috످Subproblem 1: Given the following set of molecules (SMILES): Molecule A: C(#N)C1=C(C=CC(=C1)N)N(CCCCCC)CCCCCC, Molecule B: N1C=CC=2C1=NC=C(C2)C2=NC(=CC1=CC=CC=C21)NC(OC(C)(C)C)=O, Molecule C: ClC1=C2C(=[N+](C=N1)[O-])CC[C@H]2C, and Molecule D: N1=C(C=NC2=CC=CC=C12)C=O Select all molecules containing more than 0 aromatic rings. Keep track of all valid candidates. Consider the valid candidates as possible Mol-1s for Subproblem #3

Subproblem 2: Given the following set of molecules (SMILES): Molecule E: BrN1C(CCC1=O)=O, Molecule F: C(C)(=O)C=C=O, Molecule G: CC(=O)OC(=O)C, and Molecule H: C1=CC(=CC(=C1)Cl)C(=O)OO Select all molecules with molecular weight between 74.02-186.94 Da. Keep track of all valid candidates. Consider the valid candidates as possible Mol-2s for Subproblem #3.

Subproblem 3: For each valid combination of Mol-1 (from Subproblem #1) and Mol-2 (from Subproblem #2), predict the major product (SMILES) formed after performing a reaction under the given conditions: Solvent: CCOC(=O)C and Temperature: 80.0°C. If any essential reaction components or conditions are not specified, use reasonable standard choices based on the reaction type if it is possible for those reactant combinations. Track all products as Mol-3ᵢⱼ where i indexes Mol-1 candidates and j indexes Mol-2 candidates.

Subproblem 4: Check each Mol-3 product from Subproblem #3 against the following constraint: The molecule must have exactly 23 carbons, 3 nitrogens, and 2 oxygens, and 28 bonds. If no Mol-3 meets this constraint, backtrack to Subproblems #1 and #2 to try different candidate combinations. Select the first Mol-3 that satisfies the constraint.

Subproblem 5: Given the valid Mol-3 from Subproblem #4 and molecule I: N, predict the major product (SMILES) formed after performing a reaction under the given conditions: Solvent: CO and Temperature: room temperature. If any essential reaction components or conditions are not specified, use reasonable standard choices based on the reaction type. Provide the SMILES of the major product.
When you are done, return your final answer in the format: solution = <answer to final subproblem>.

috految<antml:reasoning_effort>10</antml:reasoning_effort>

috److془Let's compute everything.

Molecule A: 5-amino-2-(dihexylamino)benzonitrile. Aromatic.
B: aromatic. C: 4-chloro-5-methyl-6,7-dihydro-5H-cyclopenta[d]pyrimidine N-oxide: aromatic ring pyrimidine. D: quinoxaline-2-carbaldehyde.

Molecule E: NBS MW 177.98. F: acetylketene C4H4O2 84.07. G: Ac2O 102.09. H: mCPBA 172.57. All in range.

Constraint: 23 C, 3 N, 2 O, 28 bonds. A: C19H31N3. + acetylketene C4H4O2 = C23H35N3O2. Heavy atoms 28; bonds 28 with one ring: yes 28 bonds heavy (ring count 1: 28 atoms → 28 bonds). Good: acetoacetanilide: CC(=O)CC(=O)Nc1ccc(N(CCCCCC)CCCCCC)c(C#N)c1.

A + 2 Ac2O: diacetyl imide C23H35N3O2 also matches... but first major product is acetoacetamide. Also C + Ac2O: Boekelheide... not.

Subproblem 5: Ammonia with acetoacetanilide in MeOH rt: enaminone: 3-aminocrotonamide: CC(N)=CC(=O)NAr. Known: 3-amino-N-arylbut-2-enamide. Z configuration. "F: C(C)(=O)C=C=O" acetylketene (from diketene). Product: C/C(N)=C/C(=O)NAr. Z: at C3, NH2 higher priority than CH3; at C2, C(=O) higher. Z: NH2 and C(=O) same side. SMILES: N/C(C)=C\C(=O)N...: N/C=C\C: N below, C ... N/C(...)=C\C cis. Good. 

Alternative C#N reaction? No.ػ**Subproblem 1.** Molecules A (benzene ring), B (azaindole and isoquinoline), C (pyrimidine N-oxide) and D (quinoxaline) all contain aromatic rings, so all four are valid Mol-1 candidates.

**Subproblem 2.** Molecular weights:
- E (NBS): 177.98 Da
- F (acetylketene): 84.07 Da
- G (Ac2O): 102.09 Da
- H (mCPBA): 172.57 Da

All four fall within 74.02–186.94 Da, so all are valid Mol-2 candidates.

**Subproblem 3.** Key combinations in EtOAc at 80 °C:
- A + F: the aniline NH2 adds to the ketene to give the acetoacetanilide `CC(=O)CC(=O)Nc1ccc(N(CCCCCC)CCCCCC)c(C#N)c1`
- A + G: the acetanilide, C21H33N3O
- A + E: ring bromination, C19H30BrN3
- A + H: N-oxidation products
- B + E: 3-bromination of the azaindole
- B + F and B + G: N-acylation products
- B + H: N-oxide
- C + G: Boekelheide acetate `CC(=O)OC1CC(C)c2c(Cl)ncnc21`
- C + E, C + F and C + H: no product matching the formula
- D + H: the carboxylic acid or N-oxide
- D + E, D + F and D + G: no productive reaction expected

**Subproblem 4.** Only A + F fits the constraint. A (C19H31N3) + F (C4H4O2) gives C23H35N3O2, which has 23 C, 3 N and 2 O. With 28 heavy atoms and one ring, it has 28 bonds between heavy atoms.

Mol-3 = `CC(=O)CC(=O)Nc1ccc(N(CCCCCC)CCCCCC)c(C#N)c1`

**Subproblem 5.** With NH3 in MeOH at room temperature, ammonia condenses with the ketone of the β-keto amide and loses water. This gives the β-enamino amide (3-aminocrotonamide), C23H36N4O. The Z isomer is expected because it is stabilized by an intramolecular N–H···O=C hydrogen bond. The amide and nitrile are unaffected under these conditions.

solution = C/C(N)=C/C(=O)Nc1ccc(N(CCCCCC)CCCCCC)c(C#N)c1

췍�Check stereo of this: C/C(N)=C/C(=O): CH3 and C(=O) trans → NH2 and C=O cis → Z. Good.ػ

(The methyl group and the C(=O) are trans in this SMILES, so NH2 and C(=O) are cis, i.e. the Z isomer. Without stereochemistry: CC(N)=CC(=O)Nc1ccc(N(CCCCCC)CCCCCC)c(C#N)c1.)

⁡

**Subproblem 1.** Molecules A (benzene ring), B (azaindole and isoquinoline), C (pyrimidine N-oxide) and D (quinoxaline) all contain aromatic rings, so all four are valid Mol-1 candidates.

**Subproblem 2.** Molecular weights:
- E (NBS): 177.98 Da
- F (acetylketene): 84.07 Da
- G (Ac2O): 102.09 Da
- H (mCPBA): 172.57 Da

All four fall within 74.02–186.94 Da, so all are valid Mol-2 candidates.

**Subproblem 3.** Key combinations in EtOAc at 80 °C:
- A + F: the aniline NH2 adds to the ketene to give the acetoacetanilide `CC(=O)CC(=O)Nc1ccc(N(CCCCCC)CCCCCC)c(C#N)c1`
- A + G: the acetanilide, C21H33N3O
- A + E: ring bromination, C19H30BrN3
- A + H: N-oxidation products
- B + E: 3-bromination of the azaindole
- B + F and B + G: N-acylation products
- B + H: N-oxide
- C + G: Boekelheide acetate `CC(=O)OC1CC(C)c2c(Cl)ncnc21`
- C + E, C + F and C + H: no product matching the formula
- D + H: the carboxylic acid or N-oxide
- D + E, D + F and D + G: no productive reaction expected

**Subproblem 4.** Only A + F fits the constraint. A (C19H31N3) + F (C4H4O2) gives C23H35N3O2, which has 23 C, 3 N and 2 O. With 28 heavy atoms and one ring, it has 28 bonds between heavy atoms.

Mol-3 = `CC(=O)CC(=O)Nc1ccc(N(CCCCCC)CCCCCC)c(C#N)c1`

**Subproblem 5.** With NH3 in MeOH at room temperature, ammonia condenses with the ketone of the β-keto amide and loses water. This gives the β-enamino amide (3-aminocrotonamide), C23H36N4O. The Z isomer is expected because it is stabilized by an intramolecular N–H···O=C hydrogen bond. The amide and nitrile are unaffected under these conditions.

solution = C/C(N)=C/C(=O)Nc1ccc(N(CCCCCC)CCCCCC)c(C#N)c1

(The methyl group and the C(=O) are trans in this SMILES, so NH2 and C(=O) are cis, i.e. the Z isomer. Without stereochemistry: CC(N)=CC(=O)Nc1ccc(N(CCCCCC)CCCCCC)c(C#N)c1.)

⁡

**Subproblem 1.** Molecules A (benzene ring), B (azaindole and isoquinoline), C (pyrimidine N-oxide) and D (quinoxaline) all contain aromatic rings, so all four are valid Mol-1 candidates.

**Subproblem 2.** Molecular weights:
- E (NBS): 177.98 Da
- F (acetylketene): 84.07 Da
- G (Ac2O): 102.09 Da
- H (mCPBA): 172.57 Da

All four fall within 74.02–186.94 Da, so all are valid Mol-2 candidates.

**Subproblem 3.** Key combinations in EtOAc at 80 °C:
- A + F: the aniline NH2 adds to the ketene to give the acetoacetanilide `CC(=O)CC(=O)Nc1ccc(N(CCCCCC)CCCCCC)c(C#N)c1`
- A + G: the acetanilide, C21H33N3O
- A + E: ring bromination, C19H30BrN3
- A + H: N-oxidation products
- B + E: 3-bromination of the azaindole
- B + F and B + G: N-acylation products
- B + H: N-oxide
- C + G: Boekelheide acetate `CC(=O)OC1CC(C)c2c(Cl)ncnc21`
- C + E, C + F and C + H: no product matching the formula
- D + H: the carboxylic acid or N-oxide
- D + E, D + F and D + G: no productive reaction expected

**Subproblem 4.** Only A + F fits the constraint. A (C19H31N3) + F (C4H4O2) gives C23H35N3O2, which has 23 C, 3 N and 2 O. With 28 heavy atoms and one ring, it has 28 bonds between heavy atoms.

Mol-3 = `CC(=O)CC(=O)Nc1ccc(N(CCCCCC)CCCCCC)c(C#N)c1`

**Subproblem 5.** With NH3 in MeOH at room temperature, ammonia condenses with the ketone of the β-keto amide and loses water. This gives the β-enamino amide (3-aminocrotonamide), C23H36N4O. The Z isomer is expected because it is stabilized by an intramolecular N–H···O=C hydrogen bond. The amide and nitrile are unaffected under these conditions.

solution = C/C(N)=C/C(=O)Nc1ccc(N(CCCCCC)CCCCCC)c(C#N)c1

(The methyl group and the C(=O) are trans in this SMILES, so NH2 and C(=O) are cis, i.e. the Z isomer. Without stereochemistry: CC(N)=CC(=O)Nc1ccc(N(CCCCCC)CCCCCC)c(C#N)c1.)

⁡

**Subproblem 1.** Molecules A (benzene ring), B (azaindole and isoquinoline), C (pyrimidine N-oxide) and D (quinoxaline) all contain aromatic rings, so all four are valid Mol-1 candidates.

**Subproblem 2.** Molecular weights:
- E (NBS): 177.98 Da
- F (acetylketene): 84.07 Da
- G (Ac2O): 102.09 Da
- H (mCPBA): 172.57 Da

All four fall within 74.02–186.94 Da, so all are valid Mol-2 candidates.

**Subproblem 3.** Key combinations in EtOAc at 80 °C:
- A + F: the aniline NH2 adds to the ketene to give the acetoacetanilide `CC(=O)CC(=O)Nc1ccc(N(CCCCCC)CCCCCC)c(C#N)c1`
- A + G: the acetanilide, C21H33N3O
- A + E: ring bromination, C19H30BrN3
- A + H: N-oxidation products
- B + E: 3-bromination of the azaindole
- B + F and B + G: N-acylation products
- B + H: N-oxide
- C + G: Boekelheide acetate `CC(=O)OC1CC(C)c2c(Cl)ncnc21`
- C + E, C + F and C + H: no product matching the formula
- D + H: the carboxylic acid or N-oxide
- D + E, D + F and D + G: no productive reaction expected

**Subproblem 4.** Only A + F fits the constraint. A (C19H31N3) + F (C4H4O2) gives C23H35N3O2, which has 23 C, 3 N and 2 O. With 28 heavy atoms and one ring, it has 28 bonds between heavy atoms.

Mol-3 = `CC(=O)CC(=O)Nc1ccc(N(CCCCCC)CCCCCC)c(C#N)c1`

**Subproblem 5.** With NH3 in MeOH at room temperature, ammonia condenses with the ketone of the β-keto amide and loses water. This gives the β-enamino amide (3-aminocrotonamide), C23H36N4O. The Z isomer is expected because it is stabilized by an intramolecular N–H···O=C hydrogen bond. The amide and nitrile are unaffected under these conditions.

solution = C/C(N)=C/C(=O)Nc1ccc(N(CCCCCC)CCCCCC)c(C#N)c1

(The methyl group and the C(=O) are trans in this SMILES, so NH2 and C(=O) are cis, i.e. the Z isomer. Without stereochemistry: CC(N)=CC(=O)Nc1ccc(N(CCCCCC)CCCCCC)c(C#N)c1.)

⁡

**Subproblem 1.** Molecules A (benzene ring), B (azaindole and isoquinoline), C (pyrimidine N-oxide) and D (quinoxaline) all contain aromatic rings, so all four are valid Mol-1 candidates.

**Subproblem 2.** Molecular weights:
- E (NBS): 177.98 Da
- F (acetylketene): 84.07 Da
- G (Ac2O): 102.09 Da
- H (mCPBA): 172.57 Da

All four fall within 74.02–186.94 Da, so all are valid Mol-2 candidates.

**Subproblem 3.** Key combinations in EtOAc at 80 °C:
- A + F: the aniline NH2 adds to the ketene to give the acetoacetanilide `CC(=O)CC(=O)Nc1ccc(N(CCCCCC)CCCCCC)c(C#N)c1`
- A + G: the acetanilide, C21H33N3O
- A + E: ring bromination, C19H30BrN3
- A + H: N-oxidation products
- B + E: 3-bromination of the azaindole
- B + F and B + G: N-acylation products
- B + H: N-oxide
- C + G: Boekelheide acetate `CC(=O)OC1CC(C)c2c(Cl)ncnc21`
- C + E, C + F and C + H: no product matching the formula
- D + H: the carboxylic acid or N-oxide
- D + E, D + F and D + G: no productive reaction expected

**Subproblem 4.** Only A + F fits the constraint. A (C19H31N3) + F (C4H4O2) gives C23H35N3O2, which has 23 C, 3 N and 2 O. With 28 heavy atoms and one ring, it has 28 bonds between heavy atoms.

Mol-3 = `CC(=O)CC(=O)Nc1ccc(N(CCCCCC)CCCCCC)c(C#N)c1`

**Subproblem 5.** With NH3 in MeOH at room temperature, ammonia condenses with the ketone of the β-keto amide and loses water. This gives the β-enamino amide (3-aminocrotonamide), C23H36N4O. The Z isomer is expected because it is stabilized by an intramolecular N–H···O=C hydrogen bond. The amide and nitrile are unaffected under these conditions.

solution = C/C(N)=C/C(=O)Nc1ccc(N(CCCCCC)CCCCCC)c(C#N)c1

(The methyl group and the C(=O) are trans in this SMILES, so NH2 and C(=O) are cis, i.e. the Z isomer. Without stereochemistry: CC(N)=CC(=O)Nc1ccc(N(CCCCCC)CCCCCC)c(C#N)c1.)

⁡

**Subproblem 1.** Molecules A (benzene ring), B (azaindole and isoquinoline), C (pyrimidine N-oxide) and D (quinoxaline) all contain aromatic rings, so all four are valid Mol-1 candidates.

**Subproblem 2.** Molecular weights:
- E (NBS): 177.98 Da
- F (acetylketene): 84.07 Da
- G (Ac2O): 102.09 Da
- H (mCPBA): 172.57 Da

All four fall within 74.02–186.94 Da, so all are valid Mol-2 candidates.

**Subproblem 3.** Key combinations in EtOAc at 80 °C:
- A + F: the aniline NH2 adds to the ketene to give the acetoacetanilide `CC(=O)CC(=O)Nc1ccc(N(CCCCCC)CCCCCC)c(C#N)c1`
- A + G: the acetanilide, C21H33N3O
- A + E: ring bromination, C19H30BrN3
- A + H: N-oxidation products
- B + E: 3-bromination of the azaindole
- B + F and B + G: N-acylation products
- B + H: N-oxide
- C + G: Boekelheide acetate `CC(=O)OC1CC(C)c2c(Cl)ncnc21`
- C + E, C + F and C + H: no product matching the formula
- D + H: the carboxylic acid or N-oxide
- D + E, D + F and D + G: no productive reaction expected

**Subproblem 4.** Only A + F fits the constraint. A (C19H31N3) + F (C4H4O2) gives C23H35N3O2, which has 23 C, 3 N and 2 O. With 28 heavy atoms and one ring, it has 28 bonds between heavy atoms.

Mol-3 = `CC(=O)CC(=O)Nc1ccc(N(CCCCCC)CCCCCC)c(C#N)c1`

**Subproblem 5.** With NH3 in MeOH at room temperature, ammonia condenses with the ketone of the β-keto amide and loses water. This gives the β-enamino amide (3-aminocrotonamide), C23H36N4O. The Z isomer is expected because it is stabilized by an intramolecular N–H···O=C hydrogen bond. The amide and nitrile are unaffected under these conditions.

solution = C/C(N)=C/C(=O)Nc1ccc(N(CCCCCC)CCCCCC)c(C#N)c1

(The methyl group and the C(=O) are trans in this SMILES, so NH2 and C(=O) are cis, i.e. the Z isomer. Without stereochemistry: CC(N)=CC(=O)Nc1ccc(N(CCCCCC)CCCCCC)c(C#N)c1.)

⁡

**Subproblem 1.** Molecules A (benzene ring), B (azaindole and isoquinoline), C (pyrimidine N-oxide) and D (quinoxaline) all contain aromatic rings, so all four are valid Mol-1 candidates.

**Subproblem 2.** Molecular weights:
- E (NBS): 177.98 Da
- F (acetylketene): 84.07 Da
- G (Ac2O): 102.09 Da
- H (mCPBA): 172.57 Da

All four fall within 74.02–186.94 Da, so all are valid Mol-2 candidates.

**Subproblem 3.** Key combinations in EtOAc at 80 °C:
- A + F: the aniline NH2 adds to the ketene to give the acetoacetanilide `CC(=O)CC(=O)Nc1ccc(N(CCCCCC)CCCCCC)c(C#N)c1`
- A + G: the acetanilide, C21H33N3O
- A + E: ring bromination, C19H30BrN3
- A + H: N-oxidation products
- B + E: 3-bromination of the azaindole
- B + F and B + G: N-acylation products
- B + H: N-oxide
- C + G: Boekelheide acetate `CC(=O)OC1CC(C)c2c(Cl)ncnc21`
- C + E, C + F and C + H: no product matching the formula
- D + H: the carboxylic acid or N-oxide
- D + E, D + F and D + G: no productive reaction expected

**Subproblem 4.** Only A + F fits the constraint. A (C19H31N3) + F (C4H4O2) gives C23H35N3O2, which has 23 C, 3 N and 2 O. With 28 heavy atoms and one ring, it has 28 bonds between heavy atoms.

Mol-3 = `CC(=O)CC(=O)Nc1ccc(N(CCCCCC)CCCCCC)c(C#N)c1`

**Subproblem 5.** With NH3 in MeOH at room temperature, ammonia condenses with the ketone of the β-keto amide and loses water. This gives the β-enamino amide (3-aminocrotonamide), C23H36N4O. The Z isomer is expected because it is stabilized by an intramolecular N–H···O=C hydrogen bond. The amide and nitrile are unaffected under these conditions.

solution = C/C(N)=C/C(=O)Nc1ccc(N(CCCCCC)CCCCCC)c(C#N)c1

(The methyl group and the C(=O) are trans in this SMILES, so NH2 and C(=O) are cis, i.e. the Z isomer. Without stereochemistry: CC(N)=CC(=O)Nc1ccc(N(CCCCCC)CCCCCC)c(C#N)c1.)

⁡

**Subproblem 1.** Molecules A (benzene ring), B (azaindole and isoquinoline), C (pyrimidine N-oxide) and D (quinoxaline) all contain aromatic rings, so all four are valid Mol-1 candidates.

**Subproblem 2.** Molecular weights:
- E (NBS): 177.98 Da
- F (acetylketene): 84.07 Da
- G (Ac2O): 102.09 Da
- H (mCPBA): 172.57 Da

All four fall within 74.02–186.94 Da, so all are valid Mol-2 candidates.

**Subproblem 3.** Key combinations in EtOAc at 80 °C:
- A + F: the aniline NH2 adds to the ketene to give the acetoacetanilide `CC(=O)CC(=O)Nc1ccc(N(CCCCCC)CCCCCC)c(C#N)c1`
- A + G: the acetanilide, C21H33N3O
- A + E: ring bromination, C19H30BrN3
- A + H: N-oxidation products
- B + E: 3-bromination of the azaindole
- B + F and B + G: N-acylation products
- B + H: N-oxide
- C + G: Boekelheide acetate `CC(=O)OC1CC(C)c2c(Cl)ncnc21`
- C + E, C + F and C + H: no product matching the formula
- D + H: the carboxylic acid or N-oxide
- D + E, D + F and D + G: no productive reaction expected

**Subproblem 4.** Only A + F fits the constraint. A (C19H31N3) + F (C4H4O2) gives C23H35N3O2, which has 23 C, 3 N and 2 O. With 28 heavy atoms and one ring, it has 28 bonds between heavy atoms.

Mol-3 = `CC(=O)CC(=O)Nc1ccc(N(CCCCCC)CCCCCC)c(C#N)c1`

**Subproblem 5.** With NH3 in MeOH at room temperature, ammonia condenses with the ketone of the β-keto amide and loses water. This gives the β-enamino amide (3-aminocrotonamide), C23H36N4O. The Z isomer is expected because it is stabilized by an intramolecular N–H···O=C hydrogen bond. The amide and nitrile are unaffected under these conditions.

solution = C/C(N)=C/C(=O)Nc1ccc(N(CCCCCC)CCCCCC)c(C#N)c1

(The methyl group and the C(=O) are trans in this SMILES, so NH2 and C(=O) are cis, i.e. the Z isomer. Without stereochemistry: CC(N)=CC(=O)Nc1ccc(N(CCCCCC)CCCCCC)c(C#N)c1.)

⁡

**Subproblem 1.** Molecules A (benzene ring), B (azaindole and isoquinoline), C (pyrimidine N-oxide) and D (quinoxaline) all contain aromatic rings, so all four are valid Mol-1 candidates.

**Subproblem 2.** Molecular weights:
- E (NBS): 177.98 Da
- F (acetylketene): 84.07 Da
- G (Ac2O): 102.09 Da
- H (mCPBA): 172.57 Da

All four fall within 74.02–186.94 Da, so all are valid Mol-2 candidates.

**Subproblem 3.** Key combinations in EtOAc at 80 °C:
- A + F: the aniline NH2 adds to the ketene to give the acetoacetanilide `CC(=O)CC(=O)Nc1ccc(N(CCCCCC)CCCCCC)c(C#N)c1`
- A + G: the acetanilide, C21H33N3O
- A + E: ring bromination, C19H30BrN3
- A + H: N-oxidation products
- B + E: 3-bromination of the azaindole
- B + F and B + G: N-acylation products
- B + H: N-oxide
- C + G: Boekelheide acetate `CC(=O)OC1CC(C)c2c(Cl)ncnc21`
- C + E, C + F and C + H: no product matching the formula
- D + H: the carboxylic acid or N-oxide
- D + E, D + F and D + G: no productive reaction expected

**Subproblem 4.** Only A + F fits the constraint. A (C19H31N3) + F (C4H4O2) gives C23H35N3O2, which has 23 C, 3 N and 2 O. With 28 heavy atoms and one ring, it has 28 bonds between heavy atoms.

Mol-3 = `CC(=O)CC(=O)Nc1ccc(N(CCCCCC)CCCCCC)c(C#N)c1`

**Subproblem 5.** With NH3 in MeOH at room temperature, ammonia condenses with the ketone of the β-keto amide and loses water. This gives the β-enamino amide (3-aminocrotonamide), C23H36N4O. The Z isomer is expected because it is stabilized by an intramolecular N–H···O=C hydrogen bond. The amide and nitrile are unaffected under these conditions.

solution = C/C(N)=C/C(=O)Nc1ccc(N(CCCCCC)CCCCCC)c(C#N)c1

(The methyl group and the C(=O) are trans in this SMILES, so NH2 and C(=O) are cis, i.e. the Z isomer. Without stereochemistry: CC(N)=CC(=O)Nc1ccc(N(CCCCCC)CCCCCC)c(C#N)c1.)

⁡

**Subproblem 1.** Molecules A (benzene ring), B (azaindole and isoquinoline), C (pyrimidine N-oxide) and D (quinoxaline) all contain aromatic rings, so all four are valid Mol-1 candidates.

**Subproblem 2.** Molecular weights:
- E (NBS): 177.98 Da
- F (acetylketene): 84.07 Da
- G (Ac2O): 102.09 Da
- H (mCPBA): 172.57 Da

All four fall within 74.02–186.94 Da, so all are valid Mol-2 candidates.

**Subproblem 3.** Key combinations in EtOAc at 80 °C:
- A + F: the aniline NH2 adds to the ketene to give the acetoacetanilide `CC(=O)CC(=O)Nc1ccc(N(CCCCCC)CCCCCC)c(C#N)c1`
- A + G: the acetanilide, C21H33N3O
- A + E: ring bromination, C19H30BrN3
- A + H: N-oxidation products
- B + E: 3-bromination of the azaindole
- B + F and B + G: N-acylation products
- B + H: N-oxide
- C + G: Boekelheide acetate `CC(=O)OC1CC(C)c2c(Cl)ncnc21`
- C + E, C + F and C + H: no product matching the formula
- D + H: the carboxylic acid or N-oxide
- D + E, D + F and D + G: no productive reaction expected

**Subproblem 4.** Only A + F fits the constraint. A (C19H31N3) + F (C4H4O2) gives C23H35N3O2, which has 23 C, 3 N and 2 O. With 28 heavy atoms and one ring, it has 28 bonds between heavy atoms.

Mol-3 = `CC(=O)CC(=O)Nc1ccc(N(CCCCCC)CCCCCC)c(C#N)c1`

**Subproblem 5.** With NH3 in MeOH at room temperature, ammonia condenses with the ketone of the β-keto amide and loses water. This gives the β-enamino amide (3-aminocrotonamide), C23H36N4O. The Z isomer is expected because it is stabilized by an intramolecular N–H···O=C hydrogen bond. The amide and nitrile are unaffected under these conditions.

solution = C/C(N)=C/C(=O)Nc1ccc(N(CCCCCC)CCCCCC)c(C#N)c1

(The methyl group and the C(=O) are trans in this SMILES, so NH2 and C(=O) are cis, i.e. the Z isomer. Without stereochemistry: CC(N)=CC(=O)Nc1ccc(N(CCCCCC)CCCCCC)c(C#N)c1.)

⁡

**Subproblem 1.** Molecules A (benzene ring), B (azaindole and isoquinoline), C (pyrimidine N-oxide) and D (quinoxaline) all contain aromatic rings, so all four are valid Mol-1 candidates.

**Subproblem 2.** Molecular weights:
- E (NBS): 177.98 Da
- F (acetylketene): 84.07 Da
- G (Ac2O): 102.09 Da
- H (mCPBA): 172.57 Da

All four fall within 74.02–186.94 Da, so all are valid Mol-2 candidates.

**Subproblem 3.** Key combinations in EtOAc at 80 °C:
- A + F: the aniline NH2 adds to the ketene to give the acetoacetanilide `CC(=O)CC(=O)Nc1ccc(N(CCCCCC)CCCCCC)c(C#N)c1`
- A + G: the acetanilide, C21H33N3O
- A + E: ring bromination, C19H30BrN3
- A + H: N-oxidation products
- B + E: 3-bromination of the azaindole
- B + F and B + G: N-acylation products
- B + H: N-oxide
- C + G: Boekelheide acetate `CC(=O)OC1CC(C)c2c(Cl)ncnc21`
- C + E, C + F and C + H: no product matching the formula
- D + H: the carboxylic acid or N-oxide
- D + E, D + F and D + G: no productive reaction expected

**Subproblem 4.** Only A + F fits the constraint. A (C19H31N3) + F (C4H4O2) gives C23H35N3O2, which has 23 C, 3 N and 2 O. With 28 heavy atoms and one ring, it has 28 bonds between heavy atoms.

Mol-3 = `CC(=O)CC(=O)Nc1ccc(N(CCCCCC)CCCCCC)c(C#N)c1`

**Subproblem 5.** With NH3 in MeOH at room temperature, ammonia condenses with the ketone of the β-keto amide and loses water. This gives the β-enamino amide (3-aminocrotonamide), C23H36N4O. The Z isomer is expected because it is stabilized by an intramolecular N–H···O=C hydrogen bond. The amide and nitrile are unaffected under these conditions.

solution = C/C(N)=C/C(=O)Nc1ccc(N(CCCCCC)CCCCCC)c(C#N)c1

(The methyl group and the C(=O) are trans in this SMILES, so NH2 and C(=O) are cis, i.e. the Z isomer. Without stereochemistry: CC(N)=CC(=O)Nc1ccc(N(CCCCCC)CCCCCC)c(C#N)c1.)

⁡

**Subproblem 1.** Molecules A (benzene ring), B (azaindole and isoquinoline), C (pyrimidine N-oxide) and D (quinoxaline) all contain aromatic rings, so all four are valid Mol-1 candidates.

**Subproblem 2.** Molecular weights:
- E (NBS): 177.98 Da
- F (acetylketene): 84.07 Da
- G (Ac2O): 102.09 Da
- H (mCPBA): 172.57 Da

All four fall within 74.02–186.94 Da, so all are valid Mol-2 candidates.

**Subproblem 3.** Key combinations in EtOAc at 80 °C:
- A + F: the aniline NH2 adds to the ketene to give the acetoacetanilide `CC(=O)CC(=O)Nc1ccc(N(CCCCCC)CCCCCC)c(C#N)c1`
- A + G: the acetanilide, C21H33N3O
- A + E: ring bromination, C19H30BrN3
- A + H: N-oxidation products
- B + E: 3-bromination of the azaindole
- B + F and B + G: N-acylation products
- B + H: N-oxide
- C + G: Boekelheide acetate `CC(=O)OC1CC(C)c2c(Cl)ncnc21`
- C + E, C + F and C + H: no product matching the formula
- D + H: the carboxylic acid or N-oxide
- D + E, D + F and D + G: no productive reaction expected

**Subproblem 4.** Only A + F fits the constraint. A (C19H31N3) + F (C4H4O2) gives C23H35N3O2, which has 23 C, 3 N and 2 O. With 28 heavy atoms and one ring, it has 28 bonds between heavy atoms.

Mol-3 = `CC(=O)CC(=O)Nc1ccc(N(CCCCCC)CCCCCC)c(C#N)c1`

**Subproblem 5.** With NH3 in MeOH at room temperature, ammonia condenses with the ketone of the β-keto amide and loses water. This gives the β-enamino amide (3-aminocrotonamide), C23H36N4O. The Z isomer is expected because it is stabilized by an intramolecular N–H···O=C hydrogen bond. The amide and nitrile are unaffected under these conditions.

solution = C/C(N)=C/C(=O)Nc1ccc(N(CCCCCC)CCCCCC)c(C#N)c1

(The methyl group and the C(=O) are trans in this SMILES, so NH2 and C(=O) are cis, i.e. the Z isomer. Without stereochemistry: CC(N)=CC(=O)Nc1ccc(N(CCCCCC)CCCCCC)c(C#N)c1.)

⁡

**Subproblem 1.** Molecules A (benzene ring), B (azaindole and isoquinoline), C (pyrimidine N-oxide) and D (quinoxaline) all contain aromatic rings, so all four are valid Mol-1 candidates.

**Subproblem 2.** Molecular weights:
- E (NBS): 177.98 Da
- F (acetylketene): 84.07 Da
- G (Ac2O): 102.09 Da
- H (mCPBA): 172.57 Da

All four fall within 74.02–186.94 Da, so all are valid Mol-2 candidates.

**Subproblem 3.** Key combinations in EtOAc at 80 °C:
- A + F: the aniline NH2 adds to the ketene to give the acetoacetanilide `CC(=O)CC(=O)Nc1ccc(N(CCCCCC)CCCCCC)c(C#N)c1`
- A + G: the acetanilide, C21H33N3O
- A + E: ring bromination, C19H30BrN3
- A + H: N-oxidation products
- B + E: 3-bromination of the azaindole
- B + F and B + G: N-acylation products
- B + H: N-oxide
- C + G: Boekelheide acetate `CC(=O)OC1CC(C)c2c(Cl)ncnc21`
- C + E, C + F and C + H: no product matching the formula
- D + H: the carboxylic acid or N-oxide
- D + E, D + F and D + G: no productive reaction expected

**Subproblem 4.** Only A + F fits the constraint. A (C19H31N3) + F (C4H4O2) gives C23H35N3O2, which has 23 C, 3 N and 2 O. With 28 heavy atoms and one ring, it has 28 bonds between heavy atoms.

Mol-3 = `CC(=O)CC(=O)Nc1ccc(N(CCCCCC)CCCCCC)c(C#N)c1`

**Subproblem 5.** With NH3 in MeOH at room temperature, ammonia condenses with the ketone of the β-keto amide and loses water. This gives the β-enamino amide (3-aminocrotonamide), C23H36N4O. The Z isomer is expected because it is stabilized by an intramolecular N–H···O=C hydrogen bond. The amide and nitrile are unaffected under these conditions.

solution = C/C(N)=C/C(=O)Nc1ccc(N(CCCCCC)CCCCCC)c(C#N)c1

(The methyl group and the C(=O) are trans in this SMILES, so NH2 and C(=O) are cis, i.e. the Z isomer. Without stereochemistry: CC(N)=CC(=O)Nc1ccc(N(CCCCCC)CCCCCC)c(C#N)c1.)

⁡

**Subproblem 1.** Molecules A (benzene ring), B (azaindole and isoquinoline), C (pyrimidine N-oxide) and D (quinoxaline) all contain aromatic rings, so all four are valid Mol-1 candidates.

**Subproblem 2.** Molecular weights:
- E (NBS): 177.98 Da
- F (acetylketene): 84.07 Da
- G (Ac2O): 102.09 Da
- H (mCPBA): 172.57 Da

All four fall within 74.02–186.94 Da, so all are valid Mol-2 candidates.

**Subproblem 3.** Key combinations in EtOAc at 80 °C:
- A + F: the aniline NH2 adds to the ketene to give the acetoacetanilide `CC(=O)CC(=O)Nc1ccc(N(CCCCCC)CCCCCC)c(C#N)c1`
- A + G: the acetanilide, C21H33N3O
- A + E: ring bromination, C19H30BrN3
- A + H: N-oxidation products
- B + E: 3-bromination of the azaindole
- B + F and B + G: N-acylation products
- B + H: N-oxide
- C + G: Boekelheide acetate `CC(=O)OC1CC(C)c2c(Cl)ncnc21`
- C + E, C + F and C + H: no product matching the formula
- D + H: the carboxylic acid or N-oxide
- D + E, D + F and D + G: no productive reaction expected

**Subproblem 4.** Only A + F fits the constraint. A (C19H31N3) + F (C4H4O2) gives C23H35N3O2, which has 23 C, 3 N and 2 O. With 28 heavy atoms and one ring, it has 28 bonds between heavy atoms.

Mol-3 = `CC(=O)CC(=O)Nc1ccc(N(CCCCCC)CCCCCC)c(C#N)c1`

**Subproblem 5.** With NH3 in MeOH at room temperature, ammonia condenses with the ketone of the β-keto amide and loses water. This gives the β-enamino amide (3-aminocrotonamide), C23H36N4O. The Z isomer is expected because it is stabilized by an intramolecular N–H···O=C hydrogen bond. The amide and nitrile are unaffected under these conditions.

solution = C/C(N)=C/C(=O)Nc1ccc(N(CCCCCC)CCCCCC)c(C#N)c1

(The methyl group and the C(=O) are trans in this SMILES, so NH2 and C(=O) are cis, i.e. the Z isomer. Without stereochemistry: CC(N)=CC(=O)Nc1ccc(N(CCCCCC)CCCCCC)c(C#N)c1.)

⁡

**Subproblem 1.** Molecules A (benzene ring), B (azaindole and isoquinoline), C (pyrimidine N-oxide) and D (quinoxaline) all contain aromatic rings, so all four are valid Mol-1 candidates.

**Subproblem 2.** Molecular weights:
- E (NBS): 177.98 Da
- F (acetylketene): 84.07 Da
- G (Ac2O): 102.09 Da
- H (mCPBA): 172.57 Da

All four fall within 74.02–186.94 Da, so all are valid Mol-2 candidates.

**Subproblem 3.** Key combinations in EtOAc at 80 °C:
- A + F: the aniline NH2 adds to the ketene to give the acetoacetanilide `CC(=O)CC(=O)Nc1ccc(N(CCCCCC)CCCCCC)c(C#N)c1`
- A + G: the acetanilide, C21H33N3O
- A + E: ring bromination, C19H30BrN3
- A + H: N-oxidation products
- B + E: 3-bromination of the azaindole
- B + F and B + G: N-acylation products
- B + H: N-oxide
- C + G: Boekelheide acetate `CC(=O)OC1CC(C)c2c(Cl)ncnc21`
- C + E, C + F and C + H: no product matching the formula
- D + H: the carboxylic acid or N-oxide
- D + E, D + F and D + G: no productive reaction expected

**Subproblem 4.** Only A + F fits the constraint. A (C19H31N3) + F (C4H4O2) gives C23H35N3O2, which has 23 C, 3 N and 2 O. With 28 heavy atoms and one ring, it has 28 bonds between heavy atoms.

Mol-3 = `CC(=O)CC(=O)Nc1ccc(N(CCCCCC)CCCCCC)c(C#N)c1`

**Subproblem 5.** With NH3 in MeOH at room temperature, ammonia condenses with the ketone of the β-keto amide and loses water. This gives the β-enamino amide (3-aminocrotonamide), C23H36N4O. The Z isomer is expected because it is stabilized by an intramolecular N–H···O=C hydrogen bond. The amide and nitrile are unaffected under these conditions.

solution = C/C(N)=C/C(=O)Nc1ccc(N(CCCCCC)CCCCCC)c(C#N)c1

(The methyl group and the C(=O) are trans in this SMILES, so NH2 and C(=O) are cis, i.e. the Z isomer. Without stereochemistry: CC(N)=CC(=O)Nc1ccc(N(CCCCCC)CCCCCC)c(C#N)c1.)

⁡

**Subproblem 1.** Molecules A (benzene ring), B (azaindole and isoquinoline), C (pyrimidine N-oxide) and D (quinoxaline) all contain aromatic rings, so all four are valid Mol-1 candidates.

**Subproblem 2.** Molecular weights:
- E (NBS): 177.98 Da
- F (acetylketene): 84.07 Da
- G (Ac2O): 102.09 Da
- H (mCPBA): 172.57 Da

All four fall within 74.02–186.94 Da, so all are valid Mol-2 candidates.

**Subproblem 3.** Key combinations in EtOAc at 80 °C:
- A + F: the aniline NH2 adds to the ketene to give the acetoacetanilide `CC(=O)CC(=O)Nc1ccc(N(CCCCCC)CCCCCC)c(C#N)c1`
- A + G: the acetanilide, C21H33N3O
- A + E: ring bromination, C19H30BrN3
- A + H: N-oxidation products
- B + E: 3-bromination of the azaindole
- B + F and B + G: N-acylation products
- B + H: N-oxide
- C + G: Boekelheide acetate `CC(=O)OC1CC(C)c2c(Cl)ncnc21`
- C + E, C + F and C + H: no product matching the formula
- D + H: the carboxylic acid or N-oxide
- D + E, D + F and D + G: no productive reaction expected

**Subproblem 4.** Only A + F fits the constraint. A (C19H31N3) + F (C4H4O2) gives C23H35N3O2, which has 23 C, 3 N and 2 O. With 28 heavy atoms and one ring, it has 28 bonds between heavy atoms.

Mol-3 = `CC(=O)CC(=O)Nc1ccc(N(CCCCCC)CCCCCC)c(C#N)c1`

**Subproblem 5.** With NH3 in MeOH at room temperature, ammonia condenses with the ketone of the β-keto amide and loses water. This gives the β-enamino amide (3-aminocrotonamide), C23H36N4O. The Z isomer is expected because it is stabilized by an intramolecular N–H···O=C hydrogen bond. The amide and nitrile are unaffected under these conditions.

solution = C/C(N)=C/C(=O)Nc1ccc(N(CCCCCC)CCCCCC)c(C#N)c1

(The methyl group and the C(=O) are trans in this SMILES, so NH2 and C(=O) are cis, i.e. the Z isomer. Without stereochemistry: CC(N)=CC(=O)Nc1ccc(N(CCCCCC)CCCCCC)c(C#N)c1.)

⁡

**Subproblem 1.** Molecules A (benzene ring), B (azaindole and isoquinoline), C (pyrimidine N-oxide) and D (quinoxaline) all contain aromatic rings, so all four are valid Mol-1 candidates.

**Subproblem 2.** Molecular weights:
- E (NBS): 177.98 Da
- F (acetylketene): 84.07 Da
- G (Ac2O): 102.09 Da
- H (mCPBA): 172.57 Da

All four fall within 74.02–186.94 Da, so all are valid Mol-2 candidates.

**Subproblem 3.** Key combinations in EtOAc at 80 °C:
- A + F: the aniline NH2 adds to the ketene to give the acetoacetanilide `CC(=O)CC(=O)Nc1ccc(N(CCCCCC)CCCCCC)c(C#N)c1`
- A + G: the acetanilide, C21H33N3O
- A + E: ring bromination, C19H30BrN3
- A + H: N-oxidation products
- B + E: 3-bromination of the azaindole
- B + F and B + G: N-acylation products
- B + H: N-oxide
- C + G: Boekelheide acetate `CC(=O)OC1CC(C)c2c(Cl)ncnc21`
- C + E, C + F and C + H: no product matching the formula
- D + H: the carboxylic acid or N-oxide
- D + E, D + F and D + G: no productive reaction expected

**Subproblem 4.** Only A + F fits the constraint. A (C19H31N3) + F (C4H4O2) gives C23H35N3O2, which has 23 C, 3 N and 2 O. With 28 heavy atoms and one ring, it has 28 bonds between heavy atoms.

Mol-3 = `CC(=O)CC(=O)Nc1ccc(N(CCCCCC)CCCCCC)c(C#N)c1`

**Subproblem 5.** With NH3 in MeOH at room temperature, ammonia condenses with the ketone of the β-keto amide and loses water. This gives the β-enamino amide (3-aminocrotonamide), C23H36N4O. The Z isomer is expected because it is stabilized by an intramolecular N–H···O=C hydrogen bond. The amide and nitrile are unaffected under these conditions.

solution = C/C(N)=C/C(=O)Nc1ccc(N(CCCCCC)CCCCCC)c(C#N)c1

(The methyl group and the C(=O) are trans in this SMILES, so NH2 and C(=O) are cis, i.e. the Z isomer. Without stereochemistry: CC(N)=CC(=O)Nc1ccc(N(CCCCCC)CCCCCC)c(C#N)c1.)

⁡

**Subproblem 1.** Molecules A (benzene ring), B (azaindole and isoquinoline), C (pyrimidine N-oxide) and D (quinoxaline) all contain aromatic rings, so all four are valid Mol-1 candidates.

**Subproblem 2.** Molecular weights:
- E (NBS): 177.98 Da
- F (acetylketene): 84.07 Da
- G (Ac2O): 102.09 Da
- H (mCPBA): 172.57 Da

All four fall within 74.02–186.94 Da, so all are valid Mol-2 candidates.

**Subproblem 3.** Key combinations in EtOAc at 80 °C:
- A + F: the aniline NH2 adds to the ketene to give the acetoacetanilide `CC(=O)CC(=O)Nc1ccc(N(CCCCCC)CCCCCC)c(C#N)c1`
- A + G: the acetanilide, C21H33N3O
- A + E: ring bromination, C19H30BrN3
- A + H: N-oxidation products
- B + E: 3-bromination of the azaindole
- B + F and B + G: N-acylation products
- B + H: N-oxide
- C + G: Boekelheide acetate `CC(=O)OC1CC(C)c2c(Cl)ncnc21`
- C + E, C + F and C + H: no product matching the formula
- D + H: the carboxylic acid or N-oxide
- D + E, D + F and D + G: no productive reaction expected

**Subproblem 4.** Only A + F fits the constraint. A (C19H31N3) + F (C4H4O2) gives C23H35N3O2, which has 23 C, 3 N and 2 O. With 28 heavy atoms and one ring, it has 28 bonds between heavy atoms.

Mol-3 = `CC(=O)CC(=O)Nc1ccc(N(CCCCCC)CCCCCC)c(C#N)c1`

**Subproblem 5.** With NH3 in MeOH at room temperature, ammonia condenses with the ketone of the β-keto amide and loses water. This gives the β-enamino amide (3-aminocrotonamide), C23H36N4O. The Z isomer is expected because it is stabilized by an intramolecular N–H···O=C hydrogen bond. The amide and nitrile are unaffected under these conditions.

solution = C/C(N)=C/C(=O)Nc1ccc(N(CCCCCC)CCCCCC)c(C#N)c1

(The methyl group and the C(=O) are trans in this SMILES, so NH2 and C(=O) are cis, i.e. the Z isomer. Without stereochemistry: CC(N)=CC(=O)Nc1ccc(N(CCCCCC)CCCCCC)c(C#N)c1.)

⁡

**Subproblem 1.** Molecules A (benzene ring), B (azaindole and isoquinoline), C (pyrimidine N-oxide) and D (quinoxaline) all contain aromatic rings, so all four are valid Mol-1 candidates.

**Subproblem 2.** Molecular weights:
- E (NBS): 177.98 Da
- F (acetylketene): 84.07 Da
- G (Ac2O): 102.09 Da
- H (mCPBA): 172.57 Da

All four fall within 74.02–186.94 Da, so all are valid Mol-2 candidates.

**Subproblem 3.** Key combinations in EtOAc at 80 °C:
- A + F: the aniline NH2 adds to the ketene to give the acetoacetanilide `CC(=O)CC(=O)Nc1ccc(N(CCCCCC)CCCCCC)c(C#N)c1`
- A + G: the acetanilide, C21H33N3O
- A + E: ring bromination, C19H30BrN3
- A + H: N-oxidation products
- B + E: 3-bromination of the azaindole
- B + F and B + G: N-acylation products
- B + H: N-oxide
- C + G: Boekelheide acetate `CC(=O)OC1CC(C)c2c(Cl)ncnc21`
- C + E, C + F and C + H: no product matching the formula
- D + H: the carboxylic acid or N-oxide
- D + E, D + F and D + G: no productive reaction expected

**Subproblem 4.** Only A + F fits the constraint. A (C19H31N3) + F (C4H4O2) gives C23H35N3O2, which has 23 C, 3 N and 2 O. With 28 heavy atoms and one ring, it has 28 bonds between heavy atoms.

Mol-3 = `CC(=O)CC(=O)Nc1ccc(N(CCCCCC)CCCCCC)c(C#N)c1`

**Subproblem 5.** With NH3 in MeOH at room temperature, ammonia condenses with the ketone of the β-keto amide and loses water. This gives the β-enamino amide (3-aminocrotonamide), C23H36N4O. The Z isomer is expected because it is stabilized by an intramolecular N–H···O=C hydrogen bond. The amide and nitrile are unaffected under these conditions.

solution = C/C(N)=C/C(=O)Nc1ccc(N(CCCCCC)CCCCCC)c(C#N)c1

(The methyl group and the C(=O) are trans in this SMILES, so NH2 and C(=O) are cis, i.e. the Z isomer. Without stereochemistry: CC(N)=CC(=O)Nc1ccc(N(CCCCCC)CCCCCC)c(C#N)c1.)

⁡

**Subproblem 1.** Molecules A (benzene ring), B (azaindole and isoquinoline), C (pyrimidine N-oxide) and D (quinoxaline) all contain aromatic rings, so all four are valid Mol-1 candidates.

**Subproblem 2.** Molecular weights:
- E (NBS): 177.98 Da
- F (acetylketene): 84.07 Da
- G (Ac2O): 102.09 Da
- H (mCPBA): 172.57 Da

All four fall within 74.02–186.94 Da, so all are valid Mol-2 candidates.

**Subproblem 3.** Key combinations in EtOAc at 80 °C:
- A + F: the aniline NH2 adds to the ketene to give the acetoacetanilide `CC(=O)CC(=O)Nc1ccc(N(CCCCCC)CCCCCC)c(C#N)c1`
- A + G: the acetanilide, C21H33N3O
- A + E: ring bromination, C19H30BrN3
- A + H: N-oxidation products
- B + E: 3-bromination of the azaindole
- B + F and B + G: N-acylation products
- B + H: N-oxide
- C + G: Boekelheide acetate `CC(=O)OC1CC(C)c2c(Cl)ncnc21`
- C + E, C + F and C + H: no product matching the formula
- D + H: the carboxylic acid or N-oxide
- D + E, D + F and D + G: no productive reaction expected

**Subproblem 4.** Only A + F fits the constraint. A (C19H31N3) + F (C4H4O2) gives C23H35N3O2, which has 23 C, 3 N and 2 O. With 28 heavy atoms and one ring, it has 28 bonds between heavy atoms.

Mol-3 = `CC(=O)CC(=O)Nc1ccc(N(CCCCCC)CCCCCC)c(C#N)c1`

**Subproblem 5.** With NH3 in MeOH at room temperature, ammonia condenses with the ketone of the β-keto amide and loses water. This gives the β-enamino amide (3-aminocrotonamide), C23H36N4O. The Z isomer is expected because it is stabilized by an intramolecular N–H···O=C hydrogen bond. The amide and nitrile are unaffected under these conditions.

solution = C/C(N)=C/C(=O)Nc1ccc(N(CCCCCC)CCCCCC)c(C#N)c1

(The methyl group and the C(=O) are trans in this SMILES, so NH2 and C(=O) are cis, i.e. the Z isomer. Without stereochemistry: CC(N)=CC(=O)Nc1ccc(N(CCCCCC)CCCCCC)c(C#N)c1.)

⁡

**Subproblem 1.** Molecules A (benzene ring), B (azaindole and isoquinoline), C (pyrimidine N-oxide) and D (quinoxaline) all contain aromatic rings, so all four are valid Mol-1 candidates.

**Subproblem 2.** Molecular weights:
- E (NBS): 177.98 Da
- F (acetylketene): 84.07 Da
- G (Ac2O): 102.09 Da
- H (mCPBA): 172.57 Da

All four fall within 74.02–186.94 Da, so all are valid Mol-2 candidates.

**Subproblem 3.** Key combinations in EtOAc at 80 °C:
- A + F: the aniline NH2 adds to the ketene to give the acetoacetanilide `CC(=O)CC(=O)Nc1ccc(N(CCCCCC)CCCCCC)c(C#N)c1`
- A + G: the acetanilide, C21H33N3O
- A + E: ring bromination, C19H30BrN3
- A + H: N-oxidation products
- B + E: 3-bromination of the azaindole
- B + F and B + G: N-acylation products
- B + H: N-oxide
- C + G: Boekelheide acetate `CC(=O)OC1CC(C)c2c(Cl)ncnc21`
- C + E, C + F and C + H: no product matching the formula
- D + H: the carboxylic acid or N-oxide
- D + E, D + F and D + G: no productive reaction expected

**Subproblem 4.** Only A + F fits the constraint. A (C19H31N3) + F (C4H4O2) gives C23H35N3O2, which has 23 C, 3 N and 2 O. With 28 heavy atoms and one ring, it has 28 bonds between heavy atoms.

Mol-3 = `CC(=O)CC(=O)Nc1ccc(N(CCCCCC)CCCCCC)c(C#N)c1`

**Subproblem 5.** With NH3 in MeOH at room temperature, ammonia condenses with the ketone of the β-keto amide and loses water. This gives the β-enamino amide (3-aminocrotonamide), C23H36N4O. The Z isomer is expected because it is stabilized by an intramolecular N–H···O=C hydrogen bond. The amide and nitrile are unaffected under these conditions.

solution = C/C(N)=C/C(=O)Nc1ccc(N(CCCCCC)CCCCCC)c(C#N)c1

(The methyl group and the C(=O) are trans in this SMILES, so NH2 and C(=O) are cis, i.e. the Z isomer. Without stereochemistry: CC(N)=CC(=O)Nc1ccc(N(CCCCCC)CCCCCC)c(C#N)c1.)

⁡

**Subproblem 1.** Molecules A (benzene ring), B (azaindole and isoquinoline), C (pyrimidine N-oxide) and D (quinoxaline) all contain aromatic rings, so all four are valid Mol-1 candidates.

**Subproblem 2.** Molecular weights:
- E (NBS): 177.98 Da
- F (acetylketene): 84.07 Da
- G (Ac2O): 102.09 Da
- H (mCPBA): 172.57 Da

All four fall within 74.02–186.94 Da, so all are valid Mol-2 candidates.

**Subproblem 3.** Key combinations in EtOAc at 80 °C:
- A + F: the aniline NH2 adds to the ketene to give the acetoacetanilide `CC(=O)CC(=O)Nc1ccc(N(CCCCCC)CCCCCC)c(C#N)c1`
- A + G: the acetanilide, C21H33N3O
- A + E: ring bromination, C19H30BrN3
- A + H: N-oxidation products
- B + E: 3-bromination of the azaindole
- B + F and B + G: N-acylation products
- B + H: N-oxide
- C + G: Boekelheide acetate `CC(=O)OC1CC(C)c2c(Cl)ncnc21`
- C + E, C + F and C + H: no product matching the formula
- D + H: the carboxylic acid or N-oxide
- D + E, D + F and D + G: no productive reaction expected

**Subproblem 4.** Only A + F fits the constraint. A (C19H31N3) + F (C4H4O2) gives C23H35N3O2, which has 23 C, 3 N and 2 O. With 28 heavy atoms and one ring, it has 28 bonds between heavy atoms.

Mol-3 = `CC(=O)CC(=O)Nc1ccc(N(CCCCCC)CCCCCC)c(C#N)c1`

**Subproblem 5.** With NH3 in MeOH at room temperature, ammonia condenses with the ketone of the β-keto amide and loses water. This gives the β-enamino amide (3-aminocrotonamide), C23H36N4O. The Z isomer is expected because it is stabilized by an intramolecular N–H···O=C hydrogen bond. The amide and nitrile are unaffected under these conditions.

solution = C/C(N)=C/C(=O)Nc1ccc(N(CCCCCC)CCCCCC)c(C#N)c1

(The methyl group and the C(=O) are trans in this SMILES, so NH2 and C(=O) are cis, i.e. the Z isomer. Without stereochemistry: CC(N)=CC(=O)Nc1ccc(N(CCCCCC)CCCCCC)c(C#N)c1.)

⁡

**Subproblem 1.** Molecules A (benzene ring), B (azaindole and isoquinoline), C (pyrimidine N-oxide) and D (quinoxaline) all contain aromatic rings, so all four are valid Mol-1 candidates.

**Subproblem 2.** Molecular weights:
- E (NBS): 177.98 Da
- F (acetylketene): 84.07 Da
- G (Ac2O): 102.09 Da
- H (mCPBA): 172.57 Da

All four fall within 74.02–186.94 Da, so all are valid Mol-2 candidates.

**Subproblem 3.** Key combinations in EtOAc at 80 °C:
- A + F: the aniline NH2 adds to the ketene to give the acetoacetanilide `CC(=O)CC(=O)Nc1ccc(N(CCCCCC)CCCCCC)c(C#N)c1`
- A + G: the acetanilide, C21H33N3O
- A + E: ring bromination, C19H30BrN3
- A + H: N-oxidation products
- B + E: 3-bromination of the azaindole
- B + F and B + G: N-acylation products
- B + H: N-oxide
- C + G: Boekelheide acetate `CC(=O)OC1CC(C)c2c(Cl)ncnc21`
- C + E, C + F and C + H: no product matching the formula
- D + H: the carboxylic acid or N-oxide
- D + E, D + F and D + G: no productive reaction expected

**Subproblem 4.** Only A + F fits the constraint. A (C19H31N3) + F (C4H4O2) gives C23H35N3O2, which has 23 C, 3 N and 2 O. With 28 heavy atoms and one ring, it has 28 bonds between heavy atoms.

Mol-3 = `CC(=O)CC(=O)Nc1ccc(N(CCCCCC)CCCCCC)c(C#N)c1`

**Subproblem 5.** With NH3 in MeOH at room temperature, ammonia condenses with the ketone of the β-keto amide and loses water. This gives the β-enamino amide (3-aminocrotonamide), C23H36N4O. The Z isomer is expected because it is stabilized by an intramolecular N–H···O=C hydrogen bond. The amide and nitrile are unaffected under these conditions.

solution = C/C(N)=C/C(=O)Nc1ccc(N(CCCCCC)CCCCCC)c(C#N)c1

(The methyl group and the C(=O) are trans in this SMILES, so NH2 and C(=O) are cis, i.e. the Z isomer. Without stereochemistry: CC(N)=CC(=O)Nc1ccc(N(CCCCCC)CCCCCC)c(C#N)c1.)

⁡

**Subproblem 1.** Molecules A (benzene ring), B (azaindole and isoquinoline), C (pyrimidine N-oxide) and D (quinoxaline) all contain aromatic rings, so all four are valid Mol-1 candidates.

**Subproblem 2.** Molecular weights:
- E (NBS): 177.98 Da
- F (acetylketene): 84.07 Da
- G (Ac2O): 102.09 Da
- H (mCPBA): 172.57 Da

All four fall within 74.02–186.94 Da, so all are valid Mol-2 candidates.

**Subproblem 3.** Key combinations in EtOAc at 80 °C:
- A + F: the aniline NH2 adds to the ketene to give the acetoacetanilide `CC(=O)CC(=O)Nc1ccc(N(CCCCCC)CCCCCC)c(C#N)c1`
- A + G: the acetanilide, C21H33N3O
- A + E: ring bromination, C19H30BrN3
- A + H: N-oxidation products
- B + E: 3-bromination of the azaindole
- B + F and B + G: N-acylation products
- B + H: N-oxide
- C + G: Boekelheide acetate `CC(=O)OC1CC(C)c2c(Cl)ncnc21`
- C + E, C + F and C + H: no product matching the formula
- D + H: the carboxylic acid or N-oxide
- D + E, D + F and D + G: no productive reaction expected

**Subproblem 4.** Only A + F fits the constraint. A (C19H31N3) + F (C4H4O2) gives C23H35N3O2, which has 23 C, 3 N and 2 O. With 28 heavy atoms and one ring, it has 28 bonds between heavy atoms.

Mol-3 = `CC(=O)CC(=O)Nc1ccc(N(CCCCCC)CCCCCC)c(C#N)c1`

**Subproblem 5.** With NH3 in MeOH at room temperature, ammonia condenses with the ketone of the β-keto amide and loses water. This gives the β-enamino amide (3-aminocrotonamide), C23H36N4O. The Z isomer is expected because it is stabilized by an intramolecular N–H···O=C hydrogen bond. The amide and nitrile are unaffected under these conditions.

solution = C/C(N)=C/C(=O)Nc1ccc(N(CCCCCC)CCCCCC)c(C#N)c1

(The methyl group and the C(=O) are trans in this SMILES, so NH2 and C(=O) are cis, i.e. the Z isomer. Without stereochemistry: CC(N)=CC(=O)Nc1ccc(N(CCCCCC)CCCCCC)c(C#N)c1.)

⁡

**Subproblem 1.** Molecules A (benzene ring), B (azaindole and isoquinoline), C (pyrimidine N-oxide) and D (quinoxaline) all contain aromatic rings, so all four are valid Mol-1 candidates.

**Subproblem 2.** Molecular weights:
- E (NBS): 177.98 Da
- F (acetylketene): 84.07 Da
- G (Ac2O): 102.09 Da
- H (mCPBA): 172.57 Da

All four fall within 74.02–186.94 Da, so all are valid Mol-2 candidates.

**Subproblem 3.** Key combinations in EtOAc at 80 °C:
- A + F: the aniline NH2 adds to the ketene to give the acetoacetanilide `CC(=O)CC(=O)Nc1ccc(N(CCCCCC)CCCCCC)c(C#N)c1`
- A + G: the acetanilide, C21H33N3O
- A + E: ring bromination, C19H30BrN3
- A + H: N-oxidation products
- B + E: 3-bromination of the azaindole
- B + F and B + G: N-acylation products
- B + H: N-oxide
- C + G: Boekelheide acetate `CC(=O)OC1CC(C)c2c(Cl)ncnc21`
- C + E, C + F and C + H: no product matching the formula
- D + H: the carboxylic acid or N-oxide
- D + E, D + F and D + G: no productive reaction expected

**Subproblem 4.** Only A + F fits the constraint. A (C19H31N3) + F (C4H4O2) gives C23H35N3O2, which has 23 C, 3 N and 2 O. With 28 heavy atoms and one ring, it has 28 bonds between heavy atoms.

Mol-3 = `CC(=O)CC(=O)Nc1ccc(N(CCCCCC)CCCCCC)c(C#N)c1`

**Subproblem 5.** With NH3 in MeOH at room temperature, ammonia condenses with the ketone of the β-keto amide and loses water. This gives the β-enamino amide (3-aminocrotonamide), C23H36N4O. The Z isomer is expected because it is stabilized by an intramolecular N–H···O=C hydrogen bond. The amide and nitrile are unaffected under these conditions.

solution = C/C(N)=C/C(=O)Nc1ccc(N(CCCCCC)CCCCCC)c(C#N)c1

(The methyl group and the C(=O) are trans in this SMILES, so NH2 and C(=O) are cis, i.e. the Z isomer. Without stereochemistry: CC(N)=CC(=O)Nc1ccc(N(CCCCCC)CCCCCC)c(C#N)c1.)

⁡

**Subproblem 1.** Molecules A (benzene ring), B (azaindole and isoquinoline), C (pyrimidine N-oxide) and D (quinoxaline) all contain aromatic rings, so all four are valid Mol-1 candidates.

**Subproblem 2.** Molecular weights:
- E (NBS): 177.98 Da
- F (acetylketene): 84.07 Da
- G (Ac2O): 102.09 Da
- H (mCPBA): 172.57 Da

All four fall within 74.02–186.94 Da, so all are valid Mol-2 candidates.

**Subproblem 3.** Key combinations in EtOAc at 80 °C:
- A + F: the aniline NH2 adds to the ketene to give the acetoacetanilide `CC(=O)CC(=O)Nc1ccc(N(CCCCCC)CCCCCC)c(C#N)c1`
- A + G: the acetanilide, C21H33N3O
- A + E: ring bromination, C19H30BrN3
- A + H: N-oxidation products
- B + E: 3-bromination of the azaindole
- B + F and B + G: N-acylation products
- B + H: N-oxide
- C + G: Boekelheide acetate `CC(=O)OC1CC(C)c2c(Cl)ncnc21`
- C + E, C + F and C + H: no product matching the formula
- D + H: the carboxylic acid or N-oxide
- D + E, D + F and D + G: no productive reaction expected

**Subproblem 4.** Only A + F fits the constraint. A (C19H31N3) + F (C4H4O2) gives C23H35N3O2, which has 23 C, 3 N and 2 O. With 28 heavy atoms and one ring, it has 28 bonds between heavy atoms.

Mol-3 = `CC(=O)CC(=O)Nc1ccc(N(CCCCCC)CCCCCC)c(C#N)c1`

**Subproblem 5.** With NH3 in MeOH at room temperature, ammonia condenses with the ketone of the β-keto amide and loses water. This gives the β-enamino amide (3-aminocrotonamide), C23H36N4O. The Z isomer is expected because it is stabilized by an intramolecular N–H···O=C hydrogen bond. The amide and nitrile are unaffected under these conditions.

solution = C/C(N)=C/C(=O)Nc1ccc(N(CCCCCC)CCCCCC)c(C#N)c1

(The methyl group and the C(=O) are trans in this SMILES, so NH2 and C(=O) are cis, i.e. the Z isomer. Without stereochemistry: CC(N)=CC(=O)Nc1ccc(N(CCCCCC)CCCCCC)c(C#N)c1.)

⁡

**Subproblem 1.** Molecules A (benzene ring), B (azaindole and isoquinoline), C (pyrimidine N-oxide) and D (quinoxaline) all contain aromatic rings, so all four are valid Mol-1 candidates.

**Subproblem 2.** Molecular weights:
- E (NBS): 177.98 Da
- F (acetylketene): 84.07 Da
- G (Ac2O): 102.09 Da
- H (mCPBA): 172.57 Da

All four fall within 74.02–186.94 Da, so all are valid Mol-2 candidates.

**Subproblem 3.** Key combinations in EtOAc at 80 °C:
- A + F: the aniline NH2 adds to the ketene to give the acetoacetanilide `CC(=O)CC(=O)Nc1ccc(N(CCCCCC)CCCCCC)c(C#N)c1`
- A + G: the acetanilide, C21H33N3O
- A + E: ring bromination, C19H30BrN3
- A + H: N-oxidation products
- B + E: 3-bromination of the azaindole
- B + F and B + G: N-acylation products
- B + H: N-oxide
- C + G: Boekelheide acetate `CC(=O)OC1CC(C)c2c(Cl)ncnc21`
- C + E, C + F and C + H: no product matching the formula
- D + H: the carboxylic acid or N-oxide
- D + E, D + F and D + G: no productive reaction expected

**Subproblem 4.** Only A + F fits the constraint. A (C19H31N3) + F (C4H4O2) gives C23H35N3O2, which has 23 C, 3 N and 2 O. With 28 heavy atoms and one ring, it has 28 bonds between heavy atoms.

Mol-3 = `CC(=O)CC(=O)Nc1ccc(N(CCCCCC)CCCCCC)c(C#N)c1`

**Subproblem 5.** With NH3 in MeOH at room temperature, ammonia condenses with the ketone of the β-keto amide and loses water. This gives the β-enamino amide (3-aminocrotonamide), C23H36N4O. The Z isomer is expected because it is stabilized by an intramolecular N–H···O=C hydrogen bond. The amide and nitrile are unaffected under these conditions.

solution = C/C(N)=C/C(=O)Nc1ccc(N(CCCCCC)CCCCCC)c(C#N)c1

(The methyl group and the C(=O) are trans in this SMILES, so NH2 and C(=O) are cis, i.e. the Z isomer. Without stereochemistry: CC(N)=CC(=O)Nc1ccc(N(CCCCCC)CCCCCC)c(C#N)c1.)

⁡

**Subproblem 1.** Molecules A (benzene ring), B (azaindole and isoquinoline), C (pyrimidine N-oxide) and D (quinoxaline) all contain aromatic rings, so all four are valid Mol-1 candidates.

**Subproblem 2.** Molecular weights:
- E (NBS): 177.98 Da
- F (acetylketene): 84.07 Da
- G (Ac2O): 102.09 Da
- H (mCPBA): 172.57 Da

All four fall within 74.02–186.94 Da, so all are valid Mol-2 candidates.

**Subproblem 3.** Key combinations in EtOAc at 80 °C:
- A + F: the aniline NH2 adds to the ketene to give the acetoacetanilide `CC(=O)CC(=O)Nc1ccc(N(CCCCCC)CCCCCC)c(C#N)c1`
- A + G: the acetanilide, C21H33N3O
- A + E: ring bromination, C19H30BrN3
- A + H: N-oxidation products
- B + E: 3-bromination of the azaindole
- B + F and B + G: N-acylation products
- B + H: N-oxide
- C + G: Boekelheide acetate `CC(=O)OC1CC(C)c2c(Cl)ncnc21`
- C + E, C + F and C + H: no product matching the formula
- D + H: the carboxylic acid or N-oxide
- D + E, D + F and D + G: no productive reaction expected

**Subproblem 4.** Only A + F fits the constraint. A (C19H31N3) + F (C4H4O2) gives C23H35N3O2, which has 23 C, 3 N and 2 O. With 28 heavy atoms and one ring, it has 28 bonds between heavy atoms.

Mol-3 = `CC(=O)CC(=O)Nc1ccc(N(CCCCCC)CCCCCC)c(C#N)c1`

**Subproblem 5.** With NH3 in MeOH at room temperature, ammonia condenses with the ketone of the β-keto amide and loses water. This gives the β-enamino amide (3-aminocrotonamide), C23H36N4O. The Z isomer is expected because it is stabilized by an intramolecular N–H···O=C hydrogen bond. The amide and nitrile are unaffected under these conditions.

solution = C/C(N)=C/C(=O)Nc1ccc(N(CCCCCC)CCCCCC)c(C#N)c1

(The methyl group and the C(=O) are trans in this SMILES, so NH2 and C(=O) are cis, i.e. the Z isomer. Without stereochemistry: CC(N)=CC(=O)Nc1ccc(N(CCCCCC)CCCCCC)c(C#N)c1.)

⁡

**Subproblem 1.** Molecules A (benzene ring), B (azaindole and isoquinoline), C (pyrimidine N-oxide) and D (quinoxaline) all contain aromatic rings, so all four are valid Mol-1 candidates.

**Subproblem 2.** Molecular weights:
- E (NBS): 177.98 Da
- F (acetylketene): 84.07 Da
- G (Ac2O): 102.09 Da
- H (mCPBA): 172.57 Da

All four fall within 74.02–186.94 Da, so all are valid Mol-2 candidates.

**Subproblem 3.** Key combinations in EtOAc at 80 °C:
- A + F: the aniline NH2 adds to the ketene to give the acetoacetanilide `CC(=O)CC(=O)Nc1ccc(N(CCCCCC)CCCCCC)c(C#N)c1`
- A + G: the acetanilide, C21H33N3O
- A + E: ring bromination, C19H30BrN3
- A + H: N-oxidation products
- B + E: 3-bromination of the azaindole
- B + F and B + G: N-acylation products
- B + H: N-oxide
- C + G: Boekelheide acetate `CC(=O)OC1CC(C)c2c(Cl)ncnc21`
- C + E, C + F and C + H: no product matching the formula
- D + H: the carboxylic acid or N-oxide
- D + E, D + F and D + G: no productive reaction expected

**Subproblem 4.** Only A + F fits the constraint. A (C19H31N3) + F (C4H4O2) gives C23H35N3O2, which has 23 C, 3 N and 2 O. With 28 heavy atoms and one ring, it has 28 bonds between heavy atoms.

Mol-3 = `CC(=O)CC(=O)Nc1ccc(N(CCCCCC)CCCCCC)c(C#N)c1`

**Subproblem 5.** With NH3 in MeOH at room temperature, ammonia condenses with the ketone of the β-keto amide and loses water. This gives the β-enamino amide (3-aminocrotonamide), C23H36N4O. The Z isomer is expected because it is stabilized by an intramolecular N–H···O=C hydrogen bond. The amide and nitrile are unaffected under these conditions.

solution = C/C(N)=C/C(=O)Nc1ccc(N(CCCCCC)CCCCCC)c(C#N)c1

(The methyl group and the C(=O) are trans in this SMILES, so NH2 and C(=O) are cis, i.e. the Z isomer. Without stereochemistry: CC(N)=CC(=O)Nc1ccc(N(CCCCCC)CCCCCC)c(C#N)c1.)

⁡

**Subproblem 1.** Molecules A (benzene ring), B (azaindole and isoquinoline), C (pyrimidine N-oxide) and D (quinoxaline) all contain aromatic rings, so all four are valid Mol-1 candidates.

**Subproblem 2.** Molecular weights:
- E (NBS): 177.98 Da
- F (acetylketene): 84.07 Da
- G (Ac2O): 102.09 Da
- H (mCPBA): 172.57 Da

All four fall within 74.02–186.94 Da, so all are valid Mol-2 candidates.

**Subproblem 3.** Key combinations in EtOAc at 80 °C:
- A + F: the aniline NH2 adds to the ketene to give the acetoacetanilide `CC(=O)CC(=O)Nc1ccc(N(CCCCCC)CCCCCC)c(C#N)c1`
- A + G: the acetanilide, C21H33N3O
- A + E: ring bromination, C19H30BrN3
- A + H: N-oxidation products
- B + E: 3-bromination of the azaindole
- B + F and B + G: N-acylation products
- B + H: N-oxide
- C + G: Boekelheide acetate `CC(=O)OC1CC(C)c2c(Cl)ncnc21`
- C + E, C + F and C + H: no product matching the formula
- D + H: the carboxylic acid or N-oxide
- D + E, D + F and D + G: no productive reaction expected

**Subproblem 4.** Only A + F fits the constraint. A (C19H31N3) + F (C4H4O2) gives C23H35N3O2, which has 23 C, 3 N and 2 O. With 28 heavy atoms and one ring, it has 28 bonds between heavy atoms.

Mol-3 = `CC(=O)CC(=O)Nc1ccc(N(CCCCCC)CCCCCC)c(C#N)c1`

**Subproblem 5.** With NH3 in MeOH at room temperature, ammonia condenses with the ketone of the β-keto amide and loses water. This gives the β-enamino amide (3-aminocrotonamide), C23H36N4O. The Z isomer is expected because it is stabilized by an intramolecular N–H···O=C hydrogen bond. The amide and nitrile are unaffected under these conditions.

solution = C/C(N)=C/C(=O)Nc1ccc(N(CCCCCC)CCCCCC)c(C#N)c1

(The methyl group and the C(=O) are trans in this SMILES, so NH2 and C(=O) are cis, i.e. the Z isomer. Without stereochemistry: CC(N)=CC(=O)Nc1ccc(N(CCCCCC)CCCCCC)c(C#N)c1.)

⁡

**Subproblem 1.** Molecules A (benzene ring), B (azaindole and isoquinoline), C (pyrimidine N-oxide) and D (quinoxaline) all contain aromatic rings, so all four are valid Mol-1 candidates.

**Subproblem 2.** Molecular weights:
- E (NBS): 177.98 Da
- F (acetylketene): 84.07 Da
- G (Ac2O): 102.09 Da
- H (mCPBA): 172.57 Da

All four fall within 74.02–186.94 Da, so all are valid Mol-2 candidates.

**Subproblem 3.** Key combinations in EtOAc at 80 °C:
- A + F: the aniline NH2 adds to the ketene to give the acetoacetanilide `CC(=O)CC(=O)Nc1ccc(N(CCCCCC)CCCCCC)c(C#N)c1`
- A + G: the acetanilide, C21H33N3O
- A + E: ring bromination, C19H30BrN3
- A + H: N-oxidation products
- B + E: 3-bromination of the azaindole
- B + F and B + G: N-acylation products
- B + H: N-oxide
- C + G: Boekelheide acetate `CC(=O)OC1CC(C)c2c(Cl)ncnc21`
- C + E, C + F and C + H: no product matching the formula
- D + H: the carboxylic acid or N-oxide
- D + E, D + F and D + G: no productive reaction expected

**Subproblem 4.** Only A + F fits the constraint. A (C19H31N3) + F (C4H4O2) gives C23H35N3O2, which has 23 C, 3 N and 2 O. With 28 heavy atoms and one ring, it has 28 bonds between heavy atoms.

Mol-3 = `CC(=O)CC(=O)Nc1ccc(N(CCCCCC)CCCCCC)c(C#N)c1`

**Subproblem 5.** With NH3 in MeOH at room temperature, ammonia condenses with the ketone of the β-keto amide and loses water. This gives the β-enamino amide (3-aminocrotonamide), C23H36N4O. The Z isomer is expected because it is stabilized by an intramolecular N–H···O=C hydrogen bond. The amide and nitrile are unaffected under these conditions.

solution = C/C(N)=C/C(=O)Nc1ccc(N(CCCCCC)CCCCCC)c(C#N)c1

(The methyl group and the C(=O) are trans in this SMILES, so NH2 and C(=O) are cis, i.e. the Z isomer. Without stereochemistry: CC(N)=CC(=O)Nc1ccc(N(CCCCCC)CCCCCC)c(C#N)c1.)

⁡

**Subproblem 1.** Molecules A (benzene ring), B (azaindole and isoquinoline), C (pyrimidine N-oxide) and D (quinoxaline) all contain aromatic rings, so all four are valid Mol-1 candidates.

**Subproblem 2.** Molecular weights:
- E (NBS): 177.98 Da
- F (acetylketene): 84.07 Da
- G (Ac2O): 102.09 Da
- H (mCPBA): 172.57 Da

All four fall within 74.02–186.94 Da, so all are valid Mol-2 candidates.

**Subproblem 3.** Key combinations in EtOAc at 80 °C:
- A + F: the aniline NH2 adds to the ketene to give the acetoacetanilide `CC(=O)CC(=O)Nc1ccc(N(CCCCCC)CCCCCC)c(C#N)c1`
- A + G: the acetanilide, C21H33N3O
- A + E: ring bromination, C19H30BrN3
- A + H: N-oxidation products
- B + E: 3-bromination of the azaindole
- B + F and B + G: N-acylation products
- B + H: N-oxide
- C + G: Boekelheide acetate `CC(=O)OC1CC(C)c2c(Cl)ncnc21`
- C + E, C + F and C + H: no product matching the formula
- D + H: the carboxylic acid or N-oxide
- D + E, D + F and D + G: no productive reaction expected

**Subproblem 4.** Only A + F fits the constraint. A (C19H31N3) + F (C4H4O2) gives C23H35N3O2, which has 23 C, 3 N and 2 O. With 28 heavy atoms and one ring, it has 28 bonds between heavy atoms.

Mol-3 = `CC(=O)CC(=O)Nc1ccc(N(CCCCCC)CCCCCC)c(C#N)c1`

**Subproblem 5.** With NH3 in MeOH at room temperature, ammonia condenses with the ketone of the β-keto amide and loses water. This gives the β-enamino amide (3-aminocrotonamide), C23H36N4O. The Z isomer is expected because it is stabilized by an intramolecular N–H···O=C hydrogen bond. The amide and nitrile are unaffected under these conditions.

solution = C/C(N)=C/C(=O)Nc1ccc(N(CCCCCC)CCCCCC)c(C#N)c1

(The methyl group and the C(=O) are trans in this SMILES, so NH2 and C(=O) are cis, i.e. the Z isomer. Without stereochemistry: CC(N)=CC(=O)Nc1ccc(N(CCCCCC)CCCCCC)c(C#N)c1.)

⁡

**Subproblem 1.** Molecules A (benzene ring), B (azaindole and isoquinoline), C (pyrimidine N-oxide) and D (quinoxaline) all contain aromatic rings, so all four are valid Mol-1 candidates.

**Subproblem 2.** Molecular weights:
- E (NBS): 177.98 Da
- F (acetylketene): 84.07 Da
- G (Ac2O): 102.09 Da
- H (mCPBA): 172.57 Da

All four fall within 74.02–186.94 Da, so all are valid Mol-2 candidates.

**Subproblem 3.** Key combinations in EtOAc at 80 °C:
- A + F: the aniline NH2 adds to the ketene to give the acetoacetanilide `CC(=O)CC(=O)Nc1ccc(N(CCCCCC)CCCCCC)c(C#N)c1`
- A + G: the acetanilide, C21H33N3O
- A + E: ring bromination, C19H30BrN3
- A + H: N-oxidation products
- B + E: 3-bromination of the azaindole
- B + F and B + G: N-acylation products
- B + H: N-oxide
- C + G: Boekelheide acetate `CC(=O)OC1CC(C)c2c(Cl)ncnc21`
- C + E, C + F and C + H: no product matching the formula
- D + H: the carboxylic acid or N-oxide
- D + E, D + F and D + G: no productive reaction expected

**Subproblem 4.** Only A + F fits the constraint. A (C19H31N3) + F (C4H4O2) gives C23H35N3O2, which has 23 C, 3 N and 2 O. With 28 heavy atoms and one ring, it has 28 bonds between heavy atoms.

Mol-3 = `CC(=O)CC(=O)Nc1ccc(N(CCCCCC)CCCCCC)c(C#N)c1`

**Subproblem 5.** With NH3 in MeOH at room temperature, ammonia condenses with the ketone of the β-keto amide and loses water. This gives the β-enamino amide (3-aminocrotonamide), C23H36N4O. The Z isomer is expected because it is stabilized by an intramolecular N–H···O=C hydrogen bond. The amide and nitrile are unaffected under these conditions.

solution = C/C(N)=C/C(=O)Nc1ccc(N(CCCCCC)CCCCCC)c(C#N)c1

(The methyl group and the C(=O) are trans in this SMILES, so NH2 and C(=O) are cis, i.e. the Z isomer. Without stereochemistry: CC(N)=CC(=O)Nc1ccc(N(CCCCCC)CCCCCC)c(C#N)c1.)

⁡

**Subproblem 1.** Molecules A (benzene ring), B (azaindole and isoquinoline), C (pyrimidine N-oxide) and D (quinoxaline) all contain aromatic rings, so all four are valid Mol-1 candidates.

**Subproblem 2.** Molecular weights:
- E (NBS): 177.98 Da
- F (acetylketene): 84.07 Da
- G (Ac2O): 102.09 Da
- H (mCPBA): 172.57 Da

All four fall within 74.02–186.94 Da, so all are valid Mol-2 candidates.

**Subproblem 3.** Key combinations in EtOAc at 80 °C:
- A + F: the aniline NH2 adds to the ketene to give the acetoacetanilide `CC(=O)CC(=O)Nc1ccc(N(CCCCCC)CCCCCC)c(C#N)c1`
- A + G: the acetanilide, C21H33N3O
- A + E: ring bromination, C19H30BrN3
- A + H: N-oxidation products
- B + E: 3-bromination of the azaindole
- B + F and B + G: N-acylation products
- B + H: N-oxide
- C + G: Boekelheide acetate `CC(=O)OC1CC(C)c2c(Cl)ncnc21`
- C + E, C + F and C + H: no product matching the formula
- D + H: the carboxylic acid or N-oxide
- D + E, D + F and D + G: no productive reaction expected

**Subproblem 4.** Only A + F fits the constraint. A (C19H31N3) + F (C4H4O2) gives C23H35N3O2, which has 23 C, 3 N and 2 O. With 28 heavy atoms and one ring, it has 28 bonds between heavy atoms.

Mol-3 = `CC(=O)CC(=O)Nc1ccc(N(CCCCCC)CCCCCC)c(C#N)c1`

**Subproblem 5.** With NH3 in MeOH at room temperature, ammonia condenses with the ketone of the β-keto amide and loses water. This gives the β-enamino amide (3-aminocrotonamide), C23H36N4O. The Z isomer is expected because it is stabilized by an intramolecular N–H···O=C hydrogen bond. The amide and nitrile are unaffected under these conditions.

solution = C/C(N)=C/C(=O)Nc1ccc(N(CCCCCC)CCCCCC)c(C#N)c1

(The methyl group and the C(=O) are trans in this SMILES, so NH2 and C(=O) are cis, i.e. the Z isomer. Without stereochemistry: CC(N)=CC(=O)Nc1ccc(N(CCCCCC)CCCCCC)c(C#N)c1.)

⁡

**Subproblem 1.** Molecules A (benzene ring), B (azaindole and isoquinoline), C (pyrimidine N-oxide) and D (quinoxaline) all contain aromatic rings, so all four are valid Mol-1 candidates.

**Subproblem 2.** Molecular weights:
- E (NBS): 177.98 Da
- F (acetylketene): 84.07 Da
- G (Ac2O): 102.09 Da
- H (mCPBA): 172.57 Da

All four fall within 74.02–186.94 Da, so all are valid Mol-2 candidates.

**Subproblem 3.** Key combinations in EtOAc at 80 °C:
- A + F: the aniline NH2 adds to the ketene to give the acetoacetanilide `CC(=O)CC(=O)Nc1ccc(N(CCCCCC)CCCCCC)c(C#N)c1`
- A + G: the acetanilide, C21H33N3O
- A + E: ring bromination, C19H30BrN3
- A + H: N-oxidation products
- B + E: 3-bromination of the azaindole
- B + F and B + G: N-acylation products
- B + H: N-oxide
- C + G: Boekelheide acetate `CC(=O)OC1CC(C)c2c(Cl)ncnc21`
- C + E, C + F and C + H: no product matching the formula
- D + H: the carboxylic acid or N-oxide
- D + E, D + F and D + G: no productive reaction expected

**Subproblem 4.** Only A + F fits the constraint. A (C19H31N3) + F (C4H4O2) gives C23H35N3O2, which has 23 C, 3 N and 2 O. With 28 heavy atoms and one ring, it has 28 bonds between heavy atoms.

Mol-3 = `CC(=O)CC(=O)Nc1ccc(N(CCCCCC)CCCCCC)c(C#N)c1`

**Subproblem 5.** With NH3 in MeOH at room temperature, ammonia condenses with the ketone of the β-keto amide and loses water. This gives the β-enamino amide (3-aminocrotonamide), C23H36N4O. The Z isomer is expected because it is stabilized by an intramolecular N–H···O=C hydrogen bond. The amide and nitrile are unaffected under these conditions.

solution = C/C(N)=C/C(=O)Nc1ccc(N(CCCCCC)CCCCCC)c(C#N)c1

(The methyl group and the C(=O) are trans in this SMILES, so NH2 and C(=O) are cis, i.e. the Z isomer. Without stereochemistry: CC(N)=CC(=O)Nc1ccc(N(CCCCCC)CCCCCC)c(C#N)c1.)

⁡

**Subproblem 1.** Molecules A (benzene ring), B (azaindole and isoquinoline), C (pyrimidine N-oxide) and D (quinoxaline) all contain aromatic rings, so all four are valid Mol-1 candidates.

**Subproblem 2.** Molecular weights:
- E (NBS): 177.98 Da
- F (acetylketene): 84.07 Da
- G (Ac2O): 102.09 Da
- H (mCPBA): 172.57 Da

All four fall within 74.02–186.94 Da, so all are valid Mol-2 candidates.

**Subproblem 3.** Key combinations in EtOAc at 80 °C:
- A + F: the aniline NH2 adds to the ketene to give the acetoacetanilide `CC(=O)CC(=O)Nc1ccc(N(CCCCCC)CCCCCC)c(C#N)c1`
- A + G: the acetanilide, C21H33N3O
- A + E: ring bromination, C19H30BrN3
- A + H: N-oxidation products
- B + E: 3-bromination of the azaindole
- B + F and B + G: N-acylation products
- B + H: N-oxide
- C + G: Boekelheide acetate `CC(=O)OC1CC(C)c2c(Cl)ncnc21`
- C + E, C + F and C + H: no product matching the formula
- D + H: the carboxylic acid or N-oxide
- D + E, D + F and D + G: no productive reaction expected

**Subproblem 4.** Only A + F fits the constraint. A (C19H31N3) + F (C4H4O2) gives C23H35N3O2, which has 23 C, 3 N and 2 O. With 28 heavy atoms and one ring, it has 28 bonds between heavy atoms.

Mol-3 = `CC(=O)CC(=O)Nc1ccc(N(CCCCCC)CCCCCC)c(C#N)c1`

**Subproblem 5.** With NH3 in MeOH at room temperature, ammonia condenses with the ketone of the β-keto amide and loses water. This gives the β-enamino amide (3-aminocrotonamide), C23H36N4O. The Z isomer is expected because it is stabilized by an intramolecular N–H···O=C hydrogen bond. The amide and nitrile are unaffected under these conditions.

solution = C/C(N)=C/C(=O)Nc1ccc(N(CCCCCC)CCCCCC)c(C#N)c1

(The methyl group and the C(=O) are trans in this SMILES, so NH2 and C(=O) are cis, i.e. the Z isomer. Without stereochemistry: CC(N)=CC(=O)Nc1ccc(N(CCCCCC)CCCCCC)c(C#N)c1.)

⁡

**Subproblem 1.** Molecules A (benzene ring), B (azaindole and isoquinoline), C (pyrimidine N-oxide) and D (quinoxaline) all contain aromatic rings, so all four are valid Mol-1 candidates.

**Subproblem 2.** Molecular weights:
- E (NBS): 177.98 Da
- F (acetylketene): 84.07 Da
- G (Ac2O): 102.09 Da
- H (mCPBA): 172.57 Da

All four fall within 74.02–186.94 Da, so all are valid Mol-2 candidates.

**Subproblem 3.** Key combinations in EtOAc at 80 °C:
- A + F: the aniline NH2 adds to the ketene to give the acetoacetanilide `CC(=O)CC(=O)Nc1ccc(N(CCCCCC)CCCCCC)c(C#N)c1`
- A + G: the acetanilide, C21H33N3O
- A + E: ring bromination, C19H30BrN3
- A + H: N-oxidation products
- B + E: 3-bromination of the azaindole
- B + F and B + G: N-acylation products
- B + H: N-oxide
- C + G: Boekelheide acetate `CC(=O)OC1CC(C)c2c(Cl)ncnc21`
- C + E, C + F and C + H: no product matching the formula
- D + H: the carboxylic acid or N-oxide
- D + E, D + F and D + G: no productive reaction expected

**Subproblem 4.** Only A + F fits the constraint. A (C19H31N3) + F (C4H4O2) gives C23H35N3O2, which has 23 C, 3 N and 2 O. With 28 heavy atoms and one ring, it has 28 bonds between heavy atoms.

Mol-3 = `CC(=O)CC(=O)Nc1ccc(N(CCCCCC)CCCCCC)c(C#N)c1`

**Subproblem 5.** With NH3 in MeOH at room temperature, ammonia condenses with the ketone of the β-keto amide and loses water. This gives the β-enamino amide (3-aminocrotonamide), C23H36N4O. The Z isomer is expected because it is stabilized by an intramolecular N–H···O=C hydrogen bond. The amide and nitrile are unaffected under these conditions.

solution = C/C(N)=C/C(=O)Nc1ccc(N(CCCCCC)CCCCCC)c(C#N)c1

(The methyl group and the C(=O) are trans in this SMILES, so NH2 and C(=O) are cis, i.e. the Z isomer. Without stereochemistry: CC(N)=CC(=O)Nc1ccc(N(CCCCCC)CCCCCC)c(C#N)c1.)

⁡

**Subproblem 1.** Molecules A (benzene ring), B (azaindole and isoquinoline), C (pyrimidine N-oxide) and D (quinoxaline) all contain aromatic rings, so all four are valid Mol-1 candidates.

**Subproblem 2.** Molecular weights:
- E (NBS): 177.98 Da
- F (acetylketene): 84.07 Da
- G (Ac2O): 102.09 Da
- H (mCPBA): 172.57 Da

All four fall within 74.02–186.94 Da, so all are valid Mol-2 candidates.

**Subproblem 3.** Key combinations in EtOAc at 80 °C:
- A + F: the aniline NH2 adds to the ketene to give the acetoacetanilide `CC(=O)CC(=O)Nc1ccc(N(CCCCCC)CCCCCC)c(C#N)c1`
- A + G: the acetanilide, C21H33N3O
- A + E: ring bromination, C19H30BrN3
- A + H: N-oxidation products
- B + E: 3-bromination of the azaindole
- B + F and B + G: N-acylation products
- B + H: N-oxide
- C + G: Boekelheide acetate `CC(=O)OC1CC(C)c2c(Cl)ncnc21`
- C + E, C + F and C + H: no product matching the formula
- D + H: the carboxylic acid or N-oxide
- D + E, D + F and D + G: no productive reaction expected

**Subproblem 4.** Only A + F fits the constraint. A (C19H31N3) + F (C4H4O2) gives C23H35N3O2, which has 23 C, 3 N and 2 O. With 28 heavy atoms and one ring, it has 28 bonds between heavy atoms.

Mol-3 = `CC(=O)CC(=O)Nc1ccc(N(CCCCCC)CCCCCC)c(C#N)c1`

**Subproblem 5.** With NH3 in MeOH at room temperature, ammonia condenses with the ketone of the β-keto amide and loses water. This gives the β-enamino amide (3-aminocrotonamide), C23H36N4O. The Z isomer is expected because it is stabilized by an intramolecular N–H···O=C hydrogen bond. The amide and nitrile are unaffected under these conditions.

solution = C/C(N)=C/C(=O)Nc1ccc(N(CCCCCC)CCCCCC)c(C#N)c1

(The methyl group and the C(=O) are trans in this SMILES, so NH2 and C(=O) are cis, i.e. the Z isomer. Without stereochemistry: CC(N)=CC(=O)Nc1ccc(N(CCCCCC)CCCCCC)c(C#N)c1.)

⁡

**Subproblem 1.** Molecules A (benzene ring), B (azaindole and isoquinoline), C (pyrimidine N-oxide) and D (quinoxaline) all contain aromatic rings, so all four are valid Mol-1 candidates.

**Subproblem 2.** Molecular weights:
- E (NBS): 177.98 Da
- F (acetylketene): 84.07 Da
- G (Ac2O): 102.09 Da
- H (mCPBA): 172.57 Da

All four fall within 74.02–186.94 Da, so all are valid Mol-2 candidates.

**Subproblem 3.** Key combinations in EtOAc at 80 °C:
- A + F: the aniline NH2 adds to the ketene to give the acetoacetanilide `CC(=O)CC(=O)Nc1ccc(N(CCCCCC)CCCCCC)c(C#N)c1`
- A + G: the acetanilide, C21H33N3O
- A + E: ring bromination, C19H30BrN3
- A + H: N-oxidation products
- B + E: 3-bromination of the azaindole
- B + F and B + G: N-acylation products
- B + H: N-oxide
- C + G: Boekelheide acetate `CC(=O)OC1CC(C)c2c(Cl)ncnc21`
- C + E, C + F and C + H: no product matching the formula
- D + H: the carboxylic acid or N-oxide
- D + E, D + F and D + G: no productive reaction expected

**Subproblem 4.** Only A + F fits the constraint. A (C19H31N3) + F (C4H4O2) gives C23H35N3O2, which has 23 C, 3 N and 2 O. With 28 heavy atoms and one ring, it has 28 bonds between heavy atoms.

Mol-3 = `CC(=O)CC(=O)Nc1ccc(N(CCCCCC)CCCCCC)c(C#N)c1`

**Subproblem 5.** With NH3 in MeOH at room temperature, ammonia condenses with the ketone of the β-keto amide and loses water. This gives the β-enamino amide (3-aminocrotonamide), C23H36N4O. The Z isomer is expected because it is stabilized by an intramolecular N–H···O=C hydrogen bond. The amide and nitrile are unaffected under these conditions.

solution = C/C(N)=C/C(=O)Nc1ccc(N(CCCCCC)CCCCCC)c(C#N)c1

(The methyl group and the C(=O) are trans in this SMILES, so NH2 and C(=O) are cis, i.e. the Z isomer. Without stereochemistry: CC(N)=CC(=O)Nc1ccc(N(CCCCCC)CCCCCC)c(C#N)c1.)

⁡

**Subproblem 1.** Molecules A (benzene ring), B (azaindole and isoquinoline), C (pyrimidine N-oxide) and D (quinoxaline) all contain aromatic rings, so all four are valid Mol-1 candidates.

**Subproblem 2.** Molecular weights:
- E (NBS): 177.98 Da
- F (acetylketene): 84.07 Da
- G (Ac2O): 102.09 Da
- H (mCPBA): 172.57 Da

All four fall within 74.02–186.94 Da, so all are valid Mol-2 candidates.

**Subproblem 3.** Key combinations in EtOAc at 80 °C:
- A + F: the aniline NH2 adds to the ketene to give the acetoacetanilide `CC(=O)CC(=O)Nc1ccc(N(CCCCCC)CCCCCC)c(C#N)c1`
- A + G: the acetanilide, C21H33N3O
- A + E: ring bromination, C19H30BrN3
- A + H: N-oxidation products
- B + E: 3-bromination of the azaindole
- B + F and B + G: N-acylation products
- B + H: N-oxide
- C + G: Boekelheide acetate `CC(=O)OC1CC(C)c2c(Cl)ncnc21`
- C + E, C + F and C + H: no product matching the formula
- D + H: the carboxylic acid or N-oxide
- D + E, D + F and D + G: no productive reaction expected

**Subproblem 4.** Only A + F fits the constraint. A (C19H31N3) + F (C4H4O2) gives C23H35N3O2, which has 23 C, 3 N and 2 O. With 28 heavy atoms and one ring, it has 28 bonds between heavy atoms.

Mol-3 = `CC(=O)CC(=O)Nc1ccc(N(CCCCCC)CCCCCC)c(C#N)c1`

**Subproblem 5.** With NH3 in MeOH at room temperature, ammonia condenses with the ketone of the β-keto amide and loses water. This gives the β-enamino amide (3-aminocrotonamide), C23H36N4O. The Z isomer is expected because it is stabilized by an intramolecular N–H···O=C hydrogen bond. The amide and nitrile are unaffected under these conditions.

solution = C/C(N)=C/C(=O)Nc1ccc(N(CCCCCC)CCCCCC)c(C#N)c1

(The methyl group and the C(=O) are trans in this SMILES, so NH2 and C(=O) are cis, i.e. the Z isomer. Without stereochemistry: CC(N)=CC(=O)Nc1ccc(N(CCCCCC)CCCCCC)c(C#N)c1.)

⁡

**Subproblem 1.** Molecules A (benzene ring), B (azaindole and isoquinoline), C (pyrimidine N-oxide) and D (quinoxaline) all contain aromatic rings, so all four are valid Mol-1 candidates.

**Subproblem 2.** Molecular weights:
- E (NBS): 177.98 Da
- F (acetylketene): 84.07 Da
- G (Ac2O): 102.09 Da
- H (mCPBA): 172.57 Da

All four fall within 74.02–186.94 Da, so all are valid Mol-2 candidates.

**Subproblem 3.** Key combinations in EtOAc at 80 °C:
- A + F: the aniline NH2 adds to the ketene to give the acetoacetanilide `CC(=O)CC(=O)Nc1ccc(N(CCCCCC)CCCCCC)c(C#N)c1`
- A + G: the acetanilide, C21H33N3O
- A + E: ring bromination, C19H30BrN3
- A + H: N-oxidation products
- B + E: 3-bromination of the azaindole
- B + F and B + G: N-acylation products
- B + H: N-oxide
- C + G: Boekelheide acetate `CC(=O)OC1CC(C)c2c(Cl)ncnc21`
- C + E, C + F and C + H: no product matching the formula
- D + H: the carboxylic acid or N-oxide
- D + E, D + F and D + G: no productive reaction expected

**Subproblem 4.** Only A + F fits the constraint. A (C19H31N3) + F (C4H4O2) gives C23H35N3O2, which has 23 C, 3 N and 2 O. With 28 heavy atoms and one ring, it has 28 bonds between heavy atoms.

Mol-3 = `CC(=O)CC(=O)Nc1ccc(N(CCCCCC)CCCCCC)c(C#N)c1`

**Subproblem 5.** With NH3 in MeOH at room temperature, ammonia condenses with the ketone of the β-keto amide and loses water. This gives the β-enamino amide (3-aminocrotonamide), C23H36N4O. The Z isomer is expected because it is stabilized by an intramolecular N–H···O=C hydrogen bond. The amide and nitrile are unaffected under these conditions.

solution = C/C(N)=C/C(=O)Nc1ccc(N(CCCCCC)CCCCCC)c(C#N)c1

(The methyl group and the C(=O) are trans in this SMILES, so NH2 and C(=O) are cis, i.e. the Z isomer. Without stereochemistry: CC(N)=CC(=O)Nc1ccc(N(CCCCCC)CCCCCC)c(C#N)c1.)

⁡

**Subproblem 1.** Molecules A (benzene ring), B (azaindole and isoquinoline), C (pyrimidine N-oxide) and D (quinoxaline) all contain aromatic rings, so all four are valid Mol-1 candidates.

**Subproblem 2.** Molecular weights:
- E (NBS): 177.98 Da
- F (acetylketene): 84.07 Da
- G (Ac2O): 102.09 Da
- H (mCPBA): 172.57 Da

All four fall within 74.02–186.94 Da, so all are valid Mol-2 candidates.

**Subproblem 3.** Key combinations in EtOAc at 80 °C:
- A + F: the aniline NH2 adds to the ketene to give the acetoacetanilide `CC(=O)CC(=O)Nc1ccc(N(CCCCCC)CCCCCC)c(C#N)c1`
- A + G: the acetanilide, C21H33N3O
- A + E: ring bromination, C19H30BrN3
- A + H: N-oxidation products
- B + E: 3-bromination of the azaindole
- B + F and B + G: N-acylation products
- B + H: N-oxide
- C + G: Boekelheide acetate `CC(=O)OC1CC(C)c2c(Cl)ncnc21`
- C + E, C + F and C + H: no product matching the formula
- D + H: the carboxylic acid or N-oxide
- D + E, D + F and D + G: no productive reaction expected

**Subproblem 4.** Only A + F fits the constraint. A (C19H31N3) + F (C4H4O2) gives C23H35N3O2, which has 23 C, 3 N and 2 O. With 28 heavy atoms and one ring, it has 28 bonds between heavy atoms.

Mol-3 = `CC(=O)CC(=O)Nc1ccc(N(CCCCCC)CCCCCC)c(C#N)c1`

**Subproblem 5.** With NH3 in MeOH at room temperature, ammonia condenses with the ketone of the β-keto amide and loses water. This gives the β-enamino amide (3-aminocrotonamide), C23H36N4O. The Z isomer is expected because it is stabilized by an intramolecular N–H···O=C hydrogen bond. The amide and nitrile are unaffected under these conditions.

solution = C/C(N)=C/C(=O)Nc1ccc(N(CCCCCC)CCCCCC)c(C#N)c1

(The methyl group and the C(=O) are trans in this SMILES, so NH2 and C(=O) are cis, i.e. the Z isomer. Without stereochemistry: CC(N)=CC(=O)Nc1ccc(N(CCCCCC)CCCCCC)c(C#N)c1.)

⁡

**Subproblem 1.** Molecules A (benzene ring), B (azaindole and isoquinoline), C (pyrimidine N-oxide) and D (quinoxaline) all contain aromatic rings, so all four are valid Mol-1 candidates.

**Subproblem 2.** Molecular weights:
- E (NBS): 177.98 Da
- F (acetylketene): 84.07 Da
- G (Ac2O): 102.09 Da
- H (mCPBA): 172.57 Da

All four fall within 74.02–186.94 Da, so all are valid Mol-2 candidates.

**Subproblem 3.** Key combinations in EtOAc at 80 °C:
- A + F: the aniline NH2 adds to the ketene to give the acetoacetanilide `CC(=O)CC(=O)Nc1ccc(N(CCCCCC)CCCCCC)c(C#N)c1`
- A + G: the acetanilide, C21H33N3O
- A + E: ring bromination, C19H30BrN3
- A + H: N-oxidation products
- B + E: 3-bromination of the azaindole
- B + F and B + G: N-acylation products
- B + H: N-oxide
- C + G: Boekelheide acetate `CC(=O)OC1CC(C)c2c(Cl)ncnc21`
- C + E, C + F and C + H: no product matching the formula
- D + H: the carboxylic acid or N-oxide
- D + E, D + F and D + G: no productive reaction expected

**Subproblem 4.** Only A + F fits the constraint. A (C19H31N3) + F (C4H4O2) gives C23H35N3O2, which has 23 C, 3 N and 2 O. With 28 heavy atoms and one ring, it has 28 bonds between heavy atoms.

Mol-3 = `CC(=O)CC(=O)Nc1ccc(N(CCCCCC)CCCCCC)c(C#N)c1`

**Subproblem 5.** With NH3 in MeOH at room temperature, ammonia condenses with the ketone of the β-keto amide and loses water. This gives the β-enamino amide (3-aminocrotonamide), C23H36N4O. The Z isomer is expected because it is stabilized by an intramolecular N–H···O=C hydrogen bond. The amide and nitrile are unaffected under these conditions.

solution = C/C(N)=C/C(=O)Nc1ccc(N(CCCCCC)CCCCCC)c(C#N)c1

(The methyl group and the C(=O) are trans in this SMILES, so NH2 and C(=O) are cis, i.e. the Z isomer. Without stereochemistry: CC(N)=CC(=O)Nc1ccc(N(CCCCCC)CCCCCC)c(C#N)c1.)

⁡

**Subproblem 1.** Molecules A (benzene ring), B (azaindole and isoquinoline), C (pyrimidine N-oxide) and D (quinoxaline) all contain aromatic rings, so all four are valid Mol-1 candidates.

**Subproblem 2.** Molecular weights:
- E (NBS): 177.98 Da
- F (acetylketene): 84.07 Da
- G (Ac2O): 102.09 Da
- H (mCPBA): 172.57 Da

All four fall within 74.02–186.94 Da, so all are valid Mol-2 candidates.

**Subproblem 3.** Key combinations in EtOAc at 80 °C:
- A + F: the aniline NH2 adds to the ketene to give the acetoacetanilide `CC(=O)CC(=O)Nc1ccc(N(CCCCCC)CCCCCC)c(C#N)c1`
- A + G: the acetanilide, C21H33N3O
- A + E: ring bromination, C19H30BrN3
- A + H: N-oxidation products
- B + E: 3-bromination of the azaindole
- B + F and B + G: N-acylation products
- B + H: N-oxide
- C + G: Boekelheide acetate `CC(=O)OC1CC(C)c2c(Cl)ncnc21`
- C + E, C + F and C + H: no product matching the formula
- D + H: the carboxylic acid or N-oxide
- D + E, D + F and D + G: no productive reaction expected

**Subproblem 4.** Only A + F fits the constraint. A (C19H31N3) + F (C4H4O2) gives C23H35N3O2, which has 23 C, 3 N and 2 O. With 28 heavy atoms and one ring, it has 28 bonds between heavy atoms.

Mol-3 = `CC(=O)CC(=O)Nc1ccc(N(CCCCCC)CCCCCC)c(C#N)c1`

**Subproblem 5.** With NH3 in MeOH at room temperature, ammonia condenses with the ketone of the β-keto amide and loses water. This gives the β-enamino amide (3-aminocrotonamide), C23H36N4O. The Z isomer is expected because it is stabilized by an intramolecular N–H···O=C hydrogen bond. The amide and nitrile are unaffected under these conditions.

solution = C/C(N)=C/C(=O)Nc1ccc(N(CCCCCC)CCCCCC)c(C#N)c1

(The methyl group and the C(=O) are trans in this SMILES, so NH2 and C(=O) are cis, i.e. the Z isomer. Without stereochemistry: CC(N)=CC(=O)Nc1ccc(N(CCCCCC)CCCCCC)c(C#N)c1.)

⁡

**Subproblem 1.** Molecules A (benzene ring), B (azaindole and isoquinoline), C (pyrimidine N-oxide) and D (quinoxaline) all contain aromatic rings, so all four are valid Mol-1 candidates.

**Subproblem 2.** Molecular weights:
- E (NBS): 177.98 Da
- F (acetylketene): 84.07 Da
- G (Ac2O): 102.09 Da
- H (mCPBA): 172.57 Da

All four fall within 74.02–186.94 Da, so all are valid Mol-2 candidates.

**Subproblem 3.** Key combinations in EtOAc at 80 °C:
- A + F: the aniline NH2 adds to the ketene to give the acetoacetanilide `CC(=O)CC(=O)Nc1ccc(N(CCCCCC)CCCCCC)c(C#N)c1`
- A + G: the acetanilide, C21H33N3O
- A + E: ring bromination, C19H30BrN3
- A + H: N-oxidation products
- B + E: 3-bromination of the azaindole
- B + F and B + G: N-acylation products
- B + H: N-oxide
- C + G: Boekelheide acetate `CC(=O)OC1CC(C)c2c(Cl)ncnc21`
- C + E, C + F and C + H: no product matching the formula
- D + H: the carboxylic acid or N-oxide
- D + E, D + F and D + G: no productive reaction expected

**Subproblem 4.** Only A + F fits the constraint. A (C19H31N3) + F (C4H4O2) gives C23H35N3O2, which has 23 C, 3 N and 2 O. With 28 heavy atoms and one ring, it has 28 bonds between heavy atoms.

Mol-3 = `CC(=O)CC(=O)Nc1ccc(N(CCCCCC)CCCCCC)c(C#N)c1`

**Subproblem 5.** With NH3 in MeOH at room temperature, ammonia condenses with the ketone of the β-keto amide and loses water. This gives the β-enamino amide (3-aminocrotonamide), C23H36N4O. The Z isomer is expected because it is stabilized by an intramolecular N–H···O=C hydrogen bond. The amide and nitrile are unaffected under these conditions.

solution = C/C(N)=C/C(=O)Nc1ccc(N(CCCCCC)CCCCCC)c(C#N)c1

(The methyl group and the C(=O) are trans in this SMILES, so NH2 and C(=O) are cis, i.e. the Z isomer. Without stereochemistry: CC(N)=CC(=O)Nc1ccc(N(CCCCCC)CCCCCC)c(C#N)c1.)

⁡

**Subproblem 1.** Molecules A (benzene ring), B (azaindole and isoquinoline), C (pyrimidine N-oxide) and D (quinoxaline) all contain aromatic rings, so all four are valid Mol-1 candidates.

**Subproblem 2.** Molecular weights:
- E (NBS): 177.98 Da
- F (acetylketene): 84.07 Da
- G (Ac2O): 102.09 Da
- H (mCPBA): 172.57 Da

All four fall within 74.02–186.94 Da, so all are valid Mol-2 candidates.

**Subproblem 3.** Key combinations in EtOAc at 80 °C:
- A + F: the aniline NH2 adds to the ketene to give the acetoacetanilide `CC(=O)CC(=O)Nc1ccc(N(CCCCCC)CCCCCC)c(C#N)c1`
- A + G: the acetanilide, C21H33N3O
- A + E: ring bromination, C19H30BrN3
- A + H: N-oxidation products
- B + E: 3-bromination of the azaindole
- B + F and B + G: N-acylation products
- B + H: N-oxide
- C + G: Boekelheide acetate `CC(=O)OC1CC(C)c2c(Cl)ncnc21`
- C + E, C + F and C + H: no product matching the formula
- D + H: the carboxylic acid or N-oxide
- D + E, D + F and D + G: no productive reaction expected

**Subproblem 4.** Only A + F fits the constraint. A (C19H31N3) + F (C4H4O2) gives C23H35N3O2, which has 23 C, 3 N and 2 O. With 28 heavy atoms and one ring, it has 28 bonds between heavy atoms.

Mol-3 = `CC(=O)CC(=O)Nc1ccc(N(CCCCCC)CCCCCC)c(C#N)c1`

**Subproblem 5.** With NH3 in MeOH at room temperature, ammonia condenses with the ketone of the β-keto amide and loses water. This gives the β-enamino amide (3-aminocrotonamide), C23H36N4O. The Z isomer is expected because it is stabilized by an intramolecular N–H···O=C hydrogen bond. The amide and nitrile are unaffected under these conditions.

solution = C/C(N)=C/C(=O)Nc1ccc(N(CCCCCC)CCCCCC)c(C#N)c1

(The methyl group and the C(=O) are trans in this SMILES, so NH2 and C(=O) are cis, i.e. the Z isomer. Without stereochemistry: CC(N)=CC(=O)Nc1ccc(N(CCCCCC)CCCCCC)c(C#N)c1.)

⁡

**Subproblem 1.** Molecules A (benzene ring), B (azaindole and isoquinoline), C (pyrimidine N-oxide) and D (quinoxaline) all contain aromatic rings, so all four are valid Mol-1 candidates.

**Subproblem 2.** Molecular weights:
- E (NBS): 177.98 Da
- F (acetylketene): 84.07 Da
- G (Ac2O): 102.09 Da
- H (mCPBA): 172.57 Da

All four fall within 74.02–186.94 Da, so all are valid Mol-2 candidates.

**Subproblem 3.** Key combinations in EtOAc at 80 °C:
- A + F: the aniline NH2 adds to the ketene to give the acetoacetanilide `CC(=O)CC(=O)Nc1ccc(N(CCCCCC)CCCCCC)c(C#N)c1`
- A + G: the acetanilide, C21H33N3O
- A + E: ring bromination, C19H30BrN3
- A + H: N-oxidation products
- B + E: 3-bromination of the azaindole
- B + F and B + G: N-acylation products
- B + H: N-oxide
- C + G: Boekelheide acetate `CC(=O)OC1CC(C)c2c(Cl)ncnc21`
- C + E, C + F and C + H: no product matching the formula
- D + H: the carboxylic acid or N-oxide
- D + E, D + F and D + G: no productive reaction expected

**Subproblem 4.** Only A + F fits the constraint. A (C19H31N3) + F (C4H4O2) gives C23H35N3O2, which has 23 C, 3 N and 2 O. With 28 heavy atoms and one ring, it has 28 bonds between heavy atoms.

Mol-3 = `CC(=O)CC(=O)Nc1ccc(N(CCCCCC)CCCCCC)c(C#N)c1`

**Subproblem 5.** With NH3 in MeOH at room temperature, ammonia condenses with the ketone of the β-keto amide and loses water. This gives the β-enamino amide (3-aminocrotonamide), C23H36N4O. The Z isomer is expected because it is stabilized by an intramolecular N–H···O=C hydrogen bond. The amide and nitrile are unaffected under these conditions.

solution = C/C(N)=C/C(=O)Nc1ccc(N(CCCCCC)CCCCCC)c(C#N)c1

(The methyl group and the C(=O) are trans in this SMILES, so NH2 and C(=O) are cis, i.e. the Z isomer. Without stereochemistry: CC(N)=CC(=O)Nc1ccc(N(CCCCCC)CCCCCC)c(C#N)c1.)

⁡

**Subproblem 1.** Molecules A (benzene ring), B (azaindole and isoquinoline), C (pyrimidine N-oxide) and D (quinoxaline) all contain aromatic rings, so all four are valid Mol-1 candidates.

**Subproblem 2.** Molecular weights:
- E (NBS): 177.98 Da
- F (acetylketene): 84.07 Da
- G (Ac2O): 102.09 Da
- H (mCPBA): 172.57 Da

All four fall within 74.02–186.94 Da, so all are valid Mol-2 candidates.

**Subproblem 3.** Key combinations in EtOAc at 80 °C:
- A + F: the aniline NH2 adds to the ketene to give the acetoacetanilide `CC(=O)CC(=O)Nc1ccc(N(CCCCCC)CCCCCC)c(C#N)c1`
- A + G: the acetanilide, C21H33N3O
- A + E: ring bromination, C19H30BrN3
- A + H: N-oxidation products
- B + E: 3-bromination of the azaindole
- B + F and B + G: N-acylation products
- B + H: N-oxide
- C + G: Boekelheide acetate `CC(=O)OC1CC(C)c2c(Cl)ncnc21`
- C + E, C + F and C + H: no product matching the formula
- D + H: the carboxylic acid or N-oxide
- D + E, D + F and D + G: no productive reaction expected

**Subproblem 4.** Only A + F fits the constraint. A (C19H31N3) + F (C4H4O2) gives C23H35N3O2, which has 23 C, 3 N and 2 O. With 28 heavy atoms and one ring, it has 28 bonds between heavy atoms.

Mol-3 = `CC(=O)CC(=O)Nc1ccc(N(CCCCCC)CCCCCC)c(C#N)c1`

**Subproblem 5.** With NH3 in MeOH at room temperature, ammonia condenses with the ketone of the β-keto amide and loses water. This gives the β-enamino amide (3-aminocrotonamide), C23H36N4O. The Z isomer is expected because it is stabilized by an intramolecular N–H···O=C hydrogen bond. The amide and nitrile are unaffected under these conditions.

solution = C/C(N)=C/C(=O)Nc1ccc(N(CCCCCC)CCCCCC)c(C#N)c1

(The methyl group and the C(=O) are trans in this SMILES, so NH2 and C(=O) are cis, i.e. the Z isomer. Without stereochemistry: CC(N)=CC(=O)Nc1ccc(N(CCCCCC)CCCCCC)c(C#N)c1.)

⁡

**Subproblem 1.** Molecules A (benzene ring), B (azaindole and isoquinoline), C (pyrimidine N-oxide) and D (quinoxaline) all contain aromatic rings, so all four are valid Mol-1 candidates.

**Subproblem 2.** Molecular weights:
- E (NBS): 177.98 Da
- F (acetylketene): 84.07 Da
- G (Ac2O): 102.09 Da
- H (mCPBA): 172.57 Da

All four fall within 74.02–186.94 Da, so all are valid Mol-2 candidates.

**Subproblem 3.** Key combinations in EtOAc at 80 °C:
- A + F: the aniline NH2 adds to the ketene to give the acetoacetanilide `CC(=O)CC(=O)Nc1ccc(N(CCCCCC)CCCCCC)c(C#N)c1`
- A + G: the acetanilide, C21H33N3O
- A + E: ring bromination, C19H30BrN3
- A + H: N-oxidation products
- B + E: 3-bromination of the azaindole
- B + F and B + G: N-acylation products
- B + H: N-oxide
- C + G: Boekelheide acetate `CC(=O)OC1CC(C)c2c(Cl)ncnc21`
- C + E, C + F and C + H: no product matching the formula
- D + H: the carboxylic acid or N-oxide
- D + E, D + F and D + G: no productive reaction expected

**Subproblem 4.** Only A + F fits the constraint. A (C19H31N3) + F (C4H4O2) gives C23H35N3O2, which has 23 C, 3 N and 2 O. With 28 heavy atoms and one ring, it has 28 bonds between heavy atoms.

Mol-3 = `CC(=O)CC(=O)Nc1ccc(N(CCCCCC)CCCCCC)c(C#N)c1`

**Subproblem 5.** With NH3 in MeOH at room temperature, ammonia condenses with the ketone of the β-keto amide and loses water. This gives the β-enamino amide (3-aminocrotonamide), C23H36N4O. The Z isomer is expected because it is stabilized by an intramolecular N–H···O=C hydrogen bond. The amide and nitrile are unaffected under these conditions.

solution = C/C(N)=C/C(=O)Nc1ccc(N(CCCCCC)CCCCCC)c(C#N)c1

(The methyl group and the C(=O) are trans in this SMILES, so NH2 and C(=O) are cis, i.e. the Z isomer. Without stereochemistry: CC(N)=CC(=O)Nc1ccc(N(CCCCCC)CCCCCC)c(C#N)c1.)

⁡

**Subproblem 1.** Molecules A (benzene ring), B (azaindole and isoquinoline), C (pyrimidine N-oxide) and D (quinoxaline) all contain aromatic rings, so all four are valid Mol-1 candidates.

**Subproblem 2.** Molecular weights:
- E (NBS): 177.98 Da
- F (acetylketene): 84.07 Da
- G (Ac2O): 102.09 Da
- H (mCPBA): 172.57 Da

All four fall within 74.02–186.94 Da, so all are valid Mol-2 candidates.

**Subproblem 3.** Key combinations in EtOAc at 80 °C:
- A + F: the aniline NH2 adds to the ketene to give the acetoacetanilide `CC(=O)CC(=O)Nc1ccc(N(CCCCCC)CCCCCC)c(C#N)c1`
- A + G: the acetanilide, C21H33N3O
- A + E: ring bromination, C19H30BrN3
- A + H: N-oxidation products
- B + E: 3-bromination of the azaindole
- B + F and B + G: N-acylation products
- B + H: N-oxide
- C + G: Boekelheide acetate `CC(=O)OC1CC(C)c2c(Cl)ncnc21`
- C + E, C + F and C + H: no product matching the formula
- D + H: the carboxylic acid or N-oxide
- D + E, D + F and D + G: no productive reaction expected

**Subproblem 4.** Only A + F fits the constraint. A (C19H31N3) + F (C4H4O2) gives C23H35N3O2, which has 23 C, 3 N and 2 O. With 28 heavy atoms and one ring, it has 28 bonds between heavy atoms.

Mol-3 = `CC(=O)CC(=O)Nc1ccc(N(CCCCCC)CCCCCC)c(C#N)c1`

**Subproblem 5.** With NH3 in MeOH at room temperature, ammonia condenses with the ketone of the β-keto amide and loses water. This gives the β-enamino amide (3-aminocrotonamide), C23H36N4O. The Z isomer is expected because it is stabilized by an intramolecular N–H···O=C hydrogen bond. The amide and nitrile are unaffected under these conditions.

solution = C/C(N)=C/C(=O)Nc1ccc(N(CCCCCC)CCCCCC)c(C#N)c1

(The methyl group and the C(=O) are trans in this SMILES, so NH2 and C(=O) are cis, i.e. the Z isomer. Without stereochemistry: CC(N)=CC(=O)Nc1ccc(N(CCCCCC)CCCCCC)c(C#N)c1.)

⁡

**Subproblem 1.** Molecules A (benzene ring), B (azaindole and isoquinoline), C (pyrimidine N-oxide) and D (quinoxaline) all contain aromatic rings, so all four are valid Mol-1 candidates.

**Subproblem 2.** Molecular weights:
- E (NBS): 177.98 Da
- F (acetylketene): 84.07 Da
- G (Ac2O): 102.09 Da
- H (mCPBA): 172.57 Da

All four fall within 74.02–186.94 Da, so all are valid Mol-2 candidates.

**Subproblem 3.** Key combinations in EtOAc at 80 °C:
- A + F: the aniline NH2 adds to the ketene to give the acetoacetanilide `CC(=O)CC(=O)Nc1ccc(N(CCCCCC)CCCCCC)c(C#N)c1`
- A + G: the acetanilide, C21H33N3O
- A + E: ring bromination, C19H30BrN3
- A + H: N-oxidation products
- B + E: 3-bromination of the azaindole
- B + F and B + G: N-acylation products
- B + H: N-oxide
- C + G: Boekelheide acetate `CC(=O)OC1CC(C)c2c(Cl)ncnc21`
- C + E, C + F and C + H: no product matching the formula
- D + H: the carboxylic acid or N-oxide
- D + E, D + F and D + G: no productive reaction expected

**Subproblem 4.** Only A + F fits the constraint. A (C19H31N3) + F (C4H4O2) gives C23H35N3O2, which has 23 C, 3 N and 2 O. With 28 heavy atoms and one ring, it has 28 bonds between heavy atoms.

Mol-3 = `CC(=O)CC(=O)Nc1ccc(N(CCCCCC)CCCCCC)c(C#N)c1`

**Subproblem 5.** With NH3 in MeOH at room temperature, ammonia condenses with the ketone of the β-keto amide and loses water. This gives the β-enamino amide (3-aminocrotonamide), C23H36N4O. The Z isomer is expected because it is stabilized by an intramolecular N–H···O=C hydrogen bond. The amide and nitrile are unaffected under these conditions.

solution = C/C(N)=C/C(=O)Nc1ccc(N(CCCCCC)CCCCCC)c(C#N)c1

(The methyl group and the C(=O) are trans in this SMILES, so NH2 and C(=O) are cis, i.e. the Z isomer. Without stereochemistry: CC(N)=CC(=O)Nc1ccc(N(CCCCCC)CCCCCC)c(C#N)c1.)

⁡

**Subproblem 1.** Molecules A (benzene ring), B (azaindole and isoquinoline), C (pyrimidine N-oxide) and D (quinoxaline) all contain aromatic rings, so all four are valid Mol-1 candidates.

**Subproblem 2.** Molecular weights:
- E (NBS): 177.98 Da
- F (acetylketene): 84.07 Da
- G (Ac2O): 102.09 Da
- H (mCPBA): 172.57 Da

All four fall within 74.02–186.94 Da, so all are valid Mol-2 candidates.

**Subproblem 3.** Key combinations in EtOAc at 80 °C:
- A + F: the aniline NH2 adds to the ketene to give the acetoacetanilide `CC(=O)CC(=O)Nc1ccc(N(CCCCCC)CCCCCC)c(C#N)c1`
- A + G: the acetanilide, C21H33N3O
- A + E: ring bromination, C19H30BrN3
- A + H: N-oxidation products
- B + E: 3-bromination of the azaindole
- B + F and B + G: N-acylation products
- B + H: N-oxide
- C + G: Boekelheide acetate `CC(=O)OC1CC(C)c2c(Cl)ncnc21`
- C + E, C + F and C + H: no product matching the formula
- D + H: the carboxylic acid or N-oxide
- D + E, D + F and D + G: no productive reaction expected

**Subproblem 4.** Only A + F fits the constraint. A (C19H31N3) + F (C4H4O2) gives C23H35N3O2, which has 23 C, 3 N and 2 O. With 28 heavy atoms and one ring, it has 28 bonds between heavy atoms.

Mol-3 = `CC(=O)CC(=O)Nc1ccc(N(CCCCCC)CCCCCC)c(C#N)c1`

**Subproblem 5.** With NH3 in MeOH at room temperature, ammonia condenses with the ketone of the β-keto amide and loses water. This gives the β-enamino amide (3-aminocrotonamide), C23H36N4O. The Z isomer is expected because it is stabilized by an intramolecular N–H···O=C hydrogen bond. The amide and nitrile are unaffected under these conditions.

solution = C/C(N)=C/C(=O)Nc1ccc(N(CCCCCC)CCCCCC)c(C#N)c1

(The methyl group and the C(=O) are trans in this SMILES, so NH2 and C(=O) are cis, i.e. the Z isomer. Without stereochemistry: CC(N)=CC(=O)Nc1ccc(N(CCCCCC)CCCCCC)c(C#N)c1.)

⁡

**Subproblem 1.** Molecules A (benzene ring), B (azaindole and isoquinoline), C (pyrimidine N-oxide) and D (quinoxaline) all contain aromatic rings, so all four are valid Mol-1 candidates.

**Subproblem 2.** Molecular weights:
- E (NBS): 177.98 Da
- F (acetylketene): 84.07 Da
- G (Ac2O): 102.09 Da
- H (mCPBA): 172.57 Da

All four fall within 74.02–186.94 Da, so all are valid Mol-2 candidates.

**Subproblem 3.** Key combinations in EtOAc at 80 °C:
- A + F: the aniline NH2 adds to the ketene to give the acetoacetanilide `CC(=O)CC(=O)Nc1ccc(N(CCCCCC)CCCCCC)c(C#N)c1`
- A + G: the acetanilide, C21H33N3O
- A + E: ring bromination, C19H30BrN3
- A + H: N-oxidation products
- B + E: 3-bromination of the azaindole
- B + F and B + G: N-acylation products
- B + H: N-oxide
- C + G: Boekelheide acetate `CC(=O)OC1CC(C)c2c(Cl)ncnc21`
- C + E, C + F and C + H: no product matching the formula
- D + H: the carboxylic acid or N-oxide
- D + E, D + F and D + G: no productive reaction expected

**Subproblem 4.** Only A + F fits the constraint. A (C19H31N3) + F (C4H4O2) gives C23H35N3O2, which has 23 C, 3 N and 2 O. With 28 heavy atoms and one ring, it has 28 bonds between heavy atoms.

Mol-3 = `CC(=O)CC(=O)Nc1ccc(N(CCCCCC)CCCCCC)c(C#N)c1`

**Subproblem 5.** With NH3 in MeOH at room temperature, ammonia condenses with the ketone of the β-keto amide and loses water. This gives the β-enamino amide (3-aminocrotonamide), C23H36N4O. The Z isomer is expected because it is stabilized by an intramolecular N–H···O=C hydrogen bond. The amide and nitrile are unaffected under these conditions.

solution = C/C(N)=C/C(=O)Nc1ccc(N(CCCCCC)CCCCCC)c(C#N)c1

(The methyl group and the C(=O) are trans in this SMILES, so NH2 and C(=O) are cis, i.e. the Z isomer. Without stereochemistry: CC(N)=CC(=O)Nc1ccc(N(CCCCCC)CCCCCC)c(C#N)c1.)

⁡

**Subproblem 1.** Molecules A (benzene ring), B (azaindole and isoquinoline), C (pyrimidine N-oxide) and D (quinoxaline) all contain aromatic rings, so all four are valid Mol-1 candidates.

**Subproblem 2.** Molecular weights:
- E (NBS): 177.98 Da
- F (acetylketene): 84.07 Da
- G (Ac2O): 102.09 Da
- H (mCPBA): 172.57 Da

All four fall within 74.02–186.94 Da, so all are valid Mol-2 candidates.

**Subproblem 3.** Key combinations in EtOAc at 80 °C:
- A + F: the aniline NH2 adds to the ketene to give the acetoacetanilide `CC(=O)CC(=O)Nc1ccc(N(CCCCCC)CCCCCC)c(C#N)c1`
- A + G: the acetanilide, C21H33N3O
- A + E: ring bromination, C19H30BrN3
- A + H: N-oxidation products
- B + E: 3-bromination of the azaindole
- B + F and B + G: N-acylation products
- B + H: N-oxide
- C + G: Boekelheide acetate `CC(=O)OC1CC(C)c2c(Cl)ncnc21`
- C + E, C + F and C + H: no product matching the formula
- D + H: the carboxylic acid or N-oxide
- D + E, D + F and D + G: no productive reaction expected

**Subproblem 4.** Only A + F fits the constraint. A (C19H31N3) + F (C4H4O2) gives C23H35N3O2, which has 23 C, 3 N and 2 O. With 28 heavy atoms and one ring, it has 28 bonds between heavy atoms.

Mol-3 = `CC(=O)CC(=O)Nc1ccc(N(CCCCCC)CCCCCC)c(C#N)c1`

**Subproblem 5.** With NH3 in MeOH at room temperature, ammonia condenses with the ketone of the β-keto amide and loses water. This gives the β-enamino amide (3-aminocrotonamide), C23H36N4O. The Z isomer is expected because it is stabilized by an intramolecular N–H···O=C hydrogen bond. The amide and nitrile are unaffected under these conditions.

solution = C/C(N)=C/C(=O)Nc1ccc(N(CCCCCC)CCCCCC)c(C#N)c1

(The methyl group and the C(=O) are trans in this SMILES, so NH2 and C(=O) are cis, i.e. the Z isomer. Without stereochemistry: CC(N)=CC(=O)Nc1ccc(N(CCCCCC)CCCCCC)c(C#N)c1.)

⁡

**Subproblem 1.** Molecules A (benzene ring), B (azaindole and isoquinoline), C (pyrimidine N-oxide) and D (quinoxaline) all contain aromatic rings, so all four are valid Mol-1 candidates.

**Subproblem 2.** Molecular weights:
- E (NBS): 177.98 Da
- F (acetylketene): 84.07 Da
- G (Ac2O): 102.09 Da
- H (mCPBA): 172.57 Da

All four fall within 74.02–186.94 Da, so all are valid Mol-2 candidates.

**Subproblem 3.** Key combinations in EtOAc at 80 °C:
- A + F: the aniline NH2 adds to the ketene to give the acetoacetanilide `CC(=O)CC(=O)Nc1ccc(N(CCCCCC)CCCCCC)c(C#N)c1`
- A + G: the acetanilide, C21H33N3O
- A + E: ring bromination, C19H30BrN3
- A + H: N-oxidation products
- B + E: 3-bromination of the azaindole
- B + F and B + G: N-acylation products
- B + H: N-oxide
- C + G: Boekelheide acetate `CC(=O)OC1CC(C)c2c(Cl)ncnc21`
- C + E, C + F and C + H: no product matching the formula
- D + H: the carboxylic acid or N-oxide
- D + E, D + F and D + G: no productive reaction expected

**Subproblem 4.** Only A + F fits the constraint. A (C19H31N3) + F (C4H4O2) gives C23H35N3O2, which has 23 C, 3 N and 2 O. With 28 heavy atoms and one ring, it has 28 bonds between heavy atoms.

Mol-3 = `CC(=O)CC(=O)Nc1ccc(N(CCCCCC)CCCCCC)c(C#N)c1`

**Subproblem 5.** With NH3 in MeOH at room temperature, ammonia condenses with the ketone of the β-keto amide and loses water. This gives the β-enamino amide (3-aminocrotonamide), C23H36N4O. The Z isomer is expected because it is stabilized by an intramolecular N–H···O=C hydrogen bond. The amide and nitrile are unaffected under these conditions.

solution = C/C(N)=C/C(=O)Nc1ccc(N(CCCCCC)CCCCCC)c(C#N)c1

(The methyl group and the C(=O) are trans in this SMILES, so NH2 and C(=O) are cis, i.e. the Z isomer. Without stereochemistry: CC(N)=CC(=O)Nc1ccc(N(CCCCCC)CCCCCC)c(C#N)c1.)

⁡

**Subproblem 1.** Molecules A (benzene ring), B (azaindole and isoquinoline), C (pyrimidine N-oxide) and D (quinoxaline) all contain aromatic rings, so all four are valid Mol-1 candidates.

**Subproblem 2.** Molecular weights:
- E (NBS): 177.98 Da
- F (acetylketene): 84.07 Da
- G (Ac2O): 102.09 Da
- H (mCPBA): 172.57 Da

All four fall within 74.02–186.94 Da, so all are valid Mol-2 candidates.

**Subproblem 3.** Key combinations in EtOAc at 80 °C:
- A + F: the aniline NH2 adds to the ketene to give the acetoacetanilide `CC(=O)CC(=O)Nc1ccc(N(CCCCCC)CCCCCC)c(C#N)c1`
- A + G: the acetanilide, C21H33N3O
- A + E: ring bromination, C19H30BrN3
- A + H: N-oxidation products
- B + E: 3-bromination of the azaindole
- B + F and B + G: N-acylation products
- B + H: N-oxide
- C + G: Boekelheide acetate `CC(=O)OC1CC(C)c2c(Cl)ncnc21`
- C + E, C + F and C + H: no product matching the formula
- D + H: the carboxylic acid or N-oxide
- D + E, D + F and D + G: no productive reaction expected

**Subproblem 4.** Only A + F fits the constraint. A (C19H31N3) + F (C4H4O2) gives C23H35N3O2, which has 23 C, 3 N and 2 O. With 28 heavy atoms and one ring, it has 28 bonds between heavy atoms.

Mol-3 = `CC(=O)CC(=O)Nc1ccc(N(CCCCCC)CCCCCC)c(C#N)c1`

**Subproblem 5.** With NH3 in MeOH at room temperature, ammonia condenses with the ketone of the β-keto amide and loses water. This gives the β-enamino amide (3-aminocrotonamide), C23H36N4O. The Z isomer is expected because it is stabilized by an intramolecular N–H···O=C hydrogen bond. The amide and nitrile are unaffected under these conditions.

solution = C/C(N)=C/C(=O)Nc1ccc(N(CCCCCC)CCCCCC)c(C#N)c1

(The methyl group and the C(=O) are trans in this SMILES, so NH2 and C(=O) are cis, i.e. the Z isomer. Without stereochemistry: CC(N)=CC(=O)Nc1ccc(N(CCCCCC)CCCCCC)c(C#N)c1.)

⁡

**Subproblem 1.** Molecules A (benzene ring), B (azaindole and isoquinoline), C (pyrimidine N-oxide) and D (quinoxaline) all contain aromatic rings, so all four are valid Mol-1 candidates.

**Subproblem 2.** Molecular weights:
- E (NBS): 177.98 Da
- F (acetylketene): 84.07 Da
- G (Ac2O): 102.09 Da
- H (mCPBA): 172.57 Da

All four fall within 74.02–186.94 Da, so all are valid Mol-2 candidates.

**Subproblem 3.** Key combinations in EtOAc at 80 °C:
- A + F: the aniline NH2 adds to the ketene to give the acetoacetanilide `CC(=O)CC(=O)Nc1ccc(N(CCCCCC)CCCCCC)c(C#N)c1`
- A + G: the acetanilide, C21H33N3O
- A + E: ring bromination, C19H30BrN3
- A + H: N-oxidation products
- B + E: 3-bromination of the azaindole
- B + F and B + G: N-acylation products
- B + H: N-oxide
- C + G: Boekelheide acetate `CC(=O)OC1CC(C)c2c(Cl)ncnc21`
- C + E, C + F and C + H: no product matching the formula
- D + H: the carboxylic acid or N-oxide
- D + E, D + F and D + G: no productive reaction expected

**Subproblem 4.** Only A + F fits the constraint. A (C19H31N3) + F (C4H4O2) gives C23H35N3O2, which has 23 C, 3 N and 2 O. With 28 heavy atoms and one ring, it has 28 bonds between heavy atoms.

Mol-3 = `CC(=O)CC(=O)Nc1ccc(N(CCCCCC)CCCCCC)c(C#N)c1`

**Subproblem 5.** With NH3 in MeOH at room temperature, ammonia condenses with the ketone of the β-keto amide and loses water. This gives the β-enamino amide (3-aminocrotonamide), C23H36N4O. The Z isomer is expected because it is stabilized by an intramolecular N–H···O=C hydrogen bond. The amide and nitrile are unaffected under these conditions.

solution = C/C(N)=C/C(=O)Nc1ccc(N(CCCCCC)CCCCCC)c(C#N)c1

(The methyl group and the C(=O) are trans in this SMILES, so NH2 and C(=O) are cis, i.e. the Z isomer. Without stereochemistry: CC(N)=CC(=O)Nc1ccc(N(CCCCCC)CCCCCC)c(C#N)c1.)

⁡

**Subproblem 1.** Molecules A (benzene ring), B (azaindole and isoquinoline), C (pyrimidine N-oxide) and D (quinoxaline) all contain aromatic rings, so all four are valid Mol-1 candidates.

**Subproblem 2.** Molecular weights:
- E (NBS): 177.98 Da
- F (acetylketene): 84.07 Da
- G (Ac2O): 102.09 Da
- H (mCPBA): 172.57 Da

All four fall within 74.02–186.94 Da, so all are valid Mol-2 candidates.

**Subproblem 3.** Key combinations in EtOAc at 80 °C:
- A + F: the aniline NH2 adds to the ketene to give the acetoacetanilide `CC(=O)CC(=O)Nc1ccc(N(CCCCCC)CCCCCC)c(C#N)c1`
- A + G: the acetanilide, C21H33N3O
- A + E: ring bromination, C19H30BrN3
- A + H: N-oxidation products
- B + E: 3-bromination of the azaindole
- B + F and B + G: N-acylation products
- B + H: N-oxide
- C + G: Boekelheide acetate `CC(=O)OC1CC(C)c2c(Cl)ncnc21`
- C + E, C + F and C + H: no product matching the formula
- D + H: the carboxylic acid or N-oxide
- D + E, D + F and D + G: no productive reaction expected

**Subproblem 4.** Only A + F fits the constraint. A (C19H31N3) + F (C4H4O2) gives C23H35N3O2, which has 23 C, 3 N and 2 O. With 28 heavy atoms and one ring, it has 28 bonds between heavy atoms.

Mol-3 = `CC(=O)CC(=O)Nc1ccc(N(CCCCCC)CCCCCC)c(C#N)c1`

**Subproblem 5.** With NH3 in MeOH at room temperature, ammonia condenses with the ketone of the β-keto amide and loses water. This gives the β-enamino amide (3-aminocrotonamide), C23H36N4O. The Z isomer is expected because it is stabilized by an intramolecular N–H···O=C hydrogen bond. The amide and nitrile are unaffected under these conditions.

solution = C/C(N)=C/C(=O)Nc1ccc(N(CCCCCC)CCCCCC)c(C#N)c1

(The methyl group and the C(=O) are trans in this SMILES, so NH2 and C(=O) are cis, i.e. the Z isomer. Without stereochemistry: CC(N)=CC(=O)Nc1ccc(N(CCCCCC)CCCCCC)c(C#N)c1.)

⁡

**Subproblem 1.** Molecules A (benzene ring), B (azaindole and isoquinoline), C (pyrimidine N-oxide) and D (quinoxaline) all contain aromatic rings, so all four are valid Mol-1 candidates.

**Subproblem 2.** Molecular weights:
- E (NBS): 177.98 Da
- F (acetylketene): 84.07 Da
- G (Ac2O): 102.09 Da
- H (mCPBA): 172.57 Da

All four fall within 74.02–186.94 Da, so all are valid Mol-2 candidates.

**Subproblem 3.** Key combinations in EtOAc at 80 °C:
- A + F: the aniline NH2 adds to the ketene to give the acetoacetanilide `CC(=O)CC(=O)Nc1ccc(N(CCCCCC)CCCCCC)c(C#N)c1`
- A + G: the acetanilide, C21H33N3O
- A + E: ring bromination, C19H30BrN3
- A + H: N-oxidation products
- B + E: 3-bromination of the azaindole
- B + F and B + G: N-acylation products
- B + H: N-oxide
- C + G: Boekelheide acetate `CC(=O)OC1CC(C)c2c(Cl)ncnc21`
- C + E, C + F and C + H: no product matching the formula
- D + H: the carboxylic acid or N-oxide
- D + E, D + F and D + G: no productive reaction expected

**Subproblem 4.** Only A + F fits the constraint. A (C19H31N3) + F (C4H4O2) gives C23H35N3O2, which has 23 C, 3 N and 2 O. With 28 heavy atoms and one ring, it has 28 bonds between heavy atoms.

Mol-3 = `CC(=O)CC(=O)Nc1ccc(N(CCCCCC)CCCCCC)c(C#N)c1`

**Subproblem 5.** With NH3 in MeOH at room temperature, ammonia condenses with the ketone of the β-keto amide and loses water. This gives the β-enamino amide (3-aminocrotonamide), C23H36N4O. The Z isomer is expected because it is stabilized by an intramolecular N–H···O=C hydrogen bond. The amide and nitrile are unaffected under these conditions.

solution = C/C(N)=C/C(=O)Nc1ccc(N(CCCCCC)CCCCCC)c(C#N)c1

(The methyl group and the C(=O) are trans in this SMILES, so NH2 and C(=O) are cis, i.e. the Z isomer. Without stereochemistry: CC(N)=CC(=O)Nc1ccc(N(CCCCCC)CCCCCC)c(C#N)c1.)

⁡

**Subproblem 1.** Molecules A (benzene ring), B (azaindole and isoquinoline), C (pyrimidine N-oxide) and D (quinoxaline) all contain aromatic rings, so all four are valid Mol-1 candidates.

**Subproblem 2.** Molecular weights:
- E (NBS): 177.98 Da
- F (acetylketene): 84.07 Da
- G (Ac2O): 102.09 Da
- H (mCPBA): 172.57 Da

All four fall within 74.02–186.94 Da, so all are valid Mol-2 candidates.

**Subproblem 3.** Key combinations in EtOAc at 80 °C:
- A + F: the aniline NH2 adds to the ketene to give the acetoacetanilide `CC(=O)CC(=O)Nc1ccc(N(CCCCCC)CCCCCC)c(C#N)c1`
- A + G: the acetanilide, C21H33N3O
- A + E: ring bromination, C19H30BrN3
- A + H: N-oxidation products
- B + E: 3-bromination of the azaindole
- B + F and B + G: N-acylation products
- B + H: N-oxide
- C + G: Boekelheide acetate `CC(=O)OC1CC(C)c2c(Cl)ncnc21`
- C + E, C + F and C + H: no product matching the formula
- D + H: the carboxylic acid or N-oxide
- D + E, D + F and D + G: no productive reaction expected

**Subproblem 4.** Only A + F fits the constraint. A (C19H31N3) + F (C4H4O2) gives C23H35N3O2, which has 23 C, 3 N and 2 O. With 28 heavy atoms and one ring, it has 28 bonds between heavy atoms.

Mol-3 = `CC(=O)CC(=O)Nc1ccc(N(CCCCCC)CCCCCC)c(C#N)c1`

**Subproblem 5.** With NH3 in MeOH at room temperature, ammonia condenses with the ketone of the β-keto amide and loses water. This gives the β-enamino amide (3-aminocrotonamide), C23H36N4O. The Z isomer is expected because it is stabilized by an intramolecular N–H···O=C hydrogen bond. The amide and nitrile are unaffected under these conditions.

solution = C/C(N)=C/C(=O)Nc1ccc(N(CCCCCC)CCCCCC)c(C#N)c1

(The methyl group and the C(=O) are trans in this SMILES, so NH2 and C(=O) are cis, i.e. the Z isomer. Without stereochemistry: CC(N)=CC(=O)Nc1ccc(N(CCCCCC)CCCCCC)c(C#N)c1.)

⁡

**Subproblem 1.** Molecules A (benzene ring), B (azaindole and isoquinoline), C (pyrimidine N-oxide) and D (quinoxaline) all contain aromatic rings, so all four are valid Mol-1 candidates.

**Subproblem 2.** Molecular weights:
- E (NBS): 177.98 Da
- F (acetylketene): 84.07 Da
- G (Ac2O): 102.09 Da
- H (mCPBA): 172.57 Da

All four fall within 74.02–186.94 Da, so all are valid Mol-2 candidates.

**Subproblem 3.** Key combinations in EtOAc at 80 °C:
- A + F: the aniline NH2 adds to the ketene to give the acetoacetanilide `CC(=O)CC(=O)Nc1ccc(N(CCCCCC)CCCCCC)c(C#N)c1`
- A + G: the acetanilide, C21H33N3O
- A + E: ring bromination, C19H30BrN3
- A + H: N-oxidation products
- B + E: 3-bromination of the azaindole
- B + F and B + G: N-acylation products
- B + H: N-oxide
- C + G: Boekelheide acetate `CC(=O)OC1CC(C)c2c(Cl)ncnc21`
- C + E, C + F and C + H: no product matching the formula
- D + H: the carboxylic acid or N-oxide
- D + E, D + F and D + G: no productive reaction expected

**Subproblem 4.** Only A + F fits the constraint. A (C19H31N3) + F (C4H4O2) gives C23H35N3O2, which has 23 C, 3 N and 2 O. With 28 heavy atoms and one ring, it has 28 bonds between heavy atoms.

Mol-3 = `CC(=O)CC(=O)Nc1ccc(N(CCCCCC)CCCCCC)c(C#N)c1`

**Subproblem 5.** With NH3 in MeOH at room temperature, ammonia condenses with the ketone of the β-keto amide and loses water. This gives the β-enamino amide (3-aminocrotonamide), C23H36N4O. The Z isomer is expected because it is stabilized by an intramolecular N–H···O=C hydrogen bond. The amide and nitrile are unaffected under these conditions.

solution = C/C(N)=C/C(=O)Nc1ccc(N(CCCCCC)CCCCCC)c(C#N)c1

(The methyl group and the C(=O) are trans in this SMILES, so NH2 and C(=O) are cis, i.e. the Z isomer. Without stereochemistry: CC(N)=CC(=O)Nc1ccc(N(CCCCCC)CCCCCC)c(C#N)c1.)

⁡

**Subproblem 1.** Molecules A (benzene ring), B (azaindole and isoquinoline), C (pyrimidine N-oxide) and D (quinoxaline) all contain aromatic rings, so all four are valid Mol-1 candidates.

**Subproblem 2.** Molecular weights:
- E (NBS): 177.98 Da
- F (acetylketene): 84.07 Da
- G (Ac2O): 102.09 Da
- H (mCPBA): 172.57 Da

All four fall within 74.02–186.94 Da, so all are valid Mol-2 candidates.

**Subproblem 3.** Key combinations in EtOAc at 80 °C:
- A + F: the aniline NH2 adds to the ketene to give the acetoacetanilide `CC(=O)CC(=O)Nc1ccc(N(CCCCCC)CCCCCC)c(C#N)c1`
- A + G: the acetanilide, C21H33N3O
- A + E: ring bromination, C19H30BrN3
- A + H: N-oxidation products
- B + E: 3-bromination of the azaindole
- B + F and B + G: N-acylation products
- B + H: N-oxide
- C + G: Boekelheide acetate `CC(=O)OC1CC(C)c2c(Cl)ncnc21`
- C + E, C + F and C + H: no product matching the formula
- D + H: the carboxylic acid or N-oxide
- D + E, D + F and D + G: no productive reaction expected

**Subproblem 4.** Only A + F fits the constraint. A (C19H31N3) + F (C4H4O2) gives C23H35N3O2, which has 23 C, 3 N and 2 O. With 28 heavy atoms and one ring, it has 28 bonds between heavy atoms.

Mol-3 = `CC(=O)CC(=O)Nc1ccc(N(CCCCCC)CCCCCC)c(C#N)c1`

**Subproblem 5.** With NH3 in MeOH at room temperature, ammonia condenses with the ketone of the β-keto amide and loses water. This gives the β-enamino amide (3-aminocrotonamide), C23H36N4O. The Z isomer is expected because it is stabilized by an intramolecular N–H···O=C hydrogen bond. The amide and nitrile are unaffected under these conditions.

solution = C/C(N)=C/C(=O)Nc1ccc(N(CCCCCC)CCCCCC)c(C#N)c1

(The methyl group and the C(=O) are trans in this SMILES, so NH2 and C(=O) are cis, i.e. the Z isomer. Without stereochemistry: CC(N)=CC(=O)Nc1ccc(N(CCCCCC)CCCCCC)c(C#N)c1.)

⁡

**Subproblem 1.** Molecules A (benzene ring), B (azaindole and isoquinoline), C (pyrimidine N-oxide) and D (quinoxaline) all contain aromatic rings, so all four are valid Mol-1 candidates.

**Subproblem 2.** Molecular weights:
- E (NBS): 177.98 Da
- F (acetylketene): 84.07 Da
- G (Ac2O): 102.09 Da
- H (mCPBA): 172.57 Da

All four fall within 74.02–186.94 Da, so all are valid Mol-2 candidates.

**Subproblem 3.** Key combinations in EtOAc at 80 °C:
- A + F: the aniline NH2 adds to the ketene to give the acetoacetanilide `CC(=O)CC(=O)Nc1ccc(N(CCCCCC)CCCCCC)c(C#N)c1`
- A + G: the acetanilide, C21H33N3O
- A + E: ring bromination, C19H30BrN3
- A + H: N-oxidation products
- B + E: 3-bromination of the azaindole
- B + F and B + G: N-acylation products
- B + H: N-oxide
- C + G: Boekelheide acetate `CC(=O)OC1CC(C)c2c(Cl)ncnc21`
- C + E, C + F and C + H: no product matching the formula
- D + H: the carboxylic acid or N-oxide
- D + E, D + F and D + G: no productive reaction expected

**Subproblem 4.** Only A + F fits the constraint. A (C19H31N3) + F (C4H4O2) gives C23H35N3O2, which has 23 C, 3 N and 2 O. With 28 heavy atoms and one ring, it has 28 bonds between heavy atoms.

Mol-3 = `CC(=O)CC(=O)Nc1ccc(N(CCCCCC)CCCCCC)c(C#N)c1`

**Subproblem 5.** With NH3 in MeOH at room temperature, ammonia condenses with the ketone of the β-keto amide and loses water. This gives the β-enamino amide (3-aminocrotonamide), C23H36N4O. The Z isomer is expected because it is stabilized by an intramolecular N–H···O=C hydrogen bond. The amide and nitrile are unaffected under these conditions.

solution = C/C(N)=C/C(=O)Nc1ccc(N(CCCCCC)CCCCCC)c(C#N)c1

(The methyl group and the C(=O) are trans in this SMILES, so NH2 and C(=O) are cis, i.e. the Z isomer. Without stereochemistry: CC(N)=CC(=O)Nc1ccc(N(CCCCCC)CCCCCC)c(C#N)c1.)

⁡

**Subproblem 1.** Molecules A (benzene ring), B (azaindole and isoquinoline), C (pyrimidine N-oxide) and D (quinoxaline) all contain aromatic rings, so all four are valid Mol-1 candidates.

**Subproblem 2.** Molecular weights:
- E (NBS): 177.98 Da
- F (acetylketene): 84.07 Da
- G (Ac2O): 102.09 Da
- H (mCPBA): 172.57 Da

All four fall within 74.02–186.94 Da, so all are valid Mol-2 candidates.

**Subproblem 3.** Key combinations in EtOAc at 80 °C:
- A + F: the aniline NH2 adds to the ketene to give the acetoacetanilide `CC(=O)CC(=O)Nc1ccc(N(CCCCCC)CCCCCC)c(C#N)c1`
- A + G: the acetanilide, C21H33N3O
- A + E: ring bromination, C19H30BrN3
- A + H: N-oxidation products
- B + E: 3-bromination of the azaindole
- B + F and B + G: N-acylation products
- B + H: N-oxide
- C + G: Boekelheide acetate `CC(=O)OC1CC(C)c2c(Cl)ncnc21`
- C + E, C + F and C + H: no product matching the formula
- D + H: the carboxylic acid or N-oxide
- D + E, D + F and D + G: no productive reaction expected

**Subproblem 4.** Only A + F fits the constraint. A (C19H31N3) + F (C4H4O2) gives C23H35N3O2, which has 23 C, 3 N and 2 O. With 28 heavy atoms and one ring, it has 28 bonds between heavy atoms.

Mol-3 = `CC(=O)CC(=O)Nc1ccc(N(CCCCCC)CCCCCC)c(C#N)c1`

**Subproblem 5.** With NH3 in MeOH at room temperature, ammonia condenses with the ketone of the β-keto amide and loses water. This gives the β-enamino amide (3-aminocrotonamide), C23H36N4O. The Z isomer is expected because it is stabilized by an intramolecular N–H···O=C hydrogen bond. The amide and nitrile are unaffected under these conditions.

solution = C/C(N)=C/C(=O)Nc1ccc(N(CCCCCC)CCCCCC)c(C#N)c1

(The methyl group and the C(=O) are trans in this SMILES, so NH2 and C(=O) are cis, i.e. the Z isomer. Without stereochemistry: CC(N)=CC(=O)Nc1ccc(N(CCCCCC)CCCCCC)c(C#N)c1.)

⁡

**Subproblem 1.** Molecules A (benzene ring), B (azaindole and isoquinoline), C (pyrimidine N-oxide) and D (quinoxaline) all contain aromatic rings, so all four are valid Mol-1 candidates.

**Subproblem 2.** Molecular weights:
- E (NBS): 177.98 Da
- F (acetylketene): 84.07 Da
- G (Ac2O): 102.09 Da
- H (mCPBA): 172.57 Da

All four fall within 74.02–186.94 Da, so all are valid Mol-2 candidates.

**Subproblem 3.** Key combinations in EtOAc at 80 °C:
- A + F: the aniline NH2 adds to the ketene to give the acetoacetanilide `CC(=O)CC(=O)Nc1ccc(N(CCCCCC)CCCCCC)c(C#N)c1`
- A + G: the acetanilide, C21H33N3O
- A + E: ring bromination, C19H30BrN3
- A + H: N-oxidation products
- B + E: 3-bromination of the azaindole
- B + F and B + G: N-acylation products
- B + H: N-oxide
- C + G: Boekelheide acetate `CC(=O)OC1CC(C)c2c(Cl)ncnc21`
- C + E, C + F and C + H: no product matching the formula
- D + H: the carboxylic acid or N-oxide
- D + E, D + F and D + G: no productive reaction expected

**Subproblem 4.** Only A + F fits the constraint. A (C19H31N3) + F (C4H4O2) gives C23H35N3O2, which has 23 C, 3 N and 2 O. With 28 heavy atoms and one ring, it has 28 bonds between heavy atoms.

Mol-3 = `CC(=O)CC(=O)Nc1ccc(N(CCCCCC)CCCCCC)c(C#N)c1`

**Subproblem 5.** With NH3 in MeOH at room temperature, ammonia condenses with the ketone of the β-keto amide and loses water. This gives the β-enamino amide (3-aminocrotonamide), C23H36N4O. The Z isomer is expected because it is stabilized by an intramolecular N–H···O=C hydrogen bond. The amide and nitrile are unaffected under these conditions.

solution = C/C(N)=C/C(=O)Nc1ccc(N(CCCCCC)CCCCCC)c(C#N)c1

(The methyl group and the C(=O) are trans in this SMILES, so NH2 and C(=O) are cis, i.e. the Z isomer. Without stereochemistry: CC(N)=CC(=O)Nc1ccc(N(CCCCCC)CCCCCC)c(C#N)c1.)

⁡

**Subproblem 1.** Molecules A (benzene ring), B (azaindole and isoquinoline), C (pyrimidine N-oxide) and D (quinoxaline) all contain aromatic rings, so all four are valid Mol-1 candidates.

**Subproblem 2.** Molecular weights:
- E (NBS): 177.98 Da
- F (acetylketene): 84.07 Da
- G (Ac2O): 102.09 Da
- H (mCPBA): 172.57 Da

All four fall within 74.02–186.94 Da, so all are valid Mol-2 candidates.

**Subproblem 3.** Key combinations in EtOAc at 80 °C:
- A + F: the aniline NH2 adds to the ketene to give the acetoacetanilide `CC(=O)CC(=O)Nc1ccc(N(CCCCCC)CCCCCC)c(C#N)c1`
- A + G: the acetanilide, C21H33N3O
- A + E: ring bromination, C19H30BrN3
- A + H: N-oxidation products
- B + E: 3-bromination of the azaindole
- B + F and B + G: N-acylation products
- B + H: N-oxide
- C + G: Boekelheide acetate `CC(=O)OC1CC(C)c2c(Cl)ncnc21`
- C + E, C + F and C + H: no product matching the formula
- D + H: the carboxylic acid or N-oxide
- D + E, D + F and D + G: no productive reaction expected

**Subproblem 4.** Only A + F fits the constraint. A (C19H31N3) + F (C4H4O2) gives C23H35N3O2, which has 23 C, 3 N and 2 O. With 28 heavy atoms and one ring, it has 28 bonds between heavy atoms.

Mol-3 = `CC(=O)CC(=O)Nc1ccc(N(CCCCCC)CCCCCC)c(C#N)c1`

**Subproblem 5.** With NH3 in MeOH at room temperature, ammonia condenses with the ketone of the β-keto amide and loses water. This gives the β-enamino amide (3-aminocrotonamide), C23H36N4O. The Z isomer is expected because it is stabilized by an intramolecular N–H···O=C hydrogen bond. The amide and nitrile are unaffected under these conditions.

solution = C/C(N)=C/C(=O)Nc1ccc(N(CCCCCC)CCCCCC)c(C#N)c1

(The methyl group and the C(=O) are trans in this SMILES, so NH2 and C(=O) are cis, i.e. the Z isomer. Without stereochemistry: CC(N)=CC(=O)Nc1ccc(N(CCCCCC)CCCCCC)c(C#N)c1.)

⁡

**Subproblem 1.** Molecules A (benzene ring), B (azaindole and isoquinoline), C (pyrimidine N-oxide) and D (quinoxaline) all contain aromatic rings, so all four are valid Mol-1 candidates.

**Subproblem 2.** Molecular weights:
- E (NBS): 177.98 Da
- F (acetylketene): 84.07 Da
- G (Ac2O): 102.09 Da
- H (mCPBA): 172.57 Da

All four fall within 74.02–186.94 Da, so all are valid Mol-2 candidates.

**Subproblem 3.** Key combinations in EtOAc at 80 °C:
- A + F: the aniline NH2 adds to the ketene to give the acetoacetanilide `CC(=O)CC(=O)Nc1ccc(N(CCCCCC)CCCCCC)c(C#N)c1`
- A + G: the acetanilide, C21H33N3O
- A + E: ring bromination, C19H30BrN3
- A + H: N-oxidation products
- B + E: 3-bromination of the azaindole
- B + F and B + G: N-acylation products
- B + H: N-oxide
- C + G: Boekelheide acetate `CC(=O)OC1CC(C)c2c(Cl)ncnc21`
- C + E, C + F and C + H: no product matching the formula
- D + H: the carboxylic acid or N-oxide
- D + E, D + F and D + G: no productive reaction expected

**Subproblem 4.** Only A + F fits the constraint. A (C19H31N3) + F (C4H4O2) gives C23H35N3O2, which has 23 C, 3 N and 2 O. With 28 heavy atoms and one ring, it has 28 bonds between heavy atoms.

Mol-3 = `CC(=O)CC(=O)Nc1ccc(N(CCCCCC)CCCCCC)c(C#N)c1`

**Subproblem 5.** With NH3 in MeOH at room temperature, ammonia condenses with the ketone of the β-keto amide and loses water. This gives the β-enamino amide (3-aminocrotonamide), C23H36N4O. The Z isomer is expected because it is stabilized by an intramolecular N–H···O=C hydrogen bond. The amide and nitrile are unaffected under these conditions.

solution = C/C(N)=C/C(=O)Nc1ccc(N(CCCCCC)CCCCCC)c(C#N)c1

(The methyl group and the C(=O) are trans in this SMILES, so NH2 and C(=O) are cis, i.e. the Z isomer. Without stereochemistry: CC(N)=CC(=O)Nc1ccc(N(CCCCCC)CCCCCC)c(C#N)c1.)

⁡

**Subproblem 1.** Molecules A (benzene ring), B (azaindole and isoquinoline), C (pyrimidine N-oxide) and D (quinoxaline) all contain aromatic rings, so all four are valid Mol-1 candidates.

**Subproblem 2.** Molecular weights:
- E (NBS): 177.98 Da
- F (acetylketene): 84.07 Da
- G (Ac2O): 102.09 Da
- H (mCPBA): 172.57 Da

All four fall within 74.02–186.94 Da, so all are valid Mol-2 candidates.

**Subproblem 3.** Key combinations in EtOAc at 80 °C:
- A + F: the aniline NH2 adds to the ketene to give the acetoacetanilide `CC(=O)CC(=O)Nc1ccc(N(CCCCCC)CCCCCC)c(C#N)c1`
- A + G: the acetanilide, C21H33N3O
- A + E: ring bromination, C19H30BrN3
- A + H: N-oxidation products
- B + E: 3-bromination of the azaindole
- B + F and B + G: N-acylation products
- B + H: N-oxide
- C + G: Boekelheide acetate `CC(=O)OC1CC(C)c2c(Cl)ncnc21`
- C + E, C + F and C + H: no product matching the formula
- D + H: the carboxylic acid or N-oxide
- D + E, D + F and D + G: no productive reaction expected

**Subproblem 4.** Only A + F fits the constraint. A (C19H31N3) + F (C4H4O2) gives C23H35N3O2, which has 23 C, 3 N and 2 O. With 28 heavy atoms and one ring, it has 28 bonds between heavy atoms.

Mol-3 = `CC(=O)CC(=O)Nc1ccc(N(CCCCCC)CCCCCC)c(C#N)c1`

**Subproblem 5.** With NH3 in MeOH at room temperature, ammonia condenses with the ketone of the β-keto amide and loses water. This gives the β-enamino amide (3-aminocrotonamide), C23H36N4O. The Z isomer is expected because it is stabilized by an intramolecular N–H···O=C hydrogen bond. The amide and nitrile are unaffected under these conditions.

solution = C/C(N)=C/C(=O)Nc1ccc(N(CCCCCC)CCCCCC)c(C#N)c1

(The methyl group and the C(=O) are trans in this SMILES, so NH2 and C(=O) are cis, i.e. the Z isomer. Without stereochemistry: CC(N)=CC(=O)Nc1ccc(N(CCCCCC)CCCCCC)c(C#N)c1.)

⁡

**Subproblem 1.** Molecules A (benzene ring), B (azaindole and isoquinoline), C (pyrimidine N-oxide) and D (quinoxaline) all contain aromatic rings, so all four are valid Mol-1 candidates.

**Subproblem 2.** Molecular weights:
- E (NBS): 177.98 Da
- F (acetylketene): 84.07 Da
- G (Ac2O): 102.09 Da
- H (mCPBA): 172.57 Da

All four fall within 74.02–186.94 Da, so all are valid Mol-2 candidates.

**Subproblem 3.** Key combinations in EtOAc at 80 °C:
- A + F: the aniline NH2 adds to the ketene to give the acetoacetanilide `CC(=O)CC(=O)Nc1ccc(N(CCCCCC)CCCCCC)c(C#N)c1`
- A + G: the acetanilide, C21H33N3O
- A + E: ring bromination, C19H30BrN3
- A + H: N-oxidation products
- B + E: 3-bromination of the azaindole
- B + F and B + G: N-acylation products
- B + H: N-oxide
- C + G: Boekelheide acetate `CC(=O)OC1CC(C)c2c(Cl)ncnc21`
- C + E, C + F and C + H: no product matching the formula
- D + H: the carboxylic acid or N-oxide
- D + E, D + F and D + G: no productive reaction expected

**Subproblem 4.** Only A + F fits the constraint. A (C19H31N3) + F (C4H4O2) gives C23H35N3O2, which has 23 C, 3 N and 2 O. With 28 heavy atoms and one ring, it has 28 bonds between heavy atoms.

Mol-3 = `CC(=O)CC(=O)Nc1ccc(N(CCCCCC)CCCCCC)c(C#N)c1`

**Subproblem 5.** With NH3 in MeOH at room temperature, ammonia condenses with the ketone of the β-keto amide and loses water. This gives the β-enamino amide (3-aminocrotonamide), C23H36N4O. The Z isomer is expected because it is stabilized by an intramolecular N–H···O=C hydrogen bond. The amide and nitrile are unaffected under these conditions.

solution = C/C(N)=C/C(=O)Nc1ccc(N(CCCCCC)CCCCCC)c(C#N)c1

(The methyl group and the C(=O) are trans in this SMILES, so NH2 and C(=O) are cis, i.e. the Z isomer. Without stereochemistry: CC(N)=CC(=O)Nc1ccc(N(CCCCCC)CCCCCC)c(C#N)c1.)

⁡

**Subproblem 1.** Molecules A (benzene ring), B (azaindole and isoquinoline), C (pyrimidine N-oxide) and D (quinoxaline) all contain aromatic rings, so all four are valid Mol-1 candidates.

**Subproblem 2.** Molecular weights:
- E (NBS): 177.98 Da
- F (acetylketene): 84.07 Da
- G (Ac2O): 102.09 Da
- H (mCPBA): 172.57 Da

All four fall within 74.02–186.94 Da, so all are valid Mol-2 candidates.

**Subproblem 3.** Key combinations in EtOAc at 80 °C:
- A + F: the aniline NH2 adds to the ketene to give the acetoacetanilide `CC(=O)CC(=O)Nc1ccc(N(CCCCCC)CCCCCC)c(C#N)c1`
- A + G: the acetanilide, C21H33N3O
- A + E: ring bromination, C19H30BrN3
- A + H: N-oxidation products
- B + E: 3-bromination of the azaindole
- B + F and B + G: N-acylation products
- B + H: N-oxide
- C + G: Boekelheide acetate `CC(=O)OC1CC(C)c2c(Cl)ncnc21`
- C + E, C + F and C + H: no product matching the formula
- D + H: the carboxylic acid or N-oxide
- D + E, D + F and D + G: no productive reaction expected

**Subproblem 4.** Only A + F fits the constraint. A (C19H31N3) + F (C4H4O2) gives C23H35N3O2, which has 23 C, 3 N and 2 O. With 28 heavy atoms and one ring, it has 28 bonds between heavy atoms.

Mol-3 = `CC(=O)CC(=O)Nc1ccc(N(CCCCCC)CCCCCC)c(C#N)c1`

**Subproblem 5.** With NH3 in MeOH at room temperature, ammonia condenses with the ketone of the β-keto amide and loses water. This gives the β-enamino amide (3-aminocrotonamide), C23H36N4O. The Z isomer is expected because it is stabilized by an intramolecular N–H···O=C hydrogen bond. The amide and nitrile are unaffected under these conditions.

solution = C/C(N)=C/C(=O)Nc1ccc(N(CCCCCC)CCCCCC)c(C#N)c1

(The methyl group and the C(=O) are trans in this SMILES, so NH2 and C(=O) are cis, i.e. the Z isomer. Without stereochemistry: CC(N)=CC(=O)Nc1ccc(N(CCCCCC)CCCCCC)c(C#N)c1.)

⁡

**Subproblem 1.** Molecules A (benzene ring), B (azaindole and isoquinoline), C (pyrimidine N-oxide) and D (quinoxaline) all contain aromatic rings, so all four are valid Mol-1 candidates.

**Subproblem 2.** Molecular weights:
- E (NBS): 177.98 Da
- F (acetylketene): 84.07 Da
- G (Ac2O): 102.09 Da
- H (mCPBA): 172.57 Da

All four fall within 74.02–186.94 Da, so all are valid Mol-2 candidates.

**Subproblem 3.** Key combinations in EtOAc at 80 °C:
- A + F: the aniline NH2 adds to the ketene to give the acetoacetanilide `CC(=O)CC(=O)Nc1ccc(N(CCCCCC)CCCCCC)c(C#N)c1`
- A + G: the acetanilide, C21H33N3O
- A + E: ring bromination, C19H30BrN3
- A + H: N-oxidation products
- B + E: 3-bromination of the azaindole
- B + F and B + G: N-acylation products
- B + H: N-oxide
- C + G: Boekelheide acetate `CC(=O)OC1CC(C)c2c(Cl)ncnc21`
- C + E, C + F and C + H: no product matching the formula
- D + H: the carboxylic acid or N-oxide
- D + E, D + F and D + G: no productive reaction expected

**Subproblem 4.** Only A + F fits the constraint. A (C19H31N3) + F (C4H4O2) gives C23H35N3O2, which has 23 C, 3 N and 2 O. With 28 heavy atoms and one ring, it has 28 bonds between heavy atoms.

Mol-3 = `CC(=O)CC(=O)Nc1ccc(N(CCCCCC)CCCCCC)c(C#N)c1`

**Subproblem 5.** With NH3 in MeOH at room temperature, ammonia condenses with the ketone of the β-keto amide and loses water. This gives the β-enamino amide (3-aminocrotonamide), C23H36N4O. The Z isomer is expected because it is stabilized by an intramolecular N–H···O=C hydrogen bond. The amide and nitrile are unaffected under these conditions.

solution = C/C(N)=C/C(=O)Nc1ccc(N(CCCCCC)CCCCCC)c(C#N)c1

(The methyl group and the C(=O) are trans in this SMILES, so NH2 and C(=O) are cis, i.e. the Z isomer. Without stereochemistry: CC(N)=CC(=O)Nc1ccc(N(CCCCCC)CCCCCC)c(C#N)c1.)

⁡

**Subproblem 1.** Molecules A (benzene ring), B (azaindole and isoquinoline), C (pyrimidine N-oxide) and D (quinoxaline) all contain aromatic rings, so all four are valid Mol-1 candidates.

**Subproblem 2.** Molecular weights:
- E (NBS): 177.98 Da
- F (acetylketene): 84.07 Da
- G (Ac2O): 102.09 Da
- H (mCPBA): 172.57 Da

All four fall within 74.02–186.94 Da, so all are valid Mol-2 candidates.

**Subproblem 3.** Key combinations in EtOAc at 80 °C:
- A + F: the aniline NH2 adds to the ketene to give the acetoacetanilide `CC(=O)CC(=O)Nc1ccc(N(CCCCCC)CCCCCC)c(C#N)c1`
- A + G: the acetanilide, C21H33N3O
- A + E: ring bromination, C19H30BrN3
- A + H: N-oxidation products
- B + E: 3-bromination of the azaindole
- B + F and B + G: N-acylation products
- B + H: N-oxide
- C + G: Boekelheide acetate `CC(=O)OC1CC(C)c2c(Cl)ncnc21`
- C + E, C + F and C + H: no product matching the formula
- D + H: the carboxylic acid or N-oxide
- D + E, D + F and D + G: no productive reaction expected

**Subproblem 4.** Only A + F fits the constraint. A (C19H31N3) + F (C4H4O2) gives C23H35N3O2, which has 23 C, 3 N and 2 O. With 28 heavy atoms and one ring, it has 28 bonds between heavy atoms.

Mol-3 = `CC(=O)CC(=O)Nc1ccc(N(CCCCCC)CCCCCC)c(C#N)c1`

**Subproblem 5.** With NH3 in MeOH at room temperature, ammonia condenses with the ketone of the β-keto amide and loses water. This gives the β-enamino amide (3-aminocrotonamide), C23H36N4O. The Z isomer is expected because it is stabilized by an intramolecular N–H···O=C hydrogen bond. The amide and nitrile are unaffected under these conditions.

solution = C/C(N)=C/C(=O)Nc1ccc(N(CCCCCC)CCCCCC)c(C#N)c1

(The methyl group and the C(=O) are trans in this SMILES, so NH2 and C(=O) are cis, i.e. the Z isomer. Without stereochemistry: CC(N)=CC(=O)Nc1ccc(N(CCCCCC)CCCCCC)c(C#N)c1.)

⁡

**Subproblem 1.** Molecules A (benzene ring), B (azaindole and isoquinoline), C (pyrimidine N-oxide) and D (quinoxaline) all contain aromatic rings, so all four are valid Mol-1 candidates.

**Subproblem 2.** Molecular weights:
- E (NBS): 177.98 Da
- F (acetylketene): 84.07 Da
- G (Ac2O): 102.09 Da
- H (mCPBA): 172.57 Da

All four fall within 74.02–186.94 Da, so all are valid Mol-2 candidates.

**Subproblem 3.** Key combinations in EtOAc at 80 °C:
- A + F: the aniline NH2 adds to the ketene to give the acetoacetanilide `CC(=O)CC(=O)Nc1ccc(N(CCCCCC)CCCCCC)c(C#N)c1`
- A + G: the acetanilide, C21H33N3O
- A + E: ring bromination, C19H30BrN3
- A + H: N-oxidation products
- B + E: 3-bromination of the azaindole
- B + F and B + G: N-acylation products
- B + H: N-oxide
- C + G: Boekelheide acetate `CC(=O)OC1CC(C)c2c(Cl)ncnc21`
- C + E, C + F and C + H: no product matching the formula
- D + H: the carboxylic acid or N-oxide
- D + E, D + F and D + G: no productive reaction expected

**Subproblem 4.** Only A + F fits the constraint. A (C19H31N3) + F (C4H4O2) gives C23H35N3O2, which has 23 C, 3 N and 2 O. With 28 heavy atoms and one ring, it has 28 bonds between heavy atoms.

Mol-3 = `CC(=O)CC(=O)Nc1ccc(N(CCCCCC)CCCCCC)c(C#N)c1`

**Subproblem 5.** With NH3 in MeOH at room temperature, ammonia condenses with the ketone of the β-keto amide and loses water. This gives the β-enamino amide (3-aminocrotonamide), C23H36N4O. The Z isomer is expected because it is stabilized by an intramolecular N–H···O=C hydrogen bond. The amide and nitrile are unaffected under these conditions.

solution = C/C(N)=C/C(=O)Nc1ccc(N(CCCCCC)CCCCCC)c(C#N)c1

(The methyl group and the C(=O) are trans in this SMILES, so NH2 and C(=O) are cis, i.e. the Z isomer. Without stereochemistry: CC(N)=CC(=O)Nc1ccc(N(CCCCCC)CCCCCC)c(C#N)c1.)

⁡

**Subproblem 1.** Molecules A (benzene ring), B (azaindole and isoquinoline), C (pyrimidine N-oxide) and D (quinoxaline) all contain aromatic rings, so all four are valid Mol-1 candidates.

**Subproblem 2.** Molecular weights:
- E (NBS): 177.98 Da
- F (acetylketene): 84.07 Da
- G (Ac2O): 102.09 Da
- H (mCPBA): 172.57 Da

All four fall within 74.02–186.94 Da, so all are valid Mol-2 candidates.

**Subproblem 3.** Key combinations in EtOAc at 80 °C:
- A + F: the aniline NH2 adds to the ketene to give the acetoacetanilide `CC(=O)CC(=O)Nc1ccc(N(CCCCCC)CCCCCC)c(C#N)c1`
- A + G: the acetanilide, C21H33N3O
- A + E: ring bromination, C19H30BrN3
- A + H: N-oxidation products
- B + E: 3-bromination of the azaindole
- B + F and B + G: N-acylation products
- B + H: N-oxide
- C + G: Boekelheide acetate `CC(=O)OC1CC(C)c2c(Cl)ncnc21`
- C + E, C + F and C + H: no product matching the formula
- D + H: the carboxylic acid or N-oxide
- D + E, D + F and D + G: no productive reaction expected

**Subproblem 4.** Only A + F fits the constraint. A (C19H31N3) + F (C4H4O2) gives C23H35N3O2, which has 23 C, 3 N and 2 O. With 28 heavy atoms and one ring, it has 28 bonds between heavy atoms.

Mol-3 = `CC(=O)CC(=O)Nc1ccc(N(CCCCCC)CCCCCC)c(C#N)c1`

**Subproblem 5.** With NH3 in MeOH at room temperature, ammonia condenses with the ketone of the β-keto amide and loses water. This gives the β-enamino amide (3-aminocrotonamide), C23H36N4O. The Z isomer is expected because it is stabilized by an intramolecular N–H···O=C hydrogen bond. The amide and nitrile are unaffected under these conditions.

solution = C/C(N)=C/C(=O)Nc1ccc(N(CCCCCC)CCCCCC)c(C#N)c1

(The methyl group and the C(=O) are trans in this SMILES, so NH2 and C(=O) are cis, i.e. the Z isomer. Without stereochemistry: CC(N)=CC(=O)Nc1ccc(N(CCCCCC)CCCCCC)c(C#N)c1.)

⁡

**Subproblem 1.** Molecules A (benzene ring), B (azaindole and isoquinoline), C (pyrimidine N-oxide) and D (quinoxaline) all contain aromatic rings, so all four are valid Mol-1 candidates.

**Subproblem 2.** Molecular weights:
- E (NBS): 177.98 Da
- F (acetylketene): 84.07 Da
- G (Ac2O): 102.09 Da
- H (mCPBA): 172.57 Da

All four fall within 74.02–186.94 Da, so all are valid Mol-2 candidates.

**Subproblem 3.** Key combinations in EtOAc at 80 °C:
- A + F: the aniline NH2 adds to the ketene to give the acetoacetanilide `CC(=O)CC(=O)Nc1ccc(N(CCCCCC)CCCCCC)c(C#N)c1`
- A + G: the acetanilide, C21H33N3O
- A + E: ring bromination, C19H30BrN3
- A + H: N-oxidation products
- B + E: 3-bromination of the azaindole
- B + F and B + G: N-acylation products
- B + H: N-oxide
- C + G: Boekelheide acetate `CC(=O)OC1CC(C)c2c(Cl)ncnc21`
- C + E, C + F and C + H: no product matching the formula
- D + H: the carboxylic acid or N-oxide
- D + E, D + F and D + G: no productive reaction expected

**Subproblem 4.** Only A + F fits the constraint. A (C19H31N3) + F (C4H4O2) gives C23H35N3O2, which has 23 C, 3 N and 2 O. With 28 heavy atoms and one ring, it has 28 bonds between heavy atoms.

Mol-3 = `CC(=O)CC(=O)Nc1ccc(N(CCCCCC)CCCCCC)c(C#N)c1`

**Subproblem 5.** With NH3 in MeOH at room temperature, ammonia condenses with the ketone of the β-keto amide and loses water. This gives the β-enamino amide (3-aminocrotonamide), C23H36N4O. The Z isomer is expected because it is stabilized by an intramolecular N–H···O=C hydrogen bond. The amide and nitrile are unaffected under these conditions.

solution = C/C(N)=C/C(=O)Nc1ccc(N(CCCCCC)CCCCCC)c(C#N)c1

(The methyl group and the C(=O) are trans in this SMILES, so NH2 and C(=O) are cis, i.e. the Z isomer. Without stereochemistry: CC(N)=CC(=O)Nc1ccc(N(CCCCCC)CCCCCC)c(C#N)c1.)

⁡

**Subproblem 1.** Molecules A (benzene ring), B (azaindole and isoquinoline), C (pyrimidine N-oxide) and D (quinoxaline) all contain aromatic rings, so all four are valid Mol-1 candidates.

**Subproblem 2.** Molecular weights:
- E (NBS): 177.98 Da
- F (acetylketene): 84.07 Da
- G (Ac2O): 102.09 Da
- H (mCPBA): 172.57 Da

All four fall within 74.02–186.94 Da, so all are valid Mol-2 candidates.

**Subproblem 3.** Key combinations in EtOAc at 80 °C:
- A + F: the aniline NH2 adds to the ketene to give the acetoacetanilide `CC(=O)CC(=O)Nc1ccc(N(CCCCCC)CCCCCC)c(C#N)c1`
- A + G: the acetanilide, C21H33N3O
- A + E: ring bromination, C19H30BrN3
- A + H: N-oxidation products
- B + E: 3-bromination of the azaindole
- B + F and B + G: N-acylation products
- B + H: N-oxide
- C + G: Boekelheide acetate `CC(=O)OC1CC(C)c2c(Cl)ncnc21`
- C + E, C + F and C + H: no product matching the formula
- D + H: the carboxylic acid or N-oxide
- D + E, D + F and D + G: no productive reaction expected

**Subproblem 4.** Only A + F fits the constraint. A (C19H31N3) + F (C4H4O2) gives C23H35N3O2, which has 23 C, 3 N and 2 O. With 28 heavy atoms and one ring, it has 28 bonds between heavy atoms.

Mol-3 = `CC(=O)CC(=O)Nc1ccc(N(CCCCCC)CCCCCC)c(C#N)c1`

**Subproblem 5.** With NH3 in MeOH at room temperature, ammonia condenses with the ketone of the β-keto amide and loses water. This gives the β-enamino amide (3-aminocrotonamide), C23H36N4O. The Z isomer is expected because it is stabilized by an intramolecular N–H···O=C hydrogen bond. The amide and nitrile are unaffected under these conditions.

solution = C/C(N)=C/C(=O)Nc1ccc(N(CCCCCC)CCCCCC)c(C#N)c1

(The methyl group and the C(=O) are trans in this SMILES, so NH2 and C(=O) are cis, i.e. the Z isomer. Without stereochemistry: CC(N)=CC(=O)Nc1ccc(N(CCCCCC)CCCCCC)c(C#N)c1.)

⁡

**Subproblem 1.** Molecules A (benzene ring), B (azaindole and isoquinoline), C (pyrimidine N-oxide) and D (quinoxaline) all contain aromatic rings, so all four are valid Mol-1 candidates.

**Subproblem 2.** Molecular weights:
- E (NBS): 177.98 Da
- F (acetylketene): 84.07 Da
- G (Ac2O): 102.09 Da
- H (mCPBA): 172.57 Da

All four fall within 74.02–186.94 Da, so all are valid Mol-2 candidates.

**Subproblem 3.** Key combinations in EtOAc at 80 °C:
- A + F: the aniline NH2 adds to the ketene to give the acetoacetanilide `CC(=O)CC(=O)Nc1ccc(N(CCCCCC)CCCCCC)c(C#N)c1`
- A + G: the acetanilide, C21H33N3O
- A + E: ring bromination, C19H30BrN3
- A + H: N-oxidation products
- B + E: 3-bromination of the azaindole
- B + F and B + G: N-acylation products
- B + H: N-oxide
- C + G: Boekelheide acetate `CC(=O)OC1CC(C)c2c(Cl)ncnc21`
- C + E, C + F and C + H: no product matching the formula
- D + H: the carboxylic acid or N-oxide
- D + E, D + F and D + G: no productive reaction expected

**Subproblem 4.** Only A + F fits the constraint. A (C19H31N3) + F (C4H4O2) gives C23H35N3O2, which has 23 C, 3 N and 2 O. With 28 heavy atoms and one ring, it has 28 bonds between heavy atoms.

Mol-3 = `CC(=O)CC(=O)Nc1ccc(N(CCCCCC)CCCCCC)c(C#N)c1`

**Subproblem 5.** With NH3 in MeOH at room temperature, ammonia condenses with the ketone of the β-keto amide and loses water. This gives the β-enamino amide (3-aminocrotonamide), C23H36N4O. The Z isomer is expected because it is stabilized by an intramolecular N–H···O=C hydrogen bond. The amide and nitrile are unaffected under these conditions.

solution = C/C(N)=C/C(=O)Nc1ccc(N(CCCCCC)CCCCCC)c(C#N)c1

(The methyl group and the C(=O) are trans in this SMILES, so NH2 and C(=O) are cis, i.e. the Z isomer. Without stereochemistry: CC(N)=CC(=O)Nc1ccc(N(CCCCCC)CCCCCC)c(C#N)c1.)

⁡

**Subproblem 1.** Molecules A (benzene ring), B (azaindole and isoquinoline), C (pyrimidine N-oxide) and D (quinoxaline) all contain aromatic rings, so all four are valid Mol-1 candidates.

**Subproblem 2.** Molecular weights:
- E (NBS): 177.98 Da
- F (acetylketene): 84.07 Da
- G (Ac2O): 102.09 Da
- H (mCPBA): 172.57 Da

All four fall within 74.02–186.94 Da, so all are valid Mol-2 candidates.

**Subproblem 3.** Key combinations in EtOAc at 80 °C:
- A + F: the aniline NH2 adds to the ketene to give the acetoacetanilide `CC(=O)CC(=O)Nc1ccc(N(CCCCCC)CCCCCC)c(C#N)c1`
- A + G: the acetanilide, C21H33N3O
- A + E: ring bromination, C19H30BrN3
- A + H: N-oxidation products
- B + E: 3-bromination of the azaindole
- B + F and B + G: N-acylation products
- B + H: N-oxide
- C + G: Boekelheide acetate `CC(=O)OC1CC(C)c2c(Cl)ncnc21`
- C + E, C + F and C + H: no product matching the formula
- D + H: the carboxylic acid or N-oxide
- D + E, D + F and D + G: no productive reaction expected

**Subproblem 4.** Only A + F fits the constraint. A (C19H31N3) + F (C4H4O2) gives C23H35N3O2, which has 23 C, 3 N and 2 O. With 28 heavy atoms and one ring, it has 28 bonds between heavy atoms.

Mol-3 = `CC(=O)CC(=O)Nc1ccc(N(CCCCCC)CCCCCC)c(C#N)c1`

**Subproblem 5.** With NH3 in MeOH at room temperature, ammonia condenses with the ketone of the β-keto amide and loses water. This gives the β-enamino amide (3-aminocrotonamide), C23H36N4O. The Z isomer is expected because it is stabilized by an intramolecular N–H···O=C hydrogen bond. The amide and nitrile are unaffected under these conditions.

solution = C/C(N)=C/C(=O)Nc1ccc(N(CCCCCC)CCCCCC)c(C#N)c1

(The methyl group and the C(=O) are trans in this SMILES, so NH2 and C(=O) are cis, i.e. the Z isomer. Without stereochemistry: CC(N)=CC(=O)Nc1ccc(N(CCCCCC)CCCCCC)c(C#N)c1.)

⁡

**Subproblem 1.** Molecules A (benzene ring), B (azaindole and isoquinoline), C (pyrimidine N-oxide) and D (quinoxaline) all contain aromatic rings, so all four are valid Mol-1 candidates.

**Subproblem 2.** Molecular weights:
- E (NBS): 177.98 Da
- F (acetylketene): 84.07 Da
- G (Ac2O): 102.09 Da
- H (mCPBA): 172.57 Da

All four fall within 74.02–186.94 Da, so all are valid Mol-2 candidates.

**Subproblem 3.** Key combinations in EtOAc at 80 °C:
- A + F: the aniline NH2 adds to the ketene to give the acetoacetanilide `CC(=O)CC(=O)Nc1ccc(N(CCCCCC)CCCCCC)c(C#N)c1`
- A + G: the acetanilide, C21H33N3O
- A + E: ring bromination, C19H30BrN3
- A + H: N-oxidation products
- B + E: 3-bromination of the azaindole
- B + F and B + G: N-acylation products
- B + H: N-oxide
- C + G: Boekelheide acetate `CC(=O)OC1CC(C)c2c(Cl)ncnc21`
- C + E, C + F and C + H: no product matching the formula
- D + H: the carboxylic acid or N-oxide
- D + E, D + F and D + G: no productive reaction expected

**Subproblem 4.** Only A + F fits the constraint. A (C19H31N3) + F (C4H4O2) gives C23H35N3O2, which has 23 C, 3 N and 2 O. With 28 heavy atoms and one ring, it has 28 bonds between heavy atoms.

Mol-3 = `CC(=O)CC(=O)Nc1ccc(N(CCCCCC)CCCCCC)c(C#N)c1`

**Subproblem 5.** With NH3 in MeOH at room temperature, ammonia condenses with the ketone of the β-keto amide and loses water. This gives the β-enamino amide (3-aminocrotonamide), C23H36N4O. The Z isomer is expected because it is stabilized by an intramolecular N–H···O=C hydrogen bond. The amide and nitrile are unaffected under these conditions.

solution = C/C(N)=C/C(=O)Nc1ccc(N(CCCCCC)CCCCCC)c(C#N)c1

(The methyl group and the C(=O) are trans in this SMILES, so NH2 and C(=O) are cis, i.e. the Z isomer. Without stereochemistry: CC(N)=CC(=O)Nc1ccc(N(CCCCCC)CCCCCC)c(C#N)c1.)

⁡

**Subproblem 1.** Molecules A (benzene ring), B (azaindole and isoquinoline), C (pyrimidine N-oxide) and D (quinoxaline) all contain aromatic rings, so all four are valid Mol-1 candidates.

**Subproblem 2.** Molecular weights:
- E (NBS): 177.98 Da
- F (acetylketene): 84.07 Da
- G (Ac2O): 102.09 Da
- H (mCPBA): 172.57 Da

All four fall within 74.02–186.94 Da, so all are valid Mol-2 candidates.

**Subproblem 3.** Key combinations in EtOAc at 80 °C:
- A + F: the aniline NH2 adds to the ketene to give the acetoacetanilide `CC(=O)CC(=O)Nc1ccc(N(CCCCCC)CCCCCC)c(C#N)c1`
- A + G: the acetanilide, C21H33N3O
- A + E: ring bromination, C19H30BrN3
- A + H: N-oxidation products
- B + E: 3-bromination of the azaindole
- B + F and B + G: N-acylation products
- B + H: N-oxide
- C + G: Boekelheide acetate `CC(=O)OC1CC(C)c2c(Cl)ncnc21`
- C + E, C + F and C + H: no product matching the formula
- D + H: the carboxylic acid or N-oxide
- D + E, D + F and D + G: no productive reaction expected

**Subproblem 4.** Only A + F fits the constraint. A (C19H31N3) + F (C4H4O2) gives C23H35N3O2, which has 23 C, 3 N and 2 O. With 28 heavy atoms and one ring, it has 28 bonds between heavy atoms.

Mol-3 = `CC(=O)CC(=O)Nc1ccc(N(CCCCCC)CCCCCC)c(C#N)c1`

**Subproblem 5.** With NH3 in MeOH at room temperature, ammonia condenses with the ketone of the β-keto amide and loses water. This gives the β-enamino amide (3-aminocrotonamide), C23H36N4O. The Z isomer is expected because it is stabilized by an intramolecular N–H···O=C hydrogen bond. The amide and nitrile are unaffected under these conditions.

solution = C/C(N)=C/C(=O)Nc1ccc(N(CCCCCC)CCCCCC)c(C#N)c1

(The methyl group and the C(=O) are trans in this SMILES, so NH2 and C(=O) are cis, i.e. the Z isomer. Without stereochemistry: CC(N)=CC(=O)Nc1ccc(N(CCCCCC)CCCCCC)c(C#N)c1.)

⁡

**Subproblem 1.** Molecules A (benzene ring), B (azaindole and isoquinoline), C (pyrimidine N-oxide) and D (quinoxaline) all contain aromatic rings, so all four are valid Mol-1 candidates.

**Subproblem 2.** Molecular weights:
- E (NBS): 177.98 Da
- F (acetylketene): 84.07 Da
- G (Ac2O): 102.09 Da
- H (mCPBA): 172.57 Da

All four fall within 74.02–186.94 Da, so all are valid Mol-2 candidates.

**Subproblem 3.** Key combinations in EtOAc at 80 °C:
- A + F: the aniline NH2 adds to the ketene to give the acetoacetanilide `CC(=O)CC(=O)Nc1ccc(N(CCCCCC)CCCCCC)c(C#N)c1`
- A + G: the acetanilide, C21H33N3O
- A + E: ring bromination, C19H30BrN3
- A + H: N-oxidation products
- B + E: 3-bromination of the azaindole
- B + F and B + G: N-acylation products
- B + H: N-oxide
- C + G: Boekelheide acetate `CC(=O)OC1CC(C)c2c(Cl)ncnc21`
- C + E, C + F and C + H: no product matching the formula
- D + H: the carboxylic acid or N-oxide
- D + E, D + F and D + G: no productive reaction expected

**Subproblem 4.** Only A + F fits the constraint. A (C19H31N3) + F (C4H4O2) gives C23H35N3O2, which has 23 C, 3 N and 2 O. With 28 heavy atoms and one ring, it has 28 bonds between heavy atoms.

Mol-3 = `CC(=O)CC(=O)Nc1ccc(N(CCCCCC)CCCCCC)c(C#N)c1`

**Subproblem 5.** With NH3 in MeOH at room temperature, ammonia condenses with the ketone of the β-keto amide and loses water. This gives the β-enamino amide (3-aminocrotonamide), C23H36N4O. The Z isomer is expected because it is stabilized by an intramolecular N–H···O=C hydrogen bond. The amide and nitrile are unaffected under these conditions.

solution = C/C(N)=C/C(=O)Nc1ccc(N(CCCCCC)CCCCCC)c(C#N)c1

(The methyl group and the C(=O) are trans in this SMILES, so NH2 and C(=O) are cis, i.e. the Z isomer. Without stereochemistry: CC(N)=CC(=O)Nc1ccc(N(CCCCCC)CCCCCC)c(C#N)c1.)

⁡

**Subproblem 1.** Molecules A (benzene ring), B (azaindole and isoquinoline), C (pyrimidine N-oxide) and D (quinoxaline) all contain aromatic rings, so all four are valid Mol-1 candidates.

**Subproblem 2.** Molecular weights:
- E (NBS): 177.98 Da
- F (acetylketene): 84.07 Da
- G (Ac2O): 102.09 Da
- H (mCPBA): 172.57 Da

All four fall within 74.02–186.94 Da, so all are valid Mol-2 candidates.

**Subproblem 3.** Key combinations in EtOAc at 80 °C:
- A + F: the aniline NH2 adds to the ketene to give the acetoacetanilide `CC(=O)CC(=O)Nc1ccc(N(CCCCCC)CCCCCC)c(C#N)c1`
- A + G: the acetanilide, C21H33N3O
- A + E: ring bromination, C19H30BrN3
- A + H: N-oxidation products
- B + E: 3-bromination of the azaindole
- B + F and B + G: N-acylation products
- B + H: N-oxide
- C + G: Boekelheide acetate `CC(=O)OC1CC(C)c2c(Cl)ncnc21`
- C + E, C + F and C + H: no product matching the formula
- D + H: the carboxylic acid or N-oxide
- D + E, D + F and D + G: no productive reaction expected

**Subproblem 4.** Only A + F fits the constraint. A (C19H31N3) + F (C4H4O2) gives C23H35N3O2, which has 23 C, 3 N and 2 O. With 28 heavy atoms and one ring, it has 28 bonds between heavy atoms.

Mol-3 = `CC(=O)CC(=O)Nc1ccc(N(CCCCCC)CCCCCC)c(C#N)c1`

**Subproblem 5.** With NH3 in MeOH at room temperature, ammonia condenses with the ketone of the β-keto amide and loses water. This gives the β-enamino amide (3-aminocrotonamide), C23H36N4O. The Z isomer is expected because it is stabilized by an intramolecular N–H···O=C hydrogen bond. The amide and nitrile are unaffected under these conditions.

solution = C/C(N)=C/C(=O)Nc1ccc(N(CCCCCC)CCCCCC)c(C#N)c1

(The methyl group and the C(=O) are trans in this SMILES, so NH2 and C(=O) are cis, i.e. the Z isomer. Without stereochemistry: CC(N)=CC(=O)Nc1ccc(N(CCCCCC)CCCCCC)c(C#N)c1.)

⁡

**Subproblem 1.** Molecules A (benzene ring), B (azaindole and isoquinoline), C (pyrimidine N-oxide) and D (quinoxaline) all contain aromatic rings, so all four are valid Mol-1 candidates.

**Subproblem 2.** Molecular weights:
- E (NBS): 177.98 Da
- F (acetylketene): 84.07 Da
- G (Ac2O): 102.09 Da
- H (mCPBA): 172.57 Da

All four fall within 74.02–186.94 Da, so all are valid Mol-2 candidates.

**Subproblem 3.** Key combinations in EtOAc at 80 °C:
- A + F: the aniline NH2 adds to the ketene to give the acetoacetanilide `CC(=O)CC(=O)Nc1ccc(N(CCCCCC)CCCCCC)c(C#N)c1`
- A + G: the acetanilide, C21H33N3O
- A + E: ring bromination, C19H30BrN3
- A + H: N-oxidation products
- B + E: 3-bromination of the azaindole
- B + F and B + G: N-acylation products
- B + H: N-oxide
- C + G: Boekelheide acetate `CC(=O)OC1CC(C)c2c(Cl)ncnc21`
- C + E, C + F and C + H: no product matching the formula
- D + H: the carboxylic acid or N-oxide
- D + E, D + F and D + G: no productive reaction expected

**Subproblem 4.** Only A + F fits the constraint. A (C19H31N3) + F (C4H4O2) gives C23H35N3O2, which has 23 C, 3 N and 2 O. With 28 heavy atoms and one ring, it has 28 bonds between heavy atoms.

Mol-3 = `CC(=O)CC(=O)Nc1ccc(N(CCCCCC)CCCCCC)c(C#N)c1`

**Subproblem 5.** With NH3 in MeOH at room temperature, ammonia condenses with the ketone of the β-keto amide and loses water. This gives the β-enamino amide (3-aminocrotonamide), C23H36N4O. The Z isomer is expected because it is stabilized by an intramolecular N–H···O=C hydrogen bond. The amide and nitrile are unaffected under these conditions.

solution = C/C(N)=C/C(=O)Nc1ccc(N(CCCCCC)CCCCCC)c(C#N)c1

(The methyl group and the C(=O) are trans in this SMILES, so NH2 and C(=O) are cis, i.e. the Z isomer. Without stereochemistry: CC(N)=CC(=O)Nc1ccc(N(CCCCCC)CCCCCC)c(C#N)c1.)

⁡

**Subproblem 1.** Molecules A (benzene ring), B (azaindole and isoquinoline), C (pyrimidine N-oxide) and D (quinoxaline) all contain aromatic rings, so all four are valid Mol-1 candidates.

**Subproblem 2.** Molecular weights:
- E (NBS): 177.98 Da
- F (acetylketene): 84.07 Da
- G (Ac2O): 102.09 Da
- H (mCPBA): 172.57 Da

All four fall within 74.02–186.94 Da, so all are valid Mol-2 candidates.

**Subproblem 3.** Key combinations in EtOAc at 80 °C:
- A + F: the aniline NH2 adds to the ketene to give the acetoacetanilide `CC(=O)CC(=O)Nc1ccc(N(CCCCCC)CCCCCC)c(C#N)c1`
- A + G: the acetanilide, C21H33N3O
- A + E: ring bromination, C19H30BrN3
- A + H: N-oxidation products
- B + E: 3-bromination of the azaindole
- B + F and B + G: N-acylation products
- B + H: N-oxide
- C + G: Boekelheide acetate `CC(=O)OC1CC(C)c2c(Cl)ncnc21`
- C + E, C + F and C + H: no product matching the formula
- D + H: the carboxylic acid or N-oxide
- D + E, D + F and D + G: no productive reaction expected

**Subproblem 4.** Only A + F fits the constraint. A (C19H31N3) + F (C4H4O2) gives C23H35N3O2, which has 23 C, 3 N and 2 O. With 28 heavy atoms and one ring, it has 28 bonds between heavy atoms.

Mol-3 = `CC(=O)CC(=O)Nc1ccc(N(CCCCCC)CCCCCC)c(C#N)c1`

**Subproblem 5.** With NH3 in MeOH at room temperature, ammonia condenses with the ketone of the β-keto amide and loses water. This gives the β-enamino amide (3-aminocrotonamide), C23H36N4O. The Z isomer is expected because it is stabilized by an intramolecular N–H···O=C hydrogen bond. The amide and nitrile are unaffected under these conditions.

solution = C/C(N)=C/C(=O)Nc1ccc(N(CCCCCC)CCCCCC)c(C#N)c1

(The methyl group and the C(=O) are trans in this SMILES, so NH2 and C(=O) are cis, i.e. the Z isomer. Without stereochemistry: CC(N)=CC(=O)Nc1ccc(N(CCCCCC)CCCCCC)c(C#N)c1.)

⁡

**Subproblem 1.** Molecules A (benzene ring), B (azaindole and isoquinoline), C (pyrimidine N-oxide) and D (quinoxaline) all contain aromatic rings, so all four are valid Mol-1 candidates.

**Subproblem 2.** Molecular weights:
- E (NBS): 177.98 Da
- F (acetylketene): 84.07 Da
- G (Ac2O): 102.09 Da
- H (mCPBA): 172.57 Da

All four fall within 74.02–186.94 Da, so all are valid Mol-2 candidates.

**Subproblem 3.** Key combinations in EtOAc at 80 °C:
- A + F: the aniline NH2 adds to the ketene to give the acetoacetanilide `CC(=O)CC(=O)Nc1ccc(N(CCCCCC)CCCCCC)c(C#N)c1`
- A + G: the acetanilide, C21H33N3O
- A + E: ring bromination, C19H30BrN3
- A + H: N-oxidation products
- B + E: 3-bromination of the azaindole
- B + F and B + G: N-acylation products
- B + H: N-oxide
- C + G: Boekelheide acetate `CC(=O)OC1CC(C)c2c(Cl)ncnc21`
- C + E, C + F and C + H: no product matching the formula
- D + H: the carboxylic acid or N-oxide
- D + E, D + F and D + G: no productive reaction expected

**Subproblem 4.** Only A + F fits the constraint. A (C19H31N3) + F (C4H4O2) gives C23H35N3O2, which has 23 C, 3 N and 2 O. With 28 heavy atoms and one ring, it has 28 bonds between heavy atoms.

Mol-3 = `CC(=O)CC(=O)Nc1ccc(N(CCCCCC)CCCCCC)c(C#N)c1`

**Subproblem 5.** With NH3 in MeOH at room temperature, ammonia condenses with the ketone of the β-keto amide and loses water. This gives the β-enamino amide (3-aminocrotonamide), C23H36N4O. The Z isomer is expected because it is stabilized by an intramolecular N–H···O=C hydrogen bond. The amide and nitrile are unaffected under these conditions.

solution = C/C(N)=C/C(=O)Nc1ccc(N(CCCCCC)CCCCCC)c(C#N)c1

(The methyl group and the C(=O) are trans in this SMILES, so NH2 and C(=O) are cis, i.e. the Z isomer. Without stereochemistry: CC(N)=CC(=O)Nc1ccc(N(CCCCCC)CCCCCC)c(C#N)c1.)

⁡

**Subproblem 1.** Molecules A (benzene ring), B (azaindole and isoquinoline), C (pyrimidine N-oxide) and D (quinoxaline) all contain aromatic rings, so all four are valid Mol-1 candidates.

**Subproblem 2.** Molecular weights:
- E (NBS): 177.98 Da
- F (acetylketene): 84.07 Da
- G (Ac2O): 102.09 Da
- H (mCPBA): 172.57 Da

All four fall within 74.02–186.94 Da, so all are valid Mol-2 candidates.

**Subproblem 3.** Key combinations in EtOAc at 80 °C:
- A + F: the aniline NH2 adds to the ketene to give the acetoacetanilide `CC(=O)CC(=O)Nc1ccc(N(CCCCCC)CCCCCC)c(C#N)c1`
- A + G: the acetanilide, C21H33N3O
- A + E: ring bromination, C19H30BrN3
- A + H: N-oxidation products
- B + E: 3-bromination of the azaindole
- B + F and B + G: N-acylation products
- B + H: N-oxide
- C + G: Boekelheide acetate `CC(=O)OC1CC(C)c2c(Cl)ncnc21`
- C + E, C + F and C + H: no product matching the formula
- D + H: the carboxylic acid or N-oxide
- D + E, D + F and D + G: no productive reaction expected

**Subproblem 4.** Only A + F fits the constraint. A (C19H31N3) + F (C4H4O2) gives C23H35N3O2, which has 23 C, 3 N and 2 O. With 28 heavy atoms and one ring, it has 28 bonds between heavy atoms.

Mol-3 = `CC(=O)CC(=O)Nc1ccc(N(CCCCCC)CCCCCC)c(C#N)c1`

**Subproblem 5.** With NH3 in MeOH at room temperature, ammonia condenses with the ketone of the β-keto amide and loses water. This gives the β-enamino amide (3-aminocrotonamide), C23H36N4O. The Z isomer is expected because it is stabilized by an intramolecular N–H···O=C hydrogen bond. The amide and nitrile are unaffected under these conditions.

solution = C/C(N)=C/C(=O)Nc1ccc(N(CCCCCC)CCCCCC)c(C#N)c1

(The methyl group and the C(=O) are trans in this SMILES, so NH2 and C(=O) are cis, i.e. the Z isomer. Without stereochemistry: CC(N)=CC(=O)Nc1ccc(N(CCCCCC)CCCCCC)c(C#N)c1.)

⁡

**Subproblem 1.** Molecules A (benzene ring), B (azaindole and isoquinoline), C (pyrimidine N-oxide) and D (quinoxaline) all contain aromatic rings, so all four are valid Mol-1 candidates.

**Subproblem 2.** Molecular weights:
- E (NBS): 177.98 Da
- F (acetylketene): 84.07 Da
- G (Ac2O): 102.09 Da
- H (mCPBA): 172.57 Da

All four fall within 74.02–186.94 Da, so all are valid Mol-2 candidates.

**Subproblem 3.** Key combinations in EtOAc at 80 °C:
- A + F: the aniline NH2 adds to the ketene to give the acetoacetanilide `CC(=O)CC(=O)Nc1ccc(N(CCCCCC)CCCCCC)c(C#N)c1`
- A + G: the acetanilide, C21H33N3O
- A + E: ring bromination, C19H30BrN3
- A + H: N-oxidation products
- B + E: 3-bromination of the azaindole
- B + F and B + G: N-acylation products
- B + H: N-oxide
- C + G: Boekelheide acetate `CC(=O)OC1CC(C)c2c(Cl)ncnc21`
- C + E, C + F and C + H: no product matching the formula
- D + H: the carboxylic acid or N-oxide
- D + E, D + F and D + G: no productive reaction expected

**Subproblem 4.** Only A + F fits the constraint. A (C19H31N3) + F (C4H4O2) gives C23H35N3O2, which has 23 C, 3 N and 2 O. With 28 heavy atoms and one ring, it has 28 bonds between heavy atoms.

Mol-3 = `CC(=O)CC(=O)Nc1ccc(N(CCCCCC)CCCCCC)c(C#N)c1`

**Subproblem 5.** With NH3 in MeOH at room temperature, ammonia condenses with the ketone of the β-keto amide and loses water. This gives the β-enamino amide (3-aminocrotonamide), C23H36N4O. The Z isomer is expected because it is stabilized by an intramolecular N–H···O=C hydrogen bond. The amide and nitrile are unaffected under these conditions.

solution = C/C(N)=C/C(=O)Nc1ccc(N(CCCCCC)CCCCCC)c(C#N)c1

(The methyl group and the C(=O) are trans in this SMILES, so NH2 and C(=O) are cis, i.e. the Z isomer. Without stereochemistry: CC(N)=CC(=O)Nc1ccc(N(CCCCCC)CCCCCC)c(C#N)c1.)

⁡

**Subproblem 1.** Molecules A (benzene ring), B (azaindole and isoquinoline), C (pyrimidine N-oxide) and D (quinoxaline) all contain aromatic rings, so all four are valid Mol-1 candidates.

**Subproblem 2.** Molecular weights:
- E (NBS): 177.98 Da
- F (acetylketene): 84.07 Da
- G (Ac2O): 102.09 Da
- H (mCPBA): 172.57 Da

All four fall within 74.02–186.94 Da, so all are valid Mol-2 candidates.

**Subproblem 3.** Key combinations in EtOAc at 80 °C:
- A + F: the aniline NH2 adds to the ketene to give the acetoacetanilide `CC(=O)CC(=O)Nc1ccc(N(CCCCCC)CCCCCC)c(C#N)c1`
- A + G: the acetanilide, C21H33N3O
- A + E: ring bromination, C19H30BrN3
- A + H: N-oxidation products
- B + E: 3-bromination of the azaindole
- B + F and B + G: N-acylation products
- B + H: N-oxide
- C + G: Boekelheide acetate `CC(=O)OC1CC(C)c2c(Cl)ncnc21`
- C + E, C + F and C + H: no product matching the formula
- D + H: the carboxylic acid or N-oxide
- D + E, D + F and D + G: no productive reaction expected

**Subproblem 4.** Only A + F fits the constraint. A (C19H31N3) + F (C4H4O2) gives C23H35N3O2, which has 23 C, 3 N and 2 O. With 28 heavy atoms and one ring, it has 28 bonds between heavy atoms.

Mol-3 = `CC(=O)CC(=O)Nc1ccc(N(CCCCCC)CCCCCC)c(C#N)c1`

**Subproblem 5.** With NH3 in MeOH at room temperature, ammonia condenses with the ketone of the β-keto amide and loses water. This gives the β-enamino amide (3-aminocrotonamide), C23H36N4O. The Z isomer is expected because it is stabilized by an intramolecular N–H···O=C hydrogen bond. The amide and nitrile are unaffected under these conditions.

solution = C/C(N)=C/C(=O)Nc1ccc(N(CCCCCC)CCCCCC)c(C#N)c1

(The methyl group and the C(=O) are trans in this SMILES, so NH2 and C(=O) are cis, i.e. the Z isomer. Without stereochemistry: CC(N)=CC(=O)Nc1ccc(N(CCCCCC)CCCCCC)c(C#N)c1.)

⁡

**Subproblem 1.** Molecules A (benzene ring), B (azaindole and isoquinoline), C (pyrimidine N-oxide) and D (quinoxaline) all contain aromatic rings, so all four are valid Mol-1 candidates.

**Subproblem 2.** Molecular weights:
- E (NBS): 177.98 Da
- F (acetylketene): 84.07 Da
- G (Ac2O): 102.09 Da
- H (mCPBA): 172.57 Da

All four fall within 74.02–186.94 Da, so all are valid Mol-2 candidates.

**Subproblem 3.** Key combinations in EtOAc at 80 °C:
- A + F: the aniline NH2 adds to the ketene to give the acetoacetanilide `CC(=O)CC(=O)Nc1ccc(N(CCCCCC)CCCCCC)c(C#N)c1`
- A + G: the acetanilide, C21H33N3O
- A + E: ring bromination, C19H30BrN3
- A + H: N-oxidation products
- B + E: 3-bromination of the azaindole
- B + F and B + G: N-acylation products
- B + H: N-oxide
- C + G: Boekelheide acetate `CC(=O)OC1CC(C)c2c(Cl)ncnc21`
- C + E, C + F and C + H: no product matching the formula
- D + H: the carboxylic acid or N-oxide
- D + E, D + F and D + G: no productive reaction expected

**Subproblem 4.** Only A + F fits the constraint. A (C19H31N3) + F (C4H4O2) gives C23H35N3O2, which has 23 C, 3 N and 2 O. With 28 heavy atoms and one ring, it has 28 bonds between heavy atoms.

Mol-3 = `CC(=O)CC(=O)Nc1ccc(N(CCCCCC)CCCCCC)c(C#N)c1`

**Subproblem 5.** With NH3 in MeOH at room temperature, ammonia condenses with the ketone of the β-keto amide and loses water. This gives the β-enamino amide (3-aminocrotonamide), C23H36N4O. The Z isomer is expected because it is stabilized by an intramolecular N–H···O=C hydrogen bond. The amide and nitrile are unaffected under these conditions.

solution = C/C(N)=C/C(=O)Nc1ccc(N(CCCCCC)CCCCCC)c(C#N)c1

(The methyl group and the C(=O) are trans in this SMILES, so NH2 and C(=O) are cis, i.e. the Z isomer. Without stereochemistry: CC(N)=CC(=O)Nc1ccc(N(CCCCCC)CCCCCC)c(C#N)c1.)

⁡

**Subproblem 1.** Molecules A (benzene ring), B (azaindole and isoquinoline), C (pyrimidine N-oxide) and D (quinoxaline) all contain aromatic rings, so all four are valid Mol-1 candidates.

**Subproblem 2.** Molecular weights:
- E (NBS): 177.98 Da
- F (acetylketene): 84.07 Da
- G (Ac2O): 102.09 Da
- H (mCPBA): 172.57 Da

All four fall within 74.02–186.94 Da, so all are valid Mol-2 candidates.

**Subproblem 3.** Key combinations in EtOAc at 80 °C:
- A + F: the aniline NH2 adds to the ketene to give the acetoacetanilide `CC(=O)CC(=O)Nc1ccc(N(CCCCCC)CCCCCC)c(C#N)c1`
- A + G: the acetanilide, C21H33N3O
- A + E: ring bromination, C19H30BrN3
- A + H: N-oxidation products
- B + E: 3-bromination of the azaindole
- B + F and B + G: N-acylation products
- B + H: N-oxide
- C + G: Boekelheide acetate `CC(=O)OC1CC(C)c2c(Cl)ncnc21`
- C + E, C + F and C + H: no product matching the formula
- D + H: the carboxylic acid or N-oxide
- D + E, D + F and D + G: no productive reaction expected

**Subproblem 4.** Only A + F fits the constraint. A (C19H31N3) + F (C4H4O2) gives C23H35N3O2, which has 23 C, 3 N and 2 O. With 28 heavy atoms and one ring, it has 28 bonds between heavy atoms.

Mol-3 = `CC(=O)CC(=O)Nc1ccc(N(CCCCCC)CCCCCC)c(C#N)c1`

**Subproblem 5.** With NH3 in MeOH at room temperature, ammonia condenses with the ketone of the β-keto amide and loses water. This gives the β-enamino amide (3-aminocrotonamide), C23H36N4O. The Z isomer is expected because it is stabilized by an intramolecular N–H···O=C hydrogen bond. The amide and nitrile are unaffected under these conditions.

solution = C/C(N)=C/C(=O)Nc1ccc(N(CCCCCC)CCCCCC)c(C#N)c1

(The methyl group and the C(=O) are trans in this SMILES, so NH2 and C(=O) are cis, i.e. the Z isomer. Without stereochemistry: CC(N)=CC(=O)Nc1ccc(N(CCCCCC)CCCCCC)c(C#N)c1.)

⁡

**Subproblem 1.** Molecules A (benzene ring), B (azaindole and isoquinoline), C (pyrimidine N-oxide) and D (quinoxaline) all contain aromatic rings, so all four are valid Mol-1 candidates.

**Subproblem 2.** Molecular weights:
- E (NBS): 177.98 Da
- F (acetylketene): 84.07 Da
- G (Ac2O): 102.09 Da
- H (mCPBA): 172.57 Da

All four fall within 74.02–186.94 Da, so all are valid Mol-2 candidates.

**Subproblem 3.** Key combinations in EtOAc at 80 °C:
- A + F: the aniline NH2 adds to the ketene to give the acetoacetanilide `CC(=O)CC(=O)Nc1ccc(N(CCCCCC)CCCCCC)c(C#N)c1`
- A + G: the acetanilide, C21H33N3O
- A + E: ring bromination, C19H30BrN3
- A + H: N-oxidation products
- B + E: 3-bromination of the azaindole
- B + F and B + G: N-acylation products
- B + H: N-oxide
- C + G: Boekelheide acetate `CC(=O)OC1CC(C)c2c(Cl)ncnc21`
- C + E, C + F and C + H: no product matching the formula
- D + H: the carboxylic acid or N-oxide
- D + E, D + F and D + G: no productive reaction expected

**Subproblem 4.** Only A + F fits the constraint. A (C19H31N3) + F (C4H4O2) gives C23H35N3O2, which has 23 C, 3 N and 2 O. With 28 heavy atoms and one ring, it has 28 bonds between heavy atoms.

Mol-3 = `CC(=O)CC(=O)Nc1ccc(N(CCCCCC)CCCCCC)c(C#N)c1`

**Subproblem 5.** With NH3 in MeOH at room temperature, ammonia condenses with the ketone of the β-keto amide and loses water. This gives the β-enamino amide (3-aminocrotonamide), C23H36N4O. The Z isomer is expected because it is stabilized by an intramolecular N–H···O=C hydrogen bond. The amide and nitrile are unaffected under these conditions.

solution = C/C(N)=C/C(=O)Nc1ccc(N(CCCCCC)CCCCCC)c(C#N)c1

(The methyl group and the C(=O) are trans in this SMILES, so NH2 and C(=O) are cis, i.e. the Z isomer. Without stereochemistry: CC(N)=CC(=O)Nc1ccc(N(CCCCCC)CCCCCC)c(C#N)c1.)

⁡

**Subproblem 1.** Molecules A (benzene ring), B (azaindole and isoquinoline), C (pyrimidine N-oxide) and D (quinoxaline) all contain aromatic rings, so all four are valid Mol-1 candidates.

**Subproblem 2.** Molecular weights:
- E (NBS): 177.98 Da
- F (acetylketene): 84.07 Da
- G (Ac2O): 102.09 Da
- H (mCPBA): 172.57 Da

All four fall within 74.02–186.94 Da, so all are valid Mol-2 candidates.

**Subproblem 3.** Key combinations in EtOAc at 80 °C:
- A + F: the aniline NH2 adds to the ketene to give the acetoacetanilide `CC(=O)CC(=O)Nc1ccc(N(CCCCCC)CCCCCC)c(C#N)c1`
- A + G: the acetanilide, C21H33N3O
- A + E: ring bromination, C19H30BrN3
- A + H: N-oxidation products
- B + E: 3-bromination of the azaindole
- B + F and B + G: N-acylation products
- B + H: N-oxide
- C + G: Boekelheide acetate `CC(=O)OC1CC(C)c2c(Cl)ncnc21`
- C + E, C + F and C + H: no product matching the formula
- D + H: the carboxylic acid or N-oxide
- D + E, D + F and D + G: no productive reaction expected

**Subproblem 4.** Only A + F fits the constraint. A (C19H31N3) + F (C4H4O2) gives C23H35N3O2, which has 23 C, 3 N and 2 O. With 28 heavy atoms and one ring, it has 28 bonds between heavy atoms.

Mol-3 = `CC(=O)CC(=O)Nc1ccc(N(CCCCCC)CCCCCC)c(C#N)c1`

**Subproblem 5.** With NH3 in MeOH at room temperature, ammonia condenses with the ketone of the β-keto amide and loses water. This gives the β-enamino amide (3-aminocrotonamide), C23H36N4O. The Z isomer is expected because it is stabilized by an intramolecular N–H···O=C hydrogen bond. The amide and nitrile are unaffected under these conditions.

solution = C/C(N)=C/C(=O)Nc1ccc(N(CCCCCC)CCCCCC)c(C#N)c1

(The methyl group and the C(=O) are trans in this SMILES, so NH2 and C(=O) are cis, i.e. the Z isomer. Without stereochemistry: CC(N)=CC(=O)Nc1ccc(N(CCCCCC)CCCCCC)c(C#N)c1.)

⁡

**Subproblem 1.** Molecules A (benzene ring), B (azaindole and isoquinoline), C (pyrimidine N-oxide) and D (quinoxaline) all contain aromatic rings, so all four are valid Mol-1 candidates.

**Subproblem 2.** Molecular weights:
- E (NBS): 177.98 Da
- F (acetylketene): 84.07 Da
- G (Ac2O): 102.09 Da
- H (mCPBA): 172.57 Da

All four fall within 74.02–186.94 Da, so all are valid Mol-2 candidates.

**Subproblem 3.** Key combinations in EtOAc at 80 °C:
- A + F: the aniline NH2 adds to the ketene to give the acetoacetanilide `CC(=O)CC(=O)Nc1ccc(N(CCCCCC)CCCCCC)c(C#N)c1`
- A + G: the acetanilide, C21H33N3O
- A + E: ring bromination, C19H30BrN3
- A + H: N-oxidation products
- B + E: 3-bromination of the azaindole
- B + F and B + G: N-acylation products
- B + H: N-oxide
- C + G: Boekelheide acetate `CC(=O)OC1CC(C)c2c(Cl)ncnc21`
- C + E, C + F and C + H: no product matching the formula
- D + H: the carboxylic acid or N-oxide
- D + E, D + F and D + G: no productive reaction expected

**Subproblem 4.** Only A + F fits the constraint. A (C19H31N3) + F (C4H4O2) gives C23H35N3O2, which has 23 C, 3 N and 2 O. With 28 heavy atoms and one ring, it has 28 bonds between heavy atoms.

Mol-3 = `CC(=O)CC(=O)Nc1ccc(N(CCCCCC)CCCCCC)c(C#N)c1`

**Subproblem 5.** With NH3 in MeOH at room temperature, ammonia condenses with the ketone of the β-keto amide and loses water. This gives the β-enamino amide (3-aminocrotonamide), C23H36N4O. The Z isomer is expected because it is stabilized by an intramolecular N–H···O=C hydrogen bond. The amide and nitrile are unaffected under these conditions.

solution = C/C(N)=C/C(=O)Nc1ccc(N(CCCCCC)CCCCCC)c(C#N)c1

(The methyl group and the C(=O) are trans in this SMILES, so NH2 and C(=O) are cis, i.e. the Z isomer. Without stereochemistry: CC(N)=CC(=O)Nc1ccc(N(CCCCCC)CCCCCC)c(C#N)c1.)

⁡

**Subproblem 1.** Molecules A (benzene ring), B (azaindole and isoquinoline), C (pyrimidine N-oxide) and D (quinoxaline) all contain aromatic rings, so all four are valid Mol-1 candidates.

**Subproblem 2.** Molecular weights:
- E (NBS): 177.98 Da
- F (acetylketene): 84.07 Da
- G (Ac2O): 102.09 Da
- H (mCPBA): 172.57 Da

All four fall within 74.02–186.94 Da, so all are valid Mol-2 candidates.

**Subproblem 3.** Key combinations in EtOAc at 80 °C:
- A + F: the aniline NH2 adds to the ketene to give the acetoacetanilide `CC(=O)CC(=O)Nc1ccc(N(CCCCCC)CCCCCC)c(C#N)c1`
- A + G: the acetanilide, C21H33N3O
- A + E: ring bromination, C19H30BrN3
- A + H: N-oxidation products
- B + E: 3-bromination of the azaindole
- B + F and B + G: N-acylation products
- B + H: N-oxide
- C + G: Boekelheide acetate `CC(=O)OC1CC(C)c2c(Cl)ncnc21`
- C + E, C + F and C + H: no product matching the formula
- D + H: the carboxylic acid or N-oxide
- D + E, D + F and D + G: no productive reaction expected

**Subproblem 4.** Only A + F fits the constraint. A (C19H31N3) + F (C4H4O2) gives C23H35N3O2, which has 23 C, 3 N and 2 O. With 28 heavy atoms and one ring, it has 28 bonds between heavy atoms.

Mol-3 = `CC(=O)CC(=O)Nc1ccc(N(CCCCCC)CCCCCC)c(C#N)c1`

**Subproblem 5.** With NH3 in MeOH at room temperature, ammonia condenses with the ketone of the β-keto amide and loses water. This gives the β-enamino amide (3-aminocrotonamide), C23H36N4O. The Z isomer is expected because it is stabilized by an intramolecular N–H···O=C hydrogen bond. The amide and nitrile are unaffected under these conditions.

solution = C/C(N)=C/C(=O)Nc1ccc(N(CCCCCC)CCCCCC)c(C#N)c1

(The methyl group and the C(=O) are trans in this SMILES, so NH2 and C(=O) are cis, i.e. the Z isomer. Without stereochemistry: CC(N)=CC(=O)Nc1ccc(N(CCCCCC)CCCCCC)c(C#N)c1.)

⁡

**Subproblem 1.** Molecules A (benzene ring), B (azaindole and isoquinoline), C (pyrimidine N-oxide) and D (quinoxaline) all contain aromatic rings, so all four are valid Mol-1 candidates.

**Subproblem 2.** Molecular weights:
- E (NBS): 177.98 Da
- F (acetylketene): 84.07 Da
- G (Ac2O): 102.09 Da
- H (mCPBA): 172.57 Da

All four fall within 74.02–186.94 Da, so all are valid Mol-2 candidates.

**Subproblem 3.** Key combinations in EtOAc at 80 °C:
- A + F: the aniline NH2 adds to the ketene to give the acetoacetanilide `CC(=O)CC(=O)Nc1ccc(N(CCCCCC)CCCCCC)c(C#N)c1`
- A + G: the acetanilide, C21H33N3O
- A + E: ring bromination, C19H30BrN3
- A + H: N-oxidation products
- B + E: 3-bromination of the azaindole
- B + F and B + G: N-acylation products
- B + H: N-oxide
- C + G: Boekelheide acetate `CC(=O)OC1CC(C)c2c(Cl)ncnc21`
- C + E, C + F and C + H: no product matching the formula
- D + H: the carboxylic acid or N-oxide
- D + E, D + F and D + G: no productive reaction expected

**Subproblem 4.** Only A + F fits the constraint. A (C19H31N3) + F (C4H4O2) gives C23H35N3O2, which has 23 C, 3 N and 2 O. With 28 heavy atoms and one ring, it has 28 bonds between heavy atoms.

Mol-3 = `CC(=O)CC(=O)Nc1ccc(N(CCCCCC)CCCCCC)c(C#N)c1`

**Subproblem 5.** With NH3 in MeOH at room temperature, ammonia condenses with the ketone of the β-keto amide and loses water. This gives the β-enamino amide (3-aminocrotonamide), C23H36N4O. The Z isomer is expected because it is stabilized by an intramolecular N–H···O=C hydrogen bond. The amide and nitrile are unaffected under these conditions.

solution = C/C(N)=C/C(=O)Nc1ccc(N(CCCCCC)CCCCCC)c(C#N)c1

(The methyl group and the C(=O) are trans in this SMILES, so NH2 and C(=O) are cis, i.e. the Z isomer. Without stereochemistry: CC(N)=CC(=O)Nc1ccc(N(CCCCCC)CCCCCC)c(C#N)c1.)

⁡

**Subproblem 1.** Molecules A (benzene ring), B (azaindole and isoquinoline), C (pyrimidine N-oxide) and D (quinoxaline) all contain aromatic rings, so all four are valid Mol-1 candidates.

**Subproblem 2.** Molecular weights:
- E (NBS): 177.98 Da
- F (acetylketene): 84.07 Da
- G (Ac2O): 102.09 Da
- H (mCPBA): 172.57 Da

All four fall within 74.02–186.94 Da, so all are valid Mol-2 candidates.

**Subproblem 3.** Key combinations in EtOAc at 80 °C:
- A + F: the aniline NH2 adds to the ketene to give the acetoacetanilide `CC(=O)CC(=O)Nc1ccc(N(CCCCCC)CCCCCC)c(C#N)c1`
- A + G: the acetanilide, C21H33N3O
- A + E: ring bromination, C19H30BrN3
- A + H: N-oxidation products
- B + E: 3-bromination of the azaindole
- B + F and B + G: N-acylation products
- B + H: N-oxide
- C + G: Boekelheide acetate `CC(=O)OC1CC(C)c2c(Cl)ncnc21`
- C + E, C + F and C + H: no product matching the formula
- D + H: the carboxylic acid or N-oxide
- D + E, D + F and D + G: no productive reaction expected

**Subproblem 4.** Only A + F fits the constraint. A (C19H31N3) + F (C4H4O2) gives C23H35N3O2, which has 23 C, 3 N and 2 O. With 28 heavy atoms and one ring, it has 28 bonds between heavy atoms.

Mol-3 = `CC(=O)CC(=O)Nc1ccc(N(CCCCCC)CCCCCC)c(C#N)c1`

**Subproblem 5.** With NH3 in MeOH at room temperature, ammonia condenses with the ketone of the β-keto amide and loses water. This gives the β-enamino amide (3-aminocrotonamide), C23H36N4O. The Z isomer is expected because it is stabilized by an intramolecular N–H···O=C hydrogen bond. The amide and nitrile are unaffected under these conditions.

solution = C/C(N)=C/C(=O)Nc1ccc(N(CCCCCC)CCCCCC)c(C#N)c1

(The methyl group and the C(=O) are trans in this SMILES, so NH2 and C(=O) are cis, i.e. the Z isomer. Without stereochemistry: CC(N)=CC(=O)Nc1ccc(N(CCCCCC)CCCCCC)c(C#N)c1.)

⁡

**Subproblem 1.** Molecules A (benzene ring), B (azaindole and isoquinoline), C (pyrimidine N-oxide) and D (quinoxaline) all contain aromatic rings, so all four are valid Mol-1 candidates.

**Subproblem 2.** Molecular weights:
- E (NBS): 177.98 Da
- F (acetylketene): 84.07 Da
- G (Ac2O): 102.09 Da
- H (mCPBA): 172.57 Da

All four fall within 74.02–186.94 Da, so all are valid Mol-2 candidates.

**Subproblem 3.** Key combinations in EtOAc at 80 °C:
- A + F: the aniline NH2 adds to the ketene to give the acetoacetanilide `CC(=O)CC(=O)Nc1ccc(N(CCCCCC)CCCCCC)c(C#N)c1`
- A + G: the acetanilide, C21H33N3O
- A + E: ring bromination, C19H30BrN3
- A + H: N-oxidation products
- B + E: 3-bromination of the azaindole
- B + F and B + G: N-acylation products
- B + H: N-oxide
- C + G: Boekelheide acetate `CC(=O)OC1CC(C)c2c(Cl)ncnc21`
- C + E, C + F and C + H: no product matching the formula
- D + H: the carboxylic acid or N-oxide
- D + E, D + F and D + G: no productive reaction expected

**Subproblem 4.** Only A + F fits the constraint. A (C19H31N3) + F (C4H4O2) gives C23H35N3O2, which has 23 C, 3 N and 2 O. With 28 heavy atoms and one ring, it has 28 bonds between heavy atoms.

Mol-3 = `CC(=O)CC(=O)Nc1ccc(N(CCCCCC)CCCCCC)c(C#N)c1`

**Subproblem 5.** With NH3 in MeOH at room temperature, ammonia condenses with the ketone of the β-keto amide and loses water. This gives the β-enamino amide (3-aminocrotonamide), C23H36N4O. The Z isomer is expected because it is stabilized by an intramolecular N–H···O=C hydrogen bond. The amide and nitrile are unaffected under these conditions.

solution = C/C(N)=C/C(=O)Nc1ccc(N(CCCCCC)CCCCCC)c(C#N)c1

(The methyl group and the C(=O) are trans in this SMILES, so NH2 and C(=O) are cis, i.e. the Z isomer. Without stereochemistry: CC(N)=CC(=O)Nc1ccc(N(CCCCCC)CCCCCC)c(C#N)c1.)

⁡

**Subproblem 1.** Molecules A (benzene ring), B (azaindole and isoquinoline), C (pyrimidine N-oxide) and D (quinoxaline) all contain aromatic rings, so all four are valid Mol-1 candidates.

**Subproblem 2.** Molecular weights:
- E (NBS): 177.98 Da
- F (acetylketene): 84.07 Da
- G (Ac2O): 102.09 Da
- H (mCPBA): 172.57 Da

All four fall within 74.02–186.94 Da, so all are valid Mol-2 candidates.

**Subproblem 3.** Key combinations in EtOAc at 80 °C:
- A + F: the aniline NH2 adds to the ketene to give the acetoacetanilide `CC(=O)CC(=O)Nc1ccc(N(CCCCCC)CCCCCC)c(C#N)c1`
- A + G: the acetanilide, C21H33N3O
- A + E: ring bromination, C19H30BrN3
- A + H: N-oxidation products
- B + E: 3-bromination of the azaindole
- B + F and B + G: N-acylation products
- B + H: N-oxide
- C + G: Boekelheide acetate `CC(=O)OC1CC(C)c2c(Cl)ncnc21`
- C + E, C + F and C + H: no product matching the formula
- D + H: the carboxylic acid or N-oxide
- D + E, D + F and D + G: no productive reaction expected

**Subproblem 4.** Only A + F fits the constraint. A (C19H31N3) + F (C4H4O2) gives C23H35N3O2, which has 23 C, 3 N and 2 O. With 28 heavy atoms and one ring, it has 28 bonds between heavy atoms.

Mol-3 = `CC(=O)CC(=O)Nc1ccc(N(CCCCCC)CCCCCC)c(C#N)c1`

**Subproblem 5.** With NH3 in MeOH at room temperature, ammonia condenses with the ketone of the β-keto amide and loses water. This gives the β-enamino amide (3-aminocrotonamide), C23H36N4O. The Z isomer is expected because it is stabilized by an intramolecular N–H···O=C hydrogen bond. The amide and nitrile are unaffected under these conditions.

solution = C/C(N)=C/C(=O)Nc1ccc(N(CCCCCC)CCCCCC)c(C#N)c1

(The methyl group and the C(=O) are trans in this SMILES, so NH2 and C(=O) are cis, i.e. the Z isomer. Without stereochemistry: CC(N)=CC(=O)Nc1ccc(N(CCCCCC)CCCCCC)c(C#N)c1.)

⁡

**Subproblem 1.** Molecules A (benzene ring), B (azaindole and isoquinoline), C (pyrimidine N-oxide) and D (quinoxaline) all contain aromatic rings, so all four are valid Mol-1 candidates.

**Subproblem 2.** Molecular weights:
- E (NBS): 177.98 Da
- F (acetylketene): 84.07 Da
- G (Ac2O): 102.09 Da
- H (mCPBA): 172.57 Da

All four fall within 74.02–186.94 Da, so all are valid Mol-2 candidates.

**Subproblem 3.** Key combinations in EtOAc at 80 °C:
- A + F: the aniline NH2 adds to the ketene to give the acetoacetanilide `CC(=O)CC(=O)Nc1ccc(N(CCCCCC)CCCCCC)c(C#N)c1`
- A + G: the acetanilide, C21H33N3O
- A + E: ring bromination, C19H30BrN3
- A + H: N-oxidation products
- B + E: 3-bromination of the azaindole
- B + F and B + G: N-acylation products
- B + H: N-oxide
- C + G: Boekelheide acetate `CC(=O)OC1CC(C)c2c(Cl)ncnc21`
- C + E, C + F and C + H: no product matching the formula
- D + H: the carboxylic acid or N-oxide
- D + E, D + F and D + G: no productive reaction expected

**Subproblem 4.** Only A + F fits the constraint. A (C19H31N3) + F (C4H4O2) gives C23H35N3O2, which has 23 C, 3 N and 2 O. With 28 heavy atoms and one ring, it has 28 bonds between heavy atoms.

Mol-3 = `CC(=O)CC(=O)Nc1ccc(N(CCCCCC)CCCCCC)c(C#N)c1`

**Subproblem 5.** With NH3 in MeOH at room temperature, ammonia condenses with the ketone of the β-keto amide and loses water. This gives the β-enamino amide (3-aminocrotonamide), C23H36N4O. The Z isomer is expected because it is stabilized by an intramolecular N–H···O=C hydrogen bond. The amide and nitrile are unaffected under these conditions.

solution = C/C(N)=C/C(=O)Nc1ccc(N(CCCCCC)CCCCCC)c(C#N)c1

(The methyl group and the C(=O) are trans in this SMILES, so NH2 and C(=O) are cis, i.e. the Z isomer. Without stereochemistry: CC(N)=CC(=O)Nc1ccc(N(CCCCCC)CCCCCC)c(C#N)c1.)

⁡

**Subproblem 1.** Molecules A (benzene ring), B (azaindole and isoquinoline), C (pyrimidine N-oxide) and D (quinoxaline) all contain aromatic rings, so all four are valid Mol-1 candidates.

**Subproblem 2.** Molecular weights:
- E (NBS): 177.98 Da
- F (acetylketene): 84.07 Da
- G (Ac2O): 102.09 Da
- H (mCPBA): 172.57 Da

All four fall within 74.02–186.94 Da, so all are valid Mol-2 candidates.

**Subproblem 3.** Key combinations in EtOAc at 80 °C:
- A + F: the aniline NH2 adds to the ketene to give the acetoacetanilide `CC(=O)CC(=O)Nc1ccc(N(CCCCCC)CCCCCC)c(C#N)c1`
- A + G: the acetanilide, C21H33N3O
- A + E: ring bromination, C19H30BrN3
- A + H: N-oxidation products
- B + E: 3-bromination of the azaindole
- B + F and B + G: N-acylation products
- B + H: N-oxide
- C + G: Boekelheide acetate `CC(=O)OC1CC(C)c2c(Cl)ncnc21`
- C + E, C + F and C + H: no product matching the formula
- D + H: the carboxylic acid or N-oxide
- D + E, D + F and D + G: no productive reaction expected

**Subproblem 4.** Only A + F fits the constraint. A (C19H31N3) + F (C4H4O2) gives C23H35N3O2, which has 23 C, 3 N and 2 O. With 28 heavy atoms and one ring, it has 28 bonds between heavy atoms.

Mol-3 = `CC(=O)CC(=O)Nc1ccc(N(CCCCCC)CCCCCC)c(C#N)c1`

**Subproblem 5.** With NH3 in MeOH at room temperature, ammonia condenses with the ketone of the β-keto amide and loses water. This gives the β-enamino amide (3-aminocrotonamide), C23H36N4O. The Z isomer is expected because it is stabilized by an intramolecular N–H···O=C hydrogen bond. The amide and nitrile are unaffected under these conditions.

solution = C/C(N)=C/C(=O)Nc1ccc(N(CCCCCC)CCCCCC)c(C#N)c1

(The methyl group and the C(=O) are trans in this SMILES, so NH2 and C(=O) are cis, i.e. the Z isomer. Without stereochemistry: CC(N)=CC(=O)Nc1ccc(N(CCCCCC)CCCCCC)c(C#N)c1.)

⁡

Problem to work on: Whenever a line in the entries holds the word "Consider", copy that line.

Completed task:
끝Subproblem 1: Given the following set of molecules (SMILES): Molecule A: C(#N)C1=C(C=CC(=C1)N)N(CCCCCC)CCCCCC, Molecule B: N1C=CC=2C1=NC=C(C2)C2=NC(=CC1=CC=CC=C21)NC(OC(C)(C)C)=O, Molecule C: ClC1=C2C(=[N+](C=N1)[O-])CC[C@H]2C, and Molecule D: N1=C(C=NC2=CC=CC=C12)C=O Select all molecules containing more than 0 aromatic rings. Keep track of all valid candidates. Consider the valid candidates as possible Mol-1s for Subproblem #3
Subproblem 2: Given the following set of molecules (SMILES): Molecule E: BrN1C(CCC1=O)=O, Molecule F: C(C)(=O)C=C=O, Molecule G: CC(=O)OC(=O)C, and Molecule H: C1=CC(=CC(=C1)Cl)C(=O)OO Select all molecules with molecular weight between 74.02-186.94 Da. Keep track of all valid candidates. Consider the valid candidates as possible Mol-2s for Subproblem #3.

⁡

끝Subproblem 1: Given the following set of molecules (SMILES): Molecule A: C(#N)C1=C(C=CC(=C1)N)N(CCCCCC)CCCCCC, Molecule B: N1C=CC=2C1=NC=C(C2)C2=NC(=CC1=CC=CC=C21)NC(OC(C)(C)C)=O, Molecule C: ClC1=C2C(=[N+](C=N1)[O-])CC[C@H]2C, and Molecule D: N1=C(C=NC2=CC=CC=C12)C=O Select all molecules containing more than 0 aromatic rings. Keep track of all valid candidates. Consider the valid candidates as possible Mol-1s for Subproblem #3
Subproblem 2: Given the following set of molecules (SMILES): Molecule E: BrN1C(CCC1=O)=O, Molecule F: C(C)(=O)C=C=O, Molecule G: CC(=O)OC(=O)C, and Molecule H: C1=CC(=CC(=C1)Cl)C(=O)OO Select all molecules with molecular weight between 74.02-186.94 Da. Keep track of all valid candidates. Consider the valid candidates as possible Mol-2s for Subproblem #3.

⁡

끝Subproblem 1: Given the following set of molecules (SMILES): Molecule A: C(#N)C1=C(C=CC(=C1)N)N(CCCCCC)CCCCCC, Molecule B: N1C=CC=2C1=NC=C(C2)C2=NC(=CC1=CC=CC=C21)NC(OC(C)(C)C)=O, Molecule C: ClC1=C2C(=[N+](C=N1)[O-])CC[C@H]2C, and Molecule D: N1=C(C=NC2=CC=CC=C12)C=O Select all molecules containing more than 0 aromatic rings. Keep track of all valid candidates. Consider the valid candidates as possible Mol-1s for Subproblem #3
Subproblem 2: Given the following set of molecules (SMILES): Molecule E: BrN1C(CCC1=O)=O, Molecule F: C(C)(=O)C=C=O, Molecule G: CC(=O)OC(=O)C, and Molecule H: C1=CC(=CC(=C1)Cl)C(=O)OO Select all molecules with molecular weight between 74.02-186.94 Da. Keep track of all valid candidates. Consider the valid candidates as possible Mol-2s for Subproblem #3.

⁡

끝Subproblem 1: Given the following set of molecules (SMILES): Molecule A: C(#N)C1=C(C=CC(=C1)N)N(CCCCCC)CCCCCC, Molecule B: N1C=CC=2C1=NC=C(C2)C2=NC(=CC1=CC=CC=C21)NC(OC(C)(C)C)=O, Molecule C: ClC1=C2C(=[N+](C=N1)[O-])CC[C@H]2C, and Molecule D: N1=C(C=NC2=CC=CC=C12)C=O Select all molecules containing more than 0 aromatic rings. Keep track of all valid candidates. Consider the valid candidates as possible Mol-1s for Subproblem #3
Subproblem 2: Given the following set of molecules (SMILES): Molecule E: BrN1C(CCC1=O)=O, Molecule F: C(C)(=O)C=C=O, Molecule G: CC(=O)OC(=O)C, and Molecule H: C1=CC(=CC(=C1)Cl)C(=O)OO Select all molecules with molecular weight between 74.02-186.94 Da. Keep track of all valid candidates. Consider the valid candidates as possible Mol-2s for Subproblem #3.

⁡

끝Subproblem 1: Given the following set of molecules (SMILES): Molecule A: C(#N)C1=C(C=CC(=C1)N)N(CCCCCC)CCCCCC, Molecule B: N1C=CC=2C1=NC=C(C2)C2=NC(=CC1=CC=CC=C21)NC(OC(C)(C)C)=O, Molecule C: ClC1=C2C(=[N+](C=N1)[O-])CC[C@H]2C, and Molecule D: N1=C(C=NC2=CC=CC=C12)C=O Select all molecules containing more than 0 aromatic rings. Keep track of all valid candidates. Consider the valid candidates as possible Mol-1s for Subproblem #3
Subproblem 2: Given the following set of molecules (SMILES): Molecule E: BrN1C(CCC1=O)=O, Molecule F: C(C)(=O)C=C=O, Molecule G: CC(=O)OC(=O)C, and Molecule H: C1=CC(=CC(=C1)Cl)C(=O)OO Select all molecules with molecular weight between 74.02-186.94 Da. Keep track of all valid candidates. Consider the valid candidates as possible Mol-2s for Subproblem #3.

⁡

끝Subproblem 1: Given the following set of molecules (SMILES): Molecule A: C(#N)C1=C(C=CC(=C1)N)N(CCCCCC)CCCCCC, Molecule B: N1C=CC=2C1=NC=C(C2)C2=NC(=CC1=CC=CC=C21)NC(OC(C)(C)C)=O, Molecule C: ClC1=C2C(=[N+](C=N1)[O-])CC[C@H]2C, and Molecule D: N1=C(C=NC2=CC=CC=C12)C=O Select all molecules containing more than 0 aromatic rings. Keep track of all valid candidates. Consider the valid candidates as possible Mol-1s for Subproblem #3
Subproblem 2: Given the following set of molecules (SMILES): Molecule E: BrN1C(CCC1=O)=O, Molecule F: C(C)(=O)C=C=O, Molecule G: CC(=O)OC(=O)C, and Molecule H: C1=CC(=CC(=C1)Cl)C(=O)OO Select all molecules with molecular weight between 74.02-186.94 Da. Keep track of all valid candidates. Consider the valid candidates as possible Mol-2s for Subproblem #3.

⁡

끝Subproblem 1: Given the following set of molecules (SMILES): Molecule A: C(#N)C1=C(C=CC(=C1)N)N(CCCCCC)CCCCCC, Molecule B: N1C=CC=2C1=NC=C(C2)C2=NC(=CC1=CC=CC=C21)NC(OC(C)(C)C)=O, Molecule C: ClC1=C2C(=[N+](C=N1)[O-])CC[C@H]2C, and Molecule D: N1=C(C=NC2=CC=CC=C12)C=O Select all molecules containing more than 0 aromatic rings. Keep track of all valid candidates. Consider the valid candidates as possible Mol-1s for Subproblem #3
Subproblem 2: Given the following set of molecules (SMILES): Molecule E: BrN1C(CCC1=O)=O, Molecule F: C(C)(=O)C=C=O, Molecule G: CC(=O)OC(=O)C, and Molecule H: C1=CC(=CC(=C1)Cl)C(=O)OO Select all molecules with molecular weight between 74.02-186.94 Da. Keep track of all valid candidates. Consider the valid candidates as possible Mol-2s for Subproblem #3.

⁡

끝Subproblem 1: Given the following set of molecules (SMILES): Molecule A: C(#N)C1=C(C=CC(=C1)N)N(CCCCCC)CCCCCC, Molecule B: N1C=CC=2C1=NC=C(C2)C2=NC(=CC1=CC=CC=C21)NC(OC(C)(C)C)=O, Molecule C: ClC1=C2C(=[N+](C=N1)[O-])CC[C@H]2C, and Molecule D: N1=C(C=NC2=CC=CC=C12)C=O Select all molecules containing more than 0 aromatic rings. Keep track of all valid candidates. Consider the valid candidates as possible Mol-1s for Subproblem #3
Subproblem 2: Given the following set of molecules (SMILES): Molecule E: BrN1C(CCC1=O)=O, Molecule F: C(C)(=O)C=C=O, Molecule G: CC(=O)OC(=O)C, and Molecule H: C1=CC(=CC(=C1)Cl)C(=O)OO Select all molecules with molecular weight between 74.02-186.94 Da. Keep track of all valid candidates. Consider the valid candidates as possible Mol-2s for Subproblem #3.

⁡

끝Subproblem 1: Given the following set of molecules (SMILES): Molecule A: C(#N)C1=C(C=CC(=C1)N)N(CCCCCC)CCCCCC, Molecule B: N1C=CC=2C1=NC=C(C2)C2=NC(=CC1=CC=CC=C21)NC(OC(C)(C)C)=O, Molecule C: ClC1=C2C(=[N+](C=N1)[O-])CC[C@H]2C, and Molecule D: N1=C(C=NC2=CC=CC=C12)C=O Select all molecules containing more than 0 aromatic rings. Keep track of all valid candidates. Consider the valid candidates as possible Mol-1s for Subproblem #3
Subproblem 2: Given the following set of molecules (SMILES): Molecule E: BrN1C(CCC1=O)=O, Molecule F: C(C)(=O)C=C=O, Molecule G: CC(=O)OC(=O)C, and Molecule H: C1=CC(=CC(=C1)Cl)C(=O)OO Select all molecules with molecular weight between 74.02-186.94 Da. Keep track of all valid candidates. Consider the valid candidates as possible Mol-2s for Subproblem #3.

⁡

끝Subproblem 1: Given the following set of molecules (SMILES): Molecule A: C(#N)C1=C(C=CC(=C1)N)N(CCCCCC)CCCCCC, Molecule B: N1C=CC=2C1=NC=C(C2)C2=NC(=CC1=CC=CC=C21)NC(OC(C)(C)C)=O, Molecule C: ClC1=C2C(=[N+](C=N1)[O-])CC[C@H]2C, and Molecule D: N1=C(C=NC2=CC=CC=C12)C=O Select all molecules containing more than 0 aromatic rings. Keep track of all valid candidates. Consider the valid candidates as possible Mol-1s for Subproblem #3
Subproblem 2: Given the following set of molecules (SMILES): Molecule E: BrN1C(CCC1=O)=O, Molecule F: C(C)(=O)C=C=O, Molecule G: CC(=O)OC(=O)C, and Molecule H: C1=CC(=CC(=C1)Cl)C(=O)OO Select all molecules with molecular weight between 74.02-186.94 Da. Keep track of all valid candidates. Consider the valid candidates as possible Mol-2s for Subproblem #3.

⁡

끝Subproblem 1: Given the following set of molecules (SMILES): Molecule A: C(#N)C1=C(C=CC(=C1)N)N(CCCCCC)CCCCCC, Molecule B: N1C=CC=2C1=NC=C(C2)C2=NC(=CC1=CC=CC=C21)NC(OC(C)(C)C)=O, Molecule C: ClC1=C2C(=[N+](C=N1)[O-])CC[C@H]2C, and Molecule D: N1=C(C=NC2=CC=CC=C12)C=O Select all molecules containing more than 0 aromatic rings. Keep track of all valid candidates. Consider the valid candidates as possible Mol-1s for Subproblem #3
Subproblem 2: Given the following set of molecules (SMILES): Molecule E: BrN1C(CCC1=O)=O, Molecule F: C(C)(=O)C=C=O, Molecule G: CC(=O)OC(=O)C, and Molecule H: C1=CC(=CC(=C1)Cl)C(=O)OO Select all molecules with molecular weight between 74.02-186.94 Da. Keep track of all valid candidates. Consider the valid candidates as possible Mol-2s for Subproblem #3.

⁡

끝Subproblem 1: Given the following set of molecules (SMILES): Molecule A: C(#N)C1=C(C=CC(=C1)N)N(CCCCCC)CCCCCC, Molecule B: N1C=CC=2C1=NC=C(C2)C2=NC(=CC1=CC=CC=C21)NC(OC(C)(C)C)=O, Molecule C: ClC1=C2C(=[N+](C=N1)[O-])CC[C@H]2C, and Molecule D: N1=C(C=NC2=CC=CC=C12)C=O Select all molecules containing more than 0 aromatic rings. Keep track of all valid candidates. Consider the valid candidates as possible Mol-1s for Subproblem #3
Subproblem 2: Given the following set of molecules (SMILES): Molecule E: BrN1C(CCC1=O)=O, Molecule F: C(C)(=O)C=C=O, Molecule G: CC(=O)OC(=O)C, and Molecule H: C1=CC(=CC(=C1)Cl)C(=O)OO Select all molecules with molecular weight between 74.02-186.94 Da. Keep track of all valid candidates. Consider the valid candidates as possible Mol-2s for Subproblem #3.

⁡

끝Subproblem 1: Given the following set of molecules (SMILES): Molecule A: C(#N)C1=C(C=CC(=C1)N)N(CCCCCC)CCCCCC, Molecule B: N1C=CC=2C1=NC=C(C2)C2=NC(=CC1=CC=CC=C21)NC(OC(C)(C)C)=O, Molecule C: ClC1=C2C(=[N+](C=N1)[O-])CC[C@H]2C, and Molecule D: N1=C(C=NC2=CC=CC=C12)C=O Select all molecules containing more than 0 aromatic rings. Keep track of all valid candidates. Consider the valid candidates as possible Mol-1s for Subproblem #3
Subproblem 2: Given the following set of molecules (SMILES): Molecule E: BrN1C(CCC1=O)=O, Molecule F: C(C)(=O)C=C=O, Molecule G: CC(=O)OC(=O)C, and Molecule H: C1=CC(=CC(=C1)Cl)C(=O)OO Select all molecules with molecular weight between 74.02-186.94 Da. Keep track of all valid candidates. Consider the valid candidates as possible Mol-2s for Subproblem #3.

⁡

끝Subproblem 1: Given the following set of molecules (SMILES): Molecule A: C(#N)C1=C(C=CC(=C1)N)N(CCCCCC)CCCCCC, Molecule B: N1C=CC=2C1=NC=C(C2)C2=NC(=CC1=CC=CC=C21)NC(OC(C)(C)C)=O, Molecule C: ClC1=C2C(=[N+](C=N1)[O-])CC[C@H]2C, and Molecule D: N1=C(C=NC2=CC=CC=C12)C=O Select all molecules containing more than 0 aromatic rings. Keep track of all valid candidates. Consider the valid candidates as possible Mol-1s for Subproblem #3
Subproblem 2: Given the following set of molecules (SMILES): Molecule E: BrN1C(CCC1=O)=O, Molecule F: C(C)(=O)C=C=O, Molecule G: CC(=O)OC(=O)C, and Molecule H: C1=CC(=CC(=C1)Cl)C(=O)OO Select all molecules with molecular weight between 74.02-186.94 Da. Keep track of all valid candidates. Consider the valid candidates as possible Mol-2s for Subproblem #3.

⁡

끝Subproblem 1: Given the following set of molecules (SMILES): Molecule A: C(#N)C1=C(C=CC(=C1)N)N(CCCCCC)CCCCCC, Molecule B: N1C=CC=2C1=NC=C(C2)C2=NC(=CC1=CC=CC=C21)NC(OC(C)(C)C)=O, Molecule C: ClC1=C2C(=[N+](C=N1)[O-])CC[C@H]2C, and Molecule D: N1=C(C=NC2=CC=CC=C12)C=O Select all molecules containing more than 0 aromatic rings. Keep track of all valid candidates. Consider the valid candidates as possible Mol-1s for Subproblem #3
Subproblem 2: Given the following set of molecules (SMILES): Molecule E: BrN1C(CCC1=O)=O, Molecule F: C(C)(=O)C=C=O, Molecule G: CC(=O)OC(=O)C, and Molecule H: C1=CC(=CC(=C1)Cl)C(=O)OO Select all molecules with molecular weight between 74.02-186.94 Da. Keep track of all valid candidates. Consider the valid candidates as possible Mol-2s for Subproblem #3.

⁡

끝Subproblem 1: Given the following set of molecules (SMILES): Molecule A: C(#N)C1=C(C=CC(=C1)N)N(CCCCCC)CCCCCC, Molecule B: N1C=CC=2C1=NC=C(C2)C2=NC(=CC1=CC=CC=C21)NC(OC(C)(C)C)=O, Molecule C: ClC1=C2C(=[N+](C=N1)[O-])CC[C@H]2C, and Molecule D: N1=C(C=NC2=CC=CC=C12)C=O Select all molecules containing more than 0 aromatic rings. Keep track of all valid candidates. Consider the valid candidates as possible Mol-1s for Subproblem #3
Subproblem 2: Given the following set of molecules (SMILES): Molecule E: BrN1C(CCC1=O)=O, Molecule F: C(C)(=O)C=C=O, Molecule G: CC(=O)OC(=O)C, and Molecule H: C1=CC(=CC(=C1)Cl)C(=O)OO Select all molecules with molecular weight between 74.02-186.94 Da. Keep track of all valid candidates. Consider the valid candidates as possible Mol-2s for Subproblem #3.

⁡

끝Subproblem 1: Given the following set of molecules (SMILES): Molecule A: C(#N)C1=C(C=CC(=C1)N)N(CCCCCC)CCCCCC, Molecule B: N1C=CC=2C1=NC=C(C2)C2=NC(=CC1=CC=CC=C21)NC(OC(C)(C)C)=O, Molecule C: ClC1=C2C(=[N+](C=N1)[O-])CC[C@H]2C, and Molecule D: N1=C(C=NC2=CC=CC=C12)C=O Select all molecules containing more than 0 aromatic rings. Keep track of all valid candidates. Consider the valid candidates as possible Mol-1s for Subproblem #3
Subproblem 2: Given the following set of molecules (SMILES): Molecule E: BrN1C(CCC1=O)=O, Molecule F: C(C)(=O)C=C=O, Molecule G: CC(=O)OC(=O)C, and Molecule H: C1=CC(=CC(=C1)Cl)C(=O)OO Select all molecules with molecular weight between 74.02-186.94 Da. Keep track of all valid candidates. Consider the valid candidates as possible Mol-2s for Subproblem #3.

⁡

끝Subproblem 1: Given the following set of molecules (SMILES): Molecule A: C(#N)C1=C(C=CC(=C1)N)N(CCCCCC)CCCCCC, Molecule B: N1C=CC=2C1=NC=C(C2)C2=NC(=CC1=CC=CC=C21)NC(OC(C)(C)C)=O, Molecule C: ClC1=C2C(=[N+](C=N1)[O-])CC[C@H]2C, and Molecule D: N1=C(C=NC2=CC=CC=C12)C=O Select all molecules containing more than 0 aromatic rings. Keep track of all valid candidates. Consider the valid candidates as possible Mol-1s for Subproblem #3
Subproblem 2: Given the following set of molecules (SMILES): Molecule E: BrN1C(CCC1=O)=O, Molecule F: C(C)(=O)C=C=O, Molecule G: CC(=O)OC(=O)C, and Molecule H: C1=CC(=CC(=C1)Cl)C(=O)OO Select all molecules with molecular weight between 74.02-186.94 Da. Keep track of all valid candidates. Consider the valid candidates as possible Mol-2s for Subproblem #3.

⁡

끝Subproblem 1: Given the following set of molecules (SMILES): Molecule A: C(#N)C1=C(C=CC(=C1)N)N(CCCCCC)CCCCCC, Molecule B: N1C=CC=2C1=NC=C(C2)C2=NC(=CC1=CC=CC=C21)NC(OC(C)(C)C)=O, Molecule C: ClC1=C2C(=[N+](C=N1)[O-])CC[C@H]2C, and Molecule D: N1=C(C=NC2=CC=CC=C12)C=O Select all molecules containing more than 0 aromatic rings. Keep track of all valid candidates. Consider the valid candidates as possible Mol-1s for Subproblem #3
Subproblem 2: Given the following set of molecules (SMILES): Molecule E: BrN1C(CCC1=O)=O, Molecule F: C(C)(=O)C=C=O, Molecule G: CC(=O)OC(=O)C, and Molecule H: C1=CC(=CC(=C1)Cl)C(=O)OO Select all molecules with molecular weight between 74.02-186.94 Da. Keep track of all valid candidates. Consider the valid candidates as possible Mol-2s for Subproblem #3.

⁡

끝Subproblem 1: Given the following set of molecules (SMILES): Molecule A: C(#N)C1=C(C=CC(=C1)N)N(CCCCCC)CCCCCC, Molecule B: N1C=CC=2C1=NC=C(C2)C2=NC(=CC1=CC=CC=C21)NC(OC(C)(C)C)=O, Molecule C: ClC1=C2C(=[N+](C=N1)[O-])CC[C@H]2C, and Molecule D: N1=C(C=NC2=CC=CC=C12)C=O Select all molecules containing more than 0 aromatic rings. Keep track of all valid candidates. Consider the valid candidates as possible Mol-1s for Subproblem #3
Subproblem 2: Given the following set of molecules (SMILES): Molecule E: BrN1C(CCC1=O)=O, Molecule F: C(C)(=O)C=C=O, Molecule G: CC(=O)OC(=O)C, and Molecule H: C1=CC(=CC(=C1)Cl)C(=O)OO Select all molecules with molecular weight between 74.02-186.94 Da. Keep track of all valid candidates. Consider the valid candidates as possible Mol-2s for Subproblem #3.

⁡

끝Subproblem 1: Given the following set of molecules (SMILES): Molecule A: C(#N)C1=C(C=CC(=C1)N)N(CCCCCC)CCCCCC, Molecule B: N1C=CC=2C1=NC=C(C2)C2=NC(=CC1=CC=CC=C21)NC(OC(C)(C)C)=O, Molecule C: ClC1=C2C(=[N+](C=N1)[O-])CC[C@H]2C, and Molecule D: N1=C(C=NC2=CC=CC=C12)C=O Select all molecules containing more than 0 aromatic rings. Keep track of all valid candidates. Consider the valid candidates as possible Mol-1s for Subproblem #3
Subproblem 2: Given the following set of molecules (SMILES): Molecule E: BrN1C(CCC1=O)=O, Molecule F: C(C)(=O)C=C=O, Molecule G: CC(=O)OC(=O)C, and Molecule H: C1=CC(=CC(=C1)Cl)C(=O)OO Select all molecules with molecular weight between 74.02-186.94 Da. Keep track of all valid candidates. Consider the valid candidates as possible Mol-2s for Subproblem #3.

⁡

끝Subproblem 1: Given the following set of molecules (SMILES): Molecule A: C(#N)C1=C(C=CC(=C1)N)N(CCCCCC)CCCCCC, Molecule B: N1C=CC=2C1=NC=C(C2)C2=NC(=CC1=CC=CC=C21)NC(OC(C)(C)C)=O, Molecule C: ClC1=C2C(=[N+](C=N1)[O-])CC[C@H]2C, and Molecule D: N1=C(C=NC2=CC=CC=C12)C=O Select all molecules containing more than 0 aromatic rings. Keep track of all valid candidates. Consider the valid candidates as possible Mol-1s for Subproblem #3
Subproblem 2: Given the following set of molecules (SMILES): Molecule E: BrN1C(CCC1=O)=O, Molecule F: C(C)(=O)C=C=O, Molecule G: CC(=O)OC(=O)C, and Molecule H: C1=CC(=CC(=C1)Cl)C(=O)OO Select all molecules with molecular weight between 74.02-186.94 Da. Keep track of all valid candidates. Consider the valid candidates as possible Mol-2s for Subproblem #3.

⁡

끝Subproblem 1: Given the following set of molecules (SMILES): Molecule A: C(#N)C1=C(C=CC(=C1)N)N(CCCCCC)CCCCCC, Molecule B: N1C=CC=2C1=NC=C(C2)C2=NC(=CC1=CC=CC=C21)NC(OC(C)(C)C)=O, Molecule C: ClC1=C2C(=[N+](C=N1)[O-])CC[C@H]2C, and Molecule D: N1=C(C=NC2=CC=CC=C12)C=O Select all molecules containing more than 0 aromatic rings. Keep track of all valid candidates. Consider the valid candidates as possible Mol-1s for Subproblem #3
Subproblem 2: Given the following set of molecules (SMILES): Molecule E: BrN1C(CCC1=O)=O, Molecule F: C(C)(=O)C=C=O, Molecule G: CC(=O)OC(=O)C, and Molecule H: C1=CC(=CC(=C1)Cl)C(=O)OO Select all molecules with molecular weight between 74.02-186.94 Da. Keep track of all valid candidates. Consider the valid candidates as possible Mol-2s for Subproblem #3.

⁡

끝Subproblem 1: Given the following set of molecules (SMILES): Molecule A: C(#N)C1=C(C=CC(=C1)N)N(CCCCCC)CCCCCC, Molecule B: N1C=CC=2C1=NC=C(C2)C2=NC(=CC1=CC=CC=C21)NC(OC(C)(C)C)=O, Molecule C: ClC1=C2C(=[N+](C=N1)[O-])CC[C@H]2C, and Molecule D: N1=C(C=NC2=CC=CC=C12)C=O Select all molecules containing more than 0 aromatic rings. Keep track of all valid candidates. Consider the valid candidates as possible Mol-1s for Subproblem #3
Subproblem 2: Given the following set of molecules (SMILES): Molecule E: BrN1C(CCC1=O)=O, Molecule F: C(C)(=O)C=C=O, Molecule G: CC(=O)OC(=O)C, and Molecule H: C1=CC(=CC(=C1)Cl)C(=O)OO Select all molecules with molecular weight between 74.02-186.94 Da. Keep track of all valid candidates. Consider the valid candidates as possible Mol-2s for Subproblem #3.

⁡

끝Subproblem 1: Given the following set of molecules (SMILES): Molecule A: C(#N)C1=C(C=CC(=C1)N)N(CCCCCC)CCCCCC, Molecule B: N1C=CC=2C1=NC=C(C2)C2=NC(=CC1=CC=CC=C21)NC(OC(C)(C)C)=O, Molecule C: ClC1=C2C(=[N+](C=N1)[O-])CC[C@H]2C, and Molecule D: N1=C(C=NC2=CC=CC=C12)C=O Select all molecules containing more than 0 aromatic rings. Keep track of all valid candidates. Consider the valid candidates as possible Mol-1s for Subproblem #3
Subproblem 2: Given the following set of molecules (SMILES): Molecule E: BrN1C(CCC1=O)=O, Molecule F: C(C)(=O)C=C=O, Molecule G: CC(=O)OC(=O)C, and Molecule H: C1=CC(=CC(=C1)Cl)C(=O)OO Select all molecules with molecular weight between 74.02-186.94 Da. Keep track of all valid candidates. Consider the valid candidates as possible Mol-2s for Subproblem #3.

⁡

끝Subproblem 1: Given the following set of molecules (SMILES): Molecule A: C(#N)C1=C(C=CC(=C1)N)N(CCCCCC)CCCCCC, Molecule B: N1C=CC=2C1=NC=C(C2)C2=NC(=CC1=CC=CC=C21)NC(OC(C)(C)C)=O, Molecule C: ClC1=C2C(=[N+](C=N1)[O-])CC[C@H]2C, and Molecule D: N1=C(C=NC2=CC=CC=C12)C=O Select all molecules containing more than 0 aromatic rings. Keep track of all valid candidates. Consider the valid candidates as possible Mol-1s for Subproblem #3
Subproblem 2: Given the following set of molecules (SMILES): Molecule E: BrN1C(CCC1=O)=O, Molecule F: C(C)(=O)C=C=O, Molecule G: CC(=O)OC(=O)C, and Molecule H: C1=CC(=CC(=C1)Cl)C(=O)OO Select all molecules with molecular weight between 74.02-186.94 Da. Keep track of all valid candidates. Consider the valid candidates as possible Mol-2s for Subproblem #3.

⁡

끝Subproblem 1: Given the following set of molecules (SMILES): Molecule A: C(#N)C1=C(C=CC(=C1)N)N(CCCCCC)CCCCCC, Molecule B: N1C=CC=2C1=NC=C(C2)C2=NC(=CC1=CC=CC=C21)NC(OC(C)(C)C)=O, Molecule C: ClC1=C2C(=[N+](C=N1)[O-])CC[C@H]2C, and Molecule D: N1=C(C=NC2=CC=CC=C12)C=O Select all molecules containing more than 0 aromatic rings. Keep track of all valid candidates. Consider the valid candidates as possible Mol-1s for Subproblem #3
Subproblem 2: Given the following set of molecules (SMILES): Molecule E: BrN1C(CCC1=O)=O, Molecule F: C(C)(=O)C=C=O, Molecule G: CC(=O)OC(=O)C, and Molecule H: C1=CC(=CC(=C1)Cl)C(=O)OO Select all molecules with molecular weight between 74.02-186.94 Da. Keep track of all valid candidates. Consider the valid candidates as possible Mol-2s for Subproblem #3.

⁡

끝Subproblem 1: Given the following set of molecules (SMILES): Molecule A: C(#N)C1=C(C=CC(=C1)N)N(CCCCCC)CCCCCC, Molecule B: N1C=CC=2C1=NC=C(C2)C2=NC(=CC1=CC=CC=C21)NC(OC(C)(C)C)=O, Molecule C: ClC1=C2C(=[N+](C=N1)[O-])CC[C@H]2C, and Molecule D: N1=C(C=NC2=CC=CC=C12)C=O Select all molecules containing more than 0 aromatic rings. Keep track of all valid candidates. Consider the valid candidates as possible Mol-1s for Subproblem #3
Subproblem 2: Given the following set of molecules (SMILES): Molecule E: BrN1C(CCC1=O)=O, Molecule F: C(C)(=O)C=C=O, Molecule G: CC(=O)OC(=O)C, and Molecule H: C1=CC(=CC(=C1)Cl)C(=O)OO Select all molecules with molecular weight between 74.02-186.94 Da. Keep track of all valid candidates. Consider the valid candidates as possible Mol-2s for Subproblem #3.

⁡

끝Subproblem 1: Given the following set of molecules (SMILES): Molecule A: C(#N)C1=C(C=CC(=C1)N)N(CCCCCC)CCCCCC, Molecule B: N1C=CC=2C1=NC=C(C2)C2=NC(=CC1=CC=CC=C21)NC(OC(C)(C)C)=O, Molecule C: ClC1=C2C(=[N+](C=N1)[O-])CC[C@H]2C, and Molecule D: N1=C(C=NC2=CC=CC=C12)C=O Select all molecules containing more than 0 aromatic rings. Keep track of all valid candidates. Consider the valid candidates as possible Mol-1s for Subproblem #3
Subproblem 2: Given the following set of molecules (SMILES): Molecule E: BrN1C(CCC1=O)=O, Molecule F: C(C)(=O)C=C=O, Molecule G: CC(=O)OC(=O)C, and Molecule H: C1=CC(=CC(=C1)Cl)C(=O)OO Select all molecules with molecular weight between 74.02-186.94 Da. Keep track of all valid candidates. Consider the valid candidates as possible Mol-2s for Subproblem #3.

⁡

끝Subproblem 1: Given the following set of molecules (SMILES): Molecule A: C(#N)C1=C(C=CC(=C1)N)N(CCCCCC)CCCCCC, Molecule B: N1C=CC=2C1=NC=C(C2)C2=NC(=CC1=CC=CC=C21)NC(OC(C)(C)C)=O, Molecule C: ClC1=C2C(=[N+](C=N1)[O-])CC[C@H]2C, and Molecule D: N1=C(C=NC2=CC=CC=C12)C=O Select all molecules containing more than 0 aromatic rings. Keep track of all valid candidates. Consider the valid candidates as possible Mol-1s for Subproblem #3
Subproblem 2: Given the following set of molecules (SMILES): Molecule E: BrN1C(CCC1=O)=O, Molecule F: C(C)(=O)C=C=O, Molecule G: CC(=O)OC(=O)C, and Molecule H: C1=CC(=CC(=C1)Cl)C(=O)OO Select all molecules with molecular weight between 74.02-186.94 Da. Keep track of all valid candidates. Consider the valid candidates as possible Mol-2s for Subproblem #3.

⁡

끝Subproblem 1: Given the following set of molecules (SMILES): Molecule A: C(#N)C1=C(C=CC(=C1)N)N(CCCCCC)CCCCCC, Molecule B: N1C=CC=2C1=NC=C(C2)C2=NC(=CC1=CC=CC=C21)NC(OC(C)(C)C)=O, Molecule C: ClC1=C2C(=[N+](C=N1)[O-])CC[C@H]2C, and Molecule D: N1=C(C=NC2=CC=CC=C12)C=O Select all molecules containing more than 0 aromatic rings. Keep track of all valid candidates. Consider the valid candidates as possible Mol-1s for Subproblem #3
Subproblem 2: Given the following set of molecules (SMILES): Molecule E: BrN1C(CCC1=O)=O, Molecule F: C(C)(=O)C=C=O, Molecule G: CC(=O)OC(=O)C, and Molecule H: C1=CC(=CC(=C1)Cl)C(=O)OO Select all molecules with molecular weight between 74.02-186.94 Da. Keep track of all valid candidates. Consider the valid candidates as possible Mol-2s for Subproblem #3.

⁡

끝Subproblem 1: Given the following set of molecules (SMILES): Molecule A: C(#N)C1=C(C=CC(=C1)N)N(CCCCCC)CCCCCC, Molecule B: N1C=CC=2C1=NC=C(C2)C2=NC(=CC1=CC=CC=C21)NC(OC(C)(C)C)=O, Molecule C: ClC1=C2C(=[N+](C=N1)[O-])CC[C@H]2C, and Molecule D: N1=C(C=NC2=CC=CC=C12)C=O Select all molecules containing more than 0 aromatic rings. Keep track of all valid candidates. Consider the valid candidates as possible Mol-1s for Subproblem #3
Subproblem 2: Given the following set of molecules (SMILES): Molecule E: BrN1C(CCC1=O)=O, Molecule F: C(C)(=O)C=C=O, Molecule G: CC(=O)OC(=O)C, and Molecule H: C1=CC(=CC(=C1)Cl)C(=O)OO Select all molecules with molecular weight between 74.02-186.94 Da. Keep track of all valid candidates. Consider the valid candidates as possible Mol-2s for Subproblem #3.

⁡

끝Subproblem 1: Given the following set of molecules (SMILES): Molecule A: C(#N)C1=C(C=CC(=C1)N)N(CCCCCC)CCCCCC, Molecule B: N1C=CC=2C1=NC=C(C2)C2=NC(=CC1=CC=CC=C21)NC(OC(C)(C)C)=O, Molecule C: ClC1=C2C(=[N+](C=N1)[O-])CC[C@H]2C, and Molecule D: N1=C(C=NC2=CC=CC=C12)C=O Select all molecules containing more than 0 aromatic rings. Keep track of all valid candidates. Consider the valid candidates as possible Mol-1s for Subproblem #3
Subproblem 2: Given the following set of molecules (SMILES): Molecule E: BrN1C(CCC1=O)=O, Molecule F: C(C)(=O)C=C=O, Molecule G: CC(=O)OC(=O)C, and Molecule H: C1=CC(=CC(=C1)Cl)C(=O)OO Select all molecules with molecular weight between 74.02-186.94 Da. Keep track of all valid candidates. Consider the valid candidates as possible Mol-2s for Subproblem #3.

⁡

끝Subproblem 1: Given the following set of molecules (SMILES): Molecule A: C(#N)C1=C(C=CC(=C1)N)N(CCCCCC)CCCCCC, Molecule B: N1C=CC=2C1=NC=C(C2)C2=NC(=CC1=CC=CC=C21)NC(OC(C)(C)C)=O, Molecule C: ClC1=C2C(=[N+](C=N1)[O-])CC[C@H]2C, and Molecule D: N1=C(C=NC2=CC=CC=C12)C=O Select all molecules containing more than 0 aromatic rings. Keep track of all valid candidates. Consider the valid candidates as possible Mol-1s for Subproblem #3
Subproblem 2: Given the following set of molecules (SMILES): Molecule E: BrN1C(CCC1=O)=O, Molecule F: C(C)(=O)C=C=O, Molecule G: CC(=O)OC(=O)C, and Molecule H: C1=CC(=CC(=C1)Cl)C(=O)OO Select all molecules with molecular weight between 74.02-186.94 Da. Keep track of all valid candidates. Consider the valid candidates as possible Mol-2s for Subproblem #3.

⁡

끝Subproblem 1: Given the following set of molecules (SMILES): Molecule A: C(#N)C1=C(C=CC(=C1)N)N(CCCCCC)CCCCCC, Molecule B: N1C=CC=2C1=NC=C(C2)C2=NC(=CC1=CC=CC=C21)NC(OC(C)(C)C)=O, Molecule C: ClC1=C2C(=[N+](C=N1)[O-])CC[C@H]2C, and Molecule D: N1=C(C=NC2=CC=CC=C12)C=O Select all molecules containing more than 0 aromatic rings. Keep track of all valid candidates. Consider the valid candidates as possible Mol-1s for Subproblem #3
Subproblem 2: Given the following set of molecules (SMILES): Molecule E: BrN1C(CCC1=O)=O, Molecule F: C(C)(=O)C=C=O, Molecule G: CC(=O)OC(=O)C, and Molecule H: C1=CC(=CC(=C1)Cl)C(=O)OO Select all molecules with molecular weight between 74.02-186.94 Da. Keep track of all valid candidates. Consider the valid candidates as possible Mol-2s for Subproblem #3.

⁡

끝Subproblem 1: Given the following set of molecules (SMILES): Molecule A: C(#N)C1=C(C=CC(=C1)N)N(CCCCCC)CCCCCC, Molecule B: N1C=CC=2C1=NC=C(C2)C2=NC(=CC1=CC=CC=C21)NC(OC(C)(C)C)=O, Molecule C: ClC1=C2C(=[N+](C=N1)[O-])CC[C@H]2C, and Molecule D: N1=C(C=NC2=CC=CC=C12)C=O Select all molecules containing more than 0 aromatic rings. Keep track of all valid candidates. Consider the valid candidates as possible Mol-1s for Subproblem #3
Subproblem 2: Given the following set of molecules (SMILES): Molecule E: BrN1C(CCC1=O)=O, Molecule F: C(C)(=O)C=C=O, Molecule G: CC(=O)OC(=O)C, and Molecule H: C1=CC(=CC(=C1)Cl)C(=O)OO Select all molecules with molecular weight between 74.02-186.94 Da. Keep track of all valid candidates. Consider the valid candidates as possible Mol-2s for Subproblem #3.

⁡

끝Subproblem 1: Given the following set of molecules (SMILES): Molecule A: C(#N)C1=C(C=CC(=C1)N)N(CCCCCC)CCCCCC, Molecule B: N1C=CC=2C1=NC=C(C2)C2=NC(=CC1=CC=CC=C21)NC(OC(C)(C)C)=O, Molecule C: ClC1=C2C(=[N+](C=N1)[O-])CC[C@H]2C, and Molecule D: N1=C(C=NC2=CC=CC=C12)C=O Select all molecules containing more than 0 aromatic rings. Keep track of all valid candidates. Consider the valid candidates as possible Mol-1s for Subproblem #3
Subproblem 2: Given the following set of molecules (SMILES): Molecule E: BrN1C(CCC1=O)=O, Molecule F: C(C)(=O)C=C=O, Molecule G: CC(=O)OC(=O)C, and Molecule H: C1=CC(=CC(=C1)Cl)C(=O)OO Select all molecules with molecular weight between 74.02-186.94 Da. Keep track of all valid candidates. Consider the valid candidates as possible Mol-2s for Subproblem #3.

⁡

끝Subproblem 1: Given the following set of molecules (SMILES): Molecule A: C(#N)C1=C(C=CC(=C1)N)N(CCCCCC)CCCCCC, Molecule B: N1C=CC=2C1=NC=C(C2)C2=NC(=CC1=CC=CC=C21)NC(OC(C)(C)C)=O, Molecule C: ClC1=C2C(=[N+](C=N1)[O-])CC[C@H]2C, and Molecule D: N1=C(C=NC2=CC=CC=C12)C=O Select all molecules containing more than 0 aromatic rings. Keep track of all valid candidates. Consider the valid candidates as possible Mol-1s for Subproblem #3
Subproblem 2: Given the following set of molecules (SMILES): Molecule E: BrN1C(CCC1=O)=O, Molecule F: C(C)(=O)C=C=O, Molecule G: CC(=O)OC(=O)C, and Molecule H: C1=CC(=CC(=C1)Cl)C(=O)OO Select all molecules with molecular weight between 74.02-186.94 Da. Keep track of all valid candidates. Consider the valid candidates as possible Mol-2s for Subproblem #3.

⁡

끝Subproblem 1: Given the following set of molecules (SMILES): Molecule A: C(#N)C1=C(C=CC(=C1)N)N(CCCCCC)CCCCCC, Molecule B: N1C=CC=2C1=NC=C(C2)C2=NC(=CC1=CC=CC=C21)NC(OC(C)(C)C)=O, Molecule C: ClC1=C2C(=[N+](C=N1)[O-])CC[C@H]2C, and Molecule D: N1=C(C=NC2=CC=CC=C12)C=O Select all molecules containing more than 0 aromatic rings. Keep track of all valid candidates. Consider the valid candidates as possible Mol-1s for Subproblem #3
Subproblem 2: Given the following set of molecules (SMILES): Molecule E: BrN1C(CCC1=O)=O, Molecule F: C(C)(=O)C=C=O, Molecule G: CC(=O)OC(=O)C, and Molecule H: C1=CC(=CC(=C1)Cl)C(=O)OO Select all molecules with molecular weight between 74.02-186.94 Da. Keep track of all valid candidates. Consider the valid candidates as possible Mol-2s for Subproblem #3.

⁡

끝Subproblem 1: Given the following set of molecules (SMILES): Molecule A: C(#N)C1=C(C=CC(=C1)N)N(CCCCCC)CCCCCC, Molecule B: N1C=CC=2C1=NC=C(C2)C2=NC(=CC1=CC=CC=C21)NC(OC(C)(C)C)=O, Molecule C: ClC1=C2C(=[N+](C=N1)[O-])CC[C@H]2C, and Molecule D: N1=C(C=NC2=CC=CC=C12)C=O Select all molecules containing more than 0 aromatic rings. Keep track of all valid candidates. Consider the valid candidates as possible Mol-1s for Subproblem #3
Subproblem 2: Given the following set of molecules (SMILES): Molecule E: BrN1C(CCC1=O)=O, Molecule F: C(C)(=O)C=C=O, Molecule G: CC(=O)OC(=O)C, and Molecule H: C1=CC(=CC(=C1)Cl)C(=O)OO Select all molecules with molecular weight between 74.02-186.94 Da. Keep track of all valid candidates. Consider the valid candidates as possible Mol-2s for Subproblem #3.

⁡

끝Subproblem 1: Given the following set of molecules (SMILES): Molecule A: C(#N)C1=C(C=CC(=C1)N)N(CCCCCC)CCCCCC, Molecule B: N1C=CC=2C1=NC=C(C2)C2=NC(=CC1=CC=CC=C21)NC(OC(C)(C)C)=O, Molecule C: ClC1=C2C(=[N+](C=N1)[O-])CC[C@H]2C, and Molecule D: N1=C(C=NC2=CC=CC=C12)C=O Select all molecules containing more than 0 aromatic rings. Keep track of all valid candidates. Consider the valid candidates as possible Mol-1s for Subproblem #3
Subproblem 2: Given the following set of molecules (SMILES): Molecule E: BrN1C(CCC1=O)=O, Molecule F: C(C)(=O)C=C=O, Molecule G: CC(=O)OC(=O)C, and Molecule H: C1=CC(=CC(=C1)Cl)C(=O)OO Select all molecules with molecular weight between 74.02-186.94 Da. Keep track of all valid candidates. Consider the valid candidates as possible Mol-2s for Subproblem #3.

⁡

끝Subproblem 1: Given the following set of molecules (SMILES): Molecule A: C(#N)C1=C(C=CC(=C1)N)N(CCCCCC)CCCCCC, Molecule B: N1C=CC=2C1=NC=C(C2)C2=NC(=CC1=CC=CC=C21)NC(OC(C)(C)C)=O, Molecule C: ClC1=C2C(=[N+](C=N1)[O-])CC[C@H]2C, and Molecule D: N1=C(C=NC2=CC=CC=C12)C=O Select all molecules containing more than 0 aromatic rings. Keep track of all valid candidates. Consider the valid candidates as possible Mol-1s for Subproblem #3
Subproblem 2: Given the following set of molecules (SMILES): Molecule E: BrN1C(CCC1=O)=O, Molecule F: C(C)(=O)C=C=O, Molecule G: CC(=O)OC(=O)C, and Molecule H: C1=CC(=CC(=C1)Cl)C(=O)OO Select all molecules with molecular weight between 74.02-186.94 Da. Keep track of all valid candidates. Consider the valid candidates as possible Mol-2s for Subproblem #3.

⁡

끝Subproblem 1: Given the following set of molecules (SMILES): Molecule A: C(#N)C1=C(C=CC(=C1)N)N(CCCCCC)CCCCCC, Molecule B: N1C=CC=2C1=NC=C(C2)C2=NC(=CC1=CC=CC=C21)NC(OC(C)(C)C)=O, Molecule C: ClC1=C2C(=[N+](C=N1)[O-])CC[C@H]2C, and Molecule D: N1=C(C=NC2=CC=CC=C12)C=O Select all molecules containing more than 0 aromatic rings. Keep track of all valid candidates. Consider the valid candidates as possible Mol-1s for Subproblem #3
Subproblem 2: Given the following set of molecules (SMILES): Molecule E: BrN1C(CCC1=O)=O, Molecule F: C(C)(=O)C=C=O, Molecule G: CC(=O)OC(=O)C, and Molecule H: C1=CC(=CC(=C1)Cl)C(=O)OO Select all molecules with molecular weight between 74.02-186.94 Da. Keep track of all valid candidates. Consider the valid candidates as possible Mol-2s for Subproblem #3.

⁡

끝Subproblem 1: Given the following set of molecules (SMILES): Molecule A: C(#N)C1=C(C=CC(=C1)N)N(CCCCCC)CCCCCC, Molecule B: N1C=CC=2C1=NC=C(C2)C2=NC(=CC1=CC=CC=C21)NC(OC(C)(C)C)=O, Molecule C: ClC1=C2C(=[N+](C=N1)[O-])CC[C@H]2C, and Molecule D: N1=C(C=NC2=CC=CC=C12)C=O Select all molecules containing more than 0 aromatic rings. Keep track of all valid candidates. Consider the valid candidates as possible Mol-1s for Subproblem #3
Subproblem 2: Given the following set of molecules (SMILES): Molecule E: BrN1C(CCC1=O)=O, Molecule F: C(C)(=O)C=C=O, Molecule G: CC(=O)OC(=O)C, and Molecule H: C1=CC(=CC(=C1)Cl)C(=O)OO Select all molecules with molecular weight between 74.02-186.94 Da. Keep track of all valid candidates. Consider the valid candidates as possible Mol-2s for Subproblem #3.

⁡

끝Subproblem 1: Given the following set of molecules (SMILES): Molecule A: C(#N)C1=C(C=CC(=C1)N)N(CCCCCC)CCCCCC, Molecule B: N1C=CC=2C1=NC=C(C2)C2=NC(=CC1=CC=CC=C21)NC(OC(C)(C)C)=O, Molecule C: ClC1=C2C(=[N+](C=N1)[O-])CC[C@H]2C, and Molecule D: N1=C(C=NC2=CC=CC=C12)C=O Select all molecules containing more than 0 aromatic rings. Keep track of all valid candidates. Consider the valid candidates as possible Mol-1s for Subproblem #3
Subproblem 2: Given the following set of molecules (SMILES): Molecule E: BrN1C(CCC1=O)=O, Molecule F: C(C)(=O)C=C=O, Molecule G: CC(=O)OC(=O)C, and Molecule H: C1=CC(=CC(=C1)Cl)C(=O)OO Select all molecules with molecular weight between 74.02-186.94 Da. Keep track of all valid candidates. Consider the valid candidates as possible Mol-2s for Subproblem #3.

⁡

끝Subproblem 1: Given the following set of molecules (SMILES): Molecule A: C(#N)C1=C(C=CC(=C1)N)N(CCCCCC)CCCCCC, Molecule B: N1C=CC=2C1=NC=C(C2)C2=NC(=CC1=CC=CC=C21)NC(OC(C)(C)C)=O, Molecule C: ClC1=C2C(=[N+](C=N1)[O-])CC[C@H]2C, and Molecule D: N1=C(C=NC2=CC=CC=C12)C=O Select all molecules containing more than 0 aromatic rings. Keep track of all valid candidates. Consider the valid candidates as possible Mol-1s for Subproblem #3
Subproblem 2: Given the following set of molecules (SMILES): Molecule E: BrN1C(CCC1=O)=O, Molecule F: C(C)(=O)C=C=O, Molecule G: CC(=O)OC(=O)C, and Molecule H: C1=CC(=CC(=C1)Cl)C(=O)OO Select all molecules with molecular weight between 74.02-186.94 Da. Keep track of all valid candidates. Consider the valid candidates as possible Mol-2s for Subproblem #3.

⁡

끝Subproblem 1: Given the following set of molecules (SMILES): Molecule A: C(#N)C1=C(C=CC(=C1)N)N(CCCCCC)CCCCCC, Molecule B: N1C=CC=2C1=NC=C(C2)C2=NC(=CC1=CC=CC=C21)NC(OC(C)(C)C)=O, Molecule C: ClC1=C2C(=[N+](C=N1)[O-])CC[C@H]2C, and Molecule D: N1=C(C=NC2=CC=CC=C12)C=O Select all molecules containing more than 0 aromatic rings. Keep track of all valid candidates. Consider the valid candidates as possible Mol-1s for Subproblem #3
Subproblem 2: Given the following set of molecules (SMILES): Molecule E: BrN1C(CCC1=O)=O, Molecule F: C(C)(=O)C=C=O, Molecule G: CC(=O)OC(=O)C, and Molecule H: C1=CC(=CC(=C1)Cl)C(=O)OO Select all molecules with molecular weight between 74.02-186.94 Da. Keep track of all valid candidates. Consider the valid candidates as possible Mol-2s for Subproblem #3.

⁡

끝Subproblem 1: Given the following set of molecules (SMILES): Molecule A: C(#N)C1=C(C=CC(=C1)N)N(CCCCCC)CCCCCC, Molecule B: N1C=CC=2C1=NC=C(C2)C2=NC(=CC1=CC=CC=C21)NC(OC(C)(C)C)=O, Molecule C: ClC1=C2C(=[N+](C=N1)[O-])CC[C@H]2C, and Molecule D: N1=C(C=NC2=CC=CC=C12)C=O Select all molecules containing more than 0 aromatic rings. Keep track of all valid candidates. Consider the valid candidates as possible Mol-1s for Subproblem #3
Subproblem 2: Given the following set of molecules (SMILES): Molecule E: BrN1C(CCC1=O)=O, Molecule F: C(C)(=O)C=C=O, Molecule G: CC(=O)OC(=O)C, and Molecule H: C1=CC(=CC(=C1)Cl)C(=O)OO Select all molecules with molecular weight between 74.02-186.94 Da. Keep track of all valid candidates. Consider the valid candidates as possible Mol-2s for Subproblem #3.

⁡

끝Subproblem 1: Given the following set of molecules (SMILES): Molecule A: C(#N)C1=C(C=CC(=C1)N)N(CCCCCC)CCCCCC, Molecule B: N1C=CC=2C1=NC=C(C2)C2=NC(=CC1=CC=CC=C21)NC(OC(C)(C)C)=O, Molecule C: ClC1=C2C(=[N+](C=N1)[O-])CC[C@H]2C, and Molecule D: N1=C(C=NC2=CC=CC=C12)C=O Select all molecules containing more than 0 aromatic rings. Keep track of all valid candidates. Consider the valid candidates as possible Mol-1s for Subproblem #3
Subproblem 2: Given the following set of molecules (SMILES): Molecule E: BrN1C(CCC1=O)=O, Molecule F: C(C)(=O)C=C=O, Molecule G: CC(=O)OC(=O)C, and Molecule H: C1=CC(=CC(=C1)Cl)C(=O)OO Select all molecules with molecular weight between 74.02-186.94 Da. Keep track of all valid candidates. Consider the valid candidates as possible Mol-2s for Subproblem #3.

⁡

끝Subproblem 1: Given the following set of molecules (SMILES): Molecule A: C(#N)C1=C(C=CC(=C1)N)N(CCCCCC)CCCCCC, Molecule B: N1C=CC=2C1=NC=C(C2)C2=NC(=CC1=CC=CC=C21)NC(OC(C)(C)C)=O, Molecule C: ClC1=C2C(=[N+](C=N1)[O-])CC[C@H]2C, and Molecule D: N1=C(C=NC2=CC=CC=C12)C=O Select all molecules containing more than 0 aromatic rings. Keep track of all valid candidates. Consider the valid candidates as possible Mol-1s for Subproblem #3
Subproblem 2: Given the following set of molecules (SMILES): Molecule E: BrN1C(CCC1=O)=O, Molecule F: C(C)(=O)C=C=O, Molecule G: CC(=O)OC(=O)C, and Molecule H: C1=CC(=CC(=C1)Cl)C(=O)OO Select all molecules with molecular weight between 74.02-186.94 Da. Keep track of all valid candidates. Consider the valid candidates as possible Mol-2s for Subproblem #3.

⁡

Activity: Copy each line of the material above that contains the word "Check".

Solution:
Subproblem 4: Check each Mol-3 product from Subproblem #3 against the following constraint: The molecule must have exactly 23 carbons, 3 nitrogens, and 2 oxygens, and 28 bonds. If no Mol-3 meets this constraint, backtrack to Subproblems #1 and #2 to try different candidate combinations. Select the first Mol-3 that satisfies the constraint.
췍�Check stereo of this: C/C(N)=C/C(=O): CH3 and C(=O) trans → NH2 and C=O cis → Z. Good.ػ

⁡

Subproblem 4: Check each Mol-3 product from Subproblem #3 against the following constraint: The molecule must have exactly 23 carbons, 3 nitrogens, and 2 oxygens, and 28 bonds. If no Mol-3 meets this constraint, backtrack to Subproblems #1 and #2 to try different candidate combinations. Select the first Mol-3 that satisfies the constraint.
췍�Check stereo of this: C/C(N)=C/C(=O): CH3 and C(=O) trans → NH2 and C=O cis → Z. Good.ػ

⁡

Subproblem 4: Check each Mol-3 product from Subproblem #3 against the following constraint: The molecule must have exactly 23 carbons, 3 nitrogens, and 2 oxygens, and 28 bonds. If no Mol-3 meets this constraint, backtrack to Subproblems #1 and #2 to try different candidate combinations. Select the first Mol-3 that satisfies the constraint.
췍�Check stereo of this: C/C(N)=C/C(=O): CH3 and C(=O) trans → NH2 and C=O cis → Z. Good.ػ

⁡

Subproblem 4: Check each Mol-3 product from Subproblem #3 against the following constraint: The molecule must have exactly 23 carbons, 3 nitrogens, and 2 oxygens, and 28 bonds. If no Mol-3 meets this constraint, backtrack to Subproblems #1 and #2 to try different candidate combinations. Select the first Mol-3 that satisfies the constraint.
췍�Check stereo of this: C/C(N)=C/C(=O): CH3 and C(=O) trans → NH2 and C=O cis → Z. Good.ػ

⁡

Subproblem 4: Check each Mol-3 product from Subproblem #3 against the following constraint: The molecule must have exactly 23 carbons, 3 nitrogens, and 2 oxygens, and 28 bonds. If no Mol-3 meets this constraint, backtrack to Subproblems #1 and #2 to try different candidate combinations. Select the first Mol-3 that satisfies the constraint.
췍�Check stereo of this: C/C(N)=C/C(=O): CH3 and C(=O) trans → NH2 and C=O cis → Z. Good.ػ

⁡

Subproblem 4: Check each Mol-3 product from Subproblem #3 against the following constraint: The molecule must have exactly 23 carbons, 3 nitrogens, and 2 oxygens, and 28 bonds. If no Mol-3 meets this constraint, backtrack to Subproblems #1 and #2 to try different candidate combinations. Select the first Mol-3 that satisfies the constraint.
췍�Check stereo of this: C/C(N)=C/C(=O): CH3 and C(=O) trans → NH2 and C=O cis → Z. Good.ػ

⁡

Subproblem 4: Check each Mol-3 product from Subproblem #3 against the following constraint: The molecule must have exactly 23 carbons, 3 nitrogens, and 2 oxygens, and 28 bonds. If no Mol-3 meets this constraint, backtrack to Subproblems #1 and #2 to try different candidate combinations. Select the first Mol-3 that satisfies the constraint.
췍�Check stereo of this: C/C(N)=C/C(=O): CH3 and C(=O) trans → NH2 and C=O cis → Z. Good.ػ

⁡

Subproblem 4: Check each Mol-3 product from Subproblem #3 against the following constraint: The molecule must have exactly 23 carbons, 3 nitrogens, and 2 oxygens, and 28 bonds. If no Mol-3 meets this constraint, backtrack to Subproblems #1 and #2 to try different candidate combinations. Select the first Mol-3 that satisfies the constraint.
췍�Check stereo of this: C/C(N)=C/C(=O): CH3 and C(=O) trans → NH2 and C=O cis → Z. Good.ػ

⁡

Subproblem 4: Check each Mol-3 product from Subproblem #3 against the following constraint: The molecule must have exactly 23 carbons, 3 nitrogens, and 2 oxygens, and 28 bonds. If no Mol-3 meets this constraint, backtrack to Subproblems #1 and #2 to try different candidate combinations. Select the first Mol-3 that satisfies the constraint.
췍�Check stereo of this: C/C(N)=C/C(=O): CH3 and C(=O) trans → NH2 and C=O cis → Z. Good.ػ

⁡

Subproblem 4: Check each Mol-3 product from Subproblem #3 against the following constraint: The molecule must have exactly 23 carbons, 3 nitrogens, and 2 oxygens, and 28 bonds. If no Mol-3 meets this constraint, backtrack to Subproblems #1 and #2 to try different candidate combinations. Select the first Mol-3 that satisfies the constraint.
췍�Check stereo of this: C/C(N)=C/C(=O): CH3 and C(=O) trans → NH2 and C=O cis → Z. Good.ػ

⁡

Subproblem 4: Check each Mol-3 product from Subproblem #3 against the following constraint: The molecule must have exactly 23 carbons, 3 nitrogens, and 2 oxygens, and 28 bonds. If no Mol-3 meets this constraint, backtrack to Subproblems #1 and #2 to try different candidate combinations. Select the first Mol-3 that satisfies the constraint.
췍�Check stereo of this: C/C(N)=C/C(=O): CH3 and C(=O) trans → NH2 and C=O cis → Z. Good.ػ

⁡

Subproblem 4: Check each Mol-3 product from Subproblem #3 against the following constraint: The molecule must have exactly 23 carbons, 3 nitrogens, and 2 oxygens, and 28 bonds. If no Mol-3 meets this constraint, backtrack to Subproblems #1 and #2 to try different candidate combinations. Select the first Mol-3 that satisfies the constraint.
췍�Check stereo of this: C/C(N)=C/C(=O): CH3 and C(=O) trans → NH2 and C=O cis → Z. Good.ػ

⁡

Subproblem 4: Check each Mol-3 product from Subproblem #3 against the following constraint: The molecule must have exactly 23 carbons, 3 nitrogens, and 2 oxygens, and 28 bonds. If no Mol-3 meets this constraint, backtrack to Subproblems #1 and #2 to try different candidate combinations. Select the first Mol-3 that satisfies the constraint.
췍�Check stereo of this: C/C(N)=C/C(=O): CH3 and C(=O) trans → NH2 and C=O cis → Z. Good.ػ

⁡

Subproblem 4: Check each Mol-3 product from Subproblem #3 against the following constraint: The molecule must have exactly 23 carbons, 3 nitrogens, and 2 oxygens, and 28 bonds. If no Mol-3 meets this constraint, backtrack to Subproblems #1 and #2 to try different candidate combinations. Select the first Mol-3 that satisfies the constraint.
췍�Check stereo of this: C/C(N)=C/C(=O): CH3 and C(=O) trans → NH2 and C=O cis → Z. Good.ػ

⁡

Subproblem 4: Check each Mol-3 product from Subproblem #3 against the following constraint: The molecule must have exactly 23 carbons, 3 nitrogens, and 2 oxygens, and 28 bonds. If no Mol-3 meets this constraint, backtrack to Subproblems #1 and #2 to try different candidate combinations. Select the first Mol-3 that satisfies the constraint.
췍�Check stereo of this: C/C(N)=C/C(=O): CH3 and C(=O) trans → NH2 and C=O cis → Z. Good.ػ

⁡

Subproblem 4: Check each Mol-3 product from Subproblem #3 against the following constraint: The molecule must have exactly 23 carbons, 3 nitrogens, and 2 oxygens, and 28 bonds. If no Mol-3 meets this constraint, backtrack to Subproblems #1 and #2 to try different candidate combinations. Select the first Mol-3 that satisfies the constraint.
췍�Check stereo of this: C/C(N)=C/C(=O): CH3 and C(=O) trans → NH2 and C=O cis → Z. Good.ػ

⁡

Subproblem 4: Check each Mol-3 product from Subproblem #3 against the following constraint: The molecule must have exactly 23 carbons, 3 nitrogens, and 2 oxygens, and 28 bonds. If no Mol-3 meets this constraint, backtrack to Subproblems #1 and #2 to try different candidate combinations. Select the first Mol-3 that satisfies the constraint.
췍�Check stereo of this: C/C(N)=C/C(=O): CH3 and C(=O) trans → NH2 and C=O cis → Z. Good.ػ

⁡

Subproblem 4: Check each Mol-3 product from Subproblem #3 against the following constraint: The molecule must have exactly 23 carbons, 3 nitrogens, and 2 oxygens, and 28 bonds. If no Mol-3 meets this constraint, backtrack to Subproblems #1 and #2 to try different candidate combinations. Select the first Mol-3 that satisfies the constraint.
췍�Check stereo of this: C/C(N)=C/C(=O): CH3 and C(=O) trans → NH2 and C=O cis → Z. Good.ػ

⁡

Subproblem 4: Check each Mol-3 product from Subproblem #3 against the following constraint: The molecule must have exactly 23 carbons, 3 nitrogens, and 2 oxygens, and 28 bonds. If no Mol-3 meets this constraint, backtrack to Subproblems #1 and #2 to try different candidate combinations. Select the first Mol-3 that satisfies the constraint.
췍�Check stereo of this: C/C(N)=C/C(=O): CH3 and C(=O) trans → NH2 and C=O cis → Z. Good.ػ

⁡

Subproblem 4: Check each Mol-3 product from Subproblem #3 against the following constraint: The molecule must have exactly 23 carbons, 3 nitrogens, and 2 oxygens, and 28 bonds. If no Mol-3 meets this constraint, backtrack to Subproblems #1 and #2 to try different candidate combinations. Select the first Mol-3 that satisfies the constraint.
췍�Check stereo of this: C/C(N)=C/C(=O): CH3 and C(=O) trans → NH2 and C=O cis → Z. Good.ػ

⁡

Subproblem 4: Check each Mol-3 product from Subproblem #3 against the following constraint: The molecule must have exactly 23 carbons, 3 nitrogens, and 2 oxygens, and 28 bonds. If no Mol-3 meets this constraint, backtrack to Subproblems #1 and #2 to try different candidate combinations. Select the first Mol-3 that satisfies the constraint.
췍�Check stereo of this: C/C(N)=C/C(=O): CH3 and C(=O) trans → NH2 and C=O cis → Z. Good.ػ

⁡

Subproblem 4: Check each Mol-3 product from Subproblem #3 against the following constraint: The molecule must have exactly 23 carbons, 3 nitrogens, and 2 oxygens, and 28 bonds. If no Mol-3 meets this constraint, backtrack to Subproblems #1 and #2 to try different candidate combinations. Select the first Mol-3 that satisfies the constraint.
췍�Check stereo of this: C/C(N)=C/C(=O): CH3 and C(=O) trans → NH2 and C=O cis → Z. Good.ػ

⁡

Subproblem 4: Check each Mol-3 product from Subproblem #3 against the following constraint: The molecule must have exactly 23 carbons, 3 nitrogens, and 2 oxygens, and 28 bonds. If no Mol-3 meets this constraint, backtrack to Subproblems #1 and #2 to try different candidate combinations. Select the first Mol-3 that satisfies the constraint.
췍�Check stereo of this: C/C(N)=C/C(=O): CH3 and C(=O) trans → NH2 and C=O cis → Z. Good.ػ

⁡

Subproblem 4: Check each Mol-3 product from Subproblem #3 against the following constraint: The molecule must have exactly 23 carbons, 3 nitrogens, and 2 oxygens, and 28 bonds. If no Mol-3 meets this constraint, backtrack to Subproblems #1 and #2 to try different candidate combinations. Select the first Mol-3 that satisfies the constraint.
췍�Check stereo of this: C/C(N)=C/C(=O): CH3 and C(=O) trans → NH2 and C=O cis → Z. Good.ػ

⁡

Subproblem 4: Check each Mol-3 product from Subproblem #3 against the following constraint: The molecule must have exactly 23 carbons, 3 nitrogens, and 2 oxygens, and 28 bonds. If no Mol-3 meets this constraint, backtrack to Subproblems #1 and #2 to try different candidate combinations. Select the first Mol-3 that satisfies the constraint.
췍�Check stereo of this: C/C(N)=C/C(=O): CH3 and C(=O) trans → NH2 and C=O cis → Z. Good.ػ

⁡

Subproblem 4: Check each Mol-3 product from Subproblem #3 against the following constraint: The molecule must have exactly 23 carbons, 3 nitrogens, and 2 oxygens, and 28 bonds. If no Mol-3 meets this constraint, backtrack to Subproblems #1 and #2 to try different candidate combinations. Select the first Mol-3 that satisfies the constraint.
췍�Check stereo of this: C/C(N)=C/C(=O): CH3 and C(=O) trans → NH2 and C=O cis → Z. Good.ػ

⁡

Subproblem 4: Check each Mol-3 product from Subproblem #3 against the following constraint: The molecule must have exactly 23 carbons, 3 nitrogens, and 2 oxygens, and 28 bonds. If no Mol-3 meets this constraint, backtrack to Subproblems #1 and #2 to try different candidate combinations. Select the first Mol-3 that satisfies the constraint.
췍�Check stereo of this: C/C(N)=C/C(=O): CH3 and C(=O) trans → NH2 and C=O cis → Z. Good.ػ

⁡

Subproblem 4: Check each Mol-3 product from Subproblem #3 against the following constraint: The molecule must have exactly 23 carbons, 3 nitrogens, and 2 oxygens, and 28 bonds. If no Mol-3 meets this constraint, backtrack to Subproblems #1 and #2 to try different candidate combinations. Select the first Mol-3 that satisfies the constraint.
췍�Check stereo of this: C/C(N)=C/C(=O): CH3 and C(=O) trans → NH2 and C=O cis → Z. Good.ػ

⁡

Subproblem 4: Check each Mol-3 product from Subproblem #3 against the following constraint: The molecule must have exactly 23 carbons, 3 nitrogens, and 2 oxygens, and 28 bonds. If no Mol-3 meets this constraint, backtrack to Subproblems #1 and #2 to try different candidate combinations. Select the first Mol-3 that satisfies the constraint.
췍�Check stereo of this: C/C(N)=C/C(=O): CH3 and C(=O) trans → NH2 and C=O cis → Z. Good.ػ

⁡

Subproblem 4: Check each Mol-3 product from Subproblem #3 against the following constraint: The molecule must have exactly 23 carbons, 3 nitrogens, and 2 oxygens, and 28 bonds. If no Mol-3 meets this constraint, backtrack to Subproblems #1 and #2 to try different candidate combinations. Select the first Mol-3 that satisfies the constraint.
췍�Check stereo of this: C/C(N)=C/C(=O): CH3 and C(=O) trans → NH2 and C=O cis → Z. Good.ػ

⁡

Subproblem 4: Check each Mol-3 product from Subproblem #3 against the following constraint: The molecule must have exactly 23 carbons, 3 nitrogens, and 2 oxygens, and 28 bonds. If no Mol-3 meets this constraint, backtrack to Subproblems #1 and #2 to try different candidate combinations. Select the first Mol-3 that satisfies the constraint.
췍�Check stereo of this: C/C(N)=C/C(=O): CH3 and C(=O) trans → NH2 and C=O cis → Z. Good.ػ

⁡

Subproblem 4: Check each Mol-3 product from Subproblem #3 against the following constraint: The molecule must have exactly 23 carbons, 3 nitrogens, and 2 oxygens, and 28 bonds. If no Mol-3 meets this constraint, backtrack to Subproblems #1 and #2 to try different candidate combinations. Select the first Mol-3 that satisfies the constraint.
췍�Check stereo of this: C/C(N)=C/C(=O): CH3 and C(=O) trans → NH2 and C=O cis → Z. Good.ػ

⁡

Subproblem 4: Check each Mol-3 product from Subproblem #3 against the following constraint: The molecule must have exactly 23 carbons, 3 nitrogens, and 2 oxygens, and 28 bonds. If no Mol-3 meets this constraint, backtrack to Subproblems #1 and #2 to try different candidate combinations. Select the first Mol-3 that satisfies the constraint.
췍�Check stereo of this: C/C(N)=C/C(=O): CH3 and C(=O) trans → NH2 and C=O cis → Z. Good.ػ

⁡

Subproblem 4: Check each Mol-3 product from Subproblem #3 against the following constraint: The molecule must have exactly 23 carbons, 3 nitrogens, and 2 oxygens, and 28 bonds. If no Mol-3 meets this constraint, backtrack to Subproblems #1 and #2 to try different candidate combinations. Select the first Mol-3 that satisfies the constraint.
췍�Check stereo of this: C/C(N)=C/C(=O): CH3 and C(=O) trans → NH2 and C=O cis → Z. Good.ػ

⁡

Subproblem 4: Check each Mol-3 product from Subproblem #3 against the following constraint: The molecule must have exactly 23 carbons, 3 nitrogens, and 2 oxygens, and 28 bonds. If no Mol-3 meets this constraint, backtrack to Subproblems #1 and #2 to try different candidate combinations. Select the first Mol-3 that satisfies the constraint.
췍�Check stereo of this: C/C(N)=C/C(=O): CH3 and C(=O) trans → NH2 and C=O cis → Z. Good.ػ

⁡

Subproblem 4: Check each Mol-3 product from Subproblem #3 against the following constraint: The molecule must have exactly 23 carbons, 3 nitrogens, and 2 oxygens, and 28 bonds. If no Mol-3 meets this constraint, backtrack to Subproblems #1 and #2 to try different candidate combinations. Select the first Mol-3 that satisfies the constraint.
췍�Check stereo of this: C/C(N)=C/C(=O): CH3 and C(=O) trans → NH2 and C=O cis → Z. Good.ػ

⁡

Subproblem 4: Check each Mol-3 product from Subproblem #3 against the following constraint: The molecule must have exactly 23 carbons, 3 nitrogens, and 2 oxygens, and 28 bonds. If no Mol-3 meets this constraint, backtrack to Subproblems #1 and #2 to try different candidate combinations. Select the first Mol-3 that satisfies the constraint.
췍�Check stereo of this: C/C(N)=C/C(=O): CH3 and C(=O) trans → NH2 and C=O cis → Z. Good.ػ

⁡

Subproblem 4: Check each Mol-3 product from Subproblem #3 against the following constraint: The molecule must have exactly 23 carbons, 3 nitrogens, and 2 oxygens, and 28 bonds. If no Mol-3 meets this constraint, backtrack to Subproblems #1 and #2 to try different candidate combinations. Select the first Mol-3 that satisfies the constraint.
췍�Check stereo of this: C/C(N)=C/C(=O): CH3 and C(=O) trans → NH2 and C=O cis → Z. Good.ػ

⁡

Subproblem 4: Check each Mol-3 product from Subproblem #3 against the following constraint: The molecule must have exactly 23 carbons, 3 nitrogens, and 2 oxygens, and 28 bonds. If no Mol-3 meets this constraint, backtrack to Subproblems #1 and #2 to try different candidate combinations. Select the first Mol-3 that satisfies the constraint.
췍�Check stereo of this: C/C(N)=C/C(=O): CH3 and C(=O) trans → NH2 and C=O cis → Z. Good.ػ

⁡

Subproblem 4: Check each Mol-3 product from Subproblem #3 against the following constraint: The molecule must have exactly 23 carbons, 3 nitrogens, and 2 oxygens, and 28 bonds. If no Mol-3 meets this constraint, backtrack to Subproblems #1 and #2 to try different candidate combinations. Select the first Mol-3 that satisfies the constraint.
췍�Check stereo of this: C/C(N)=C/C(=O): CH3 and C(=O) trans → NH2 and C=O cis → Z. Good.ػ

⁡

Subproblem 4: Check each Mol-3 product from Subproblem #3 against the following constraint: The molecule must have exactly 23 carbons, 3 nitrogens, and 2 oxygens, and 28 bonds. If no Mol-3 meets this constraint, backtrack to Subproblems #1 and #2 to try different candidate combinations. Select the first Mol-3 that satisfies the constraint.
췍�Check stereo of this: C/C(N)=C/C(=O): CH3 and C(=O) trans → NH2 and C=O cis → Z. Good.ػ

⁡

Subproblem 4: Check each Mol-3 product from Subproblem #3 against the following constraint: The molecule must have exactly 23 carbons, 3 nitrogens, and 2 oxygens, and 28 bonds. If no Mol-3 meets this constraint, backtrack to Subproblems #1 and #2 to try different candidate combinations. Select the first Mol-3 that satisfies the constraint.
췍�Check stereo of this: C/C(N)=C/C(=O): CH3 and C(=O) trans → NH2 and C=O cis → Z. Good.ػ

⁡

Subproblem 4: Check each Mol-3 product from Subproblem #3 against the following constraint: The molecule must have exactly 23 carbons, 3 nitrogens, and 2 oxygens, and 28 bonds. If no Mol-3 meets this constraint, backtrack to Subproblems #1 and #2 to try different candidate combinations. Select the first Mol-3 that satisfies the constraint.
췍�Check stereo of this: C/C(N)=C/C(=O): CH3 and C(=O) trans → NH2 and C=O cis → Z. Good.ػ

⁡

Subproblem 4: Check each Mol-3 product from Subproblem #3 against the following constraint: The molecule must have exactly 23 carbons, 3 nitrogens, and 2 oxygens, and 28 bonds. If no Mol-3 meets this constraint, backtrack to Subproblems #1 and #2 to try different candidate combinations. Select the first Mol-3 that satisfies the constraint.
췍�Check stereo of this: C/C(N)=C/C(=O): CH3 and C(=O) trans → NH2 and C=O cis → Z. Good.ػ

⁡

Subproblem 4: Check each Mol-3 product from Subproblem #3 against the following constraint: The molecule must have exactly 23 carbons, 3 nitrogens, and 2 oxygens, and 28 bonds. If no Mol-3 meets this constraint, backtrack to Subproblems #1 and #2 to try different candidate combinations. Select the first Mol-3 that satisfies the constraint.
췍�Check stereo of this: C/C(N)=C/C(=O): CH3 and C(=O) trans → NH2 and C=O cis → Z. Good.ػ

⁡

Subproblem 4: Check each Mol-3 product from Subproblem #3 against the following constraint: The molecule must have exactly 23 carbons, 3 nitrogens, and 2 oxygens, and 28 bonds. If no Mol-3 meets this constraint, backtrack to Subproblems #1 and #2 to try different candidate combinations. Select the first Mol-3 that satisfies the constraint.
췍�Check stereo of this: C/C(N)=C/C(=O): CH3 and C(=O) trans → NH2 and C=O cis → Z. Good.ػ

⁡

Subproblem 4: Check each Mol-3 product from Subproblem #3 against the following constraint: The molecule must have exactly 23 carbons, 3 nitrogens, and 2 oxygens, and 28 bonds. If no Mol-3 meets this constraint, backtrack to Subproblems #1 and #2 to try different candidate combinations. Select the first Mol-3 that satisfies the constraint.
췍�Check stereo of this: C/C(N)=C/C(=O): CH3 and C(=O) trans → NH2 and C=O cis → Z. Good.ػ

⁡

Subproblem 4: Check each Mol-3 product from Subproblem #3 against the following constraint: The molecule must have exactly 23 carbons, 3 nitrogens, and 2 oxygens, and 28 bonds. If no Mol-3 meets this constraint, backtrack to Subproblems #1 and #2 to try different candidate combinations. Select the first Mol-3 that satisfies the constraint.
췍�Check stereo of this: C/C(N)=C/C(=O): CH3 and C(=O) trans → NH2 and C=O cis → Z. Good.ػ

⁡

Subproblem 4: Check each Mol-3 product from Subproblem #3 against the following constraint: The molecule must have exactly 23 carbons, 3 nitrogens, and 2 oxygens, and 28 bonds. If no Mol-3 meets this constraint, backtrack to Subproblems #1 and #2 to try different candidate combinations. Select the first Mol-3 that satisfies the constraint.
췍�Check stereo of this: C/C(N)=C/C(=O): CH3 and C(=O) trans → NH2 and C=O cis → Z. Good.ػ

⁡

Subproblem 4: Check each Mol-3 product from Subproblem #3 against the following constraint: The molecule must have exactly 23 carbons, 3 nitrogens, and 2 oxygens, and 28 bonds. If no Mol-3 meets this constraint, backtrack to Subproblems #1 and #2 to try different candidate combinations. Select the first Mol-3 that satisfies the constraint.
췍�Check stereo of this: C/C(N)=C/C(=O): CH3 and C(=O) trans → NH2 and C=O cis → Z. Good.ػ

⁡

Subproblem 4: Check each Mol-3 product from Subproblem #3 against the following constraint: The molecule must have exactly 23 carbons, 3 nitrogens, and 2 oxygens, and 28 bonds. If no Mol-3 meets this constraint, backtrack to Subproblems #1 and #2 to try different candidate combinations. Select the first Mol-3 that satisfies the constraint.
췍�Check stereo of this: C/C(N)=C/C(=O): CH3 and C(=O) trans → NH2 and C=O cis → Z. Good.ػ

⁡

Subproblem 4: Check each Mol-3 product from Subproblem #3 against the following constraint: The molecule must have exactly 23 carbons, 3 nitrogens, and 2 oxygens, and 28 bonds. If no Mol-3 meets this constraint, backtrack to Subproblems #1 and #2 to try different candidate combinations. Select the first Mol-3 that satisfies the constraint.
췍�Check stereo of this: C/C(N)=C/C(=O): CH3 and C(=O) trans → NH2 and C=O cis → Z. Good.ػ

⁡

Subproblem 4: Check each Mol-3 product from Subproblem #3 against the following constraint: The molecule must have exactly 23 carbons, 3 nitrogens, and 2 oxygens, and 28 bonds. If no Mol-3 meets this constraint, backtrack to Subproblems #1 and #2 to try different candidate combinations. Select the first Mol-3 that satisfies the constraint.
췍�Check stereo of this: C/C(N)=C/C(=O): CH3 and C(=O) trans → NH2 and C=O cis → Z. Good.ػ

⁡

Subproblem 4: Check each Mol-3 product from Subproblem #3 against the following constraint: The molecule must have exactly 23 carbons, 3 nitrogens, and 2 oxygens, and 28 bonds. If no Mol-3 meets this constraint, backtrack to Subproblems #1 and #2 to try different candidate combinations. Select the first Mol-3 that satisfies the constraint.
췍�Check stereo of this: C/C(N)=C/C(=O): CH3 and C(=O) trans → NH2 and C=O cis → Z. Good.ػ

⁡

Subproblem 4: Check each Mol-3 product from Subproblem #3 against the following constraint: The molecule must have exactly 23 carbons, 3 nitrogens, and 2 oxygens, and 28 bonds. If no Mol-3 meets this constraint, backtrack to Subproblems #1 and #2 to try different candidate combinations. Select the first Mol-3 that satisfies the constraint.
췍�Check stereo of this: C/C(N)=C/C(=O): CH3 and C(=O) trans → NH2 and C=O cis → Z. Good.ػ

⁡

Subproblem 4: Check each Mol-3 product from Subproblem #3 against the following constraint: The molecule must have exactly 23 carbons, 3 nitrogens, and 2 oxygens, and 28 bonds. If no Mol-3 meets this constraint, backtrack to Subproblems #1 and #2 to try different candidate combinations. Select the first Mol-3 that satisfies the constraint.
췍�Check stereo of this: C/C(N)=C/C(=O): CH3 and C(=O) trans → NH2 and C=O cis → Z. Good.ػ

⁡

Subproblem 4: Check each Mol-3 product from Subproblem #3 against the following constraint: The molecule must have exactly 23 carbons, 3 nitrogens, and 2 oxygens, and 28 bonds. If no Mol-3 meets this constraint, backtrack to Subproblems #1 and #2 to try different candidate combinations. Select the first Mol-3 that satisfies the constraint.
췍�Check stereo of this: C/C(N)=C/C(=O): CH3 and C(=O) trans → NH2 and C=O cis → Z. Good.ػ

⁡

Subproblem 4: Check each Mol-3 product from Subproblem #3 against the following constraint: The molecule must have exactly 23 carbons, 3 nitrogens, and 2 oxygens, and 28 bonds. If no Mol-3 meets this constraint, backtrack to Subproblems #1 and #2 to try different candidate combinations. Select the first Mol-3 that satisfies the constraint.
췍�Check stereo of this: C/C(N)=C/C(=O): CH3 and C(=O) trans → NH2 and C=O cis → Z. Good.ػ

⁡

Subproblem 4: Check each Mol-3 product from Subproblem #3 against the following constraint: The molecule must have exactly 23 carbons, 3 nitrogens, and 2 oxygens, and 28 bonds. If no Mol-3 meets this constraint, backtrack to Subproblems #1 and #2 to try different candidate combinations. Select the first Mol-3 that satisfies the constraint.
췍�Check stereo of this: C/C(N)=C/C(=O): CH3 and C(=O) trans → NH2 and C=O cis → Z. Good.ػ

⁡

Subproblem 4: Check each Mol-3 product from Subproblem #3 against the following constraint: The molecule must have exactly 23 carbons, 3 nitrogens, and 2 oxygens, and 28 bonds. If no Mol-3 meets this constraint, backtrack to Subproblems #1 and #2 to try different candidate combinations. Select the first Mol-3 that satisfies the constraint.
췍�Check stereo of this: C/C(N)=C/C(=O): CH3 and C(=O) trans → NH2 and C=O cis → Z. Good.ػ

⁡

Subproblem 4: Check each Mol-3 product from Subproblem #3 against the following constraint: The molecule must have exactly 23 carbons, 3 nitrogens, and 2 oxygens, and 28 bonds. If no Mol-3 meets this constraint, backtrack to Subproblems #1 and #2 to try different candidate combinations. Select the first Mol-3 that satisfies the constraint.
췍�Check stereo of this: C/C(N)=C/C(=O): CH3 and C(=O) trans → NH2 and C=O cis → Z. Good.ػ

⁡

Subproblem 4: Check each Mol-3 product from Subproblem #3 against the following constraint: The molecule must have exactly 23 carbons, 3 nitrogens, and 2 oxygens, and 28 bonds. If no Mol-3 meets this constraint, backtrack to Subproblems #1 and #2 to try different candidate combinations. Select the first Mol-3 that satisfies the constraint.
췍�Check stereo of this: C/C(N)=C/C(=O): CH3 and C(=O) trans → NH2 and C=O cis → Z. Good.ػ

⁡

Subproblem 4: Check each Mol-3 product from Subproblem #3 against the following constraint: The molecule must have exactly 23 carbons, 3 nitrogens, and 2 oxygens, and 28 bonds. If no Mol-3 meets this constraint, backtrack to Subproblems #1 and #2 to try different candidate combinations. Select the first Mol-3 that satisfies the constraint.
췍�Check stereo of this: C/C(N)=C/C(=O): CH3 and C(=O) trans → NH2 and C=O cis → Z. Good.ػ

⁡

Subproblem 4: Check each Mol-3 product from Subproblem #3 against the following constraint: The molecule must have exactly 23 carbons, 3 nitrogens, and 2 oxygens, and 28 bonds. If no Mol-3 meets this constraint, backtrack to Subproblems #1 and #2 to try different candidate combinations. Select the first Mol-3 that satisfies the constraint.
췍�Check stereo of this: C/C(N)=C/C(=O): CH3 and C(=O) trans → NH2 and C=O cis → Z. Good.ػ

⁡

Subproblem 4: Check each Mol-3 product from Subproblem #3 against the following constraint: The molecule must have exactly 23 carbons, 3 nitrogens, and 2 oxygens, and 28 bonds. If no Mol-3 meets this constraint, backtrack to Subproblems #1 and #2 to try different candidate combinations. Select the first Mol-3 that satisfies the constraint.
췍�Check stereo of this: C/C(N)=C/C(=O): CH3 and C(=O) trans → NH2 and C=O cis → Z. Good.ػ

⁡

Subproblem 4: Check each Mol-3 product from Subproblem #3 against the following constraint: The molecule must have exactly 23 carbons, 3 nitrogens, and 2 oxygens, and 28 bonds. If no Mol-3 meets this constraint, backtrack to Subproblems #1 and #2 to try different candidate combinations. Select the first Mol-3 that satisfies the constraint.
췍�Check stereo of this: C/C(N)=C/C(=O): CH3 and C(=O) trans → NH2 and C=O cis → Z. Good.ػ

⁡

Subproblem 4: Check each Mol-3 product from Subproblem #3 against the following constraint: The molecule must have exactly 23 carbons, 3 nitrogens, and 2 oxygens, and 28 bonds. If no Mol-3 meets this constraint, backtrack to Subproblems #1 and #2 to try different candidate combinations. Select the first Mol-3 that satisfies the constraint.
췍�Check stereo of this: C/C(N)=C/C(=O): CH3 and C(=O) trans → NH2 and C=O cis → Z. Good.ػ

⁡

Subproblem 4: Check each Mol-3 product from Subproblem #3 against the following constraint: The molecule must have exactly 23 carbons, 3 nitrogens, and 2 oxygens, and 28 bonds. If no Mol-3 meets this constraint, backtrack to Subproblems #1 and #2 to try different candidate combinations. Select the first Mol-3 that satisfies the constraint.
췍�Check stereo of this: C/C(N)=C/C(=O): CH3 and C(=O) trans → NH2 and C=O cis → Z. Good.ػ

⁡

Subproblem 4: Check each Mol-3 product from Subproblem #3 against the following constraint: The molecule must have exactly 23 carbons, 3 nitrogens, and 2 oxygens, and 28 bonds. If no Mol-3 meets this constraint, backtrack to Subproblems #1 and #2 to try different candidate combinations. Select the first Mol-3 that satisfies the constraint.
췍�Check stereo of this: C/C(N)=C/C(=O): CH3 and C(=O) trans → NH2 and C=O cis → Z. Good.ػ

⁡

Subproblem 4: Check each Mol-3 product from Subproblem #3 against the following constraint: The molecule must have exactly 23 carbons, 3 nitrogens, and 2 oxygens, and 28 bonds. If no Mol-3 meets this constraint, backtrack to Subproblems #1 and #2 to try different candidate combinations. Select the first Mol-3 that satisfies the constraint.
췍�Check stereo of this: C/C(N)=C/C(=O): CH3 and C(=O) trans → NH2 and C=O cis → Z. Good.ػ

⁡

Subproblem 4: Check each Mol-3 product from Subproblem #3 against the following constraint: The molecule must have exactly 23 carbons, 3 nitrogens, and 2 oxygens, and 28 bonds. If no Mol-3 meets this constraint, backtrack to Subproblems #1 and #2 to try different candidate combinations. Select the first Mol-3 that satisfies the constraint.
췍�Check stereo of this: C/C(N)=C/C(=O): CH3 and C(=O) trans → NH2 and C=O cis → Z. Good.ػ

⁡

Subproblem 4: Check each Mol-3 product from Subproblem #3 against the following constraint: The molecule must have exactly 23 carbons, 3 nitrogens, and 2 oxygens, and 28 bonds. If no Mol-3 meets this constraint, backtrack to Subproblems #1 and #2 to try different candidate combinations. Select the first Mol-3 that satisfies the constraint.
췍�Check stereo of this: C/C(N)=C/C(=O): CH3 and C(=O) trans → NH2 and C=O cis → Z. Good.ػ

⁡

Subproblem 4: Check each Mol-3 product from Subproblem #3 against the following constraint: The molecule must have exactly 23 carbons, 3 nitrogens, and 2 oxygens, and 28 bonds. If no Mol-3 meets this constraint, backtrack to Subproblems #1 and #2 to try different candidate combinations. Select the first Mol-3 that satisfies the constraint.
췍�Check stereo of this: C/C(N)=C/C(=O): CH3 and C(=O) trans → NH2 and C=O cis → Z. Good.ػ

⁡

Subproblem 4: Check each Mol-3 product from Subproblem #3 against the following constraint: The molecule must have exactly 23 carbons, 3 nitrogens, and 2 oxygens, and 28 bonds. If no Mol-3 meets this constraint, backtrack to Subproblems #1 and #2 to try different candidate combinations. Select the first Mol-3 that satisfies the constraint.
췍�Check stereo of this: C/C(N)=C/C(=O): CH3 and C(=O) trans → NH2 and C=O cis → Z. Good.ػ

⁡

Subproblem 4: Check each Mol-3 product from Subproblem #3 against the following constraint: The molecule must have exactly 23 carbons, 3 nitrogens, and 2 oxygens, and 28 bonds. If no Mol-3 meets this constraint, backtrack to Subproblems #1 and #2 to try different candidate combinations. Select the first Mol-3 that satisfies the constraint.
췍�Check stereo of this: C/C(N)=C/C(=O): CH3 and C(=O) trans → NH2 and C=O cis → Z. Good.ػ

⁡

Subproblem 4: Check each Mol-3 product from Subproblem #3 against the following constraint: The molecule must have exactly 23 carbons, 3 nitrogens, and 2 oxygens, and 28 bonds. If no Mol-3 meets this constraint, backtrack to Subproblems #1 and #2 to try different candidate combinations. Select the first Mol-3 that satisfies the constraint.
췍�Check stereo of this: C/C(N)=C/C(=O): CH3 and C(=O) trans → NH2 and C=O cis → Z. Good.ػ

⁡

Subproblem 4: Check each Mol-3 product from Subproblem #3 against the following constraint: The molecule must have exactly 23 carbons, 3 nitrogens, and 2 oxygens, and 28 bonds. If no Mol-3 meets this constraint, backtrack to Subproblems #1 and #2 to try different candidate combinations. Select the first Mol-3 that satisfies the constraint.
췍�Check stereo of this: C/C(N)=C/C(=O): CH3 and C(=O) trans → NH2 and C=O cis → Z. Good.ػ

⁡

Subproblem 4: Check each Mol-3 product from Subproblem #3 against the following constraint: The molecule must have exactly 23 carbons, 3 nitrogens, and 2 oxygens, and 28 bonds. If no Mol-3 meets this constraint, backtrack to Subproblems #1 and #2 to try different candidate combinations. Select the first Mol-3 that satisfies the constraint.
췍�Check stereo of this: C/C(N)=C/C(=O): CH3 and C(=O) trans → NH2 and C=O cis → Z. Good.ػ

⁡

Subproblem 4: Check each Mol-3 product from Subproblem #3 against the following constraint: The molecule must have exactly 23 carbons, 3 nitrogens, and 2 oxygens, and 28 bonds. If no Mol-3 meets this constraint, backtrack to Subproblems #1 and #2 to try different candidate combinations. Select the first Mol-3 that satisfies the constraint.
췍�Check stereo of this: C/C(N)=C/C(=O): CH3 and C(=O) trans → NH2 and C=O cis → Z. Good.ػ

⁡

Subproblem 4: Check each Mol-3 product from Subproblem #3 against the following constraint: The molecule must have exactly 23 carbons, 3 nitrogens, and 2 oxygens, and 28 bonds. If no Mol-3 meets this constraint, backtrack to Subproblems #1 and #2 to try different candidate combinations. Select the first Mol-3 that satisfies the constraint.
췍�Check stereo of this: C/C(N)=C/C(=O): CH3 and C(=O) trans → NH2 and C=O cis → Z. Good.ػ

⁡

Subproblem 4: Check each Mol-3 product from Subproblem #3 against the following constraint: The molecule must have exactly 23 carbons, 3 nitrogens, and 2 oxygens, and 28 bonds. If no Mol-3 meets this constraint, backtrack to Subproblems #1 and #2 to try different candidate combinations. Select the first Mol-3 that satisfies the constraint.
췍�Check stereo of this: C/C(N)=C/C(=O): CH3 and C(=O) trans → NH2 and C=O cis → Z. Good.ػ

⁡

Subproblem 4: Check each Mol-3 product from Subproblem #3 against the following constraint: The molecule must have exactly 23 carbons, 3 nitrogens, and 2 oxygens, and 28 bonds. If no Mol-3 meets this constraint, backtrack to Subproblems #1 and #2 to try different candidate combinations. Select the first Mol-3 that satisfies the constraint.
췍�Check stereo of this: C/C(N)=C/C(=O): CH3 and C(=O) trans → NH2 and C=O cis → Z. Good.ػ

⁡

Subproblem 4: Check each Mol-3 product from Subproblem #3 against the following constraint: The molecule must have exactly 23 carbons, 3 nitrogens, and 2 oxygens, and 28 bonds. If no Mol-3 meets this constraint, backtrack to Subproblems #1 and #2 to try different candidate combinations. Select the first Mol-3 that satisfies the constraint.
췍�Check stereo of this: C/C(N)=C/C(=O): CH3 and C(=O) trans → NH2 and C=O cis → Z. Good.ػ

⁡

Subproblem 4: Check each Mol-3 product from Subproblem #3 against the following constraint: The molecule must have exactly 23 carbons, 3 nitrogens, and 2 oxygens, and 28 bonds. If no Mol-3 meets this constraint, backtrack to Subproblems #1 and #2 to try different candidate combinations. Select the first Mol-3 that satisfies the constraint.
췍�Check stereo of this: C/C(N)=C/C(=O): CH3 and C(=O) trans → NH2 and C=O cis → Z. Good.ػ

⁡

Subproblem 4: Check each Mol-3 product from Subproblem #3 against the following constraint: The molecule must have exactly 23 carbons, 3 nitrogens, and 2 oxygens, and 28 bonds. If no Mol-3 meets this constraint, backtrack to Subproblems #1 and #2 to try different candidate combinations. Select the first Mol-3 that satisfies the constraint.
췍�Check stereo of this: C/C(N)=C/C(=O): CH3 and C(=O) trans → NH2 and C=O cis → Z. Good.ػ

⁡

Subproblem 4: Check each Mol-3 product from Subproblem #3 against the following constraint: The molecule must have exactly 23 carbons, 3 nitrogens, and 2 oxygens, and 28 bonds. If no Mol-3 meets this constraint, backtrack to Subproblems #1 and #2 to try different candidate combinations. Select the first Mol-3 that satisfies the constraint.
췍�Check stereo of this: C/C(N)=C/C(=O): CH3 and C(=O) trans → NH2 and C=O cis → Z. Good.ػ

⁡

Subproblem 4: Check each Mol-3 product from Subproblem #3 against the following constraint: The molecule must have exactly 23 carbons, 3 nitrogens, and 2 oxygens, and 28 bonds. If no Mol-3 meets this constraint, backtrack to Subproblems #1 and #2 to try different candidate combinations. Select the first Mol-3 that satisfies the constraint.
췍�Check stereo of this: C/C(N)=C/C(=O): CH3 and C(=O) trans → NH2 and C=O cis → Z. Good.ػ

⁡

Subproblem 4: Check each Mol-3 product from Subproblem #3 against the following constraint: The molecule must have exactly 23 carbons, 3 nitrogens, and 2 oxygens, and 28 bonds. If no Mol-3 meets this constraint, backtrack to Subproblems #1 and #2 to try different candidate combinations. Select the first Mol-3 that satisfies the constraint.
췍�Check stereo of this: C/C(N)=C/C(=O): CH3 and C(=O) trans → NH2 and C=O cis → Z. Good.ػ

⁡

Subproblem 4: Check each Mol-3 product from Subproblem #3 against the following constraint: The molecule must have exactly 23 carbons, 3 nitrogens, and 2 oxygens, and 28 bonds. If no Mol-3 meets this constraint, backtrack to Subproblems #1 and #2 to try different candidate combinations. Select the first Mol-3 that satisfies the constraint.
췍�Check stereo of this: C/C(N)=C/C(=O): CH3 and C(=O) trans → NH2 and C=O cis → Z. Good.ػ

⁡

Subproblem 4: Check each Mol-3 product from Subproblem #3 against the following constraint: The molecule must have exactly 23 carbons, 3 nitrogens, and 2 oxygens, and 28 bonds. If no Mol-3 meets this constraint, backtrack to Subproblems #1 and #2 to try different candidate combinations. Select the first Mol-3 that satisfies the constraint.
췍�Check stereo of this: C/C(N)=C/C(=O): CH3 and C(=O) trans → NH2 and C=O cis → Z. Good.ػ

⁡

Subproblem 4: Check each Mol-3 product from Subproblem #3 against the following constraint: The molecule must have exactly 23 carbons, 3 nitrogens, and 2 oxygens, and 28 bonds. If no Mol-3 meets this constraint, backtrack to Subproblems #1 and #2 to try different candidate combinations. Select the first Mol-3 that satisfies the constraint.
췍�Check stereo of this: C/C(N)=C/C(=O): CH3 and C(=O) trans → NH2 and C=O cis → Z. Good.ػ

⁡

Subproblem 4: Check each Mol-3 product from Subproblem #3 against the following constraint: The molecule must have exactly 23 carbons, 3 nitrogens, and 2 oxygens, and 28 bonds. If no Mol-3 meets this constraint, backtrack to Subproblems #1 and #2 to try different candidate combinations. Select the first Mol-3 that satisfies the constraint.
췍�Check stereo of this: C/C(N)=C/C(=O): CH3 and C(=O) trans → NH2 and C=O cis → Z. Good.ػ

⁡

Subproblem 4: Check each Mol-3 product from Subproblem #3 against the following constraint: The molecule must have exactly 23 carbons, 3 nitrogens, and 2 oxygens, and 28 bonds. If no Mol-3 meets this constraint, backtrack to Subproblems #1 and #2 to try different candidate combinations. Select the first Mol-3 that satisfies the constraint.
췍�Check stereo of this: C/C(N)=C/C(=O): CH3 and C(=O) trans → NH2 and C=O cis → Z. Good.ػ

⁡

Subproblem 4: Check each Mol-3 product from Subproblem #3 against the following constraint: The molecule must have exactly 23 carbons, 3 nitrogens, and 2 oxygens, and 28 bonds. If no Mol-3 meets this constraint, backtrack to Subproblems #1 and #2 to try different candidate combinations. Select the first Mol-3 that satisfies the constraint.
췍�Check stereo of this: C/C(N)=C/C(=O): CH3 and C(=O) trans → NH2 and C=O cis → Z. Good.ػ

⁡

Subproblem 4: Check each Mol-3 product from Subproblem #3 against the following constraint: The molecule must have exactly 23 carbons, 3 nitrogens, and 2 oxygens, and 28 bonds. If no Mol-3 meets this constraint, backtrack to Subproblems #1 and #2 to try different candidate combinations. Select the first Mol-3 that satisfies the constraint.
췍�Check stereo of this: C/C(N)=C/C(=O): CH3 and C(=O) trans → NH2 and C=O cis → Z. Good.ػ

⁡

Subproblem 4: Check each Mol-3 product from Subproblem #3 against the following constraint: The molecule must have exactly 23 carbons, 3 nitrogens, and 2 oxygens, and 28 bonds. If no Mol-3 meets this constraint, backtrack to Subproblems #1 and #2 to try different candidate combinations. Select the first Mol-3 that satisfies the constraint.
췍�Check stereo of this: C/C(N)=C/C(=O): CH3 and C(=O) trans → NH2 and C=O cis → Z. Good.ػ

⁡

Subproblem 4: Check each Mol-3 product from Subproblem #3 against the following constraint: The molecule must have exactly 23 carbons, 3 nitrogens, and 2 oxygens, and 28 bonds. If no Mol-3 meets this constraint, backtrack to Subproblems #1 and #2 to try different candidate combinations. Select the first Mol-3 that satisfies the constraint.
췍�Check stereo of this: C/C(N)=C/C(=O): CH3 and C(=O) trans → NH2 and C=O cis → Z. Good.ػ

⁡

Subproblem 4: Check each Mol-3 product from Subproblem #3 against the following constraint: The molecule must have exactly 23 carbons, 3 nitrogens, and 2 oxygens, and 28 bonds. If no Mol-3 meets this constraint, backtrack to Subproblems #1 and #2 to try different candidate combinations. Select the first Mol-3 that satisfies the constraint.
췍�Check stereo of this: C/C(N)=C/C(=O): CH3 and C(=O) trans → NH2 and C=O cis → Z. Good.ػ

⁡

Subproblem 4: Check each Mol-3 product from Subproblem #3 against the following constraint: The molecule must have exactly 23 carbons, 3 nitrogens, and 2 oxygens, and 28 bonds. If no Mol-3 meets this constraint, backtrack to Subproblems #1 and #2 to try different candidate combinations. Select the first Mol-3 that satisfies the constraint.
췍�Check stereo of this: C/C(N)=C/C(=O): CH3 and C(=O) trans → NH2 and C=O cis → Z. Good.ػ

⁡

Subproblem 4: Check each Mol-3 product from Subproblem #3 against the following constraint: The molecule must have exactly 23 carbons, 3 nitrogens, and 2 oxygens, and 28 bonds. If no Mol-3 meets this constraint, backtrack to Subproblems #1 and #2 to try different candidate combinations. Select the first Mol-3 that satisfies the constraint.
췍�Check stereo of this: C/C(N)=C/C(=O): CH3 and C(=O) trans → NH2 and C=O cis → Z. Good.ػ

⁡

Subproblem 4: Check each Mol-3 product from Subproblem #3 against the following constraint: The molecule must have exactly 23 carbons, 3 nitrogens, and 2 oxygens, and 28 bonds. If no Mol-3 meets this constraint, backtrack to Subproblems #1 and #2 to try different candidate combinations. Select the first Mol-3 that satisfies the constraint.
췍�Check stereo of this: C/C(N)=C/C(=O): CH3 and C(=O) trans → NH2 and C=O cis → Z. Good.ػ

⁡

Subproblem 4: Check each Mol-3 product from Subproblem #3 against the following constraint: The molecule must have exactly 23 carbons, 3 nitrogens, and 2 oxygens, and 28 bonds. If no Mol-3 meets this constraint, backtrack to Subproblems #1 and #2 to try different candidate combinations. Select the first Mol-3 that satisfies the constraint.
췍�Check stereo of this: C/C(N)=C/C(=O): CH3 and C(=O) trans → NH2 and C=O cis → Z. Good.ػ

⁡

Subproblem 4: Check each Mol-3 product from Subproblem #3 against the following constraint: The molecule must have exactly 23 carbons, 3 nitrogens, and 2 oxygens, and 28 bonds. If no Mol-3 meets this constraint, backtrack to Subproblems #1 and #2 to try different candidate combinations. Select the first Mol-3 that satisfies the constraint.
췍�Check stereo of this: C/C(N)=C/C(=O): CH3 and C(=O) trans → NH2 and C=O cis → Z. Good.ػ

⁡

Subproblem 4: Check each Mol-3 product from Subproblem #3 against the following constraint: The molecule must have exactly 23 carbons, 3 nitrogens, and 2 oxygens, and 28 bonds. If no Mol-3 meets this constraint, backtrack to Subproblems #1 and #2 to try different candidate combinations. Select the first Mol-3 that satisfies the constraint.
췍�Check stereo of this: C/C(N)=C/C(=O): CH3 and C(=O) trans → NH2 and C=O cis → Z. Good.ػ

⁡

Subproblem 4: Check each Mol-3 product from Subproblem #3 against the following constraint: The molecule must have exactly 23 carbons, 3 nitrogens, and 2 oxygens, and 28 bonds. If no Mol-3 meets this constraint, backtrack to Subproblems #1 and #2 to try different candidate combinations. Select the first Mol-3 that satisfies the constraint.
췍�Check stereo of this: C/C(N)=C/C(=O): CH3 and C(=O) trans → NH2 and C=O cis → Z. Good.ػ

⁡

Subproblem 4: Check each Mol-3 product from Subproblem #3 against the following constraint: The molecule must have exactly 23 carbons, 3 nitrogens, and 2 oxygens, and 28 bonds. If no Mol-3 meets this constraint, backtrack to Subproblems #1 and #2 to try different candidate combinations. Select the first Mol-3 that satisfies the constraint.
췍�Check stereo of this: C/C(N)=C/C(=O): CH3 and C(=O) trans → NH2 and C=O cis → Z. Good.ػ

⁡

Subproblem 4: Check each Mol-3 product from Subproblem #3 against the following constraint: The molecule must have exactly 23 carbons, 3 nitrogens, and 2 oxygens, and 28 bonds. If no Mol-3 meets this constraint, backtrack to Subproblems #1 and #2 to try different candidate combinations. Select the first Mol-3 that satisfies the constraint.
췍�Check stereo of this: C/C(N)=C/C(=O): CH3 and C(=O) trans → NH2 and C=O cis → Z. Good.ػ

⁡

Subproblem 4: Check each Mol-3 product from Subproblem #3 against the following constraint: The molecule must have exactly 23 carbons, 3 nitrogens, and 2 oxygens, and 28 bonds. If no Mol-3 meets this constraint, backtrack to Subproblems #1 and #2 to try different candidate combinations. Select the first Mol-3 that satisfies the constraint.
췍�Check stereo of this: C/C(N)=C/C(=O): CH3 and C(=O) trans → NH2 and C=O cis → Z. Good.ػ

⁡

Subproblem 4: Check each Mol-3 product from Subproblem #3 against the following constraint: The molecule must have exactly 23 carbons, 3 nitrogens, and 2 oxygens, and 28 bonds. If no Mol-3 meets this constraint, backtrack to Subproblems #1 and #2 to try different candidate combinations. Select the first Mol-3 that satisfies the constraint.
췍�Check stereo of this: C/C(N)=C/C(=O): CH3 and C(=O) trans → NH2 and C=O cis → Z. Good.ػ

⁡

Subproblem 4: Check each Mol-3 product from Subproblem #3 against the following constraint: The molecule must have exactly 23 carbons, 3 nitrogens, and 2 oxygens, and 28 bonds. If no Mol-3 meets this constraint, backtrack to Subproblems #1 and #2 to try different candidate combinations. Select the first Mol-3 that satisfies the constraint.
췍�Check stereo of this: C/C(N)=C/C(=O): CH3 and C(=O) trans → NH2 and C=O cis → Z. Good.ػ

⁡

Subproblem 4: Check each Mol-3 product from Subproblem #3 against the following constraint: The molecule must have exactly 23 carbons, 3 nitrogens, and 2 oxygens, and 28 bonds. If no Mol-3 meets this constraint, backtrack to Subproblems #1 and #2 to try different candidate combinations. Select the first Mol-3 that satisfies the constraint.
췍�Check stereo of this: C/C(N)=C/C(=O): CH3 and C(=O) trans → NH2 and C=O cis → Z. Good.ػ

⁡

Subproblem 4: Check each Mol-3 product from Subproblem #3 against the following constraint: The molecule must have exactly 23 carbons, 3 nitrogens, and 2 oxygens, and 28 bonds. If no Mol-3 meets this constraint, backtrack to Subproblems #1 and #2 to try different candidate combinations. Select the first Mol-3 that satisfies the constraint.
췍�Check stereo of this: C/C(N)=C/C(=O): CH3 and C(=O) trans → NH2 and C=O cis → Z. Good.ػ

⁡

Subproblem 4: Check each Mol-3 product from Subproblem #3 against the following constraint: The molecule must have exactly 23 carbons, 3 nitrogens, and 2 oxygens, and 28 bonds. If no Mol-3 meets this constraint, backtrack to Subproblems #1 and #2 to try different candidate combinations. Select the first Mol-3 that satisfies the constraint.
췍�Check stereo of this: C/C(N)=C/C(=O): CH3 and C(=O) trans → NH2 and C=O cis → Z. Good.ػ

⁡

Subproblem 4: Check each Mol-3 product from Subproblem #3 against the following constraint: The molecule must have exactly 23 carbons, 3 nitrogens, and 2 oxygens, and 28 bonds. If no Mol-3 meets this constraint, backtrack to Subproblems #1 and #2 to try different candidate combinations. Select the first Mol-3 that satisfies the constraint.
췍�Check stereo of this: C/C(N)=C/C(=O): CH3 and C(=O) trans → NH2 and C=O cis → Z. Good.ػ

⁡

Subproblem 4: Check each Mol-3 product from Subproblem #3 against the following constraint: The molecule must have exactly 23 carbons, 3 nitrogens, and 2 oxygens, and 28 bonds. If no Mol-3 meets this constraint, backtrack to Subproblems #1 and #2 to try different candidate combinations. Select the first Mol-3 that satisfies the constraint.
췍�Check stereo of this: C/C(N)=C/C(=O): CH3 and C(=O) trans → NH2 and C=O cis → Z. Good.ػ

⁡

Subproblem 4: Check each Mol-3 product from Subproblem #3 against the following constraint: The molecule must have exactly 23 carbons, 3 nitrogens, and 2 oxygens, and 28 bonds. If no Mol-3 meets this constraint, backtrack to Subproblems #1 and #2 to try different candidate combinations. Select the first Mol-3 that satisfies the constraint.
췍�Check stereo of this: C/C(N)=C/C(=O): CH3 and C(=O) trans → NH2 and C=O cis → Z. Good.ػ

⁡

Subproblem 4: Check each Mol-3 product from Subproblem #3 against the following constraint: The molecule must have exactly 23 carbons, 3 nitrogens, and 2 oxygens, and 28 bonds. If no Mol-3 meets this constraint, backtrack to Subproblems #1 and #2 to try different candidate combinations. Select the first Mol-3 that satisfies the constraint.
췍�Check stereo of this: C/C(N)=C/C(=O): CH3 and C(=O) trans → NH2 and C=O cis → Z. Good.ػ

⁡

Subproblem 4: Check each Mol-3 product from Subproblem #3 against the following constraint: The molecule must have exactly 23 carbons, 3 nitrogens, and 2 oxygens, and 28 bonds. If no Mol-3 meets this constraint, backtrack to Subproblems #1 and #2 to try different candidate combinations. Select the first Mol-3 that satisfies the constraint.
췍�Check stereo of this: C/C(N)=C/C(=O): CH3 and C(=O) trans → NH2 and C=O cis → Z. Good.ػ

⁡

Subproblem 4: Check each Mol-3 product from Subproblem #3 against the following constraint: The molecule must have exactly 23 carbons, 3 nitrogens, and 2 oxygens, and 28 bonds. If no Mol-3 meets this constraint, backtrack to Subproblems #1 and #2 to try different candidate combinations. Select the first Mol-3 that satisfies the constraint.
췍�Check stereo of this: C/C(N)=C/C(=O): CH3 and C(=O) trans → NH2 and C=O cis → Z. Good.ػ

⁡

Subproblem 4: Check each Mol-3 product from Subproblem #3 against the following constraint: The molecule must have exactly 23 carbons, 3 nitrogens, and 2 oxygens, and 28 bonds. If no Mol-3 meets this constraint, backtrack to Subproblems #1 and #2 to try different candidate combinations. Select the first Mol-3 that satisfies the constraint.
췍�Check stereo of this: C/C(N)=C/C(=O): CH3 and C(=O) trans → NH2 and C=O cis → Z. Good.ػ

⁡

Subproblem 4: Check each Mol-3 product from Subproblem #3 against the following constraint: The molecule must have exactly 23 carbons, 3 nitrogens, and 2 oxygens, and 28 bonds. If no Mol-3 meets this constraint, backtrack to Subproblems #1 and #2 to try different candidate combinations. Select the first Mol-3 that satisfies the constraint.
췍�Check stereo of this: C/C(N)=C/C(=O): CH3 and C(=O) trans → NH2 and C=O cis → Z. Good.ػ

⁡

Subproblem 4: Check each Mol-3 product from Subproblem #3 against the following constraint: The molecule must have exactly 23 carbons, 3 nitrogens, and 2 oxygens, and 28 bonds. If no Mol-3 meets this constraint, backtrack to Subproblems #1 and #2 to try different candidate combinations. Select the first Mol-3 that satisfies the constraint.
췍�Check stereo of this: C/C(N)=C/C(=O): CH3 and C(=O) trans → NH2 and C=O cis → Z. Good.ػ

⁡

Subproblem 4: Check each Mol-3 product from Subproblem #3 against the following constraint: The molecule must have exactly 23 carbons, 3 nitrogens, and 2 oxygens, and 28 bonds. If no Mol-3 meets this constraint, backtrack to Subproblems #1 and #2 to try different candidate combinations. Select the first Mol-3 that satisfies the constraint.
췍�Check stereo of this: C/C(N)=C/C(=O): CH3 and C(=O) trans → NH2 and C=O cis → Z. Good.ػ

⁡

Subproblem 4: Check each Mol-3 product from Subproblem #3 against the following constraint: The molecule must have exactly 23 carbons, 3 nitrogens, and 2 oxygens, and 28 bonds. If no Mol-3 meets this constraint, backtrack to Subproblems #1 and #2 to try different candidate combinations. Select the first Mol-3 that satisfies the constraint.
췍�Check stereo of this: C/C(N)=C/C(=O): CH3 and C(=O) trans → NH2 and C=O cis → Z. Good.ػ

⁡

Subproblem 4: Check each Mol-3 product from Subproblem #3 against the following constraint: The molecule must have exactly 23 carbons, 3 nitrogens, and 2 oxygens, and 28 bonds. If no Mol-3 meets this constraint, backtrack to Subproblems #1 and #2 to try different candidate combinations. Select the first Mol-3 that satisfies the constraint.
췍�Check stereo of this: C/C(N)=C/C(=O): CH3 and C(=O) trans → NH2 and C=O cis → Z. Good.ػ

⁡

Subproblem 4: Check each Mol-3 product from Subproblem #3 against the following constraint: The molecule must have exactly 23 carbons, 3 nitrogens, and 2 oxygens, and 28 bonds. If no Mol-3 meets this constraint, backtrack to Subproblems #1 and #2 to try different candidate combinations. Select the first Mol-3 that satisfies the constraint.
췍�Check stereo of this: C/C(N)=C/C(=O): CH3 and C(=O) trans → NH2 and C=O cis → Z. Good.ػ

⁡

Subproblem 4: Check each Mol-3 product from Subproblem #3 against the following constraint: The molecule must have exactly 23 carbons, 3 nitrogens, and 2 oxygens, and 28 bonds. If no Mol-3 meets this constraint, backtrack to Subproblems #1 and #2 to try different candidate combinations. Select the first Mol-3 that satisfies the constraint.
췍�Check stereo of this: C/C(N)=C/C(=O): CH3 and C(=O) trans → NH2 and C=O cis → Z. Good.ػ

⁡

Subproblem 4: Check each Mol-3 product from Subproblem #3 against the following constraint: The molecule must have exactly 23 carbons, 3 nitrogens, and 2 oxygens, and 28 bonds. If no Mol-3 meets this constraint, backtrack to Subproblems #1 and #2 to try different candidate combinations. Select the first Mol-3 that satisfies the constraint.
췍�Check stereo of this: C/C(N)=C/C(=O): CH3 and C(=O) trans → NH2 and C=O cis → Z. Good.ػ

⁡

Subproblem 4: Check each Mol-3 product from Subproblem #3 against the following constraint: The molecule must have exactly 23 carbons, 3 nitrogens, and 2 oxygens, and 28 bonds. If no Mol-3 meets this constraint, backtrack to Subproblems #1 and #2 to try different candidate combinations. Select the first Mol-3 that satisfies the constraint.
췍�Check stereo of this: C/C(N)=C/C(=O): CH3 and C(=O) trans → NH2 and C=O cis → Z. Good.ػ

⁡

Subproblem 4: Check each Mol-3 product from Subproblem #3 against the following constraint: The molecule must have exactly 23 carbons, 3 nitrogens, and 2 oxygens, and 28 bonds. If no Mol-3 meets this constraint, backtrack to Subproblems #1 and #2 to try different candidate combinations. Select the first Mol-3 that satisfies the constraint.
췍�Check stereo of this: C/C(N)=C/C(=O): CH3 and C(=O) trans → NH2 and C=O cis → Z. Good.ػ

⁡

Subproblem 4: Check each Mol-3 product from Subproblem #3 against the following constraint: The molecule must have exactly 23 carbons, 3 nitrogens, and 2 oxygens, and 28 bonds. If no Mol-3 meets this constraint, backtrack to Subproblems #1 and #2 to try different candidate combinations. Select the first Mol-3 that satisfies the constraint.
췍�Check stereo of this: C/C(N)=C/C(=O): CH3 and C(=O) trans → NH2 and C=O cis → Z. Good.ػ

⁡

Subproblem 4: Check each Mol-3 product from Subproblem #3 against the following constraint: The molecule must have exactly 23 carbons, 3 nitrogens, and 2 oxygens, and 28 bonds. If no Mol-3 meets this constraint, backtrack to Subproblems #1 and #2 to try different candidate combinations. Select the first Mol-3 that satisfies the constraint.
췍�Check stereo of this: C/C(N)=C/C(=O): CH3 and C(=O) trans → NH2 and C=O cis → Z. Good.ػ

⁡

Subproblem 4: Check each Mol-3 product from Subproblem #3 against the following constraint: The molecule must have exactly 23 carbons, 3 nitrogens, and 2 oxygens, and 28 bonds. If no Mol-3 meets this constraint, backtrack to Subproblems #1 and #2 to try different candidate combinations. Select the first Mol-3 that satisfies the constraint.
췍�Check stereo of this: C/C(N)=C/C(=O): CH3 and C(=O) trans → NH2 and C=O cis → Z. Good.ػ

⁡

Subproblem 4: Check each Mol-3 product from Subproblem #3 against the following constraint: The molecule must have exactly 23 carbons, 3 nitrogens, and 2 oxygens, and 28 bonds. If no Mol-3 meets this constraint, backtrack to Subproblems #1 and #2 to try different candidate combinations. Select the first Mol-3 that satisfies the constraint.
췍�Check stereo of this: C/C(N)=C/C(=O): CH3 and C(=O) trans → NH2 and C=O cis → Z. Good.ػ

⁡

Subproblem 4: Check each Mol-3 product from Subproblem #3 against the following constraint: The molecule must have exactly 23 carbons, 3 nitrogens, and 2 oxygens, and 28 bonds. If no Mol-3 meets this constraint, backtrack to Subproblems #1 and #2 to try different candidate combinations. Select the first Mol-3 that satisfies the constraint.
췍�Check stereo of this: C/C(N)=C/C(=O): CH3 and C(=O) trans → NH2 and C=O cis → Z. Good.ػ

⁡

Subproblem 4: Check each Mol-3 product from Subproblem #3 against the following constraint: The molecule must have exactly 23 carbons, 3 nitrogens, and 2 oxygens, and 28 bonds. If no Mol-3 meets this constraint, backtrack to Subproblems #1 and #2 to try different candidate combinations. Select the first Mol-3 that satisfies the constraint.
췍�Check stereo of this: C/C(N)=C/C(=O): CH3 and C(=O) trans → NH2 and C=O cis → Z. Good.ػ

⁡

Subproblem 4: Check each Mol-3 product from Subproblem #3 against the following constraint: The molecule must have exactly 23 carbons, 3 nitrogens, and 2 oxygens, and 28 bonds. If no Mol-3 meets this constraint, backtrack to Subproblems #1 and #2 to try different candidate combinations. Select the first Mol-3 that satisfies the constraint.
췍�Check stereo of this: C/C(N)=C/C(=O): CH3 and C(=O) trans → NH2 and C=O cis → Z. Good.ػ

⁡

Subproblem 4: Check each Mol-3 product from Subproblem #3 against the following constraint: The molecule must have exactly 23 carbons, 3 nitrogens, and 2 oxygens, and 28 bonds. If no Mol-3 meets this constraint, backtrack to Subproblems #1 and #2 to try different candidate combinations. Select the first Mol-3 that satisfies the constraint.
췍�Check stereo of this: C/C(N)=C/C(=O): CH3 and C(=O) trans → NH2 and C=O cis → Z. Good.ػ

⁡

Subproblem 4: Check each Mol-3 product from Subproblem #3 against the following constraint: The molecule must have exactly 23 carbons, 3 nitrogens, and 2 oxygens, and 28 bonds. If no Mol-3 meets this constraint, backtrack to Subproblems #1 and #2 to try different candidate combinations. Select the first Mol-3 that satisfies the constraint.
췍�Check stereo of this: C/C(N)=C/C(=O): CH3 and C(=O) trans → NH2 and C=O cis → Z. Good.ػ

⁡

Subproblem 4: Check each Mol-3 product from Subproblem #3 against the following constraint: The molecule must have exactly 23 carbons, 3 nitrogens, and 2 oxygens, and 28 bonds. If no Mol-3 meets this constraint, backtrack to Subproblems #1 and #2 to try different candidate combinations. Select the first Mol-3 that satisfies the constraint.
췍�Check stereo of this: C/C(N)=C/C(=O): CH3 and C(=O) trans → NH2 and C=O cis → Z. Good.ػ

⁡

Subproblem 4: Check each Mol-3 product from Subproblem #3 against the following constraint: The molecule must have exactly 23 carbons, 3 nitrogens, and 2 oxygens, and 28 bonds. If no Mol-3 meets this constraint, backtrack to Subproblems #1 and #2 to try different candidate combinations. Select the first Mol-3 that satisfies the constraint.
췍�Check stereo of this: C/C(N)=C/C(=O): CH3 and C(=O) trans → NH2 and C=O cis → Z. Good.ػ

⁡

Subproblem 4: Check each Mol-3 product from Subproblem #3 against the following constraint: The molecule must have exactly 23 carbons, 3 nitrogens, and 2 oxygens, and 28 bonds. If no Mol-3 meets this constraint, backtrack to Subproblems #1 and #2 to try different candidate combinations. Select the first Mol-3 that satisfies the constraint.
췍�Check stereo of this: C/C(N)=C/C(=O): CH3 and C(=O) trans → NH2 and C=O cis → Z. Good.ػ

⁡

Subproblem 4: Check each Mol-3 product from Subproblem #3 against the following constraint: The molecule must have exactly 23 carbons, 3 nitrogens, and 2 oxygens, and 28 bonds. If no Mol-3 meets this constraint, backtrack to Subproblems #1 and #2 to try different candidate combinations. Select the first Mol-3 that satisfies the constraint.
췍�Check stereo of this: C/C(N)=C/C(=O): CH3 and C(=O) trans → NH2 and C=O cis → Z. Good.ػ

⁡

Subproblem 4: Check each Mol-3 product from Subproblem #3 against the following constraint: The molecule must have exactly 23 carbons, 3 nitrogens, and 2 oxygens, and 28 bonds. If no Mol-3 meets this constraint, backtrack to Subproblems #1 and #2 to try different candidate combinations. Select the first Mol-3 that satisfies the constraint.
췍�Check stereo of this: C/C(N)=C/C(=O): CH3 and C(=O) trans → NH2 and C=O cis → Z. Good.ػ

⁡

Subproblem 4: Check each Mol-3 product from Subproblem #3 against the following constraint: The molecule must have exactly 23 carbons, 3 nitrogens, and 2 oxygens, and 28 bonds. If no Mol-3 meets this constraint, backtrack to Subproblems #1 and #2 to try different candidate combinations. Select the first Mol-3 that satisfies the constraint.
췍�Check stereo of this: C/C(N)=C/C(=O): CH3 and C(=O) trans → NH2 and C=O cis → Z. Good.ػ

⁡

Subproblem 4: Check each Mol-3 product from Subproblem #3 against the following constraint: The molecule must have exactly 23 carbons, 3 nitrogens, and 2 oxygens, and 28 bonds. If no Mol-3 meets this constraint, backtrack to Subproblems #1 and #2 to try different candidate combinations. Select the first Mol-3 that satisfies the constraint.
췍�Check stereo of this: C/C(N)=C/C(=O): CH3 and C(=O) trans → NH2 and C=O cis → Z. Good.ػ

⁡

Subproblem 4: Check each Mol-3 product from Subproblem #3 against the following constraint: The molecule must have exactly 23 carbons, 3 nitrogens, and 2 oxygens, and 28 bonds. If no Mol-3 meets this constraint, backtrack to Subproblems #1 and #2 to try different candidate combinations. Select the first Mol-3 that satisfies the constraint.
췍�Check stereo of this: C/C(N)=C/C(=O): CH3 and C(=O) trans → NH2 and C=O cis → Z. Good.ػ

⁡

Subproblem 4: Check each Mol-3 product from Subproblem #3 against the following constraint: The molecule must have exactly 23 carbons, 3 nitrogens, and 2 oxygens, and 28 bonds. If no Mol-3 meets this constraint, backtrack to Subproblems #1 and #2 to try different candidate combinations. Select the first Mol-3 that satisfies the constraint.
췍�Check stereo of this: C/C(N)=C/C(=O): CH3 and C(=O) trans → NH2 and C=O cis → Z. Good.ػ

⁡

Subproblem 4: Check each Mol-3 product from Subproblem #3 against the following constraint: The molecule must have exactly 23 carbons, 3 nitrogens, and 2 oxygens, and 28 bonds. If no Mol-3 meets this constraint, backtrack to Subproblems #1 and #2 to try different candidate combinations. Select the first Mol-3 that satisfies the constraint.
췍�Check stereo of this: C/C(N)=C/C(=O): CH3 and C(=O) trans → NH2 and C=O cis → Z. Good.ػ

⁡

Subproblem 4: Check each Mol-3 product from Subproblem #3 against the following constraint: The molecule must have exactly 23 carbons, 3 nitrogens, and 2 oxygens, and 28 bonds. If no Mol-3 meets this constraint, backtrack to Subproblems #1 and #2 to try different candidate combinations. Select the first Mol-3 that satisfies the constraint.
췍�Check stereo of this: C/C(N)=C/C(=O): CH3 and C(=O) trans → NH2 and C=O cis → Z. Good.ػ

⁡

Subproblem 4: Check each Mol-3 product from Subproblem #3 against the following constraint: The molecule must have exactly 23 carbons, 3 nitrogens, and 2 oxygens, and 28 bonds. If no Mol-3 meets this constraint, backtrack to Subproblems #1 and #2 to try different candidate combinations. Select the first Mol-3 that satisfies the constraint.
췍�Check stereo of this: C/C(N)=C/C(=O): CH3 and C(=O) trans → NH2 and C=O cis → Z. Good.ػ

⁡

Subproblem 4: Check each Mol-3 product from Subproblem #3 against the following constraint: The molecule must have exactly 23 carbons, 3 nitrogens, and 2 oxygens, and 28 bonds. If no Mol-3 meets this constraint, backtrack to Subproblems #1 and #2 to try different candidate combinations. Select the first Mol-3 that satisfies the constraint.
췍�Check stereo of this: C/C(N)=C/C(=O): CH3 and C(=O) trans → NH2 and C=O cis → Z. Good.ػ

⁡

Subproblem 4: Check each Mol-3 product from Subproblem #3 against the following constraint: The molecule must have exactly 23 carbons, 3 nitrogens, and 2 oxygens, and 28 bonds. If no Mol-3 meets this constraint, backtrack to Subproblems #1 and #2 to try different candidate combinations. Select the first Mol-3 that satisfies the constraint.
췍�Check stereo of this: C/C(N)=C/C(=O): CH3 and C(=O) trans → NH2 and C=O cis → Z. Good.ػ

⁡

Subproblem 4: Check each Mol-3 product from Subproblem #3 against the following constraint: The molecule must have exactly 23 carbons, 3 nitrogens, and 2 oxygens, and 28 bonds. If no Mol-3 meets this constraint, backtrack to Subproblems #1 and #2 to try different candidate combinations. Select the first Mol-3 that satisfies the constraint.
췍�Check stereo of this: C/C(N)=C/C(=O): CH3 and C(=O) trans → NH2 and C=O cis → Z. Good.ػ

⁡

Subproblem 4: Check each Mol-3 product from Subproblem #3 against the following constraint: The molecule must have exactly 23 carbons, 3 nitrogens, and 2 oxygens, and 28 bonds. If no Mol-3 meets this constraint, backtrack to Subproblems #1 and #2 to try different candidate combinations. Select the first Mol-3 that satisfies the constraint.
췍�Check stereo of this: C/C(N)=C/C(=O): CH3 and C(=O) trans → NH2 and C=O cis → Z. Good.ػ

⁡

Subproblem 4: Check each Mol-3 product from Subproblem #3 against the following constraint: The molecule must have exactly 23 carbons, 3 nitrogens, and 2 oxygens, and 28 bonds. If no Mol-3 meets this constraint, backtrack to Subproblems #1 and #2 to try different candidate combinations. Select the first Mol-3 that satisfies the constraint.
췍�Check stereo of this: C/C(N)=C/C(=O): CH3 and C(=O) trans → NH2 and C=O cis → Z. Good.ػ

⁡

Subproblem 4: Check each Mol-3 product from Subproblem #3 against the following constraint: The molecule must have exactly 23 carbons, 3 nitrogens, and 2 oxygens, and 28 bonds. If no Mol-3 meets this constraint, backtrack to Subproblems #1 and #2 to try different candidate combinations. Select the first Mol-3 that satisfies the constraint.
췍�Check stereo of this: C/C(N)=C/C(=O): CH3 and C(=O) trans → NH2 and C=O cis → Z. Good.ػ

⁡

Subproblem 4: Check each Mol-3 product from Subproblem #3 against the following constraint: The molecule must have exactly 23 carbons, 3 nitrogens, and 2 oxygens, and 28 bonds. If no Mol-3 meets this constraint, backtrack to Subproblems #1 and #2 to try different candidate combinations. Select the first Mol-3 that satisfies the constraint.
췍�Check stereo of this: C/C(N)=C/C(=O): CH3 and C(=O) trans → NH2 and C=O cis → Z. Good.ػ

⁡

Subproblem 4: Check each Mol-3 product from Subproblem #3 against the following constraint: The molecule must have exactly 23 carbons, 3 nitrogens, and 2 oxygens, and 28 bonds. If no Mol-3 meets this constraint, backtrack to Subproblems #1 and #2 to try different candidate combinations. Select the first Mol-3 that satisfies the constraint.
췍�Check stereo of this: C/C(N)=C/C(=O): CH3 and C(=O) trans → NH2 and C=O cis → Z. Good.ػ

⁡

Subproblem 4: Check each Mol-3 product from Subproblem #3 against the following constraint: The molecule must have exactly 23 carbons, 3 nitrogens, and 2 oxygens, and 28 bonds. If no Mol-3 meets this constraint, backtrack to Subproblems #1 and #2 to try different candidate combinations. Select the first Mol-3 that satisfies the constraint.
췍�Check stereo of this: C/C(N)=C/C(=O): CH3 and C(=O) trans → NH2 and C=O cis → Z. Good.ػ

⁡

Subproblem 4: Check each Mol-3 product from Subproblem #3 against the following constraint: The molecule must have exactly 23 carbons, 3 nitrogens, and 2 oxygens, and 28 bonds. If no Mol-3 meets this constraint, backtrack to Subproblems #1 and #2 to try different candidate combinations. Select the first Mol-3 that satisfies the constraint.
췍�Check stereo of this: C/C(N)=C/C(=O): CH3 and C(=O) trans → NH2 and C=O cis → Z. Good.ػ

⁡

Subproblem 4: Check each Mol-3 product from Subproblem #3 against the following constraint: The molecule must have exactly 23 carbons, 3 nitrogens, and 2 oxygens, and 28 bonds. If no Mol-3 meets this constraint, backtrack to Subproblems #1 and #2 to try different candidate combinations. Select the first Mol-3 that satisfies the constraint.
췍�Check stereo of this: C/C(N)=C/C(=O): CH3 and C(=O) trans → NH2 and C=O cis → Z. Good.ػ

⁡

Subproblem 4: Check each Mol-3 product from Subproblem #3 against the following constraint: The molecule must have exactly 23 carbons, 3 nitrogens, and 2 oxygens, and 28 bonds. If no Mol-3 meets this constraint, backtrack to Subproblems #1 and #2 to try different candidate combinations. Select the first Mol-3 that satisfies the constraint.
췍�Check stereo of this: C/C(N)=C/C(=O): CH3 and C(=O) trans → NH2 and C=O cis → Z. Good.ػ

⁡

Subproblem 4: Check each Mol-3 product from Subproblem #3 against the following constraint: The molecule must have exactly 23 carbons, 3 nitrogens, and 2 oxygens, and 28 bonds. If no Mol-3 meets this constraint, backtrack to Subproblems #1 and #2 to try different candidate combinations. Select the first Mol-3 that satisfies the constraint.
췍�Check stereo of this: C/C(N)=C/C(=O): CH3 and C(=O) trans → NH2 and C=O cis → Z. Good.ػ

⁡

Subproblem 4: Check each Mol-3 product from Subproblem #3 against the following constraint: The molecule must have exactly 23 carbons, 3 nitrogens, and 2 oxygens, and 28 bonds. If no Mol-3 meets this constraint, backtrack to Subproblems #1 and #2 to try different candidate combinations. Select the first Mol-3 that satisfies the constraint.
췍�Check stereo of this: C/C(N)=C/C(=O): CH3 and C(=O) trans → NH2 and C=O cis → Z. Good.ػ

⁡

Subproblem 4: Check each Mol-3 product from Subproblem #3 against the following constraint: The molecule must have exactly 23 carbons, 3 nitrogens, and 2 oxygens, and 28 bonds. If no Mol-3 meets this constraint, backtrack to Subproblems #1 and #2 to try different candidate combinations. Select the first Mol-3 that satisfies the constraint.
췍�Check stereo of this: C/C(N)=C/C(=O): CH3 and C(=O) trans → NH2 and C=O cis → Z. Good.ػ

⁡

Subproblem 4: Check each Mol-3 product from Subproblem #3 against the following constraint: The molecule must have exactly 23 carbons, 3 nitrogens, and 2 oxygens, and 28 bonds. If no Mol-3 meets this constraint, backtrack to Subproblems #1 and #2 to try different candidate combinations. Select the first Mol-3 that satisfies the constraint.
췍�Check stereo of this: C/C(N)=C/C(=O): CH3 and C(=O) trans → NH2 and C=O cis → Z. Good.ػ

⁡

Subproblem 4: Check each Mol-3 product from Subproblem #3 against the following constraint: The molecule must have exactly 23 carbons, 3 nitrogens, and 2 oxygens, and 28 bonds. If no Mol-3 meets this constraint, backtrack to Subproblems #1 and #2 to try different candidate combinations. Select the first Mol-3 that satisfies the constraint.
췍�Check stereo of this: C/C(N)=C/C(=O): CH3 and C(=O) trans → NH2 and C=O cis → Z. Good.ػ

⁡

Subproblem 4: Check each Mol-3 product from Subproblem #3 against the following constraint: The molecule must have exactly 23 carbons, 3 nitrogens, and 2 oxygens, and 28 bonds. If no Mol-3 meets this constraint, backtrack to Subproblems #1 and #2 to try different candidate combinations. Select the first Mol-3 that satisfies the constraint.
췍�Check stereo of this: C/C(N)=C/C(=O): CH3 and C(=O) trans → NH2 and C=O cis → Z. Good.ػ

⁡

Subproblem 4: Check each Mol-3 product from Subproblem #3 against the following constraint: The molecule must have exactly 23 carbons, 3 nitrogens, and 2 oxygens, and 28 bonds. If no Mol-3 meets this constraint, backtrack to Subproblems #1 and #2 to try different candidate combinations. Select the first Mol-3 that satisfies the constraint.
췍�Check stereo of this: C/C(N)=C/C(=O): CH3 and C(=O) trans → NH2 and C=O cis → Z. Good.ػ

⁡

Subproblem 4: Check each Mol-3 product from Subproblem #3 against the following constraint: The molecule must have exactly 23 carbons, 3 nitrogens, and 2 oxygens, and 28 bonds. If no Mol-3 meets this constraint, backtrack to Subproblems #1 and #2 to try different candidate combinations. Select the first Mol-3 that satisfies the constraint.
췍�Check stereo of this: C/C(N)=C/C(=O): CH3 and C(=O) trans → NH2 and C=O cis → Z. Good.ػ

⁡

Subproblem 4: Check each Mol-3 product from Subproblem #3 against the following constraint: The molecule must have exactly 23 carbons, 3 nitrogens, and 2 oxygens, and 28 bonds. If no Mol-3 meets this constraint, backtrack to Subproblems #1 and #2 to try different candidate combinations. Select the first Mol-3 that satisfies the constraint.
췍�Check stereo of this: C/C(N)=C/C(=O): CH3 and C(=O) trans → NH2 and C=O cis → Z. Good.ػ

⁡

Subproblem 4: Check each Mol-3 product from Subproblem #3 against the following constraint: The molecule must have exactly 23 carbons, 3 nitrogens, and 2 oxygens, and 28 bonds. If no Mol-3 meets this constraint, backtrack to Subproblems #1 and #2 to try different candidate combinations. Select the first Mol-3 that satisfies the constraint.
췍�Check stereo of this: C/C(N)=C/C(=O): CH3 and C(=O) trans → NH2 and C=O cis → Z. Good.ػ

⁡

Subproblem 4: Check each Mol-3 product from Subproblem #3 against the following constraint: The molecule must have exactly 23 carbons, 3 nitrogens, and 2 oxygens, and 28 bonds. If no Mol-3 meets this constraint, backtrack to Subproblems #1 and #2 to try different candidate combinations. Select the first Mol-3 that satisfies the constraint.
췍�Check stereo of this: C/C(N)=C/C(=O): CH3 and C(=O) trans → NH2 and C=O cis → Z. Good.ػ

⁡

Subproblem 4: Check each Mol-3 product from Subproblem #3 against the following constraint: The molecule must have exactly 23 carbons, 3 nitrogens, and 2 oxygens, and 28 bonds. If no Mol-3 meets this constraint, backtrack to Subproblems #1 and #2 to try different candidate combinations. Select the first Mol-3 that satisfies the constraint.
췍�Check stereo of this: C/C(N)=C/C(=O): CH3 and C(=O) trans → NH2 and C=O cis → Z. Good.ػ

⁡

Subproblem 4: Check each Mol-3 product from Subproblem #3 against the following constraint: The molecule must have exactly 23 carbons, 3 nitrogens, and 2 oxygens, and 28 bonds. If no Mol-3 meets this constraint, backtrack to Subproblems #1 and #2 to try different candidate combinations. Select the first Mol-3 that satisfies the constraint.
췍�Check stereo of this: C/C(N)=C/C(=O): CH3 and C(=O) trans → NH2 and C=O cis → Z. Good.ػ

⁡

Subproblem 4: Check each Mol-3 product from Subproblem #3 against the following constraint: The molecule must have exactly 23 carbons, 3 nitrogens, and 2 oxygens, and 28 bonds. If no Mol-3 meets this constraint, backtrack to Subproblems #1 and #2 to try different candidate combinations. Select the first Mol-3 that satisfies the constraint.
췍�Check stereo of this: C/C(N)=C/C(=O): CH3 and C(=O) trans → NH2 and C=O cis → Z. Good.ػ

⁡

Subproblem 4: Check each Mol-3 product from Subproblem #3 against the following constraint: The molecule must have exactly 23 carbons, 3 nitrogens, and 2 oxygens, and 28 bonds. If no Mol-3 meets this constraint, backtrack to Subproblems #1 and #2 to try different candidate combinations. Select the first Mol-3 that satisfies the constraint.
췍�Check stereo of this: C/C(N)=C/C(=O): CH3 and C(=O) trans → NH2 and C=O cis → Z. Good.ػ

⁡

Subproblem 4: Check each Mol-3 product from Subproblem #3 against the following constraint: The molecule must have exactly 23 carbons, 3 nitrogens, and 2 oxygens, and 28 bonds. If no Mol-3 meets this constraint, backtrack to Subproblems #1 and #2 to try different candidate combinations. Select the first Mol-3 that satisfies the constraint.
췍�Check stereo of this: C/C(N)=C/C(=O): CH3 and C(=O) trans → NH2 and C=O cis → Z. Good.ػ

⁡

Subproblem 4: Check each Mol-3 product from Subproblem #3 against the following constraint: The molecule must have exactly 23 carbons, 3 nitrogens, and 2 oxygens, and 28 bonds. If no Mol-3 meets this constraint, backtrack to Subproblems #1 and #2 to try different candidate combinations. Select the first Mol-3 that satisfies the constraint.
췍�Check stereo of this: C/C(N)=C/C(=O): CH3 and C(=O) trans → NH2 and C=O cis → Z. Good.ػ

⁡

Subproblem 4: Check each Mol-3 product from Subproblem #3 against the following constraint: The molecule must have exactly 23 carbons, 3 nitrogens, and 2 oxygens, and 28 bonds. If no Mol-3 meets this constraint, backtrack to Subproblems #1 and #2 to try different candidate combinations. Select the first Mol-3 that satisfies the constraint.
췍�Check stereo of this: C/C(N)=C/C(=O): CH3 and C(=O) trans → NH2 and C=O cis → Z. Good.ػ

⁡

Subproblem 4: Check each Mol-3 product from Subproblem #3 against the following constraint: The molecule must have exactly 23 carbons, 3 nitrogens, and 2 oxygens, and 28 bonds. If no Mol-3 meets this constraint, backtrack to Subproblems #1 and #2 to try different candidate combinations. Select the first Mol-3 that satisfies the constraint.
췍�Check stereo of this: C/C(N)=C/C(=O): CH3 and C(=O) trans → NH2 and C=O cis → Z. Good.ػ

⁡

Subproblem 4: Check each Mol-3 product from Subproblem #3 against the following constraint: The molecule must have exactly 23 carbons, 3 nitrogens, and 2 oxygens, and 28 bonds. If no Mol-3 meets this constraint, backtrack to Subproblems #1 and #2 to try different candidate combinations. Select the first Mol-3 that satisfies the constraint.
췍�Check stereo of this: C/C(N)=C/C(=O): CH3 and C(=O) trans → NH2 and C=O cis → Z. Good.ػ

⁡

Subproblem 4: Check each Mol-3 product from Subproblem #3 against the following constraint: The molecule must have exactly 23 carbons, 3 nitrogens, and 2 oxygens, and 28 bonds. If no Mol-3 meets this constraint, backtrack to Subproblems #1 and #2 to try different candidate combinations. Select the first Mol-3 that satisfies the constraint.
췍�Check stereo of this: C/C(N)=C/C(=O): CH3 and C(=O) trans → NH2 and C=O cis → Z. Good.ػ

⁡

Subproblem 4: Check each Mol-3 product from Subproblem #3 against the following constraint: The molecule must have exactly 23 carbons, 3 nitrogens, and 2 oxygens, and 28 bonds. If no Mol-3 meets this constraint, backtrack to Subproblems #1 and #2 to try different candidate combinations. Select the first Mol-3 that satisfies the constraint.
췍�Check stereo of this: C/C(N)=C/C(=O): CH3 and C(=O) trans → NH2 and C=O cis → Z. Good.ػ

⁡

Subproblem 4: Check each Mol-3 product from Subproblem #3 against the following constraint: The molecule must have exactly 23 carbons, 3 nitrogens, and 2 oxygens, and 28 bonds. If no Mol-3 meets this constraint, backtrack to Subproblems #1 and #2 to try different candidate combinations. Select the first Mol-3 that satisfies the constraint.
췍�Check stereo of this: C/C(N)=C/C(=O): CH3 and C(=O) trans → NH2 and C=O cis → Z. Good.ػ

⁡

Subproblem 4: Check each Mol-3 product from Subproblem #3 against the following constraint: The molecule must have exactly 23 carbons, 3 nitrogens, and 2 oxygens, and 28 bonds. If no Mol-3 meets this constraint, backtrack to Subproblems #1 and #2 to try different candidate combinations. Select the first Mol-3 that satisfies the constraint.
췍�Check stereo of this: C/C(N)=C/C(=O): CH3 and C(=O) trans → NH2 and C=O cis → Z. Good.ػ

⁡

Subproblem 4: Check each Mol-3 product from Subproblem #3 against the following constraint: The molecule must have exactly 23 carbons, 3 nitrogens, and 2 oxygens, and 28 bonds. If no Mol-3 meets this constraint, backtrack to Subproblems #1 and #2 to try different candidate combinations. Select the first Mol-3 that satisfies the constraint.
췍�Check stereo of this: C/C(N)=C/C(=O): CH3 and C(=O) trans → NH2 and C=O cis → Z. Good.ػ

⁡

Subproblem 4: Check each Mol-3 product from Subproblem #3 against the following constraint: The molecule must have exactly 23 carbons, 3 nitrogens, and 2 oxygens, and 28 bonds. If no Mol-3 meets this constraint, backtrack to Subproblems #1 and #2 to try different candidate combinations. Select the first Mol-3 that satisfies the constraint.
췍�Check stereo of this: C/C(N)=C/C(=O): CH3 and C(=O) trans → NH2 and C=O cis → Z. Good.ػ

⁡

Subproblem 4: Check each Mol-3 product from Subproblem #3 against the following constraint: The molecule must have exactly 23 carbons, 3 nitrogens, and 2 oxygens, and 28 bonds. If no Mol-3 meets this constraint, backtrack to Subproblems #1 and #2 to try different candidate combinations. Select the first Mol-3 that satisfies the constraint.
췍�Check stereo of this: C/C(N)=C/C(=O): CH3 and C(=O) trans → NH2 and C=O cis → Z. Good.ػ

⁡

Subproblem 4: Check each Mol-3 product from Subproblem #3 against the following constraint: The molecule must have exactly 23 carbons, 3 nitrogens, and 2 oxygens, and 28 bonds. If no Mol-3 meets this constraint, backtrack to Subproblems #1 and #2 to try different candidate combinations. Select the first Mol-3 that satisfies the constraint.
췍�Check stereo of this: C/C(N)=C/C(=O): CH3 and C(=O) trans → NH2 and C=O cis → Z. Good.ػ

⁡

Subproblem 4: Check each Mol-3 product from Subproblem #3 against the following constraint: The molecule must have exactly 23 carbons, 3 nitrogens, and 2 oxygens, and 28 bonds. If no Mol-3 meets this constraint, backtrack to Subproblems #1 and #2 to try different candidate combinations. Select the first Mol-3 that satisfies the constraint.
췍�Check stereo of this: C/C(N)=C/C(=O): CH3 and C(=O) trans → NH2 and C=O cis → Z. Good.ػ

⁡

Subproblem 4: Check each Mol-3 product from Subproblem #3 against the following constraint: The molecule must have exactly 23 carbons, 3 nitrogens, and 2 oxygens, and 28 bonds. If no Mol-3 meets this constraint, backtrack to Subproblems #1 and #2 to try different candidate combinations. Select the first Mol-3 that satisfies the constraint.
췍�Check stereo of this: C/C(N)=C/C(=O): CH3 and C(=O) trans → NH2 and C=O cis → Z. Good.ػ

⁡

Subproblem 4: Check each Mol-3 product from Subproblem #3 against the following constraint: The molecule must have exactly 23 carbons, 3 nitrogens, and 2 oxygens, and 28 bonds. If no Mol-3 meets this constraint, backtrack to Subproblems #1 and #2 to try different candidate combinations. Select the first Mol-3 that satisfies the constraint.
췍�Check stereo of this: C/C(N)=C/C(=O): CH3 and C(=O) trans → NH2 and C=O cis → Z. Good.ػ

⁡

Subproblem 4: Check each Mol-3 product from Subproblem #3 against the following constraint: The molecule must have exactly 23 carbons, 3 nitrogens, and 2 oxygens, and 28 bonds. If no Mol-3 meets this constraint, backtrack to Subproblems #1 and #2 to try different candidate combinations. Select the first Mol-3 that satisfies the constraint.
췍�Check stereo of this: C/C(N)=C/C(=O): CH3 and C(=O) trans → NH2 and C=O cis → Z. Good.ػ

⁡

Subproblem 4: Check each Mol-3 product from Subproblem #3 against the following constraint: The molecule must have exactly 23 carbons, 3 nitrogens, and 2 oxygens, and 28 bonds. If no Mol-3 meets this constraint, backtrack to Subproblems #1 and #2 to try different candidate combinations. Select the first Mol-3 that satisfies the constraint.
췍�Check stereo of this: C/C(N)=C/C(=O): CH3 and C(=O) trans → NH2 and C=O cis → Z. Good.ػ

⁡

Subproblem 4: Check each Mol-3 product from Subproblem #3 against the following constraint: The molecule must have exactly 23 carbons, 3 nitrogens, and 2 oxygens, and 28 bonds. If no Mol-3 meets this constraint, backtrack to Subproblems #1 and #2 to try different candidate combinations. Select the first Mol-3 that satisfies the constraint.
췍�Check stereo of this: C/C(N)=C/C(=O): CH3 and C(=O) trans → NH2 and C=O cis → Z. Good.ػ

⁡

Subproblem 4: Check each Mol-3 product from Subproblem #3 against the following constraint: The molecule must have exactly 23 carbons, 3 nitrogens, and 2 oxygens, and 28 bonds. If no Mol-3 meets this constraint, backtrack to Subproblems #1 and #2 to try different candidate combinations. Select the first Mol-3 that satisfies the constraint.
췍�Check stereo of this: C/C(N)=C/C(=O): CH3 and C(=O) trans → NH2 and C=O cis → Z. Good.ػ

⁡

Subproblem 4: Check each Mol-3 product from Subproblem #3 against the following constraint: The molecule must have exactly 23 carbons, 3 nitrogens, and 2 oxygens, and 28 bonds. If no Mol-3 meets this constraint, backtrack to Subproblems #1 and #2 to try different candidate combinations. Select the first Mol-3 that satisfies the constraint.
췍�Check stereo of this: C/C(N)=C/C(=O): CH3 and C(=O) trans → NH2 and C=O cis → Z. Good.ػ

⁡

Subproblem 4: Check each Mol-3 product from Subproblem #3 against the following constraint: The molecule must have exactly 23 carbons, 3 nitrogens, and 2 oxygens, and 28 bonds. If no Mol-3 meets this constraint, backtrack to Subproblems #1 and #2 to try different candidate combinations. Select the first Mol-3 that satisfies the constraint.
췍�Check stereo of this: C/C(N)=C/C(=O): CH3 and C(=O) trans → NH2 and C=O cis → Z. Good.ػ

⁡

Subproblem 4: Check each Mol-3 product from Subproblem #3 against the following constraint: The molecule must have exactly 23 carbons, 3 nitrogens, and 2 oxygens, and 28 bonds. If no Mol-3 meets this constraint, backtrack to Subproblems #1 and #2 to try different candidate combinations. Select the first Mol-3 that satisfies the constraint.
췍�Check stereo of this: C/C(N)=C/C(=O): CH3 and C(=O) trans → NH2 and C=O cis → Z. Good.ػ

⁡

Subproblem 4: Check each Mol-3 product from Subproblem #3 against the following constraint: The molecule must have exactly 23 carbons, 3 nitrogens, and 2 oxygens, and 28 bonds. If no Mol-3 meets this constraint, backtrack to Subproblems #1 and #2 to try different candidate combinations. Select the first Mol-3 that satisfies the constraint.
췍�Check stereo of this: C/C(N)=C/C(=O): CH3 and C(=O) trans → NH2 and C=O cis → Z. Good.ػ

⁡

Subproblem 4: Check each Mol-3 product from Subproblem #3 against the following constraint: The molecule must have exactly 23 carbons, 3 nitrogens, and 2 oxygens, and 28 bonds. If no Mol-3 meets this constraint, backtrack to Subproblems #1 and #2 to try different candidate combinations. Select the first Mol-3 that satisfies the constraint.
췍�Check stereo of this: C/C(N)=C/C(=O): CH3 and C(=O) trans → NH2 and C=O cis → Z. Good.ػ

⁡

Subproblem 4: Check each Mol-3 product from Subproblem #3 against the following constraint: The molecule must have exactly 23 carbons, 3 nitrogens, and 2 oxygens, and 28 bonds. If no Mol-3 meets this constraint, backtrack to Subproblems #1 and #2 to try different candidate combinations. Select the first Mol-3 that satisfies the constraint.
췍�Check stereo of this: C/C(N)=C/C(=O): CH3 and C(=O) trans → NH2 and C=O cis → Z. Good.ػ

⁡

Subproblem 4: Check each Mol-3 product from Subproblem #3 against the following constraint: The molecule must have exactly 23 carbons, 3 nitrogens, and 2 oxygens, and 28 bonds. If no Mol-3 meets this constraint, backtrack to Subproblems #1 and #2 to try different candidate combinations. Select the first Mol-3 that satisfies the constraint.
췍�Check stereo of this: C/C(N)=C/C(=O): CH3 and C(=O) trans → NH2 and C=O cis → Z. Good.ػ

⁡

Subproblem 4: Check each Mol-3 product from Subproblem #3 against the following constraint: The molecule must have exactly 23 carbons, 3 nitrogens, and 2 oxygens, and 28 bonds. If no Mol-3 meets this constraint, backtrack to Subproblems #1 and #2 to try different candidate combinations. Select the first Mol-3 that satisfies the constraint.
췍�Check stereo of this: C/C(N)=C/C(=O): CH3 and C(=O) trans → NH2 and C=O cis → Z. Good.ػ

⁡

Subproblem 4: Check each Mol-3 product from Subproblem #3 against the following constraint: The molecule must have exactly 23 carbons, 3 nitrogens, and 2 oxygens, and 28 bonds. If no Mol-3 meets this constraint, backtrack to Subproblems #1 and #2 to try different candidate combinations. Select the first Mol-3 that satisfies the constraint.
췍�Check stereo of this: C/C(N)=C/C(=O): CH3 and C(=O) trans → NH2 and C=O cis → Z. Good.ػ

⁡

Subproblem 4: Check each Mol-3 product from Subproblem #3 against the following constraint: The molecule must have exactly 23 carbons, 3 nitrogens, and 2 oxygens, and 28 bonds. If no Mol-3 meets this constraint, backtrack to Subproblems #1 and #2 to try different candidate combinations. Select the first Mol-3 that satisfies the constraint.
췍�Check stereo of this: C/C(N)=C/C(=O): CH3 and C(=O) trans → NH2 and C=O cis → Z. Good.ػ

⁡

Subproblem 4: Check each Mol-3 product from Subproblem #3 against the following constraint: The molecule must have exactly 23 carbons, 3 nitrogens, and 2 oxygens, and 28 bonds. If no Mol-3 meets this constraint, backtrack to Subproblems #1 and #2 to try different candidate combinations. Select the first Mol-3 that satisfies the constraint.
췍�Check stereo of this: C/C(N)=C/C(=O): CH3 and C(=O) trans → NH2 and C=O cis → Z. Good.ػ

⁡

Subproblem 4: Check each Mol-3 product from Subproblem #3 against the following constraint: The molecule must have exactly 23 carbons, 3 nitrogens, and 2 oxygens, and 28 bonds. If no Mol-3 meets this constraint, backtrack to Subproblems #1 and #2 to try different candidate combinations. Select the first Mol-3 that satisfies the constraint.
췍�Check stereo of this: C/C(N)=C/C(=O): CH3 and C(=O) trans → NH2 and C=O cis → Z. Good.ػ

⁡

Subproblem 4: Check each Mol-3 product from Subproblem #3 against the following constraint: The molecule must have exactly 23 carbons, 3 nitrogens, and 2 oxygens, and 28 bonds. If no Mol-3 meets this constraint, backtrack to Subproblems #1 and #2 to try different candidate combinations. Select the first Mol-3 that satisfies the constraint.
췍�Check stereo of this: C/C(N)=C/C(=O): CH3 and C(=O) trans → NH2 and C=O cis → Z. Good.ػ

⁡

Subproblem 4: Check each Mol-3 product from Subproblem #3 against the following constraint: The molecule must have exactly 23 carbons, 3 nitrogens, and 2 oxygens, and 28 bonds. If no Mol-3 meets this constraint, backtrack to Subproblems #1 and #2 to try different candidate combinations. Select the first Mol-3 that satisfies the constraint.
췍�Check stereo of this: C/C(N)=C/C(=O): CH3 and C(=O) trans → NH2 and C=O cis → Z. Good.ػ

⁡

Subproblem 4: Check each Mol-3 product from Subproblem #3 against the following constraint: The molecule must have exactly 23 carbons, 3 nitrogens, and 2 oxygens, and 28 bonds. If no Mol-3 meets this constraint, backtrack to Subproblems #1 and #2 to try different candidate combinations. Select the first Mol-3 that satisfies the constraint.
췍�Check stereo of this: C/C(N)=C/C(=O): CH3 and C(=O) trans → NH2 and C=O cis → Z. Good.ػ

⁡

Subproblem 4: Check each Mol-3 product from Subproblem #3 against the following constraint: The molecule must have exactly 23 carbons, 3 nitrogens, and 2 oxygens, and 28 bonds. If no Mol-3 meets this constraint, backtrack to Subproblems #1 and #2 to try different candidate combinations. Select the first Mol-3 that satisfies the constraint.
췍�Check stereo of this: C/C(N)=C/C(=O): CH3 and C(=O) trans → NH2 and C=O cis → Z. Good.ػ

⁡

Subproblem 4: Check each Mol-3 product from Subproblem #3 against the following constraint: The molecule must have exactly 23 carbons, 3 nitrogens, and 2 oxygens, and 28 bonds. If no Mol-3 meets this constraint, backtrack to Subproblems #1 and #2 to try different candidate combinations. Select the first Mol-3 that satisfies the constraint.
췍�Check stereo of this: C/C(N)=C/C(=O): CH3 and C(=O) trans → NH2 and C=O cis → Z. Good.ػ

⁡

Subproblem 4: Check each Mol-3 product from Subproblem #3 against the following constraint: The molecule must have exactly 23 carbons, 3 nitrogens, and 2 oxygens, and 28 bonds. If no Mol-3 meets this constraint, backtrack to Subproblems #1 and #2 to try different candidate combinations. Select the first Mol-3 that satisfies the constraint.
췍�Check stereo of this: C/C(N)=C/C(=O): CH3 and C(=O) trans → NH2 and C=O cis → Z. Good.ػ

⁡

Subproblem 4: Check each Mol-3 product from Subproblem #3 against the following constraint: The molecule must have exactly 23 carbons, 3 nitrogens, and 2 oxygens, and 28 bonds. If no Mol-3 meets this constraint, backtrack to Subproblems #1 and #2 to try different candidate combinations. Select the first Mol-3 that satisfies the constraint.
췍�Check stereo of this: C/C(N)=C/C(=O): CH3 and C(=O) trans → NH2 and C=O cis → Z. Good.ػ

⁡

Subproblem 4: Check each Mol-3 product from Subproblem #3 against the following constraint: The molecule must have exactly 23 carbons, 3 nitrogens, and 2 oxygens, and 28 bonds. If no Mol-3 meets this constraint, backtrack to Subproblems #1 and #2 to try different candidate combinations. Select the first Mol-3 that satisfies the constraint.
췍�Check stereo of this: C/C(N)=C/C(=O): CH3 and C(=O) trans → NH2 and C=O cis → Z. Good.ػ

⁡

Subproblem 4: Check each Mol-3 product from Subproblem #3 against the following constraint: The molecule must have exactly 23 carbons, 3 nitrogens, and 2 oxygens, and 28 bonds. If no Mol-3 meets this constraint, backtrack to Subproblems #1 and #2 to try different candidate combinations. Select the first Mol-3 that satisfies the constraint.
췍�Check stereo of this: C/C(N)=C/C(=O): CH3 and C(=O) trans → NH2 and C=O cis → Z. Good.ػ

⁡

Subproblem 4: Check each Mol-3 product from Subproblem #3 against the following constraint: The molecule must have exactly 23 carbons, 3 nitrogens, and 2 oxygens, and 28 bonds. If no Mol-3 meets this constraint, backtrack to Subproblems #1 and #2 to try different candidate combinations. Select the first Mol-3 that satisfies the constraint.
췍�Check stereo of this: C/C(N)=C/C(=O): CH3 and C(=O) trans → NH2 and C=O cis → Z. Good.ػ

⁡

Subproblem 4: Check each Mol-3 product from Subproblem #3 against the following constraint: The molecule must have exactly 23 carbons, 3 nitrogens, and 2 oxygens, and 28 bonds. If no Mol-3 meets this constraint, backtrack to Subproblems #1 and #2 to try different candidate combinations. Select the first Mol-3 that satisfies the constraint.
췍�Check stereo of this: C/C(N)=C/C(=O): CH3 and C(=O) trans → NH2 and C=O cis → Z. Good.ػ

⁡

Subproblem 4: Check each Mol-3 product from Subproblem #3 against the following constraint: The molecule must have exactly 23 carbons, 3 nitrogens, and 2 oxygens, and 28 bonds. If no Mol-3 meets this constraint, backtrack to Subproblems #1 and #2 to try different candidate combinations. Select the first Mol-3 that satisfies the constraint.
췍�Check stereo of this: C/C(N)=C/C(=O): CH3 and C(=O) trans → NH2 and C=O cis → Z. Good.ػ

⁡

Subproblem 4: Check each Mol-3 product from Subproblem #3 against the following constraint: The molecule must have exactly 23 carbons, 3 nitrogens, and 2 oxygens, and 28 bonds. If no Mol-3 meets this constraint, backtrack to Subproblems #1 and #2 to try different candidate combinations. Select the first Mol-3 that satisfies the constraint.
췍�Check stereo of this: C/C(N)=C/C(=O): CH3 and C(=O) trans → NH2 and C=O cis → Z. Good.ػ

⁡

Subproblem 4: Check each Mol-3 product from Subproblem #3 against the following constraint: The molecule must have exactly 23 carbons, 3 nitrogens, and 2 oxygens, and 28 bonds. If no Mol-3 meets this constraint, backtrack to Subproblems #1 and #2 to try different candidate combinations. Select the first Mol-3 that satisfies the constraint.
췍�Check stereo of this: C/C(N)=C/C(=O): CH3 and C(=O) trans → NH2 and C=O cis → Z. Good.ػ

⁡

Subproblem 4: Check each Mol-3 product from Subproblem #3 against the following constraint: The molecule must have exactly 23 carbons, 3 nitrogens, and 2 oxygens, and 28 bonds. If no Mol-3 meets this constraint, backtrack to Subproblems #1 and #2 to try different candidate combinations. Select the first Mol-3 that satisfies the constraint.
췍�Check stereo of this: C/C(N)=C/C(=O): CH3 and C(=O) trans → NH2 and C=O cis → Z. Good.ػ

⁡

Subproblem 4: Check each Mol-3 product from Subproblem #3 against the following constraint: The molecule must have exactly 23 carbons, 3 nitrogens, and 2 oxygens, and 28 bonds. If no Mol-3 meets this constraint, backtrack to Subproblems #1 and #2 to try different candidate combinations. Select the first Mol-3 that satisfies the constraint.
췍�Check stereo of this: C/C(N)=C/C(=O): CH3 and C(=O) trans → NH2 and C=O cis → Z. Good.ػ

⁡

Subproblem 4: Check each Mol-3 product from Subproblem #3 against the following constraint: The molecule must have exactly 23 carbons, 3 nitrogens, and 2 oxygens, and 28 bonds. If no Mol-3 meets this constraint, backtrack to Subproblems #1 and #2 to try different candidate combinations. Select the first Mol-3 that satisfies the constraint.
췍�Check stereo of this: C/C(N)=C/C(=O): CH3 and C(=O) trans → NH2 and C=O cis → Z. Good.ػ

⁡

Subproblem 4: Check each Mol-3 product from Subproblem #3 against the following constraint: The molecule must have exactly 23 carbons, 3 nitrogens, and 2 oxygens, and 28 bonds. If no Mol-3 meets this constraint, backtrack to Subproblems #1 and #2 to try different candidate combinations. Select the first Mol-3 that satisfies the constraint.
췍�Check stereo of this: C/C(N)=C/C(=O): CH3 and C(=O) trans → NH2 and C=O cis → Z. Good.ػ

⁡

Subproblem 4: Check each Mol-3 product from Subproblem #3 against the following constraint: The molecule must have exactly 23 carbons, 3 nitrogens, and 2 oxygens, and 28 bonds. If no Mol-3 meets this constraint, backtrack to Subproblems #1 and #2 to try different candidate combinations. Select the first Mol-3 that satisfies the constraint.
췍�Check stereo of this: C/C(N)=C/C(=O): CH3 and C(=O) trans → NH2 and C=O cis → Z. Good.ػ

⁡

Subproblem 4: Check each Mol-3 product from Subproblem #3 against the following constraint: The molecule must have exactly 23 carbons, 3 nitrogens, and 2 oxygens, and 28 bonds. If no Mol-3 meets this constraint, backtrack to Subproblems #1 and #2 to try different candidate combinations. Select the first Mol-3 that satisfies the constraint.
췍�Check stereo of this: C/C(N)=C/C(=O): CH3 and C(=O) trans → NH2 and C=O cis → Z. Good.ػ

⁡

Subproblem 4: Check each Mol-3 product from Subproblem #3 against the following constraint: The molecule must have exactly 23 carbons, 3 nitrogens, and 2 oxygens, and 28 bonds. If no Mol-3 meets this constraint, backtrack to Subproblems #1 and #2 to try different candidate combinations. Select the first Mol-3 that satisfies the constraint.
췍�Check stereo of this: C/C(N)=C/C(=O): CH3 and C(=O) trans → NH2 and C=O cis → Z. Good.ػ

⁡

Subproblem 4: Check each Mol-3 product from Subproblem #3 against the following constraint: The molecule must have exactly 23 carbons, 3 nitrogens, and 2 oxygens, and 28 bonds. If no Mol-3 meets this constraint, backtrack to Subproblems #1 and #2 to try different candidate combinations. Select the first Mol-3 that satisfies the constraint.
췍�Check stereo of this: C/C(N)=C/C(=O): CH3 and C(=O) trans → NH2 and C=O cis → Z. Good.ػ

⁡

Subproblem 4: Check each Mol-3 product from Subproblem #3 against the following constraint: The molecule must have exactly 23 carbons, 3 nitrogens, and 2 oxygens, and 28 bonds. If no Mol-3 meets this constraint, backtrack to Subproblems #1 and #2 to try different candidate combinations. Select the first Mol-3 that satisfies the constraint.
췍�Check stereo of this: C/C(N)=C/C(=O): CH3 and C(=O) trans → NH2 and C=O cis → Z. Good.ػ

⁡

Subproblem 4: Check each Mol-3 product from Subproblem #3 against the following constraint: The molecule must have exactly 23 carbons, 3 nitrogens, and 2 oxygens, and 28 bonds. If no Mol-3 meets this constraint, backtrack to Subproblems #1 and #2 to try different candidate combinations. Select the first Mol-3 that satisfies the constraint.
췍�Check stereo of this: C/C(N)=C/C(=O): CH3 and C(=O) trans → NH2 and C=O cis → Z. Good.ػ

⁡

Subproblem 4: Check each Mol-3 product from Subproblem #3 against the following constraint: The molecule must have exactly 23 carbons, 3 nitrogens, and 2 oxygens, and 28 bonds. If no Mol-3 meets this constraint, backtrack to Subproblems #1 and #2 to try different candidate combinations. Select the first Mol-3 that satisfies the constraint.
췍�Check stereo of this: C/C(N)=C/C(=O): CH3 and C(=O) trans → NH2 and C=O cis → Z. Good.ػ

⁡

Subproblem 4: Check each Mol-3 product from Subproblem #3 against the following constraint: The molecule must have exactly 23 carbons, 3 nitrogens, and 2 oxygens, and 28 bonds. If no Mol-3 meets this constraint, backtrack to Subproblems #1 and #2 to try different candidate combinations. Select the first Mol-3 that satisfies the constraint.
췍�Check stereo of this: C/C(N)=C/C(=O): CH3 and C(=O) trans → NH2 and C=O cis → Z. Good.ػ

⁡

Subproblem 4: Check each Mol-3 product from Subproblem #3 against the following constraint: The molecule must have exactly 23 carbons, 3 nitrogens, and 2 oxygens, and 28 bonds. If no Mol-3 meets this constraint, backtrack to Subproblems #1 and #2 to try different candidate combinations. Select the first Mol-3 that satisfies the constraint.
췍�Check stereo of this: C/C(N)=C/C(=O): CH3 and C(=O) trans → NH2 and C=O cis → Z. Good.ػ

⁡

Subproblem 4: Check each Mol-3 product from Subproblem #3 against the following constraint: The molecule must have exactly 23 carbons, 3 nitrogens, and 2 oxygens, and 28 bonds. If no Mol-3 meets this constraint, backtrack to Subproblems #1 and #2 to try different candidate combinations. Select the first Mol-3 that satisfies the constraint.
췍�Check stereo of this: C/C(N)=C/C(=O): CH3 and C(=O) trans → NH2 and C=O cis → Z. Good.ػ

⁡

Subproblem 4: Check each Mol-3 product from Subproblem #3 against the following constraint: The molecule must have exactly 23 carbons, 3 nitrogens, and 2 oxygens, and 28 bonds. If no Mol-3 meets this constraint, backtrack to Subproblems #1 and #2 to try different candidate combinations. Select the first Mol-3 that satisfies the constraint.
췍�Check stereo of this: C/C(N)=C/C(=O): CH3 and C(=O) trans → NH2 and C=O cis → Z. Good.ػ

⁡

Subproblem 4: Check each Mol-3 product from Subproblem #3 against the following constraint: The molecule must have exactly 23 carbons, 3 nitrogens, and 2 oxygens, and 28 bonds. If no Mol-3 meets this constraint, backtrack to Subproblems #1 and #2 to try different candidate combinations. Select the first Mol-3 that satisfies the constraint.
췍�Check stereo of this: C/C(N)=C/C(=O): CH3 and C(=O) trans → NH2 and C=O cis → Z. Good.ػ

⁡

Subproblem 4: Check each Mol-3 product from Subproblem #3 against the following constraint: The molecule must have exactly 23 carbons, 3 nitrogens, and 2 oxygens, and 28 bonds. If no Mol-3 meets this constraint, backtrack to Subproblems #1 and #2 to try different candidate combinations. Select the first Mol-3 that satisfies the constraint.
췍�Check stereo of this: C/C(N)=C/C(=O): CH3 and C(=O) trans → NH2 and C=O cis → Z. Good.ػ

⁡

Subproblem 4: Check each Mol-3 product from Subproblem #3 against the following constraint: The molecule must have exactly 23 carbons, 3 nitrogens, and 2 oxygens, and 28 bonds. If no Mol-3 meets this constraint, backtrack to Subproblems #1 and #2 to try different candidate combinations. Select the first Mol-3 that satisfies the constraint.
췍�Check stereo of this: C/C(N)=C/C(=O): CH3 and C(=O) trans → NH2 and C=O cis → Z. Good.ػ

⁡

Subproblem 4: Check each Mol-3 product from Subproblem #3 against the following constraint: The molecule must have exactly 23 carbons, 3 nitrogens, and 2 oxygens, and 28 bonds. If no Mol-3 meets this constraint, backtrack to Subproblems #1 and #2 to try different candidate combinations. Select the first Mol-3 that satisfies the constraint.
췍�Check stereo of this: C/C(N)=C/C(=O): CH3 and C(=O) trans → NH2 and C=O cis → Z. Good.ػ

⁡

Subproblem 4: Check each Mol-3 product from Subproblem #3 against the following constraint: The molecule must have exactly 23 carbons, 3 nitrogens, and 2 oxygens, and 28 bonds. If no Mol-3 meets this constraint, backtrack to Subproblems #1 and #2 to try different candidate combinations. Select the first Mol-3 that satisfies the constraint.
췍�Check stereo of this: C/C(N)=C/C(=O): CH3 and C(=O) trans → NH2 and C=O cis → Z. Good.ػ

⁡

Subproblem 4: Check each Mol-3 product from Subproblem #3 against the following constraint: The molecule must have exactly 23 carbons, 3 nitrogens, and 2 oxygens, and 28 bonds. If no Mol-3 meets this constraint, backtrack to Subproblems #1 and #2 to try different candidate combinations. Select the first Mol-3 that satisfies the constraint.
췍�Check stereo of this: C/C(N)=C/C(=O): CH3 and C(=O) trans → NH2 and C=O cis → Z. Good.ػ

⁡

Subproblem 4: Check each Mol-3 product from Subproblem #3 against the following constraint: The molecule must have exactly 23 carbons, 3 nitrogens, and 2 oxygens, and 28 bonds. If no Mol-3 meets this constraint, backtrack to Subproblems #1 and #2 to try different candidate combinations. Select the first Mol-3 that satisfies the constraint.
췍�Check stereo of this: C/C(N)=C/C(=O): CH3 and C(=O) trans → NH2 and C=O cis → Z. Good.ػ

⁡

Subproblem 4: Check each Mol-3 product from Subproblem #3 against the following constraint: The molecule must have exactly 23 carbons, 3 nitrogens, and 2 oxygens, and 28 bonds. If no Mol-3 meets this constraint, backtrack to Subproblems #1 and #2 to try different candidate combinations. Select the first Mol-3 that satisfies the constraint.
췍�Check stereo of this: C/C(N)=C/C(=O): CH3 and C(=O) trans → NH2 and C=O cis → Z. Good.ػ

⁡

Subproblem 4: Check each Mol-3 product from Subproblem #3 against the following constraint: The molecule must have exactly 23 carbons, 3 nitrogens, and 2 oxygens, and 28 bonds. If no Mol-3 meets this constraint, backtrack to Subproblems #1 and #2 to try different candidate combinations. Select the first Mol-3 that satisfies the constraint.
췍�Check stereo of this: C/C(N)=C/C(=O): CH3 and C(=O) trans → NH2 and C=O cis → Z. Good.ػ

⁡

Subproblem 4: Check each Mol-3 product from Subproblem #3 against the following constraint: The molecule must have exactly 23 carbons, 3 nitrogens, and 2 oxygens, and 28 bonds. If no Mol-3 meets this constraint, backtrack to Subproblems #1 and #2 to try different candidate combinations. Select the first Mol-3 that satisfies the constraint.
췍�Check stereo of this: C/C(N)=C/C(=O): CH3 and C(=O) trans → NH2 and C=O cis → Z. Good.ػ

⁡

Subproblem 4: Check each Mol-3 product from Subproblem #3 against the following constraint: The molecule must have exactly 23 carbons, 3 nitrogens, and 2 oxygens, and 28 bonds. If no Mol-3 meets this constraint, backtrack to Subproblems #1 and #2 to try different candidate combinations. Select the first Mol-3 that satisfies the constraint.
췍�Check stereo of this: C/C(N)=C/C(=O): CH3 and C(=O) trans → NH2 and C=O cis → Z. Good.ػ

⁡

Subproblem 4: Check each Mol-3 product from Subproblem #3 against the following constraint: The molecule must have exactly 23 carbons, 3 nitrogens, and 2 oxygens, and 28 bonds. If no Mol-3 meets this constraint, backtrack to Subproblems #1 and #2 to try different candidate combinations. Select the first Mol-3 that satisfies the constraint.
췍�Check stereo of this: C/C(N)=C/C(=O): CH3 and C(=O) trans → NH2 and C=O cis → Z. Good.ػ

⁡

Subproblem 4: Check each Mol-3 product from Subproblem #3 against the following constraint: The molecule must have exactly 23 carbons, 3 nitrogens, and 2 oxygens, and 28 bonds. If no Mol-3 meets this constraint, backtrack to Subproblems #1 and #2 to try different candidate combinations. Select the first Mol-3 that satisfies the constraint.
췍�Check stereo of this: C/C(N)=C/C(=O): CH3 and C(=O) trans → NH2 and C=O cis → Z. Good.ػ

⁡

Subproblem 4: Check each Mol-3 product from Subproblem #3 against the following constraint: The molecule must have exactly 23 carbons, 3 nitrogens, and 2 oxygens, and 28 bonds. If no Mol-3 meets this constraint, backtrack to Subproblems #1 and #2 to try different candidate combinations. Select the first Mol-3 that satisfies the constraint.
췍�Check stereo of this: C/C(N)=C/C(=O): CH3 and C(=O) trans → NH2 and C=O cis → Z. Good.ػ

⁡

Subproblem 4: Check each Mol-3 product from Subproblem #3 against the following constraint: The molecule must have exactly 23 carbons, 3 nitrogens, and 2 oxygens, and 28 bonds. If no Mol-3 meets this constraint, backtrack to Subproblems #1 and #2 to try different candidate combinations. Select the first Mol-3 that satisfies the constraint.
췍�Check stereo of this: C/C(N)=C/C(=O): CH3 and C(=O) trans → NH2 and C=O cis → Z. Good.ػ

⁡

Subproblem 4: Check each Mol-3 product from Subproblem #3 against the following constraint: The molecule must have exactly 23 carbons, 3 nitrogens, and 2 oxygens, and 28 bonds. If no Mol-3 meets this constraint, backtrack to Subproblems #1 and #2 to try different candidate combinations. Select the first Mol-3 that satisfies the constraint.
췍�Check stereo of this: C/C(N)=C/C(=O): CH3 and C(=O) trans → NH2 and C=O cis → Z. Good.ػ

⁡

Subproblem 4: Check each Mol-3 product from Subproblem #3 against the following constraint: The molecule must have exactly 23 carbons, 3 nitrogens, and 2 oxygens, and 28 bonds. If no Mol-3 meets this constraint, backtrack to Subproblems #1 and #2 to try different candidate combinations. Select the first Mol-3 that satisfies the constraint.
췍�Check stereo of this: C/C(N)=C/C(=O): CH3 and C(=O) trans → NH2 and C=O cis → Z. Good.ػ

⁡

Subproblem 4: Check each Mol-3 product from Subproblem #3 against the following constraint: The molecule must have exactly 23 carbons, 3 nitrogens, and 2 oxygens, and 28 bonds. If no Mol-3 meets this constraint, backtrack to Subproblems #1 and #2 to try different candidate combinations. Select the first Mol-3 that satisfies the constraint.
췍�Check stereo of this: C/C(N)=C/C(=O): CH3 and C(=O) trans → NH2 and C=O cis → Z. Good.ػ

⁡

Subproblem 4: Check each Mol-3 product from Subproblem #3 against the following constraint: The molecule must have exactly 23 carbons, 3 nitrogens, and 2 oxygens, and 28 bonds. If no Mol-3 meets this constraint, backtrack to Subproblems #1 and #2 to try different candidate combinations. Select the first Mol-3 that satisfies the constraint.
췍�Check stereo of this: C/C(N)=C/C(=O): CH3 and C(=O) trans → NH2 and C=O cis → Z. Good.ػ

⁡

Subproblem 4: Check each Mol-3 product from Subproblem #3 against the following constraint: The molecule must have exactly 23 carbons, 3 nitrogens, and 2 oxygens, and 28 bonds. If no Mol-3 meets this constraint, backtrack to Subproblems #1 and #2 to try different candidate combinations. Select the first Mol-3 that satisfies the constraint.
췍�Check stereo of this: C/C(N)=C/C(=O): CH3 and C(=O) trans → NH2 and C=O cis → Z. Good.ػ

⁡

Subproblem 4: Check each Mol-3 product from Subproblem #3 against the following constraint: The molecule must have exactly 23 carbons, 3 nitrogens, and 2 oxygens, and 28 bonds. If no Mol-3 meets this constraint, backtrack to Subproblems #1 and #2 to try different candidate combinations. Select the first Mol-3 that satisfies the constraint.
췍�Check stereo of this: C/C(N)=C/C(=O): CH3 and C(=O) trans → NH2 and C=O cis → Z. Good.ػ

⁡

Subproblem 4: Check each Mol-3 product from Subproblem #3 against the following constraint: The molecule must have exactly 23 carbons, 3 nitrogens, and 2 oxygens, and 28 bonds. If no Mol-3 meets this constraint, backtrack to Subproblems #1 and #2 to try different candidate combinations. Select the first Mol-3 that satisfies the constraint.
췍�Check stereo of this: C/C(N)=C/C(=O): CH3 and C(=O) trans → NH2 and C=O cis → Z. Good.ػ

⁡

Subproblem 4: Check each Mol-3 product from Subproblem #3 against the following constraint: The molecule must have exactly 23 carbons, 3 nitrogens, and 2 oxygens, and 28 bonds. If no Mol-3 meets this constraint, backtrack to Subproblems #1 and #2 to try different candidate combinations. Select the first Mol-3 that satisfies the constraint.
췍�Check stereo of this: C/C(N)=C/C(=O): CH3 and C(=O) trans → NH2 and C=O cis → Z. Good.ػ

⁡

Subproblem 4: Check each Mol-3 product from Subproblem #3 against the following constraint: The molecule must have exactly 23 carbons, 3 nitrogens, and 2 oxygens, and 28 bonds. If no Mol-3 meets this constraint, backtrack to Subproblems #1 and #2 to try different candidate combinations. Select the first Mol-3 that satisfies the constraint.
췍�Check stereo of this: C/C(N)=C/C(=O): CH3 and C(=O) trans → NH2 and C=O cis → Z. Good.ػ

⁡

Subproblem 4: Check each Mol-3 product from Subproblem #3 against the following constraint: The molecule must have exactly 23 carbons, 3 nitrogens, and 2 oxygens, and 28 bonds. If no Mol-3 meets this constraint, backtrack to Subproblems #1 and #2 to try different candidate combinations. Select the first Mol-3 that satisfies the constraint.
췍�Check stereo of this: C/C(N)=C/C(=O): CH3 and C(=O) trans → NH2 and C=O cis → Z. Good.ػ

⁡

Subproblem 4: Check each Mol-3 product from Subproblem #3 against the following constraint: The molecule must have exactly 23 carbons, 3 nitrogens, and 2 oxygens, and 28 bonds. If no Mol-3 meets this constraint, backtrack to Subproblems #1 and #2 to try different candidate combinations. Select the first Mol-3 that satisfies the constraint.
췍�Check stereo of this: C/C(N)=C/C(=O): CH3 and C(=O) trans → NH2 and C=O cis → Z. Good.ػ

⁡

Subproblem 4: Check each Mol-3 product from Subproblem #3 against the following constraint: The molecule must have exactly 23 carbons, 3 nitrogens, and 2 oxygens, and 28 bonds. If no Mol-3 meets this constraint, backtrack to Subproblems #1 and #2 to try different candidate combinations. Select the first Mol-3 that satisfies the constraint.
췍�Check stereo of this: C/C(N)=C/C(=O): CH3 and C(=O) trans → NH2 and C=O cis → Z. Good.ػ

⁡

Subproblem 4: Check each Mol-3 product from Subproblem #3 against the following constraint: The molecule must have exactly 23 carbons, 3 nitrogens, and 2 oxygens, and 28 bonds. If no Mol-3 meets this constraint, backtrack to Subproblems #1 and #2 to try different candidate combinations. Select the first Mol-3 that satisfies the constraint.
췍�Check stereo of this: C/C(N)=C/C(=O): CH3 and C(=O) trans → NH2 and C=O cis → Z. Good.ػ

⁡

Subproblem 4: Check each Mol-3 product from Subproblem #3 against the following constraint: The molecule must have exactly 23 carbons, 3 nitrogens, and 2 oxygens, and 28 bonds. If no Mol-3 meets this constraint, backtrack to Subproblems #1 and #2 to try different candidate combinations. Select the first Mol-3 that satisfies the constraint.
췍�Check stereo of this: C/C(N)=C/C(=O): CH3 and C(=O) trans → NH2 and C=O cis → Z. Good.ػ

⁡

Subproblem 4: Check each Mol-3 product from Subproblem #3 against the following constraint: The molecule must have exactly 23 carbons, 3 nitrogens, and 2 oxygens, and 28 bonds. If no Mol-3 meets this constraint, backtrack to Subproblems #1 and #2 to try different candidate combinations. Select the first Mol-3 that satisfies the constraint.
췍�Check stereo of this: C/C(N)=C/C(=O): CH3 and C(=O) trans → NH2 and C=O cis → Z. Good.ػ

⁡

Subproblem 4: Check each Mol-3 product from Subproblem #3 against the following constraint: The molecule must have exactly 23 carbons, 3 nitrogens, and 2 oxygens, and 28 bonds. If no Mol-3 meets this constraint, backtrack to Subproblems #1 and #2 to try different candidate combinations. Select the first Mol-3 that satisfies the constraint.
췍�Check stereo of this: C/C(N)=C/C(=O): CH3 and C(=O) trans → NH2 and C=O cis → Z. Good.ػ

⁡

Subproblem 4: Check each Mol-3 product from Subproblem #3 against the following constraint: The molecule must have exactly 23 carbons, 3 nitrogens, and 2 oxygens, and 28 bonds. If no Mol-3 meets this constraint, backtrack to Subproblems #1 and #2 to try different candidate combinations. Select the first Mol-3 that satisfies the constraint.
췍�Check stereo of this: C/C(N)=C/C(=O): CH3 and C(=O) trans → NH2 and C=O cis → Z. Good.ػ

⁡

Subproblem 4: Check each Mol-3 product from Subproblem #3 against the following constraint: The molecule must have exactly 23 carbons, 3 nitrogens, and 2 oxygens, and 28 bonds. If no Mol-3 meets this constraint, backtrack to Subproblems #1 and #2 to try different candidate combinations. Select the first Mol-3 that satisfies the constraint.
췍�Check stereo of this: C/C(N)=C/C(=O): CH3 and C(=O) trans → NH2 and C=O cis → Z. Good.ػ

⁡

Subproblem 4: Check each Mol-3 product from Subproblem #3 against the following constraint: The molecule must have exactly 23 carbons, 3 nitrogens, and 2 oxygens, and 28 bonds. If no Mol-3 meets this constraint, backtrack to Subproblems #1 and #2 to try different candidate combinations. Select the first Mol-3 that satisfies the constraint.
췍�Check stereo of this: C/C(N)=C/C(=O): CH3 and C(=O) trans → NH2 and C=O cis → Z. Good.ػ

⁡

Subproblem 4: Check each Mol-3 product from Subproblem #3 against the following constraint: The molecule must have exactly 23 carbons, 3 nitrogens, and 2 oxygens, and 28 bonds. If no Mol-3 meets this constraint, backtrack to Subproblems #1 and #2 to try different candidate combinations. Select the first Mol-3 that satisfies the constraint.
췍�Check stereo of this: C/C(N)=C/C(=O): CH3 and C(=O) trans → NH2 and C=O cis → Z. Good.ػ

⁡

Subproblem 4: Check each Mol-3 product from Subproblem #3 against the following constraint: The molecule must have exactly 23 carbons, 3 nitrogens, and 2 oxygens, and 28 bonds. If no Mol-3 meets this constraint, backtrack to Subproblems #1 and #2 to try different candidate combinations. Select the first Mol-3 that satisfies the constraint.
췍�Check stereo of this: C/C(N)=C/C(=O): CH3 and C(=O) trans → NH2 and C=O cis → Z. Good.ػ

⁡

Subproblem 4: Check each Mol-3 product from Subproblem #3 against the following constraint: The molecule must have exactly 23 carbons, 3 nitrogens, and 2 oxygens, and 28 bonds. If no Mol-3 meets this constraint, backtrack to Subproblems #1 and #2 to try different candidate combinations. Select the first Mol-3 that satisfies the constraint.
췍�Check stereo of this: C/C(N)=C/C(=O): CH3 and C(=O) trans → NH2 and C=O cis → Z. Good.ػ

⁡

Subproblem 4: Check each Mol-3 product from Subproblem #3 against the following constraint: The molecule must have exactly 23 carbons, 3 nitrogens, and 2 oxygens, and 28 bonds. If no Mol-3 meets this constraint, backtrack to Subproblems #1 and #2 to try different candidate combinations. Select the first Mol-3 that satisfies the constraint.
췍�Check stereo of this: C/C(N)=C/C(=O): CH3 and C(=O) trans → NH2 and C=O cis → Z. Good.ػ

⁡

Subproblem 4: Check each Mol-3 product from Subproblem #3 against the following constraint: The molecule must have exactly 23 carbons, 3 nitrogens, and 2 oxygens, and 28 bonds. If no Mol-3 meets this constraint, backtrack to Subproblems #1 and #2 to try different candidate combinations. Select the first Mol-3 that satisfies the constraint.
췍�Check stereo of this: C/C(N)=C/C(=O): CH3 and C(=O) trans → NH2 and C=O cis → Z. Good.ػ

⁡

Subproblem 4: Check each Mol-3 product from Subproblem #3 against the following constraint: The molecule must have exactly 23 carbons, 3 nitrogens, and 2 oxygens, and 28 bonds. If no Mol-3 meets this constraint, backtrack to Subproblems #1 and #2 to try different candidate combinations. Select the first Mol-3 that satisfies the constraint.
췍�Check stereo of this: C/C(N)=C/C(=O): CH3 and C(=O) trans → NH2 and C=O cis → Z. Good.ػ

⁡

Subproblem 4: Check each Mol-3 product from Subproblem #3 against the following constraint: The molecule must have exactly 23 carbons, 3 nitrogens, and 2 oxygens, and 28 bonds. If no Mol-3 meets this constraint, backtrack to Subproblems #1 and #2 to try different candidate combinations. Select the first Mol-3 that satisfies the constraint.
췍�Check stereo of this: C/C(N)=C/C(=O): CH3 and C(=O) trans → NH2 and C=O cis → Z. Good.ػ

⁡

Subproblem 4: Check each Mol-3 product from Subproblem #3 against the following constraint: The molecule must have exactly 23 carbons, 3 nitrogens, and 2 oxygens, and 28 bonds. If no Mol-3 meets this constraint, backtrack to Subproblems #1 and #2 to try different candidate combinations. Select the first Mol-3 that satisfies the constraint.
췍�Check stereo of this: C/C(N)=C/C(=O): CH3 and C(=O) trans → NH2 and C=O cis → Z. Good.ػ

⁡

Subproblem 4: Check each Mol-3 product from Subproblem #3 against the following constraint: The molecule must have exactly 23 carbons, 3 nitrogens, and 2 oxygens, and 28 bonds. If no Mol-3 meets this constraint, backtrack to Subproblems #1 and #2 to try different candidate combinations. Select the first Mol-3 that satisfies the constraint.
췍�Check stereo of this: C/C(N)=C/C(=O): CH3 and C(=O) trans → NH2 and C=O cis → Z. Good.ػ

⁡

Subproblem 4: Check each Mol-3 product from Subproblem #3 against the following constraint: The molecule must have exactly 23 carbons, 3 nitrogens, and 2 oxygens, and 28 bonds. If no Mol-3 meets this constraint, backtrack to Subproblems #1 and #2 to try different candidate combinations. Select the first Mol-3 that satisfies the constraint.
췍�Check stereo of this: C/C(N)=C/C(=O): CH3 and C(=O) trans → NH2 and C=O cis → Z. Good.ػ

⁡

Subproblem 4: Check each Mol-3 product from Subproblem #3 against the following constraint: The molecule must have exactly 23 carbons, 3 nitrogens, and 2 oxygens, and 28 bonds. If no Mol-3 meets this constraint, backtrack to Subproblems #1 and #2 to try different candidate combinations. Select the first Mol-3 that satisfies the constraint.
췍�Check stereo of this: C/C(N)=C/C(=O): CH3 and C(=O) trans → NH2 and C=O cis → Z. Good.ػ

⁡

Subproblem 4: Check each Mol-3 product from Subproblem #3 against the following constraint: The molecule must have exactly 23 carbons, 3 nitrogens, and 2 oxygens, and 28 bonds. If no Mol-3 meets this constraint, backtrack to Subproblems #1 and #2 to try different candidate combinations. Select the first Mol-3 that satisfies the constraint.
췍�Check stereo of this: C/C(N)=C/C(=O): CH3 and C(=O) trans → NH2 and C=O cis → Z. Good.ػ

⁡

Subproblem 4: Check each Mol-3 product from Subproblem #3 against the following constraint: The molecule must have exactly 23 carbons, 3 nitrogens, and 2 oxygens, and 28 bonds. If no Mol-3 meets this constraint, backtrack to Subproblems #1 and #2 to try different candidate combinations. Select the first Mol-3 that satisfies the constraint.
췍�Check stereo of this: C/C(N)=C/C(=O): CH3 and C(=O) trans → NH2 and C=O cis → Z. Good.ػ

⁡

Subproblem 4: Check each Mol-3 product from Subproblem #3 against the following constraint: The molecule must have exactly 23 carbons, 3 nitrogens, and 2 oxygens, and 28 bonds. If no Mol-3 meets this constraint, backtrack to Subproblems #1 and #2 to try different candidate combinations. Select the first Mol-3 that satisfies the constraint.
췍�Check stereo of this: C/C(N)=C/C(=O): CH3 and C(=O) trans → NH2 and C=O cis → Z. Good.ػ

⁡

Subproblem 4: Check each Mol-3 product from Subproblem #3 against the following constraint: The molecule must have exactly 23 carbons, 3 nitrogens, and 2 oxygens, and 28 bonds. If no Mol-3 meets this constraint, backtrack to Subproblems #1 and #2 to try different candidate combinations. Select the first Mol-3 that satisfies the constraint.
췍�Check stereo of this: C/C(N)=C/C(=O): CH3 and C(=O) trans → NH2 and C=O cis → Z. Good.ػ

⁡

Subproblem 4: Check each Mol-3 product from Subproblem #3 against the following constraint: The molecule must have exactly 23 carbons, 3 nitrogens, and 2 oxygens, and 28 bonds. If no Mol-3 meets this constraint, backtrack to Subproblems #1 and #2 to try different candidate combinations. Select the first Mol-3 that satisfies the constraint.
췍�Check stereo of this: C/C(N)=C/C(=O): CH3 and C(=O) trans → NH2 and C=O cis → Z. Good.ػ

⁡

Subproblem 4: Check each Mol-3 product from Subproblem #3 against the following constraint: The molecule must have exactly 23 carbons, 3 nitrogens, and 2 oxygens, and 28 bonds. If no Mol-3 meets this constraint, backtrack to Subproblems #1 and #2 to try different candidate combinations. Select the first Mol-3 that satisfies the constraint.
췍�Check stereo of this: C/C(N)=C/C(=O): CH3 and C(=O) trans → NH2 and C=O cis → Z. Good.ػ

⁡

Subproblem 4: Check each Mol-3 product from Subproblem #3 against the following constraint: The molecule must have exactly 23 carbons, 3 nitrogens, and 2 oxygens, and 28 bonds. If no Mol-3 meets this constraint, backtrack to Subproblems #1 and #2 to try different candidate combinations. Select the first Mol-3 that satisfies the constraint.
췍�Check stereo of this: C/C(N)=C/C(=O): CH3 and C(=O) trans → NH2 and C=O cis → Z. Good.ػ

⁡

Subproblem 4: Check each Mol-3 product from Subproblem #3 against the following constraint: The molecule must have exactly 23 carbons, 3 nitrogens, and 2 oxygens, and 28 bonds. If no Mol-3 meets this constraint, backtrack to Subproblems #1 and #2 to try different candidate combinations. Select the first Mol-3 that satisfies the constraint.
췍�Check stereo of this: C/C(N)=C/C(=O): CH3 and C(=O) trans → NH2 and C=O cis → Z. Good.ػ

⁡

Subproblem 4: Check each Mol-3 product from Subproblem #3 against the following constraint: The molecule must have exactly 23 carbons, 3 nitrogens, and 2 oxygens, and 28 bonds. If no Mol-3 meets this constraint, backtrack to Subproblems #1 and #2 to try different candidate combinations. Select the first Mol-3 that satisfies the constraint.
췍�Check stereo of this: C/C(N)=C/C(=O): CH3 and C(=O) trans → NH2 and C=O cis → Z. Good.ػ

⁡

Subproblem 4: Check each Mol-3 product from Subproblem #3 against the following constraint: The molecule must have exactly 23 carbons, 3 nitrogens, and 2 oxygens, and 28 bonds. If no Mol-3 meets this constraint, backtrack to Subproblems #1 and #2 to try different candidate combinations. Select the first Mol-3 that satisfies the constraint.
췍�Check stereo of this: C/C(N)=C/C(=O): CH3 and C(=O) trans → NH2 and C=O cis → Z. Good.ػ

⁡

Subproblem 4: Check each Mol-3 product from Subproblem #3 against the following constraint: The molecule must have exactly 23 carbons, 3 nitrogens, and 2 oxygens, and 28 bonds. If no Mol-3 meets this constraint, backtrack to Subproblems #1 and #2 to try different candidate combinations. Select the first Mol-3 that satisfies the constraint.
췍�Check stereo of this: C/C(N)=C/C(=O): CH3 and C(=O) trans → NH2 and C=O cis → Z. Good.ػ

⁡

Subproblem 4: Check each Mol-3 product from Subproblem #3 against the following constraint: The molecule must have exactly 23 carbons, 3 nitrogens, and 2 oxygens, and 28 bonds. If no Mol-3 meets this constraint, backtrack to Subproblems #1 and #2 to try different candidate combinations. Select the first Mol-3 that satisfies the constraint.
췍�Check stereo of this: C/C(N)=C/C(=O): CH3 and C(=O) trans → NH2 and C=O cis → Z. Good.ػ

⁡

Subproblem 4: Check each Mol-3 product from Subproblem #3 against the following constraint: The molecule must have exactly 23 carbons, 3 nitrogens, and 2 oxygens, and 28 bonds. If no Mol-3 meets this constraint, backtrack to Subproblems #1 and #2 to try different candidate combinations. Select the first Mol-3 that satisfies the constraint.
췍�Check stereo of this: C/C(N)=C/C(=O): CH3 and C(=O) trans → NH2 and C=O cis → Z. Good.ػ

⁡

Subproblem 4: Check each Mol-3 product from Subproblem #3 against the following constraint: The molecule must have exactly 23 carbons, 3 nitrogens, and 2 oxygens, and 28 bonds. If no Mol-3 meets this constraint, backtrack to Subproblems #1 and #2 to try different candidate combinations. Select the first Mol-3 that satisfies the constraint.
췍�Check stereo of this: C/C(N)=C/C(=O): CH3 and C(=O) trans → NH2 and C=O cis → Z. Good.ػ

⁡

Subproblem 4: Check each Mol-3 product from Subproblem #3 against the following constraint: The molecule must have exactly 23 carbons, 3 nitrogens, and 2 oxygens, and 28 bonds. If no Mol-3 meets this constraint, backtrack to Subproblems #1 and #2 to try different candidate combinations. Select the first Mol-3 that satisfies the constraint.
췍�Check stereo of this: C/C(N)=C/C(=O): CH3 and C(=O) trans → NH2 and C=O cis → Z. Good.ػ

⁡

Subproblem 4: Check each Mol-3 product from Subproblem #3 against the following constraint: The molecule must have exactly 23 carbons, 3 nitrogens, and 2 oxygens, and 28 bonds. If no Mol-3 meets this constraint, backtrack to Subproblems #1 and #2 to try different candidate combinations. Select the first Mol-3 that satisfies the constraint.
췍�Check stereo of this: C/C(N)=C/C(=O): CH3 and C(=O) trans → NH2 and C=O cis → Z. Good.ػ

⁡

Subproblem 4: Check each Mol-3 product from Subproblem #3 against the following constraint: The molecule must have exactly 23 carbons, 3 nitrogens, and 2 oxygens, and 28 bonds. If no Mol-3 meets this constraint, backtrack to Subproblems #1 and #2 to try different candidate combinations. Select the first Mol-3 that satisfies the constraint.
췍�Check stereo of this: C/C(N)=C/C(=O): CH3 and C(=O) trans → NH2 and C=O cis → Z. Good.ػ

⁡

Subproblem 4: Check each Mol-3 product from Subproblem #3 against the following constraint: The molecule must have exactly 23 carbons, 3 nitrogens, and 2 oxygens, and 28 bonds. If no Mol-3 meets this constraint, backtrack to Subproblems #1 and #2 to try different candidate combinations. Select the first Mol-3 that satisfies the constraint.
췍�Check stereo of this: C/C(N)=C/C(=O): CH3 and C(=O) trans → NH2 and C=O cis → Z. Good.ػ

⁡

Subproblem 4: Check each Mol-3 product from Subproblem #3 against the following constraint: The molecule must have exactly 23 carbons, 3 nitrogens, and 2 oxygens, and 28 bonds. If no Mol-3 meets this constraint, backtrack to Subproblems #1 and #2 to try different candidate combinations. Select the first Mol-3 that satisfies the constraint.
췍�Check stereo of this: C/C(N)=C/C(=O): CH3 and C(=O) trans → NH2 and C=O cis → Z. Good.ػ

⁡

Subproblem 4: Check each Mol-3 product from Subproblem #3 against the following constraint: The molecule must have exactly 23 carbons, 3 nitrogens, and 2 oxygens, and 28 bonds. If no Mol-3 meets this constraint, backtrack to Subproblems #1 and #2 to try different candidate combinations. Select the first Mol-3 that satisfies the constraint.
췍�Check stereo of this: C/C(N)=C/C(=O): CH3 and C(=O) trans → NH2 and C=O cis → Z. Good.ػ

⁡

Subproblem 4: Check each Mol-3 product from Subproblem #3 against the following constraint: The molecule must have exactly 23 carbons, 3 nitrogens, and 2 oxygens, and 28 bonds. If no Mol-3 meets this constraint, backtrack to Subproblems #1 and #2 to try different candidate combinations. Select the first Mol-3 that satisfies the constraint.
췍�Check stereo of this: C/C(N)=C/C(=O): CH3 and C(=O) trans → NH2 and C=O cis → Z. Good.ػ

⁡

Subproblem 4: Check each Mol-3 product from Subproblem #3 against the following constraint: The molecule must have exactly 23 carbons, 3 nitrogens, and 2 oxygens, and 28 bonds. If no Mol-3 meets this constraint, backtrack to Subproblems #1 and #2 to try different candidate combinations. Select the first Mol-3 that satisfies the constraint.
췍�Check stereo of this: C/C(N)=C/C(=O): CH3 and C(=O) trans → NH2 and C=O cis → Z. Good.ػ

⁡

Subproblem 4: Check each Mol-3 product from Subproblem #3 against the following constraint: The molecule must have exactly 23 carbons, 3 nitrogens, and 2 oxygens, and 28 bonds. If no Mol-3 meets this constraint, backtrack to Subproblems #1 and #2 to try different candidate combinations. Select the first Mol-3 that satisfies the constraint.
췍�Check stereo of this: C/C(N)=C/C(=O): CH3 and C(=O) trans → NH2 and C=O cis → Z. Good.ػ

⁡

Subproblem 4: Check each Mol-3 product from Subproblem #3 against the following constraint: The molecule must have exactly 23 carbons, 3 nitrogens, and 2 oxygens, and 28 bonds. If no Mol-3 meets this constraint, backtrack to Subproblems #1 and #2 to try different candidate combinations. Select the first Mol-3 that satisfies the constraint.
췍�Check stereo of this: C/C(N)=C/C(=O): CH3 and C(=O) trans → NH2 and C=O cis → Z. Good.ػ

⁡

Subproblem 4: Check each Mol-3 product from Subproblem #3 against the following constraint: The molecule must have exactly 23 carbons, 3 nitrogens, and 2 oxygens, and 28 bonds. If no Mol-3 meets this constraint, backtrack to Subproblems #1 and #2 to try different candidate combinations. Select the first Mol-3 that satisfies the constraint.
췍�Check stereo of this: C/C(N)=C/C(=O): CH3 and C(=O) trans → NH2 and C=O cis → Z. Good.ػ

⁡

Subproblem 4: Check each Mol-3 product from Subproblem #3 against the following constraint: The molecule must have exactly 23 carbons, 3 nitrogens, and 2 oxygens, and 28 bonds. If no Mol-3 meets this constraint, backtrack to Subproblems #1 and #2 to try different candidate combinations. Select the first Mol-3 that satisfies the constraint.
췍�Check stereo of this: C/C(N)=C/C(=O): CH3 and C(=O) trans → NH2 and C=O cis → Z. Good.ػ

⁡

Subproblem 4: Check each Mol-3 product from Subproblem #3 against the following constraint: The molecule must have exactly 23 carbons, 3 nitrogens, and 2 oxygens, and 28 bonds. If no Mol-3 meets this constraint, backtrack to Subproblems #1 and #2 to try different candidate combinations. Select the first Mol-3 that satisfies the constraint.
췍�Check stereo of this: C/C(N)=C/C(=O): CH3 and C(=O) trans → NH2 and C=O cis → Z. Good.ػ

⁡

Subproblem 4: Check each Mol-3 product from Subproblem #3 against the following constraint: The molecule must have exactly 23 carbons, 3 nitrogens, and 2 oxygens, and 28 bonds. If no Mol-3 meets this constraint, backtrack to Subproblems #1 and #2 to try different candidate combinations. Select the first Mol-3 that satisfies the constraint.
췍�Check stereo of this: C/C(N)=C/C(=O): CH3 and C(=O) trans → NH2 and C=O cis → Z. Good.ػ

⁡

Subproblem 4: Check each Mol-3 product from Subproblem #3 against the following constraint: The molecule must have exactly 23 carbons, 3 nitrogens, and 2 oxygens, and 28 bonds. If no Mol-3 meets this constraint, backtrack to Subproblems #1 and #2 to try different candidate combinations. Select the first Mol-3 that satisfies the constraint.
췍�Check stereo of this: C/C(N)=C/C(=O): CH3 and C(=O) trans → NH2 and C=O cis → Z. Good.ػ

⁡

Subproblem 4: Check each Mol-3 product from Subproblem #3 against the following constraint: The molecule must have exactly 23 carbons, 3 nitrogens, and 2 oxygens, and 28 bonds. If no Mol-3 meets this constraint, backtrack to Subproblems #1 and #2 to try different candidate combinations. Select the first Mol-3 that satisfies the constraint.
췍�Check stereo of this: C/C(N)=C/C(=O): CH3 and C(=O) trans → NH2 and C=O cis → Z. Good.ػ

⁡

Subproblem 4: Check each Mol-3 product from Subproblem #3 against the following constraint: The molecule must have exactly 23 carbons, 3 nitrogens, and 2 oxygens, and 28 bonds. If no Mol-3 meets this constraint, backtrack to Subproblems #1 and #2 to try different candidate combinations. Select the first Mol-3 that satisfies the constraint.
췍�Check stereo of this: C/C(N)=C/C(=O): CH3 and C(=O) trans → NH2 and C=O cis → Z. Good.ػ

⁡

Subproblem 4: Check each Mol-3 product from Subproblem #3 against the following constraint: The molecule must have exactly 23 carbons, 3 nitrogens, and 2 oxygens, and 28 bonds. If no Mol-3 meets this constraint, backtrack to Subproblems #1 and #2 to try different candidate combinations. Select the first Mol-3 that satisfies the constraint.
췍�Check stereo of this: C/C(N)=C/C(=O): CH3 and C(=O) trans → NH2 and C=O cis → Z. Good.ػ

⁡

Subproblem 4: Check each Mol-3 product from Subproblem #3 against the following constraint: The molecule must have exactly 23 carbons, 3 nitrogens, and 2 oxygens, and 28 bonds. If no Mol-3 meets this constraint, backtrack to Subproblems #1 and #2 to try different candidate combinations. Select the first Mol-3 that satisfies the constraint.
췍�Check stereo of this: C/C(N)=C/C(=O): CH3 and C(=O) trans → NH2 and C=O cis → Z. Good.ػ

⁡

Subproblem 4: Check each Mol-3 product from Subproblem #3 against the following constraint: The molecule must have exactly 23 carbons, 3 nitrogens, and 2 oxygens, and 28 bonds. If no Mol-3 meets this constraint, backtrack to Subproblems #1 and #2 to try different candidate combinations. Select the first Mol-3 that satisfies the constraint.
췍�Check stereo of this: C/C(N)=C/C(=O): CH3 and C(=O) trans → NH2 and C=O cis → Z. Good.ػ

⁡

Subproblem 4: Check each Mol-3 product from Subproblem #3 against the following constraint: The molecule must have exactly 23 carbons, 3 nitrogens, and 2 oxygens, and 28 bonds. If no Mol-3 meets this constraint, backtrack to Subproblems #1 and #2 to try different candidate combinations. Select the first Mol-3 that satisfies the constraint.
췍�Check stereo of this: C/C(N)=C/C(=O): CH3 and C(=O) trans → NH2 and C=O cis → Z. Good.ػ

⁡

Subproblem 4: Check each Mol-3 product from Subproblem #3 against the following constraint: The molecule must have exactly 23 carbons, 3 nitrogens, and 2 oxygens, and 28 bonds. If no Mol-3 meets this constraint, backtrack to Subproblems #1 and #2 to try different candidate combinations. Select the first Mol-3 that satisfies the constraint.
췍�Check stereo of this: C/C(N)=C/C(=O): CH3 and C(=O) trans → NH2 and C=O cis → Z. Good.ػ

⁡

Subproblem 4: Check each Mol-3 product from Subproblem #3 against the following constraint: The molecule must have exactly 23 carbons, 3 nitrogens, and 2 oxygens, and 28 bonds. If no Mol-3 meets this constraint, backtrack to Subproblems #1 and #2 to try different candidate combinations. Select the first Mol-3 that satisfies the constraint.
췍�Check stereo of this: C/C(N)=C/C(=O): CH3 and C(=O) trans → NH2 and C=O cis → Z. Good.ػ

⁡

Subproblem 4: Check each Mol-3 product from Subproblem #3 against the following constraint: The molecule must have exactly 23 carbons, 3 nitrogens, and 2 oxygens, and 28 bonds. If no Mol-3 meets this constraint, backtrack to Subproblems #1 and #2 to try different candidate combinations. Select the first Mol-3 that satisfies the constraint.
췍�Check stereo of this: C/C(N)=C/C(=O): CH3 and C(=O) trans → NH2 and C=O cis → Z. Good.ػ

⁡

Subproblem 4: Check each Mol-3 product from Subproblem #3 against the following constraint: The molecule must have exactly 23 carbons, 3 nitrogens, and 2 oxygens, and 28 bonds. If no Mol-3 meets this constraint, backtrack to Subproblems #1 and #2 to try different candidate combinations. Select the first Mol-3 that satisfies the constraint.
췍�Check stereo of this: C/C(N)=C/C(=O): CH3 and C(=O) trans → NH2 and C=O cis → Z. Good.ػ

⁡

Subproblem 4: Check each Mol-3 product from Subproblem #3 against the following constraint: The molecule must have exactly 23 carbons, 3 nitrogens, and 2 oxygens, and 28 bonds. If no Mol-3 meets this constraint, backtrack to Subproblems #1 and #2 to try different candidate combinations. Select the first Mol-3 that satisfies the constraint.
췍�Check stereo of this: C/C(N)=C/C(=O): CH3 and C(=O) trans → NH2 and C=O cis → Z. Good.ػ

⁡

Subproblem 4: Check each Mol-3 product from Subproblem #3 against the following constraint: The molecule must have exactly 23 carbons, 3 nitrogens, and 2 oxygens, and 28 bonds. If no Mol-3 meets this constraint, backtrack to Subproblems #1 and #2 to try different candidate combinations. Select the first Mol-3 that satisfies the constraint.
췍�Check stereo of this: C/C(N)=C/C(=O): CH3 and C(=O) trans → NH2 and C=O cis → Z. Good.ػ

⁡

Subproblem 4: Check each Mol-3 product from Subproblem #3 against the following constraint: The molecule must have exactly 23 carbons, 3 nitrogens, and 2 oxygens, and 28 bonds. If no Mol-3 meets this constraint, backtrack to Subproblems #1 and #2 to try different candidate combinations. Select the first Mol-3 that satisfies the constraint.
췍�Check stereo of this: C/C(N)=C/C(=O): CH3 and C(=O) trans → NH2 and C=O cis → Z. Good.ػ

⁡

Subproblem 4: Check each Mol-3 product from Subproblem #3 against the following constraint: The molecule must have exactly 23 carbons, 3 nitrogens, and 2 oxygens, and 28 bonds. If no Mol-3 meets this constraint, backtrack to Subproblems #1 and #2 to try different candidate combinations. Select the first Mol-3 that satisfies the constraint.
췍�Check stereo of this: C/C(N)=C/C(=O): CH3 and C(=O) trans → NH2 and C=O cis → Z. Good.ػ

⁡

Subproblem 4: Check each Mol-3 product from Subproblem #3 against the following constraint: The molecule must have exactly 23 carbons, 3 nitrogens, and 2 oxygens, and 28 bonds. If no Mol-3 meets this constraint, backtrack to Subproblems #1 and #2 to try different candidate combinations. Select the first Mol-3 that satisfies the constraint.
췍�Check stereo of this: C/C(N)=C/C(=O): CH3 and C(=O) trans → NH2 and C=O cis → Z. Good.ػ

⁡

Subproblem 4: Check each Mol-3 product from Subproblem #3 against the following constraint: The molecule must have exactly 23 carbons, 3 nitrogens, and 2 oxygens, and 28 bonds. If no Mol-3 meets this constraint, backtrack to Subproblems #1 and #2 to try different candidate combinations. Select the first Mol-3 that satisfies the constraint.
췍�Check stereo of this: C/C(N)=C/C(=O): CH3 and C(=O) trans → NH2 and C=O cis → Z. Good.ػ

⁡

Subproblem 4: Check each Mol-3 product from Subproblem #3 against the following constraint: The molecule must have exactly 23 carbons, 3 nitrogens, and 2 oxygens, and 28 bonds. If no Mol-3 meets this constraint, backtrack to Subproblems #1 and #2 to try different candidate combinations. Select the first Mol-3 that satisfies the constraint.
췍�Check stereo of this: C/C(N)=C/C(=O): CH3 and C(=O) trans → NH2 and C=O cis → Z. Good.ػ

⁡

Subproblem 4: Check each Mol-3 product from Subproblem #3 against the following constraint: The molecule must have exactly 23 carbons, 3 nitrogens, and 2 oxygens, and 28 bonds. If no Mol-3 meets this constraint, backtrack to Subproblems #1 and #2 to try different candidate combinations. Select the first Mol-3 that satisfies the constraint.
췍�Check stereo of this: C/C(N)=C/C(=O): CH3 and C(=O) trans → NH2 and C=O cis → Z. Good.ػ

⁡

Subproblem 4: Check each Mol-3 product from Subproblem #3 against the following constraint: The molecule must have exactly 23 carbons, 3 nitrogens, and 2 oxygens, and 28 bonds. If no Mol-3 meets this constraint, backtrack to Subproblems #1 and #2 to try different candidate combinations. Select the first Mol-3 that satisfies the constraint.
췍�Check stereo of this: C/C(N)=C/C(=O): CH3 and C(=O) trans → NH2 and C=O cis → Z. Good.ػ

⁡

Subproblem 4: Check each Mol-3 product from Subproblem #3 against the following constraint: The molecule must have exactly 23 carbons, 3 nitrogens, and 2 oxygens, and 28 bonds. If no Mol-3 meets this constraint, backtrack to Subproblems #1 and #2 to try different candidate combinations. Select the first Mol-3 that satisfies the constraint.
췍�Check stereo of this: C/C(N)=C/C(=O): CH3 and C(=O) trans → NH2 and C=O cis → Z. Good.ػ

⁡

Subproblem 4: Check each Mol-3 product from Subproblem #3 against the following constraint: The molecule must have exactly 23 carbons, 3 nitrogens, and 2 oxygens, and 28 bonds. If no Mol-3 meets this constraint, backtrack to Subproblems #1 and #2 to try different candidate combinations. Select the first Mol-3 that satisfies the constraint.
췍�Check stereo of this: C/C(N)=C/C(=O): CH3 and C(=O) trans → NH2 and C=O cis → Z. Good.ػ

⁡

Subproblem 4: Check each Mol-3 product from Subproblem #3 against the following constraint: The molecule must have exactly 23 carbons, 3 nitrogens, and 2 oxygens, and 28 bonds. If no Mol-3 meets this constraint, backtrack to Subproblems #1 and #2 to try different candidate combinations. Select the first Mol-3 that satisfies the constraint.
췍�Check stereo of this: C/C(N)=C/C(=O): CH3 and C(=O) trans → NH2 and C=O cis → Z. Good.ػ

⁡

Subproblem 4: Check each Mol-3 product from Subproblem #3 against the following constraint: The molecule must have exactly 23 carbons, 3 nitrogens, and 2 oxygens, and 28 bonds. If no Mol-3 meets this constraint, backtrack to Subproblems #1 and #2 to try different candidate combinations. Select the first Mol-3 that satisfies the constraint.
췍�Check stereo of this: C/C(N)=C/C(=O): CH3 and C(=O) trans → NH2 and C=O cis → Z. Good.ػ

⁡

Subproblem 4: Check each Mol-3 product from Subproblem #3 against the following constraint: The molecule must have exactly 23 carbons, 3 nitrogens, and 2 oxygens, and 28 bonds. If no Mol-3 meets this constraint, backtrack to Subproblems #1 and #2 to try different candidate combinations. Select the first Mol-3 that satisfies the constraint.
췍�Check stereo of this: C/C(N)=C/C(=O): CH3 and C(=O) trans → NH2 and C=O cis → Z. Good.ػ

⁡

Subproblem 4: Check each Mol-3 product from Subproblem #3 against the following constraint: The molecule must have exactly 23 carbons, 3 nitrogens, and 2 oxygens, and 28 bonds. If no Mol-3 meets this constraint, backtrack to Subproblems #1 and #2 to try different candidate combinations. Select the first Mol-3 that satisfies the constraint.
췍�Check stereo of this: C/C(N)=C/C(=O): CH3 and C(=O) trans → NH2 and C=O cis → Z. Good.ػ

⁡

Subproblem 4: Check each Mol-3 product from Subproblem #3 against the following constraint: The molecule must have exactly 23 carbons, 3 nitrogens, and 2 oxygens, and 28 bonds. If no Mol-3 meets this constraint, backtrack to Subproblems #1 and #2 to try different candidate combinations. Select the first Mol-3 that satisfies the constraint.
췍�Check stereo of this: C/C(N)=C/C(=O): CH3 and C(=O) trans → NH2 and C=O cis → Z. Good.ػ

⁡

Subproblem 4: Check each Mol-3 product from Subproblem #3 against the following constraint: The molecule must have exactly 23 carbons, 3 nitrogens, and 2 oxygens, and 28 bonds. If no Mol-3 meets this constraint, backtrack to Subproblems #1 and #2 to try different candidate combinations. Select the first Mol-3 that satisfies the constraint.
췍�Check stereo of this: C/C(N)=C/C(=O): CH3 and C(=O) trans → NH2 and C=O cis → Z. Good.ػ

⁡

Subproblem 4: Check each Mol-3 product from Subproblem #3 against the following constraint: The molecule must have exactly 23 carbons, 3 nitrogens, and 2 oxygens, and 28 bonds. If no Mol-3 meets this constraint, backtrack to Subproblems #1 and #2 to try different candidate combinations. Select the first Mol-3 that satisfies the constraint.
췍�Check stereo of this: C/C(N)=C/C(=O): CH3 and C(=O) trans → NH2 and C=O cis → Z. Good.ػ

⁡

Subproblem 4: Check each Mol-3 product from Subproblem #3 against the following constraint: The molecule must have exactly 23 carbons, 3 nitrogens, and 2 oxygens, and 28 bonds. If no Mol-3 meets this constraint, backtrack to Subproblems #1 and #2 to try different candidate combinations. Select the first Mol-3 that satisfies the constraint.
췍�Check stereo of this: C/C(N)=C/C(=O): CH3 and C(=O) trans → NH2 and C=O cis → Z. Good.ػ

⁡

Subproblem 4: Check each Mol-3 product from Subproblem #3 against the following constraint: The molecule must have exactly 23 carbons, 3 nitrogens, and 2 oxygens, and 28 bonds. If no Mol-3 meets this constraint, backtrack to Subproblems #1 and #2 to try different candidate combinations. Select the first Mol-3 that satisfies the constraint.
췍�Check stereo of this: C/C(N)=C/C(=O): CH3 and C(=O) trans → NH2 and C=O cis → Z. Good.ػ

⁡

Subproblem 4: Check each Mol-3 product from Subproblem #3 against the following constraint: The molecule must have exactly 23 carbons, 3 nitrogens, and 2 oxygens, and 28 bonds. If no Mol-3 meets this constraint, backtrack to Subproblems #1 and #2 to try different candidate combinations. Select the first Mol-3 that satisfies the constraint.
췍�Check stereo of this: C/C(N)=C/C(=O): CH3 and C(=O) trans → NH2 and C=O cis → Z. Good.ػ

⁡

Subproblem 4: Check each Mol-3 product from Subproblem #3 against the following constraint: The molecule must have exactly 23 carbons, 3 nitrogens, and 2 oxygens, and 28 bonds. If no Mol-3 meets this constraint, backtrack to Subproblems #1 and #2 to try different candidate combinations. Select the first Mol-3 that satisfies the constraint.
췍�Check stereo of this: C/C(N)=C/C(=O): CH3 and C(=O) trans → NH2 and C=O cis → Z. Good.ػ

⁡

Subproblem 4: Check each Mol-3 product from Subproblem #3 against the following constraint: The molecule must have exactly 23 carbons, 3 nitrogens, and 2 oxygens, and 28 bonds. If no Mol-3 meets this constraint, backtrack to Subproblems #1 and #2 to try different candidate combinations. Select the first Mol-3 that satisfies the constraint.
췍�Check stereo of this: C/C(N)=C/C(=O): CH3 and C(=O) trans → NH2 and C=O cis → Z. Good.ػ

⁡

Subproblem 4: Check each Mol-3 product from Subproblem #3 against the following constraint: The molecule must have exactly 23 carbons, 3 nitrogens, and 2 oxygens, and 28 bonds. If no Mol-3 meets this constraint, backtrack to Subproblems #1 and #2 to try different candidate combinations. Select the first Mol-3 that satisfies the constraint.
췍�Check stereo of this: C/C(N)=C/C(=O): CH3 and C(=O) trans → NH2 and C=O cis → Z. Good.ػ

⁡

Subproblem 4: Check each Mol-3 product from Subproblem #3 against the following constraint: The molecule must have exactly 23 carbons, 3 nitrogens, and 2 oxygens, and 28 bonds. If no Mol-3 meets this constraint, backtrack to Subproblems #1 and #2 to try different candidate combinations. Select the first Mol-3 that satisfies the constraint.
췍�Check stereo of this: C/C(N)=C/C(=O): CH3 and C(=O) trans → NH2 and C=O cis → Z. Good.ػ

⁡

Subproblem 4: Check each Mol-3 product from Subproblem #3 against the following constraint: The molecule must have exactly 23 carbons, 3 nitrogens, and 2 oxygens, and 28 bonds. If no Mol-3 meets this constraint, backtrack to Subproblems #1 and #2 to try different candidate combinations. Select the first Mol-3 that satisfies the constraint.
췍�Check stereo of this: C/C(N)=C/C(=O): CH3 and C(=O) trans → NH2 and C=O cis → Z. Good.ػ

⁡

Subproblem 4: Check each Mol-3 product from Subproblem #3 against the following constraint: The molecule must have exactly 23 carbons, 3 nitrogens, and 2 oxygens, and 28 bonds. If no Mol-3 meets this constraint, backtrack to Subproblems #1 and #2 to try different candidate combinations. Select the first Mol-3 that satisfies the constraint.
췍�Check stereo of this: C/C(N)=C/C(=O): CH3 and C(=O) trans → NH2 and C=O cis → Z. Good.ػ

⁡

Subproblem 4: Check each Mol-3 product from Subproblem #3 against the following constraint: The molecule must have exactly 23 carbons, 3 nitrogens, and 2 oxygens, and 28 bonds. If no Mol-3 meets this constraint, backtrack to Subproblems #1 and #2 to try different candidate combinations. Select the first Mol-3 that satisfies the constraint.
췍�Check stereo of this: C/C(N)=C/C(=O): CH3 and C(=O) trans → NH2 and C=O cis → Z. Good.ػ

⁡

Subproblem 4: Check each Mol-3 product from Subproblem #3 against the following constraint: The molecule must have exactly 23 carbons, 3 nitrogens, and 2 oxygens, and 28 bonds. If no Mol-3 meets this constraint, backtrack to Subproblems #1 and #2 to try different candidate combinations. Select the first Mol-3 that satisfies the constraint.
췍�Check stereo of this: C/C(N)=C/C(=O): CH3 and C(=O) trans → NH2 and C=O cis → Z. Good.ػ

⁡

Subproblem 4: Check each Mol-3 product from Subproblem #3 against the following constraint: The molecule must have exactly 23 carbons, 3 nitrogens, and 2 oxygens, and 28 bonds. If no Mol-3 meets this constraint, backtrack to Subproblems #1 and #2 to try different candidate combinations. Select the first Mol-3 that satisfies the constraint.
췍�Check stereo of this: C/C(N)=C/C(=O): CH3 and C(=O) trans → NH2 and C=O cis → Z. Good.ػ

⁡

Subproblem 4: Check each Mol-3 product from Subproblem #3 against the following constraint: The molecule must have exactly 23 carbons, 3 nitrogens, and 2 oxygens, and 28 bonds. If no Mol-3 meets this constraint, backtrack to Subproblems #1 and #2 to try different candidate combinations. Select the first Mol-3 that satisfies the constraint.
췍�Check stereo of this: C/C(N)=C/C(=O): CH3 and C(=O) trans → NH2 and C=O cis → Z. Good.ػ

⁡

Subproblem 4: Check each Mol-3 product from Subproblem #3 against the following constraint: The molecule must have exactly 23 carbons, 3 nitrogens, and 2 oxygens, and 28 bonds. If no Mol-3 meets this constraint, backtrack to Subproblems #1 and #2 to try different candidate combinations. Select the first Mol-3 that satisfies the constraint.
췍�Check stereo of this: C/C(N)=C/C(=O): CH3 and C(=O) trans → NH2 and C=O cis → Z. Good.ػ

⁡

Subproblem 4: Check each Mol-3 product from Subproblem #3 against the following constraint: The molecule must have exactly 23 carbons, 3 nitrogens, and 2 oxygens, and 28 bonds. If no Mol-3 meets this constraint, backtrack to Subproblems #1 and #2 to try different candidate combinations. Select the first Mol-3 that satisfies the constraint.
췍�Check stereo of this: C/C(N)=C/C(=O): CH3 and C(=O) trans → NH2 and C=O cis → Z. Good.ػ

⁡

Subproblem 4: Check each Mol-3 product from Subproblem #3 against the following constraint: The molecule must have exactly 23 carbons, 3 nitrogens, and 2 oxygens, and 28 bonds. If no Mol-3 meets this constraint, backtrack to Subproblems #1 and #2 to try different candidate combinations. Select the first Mol-3 that satisfies the constraint.
췍�Check stereo of this: C/C(N)=C/C(=O): CH3 and C(=O) trans → NH2 and C=O cis → Z. Good.ػ

⁡

Subproblem 4: Check each Mol-3 product from Subproblem #3 against the following constraint: The molecule must have exactly 23 carbons, 3 nitrogens, and 2 oxygens, and 28 bonds. If no Mol-3 meets this constraint, backtrack to Subproblems #1 and #2 to try different candidate combinations. Select the first Mol-3 that satisfies the constraint.
췍�Check stereo of this: C/C(N)=C/C(=O): CH3 and C(=O) trans → NH2 and C=O cis → Z. Good.ػ

⁡

Subproblem 4: Check each Mol-3 product from Subproblem #3 against the following constraint: The molecule must have exactly 23 carbons, 3 nitrogens, and 2 oxygens, and 28 bonds. If no Mol-3 meets this constraint, backtrack to Subproblems #1 and #2 to try different candidate combinations. Select the first Mol-3 that satisfies the constraint.
췍�Check stereo of this: C/C(N)=C/C(=O): CH3 and C(=O) trans → NH2 and C=O cis → Z. Good.ػ

⁡

Subproblem 4: Check each Mol-3 product from Subproblem #3 against the following constraint: The molecule must have exactly 23 carbons, 3 nitrogens, and 2 oxygens, and 28 bonds. If no Mol-3 meets this constraint, backtrack to Subproblems #1 and #2 to try different candidate combinations. Select the first Mol-3 that satisfies the constraint.
췍�Check stereo of this: C/C(N)=C/C(=O): CH3 and C(=O) trans → NH2 and C=O cis → Z. Good.ػ

⁡

Subproblem 4: Check each Mol-3 product from Subproblem #3 against the following constraint: The molecule must have exactly 23 carbons, 3 nitrogens, and 2 oxygens, and 28 bonds. If no Mol-3 meets this constraint, backtrack to Subproblems #1 and #2 to try different candidate combinations. Select the first Mol-3 that satisfies the constraint.
췍�Check stereo of this: C/C(N)=C/C(=O): CH3 and C(=O) trans → NH2 and C=O cis → Z. Good.ػ

⁡

Subproblem 4: Check each Mol-3 product from Subproblem #3 against the following constraint: The molecule must have exactly 23 carbons, 3 nitrogens, and 2 oxygens, and 28 bonds. If no Mol-3 meets this constraint, backtrack to Subproblems #1 and #2 to try different candidate combinations. Select the first Mol-3 that satisfies the constraint.
췍�Check stereo of this: C/C(N)=C/C(=O): CH3 and C(=O) trans → NH2 and C=O cis → Z. Good.ػ

⁡

Subproblem 4: Check each Mol-3 product from Subproblem #3 against the following constraint: The molecule must have exactly 23 carbons, 3 nitrogens, and 2 oxygens, and 28 bonds. If no Mol-3 meets this constraint, backtrack to Subproblems #1 and #2 to try different candidate combinations. Select the first Mol-3 that satisfies the constraint.
췍�Check stereo of this: C/C(N)=C/C(=O): CH3 and C(=O) trans → NH2 and C=O cis → Z. Good.ػ

⁡

Subproblem 4: Check each Mol-3 product from Subproblem #3 against the following constraint: The molecule must have exactly 23 carbons, 3 nitrogens, and 2 oxygens, and 28 bonds. If no Mol-3 meets this constraint, backtrack to Subproblems #1 and #2 to try different candidate combinations. Select the first Mol-3 that satisfies the constraint.
췍�Check stereo of this: C/C(N)=C/C(=O): CH3 and C(=O) trans → NH2 and C=O cis → Z. Good.ػ

⁡

Subproblem 4: Check each Mol-3 product from Subproblem #3 against the following constraint: The molecule must have exactly 23 carbons, 3 nitrogens, and 2 oxygens, and 28 bonds. If no Mol-3 meets this constraint, backtrack to Subproblems #1 and #2 to try different candidate combinations. Select the first Mol-3 that satisfies the constraint.
췍�Check stereo of this: C/C(N)=C/C(=O): CH3 and C(=O) trans → NH2 and C=O cis → Z. Good.ػ

⁡

Subproblem 4: Check each Mol-3 product from Subproblem #3 against the following constraint: The molecule must have exactly 23 carbons, 3 nitrogens, and 2 oxygens, and 28 bonds. If no Mol-3 meets this constraint, backtrack to Subproblems #1 and #2 to try different candidate combinations. Select the first Mol-3 that satisfies the constraint.
췍�Check stereo of this: C/C(N)=C/C(=O): CH3 and C(=O) trans → NH2 and C=O cis → Z. Good.ػ

⁡

Subproblem 4: Check each Mol-3 product from Subproblem #3 against the following constraint: The molecule must have exactly 23 carbons, 3 nitrogens, and 2 oxygens, and 28 bonds. If no Mol-3 meets this constraint, backtrack to Subproblems #1 and #2 to try different candidate combinations. Select the first Mol-3 that satisfies the constraint.
췍�Check stereo of this: C/C(N)=C/C(=O): CH3 and C(=O) trans → NH2 and C=O cis → Z. Good.ػ

⁡

Subproblem 4: Check each Mol-3 product from Subproblem #3 against the following constraint: The molecule must have exactly 23 carbons, 3 nitrogens, and 2 oxygens, and 28 bonds. If no Mol-3 meets this constraint, backtrack to Subproblems #1 and #2 to try different candidate combinations. Select the first Mol-3 that satisfies the constraint.
췍�Check stereo of this: C/C(N)=C/C(=O): CH3 and C(=O) trans → NH2 and C=O cis → Z. Good.ػ

⁡

Subproblem 4: Check each Mol-3 product from Subproblem #3 against the following constraint: The molecule must have exactly 23 carbons, 3 nitrogens, and 2 oxygens, and 28 bonds. If no Mol-3 meets this constraint, backtrack to Subproblems #1 and #2 to try different candidate combinations. Select the first Mol-3 that satisfies the constraint.
췍�Check stereo of this: C/C(N)=C/C(=O): CH3 and C(=O) trans → NH2 and C=O cis → Z. Good.ػ

⁡

Subproblem 4: Check each Mol-3 product from Subproblem #3 against the following constraint: The molecule must have exactly 23 carbons, 3 nitrogens, and 2 oxygens, and 28 bonds. If no Mol-3 meets this constraint, backtrack to Subproblems #1 and #2 to try different candidate combinations. Select the first Mol-3 that satisfies the constraint.
췍�Check stereo of this: C/C(N)=C/C(=O): CH3 and C(=O) trans → NH2 and C=O cis → Z. Good.ػ

⁡

Subproblem 4: Check each Mol-3 product from Subproblem #3 against the following constraint: The molecule must have exactly 23 carbons, 3 nitrogens, and 2 oxygens, and 28 bonds. If no Mol-3 meets this constraint, backtrack to Subproblems #1 and #2 to try different candidate combinations. Select the first Mol-3 that satisfies the constraint.
췍�Check stereo of this: C/C(N)=C/C(=O): CH3 and C(=O) trans → NH2 and C=O cis → Z. Good.ػ

⁡

Subproblem 4: Check each Mol-3 product from Subproblem #3 against the following constraint: The molecule must have exactly 23 carbons, 3 nitrogens, and 2 oxygens, and 28 bonds. If no Mol-3 meets this constraint, backtrack to Subproblems #1 and #2 to try different candidate combinations. Select the first Mol-3 that satisfies the constraint.
췍�Check stereo of this: C/C(N)=C/C(=O): CH3 and C(=O) trans → NH2 and C=O cis → Z. Good.ػ

⁡

Subproblem 4: Check each Mol-3 product from Subproblem #3 against the following constraint: The molecule must have exactly 23 carbons, 3 nitrogens, and 2 oxygens, and 28 bonds. If no Mol-3 meets this constraint, backtrack to Subproblems #1 and #2 to try different candidate combinations. Select the first Mol-3 that satisfies the constraint.
췍�Check stereo of this: C/C(N)=C/C(=O): CH3 and C(=O) trans → NH2 and C=O cis → Z. Good.ػ

⁡

Subproblem 4: Check each Mol-3 product from Subproblem #3 against the following constraint: The molecule must have exactly 23 carbons, 3 nitrogens, and 2 oxygens, and 28 bonds. If no Mol-3 meets this constraint, backtrack to Subproblems #1 and #2 to try different candidate combinations. Select the first Mol-3 that satisfies the constraint.
췍�Check stereo of this: C/C(N)=C/C(=O): CH3 and C(=O) trans → NH2 and C=O cis → Z. Good.ػ

⁡

Subproblem 4: Check each Mol-3 product from Subproblem #3 against the following constraint: The molecule must have exactly 23 carbons, 3 nitrogens, and 2 oxygens, and 28 bonds. If no Mol-3 meets this constraint, backtrack to Subproblems #1 and #2 to try different candidate combinations. Select the first Mol-3 that satisfies the constraint.
췍�Check stereo of this: C/C(N)=C/C(=O): CH3 and C(=O) trans → NH2 and C=O cis → Z. Good.ػ

⁡

Subproblem 4: Check each Mol-3 product from Subproblem #3 against the following constraint: The molecule must have exactly 23 carbons, 3 nitrogens, and 2 oxygens, and 28 bonds. If no Mol-3 meets this constraint, backtrack to Subproblems #1 and #2 to try different candidate combinations. Select the first Mol-3 that satisfies the constraint.
췍�Check stereo of this: C/C(N)=C/C(=O): CH3 and C(=O) trans → NH2 and C=O cis → Z. Good.ػ

⁡

Subproblem 4: Check each Mol-3 product from Subproblem #3 against the following constraint: The molecule must have exactly 23 carbons, 3 nitrogens, and 2 oxygens, and 28 bonds. If no Mol-3 meets this constraint, backtrack to Subproblems #1 and #2 to try different candidate combinations. Select the first Mol-3 that satisfies the constraint.
췍�Check stereo of this: C/C(N)=C/C(=O): CH3 and C(=O) trans → NH2 and C=O cis → Z. Good.ػ

⁡

Subproblem 4: Check each Mol-3 product from Subproblem #3 against the following constraint: The molecule must have exactly 23 carbons, 3 nitrogens, and 2 oxygens, and 28 bonds. If no Mol-3 meets this constraint, backtrack to Subproblems #1 and #2 to try different candidate combinations. Select the first Mol-3 that satisfies the constraint.
췍�Check stereo of this: C/C(N)=C/C(=O): CH3 and C(=O) trans → NH2 and C=O cis → Z. Good.ػ

⁡

Subproblem 4: Check each Mol-3 product from Subproblem #3 against the following constraint: The molecule must have exactly 23 carbons, 3 nitrogens, and 2 oxygens, and 28 bonds. If no Mol-3 meets this constraint, backtrack to Subproblems #1 and #2 to try different candidate combinations. Select the first Mol-3 that satisfies the constraint.
췍�Check stereo of this: C/C(N)=C/C(=O): CH3 and C(=O) trans → NH2 and C=O cis → Z. Good.ػ

⁡

Subproblem 4: Check each Mol-3 product from Subproblem #3 against the following constraint: The molecule must have exactly 23 carbons, 3 nitrogens, and 2 oxygens, and 28 bonds. If no Mol-3 meets this constraint, backtrack to Subproblems #1 and #2 to try different candidate combinations. Select the first Mol-3 that satisfies the constraint.
췍�Check stereo of this: C/C(N)=C/C(=O): CH3 and C(=O) trans → NH2 and C=O cis → Z. Good.ػ

⁡

Subproblem 4: Check each Mol-3 product from Subproblem #3 against the following constraint: The molecule must have exactly 23 carbons, 3 nitrogens, and 2 oxygens, and 28 bonds. If no Mol-3 meets this constraint, backtrack to Subproblems #1 and #2 to try different candidate combinations. Select the first Mol-3 that satisfies the constraint.
췍�Check stereo of this: C/C(N)=C/C(=O): CH3 and C(=O) trans → NH2 and C=O cis → Z. Good.ػ

⁡

Subproblem 4: Check each Mol-3 product from Subproblem #3 against the following constraint: The molecule must have exactly 23 carbons, 3 nitrogens, and 2 oxygens, and 28 bonds. If no Mol-3 meets this constraint, backtrack to Subproblems #1 and #2 to try different candidate combinations. Select the first Mol-3 that satisfies the constraint.
췍�Check stereo of this: C/C(N)=C/C(=O): CH3 and C(=O) trans → NH2 and C=O cis → Z. Good.ػ

⁡

Subproblem 4: Check each Mol-3 product from Subproblem #3 against the following constraint: The molecule must have exactly 23 carbons, 3 nitrogens, and 2 oxygens, and 28 bonds. If no Mol-3 meets this constraint, backtrack to Subproblems #1 and #2 to try different candidate combinations. Select the first Mol-3 that satisfies the constraint.
췍�Check stereo of this: C/C(N)=C/C(=O): CH3 and C(=O) trans → NH2 and C=O cis → Z. Good.ػ

⁡

Subproblem 4: Check each Mol-3 product from Subproblem #3 against the following constraint: The molecule must have exactly 23 carbons, 3 nitrogens, and 2 oxygens, and 28 bonds. If no Mol-3 meets this constraint, backtrack to Subproblems #1 and #2 to try different candidate combinations. Select the first Mol-3 that satisfies the constraint.
췍�Check stereo of this: C/C(N)=C/C(=O): CH3 and C(=O) trans → NH2 and C=O cis → Z. Good.ػ

⁡

Subproblem 4: Check each Mol-3 product from Subproblem #3 against the following constraint: The molecule must have exactly 23 carbons, 3 nitrogens, and 2 oxygens, and 28 bonds. If no Mol-3 meets this constraint, backtrack to Subproblems #1 and #2 to try different candidate combinations. Select the first Mol-3 that satisfies the constraint.
췍�Check stereo of this: C/C(N)=C/C(=O): CH3 and C(=O) trans → NH2 and C=O cis → Z. Good.ػ

⁡

Subproblem 4: Check each Mol-3 product from Subproblem #3 against the following constraint: The molecule must have exactly 23 carbons, 3 nitrogens, and 2 oxygens, and 28 bonds. If no Mol-3 meets this constraint, backtrack to Subproblems #1 and #2 to try different candidate combinations. Select the first Mol-3 that satisfies the constraint.
췍�Check stereo of this: C/C(N)=C/C(=O): CH3 and C(=O) trans → NH2 and C=O cis → Z. Good.ػ

⁡

Subproblem 4: Check each Mol-3 product from Subproblem #3 against the following constraint: The molecule must have exactly 23 carbons, 3 nitrogens, and 2 oxygens, and 28 bonds. If no Mol-3 meets this constraint, backtrack to Subproblems #1 and #2 to try different candidate combinations. Select the first Mol-3 that satisfies the constraint.
췍�Check stereo of this: C/C(N)=C/C(=O): CH3 and C(=O) trans → NH2 and C=O cis → Z. Good.ػ

⁡

Subproblem 4: Check each Mol-3 product from Subproblem #3 against the following constraint: The molecule must have exactly 23 carbons, 3 nitrogens, and 2 oxygens, and 28 bonds. If no Mol-3 meets this constraint, backtrack to Subproblems #1 and #2 to try different candidate combinations. Select the first Mol-3 that satisfies the constraint.
췍�Check stereo of this: C/C(N)=C/C(=O): CH3 and C(=O) trans → NH2 and C=O cis → Z. Good.ػ

⁡

Subproblem 4: Check each Mol-3 product from Subproblem #3 against the following constraint: The molecule must have exactly 23 carbons, 3 nitrogens, and 2 oxygens, and 28 bonds. If no Mol-3 meets this constraint, backtrack to Subproblems #1 and #2 to try different candidate combinations. Select the first Mol-3 that satisfies the constraint.
췍�Check stereo of this: C/C(N)=C/C(=O): CH3 and C(=O) trans → NH2 and C=O cis → Z. Good.ػ

⁡

Subproblem 4: Check each Mol-3 product from Subproblem #3 against the following constraint: The molecule must have exactly 23 carbons, 3 nitrogens, and 2 oxygens, and 28 bonds. If no Mol-3 meets this constraint, backtrack to Subproblems #1 and #2 to try different candidate combinations. Select the first Mol-3 that satisfies the constraint.
췍�Check stereo of this: C/C(N)=C/C(=O): CH3 and C(=O) trans → NH2 and C=O cis → Z. Good.ػ

⁡

Subproblem 4: Check each Mol-3 product from Subproblem #3 against the following constraint: The molecule must have exactly 23 carbons, 3 nitrogens, and 2 oxygens, and 28 bonds. If no Mol-3 meets this constraint, backtrack to Subproblems #1 and #2 to try different candidate combinations. Select the first Mol-3 that satisfies the constraint.
췍�Check stereo of this: C/C(N)=C/C(=O): CH3 and C(=O) trans → NH2 and C=O cis → Z. Good.ػ

⁡

Subproblem 4: Check each Mol-3 product from Subproblem #3 against the following constraint: The molecule must have exactly 23 carbons, 3 nitrogens, and 2 oxygens, and 28 bonds. If no Mol-3 meets this constraint, backtrack to Subproblems #1 and #2 to try different candidate combinations. Select the first Mol-3 that satisfies the constraint.
췍�Check stereo of this: C/C(N)=C/C(=O): CH3 and C(=O) trans → NH2 and C=O cis → Z. Good.ػ

⁡

Subproblem 4: Check each Mol-3 product from Subproblem #3 against the following constraint: The molecule must have exactly 23 carbons, 3 nitrogens, and 2 oxygens, and 28 bonds. If no Mol-3 meets this constraint, backtrack to Subproblems #1 and #2 to try different candidate combinations. Select the first Mol-3 that satisfies the constraint.
췍�Check stereo of this: C/C(N)=C/C(=O): CH3 and C(=O) trans → NH2 and C=O cis → Z. Good.ػ

⁡

Subproblem 4: Check each Mol-3 product from Subproblem #3 against the following constraint: The molecule must have exactly 23 carbons, 3 nitrogens, and 2 oxygens, and 28 bonds. If no Mol-3 meets this constraint, backtrack to Subproblems #1 and #2 to try different candidate combinations. Select the first Mol-3 that satisfies the constraint.
췍�Check stereo of this: C/C(N)=C/C(=O): CH3 and C(=O) trans → NH2 and C=O cis → Z. Good.ػ

⁡

Subproblem 4: Check each Mol-3 product from Subproblem #3 against the following constraint: The molecule must have exactly 23 carbons, 3 nitrogens, and 2 oxygens, and 28 bonds. If no Mol-3 meets this constraint, backtrack to Subproblems #1 and #2 to try different candidate combinations. Select the first Mol-3 that satisfies the constraint.
췍�Check stereo of this: C/C(N)=C/C(=O): CH3 and C(=O) trans → NH2 and C=O cis → Z. Good.ػ

⁡

Subproblem 4: Check each Mol-3 product from Subproblem #3 against the following constraint: The molecule must have exactly 23 carbons, 3 nitrogens, and 2 oxygens, and 28 bonds. If no Mol-3 meets this constraint, backtrack to Subproblems #1 and #2 to try different candidate combinations. Select the first Mol-3 that satisfies the constraint.
췍�Check stereo of this: C/C(N)=C/C(=O): CH3 and C(=O) trans → NH2 and C=O cis → Z. Good.ػ

⁡

Subproblem 4: Check each Mol-3 product from Subproblem #3 against the following constraint: The molecule must have exactly 23 carbons, 3 nitrogens, and 2 oxygens, and 28 bonds. If no Mol-3 meets this constraint, backtrack to Subproblems #1 and #2 to try different candidate combinations. Select the first Mol-3 that satisfies the constraint.
췍�Check stereo of this: C/C(N)=C/C(=O): CH3 and C(=O) trans → NH2 and C=O cis → Z. Good.ػ

⁡

Subproblem 4: Check each Mol-3 product from Subproblem #3 against the following constraint: The molecule must have exactly 23 carbons, 3 nitrogens, and 2 oxygens, and 28 bonds. If no Mol-3 meets this constraint, backtrack to Subproblems #1 and #2 to try different candidate combinations. Select the first Mol-3 that satisfies the constraint.
췍�Check stereo of this: C/C(N)=C/C(=O): CH3 and C(=O) trans → NH2 and C=O cis → Z. Good.ػ

⁡

Subproblem 4: Check each Mol-3 product from Subproblem #3 against the following constraint: The molecule must have exactly 23 carbons, 3 nitrogens, and 2 oxygens, and 28 bonds. If no Mol-3 meets this constraint, backtrack to Subproblems #1 and #2 to try different candidate combinations. Select the first Mol-3 that satisfies the constraint.
췍�Check stereo of this: C/C(N)=C/C(=O): CH3 and C(=O) trans → NH2 and C=O cis → Z. Good.ػ

⁡

Subproblem 4: Check each Mol-3 product from Subproblem #3 against the following constraint: The molecule must have exactly 23 carbons, 3 nitrogens, and 2 oxygens, and 28 bonds. If no Mol-3 meets this constraint, backtrack to Subproblems #1 and #2 to try different candidate combinations. Select the first Mol-3 that satisfies the constraint.
췍�Check stereo of this: C/C(N)=C/C(=O): CH3 and C(=O) trans → NH2 and C=O cis → Z. Good.ػ

⁡

Subproblem 4: Check each Mol-3 product from Subproblem #3 against the following constraint: The molecule must have exactly 23 carbons, 3 nitrogens, and 2 oxygens, and 28 bonds. If no Mol-3 meets this constraint, backtrack to Subproblems #1 and #2 to try different candidate combinations. Select the first Mol-3 that satisfies the constraint.
췍�Check stereo of this: C/C(N)=C/C(=O): CH3 and C(=O) trans → NH2 and C=O cis → Z. Good.ػ

⁡

Subproblem 4: Check each Mol-3 product from Subproblem #3 against the following constraint: The molecule must have exactly 23 carbons, 3 nitrogens, and 2 oxygens, and 28 bonds. If no Mol-3 meets this constraint, backtrack to Subproblems #1 and #2 to try different candidate combinations. Select the first Mol-3 that satisfies the constraint.
췍�Check stereo of this: C/C(N)=C/C(=O): CH3 and C(=O) trans → NH2 and C=O cis → Z. Good.ػ

⁡

Subproblem 4: Check each Mol-3 product from Subproblem #3 against the following constraint: The molecule must have exactly 23 carbons, 3 nitrogens, and 2 oxygens, and 28 bonds. If no Mol-3 meets this constraint, backtrack to Subproblems #1 and #2 to try different candidate combinations. Select the first Mol-3 that satisfies the constraint.
췍�Check stereo of this: C/C(N)=C/C(=O): CH3 and C(=O) trans → NH2 and C=O cis → Z. Good.ػ

⁡

Subproblem 4: Check each Mol-3 product from Subproblem #3 against the following constraint: The molecule must have exactly 23 carbons, 3 nitrogens, and 2 oxygens, and 28 bonds. If no Mol-3 meets this constraint, backtrack to Subproblems #1 and #2 to try different candidate combinations. Select the first Mol-3 that satisfies the constraint.
췍�Check stereo of this: C/C(N)=C/C(=O): CH3 and C(=O) trans → NH2 and C=O cis → Z. Good.ػ

⁡

Subproblem 4: Check each Mol-3 product from Subproblem #3 against the following constraint: The molecule must have exactly 23 carbons, 3 nitrogens, and 2 oxygens, and 28 bonds. If no Mol-3 meets this constraint, backtrack to Subproblems #1 and #2 to try different candidate combinations. Select the first Mol-3 that satisfies the constraint.
췍�Check stereo of this: C/C(N)=C/C(=O): CH3 and C(=O) trans → NH2 and C=O cis → Z. Good.ػ

⁡

Subproblem 4: Check each Mol-3 product from Subproblem #3 against the following constraint: The molecule must have exactly 23 carbons, 3 nitrogens, and 2 oxygens, and 28 bonds. If no Mol-3 meets this constraint, backtrack to Subproblems #1 and #2 to try different candidate combinations. Select the first Mol-3 that satisfies the constraint.
췍�Check stereo of this: C/C(N)=C/C(=O): CH3 and C(=O) trans → NH2 and C=O cis → Z. Good.ػ

⁡

Subproblem 4: Check each Mol-3 product from Subproblem #3 against the following constraint: The molecule must have exactly 23 carbons, 3 nitrogens, and 2 oxygens, and 28 bonds. If no Mol-3 meets this constraint, backtrack to Subproblems #1 and #2 to try different candidate combinations. Select the first Mol-3 that satisfies the constraint.
췍�Check stereo of this: C/C(N)=C/C(=O): CH3 and C(=O) trans → NH2 and C=O cis → Z. Good.ػ

⁡

Subproblem 4: Check each Mol-3 product from Subproblem #3 against the following constraint: The molecule must have exactly 23 carbons, 3 nitrogens, and 2 oxygens, and 28 bonds. If no Mol-3 meets this constraint, backtrack to Subproblems #1 and #2 to try different candidate combinations. Select the first Mol-3 that satisfies the constraint.
췍�Check stereo of this: C/C(N)=C/C(=O): CH3 and C(=O) trans → NH2 and C=O cis → Z. Good.ػ

⁡

Subproblem 4: Check each Mol-3 product from Subproblem #3 against the following constraint: The molecule must have exactly 23 carbons, 3 nitrogens, and 2 oxygens, and 28 bonds. If no Mol-3 meets this constraint, backtrack to Subproblems #1 and #2 to try different candidate combinations. Select the first Mol-3 that satisfies the constraint.
췍�Check stereo of this: C/C(N)=C/C(=O): CH3 and C(=O) trans → NH2 and C=O cis → Z. Good.ػ

⁡

Subproblem 4: Check each Mol-3 product from Subproblem #3 against the following constraint: The molecule must have exactly 23 carbons, 3 nitrogens, and 2 oxygens, and 28 bonds. If no Mol-3 meets this constraint, backtrack to Subproblems #1 and #2 to try different candidate combinations. Select the first Mol-3 that satisfies the constraint.
췍�Check stereo of this: C/C(N)=C/C(=O): CH3 and C(=O) trans → NH2 and C=O cis → Z. Good.ػ

⁡

Subproblem 4: Check each Mol-3 product from Subproblem #3 against the following constraint: The molecule must have exactly 23 carbons, 3 nitrogens, and 2 oxygens, and 28 bonds. If no Mol-3 meets this constraint, backtrack to Subproblems #1 and #2 to try different candidate combinations. Select the first Mol-3 that satisfies the constraint.
췍�Check stereo of this: C/C(N)=C/C(=O): CH3 and C(=O) trans → NH2 and C=O cis → Z. Good.ػ

⁡

Subproblem 4: Check each Mol-3 product from Subproblem #3 against the following constraint: The molecule must have exactly 23 carbons, 3 nitrogens, and 2 oxygens, and 28 bonds. If no Mol-3 meets this constraint, backtrack to Subproblems #1 and #2 to try different candidate combinations. Select the first Mol-3 that satisfies the constraint.
췍�Check stereo of this: C/C(N)=C/C(=O): CH3 and C(=O) trans → NH2 and C=O cis → Z. Good.ػ

⁡

Subproblem 4: Check each Mol-3 product from Subproblem #3 against the following constraint: The molecule must have exactly 23 carbons, 3 nitrogens, and 2 oxygens, and 28 bonds. If no Mol-3 meets this constraint, backtrack to Subproblems #1 and #2 to try different candidate combinations. Select the first Mol-3 that satisfies the constraint.
췍�Check stereo of this: C/C(N)=C/C(=O): CH3 and C(=O) trans → NH2 and C=O cis → Z. Good.ػ

⁡

Subproblem 4: Check each Mol-3 product from Subproblem #3 against the following constraint: The molecule must have exactly 23 carbons, 3 nitrogens, and 2 oxygens, and 28 bonds. If no Mol-3 meets this constraint, backtrack to Subproblems #1 and #2 to try different candidate combinations. Select the first Mol-3 that satisfies the constraint.
췍�Check stereo of this: C/C(N)=C/C(=O): CH3 and C(=O) trans → NH2 and C=O cis → Z. Good.ػ

⁡

Subproblem 4: Check each Mol-3 product from Subproblem #3 against the following constraint: The molecule must have exactly 23 carbons, 3 nitrogens, and 2 oxygens, and 28 bonds. If no Mol-3 meets this constraint, backtrack to Subproblems #1 and #2 to try different candidate combinations. Select the first Mol-3 that satisfies the constraint.
췍�Check stereo of this: C/C(N)=C/C(=O): CH3 and C(=O) trans → NH2 and C=O cis → Z. Good.ػ

⁡

Subproblem 4: Check each Mol-3 product from Subproblem #3 against the following constraint: The molecule must have exactly 23 carbons, 3 nitrogens, and 2 oxygens, and 28 bonds. If no Mol-3 meets this constraint, backtrack to Subproblems #1 and #2 to try different candidate combinations. Select the first Mol-3 that satisfies the constraint.
췍�Check stereo of this: C/C(N)=C/C(=O): CH3 and C(=O) trans → NH2 and C=O cis → Z. Good.ػ

⁡

Subproblem 4: Check each Mol-3 product from Subproblem #3 against the following constraint: The molecule must have exactly 23 carbons, 3 nitrogens, and 2 oxygens, and 28 bonds. If no Mol-3 meets this constraint, backtrack to Subproblems #1 and #2 to try different candidate combinations. Select the first Mol-3 that satisfies the constraint.
췍�Check stereo of this: C/C(N)=C/C(=O): CH3 and C(=O) trans → NH2 and C=O cis → Z. Good.ػ

⁡

Subproblem 4: Check each Mol-3 product from Subproblem #3 against the following constraint: The molecule must have exactly 23 carbons, 3 nitrogens, and 2 oxygens, and 28 bonds. If no Mol-3 meets this constraint, backtrack to Subproblems #1 and #2 to try different candidate combinations. Select the first Mol-3 that satisfies the constraint.
췍�Check stereo of this: C/C(N)=C/C(=O): CH3 and C(=O) trans → NH2 and C=O cis → Z. Good.ػ

⁡

Subproblem 4: Check each Mol-3 product from Subproblem #3 against the following constraint: The molecule must have exactly 23 carbons, 3 nitrogens, and 2 oxygens, and 28 bonds. If no Mol-3 meets this constraint, backtrack to Subproblems #1 and #2 to try different candidate combinations. Select the first Mol-3 that satisfies the constraint.
췍�Check stereo of this: C/C(N)=C/C(=O): CH3 and C(=O) trans → NH2 and C=O cis → Z. Good.ػ

⁡

Subproblem 4: Check each Mol-3 product from Subproblem #3 against the following constraint: The molecule must have exactly 23 carbons, 3 nitrogens, and 2 oxygens, and 28 bonds. If no Mol-3 meets this constraint, backtrack to Subproblems #1 and #2 to try different candidate combinations. Select the first Mol-3 that satisfies the constraint.
췍�Check stereo of this: C/C(N)=C/C(=O): CH3 and C(=O) trans → NH2 and C=O cis → Z. Good.ػ

⁡

Subproblem 4: Check each Mol-3 product from Subproblem #3 against the following constraint: The molecule must have exactly 23 carbons, 3 nitrogens, and 2 oxygens, and 28 bonds. If no Mol-3 meets this constraint, backtrack to Subproblems #1 and #2 to try different candidate combinations. Select the first Mol-3 that satisfies the constraint.
췍�Check stereo of this: C/C(N)=C/C(=O): CH3 and C(=O) trans → NH2 and C=O cis → Z. Good.ػ

⁡

Subproblem 4: Check each Mol-3 product from Subproblem #3 against the following constraint: The molecule must have exactly 23 carbons, 3 nitrogens, and 2 oxygens, and 28 bonds. If no Mol-3 meets this constraint, backtrack to Subproblems #1 and #2 to try different candidate combinations. Select the first Mol-3 that satisfies the constraint.
췍�Check stereo of this: C/C(N)=C/C(=O): CH3 and C(=O) trans → NH2 and C=O cis → Z. Good.ػ

⁡

Subproblem 4: Check each Mol-3 product from Subproblem #3 against the following constraint: The molecule must have exactly 23 carbons, 3 nitrogens, and 2 oxygens, and 28 bonds. If no Mol-3 meets this constraint, backtrack to Subproblems #1 and #2 to try different candidate combinations. Select the first Mol-3 that satisfies the constraint.
췍�Check stereo of this: C/C(N)=C/C(=O): CH3 and C(=O) trans → NH2 and C=O cis → Z. Good.ػ

⁡

Subproblem 4: Check each Mol-3 product from Subproblem #3 against the following constraint: The molecule must have exactly 23 carbons, 3 nitrogens, and 2 oxygens, and 28 bonds. If no Mol-3 meets this constraint, backtrack to Subproblems #1 and #2 to try different candidate combinations. Select the first Mol-3 that satisfies the constraint.
췍�Check stereo of this: C/C(N)=C/C(=O): CH3 and C(=O) trans → NH2 and C=O cis → Z. Good.ػ

⁡

Subproblem 4: Check each Mol-3 product from Subproblem #3 against the following constraint: The molecule must have exactly 23 carbons, 3 nitrogens, and 2 oxygens, and 28 bonds. If no Mol-3 meets this constraint, backtrack to Subproblems #1 and #2 to try different candidate combinations. Select the first Mol-3 that satisfies the constraint.
췍�Check stereo of this: C/C(N)=C/C(=O): CH3 and C(=O) trans → NH2 and C=O cis → Z. Good.ػ

⁡

Subproblem 4: Check each Mol-3 product from Subproblem #3 against the following constraint: The molecule must have exactly 23 carbons, 3 nitrogens, and 2 oxygens, and 28 bonds. If no Mol-3 meets this constraint, backtrack to Subproblems #1 and #2 to try different candidate combinations. Select the first Mol-3 that satisfies the constraint.
췍�Check stereo of this: C/C(N)=C/C(=O): CH3 and C(=O) trans → NH2 and C=O cis → Z. Good.ػ

⁡

Subproblem 4: Check each Mol-3 product from Subproblem #3 against the following constraint: The molecule must have exactly 23 carbons, 3 nitrogens, and 2 oxygens, and 28 bonds. If no Mol-3 meets this constraint, backtrack to Subproblems #1 and #2 to try different candidate combinations. Select the first Mol-3 that satisfies the constraint.
췍�Check stereo of this: C/C(N)=C/C(=O): CH3 and C(=O) trans → NH2 and C=O cis → Z. Good.ػ

⁡

Subproblem 4: Check each Mol-3 product from Subproblem #3 against the following constraint: The molecule must have exactly 23 carbons, 3 nitrogens, and 2 oxygens, and 28 bonds. If no Mol-3 meets this constraint, backtrack to Subproblems #1 and #2 to try different candidate combinations. Select the first Mol-3 that satisfies the constraint.
췍�Check stereo of this: C/C(N)=C/C(=O): CH3 and C(=O) trans → NH2 and C=O cis → Z. Good.ػ

⁡

Subproblem 4: Check each Mol-3 product from Subproblem #3 against the following constraint: The molecule must have exactly 23 carbons, 3 nitrogens, and 2 oxygens, and 28 bonds. If no Mol-3 meets this constraint, backtrack to Subproblems #1 and #2 to try different candidate combinations. Select the first Mol-3 that satisfies the constraint.
췍�Check stereo of this: C/C(N)=C/C(=O): CH3 and C(=O) trans → NH2 and C=O cis → Z. Good.ػ

⁡

Subproblem 4: Check each Mol-3 product from Subproblem #3 against the following constraint: The molecule must have exactly 23 carbons, 3 nitrogens, and 2 oxygens, and 28 bonds. If no Mol-3 meets this constraint, backtrack to Subproblems #1 and #2 to try different candidate combinations. Select the first Mol-3 that satisfies the constraint.
췍�Check stereo of this: C/C(N)=C/C(=O): CH3 and C(=O) trans → NH2 and C=O cis → Z. Good.ػ

⁡

Subproblem 4: Check each Mol-3 product from Subproblem #3 against the following constraint: The molecule must have exactly 23 carbons, 3 nitrogens, and 2 oxygens, and 28 bonds. If no Mol-3 meets this constraint, backtrack to Subproblems #1 and #2 to try different candidate combinations. Select the first Mol-3 that satisfies the constraint.
췍�Check stereo of this: C/C(N)=C/C(=O): CH3 and C(=O) trans → NH2 and C=O cis → Z. Good.ػ

⁡

Subproblem 4: Check each Mol-3 product from Subproblem #3 against the following constraint: The molecule must have exactly 23 carbons, 3 nitrogens, and 2 oxygens, and 28 bonds. If no Mol-3 meets this constraint, backtrack to Subproblems #1 and #2 to try different candidate combinations. Select the first Mol-3 that satisfies the constraint.
췍�Check stereo of this: C/C(N)=C/C(=O): CH3 and C(=O) trans → NH2 and C=O cis → Z. Good.ػ

⁡

Subproblem 4: Check each Mol-3 product from Subproblem #3 against the following constraint: The molecule must have exactly 23 carbons, 3 nitrogens, and 2 oxygens, and 28 bonds. If no Mol-3 meets this constraint, backtrack to Subproblems #1 and #2 to try different candidate combinations. Select the first Mol-3 that satisfies the constraint.
췍�Check stereo of this: C/C(N)=C/C(=O): CH3 and C(=O) trans → NH2 and C=O cis → Z. Good.ػ

⁡

Subproblem 4: Check each Mol-3 product from Subproblem #3 against the following constraint: The molecule must have exactly 23 carbons, 3 nitrogens, and 2 oxygens, and 28 bonds. If no Mol-3 meets this constraint, backtrack to Subproblems #1 and #2 to try different candidate combinations. Select the first Mol-3 that satisfies the constraint.
췍�Check stereo of this: C/C(N)=C/C(=O): CH3 and C(=O) trans → NH2 and C=O cis → Z. Good.ػ

⁡

Subproblem 4: Check each Mol-3 product from Subproblem #3 against the following constraint: The molecule must have exactly 23 carbons, 3 nitrogens, and 2 oxygens, and 28 bonds. If no Mol-3 meets this constraint, backtrack to Subproblems #1 and #2 to try different candidate combinations. Select the first Mol-3 that satisfies the constraint.
췍�Check stereo of this: C/C(N)=C/C(=O): CH3 and C(=O) trans → NH2 and C=O cis → Z. Good.ػ

⁡

Subproblem 4: Check each Mol-3 product from Subproblem #3 against the following constraint: The molecule must have exactly 23 carbons, 3 nitrogens, and 2 oxygens, and 28 bonds. If no Mol-3 meets this constraint, backtrack to Subproblems #1 and #2 to try different candidate combinations. Select the first Mol-3 that satisfies the constraint.
췍�Check stereo of this: C/C(N)=C/C(=O): CH3 and C(=O) trans → NH2 and C=O cis → Z. Good.ػ

⁡

Subproblem 4: Check each Mol-3 product from Subproblem #3 against the following constraint: The molecule must have exactly 23 carbons, 3 nitrogens, and 2 oxygens, and 28 bonds. If no Mol-3 meets this constraint, backtrack to Subproblems #1 and #2 to try different candidate combinations. Select the first Mol-3 that satisfies the constraint.
췍�Check stereo of this: C/C(N)=C/C(=O): CH3 and C(=O) trans → NH2 and C=O cis → Z. Good.ػ

⁡

Subproblem 4: Check each Mol-3 product from Subproblem #3 against the following constraint: The molecule must have exactly 23 carbons, 3 nitrogens, and 2 oxygens, and 28 bonds. If no Mol-3 meets this constraint, backtrack to Subproblems #1 and #2 to try different candidate combinations. Select the first Mol-3 that satisfies the constraint.
췍�Check stereo of this: C/C(N)=C/C(=O): CH3 and C(=O) trans → NH2 and C=O cis → Z. Good.ػ

⁡

Subproblem 4: Check each Mol-3 product from Subproblem #3 against the following constraint: The molecule must have exactly 23 carbons, 3 nitrogens, and 2 oxygens, and 28 bonds. If no Mol-3 meets this constraint, backtrack to Subproblems #1 and #2 to try different candidate combinations. Select the first Mol-3 that satisfies the constraint.
췍�Check stereo of this: C/C(N)=C/C(=O): CH3 and C(=O) trans → NH2 and C=O cis → Z. Good.ػ

⁡

Subproblem 4: Check each Mol-3 product from Subproblem #3 against the following constraint: The molecule must have exactly 23 carbons, 3 nitrogens, and 2 oxygens, and 28 bonds. If no Mol-3 meets this constraint, backtrack to Subproblems #1 and #2 to try different candidate combinations. Select the first Mol-3 that satisfies the constraint.
췍�Check stereo of this: C/C(N)=C/C(=O): CH3 and C(=O) trans → NH2 and C=O cis → Z. Good.ػ

⁡

Subproblem 4: Check each Mol-3 product from Subproblem #3 against the following constraint: The molecule must have exactly 23 carbons, 3 nitrogens, and 2 oxygens, and 28 bonds. If no Mol-3 meets this constraint, backtrack to Subproblems #1 and #2 to try different candidate combinations. Select the first Mol-3 that satisfies the constraint.
췍�Check stereo of this: C/C(N)=C/C(=O): CH3 and C(=O) trans → NH2 and C=O cis → Z. Good.ػ

⁡

Subproblem 4: Check each Mol-3 product from Subproblem #3 against the following constraint: The molecule must have exactly 23 carbons, 3 nitrogens, and 2 oxygens, and 28 bonds. If no Mol-3 meets this constraint, backtrack to Subproblems #1 and #2 to try different candidate combinations. Select the first Mol-3 that satisfies the constraint.
췍�Check stereo of this: C/C(N)=C/C(=O): CH3 and C(=O) trans → NH2 and C=O cis → Z. Good.ػ

⁡

Subproblem 4: Check each Mol-3 product from Subproblem #3 against the following constraint: The molecule must have exactly 23 carbons, 3 nitrogens, and 2 oxygens, and 28 bonds. If no Mol-3 meets this constraint, backtrack to Subproblems #1 and #2 to try different candidate combinations. Select the first Mol-3 that satisfies the constraint.
췍�Check stereo of this: C/C(N)=C/C(=O): CH3 and C(=O) trans → NH2 and C=O cis → Z. Good.ػ

⁡

Subproblem 4: Check each Mol-3 product from Subproblem #3 against the following constraint: The molecule must have exactly 23 carbons, 3 nitrogens, and 2 oxygens, and 28 bonds. If no Mol-3 meets this constraint, backtrack to Subproblems #1 and #2 to try different candidate combinations. Select the first Mol-3 that satisfies the constraint.
췍�Check stereo of this: C/C(N)=C/C(=O): CH3 and C(=O) trans → NH2 and C=O cis → Z. Good.ػ

⁡

Subproblem 4: Check each Mol-3 product from Subproblem #3 against the following constraint: The molecule must have exactly 23 carbons, 3 nitrogens, and 2 oxygens, and 28 bonds. If no Mol-3 meets this constraint, backtrack to Subproblems #1 and #2 to try different candidate combinations. Select the first Mol-3 that satisfies the constraint.
췍�Check stereo of this: C/C(N)=C/C(=O): CH3 and C(=O) trans → NH2 and C=O cis → Z. Good.ػ

⁡

Subproblem 4: Check each Mol-3 product from Subproblem #3 against the following constraint: The molecule must have exactly 23 carbons, 3 nitrogens, and 2 oxygens, and 28 bonds. If no Mol-3 meets this constraint, backtrack to Subproblems #1 and #2 to try different candidate combinations. Select the first Mol-3 that satisfies the constraint.
췍�Check stereo of this: C/C(N)=C/C(=O): CH3 and C(=O) trans → NH2 and C=O cis → Z. Good.ػ

⁡

Subproblem 4: Check each Mol-3 product from Subproblem #3 against the following constraint: The molecule must have exactly 23 carbons, 3 nitrogens, and 2 oxygens, and 28 bonds. If no Mol-3 meets this constraint, backtrack to Subproblems #1 and #2 to try different candidate combinations. Select the first Mol-3 that satisfies the constraint.
췍�Check stereo of this: C/C(N)=C/C(=O): CH3 and C(=O) trans → NH2 and C=O cis → Z. Good.ػ

⁡

Subproblem 4: Check each Mol-3 product from Subproblem #3 against the following constraint: The molecule must have exactly 23 carbons, 3 nitrogens, and 2 oxygens, and 28 bonds. If no Mol-3 meets this constraint, backtrack to Subproblems #1 and #2 to try different candidate combinations. Select the first Mol-3 that satisfies the constraint.
췍�Check stereo of this: C/C(N)=C/C(=O): CH3 and C(=O) trans → NH2 and C=O cis → Z. Good.ػ

⁡

Subproblem 4: Check each Mol-3 product from Subproblem #3 against the following constraint: The molecule must have exactly 23 carbons, 3 nitrogens, and 2 oxygens, and 28 bonds. If no Mol-3 meets this constraint, backtrack to Subproblems #1 and #2 to try different candidate combinations. Select the first Mol-3 that satisfies the constraint.
췍�Check stereo of this: C/C(N)=C/C(=O): CH3 and C(=O) trans → NH2 and C=O cis → Z. Good.ػ

⁡

Subproblem 4: Check each Mol-3 product from Subproblem #3 against the following constraint: The molecule must have exactly 23 carbons, 3 nitrogens, and 2 oxygens, and 28 bonds. If no Mol-3 meets this constraint, backtrack to Subproblems #1 and #2 to try different candidate combinations. Select the first Mol-3 that satisfies the constraint.
췍�Check stereo of this: C/C(N)=C/C(=O): CH3 and C(=O) trans → NH2 and C=O cis → Z. Good.ػ

⁡

Subproblem 4: Check each Mol-3 product from Subproblem #3 against the following constraint: The molecule must have exactly 23 carbons, 3 nitrogens, and 2 oxygens, and 28 bonds. If no Mol-3 meets this constraint, backtrack to Subproblems #1 and #2 to try different candidate combinations. Select the first Mol-3 that satisfies the constraint.
췍�Check stereo of this: C/C(N)=C/C(=O): CH3 and C(=O) trans → NH2 and C=O cis → Z. Good.ػ

⁡

Subproblem 4: Check each Mol-3 product from Subproblem #3 against the following constraint: The molecule must have exactly 23 carbons, 3 nitrogens, and 2 oxygens, and 28 bonds. If no Mol-3 meets this constraint, backtrack to Subproblems #1 and #2 to try different candidate combinations. Select the first Mol-3 that satisfies the constraint.
췍�Check stereo of this: C/C(N)=C/C(=O): CH3 and C(=O) trans → NH2 and C=O cis → Z. Good.ػ

⁡

Subproblem 4: Check each Mol-3 product from Subproblem #3 against the following constraint: The molecule must have exactly 23 carbons, 3 nitrogens, and 2 oxygens, and 28 bonds. If no Mol-3 meets this constraint, backtrack to Subproblems #1 and #2 to try different candidate combinations. Select the first Mol-3 that satisfies the constraint.
췍�Check stereo of this: C/C(N)=C/C(=O): CH3 and C(=O) trans → NH2 and C=O cis → Z. Good.ػ

⁡

Subproblem 4: Check each Mol-3 product from Subproblem #3 against the following constraint: The molecule must have exactly 23 carbons, 3 nitrogens, and 2 oxygens, and 28 bonds. If no Mol-3 meets this constraint, backtrack to Subproblems #1 and #2 to try different candidate combinations. Select the first Mol-3 that satisfies the constraint.
췍�Check stereo of this: C/C(N)=C/C(=O): CH3 and C(=O) trans → NH2 and C=O cis → Z. Good.ػ

⁡

Subproblem 4: Check each Mol-3 product from Subproblem #3 against the following constraint: The molecule must have exactly 23 carbons, 3 nitrogens, and 2 oxygens, and 28 bonds. If no Mol-3 meets this constraint, backtrack to Subproblems #1 and #2 to try different candidate combinations. Select the first Mol-3 that satisfies the constraint.
췍�Check stereo of this: C/C(N)=C/C(=O): CH3 and C(=O) trans → NH2 and C=O cis → Z. Good.ػ

⁡

Subproblem 4: Check each Mol-3 product from Subproblem #3 against the following constraint: The molecule must have exactly 23 carbons, 3 nitrogens, and 2 oxygens, and 28 bonds. If no Mol-3 meets this constraint, backtrack to Subproblems #1 and #2 to try different candidate combinations. Select the first Mol-3 that satisfies the constraint.
췍�Check stereo of this: C/C(N)=C/C(=O): CH3 and C(=O) trans → NH2 and C=O cis → Z. Good.ػ

⁡

Subproblem 4: Check each Mol-3 product from Subproblem #3 against the following constraint: The molecule must have exactly 23 carbons, 3 nitrogens, and 2 oxygens, and 28 bonds. If no Mol-3 meets this constraint, backtrack to Subproblems #1 and #2 to try different candidate combinations. Select the first Mol-3 that satisfies the constraint.
췍�Check stereo of this: C/C(N)=C/C(=O): CH3 and C(=O) trans → NH2 and C=O cis → Z. Good.ػ

⁡

Subproblem 4: Check each Mol-3 product from Subproblem #3 against the following constraint: The molecule must have exactly 23 carbons, 3 nitrogens, and 2 oxygens, and 28 bonds. If no Mol-3 meets this constraint, backtrack to Subproblems #1 and #2 to try different candidate combinations. Select the first Mol-3 that satisfies the constraint.
췍�Check stereo of this: C/C(N)=C/C(=O): CH3 and C(=O) trans → NH2 and C=O cis → Z. Good.ػ

⁡

Subproblem 4: Check each Mol-3 product from Subproblem #3 against the following constraint: The molecule must have exactly 23 carbons, 3 nitrogens, and 2 oxygens, and 28 bonds. If no Mol-3 meets this constraint, backtrack to Subproblems #1 and #2 to try different candidate combinations. Select the first Mol-3 that satisfies the constraint.
췍�Check stereo of this: C/C(N)=C/C(=O): CH3 and C(=O) trans → NH2 and C=O cis → Z. Good.ػ

⁡

Subproblem 4: Check each Mol-3 product from Subproblem #3 against the following constraint: The molecule must have exactly 23 carbons, 3 nitrogens, and 2 oxygens, and 28 bonds. If no Mol-3 meets this constraint, backtrack to Subproblems #1 and #2 to try different candidate combinations. Select the first Mol-3 that satisfies the constraint.
췍�Check stereo of this: C/C(N)=C/C(=O): CH3 and C(=O) trans → NH2 and C=O cis → Z. Good.ػ

⁡

Subproblem 4: Check each Mol-3 product from Subproblem #3 against the following constraint: The molecule must have exactly 23 carbons, 3 nitrogens, and 2 oxygens, and 28 bonds. If no Mol-3 meets this constraint, backtrack to Subproblems #1 and #2 to try different candidate combinations. Select the first Mol-3 that satisfies the constraint.
췍�Check stereo of this: C/C(N)=C/C(=O): CH3 and C(=O) trans → NH2 and C=O cis → Z. Good.ػ

⁡

Subproblem 4: Check each Mol-3 product from Subproblem #3 against the following constraint: The molecule must have exactly 23 carbons, 3 nitrogens, and 2 oxygens, and 28 bonds. If no Mol-3 meets this constraint, backtrack to Subproblems #1 and #2 to try different candidate combinations. Select the first Mol-3 that satisfies the constraint.
췍�Check stereo of this: C/C(N)=C/C(=O): CH3 and C(=O) trans → NH2 and C=O cis → Z. Good.ػ

⁡

Subproblem 4: Check each Mol-3 product from Subproblem #3 against the following constraint: The molecule must have exactly 23 carbons, 3 nitrogens, and 2 oxygens, and 28 bonds. If no Mol-3 meets this constraint, backtrack to Subproblems #1 and #2 to try different candidate combinations. Select the first Mol-3 that satisfies the constraint.
췍�Check stereo of this: C/C(N)=C/C(=O): CH3 and C(=O) trans → NH2 and C=O cis → Z. Good.ػ

⁡

Subproblem 4: Check each Mol-3 product from Subproblem #3 against the following constraint: The molecule must have exactly 23 carbons, 3 nitrogens, and 2 oxygens, and 28 bonds. If no Mol-3 meets this constraint, backtrack to Subproblems #1 and #2 to try different candidate combinations. Select the first Mol-3 that satisfies the constraint.
췍�Check stereo of this: C/C(N)=C/C(=O): CH3 and C(=O) trans → NH2 and C=O cis → Z. Good.ػ

⁡

Subproblem 4: Check each Mol-3 product from Subproblem #3 against the following constraint: The molecule must have exactly 23 carbons, 3 nitrogens, and 2 oxygens, and 28 bonds. If no Mol-3 meets this constraint, backtrack to Subproblems #1 and #2 to try different candidate combinations. Select the first Mol-3 that satisfies the constraint.
췍�Check stereo of this: C/C(N)=C/C(=O): CH3 and C(=O) trans → NH2 and C=O cis → Z. Good.ػ

⁡

Subproblem 4: Check each Mol-3 product from Subproblem #3 against the following constraint: The molecule must have exactly 23 carbons, 3 nitrogens, and 2 oxygens, and 28 bonds. If no Mol-3 meets this constraint, backtrack to Subproblems #1 and #2 to try different candidate combinations. Select the first Mol-3 that satisfies the constraint.
췍�Check stereo of this: C/C(N)=C/C(=O): CH3 and C(=O) trans → NH2 and C=O cis → Z. Good.ػ

⁡

Subproblem 4: Check each Mol-3 product from Subproblem #3 against the following constraint: The molecule must have exactly 23 carbons, 3 nitrogens, and 2 oxygens, and 28 bonds. If no Mol-3 meets this constraint, backtrack to Subproblems #1 and #2 to try different candidate combinations. Select the first Mol-3 that satisfies the constraint.
췍�Check stereo of this: C/C(N)=C/C(=O): CH3 and C(=O) trans → NH2 and C=O cis → Z. Good.ػ

⁡

Subproblem 4: Check each Mol-3 product from Subproblem #3 against the following constraint: The molecule must have exactly 23 carbons, 3 nitrogens, and 2 oxygens, and 28 bonds. If no Mol-3 meets this constraint, backtrack to Subproblems #1 and #2 to try different candidate combinations. Select the first Mol-3 that satisfies the constraint.
췍�Check stereo of this: C/C(N)=C/C(=O): CH3 and C(=O) trans → NH2 and C=O cis → Z. Good.ػ

⁡

Subproblem 4: Check each Mol-3 product from Subproblem #3 against the following constraint: The molecule must have exactly 23 carbons, 3 nitrogens, and 2 oxygens, and 28 bonds. If no Mol-3 meets this constraint, backtrack to Subproblems #1 and #2 to try different candidate combinations. Select the first Mol-3 that satisfies the constraint.
췍�Check stereo of this: C/C(N)=C/C(=O): CH3 and C(=O) trans → NH2 and C=O cis → Z. Good.ػ

⁡

Subproblem 4: Check each Mol-3 product from Subproblem #3 against the following constraint: The molecule must have exactly 23 carbons, 3 nitrogens, and 2 oxygens, and 28 bonds. If no Mol-3 meets this constraint, backtrack to Subproblems #1 and #2 to try different candidate combinations. Select the first Mol-3 that satisfies the constraint.
췍�Check stereo of this: C/C(N)=C/C(=O): CH3 and C(=O) trans → NH2 and C=O cis → Z. Good.ػ

⁡

Subproblem 4: Check each Mol-3 product from Subproblem #3 against the following constraint: The molecule must have exactly 23 carbons, 3 nitrogens, and 2 oxygens, and 28 bonds. If no Mol-3 meets this constraint, backtrack to Subproblems #1 and #2 to try different candidate combinations. Select the first Mol-3 that satisfies the constraint.
췍�Check stereo of this: C/C(N)=C/C(=O): CH3 and C(=O) trans → NH2 and C=O cis → Z. Good.ػ

⁡

Subproblem 4: Check each Mol-3 product from Subproblem #3 against the following constraint: The molecule must have exactly 23 carbons, 3 nitrogens, and 2 oxygens, and 28 bonds. If no Mol-3 meets this constraint, backtrack to Subproblems #1 and #2 to try different candidate combinations. Select the first Mol-3 that satisfies the constraint.
췍�Check stereo of this: C/C(N)=C/C(=O): CH3 and C(=O) trans → NH2 and C=O cis → Z. Good.ػ

⁡

Subproblem 4: Check each Mol-3 product from Subproblem #3 against the following constraint: The molecule must have exactly 23 carbons, 3 nitrogens, and 2 oxygens, and 28 bonds. If no Mol-3 meets this constraint, backtrack to Subproblems #1 and #2 to try different candidate combinations. Select the first Mol-3 that satisfies the constraint.
췍�Check stereo of this: C/C(N)=C/C(=O): CH3 and C(=O) trans → NH2 and C=O cis → Z. Good.ػ

⁡

Subproblem 4: Check each Mol-3 product from Subproblem #3 against the following constraint: The molecule must have exactly 23 carbons, 3 nitrogens, and 2 oxygens, and 28 bonds. If no Mol-3 meets this constraint, backtrack to Subproblems #1 and #2 to try different candidate combinations. Select the first Mol-3 that satisfies the constraint.
췍�Check stereo of this: C/C(N)=C/C(=O): CH3 and C(=O) trans → NH2 and C=O cis → Z. Good.ػ

⁡

Subproblem 4: Check each Mol-3 product from Subproblem #3 against the following constraint: The molecule must have exactly 23 carbons, 3 nitrogens, and 2 oxygens, and 28 bonds. If no Mol-3 meets this constraint, backtrack to Subproblems #1 and #2 to try different candidate combinations. Select the first Mol-3 that satisfies the constraint.
췍�Check stereo of this: C/C(N)=C/C(=O): CH3 and C(=O) trans → NH2 and C=O cis → Z. Good.ػ

⁡

Subproblem 4: Check each Mol-3 product from Subproblem #3 against the following constraint: The molecule must have exactly 23 carbons, 3 nitrogens, and 2 oxygens, and 28 bonds. If no Mol-3 meets this constraint, backtrack to Subproblems #1 and #2 to try different candidate combinations. Select the first Mol-3 that satisfies the constraint.
췍�Check stereo of this: C/C(N)=C/C(=O): CH3 and C(=O) trans → NH2 and C=O cis → Z. Good.ػ

⁡

Subproblem 4: Check each Mol-3 product from Subproblem #3 against the following constraint: The molecule must have exactly 23 carbons, 3 nitrogens, and 2 oxygens, and 28 bonds. If no Mol-3 meets this constraint, backtrack to Subproblems #1 and #2 to try different candidate combinations. Select the first Mol-3 that satisfies the constraint.
췍�Check stereo of this: C/C(N)=C/C(=O): CH3 and C(=O) trans → NH2 and C=O cis → Z. Good.ػ

⁡

Subproblem 4: Check each Mol-3 product from Subproblem #3 against the following constraint: The molecule must have exactly 23 carbons, 3 nitrogens, and 2 oxygens, and 28 bonds. If no Mol-3 meets this constraint, backtrack to Subproblems #1 and #2 to try different candidate combinations. Select the first Mol-3 that satisfies the constraint.
췍�Check stereo of this: C/C(N)=C/C(=O): CH3 and C(=O) trans → NH2 and C=O cis → Z. Good.ػ

⁡

Subproblem 4: Check each Mol-3 product from Subproblem #3 against the following constraint: The molecule must have exactly 23 carbons, 3 nitrogens, and 2 oxygens, and 28 bonds. If no Mol-3 meets this constraint, backtrack to Subproblems #1 and #2 to try different candidate combinations. Select the first Mol-3 that satisfies the constraint.
췍�Check stereo of this: C/C(N)=C/C(=O): CH3 and C(=O) trans → NH2 and C=O cis → Z. Good.ػ

⁡

Subproblem 4: Check each Mol-3 product from Subproblem #3 against the following constraint: The molecule must have exactly 23 carbons, 3 nitrogens, and 2 oxygens, and 28 bonds. If no Mol-3 meets this constraint, backtrack to Subproblems #1 and #2 to try different candidate combinations. Select the first Mol-3 that satisfies the constraint.
췍�Check stereo of this: C/C(N)=C/C(=O): CH3 and C(=O) trans → NH2 and C=O cis → Z. Good.ػ

⁡

Subproblem 4: Check each Mol-3 product from Subproblem #3 against the following constraint: The molecule must have exactly 23 carbons, 3 nitrogens, and 2 oxygens, and 28 bonds. If no Mol-3 meets this constraint, backtrack to Subproblems #1 and #2 to try different candidate combinations. Select the first Mol-3 that satisfies the constraint.
췍�Check stereo of this: C/C(N)=C/C(=O): CH3 and C(=O) trans → NH2 and C=O cis → Z. Good.ػ

⁡

Subproblem 4: Check each Mol-3 product from Subproblem #3 against the following constraint: The molecule must have exactly 23 carbons, 3 nitrogens, and 2 oxygens, and 28 bonds. If no Mol-3 meets this constraint, backtrack to Subproblems #1 and #2 to try different candidate combinations. Select the first Mol-3 that satisfies the constraint.
췍�Check stereo of this: C/C(N)=C/C(=O): CH3 and C(=O) trans → NH2 and C=O cis → Z. Good.ػ

⁡

Subproblem 4: Check each Mol-3 product from Subproblem #3 against the following constraint: The molecule must have exactly 23 carbons, 3 nitrogens, and 2 oxygens, and 28 bonds. If no Mol-3 meets this constraint, backtrack to Subproblems #1 and #2 to try different candidate combinations. Select the first Mol-3 that satisfies the constraint.
췍�Check stereo of this: C/C(N)=C/C(=O): CH3 and C(=O) trans → NH2 and C=O cis → Z. Good.ػ

⁡

Subproblem 4: Check each Mol-3 product from Subproblem #3 against the following constraint: The molecule must have exactly 23 carbons, 3 nitrogens, and 2 oxygens, and 28 bonds. If no Mol-3 meets this constraint, backtrack to Subproblems #1 and #2 to try different candidate combinations. Select the first Mol-3 that satisfies the constraint.
췍�Check stereo of this: C/C(N)=C/C(=O): CH3 and C(=O) trans → NH2 and C=O cis → Z. Good.ػ

⁡

Subproblem 4: Check each Mol-3 product from Subproblem #3 against the following constraint: The molecule must have exactly 23 carbons, 3 nitrogens, and 2 oxygens, and 28 bonds. If no Mol-3 meets this constraint, backtrack to Subproblems #1 and #2 to try different candidate combinations. Select the first Mol-3 that satisfies the constraint.
췍�Check stereo of this: C/C(N)=C/C(=O): CH3 and C(=O) trans → NH2 and C=O cis → Z. Good.ػ

⁡

Subproblem 4: Check each Mol-3 product from Subproblem #3 against the following constraint: The molecule must have exactly 23 carbons, 3 nitrogens, and 2 oxygens, and 28 bonds. If no Mol-3 meets this constraint, backtrack to Subproblems #1 and #2 to try different candidate combinations. Select the first Mol-3 that satisfies the constraint.
췍�Check stereo of this: C/C(N)=C/C(=O): CH3 and C(=O) trans → NH2 and C=O cis → Z. Good.ػ

⁡

Subproblem 4: Check each Mol-3 product from Subproblem #3 against the following constraint: The molecule must have exactly 23 carbons, 3 nitrogens, and 2 oxygens, and 28 bonds. If no Mol-3 meets this constraint, backtrack to Subproblems #1 and #2 to try different candidate combinations. Select the first Mol-3 that satisfies the constraint.
췍�Check stereo of this: C/C(N)=C/C(=O): CH3 and C(=O) trans → NH2 and C=O cis → Z. Good.ػ

⁡

Subproblem 4: Check each Mol-3 product from Subproblem #3 against the following constraint: The molecule must have exactly 23 carbons, 3 nitrogens, and 2 oxygens, and 28 bonds. If no Mol-3 meets this constraint, backtrack to Subproblems #1 and #2 to try different candidate combinations. Select the first Mol-3 that satisfies the constraint.
췍�Check stereo of this: C/C(N)=C/C(=O): CH3 and C(=O) trans → NH2 and C=O cis → Z. Good.ػ

⁡

Subproblem 4: Check each Mol-3 product from Subproblem #3 against the following constraint: The molecule must have exactly 23 carbons, 3 nitrogens, and 2 oxygens, and 28 bonds. If no Mol-3 meets this constraint, backtrack to Subproblems #1 and #2 to try different candidate combinations. Select the first Mol-3 that satisfies the constraint.
췍�Check stereo of this: C/C(N)=C/C(=O): CH3 and C(=O) trans → NH2 and C=O cis → Z. Good.ػ

⁡

Subproblem 4: Check each Mol-3 product from Subproblem #3 against the following constraint: The molecule must have exactly 23 carbons, 3 nitrogens, and 2 oxygens, and 28 bonds. If no Mol-3 meets this constraint, backtrack to Subproblems #1 and #2 to try different candidate combinations. Select the first Mol-3 that satisfies the constraint.
췍�Check stereo of this: C/C(N)=C/C(=O): CH3 and C(=O) trans → NH2 and C=O cis → Z. Good.ػ

⁡

Subproblem 4: Check each Mol-3 product from Subproblem #3 against the following constraint: The molecule must have exactly 23 carbons, 3 nitrogens, and 2 oxygens, and 28 bonds. If no Mol-3 meets this constraint, backtrack to Subproblems #1 and #2 to try different candidate combinations. Select the first Mol-3 that satisfies the constraint.
췍�Check stereo of this: C/C(N)=C/C(=O): CH3 and C(=O) trans → NH2 and C=O cis → Z. Good.ػ

⁡

Subproblem 4: Check each Mol-3 product from Subproblem #3 against the following constraint: The molecule must have exactly 23 carbons, 3 nitrogens, and 2 oxygens, and 28 bonds. If no Mol-3 meets this constraint, backtrack to Subproblems #1 and #2 to try different candidate combinations. Select the first Mol-3 that satisfies the constraint.
췍�Check stereo of this: C/C(N)=C/C(=O): CH3 and C(=O) trans → NH2 and C=O cis → Z. Good.ػ

⁡

Subproblem 4: Check each Mol-3 product from Subproblem #3 against the following constraint: The molecule must have exactly 23 carbons, 3 nitrogens, and 2 oxygens, and 28 bonds. If no Mol-3 meets this constraint, backtrack to Subproblems #1 and #2 to try different candidate combinations. Select the first Mol-3 that satisfies the constraint.
췍�Check stereo of this: C/C(N)=C/C(=O): CH3 and C(=O) trans → NH2 and C=O cis → Z. Good.ػ

⁡

Subproblem 4: Check each Mol-3 product from Subproblem #3 against the following constraint: The molecule must have exactly 23 carbons, 3 nitrogens, and 2 oxygens, and 28 bonds. If no Mol-3 meets this constraint, backtrack to Subproblems #1 and #2 to try different candidate combinations. Select the first Mol-3 that satisfies the constraint.
췍�Check stereo of this: C/C(N)=C/C(=O): CH3 and C(=O) trans → NH2 and C=O cis → Z. Good.ػ

⁡

Subproblem 4: Check each Mol-3 product from Subproblem #3 against the following constraint: The molecule must have exactly 23 carbons, 3 nitrogens, and 2 oxygens, and 28 bonds. If no Mol-3 meets this constraint, backtrack to Subproblems #1 and #2 to try different candidate combinations. Select the first Mol-3 that satisfies the constraint.
췍�Check stereo of this: C/C(N)=C/C(=O): CH3 and C(=O) trans → NH2 and C=O cis → Z. Good.ػ

⁡

Subproblem 4: Check each Mol-3 product from Subproblem #3 against the following constraint: The molecule must have exactly 23 carbons, 3 nitrogens, and 2 oxygens, and 28 bonds. If no Mol-3 meets this constraint, backtrack to Subproblems #1 and #2 to try different candidate combinations. Select the first Mol-3 that satisfies the constraint.
췍�Check stereo of this: C/C(N)=C/C(=O): CH3 and C(=O) trans → NH2 and C=O cis → Z. Good.ػ

⁡

Subproblem 4: Check each Mol-3 product from Subproblem #3 against the following constraint: The molecule must have exactly 23 carbons, 3 nitrogens, and 2 oxygens, and 28 bonds. If no Mol-3 meets this constraint, backtrack to Subproblems #1 and #2 to try different candidate combinations. Select the first Mol-3 that satisfies the constraint.
췍�Check stereo of this: C/C(N)=C/C(=O): CH3 and C(=O) trans → NH2 and C=O cis → Z. Good.ػ

⁡

Subproblem 4: Check each Mol-3 product from Subproblem #3 against the following constraint: The molecule must have exactly 23 carbons, 3 nitrogens, and 2 oxygens, and 28 bonds. If no Mol-3 meets this constraint, backtrack to Subproblems #1 and #2 to try different candidate combinations. Select the first Mol-3 that satisfies the constraint.
췍�Check stereo of this: C/C(N)=C/C(=O): CH3 and C(=O) trans → NH2 and C=O cis → Z. Good.ػ

⁡

Subproblem 4: Check each Mol-3 product from Subproblem #3 against the following constraint: The molecule must have exactly 23 carbons, 3 nitrogens, and 2 oxygens, and 28 bonds. If no Mol-3 meets this constraint, backtrack to Subproblems #1 and #2 to try different candidate combinations. Select the first Mol-3 that satisfies the constraint.
췍�Check stereo of this: C/C(N)=C/C(=O): CH3 and C(=O) trans → NH2 and C=O cis → Z. Good.ػ

⁡

Subproblem 4: Check each Mol-3 product from Subproblem #3 against the following constraint: The molecule must have exactly 23 carbons, 3 nitrogens, and 2 oxygens, and 28 bonds. If no Mol-3 meets this constraint, backtrack to Subproblems #1 and #2 to try different candidate combinations. Select the first Mol-3 that satisfies the constraint.
췍�Check stereo of this: C/C(N)=C/C(=O): CH3 and C(=O) trans → NH2 and C=O cis → Z. Good.ػ

⁡

Subproblem 4: Check each Mol-3 product from Subproblem #3 against the following constraint: The molecule must have exactly 23 carbons, 3 nitrogens, and 2 oxygens, and 28 bonds. If no Mol-3 meets this constraint, backtrack to Subproblems #1 and #2 to try different candidate combinations. Select the first Mol-3 that satisfies the constraint.
췍�Check stereo of this: C/C(N)=C/C(=O): CH3 and C(=O) trans → NH2 and C=O cis → Z. Good.ػ

⁡

Subproblem 4: Check each Mol-3 product from Subproblem #3 against the following constraint: The molecule must have exactly 23 carbons, 3 nitrogens, and 2 oxygens, and 28 bonds. If no Mol-3 meets this constraint, backtrack to Subproblems #1 and #2 to try different candidate combinations. Select the first Mol-3 that satisfies the constraint.
췍�Check stereo of this: C/C(N)=C/C(=O): CH3 and C(=O) trans → NH2 and C=O cis → Z. Good.ػ

⁡

Subproblem 4: Check each Mol-3 product from Subproblem #3 against the following constraint: The molecule must have exactly 23 carbons, 3 nitrogens, and 2 oxygens, and 28 bonds. If no Mol-3 meets this constraint, backtrack to Subproblems #1 and #2 to try different candidate combinations. Select the first Mol-3 that satisfies the constraint.
췍�Check stereo of this: C/C(N)=C/C(=O): CH3 and C(=O) trans → NH2 and C=O cis → Z. Good.ػ

⁡

Subproblem 4: Check each Mol-3 product from Subproblem #3 against the following constraint: The molecule must have exactly 23 carbons, 3 nitrogens, and 2 oxygens, and 28 bonds. If no Mol-3 meets this constraint, backtrack to Subproblems #1 and #2 to try different candidate combinations. Select the first Mol-3 that satisfies the constraint.
췍�Check stereo of this: C/C(N)=C/C(=O): CH3 and C(=O) trans → NH2 and C=O cis → Z. Good.ػ

⁡

Subproblem 4: Check each Mol-3 product from Subproblem #3 against the following constraint: The molecule must have exactly 23 carbons, 3 nitrogens, and 2 oxygens, and 28 bonds. If no Mol-3 meets this constraint, backtrack to Subproblems #1 and #2 to try different candidate combinations. Select the first Mol-3 that satisfies the constraint.
췍�Check stereo of this: C/C(N)=C/C(=O): CH3 and C(=O) trans → NH2 and C=O cis → Z. Good.ػ

⁡

Subproblem 4: Check each Mol-3 product from Subproblem #3 against the following constraint: The molecule must have exactly 23 carbons, 3 nitrogens, and 2 oxygens, and 28 bonds. If no Mol-3 meets this constraint, backtrack to Subproblems #1 and #2 to try different candidate combinations. Select the first Mol-3 that satisfies the constraint.
췍�Check stereo of this: C/C(N)=C/C(=O): CH3 and C(=O) trans → NH2 and C=O cis → Z. Good.ػ

⁡

Subproblem 4: Check each Mol-3 product from Subproblem #3 against the following constraint: The molecule must have exactly 23 carbons, 3 nitrogens, and 2 oxygens, and 28 bonds. If no Mol-3 meets this constraint, backtrack to Subproblems #1 and #2 to try different candidate combinations. Select the first Mol-3 that satisfies the constraint.
췍�Check stereo of this: C/C(N)=C/C(=O): CH3 and C(=O) trans → NH2 and C=O cis → Z. Good.ػ

⁡

Subproblem 4: Check each Mol-3 product from Subproblem #3 against the following constraint: The molecule must have exactly 23 carbons, 3 nitrogens, and 2 oxygens, and 28 bonds. If no Mol-3 meets this constraint, backtrack to Subproblems #1 and #2 to try different candidate combinations. Select the first Mol-3 that satisfies the constraint.
췍�Check stereo of this: C/C(N)=C/C(=O): CH3 and C(=O) trans → NH2 and C=O cis → Z. Good.ػ

⁡

Subproblem 4: Check each Mol-3 product from Subproblem #3 against the following constraint: The molecule must have exactly 23 carbons, 3 nitrogens, and 2 oxygens, and 28 bonds. If no Mol-3 meets this constraint, backtrack to Subproblems #1 and #2 to try different candidate combinations. Select the first Mol-3 that satisfies the constraint.
췍�Check stereo of this: C/C(N)=C/C(=O): CH3 and C(=O) trans → NH2 and C=O cis → Z. Good.ػ

⁡

Subproblem 4: Check each Mol-3 product from Subproblem #3 against the following constraint: The molecule must have exactly 23 carbons, 3 nitrogens, and 2 oxygens, and 28 bonds. If no Mol-3 meets this constraint, backtrack to Subproblems #1 and #2 to try different candidate combinations. Select the first Mol-3 that satisfies the constraint.
췍�Check stereo of this: C/C(N)=C/C(=O): CH3 and C(=O) trans → NH2 and C=O cis → Z. Good.ػ

⁡

Subproblem 4: Check each Mol-3 product from Subproblem #3 against the following constraint: The molecule must have exactly 23 carbons, 3 nitrogens, and 2 oxygens, and 28 bonds. If no Mol-3 meets this constraint, backtrack to Subproblems #1 and #2 to try different candidate combinations. Select the first Mol-3 that satisfies the constraint.
췍�Check stereo of this: C/C(N)=C/C(=O): CH3 and C(=O) trans → NH2 and C=O cis → Z. Good.ػ

⁡

Subproblem 4: Check each Mol-3 product from Subproblem #3 against the following constraint: The molecule must have exactly 23 carbons, 3 nitrogens, and 2 oxygens, and 28 bonds. If no Mol-3 meets this constraint, backtrack to Subproblems #1 and #2 to try different candidate combinations. Select the first Mol-3 that satisfies the constraint.
췍�Check stereo of this: C/C(N)=C/C(=O): CH3 and C(=O) trans → NH2 and C=O cis → Z. Good.ػ

⁡

Subproblem 4: Check each Mol-3 product from Subproblem #3 against the following constraint: The molecule must have exactly 23 carbons, 3 nitrogens, and 2 oxygens, and 28 bonds. If no Mol-3 meets this constraint, backtrack to Subproblems #1 and #2 to try different candidate combinations. Select the first Mol-3 that satisfies the constraint.
췍�Check stereo of this: C/C(N)=C/C(=O): CH3 and C(=O) trans → NH2 and C=O cis → Z. Good.ػ

⁡

Subproblem 4: Check each Mol-3 product from Subproblem #3 against the following constraint: The molecule must have exactly 23 carbons, 3 nitrogens, and 2 oxygens, and 28 bonds. If no Mol-3 meets this constraint, backtrack to Subproblems #1 and #2 to try different candidate combinations. Select the first Mol-3 that satisfies the constraint.
췍�Check stereo of this: C/C(N)=C/C(=O): CH3 and C(=O) trans → NH2 and C=O cis → Z. Good.ػ

⁡

Subproblem 4: Check each Mol-3 product from Subproblem #3 against the following constraint: The molecule must have exactly 23 carbons, 3 nitrogens, and 2 oxygens, and 28 bonds. If no Mol-3 meets this constraint, backtrack to Subproblems #1 and #2 to try different candidate combinations. Select the first Mol-3 that satisfies the constraint.
췍�Check stereo of this: C/C(N)=C/C(=O): CH3 and C(=O) trans → NH2 and C=O cis → Z. Good.ػ

⁡

Subproblem 4: Check each Mol-3 product from Subproblem #3 against the following constraint: The molecule must have exactly 23 carbons, 3 nitrogens, and 2 oxygens, and 28 bonds. If no Mol-3 meets this constraint, backtrack to Subproblems #1 and #2 to try different candidate combinations. Select the first Mol-3 that satisfies the constraint.
췍�Check stereo of this: C/C(N)=C/C(=O): CH3 and C(=O) trans → NH2 and C=O cis → Z. Good.ػ

⁡

Subproblem 4: Check each Mol-3 product from Subproblem #3 against the following constraint: The molecule must have exactly 23 carbons, 3 nitrogens, and 2 oxygens, and 28 bonds. If no Mol-3 meets this constraint, backtrack to Subproblems #1 and #2 to try different candidate combinations. Select the first Mol-3 that satisfies the constraint.
췍�Check stereo of this: C/C(N)=C/C(=O): CH3 and C(=O) trans → NH2 and C=O cis → Z. Good.ػ

⁡

Subproblem 4: Check each Mol-3 product from Subproblem #3 against the following constraint: The molecule must have exactly 23 carbons, 3 nitrogens, and 2 oxygens, and 28 bonds. If no Mol-3 meets this constraint, backtrack to Subproblems #1 and #2 to try different candidate combinations. Select the first Mol-3 that satisfies the constraint.
췍�Check stereo of this: C/C(N)=C/C(=O): CH3 and C(=O) trans → NH2 and C=O cis → Z. Good.ػ

⁡

Subproblem 4: Check each Mol-3 product from Subproblem #3 against the following constraint: The molecule must have exactly 23 carbons, 3 nitrogens, and 2 oxygens, and 28 bonds. If no Mol-3 meets this constraint, backtrack to Subproblems #1 and #2 to try different candidate combinations. Select the first Mol-3 that satisfies the constraint.
췍�Check stereo of this: C/C(N)=C/C(=O): CH3 and C(=O) trans → NH2 and C=O cis → Z. Good.ػ

⁡

Subproblem 4: Check each Mol-3 product from Subproblem #3 against the following constraint: The molecule must have exactly 23 carbons, 3 nitrogens, and 2 oxygens, and 28 bonds. If no Mol-3 meets this constraint, backtrack to Subproblems #1 and #2 to try different candidate combinations. Select the first Mol-3 that satisfies the constraint.
췍�Check stereo of this: C/C(N)=C/C(=O): CH3 and C(=O) trans → NH2 and C=O cis → Z. Good.ػ

⁡

Subproblem 4: Check each Mol-3 product from Subproblem #3 against the following constraint: The molecule must have exactly 23 carbons, 3 nitrogens, and 2 oxygens, and 28 bonds. If no Mol-3 meets this constraint, backtrack to Subproblems #1 and #2 to try different candidate combinations. Select the first Mol-3 that satisfies the constraint.
췍�Check stereo of this: C/C(N)=C/C(=O): CH3 and C(=O) trans → NH2 and C=O cis → Z. Good.ػ

⁡

Subproblem 4: Check each Mol-3 product from Subproblem #3 against the following constraint: The molecule must have exactly 23 carbons, 3 nitrogens, and 2 oxygens, and 28 bonds. If no Mol-3 meets this constraint, backtrack to Subproblems #1 and #2 to try different candidate combinations. Select the first Mol-3 that satisfies the constraint.
췍�Check stereo of this: C/C(N)=C/C(=O): CH3 and C(=O) trans → NH2 and C=O cis → Z. Good.ػ

⁡

Subproblem 4: Check each Mol-3 product from Subproblem #3 against the following constraint: The molecule must have exactly 23 carbons, 3 nitrogens, and 2 oxygens, and 28 bonds. If no Mol-3 meets this constraint, backtrack to Subproblems #1 and #2 to try different candidate combinations. Select the first Mol-3 that satisfies the constraint.
췍�Check stereo of this: C/C(N)=C/C(=O): CH3 and C(=O) trans → NH2 and C=O cis → Z. Good.ػ

⁡

Subproblem 4: Check each Mol-3 product from Subproblem #3 against the following constraint: The molecule must have exactly 23 carbons, 3 nitrogens, and 2 oxygens, and 28 bonds. If no Mol-3 meets this constraint, backtrack to Subproblems #1 and #2 to try different candidate combinations. Select the first Mol-3 that satisfies the constraint.
췍�Check stereo of this: C/C(N)=C/C(=O): CH3 and C(=O) trans → NH2 and C=O cis → Z. Good.ػ

⁡

Subproblem 4: Check each Mol-3 product from Subproblem #3 against the following constraint: The molecule must have exactly 23 carbons, 3 nitrogens, and 2 oxygens, and 28 bonds. If no Mol-3 meets this constraint, backtrack to Subproblems #1 and #2 to try different candidate combinations. Select the first Mol-3 that satisfies the constraint.
췍�Check stereo of this: C/C(N)=C/C(=O): CH3 and C(=O) trans → NH2 and C=O cis → Z. Good.ػ

⁡

Subproblem 4: Check each Mol-3 product from Subproblem #3 against the following constraint: The molecule must have exactly 23 carbons, 3 nitrogens, and 2 oxygens, and 28 bonds. If no Mol-3 meets this constraint, backtrack to Subproblems #1 and #2 to try different candidate combinations. Select the first Mol-3 that satisfies the constraint.
췍�Check stereo of this: C/C(N)=C/C(=O): CH3 and C(=O) trans → NH2 and C=O cis → Z. Good.ػ

⁡

Subproblem 4: Check each Mol-3 product from Subproblem #3 against the following constraint: The molecule must have exactly 23 carbons, 3 nitrogens, and 2 oxygens, and 28 bonds. If no Mol-3 meets this constraint, backtrack to Subproblems #1 and #2 to try different candidate combinations. Select the first Mol-3 that satisfies the constraint.
췍�Check stereo of this: C/C(N)=C/C(=O): CH3 and C(=O) trans → NH2 and C=O cis → Z. Good.ػ

⁡

Subproblem 4: Check each Mol-3 product from Subproblem #3 against the following constraint: The molecule must have exactly 23 carbons, 3 nitrogens, and 2 oxygens, and 28 bonds. If no Mol-3 meets this constraint, backtrack to Subproblems #1 and #2 to try different candidate combinations. Select the first Mol-3 that satisfies the constraint.
췍�Check stereo of this: C/C(N)=C/C(=O): CH3 and C(=O) trans → NH2 and C=O cis → Z. Good.ػ

⁡

Subproblem 4: Check each Mol-3 product from Subproblem #3 against the following constraint: The molecule must have exactly 23 carbons, 3 nitrogens, and 2 oxygens, and 28 bonds. If no Mol-3 meets this constraint, backtrack to Subproblems #1 and #2 to try different candidate combinations. Select the first Mol-3 that satisfies the constraint.
췍�Check stereo of this: C/C(N)=C/C(=O): CH3 and C(=O) trans → NH2 and C=O cis → Z. Good.ػ

⁡

Subproblem 4: Check each Mol-3 product from Subproblem #3 against the following constraint: The molecule must have exactly 23 carbons, 3 nitrogens, and 2 oxygens, and 28 bonds. If no Mol-3 meets this constraint, backtrack to Subproblems #1 and #2 to try different candidate combinations. Select the first Mol-3 that satisfies the constraint.
췍�Check stereo of this: C/C(N)=C/C(=O): CH3 and C(=O) trans → NH2 and C=O cis → Z. Good.ػ

⁡

Subproblem 4: Check each Mol-3 product from Subproblem #3 against the following constraint: The molecule must have exactly 23 carbons, 3 nitrogens, and 2 oxygens, and 28 bonds. If no Mol-3 meets this constraint, backtrack to Subproblems #1 and #2 to try different candidate combinations. Select the first Mol-3 that satisfies the constraint.
췍�Check stereo of this: C/C(N)=C/C(=O): CH3 and C(=O) trans → NH2 and C=O cis → Z. Good.ػ

⁡

Subproblem 4: Check each Mol-3 product from Subproblem #3 against the following constraint: The molecule must have exactly 23 carbons, 3 nitrogens, and 2 oxygens, and 28 bonds. If no Mol-3 meets this constraint, backtrack to Subproblems #1 and #2 to try different candidate combinations. Select the first Mol-3 that satisfies the constraint.
췍�Check stereo of this: C/C(N)=C/C(=O): CH3 and C(=O) trans → NH2 and C=O cis → Z. Good.ػ

⁡

Subproblem 4: Check each Mol-3 product from Subproblem #3 against the following constraint: The molecule must have exactly 23 carbons, 3 nitrogens, and 2 oxygens, and 28 bonds. If no Mol-3 meets this constraint, backtrack to Subproblems #1 and #2 to try different candidate combinations. Select the first Mol-3 that satisfies the constraint.
췍�Check stereo of this: C/C(N)=C/C(=O): CH3 and C(=O) trans → NH2 and C=O cis → Z. Good.ػ

⁡

Subproblem 4: Check each Mol-3 product from Subproblem #3 against the following constraint: The molecule must have exactly 23 carbons, 3 nitrogens, and 2 oxygens, and 28 bonds. If no Mol-3 meets this constraint, backtrack to Subproblems #1 and #2 to try different candidate combinations. Select the first Mol-3 that satisfies the constraint.
췍�Check stereo of this: C/C(N)=C/C(=O): CH3 and C(=O) trans → NH2 and C=O cis → Z. Good.ػ

⁡

Subproblem 4: Check each Mol-3 product from Subproblem #3 against the following constraint: The molecule must have exactly 23 carbons, 3 nitrogens, and 2 oxygens, and 28 bonds. If no Mol-3 meets this constraint, backtrack to Subproblems #1 and #2 to try different candidate combinations. Select the first Mol-3 that satisfies the constraint.
췍�Check stereo of this: C/C(N)=C/C(=O): CH3 and C(=O) trans → NH2 and C=O cis → Z. Good.ػ

⁡

Subproblem 4: Check each Mol-3 product from Subproblem #3 against the following constraint: The molecule must have exactly 23 carbons, 3 nitrogens, and 2 oxygens, and 28 bonds. If no Mol-3 meets this constraint, backtrack to Subproblems #1 and #2 to try different candidate combinations. Select the first Mol-3 that satisfies the constraint.
췍�Check stereo of this: C/C(N)=C/C(=O): CH3 and C(=O) trans → NH2 and C=O cis → Z. Good.ػ

⁡

Subproblem 4: Check each Mol-3 product from Subproblem #3 against the following constraint: The molecule must have exactly 23 carbons, 3 nitrogens, and 2 oxygens, and 28 bonds. If no Mol-3 meets this constraint, backtrack to Subproblems #1 and #2 to try different candidate combinations. Select the first Mol-3 that satisfies the constraint.
췍�Check stereo of this: C/C(N)=C/C(=O): CH3 and C(=O) trans → NH2 and C=O cis → Z. Good.ػ

⁡

Subproblem 4: Check each Mol-3 product from Subproblem #3 against the following constraint: The molecule must have exactly 23 carbons, 3 nitrogens, and 2 oxygens, and 28 bonds. If no Mol-3 meets this constraint, backtrack to Subproblems #1 and #2 to try different candidate combinations. Select the first Mol-3 that satisfies the constraint.
췍�Check stereo of this: C/C(N)=C/C(=O): CH3 and C(=O) trans → NH2 and C=O cis → Z. Good.ػ

⁡

Subproblem 4: Check each Mol-3 product from Subproblem #3 against the following constraint: The molecule must have exactly 23 carbons, 3 nitrogens, and 2 oxygens, and 28 bonds. If no Mol-3 meets this constraint, backtrack to Subproblems #1 and #2 to try different candidate combinations. Select the first Mol-3 that satisfies the constraint.
췍�Check stereo of this: C/C(N)=C/C(=O): CH3 and C(=O) trans → NH2 and C=O cis → Z. Good.ػ

⁡

Subproblem 4: Check each Mol-3 product from Subproblem #3 against the following constraint: The molecule must have exactly 23 carbons, 3 nitrogens, and 2 oxygens, and 28 bonds. If no Mol-3 meets this constraint, backtrack to Subproblems #1 and #2 to try different candidate combinations. Select the first Mol-3 that satisfies the constraint.
췍�Check stereo of this: C/C(N)=C/C(=O): CH3 and C(=O) trans → NH2 and C=O cis → Z. Good.ػ

⁡

Subproblem 4: Check each Mol-3 product from Subproblem #3 against the following constraint: The molecule must have exactly 23 carbons, 3 nitrogens, and 2 oxygens, and 28 bonds. If no Mol-3 meets this constraint, backtrack to Subproblems #1 and #2 to try different candidate combinations. Select the first Mol-3 that satisfies the constraint.
췍�Check stereo of this: C/C(N)=C/C(=O): CH3 and C(=O) trans → NH2 and C=O cis → Z. Good.ػ

⁡

Subproblem 4: Check each Mol-3 product from Subproblem #3 against the following constraint: The molecule must have exactly 23 carbons, 3 nitrogens, and 2 oxygens, and 28 bonds. If no Mol-3 meets this constraint, backtrack to Subproblems #1 and #2 to try different candidate combinations. Select the first Mol-3 that satisfies the constraint.
췍�Check stereo of this: C/C(N)=C/C(=O): CH3 and C(=O) trans → NH2 and C=O cis → Z. Good.ػ

⁡

Subproblem 4: Check each Mol-3 product from Subproblem #3 against the following constraint: The molecule must have exactly 23 carbons, 3 nitrogens, and 2 oxygens, and 28 bonds. If no Mol-3 meets this constraint, backtrack to Subproblems #1 and #2 to try different candidate combinations. Select the first Mol-3 that satisfies the constraint.
췍�Check stereo of this: C/C(N)=C/C(=O): CH3 and C(=O) trans → NH2 and C=O cis → Z. Good.ػ

⁡

Subproblem 4: Check each Mol-3 product from Subproblem #3 against the following constraint: The molecule must have exactly 23 carbons, 3 nitrogens, and 2 oxygens, and 28 bonds. If no Mol-3 meets this constraint, backtrack to Subproblems #1 and #2 to try different candidate combinations. Select the first Mol-3 that satisfies the constraint.
췍�Check stereo of this: C/C(N)=C/C(=O): CH3 and C(=O) trans → NH2 and C=O cis → Z. Good.ػ

⁡

Subproblem 4: Check each Mol-3 product from Subproblem #3 against the following constraint: The molecule must have exactly 23 carbons, 3 nitrogens, and 2 oxygens, and 28 bonds. If no Mol-3 meets this constraint, backtrack to Subproblems #1 and #2 to try different candidate combinations. Select the first Mol-3 that satisfies the constraint.
췍�Check stereo of this: C/C(N)=C/C(=O): CH3 and C(=O) trans → NH2 and C=O cis → Z. Good.ػ

⁡

Subproblem 4: Check each Mol-3 product from Subproblem #3 against the following constraint: The molecule must have exactly 23 carbons, 3 nitrogens, and 2 oxygens, and 28 bonds. If no Mol-3 meets this constraint, backtrack to Subproblems #1 and #2 to try different candidate combinations. Select the first Mol-3 that satisfies the constraint.
췍�Check stereo of this: C/C(N)=C/C(=O): CH3 and C(=O) trans → NH2 and C=O cis → Z. Good.ػ

⁡

Subproblem 4: Check each Mol-3 product from Subproblem #3 against the following constraint: The molecule must have exactly 23 carbons, 3 nitrogens, and 2 oxygens, and 28 bonds. If no Mol-3 meets this constraint, backtrack to Subproblems #1 and #2 to try different candidate combinations. Select the first Mol-3 that satisfies the constraint.
췍�Check stereo of this: C/C(N)=C/C(=O): CH3 and C(=O) trans → NH2 and C=O cis → Z. Good.ػ

⁡

Subproblem 4: Check each Mol-3 product from Subproblem #3 against the following constraint: The molecule must have exactly 23 carbons, 3 nitrogens, and 2 oxygens, and 28 bonds. If no Mol-3 meets this constraint, backtrack to Subproblems #1 and #2 to try different candidate combinations. Select the first Mol-3 that satisfies the constraint.
췍�Check stereo of this: C/C(N)=C/C(=O): CH3 and C(=O) trans → NH2 and C=O cis → Z. Good.ػ

⁡

Subproblem 4: Check each Mol-3 product from Subproblem #3 against the following constraint: The molecule must have exactly 23 carbons, 3 nitrogens, and 2 oxygens, and 28 bonds. If no Mol-3 meets this constraint, backtrack to Subproblems #1 and #2 to try different candidate combinations. Select the first Mol-3 that satisfies the constraint.
췍�Check stereo of this: C/C(N)=C/C(=O): CH3 and C(=O) trans → NH2 and C=O cis → Z. Good.ػ

⁡

Subproblem 4: Check each Mol-3 product from Subproblem #3 against the following constraint: The molecule must have exactly 23 carbons, 3 nitrogens, and 2 oxygens, and 28 bonds. If no Mol-3 meets this constraint, backtrack to Subproblems #1 and #2 to try different candidate combinations. Select the first Mol-3 that satisfies the constraint.
췍�Check stereo of this: C/C(N)=C/C(=O): CH3 and C(=O) trans → NH2 and C=O cis → Z. Good.ػ

⁡

Subproblem 4: Check each Mol-3 product from Subproblem #3 against the following constraint: The molecule must have exactly 23 carbons, 3 nitrogens, and 2 oxygens, and 28 bonds. If no Mol-3 meets this constraint, backtrack to Subproblems #1 and #2 to try different candidate combinations. Select the first Mol-3 that satisfies the constraint.
췍�Check stereo of this: C/C(N)=C/C(=O): CH3 and C(=O) trans → NH2 and C=O cis → Z. Good.ػ

⁡

Subproblem 4: Check each Mol-3 product from Subproblem #3 against the following constraint: The molecule must have exactly 23 carbons, 3 nitrogens, and 2 oxygens, and 28 bonds. If no Mol-3 meets this constraint, backtrack to Subproblems #1 and #2 to try different candidate combinations. Select the first Mol-3 that satisfies the constraint.
췍�Check stereo of this: C/C(N)=C/C(=O): CH3 and C(=O) trans → NH2 and C=O cis → Z. Good.ػ

⁡

Subproblem 4: Check each Mol-3 product from Subproblem #3 against the following constraint: The molecule must have exactly 23 carbons, 3 nitrogens, and 2 oxygens, and 28 bonds. If no Mol-3 meets this constraint, backtrack to Subproblems #1 and #2 to try different candidate combinations. Select the first Mol-3 that satisfies the constraint.
췍�Check stereo of this: C/C(N)=C/C(=O): CH3 and C(=O) trans → NH2 and C=O cis → Z. Good.ػ

⁡

Subproblem 4: Check each Mol-3 product from Subproblem #3 against the following constraint: The molecule must have exactly 23 carbons, 3 nitrogens, and 2 oxygens, and 28 bonds. If no Mol-3 meets this constraint, backtrack to Subproblems #1 and #2 to try different candidate combinations. Select the first Mol-3 that satisfies the constraint.
췍�Check stereo of this: C/C(N)=C/C(=O): CH3 and C(=O) trans → NH2 and C=O cis → Z. Good.ػ

⁡

Subproblem 4: Check each Mol-3 product from Subproblem #3 against the following constraint: The molecule must have exactly 23 carbons, 3 nitrogens, and 2 oxygens, and 28 bonds. If no Mol-3 meets this constraint, backtrack to Subproblems #1 and #2 to try different candidate combinations. Select the first Mol-3 that satisfies the constraint.
췍�Check stereo of this: C/C(N)=C/C(=O): CH3 and C(=O) trans → NH2 and C=O cis → Z. Good.ػ

⁡

Subproblem 4: Check each Mol-3 product from Subproblem #3 against the following constraint: The molecule must have exactly 23 carbons, 3 nitrogens, and 2 oxygens, and 28 bonds. If no Mol-3 meets this constraint, backtrack to Subproblems #1 and #2 to try different candidate combinations. Select the first Mol-3 that satisfies the constraint.
췍�Check stereo of this: C/C(N)=C/C(=O): CH3 and C(=O) trans → NH2 and C=O cis → Z. Good.ػ

⁡

Subproblem 4: Check each Mol-3 product from Subproblem #3 against the following constraint: The molecule must have exactly 23 carbons, 3 nitrogens, and 2 oxygens, and 28 bonds. If no Mol-3 meets this constraint, backtrack to Subproblems #1 and #2 to try different candidate combinations. Select the first Mol-3 that satisfies the constraint.
췍�Check stereo of this: C/C(N)=C/C(=O): CH3 and C(=O) trans → NH2 and C=O cis → Z. Good.ػ

⁡

Subproblem 4: Check each Mol-3 product from Subproblem #3 against the following constraint: The molecule must have exactly 23 carbons, 3 nitrogens, and 2 oxygens, and 28 bonds. If no Mol-3 meets this constraint, backtrack to Subproblems #1 and #2 to try different candidate combinations. Select the first Mol-3 that satisfies the constraint.
췍�Check stereo of this: C/C(N)=C/C(=O): CH3 and C(=O) trans → NH2 and C=O cis → Z. Good.ػ

⁡

Subproblem 4: Check each Mol-3 product from Subproblem #3 against the following constraint: The molecule must have exactly 23 carbons, 3 nitrogens, and 2 oxygens, and 28 bonds. If no Mol-3 meets this constraint, backtrack to Subproblems #1 and #2 to try different candidate combinations. Select the first Mol-3 that satisfies the constraint.
췍�Check stereo of this: C/C(N)=C/C(=O): CH3 and C(=O) trans → NH2 and C=O cis → Z. Good.ػ

⁡

Subproblem 4: Check each Mol-3 product from Subproblem #3 against the following constraint: The molecule must have exactly 23 carbons, 3 nitrogens, and 2 oxygens, and 28 bonds. If no Mol-3 meets this constraint, backtrack to Subproblems #1 and #2 to try different candidate combinations. Select the first Mol-3 that satisfies the constraint.
췍�Check stereo of this: C/C(N)=C/C(=O): CH3 and C(=O) trans → NH2 and C=O cis → Z. Good.ػ

⁡

Subproblem 4: Check each Mol-3 product from Subproblem #3 against the following constraint: The molecule must have exactly 23 carbons, 3 nitrogens, and 2 oxygens, and 28 bonds. If no Mol-3 meets this constraint, backtrack to Subproblems #1 and #2 to try different candidate combinations. Select the first Mol-3 that satisfies the constraint.
췍�Check stereo of this: C/C(N)=C/C(=O): CH3 and C(=O) trans → NH2 and C=O cis → Z. Good.ػ

⁡

Subproblem 4: Check each Mol-3 product from Subproblem #3 against the following constraint: The molecule must have exactly 23 carbons, 3 nitrogens, and 2 oxygens, and 28 bonds. If no Mol-3 meets this constraint, backtrack to Subproblems #1 and #2 to try different candidate combinations. Select the first Mol-3 that satisfies the constraint.
췍�Check stereo of this: C/C(N)=C/C(=O): CH3 and C(=O) trans → NH2 and C=O cis → Z. Good.ػ

⁡

Subproblem 4: Check each Mol-3 product from Subproblem #3 against the following constraint: The molecule must have exactly 23 carbons, 3 nitrogens, and 2 oxygens, and 28 bonds. If no Mol-3 meets this constraint, backtrack to Subproblems #1 and #2 to try different candidate combinations. Select the first Mol-3 that satisfies the constraint.
췍�Check stereo of this: C/C(N)=C/C(=O): CH3 and C(=O) trans → NH2 and C=O cis → Z. Good.ػ

⁡

Subproblem 4: Check each Mol-3 product from Subproblem #3 against the following constraint: The molecule must have exactly 23 carbons, 3 nitrogens, and 2 oxygens, and 28 bonds. If no Mol-3 meets this constraint, backtrack to Subproblems #1 and #2 to try different candidate combinations. Select the first Mol-3 that satisfies the constraint.
췍�Check stereo of this: C/C(N)=C/C(=O): CH3 and C(=O) trans → NH2 and C=O cis → Z. Good.ػ

⁡

Subproblem 4: Check each Mol-3 product from Subproblem #3 against the following constraint: The molecule must have exactly 23 carbons, 3 nitrogens, and 2 oxygens, and 28 bonds. If no Mol-3 meets this constraint, backtrack to Subproblems #1 and #2 to try different candidate combinations. Select the first Mol-3 that satisfies the constraint.
췍�Check stereo of this: C/C(N)=C/C(=O): CH3 and C(=O) trans → NH2 and C=O cis → Z. Good.ػ

⁡

Subproblem 4: Check each Mol-3 product from Subproblem #3 against the following constraint: The molecule must have exactly 23 carbons, 3 nitrogens, and 2 oxygens, and 28 bonds. If no Mol-3 meets this constraint, backtrack to Subproblems #1 and #2 to try different candidate combinations. Select the first Mol-3 that satisfies the constraint.
췍�Check stereo of this: C/C(N)=C/C(=O): CH3 and C(=O) trans → NH2 and C=O cis → Z. Good.ػ

⁡

Subproblem 4: Check each Mol-3 product from Subproblem #3 against the following constraint: The molecule must have exactly 23 carbons, 3 nitrogens, and 2 oxygens, and 28 bonds. If no Mol-3 meets this constraint, backtrack to Subproblems #1 and #2 to try different candidate combinations. Select the first Mol-3 that satisfies the constraint.
췍�Check stereo of this: C/C(N)=C/C(=O): CH3 and C(=O) trans → NH2 and C=O cis → Z. Good.ػ

⁡

Subproblem 4: Check each Mol-3 product from Subproblem #3 against the following constraint: The molecule must have exactly 23 carbons, 3 nitrogens, and 2 oxygens, and 28 bonds. If no Mol-3 meets this constraint, backtrack to Subproblems #1 and #2 to try different candidate combinations. Select the first Mol-3 that satisfies the constraint.
췍�Check stereo of this: C/C(N)=C/C(=O): CH3 and C(=O) trans → NH2 and C=O cis → Z. Good.ػ

⁡

Subproblem 4: Check each Mol-3 product from Subproblem #3 against the following constraint: The molecule must have exactly 23 carbons, 3 nitrogens, and 2 oxygens, and 28 bonds. If no Mol-3 meets this constraint, backtrack to Subproblems #1 and #2 to try different candidate combinations. Select the first Mol-3 that satisfies the constraint.
췍�Check stereo of this: C/C(N)=C/C(=O): CH3 and C(=O) trans → NH2 and C=O cis → Z. Good.ػ

⁡

Subproblem 4: Check each Mol-3 product from Subproblem #3 against the following constraint: The molecule must have exactly 23 carbons, 3 nitrogens, and 2 oxygens, and 28 bonds. If no Mol-3 meets this constraint, backtrack to Subproblems #1 and #2 to try different candidate combinations. Select the first Mol-3 that satisfies the constraint.
췍�Check stereo of this: C/C(N)=C/C(=O): CH3 and C(=O) trans → NH2 and C=O cis → Z. Good.ػ

⁡

Subproblem 4: Check each Mol-3 product from Subproblem #3 against the following constraint: The molecule must have exactly 23 carbons, 3 nitrogens, and 2 oxygens, and 28 bonds. If no Mol-3 meets this constraint, backtrack to Subproblems #1 and #2 to try different candidate combinations. Select the first Mol-3 that satisfies the constraint.
췍�Check stereo of this: C/C(N)=C/C(=O): CH3 and C(=O) trans → NH2 and C=O cis → Z. Good.ػ

⁡

Subproblem 4: Check each Mol-3 product from Subproblem #3 against the following constraint: The molecule must have exactly 23 carbons, 3 nitrogens, and 2 oxygens, and 28 bonds. If no Mol-3 meets this constraint, backtrack to Subproblems #1 and #2 to try different candidate combinations. Select the first Mol-3 that satisfies the constraint.
췍�Check stereo of this: C/C(N)=C/C(=O): CH3 and C(=O) trans → NH2 and C=O cis → Z. Good.ػ

⁡

Subproblem 4: Check each Mol-3 product from Subproblem #3 against the following constraint: The molecule must have exactly 23 carbons, 3 nitrogens, and 2 oxygens, and 28 bonds. If no Mol-3 meets this constraint, backtrack to Subproblems #1 and #2 to try different candidate combinations. Select the first Mol-3 that satisfies the constraint.
췍�Check stereo of this: C/C(N)=C/C(=O): CH3 and C(=O) trans → NH2 and C=O cis → Z. Good.ػ

⁡

Subproblem 4: Check each Mol-3 product from Subproblem #3 against the following constraint: The molecule must have exactly 23 carbons, 3 nitrogens, and 2 oxygens, and 28 bonds. If no Mol-3 meets this constraint, backtrack to Subproblems #1 and #2 to try different candidate combinations. Select the first Mol-3 that satisfies the constraint.
췍�Check stereo of this: C/C(N)=C/C(=O): CH3 and C(=O) trans → NH2 and C=O cis → Z. Good.ػ

⁡

Subproblem 4: Check each Mol-3 product from Subproblem #3 against the following constraint: The molecule must have exactly 23 carbons, 3 nitrogens, and 2 oxygens, and 28 bonds. If no Mol-3 meets this constraint, backtrack to Subproblems #1 and #2 to try different candidate combinations. Select the first Mol-3 that satisfies the constraint.
췍�Check stereo of this: C/C(N)=C/C(=O): CH3 and C(=O) trans → NH2 and C=O cis → Z. Good.ػ

⁡

Subproblem 4: Check each Mol-3 product from Subproblem #3 against the following constraint: The molecule must have exactly 23 carbons, 3 nitrogens, and 2 oxygens, and 28 bonds. If no Mol-3 meets this constraint, backtrack to Subproblems #1 and #2 to try different candidate combinations. Select the first Mol-3 that satisfies the constraint.
췍�Check stereo of this: C/C(N)=C/C(=O): CH3 and C(=O) trans → NH2 and C=O cis → Z. Good.ػ

⁡

Subproblem 4: Check each Mol-3 product from Subproblem #3 against the following constraint: The molecule must have exactly 23 carbons, 3 nitrogens, and 2 oxygens, and 28 bonds. If no Mol-3 meets this constraint, backtrack to Subproblems #1 and #2 to try different candidate combinations. Select the first Mol-3 that satisfies the constraint.
췍�Check stereo of this: C/C(N)=C/C(=O): CH3 and C(=O) trans → NH2 and C=O cis → Z. Good.ػ

⁡

Subproblem 4: Check each Mol-3 product from Subproblem #3 against the following constraint: The molecule must have exactly 23 carbons, 3 nitrogens, and 2 oxygens, and 28 bonds. If no Mol-3 meets this constraint, backtrack to Subproblems #1 and #2 to try different candidate combinations. Select the first Mol-3 that satisfies the constraint.
췍�Check stereo of this: C/C(N)=C/C(=O): CH3 and C(=O) trans → NH2 and C=O cis → Z. Good.ػ

⁡

Subproblem 4: Check each Mol-3 product from Subproblem #3 against the following constraint: The molecule must have exactly 23 carbons, 3 nitrogens, and 2 oxygens, and 28 bonds. If no Mol-3 meets this constraint, backtrack to Subproblems #1 and #2 to try different candidate combinations. Select the first Mol-3 that satisfies the constraint.
췍�Check stereo of this: C/C(N)=C/C(=O): CH3 and C(=O) trans → NH2 and C=O cis → Z. Good.ػ

⁡

Subproblem 4: Check each Mol-3 product from Subproblem #3 against the following constraint: The molecule must have exactly 23 carbons, 3 nitrogens, and 2 oxygens, and 28 bonds. If no Mol-3 meets this constraint, backtrack to Subproblems #1 and #2 to try different candidate combinations. Select the first Mol-3 that satisfies the constraint.
췍�Check stereo of this: C/C(N)=C/C(=O): CH3 and C(=O) trans → NH2 and C=O cis → Z. Good.ػ

⁡

Subproblem 4: Check each Mol-3 product from Subproblem #3 against the following constraint: The molecule must have exactly 23 carbons, 3 nitrogens, and 2 oxygens, and 28 bonds. If no Mol-3 meets this constraint, backtrack to Subproblems #1 and #2 to try different candidate combinations. Select the first Mol-3 that satisfies the constraint.
췍�Check stereo of this: C/C(N)=C/C(=O): CH3 and C(=O) trans → NH2 and C=O cis → Z. Good.ػ

⁡

Subproblem 4: Check each Mol-3 product from Subproblem #3 against the following constraint: The molecule must have exactly 23 carbons, 3 nitrogens, and 2 oxygens, and 28 bonds. If no Mol-3 meets this constraint, backtrack to Subproblems #1 and #2 to try different candidate combinations. Select the first Mol-3 that satisfies the constraint.
췍�Check stereo of this: C/C(N)=C/C(=O): CH3 and C(=O) trans → NH2 and C=O cis → Z. Good.ػ

⁡

Subproblem 4: Check each Mol-3 product from Subproblem #3 against the following constraint: The molecule must have exactly 23 carbons, 3 nitrogens, and 2 oxygens, and 28 bonds. If no Mol-3 meets this constraint, backtrack to Subproblems #1 and #2 to try different candidate combinations. Select the first Mol-3 that satisfies the constraint.
췍�Check stereo of this: C/C(N)=C/C(=O): CH3 and C(=O) trans → NH2 and C=O cis → Z. Good.ػ

⁡

Subproblem 4: Check each Mol-3 product from Subproblem #3 against the following constraint: The molecule must have exactly 23 carbons, 3 nitrogens, and 2 oxygens, and 28 bonds. If no Mol-3 meets this constraint, backtrack to Subproblems #1 and #2 to try different candidate combinations. Select the first Mol-3 that satisfies the constraint.
췍�Check stereo of this: C/C(N)=C/C(=O): CH3 and C(=O) trans → NH2 and C=O cis → Z. Good.ػ

⁡

Subproblem 4: Check each Mol-3 product from Subproblem #3 against the following constraint: The molecule must have exactly 23 carbons, 3 nitrogens, and 2 oxygens, and 28 bonds. If no Mol-3 meets this constraint, backtrack to Subproblems #1 and #2 to try different candidate combinations. Select the first Mol-3 that satisfies the constraint.
췍�Check stereo of this: C/C(N)=C/C(=O): CH3 and C(=O) trans → NH2 and C=O cis → Z. Good.ػ

⁡

Subproblem 4: Check each Mol-3 product from Subproblem #3 against the following constraint: The molecule must have exactly 23 carbons, 3 nitrogens, and 2 oxygens, and 28 bonds. If no Mol-3 meets this constraint, backtrack to Subproblems #1 and #2 to try different candidate combinations. Select the first Mol-3 that satisfies the constraint.
췍�Check stereo of this: C/C(N)=C/C(=O): CH3 and C(=O) trans → NH2 and C=O cis → Z. Good.ػ

⁡

Subproblem 4: Check each Mol-3 product from Subproblem #3 against the following constraint: The molecule must have exactly 23 carbons, 3 nitrogens, and 2 oxygens, and 28 bonds. If no Mol-3 meets this constraint, backtrack to Subproblems #1 and #2 to try different candidate combinations. Select the first Mol-3 that satisfies the constraint.
췍�Check stereo of this: C/C(N)=C/C(=O): CH3 and C(=O) trans → NH2 and C=O cis → Z. Good.ػ

⁡

Subproblem 4: Check each Mol-3 product from Subproblem #3 against the following constraint: The molecule must have exactly 23 carbons, 3 nitrogens, and 2 oxygens, and 28 bonds. If no Mol-3 meets this constraint, backtrack to Subproblems #1 and #2 to try different candidate combinations. Select the first Mol-3 that satisfies the constraint.
췍�Check stereo of this: C/C(N)=C/C(=O): CH3 and C(=O) trans → NH2 and C=O cis → Z. Good.ػ

⁡

Subproblem 4: Check each Mol-3 product from Subproblem #3 against the following constraint: The molecule must have exactly 23 carbons, 3 nitrogens, and 2 oxygens, and 28 bonds. If no Mol-3 meets this constraint, backtrack to Subproblems #1 and #2 to try different candidate combinations. Select the first Mol-3 that satisfies the constraint.
췍�Check stereo of this: C/C(N)=C/C(=O): CH3 and C(=O) trans → NH2 and C=O cis → Z. Good.ػ

⁡

Subproblem 4: Check each Mol-3 product from Subproblem #3 against the following constraint: The molecule must have exactly 23 carbons, 3 nitrogens, and 2 oxygens, and 28 bonds. If no Mol-3 meets this constraint, backtrack to Subproblems #1 and #2 to try different candidate combinations. Select the first Mol-3 that satisfies the constraint.
췍�Check stereo of this: C/C(N)=C/C(=O): CH3 and C(=O) trans → NH2 and C=O cis → Z. Good.ػ

⁡

Subproblem 4: Check each Mol-3 product from Subproblem #3 against the following constraint: The molecule must have exactly 23 carbons, 3 nitrogens, and 2 oxygens, and 28 bonds. If no Mol-3 meets this constraint, backtrack to Subproblems #1 and #2 to try different candidate combinations. Select the first Mol-3 that satisfies the constraint.
췍�Check stereo of this: C/C(N)=C/C(=O): CH3 and C(=O) trans → NH2 and C=O cis → Z. Good.ػ

⁡

Subproblem 4: Check each Mol-3 product from Subproblem #3 against the following constraint: The molecule must have exactly 23 carbons, 3 nitrogens, and 2 oxygens, and 28 bonds. If no Mol-3 meets this constraint, backtrack to Subproblems #1 and #2 to try different candidate combinations. Select the first Mol-3 that satisfies the constraint.
췍�Check stereo of this: C/C(N)=C/C(=O): CH3 and C(=O) trans → NH2 and C=O cis → Z. Good.ػ

⁡

Subproblem 4: Check each Mol-3 product from Subproblem #3 against the following constraint: The molecule must have exactly 23 carbons, 3 nitrogens, and 2 oxygens, and 28 bonds. If no Mol-3 meets this constraint, backtrack to Subproblems #1 and #2 to try different candidate combinations. Select the first Mol-3 that satisfies the constraint.
췍�Check stereo of this: C/C(N)=C/C(=O): CH3 and C(=O) trans → NH2 and C=O cis → Z. Good.ػ

⁡

Subproblem 4: Check each Mol-3 product from Subproblem #3 against the following constraint: The molecule must have exactly 23 carbons, 3 nitrogens, and 2 oxygens, and 28 bonds. If no Mol-3 meets this constraint, backtrack to Subproblems #1 and #2 to try different candidate combinations. Select the first Mol-3 that satisfies the constraint.
췍�Check stereo of this: C/C(N)=C/C(=O): CH3 and C(=O) trans → NH2 and C=O cis → Z. Good.ػ

⁡

Subproblem 4: Check each Mol-3 product from Subproblem #3 against the following constraint: The molecule must have exactly 23 carbons, 3 nitrogens, and 2 oxygens, and 28 bonds. If no Mol-3 meets this constraint, backtrack to Subproblems #1 and #2 to try different candidate combinations. Select the first Mol-3 that satisfies the constraint.
췍�Check stereo of this: C/C(N)=C/C(=O): CH3 and C(=O) trans → NH2 and C=O cis → Z. Good.ػ

⁡

Subproblem 4: Check each Mol-3 product from Subproblem #3 against the following constraint: The molecule must have exactly 23 carbons, 3 nitrogens, and 2 oxygens, and 28 bonds. If no Mol-3 meets this constraint, backtrack to Subproblems #1 and #2 to try different candidate combinations. Select the first Mol-3 that satisfies the constraint.
췍�Check stereo of this: C/C(N)=C/C(=O): CH3 and C(=O) trans → NH2 and C=O cis → Z. Good.ػ

⁡

Subproblem 4: Check each Mol-3 product from Subproblem #3 against the following constraint: The molecule must have exactly 23 carbons, 3 nitrogens, and 2 oxygens, and 28 bonds. If no Mol-3 meets this constraint, backtrack to Subproblems #1 and #2 to try different candidate combinations. Select the first Mol-3 that satisfies the constraint.
췍�Check stereo of this: C/C(N)=C/C(=O): CH3 and C(=O) trans → NH2 and C=O cis → Z. Good.ػ

⁡

Subproblem 4: Check each Mol-3 product from Subproblem #3 against the following constraint: The molecule must have exactly 23 carbons, 3 nitrogens, and 2 oxygens, and 28 bonds. If no Mol-3 meets this constraint, backtrack to Subproblems #1 and #2 to try different candidate combinations. Select the first Mol-3 that satisfies the constraint.
췍�Check stereo of this: C/C(N)=C/C(=O): CH3 and C(=O) trans → NH2 and C=O cis → Z. Good.ػ

⁡

Subproblem 4: Check each Mol-3 product from Subproblem #3 against the following constraint: The molecule must have exactly 23 carbons, 3 nitrogens, and 2 oxygens, and 28 bonds. If no Mol-3 meets this constraint, backtrack to Subproblems #1 and #2 to try different candidate combinations. Select the first Mol-3 that satisfies the constraint.
췍�Check stereo of this: C/C(N)=C/C(=O): CH3 and C(=O) trans → NH2 and C=O cis → Z. Good.ػ

⁡

Subproblem 4: Check each Mol-3 product from Subproblem #3 against the following constraint: The molecule must have exactly 23 carbons, 3 nitrogens, and 2 oxygens, and 28 bonds. If no Mol-3 meets this constraint, backtrack to Subproblems #1 and #2 to try different candidate combinations. Select the first Mol-3 that satisfies the constraint.
췍�Check stereo of this: C/C(N)=C/C(=O): CH3 and C(=O) trans → NH2 and C=O cis → Z. Good.ػ

⁡

Task: Give the number of lines above that contain the word "Solvent", and nothing else.

Answer: 2

⁡

2

⁡

2

⁡

2

⁡

2

⁡

2

⁡

2

⁡

2

⁡

2

⁡

2

⁡

2

⁡

2

⁡

2

⁡

2

⁡

2

⁡

2

⁡

2

⁡

2

⁡

2

⁡

2

⁡

2

⁡

2

⁡

2

⁡

2

⁡

2

⁡

2

⁡

2

⁡

2

⁡

2

⁡

2

⁡

2

⁡

2

⁡

2

⁡

2

⁡

2

⁡

2

⁡

2

⁡

2

⁡

2

⁡

2

⁡

2

⁡

2

⁡

2

⁡

2

⁡

2

⁡

2

⁡

2

⁡

2

⁡

2

⁡

2

⁡

2

⁡

2

⁡

2

⁡

2

⁡

2

⁡

2

⁡

2

⁡

2

⁡

2

⁡

2

⁡

2

⁡

2

⁡

2

⁡

2

⁡

2

⁡

2

⁡

2

⁡

2

⁡

2

⁡

2

⁡

2

⁡

2

⁡

2

⁡

2

⁡

2

⁡

2

⁡

2

⁡

2

⁡

2

⁡

2

⁡

2

⁡

2

⁡

2

⁡

2

⁡

2

⁡

2

⁡

2

⁡

2

⁡

2

⁡

2

⁡

2

⁡

2

⁡

2

⁡

2

⁡

2

⁡

2

⁡

2

⁡

2

⁡

2

⁡

2

⁡

Exercise: Copy the line above that contains the word "Alternative".

Answer: Alternative C#N reaction? No.ػ**Subproblem 1.** Molecules A (benzene ring), B (azaindole and isoquinoline), C (pyrimidine N-oxide) and D (quinoxaline) all contain aromatic rings, so all four are valid Mol-1 candidates.

⁡

Alternative C#N reaction? No.ػ**Subproblem 1.** Molecules A (benzene ring), B (azaindole and isoquinoline), C (pyrimidine N-oxide) and D (quinoxaline) all contain aromatic rings, so all four are valid Mol-1 candidates.

⁡

Alternative C#N reaction? No.ػ**Subproblem 1.** Molecules A (benzene ring), B (azaindole and isoquinoline), C (pyrimidine N-oxide) and D (quinoxaline) all contain aromatic rings, so all four are valid Mol-1 candidates.

⁡

Alternative C#N reaction? No.ػ**Subproblem 1.** Molecules A (benzene ring), B (azaindole and isoquinoline), C (pyrimidine N-oxide) and D (quinoxaline) all contain aromatic rings, so all four are valid Mol-1 candidates.

⁡

Alternative C#N reaction? No.ػ**Subproblem 1.** Molecules A (benzene ring), B (azaindole and isoquinoline), C (pyrimidine N-oxide) and D (quinoxaline) all contain aromatic rings, so all four are valid Mol-1 candidates.

⁡

Alternative C#N reaction? No.ػ**Subproblem 1.** Molecules A (benzene ring), B (azaindole and isoquinoline), C (pyrimidine N-oxide) and D (quinoxaline) all contain aromatic rings, so all four are valid Mol-1 candidates.

⁡

Alternative C#N reaction? No.ػ**Subproblem 1.** Molecules A (benzene ring), B (azaindole and isoquinoline), C (pyrimidine N-oxide) and D (quinoxaline) all contain aromatic rings, so all four are valid Mol-1 candidates.

⁡

Alternative C#N reaction? No.ػ**Subproblem 1.** Molecules A (benzene ring), B (azaindole and isoquinoline), C (pyrimidine N-oxide) and D (quinoxaline) all contain aromatic rings, so all four are valid Mol-1 candidates.

⁡

Alternative C#N reaction? No.ػ**Subproblem 1.** Molecules A (benzene ring), B (azaindole and isoquinoline), C (pyrimidine N-oxide) and D (quinoxaline) all contain aromatic rings, so all four are valid Mol-1 candidates.

⁡

Alternative C#N reaction? No.ػ**Subproblem 1.** Molecules A (benzene ring), B (azaindole and isoquinoline), C (pyrimidine N-oxide) and D (quinoxaline) all contain aromatic rings, so all four are valid Mol-1 candidates.

⁡

Alternative C#N reaction? No.ػ**Subproblem 1.** Molecules A (benzene ring), B (azaindole and isoquinoline), C (pyrimidine N-oxide) and D (quinoxaline) all contain aromatic rings, so all four are valid Mol-1 candidates.

⁡

Alternative C#N reaction? No.ػ**Subproblem 1.** Molecules A (benzene ring), B (azaindole and isoquinoline), C (pyrimidine N-oxide) and D (quinoxaline) all contain aromatic rings, so all four are valid Mol-1 candidates.

⁡

Alternative C#N reaction? No.ػ**Subproblem 1.** Molecules A (benzene ring), B (azaindole and isoquinoline), C (pyrimidine N-oxide) and D (quinoxaline) all contain aromatic rings, so all four are valid Mol-1 candidates.

⁡

Alternative C#N reaction? No.ػ**Subproblem 1.** Molecules A (benzene ring), B (azaindole and isoquinoline), C (pyrimidine N-oxide) and D (quinoxaline) all contain aromatic rings, so all four are valid Mol-1 candidates.

⁡

Alternative C#N reaction? No.ػ**Subproblem 1.** Molecules A (benzene ring), B (azaindole and isoquinoline), C (pyrimidine N-oxide) and D (quinoxaline) all contain aromatic rings, so all four are valid Mol-1 candidates.

⁡

Alternative C#N reaction? No.ػ**Subproblem 1.** Molecules A (benzene ring), B (azaindole and isoquinoline), C (pyrimidine N-oxide) and D (quinoxaline) all contain aromatic rings, so all four are valid Mol-1 candidates.

⁡

Alternative C#N reaction? No.ػ**Subproblem 1.** Molecules A (benzene ring), B (azaindole and isoquinoline), C (pyrimidine N-oxide) and D (quinoxaline) all contain aromatic rings, so all four are valid Mol-1 candidates.

⁡

Alternative C#N reaction? No.ػ**Subproblem 1.** Molecules A (benzene ring), B (azaindole and isoquinoline), C (pyrimidine N-oxide) and D (quinoxaline) all contain aromatic rings, so all four are valid Mol-1 candidates.

⁡

Alternative C#N reaction? No.ػ**Subproblem 1.** Molecules A (benzene ring), B (azaindole and isoquinoline), C (pyrimidine N-oxide) and D (quinoxaline) all contain aromatic rings, so all four are valid Mol-1 candidates.

⁡

Alternative C#N reaction? No.ػ**Subproblem 1.** Molecules A (benzene ring), B (azaindole and isoquinoline), C (pyrimidine N-oxide) and D (quinoxaline) all contain aromatic rings, so all four are valid Mol-1 candidates.

⁡

Alternative C#N reaction? No.ػ**Subproblem 1.** Molecules A (benzene ring), B (azaindole and isoquinoline), C (pyrimidine N-oxide) and D (quinoxaline) all contain aromatic rings, so all four are valid Mol-1 candidates.

⁡

Alternative C#N reaction? No.ػ**Subproblem 1.** Molecules A (benzene ring), B (azaindole and isoquinoline), C (pyrimidine N-oxide) and D (quinoxaline) all contain aromatic rings, so all four are valid Mol-1 candidates.

⁡

Alternative C#N reaction? No.ػ**Subproblem 1.** Molecules A (benzene ring), B (azaindole and isoquinoline), C (pyrimidine N-oxide) and D (quinoxaline) all contain aromatic rings, so all four are valid Mol-1 candidates.

⁡

Alternative C#N reaction? No.ػ**Subproblem 1.** Molecules A (benzene ring), B (azaindole and isoquinoline), C (pyrimidine N-oxide) and D (quinoxaline) all contain aromatic rings, so all four are valid Mol-1 candidates.

⁡

Alternative C#N reaction? No.ػ**Subproblem 1.** Molecules A (benzene ring), B (azaindole and isoquinoline), C (pyrimidine N-oxide) and D (quinoxaline) all contain aromatic rings, so all four are valid Mol-1 candidates.

⁡

Alternative C#N reaction? No.ػ**Subproblem 1.** Molecules A (benzene ring), B (azaindole and isoquinoline), C (pyrimidine N-oxide) and D (quinoxaline) all contain aromatic rings, so all four are valid Mol-1 candidates.

⁡

Alternative C#N reaction? No.ػ**Subproblem 1.** Molecules A (benzene ring), B (azaindole and isoquinoline), C (pyrimidine N-oxide) and D (quinoxaline) all contain aromatic rings, so all four are valid Mol-1 candidates.

⁡

Alternative C#N reaction? No.ػ**Subproblem 1.** Molecules A (benzene ring), B (azaindole and isoquinoline), C (pyrimidine N-oxide) and D (quinoxaline) all contain aromatic rings, so all four are valid Mol-1 candidates.

⁡

Alternative C#N reaction? No.ػ**Subproblem 1.** Molecules A (benzene ring), B (azaindole and isoquinoline), C (pyrimidine N-oxide) and D (quinoxaline) all contain aromatic rings, so all four are valid Mol-1 candidates.

⁡

Alternative C#N reaction? No.ػ**Subproblem 1.** Molecules A (benzene ring), B (azaindole and isoquinoline), C (pyrimidine N-oxide) and D (quinoxaline) all contain aromatic rings, so all four are valid Mol-1 candidates.

⁡

Alternative C#N reaction? No.ػ**Subproblem 1.** Molecules A (benzene ring), B (azaindole and isoquinoline), C (pyrimidine N-oxide) and D (quinoxaline) all contain aromatic rings, so all four are valid Mol-1 candidates.

⁡

Alternative C#N reaction? No.ػ**Subproblem 1.** Molecules A (benzene ring), B (azaindole and isoquinoline), C (pyrimidine N-oxide) and D (quinoxaline) all contain aromatic rings, so all four are valid Mol-1 candidates.

⁡

Alternative C#N reaction? No.ػ**Subproblem 1.** Molecules A (benzene ring), B (azaindole and isoquinoline), C (pyrimidine N-oxide) and D (quinoxaline) all contain aromatic rings, so all four are valid Mol-1 candidates.

⁡

Alternative C#N reaction? No.ػ**Subproblem 1.** Molecules A (benzene ring), B (azaindole and isoquinoline), C (pyrimidine N-oxide) and D (quinoxaline) all contain aromatic rings, so all four are valid Mol-1 candidates.

⁡

Alternative C#N reaction? No.ػ**Subproblem 1.** Molecules A (benzene ring), B (azaindole and isoquinoline), C (pyrimidine N-oxide) and D (quinoxaline) all contain aromatic rings, so all four are valid Mol-1 candidates.

⁡

Alternative C#N reaction? No.ػ**Subproblem 1.** Molecules A (benzene ring), B (azaindole and isoquinoline), C (pyrimidine N-oxide) and D (quinoxaline) all contain aromatic rings, so all four are valid Mol-1 candidates.

⁡

Alternative C#N reaction? No.ػ**Subproblem 1.** Molecules A (benzene ring), B (azaindole and isoquinoline), C (pyrimidine N-oxide) and D (quinoxaline) all contain aromatic rings, so all four are valid Mol-1 candidates.

⁡

Alternative C#N reaction? No.ػ**Subproblem 1.** Molecules A (benzene ring), B (azaindole and isoquinoline), C (pyrimidine N-oxide) and D (quinoxaline) all contain aromatic rings, so all four are valid Mol-1 candidates.

⁡

Alternative C#N reaction? No.ػ**Subproblem 1.** Molecules A (benzene ring), B (azaindole and isoquinoline), C (pyrimidine N-oxide) and D (quinoxaline) all contain aromatic rings, so all four are valid Mol-1 candidates.

⁡

Alternative C#N reaction? No.ػ**Subproblem 1.** Molecules A (benzene ring), B (azaindole and isoquinoline), C (pyrimidine N-oxide) and D (quinoxaline) all contain aromatic rings, so all four are valid Mol-1 candidates.

⁡

Alternative C#N reaction? No.ػ**Subproblem 1.** Molecules A (benzene ring), B (azaindole and isoquinoline), C (pyrimidine N-oxide) and D (quinoxaline) all contain aromatic rings, so all four are valid Mol-1 candidates.

⁡

Alternative C#N reaction? No.ػ**Subproblem 1.** Molecules A (benzene ring), B (azaindole and isoquinoline), C (pyrimidine N-oxide) and D (quinoxaline) all contain aromatic rings, so all four are valid Mol-1 candidates.

⁡

Alternative C#N reaction? No.ػ**Subproblem 1.** Molecules A (benzene ring), B (azaindole and isoquinoline), C (pyrimidine N-oxide) and D (quinoxaline) all contain aromatic rings, so all four are valid Mol-1 candidates.

⁡

Alternative C#N reaction? No.ػ**Subproblem 1.** Molecules A (benzene ring), B (azaindole and isoquinoline), C (pyrimidine N-oxide) and D (quinoxaline) all contain aromatic rings, so all four are valid Mol-1 candidates.

⁡

Alternative C#N reaction? No.ػ**Subproblem 1.** Molecules A (benzene ring), B (azaindole and isoquinoline), C (pyrimidine N-oxide) and D (quinoxaline) all contain aromatic rings, so all four are valid Mol-1 candidates.

⁡

Alternative C#N reaction? No.ػ**Subproblem 1.** Molecules A (benzene ring), B (azaindole and isoquinoline), C (pyrimidine N-oxide) and D (quinoxaline) all contain aromatic rings, so all four are valid Mol-1 candidates.

⁡

Alternative C#N reaction? No.ػ**Subproblem 1.** Molecules A (benzene ring), B (azaindole and isoquinoline), C (pyrimidine N-oxide) and D (quinoxaline) all contain aromatic rings, so all four are valid Mol-1 candidates.

⁡

Alternative C#N reaction? No.ػ**Subproblem 1.** Molecules A (benzene ring), B (azaindole and isoquinoline), C (pyrimidine N-oxide) and D (quinoxaline) all contain aromatic rings, so all four are valid Mol-1 candidates.

⁡

Alternative C#N reaction? No.ػ**Subproblem 1.** Molecules A (benzene ring), B (azaindole and isoquinoline), C (pyrimidine N-oxide) and D (quinoxaline) all contain aromatic rings, so all four are valid Mol-1 candidates.

⁡

Alternative C#N reaction? No.ػ**Subproblem 1.** Molecules A (benzene ring), B (azaindole and isoquinoline), C (pyrimidine N-oxide) and D (quinoxaline) all contain aromatic rings, so all four are valid Mol-1 candidates.

⁡

Alternative C#N reaction? No.ػ**Subproblem 1.** Molecules A (benzene ring), B (azaindole and isoquinoline), C (pyrimidine N-oxide) and D (quinoxaline) all contain aromatic rings, so all four are valid Mol-1 candidates.

⁡

Alternative C#N reaction? No.ػ**Subproblem 1.** Molecules A (benzene ring), B (azaindole and isoquinoline), C (pyrimidine N-oxide) and D (quinoxaline) all contain aromatic rings, so all four are valid Mol-1 candidates.

⁡

Alternative C#N reaction? No.ػ**Subproblem 1.** Molecules A (benzene ring), B (azaindole and isoquinoline), C (pyrimidine N-oxide) and D (quinoxaline) all contain aromatic rings, so all four are valid Mol-1 candidates.

⁡

Alternative C#N reaction? No.ػ**Subproblem 1.** Molecules A (benzene ring), B (azaindole and isoquinoline), C (pyrimidine N-oxide) and D (quinoxaline) all contain aromatic rings, so all four are valid Mol-1 candidates.

⁡

Alternative C#N reaction? No.ػ**Subproblem 1.** Molecules A (benzene ring), B (azaindole and isoquinoline), C (pyrimidine N-oxide) and D (quinoxaline) all contain aromatic rings, so all four are valid Mol-1 candidates.

⁡

Alternative C#N reaction? No.ػ**Subproblem 1.** Molecules A (benzene ring), B (azaindole and isoquinoline), C (pyrimidine N-oxide) and D (quinoxaline) all contain aromatic rings, so all four are valid Mol-1 candidates.

⁡

Alternative C#N reaction? No.ػ**Subproblem 1.** Molecules A (benzene ring), B (azaindole and isoquinoline), C (pyrimidine N-oxide) and D (quinoxaline) all contain aromatic rings, so all four are valid Mol-1 candidates.

⁡

Alternative C#N reaction? No.ػ**Subproblem 1.** Molecules A (benzene ring), B (azaindole and isoquinoline), C (pyrimidine N-oxide) and D (quinoxaline) all contain aromatic rings, so all four are valid Mol-1 candidates.

⁡

Alternative C#N reaction? No.ػ**Subproblem 1.** Molecules A (benzene ring), B (azaindole and isoquinoline), C (pyrimidine N-oxide) and D (quinoxaline) all contain aromatic rings, so all four are valid Mol-1 candidates.

⁡

Alternative C#N reaction? No.ػ**Subproblem 1.** Molecules A (benzene ring), B (azaindole and isoquinoline), C (pyrimidine N-oxide) and D (quinoxaline) all contain aromatic rings, so all four are valid Mol-1 candidates.

⁡

Alternative C#N reaction? No.ػ**Subproblem 1.** Molecules A (benzene ring), B (azaindole and isoquinoline), C (pyrimidine N-oxide) and D (quinoxaline) all contain aromatic rings, so all four are valid Mol-1 candidates.

⁡

Alternative C#N reaction? No.ػ**Subproblem 1.** Molecules A (benzene ring), B (azaindole and isoquinoline), C (pyrimidine N-oxide) and D (quinoxaline) all contain aromatic rings, so all four are valid Mol-1 candidates.

⁡

Alternative C#N reaction? No.ػ**Subproblem 1.** Molecules A (benzene ring), B (azaindole and isoquinoline), C (pyrimidine N-oxide) and D (quinoxaline) all contain aromatic rings, so all four are valid Mol-1 candidates.

⁡

Alternative C#N reaction? No.ػ**Subproblem 1.** Molecules A (benzene ring), B (azaindole and isoquinoline), C (pyrimidine N-oxide) and D (quinoxaline) all contain aromatic rings, so all four are valid Mol-1 candidates.

⁡

Alternative C#N reaction? No.ػ**Subproblem 1.** Molecules A (benzene ring), B (azaindole and isoquinoline), C (pyrimidine N-oxide) and D (quinoxaline) all contain aromatic rings, so all four are valid Mol-1 candidates.

⁡

Alternative C#N reaction? No.ػ**Subproblem 1.** Molecules A (benzene ring), B (azaindole and isoquinoline), C (pyrimidine N-oxide) and D (quinoxaline) all contain aromatic rings, so all four are valid Mol-1 candidates.

⁡

Alternative C#N reaction? No.ػ**Subproblem 1.** Molecules A (benzene ring), B (azaindole and isoquinoline), C (pyrimidine N-oxide) and D (quinoxaline) all contain aromatic rings, so all four are valid Mol-1 candidates.

⁡

Alternative C#N reaction? No.ػ**Subproblem 1.** Molecules A (benzene ring), B (azaindole and isoquinoline), C (pyrimidine N-oxide) and D (quinoxaline) all contain aromatic rings, so all four are valid Mol-1 candidates.

⁡

Alternative C#N reaction? No.ػ**Subproblem 1.** Molecules A (benzene ring), B (azaindole and isoquinoline), C (pyrimidine N-oxide) and D (quinoxaline) all contain aromatic rings, so all four are valid Mol-1 candidates.

⁡

Alternative C#N reaction? No.ػ**Subproblem 1.** Molecules A (benzene ring), B (azaindole and isoquinoline), C (pyrimidine N-oxide) and D (quinoxaline) all contain aromatic rings, so all four are valid Mol-1 candidates.

⁡

Alternative C#N reaction? No.ػ**Subproblem 1.** Molecules A (benzene ring), B (azaindole and isoquinoline), C (pyrimidine N-oxide) and D (quinoxaline) all contain aromatic rings, so all four are valid Mol-1 candidates.

⁡

Alternative C#N reaction? No.ػ**Subproblem 1.** Molecules A (benzene ring), B (azaindole and isoquinoline), C (pyrimidine N-oxide) and D (quinoxaline) all contain aromatic rings, so all four are valid Mol-1 candidates.

⁡

Alternative C#N reaction? No.ػ**Subproblem 1.** Molecules A (benzene ring), B (azaindole and isoquinoline), C (pyrimidine N-oxide) and D (quinoxaline) all contain aromatic rings, so all four are valid Mol-1 candidates.

⁡

Alternative C#N reaction? No.ػ**Subproblem 1.** Molecules A (benzene ring), B (azaindole and isoquinoline), C (pyrimidine N-oxide) and D (quinoxaline) all contain aromatic rings, so all four are valid Mol-1 candidates.

⁡

Alternative C#N reaction? No.ػ**Subproblem 1.** Molecules A (benzene ring), B (azaindole and isoquinoline), C (pyrimidine N-oxide) and D (quinoxaline) all contain aromatic rings, so all four are valid Mol-1 candidates.

⁡

Alternative C#N reaction? No.ػ**Subproblem 1.** Molecules A (benzene ring), B (azaindole and isoquinoline), C (pyrimidine N-oxide) and D (quinoxaline) all contain aromatic rings, so all four are valid Mol-1 candidates.

⁡

Alternative C#N reaction? No.ػ**Subproblem 1.** Molecules A (benzene ring), B (azaindole and isoquinoline), C (pyrimidine N-oxide) and D (quinoxaline) all contain aromatic rings, so all four are valid Mol-1 candidates.

⁡

Alternative C#N reaction? No.ػ**Subproblem 1.** Molecules A (benzene ring), B (azaindole and isoquinoline), C (pyrimidine N-oxide) and D (quinoxaline) all contain aromatic rings, so all four are valid Mol-1 candidates.

⁡

Alternative C#N reaction? No.ػ**Subproblem 1.** Molecules A (benzene ring), B (azaindole and isoquinoline), C (pyrimidine N-oxide) and D (quinoxaline) all contain aromatic rings, so all four are valid Mol-1 candidates.

⁡

Alternative C#N reaction? No.ػ**Subproblem 1.** Molecules A (benzene ring), B (azaindole and isoquinoline), C (pyrimidine N-oxide) and D (quinoxaline) all contain aromatic rings, so all four are valid Mol-1 candidates.

⁡

Alternative C#N reaction? No.ػ**Subproblem 1.** Molecules A (benzene ring), B (azaindole and isoquinoline), C (pyrimidine N-oxide) and D (quinoxaline) all contain aromatic rings, so all four are valid Mol-1 candidates.

⁡

Alternative C#N reaction? No.ػ**Subproblem 1.** Molecules A (benzene ring), B (azaindole and isoquinoline), C (pyrimidine N-oxide) and D (quinoxaline) all contain aromatic rings, so all four are valid Mol-1 candidates.

⁡

Alternative C#N reaction? No.ػ**Subproblem 1.** Molecules A (benzene ring), B (azaindole and isoquinoline), C (pyrimidine N-oxide) and D (quinoxaline) all contain aromatic rings, so all four are valid Mol-1 candidates.

⁡

Alternative C#N reaction? No.ػ**Subproblem 1.** Molecules A (benzene ring), B (azaindole and isoquinoline), C (pyrimidine N-oxide) and D (quinoxaline) all contain aromatic rings, so all four are valid Mol-1 candidates.

⁡

Alternative C#N reaction? No.ػ**Subproblem 1.** Molecules A (benzene ring), B (azaindole and isoquinoline), C (pyrimidine N-oxide) and D (quinoxaline) all contain aromatic rings, so all four are valid Mol-1 candidates.

⁡

Alternative C#N reaction? No.ػ**Subproblem 1.** Molecules A (benzene ring), B (azaindole and isoquinoline), C (pyrimidine N-oxide) and D (quinoxaline) all contain aromatic rings, so all four are valid Mol-1 candidates.

⁡

Alternative C#N reaction? No.ػ**Subproblem 1.** Molecules A (benzene ring), B (azaindole and isoquinoline), C (pyrimidine N-oxide) and D (quinoxaline) all contain aromatic rings, so all four are valid Mol-1 candidates.

⁡

Alternative C#N reaction? No.ػ**Subproblem 1.** Molecules A (benzene ring), B (azaindole and isoquinoline), C (pyrimidine N-oxide) and D (quinoxaline) all contain aromatic rings, so all four are valid Mol-1 candidates.

⁡

Alternative C#N reaction? No.ػ**Subproblem 1.** Molecules A (benzene ring), B (azaindole and isoquinoline), C (pyrimidine N-oxide) and D (quinoxaline) all contain aromatic rings, so all four are valid Mol-1 candidates.

⁡

Alternative C#N reaction? No.ػ**Subproblem 1.** Molecules A (benzene ring), B (azaindole and isoquinoline), C (pyrimidine N-oxide) and D (quinoxaline) all contain aromatic rings, so all four are valid Mol-1 candidates.

⁡

Alternative C#N reaction? No.ػ**Subproblem 1.** Molecules A (benzene ring), B (azaindole and isoquinoline), C (pyrimidine N-oxide) and D (quinoxaline) all contain aromatic rings, so all four are valid Mol-1 candidates.

⁡

Alternative C#N reaction? No.ػ**Subproblem 1.** Molecules A (benzene ring), B (azaindole and isoquinoline), C (pyrimidine N-oxide) and D (quinoxaline) all contain aromatic rings, so all four are valid Mol-1 candidates.

⁡

Alternative C#N reaction? No.ػ**Subproblem 1.** Molecules A (benzene ring), B (azaindole and isoquinoline), C (pyrimidine N-oxide) and D (quinoxaline) all contain aromatic rings, so all four are valid Mol-1 candidates.

⁡

Alternative C#N reaction? No.ػ**Subproblem 1.** Molecules A (benzene ring), B (azaindole and isoquinoline), C (pyrimidine N-oxide) and D (quinoxaline) all contain aromatic rings, so all four are valid Mol-1 candidates.

⁡

Alternative C#N reaction? No.ػ**Subproblem 1.** Molecules A (benzene ring), B (azaindole and isoquinoline), C (pyrimidine N-oxide) and D (quinoxaline) all contain aromatic rings, so all four are valid Mol-1 candidates.

⁡

Alternative C#N reaction? No.ػ**Subproblem 1.** Molecules A (benzene ring), B (azaindole and isoquinoline), C (pyrimidine N-oxide) and D (quinoxaline) all contain aromatic rings, so all four are valid Mol-1 candidates.

⁡

Alternative C#N reaction? No.ػ**Subproblem 1.** Molecules A (benzene ring), B (azaindole and isoquinoline), C (pyrimidine N-oxide) and D (quinoxaline) all contain aromatic rings, so all four are valid Mol-1 candidates.

⁡

Alternative C#N reaction? No.ػ**Subproblem 1.** Molecules A (benzene ring), B (azaindole and isoquinoline), C (pyrimidine N-oxide) and D (quinoxaline) all contain aromatic rings, so all four are valid Mol-1 candidates.

⁡

Alternative C#N reaction? No.ػ**Subproblem 1.** Molecules A (benzene ring), B (azaindole and isoquinoline), C (pyrimidine N-oxide) and D (quinoxaline) all contain aromatic rings, so all four are valid Mol-1 candidates.

⁡

Alternative C#N reaction? No.ػ**Subproblem 1.** Molecules A (benzene ring), B (azaindole and isoquinoline), C (pyrimidine N-oxide) and D (quinoxaline) all contain aromatic rings, so all four are valid Mol-1 candidates.

⁡

Task: Write the word "Good".

Answer: Good

⁡

Good

⁡

Good

⁡

Good

⁡

Good

⁡

Good

⁡

Good

⁡

Good

⁡

Good

⁡

Good

⁡

Good

⁡

Good

⁡

Good

⁡

Good

⁡

Good

⁡

Good

⁡

Good

⁡

Good

⁡

Good

⁡

Good

⁡

Good

⁡

Good

⁡

Good

⁡

Good

⁡

Good

⁡

Good

⁡

Good

⁡

Good

⁡

Good

⁡

Good

⁡

Good

⁡

Good

⁡

Good

⁡

Good

⁡

Good

⁡

Good

⁡

Good

⁡

Good

⁡

Good

⁡

Good

⁡

Good

⁡

Good

⁡

Good

⁡

Good

⁡

Good

⁡

Good

⁡

Good

⁡

Good

⁡

Good

⁡

Good

⁡

Good

⁡

Good

⁡

Good

⁡

Good

⁡

Good

⁡

Good

⁡

Good

⁡

Good

⁡

Good

⁡

Good

⁡

Good

⁡

Good

⁡

Good

⁡

Good

⁡

Good

⁡

Good

⁡

Good

⁡

Good

⁡

Good

⁡

Good

⁡

Good

⁡

Good

⁡

Good

⁡

Good

⁡

Good

⁡

Good

⁡

Good

⁡

Good

⁡

Good

⁡

Good

⁡

Good

⁡

Good

⁡

Good

⁡

Good

⁡

Good

⁡

Good

⁡

Good

⁡

Good

⁡

Good

⁡

Good

⁡

Good

⁡

Good

⁡

Good

⁡

Good

⁡

Good

⁡

Good

⁡

Good

⁡

Good

⁡

Good

⁡

Good

⁡

Task: Write the word "Cooperation".

Answer: Cooperation

⁡

Cooperation

⁡

Cooperation

⁡

Cooperation

⁡

Cooperation

⁡

Cooperation

⁡

Cooperation

⁡

Cooperation

⁡

Cooperation

⁡

Cooperation

⁡

Task: Write the word "Optimal".

Answer: Optimal

⁡

Optimal

⁡

Optimal

⁡

Optimal

⁡

Optimal

⁡

Optimal

⁡

Optimal

⁡

Optimal

⁡

Optimal

⁡

Optimal

⁡

Task: Write the word "Average".

Answer: Average

⁡

Average

⁡

Average

⁡

Average

⁡

Average

⁡

Average

⁡

Average

⁡

Average

⁡

Average

⁡

Average

⁡

Task: Write the word "Fair".

Answer: Fair

⁡

Fair

⁡

Fair

⁡

Fair

⁡

Fair

⁡

Fair

⁡

Fair

⁡

Fair

⁡

Fair

⁡

Fair

⁡

Task: Write the word "Robust".

Answer: Robust

⁡

Robust

⁡

Robust

⁡

Robust

⁡

Robust

⁡

Robust

⁡

Robust

⁡

Robust

⁡

Robust

⁡

Robust

⁡

Task: Write the word "Dataset".

Answer: Dataset

⁡

Dataset

⁡

Dataset

⁡

Dataset

⁡

Dataset

⁡

Dataset

⁡

Dataset

⁡

Dataset

⁡

Dataset

⁡

Dataset

⁡

Task: Write the word "Mask".

Answer: Mask

⁡

Mask

⁡

Mask

⁡

Mask

⁡

Mask

⁡

Mask

⁡

Mask

⁡

Mask

⁡

Mask

⁡

Mask

⁡

Task: Write the word "Chunk".

Answer: Chunk

⁡

Chunk

⁡

Chunk

⁡

Chunk

⁡

Chunk

⁡

Chunk

⁡

Chunk

⁡

Chunk

⁡

Chunk

⁡

Chunk

⁡

Task: Write the word "64000".

Answer: 64000

⁡

64000

⁡

64000

⁡

64000

⁡

64000

⁡

64000

⁡

64000

⁡

64000

⁡

64000

⁡

64000

⁡

Task: Write the word "Notes".

Answer: Notes

⁡

Notes

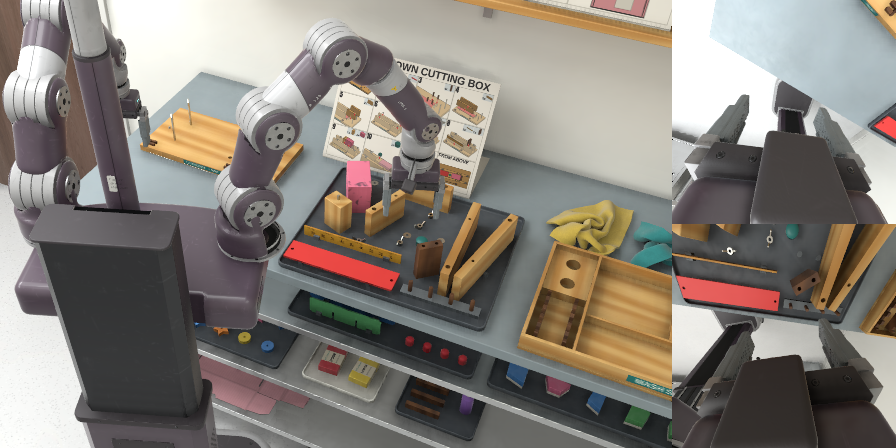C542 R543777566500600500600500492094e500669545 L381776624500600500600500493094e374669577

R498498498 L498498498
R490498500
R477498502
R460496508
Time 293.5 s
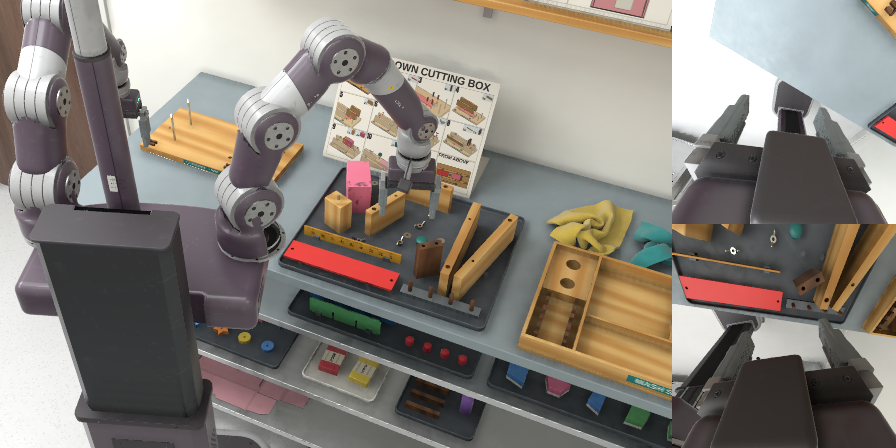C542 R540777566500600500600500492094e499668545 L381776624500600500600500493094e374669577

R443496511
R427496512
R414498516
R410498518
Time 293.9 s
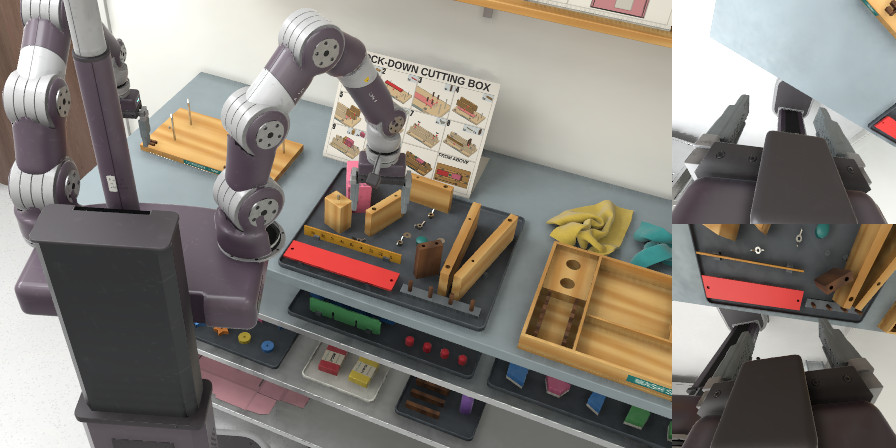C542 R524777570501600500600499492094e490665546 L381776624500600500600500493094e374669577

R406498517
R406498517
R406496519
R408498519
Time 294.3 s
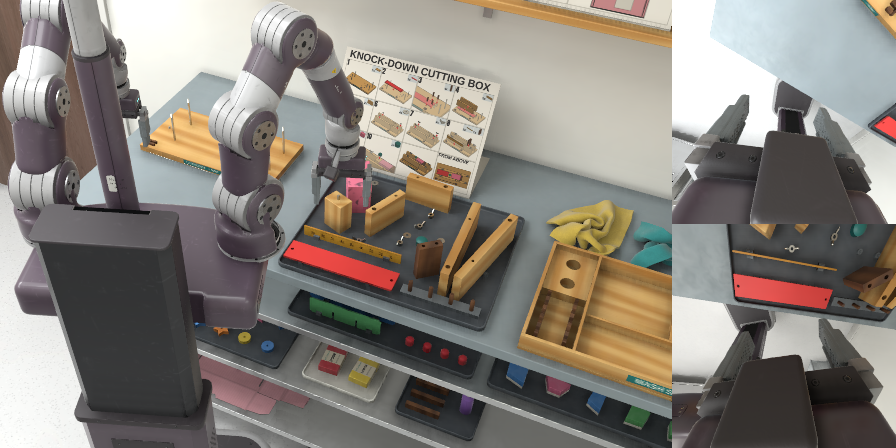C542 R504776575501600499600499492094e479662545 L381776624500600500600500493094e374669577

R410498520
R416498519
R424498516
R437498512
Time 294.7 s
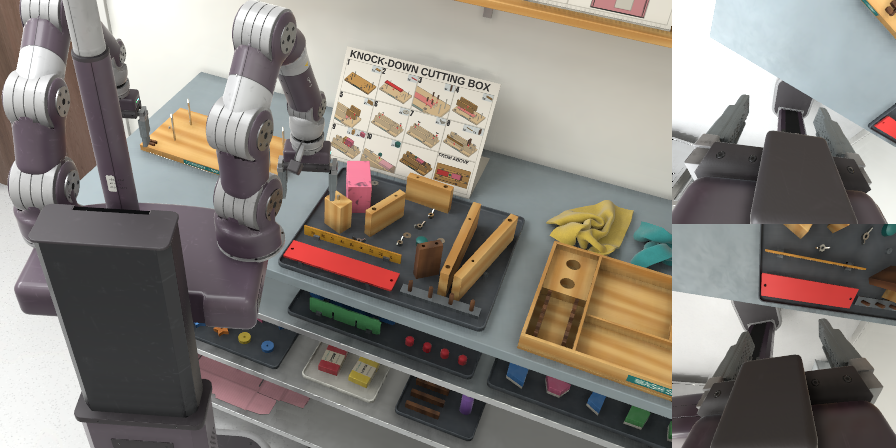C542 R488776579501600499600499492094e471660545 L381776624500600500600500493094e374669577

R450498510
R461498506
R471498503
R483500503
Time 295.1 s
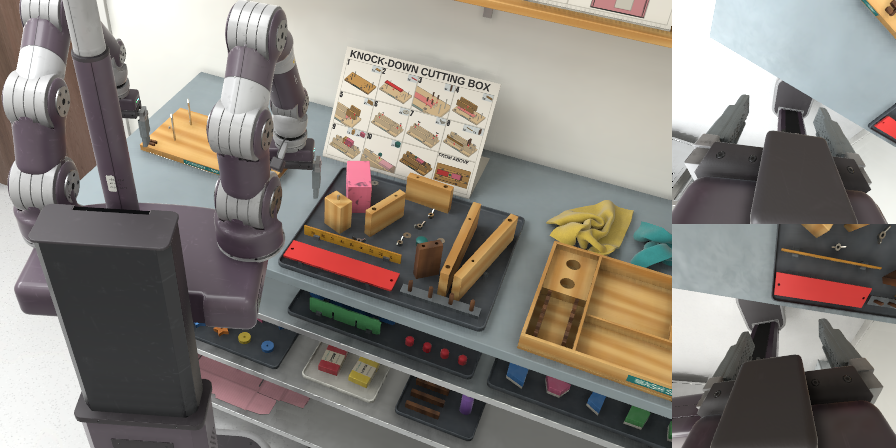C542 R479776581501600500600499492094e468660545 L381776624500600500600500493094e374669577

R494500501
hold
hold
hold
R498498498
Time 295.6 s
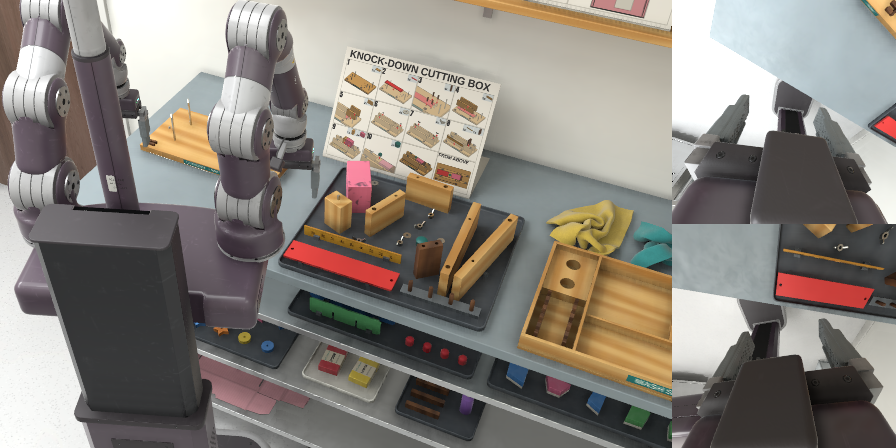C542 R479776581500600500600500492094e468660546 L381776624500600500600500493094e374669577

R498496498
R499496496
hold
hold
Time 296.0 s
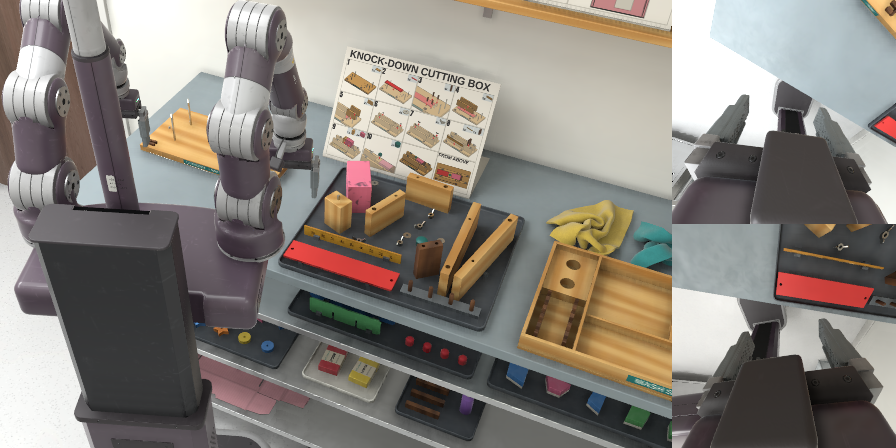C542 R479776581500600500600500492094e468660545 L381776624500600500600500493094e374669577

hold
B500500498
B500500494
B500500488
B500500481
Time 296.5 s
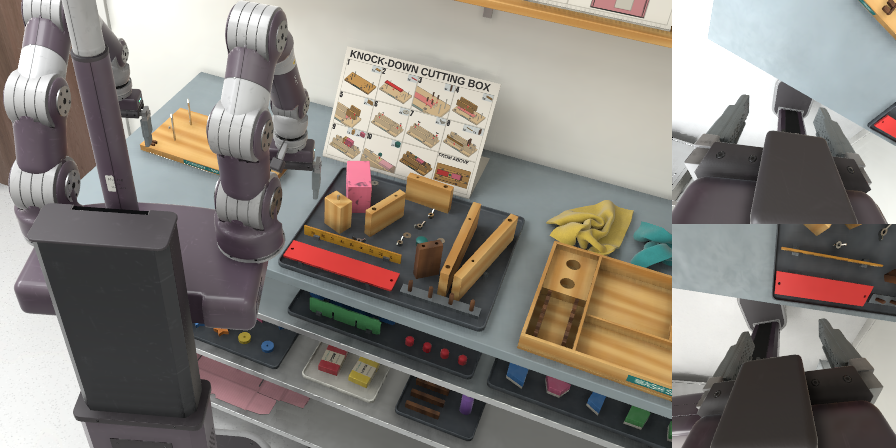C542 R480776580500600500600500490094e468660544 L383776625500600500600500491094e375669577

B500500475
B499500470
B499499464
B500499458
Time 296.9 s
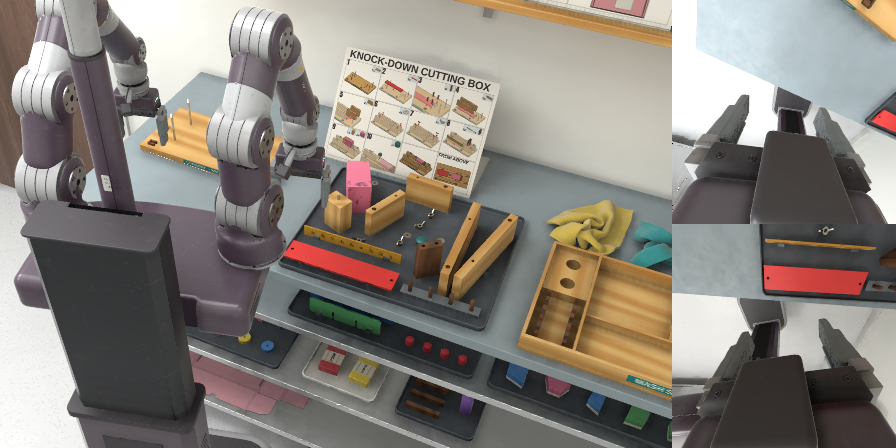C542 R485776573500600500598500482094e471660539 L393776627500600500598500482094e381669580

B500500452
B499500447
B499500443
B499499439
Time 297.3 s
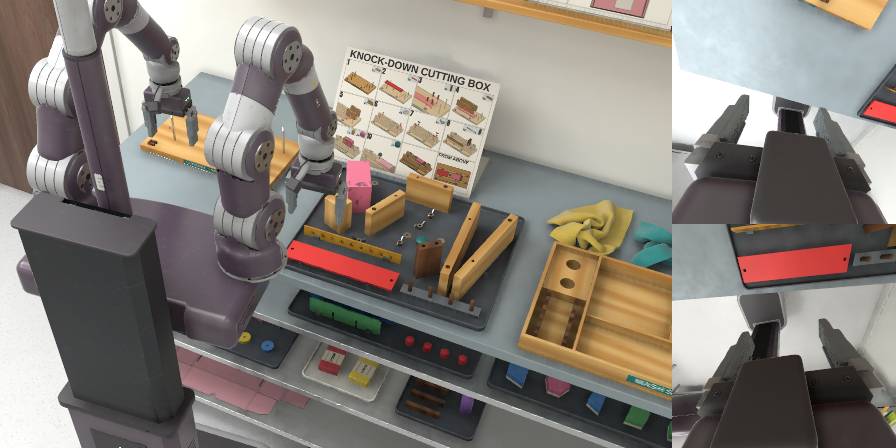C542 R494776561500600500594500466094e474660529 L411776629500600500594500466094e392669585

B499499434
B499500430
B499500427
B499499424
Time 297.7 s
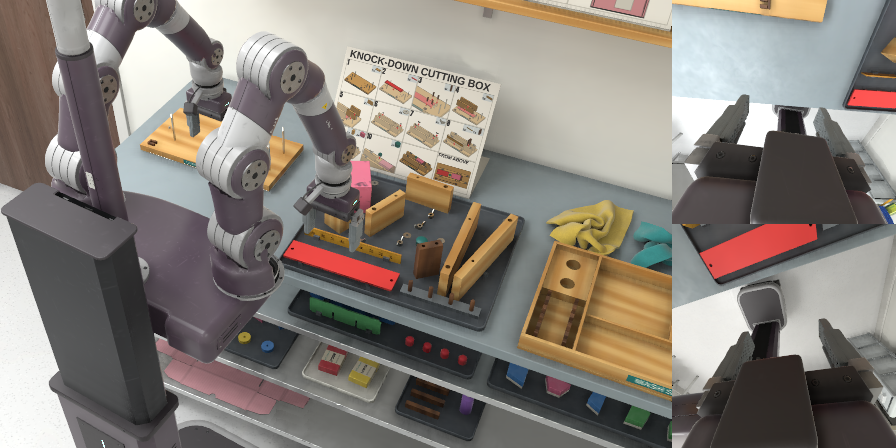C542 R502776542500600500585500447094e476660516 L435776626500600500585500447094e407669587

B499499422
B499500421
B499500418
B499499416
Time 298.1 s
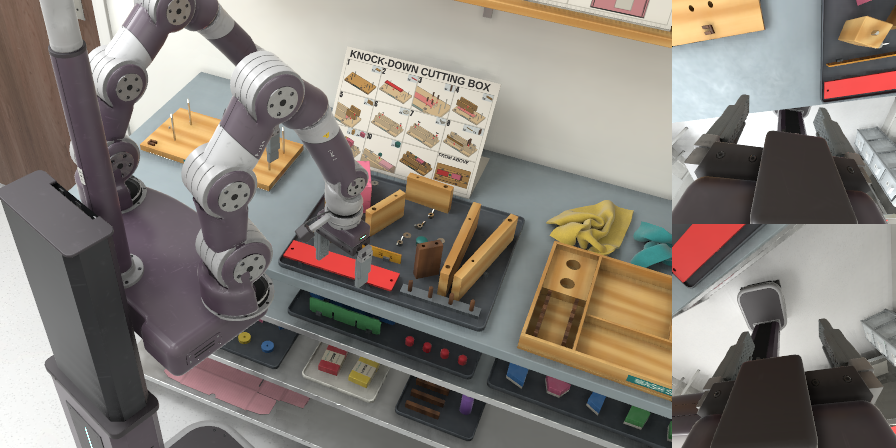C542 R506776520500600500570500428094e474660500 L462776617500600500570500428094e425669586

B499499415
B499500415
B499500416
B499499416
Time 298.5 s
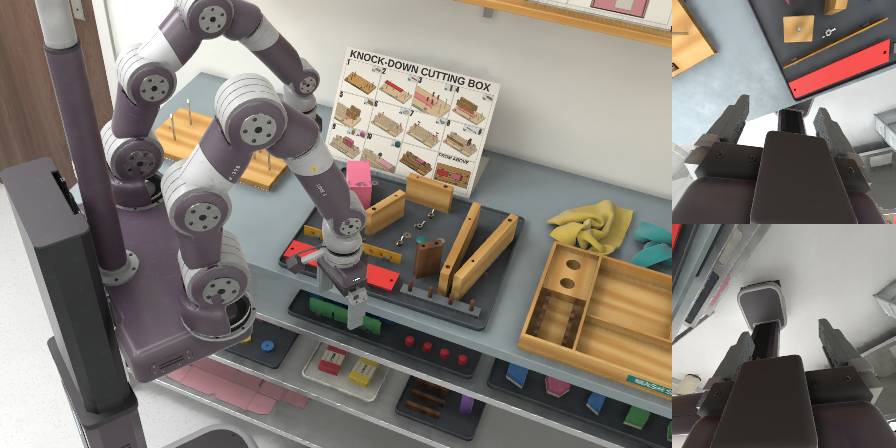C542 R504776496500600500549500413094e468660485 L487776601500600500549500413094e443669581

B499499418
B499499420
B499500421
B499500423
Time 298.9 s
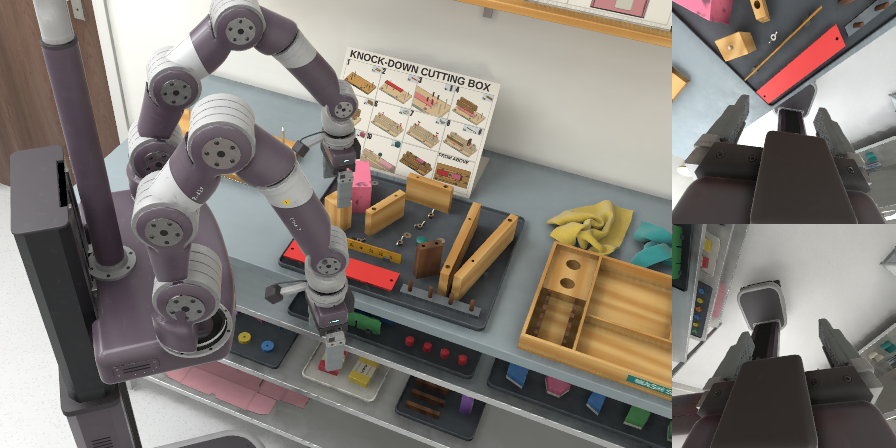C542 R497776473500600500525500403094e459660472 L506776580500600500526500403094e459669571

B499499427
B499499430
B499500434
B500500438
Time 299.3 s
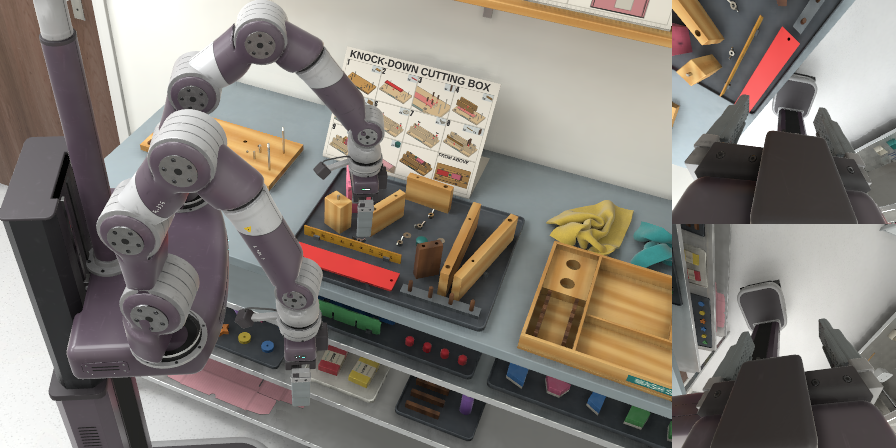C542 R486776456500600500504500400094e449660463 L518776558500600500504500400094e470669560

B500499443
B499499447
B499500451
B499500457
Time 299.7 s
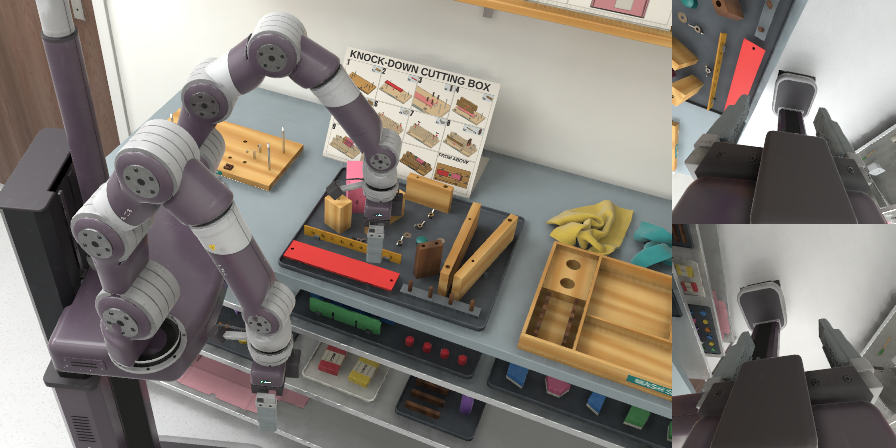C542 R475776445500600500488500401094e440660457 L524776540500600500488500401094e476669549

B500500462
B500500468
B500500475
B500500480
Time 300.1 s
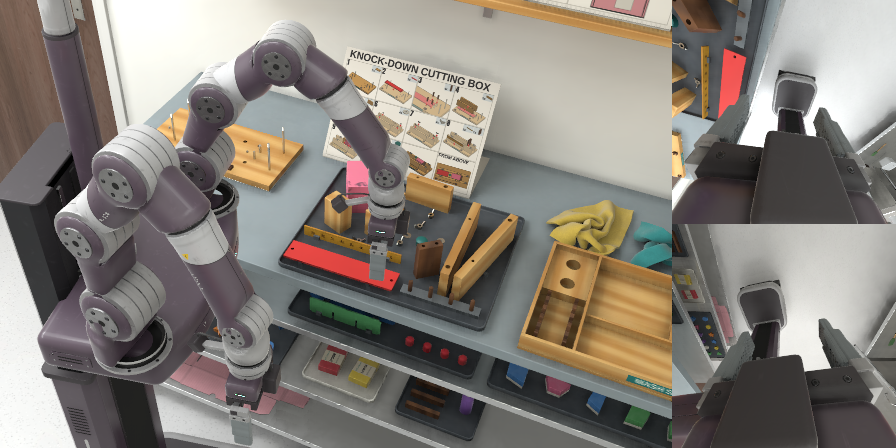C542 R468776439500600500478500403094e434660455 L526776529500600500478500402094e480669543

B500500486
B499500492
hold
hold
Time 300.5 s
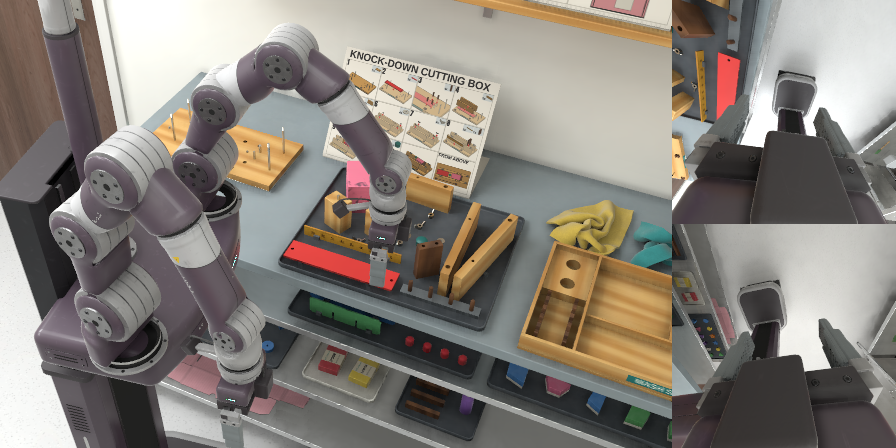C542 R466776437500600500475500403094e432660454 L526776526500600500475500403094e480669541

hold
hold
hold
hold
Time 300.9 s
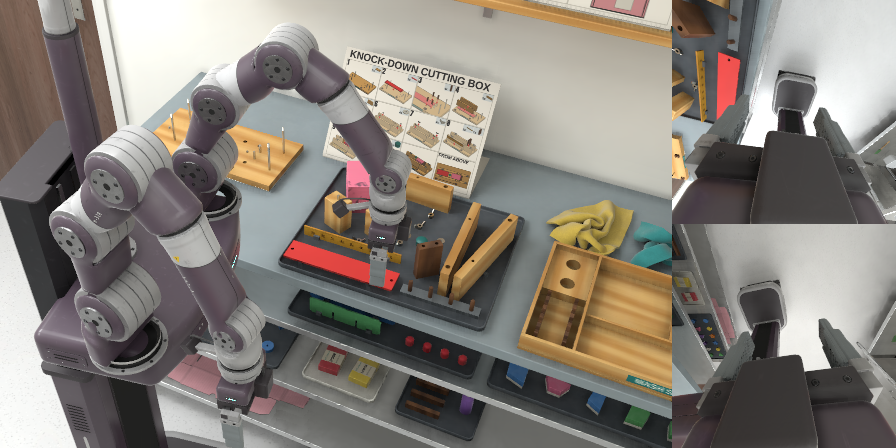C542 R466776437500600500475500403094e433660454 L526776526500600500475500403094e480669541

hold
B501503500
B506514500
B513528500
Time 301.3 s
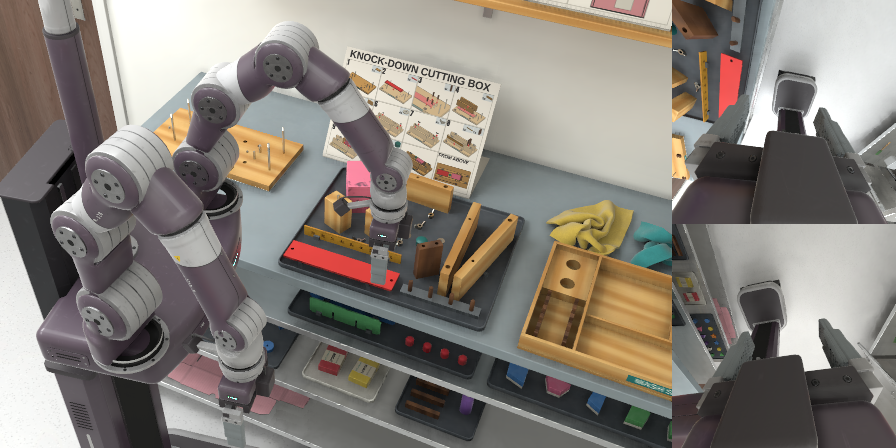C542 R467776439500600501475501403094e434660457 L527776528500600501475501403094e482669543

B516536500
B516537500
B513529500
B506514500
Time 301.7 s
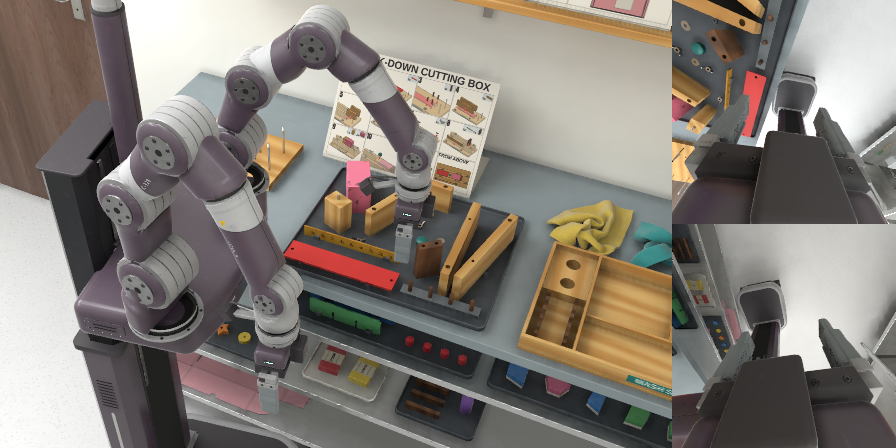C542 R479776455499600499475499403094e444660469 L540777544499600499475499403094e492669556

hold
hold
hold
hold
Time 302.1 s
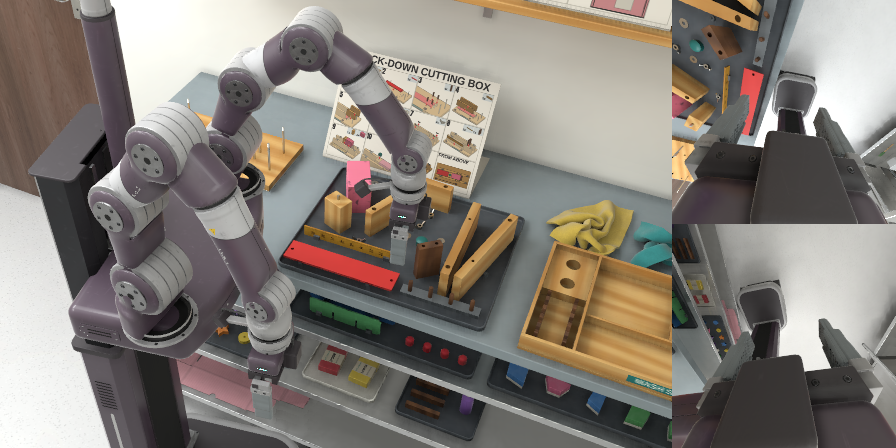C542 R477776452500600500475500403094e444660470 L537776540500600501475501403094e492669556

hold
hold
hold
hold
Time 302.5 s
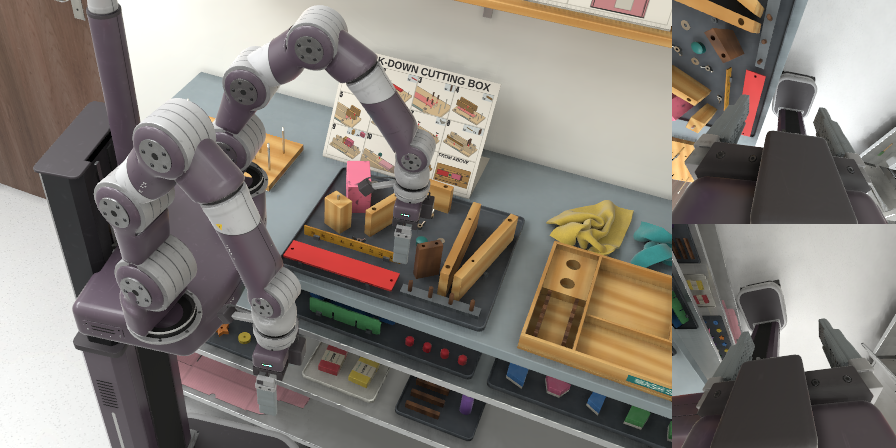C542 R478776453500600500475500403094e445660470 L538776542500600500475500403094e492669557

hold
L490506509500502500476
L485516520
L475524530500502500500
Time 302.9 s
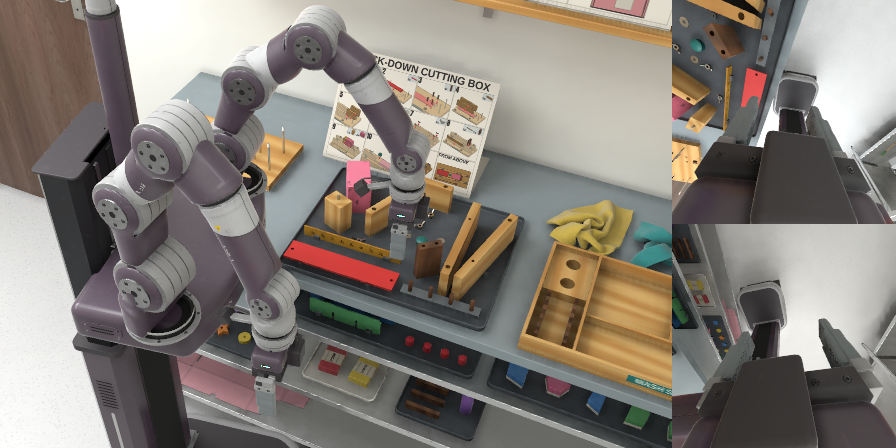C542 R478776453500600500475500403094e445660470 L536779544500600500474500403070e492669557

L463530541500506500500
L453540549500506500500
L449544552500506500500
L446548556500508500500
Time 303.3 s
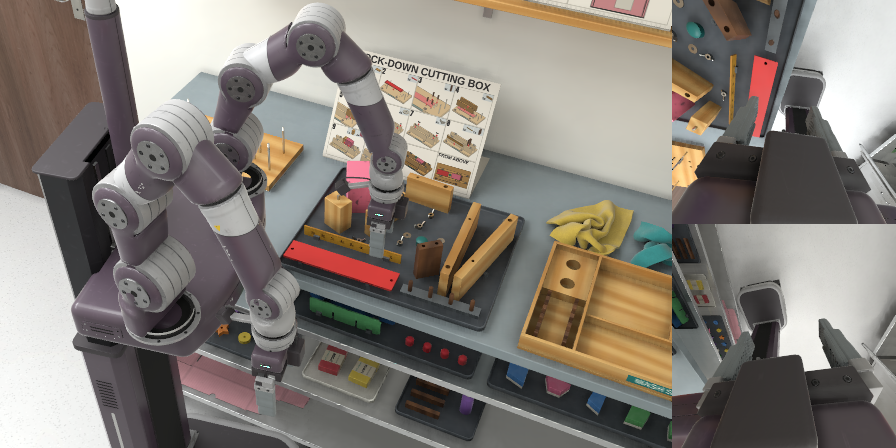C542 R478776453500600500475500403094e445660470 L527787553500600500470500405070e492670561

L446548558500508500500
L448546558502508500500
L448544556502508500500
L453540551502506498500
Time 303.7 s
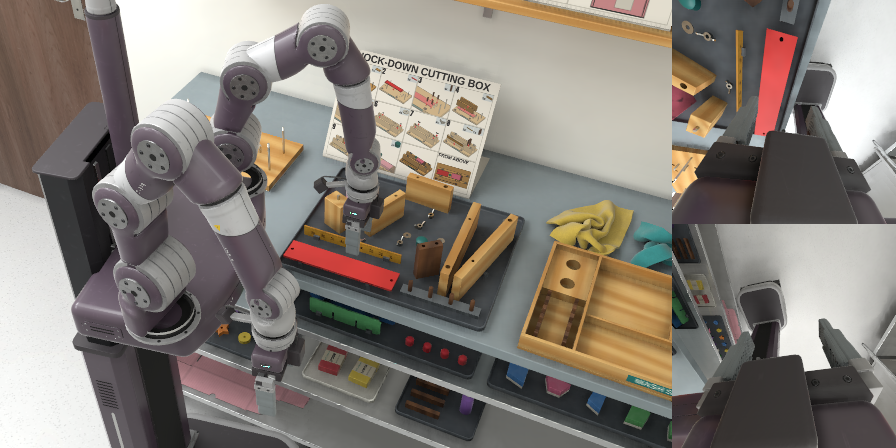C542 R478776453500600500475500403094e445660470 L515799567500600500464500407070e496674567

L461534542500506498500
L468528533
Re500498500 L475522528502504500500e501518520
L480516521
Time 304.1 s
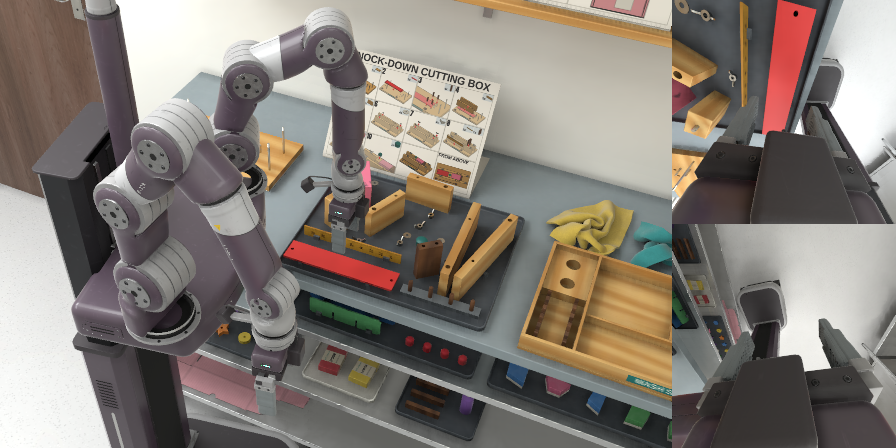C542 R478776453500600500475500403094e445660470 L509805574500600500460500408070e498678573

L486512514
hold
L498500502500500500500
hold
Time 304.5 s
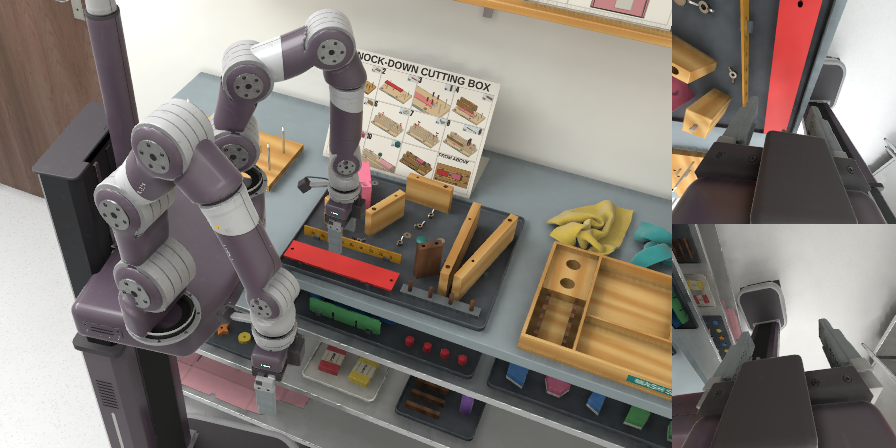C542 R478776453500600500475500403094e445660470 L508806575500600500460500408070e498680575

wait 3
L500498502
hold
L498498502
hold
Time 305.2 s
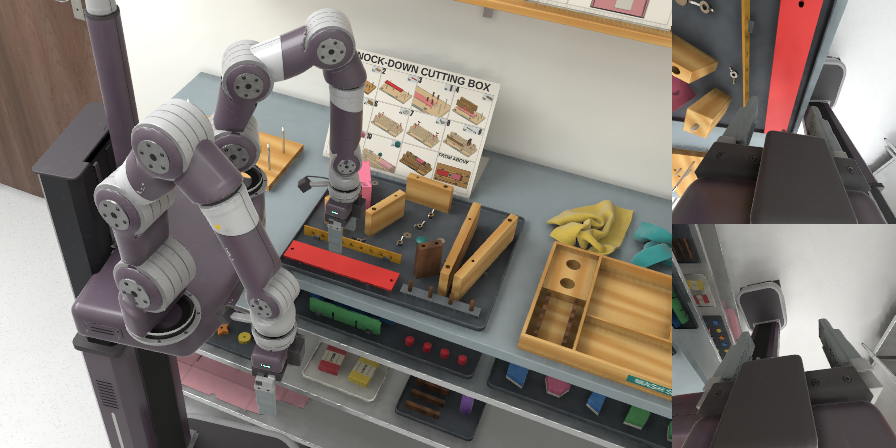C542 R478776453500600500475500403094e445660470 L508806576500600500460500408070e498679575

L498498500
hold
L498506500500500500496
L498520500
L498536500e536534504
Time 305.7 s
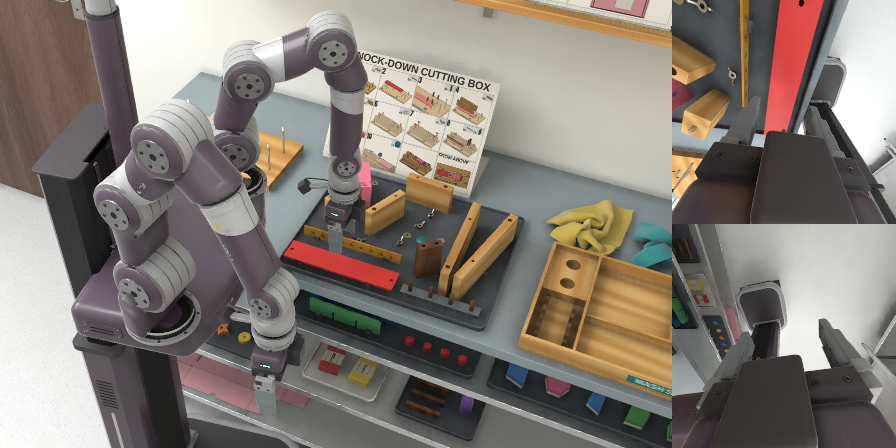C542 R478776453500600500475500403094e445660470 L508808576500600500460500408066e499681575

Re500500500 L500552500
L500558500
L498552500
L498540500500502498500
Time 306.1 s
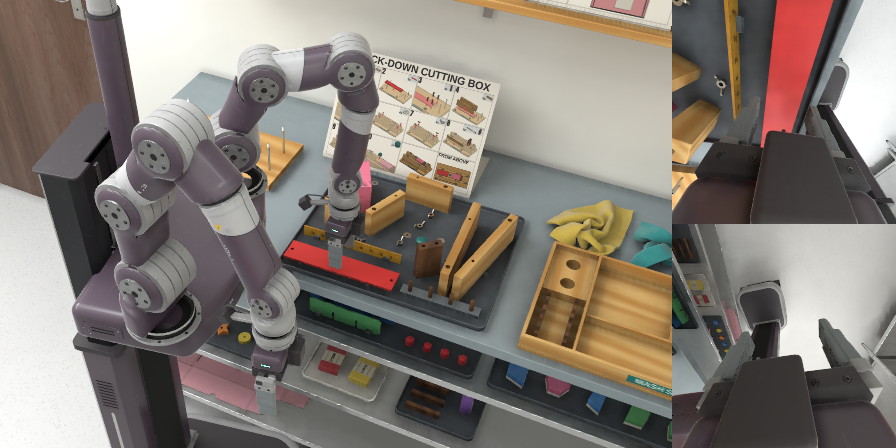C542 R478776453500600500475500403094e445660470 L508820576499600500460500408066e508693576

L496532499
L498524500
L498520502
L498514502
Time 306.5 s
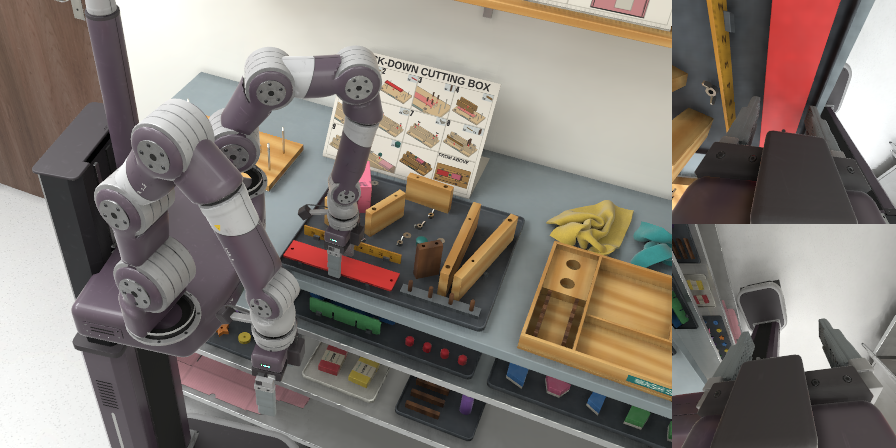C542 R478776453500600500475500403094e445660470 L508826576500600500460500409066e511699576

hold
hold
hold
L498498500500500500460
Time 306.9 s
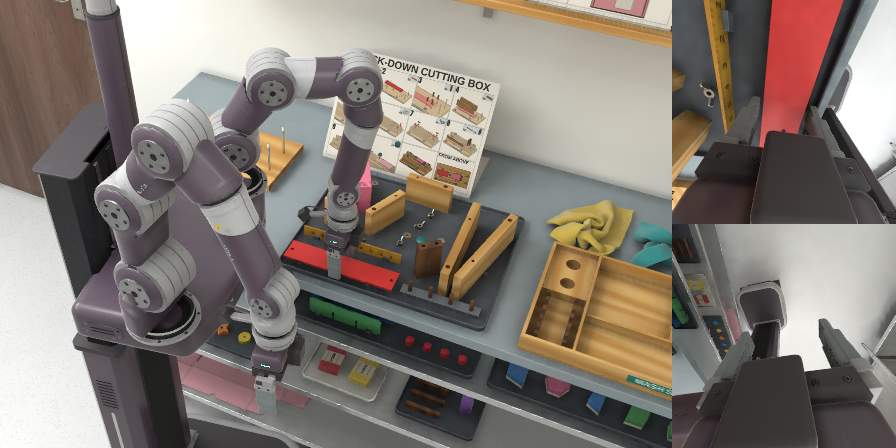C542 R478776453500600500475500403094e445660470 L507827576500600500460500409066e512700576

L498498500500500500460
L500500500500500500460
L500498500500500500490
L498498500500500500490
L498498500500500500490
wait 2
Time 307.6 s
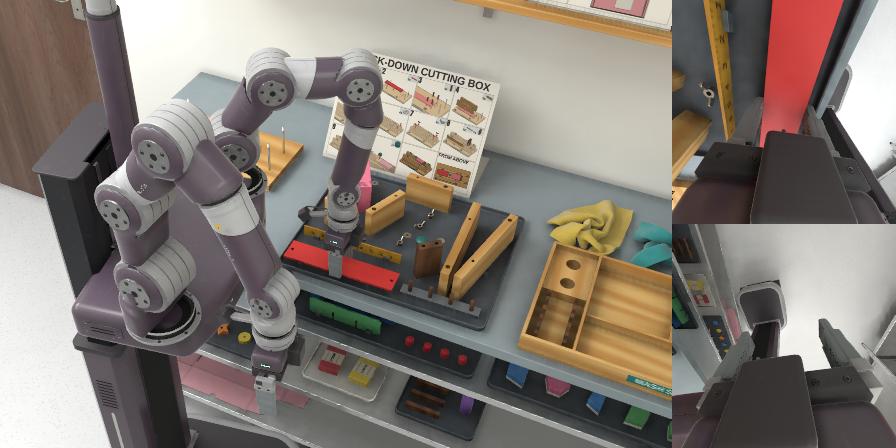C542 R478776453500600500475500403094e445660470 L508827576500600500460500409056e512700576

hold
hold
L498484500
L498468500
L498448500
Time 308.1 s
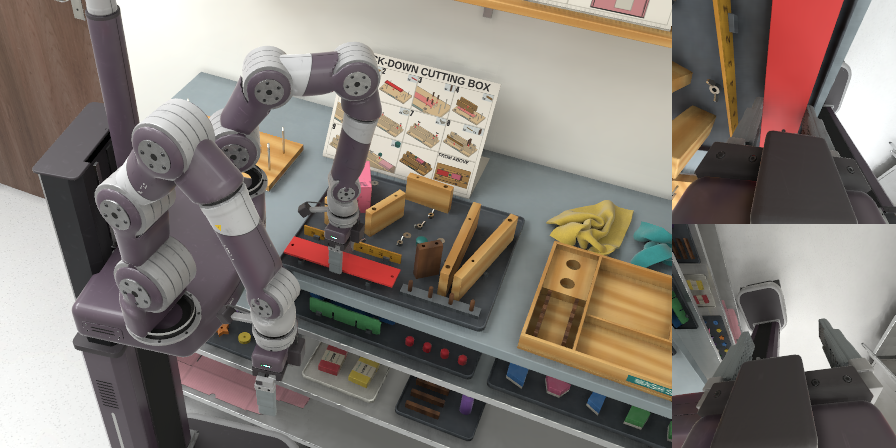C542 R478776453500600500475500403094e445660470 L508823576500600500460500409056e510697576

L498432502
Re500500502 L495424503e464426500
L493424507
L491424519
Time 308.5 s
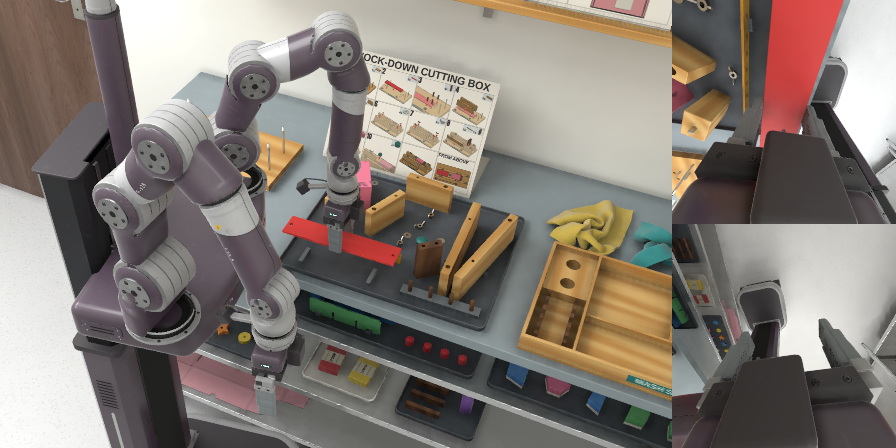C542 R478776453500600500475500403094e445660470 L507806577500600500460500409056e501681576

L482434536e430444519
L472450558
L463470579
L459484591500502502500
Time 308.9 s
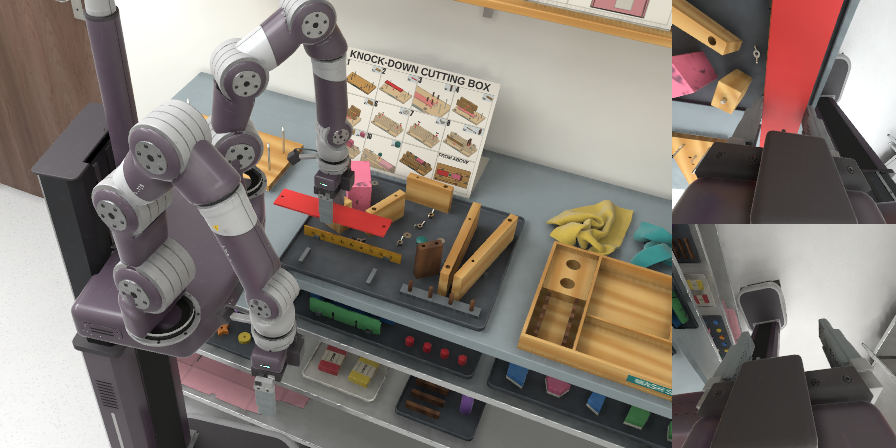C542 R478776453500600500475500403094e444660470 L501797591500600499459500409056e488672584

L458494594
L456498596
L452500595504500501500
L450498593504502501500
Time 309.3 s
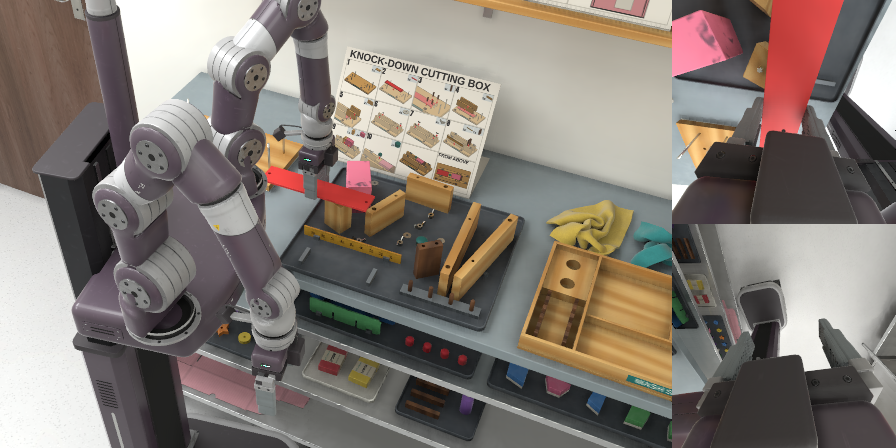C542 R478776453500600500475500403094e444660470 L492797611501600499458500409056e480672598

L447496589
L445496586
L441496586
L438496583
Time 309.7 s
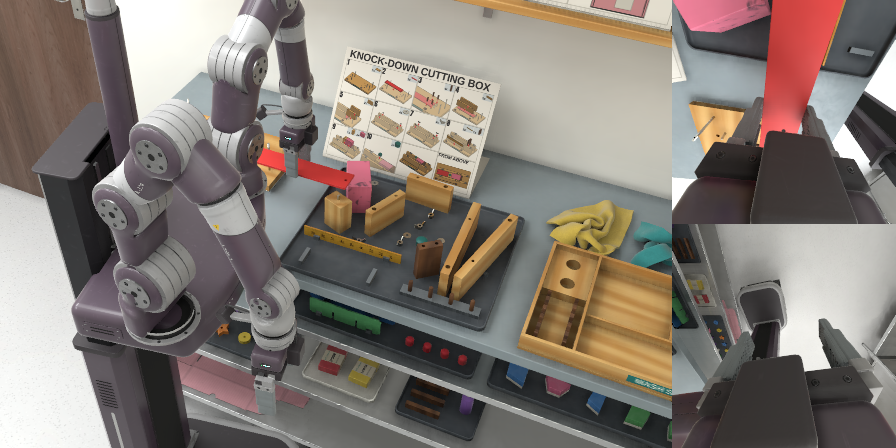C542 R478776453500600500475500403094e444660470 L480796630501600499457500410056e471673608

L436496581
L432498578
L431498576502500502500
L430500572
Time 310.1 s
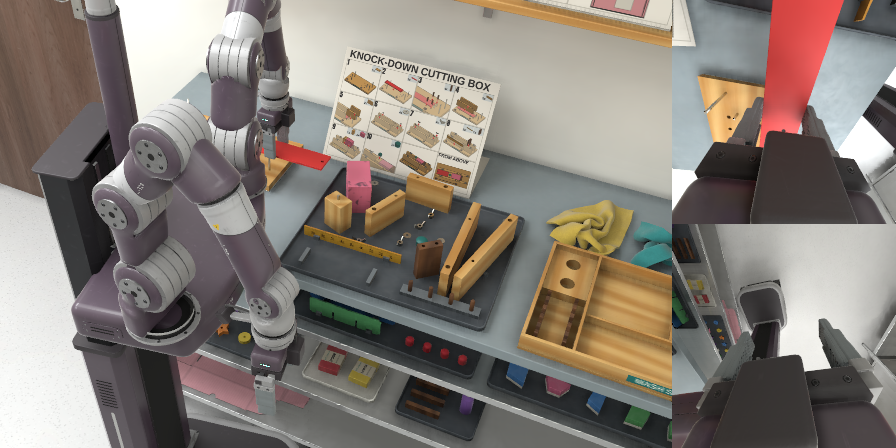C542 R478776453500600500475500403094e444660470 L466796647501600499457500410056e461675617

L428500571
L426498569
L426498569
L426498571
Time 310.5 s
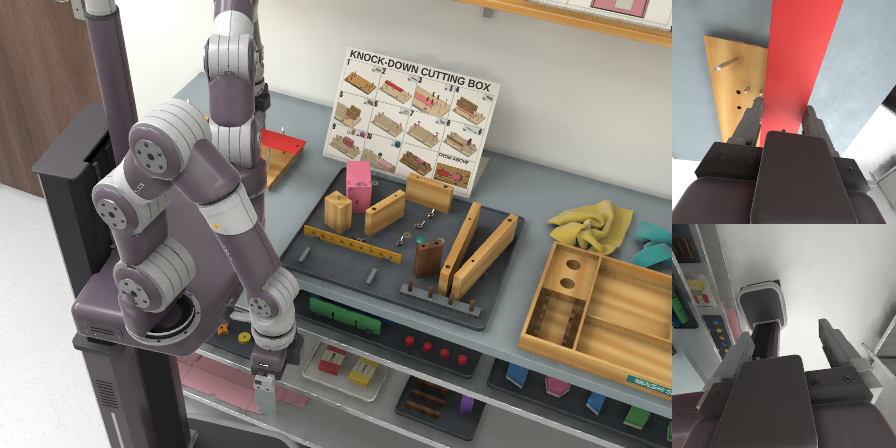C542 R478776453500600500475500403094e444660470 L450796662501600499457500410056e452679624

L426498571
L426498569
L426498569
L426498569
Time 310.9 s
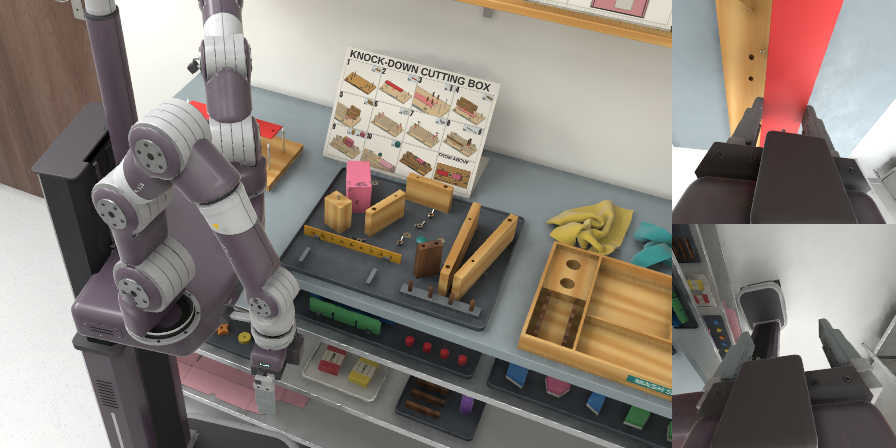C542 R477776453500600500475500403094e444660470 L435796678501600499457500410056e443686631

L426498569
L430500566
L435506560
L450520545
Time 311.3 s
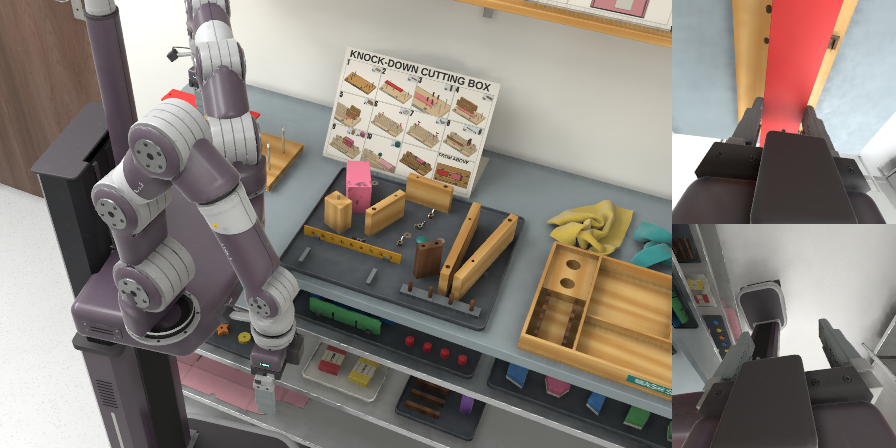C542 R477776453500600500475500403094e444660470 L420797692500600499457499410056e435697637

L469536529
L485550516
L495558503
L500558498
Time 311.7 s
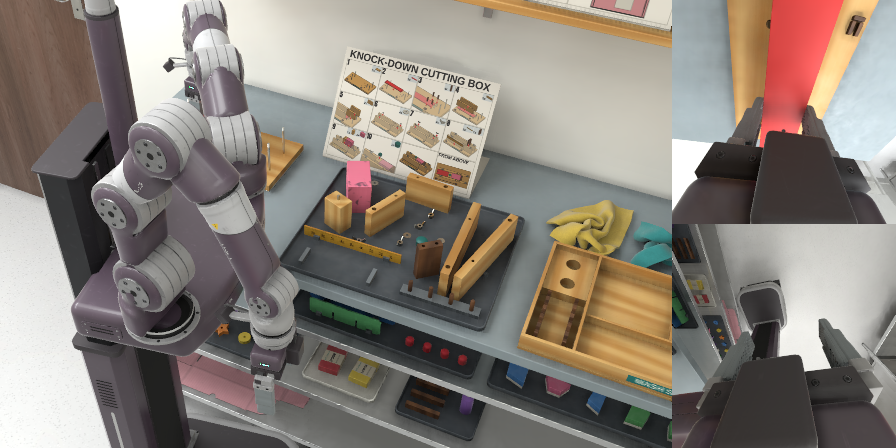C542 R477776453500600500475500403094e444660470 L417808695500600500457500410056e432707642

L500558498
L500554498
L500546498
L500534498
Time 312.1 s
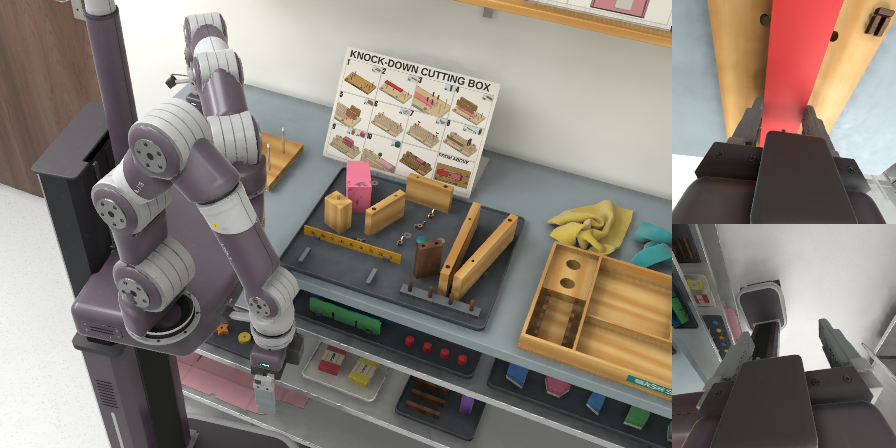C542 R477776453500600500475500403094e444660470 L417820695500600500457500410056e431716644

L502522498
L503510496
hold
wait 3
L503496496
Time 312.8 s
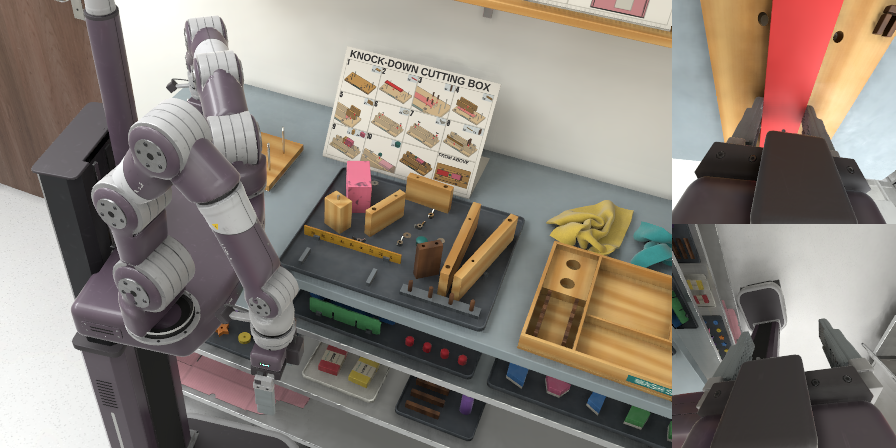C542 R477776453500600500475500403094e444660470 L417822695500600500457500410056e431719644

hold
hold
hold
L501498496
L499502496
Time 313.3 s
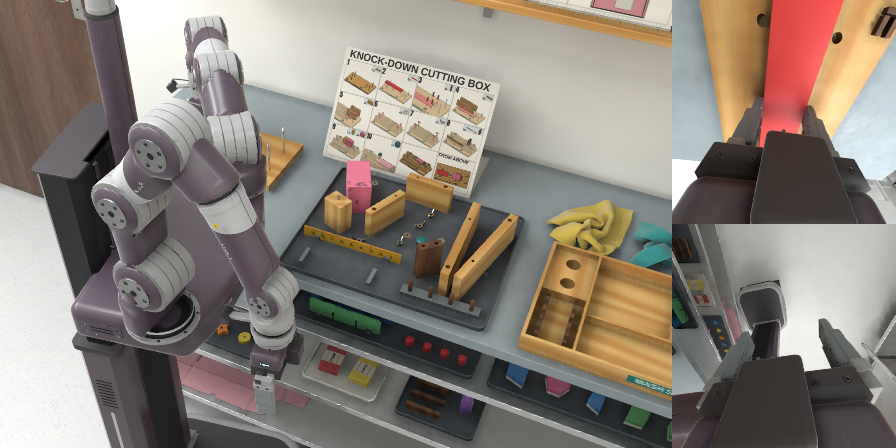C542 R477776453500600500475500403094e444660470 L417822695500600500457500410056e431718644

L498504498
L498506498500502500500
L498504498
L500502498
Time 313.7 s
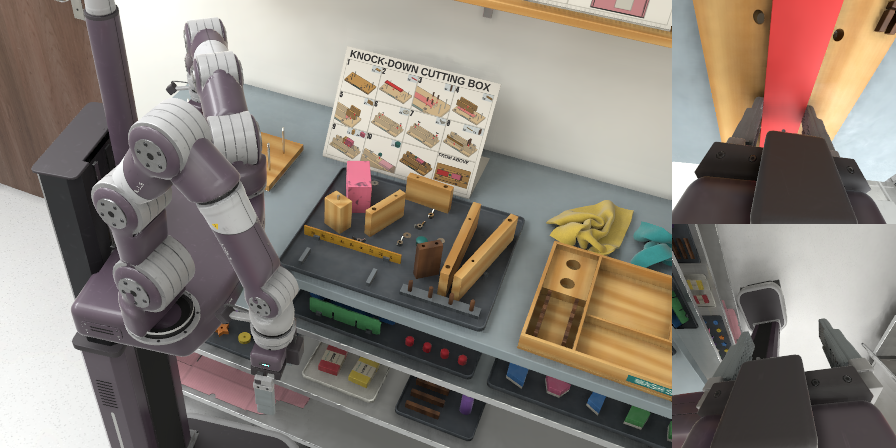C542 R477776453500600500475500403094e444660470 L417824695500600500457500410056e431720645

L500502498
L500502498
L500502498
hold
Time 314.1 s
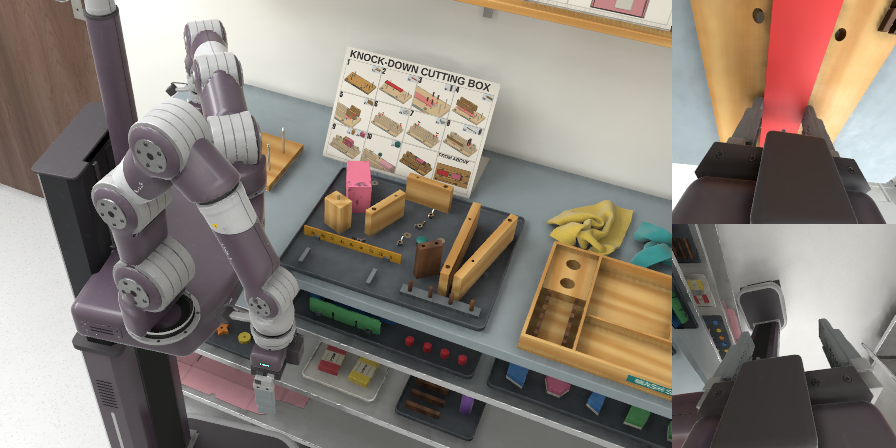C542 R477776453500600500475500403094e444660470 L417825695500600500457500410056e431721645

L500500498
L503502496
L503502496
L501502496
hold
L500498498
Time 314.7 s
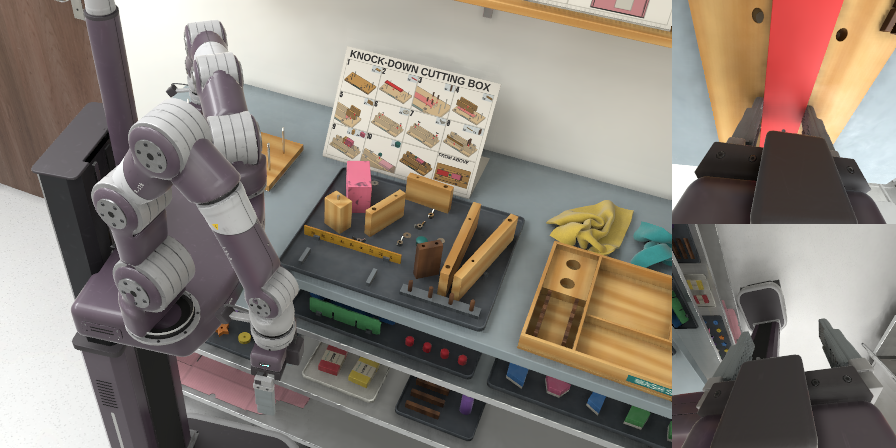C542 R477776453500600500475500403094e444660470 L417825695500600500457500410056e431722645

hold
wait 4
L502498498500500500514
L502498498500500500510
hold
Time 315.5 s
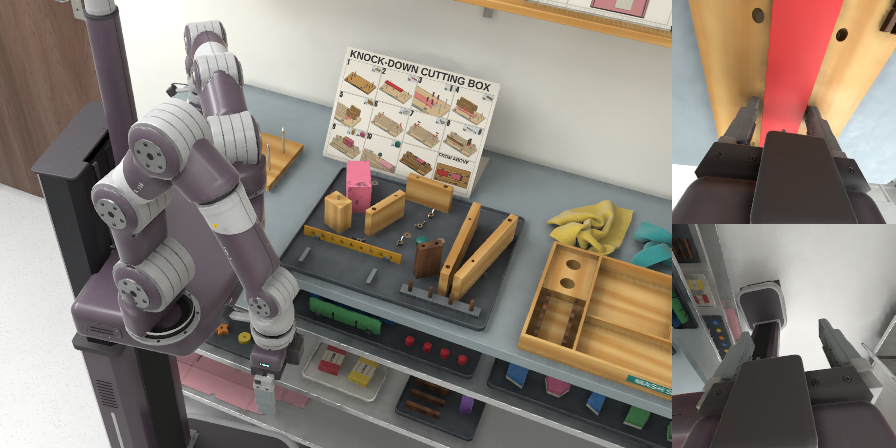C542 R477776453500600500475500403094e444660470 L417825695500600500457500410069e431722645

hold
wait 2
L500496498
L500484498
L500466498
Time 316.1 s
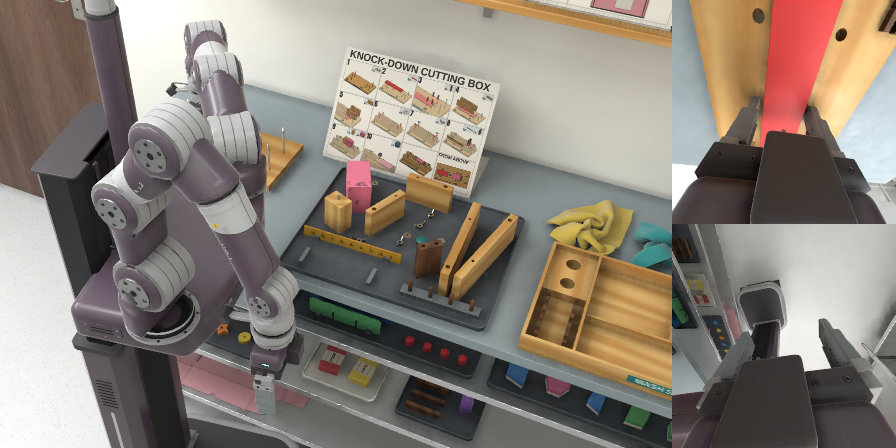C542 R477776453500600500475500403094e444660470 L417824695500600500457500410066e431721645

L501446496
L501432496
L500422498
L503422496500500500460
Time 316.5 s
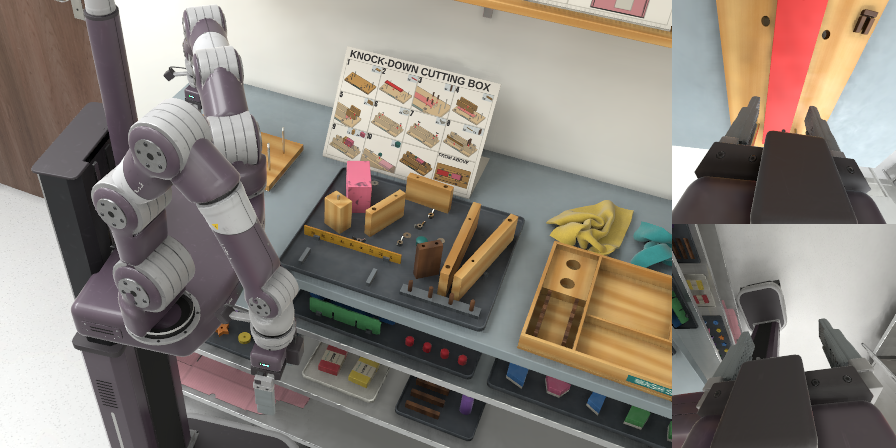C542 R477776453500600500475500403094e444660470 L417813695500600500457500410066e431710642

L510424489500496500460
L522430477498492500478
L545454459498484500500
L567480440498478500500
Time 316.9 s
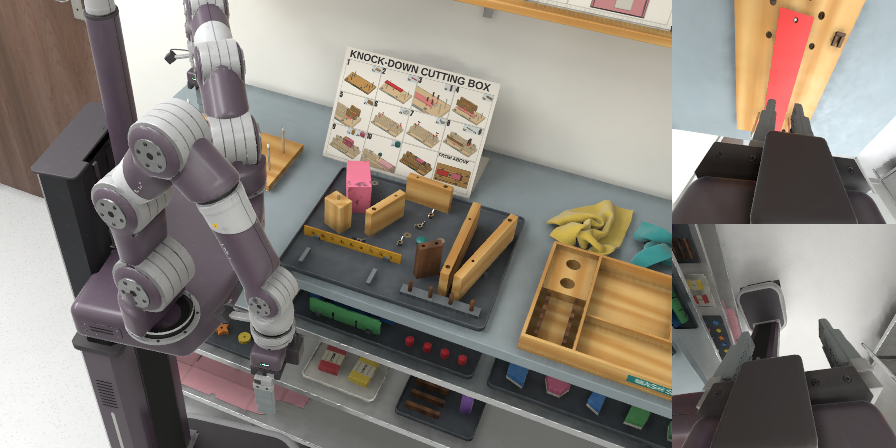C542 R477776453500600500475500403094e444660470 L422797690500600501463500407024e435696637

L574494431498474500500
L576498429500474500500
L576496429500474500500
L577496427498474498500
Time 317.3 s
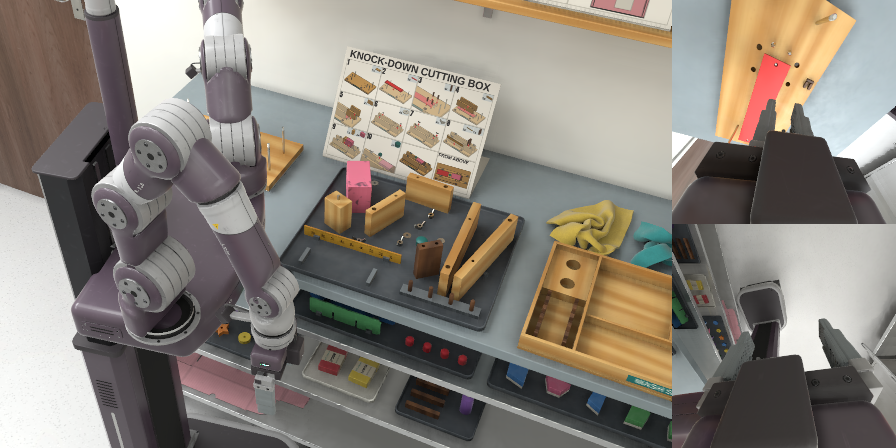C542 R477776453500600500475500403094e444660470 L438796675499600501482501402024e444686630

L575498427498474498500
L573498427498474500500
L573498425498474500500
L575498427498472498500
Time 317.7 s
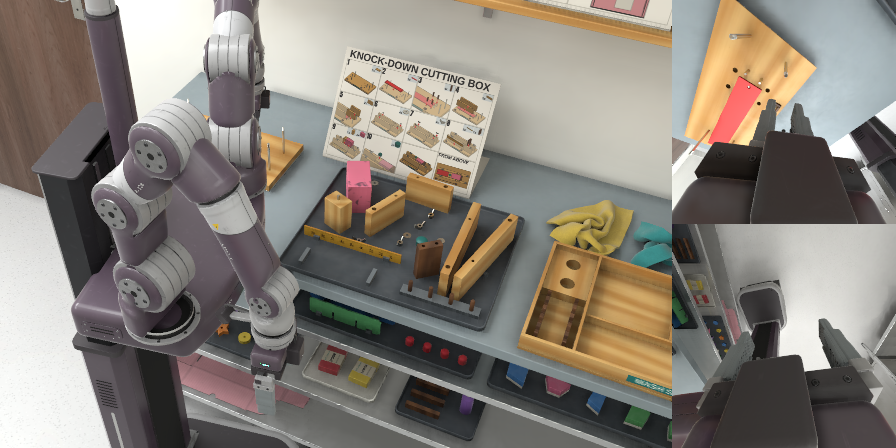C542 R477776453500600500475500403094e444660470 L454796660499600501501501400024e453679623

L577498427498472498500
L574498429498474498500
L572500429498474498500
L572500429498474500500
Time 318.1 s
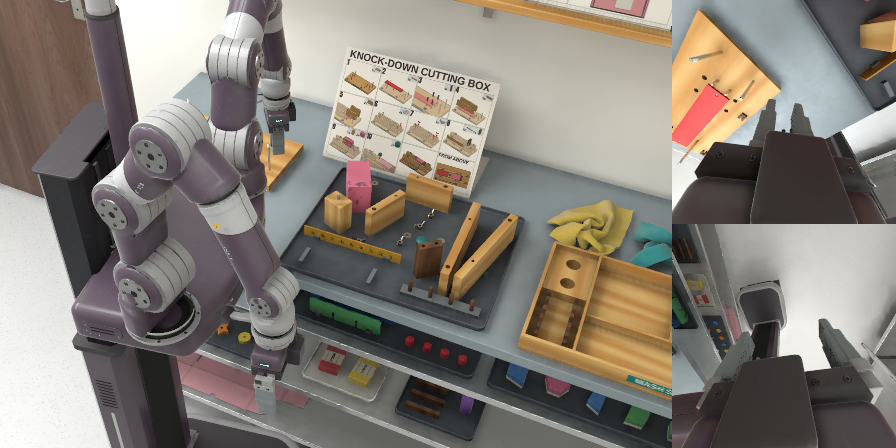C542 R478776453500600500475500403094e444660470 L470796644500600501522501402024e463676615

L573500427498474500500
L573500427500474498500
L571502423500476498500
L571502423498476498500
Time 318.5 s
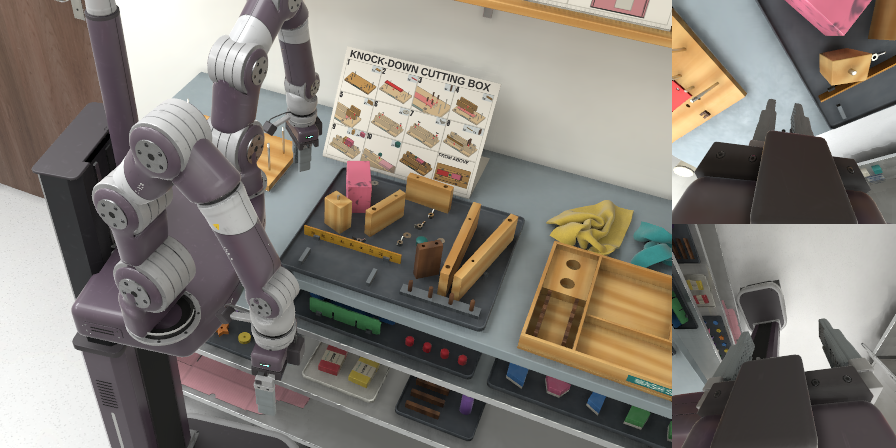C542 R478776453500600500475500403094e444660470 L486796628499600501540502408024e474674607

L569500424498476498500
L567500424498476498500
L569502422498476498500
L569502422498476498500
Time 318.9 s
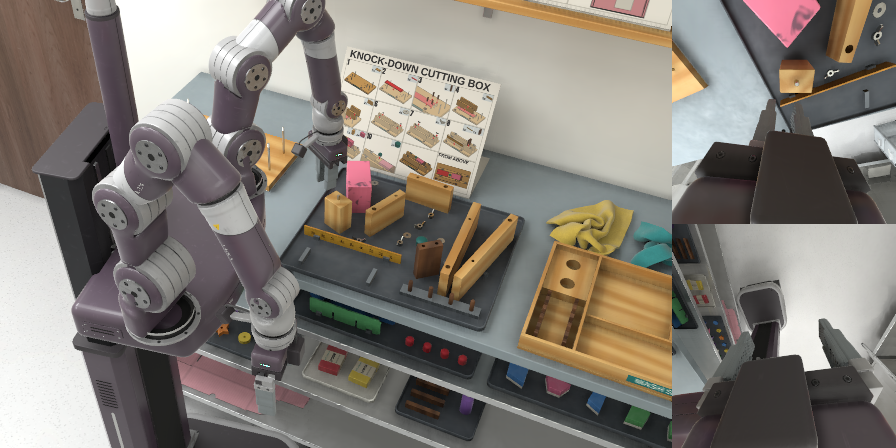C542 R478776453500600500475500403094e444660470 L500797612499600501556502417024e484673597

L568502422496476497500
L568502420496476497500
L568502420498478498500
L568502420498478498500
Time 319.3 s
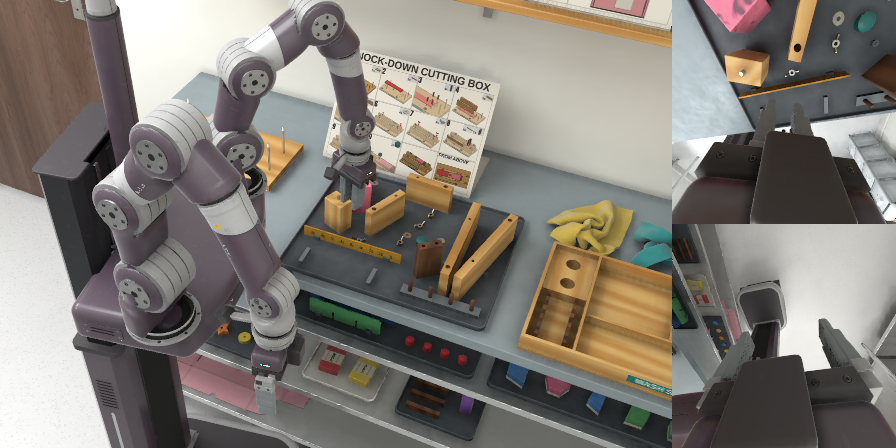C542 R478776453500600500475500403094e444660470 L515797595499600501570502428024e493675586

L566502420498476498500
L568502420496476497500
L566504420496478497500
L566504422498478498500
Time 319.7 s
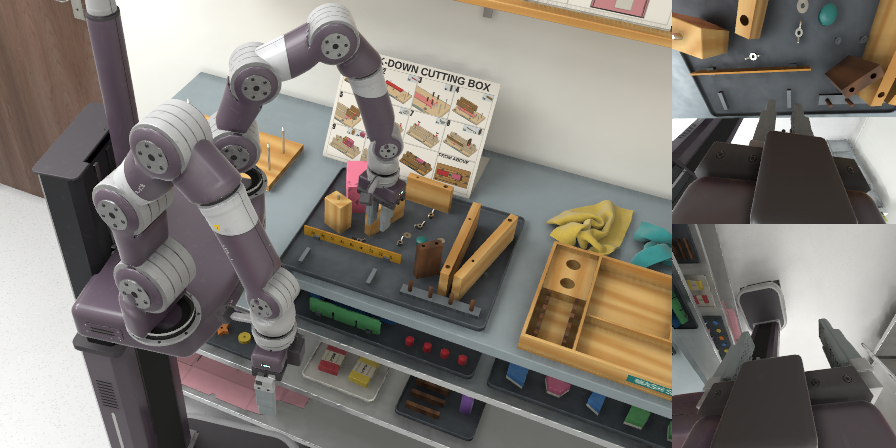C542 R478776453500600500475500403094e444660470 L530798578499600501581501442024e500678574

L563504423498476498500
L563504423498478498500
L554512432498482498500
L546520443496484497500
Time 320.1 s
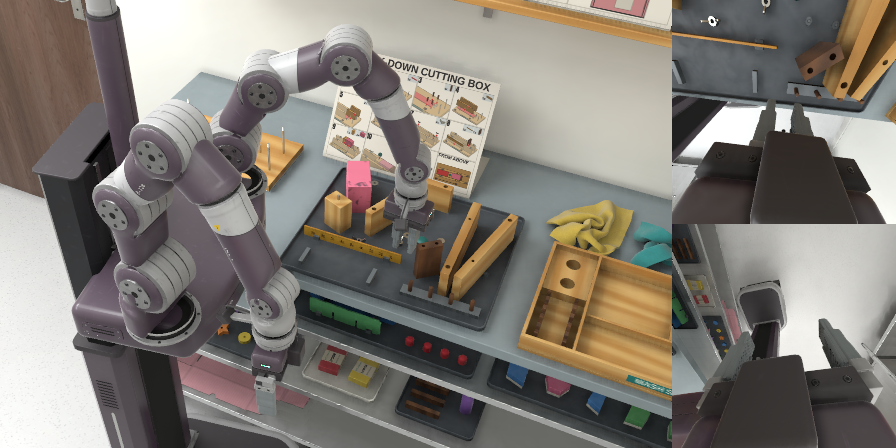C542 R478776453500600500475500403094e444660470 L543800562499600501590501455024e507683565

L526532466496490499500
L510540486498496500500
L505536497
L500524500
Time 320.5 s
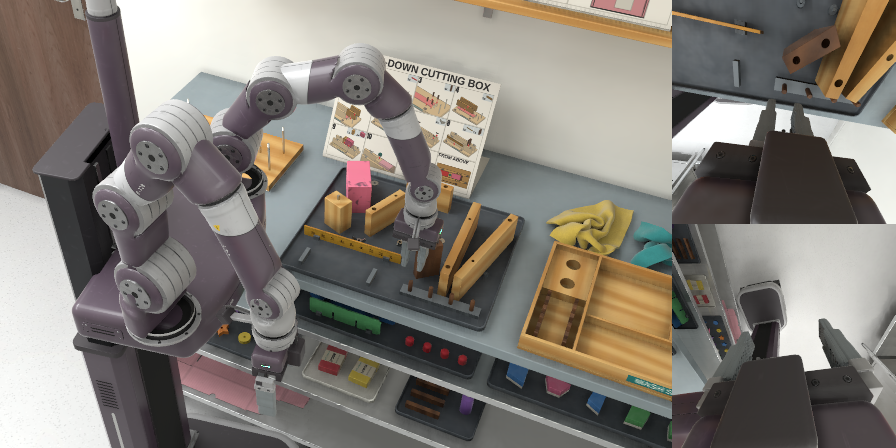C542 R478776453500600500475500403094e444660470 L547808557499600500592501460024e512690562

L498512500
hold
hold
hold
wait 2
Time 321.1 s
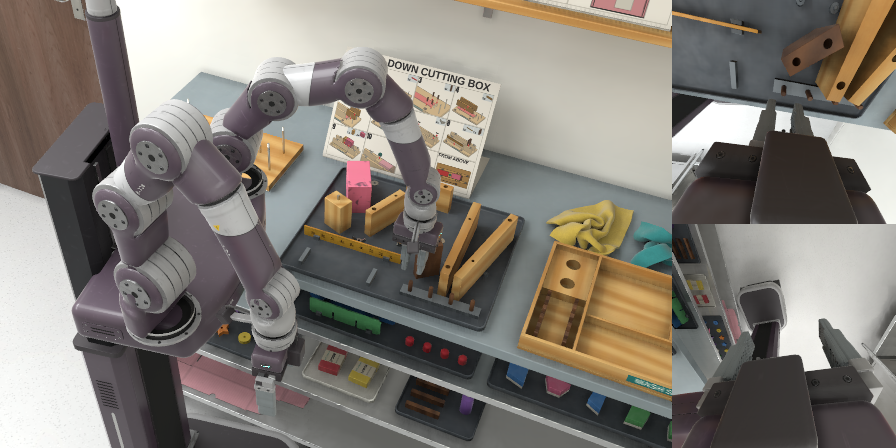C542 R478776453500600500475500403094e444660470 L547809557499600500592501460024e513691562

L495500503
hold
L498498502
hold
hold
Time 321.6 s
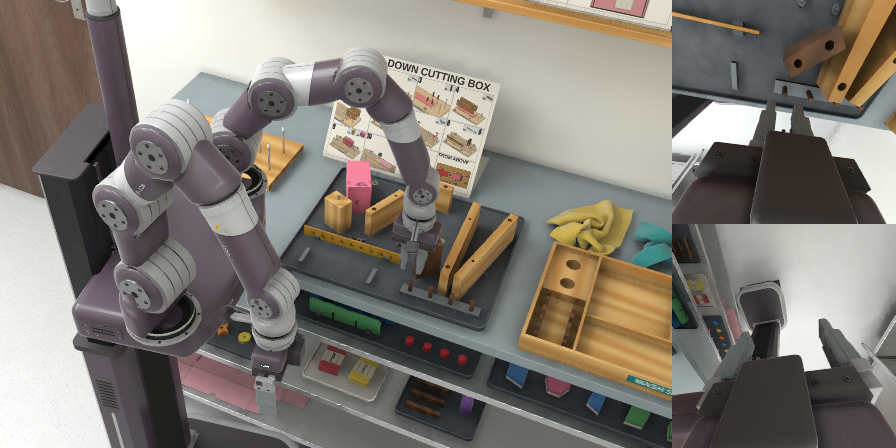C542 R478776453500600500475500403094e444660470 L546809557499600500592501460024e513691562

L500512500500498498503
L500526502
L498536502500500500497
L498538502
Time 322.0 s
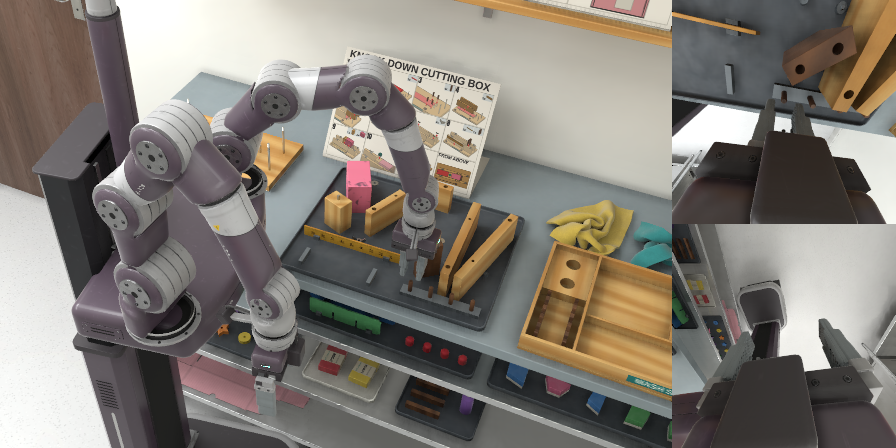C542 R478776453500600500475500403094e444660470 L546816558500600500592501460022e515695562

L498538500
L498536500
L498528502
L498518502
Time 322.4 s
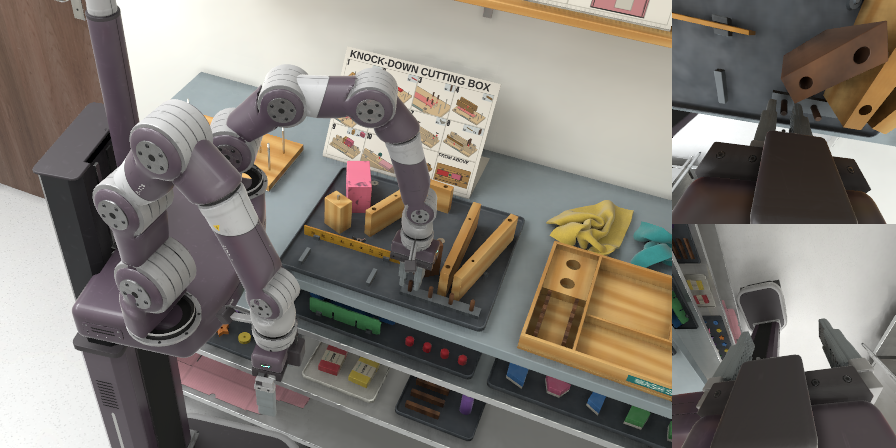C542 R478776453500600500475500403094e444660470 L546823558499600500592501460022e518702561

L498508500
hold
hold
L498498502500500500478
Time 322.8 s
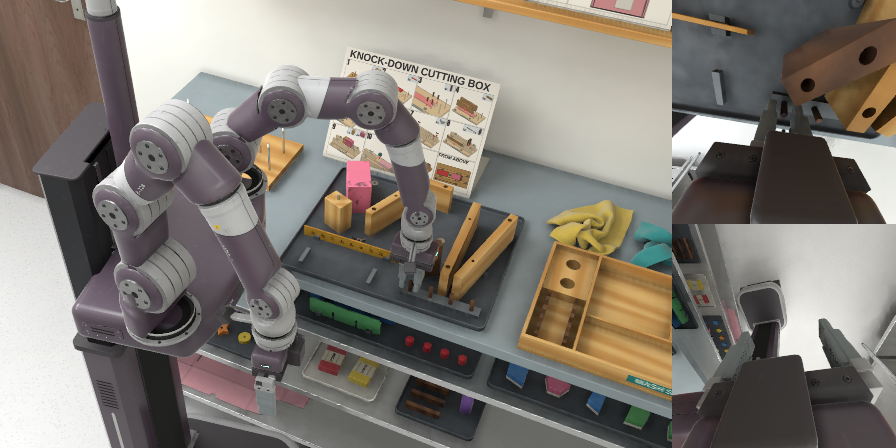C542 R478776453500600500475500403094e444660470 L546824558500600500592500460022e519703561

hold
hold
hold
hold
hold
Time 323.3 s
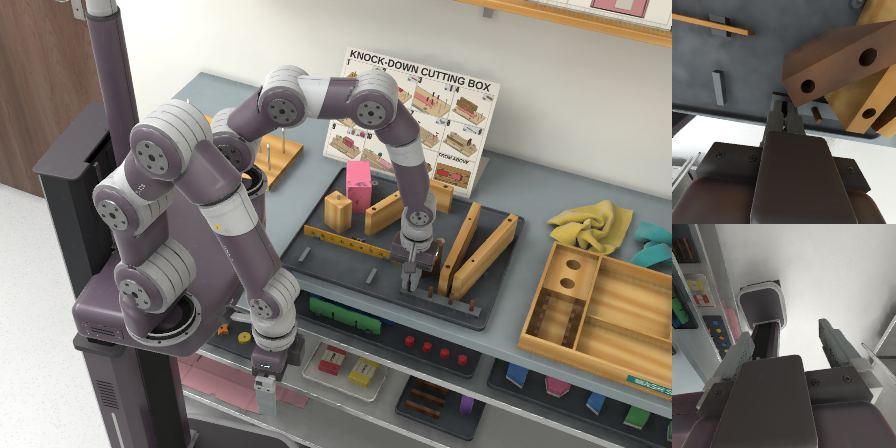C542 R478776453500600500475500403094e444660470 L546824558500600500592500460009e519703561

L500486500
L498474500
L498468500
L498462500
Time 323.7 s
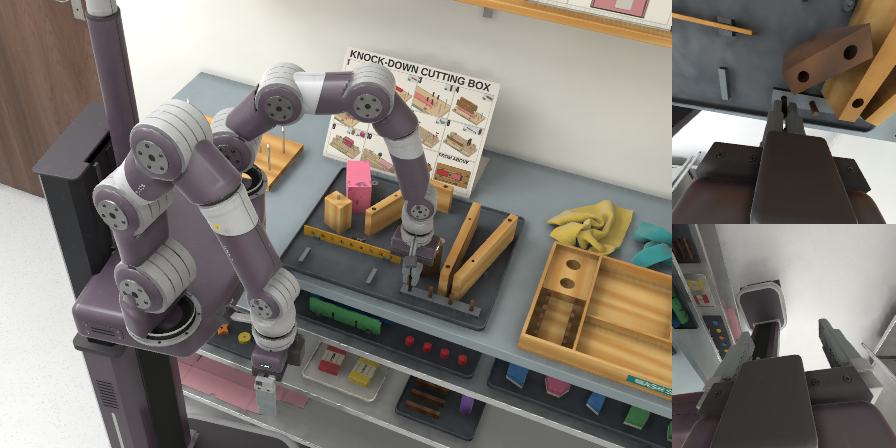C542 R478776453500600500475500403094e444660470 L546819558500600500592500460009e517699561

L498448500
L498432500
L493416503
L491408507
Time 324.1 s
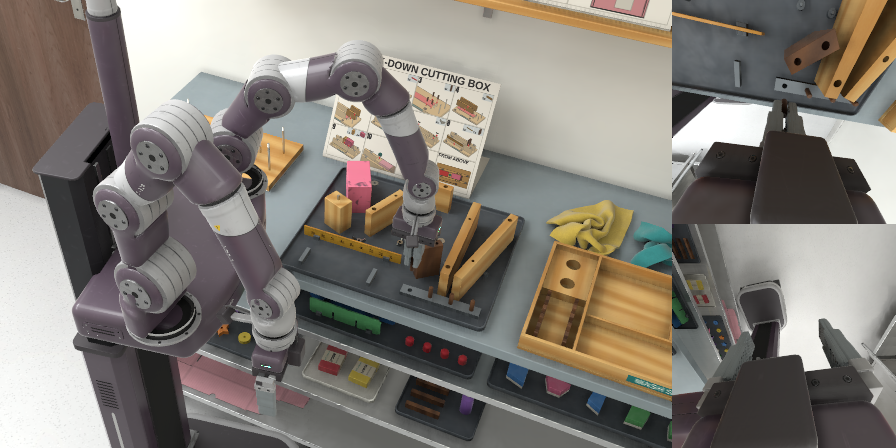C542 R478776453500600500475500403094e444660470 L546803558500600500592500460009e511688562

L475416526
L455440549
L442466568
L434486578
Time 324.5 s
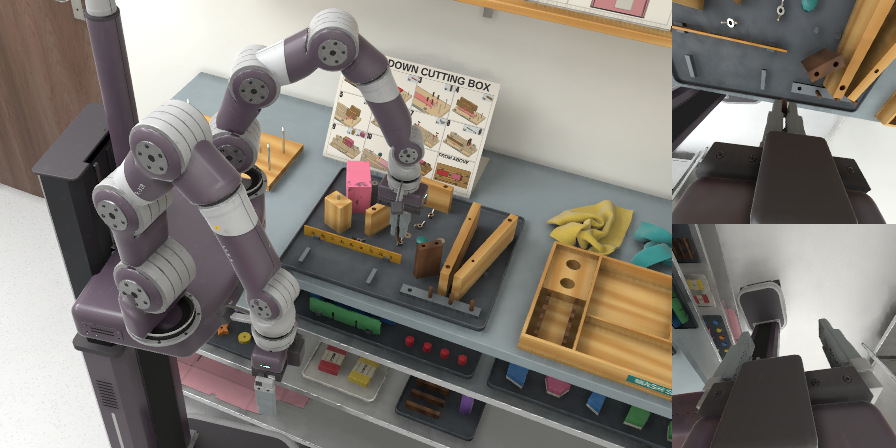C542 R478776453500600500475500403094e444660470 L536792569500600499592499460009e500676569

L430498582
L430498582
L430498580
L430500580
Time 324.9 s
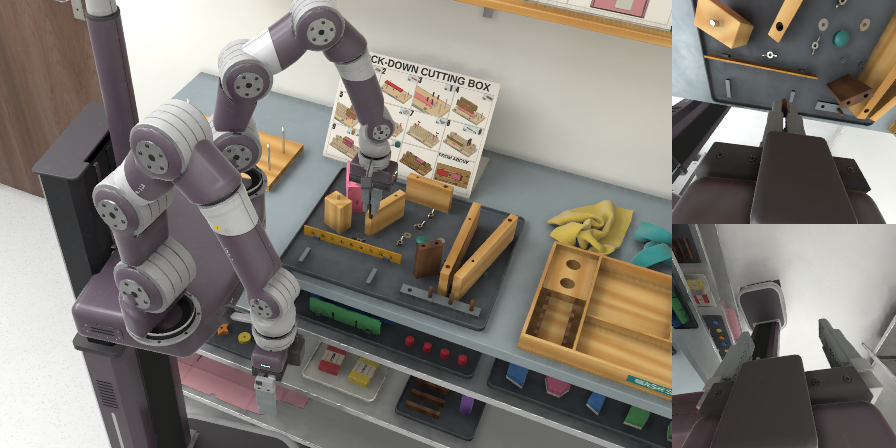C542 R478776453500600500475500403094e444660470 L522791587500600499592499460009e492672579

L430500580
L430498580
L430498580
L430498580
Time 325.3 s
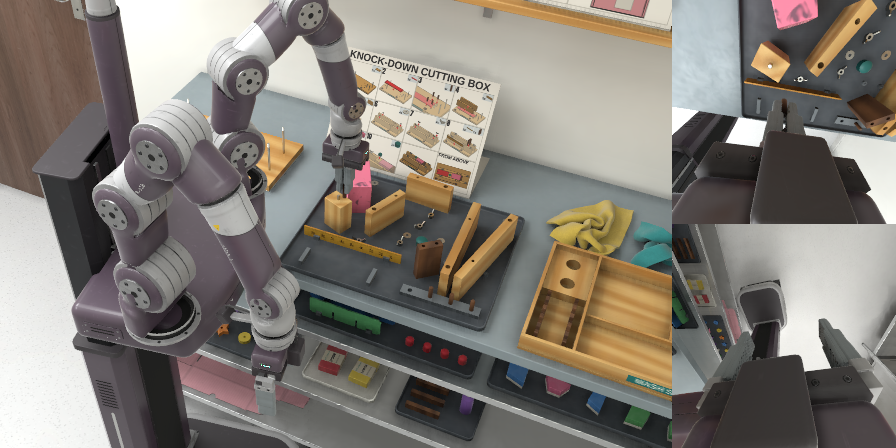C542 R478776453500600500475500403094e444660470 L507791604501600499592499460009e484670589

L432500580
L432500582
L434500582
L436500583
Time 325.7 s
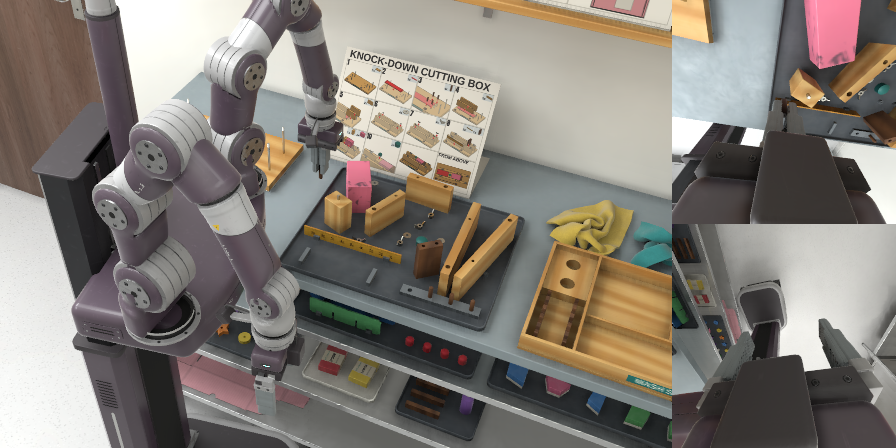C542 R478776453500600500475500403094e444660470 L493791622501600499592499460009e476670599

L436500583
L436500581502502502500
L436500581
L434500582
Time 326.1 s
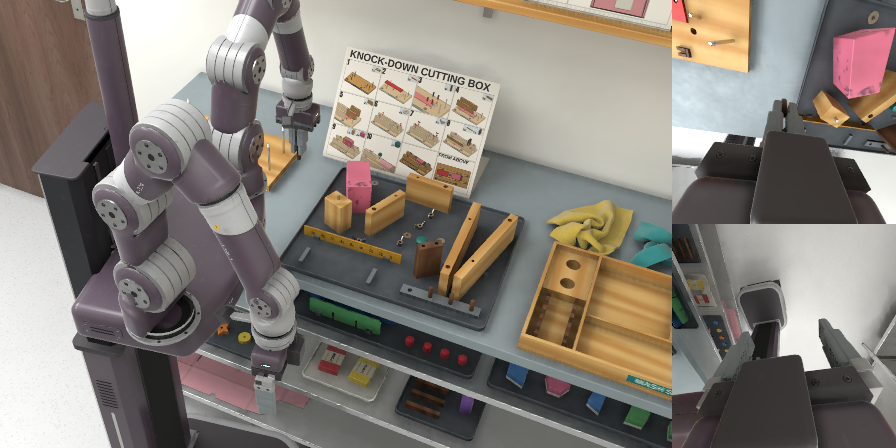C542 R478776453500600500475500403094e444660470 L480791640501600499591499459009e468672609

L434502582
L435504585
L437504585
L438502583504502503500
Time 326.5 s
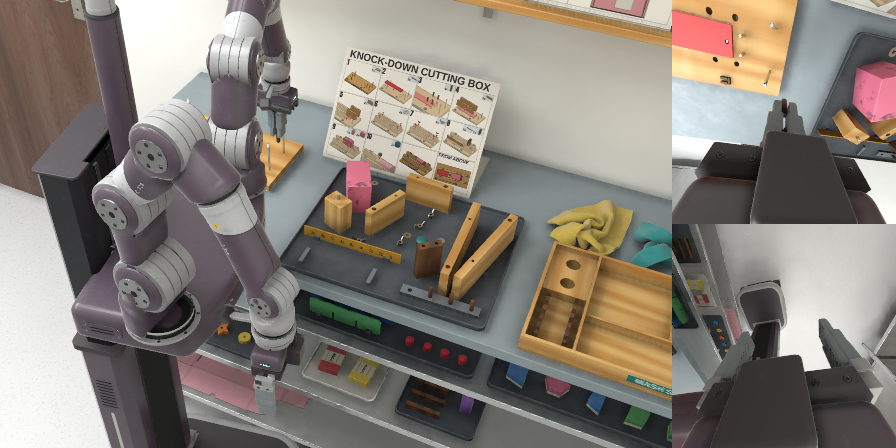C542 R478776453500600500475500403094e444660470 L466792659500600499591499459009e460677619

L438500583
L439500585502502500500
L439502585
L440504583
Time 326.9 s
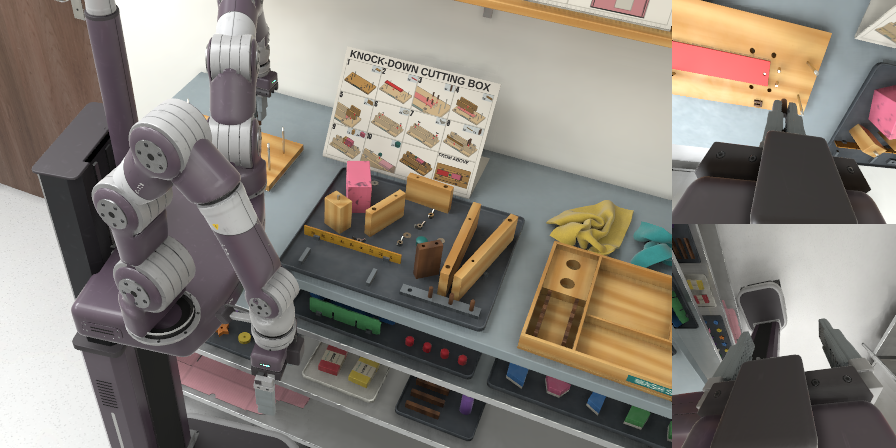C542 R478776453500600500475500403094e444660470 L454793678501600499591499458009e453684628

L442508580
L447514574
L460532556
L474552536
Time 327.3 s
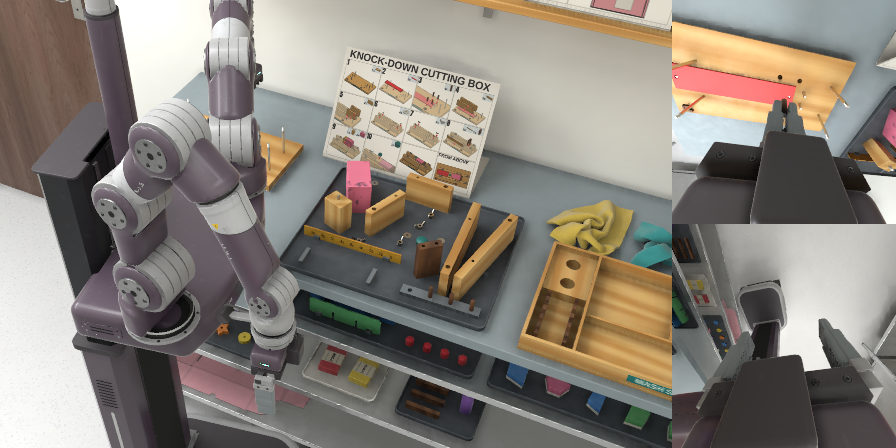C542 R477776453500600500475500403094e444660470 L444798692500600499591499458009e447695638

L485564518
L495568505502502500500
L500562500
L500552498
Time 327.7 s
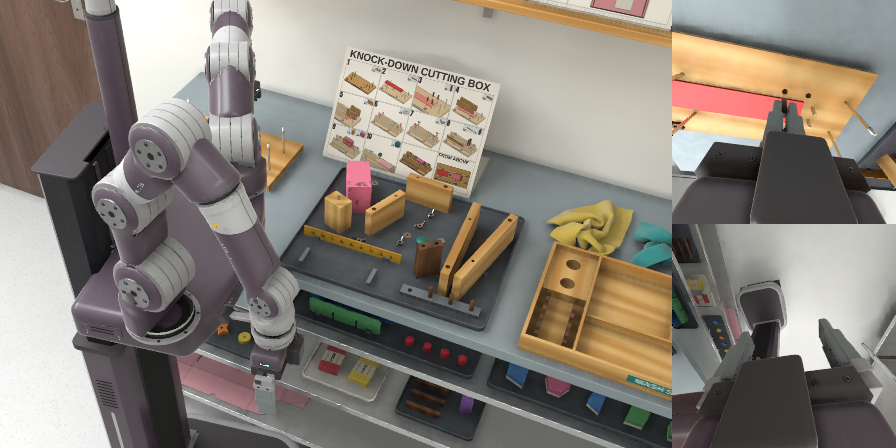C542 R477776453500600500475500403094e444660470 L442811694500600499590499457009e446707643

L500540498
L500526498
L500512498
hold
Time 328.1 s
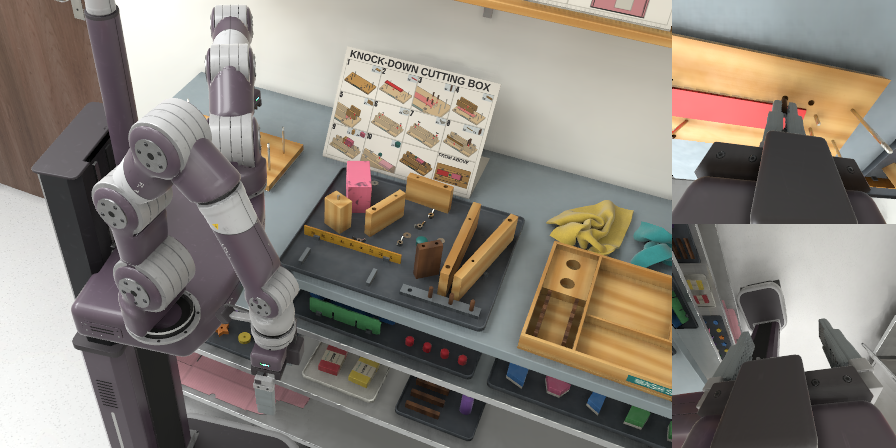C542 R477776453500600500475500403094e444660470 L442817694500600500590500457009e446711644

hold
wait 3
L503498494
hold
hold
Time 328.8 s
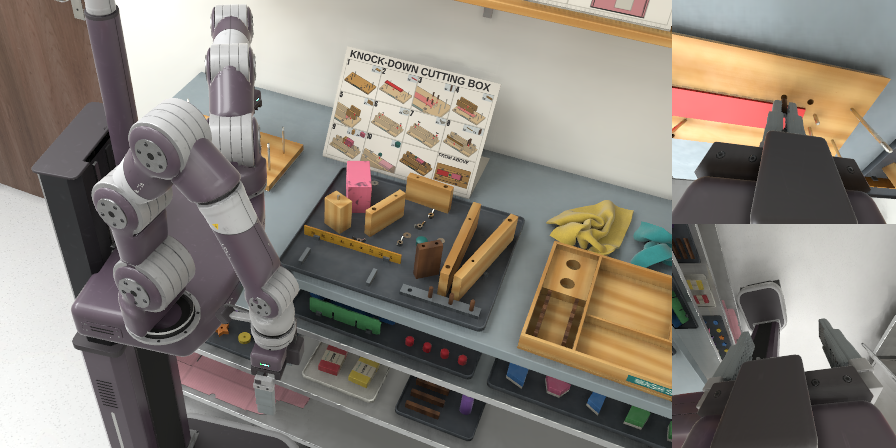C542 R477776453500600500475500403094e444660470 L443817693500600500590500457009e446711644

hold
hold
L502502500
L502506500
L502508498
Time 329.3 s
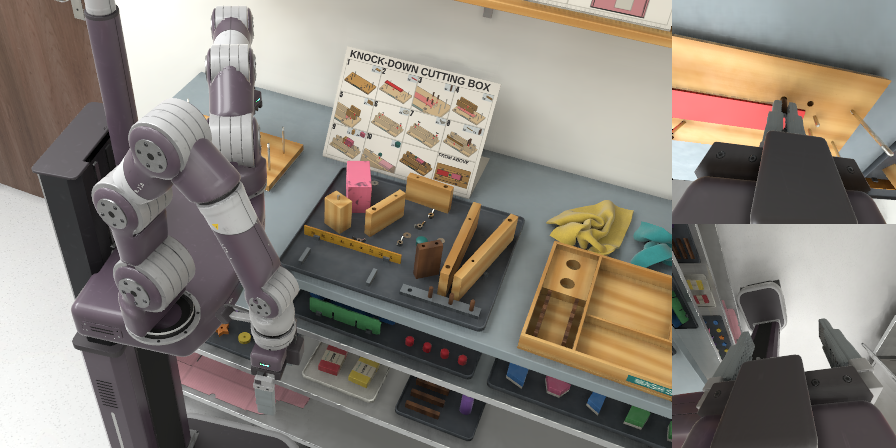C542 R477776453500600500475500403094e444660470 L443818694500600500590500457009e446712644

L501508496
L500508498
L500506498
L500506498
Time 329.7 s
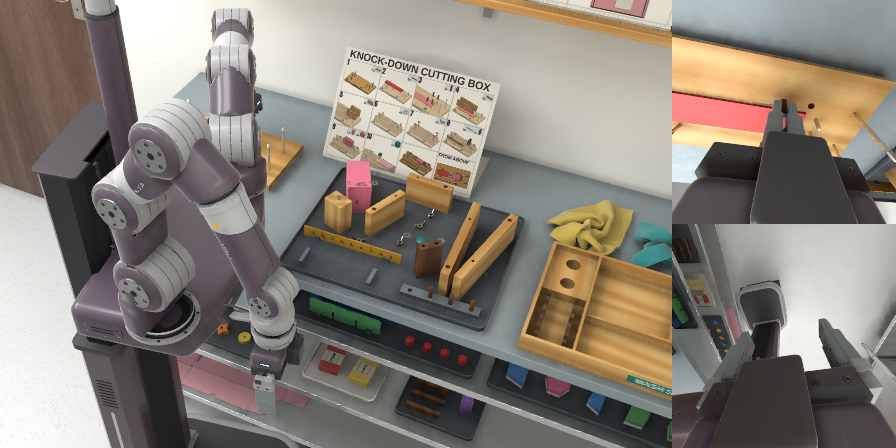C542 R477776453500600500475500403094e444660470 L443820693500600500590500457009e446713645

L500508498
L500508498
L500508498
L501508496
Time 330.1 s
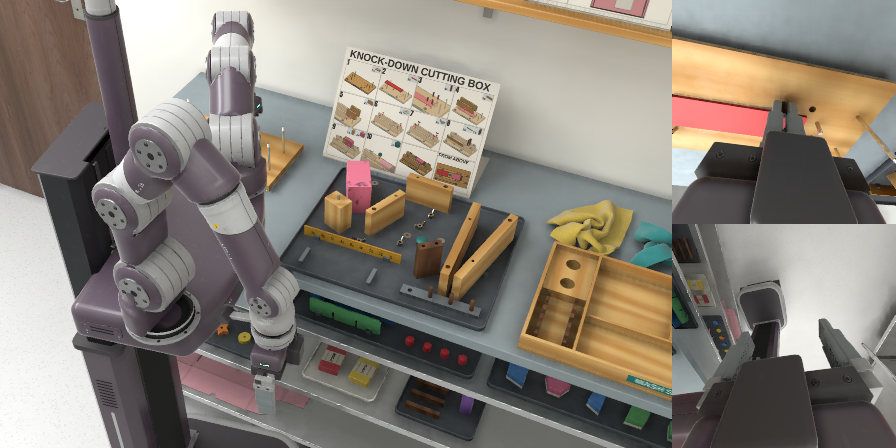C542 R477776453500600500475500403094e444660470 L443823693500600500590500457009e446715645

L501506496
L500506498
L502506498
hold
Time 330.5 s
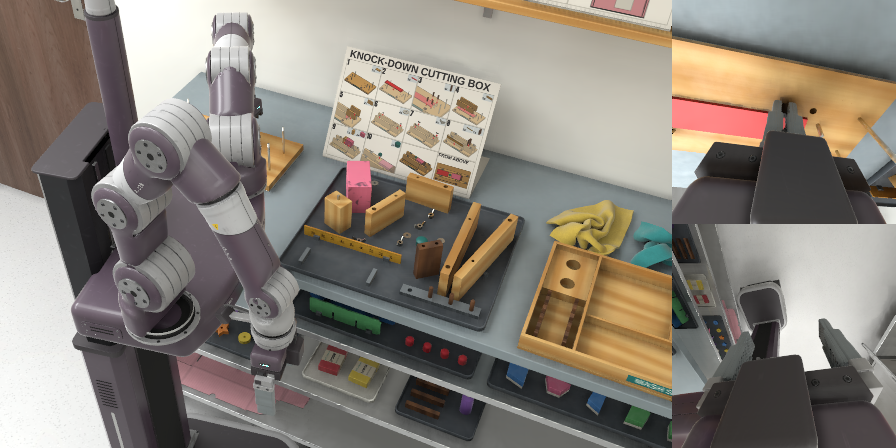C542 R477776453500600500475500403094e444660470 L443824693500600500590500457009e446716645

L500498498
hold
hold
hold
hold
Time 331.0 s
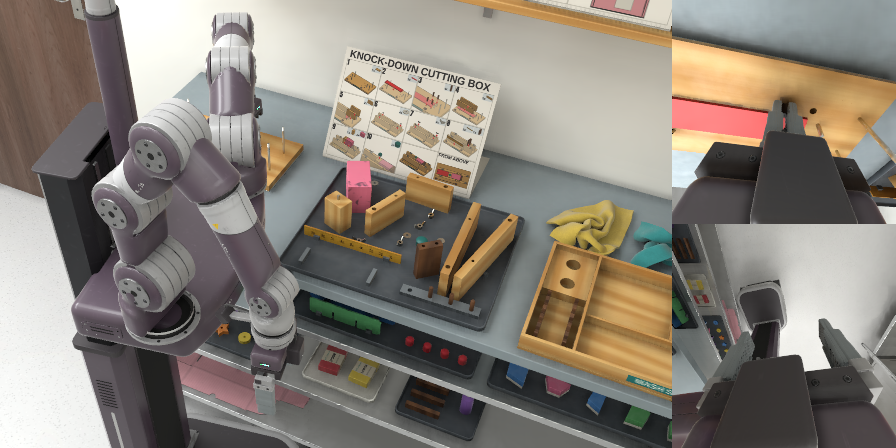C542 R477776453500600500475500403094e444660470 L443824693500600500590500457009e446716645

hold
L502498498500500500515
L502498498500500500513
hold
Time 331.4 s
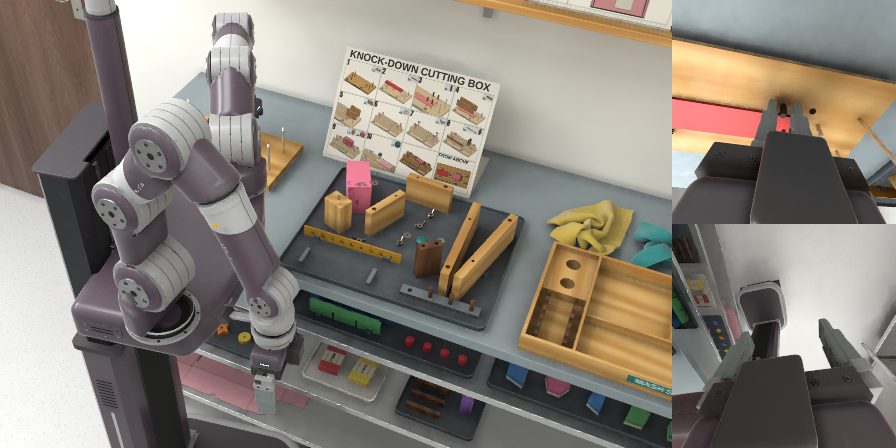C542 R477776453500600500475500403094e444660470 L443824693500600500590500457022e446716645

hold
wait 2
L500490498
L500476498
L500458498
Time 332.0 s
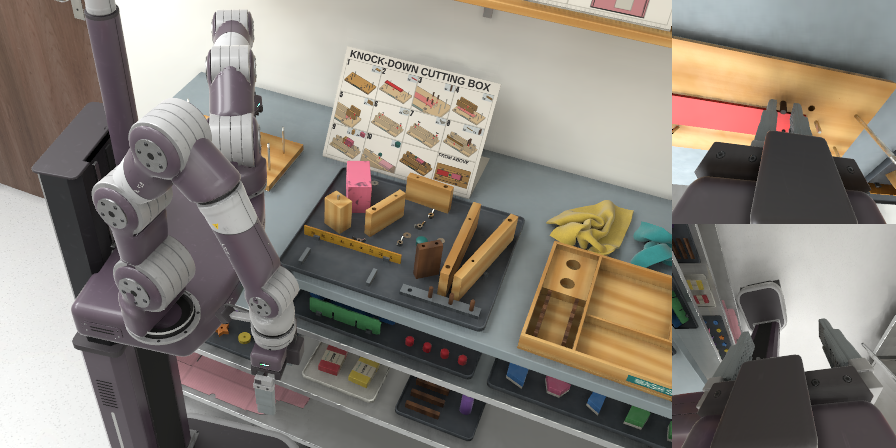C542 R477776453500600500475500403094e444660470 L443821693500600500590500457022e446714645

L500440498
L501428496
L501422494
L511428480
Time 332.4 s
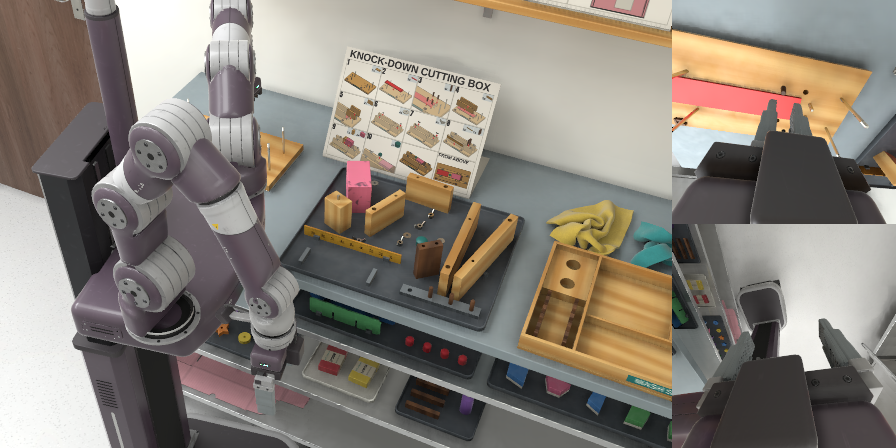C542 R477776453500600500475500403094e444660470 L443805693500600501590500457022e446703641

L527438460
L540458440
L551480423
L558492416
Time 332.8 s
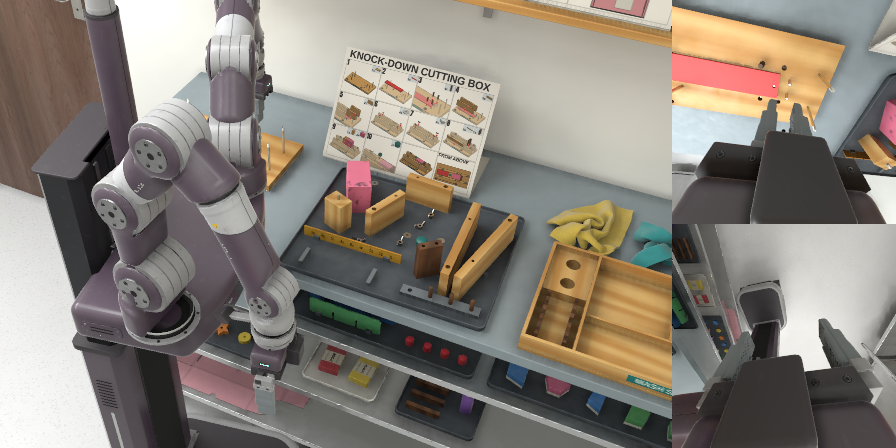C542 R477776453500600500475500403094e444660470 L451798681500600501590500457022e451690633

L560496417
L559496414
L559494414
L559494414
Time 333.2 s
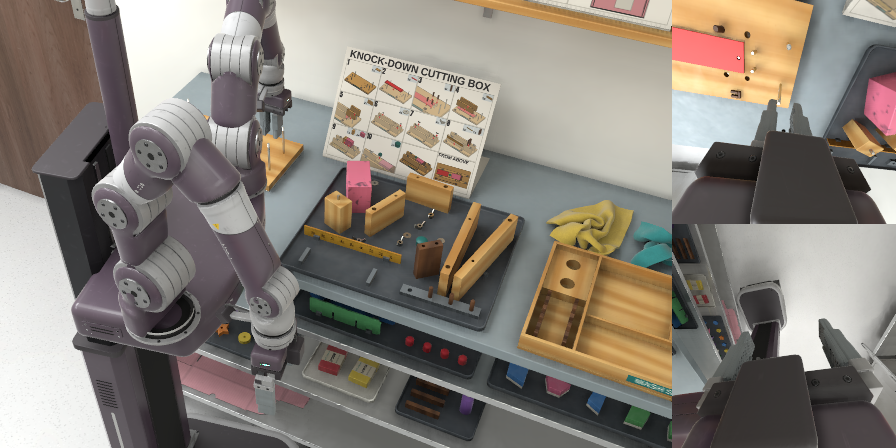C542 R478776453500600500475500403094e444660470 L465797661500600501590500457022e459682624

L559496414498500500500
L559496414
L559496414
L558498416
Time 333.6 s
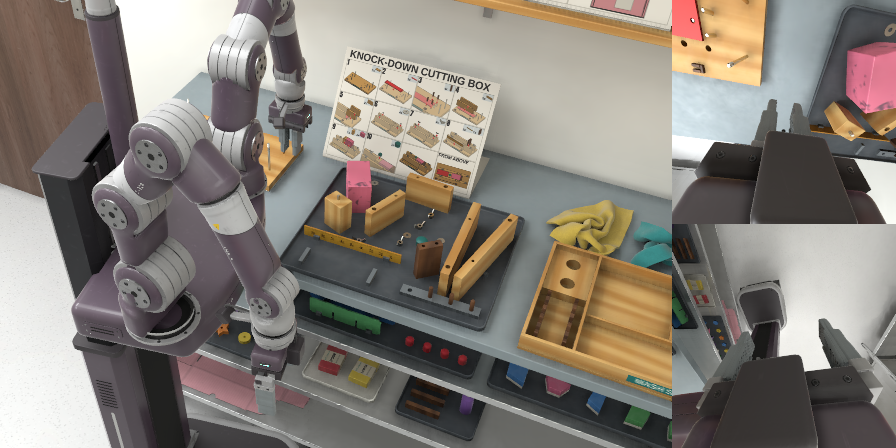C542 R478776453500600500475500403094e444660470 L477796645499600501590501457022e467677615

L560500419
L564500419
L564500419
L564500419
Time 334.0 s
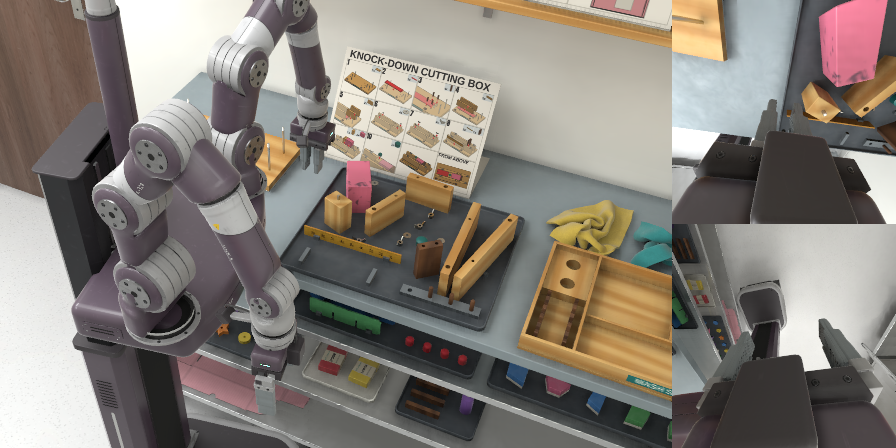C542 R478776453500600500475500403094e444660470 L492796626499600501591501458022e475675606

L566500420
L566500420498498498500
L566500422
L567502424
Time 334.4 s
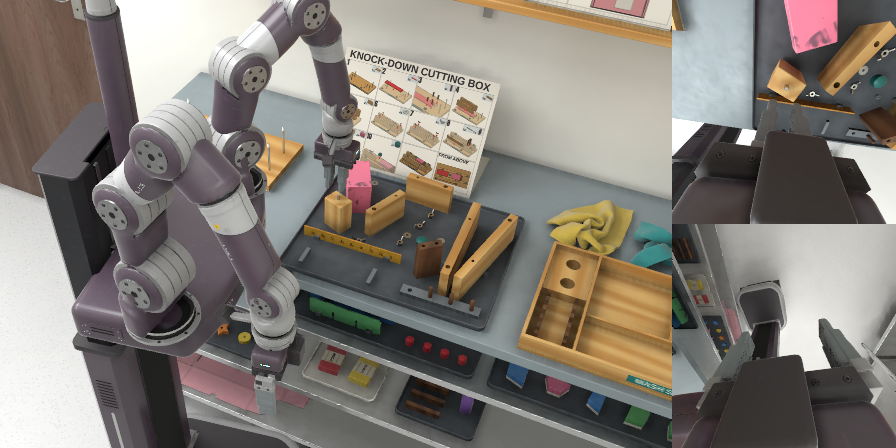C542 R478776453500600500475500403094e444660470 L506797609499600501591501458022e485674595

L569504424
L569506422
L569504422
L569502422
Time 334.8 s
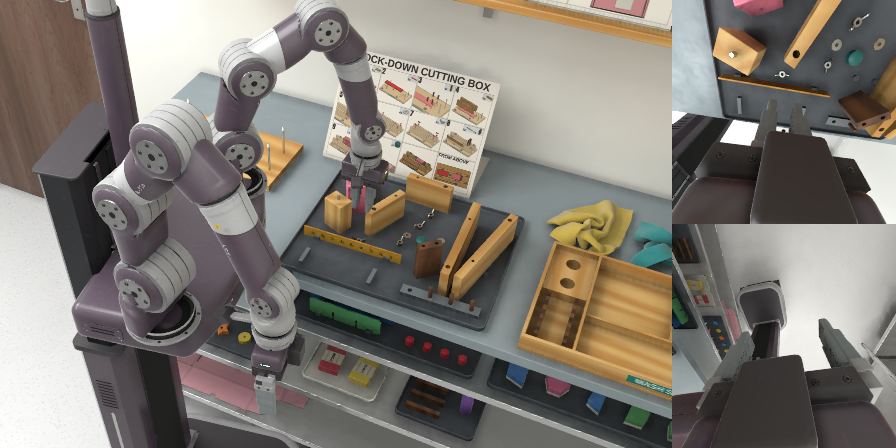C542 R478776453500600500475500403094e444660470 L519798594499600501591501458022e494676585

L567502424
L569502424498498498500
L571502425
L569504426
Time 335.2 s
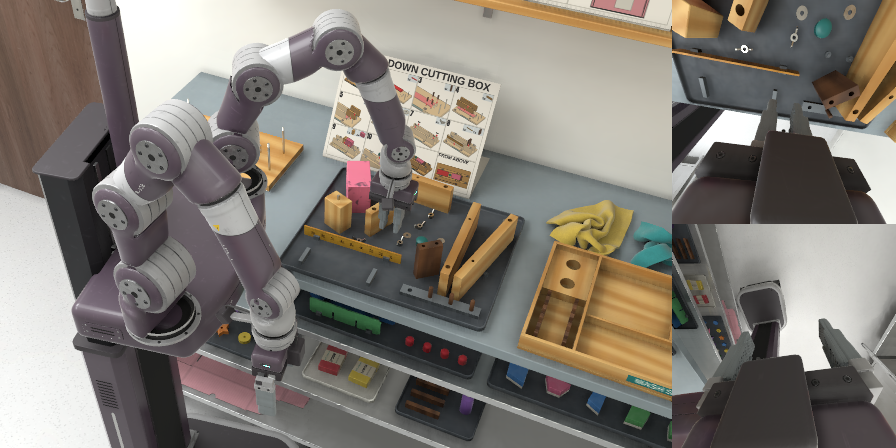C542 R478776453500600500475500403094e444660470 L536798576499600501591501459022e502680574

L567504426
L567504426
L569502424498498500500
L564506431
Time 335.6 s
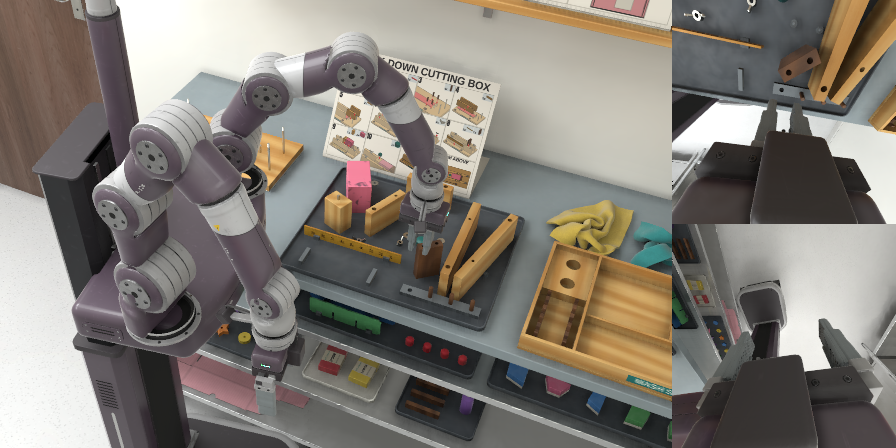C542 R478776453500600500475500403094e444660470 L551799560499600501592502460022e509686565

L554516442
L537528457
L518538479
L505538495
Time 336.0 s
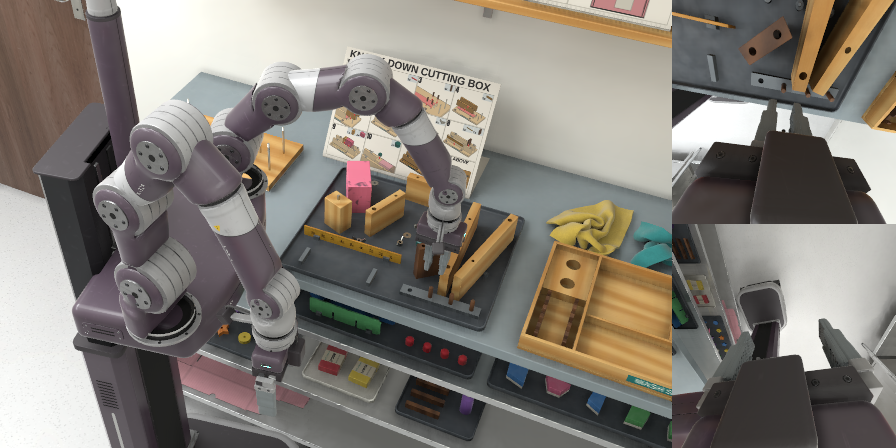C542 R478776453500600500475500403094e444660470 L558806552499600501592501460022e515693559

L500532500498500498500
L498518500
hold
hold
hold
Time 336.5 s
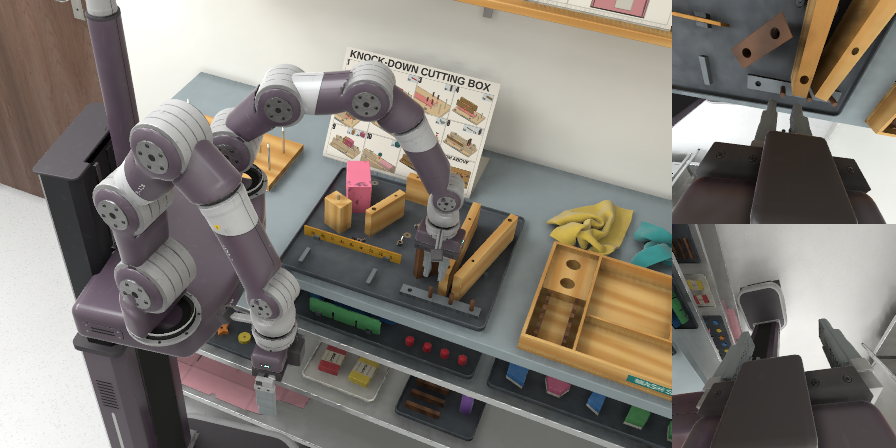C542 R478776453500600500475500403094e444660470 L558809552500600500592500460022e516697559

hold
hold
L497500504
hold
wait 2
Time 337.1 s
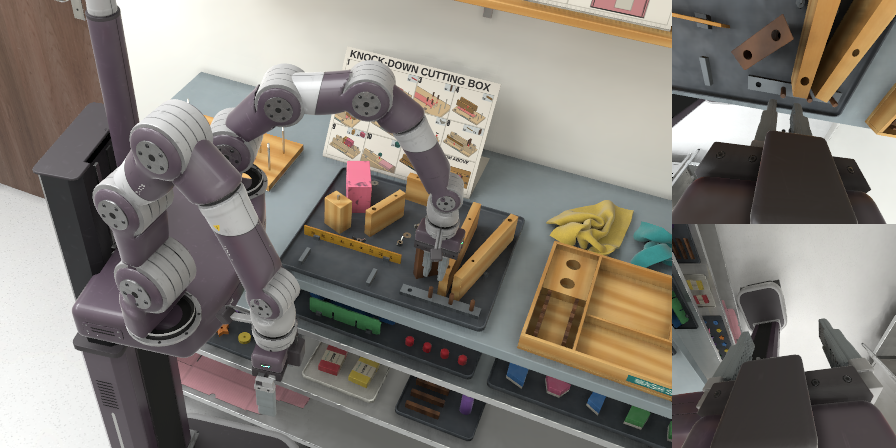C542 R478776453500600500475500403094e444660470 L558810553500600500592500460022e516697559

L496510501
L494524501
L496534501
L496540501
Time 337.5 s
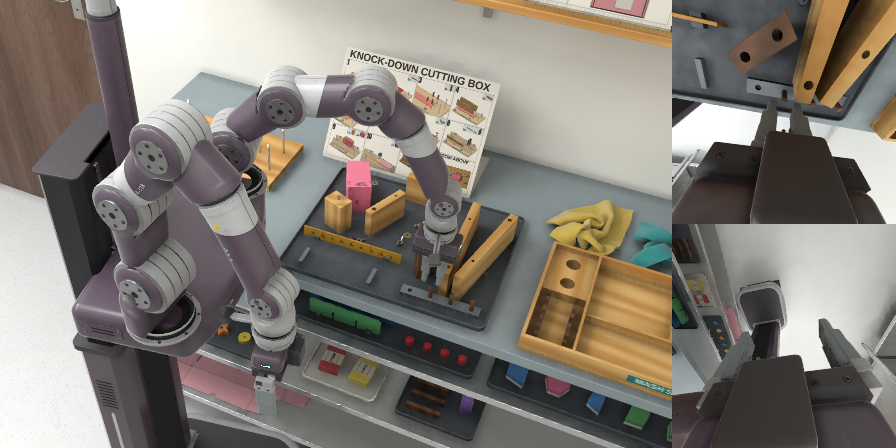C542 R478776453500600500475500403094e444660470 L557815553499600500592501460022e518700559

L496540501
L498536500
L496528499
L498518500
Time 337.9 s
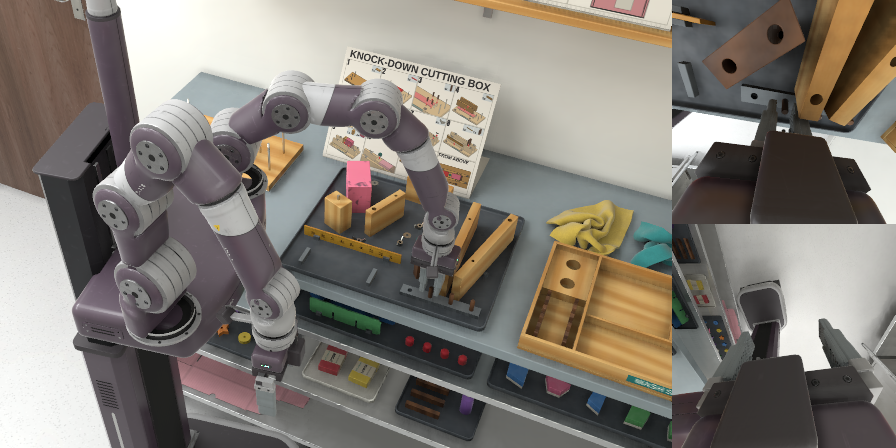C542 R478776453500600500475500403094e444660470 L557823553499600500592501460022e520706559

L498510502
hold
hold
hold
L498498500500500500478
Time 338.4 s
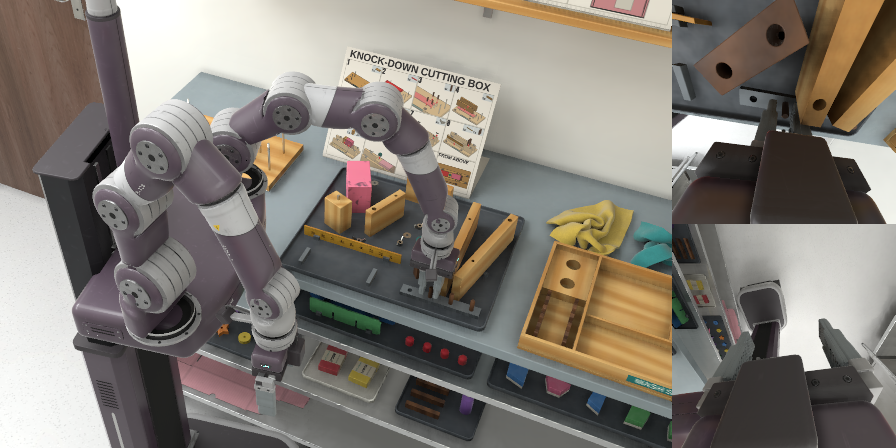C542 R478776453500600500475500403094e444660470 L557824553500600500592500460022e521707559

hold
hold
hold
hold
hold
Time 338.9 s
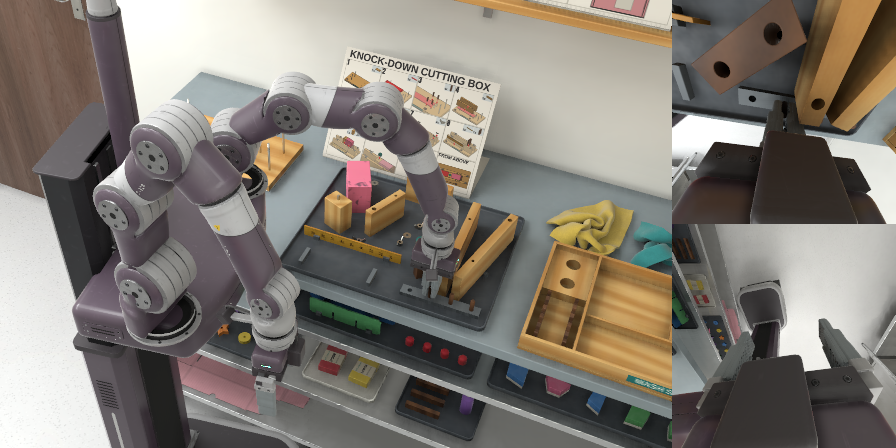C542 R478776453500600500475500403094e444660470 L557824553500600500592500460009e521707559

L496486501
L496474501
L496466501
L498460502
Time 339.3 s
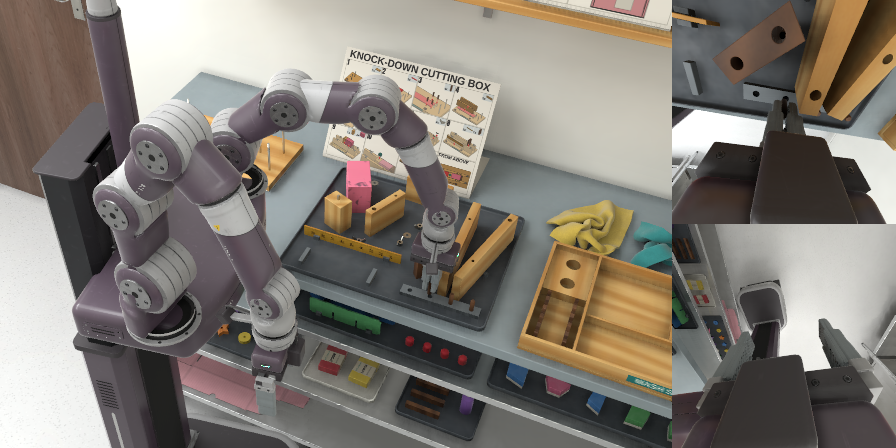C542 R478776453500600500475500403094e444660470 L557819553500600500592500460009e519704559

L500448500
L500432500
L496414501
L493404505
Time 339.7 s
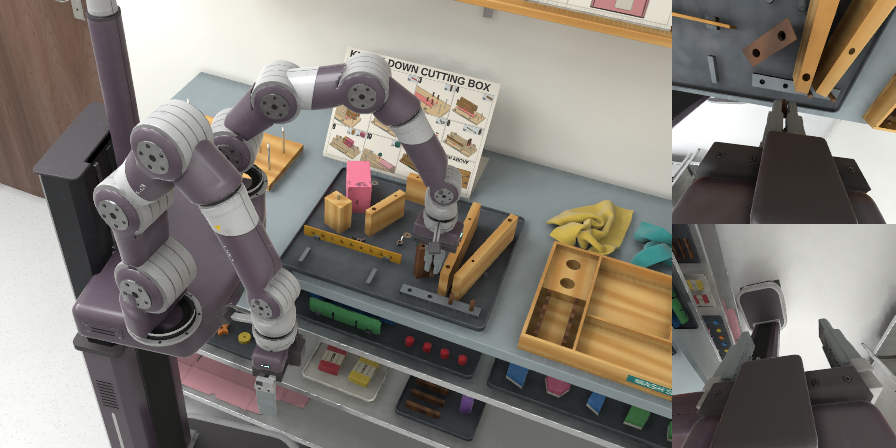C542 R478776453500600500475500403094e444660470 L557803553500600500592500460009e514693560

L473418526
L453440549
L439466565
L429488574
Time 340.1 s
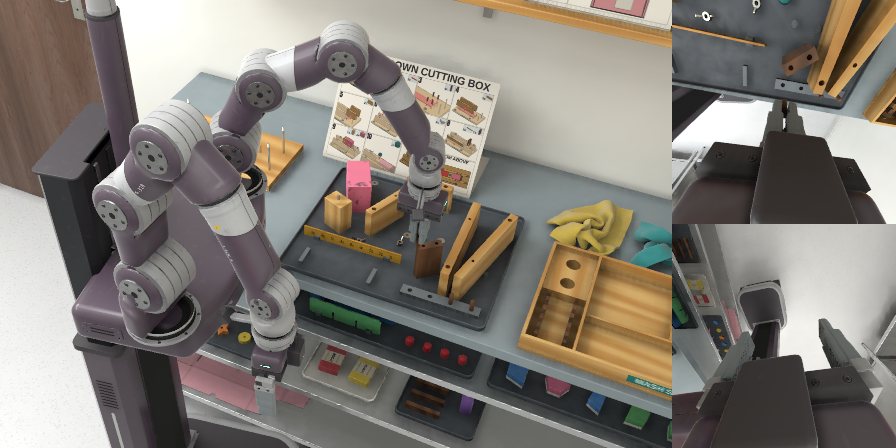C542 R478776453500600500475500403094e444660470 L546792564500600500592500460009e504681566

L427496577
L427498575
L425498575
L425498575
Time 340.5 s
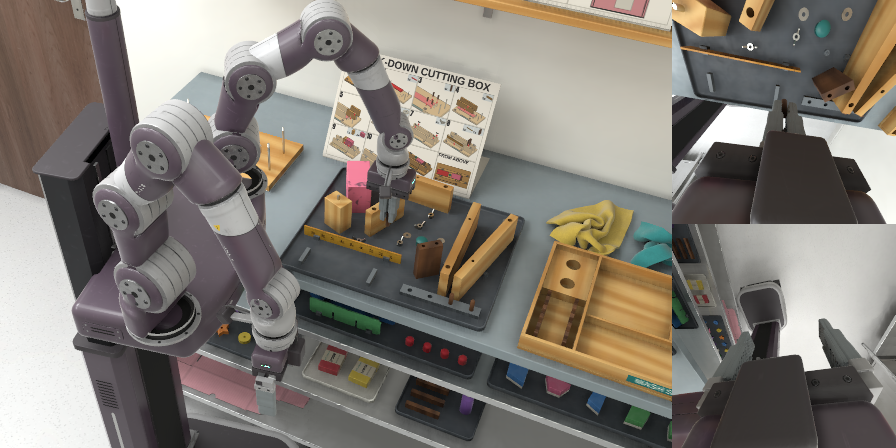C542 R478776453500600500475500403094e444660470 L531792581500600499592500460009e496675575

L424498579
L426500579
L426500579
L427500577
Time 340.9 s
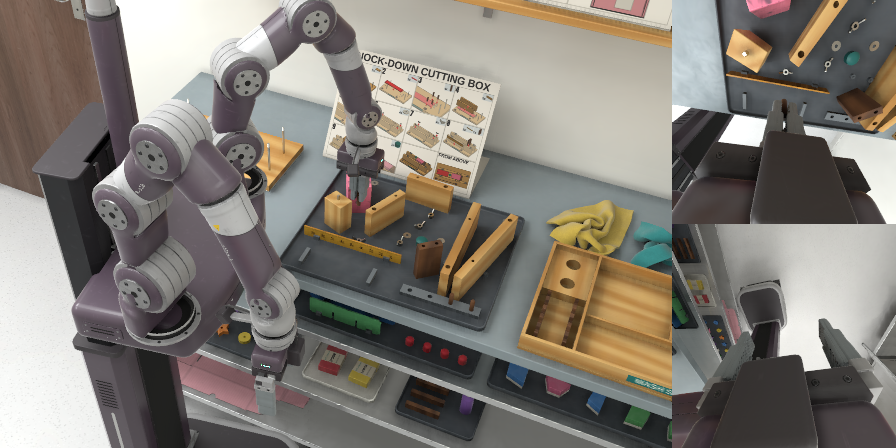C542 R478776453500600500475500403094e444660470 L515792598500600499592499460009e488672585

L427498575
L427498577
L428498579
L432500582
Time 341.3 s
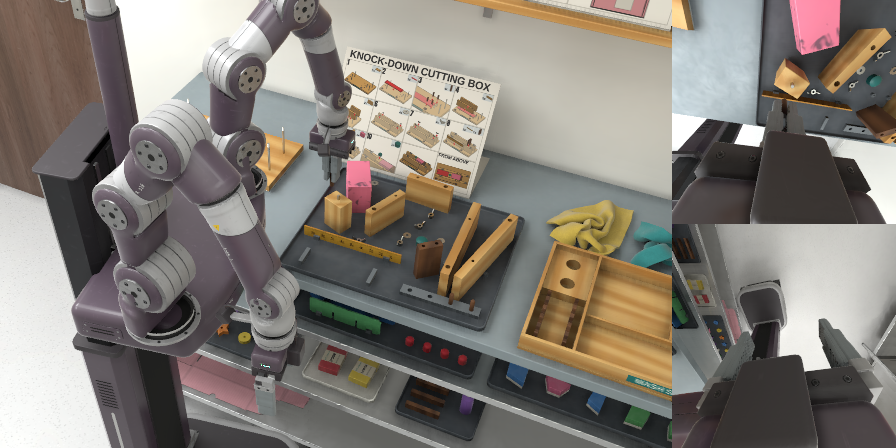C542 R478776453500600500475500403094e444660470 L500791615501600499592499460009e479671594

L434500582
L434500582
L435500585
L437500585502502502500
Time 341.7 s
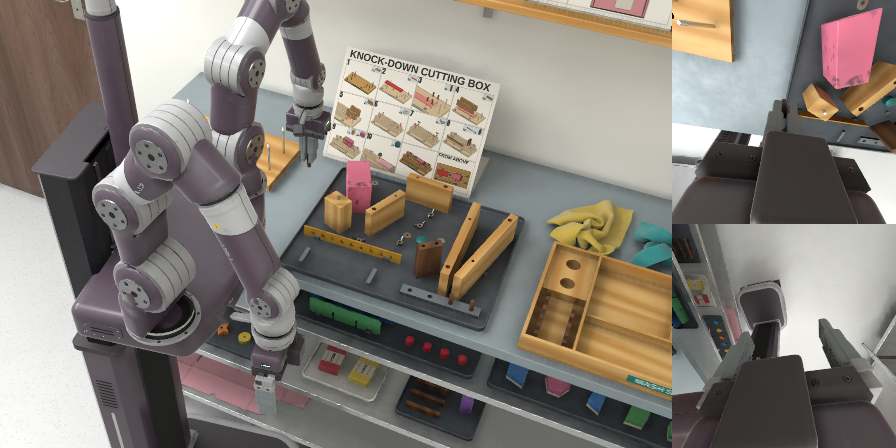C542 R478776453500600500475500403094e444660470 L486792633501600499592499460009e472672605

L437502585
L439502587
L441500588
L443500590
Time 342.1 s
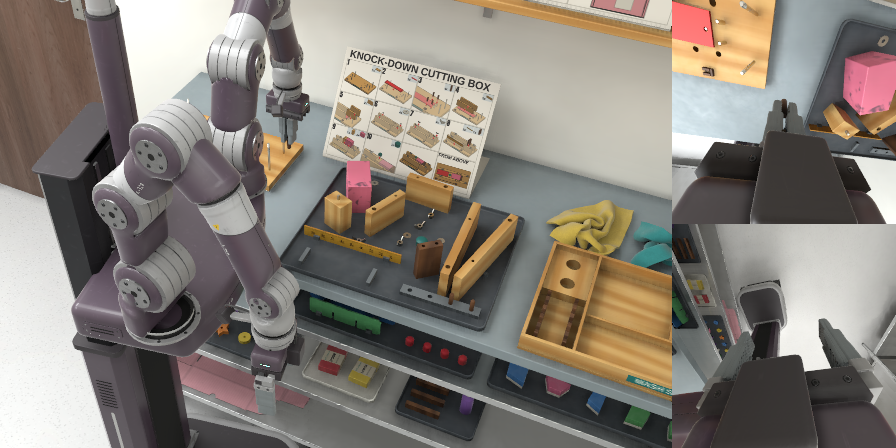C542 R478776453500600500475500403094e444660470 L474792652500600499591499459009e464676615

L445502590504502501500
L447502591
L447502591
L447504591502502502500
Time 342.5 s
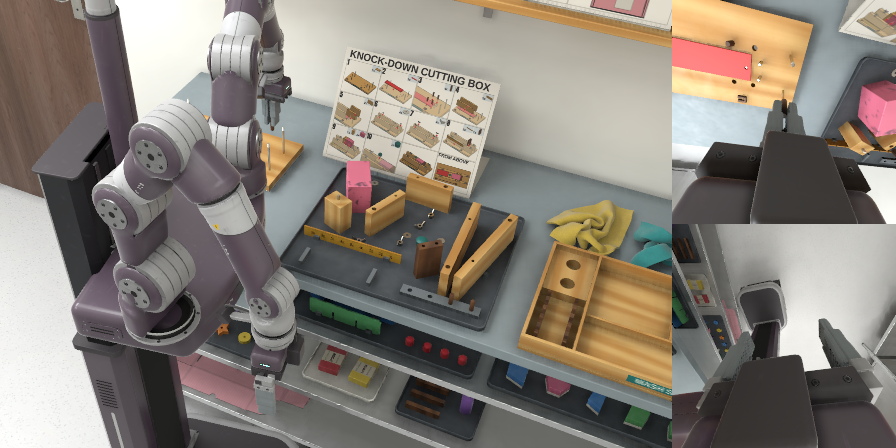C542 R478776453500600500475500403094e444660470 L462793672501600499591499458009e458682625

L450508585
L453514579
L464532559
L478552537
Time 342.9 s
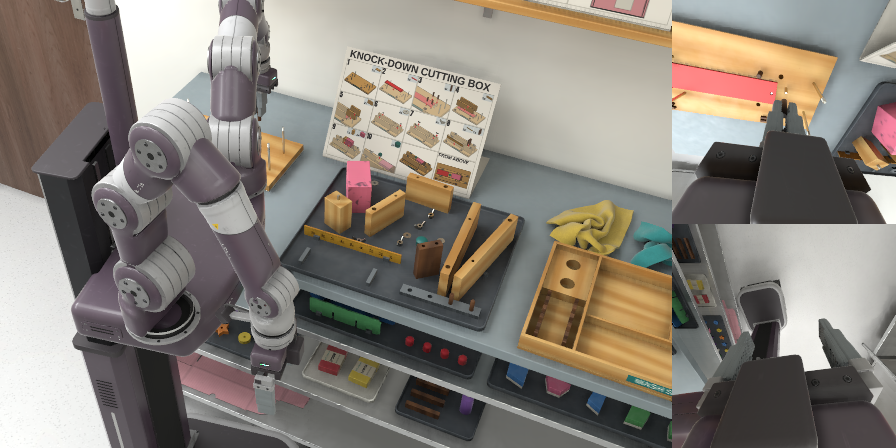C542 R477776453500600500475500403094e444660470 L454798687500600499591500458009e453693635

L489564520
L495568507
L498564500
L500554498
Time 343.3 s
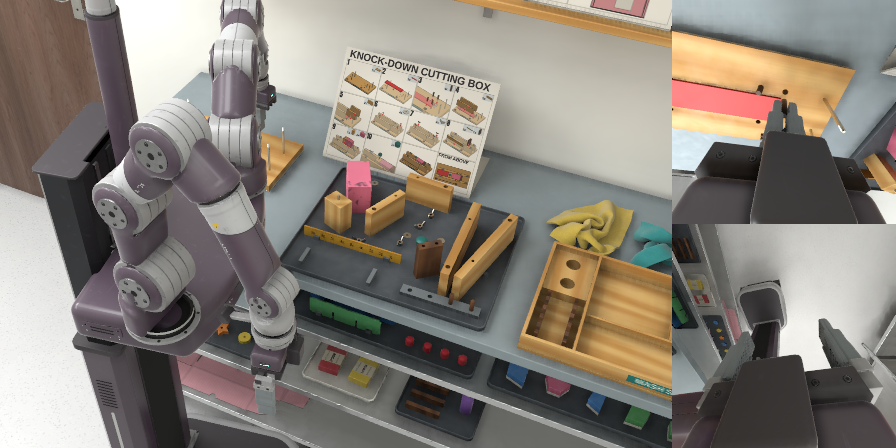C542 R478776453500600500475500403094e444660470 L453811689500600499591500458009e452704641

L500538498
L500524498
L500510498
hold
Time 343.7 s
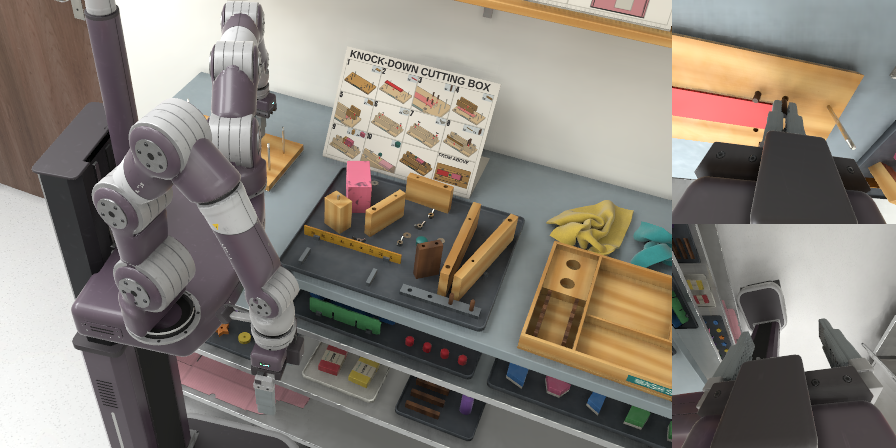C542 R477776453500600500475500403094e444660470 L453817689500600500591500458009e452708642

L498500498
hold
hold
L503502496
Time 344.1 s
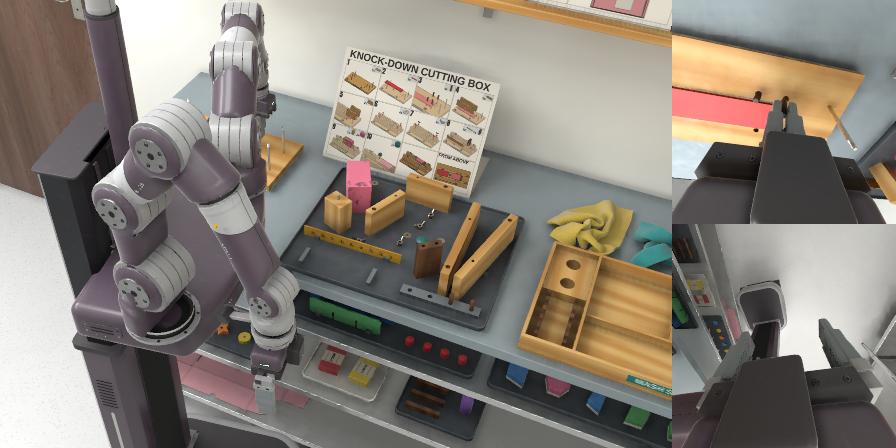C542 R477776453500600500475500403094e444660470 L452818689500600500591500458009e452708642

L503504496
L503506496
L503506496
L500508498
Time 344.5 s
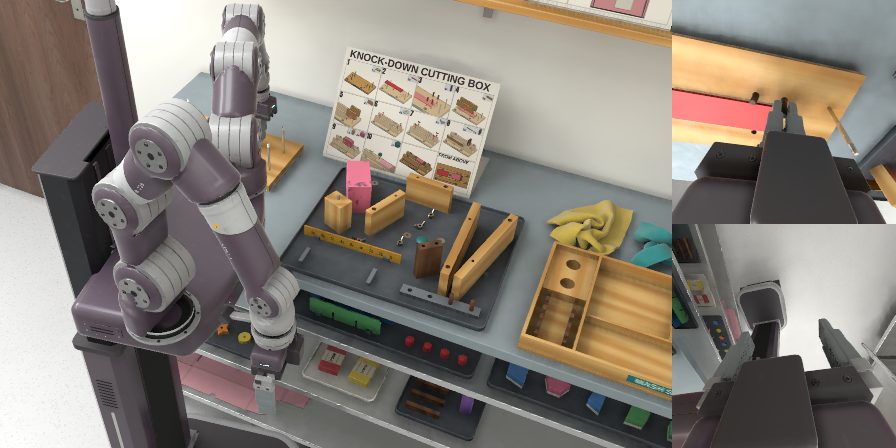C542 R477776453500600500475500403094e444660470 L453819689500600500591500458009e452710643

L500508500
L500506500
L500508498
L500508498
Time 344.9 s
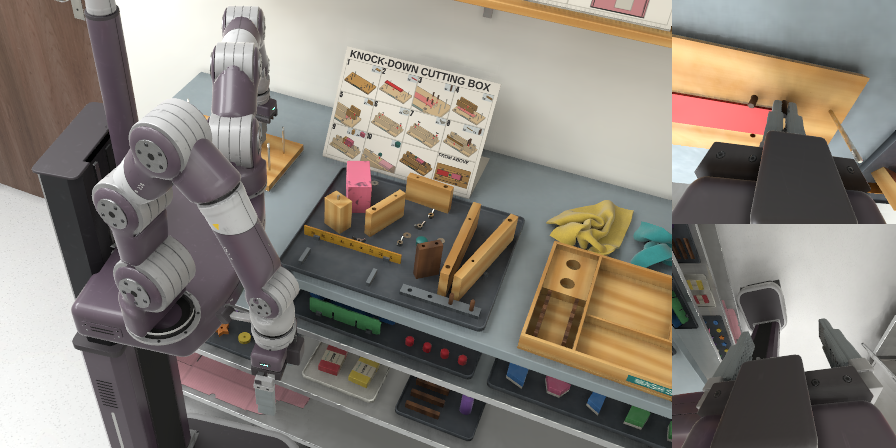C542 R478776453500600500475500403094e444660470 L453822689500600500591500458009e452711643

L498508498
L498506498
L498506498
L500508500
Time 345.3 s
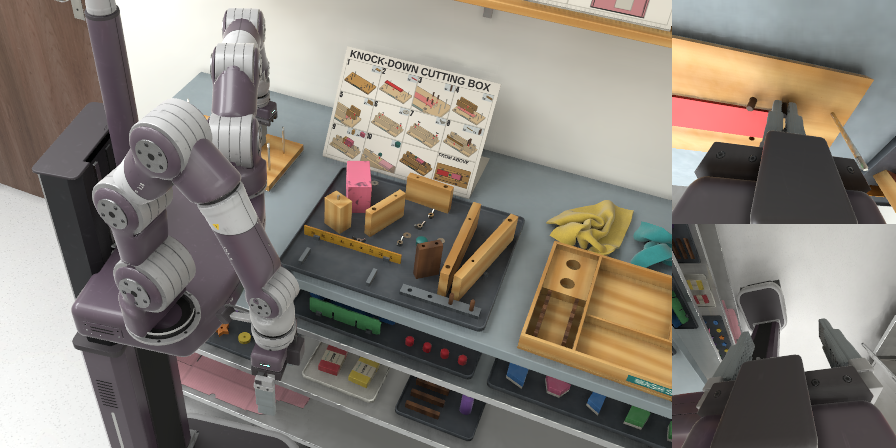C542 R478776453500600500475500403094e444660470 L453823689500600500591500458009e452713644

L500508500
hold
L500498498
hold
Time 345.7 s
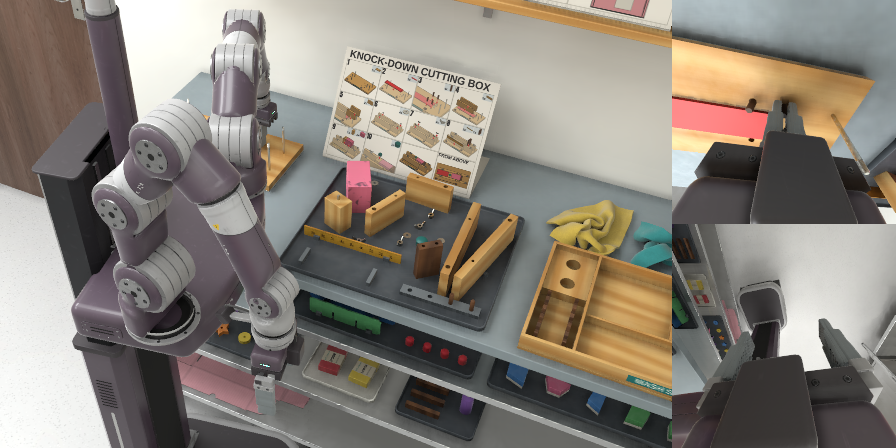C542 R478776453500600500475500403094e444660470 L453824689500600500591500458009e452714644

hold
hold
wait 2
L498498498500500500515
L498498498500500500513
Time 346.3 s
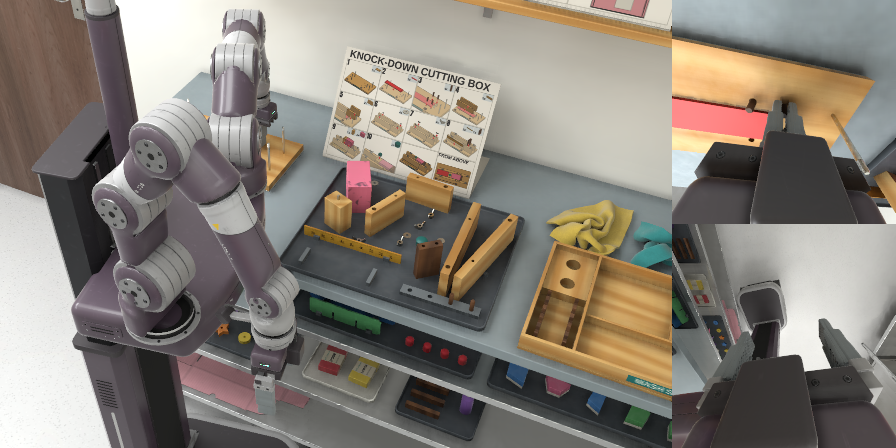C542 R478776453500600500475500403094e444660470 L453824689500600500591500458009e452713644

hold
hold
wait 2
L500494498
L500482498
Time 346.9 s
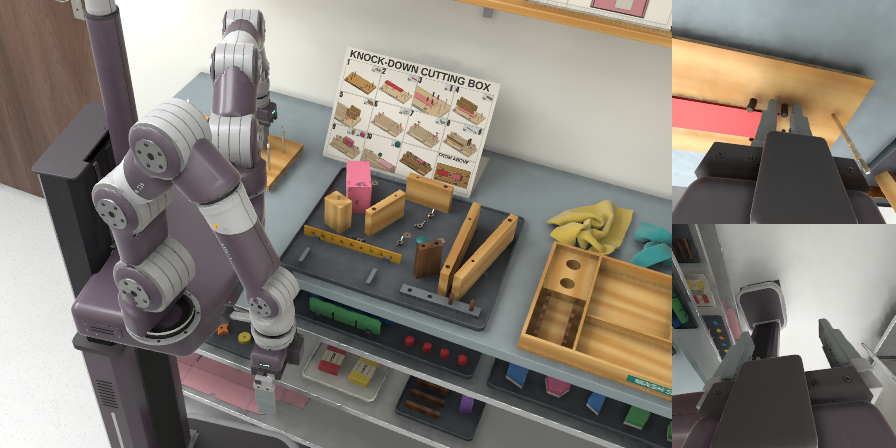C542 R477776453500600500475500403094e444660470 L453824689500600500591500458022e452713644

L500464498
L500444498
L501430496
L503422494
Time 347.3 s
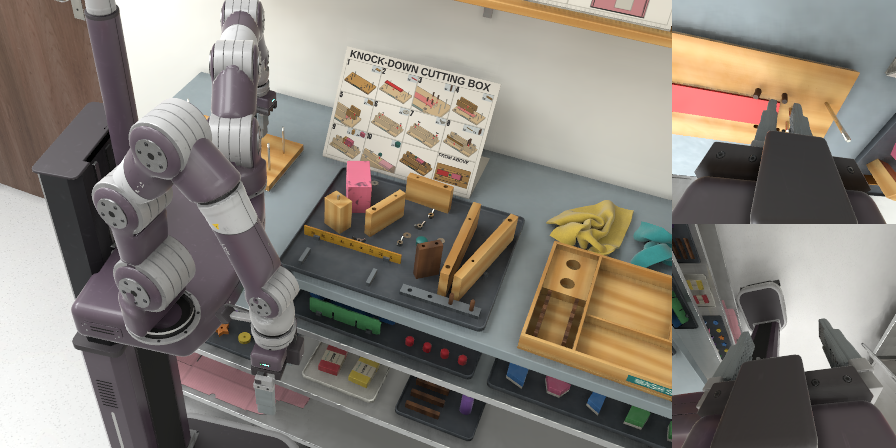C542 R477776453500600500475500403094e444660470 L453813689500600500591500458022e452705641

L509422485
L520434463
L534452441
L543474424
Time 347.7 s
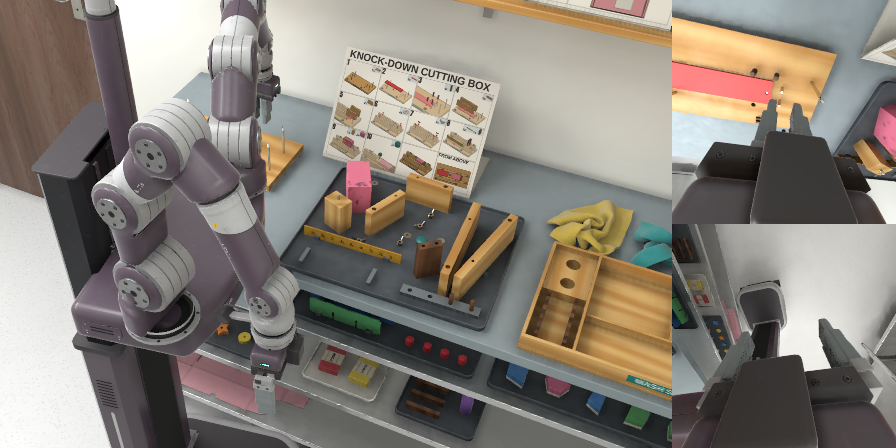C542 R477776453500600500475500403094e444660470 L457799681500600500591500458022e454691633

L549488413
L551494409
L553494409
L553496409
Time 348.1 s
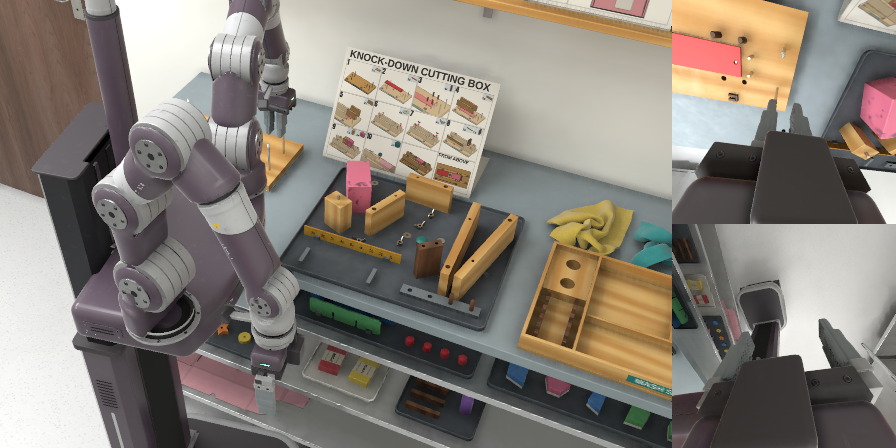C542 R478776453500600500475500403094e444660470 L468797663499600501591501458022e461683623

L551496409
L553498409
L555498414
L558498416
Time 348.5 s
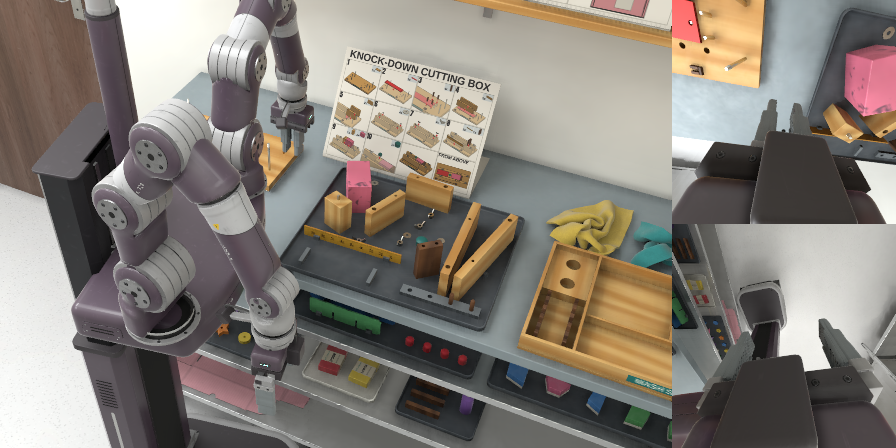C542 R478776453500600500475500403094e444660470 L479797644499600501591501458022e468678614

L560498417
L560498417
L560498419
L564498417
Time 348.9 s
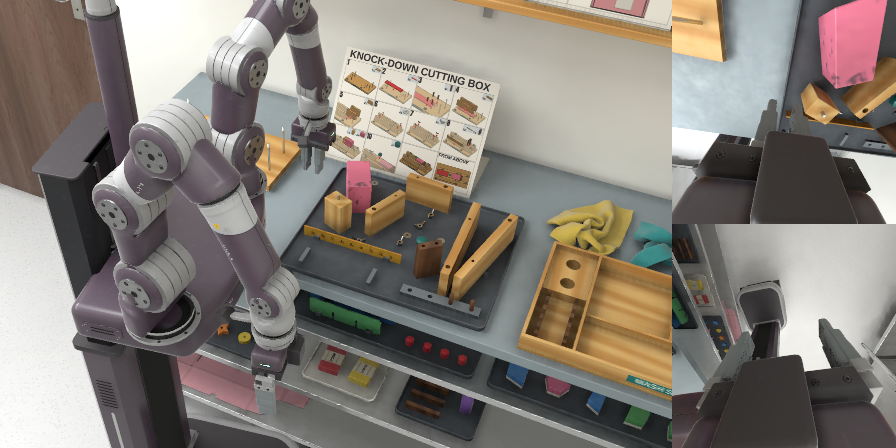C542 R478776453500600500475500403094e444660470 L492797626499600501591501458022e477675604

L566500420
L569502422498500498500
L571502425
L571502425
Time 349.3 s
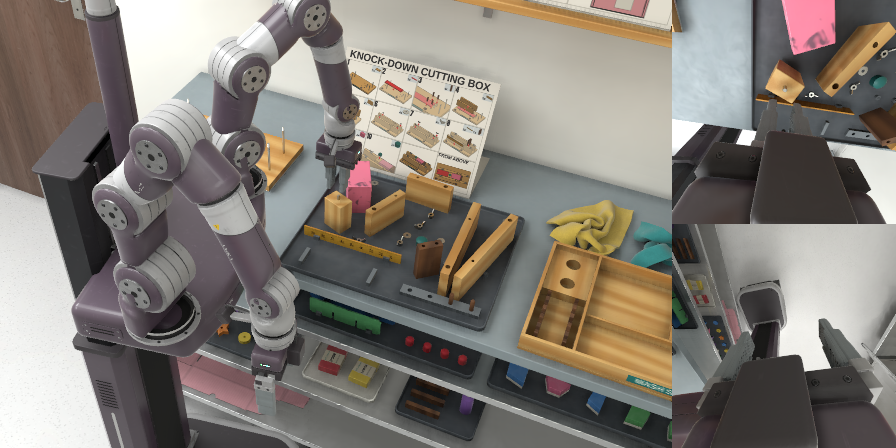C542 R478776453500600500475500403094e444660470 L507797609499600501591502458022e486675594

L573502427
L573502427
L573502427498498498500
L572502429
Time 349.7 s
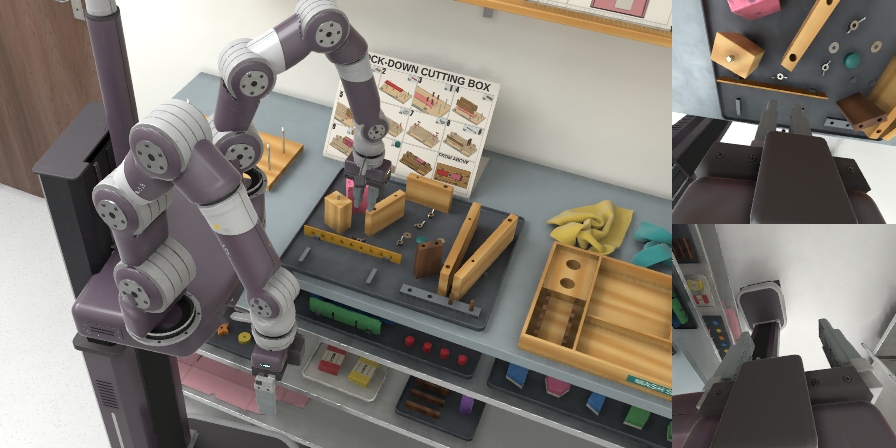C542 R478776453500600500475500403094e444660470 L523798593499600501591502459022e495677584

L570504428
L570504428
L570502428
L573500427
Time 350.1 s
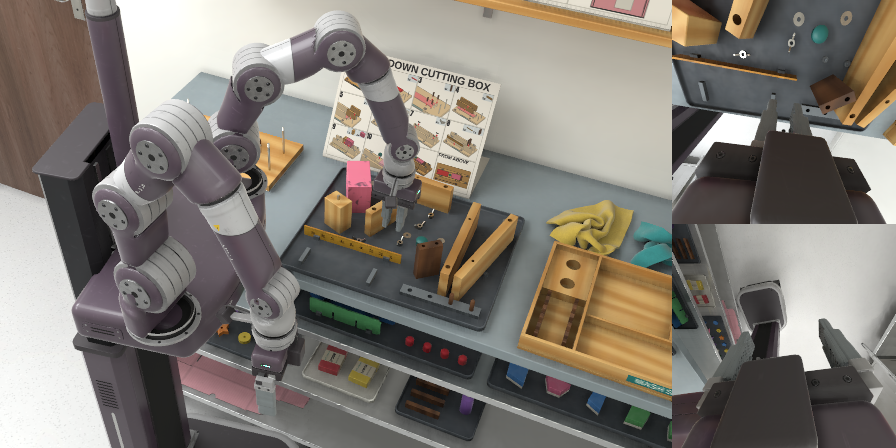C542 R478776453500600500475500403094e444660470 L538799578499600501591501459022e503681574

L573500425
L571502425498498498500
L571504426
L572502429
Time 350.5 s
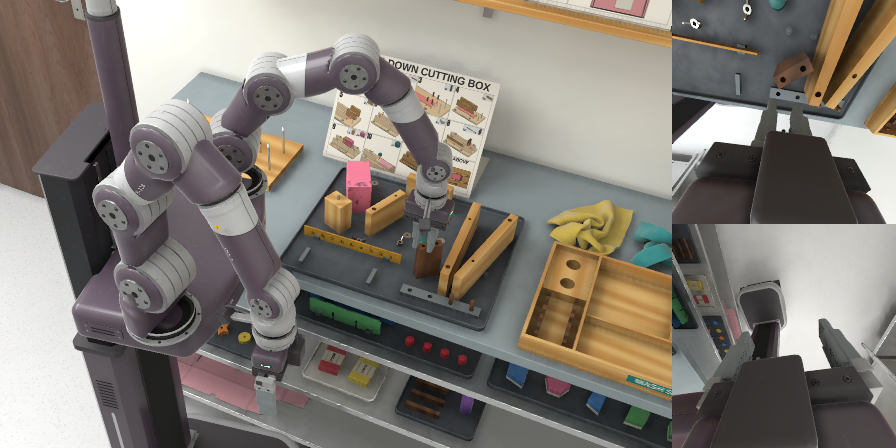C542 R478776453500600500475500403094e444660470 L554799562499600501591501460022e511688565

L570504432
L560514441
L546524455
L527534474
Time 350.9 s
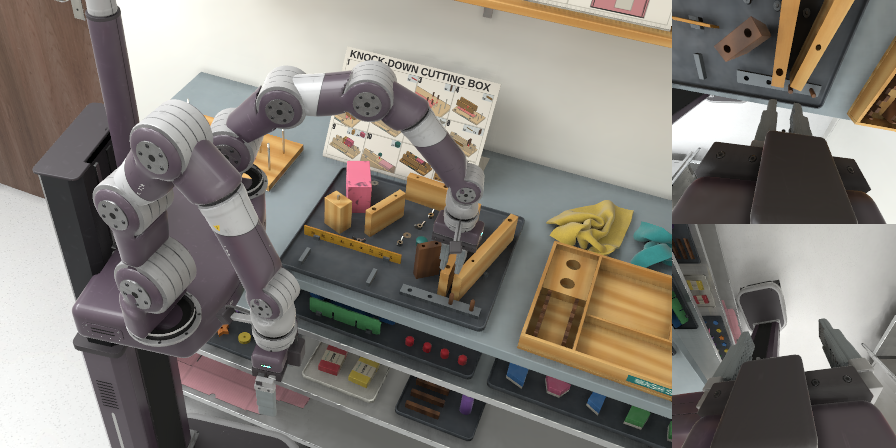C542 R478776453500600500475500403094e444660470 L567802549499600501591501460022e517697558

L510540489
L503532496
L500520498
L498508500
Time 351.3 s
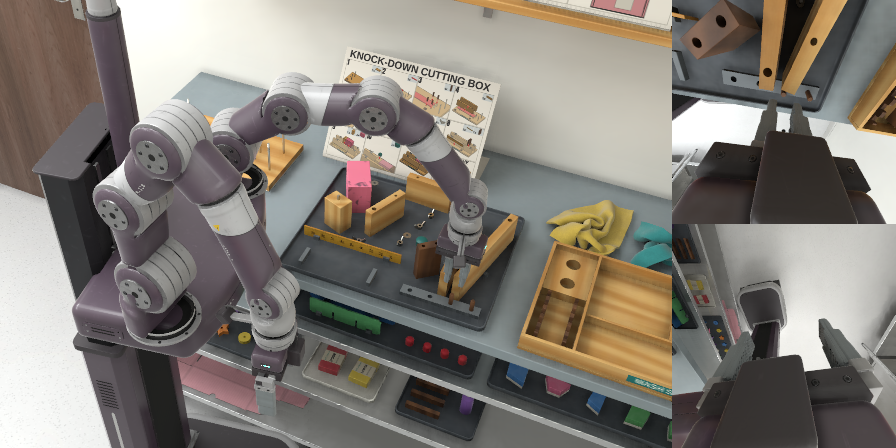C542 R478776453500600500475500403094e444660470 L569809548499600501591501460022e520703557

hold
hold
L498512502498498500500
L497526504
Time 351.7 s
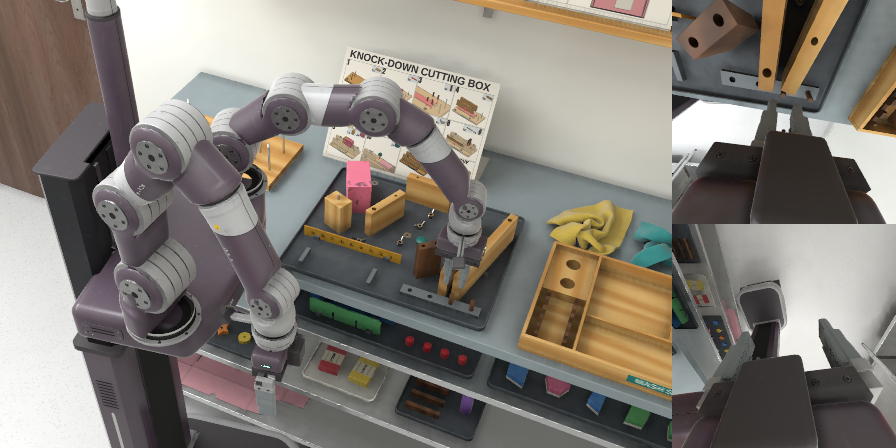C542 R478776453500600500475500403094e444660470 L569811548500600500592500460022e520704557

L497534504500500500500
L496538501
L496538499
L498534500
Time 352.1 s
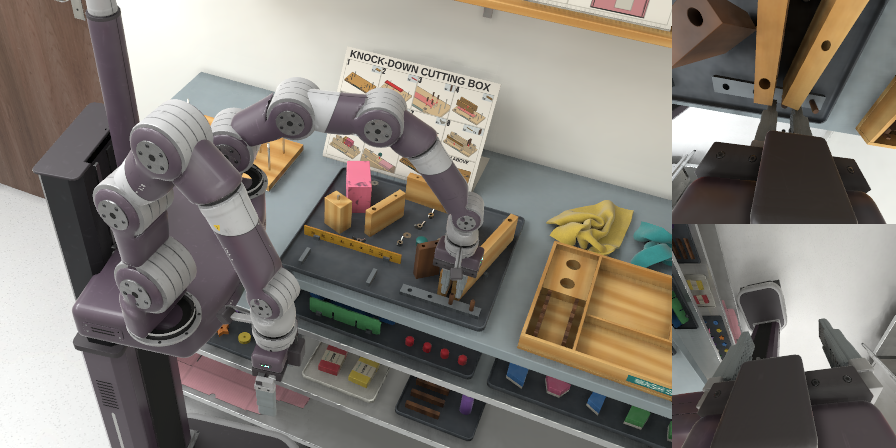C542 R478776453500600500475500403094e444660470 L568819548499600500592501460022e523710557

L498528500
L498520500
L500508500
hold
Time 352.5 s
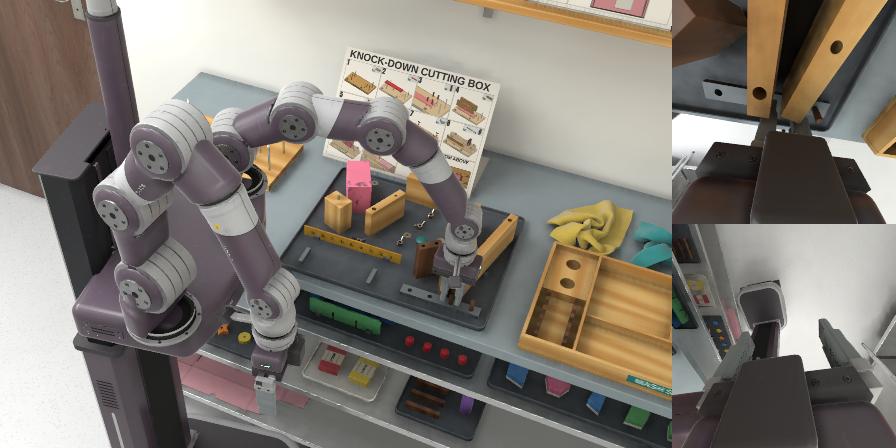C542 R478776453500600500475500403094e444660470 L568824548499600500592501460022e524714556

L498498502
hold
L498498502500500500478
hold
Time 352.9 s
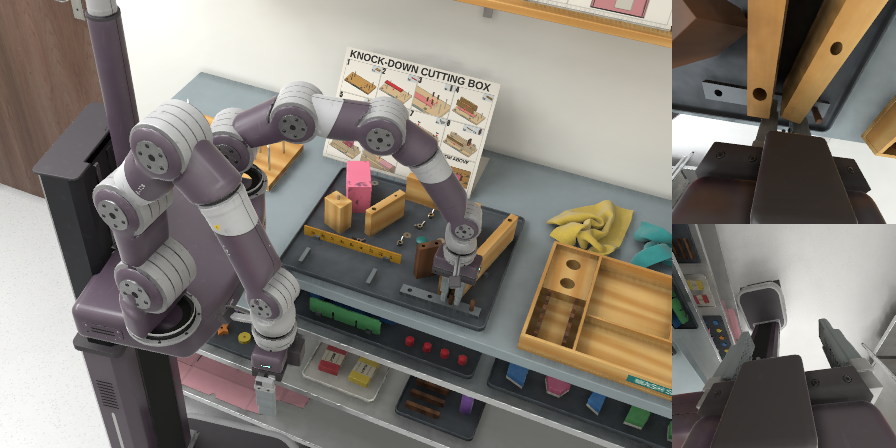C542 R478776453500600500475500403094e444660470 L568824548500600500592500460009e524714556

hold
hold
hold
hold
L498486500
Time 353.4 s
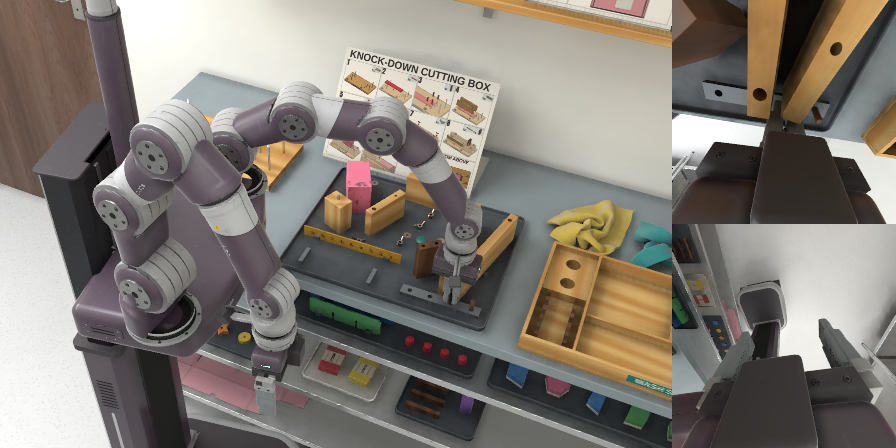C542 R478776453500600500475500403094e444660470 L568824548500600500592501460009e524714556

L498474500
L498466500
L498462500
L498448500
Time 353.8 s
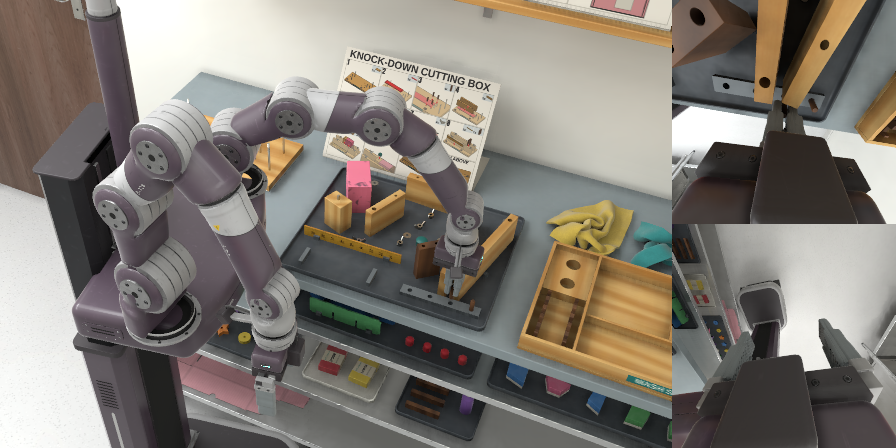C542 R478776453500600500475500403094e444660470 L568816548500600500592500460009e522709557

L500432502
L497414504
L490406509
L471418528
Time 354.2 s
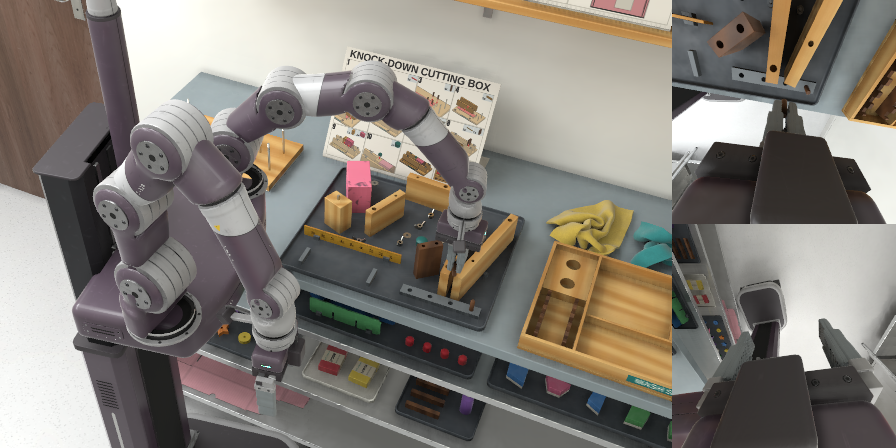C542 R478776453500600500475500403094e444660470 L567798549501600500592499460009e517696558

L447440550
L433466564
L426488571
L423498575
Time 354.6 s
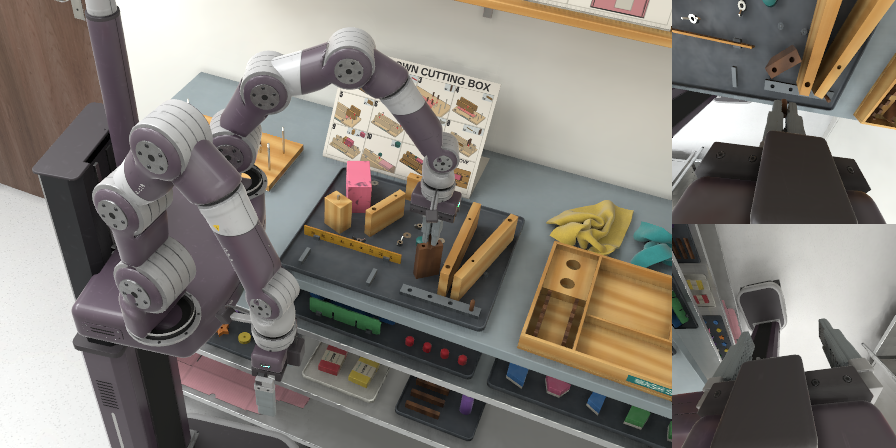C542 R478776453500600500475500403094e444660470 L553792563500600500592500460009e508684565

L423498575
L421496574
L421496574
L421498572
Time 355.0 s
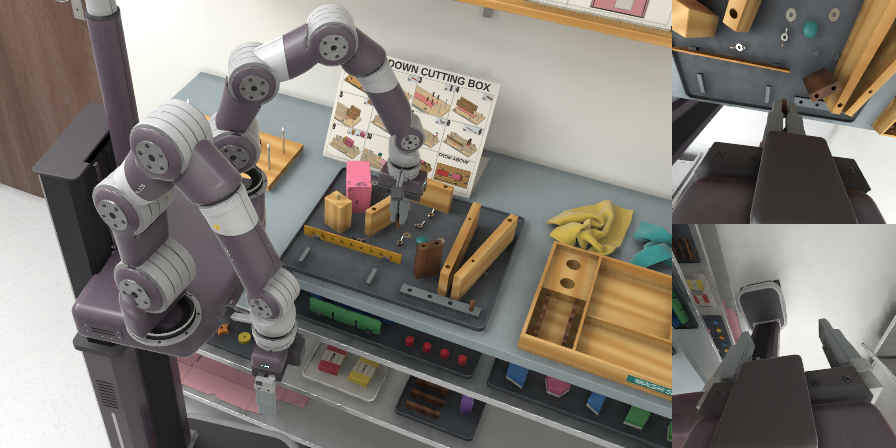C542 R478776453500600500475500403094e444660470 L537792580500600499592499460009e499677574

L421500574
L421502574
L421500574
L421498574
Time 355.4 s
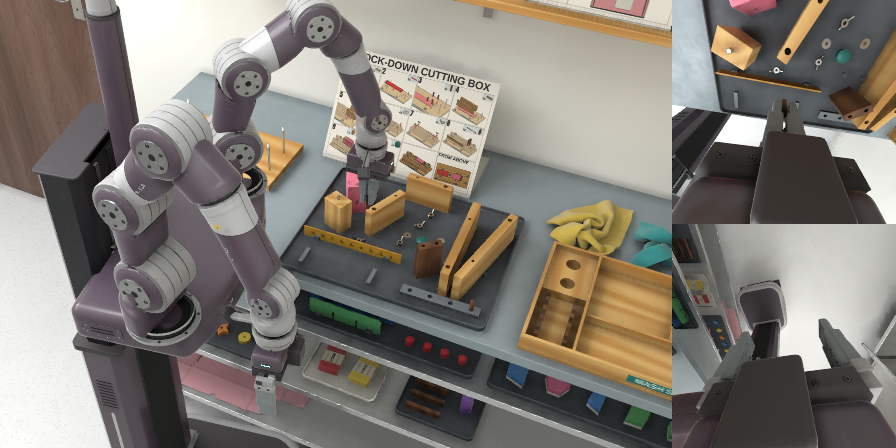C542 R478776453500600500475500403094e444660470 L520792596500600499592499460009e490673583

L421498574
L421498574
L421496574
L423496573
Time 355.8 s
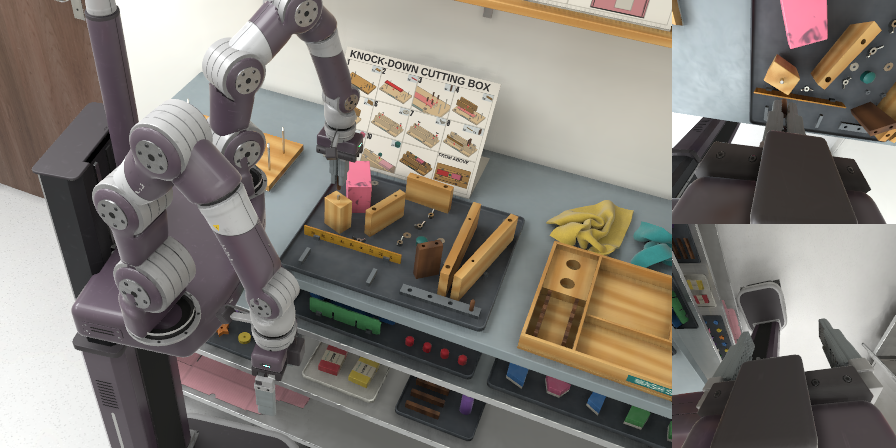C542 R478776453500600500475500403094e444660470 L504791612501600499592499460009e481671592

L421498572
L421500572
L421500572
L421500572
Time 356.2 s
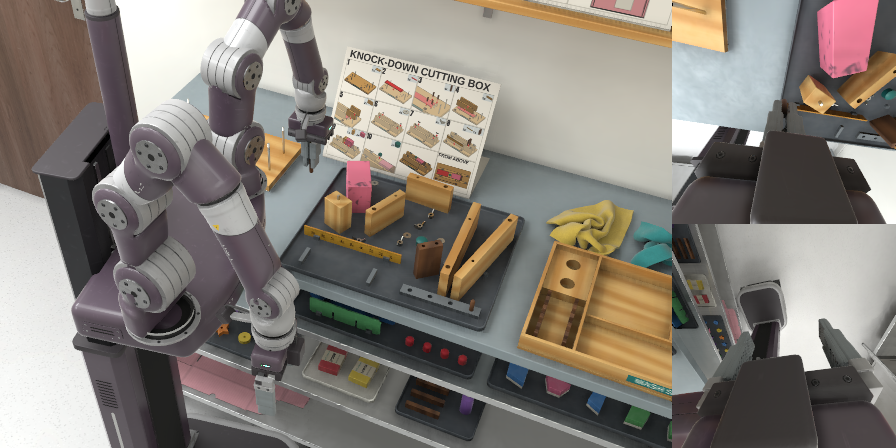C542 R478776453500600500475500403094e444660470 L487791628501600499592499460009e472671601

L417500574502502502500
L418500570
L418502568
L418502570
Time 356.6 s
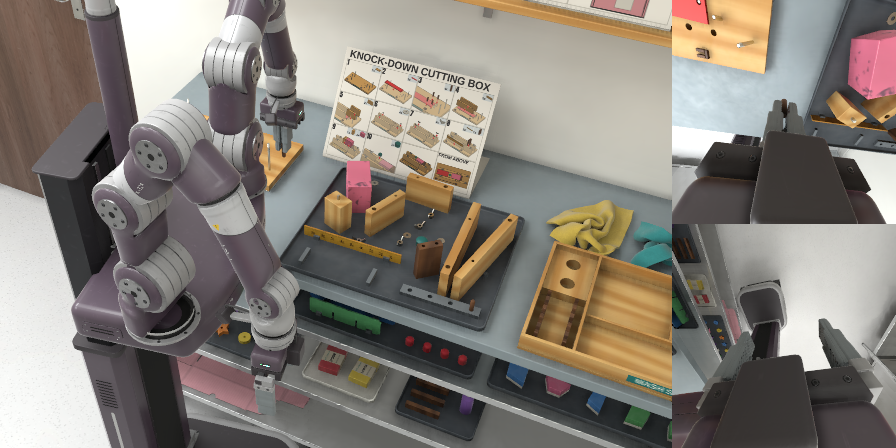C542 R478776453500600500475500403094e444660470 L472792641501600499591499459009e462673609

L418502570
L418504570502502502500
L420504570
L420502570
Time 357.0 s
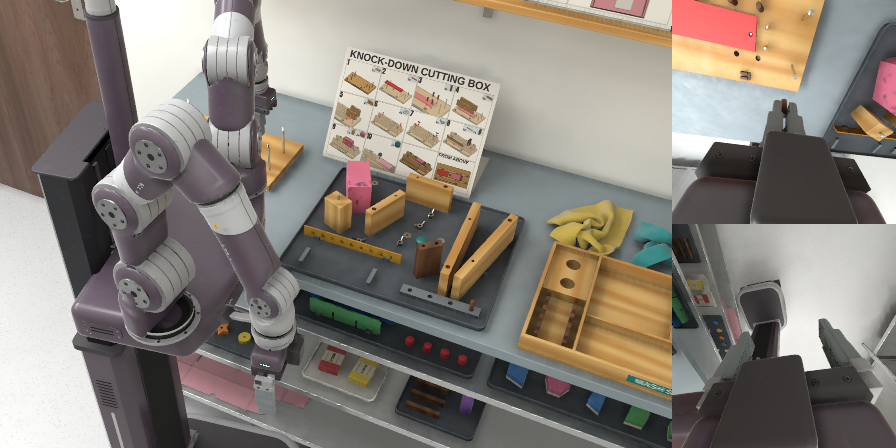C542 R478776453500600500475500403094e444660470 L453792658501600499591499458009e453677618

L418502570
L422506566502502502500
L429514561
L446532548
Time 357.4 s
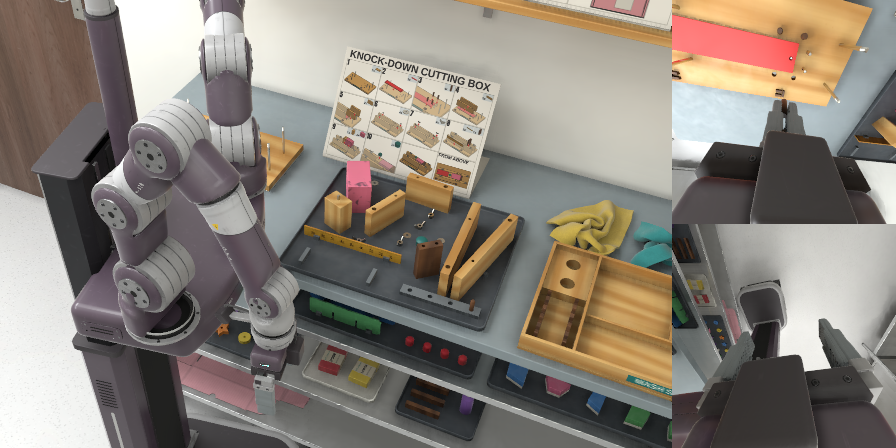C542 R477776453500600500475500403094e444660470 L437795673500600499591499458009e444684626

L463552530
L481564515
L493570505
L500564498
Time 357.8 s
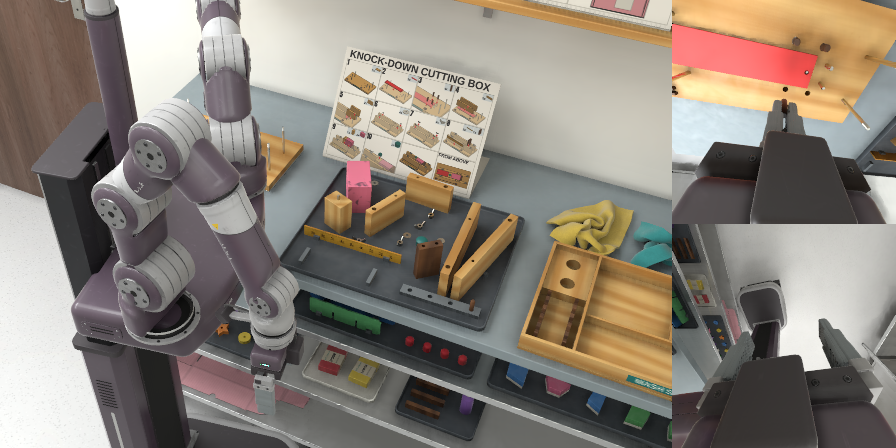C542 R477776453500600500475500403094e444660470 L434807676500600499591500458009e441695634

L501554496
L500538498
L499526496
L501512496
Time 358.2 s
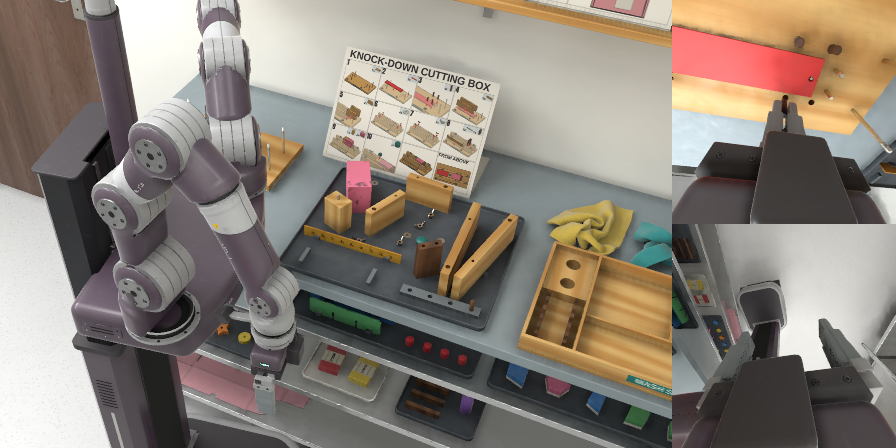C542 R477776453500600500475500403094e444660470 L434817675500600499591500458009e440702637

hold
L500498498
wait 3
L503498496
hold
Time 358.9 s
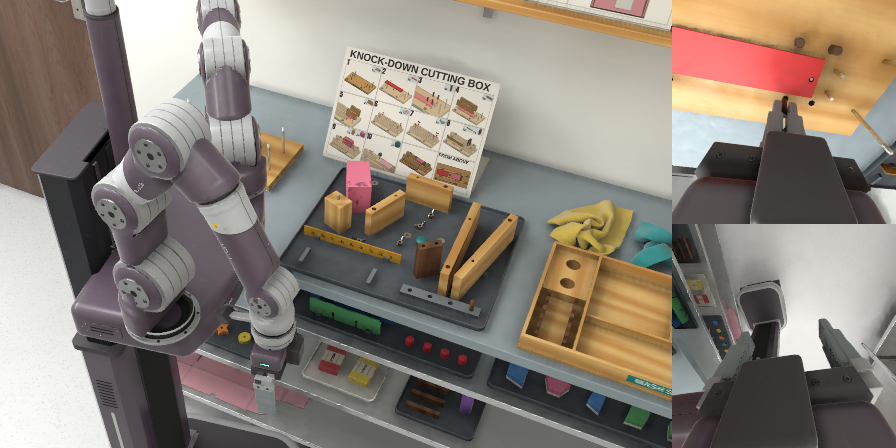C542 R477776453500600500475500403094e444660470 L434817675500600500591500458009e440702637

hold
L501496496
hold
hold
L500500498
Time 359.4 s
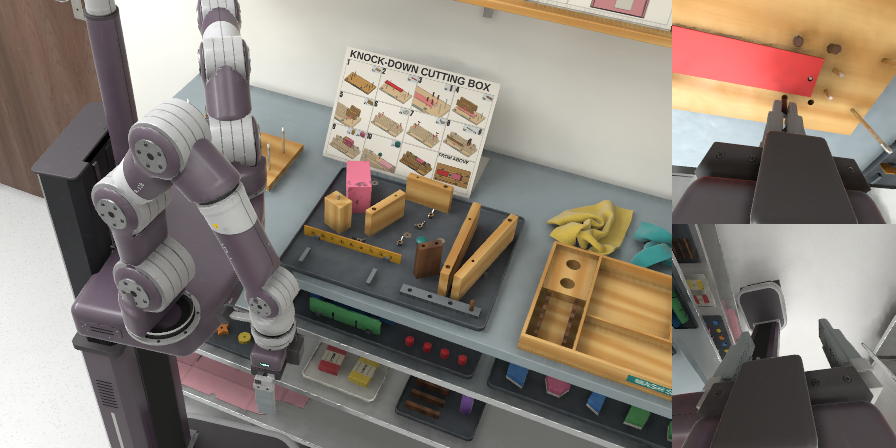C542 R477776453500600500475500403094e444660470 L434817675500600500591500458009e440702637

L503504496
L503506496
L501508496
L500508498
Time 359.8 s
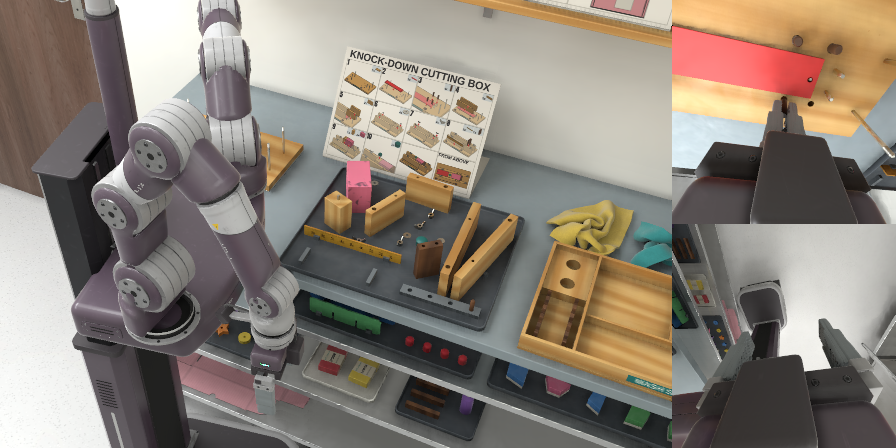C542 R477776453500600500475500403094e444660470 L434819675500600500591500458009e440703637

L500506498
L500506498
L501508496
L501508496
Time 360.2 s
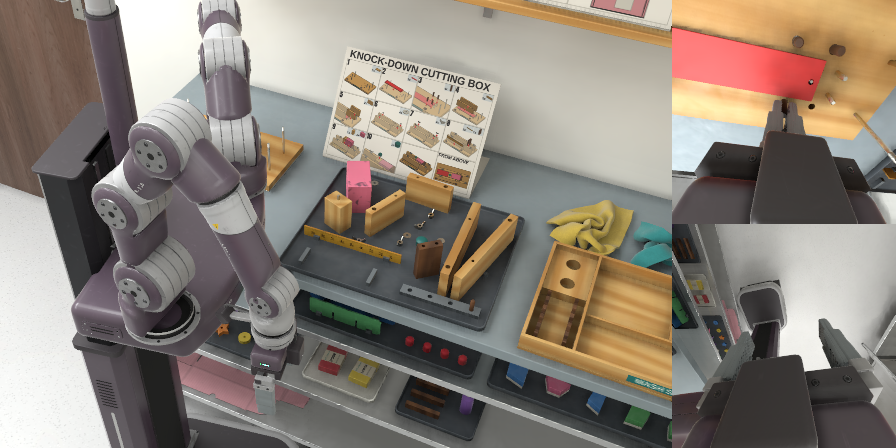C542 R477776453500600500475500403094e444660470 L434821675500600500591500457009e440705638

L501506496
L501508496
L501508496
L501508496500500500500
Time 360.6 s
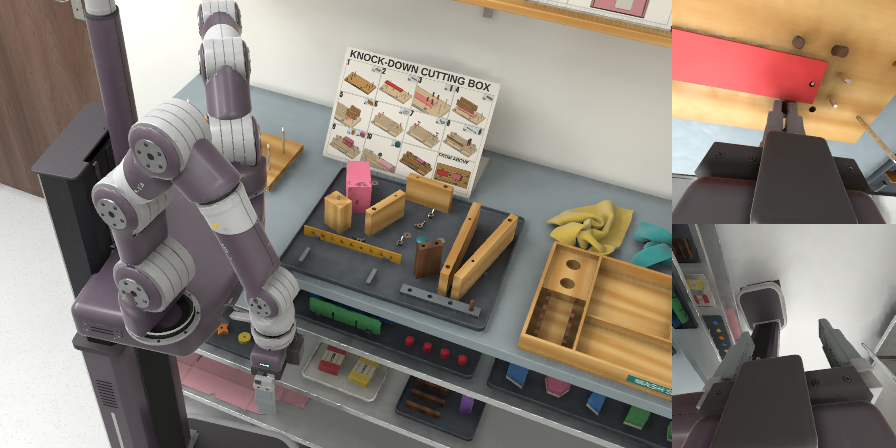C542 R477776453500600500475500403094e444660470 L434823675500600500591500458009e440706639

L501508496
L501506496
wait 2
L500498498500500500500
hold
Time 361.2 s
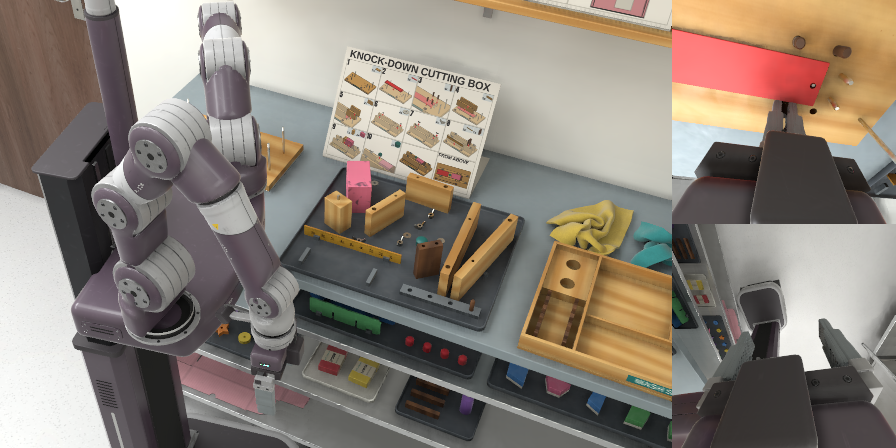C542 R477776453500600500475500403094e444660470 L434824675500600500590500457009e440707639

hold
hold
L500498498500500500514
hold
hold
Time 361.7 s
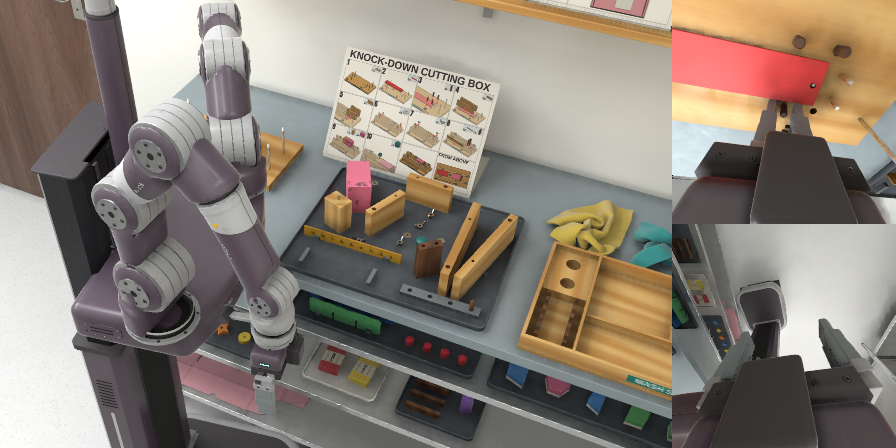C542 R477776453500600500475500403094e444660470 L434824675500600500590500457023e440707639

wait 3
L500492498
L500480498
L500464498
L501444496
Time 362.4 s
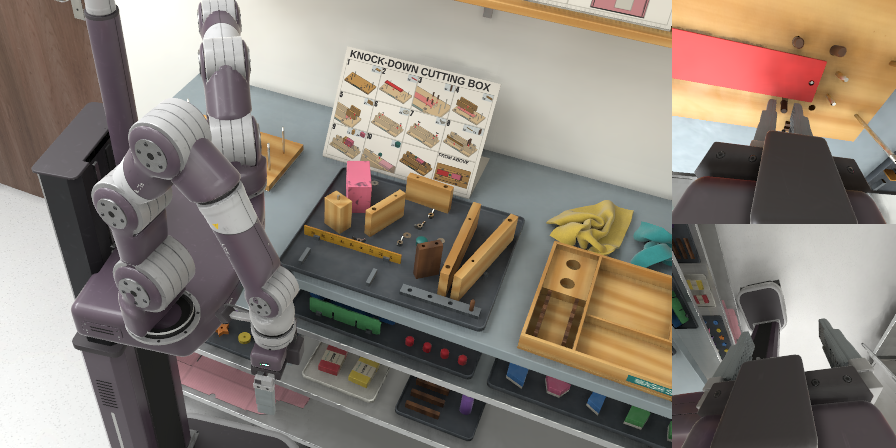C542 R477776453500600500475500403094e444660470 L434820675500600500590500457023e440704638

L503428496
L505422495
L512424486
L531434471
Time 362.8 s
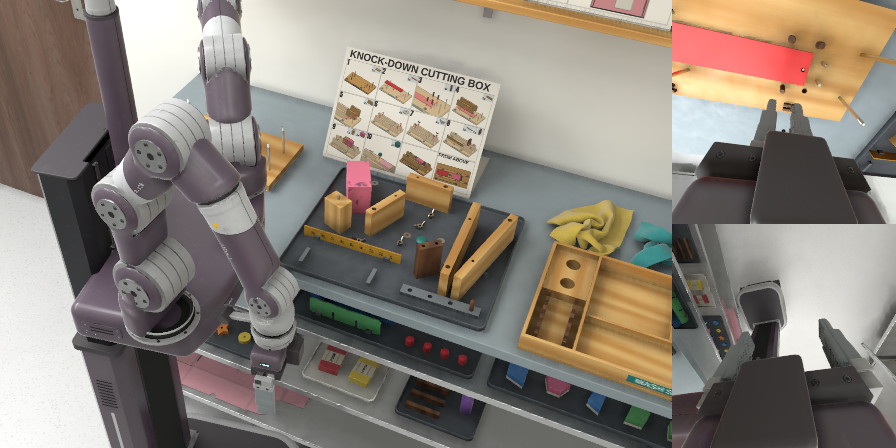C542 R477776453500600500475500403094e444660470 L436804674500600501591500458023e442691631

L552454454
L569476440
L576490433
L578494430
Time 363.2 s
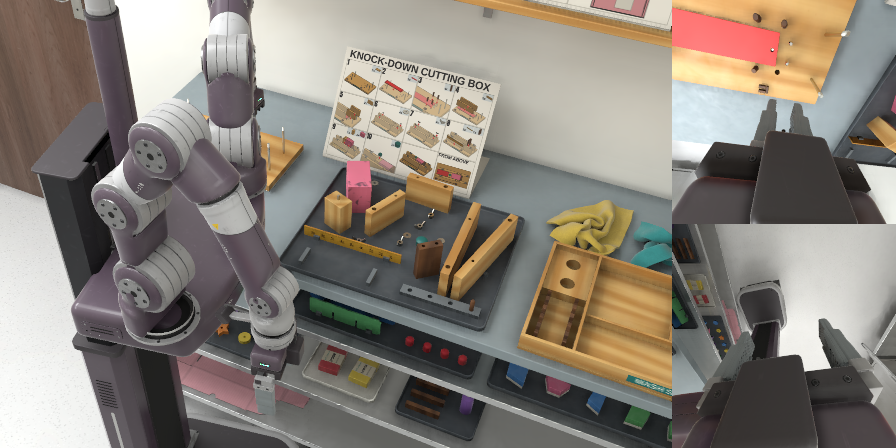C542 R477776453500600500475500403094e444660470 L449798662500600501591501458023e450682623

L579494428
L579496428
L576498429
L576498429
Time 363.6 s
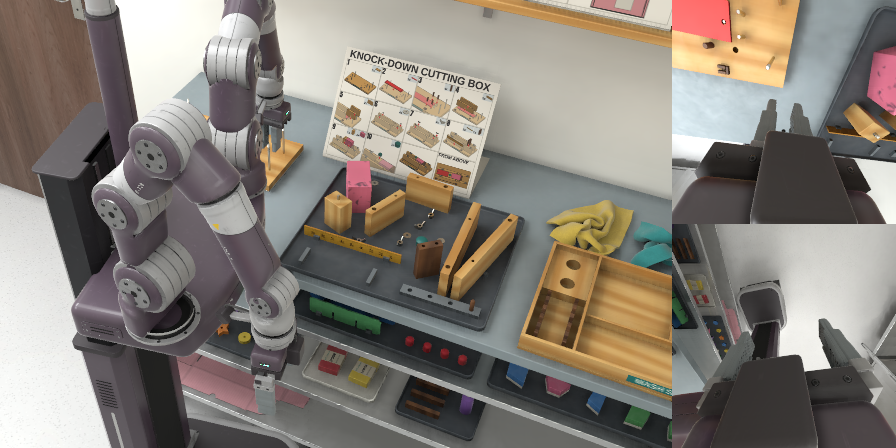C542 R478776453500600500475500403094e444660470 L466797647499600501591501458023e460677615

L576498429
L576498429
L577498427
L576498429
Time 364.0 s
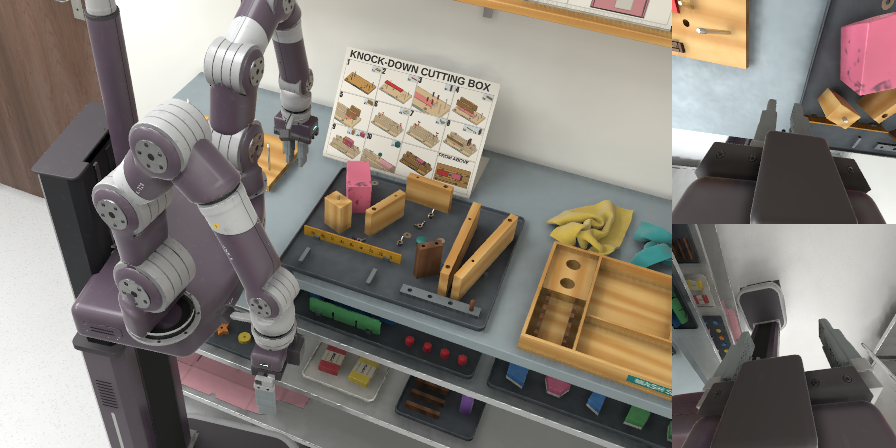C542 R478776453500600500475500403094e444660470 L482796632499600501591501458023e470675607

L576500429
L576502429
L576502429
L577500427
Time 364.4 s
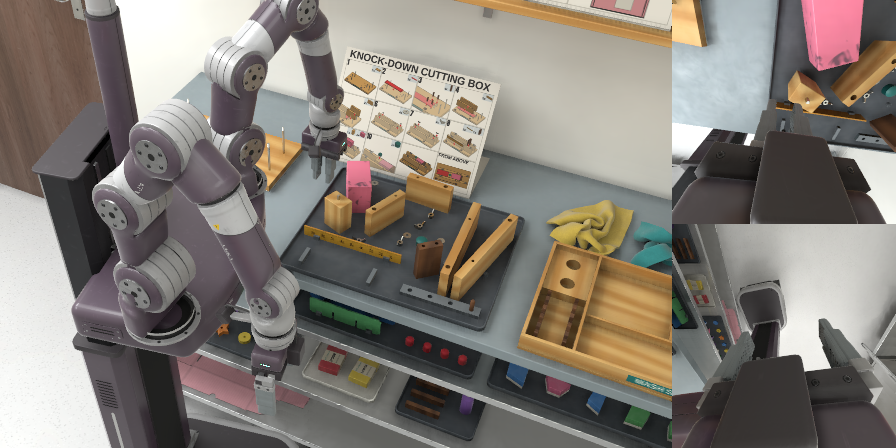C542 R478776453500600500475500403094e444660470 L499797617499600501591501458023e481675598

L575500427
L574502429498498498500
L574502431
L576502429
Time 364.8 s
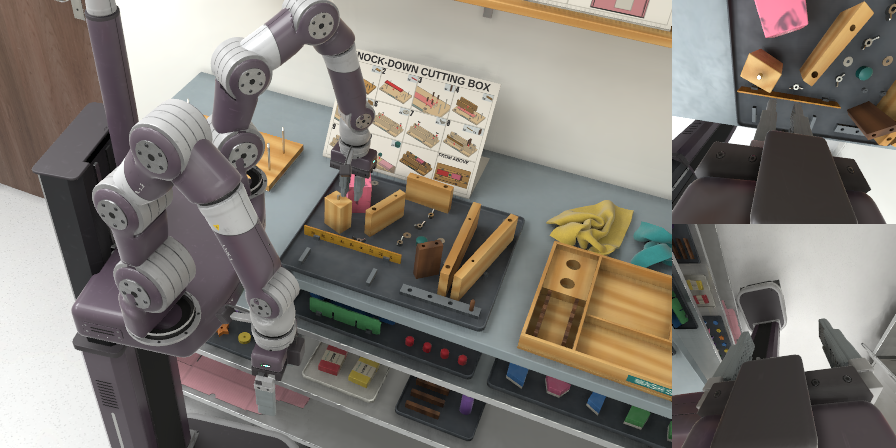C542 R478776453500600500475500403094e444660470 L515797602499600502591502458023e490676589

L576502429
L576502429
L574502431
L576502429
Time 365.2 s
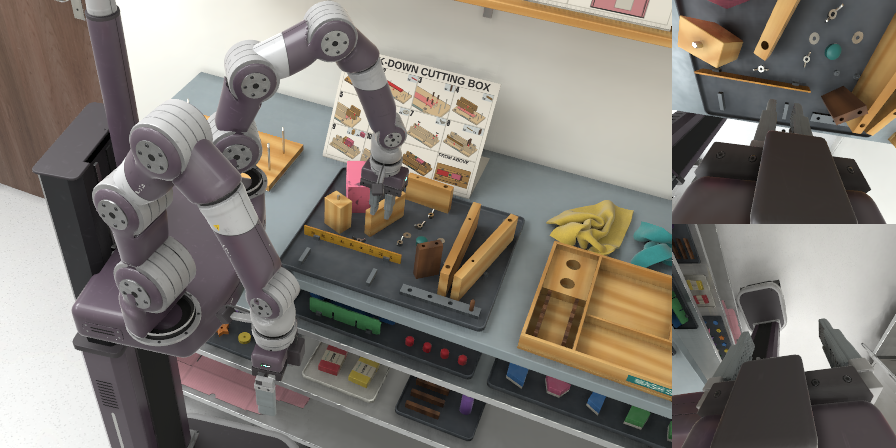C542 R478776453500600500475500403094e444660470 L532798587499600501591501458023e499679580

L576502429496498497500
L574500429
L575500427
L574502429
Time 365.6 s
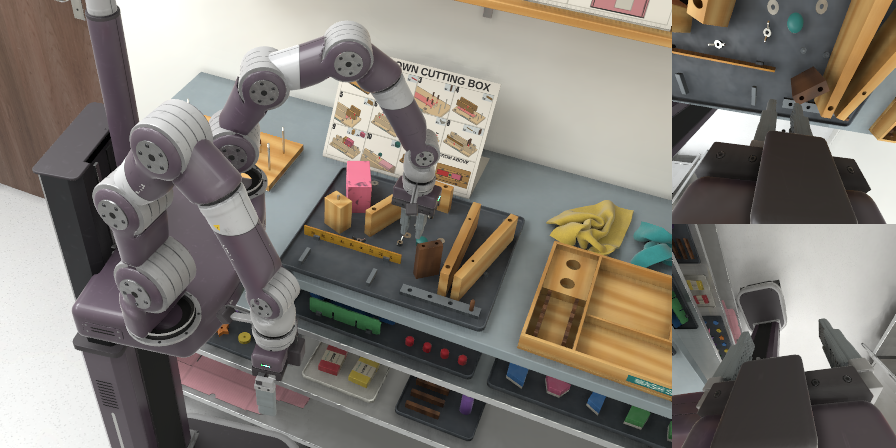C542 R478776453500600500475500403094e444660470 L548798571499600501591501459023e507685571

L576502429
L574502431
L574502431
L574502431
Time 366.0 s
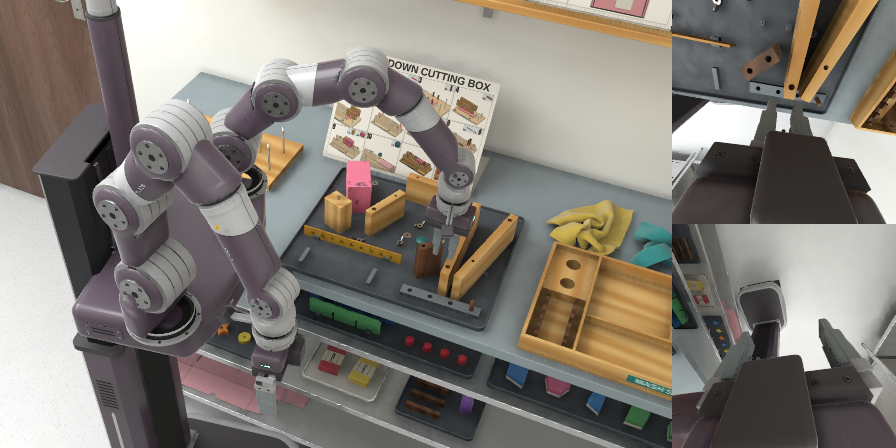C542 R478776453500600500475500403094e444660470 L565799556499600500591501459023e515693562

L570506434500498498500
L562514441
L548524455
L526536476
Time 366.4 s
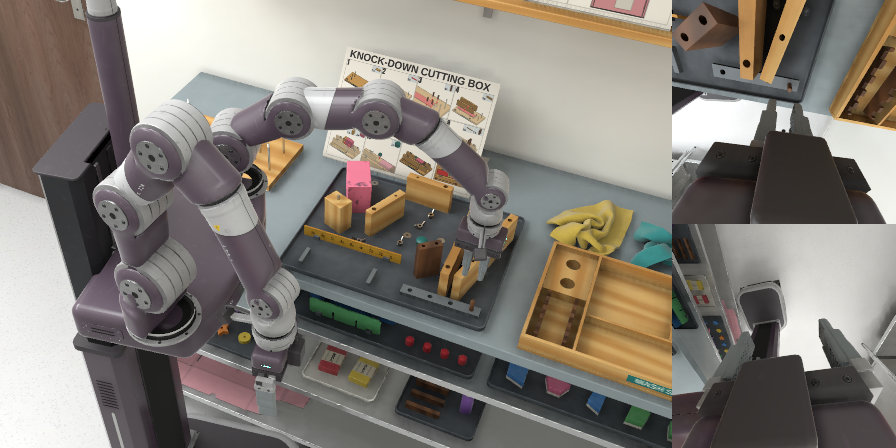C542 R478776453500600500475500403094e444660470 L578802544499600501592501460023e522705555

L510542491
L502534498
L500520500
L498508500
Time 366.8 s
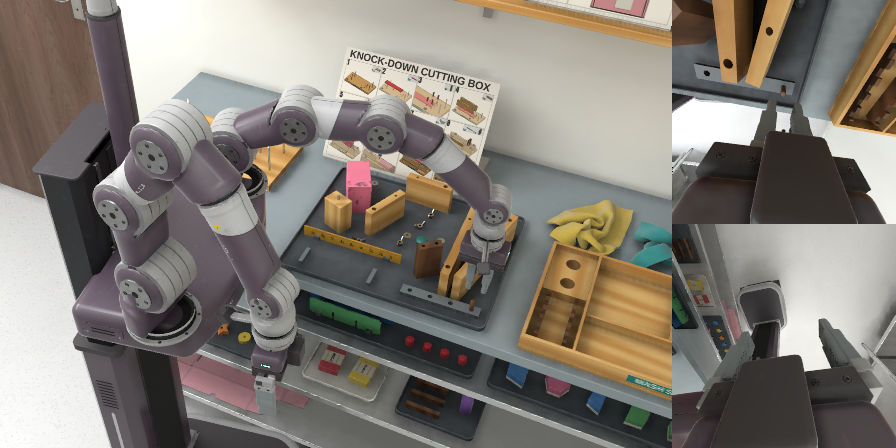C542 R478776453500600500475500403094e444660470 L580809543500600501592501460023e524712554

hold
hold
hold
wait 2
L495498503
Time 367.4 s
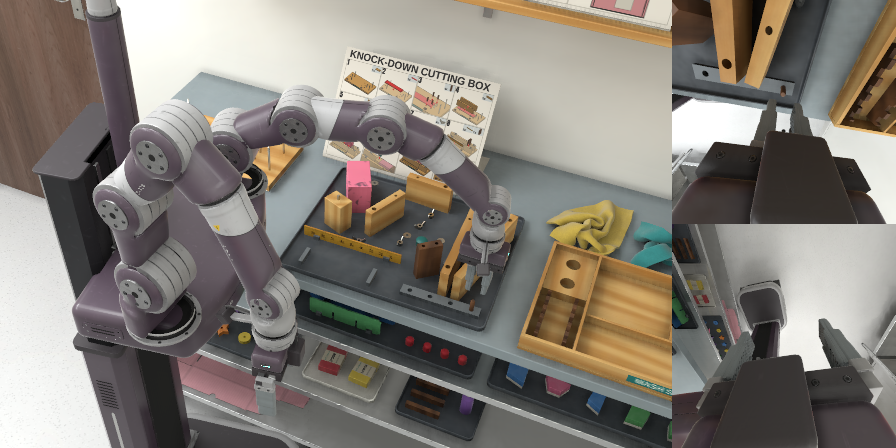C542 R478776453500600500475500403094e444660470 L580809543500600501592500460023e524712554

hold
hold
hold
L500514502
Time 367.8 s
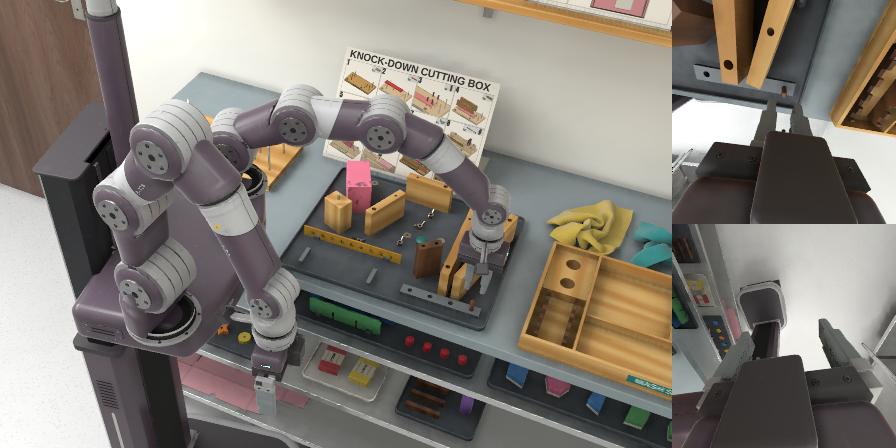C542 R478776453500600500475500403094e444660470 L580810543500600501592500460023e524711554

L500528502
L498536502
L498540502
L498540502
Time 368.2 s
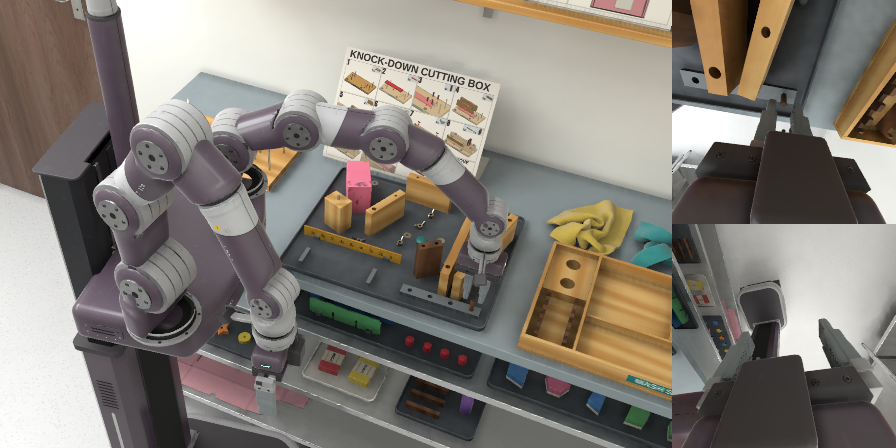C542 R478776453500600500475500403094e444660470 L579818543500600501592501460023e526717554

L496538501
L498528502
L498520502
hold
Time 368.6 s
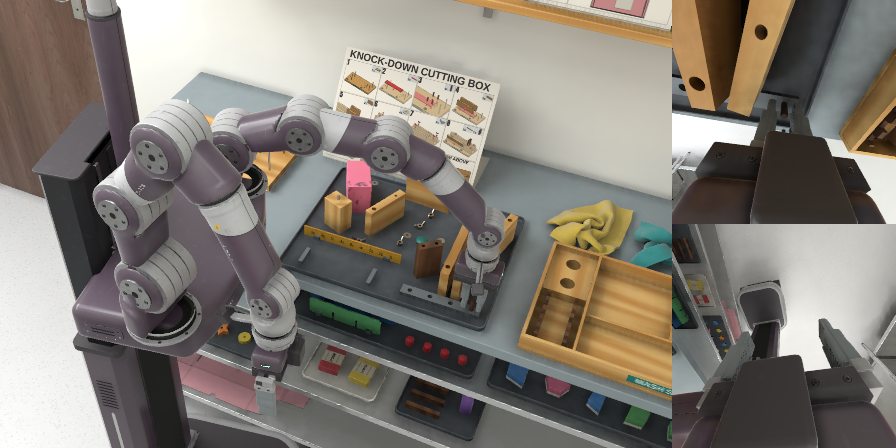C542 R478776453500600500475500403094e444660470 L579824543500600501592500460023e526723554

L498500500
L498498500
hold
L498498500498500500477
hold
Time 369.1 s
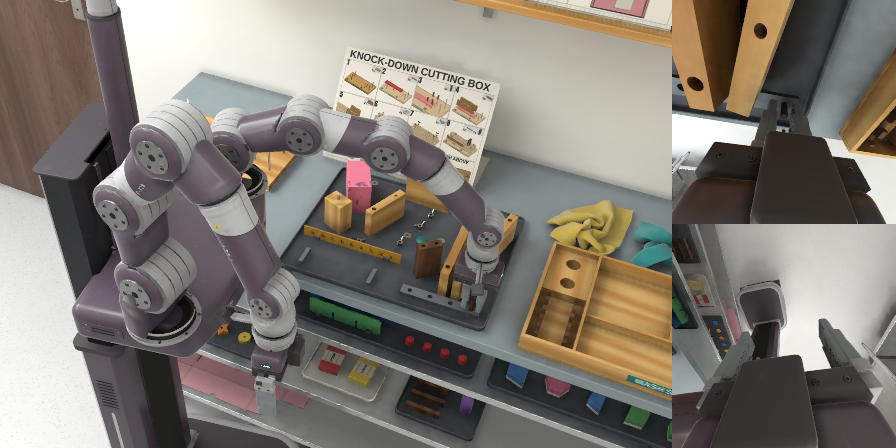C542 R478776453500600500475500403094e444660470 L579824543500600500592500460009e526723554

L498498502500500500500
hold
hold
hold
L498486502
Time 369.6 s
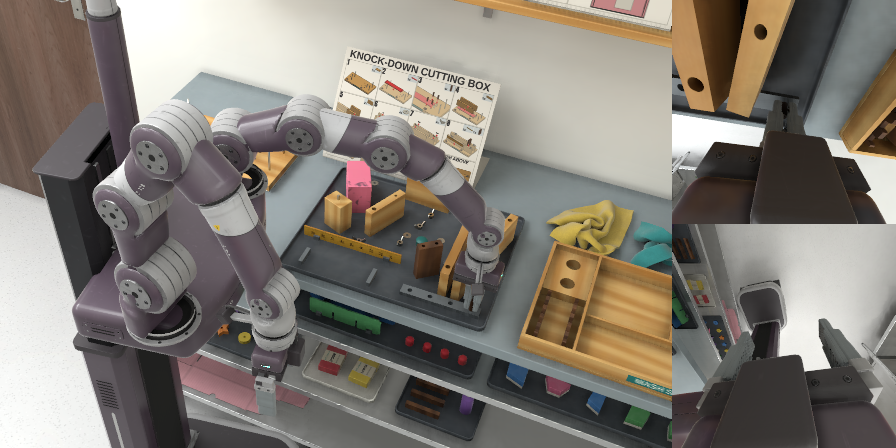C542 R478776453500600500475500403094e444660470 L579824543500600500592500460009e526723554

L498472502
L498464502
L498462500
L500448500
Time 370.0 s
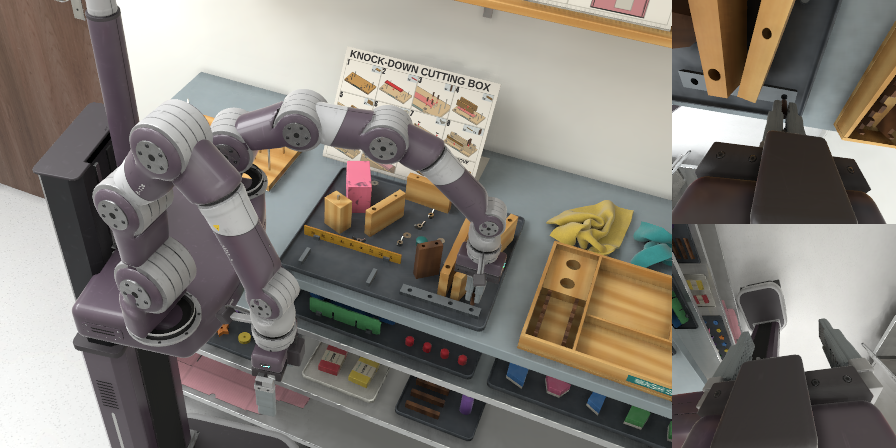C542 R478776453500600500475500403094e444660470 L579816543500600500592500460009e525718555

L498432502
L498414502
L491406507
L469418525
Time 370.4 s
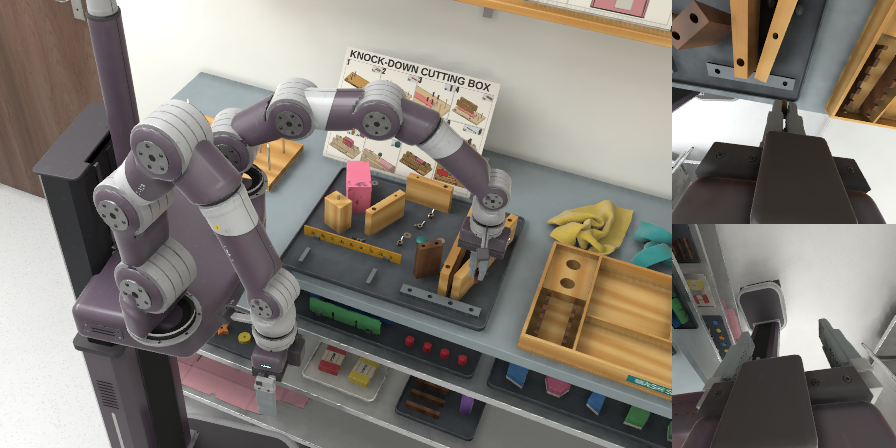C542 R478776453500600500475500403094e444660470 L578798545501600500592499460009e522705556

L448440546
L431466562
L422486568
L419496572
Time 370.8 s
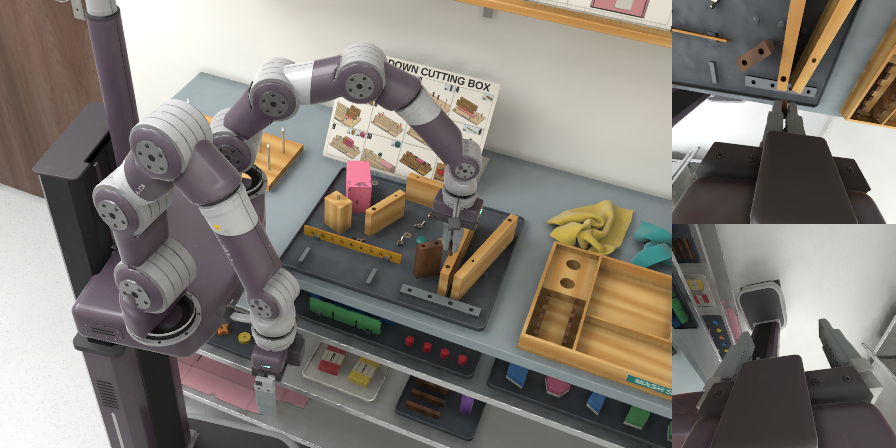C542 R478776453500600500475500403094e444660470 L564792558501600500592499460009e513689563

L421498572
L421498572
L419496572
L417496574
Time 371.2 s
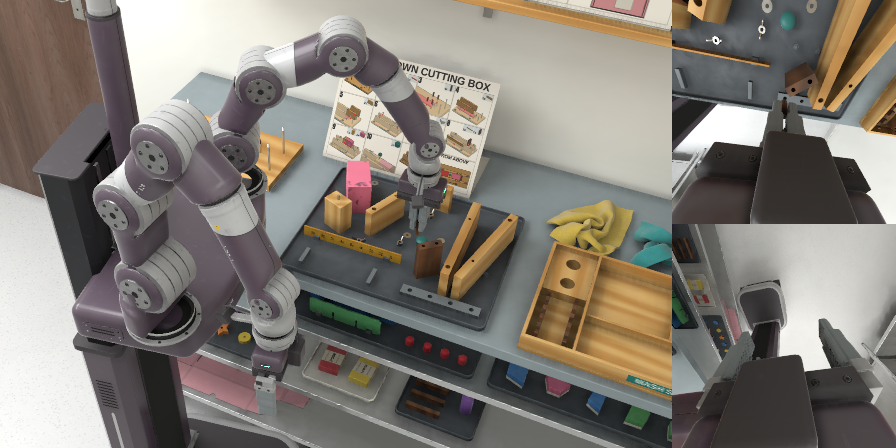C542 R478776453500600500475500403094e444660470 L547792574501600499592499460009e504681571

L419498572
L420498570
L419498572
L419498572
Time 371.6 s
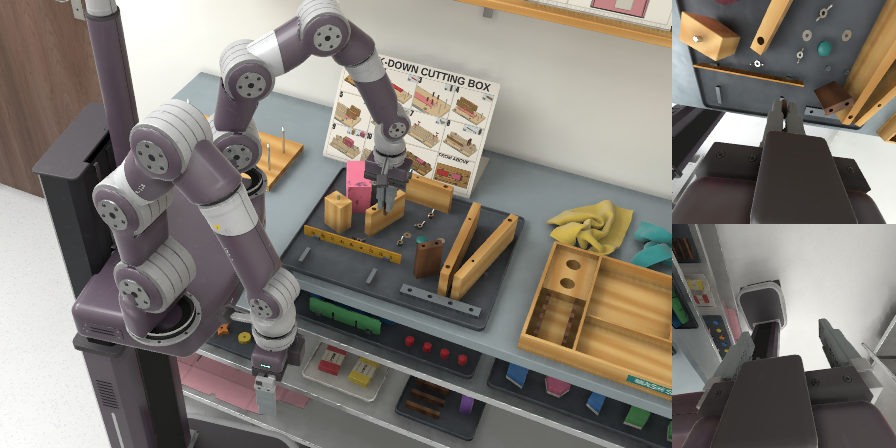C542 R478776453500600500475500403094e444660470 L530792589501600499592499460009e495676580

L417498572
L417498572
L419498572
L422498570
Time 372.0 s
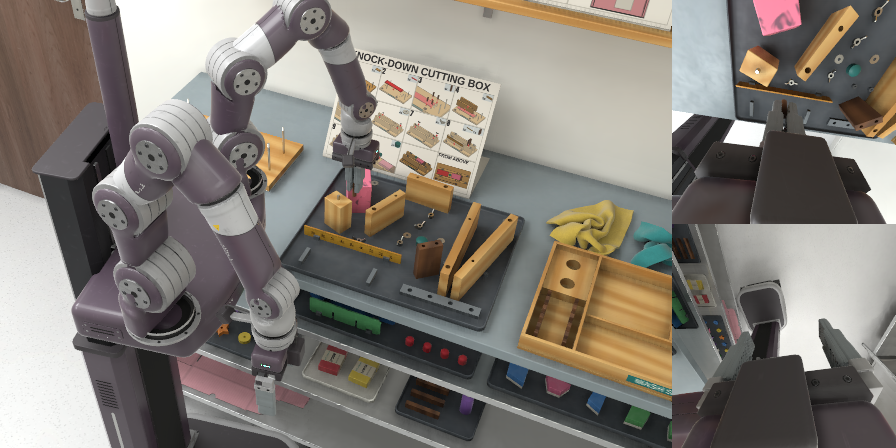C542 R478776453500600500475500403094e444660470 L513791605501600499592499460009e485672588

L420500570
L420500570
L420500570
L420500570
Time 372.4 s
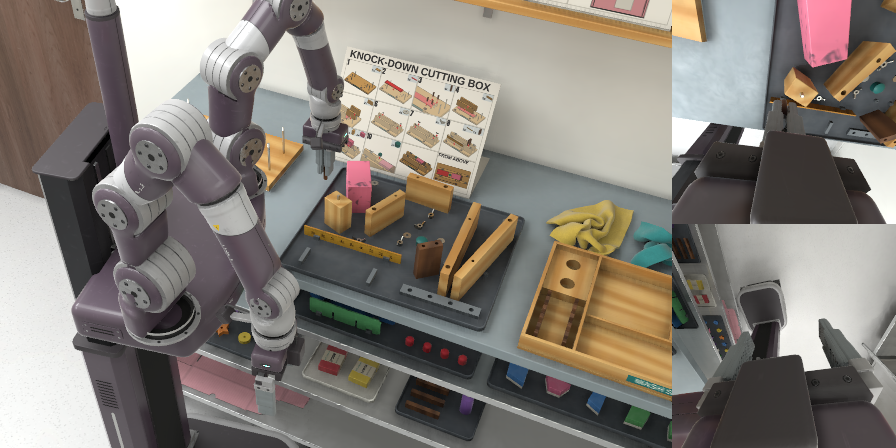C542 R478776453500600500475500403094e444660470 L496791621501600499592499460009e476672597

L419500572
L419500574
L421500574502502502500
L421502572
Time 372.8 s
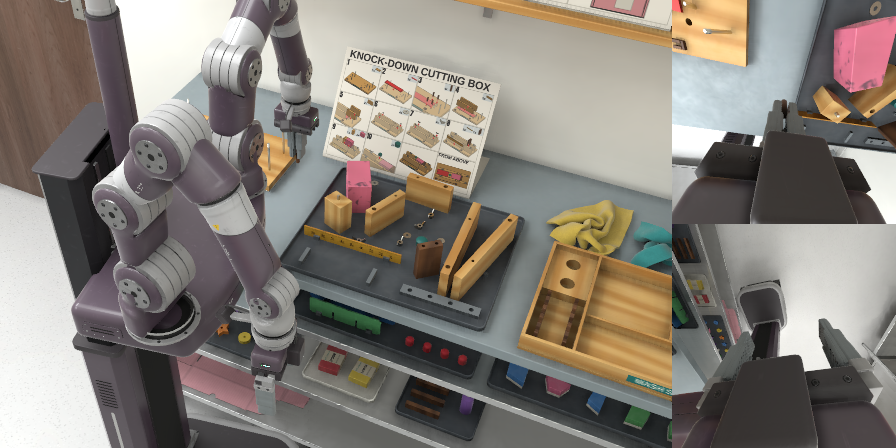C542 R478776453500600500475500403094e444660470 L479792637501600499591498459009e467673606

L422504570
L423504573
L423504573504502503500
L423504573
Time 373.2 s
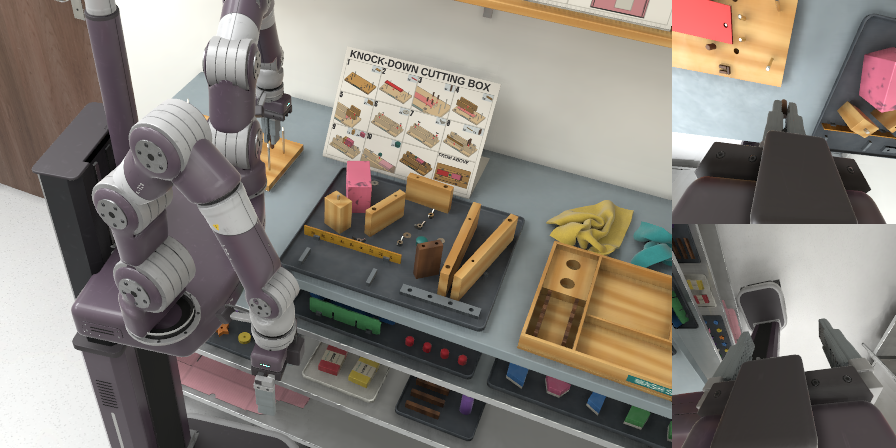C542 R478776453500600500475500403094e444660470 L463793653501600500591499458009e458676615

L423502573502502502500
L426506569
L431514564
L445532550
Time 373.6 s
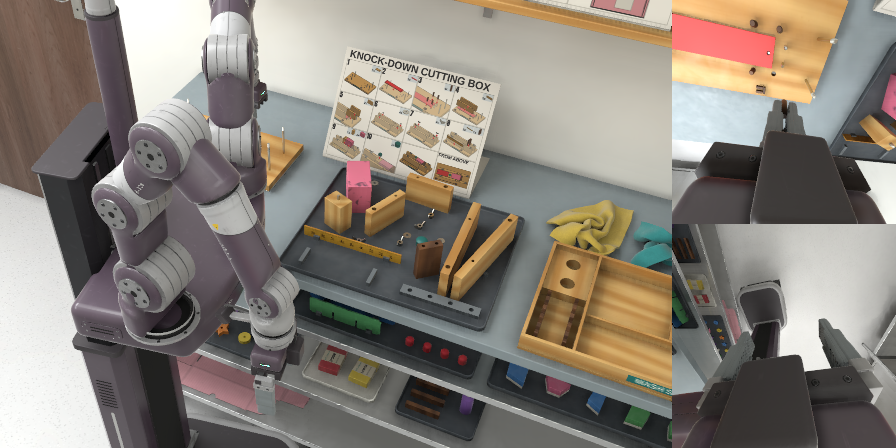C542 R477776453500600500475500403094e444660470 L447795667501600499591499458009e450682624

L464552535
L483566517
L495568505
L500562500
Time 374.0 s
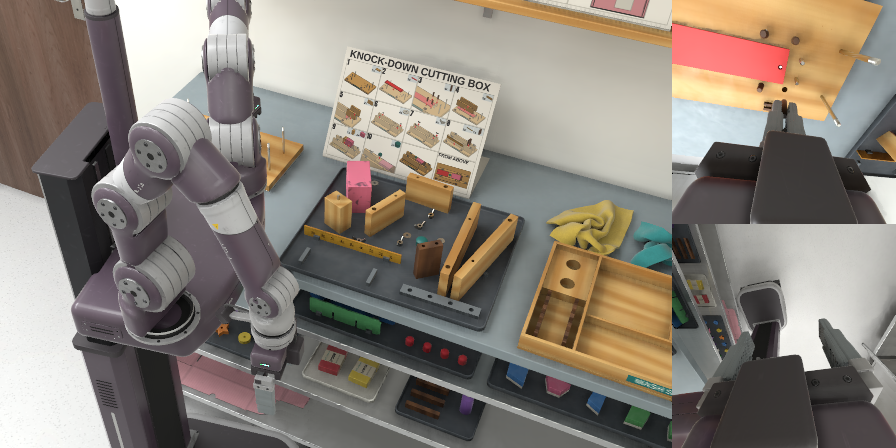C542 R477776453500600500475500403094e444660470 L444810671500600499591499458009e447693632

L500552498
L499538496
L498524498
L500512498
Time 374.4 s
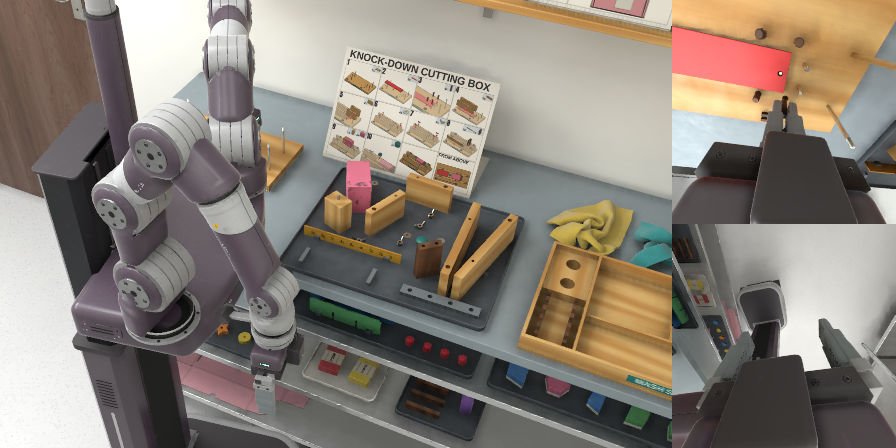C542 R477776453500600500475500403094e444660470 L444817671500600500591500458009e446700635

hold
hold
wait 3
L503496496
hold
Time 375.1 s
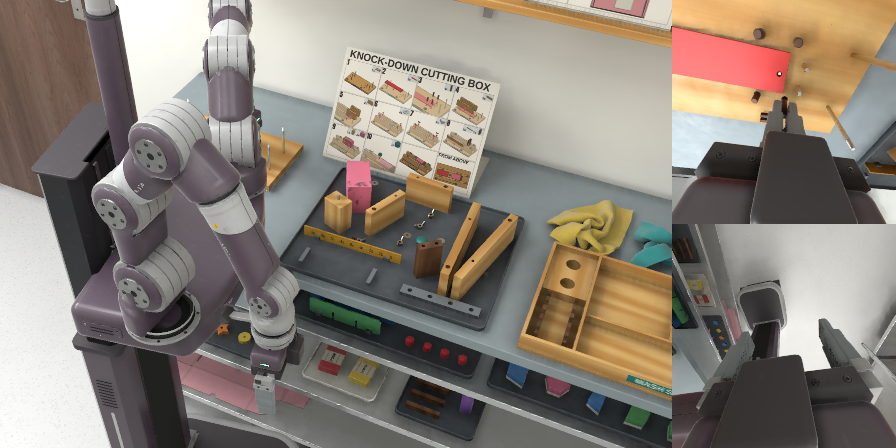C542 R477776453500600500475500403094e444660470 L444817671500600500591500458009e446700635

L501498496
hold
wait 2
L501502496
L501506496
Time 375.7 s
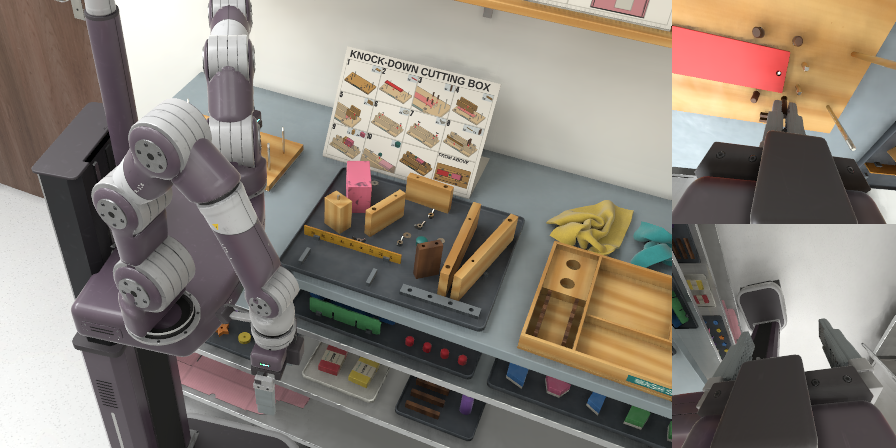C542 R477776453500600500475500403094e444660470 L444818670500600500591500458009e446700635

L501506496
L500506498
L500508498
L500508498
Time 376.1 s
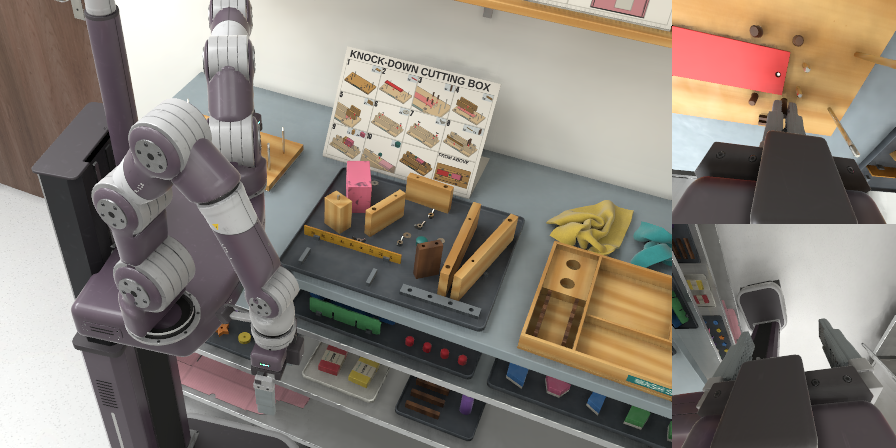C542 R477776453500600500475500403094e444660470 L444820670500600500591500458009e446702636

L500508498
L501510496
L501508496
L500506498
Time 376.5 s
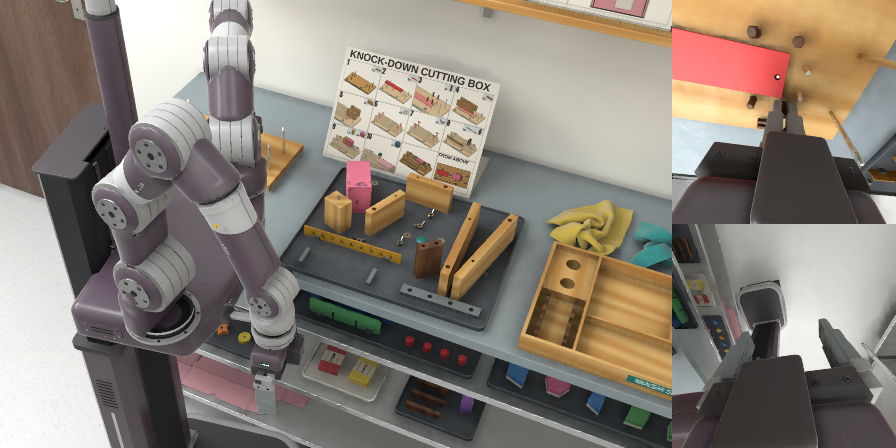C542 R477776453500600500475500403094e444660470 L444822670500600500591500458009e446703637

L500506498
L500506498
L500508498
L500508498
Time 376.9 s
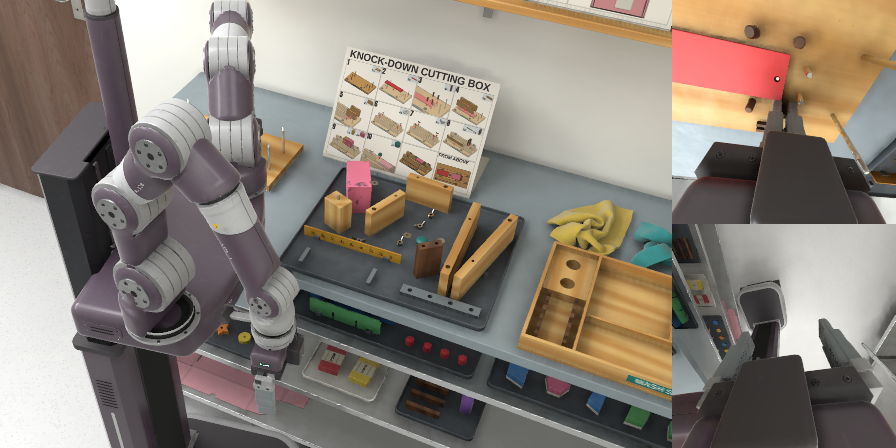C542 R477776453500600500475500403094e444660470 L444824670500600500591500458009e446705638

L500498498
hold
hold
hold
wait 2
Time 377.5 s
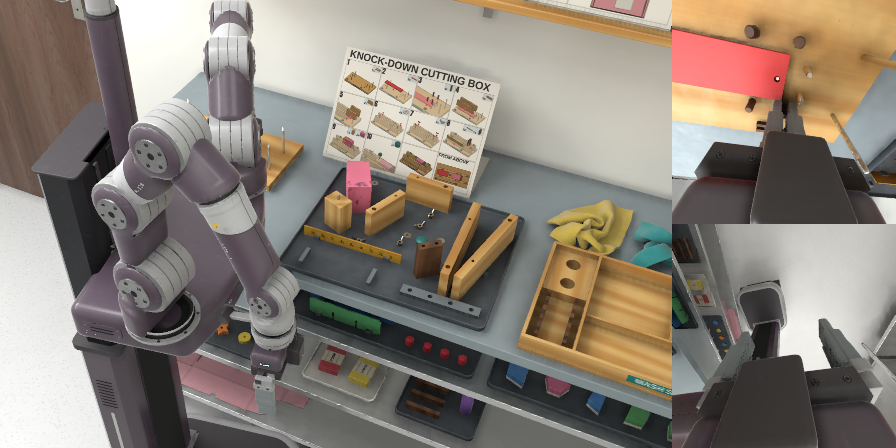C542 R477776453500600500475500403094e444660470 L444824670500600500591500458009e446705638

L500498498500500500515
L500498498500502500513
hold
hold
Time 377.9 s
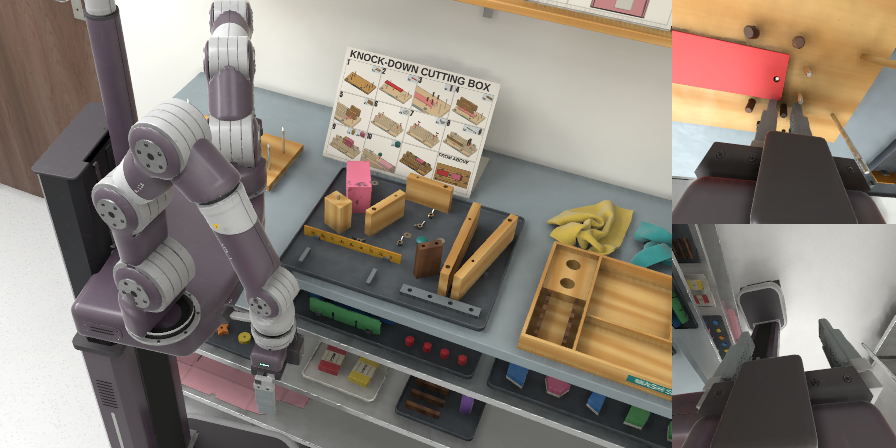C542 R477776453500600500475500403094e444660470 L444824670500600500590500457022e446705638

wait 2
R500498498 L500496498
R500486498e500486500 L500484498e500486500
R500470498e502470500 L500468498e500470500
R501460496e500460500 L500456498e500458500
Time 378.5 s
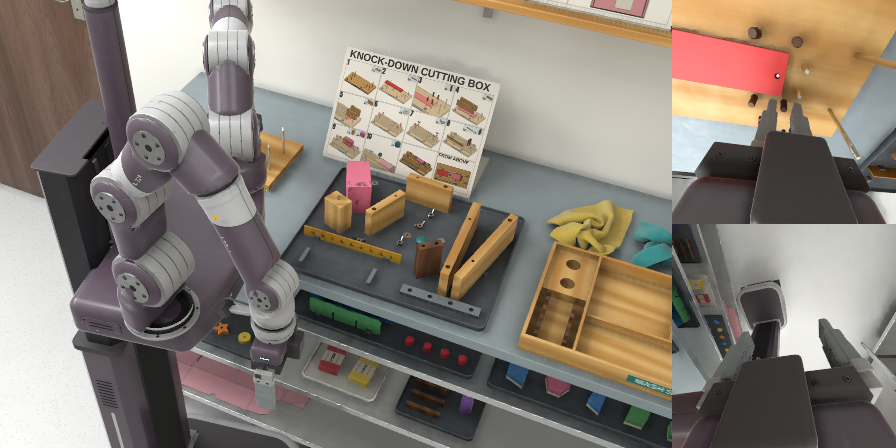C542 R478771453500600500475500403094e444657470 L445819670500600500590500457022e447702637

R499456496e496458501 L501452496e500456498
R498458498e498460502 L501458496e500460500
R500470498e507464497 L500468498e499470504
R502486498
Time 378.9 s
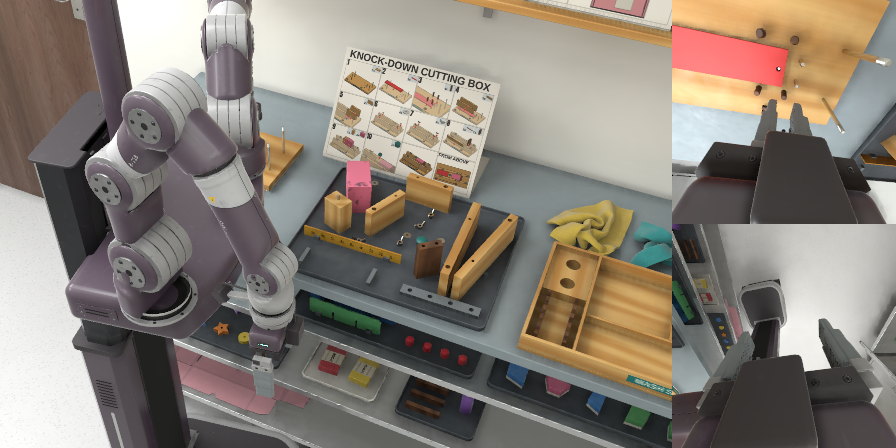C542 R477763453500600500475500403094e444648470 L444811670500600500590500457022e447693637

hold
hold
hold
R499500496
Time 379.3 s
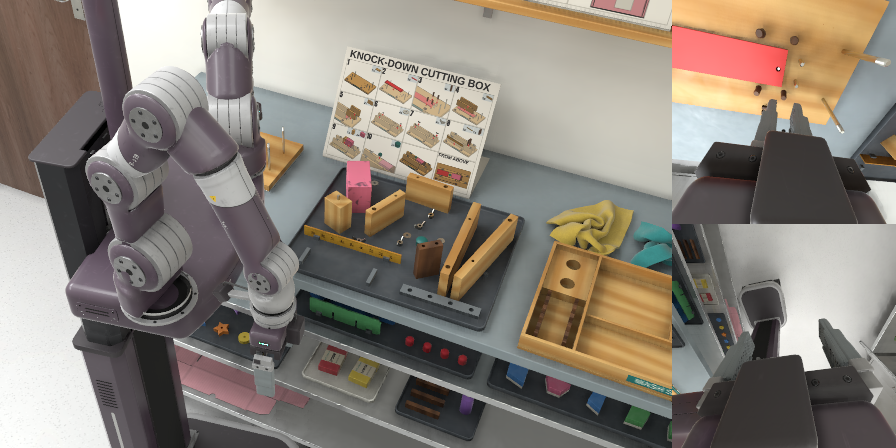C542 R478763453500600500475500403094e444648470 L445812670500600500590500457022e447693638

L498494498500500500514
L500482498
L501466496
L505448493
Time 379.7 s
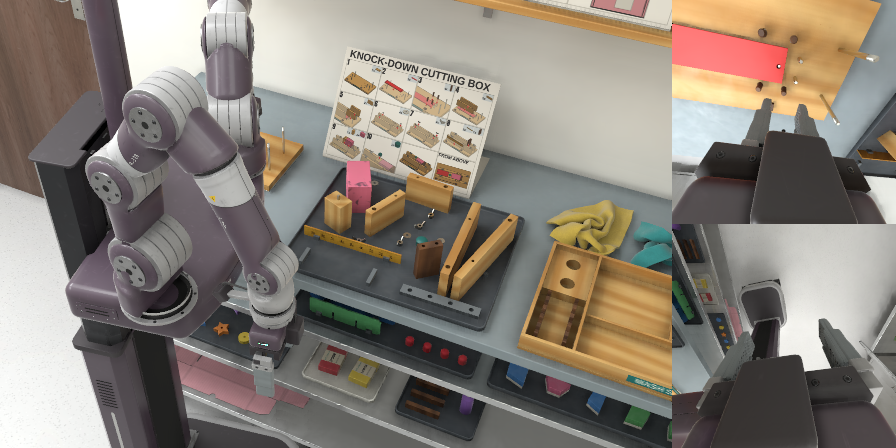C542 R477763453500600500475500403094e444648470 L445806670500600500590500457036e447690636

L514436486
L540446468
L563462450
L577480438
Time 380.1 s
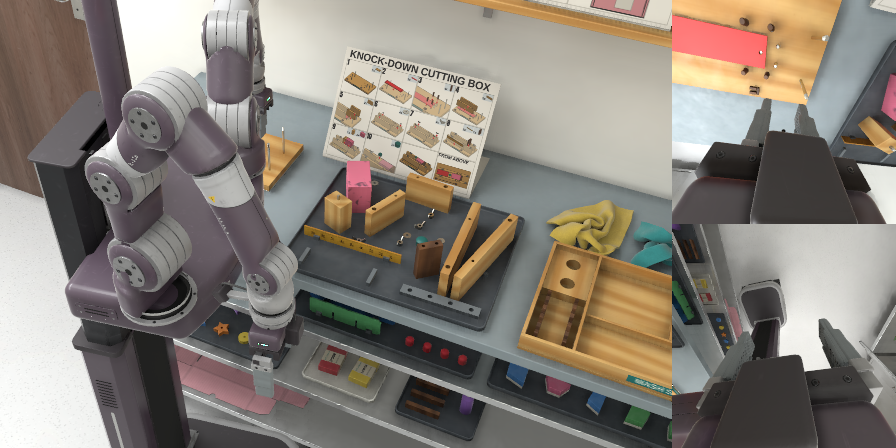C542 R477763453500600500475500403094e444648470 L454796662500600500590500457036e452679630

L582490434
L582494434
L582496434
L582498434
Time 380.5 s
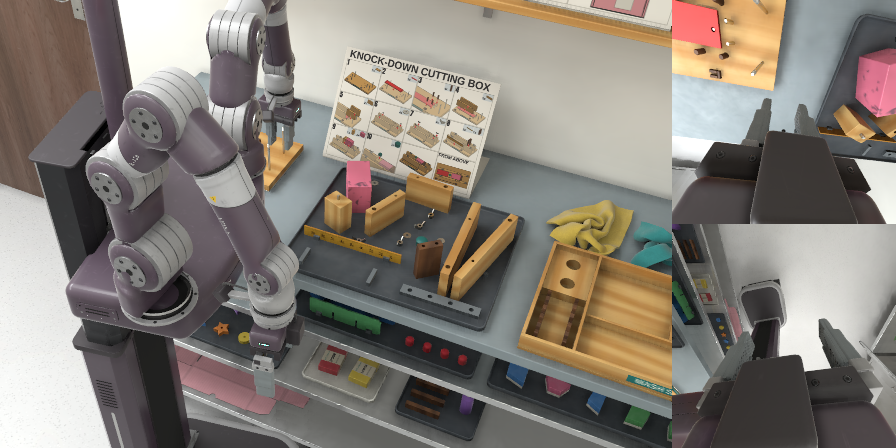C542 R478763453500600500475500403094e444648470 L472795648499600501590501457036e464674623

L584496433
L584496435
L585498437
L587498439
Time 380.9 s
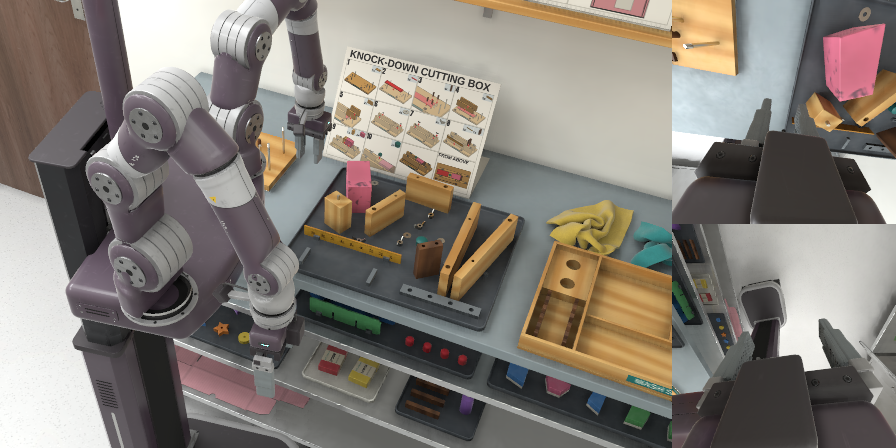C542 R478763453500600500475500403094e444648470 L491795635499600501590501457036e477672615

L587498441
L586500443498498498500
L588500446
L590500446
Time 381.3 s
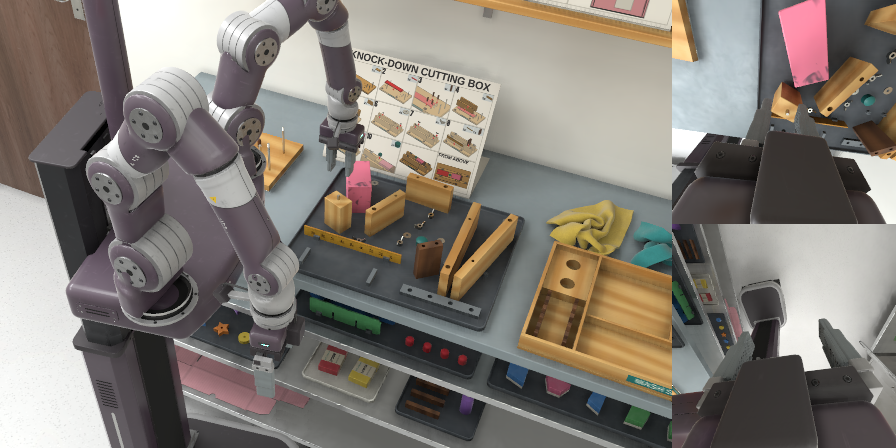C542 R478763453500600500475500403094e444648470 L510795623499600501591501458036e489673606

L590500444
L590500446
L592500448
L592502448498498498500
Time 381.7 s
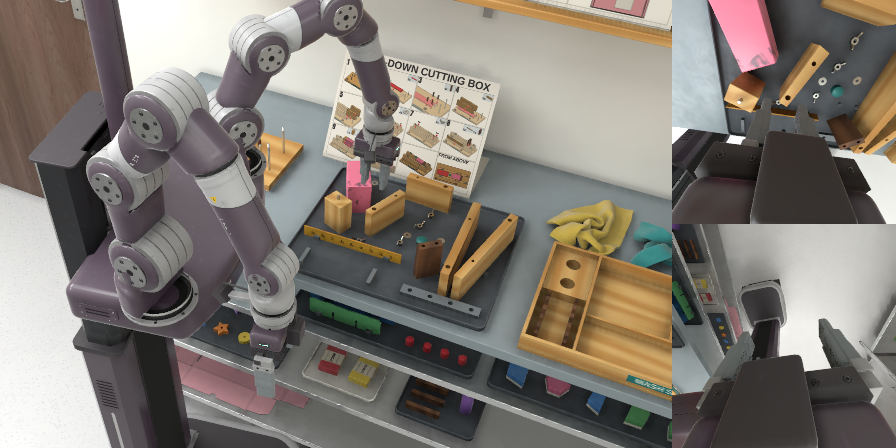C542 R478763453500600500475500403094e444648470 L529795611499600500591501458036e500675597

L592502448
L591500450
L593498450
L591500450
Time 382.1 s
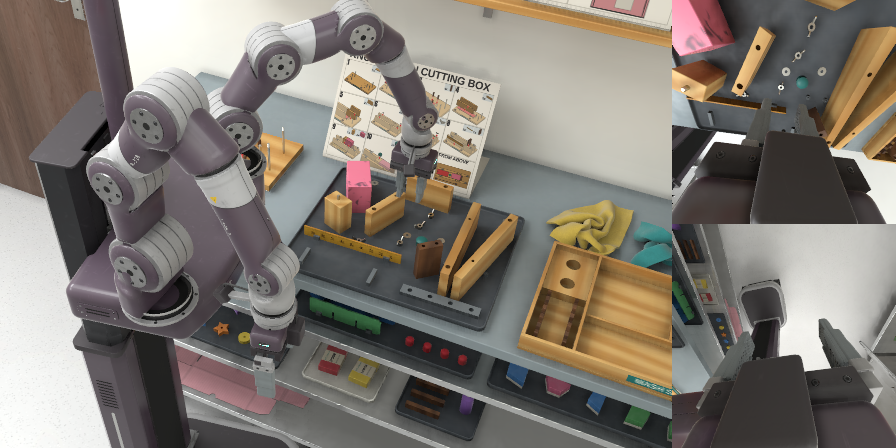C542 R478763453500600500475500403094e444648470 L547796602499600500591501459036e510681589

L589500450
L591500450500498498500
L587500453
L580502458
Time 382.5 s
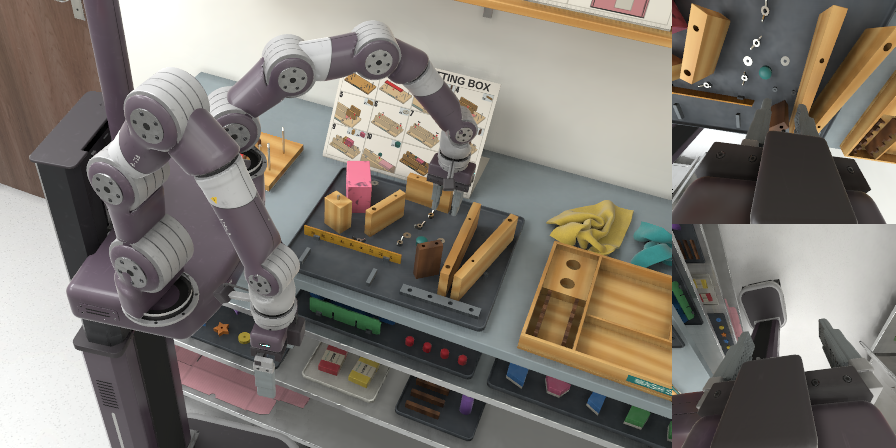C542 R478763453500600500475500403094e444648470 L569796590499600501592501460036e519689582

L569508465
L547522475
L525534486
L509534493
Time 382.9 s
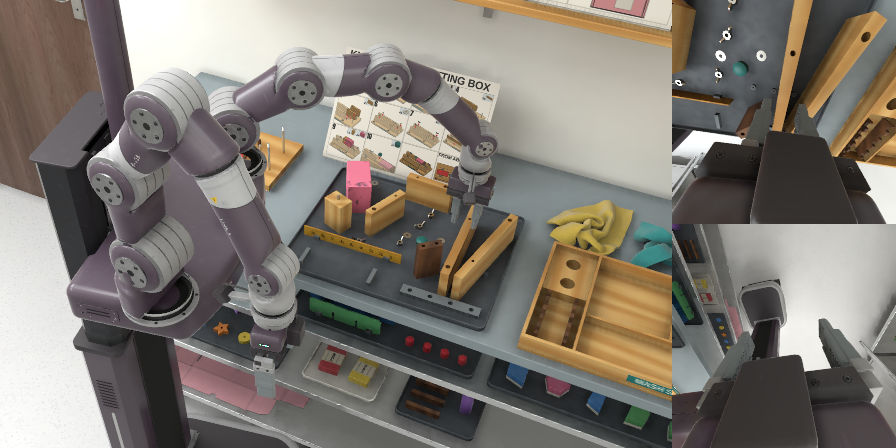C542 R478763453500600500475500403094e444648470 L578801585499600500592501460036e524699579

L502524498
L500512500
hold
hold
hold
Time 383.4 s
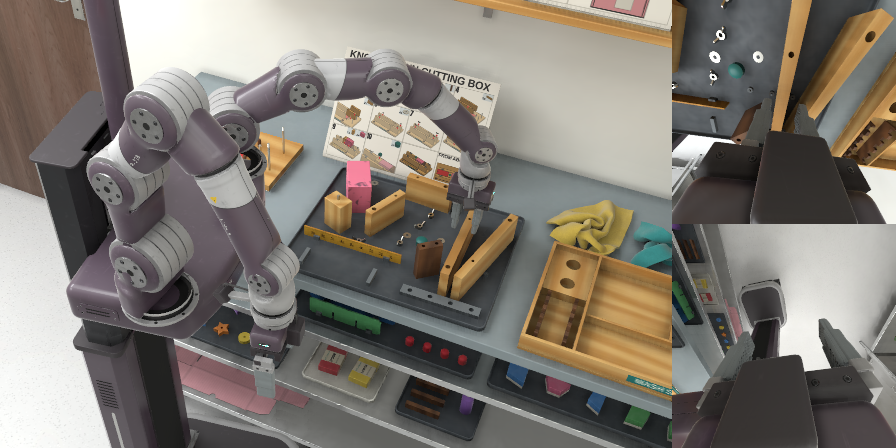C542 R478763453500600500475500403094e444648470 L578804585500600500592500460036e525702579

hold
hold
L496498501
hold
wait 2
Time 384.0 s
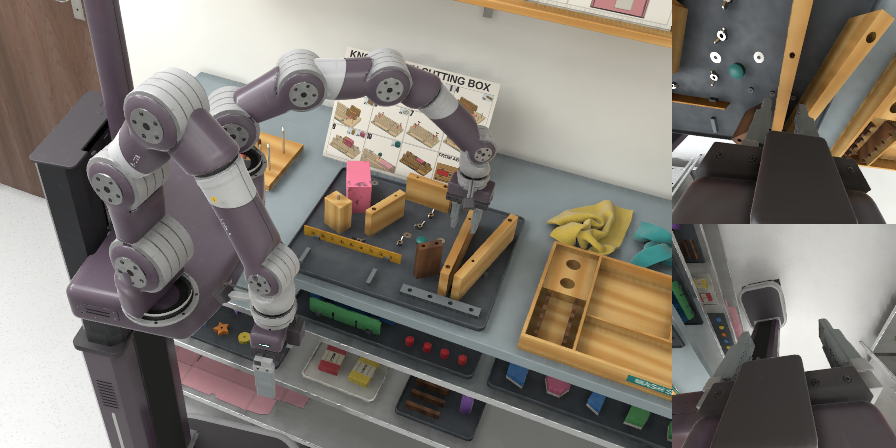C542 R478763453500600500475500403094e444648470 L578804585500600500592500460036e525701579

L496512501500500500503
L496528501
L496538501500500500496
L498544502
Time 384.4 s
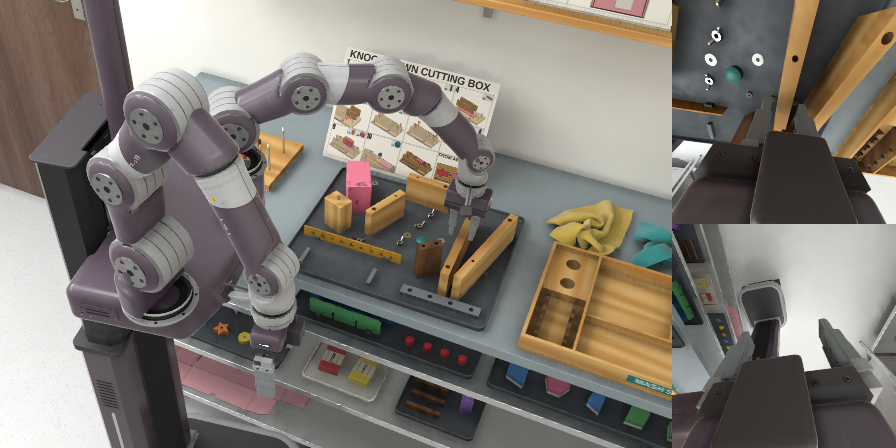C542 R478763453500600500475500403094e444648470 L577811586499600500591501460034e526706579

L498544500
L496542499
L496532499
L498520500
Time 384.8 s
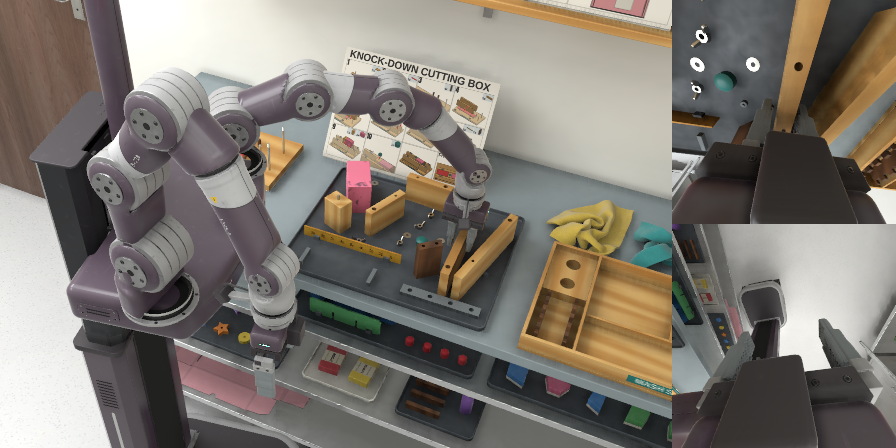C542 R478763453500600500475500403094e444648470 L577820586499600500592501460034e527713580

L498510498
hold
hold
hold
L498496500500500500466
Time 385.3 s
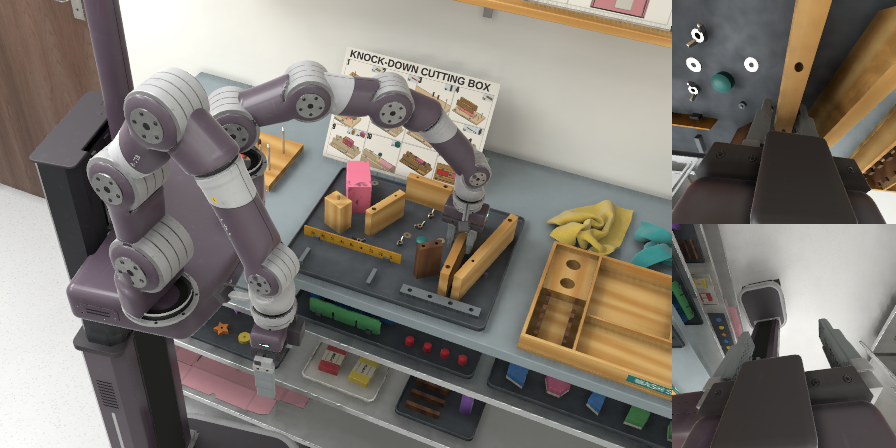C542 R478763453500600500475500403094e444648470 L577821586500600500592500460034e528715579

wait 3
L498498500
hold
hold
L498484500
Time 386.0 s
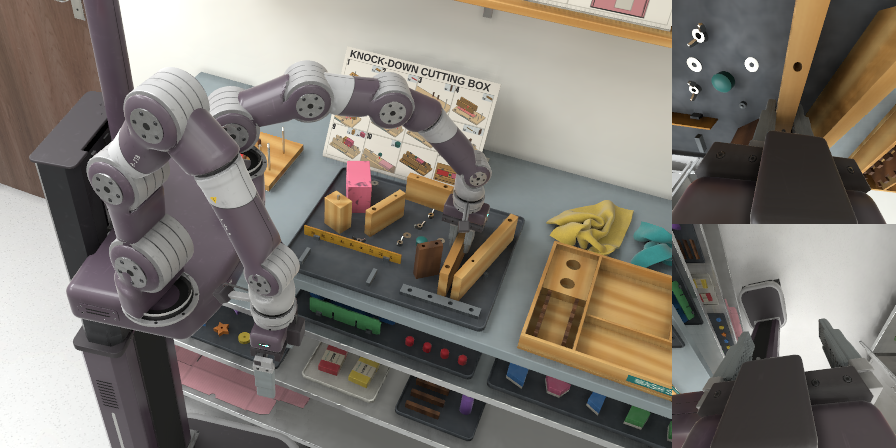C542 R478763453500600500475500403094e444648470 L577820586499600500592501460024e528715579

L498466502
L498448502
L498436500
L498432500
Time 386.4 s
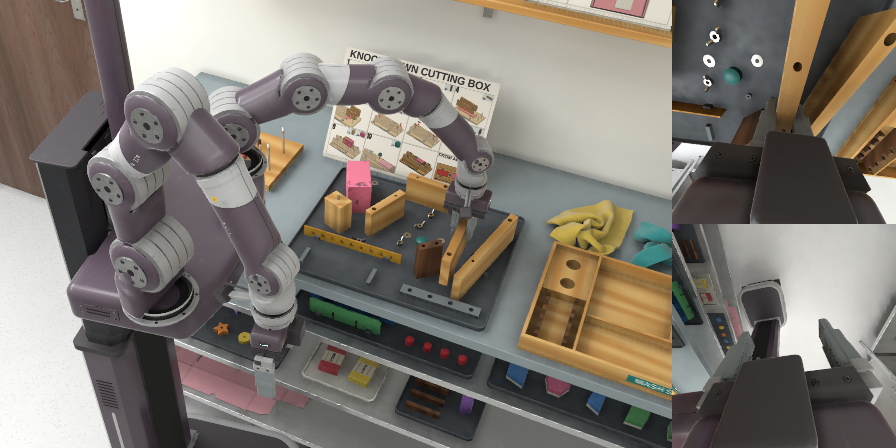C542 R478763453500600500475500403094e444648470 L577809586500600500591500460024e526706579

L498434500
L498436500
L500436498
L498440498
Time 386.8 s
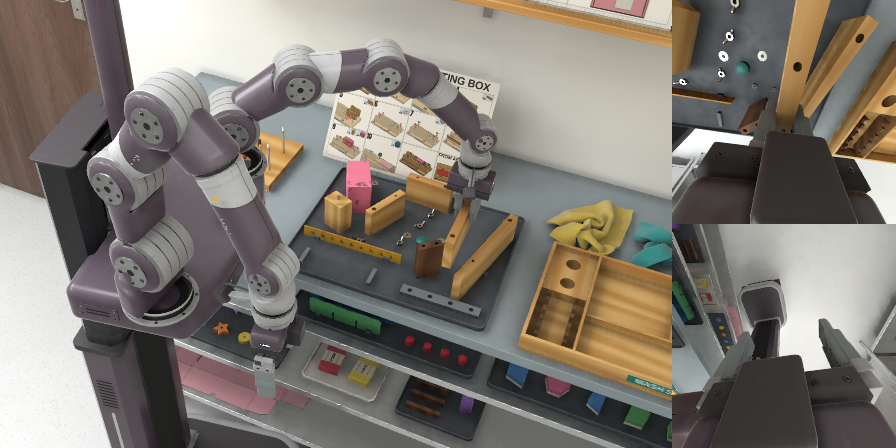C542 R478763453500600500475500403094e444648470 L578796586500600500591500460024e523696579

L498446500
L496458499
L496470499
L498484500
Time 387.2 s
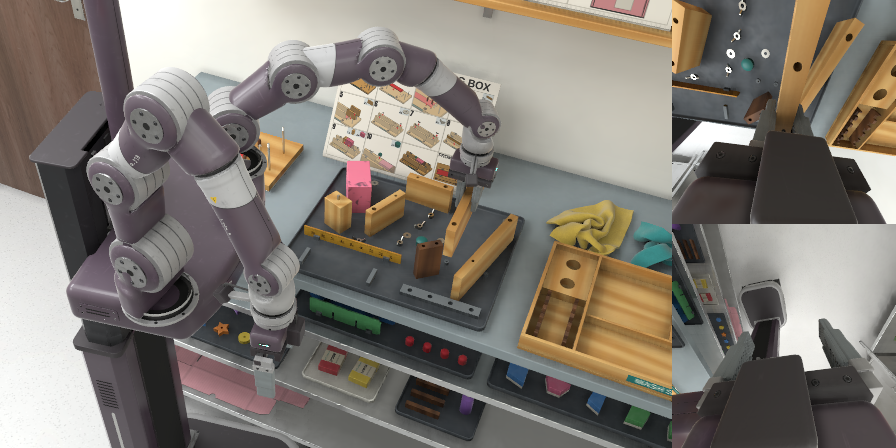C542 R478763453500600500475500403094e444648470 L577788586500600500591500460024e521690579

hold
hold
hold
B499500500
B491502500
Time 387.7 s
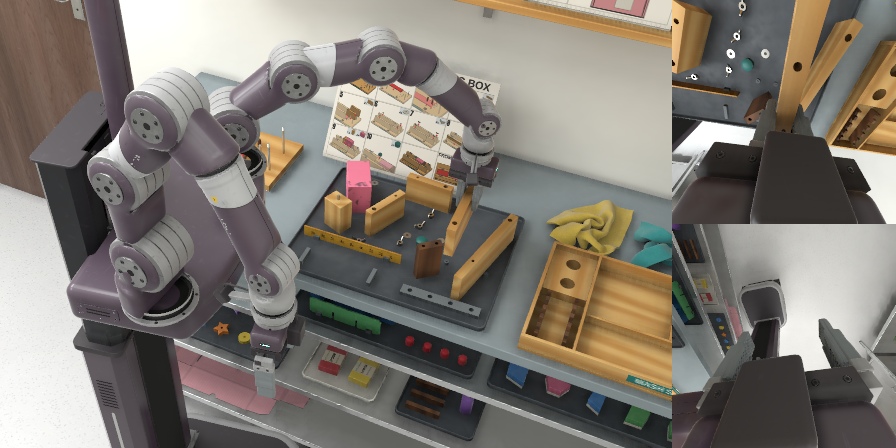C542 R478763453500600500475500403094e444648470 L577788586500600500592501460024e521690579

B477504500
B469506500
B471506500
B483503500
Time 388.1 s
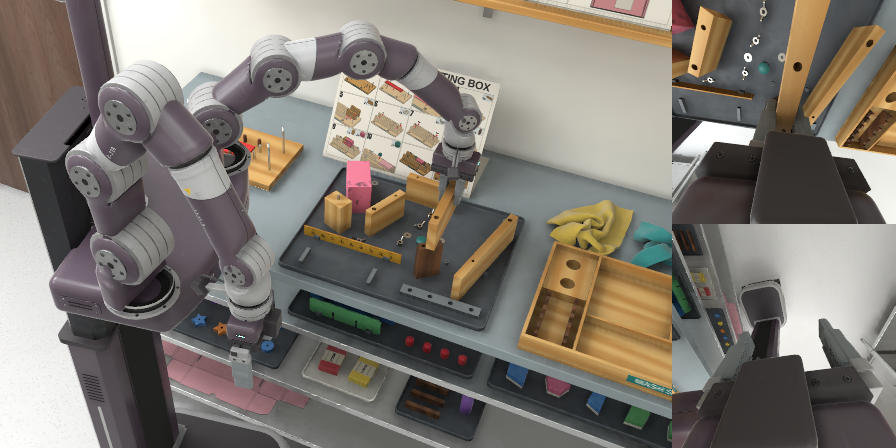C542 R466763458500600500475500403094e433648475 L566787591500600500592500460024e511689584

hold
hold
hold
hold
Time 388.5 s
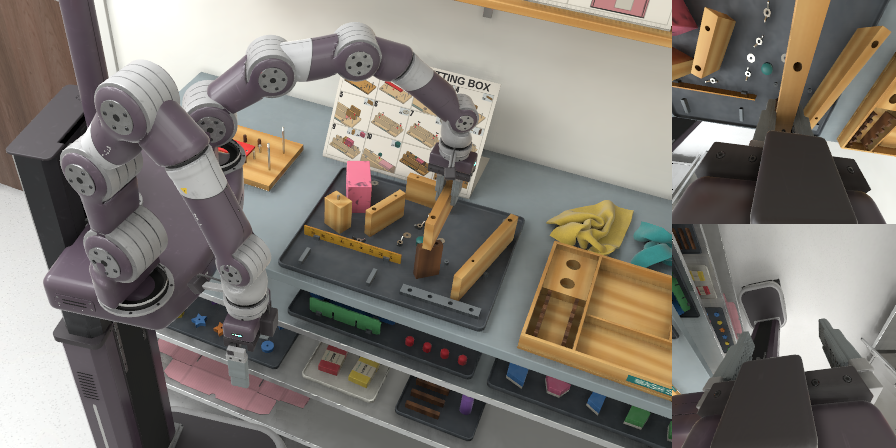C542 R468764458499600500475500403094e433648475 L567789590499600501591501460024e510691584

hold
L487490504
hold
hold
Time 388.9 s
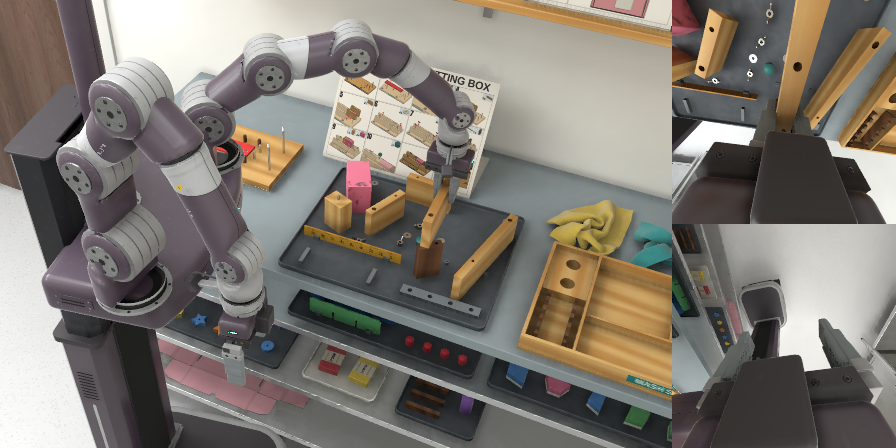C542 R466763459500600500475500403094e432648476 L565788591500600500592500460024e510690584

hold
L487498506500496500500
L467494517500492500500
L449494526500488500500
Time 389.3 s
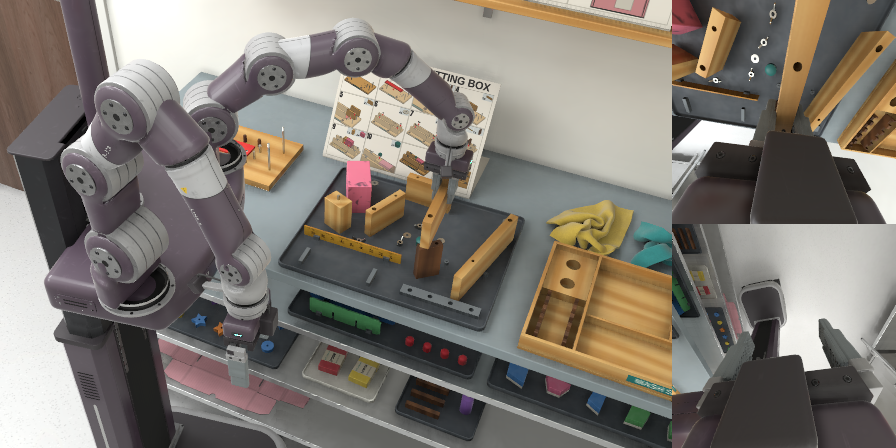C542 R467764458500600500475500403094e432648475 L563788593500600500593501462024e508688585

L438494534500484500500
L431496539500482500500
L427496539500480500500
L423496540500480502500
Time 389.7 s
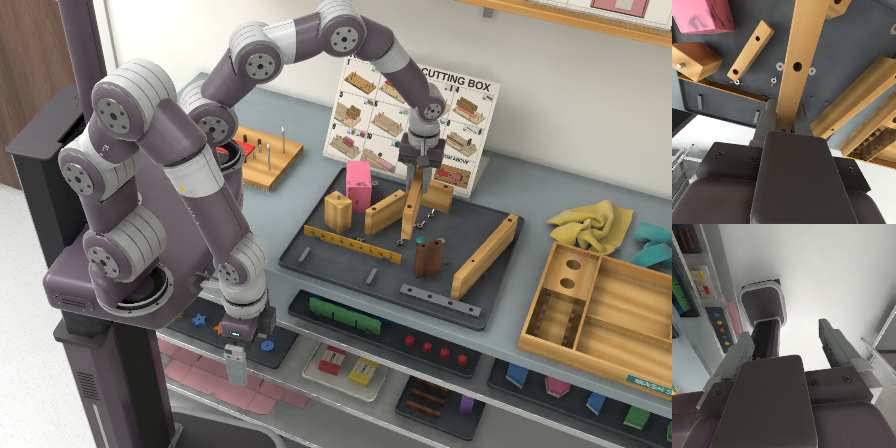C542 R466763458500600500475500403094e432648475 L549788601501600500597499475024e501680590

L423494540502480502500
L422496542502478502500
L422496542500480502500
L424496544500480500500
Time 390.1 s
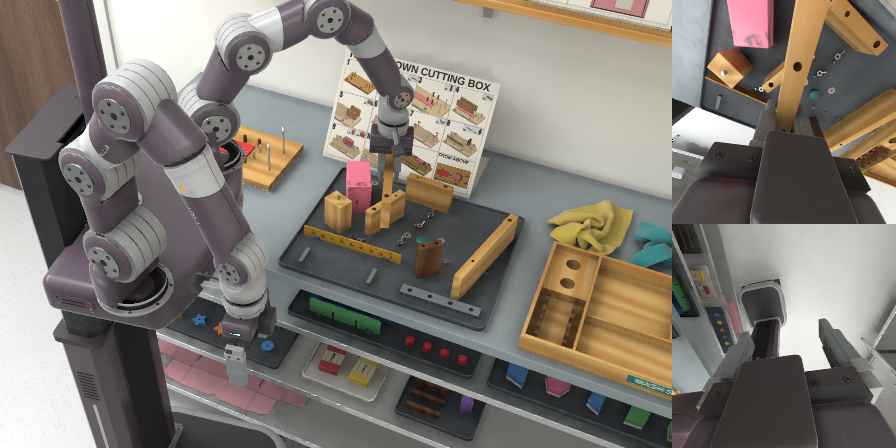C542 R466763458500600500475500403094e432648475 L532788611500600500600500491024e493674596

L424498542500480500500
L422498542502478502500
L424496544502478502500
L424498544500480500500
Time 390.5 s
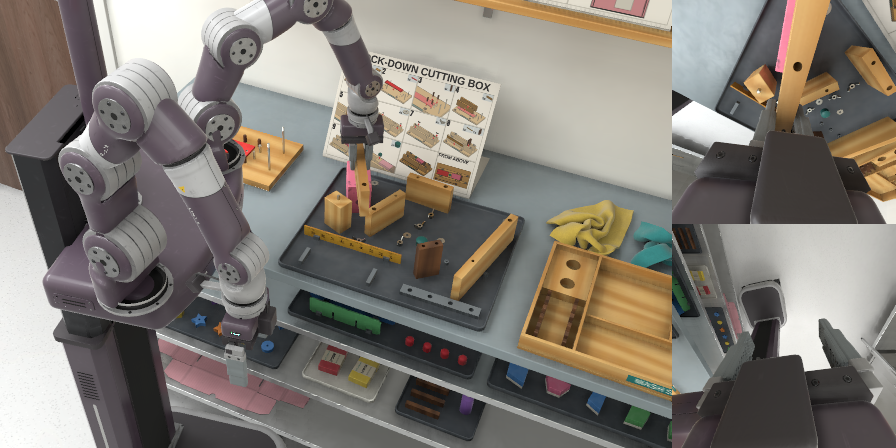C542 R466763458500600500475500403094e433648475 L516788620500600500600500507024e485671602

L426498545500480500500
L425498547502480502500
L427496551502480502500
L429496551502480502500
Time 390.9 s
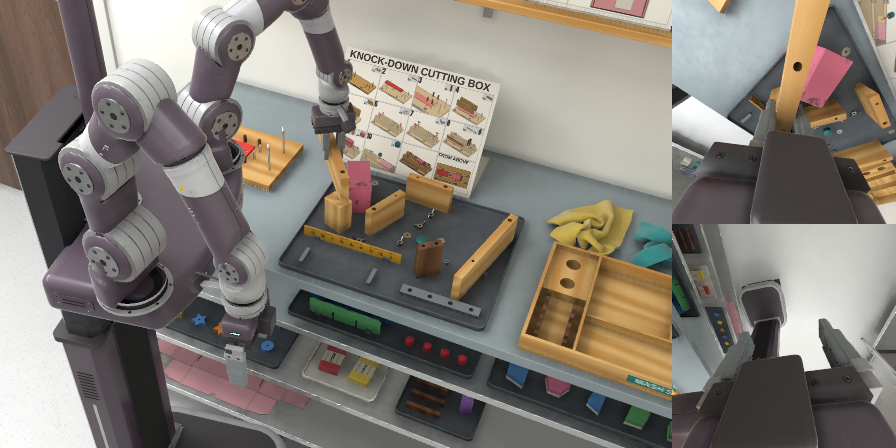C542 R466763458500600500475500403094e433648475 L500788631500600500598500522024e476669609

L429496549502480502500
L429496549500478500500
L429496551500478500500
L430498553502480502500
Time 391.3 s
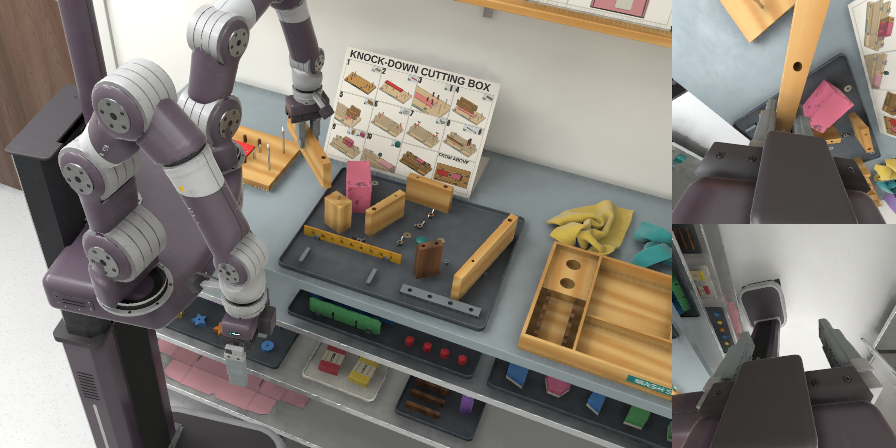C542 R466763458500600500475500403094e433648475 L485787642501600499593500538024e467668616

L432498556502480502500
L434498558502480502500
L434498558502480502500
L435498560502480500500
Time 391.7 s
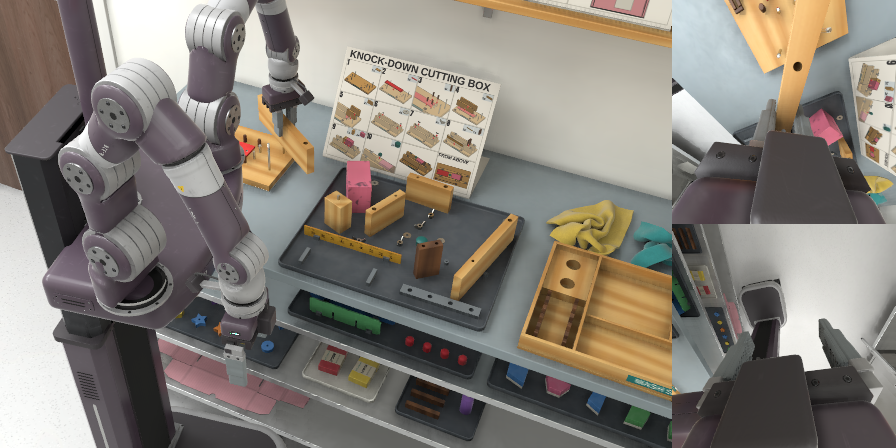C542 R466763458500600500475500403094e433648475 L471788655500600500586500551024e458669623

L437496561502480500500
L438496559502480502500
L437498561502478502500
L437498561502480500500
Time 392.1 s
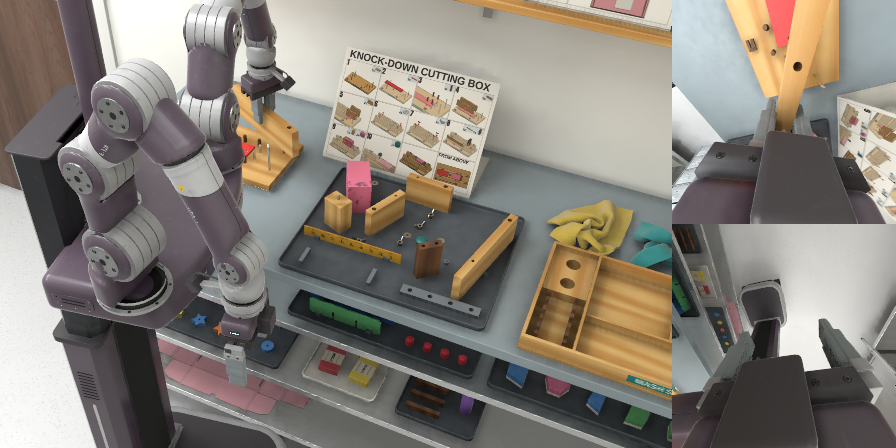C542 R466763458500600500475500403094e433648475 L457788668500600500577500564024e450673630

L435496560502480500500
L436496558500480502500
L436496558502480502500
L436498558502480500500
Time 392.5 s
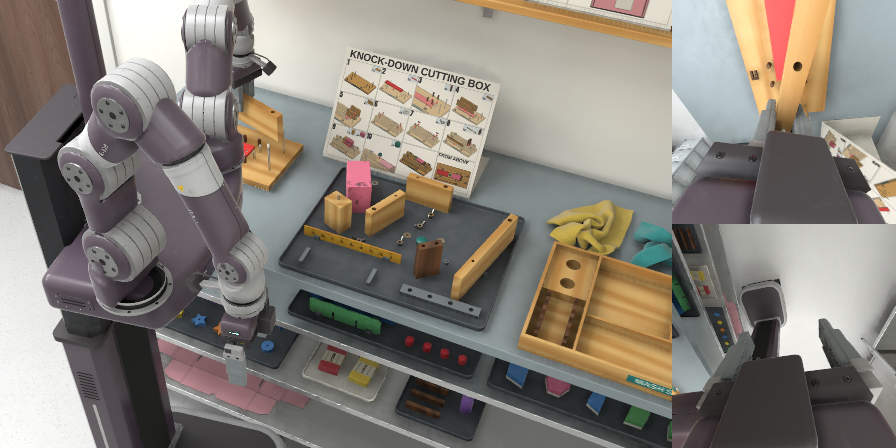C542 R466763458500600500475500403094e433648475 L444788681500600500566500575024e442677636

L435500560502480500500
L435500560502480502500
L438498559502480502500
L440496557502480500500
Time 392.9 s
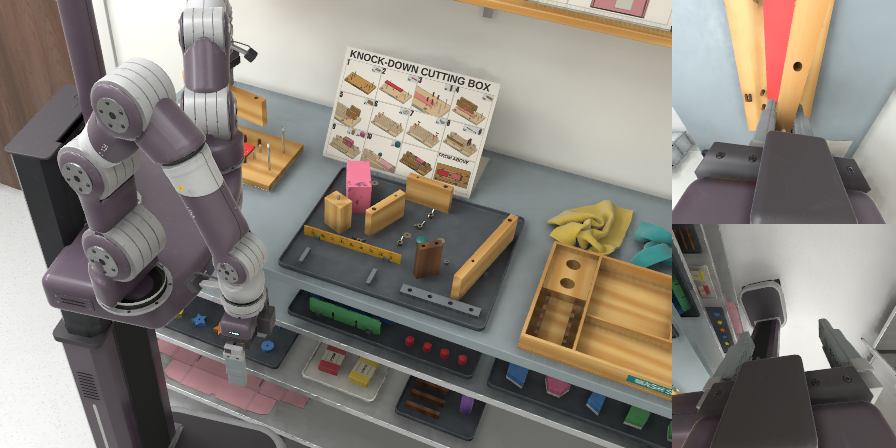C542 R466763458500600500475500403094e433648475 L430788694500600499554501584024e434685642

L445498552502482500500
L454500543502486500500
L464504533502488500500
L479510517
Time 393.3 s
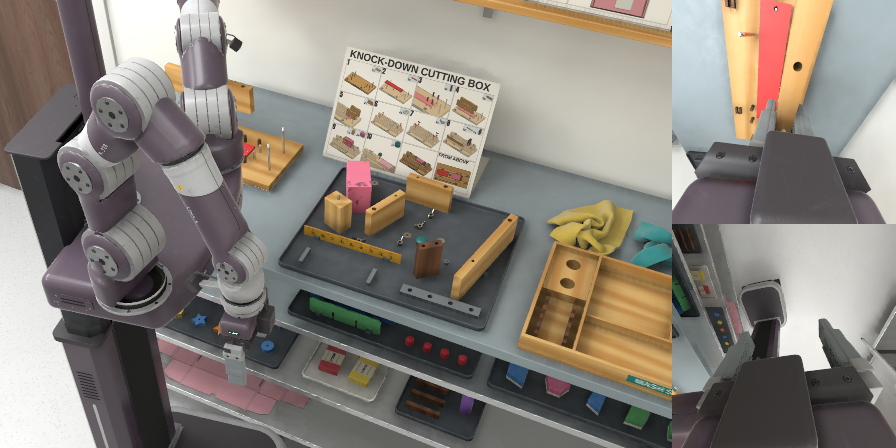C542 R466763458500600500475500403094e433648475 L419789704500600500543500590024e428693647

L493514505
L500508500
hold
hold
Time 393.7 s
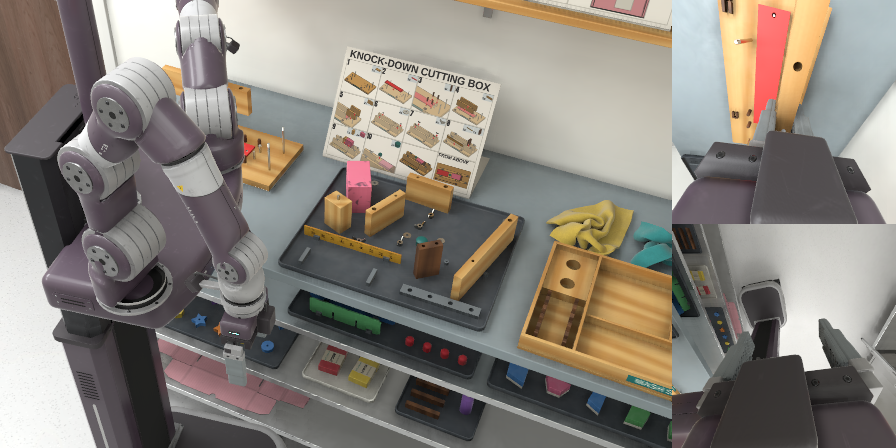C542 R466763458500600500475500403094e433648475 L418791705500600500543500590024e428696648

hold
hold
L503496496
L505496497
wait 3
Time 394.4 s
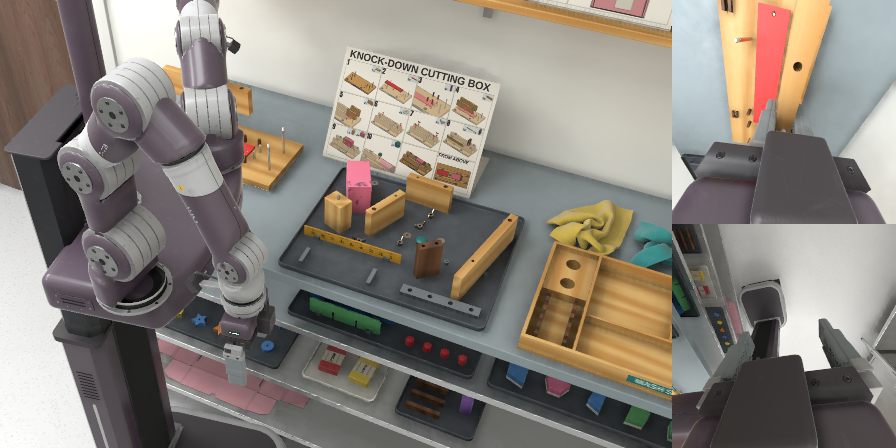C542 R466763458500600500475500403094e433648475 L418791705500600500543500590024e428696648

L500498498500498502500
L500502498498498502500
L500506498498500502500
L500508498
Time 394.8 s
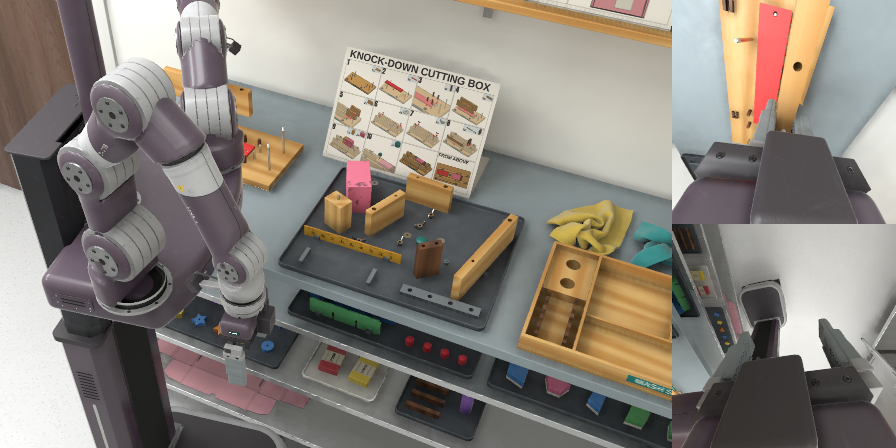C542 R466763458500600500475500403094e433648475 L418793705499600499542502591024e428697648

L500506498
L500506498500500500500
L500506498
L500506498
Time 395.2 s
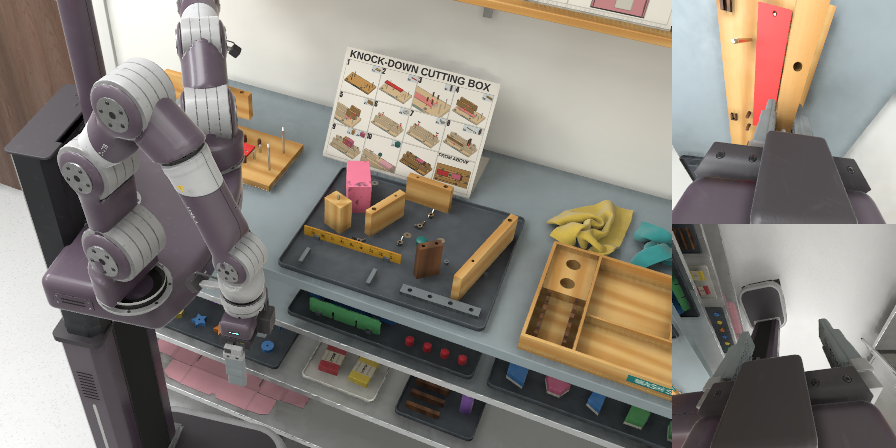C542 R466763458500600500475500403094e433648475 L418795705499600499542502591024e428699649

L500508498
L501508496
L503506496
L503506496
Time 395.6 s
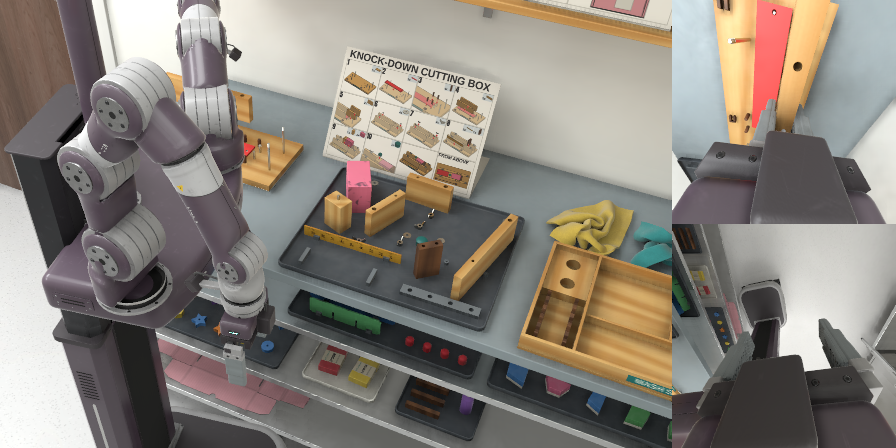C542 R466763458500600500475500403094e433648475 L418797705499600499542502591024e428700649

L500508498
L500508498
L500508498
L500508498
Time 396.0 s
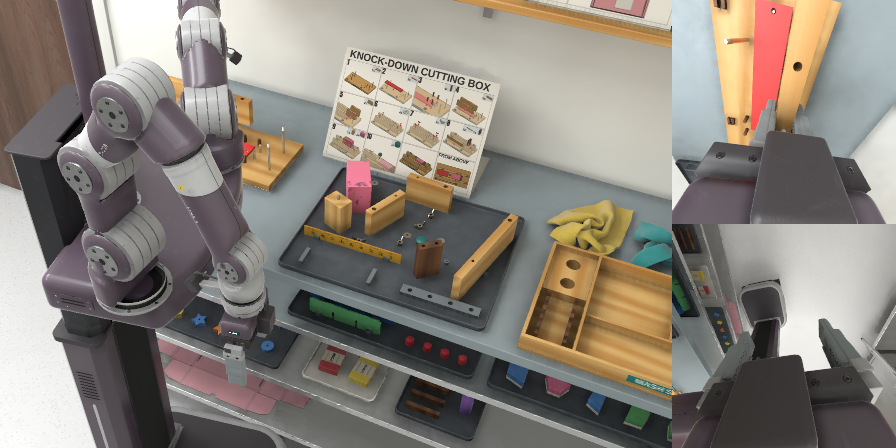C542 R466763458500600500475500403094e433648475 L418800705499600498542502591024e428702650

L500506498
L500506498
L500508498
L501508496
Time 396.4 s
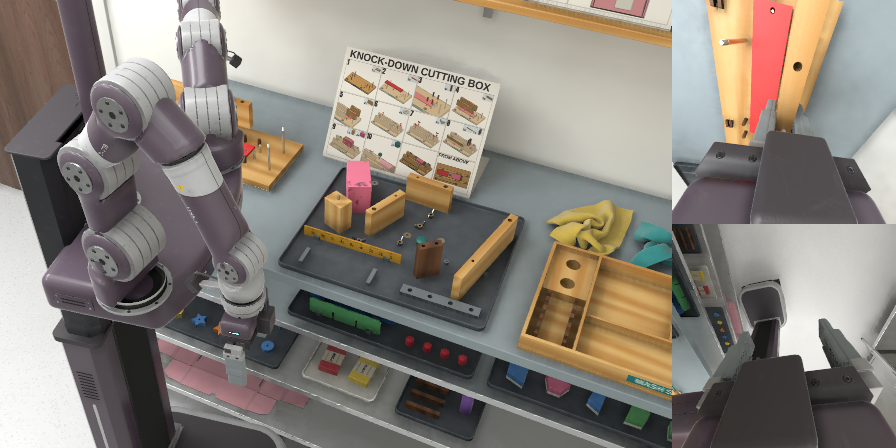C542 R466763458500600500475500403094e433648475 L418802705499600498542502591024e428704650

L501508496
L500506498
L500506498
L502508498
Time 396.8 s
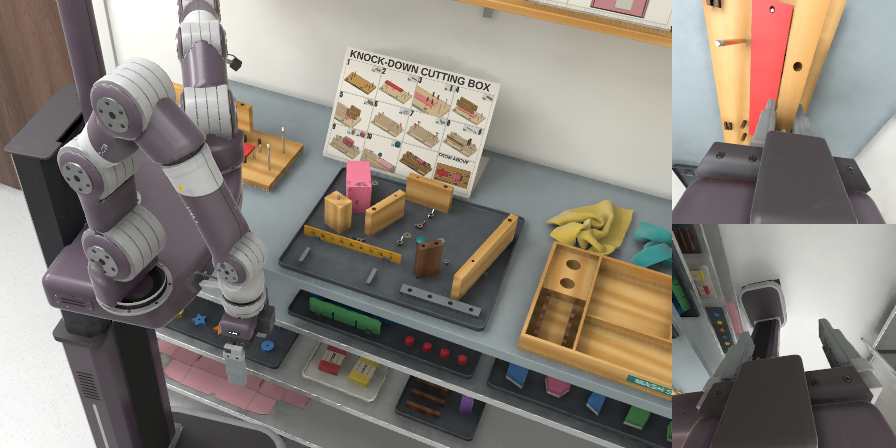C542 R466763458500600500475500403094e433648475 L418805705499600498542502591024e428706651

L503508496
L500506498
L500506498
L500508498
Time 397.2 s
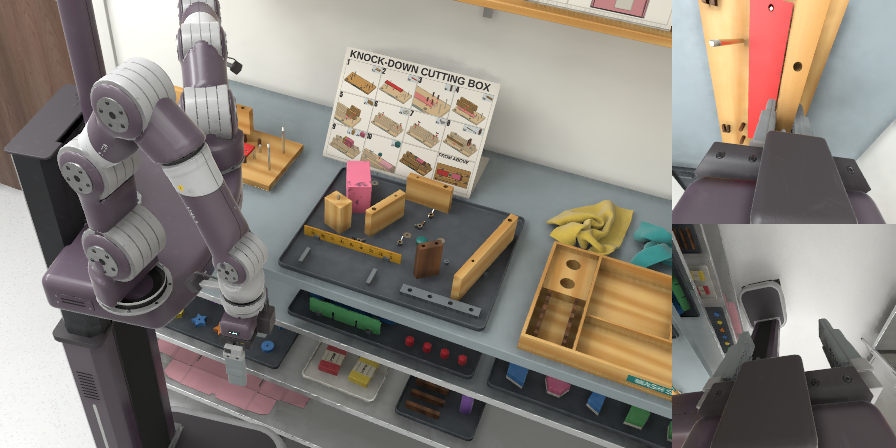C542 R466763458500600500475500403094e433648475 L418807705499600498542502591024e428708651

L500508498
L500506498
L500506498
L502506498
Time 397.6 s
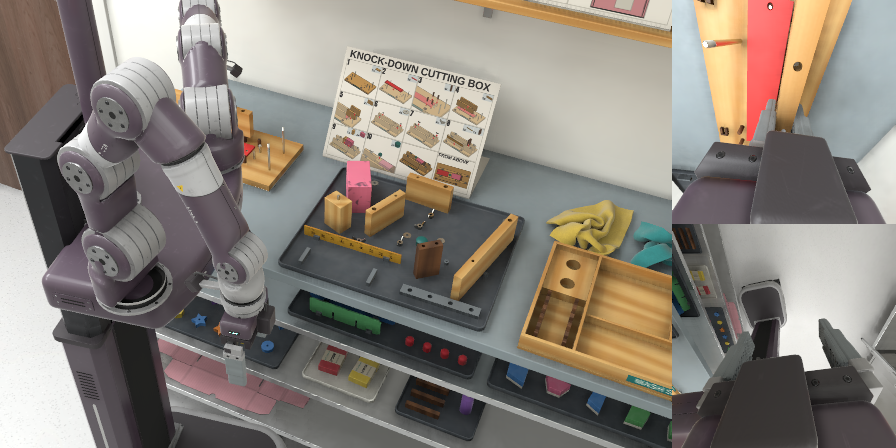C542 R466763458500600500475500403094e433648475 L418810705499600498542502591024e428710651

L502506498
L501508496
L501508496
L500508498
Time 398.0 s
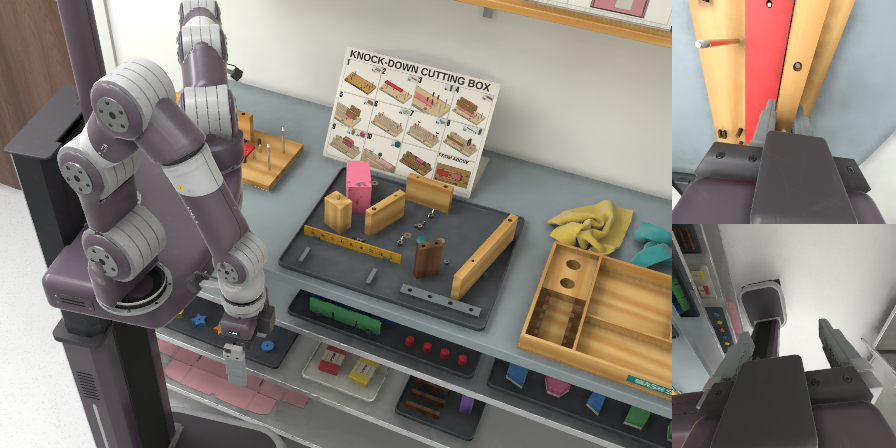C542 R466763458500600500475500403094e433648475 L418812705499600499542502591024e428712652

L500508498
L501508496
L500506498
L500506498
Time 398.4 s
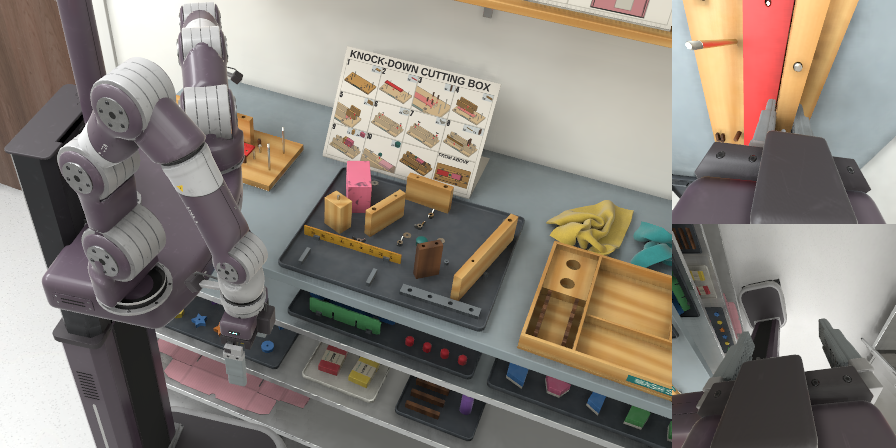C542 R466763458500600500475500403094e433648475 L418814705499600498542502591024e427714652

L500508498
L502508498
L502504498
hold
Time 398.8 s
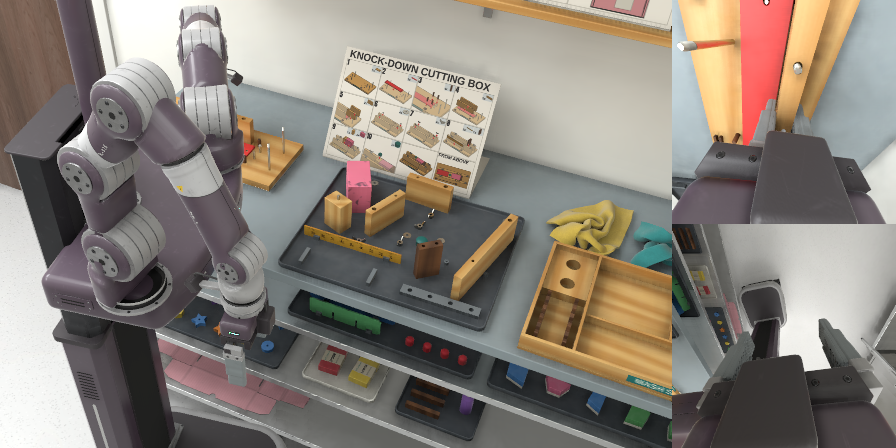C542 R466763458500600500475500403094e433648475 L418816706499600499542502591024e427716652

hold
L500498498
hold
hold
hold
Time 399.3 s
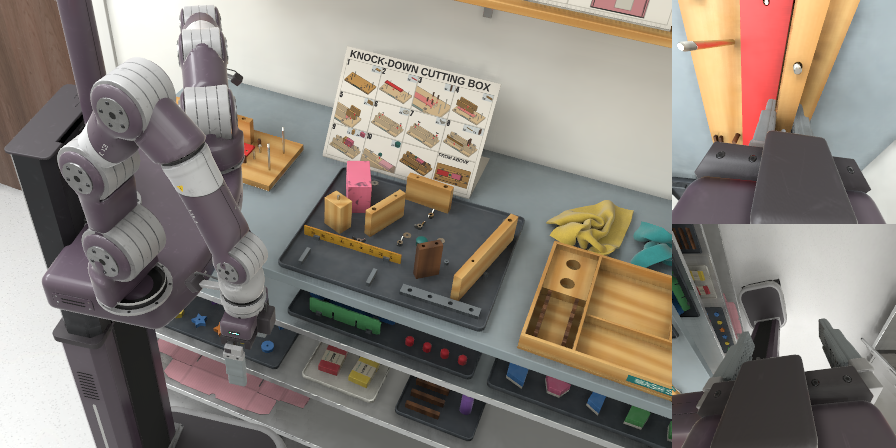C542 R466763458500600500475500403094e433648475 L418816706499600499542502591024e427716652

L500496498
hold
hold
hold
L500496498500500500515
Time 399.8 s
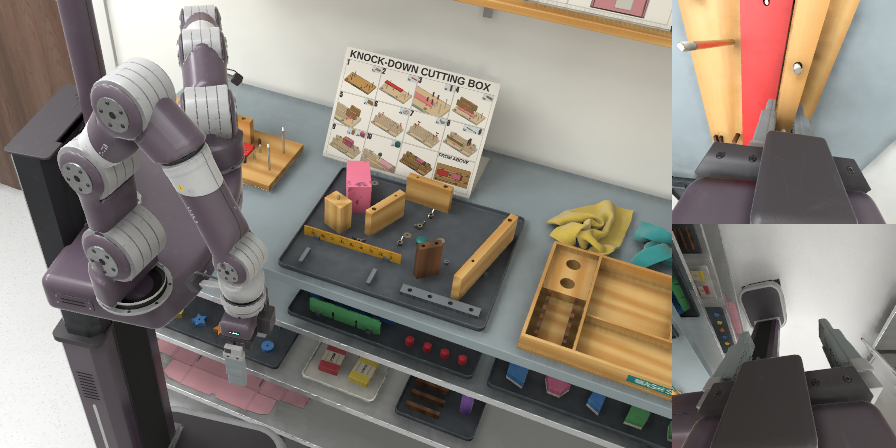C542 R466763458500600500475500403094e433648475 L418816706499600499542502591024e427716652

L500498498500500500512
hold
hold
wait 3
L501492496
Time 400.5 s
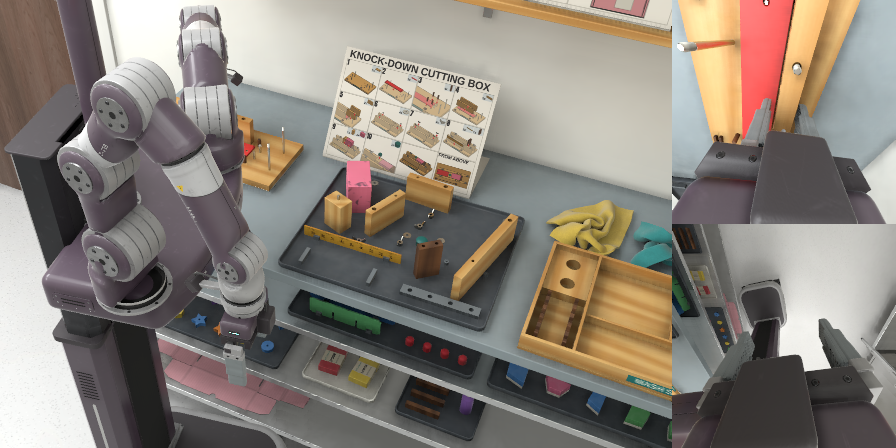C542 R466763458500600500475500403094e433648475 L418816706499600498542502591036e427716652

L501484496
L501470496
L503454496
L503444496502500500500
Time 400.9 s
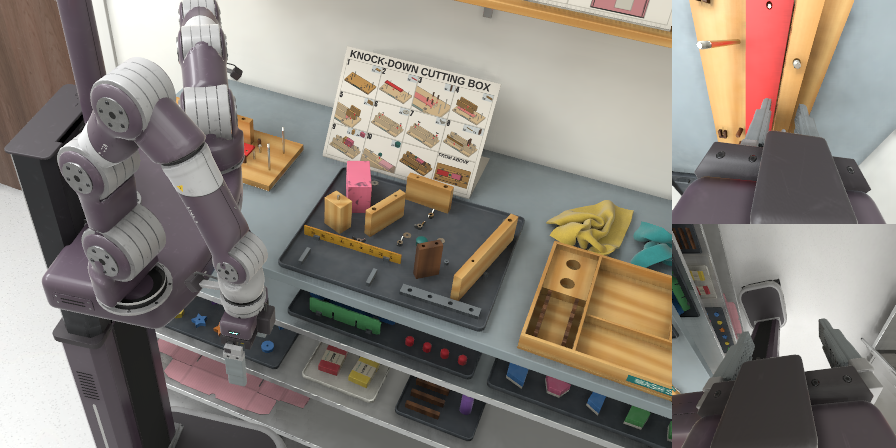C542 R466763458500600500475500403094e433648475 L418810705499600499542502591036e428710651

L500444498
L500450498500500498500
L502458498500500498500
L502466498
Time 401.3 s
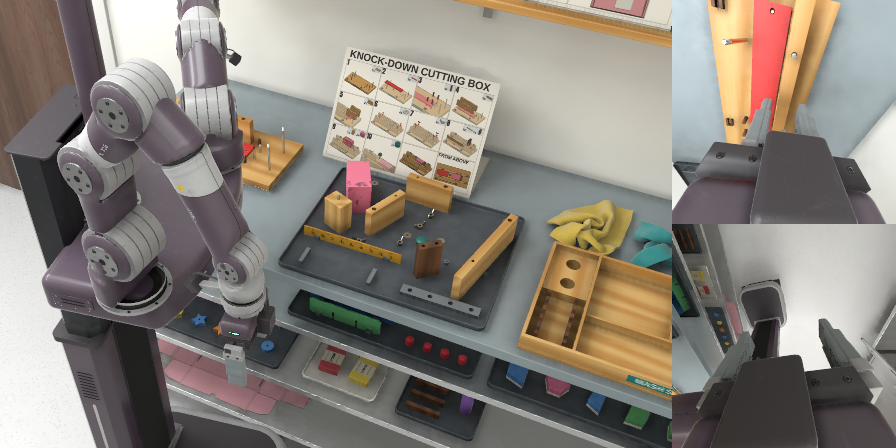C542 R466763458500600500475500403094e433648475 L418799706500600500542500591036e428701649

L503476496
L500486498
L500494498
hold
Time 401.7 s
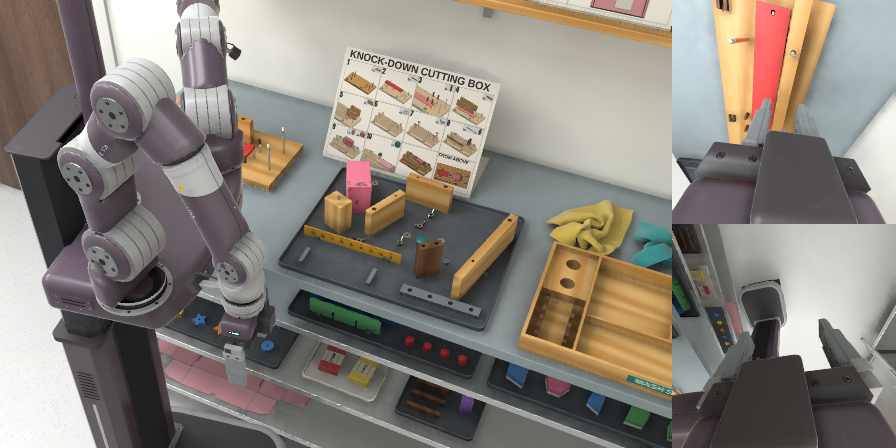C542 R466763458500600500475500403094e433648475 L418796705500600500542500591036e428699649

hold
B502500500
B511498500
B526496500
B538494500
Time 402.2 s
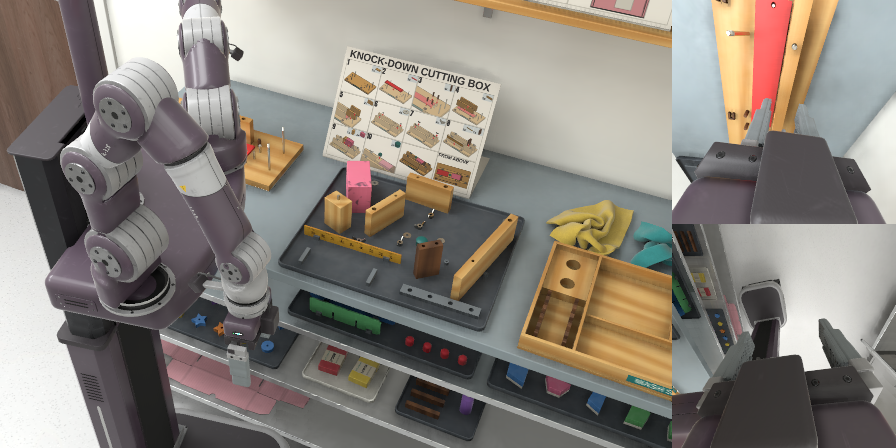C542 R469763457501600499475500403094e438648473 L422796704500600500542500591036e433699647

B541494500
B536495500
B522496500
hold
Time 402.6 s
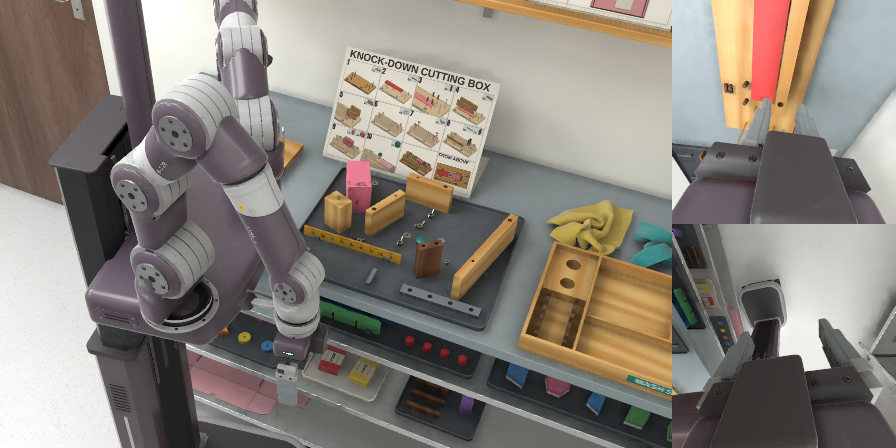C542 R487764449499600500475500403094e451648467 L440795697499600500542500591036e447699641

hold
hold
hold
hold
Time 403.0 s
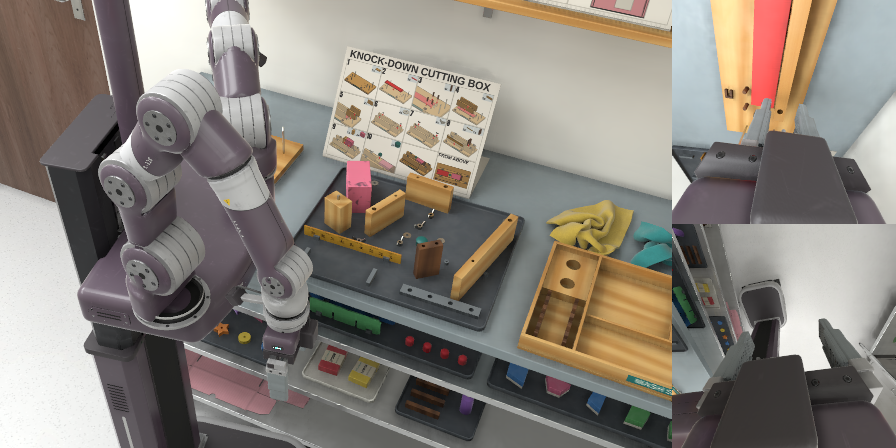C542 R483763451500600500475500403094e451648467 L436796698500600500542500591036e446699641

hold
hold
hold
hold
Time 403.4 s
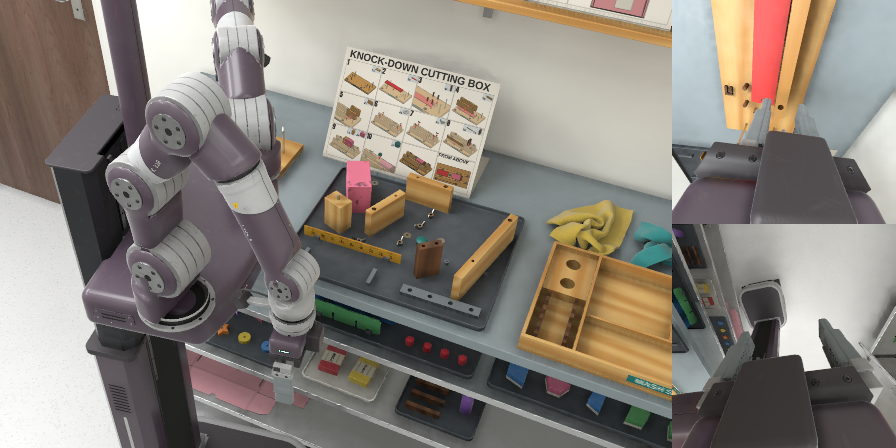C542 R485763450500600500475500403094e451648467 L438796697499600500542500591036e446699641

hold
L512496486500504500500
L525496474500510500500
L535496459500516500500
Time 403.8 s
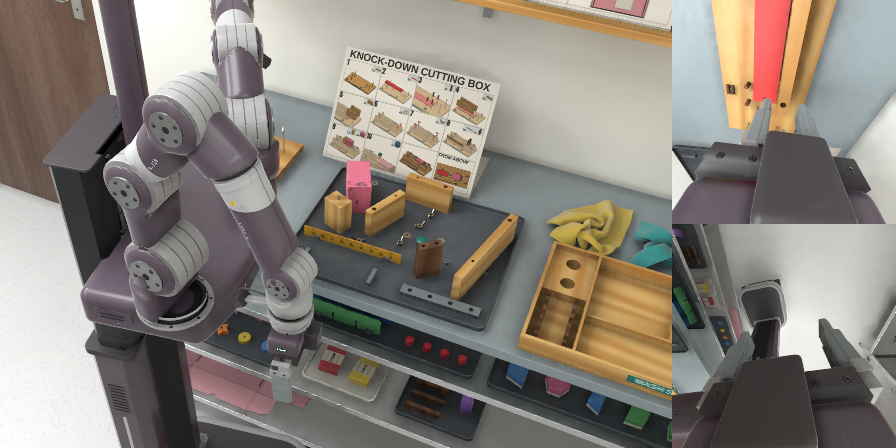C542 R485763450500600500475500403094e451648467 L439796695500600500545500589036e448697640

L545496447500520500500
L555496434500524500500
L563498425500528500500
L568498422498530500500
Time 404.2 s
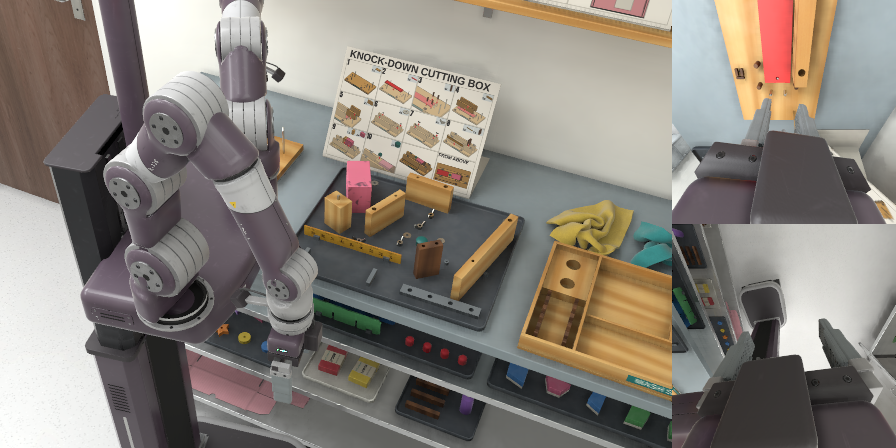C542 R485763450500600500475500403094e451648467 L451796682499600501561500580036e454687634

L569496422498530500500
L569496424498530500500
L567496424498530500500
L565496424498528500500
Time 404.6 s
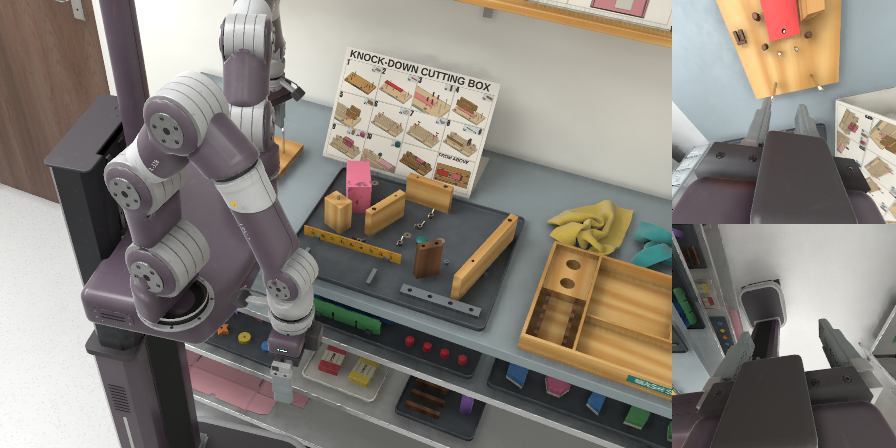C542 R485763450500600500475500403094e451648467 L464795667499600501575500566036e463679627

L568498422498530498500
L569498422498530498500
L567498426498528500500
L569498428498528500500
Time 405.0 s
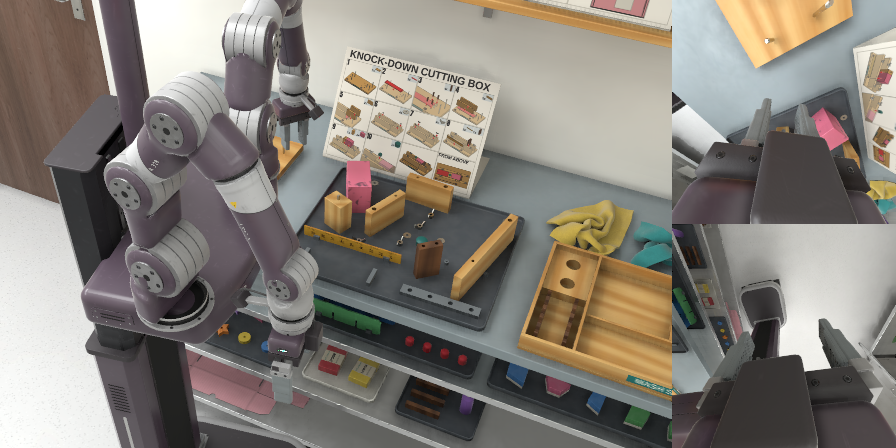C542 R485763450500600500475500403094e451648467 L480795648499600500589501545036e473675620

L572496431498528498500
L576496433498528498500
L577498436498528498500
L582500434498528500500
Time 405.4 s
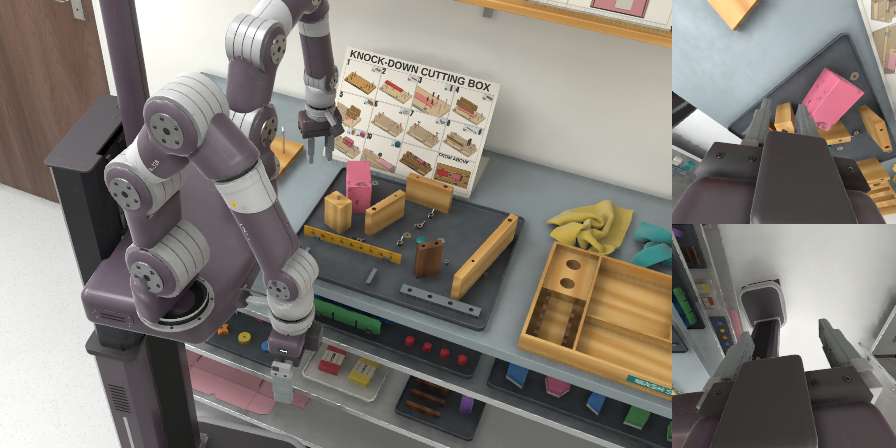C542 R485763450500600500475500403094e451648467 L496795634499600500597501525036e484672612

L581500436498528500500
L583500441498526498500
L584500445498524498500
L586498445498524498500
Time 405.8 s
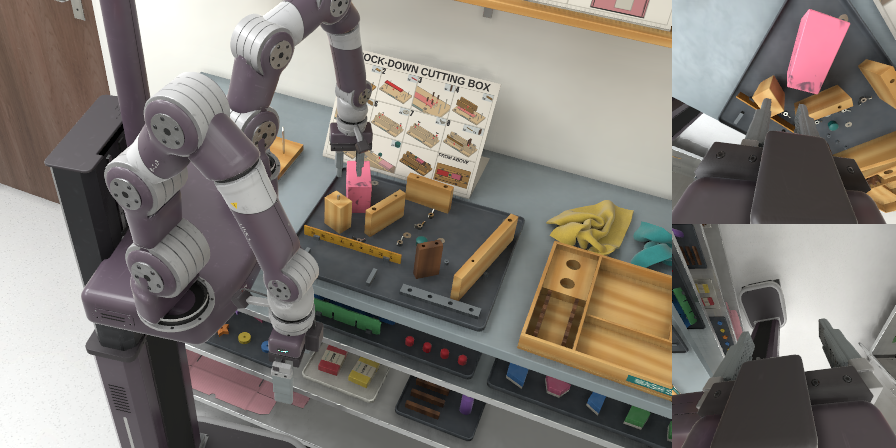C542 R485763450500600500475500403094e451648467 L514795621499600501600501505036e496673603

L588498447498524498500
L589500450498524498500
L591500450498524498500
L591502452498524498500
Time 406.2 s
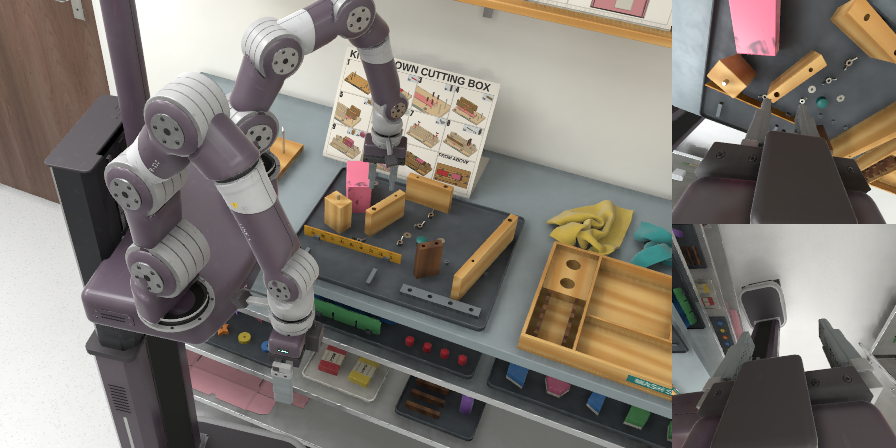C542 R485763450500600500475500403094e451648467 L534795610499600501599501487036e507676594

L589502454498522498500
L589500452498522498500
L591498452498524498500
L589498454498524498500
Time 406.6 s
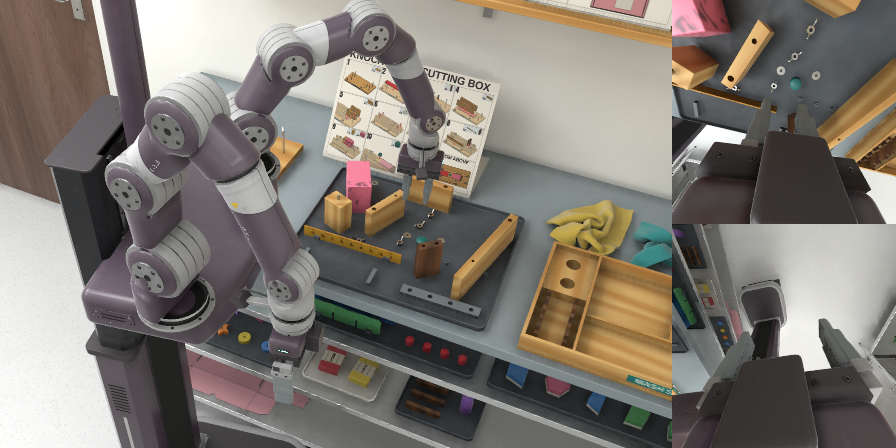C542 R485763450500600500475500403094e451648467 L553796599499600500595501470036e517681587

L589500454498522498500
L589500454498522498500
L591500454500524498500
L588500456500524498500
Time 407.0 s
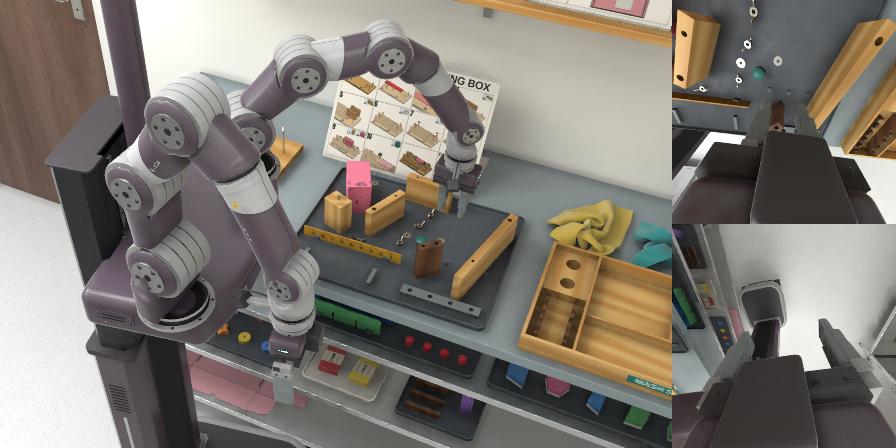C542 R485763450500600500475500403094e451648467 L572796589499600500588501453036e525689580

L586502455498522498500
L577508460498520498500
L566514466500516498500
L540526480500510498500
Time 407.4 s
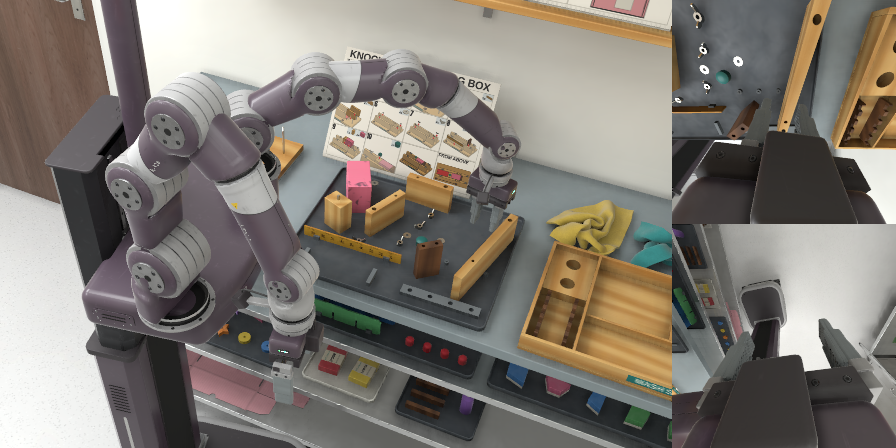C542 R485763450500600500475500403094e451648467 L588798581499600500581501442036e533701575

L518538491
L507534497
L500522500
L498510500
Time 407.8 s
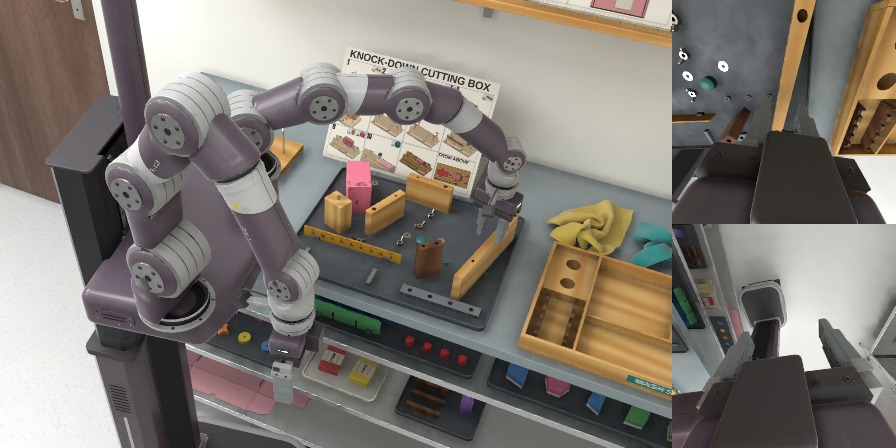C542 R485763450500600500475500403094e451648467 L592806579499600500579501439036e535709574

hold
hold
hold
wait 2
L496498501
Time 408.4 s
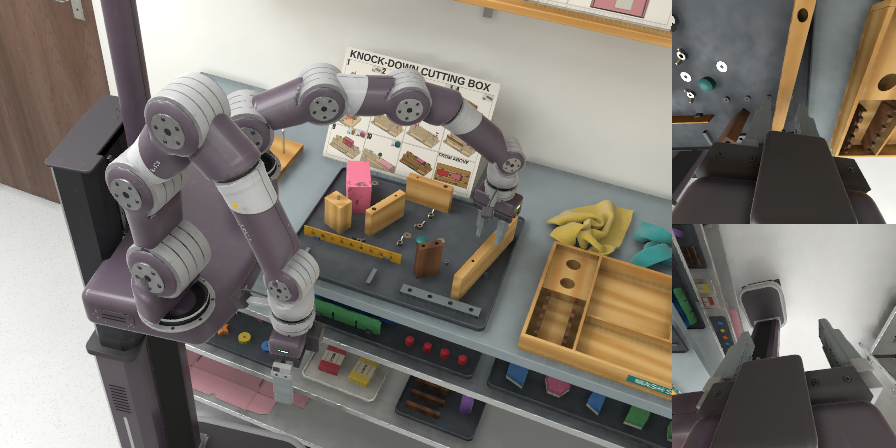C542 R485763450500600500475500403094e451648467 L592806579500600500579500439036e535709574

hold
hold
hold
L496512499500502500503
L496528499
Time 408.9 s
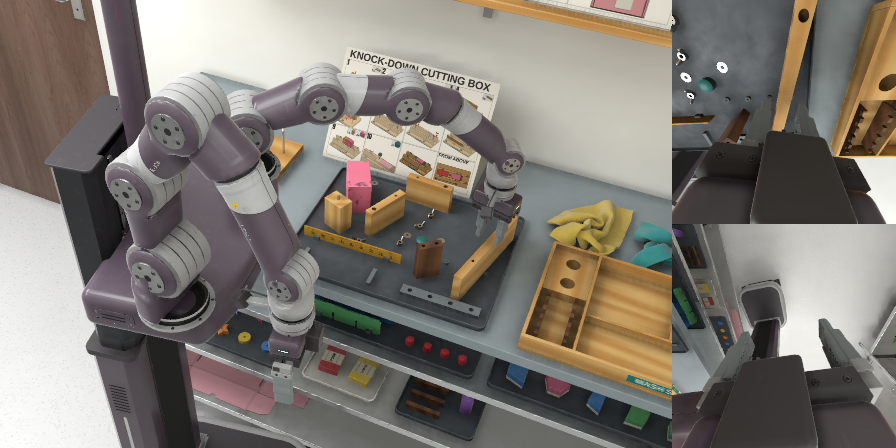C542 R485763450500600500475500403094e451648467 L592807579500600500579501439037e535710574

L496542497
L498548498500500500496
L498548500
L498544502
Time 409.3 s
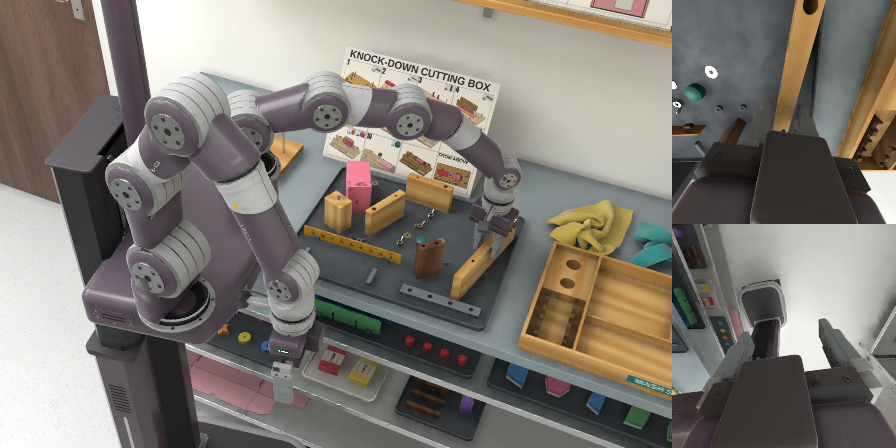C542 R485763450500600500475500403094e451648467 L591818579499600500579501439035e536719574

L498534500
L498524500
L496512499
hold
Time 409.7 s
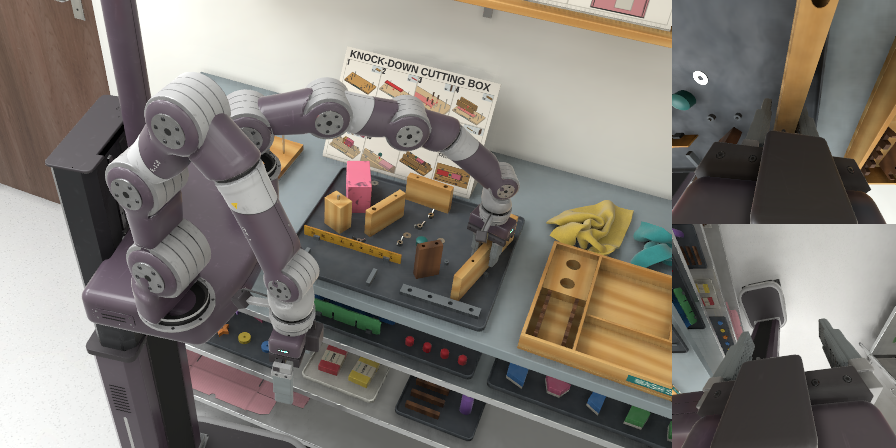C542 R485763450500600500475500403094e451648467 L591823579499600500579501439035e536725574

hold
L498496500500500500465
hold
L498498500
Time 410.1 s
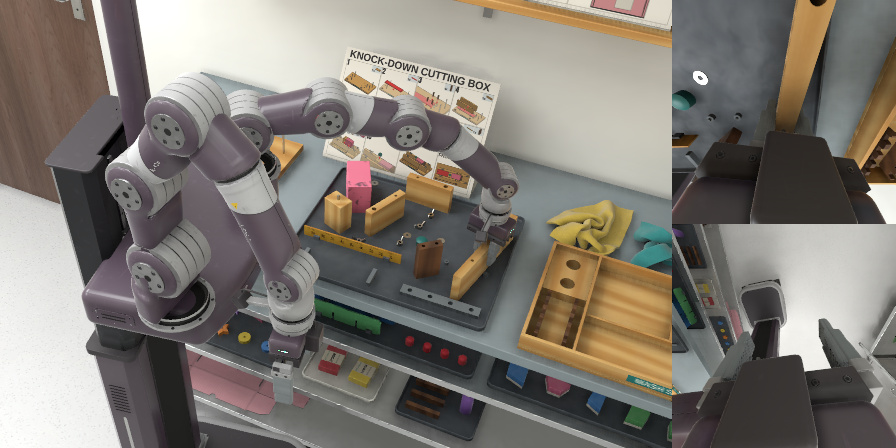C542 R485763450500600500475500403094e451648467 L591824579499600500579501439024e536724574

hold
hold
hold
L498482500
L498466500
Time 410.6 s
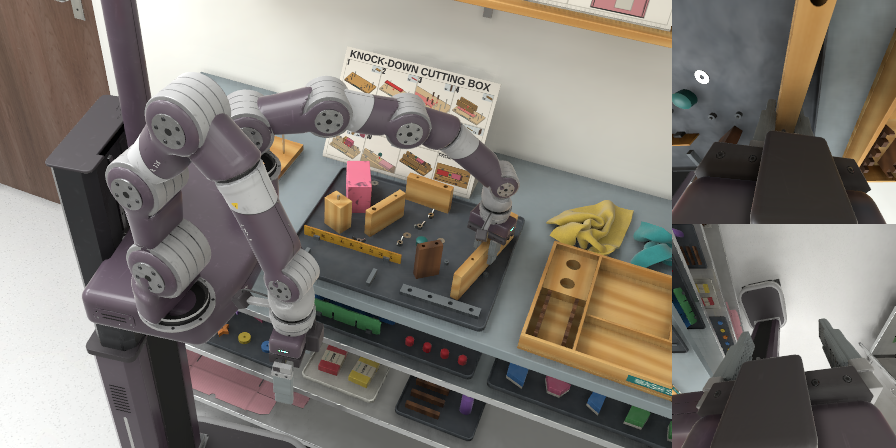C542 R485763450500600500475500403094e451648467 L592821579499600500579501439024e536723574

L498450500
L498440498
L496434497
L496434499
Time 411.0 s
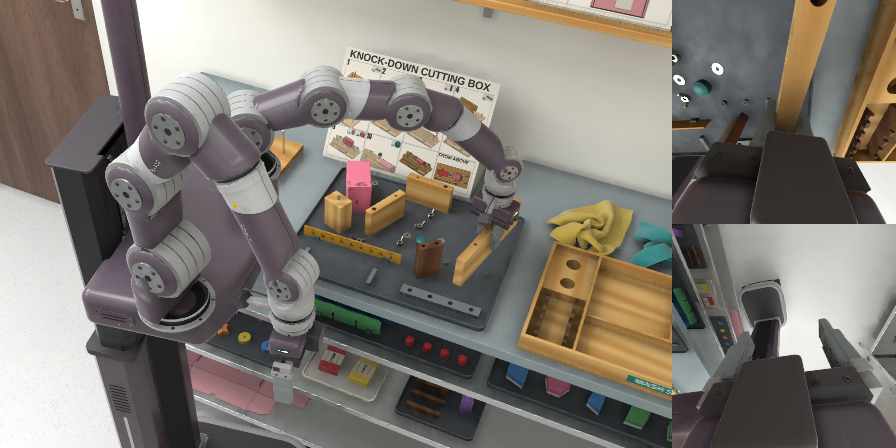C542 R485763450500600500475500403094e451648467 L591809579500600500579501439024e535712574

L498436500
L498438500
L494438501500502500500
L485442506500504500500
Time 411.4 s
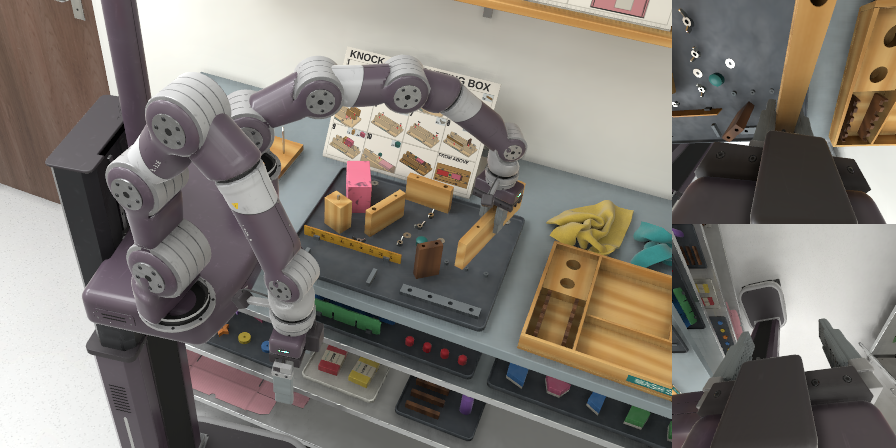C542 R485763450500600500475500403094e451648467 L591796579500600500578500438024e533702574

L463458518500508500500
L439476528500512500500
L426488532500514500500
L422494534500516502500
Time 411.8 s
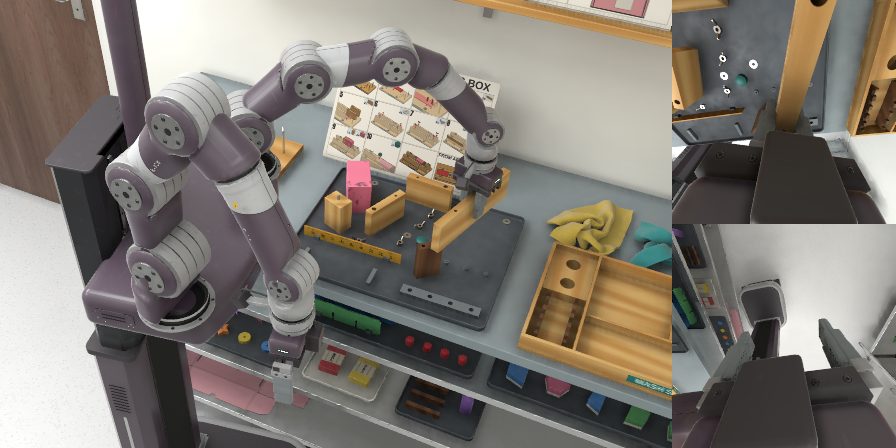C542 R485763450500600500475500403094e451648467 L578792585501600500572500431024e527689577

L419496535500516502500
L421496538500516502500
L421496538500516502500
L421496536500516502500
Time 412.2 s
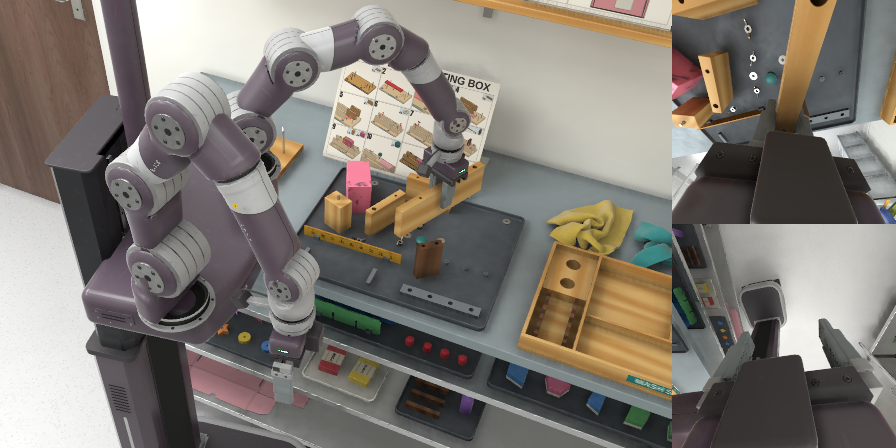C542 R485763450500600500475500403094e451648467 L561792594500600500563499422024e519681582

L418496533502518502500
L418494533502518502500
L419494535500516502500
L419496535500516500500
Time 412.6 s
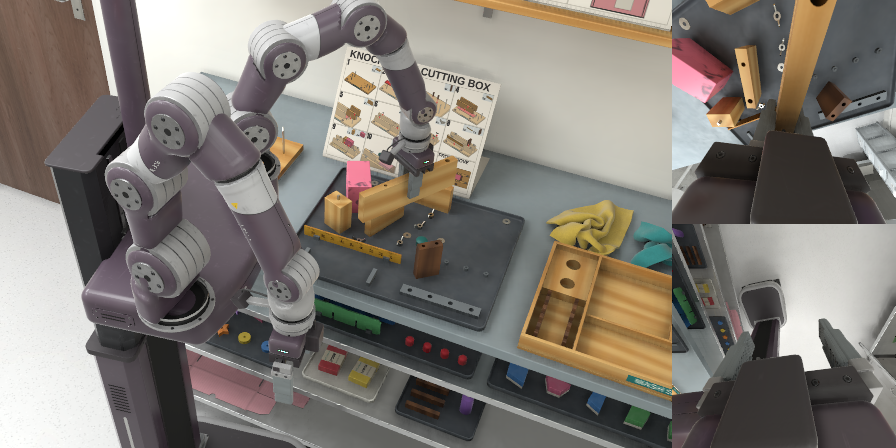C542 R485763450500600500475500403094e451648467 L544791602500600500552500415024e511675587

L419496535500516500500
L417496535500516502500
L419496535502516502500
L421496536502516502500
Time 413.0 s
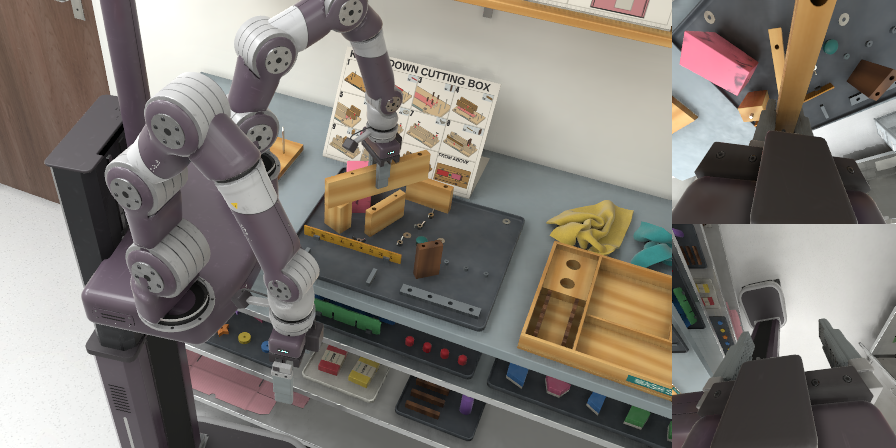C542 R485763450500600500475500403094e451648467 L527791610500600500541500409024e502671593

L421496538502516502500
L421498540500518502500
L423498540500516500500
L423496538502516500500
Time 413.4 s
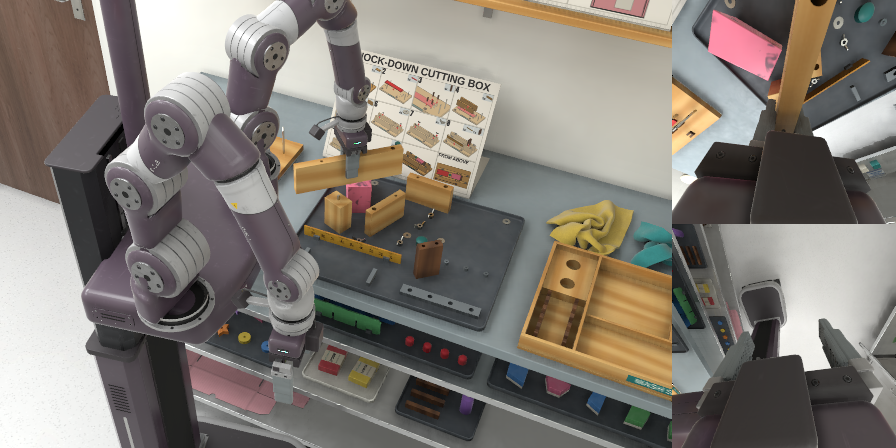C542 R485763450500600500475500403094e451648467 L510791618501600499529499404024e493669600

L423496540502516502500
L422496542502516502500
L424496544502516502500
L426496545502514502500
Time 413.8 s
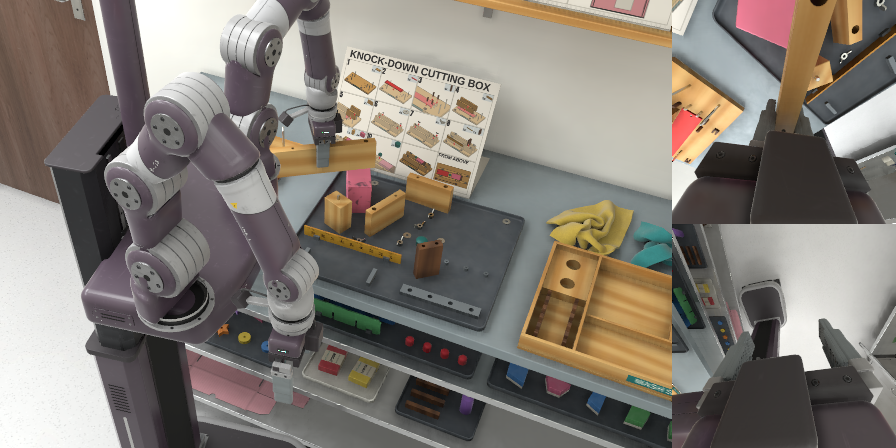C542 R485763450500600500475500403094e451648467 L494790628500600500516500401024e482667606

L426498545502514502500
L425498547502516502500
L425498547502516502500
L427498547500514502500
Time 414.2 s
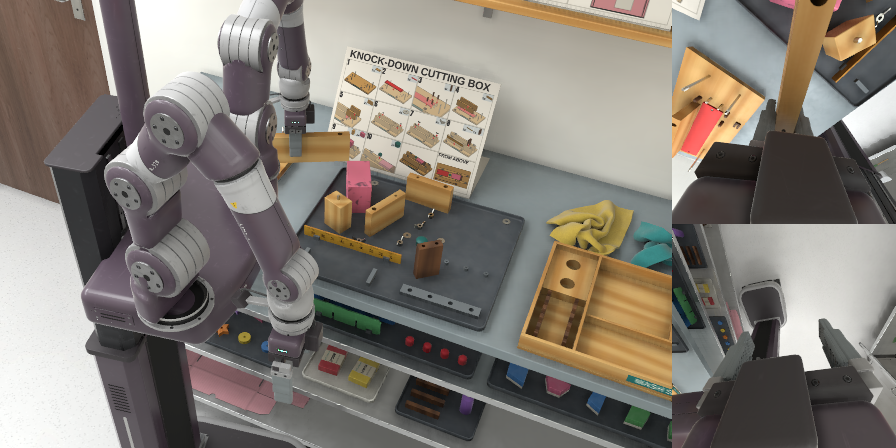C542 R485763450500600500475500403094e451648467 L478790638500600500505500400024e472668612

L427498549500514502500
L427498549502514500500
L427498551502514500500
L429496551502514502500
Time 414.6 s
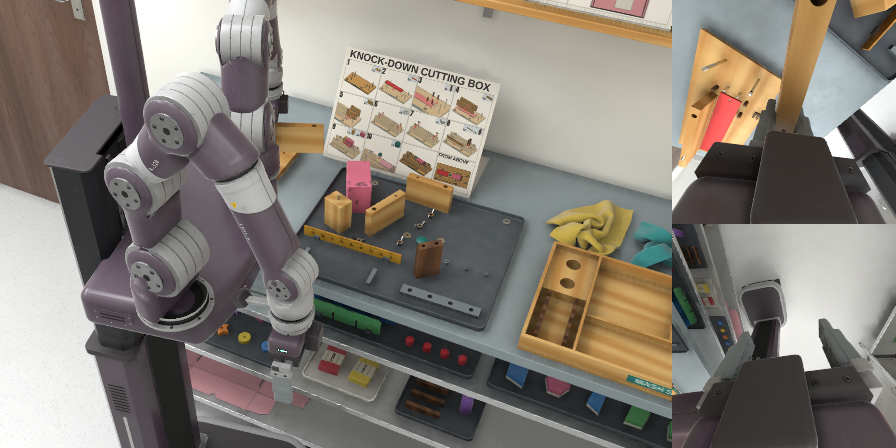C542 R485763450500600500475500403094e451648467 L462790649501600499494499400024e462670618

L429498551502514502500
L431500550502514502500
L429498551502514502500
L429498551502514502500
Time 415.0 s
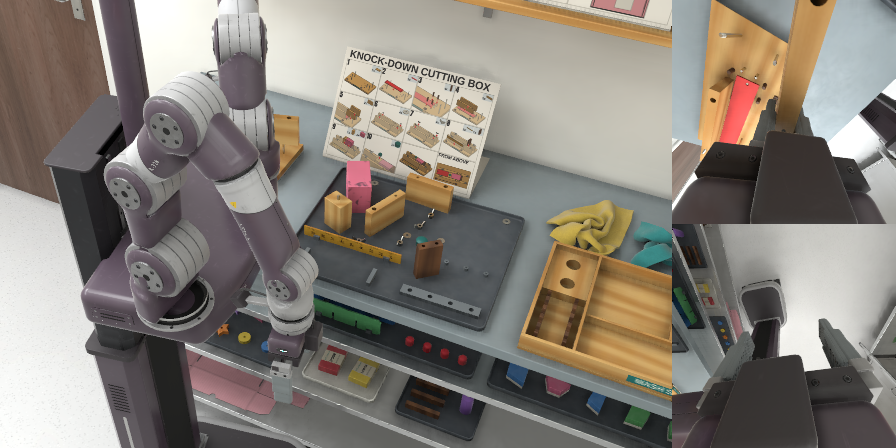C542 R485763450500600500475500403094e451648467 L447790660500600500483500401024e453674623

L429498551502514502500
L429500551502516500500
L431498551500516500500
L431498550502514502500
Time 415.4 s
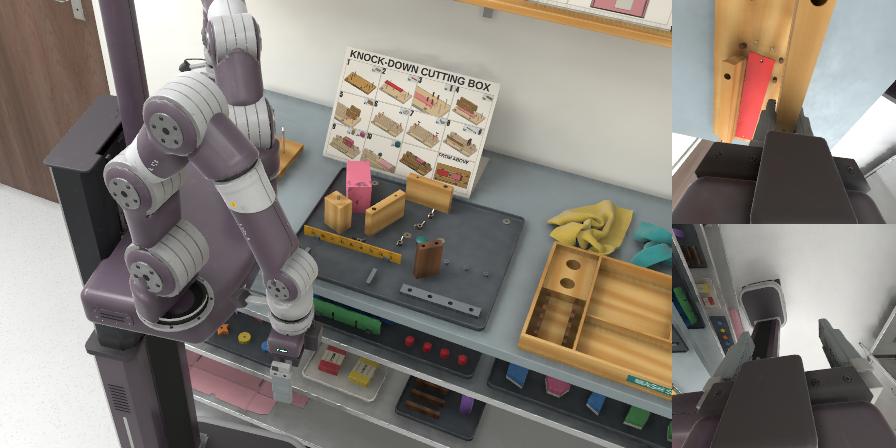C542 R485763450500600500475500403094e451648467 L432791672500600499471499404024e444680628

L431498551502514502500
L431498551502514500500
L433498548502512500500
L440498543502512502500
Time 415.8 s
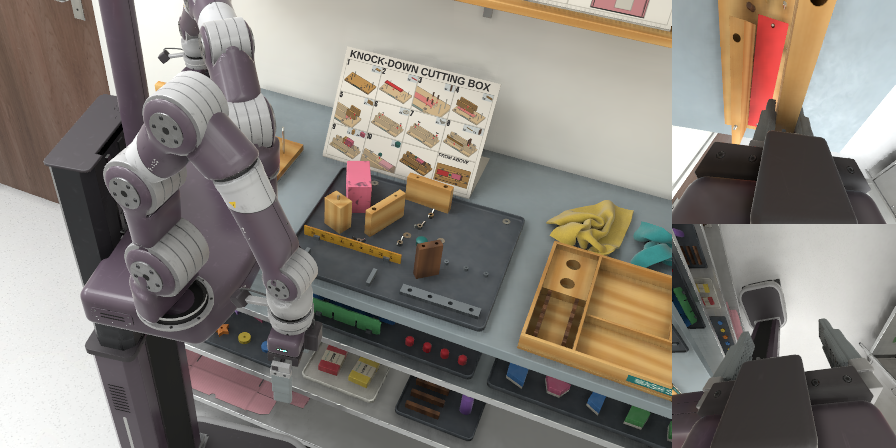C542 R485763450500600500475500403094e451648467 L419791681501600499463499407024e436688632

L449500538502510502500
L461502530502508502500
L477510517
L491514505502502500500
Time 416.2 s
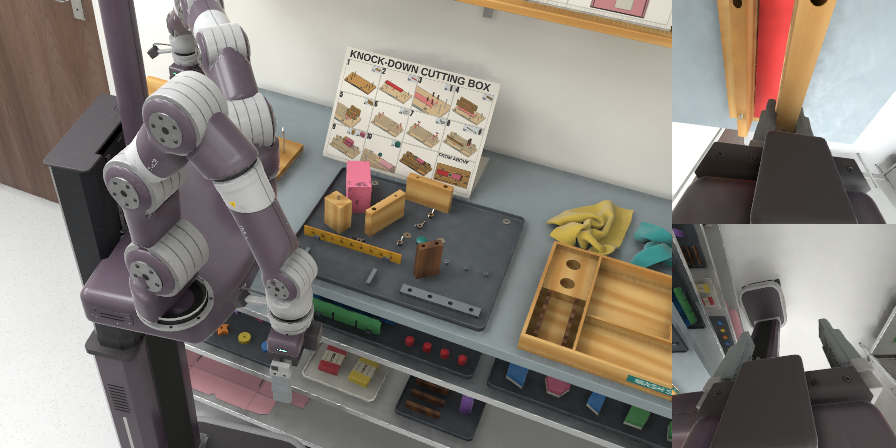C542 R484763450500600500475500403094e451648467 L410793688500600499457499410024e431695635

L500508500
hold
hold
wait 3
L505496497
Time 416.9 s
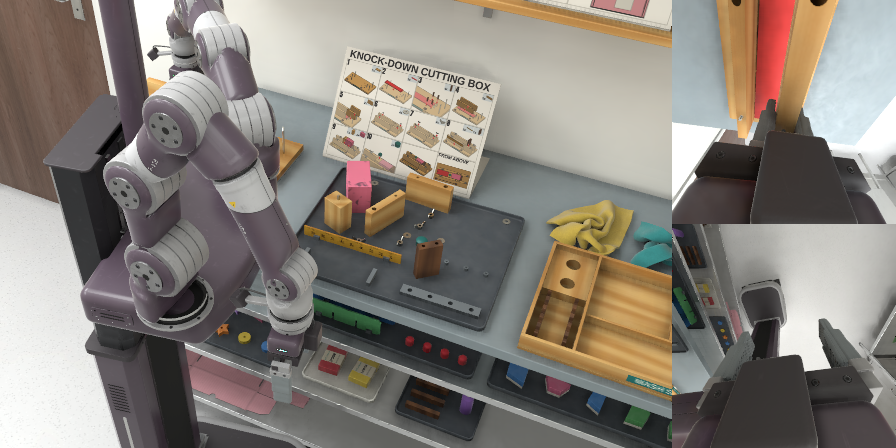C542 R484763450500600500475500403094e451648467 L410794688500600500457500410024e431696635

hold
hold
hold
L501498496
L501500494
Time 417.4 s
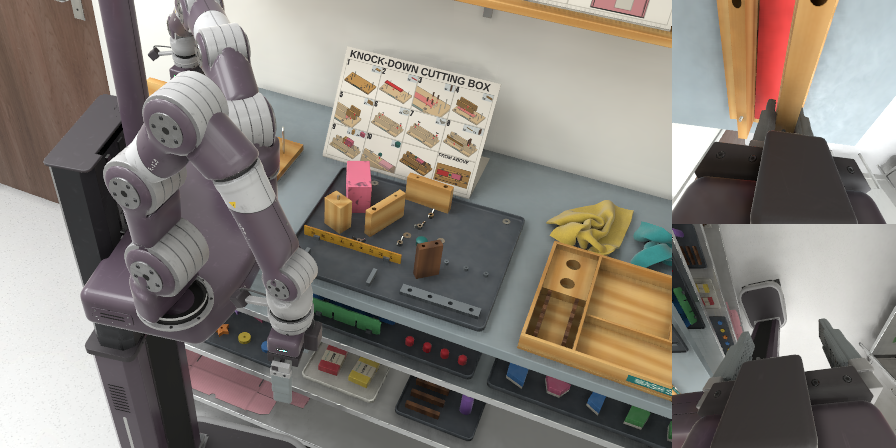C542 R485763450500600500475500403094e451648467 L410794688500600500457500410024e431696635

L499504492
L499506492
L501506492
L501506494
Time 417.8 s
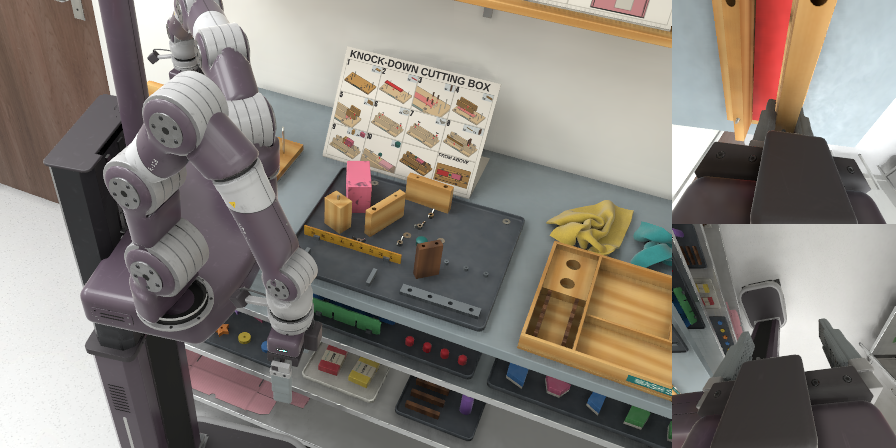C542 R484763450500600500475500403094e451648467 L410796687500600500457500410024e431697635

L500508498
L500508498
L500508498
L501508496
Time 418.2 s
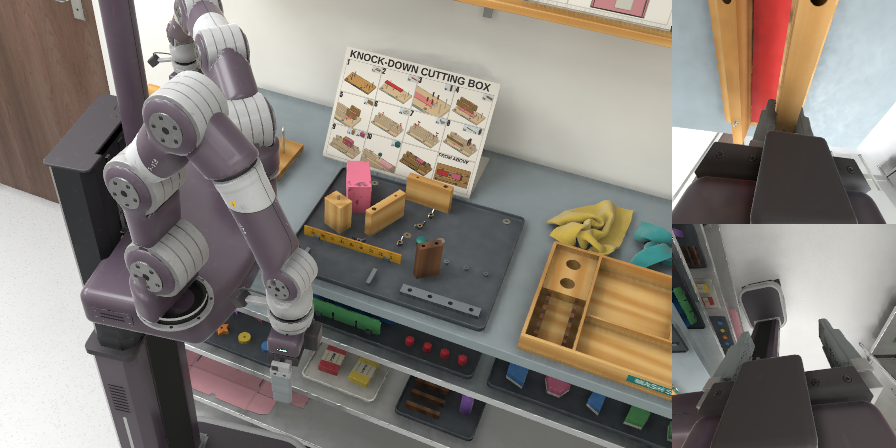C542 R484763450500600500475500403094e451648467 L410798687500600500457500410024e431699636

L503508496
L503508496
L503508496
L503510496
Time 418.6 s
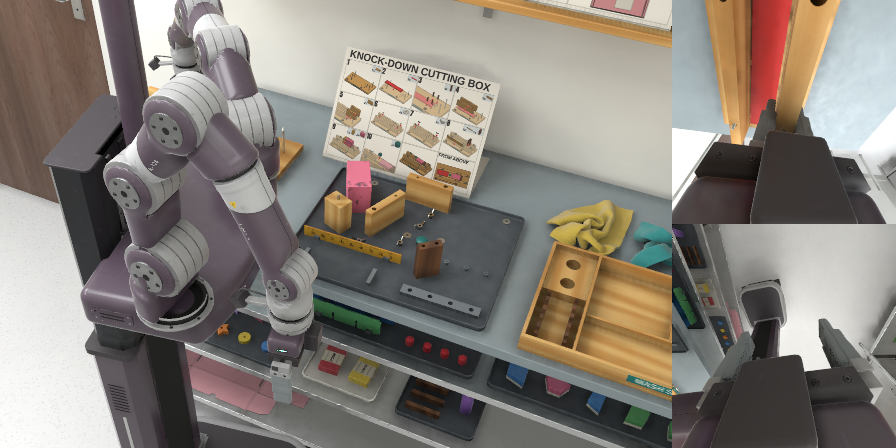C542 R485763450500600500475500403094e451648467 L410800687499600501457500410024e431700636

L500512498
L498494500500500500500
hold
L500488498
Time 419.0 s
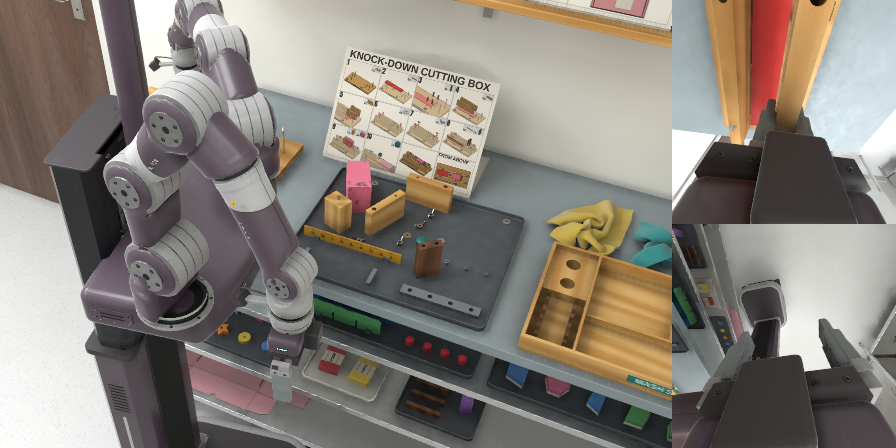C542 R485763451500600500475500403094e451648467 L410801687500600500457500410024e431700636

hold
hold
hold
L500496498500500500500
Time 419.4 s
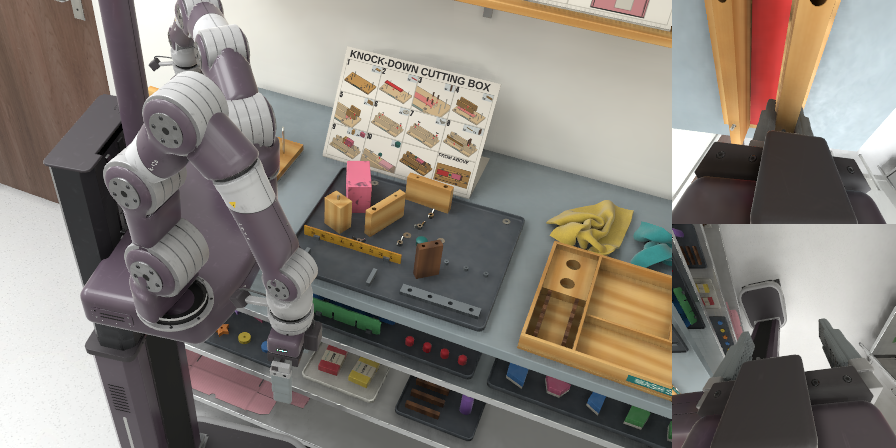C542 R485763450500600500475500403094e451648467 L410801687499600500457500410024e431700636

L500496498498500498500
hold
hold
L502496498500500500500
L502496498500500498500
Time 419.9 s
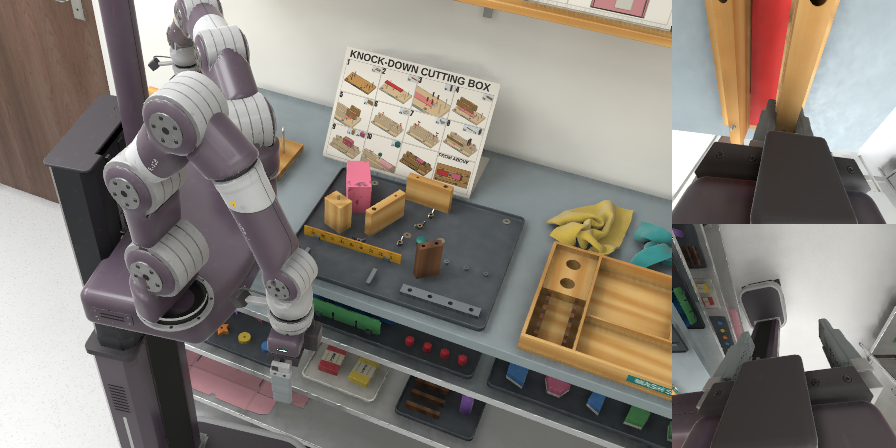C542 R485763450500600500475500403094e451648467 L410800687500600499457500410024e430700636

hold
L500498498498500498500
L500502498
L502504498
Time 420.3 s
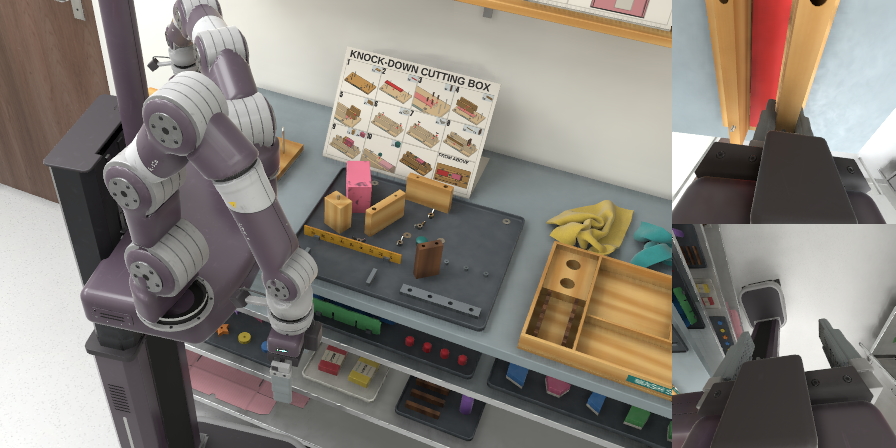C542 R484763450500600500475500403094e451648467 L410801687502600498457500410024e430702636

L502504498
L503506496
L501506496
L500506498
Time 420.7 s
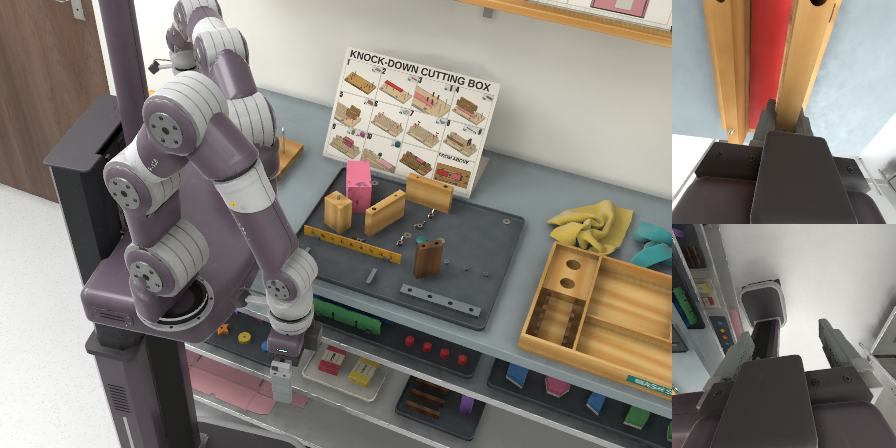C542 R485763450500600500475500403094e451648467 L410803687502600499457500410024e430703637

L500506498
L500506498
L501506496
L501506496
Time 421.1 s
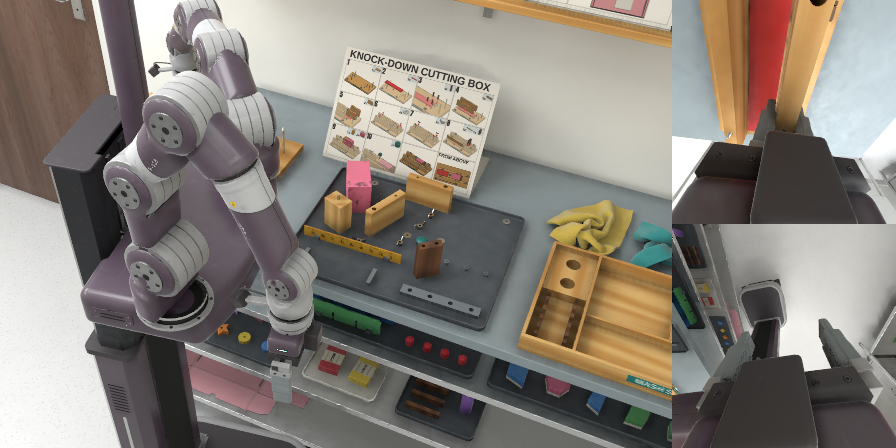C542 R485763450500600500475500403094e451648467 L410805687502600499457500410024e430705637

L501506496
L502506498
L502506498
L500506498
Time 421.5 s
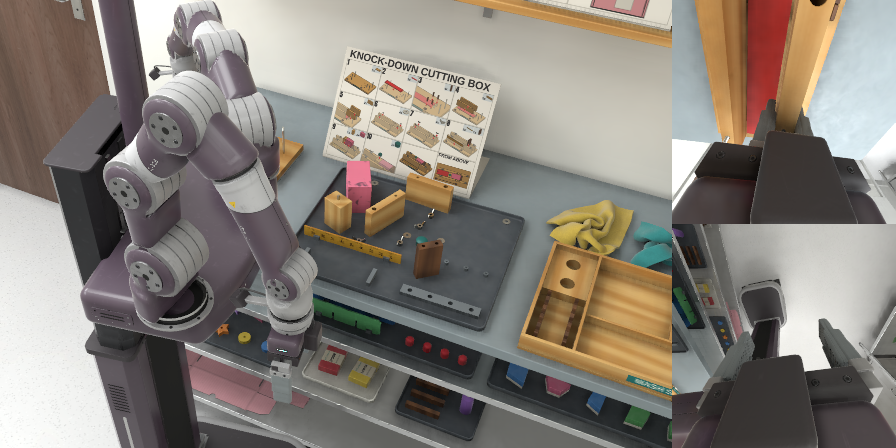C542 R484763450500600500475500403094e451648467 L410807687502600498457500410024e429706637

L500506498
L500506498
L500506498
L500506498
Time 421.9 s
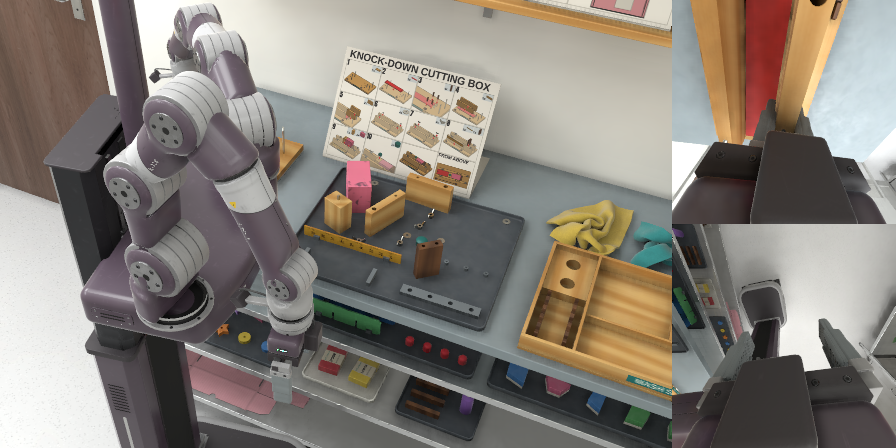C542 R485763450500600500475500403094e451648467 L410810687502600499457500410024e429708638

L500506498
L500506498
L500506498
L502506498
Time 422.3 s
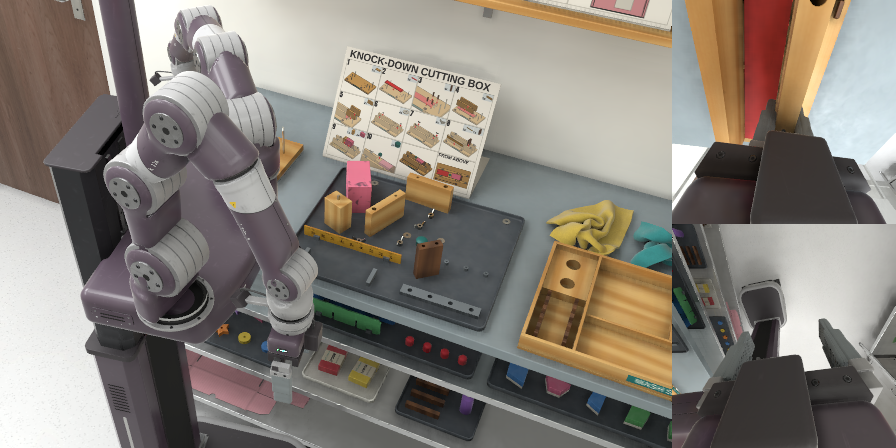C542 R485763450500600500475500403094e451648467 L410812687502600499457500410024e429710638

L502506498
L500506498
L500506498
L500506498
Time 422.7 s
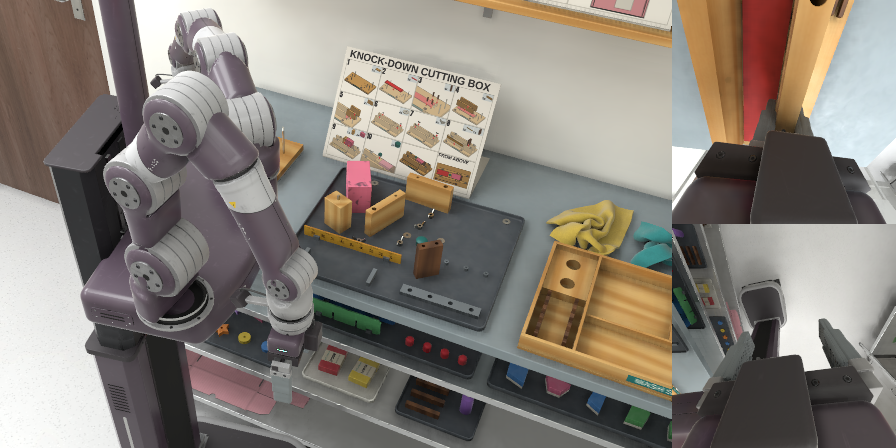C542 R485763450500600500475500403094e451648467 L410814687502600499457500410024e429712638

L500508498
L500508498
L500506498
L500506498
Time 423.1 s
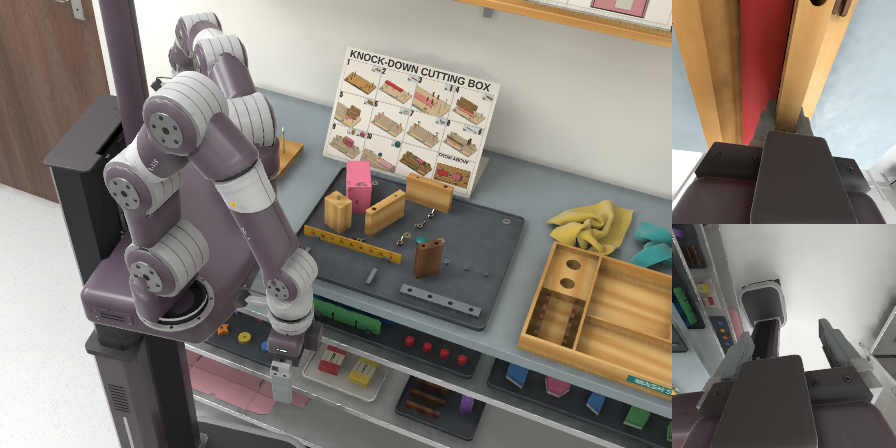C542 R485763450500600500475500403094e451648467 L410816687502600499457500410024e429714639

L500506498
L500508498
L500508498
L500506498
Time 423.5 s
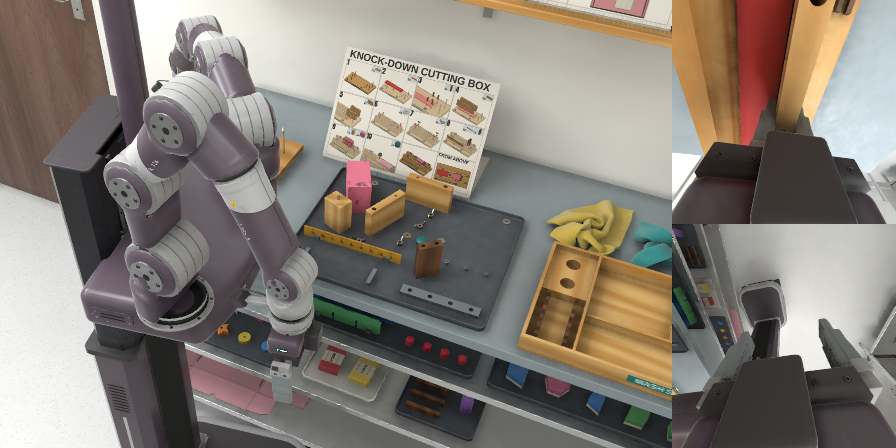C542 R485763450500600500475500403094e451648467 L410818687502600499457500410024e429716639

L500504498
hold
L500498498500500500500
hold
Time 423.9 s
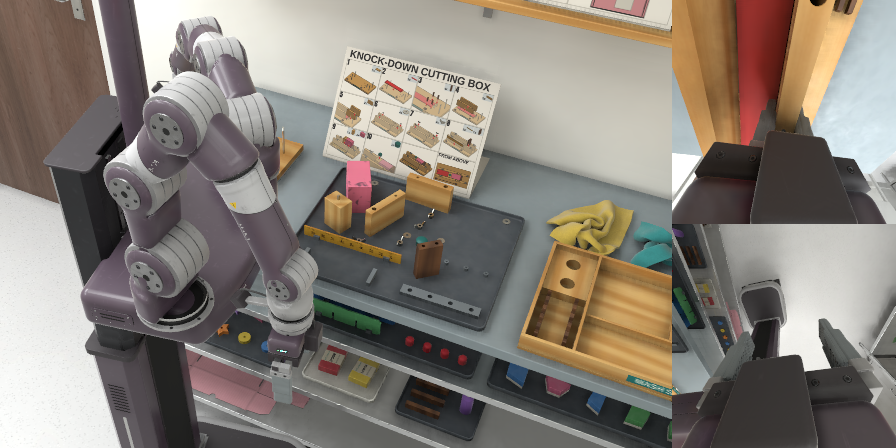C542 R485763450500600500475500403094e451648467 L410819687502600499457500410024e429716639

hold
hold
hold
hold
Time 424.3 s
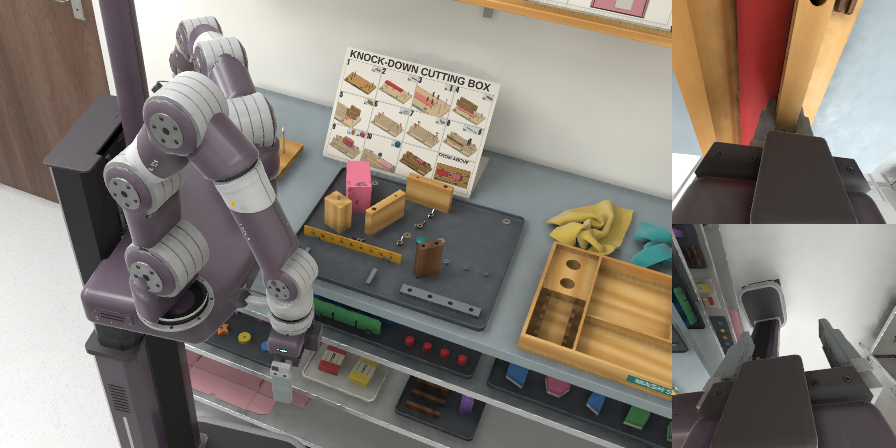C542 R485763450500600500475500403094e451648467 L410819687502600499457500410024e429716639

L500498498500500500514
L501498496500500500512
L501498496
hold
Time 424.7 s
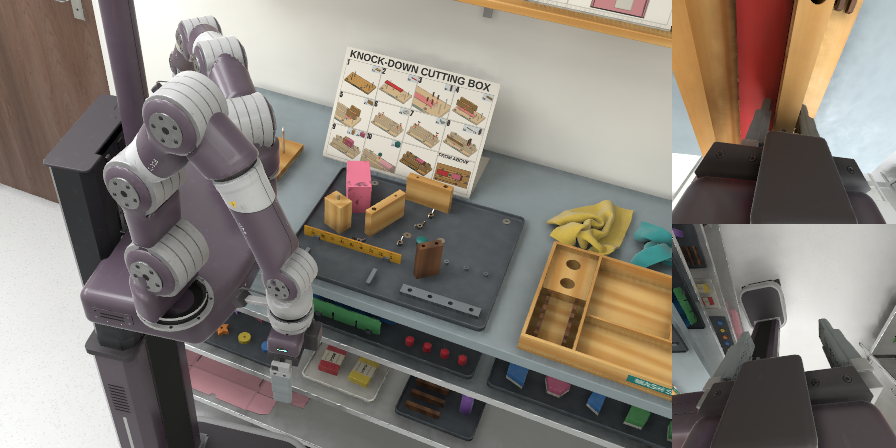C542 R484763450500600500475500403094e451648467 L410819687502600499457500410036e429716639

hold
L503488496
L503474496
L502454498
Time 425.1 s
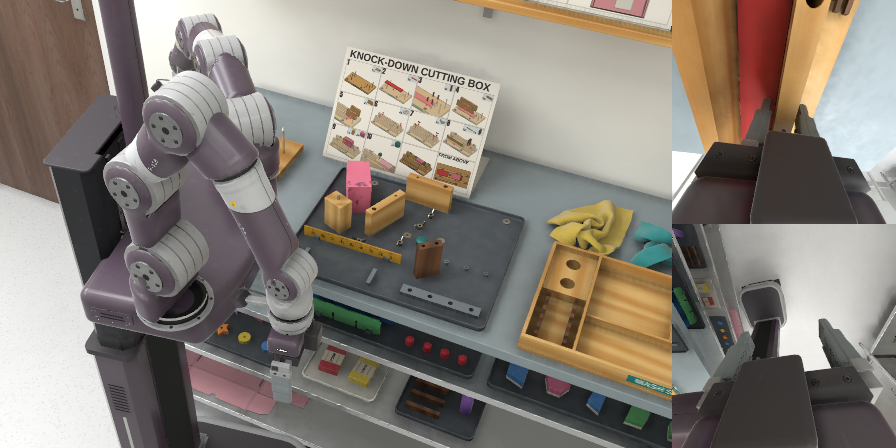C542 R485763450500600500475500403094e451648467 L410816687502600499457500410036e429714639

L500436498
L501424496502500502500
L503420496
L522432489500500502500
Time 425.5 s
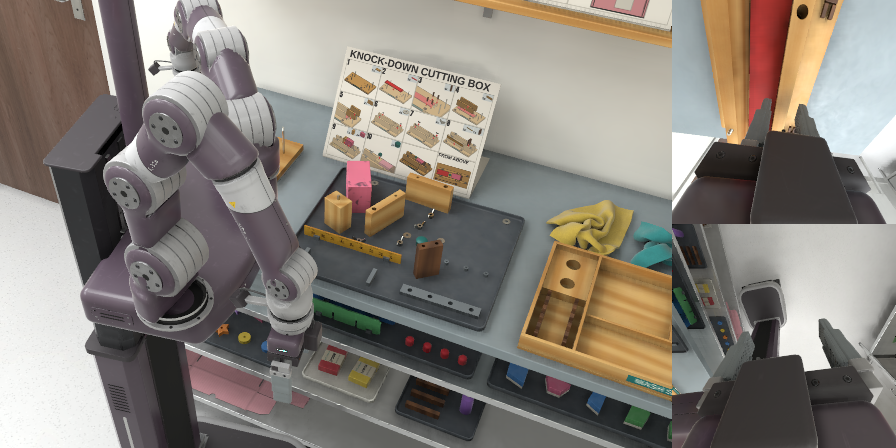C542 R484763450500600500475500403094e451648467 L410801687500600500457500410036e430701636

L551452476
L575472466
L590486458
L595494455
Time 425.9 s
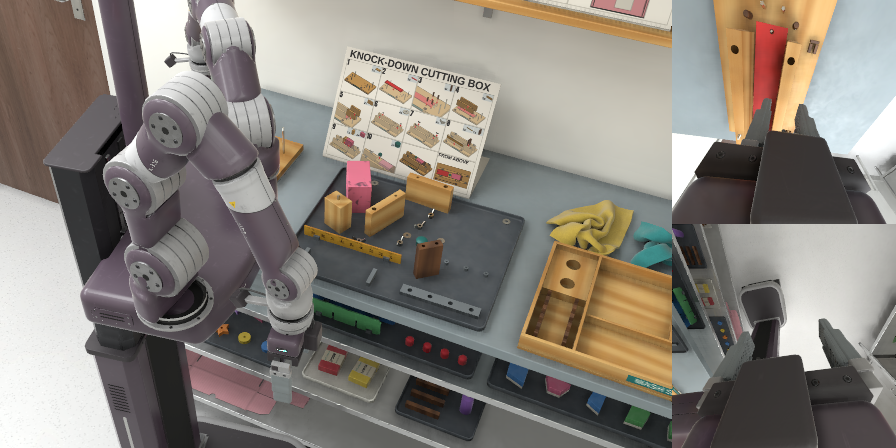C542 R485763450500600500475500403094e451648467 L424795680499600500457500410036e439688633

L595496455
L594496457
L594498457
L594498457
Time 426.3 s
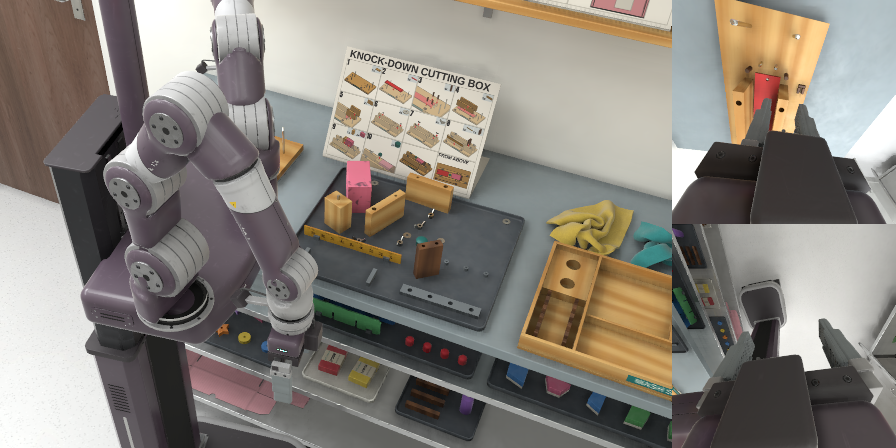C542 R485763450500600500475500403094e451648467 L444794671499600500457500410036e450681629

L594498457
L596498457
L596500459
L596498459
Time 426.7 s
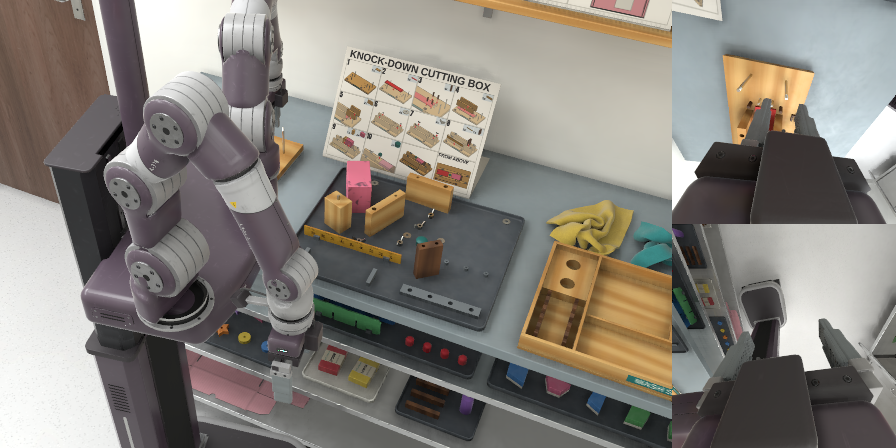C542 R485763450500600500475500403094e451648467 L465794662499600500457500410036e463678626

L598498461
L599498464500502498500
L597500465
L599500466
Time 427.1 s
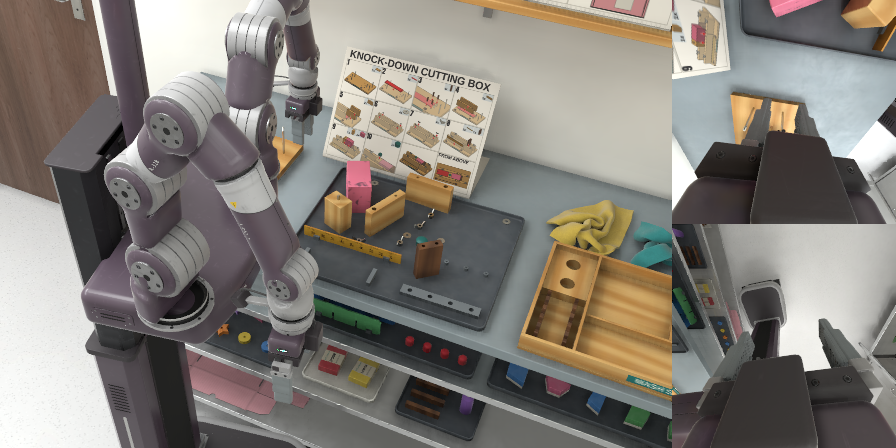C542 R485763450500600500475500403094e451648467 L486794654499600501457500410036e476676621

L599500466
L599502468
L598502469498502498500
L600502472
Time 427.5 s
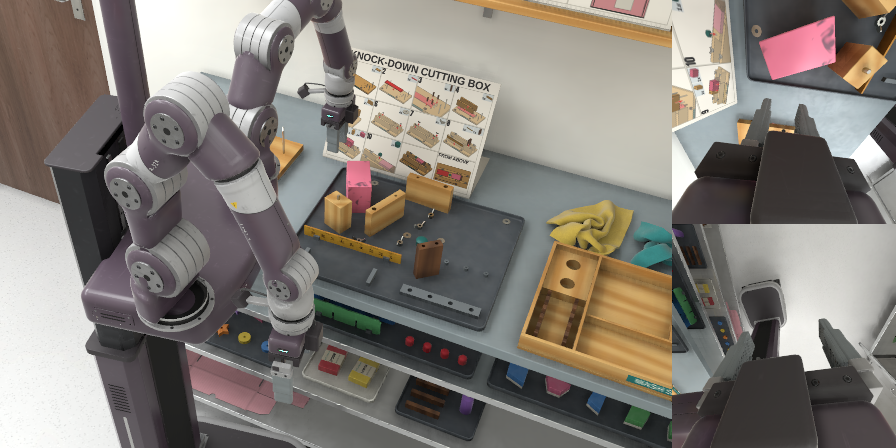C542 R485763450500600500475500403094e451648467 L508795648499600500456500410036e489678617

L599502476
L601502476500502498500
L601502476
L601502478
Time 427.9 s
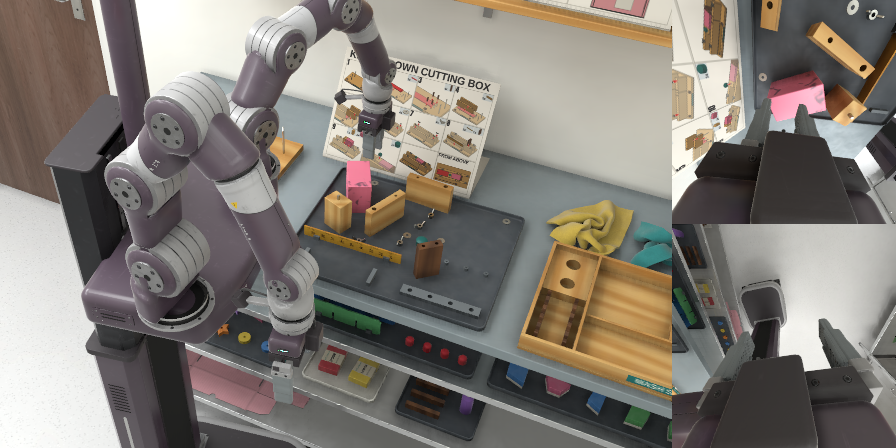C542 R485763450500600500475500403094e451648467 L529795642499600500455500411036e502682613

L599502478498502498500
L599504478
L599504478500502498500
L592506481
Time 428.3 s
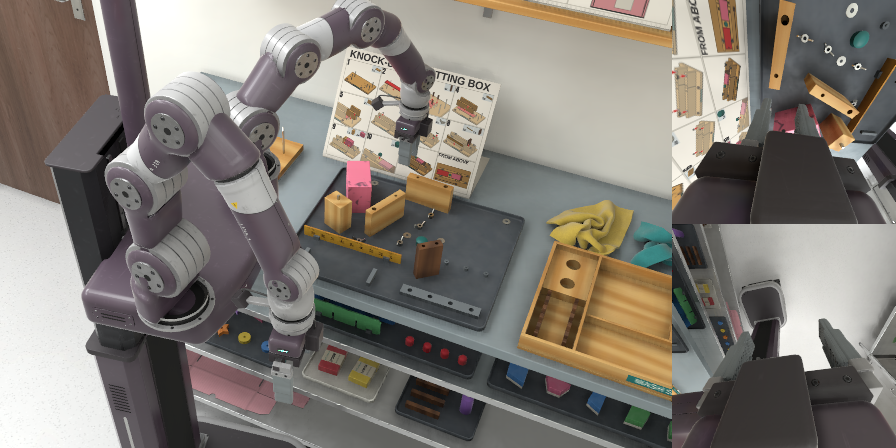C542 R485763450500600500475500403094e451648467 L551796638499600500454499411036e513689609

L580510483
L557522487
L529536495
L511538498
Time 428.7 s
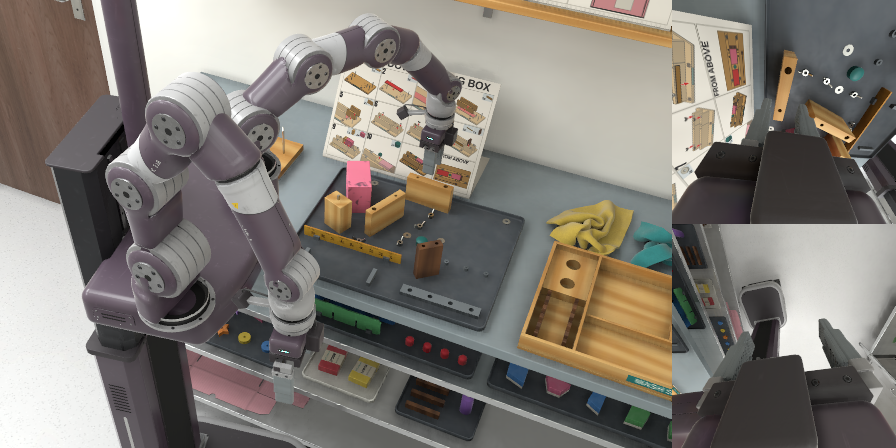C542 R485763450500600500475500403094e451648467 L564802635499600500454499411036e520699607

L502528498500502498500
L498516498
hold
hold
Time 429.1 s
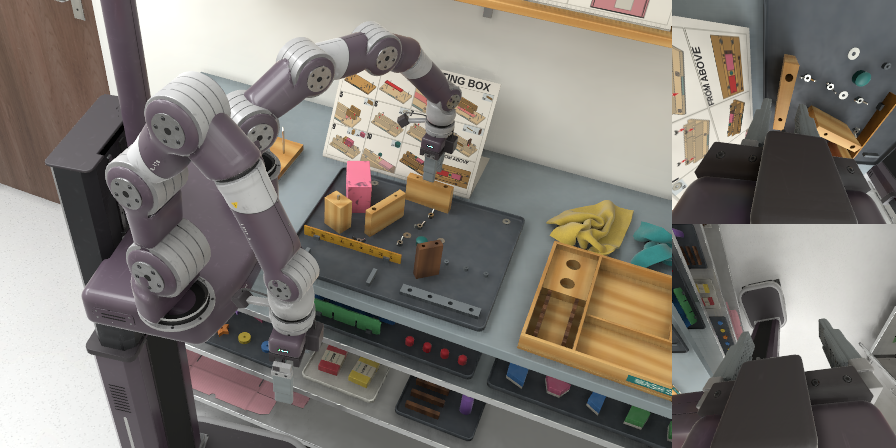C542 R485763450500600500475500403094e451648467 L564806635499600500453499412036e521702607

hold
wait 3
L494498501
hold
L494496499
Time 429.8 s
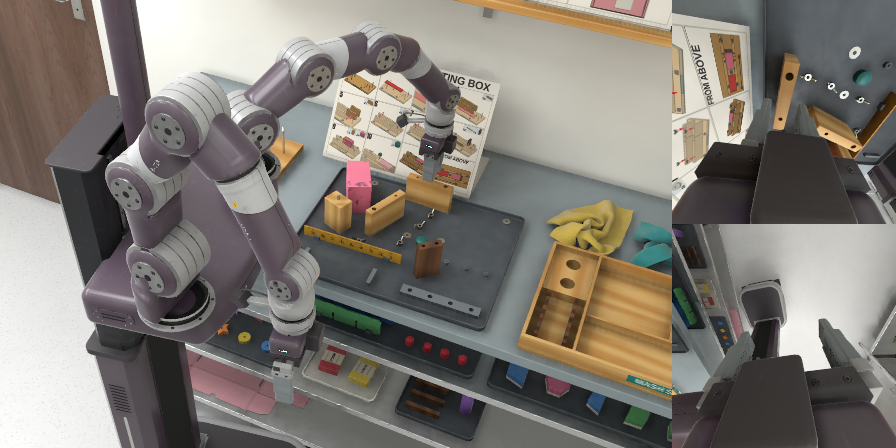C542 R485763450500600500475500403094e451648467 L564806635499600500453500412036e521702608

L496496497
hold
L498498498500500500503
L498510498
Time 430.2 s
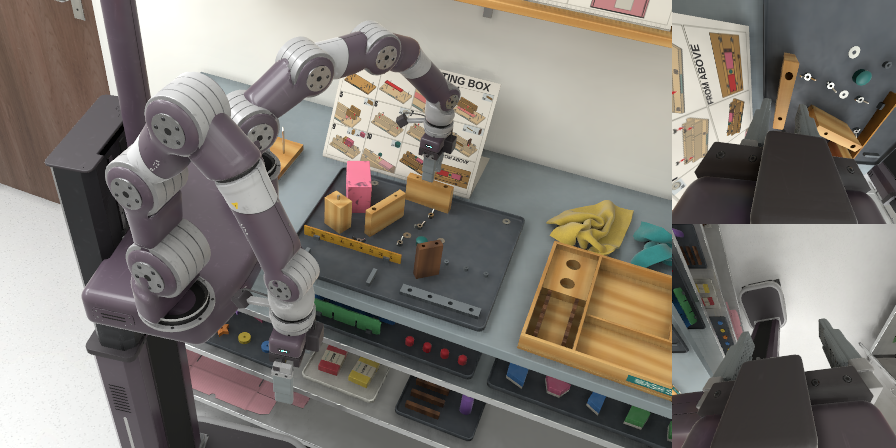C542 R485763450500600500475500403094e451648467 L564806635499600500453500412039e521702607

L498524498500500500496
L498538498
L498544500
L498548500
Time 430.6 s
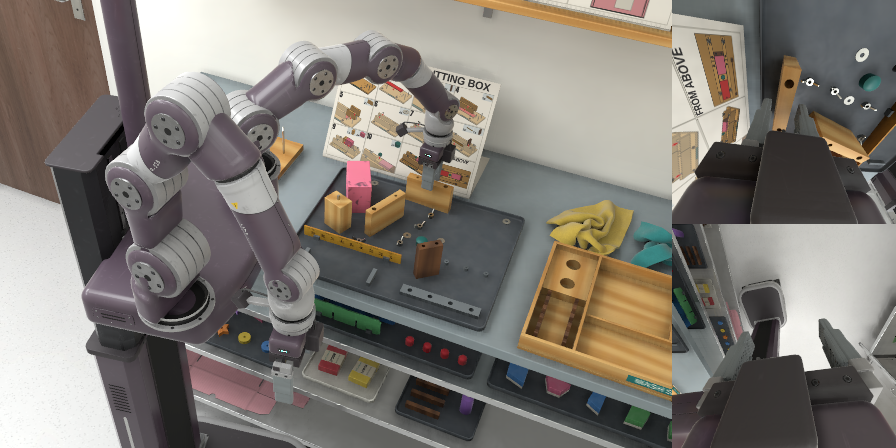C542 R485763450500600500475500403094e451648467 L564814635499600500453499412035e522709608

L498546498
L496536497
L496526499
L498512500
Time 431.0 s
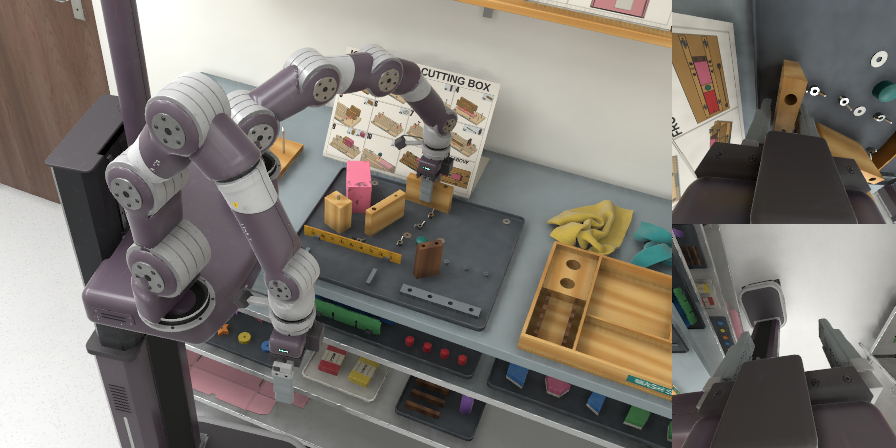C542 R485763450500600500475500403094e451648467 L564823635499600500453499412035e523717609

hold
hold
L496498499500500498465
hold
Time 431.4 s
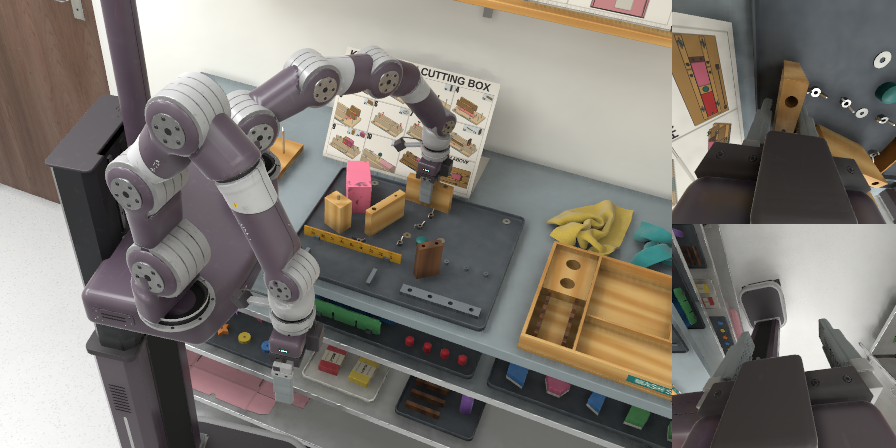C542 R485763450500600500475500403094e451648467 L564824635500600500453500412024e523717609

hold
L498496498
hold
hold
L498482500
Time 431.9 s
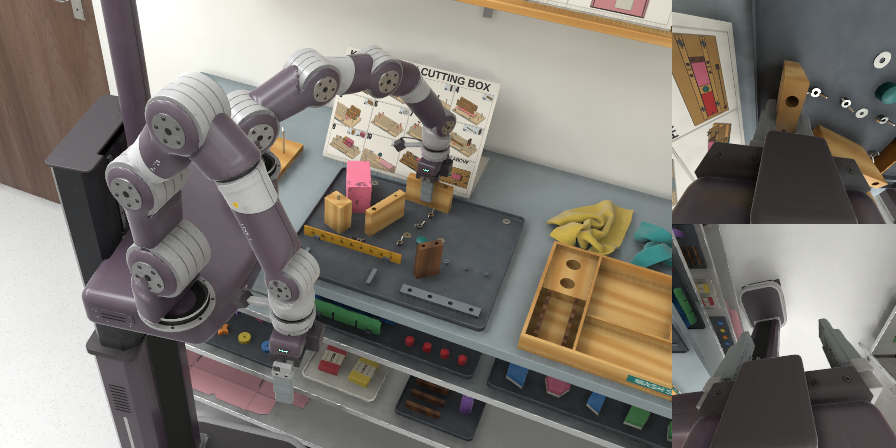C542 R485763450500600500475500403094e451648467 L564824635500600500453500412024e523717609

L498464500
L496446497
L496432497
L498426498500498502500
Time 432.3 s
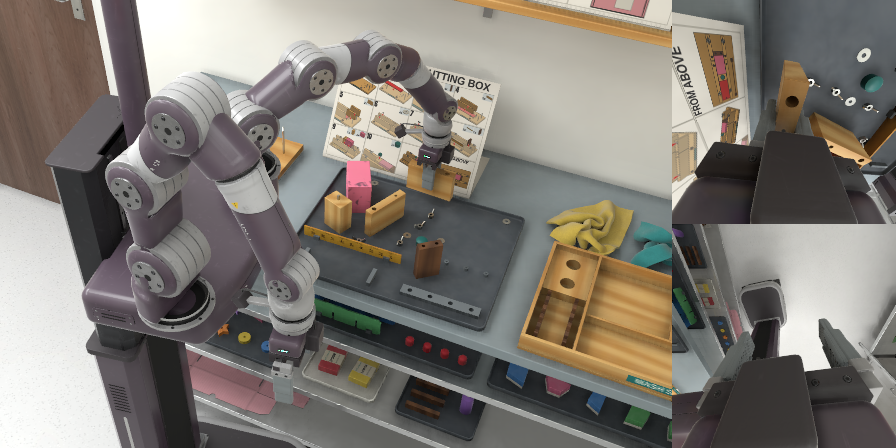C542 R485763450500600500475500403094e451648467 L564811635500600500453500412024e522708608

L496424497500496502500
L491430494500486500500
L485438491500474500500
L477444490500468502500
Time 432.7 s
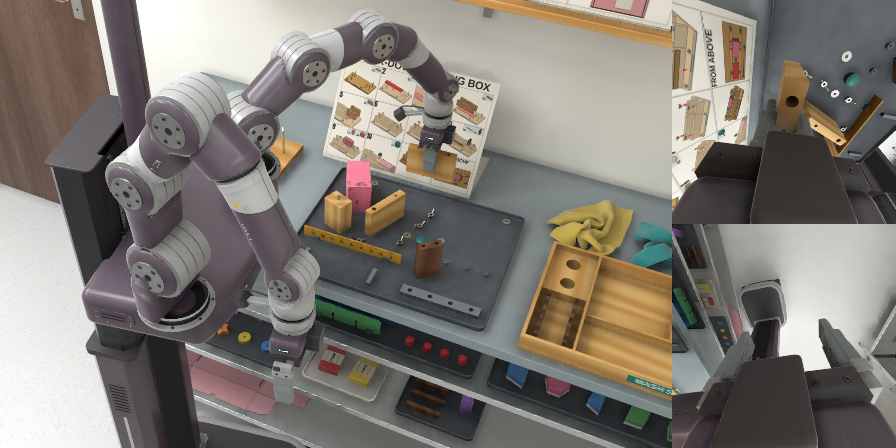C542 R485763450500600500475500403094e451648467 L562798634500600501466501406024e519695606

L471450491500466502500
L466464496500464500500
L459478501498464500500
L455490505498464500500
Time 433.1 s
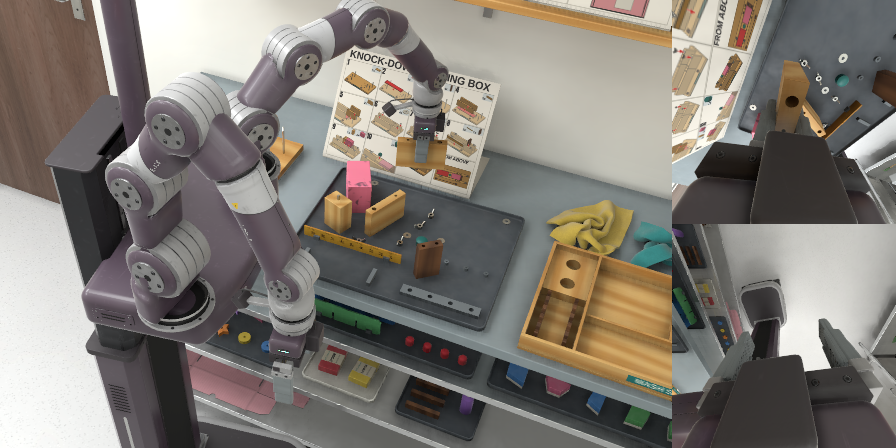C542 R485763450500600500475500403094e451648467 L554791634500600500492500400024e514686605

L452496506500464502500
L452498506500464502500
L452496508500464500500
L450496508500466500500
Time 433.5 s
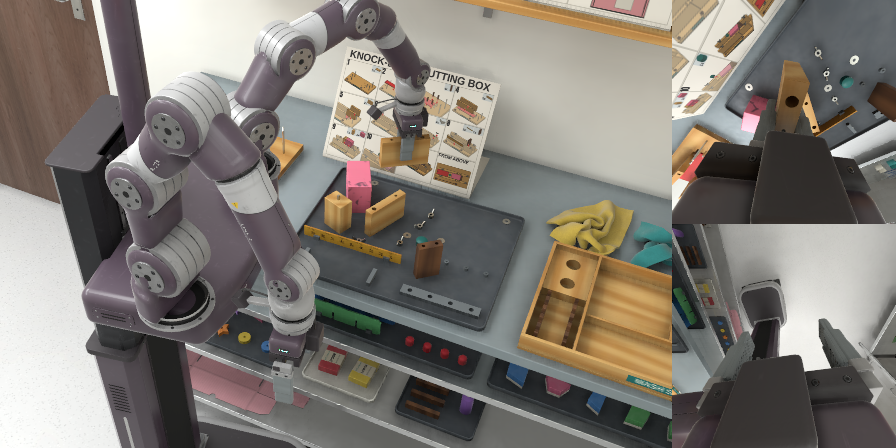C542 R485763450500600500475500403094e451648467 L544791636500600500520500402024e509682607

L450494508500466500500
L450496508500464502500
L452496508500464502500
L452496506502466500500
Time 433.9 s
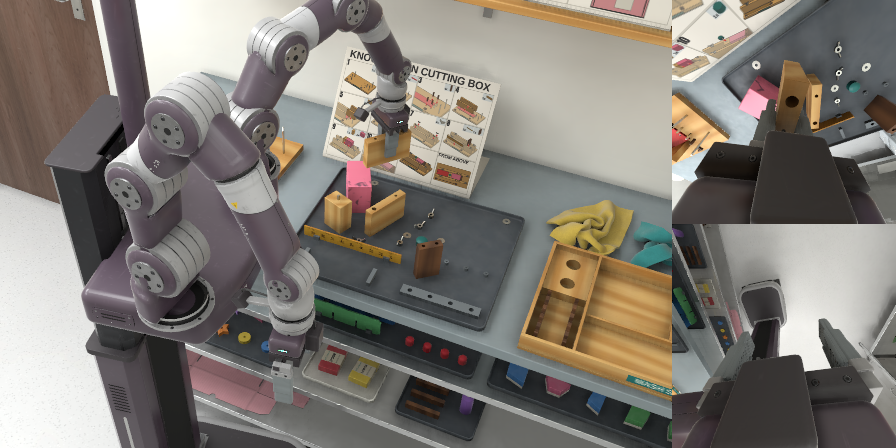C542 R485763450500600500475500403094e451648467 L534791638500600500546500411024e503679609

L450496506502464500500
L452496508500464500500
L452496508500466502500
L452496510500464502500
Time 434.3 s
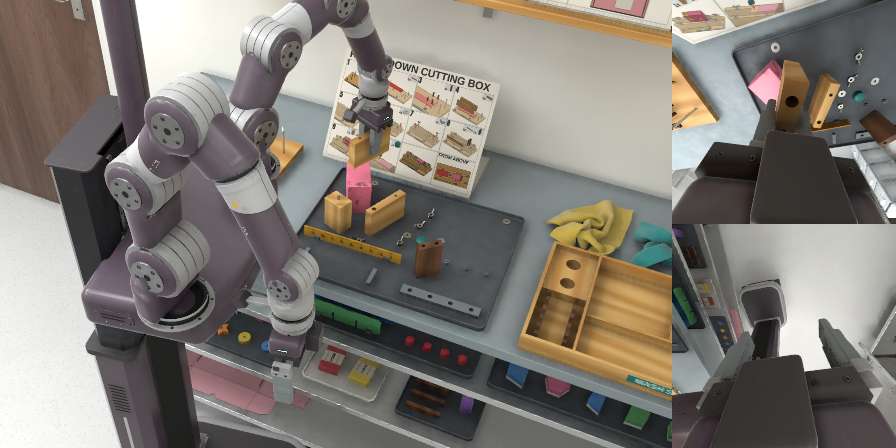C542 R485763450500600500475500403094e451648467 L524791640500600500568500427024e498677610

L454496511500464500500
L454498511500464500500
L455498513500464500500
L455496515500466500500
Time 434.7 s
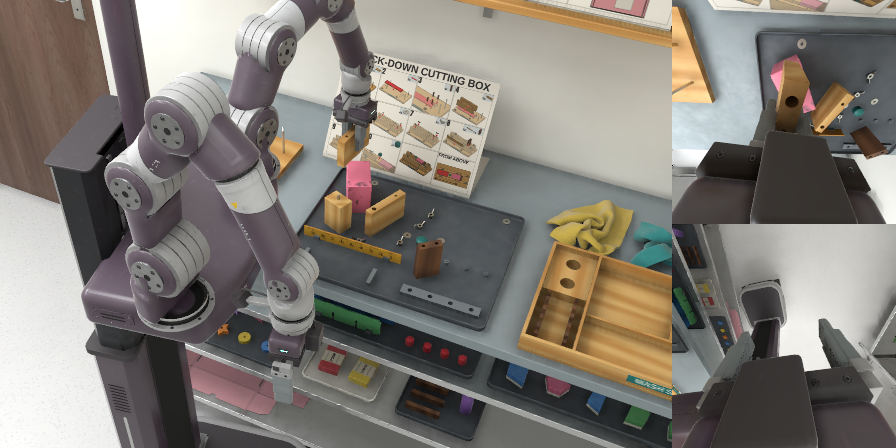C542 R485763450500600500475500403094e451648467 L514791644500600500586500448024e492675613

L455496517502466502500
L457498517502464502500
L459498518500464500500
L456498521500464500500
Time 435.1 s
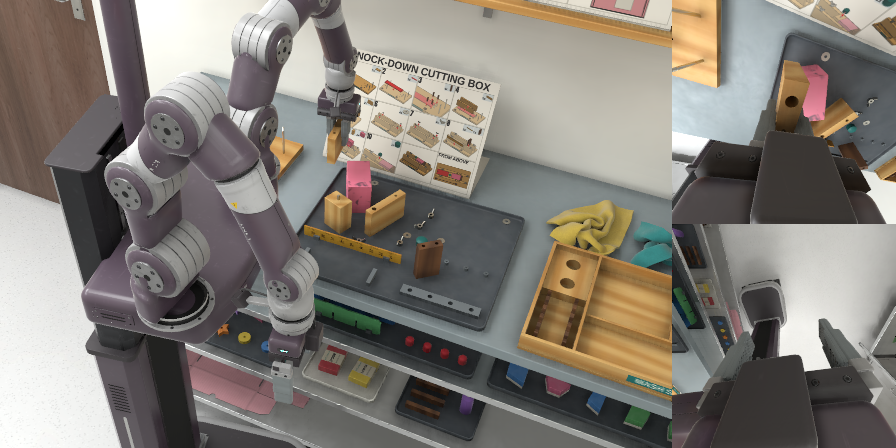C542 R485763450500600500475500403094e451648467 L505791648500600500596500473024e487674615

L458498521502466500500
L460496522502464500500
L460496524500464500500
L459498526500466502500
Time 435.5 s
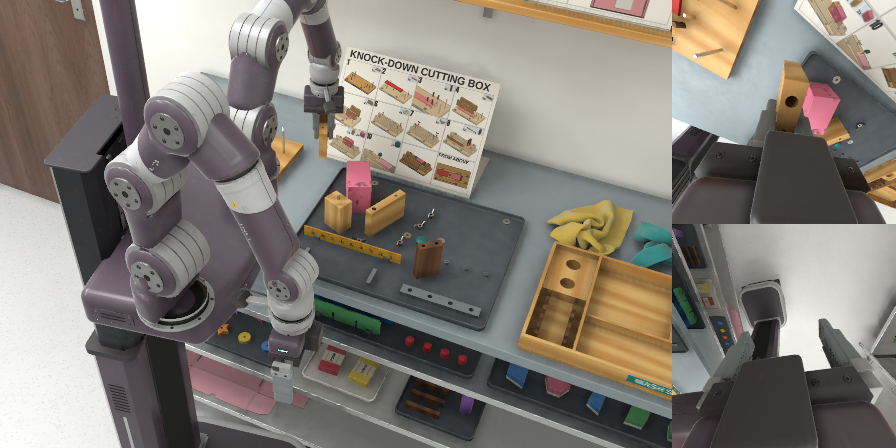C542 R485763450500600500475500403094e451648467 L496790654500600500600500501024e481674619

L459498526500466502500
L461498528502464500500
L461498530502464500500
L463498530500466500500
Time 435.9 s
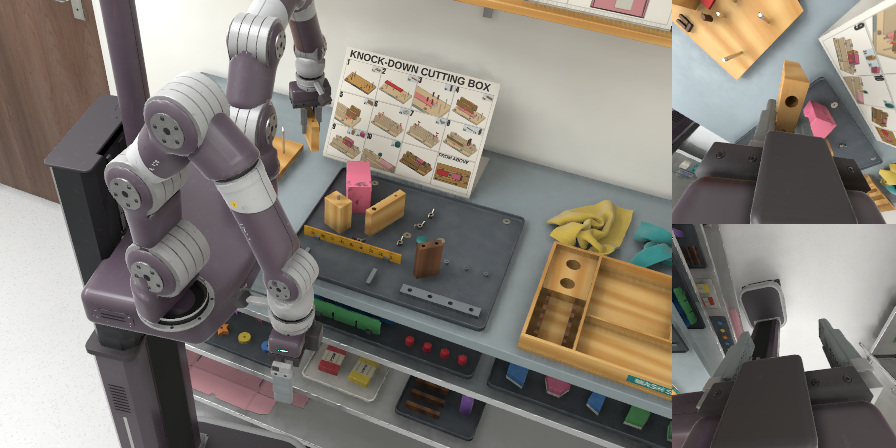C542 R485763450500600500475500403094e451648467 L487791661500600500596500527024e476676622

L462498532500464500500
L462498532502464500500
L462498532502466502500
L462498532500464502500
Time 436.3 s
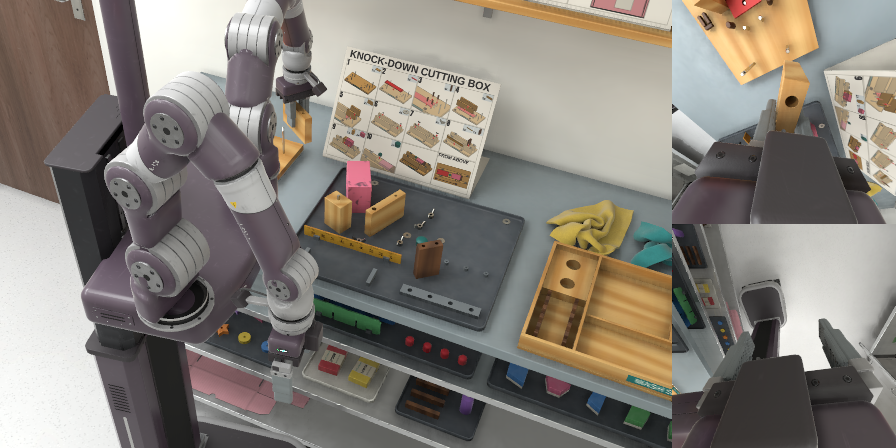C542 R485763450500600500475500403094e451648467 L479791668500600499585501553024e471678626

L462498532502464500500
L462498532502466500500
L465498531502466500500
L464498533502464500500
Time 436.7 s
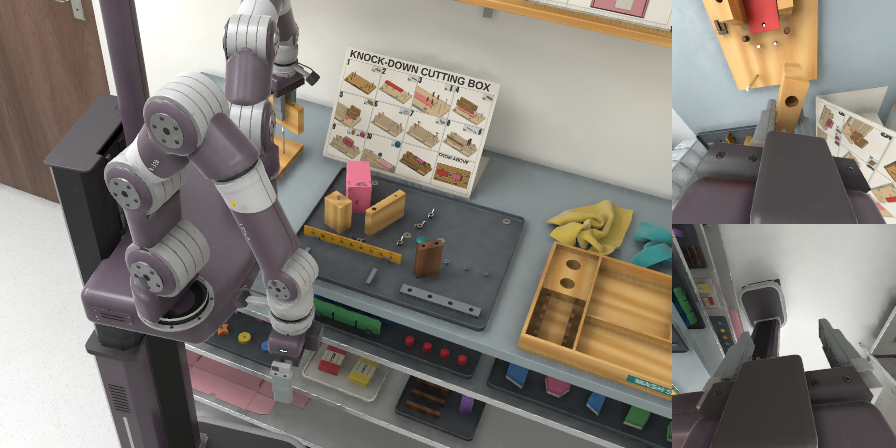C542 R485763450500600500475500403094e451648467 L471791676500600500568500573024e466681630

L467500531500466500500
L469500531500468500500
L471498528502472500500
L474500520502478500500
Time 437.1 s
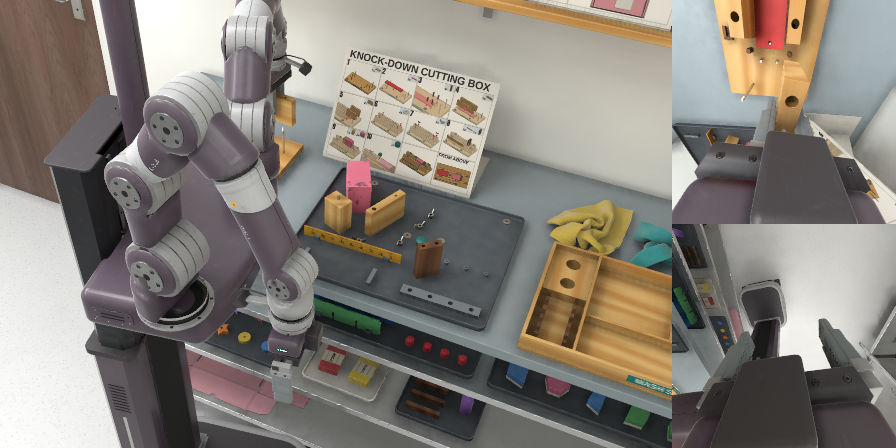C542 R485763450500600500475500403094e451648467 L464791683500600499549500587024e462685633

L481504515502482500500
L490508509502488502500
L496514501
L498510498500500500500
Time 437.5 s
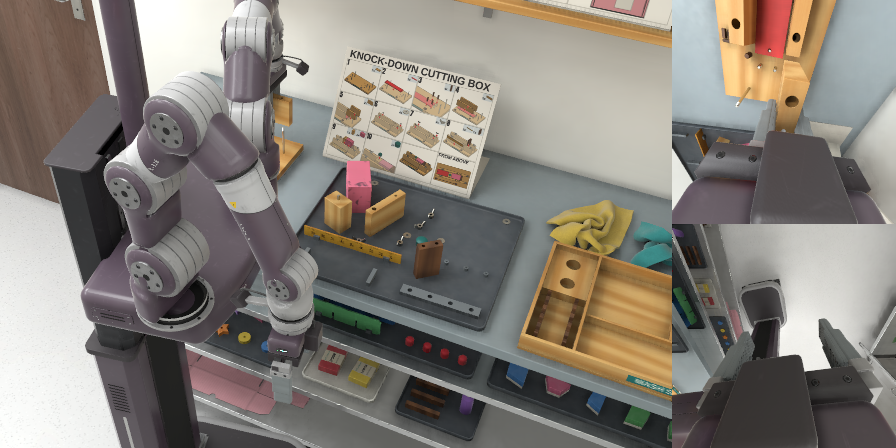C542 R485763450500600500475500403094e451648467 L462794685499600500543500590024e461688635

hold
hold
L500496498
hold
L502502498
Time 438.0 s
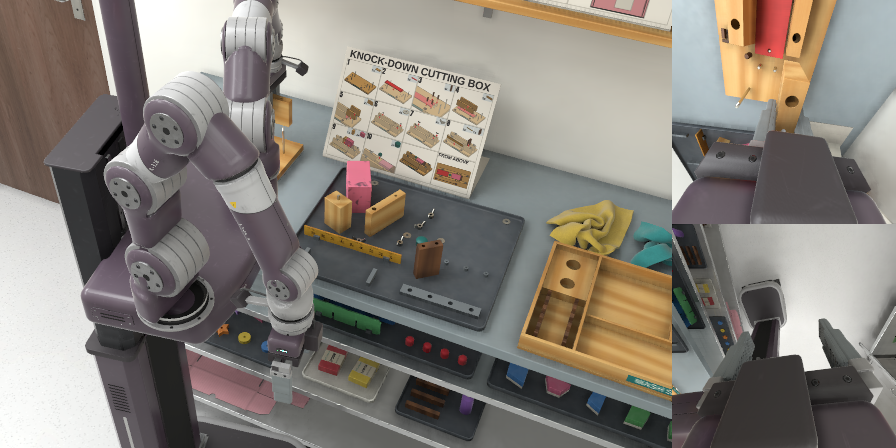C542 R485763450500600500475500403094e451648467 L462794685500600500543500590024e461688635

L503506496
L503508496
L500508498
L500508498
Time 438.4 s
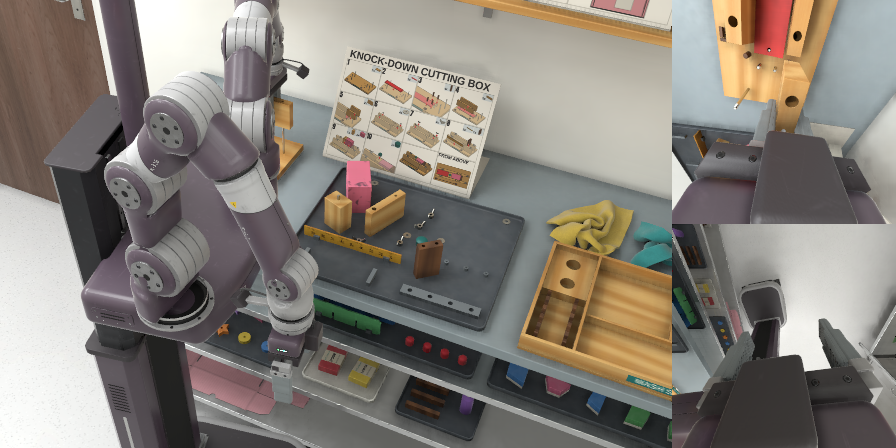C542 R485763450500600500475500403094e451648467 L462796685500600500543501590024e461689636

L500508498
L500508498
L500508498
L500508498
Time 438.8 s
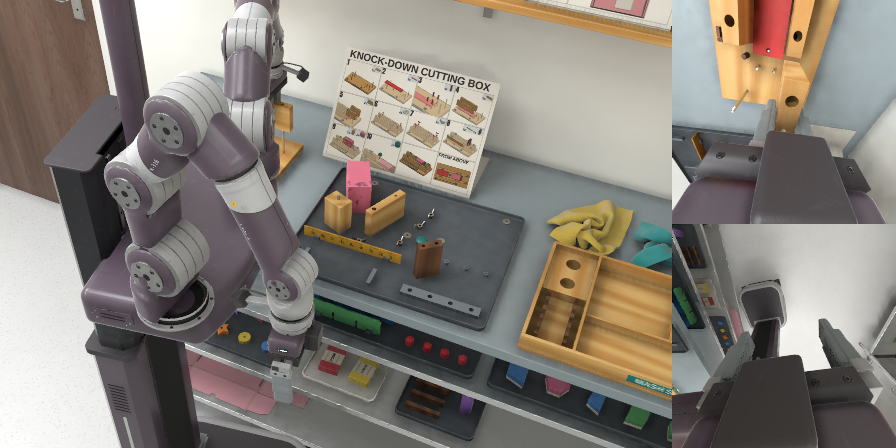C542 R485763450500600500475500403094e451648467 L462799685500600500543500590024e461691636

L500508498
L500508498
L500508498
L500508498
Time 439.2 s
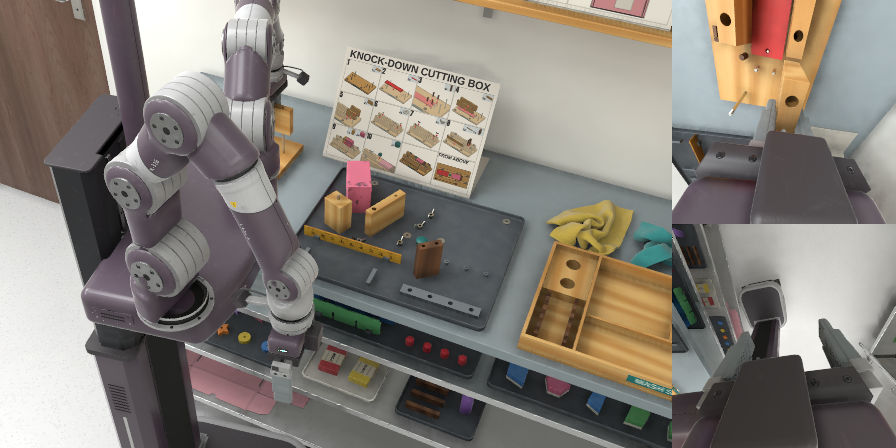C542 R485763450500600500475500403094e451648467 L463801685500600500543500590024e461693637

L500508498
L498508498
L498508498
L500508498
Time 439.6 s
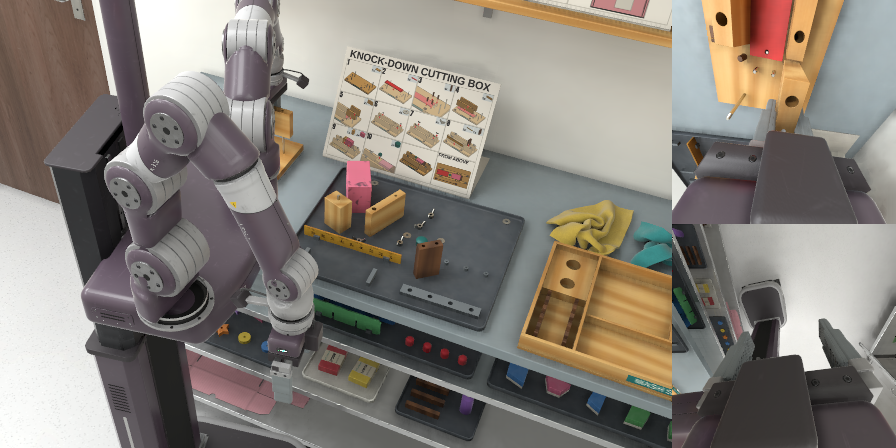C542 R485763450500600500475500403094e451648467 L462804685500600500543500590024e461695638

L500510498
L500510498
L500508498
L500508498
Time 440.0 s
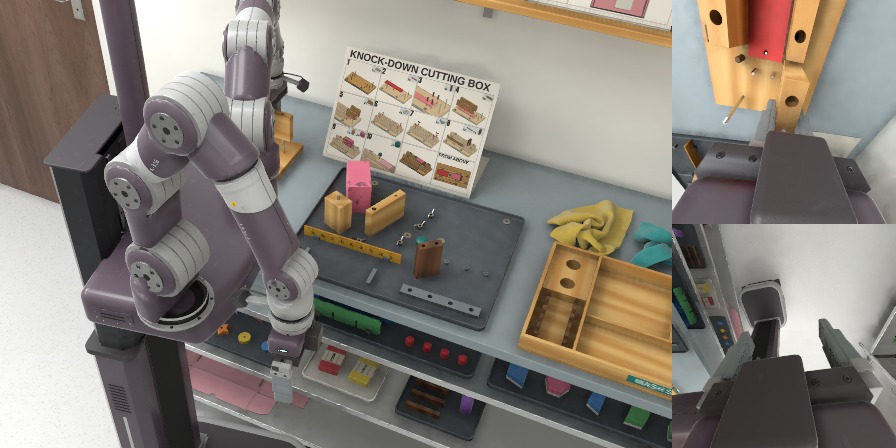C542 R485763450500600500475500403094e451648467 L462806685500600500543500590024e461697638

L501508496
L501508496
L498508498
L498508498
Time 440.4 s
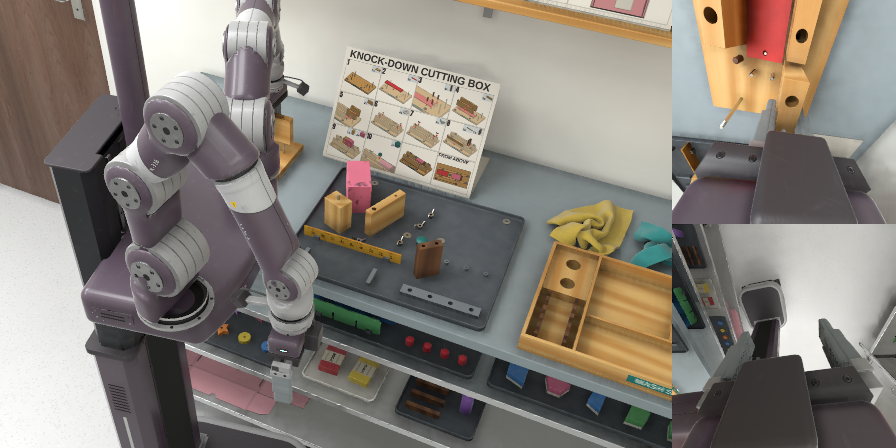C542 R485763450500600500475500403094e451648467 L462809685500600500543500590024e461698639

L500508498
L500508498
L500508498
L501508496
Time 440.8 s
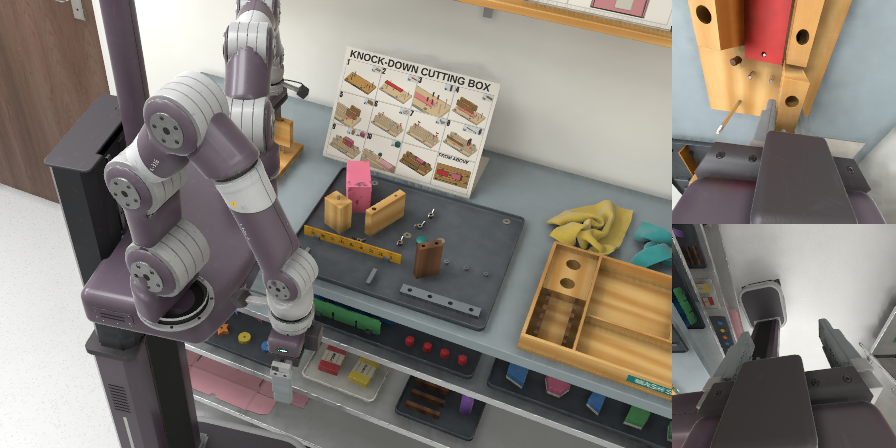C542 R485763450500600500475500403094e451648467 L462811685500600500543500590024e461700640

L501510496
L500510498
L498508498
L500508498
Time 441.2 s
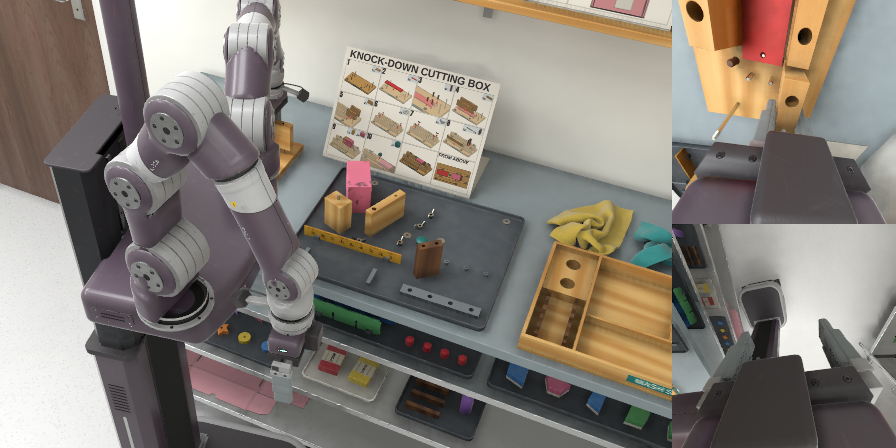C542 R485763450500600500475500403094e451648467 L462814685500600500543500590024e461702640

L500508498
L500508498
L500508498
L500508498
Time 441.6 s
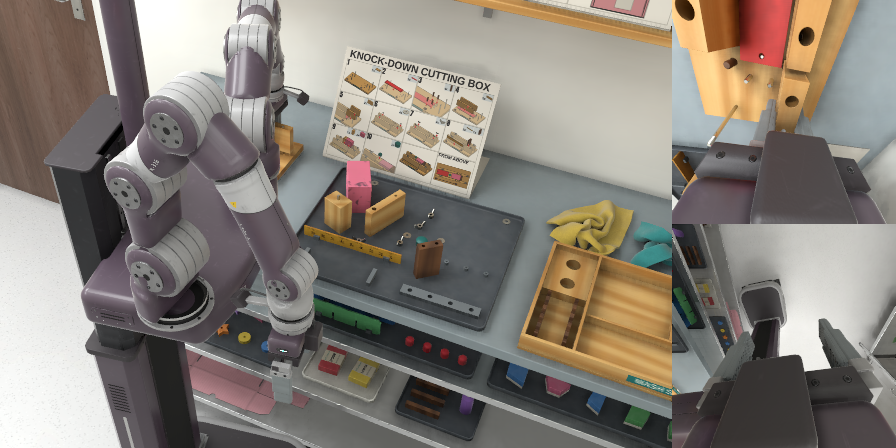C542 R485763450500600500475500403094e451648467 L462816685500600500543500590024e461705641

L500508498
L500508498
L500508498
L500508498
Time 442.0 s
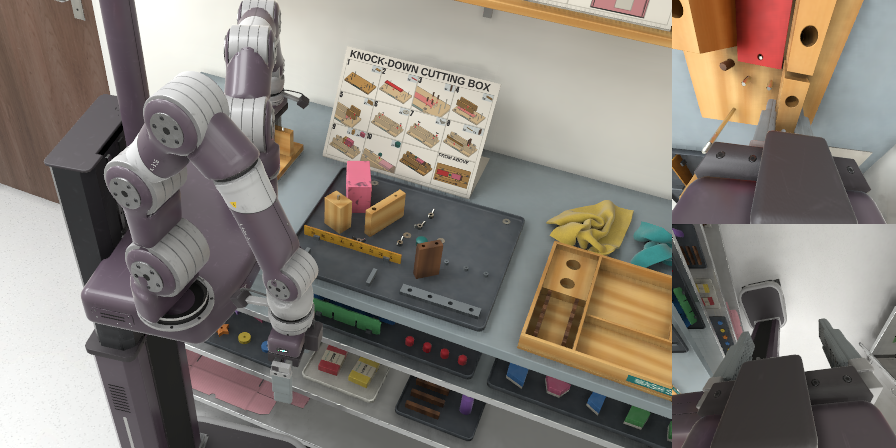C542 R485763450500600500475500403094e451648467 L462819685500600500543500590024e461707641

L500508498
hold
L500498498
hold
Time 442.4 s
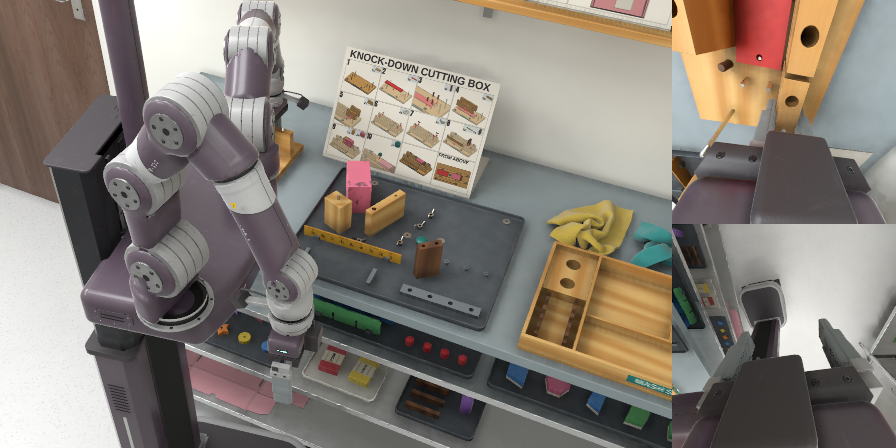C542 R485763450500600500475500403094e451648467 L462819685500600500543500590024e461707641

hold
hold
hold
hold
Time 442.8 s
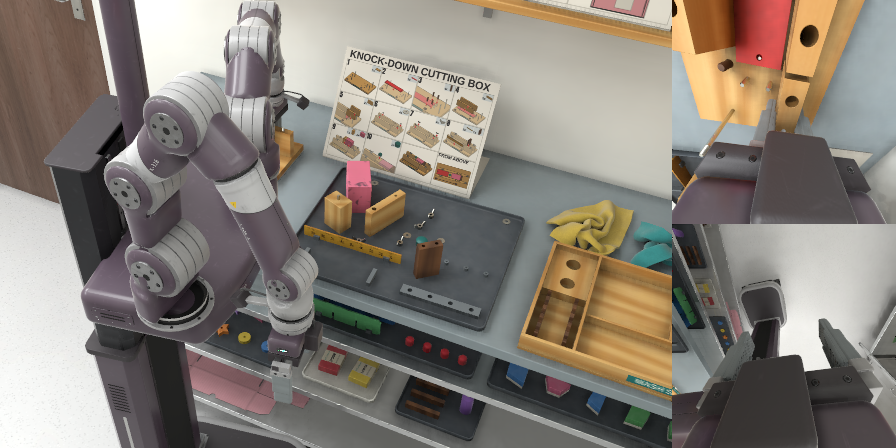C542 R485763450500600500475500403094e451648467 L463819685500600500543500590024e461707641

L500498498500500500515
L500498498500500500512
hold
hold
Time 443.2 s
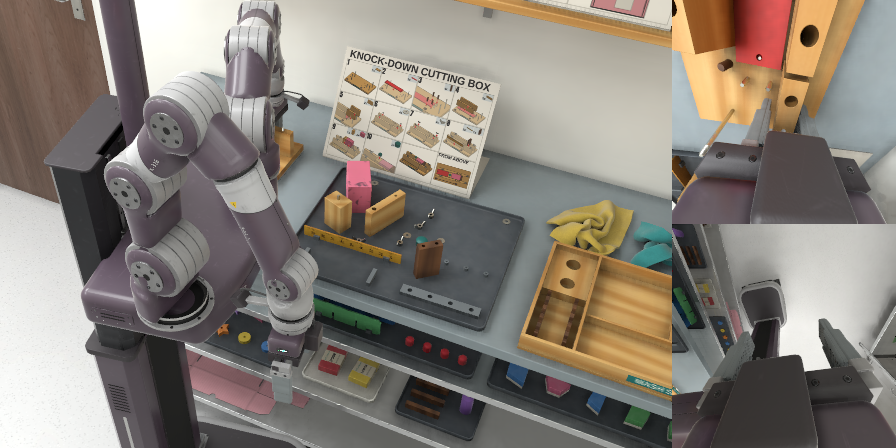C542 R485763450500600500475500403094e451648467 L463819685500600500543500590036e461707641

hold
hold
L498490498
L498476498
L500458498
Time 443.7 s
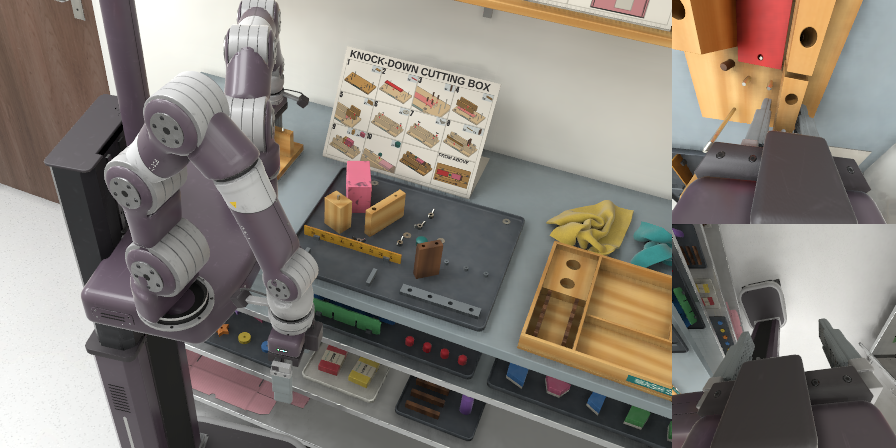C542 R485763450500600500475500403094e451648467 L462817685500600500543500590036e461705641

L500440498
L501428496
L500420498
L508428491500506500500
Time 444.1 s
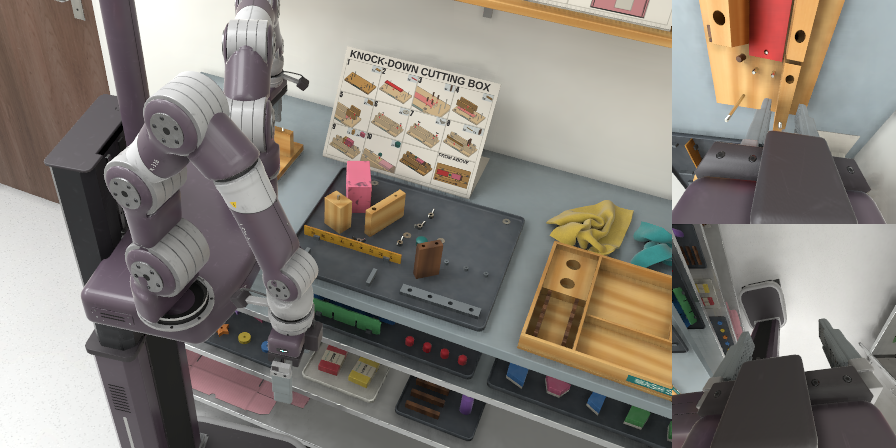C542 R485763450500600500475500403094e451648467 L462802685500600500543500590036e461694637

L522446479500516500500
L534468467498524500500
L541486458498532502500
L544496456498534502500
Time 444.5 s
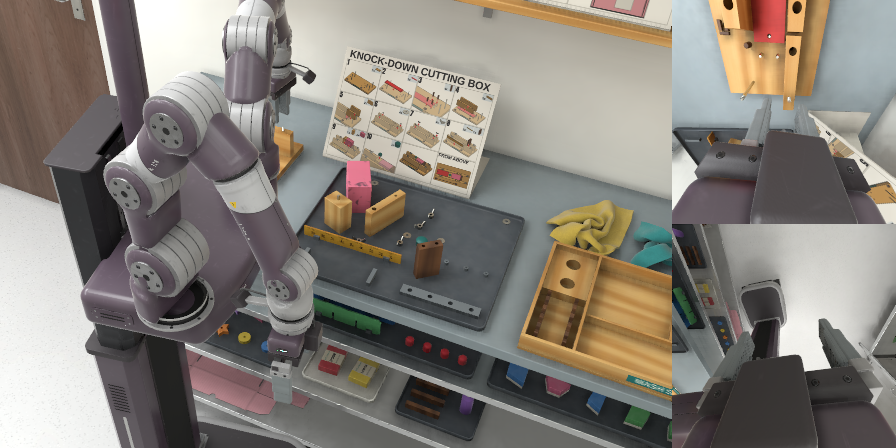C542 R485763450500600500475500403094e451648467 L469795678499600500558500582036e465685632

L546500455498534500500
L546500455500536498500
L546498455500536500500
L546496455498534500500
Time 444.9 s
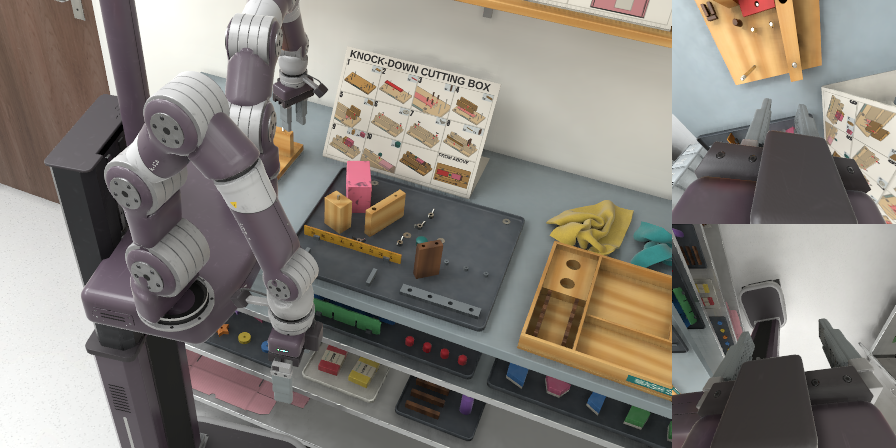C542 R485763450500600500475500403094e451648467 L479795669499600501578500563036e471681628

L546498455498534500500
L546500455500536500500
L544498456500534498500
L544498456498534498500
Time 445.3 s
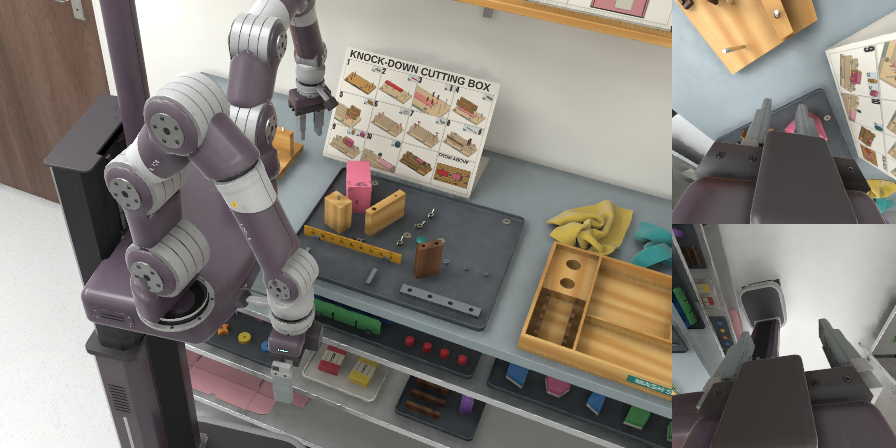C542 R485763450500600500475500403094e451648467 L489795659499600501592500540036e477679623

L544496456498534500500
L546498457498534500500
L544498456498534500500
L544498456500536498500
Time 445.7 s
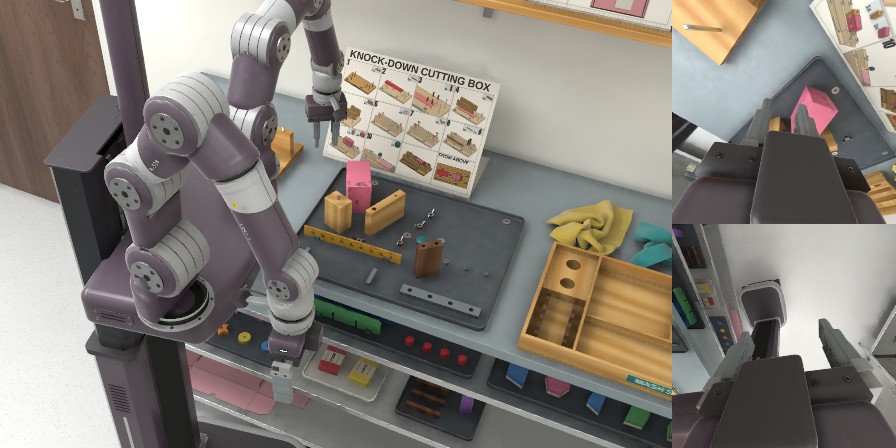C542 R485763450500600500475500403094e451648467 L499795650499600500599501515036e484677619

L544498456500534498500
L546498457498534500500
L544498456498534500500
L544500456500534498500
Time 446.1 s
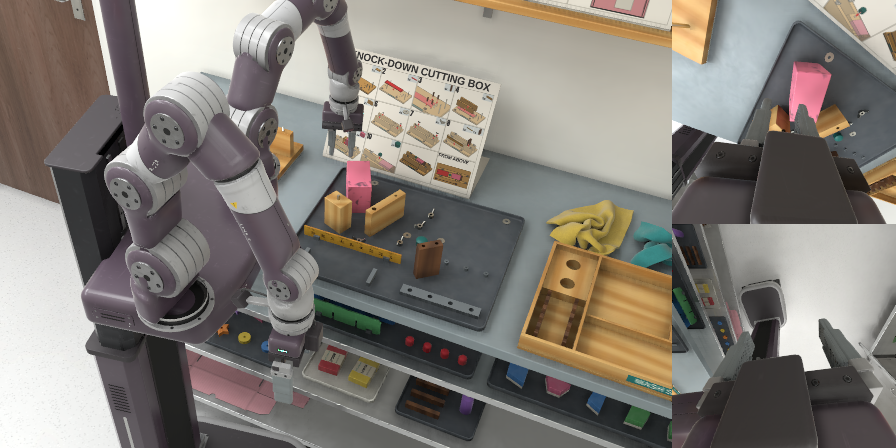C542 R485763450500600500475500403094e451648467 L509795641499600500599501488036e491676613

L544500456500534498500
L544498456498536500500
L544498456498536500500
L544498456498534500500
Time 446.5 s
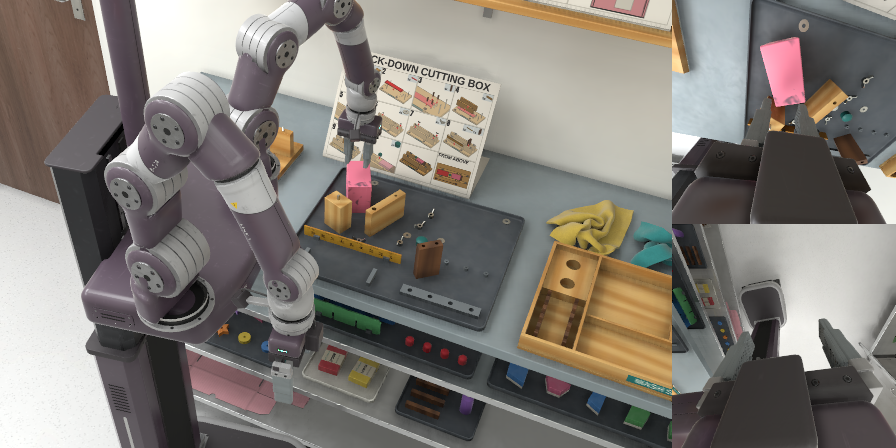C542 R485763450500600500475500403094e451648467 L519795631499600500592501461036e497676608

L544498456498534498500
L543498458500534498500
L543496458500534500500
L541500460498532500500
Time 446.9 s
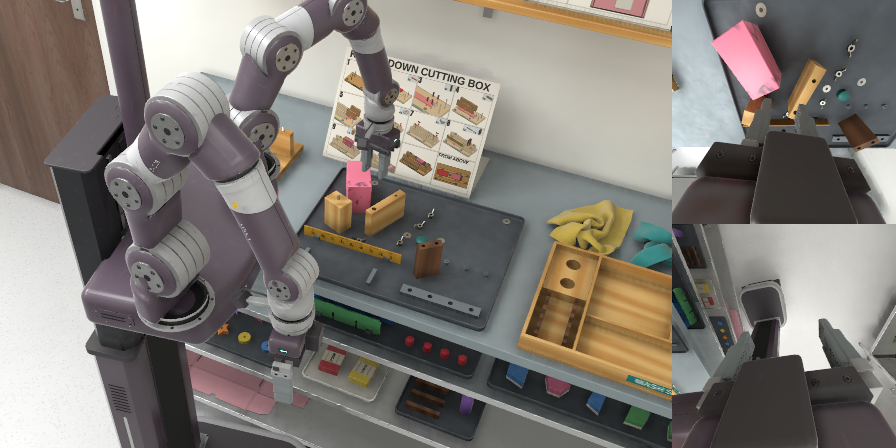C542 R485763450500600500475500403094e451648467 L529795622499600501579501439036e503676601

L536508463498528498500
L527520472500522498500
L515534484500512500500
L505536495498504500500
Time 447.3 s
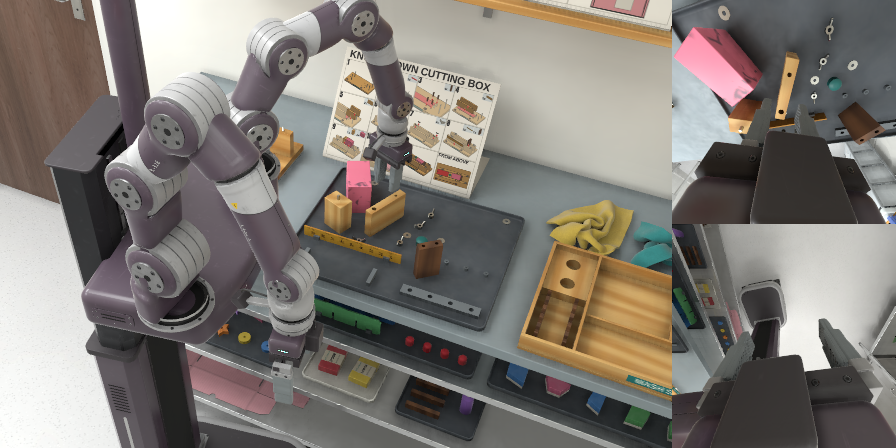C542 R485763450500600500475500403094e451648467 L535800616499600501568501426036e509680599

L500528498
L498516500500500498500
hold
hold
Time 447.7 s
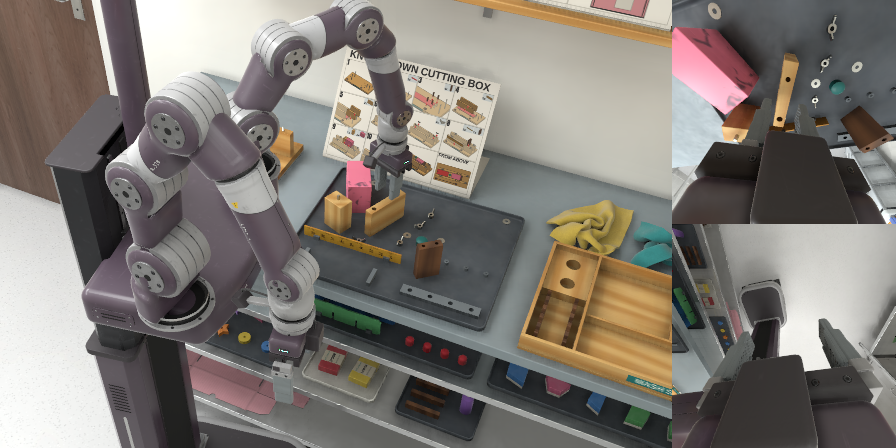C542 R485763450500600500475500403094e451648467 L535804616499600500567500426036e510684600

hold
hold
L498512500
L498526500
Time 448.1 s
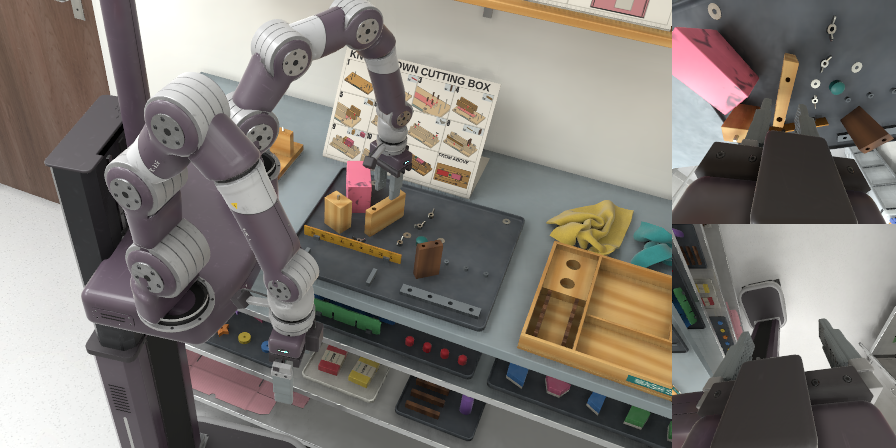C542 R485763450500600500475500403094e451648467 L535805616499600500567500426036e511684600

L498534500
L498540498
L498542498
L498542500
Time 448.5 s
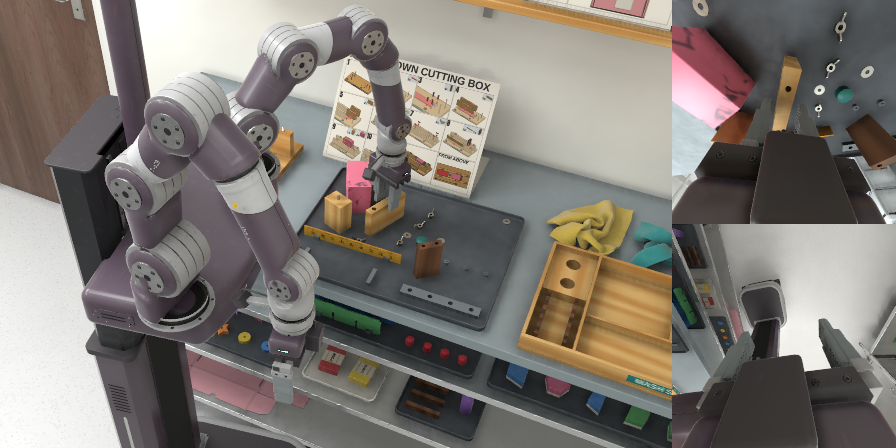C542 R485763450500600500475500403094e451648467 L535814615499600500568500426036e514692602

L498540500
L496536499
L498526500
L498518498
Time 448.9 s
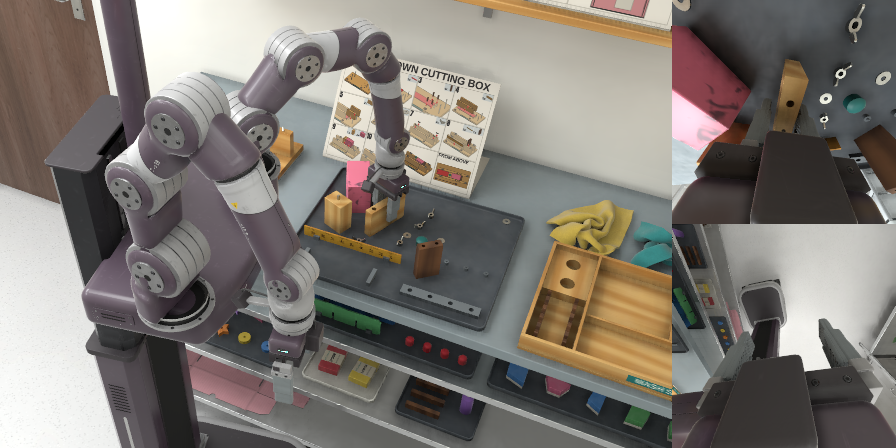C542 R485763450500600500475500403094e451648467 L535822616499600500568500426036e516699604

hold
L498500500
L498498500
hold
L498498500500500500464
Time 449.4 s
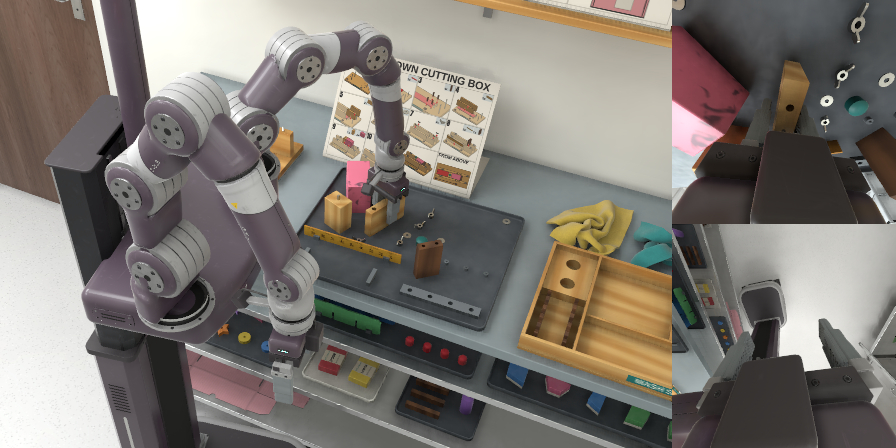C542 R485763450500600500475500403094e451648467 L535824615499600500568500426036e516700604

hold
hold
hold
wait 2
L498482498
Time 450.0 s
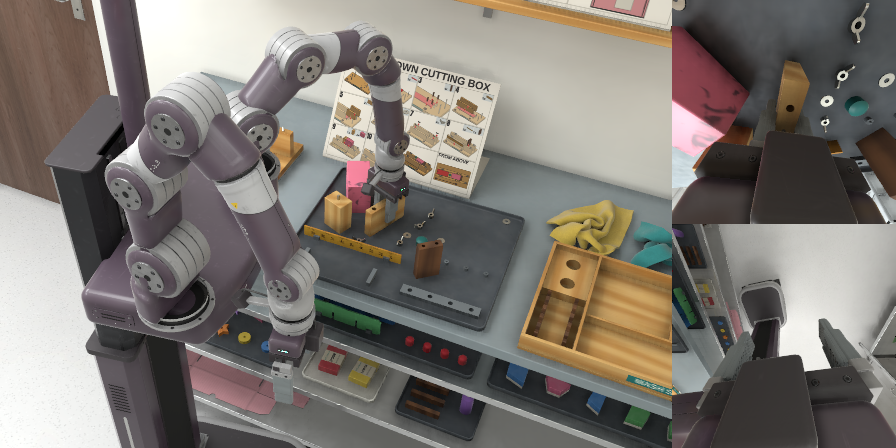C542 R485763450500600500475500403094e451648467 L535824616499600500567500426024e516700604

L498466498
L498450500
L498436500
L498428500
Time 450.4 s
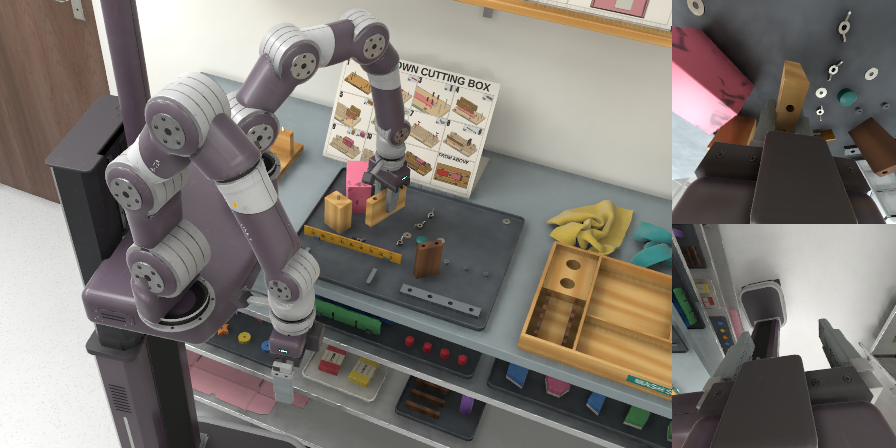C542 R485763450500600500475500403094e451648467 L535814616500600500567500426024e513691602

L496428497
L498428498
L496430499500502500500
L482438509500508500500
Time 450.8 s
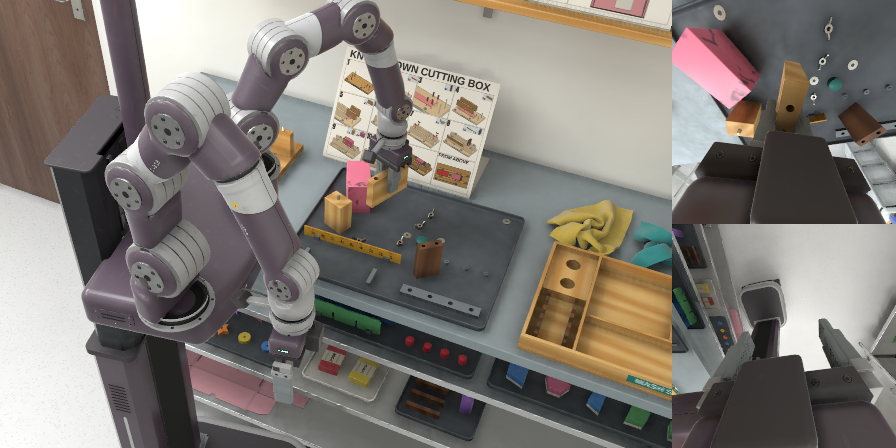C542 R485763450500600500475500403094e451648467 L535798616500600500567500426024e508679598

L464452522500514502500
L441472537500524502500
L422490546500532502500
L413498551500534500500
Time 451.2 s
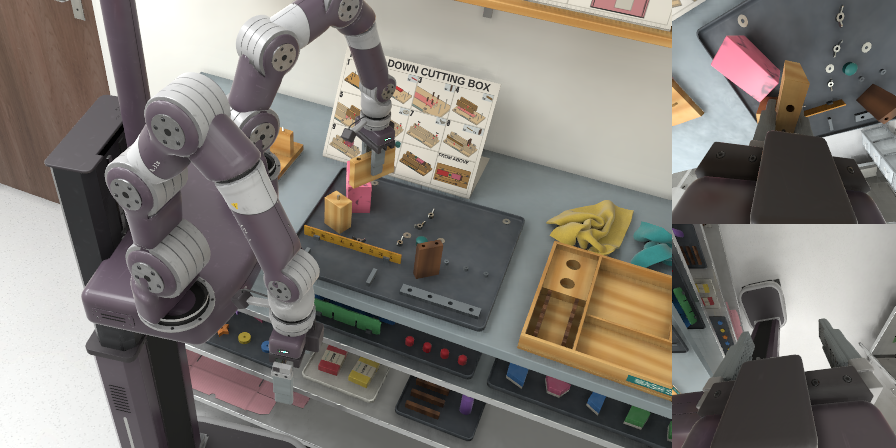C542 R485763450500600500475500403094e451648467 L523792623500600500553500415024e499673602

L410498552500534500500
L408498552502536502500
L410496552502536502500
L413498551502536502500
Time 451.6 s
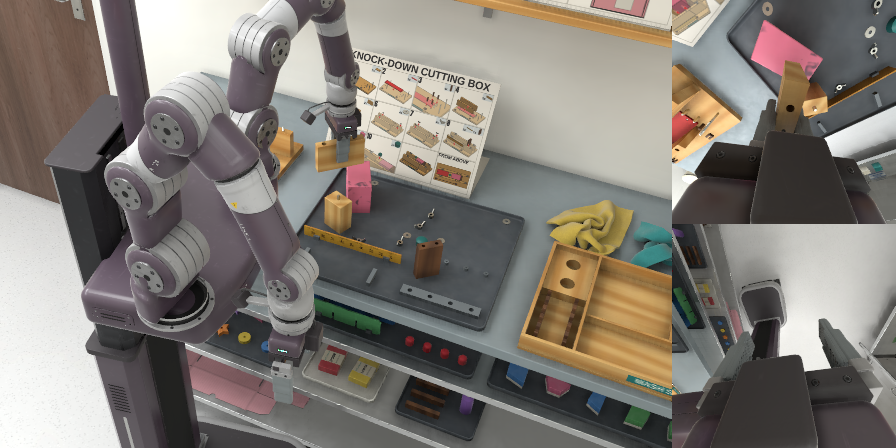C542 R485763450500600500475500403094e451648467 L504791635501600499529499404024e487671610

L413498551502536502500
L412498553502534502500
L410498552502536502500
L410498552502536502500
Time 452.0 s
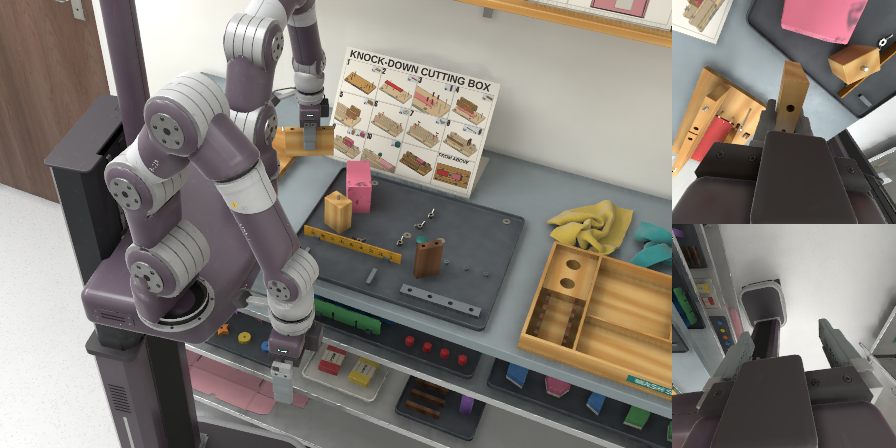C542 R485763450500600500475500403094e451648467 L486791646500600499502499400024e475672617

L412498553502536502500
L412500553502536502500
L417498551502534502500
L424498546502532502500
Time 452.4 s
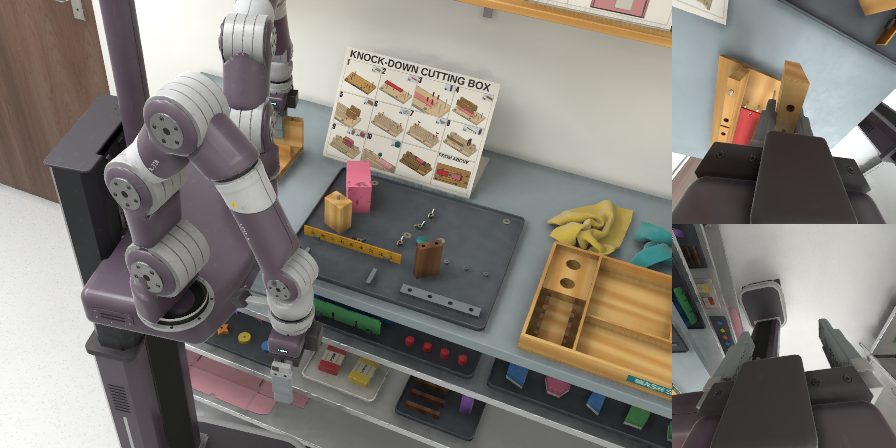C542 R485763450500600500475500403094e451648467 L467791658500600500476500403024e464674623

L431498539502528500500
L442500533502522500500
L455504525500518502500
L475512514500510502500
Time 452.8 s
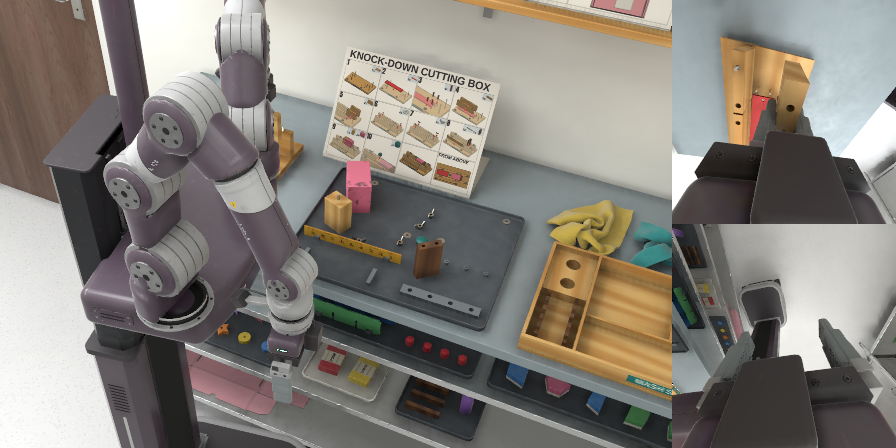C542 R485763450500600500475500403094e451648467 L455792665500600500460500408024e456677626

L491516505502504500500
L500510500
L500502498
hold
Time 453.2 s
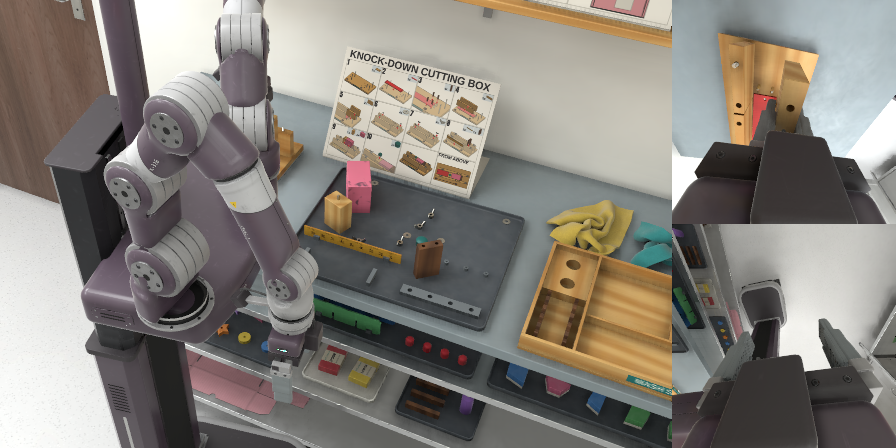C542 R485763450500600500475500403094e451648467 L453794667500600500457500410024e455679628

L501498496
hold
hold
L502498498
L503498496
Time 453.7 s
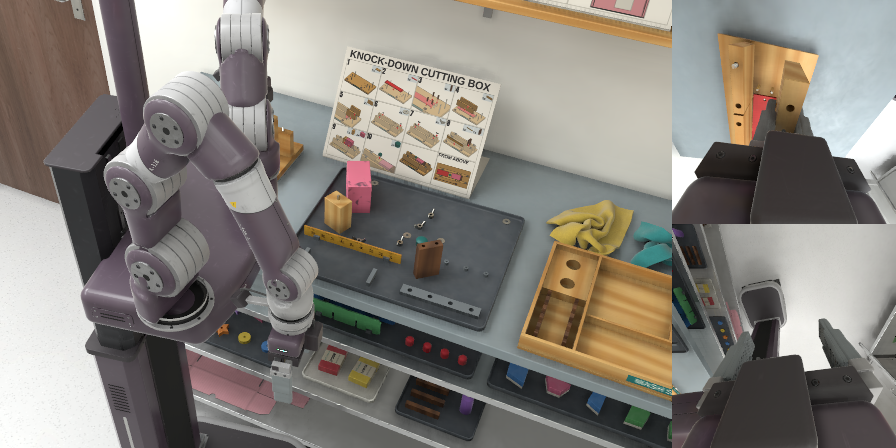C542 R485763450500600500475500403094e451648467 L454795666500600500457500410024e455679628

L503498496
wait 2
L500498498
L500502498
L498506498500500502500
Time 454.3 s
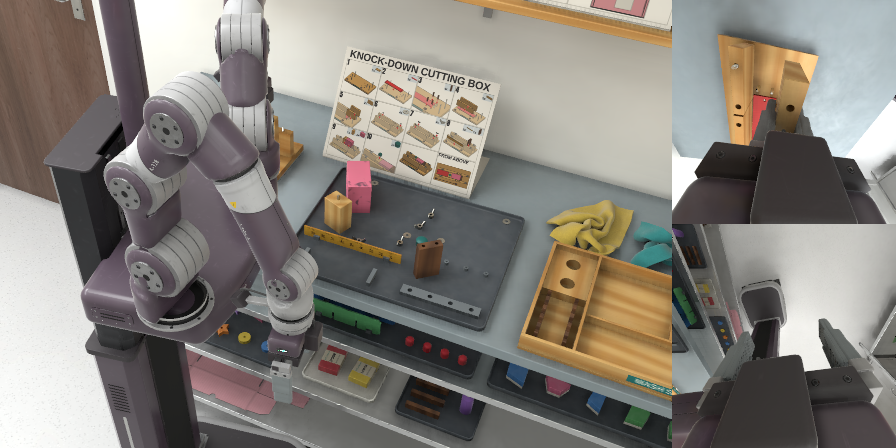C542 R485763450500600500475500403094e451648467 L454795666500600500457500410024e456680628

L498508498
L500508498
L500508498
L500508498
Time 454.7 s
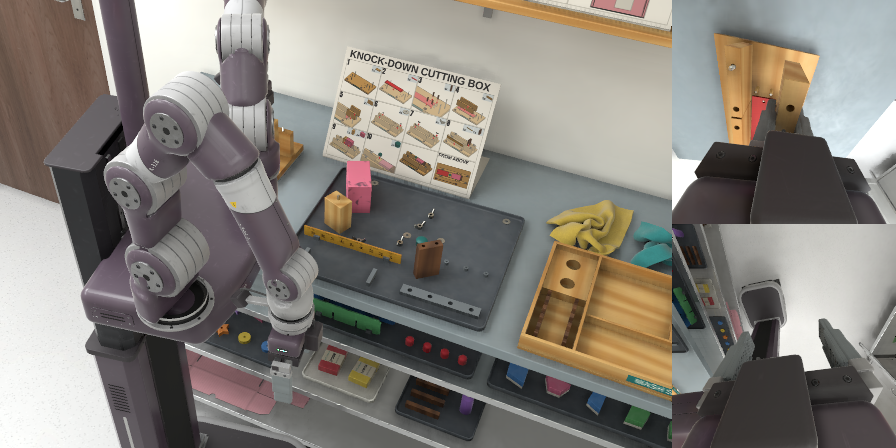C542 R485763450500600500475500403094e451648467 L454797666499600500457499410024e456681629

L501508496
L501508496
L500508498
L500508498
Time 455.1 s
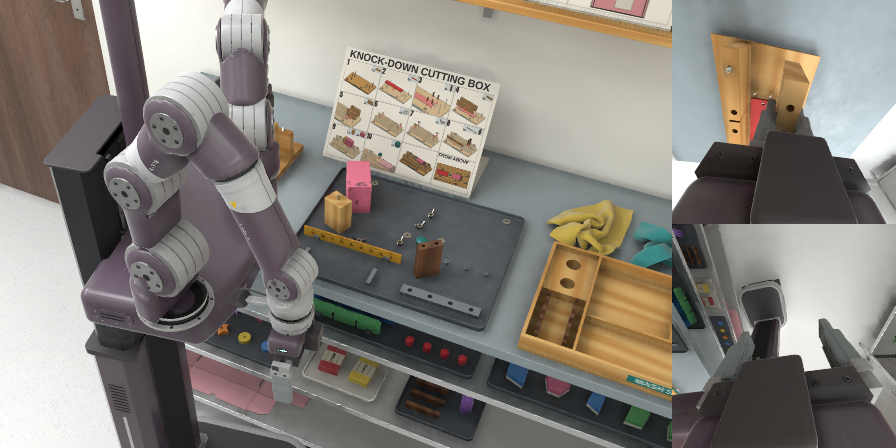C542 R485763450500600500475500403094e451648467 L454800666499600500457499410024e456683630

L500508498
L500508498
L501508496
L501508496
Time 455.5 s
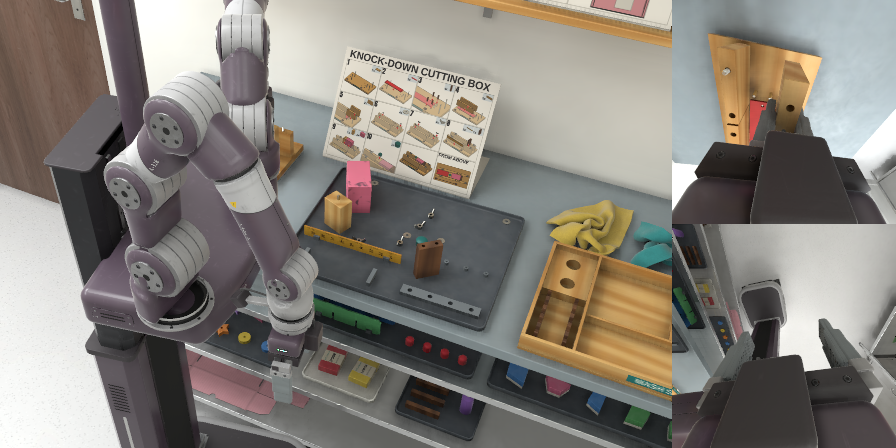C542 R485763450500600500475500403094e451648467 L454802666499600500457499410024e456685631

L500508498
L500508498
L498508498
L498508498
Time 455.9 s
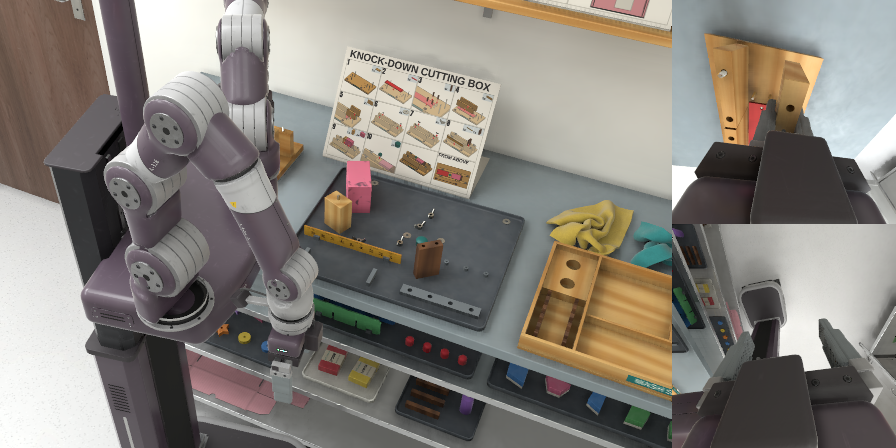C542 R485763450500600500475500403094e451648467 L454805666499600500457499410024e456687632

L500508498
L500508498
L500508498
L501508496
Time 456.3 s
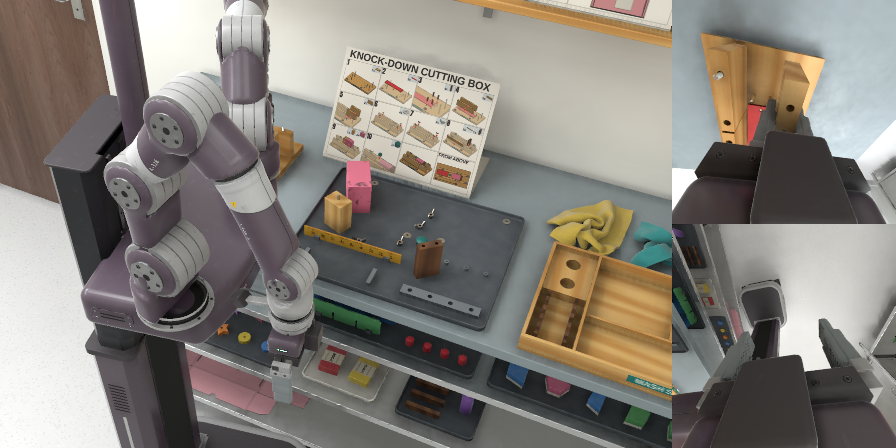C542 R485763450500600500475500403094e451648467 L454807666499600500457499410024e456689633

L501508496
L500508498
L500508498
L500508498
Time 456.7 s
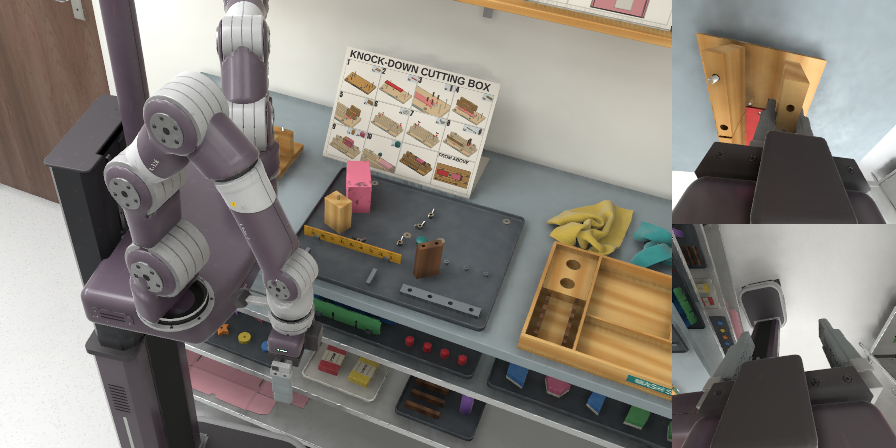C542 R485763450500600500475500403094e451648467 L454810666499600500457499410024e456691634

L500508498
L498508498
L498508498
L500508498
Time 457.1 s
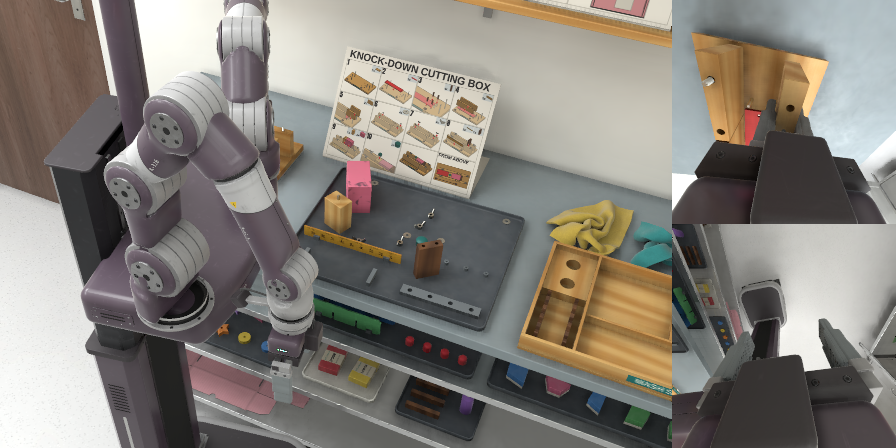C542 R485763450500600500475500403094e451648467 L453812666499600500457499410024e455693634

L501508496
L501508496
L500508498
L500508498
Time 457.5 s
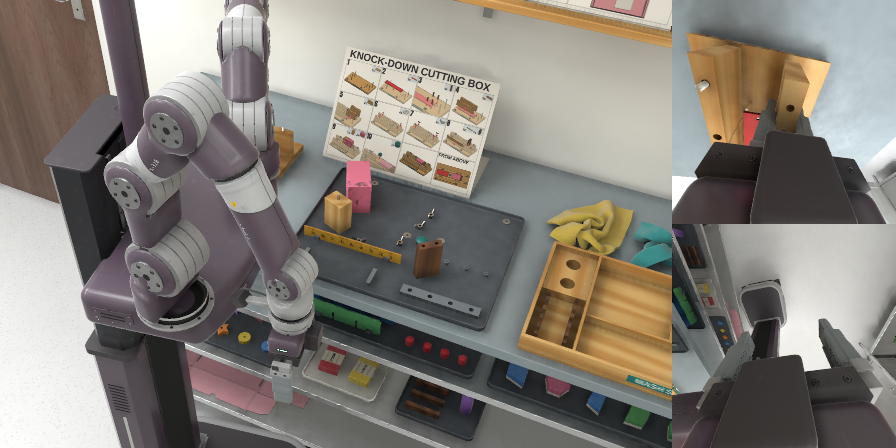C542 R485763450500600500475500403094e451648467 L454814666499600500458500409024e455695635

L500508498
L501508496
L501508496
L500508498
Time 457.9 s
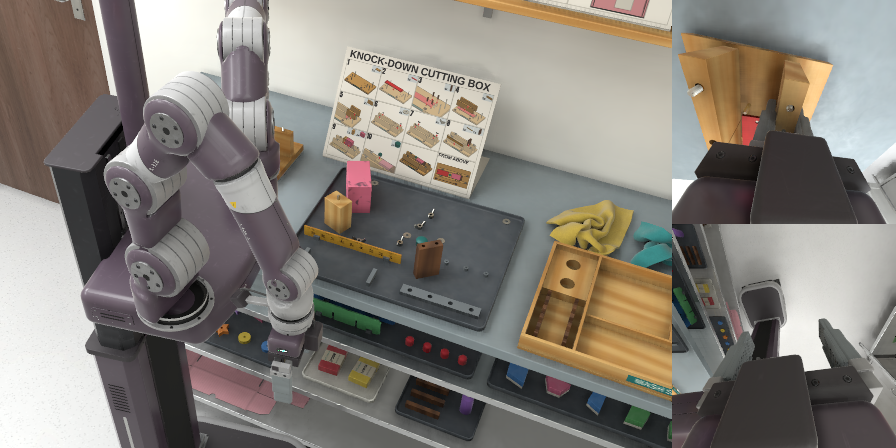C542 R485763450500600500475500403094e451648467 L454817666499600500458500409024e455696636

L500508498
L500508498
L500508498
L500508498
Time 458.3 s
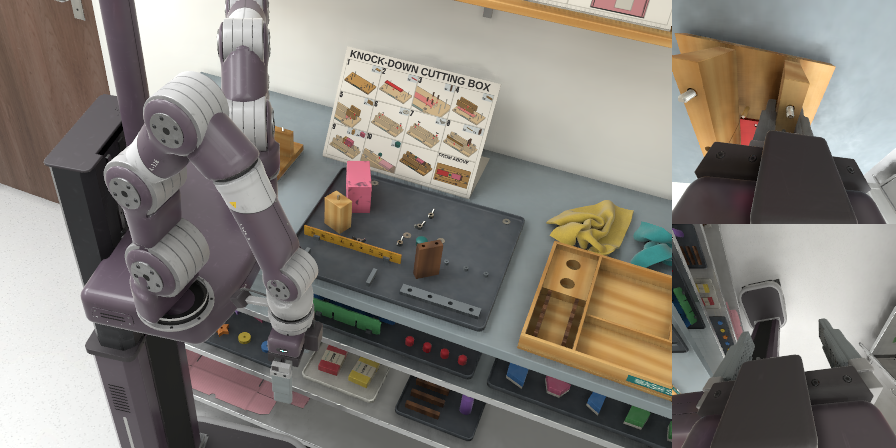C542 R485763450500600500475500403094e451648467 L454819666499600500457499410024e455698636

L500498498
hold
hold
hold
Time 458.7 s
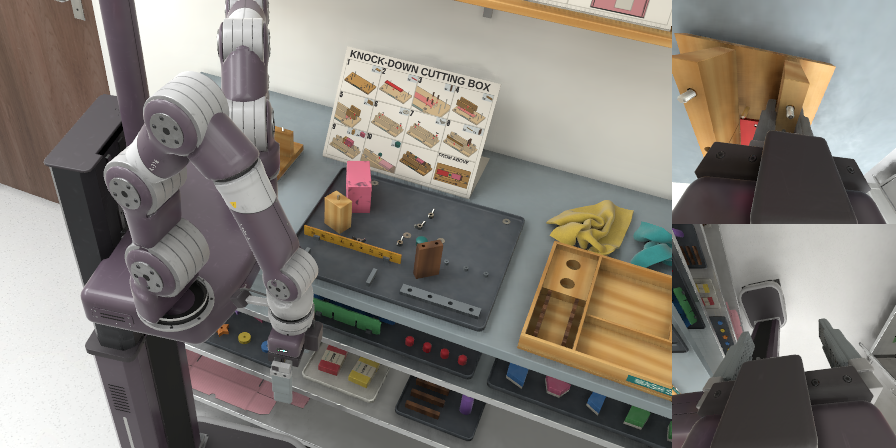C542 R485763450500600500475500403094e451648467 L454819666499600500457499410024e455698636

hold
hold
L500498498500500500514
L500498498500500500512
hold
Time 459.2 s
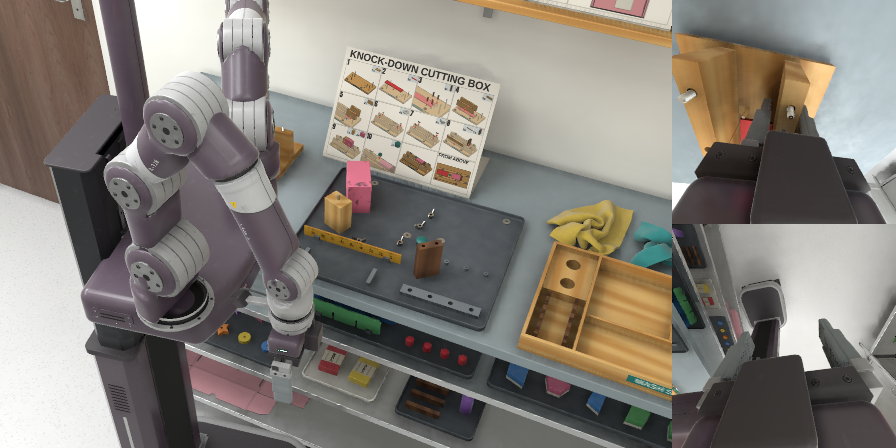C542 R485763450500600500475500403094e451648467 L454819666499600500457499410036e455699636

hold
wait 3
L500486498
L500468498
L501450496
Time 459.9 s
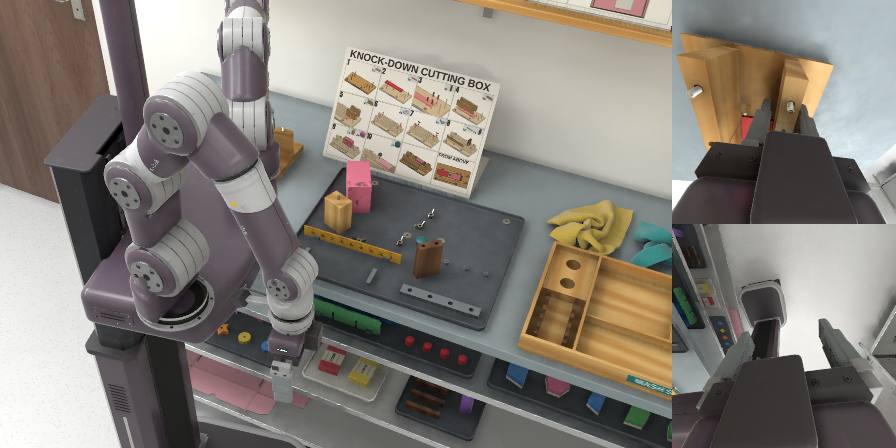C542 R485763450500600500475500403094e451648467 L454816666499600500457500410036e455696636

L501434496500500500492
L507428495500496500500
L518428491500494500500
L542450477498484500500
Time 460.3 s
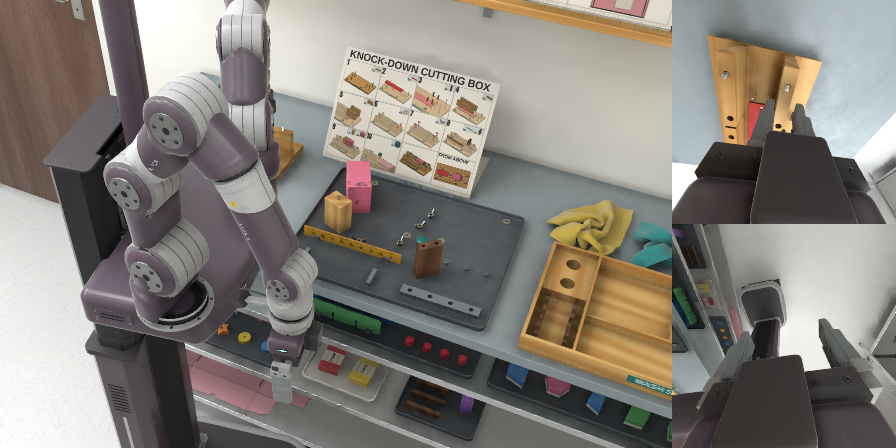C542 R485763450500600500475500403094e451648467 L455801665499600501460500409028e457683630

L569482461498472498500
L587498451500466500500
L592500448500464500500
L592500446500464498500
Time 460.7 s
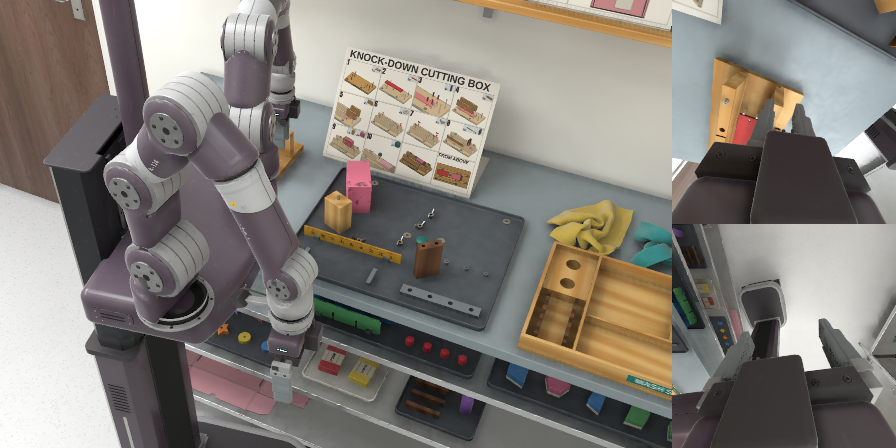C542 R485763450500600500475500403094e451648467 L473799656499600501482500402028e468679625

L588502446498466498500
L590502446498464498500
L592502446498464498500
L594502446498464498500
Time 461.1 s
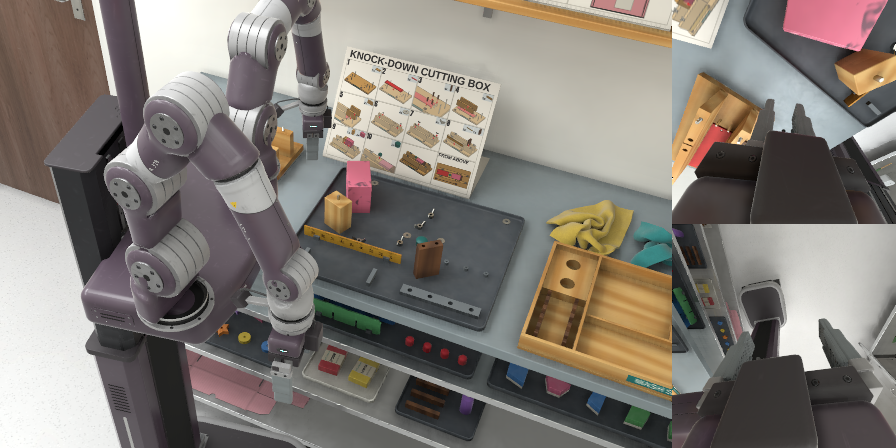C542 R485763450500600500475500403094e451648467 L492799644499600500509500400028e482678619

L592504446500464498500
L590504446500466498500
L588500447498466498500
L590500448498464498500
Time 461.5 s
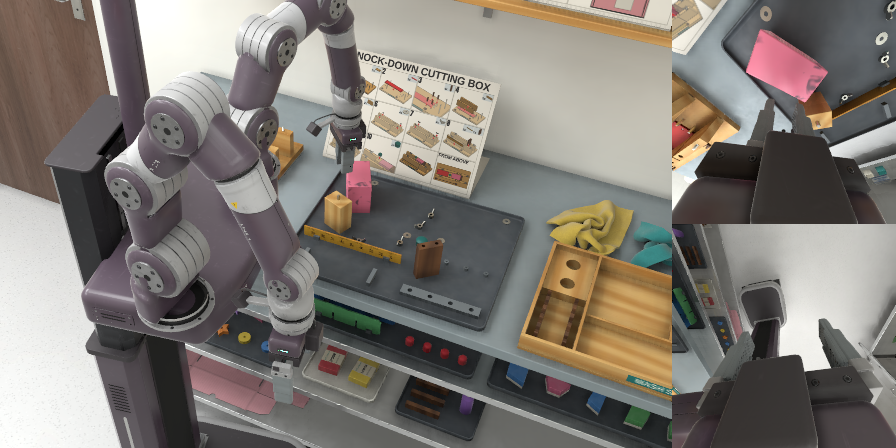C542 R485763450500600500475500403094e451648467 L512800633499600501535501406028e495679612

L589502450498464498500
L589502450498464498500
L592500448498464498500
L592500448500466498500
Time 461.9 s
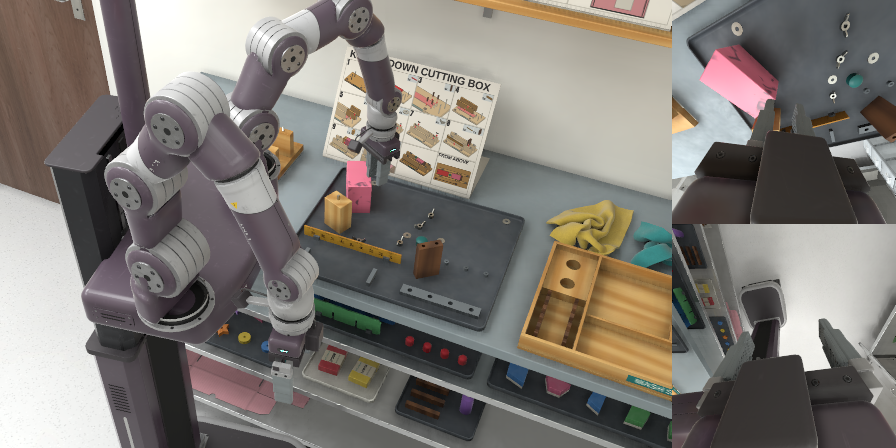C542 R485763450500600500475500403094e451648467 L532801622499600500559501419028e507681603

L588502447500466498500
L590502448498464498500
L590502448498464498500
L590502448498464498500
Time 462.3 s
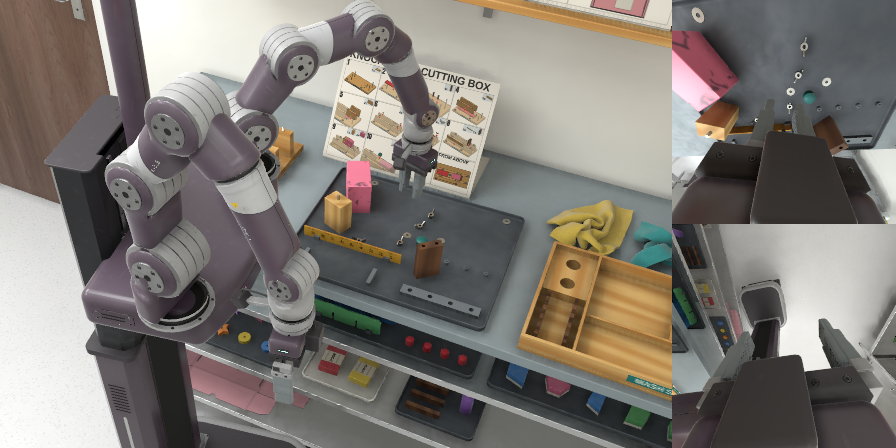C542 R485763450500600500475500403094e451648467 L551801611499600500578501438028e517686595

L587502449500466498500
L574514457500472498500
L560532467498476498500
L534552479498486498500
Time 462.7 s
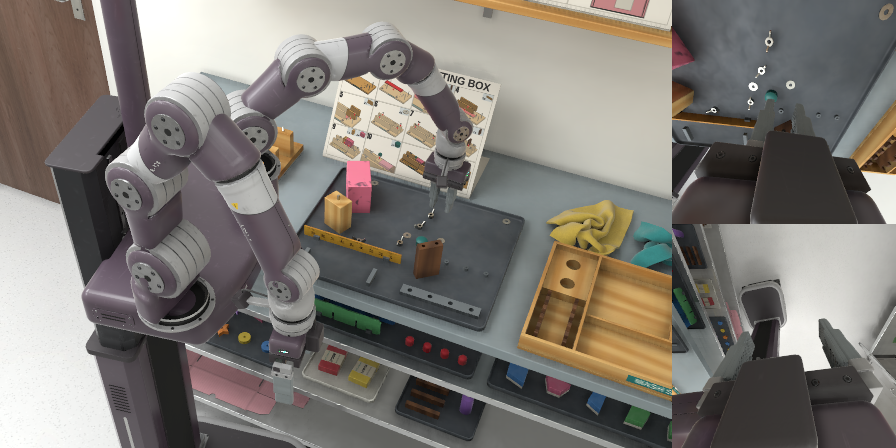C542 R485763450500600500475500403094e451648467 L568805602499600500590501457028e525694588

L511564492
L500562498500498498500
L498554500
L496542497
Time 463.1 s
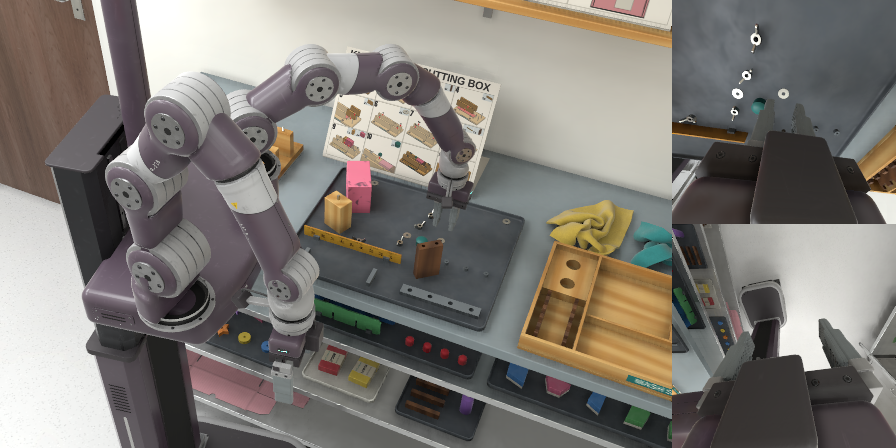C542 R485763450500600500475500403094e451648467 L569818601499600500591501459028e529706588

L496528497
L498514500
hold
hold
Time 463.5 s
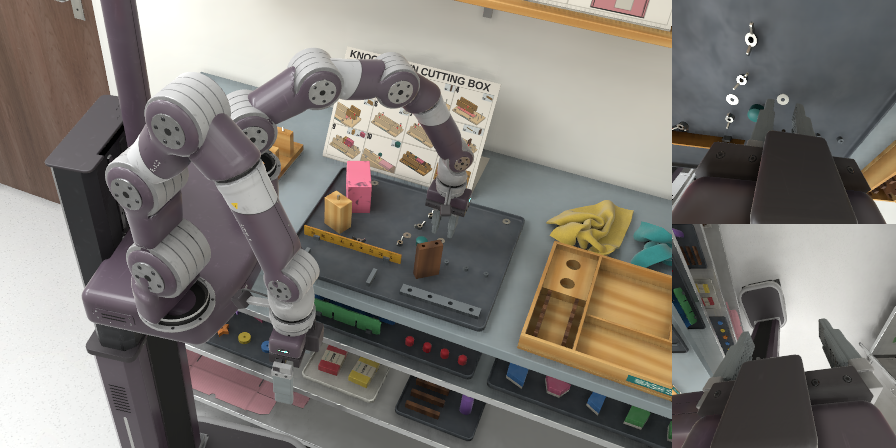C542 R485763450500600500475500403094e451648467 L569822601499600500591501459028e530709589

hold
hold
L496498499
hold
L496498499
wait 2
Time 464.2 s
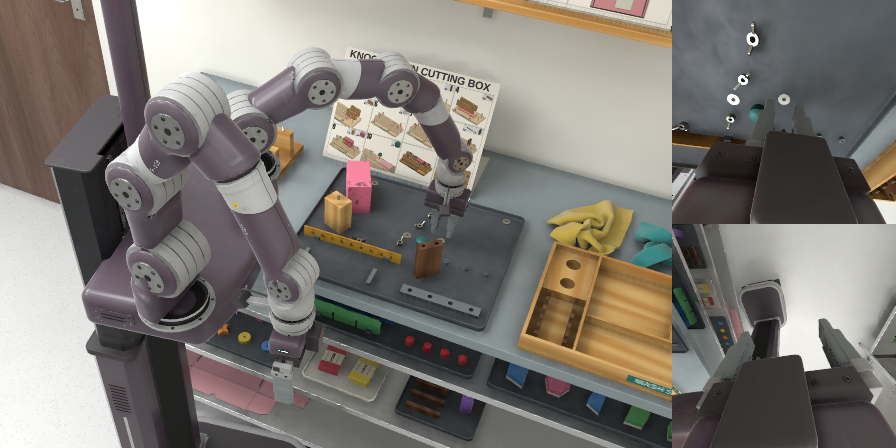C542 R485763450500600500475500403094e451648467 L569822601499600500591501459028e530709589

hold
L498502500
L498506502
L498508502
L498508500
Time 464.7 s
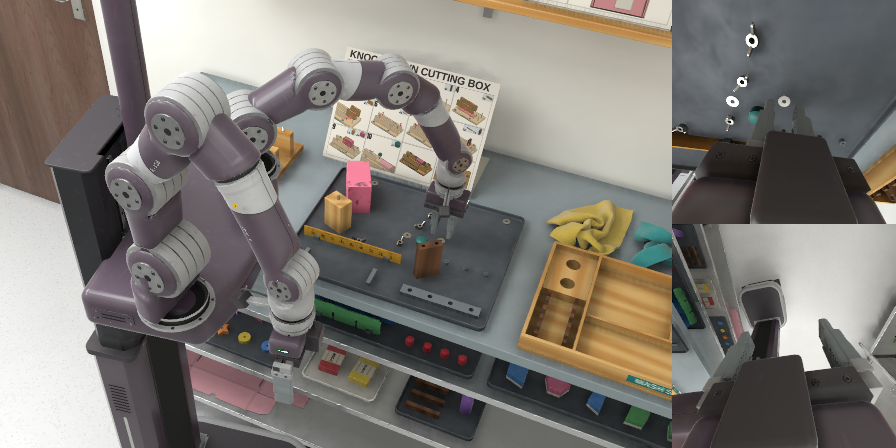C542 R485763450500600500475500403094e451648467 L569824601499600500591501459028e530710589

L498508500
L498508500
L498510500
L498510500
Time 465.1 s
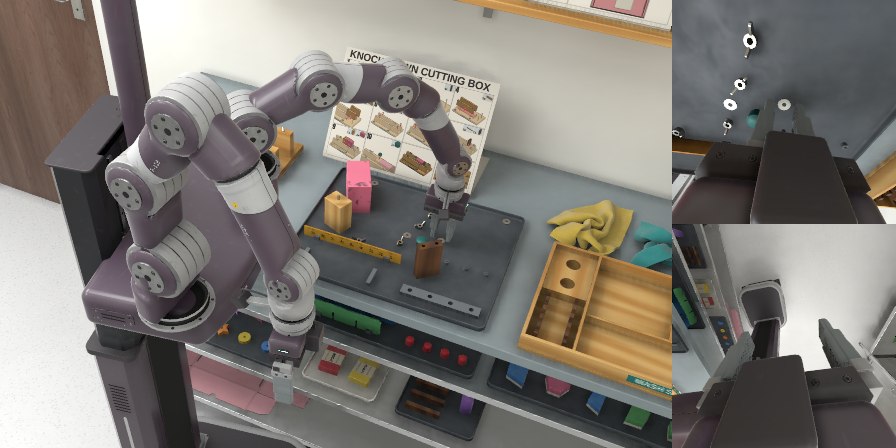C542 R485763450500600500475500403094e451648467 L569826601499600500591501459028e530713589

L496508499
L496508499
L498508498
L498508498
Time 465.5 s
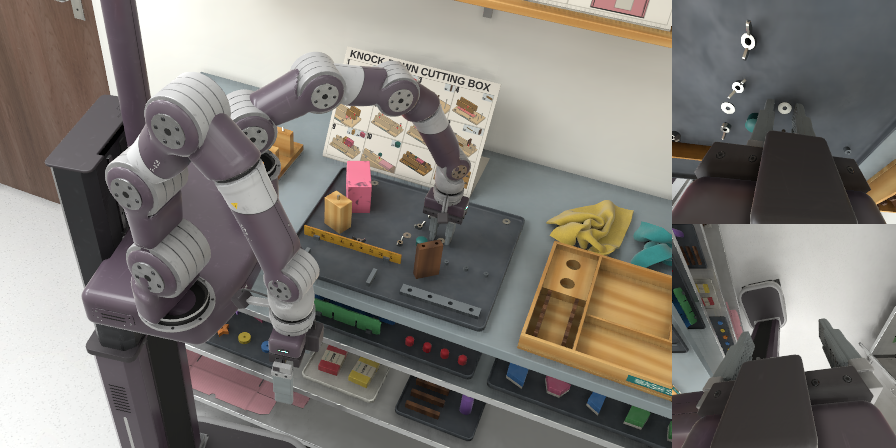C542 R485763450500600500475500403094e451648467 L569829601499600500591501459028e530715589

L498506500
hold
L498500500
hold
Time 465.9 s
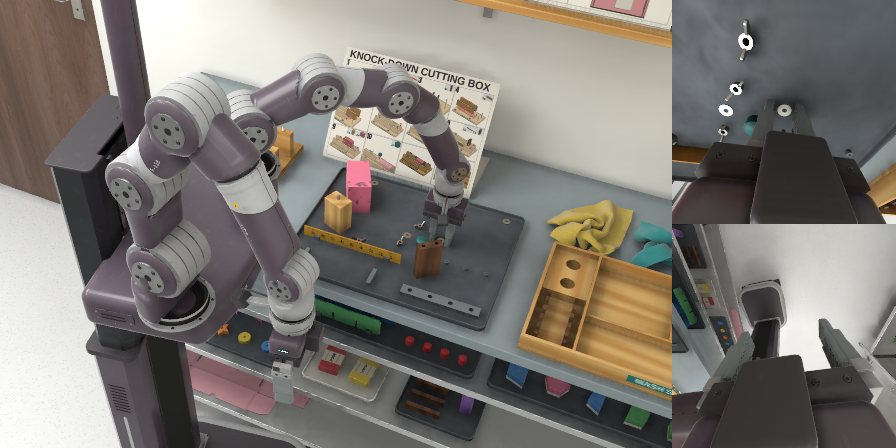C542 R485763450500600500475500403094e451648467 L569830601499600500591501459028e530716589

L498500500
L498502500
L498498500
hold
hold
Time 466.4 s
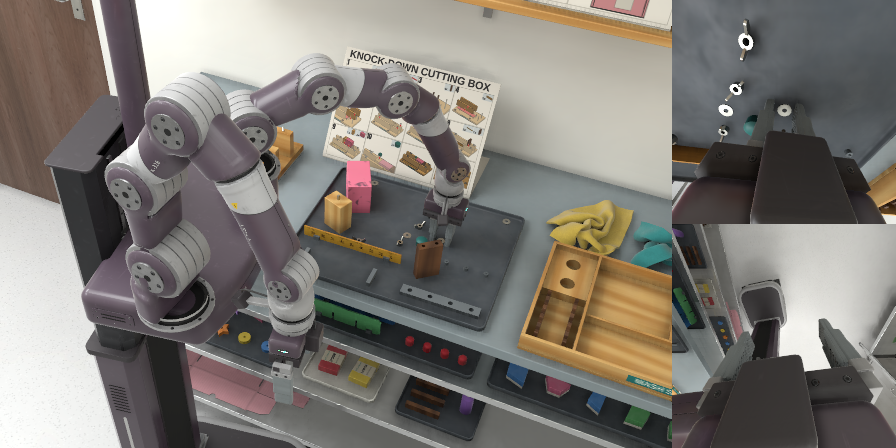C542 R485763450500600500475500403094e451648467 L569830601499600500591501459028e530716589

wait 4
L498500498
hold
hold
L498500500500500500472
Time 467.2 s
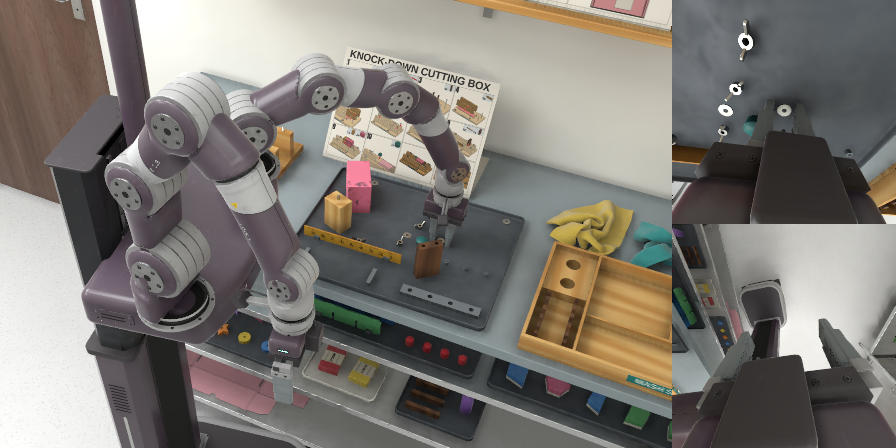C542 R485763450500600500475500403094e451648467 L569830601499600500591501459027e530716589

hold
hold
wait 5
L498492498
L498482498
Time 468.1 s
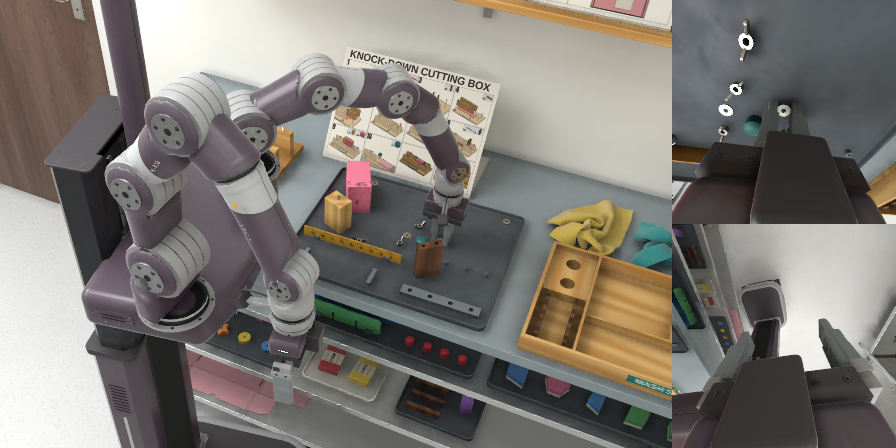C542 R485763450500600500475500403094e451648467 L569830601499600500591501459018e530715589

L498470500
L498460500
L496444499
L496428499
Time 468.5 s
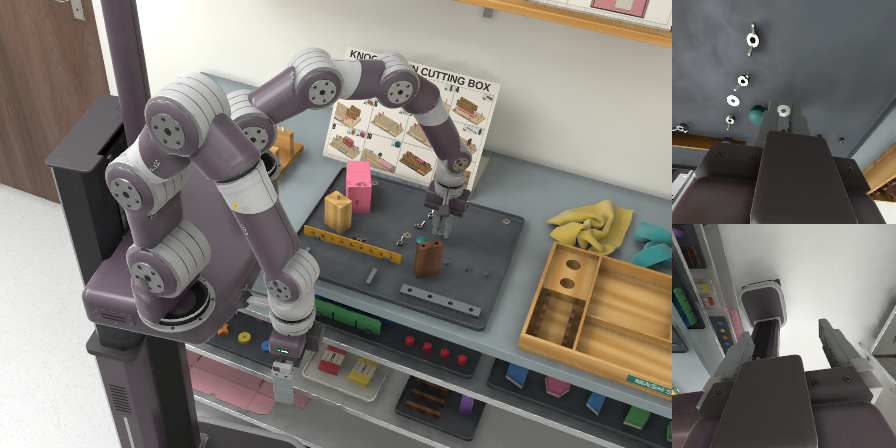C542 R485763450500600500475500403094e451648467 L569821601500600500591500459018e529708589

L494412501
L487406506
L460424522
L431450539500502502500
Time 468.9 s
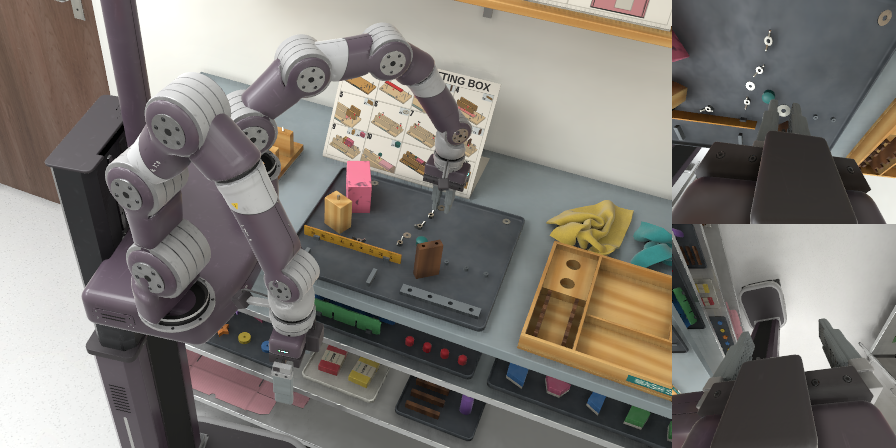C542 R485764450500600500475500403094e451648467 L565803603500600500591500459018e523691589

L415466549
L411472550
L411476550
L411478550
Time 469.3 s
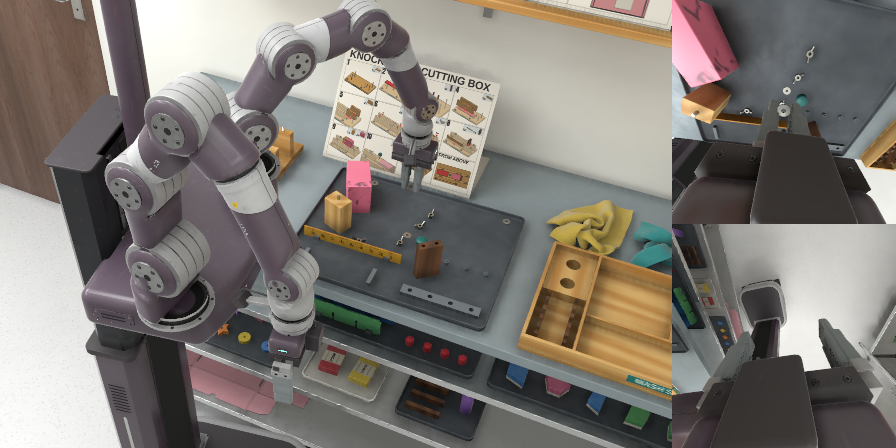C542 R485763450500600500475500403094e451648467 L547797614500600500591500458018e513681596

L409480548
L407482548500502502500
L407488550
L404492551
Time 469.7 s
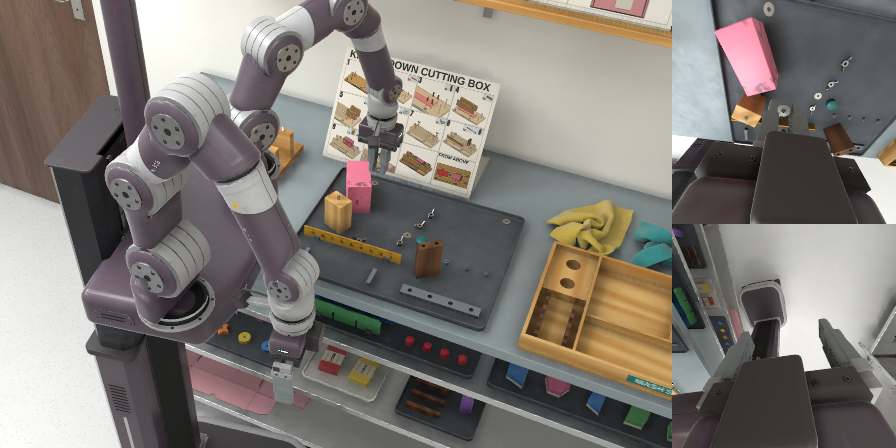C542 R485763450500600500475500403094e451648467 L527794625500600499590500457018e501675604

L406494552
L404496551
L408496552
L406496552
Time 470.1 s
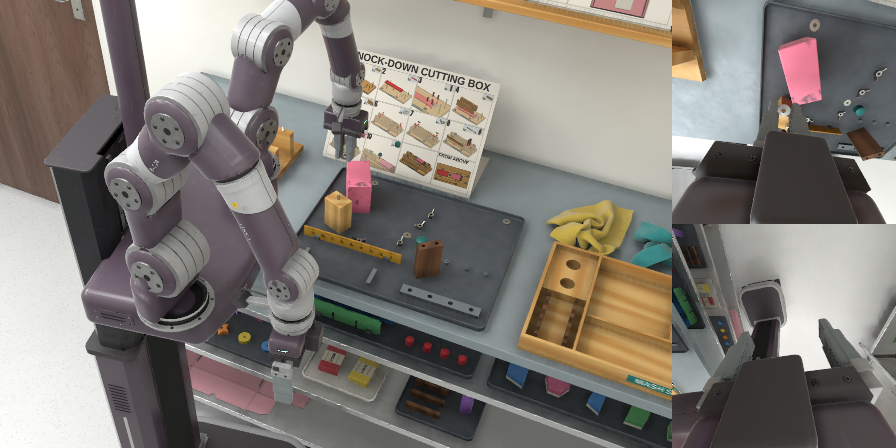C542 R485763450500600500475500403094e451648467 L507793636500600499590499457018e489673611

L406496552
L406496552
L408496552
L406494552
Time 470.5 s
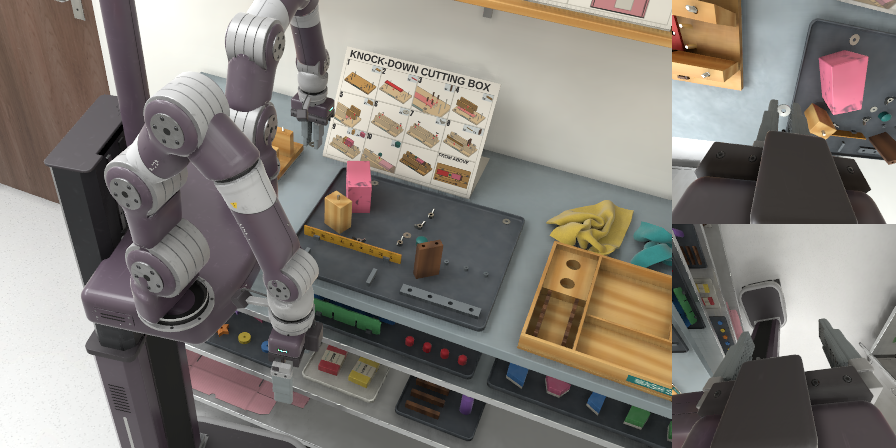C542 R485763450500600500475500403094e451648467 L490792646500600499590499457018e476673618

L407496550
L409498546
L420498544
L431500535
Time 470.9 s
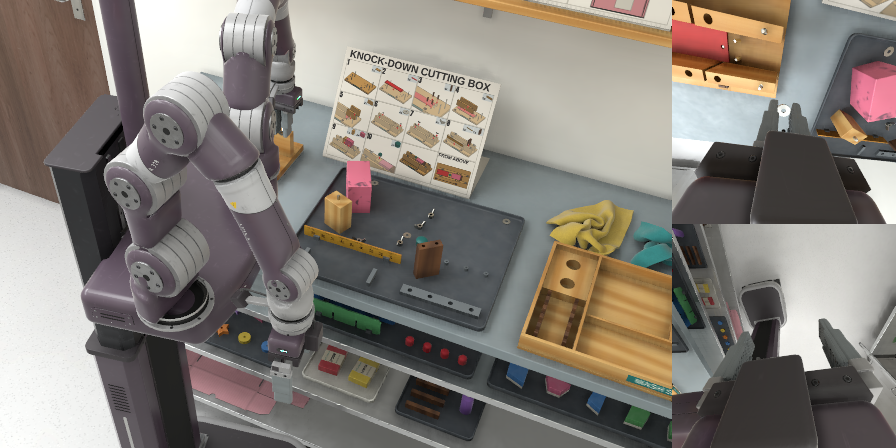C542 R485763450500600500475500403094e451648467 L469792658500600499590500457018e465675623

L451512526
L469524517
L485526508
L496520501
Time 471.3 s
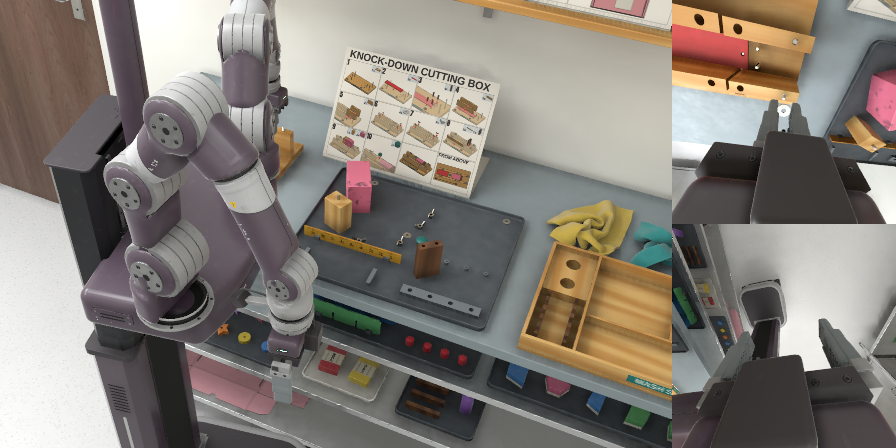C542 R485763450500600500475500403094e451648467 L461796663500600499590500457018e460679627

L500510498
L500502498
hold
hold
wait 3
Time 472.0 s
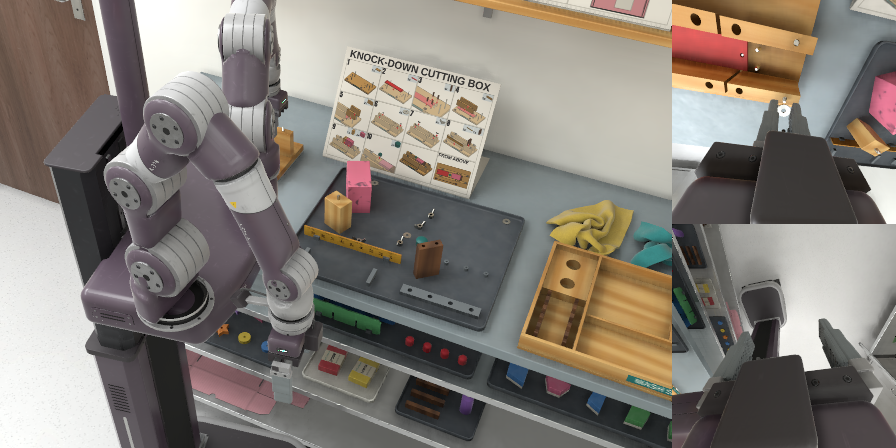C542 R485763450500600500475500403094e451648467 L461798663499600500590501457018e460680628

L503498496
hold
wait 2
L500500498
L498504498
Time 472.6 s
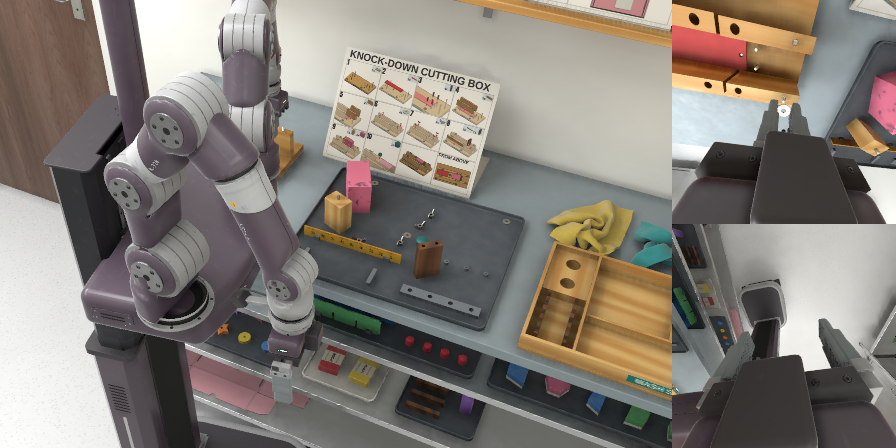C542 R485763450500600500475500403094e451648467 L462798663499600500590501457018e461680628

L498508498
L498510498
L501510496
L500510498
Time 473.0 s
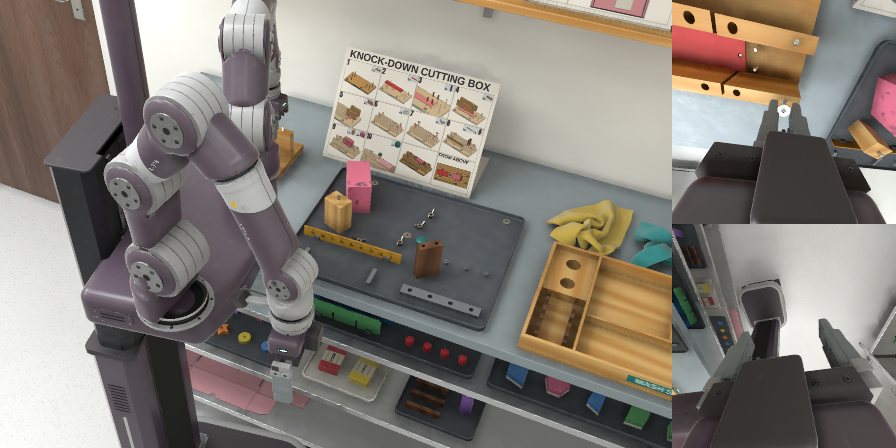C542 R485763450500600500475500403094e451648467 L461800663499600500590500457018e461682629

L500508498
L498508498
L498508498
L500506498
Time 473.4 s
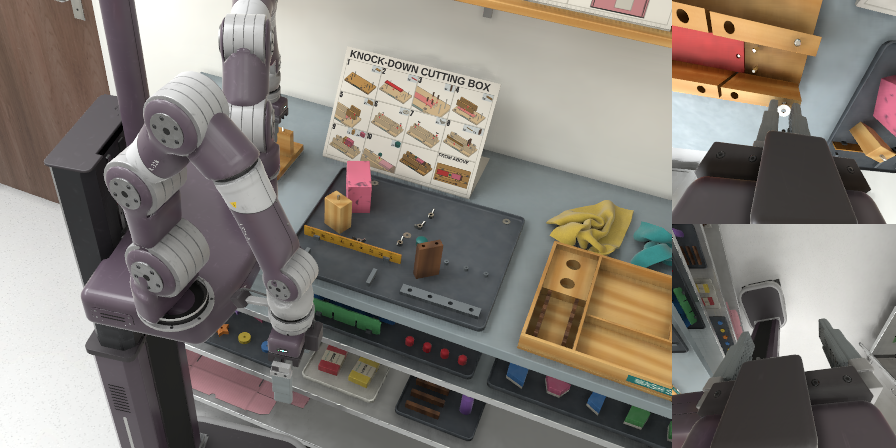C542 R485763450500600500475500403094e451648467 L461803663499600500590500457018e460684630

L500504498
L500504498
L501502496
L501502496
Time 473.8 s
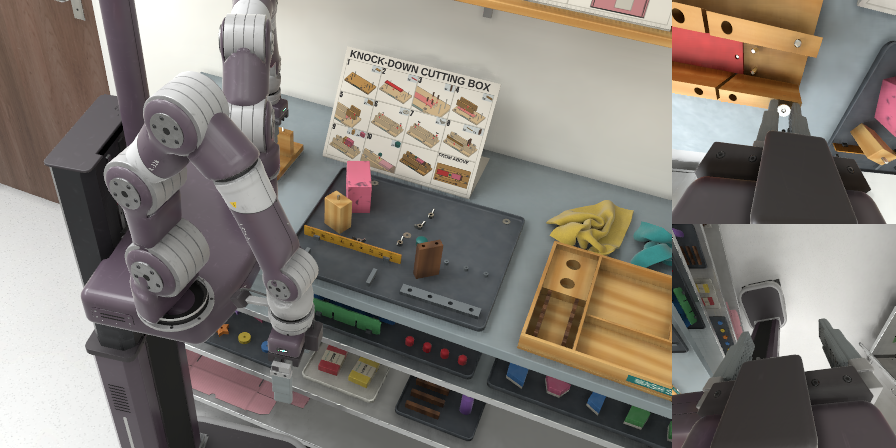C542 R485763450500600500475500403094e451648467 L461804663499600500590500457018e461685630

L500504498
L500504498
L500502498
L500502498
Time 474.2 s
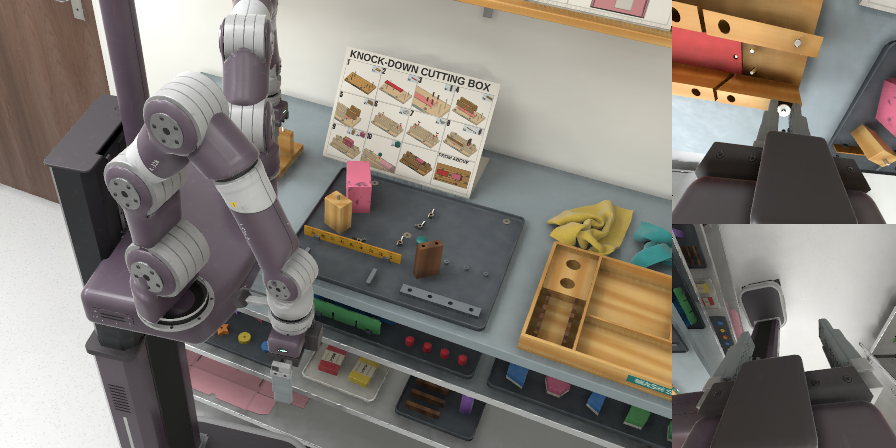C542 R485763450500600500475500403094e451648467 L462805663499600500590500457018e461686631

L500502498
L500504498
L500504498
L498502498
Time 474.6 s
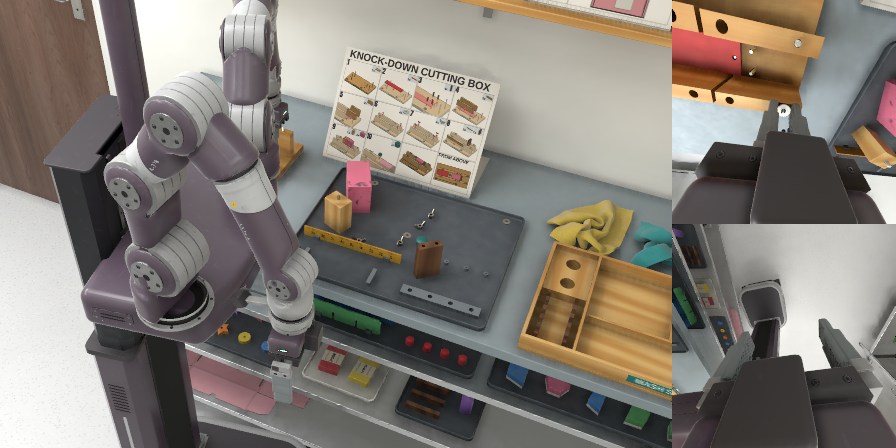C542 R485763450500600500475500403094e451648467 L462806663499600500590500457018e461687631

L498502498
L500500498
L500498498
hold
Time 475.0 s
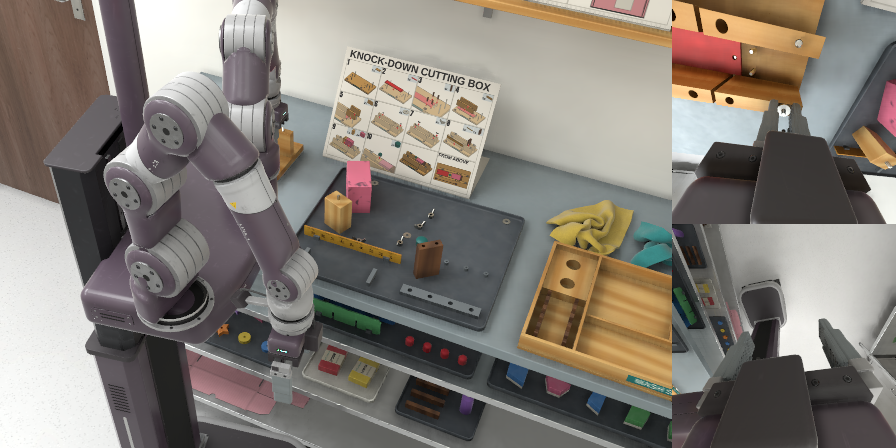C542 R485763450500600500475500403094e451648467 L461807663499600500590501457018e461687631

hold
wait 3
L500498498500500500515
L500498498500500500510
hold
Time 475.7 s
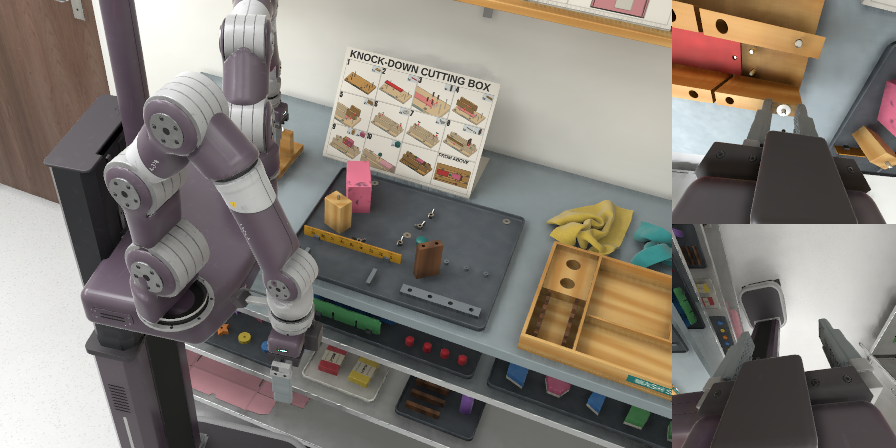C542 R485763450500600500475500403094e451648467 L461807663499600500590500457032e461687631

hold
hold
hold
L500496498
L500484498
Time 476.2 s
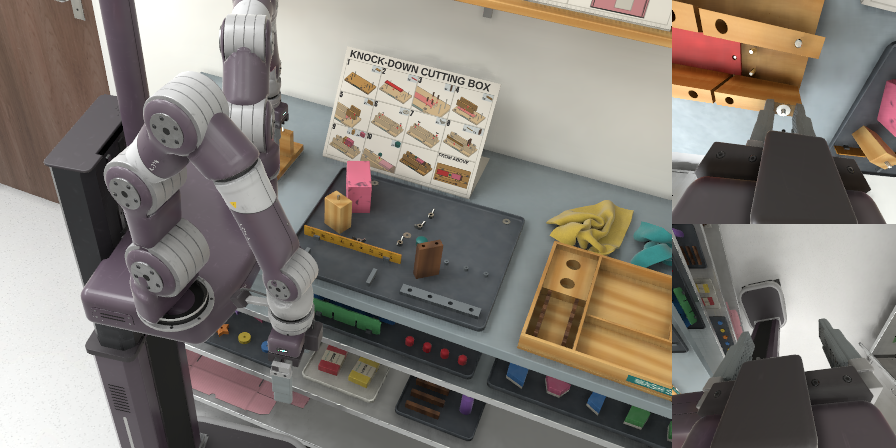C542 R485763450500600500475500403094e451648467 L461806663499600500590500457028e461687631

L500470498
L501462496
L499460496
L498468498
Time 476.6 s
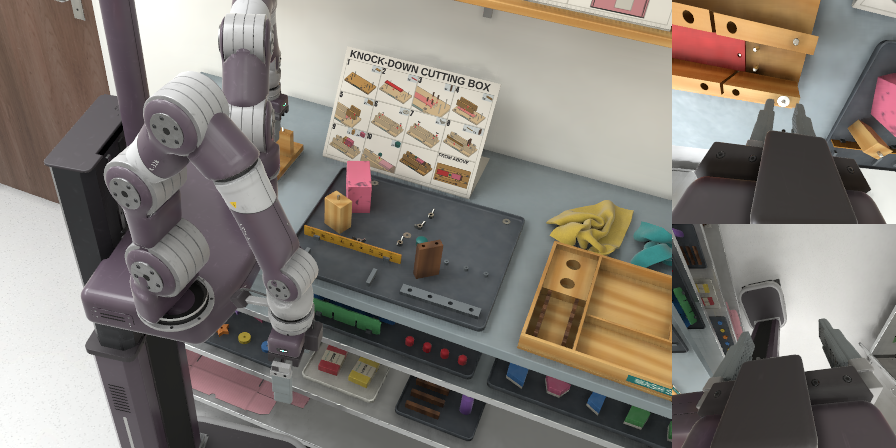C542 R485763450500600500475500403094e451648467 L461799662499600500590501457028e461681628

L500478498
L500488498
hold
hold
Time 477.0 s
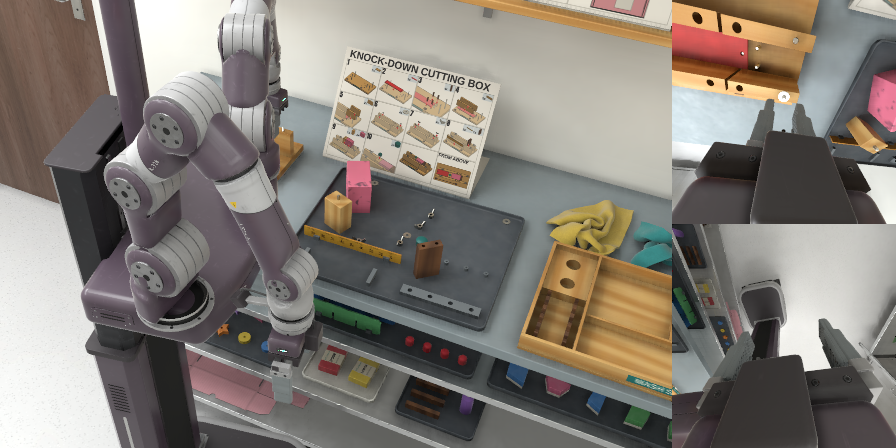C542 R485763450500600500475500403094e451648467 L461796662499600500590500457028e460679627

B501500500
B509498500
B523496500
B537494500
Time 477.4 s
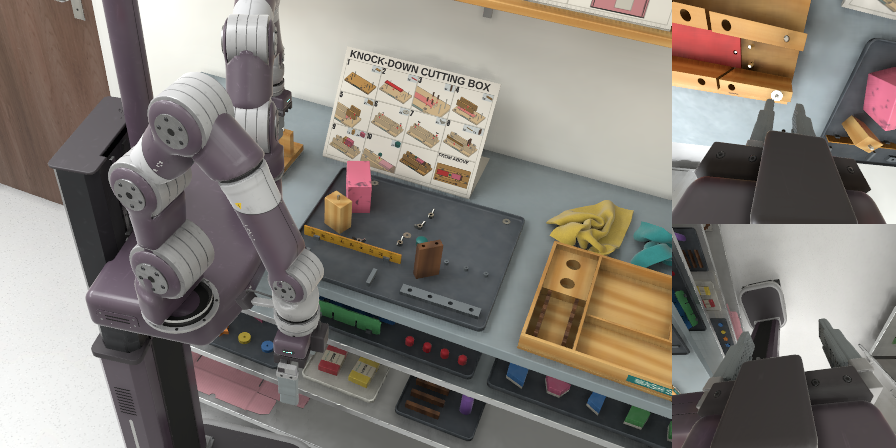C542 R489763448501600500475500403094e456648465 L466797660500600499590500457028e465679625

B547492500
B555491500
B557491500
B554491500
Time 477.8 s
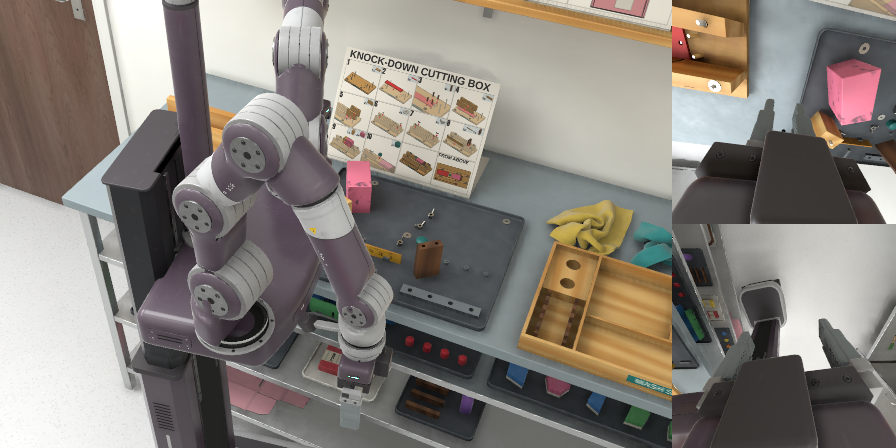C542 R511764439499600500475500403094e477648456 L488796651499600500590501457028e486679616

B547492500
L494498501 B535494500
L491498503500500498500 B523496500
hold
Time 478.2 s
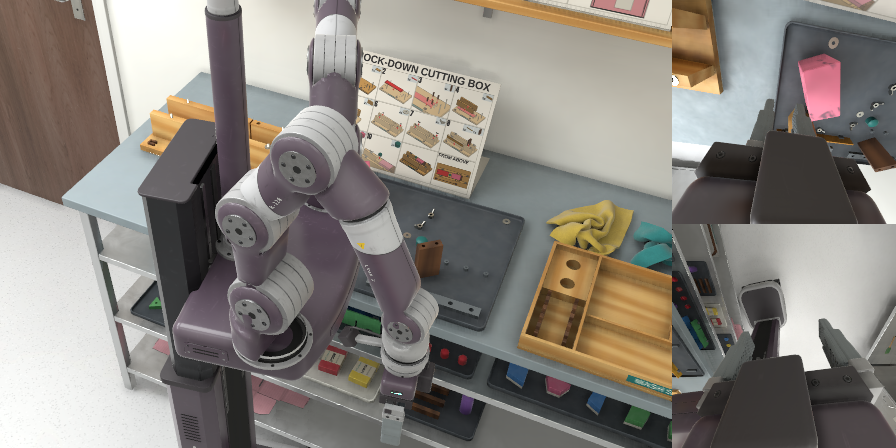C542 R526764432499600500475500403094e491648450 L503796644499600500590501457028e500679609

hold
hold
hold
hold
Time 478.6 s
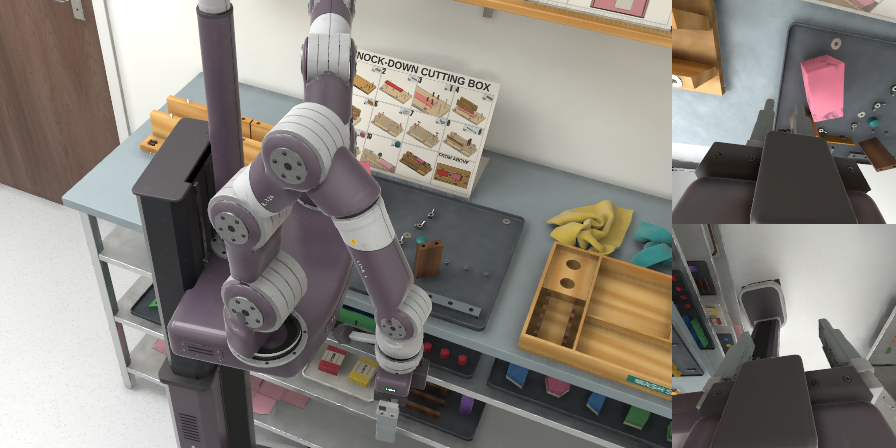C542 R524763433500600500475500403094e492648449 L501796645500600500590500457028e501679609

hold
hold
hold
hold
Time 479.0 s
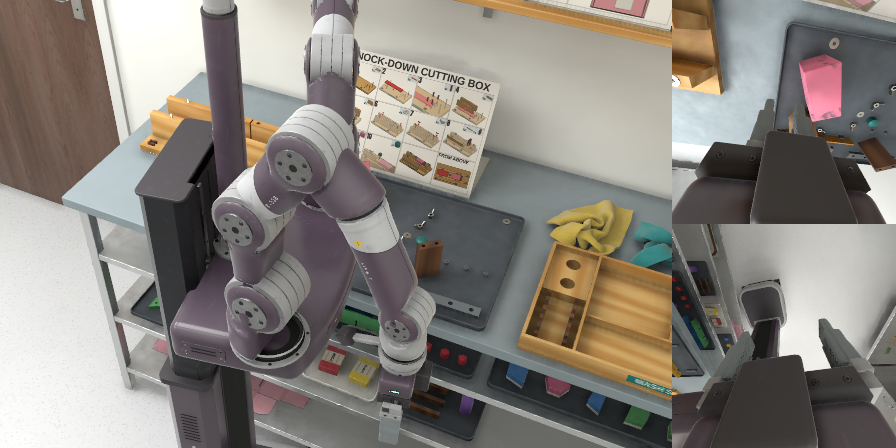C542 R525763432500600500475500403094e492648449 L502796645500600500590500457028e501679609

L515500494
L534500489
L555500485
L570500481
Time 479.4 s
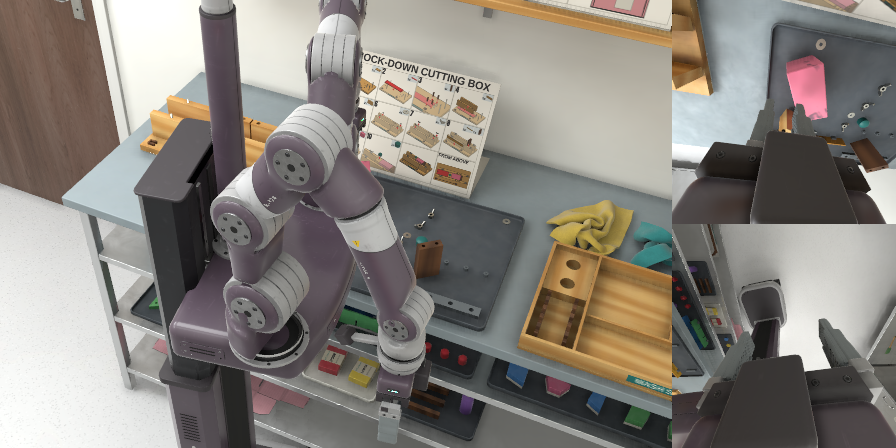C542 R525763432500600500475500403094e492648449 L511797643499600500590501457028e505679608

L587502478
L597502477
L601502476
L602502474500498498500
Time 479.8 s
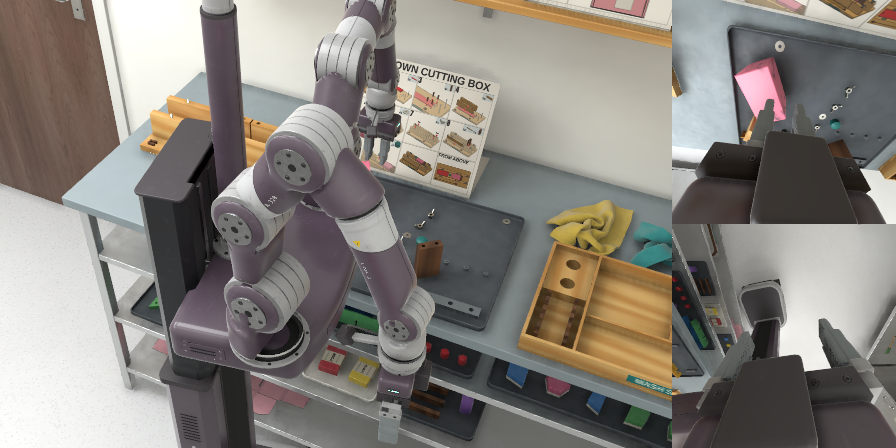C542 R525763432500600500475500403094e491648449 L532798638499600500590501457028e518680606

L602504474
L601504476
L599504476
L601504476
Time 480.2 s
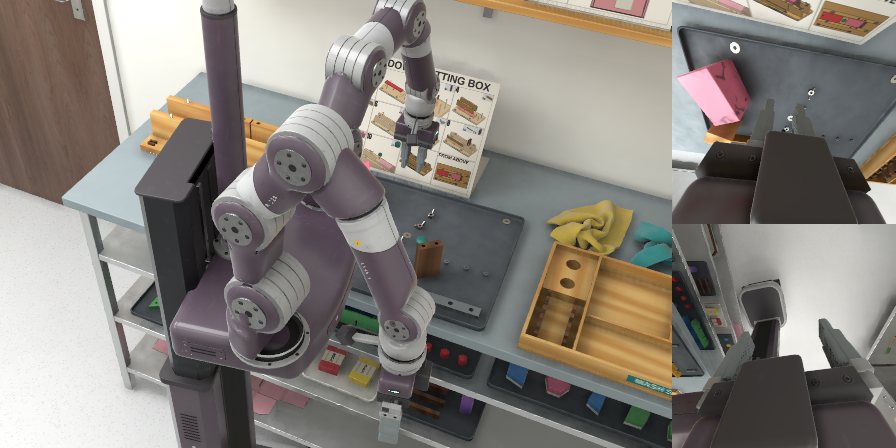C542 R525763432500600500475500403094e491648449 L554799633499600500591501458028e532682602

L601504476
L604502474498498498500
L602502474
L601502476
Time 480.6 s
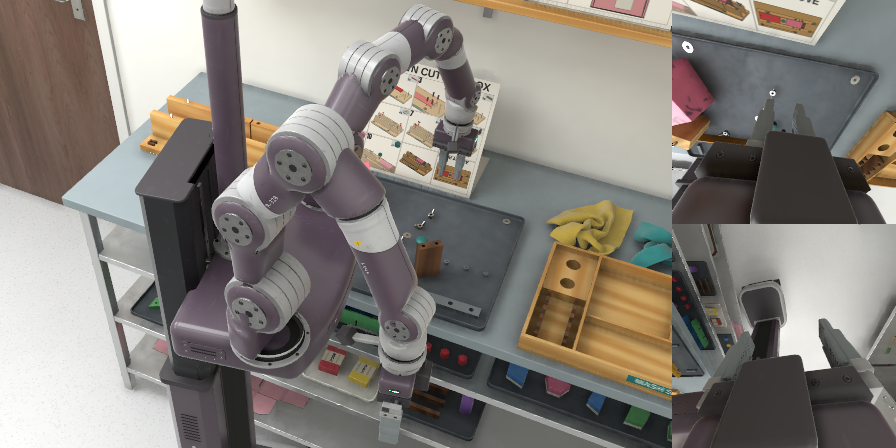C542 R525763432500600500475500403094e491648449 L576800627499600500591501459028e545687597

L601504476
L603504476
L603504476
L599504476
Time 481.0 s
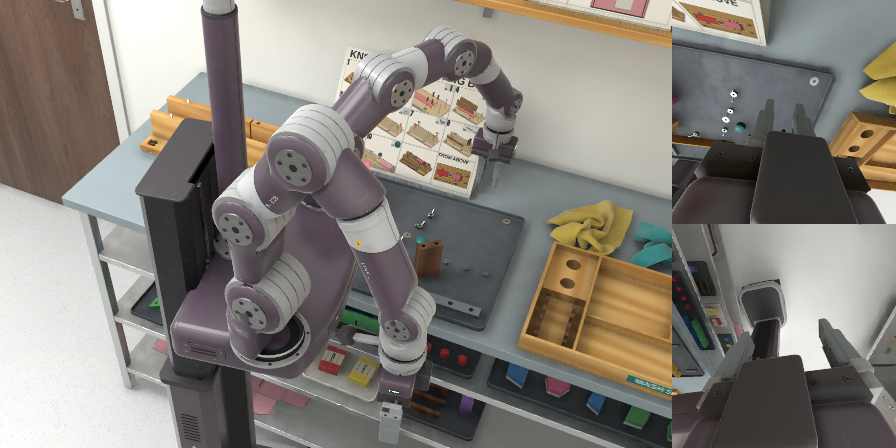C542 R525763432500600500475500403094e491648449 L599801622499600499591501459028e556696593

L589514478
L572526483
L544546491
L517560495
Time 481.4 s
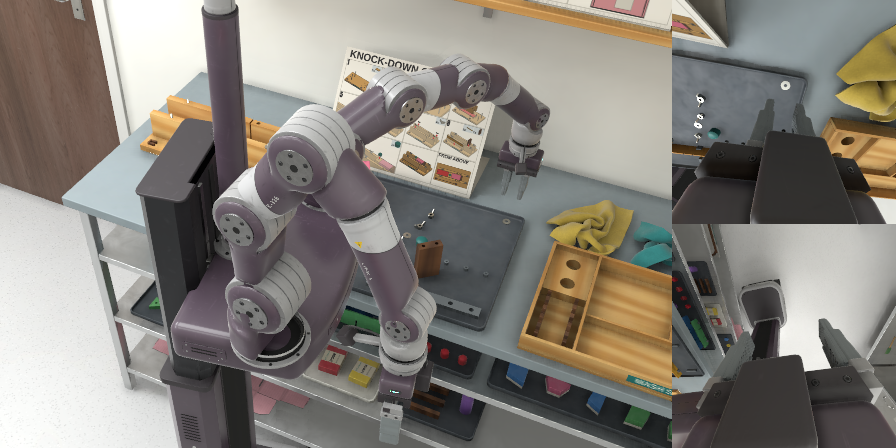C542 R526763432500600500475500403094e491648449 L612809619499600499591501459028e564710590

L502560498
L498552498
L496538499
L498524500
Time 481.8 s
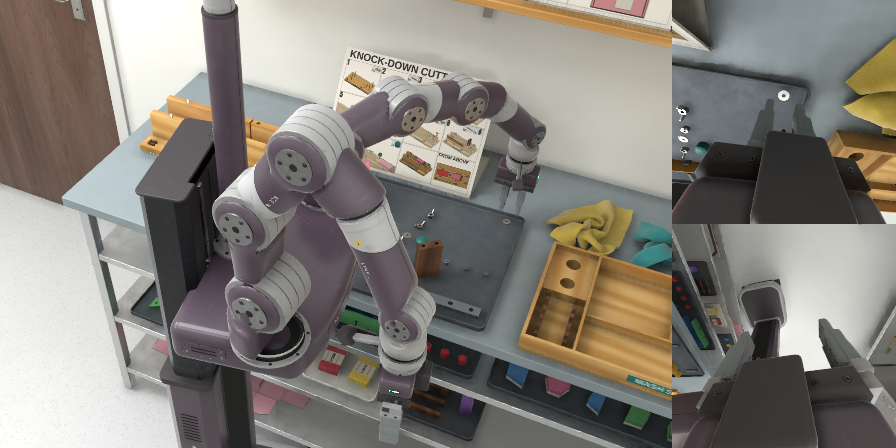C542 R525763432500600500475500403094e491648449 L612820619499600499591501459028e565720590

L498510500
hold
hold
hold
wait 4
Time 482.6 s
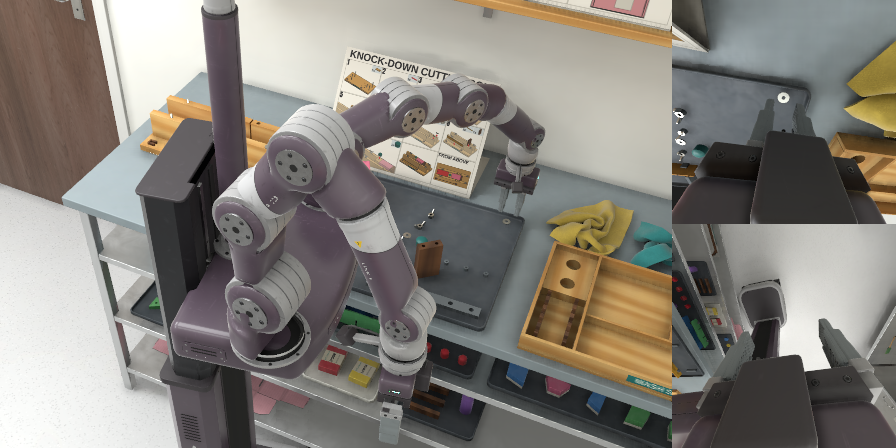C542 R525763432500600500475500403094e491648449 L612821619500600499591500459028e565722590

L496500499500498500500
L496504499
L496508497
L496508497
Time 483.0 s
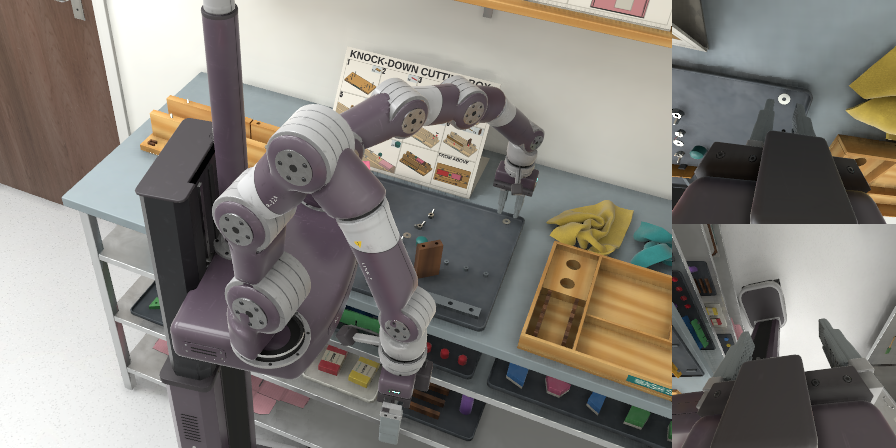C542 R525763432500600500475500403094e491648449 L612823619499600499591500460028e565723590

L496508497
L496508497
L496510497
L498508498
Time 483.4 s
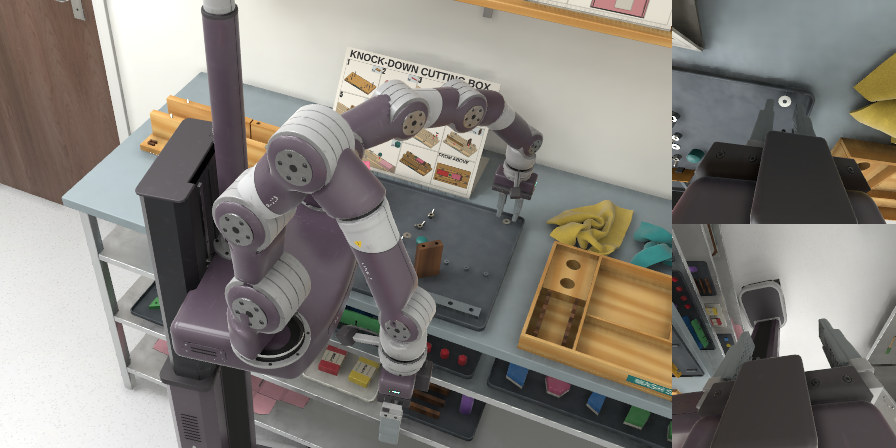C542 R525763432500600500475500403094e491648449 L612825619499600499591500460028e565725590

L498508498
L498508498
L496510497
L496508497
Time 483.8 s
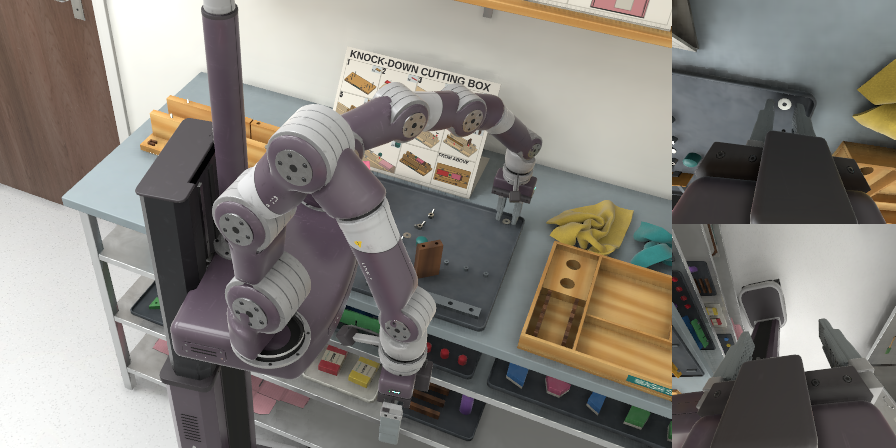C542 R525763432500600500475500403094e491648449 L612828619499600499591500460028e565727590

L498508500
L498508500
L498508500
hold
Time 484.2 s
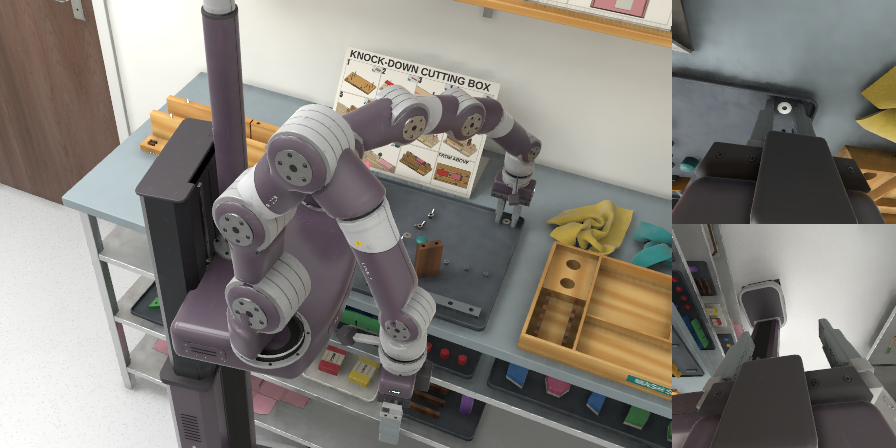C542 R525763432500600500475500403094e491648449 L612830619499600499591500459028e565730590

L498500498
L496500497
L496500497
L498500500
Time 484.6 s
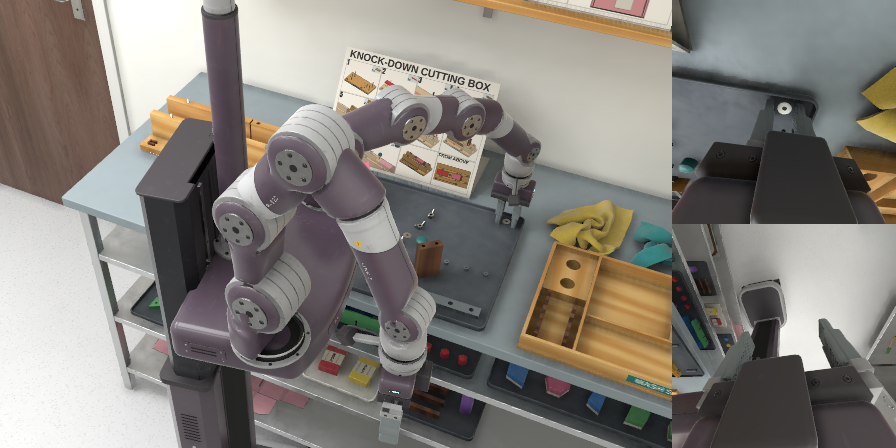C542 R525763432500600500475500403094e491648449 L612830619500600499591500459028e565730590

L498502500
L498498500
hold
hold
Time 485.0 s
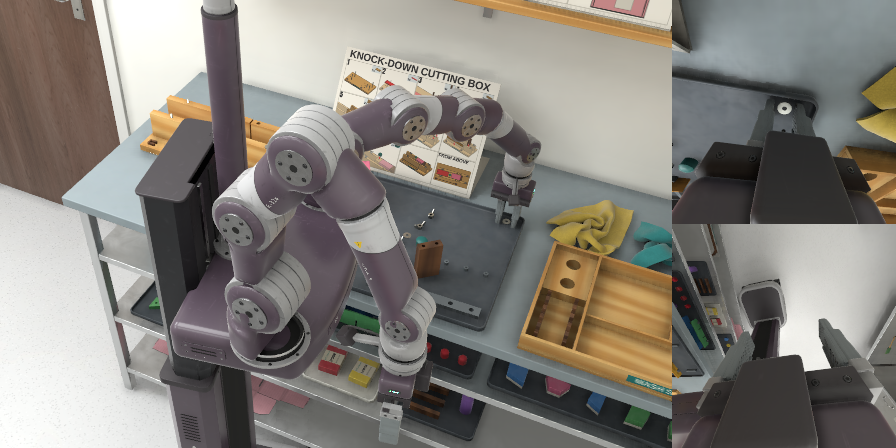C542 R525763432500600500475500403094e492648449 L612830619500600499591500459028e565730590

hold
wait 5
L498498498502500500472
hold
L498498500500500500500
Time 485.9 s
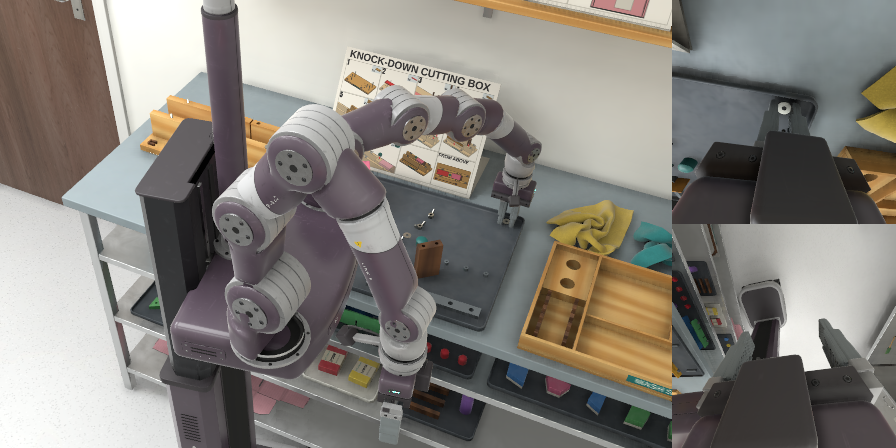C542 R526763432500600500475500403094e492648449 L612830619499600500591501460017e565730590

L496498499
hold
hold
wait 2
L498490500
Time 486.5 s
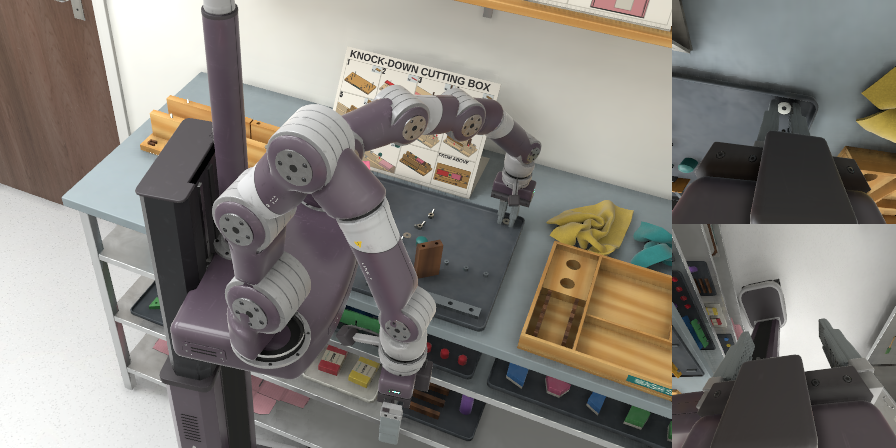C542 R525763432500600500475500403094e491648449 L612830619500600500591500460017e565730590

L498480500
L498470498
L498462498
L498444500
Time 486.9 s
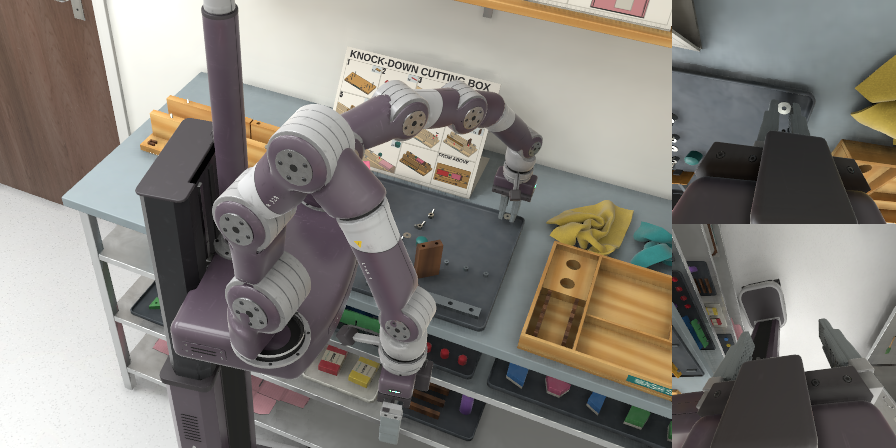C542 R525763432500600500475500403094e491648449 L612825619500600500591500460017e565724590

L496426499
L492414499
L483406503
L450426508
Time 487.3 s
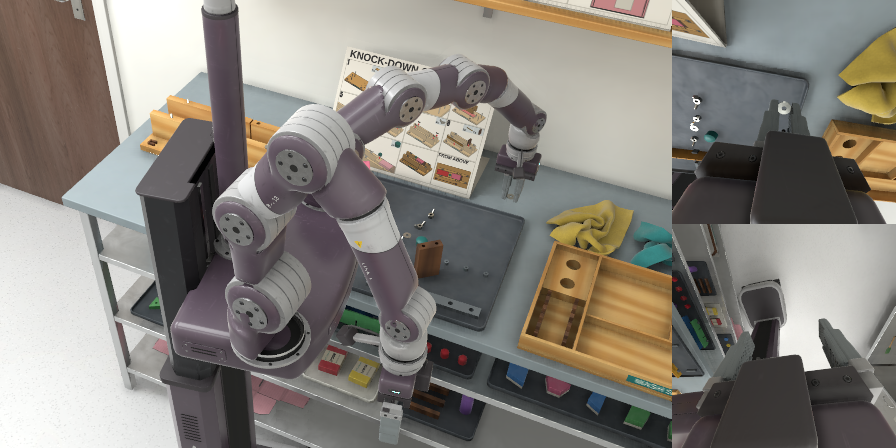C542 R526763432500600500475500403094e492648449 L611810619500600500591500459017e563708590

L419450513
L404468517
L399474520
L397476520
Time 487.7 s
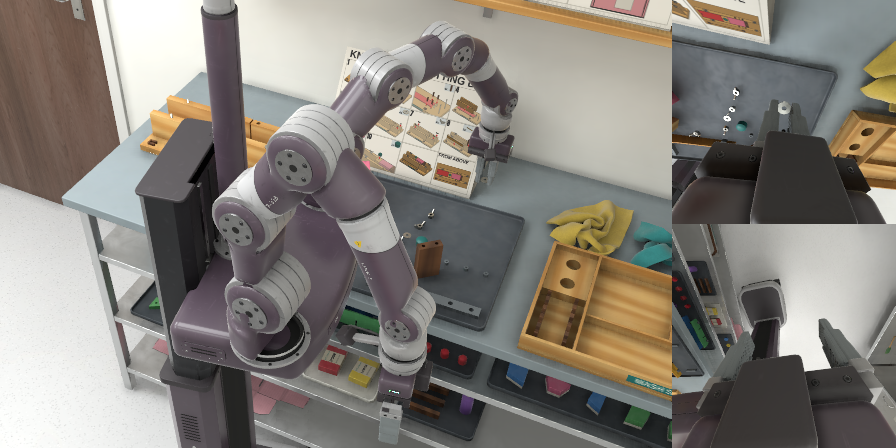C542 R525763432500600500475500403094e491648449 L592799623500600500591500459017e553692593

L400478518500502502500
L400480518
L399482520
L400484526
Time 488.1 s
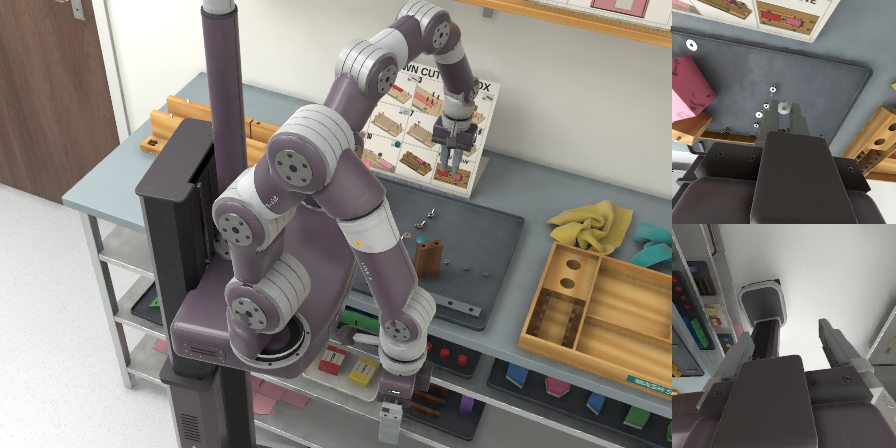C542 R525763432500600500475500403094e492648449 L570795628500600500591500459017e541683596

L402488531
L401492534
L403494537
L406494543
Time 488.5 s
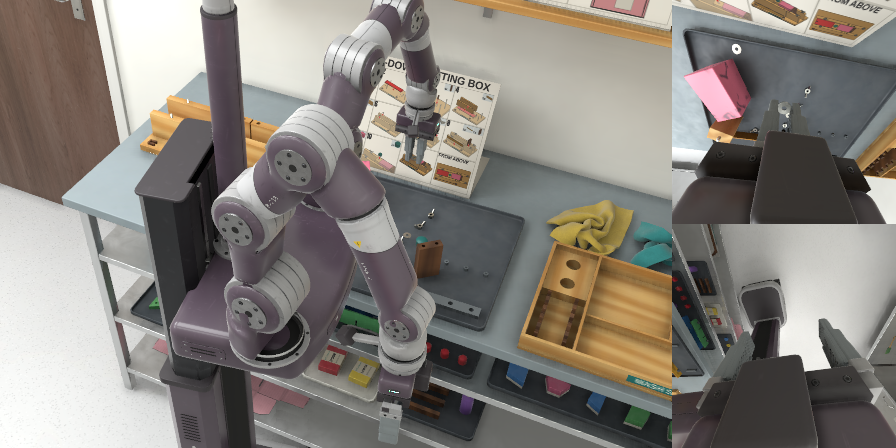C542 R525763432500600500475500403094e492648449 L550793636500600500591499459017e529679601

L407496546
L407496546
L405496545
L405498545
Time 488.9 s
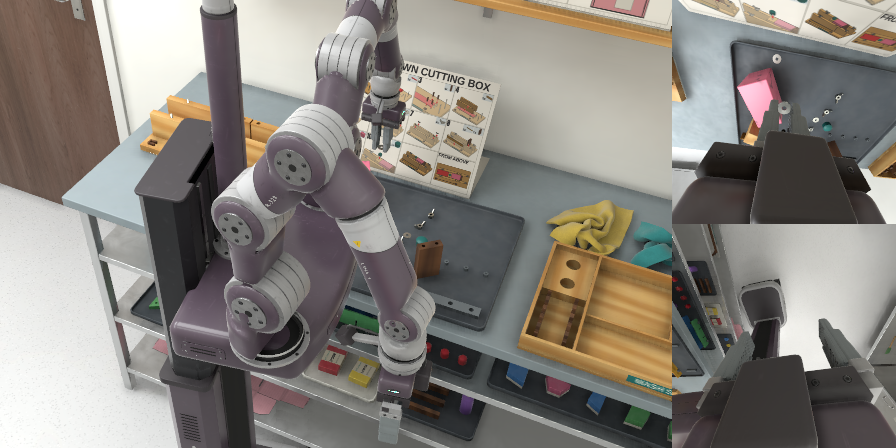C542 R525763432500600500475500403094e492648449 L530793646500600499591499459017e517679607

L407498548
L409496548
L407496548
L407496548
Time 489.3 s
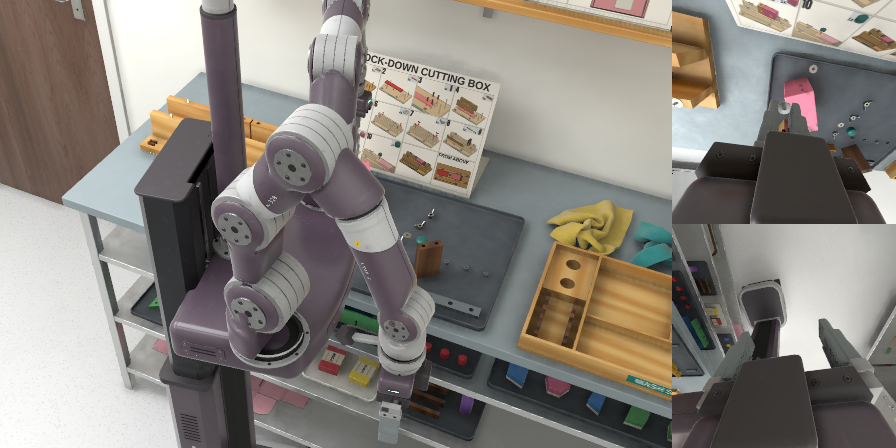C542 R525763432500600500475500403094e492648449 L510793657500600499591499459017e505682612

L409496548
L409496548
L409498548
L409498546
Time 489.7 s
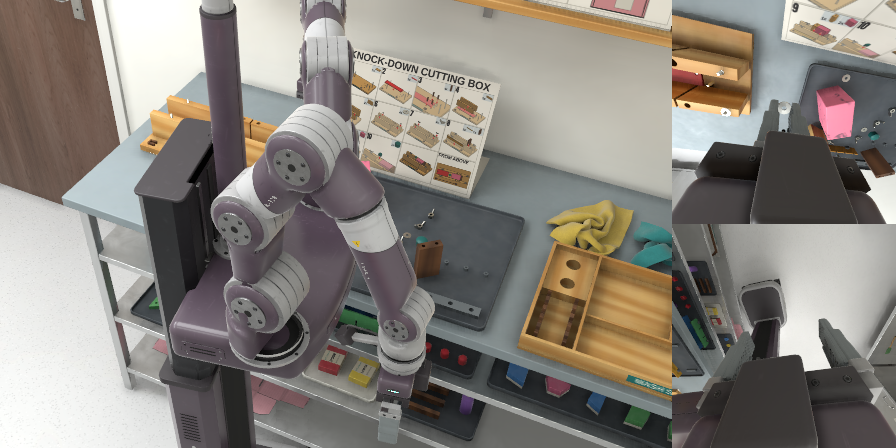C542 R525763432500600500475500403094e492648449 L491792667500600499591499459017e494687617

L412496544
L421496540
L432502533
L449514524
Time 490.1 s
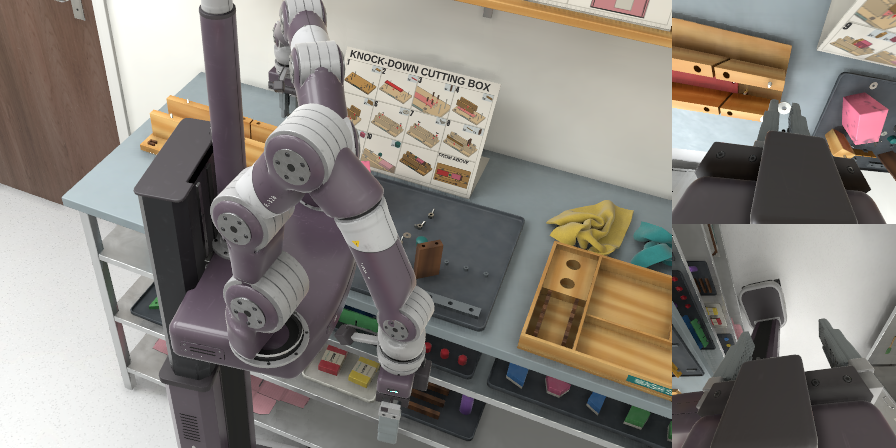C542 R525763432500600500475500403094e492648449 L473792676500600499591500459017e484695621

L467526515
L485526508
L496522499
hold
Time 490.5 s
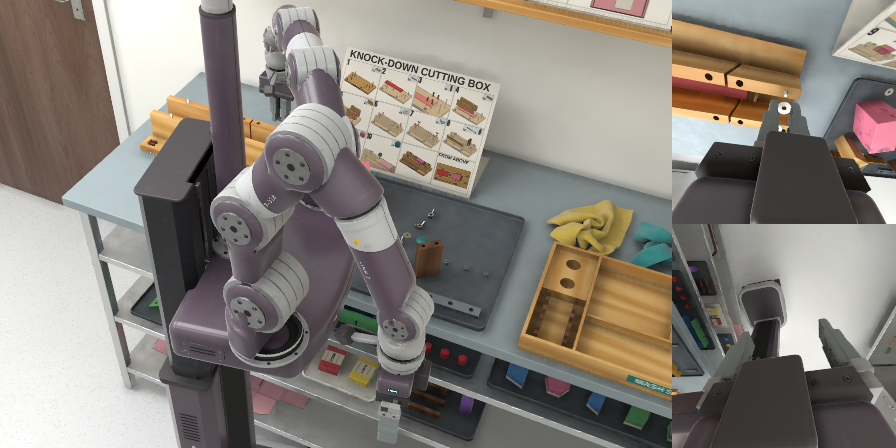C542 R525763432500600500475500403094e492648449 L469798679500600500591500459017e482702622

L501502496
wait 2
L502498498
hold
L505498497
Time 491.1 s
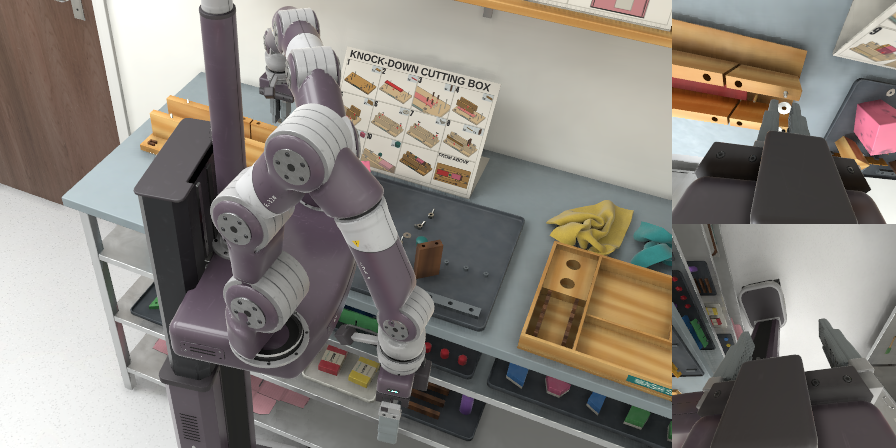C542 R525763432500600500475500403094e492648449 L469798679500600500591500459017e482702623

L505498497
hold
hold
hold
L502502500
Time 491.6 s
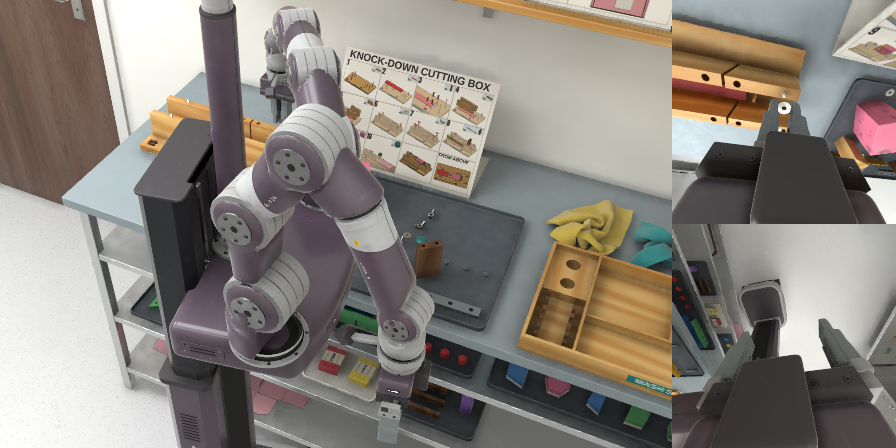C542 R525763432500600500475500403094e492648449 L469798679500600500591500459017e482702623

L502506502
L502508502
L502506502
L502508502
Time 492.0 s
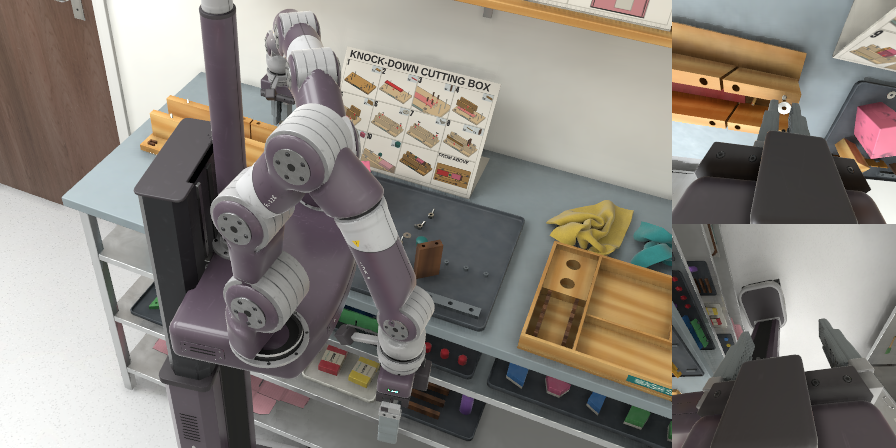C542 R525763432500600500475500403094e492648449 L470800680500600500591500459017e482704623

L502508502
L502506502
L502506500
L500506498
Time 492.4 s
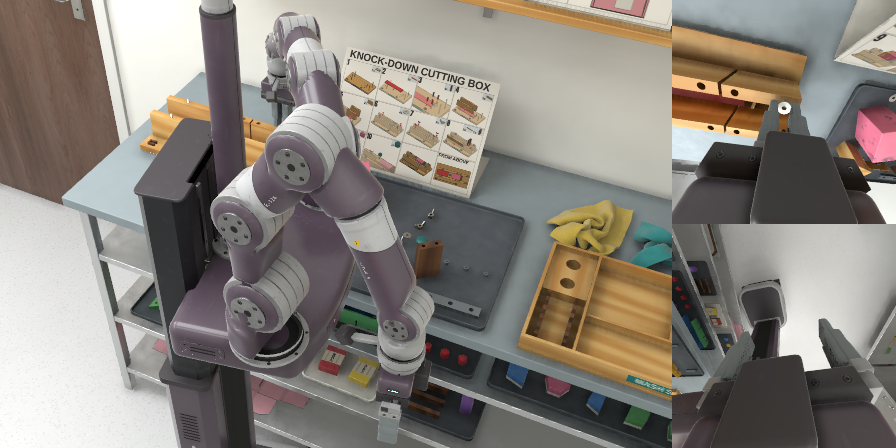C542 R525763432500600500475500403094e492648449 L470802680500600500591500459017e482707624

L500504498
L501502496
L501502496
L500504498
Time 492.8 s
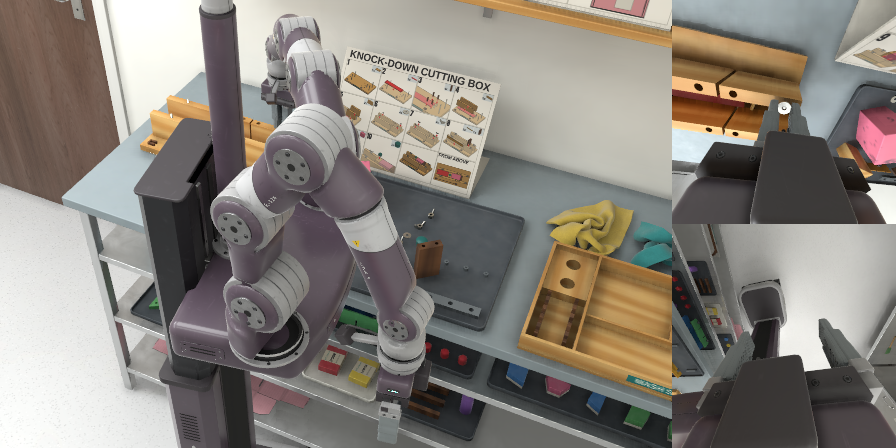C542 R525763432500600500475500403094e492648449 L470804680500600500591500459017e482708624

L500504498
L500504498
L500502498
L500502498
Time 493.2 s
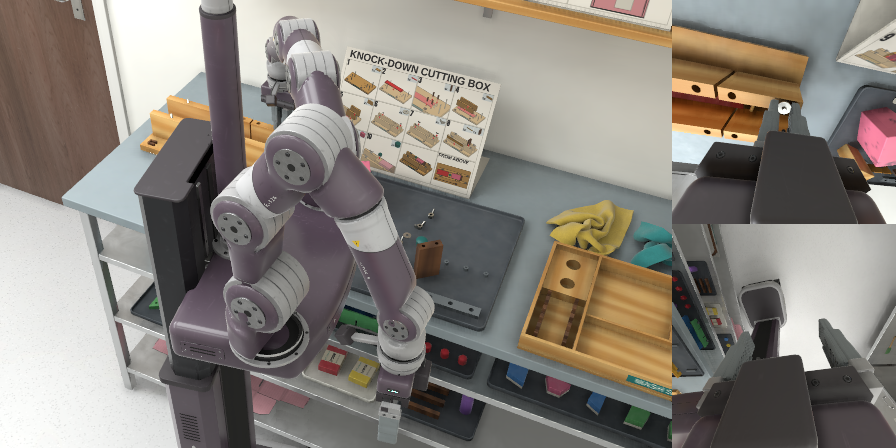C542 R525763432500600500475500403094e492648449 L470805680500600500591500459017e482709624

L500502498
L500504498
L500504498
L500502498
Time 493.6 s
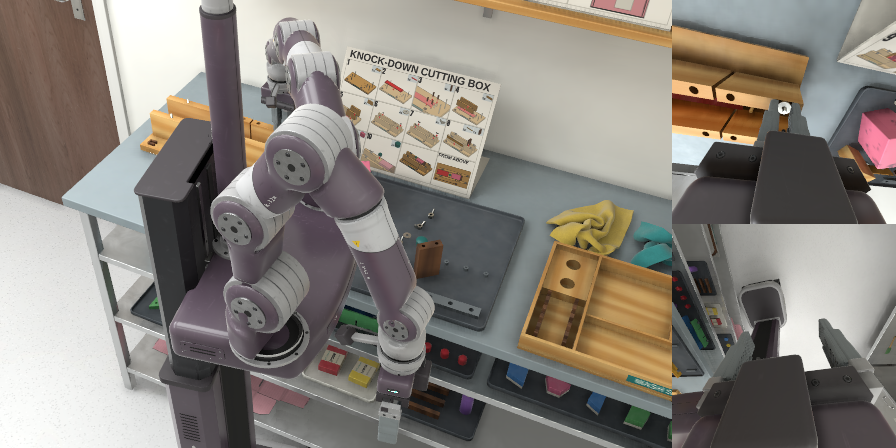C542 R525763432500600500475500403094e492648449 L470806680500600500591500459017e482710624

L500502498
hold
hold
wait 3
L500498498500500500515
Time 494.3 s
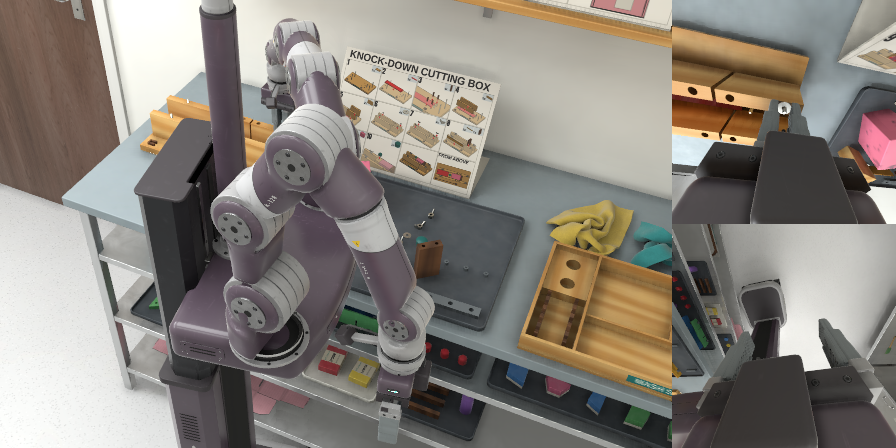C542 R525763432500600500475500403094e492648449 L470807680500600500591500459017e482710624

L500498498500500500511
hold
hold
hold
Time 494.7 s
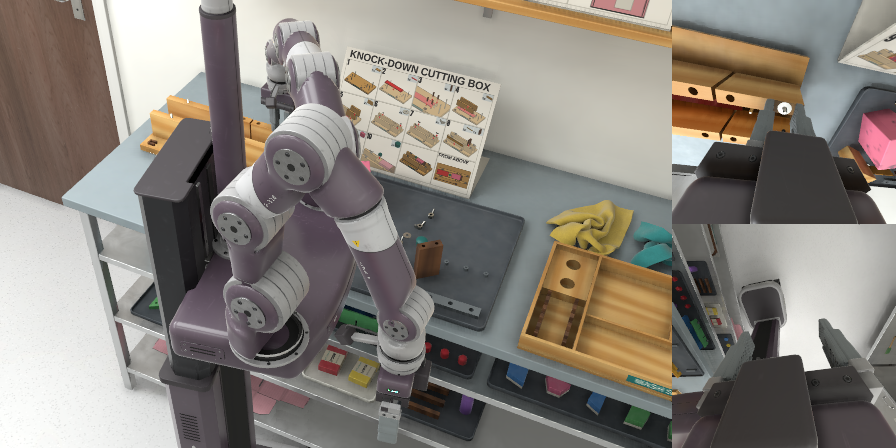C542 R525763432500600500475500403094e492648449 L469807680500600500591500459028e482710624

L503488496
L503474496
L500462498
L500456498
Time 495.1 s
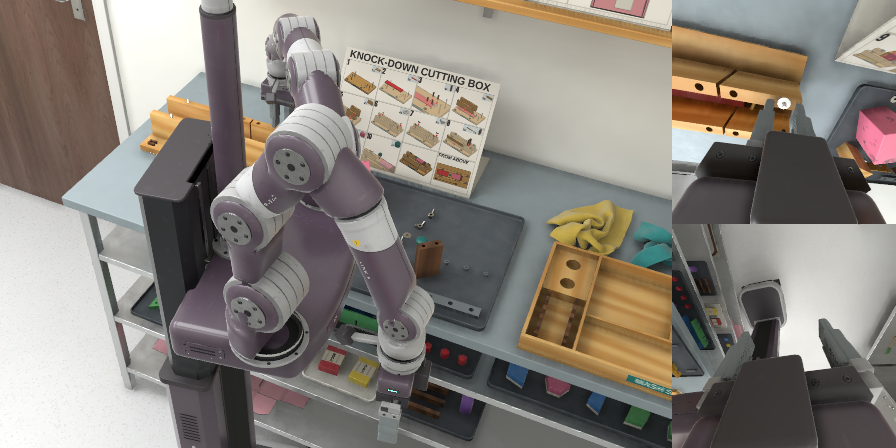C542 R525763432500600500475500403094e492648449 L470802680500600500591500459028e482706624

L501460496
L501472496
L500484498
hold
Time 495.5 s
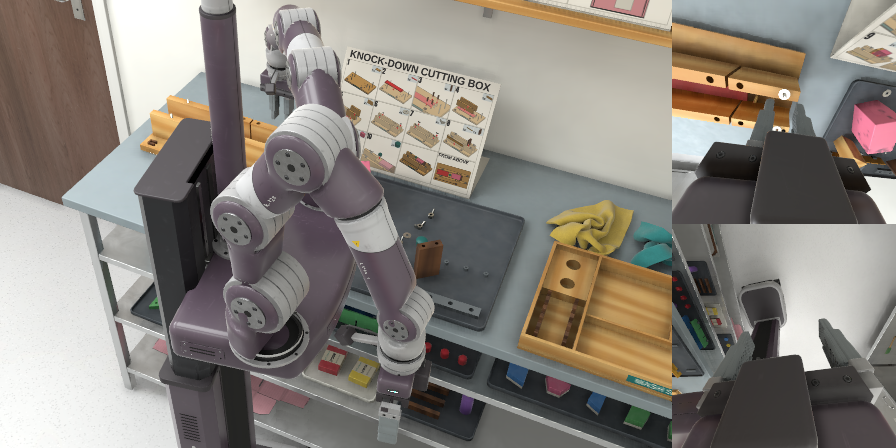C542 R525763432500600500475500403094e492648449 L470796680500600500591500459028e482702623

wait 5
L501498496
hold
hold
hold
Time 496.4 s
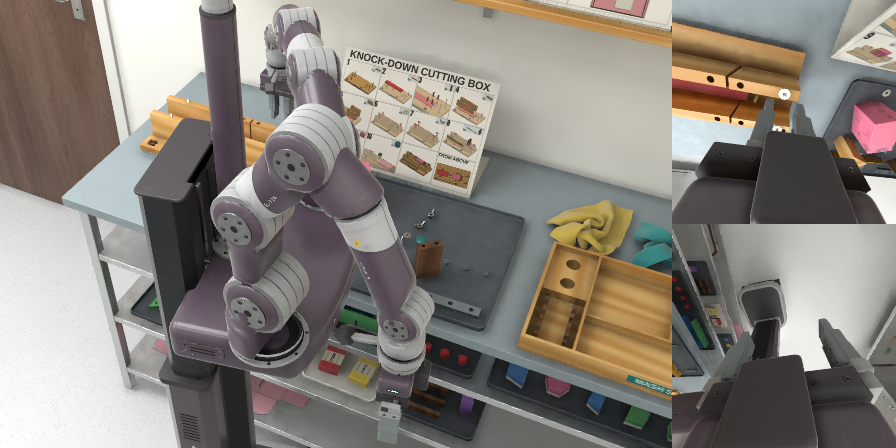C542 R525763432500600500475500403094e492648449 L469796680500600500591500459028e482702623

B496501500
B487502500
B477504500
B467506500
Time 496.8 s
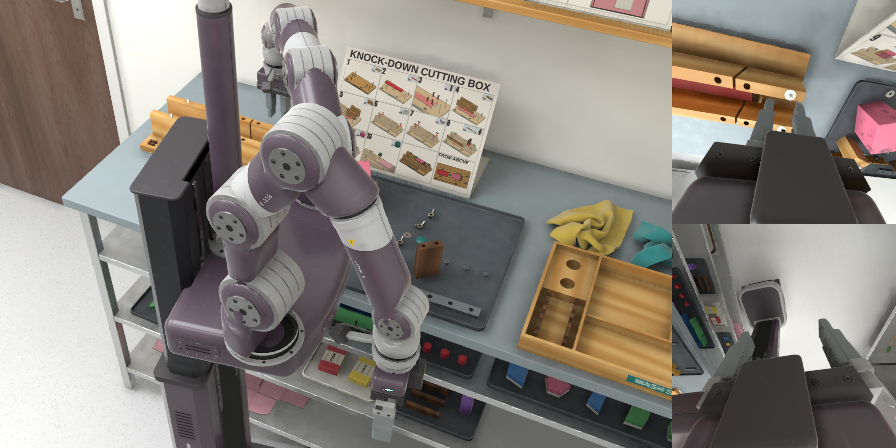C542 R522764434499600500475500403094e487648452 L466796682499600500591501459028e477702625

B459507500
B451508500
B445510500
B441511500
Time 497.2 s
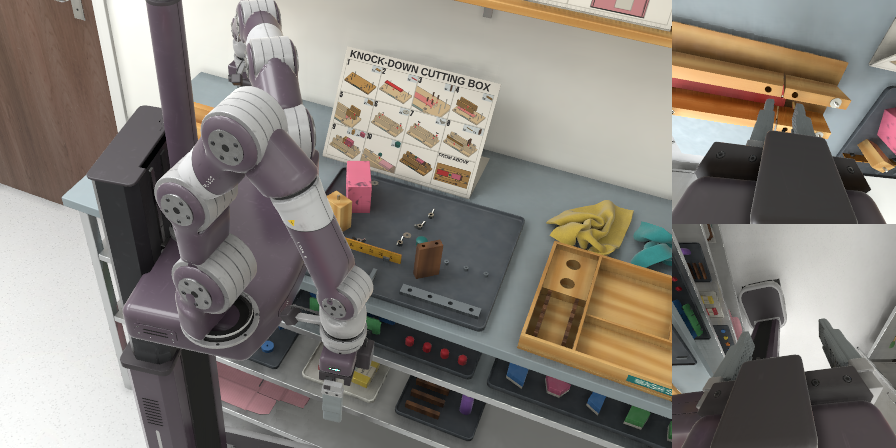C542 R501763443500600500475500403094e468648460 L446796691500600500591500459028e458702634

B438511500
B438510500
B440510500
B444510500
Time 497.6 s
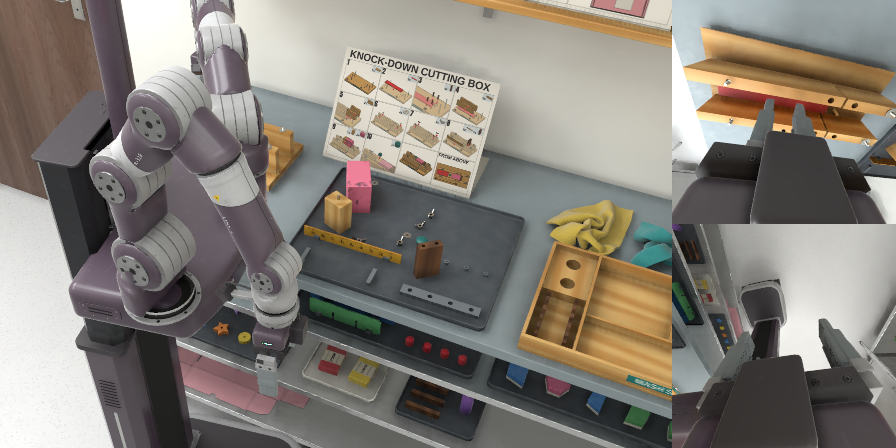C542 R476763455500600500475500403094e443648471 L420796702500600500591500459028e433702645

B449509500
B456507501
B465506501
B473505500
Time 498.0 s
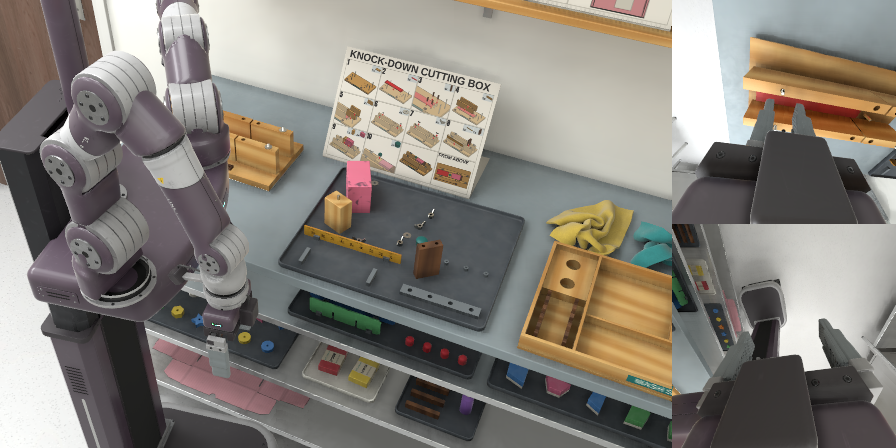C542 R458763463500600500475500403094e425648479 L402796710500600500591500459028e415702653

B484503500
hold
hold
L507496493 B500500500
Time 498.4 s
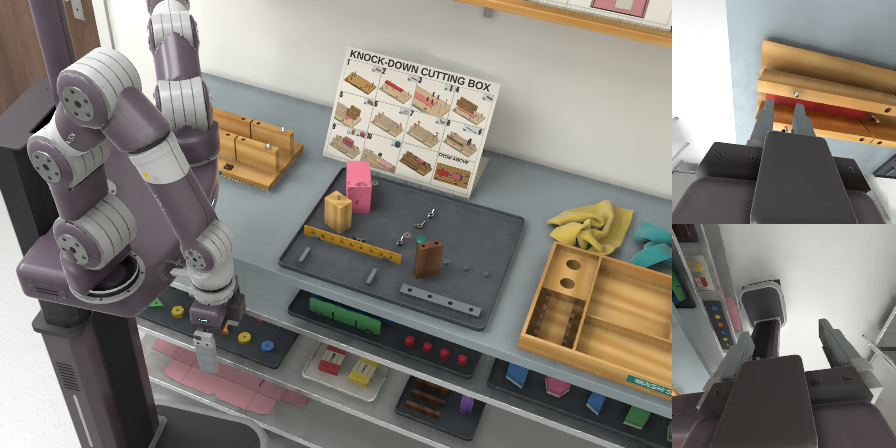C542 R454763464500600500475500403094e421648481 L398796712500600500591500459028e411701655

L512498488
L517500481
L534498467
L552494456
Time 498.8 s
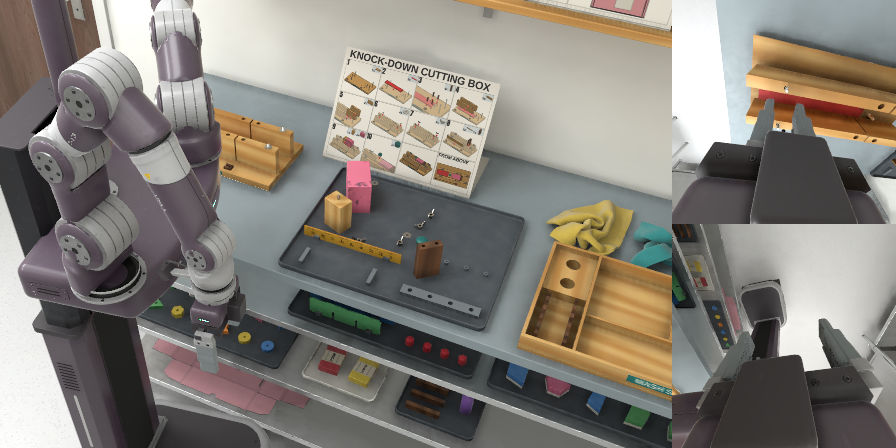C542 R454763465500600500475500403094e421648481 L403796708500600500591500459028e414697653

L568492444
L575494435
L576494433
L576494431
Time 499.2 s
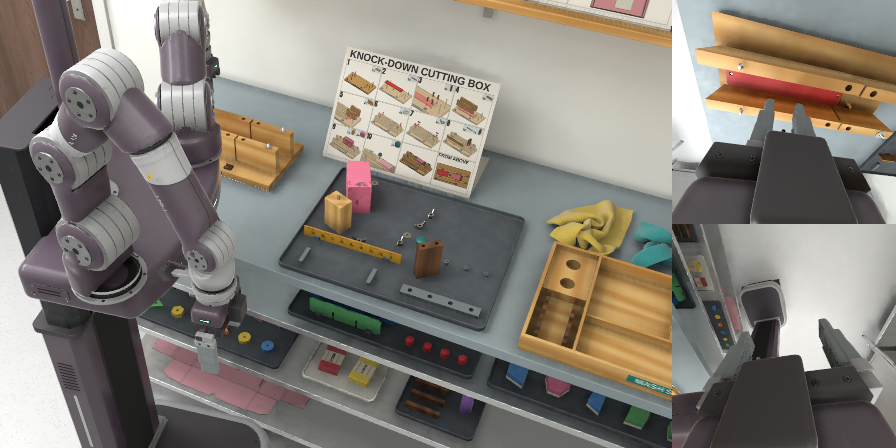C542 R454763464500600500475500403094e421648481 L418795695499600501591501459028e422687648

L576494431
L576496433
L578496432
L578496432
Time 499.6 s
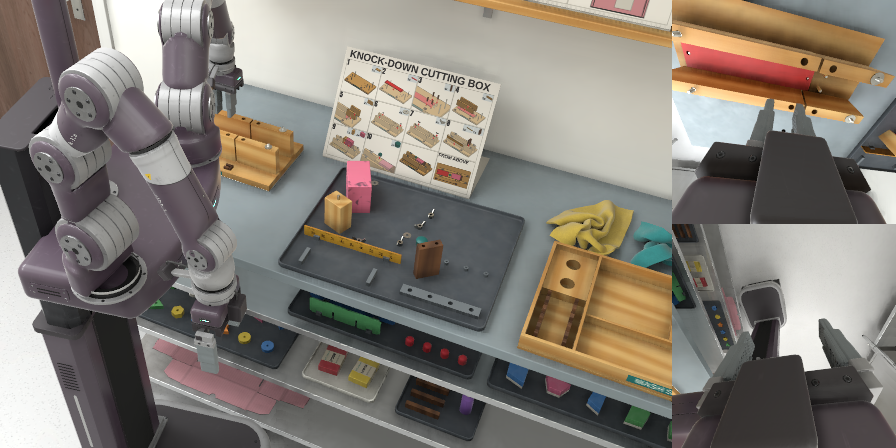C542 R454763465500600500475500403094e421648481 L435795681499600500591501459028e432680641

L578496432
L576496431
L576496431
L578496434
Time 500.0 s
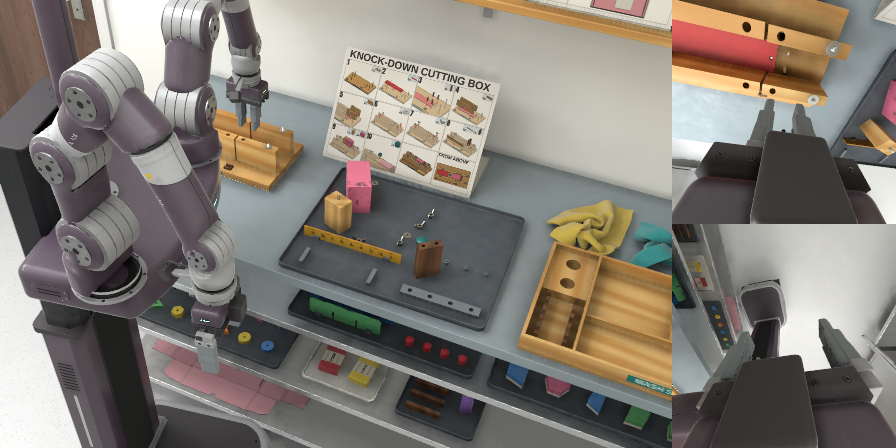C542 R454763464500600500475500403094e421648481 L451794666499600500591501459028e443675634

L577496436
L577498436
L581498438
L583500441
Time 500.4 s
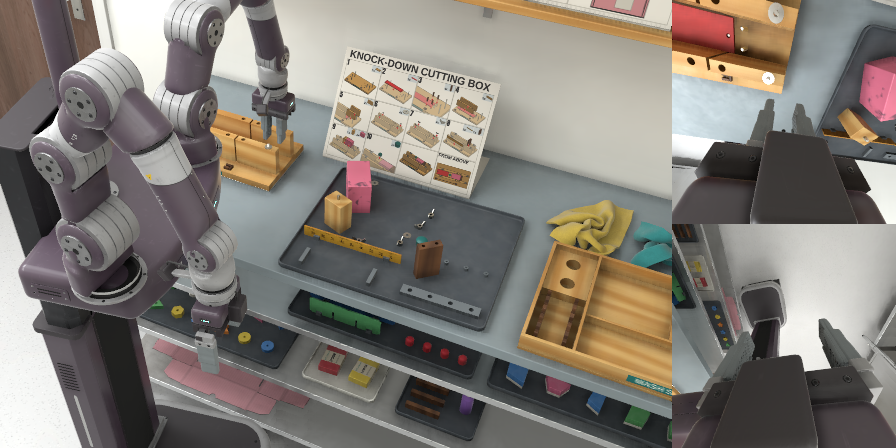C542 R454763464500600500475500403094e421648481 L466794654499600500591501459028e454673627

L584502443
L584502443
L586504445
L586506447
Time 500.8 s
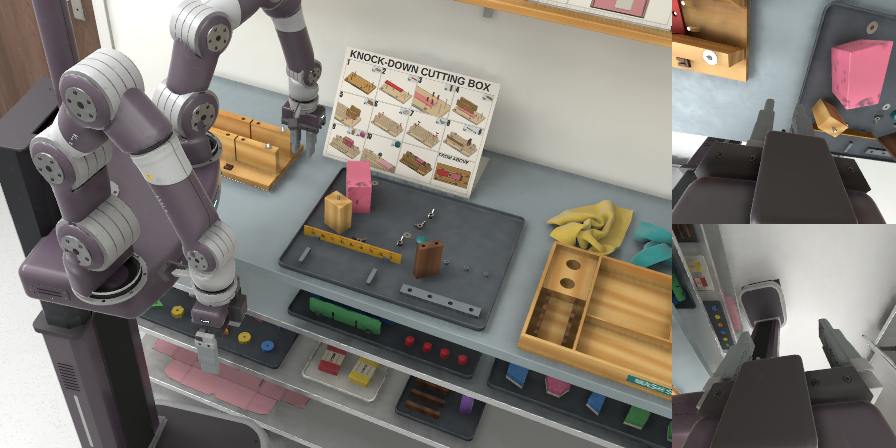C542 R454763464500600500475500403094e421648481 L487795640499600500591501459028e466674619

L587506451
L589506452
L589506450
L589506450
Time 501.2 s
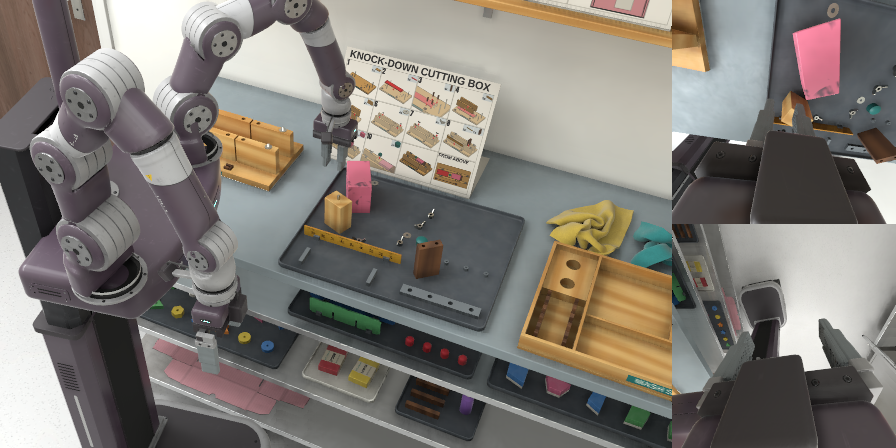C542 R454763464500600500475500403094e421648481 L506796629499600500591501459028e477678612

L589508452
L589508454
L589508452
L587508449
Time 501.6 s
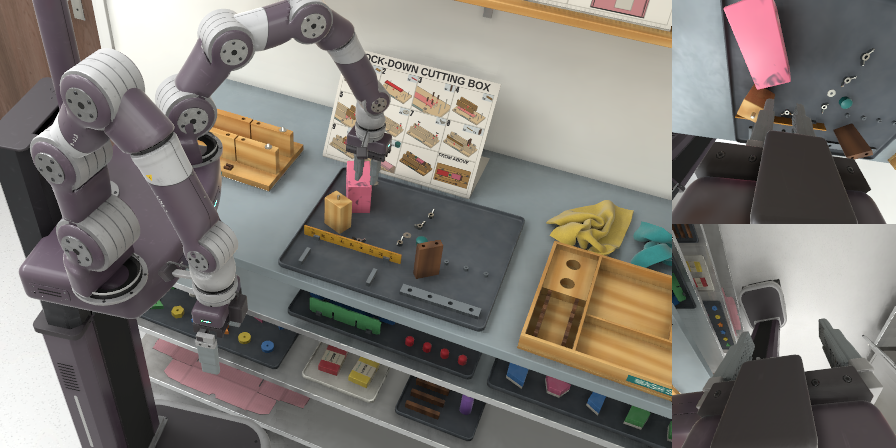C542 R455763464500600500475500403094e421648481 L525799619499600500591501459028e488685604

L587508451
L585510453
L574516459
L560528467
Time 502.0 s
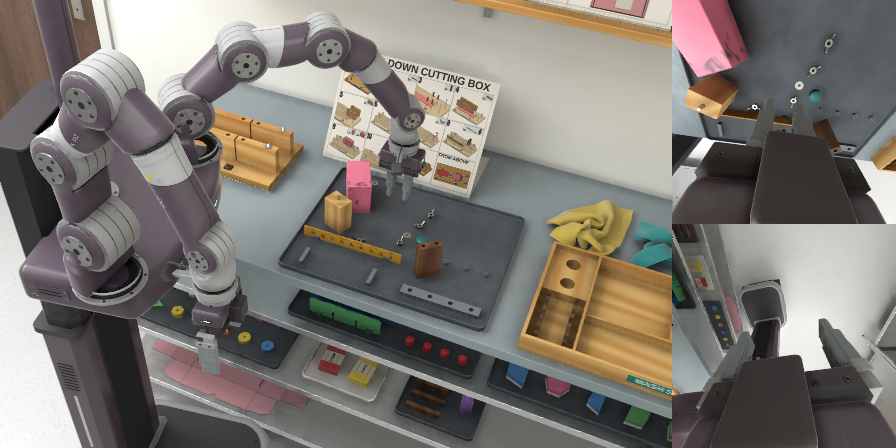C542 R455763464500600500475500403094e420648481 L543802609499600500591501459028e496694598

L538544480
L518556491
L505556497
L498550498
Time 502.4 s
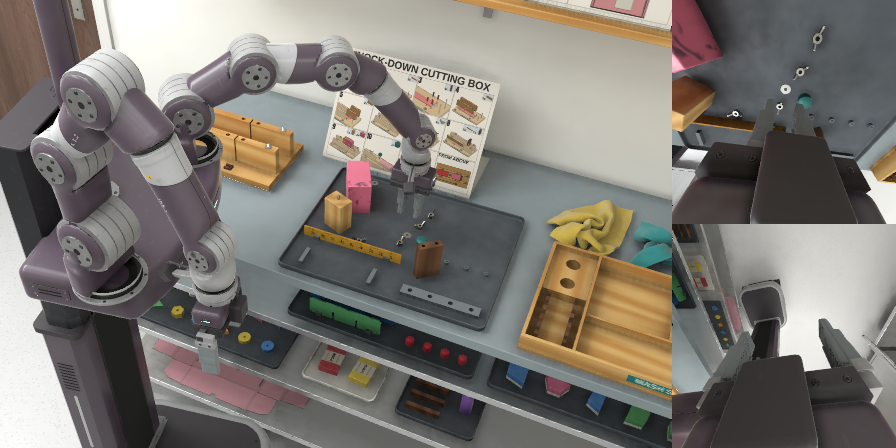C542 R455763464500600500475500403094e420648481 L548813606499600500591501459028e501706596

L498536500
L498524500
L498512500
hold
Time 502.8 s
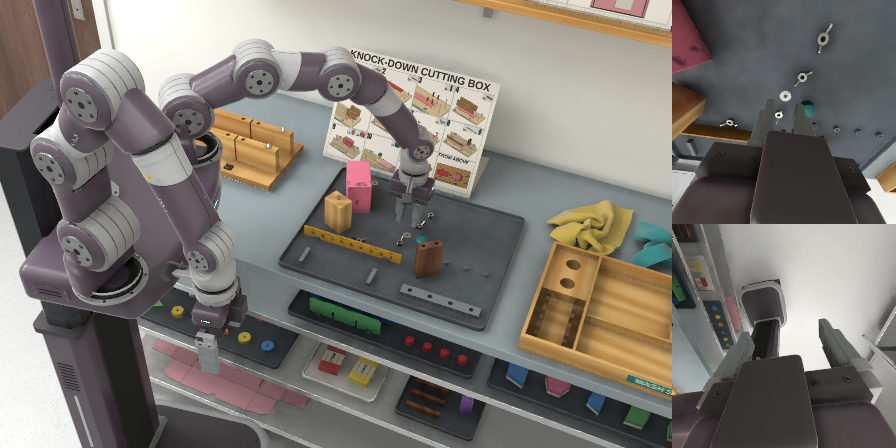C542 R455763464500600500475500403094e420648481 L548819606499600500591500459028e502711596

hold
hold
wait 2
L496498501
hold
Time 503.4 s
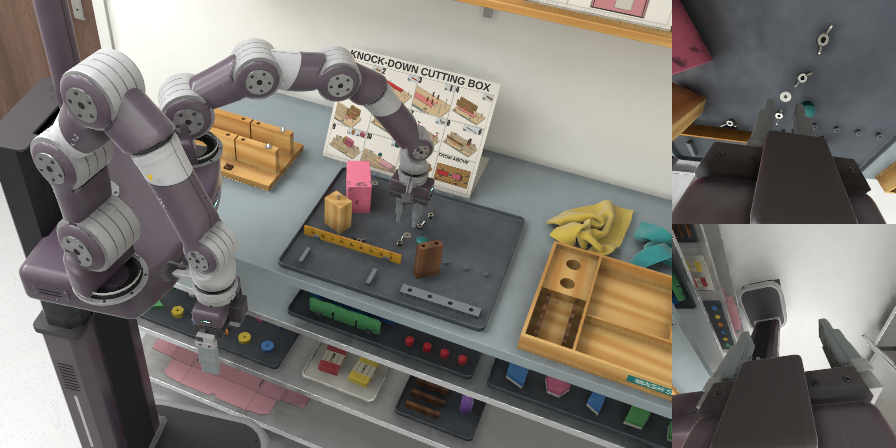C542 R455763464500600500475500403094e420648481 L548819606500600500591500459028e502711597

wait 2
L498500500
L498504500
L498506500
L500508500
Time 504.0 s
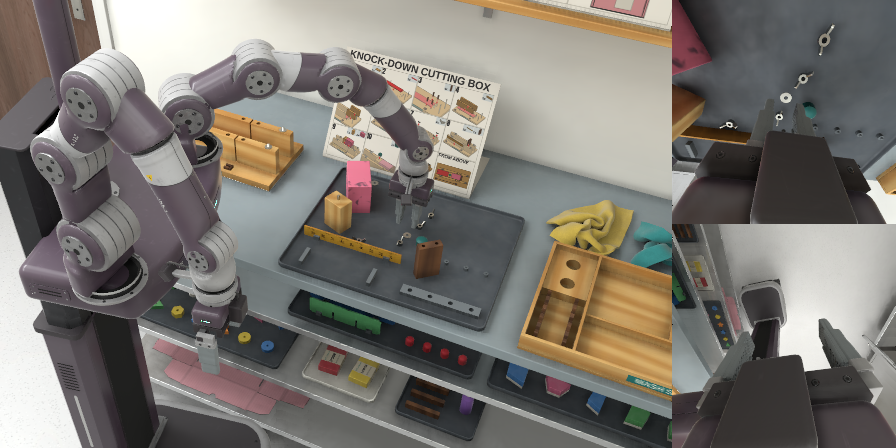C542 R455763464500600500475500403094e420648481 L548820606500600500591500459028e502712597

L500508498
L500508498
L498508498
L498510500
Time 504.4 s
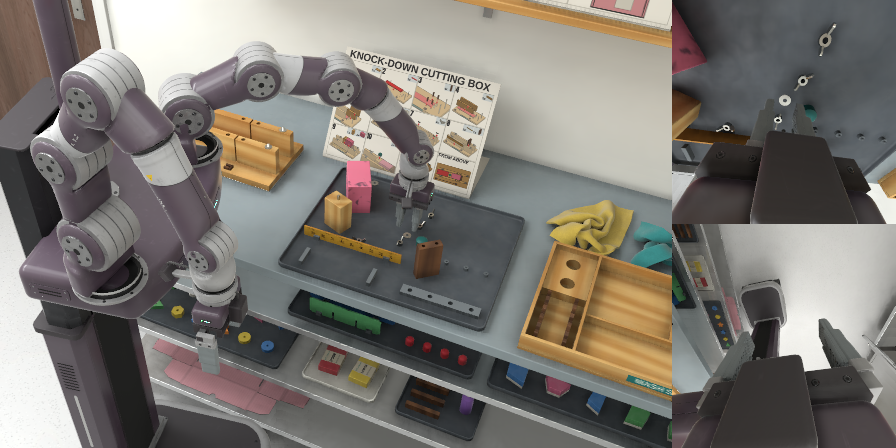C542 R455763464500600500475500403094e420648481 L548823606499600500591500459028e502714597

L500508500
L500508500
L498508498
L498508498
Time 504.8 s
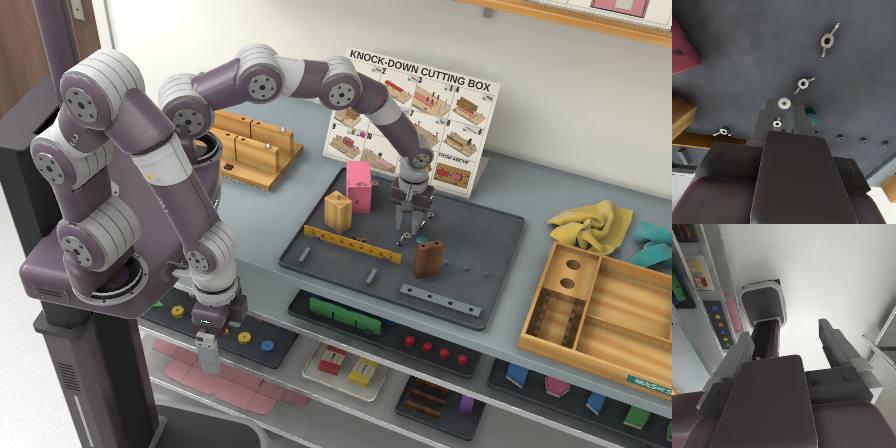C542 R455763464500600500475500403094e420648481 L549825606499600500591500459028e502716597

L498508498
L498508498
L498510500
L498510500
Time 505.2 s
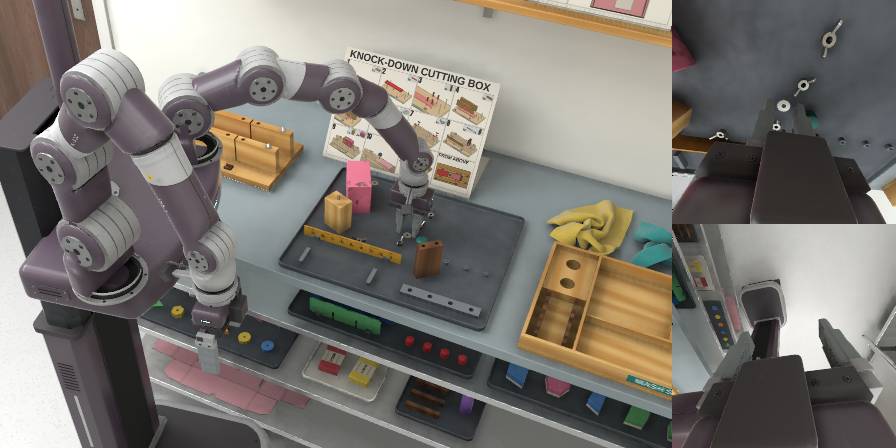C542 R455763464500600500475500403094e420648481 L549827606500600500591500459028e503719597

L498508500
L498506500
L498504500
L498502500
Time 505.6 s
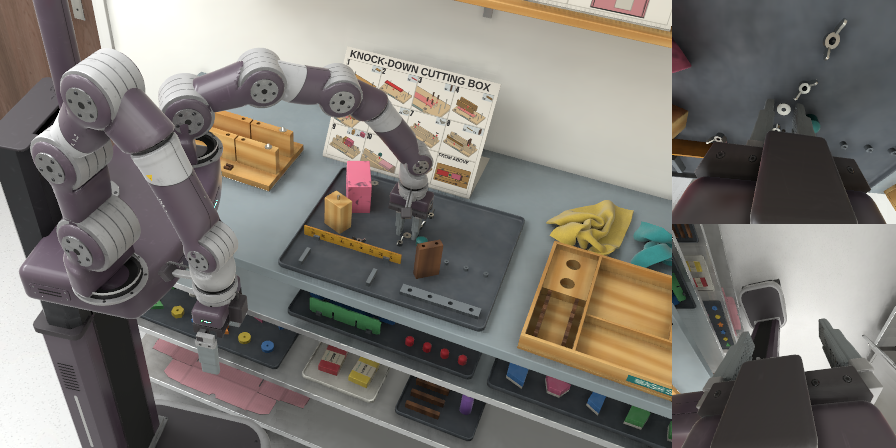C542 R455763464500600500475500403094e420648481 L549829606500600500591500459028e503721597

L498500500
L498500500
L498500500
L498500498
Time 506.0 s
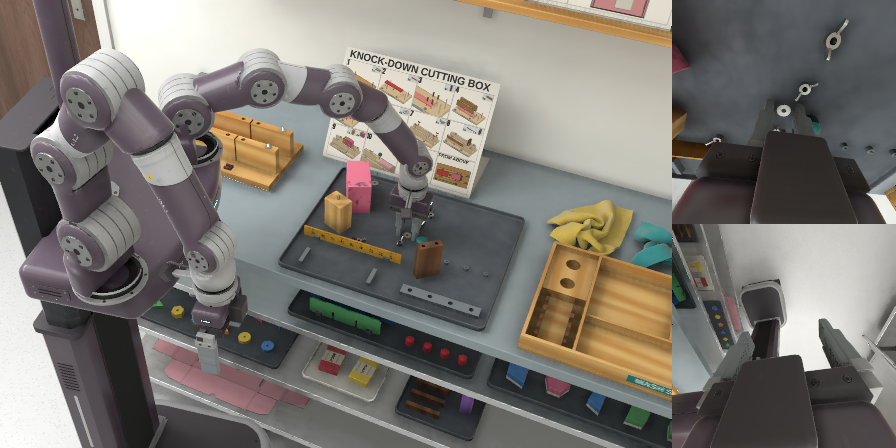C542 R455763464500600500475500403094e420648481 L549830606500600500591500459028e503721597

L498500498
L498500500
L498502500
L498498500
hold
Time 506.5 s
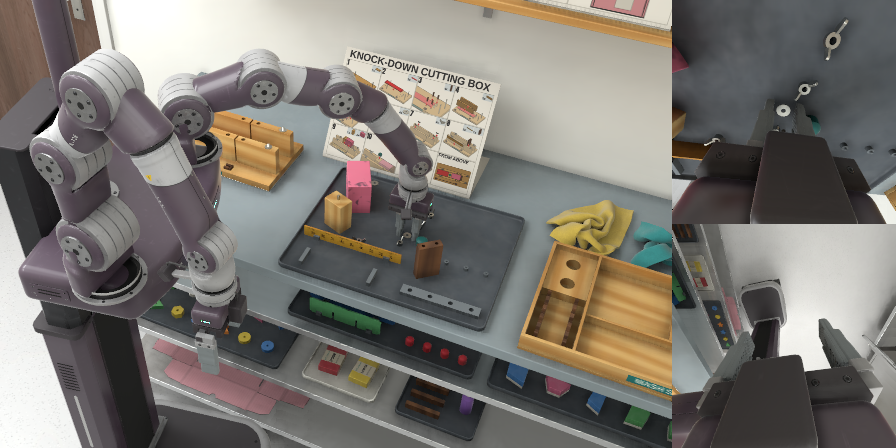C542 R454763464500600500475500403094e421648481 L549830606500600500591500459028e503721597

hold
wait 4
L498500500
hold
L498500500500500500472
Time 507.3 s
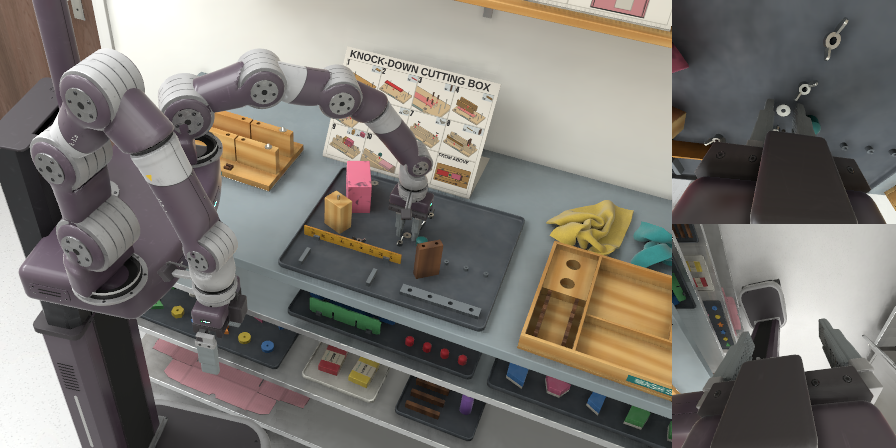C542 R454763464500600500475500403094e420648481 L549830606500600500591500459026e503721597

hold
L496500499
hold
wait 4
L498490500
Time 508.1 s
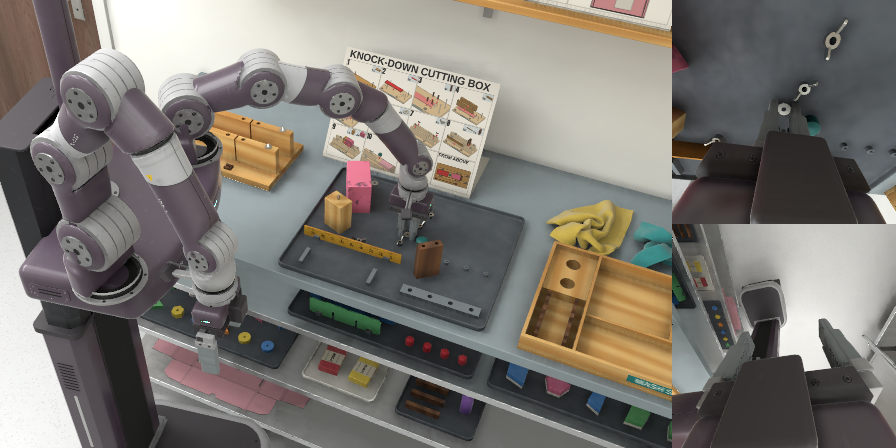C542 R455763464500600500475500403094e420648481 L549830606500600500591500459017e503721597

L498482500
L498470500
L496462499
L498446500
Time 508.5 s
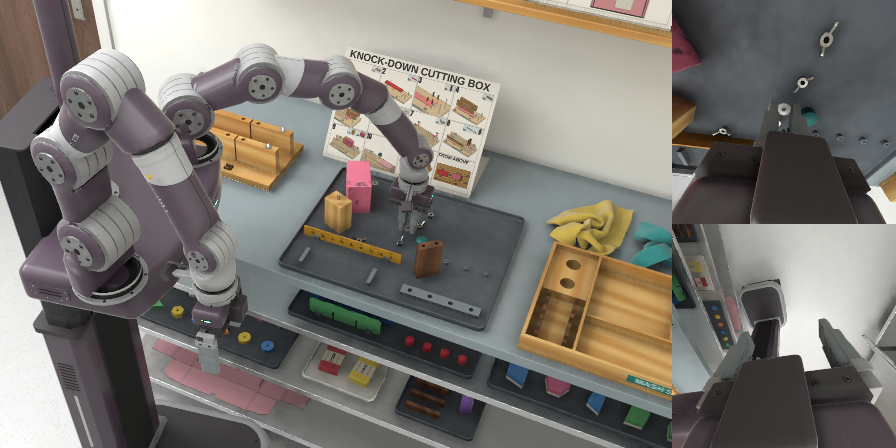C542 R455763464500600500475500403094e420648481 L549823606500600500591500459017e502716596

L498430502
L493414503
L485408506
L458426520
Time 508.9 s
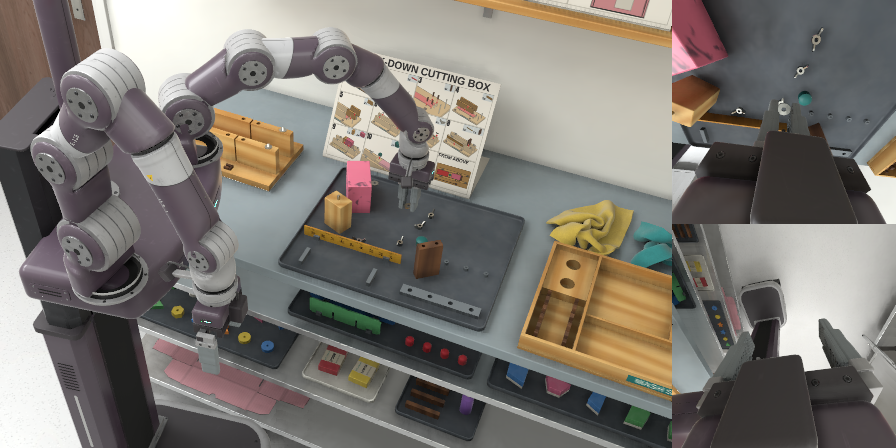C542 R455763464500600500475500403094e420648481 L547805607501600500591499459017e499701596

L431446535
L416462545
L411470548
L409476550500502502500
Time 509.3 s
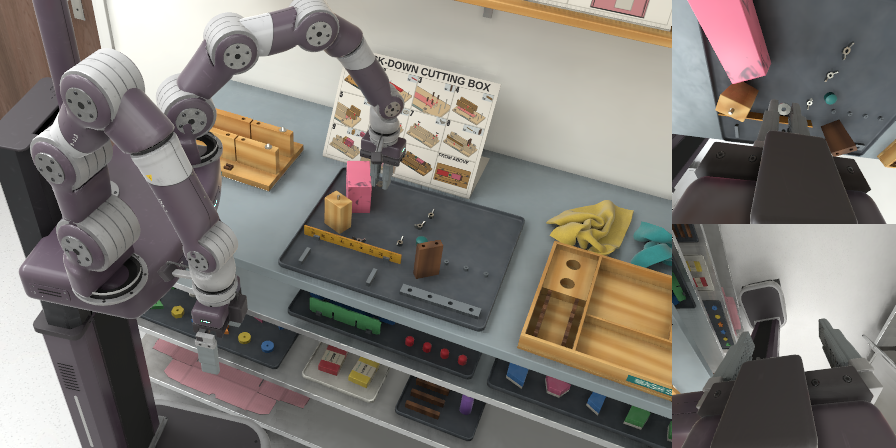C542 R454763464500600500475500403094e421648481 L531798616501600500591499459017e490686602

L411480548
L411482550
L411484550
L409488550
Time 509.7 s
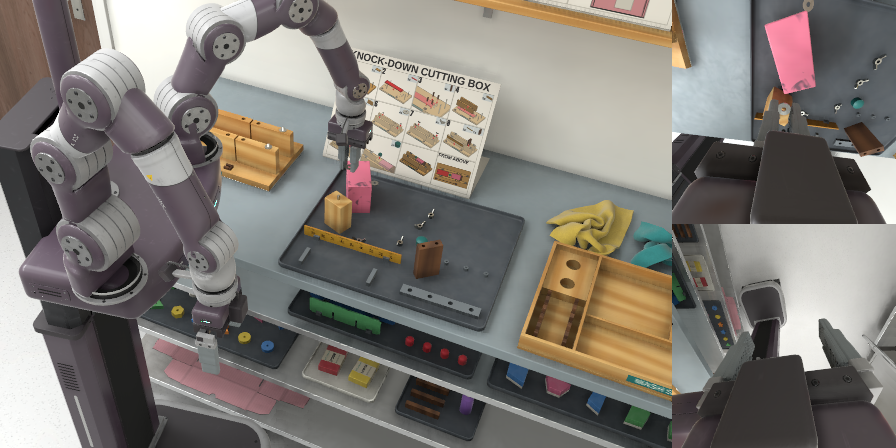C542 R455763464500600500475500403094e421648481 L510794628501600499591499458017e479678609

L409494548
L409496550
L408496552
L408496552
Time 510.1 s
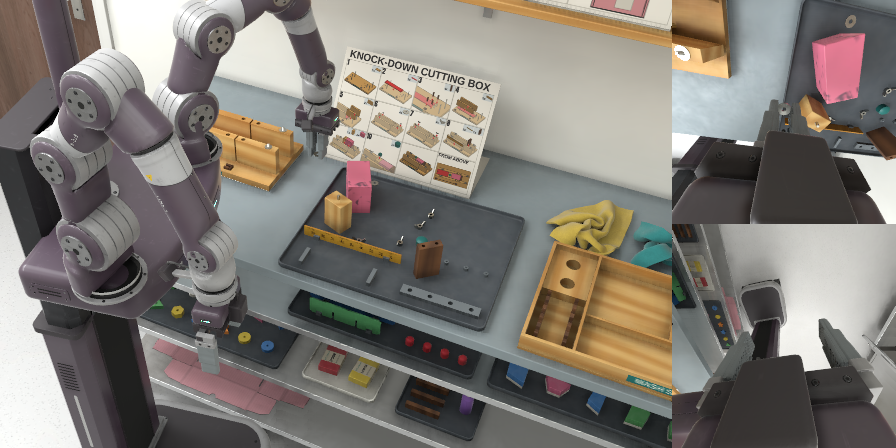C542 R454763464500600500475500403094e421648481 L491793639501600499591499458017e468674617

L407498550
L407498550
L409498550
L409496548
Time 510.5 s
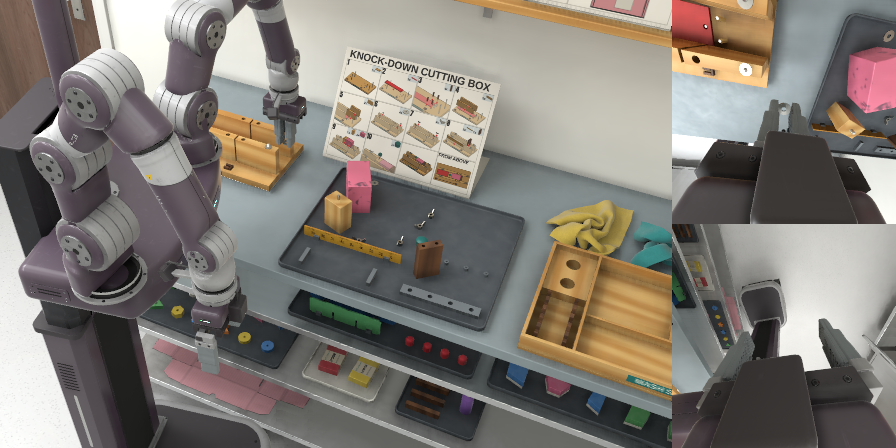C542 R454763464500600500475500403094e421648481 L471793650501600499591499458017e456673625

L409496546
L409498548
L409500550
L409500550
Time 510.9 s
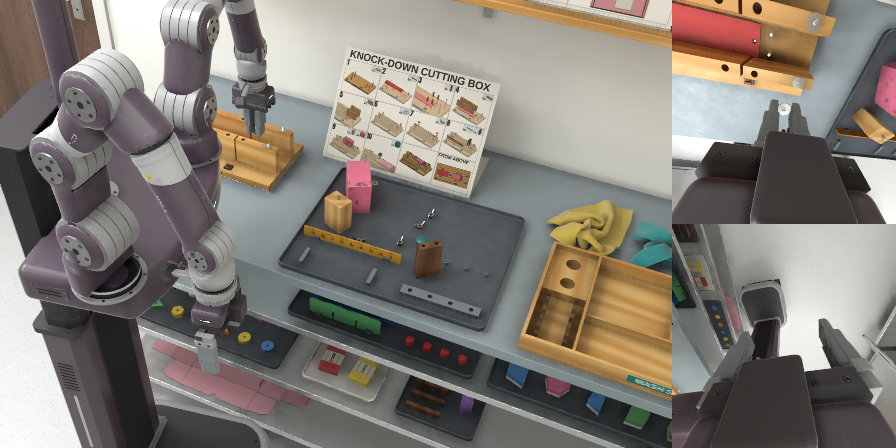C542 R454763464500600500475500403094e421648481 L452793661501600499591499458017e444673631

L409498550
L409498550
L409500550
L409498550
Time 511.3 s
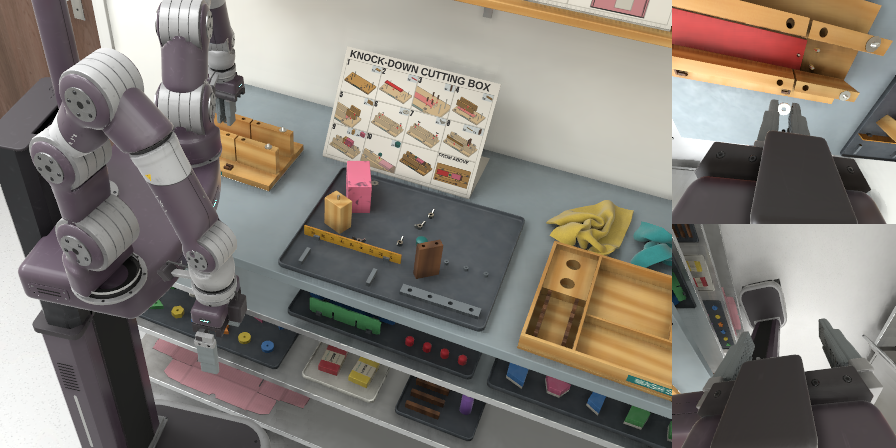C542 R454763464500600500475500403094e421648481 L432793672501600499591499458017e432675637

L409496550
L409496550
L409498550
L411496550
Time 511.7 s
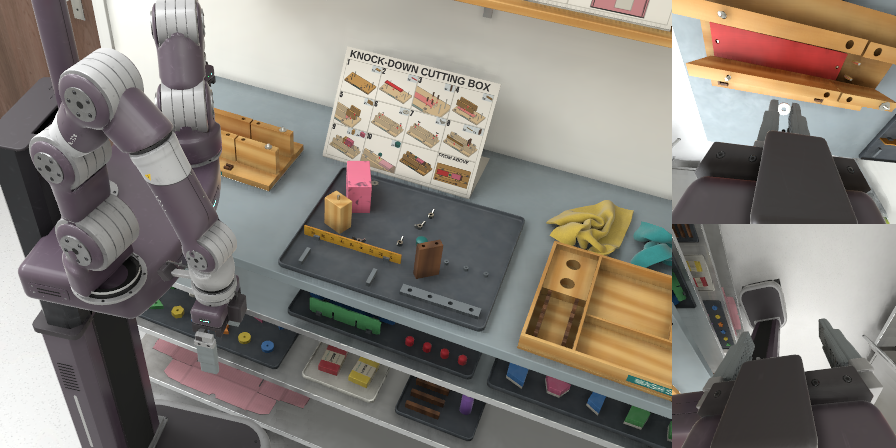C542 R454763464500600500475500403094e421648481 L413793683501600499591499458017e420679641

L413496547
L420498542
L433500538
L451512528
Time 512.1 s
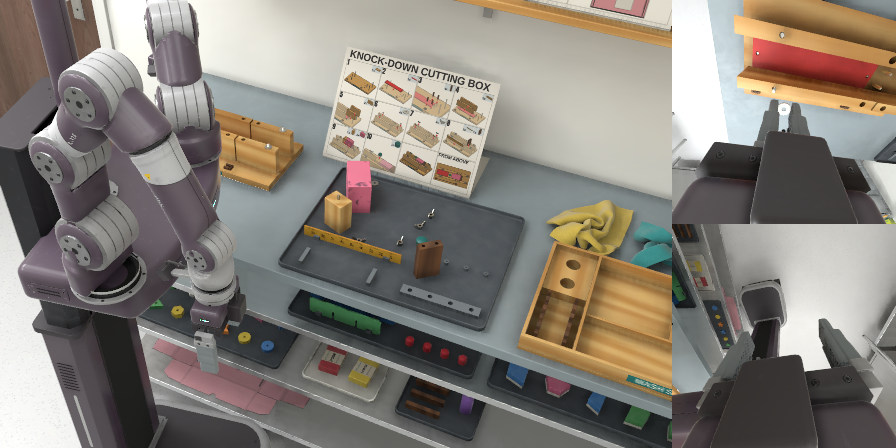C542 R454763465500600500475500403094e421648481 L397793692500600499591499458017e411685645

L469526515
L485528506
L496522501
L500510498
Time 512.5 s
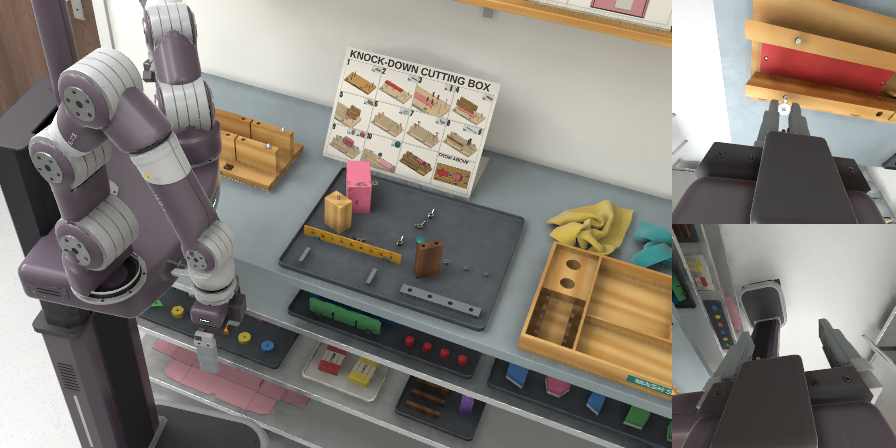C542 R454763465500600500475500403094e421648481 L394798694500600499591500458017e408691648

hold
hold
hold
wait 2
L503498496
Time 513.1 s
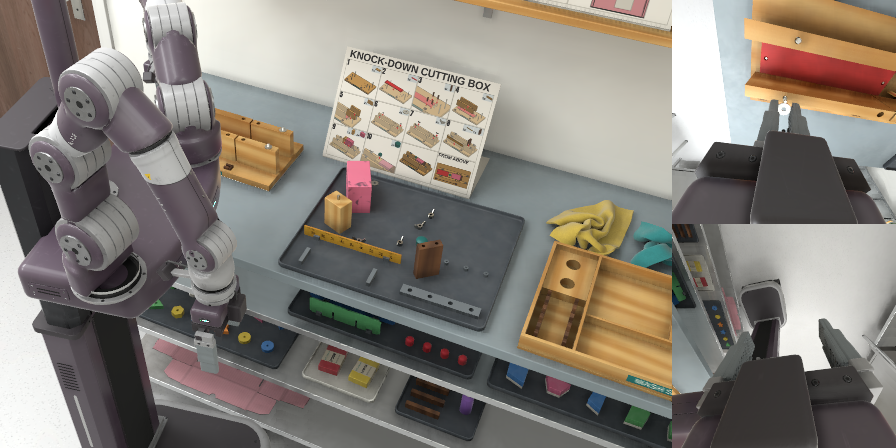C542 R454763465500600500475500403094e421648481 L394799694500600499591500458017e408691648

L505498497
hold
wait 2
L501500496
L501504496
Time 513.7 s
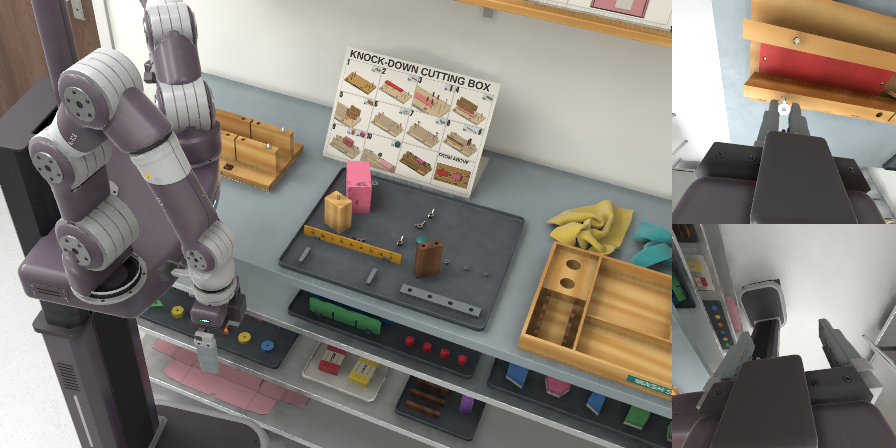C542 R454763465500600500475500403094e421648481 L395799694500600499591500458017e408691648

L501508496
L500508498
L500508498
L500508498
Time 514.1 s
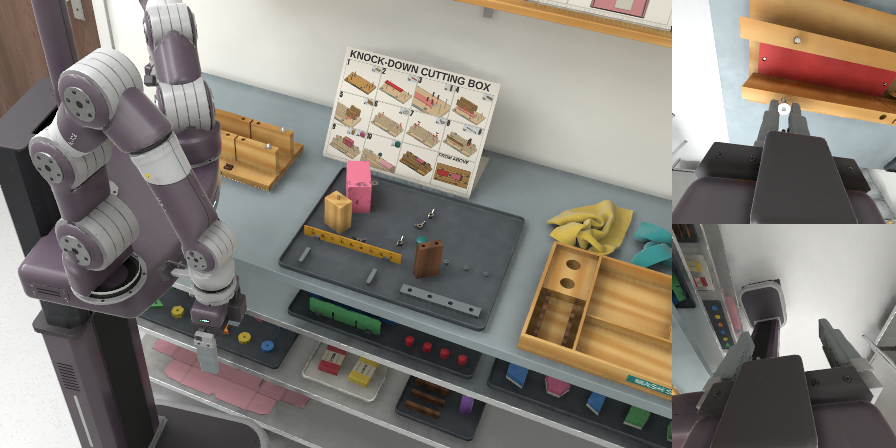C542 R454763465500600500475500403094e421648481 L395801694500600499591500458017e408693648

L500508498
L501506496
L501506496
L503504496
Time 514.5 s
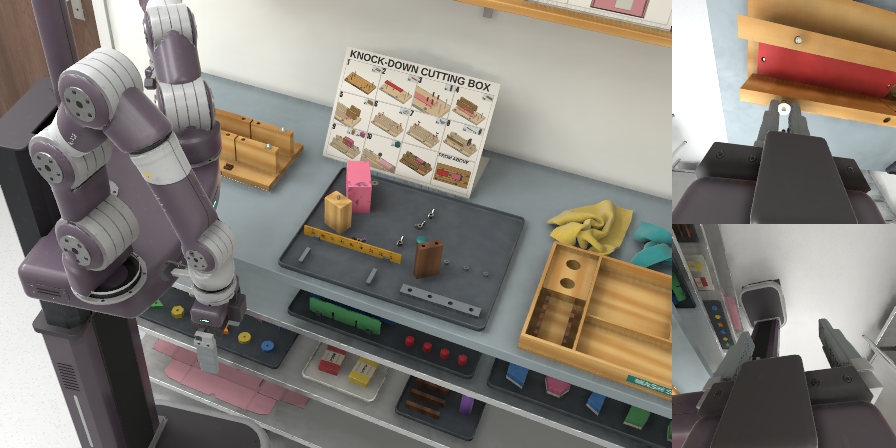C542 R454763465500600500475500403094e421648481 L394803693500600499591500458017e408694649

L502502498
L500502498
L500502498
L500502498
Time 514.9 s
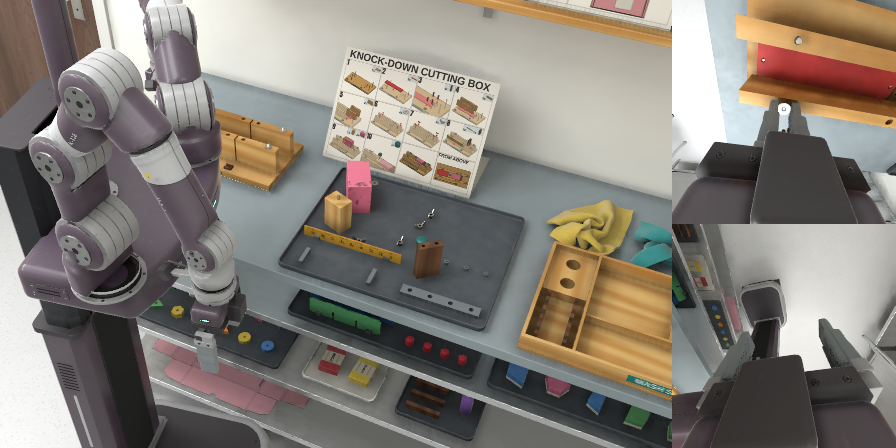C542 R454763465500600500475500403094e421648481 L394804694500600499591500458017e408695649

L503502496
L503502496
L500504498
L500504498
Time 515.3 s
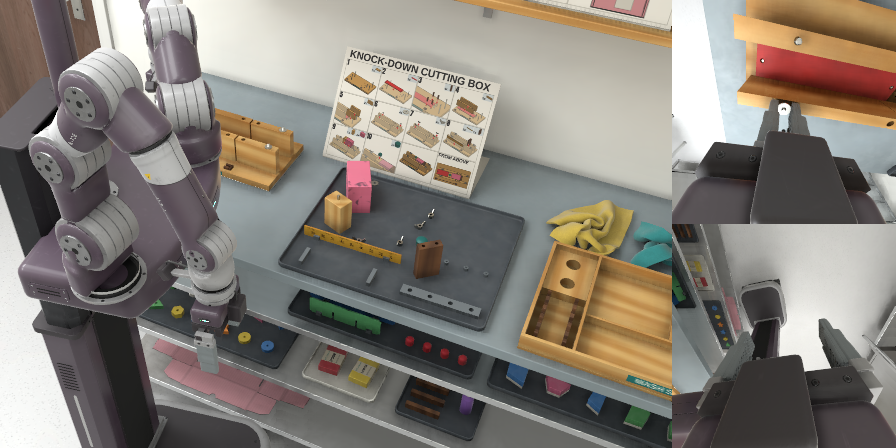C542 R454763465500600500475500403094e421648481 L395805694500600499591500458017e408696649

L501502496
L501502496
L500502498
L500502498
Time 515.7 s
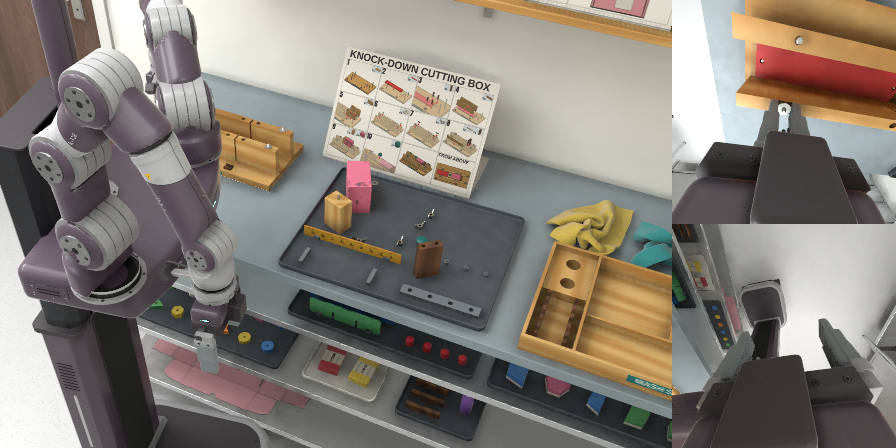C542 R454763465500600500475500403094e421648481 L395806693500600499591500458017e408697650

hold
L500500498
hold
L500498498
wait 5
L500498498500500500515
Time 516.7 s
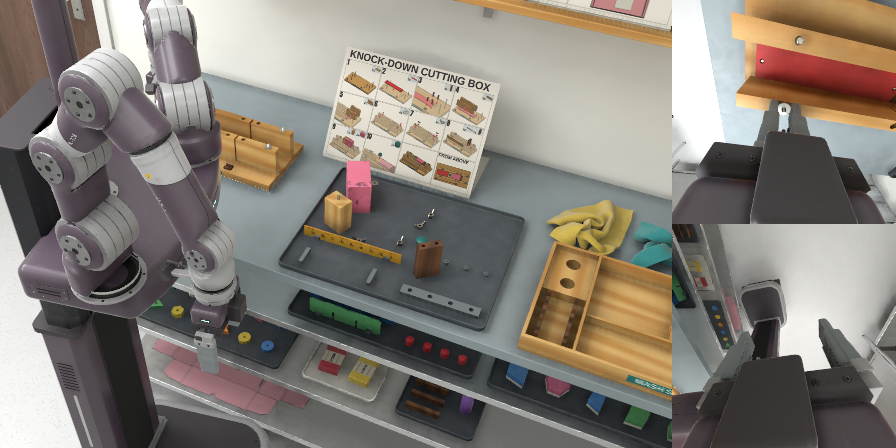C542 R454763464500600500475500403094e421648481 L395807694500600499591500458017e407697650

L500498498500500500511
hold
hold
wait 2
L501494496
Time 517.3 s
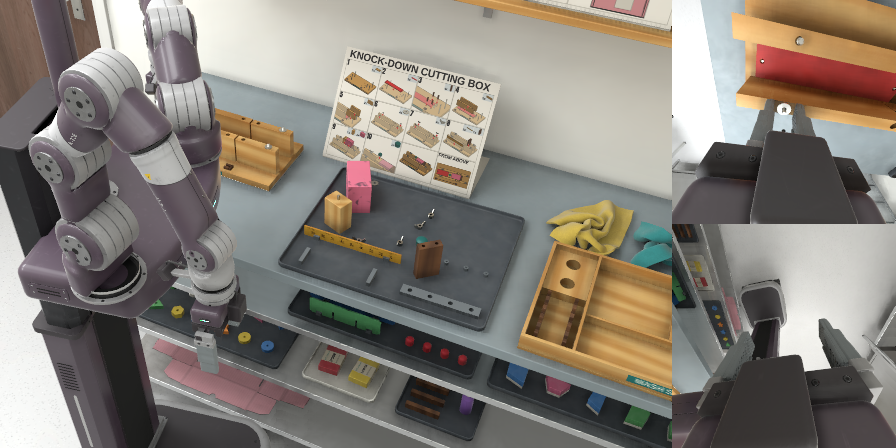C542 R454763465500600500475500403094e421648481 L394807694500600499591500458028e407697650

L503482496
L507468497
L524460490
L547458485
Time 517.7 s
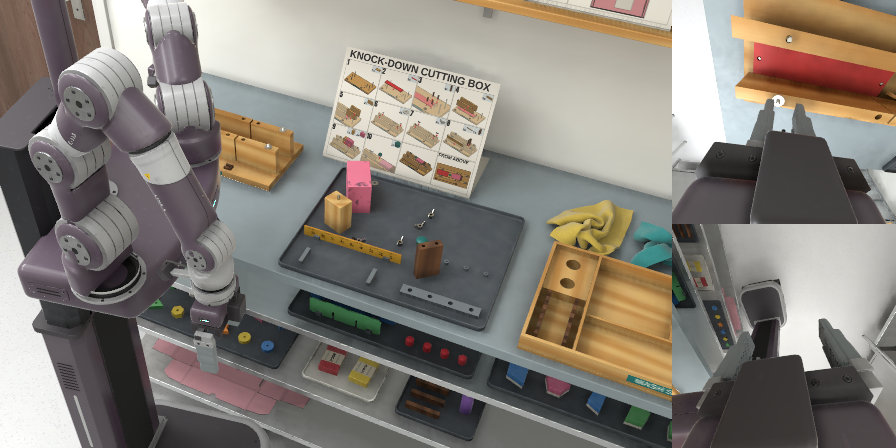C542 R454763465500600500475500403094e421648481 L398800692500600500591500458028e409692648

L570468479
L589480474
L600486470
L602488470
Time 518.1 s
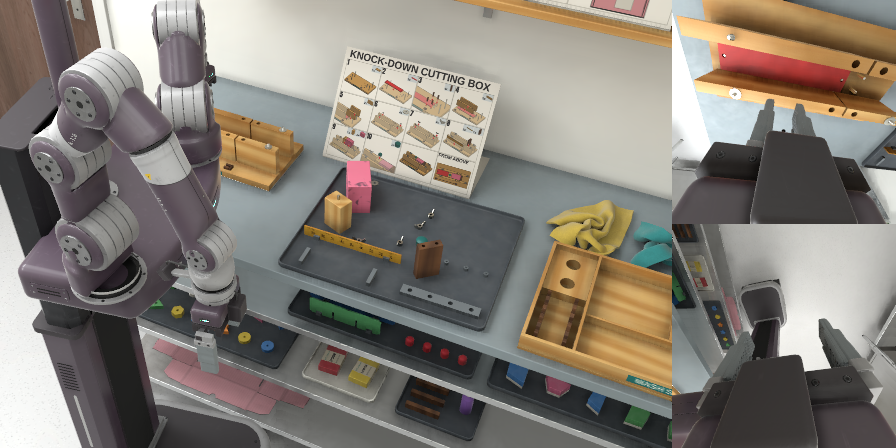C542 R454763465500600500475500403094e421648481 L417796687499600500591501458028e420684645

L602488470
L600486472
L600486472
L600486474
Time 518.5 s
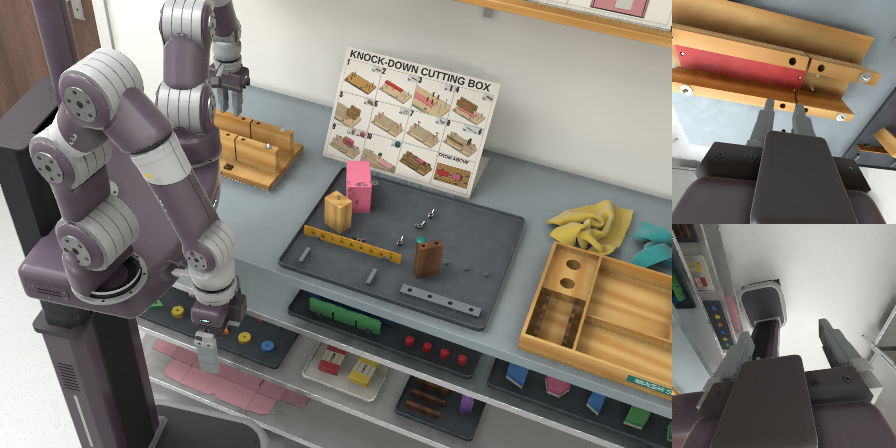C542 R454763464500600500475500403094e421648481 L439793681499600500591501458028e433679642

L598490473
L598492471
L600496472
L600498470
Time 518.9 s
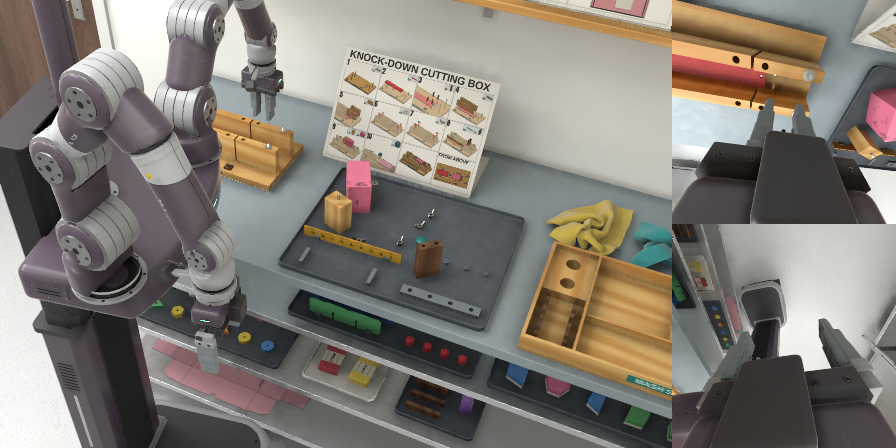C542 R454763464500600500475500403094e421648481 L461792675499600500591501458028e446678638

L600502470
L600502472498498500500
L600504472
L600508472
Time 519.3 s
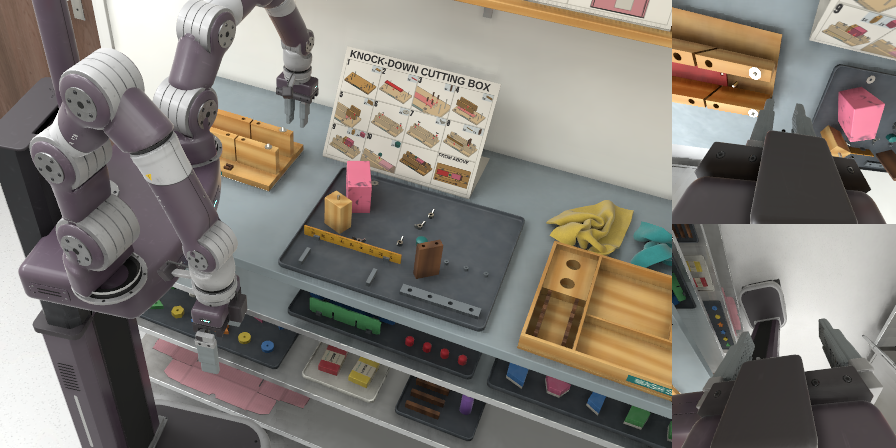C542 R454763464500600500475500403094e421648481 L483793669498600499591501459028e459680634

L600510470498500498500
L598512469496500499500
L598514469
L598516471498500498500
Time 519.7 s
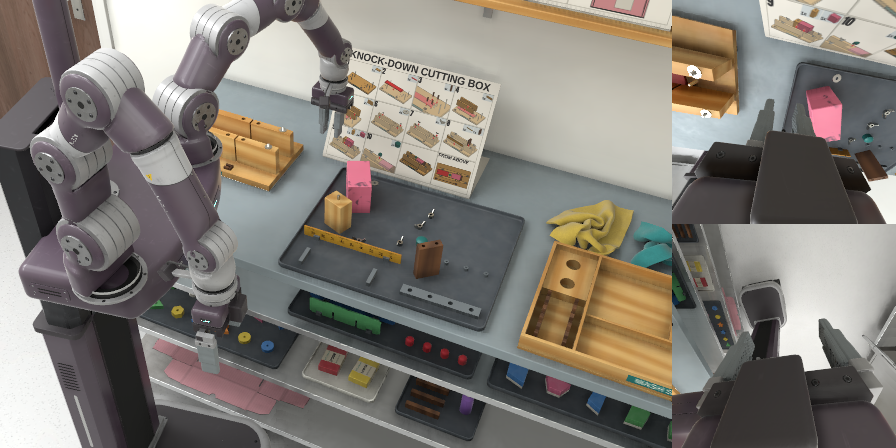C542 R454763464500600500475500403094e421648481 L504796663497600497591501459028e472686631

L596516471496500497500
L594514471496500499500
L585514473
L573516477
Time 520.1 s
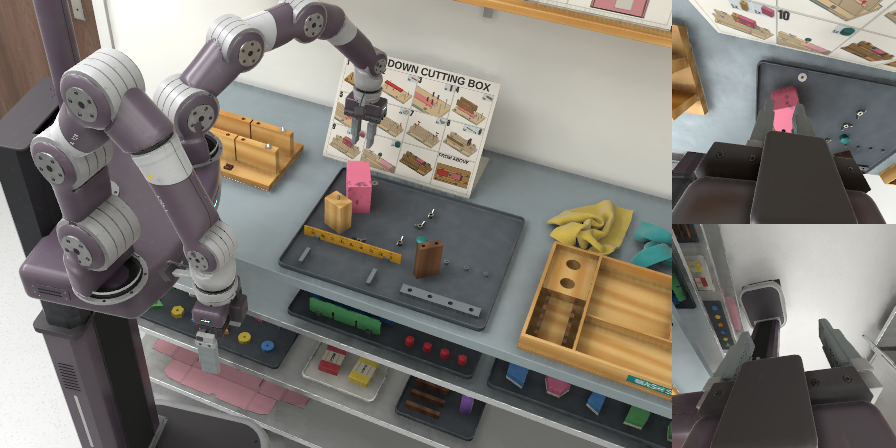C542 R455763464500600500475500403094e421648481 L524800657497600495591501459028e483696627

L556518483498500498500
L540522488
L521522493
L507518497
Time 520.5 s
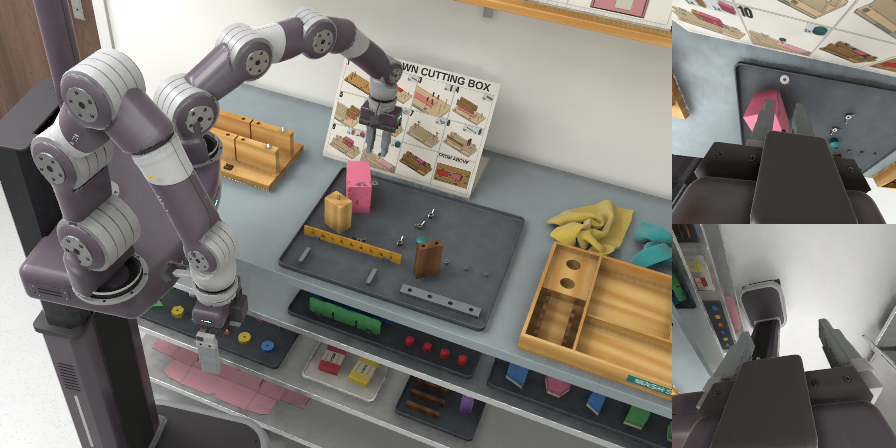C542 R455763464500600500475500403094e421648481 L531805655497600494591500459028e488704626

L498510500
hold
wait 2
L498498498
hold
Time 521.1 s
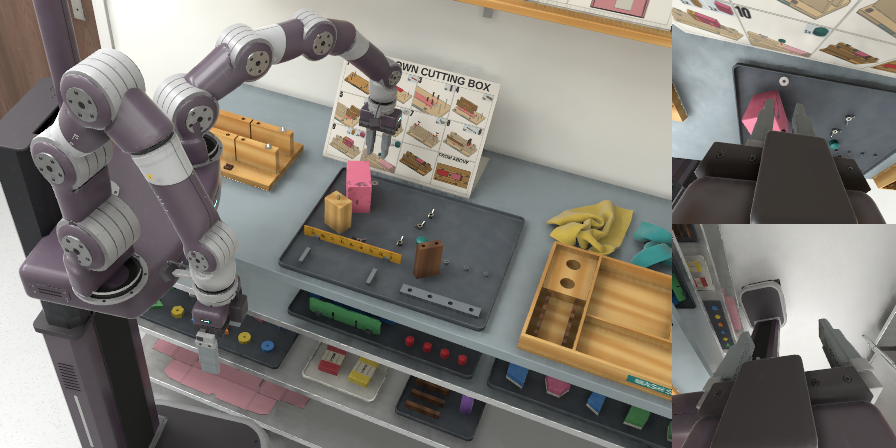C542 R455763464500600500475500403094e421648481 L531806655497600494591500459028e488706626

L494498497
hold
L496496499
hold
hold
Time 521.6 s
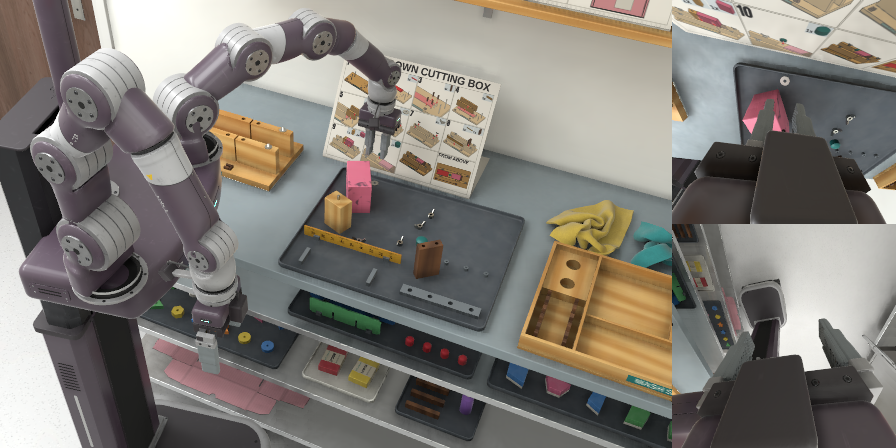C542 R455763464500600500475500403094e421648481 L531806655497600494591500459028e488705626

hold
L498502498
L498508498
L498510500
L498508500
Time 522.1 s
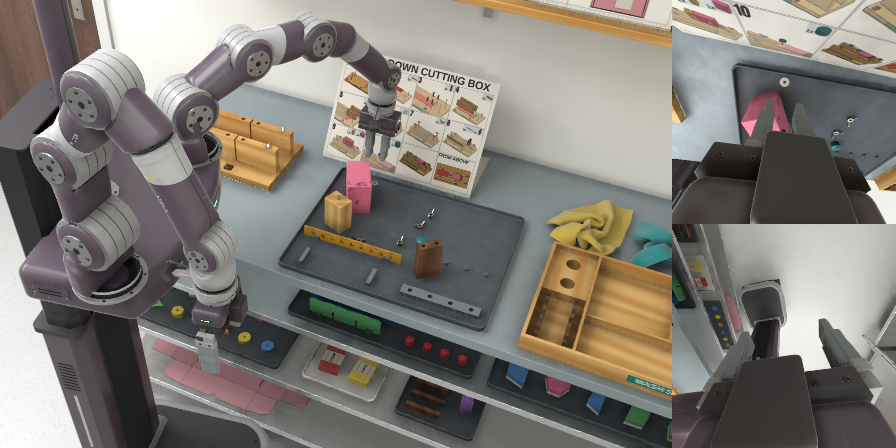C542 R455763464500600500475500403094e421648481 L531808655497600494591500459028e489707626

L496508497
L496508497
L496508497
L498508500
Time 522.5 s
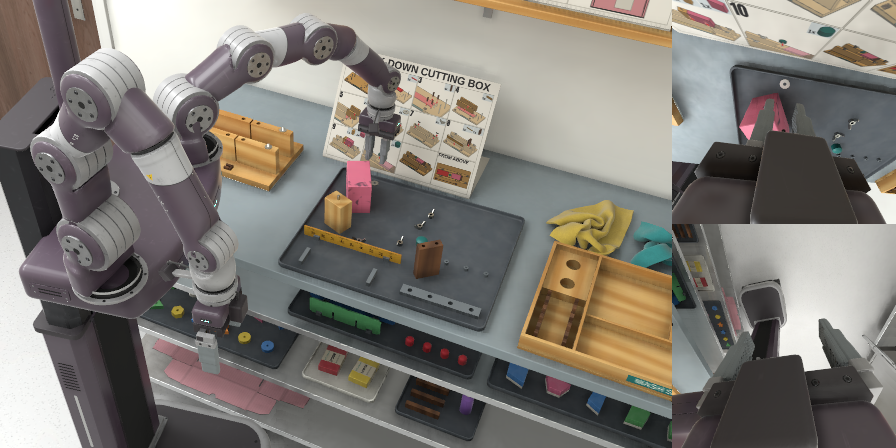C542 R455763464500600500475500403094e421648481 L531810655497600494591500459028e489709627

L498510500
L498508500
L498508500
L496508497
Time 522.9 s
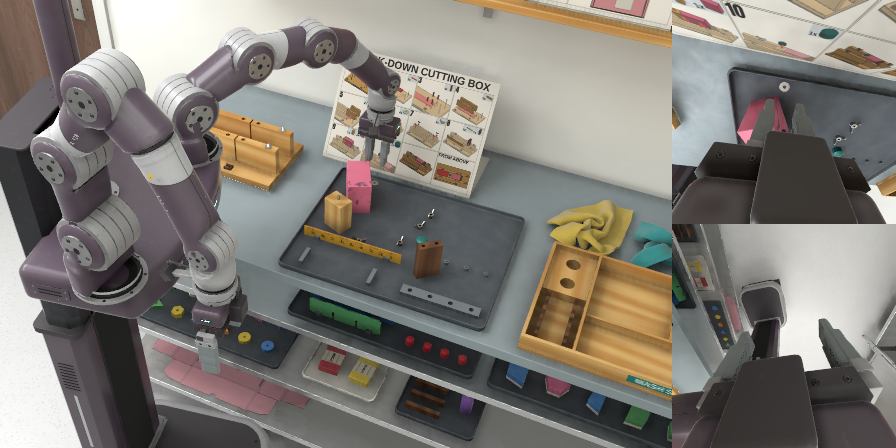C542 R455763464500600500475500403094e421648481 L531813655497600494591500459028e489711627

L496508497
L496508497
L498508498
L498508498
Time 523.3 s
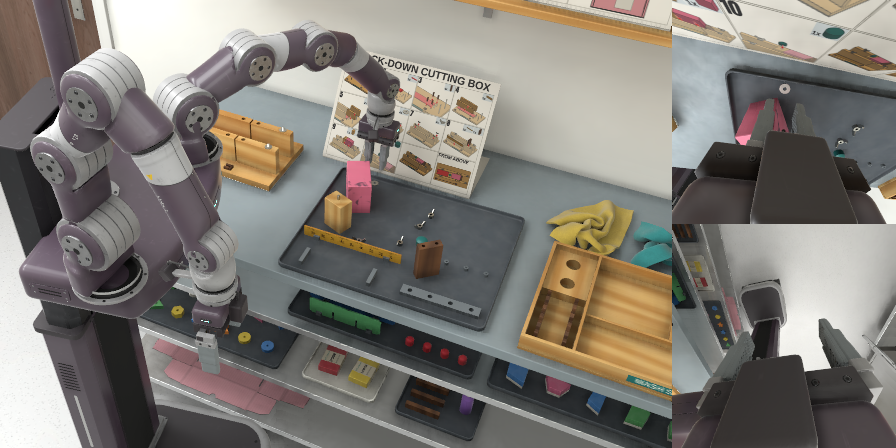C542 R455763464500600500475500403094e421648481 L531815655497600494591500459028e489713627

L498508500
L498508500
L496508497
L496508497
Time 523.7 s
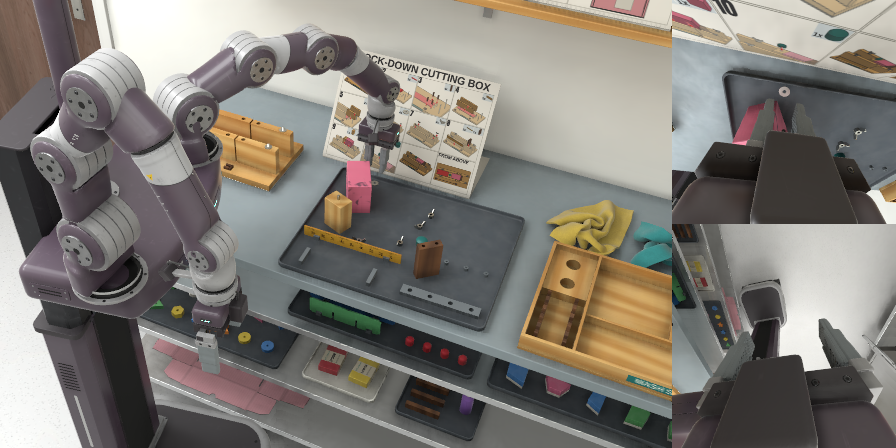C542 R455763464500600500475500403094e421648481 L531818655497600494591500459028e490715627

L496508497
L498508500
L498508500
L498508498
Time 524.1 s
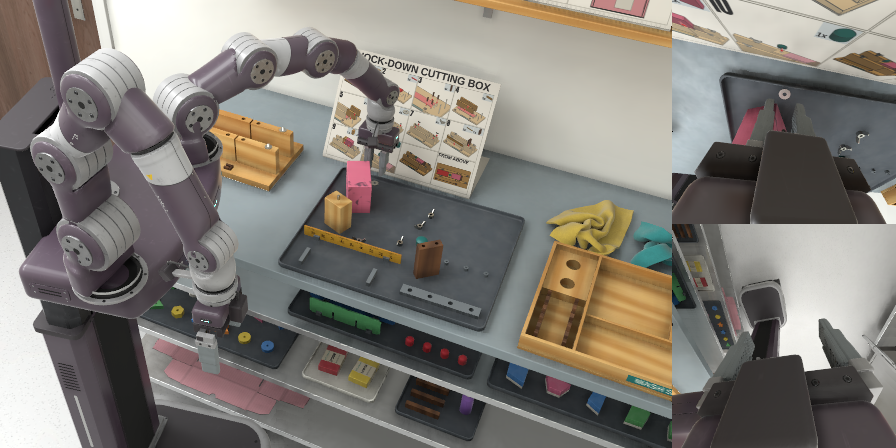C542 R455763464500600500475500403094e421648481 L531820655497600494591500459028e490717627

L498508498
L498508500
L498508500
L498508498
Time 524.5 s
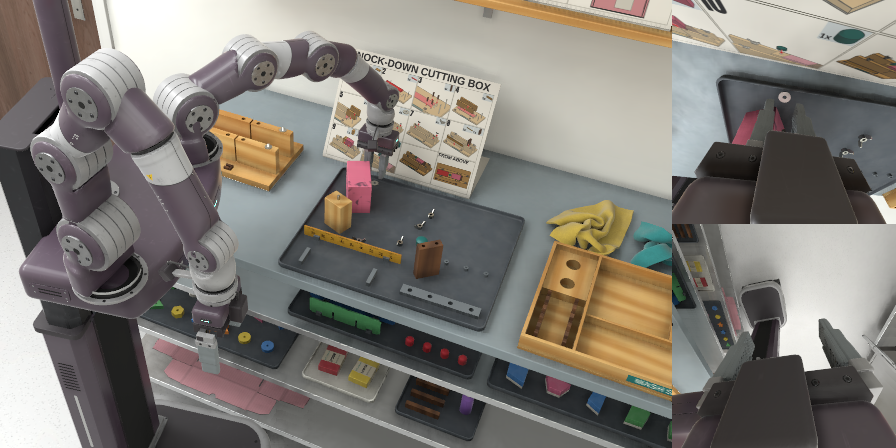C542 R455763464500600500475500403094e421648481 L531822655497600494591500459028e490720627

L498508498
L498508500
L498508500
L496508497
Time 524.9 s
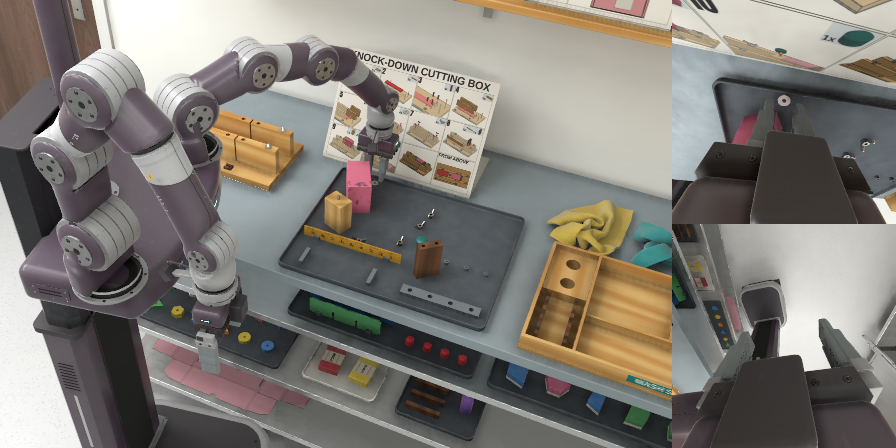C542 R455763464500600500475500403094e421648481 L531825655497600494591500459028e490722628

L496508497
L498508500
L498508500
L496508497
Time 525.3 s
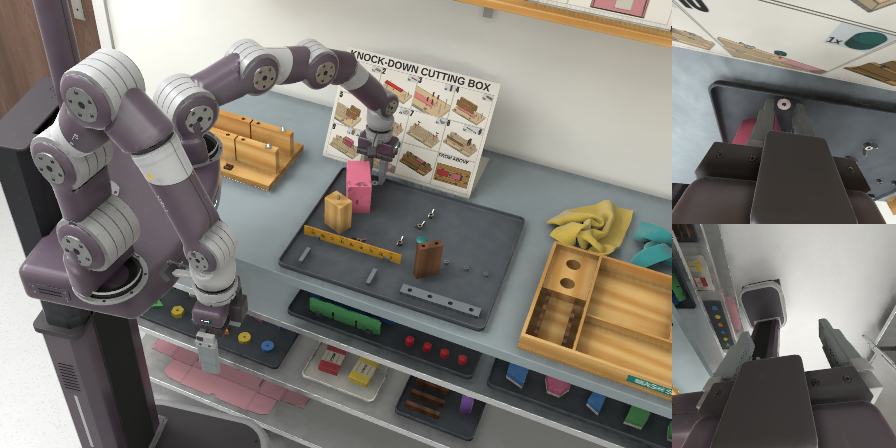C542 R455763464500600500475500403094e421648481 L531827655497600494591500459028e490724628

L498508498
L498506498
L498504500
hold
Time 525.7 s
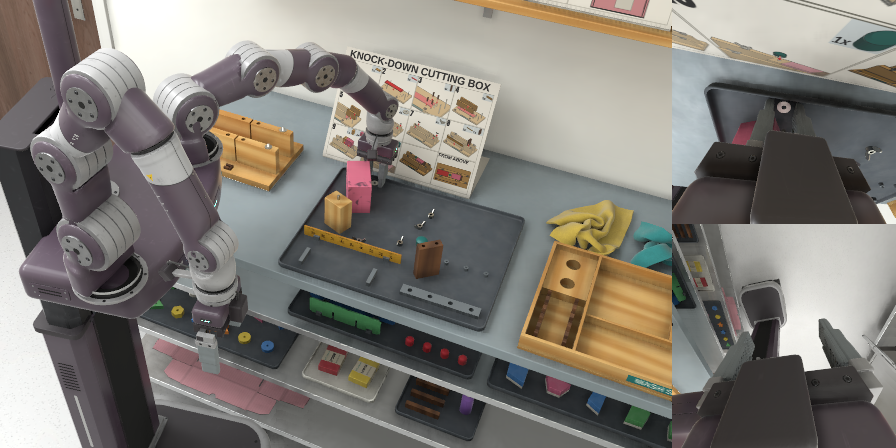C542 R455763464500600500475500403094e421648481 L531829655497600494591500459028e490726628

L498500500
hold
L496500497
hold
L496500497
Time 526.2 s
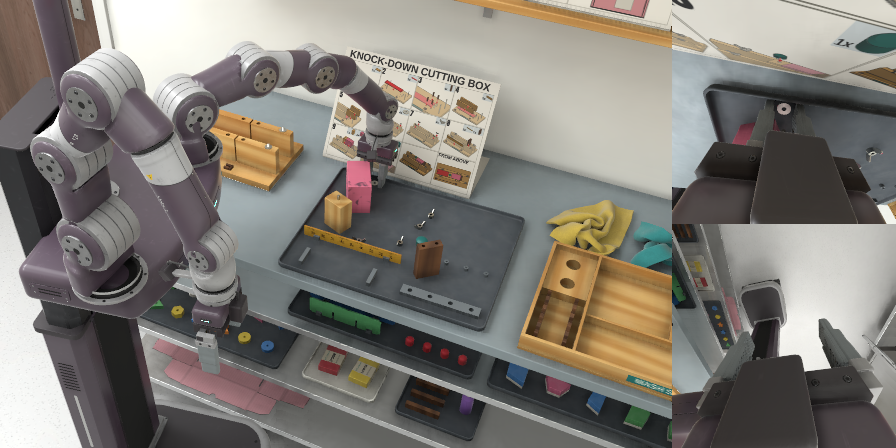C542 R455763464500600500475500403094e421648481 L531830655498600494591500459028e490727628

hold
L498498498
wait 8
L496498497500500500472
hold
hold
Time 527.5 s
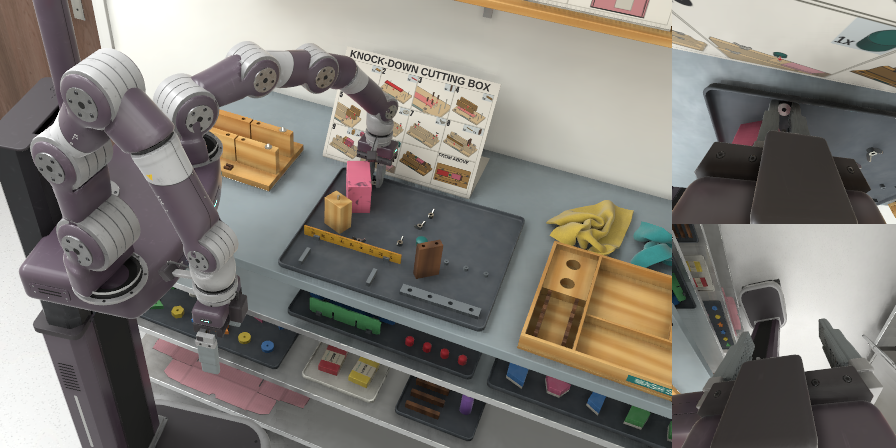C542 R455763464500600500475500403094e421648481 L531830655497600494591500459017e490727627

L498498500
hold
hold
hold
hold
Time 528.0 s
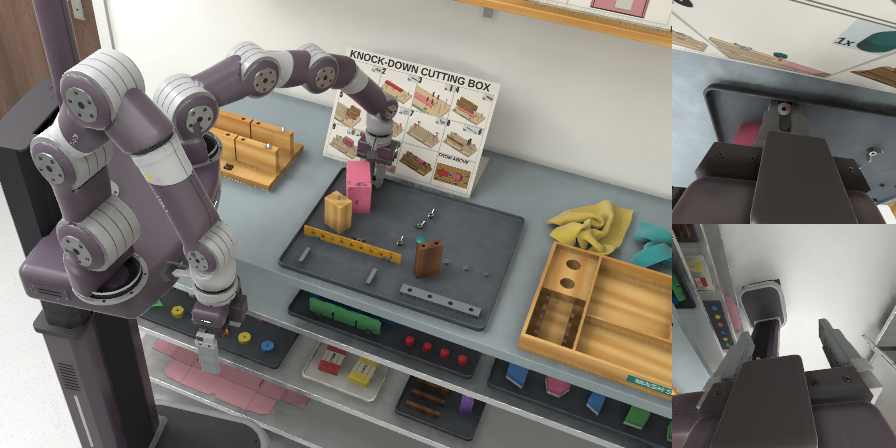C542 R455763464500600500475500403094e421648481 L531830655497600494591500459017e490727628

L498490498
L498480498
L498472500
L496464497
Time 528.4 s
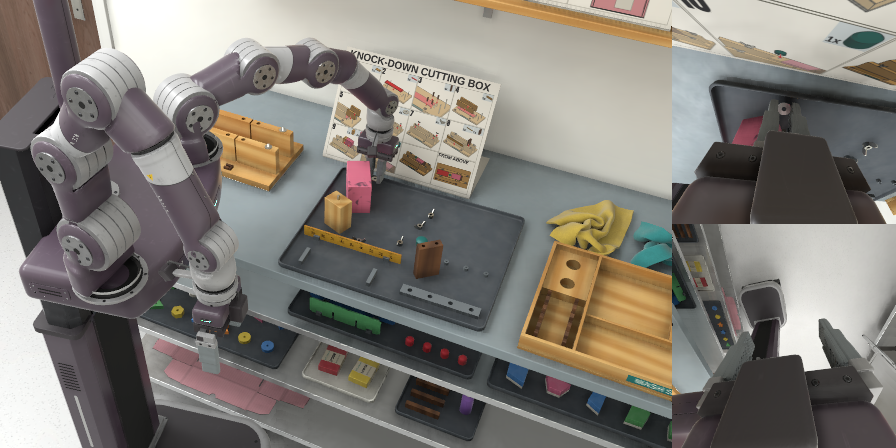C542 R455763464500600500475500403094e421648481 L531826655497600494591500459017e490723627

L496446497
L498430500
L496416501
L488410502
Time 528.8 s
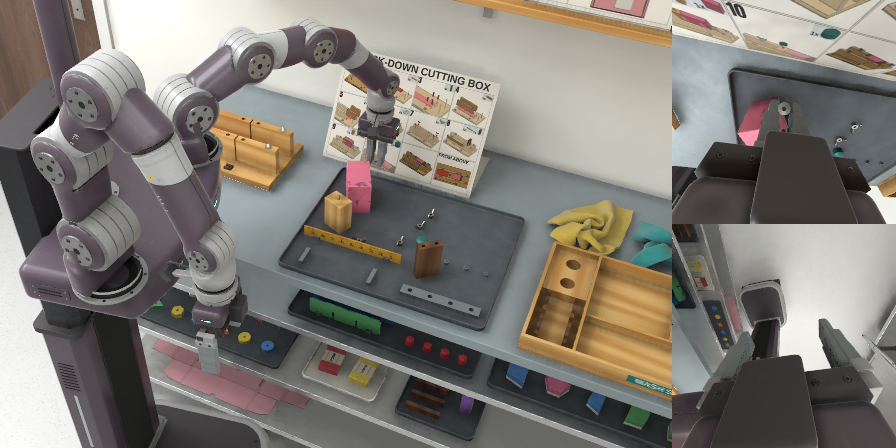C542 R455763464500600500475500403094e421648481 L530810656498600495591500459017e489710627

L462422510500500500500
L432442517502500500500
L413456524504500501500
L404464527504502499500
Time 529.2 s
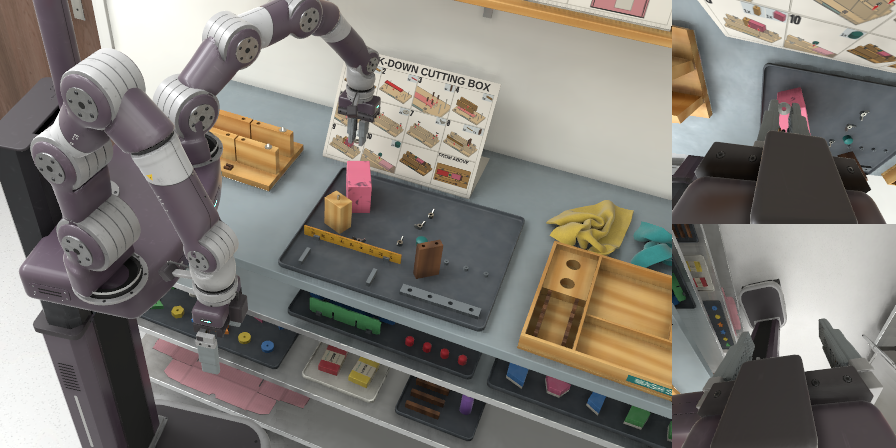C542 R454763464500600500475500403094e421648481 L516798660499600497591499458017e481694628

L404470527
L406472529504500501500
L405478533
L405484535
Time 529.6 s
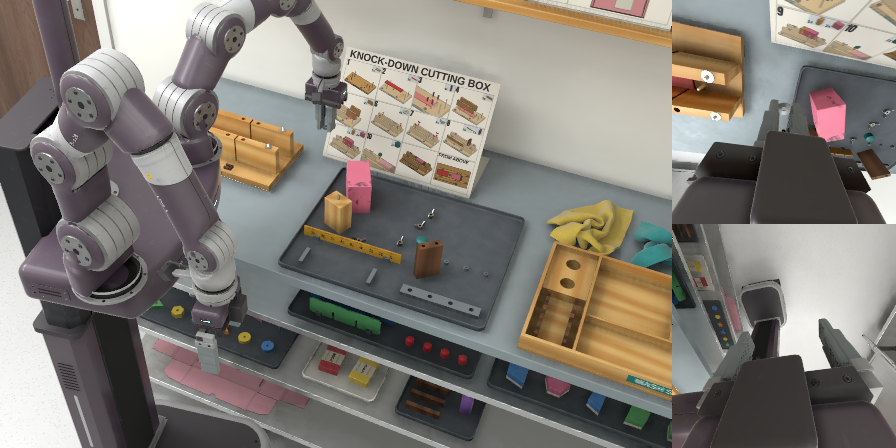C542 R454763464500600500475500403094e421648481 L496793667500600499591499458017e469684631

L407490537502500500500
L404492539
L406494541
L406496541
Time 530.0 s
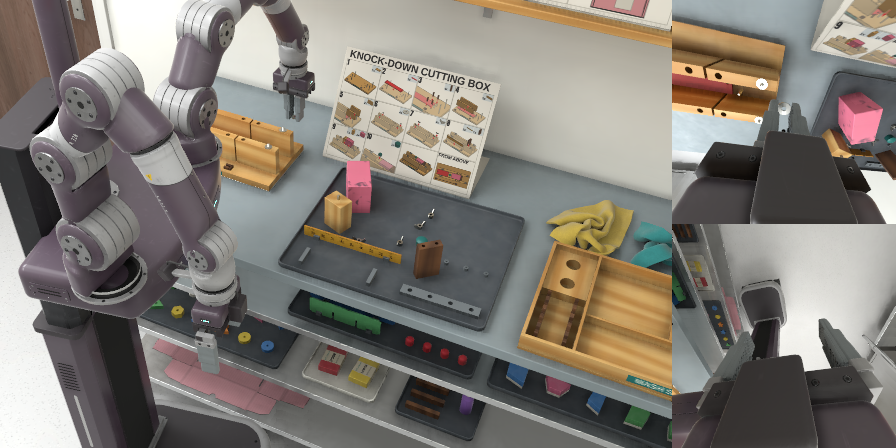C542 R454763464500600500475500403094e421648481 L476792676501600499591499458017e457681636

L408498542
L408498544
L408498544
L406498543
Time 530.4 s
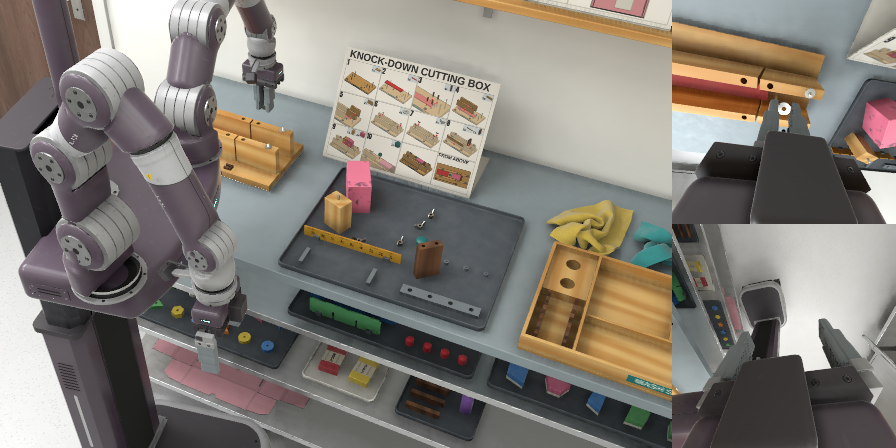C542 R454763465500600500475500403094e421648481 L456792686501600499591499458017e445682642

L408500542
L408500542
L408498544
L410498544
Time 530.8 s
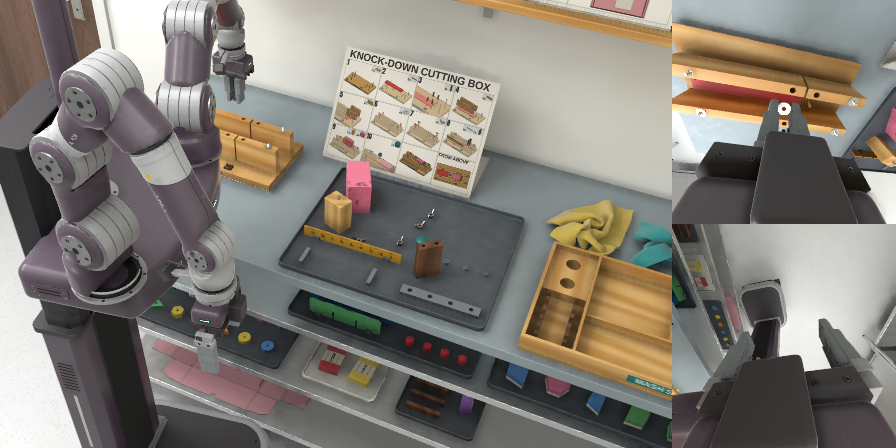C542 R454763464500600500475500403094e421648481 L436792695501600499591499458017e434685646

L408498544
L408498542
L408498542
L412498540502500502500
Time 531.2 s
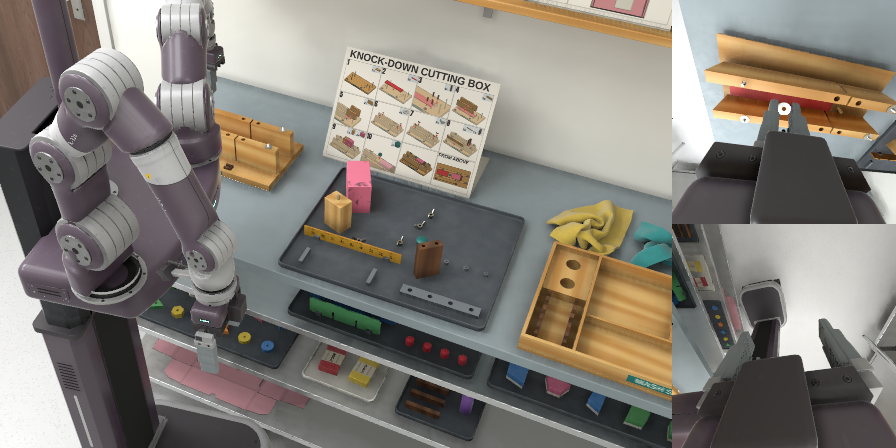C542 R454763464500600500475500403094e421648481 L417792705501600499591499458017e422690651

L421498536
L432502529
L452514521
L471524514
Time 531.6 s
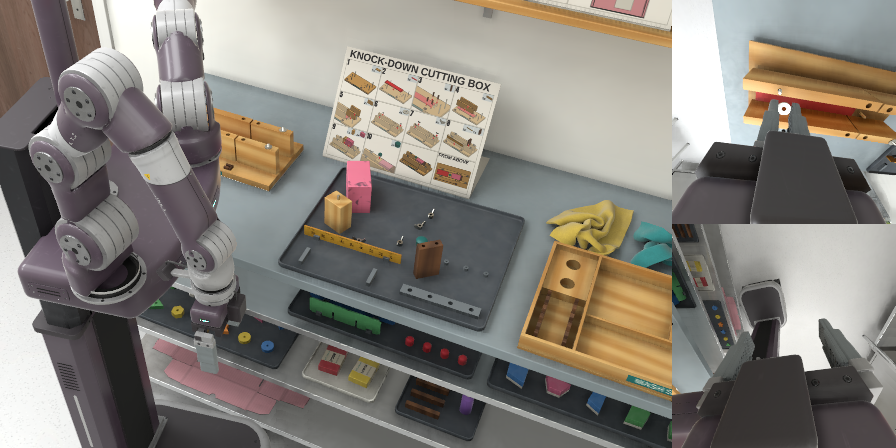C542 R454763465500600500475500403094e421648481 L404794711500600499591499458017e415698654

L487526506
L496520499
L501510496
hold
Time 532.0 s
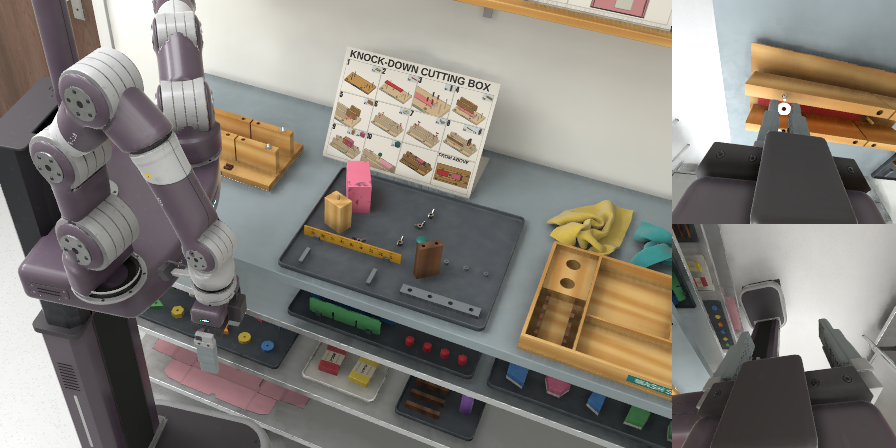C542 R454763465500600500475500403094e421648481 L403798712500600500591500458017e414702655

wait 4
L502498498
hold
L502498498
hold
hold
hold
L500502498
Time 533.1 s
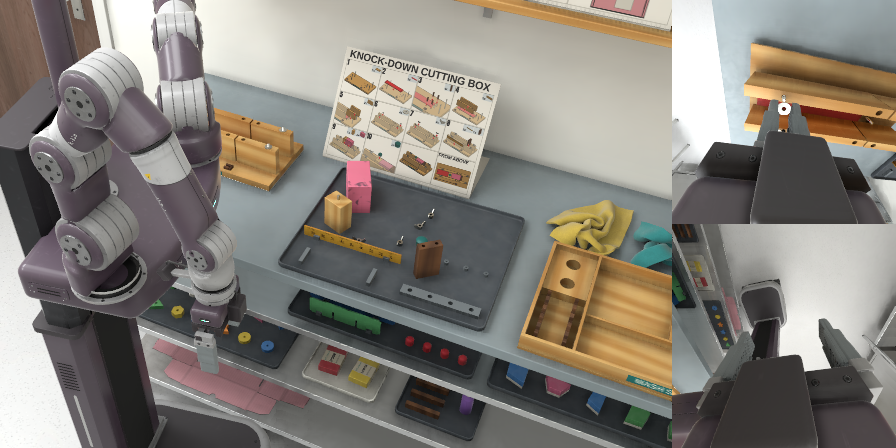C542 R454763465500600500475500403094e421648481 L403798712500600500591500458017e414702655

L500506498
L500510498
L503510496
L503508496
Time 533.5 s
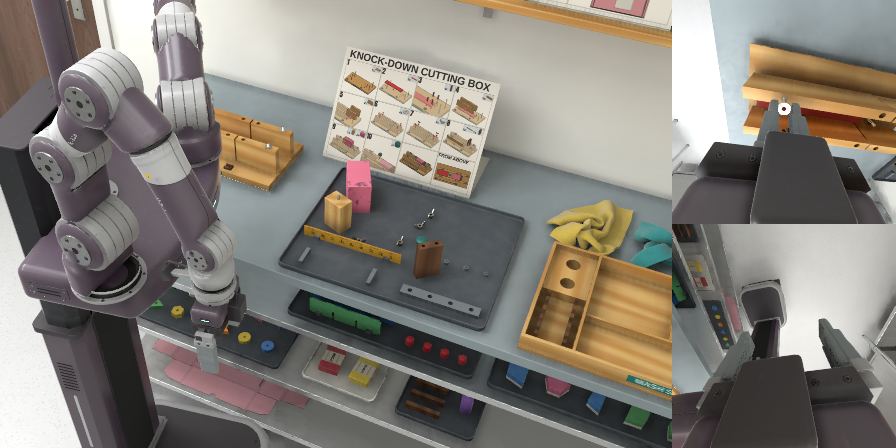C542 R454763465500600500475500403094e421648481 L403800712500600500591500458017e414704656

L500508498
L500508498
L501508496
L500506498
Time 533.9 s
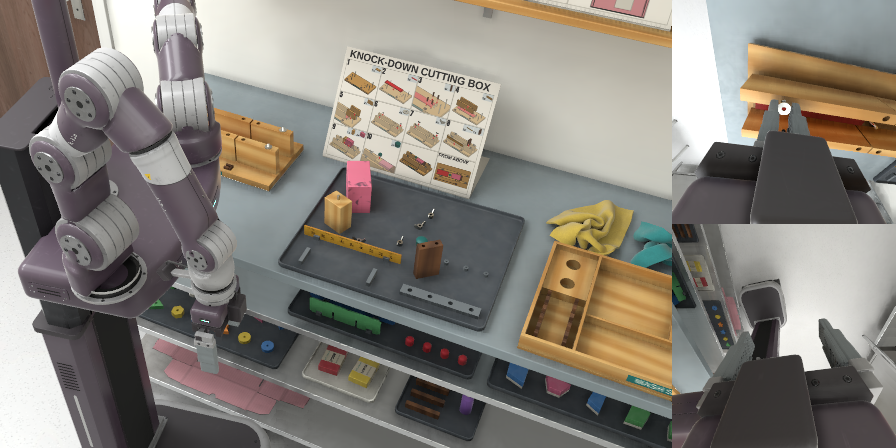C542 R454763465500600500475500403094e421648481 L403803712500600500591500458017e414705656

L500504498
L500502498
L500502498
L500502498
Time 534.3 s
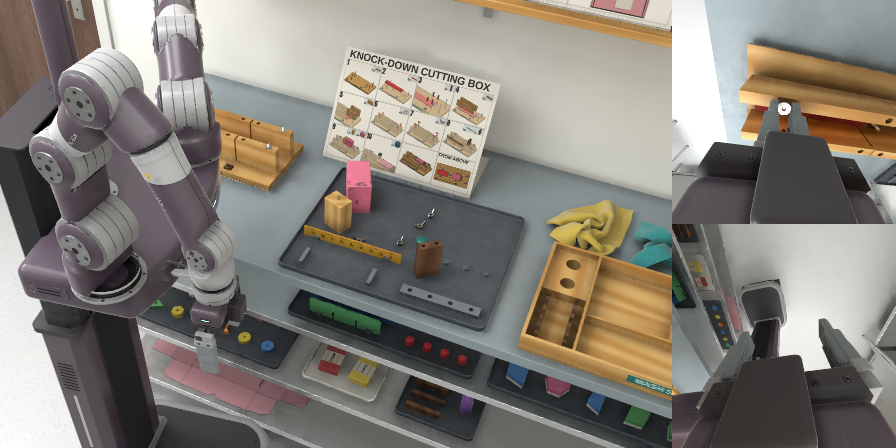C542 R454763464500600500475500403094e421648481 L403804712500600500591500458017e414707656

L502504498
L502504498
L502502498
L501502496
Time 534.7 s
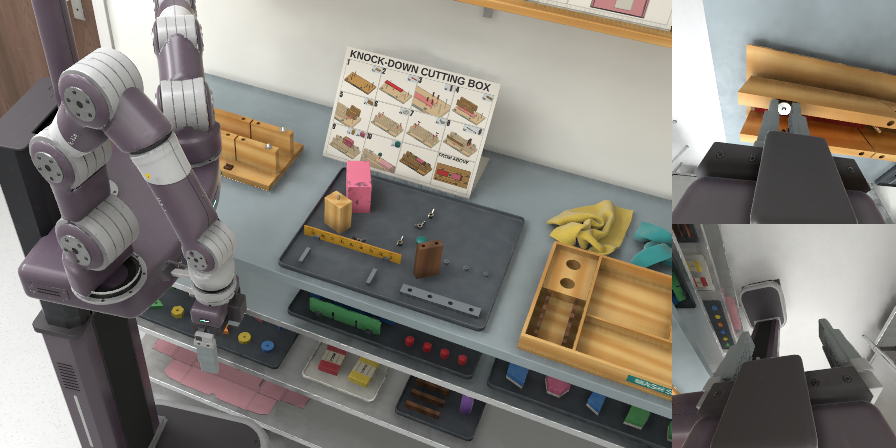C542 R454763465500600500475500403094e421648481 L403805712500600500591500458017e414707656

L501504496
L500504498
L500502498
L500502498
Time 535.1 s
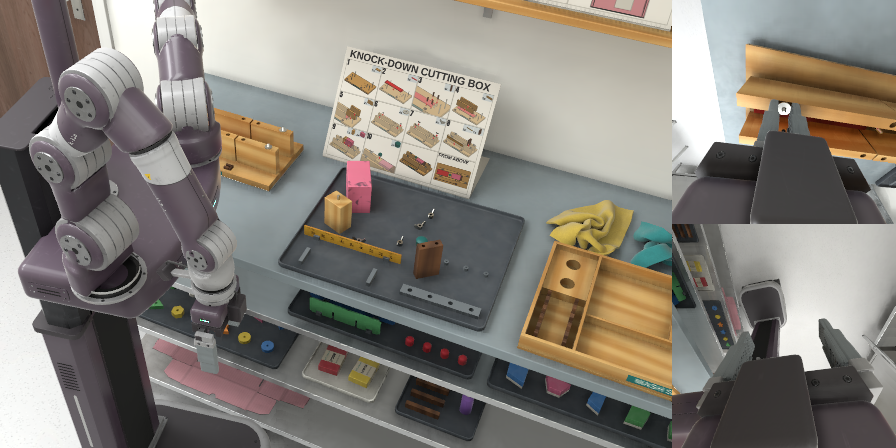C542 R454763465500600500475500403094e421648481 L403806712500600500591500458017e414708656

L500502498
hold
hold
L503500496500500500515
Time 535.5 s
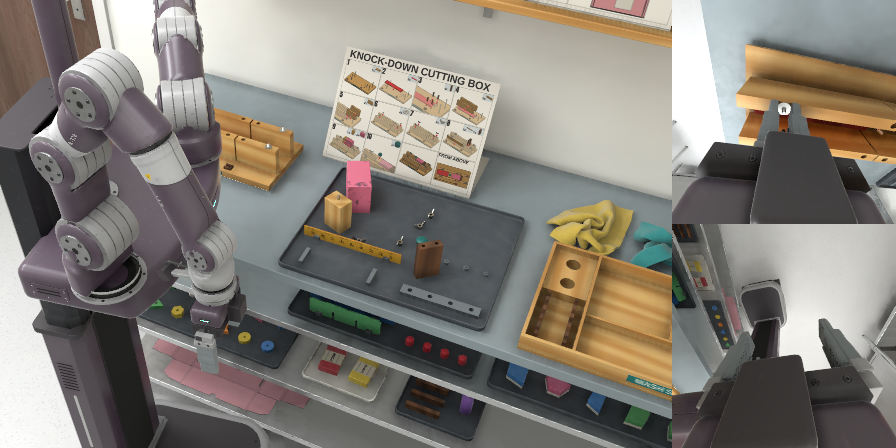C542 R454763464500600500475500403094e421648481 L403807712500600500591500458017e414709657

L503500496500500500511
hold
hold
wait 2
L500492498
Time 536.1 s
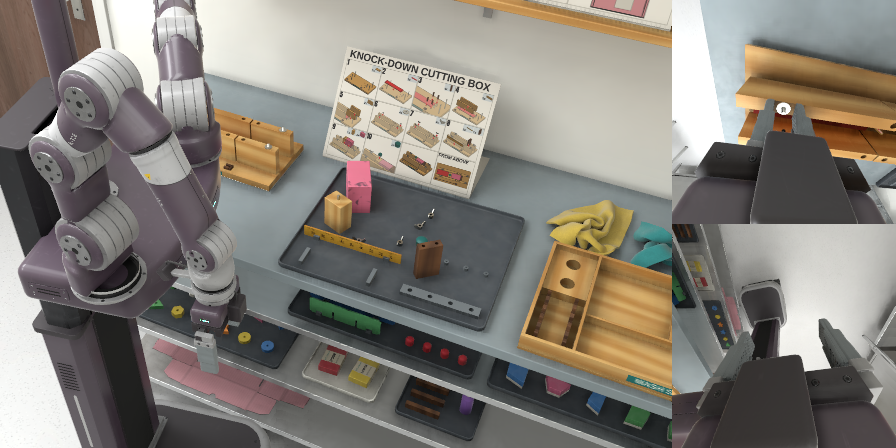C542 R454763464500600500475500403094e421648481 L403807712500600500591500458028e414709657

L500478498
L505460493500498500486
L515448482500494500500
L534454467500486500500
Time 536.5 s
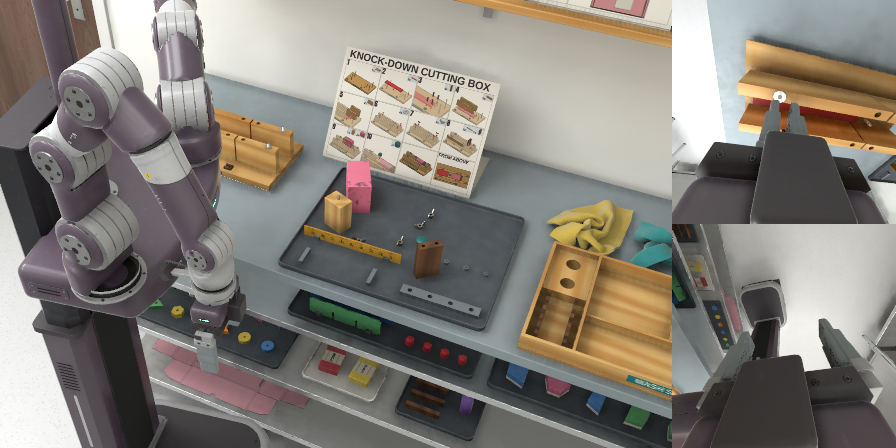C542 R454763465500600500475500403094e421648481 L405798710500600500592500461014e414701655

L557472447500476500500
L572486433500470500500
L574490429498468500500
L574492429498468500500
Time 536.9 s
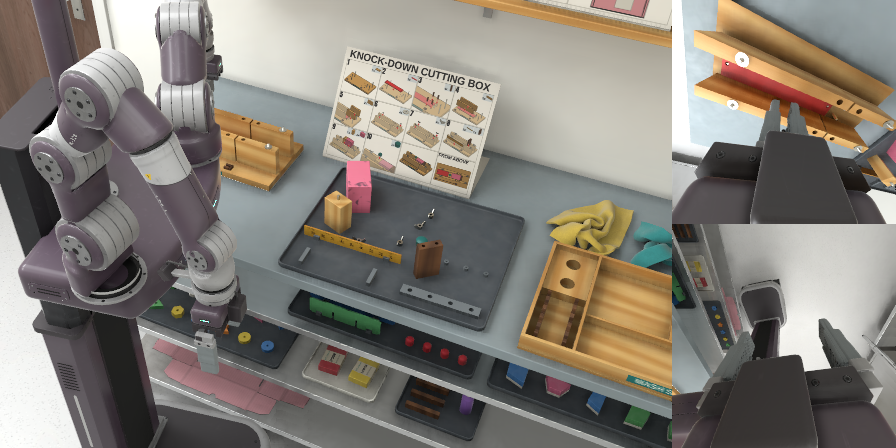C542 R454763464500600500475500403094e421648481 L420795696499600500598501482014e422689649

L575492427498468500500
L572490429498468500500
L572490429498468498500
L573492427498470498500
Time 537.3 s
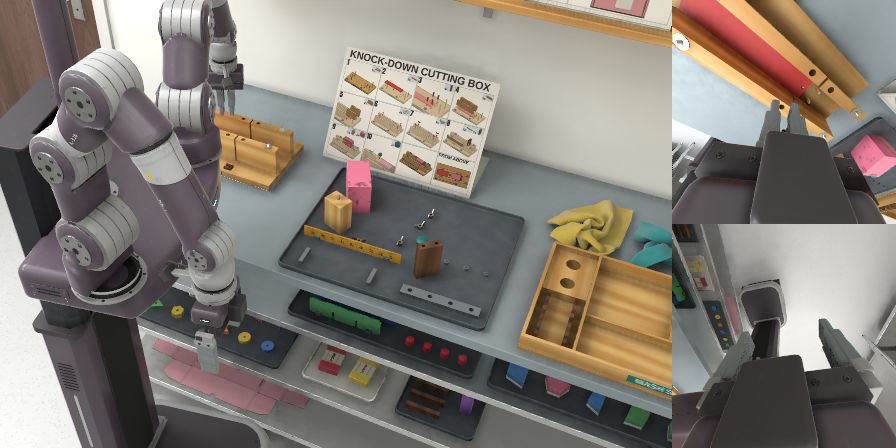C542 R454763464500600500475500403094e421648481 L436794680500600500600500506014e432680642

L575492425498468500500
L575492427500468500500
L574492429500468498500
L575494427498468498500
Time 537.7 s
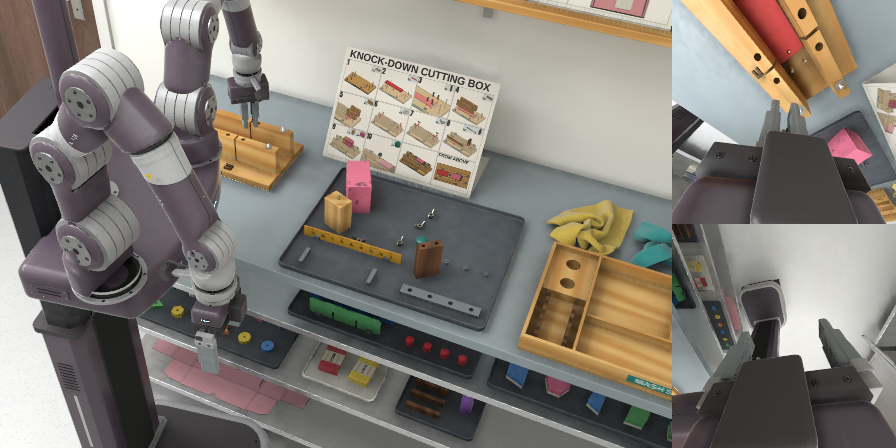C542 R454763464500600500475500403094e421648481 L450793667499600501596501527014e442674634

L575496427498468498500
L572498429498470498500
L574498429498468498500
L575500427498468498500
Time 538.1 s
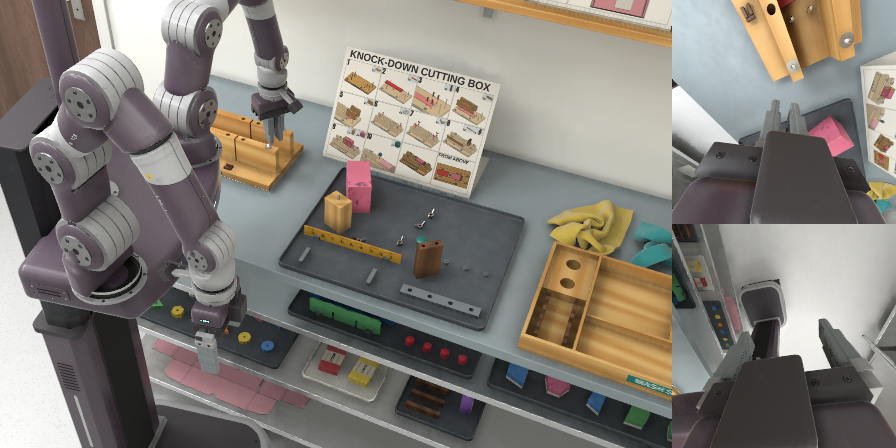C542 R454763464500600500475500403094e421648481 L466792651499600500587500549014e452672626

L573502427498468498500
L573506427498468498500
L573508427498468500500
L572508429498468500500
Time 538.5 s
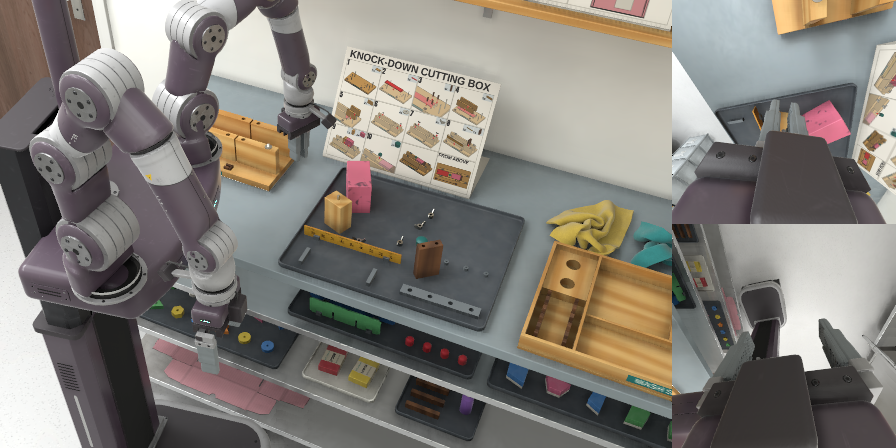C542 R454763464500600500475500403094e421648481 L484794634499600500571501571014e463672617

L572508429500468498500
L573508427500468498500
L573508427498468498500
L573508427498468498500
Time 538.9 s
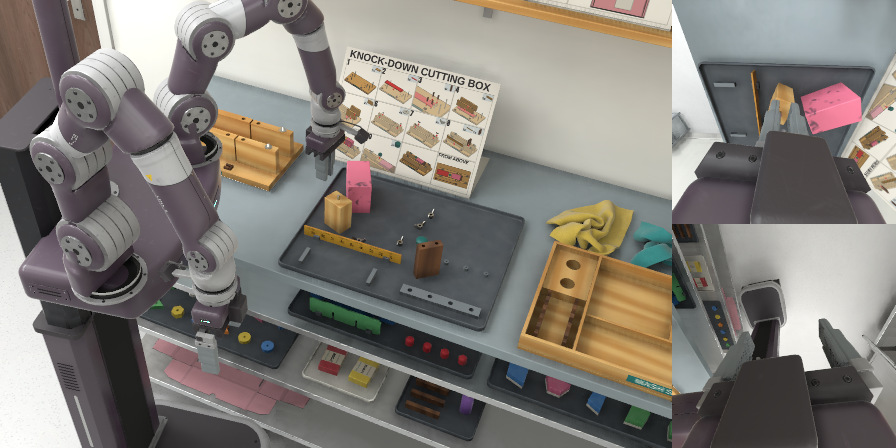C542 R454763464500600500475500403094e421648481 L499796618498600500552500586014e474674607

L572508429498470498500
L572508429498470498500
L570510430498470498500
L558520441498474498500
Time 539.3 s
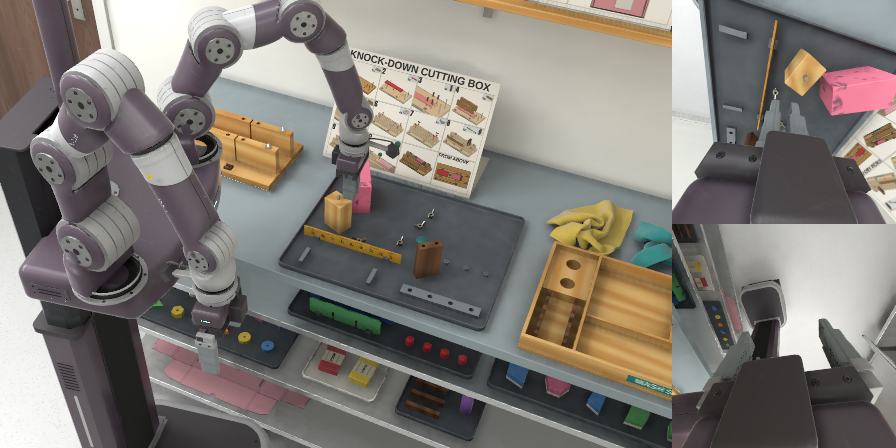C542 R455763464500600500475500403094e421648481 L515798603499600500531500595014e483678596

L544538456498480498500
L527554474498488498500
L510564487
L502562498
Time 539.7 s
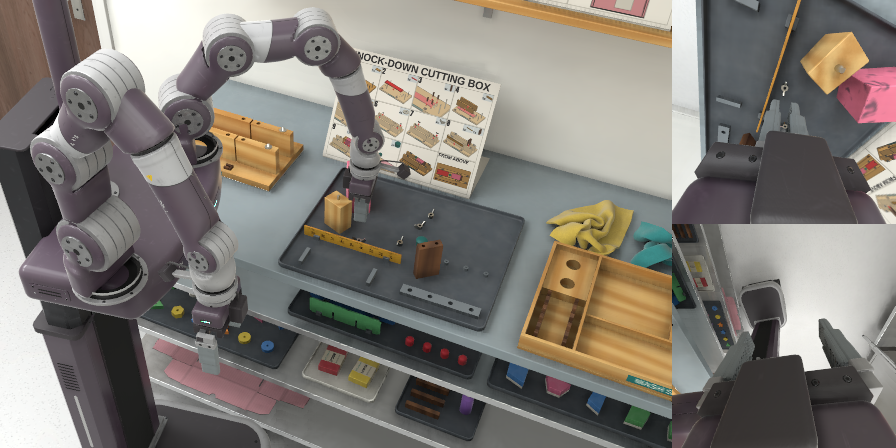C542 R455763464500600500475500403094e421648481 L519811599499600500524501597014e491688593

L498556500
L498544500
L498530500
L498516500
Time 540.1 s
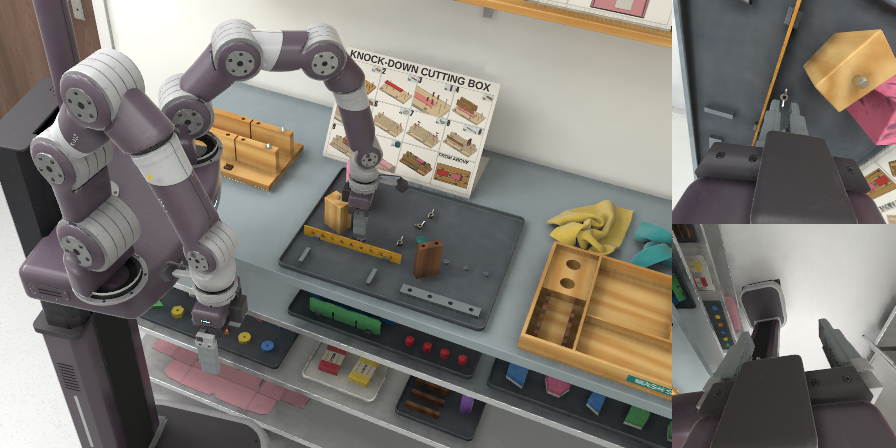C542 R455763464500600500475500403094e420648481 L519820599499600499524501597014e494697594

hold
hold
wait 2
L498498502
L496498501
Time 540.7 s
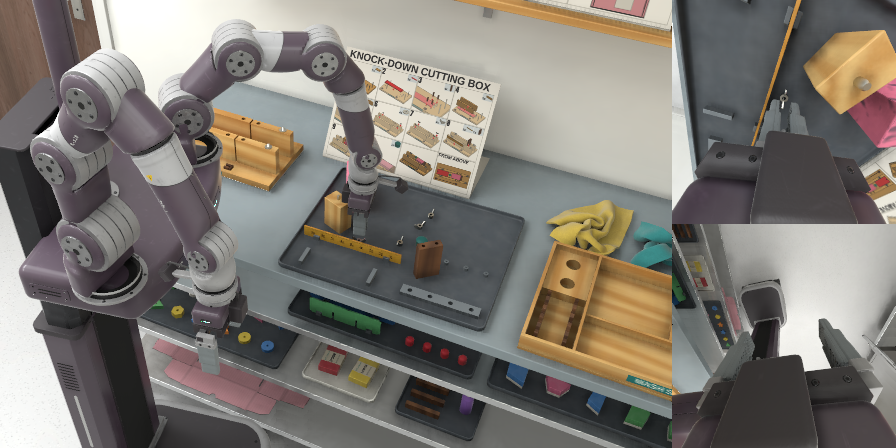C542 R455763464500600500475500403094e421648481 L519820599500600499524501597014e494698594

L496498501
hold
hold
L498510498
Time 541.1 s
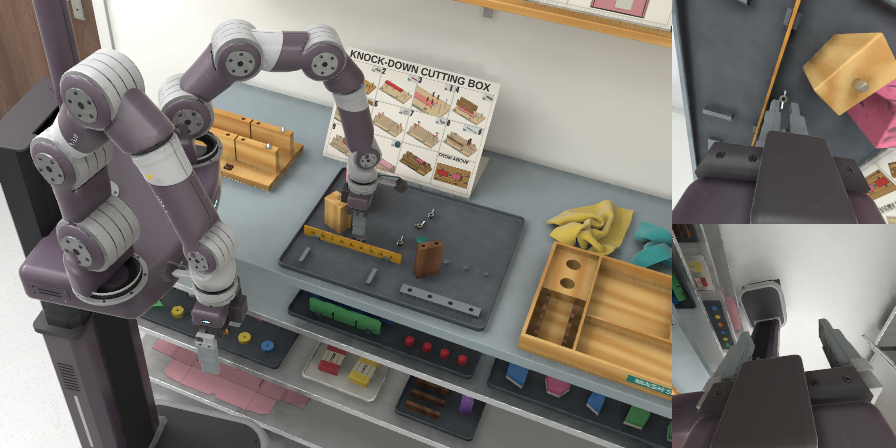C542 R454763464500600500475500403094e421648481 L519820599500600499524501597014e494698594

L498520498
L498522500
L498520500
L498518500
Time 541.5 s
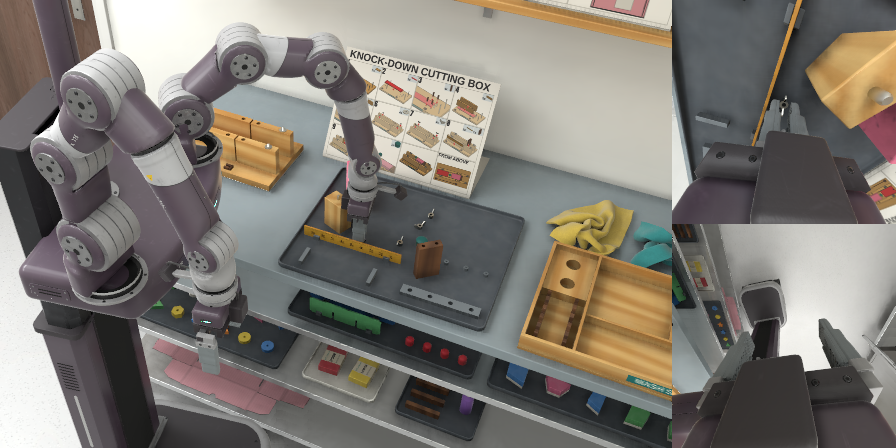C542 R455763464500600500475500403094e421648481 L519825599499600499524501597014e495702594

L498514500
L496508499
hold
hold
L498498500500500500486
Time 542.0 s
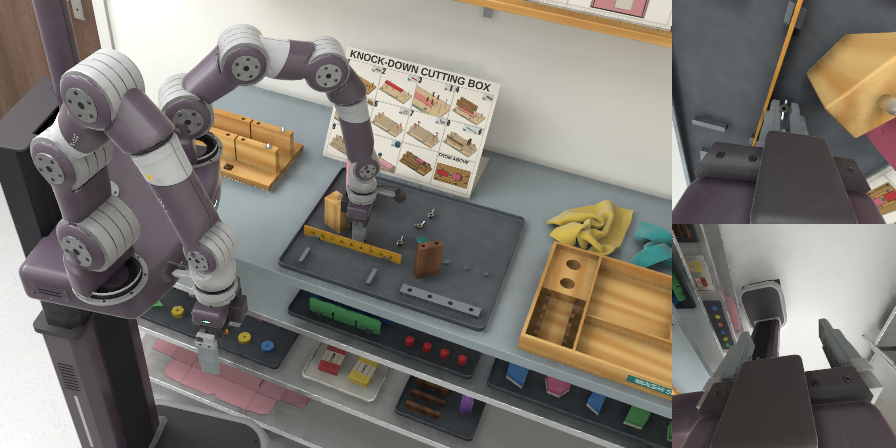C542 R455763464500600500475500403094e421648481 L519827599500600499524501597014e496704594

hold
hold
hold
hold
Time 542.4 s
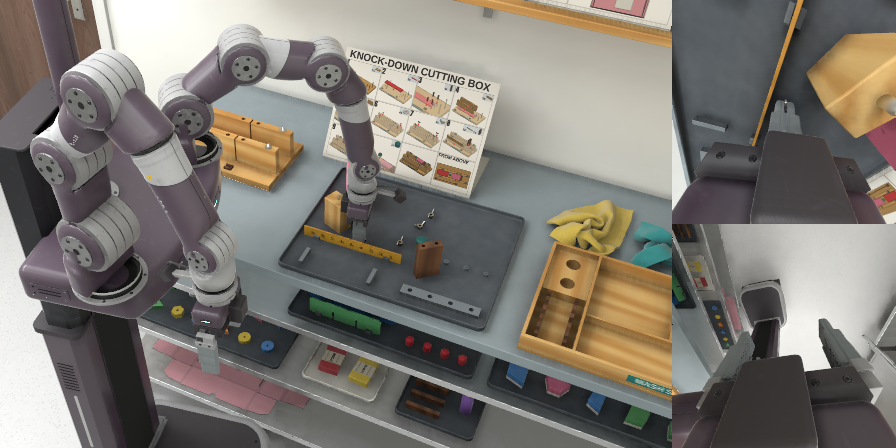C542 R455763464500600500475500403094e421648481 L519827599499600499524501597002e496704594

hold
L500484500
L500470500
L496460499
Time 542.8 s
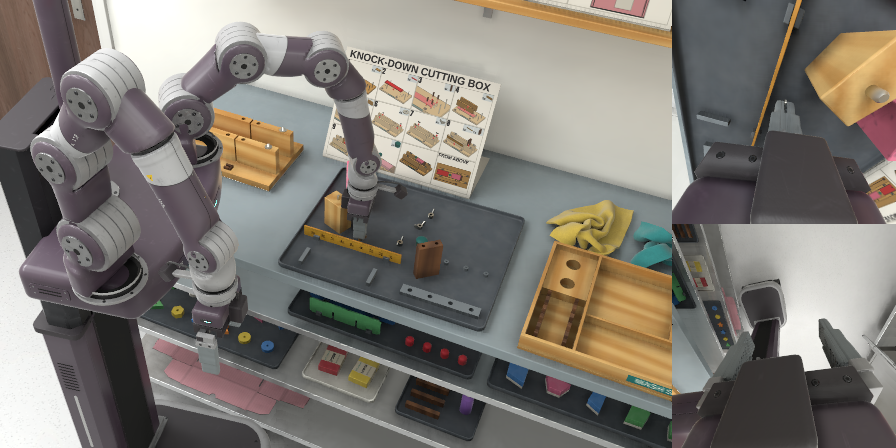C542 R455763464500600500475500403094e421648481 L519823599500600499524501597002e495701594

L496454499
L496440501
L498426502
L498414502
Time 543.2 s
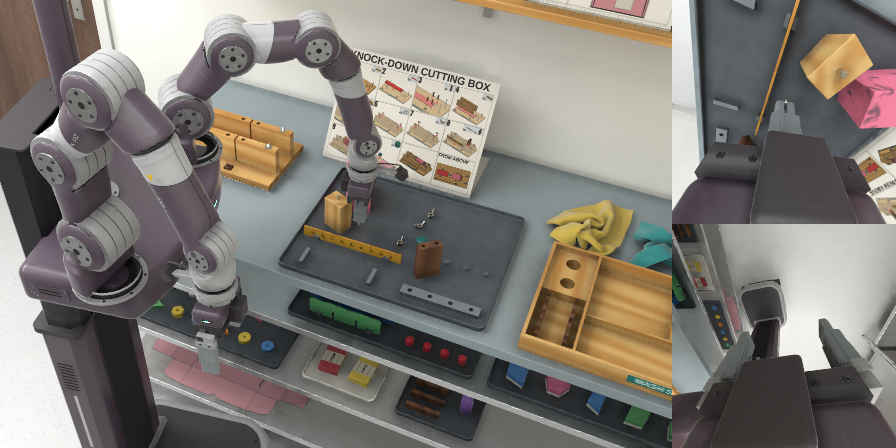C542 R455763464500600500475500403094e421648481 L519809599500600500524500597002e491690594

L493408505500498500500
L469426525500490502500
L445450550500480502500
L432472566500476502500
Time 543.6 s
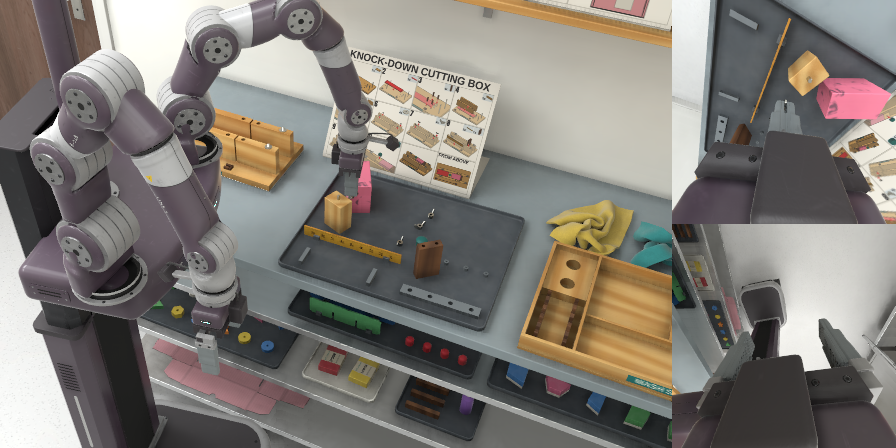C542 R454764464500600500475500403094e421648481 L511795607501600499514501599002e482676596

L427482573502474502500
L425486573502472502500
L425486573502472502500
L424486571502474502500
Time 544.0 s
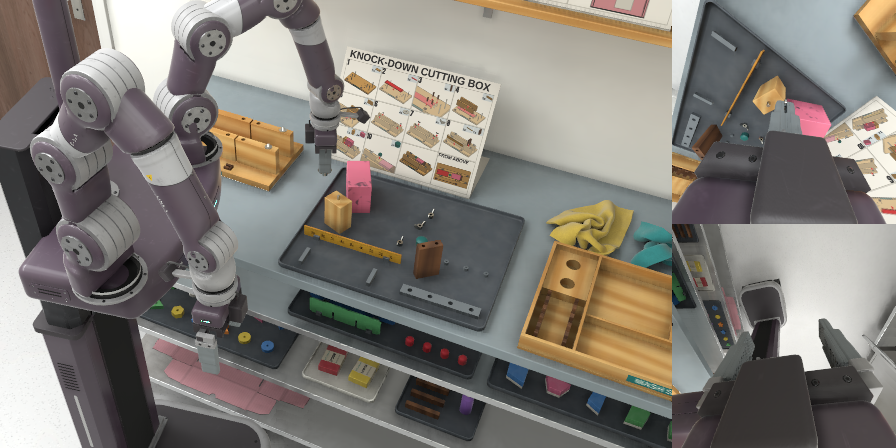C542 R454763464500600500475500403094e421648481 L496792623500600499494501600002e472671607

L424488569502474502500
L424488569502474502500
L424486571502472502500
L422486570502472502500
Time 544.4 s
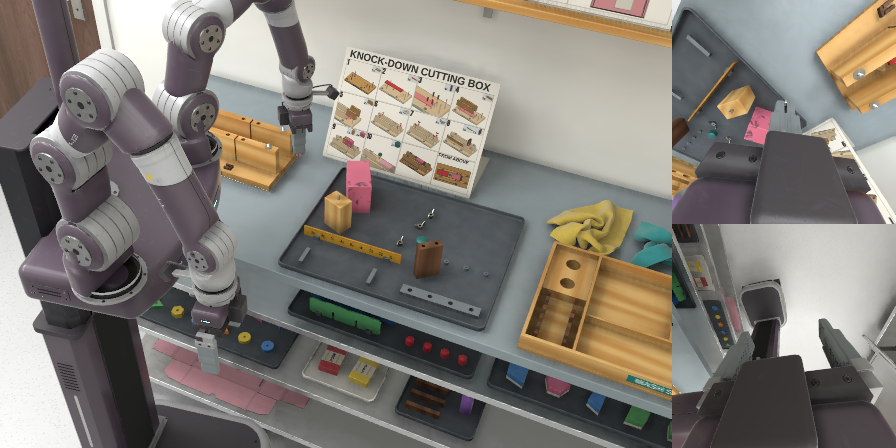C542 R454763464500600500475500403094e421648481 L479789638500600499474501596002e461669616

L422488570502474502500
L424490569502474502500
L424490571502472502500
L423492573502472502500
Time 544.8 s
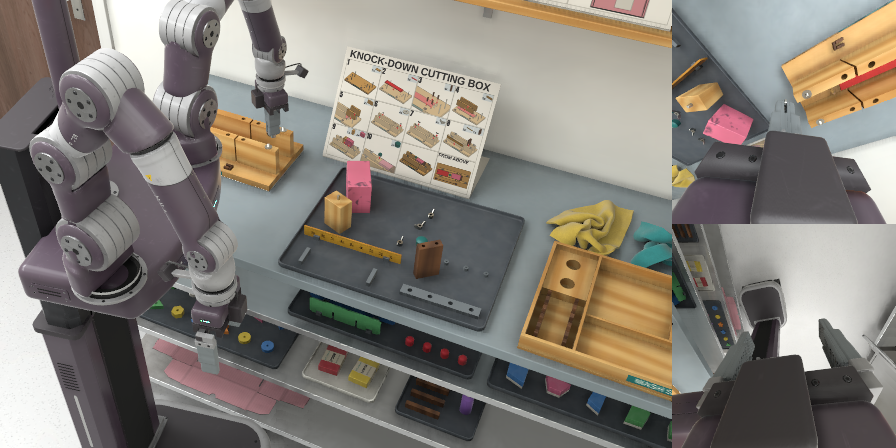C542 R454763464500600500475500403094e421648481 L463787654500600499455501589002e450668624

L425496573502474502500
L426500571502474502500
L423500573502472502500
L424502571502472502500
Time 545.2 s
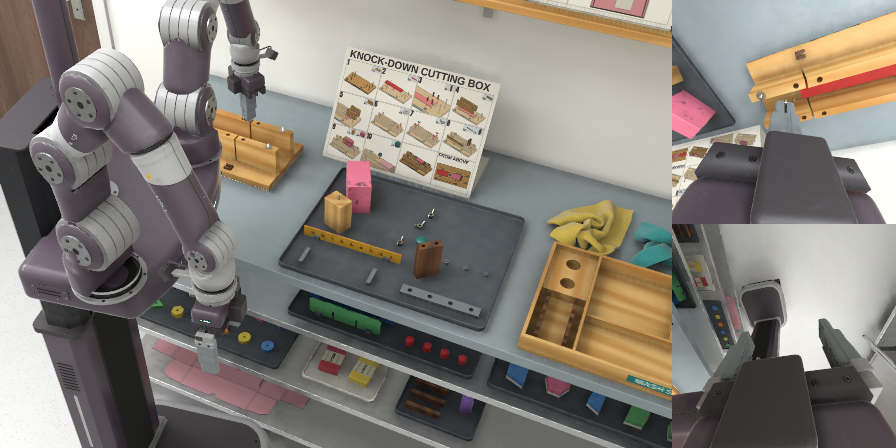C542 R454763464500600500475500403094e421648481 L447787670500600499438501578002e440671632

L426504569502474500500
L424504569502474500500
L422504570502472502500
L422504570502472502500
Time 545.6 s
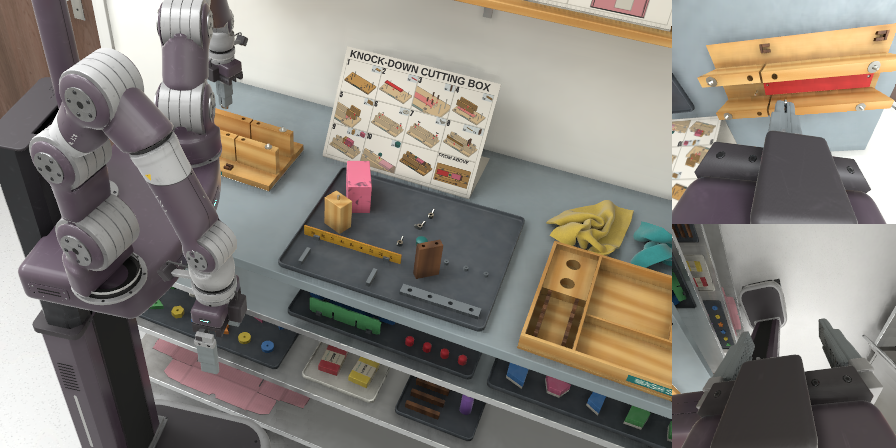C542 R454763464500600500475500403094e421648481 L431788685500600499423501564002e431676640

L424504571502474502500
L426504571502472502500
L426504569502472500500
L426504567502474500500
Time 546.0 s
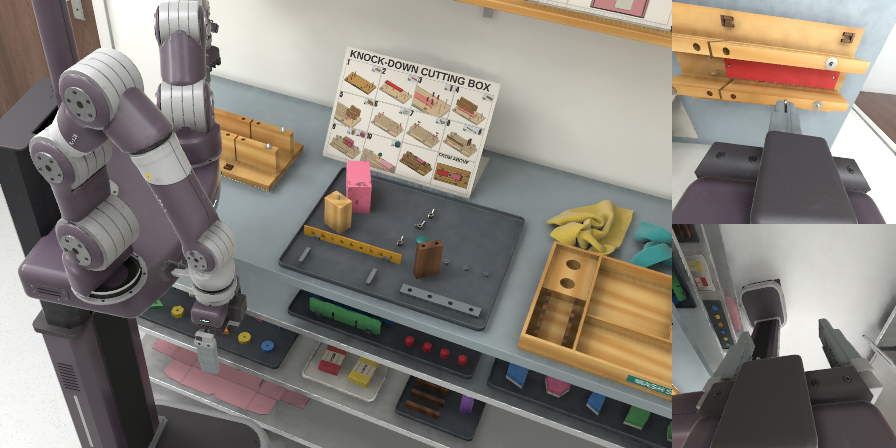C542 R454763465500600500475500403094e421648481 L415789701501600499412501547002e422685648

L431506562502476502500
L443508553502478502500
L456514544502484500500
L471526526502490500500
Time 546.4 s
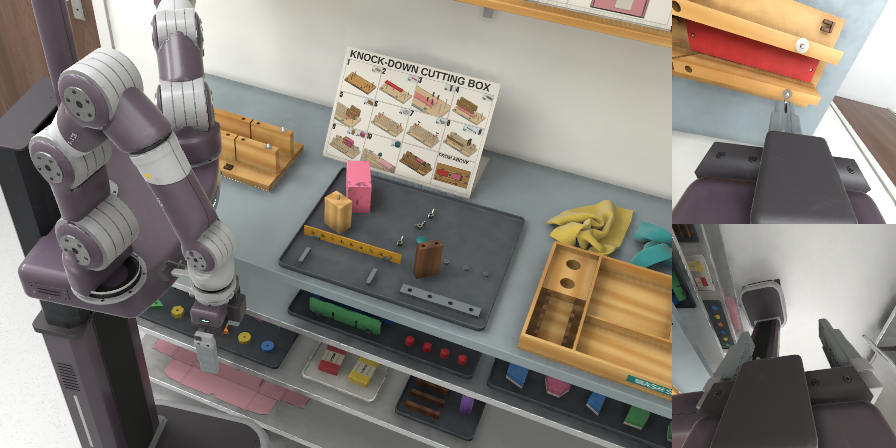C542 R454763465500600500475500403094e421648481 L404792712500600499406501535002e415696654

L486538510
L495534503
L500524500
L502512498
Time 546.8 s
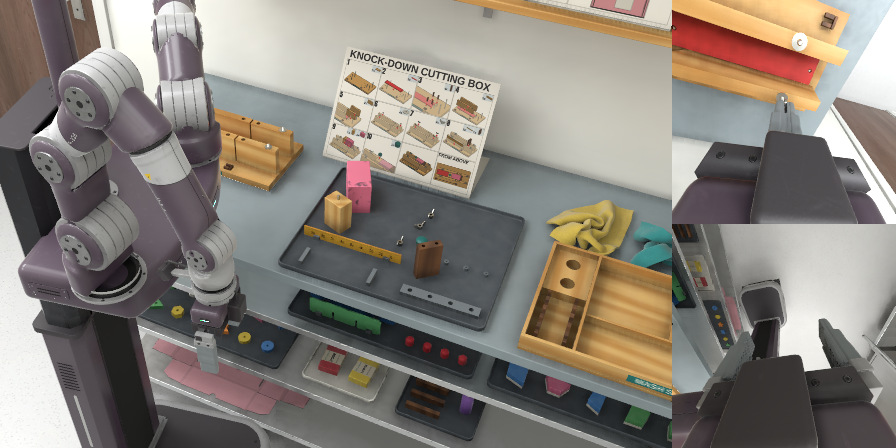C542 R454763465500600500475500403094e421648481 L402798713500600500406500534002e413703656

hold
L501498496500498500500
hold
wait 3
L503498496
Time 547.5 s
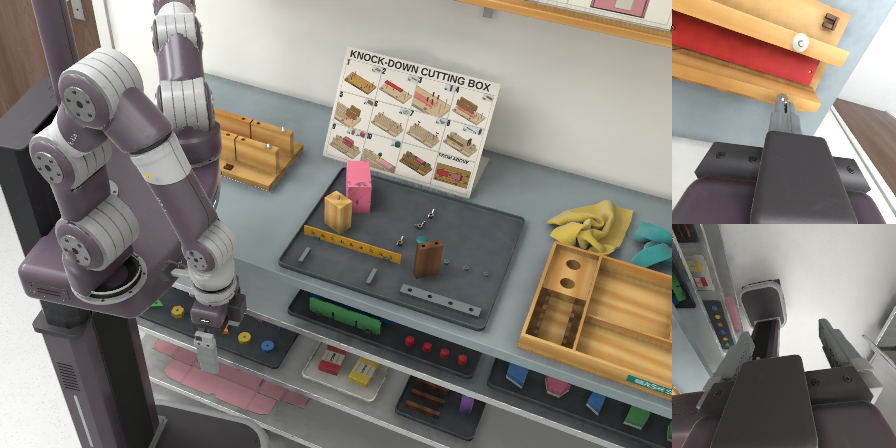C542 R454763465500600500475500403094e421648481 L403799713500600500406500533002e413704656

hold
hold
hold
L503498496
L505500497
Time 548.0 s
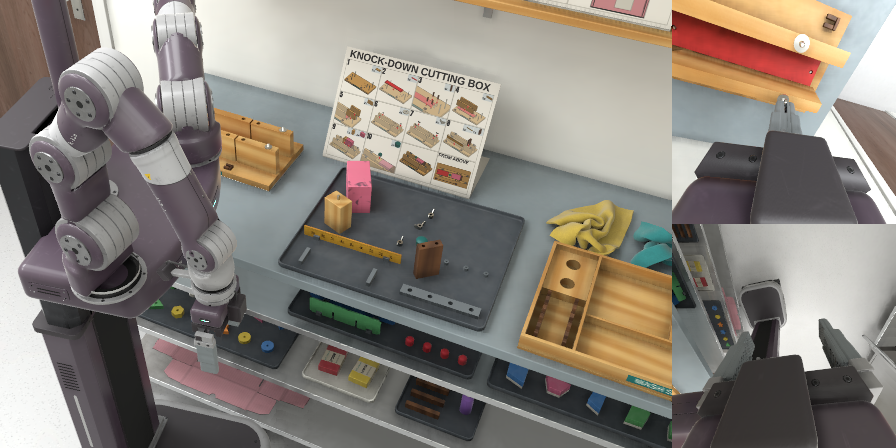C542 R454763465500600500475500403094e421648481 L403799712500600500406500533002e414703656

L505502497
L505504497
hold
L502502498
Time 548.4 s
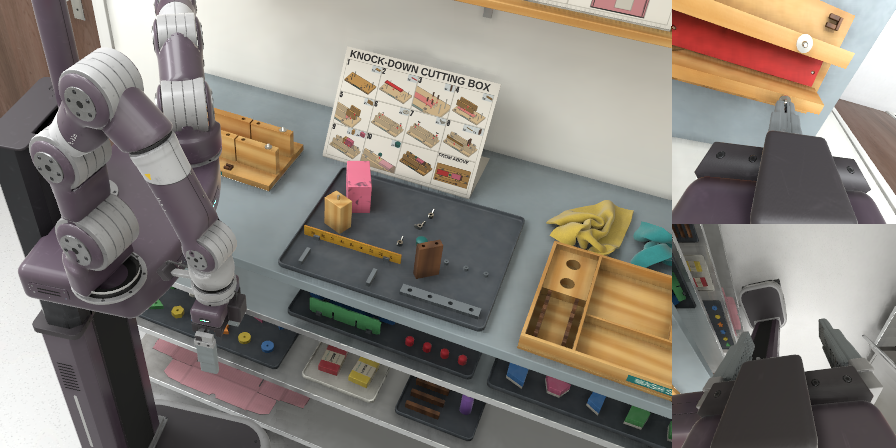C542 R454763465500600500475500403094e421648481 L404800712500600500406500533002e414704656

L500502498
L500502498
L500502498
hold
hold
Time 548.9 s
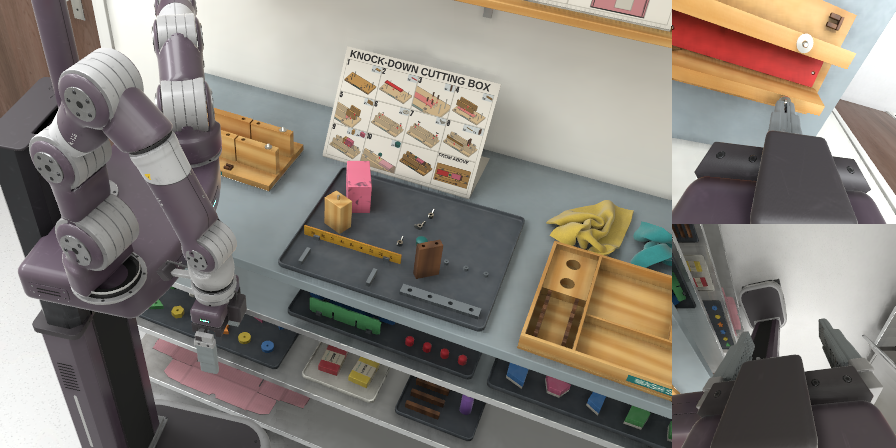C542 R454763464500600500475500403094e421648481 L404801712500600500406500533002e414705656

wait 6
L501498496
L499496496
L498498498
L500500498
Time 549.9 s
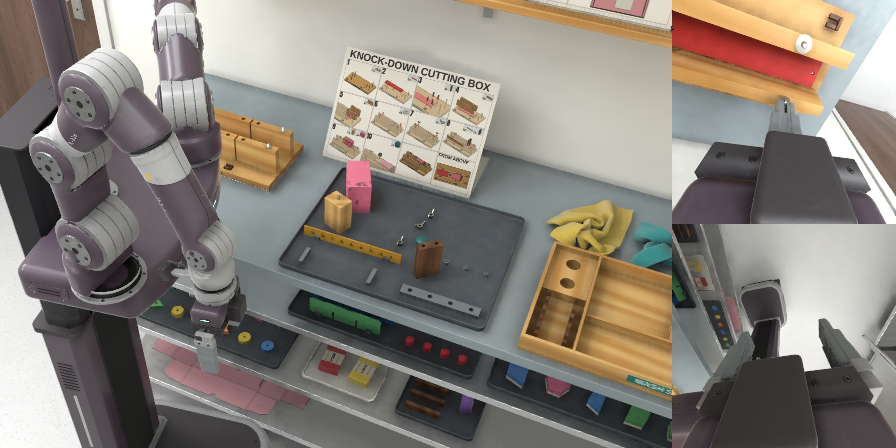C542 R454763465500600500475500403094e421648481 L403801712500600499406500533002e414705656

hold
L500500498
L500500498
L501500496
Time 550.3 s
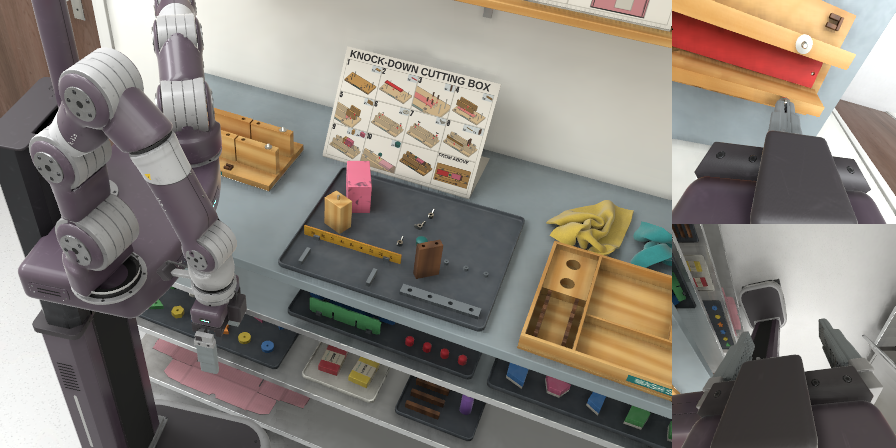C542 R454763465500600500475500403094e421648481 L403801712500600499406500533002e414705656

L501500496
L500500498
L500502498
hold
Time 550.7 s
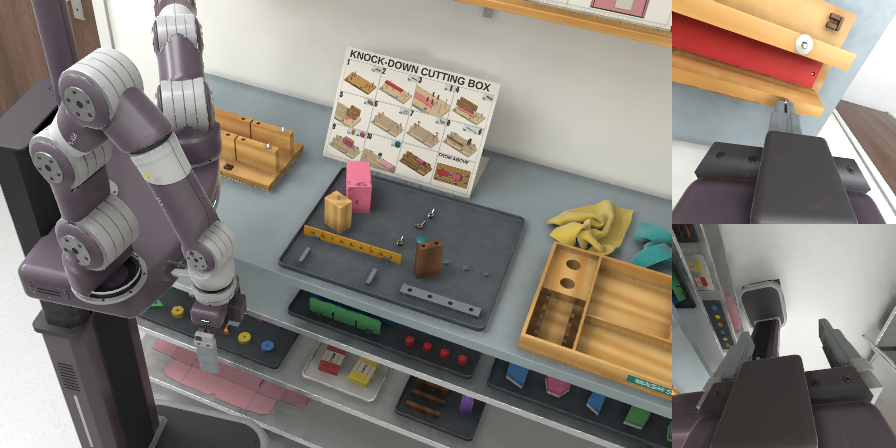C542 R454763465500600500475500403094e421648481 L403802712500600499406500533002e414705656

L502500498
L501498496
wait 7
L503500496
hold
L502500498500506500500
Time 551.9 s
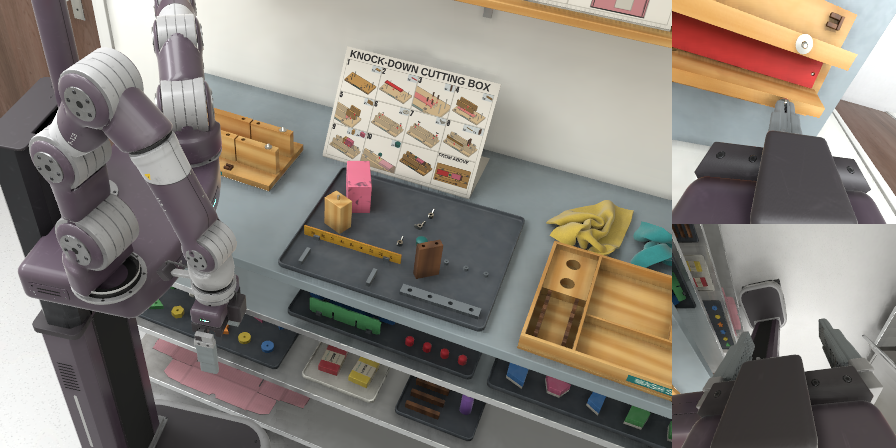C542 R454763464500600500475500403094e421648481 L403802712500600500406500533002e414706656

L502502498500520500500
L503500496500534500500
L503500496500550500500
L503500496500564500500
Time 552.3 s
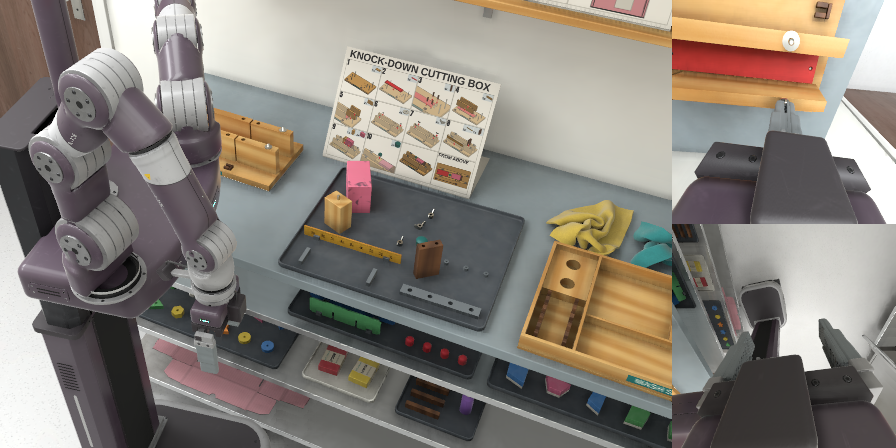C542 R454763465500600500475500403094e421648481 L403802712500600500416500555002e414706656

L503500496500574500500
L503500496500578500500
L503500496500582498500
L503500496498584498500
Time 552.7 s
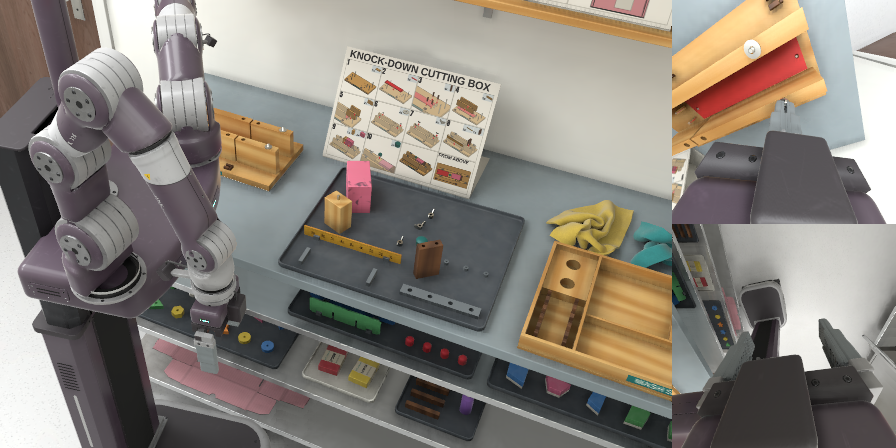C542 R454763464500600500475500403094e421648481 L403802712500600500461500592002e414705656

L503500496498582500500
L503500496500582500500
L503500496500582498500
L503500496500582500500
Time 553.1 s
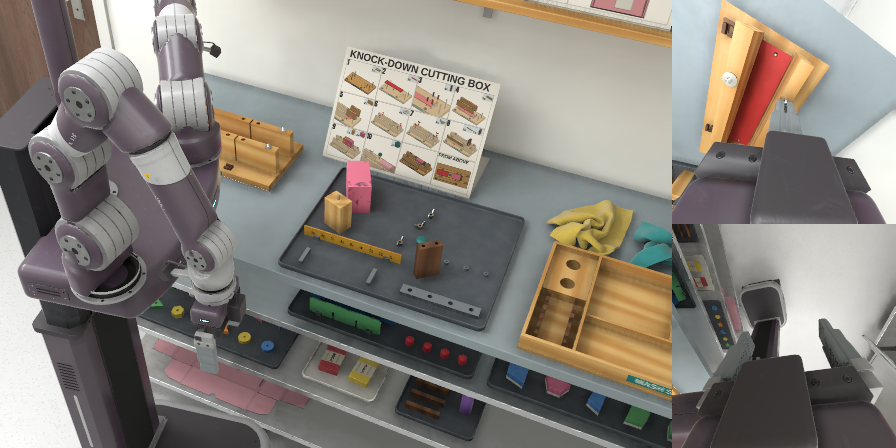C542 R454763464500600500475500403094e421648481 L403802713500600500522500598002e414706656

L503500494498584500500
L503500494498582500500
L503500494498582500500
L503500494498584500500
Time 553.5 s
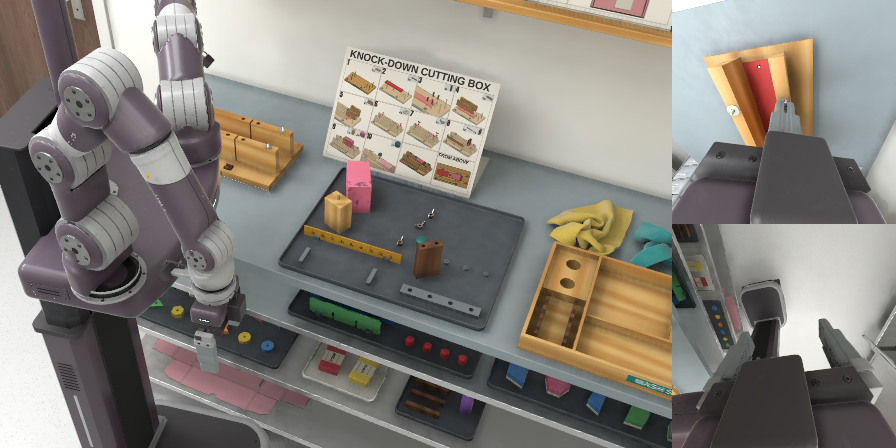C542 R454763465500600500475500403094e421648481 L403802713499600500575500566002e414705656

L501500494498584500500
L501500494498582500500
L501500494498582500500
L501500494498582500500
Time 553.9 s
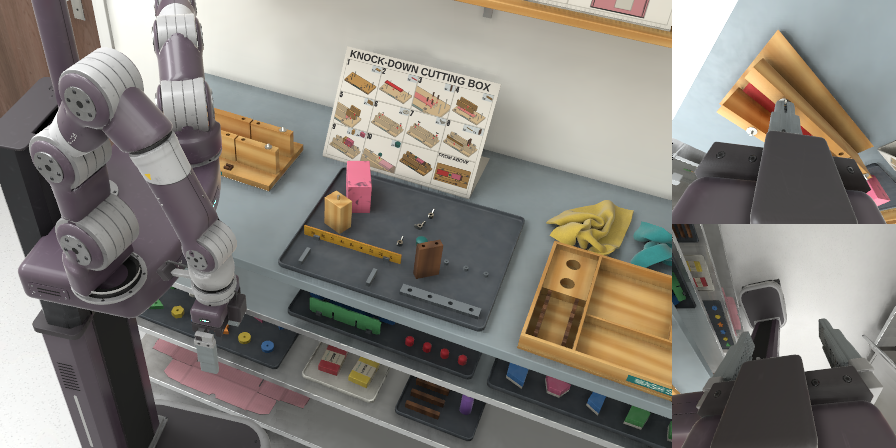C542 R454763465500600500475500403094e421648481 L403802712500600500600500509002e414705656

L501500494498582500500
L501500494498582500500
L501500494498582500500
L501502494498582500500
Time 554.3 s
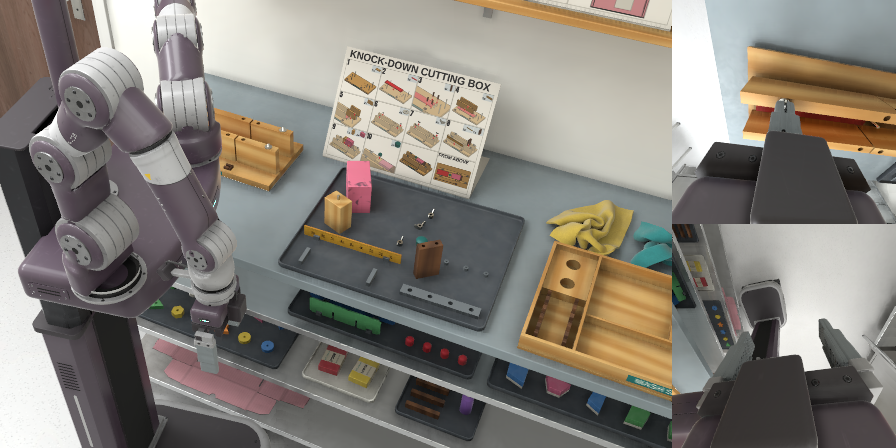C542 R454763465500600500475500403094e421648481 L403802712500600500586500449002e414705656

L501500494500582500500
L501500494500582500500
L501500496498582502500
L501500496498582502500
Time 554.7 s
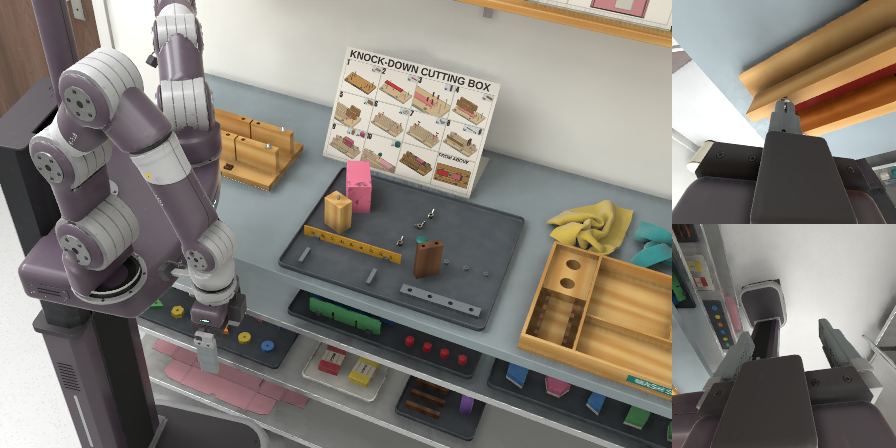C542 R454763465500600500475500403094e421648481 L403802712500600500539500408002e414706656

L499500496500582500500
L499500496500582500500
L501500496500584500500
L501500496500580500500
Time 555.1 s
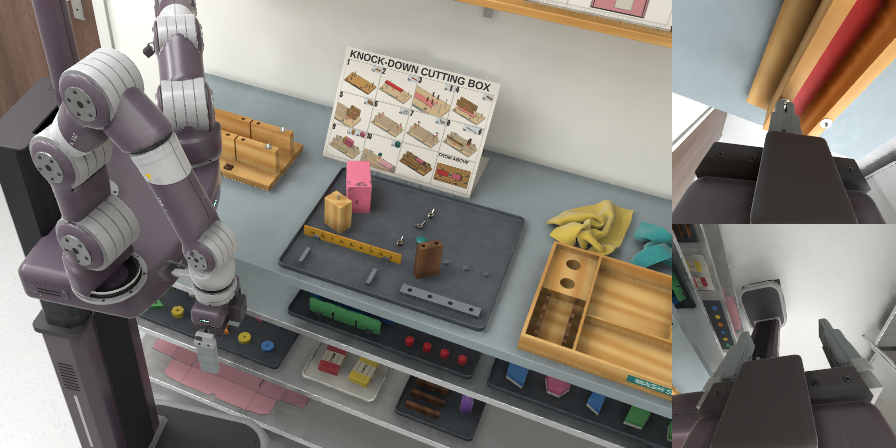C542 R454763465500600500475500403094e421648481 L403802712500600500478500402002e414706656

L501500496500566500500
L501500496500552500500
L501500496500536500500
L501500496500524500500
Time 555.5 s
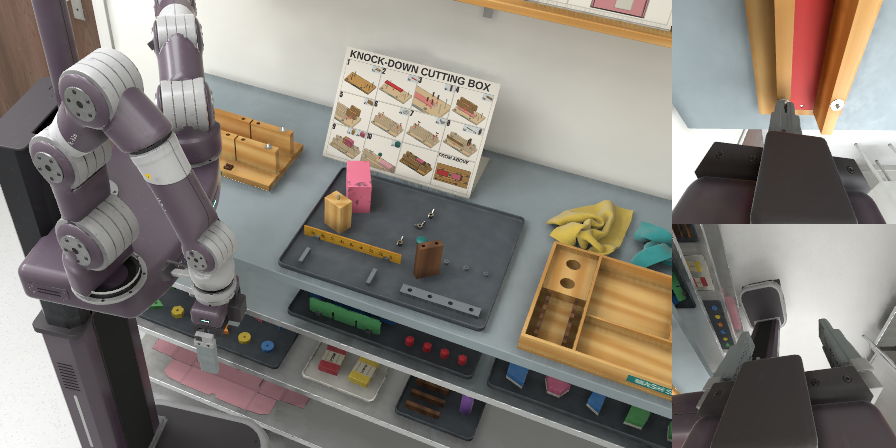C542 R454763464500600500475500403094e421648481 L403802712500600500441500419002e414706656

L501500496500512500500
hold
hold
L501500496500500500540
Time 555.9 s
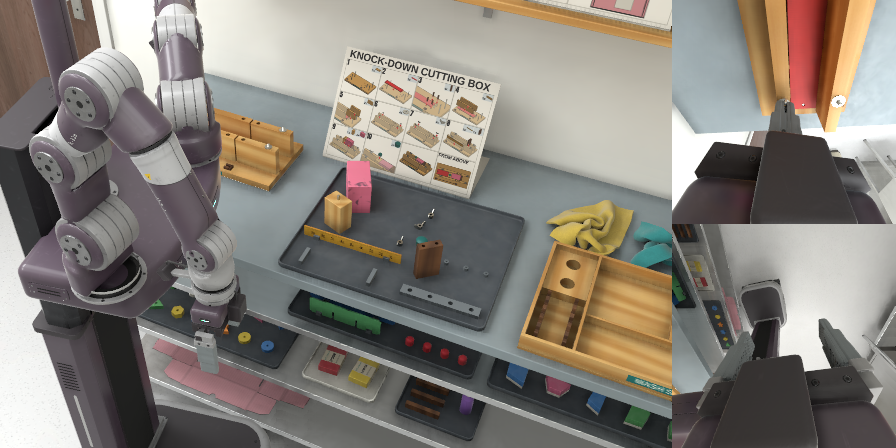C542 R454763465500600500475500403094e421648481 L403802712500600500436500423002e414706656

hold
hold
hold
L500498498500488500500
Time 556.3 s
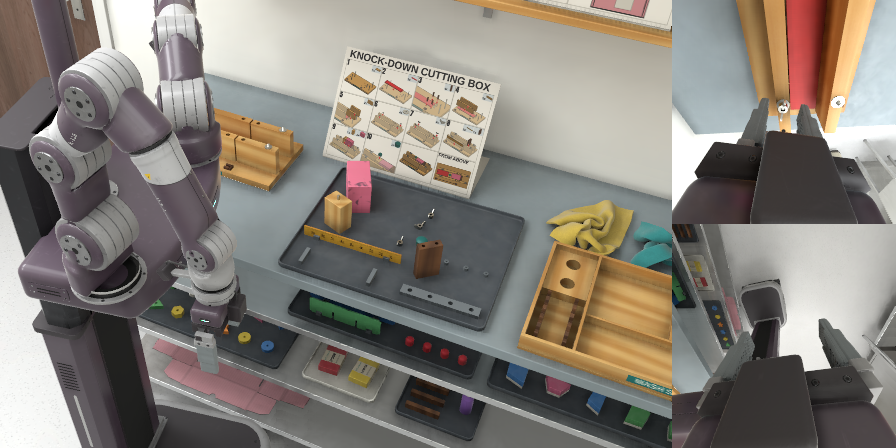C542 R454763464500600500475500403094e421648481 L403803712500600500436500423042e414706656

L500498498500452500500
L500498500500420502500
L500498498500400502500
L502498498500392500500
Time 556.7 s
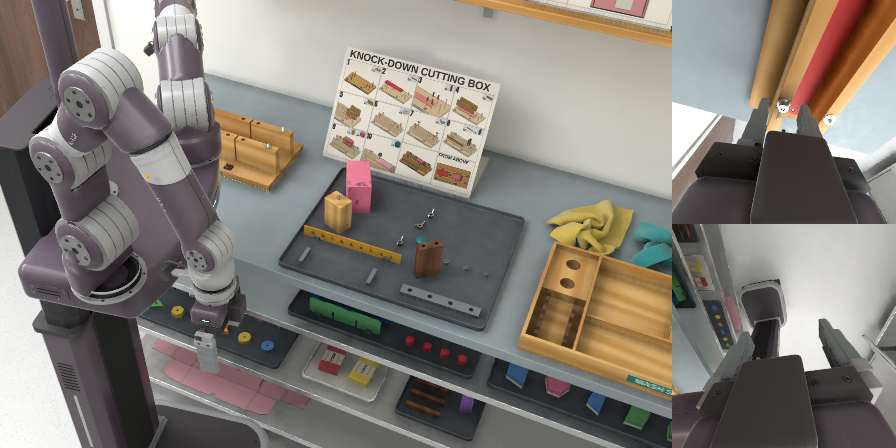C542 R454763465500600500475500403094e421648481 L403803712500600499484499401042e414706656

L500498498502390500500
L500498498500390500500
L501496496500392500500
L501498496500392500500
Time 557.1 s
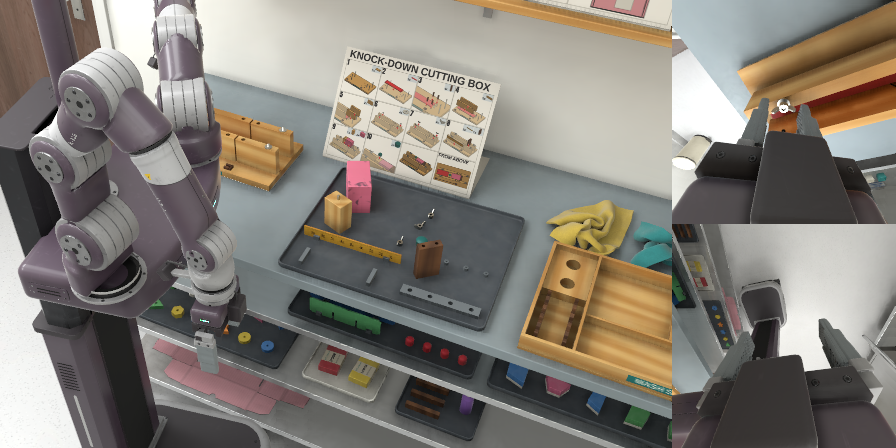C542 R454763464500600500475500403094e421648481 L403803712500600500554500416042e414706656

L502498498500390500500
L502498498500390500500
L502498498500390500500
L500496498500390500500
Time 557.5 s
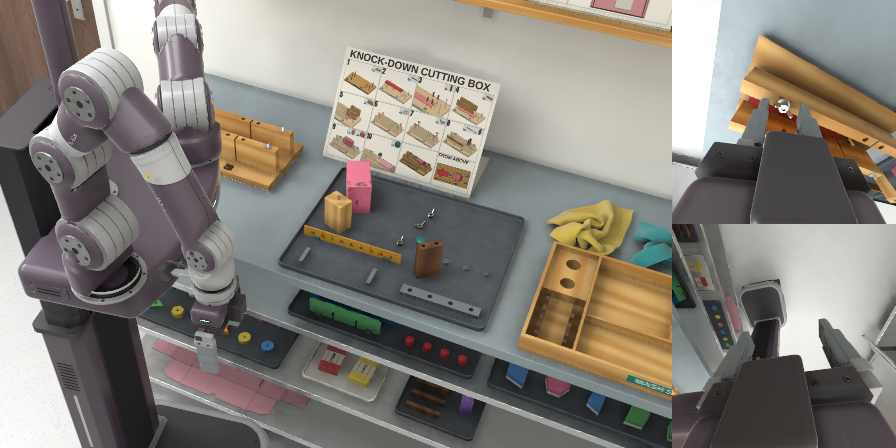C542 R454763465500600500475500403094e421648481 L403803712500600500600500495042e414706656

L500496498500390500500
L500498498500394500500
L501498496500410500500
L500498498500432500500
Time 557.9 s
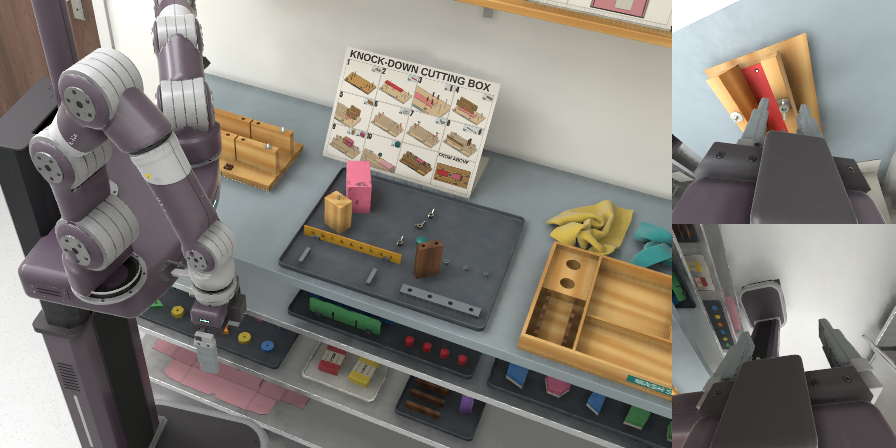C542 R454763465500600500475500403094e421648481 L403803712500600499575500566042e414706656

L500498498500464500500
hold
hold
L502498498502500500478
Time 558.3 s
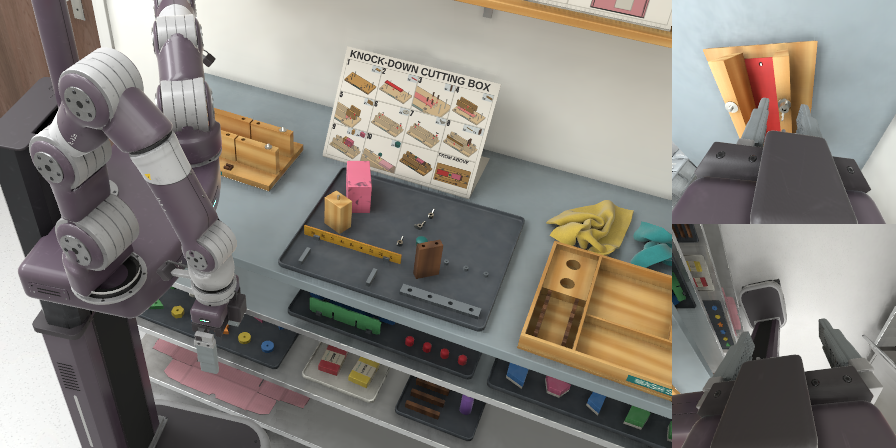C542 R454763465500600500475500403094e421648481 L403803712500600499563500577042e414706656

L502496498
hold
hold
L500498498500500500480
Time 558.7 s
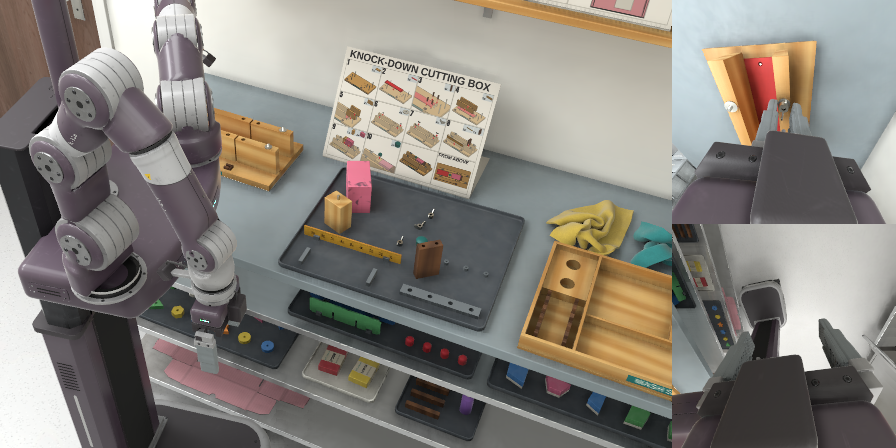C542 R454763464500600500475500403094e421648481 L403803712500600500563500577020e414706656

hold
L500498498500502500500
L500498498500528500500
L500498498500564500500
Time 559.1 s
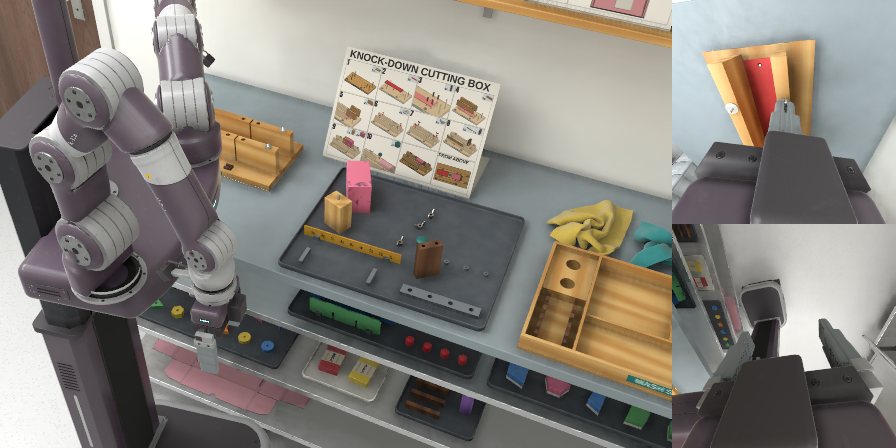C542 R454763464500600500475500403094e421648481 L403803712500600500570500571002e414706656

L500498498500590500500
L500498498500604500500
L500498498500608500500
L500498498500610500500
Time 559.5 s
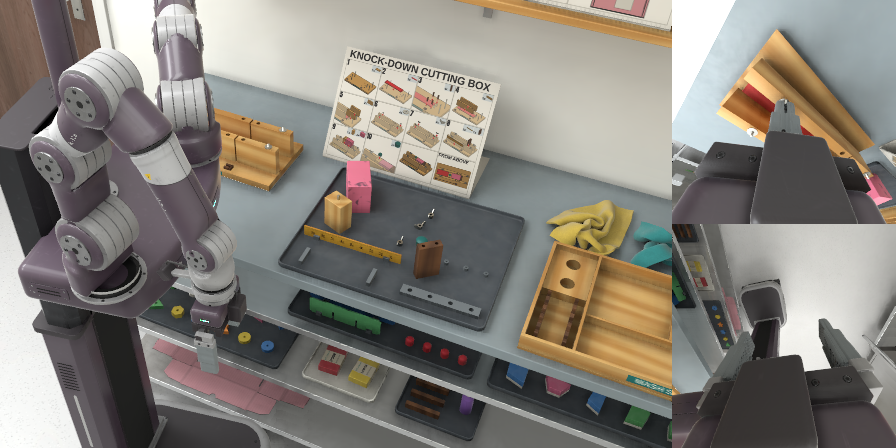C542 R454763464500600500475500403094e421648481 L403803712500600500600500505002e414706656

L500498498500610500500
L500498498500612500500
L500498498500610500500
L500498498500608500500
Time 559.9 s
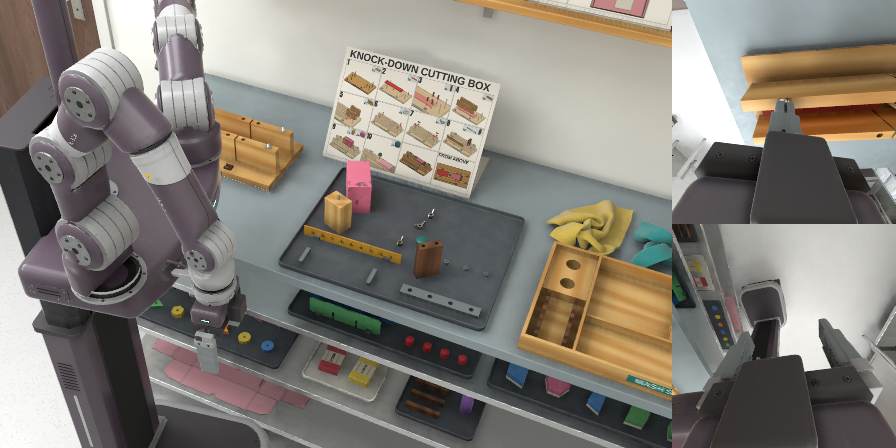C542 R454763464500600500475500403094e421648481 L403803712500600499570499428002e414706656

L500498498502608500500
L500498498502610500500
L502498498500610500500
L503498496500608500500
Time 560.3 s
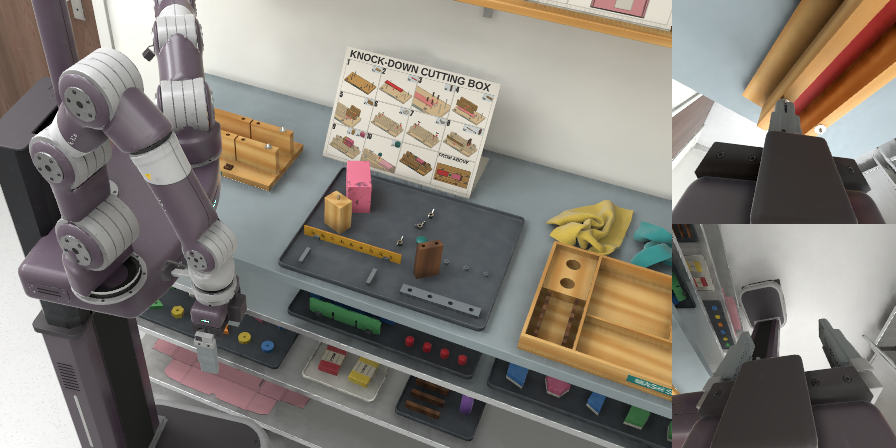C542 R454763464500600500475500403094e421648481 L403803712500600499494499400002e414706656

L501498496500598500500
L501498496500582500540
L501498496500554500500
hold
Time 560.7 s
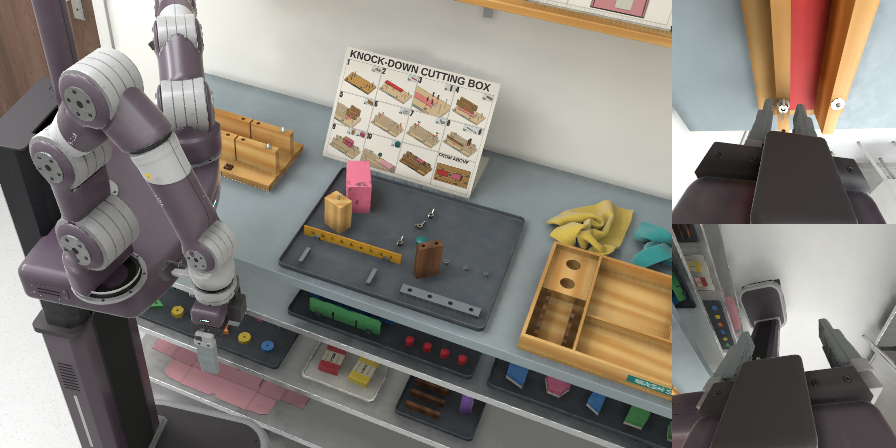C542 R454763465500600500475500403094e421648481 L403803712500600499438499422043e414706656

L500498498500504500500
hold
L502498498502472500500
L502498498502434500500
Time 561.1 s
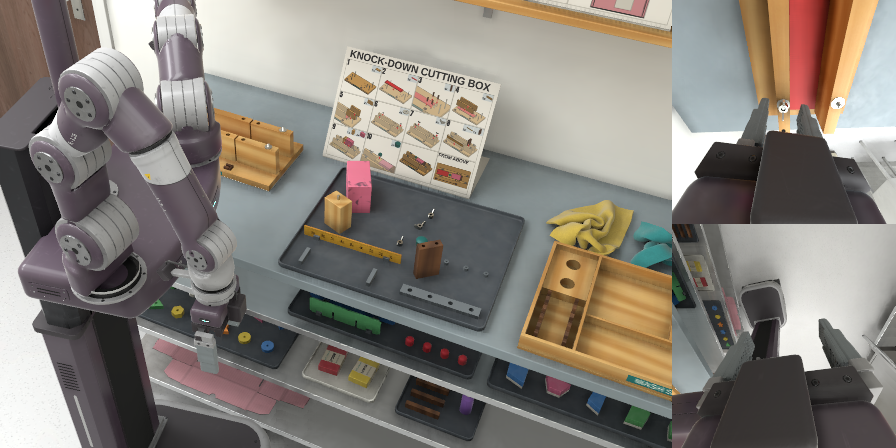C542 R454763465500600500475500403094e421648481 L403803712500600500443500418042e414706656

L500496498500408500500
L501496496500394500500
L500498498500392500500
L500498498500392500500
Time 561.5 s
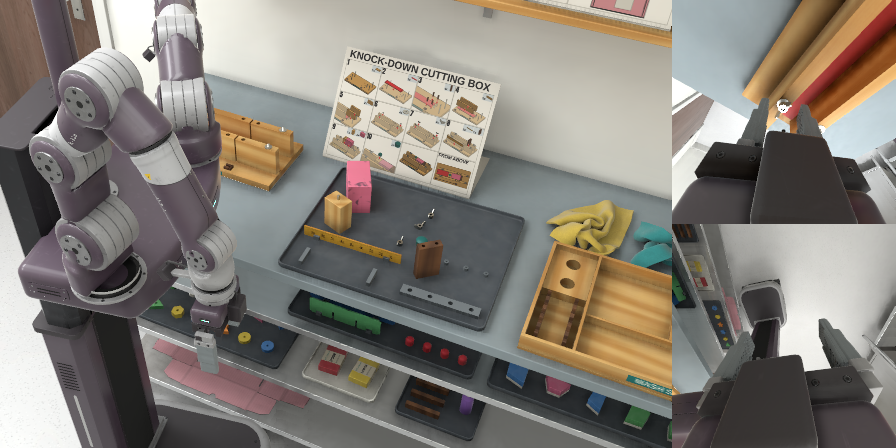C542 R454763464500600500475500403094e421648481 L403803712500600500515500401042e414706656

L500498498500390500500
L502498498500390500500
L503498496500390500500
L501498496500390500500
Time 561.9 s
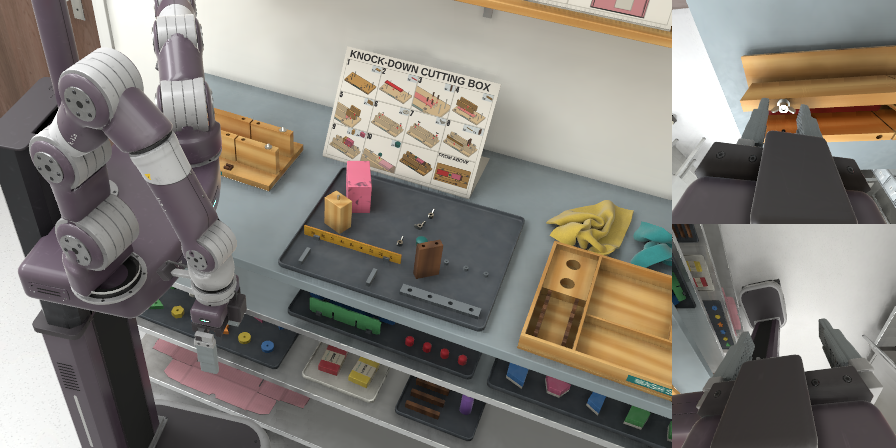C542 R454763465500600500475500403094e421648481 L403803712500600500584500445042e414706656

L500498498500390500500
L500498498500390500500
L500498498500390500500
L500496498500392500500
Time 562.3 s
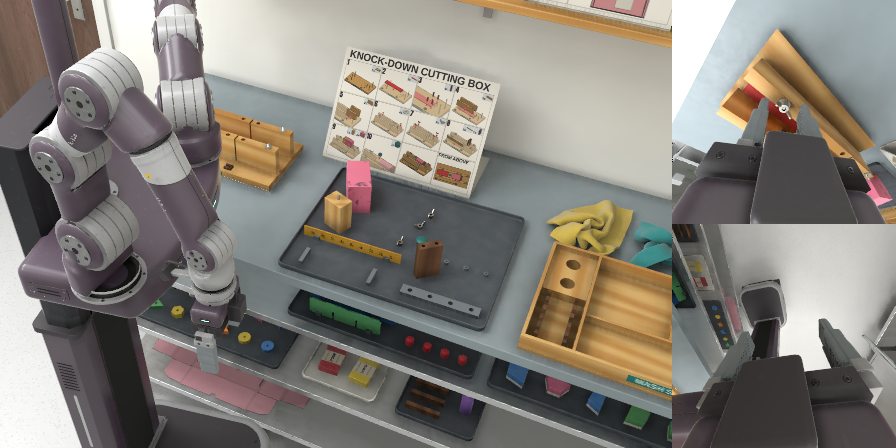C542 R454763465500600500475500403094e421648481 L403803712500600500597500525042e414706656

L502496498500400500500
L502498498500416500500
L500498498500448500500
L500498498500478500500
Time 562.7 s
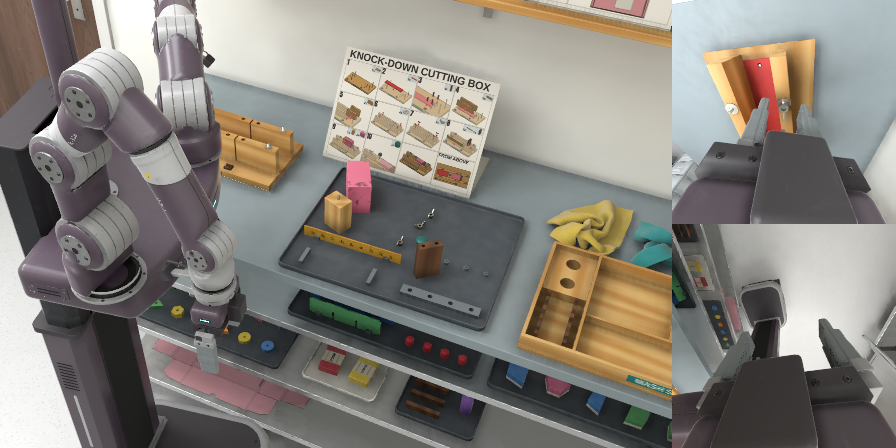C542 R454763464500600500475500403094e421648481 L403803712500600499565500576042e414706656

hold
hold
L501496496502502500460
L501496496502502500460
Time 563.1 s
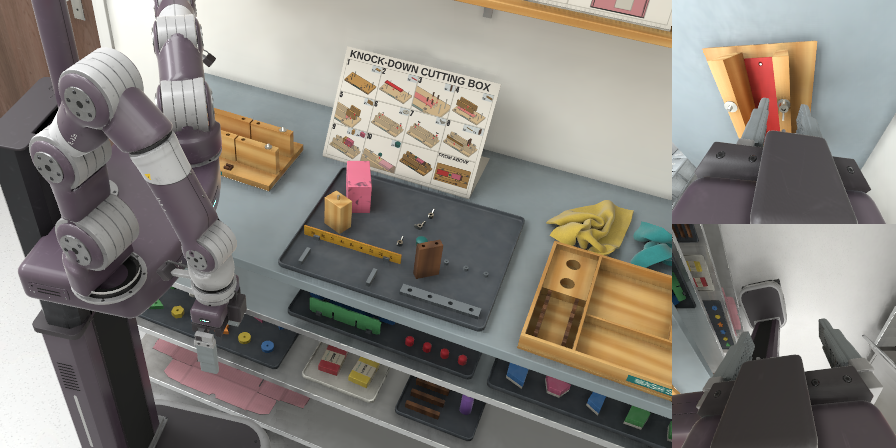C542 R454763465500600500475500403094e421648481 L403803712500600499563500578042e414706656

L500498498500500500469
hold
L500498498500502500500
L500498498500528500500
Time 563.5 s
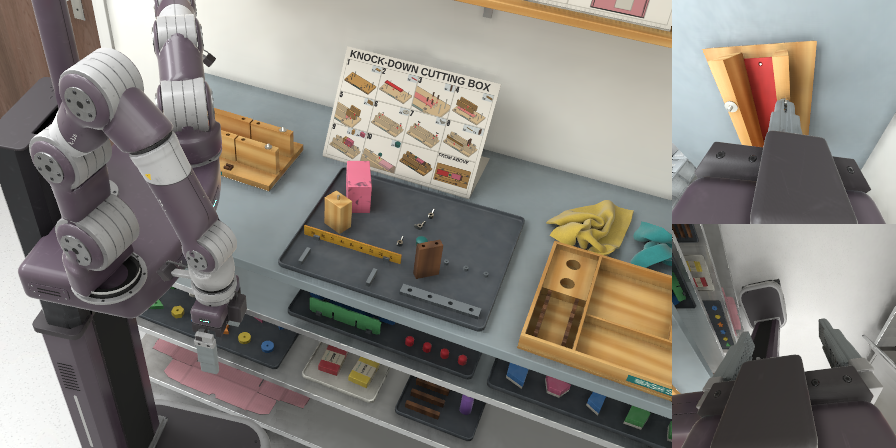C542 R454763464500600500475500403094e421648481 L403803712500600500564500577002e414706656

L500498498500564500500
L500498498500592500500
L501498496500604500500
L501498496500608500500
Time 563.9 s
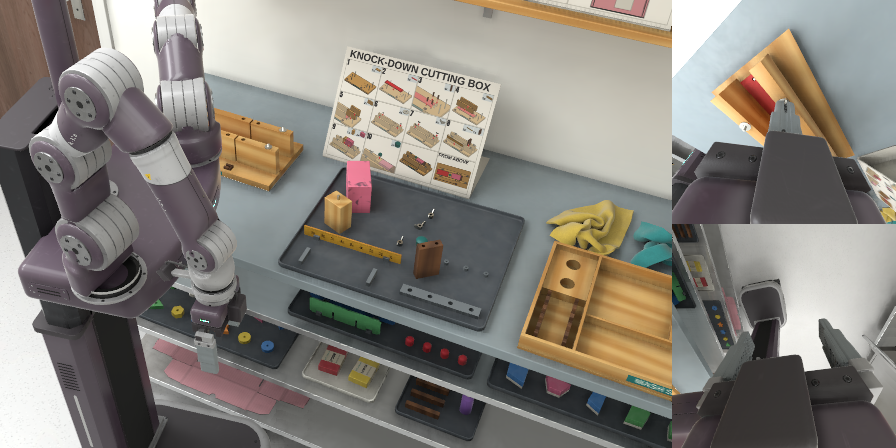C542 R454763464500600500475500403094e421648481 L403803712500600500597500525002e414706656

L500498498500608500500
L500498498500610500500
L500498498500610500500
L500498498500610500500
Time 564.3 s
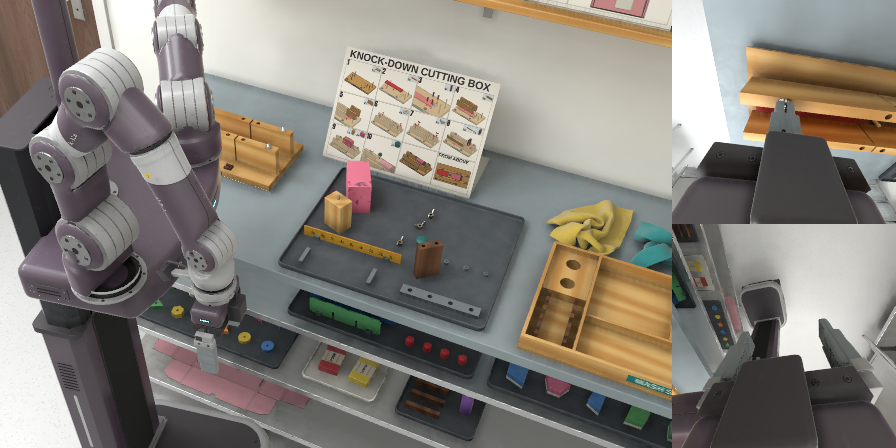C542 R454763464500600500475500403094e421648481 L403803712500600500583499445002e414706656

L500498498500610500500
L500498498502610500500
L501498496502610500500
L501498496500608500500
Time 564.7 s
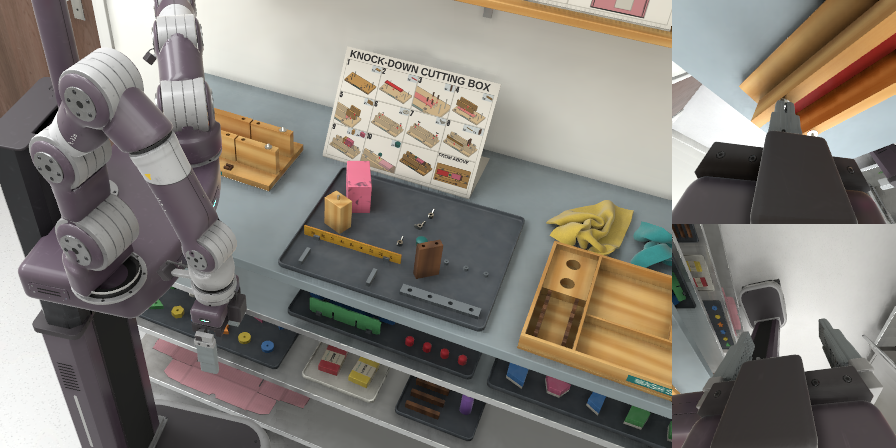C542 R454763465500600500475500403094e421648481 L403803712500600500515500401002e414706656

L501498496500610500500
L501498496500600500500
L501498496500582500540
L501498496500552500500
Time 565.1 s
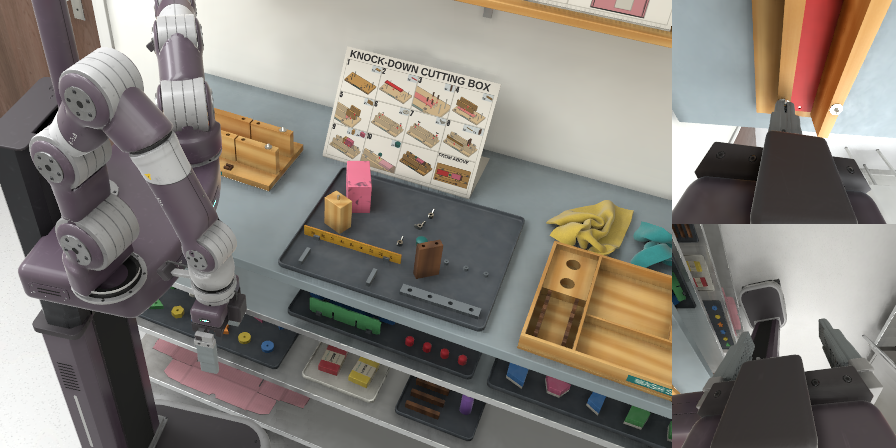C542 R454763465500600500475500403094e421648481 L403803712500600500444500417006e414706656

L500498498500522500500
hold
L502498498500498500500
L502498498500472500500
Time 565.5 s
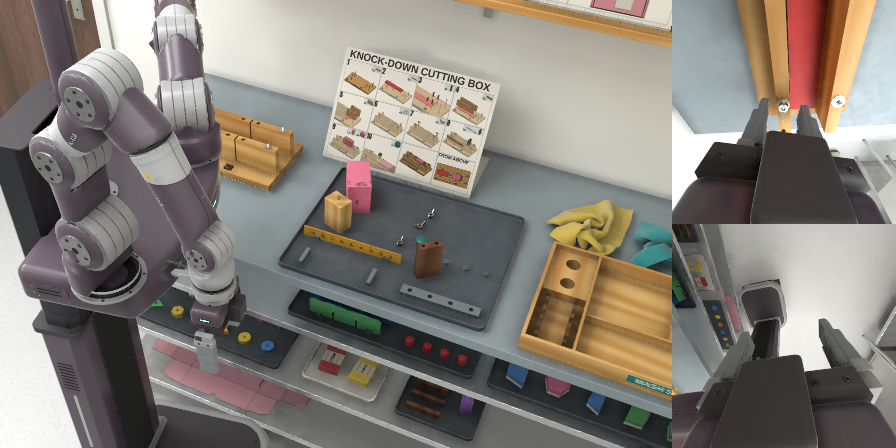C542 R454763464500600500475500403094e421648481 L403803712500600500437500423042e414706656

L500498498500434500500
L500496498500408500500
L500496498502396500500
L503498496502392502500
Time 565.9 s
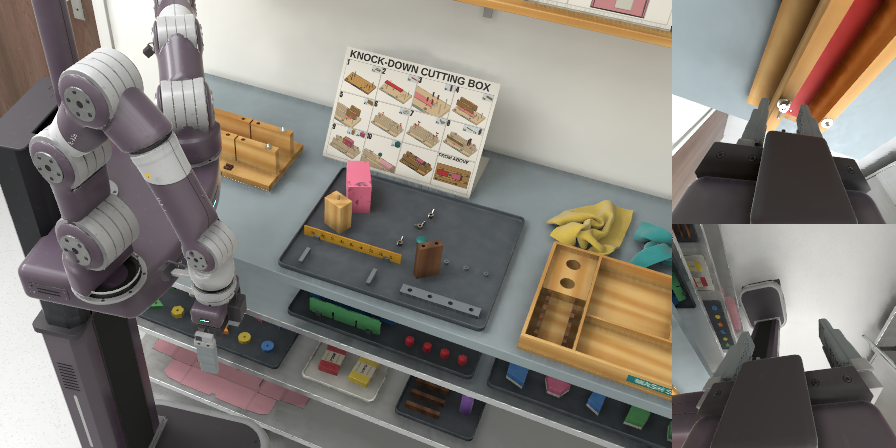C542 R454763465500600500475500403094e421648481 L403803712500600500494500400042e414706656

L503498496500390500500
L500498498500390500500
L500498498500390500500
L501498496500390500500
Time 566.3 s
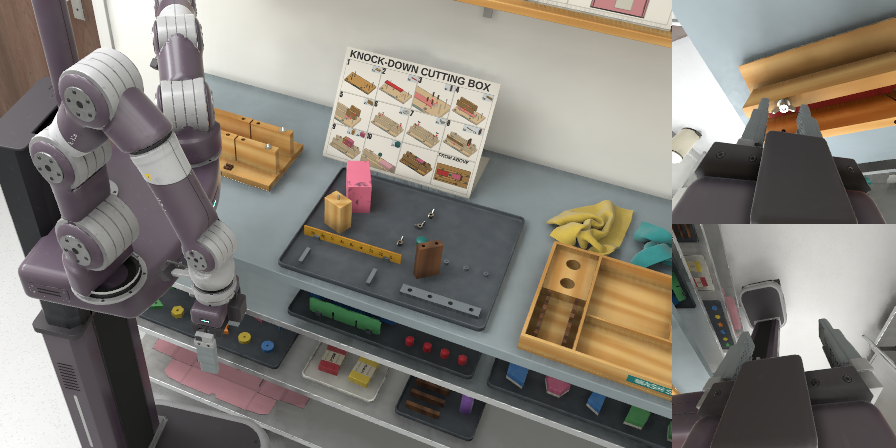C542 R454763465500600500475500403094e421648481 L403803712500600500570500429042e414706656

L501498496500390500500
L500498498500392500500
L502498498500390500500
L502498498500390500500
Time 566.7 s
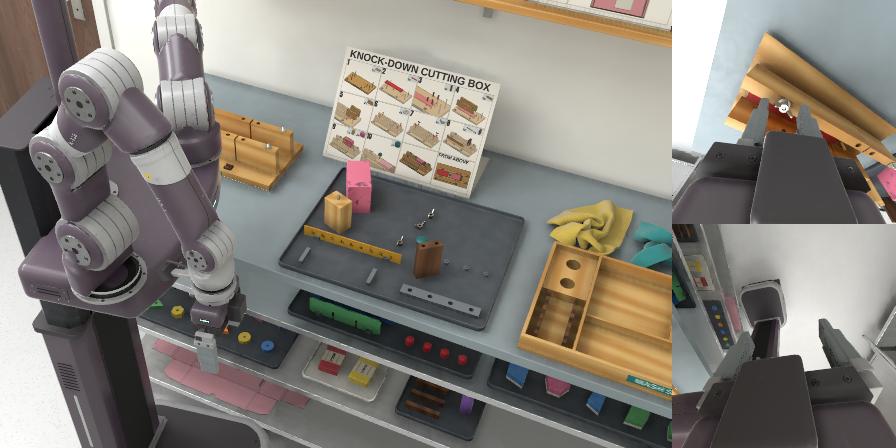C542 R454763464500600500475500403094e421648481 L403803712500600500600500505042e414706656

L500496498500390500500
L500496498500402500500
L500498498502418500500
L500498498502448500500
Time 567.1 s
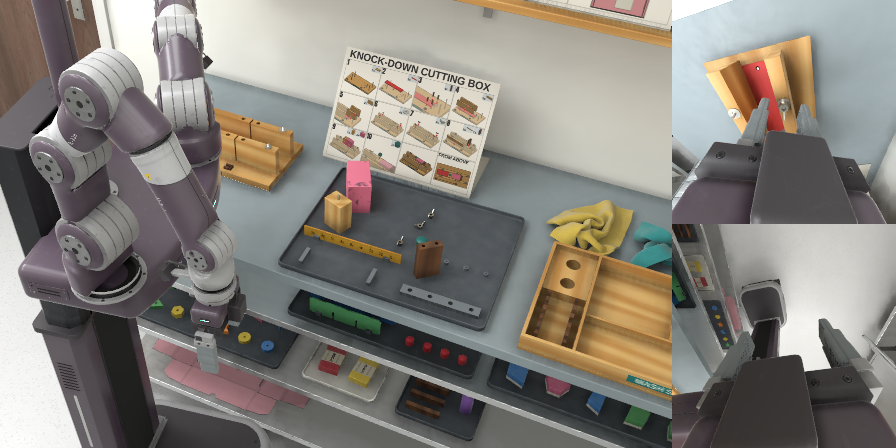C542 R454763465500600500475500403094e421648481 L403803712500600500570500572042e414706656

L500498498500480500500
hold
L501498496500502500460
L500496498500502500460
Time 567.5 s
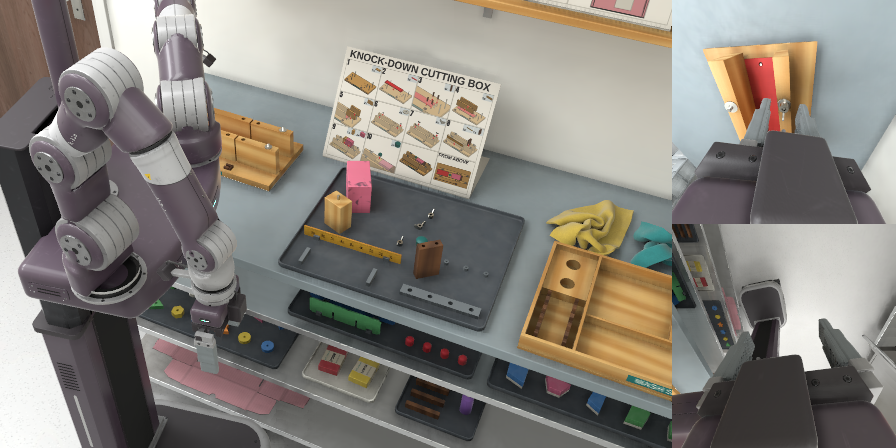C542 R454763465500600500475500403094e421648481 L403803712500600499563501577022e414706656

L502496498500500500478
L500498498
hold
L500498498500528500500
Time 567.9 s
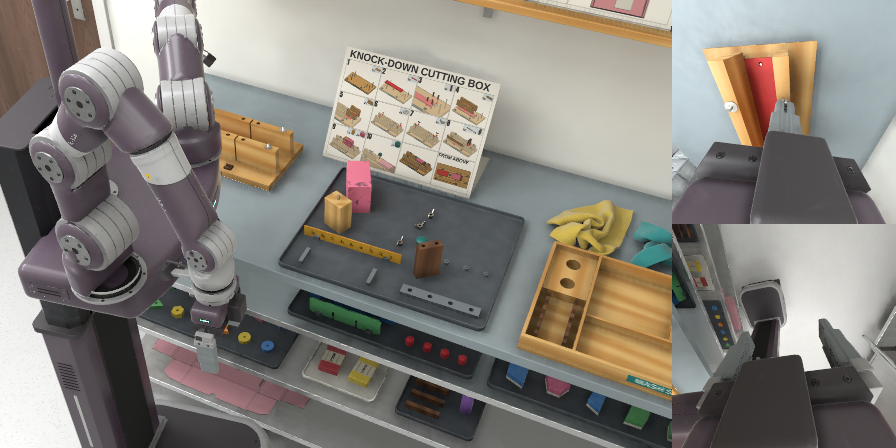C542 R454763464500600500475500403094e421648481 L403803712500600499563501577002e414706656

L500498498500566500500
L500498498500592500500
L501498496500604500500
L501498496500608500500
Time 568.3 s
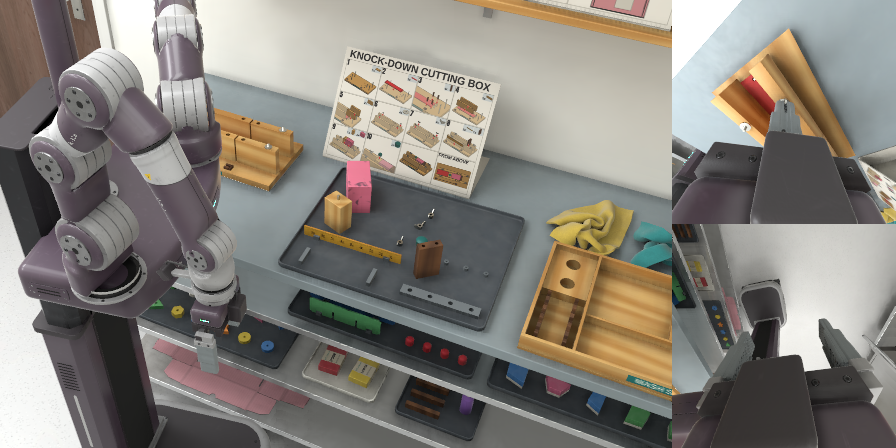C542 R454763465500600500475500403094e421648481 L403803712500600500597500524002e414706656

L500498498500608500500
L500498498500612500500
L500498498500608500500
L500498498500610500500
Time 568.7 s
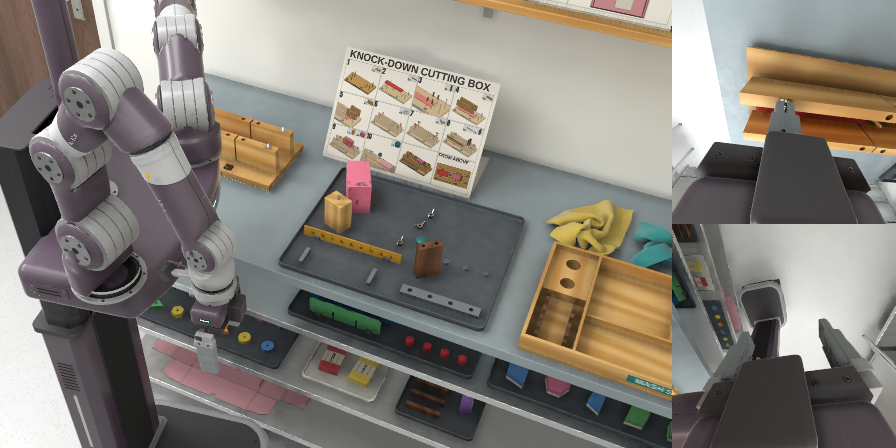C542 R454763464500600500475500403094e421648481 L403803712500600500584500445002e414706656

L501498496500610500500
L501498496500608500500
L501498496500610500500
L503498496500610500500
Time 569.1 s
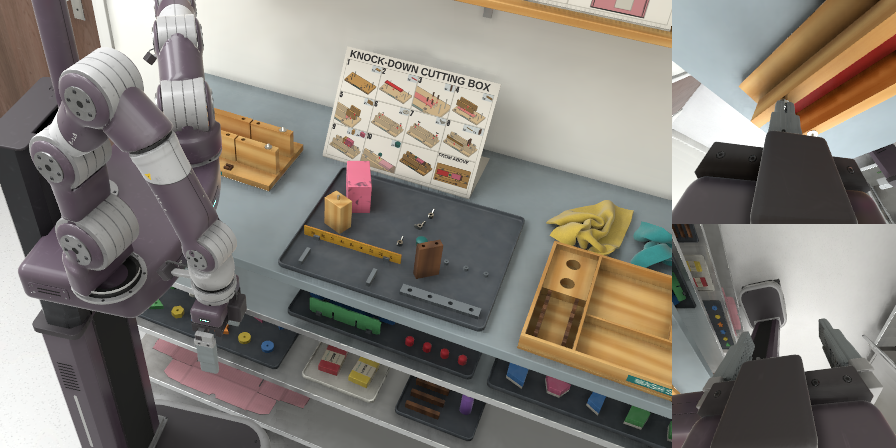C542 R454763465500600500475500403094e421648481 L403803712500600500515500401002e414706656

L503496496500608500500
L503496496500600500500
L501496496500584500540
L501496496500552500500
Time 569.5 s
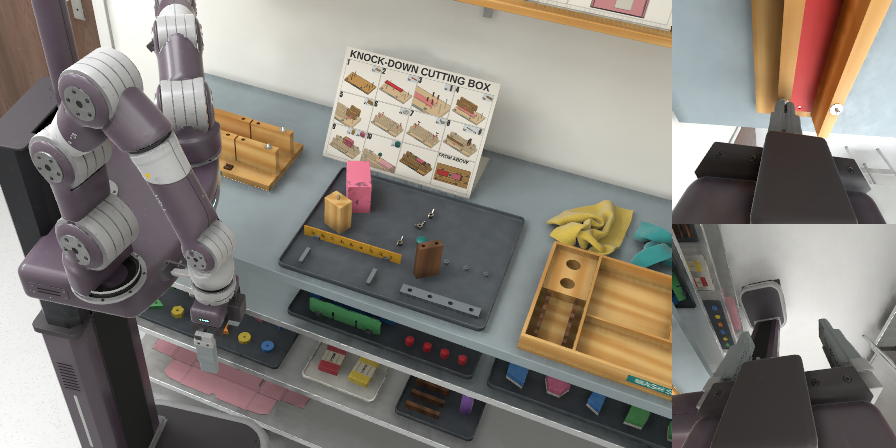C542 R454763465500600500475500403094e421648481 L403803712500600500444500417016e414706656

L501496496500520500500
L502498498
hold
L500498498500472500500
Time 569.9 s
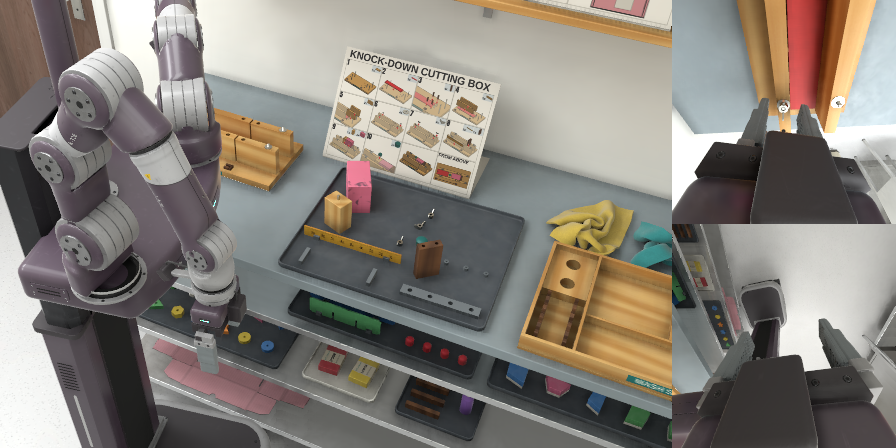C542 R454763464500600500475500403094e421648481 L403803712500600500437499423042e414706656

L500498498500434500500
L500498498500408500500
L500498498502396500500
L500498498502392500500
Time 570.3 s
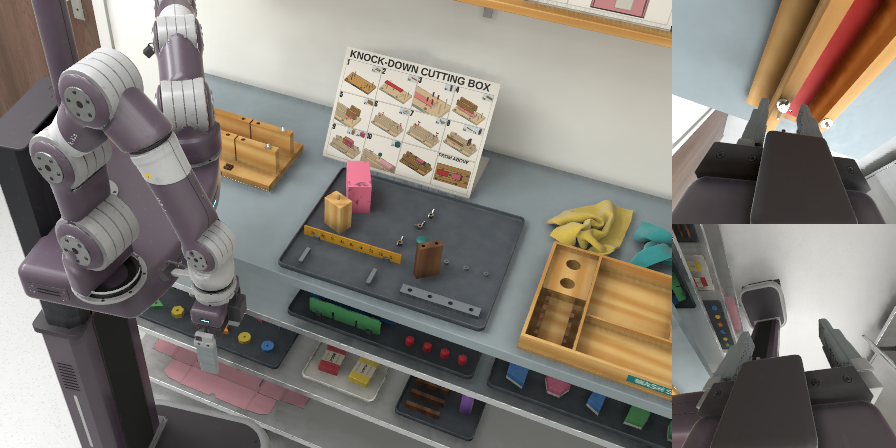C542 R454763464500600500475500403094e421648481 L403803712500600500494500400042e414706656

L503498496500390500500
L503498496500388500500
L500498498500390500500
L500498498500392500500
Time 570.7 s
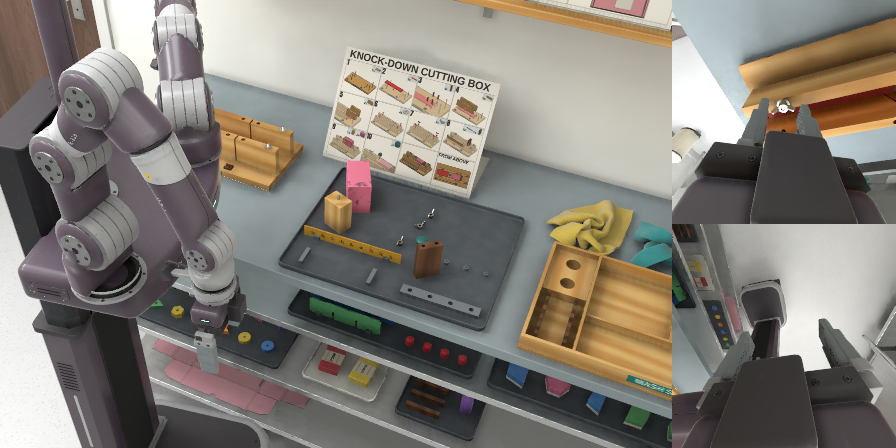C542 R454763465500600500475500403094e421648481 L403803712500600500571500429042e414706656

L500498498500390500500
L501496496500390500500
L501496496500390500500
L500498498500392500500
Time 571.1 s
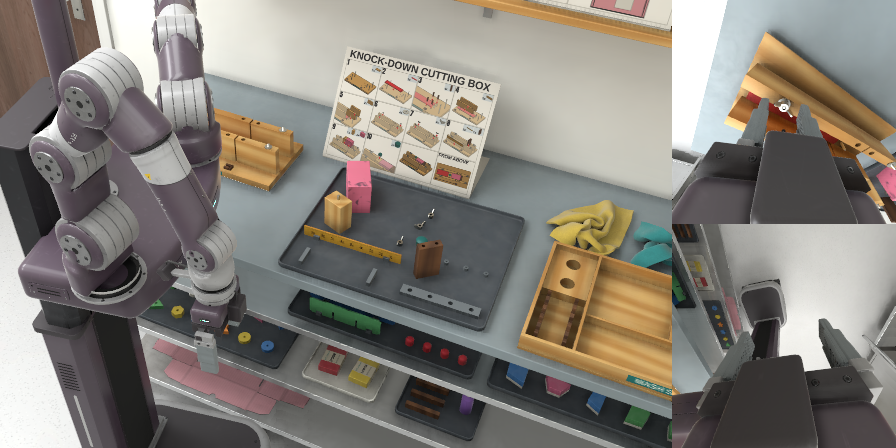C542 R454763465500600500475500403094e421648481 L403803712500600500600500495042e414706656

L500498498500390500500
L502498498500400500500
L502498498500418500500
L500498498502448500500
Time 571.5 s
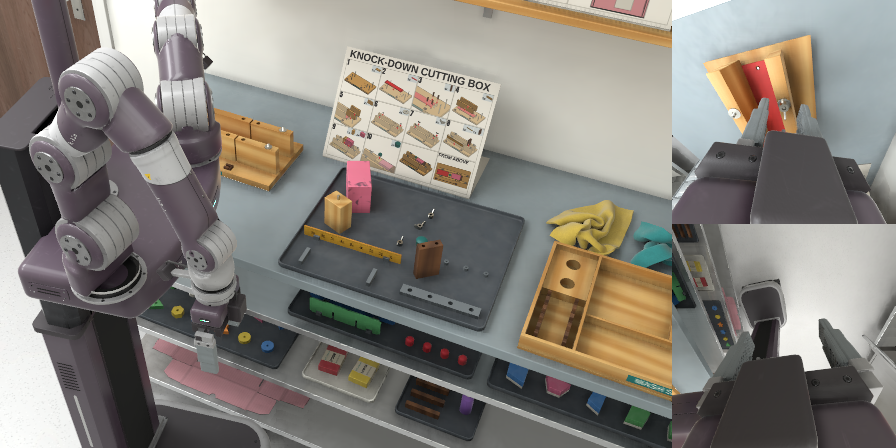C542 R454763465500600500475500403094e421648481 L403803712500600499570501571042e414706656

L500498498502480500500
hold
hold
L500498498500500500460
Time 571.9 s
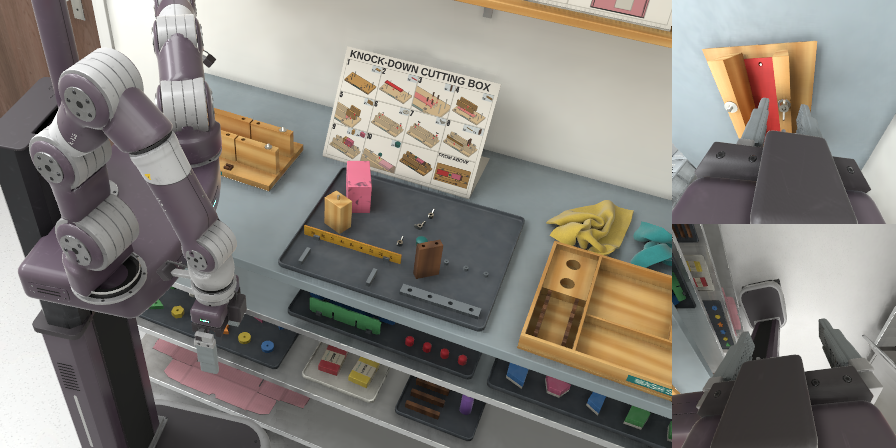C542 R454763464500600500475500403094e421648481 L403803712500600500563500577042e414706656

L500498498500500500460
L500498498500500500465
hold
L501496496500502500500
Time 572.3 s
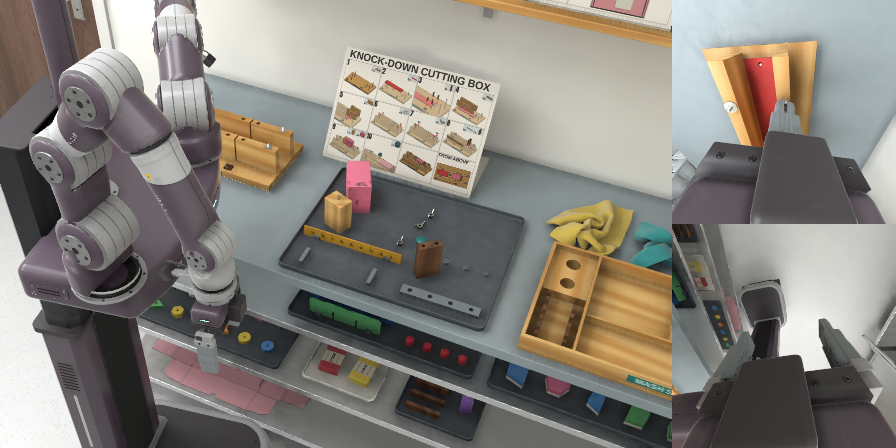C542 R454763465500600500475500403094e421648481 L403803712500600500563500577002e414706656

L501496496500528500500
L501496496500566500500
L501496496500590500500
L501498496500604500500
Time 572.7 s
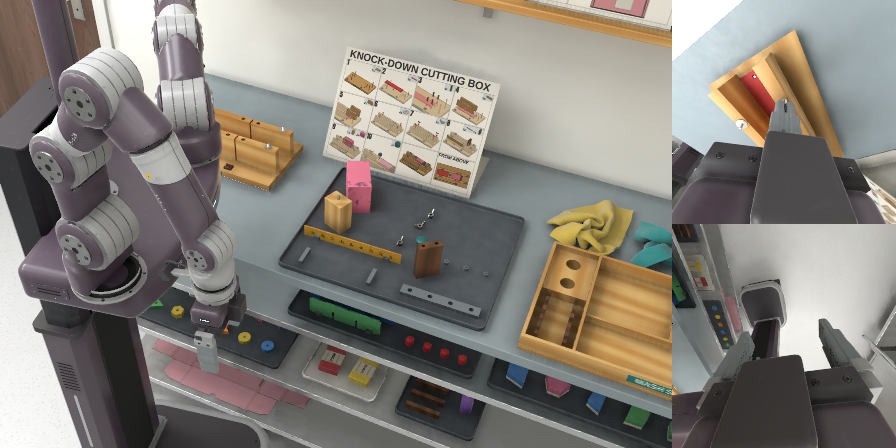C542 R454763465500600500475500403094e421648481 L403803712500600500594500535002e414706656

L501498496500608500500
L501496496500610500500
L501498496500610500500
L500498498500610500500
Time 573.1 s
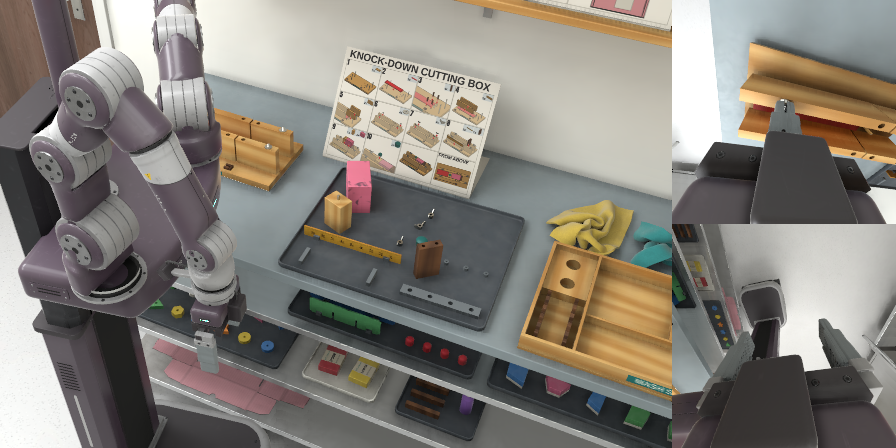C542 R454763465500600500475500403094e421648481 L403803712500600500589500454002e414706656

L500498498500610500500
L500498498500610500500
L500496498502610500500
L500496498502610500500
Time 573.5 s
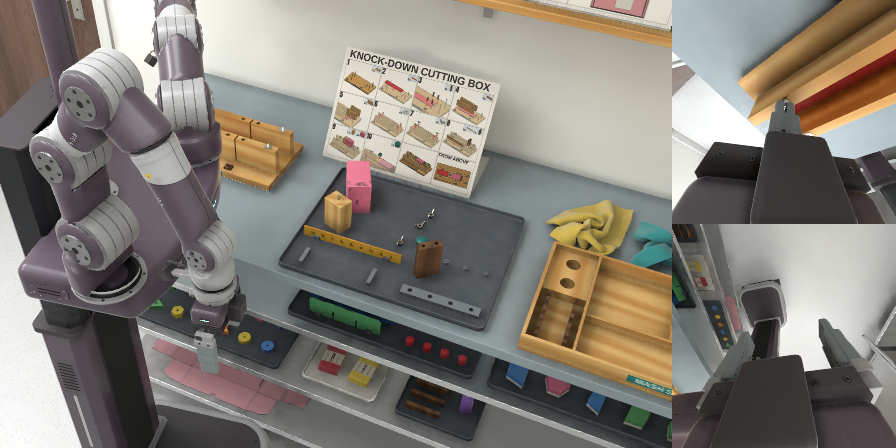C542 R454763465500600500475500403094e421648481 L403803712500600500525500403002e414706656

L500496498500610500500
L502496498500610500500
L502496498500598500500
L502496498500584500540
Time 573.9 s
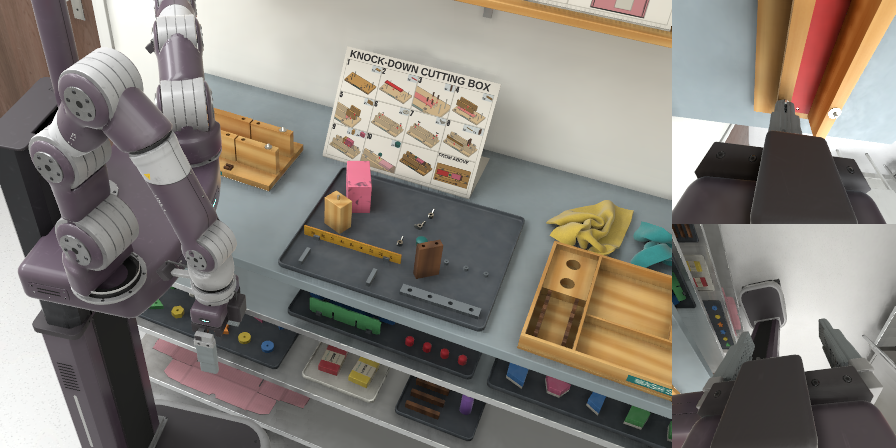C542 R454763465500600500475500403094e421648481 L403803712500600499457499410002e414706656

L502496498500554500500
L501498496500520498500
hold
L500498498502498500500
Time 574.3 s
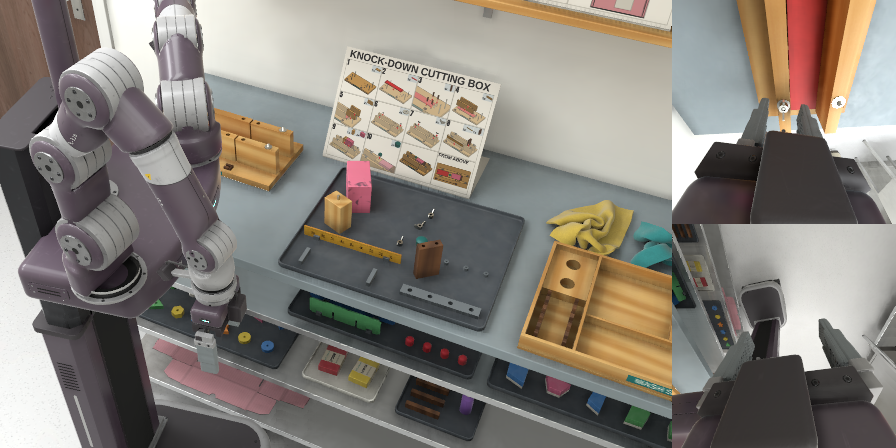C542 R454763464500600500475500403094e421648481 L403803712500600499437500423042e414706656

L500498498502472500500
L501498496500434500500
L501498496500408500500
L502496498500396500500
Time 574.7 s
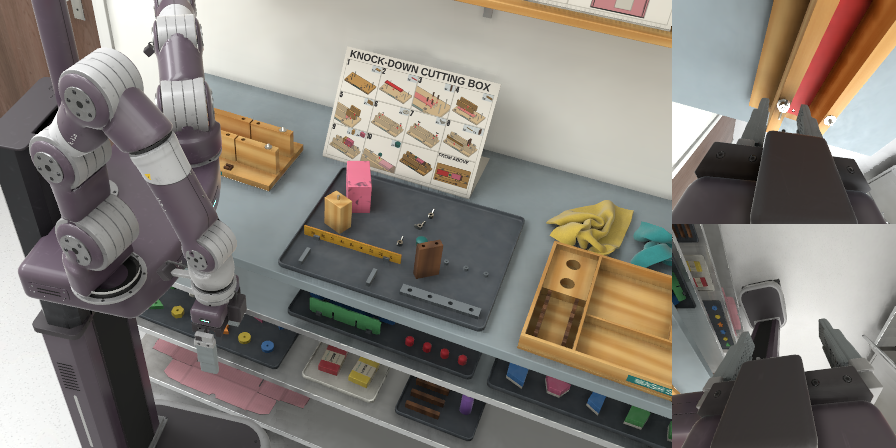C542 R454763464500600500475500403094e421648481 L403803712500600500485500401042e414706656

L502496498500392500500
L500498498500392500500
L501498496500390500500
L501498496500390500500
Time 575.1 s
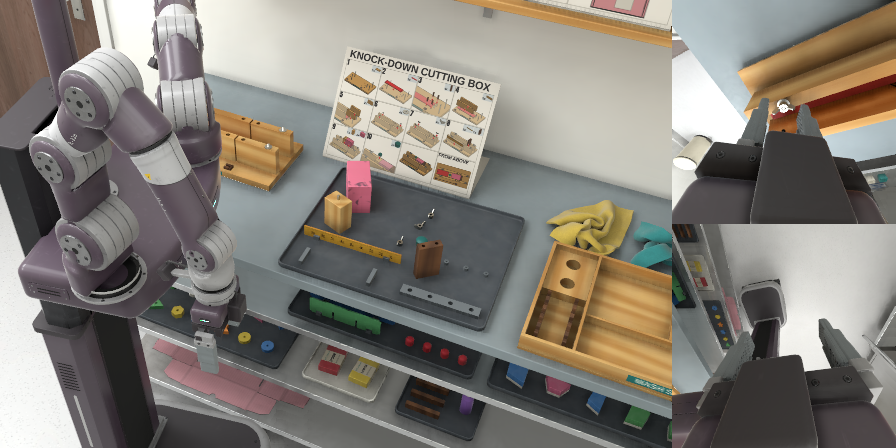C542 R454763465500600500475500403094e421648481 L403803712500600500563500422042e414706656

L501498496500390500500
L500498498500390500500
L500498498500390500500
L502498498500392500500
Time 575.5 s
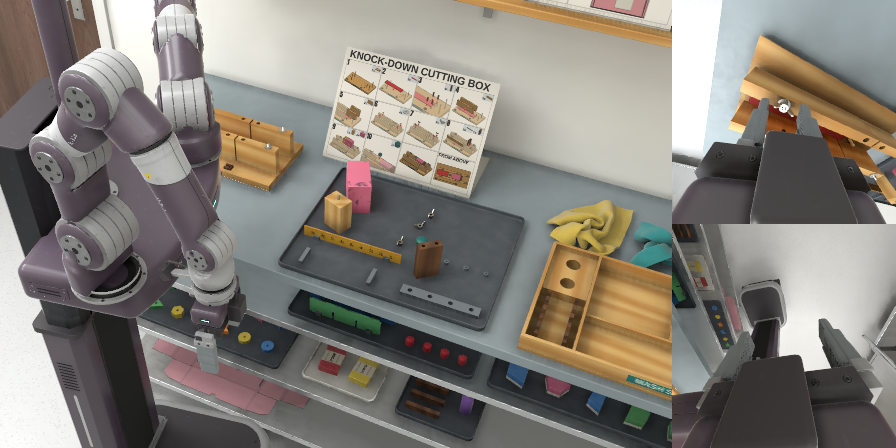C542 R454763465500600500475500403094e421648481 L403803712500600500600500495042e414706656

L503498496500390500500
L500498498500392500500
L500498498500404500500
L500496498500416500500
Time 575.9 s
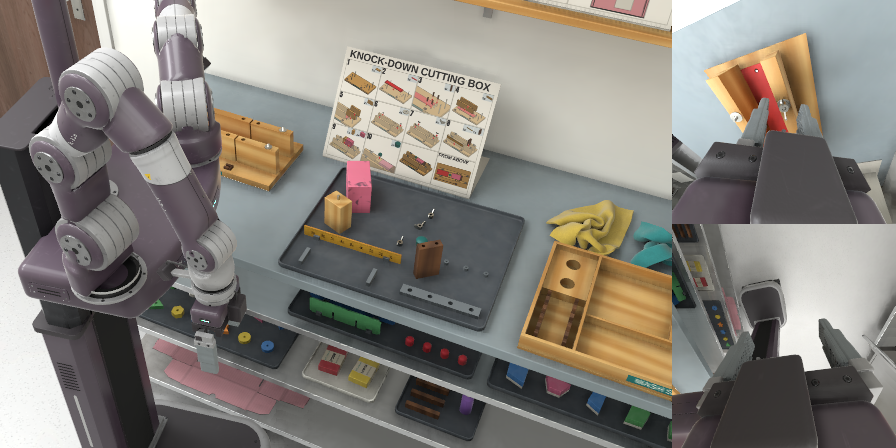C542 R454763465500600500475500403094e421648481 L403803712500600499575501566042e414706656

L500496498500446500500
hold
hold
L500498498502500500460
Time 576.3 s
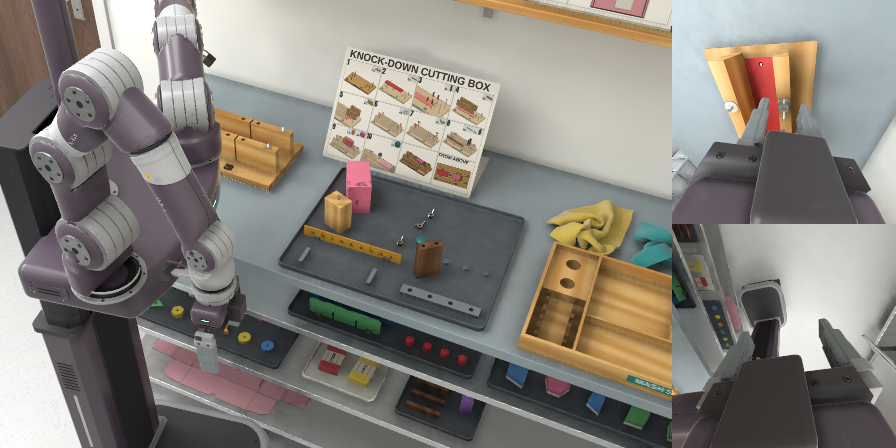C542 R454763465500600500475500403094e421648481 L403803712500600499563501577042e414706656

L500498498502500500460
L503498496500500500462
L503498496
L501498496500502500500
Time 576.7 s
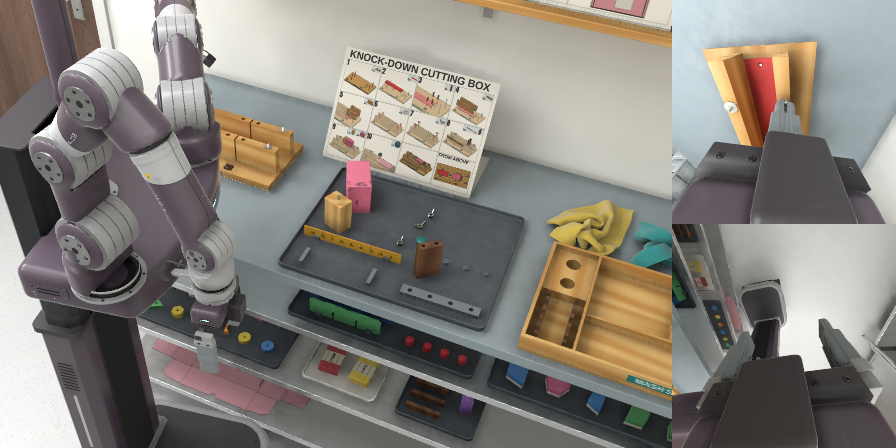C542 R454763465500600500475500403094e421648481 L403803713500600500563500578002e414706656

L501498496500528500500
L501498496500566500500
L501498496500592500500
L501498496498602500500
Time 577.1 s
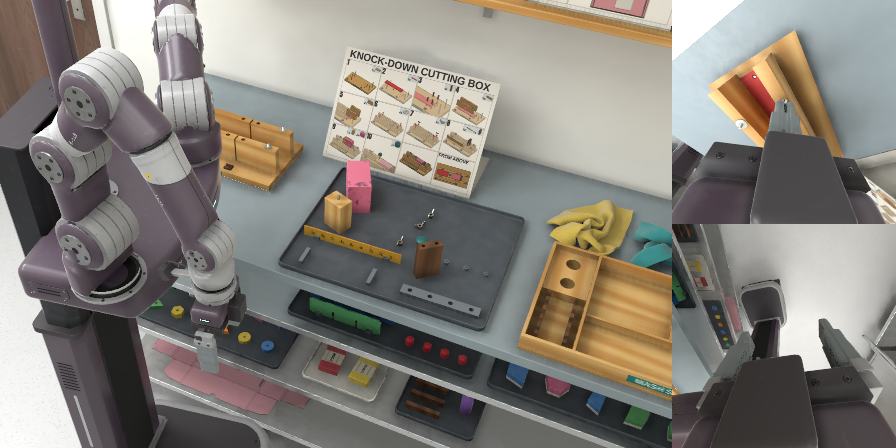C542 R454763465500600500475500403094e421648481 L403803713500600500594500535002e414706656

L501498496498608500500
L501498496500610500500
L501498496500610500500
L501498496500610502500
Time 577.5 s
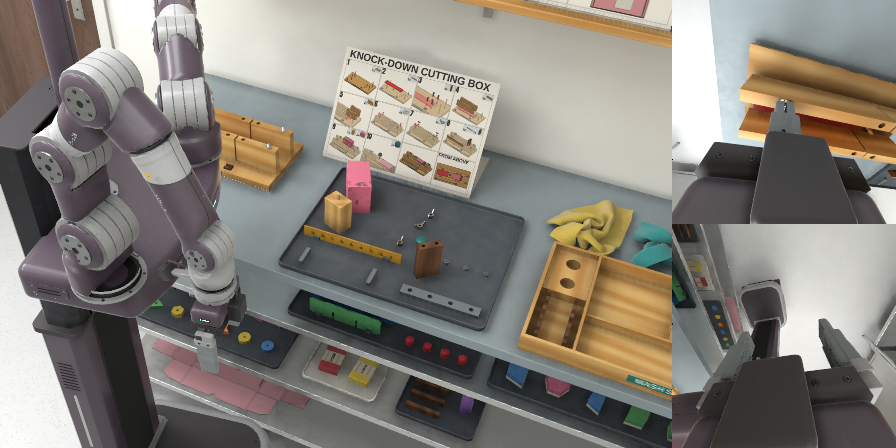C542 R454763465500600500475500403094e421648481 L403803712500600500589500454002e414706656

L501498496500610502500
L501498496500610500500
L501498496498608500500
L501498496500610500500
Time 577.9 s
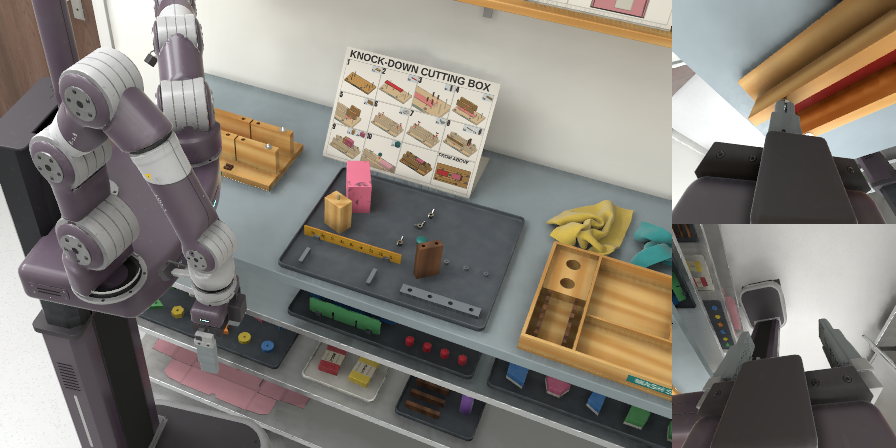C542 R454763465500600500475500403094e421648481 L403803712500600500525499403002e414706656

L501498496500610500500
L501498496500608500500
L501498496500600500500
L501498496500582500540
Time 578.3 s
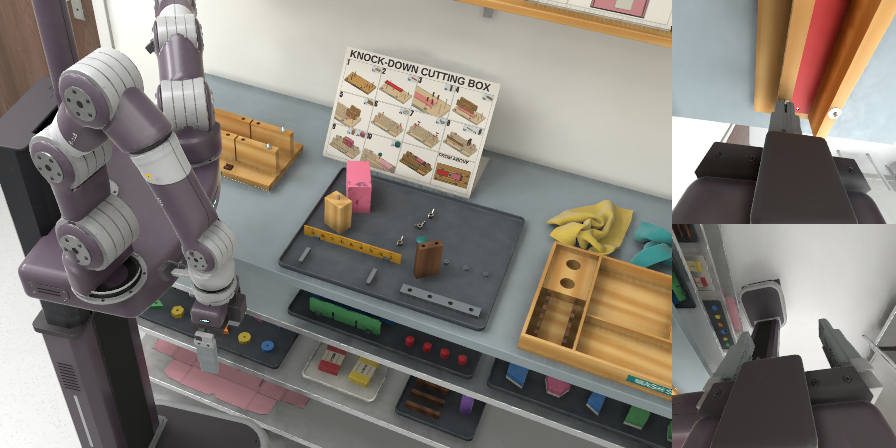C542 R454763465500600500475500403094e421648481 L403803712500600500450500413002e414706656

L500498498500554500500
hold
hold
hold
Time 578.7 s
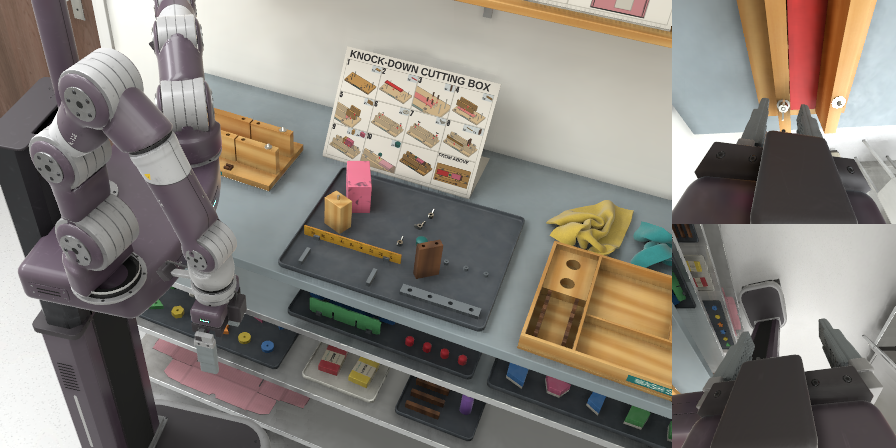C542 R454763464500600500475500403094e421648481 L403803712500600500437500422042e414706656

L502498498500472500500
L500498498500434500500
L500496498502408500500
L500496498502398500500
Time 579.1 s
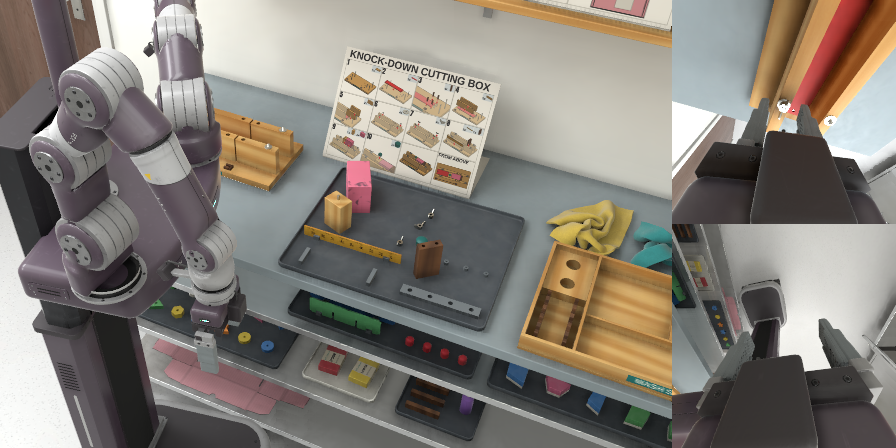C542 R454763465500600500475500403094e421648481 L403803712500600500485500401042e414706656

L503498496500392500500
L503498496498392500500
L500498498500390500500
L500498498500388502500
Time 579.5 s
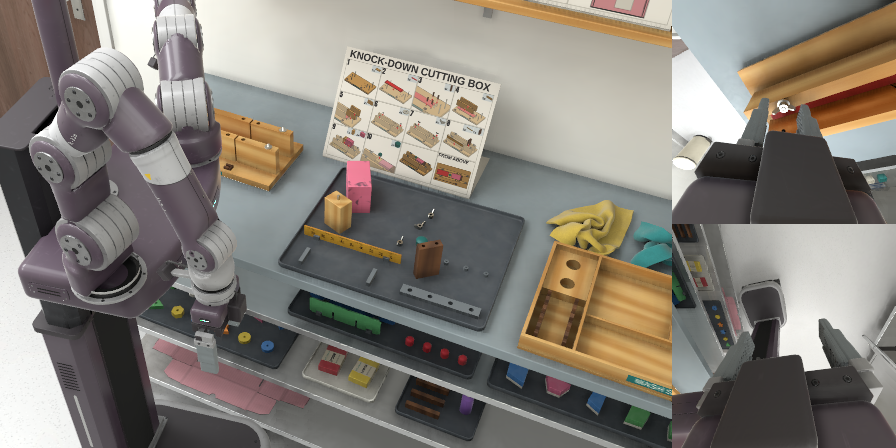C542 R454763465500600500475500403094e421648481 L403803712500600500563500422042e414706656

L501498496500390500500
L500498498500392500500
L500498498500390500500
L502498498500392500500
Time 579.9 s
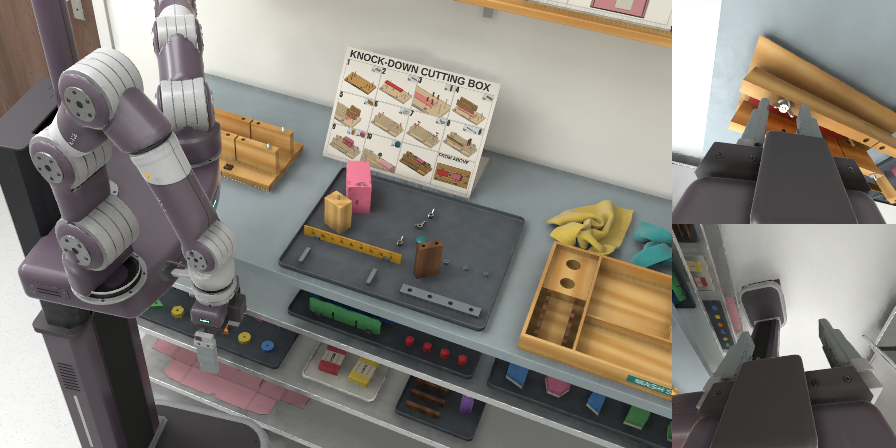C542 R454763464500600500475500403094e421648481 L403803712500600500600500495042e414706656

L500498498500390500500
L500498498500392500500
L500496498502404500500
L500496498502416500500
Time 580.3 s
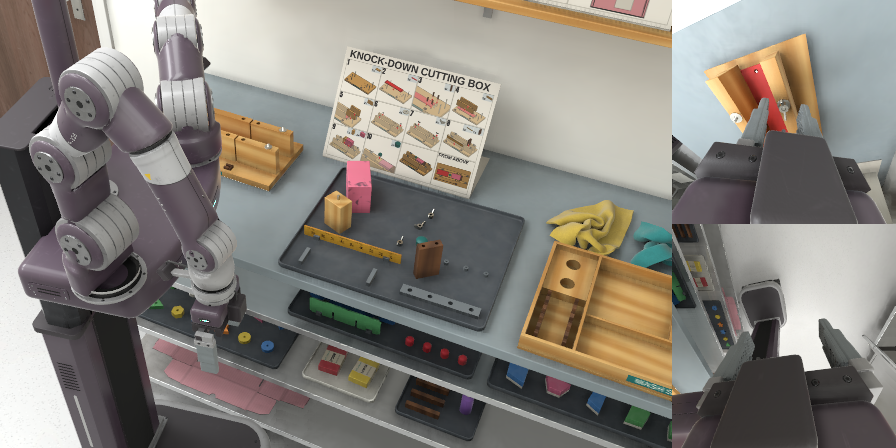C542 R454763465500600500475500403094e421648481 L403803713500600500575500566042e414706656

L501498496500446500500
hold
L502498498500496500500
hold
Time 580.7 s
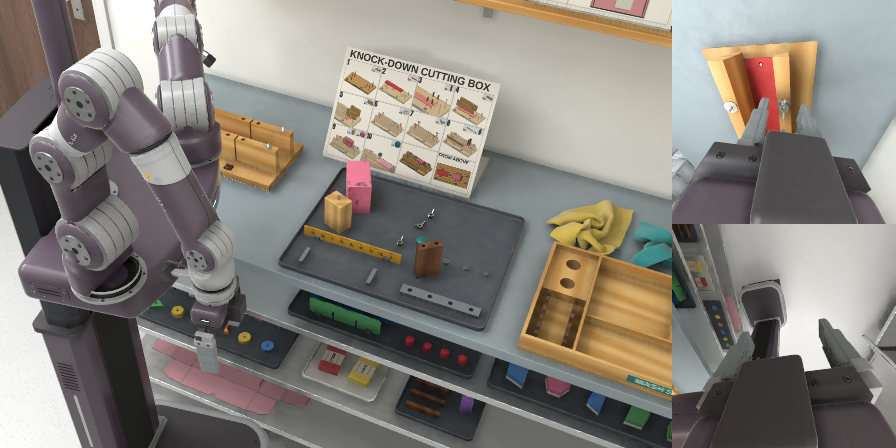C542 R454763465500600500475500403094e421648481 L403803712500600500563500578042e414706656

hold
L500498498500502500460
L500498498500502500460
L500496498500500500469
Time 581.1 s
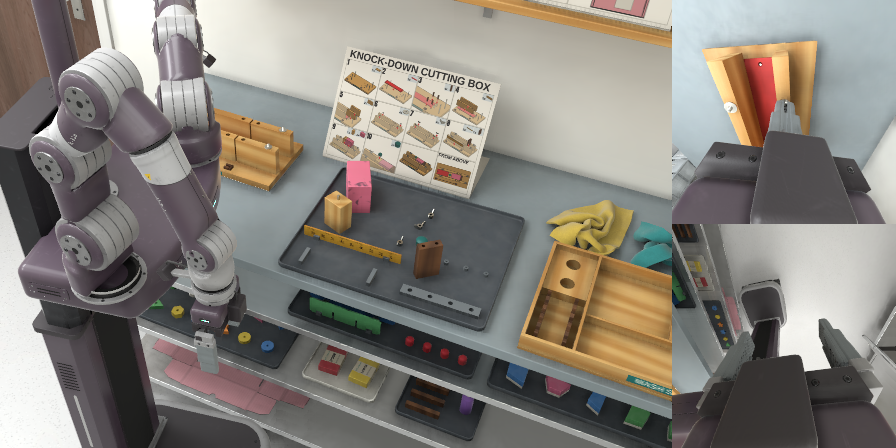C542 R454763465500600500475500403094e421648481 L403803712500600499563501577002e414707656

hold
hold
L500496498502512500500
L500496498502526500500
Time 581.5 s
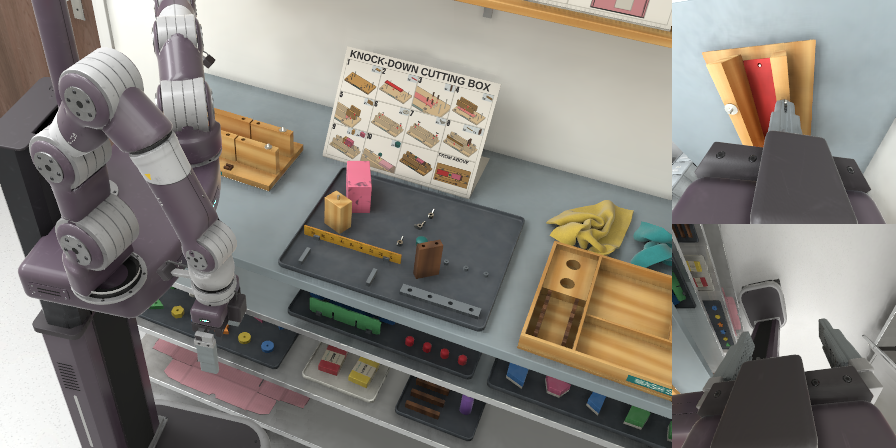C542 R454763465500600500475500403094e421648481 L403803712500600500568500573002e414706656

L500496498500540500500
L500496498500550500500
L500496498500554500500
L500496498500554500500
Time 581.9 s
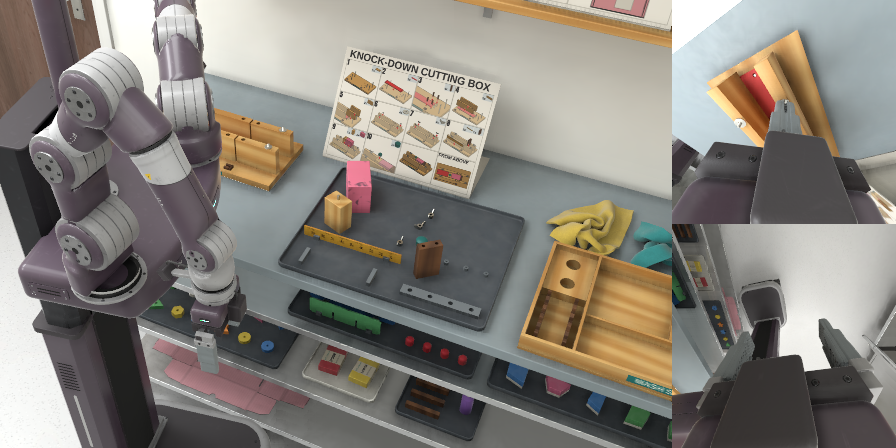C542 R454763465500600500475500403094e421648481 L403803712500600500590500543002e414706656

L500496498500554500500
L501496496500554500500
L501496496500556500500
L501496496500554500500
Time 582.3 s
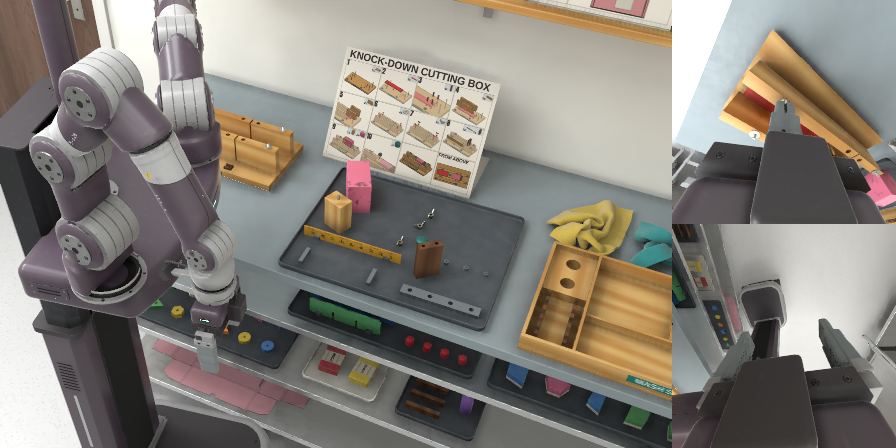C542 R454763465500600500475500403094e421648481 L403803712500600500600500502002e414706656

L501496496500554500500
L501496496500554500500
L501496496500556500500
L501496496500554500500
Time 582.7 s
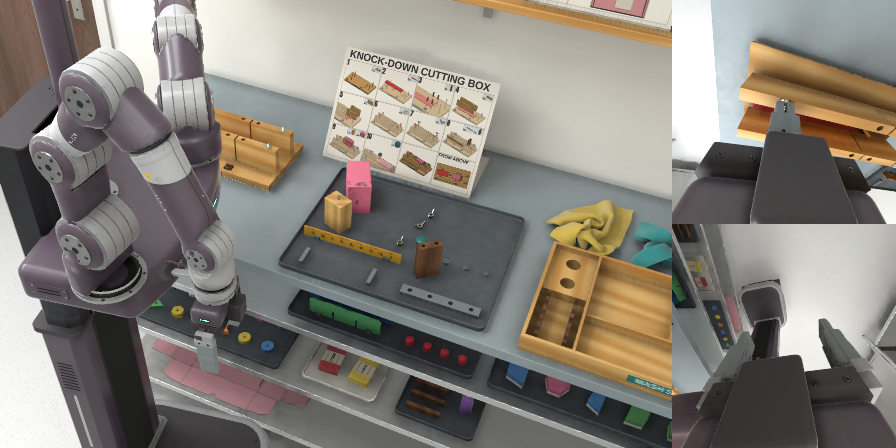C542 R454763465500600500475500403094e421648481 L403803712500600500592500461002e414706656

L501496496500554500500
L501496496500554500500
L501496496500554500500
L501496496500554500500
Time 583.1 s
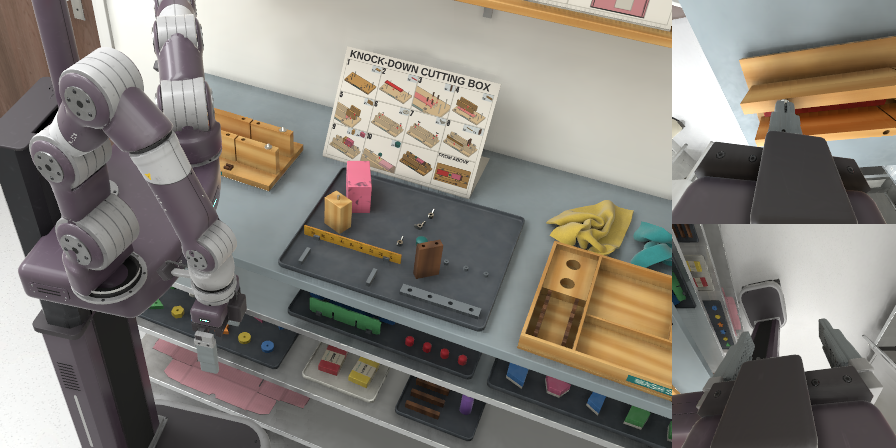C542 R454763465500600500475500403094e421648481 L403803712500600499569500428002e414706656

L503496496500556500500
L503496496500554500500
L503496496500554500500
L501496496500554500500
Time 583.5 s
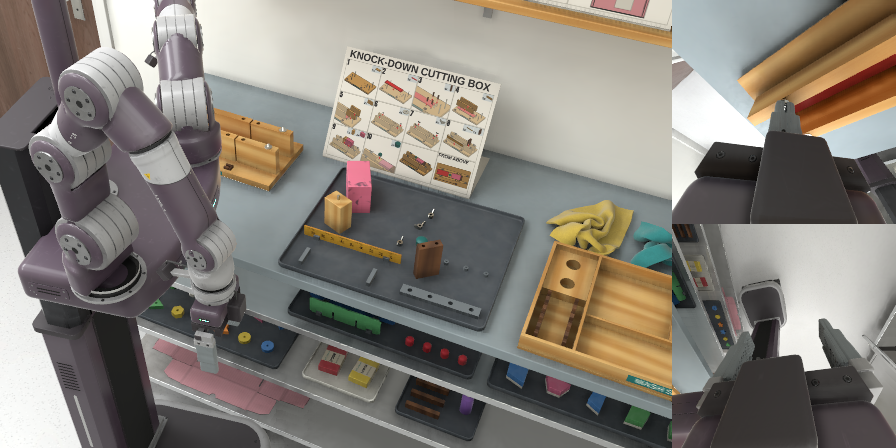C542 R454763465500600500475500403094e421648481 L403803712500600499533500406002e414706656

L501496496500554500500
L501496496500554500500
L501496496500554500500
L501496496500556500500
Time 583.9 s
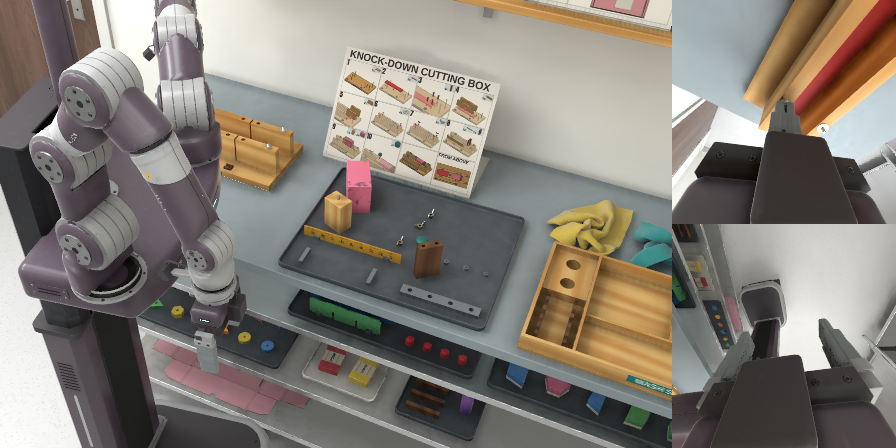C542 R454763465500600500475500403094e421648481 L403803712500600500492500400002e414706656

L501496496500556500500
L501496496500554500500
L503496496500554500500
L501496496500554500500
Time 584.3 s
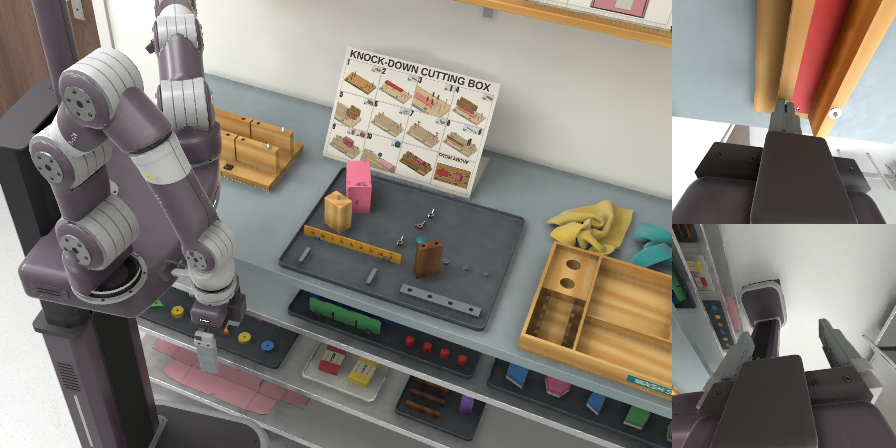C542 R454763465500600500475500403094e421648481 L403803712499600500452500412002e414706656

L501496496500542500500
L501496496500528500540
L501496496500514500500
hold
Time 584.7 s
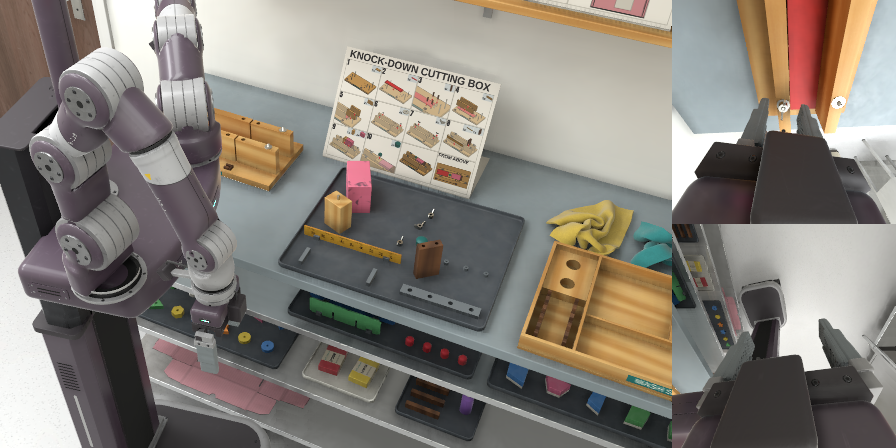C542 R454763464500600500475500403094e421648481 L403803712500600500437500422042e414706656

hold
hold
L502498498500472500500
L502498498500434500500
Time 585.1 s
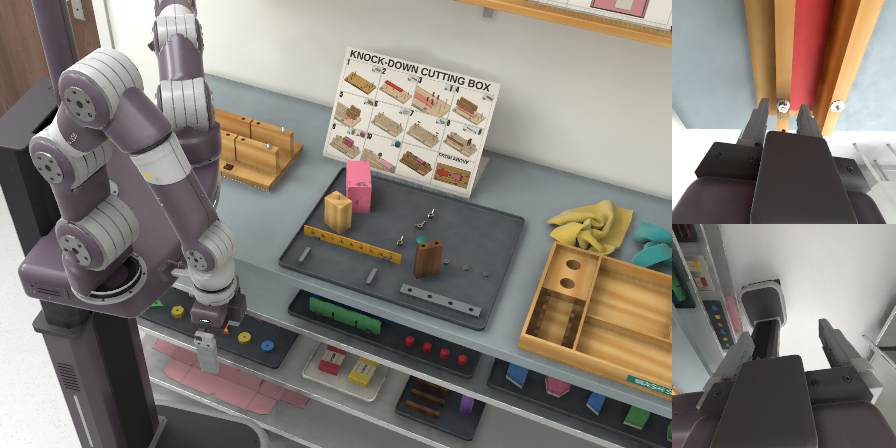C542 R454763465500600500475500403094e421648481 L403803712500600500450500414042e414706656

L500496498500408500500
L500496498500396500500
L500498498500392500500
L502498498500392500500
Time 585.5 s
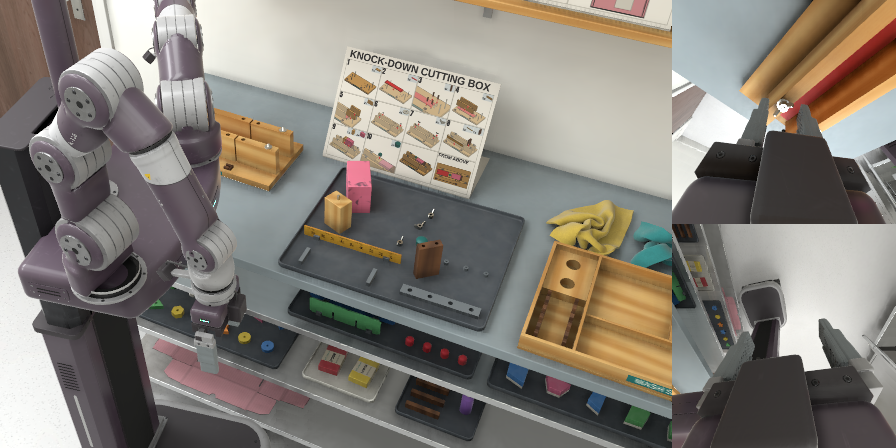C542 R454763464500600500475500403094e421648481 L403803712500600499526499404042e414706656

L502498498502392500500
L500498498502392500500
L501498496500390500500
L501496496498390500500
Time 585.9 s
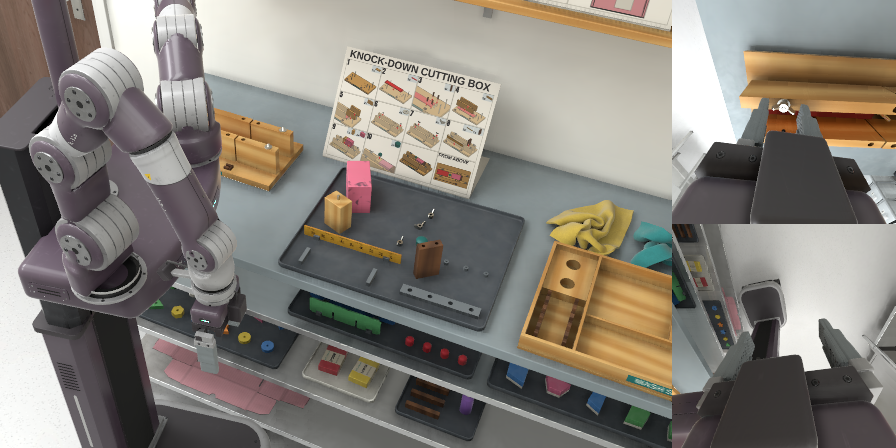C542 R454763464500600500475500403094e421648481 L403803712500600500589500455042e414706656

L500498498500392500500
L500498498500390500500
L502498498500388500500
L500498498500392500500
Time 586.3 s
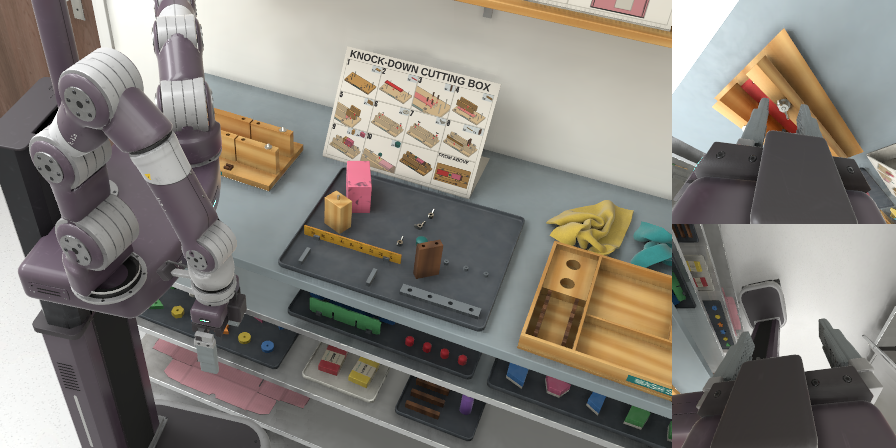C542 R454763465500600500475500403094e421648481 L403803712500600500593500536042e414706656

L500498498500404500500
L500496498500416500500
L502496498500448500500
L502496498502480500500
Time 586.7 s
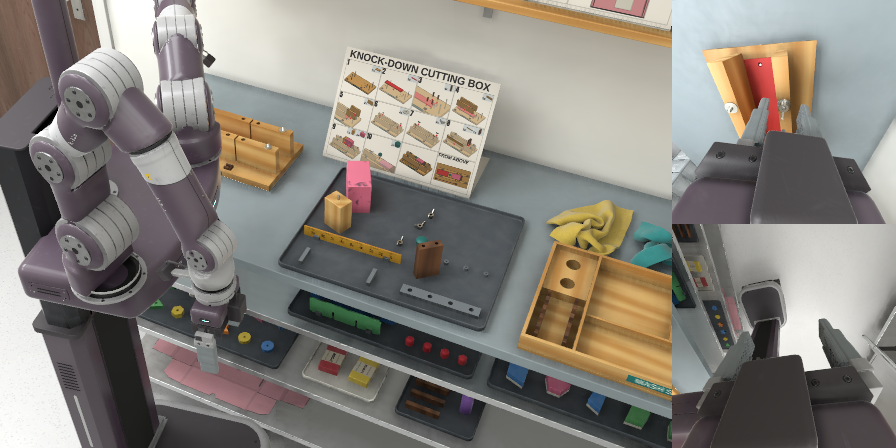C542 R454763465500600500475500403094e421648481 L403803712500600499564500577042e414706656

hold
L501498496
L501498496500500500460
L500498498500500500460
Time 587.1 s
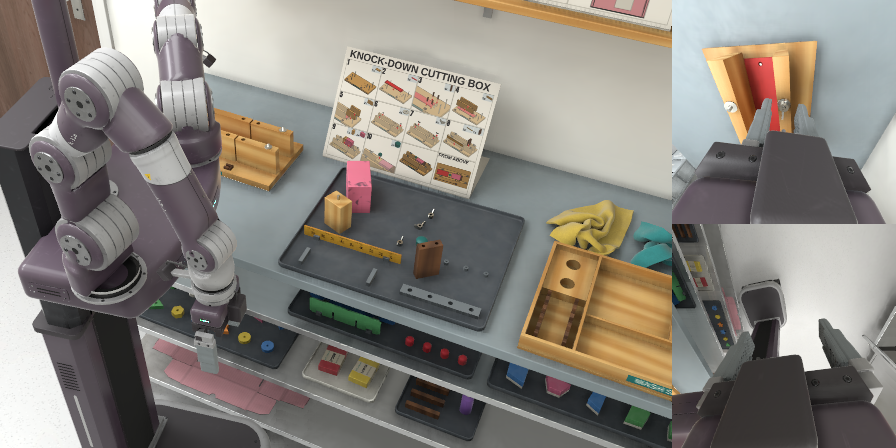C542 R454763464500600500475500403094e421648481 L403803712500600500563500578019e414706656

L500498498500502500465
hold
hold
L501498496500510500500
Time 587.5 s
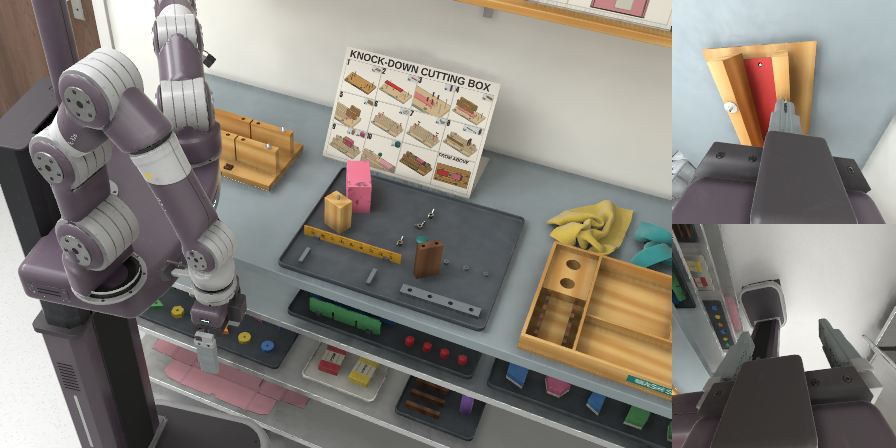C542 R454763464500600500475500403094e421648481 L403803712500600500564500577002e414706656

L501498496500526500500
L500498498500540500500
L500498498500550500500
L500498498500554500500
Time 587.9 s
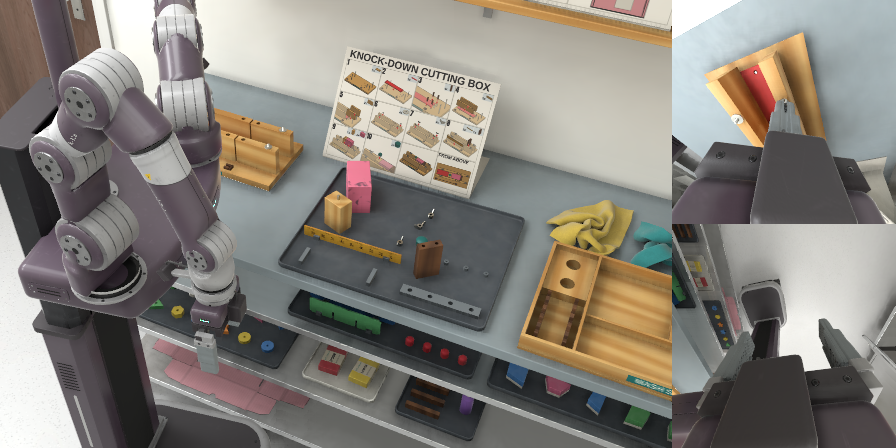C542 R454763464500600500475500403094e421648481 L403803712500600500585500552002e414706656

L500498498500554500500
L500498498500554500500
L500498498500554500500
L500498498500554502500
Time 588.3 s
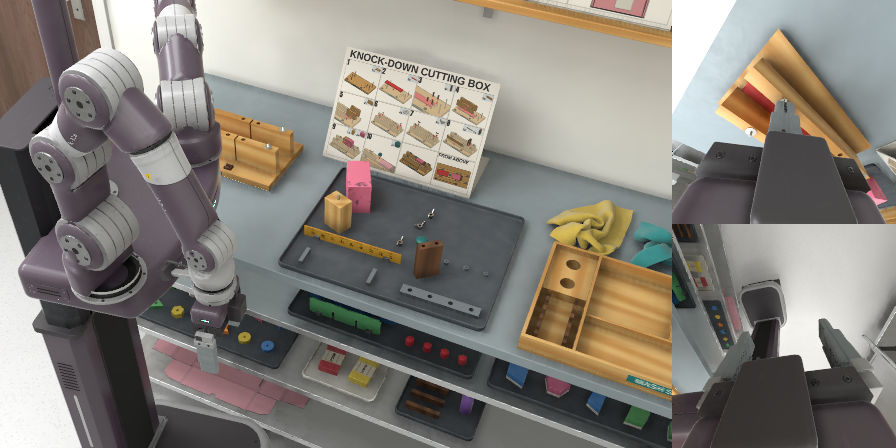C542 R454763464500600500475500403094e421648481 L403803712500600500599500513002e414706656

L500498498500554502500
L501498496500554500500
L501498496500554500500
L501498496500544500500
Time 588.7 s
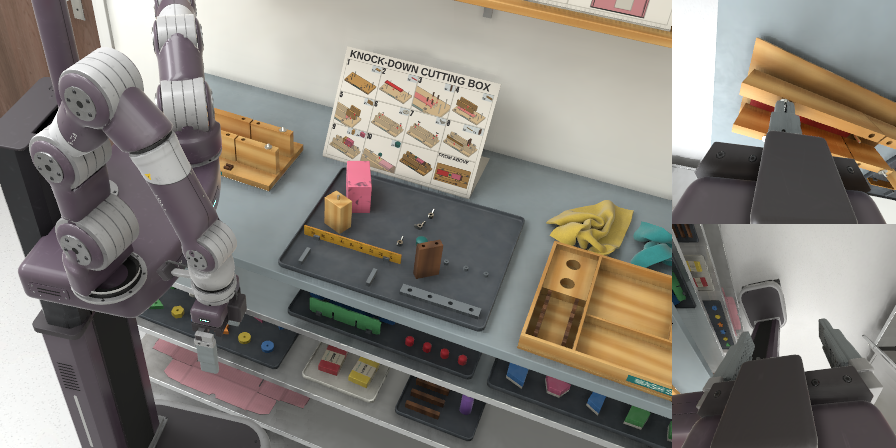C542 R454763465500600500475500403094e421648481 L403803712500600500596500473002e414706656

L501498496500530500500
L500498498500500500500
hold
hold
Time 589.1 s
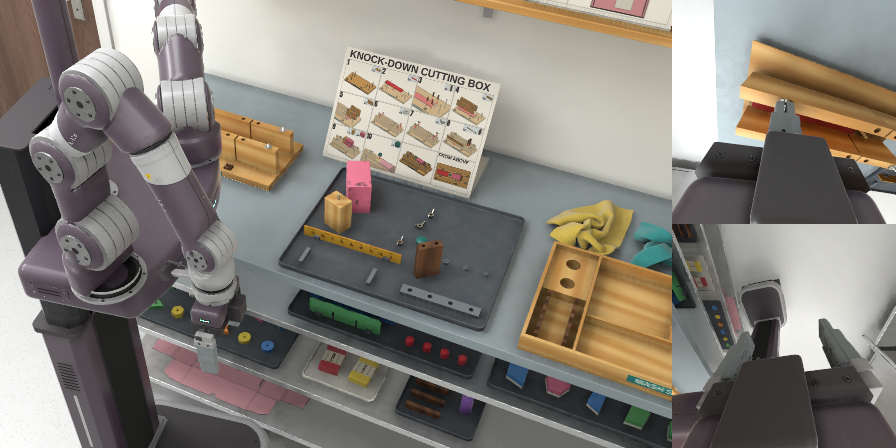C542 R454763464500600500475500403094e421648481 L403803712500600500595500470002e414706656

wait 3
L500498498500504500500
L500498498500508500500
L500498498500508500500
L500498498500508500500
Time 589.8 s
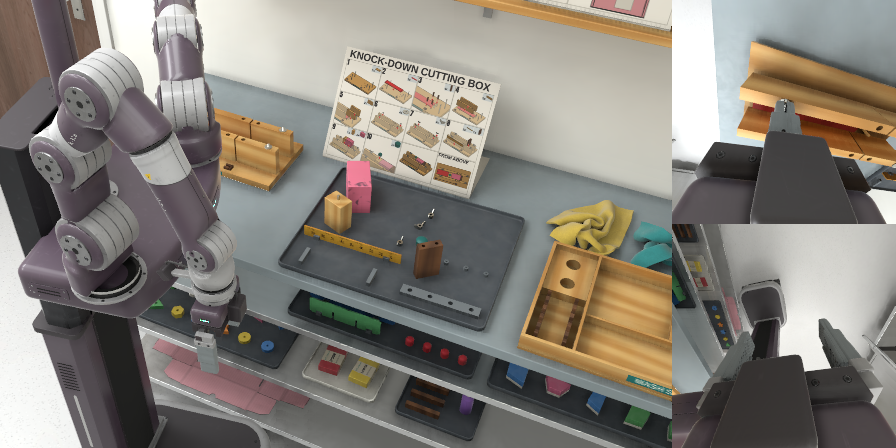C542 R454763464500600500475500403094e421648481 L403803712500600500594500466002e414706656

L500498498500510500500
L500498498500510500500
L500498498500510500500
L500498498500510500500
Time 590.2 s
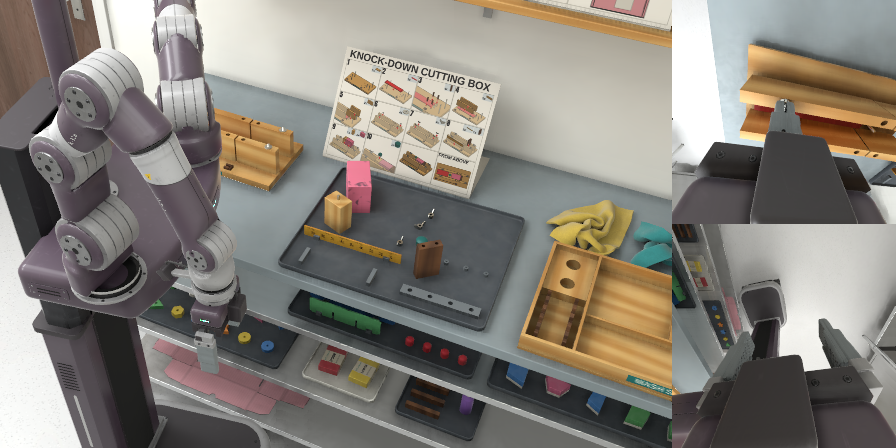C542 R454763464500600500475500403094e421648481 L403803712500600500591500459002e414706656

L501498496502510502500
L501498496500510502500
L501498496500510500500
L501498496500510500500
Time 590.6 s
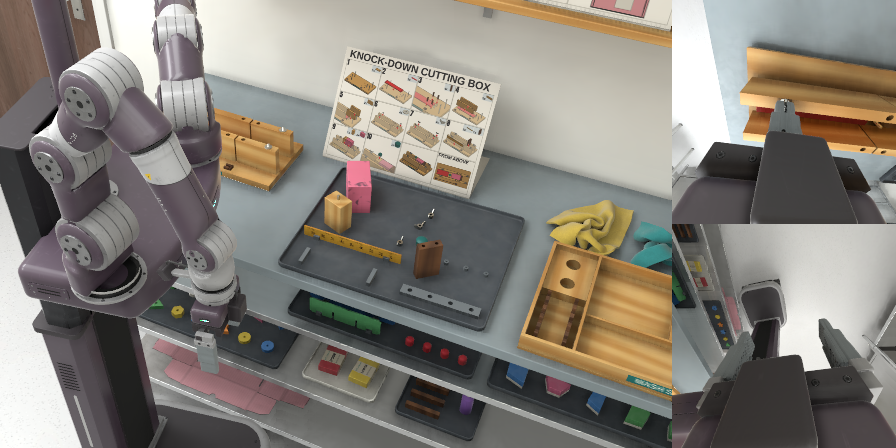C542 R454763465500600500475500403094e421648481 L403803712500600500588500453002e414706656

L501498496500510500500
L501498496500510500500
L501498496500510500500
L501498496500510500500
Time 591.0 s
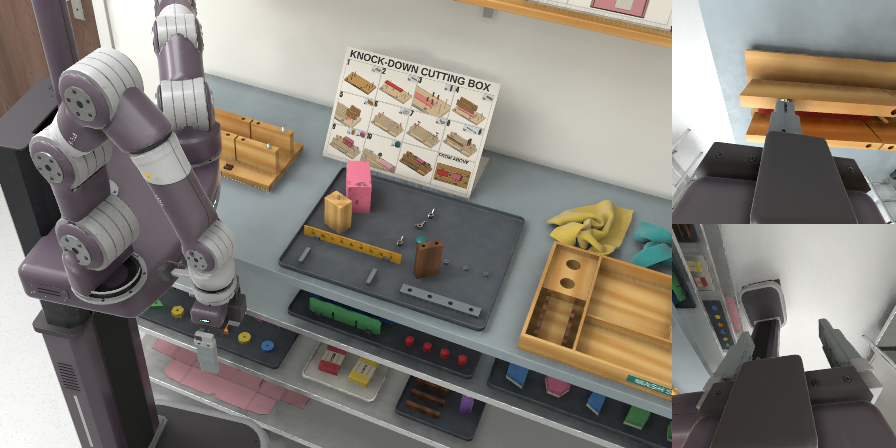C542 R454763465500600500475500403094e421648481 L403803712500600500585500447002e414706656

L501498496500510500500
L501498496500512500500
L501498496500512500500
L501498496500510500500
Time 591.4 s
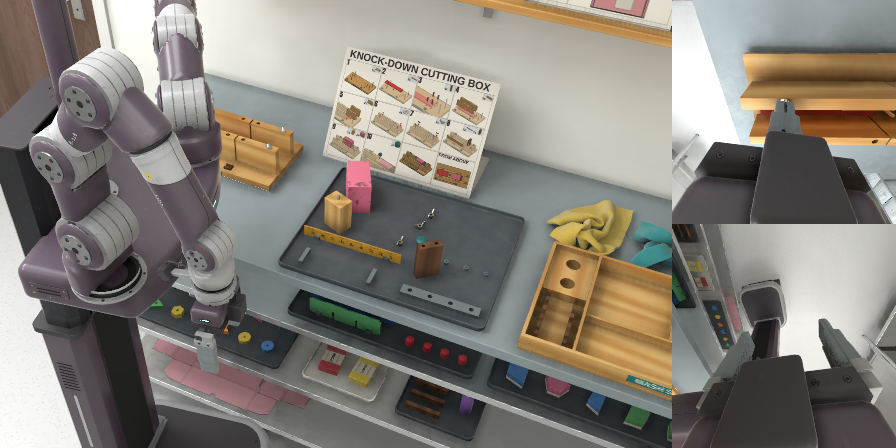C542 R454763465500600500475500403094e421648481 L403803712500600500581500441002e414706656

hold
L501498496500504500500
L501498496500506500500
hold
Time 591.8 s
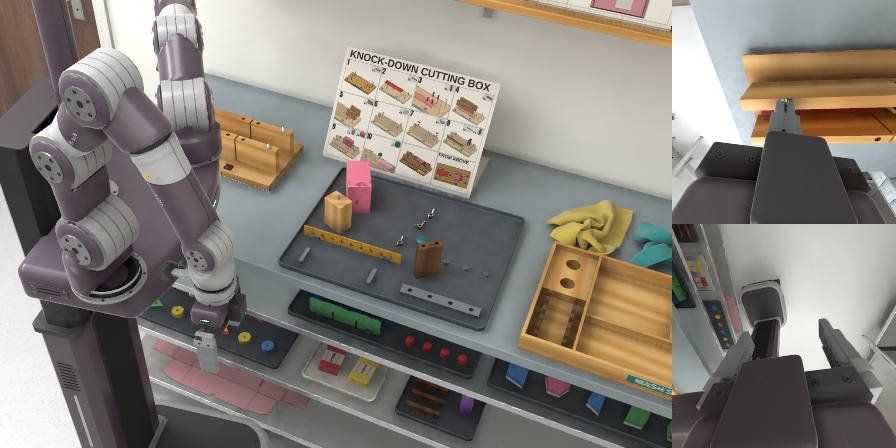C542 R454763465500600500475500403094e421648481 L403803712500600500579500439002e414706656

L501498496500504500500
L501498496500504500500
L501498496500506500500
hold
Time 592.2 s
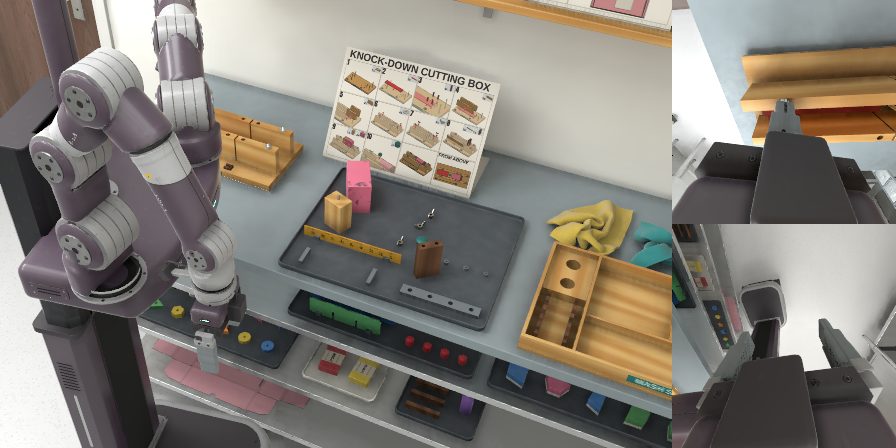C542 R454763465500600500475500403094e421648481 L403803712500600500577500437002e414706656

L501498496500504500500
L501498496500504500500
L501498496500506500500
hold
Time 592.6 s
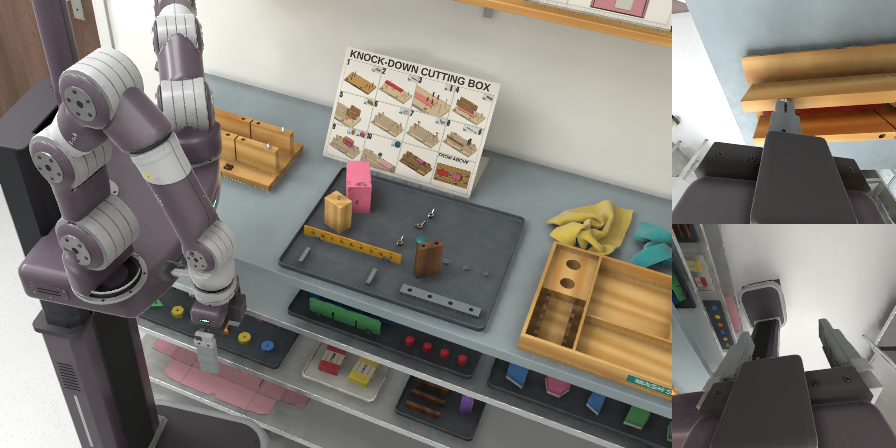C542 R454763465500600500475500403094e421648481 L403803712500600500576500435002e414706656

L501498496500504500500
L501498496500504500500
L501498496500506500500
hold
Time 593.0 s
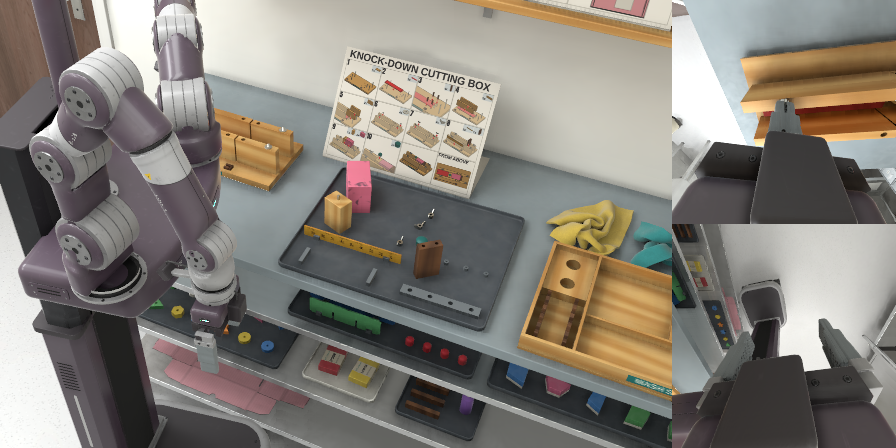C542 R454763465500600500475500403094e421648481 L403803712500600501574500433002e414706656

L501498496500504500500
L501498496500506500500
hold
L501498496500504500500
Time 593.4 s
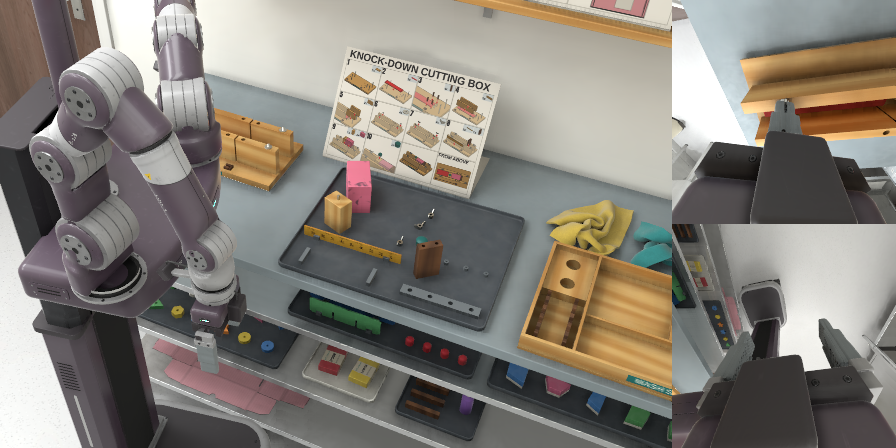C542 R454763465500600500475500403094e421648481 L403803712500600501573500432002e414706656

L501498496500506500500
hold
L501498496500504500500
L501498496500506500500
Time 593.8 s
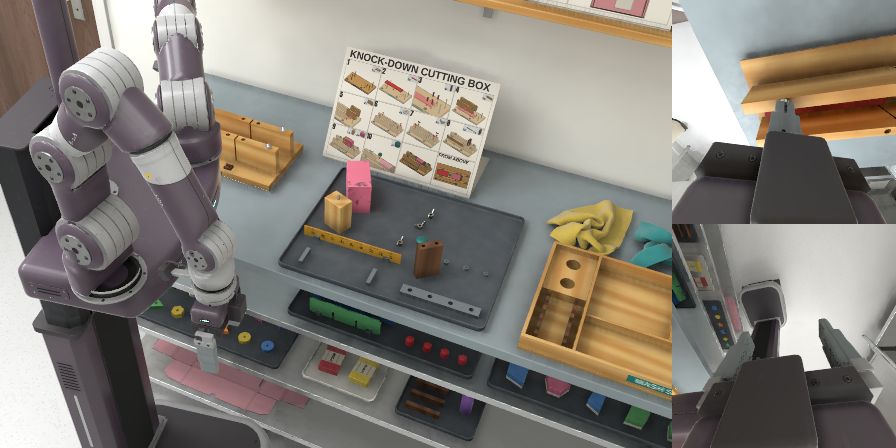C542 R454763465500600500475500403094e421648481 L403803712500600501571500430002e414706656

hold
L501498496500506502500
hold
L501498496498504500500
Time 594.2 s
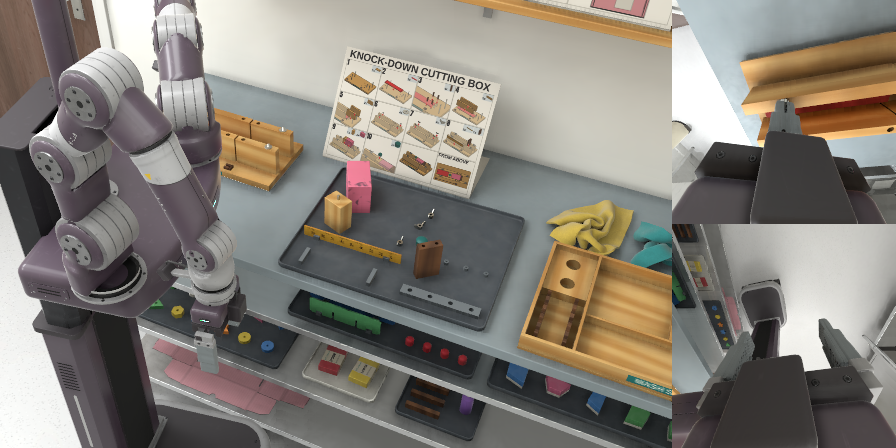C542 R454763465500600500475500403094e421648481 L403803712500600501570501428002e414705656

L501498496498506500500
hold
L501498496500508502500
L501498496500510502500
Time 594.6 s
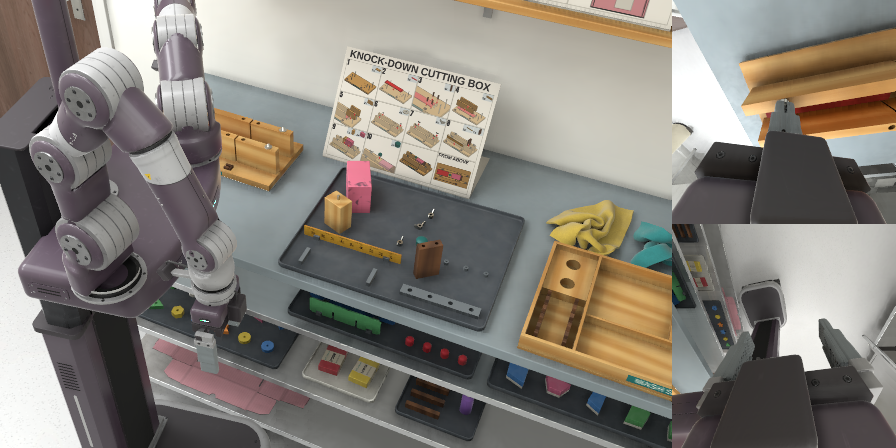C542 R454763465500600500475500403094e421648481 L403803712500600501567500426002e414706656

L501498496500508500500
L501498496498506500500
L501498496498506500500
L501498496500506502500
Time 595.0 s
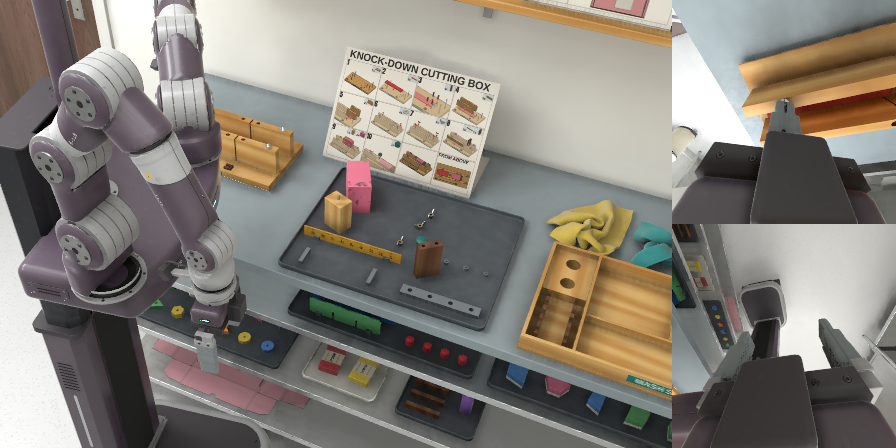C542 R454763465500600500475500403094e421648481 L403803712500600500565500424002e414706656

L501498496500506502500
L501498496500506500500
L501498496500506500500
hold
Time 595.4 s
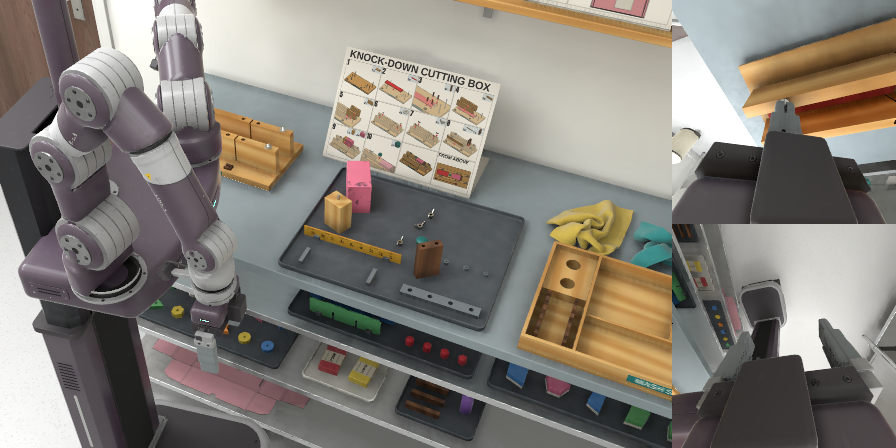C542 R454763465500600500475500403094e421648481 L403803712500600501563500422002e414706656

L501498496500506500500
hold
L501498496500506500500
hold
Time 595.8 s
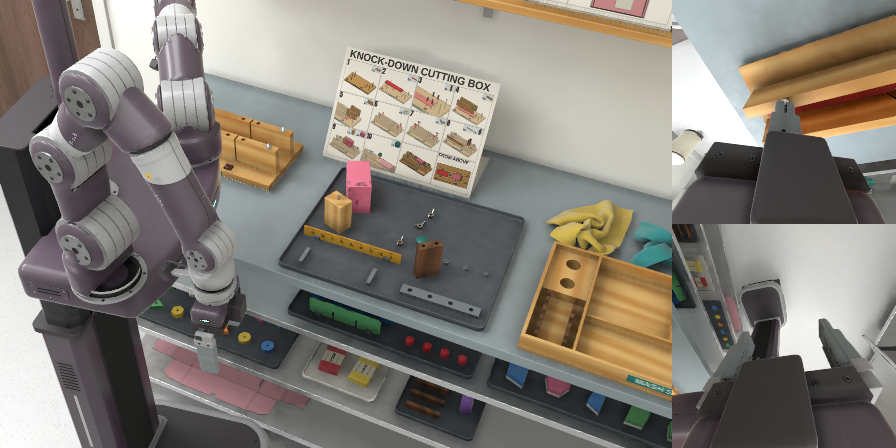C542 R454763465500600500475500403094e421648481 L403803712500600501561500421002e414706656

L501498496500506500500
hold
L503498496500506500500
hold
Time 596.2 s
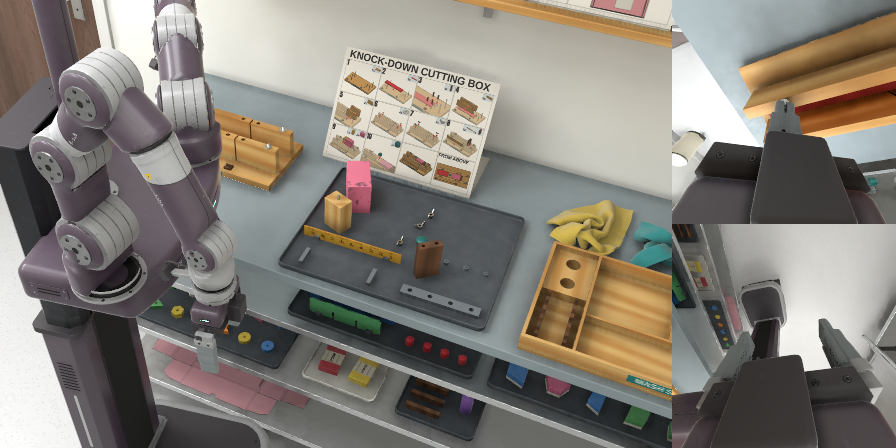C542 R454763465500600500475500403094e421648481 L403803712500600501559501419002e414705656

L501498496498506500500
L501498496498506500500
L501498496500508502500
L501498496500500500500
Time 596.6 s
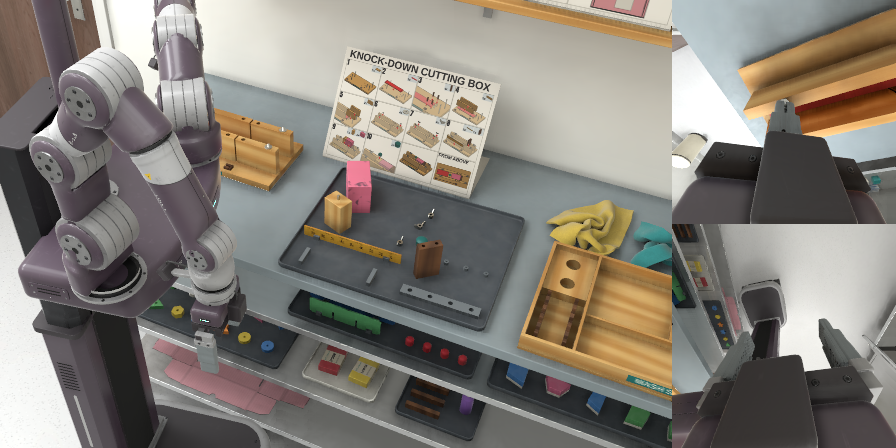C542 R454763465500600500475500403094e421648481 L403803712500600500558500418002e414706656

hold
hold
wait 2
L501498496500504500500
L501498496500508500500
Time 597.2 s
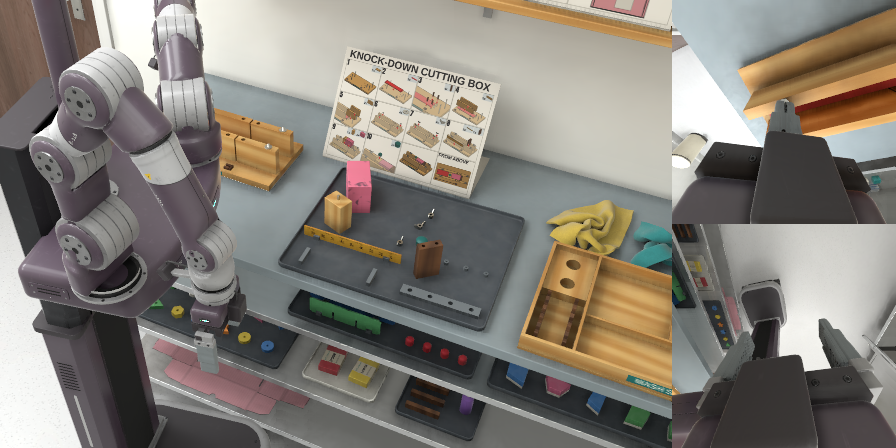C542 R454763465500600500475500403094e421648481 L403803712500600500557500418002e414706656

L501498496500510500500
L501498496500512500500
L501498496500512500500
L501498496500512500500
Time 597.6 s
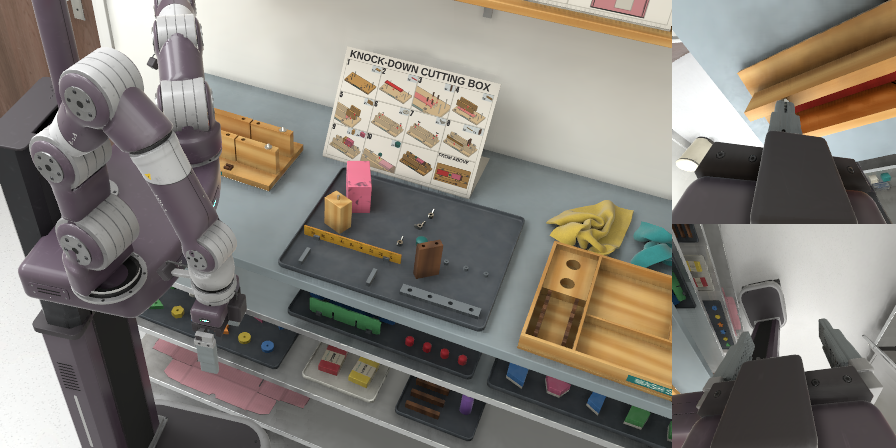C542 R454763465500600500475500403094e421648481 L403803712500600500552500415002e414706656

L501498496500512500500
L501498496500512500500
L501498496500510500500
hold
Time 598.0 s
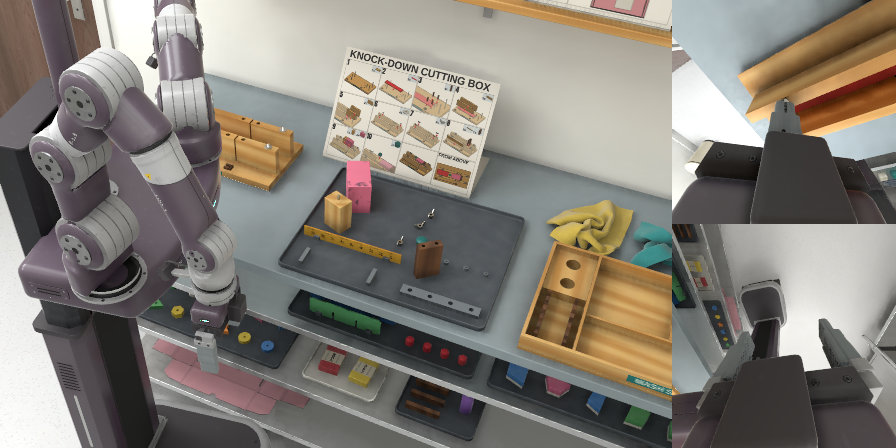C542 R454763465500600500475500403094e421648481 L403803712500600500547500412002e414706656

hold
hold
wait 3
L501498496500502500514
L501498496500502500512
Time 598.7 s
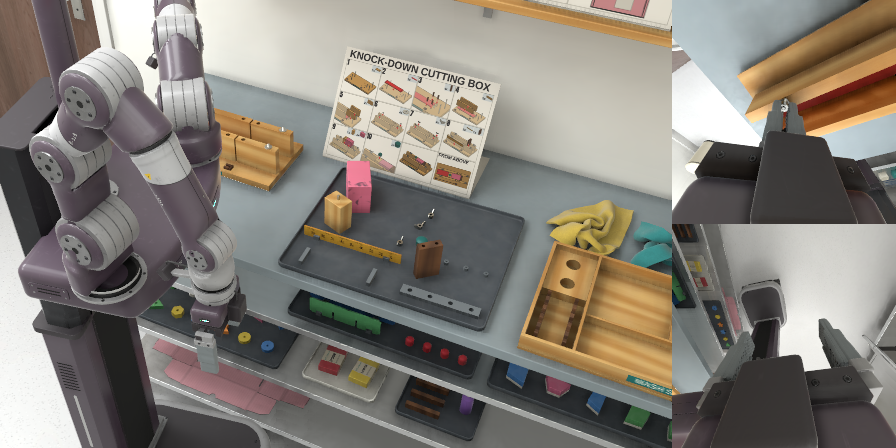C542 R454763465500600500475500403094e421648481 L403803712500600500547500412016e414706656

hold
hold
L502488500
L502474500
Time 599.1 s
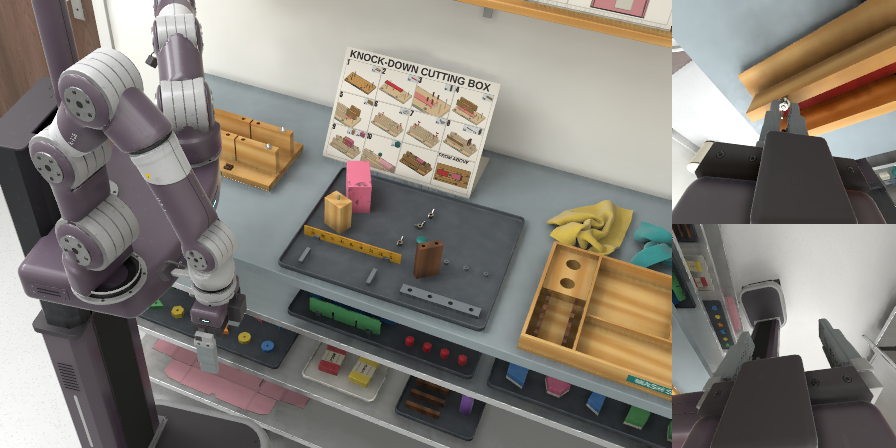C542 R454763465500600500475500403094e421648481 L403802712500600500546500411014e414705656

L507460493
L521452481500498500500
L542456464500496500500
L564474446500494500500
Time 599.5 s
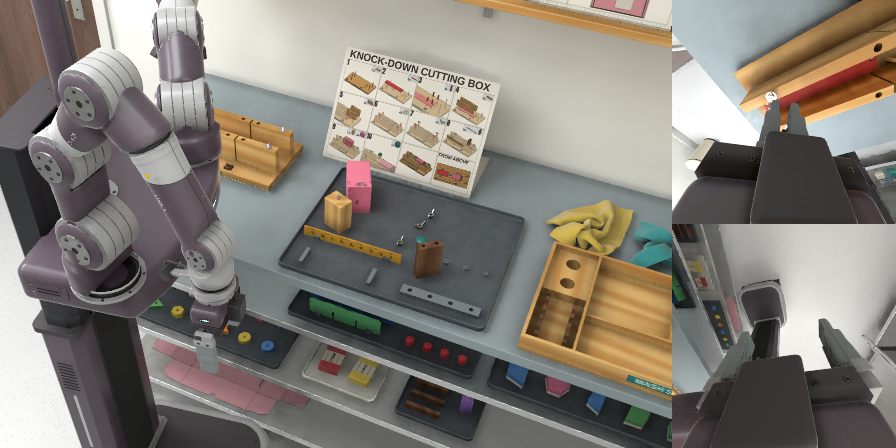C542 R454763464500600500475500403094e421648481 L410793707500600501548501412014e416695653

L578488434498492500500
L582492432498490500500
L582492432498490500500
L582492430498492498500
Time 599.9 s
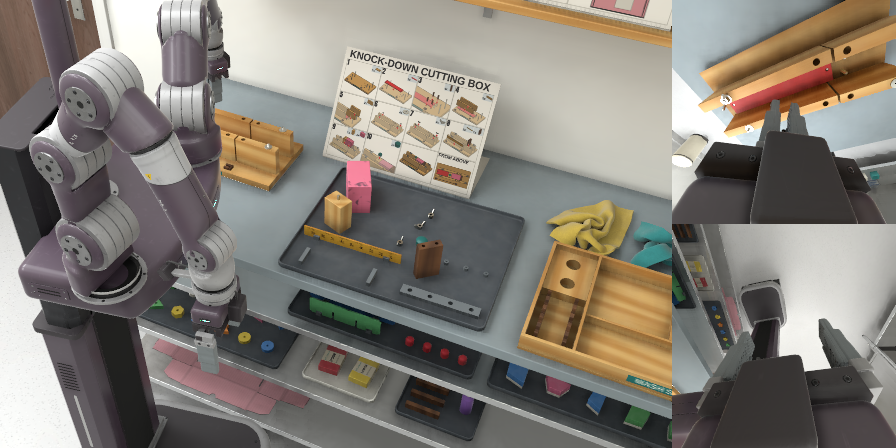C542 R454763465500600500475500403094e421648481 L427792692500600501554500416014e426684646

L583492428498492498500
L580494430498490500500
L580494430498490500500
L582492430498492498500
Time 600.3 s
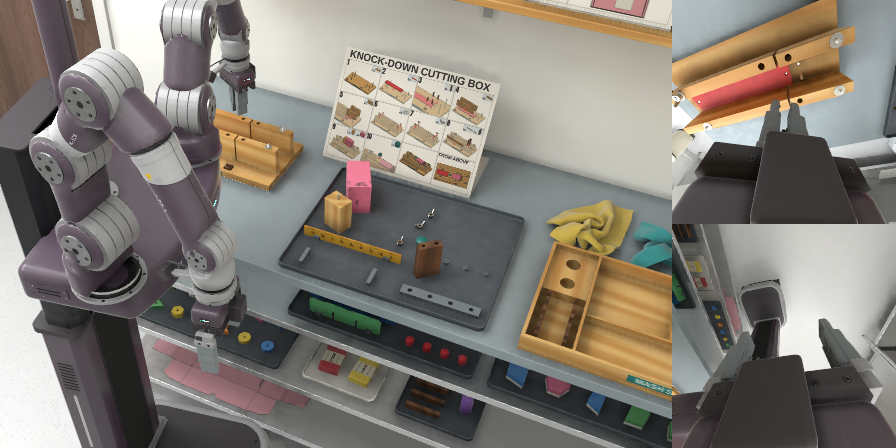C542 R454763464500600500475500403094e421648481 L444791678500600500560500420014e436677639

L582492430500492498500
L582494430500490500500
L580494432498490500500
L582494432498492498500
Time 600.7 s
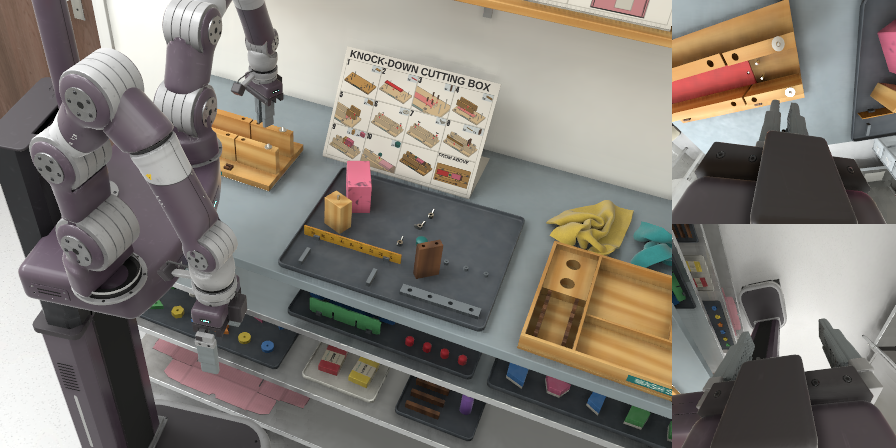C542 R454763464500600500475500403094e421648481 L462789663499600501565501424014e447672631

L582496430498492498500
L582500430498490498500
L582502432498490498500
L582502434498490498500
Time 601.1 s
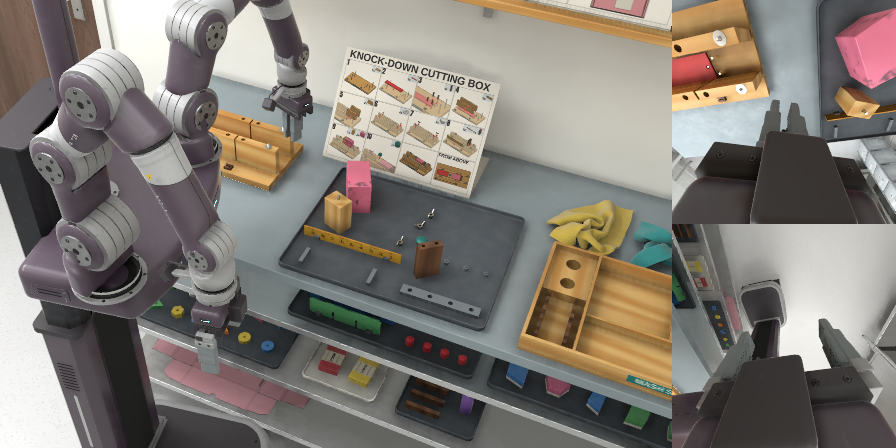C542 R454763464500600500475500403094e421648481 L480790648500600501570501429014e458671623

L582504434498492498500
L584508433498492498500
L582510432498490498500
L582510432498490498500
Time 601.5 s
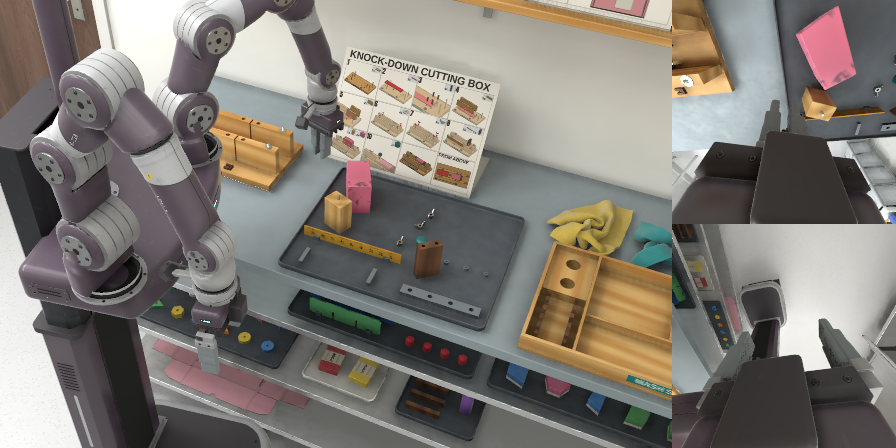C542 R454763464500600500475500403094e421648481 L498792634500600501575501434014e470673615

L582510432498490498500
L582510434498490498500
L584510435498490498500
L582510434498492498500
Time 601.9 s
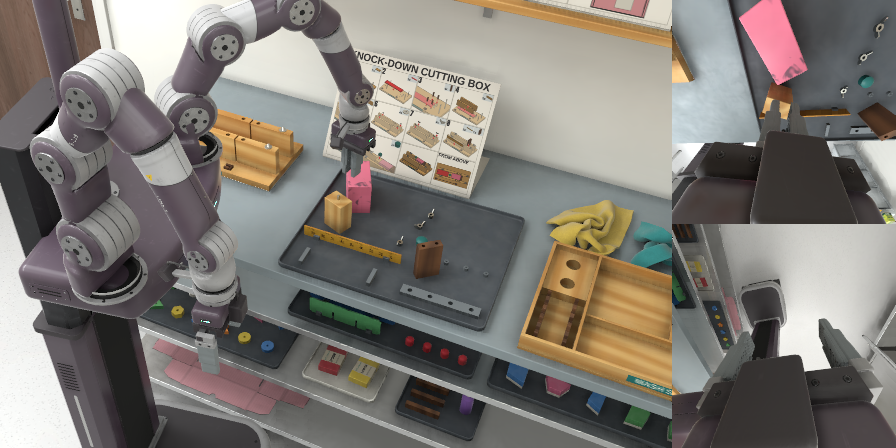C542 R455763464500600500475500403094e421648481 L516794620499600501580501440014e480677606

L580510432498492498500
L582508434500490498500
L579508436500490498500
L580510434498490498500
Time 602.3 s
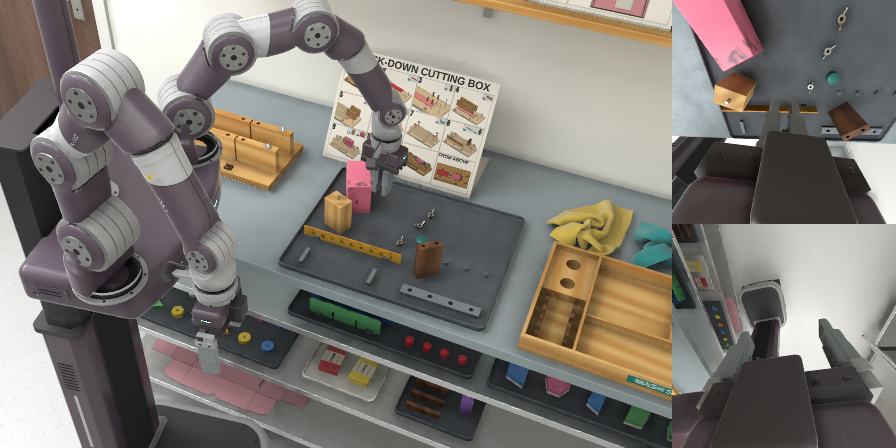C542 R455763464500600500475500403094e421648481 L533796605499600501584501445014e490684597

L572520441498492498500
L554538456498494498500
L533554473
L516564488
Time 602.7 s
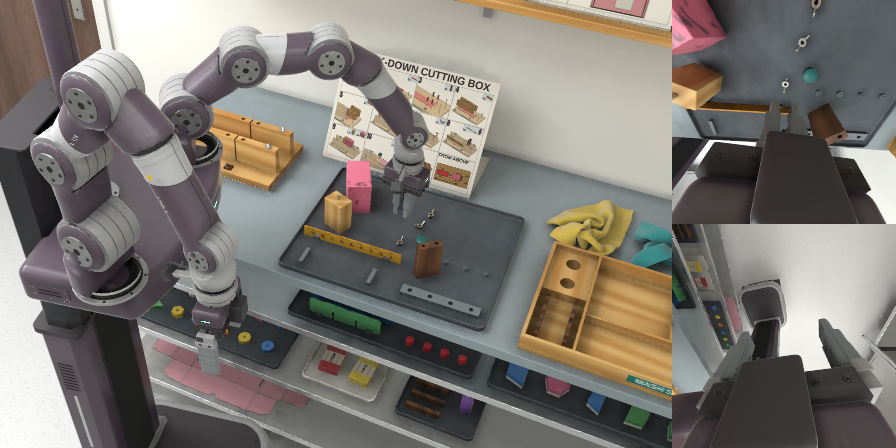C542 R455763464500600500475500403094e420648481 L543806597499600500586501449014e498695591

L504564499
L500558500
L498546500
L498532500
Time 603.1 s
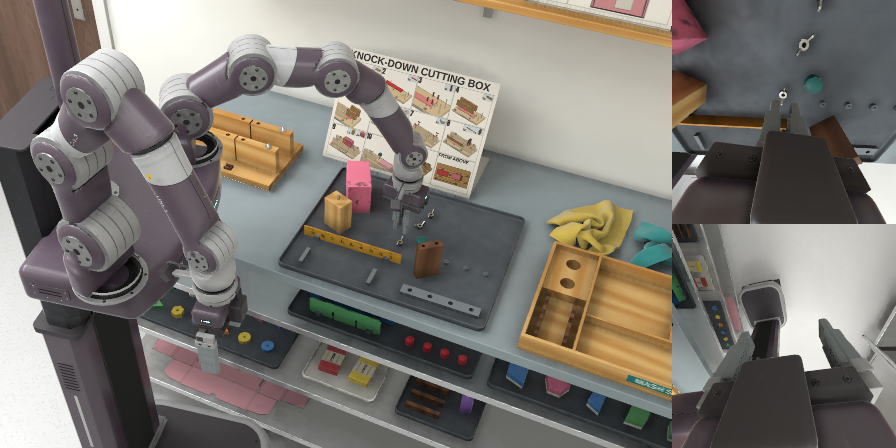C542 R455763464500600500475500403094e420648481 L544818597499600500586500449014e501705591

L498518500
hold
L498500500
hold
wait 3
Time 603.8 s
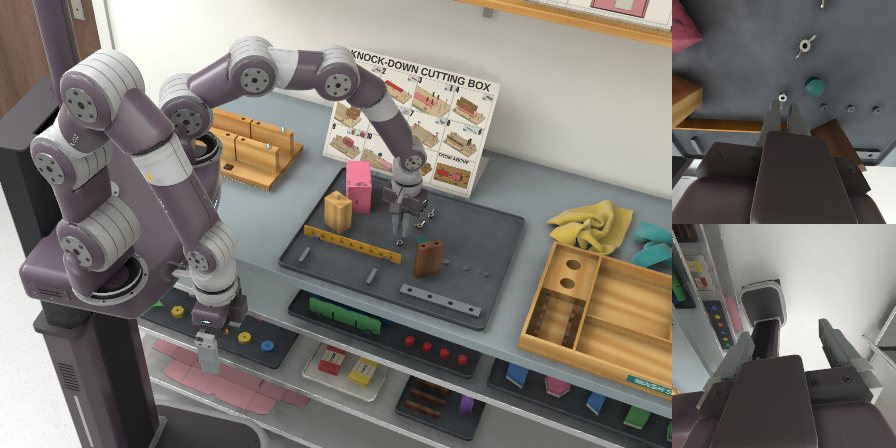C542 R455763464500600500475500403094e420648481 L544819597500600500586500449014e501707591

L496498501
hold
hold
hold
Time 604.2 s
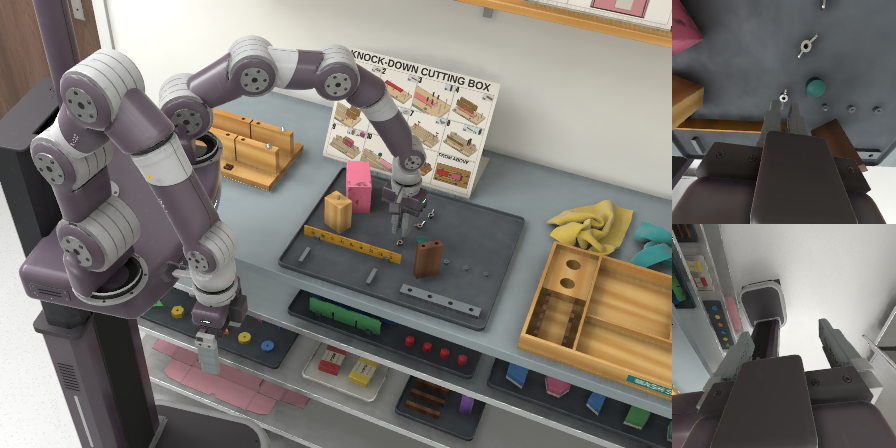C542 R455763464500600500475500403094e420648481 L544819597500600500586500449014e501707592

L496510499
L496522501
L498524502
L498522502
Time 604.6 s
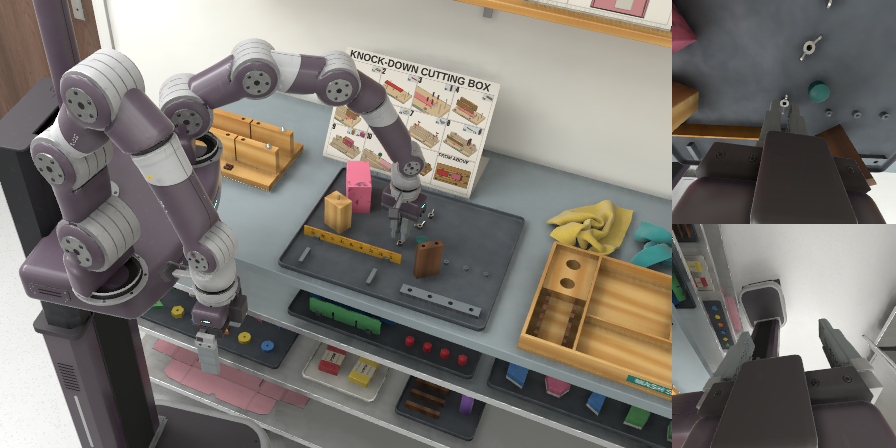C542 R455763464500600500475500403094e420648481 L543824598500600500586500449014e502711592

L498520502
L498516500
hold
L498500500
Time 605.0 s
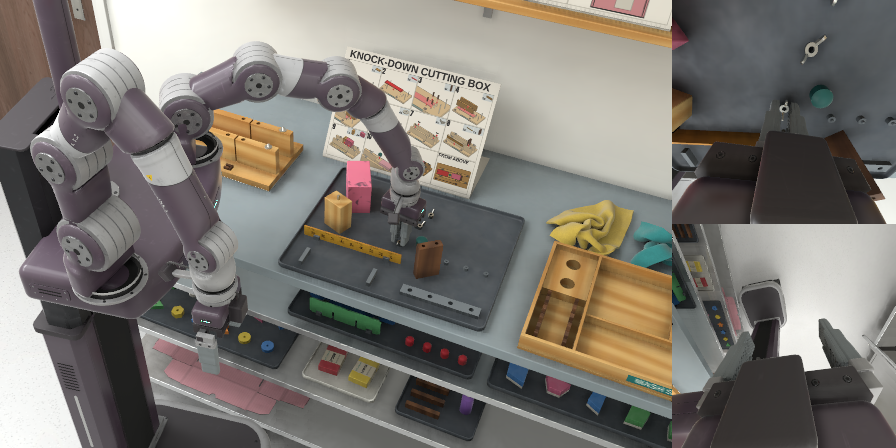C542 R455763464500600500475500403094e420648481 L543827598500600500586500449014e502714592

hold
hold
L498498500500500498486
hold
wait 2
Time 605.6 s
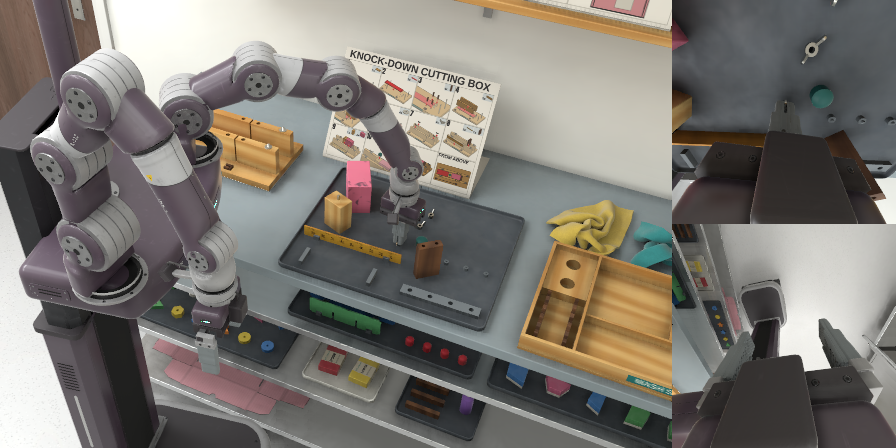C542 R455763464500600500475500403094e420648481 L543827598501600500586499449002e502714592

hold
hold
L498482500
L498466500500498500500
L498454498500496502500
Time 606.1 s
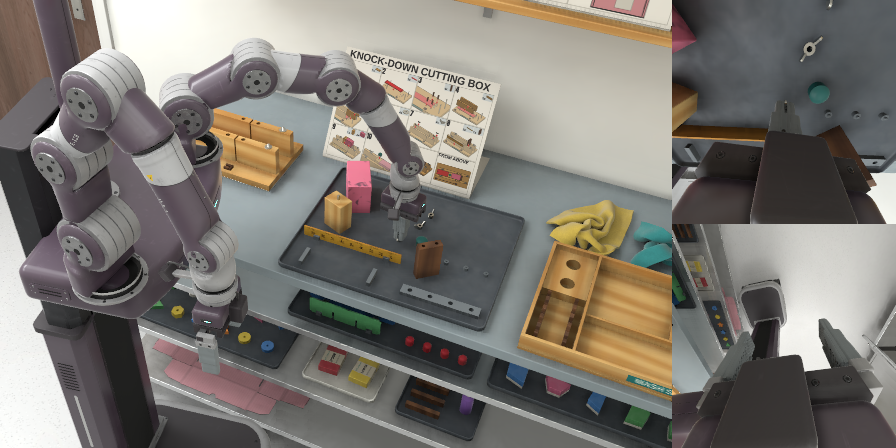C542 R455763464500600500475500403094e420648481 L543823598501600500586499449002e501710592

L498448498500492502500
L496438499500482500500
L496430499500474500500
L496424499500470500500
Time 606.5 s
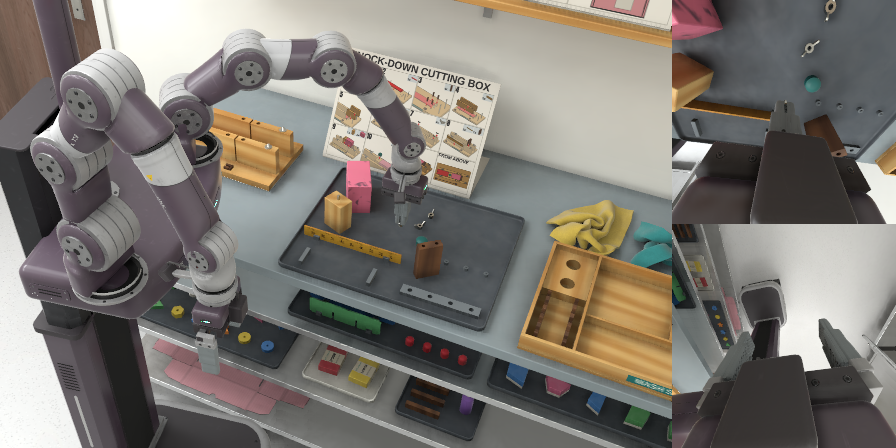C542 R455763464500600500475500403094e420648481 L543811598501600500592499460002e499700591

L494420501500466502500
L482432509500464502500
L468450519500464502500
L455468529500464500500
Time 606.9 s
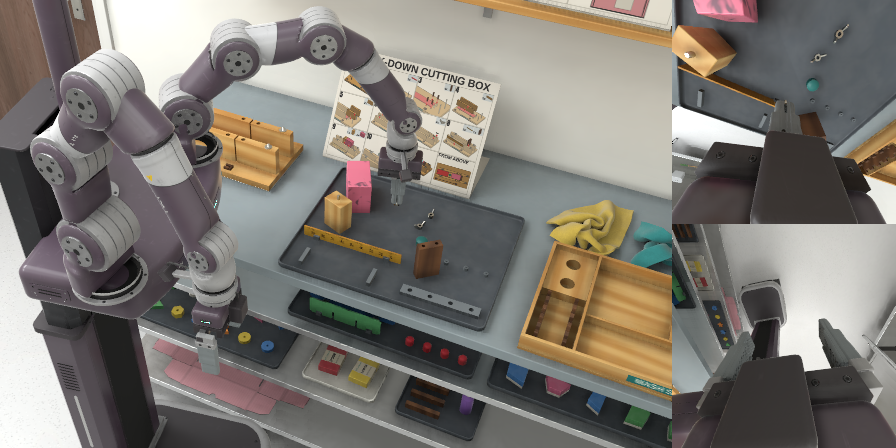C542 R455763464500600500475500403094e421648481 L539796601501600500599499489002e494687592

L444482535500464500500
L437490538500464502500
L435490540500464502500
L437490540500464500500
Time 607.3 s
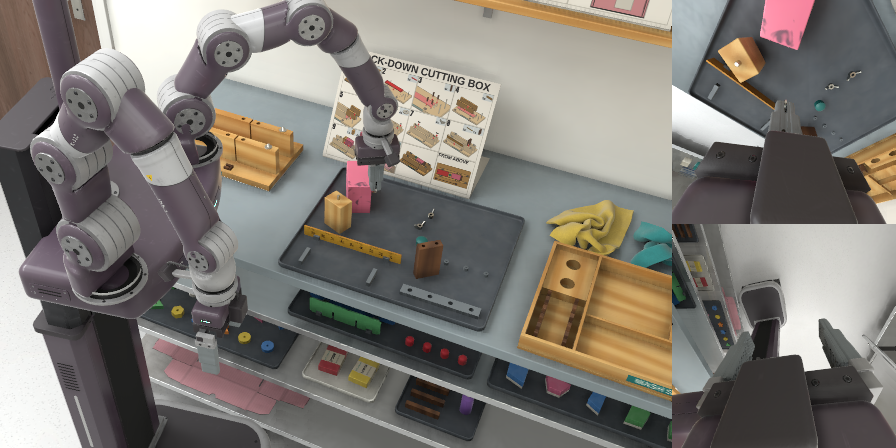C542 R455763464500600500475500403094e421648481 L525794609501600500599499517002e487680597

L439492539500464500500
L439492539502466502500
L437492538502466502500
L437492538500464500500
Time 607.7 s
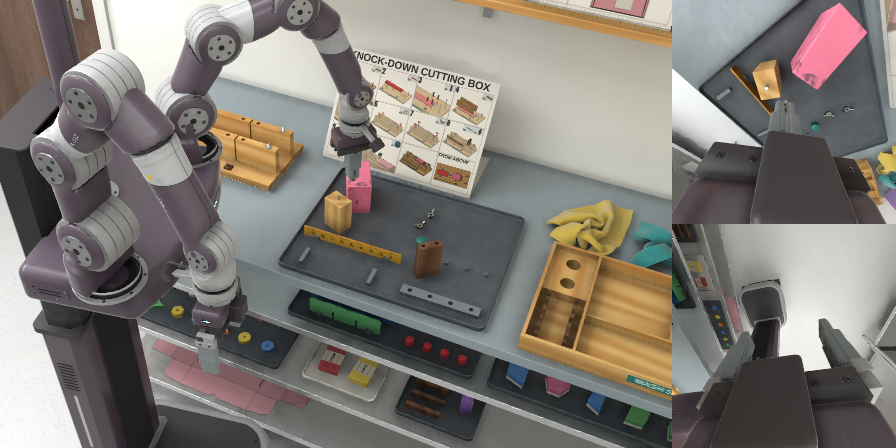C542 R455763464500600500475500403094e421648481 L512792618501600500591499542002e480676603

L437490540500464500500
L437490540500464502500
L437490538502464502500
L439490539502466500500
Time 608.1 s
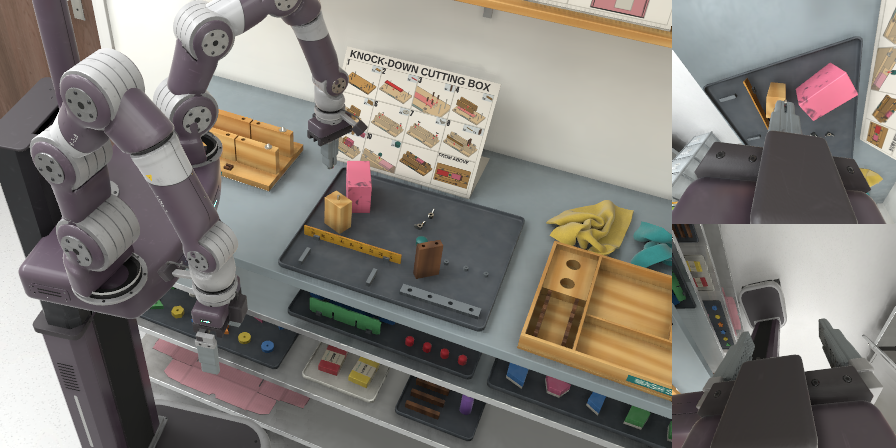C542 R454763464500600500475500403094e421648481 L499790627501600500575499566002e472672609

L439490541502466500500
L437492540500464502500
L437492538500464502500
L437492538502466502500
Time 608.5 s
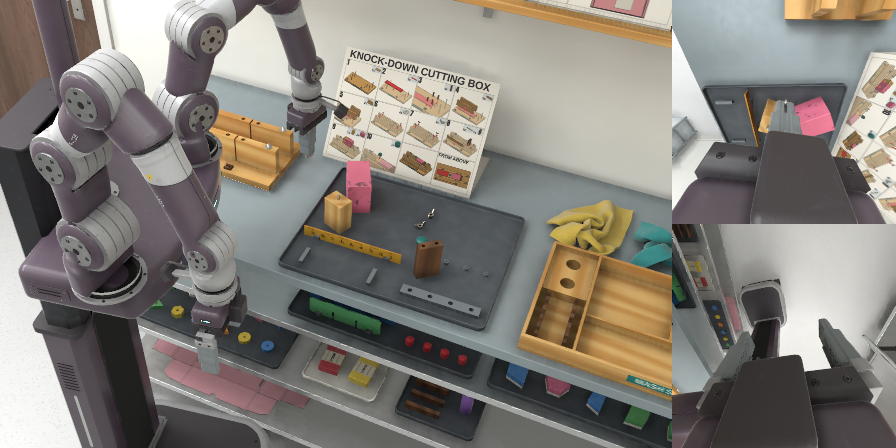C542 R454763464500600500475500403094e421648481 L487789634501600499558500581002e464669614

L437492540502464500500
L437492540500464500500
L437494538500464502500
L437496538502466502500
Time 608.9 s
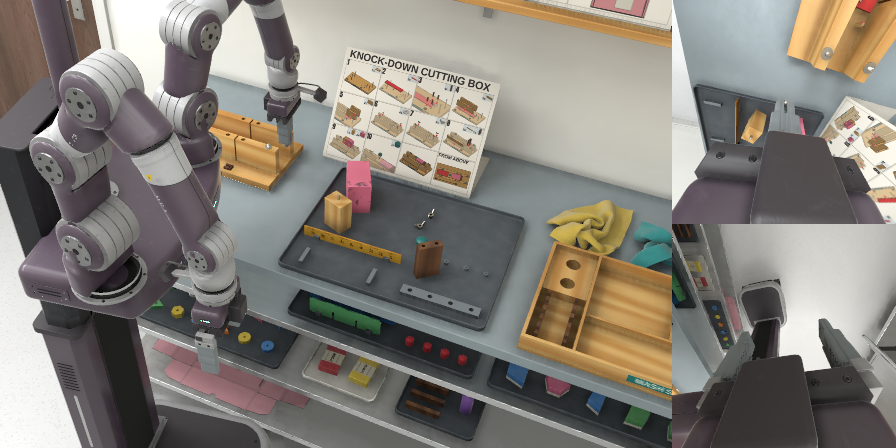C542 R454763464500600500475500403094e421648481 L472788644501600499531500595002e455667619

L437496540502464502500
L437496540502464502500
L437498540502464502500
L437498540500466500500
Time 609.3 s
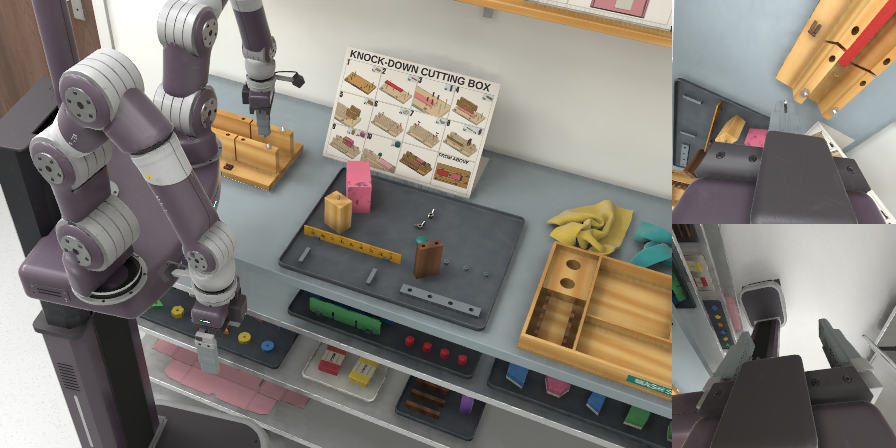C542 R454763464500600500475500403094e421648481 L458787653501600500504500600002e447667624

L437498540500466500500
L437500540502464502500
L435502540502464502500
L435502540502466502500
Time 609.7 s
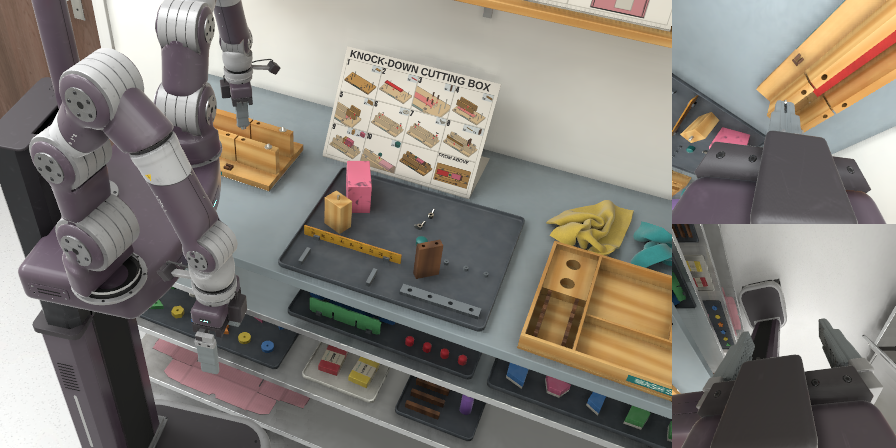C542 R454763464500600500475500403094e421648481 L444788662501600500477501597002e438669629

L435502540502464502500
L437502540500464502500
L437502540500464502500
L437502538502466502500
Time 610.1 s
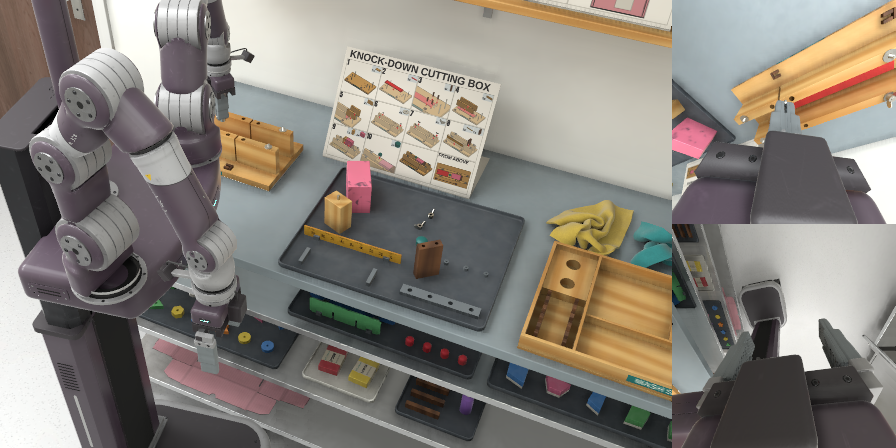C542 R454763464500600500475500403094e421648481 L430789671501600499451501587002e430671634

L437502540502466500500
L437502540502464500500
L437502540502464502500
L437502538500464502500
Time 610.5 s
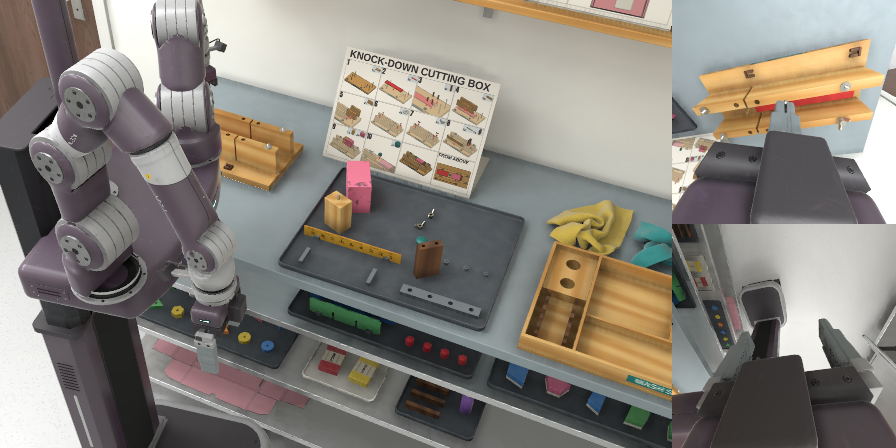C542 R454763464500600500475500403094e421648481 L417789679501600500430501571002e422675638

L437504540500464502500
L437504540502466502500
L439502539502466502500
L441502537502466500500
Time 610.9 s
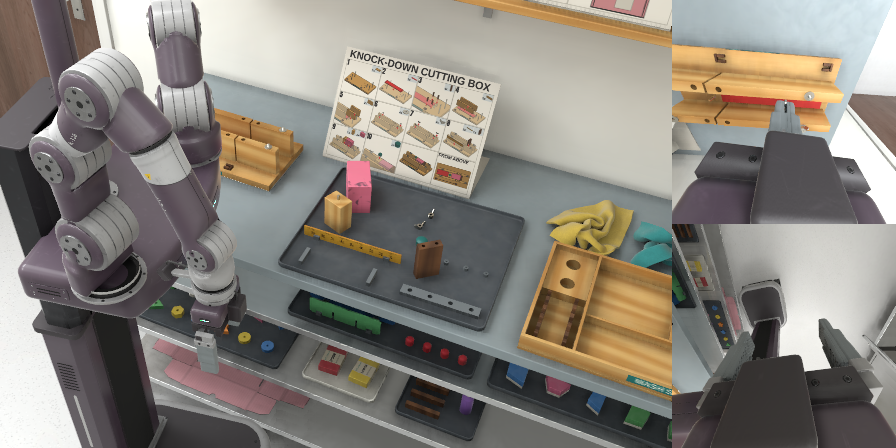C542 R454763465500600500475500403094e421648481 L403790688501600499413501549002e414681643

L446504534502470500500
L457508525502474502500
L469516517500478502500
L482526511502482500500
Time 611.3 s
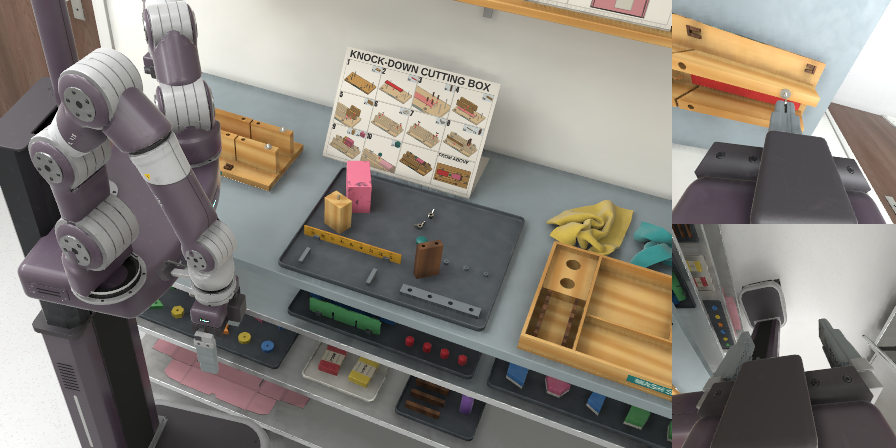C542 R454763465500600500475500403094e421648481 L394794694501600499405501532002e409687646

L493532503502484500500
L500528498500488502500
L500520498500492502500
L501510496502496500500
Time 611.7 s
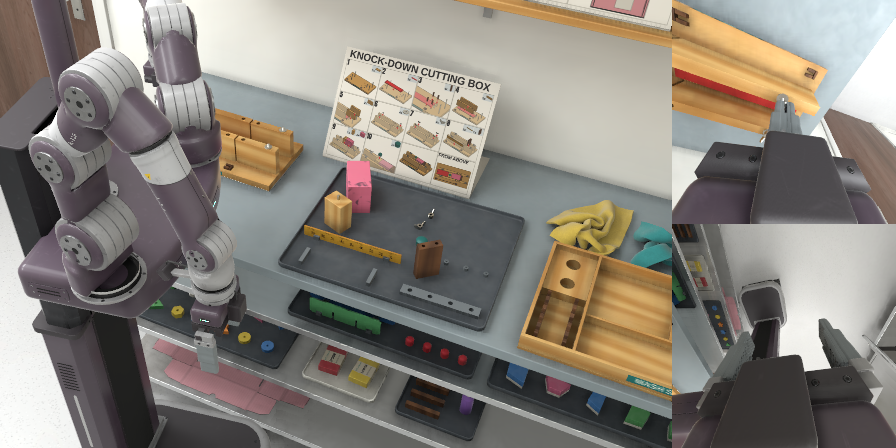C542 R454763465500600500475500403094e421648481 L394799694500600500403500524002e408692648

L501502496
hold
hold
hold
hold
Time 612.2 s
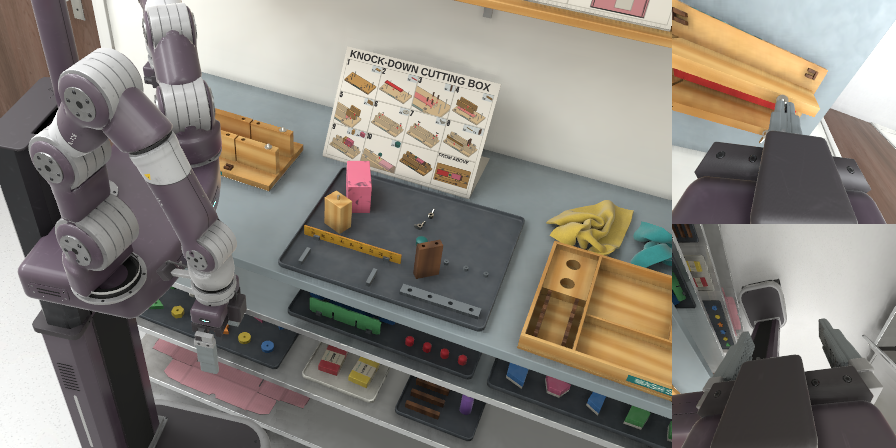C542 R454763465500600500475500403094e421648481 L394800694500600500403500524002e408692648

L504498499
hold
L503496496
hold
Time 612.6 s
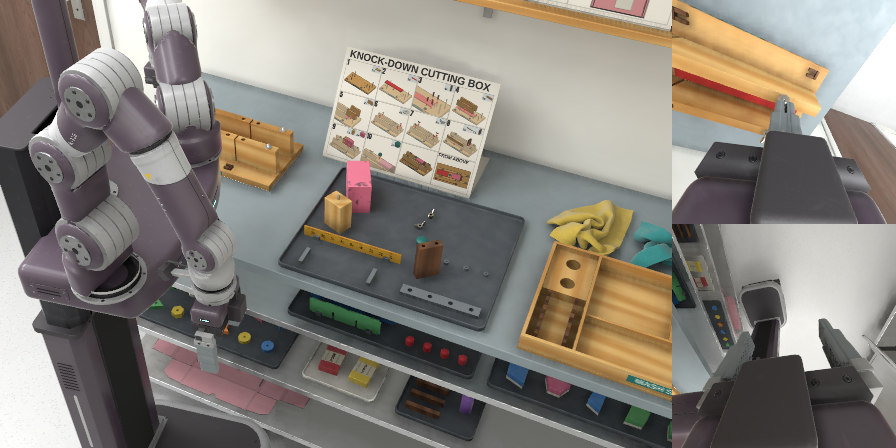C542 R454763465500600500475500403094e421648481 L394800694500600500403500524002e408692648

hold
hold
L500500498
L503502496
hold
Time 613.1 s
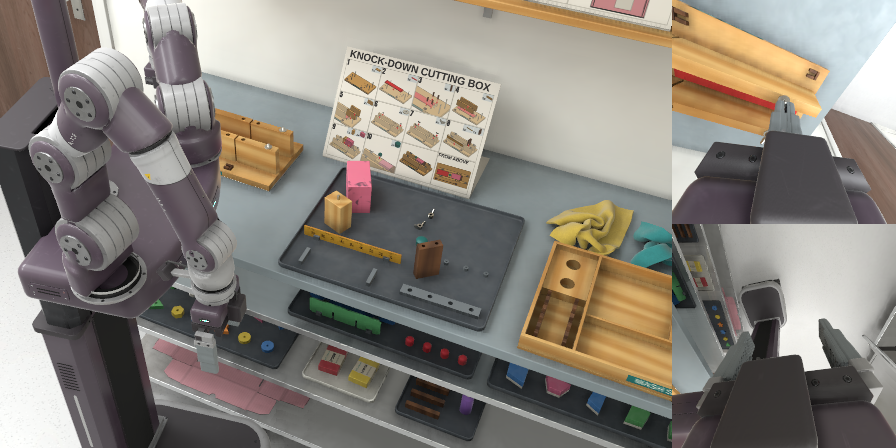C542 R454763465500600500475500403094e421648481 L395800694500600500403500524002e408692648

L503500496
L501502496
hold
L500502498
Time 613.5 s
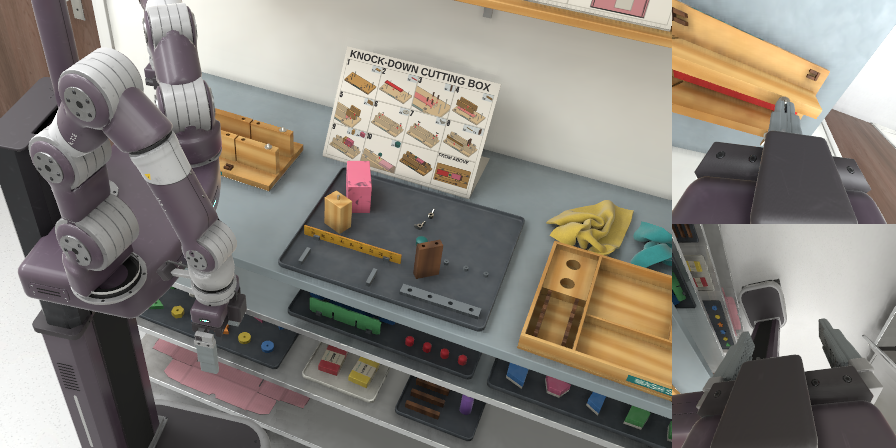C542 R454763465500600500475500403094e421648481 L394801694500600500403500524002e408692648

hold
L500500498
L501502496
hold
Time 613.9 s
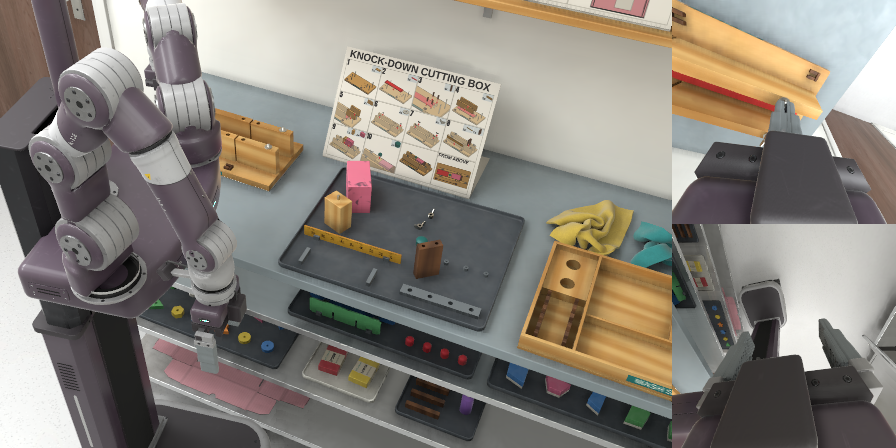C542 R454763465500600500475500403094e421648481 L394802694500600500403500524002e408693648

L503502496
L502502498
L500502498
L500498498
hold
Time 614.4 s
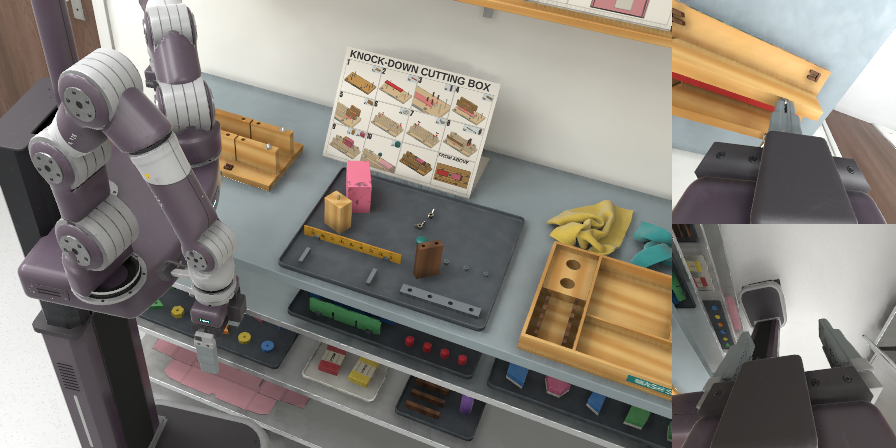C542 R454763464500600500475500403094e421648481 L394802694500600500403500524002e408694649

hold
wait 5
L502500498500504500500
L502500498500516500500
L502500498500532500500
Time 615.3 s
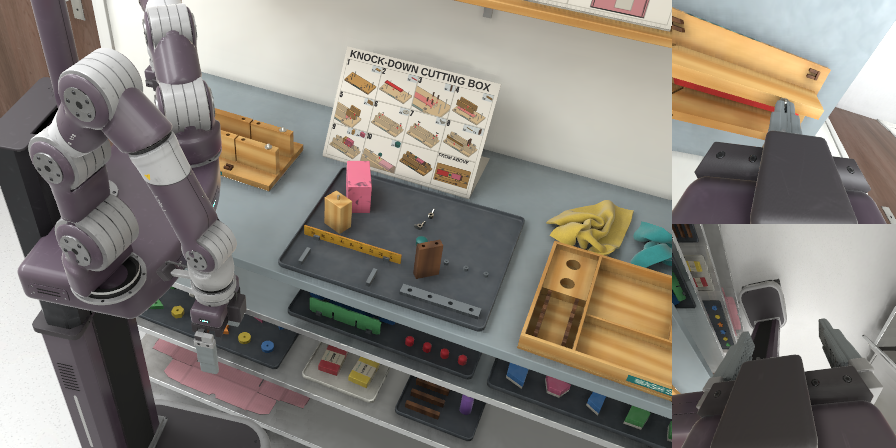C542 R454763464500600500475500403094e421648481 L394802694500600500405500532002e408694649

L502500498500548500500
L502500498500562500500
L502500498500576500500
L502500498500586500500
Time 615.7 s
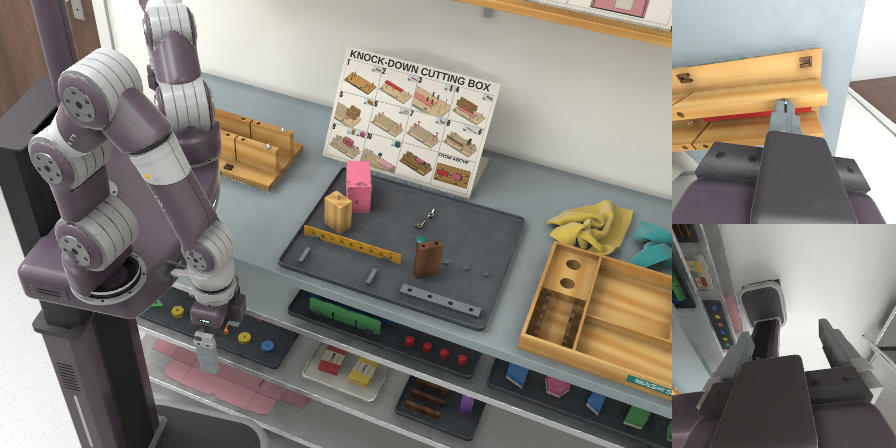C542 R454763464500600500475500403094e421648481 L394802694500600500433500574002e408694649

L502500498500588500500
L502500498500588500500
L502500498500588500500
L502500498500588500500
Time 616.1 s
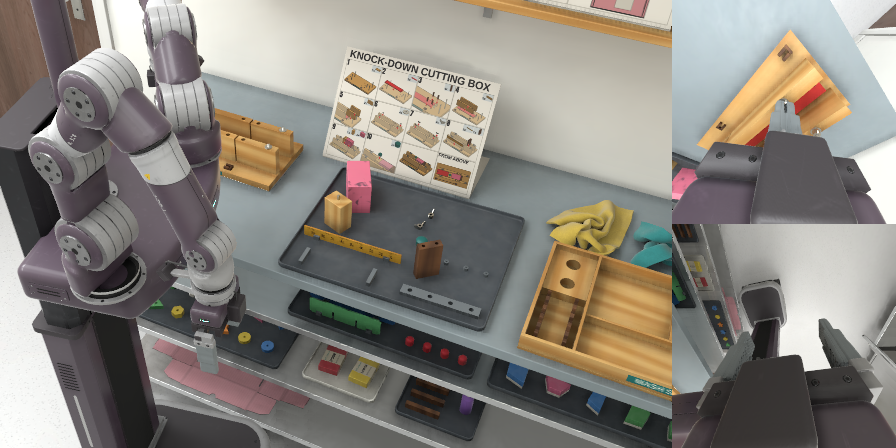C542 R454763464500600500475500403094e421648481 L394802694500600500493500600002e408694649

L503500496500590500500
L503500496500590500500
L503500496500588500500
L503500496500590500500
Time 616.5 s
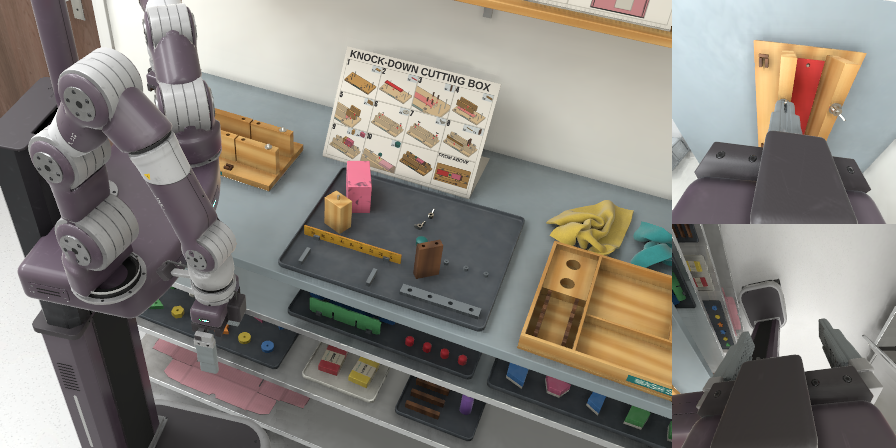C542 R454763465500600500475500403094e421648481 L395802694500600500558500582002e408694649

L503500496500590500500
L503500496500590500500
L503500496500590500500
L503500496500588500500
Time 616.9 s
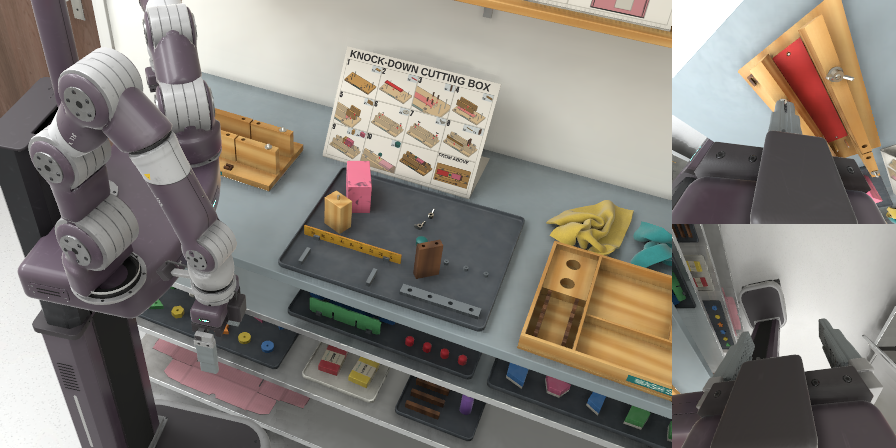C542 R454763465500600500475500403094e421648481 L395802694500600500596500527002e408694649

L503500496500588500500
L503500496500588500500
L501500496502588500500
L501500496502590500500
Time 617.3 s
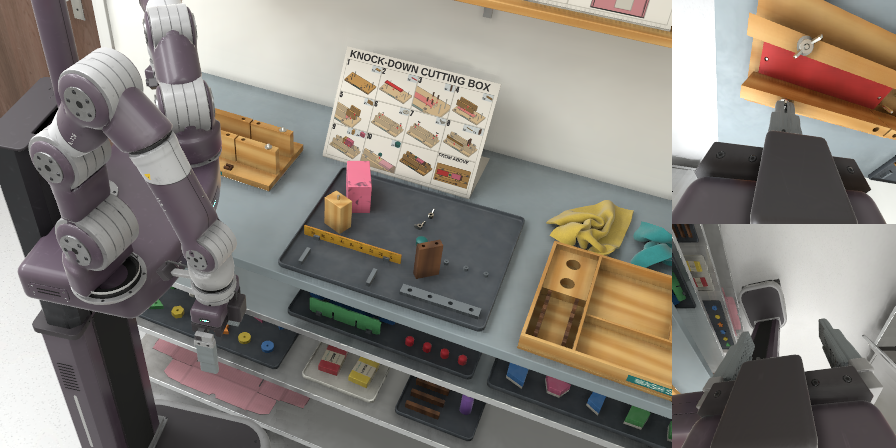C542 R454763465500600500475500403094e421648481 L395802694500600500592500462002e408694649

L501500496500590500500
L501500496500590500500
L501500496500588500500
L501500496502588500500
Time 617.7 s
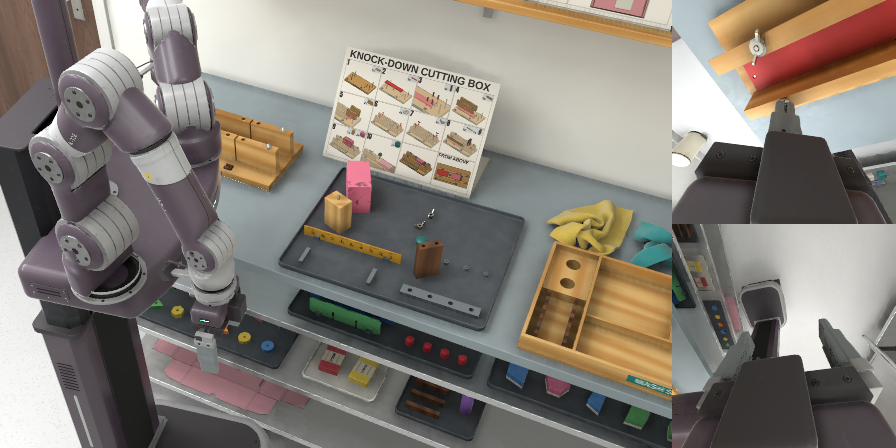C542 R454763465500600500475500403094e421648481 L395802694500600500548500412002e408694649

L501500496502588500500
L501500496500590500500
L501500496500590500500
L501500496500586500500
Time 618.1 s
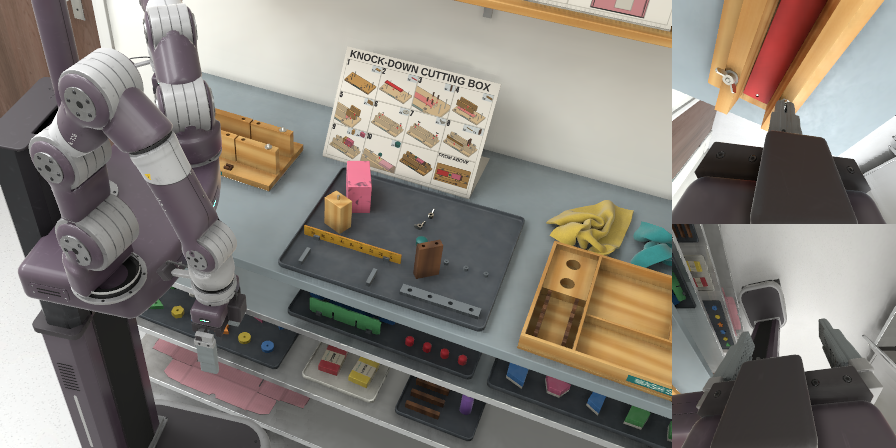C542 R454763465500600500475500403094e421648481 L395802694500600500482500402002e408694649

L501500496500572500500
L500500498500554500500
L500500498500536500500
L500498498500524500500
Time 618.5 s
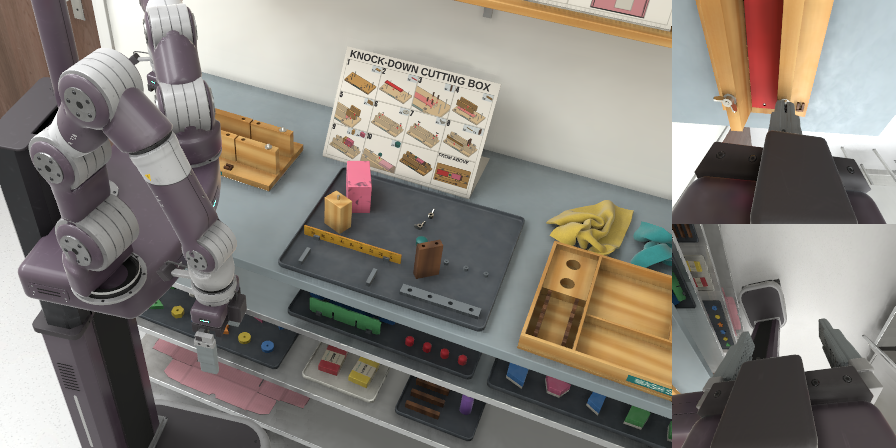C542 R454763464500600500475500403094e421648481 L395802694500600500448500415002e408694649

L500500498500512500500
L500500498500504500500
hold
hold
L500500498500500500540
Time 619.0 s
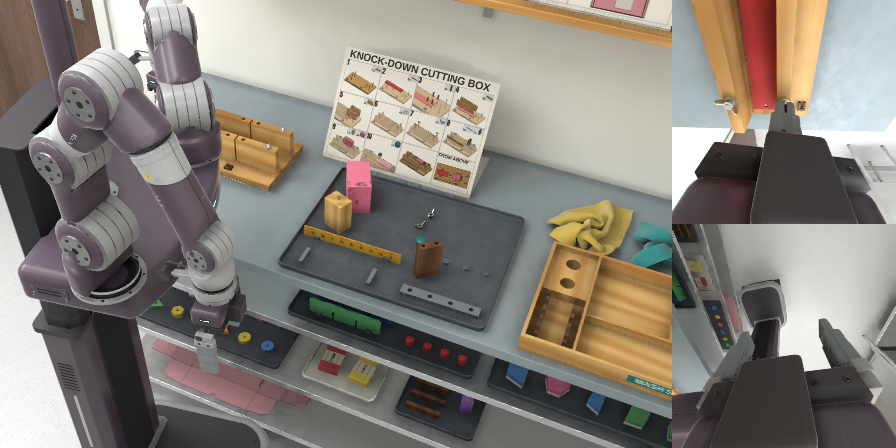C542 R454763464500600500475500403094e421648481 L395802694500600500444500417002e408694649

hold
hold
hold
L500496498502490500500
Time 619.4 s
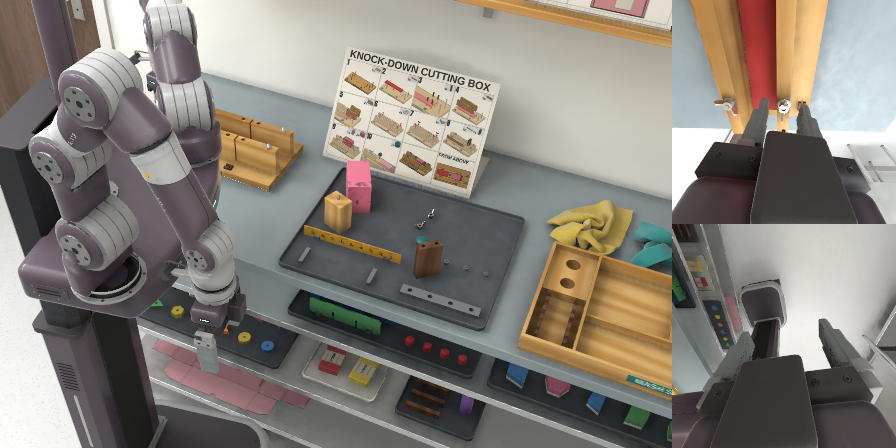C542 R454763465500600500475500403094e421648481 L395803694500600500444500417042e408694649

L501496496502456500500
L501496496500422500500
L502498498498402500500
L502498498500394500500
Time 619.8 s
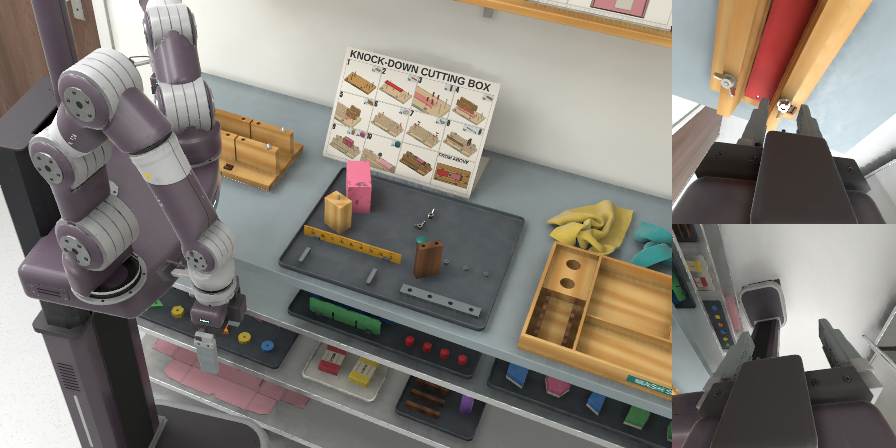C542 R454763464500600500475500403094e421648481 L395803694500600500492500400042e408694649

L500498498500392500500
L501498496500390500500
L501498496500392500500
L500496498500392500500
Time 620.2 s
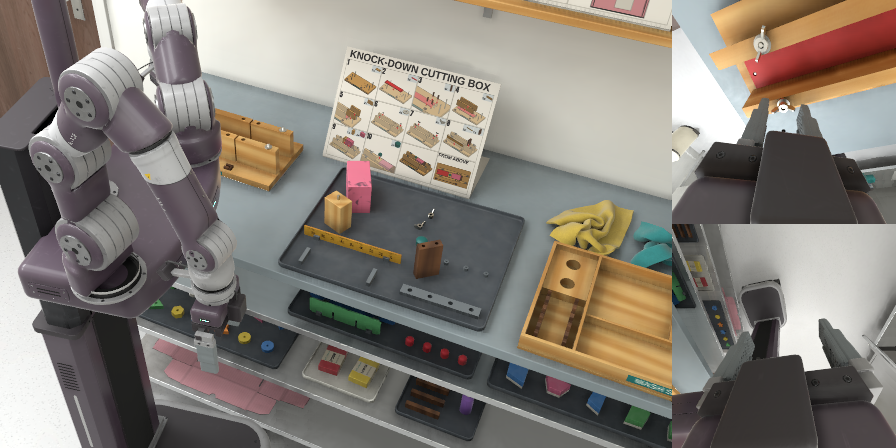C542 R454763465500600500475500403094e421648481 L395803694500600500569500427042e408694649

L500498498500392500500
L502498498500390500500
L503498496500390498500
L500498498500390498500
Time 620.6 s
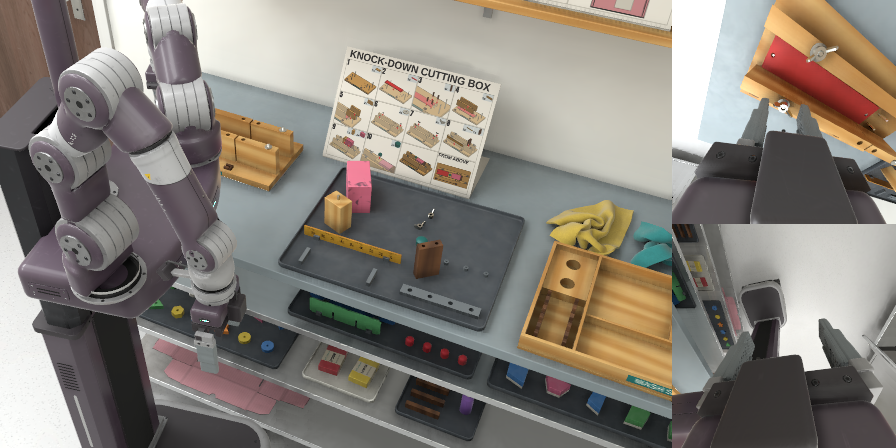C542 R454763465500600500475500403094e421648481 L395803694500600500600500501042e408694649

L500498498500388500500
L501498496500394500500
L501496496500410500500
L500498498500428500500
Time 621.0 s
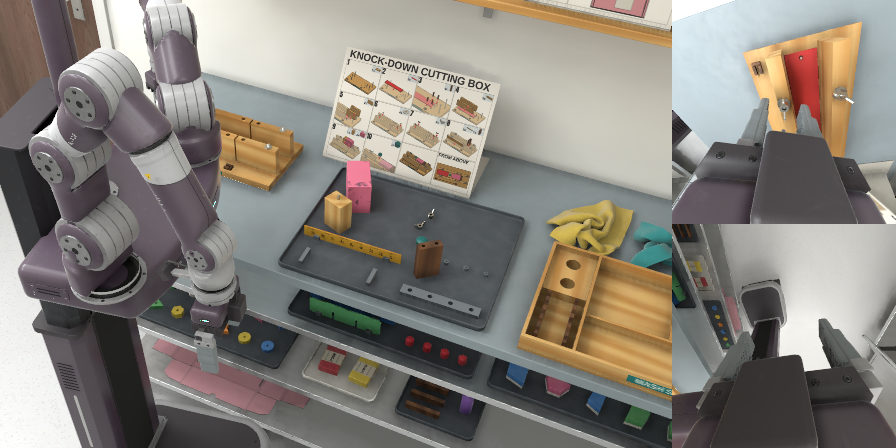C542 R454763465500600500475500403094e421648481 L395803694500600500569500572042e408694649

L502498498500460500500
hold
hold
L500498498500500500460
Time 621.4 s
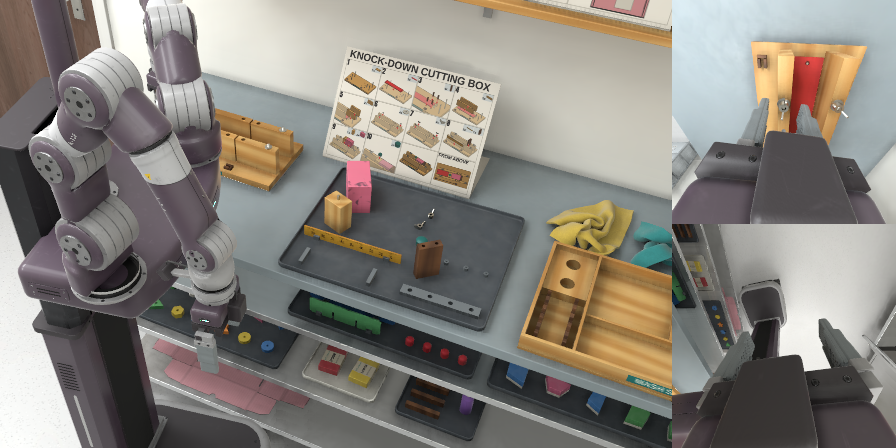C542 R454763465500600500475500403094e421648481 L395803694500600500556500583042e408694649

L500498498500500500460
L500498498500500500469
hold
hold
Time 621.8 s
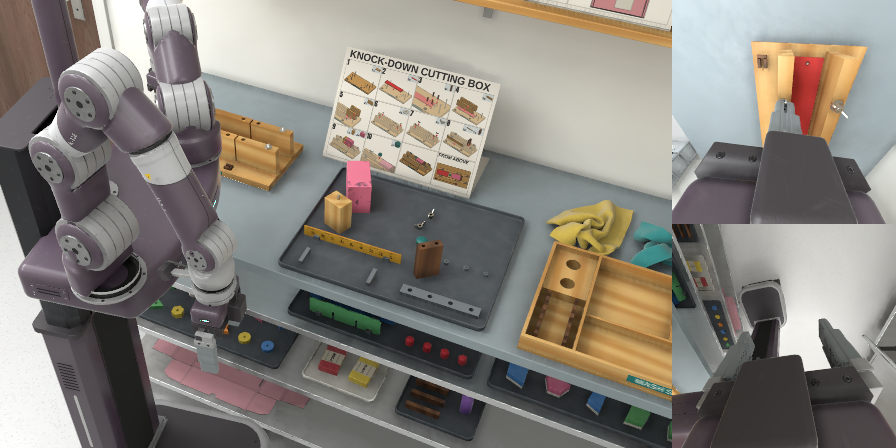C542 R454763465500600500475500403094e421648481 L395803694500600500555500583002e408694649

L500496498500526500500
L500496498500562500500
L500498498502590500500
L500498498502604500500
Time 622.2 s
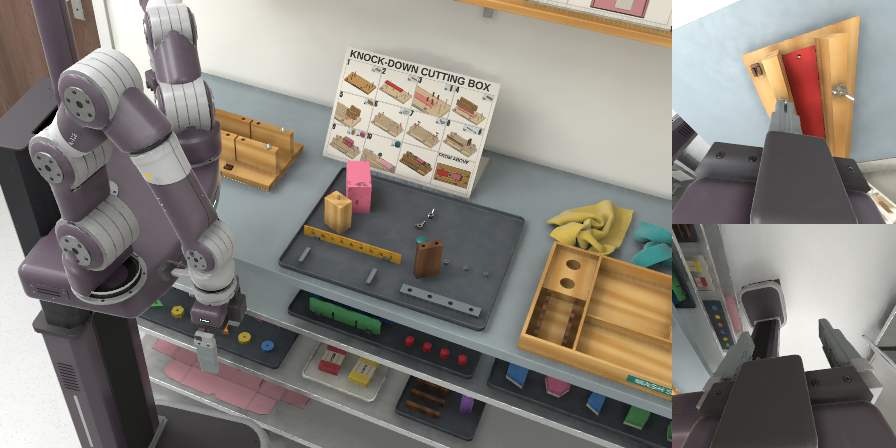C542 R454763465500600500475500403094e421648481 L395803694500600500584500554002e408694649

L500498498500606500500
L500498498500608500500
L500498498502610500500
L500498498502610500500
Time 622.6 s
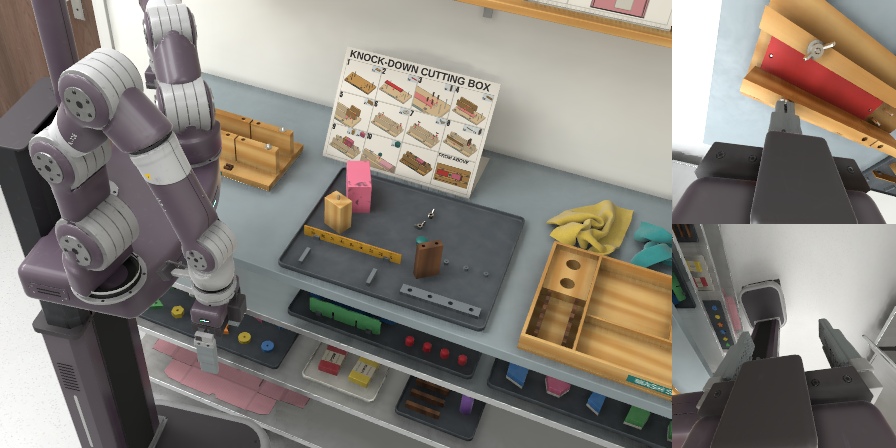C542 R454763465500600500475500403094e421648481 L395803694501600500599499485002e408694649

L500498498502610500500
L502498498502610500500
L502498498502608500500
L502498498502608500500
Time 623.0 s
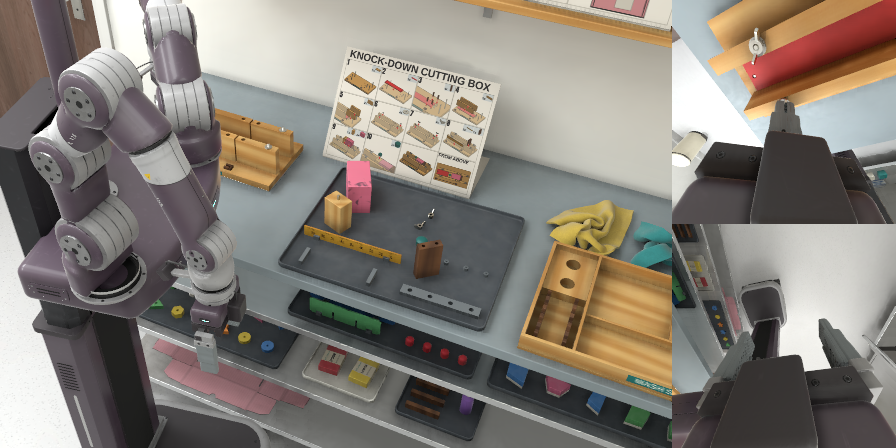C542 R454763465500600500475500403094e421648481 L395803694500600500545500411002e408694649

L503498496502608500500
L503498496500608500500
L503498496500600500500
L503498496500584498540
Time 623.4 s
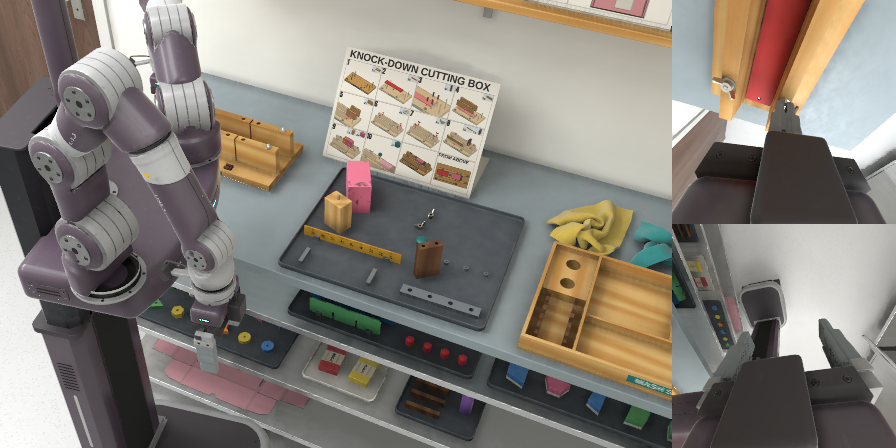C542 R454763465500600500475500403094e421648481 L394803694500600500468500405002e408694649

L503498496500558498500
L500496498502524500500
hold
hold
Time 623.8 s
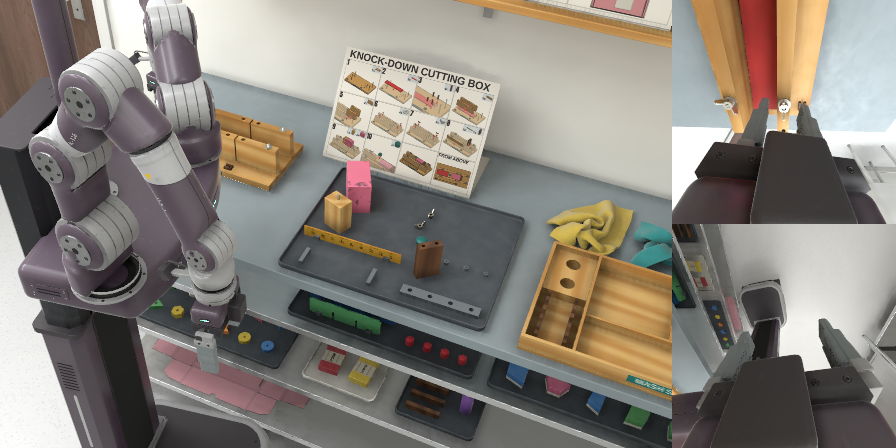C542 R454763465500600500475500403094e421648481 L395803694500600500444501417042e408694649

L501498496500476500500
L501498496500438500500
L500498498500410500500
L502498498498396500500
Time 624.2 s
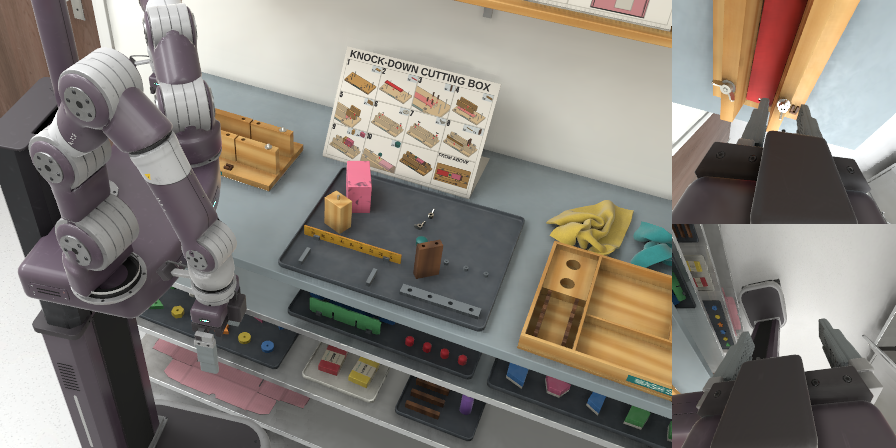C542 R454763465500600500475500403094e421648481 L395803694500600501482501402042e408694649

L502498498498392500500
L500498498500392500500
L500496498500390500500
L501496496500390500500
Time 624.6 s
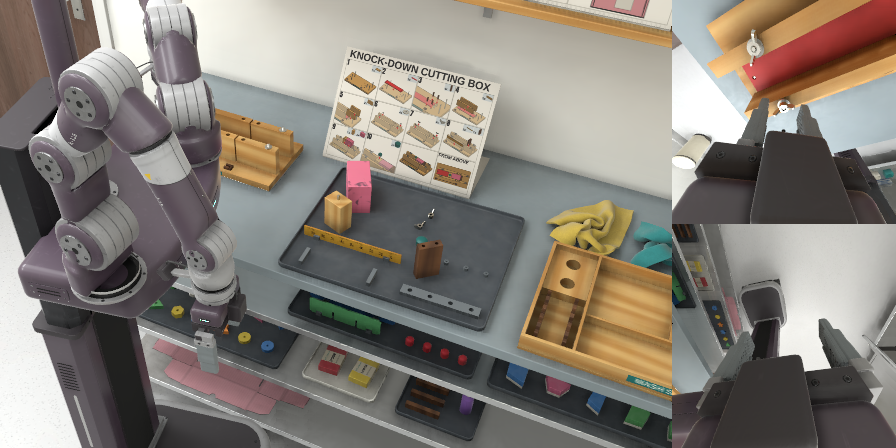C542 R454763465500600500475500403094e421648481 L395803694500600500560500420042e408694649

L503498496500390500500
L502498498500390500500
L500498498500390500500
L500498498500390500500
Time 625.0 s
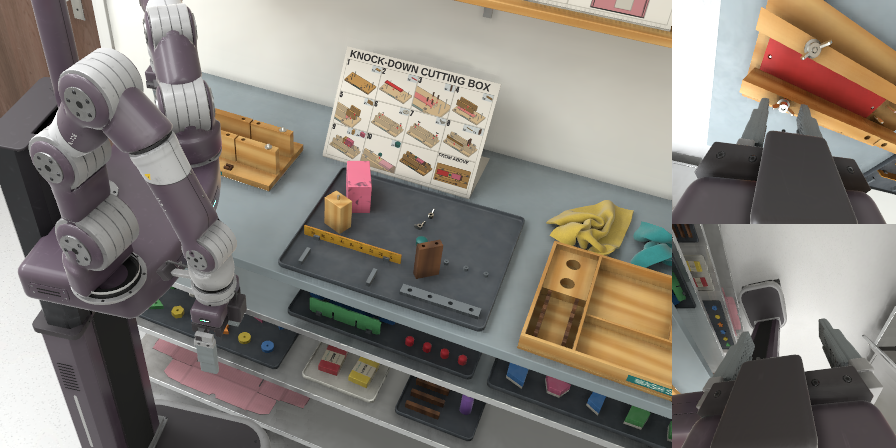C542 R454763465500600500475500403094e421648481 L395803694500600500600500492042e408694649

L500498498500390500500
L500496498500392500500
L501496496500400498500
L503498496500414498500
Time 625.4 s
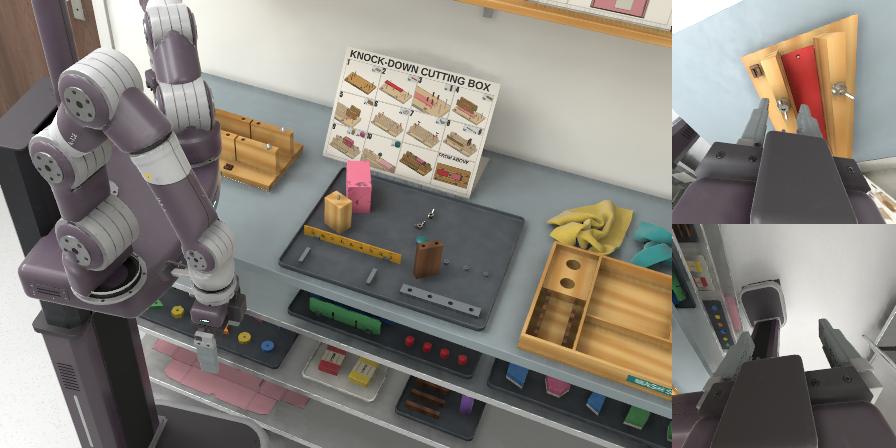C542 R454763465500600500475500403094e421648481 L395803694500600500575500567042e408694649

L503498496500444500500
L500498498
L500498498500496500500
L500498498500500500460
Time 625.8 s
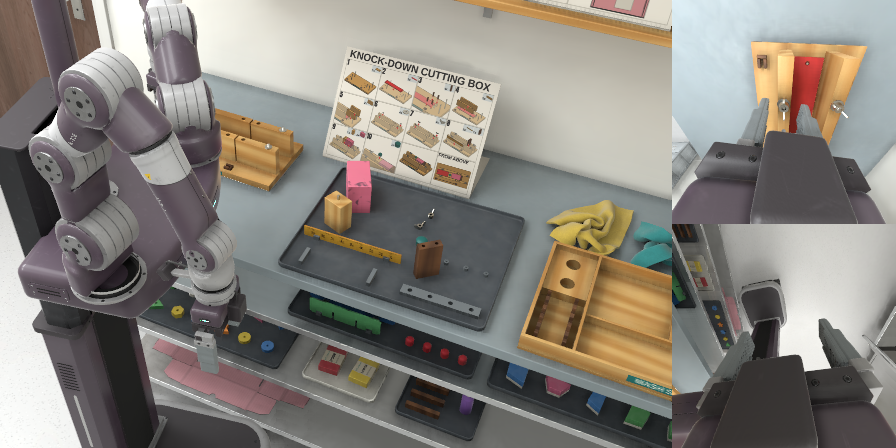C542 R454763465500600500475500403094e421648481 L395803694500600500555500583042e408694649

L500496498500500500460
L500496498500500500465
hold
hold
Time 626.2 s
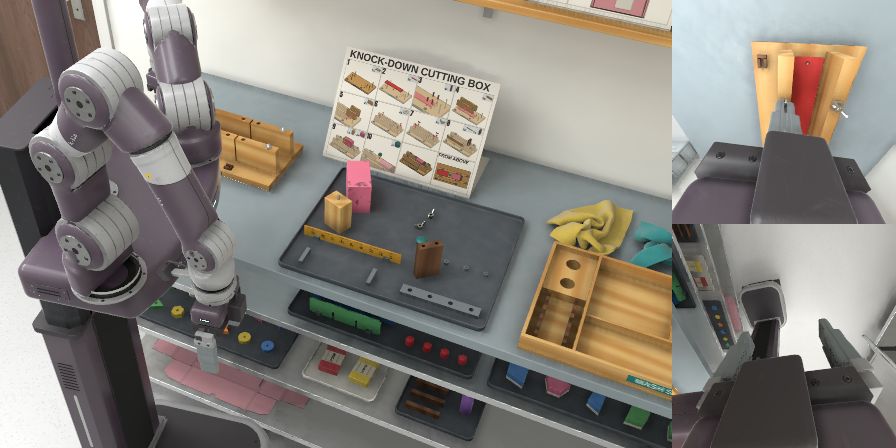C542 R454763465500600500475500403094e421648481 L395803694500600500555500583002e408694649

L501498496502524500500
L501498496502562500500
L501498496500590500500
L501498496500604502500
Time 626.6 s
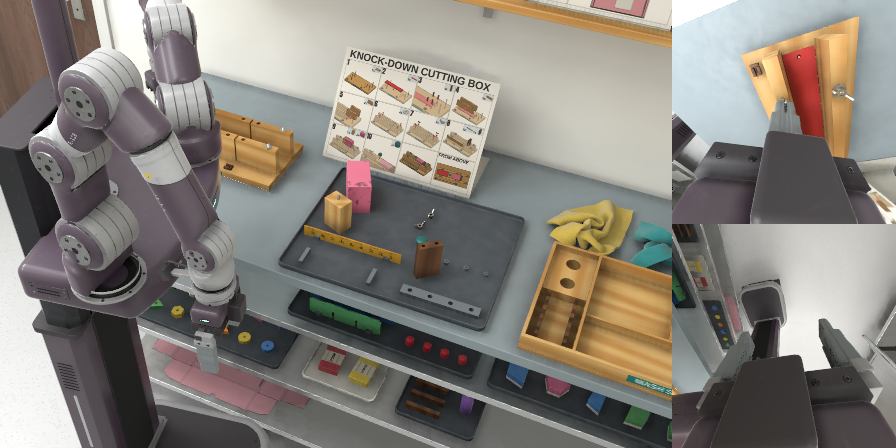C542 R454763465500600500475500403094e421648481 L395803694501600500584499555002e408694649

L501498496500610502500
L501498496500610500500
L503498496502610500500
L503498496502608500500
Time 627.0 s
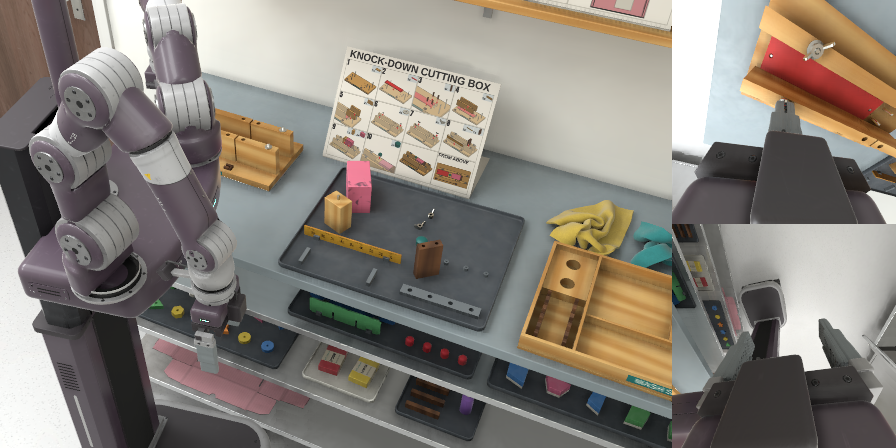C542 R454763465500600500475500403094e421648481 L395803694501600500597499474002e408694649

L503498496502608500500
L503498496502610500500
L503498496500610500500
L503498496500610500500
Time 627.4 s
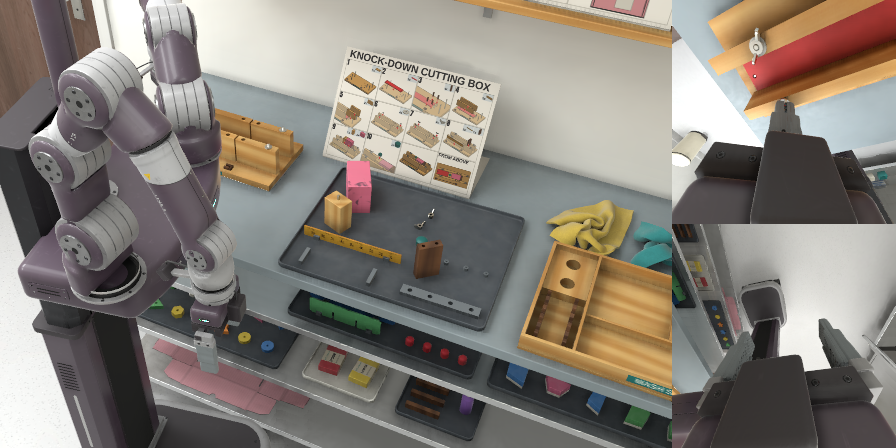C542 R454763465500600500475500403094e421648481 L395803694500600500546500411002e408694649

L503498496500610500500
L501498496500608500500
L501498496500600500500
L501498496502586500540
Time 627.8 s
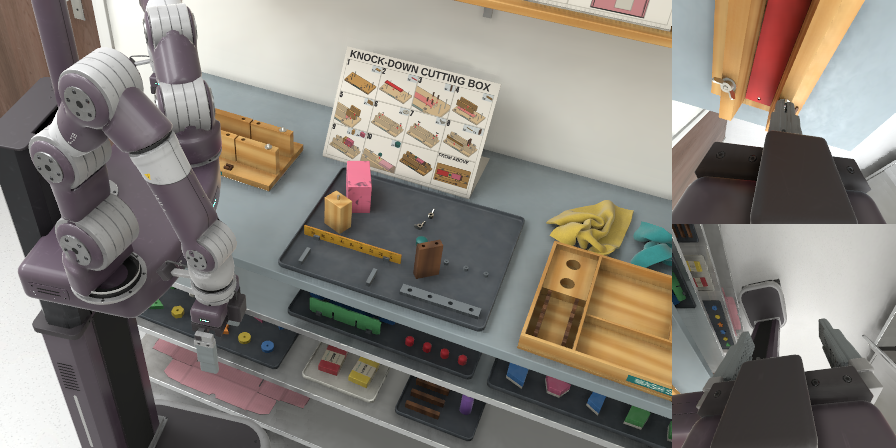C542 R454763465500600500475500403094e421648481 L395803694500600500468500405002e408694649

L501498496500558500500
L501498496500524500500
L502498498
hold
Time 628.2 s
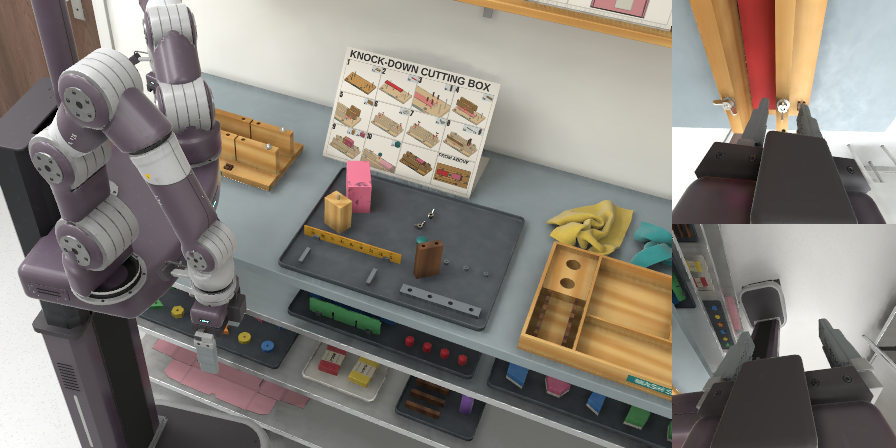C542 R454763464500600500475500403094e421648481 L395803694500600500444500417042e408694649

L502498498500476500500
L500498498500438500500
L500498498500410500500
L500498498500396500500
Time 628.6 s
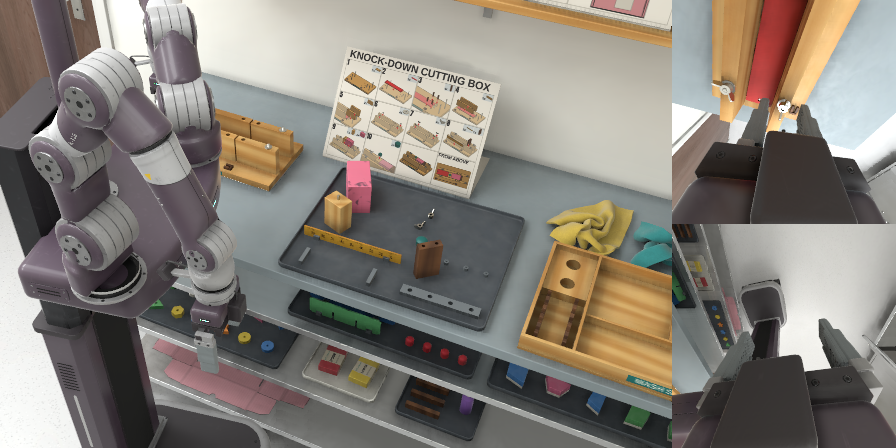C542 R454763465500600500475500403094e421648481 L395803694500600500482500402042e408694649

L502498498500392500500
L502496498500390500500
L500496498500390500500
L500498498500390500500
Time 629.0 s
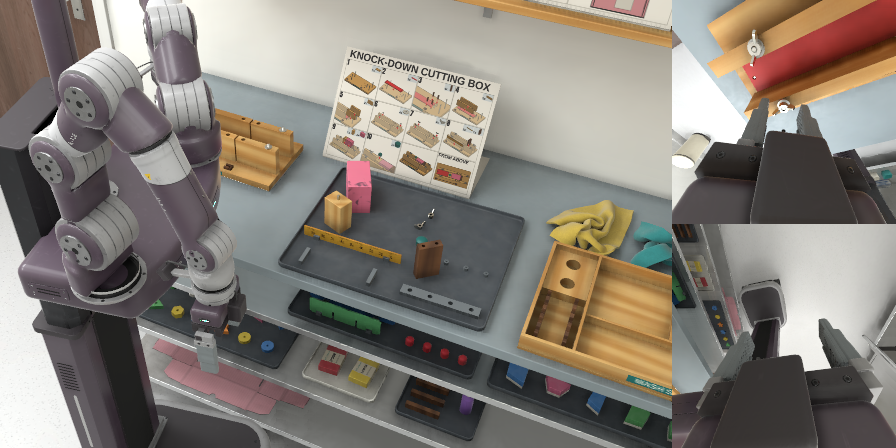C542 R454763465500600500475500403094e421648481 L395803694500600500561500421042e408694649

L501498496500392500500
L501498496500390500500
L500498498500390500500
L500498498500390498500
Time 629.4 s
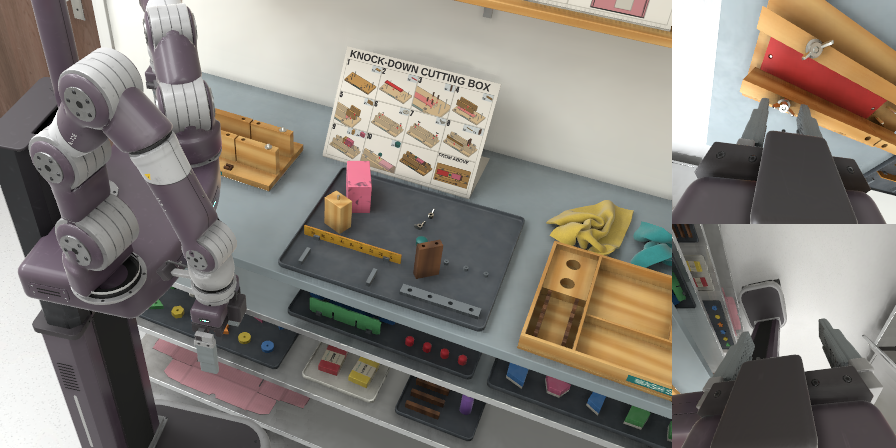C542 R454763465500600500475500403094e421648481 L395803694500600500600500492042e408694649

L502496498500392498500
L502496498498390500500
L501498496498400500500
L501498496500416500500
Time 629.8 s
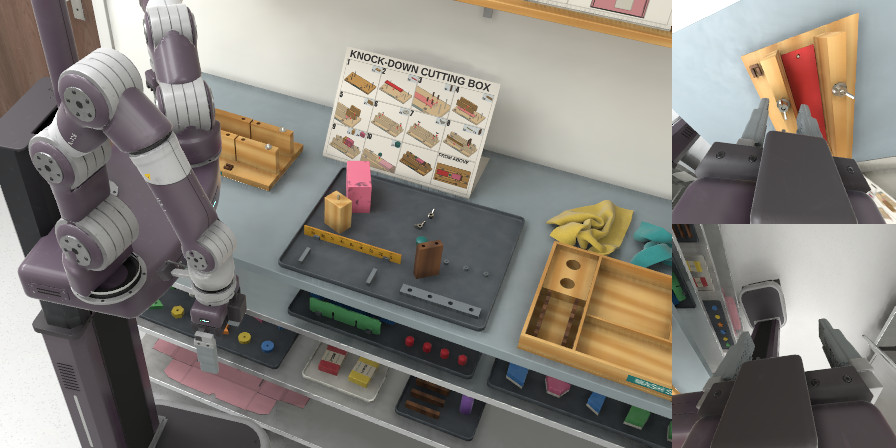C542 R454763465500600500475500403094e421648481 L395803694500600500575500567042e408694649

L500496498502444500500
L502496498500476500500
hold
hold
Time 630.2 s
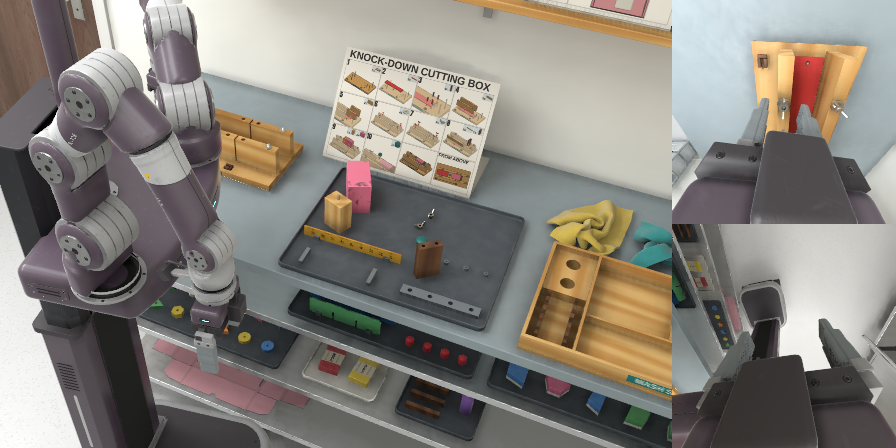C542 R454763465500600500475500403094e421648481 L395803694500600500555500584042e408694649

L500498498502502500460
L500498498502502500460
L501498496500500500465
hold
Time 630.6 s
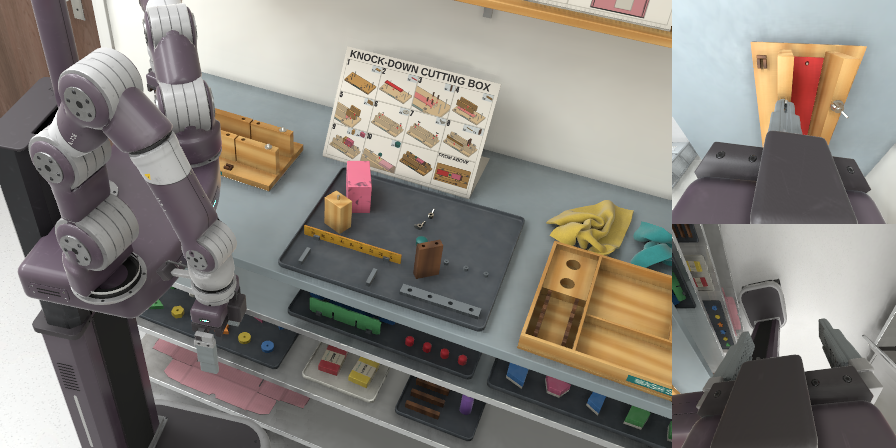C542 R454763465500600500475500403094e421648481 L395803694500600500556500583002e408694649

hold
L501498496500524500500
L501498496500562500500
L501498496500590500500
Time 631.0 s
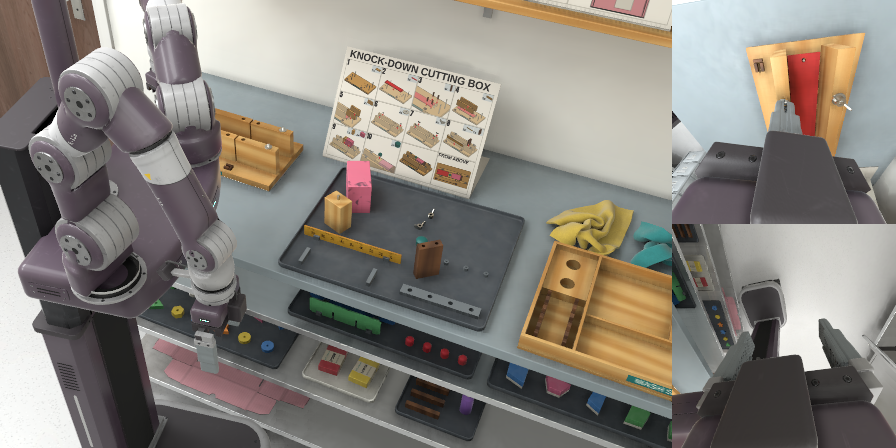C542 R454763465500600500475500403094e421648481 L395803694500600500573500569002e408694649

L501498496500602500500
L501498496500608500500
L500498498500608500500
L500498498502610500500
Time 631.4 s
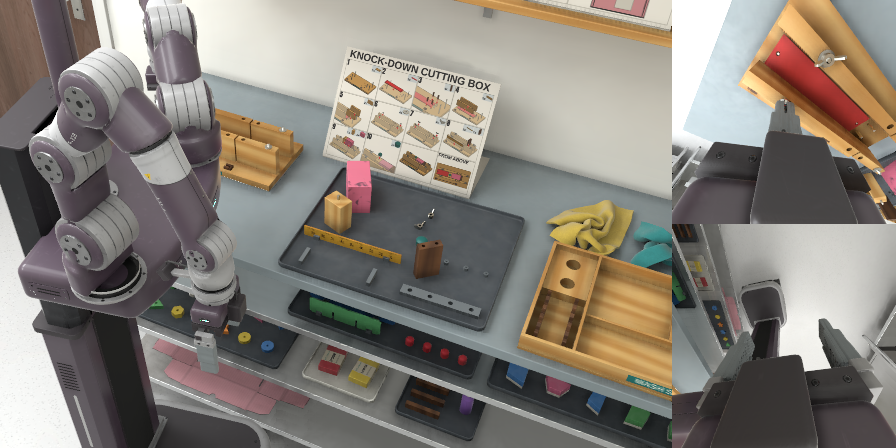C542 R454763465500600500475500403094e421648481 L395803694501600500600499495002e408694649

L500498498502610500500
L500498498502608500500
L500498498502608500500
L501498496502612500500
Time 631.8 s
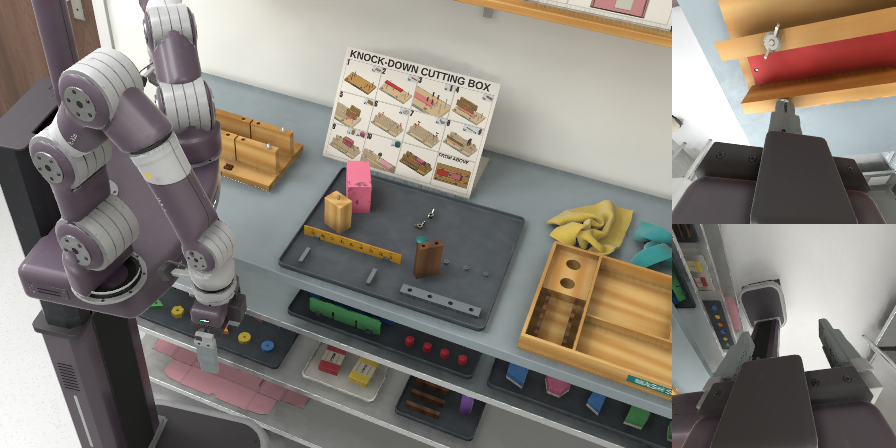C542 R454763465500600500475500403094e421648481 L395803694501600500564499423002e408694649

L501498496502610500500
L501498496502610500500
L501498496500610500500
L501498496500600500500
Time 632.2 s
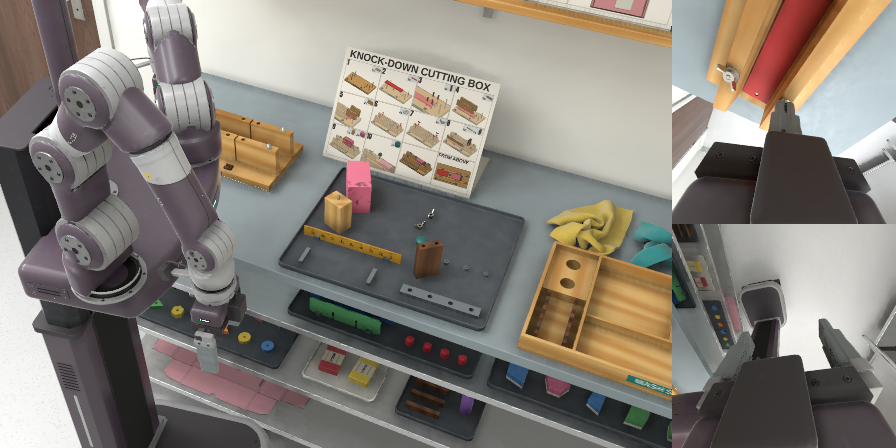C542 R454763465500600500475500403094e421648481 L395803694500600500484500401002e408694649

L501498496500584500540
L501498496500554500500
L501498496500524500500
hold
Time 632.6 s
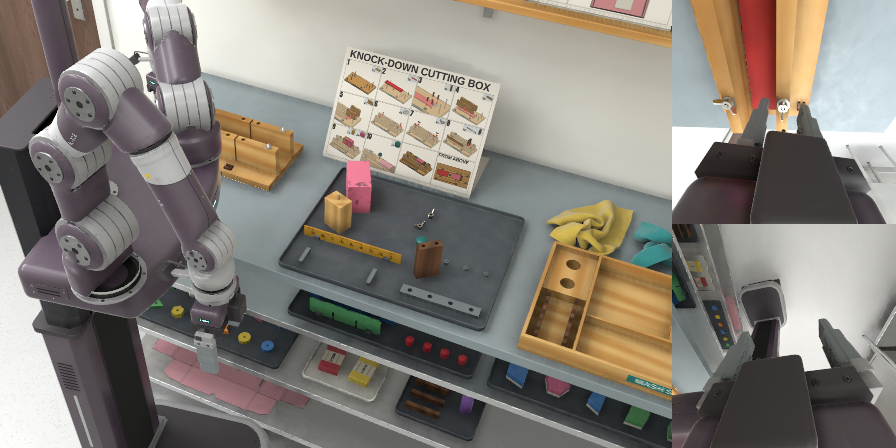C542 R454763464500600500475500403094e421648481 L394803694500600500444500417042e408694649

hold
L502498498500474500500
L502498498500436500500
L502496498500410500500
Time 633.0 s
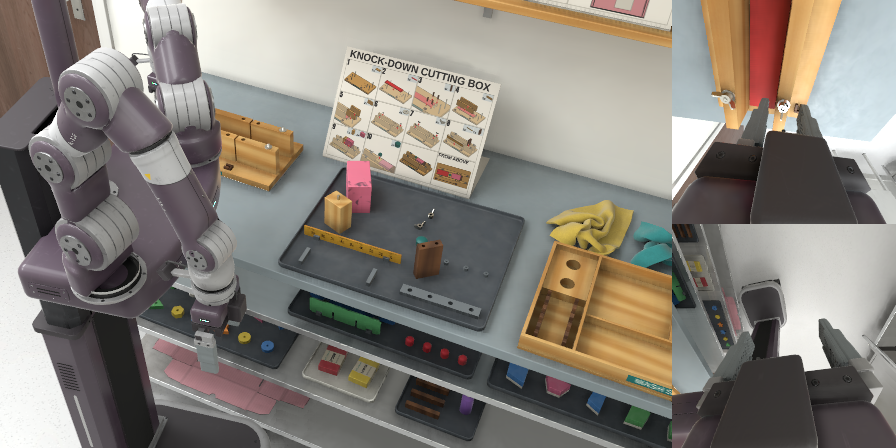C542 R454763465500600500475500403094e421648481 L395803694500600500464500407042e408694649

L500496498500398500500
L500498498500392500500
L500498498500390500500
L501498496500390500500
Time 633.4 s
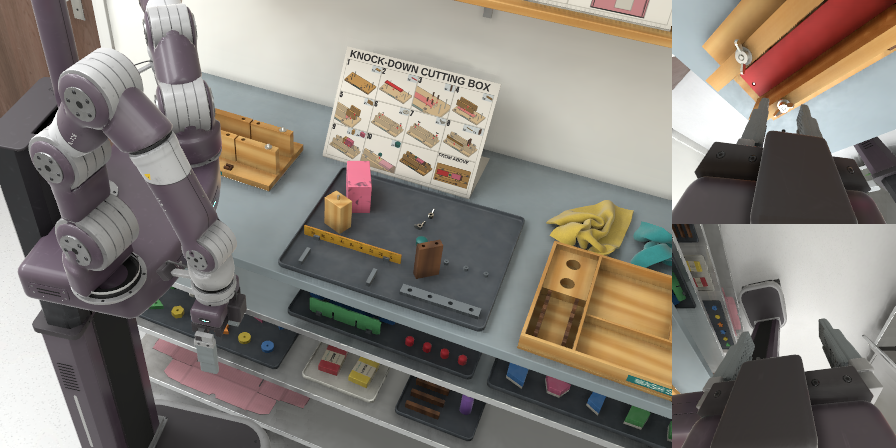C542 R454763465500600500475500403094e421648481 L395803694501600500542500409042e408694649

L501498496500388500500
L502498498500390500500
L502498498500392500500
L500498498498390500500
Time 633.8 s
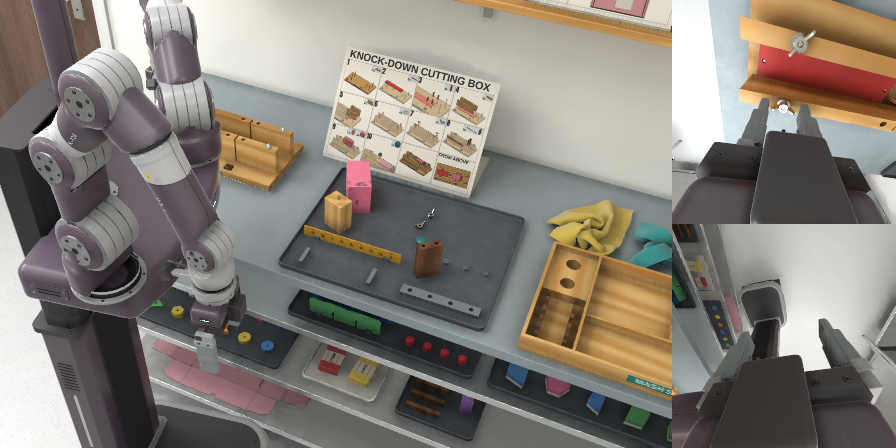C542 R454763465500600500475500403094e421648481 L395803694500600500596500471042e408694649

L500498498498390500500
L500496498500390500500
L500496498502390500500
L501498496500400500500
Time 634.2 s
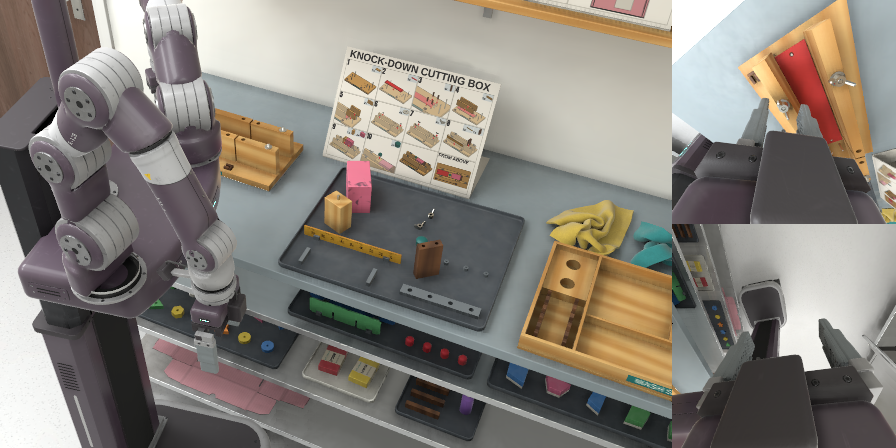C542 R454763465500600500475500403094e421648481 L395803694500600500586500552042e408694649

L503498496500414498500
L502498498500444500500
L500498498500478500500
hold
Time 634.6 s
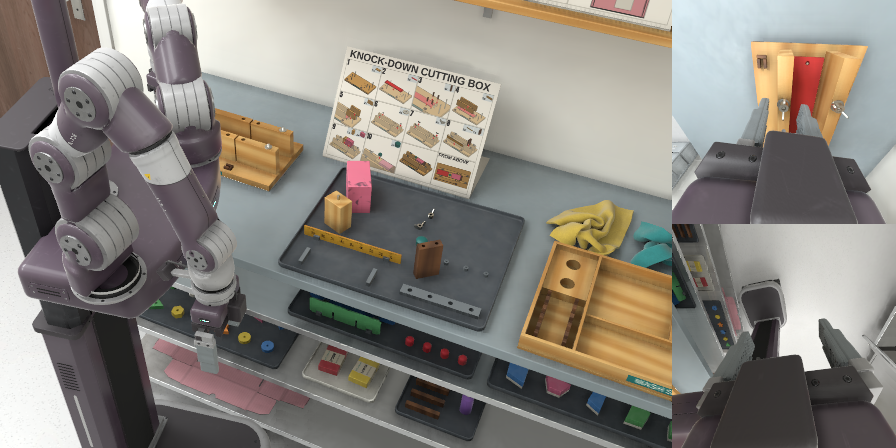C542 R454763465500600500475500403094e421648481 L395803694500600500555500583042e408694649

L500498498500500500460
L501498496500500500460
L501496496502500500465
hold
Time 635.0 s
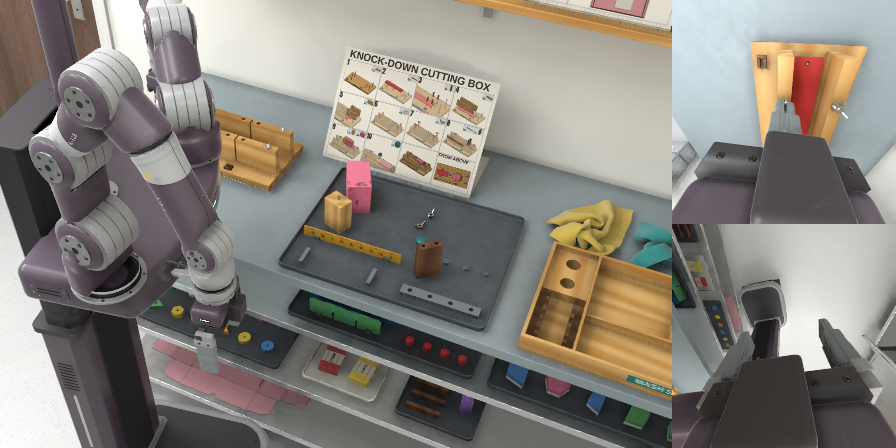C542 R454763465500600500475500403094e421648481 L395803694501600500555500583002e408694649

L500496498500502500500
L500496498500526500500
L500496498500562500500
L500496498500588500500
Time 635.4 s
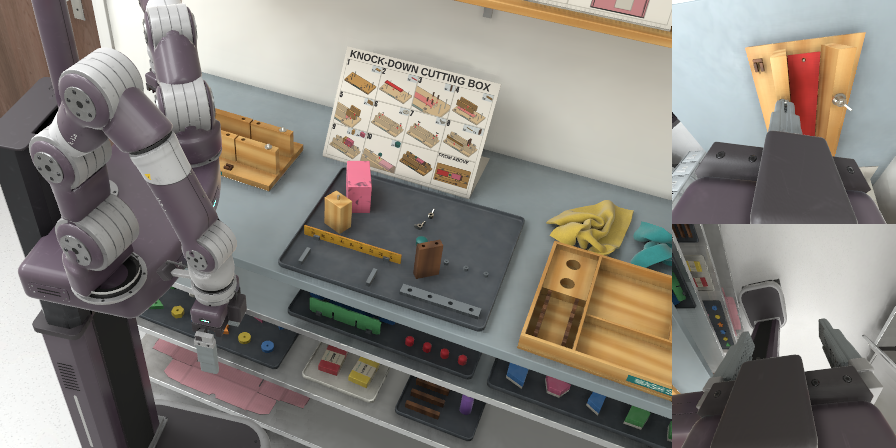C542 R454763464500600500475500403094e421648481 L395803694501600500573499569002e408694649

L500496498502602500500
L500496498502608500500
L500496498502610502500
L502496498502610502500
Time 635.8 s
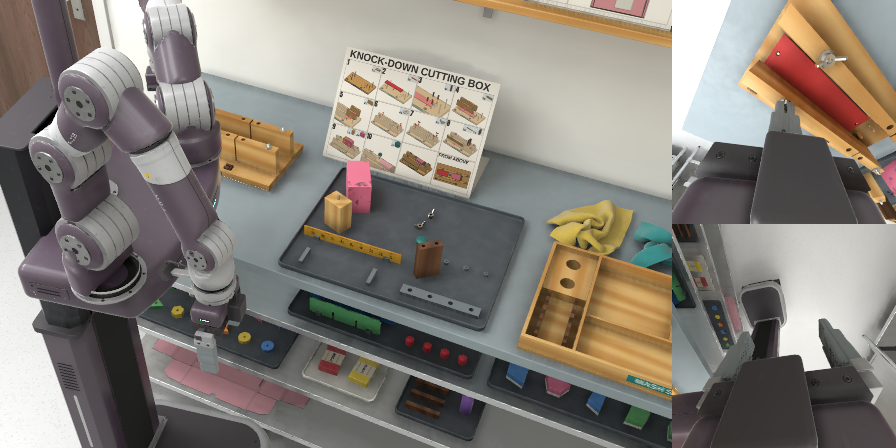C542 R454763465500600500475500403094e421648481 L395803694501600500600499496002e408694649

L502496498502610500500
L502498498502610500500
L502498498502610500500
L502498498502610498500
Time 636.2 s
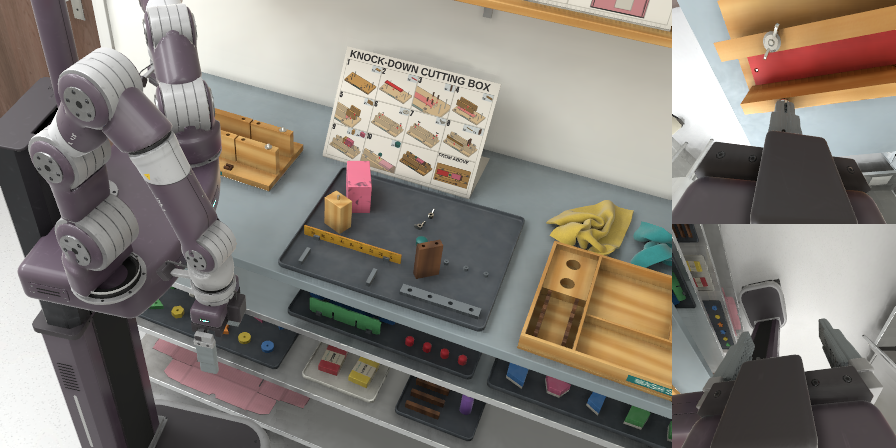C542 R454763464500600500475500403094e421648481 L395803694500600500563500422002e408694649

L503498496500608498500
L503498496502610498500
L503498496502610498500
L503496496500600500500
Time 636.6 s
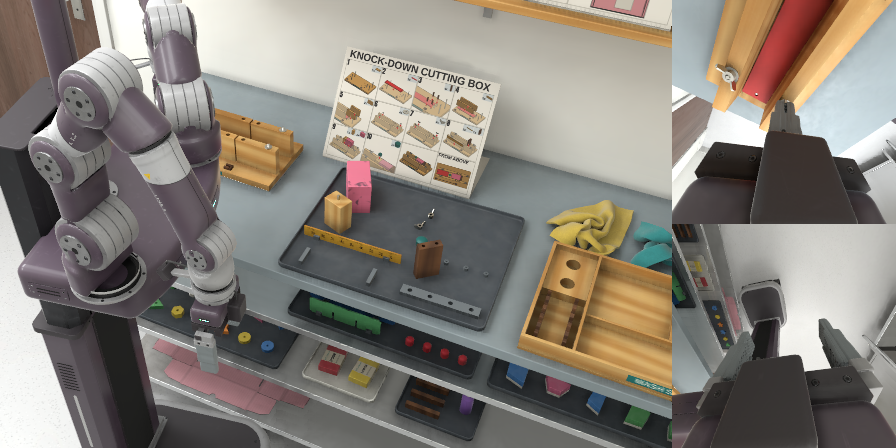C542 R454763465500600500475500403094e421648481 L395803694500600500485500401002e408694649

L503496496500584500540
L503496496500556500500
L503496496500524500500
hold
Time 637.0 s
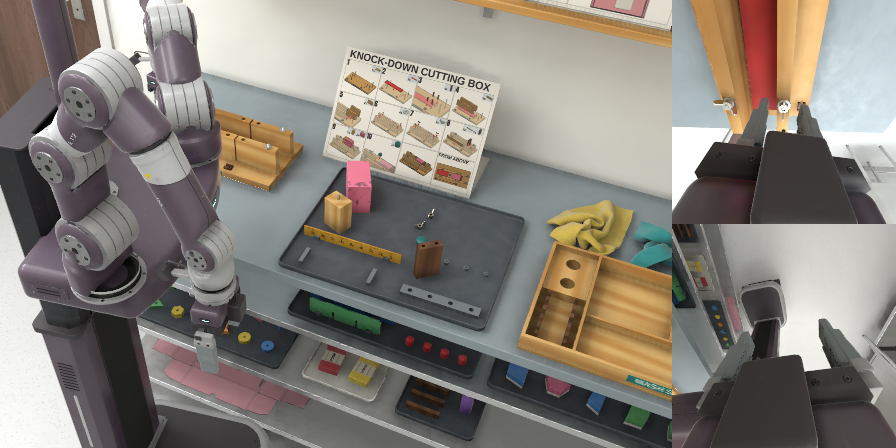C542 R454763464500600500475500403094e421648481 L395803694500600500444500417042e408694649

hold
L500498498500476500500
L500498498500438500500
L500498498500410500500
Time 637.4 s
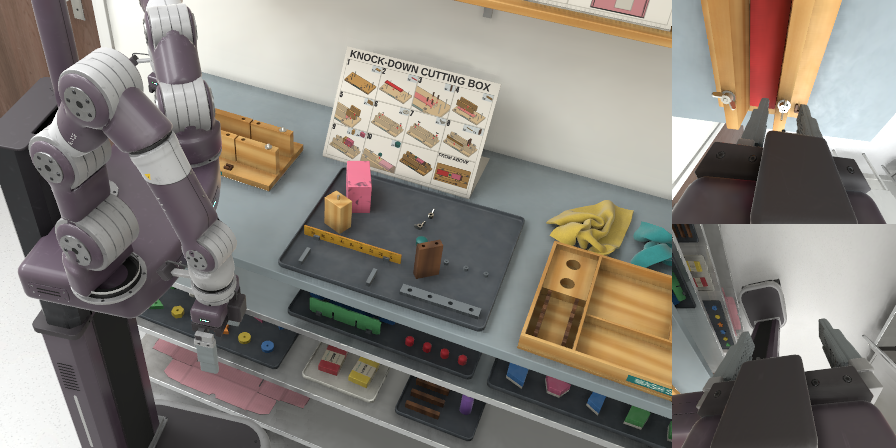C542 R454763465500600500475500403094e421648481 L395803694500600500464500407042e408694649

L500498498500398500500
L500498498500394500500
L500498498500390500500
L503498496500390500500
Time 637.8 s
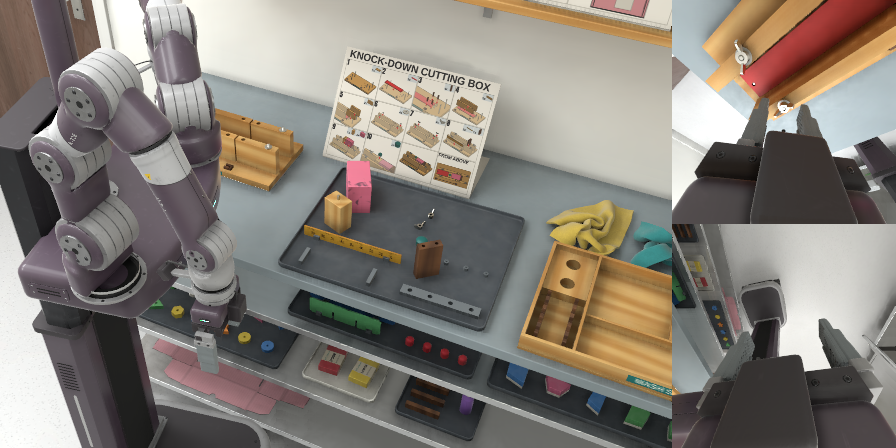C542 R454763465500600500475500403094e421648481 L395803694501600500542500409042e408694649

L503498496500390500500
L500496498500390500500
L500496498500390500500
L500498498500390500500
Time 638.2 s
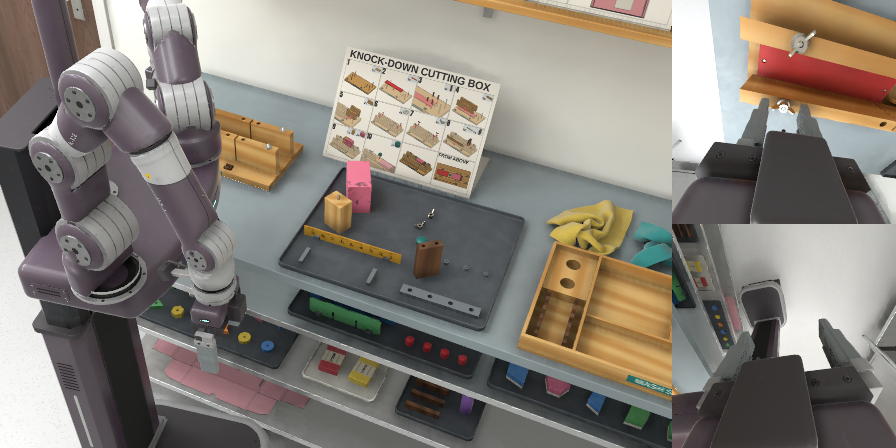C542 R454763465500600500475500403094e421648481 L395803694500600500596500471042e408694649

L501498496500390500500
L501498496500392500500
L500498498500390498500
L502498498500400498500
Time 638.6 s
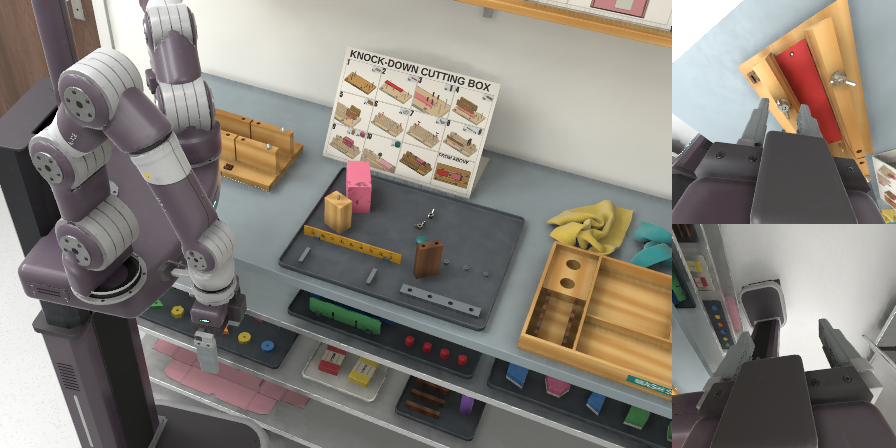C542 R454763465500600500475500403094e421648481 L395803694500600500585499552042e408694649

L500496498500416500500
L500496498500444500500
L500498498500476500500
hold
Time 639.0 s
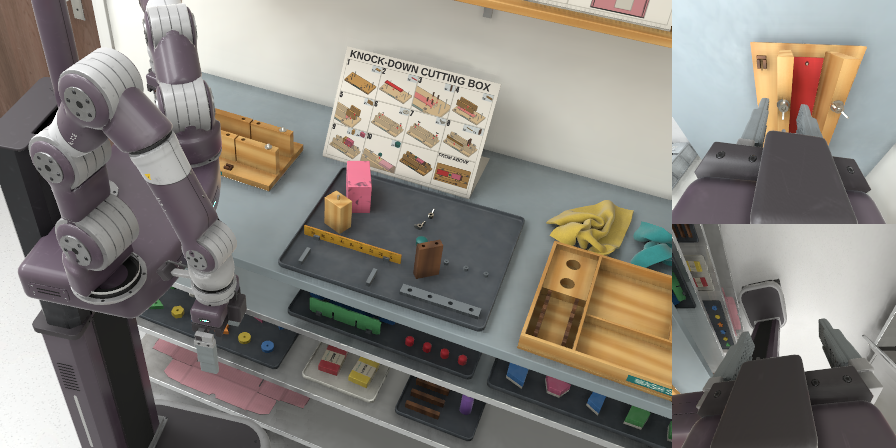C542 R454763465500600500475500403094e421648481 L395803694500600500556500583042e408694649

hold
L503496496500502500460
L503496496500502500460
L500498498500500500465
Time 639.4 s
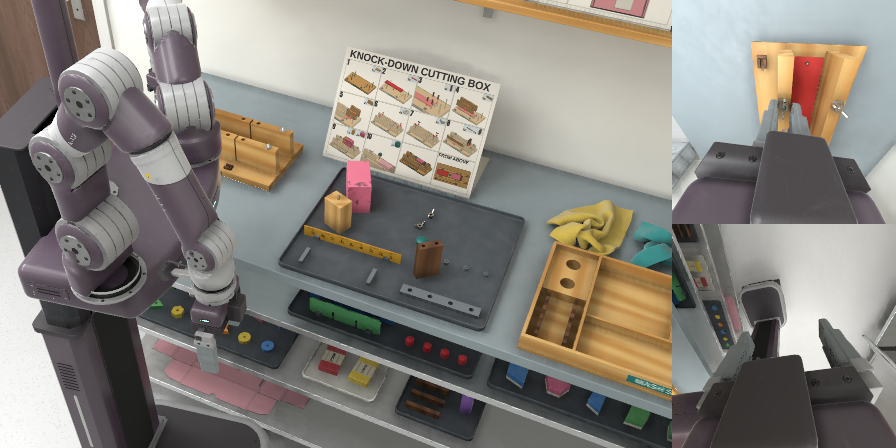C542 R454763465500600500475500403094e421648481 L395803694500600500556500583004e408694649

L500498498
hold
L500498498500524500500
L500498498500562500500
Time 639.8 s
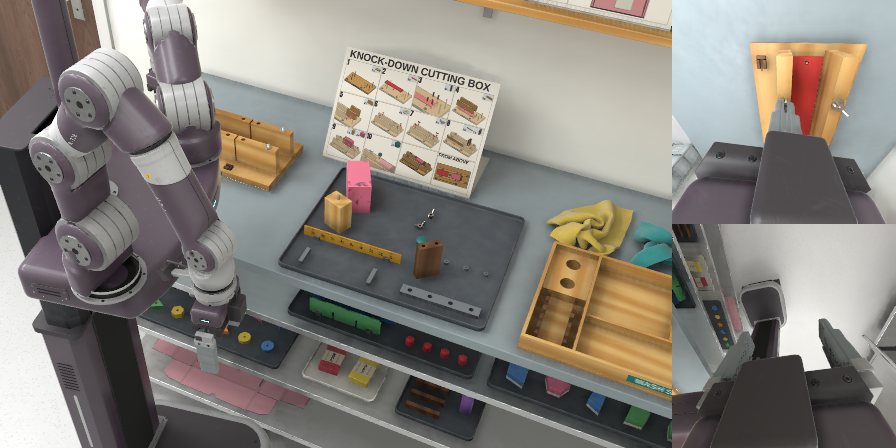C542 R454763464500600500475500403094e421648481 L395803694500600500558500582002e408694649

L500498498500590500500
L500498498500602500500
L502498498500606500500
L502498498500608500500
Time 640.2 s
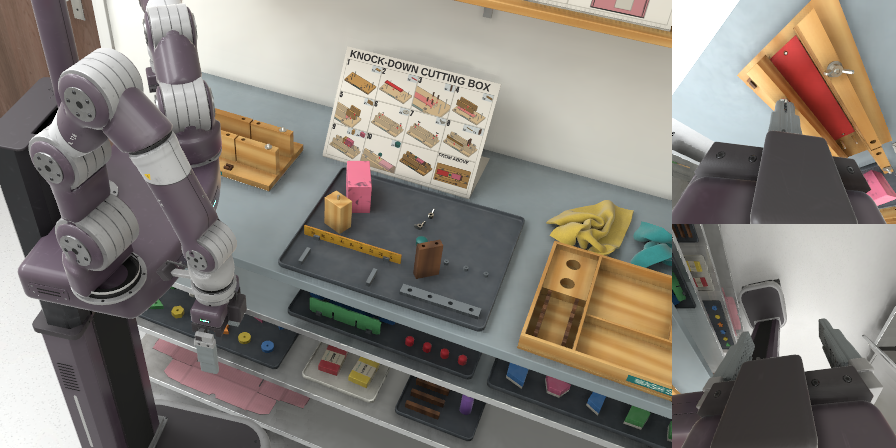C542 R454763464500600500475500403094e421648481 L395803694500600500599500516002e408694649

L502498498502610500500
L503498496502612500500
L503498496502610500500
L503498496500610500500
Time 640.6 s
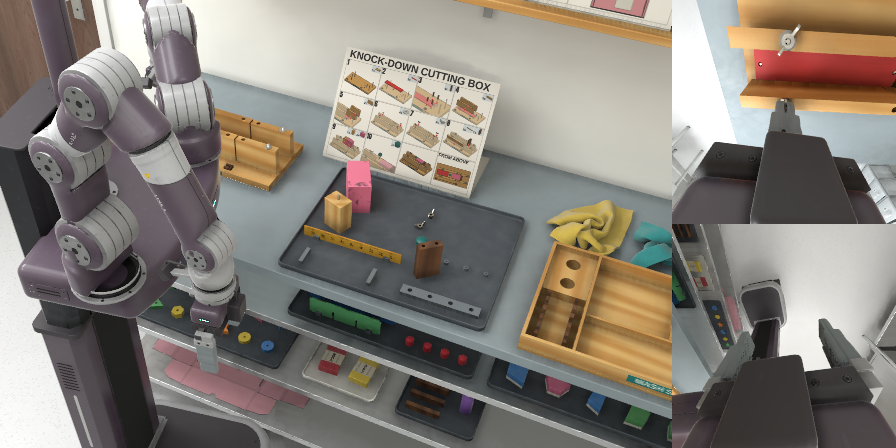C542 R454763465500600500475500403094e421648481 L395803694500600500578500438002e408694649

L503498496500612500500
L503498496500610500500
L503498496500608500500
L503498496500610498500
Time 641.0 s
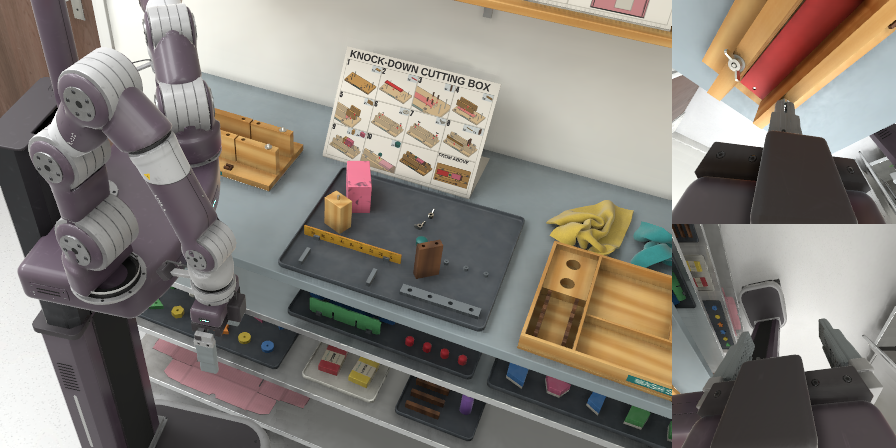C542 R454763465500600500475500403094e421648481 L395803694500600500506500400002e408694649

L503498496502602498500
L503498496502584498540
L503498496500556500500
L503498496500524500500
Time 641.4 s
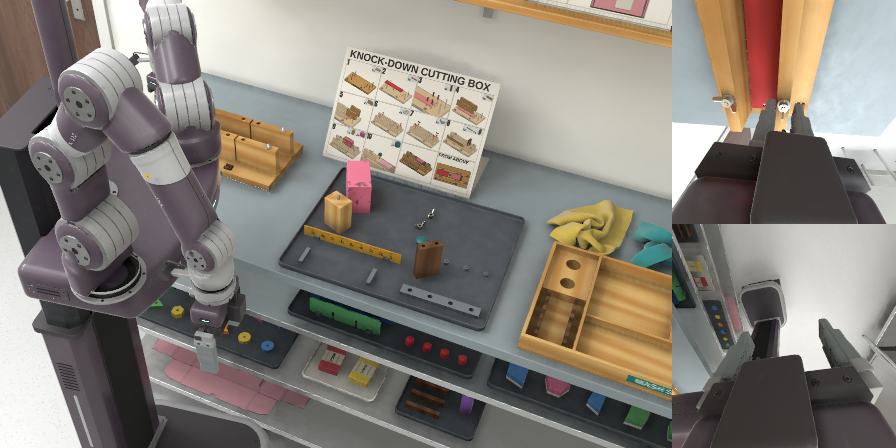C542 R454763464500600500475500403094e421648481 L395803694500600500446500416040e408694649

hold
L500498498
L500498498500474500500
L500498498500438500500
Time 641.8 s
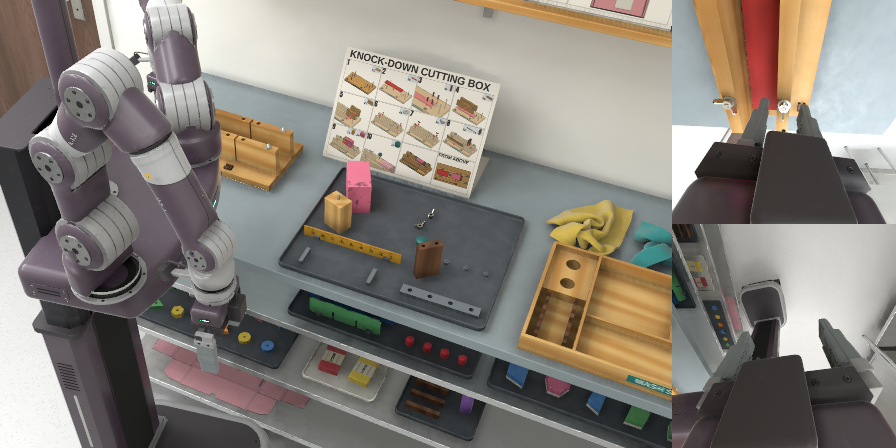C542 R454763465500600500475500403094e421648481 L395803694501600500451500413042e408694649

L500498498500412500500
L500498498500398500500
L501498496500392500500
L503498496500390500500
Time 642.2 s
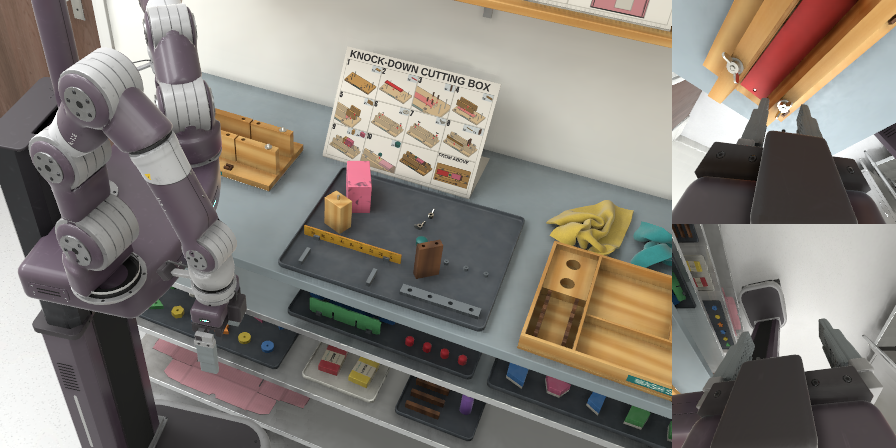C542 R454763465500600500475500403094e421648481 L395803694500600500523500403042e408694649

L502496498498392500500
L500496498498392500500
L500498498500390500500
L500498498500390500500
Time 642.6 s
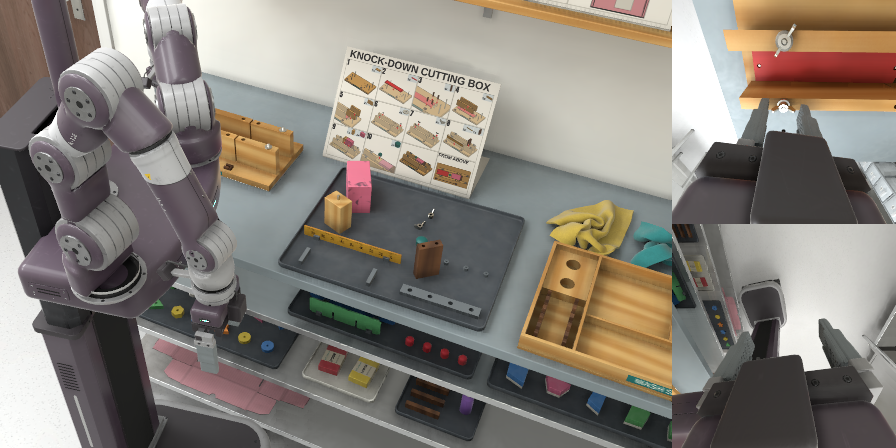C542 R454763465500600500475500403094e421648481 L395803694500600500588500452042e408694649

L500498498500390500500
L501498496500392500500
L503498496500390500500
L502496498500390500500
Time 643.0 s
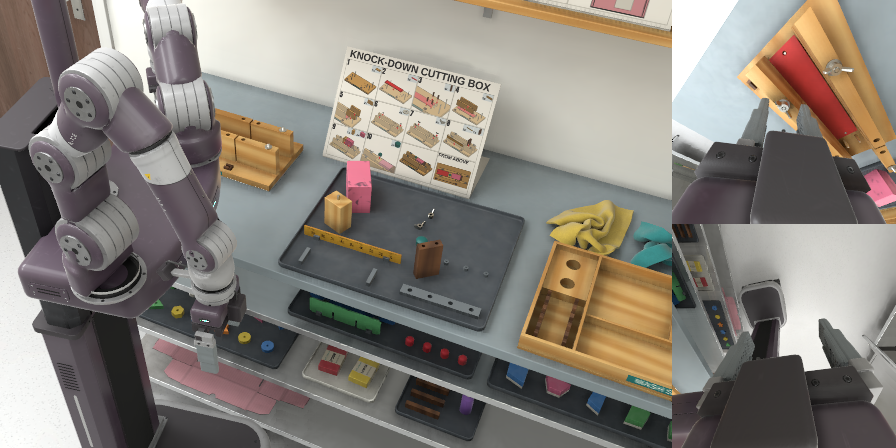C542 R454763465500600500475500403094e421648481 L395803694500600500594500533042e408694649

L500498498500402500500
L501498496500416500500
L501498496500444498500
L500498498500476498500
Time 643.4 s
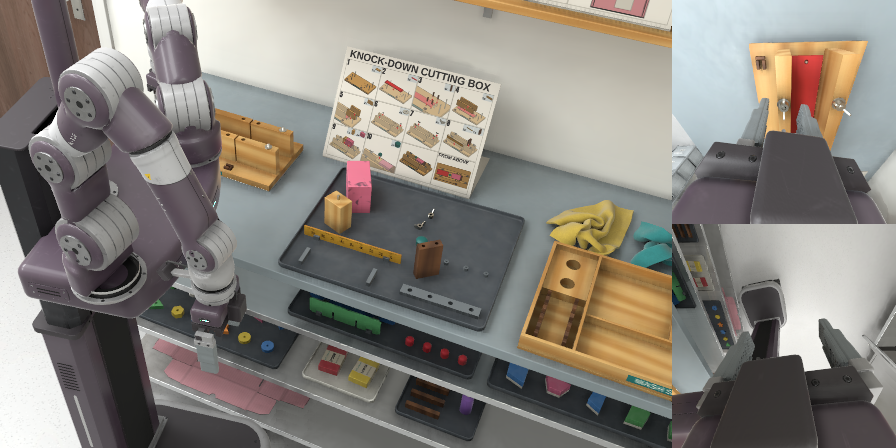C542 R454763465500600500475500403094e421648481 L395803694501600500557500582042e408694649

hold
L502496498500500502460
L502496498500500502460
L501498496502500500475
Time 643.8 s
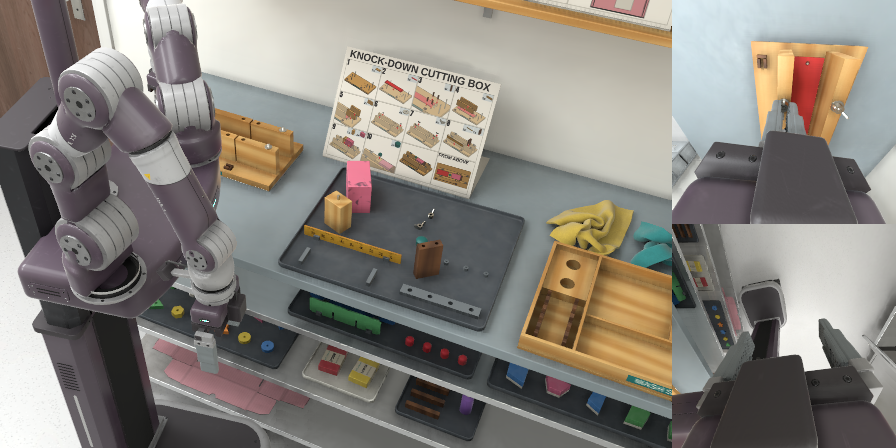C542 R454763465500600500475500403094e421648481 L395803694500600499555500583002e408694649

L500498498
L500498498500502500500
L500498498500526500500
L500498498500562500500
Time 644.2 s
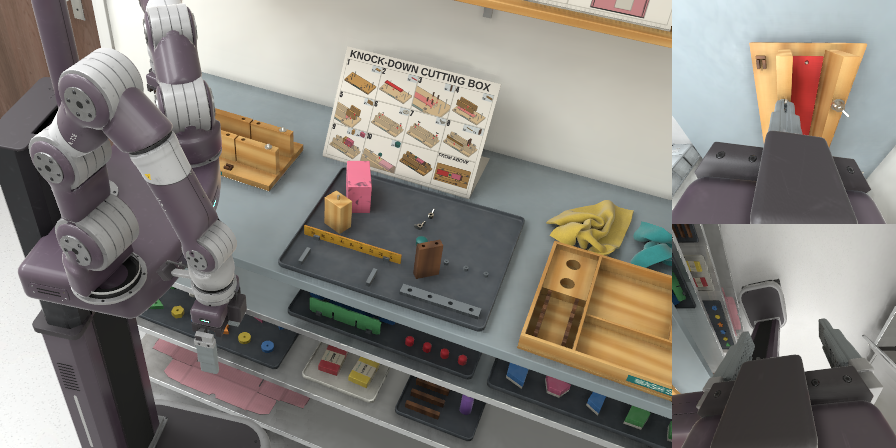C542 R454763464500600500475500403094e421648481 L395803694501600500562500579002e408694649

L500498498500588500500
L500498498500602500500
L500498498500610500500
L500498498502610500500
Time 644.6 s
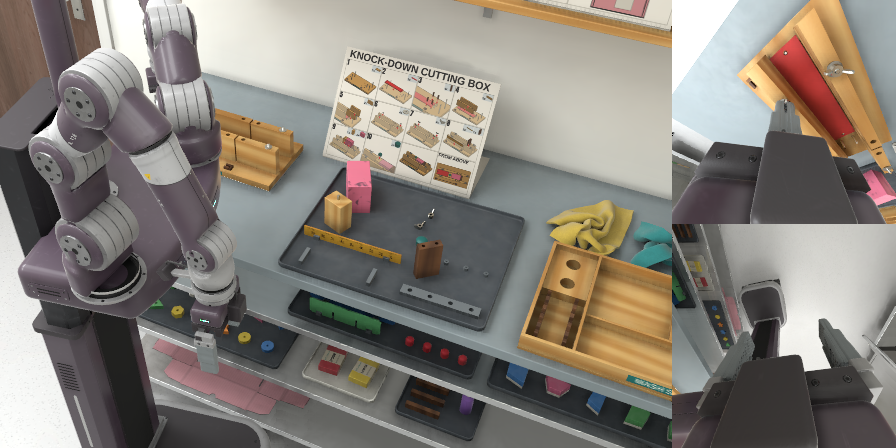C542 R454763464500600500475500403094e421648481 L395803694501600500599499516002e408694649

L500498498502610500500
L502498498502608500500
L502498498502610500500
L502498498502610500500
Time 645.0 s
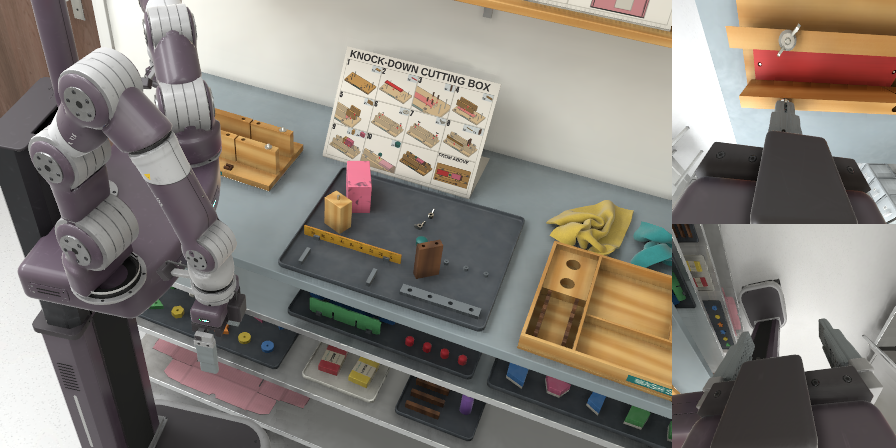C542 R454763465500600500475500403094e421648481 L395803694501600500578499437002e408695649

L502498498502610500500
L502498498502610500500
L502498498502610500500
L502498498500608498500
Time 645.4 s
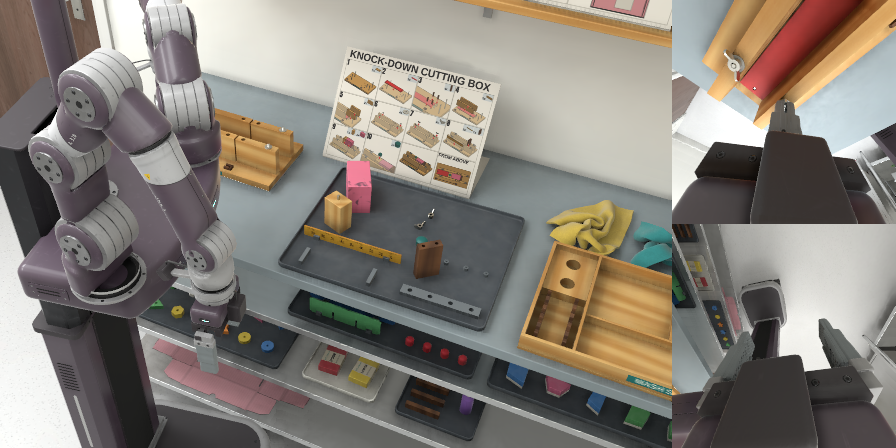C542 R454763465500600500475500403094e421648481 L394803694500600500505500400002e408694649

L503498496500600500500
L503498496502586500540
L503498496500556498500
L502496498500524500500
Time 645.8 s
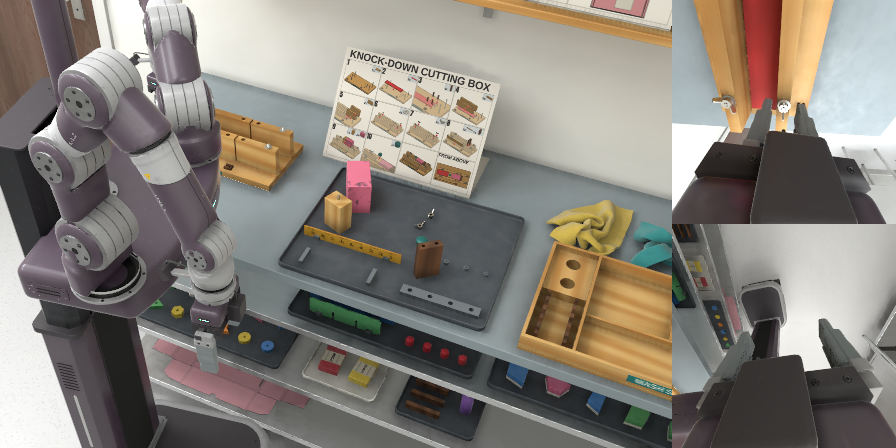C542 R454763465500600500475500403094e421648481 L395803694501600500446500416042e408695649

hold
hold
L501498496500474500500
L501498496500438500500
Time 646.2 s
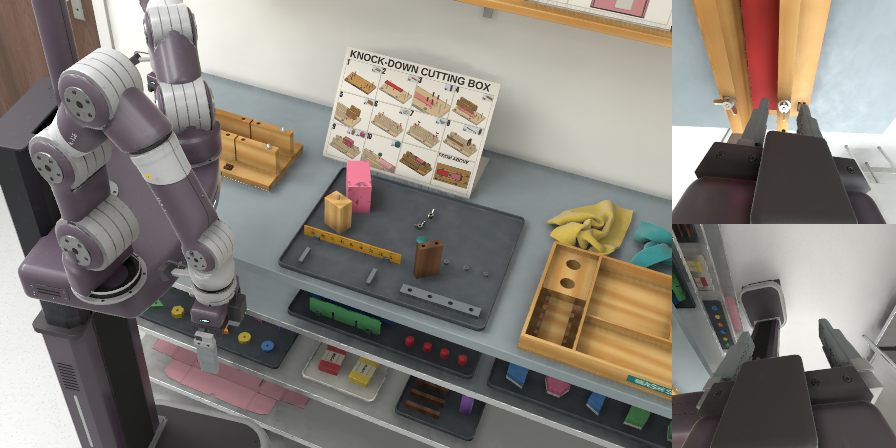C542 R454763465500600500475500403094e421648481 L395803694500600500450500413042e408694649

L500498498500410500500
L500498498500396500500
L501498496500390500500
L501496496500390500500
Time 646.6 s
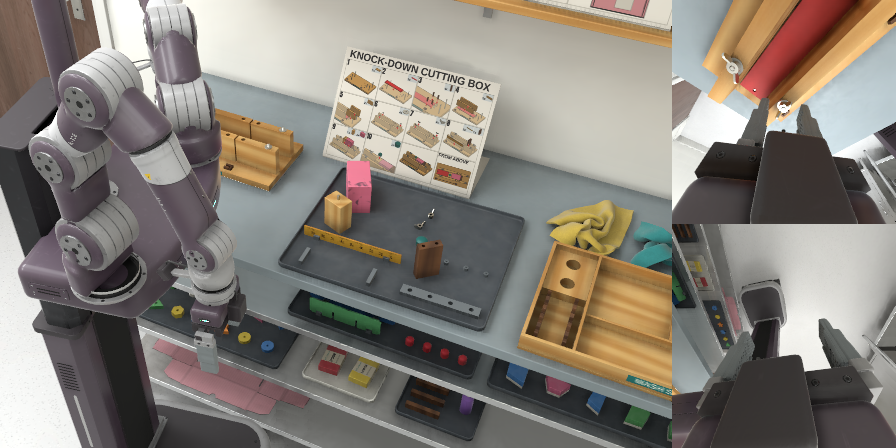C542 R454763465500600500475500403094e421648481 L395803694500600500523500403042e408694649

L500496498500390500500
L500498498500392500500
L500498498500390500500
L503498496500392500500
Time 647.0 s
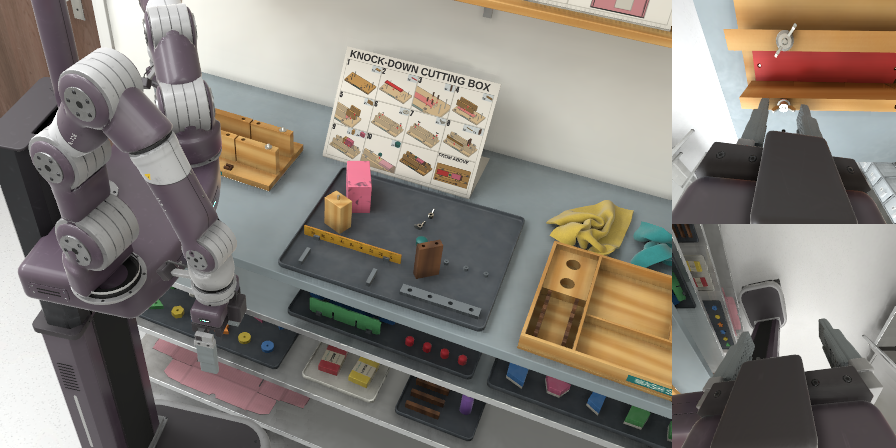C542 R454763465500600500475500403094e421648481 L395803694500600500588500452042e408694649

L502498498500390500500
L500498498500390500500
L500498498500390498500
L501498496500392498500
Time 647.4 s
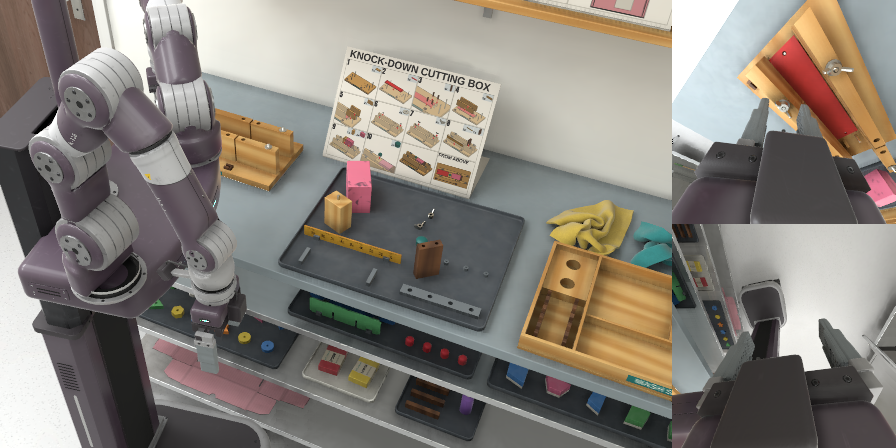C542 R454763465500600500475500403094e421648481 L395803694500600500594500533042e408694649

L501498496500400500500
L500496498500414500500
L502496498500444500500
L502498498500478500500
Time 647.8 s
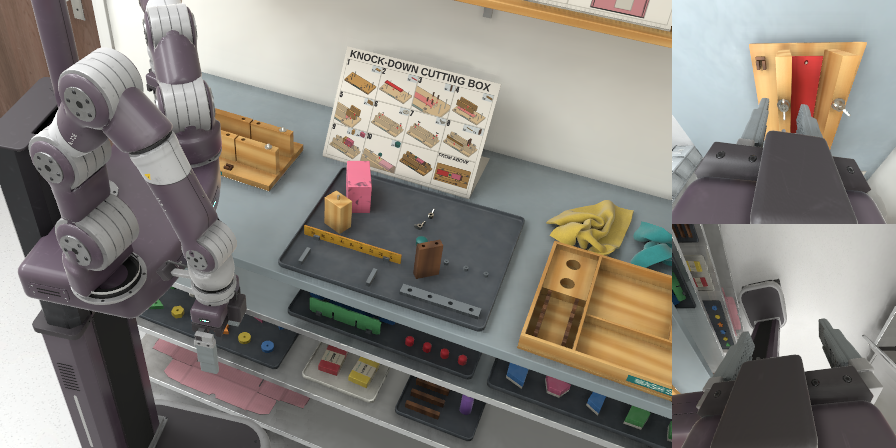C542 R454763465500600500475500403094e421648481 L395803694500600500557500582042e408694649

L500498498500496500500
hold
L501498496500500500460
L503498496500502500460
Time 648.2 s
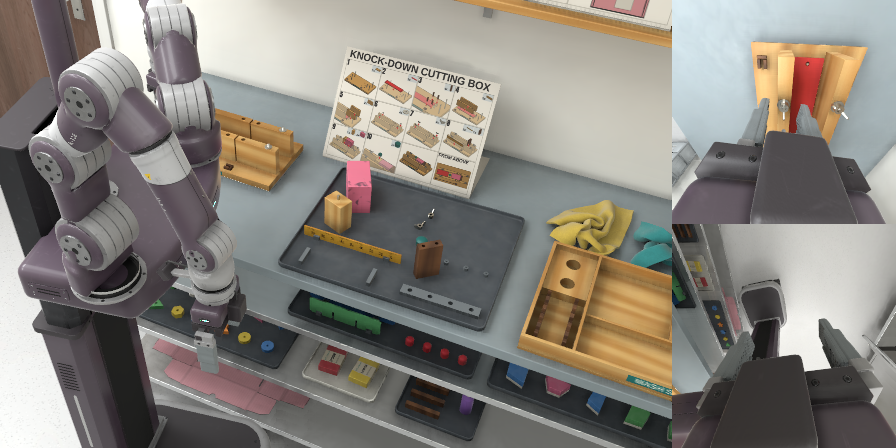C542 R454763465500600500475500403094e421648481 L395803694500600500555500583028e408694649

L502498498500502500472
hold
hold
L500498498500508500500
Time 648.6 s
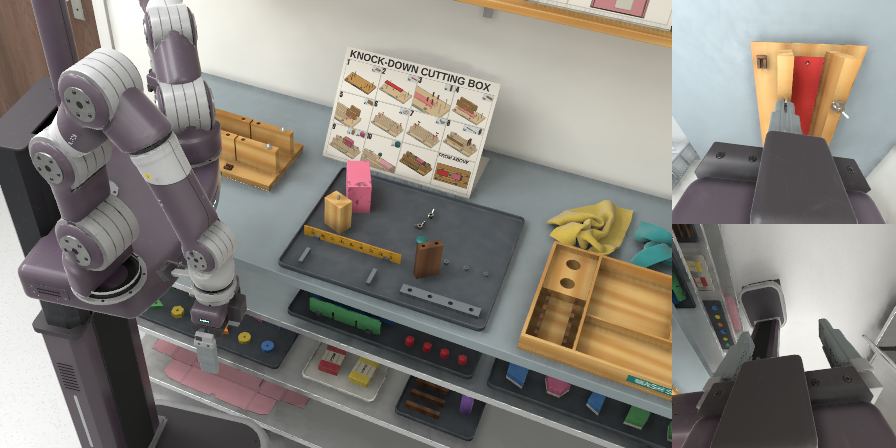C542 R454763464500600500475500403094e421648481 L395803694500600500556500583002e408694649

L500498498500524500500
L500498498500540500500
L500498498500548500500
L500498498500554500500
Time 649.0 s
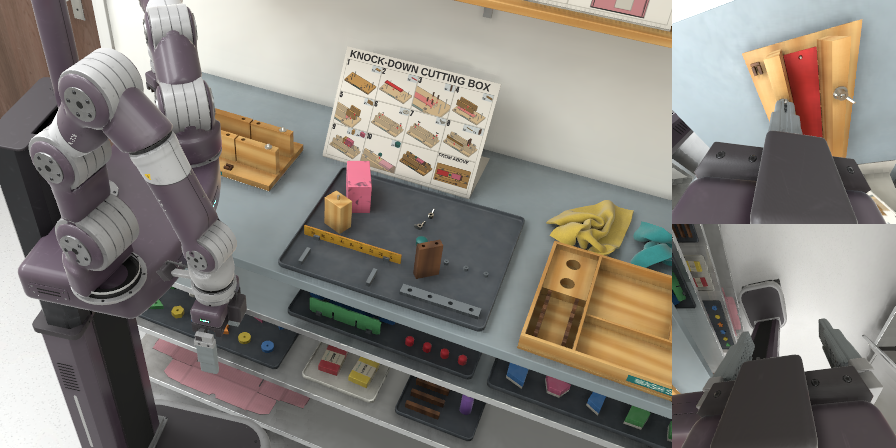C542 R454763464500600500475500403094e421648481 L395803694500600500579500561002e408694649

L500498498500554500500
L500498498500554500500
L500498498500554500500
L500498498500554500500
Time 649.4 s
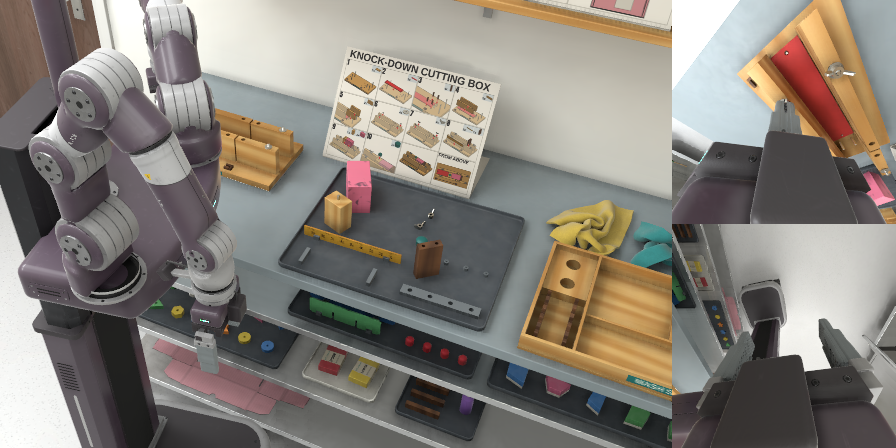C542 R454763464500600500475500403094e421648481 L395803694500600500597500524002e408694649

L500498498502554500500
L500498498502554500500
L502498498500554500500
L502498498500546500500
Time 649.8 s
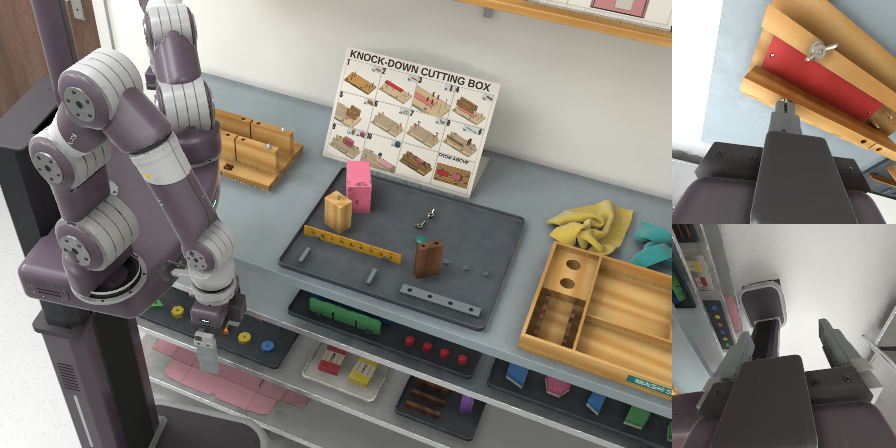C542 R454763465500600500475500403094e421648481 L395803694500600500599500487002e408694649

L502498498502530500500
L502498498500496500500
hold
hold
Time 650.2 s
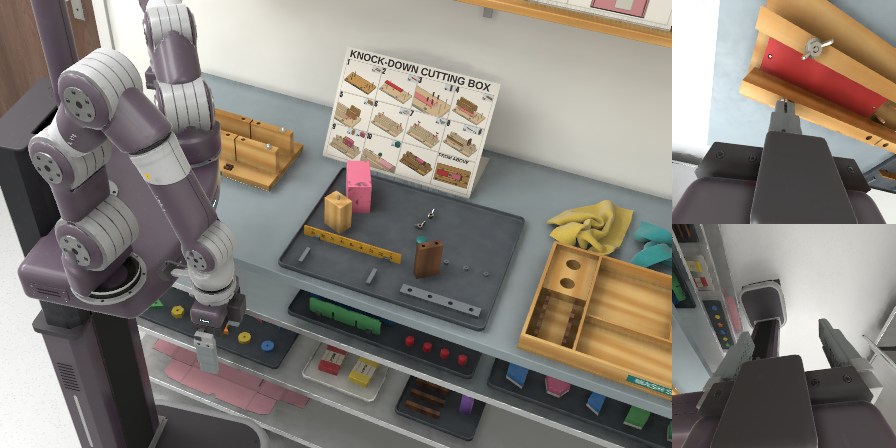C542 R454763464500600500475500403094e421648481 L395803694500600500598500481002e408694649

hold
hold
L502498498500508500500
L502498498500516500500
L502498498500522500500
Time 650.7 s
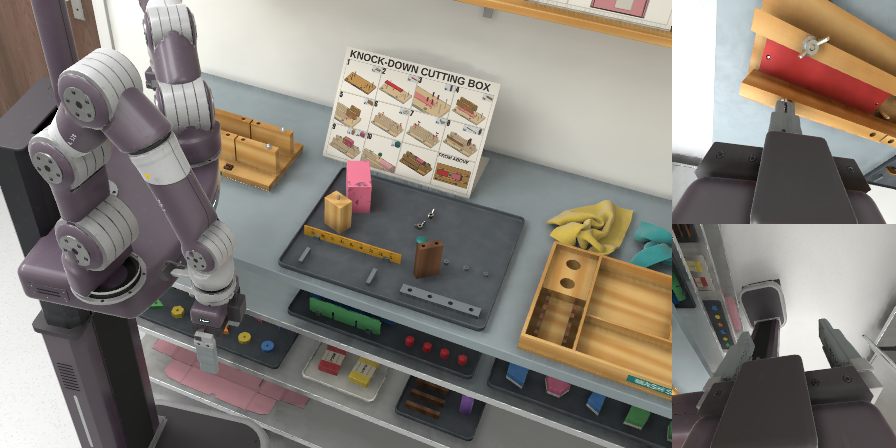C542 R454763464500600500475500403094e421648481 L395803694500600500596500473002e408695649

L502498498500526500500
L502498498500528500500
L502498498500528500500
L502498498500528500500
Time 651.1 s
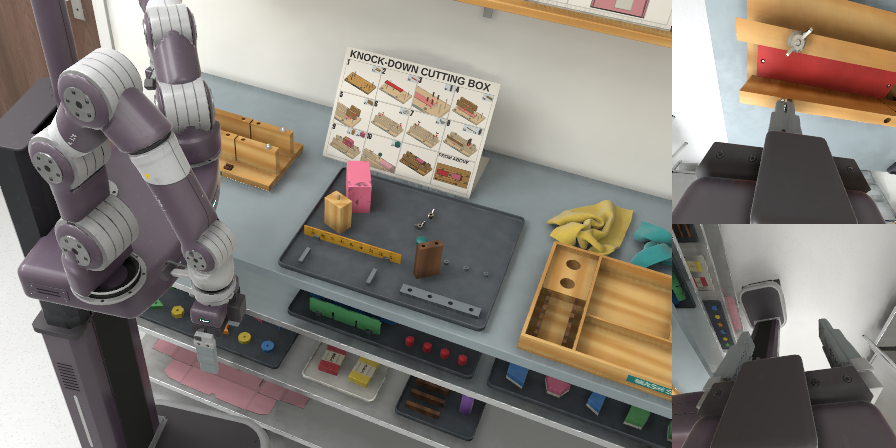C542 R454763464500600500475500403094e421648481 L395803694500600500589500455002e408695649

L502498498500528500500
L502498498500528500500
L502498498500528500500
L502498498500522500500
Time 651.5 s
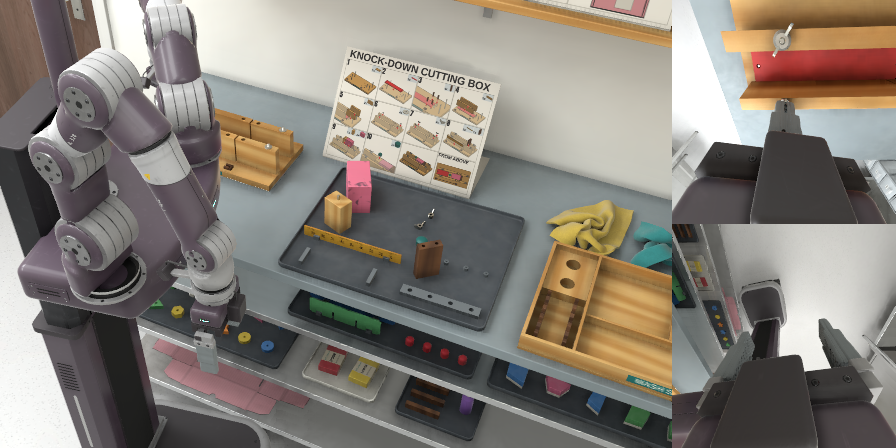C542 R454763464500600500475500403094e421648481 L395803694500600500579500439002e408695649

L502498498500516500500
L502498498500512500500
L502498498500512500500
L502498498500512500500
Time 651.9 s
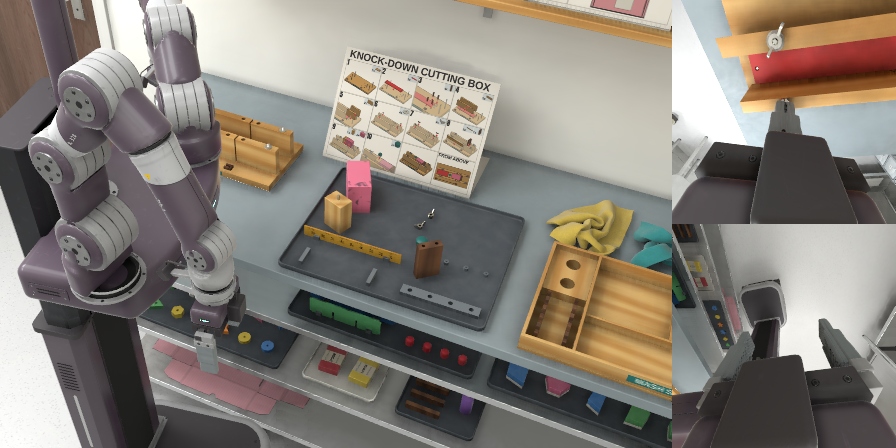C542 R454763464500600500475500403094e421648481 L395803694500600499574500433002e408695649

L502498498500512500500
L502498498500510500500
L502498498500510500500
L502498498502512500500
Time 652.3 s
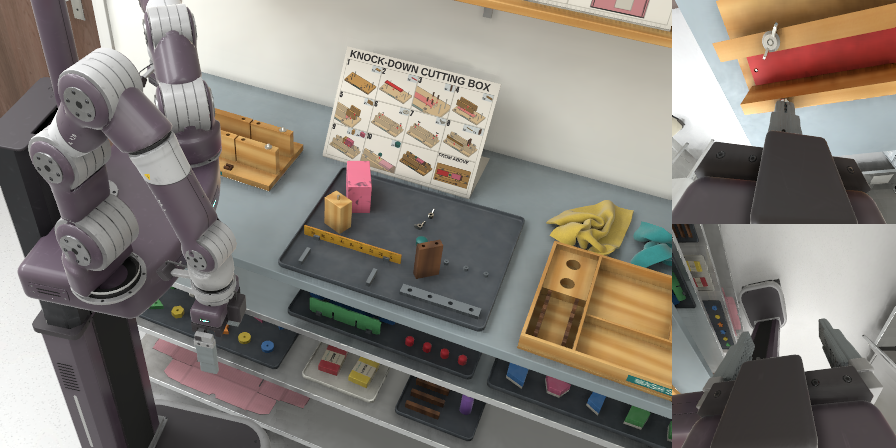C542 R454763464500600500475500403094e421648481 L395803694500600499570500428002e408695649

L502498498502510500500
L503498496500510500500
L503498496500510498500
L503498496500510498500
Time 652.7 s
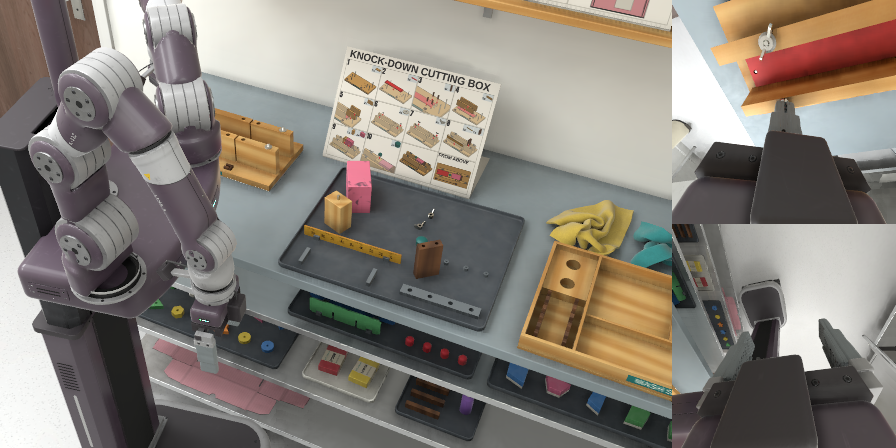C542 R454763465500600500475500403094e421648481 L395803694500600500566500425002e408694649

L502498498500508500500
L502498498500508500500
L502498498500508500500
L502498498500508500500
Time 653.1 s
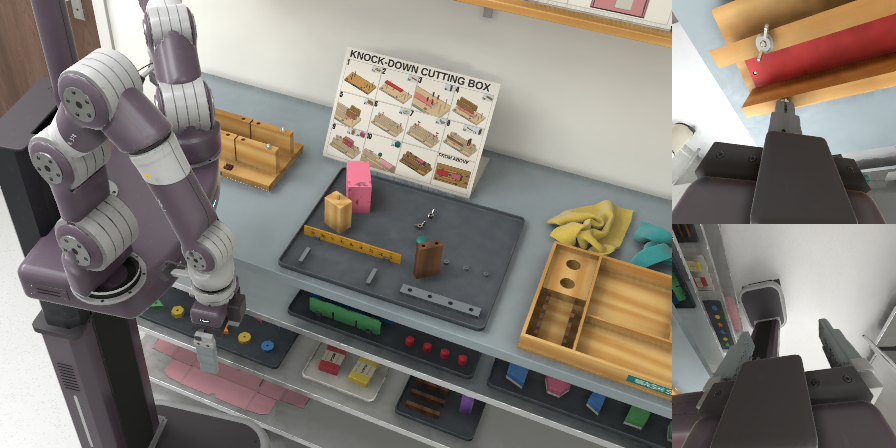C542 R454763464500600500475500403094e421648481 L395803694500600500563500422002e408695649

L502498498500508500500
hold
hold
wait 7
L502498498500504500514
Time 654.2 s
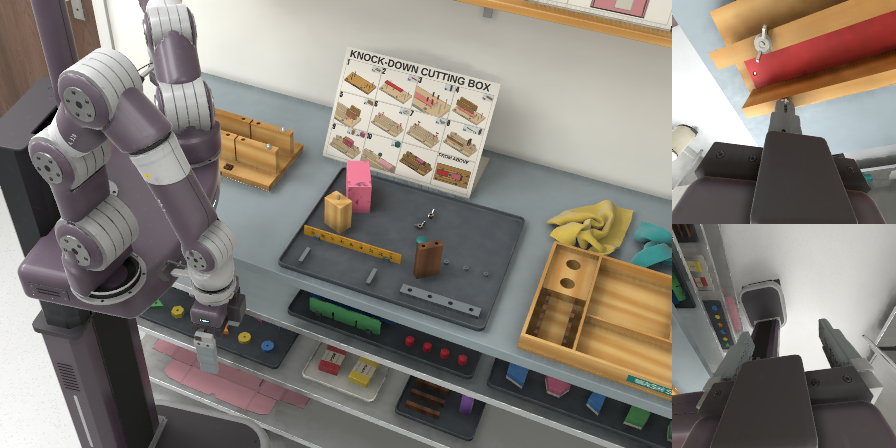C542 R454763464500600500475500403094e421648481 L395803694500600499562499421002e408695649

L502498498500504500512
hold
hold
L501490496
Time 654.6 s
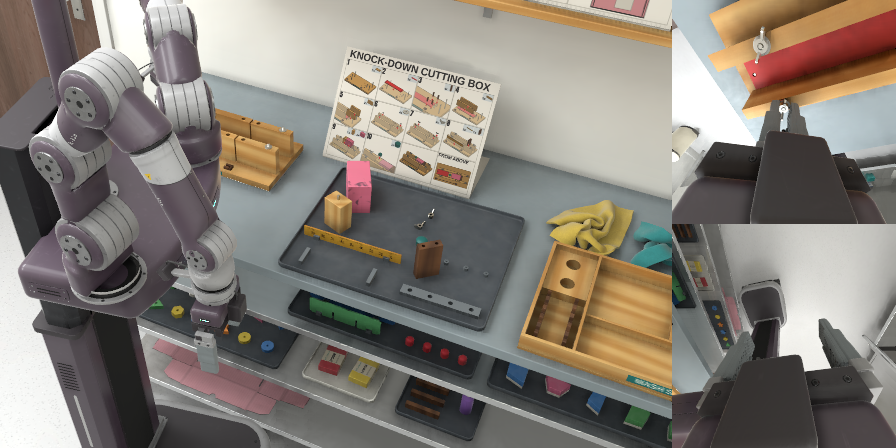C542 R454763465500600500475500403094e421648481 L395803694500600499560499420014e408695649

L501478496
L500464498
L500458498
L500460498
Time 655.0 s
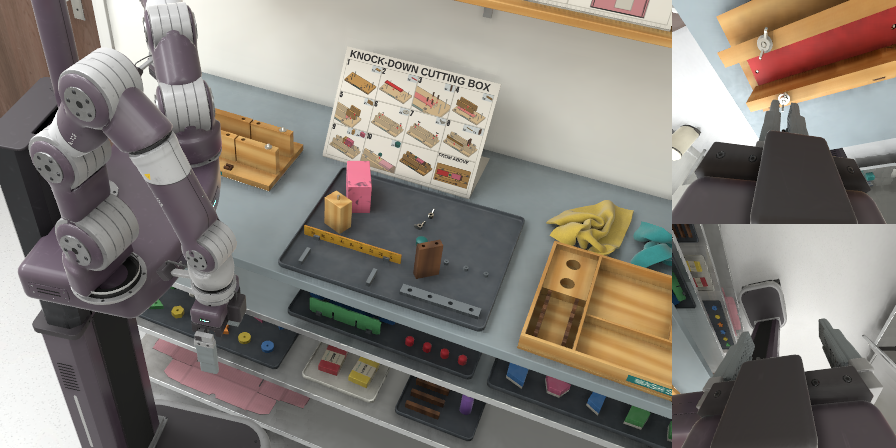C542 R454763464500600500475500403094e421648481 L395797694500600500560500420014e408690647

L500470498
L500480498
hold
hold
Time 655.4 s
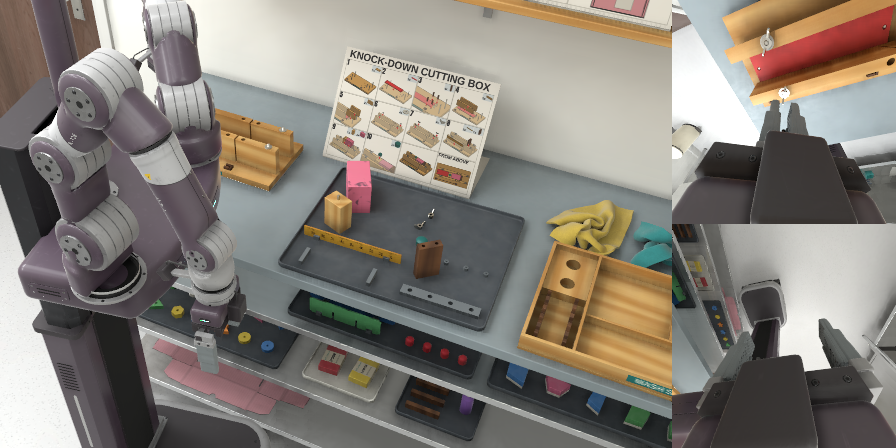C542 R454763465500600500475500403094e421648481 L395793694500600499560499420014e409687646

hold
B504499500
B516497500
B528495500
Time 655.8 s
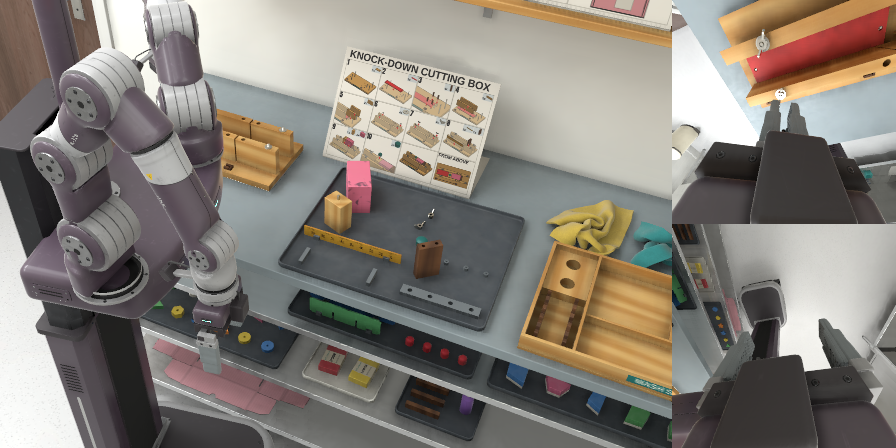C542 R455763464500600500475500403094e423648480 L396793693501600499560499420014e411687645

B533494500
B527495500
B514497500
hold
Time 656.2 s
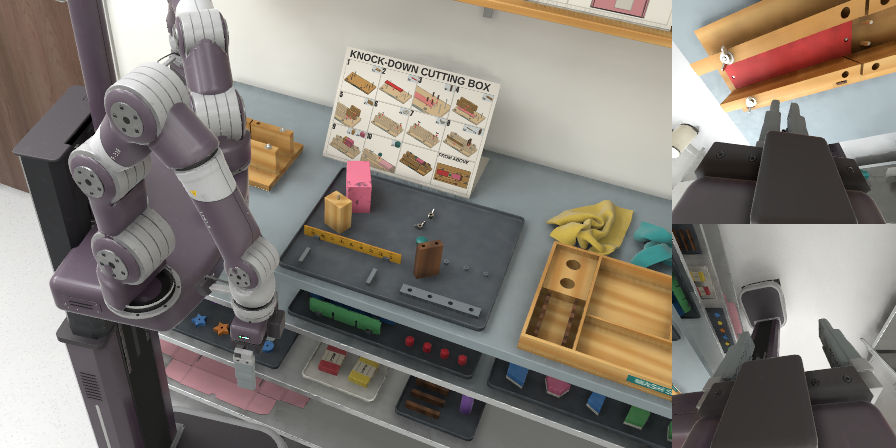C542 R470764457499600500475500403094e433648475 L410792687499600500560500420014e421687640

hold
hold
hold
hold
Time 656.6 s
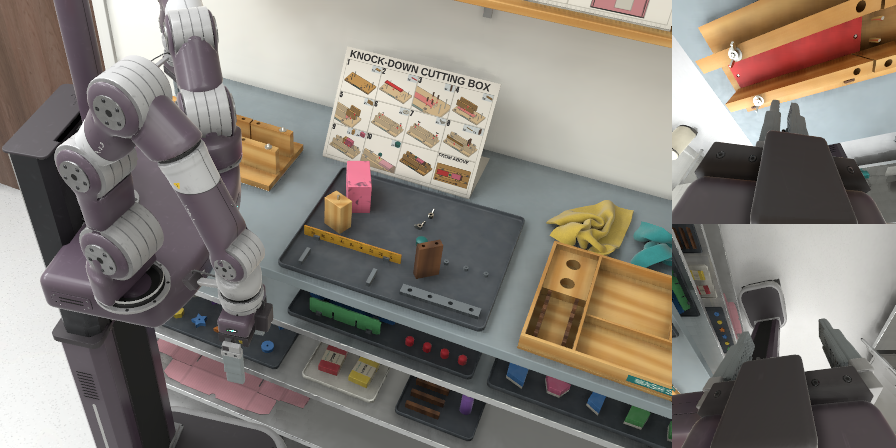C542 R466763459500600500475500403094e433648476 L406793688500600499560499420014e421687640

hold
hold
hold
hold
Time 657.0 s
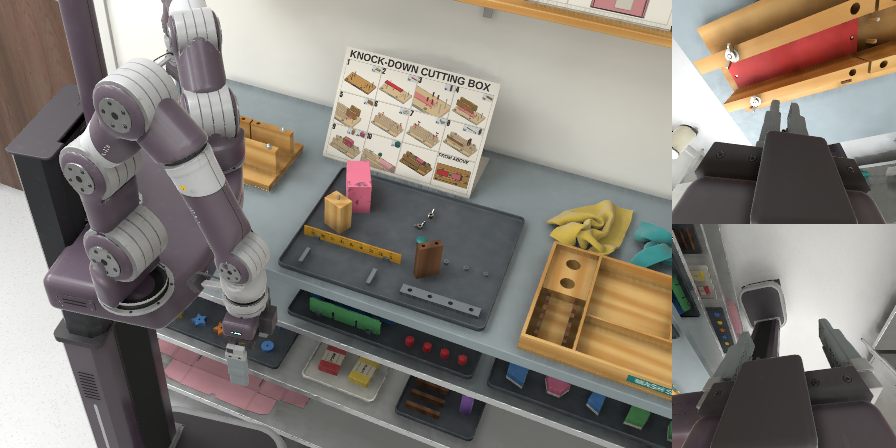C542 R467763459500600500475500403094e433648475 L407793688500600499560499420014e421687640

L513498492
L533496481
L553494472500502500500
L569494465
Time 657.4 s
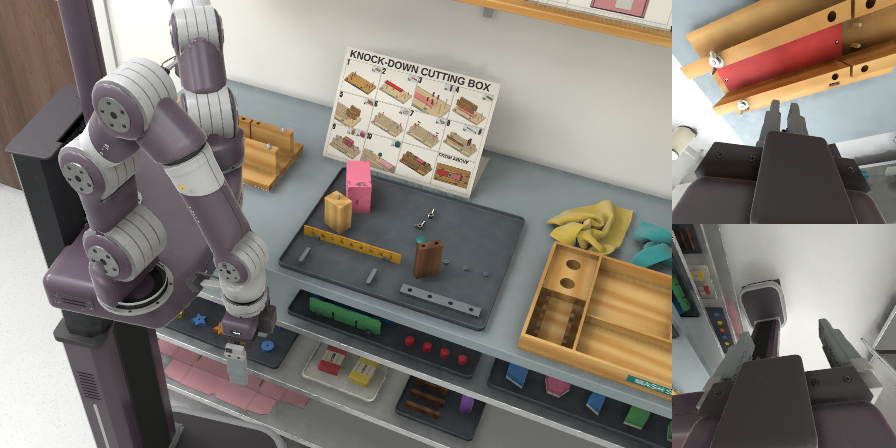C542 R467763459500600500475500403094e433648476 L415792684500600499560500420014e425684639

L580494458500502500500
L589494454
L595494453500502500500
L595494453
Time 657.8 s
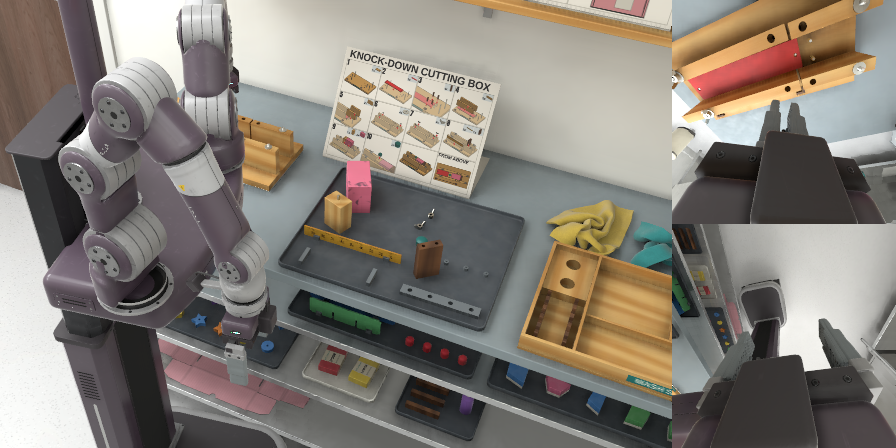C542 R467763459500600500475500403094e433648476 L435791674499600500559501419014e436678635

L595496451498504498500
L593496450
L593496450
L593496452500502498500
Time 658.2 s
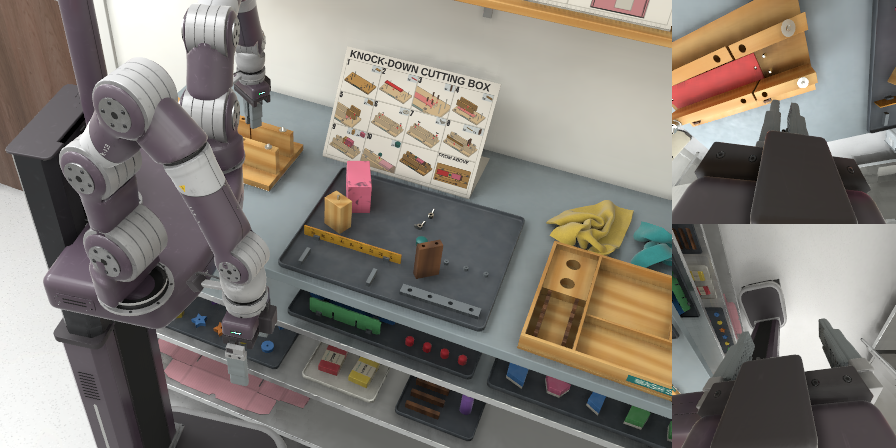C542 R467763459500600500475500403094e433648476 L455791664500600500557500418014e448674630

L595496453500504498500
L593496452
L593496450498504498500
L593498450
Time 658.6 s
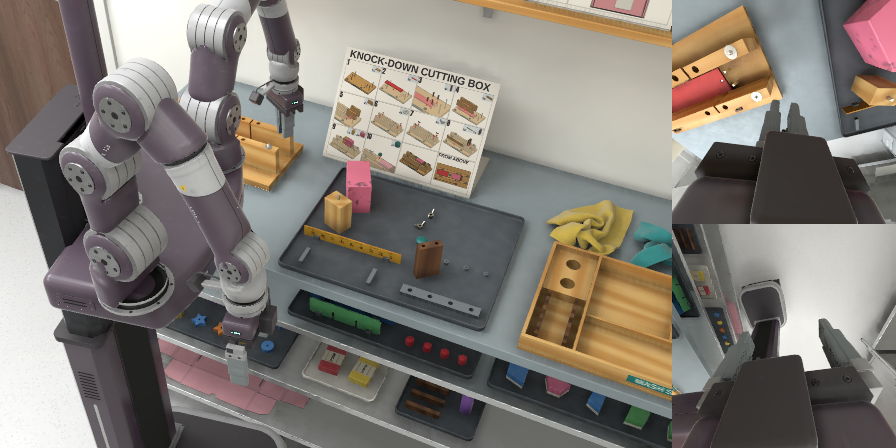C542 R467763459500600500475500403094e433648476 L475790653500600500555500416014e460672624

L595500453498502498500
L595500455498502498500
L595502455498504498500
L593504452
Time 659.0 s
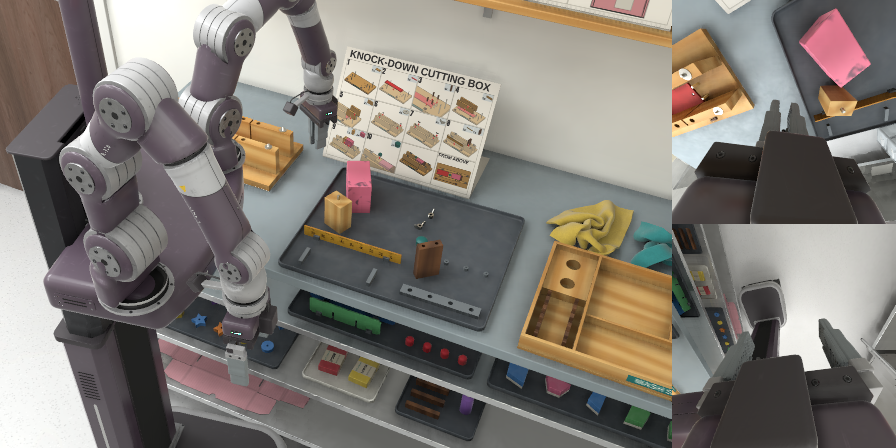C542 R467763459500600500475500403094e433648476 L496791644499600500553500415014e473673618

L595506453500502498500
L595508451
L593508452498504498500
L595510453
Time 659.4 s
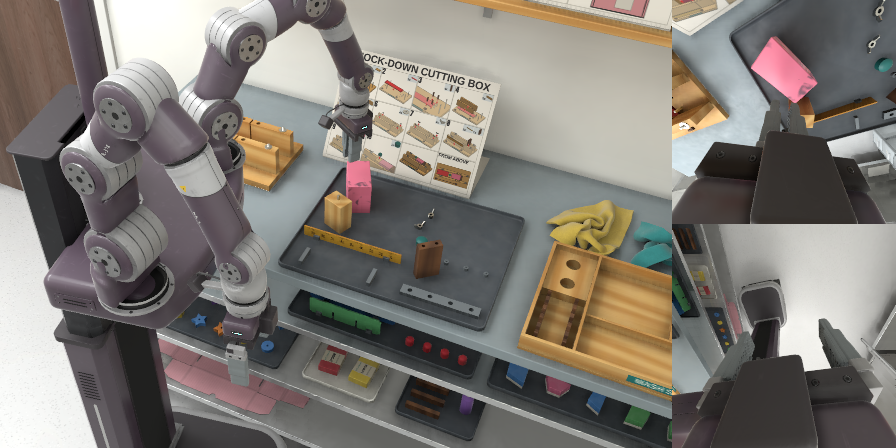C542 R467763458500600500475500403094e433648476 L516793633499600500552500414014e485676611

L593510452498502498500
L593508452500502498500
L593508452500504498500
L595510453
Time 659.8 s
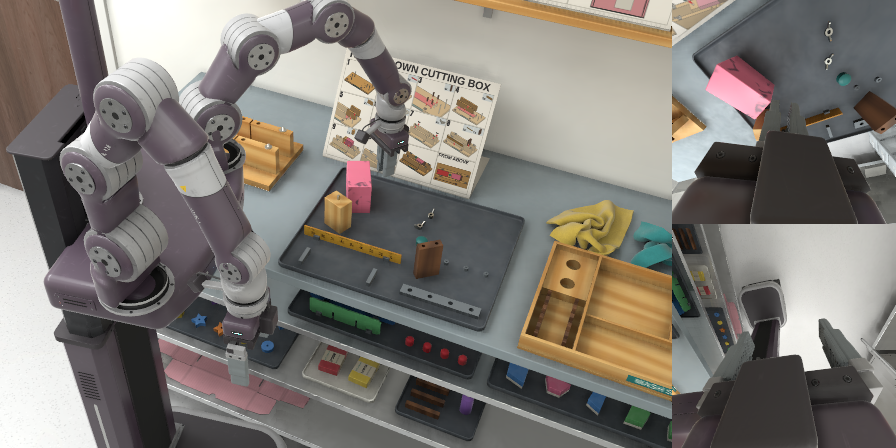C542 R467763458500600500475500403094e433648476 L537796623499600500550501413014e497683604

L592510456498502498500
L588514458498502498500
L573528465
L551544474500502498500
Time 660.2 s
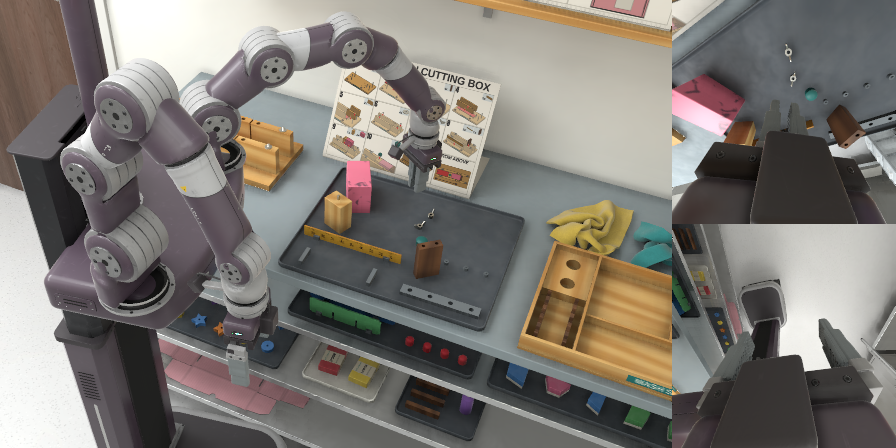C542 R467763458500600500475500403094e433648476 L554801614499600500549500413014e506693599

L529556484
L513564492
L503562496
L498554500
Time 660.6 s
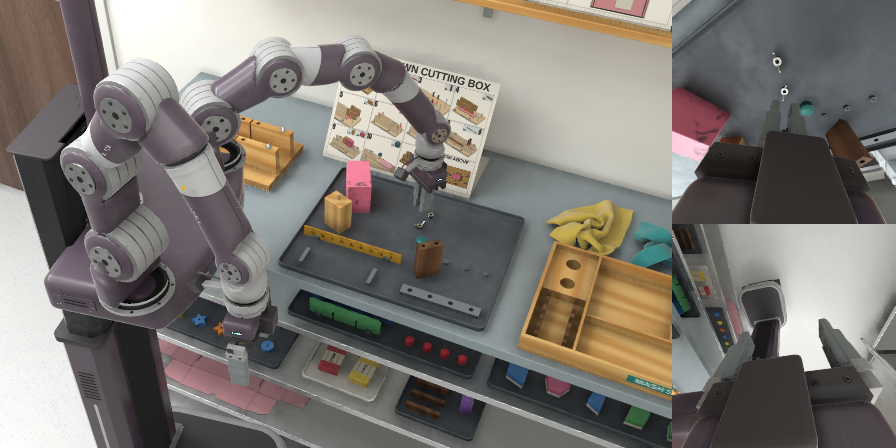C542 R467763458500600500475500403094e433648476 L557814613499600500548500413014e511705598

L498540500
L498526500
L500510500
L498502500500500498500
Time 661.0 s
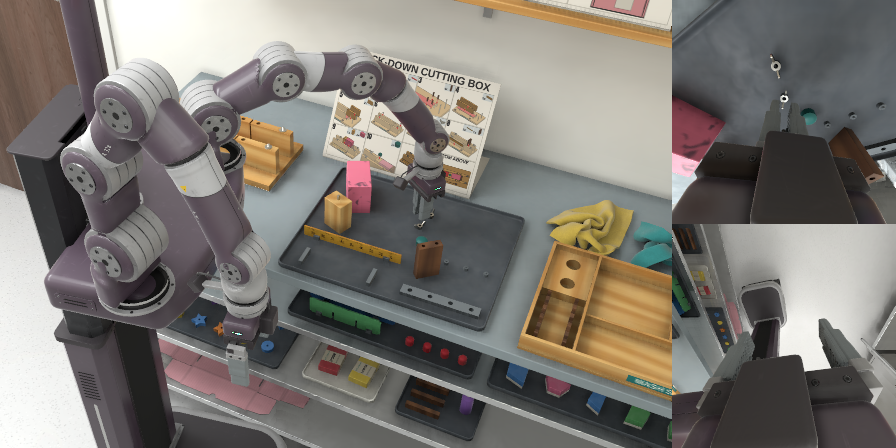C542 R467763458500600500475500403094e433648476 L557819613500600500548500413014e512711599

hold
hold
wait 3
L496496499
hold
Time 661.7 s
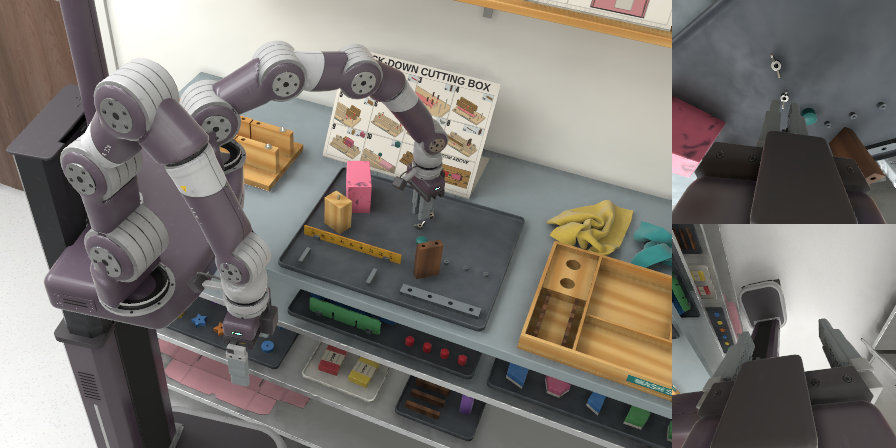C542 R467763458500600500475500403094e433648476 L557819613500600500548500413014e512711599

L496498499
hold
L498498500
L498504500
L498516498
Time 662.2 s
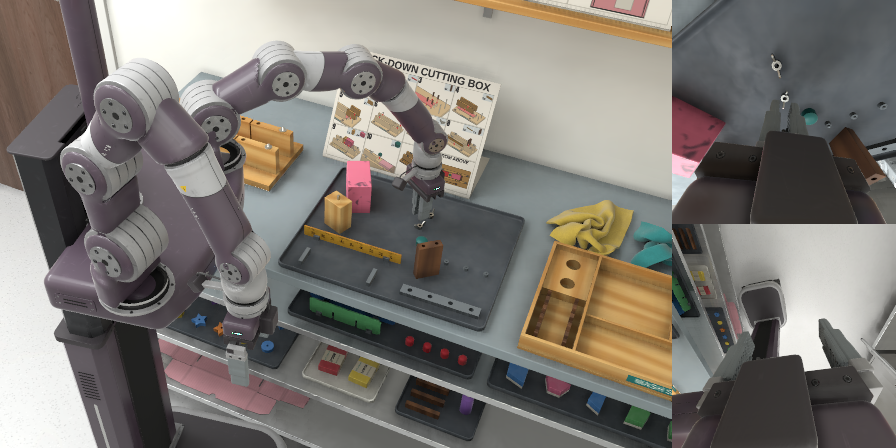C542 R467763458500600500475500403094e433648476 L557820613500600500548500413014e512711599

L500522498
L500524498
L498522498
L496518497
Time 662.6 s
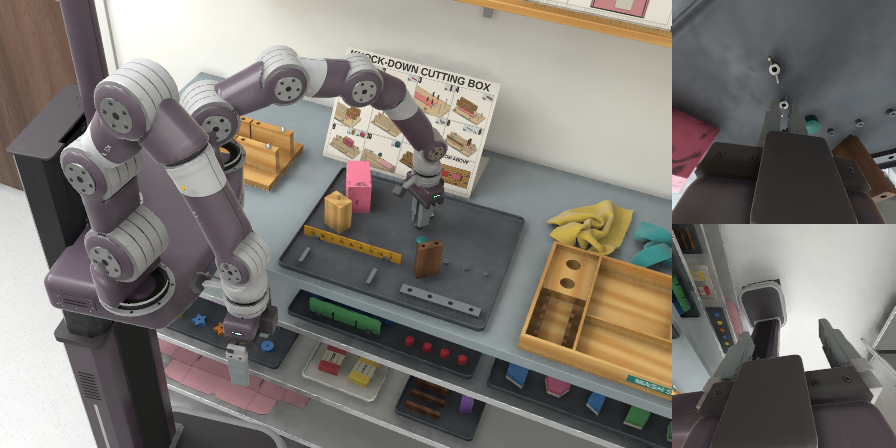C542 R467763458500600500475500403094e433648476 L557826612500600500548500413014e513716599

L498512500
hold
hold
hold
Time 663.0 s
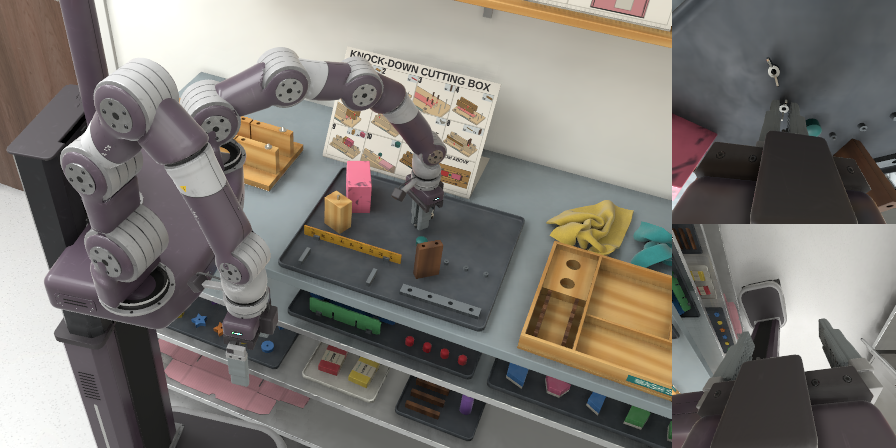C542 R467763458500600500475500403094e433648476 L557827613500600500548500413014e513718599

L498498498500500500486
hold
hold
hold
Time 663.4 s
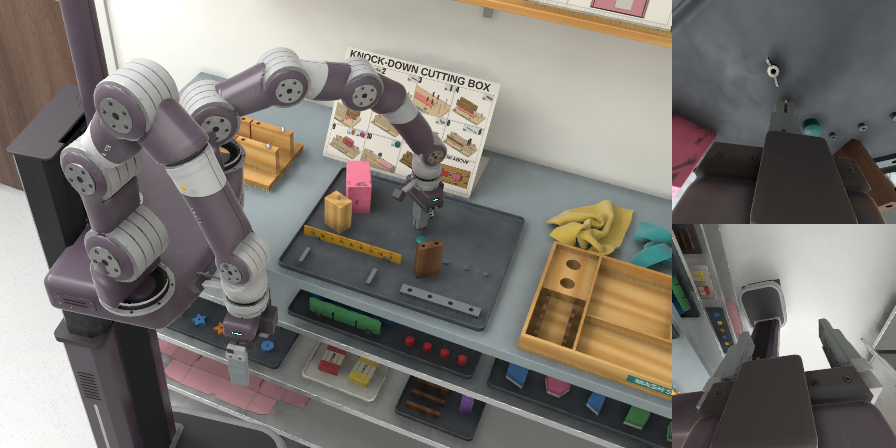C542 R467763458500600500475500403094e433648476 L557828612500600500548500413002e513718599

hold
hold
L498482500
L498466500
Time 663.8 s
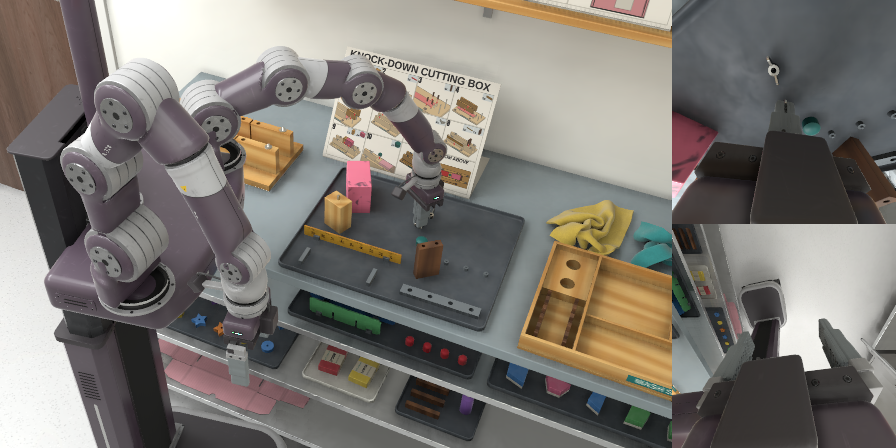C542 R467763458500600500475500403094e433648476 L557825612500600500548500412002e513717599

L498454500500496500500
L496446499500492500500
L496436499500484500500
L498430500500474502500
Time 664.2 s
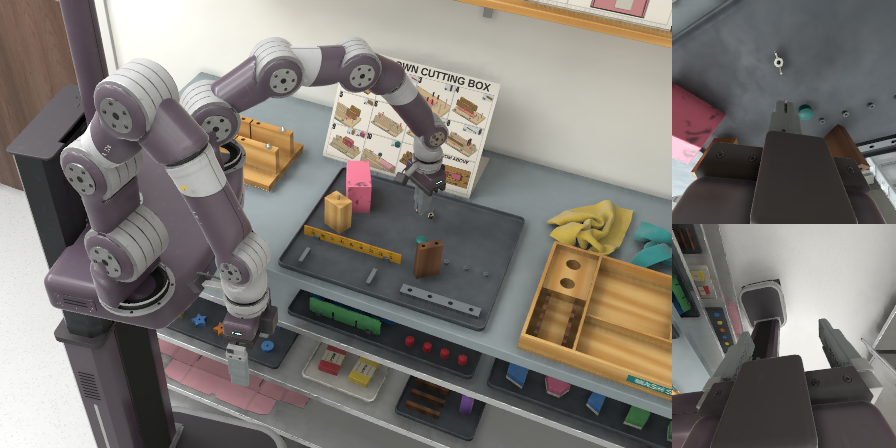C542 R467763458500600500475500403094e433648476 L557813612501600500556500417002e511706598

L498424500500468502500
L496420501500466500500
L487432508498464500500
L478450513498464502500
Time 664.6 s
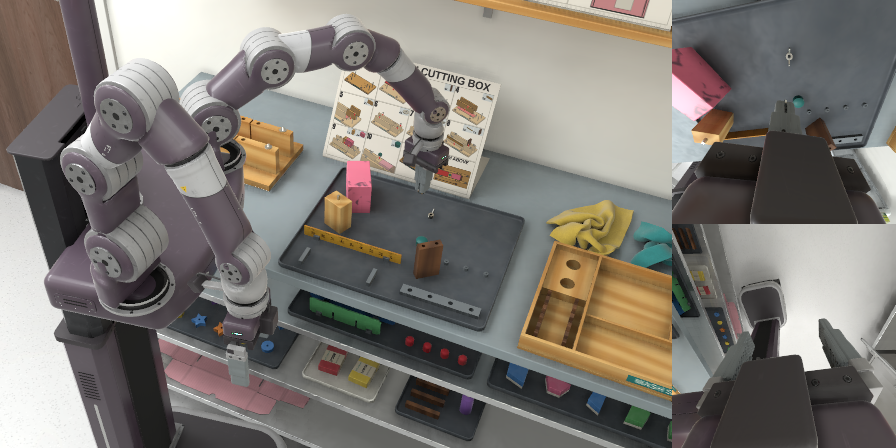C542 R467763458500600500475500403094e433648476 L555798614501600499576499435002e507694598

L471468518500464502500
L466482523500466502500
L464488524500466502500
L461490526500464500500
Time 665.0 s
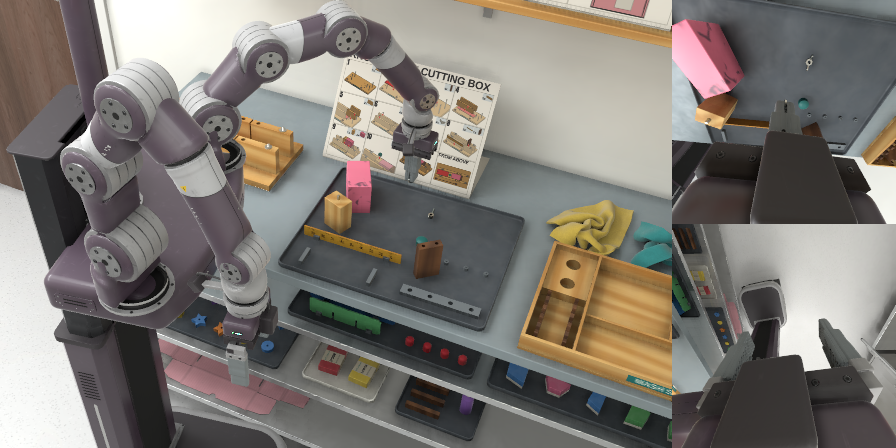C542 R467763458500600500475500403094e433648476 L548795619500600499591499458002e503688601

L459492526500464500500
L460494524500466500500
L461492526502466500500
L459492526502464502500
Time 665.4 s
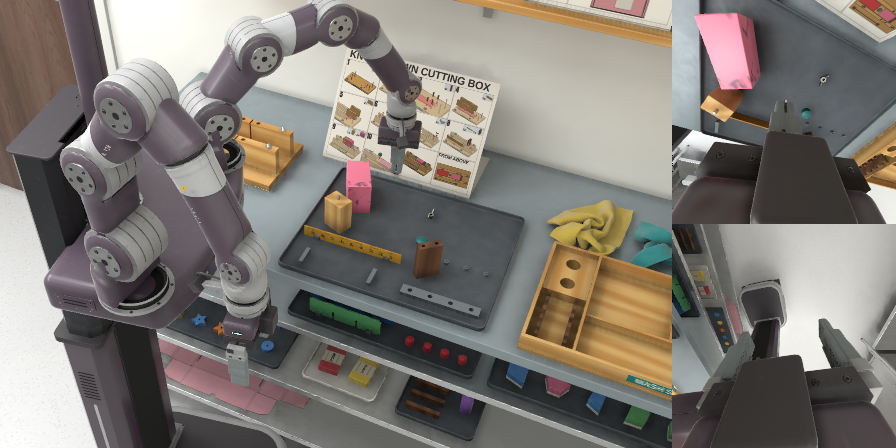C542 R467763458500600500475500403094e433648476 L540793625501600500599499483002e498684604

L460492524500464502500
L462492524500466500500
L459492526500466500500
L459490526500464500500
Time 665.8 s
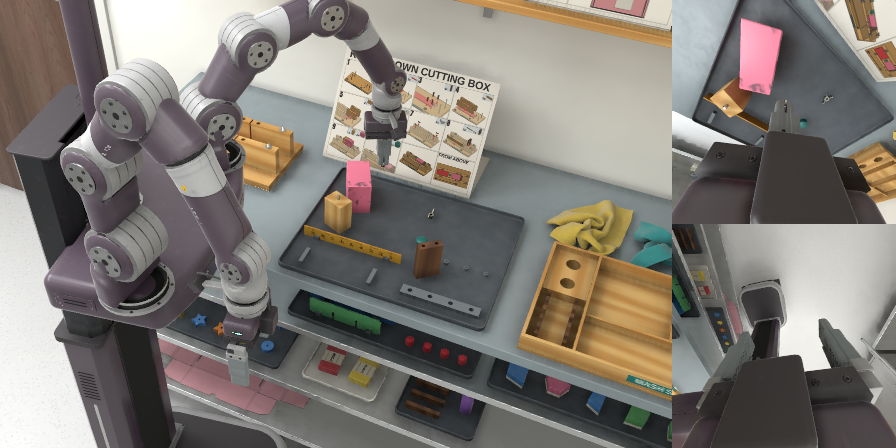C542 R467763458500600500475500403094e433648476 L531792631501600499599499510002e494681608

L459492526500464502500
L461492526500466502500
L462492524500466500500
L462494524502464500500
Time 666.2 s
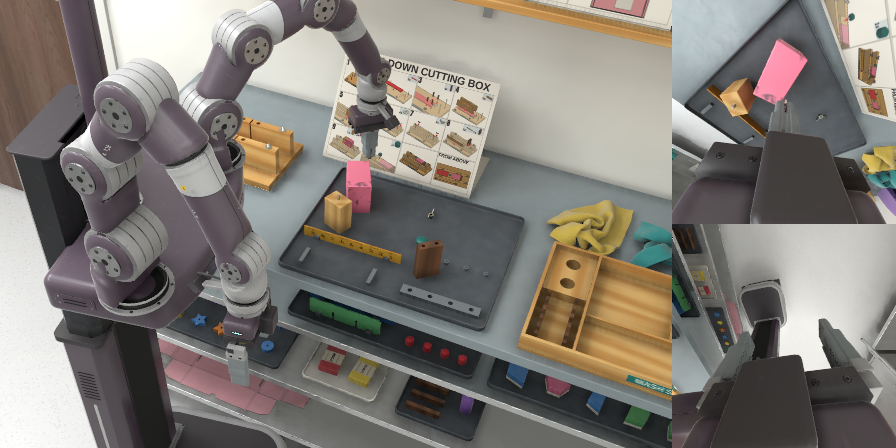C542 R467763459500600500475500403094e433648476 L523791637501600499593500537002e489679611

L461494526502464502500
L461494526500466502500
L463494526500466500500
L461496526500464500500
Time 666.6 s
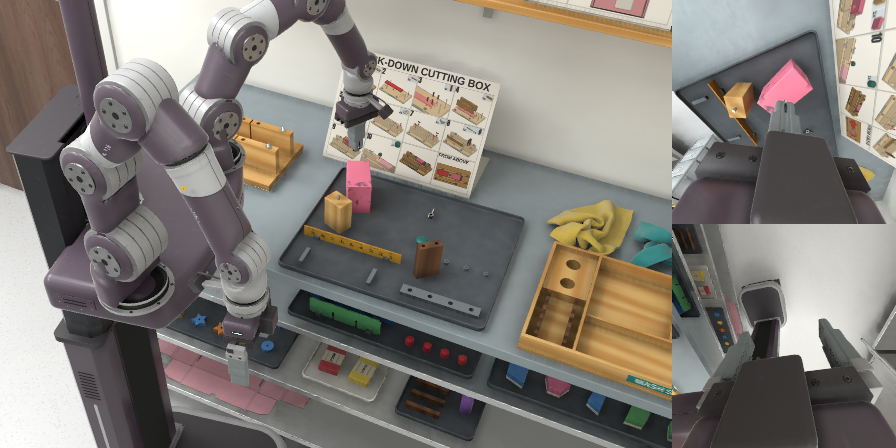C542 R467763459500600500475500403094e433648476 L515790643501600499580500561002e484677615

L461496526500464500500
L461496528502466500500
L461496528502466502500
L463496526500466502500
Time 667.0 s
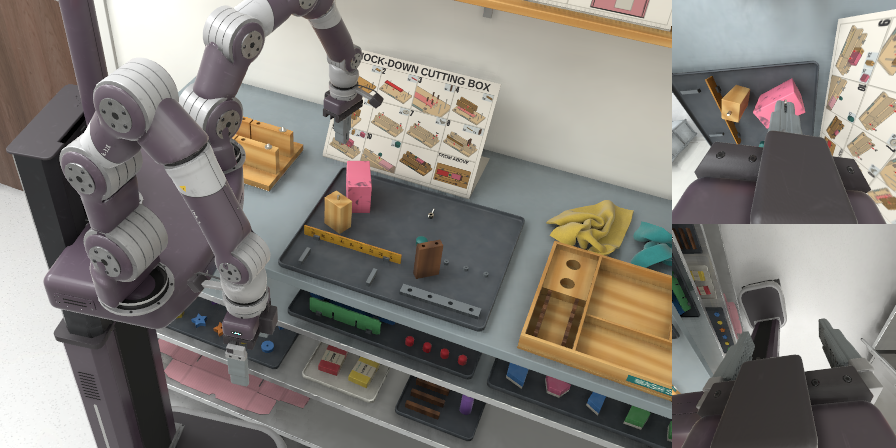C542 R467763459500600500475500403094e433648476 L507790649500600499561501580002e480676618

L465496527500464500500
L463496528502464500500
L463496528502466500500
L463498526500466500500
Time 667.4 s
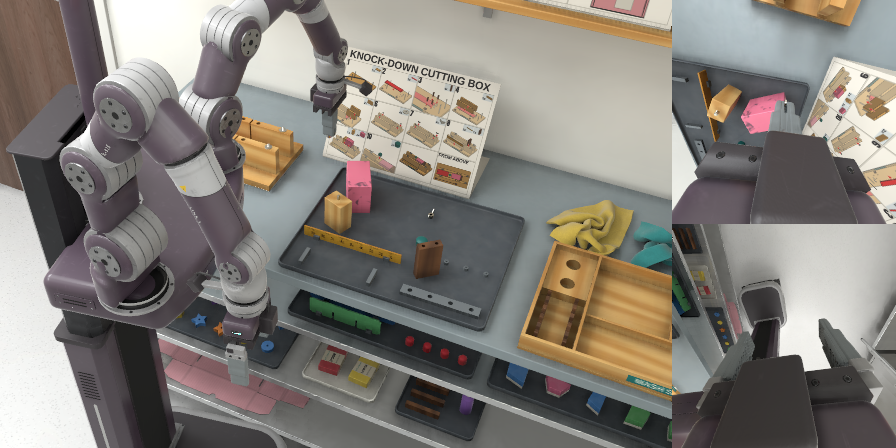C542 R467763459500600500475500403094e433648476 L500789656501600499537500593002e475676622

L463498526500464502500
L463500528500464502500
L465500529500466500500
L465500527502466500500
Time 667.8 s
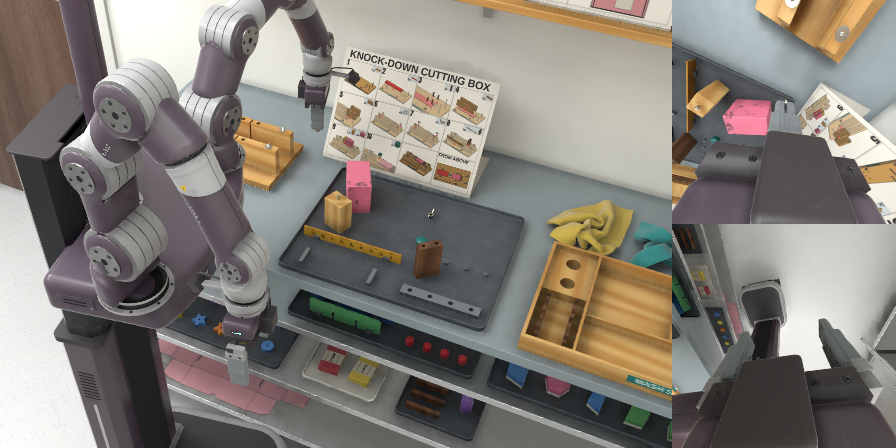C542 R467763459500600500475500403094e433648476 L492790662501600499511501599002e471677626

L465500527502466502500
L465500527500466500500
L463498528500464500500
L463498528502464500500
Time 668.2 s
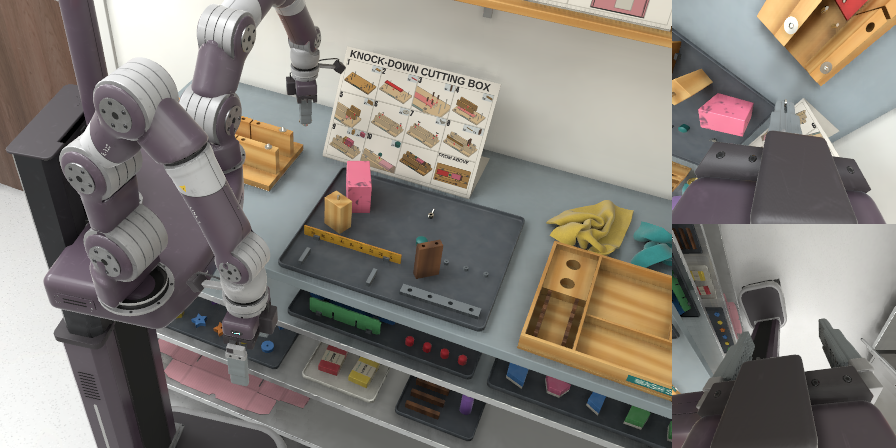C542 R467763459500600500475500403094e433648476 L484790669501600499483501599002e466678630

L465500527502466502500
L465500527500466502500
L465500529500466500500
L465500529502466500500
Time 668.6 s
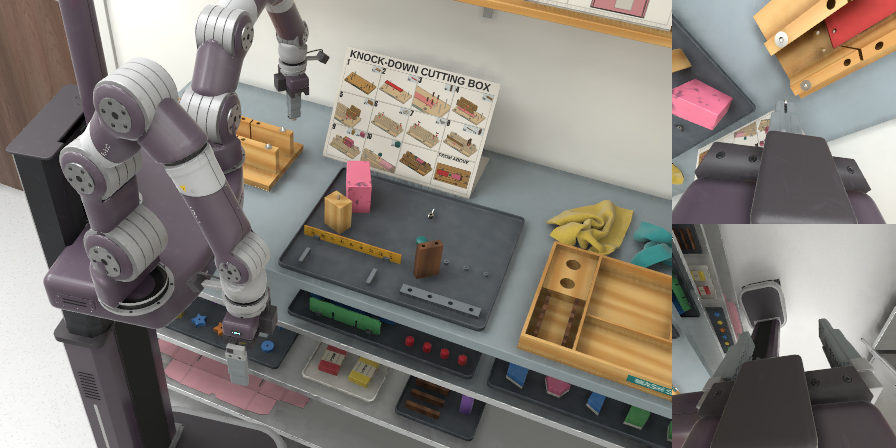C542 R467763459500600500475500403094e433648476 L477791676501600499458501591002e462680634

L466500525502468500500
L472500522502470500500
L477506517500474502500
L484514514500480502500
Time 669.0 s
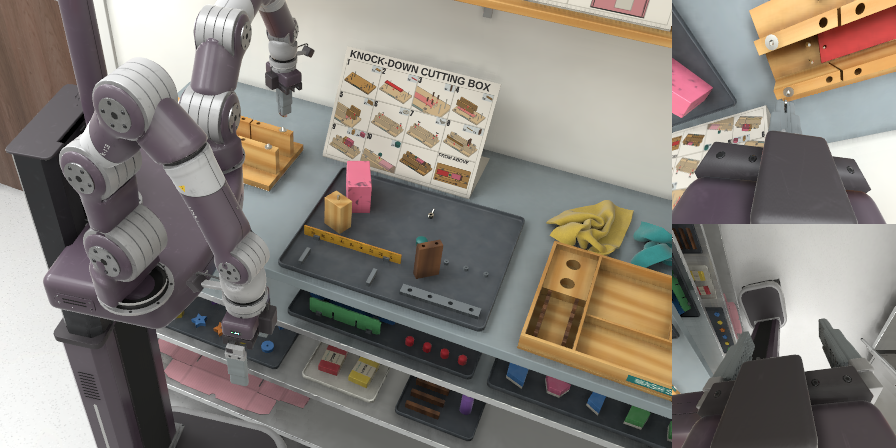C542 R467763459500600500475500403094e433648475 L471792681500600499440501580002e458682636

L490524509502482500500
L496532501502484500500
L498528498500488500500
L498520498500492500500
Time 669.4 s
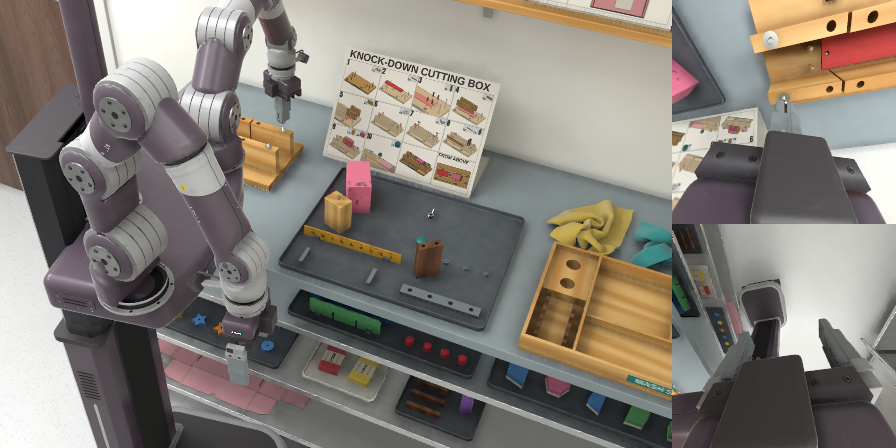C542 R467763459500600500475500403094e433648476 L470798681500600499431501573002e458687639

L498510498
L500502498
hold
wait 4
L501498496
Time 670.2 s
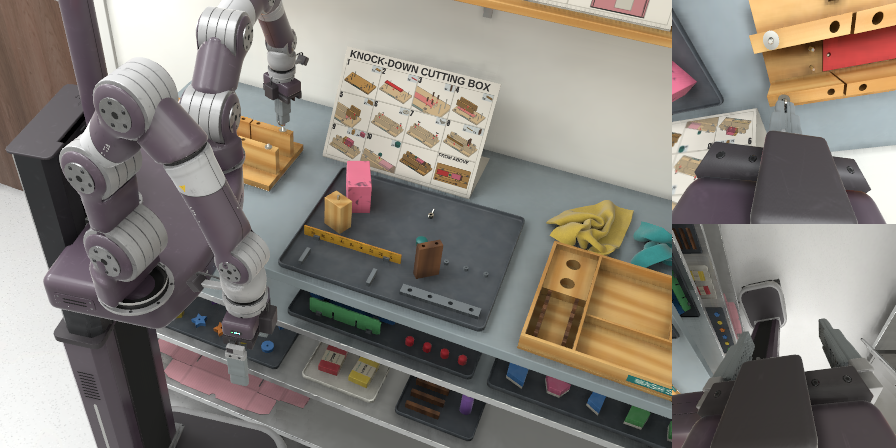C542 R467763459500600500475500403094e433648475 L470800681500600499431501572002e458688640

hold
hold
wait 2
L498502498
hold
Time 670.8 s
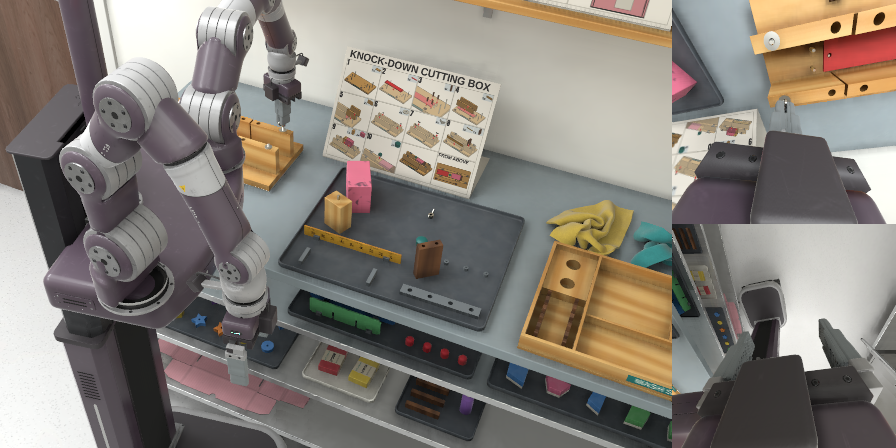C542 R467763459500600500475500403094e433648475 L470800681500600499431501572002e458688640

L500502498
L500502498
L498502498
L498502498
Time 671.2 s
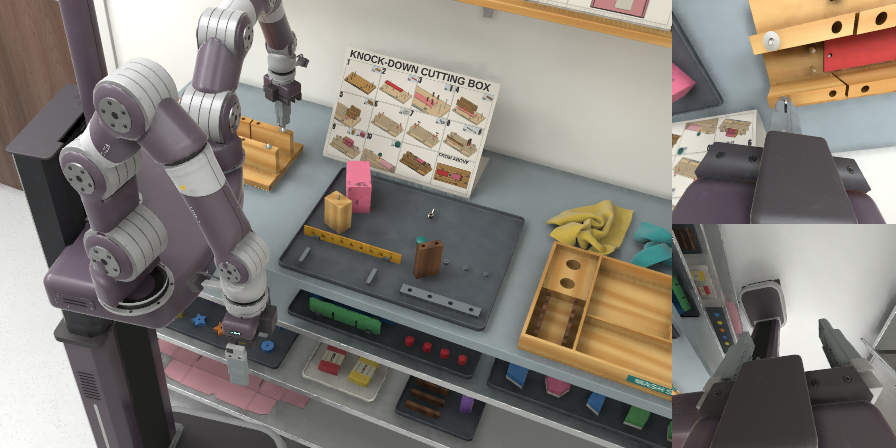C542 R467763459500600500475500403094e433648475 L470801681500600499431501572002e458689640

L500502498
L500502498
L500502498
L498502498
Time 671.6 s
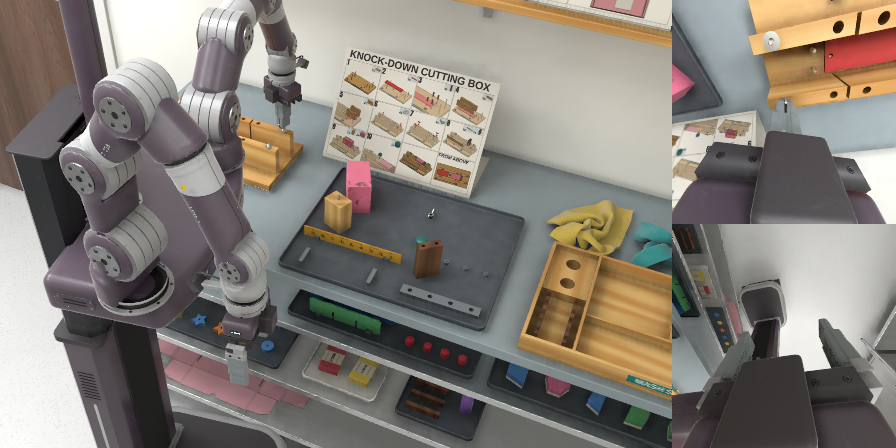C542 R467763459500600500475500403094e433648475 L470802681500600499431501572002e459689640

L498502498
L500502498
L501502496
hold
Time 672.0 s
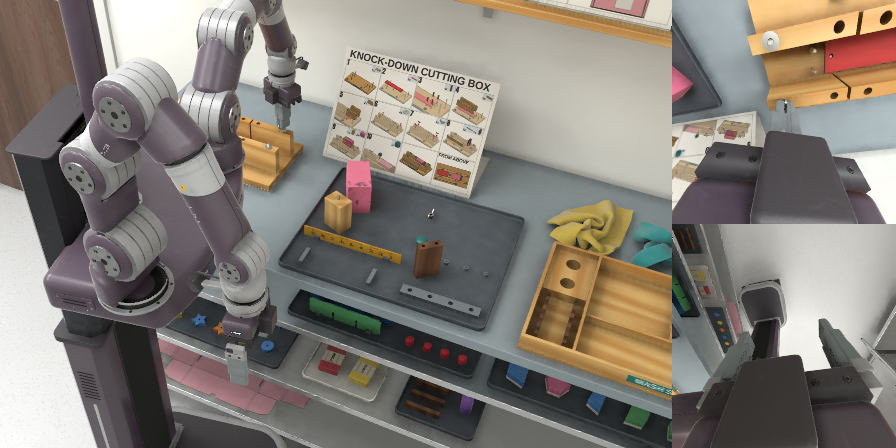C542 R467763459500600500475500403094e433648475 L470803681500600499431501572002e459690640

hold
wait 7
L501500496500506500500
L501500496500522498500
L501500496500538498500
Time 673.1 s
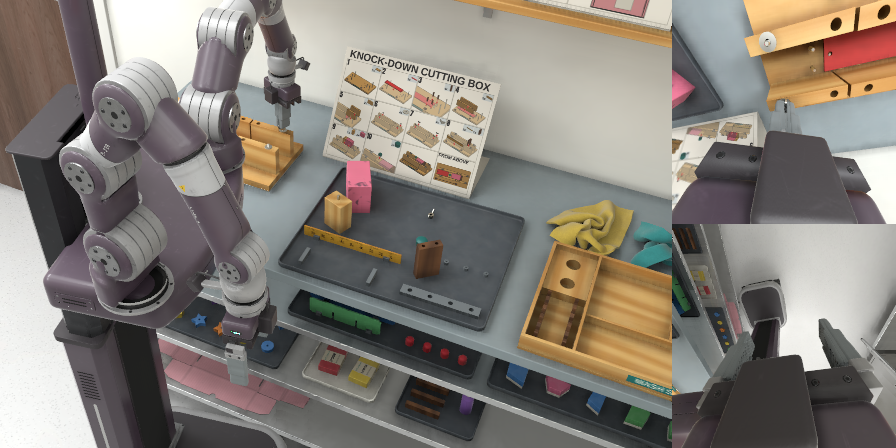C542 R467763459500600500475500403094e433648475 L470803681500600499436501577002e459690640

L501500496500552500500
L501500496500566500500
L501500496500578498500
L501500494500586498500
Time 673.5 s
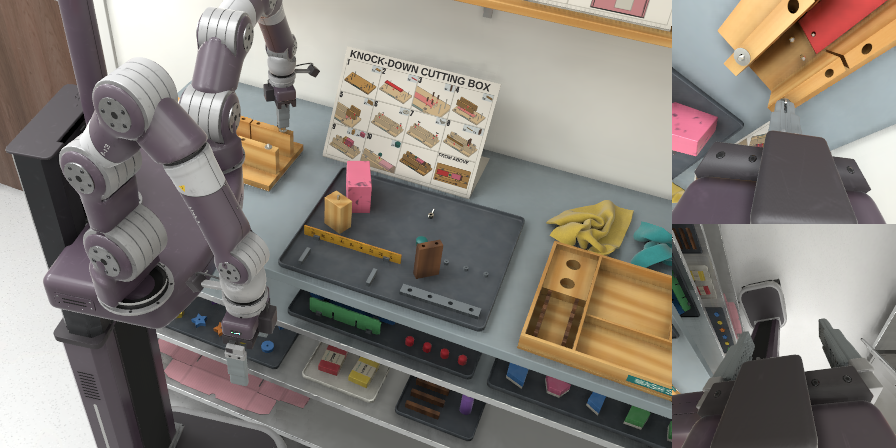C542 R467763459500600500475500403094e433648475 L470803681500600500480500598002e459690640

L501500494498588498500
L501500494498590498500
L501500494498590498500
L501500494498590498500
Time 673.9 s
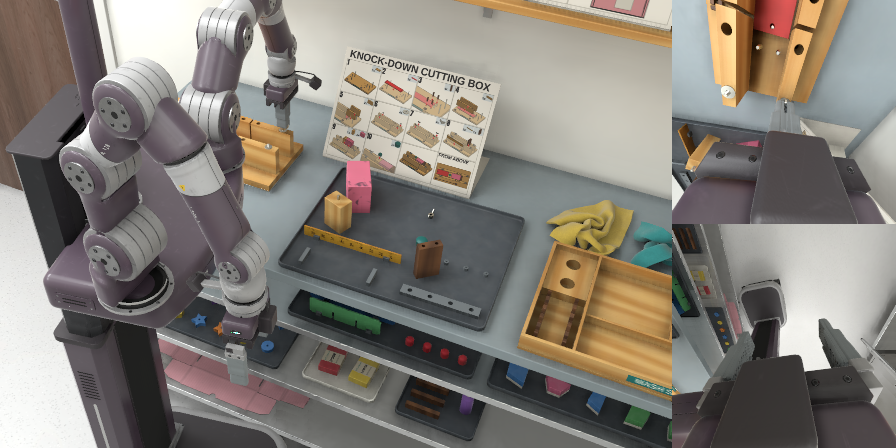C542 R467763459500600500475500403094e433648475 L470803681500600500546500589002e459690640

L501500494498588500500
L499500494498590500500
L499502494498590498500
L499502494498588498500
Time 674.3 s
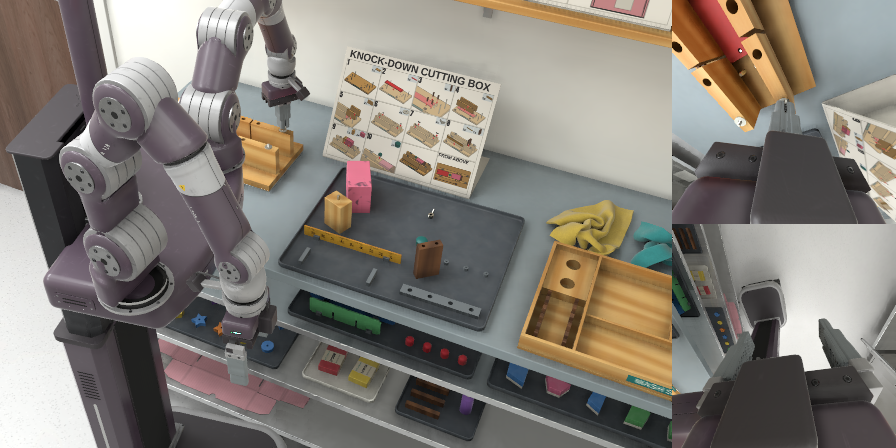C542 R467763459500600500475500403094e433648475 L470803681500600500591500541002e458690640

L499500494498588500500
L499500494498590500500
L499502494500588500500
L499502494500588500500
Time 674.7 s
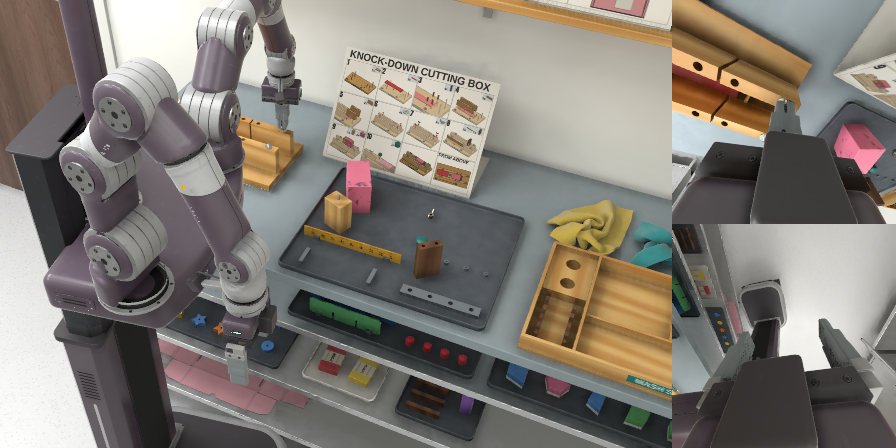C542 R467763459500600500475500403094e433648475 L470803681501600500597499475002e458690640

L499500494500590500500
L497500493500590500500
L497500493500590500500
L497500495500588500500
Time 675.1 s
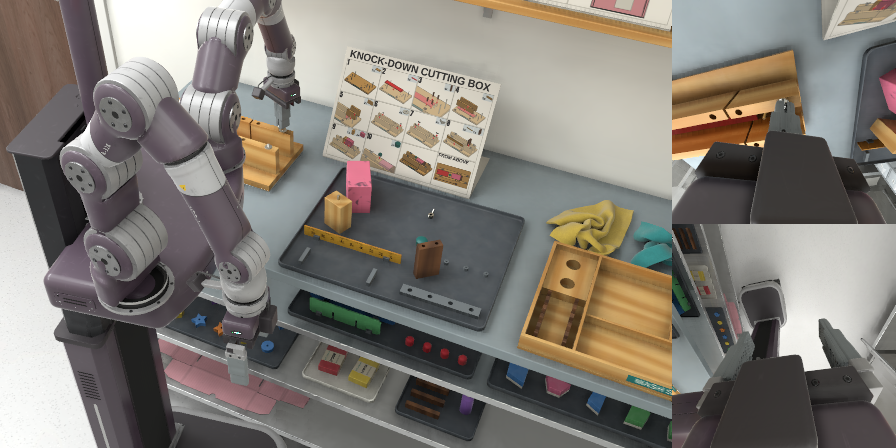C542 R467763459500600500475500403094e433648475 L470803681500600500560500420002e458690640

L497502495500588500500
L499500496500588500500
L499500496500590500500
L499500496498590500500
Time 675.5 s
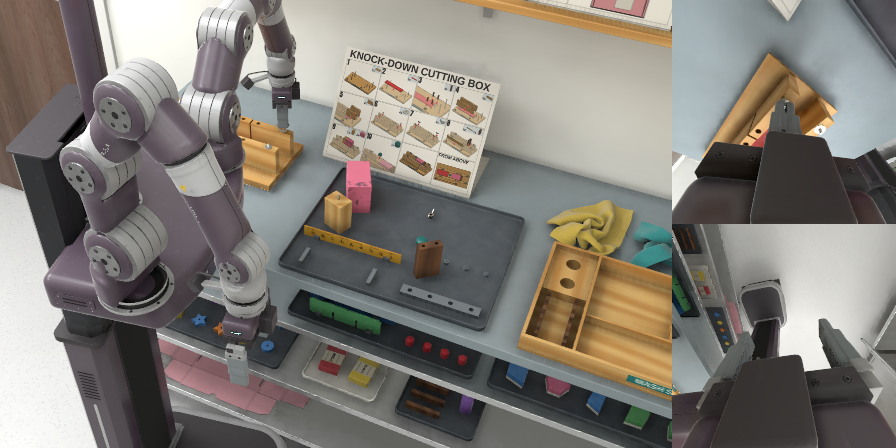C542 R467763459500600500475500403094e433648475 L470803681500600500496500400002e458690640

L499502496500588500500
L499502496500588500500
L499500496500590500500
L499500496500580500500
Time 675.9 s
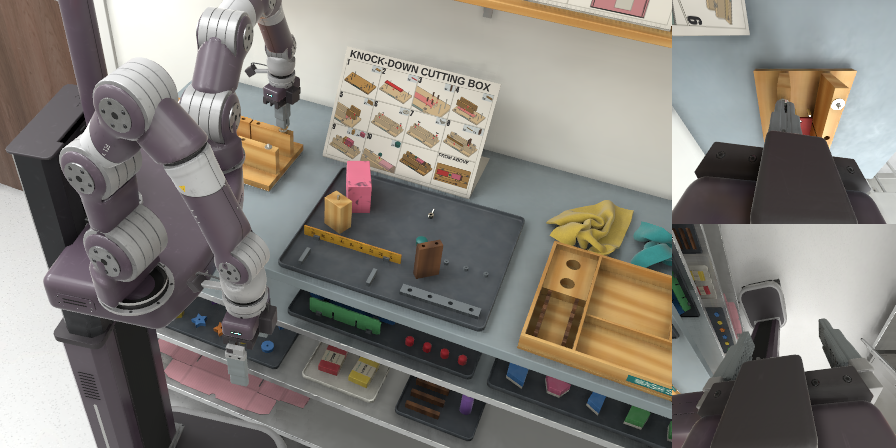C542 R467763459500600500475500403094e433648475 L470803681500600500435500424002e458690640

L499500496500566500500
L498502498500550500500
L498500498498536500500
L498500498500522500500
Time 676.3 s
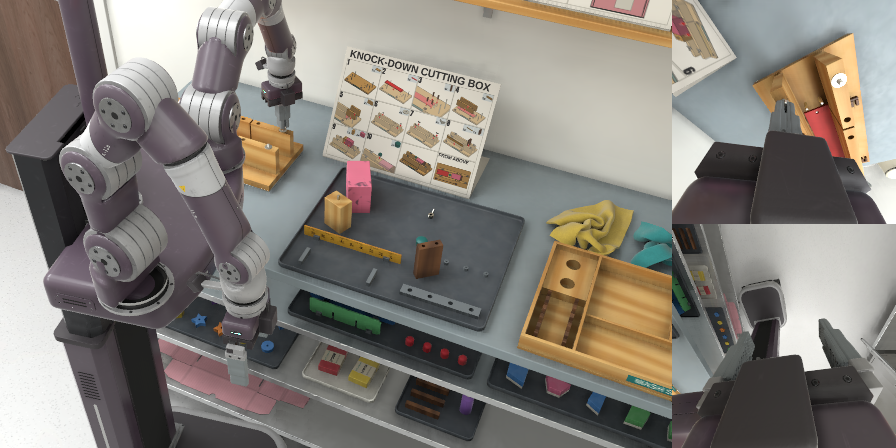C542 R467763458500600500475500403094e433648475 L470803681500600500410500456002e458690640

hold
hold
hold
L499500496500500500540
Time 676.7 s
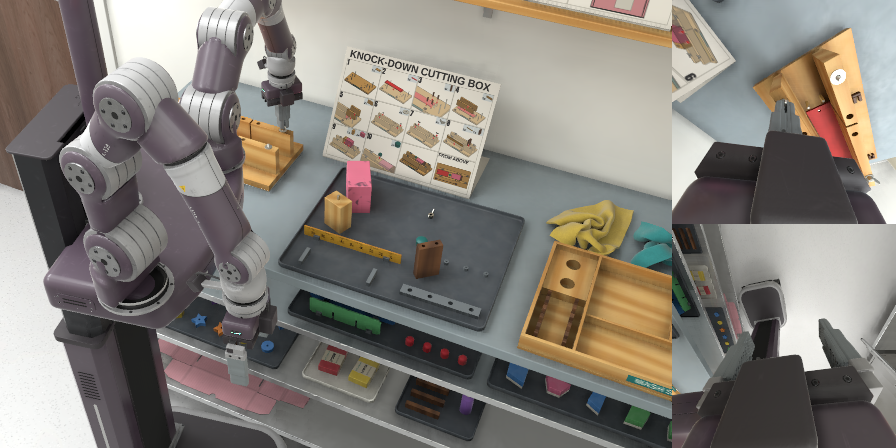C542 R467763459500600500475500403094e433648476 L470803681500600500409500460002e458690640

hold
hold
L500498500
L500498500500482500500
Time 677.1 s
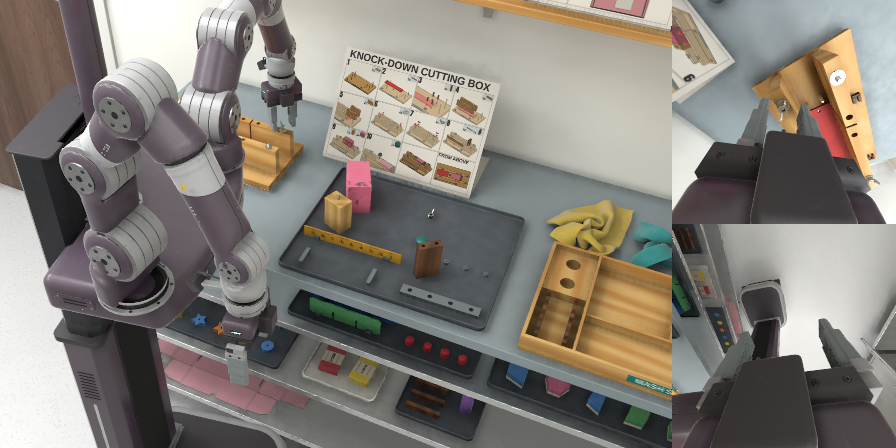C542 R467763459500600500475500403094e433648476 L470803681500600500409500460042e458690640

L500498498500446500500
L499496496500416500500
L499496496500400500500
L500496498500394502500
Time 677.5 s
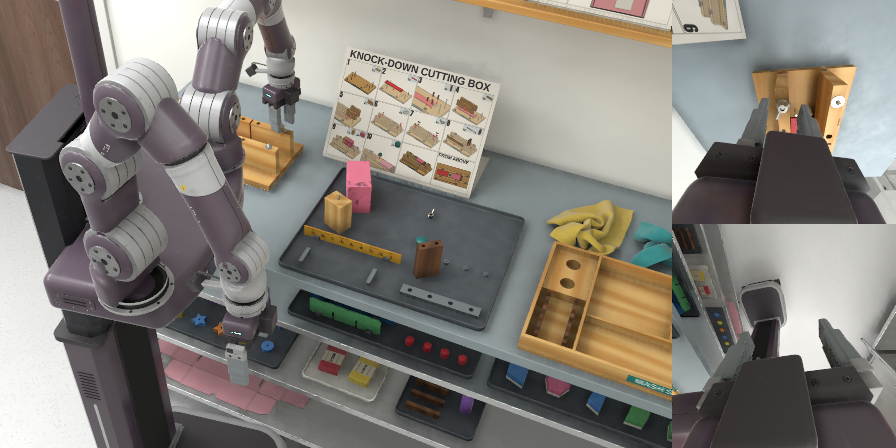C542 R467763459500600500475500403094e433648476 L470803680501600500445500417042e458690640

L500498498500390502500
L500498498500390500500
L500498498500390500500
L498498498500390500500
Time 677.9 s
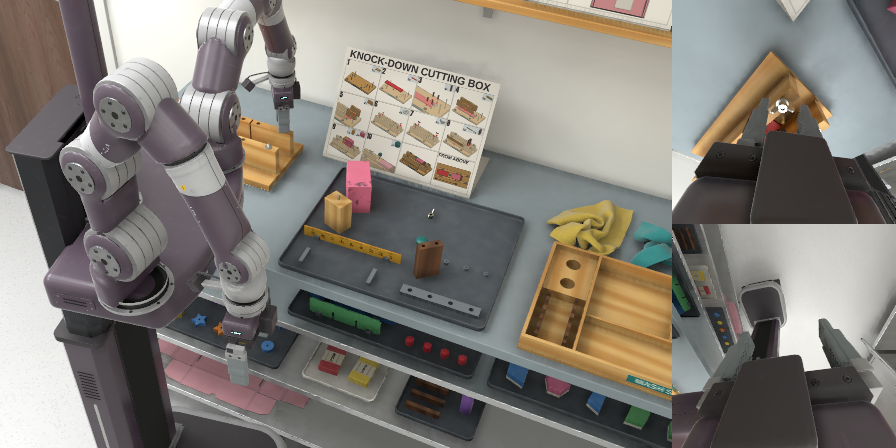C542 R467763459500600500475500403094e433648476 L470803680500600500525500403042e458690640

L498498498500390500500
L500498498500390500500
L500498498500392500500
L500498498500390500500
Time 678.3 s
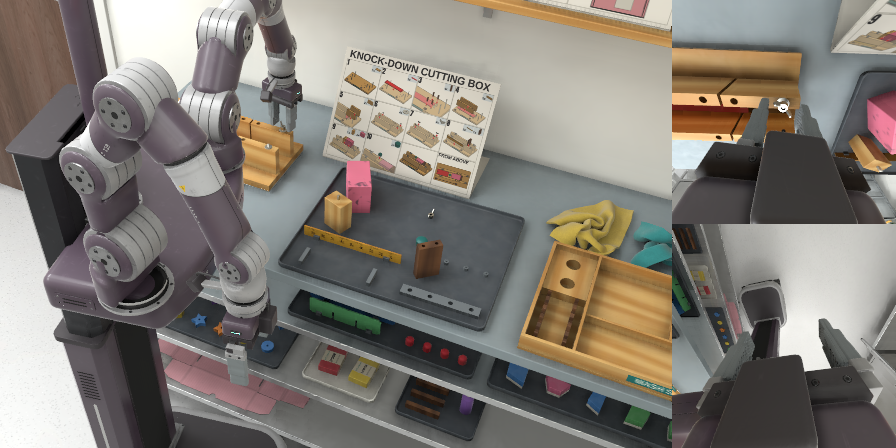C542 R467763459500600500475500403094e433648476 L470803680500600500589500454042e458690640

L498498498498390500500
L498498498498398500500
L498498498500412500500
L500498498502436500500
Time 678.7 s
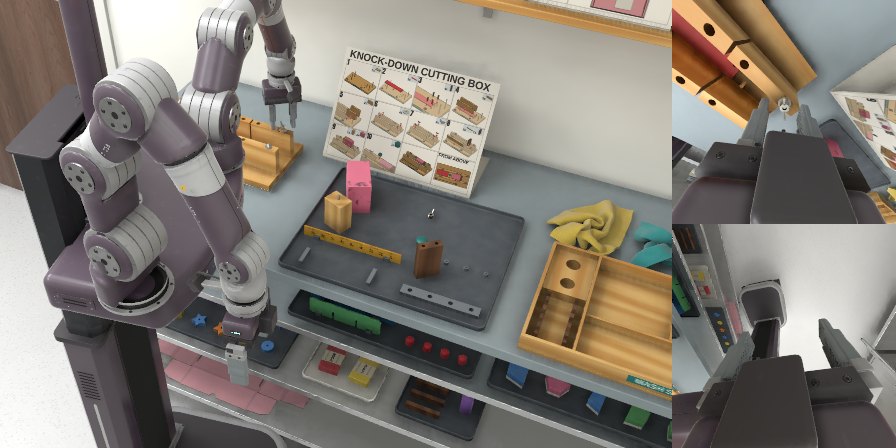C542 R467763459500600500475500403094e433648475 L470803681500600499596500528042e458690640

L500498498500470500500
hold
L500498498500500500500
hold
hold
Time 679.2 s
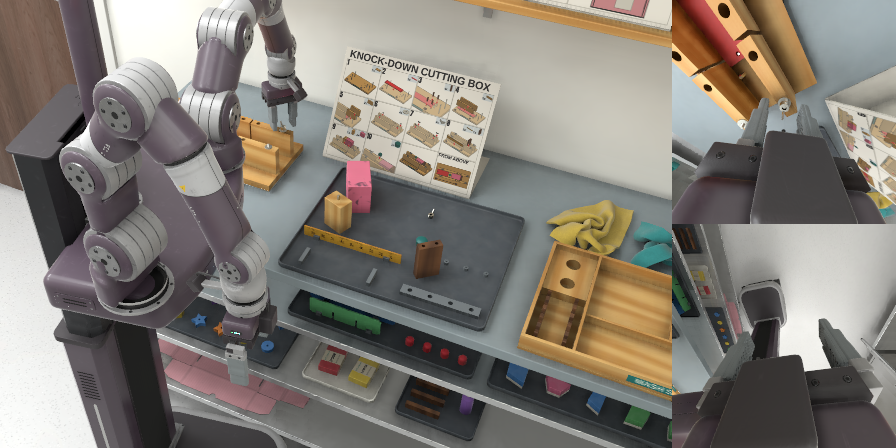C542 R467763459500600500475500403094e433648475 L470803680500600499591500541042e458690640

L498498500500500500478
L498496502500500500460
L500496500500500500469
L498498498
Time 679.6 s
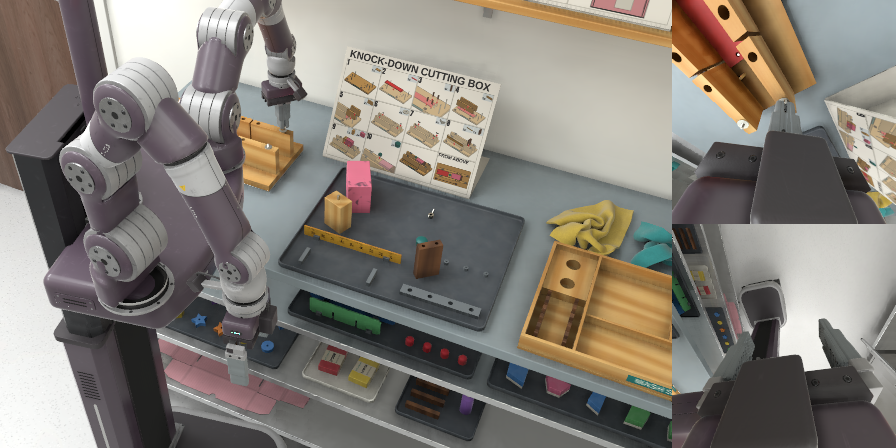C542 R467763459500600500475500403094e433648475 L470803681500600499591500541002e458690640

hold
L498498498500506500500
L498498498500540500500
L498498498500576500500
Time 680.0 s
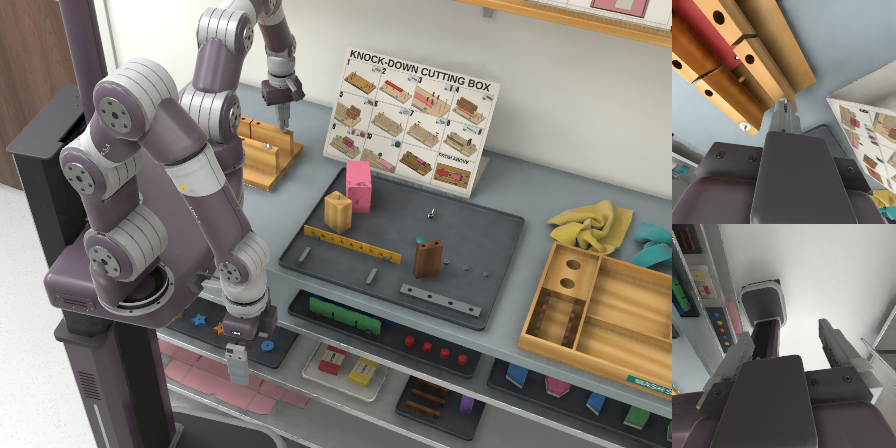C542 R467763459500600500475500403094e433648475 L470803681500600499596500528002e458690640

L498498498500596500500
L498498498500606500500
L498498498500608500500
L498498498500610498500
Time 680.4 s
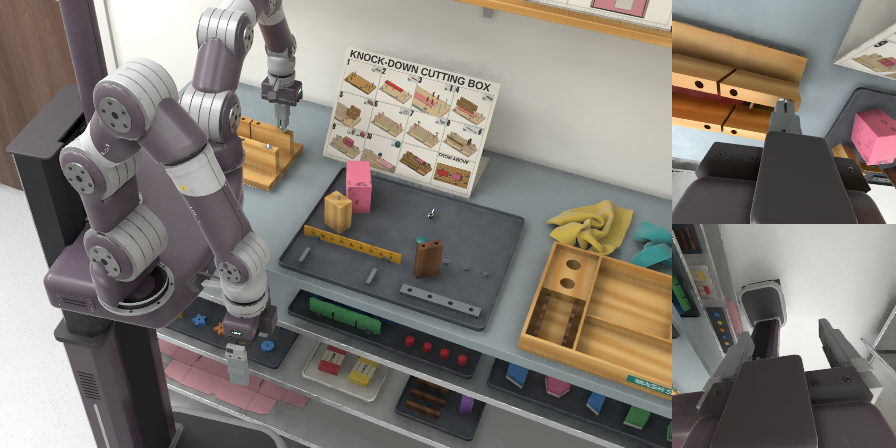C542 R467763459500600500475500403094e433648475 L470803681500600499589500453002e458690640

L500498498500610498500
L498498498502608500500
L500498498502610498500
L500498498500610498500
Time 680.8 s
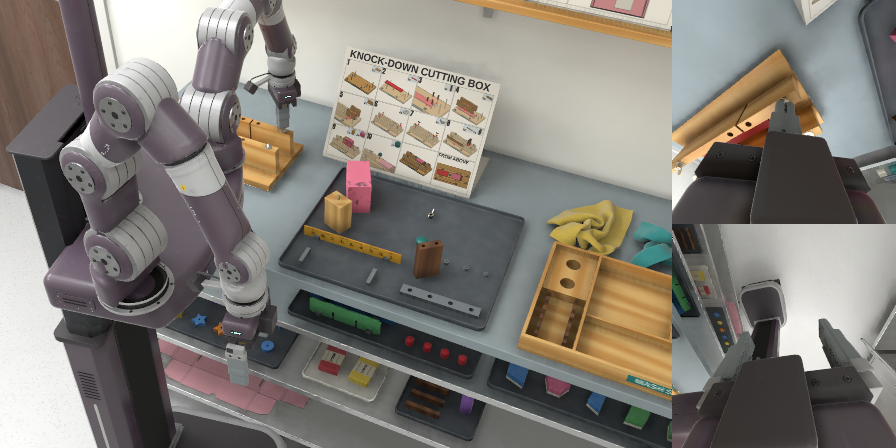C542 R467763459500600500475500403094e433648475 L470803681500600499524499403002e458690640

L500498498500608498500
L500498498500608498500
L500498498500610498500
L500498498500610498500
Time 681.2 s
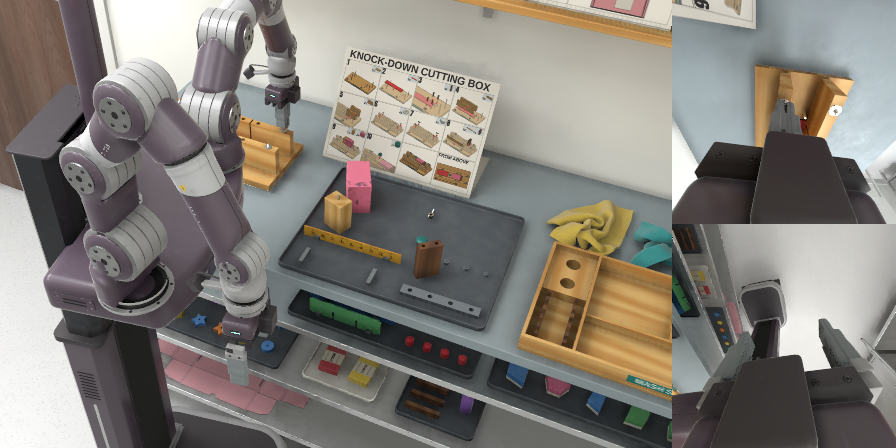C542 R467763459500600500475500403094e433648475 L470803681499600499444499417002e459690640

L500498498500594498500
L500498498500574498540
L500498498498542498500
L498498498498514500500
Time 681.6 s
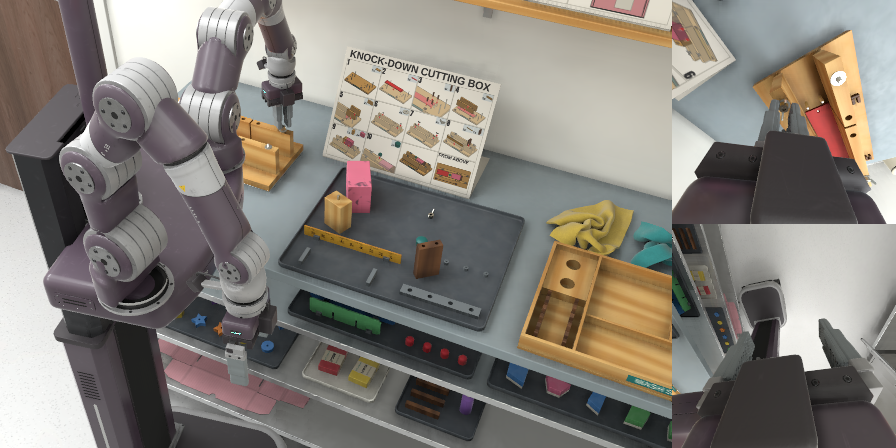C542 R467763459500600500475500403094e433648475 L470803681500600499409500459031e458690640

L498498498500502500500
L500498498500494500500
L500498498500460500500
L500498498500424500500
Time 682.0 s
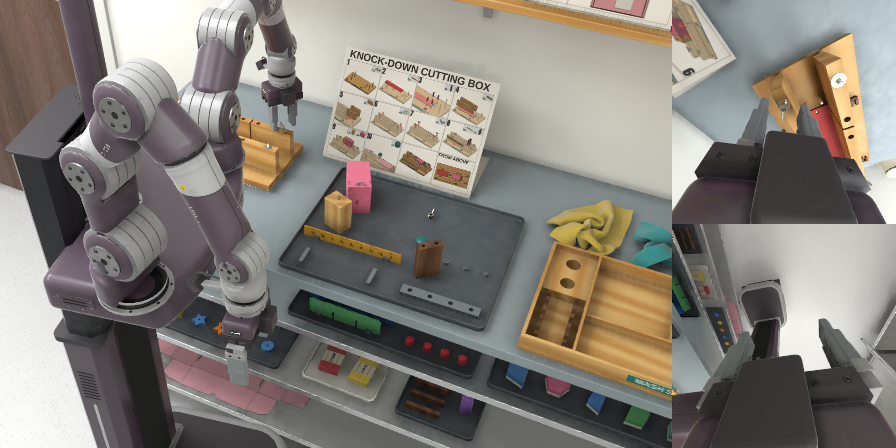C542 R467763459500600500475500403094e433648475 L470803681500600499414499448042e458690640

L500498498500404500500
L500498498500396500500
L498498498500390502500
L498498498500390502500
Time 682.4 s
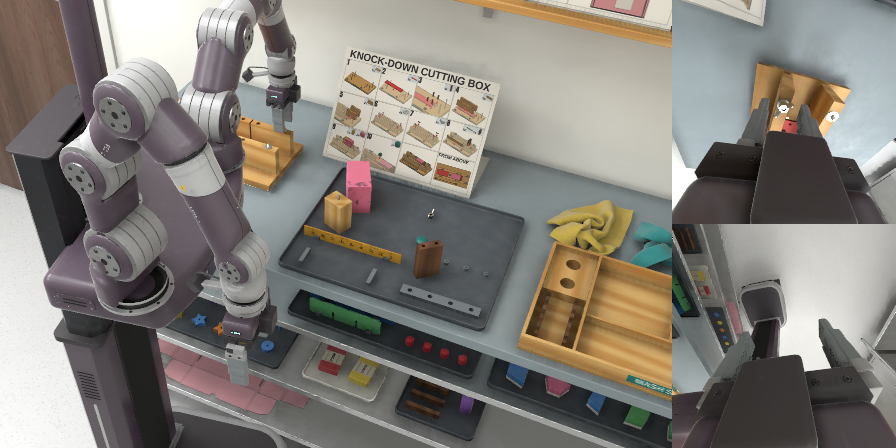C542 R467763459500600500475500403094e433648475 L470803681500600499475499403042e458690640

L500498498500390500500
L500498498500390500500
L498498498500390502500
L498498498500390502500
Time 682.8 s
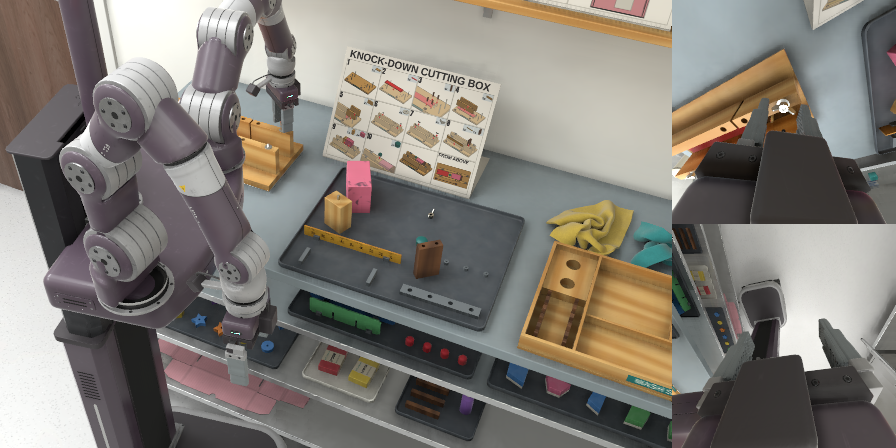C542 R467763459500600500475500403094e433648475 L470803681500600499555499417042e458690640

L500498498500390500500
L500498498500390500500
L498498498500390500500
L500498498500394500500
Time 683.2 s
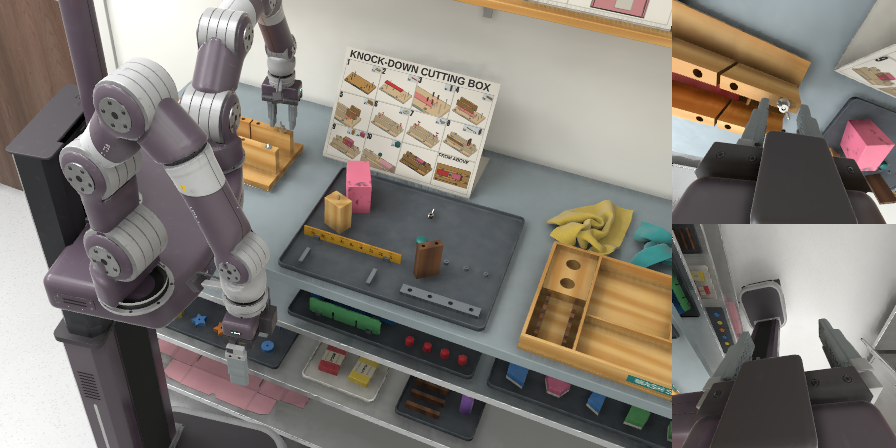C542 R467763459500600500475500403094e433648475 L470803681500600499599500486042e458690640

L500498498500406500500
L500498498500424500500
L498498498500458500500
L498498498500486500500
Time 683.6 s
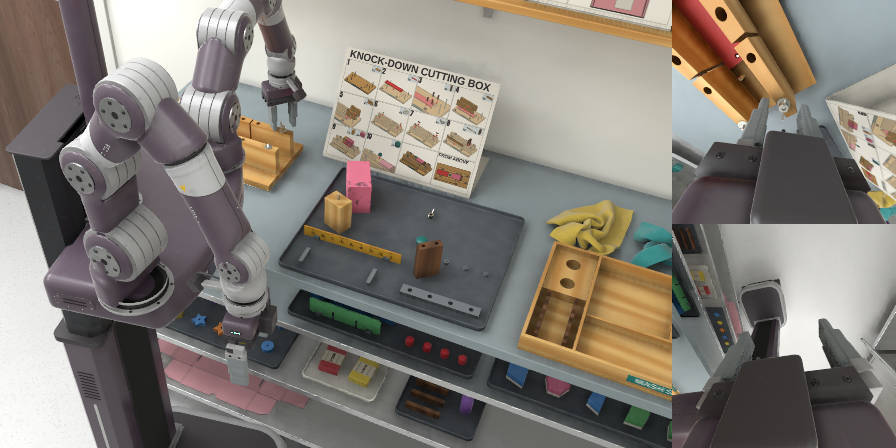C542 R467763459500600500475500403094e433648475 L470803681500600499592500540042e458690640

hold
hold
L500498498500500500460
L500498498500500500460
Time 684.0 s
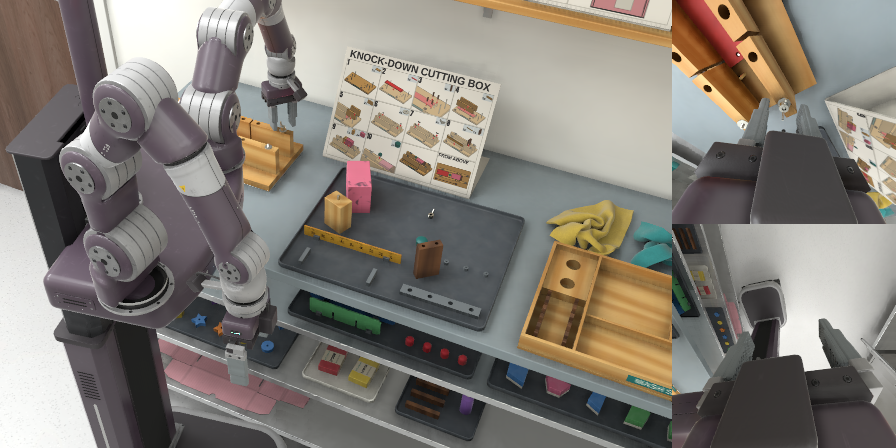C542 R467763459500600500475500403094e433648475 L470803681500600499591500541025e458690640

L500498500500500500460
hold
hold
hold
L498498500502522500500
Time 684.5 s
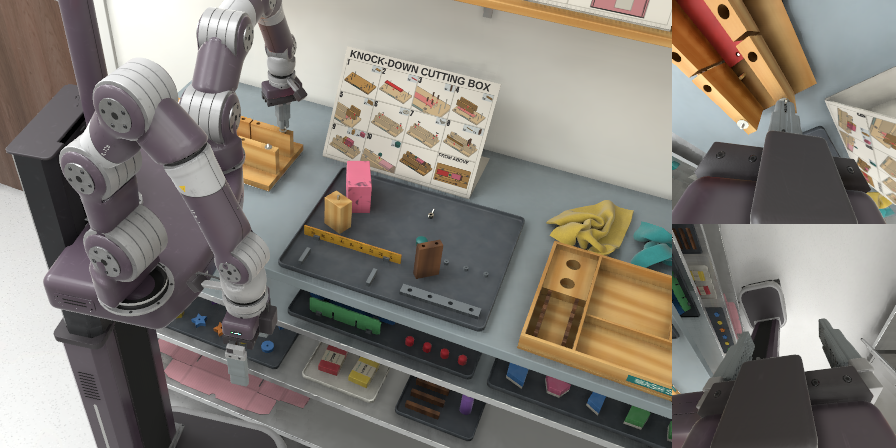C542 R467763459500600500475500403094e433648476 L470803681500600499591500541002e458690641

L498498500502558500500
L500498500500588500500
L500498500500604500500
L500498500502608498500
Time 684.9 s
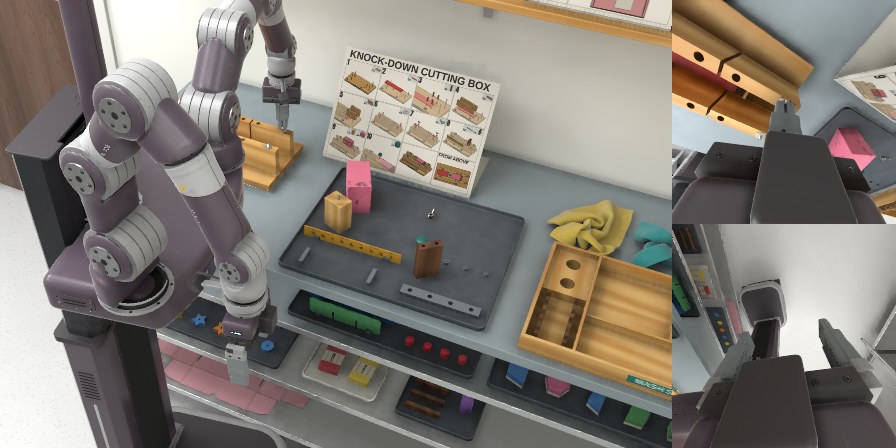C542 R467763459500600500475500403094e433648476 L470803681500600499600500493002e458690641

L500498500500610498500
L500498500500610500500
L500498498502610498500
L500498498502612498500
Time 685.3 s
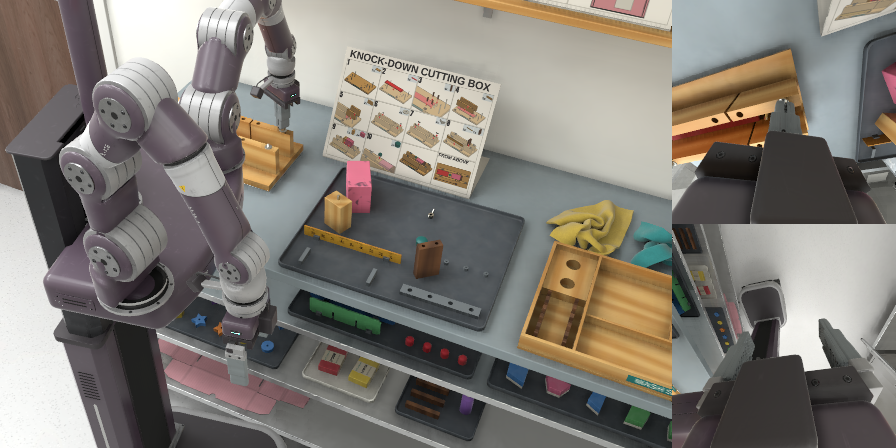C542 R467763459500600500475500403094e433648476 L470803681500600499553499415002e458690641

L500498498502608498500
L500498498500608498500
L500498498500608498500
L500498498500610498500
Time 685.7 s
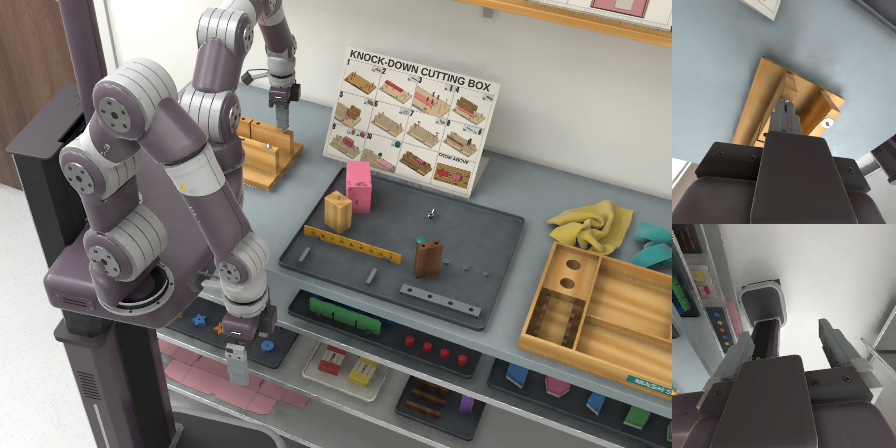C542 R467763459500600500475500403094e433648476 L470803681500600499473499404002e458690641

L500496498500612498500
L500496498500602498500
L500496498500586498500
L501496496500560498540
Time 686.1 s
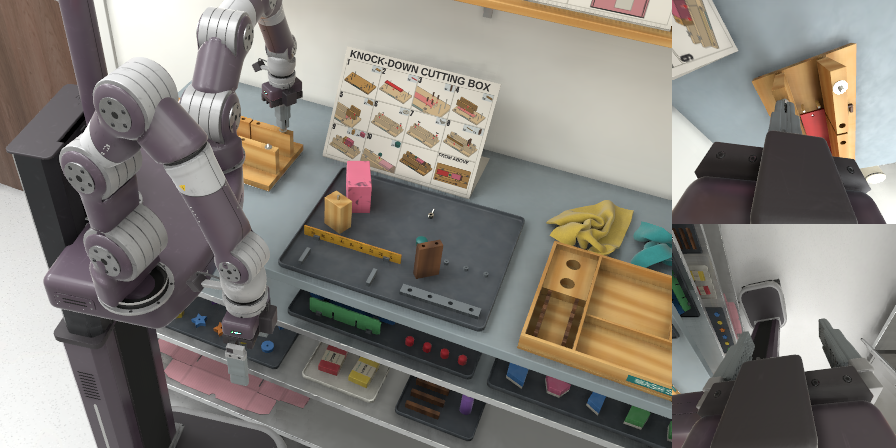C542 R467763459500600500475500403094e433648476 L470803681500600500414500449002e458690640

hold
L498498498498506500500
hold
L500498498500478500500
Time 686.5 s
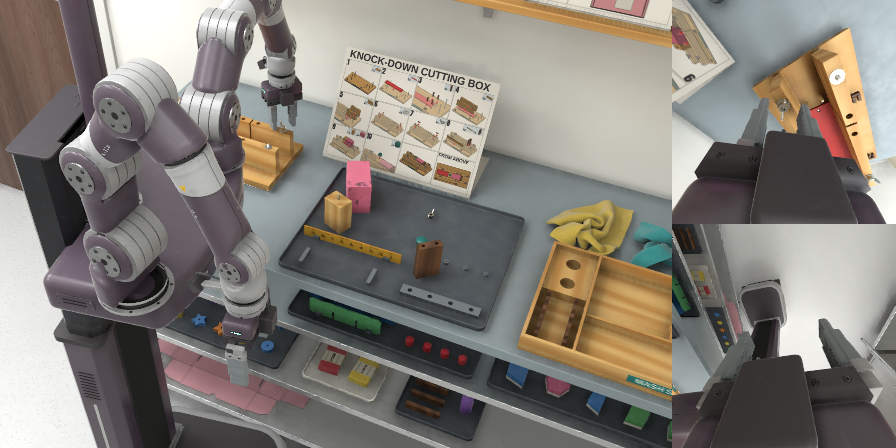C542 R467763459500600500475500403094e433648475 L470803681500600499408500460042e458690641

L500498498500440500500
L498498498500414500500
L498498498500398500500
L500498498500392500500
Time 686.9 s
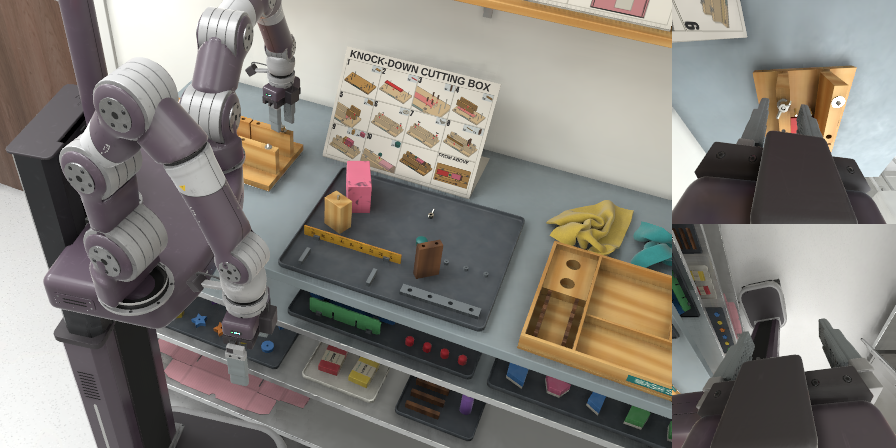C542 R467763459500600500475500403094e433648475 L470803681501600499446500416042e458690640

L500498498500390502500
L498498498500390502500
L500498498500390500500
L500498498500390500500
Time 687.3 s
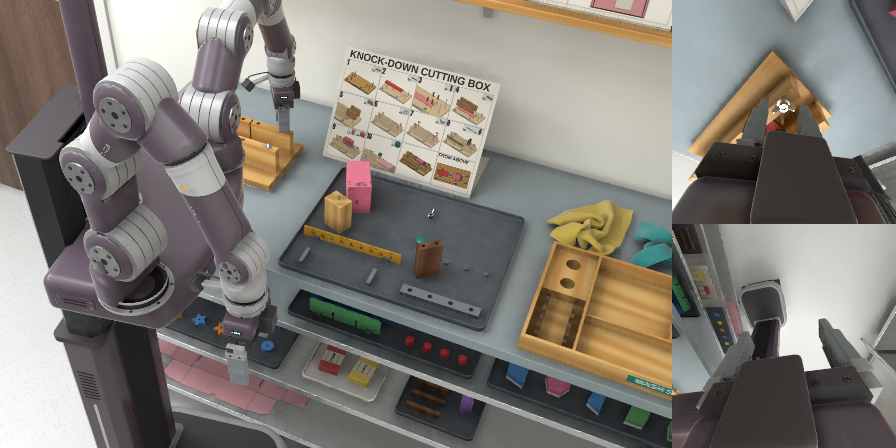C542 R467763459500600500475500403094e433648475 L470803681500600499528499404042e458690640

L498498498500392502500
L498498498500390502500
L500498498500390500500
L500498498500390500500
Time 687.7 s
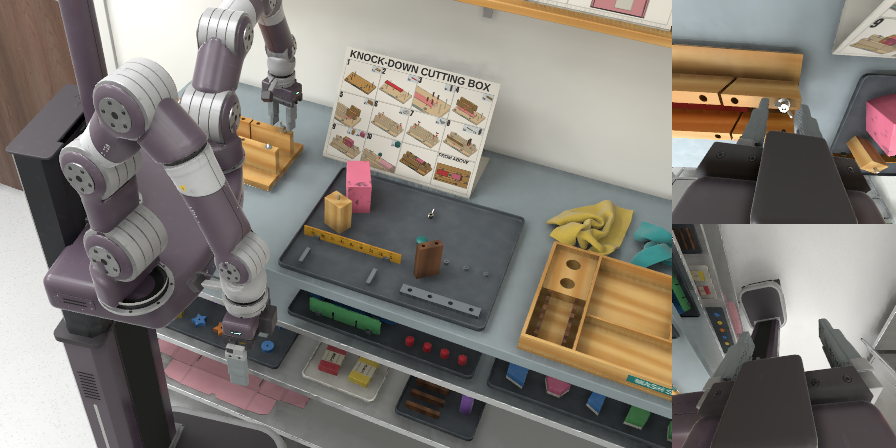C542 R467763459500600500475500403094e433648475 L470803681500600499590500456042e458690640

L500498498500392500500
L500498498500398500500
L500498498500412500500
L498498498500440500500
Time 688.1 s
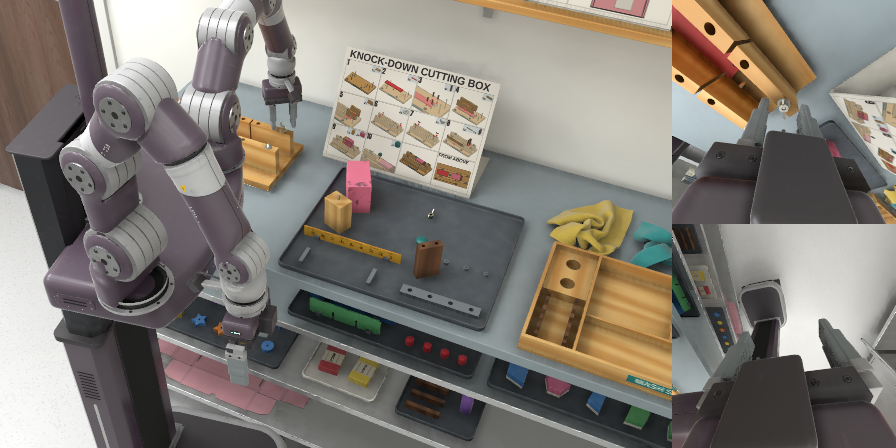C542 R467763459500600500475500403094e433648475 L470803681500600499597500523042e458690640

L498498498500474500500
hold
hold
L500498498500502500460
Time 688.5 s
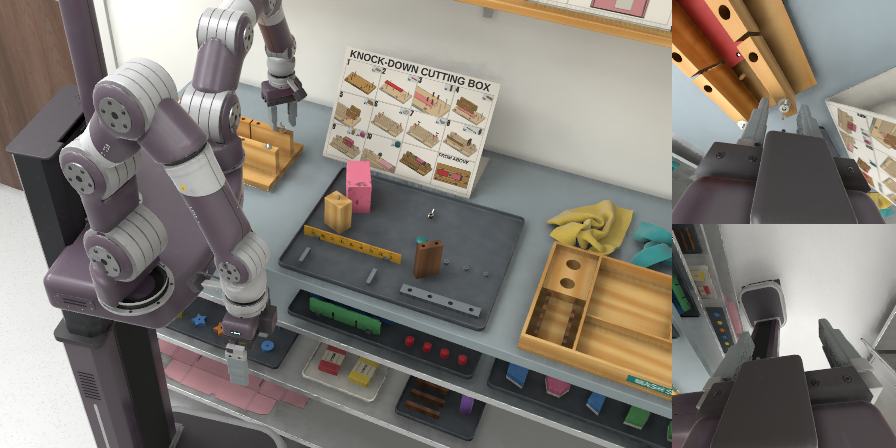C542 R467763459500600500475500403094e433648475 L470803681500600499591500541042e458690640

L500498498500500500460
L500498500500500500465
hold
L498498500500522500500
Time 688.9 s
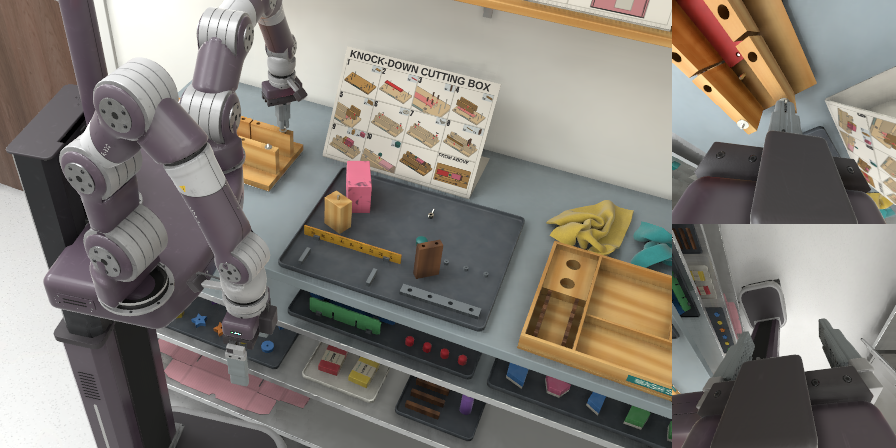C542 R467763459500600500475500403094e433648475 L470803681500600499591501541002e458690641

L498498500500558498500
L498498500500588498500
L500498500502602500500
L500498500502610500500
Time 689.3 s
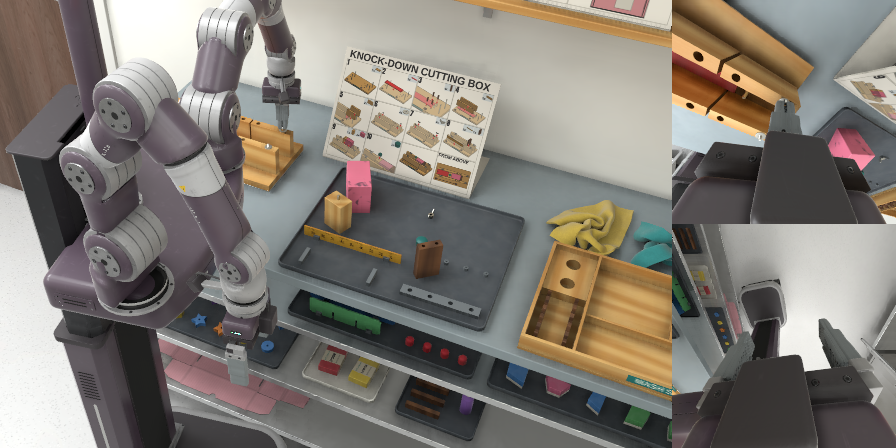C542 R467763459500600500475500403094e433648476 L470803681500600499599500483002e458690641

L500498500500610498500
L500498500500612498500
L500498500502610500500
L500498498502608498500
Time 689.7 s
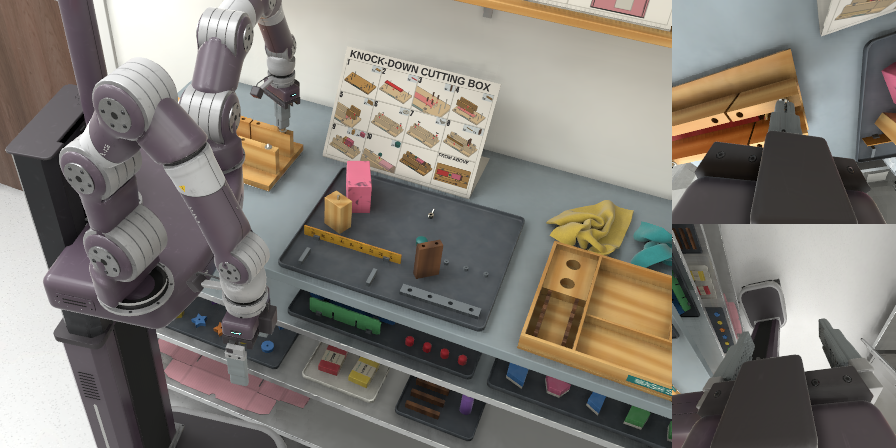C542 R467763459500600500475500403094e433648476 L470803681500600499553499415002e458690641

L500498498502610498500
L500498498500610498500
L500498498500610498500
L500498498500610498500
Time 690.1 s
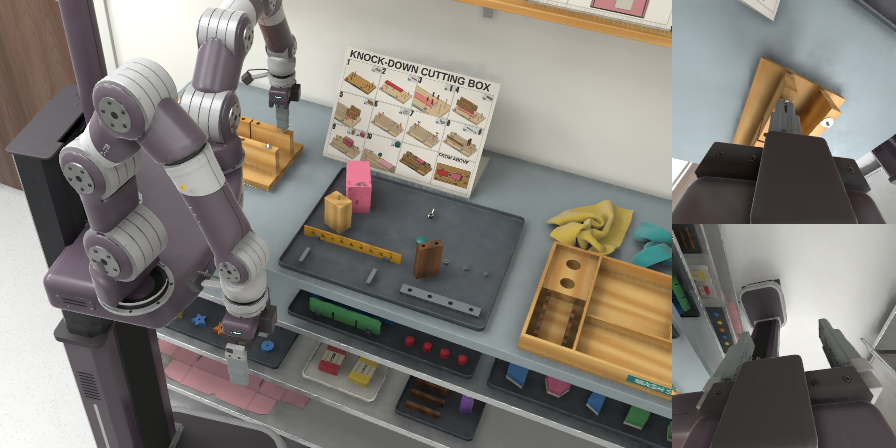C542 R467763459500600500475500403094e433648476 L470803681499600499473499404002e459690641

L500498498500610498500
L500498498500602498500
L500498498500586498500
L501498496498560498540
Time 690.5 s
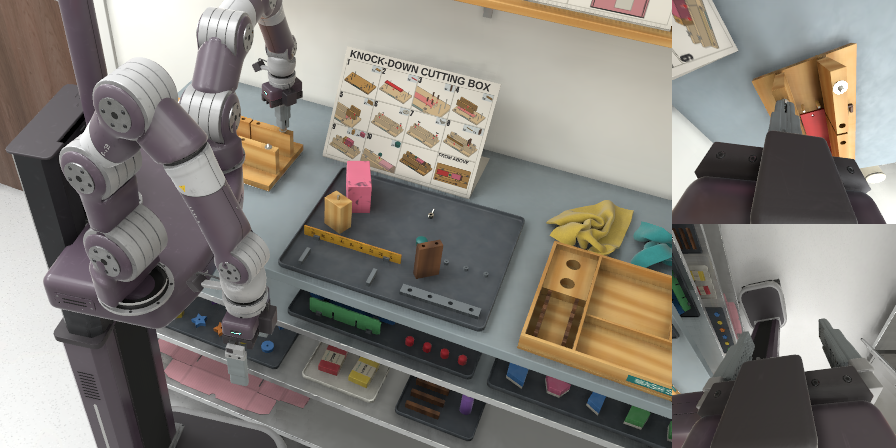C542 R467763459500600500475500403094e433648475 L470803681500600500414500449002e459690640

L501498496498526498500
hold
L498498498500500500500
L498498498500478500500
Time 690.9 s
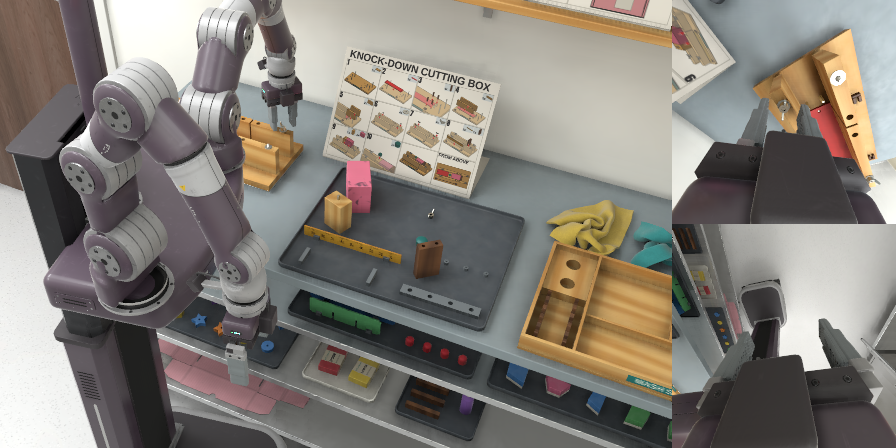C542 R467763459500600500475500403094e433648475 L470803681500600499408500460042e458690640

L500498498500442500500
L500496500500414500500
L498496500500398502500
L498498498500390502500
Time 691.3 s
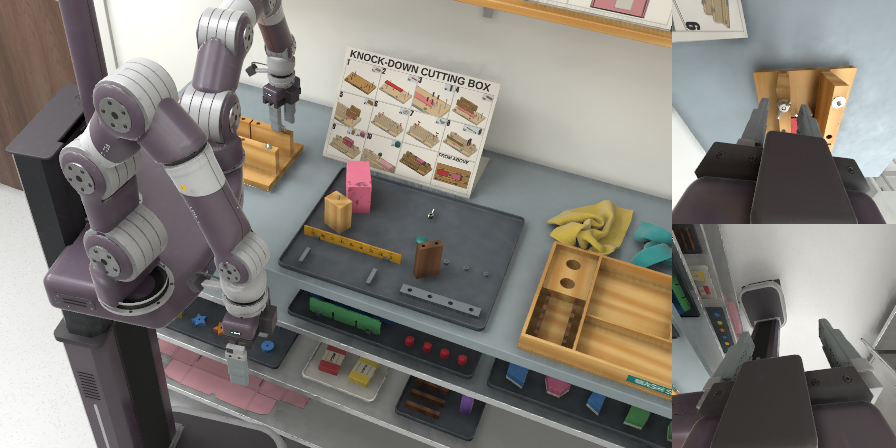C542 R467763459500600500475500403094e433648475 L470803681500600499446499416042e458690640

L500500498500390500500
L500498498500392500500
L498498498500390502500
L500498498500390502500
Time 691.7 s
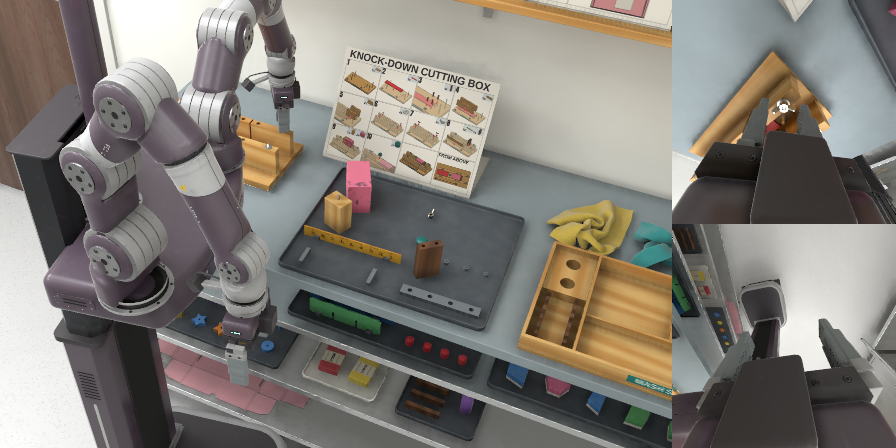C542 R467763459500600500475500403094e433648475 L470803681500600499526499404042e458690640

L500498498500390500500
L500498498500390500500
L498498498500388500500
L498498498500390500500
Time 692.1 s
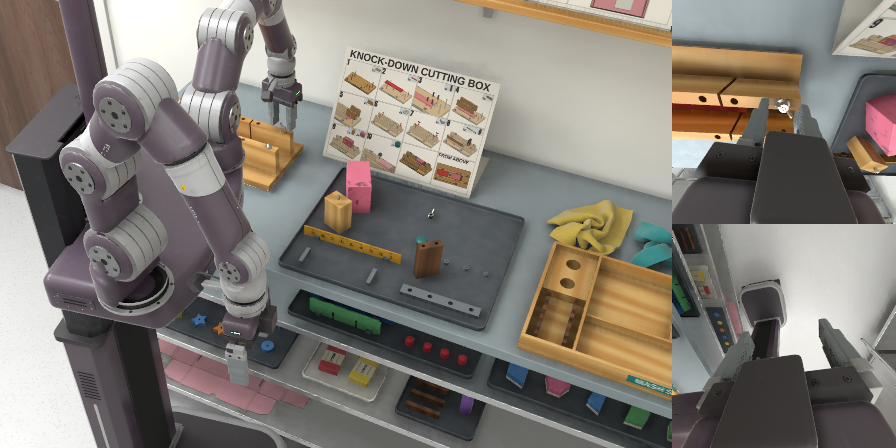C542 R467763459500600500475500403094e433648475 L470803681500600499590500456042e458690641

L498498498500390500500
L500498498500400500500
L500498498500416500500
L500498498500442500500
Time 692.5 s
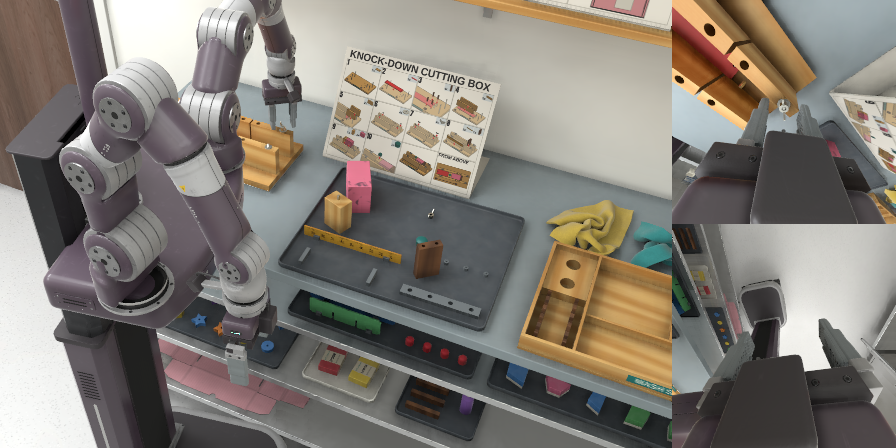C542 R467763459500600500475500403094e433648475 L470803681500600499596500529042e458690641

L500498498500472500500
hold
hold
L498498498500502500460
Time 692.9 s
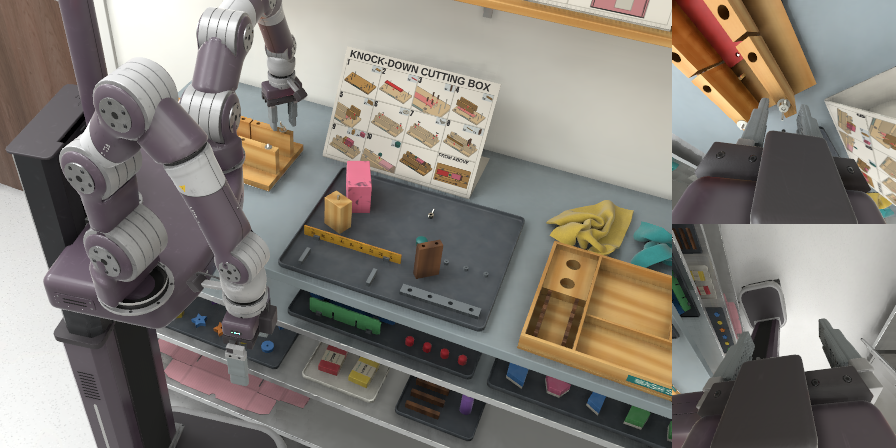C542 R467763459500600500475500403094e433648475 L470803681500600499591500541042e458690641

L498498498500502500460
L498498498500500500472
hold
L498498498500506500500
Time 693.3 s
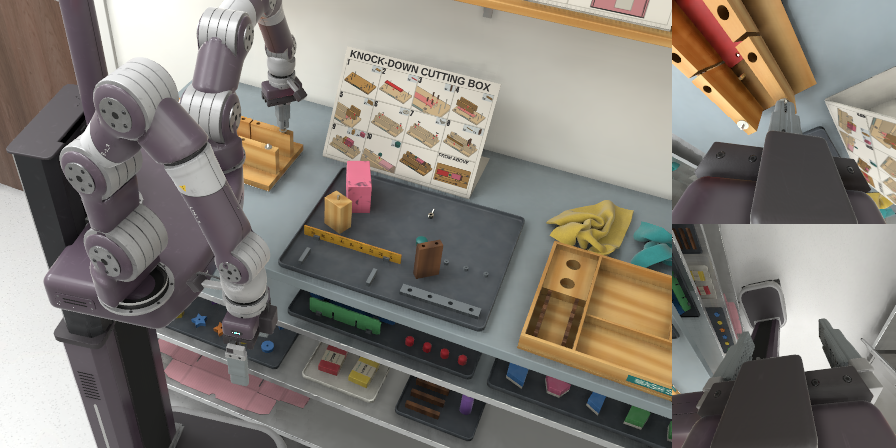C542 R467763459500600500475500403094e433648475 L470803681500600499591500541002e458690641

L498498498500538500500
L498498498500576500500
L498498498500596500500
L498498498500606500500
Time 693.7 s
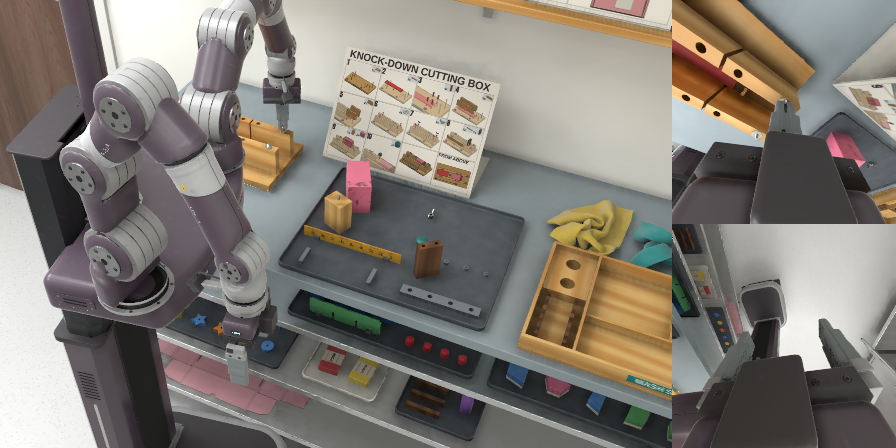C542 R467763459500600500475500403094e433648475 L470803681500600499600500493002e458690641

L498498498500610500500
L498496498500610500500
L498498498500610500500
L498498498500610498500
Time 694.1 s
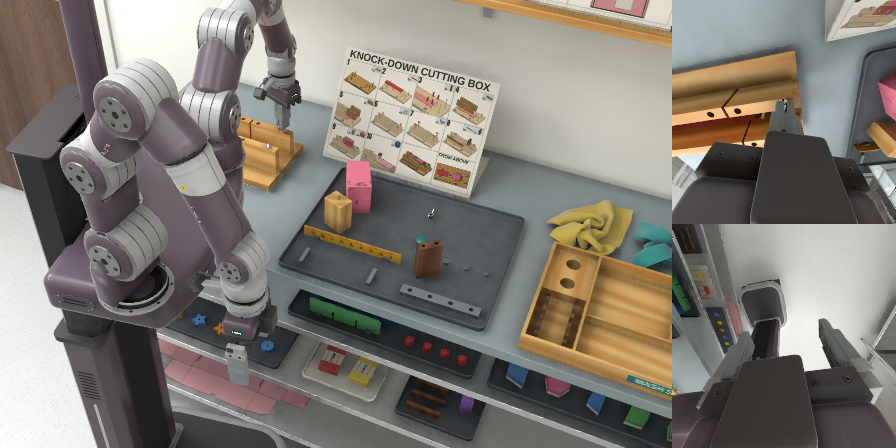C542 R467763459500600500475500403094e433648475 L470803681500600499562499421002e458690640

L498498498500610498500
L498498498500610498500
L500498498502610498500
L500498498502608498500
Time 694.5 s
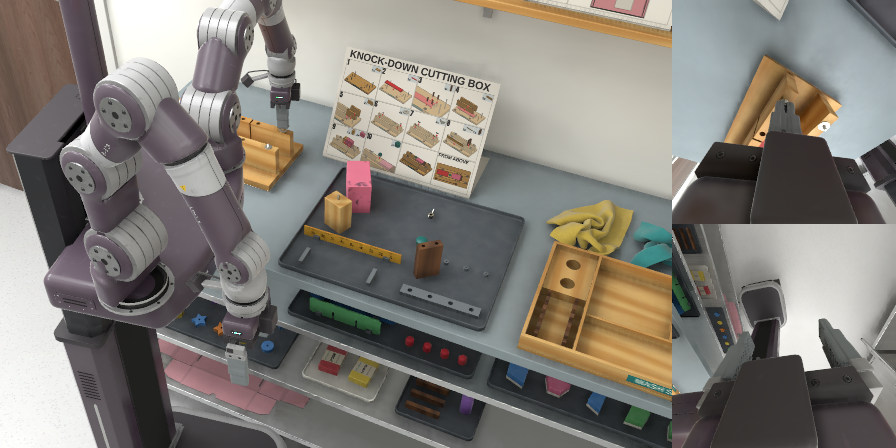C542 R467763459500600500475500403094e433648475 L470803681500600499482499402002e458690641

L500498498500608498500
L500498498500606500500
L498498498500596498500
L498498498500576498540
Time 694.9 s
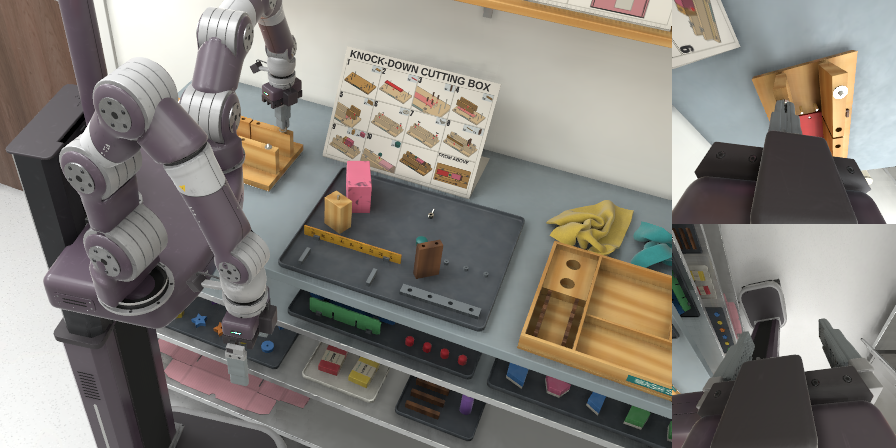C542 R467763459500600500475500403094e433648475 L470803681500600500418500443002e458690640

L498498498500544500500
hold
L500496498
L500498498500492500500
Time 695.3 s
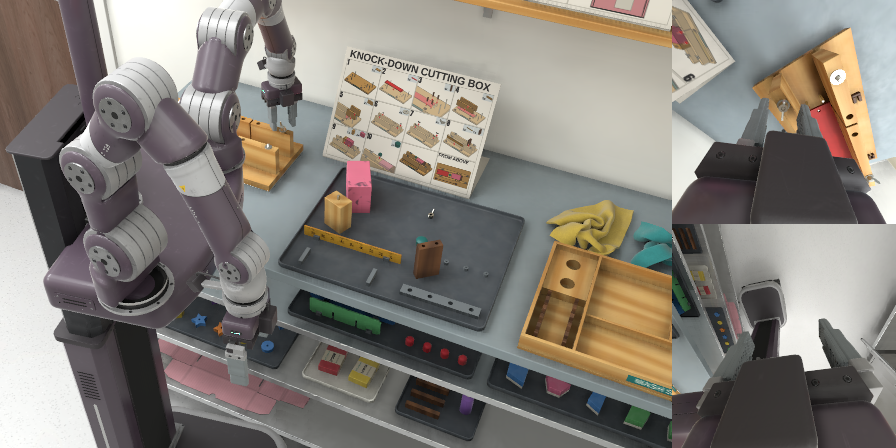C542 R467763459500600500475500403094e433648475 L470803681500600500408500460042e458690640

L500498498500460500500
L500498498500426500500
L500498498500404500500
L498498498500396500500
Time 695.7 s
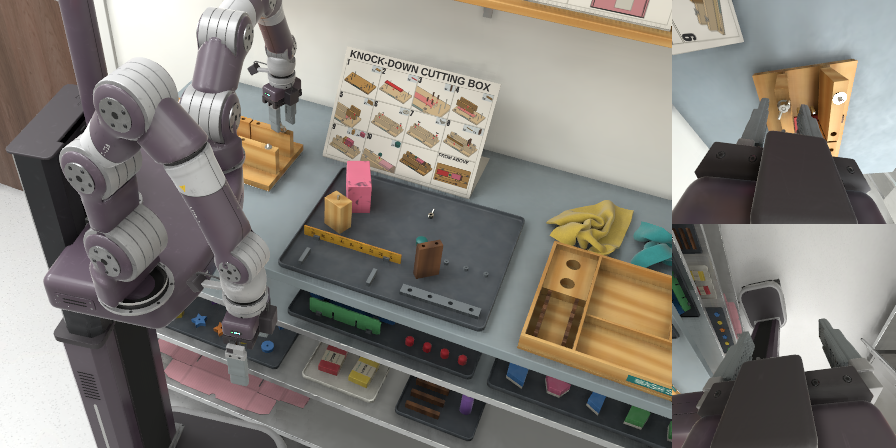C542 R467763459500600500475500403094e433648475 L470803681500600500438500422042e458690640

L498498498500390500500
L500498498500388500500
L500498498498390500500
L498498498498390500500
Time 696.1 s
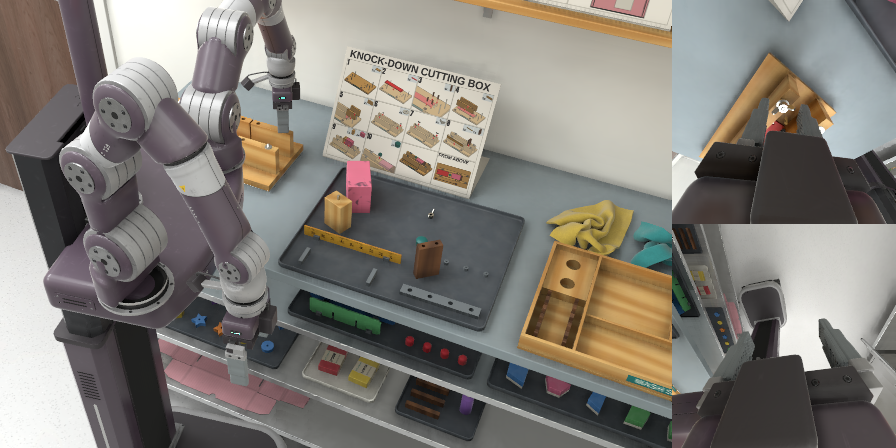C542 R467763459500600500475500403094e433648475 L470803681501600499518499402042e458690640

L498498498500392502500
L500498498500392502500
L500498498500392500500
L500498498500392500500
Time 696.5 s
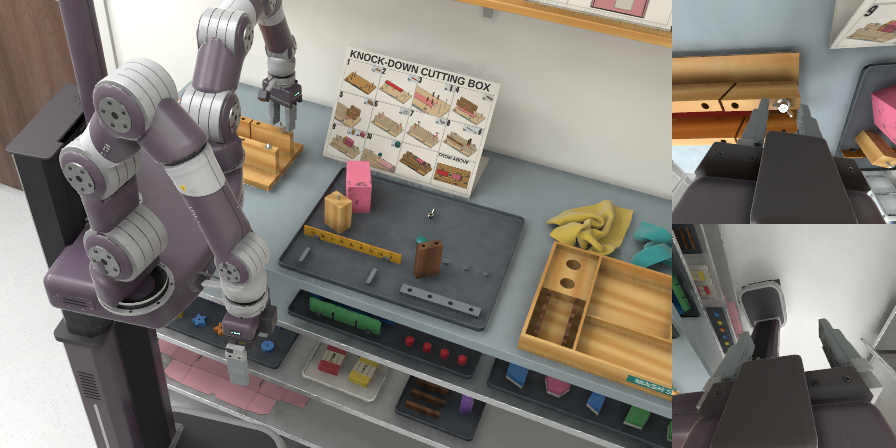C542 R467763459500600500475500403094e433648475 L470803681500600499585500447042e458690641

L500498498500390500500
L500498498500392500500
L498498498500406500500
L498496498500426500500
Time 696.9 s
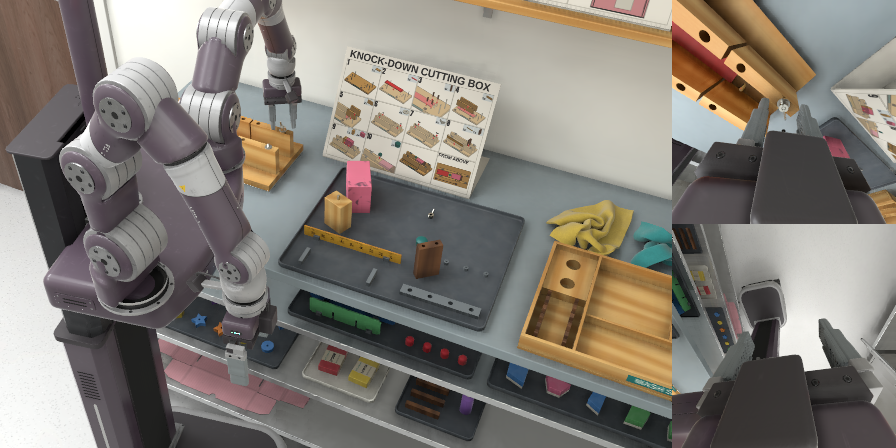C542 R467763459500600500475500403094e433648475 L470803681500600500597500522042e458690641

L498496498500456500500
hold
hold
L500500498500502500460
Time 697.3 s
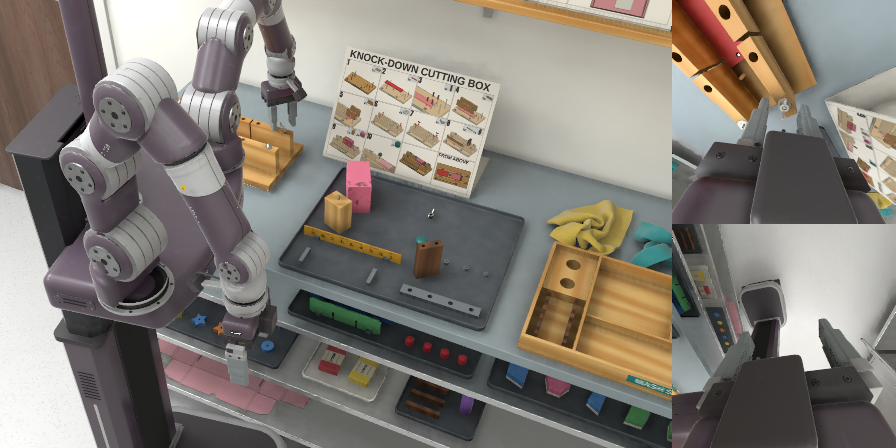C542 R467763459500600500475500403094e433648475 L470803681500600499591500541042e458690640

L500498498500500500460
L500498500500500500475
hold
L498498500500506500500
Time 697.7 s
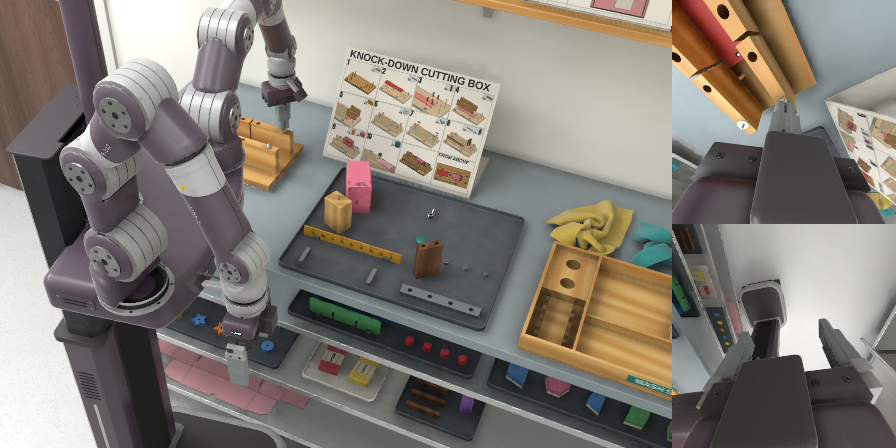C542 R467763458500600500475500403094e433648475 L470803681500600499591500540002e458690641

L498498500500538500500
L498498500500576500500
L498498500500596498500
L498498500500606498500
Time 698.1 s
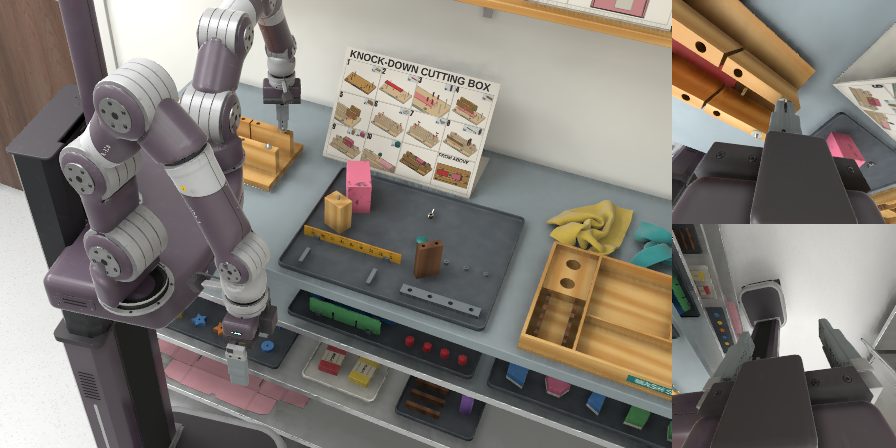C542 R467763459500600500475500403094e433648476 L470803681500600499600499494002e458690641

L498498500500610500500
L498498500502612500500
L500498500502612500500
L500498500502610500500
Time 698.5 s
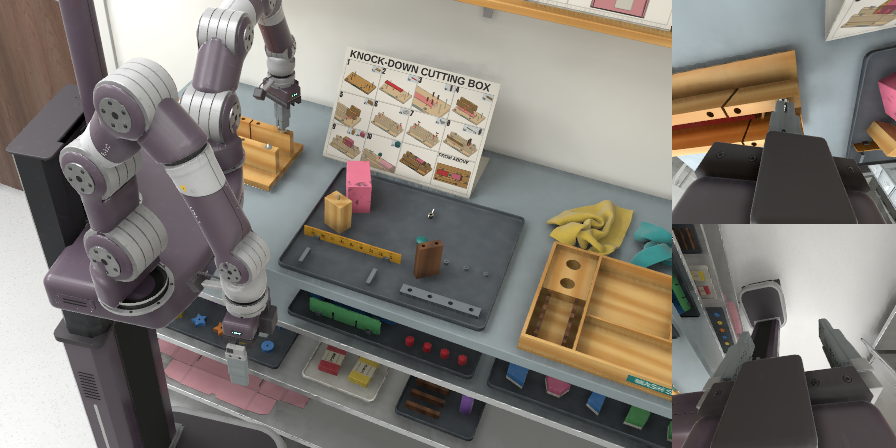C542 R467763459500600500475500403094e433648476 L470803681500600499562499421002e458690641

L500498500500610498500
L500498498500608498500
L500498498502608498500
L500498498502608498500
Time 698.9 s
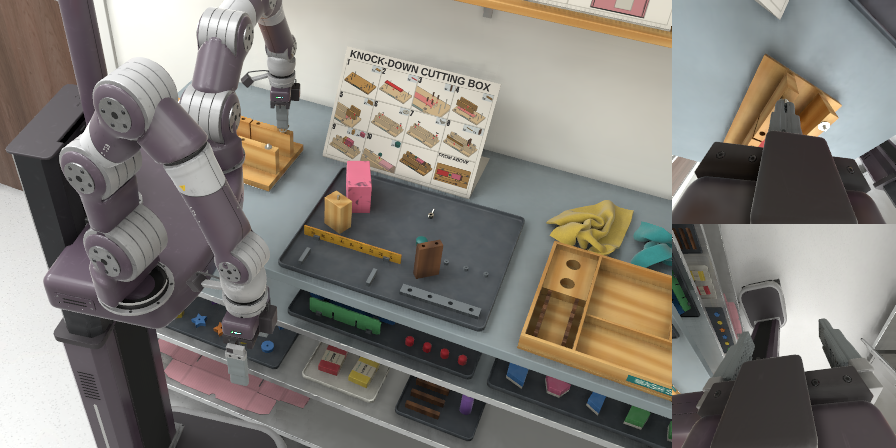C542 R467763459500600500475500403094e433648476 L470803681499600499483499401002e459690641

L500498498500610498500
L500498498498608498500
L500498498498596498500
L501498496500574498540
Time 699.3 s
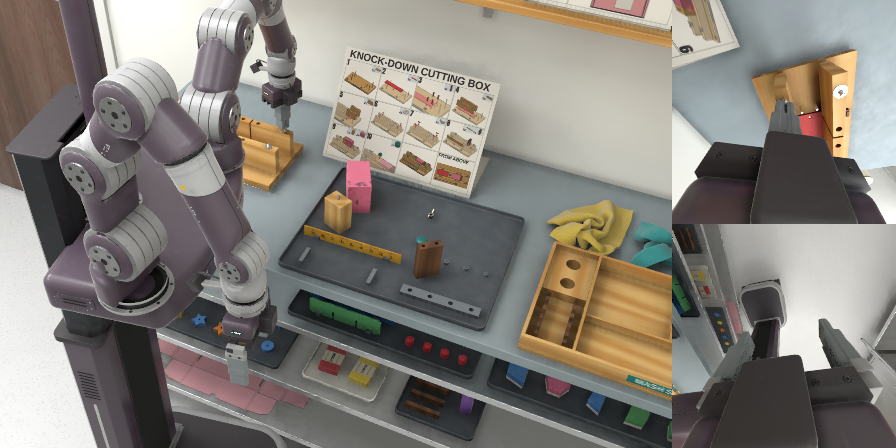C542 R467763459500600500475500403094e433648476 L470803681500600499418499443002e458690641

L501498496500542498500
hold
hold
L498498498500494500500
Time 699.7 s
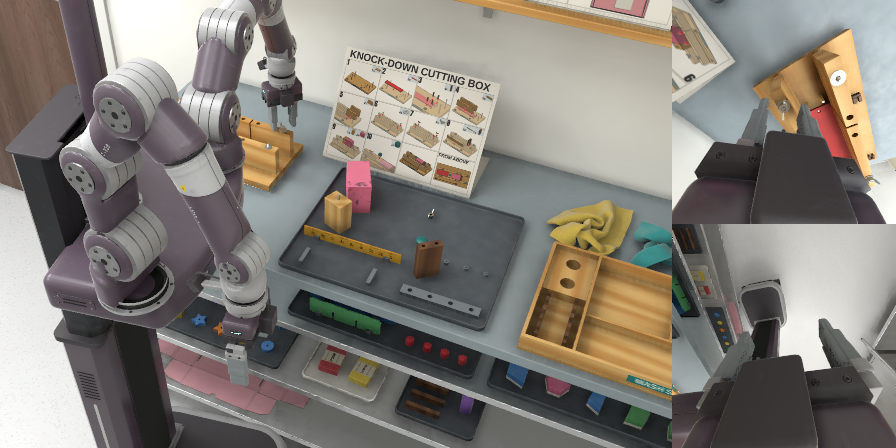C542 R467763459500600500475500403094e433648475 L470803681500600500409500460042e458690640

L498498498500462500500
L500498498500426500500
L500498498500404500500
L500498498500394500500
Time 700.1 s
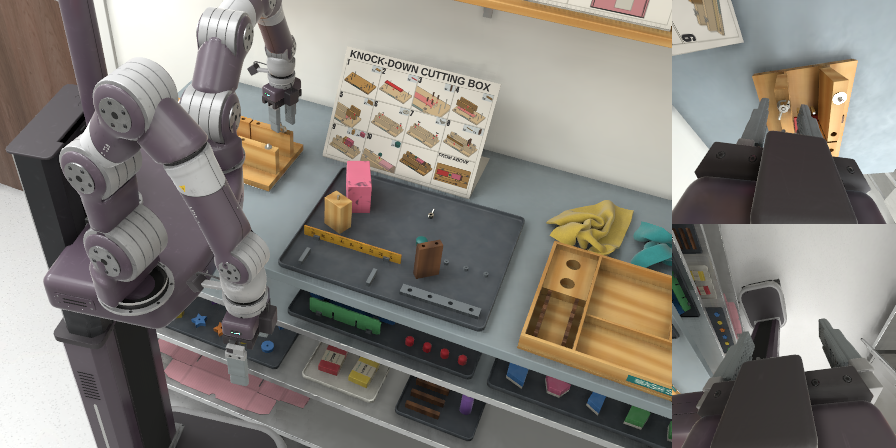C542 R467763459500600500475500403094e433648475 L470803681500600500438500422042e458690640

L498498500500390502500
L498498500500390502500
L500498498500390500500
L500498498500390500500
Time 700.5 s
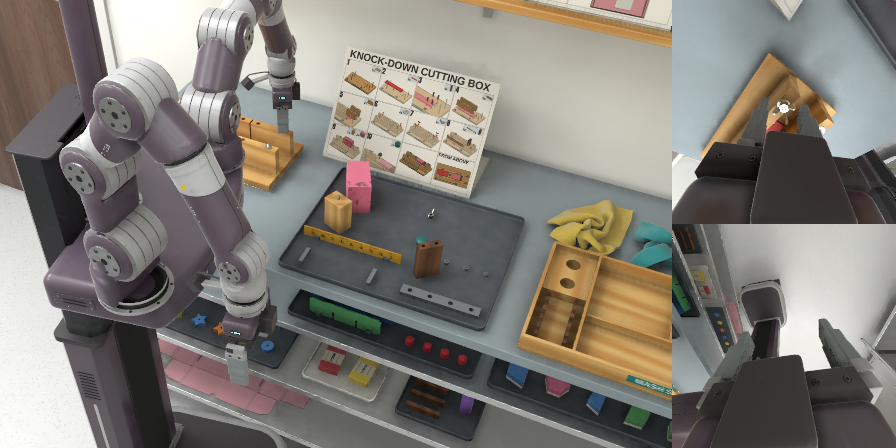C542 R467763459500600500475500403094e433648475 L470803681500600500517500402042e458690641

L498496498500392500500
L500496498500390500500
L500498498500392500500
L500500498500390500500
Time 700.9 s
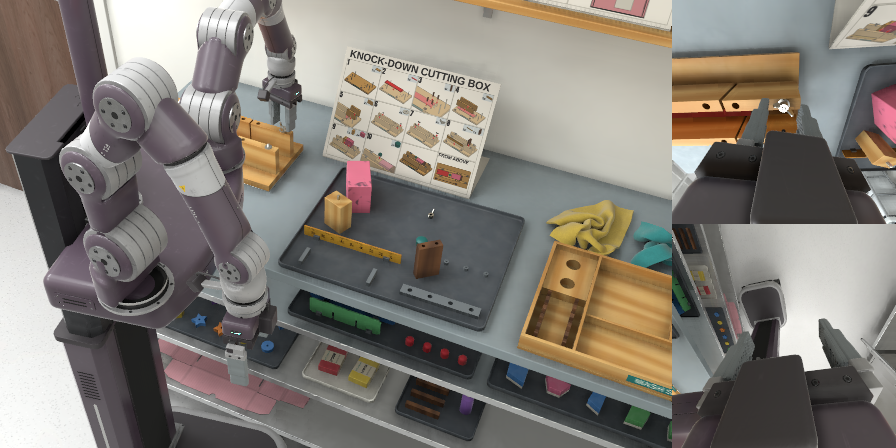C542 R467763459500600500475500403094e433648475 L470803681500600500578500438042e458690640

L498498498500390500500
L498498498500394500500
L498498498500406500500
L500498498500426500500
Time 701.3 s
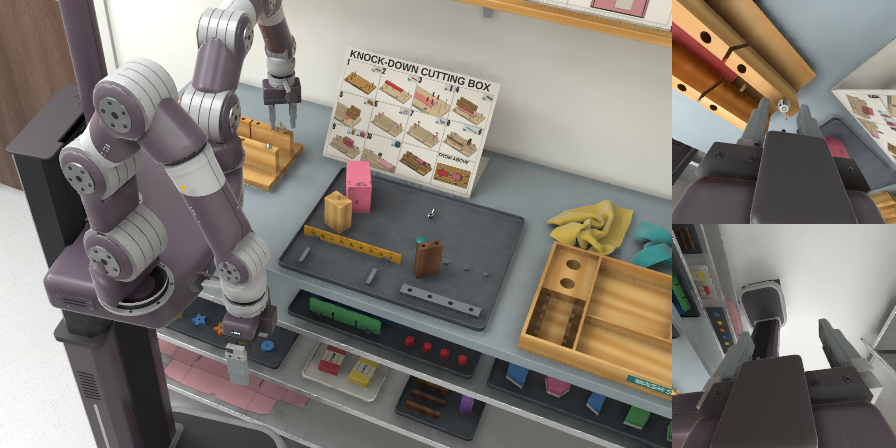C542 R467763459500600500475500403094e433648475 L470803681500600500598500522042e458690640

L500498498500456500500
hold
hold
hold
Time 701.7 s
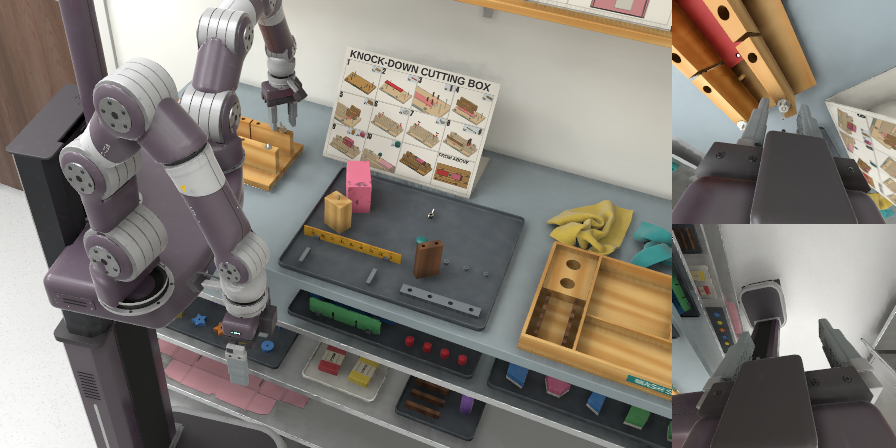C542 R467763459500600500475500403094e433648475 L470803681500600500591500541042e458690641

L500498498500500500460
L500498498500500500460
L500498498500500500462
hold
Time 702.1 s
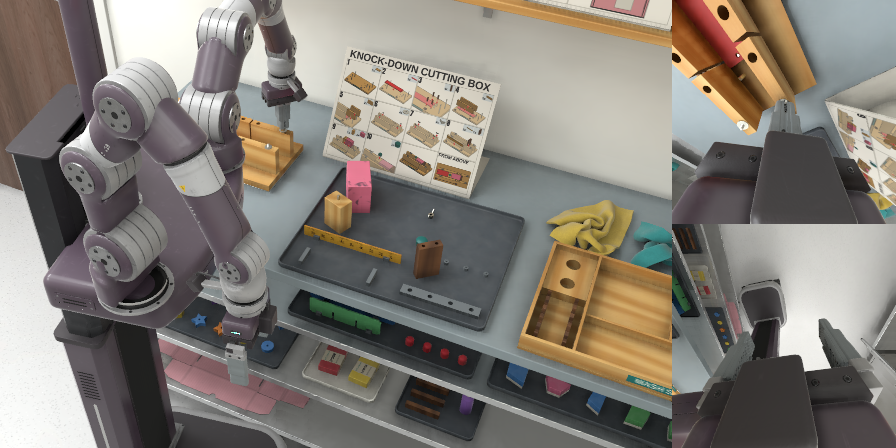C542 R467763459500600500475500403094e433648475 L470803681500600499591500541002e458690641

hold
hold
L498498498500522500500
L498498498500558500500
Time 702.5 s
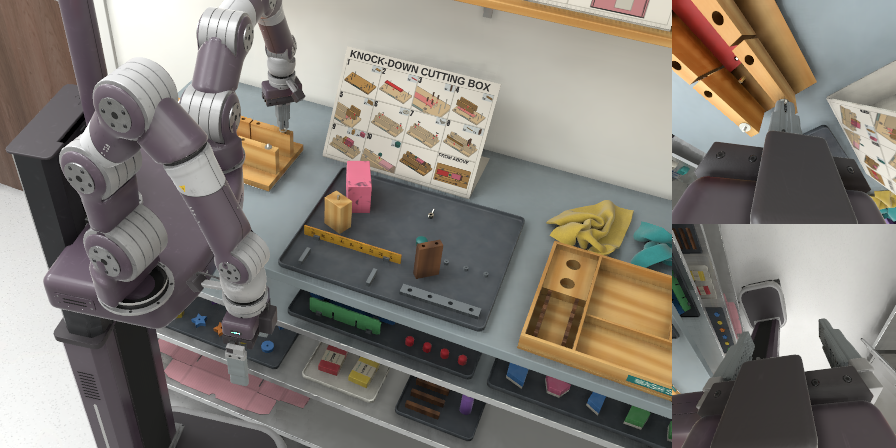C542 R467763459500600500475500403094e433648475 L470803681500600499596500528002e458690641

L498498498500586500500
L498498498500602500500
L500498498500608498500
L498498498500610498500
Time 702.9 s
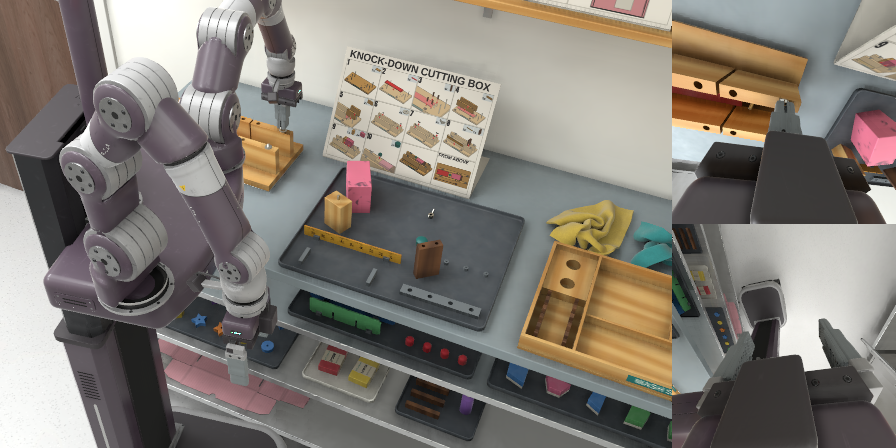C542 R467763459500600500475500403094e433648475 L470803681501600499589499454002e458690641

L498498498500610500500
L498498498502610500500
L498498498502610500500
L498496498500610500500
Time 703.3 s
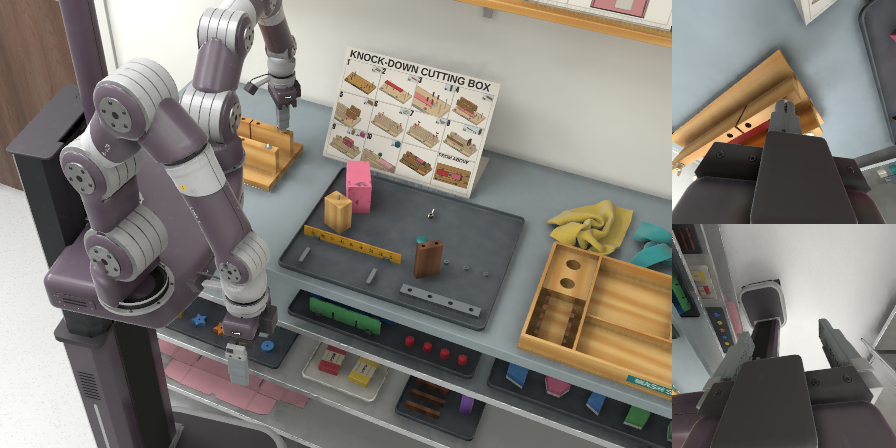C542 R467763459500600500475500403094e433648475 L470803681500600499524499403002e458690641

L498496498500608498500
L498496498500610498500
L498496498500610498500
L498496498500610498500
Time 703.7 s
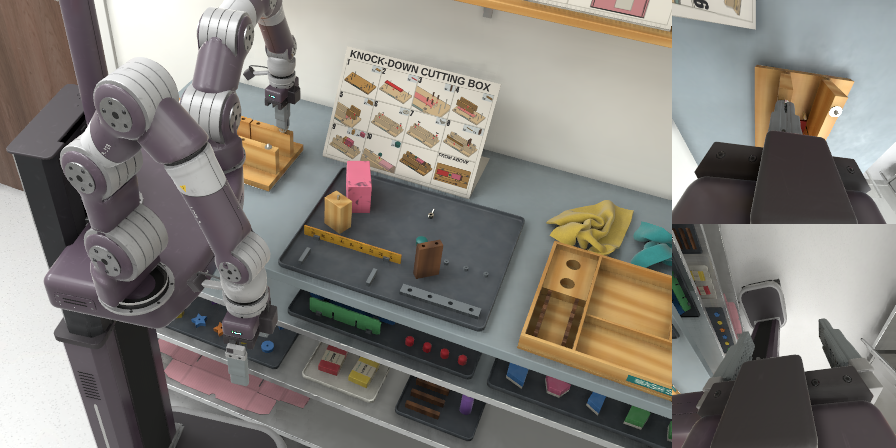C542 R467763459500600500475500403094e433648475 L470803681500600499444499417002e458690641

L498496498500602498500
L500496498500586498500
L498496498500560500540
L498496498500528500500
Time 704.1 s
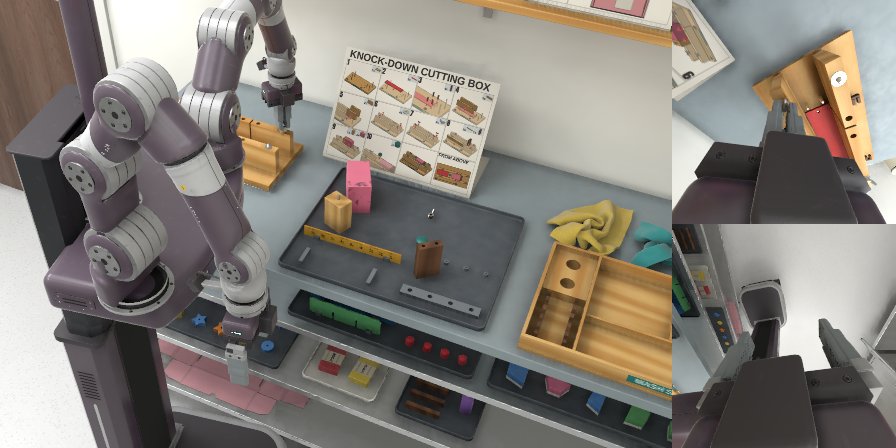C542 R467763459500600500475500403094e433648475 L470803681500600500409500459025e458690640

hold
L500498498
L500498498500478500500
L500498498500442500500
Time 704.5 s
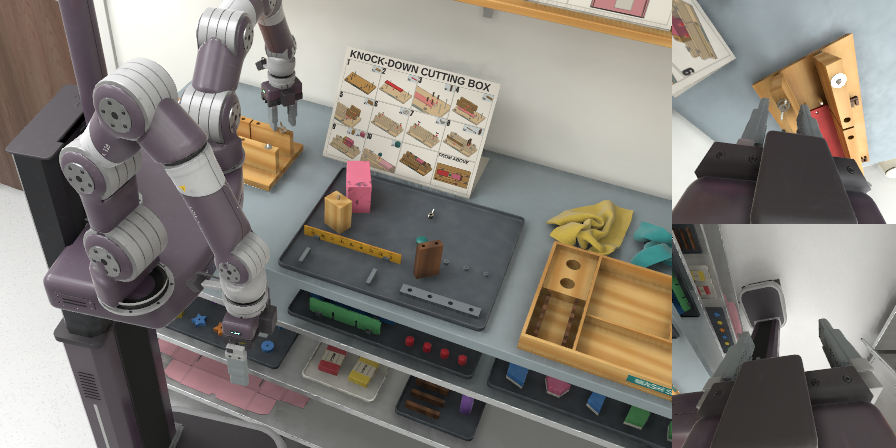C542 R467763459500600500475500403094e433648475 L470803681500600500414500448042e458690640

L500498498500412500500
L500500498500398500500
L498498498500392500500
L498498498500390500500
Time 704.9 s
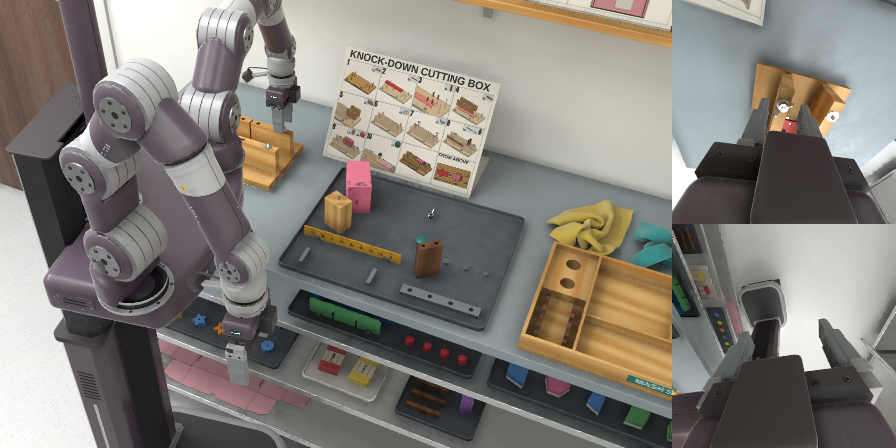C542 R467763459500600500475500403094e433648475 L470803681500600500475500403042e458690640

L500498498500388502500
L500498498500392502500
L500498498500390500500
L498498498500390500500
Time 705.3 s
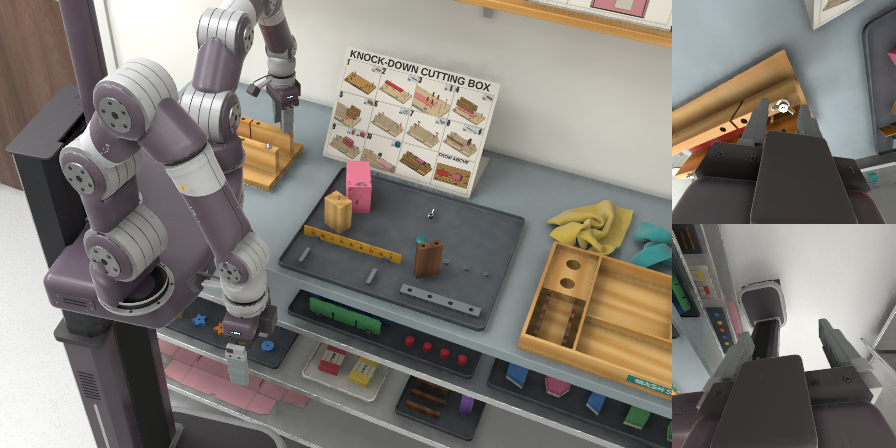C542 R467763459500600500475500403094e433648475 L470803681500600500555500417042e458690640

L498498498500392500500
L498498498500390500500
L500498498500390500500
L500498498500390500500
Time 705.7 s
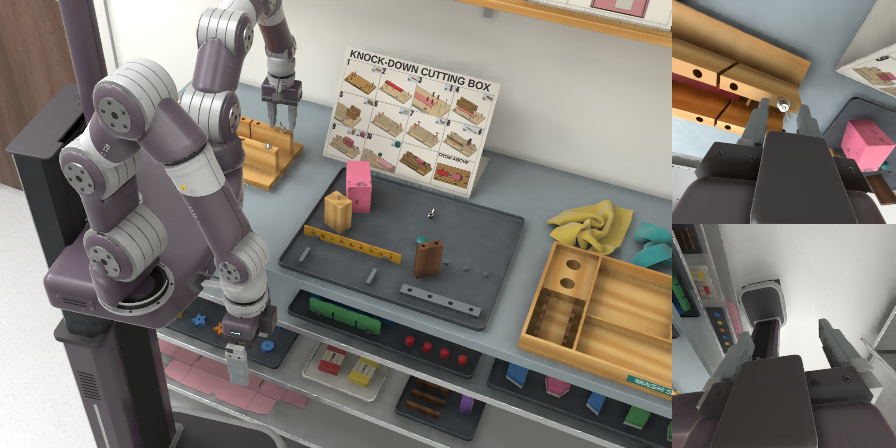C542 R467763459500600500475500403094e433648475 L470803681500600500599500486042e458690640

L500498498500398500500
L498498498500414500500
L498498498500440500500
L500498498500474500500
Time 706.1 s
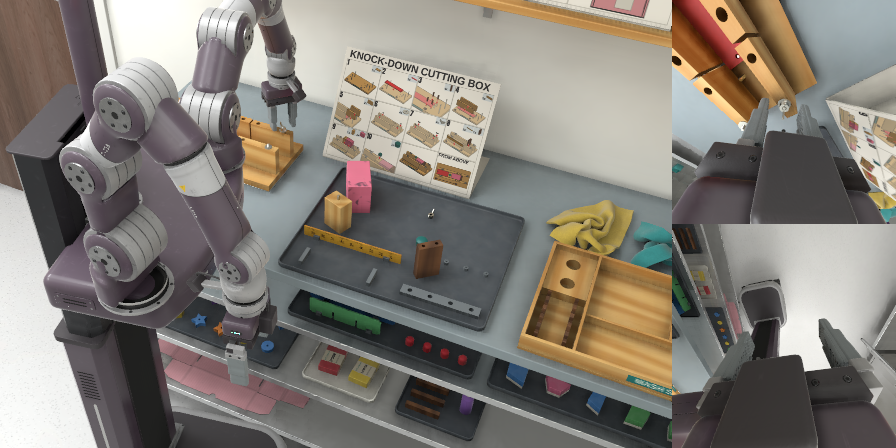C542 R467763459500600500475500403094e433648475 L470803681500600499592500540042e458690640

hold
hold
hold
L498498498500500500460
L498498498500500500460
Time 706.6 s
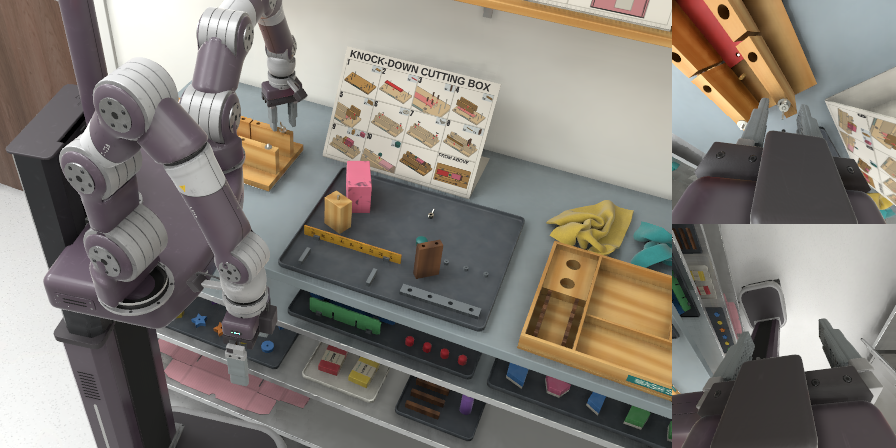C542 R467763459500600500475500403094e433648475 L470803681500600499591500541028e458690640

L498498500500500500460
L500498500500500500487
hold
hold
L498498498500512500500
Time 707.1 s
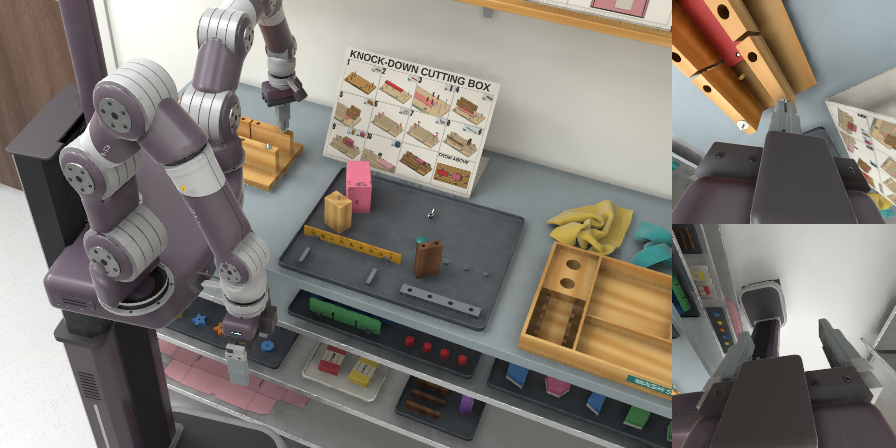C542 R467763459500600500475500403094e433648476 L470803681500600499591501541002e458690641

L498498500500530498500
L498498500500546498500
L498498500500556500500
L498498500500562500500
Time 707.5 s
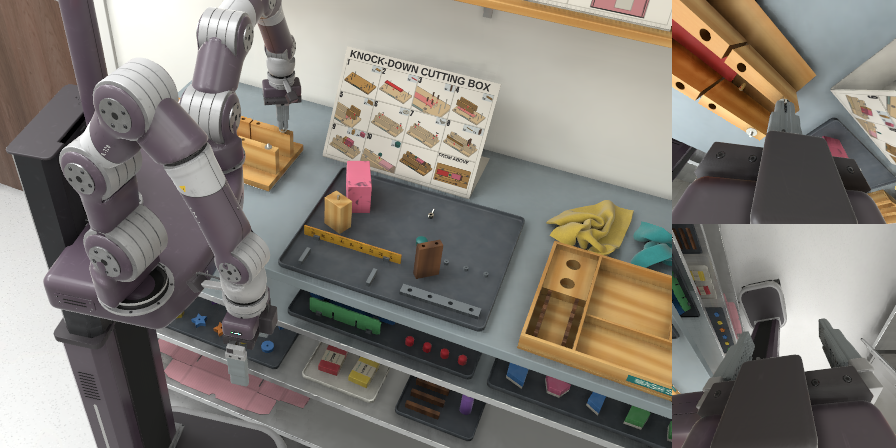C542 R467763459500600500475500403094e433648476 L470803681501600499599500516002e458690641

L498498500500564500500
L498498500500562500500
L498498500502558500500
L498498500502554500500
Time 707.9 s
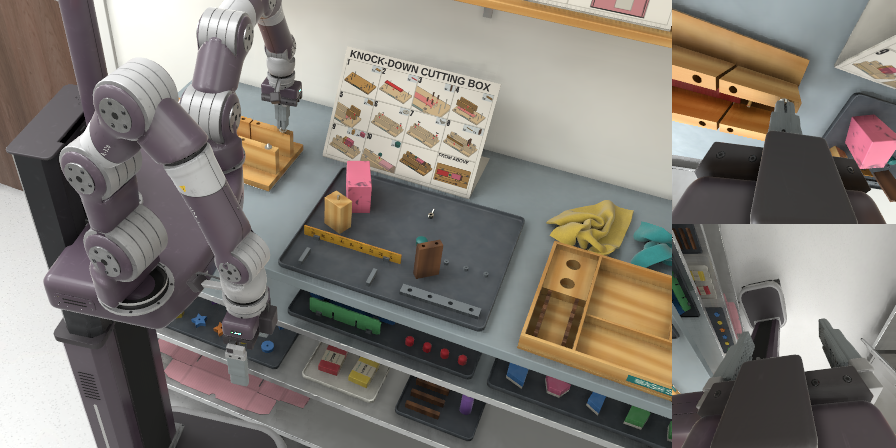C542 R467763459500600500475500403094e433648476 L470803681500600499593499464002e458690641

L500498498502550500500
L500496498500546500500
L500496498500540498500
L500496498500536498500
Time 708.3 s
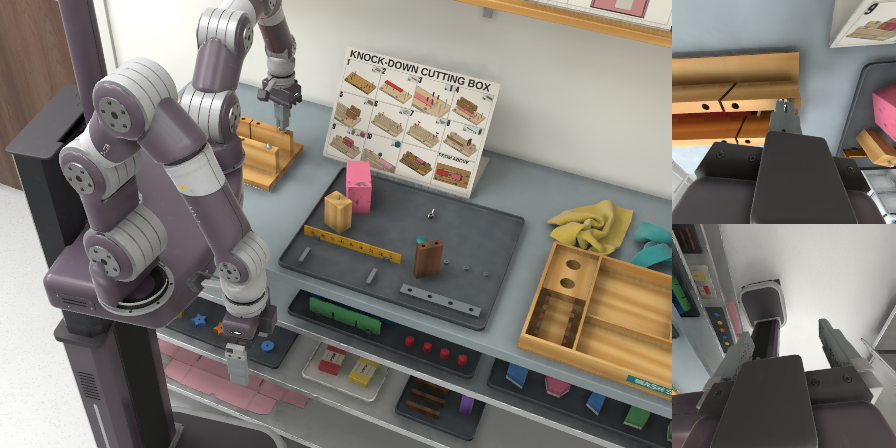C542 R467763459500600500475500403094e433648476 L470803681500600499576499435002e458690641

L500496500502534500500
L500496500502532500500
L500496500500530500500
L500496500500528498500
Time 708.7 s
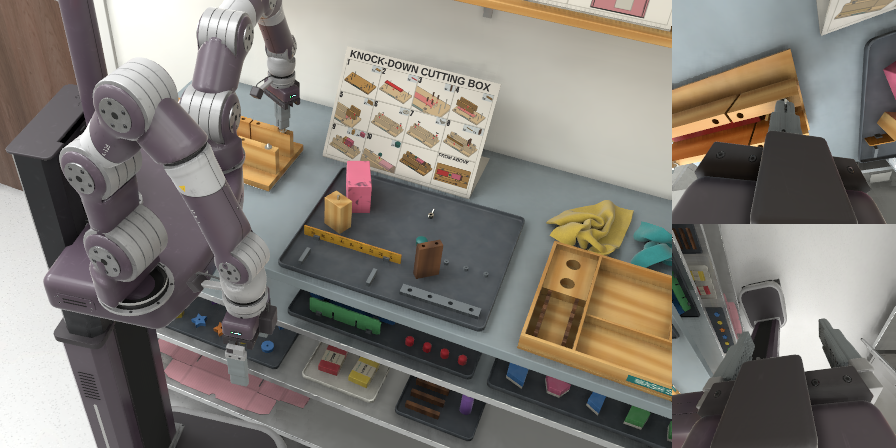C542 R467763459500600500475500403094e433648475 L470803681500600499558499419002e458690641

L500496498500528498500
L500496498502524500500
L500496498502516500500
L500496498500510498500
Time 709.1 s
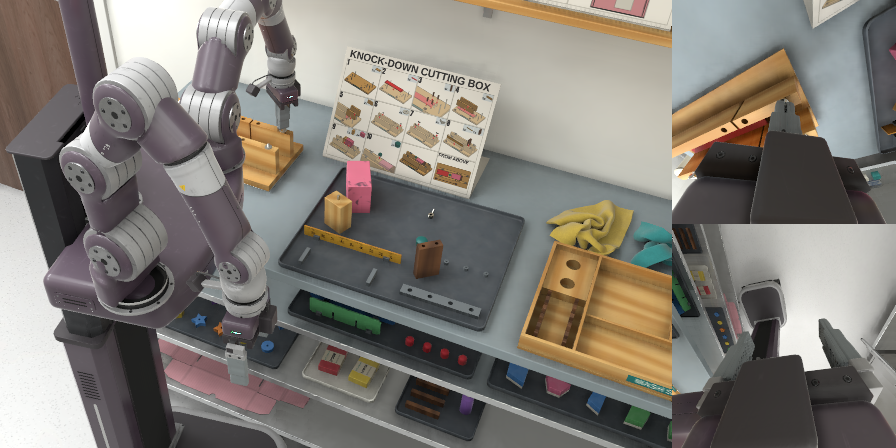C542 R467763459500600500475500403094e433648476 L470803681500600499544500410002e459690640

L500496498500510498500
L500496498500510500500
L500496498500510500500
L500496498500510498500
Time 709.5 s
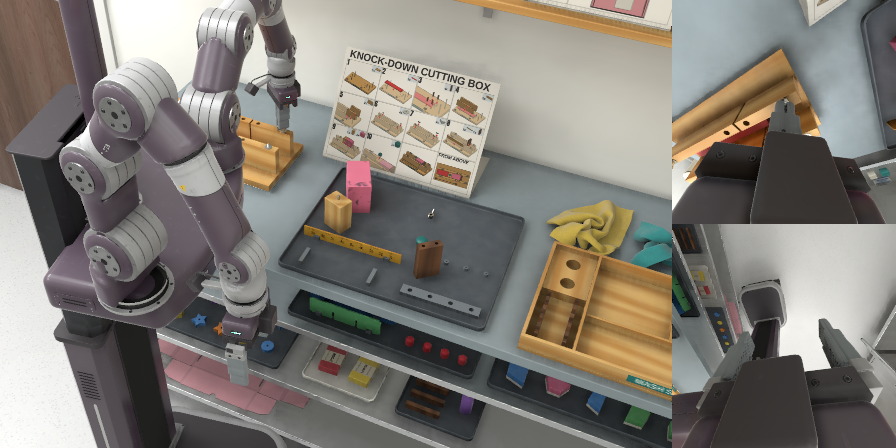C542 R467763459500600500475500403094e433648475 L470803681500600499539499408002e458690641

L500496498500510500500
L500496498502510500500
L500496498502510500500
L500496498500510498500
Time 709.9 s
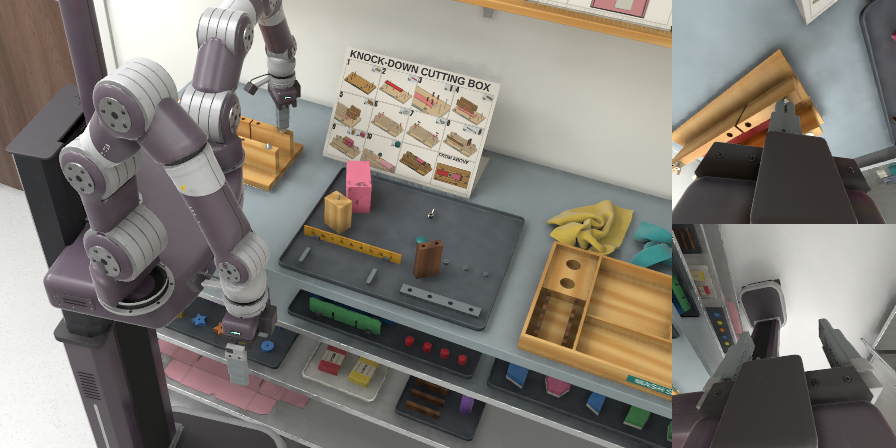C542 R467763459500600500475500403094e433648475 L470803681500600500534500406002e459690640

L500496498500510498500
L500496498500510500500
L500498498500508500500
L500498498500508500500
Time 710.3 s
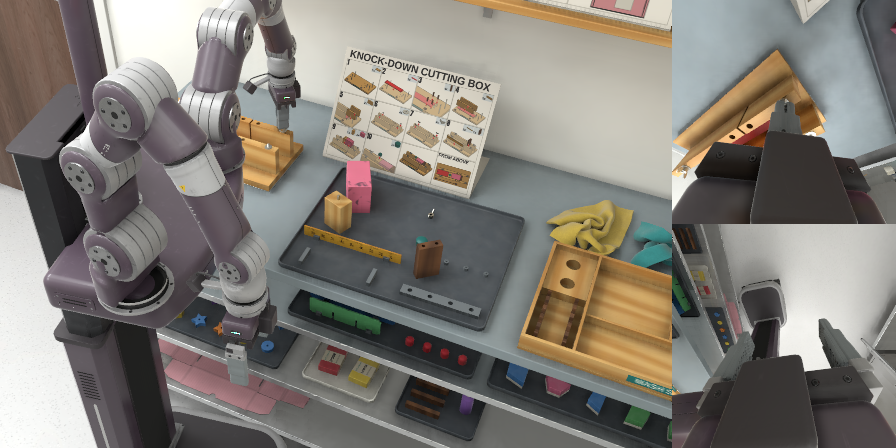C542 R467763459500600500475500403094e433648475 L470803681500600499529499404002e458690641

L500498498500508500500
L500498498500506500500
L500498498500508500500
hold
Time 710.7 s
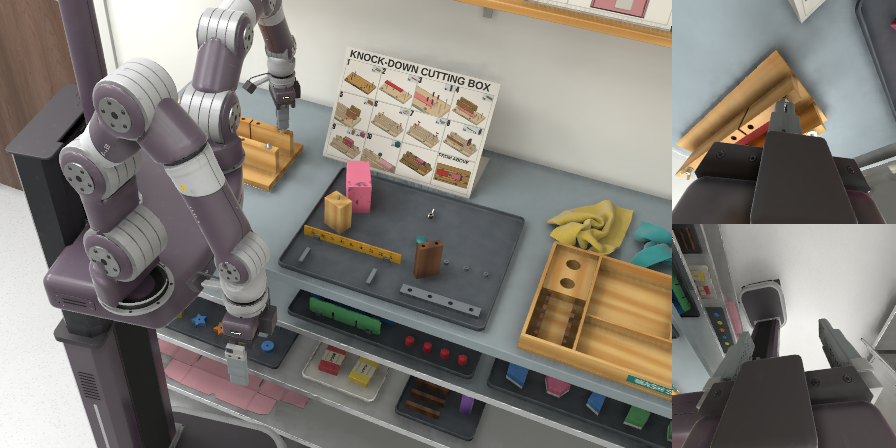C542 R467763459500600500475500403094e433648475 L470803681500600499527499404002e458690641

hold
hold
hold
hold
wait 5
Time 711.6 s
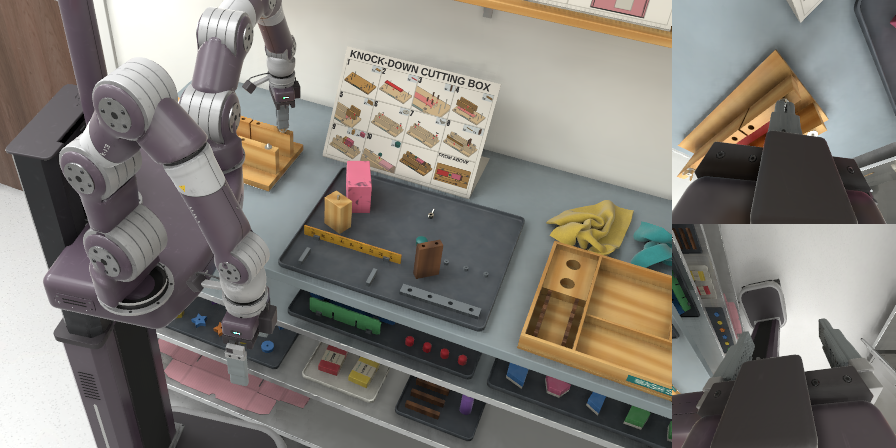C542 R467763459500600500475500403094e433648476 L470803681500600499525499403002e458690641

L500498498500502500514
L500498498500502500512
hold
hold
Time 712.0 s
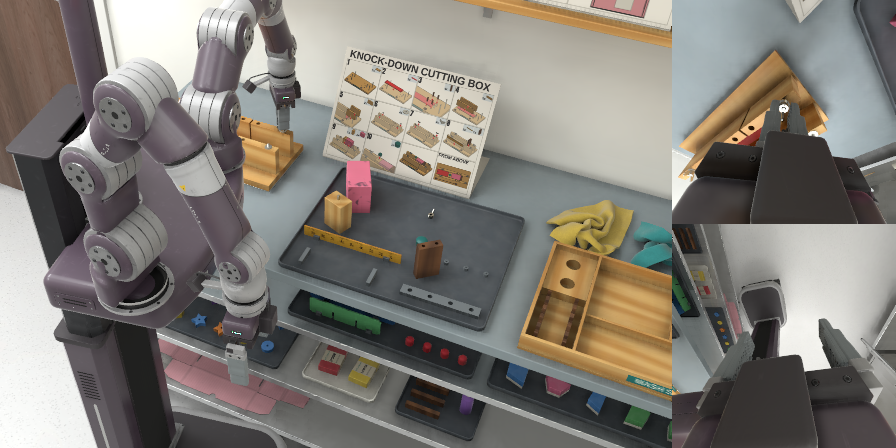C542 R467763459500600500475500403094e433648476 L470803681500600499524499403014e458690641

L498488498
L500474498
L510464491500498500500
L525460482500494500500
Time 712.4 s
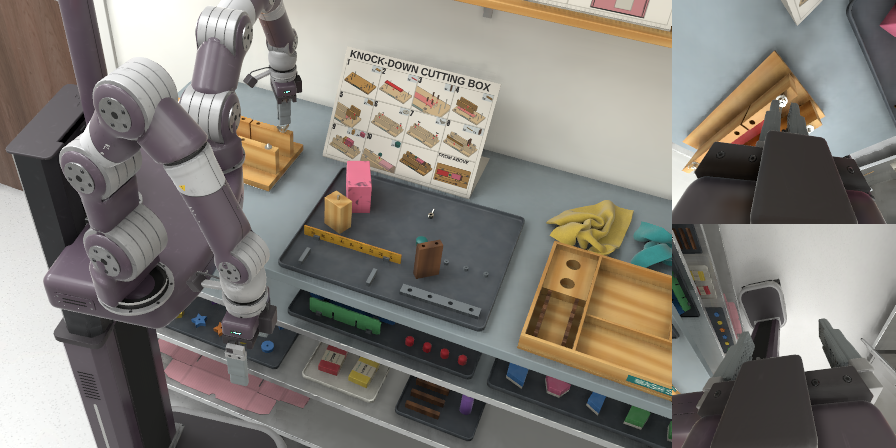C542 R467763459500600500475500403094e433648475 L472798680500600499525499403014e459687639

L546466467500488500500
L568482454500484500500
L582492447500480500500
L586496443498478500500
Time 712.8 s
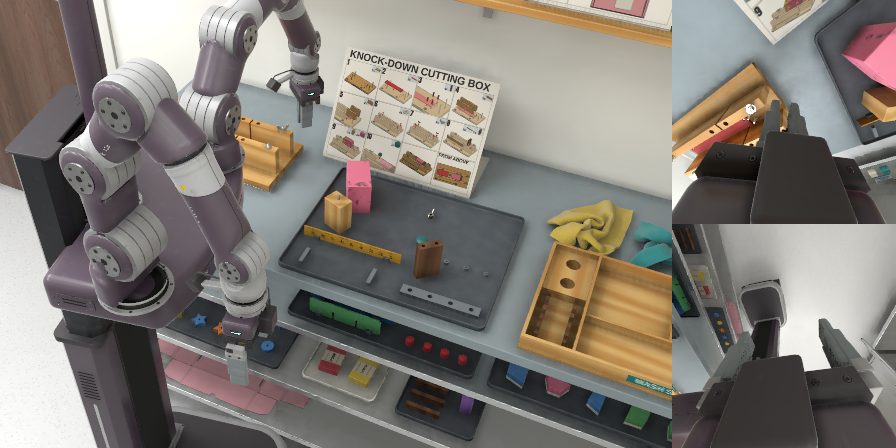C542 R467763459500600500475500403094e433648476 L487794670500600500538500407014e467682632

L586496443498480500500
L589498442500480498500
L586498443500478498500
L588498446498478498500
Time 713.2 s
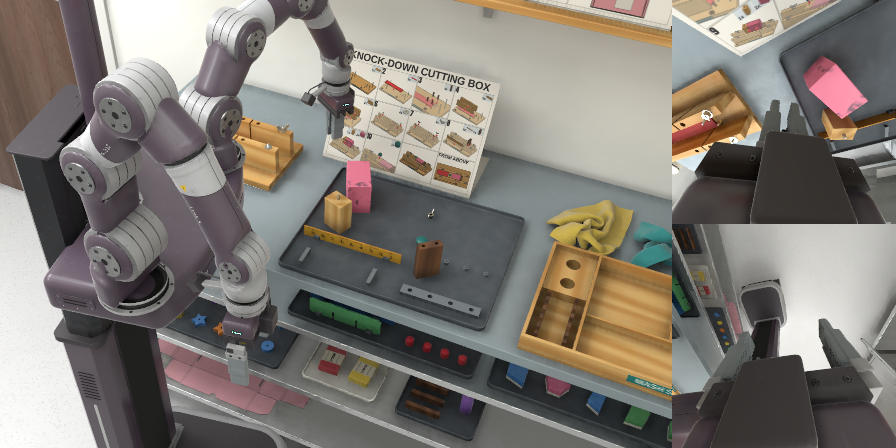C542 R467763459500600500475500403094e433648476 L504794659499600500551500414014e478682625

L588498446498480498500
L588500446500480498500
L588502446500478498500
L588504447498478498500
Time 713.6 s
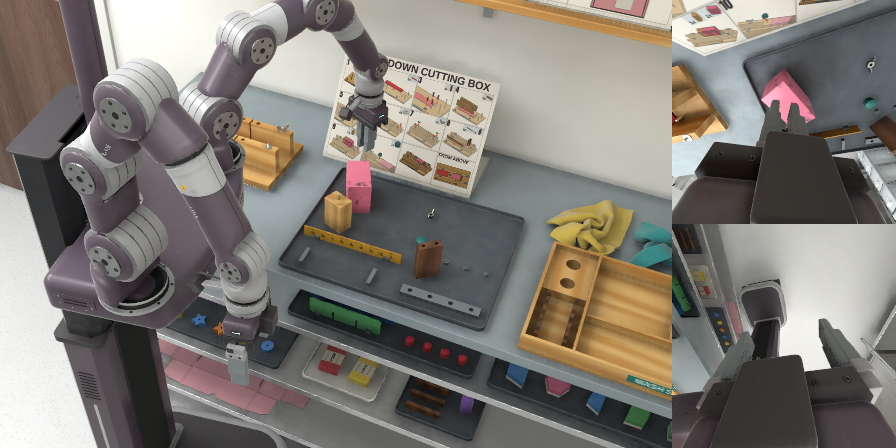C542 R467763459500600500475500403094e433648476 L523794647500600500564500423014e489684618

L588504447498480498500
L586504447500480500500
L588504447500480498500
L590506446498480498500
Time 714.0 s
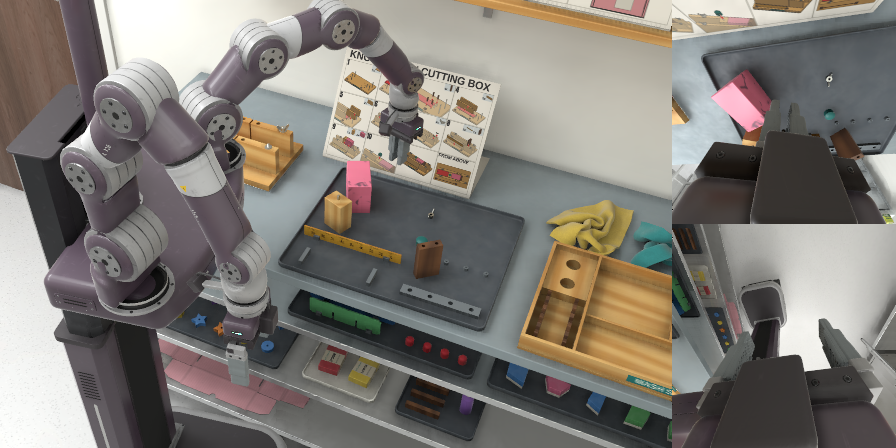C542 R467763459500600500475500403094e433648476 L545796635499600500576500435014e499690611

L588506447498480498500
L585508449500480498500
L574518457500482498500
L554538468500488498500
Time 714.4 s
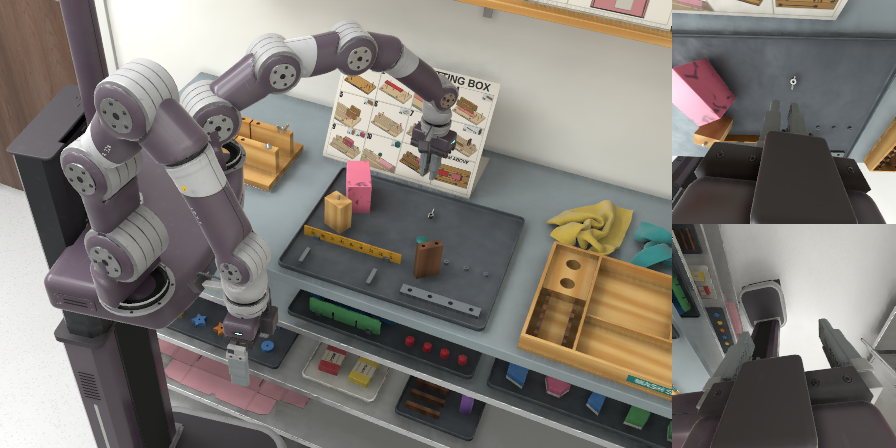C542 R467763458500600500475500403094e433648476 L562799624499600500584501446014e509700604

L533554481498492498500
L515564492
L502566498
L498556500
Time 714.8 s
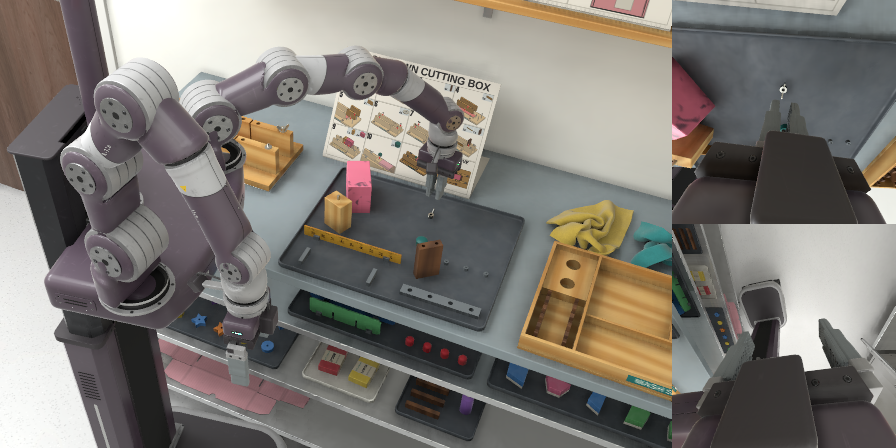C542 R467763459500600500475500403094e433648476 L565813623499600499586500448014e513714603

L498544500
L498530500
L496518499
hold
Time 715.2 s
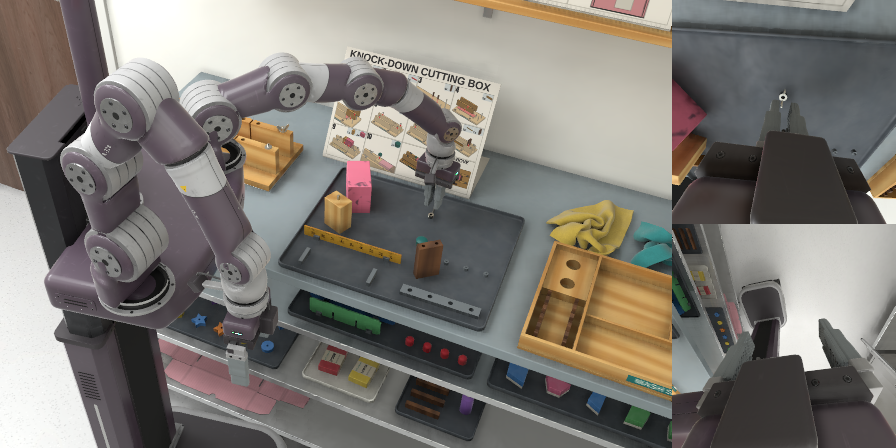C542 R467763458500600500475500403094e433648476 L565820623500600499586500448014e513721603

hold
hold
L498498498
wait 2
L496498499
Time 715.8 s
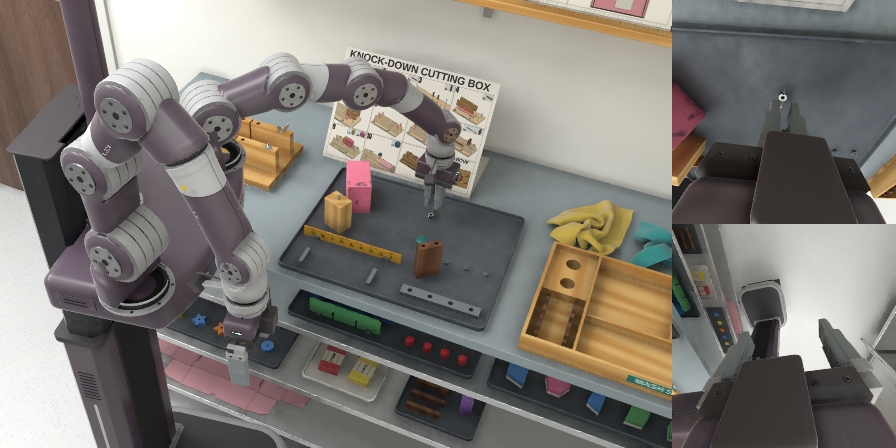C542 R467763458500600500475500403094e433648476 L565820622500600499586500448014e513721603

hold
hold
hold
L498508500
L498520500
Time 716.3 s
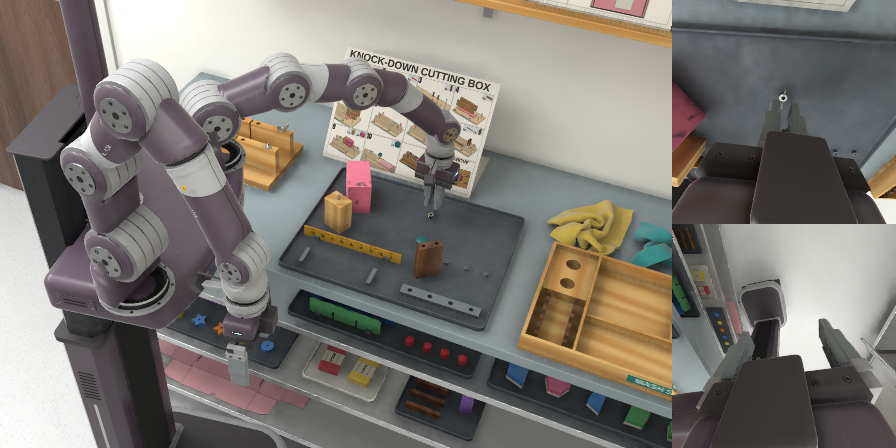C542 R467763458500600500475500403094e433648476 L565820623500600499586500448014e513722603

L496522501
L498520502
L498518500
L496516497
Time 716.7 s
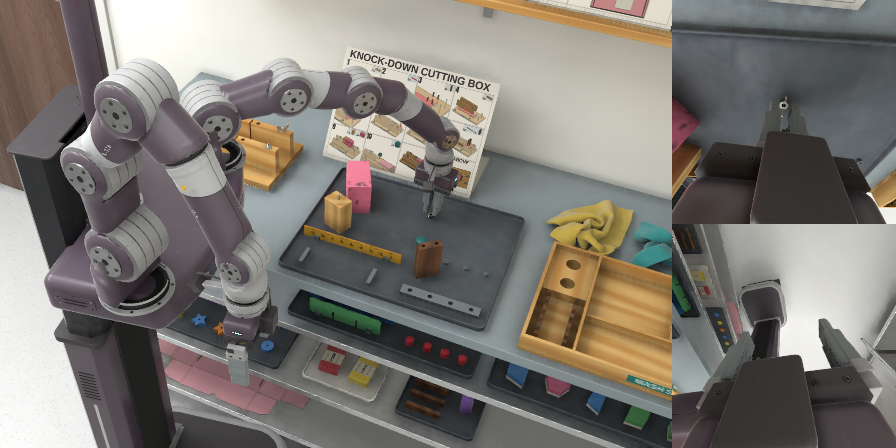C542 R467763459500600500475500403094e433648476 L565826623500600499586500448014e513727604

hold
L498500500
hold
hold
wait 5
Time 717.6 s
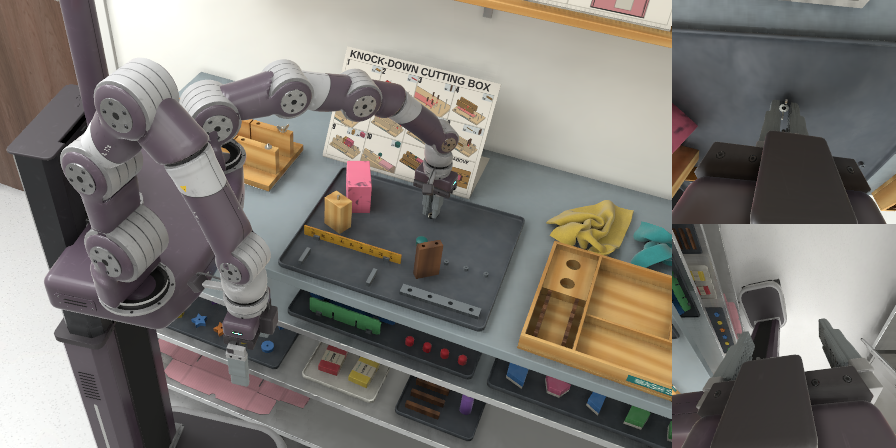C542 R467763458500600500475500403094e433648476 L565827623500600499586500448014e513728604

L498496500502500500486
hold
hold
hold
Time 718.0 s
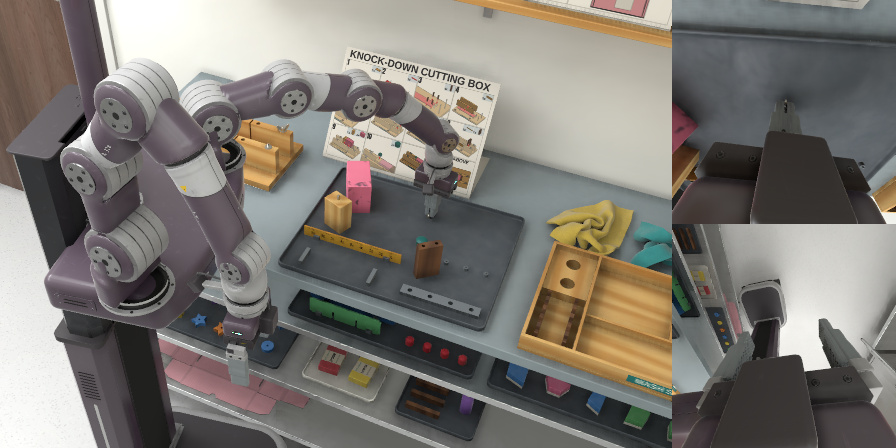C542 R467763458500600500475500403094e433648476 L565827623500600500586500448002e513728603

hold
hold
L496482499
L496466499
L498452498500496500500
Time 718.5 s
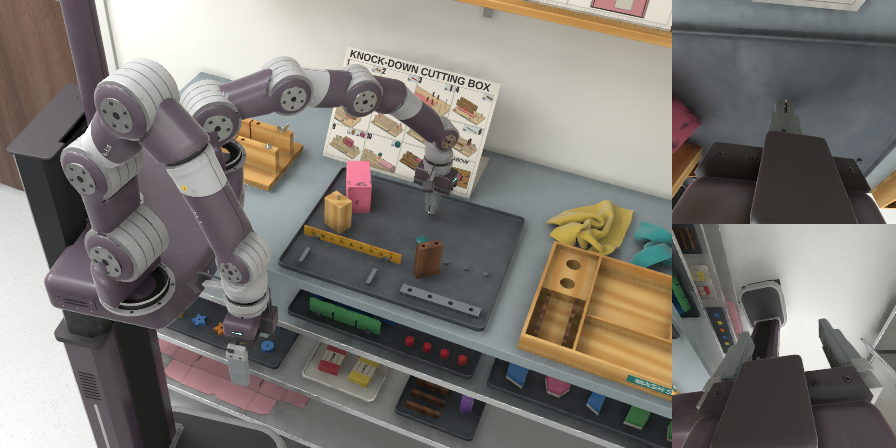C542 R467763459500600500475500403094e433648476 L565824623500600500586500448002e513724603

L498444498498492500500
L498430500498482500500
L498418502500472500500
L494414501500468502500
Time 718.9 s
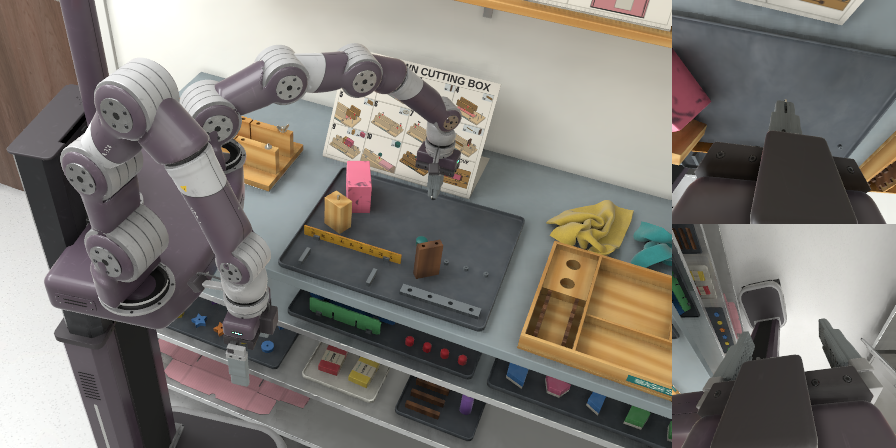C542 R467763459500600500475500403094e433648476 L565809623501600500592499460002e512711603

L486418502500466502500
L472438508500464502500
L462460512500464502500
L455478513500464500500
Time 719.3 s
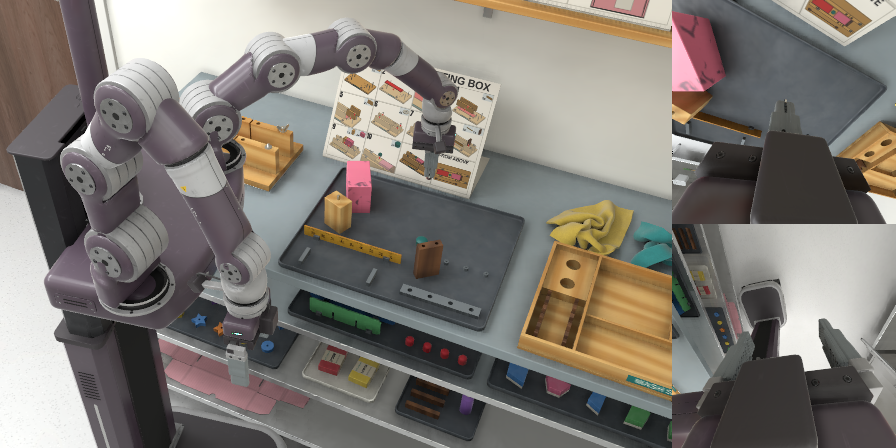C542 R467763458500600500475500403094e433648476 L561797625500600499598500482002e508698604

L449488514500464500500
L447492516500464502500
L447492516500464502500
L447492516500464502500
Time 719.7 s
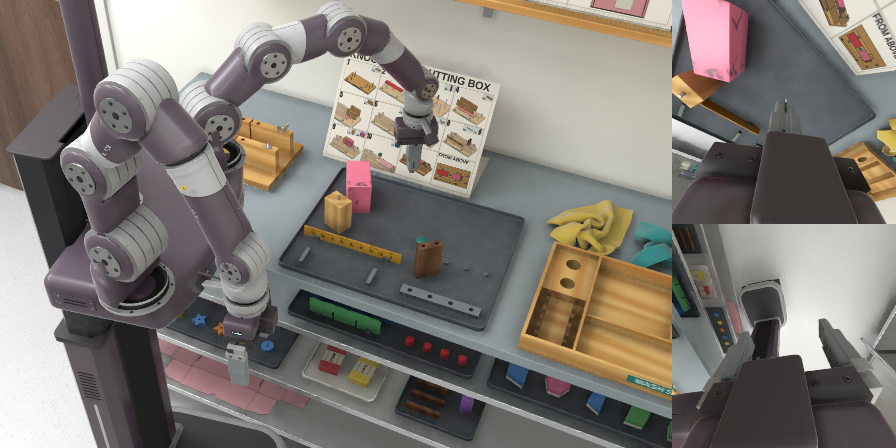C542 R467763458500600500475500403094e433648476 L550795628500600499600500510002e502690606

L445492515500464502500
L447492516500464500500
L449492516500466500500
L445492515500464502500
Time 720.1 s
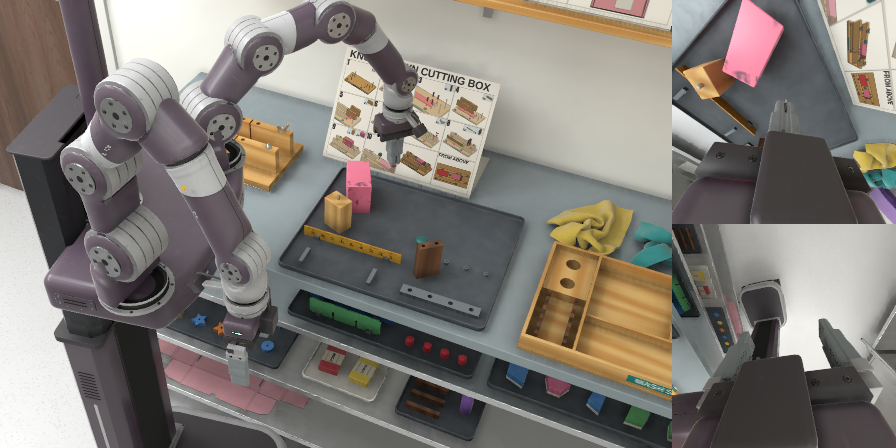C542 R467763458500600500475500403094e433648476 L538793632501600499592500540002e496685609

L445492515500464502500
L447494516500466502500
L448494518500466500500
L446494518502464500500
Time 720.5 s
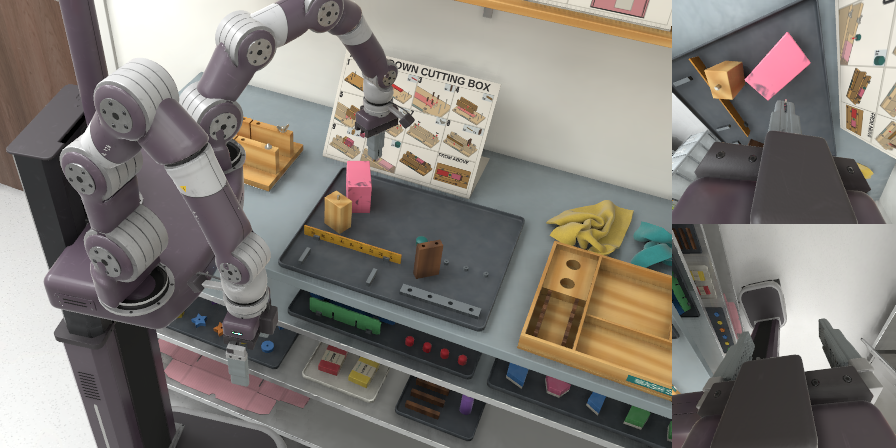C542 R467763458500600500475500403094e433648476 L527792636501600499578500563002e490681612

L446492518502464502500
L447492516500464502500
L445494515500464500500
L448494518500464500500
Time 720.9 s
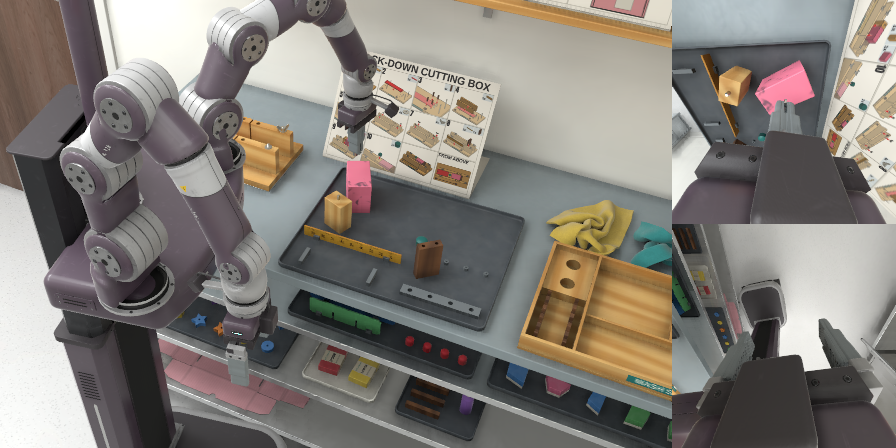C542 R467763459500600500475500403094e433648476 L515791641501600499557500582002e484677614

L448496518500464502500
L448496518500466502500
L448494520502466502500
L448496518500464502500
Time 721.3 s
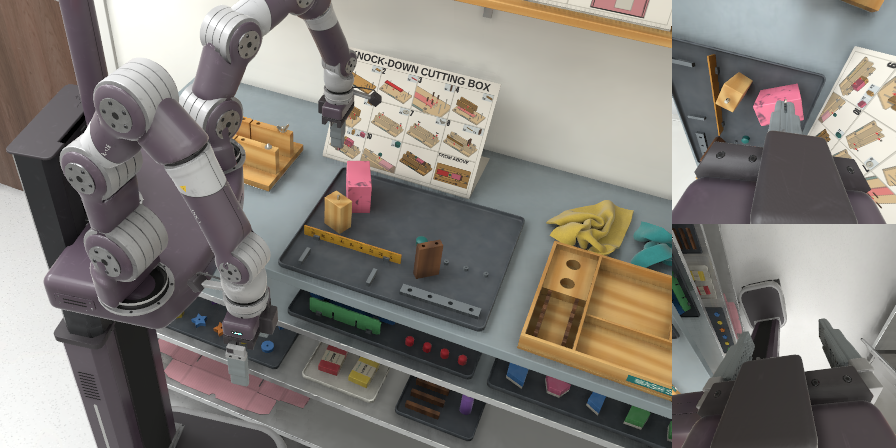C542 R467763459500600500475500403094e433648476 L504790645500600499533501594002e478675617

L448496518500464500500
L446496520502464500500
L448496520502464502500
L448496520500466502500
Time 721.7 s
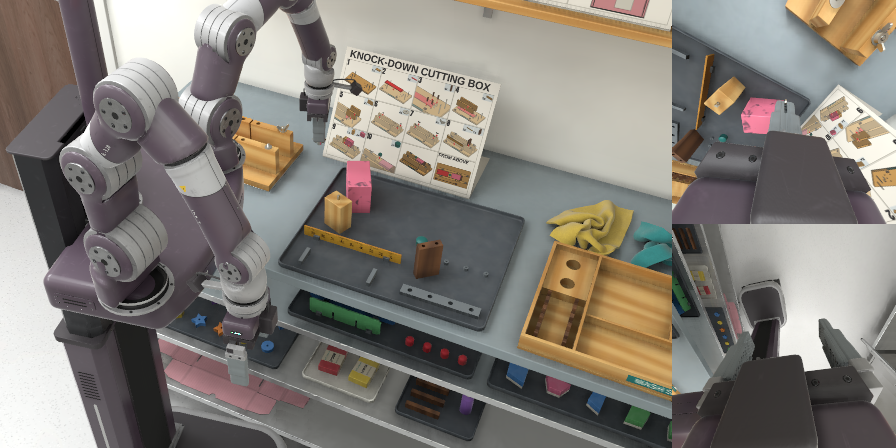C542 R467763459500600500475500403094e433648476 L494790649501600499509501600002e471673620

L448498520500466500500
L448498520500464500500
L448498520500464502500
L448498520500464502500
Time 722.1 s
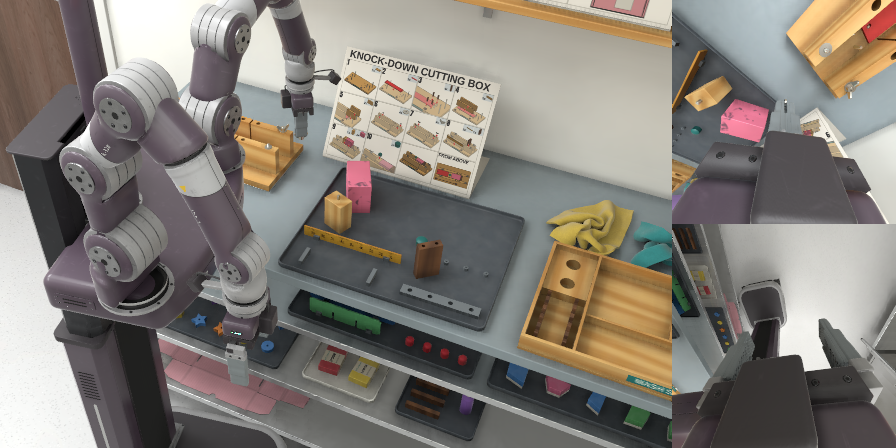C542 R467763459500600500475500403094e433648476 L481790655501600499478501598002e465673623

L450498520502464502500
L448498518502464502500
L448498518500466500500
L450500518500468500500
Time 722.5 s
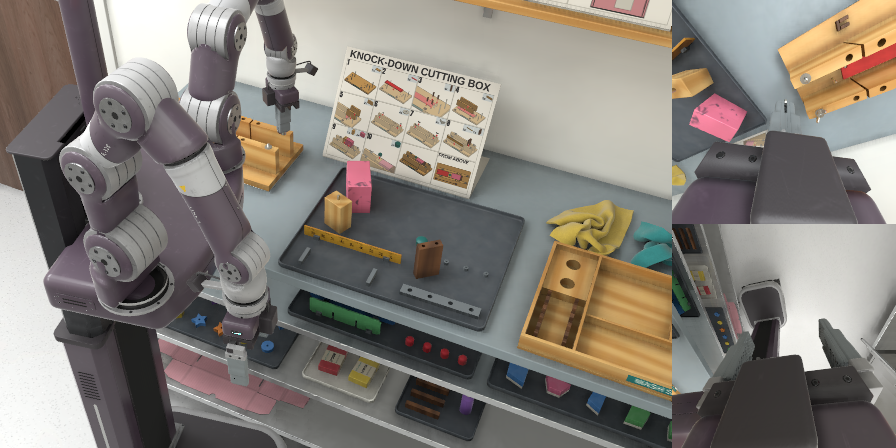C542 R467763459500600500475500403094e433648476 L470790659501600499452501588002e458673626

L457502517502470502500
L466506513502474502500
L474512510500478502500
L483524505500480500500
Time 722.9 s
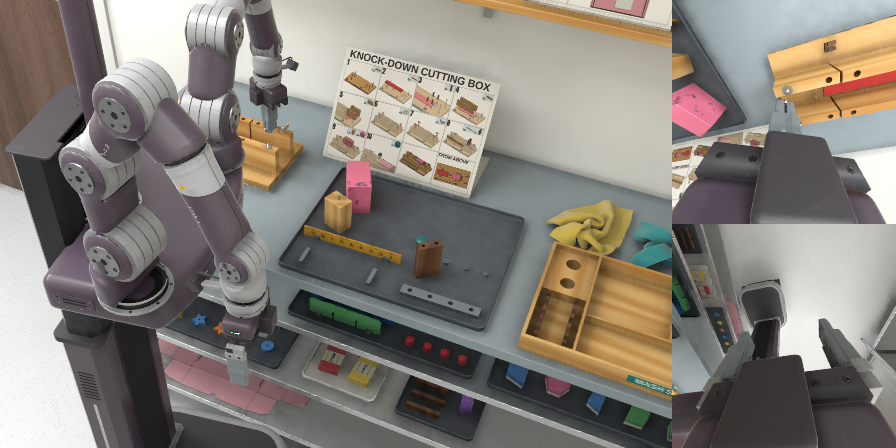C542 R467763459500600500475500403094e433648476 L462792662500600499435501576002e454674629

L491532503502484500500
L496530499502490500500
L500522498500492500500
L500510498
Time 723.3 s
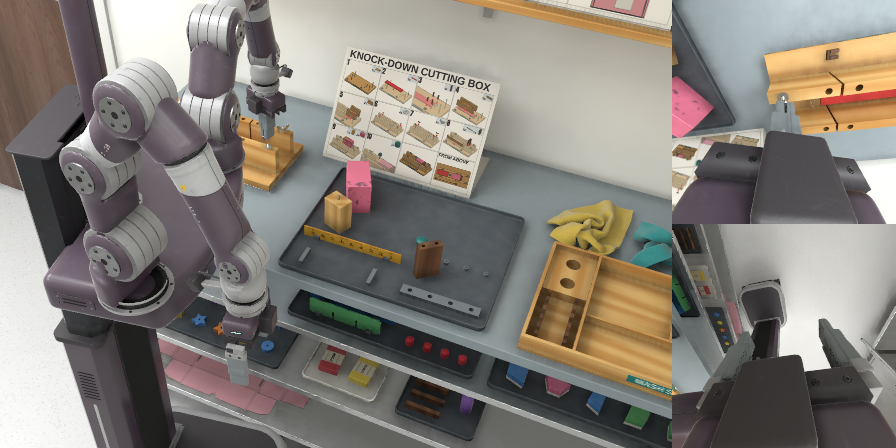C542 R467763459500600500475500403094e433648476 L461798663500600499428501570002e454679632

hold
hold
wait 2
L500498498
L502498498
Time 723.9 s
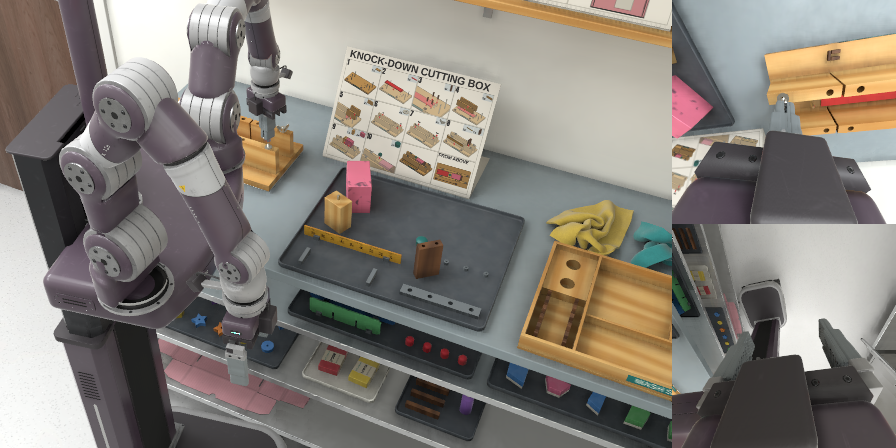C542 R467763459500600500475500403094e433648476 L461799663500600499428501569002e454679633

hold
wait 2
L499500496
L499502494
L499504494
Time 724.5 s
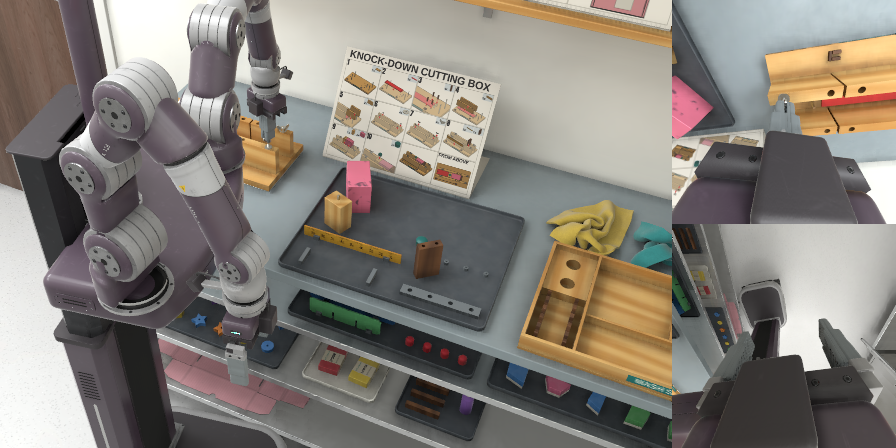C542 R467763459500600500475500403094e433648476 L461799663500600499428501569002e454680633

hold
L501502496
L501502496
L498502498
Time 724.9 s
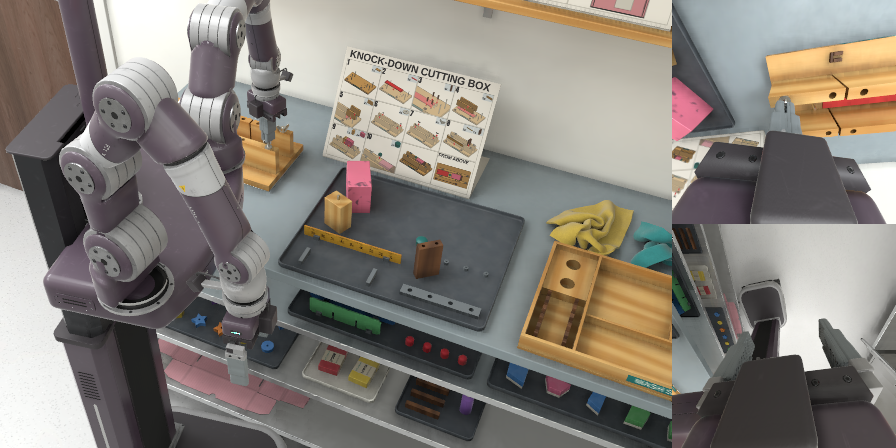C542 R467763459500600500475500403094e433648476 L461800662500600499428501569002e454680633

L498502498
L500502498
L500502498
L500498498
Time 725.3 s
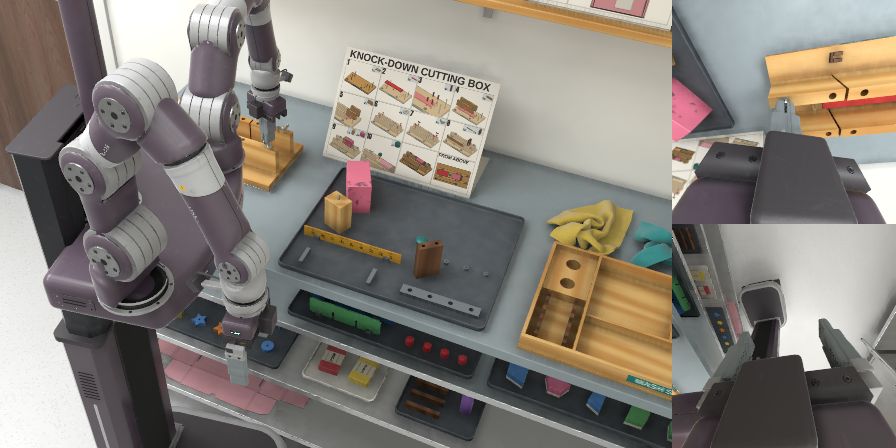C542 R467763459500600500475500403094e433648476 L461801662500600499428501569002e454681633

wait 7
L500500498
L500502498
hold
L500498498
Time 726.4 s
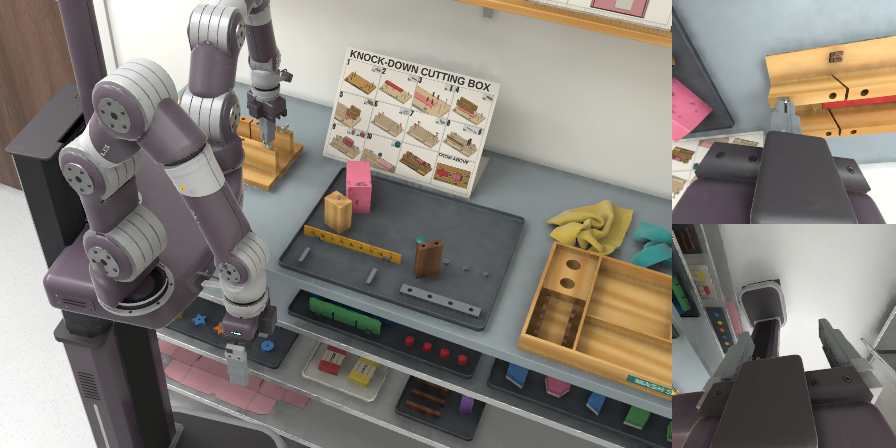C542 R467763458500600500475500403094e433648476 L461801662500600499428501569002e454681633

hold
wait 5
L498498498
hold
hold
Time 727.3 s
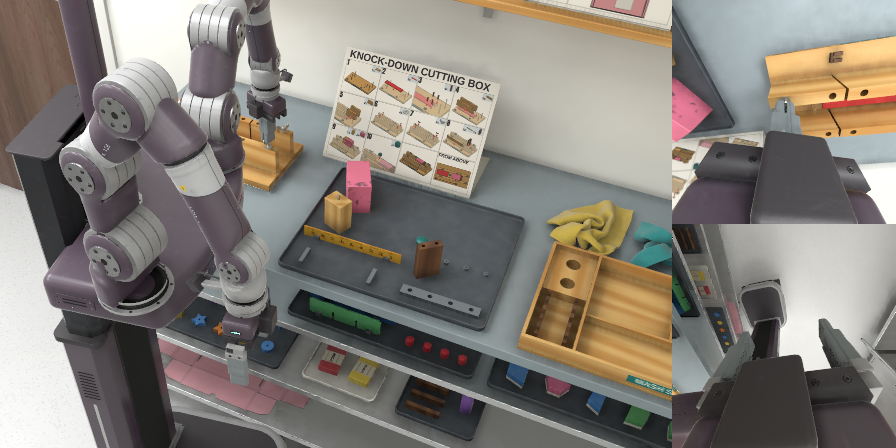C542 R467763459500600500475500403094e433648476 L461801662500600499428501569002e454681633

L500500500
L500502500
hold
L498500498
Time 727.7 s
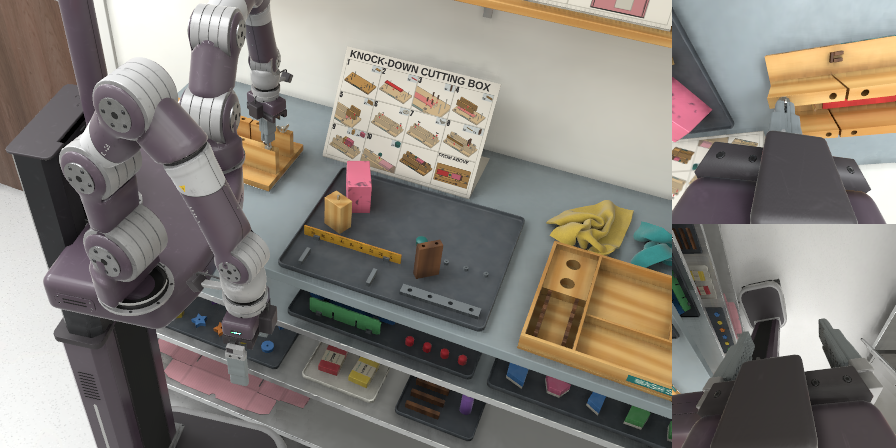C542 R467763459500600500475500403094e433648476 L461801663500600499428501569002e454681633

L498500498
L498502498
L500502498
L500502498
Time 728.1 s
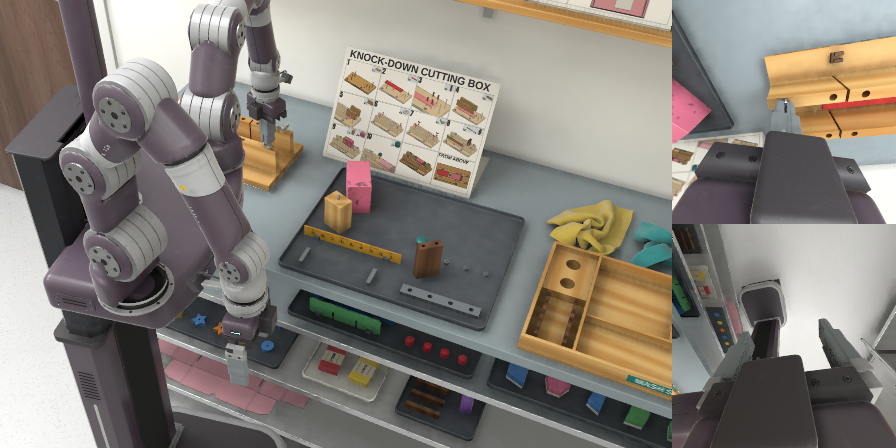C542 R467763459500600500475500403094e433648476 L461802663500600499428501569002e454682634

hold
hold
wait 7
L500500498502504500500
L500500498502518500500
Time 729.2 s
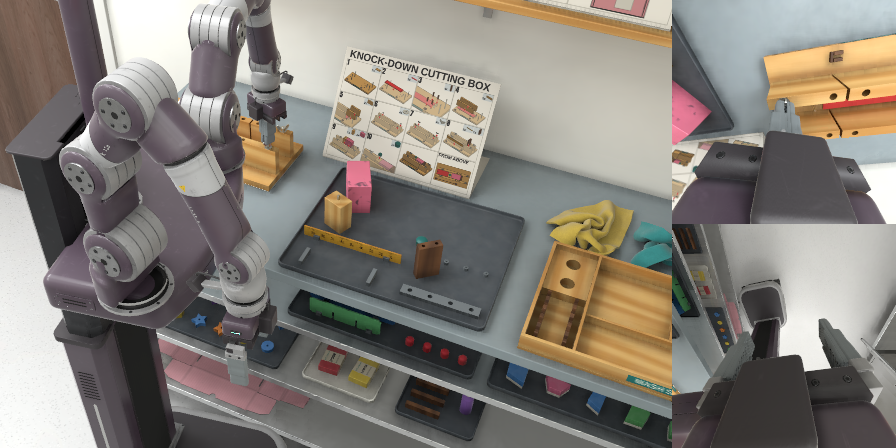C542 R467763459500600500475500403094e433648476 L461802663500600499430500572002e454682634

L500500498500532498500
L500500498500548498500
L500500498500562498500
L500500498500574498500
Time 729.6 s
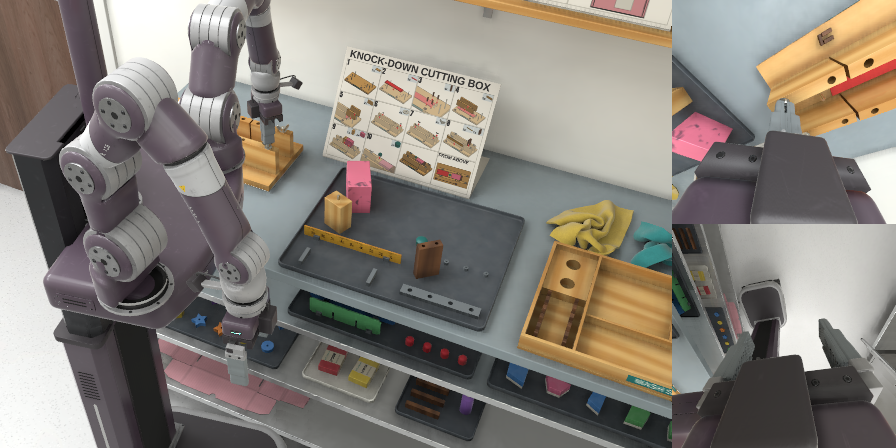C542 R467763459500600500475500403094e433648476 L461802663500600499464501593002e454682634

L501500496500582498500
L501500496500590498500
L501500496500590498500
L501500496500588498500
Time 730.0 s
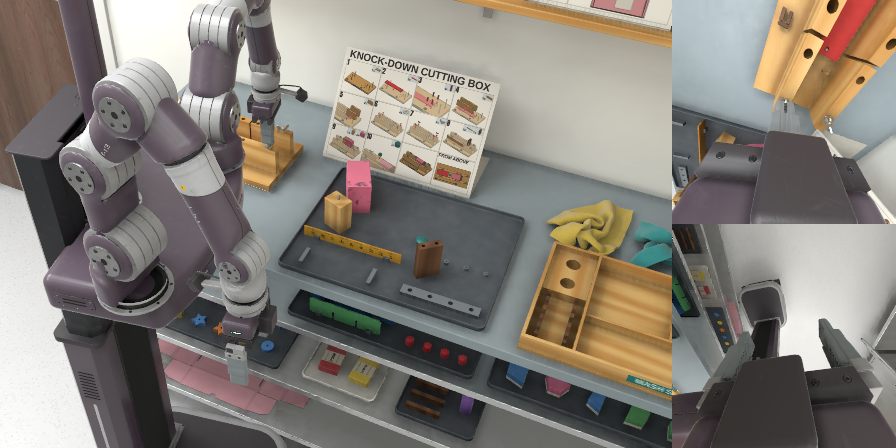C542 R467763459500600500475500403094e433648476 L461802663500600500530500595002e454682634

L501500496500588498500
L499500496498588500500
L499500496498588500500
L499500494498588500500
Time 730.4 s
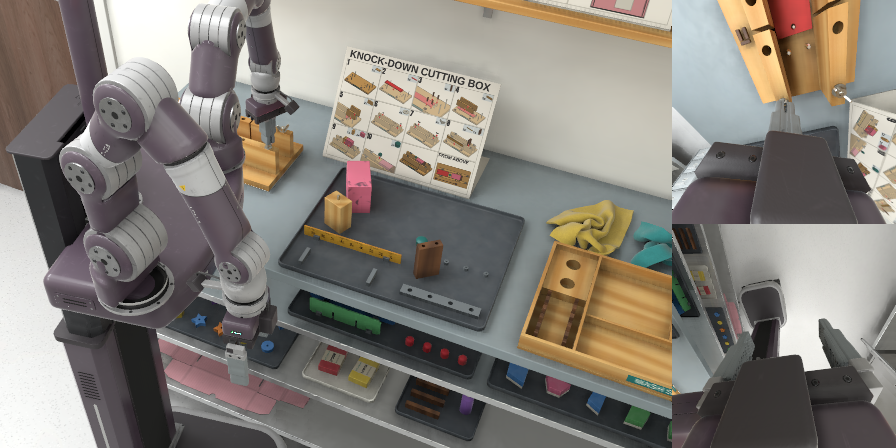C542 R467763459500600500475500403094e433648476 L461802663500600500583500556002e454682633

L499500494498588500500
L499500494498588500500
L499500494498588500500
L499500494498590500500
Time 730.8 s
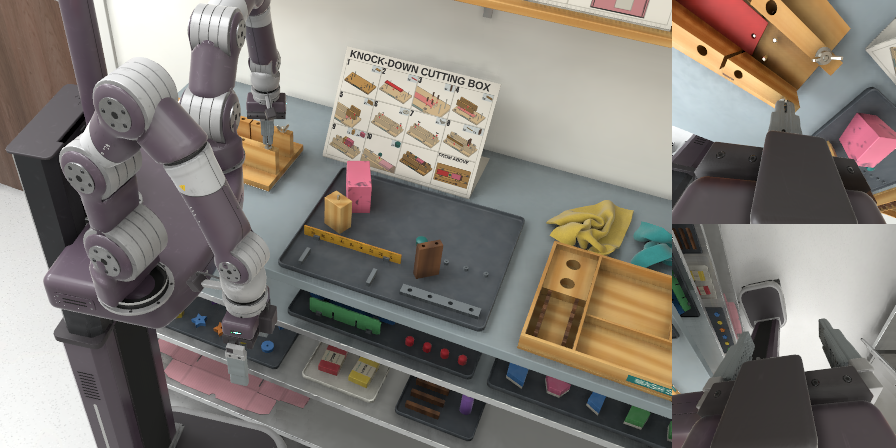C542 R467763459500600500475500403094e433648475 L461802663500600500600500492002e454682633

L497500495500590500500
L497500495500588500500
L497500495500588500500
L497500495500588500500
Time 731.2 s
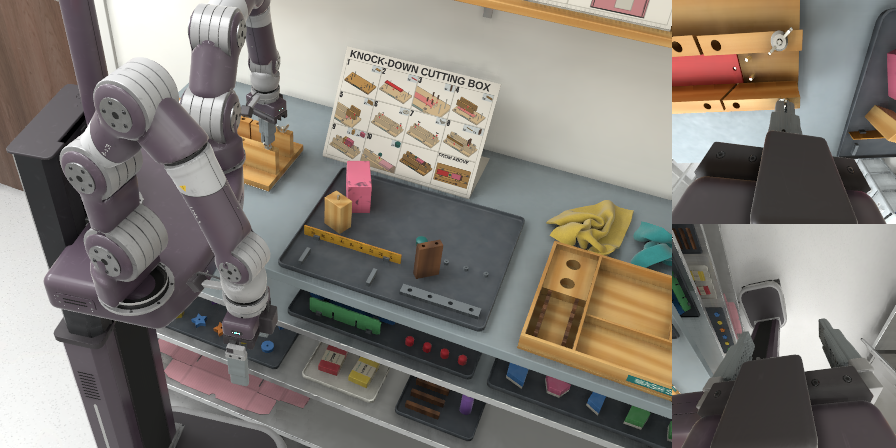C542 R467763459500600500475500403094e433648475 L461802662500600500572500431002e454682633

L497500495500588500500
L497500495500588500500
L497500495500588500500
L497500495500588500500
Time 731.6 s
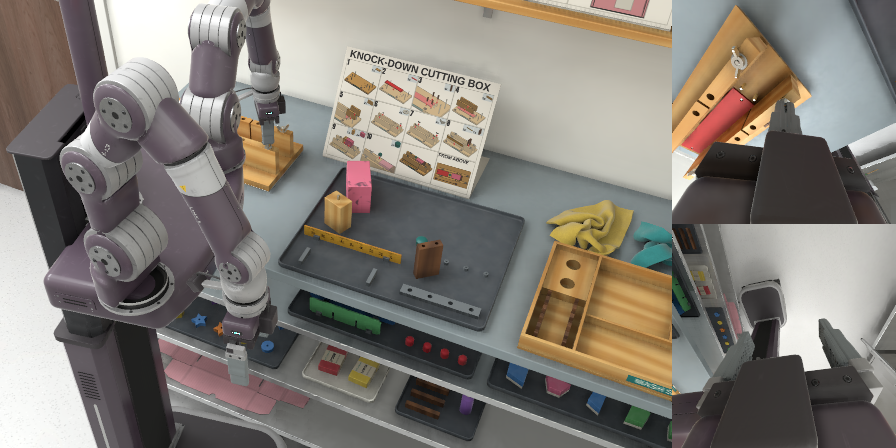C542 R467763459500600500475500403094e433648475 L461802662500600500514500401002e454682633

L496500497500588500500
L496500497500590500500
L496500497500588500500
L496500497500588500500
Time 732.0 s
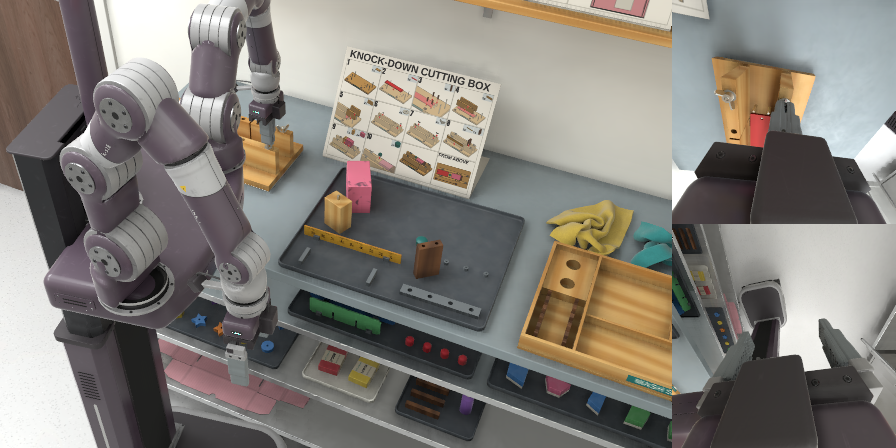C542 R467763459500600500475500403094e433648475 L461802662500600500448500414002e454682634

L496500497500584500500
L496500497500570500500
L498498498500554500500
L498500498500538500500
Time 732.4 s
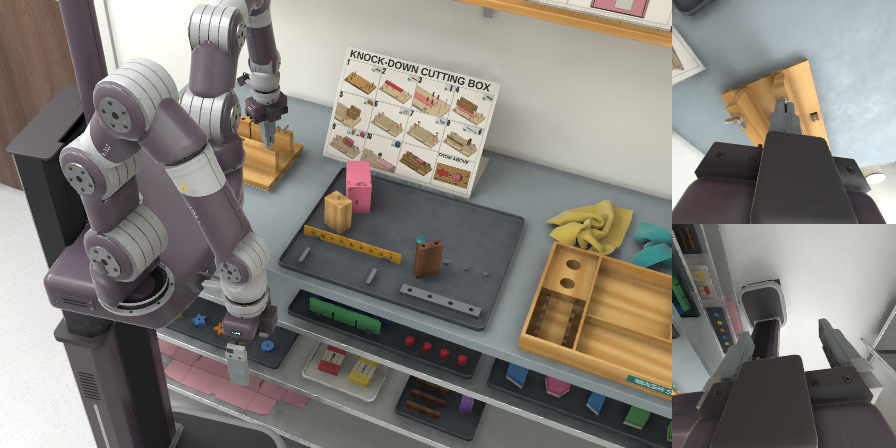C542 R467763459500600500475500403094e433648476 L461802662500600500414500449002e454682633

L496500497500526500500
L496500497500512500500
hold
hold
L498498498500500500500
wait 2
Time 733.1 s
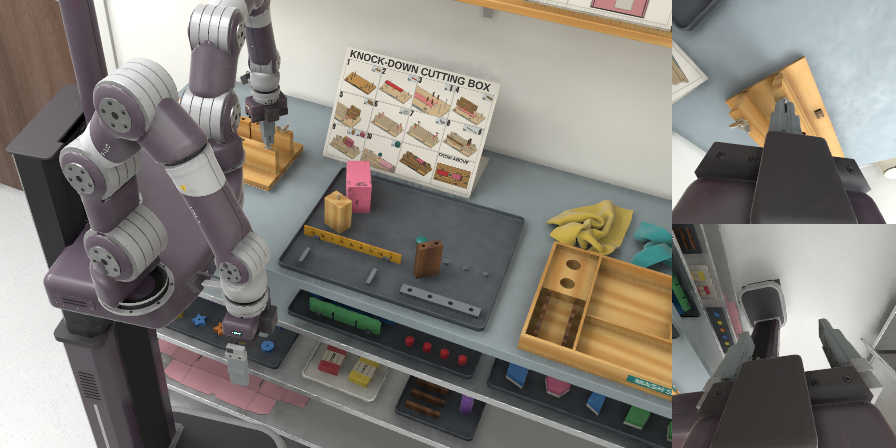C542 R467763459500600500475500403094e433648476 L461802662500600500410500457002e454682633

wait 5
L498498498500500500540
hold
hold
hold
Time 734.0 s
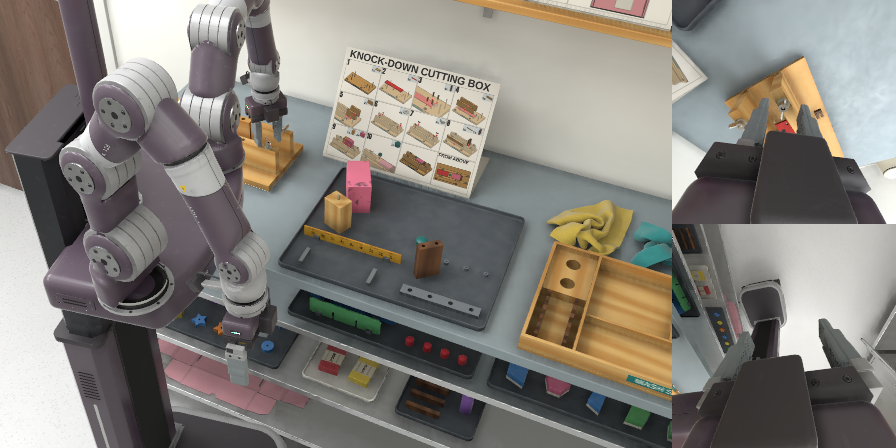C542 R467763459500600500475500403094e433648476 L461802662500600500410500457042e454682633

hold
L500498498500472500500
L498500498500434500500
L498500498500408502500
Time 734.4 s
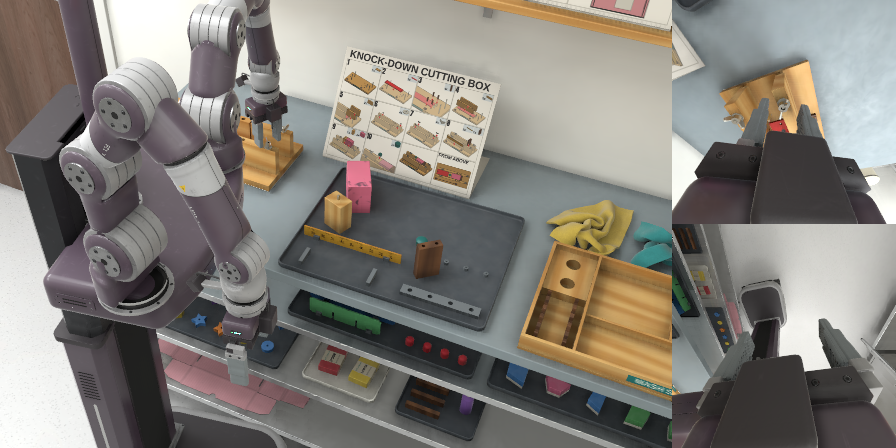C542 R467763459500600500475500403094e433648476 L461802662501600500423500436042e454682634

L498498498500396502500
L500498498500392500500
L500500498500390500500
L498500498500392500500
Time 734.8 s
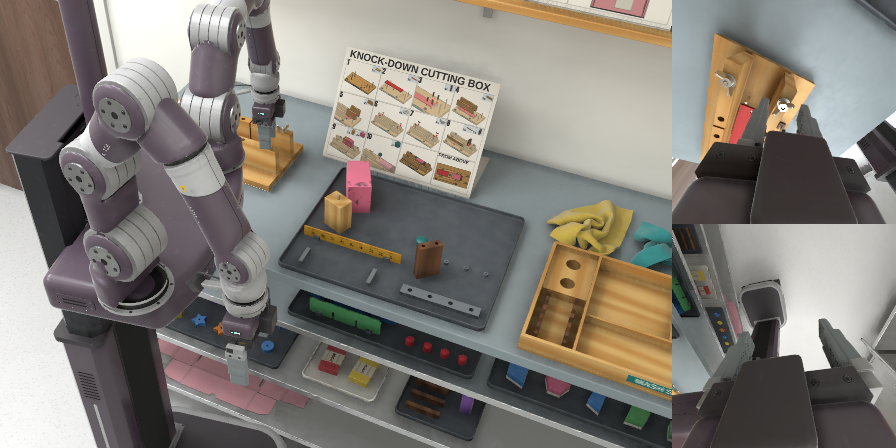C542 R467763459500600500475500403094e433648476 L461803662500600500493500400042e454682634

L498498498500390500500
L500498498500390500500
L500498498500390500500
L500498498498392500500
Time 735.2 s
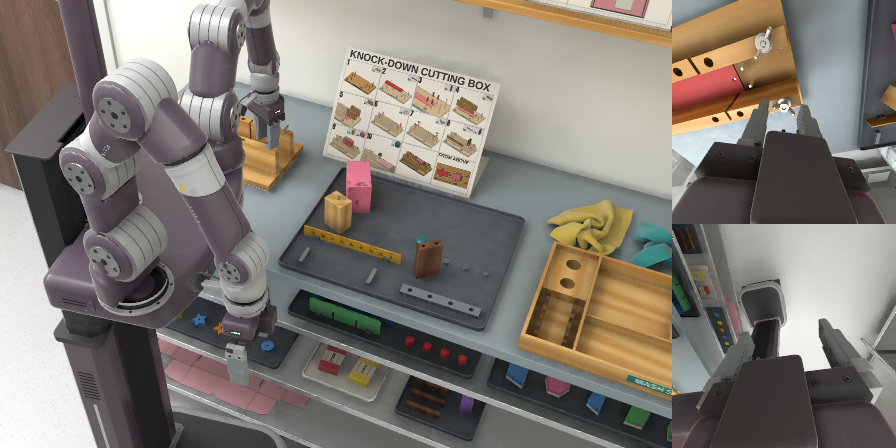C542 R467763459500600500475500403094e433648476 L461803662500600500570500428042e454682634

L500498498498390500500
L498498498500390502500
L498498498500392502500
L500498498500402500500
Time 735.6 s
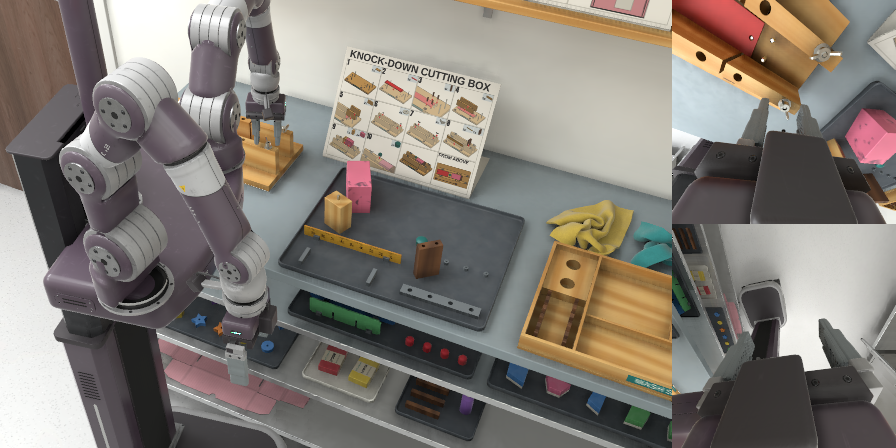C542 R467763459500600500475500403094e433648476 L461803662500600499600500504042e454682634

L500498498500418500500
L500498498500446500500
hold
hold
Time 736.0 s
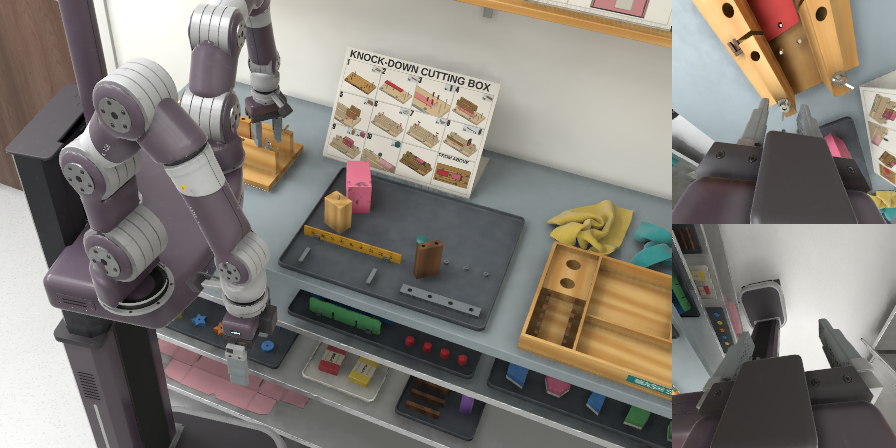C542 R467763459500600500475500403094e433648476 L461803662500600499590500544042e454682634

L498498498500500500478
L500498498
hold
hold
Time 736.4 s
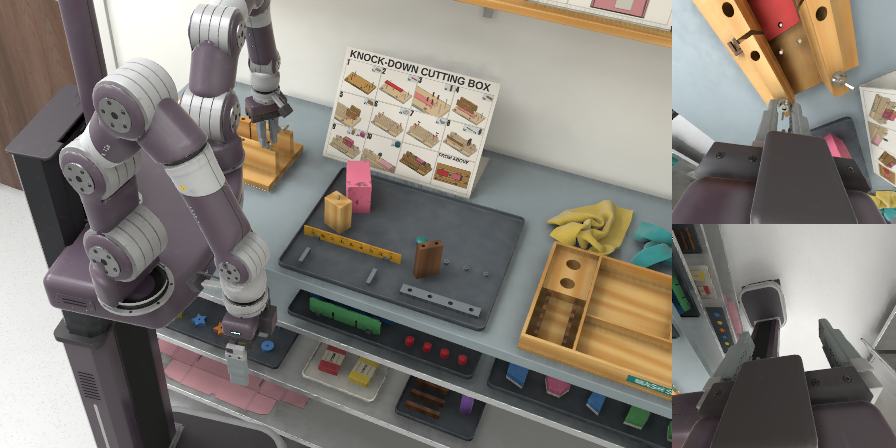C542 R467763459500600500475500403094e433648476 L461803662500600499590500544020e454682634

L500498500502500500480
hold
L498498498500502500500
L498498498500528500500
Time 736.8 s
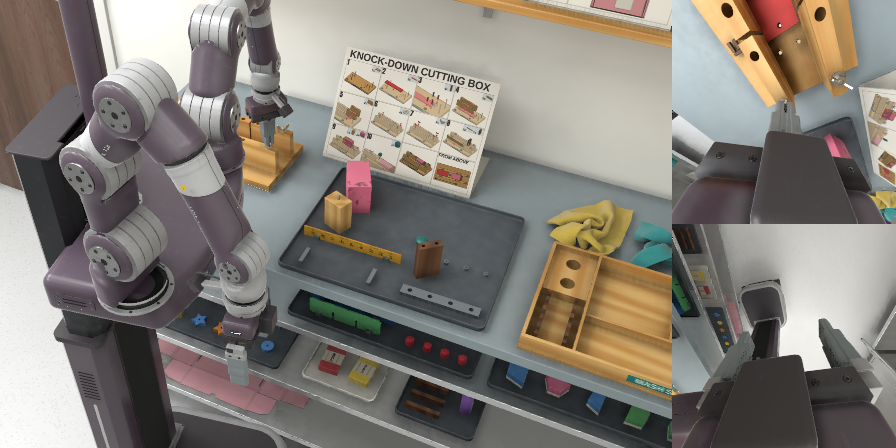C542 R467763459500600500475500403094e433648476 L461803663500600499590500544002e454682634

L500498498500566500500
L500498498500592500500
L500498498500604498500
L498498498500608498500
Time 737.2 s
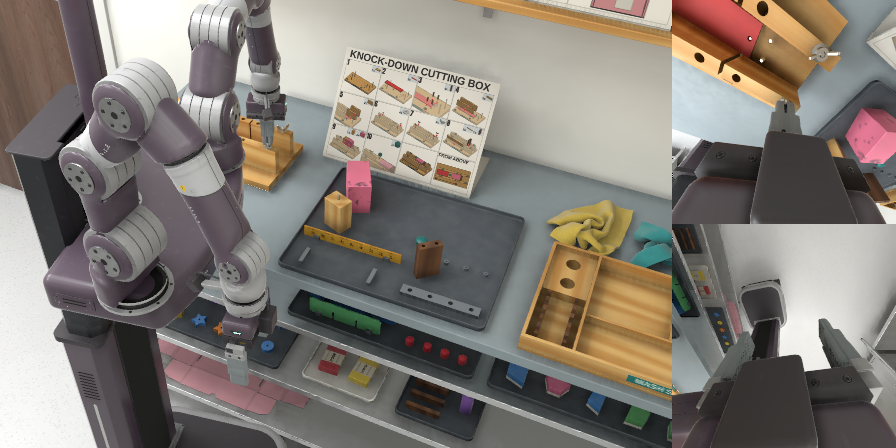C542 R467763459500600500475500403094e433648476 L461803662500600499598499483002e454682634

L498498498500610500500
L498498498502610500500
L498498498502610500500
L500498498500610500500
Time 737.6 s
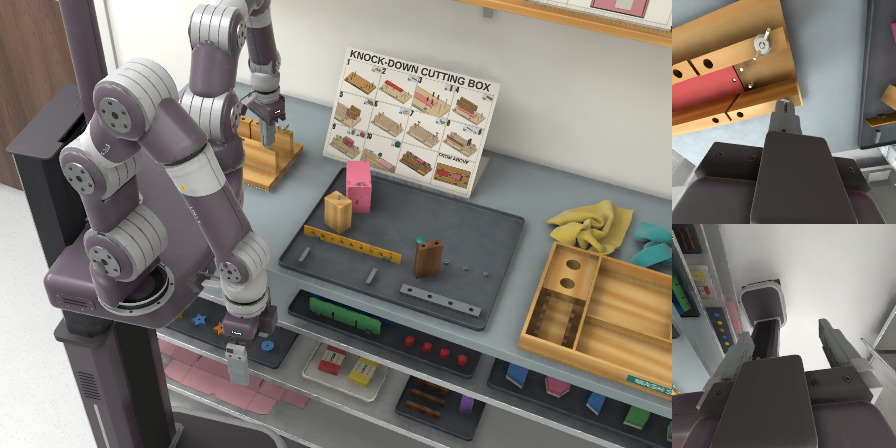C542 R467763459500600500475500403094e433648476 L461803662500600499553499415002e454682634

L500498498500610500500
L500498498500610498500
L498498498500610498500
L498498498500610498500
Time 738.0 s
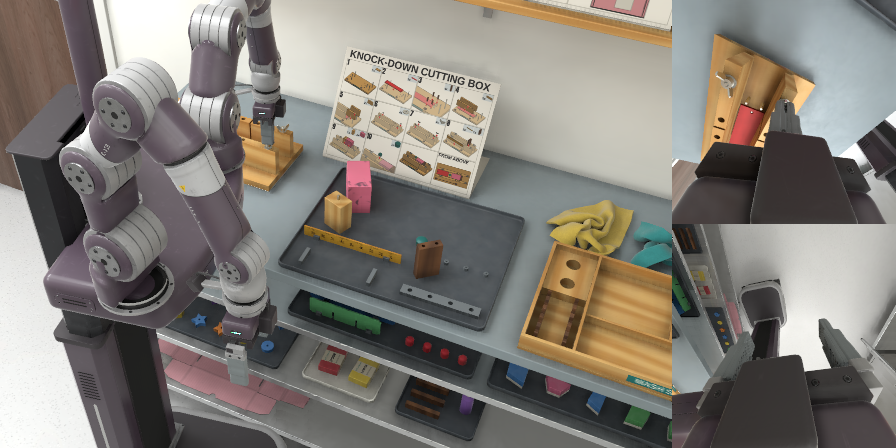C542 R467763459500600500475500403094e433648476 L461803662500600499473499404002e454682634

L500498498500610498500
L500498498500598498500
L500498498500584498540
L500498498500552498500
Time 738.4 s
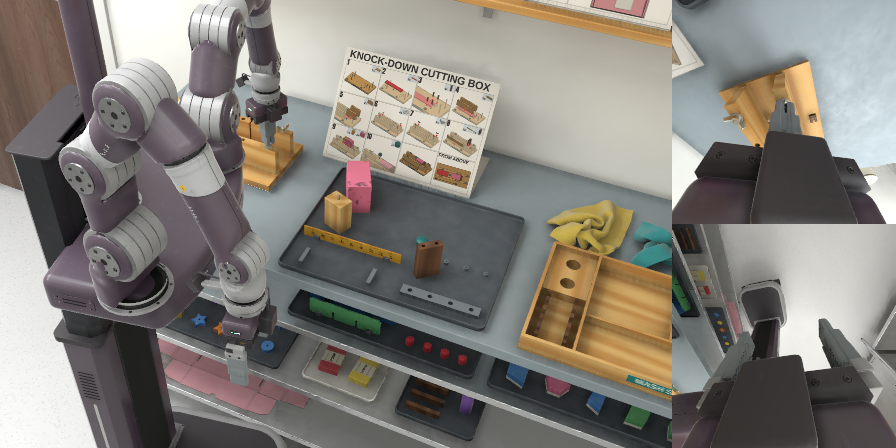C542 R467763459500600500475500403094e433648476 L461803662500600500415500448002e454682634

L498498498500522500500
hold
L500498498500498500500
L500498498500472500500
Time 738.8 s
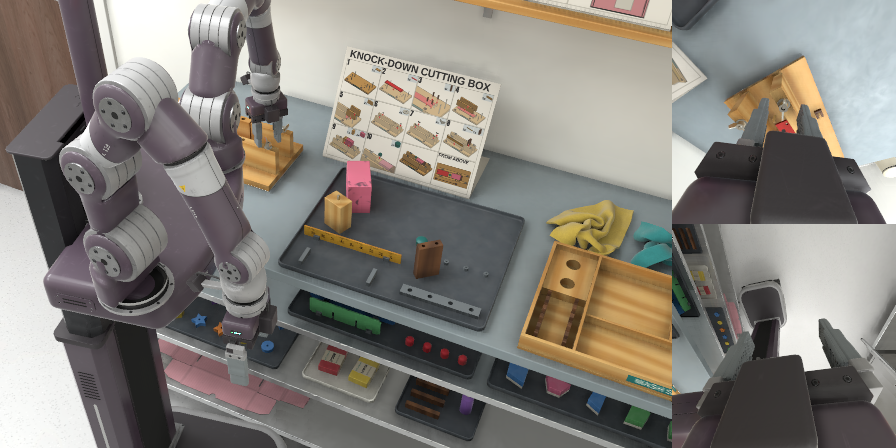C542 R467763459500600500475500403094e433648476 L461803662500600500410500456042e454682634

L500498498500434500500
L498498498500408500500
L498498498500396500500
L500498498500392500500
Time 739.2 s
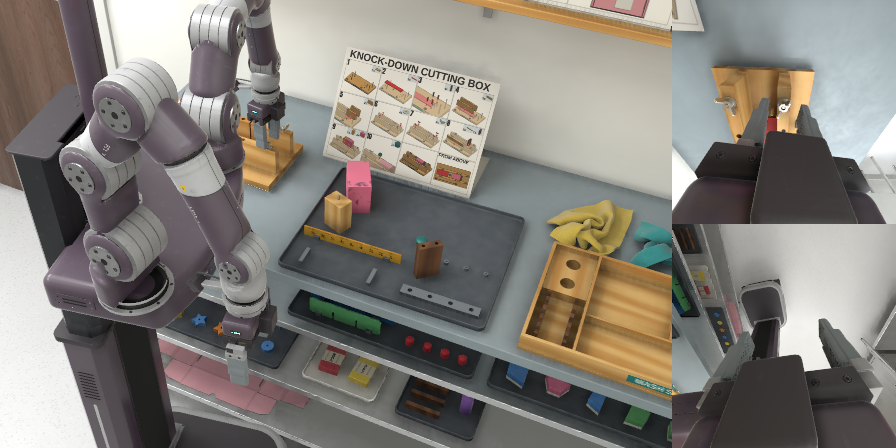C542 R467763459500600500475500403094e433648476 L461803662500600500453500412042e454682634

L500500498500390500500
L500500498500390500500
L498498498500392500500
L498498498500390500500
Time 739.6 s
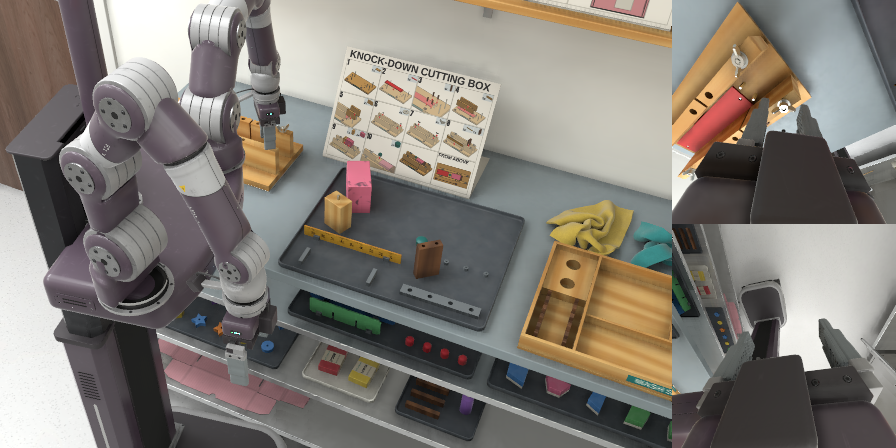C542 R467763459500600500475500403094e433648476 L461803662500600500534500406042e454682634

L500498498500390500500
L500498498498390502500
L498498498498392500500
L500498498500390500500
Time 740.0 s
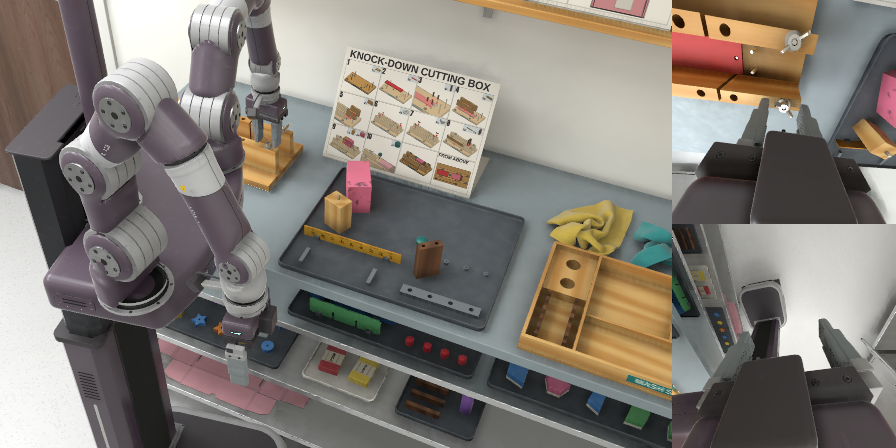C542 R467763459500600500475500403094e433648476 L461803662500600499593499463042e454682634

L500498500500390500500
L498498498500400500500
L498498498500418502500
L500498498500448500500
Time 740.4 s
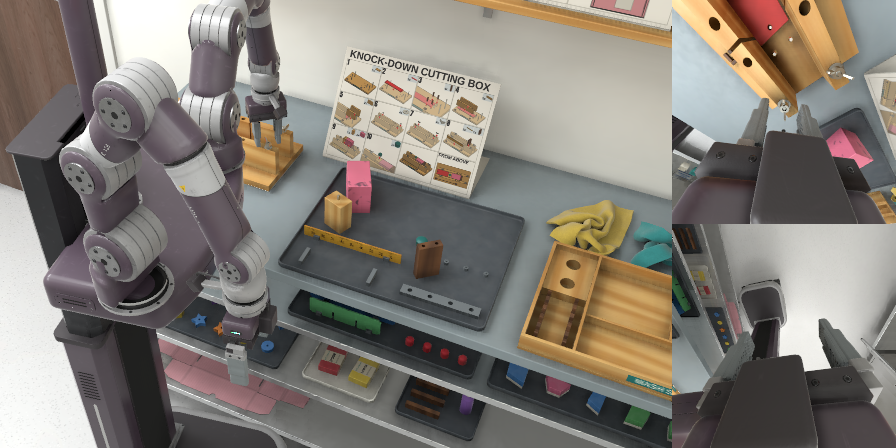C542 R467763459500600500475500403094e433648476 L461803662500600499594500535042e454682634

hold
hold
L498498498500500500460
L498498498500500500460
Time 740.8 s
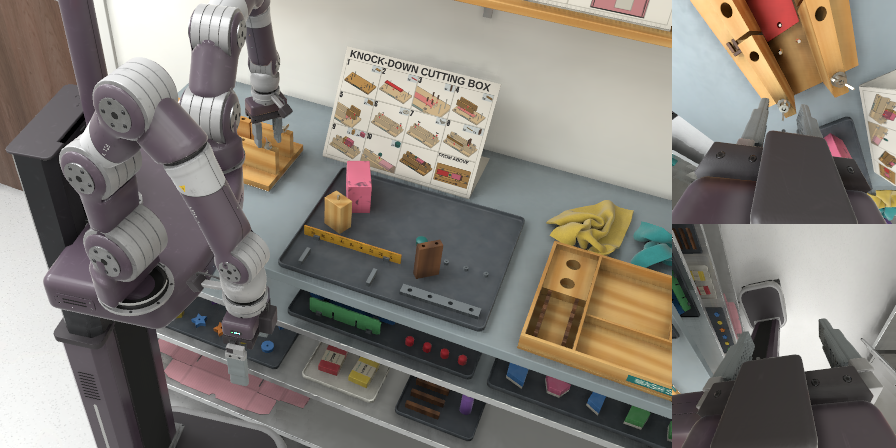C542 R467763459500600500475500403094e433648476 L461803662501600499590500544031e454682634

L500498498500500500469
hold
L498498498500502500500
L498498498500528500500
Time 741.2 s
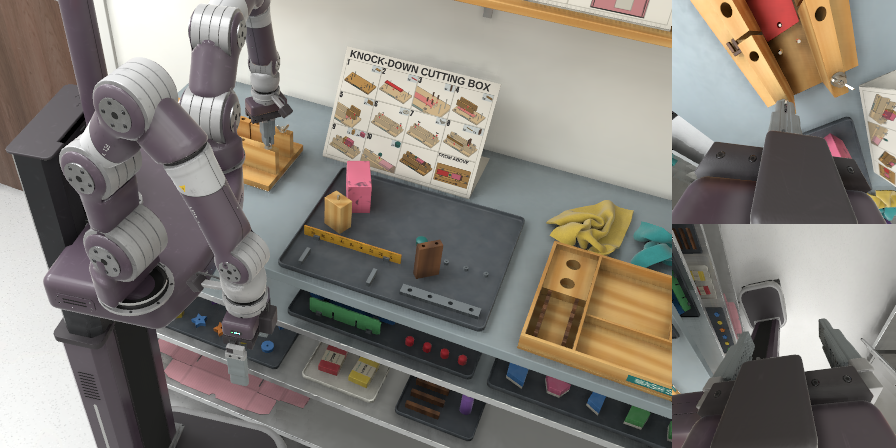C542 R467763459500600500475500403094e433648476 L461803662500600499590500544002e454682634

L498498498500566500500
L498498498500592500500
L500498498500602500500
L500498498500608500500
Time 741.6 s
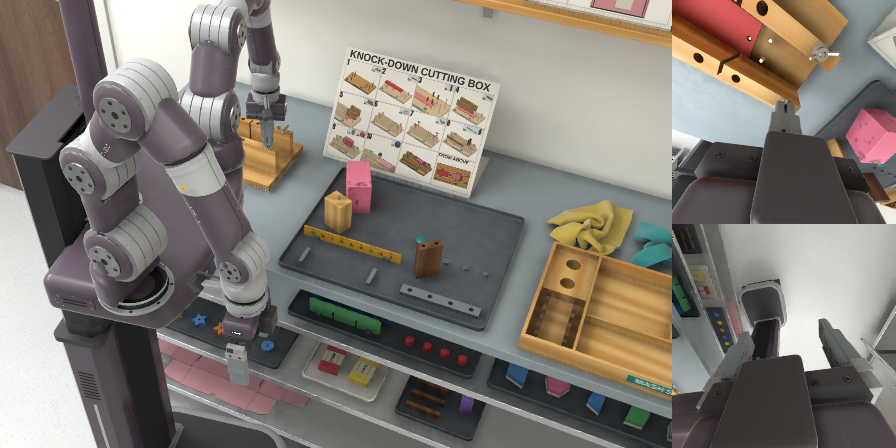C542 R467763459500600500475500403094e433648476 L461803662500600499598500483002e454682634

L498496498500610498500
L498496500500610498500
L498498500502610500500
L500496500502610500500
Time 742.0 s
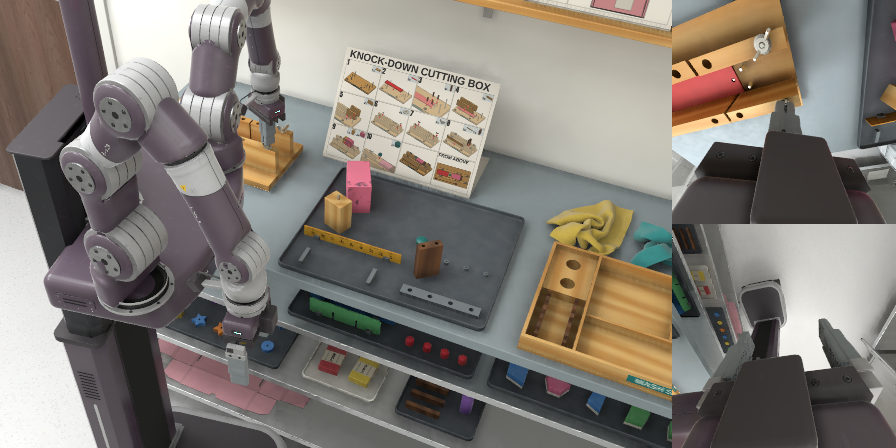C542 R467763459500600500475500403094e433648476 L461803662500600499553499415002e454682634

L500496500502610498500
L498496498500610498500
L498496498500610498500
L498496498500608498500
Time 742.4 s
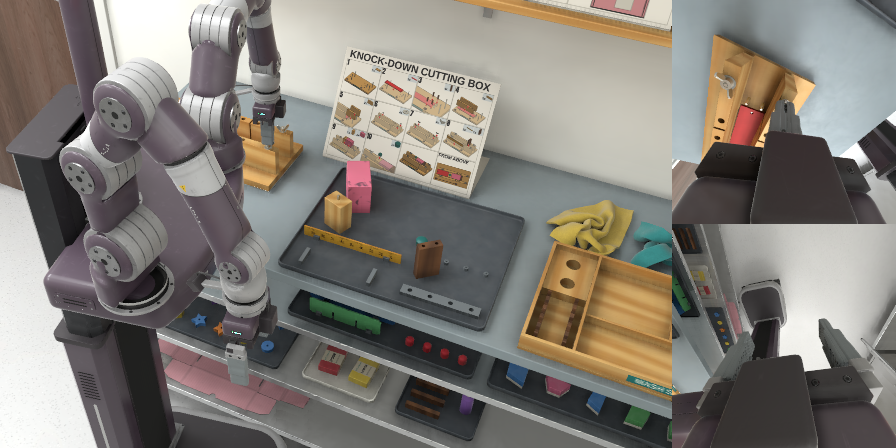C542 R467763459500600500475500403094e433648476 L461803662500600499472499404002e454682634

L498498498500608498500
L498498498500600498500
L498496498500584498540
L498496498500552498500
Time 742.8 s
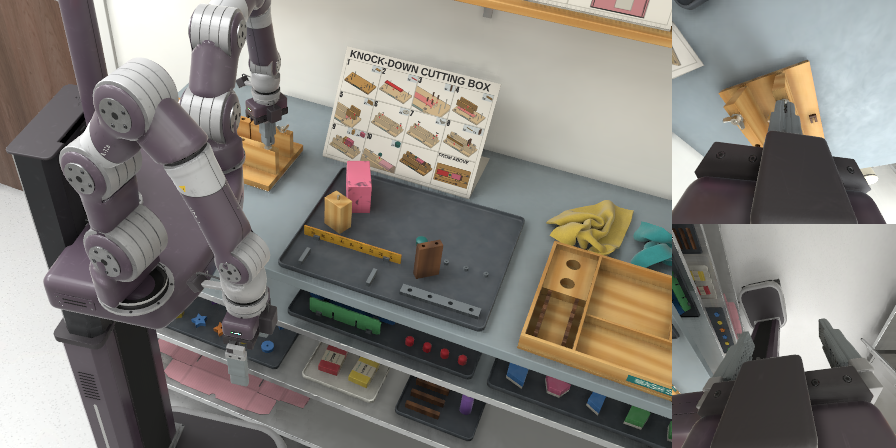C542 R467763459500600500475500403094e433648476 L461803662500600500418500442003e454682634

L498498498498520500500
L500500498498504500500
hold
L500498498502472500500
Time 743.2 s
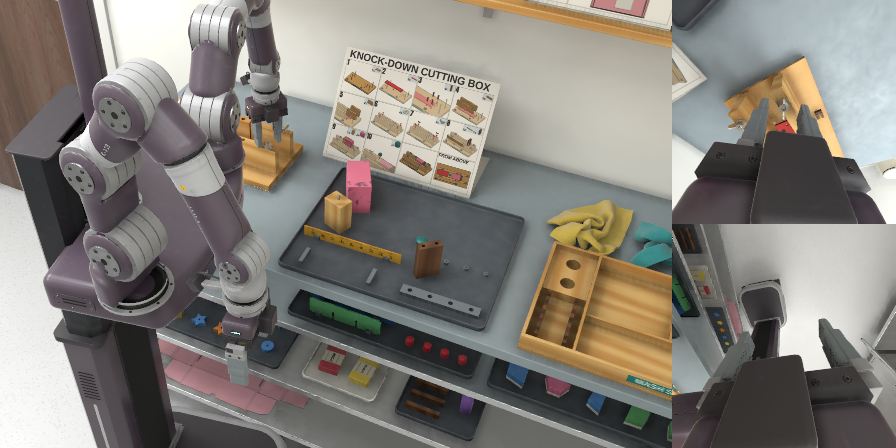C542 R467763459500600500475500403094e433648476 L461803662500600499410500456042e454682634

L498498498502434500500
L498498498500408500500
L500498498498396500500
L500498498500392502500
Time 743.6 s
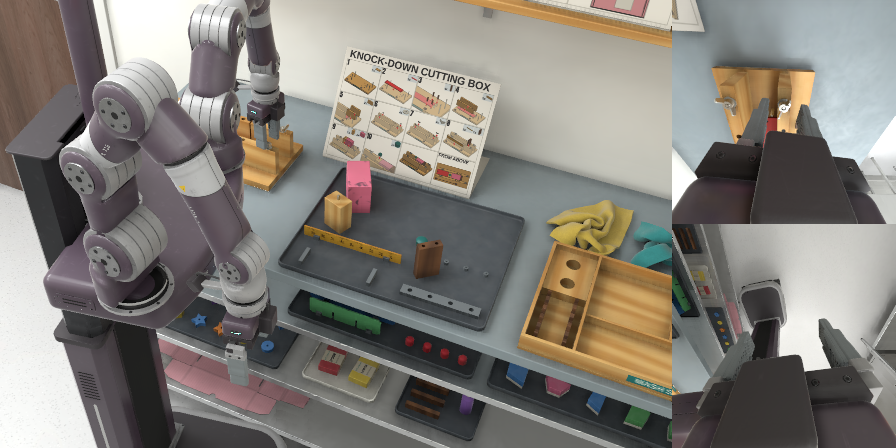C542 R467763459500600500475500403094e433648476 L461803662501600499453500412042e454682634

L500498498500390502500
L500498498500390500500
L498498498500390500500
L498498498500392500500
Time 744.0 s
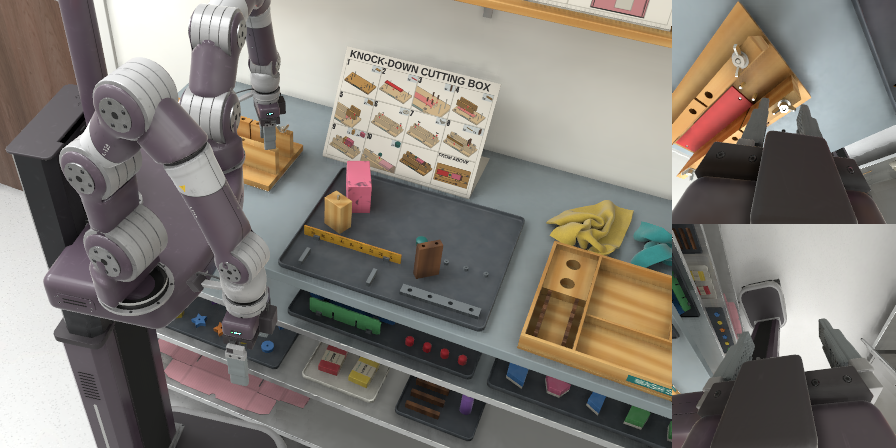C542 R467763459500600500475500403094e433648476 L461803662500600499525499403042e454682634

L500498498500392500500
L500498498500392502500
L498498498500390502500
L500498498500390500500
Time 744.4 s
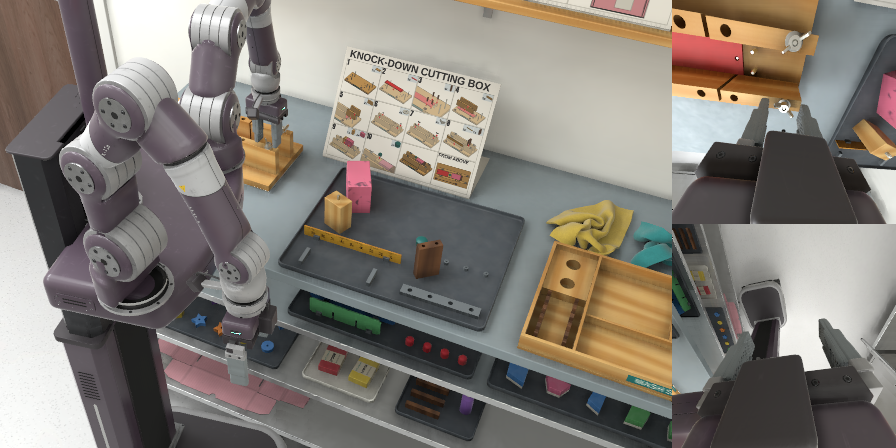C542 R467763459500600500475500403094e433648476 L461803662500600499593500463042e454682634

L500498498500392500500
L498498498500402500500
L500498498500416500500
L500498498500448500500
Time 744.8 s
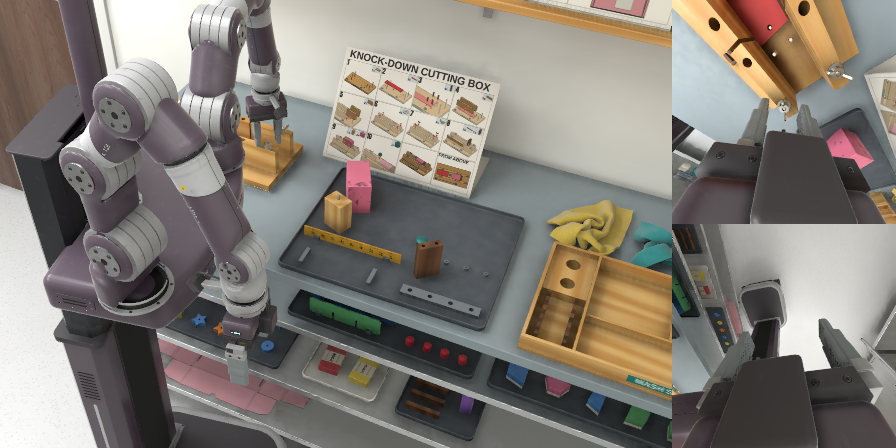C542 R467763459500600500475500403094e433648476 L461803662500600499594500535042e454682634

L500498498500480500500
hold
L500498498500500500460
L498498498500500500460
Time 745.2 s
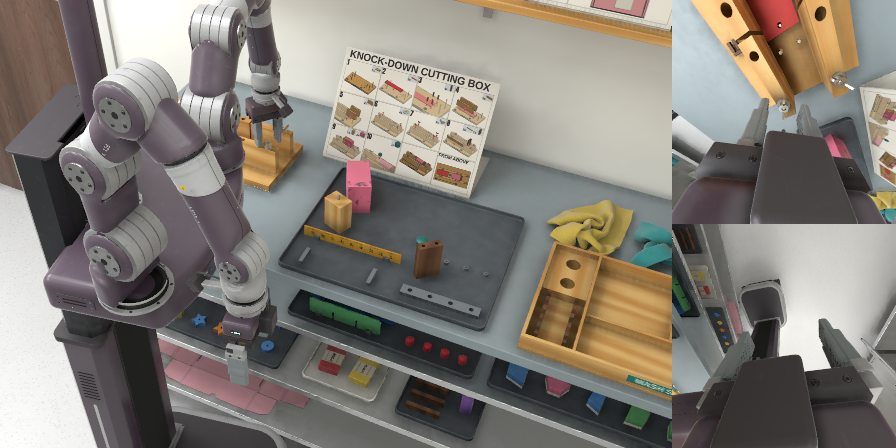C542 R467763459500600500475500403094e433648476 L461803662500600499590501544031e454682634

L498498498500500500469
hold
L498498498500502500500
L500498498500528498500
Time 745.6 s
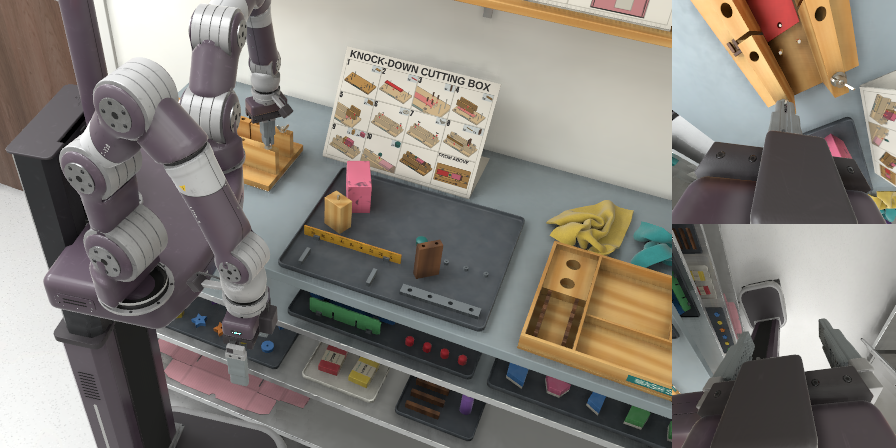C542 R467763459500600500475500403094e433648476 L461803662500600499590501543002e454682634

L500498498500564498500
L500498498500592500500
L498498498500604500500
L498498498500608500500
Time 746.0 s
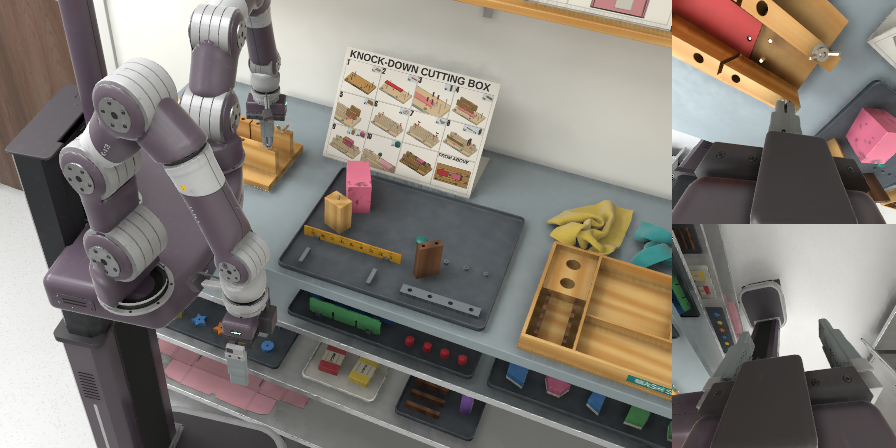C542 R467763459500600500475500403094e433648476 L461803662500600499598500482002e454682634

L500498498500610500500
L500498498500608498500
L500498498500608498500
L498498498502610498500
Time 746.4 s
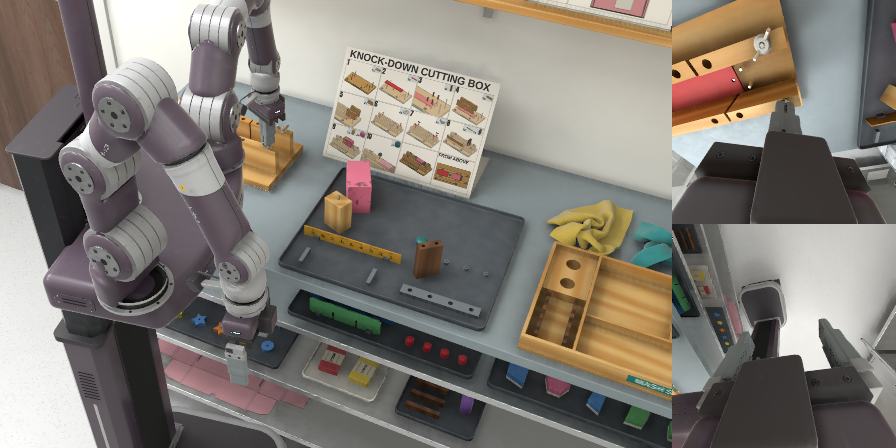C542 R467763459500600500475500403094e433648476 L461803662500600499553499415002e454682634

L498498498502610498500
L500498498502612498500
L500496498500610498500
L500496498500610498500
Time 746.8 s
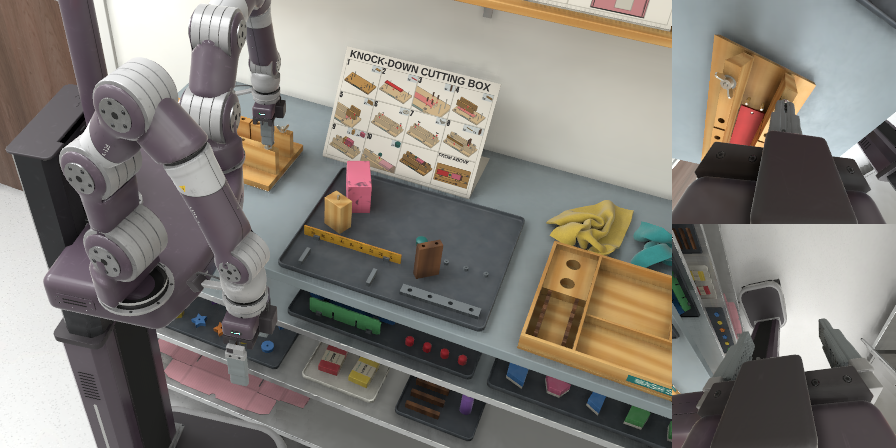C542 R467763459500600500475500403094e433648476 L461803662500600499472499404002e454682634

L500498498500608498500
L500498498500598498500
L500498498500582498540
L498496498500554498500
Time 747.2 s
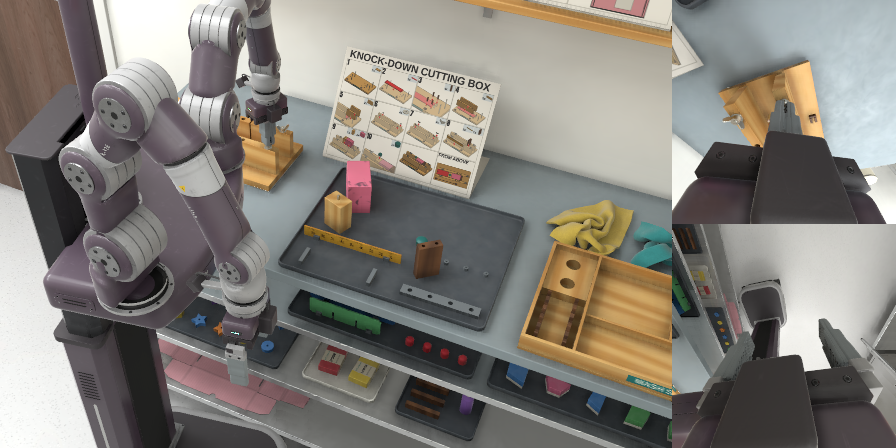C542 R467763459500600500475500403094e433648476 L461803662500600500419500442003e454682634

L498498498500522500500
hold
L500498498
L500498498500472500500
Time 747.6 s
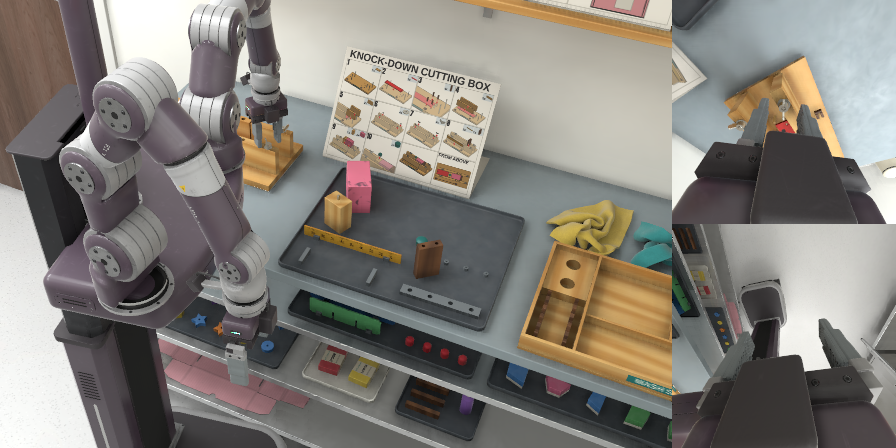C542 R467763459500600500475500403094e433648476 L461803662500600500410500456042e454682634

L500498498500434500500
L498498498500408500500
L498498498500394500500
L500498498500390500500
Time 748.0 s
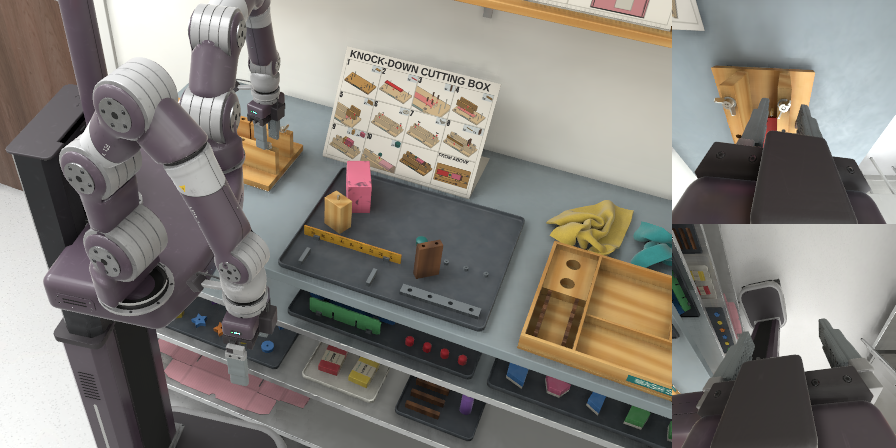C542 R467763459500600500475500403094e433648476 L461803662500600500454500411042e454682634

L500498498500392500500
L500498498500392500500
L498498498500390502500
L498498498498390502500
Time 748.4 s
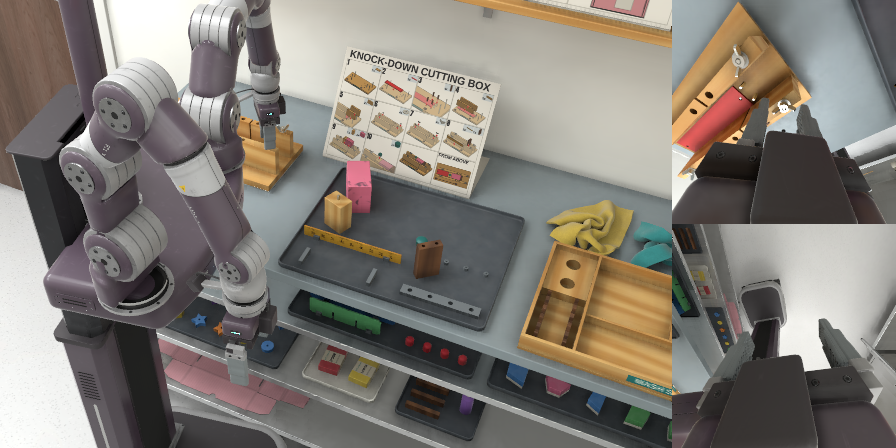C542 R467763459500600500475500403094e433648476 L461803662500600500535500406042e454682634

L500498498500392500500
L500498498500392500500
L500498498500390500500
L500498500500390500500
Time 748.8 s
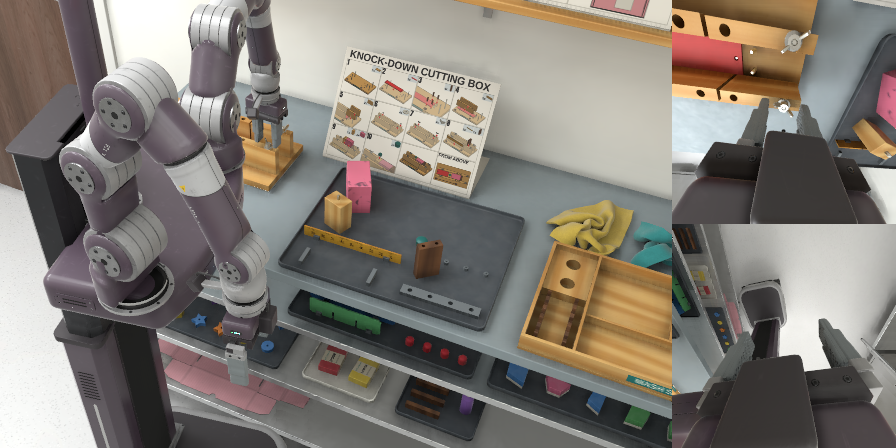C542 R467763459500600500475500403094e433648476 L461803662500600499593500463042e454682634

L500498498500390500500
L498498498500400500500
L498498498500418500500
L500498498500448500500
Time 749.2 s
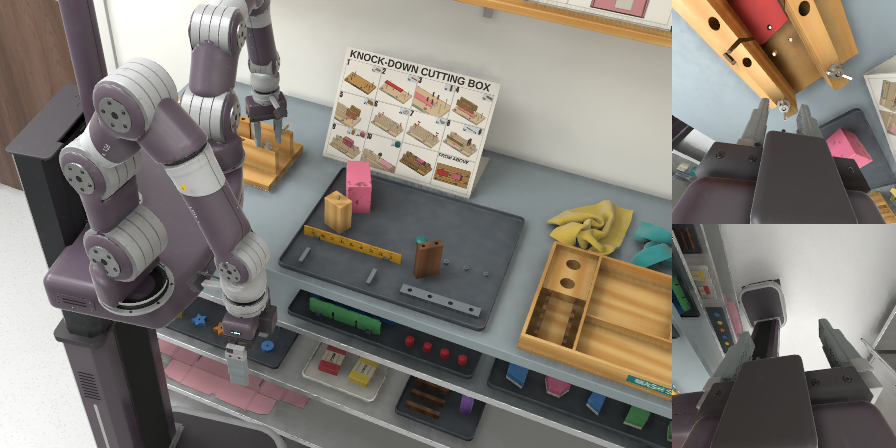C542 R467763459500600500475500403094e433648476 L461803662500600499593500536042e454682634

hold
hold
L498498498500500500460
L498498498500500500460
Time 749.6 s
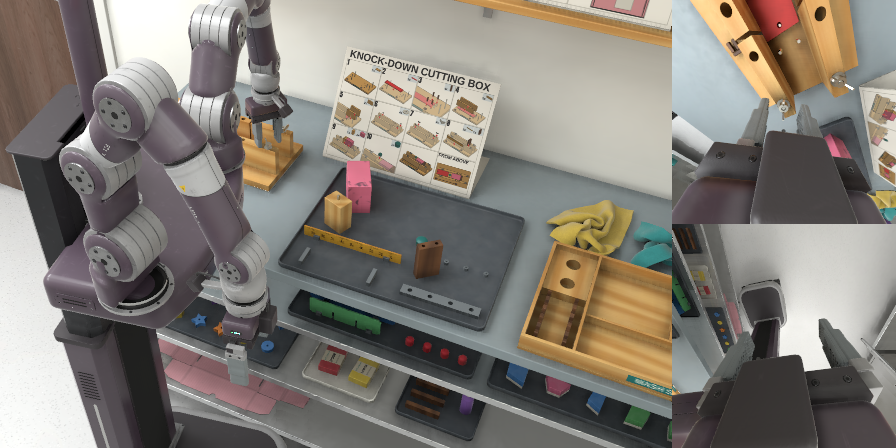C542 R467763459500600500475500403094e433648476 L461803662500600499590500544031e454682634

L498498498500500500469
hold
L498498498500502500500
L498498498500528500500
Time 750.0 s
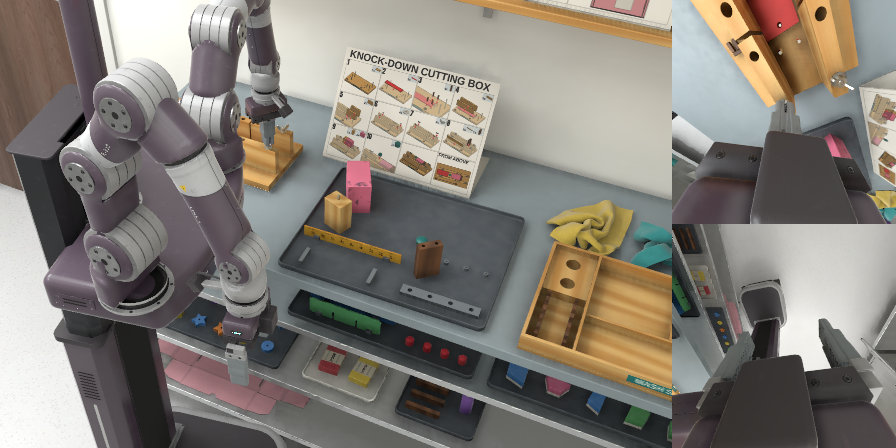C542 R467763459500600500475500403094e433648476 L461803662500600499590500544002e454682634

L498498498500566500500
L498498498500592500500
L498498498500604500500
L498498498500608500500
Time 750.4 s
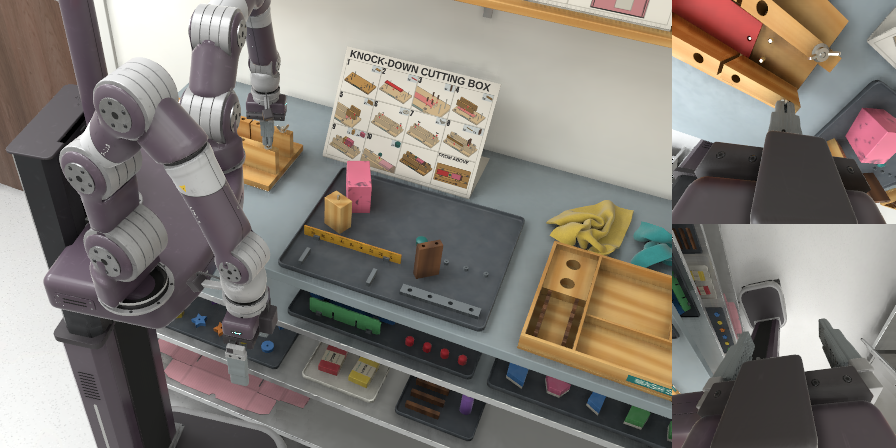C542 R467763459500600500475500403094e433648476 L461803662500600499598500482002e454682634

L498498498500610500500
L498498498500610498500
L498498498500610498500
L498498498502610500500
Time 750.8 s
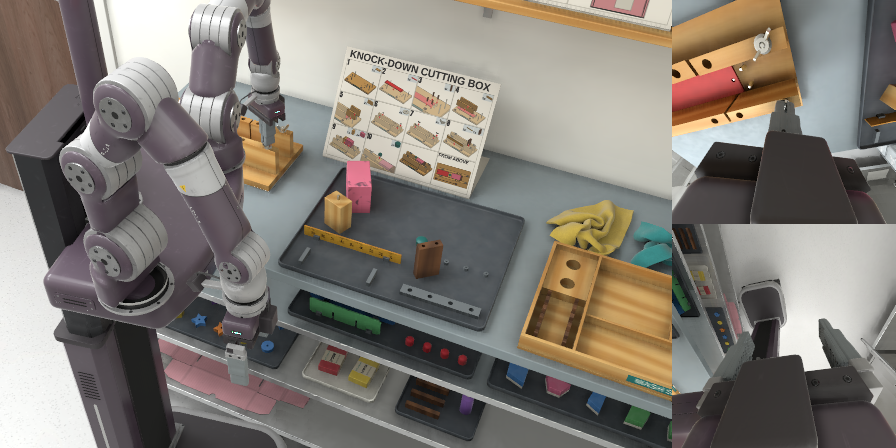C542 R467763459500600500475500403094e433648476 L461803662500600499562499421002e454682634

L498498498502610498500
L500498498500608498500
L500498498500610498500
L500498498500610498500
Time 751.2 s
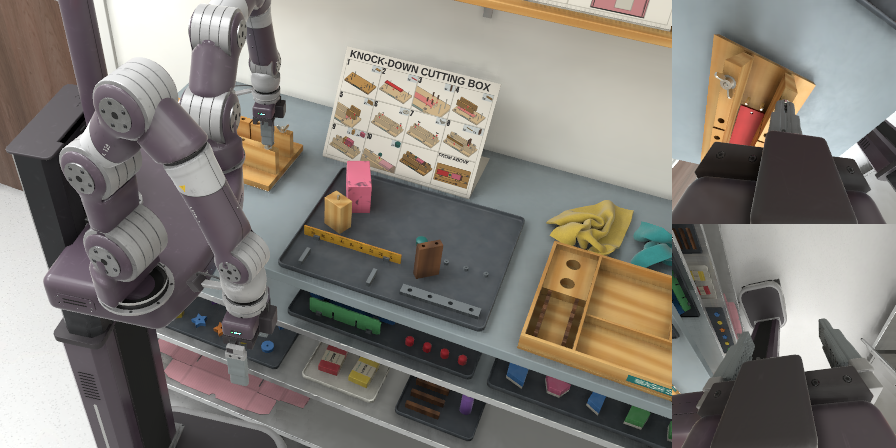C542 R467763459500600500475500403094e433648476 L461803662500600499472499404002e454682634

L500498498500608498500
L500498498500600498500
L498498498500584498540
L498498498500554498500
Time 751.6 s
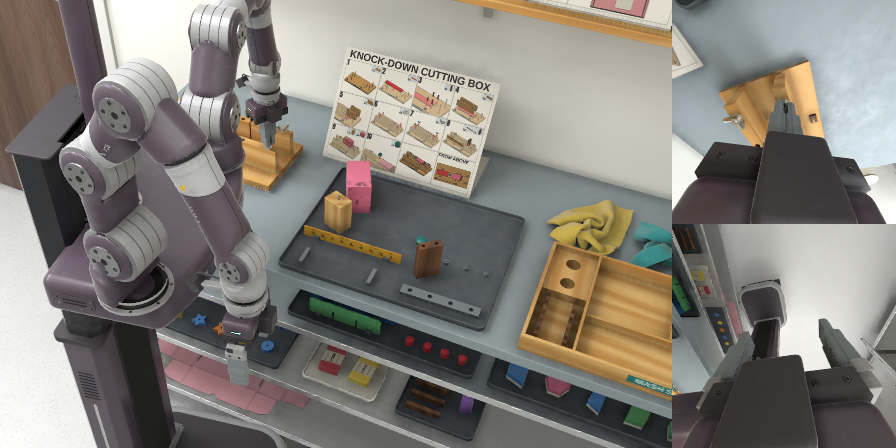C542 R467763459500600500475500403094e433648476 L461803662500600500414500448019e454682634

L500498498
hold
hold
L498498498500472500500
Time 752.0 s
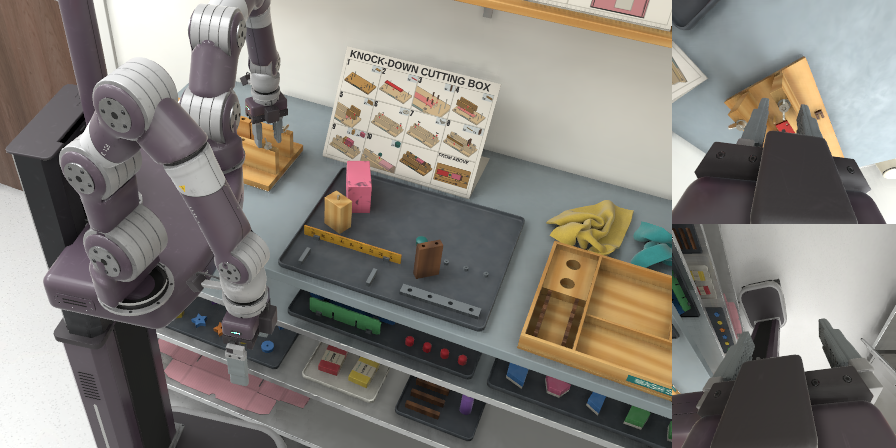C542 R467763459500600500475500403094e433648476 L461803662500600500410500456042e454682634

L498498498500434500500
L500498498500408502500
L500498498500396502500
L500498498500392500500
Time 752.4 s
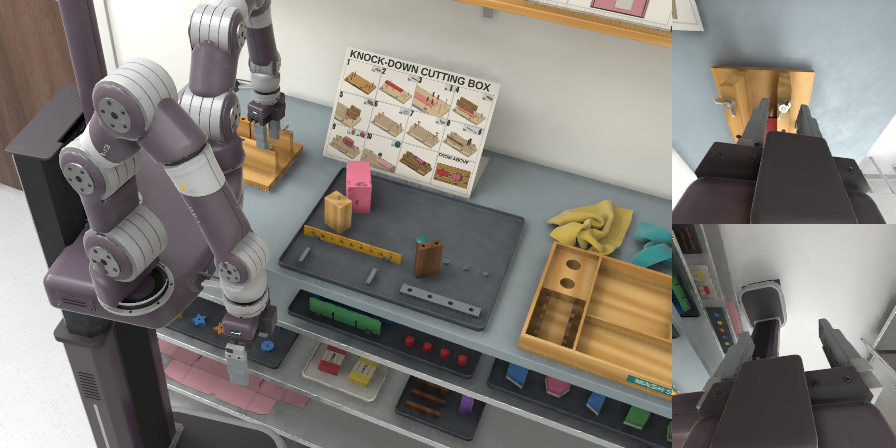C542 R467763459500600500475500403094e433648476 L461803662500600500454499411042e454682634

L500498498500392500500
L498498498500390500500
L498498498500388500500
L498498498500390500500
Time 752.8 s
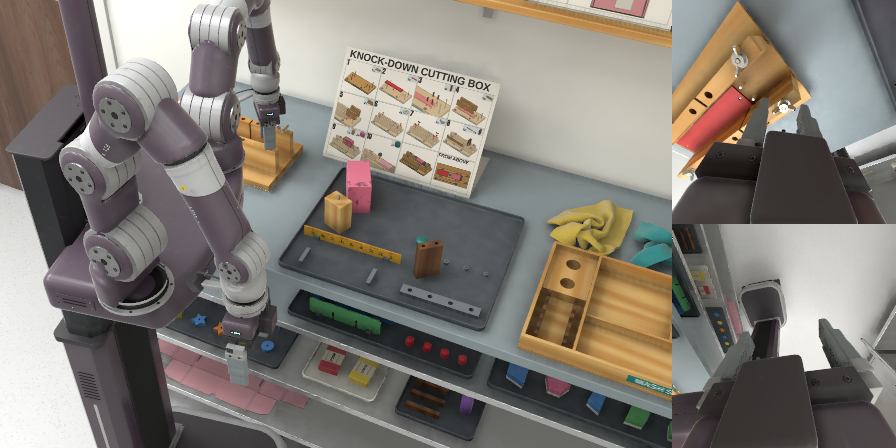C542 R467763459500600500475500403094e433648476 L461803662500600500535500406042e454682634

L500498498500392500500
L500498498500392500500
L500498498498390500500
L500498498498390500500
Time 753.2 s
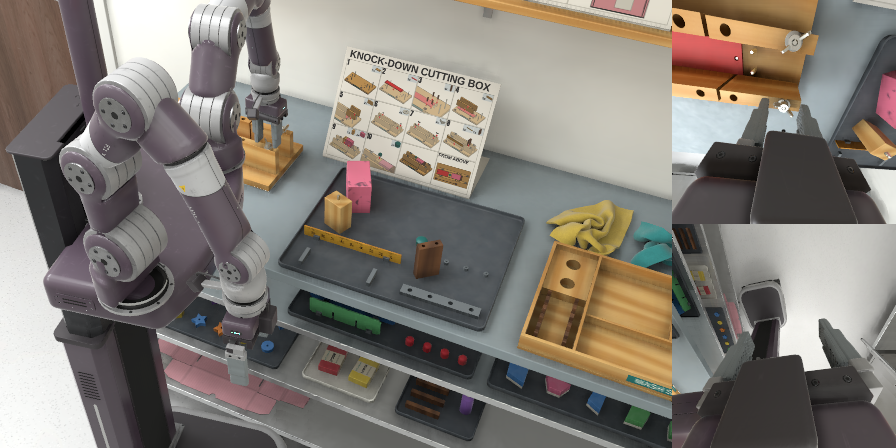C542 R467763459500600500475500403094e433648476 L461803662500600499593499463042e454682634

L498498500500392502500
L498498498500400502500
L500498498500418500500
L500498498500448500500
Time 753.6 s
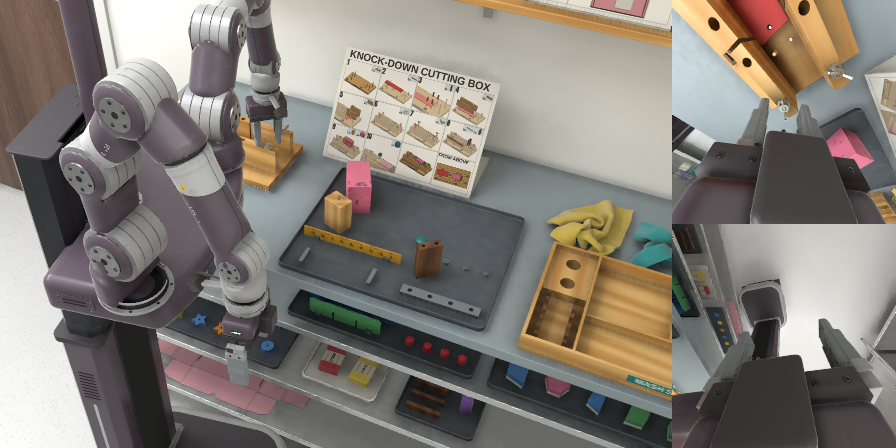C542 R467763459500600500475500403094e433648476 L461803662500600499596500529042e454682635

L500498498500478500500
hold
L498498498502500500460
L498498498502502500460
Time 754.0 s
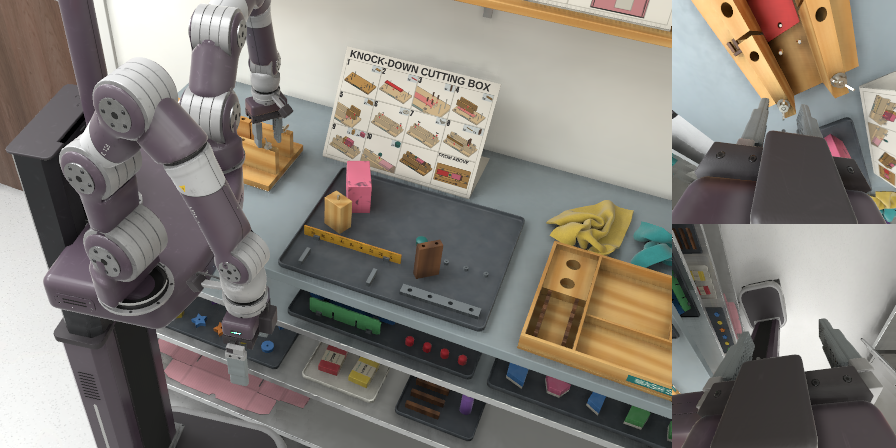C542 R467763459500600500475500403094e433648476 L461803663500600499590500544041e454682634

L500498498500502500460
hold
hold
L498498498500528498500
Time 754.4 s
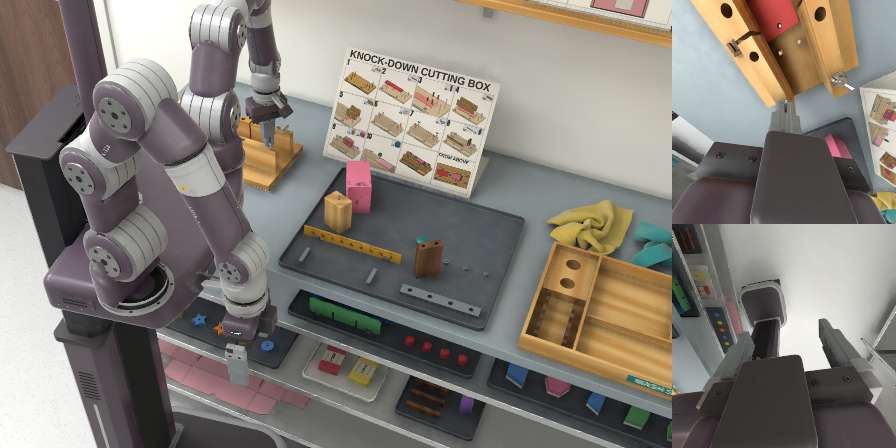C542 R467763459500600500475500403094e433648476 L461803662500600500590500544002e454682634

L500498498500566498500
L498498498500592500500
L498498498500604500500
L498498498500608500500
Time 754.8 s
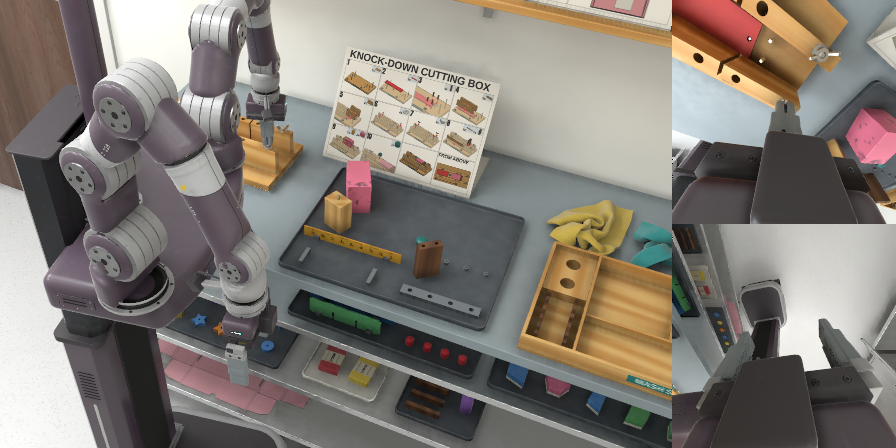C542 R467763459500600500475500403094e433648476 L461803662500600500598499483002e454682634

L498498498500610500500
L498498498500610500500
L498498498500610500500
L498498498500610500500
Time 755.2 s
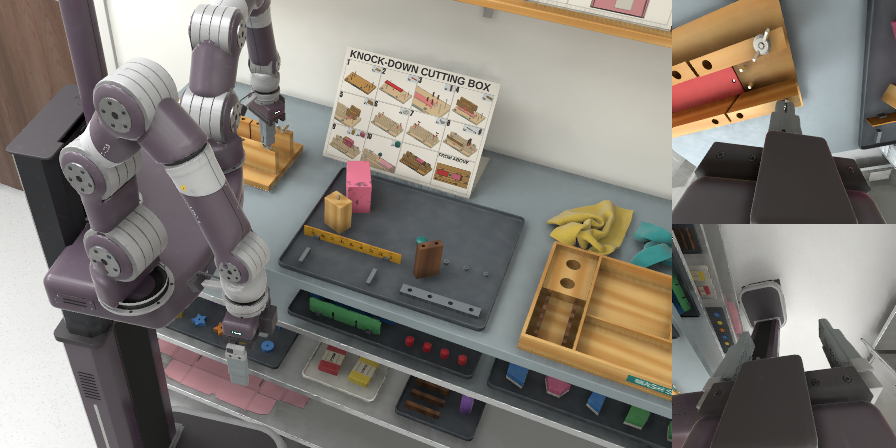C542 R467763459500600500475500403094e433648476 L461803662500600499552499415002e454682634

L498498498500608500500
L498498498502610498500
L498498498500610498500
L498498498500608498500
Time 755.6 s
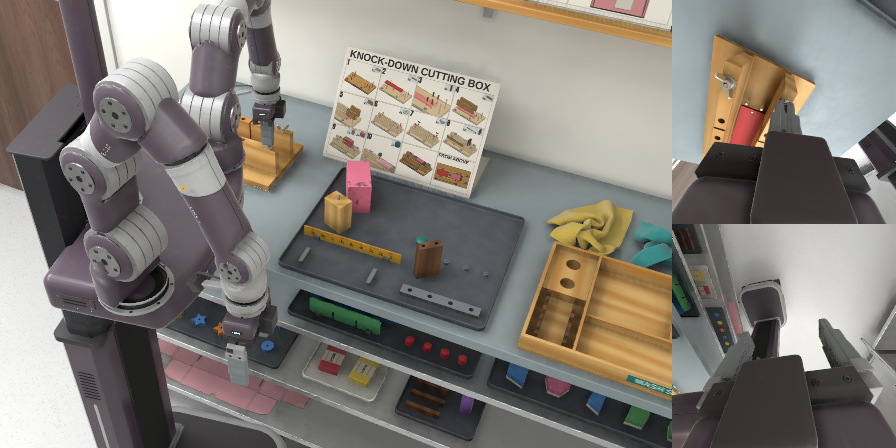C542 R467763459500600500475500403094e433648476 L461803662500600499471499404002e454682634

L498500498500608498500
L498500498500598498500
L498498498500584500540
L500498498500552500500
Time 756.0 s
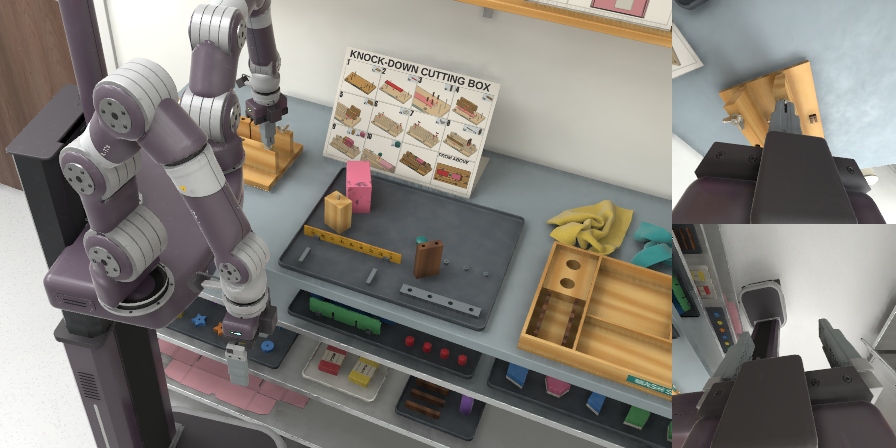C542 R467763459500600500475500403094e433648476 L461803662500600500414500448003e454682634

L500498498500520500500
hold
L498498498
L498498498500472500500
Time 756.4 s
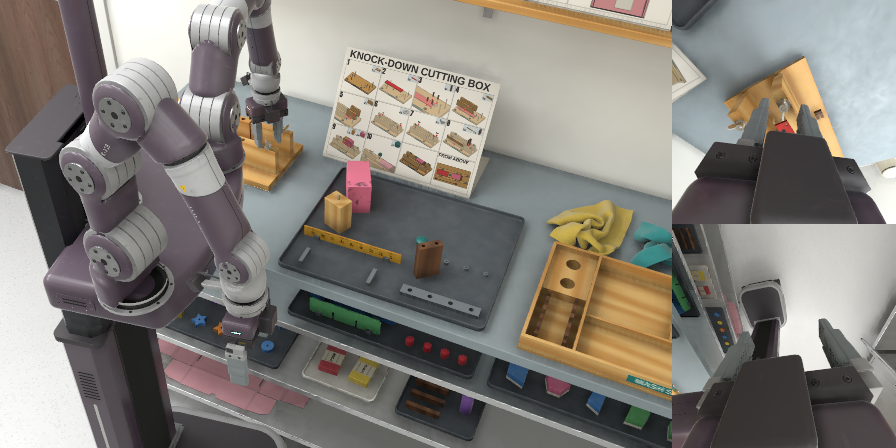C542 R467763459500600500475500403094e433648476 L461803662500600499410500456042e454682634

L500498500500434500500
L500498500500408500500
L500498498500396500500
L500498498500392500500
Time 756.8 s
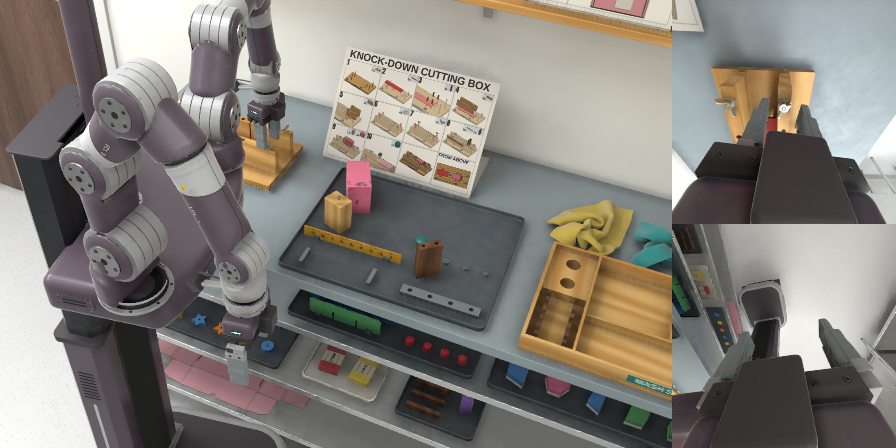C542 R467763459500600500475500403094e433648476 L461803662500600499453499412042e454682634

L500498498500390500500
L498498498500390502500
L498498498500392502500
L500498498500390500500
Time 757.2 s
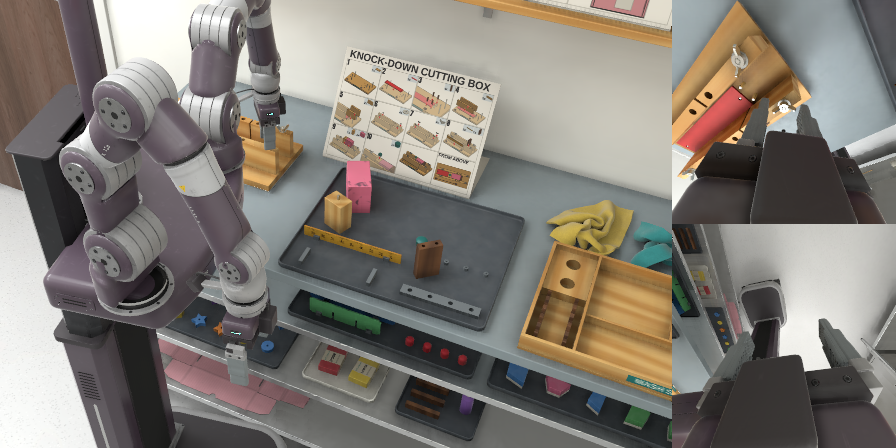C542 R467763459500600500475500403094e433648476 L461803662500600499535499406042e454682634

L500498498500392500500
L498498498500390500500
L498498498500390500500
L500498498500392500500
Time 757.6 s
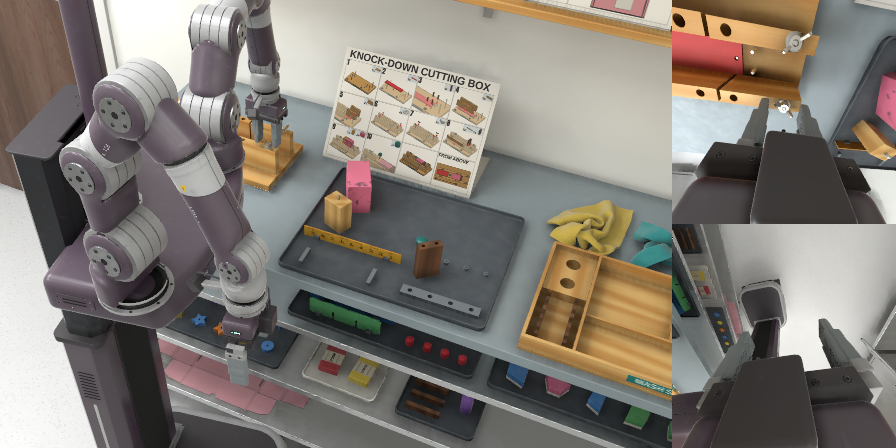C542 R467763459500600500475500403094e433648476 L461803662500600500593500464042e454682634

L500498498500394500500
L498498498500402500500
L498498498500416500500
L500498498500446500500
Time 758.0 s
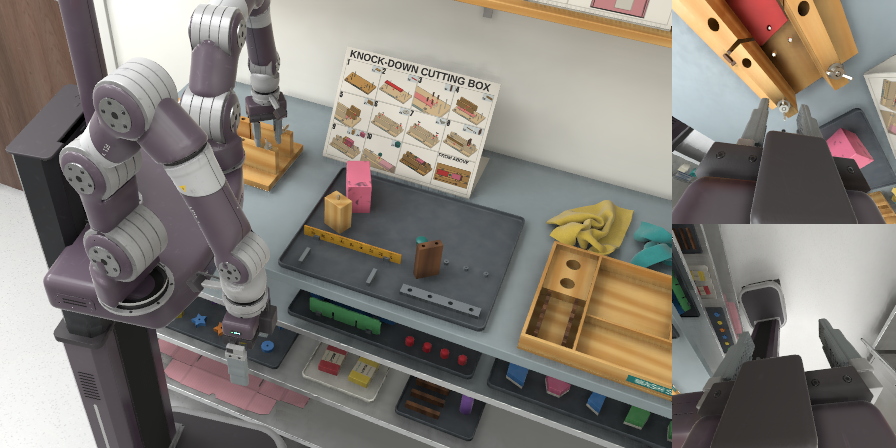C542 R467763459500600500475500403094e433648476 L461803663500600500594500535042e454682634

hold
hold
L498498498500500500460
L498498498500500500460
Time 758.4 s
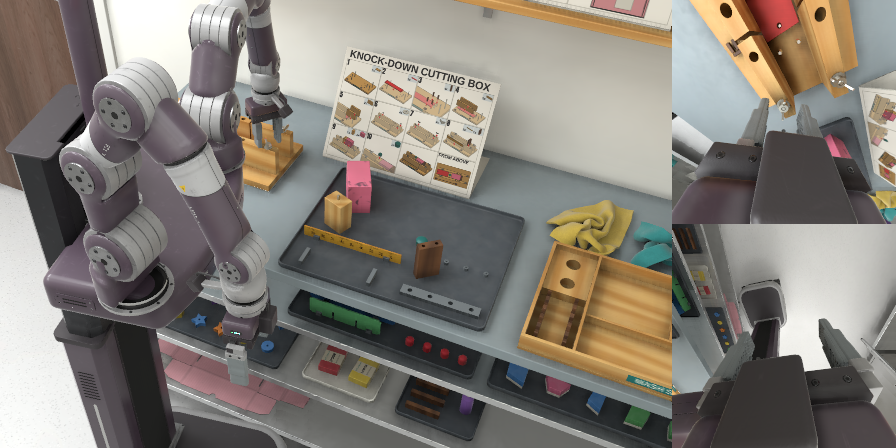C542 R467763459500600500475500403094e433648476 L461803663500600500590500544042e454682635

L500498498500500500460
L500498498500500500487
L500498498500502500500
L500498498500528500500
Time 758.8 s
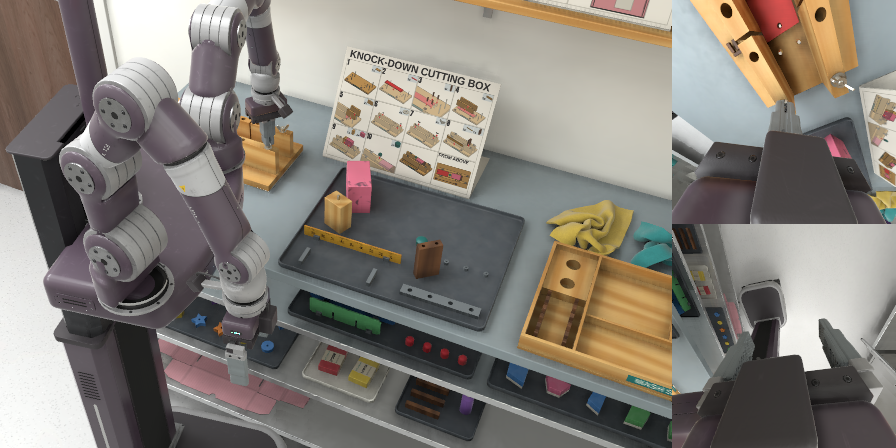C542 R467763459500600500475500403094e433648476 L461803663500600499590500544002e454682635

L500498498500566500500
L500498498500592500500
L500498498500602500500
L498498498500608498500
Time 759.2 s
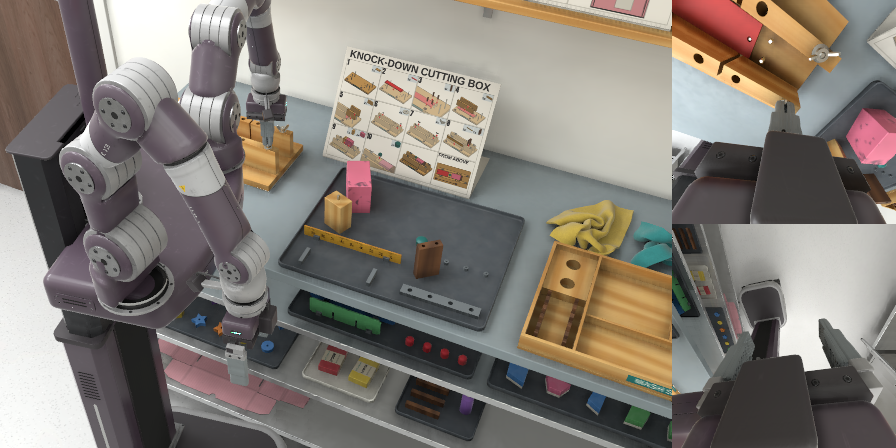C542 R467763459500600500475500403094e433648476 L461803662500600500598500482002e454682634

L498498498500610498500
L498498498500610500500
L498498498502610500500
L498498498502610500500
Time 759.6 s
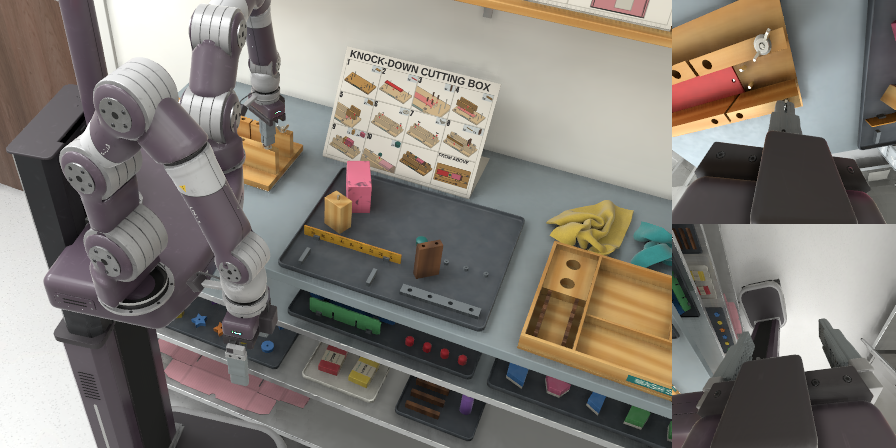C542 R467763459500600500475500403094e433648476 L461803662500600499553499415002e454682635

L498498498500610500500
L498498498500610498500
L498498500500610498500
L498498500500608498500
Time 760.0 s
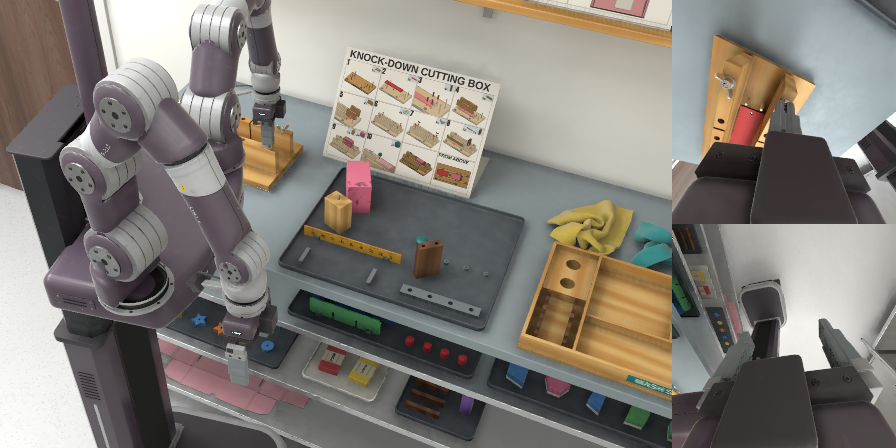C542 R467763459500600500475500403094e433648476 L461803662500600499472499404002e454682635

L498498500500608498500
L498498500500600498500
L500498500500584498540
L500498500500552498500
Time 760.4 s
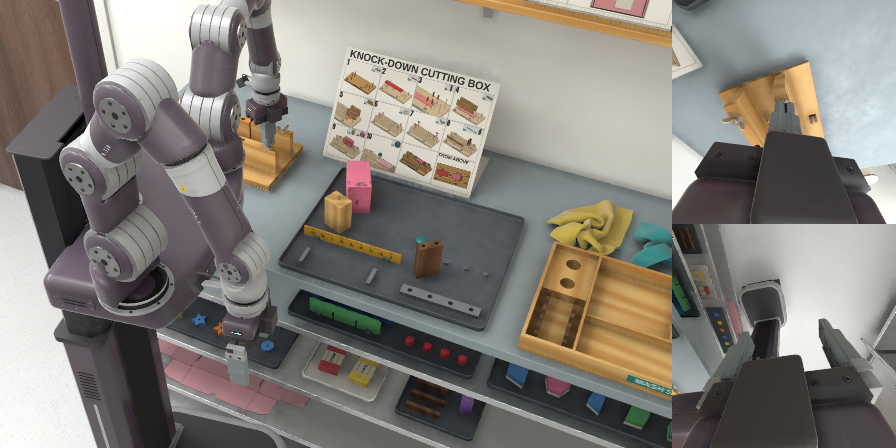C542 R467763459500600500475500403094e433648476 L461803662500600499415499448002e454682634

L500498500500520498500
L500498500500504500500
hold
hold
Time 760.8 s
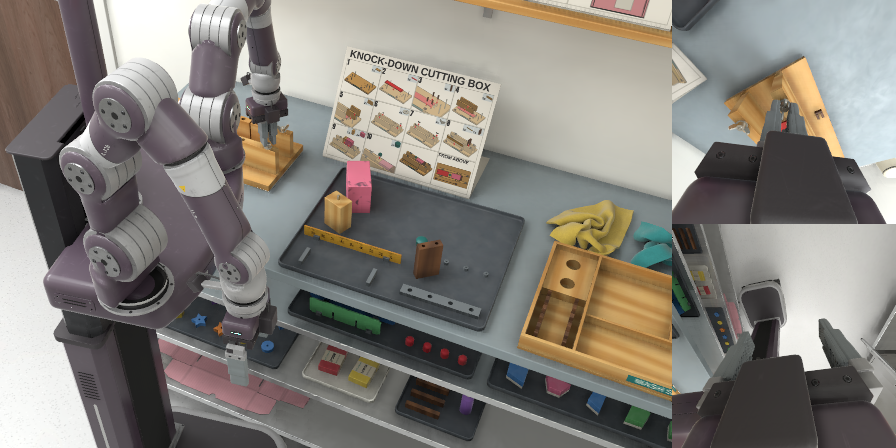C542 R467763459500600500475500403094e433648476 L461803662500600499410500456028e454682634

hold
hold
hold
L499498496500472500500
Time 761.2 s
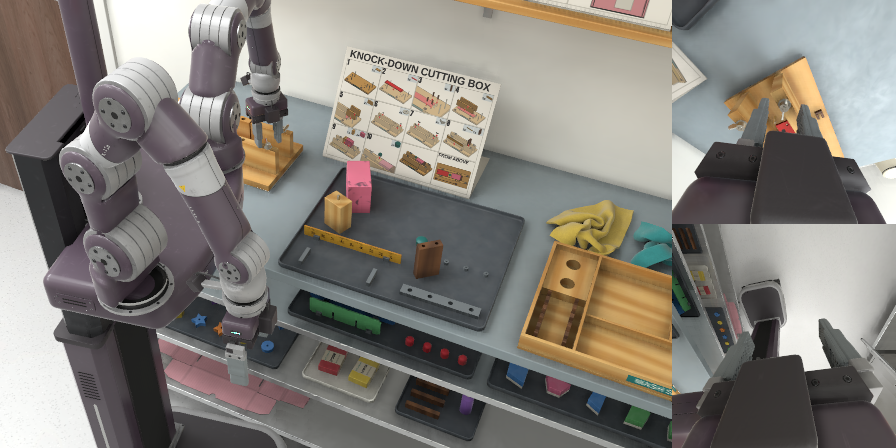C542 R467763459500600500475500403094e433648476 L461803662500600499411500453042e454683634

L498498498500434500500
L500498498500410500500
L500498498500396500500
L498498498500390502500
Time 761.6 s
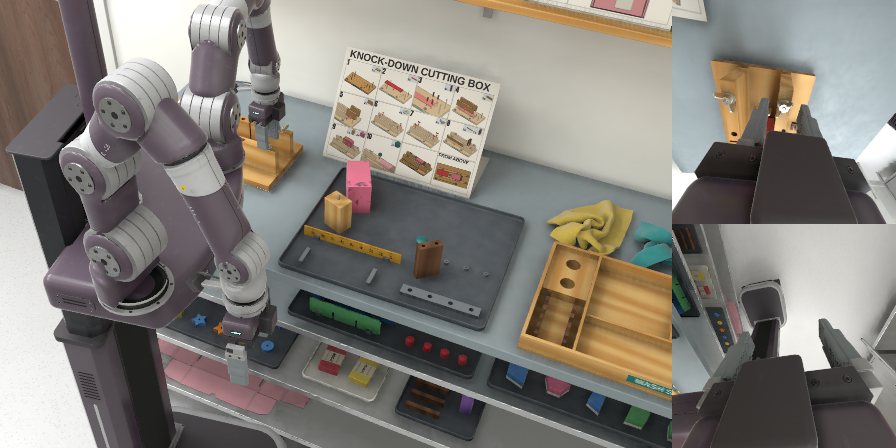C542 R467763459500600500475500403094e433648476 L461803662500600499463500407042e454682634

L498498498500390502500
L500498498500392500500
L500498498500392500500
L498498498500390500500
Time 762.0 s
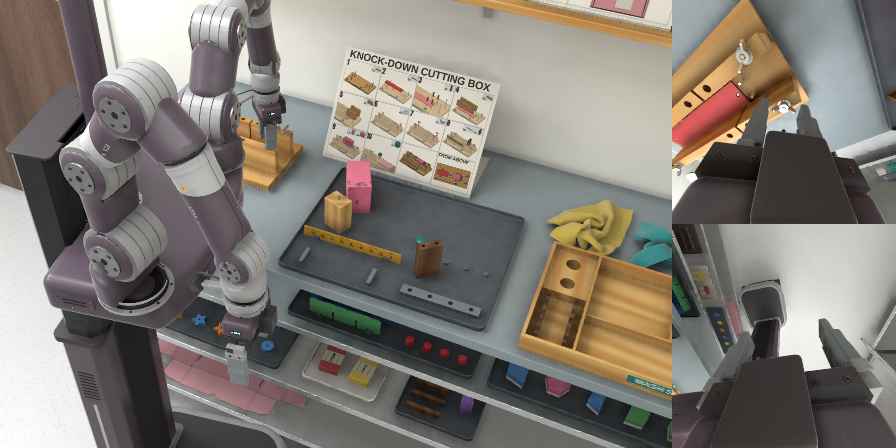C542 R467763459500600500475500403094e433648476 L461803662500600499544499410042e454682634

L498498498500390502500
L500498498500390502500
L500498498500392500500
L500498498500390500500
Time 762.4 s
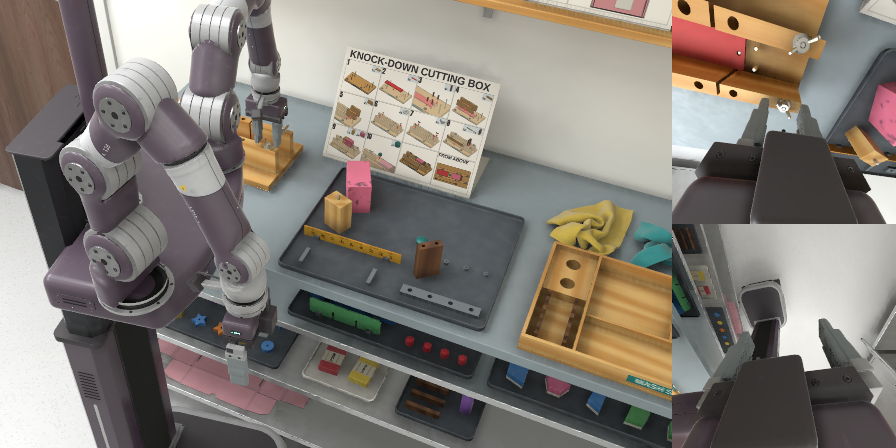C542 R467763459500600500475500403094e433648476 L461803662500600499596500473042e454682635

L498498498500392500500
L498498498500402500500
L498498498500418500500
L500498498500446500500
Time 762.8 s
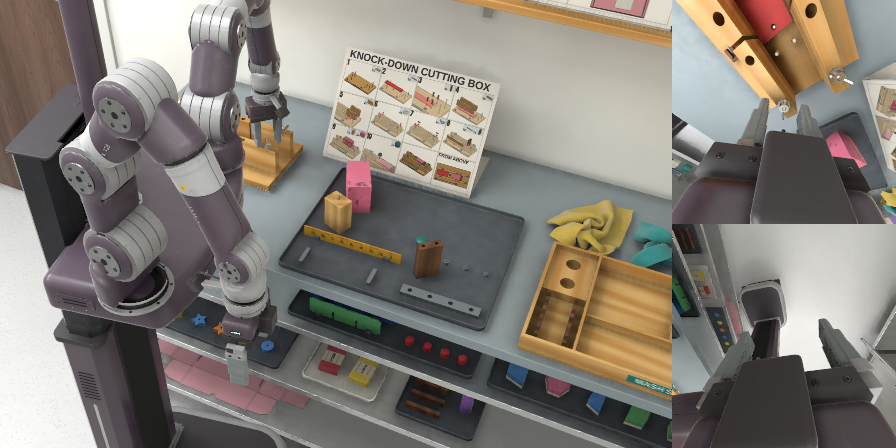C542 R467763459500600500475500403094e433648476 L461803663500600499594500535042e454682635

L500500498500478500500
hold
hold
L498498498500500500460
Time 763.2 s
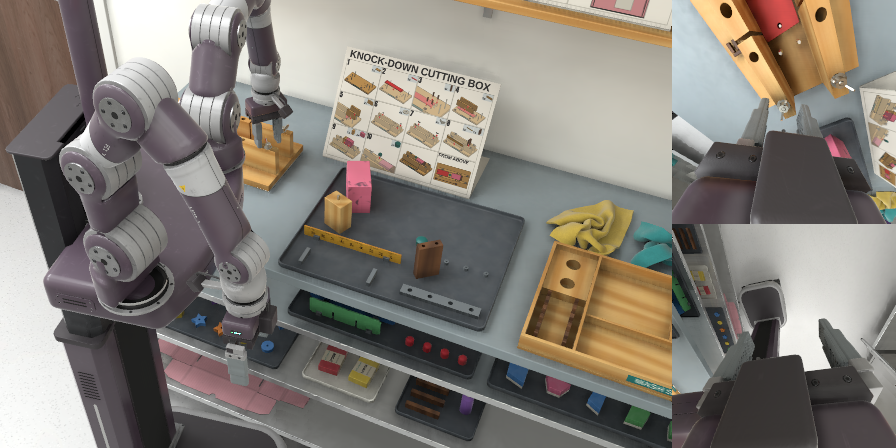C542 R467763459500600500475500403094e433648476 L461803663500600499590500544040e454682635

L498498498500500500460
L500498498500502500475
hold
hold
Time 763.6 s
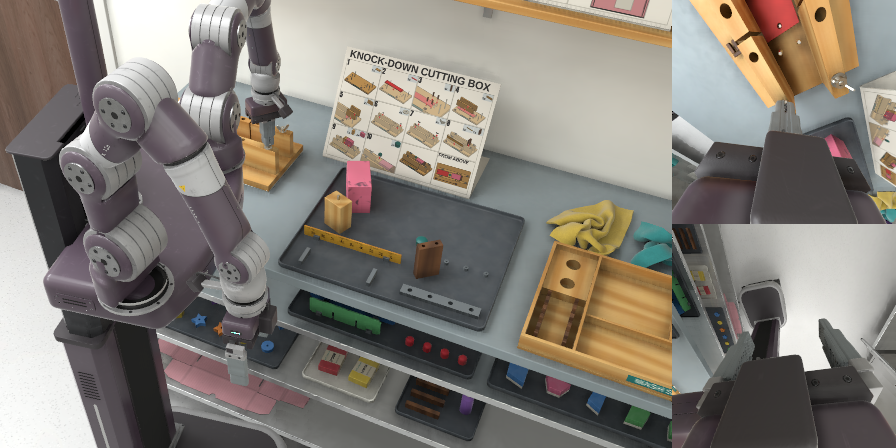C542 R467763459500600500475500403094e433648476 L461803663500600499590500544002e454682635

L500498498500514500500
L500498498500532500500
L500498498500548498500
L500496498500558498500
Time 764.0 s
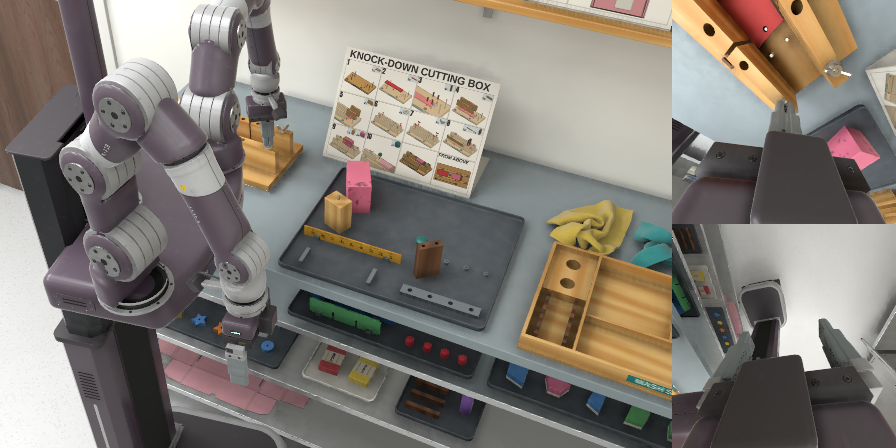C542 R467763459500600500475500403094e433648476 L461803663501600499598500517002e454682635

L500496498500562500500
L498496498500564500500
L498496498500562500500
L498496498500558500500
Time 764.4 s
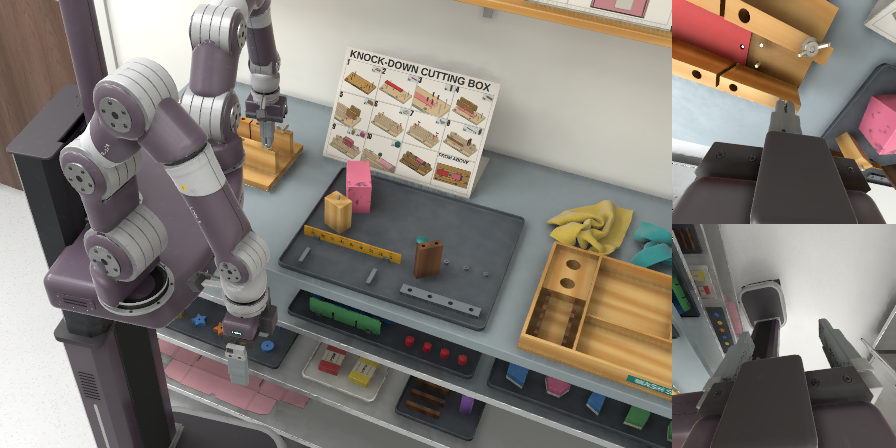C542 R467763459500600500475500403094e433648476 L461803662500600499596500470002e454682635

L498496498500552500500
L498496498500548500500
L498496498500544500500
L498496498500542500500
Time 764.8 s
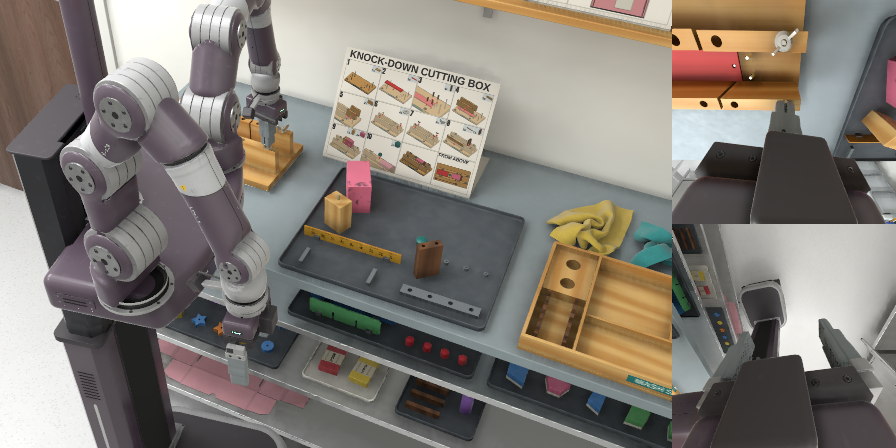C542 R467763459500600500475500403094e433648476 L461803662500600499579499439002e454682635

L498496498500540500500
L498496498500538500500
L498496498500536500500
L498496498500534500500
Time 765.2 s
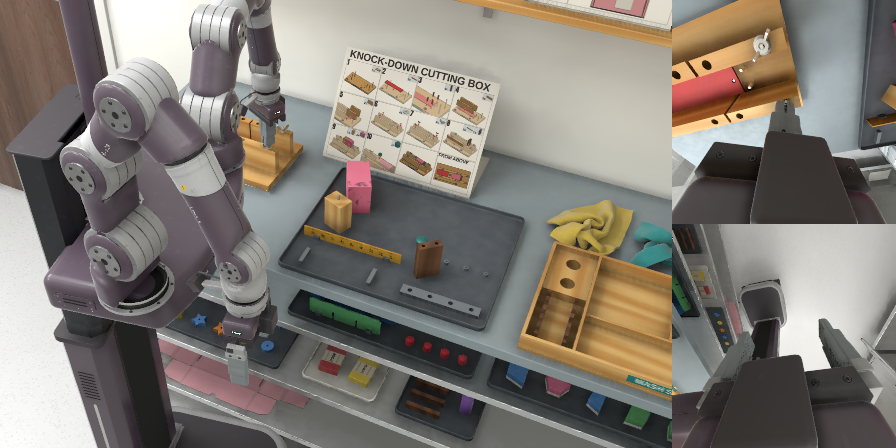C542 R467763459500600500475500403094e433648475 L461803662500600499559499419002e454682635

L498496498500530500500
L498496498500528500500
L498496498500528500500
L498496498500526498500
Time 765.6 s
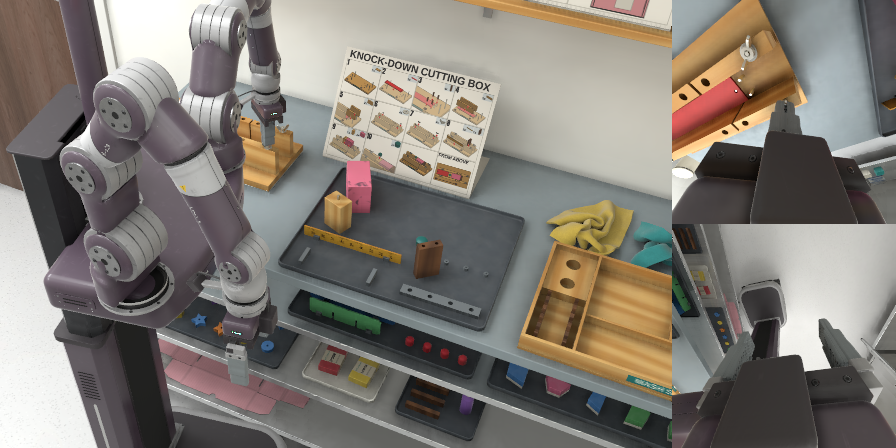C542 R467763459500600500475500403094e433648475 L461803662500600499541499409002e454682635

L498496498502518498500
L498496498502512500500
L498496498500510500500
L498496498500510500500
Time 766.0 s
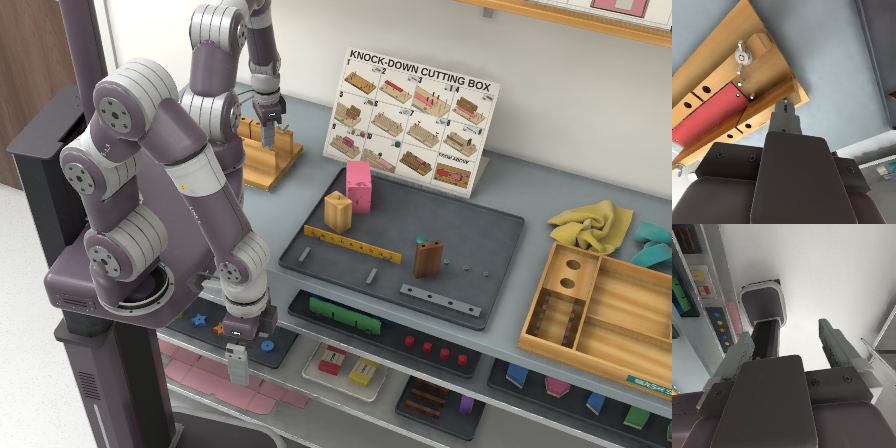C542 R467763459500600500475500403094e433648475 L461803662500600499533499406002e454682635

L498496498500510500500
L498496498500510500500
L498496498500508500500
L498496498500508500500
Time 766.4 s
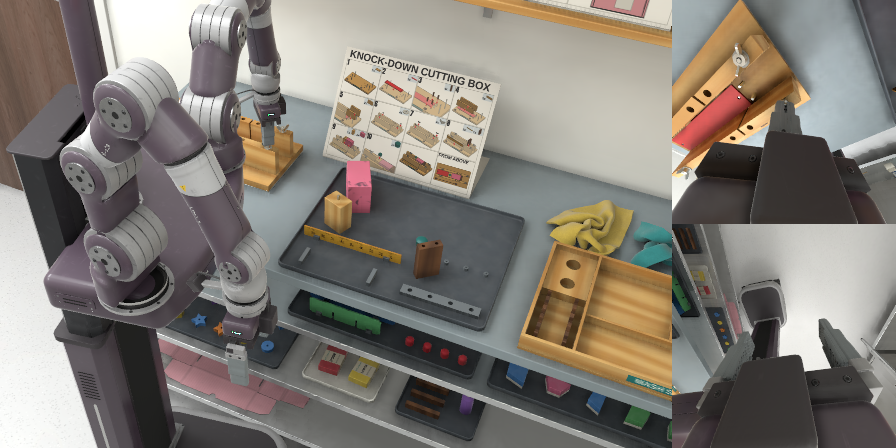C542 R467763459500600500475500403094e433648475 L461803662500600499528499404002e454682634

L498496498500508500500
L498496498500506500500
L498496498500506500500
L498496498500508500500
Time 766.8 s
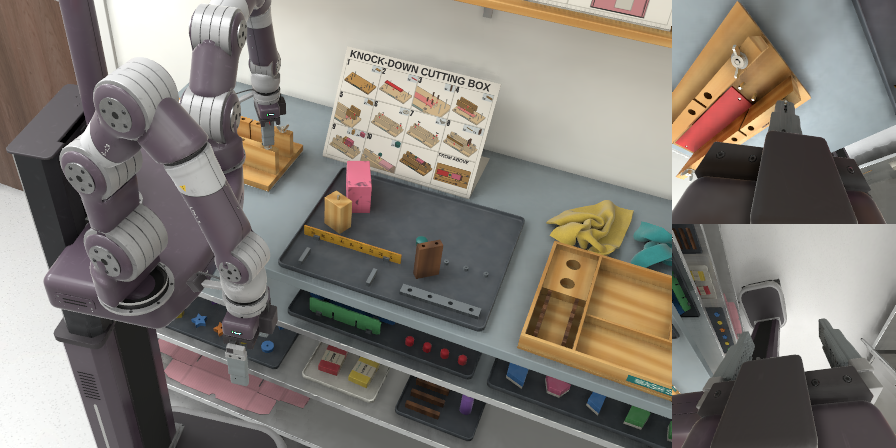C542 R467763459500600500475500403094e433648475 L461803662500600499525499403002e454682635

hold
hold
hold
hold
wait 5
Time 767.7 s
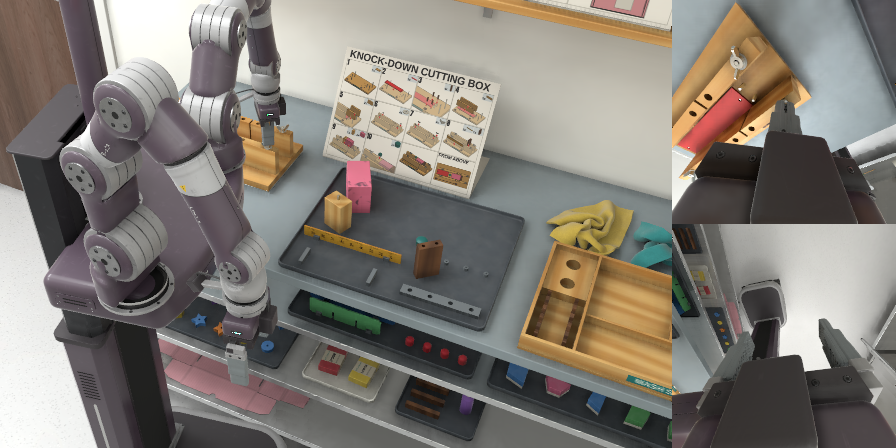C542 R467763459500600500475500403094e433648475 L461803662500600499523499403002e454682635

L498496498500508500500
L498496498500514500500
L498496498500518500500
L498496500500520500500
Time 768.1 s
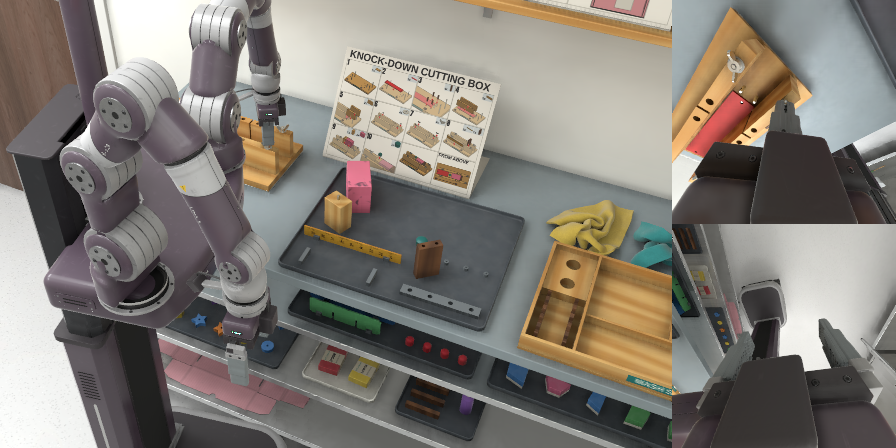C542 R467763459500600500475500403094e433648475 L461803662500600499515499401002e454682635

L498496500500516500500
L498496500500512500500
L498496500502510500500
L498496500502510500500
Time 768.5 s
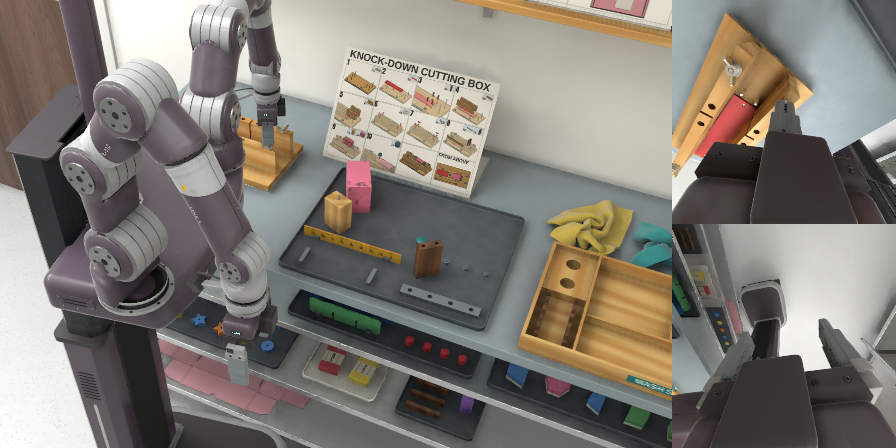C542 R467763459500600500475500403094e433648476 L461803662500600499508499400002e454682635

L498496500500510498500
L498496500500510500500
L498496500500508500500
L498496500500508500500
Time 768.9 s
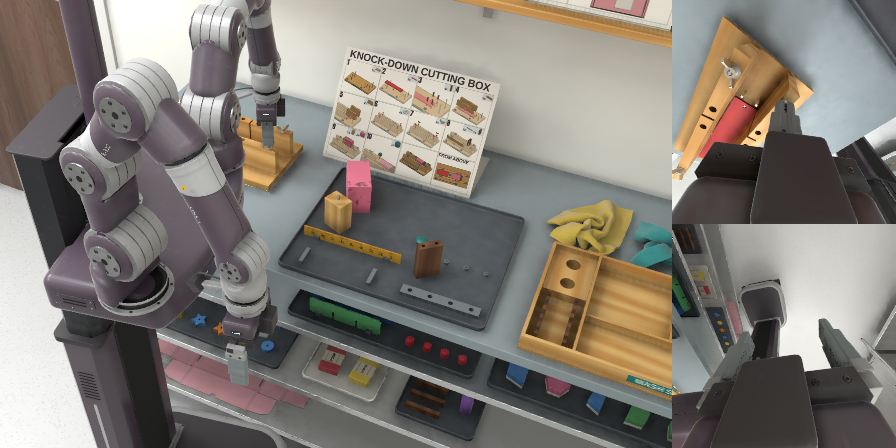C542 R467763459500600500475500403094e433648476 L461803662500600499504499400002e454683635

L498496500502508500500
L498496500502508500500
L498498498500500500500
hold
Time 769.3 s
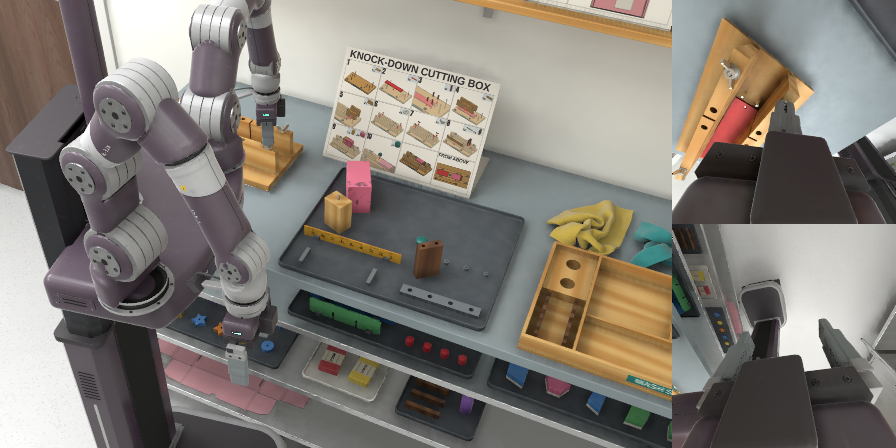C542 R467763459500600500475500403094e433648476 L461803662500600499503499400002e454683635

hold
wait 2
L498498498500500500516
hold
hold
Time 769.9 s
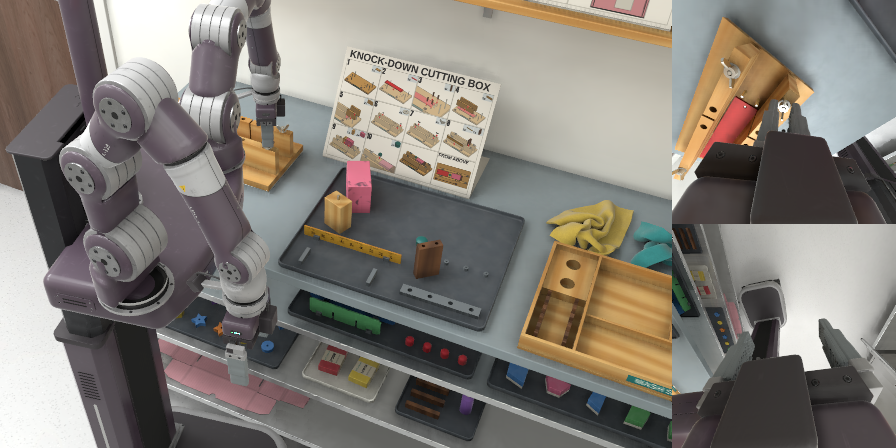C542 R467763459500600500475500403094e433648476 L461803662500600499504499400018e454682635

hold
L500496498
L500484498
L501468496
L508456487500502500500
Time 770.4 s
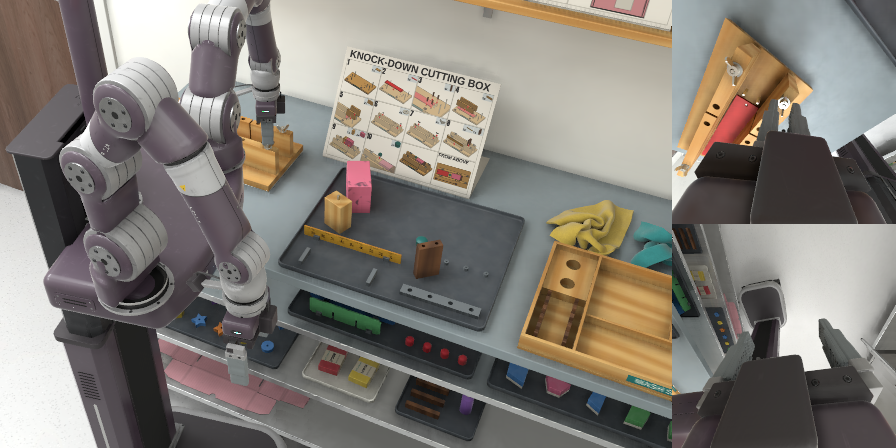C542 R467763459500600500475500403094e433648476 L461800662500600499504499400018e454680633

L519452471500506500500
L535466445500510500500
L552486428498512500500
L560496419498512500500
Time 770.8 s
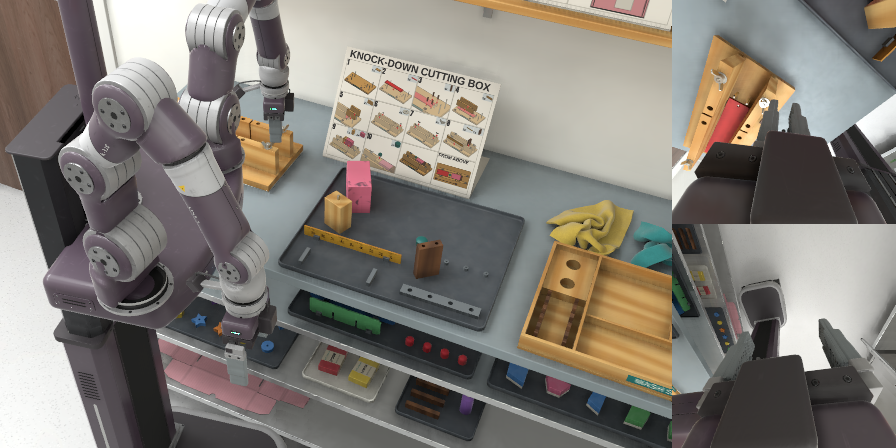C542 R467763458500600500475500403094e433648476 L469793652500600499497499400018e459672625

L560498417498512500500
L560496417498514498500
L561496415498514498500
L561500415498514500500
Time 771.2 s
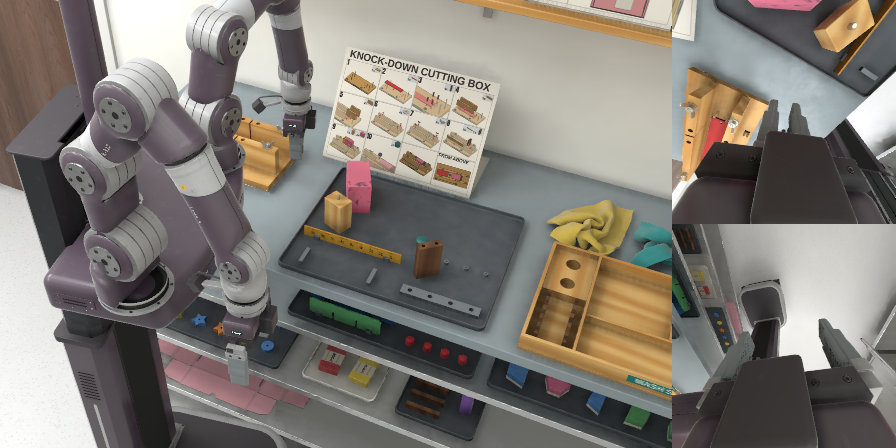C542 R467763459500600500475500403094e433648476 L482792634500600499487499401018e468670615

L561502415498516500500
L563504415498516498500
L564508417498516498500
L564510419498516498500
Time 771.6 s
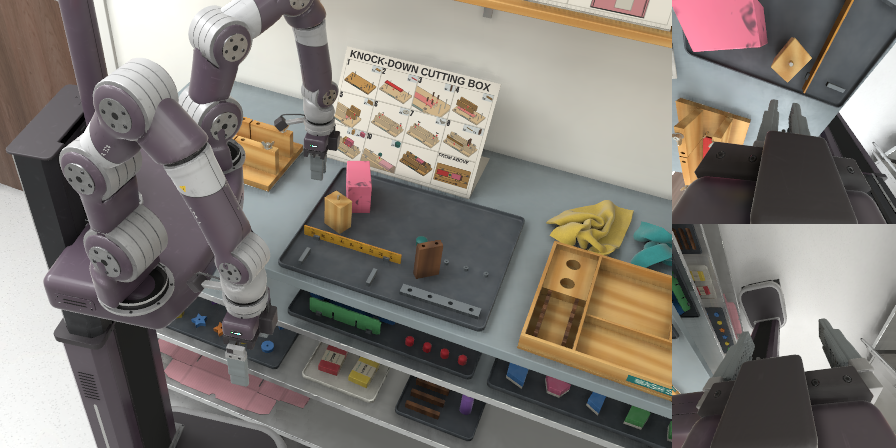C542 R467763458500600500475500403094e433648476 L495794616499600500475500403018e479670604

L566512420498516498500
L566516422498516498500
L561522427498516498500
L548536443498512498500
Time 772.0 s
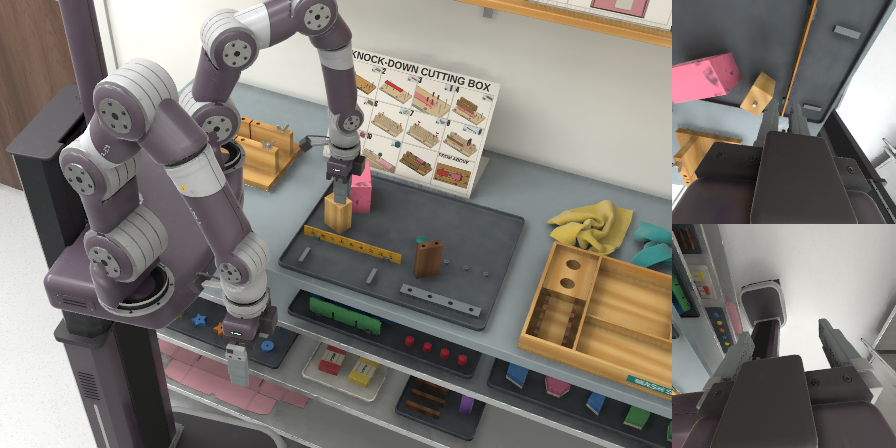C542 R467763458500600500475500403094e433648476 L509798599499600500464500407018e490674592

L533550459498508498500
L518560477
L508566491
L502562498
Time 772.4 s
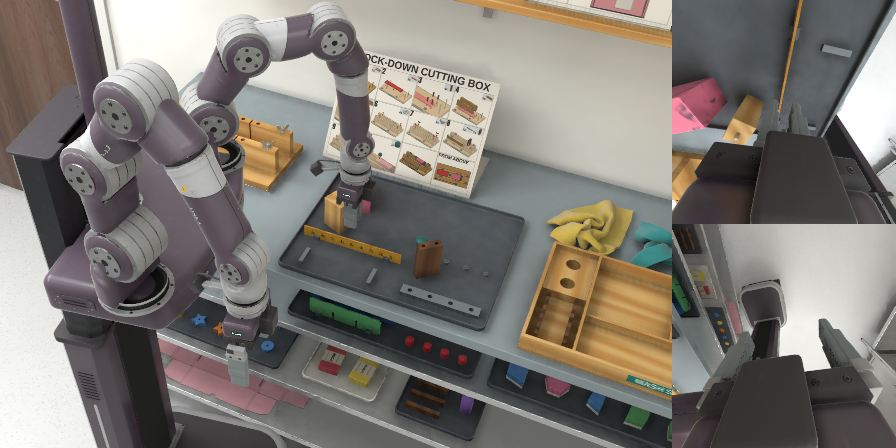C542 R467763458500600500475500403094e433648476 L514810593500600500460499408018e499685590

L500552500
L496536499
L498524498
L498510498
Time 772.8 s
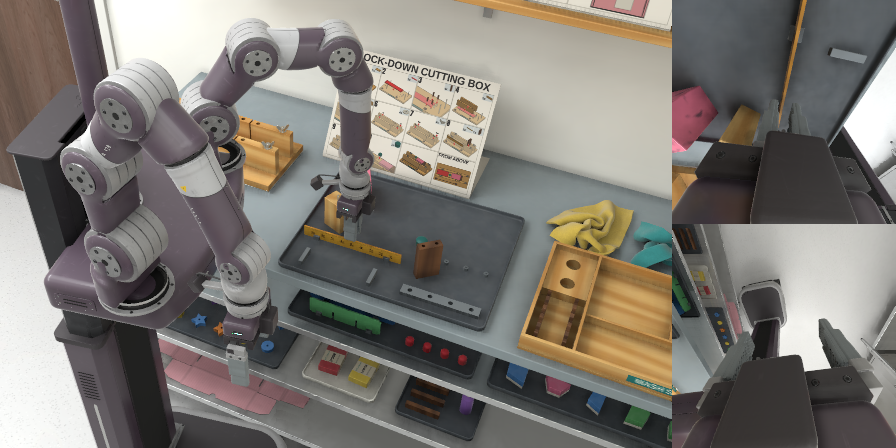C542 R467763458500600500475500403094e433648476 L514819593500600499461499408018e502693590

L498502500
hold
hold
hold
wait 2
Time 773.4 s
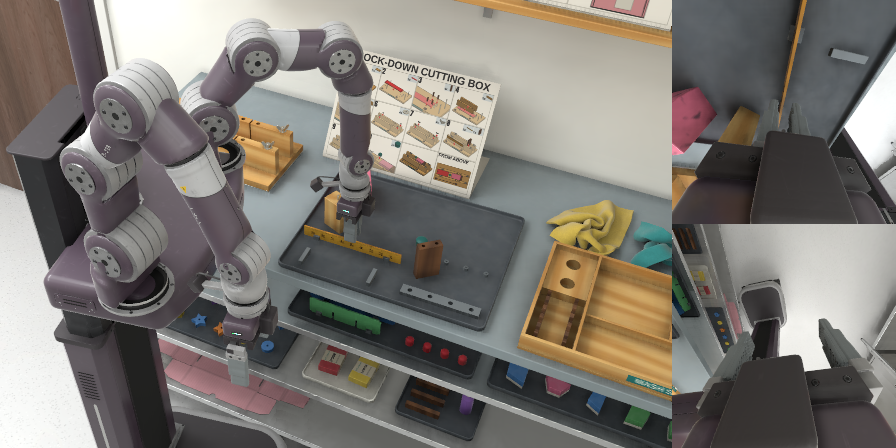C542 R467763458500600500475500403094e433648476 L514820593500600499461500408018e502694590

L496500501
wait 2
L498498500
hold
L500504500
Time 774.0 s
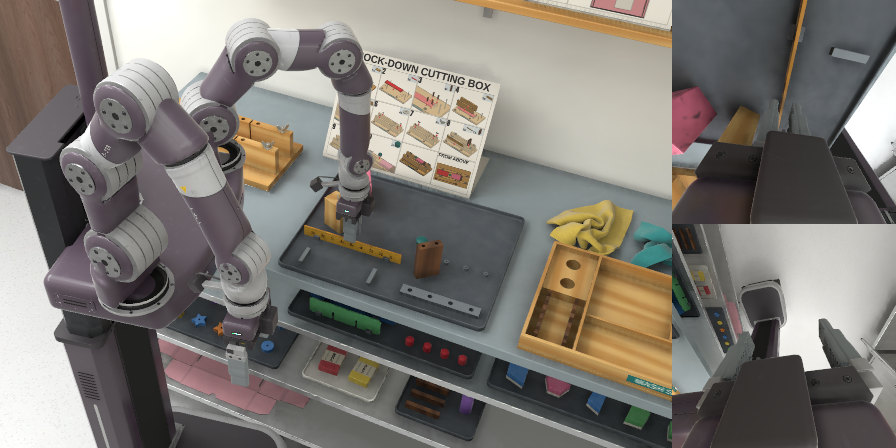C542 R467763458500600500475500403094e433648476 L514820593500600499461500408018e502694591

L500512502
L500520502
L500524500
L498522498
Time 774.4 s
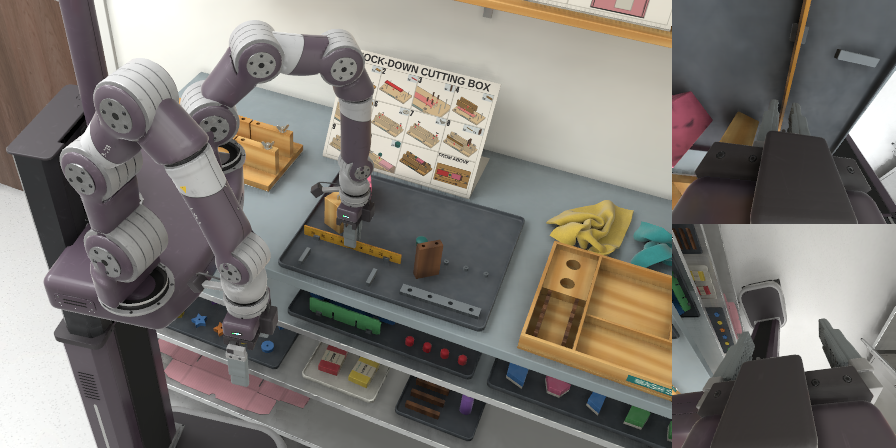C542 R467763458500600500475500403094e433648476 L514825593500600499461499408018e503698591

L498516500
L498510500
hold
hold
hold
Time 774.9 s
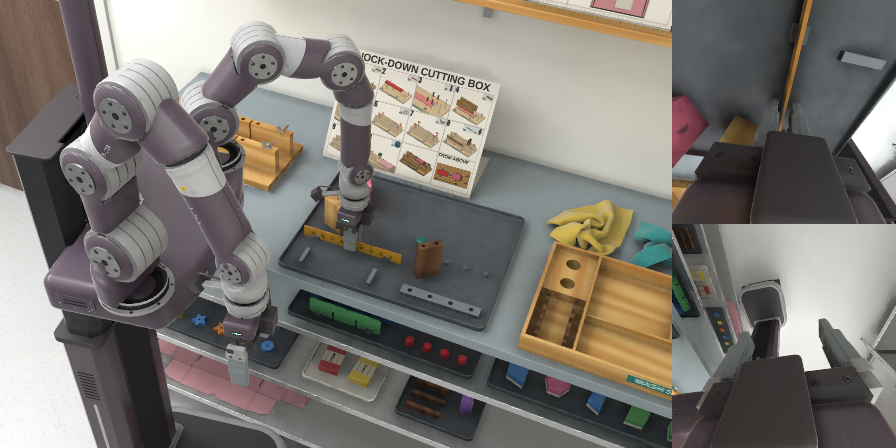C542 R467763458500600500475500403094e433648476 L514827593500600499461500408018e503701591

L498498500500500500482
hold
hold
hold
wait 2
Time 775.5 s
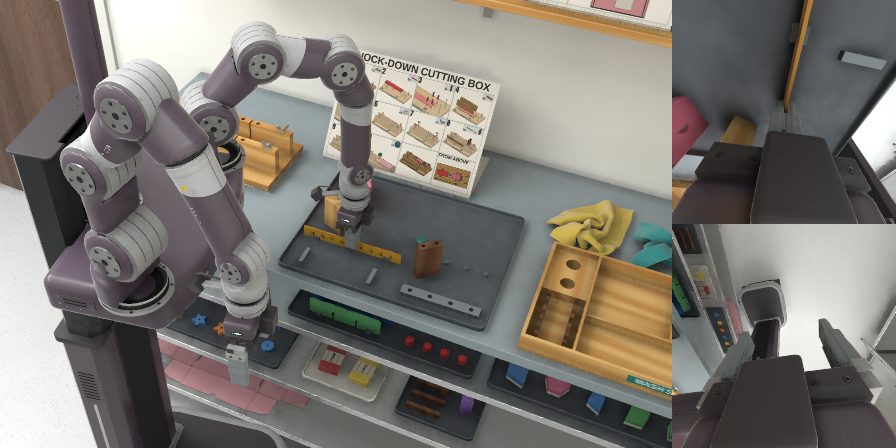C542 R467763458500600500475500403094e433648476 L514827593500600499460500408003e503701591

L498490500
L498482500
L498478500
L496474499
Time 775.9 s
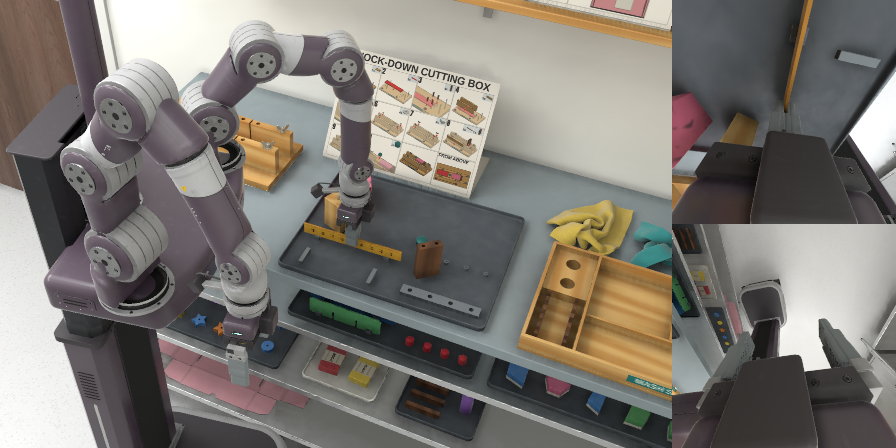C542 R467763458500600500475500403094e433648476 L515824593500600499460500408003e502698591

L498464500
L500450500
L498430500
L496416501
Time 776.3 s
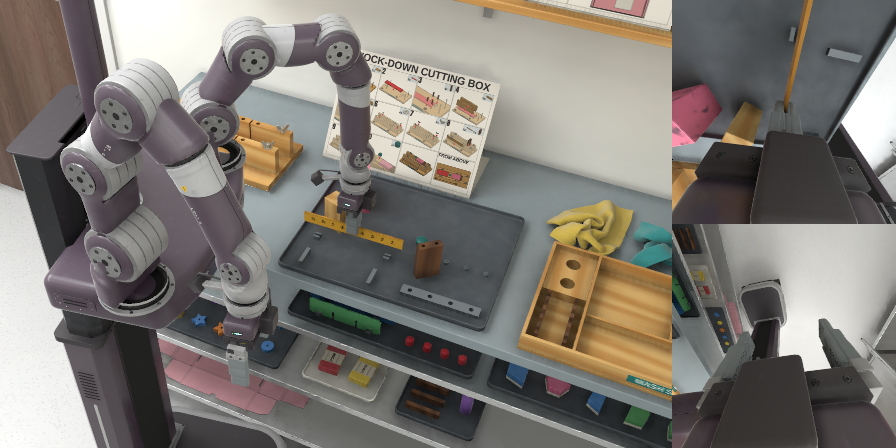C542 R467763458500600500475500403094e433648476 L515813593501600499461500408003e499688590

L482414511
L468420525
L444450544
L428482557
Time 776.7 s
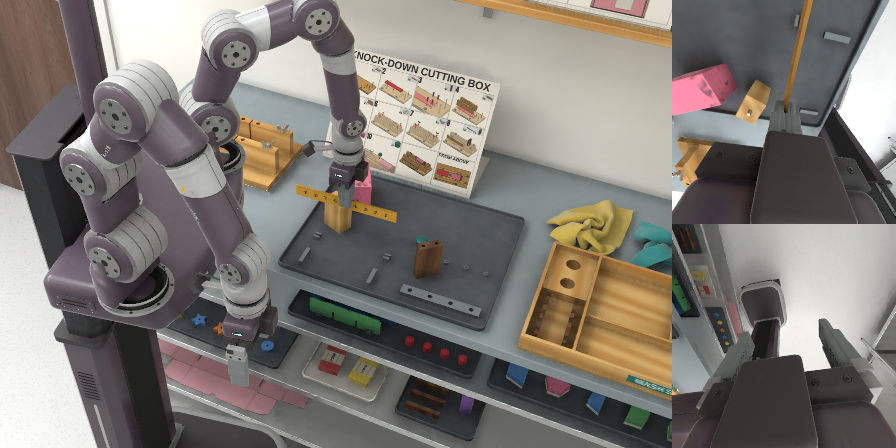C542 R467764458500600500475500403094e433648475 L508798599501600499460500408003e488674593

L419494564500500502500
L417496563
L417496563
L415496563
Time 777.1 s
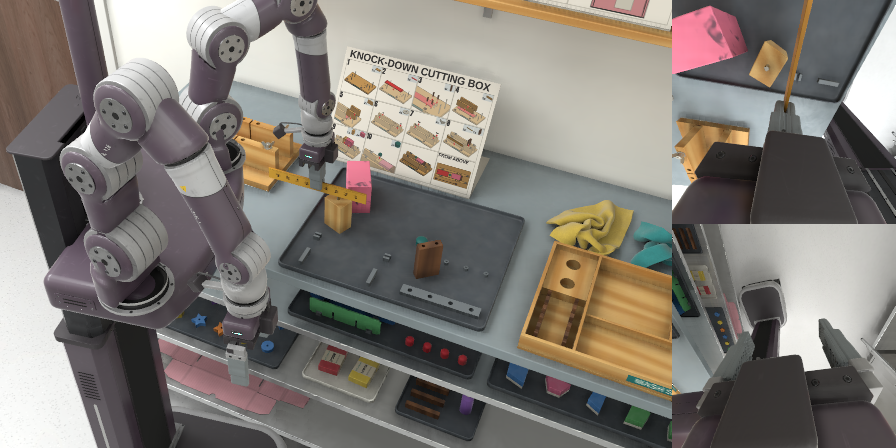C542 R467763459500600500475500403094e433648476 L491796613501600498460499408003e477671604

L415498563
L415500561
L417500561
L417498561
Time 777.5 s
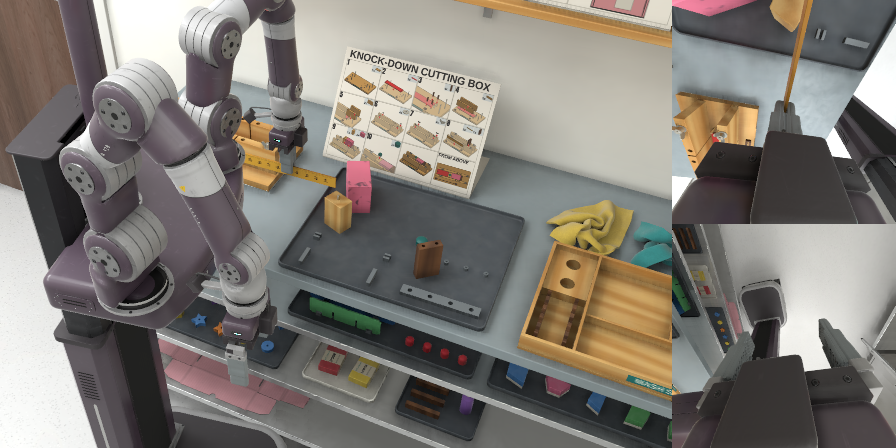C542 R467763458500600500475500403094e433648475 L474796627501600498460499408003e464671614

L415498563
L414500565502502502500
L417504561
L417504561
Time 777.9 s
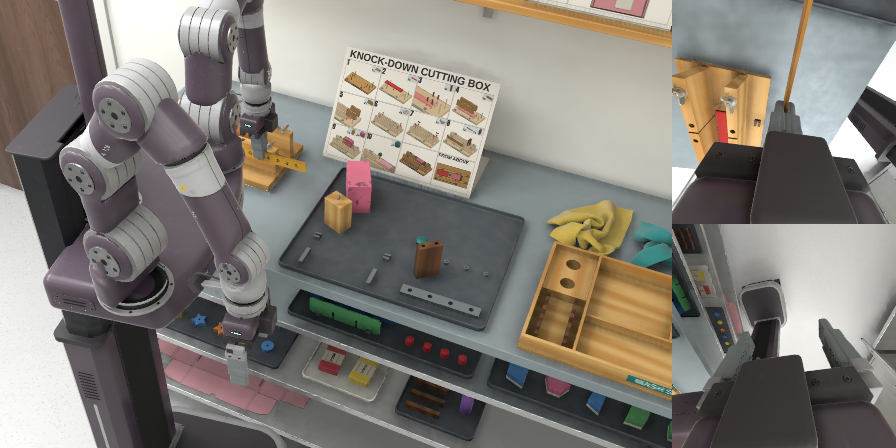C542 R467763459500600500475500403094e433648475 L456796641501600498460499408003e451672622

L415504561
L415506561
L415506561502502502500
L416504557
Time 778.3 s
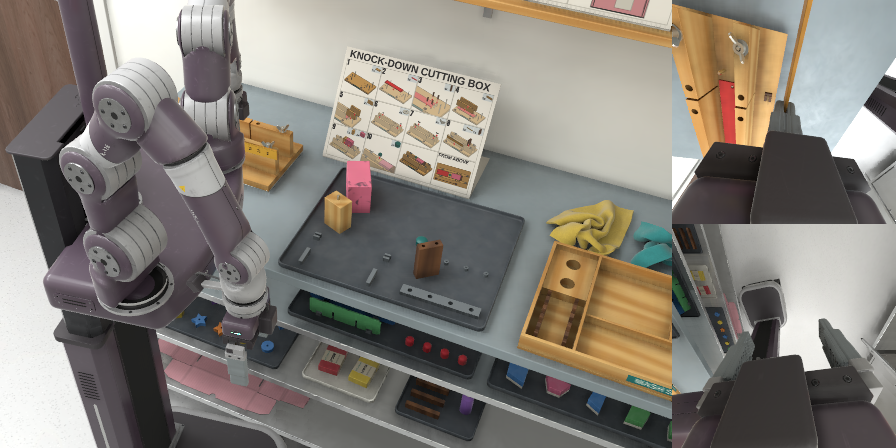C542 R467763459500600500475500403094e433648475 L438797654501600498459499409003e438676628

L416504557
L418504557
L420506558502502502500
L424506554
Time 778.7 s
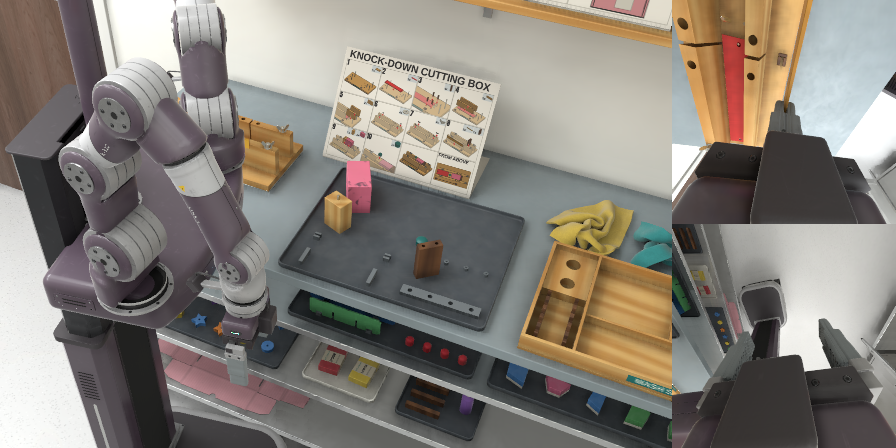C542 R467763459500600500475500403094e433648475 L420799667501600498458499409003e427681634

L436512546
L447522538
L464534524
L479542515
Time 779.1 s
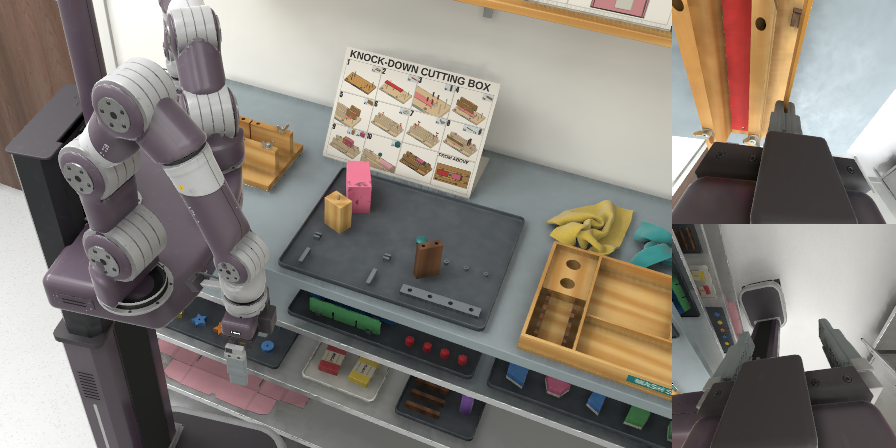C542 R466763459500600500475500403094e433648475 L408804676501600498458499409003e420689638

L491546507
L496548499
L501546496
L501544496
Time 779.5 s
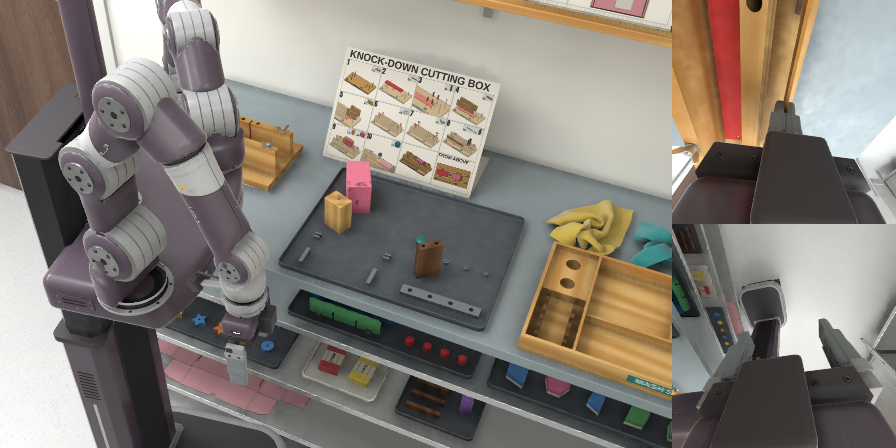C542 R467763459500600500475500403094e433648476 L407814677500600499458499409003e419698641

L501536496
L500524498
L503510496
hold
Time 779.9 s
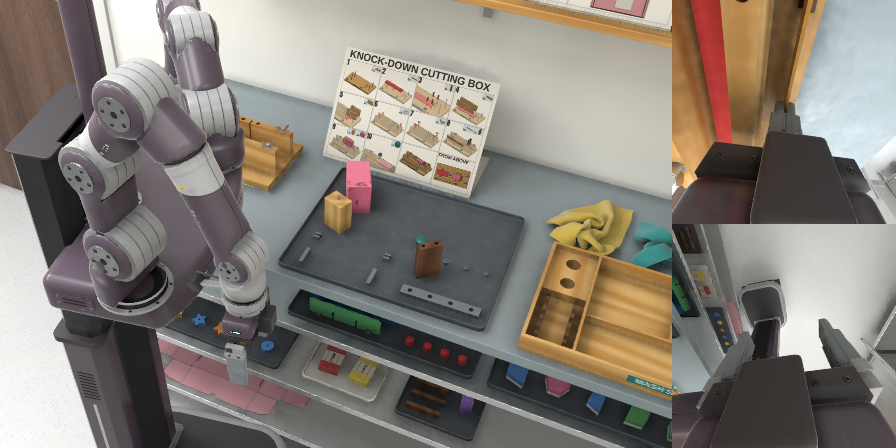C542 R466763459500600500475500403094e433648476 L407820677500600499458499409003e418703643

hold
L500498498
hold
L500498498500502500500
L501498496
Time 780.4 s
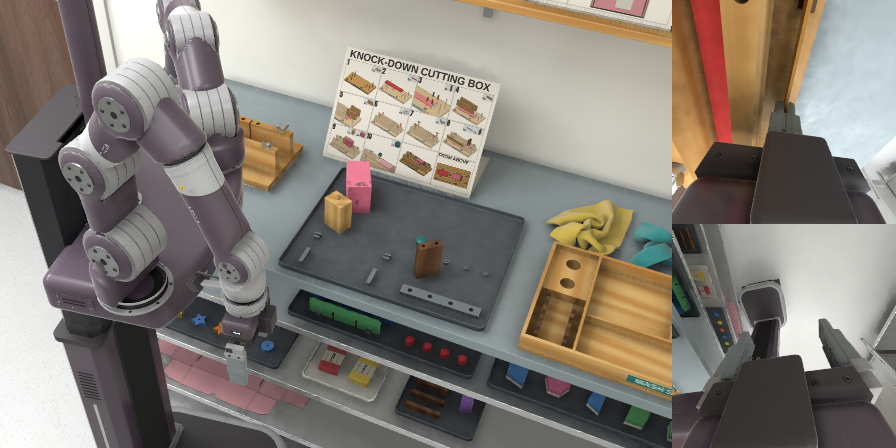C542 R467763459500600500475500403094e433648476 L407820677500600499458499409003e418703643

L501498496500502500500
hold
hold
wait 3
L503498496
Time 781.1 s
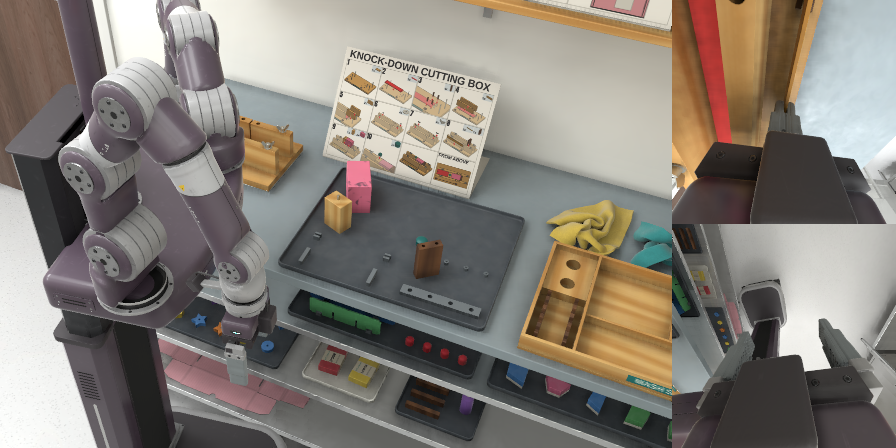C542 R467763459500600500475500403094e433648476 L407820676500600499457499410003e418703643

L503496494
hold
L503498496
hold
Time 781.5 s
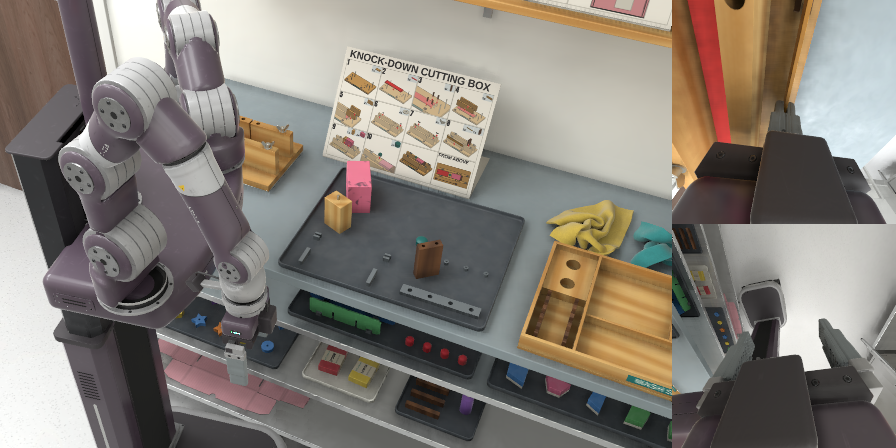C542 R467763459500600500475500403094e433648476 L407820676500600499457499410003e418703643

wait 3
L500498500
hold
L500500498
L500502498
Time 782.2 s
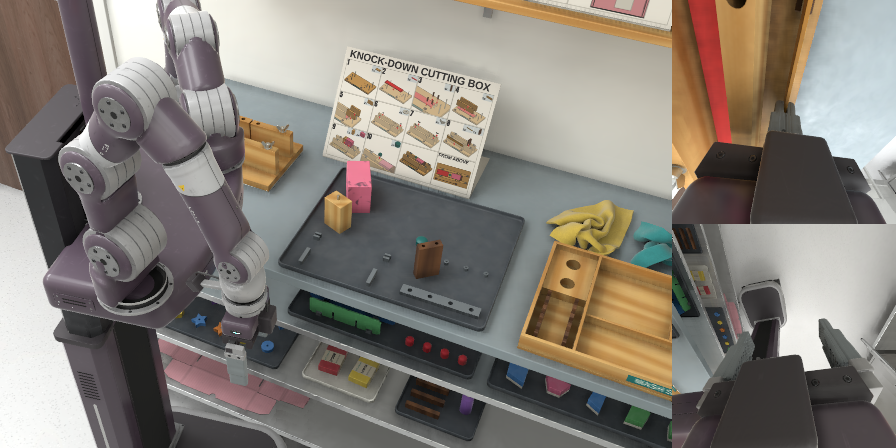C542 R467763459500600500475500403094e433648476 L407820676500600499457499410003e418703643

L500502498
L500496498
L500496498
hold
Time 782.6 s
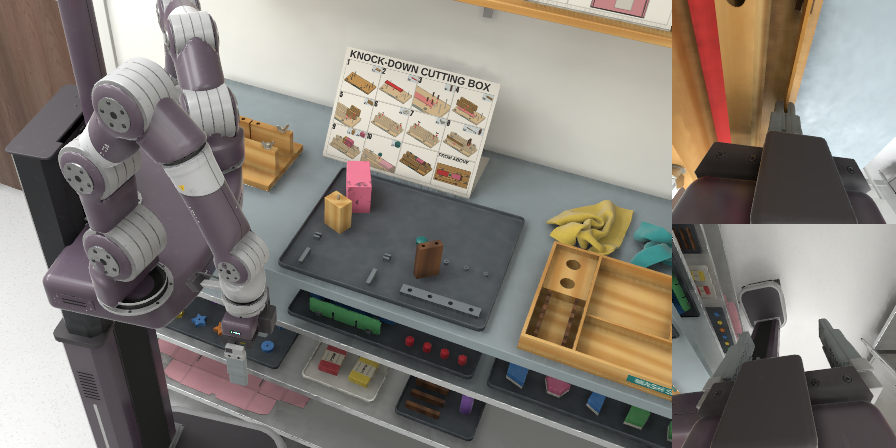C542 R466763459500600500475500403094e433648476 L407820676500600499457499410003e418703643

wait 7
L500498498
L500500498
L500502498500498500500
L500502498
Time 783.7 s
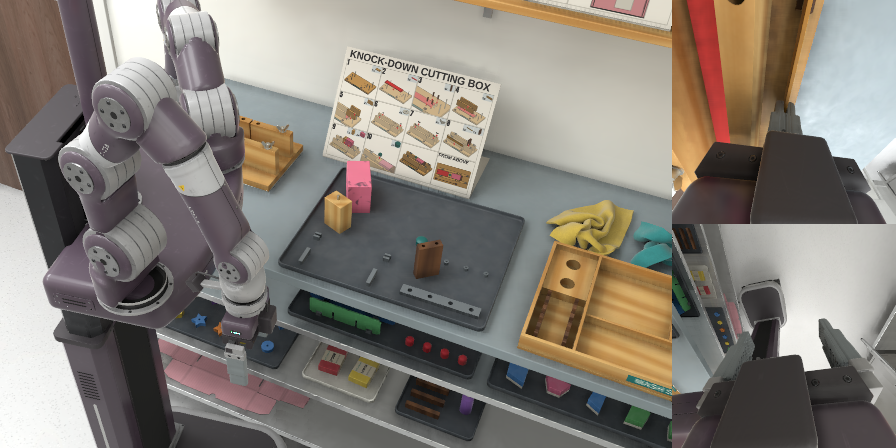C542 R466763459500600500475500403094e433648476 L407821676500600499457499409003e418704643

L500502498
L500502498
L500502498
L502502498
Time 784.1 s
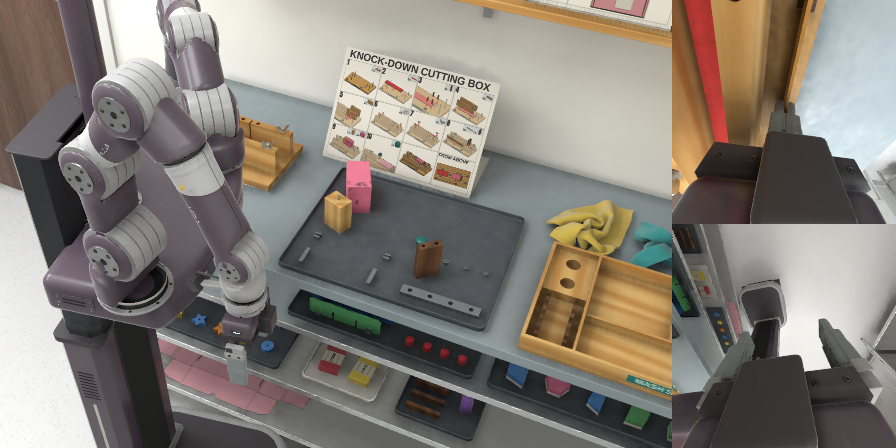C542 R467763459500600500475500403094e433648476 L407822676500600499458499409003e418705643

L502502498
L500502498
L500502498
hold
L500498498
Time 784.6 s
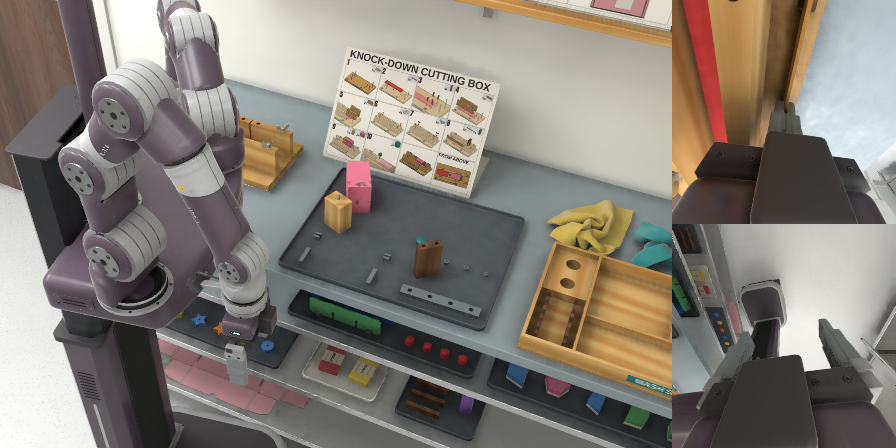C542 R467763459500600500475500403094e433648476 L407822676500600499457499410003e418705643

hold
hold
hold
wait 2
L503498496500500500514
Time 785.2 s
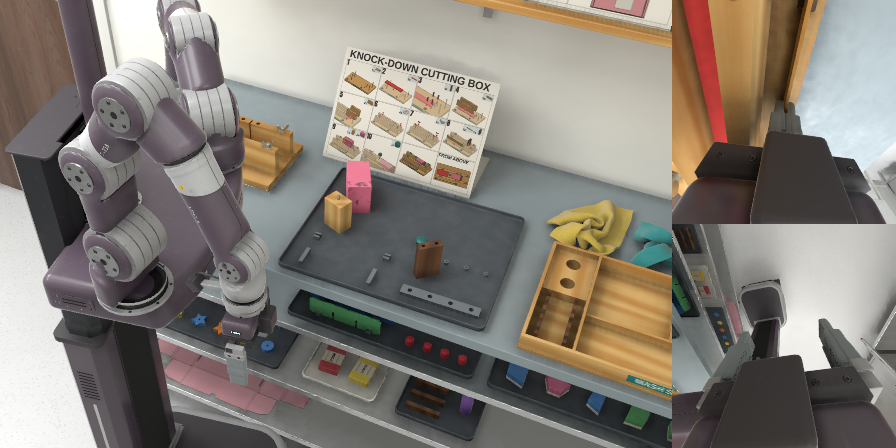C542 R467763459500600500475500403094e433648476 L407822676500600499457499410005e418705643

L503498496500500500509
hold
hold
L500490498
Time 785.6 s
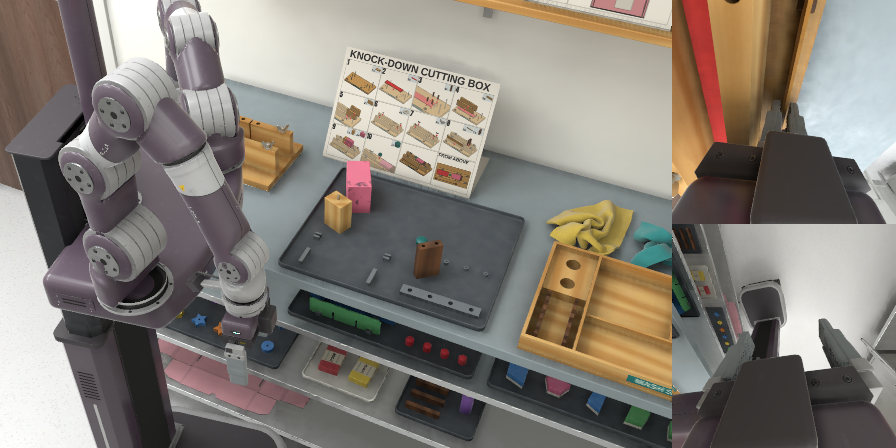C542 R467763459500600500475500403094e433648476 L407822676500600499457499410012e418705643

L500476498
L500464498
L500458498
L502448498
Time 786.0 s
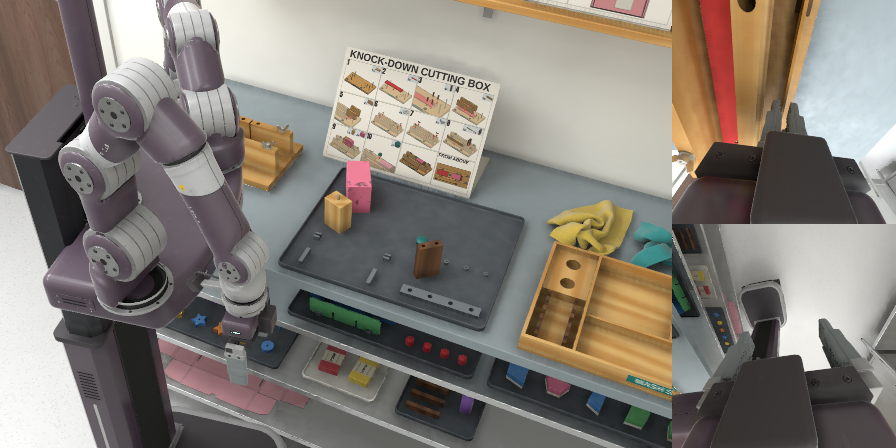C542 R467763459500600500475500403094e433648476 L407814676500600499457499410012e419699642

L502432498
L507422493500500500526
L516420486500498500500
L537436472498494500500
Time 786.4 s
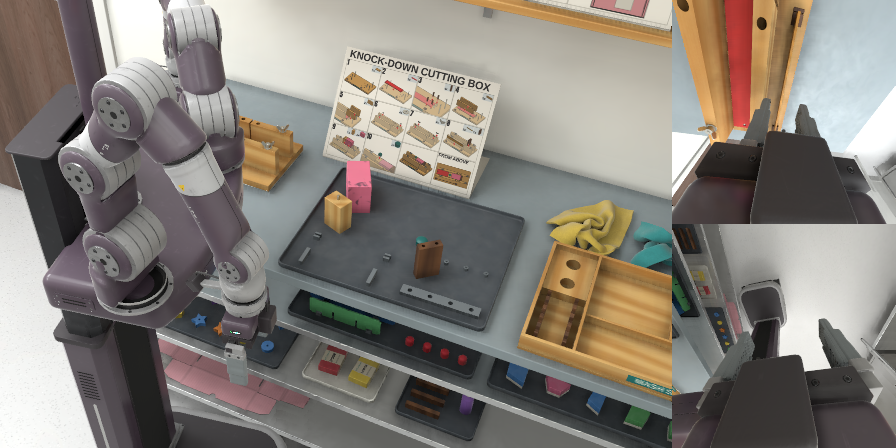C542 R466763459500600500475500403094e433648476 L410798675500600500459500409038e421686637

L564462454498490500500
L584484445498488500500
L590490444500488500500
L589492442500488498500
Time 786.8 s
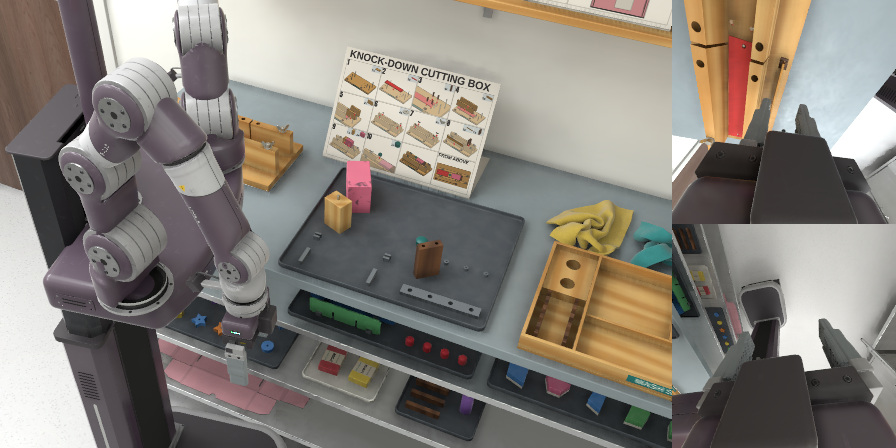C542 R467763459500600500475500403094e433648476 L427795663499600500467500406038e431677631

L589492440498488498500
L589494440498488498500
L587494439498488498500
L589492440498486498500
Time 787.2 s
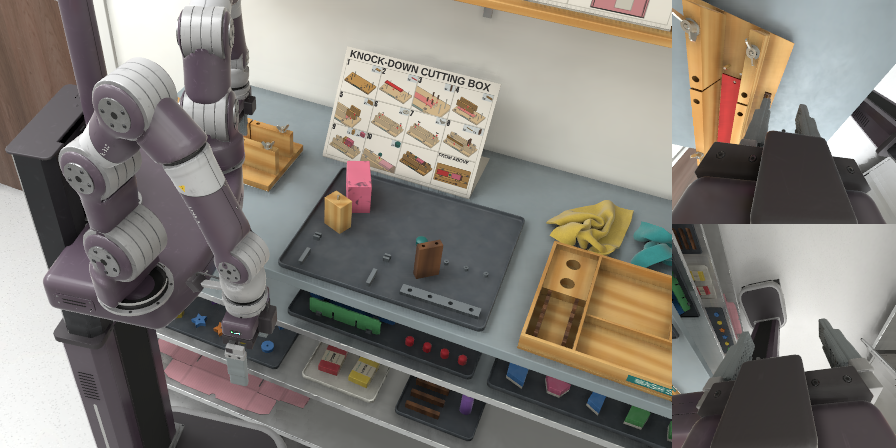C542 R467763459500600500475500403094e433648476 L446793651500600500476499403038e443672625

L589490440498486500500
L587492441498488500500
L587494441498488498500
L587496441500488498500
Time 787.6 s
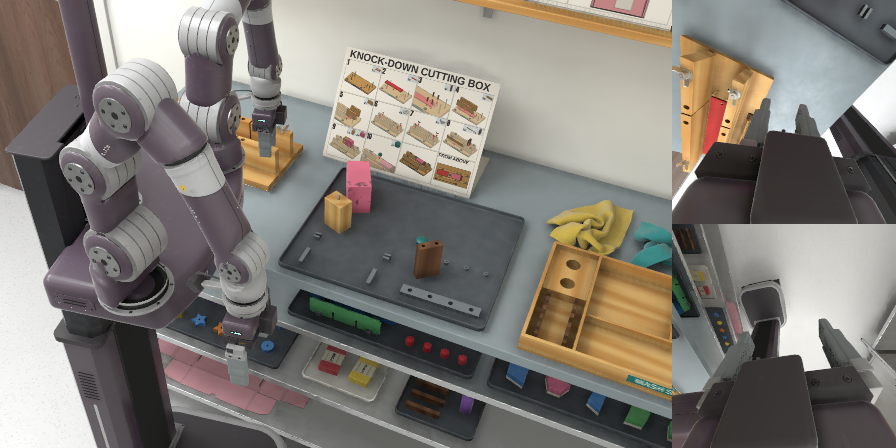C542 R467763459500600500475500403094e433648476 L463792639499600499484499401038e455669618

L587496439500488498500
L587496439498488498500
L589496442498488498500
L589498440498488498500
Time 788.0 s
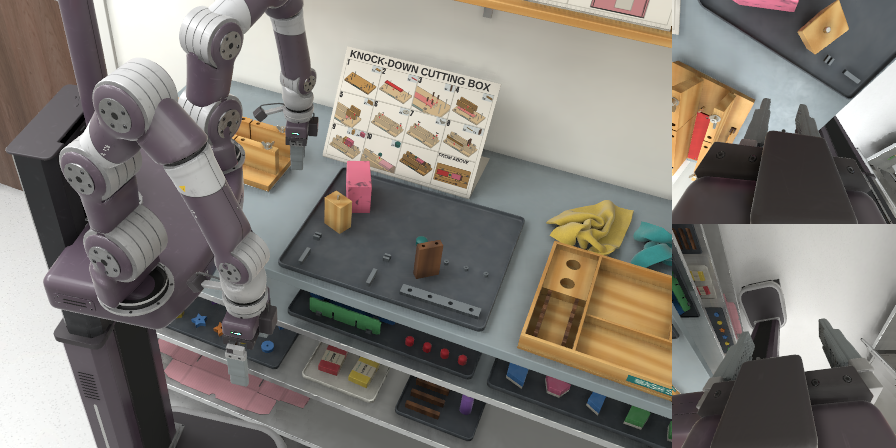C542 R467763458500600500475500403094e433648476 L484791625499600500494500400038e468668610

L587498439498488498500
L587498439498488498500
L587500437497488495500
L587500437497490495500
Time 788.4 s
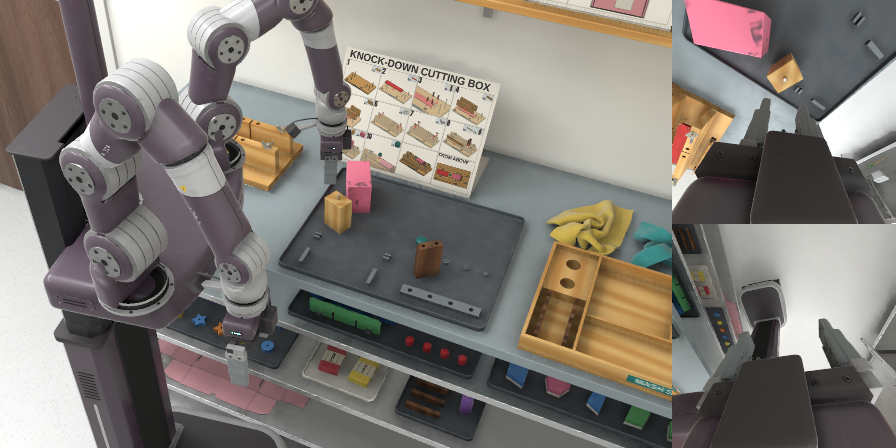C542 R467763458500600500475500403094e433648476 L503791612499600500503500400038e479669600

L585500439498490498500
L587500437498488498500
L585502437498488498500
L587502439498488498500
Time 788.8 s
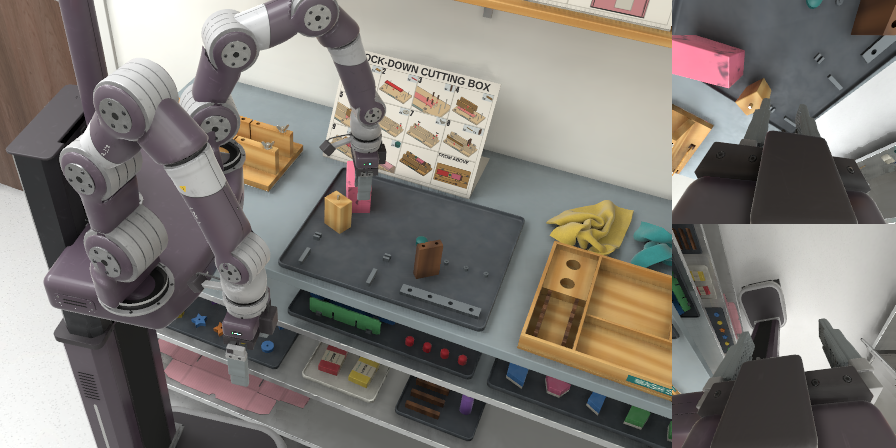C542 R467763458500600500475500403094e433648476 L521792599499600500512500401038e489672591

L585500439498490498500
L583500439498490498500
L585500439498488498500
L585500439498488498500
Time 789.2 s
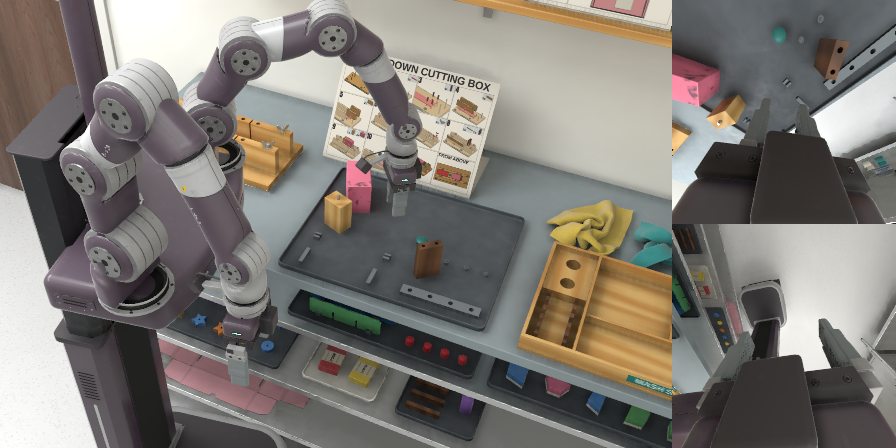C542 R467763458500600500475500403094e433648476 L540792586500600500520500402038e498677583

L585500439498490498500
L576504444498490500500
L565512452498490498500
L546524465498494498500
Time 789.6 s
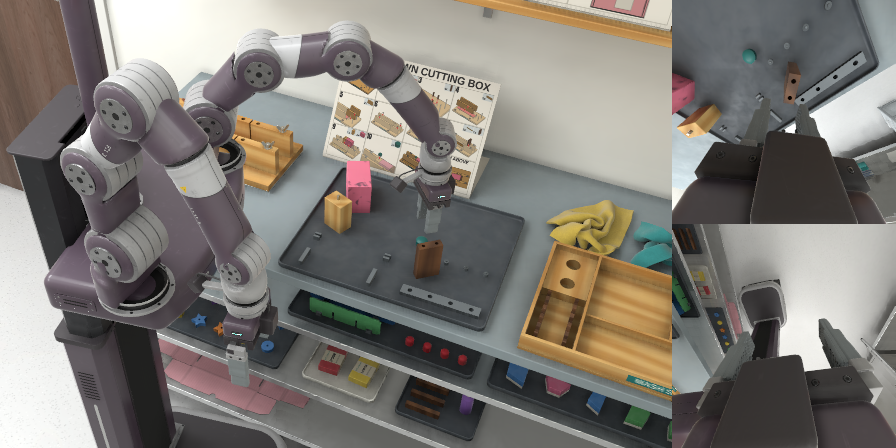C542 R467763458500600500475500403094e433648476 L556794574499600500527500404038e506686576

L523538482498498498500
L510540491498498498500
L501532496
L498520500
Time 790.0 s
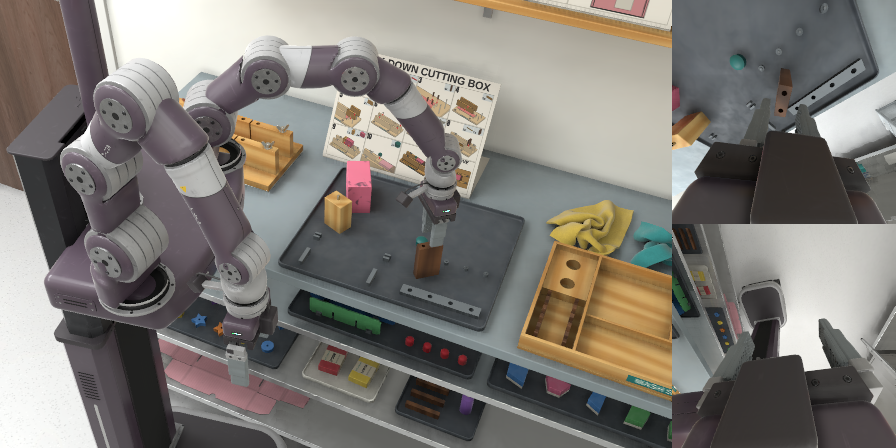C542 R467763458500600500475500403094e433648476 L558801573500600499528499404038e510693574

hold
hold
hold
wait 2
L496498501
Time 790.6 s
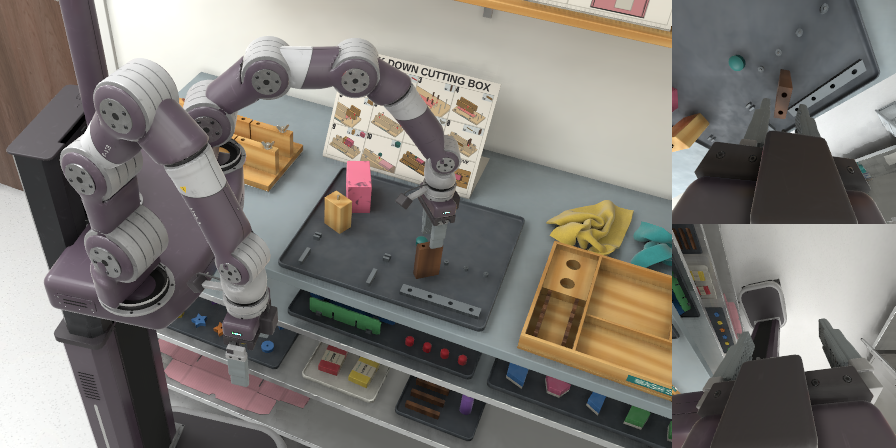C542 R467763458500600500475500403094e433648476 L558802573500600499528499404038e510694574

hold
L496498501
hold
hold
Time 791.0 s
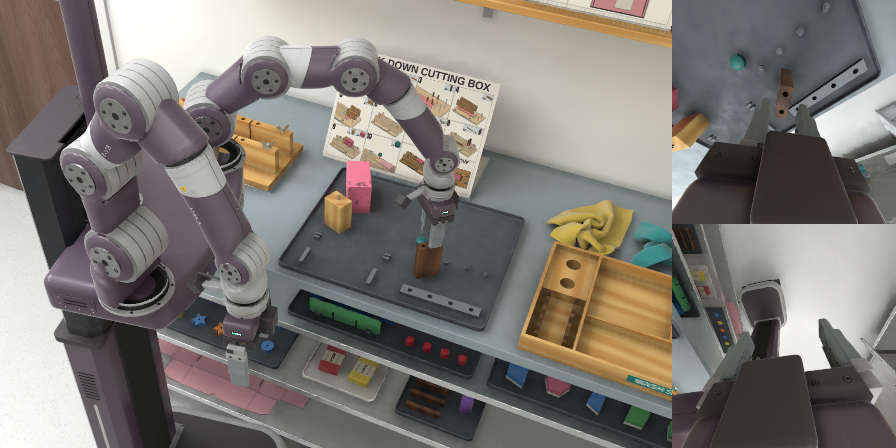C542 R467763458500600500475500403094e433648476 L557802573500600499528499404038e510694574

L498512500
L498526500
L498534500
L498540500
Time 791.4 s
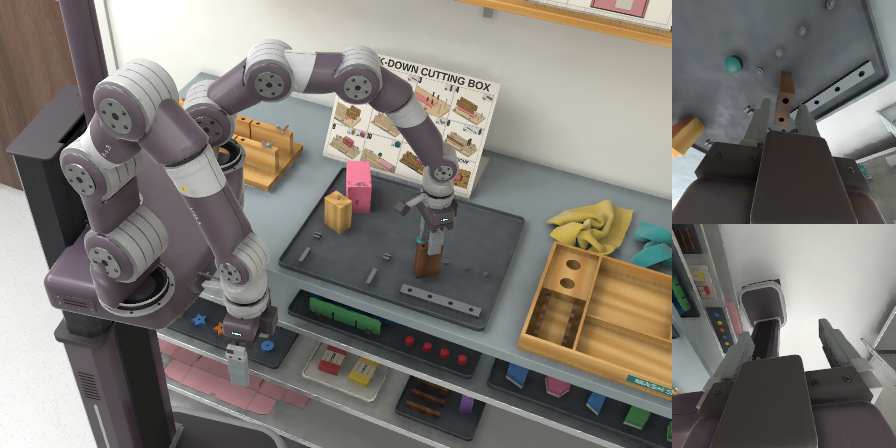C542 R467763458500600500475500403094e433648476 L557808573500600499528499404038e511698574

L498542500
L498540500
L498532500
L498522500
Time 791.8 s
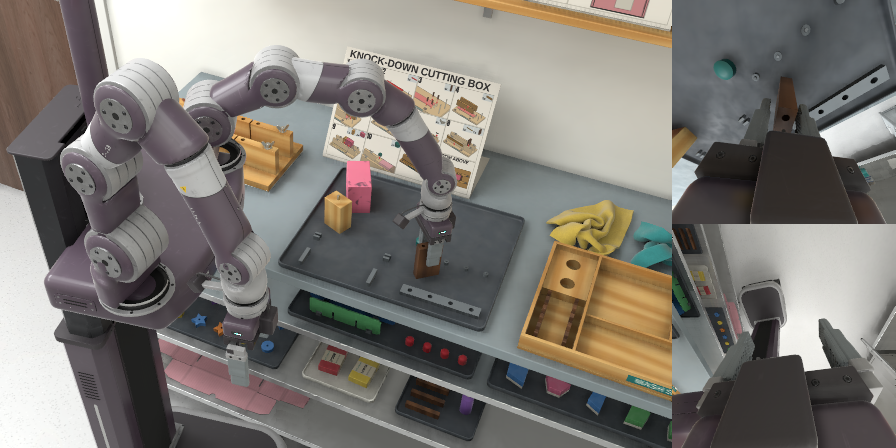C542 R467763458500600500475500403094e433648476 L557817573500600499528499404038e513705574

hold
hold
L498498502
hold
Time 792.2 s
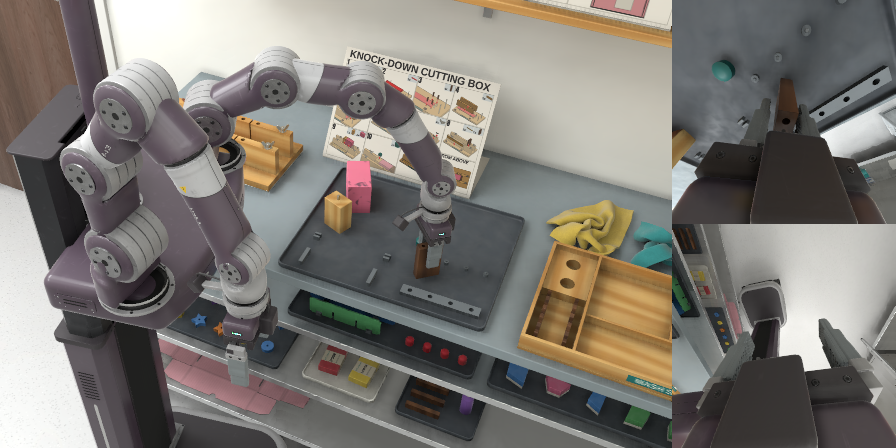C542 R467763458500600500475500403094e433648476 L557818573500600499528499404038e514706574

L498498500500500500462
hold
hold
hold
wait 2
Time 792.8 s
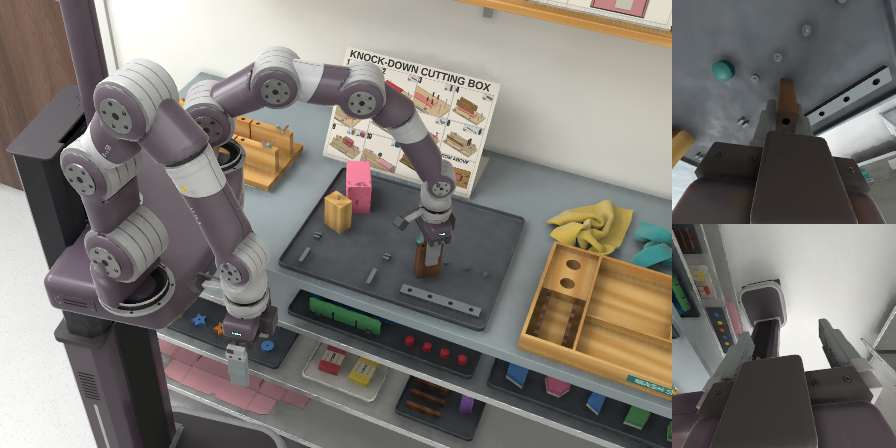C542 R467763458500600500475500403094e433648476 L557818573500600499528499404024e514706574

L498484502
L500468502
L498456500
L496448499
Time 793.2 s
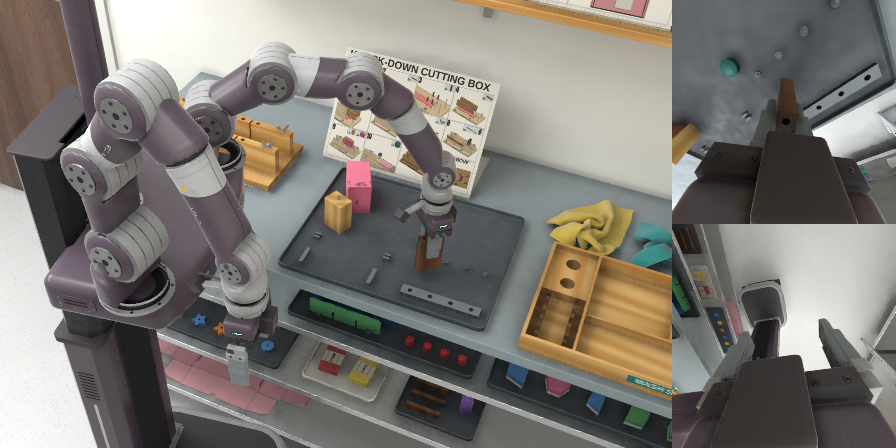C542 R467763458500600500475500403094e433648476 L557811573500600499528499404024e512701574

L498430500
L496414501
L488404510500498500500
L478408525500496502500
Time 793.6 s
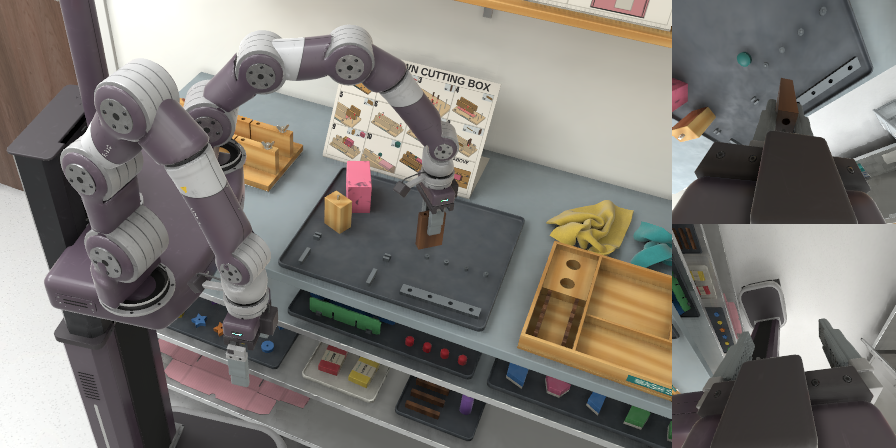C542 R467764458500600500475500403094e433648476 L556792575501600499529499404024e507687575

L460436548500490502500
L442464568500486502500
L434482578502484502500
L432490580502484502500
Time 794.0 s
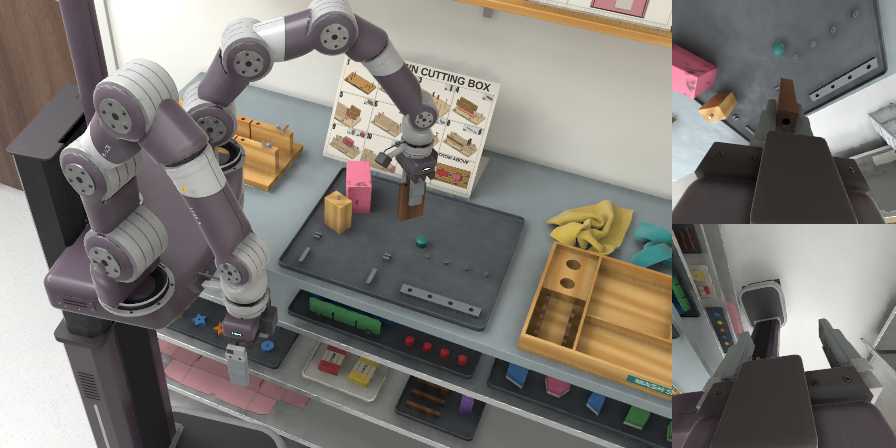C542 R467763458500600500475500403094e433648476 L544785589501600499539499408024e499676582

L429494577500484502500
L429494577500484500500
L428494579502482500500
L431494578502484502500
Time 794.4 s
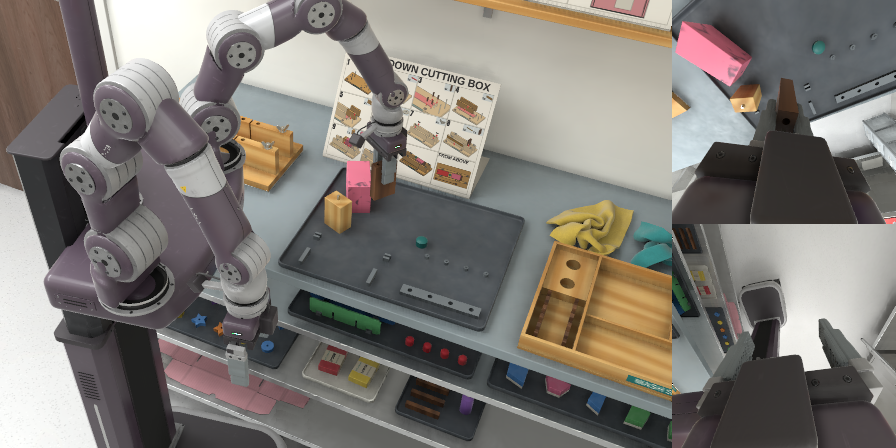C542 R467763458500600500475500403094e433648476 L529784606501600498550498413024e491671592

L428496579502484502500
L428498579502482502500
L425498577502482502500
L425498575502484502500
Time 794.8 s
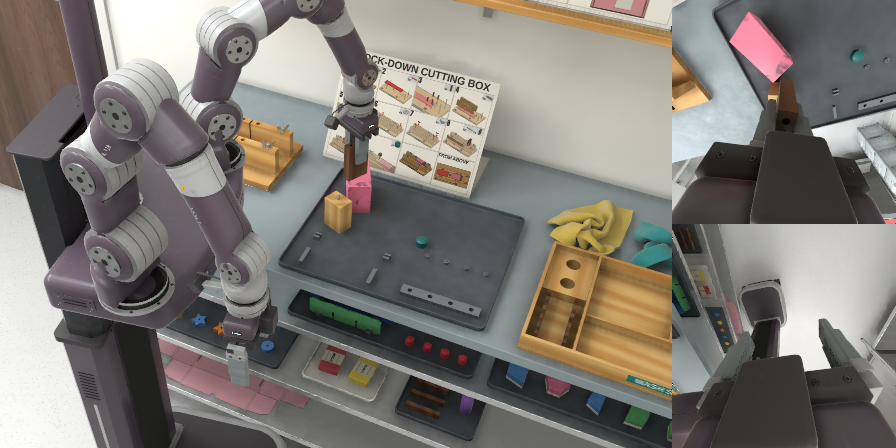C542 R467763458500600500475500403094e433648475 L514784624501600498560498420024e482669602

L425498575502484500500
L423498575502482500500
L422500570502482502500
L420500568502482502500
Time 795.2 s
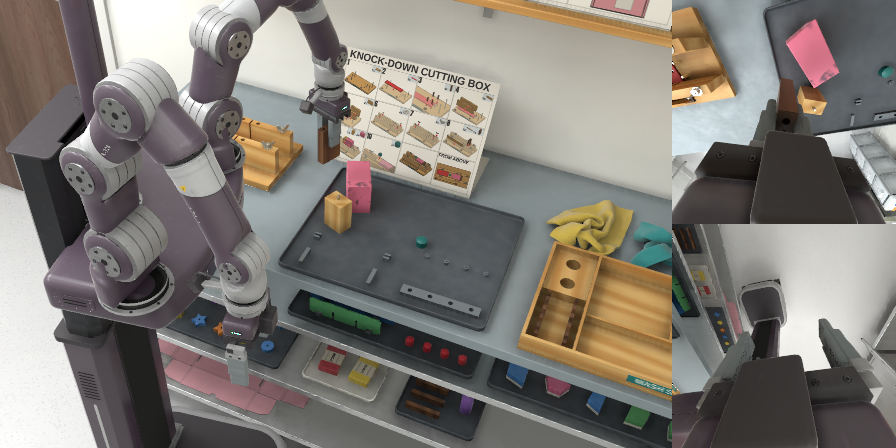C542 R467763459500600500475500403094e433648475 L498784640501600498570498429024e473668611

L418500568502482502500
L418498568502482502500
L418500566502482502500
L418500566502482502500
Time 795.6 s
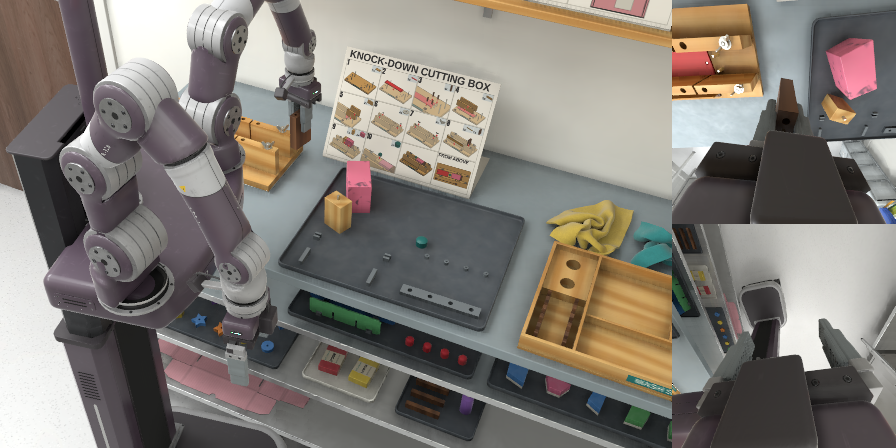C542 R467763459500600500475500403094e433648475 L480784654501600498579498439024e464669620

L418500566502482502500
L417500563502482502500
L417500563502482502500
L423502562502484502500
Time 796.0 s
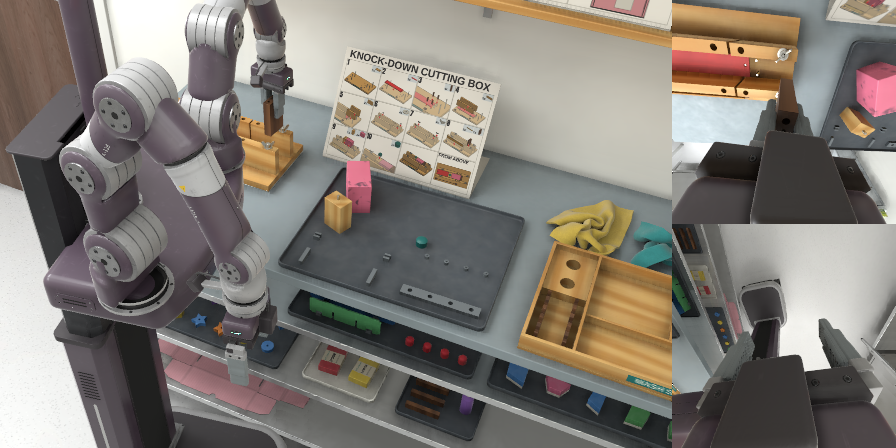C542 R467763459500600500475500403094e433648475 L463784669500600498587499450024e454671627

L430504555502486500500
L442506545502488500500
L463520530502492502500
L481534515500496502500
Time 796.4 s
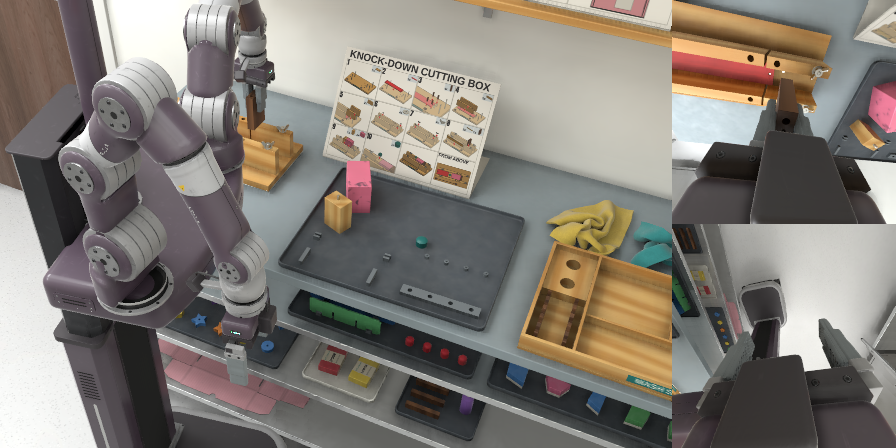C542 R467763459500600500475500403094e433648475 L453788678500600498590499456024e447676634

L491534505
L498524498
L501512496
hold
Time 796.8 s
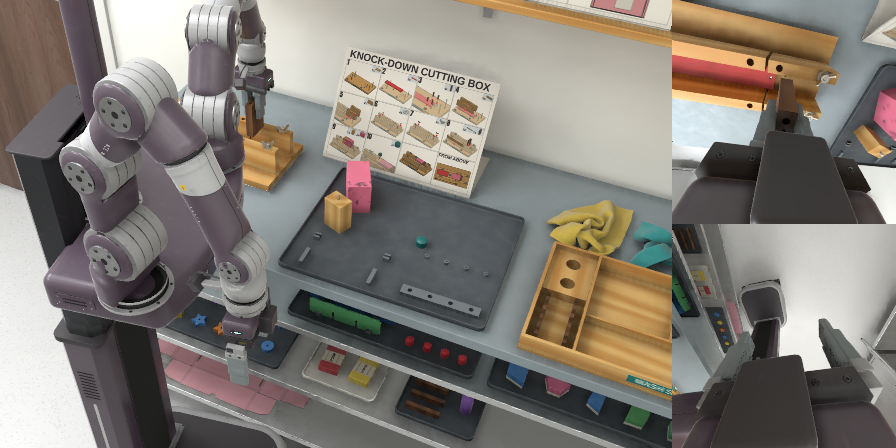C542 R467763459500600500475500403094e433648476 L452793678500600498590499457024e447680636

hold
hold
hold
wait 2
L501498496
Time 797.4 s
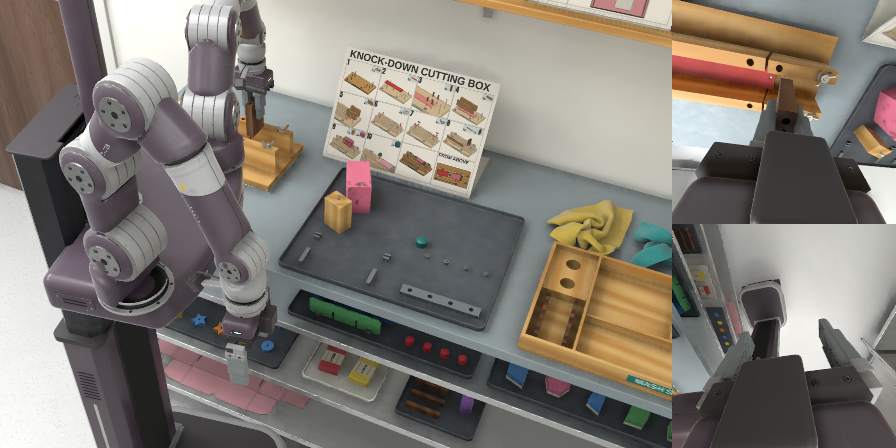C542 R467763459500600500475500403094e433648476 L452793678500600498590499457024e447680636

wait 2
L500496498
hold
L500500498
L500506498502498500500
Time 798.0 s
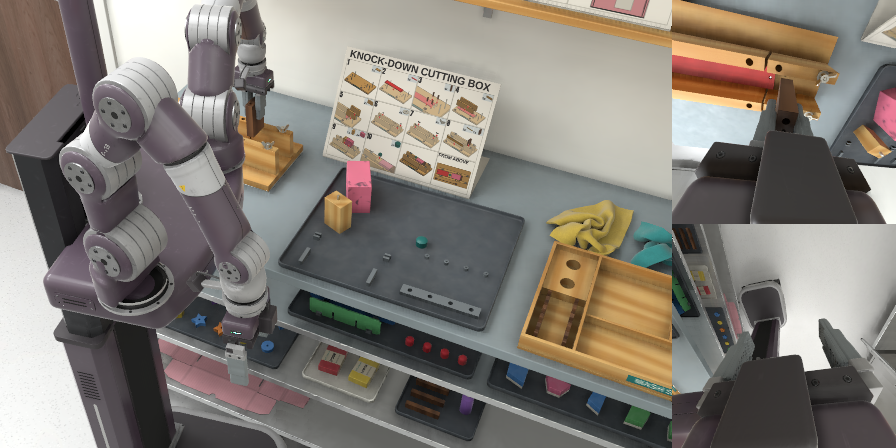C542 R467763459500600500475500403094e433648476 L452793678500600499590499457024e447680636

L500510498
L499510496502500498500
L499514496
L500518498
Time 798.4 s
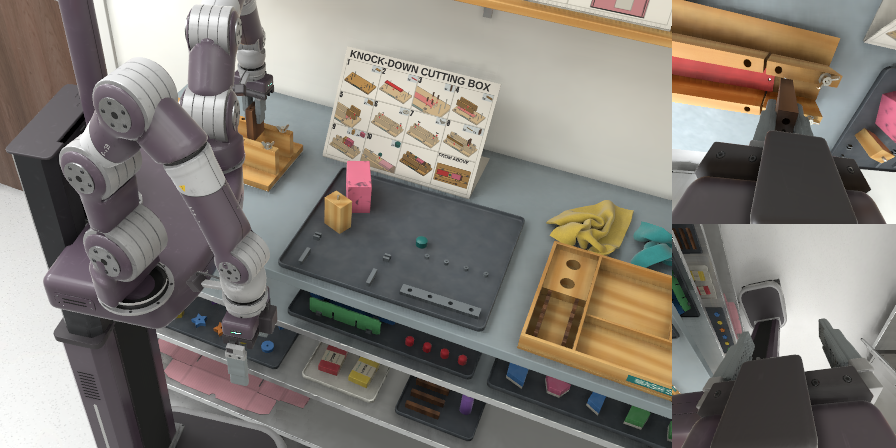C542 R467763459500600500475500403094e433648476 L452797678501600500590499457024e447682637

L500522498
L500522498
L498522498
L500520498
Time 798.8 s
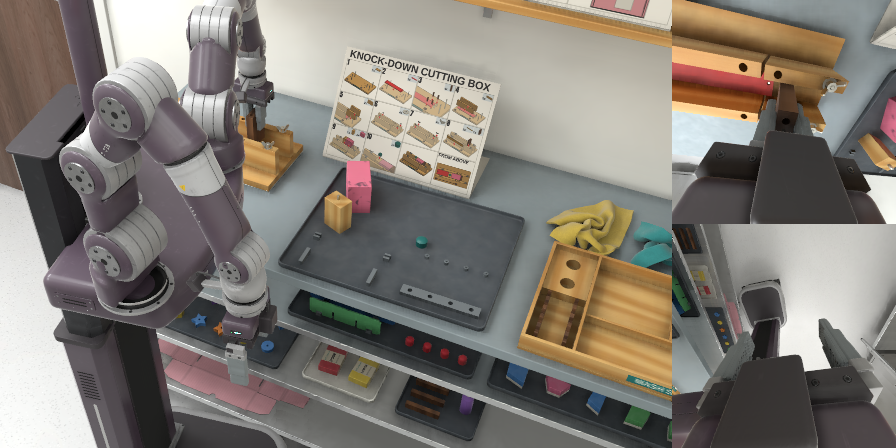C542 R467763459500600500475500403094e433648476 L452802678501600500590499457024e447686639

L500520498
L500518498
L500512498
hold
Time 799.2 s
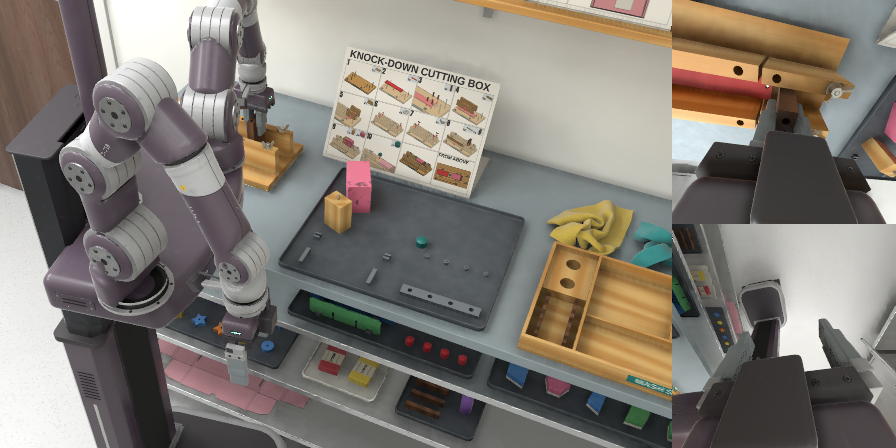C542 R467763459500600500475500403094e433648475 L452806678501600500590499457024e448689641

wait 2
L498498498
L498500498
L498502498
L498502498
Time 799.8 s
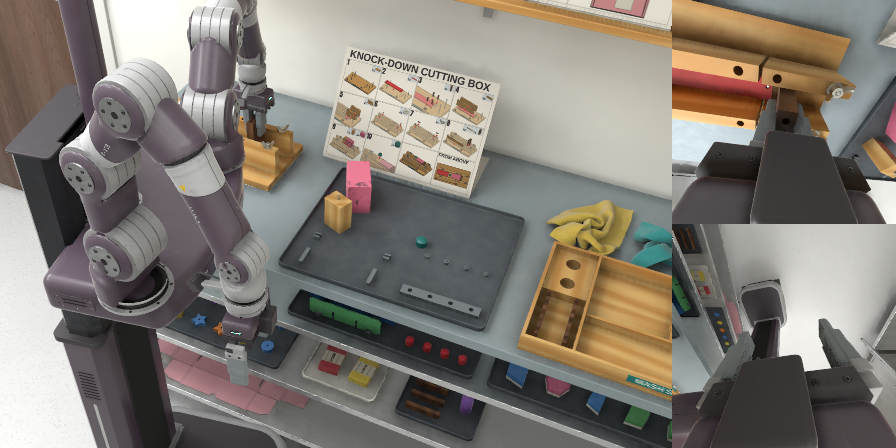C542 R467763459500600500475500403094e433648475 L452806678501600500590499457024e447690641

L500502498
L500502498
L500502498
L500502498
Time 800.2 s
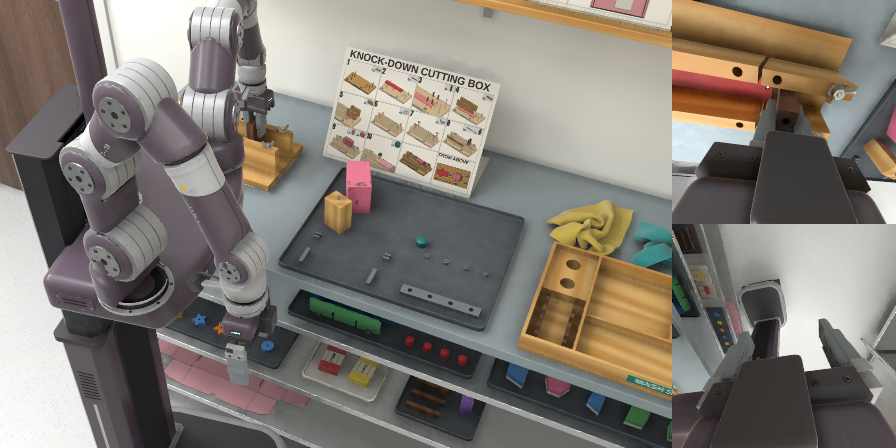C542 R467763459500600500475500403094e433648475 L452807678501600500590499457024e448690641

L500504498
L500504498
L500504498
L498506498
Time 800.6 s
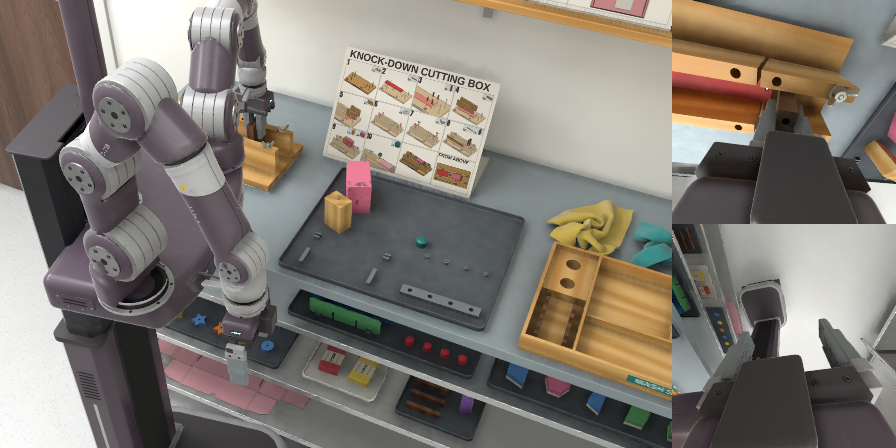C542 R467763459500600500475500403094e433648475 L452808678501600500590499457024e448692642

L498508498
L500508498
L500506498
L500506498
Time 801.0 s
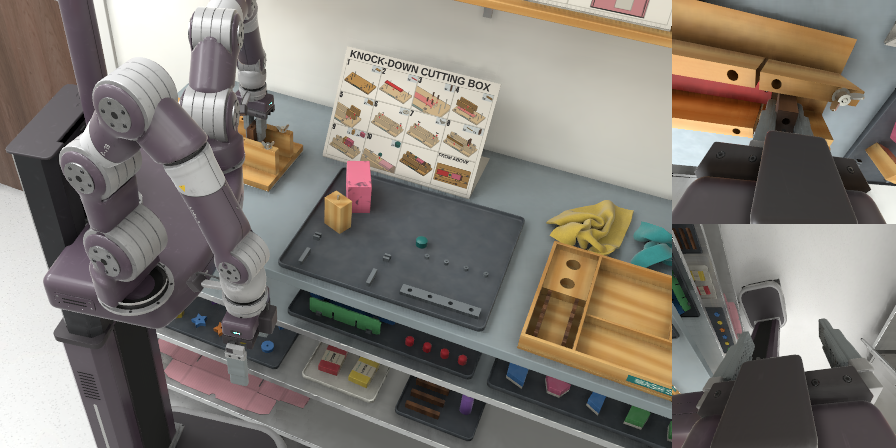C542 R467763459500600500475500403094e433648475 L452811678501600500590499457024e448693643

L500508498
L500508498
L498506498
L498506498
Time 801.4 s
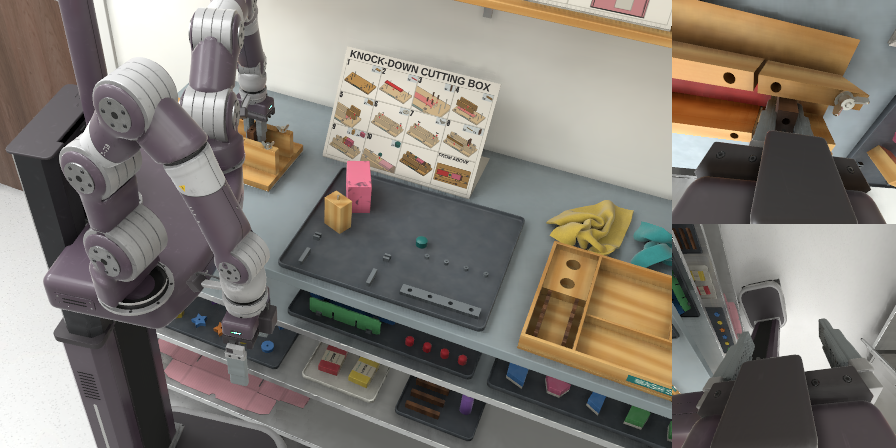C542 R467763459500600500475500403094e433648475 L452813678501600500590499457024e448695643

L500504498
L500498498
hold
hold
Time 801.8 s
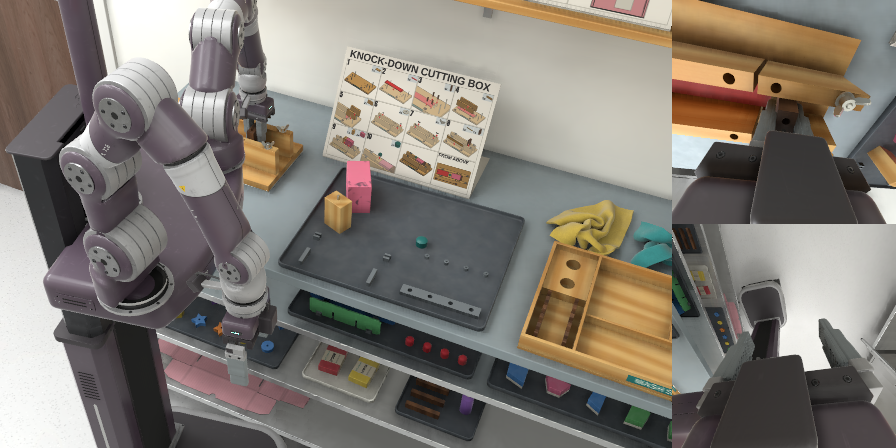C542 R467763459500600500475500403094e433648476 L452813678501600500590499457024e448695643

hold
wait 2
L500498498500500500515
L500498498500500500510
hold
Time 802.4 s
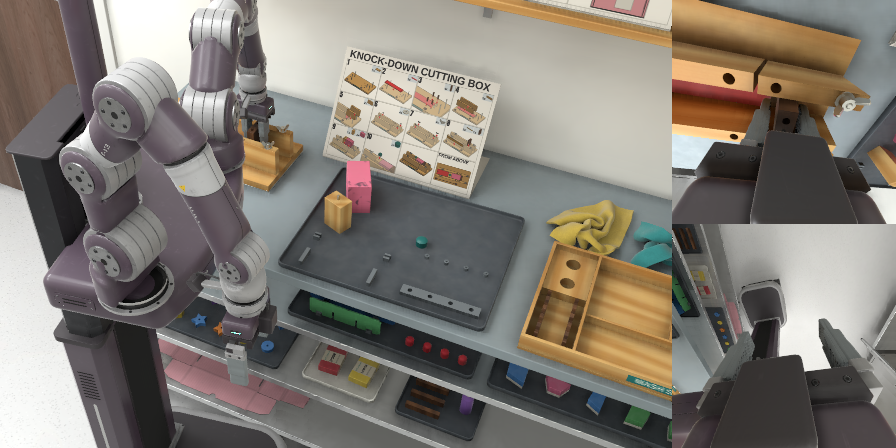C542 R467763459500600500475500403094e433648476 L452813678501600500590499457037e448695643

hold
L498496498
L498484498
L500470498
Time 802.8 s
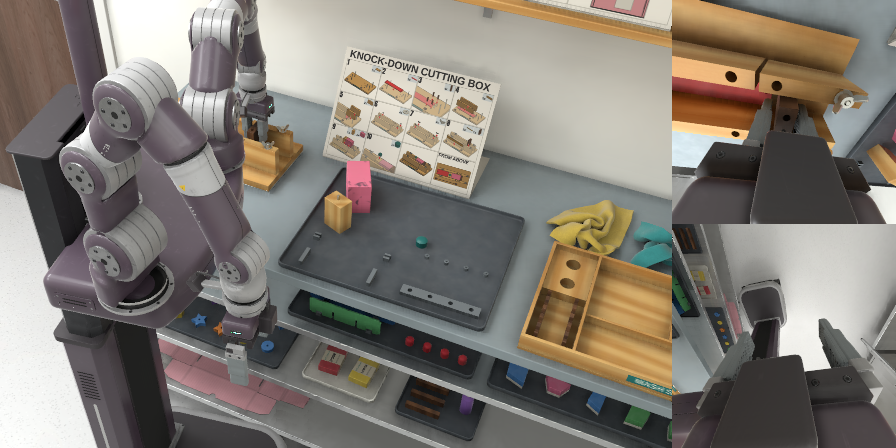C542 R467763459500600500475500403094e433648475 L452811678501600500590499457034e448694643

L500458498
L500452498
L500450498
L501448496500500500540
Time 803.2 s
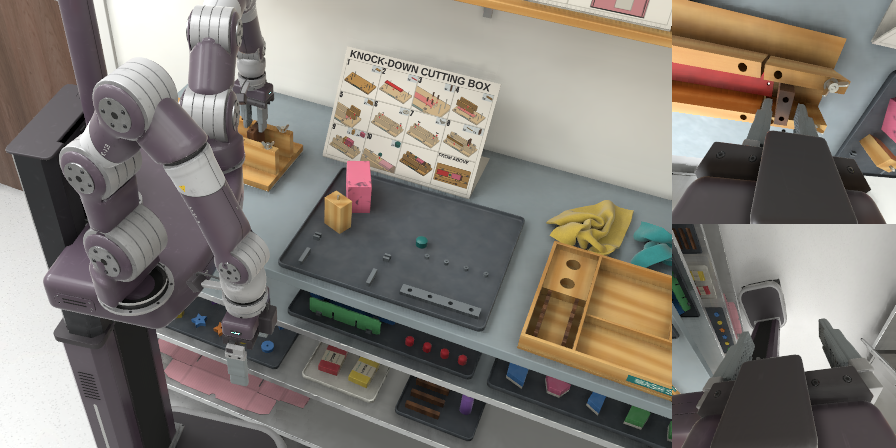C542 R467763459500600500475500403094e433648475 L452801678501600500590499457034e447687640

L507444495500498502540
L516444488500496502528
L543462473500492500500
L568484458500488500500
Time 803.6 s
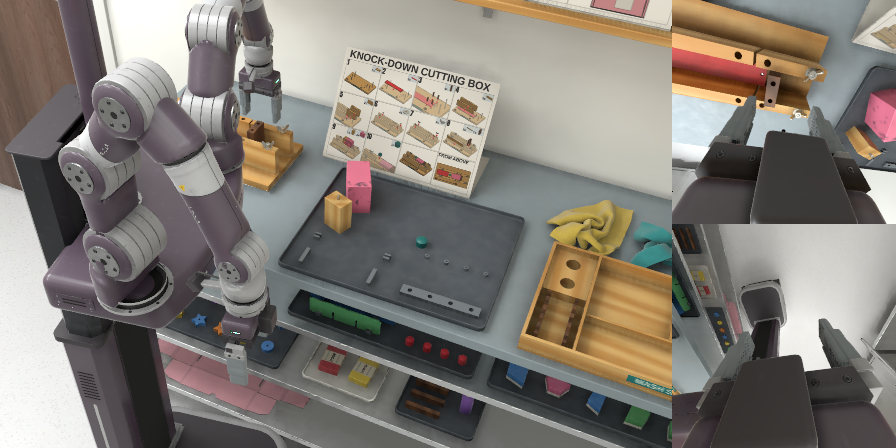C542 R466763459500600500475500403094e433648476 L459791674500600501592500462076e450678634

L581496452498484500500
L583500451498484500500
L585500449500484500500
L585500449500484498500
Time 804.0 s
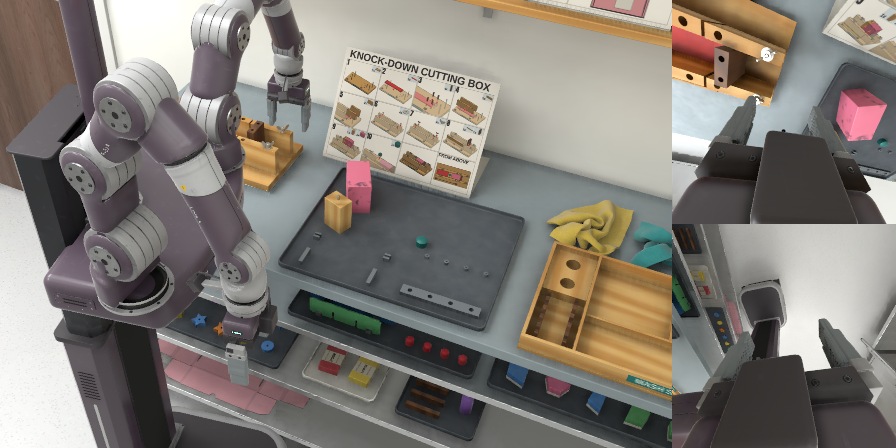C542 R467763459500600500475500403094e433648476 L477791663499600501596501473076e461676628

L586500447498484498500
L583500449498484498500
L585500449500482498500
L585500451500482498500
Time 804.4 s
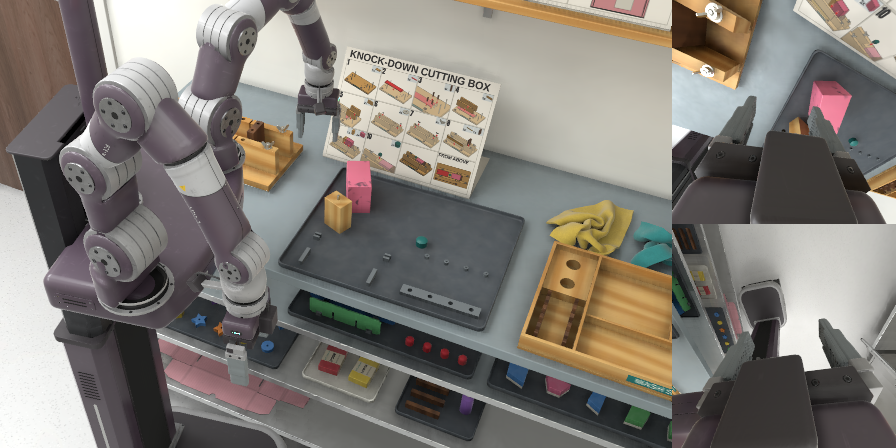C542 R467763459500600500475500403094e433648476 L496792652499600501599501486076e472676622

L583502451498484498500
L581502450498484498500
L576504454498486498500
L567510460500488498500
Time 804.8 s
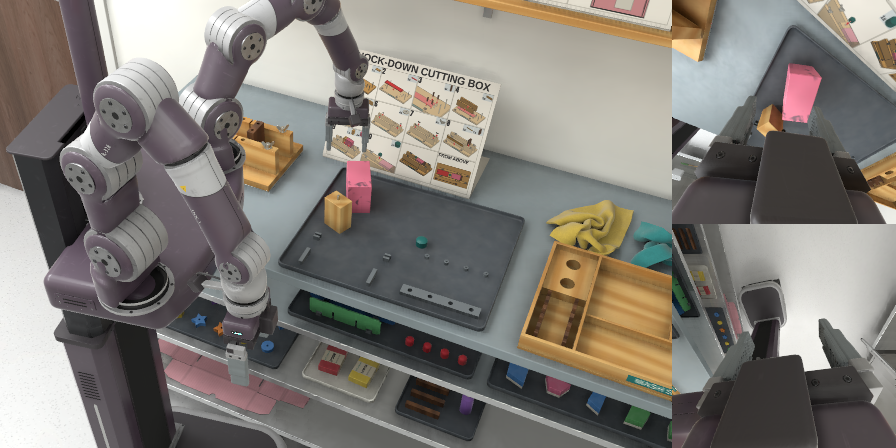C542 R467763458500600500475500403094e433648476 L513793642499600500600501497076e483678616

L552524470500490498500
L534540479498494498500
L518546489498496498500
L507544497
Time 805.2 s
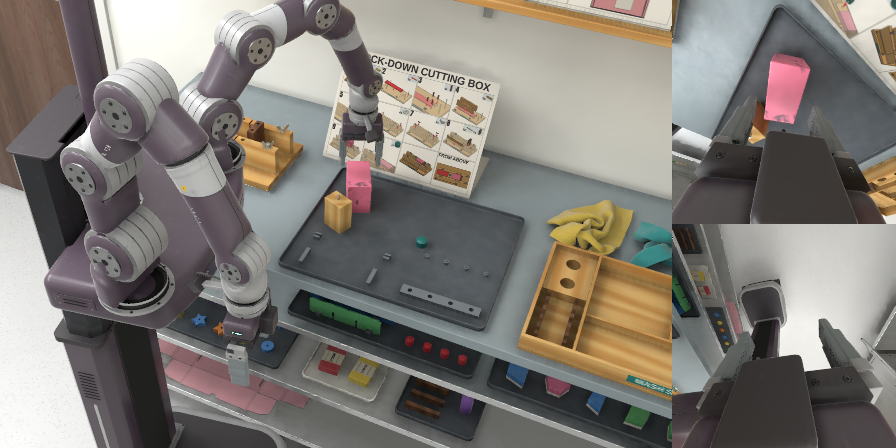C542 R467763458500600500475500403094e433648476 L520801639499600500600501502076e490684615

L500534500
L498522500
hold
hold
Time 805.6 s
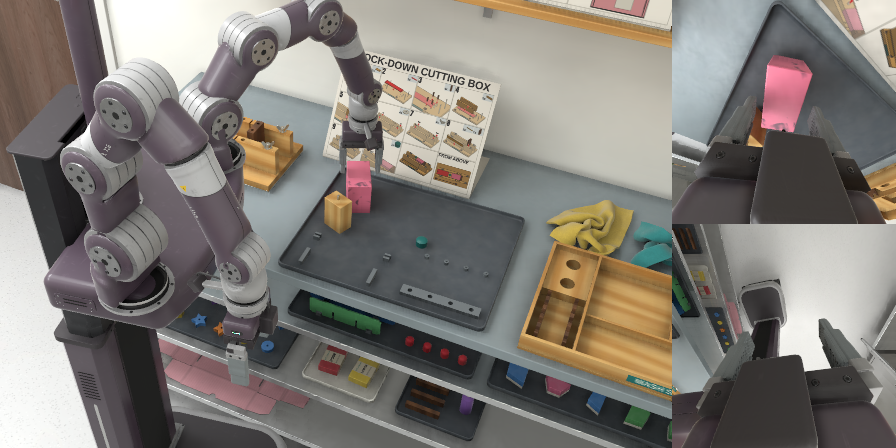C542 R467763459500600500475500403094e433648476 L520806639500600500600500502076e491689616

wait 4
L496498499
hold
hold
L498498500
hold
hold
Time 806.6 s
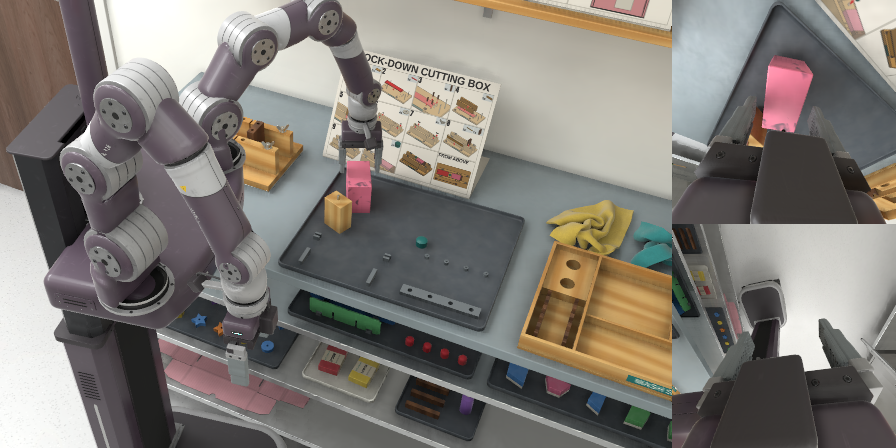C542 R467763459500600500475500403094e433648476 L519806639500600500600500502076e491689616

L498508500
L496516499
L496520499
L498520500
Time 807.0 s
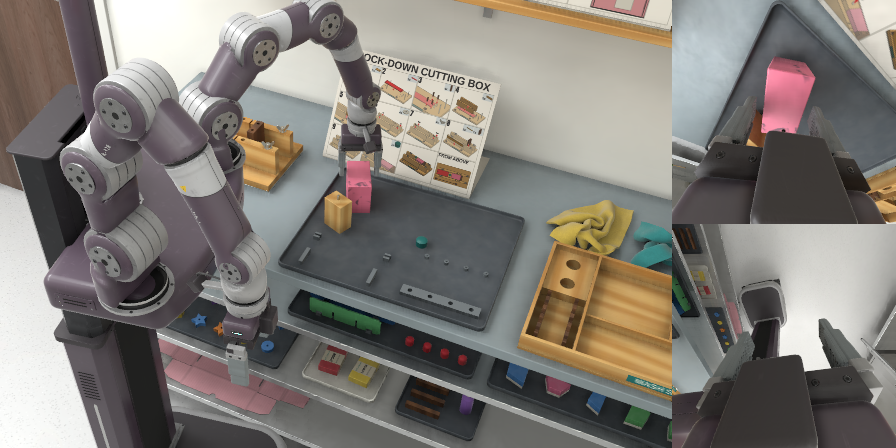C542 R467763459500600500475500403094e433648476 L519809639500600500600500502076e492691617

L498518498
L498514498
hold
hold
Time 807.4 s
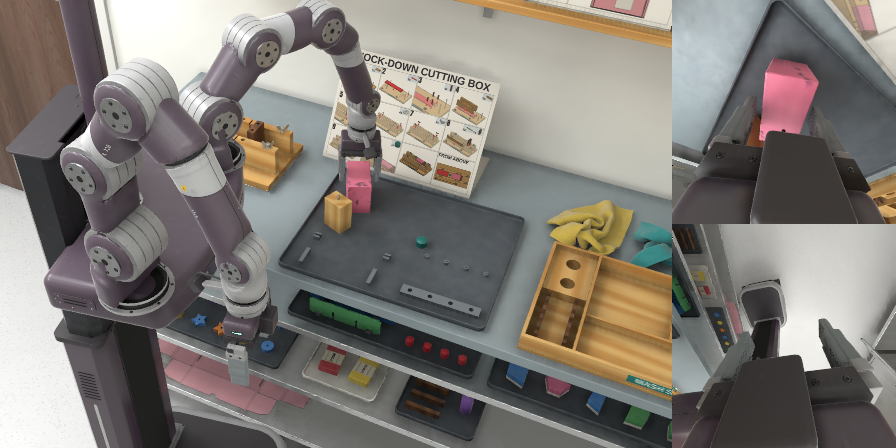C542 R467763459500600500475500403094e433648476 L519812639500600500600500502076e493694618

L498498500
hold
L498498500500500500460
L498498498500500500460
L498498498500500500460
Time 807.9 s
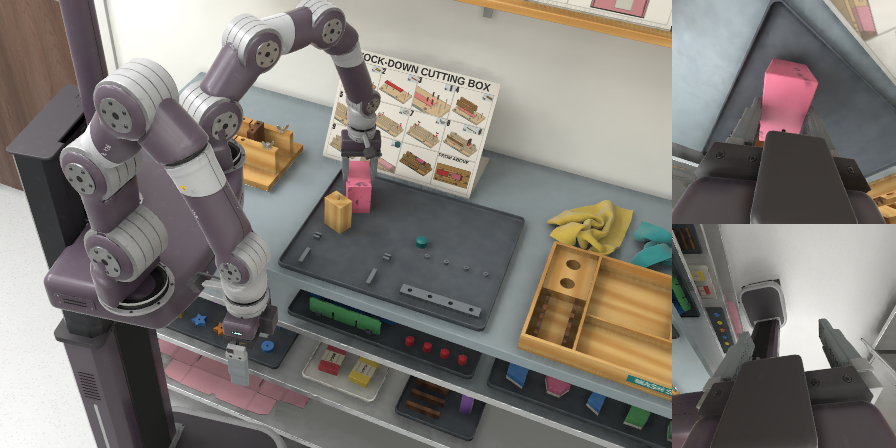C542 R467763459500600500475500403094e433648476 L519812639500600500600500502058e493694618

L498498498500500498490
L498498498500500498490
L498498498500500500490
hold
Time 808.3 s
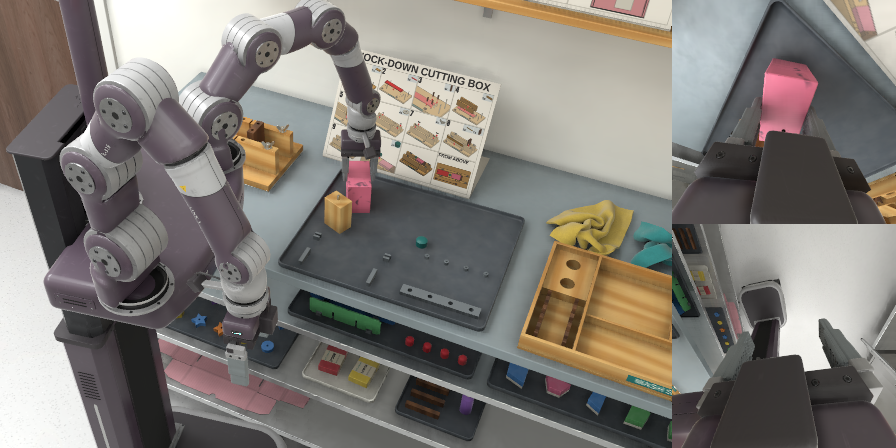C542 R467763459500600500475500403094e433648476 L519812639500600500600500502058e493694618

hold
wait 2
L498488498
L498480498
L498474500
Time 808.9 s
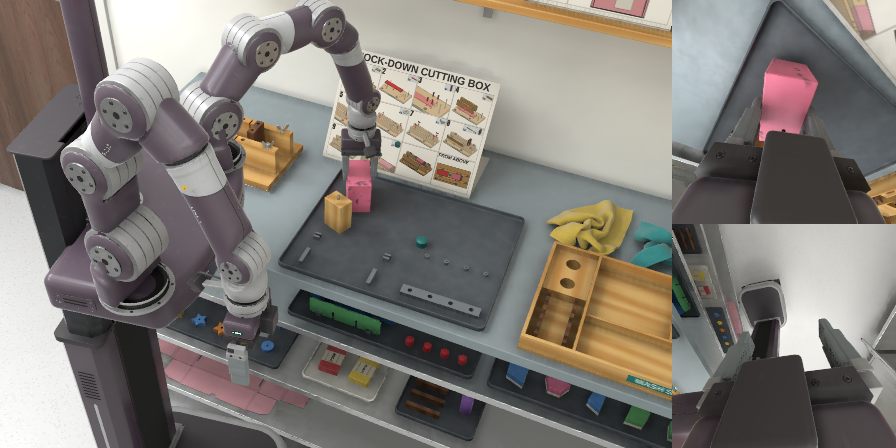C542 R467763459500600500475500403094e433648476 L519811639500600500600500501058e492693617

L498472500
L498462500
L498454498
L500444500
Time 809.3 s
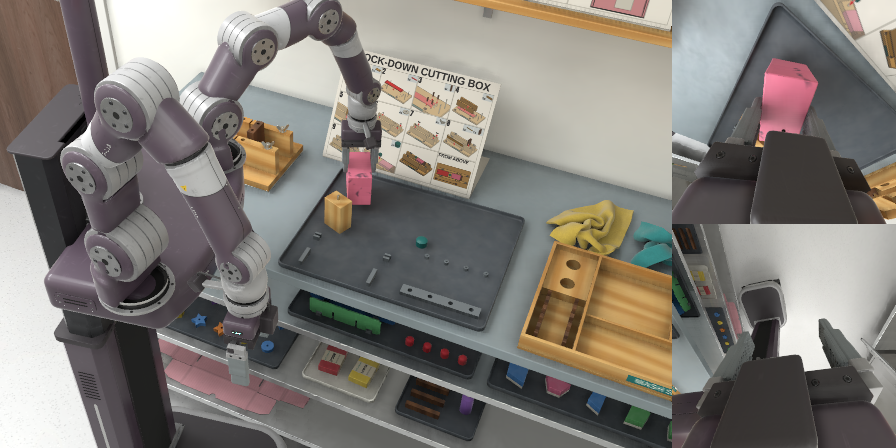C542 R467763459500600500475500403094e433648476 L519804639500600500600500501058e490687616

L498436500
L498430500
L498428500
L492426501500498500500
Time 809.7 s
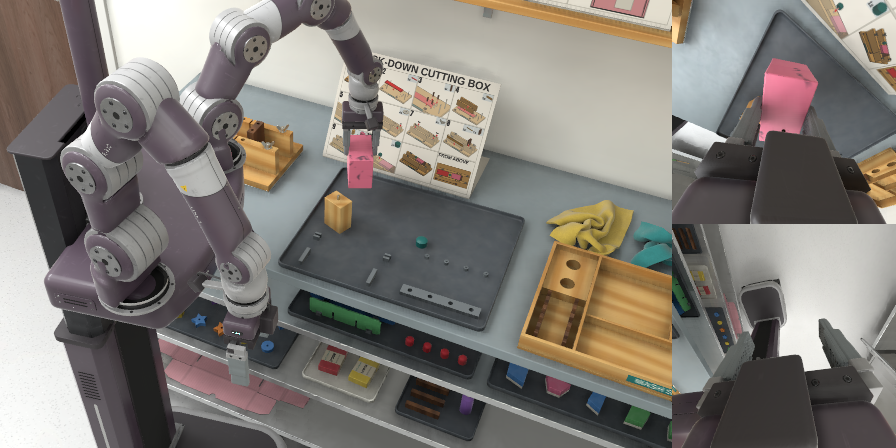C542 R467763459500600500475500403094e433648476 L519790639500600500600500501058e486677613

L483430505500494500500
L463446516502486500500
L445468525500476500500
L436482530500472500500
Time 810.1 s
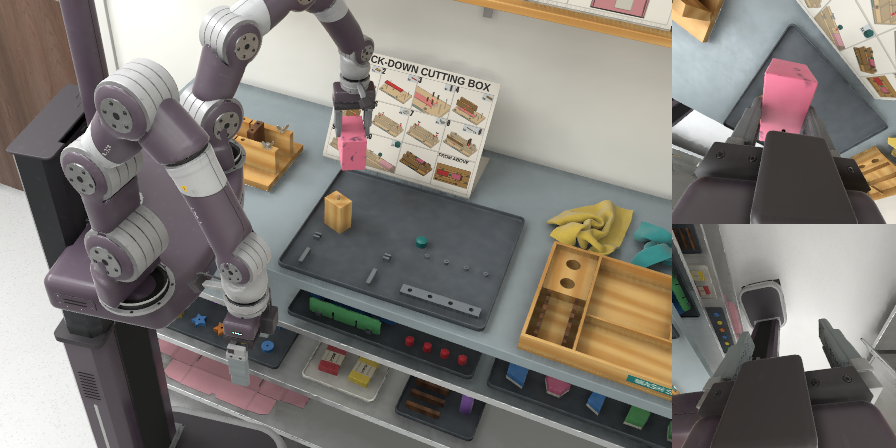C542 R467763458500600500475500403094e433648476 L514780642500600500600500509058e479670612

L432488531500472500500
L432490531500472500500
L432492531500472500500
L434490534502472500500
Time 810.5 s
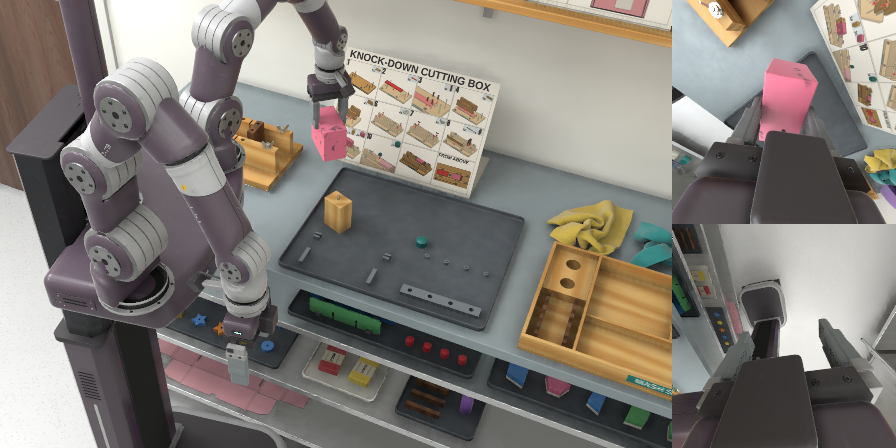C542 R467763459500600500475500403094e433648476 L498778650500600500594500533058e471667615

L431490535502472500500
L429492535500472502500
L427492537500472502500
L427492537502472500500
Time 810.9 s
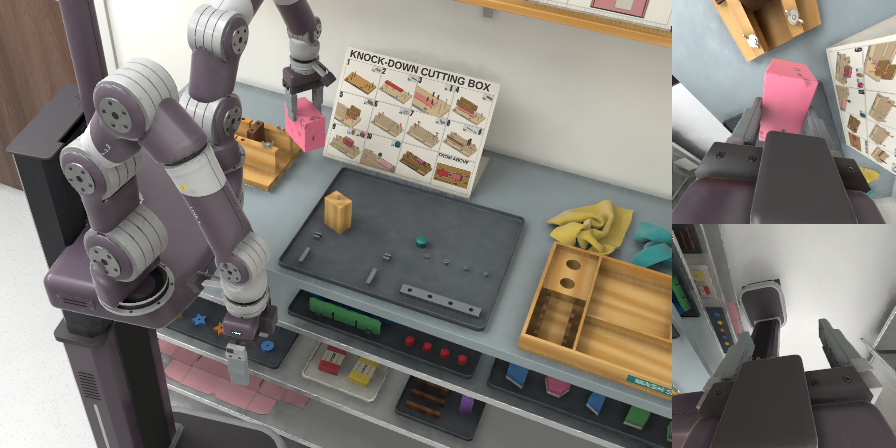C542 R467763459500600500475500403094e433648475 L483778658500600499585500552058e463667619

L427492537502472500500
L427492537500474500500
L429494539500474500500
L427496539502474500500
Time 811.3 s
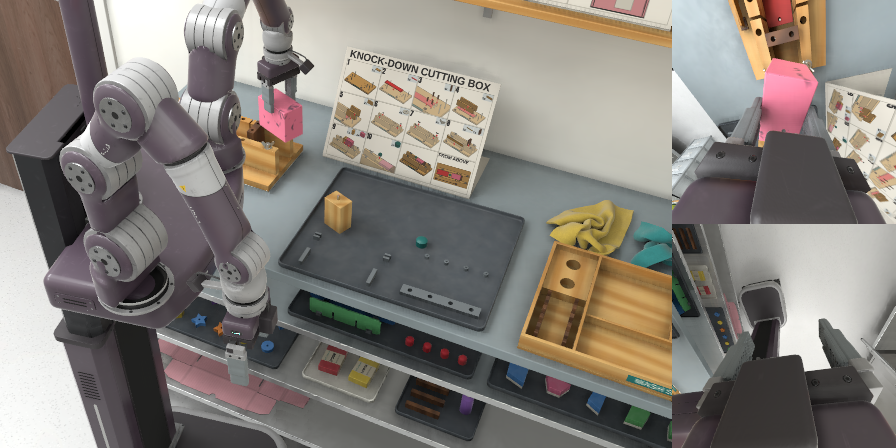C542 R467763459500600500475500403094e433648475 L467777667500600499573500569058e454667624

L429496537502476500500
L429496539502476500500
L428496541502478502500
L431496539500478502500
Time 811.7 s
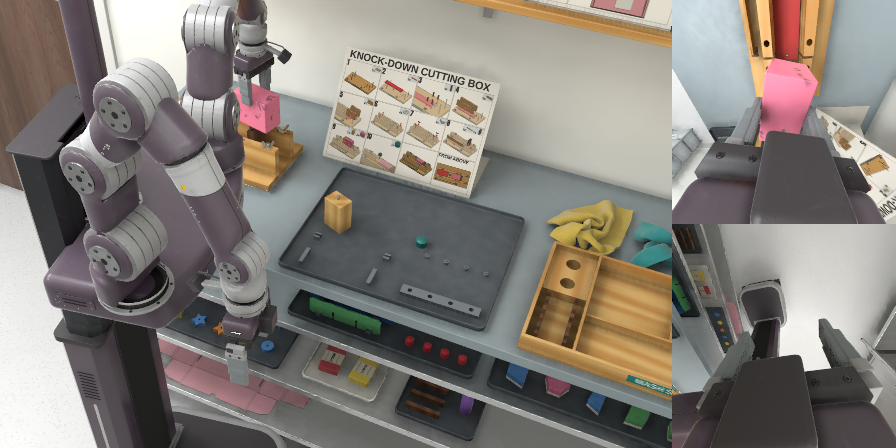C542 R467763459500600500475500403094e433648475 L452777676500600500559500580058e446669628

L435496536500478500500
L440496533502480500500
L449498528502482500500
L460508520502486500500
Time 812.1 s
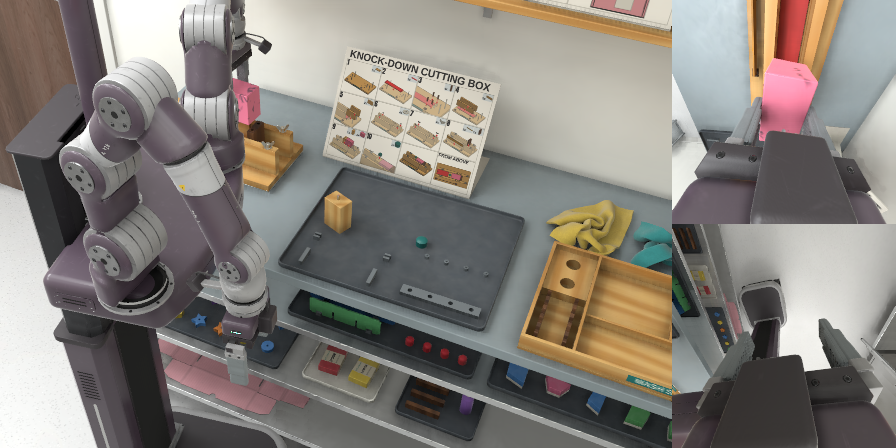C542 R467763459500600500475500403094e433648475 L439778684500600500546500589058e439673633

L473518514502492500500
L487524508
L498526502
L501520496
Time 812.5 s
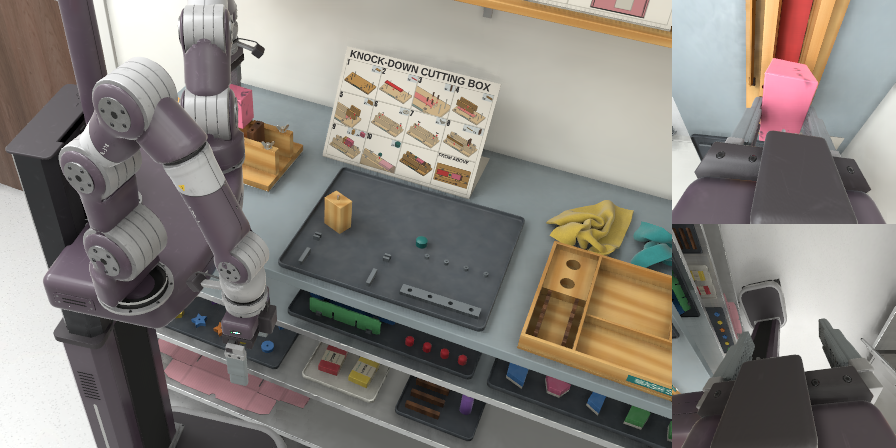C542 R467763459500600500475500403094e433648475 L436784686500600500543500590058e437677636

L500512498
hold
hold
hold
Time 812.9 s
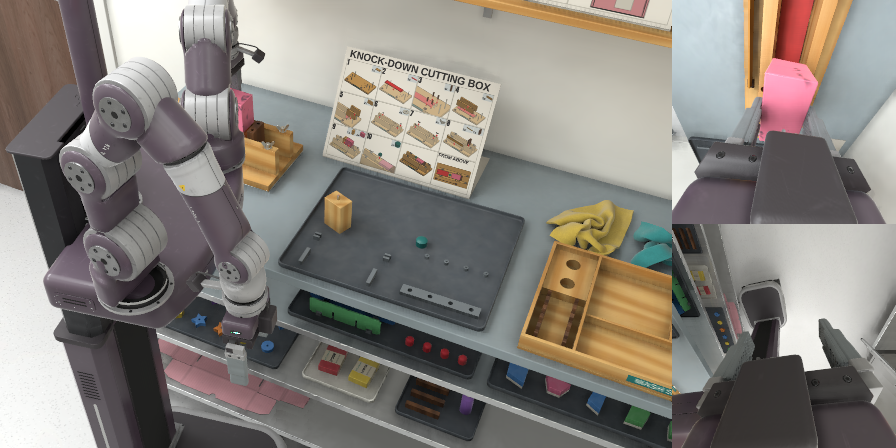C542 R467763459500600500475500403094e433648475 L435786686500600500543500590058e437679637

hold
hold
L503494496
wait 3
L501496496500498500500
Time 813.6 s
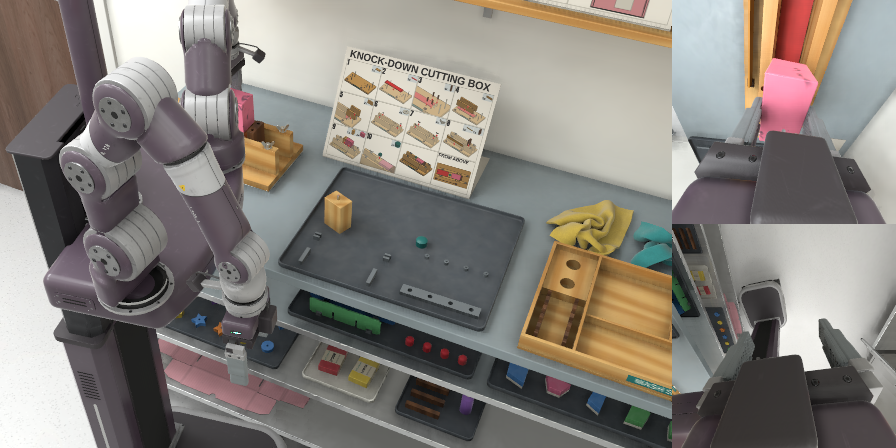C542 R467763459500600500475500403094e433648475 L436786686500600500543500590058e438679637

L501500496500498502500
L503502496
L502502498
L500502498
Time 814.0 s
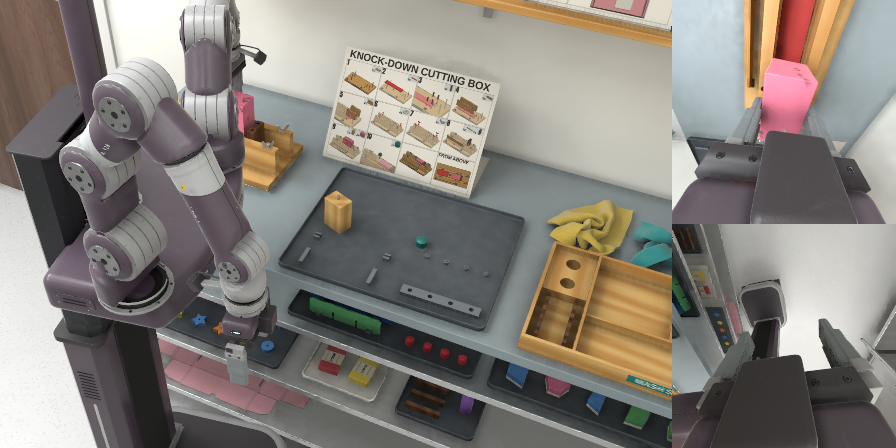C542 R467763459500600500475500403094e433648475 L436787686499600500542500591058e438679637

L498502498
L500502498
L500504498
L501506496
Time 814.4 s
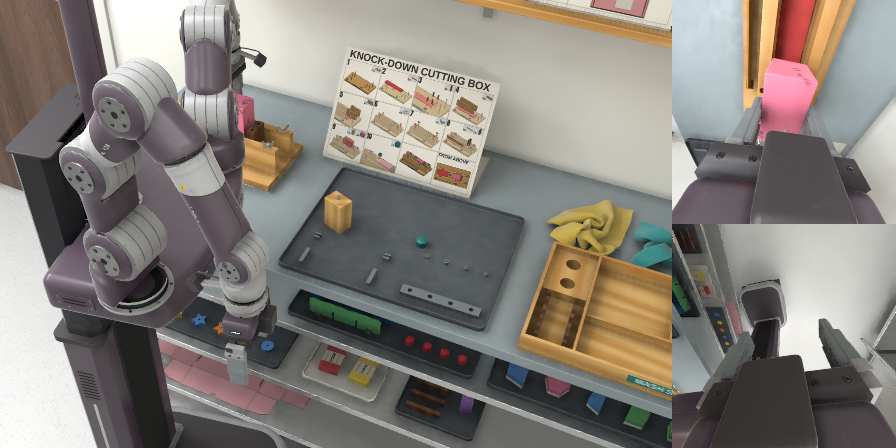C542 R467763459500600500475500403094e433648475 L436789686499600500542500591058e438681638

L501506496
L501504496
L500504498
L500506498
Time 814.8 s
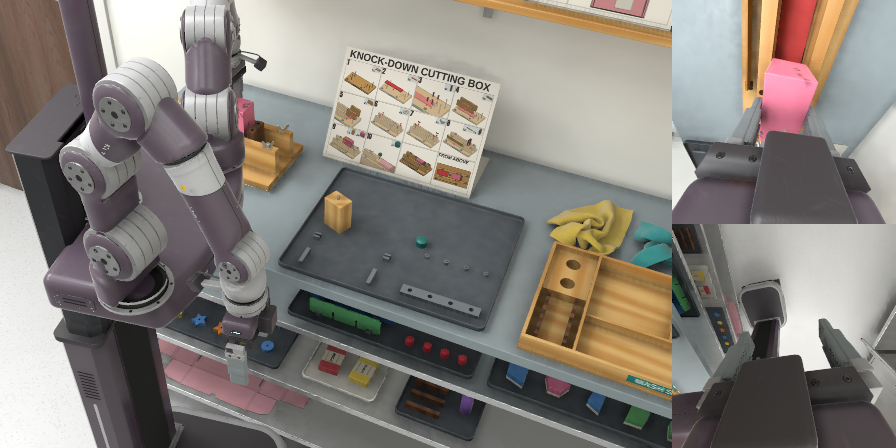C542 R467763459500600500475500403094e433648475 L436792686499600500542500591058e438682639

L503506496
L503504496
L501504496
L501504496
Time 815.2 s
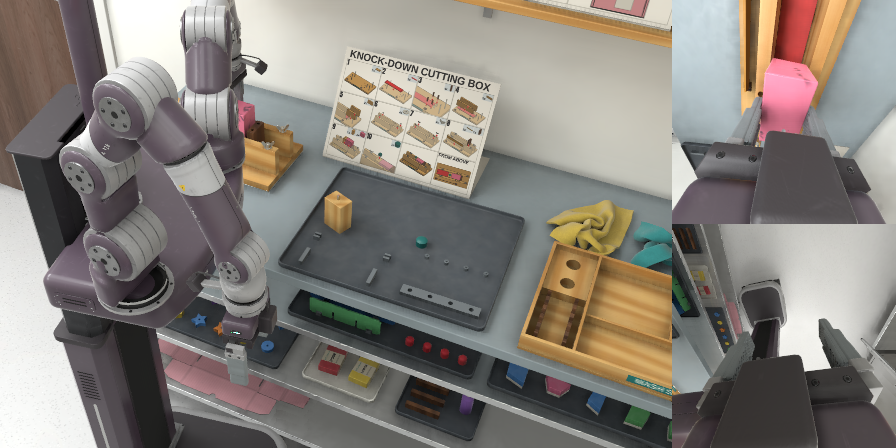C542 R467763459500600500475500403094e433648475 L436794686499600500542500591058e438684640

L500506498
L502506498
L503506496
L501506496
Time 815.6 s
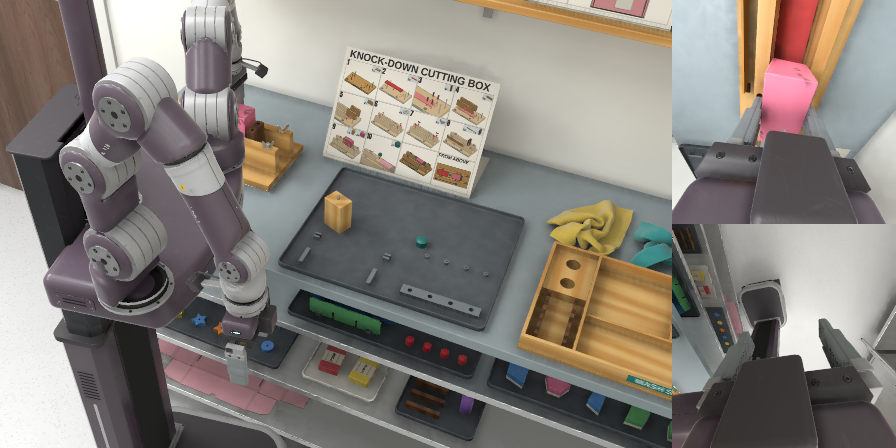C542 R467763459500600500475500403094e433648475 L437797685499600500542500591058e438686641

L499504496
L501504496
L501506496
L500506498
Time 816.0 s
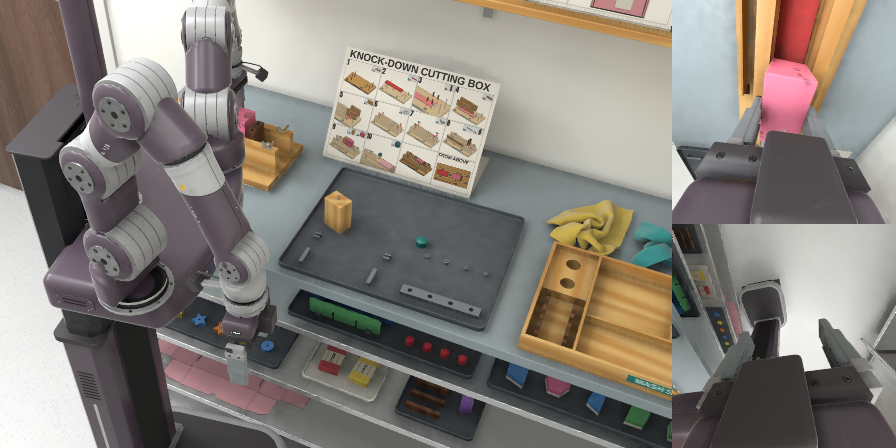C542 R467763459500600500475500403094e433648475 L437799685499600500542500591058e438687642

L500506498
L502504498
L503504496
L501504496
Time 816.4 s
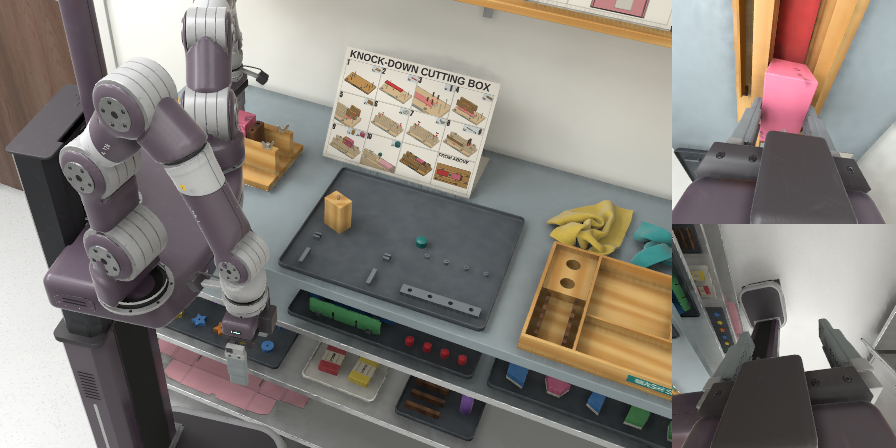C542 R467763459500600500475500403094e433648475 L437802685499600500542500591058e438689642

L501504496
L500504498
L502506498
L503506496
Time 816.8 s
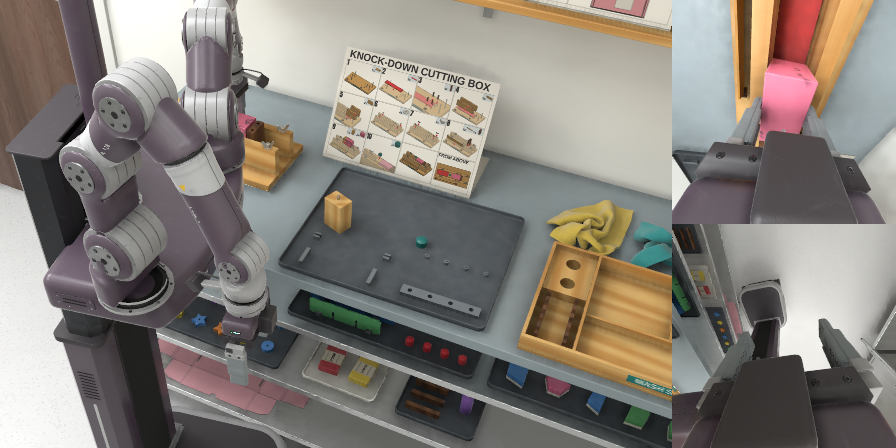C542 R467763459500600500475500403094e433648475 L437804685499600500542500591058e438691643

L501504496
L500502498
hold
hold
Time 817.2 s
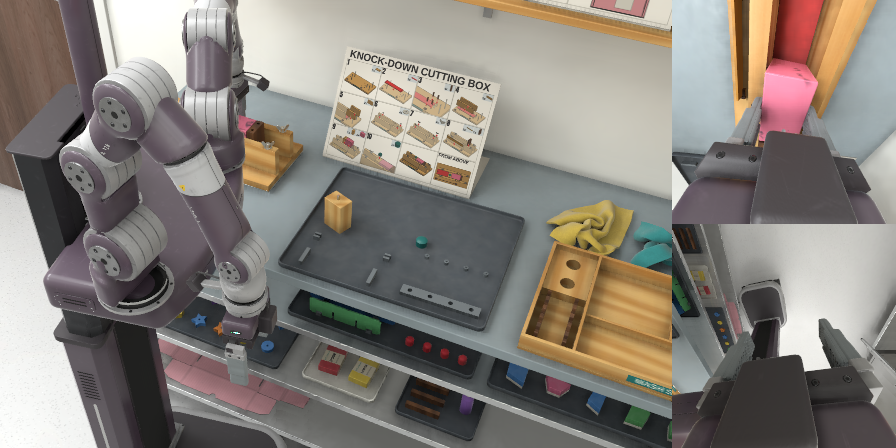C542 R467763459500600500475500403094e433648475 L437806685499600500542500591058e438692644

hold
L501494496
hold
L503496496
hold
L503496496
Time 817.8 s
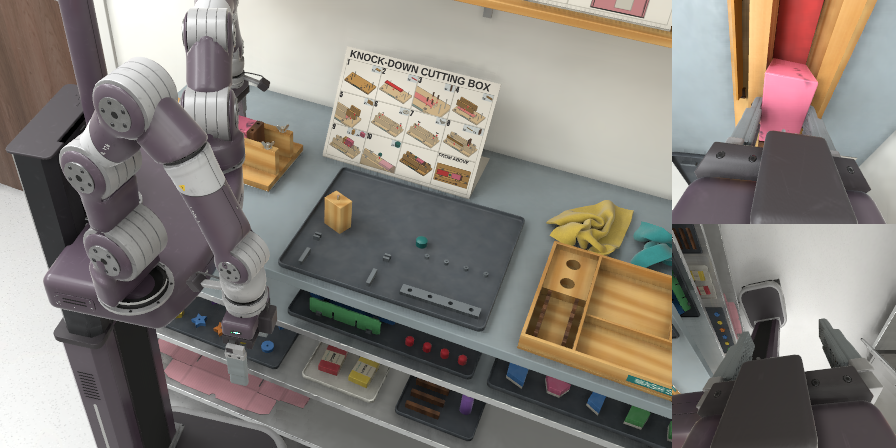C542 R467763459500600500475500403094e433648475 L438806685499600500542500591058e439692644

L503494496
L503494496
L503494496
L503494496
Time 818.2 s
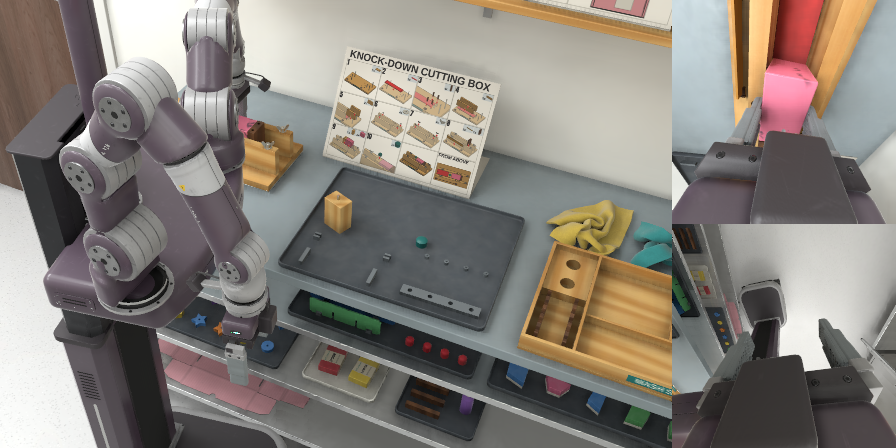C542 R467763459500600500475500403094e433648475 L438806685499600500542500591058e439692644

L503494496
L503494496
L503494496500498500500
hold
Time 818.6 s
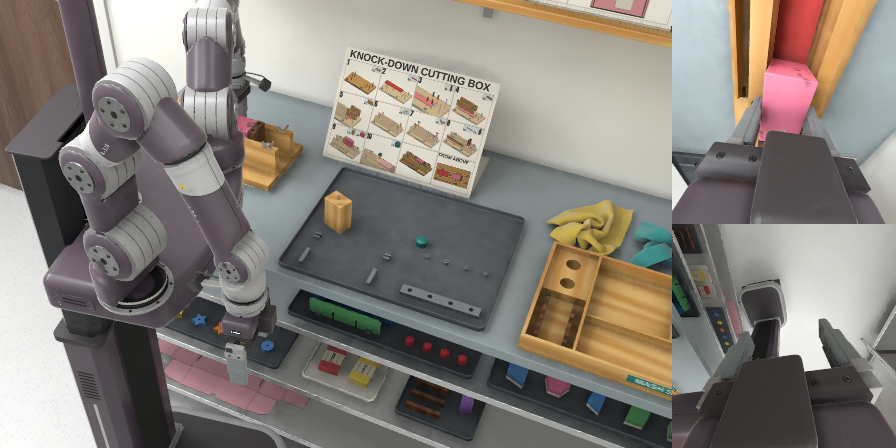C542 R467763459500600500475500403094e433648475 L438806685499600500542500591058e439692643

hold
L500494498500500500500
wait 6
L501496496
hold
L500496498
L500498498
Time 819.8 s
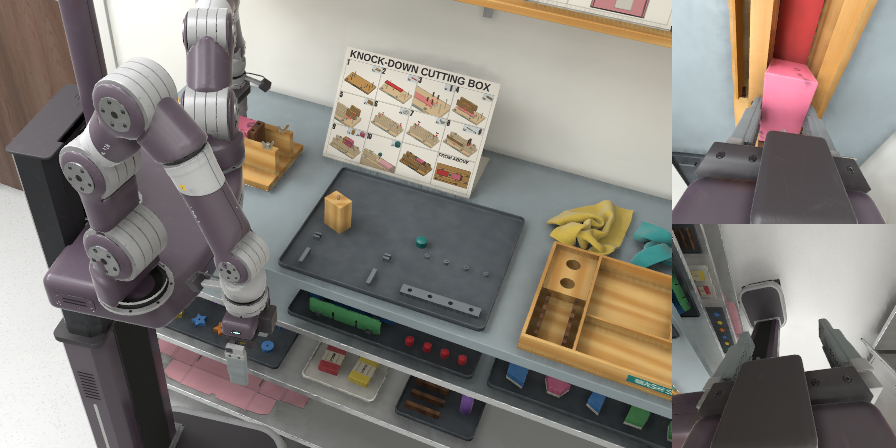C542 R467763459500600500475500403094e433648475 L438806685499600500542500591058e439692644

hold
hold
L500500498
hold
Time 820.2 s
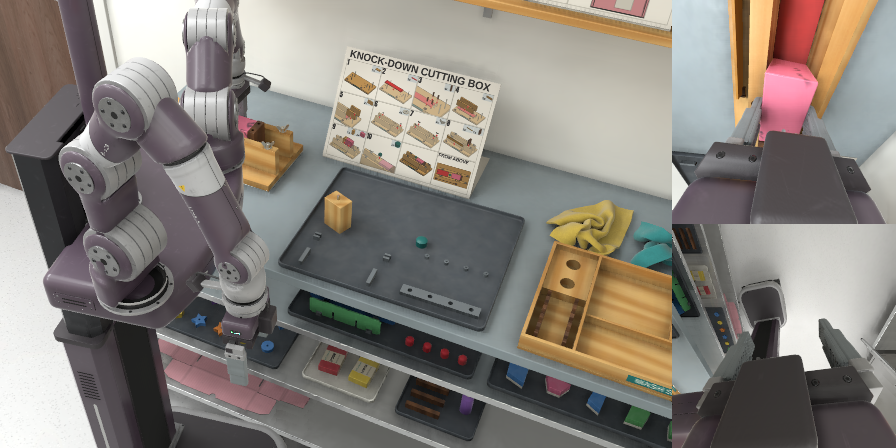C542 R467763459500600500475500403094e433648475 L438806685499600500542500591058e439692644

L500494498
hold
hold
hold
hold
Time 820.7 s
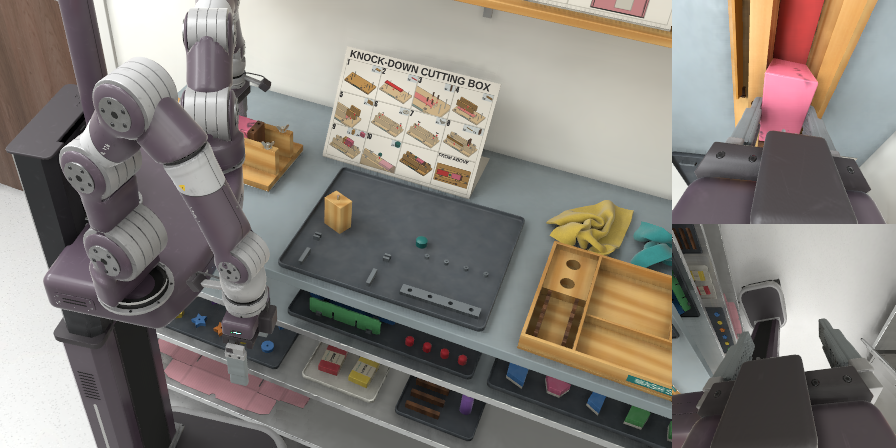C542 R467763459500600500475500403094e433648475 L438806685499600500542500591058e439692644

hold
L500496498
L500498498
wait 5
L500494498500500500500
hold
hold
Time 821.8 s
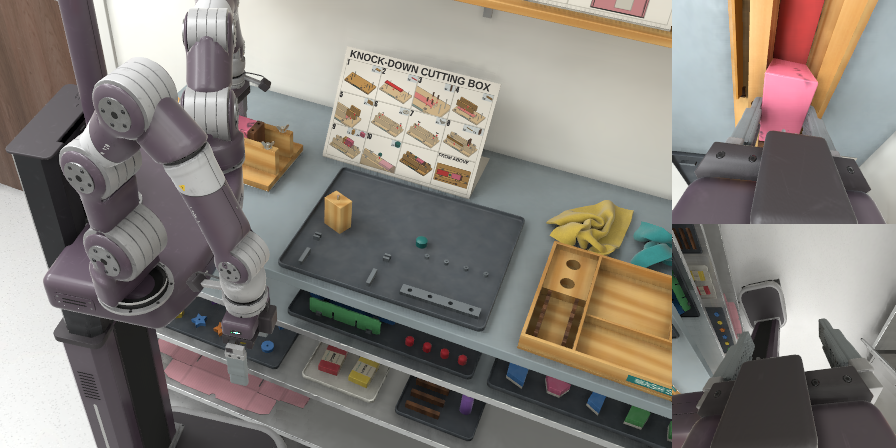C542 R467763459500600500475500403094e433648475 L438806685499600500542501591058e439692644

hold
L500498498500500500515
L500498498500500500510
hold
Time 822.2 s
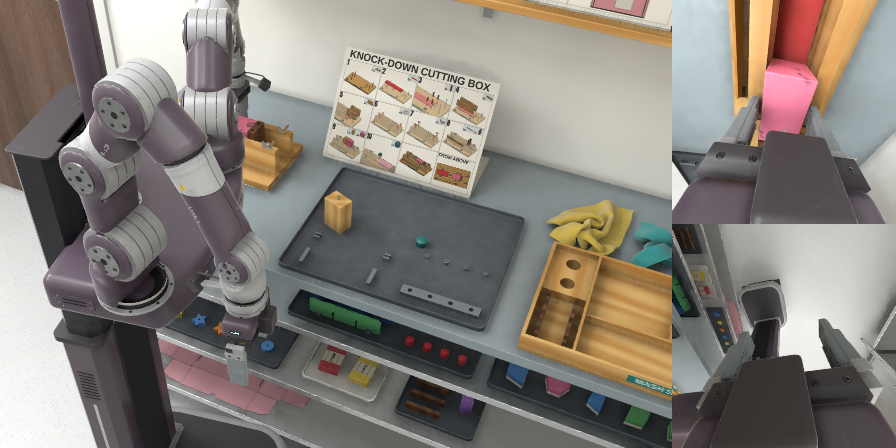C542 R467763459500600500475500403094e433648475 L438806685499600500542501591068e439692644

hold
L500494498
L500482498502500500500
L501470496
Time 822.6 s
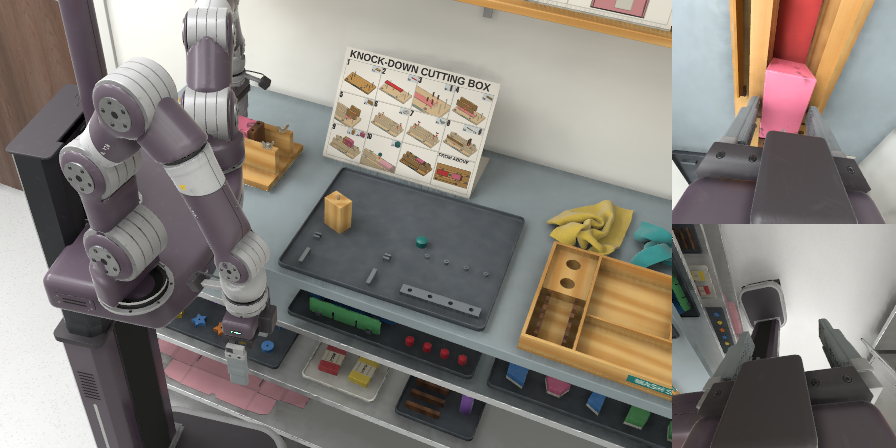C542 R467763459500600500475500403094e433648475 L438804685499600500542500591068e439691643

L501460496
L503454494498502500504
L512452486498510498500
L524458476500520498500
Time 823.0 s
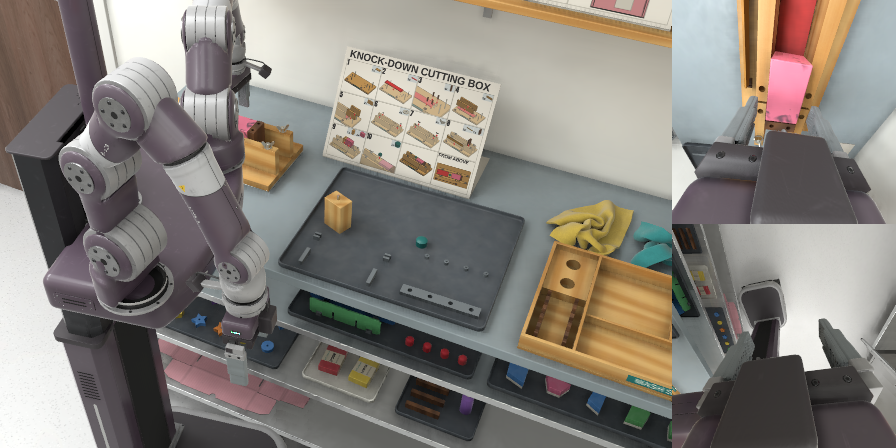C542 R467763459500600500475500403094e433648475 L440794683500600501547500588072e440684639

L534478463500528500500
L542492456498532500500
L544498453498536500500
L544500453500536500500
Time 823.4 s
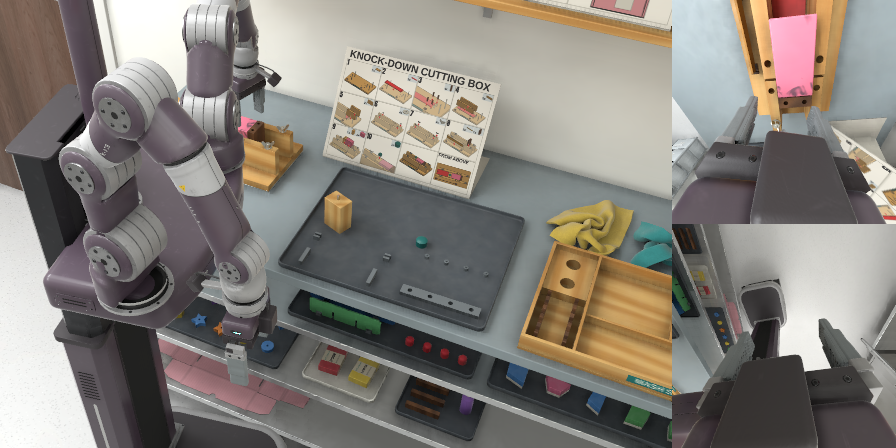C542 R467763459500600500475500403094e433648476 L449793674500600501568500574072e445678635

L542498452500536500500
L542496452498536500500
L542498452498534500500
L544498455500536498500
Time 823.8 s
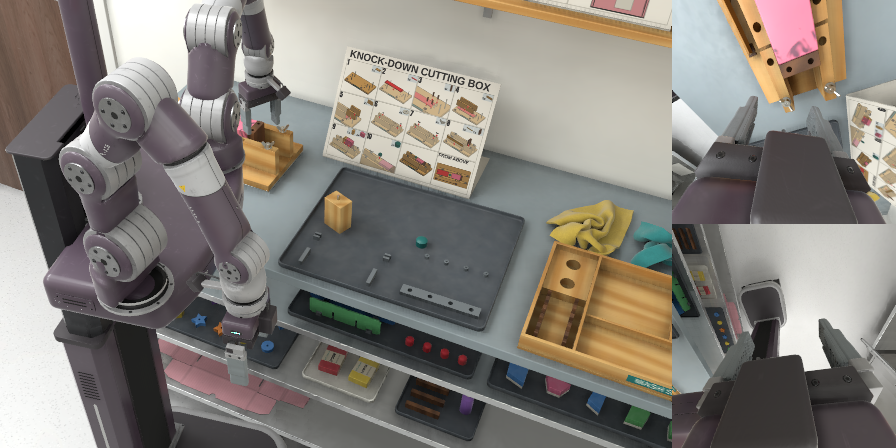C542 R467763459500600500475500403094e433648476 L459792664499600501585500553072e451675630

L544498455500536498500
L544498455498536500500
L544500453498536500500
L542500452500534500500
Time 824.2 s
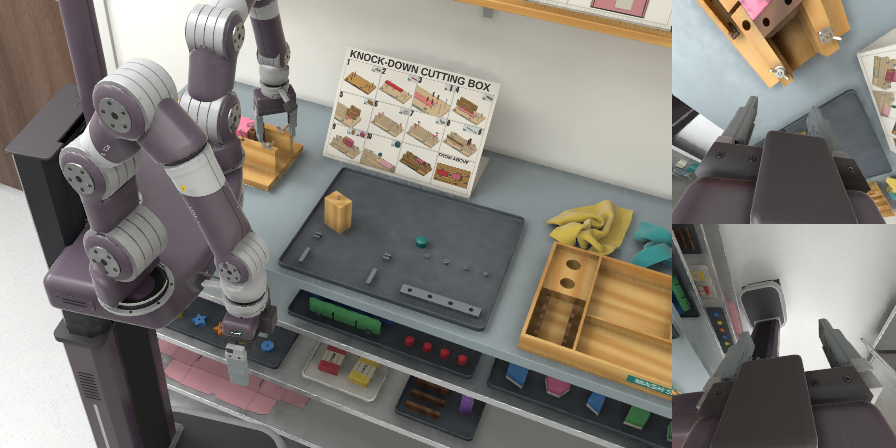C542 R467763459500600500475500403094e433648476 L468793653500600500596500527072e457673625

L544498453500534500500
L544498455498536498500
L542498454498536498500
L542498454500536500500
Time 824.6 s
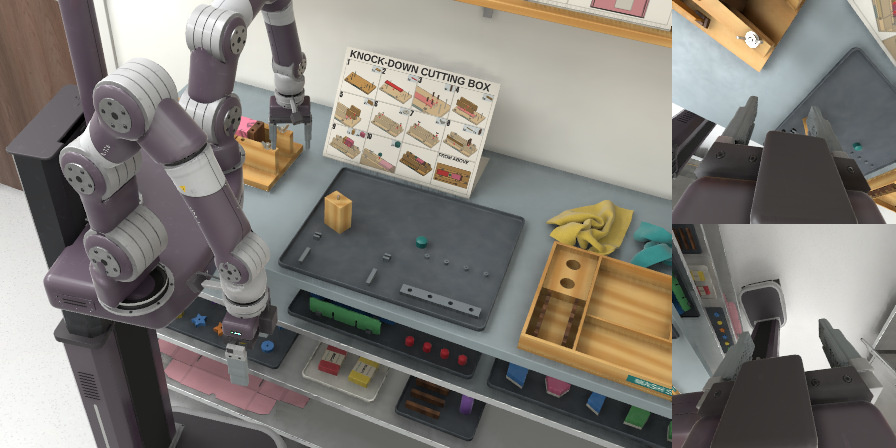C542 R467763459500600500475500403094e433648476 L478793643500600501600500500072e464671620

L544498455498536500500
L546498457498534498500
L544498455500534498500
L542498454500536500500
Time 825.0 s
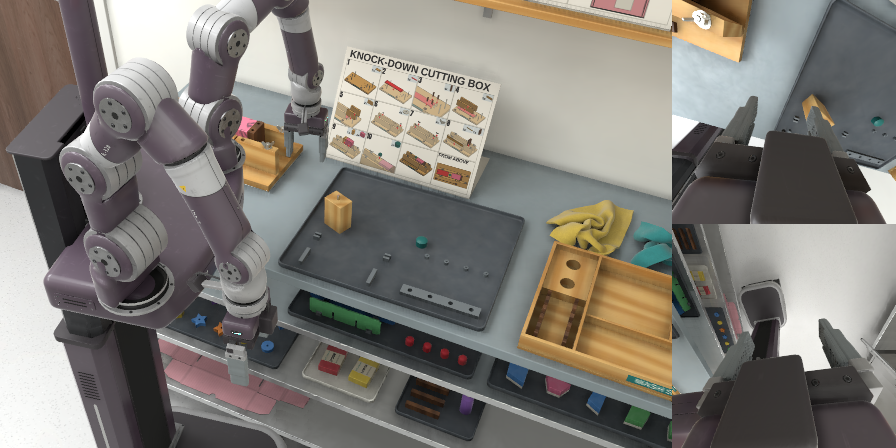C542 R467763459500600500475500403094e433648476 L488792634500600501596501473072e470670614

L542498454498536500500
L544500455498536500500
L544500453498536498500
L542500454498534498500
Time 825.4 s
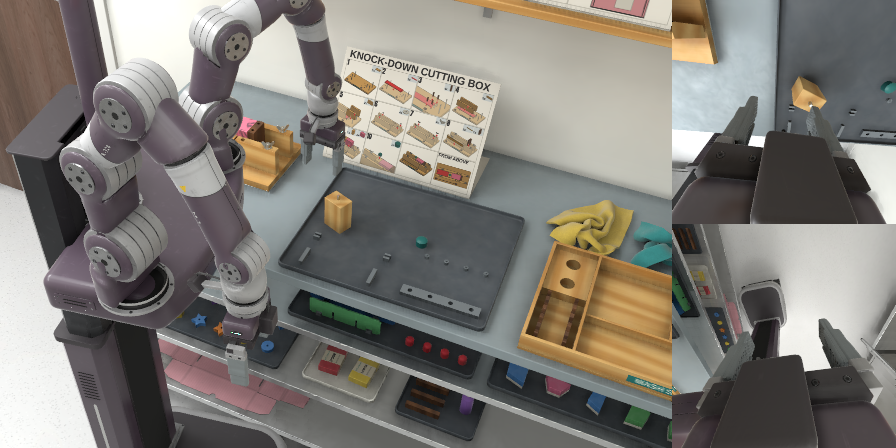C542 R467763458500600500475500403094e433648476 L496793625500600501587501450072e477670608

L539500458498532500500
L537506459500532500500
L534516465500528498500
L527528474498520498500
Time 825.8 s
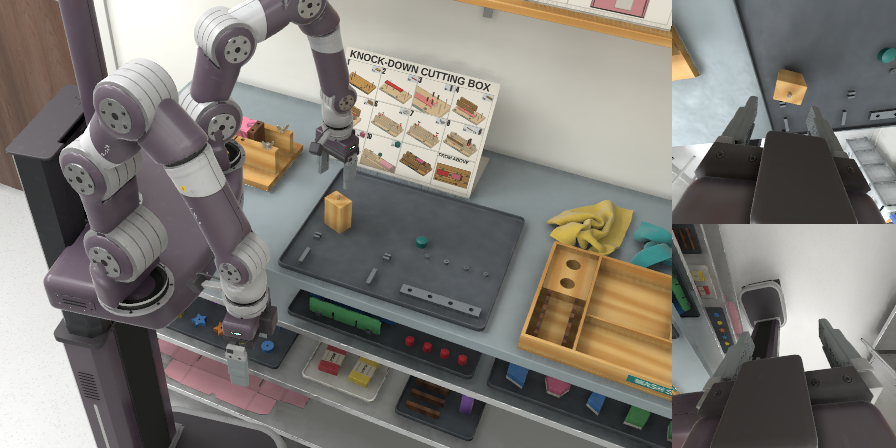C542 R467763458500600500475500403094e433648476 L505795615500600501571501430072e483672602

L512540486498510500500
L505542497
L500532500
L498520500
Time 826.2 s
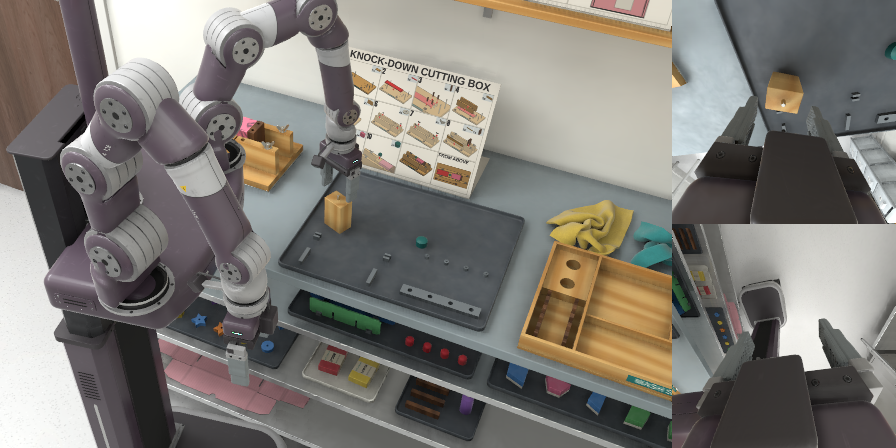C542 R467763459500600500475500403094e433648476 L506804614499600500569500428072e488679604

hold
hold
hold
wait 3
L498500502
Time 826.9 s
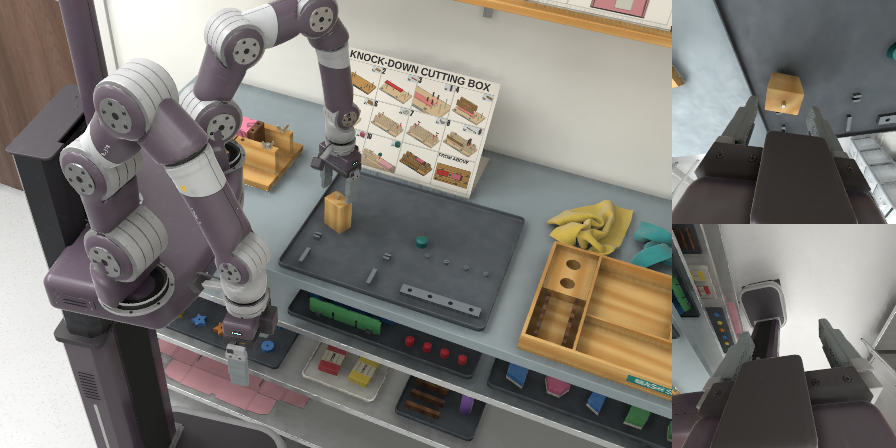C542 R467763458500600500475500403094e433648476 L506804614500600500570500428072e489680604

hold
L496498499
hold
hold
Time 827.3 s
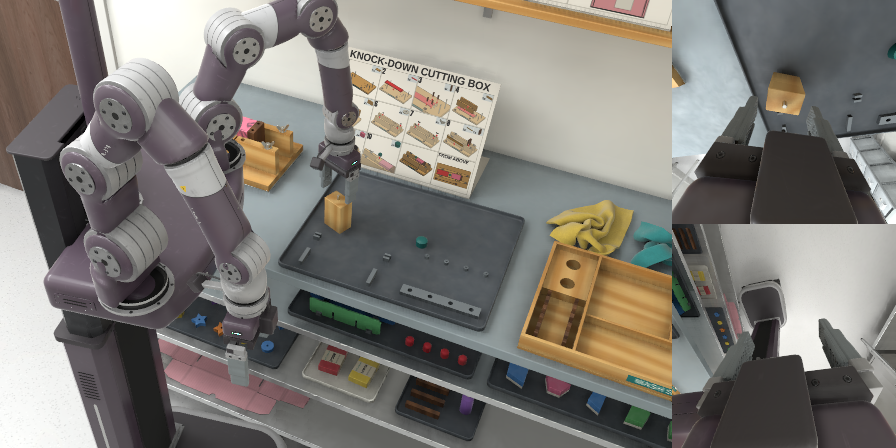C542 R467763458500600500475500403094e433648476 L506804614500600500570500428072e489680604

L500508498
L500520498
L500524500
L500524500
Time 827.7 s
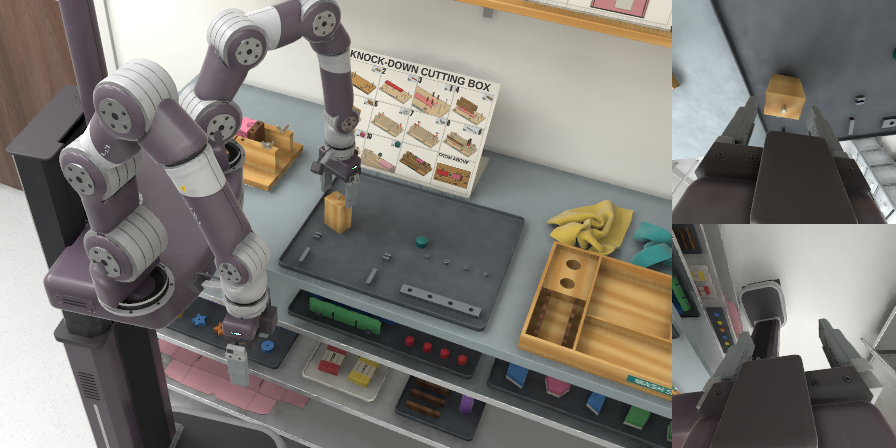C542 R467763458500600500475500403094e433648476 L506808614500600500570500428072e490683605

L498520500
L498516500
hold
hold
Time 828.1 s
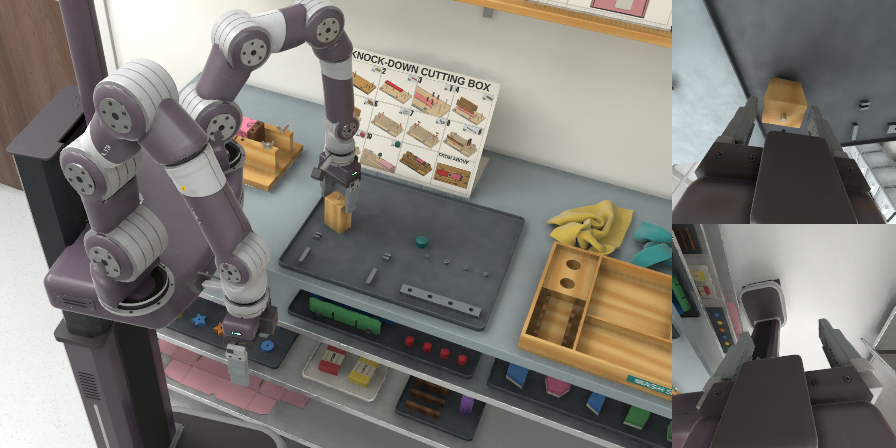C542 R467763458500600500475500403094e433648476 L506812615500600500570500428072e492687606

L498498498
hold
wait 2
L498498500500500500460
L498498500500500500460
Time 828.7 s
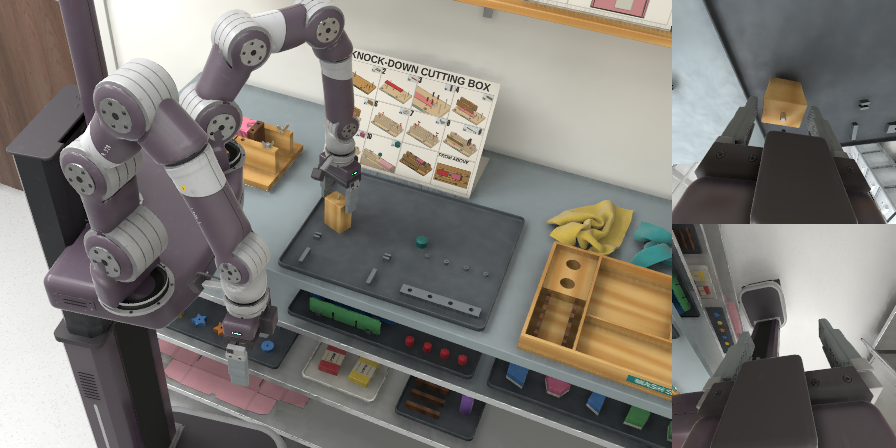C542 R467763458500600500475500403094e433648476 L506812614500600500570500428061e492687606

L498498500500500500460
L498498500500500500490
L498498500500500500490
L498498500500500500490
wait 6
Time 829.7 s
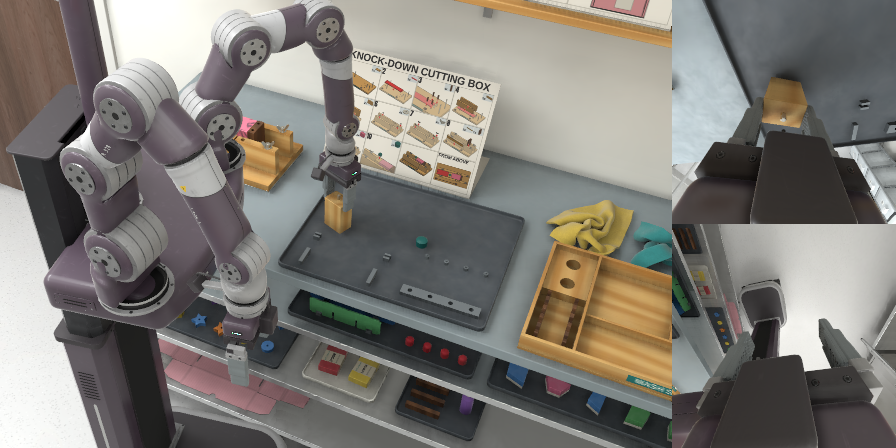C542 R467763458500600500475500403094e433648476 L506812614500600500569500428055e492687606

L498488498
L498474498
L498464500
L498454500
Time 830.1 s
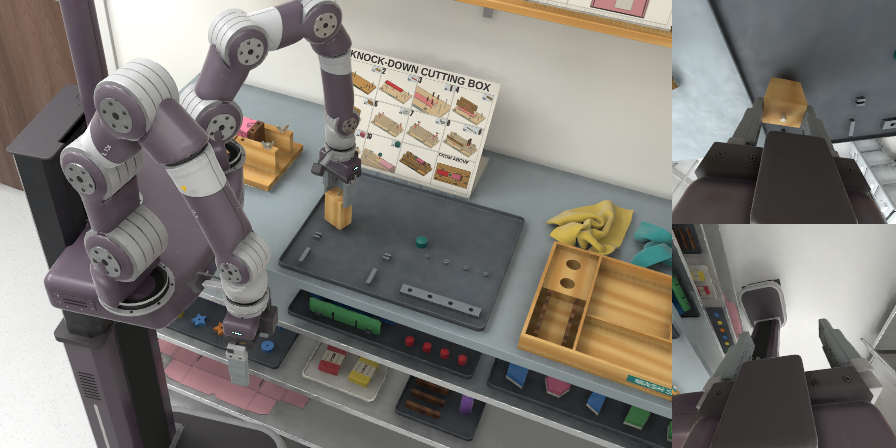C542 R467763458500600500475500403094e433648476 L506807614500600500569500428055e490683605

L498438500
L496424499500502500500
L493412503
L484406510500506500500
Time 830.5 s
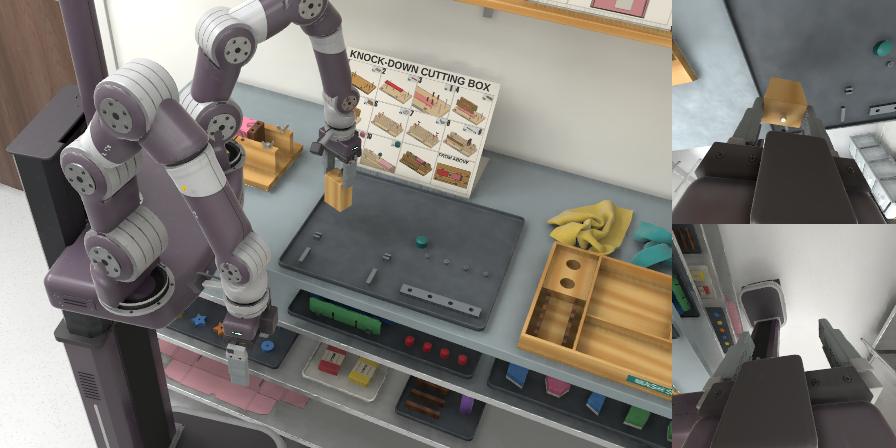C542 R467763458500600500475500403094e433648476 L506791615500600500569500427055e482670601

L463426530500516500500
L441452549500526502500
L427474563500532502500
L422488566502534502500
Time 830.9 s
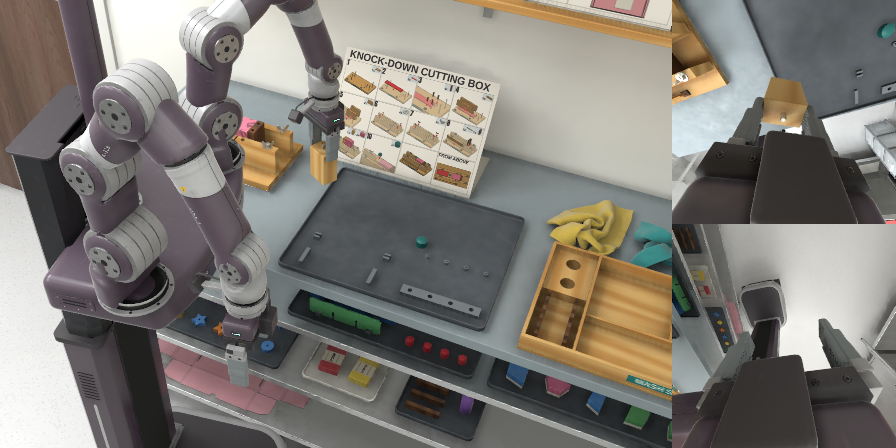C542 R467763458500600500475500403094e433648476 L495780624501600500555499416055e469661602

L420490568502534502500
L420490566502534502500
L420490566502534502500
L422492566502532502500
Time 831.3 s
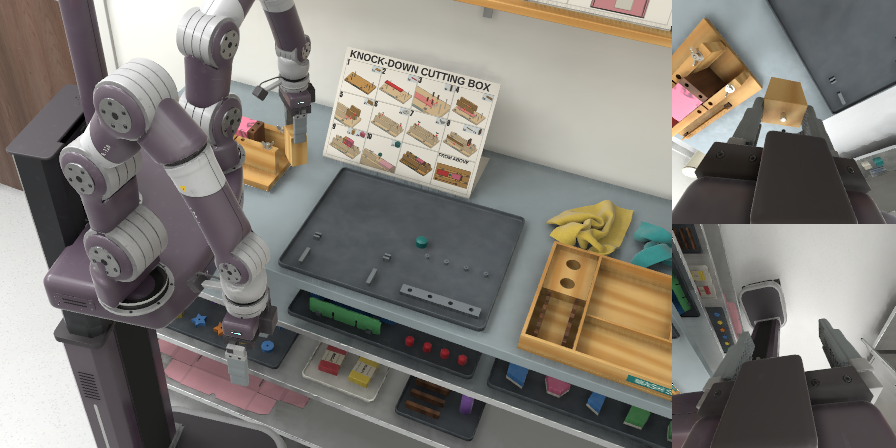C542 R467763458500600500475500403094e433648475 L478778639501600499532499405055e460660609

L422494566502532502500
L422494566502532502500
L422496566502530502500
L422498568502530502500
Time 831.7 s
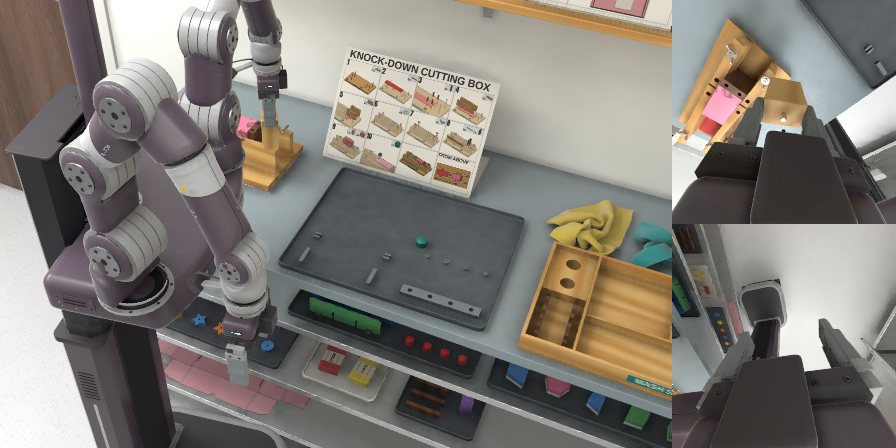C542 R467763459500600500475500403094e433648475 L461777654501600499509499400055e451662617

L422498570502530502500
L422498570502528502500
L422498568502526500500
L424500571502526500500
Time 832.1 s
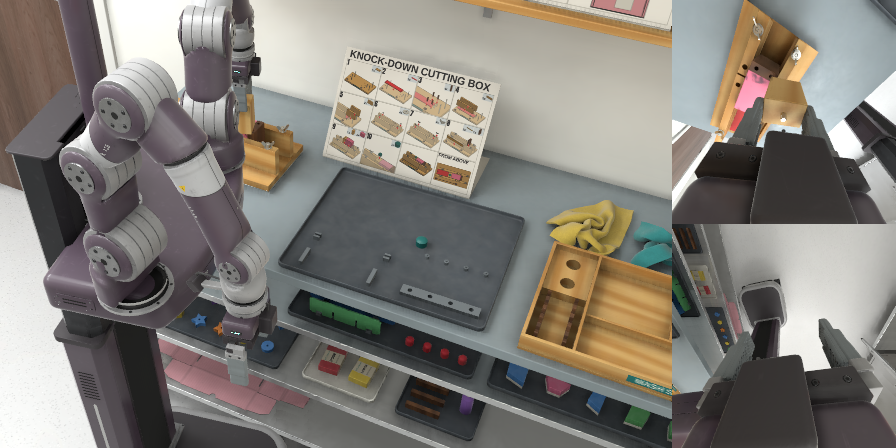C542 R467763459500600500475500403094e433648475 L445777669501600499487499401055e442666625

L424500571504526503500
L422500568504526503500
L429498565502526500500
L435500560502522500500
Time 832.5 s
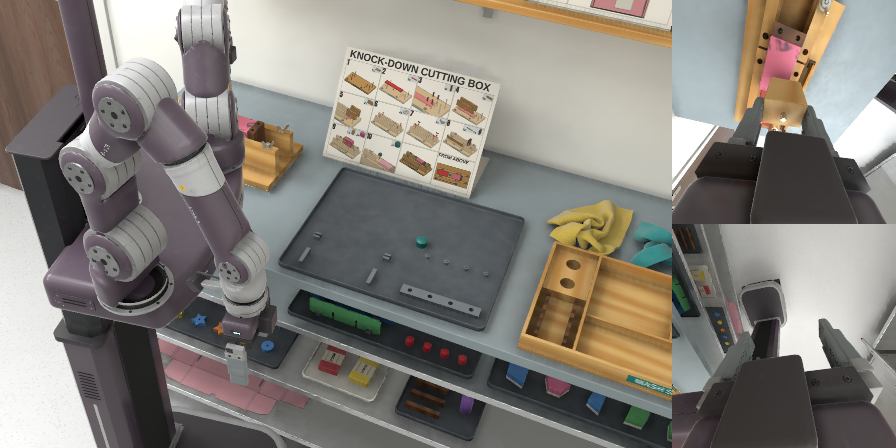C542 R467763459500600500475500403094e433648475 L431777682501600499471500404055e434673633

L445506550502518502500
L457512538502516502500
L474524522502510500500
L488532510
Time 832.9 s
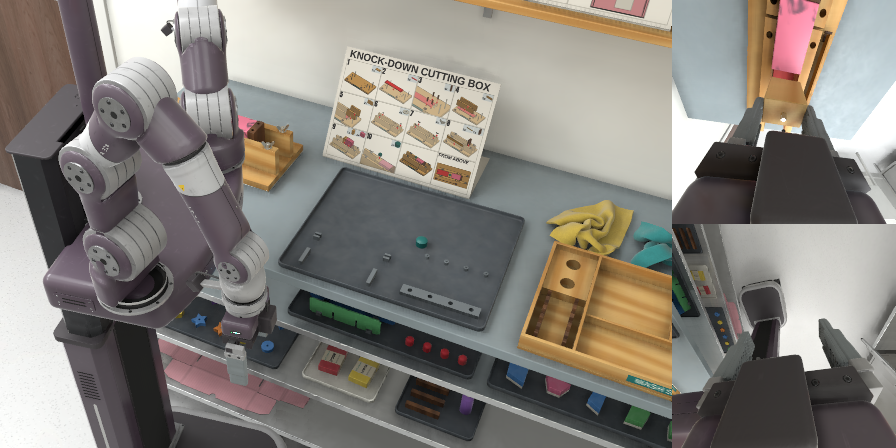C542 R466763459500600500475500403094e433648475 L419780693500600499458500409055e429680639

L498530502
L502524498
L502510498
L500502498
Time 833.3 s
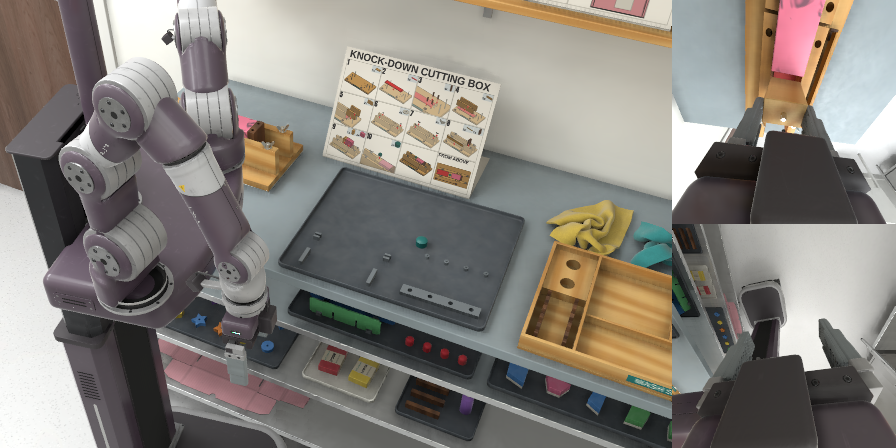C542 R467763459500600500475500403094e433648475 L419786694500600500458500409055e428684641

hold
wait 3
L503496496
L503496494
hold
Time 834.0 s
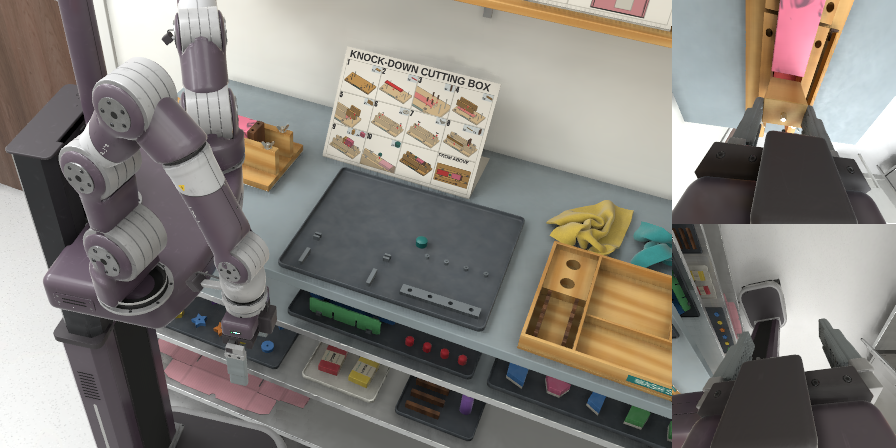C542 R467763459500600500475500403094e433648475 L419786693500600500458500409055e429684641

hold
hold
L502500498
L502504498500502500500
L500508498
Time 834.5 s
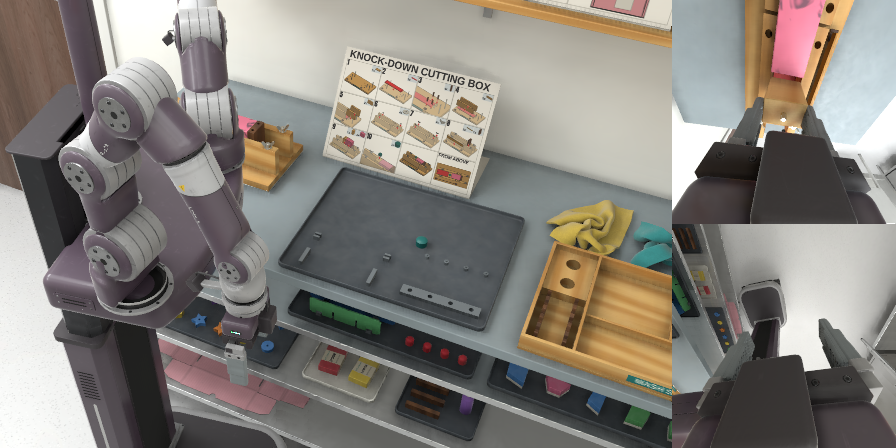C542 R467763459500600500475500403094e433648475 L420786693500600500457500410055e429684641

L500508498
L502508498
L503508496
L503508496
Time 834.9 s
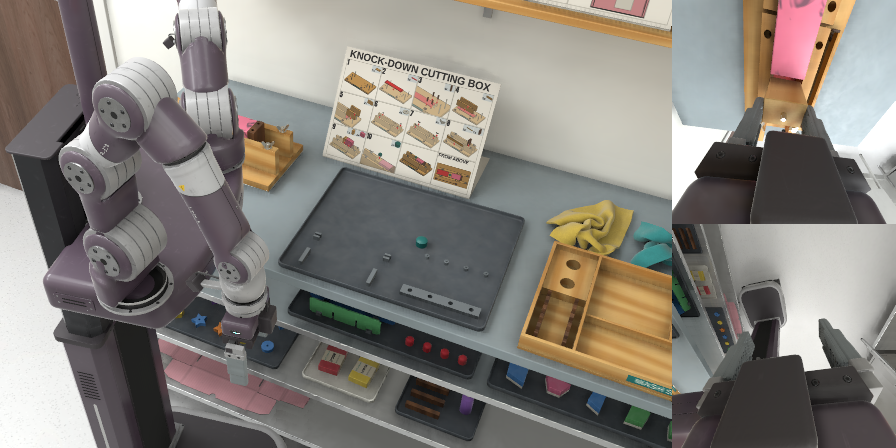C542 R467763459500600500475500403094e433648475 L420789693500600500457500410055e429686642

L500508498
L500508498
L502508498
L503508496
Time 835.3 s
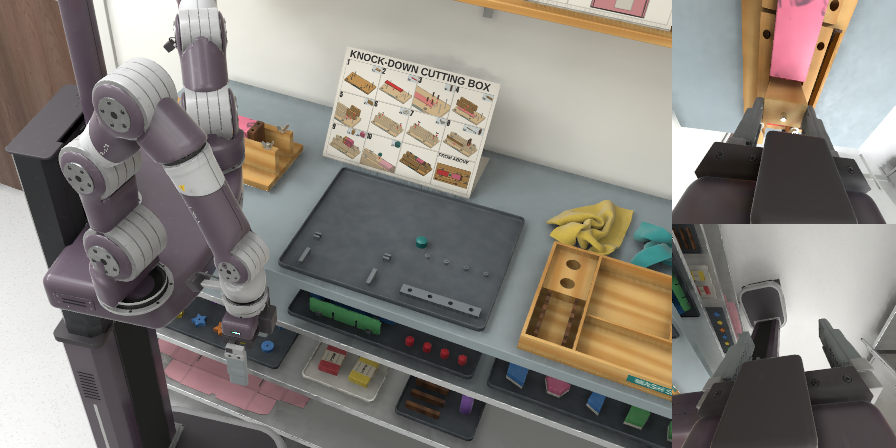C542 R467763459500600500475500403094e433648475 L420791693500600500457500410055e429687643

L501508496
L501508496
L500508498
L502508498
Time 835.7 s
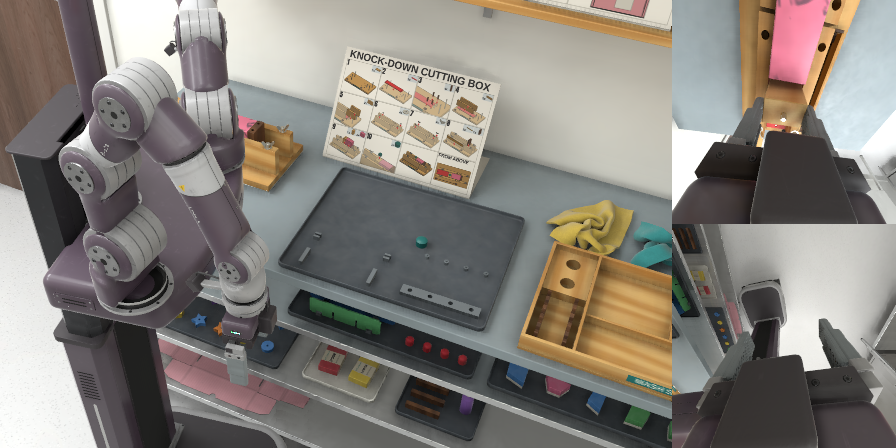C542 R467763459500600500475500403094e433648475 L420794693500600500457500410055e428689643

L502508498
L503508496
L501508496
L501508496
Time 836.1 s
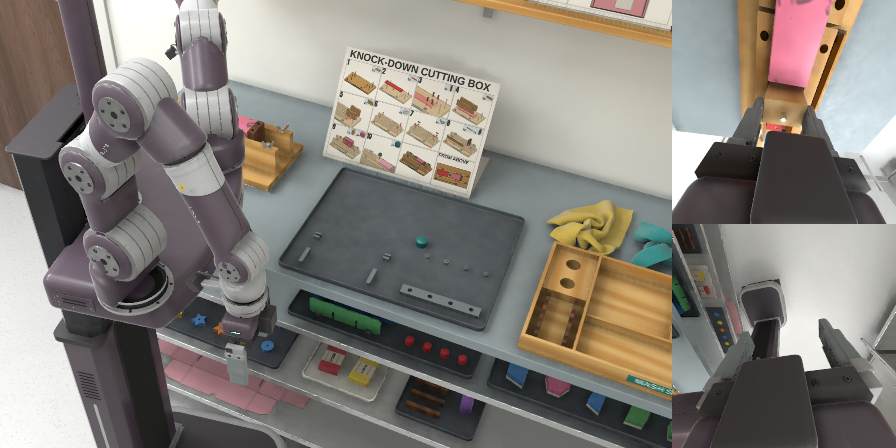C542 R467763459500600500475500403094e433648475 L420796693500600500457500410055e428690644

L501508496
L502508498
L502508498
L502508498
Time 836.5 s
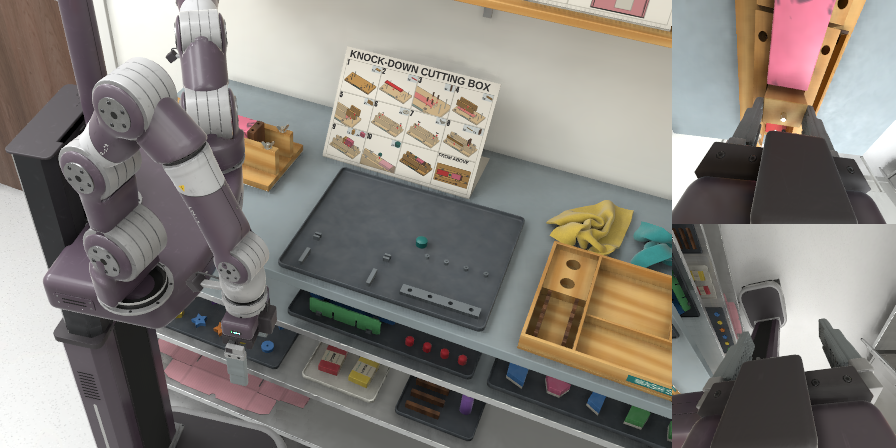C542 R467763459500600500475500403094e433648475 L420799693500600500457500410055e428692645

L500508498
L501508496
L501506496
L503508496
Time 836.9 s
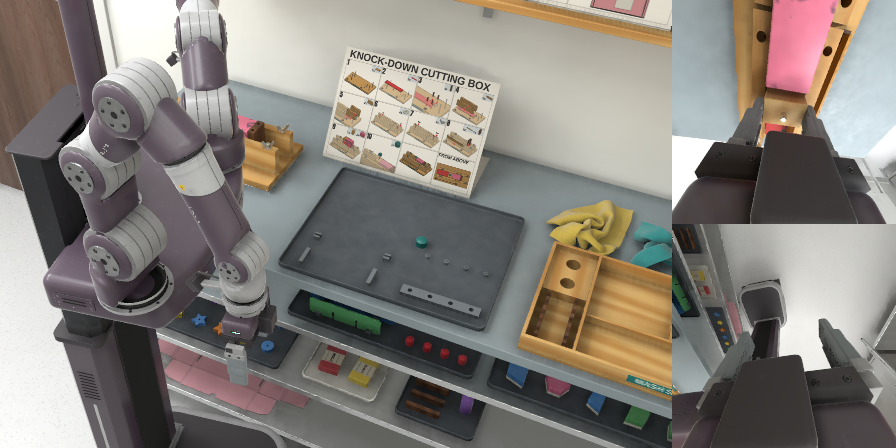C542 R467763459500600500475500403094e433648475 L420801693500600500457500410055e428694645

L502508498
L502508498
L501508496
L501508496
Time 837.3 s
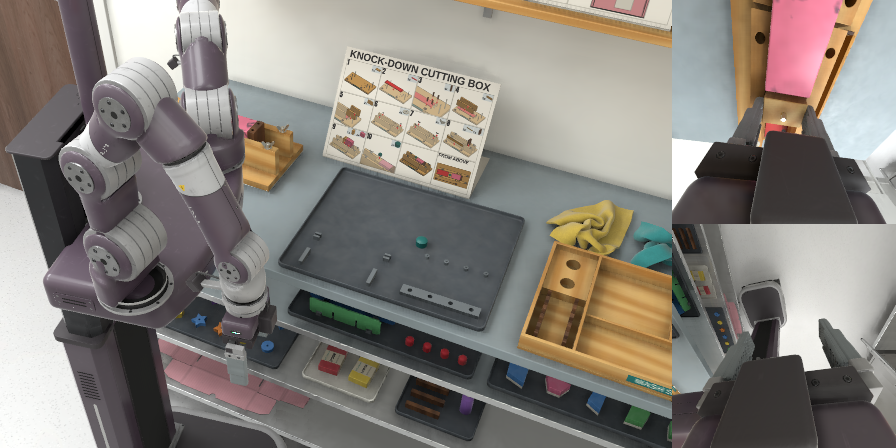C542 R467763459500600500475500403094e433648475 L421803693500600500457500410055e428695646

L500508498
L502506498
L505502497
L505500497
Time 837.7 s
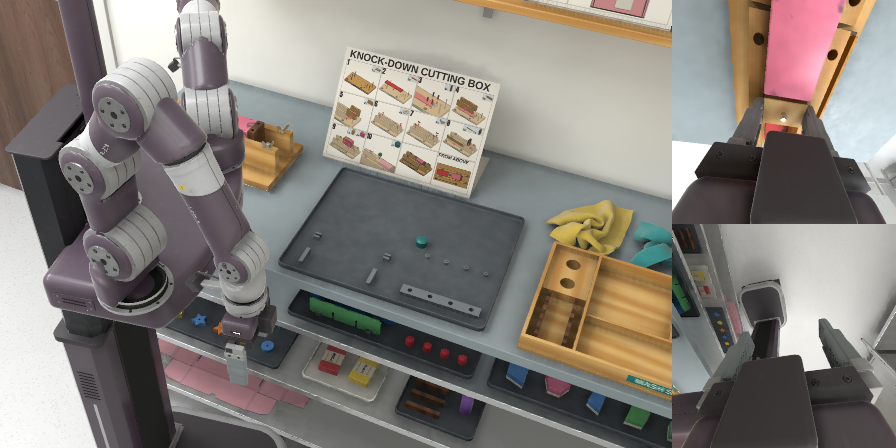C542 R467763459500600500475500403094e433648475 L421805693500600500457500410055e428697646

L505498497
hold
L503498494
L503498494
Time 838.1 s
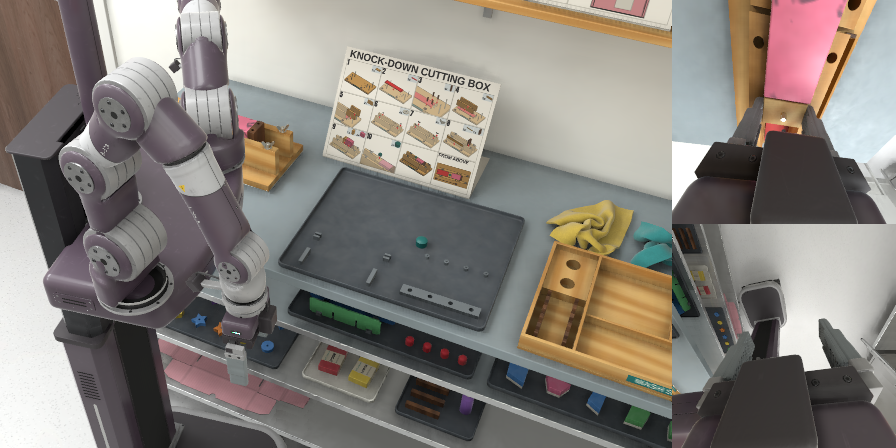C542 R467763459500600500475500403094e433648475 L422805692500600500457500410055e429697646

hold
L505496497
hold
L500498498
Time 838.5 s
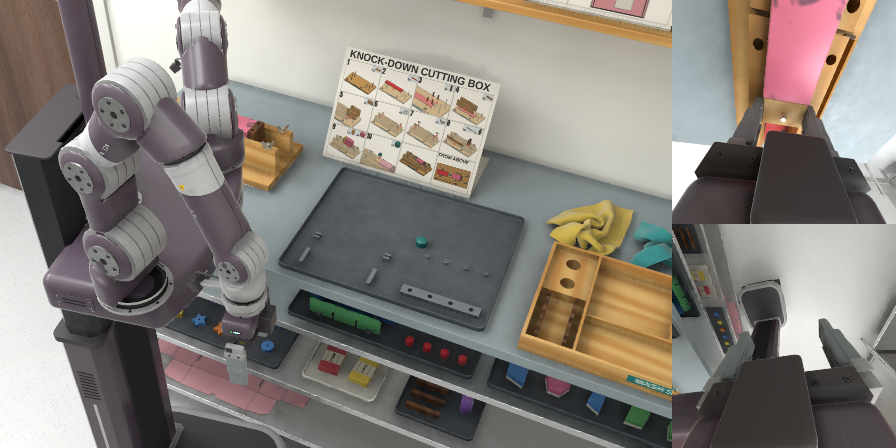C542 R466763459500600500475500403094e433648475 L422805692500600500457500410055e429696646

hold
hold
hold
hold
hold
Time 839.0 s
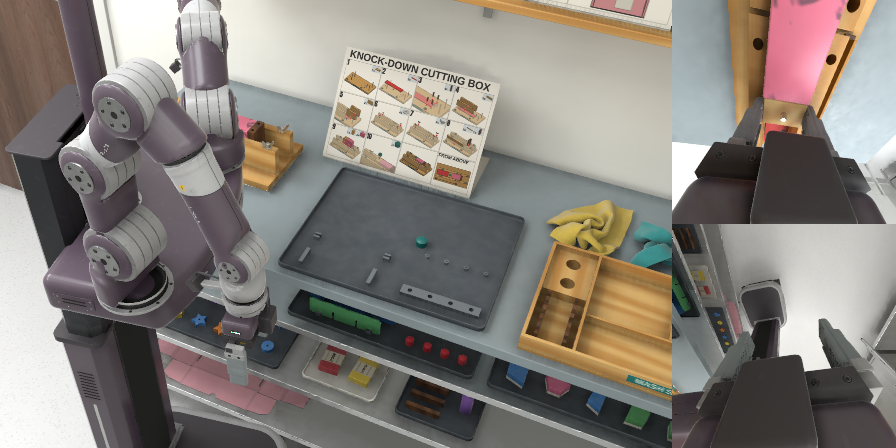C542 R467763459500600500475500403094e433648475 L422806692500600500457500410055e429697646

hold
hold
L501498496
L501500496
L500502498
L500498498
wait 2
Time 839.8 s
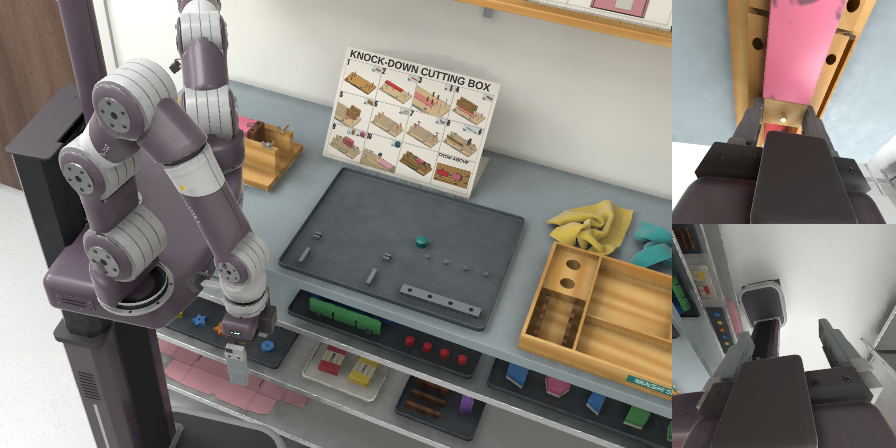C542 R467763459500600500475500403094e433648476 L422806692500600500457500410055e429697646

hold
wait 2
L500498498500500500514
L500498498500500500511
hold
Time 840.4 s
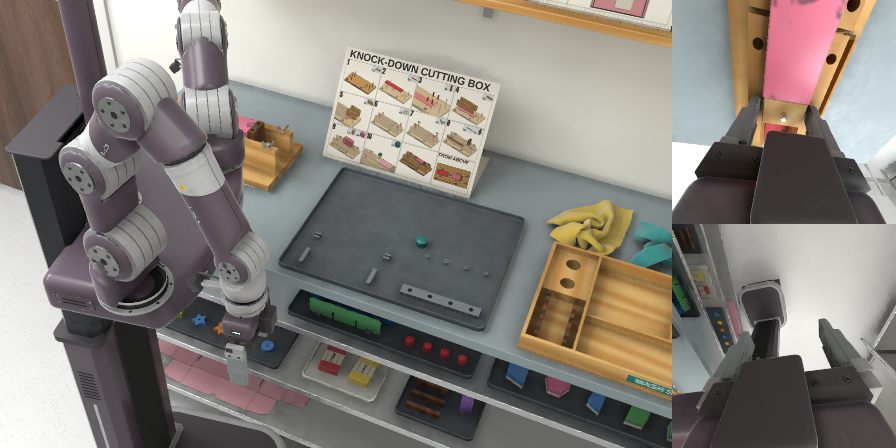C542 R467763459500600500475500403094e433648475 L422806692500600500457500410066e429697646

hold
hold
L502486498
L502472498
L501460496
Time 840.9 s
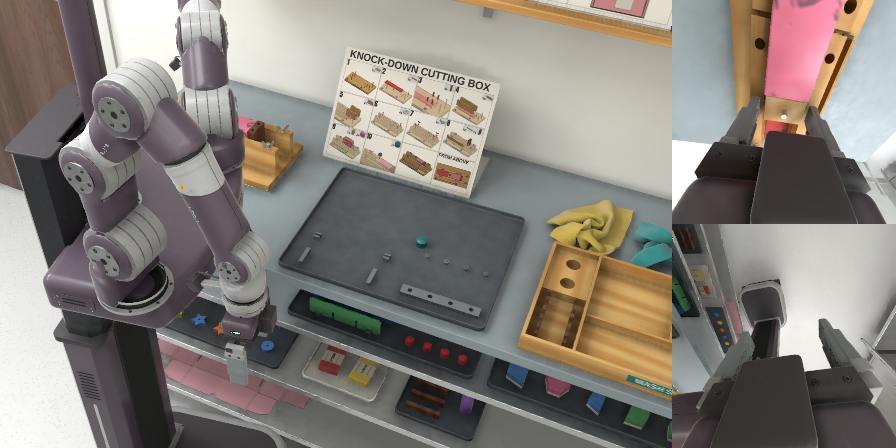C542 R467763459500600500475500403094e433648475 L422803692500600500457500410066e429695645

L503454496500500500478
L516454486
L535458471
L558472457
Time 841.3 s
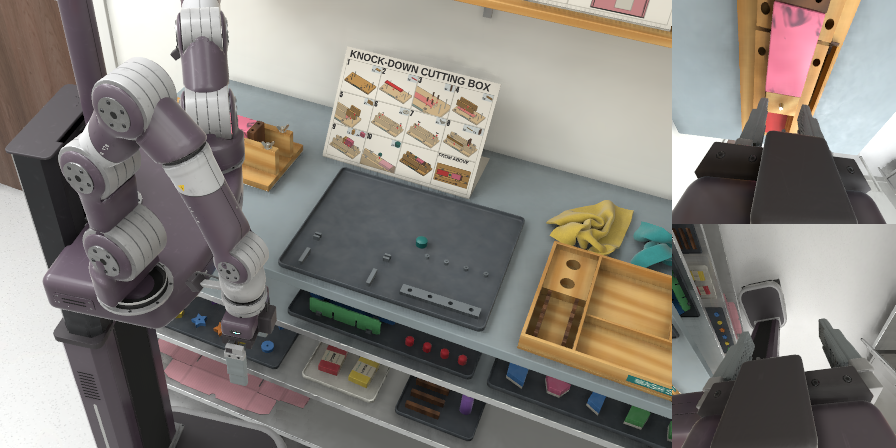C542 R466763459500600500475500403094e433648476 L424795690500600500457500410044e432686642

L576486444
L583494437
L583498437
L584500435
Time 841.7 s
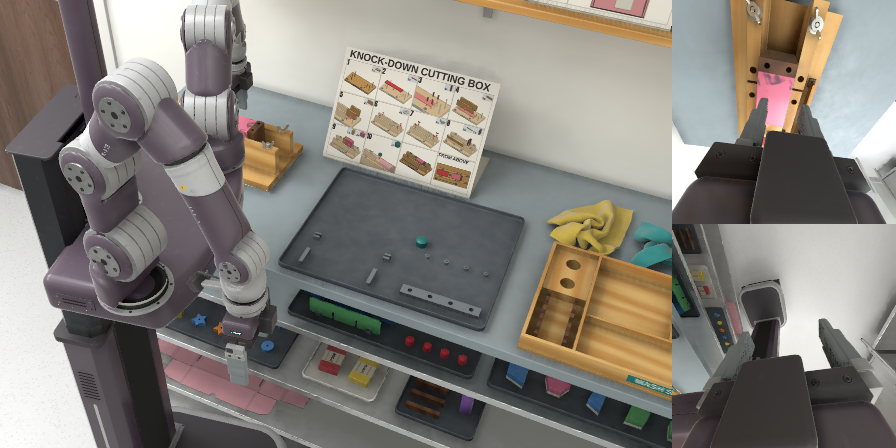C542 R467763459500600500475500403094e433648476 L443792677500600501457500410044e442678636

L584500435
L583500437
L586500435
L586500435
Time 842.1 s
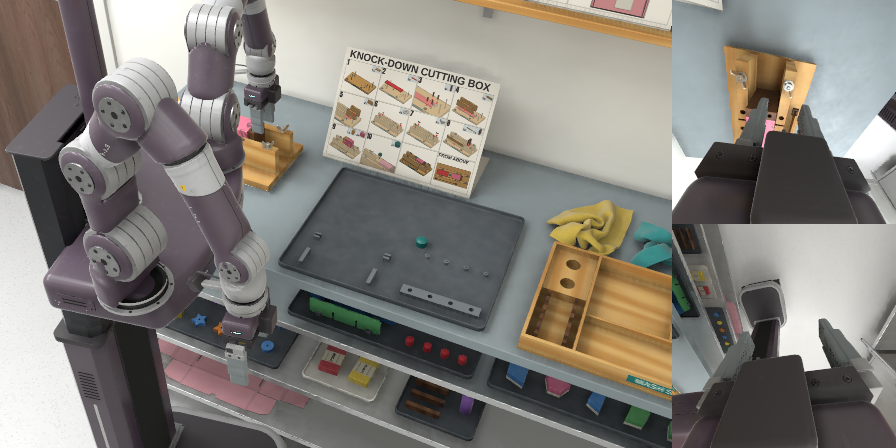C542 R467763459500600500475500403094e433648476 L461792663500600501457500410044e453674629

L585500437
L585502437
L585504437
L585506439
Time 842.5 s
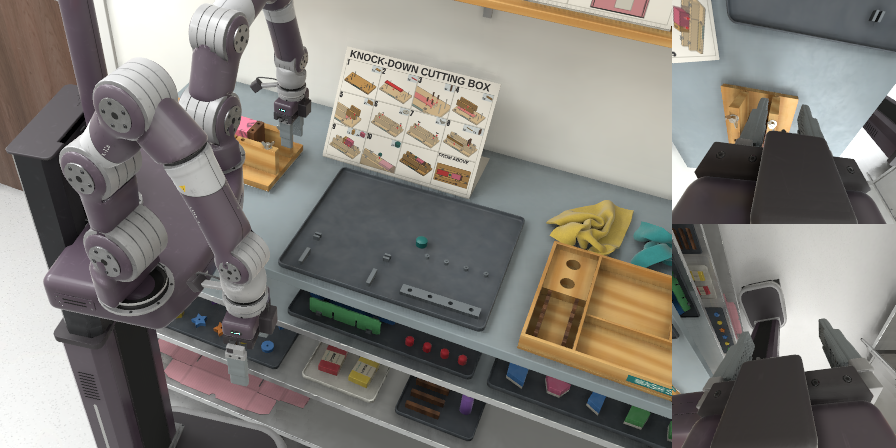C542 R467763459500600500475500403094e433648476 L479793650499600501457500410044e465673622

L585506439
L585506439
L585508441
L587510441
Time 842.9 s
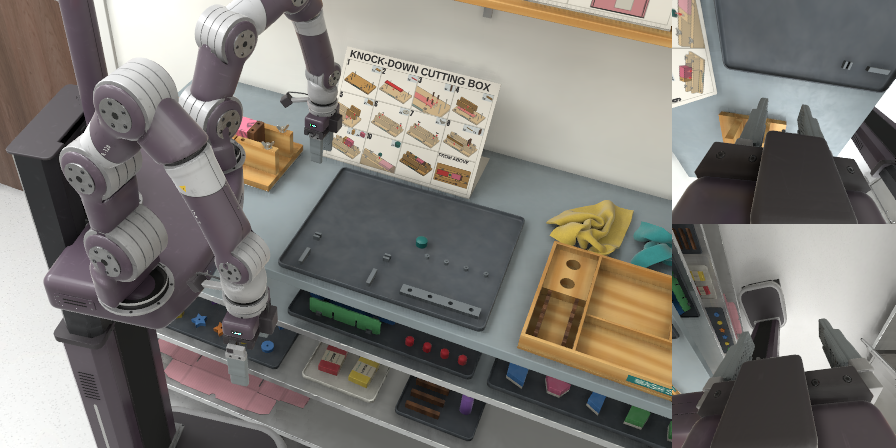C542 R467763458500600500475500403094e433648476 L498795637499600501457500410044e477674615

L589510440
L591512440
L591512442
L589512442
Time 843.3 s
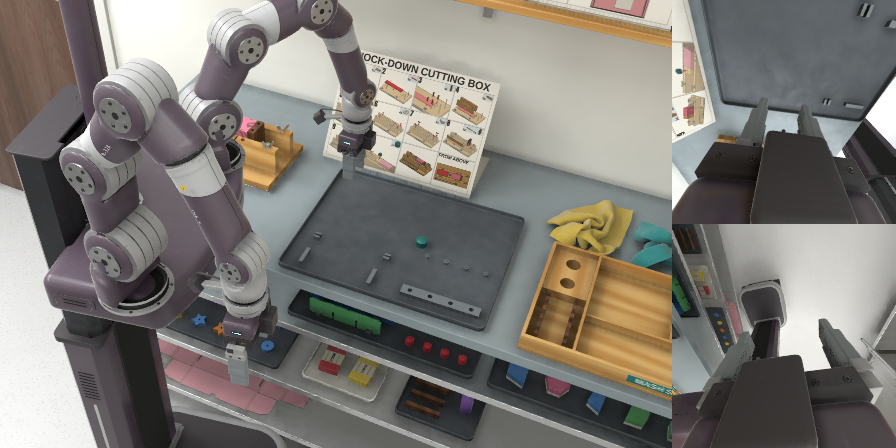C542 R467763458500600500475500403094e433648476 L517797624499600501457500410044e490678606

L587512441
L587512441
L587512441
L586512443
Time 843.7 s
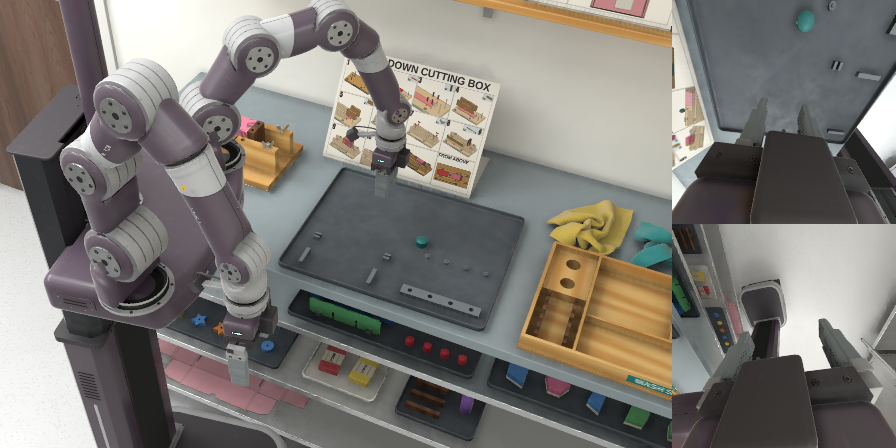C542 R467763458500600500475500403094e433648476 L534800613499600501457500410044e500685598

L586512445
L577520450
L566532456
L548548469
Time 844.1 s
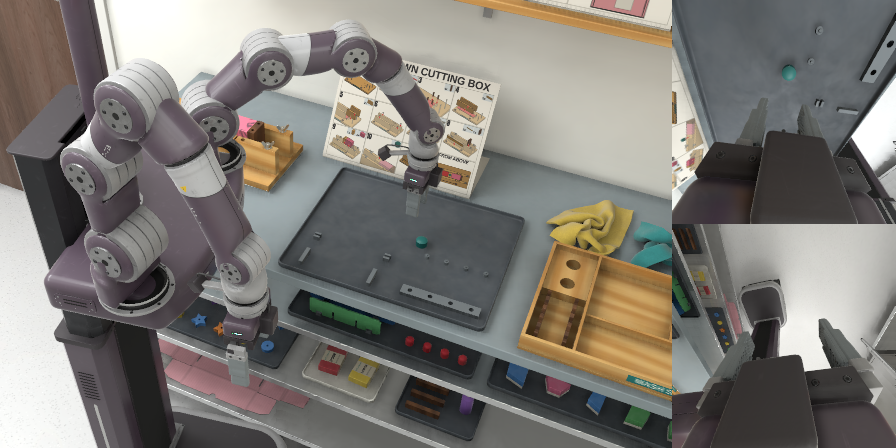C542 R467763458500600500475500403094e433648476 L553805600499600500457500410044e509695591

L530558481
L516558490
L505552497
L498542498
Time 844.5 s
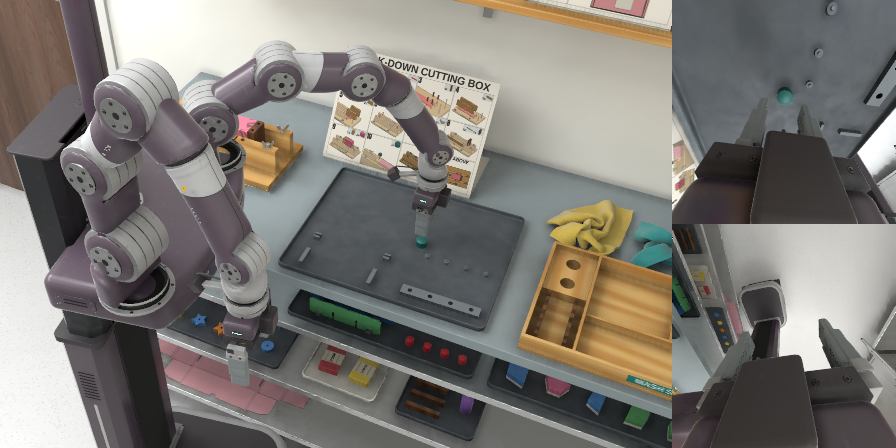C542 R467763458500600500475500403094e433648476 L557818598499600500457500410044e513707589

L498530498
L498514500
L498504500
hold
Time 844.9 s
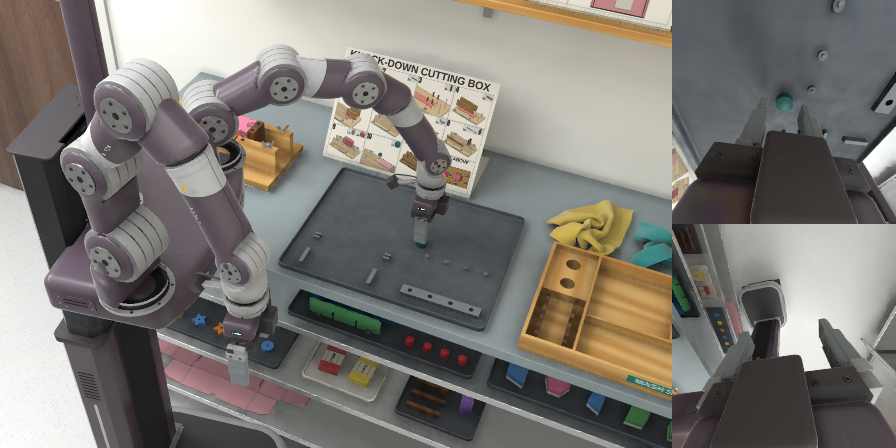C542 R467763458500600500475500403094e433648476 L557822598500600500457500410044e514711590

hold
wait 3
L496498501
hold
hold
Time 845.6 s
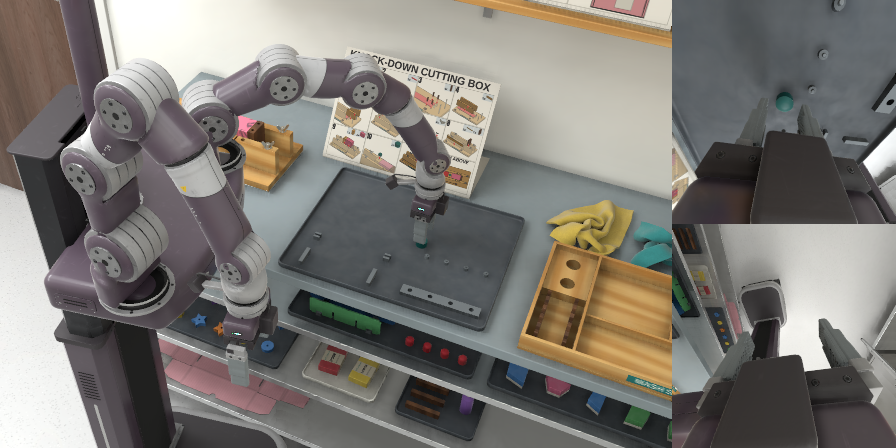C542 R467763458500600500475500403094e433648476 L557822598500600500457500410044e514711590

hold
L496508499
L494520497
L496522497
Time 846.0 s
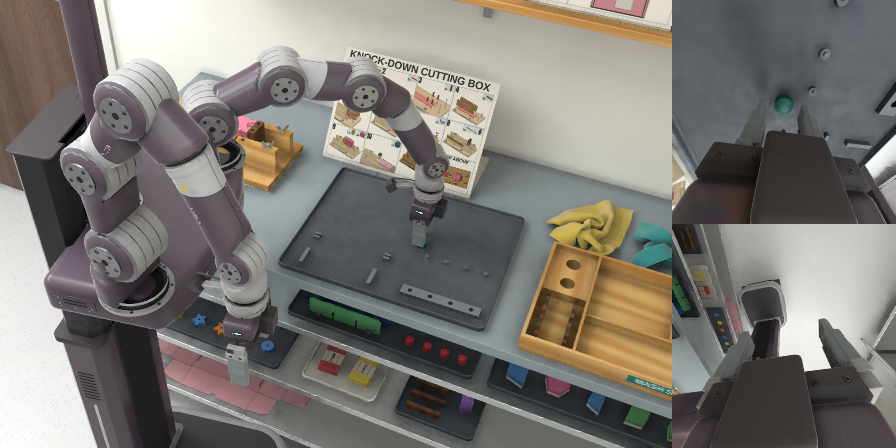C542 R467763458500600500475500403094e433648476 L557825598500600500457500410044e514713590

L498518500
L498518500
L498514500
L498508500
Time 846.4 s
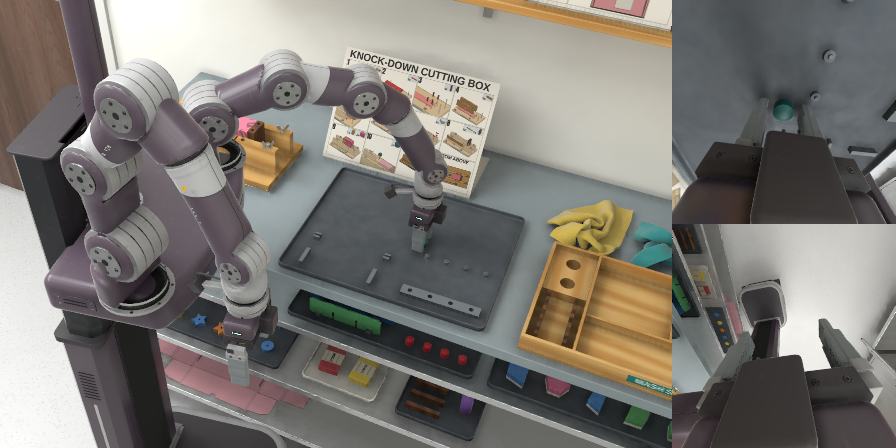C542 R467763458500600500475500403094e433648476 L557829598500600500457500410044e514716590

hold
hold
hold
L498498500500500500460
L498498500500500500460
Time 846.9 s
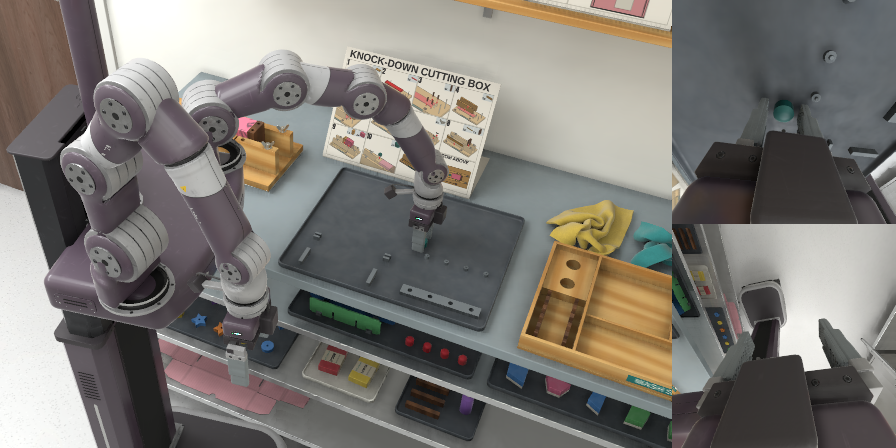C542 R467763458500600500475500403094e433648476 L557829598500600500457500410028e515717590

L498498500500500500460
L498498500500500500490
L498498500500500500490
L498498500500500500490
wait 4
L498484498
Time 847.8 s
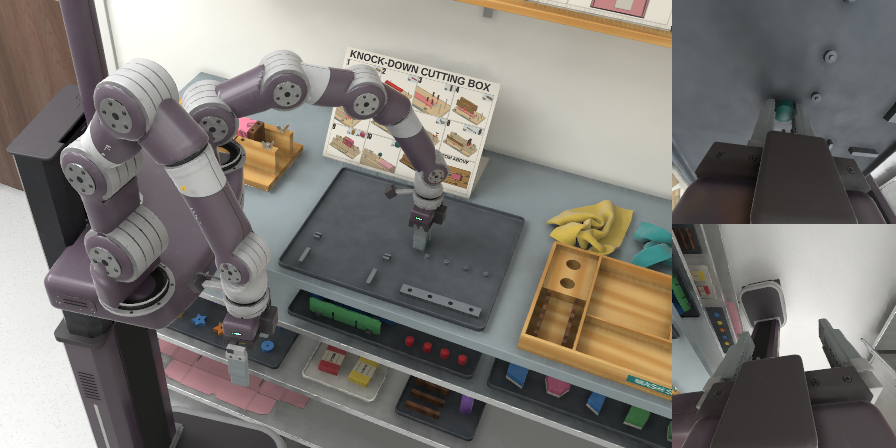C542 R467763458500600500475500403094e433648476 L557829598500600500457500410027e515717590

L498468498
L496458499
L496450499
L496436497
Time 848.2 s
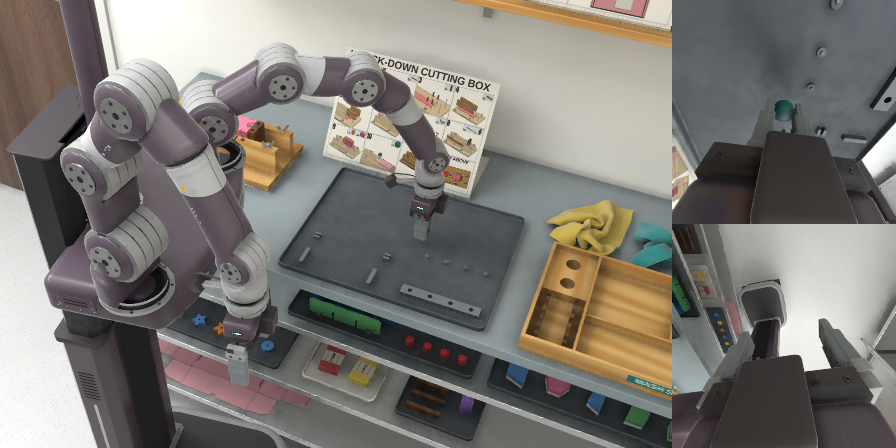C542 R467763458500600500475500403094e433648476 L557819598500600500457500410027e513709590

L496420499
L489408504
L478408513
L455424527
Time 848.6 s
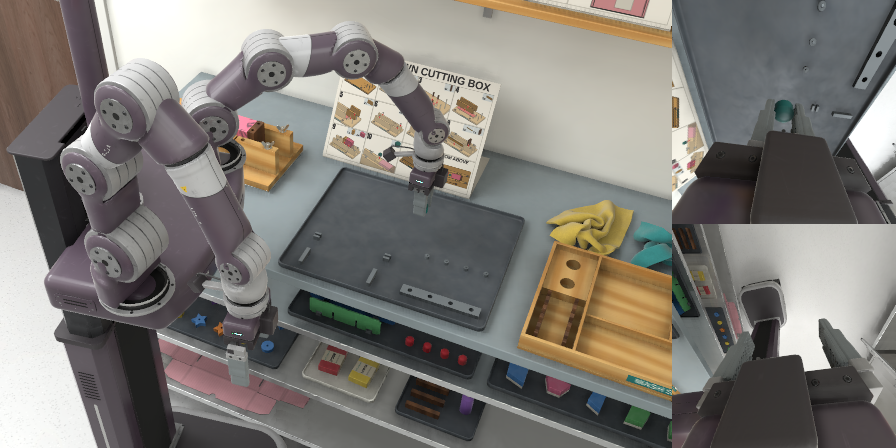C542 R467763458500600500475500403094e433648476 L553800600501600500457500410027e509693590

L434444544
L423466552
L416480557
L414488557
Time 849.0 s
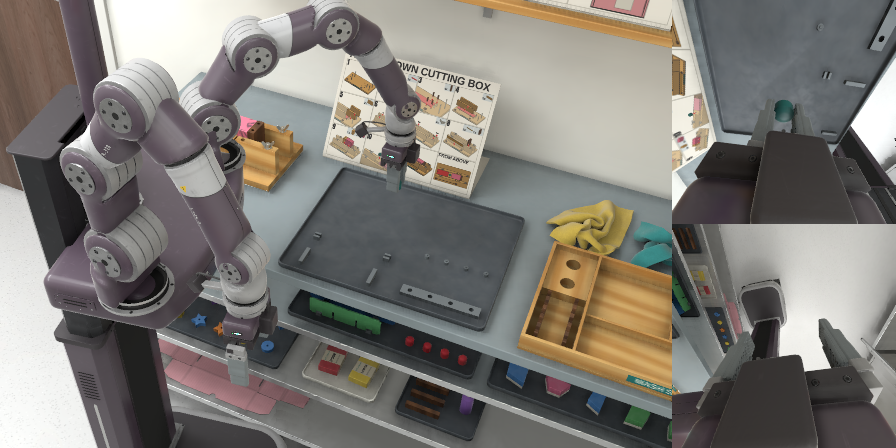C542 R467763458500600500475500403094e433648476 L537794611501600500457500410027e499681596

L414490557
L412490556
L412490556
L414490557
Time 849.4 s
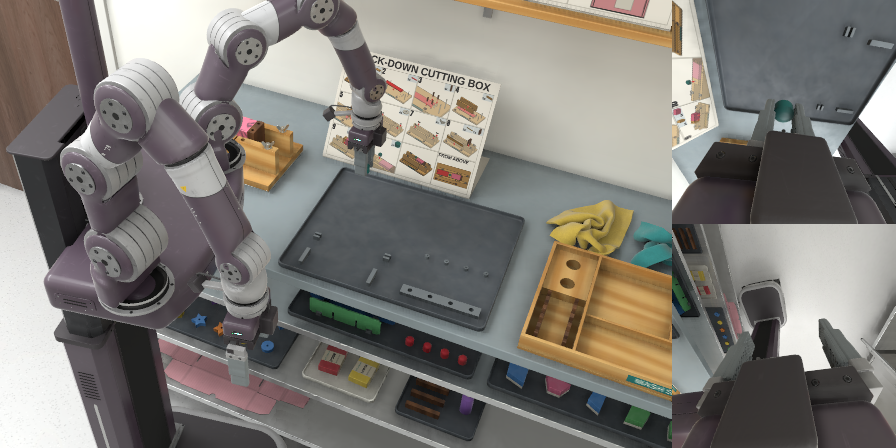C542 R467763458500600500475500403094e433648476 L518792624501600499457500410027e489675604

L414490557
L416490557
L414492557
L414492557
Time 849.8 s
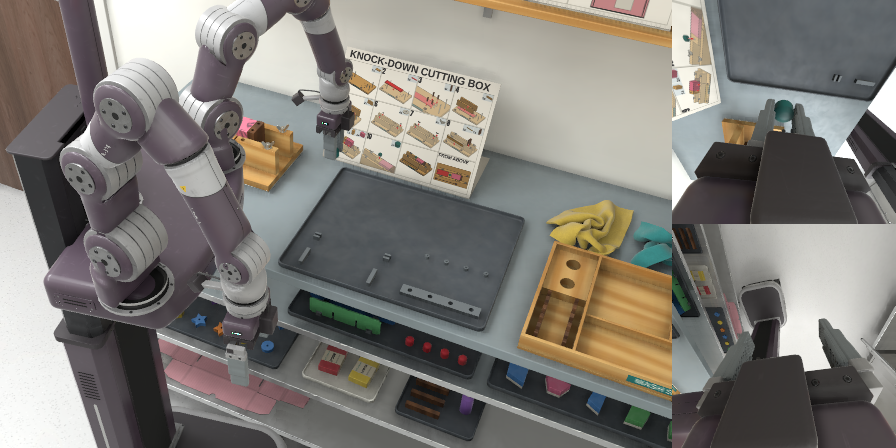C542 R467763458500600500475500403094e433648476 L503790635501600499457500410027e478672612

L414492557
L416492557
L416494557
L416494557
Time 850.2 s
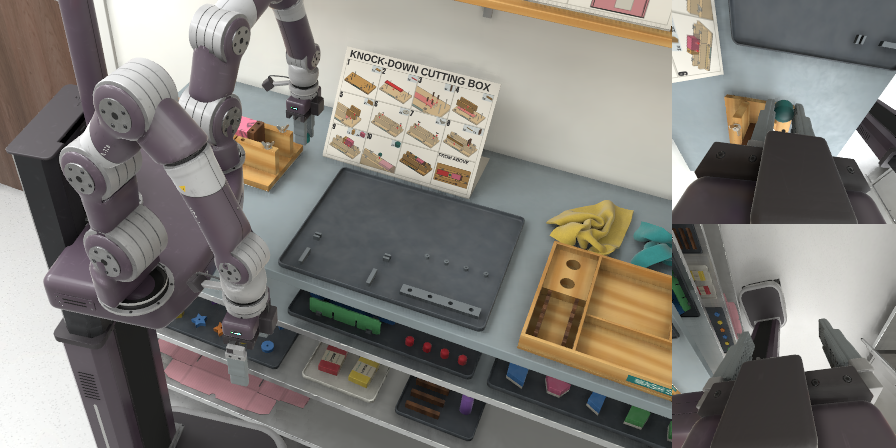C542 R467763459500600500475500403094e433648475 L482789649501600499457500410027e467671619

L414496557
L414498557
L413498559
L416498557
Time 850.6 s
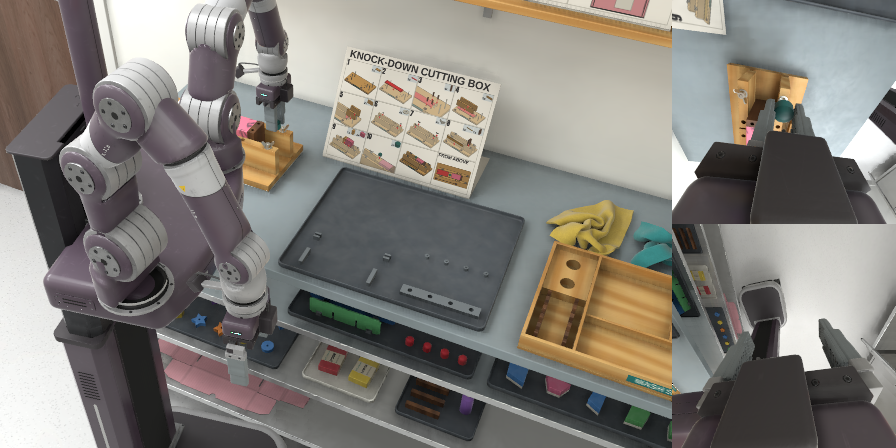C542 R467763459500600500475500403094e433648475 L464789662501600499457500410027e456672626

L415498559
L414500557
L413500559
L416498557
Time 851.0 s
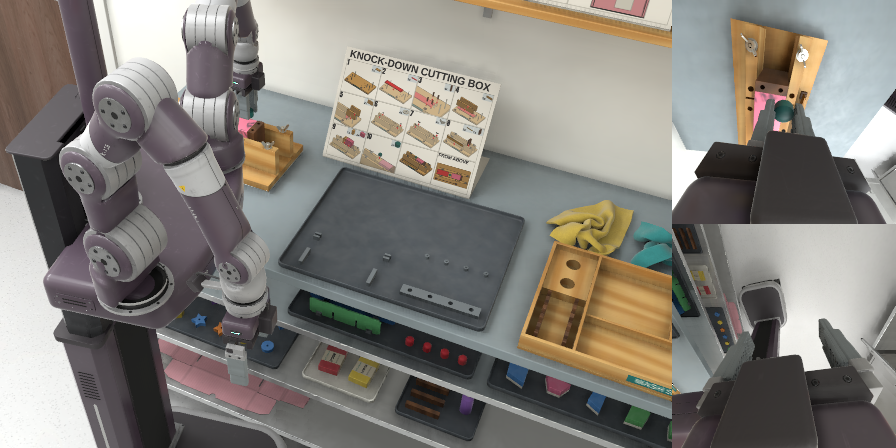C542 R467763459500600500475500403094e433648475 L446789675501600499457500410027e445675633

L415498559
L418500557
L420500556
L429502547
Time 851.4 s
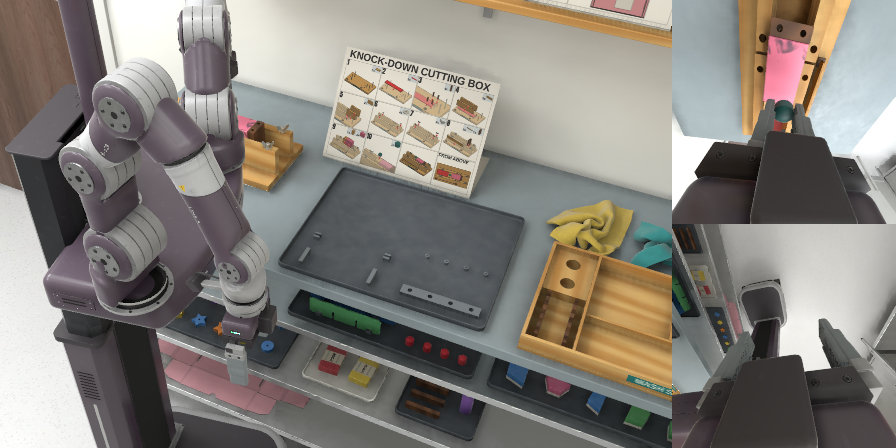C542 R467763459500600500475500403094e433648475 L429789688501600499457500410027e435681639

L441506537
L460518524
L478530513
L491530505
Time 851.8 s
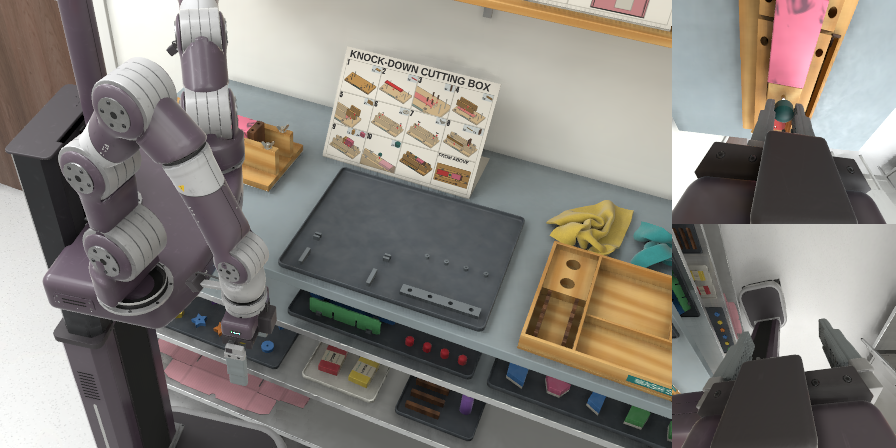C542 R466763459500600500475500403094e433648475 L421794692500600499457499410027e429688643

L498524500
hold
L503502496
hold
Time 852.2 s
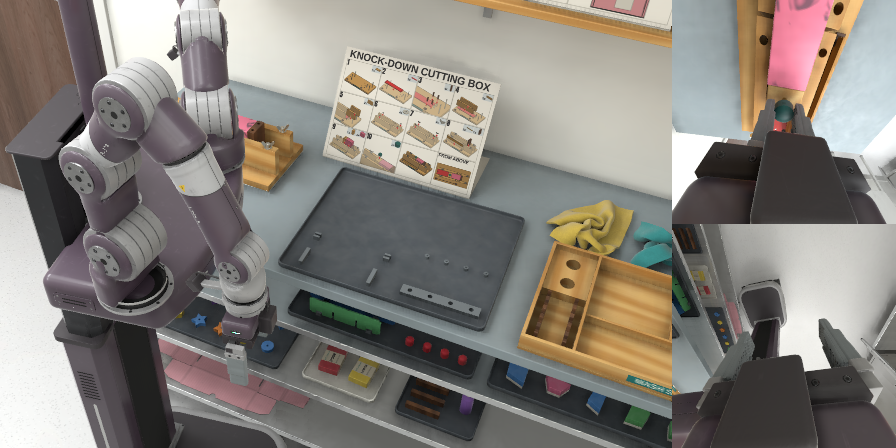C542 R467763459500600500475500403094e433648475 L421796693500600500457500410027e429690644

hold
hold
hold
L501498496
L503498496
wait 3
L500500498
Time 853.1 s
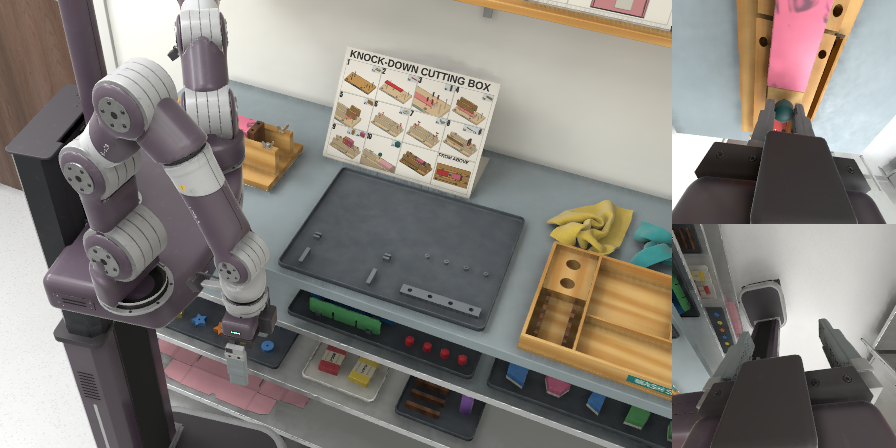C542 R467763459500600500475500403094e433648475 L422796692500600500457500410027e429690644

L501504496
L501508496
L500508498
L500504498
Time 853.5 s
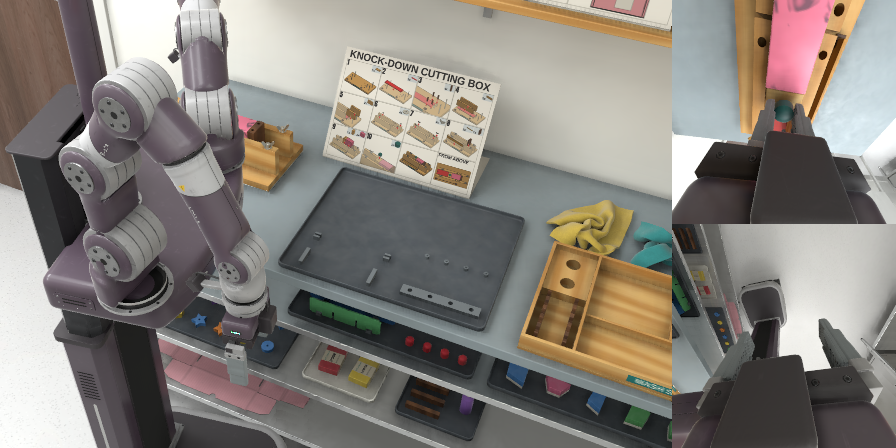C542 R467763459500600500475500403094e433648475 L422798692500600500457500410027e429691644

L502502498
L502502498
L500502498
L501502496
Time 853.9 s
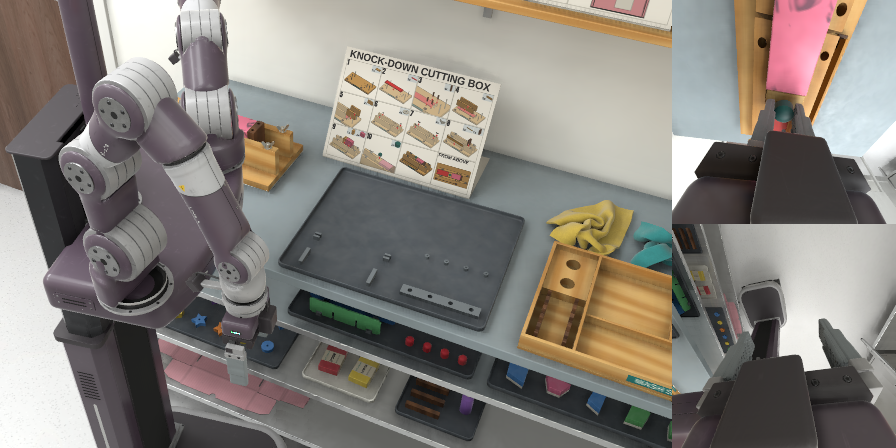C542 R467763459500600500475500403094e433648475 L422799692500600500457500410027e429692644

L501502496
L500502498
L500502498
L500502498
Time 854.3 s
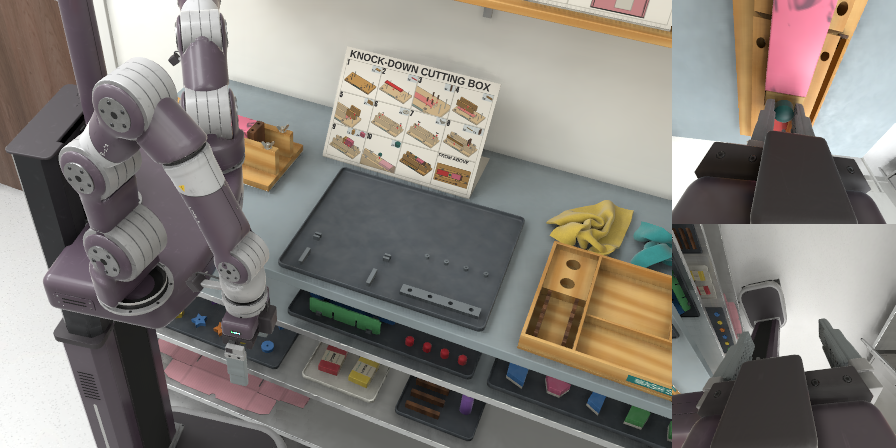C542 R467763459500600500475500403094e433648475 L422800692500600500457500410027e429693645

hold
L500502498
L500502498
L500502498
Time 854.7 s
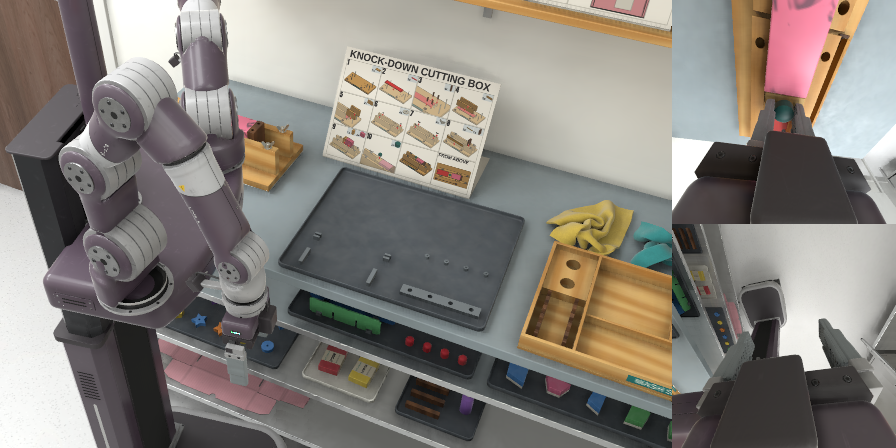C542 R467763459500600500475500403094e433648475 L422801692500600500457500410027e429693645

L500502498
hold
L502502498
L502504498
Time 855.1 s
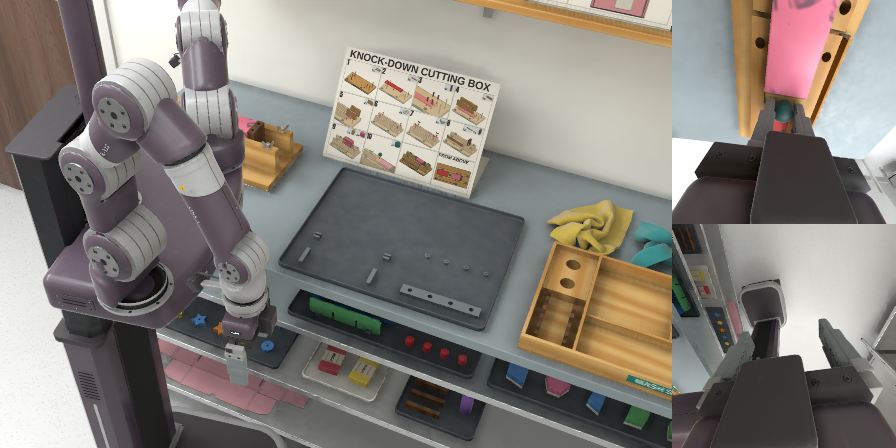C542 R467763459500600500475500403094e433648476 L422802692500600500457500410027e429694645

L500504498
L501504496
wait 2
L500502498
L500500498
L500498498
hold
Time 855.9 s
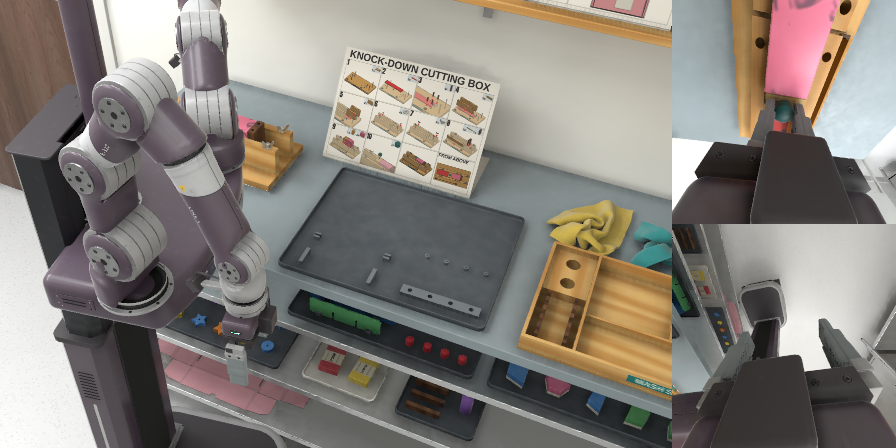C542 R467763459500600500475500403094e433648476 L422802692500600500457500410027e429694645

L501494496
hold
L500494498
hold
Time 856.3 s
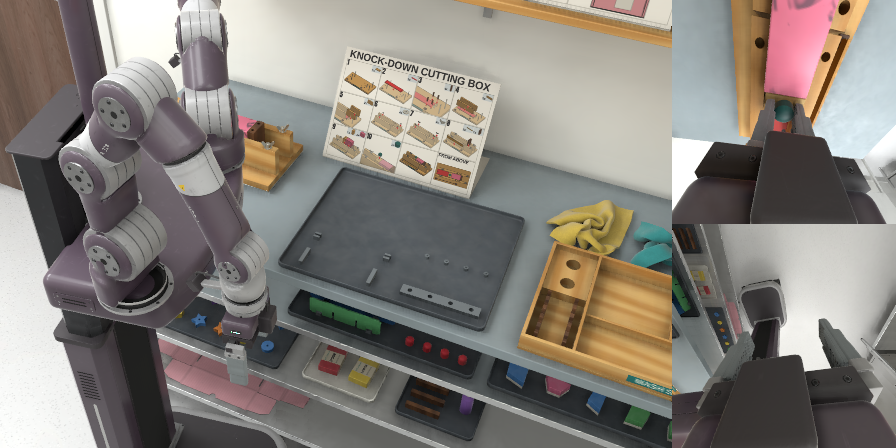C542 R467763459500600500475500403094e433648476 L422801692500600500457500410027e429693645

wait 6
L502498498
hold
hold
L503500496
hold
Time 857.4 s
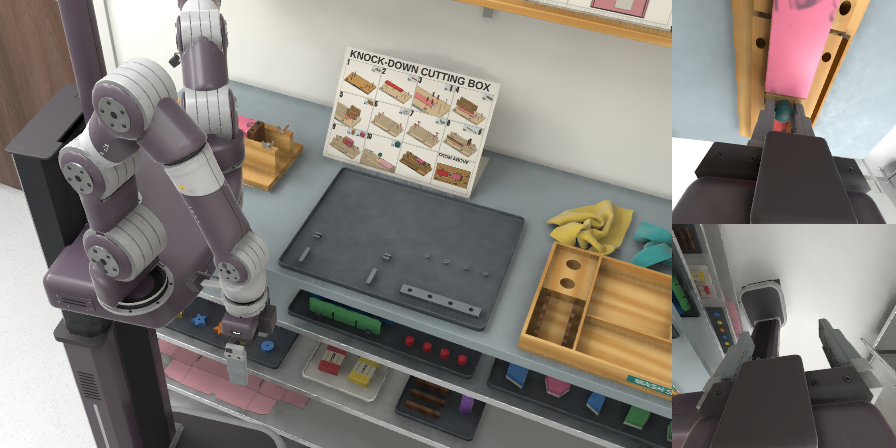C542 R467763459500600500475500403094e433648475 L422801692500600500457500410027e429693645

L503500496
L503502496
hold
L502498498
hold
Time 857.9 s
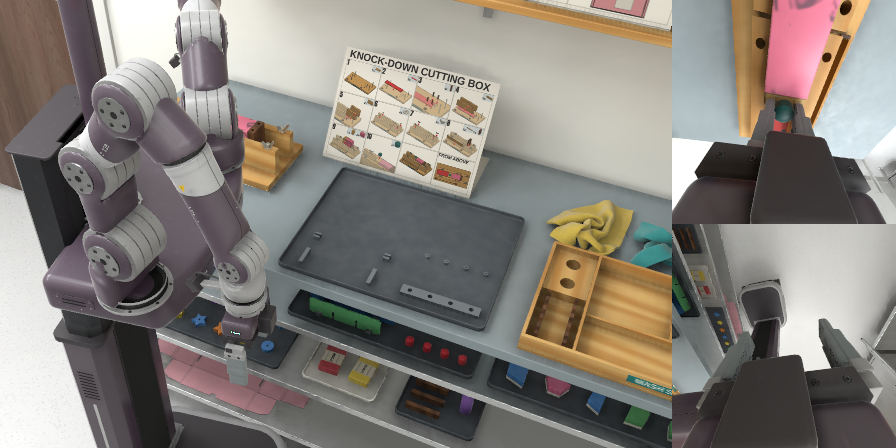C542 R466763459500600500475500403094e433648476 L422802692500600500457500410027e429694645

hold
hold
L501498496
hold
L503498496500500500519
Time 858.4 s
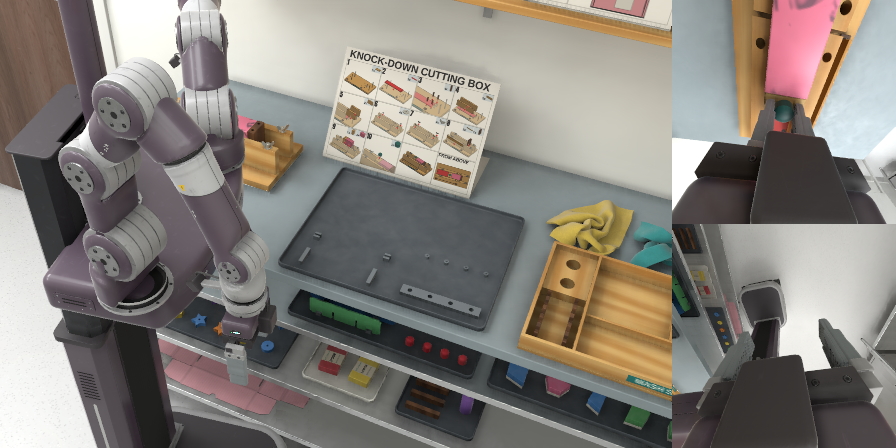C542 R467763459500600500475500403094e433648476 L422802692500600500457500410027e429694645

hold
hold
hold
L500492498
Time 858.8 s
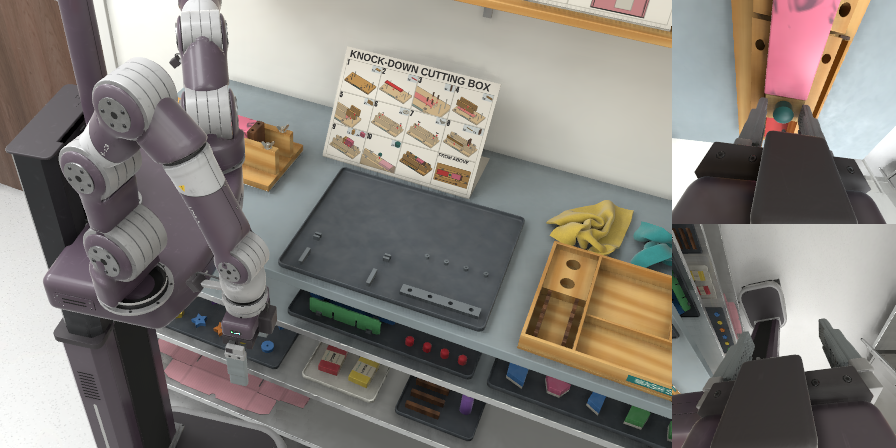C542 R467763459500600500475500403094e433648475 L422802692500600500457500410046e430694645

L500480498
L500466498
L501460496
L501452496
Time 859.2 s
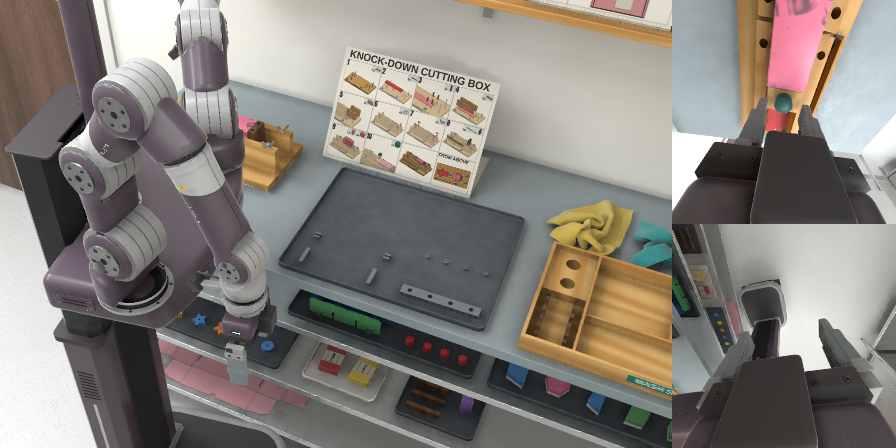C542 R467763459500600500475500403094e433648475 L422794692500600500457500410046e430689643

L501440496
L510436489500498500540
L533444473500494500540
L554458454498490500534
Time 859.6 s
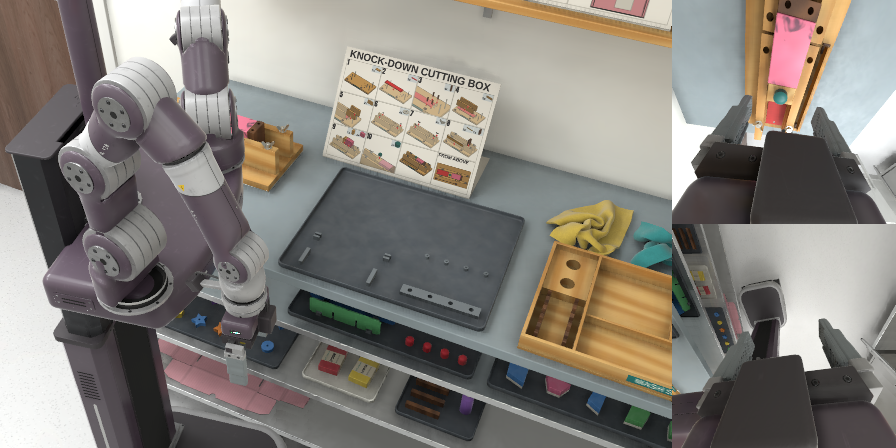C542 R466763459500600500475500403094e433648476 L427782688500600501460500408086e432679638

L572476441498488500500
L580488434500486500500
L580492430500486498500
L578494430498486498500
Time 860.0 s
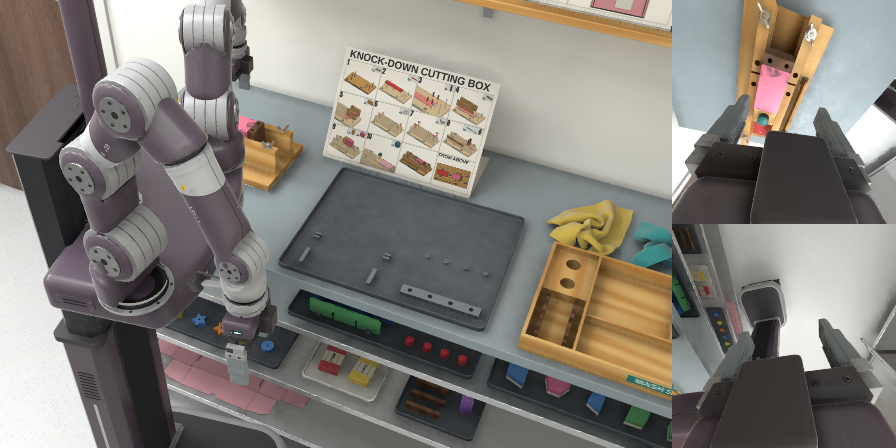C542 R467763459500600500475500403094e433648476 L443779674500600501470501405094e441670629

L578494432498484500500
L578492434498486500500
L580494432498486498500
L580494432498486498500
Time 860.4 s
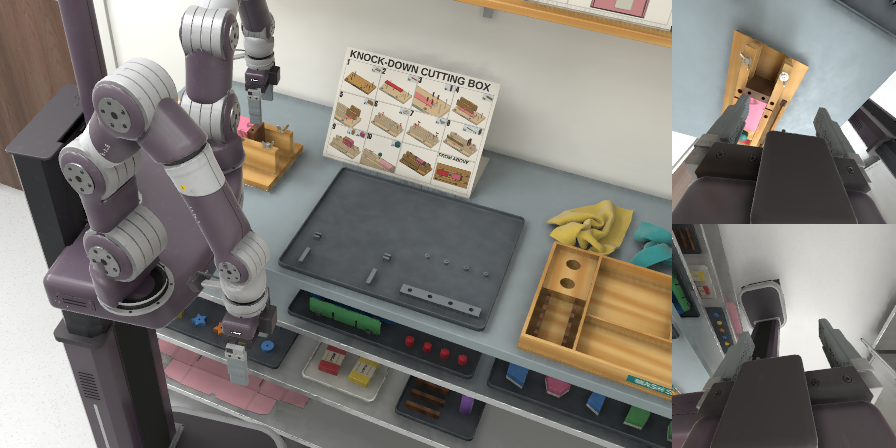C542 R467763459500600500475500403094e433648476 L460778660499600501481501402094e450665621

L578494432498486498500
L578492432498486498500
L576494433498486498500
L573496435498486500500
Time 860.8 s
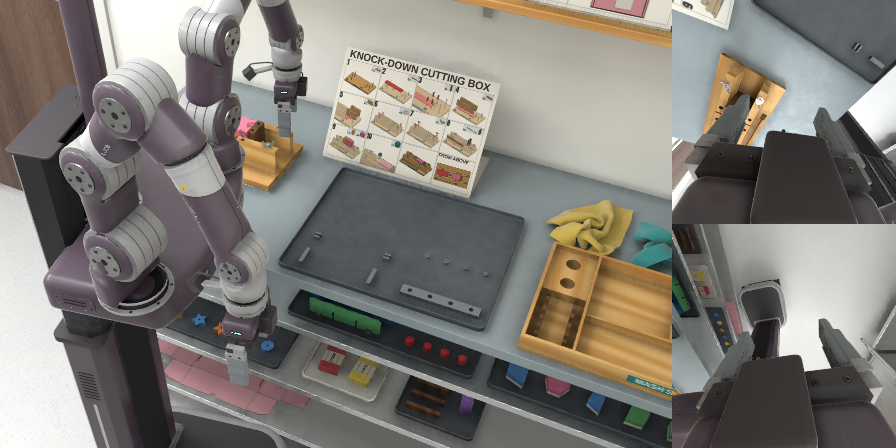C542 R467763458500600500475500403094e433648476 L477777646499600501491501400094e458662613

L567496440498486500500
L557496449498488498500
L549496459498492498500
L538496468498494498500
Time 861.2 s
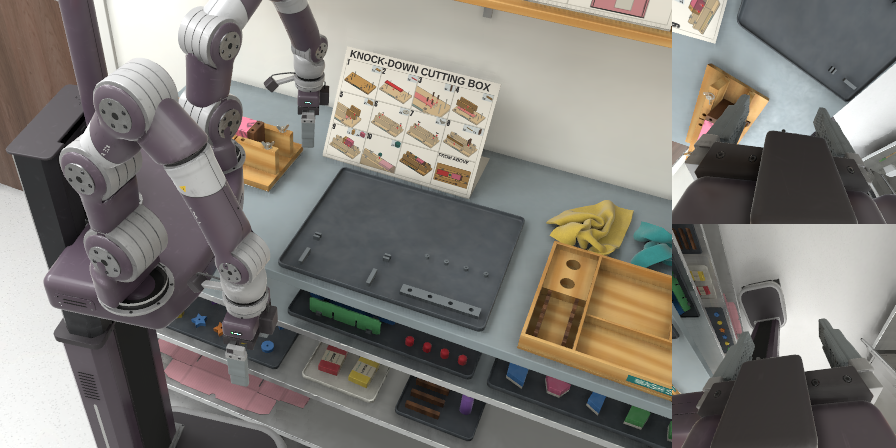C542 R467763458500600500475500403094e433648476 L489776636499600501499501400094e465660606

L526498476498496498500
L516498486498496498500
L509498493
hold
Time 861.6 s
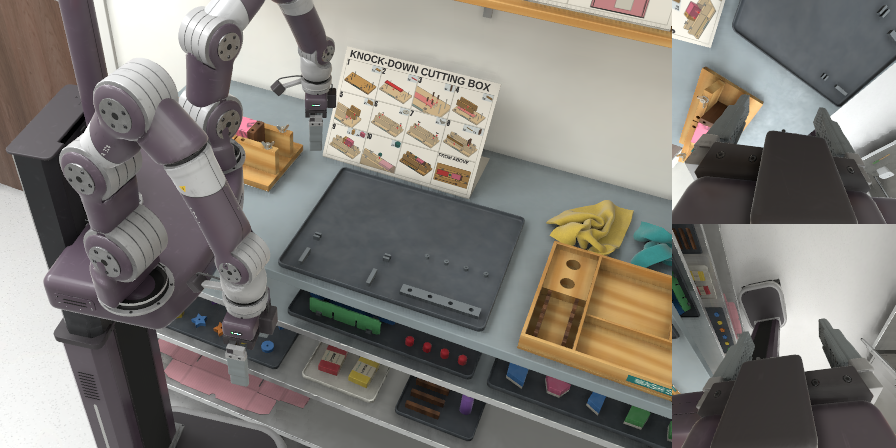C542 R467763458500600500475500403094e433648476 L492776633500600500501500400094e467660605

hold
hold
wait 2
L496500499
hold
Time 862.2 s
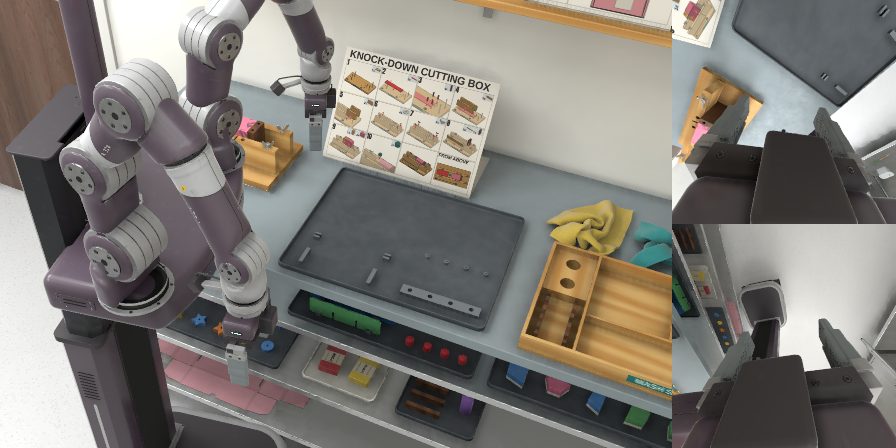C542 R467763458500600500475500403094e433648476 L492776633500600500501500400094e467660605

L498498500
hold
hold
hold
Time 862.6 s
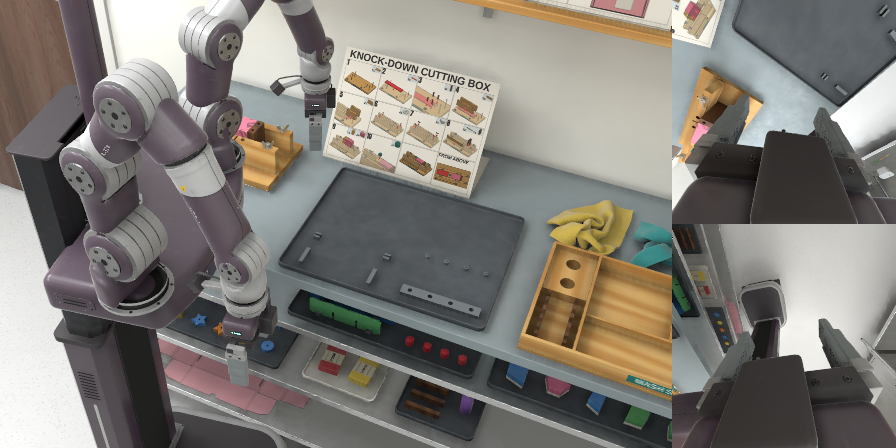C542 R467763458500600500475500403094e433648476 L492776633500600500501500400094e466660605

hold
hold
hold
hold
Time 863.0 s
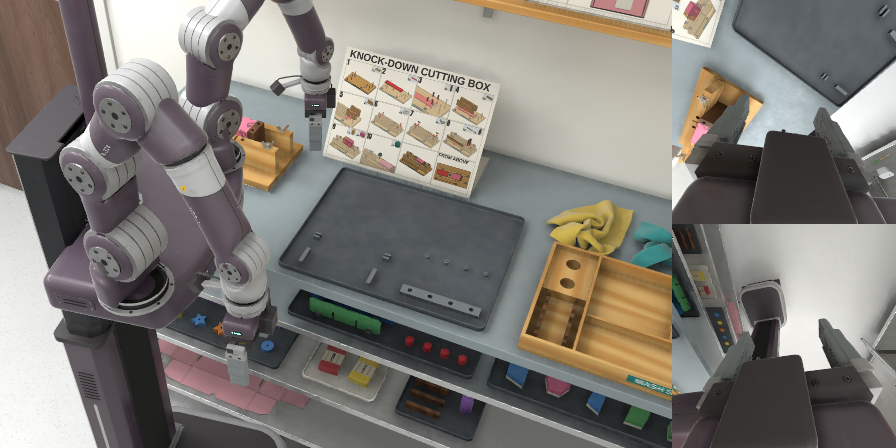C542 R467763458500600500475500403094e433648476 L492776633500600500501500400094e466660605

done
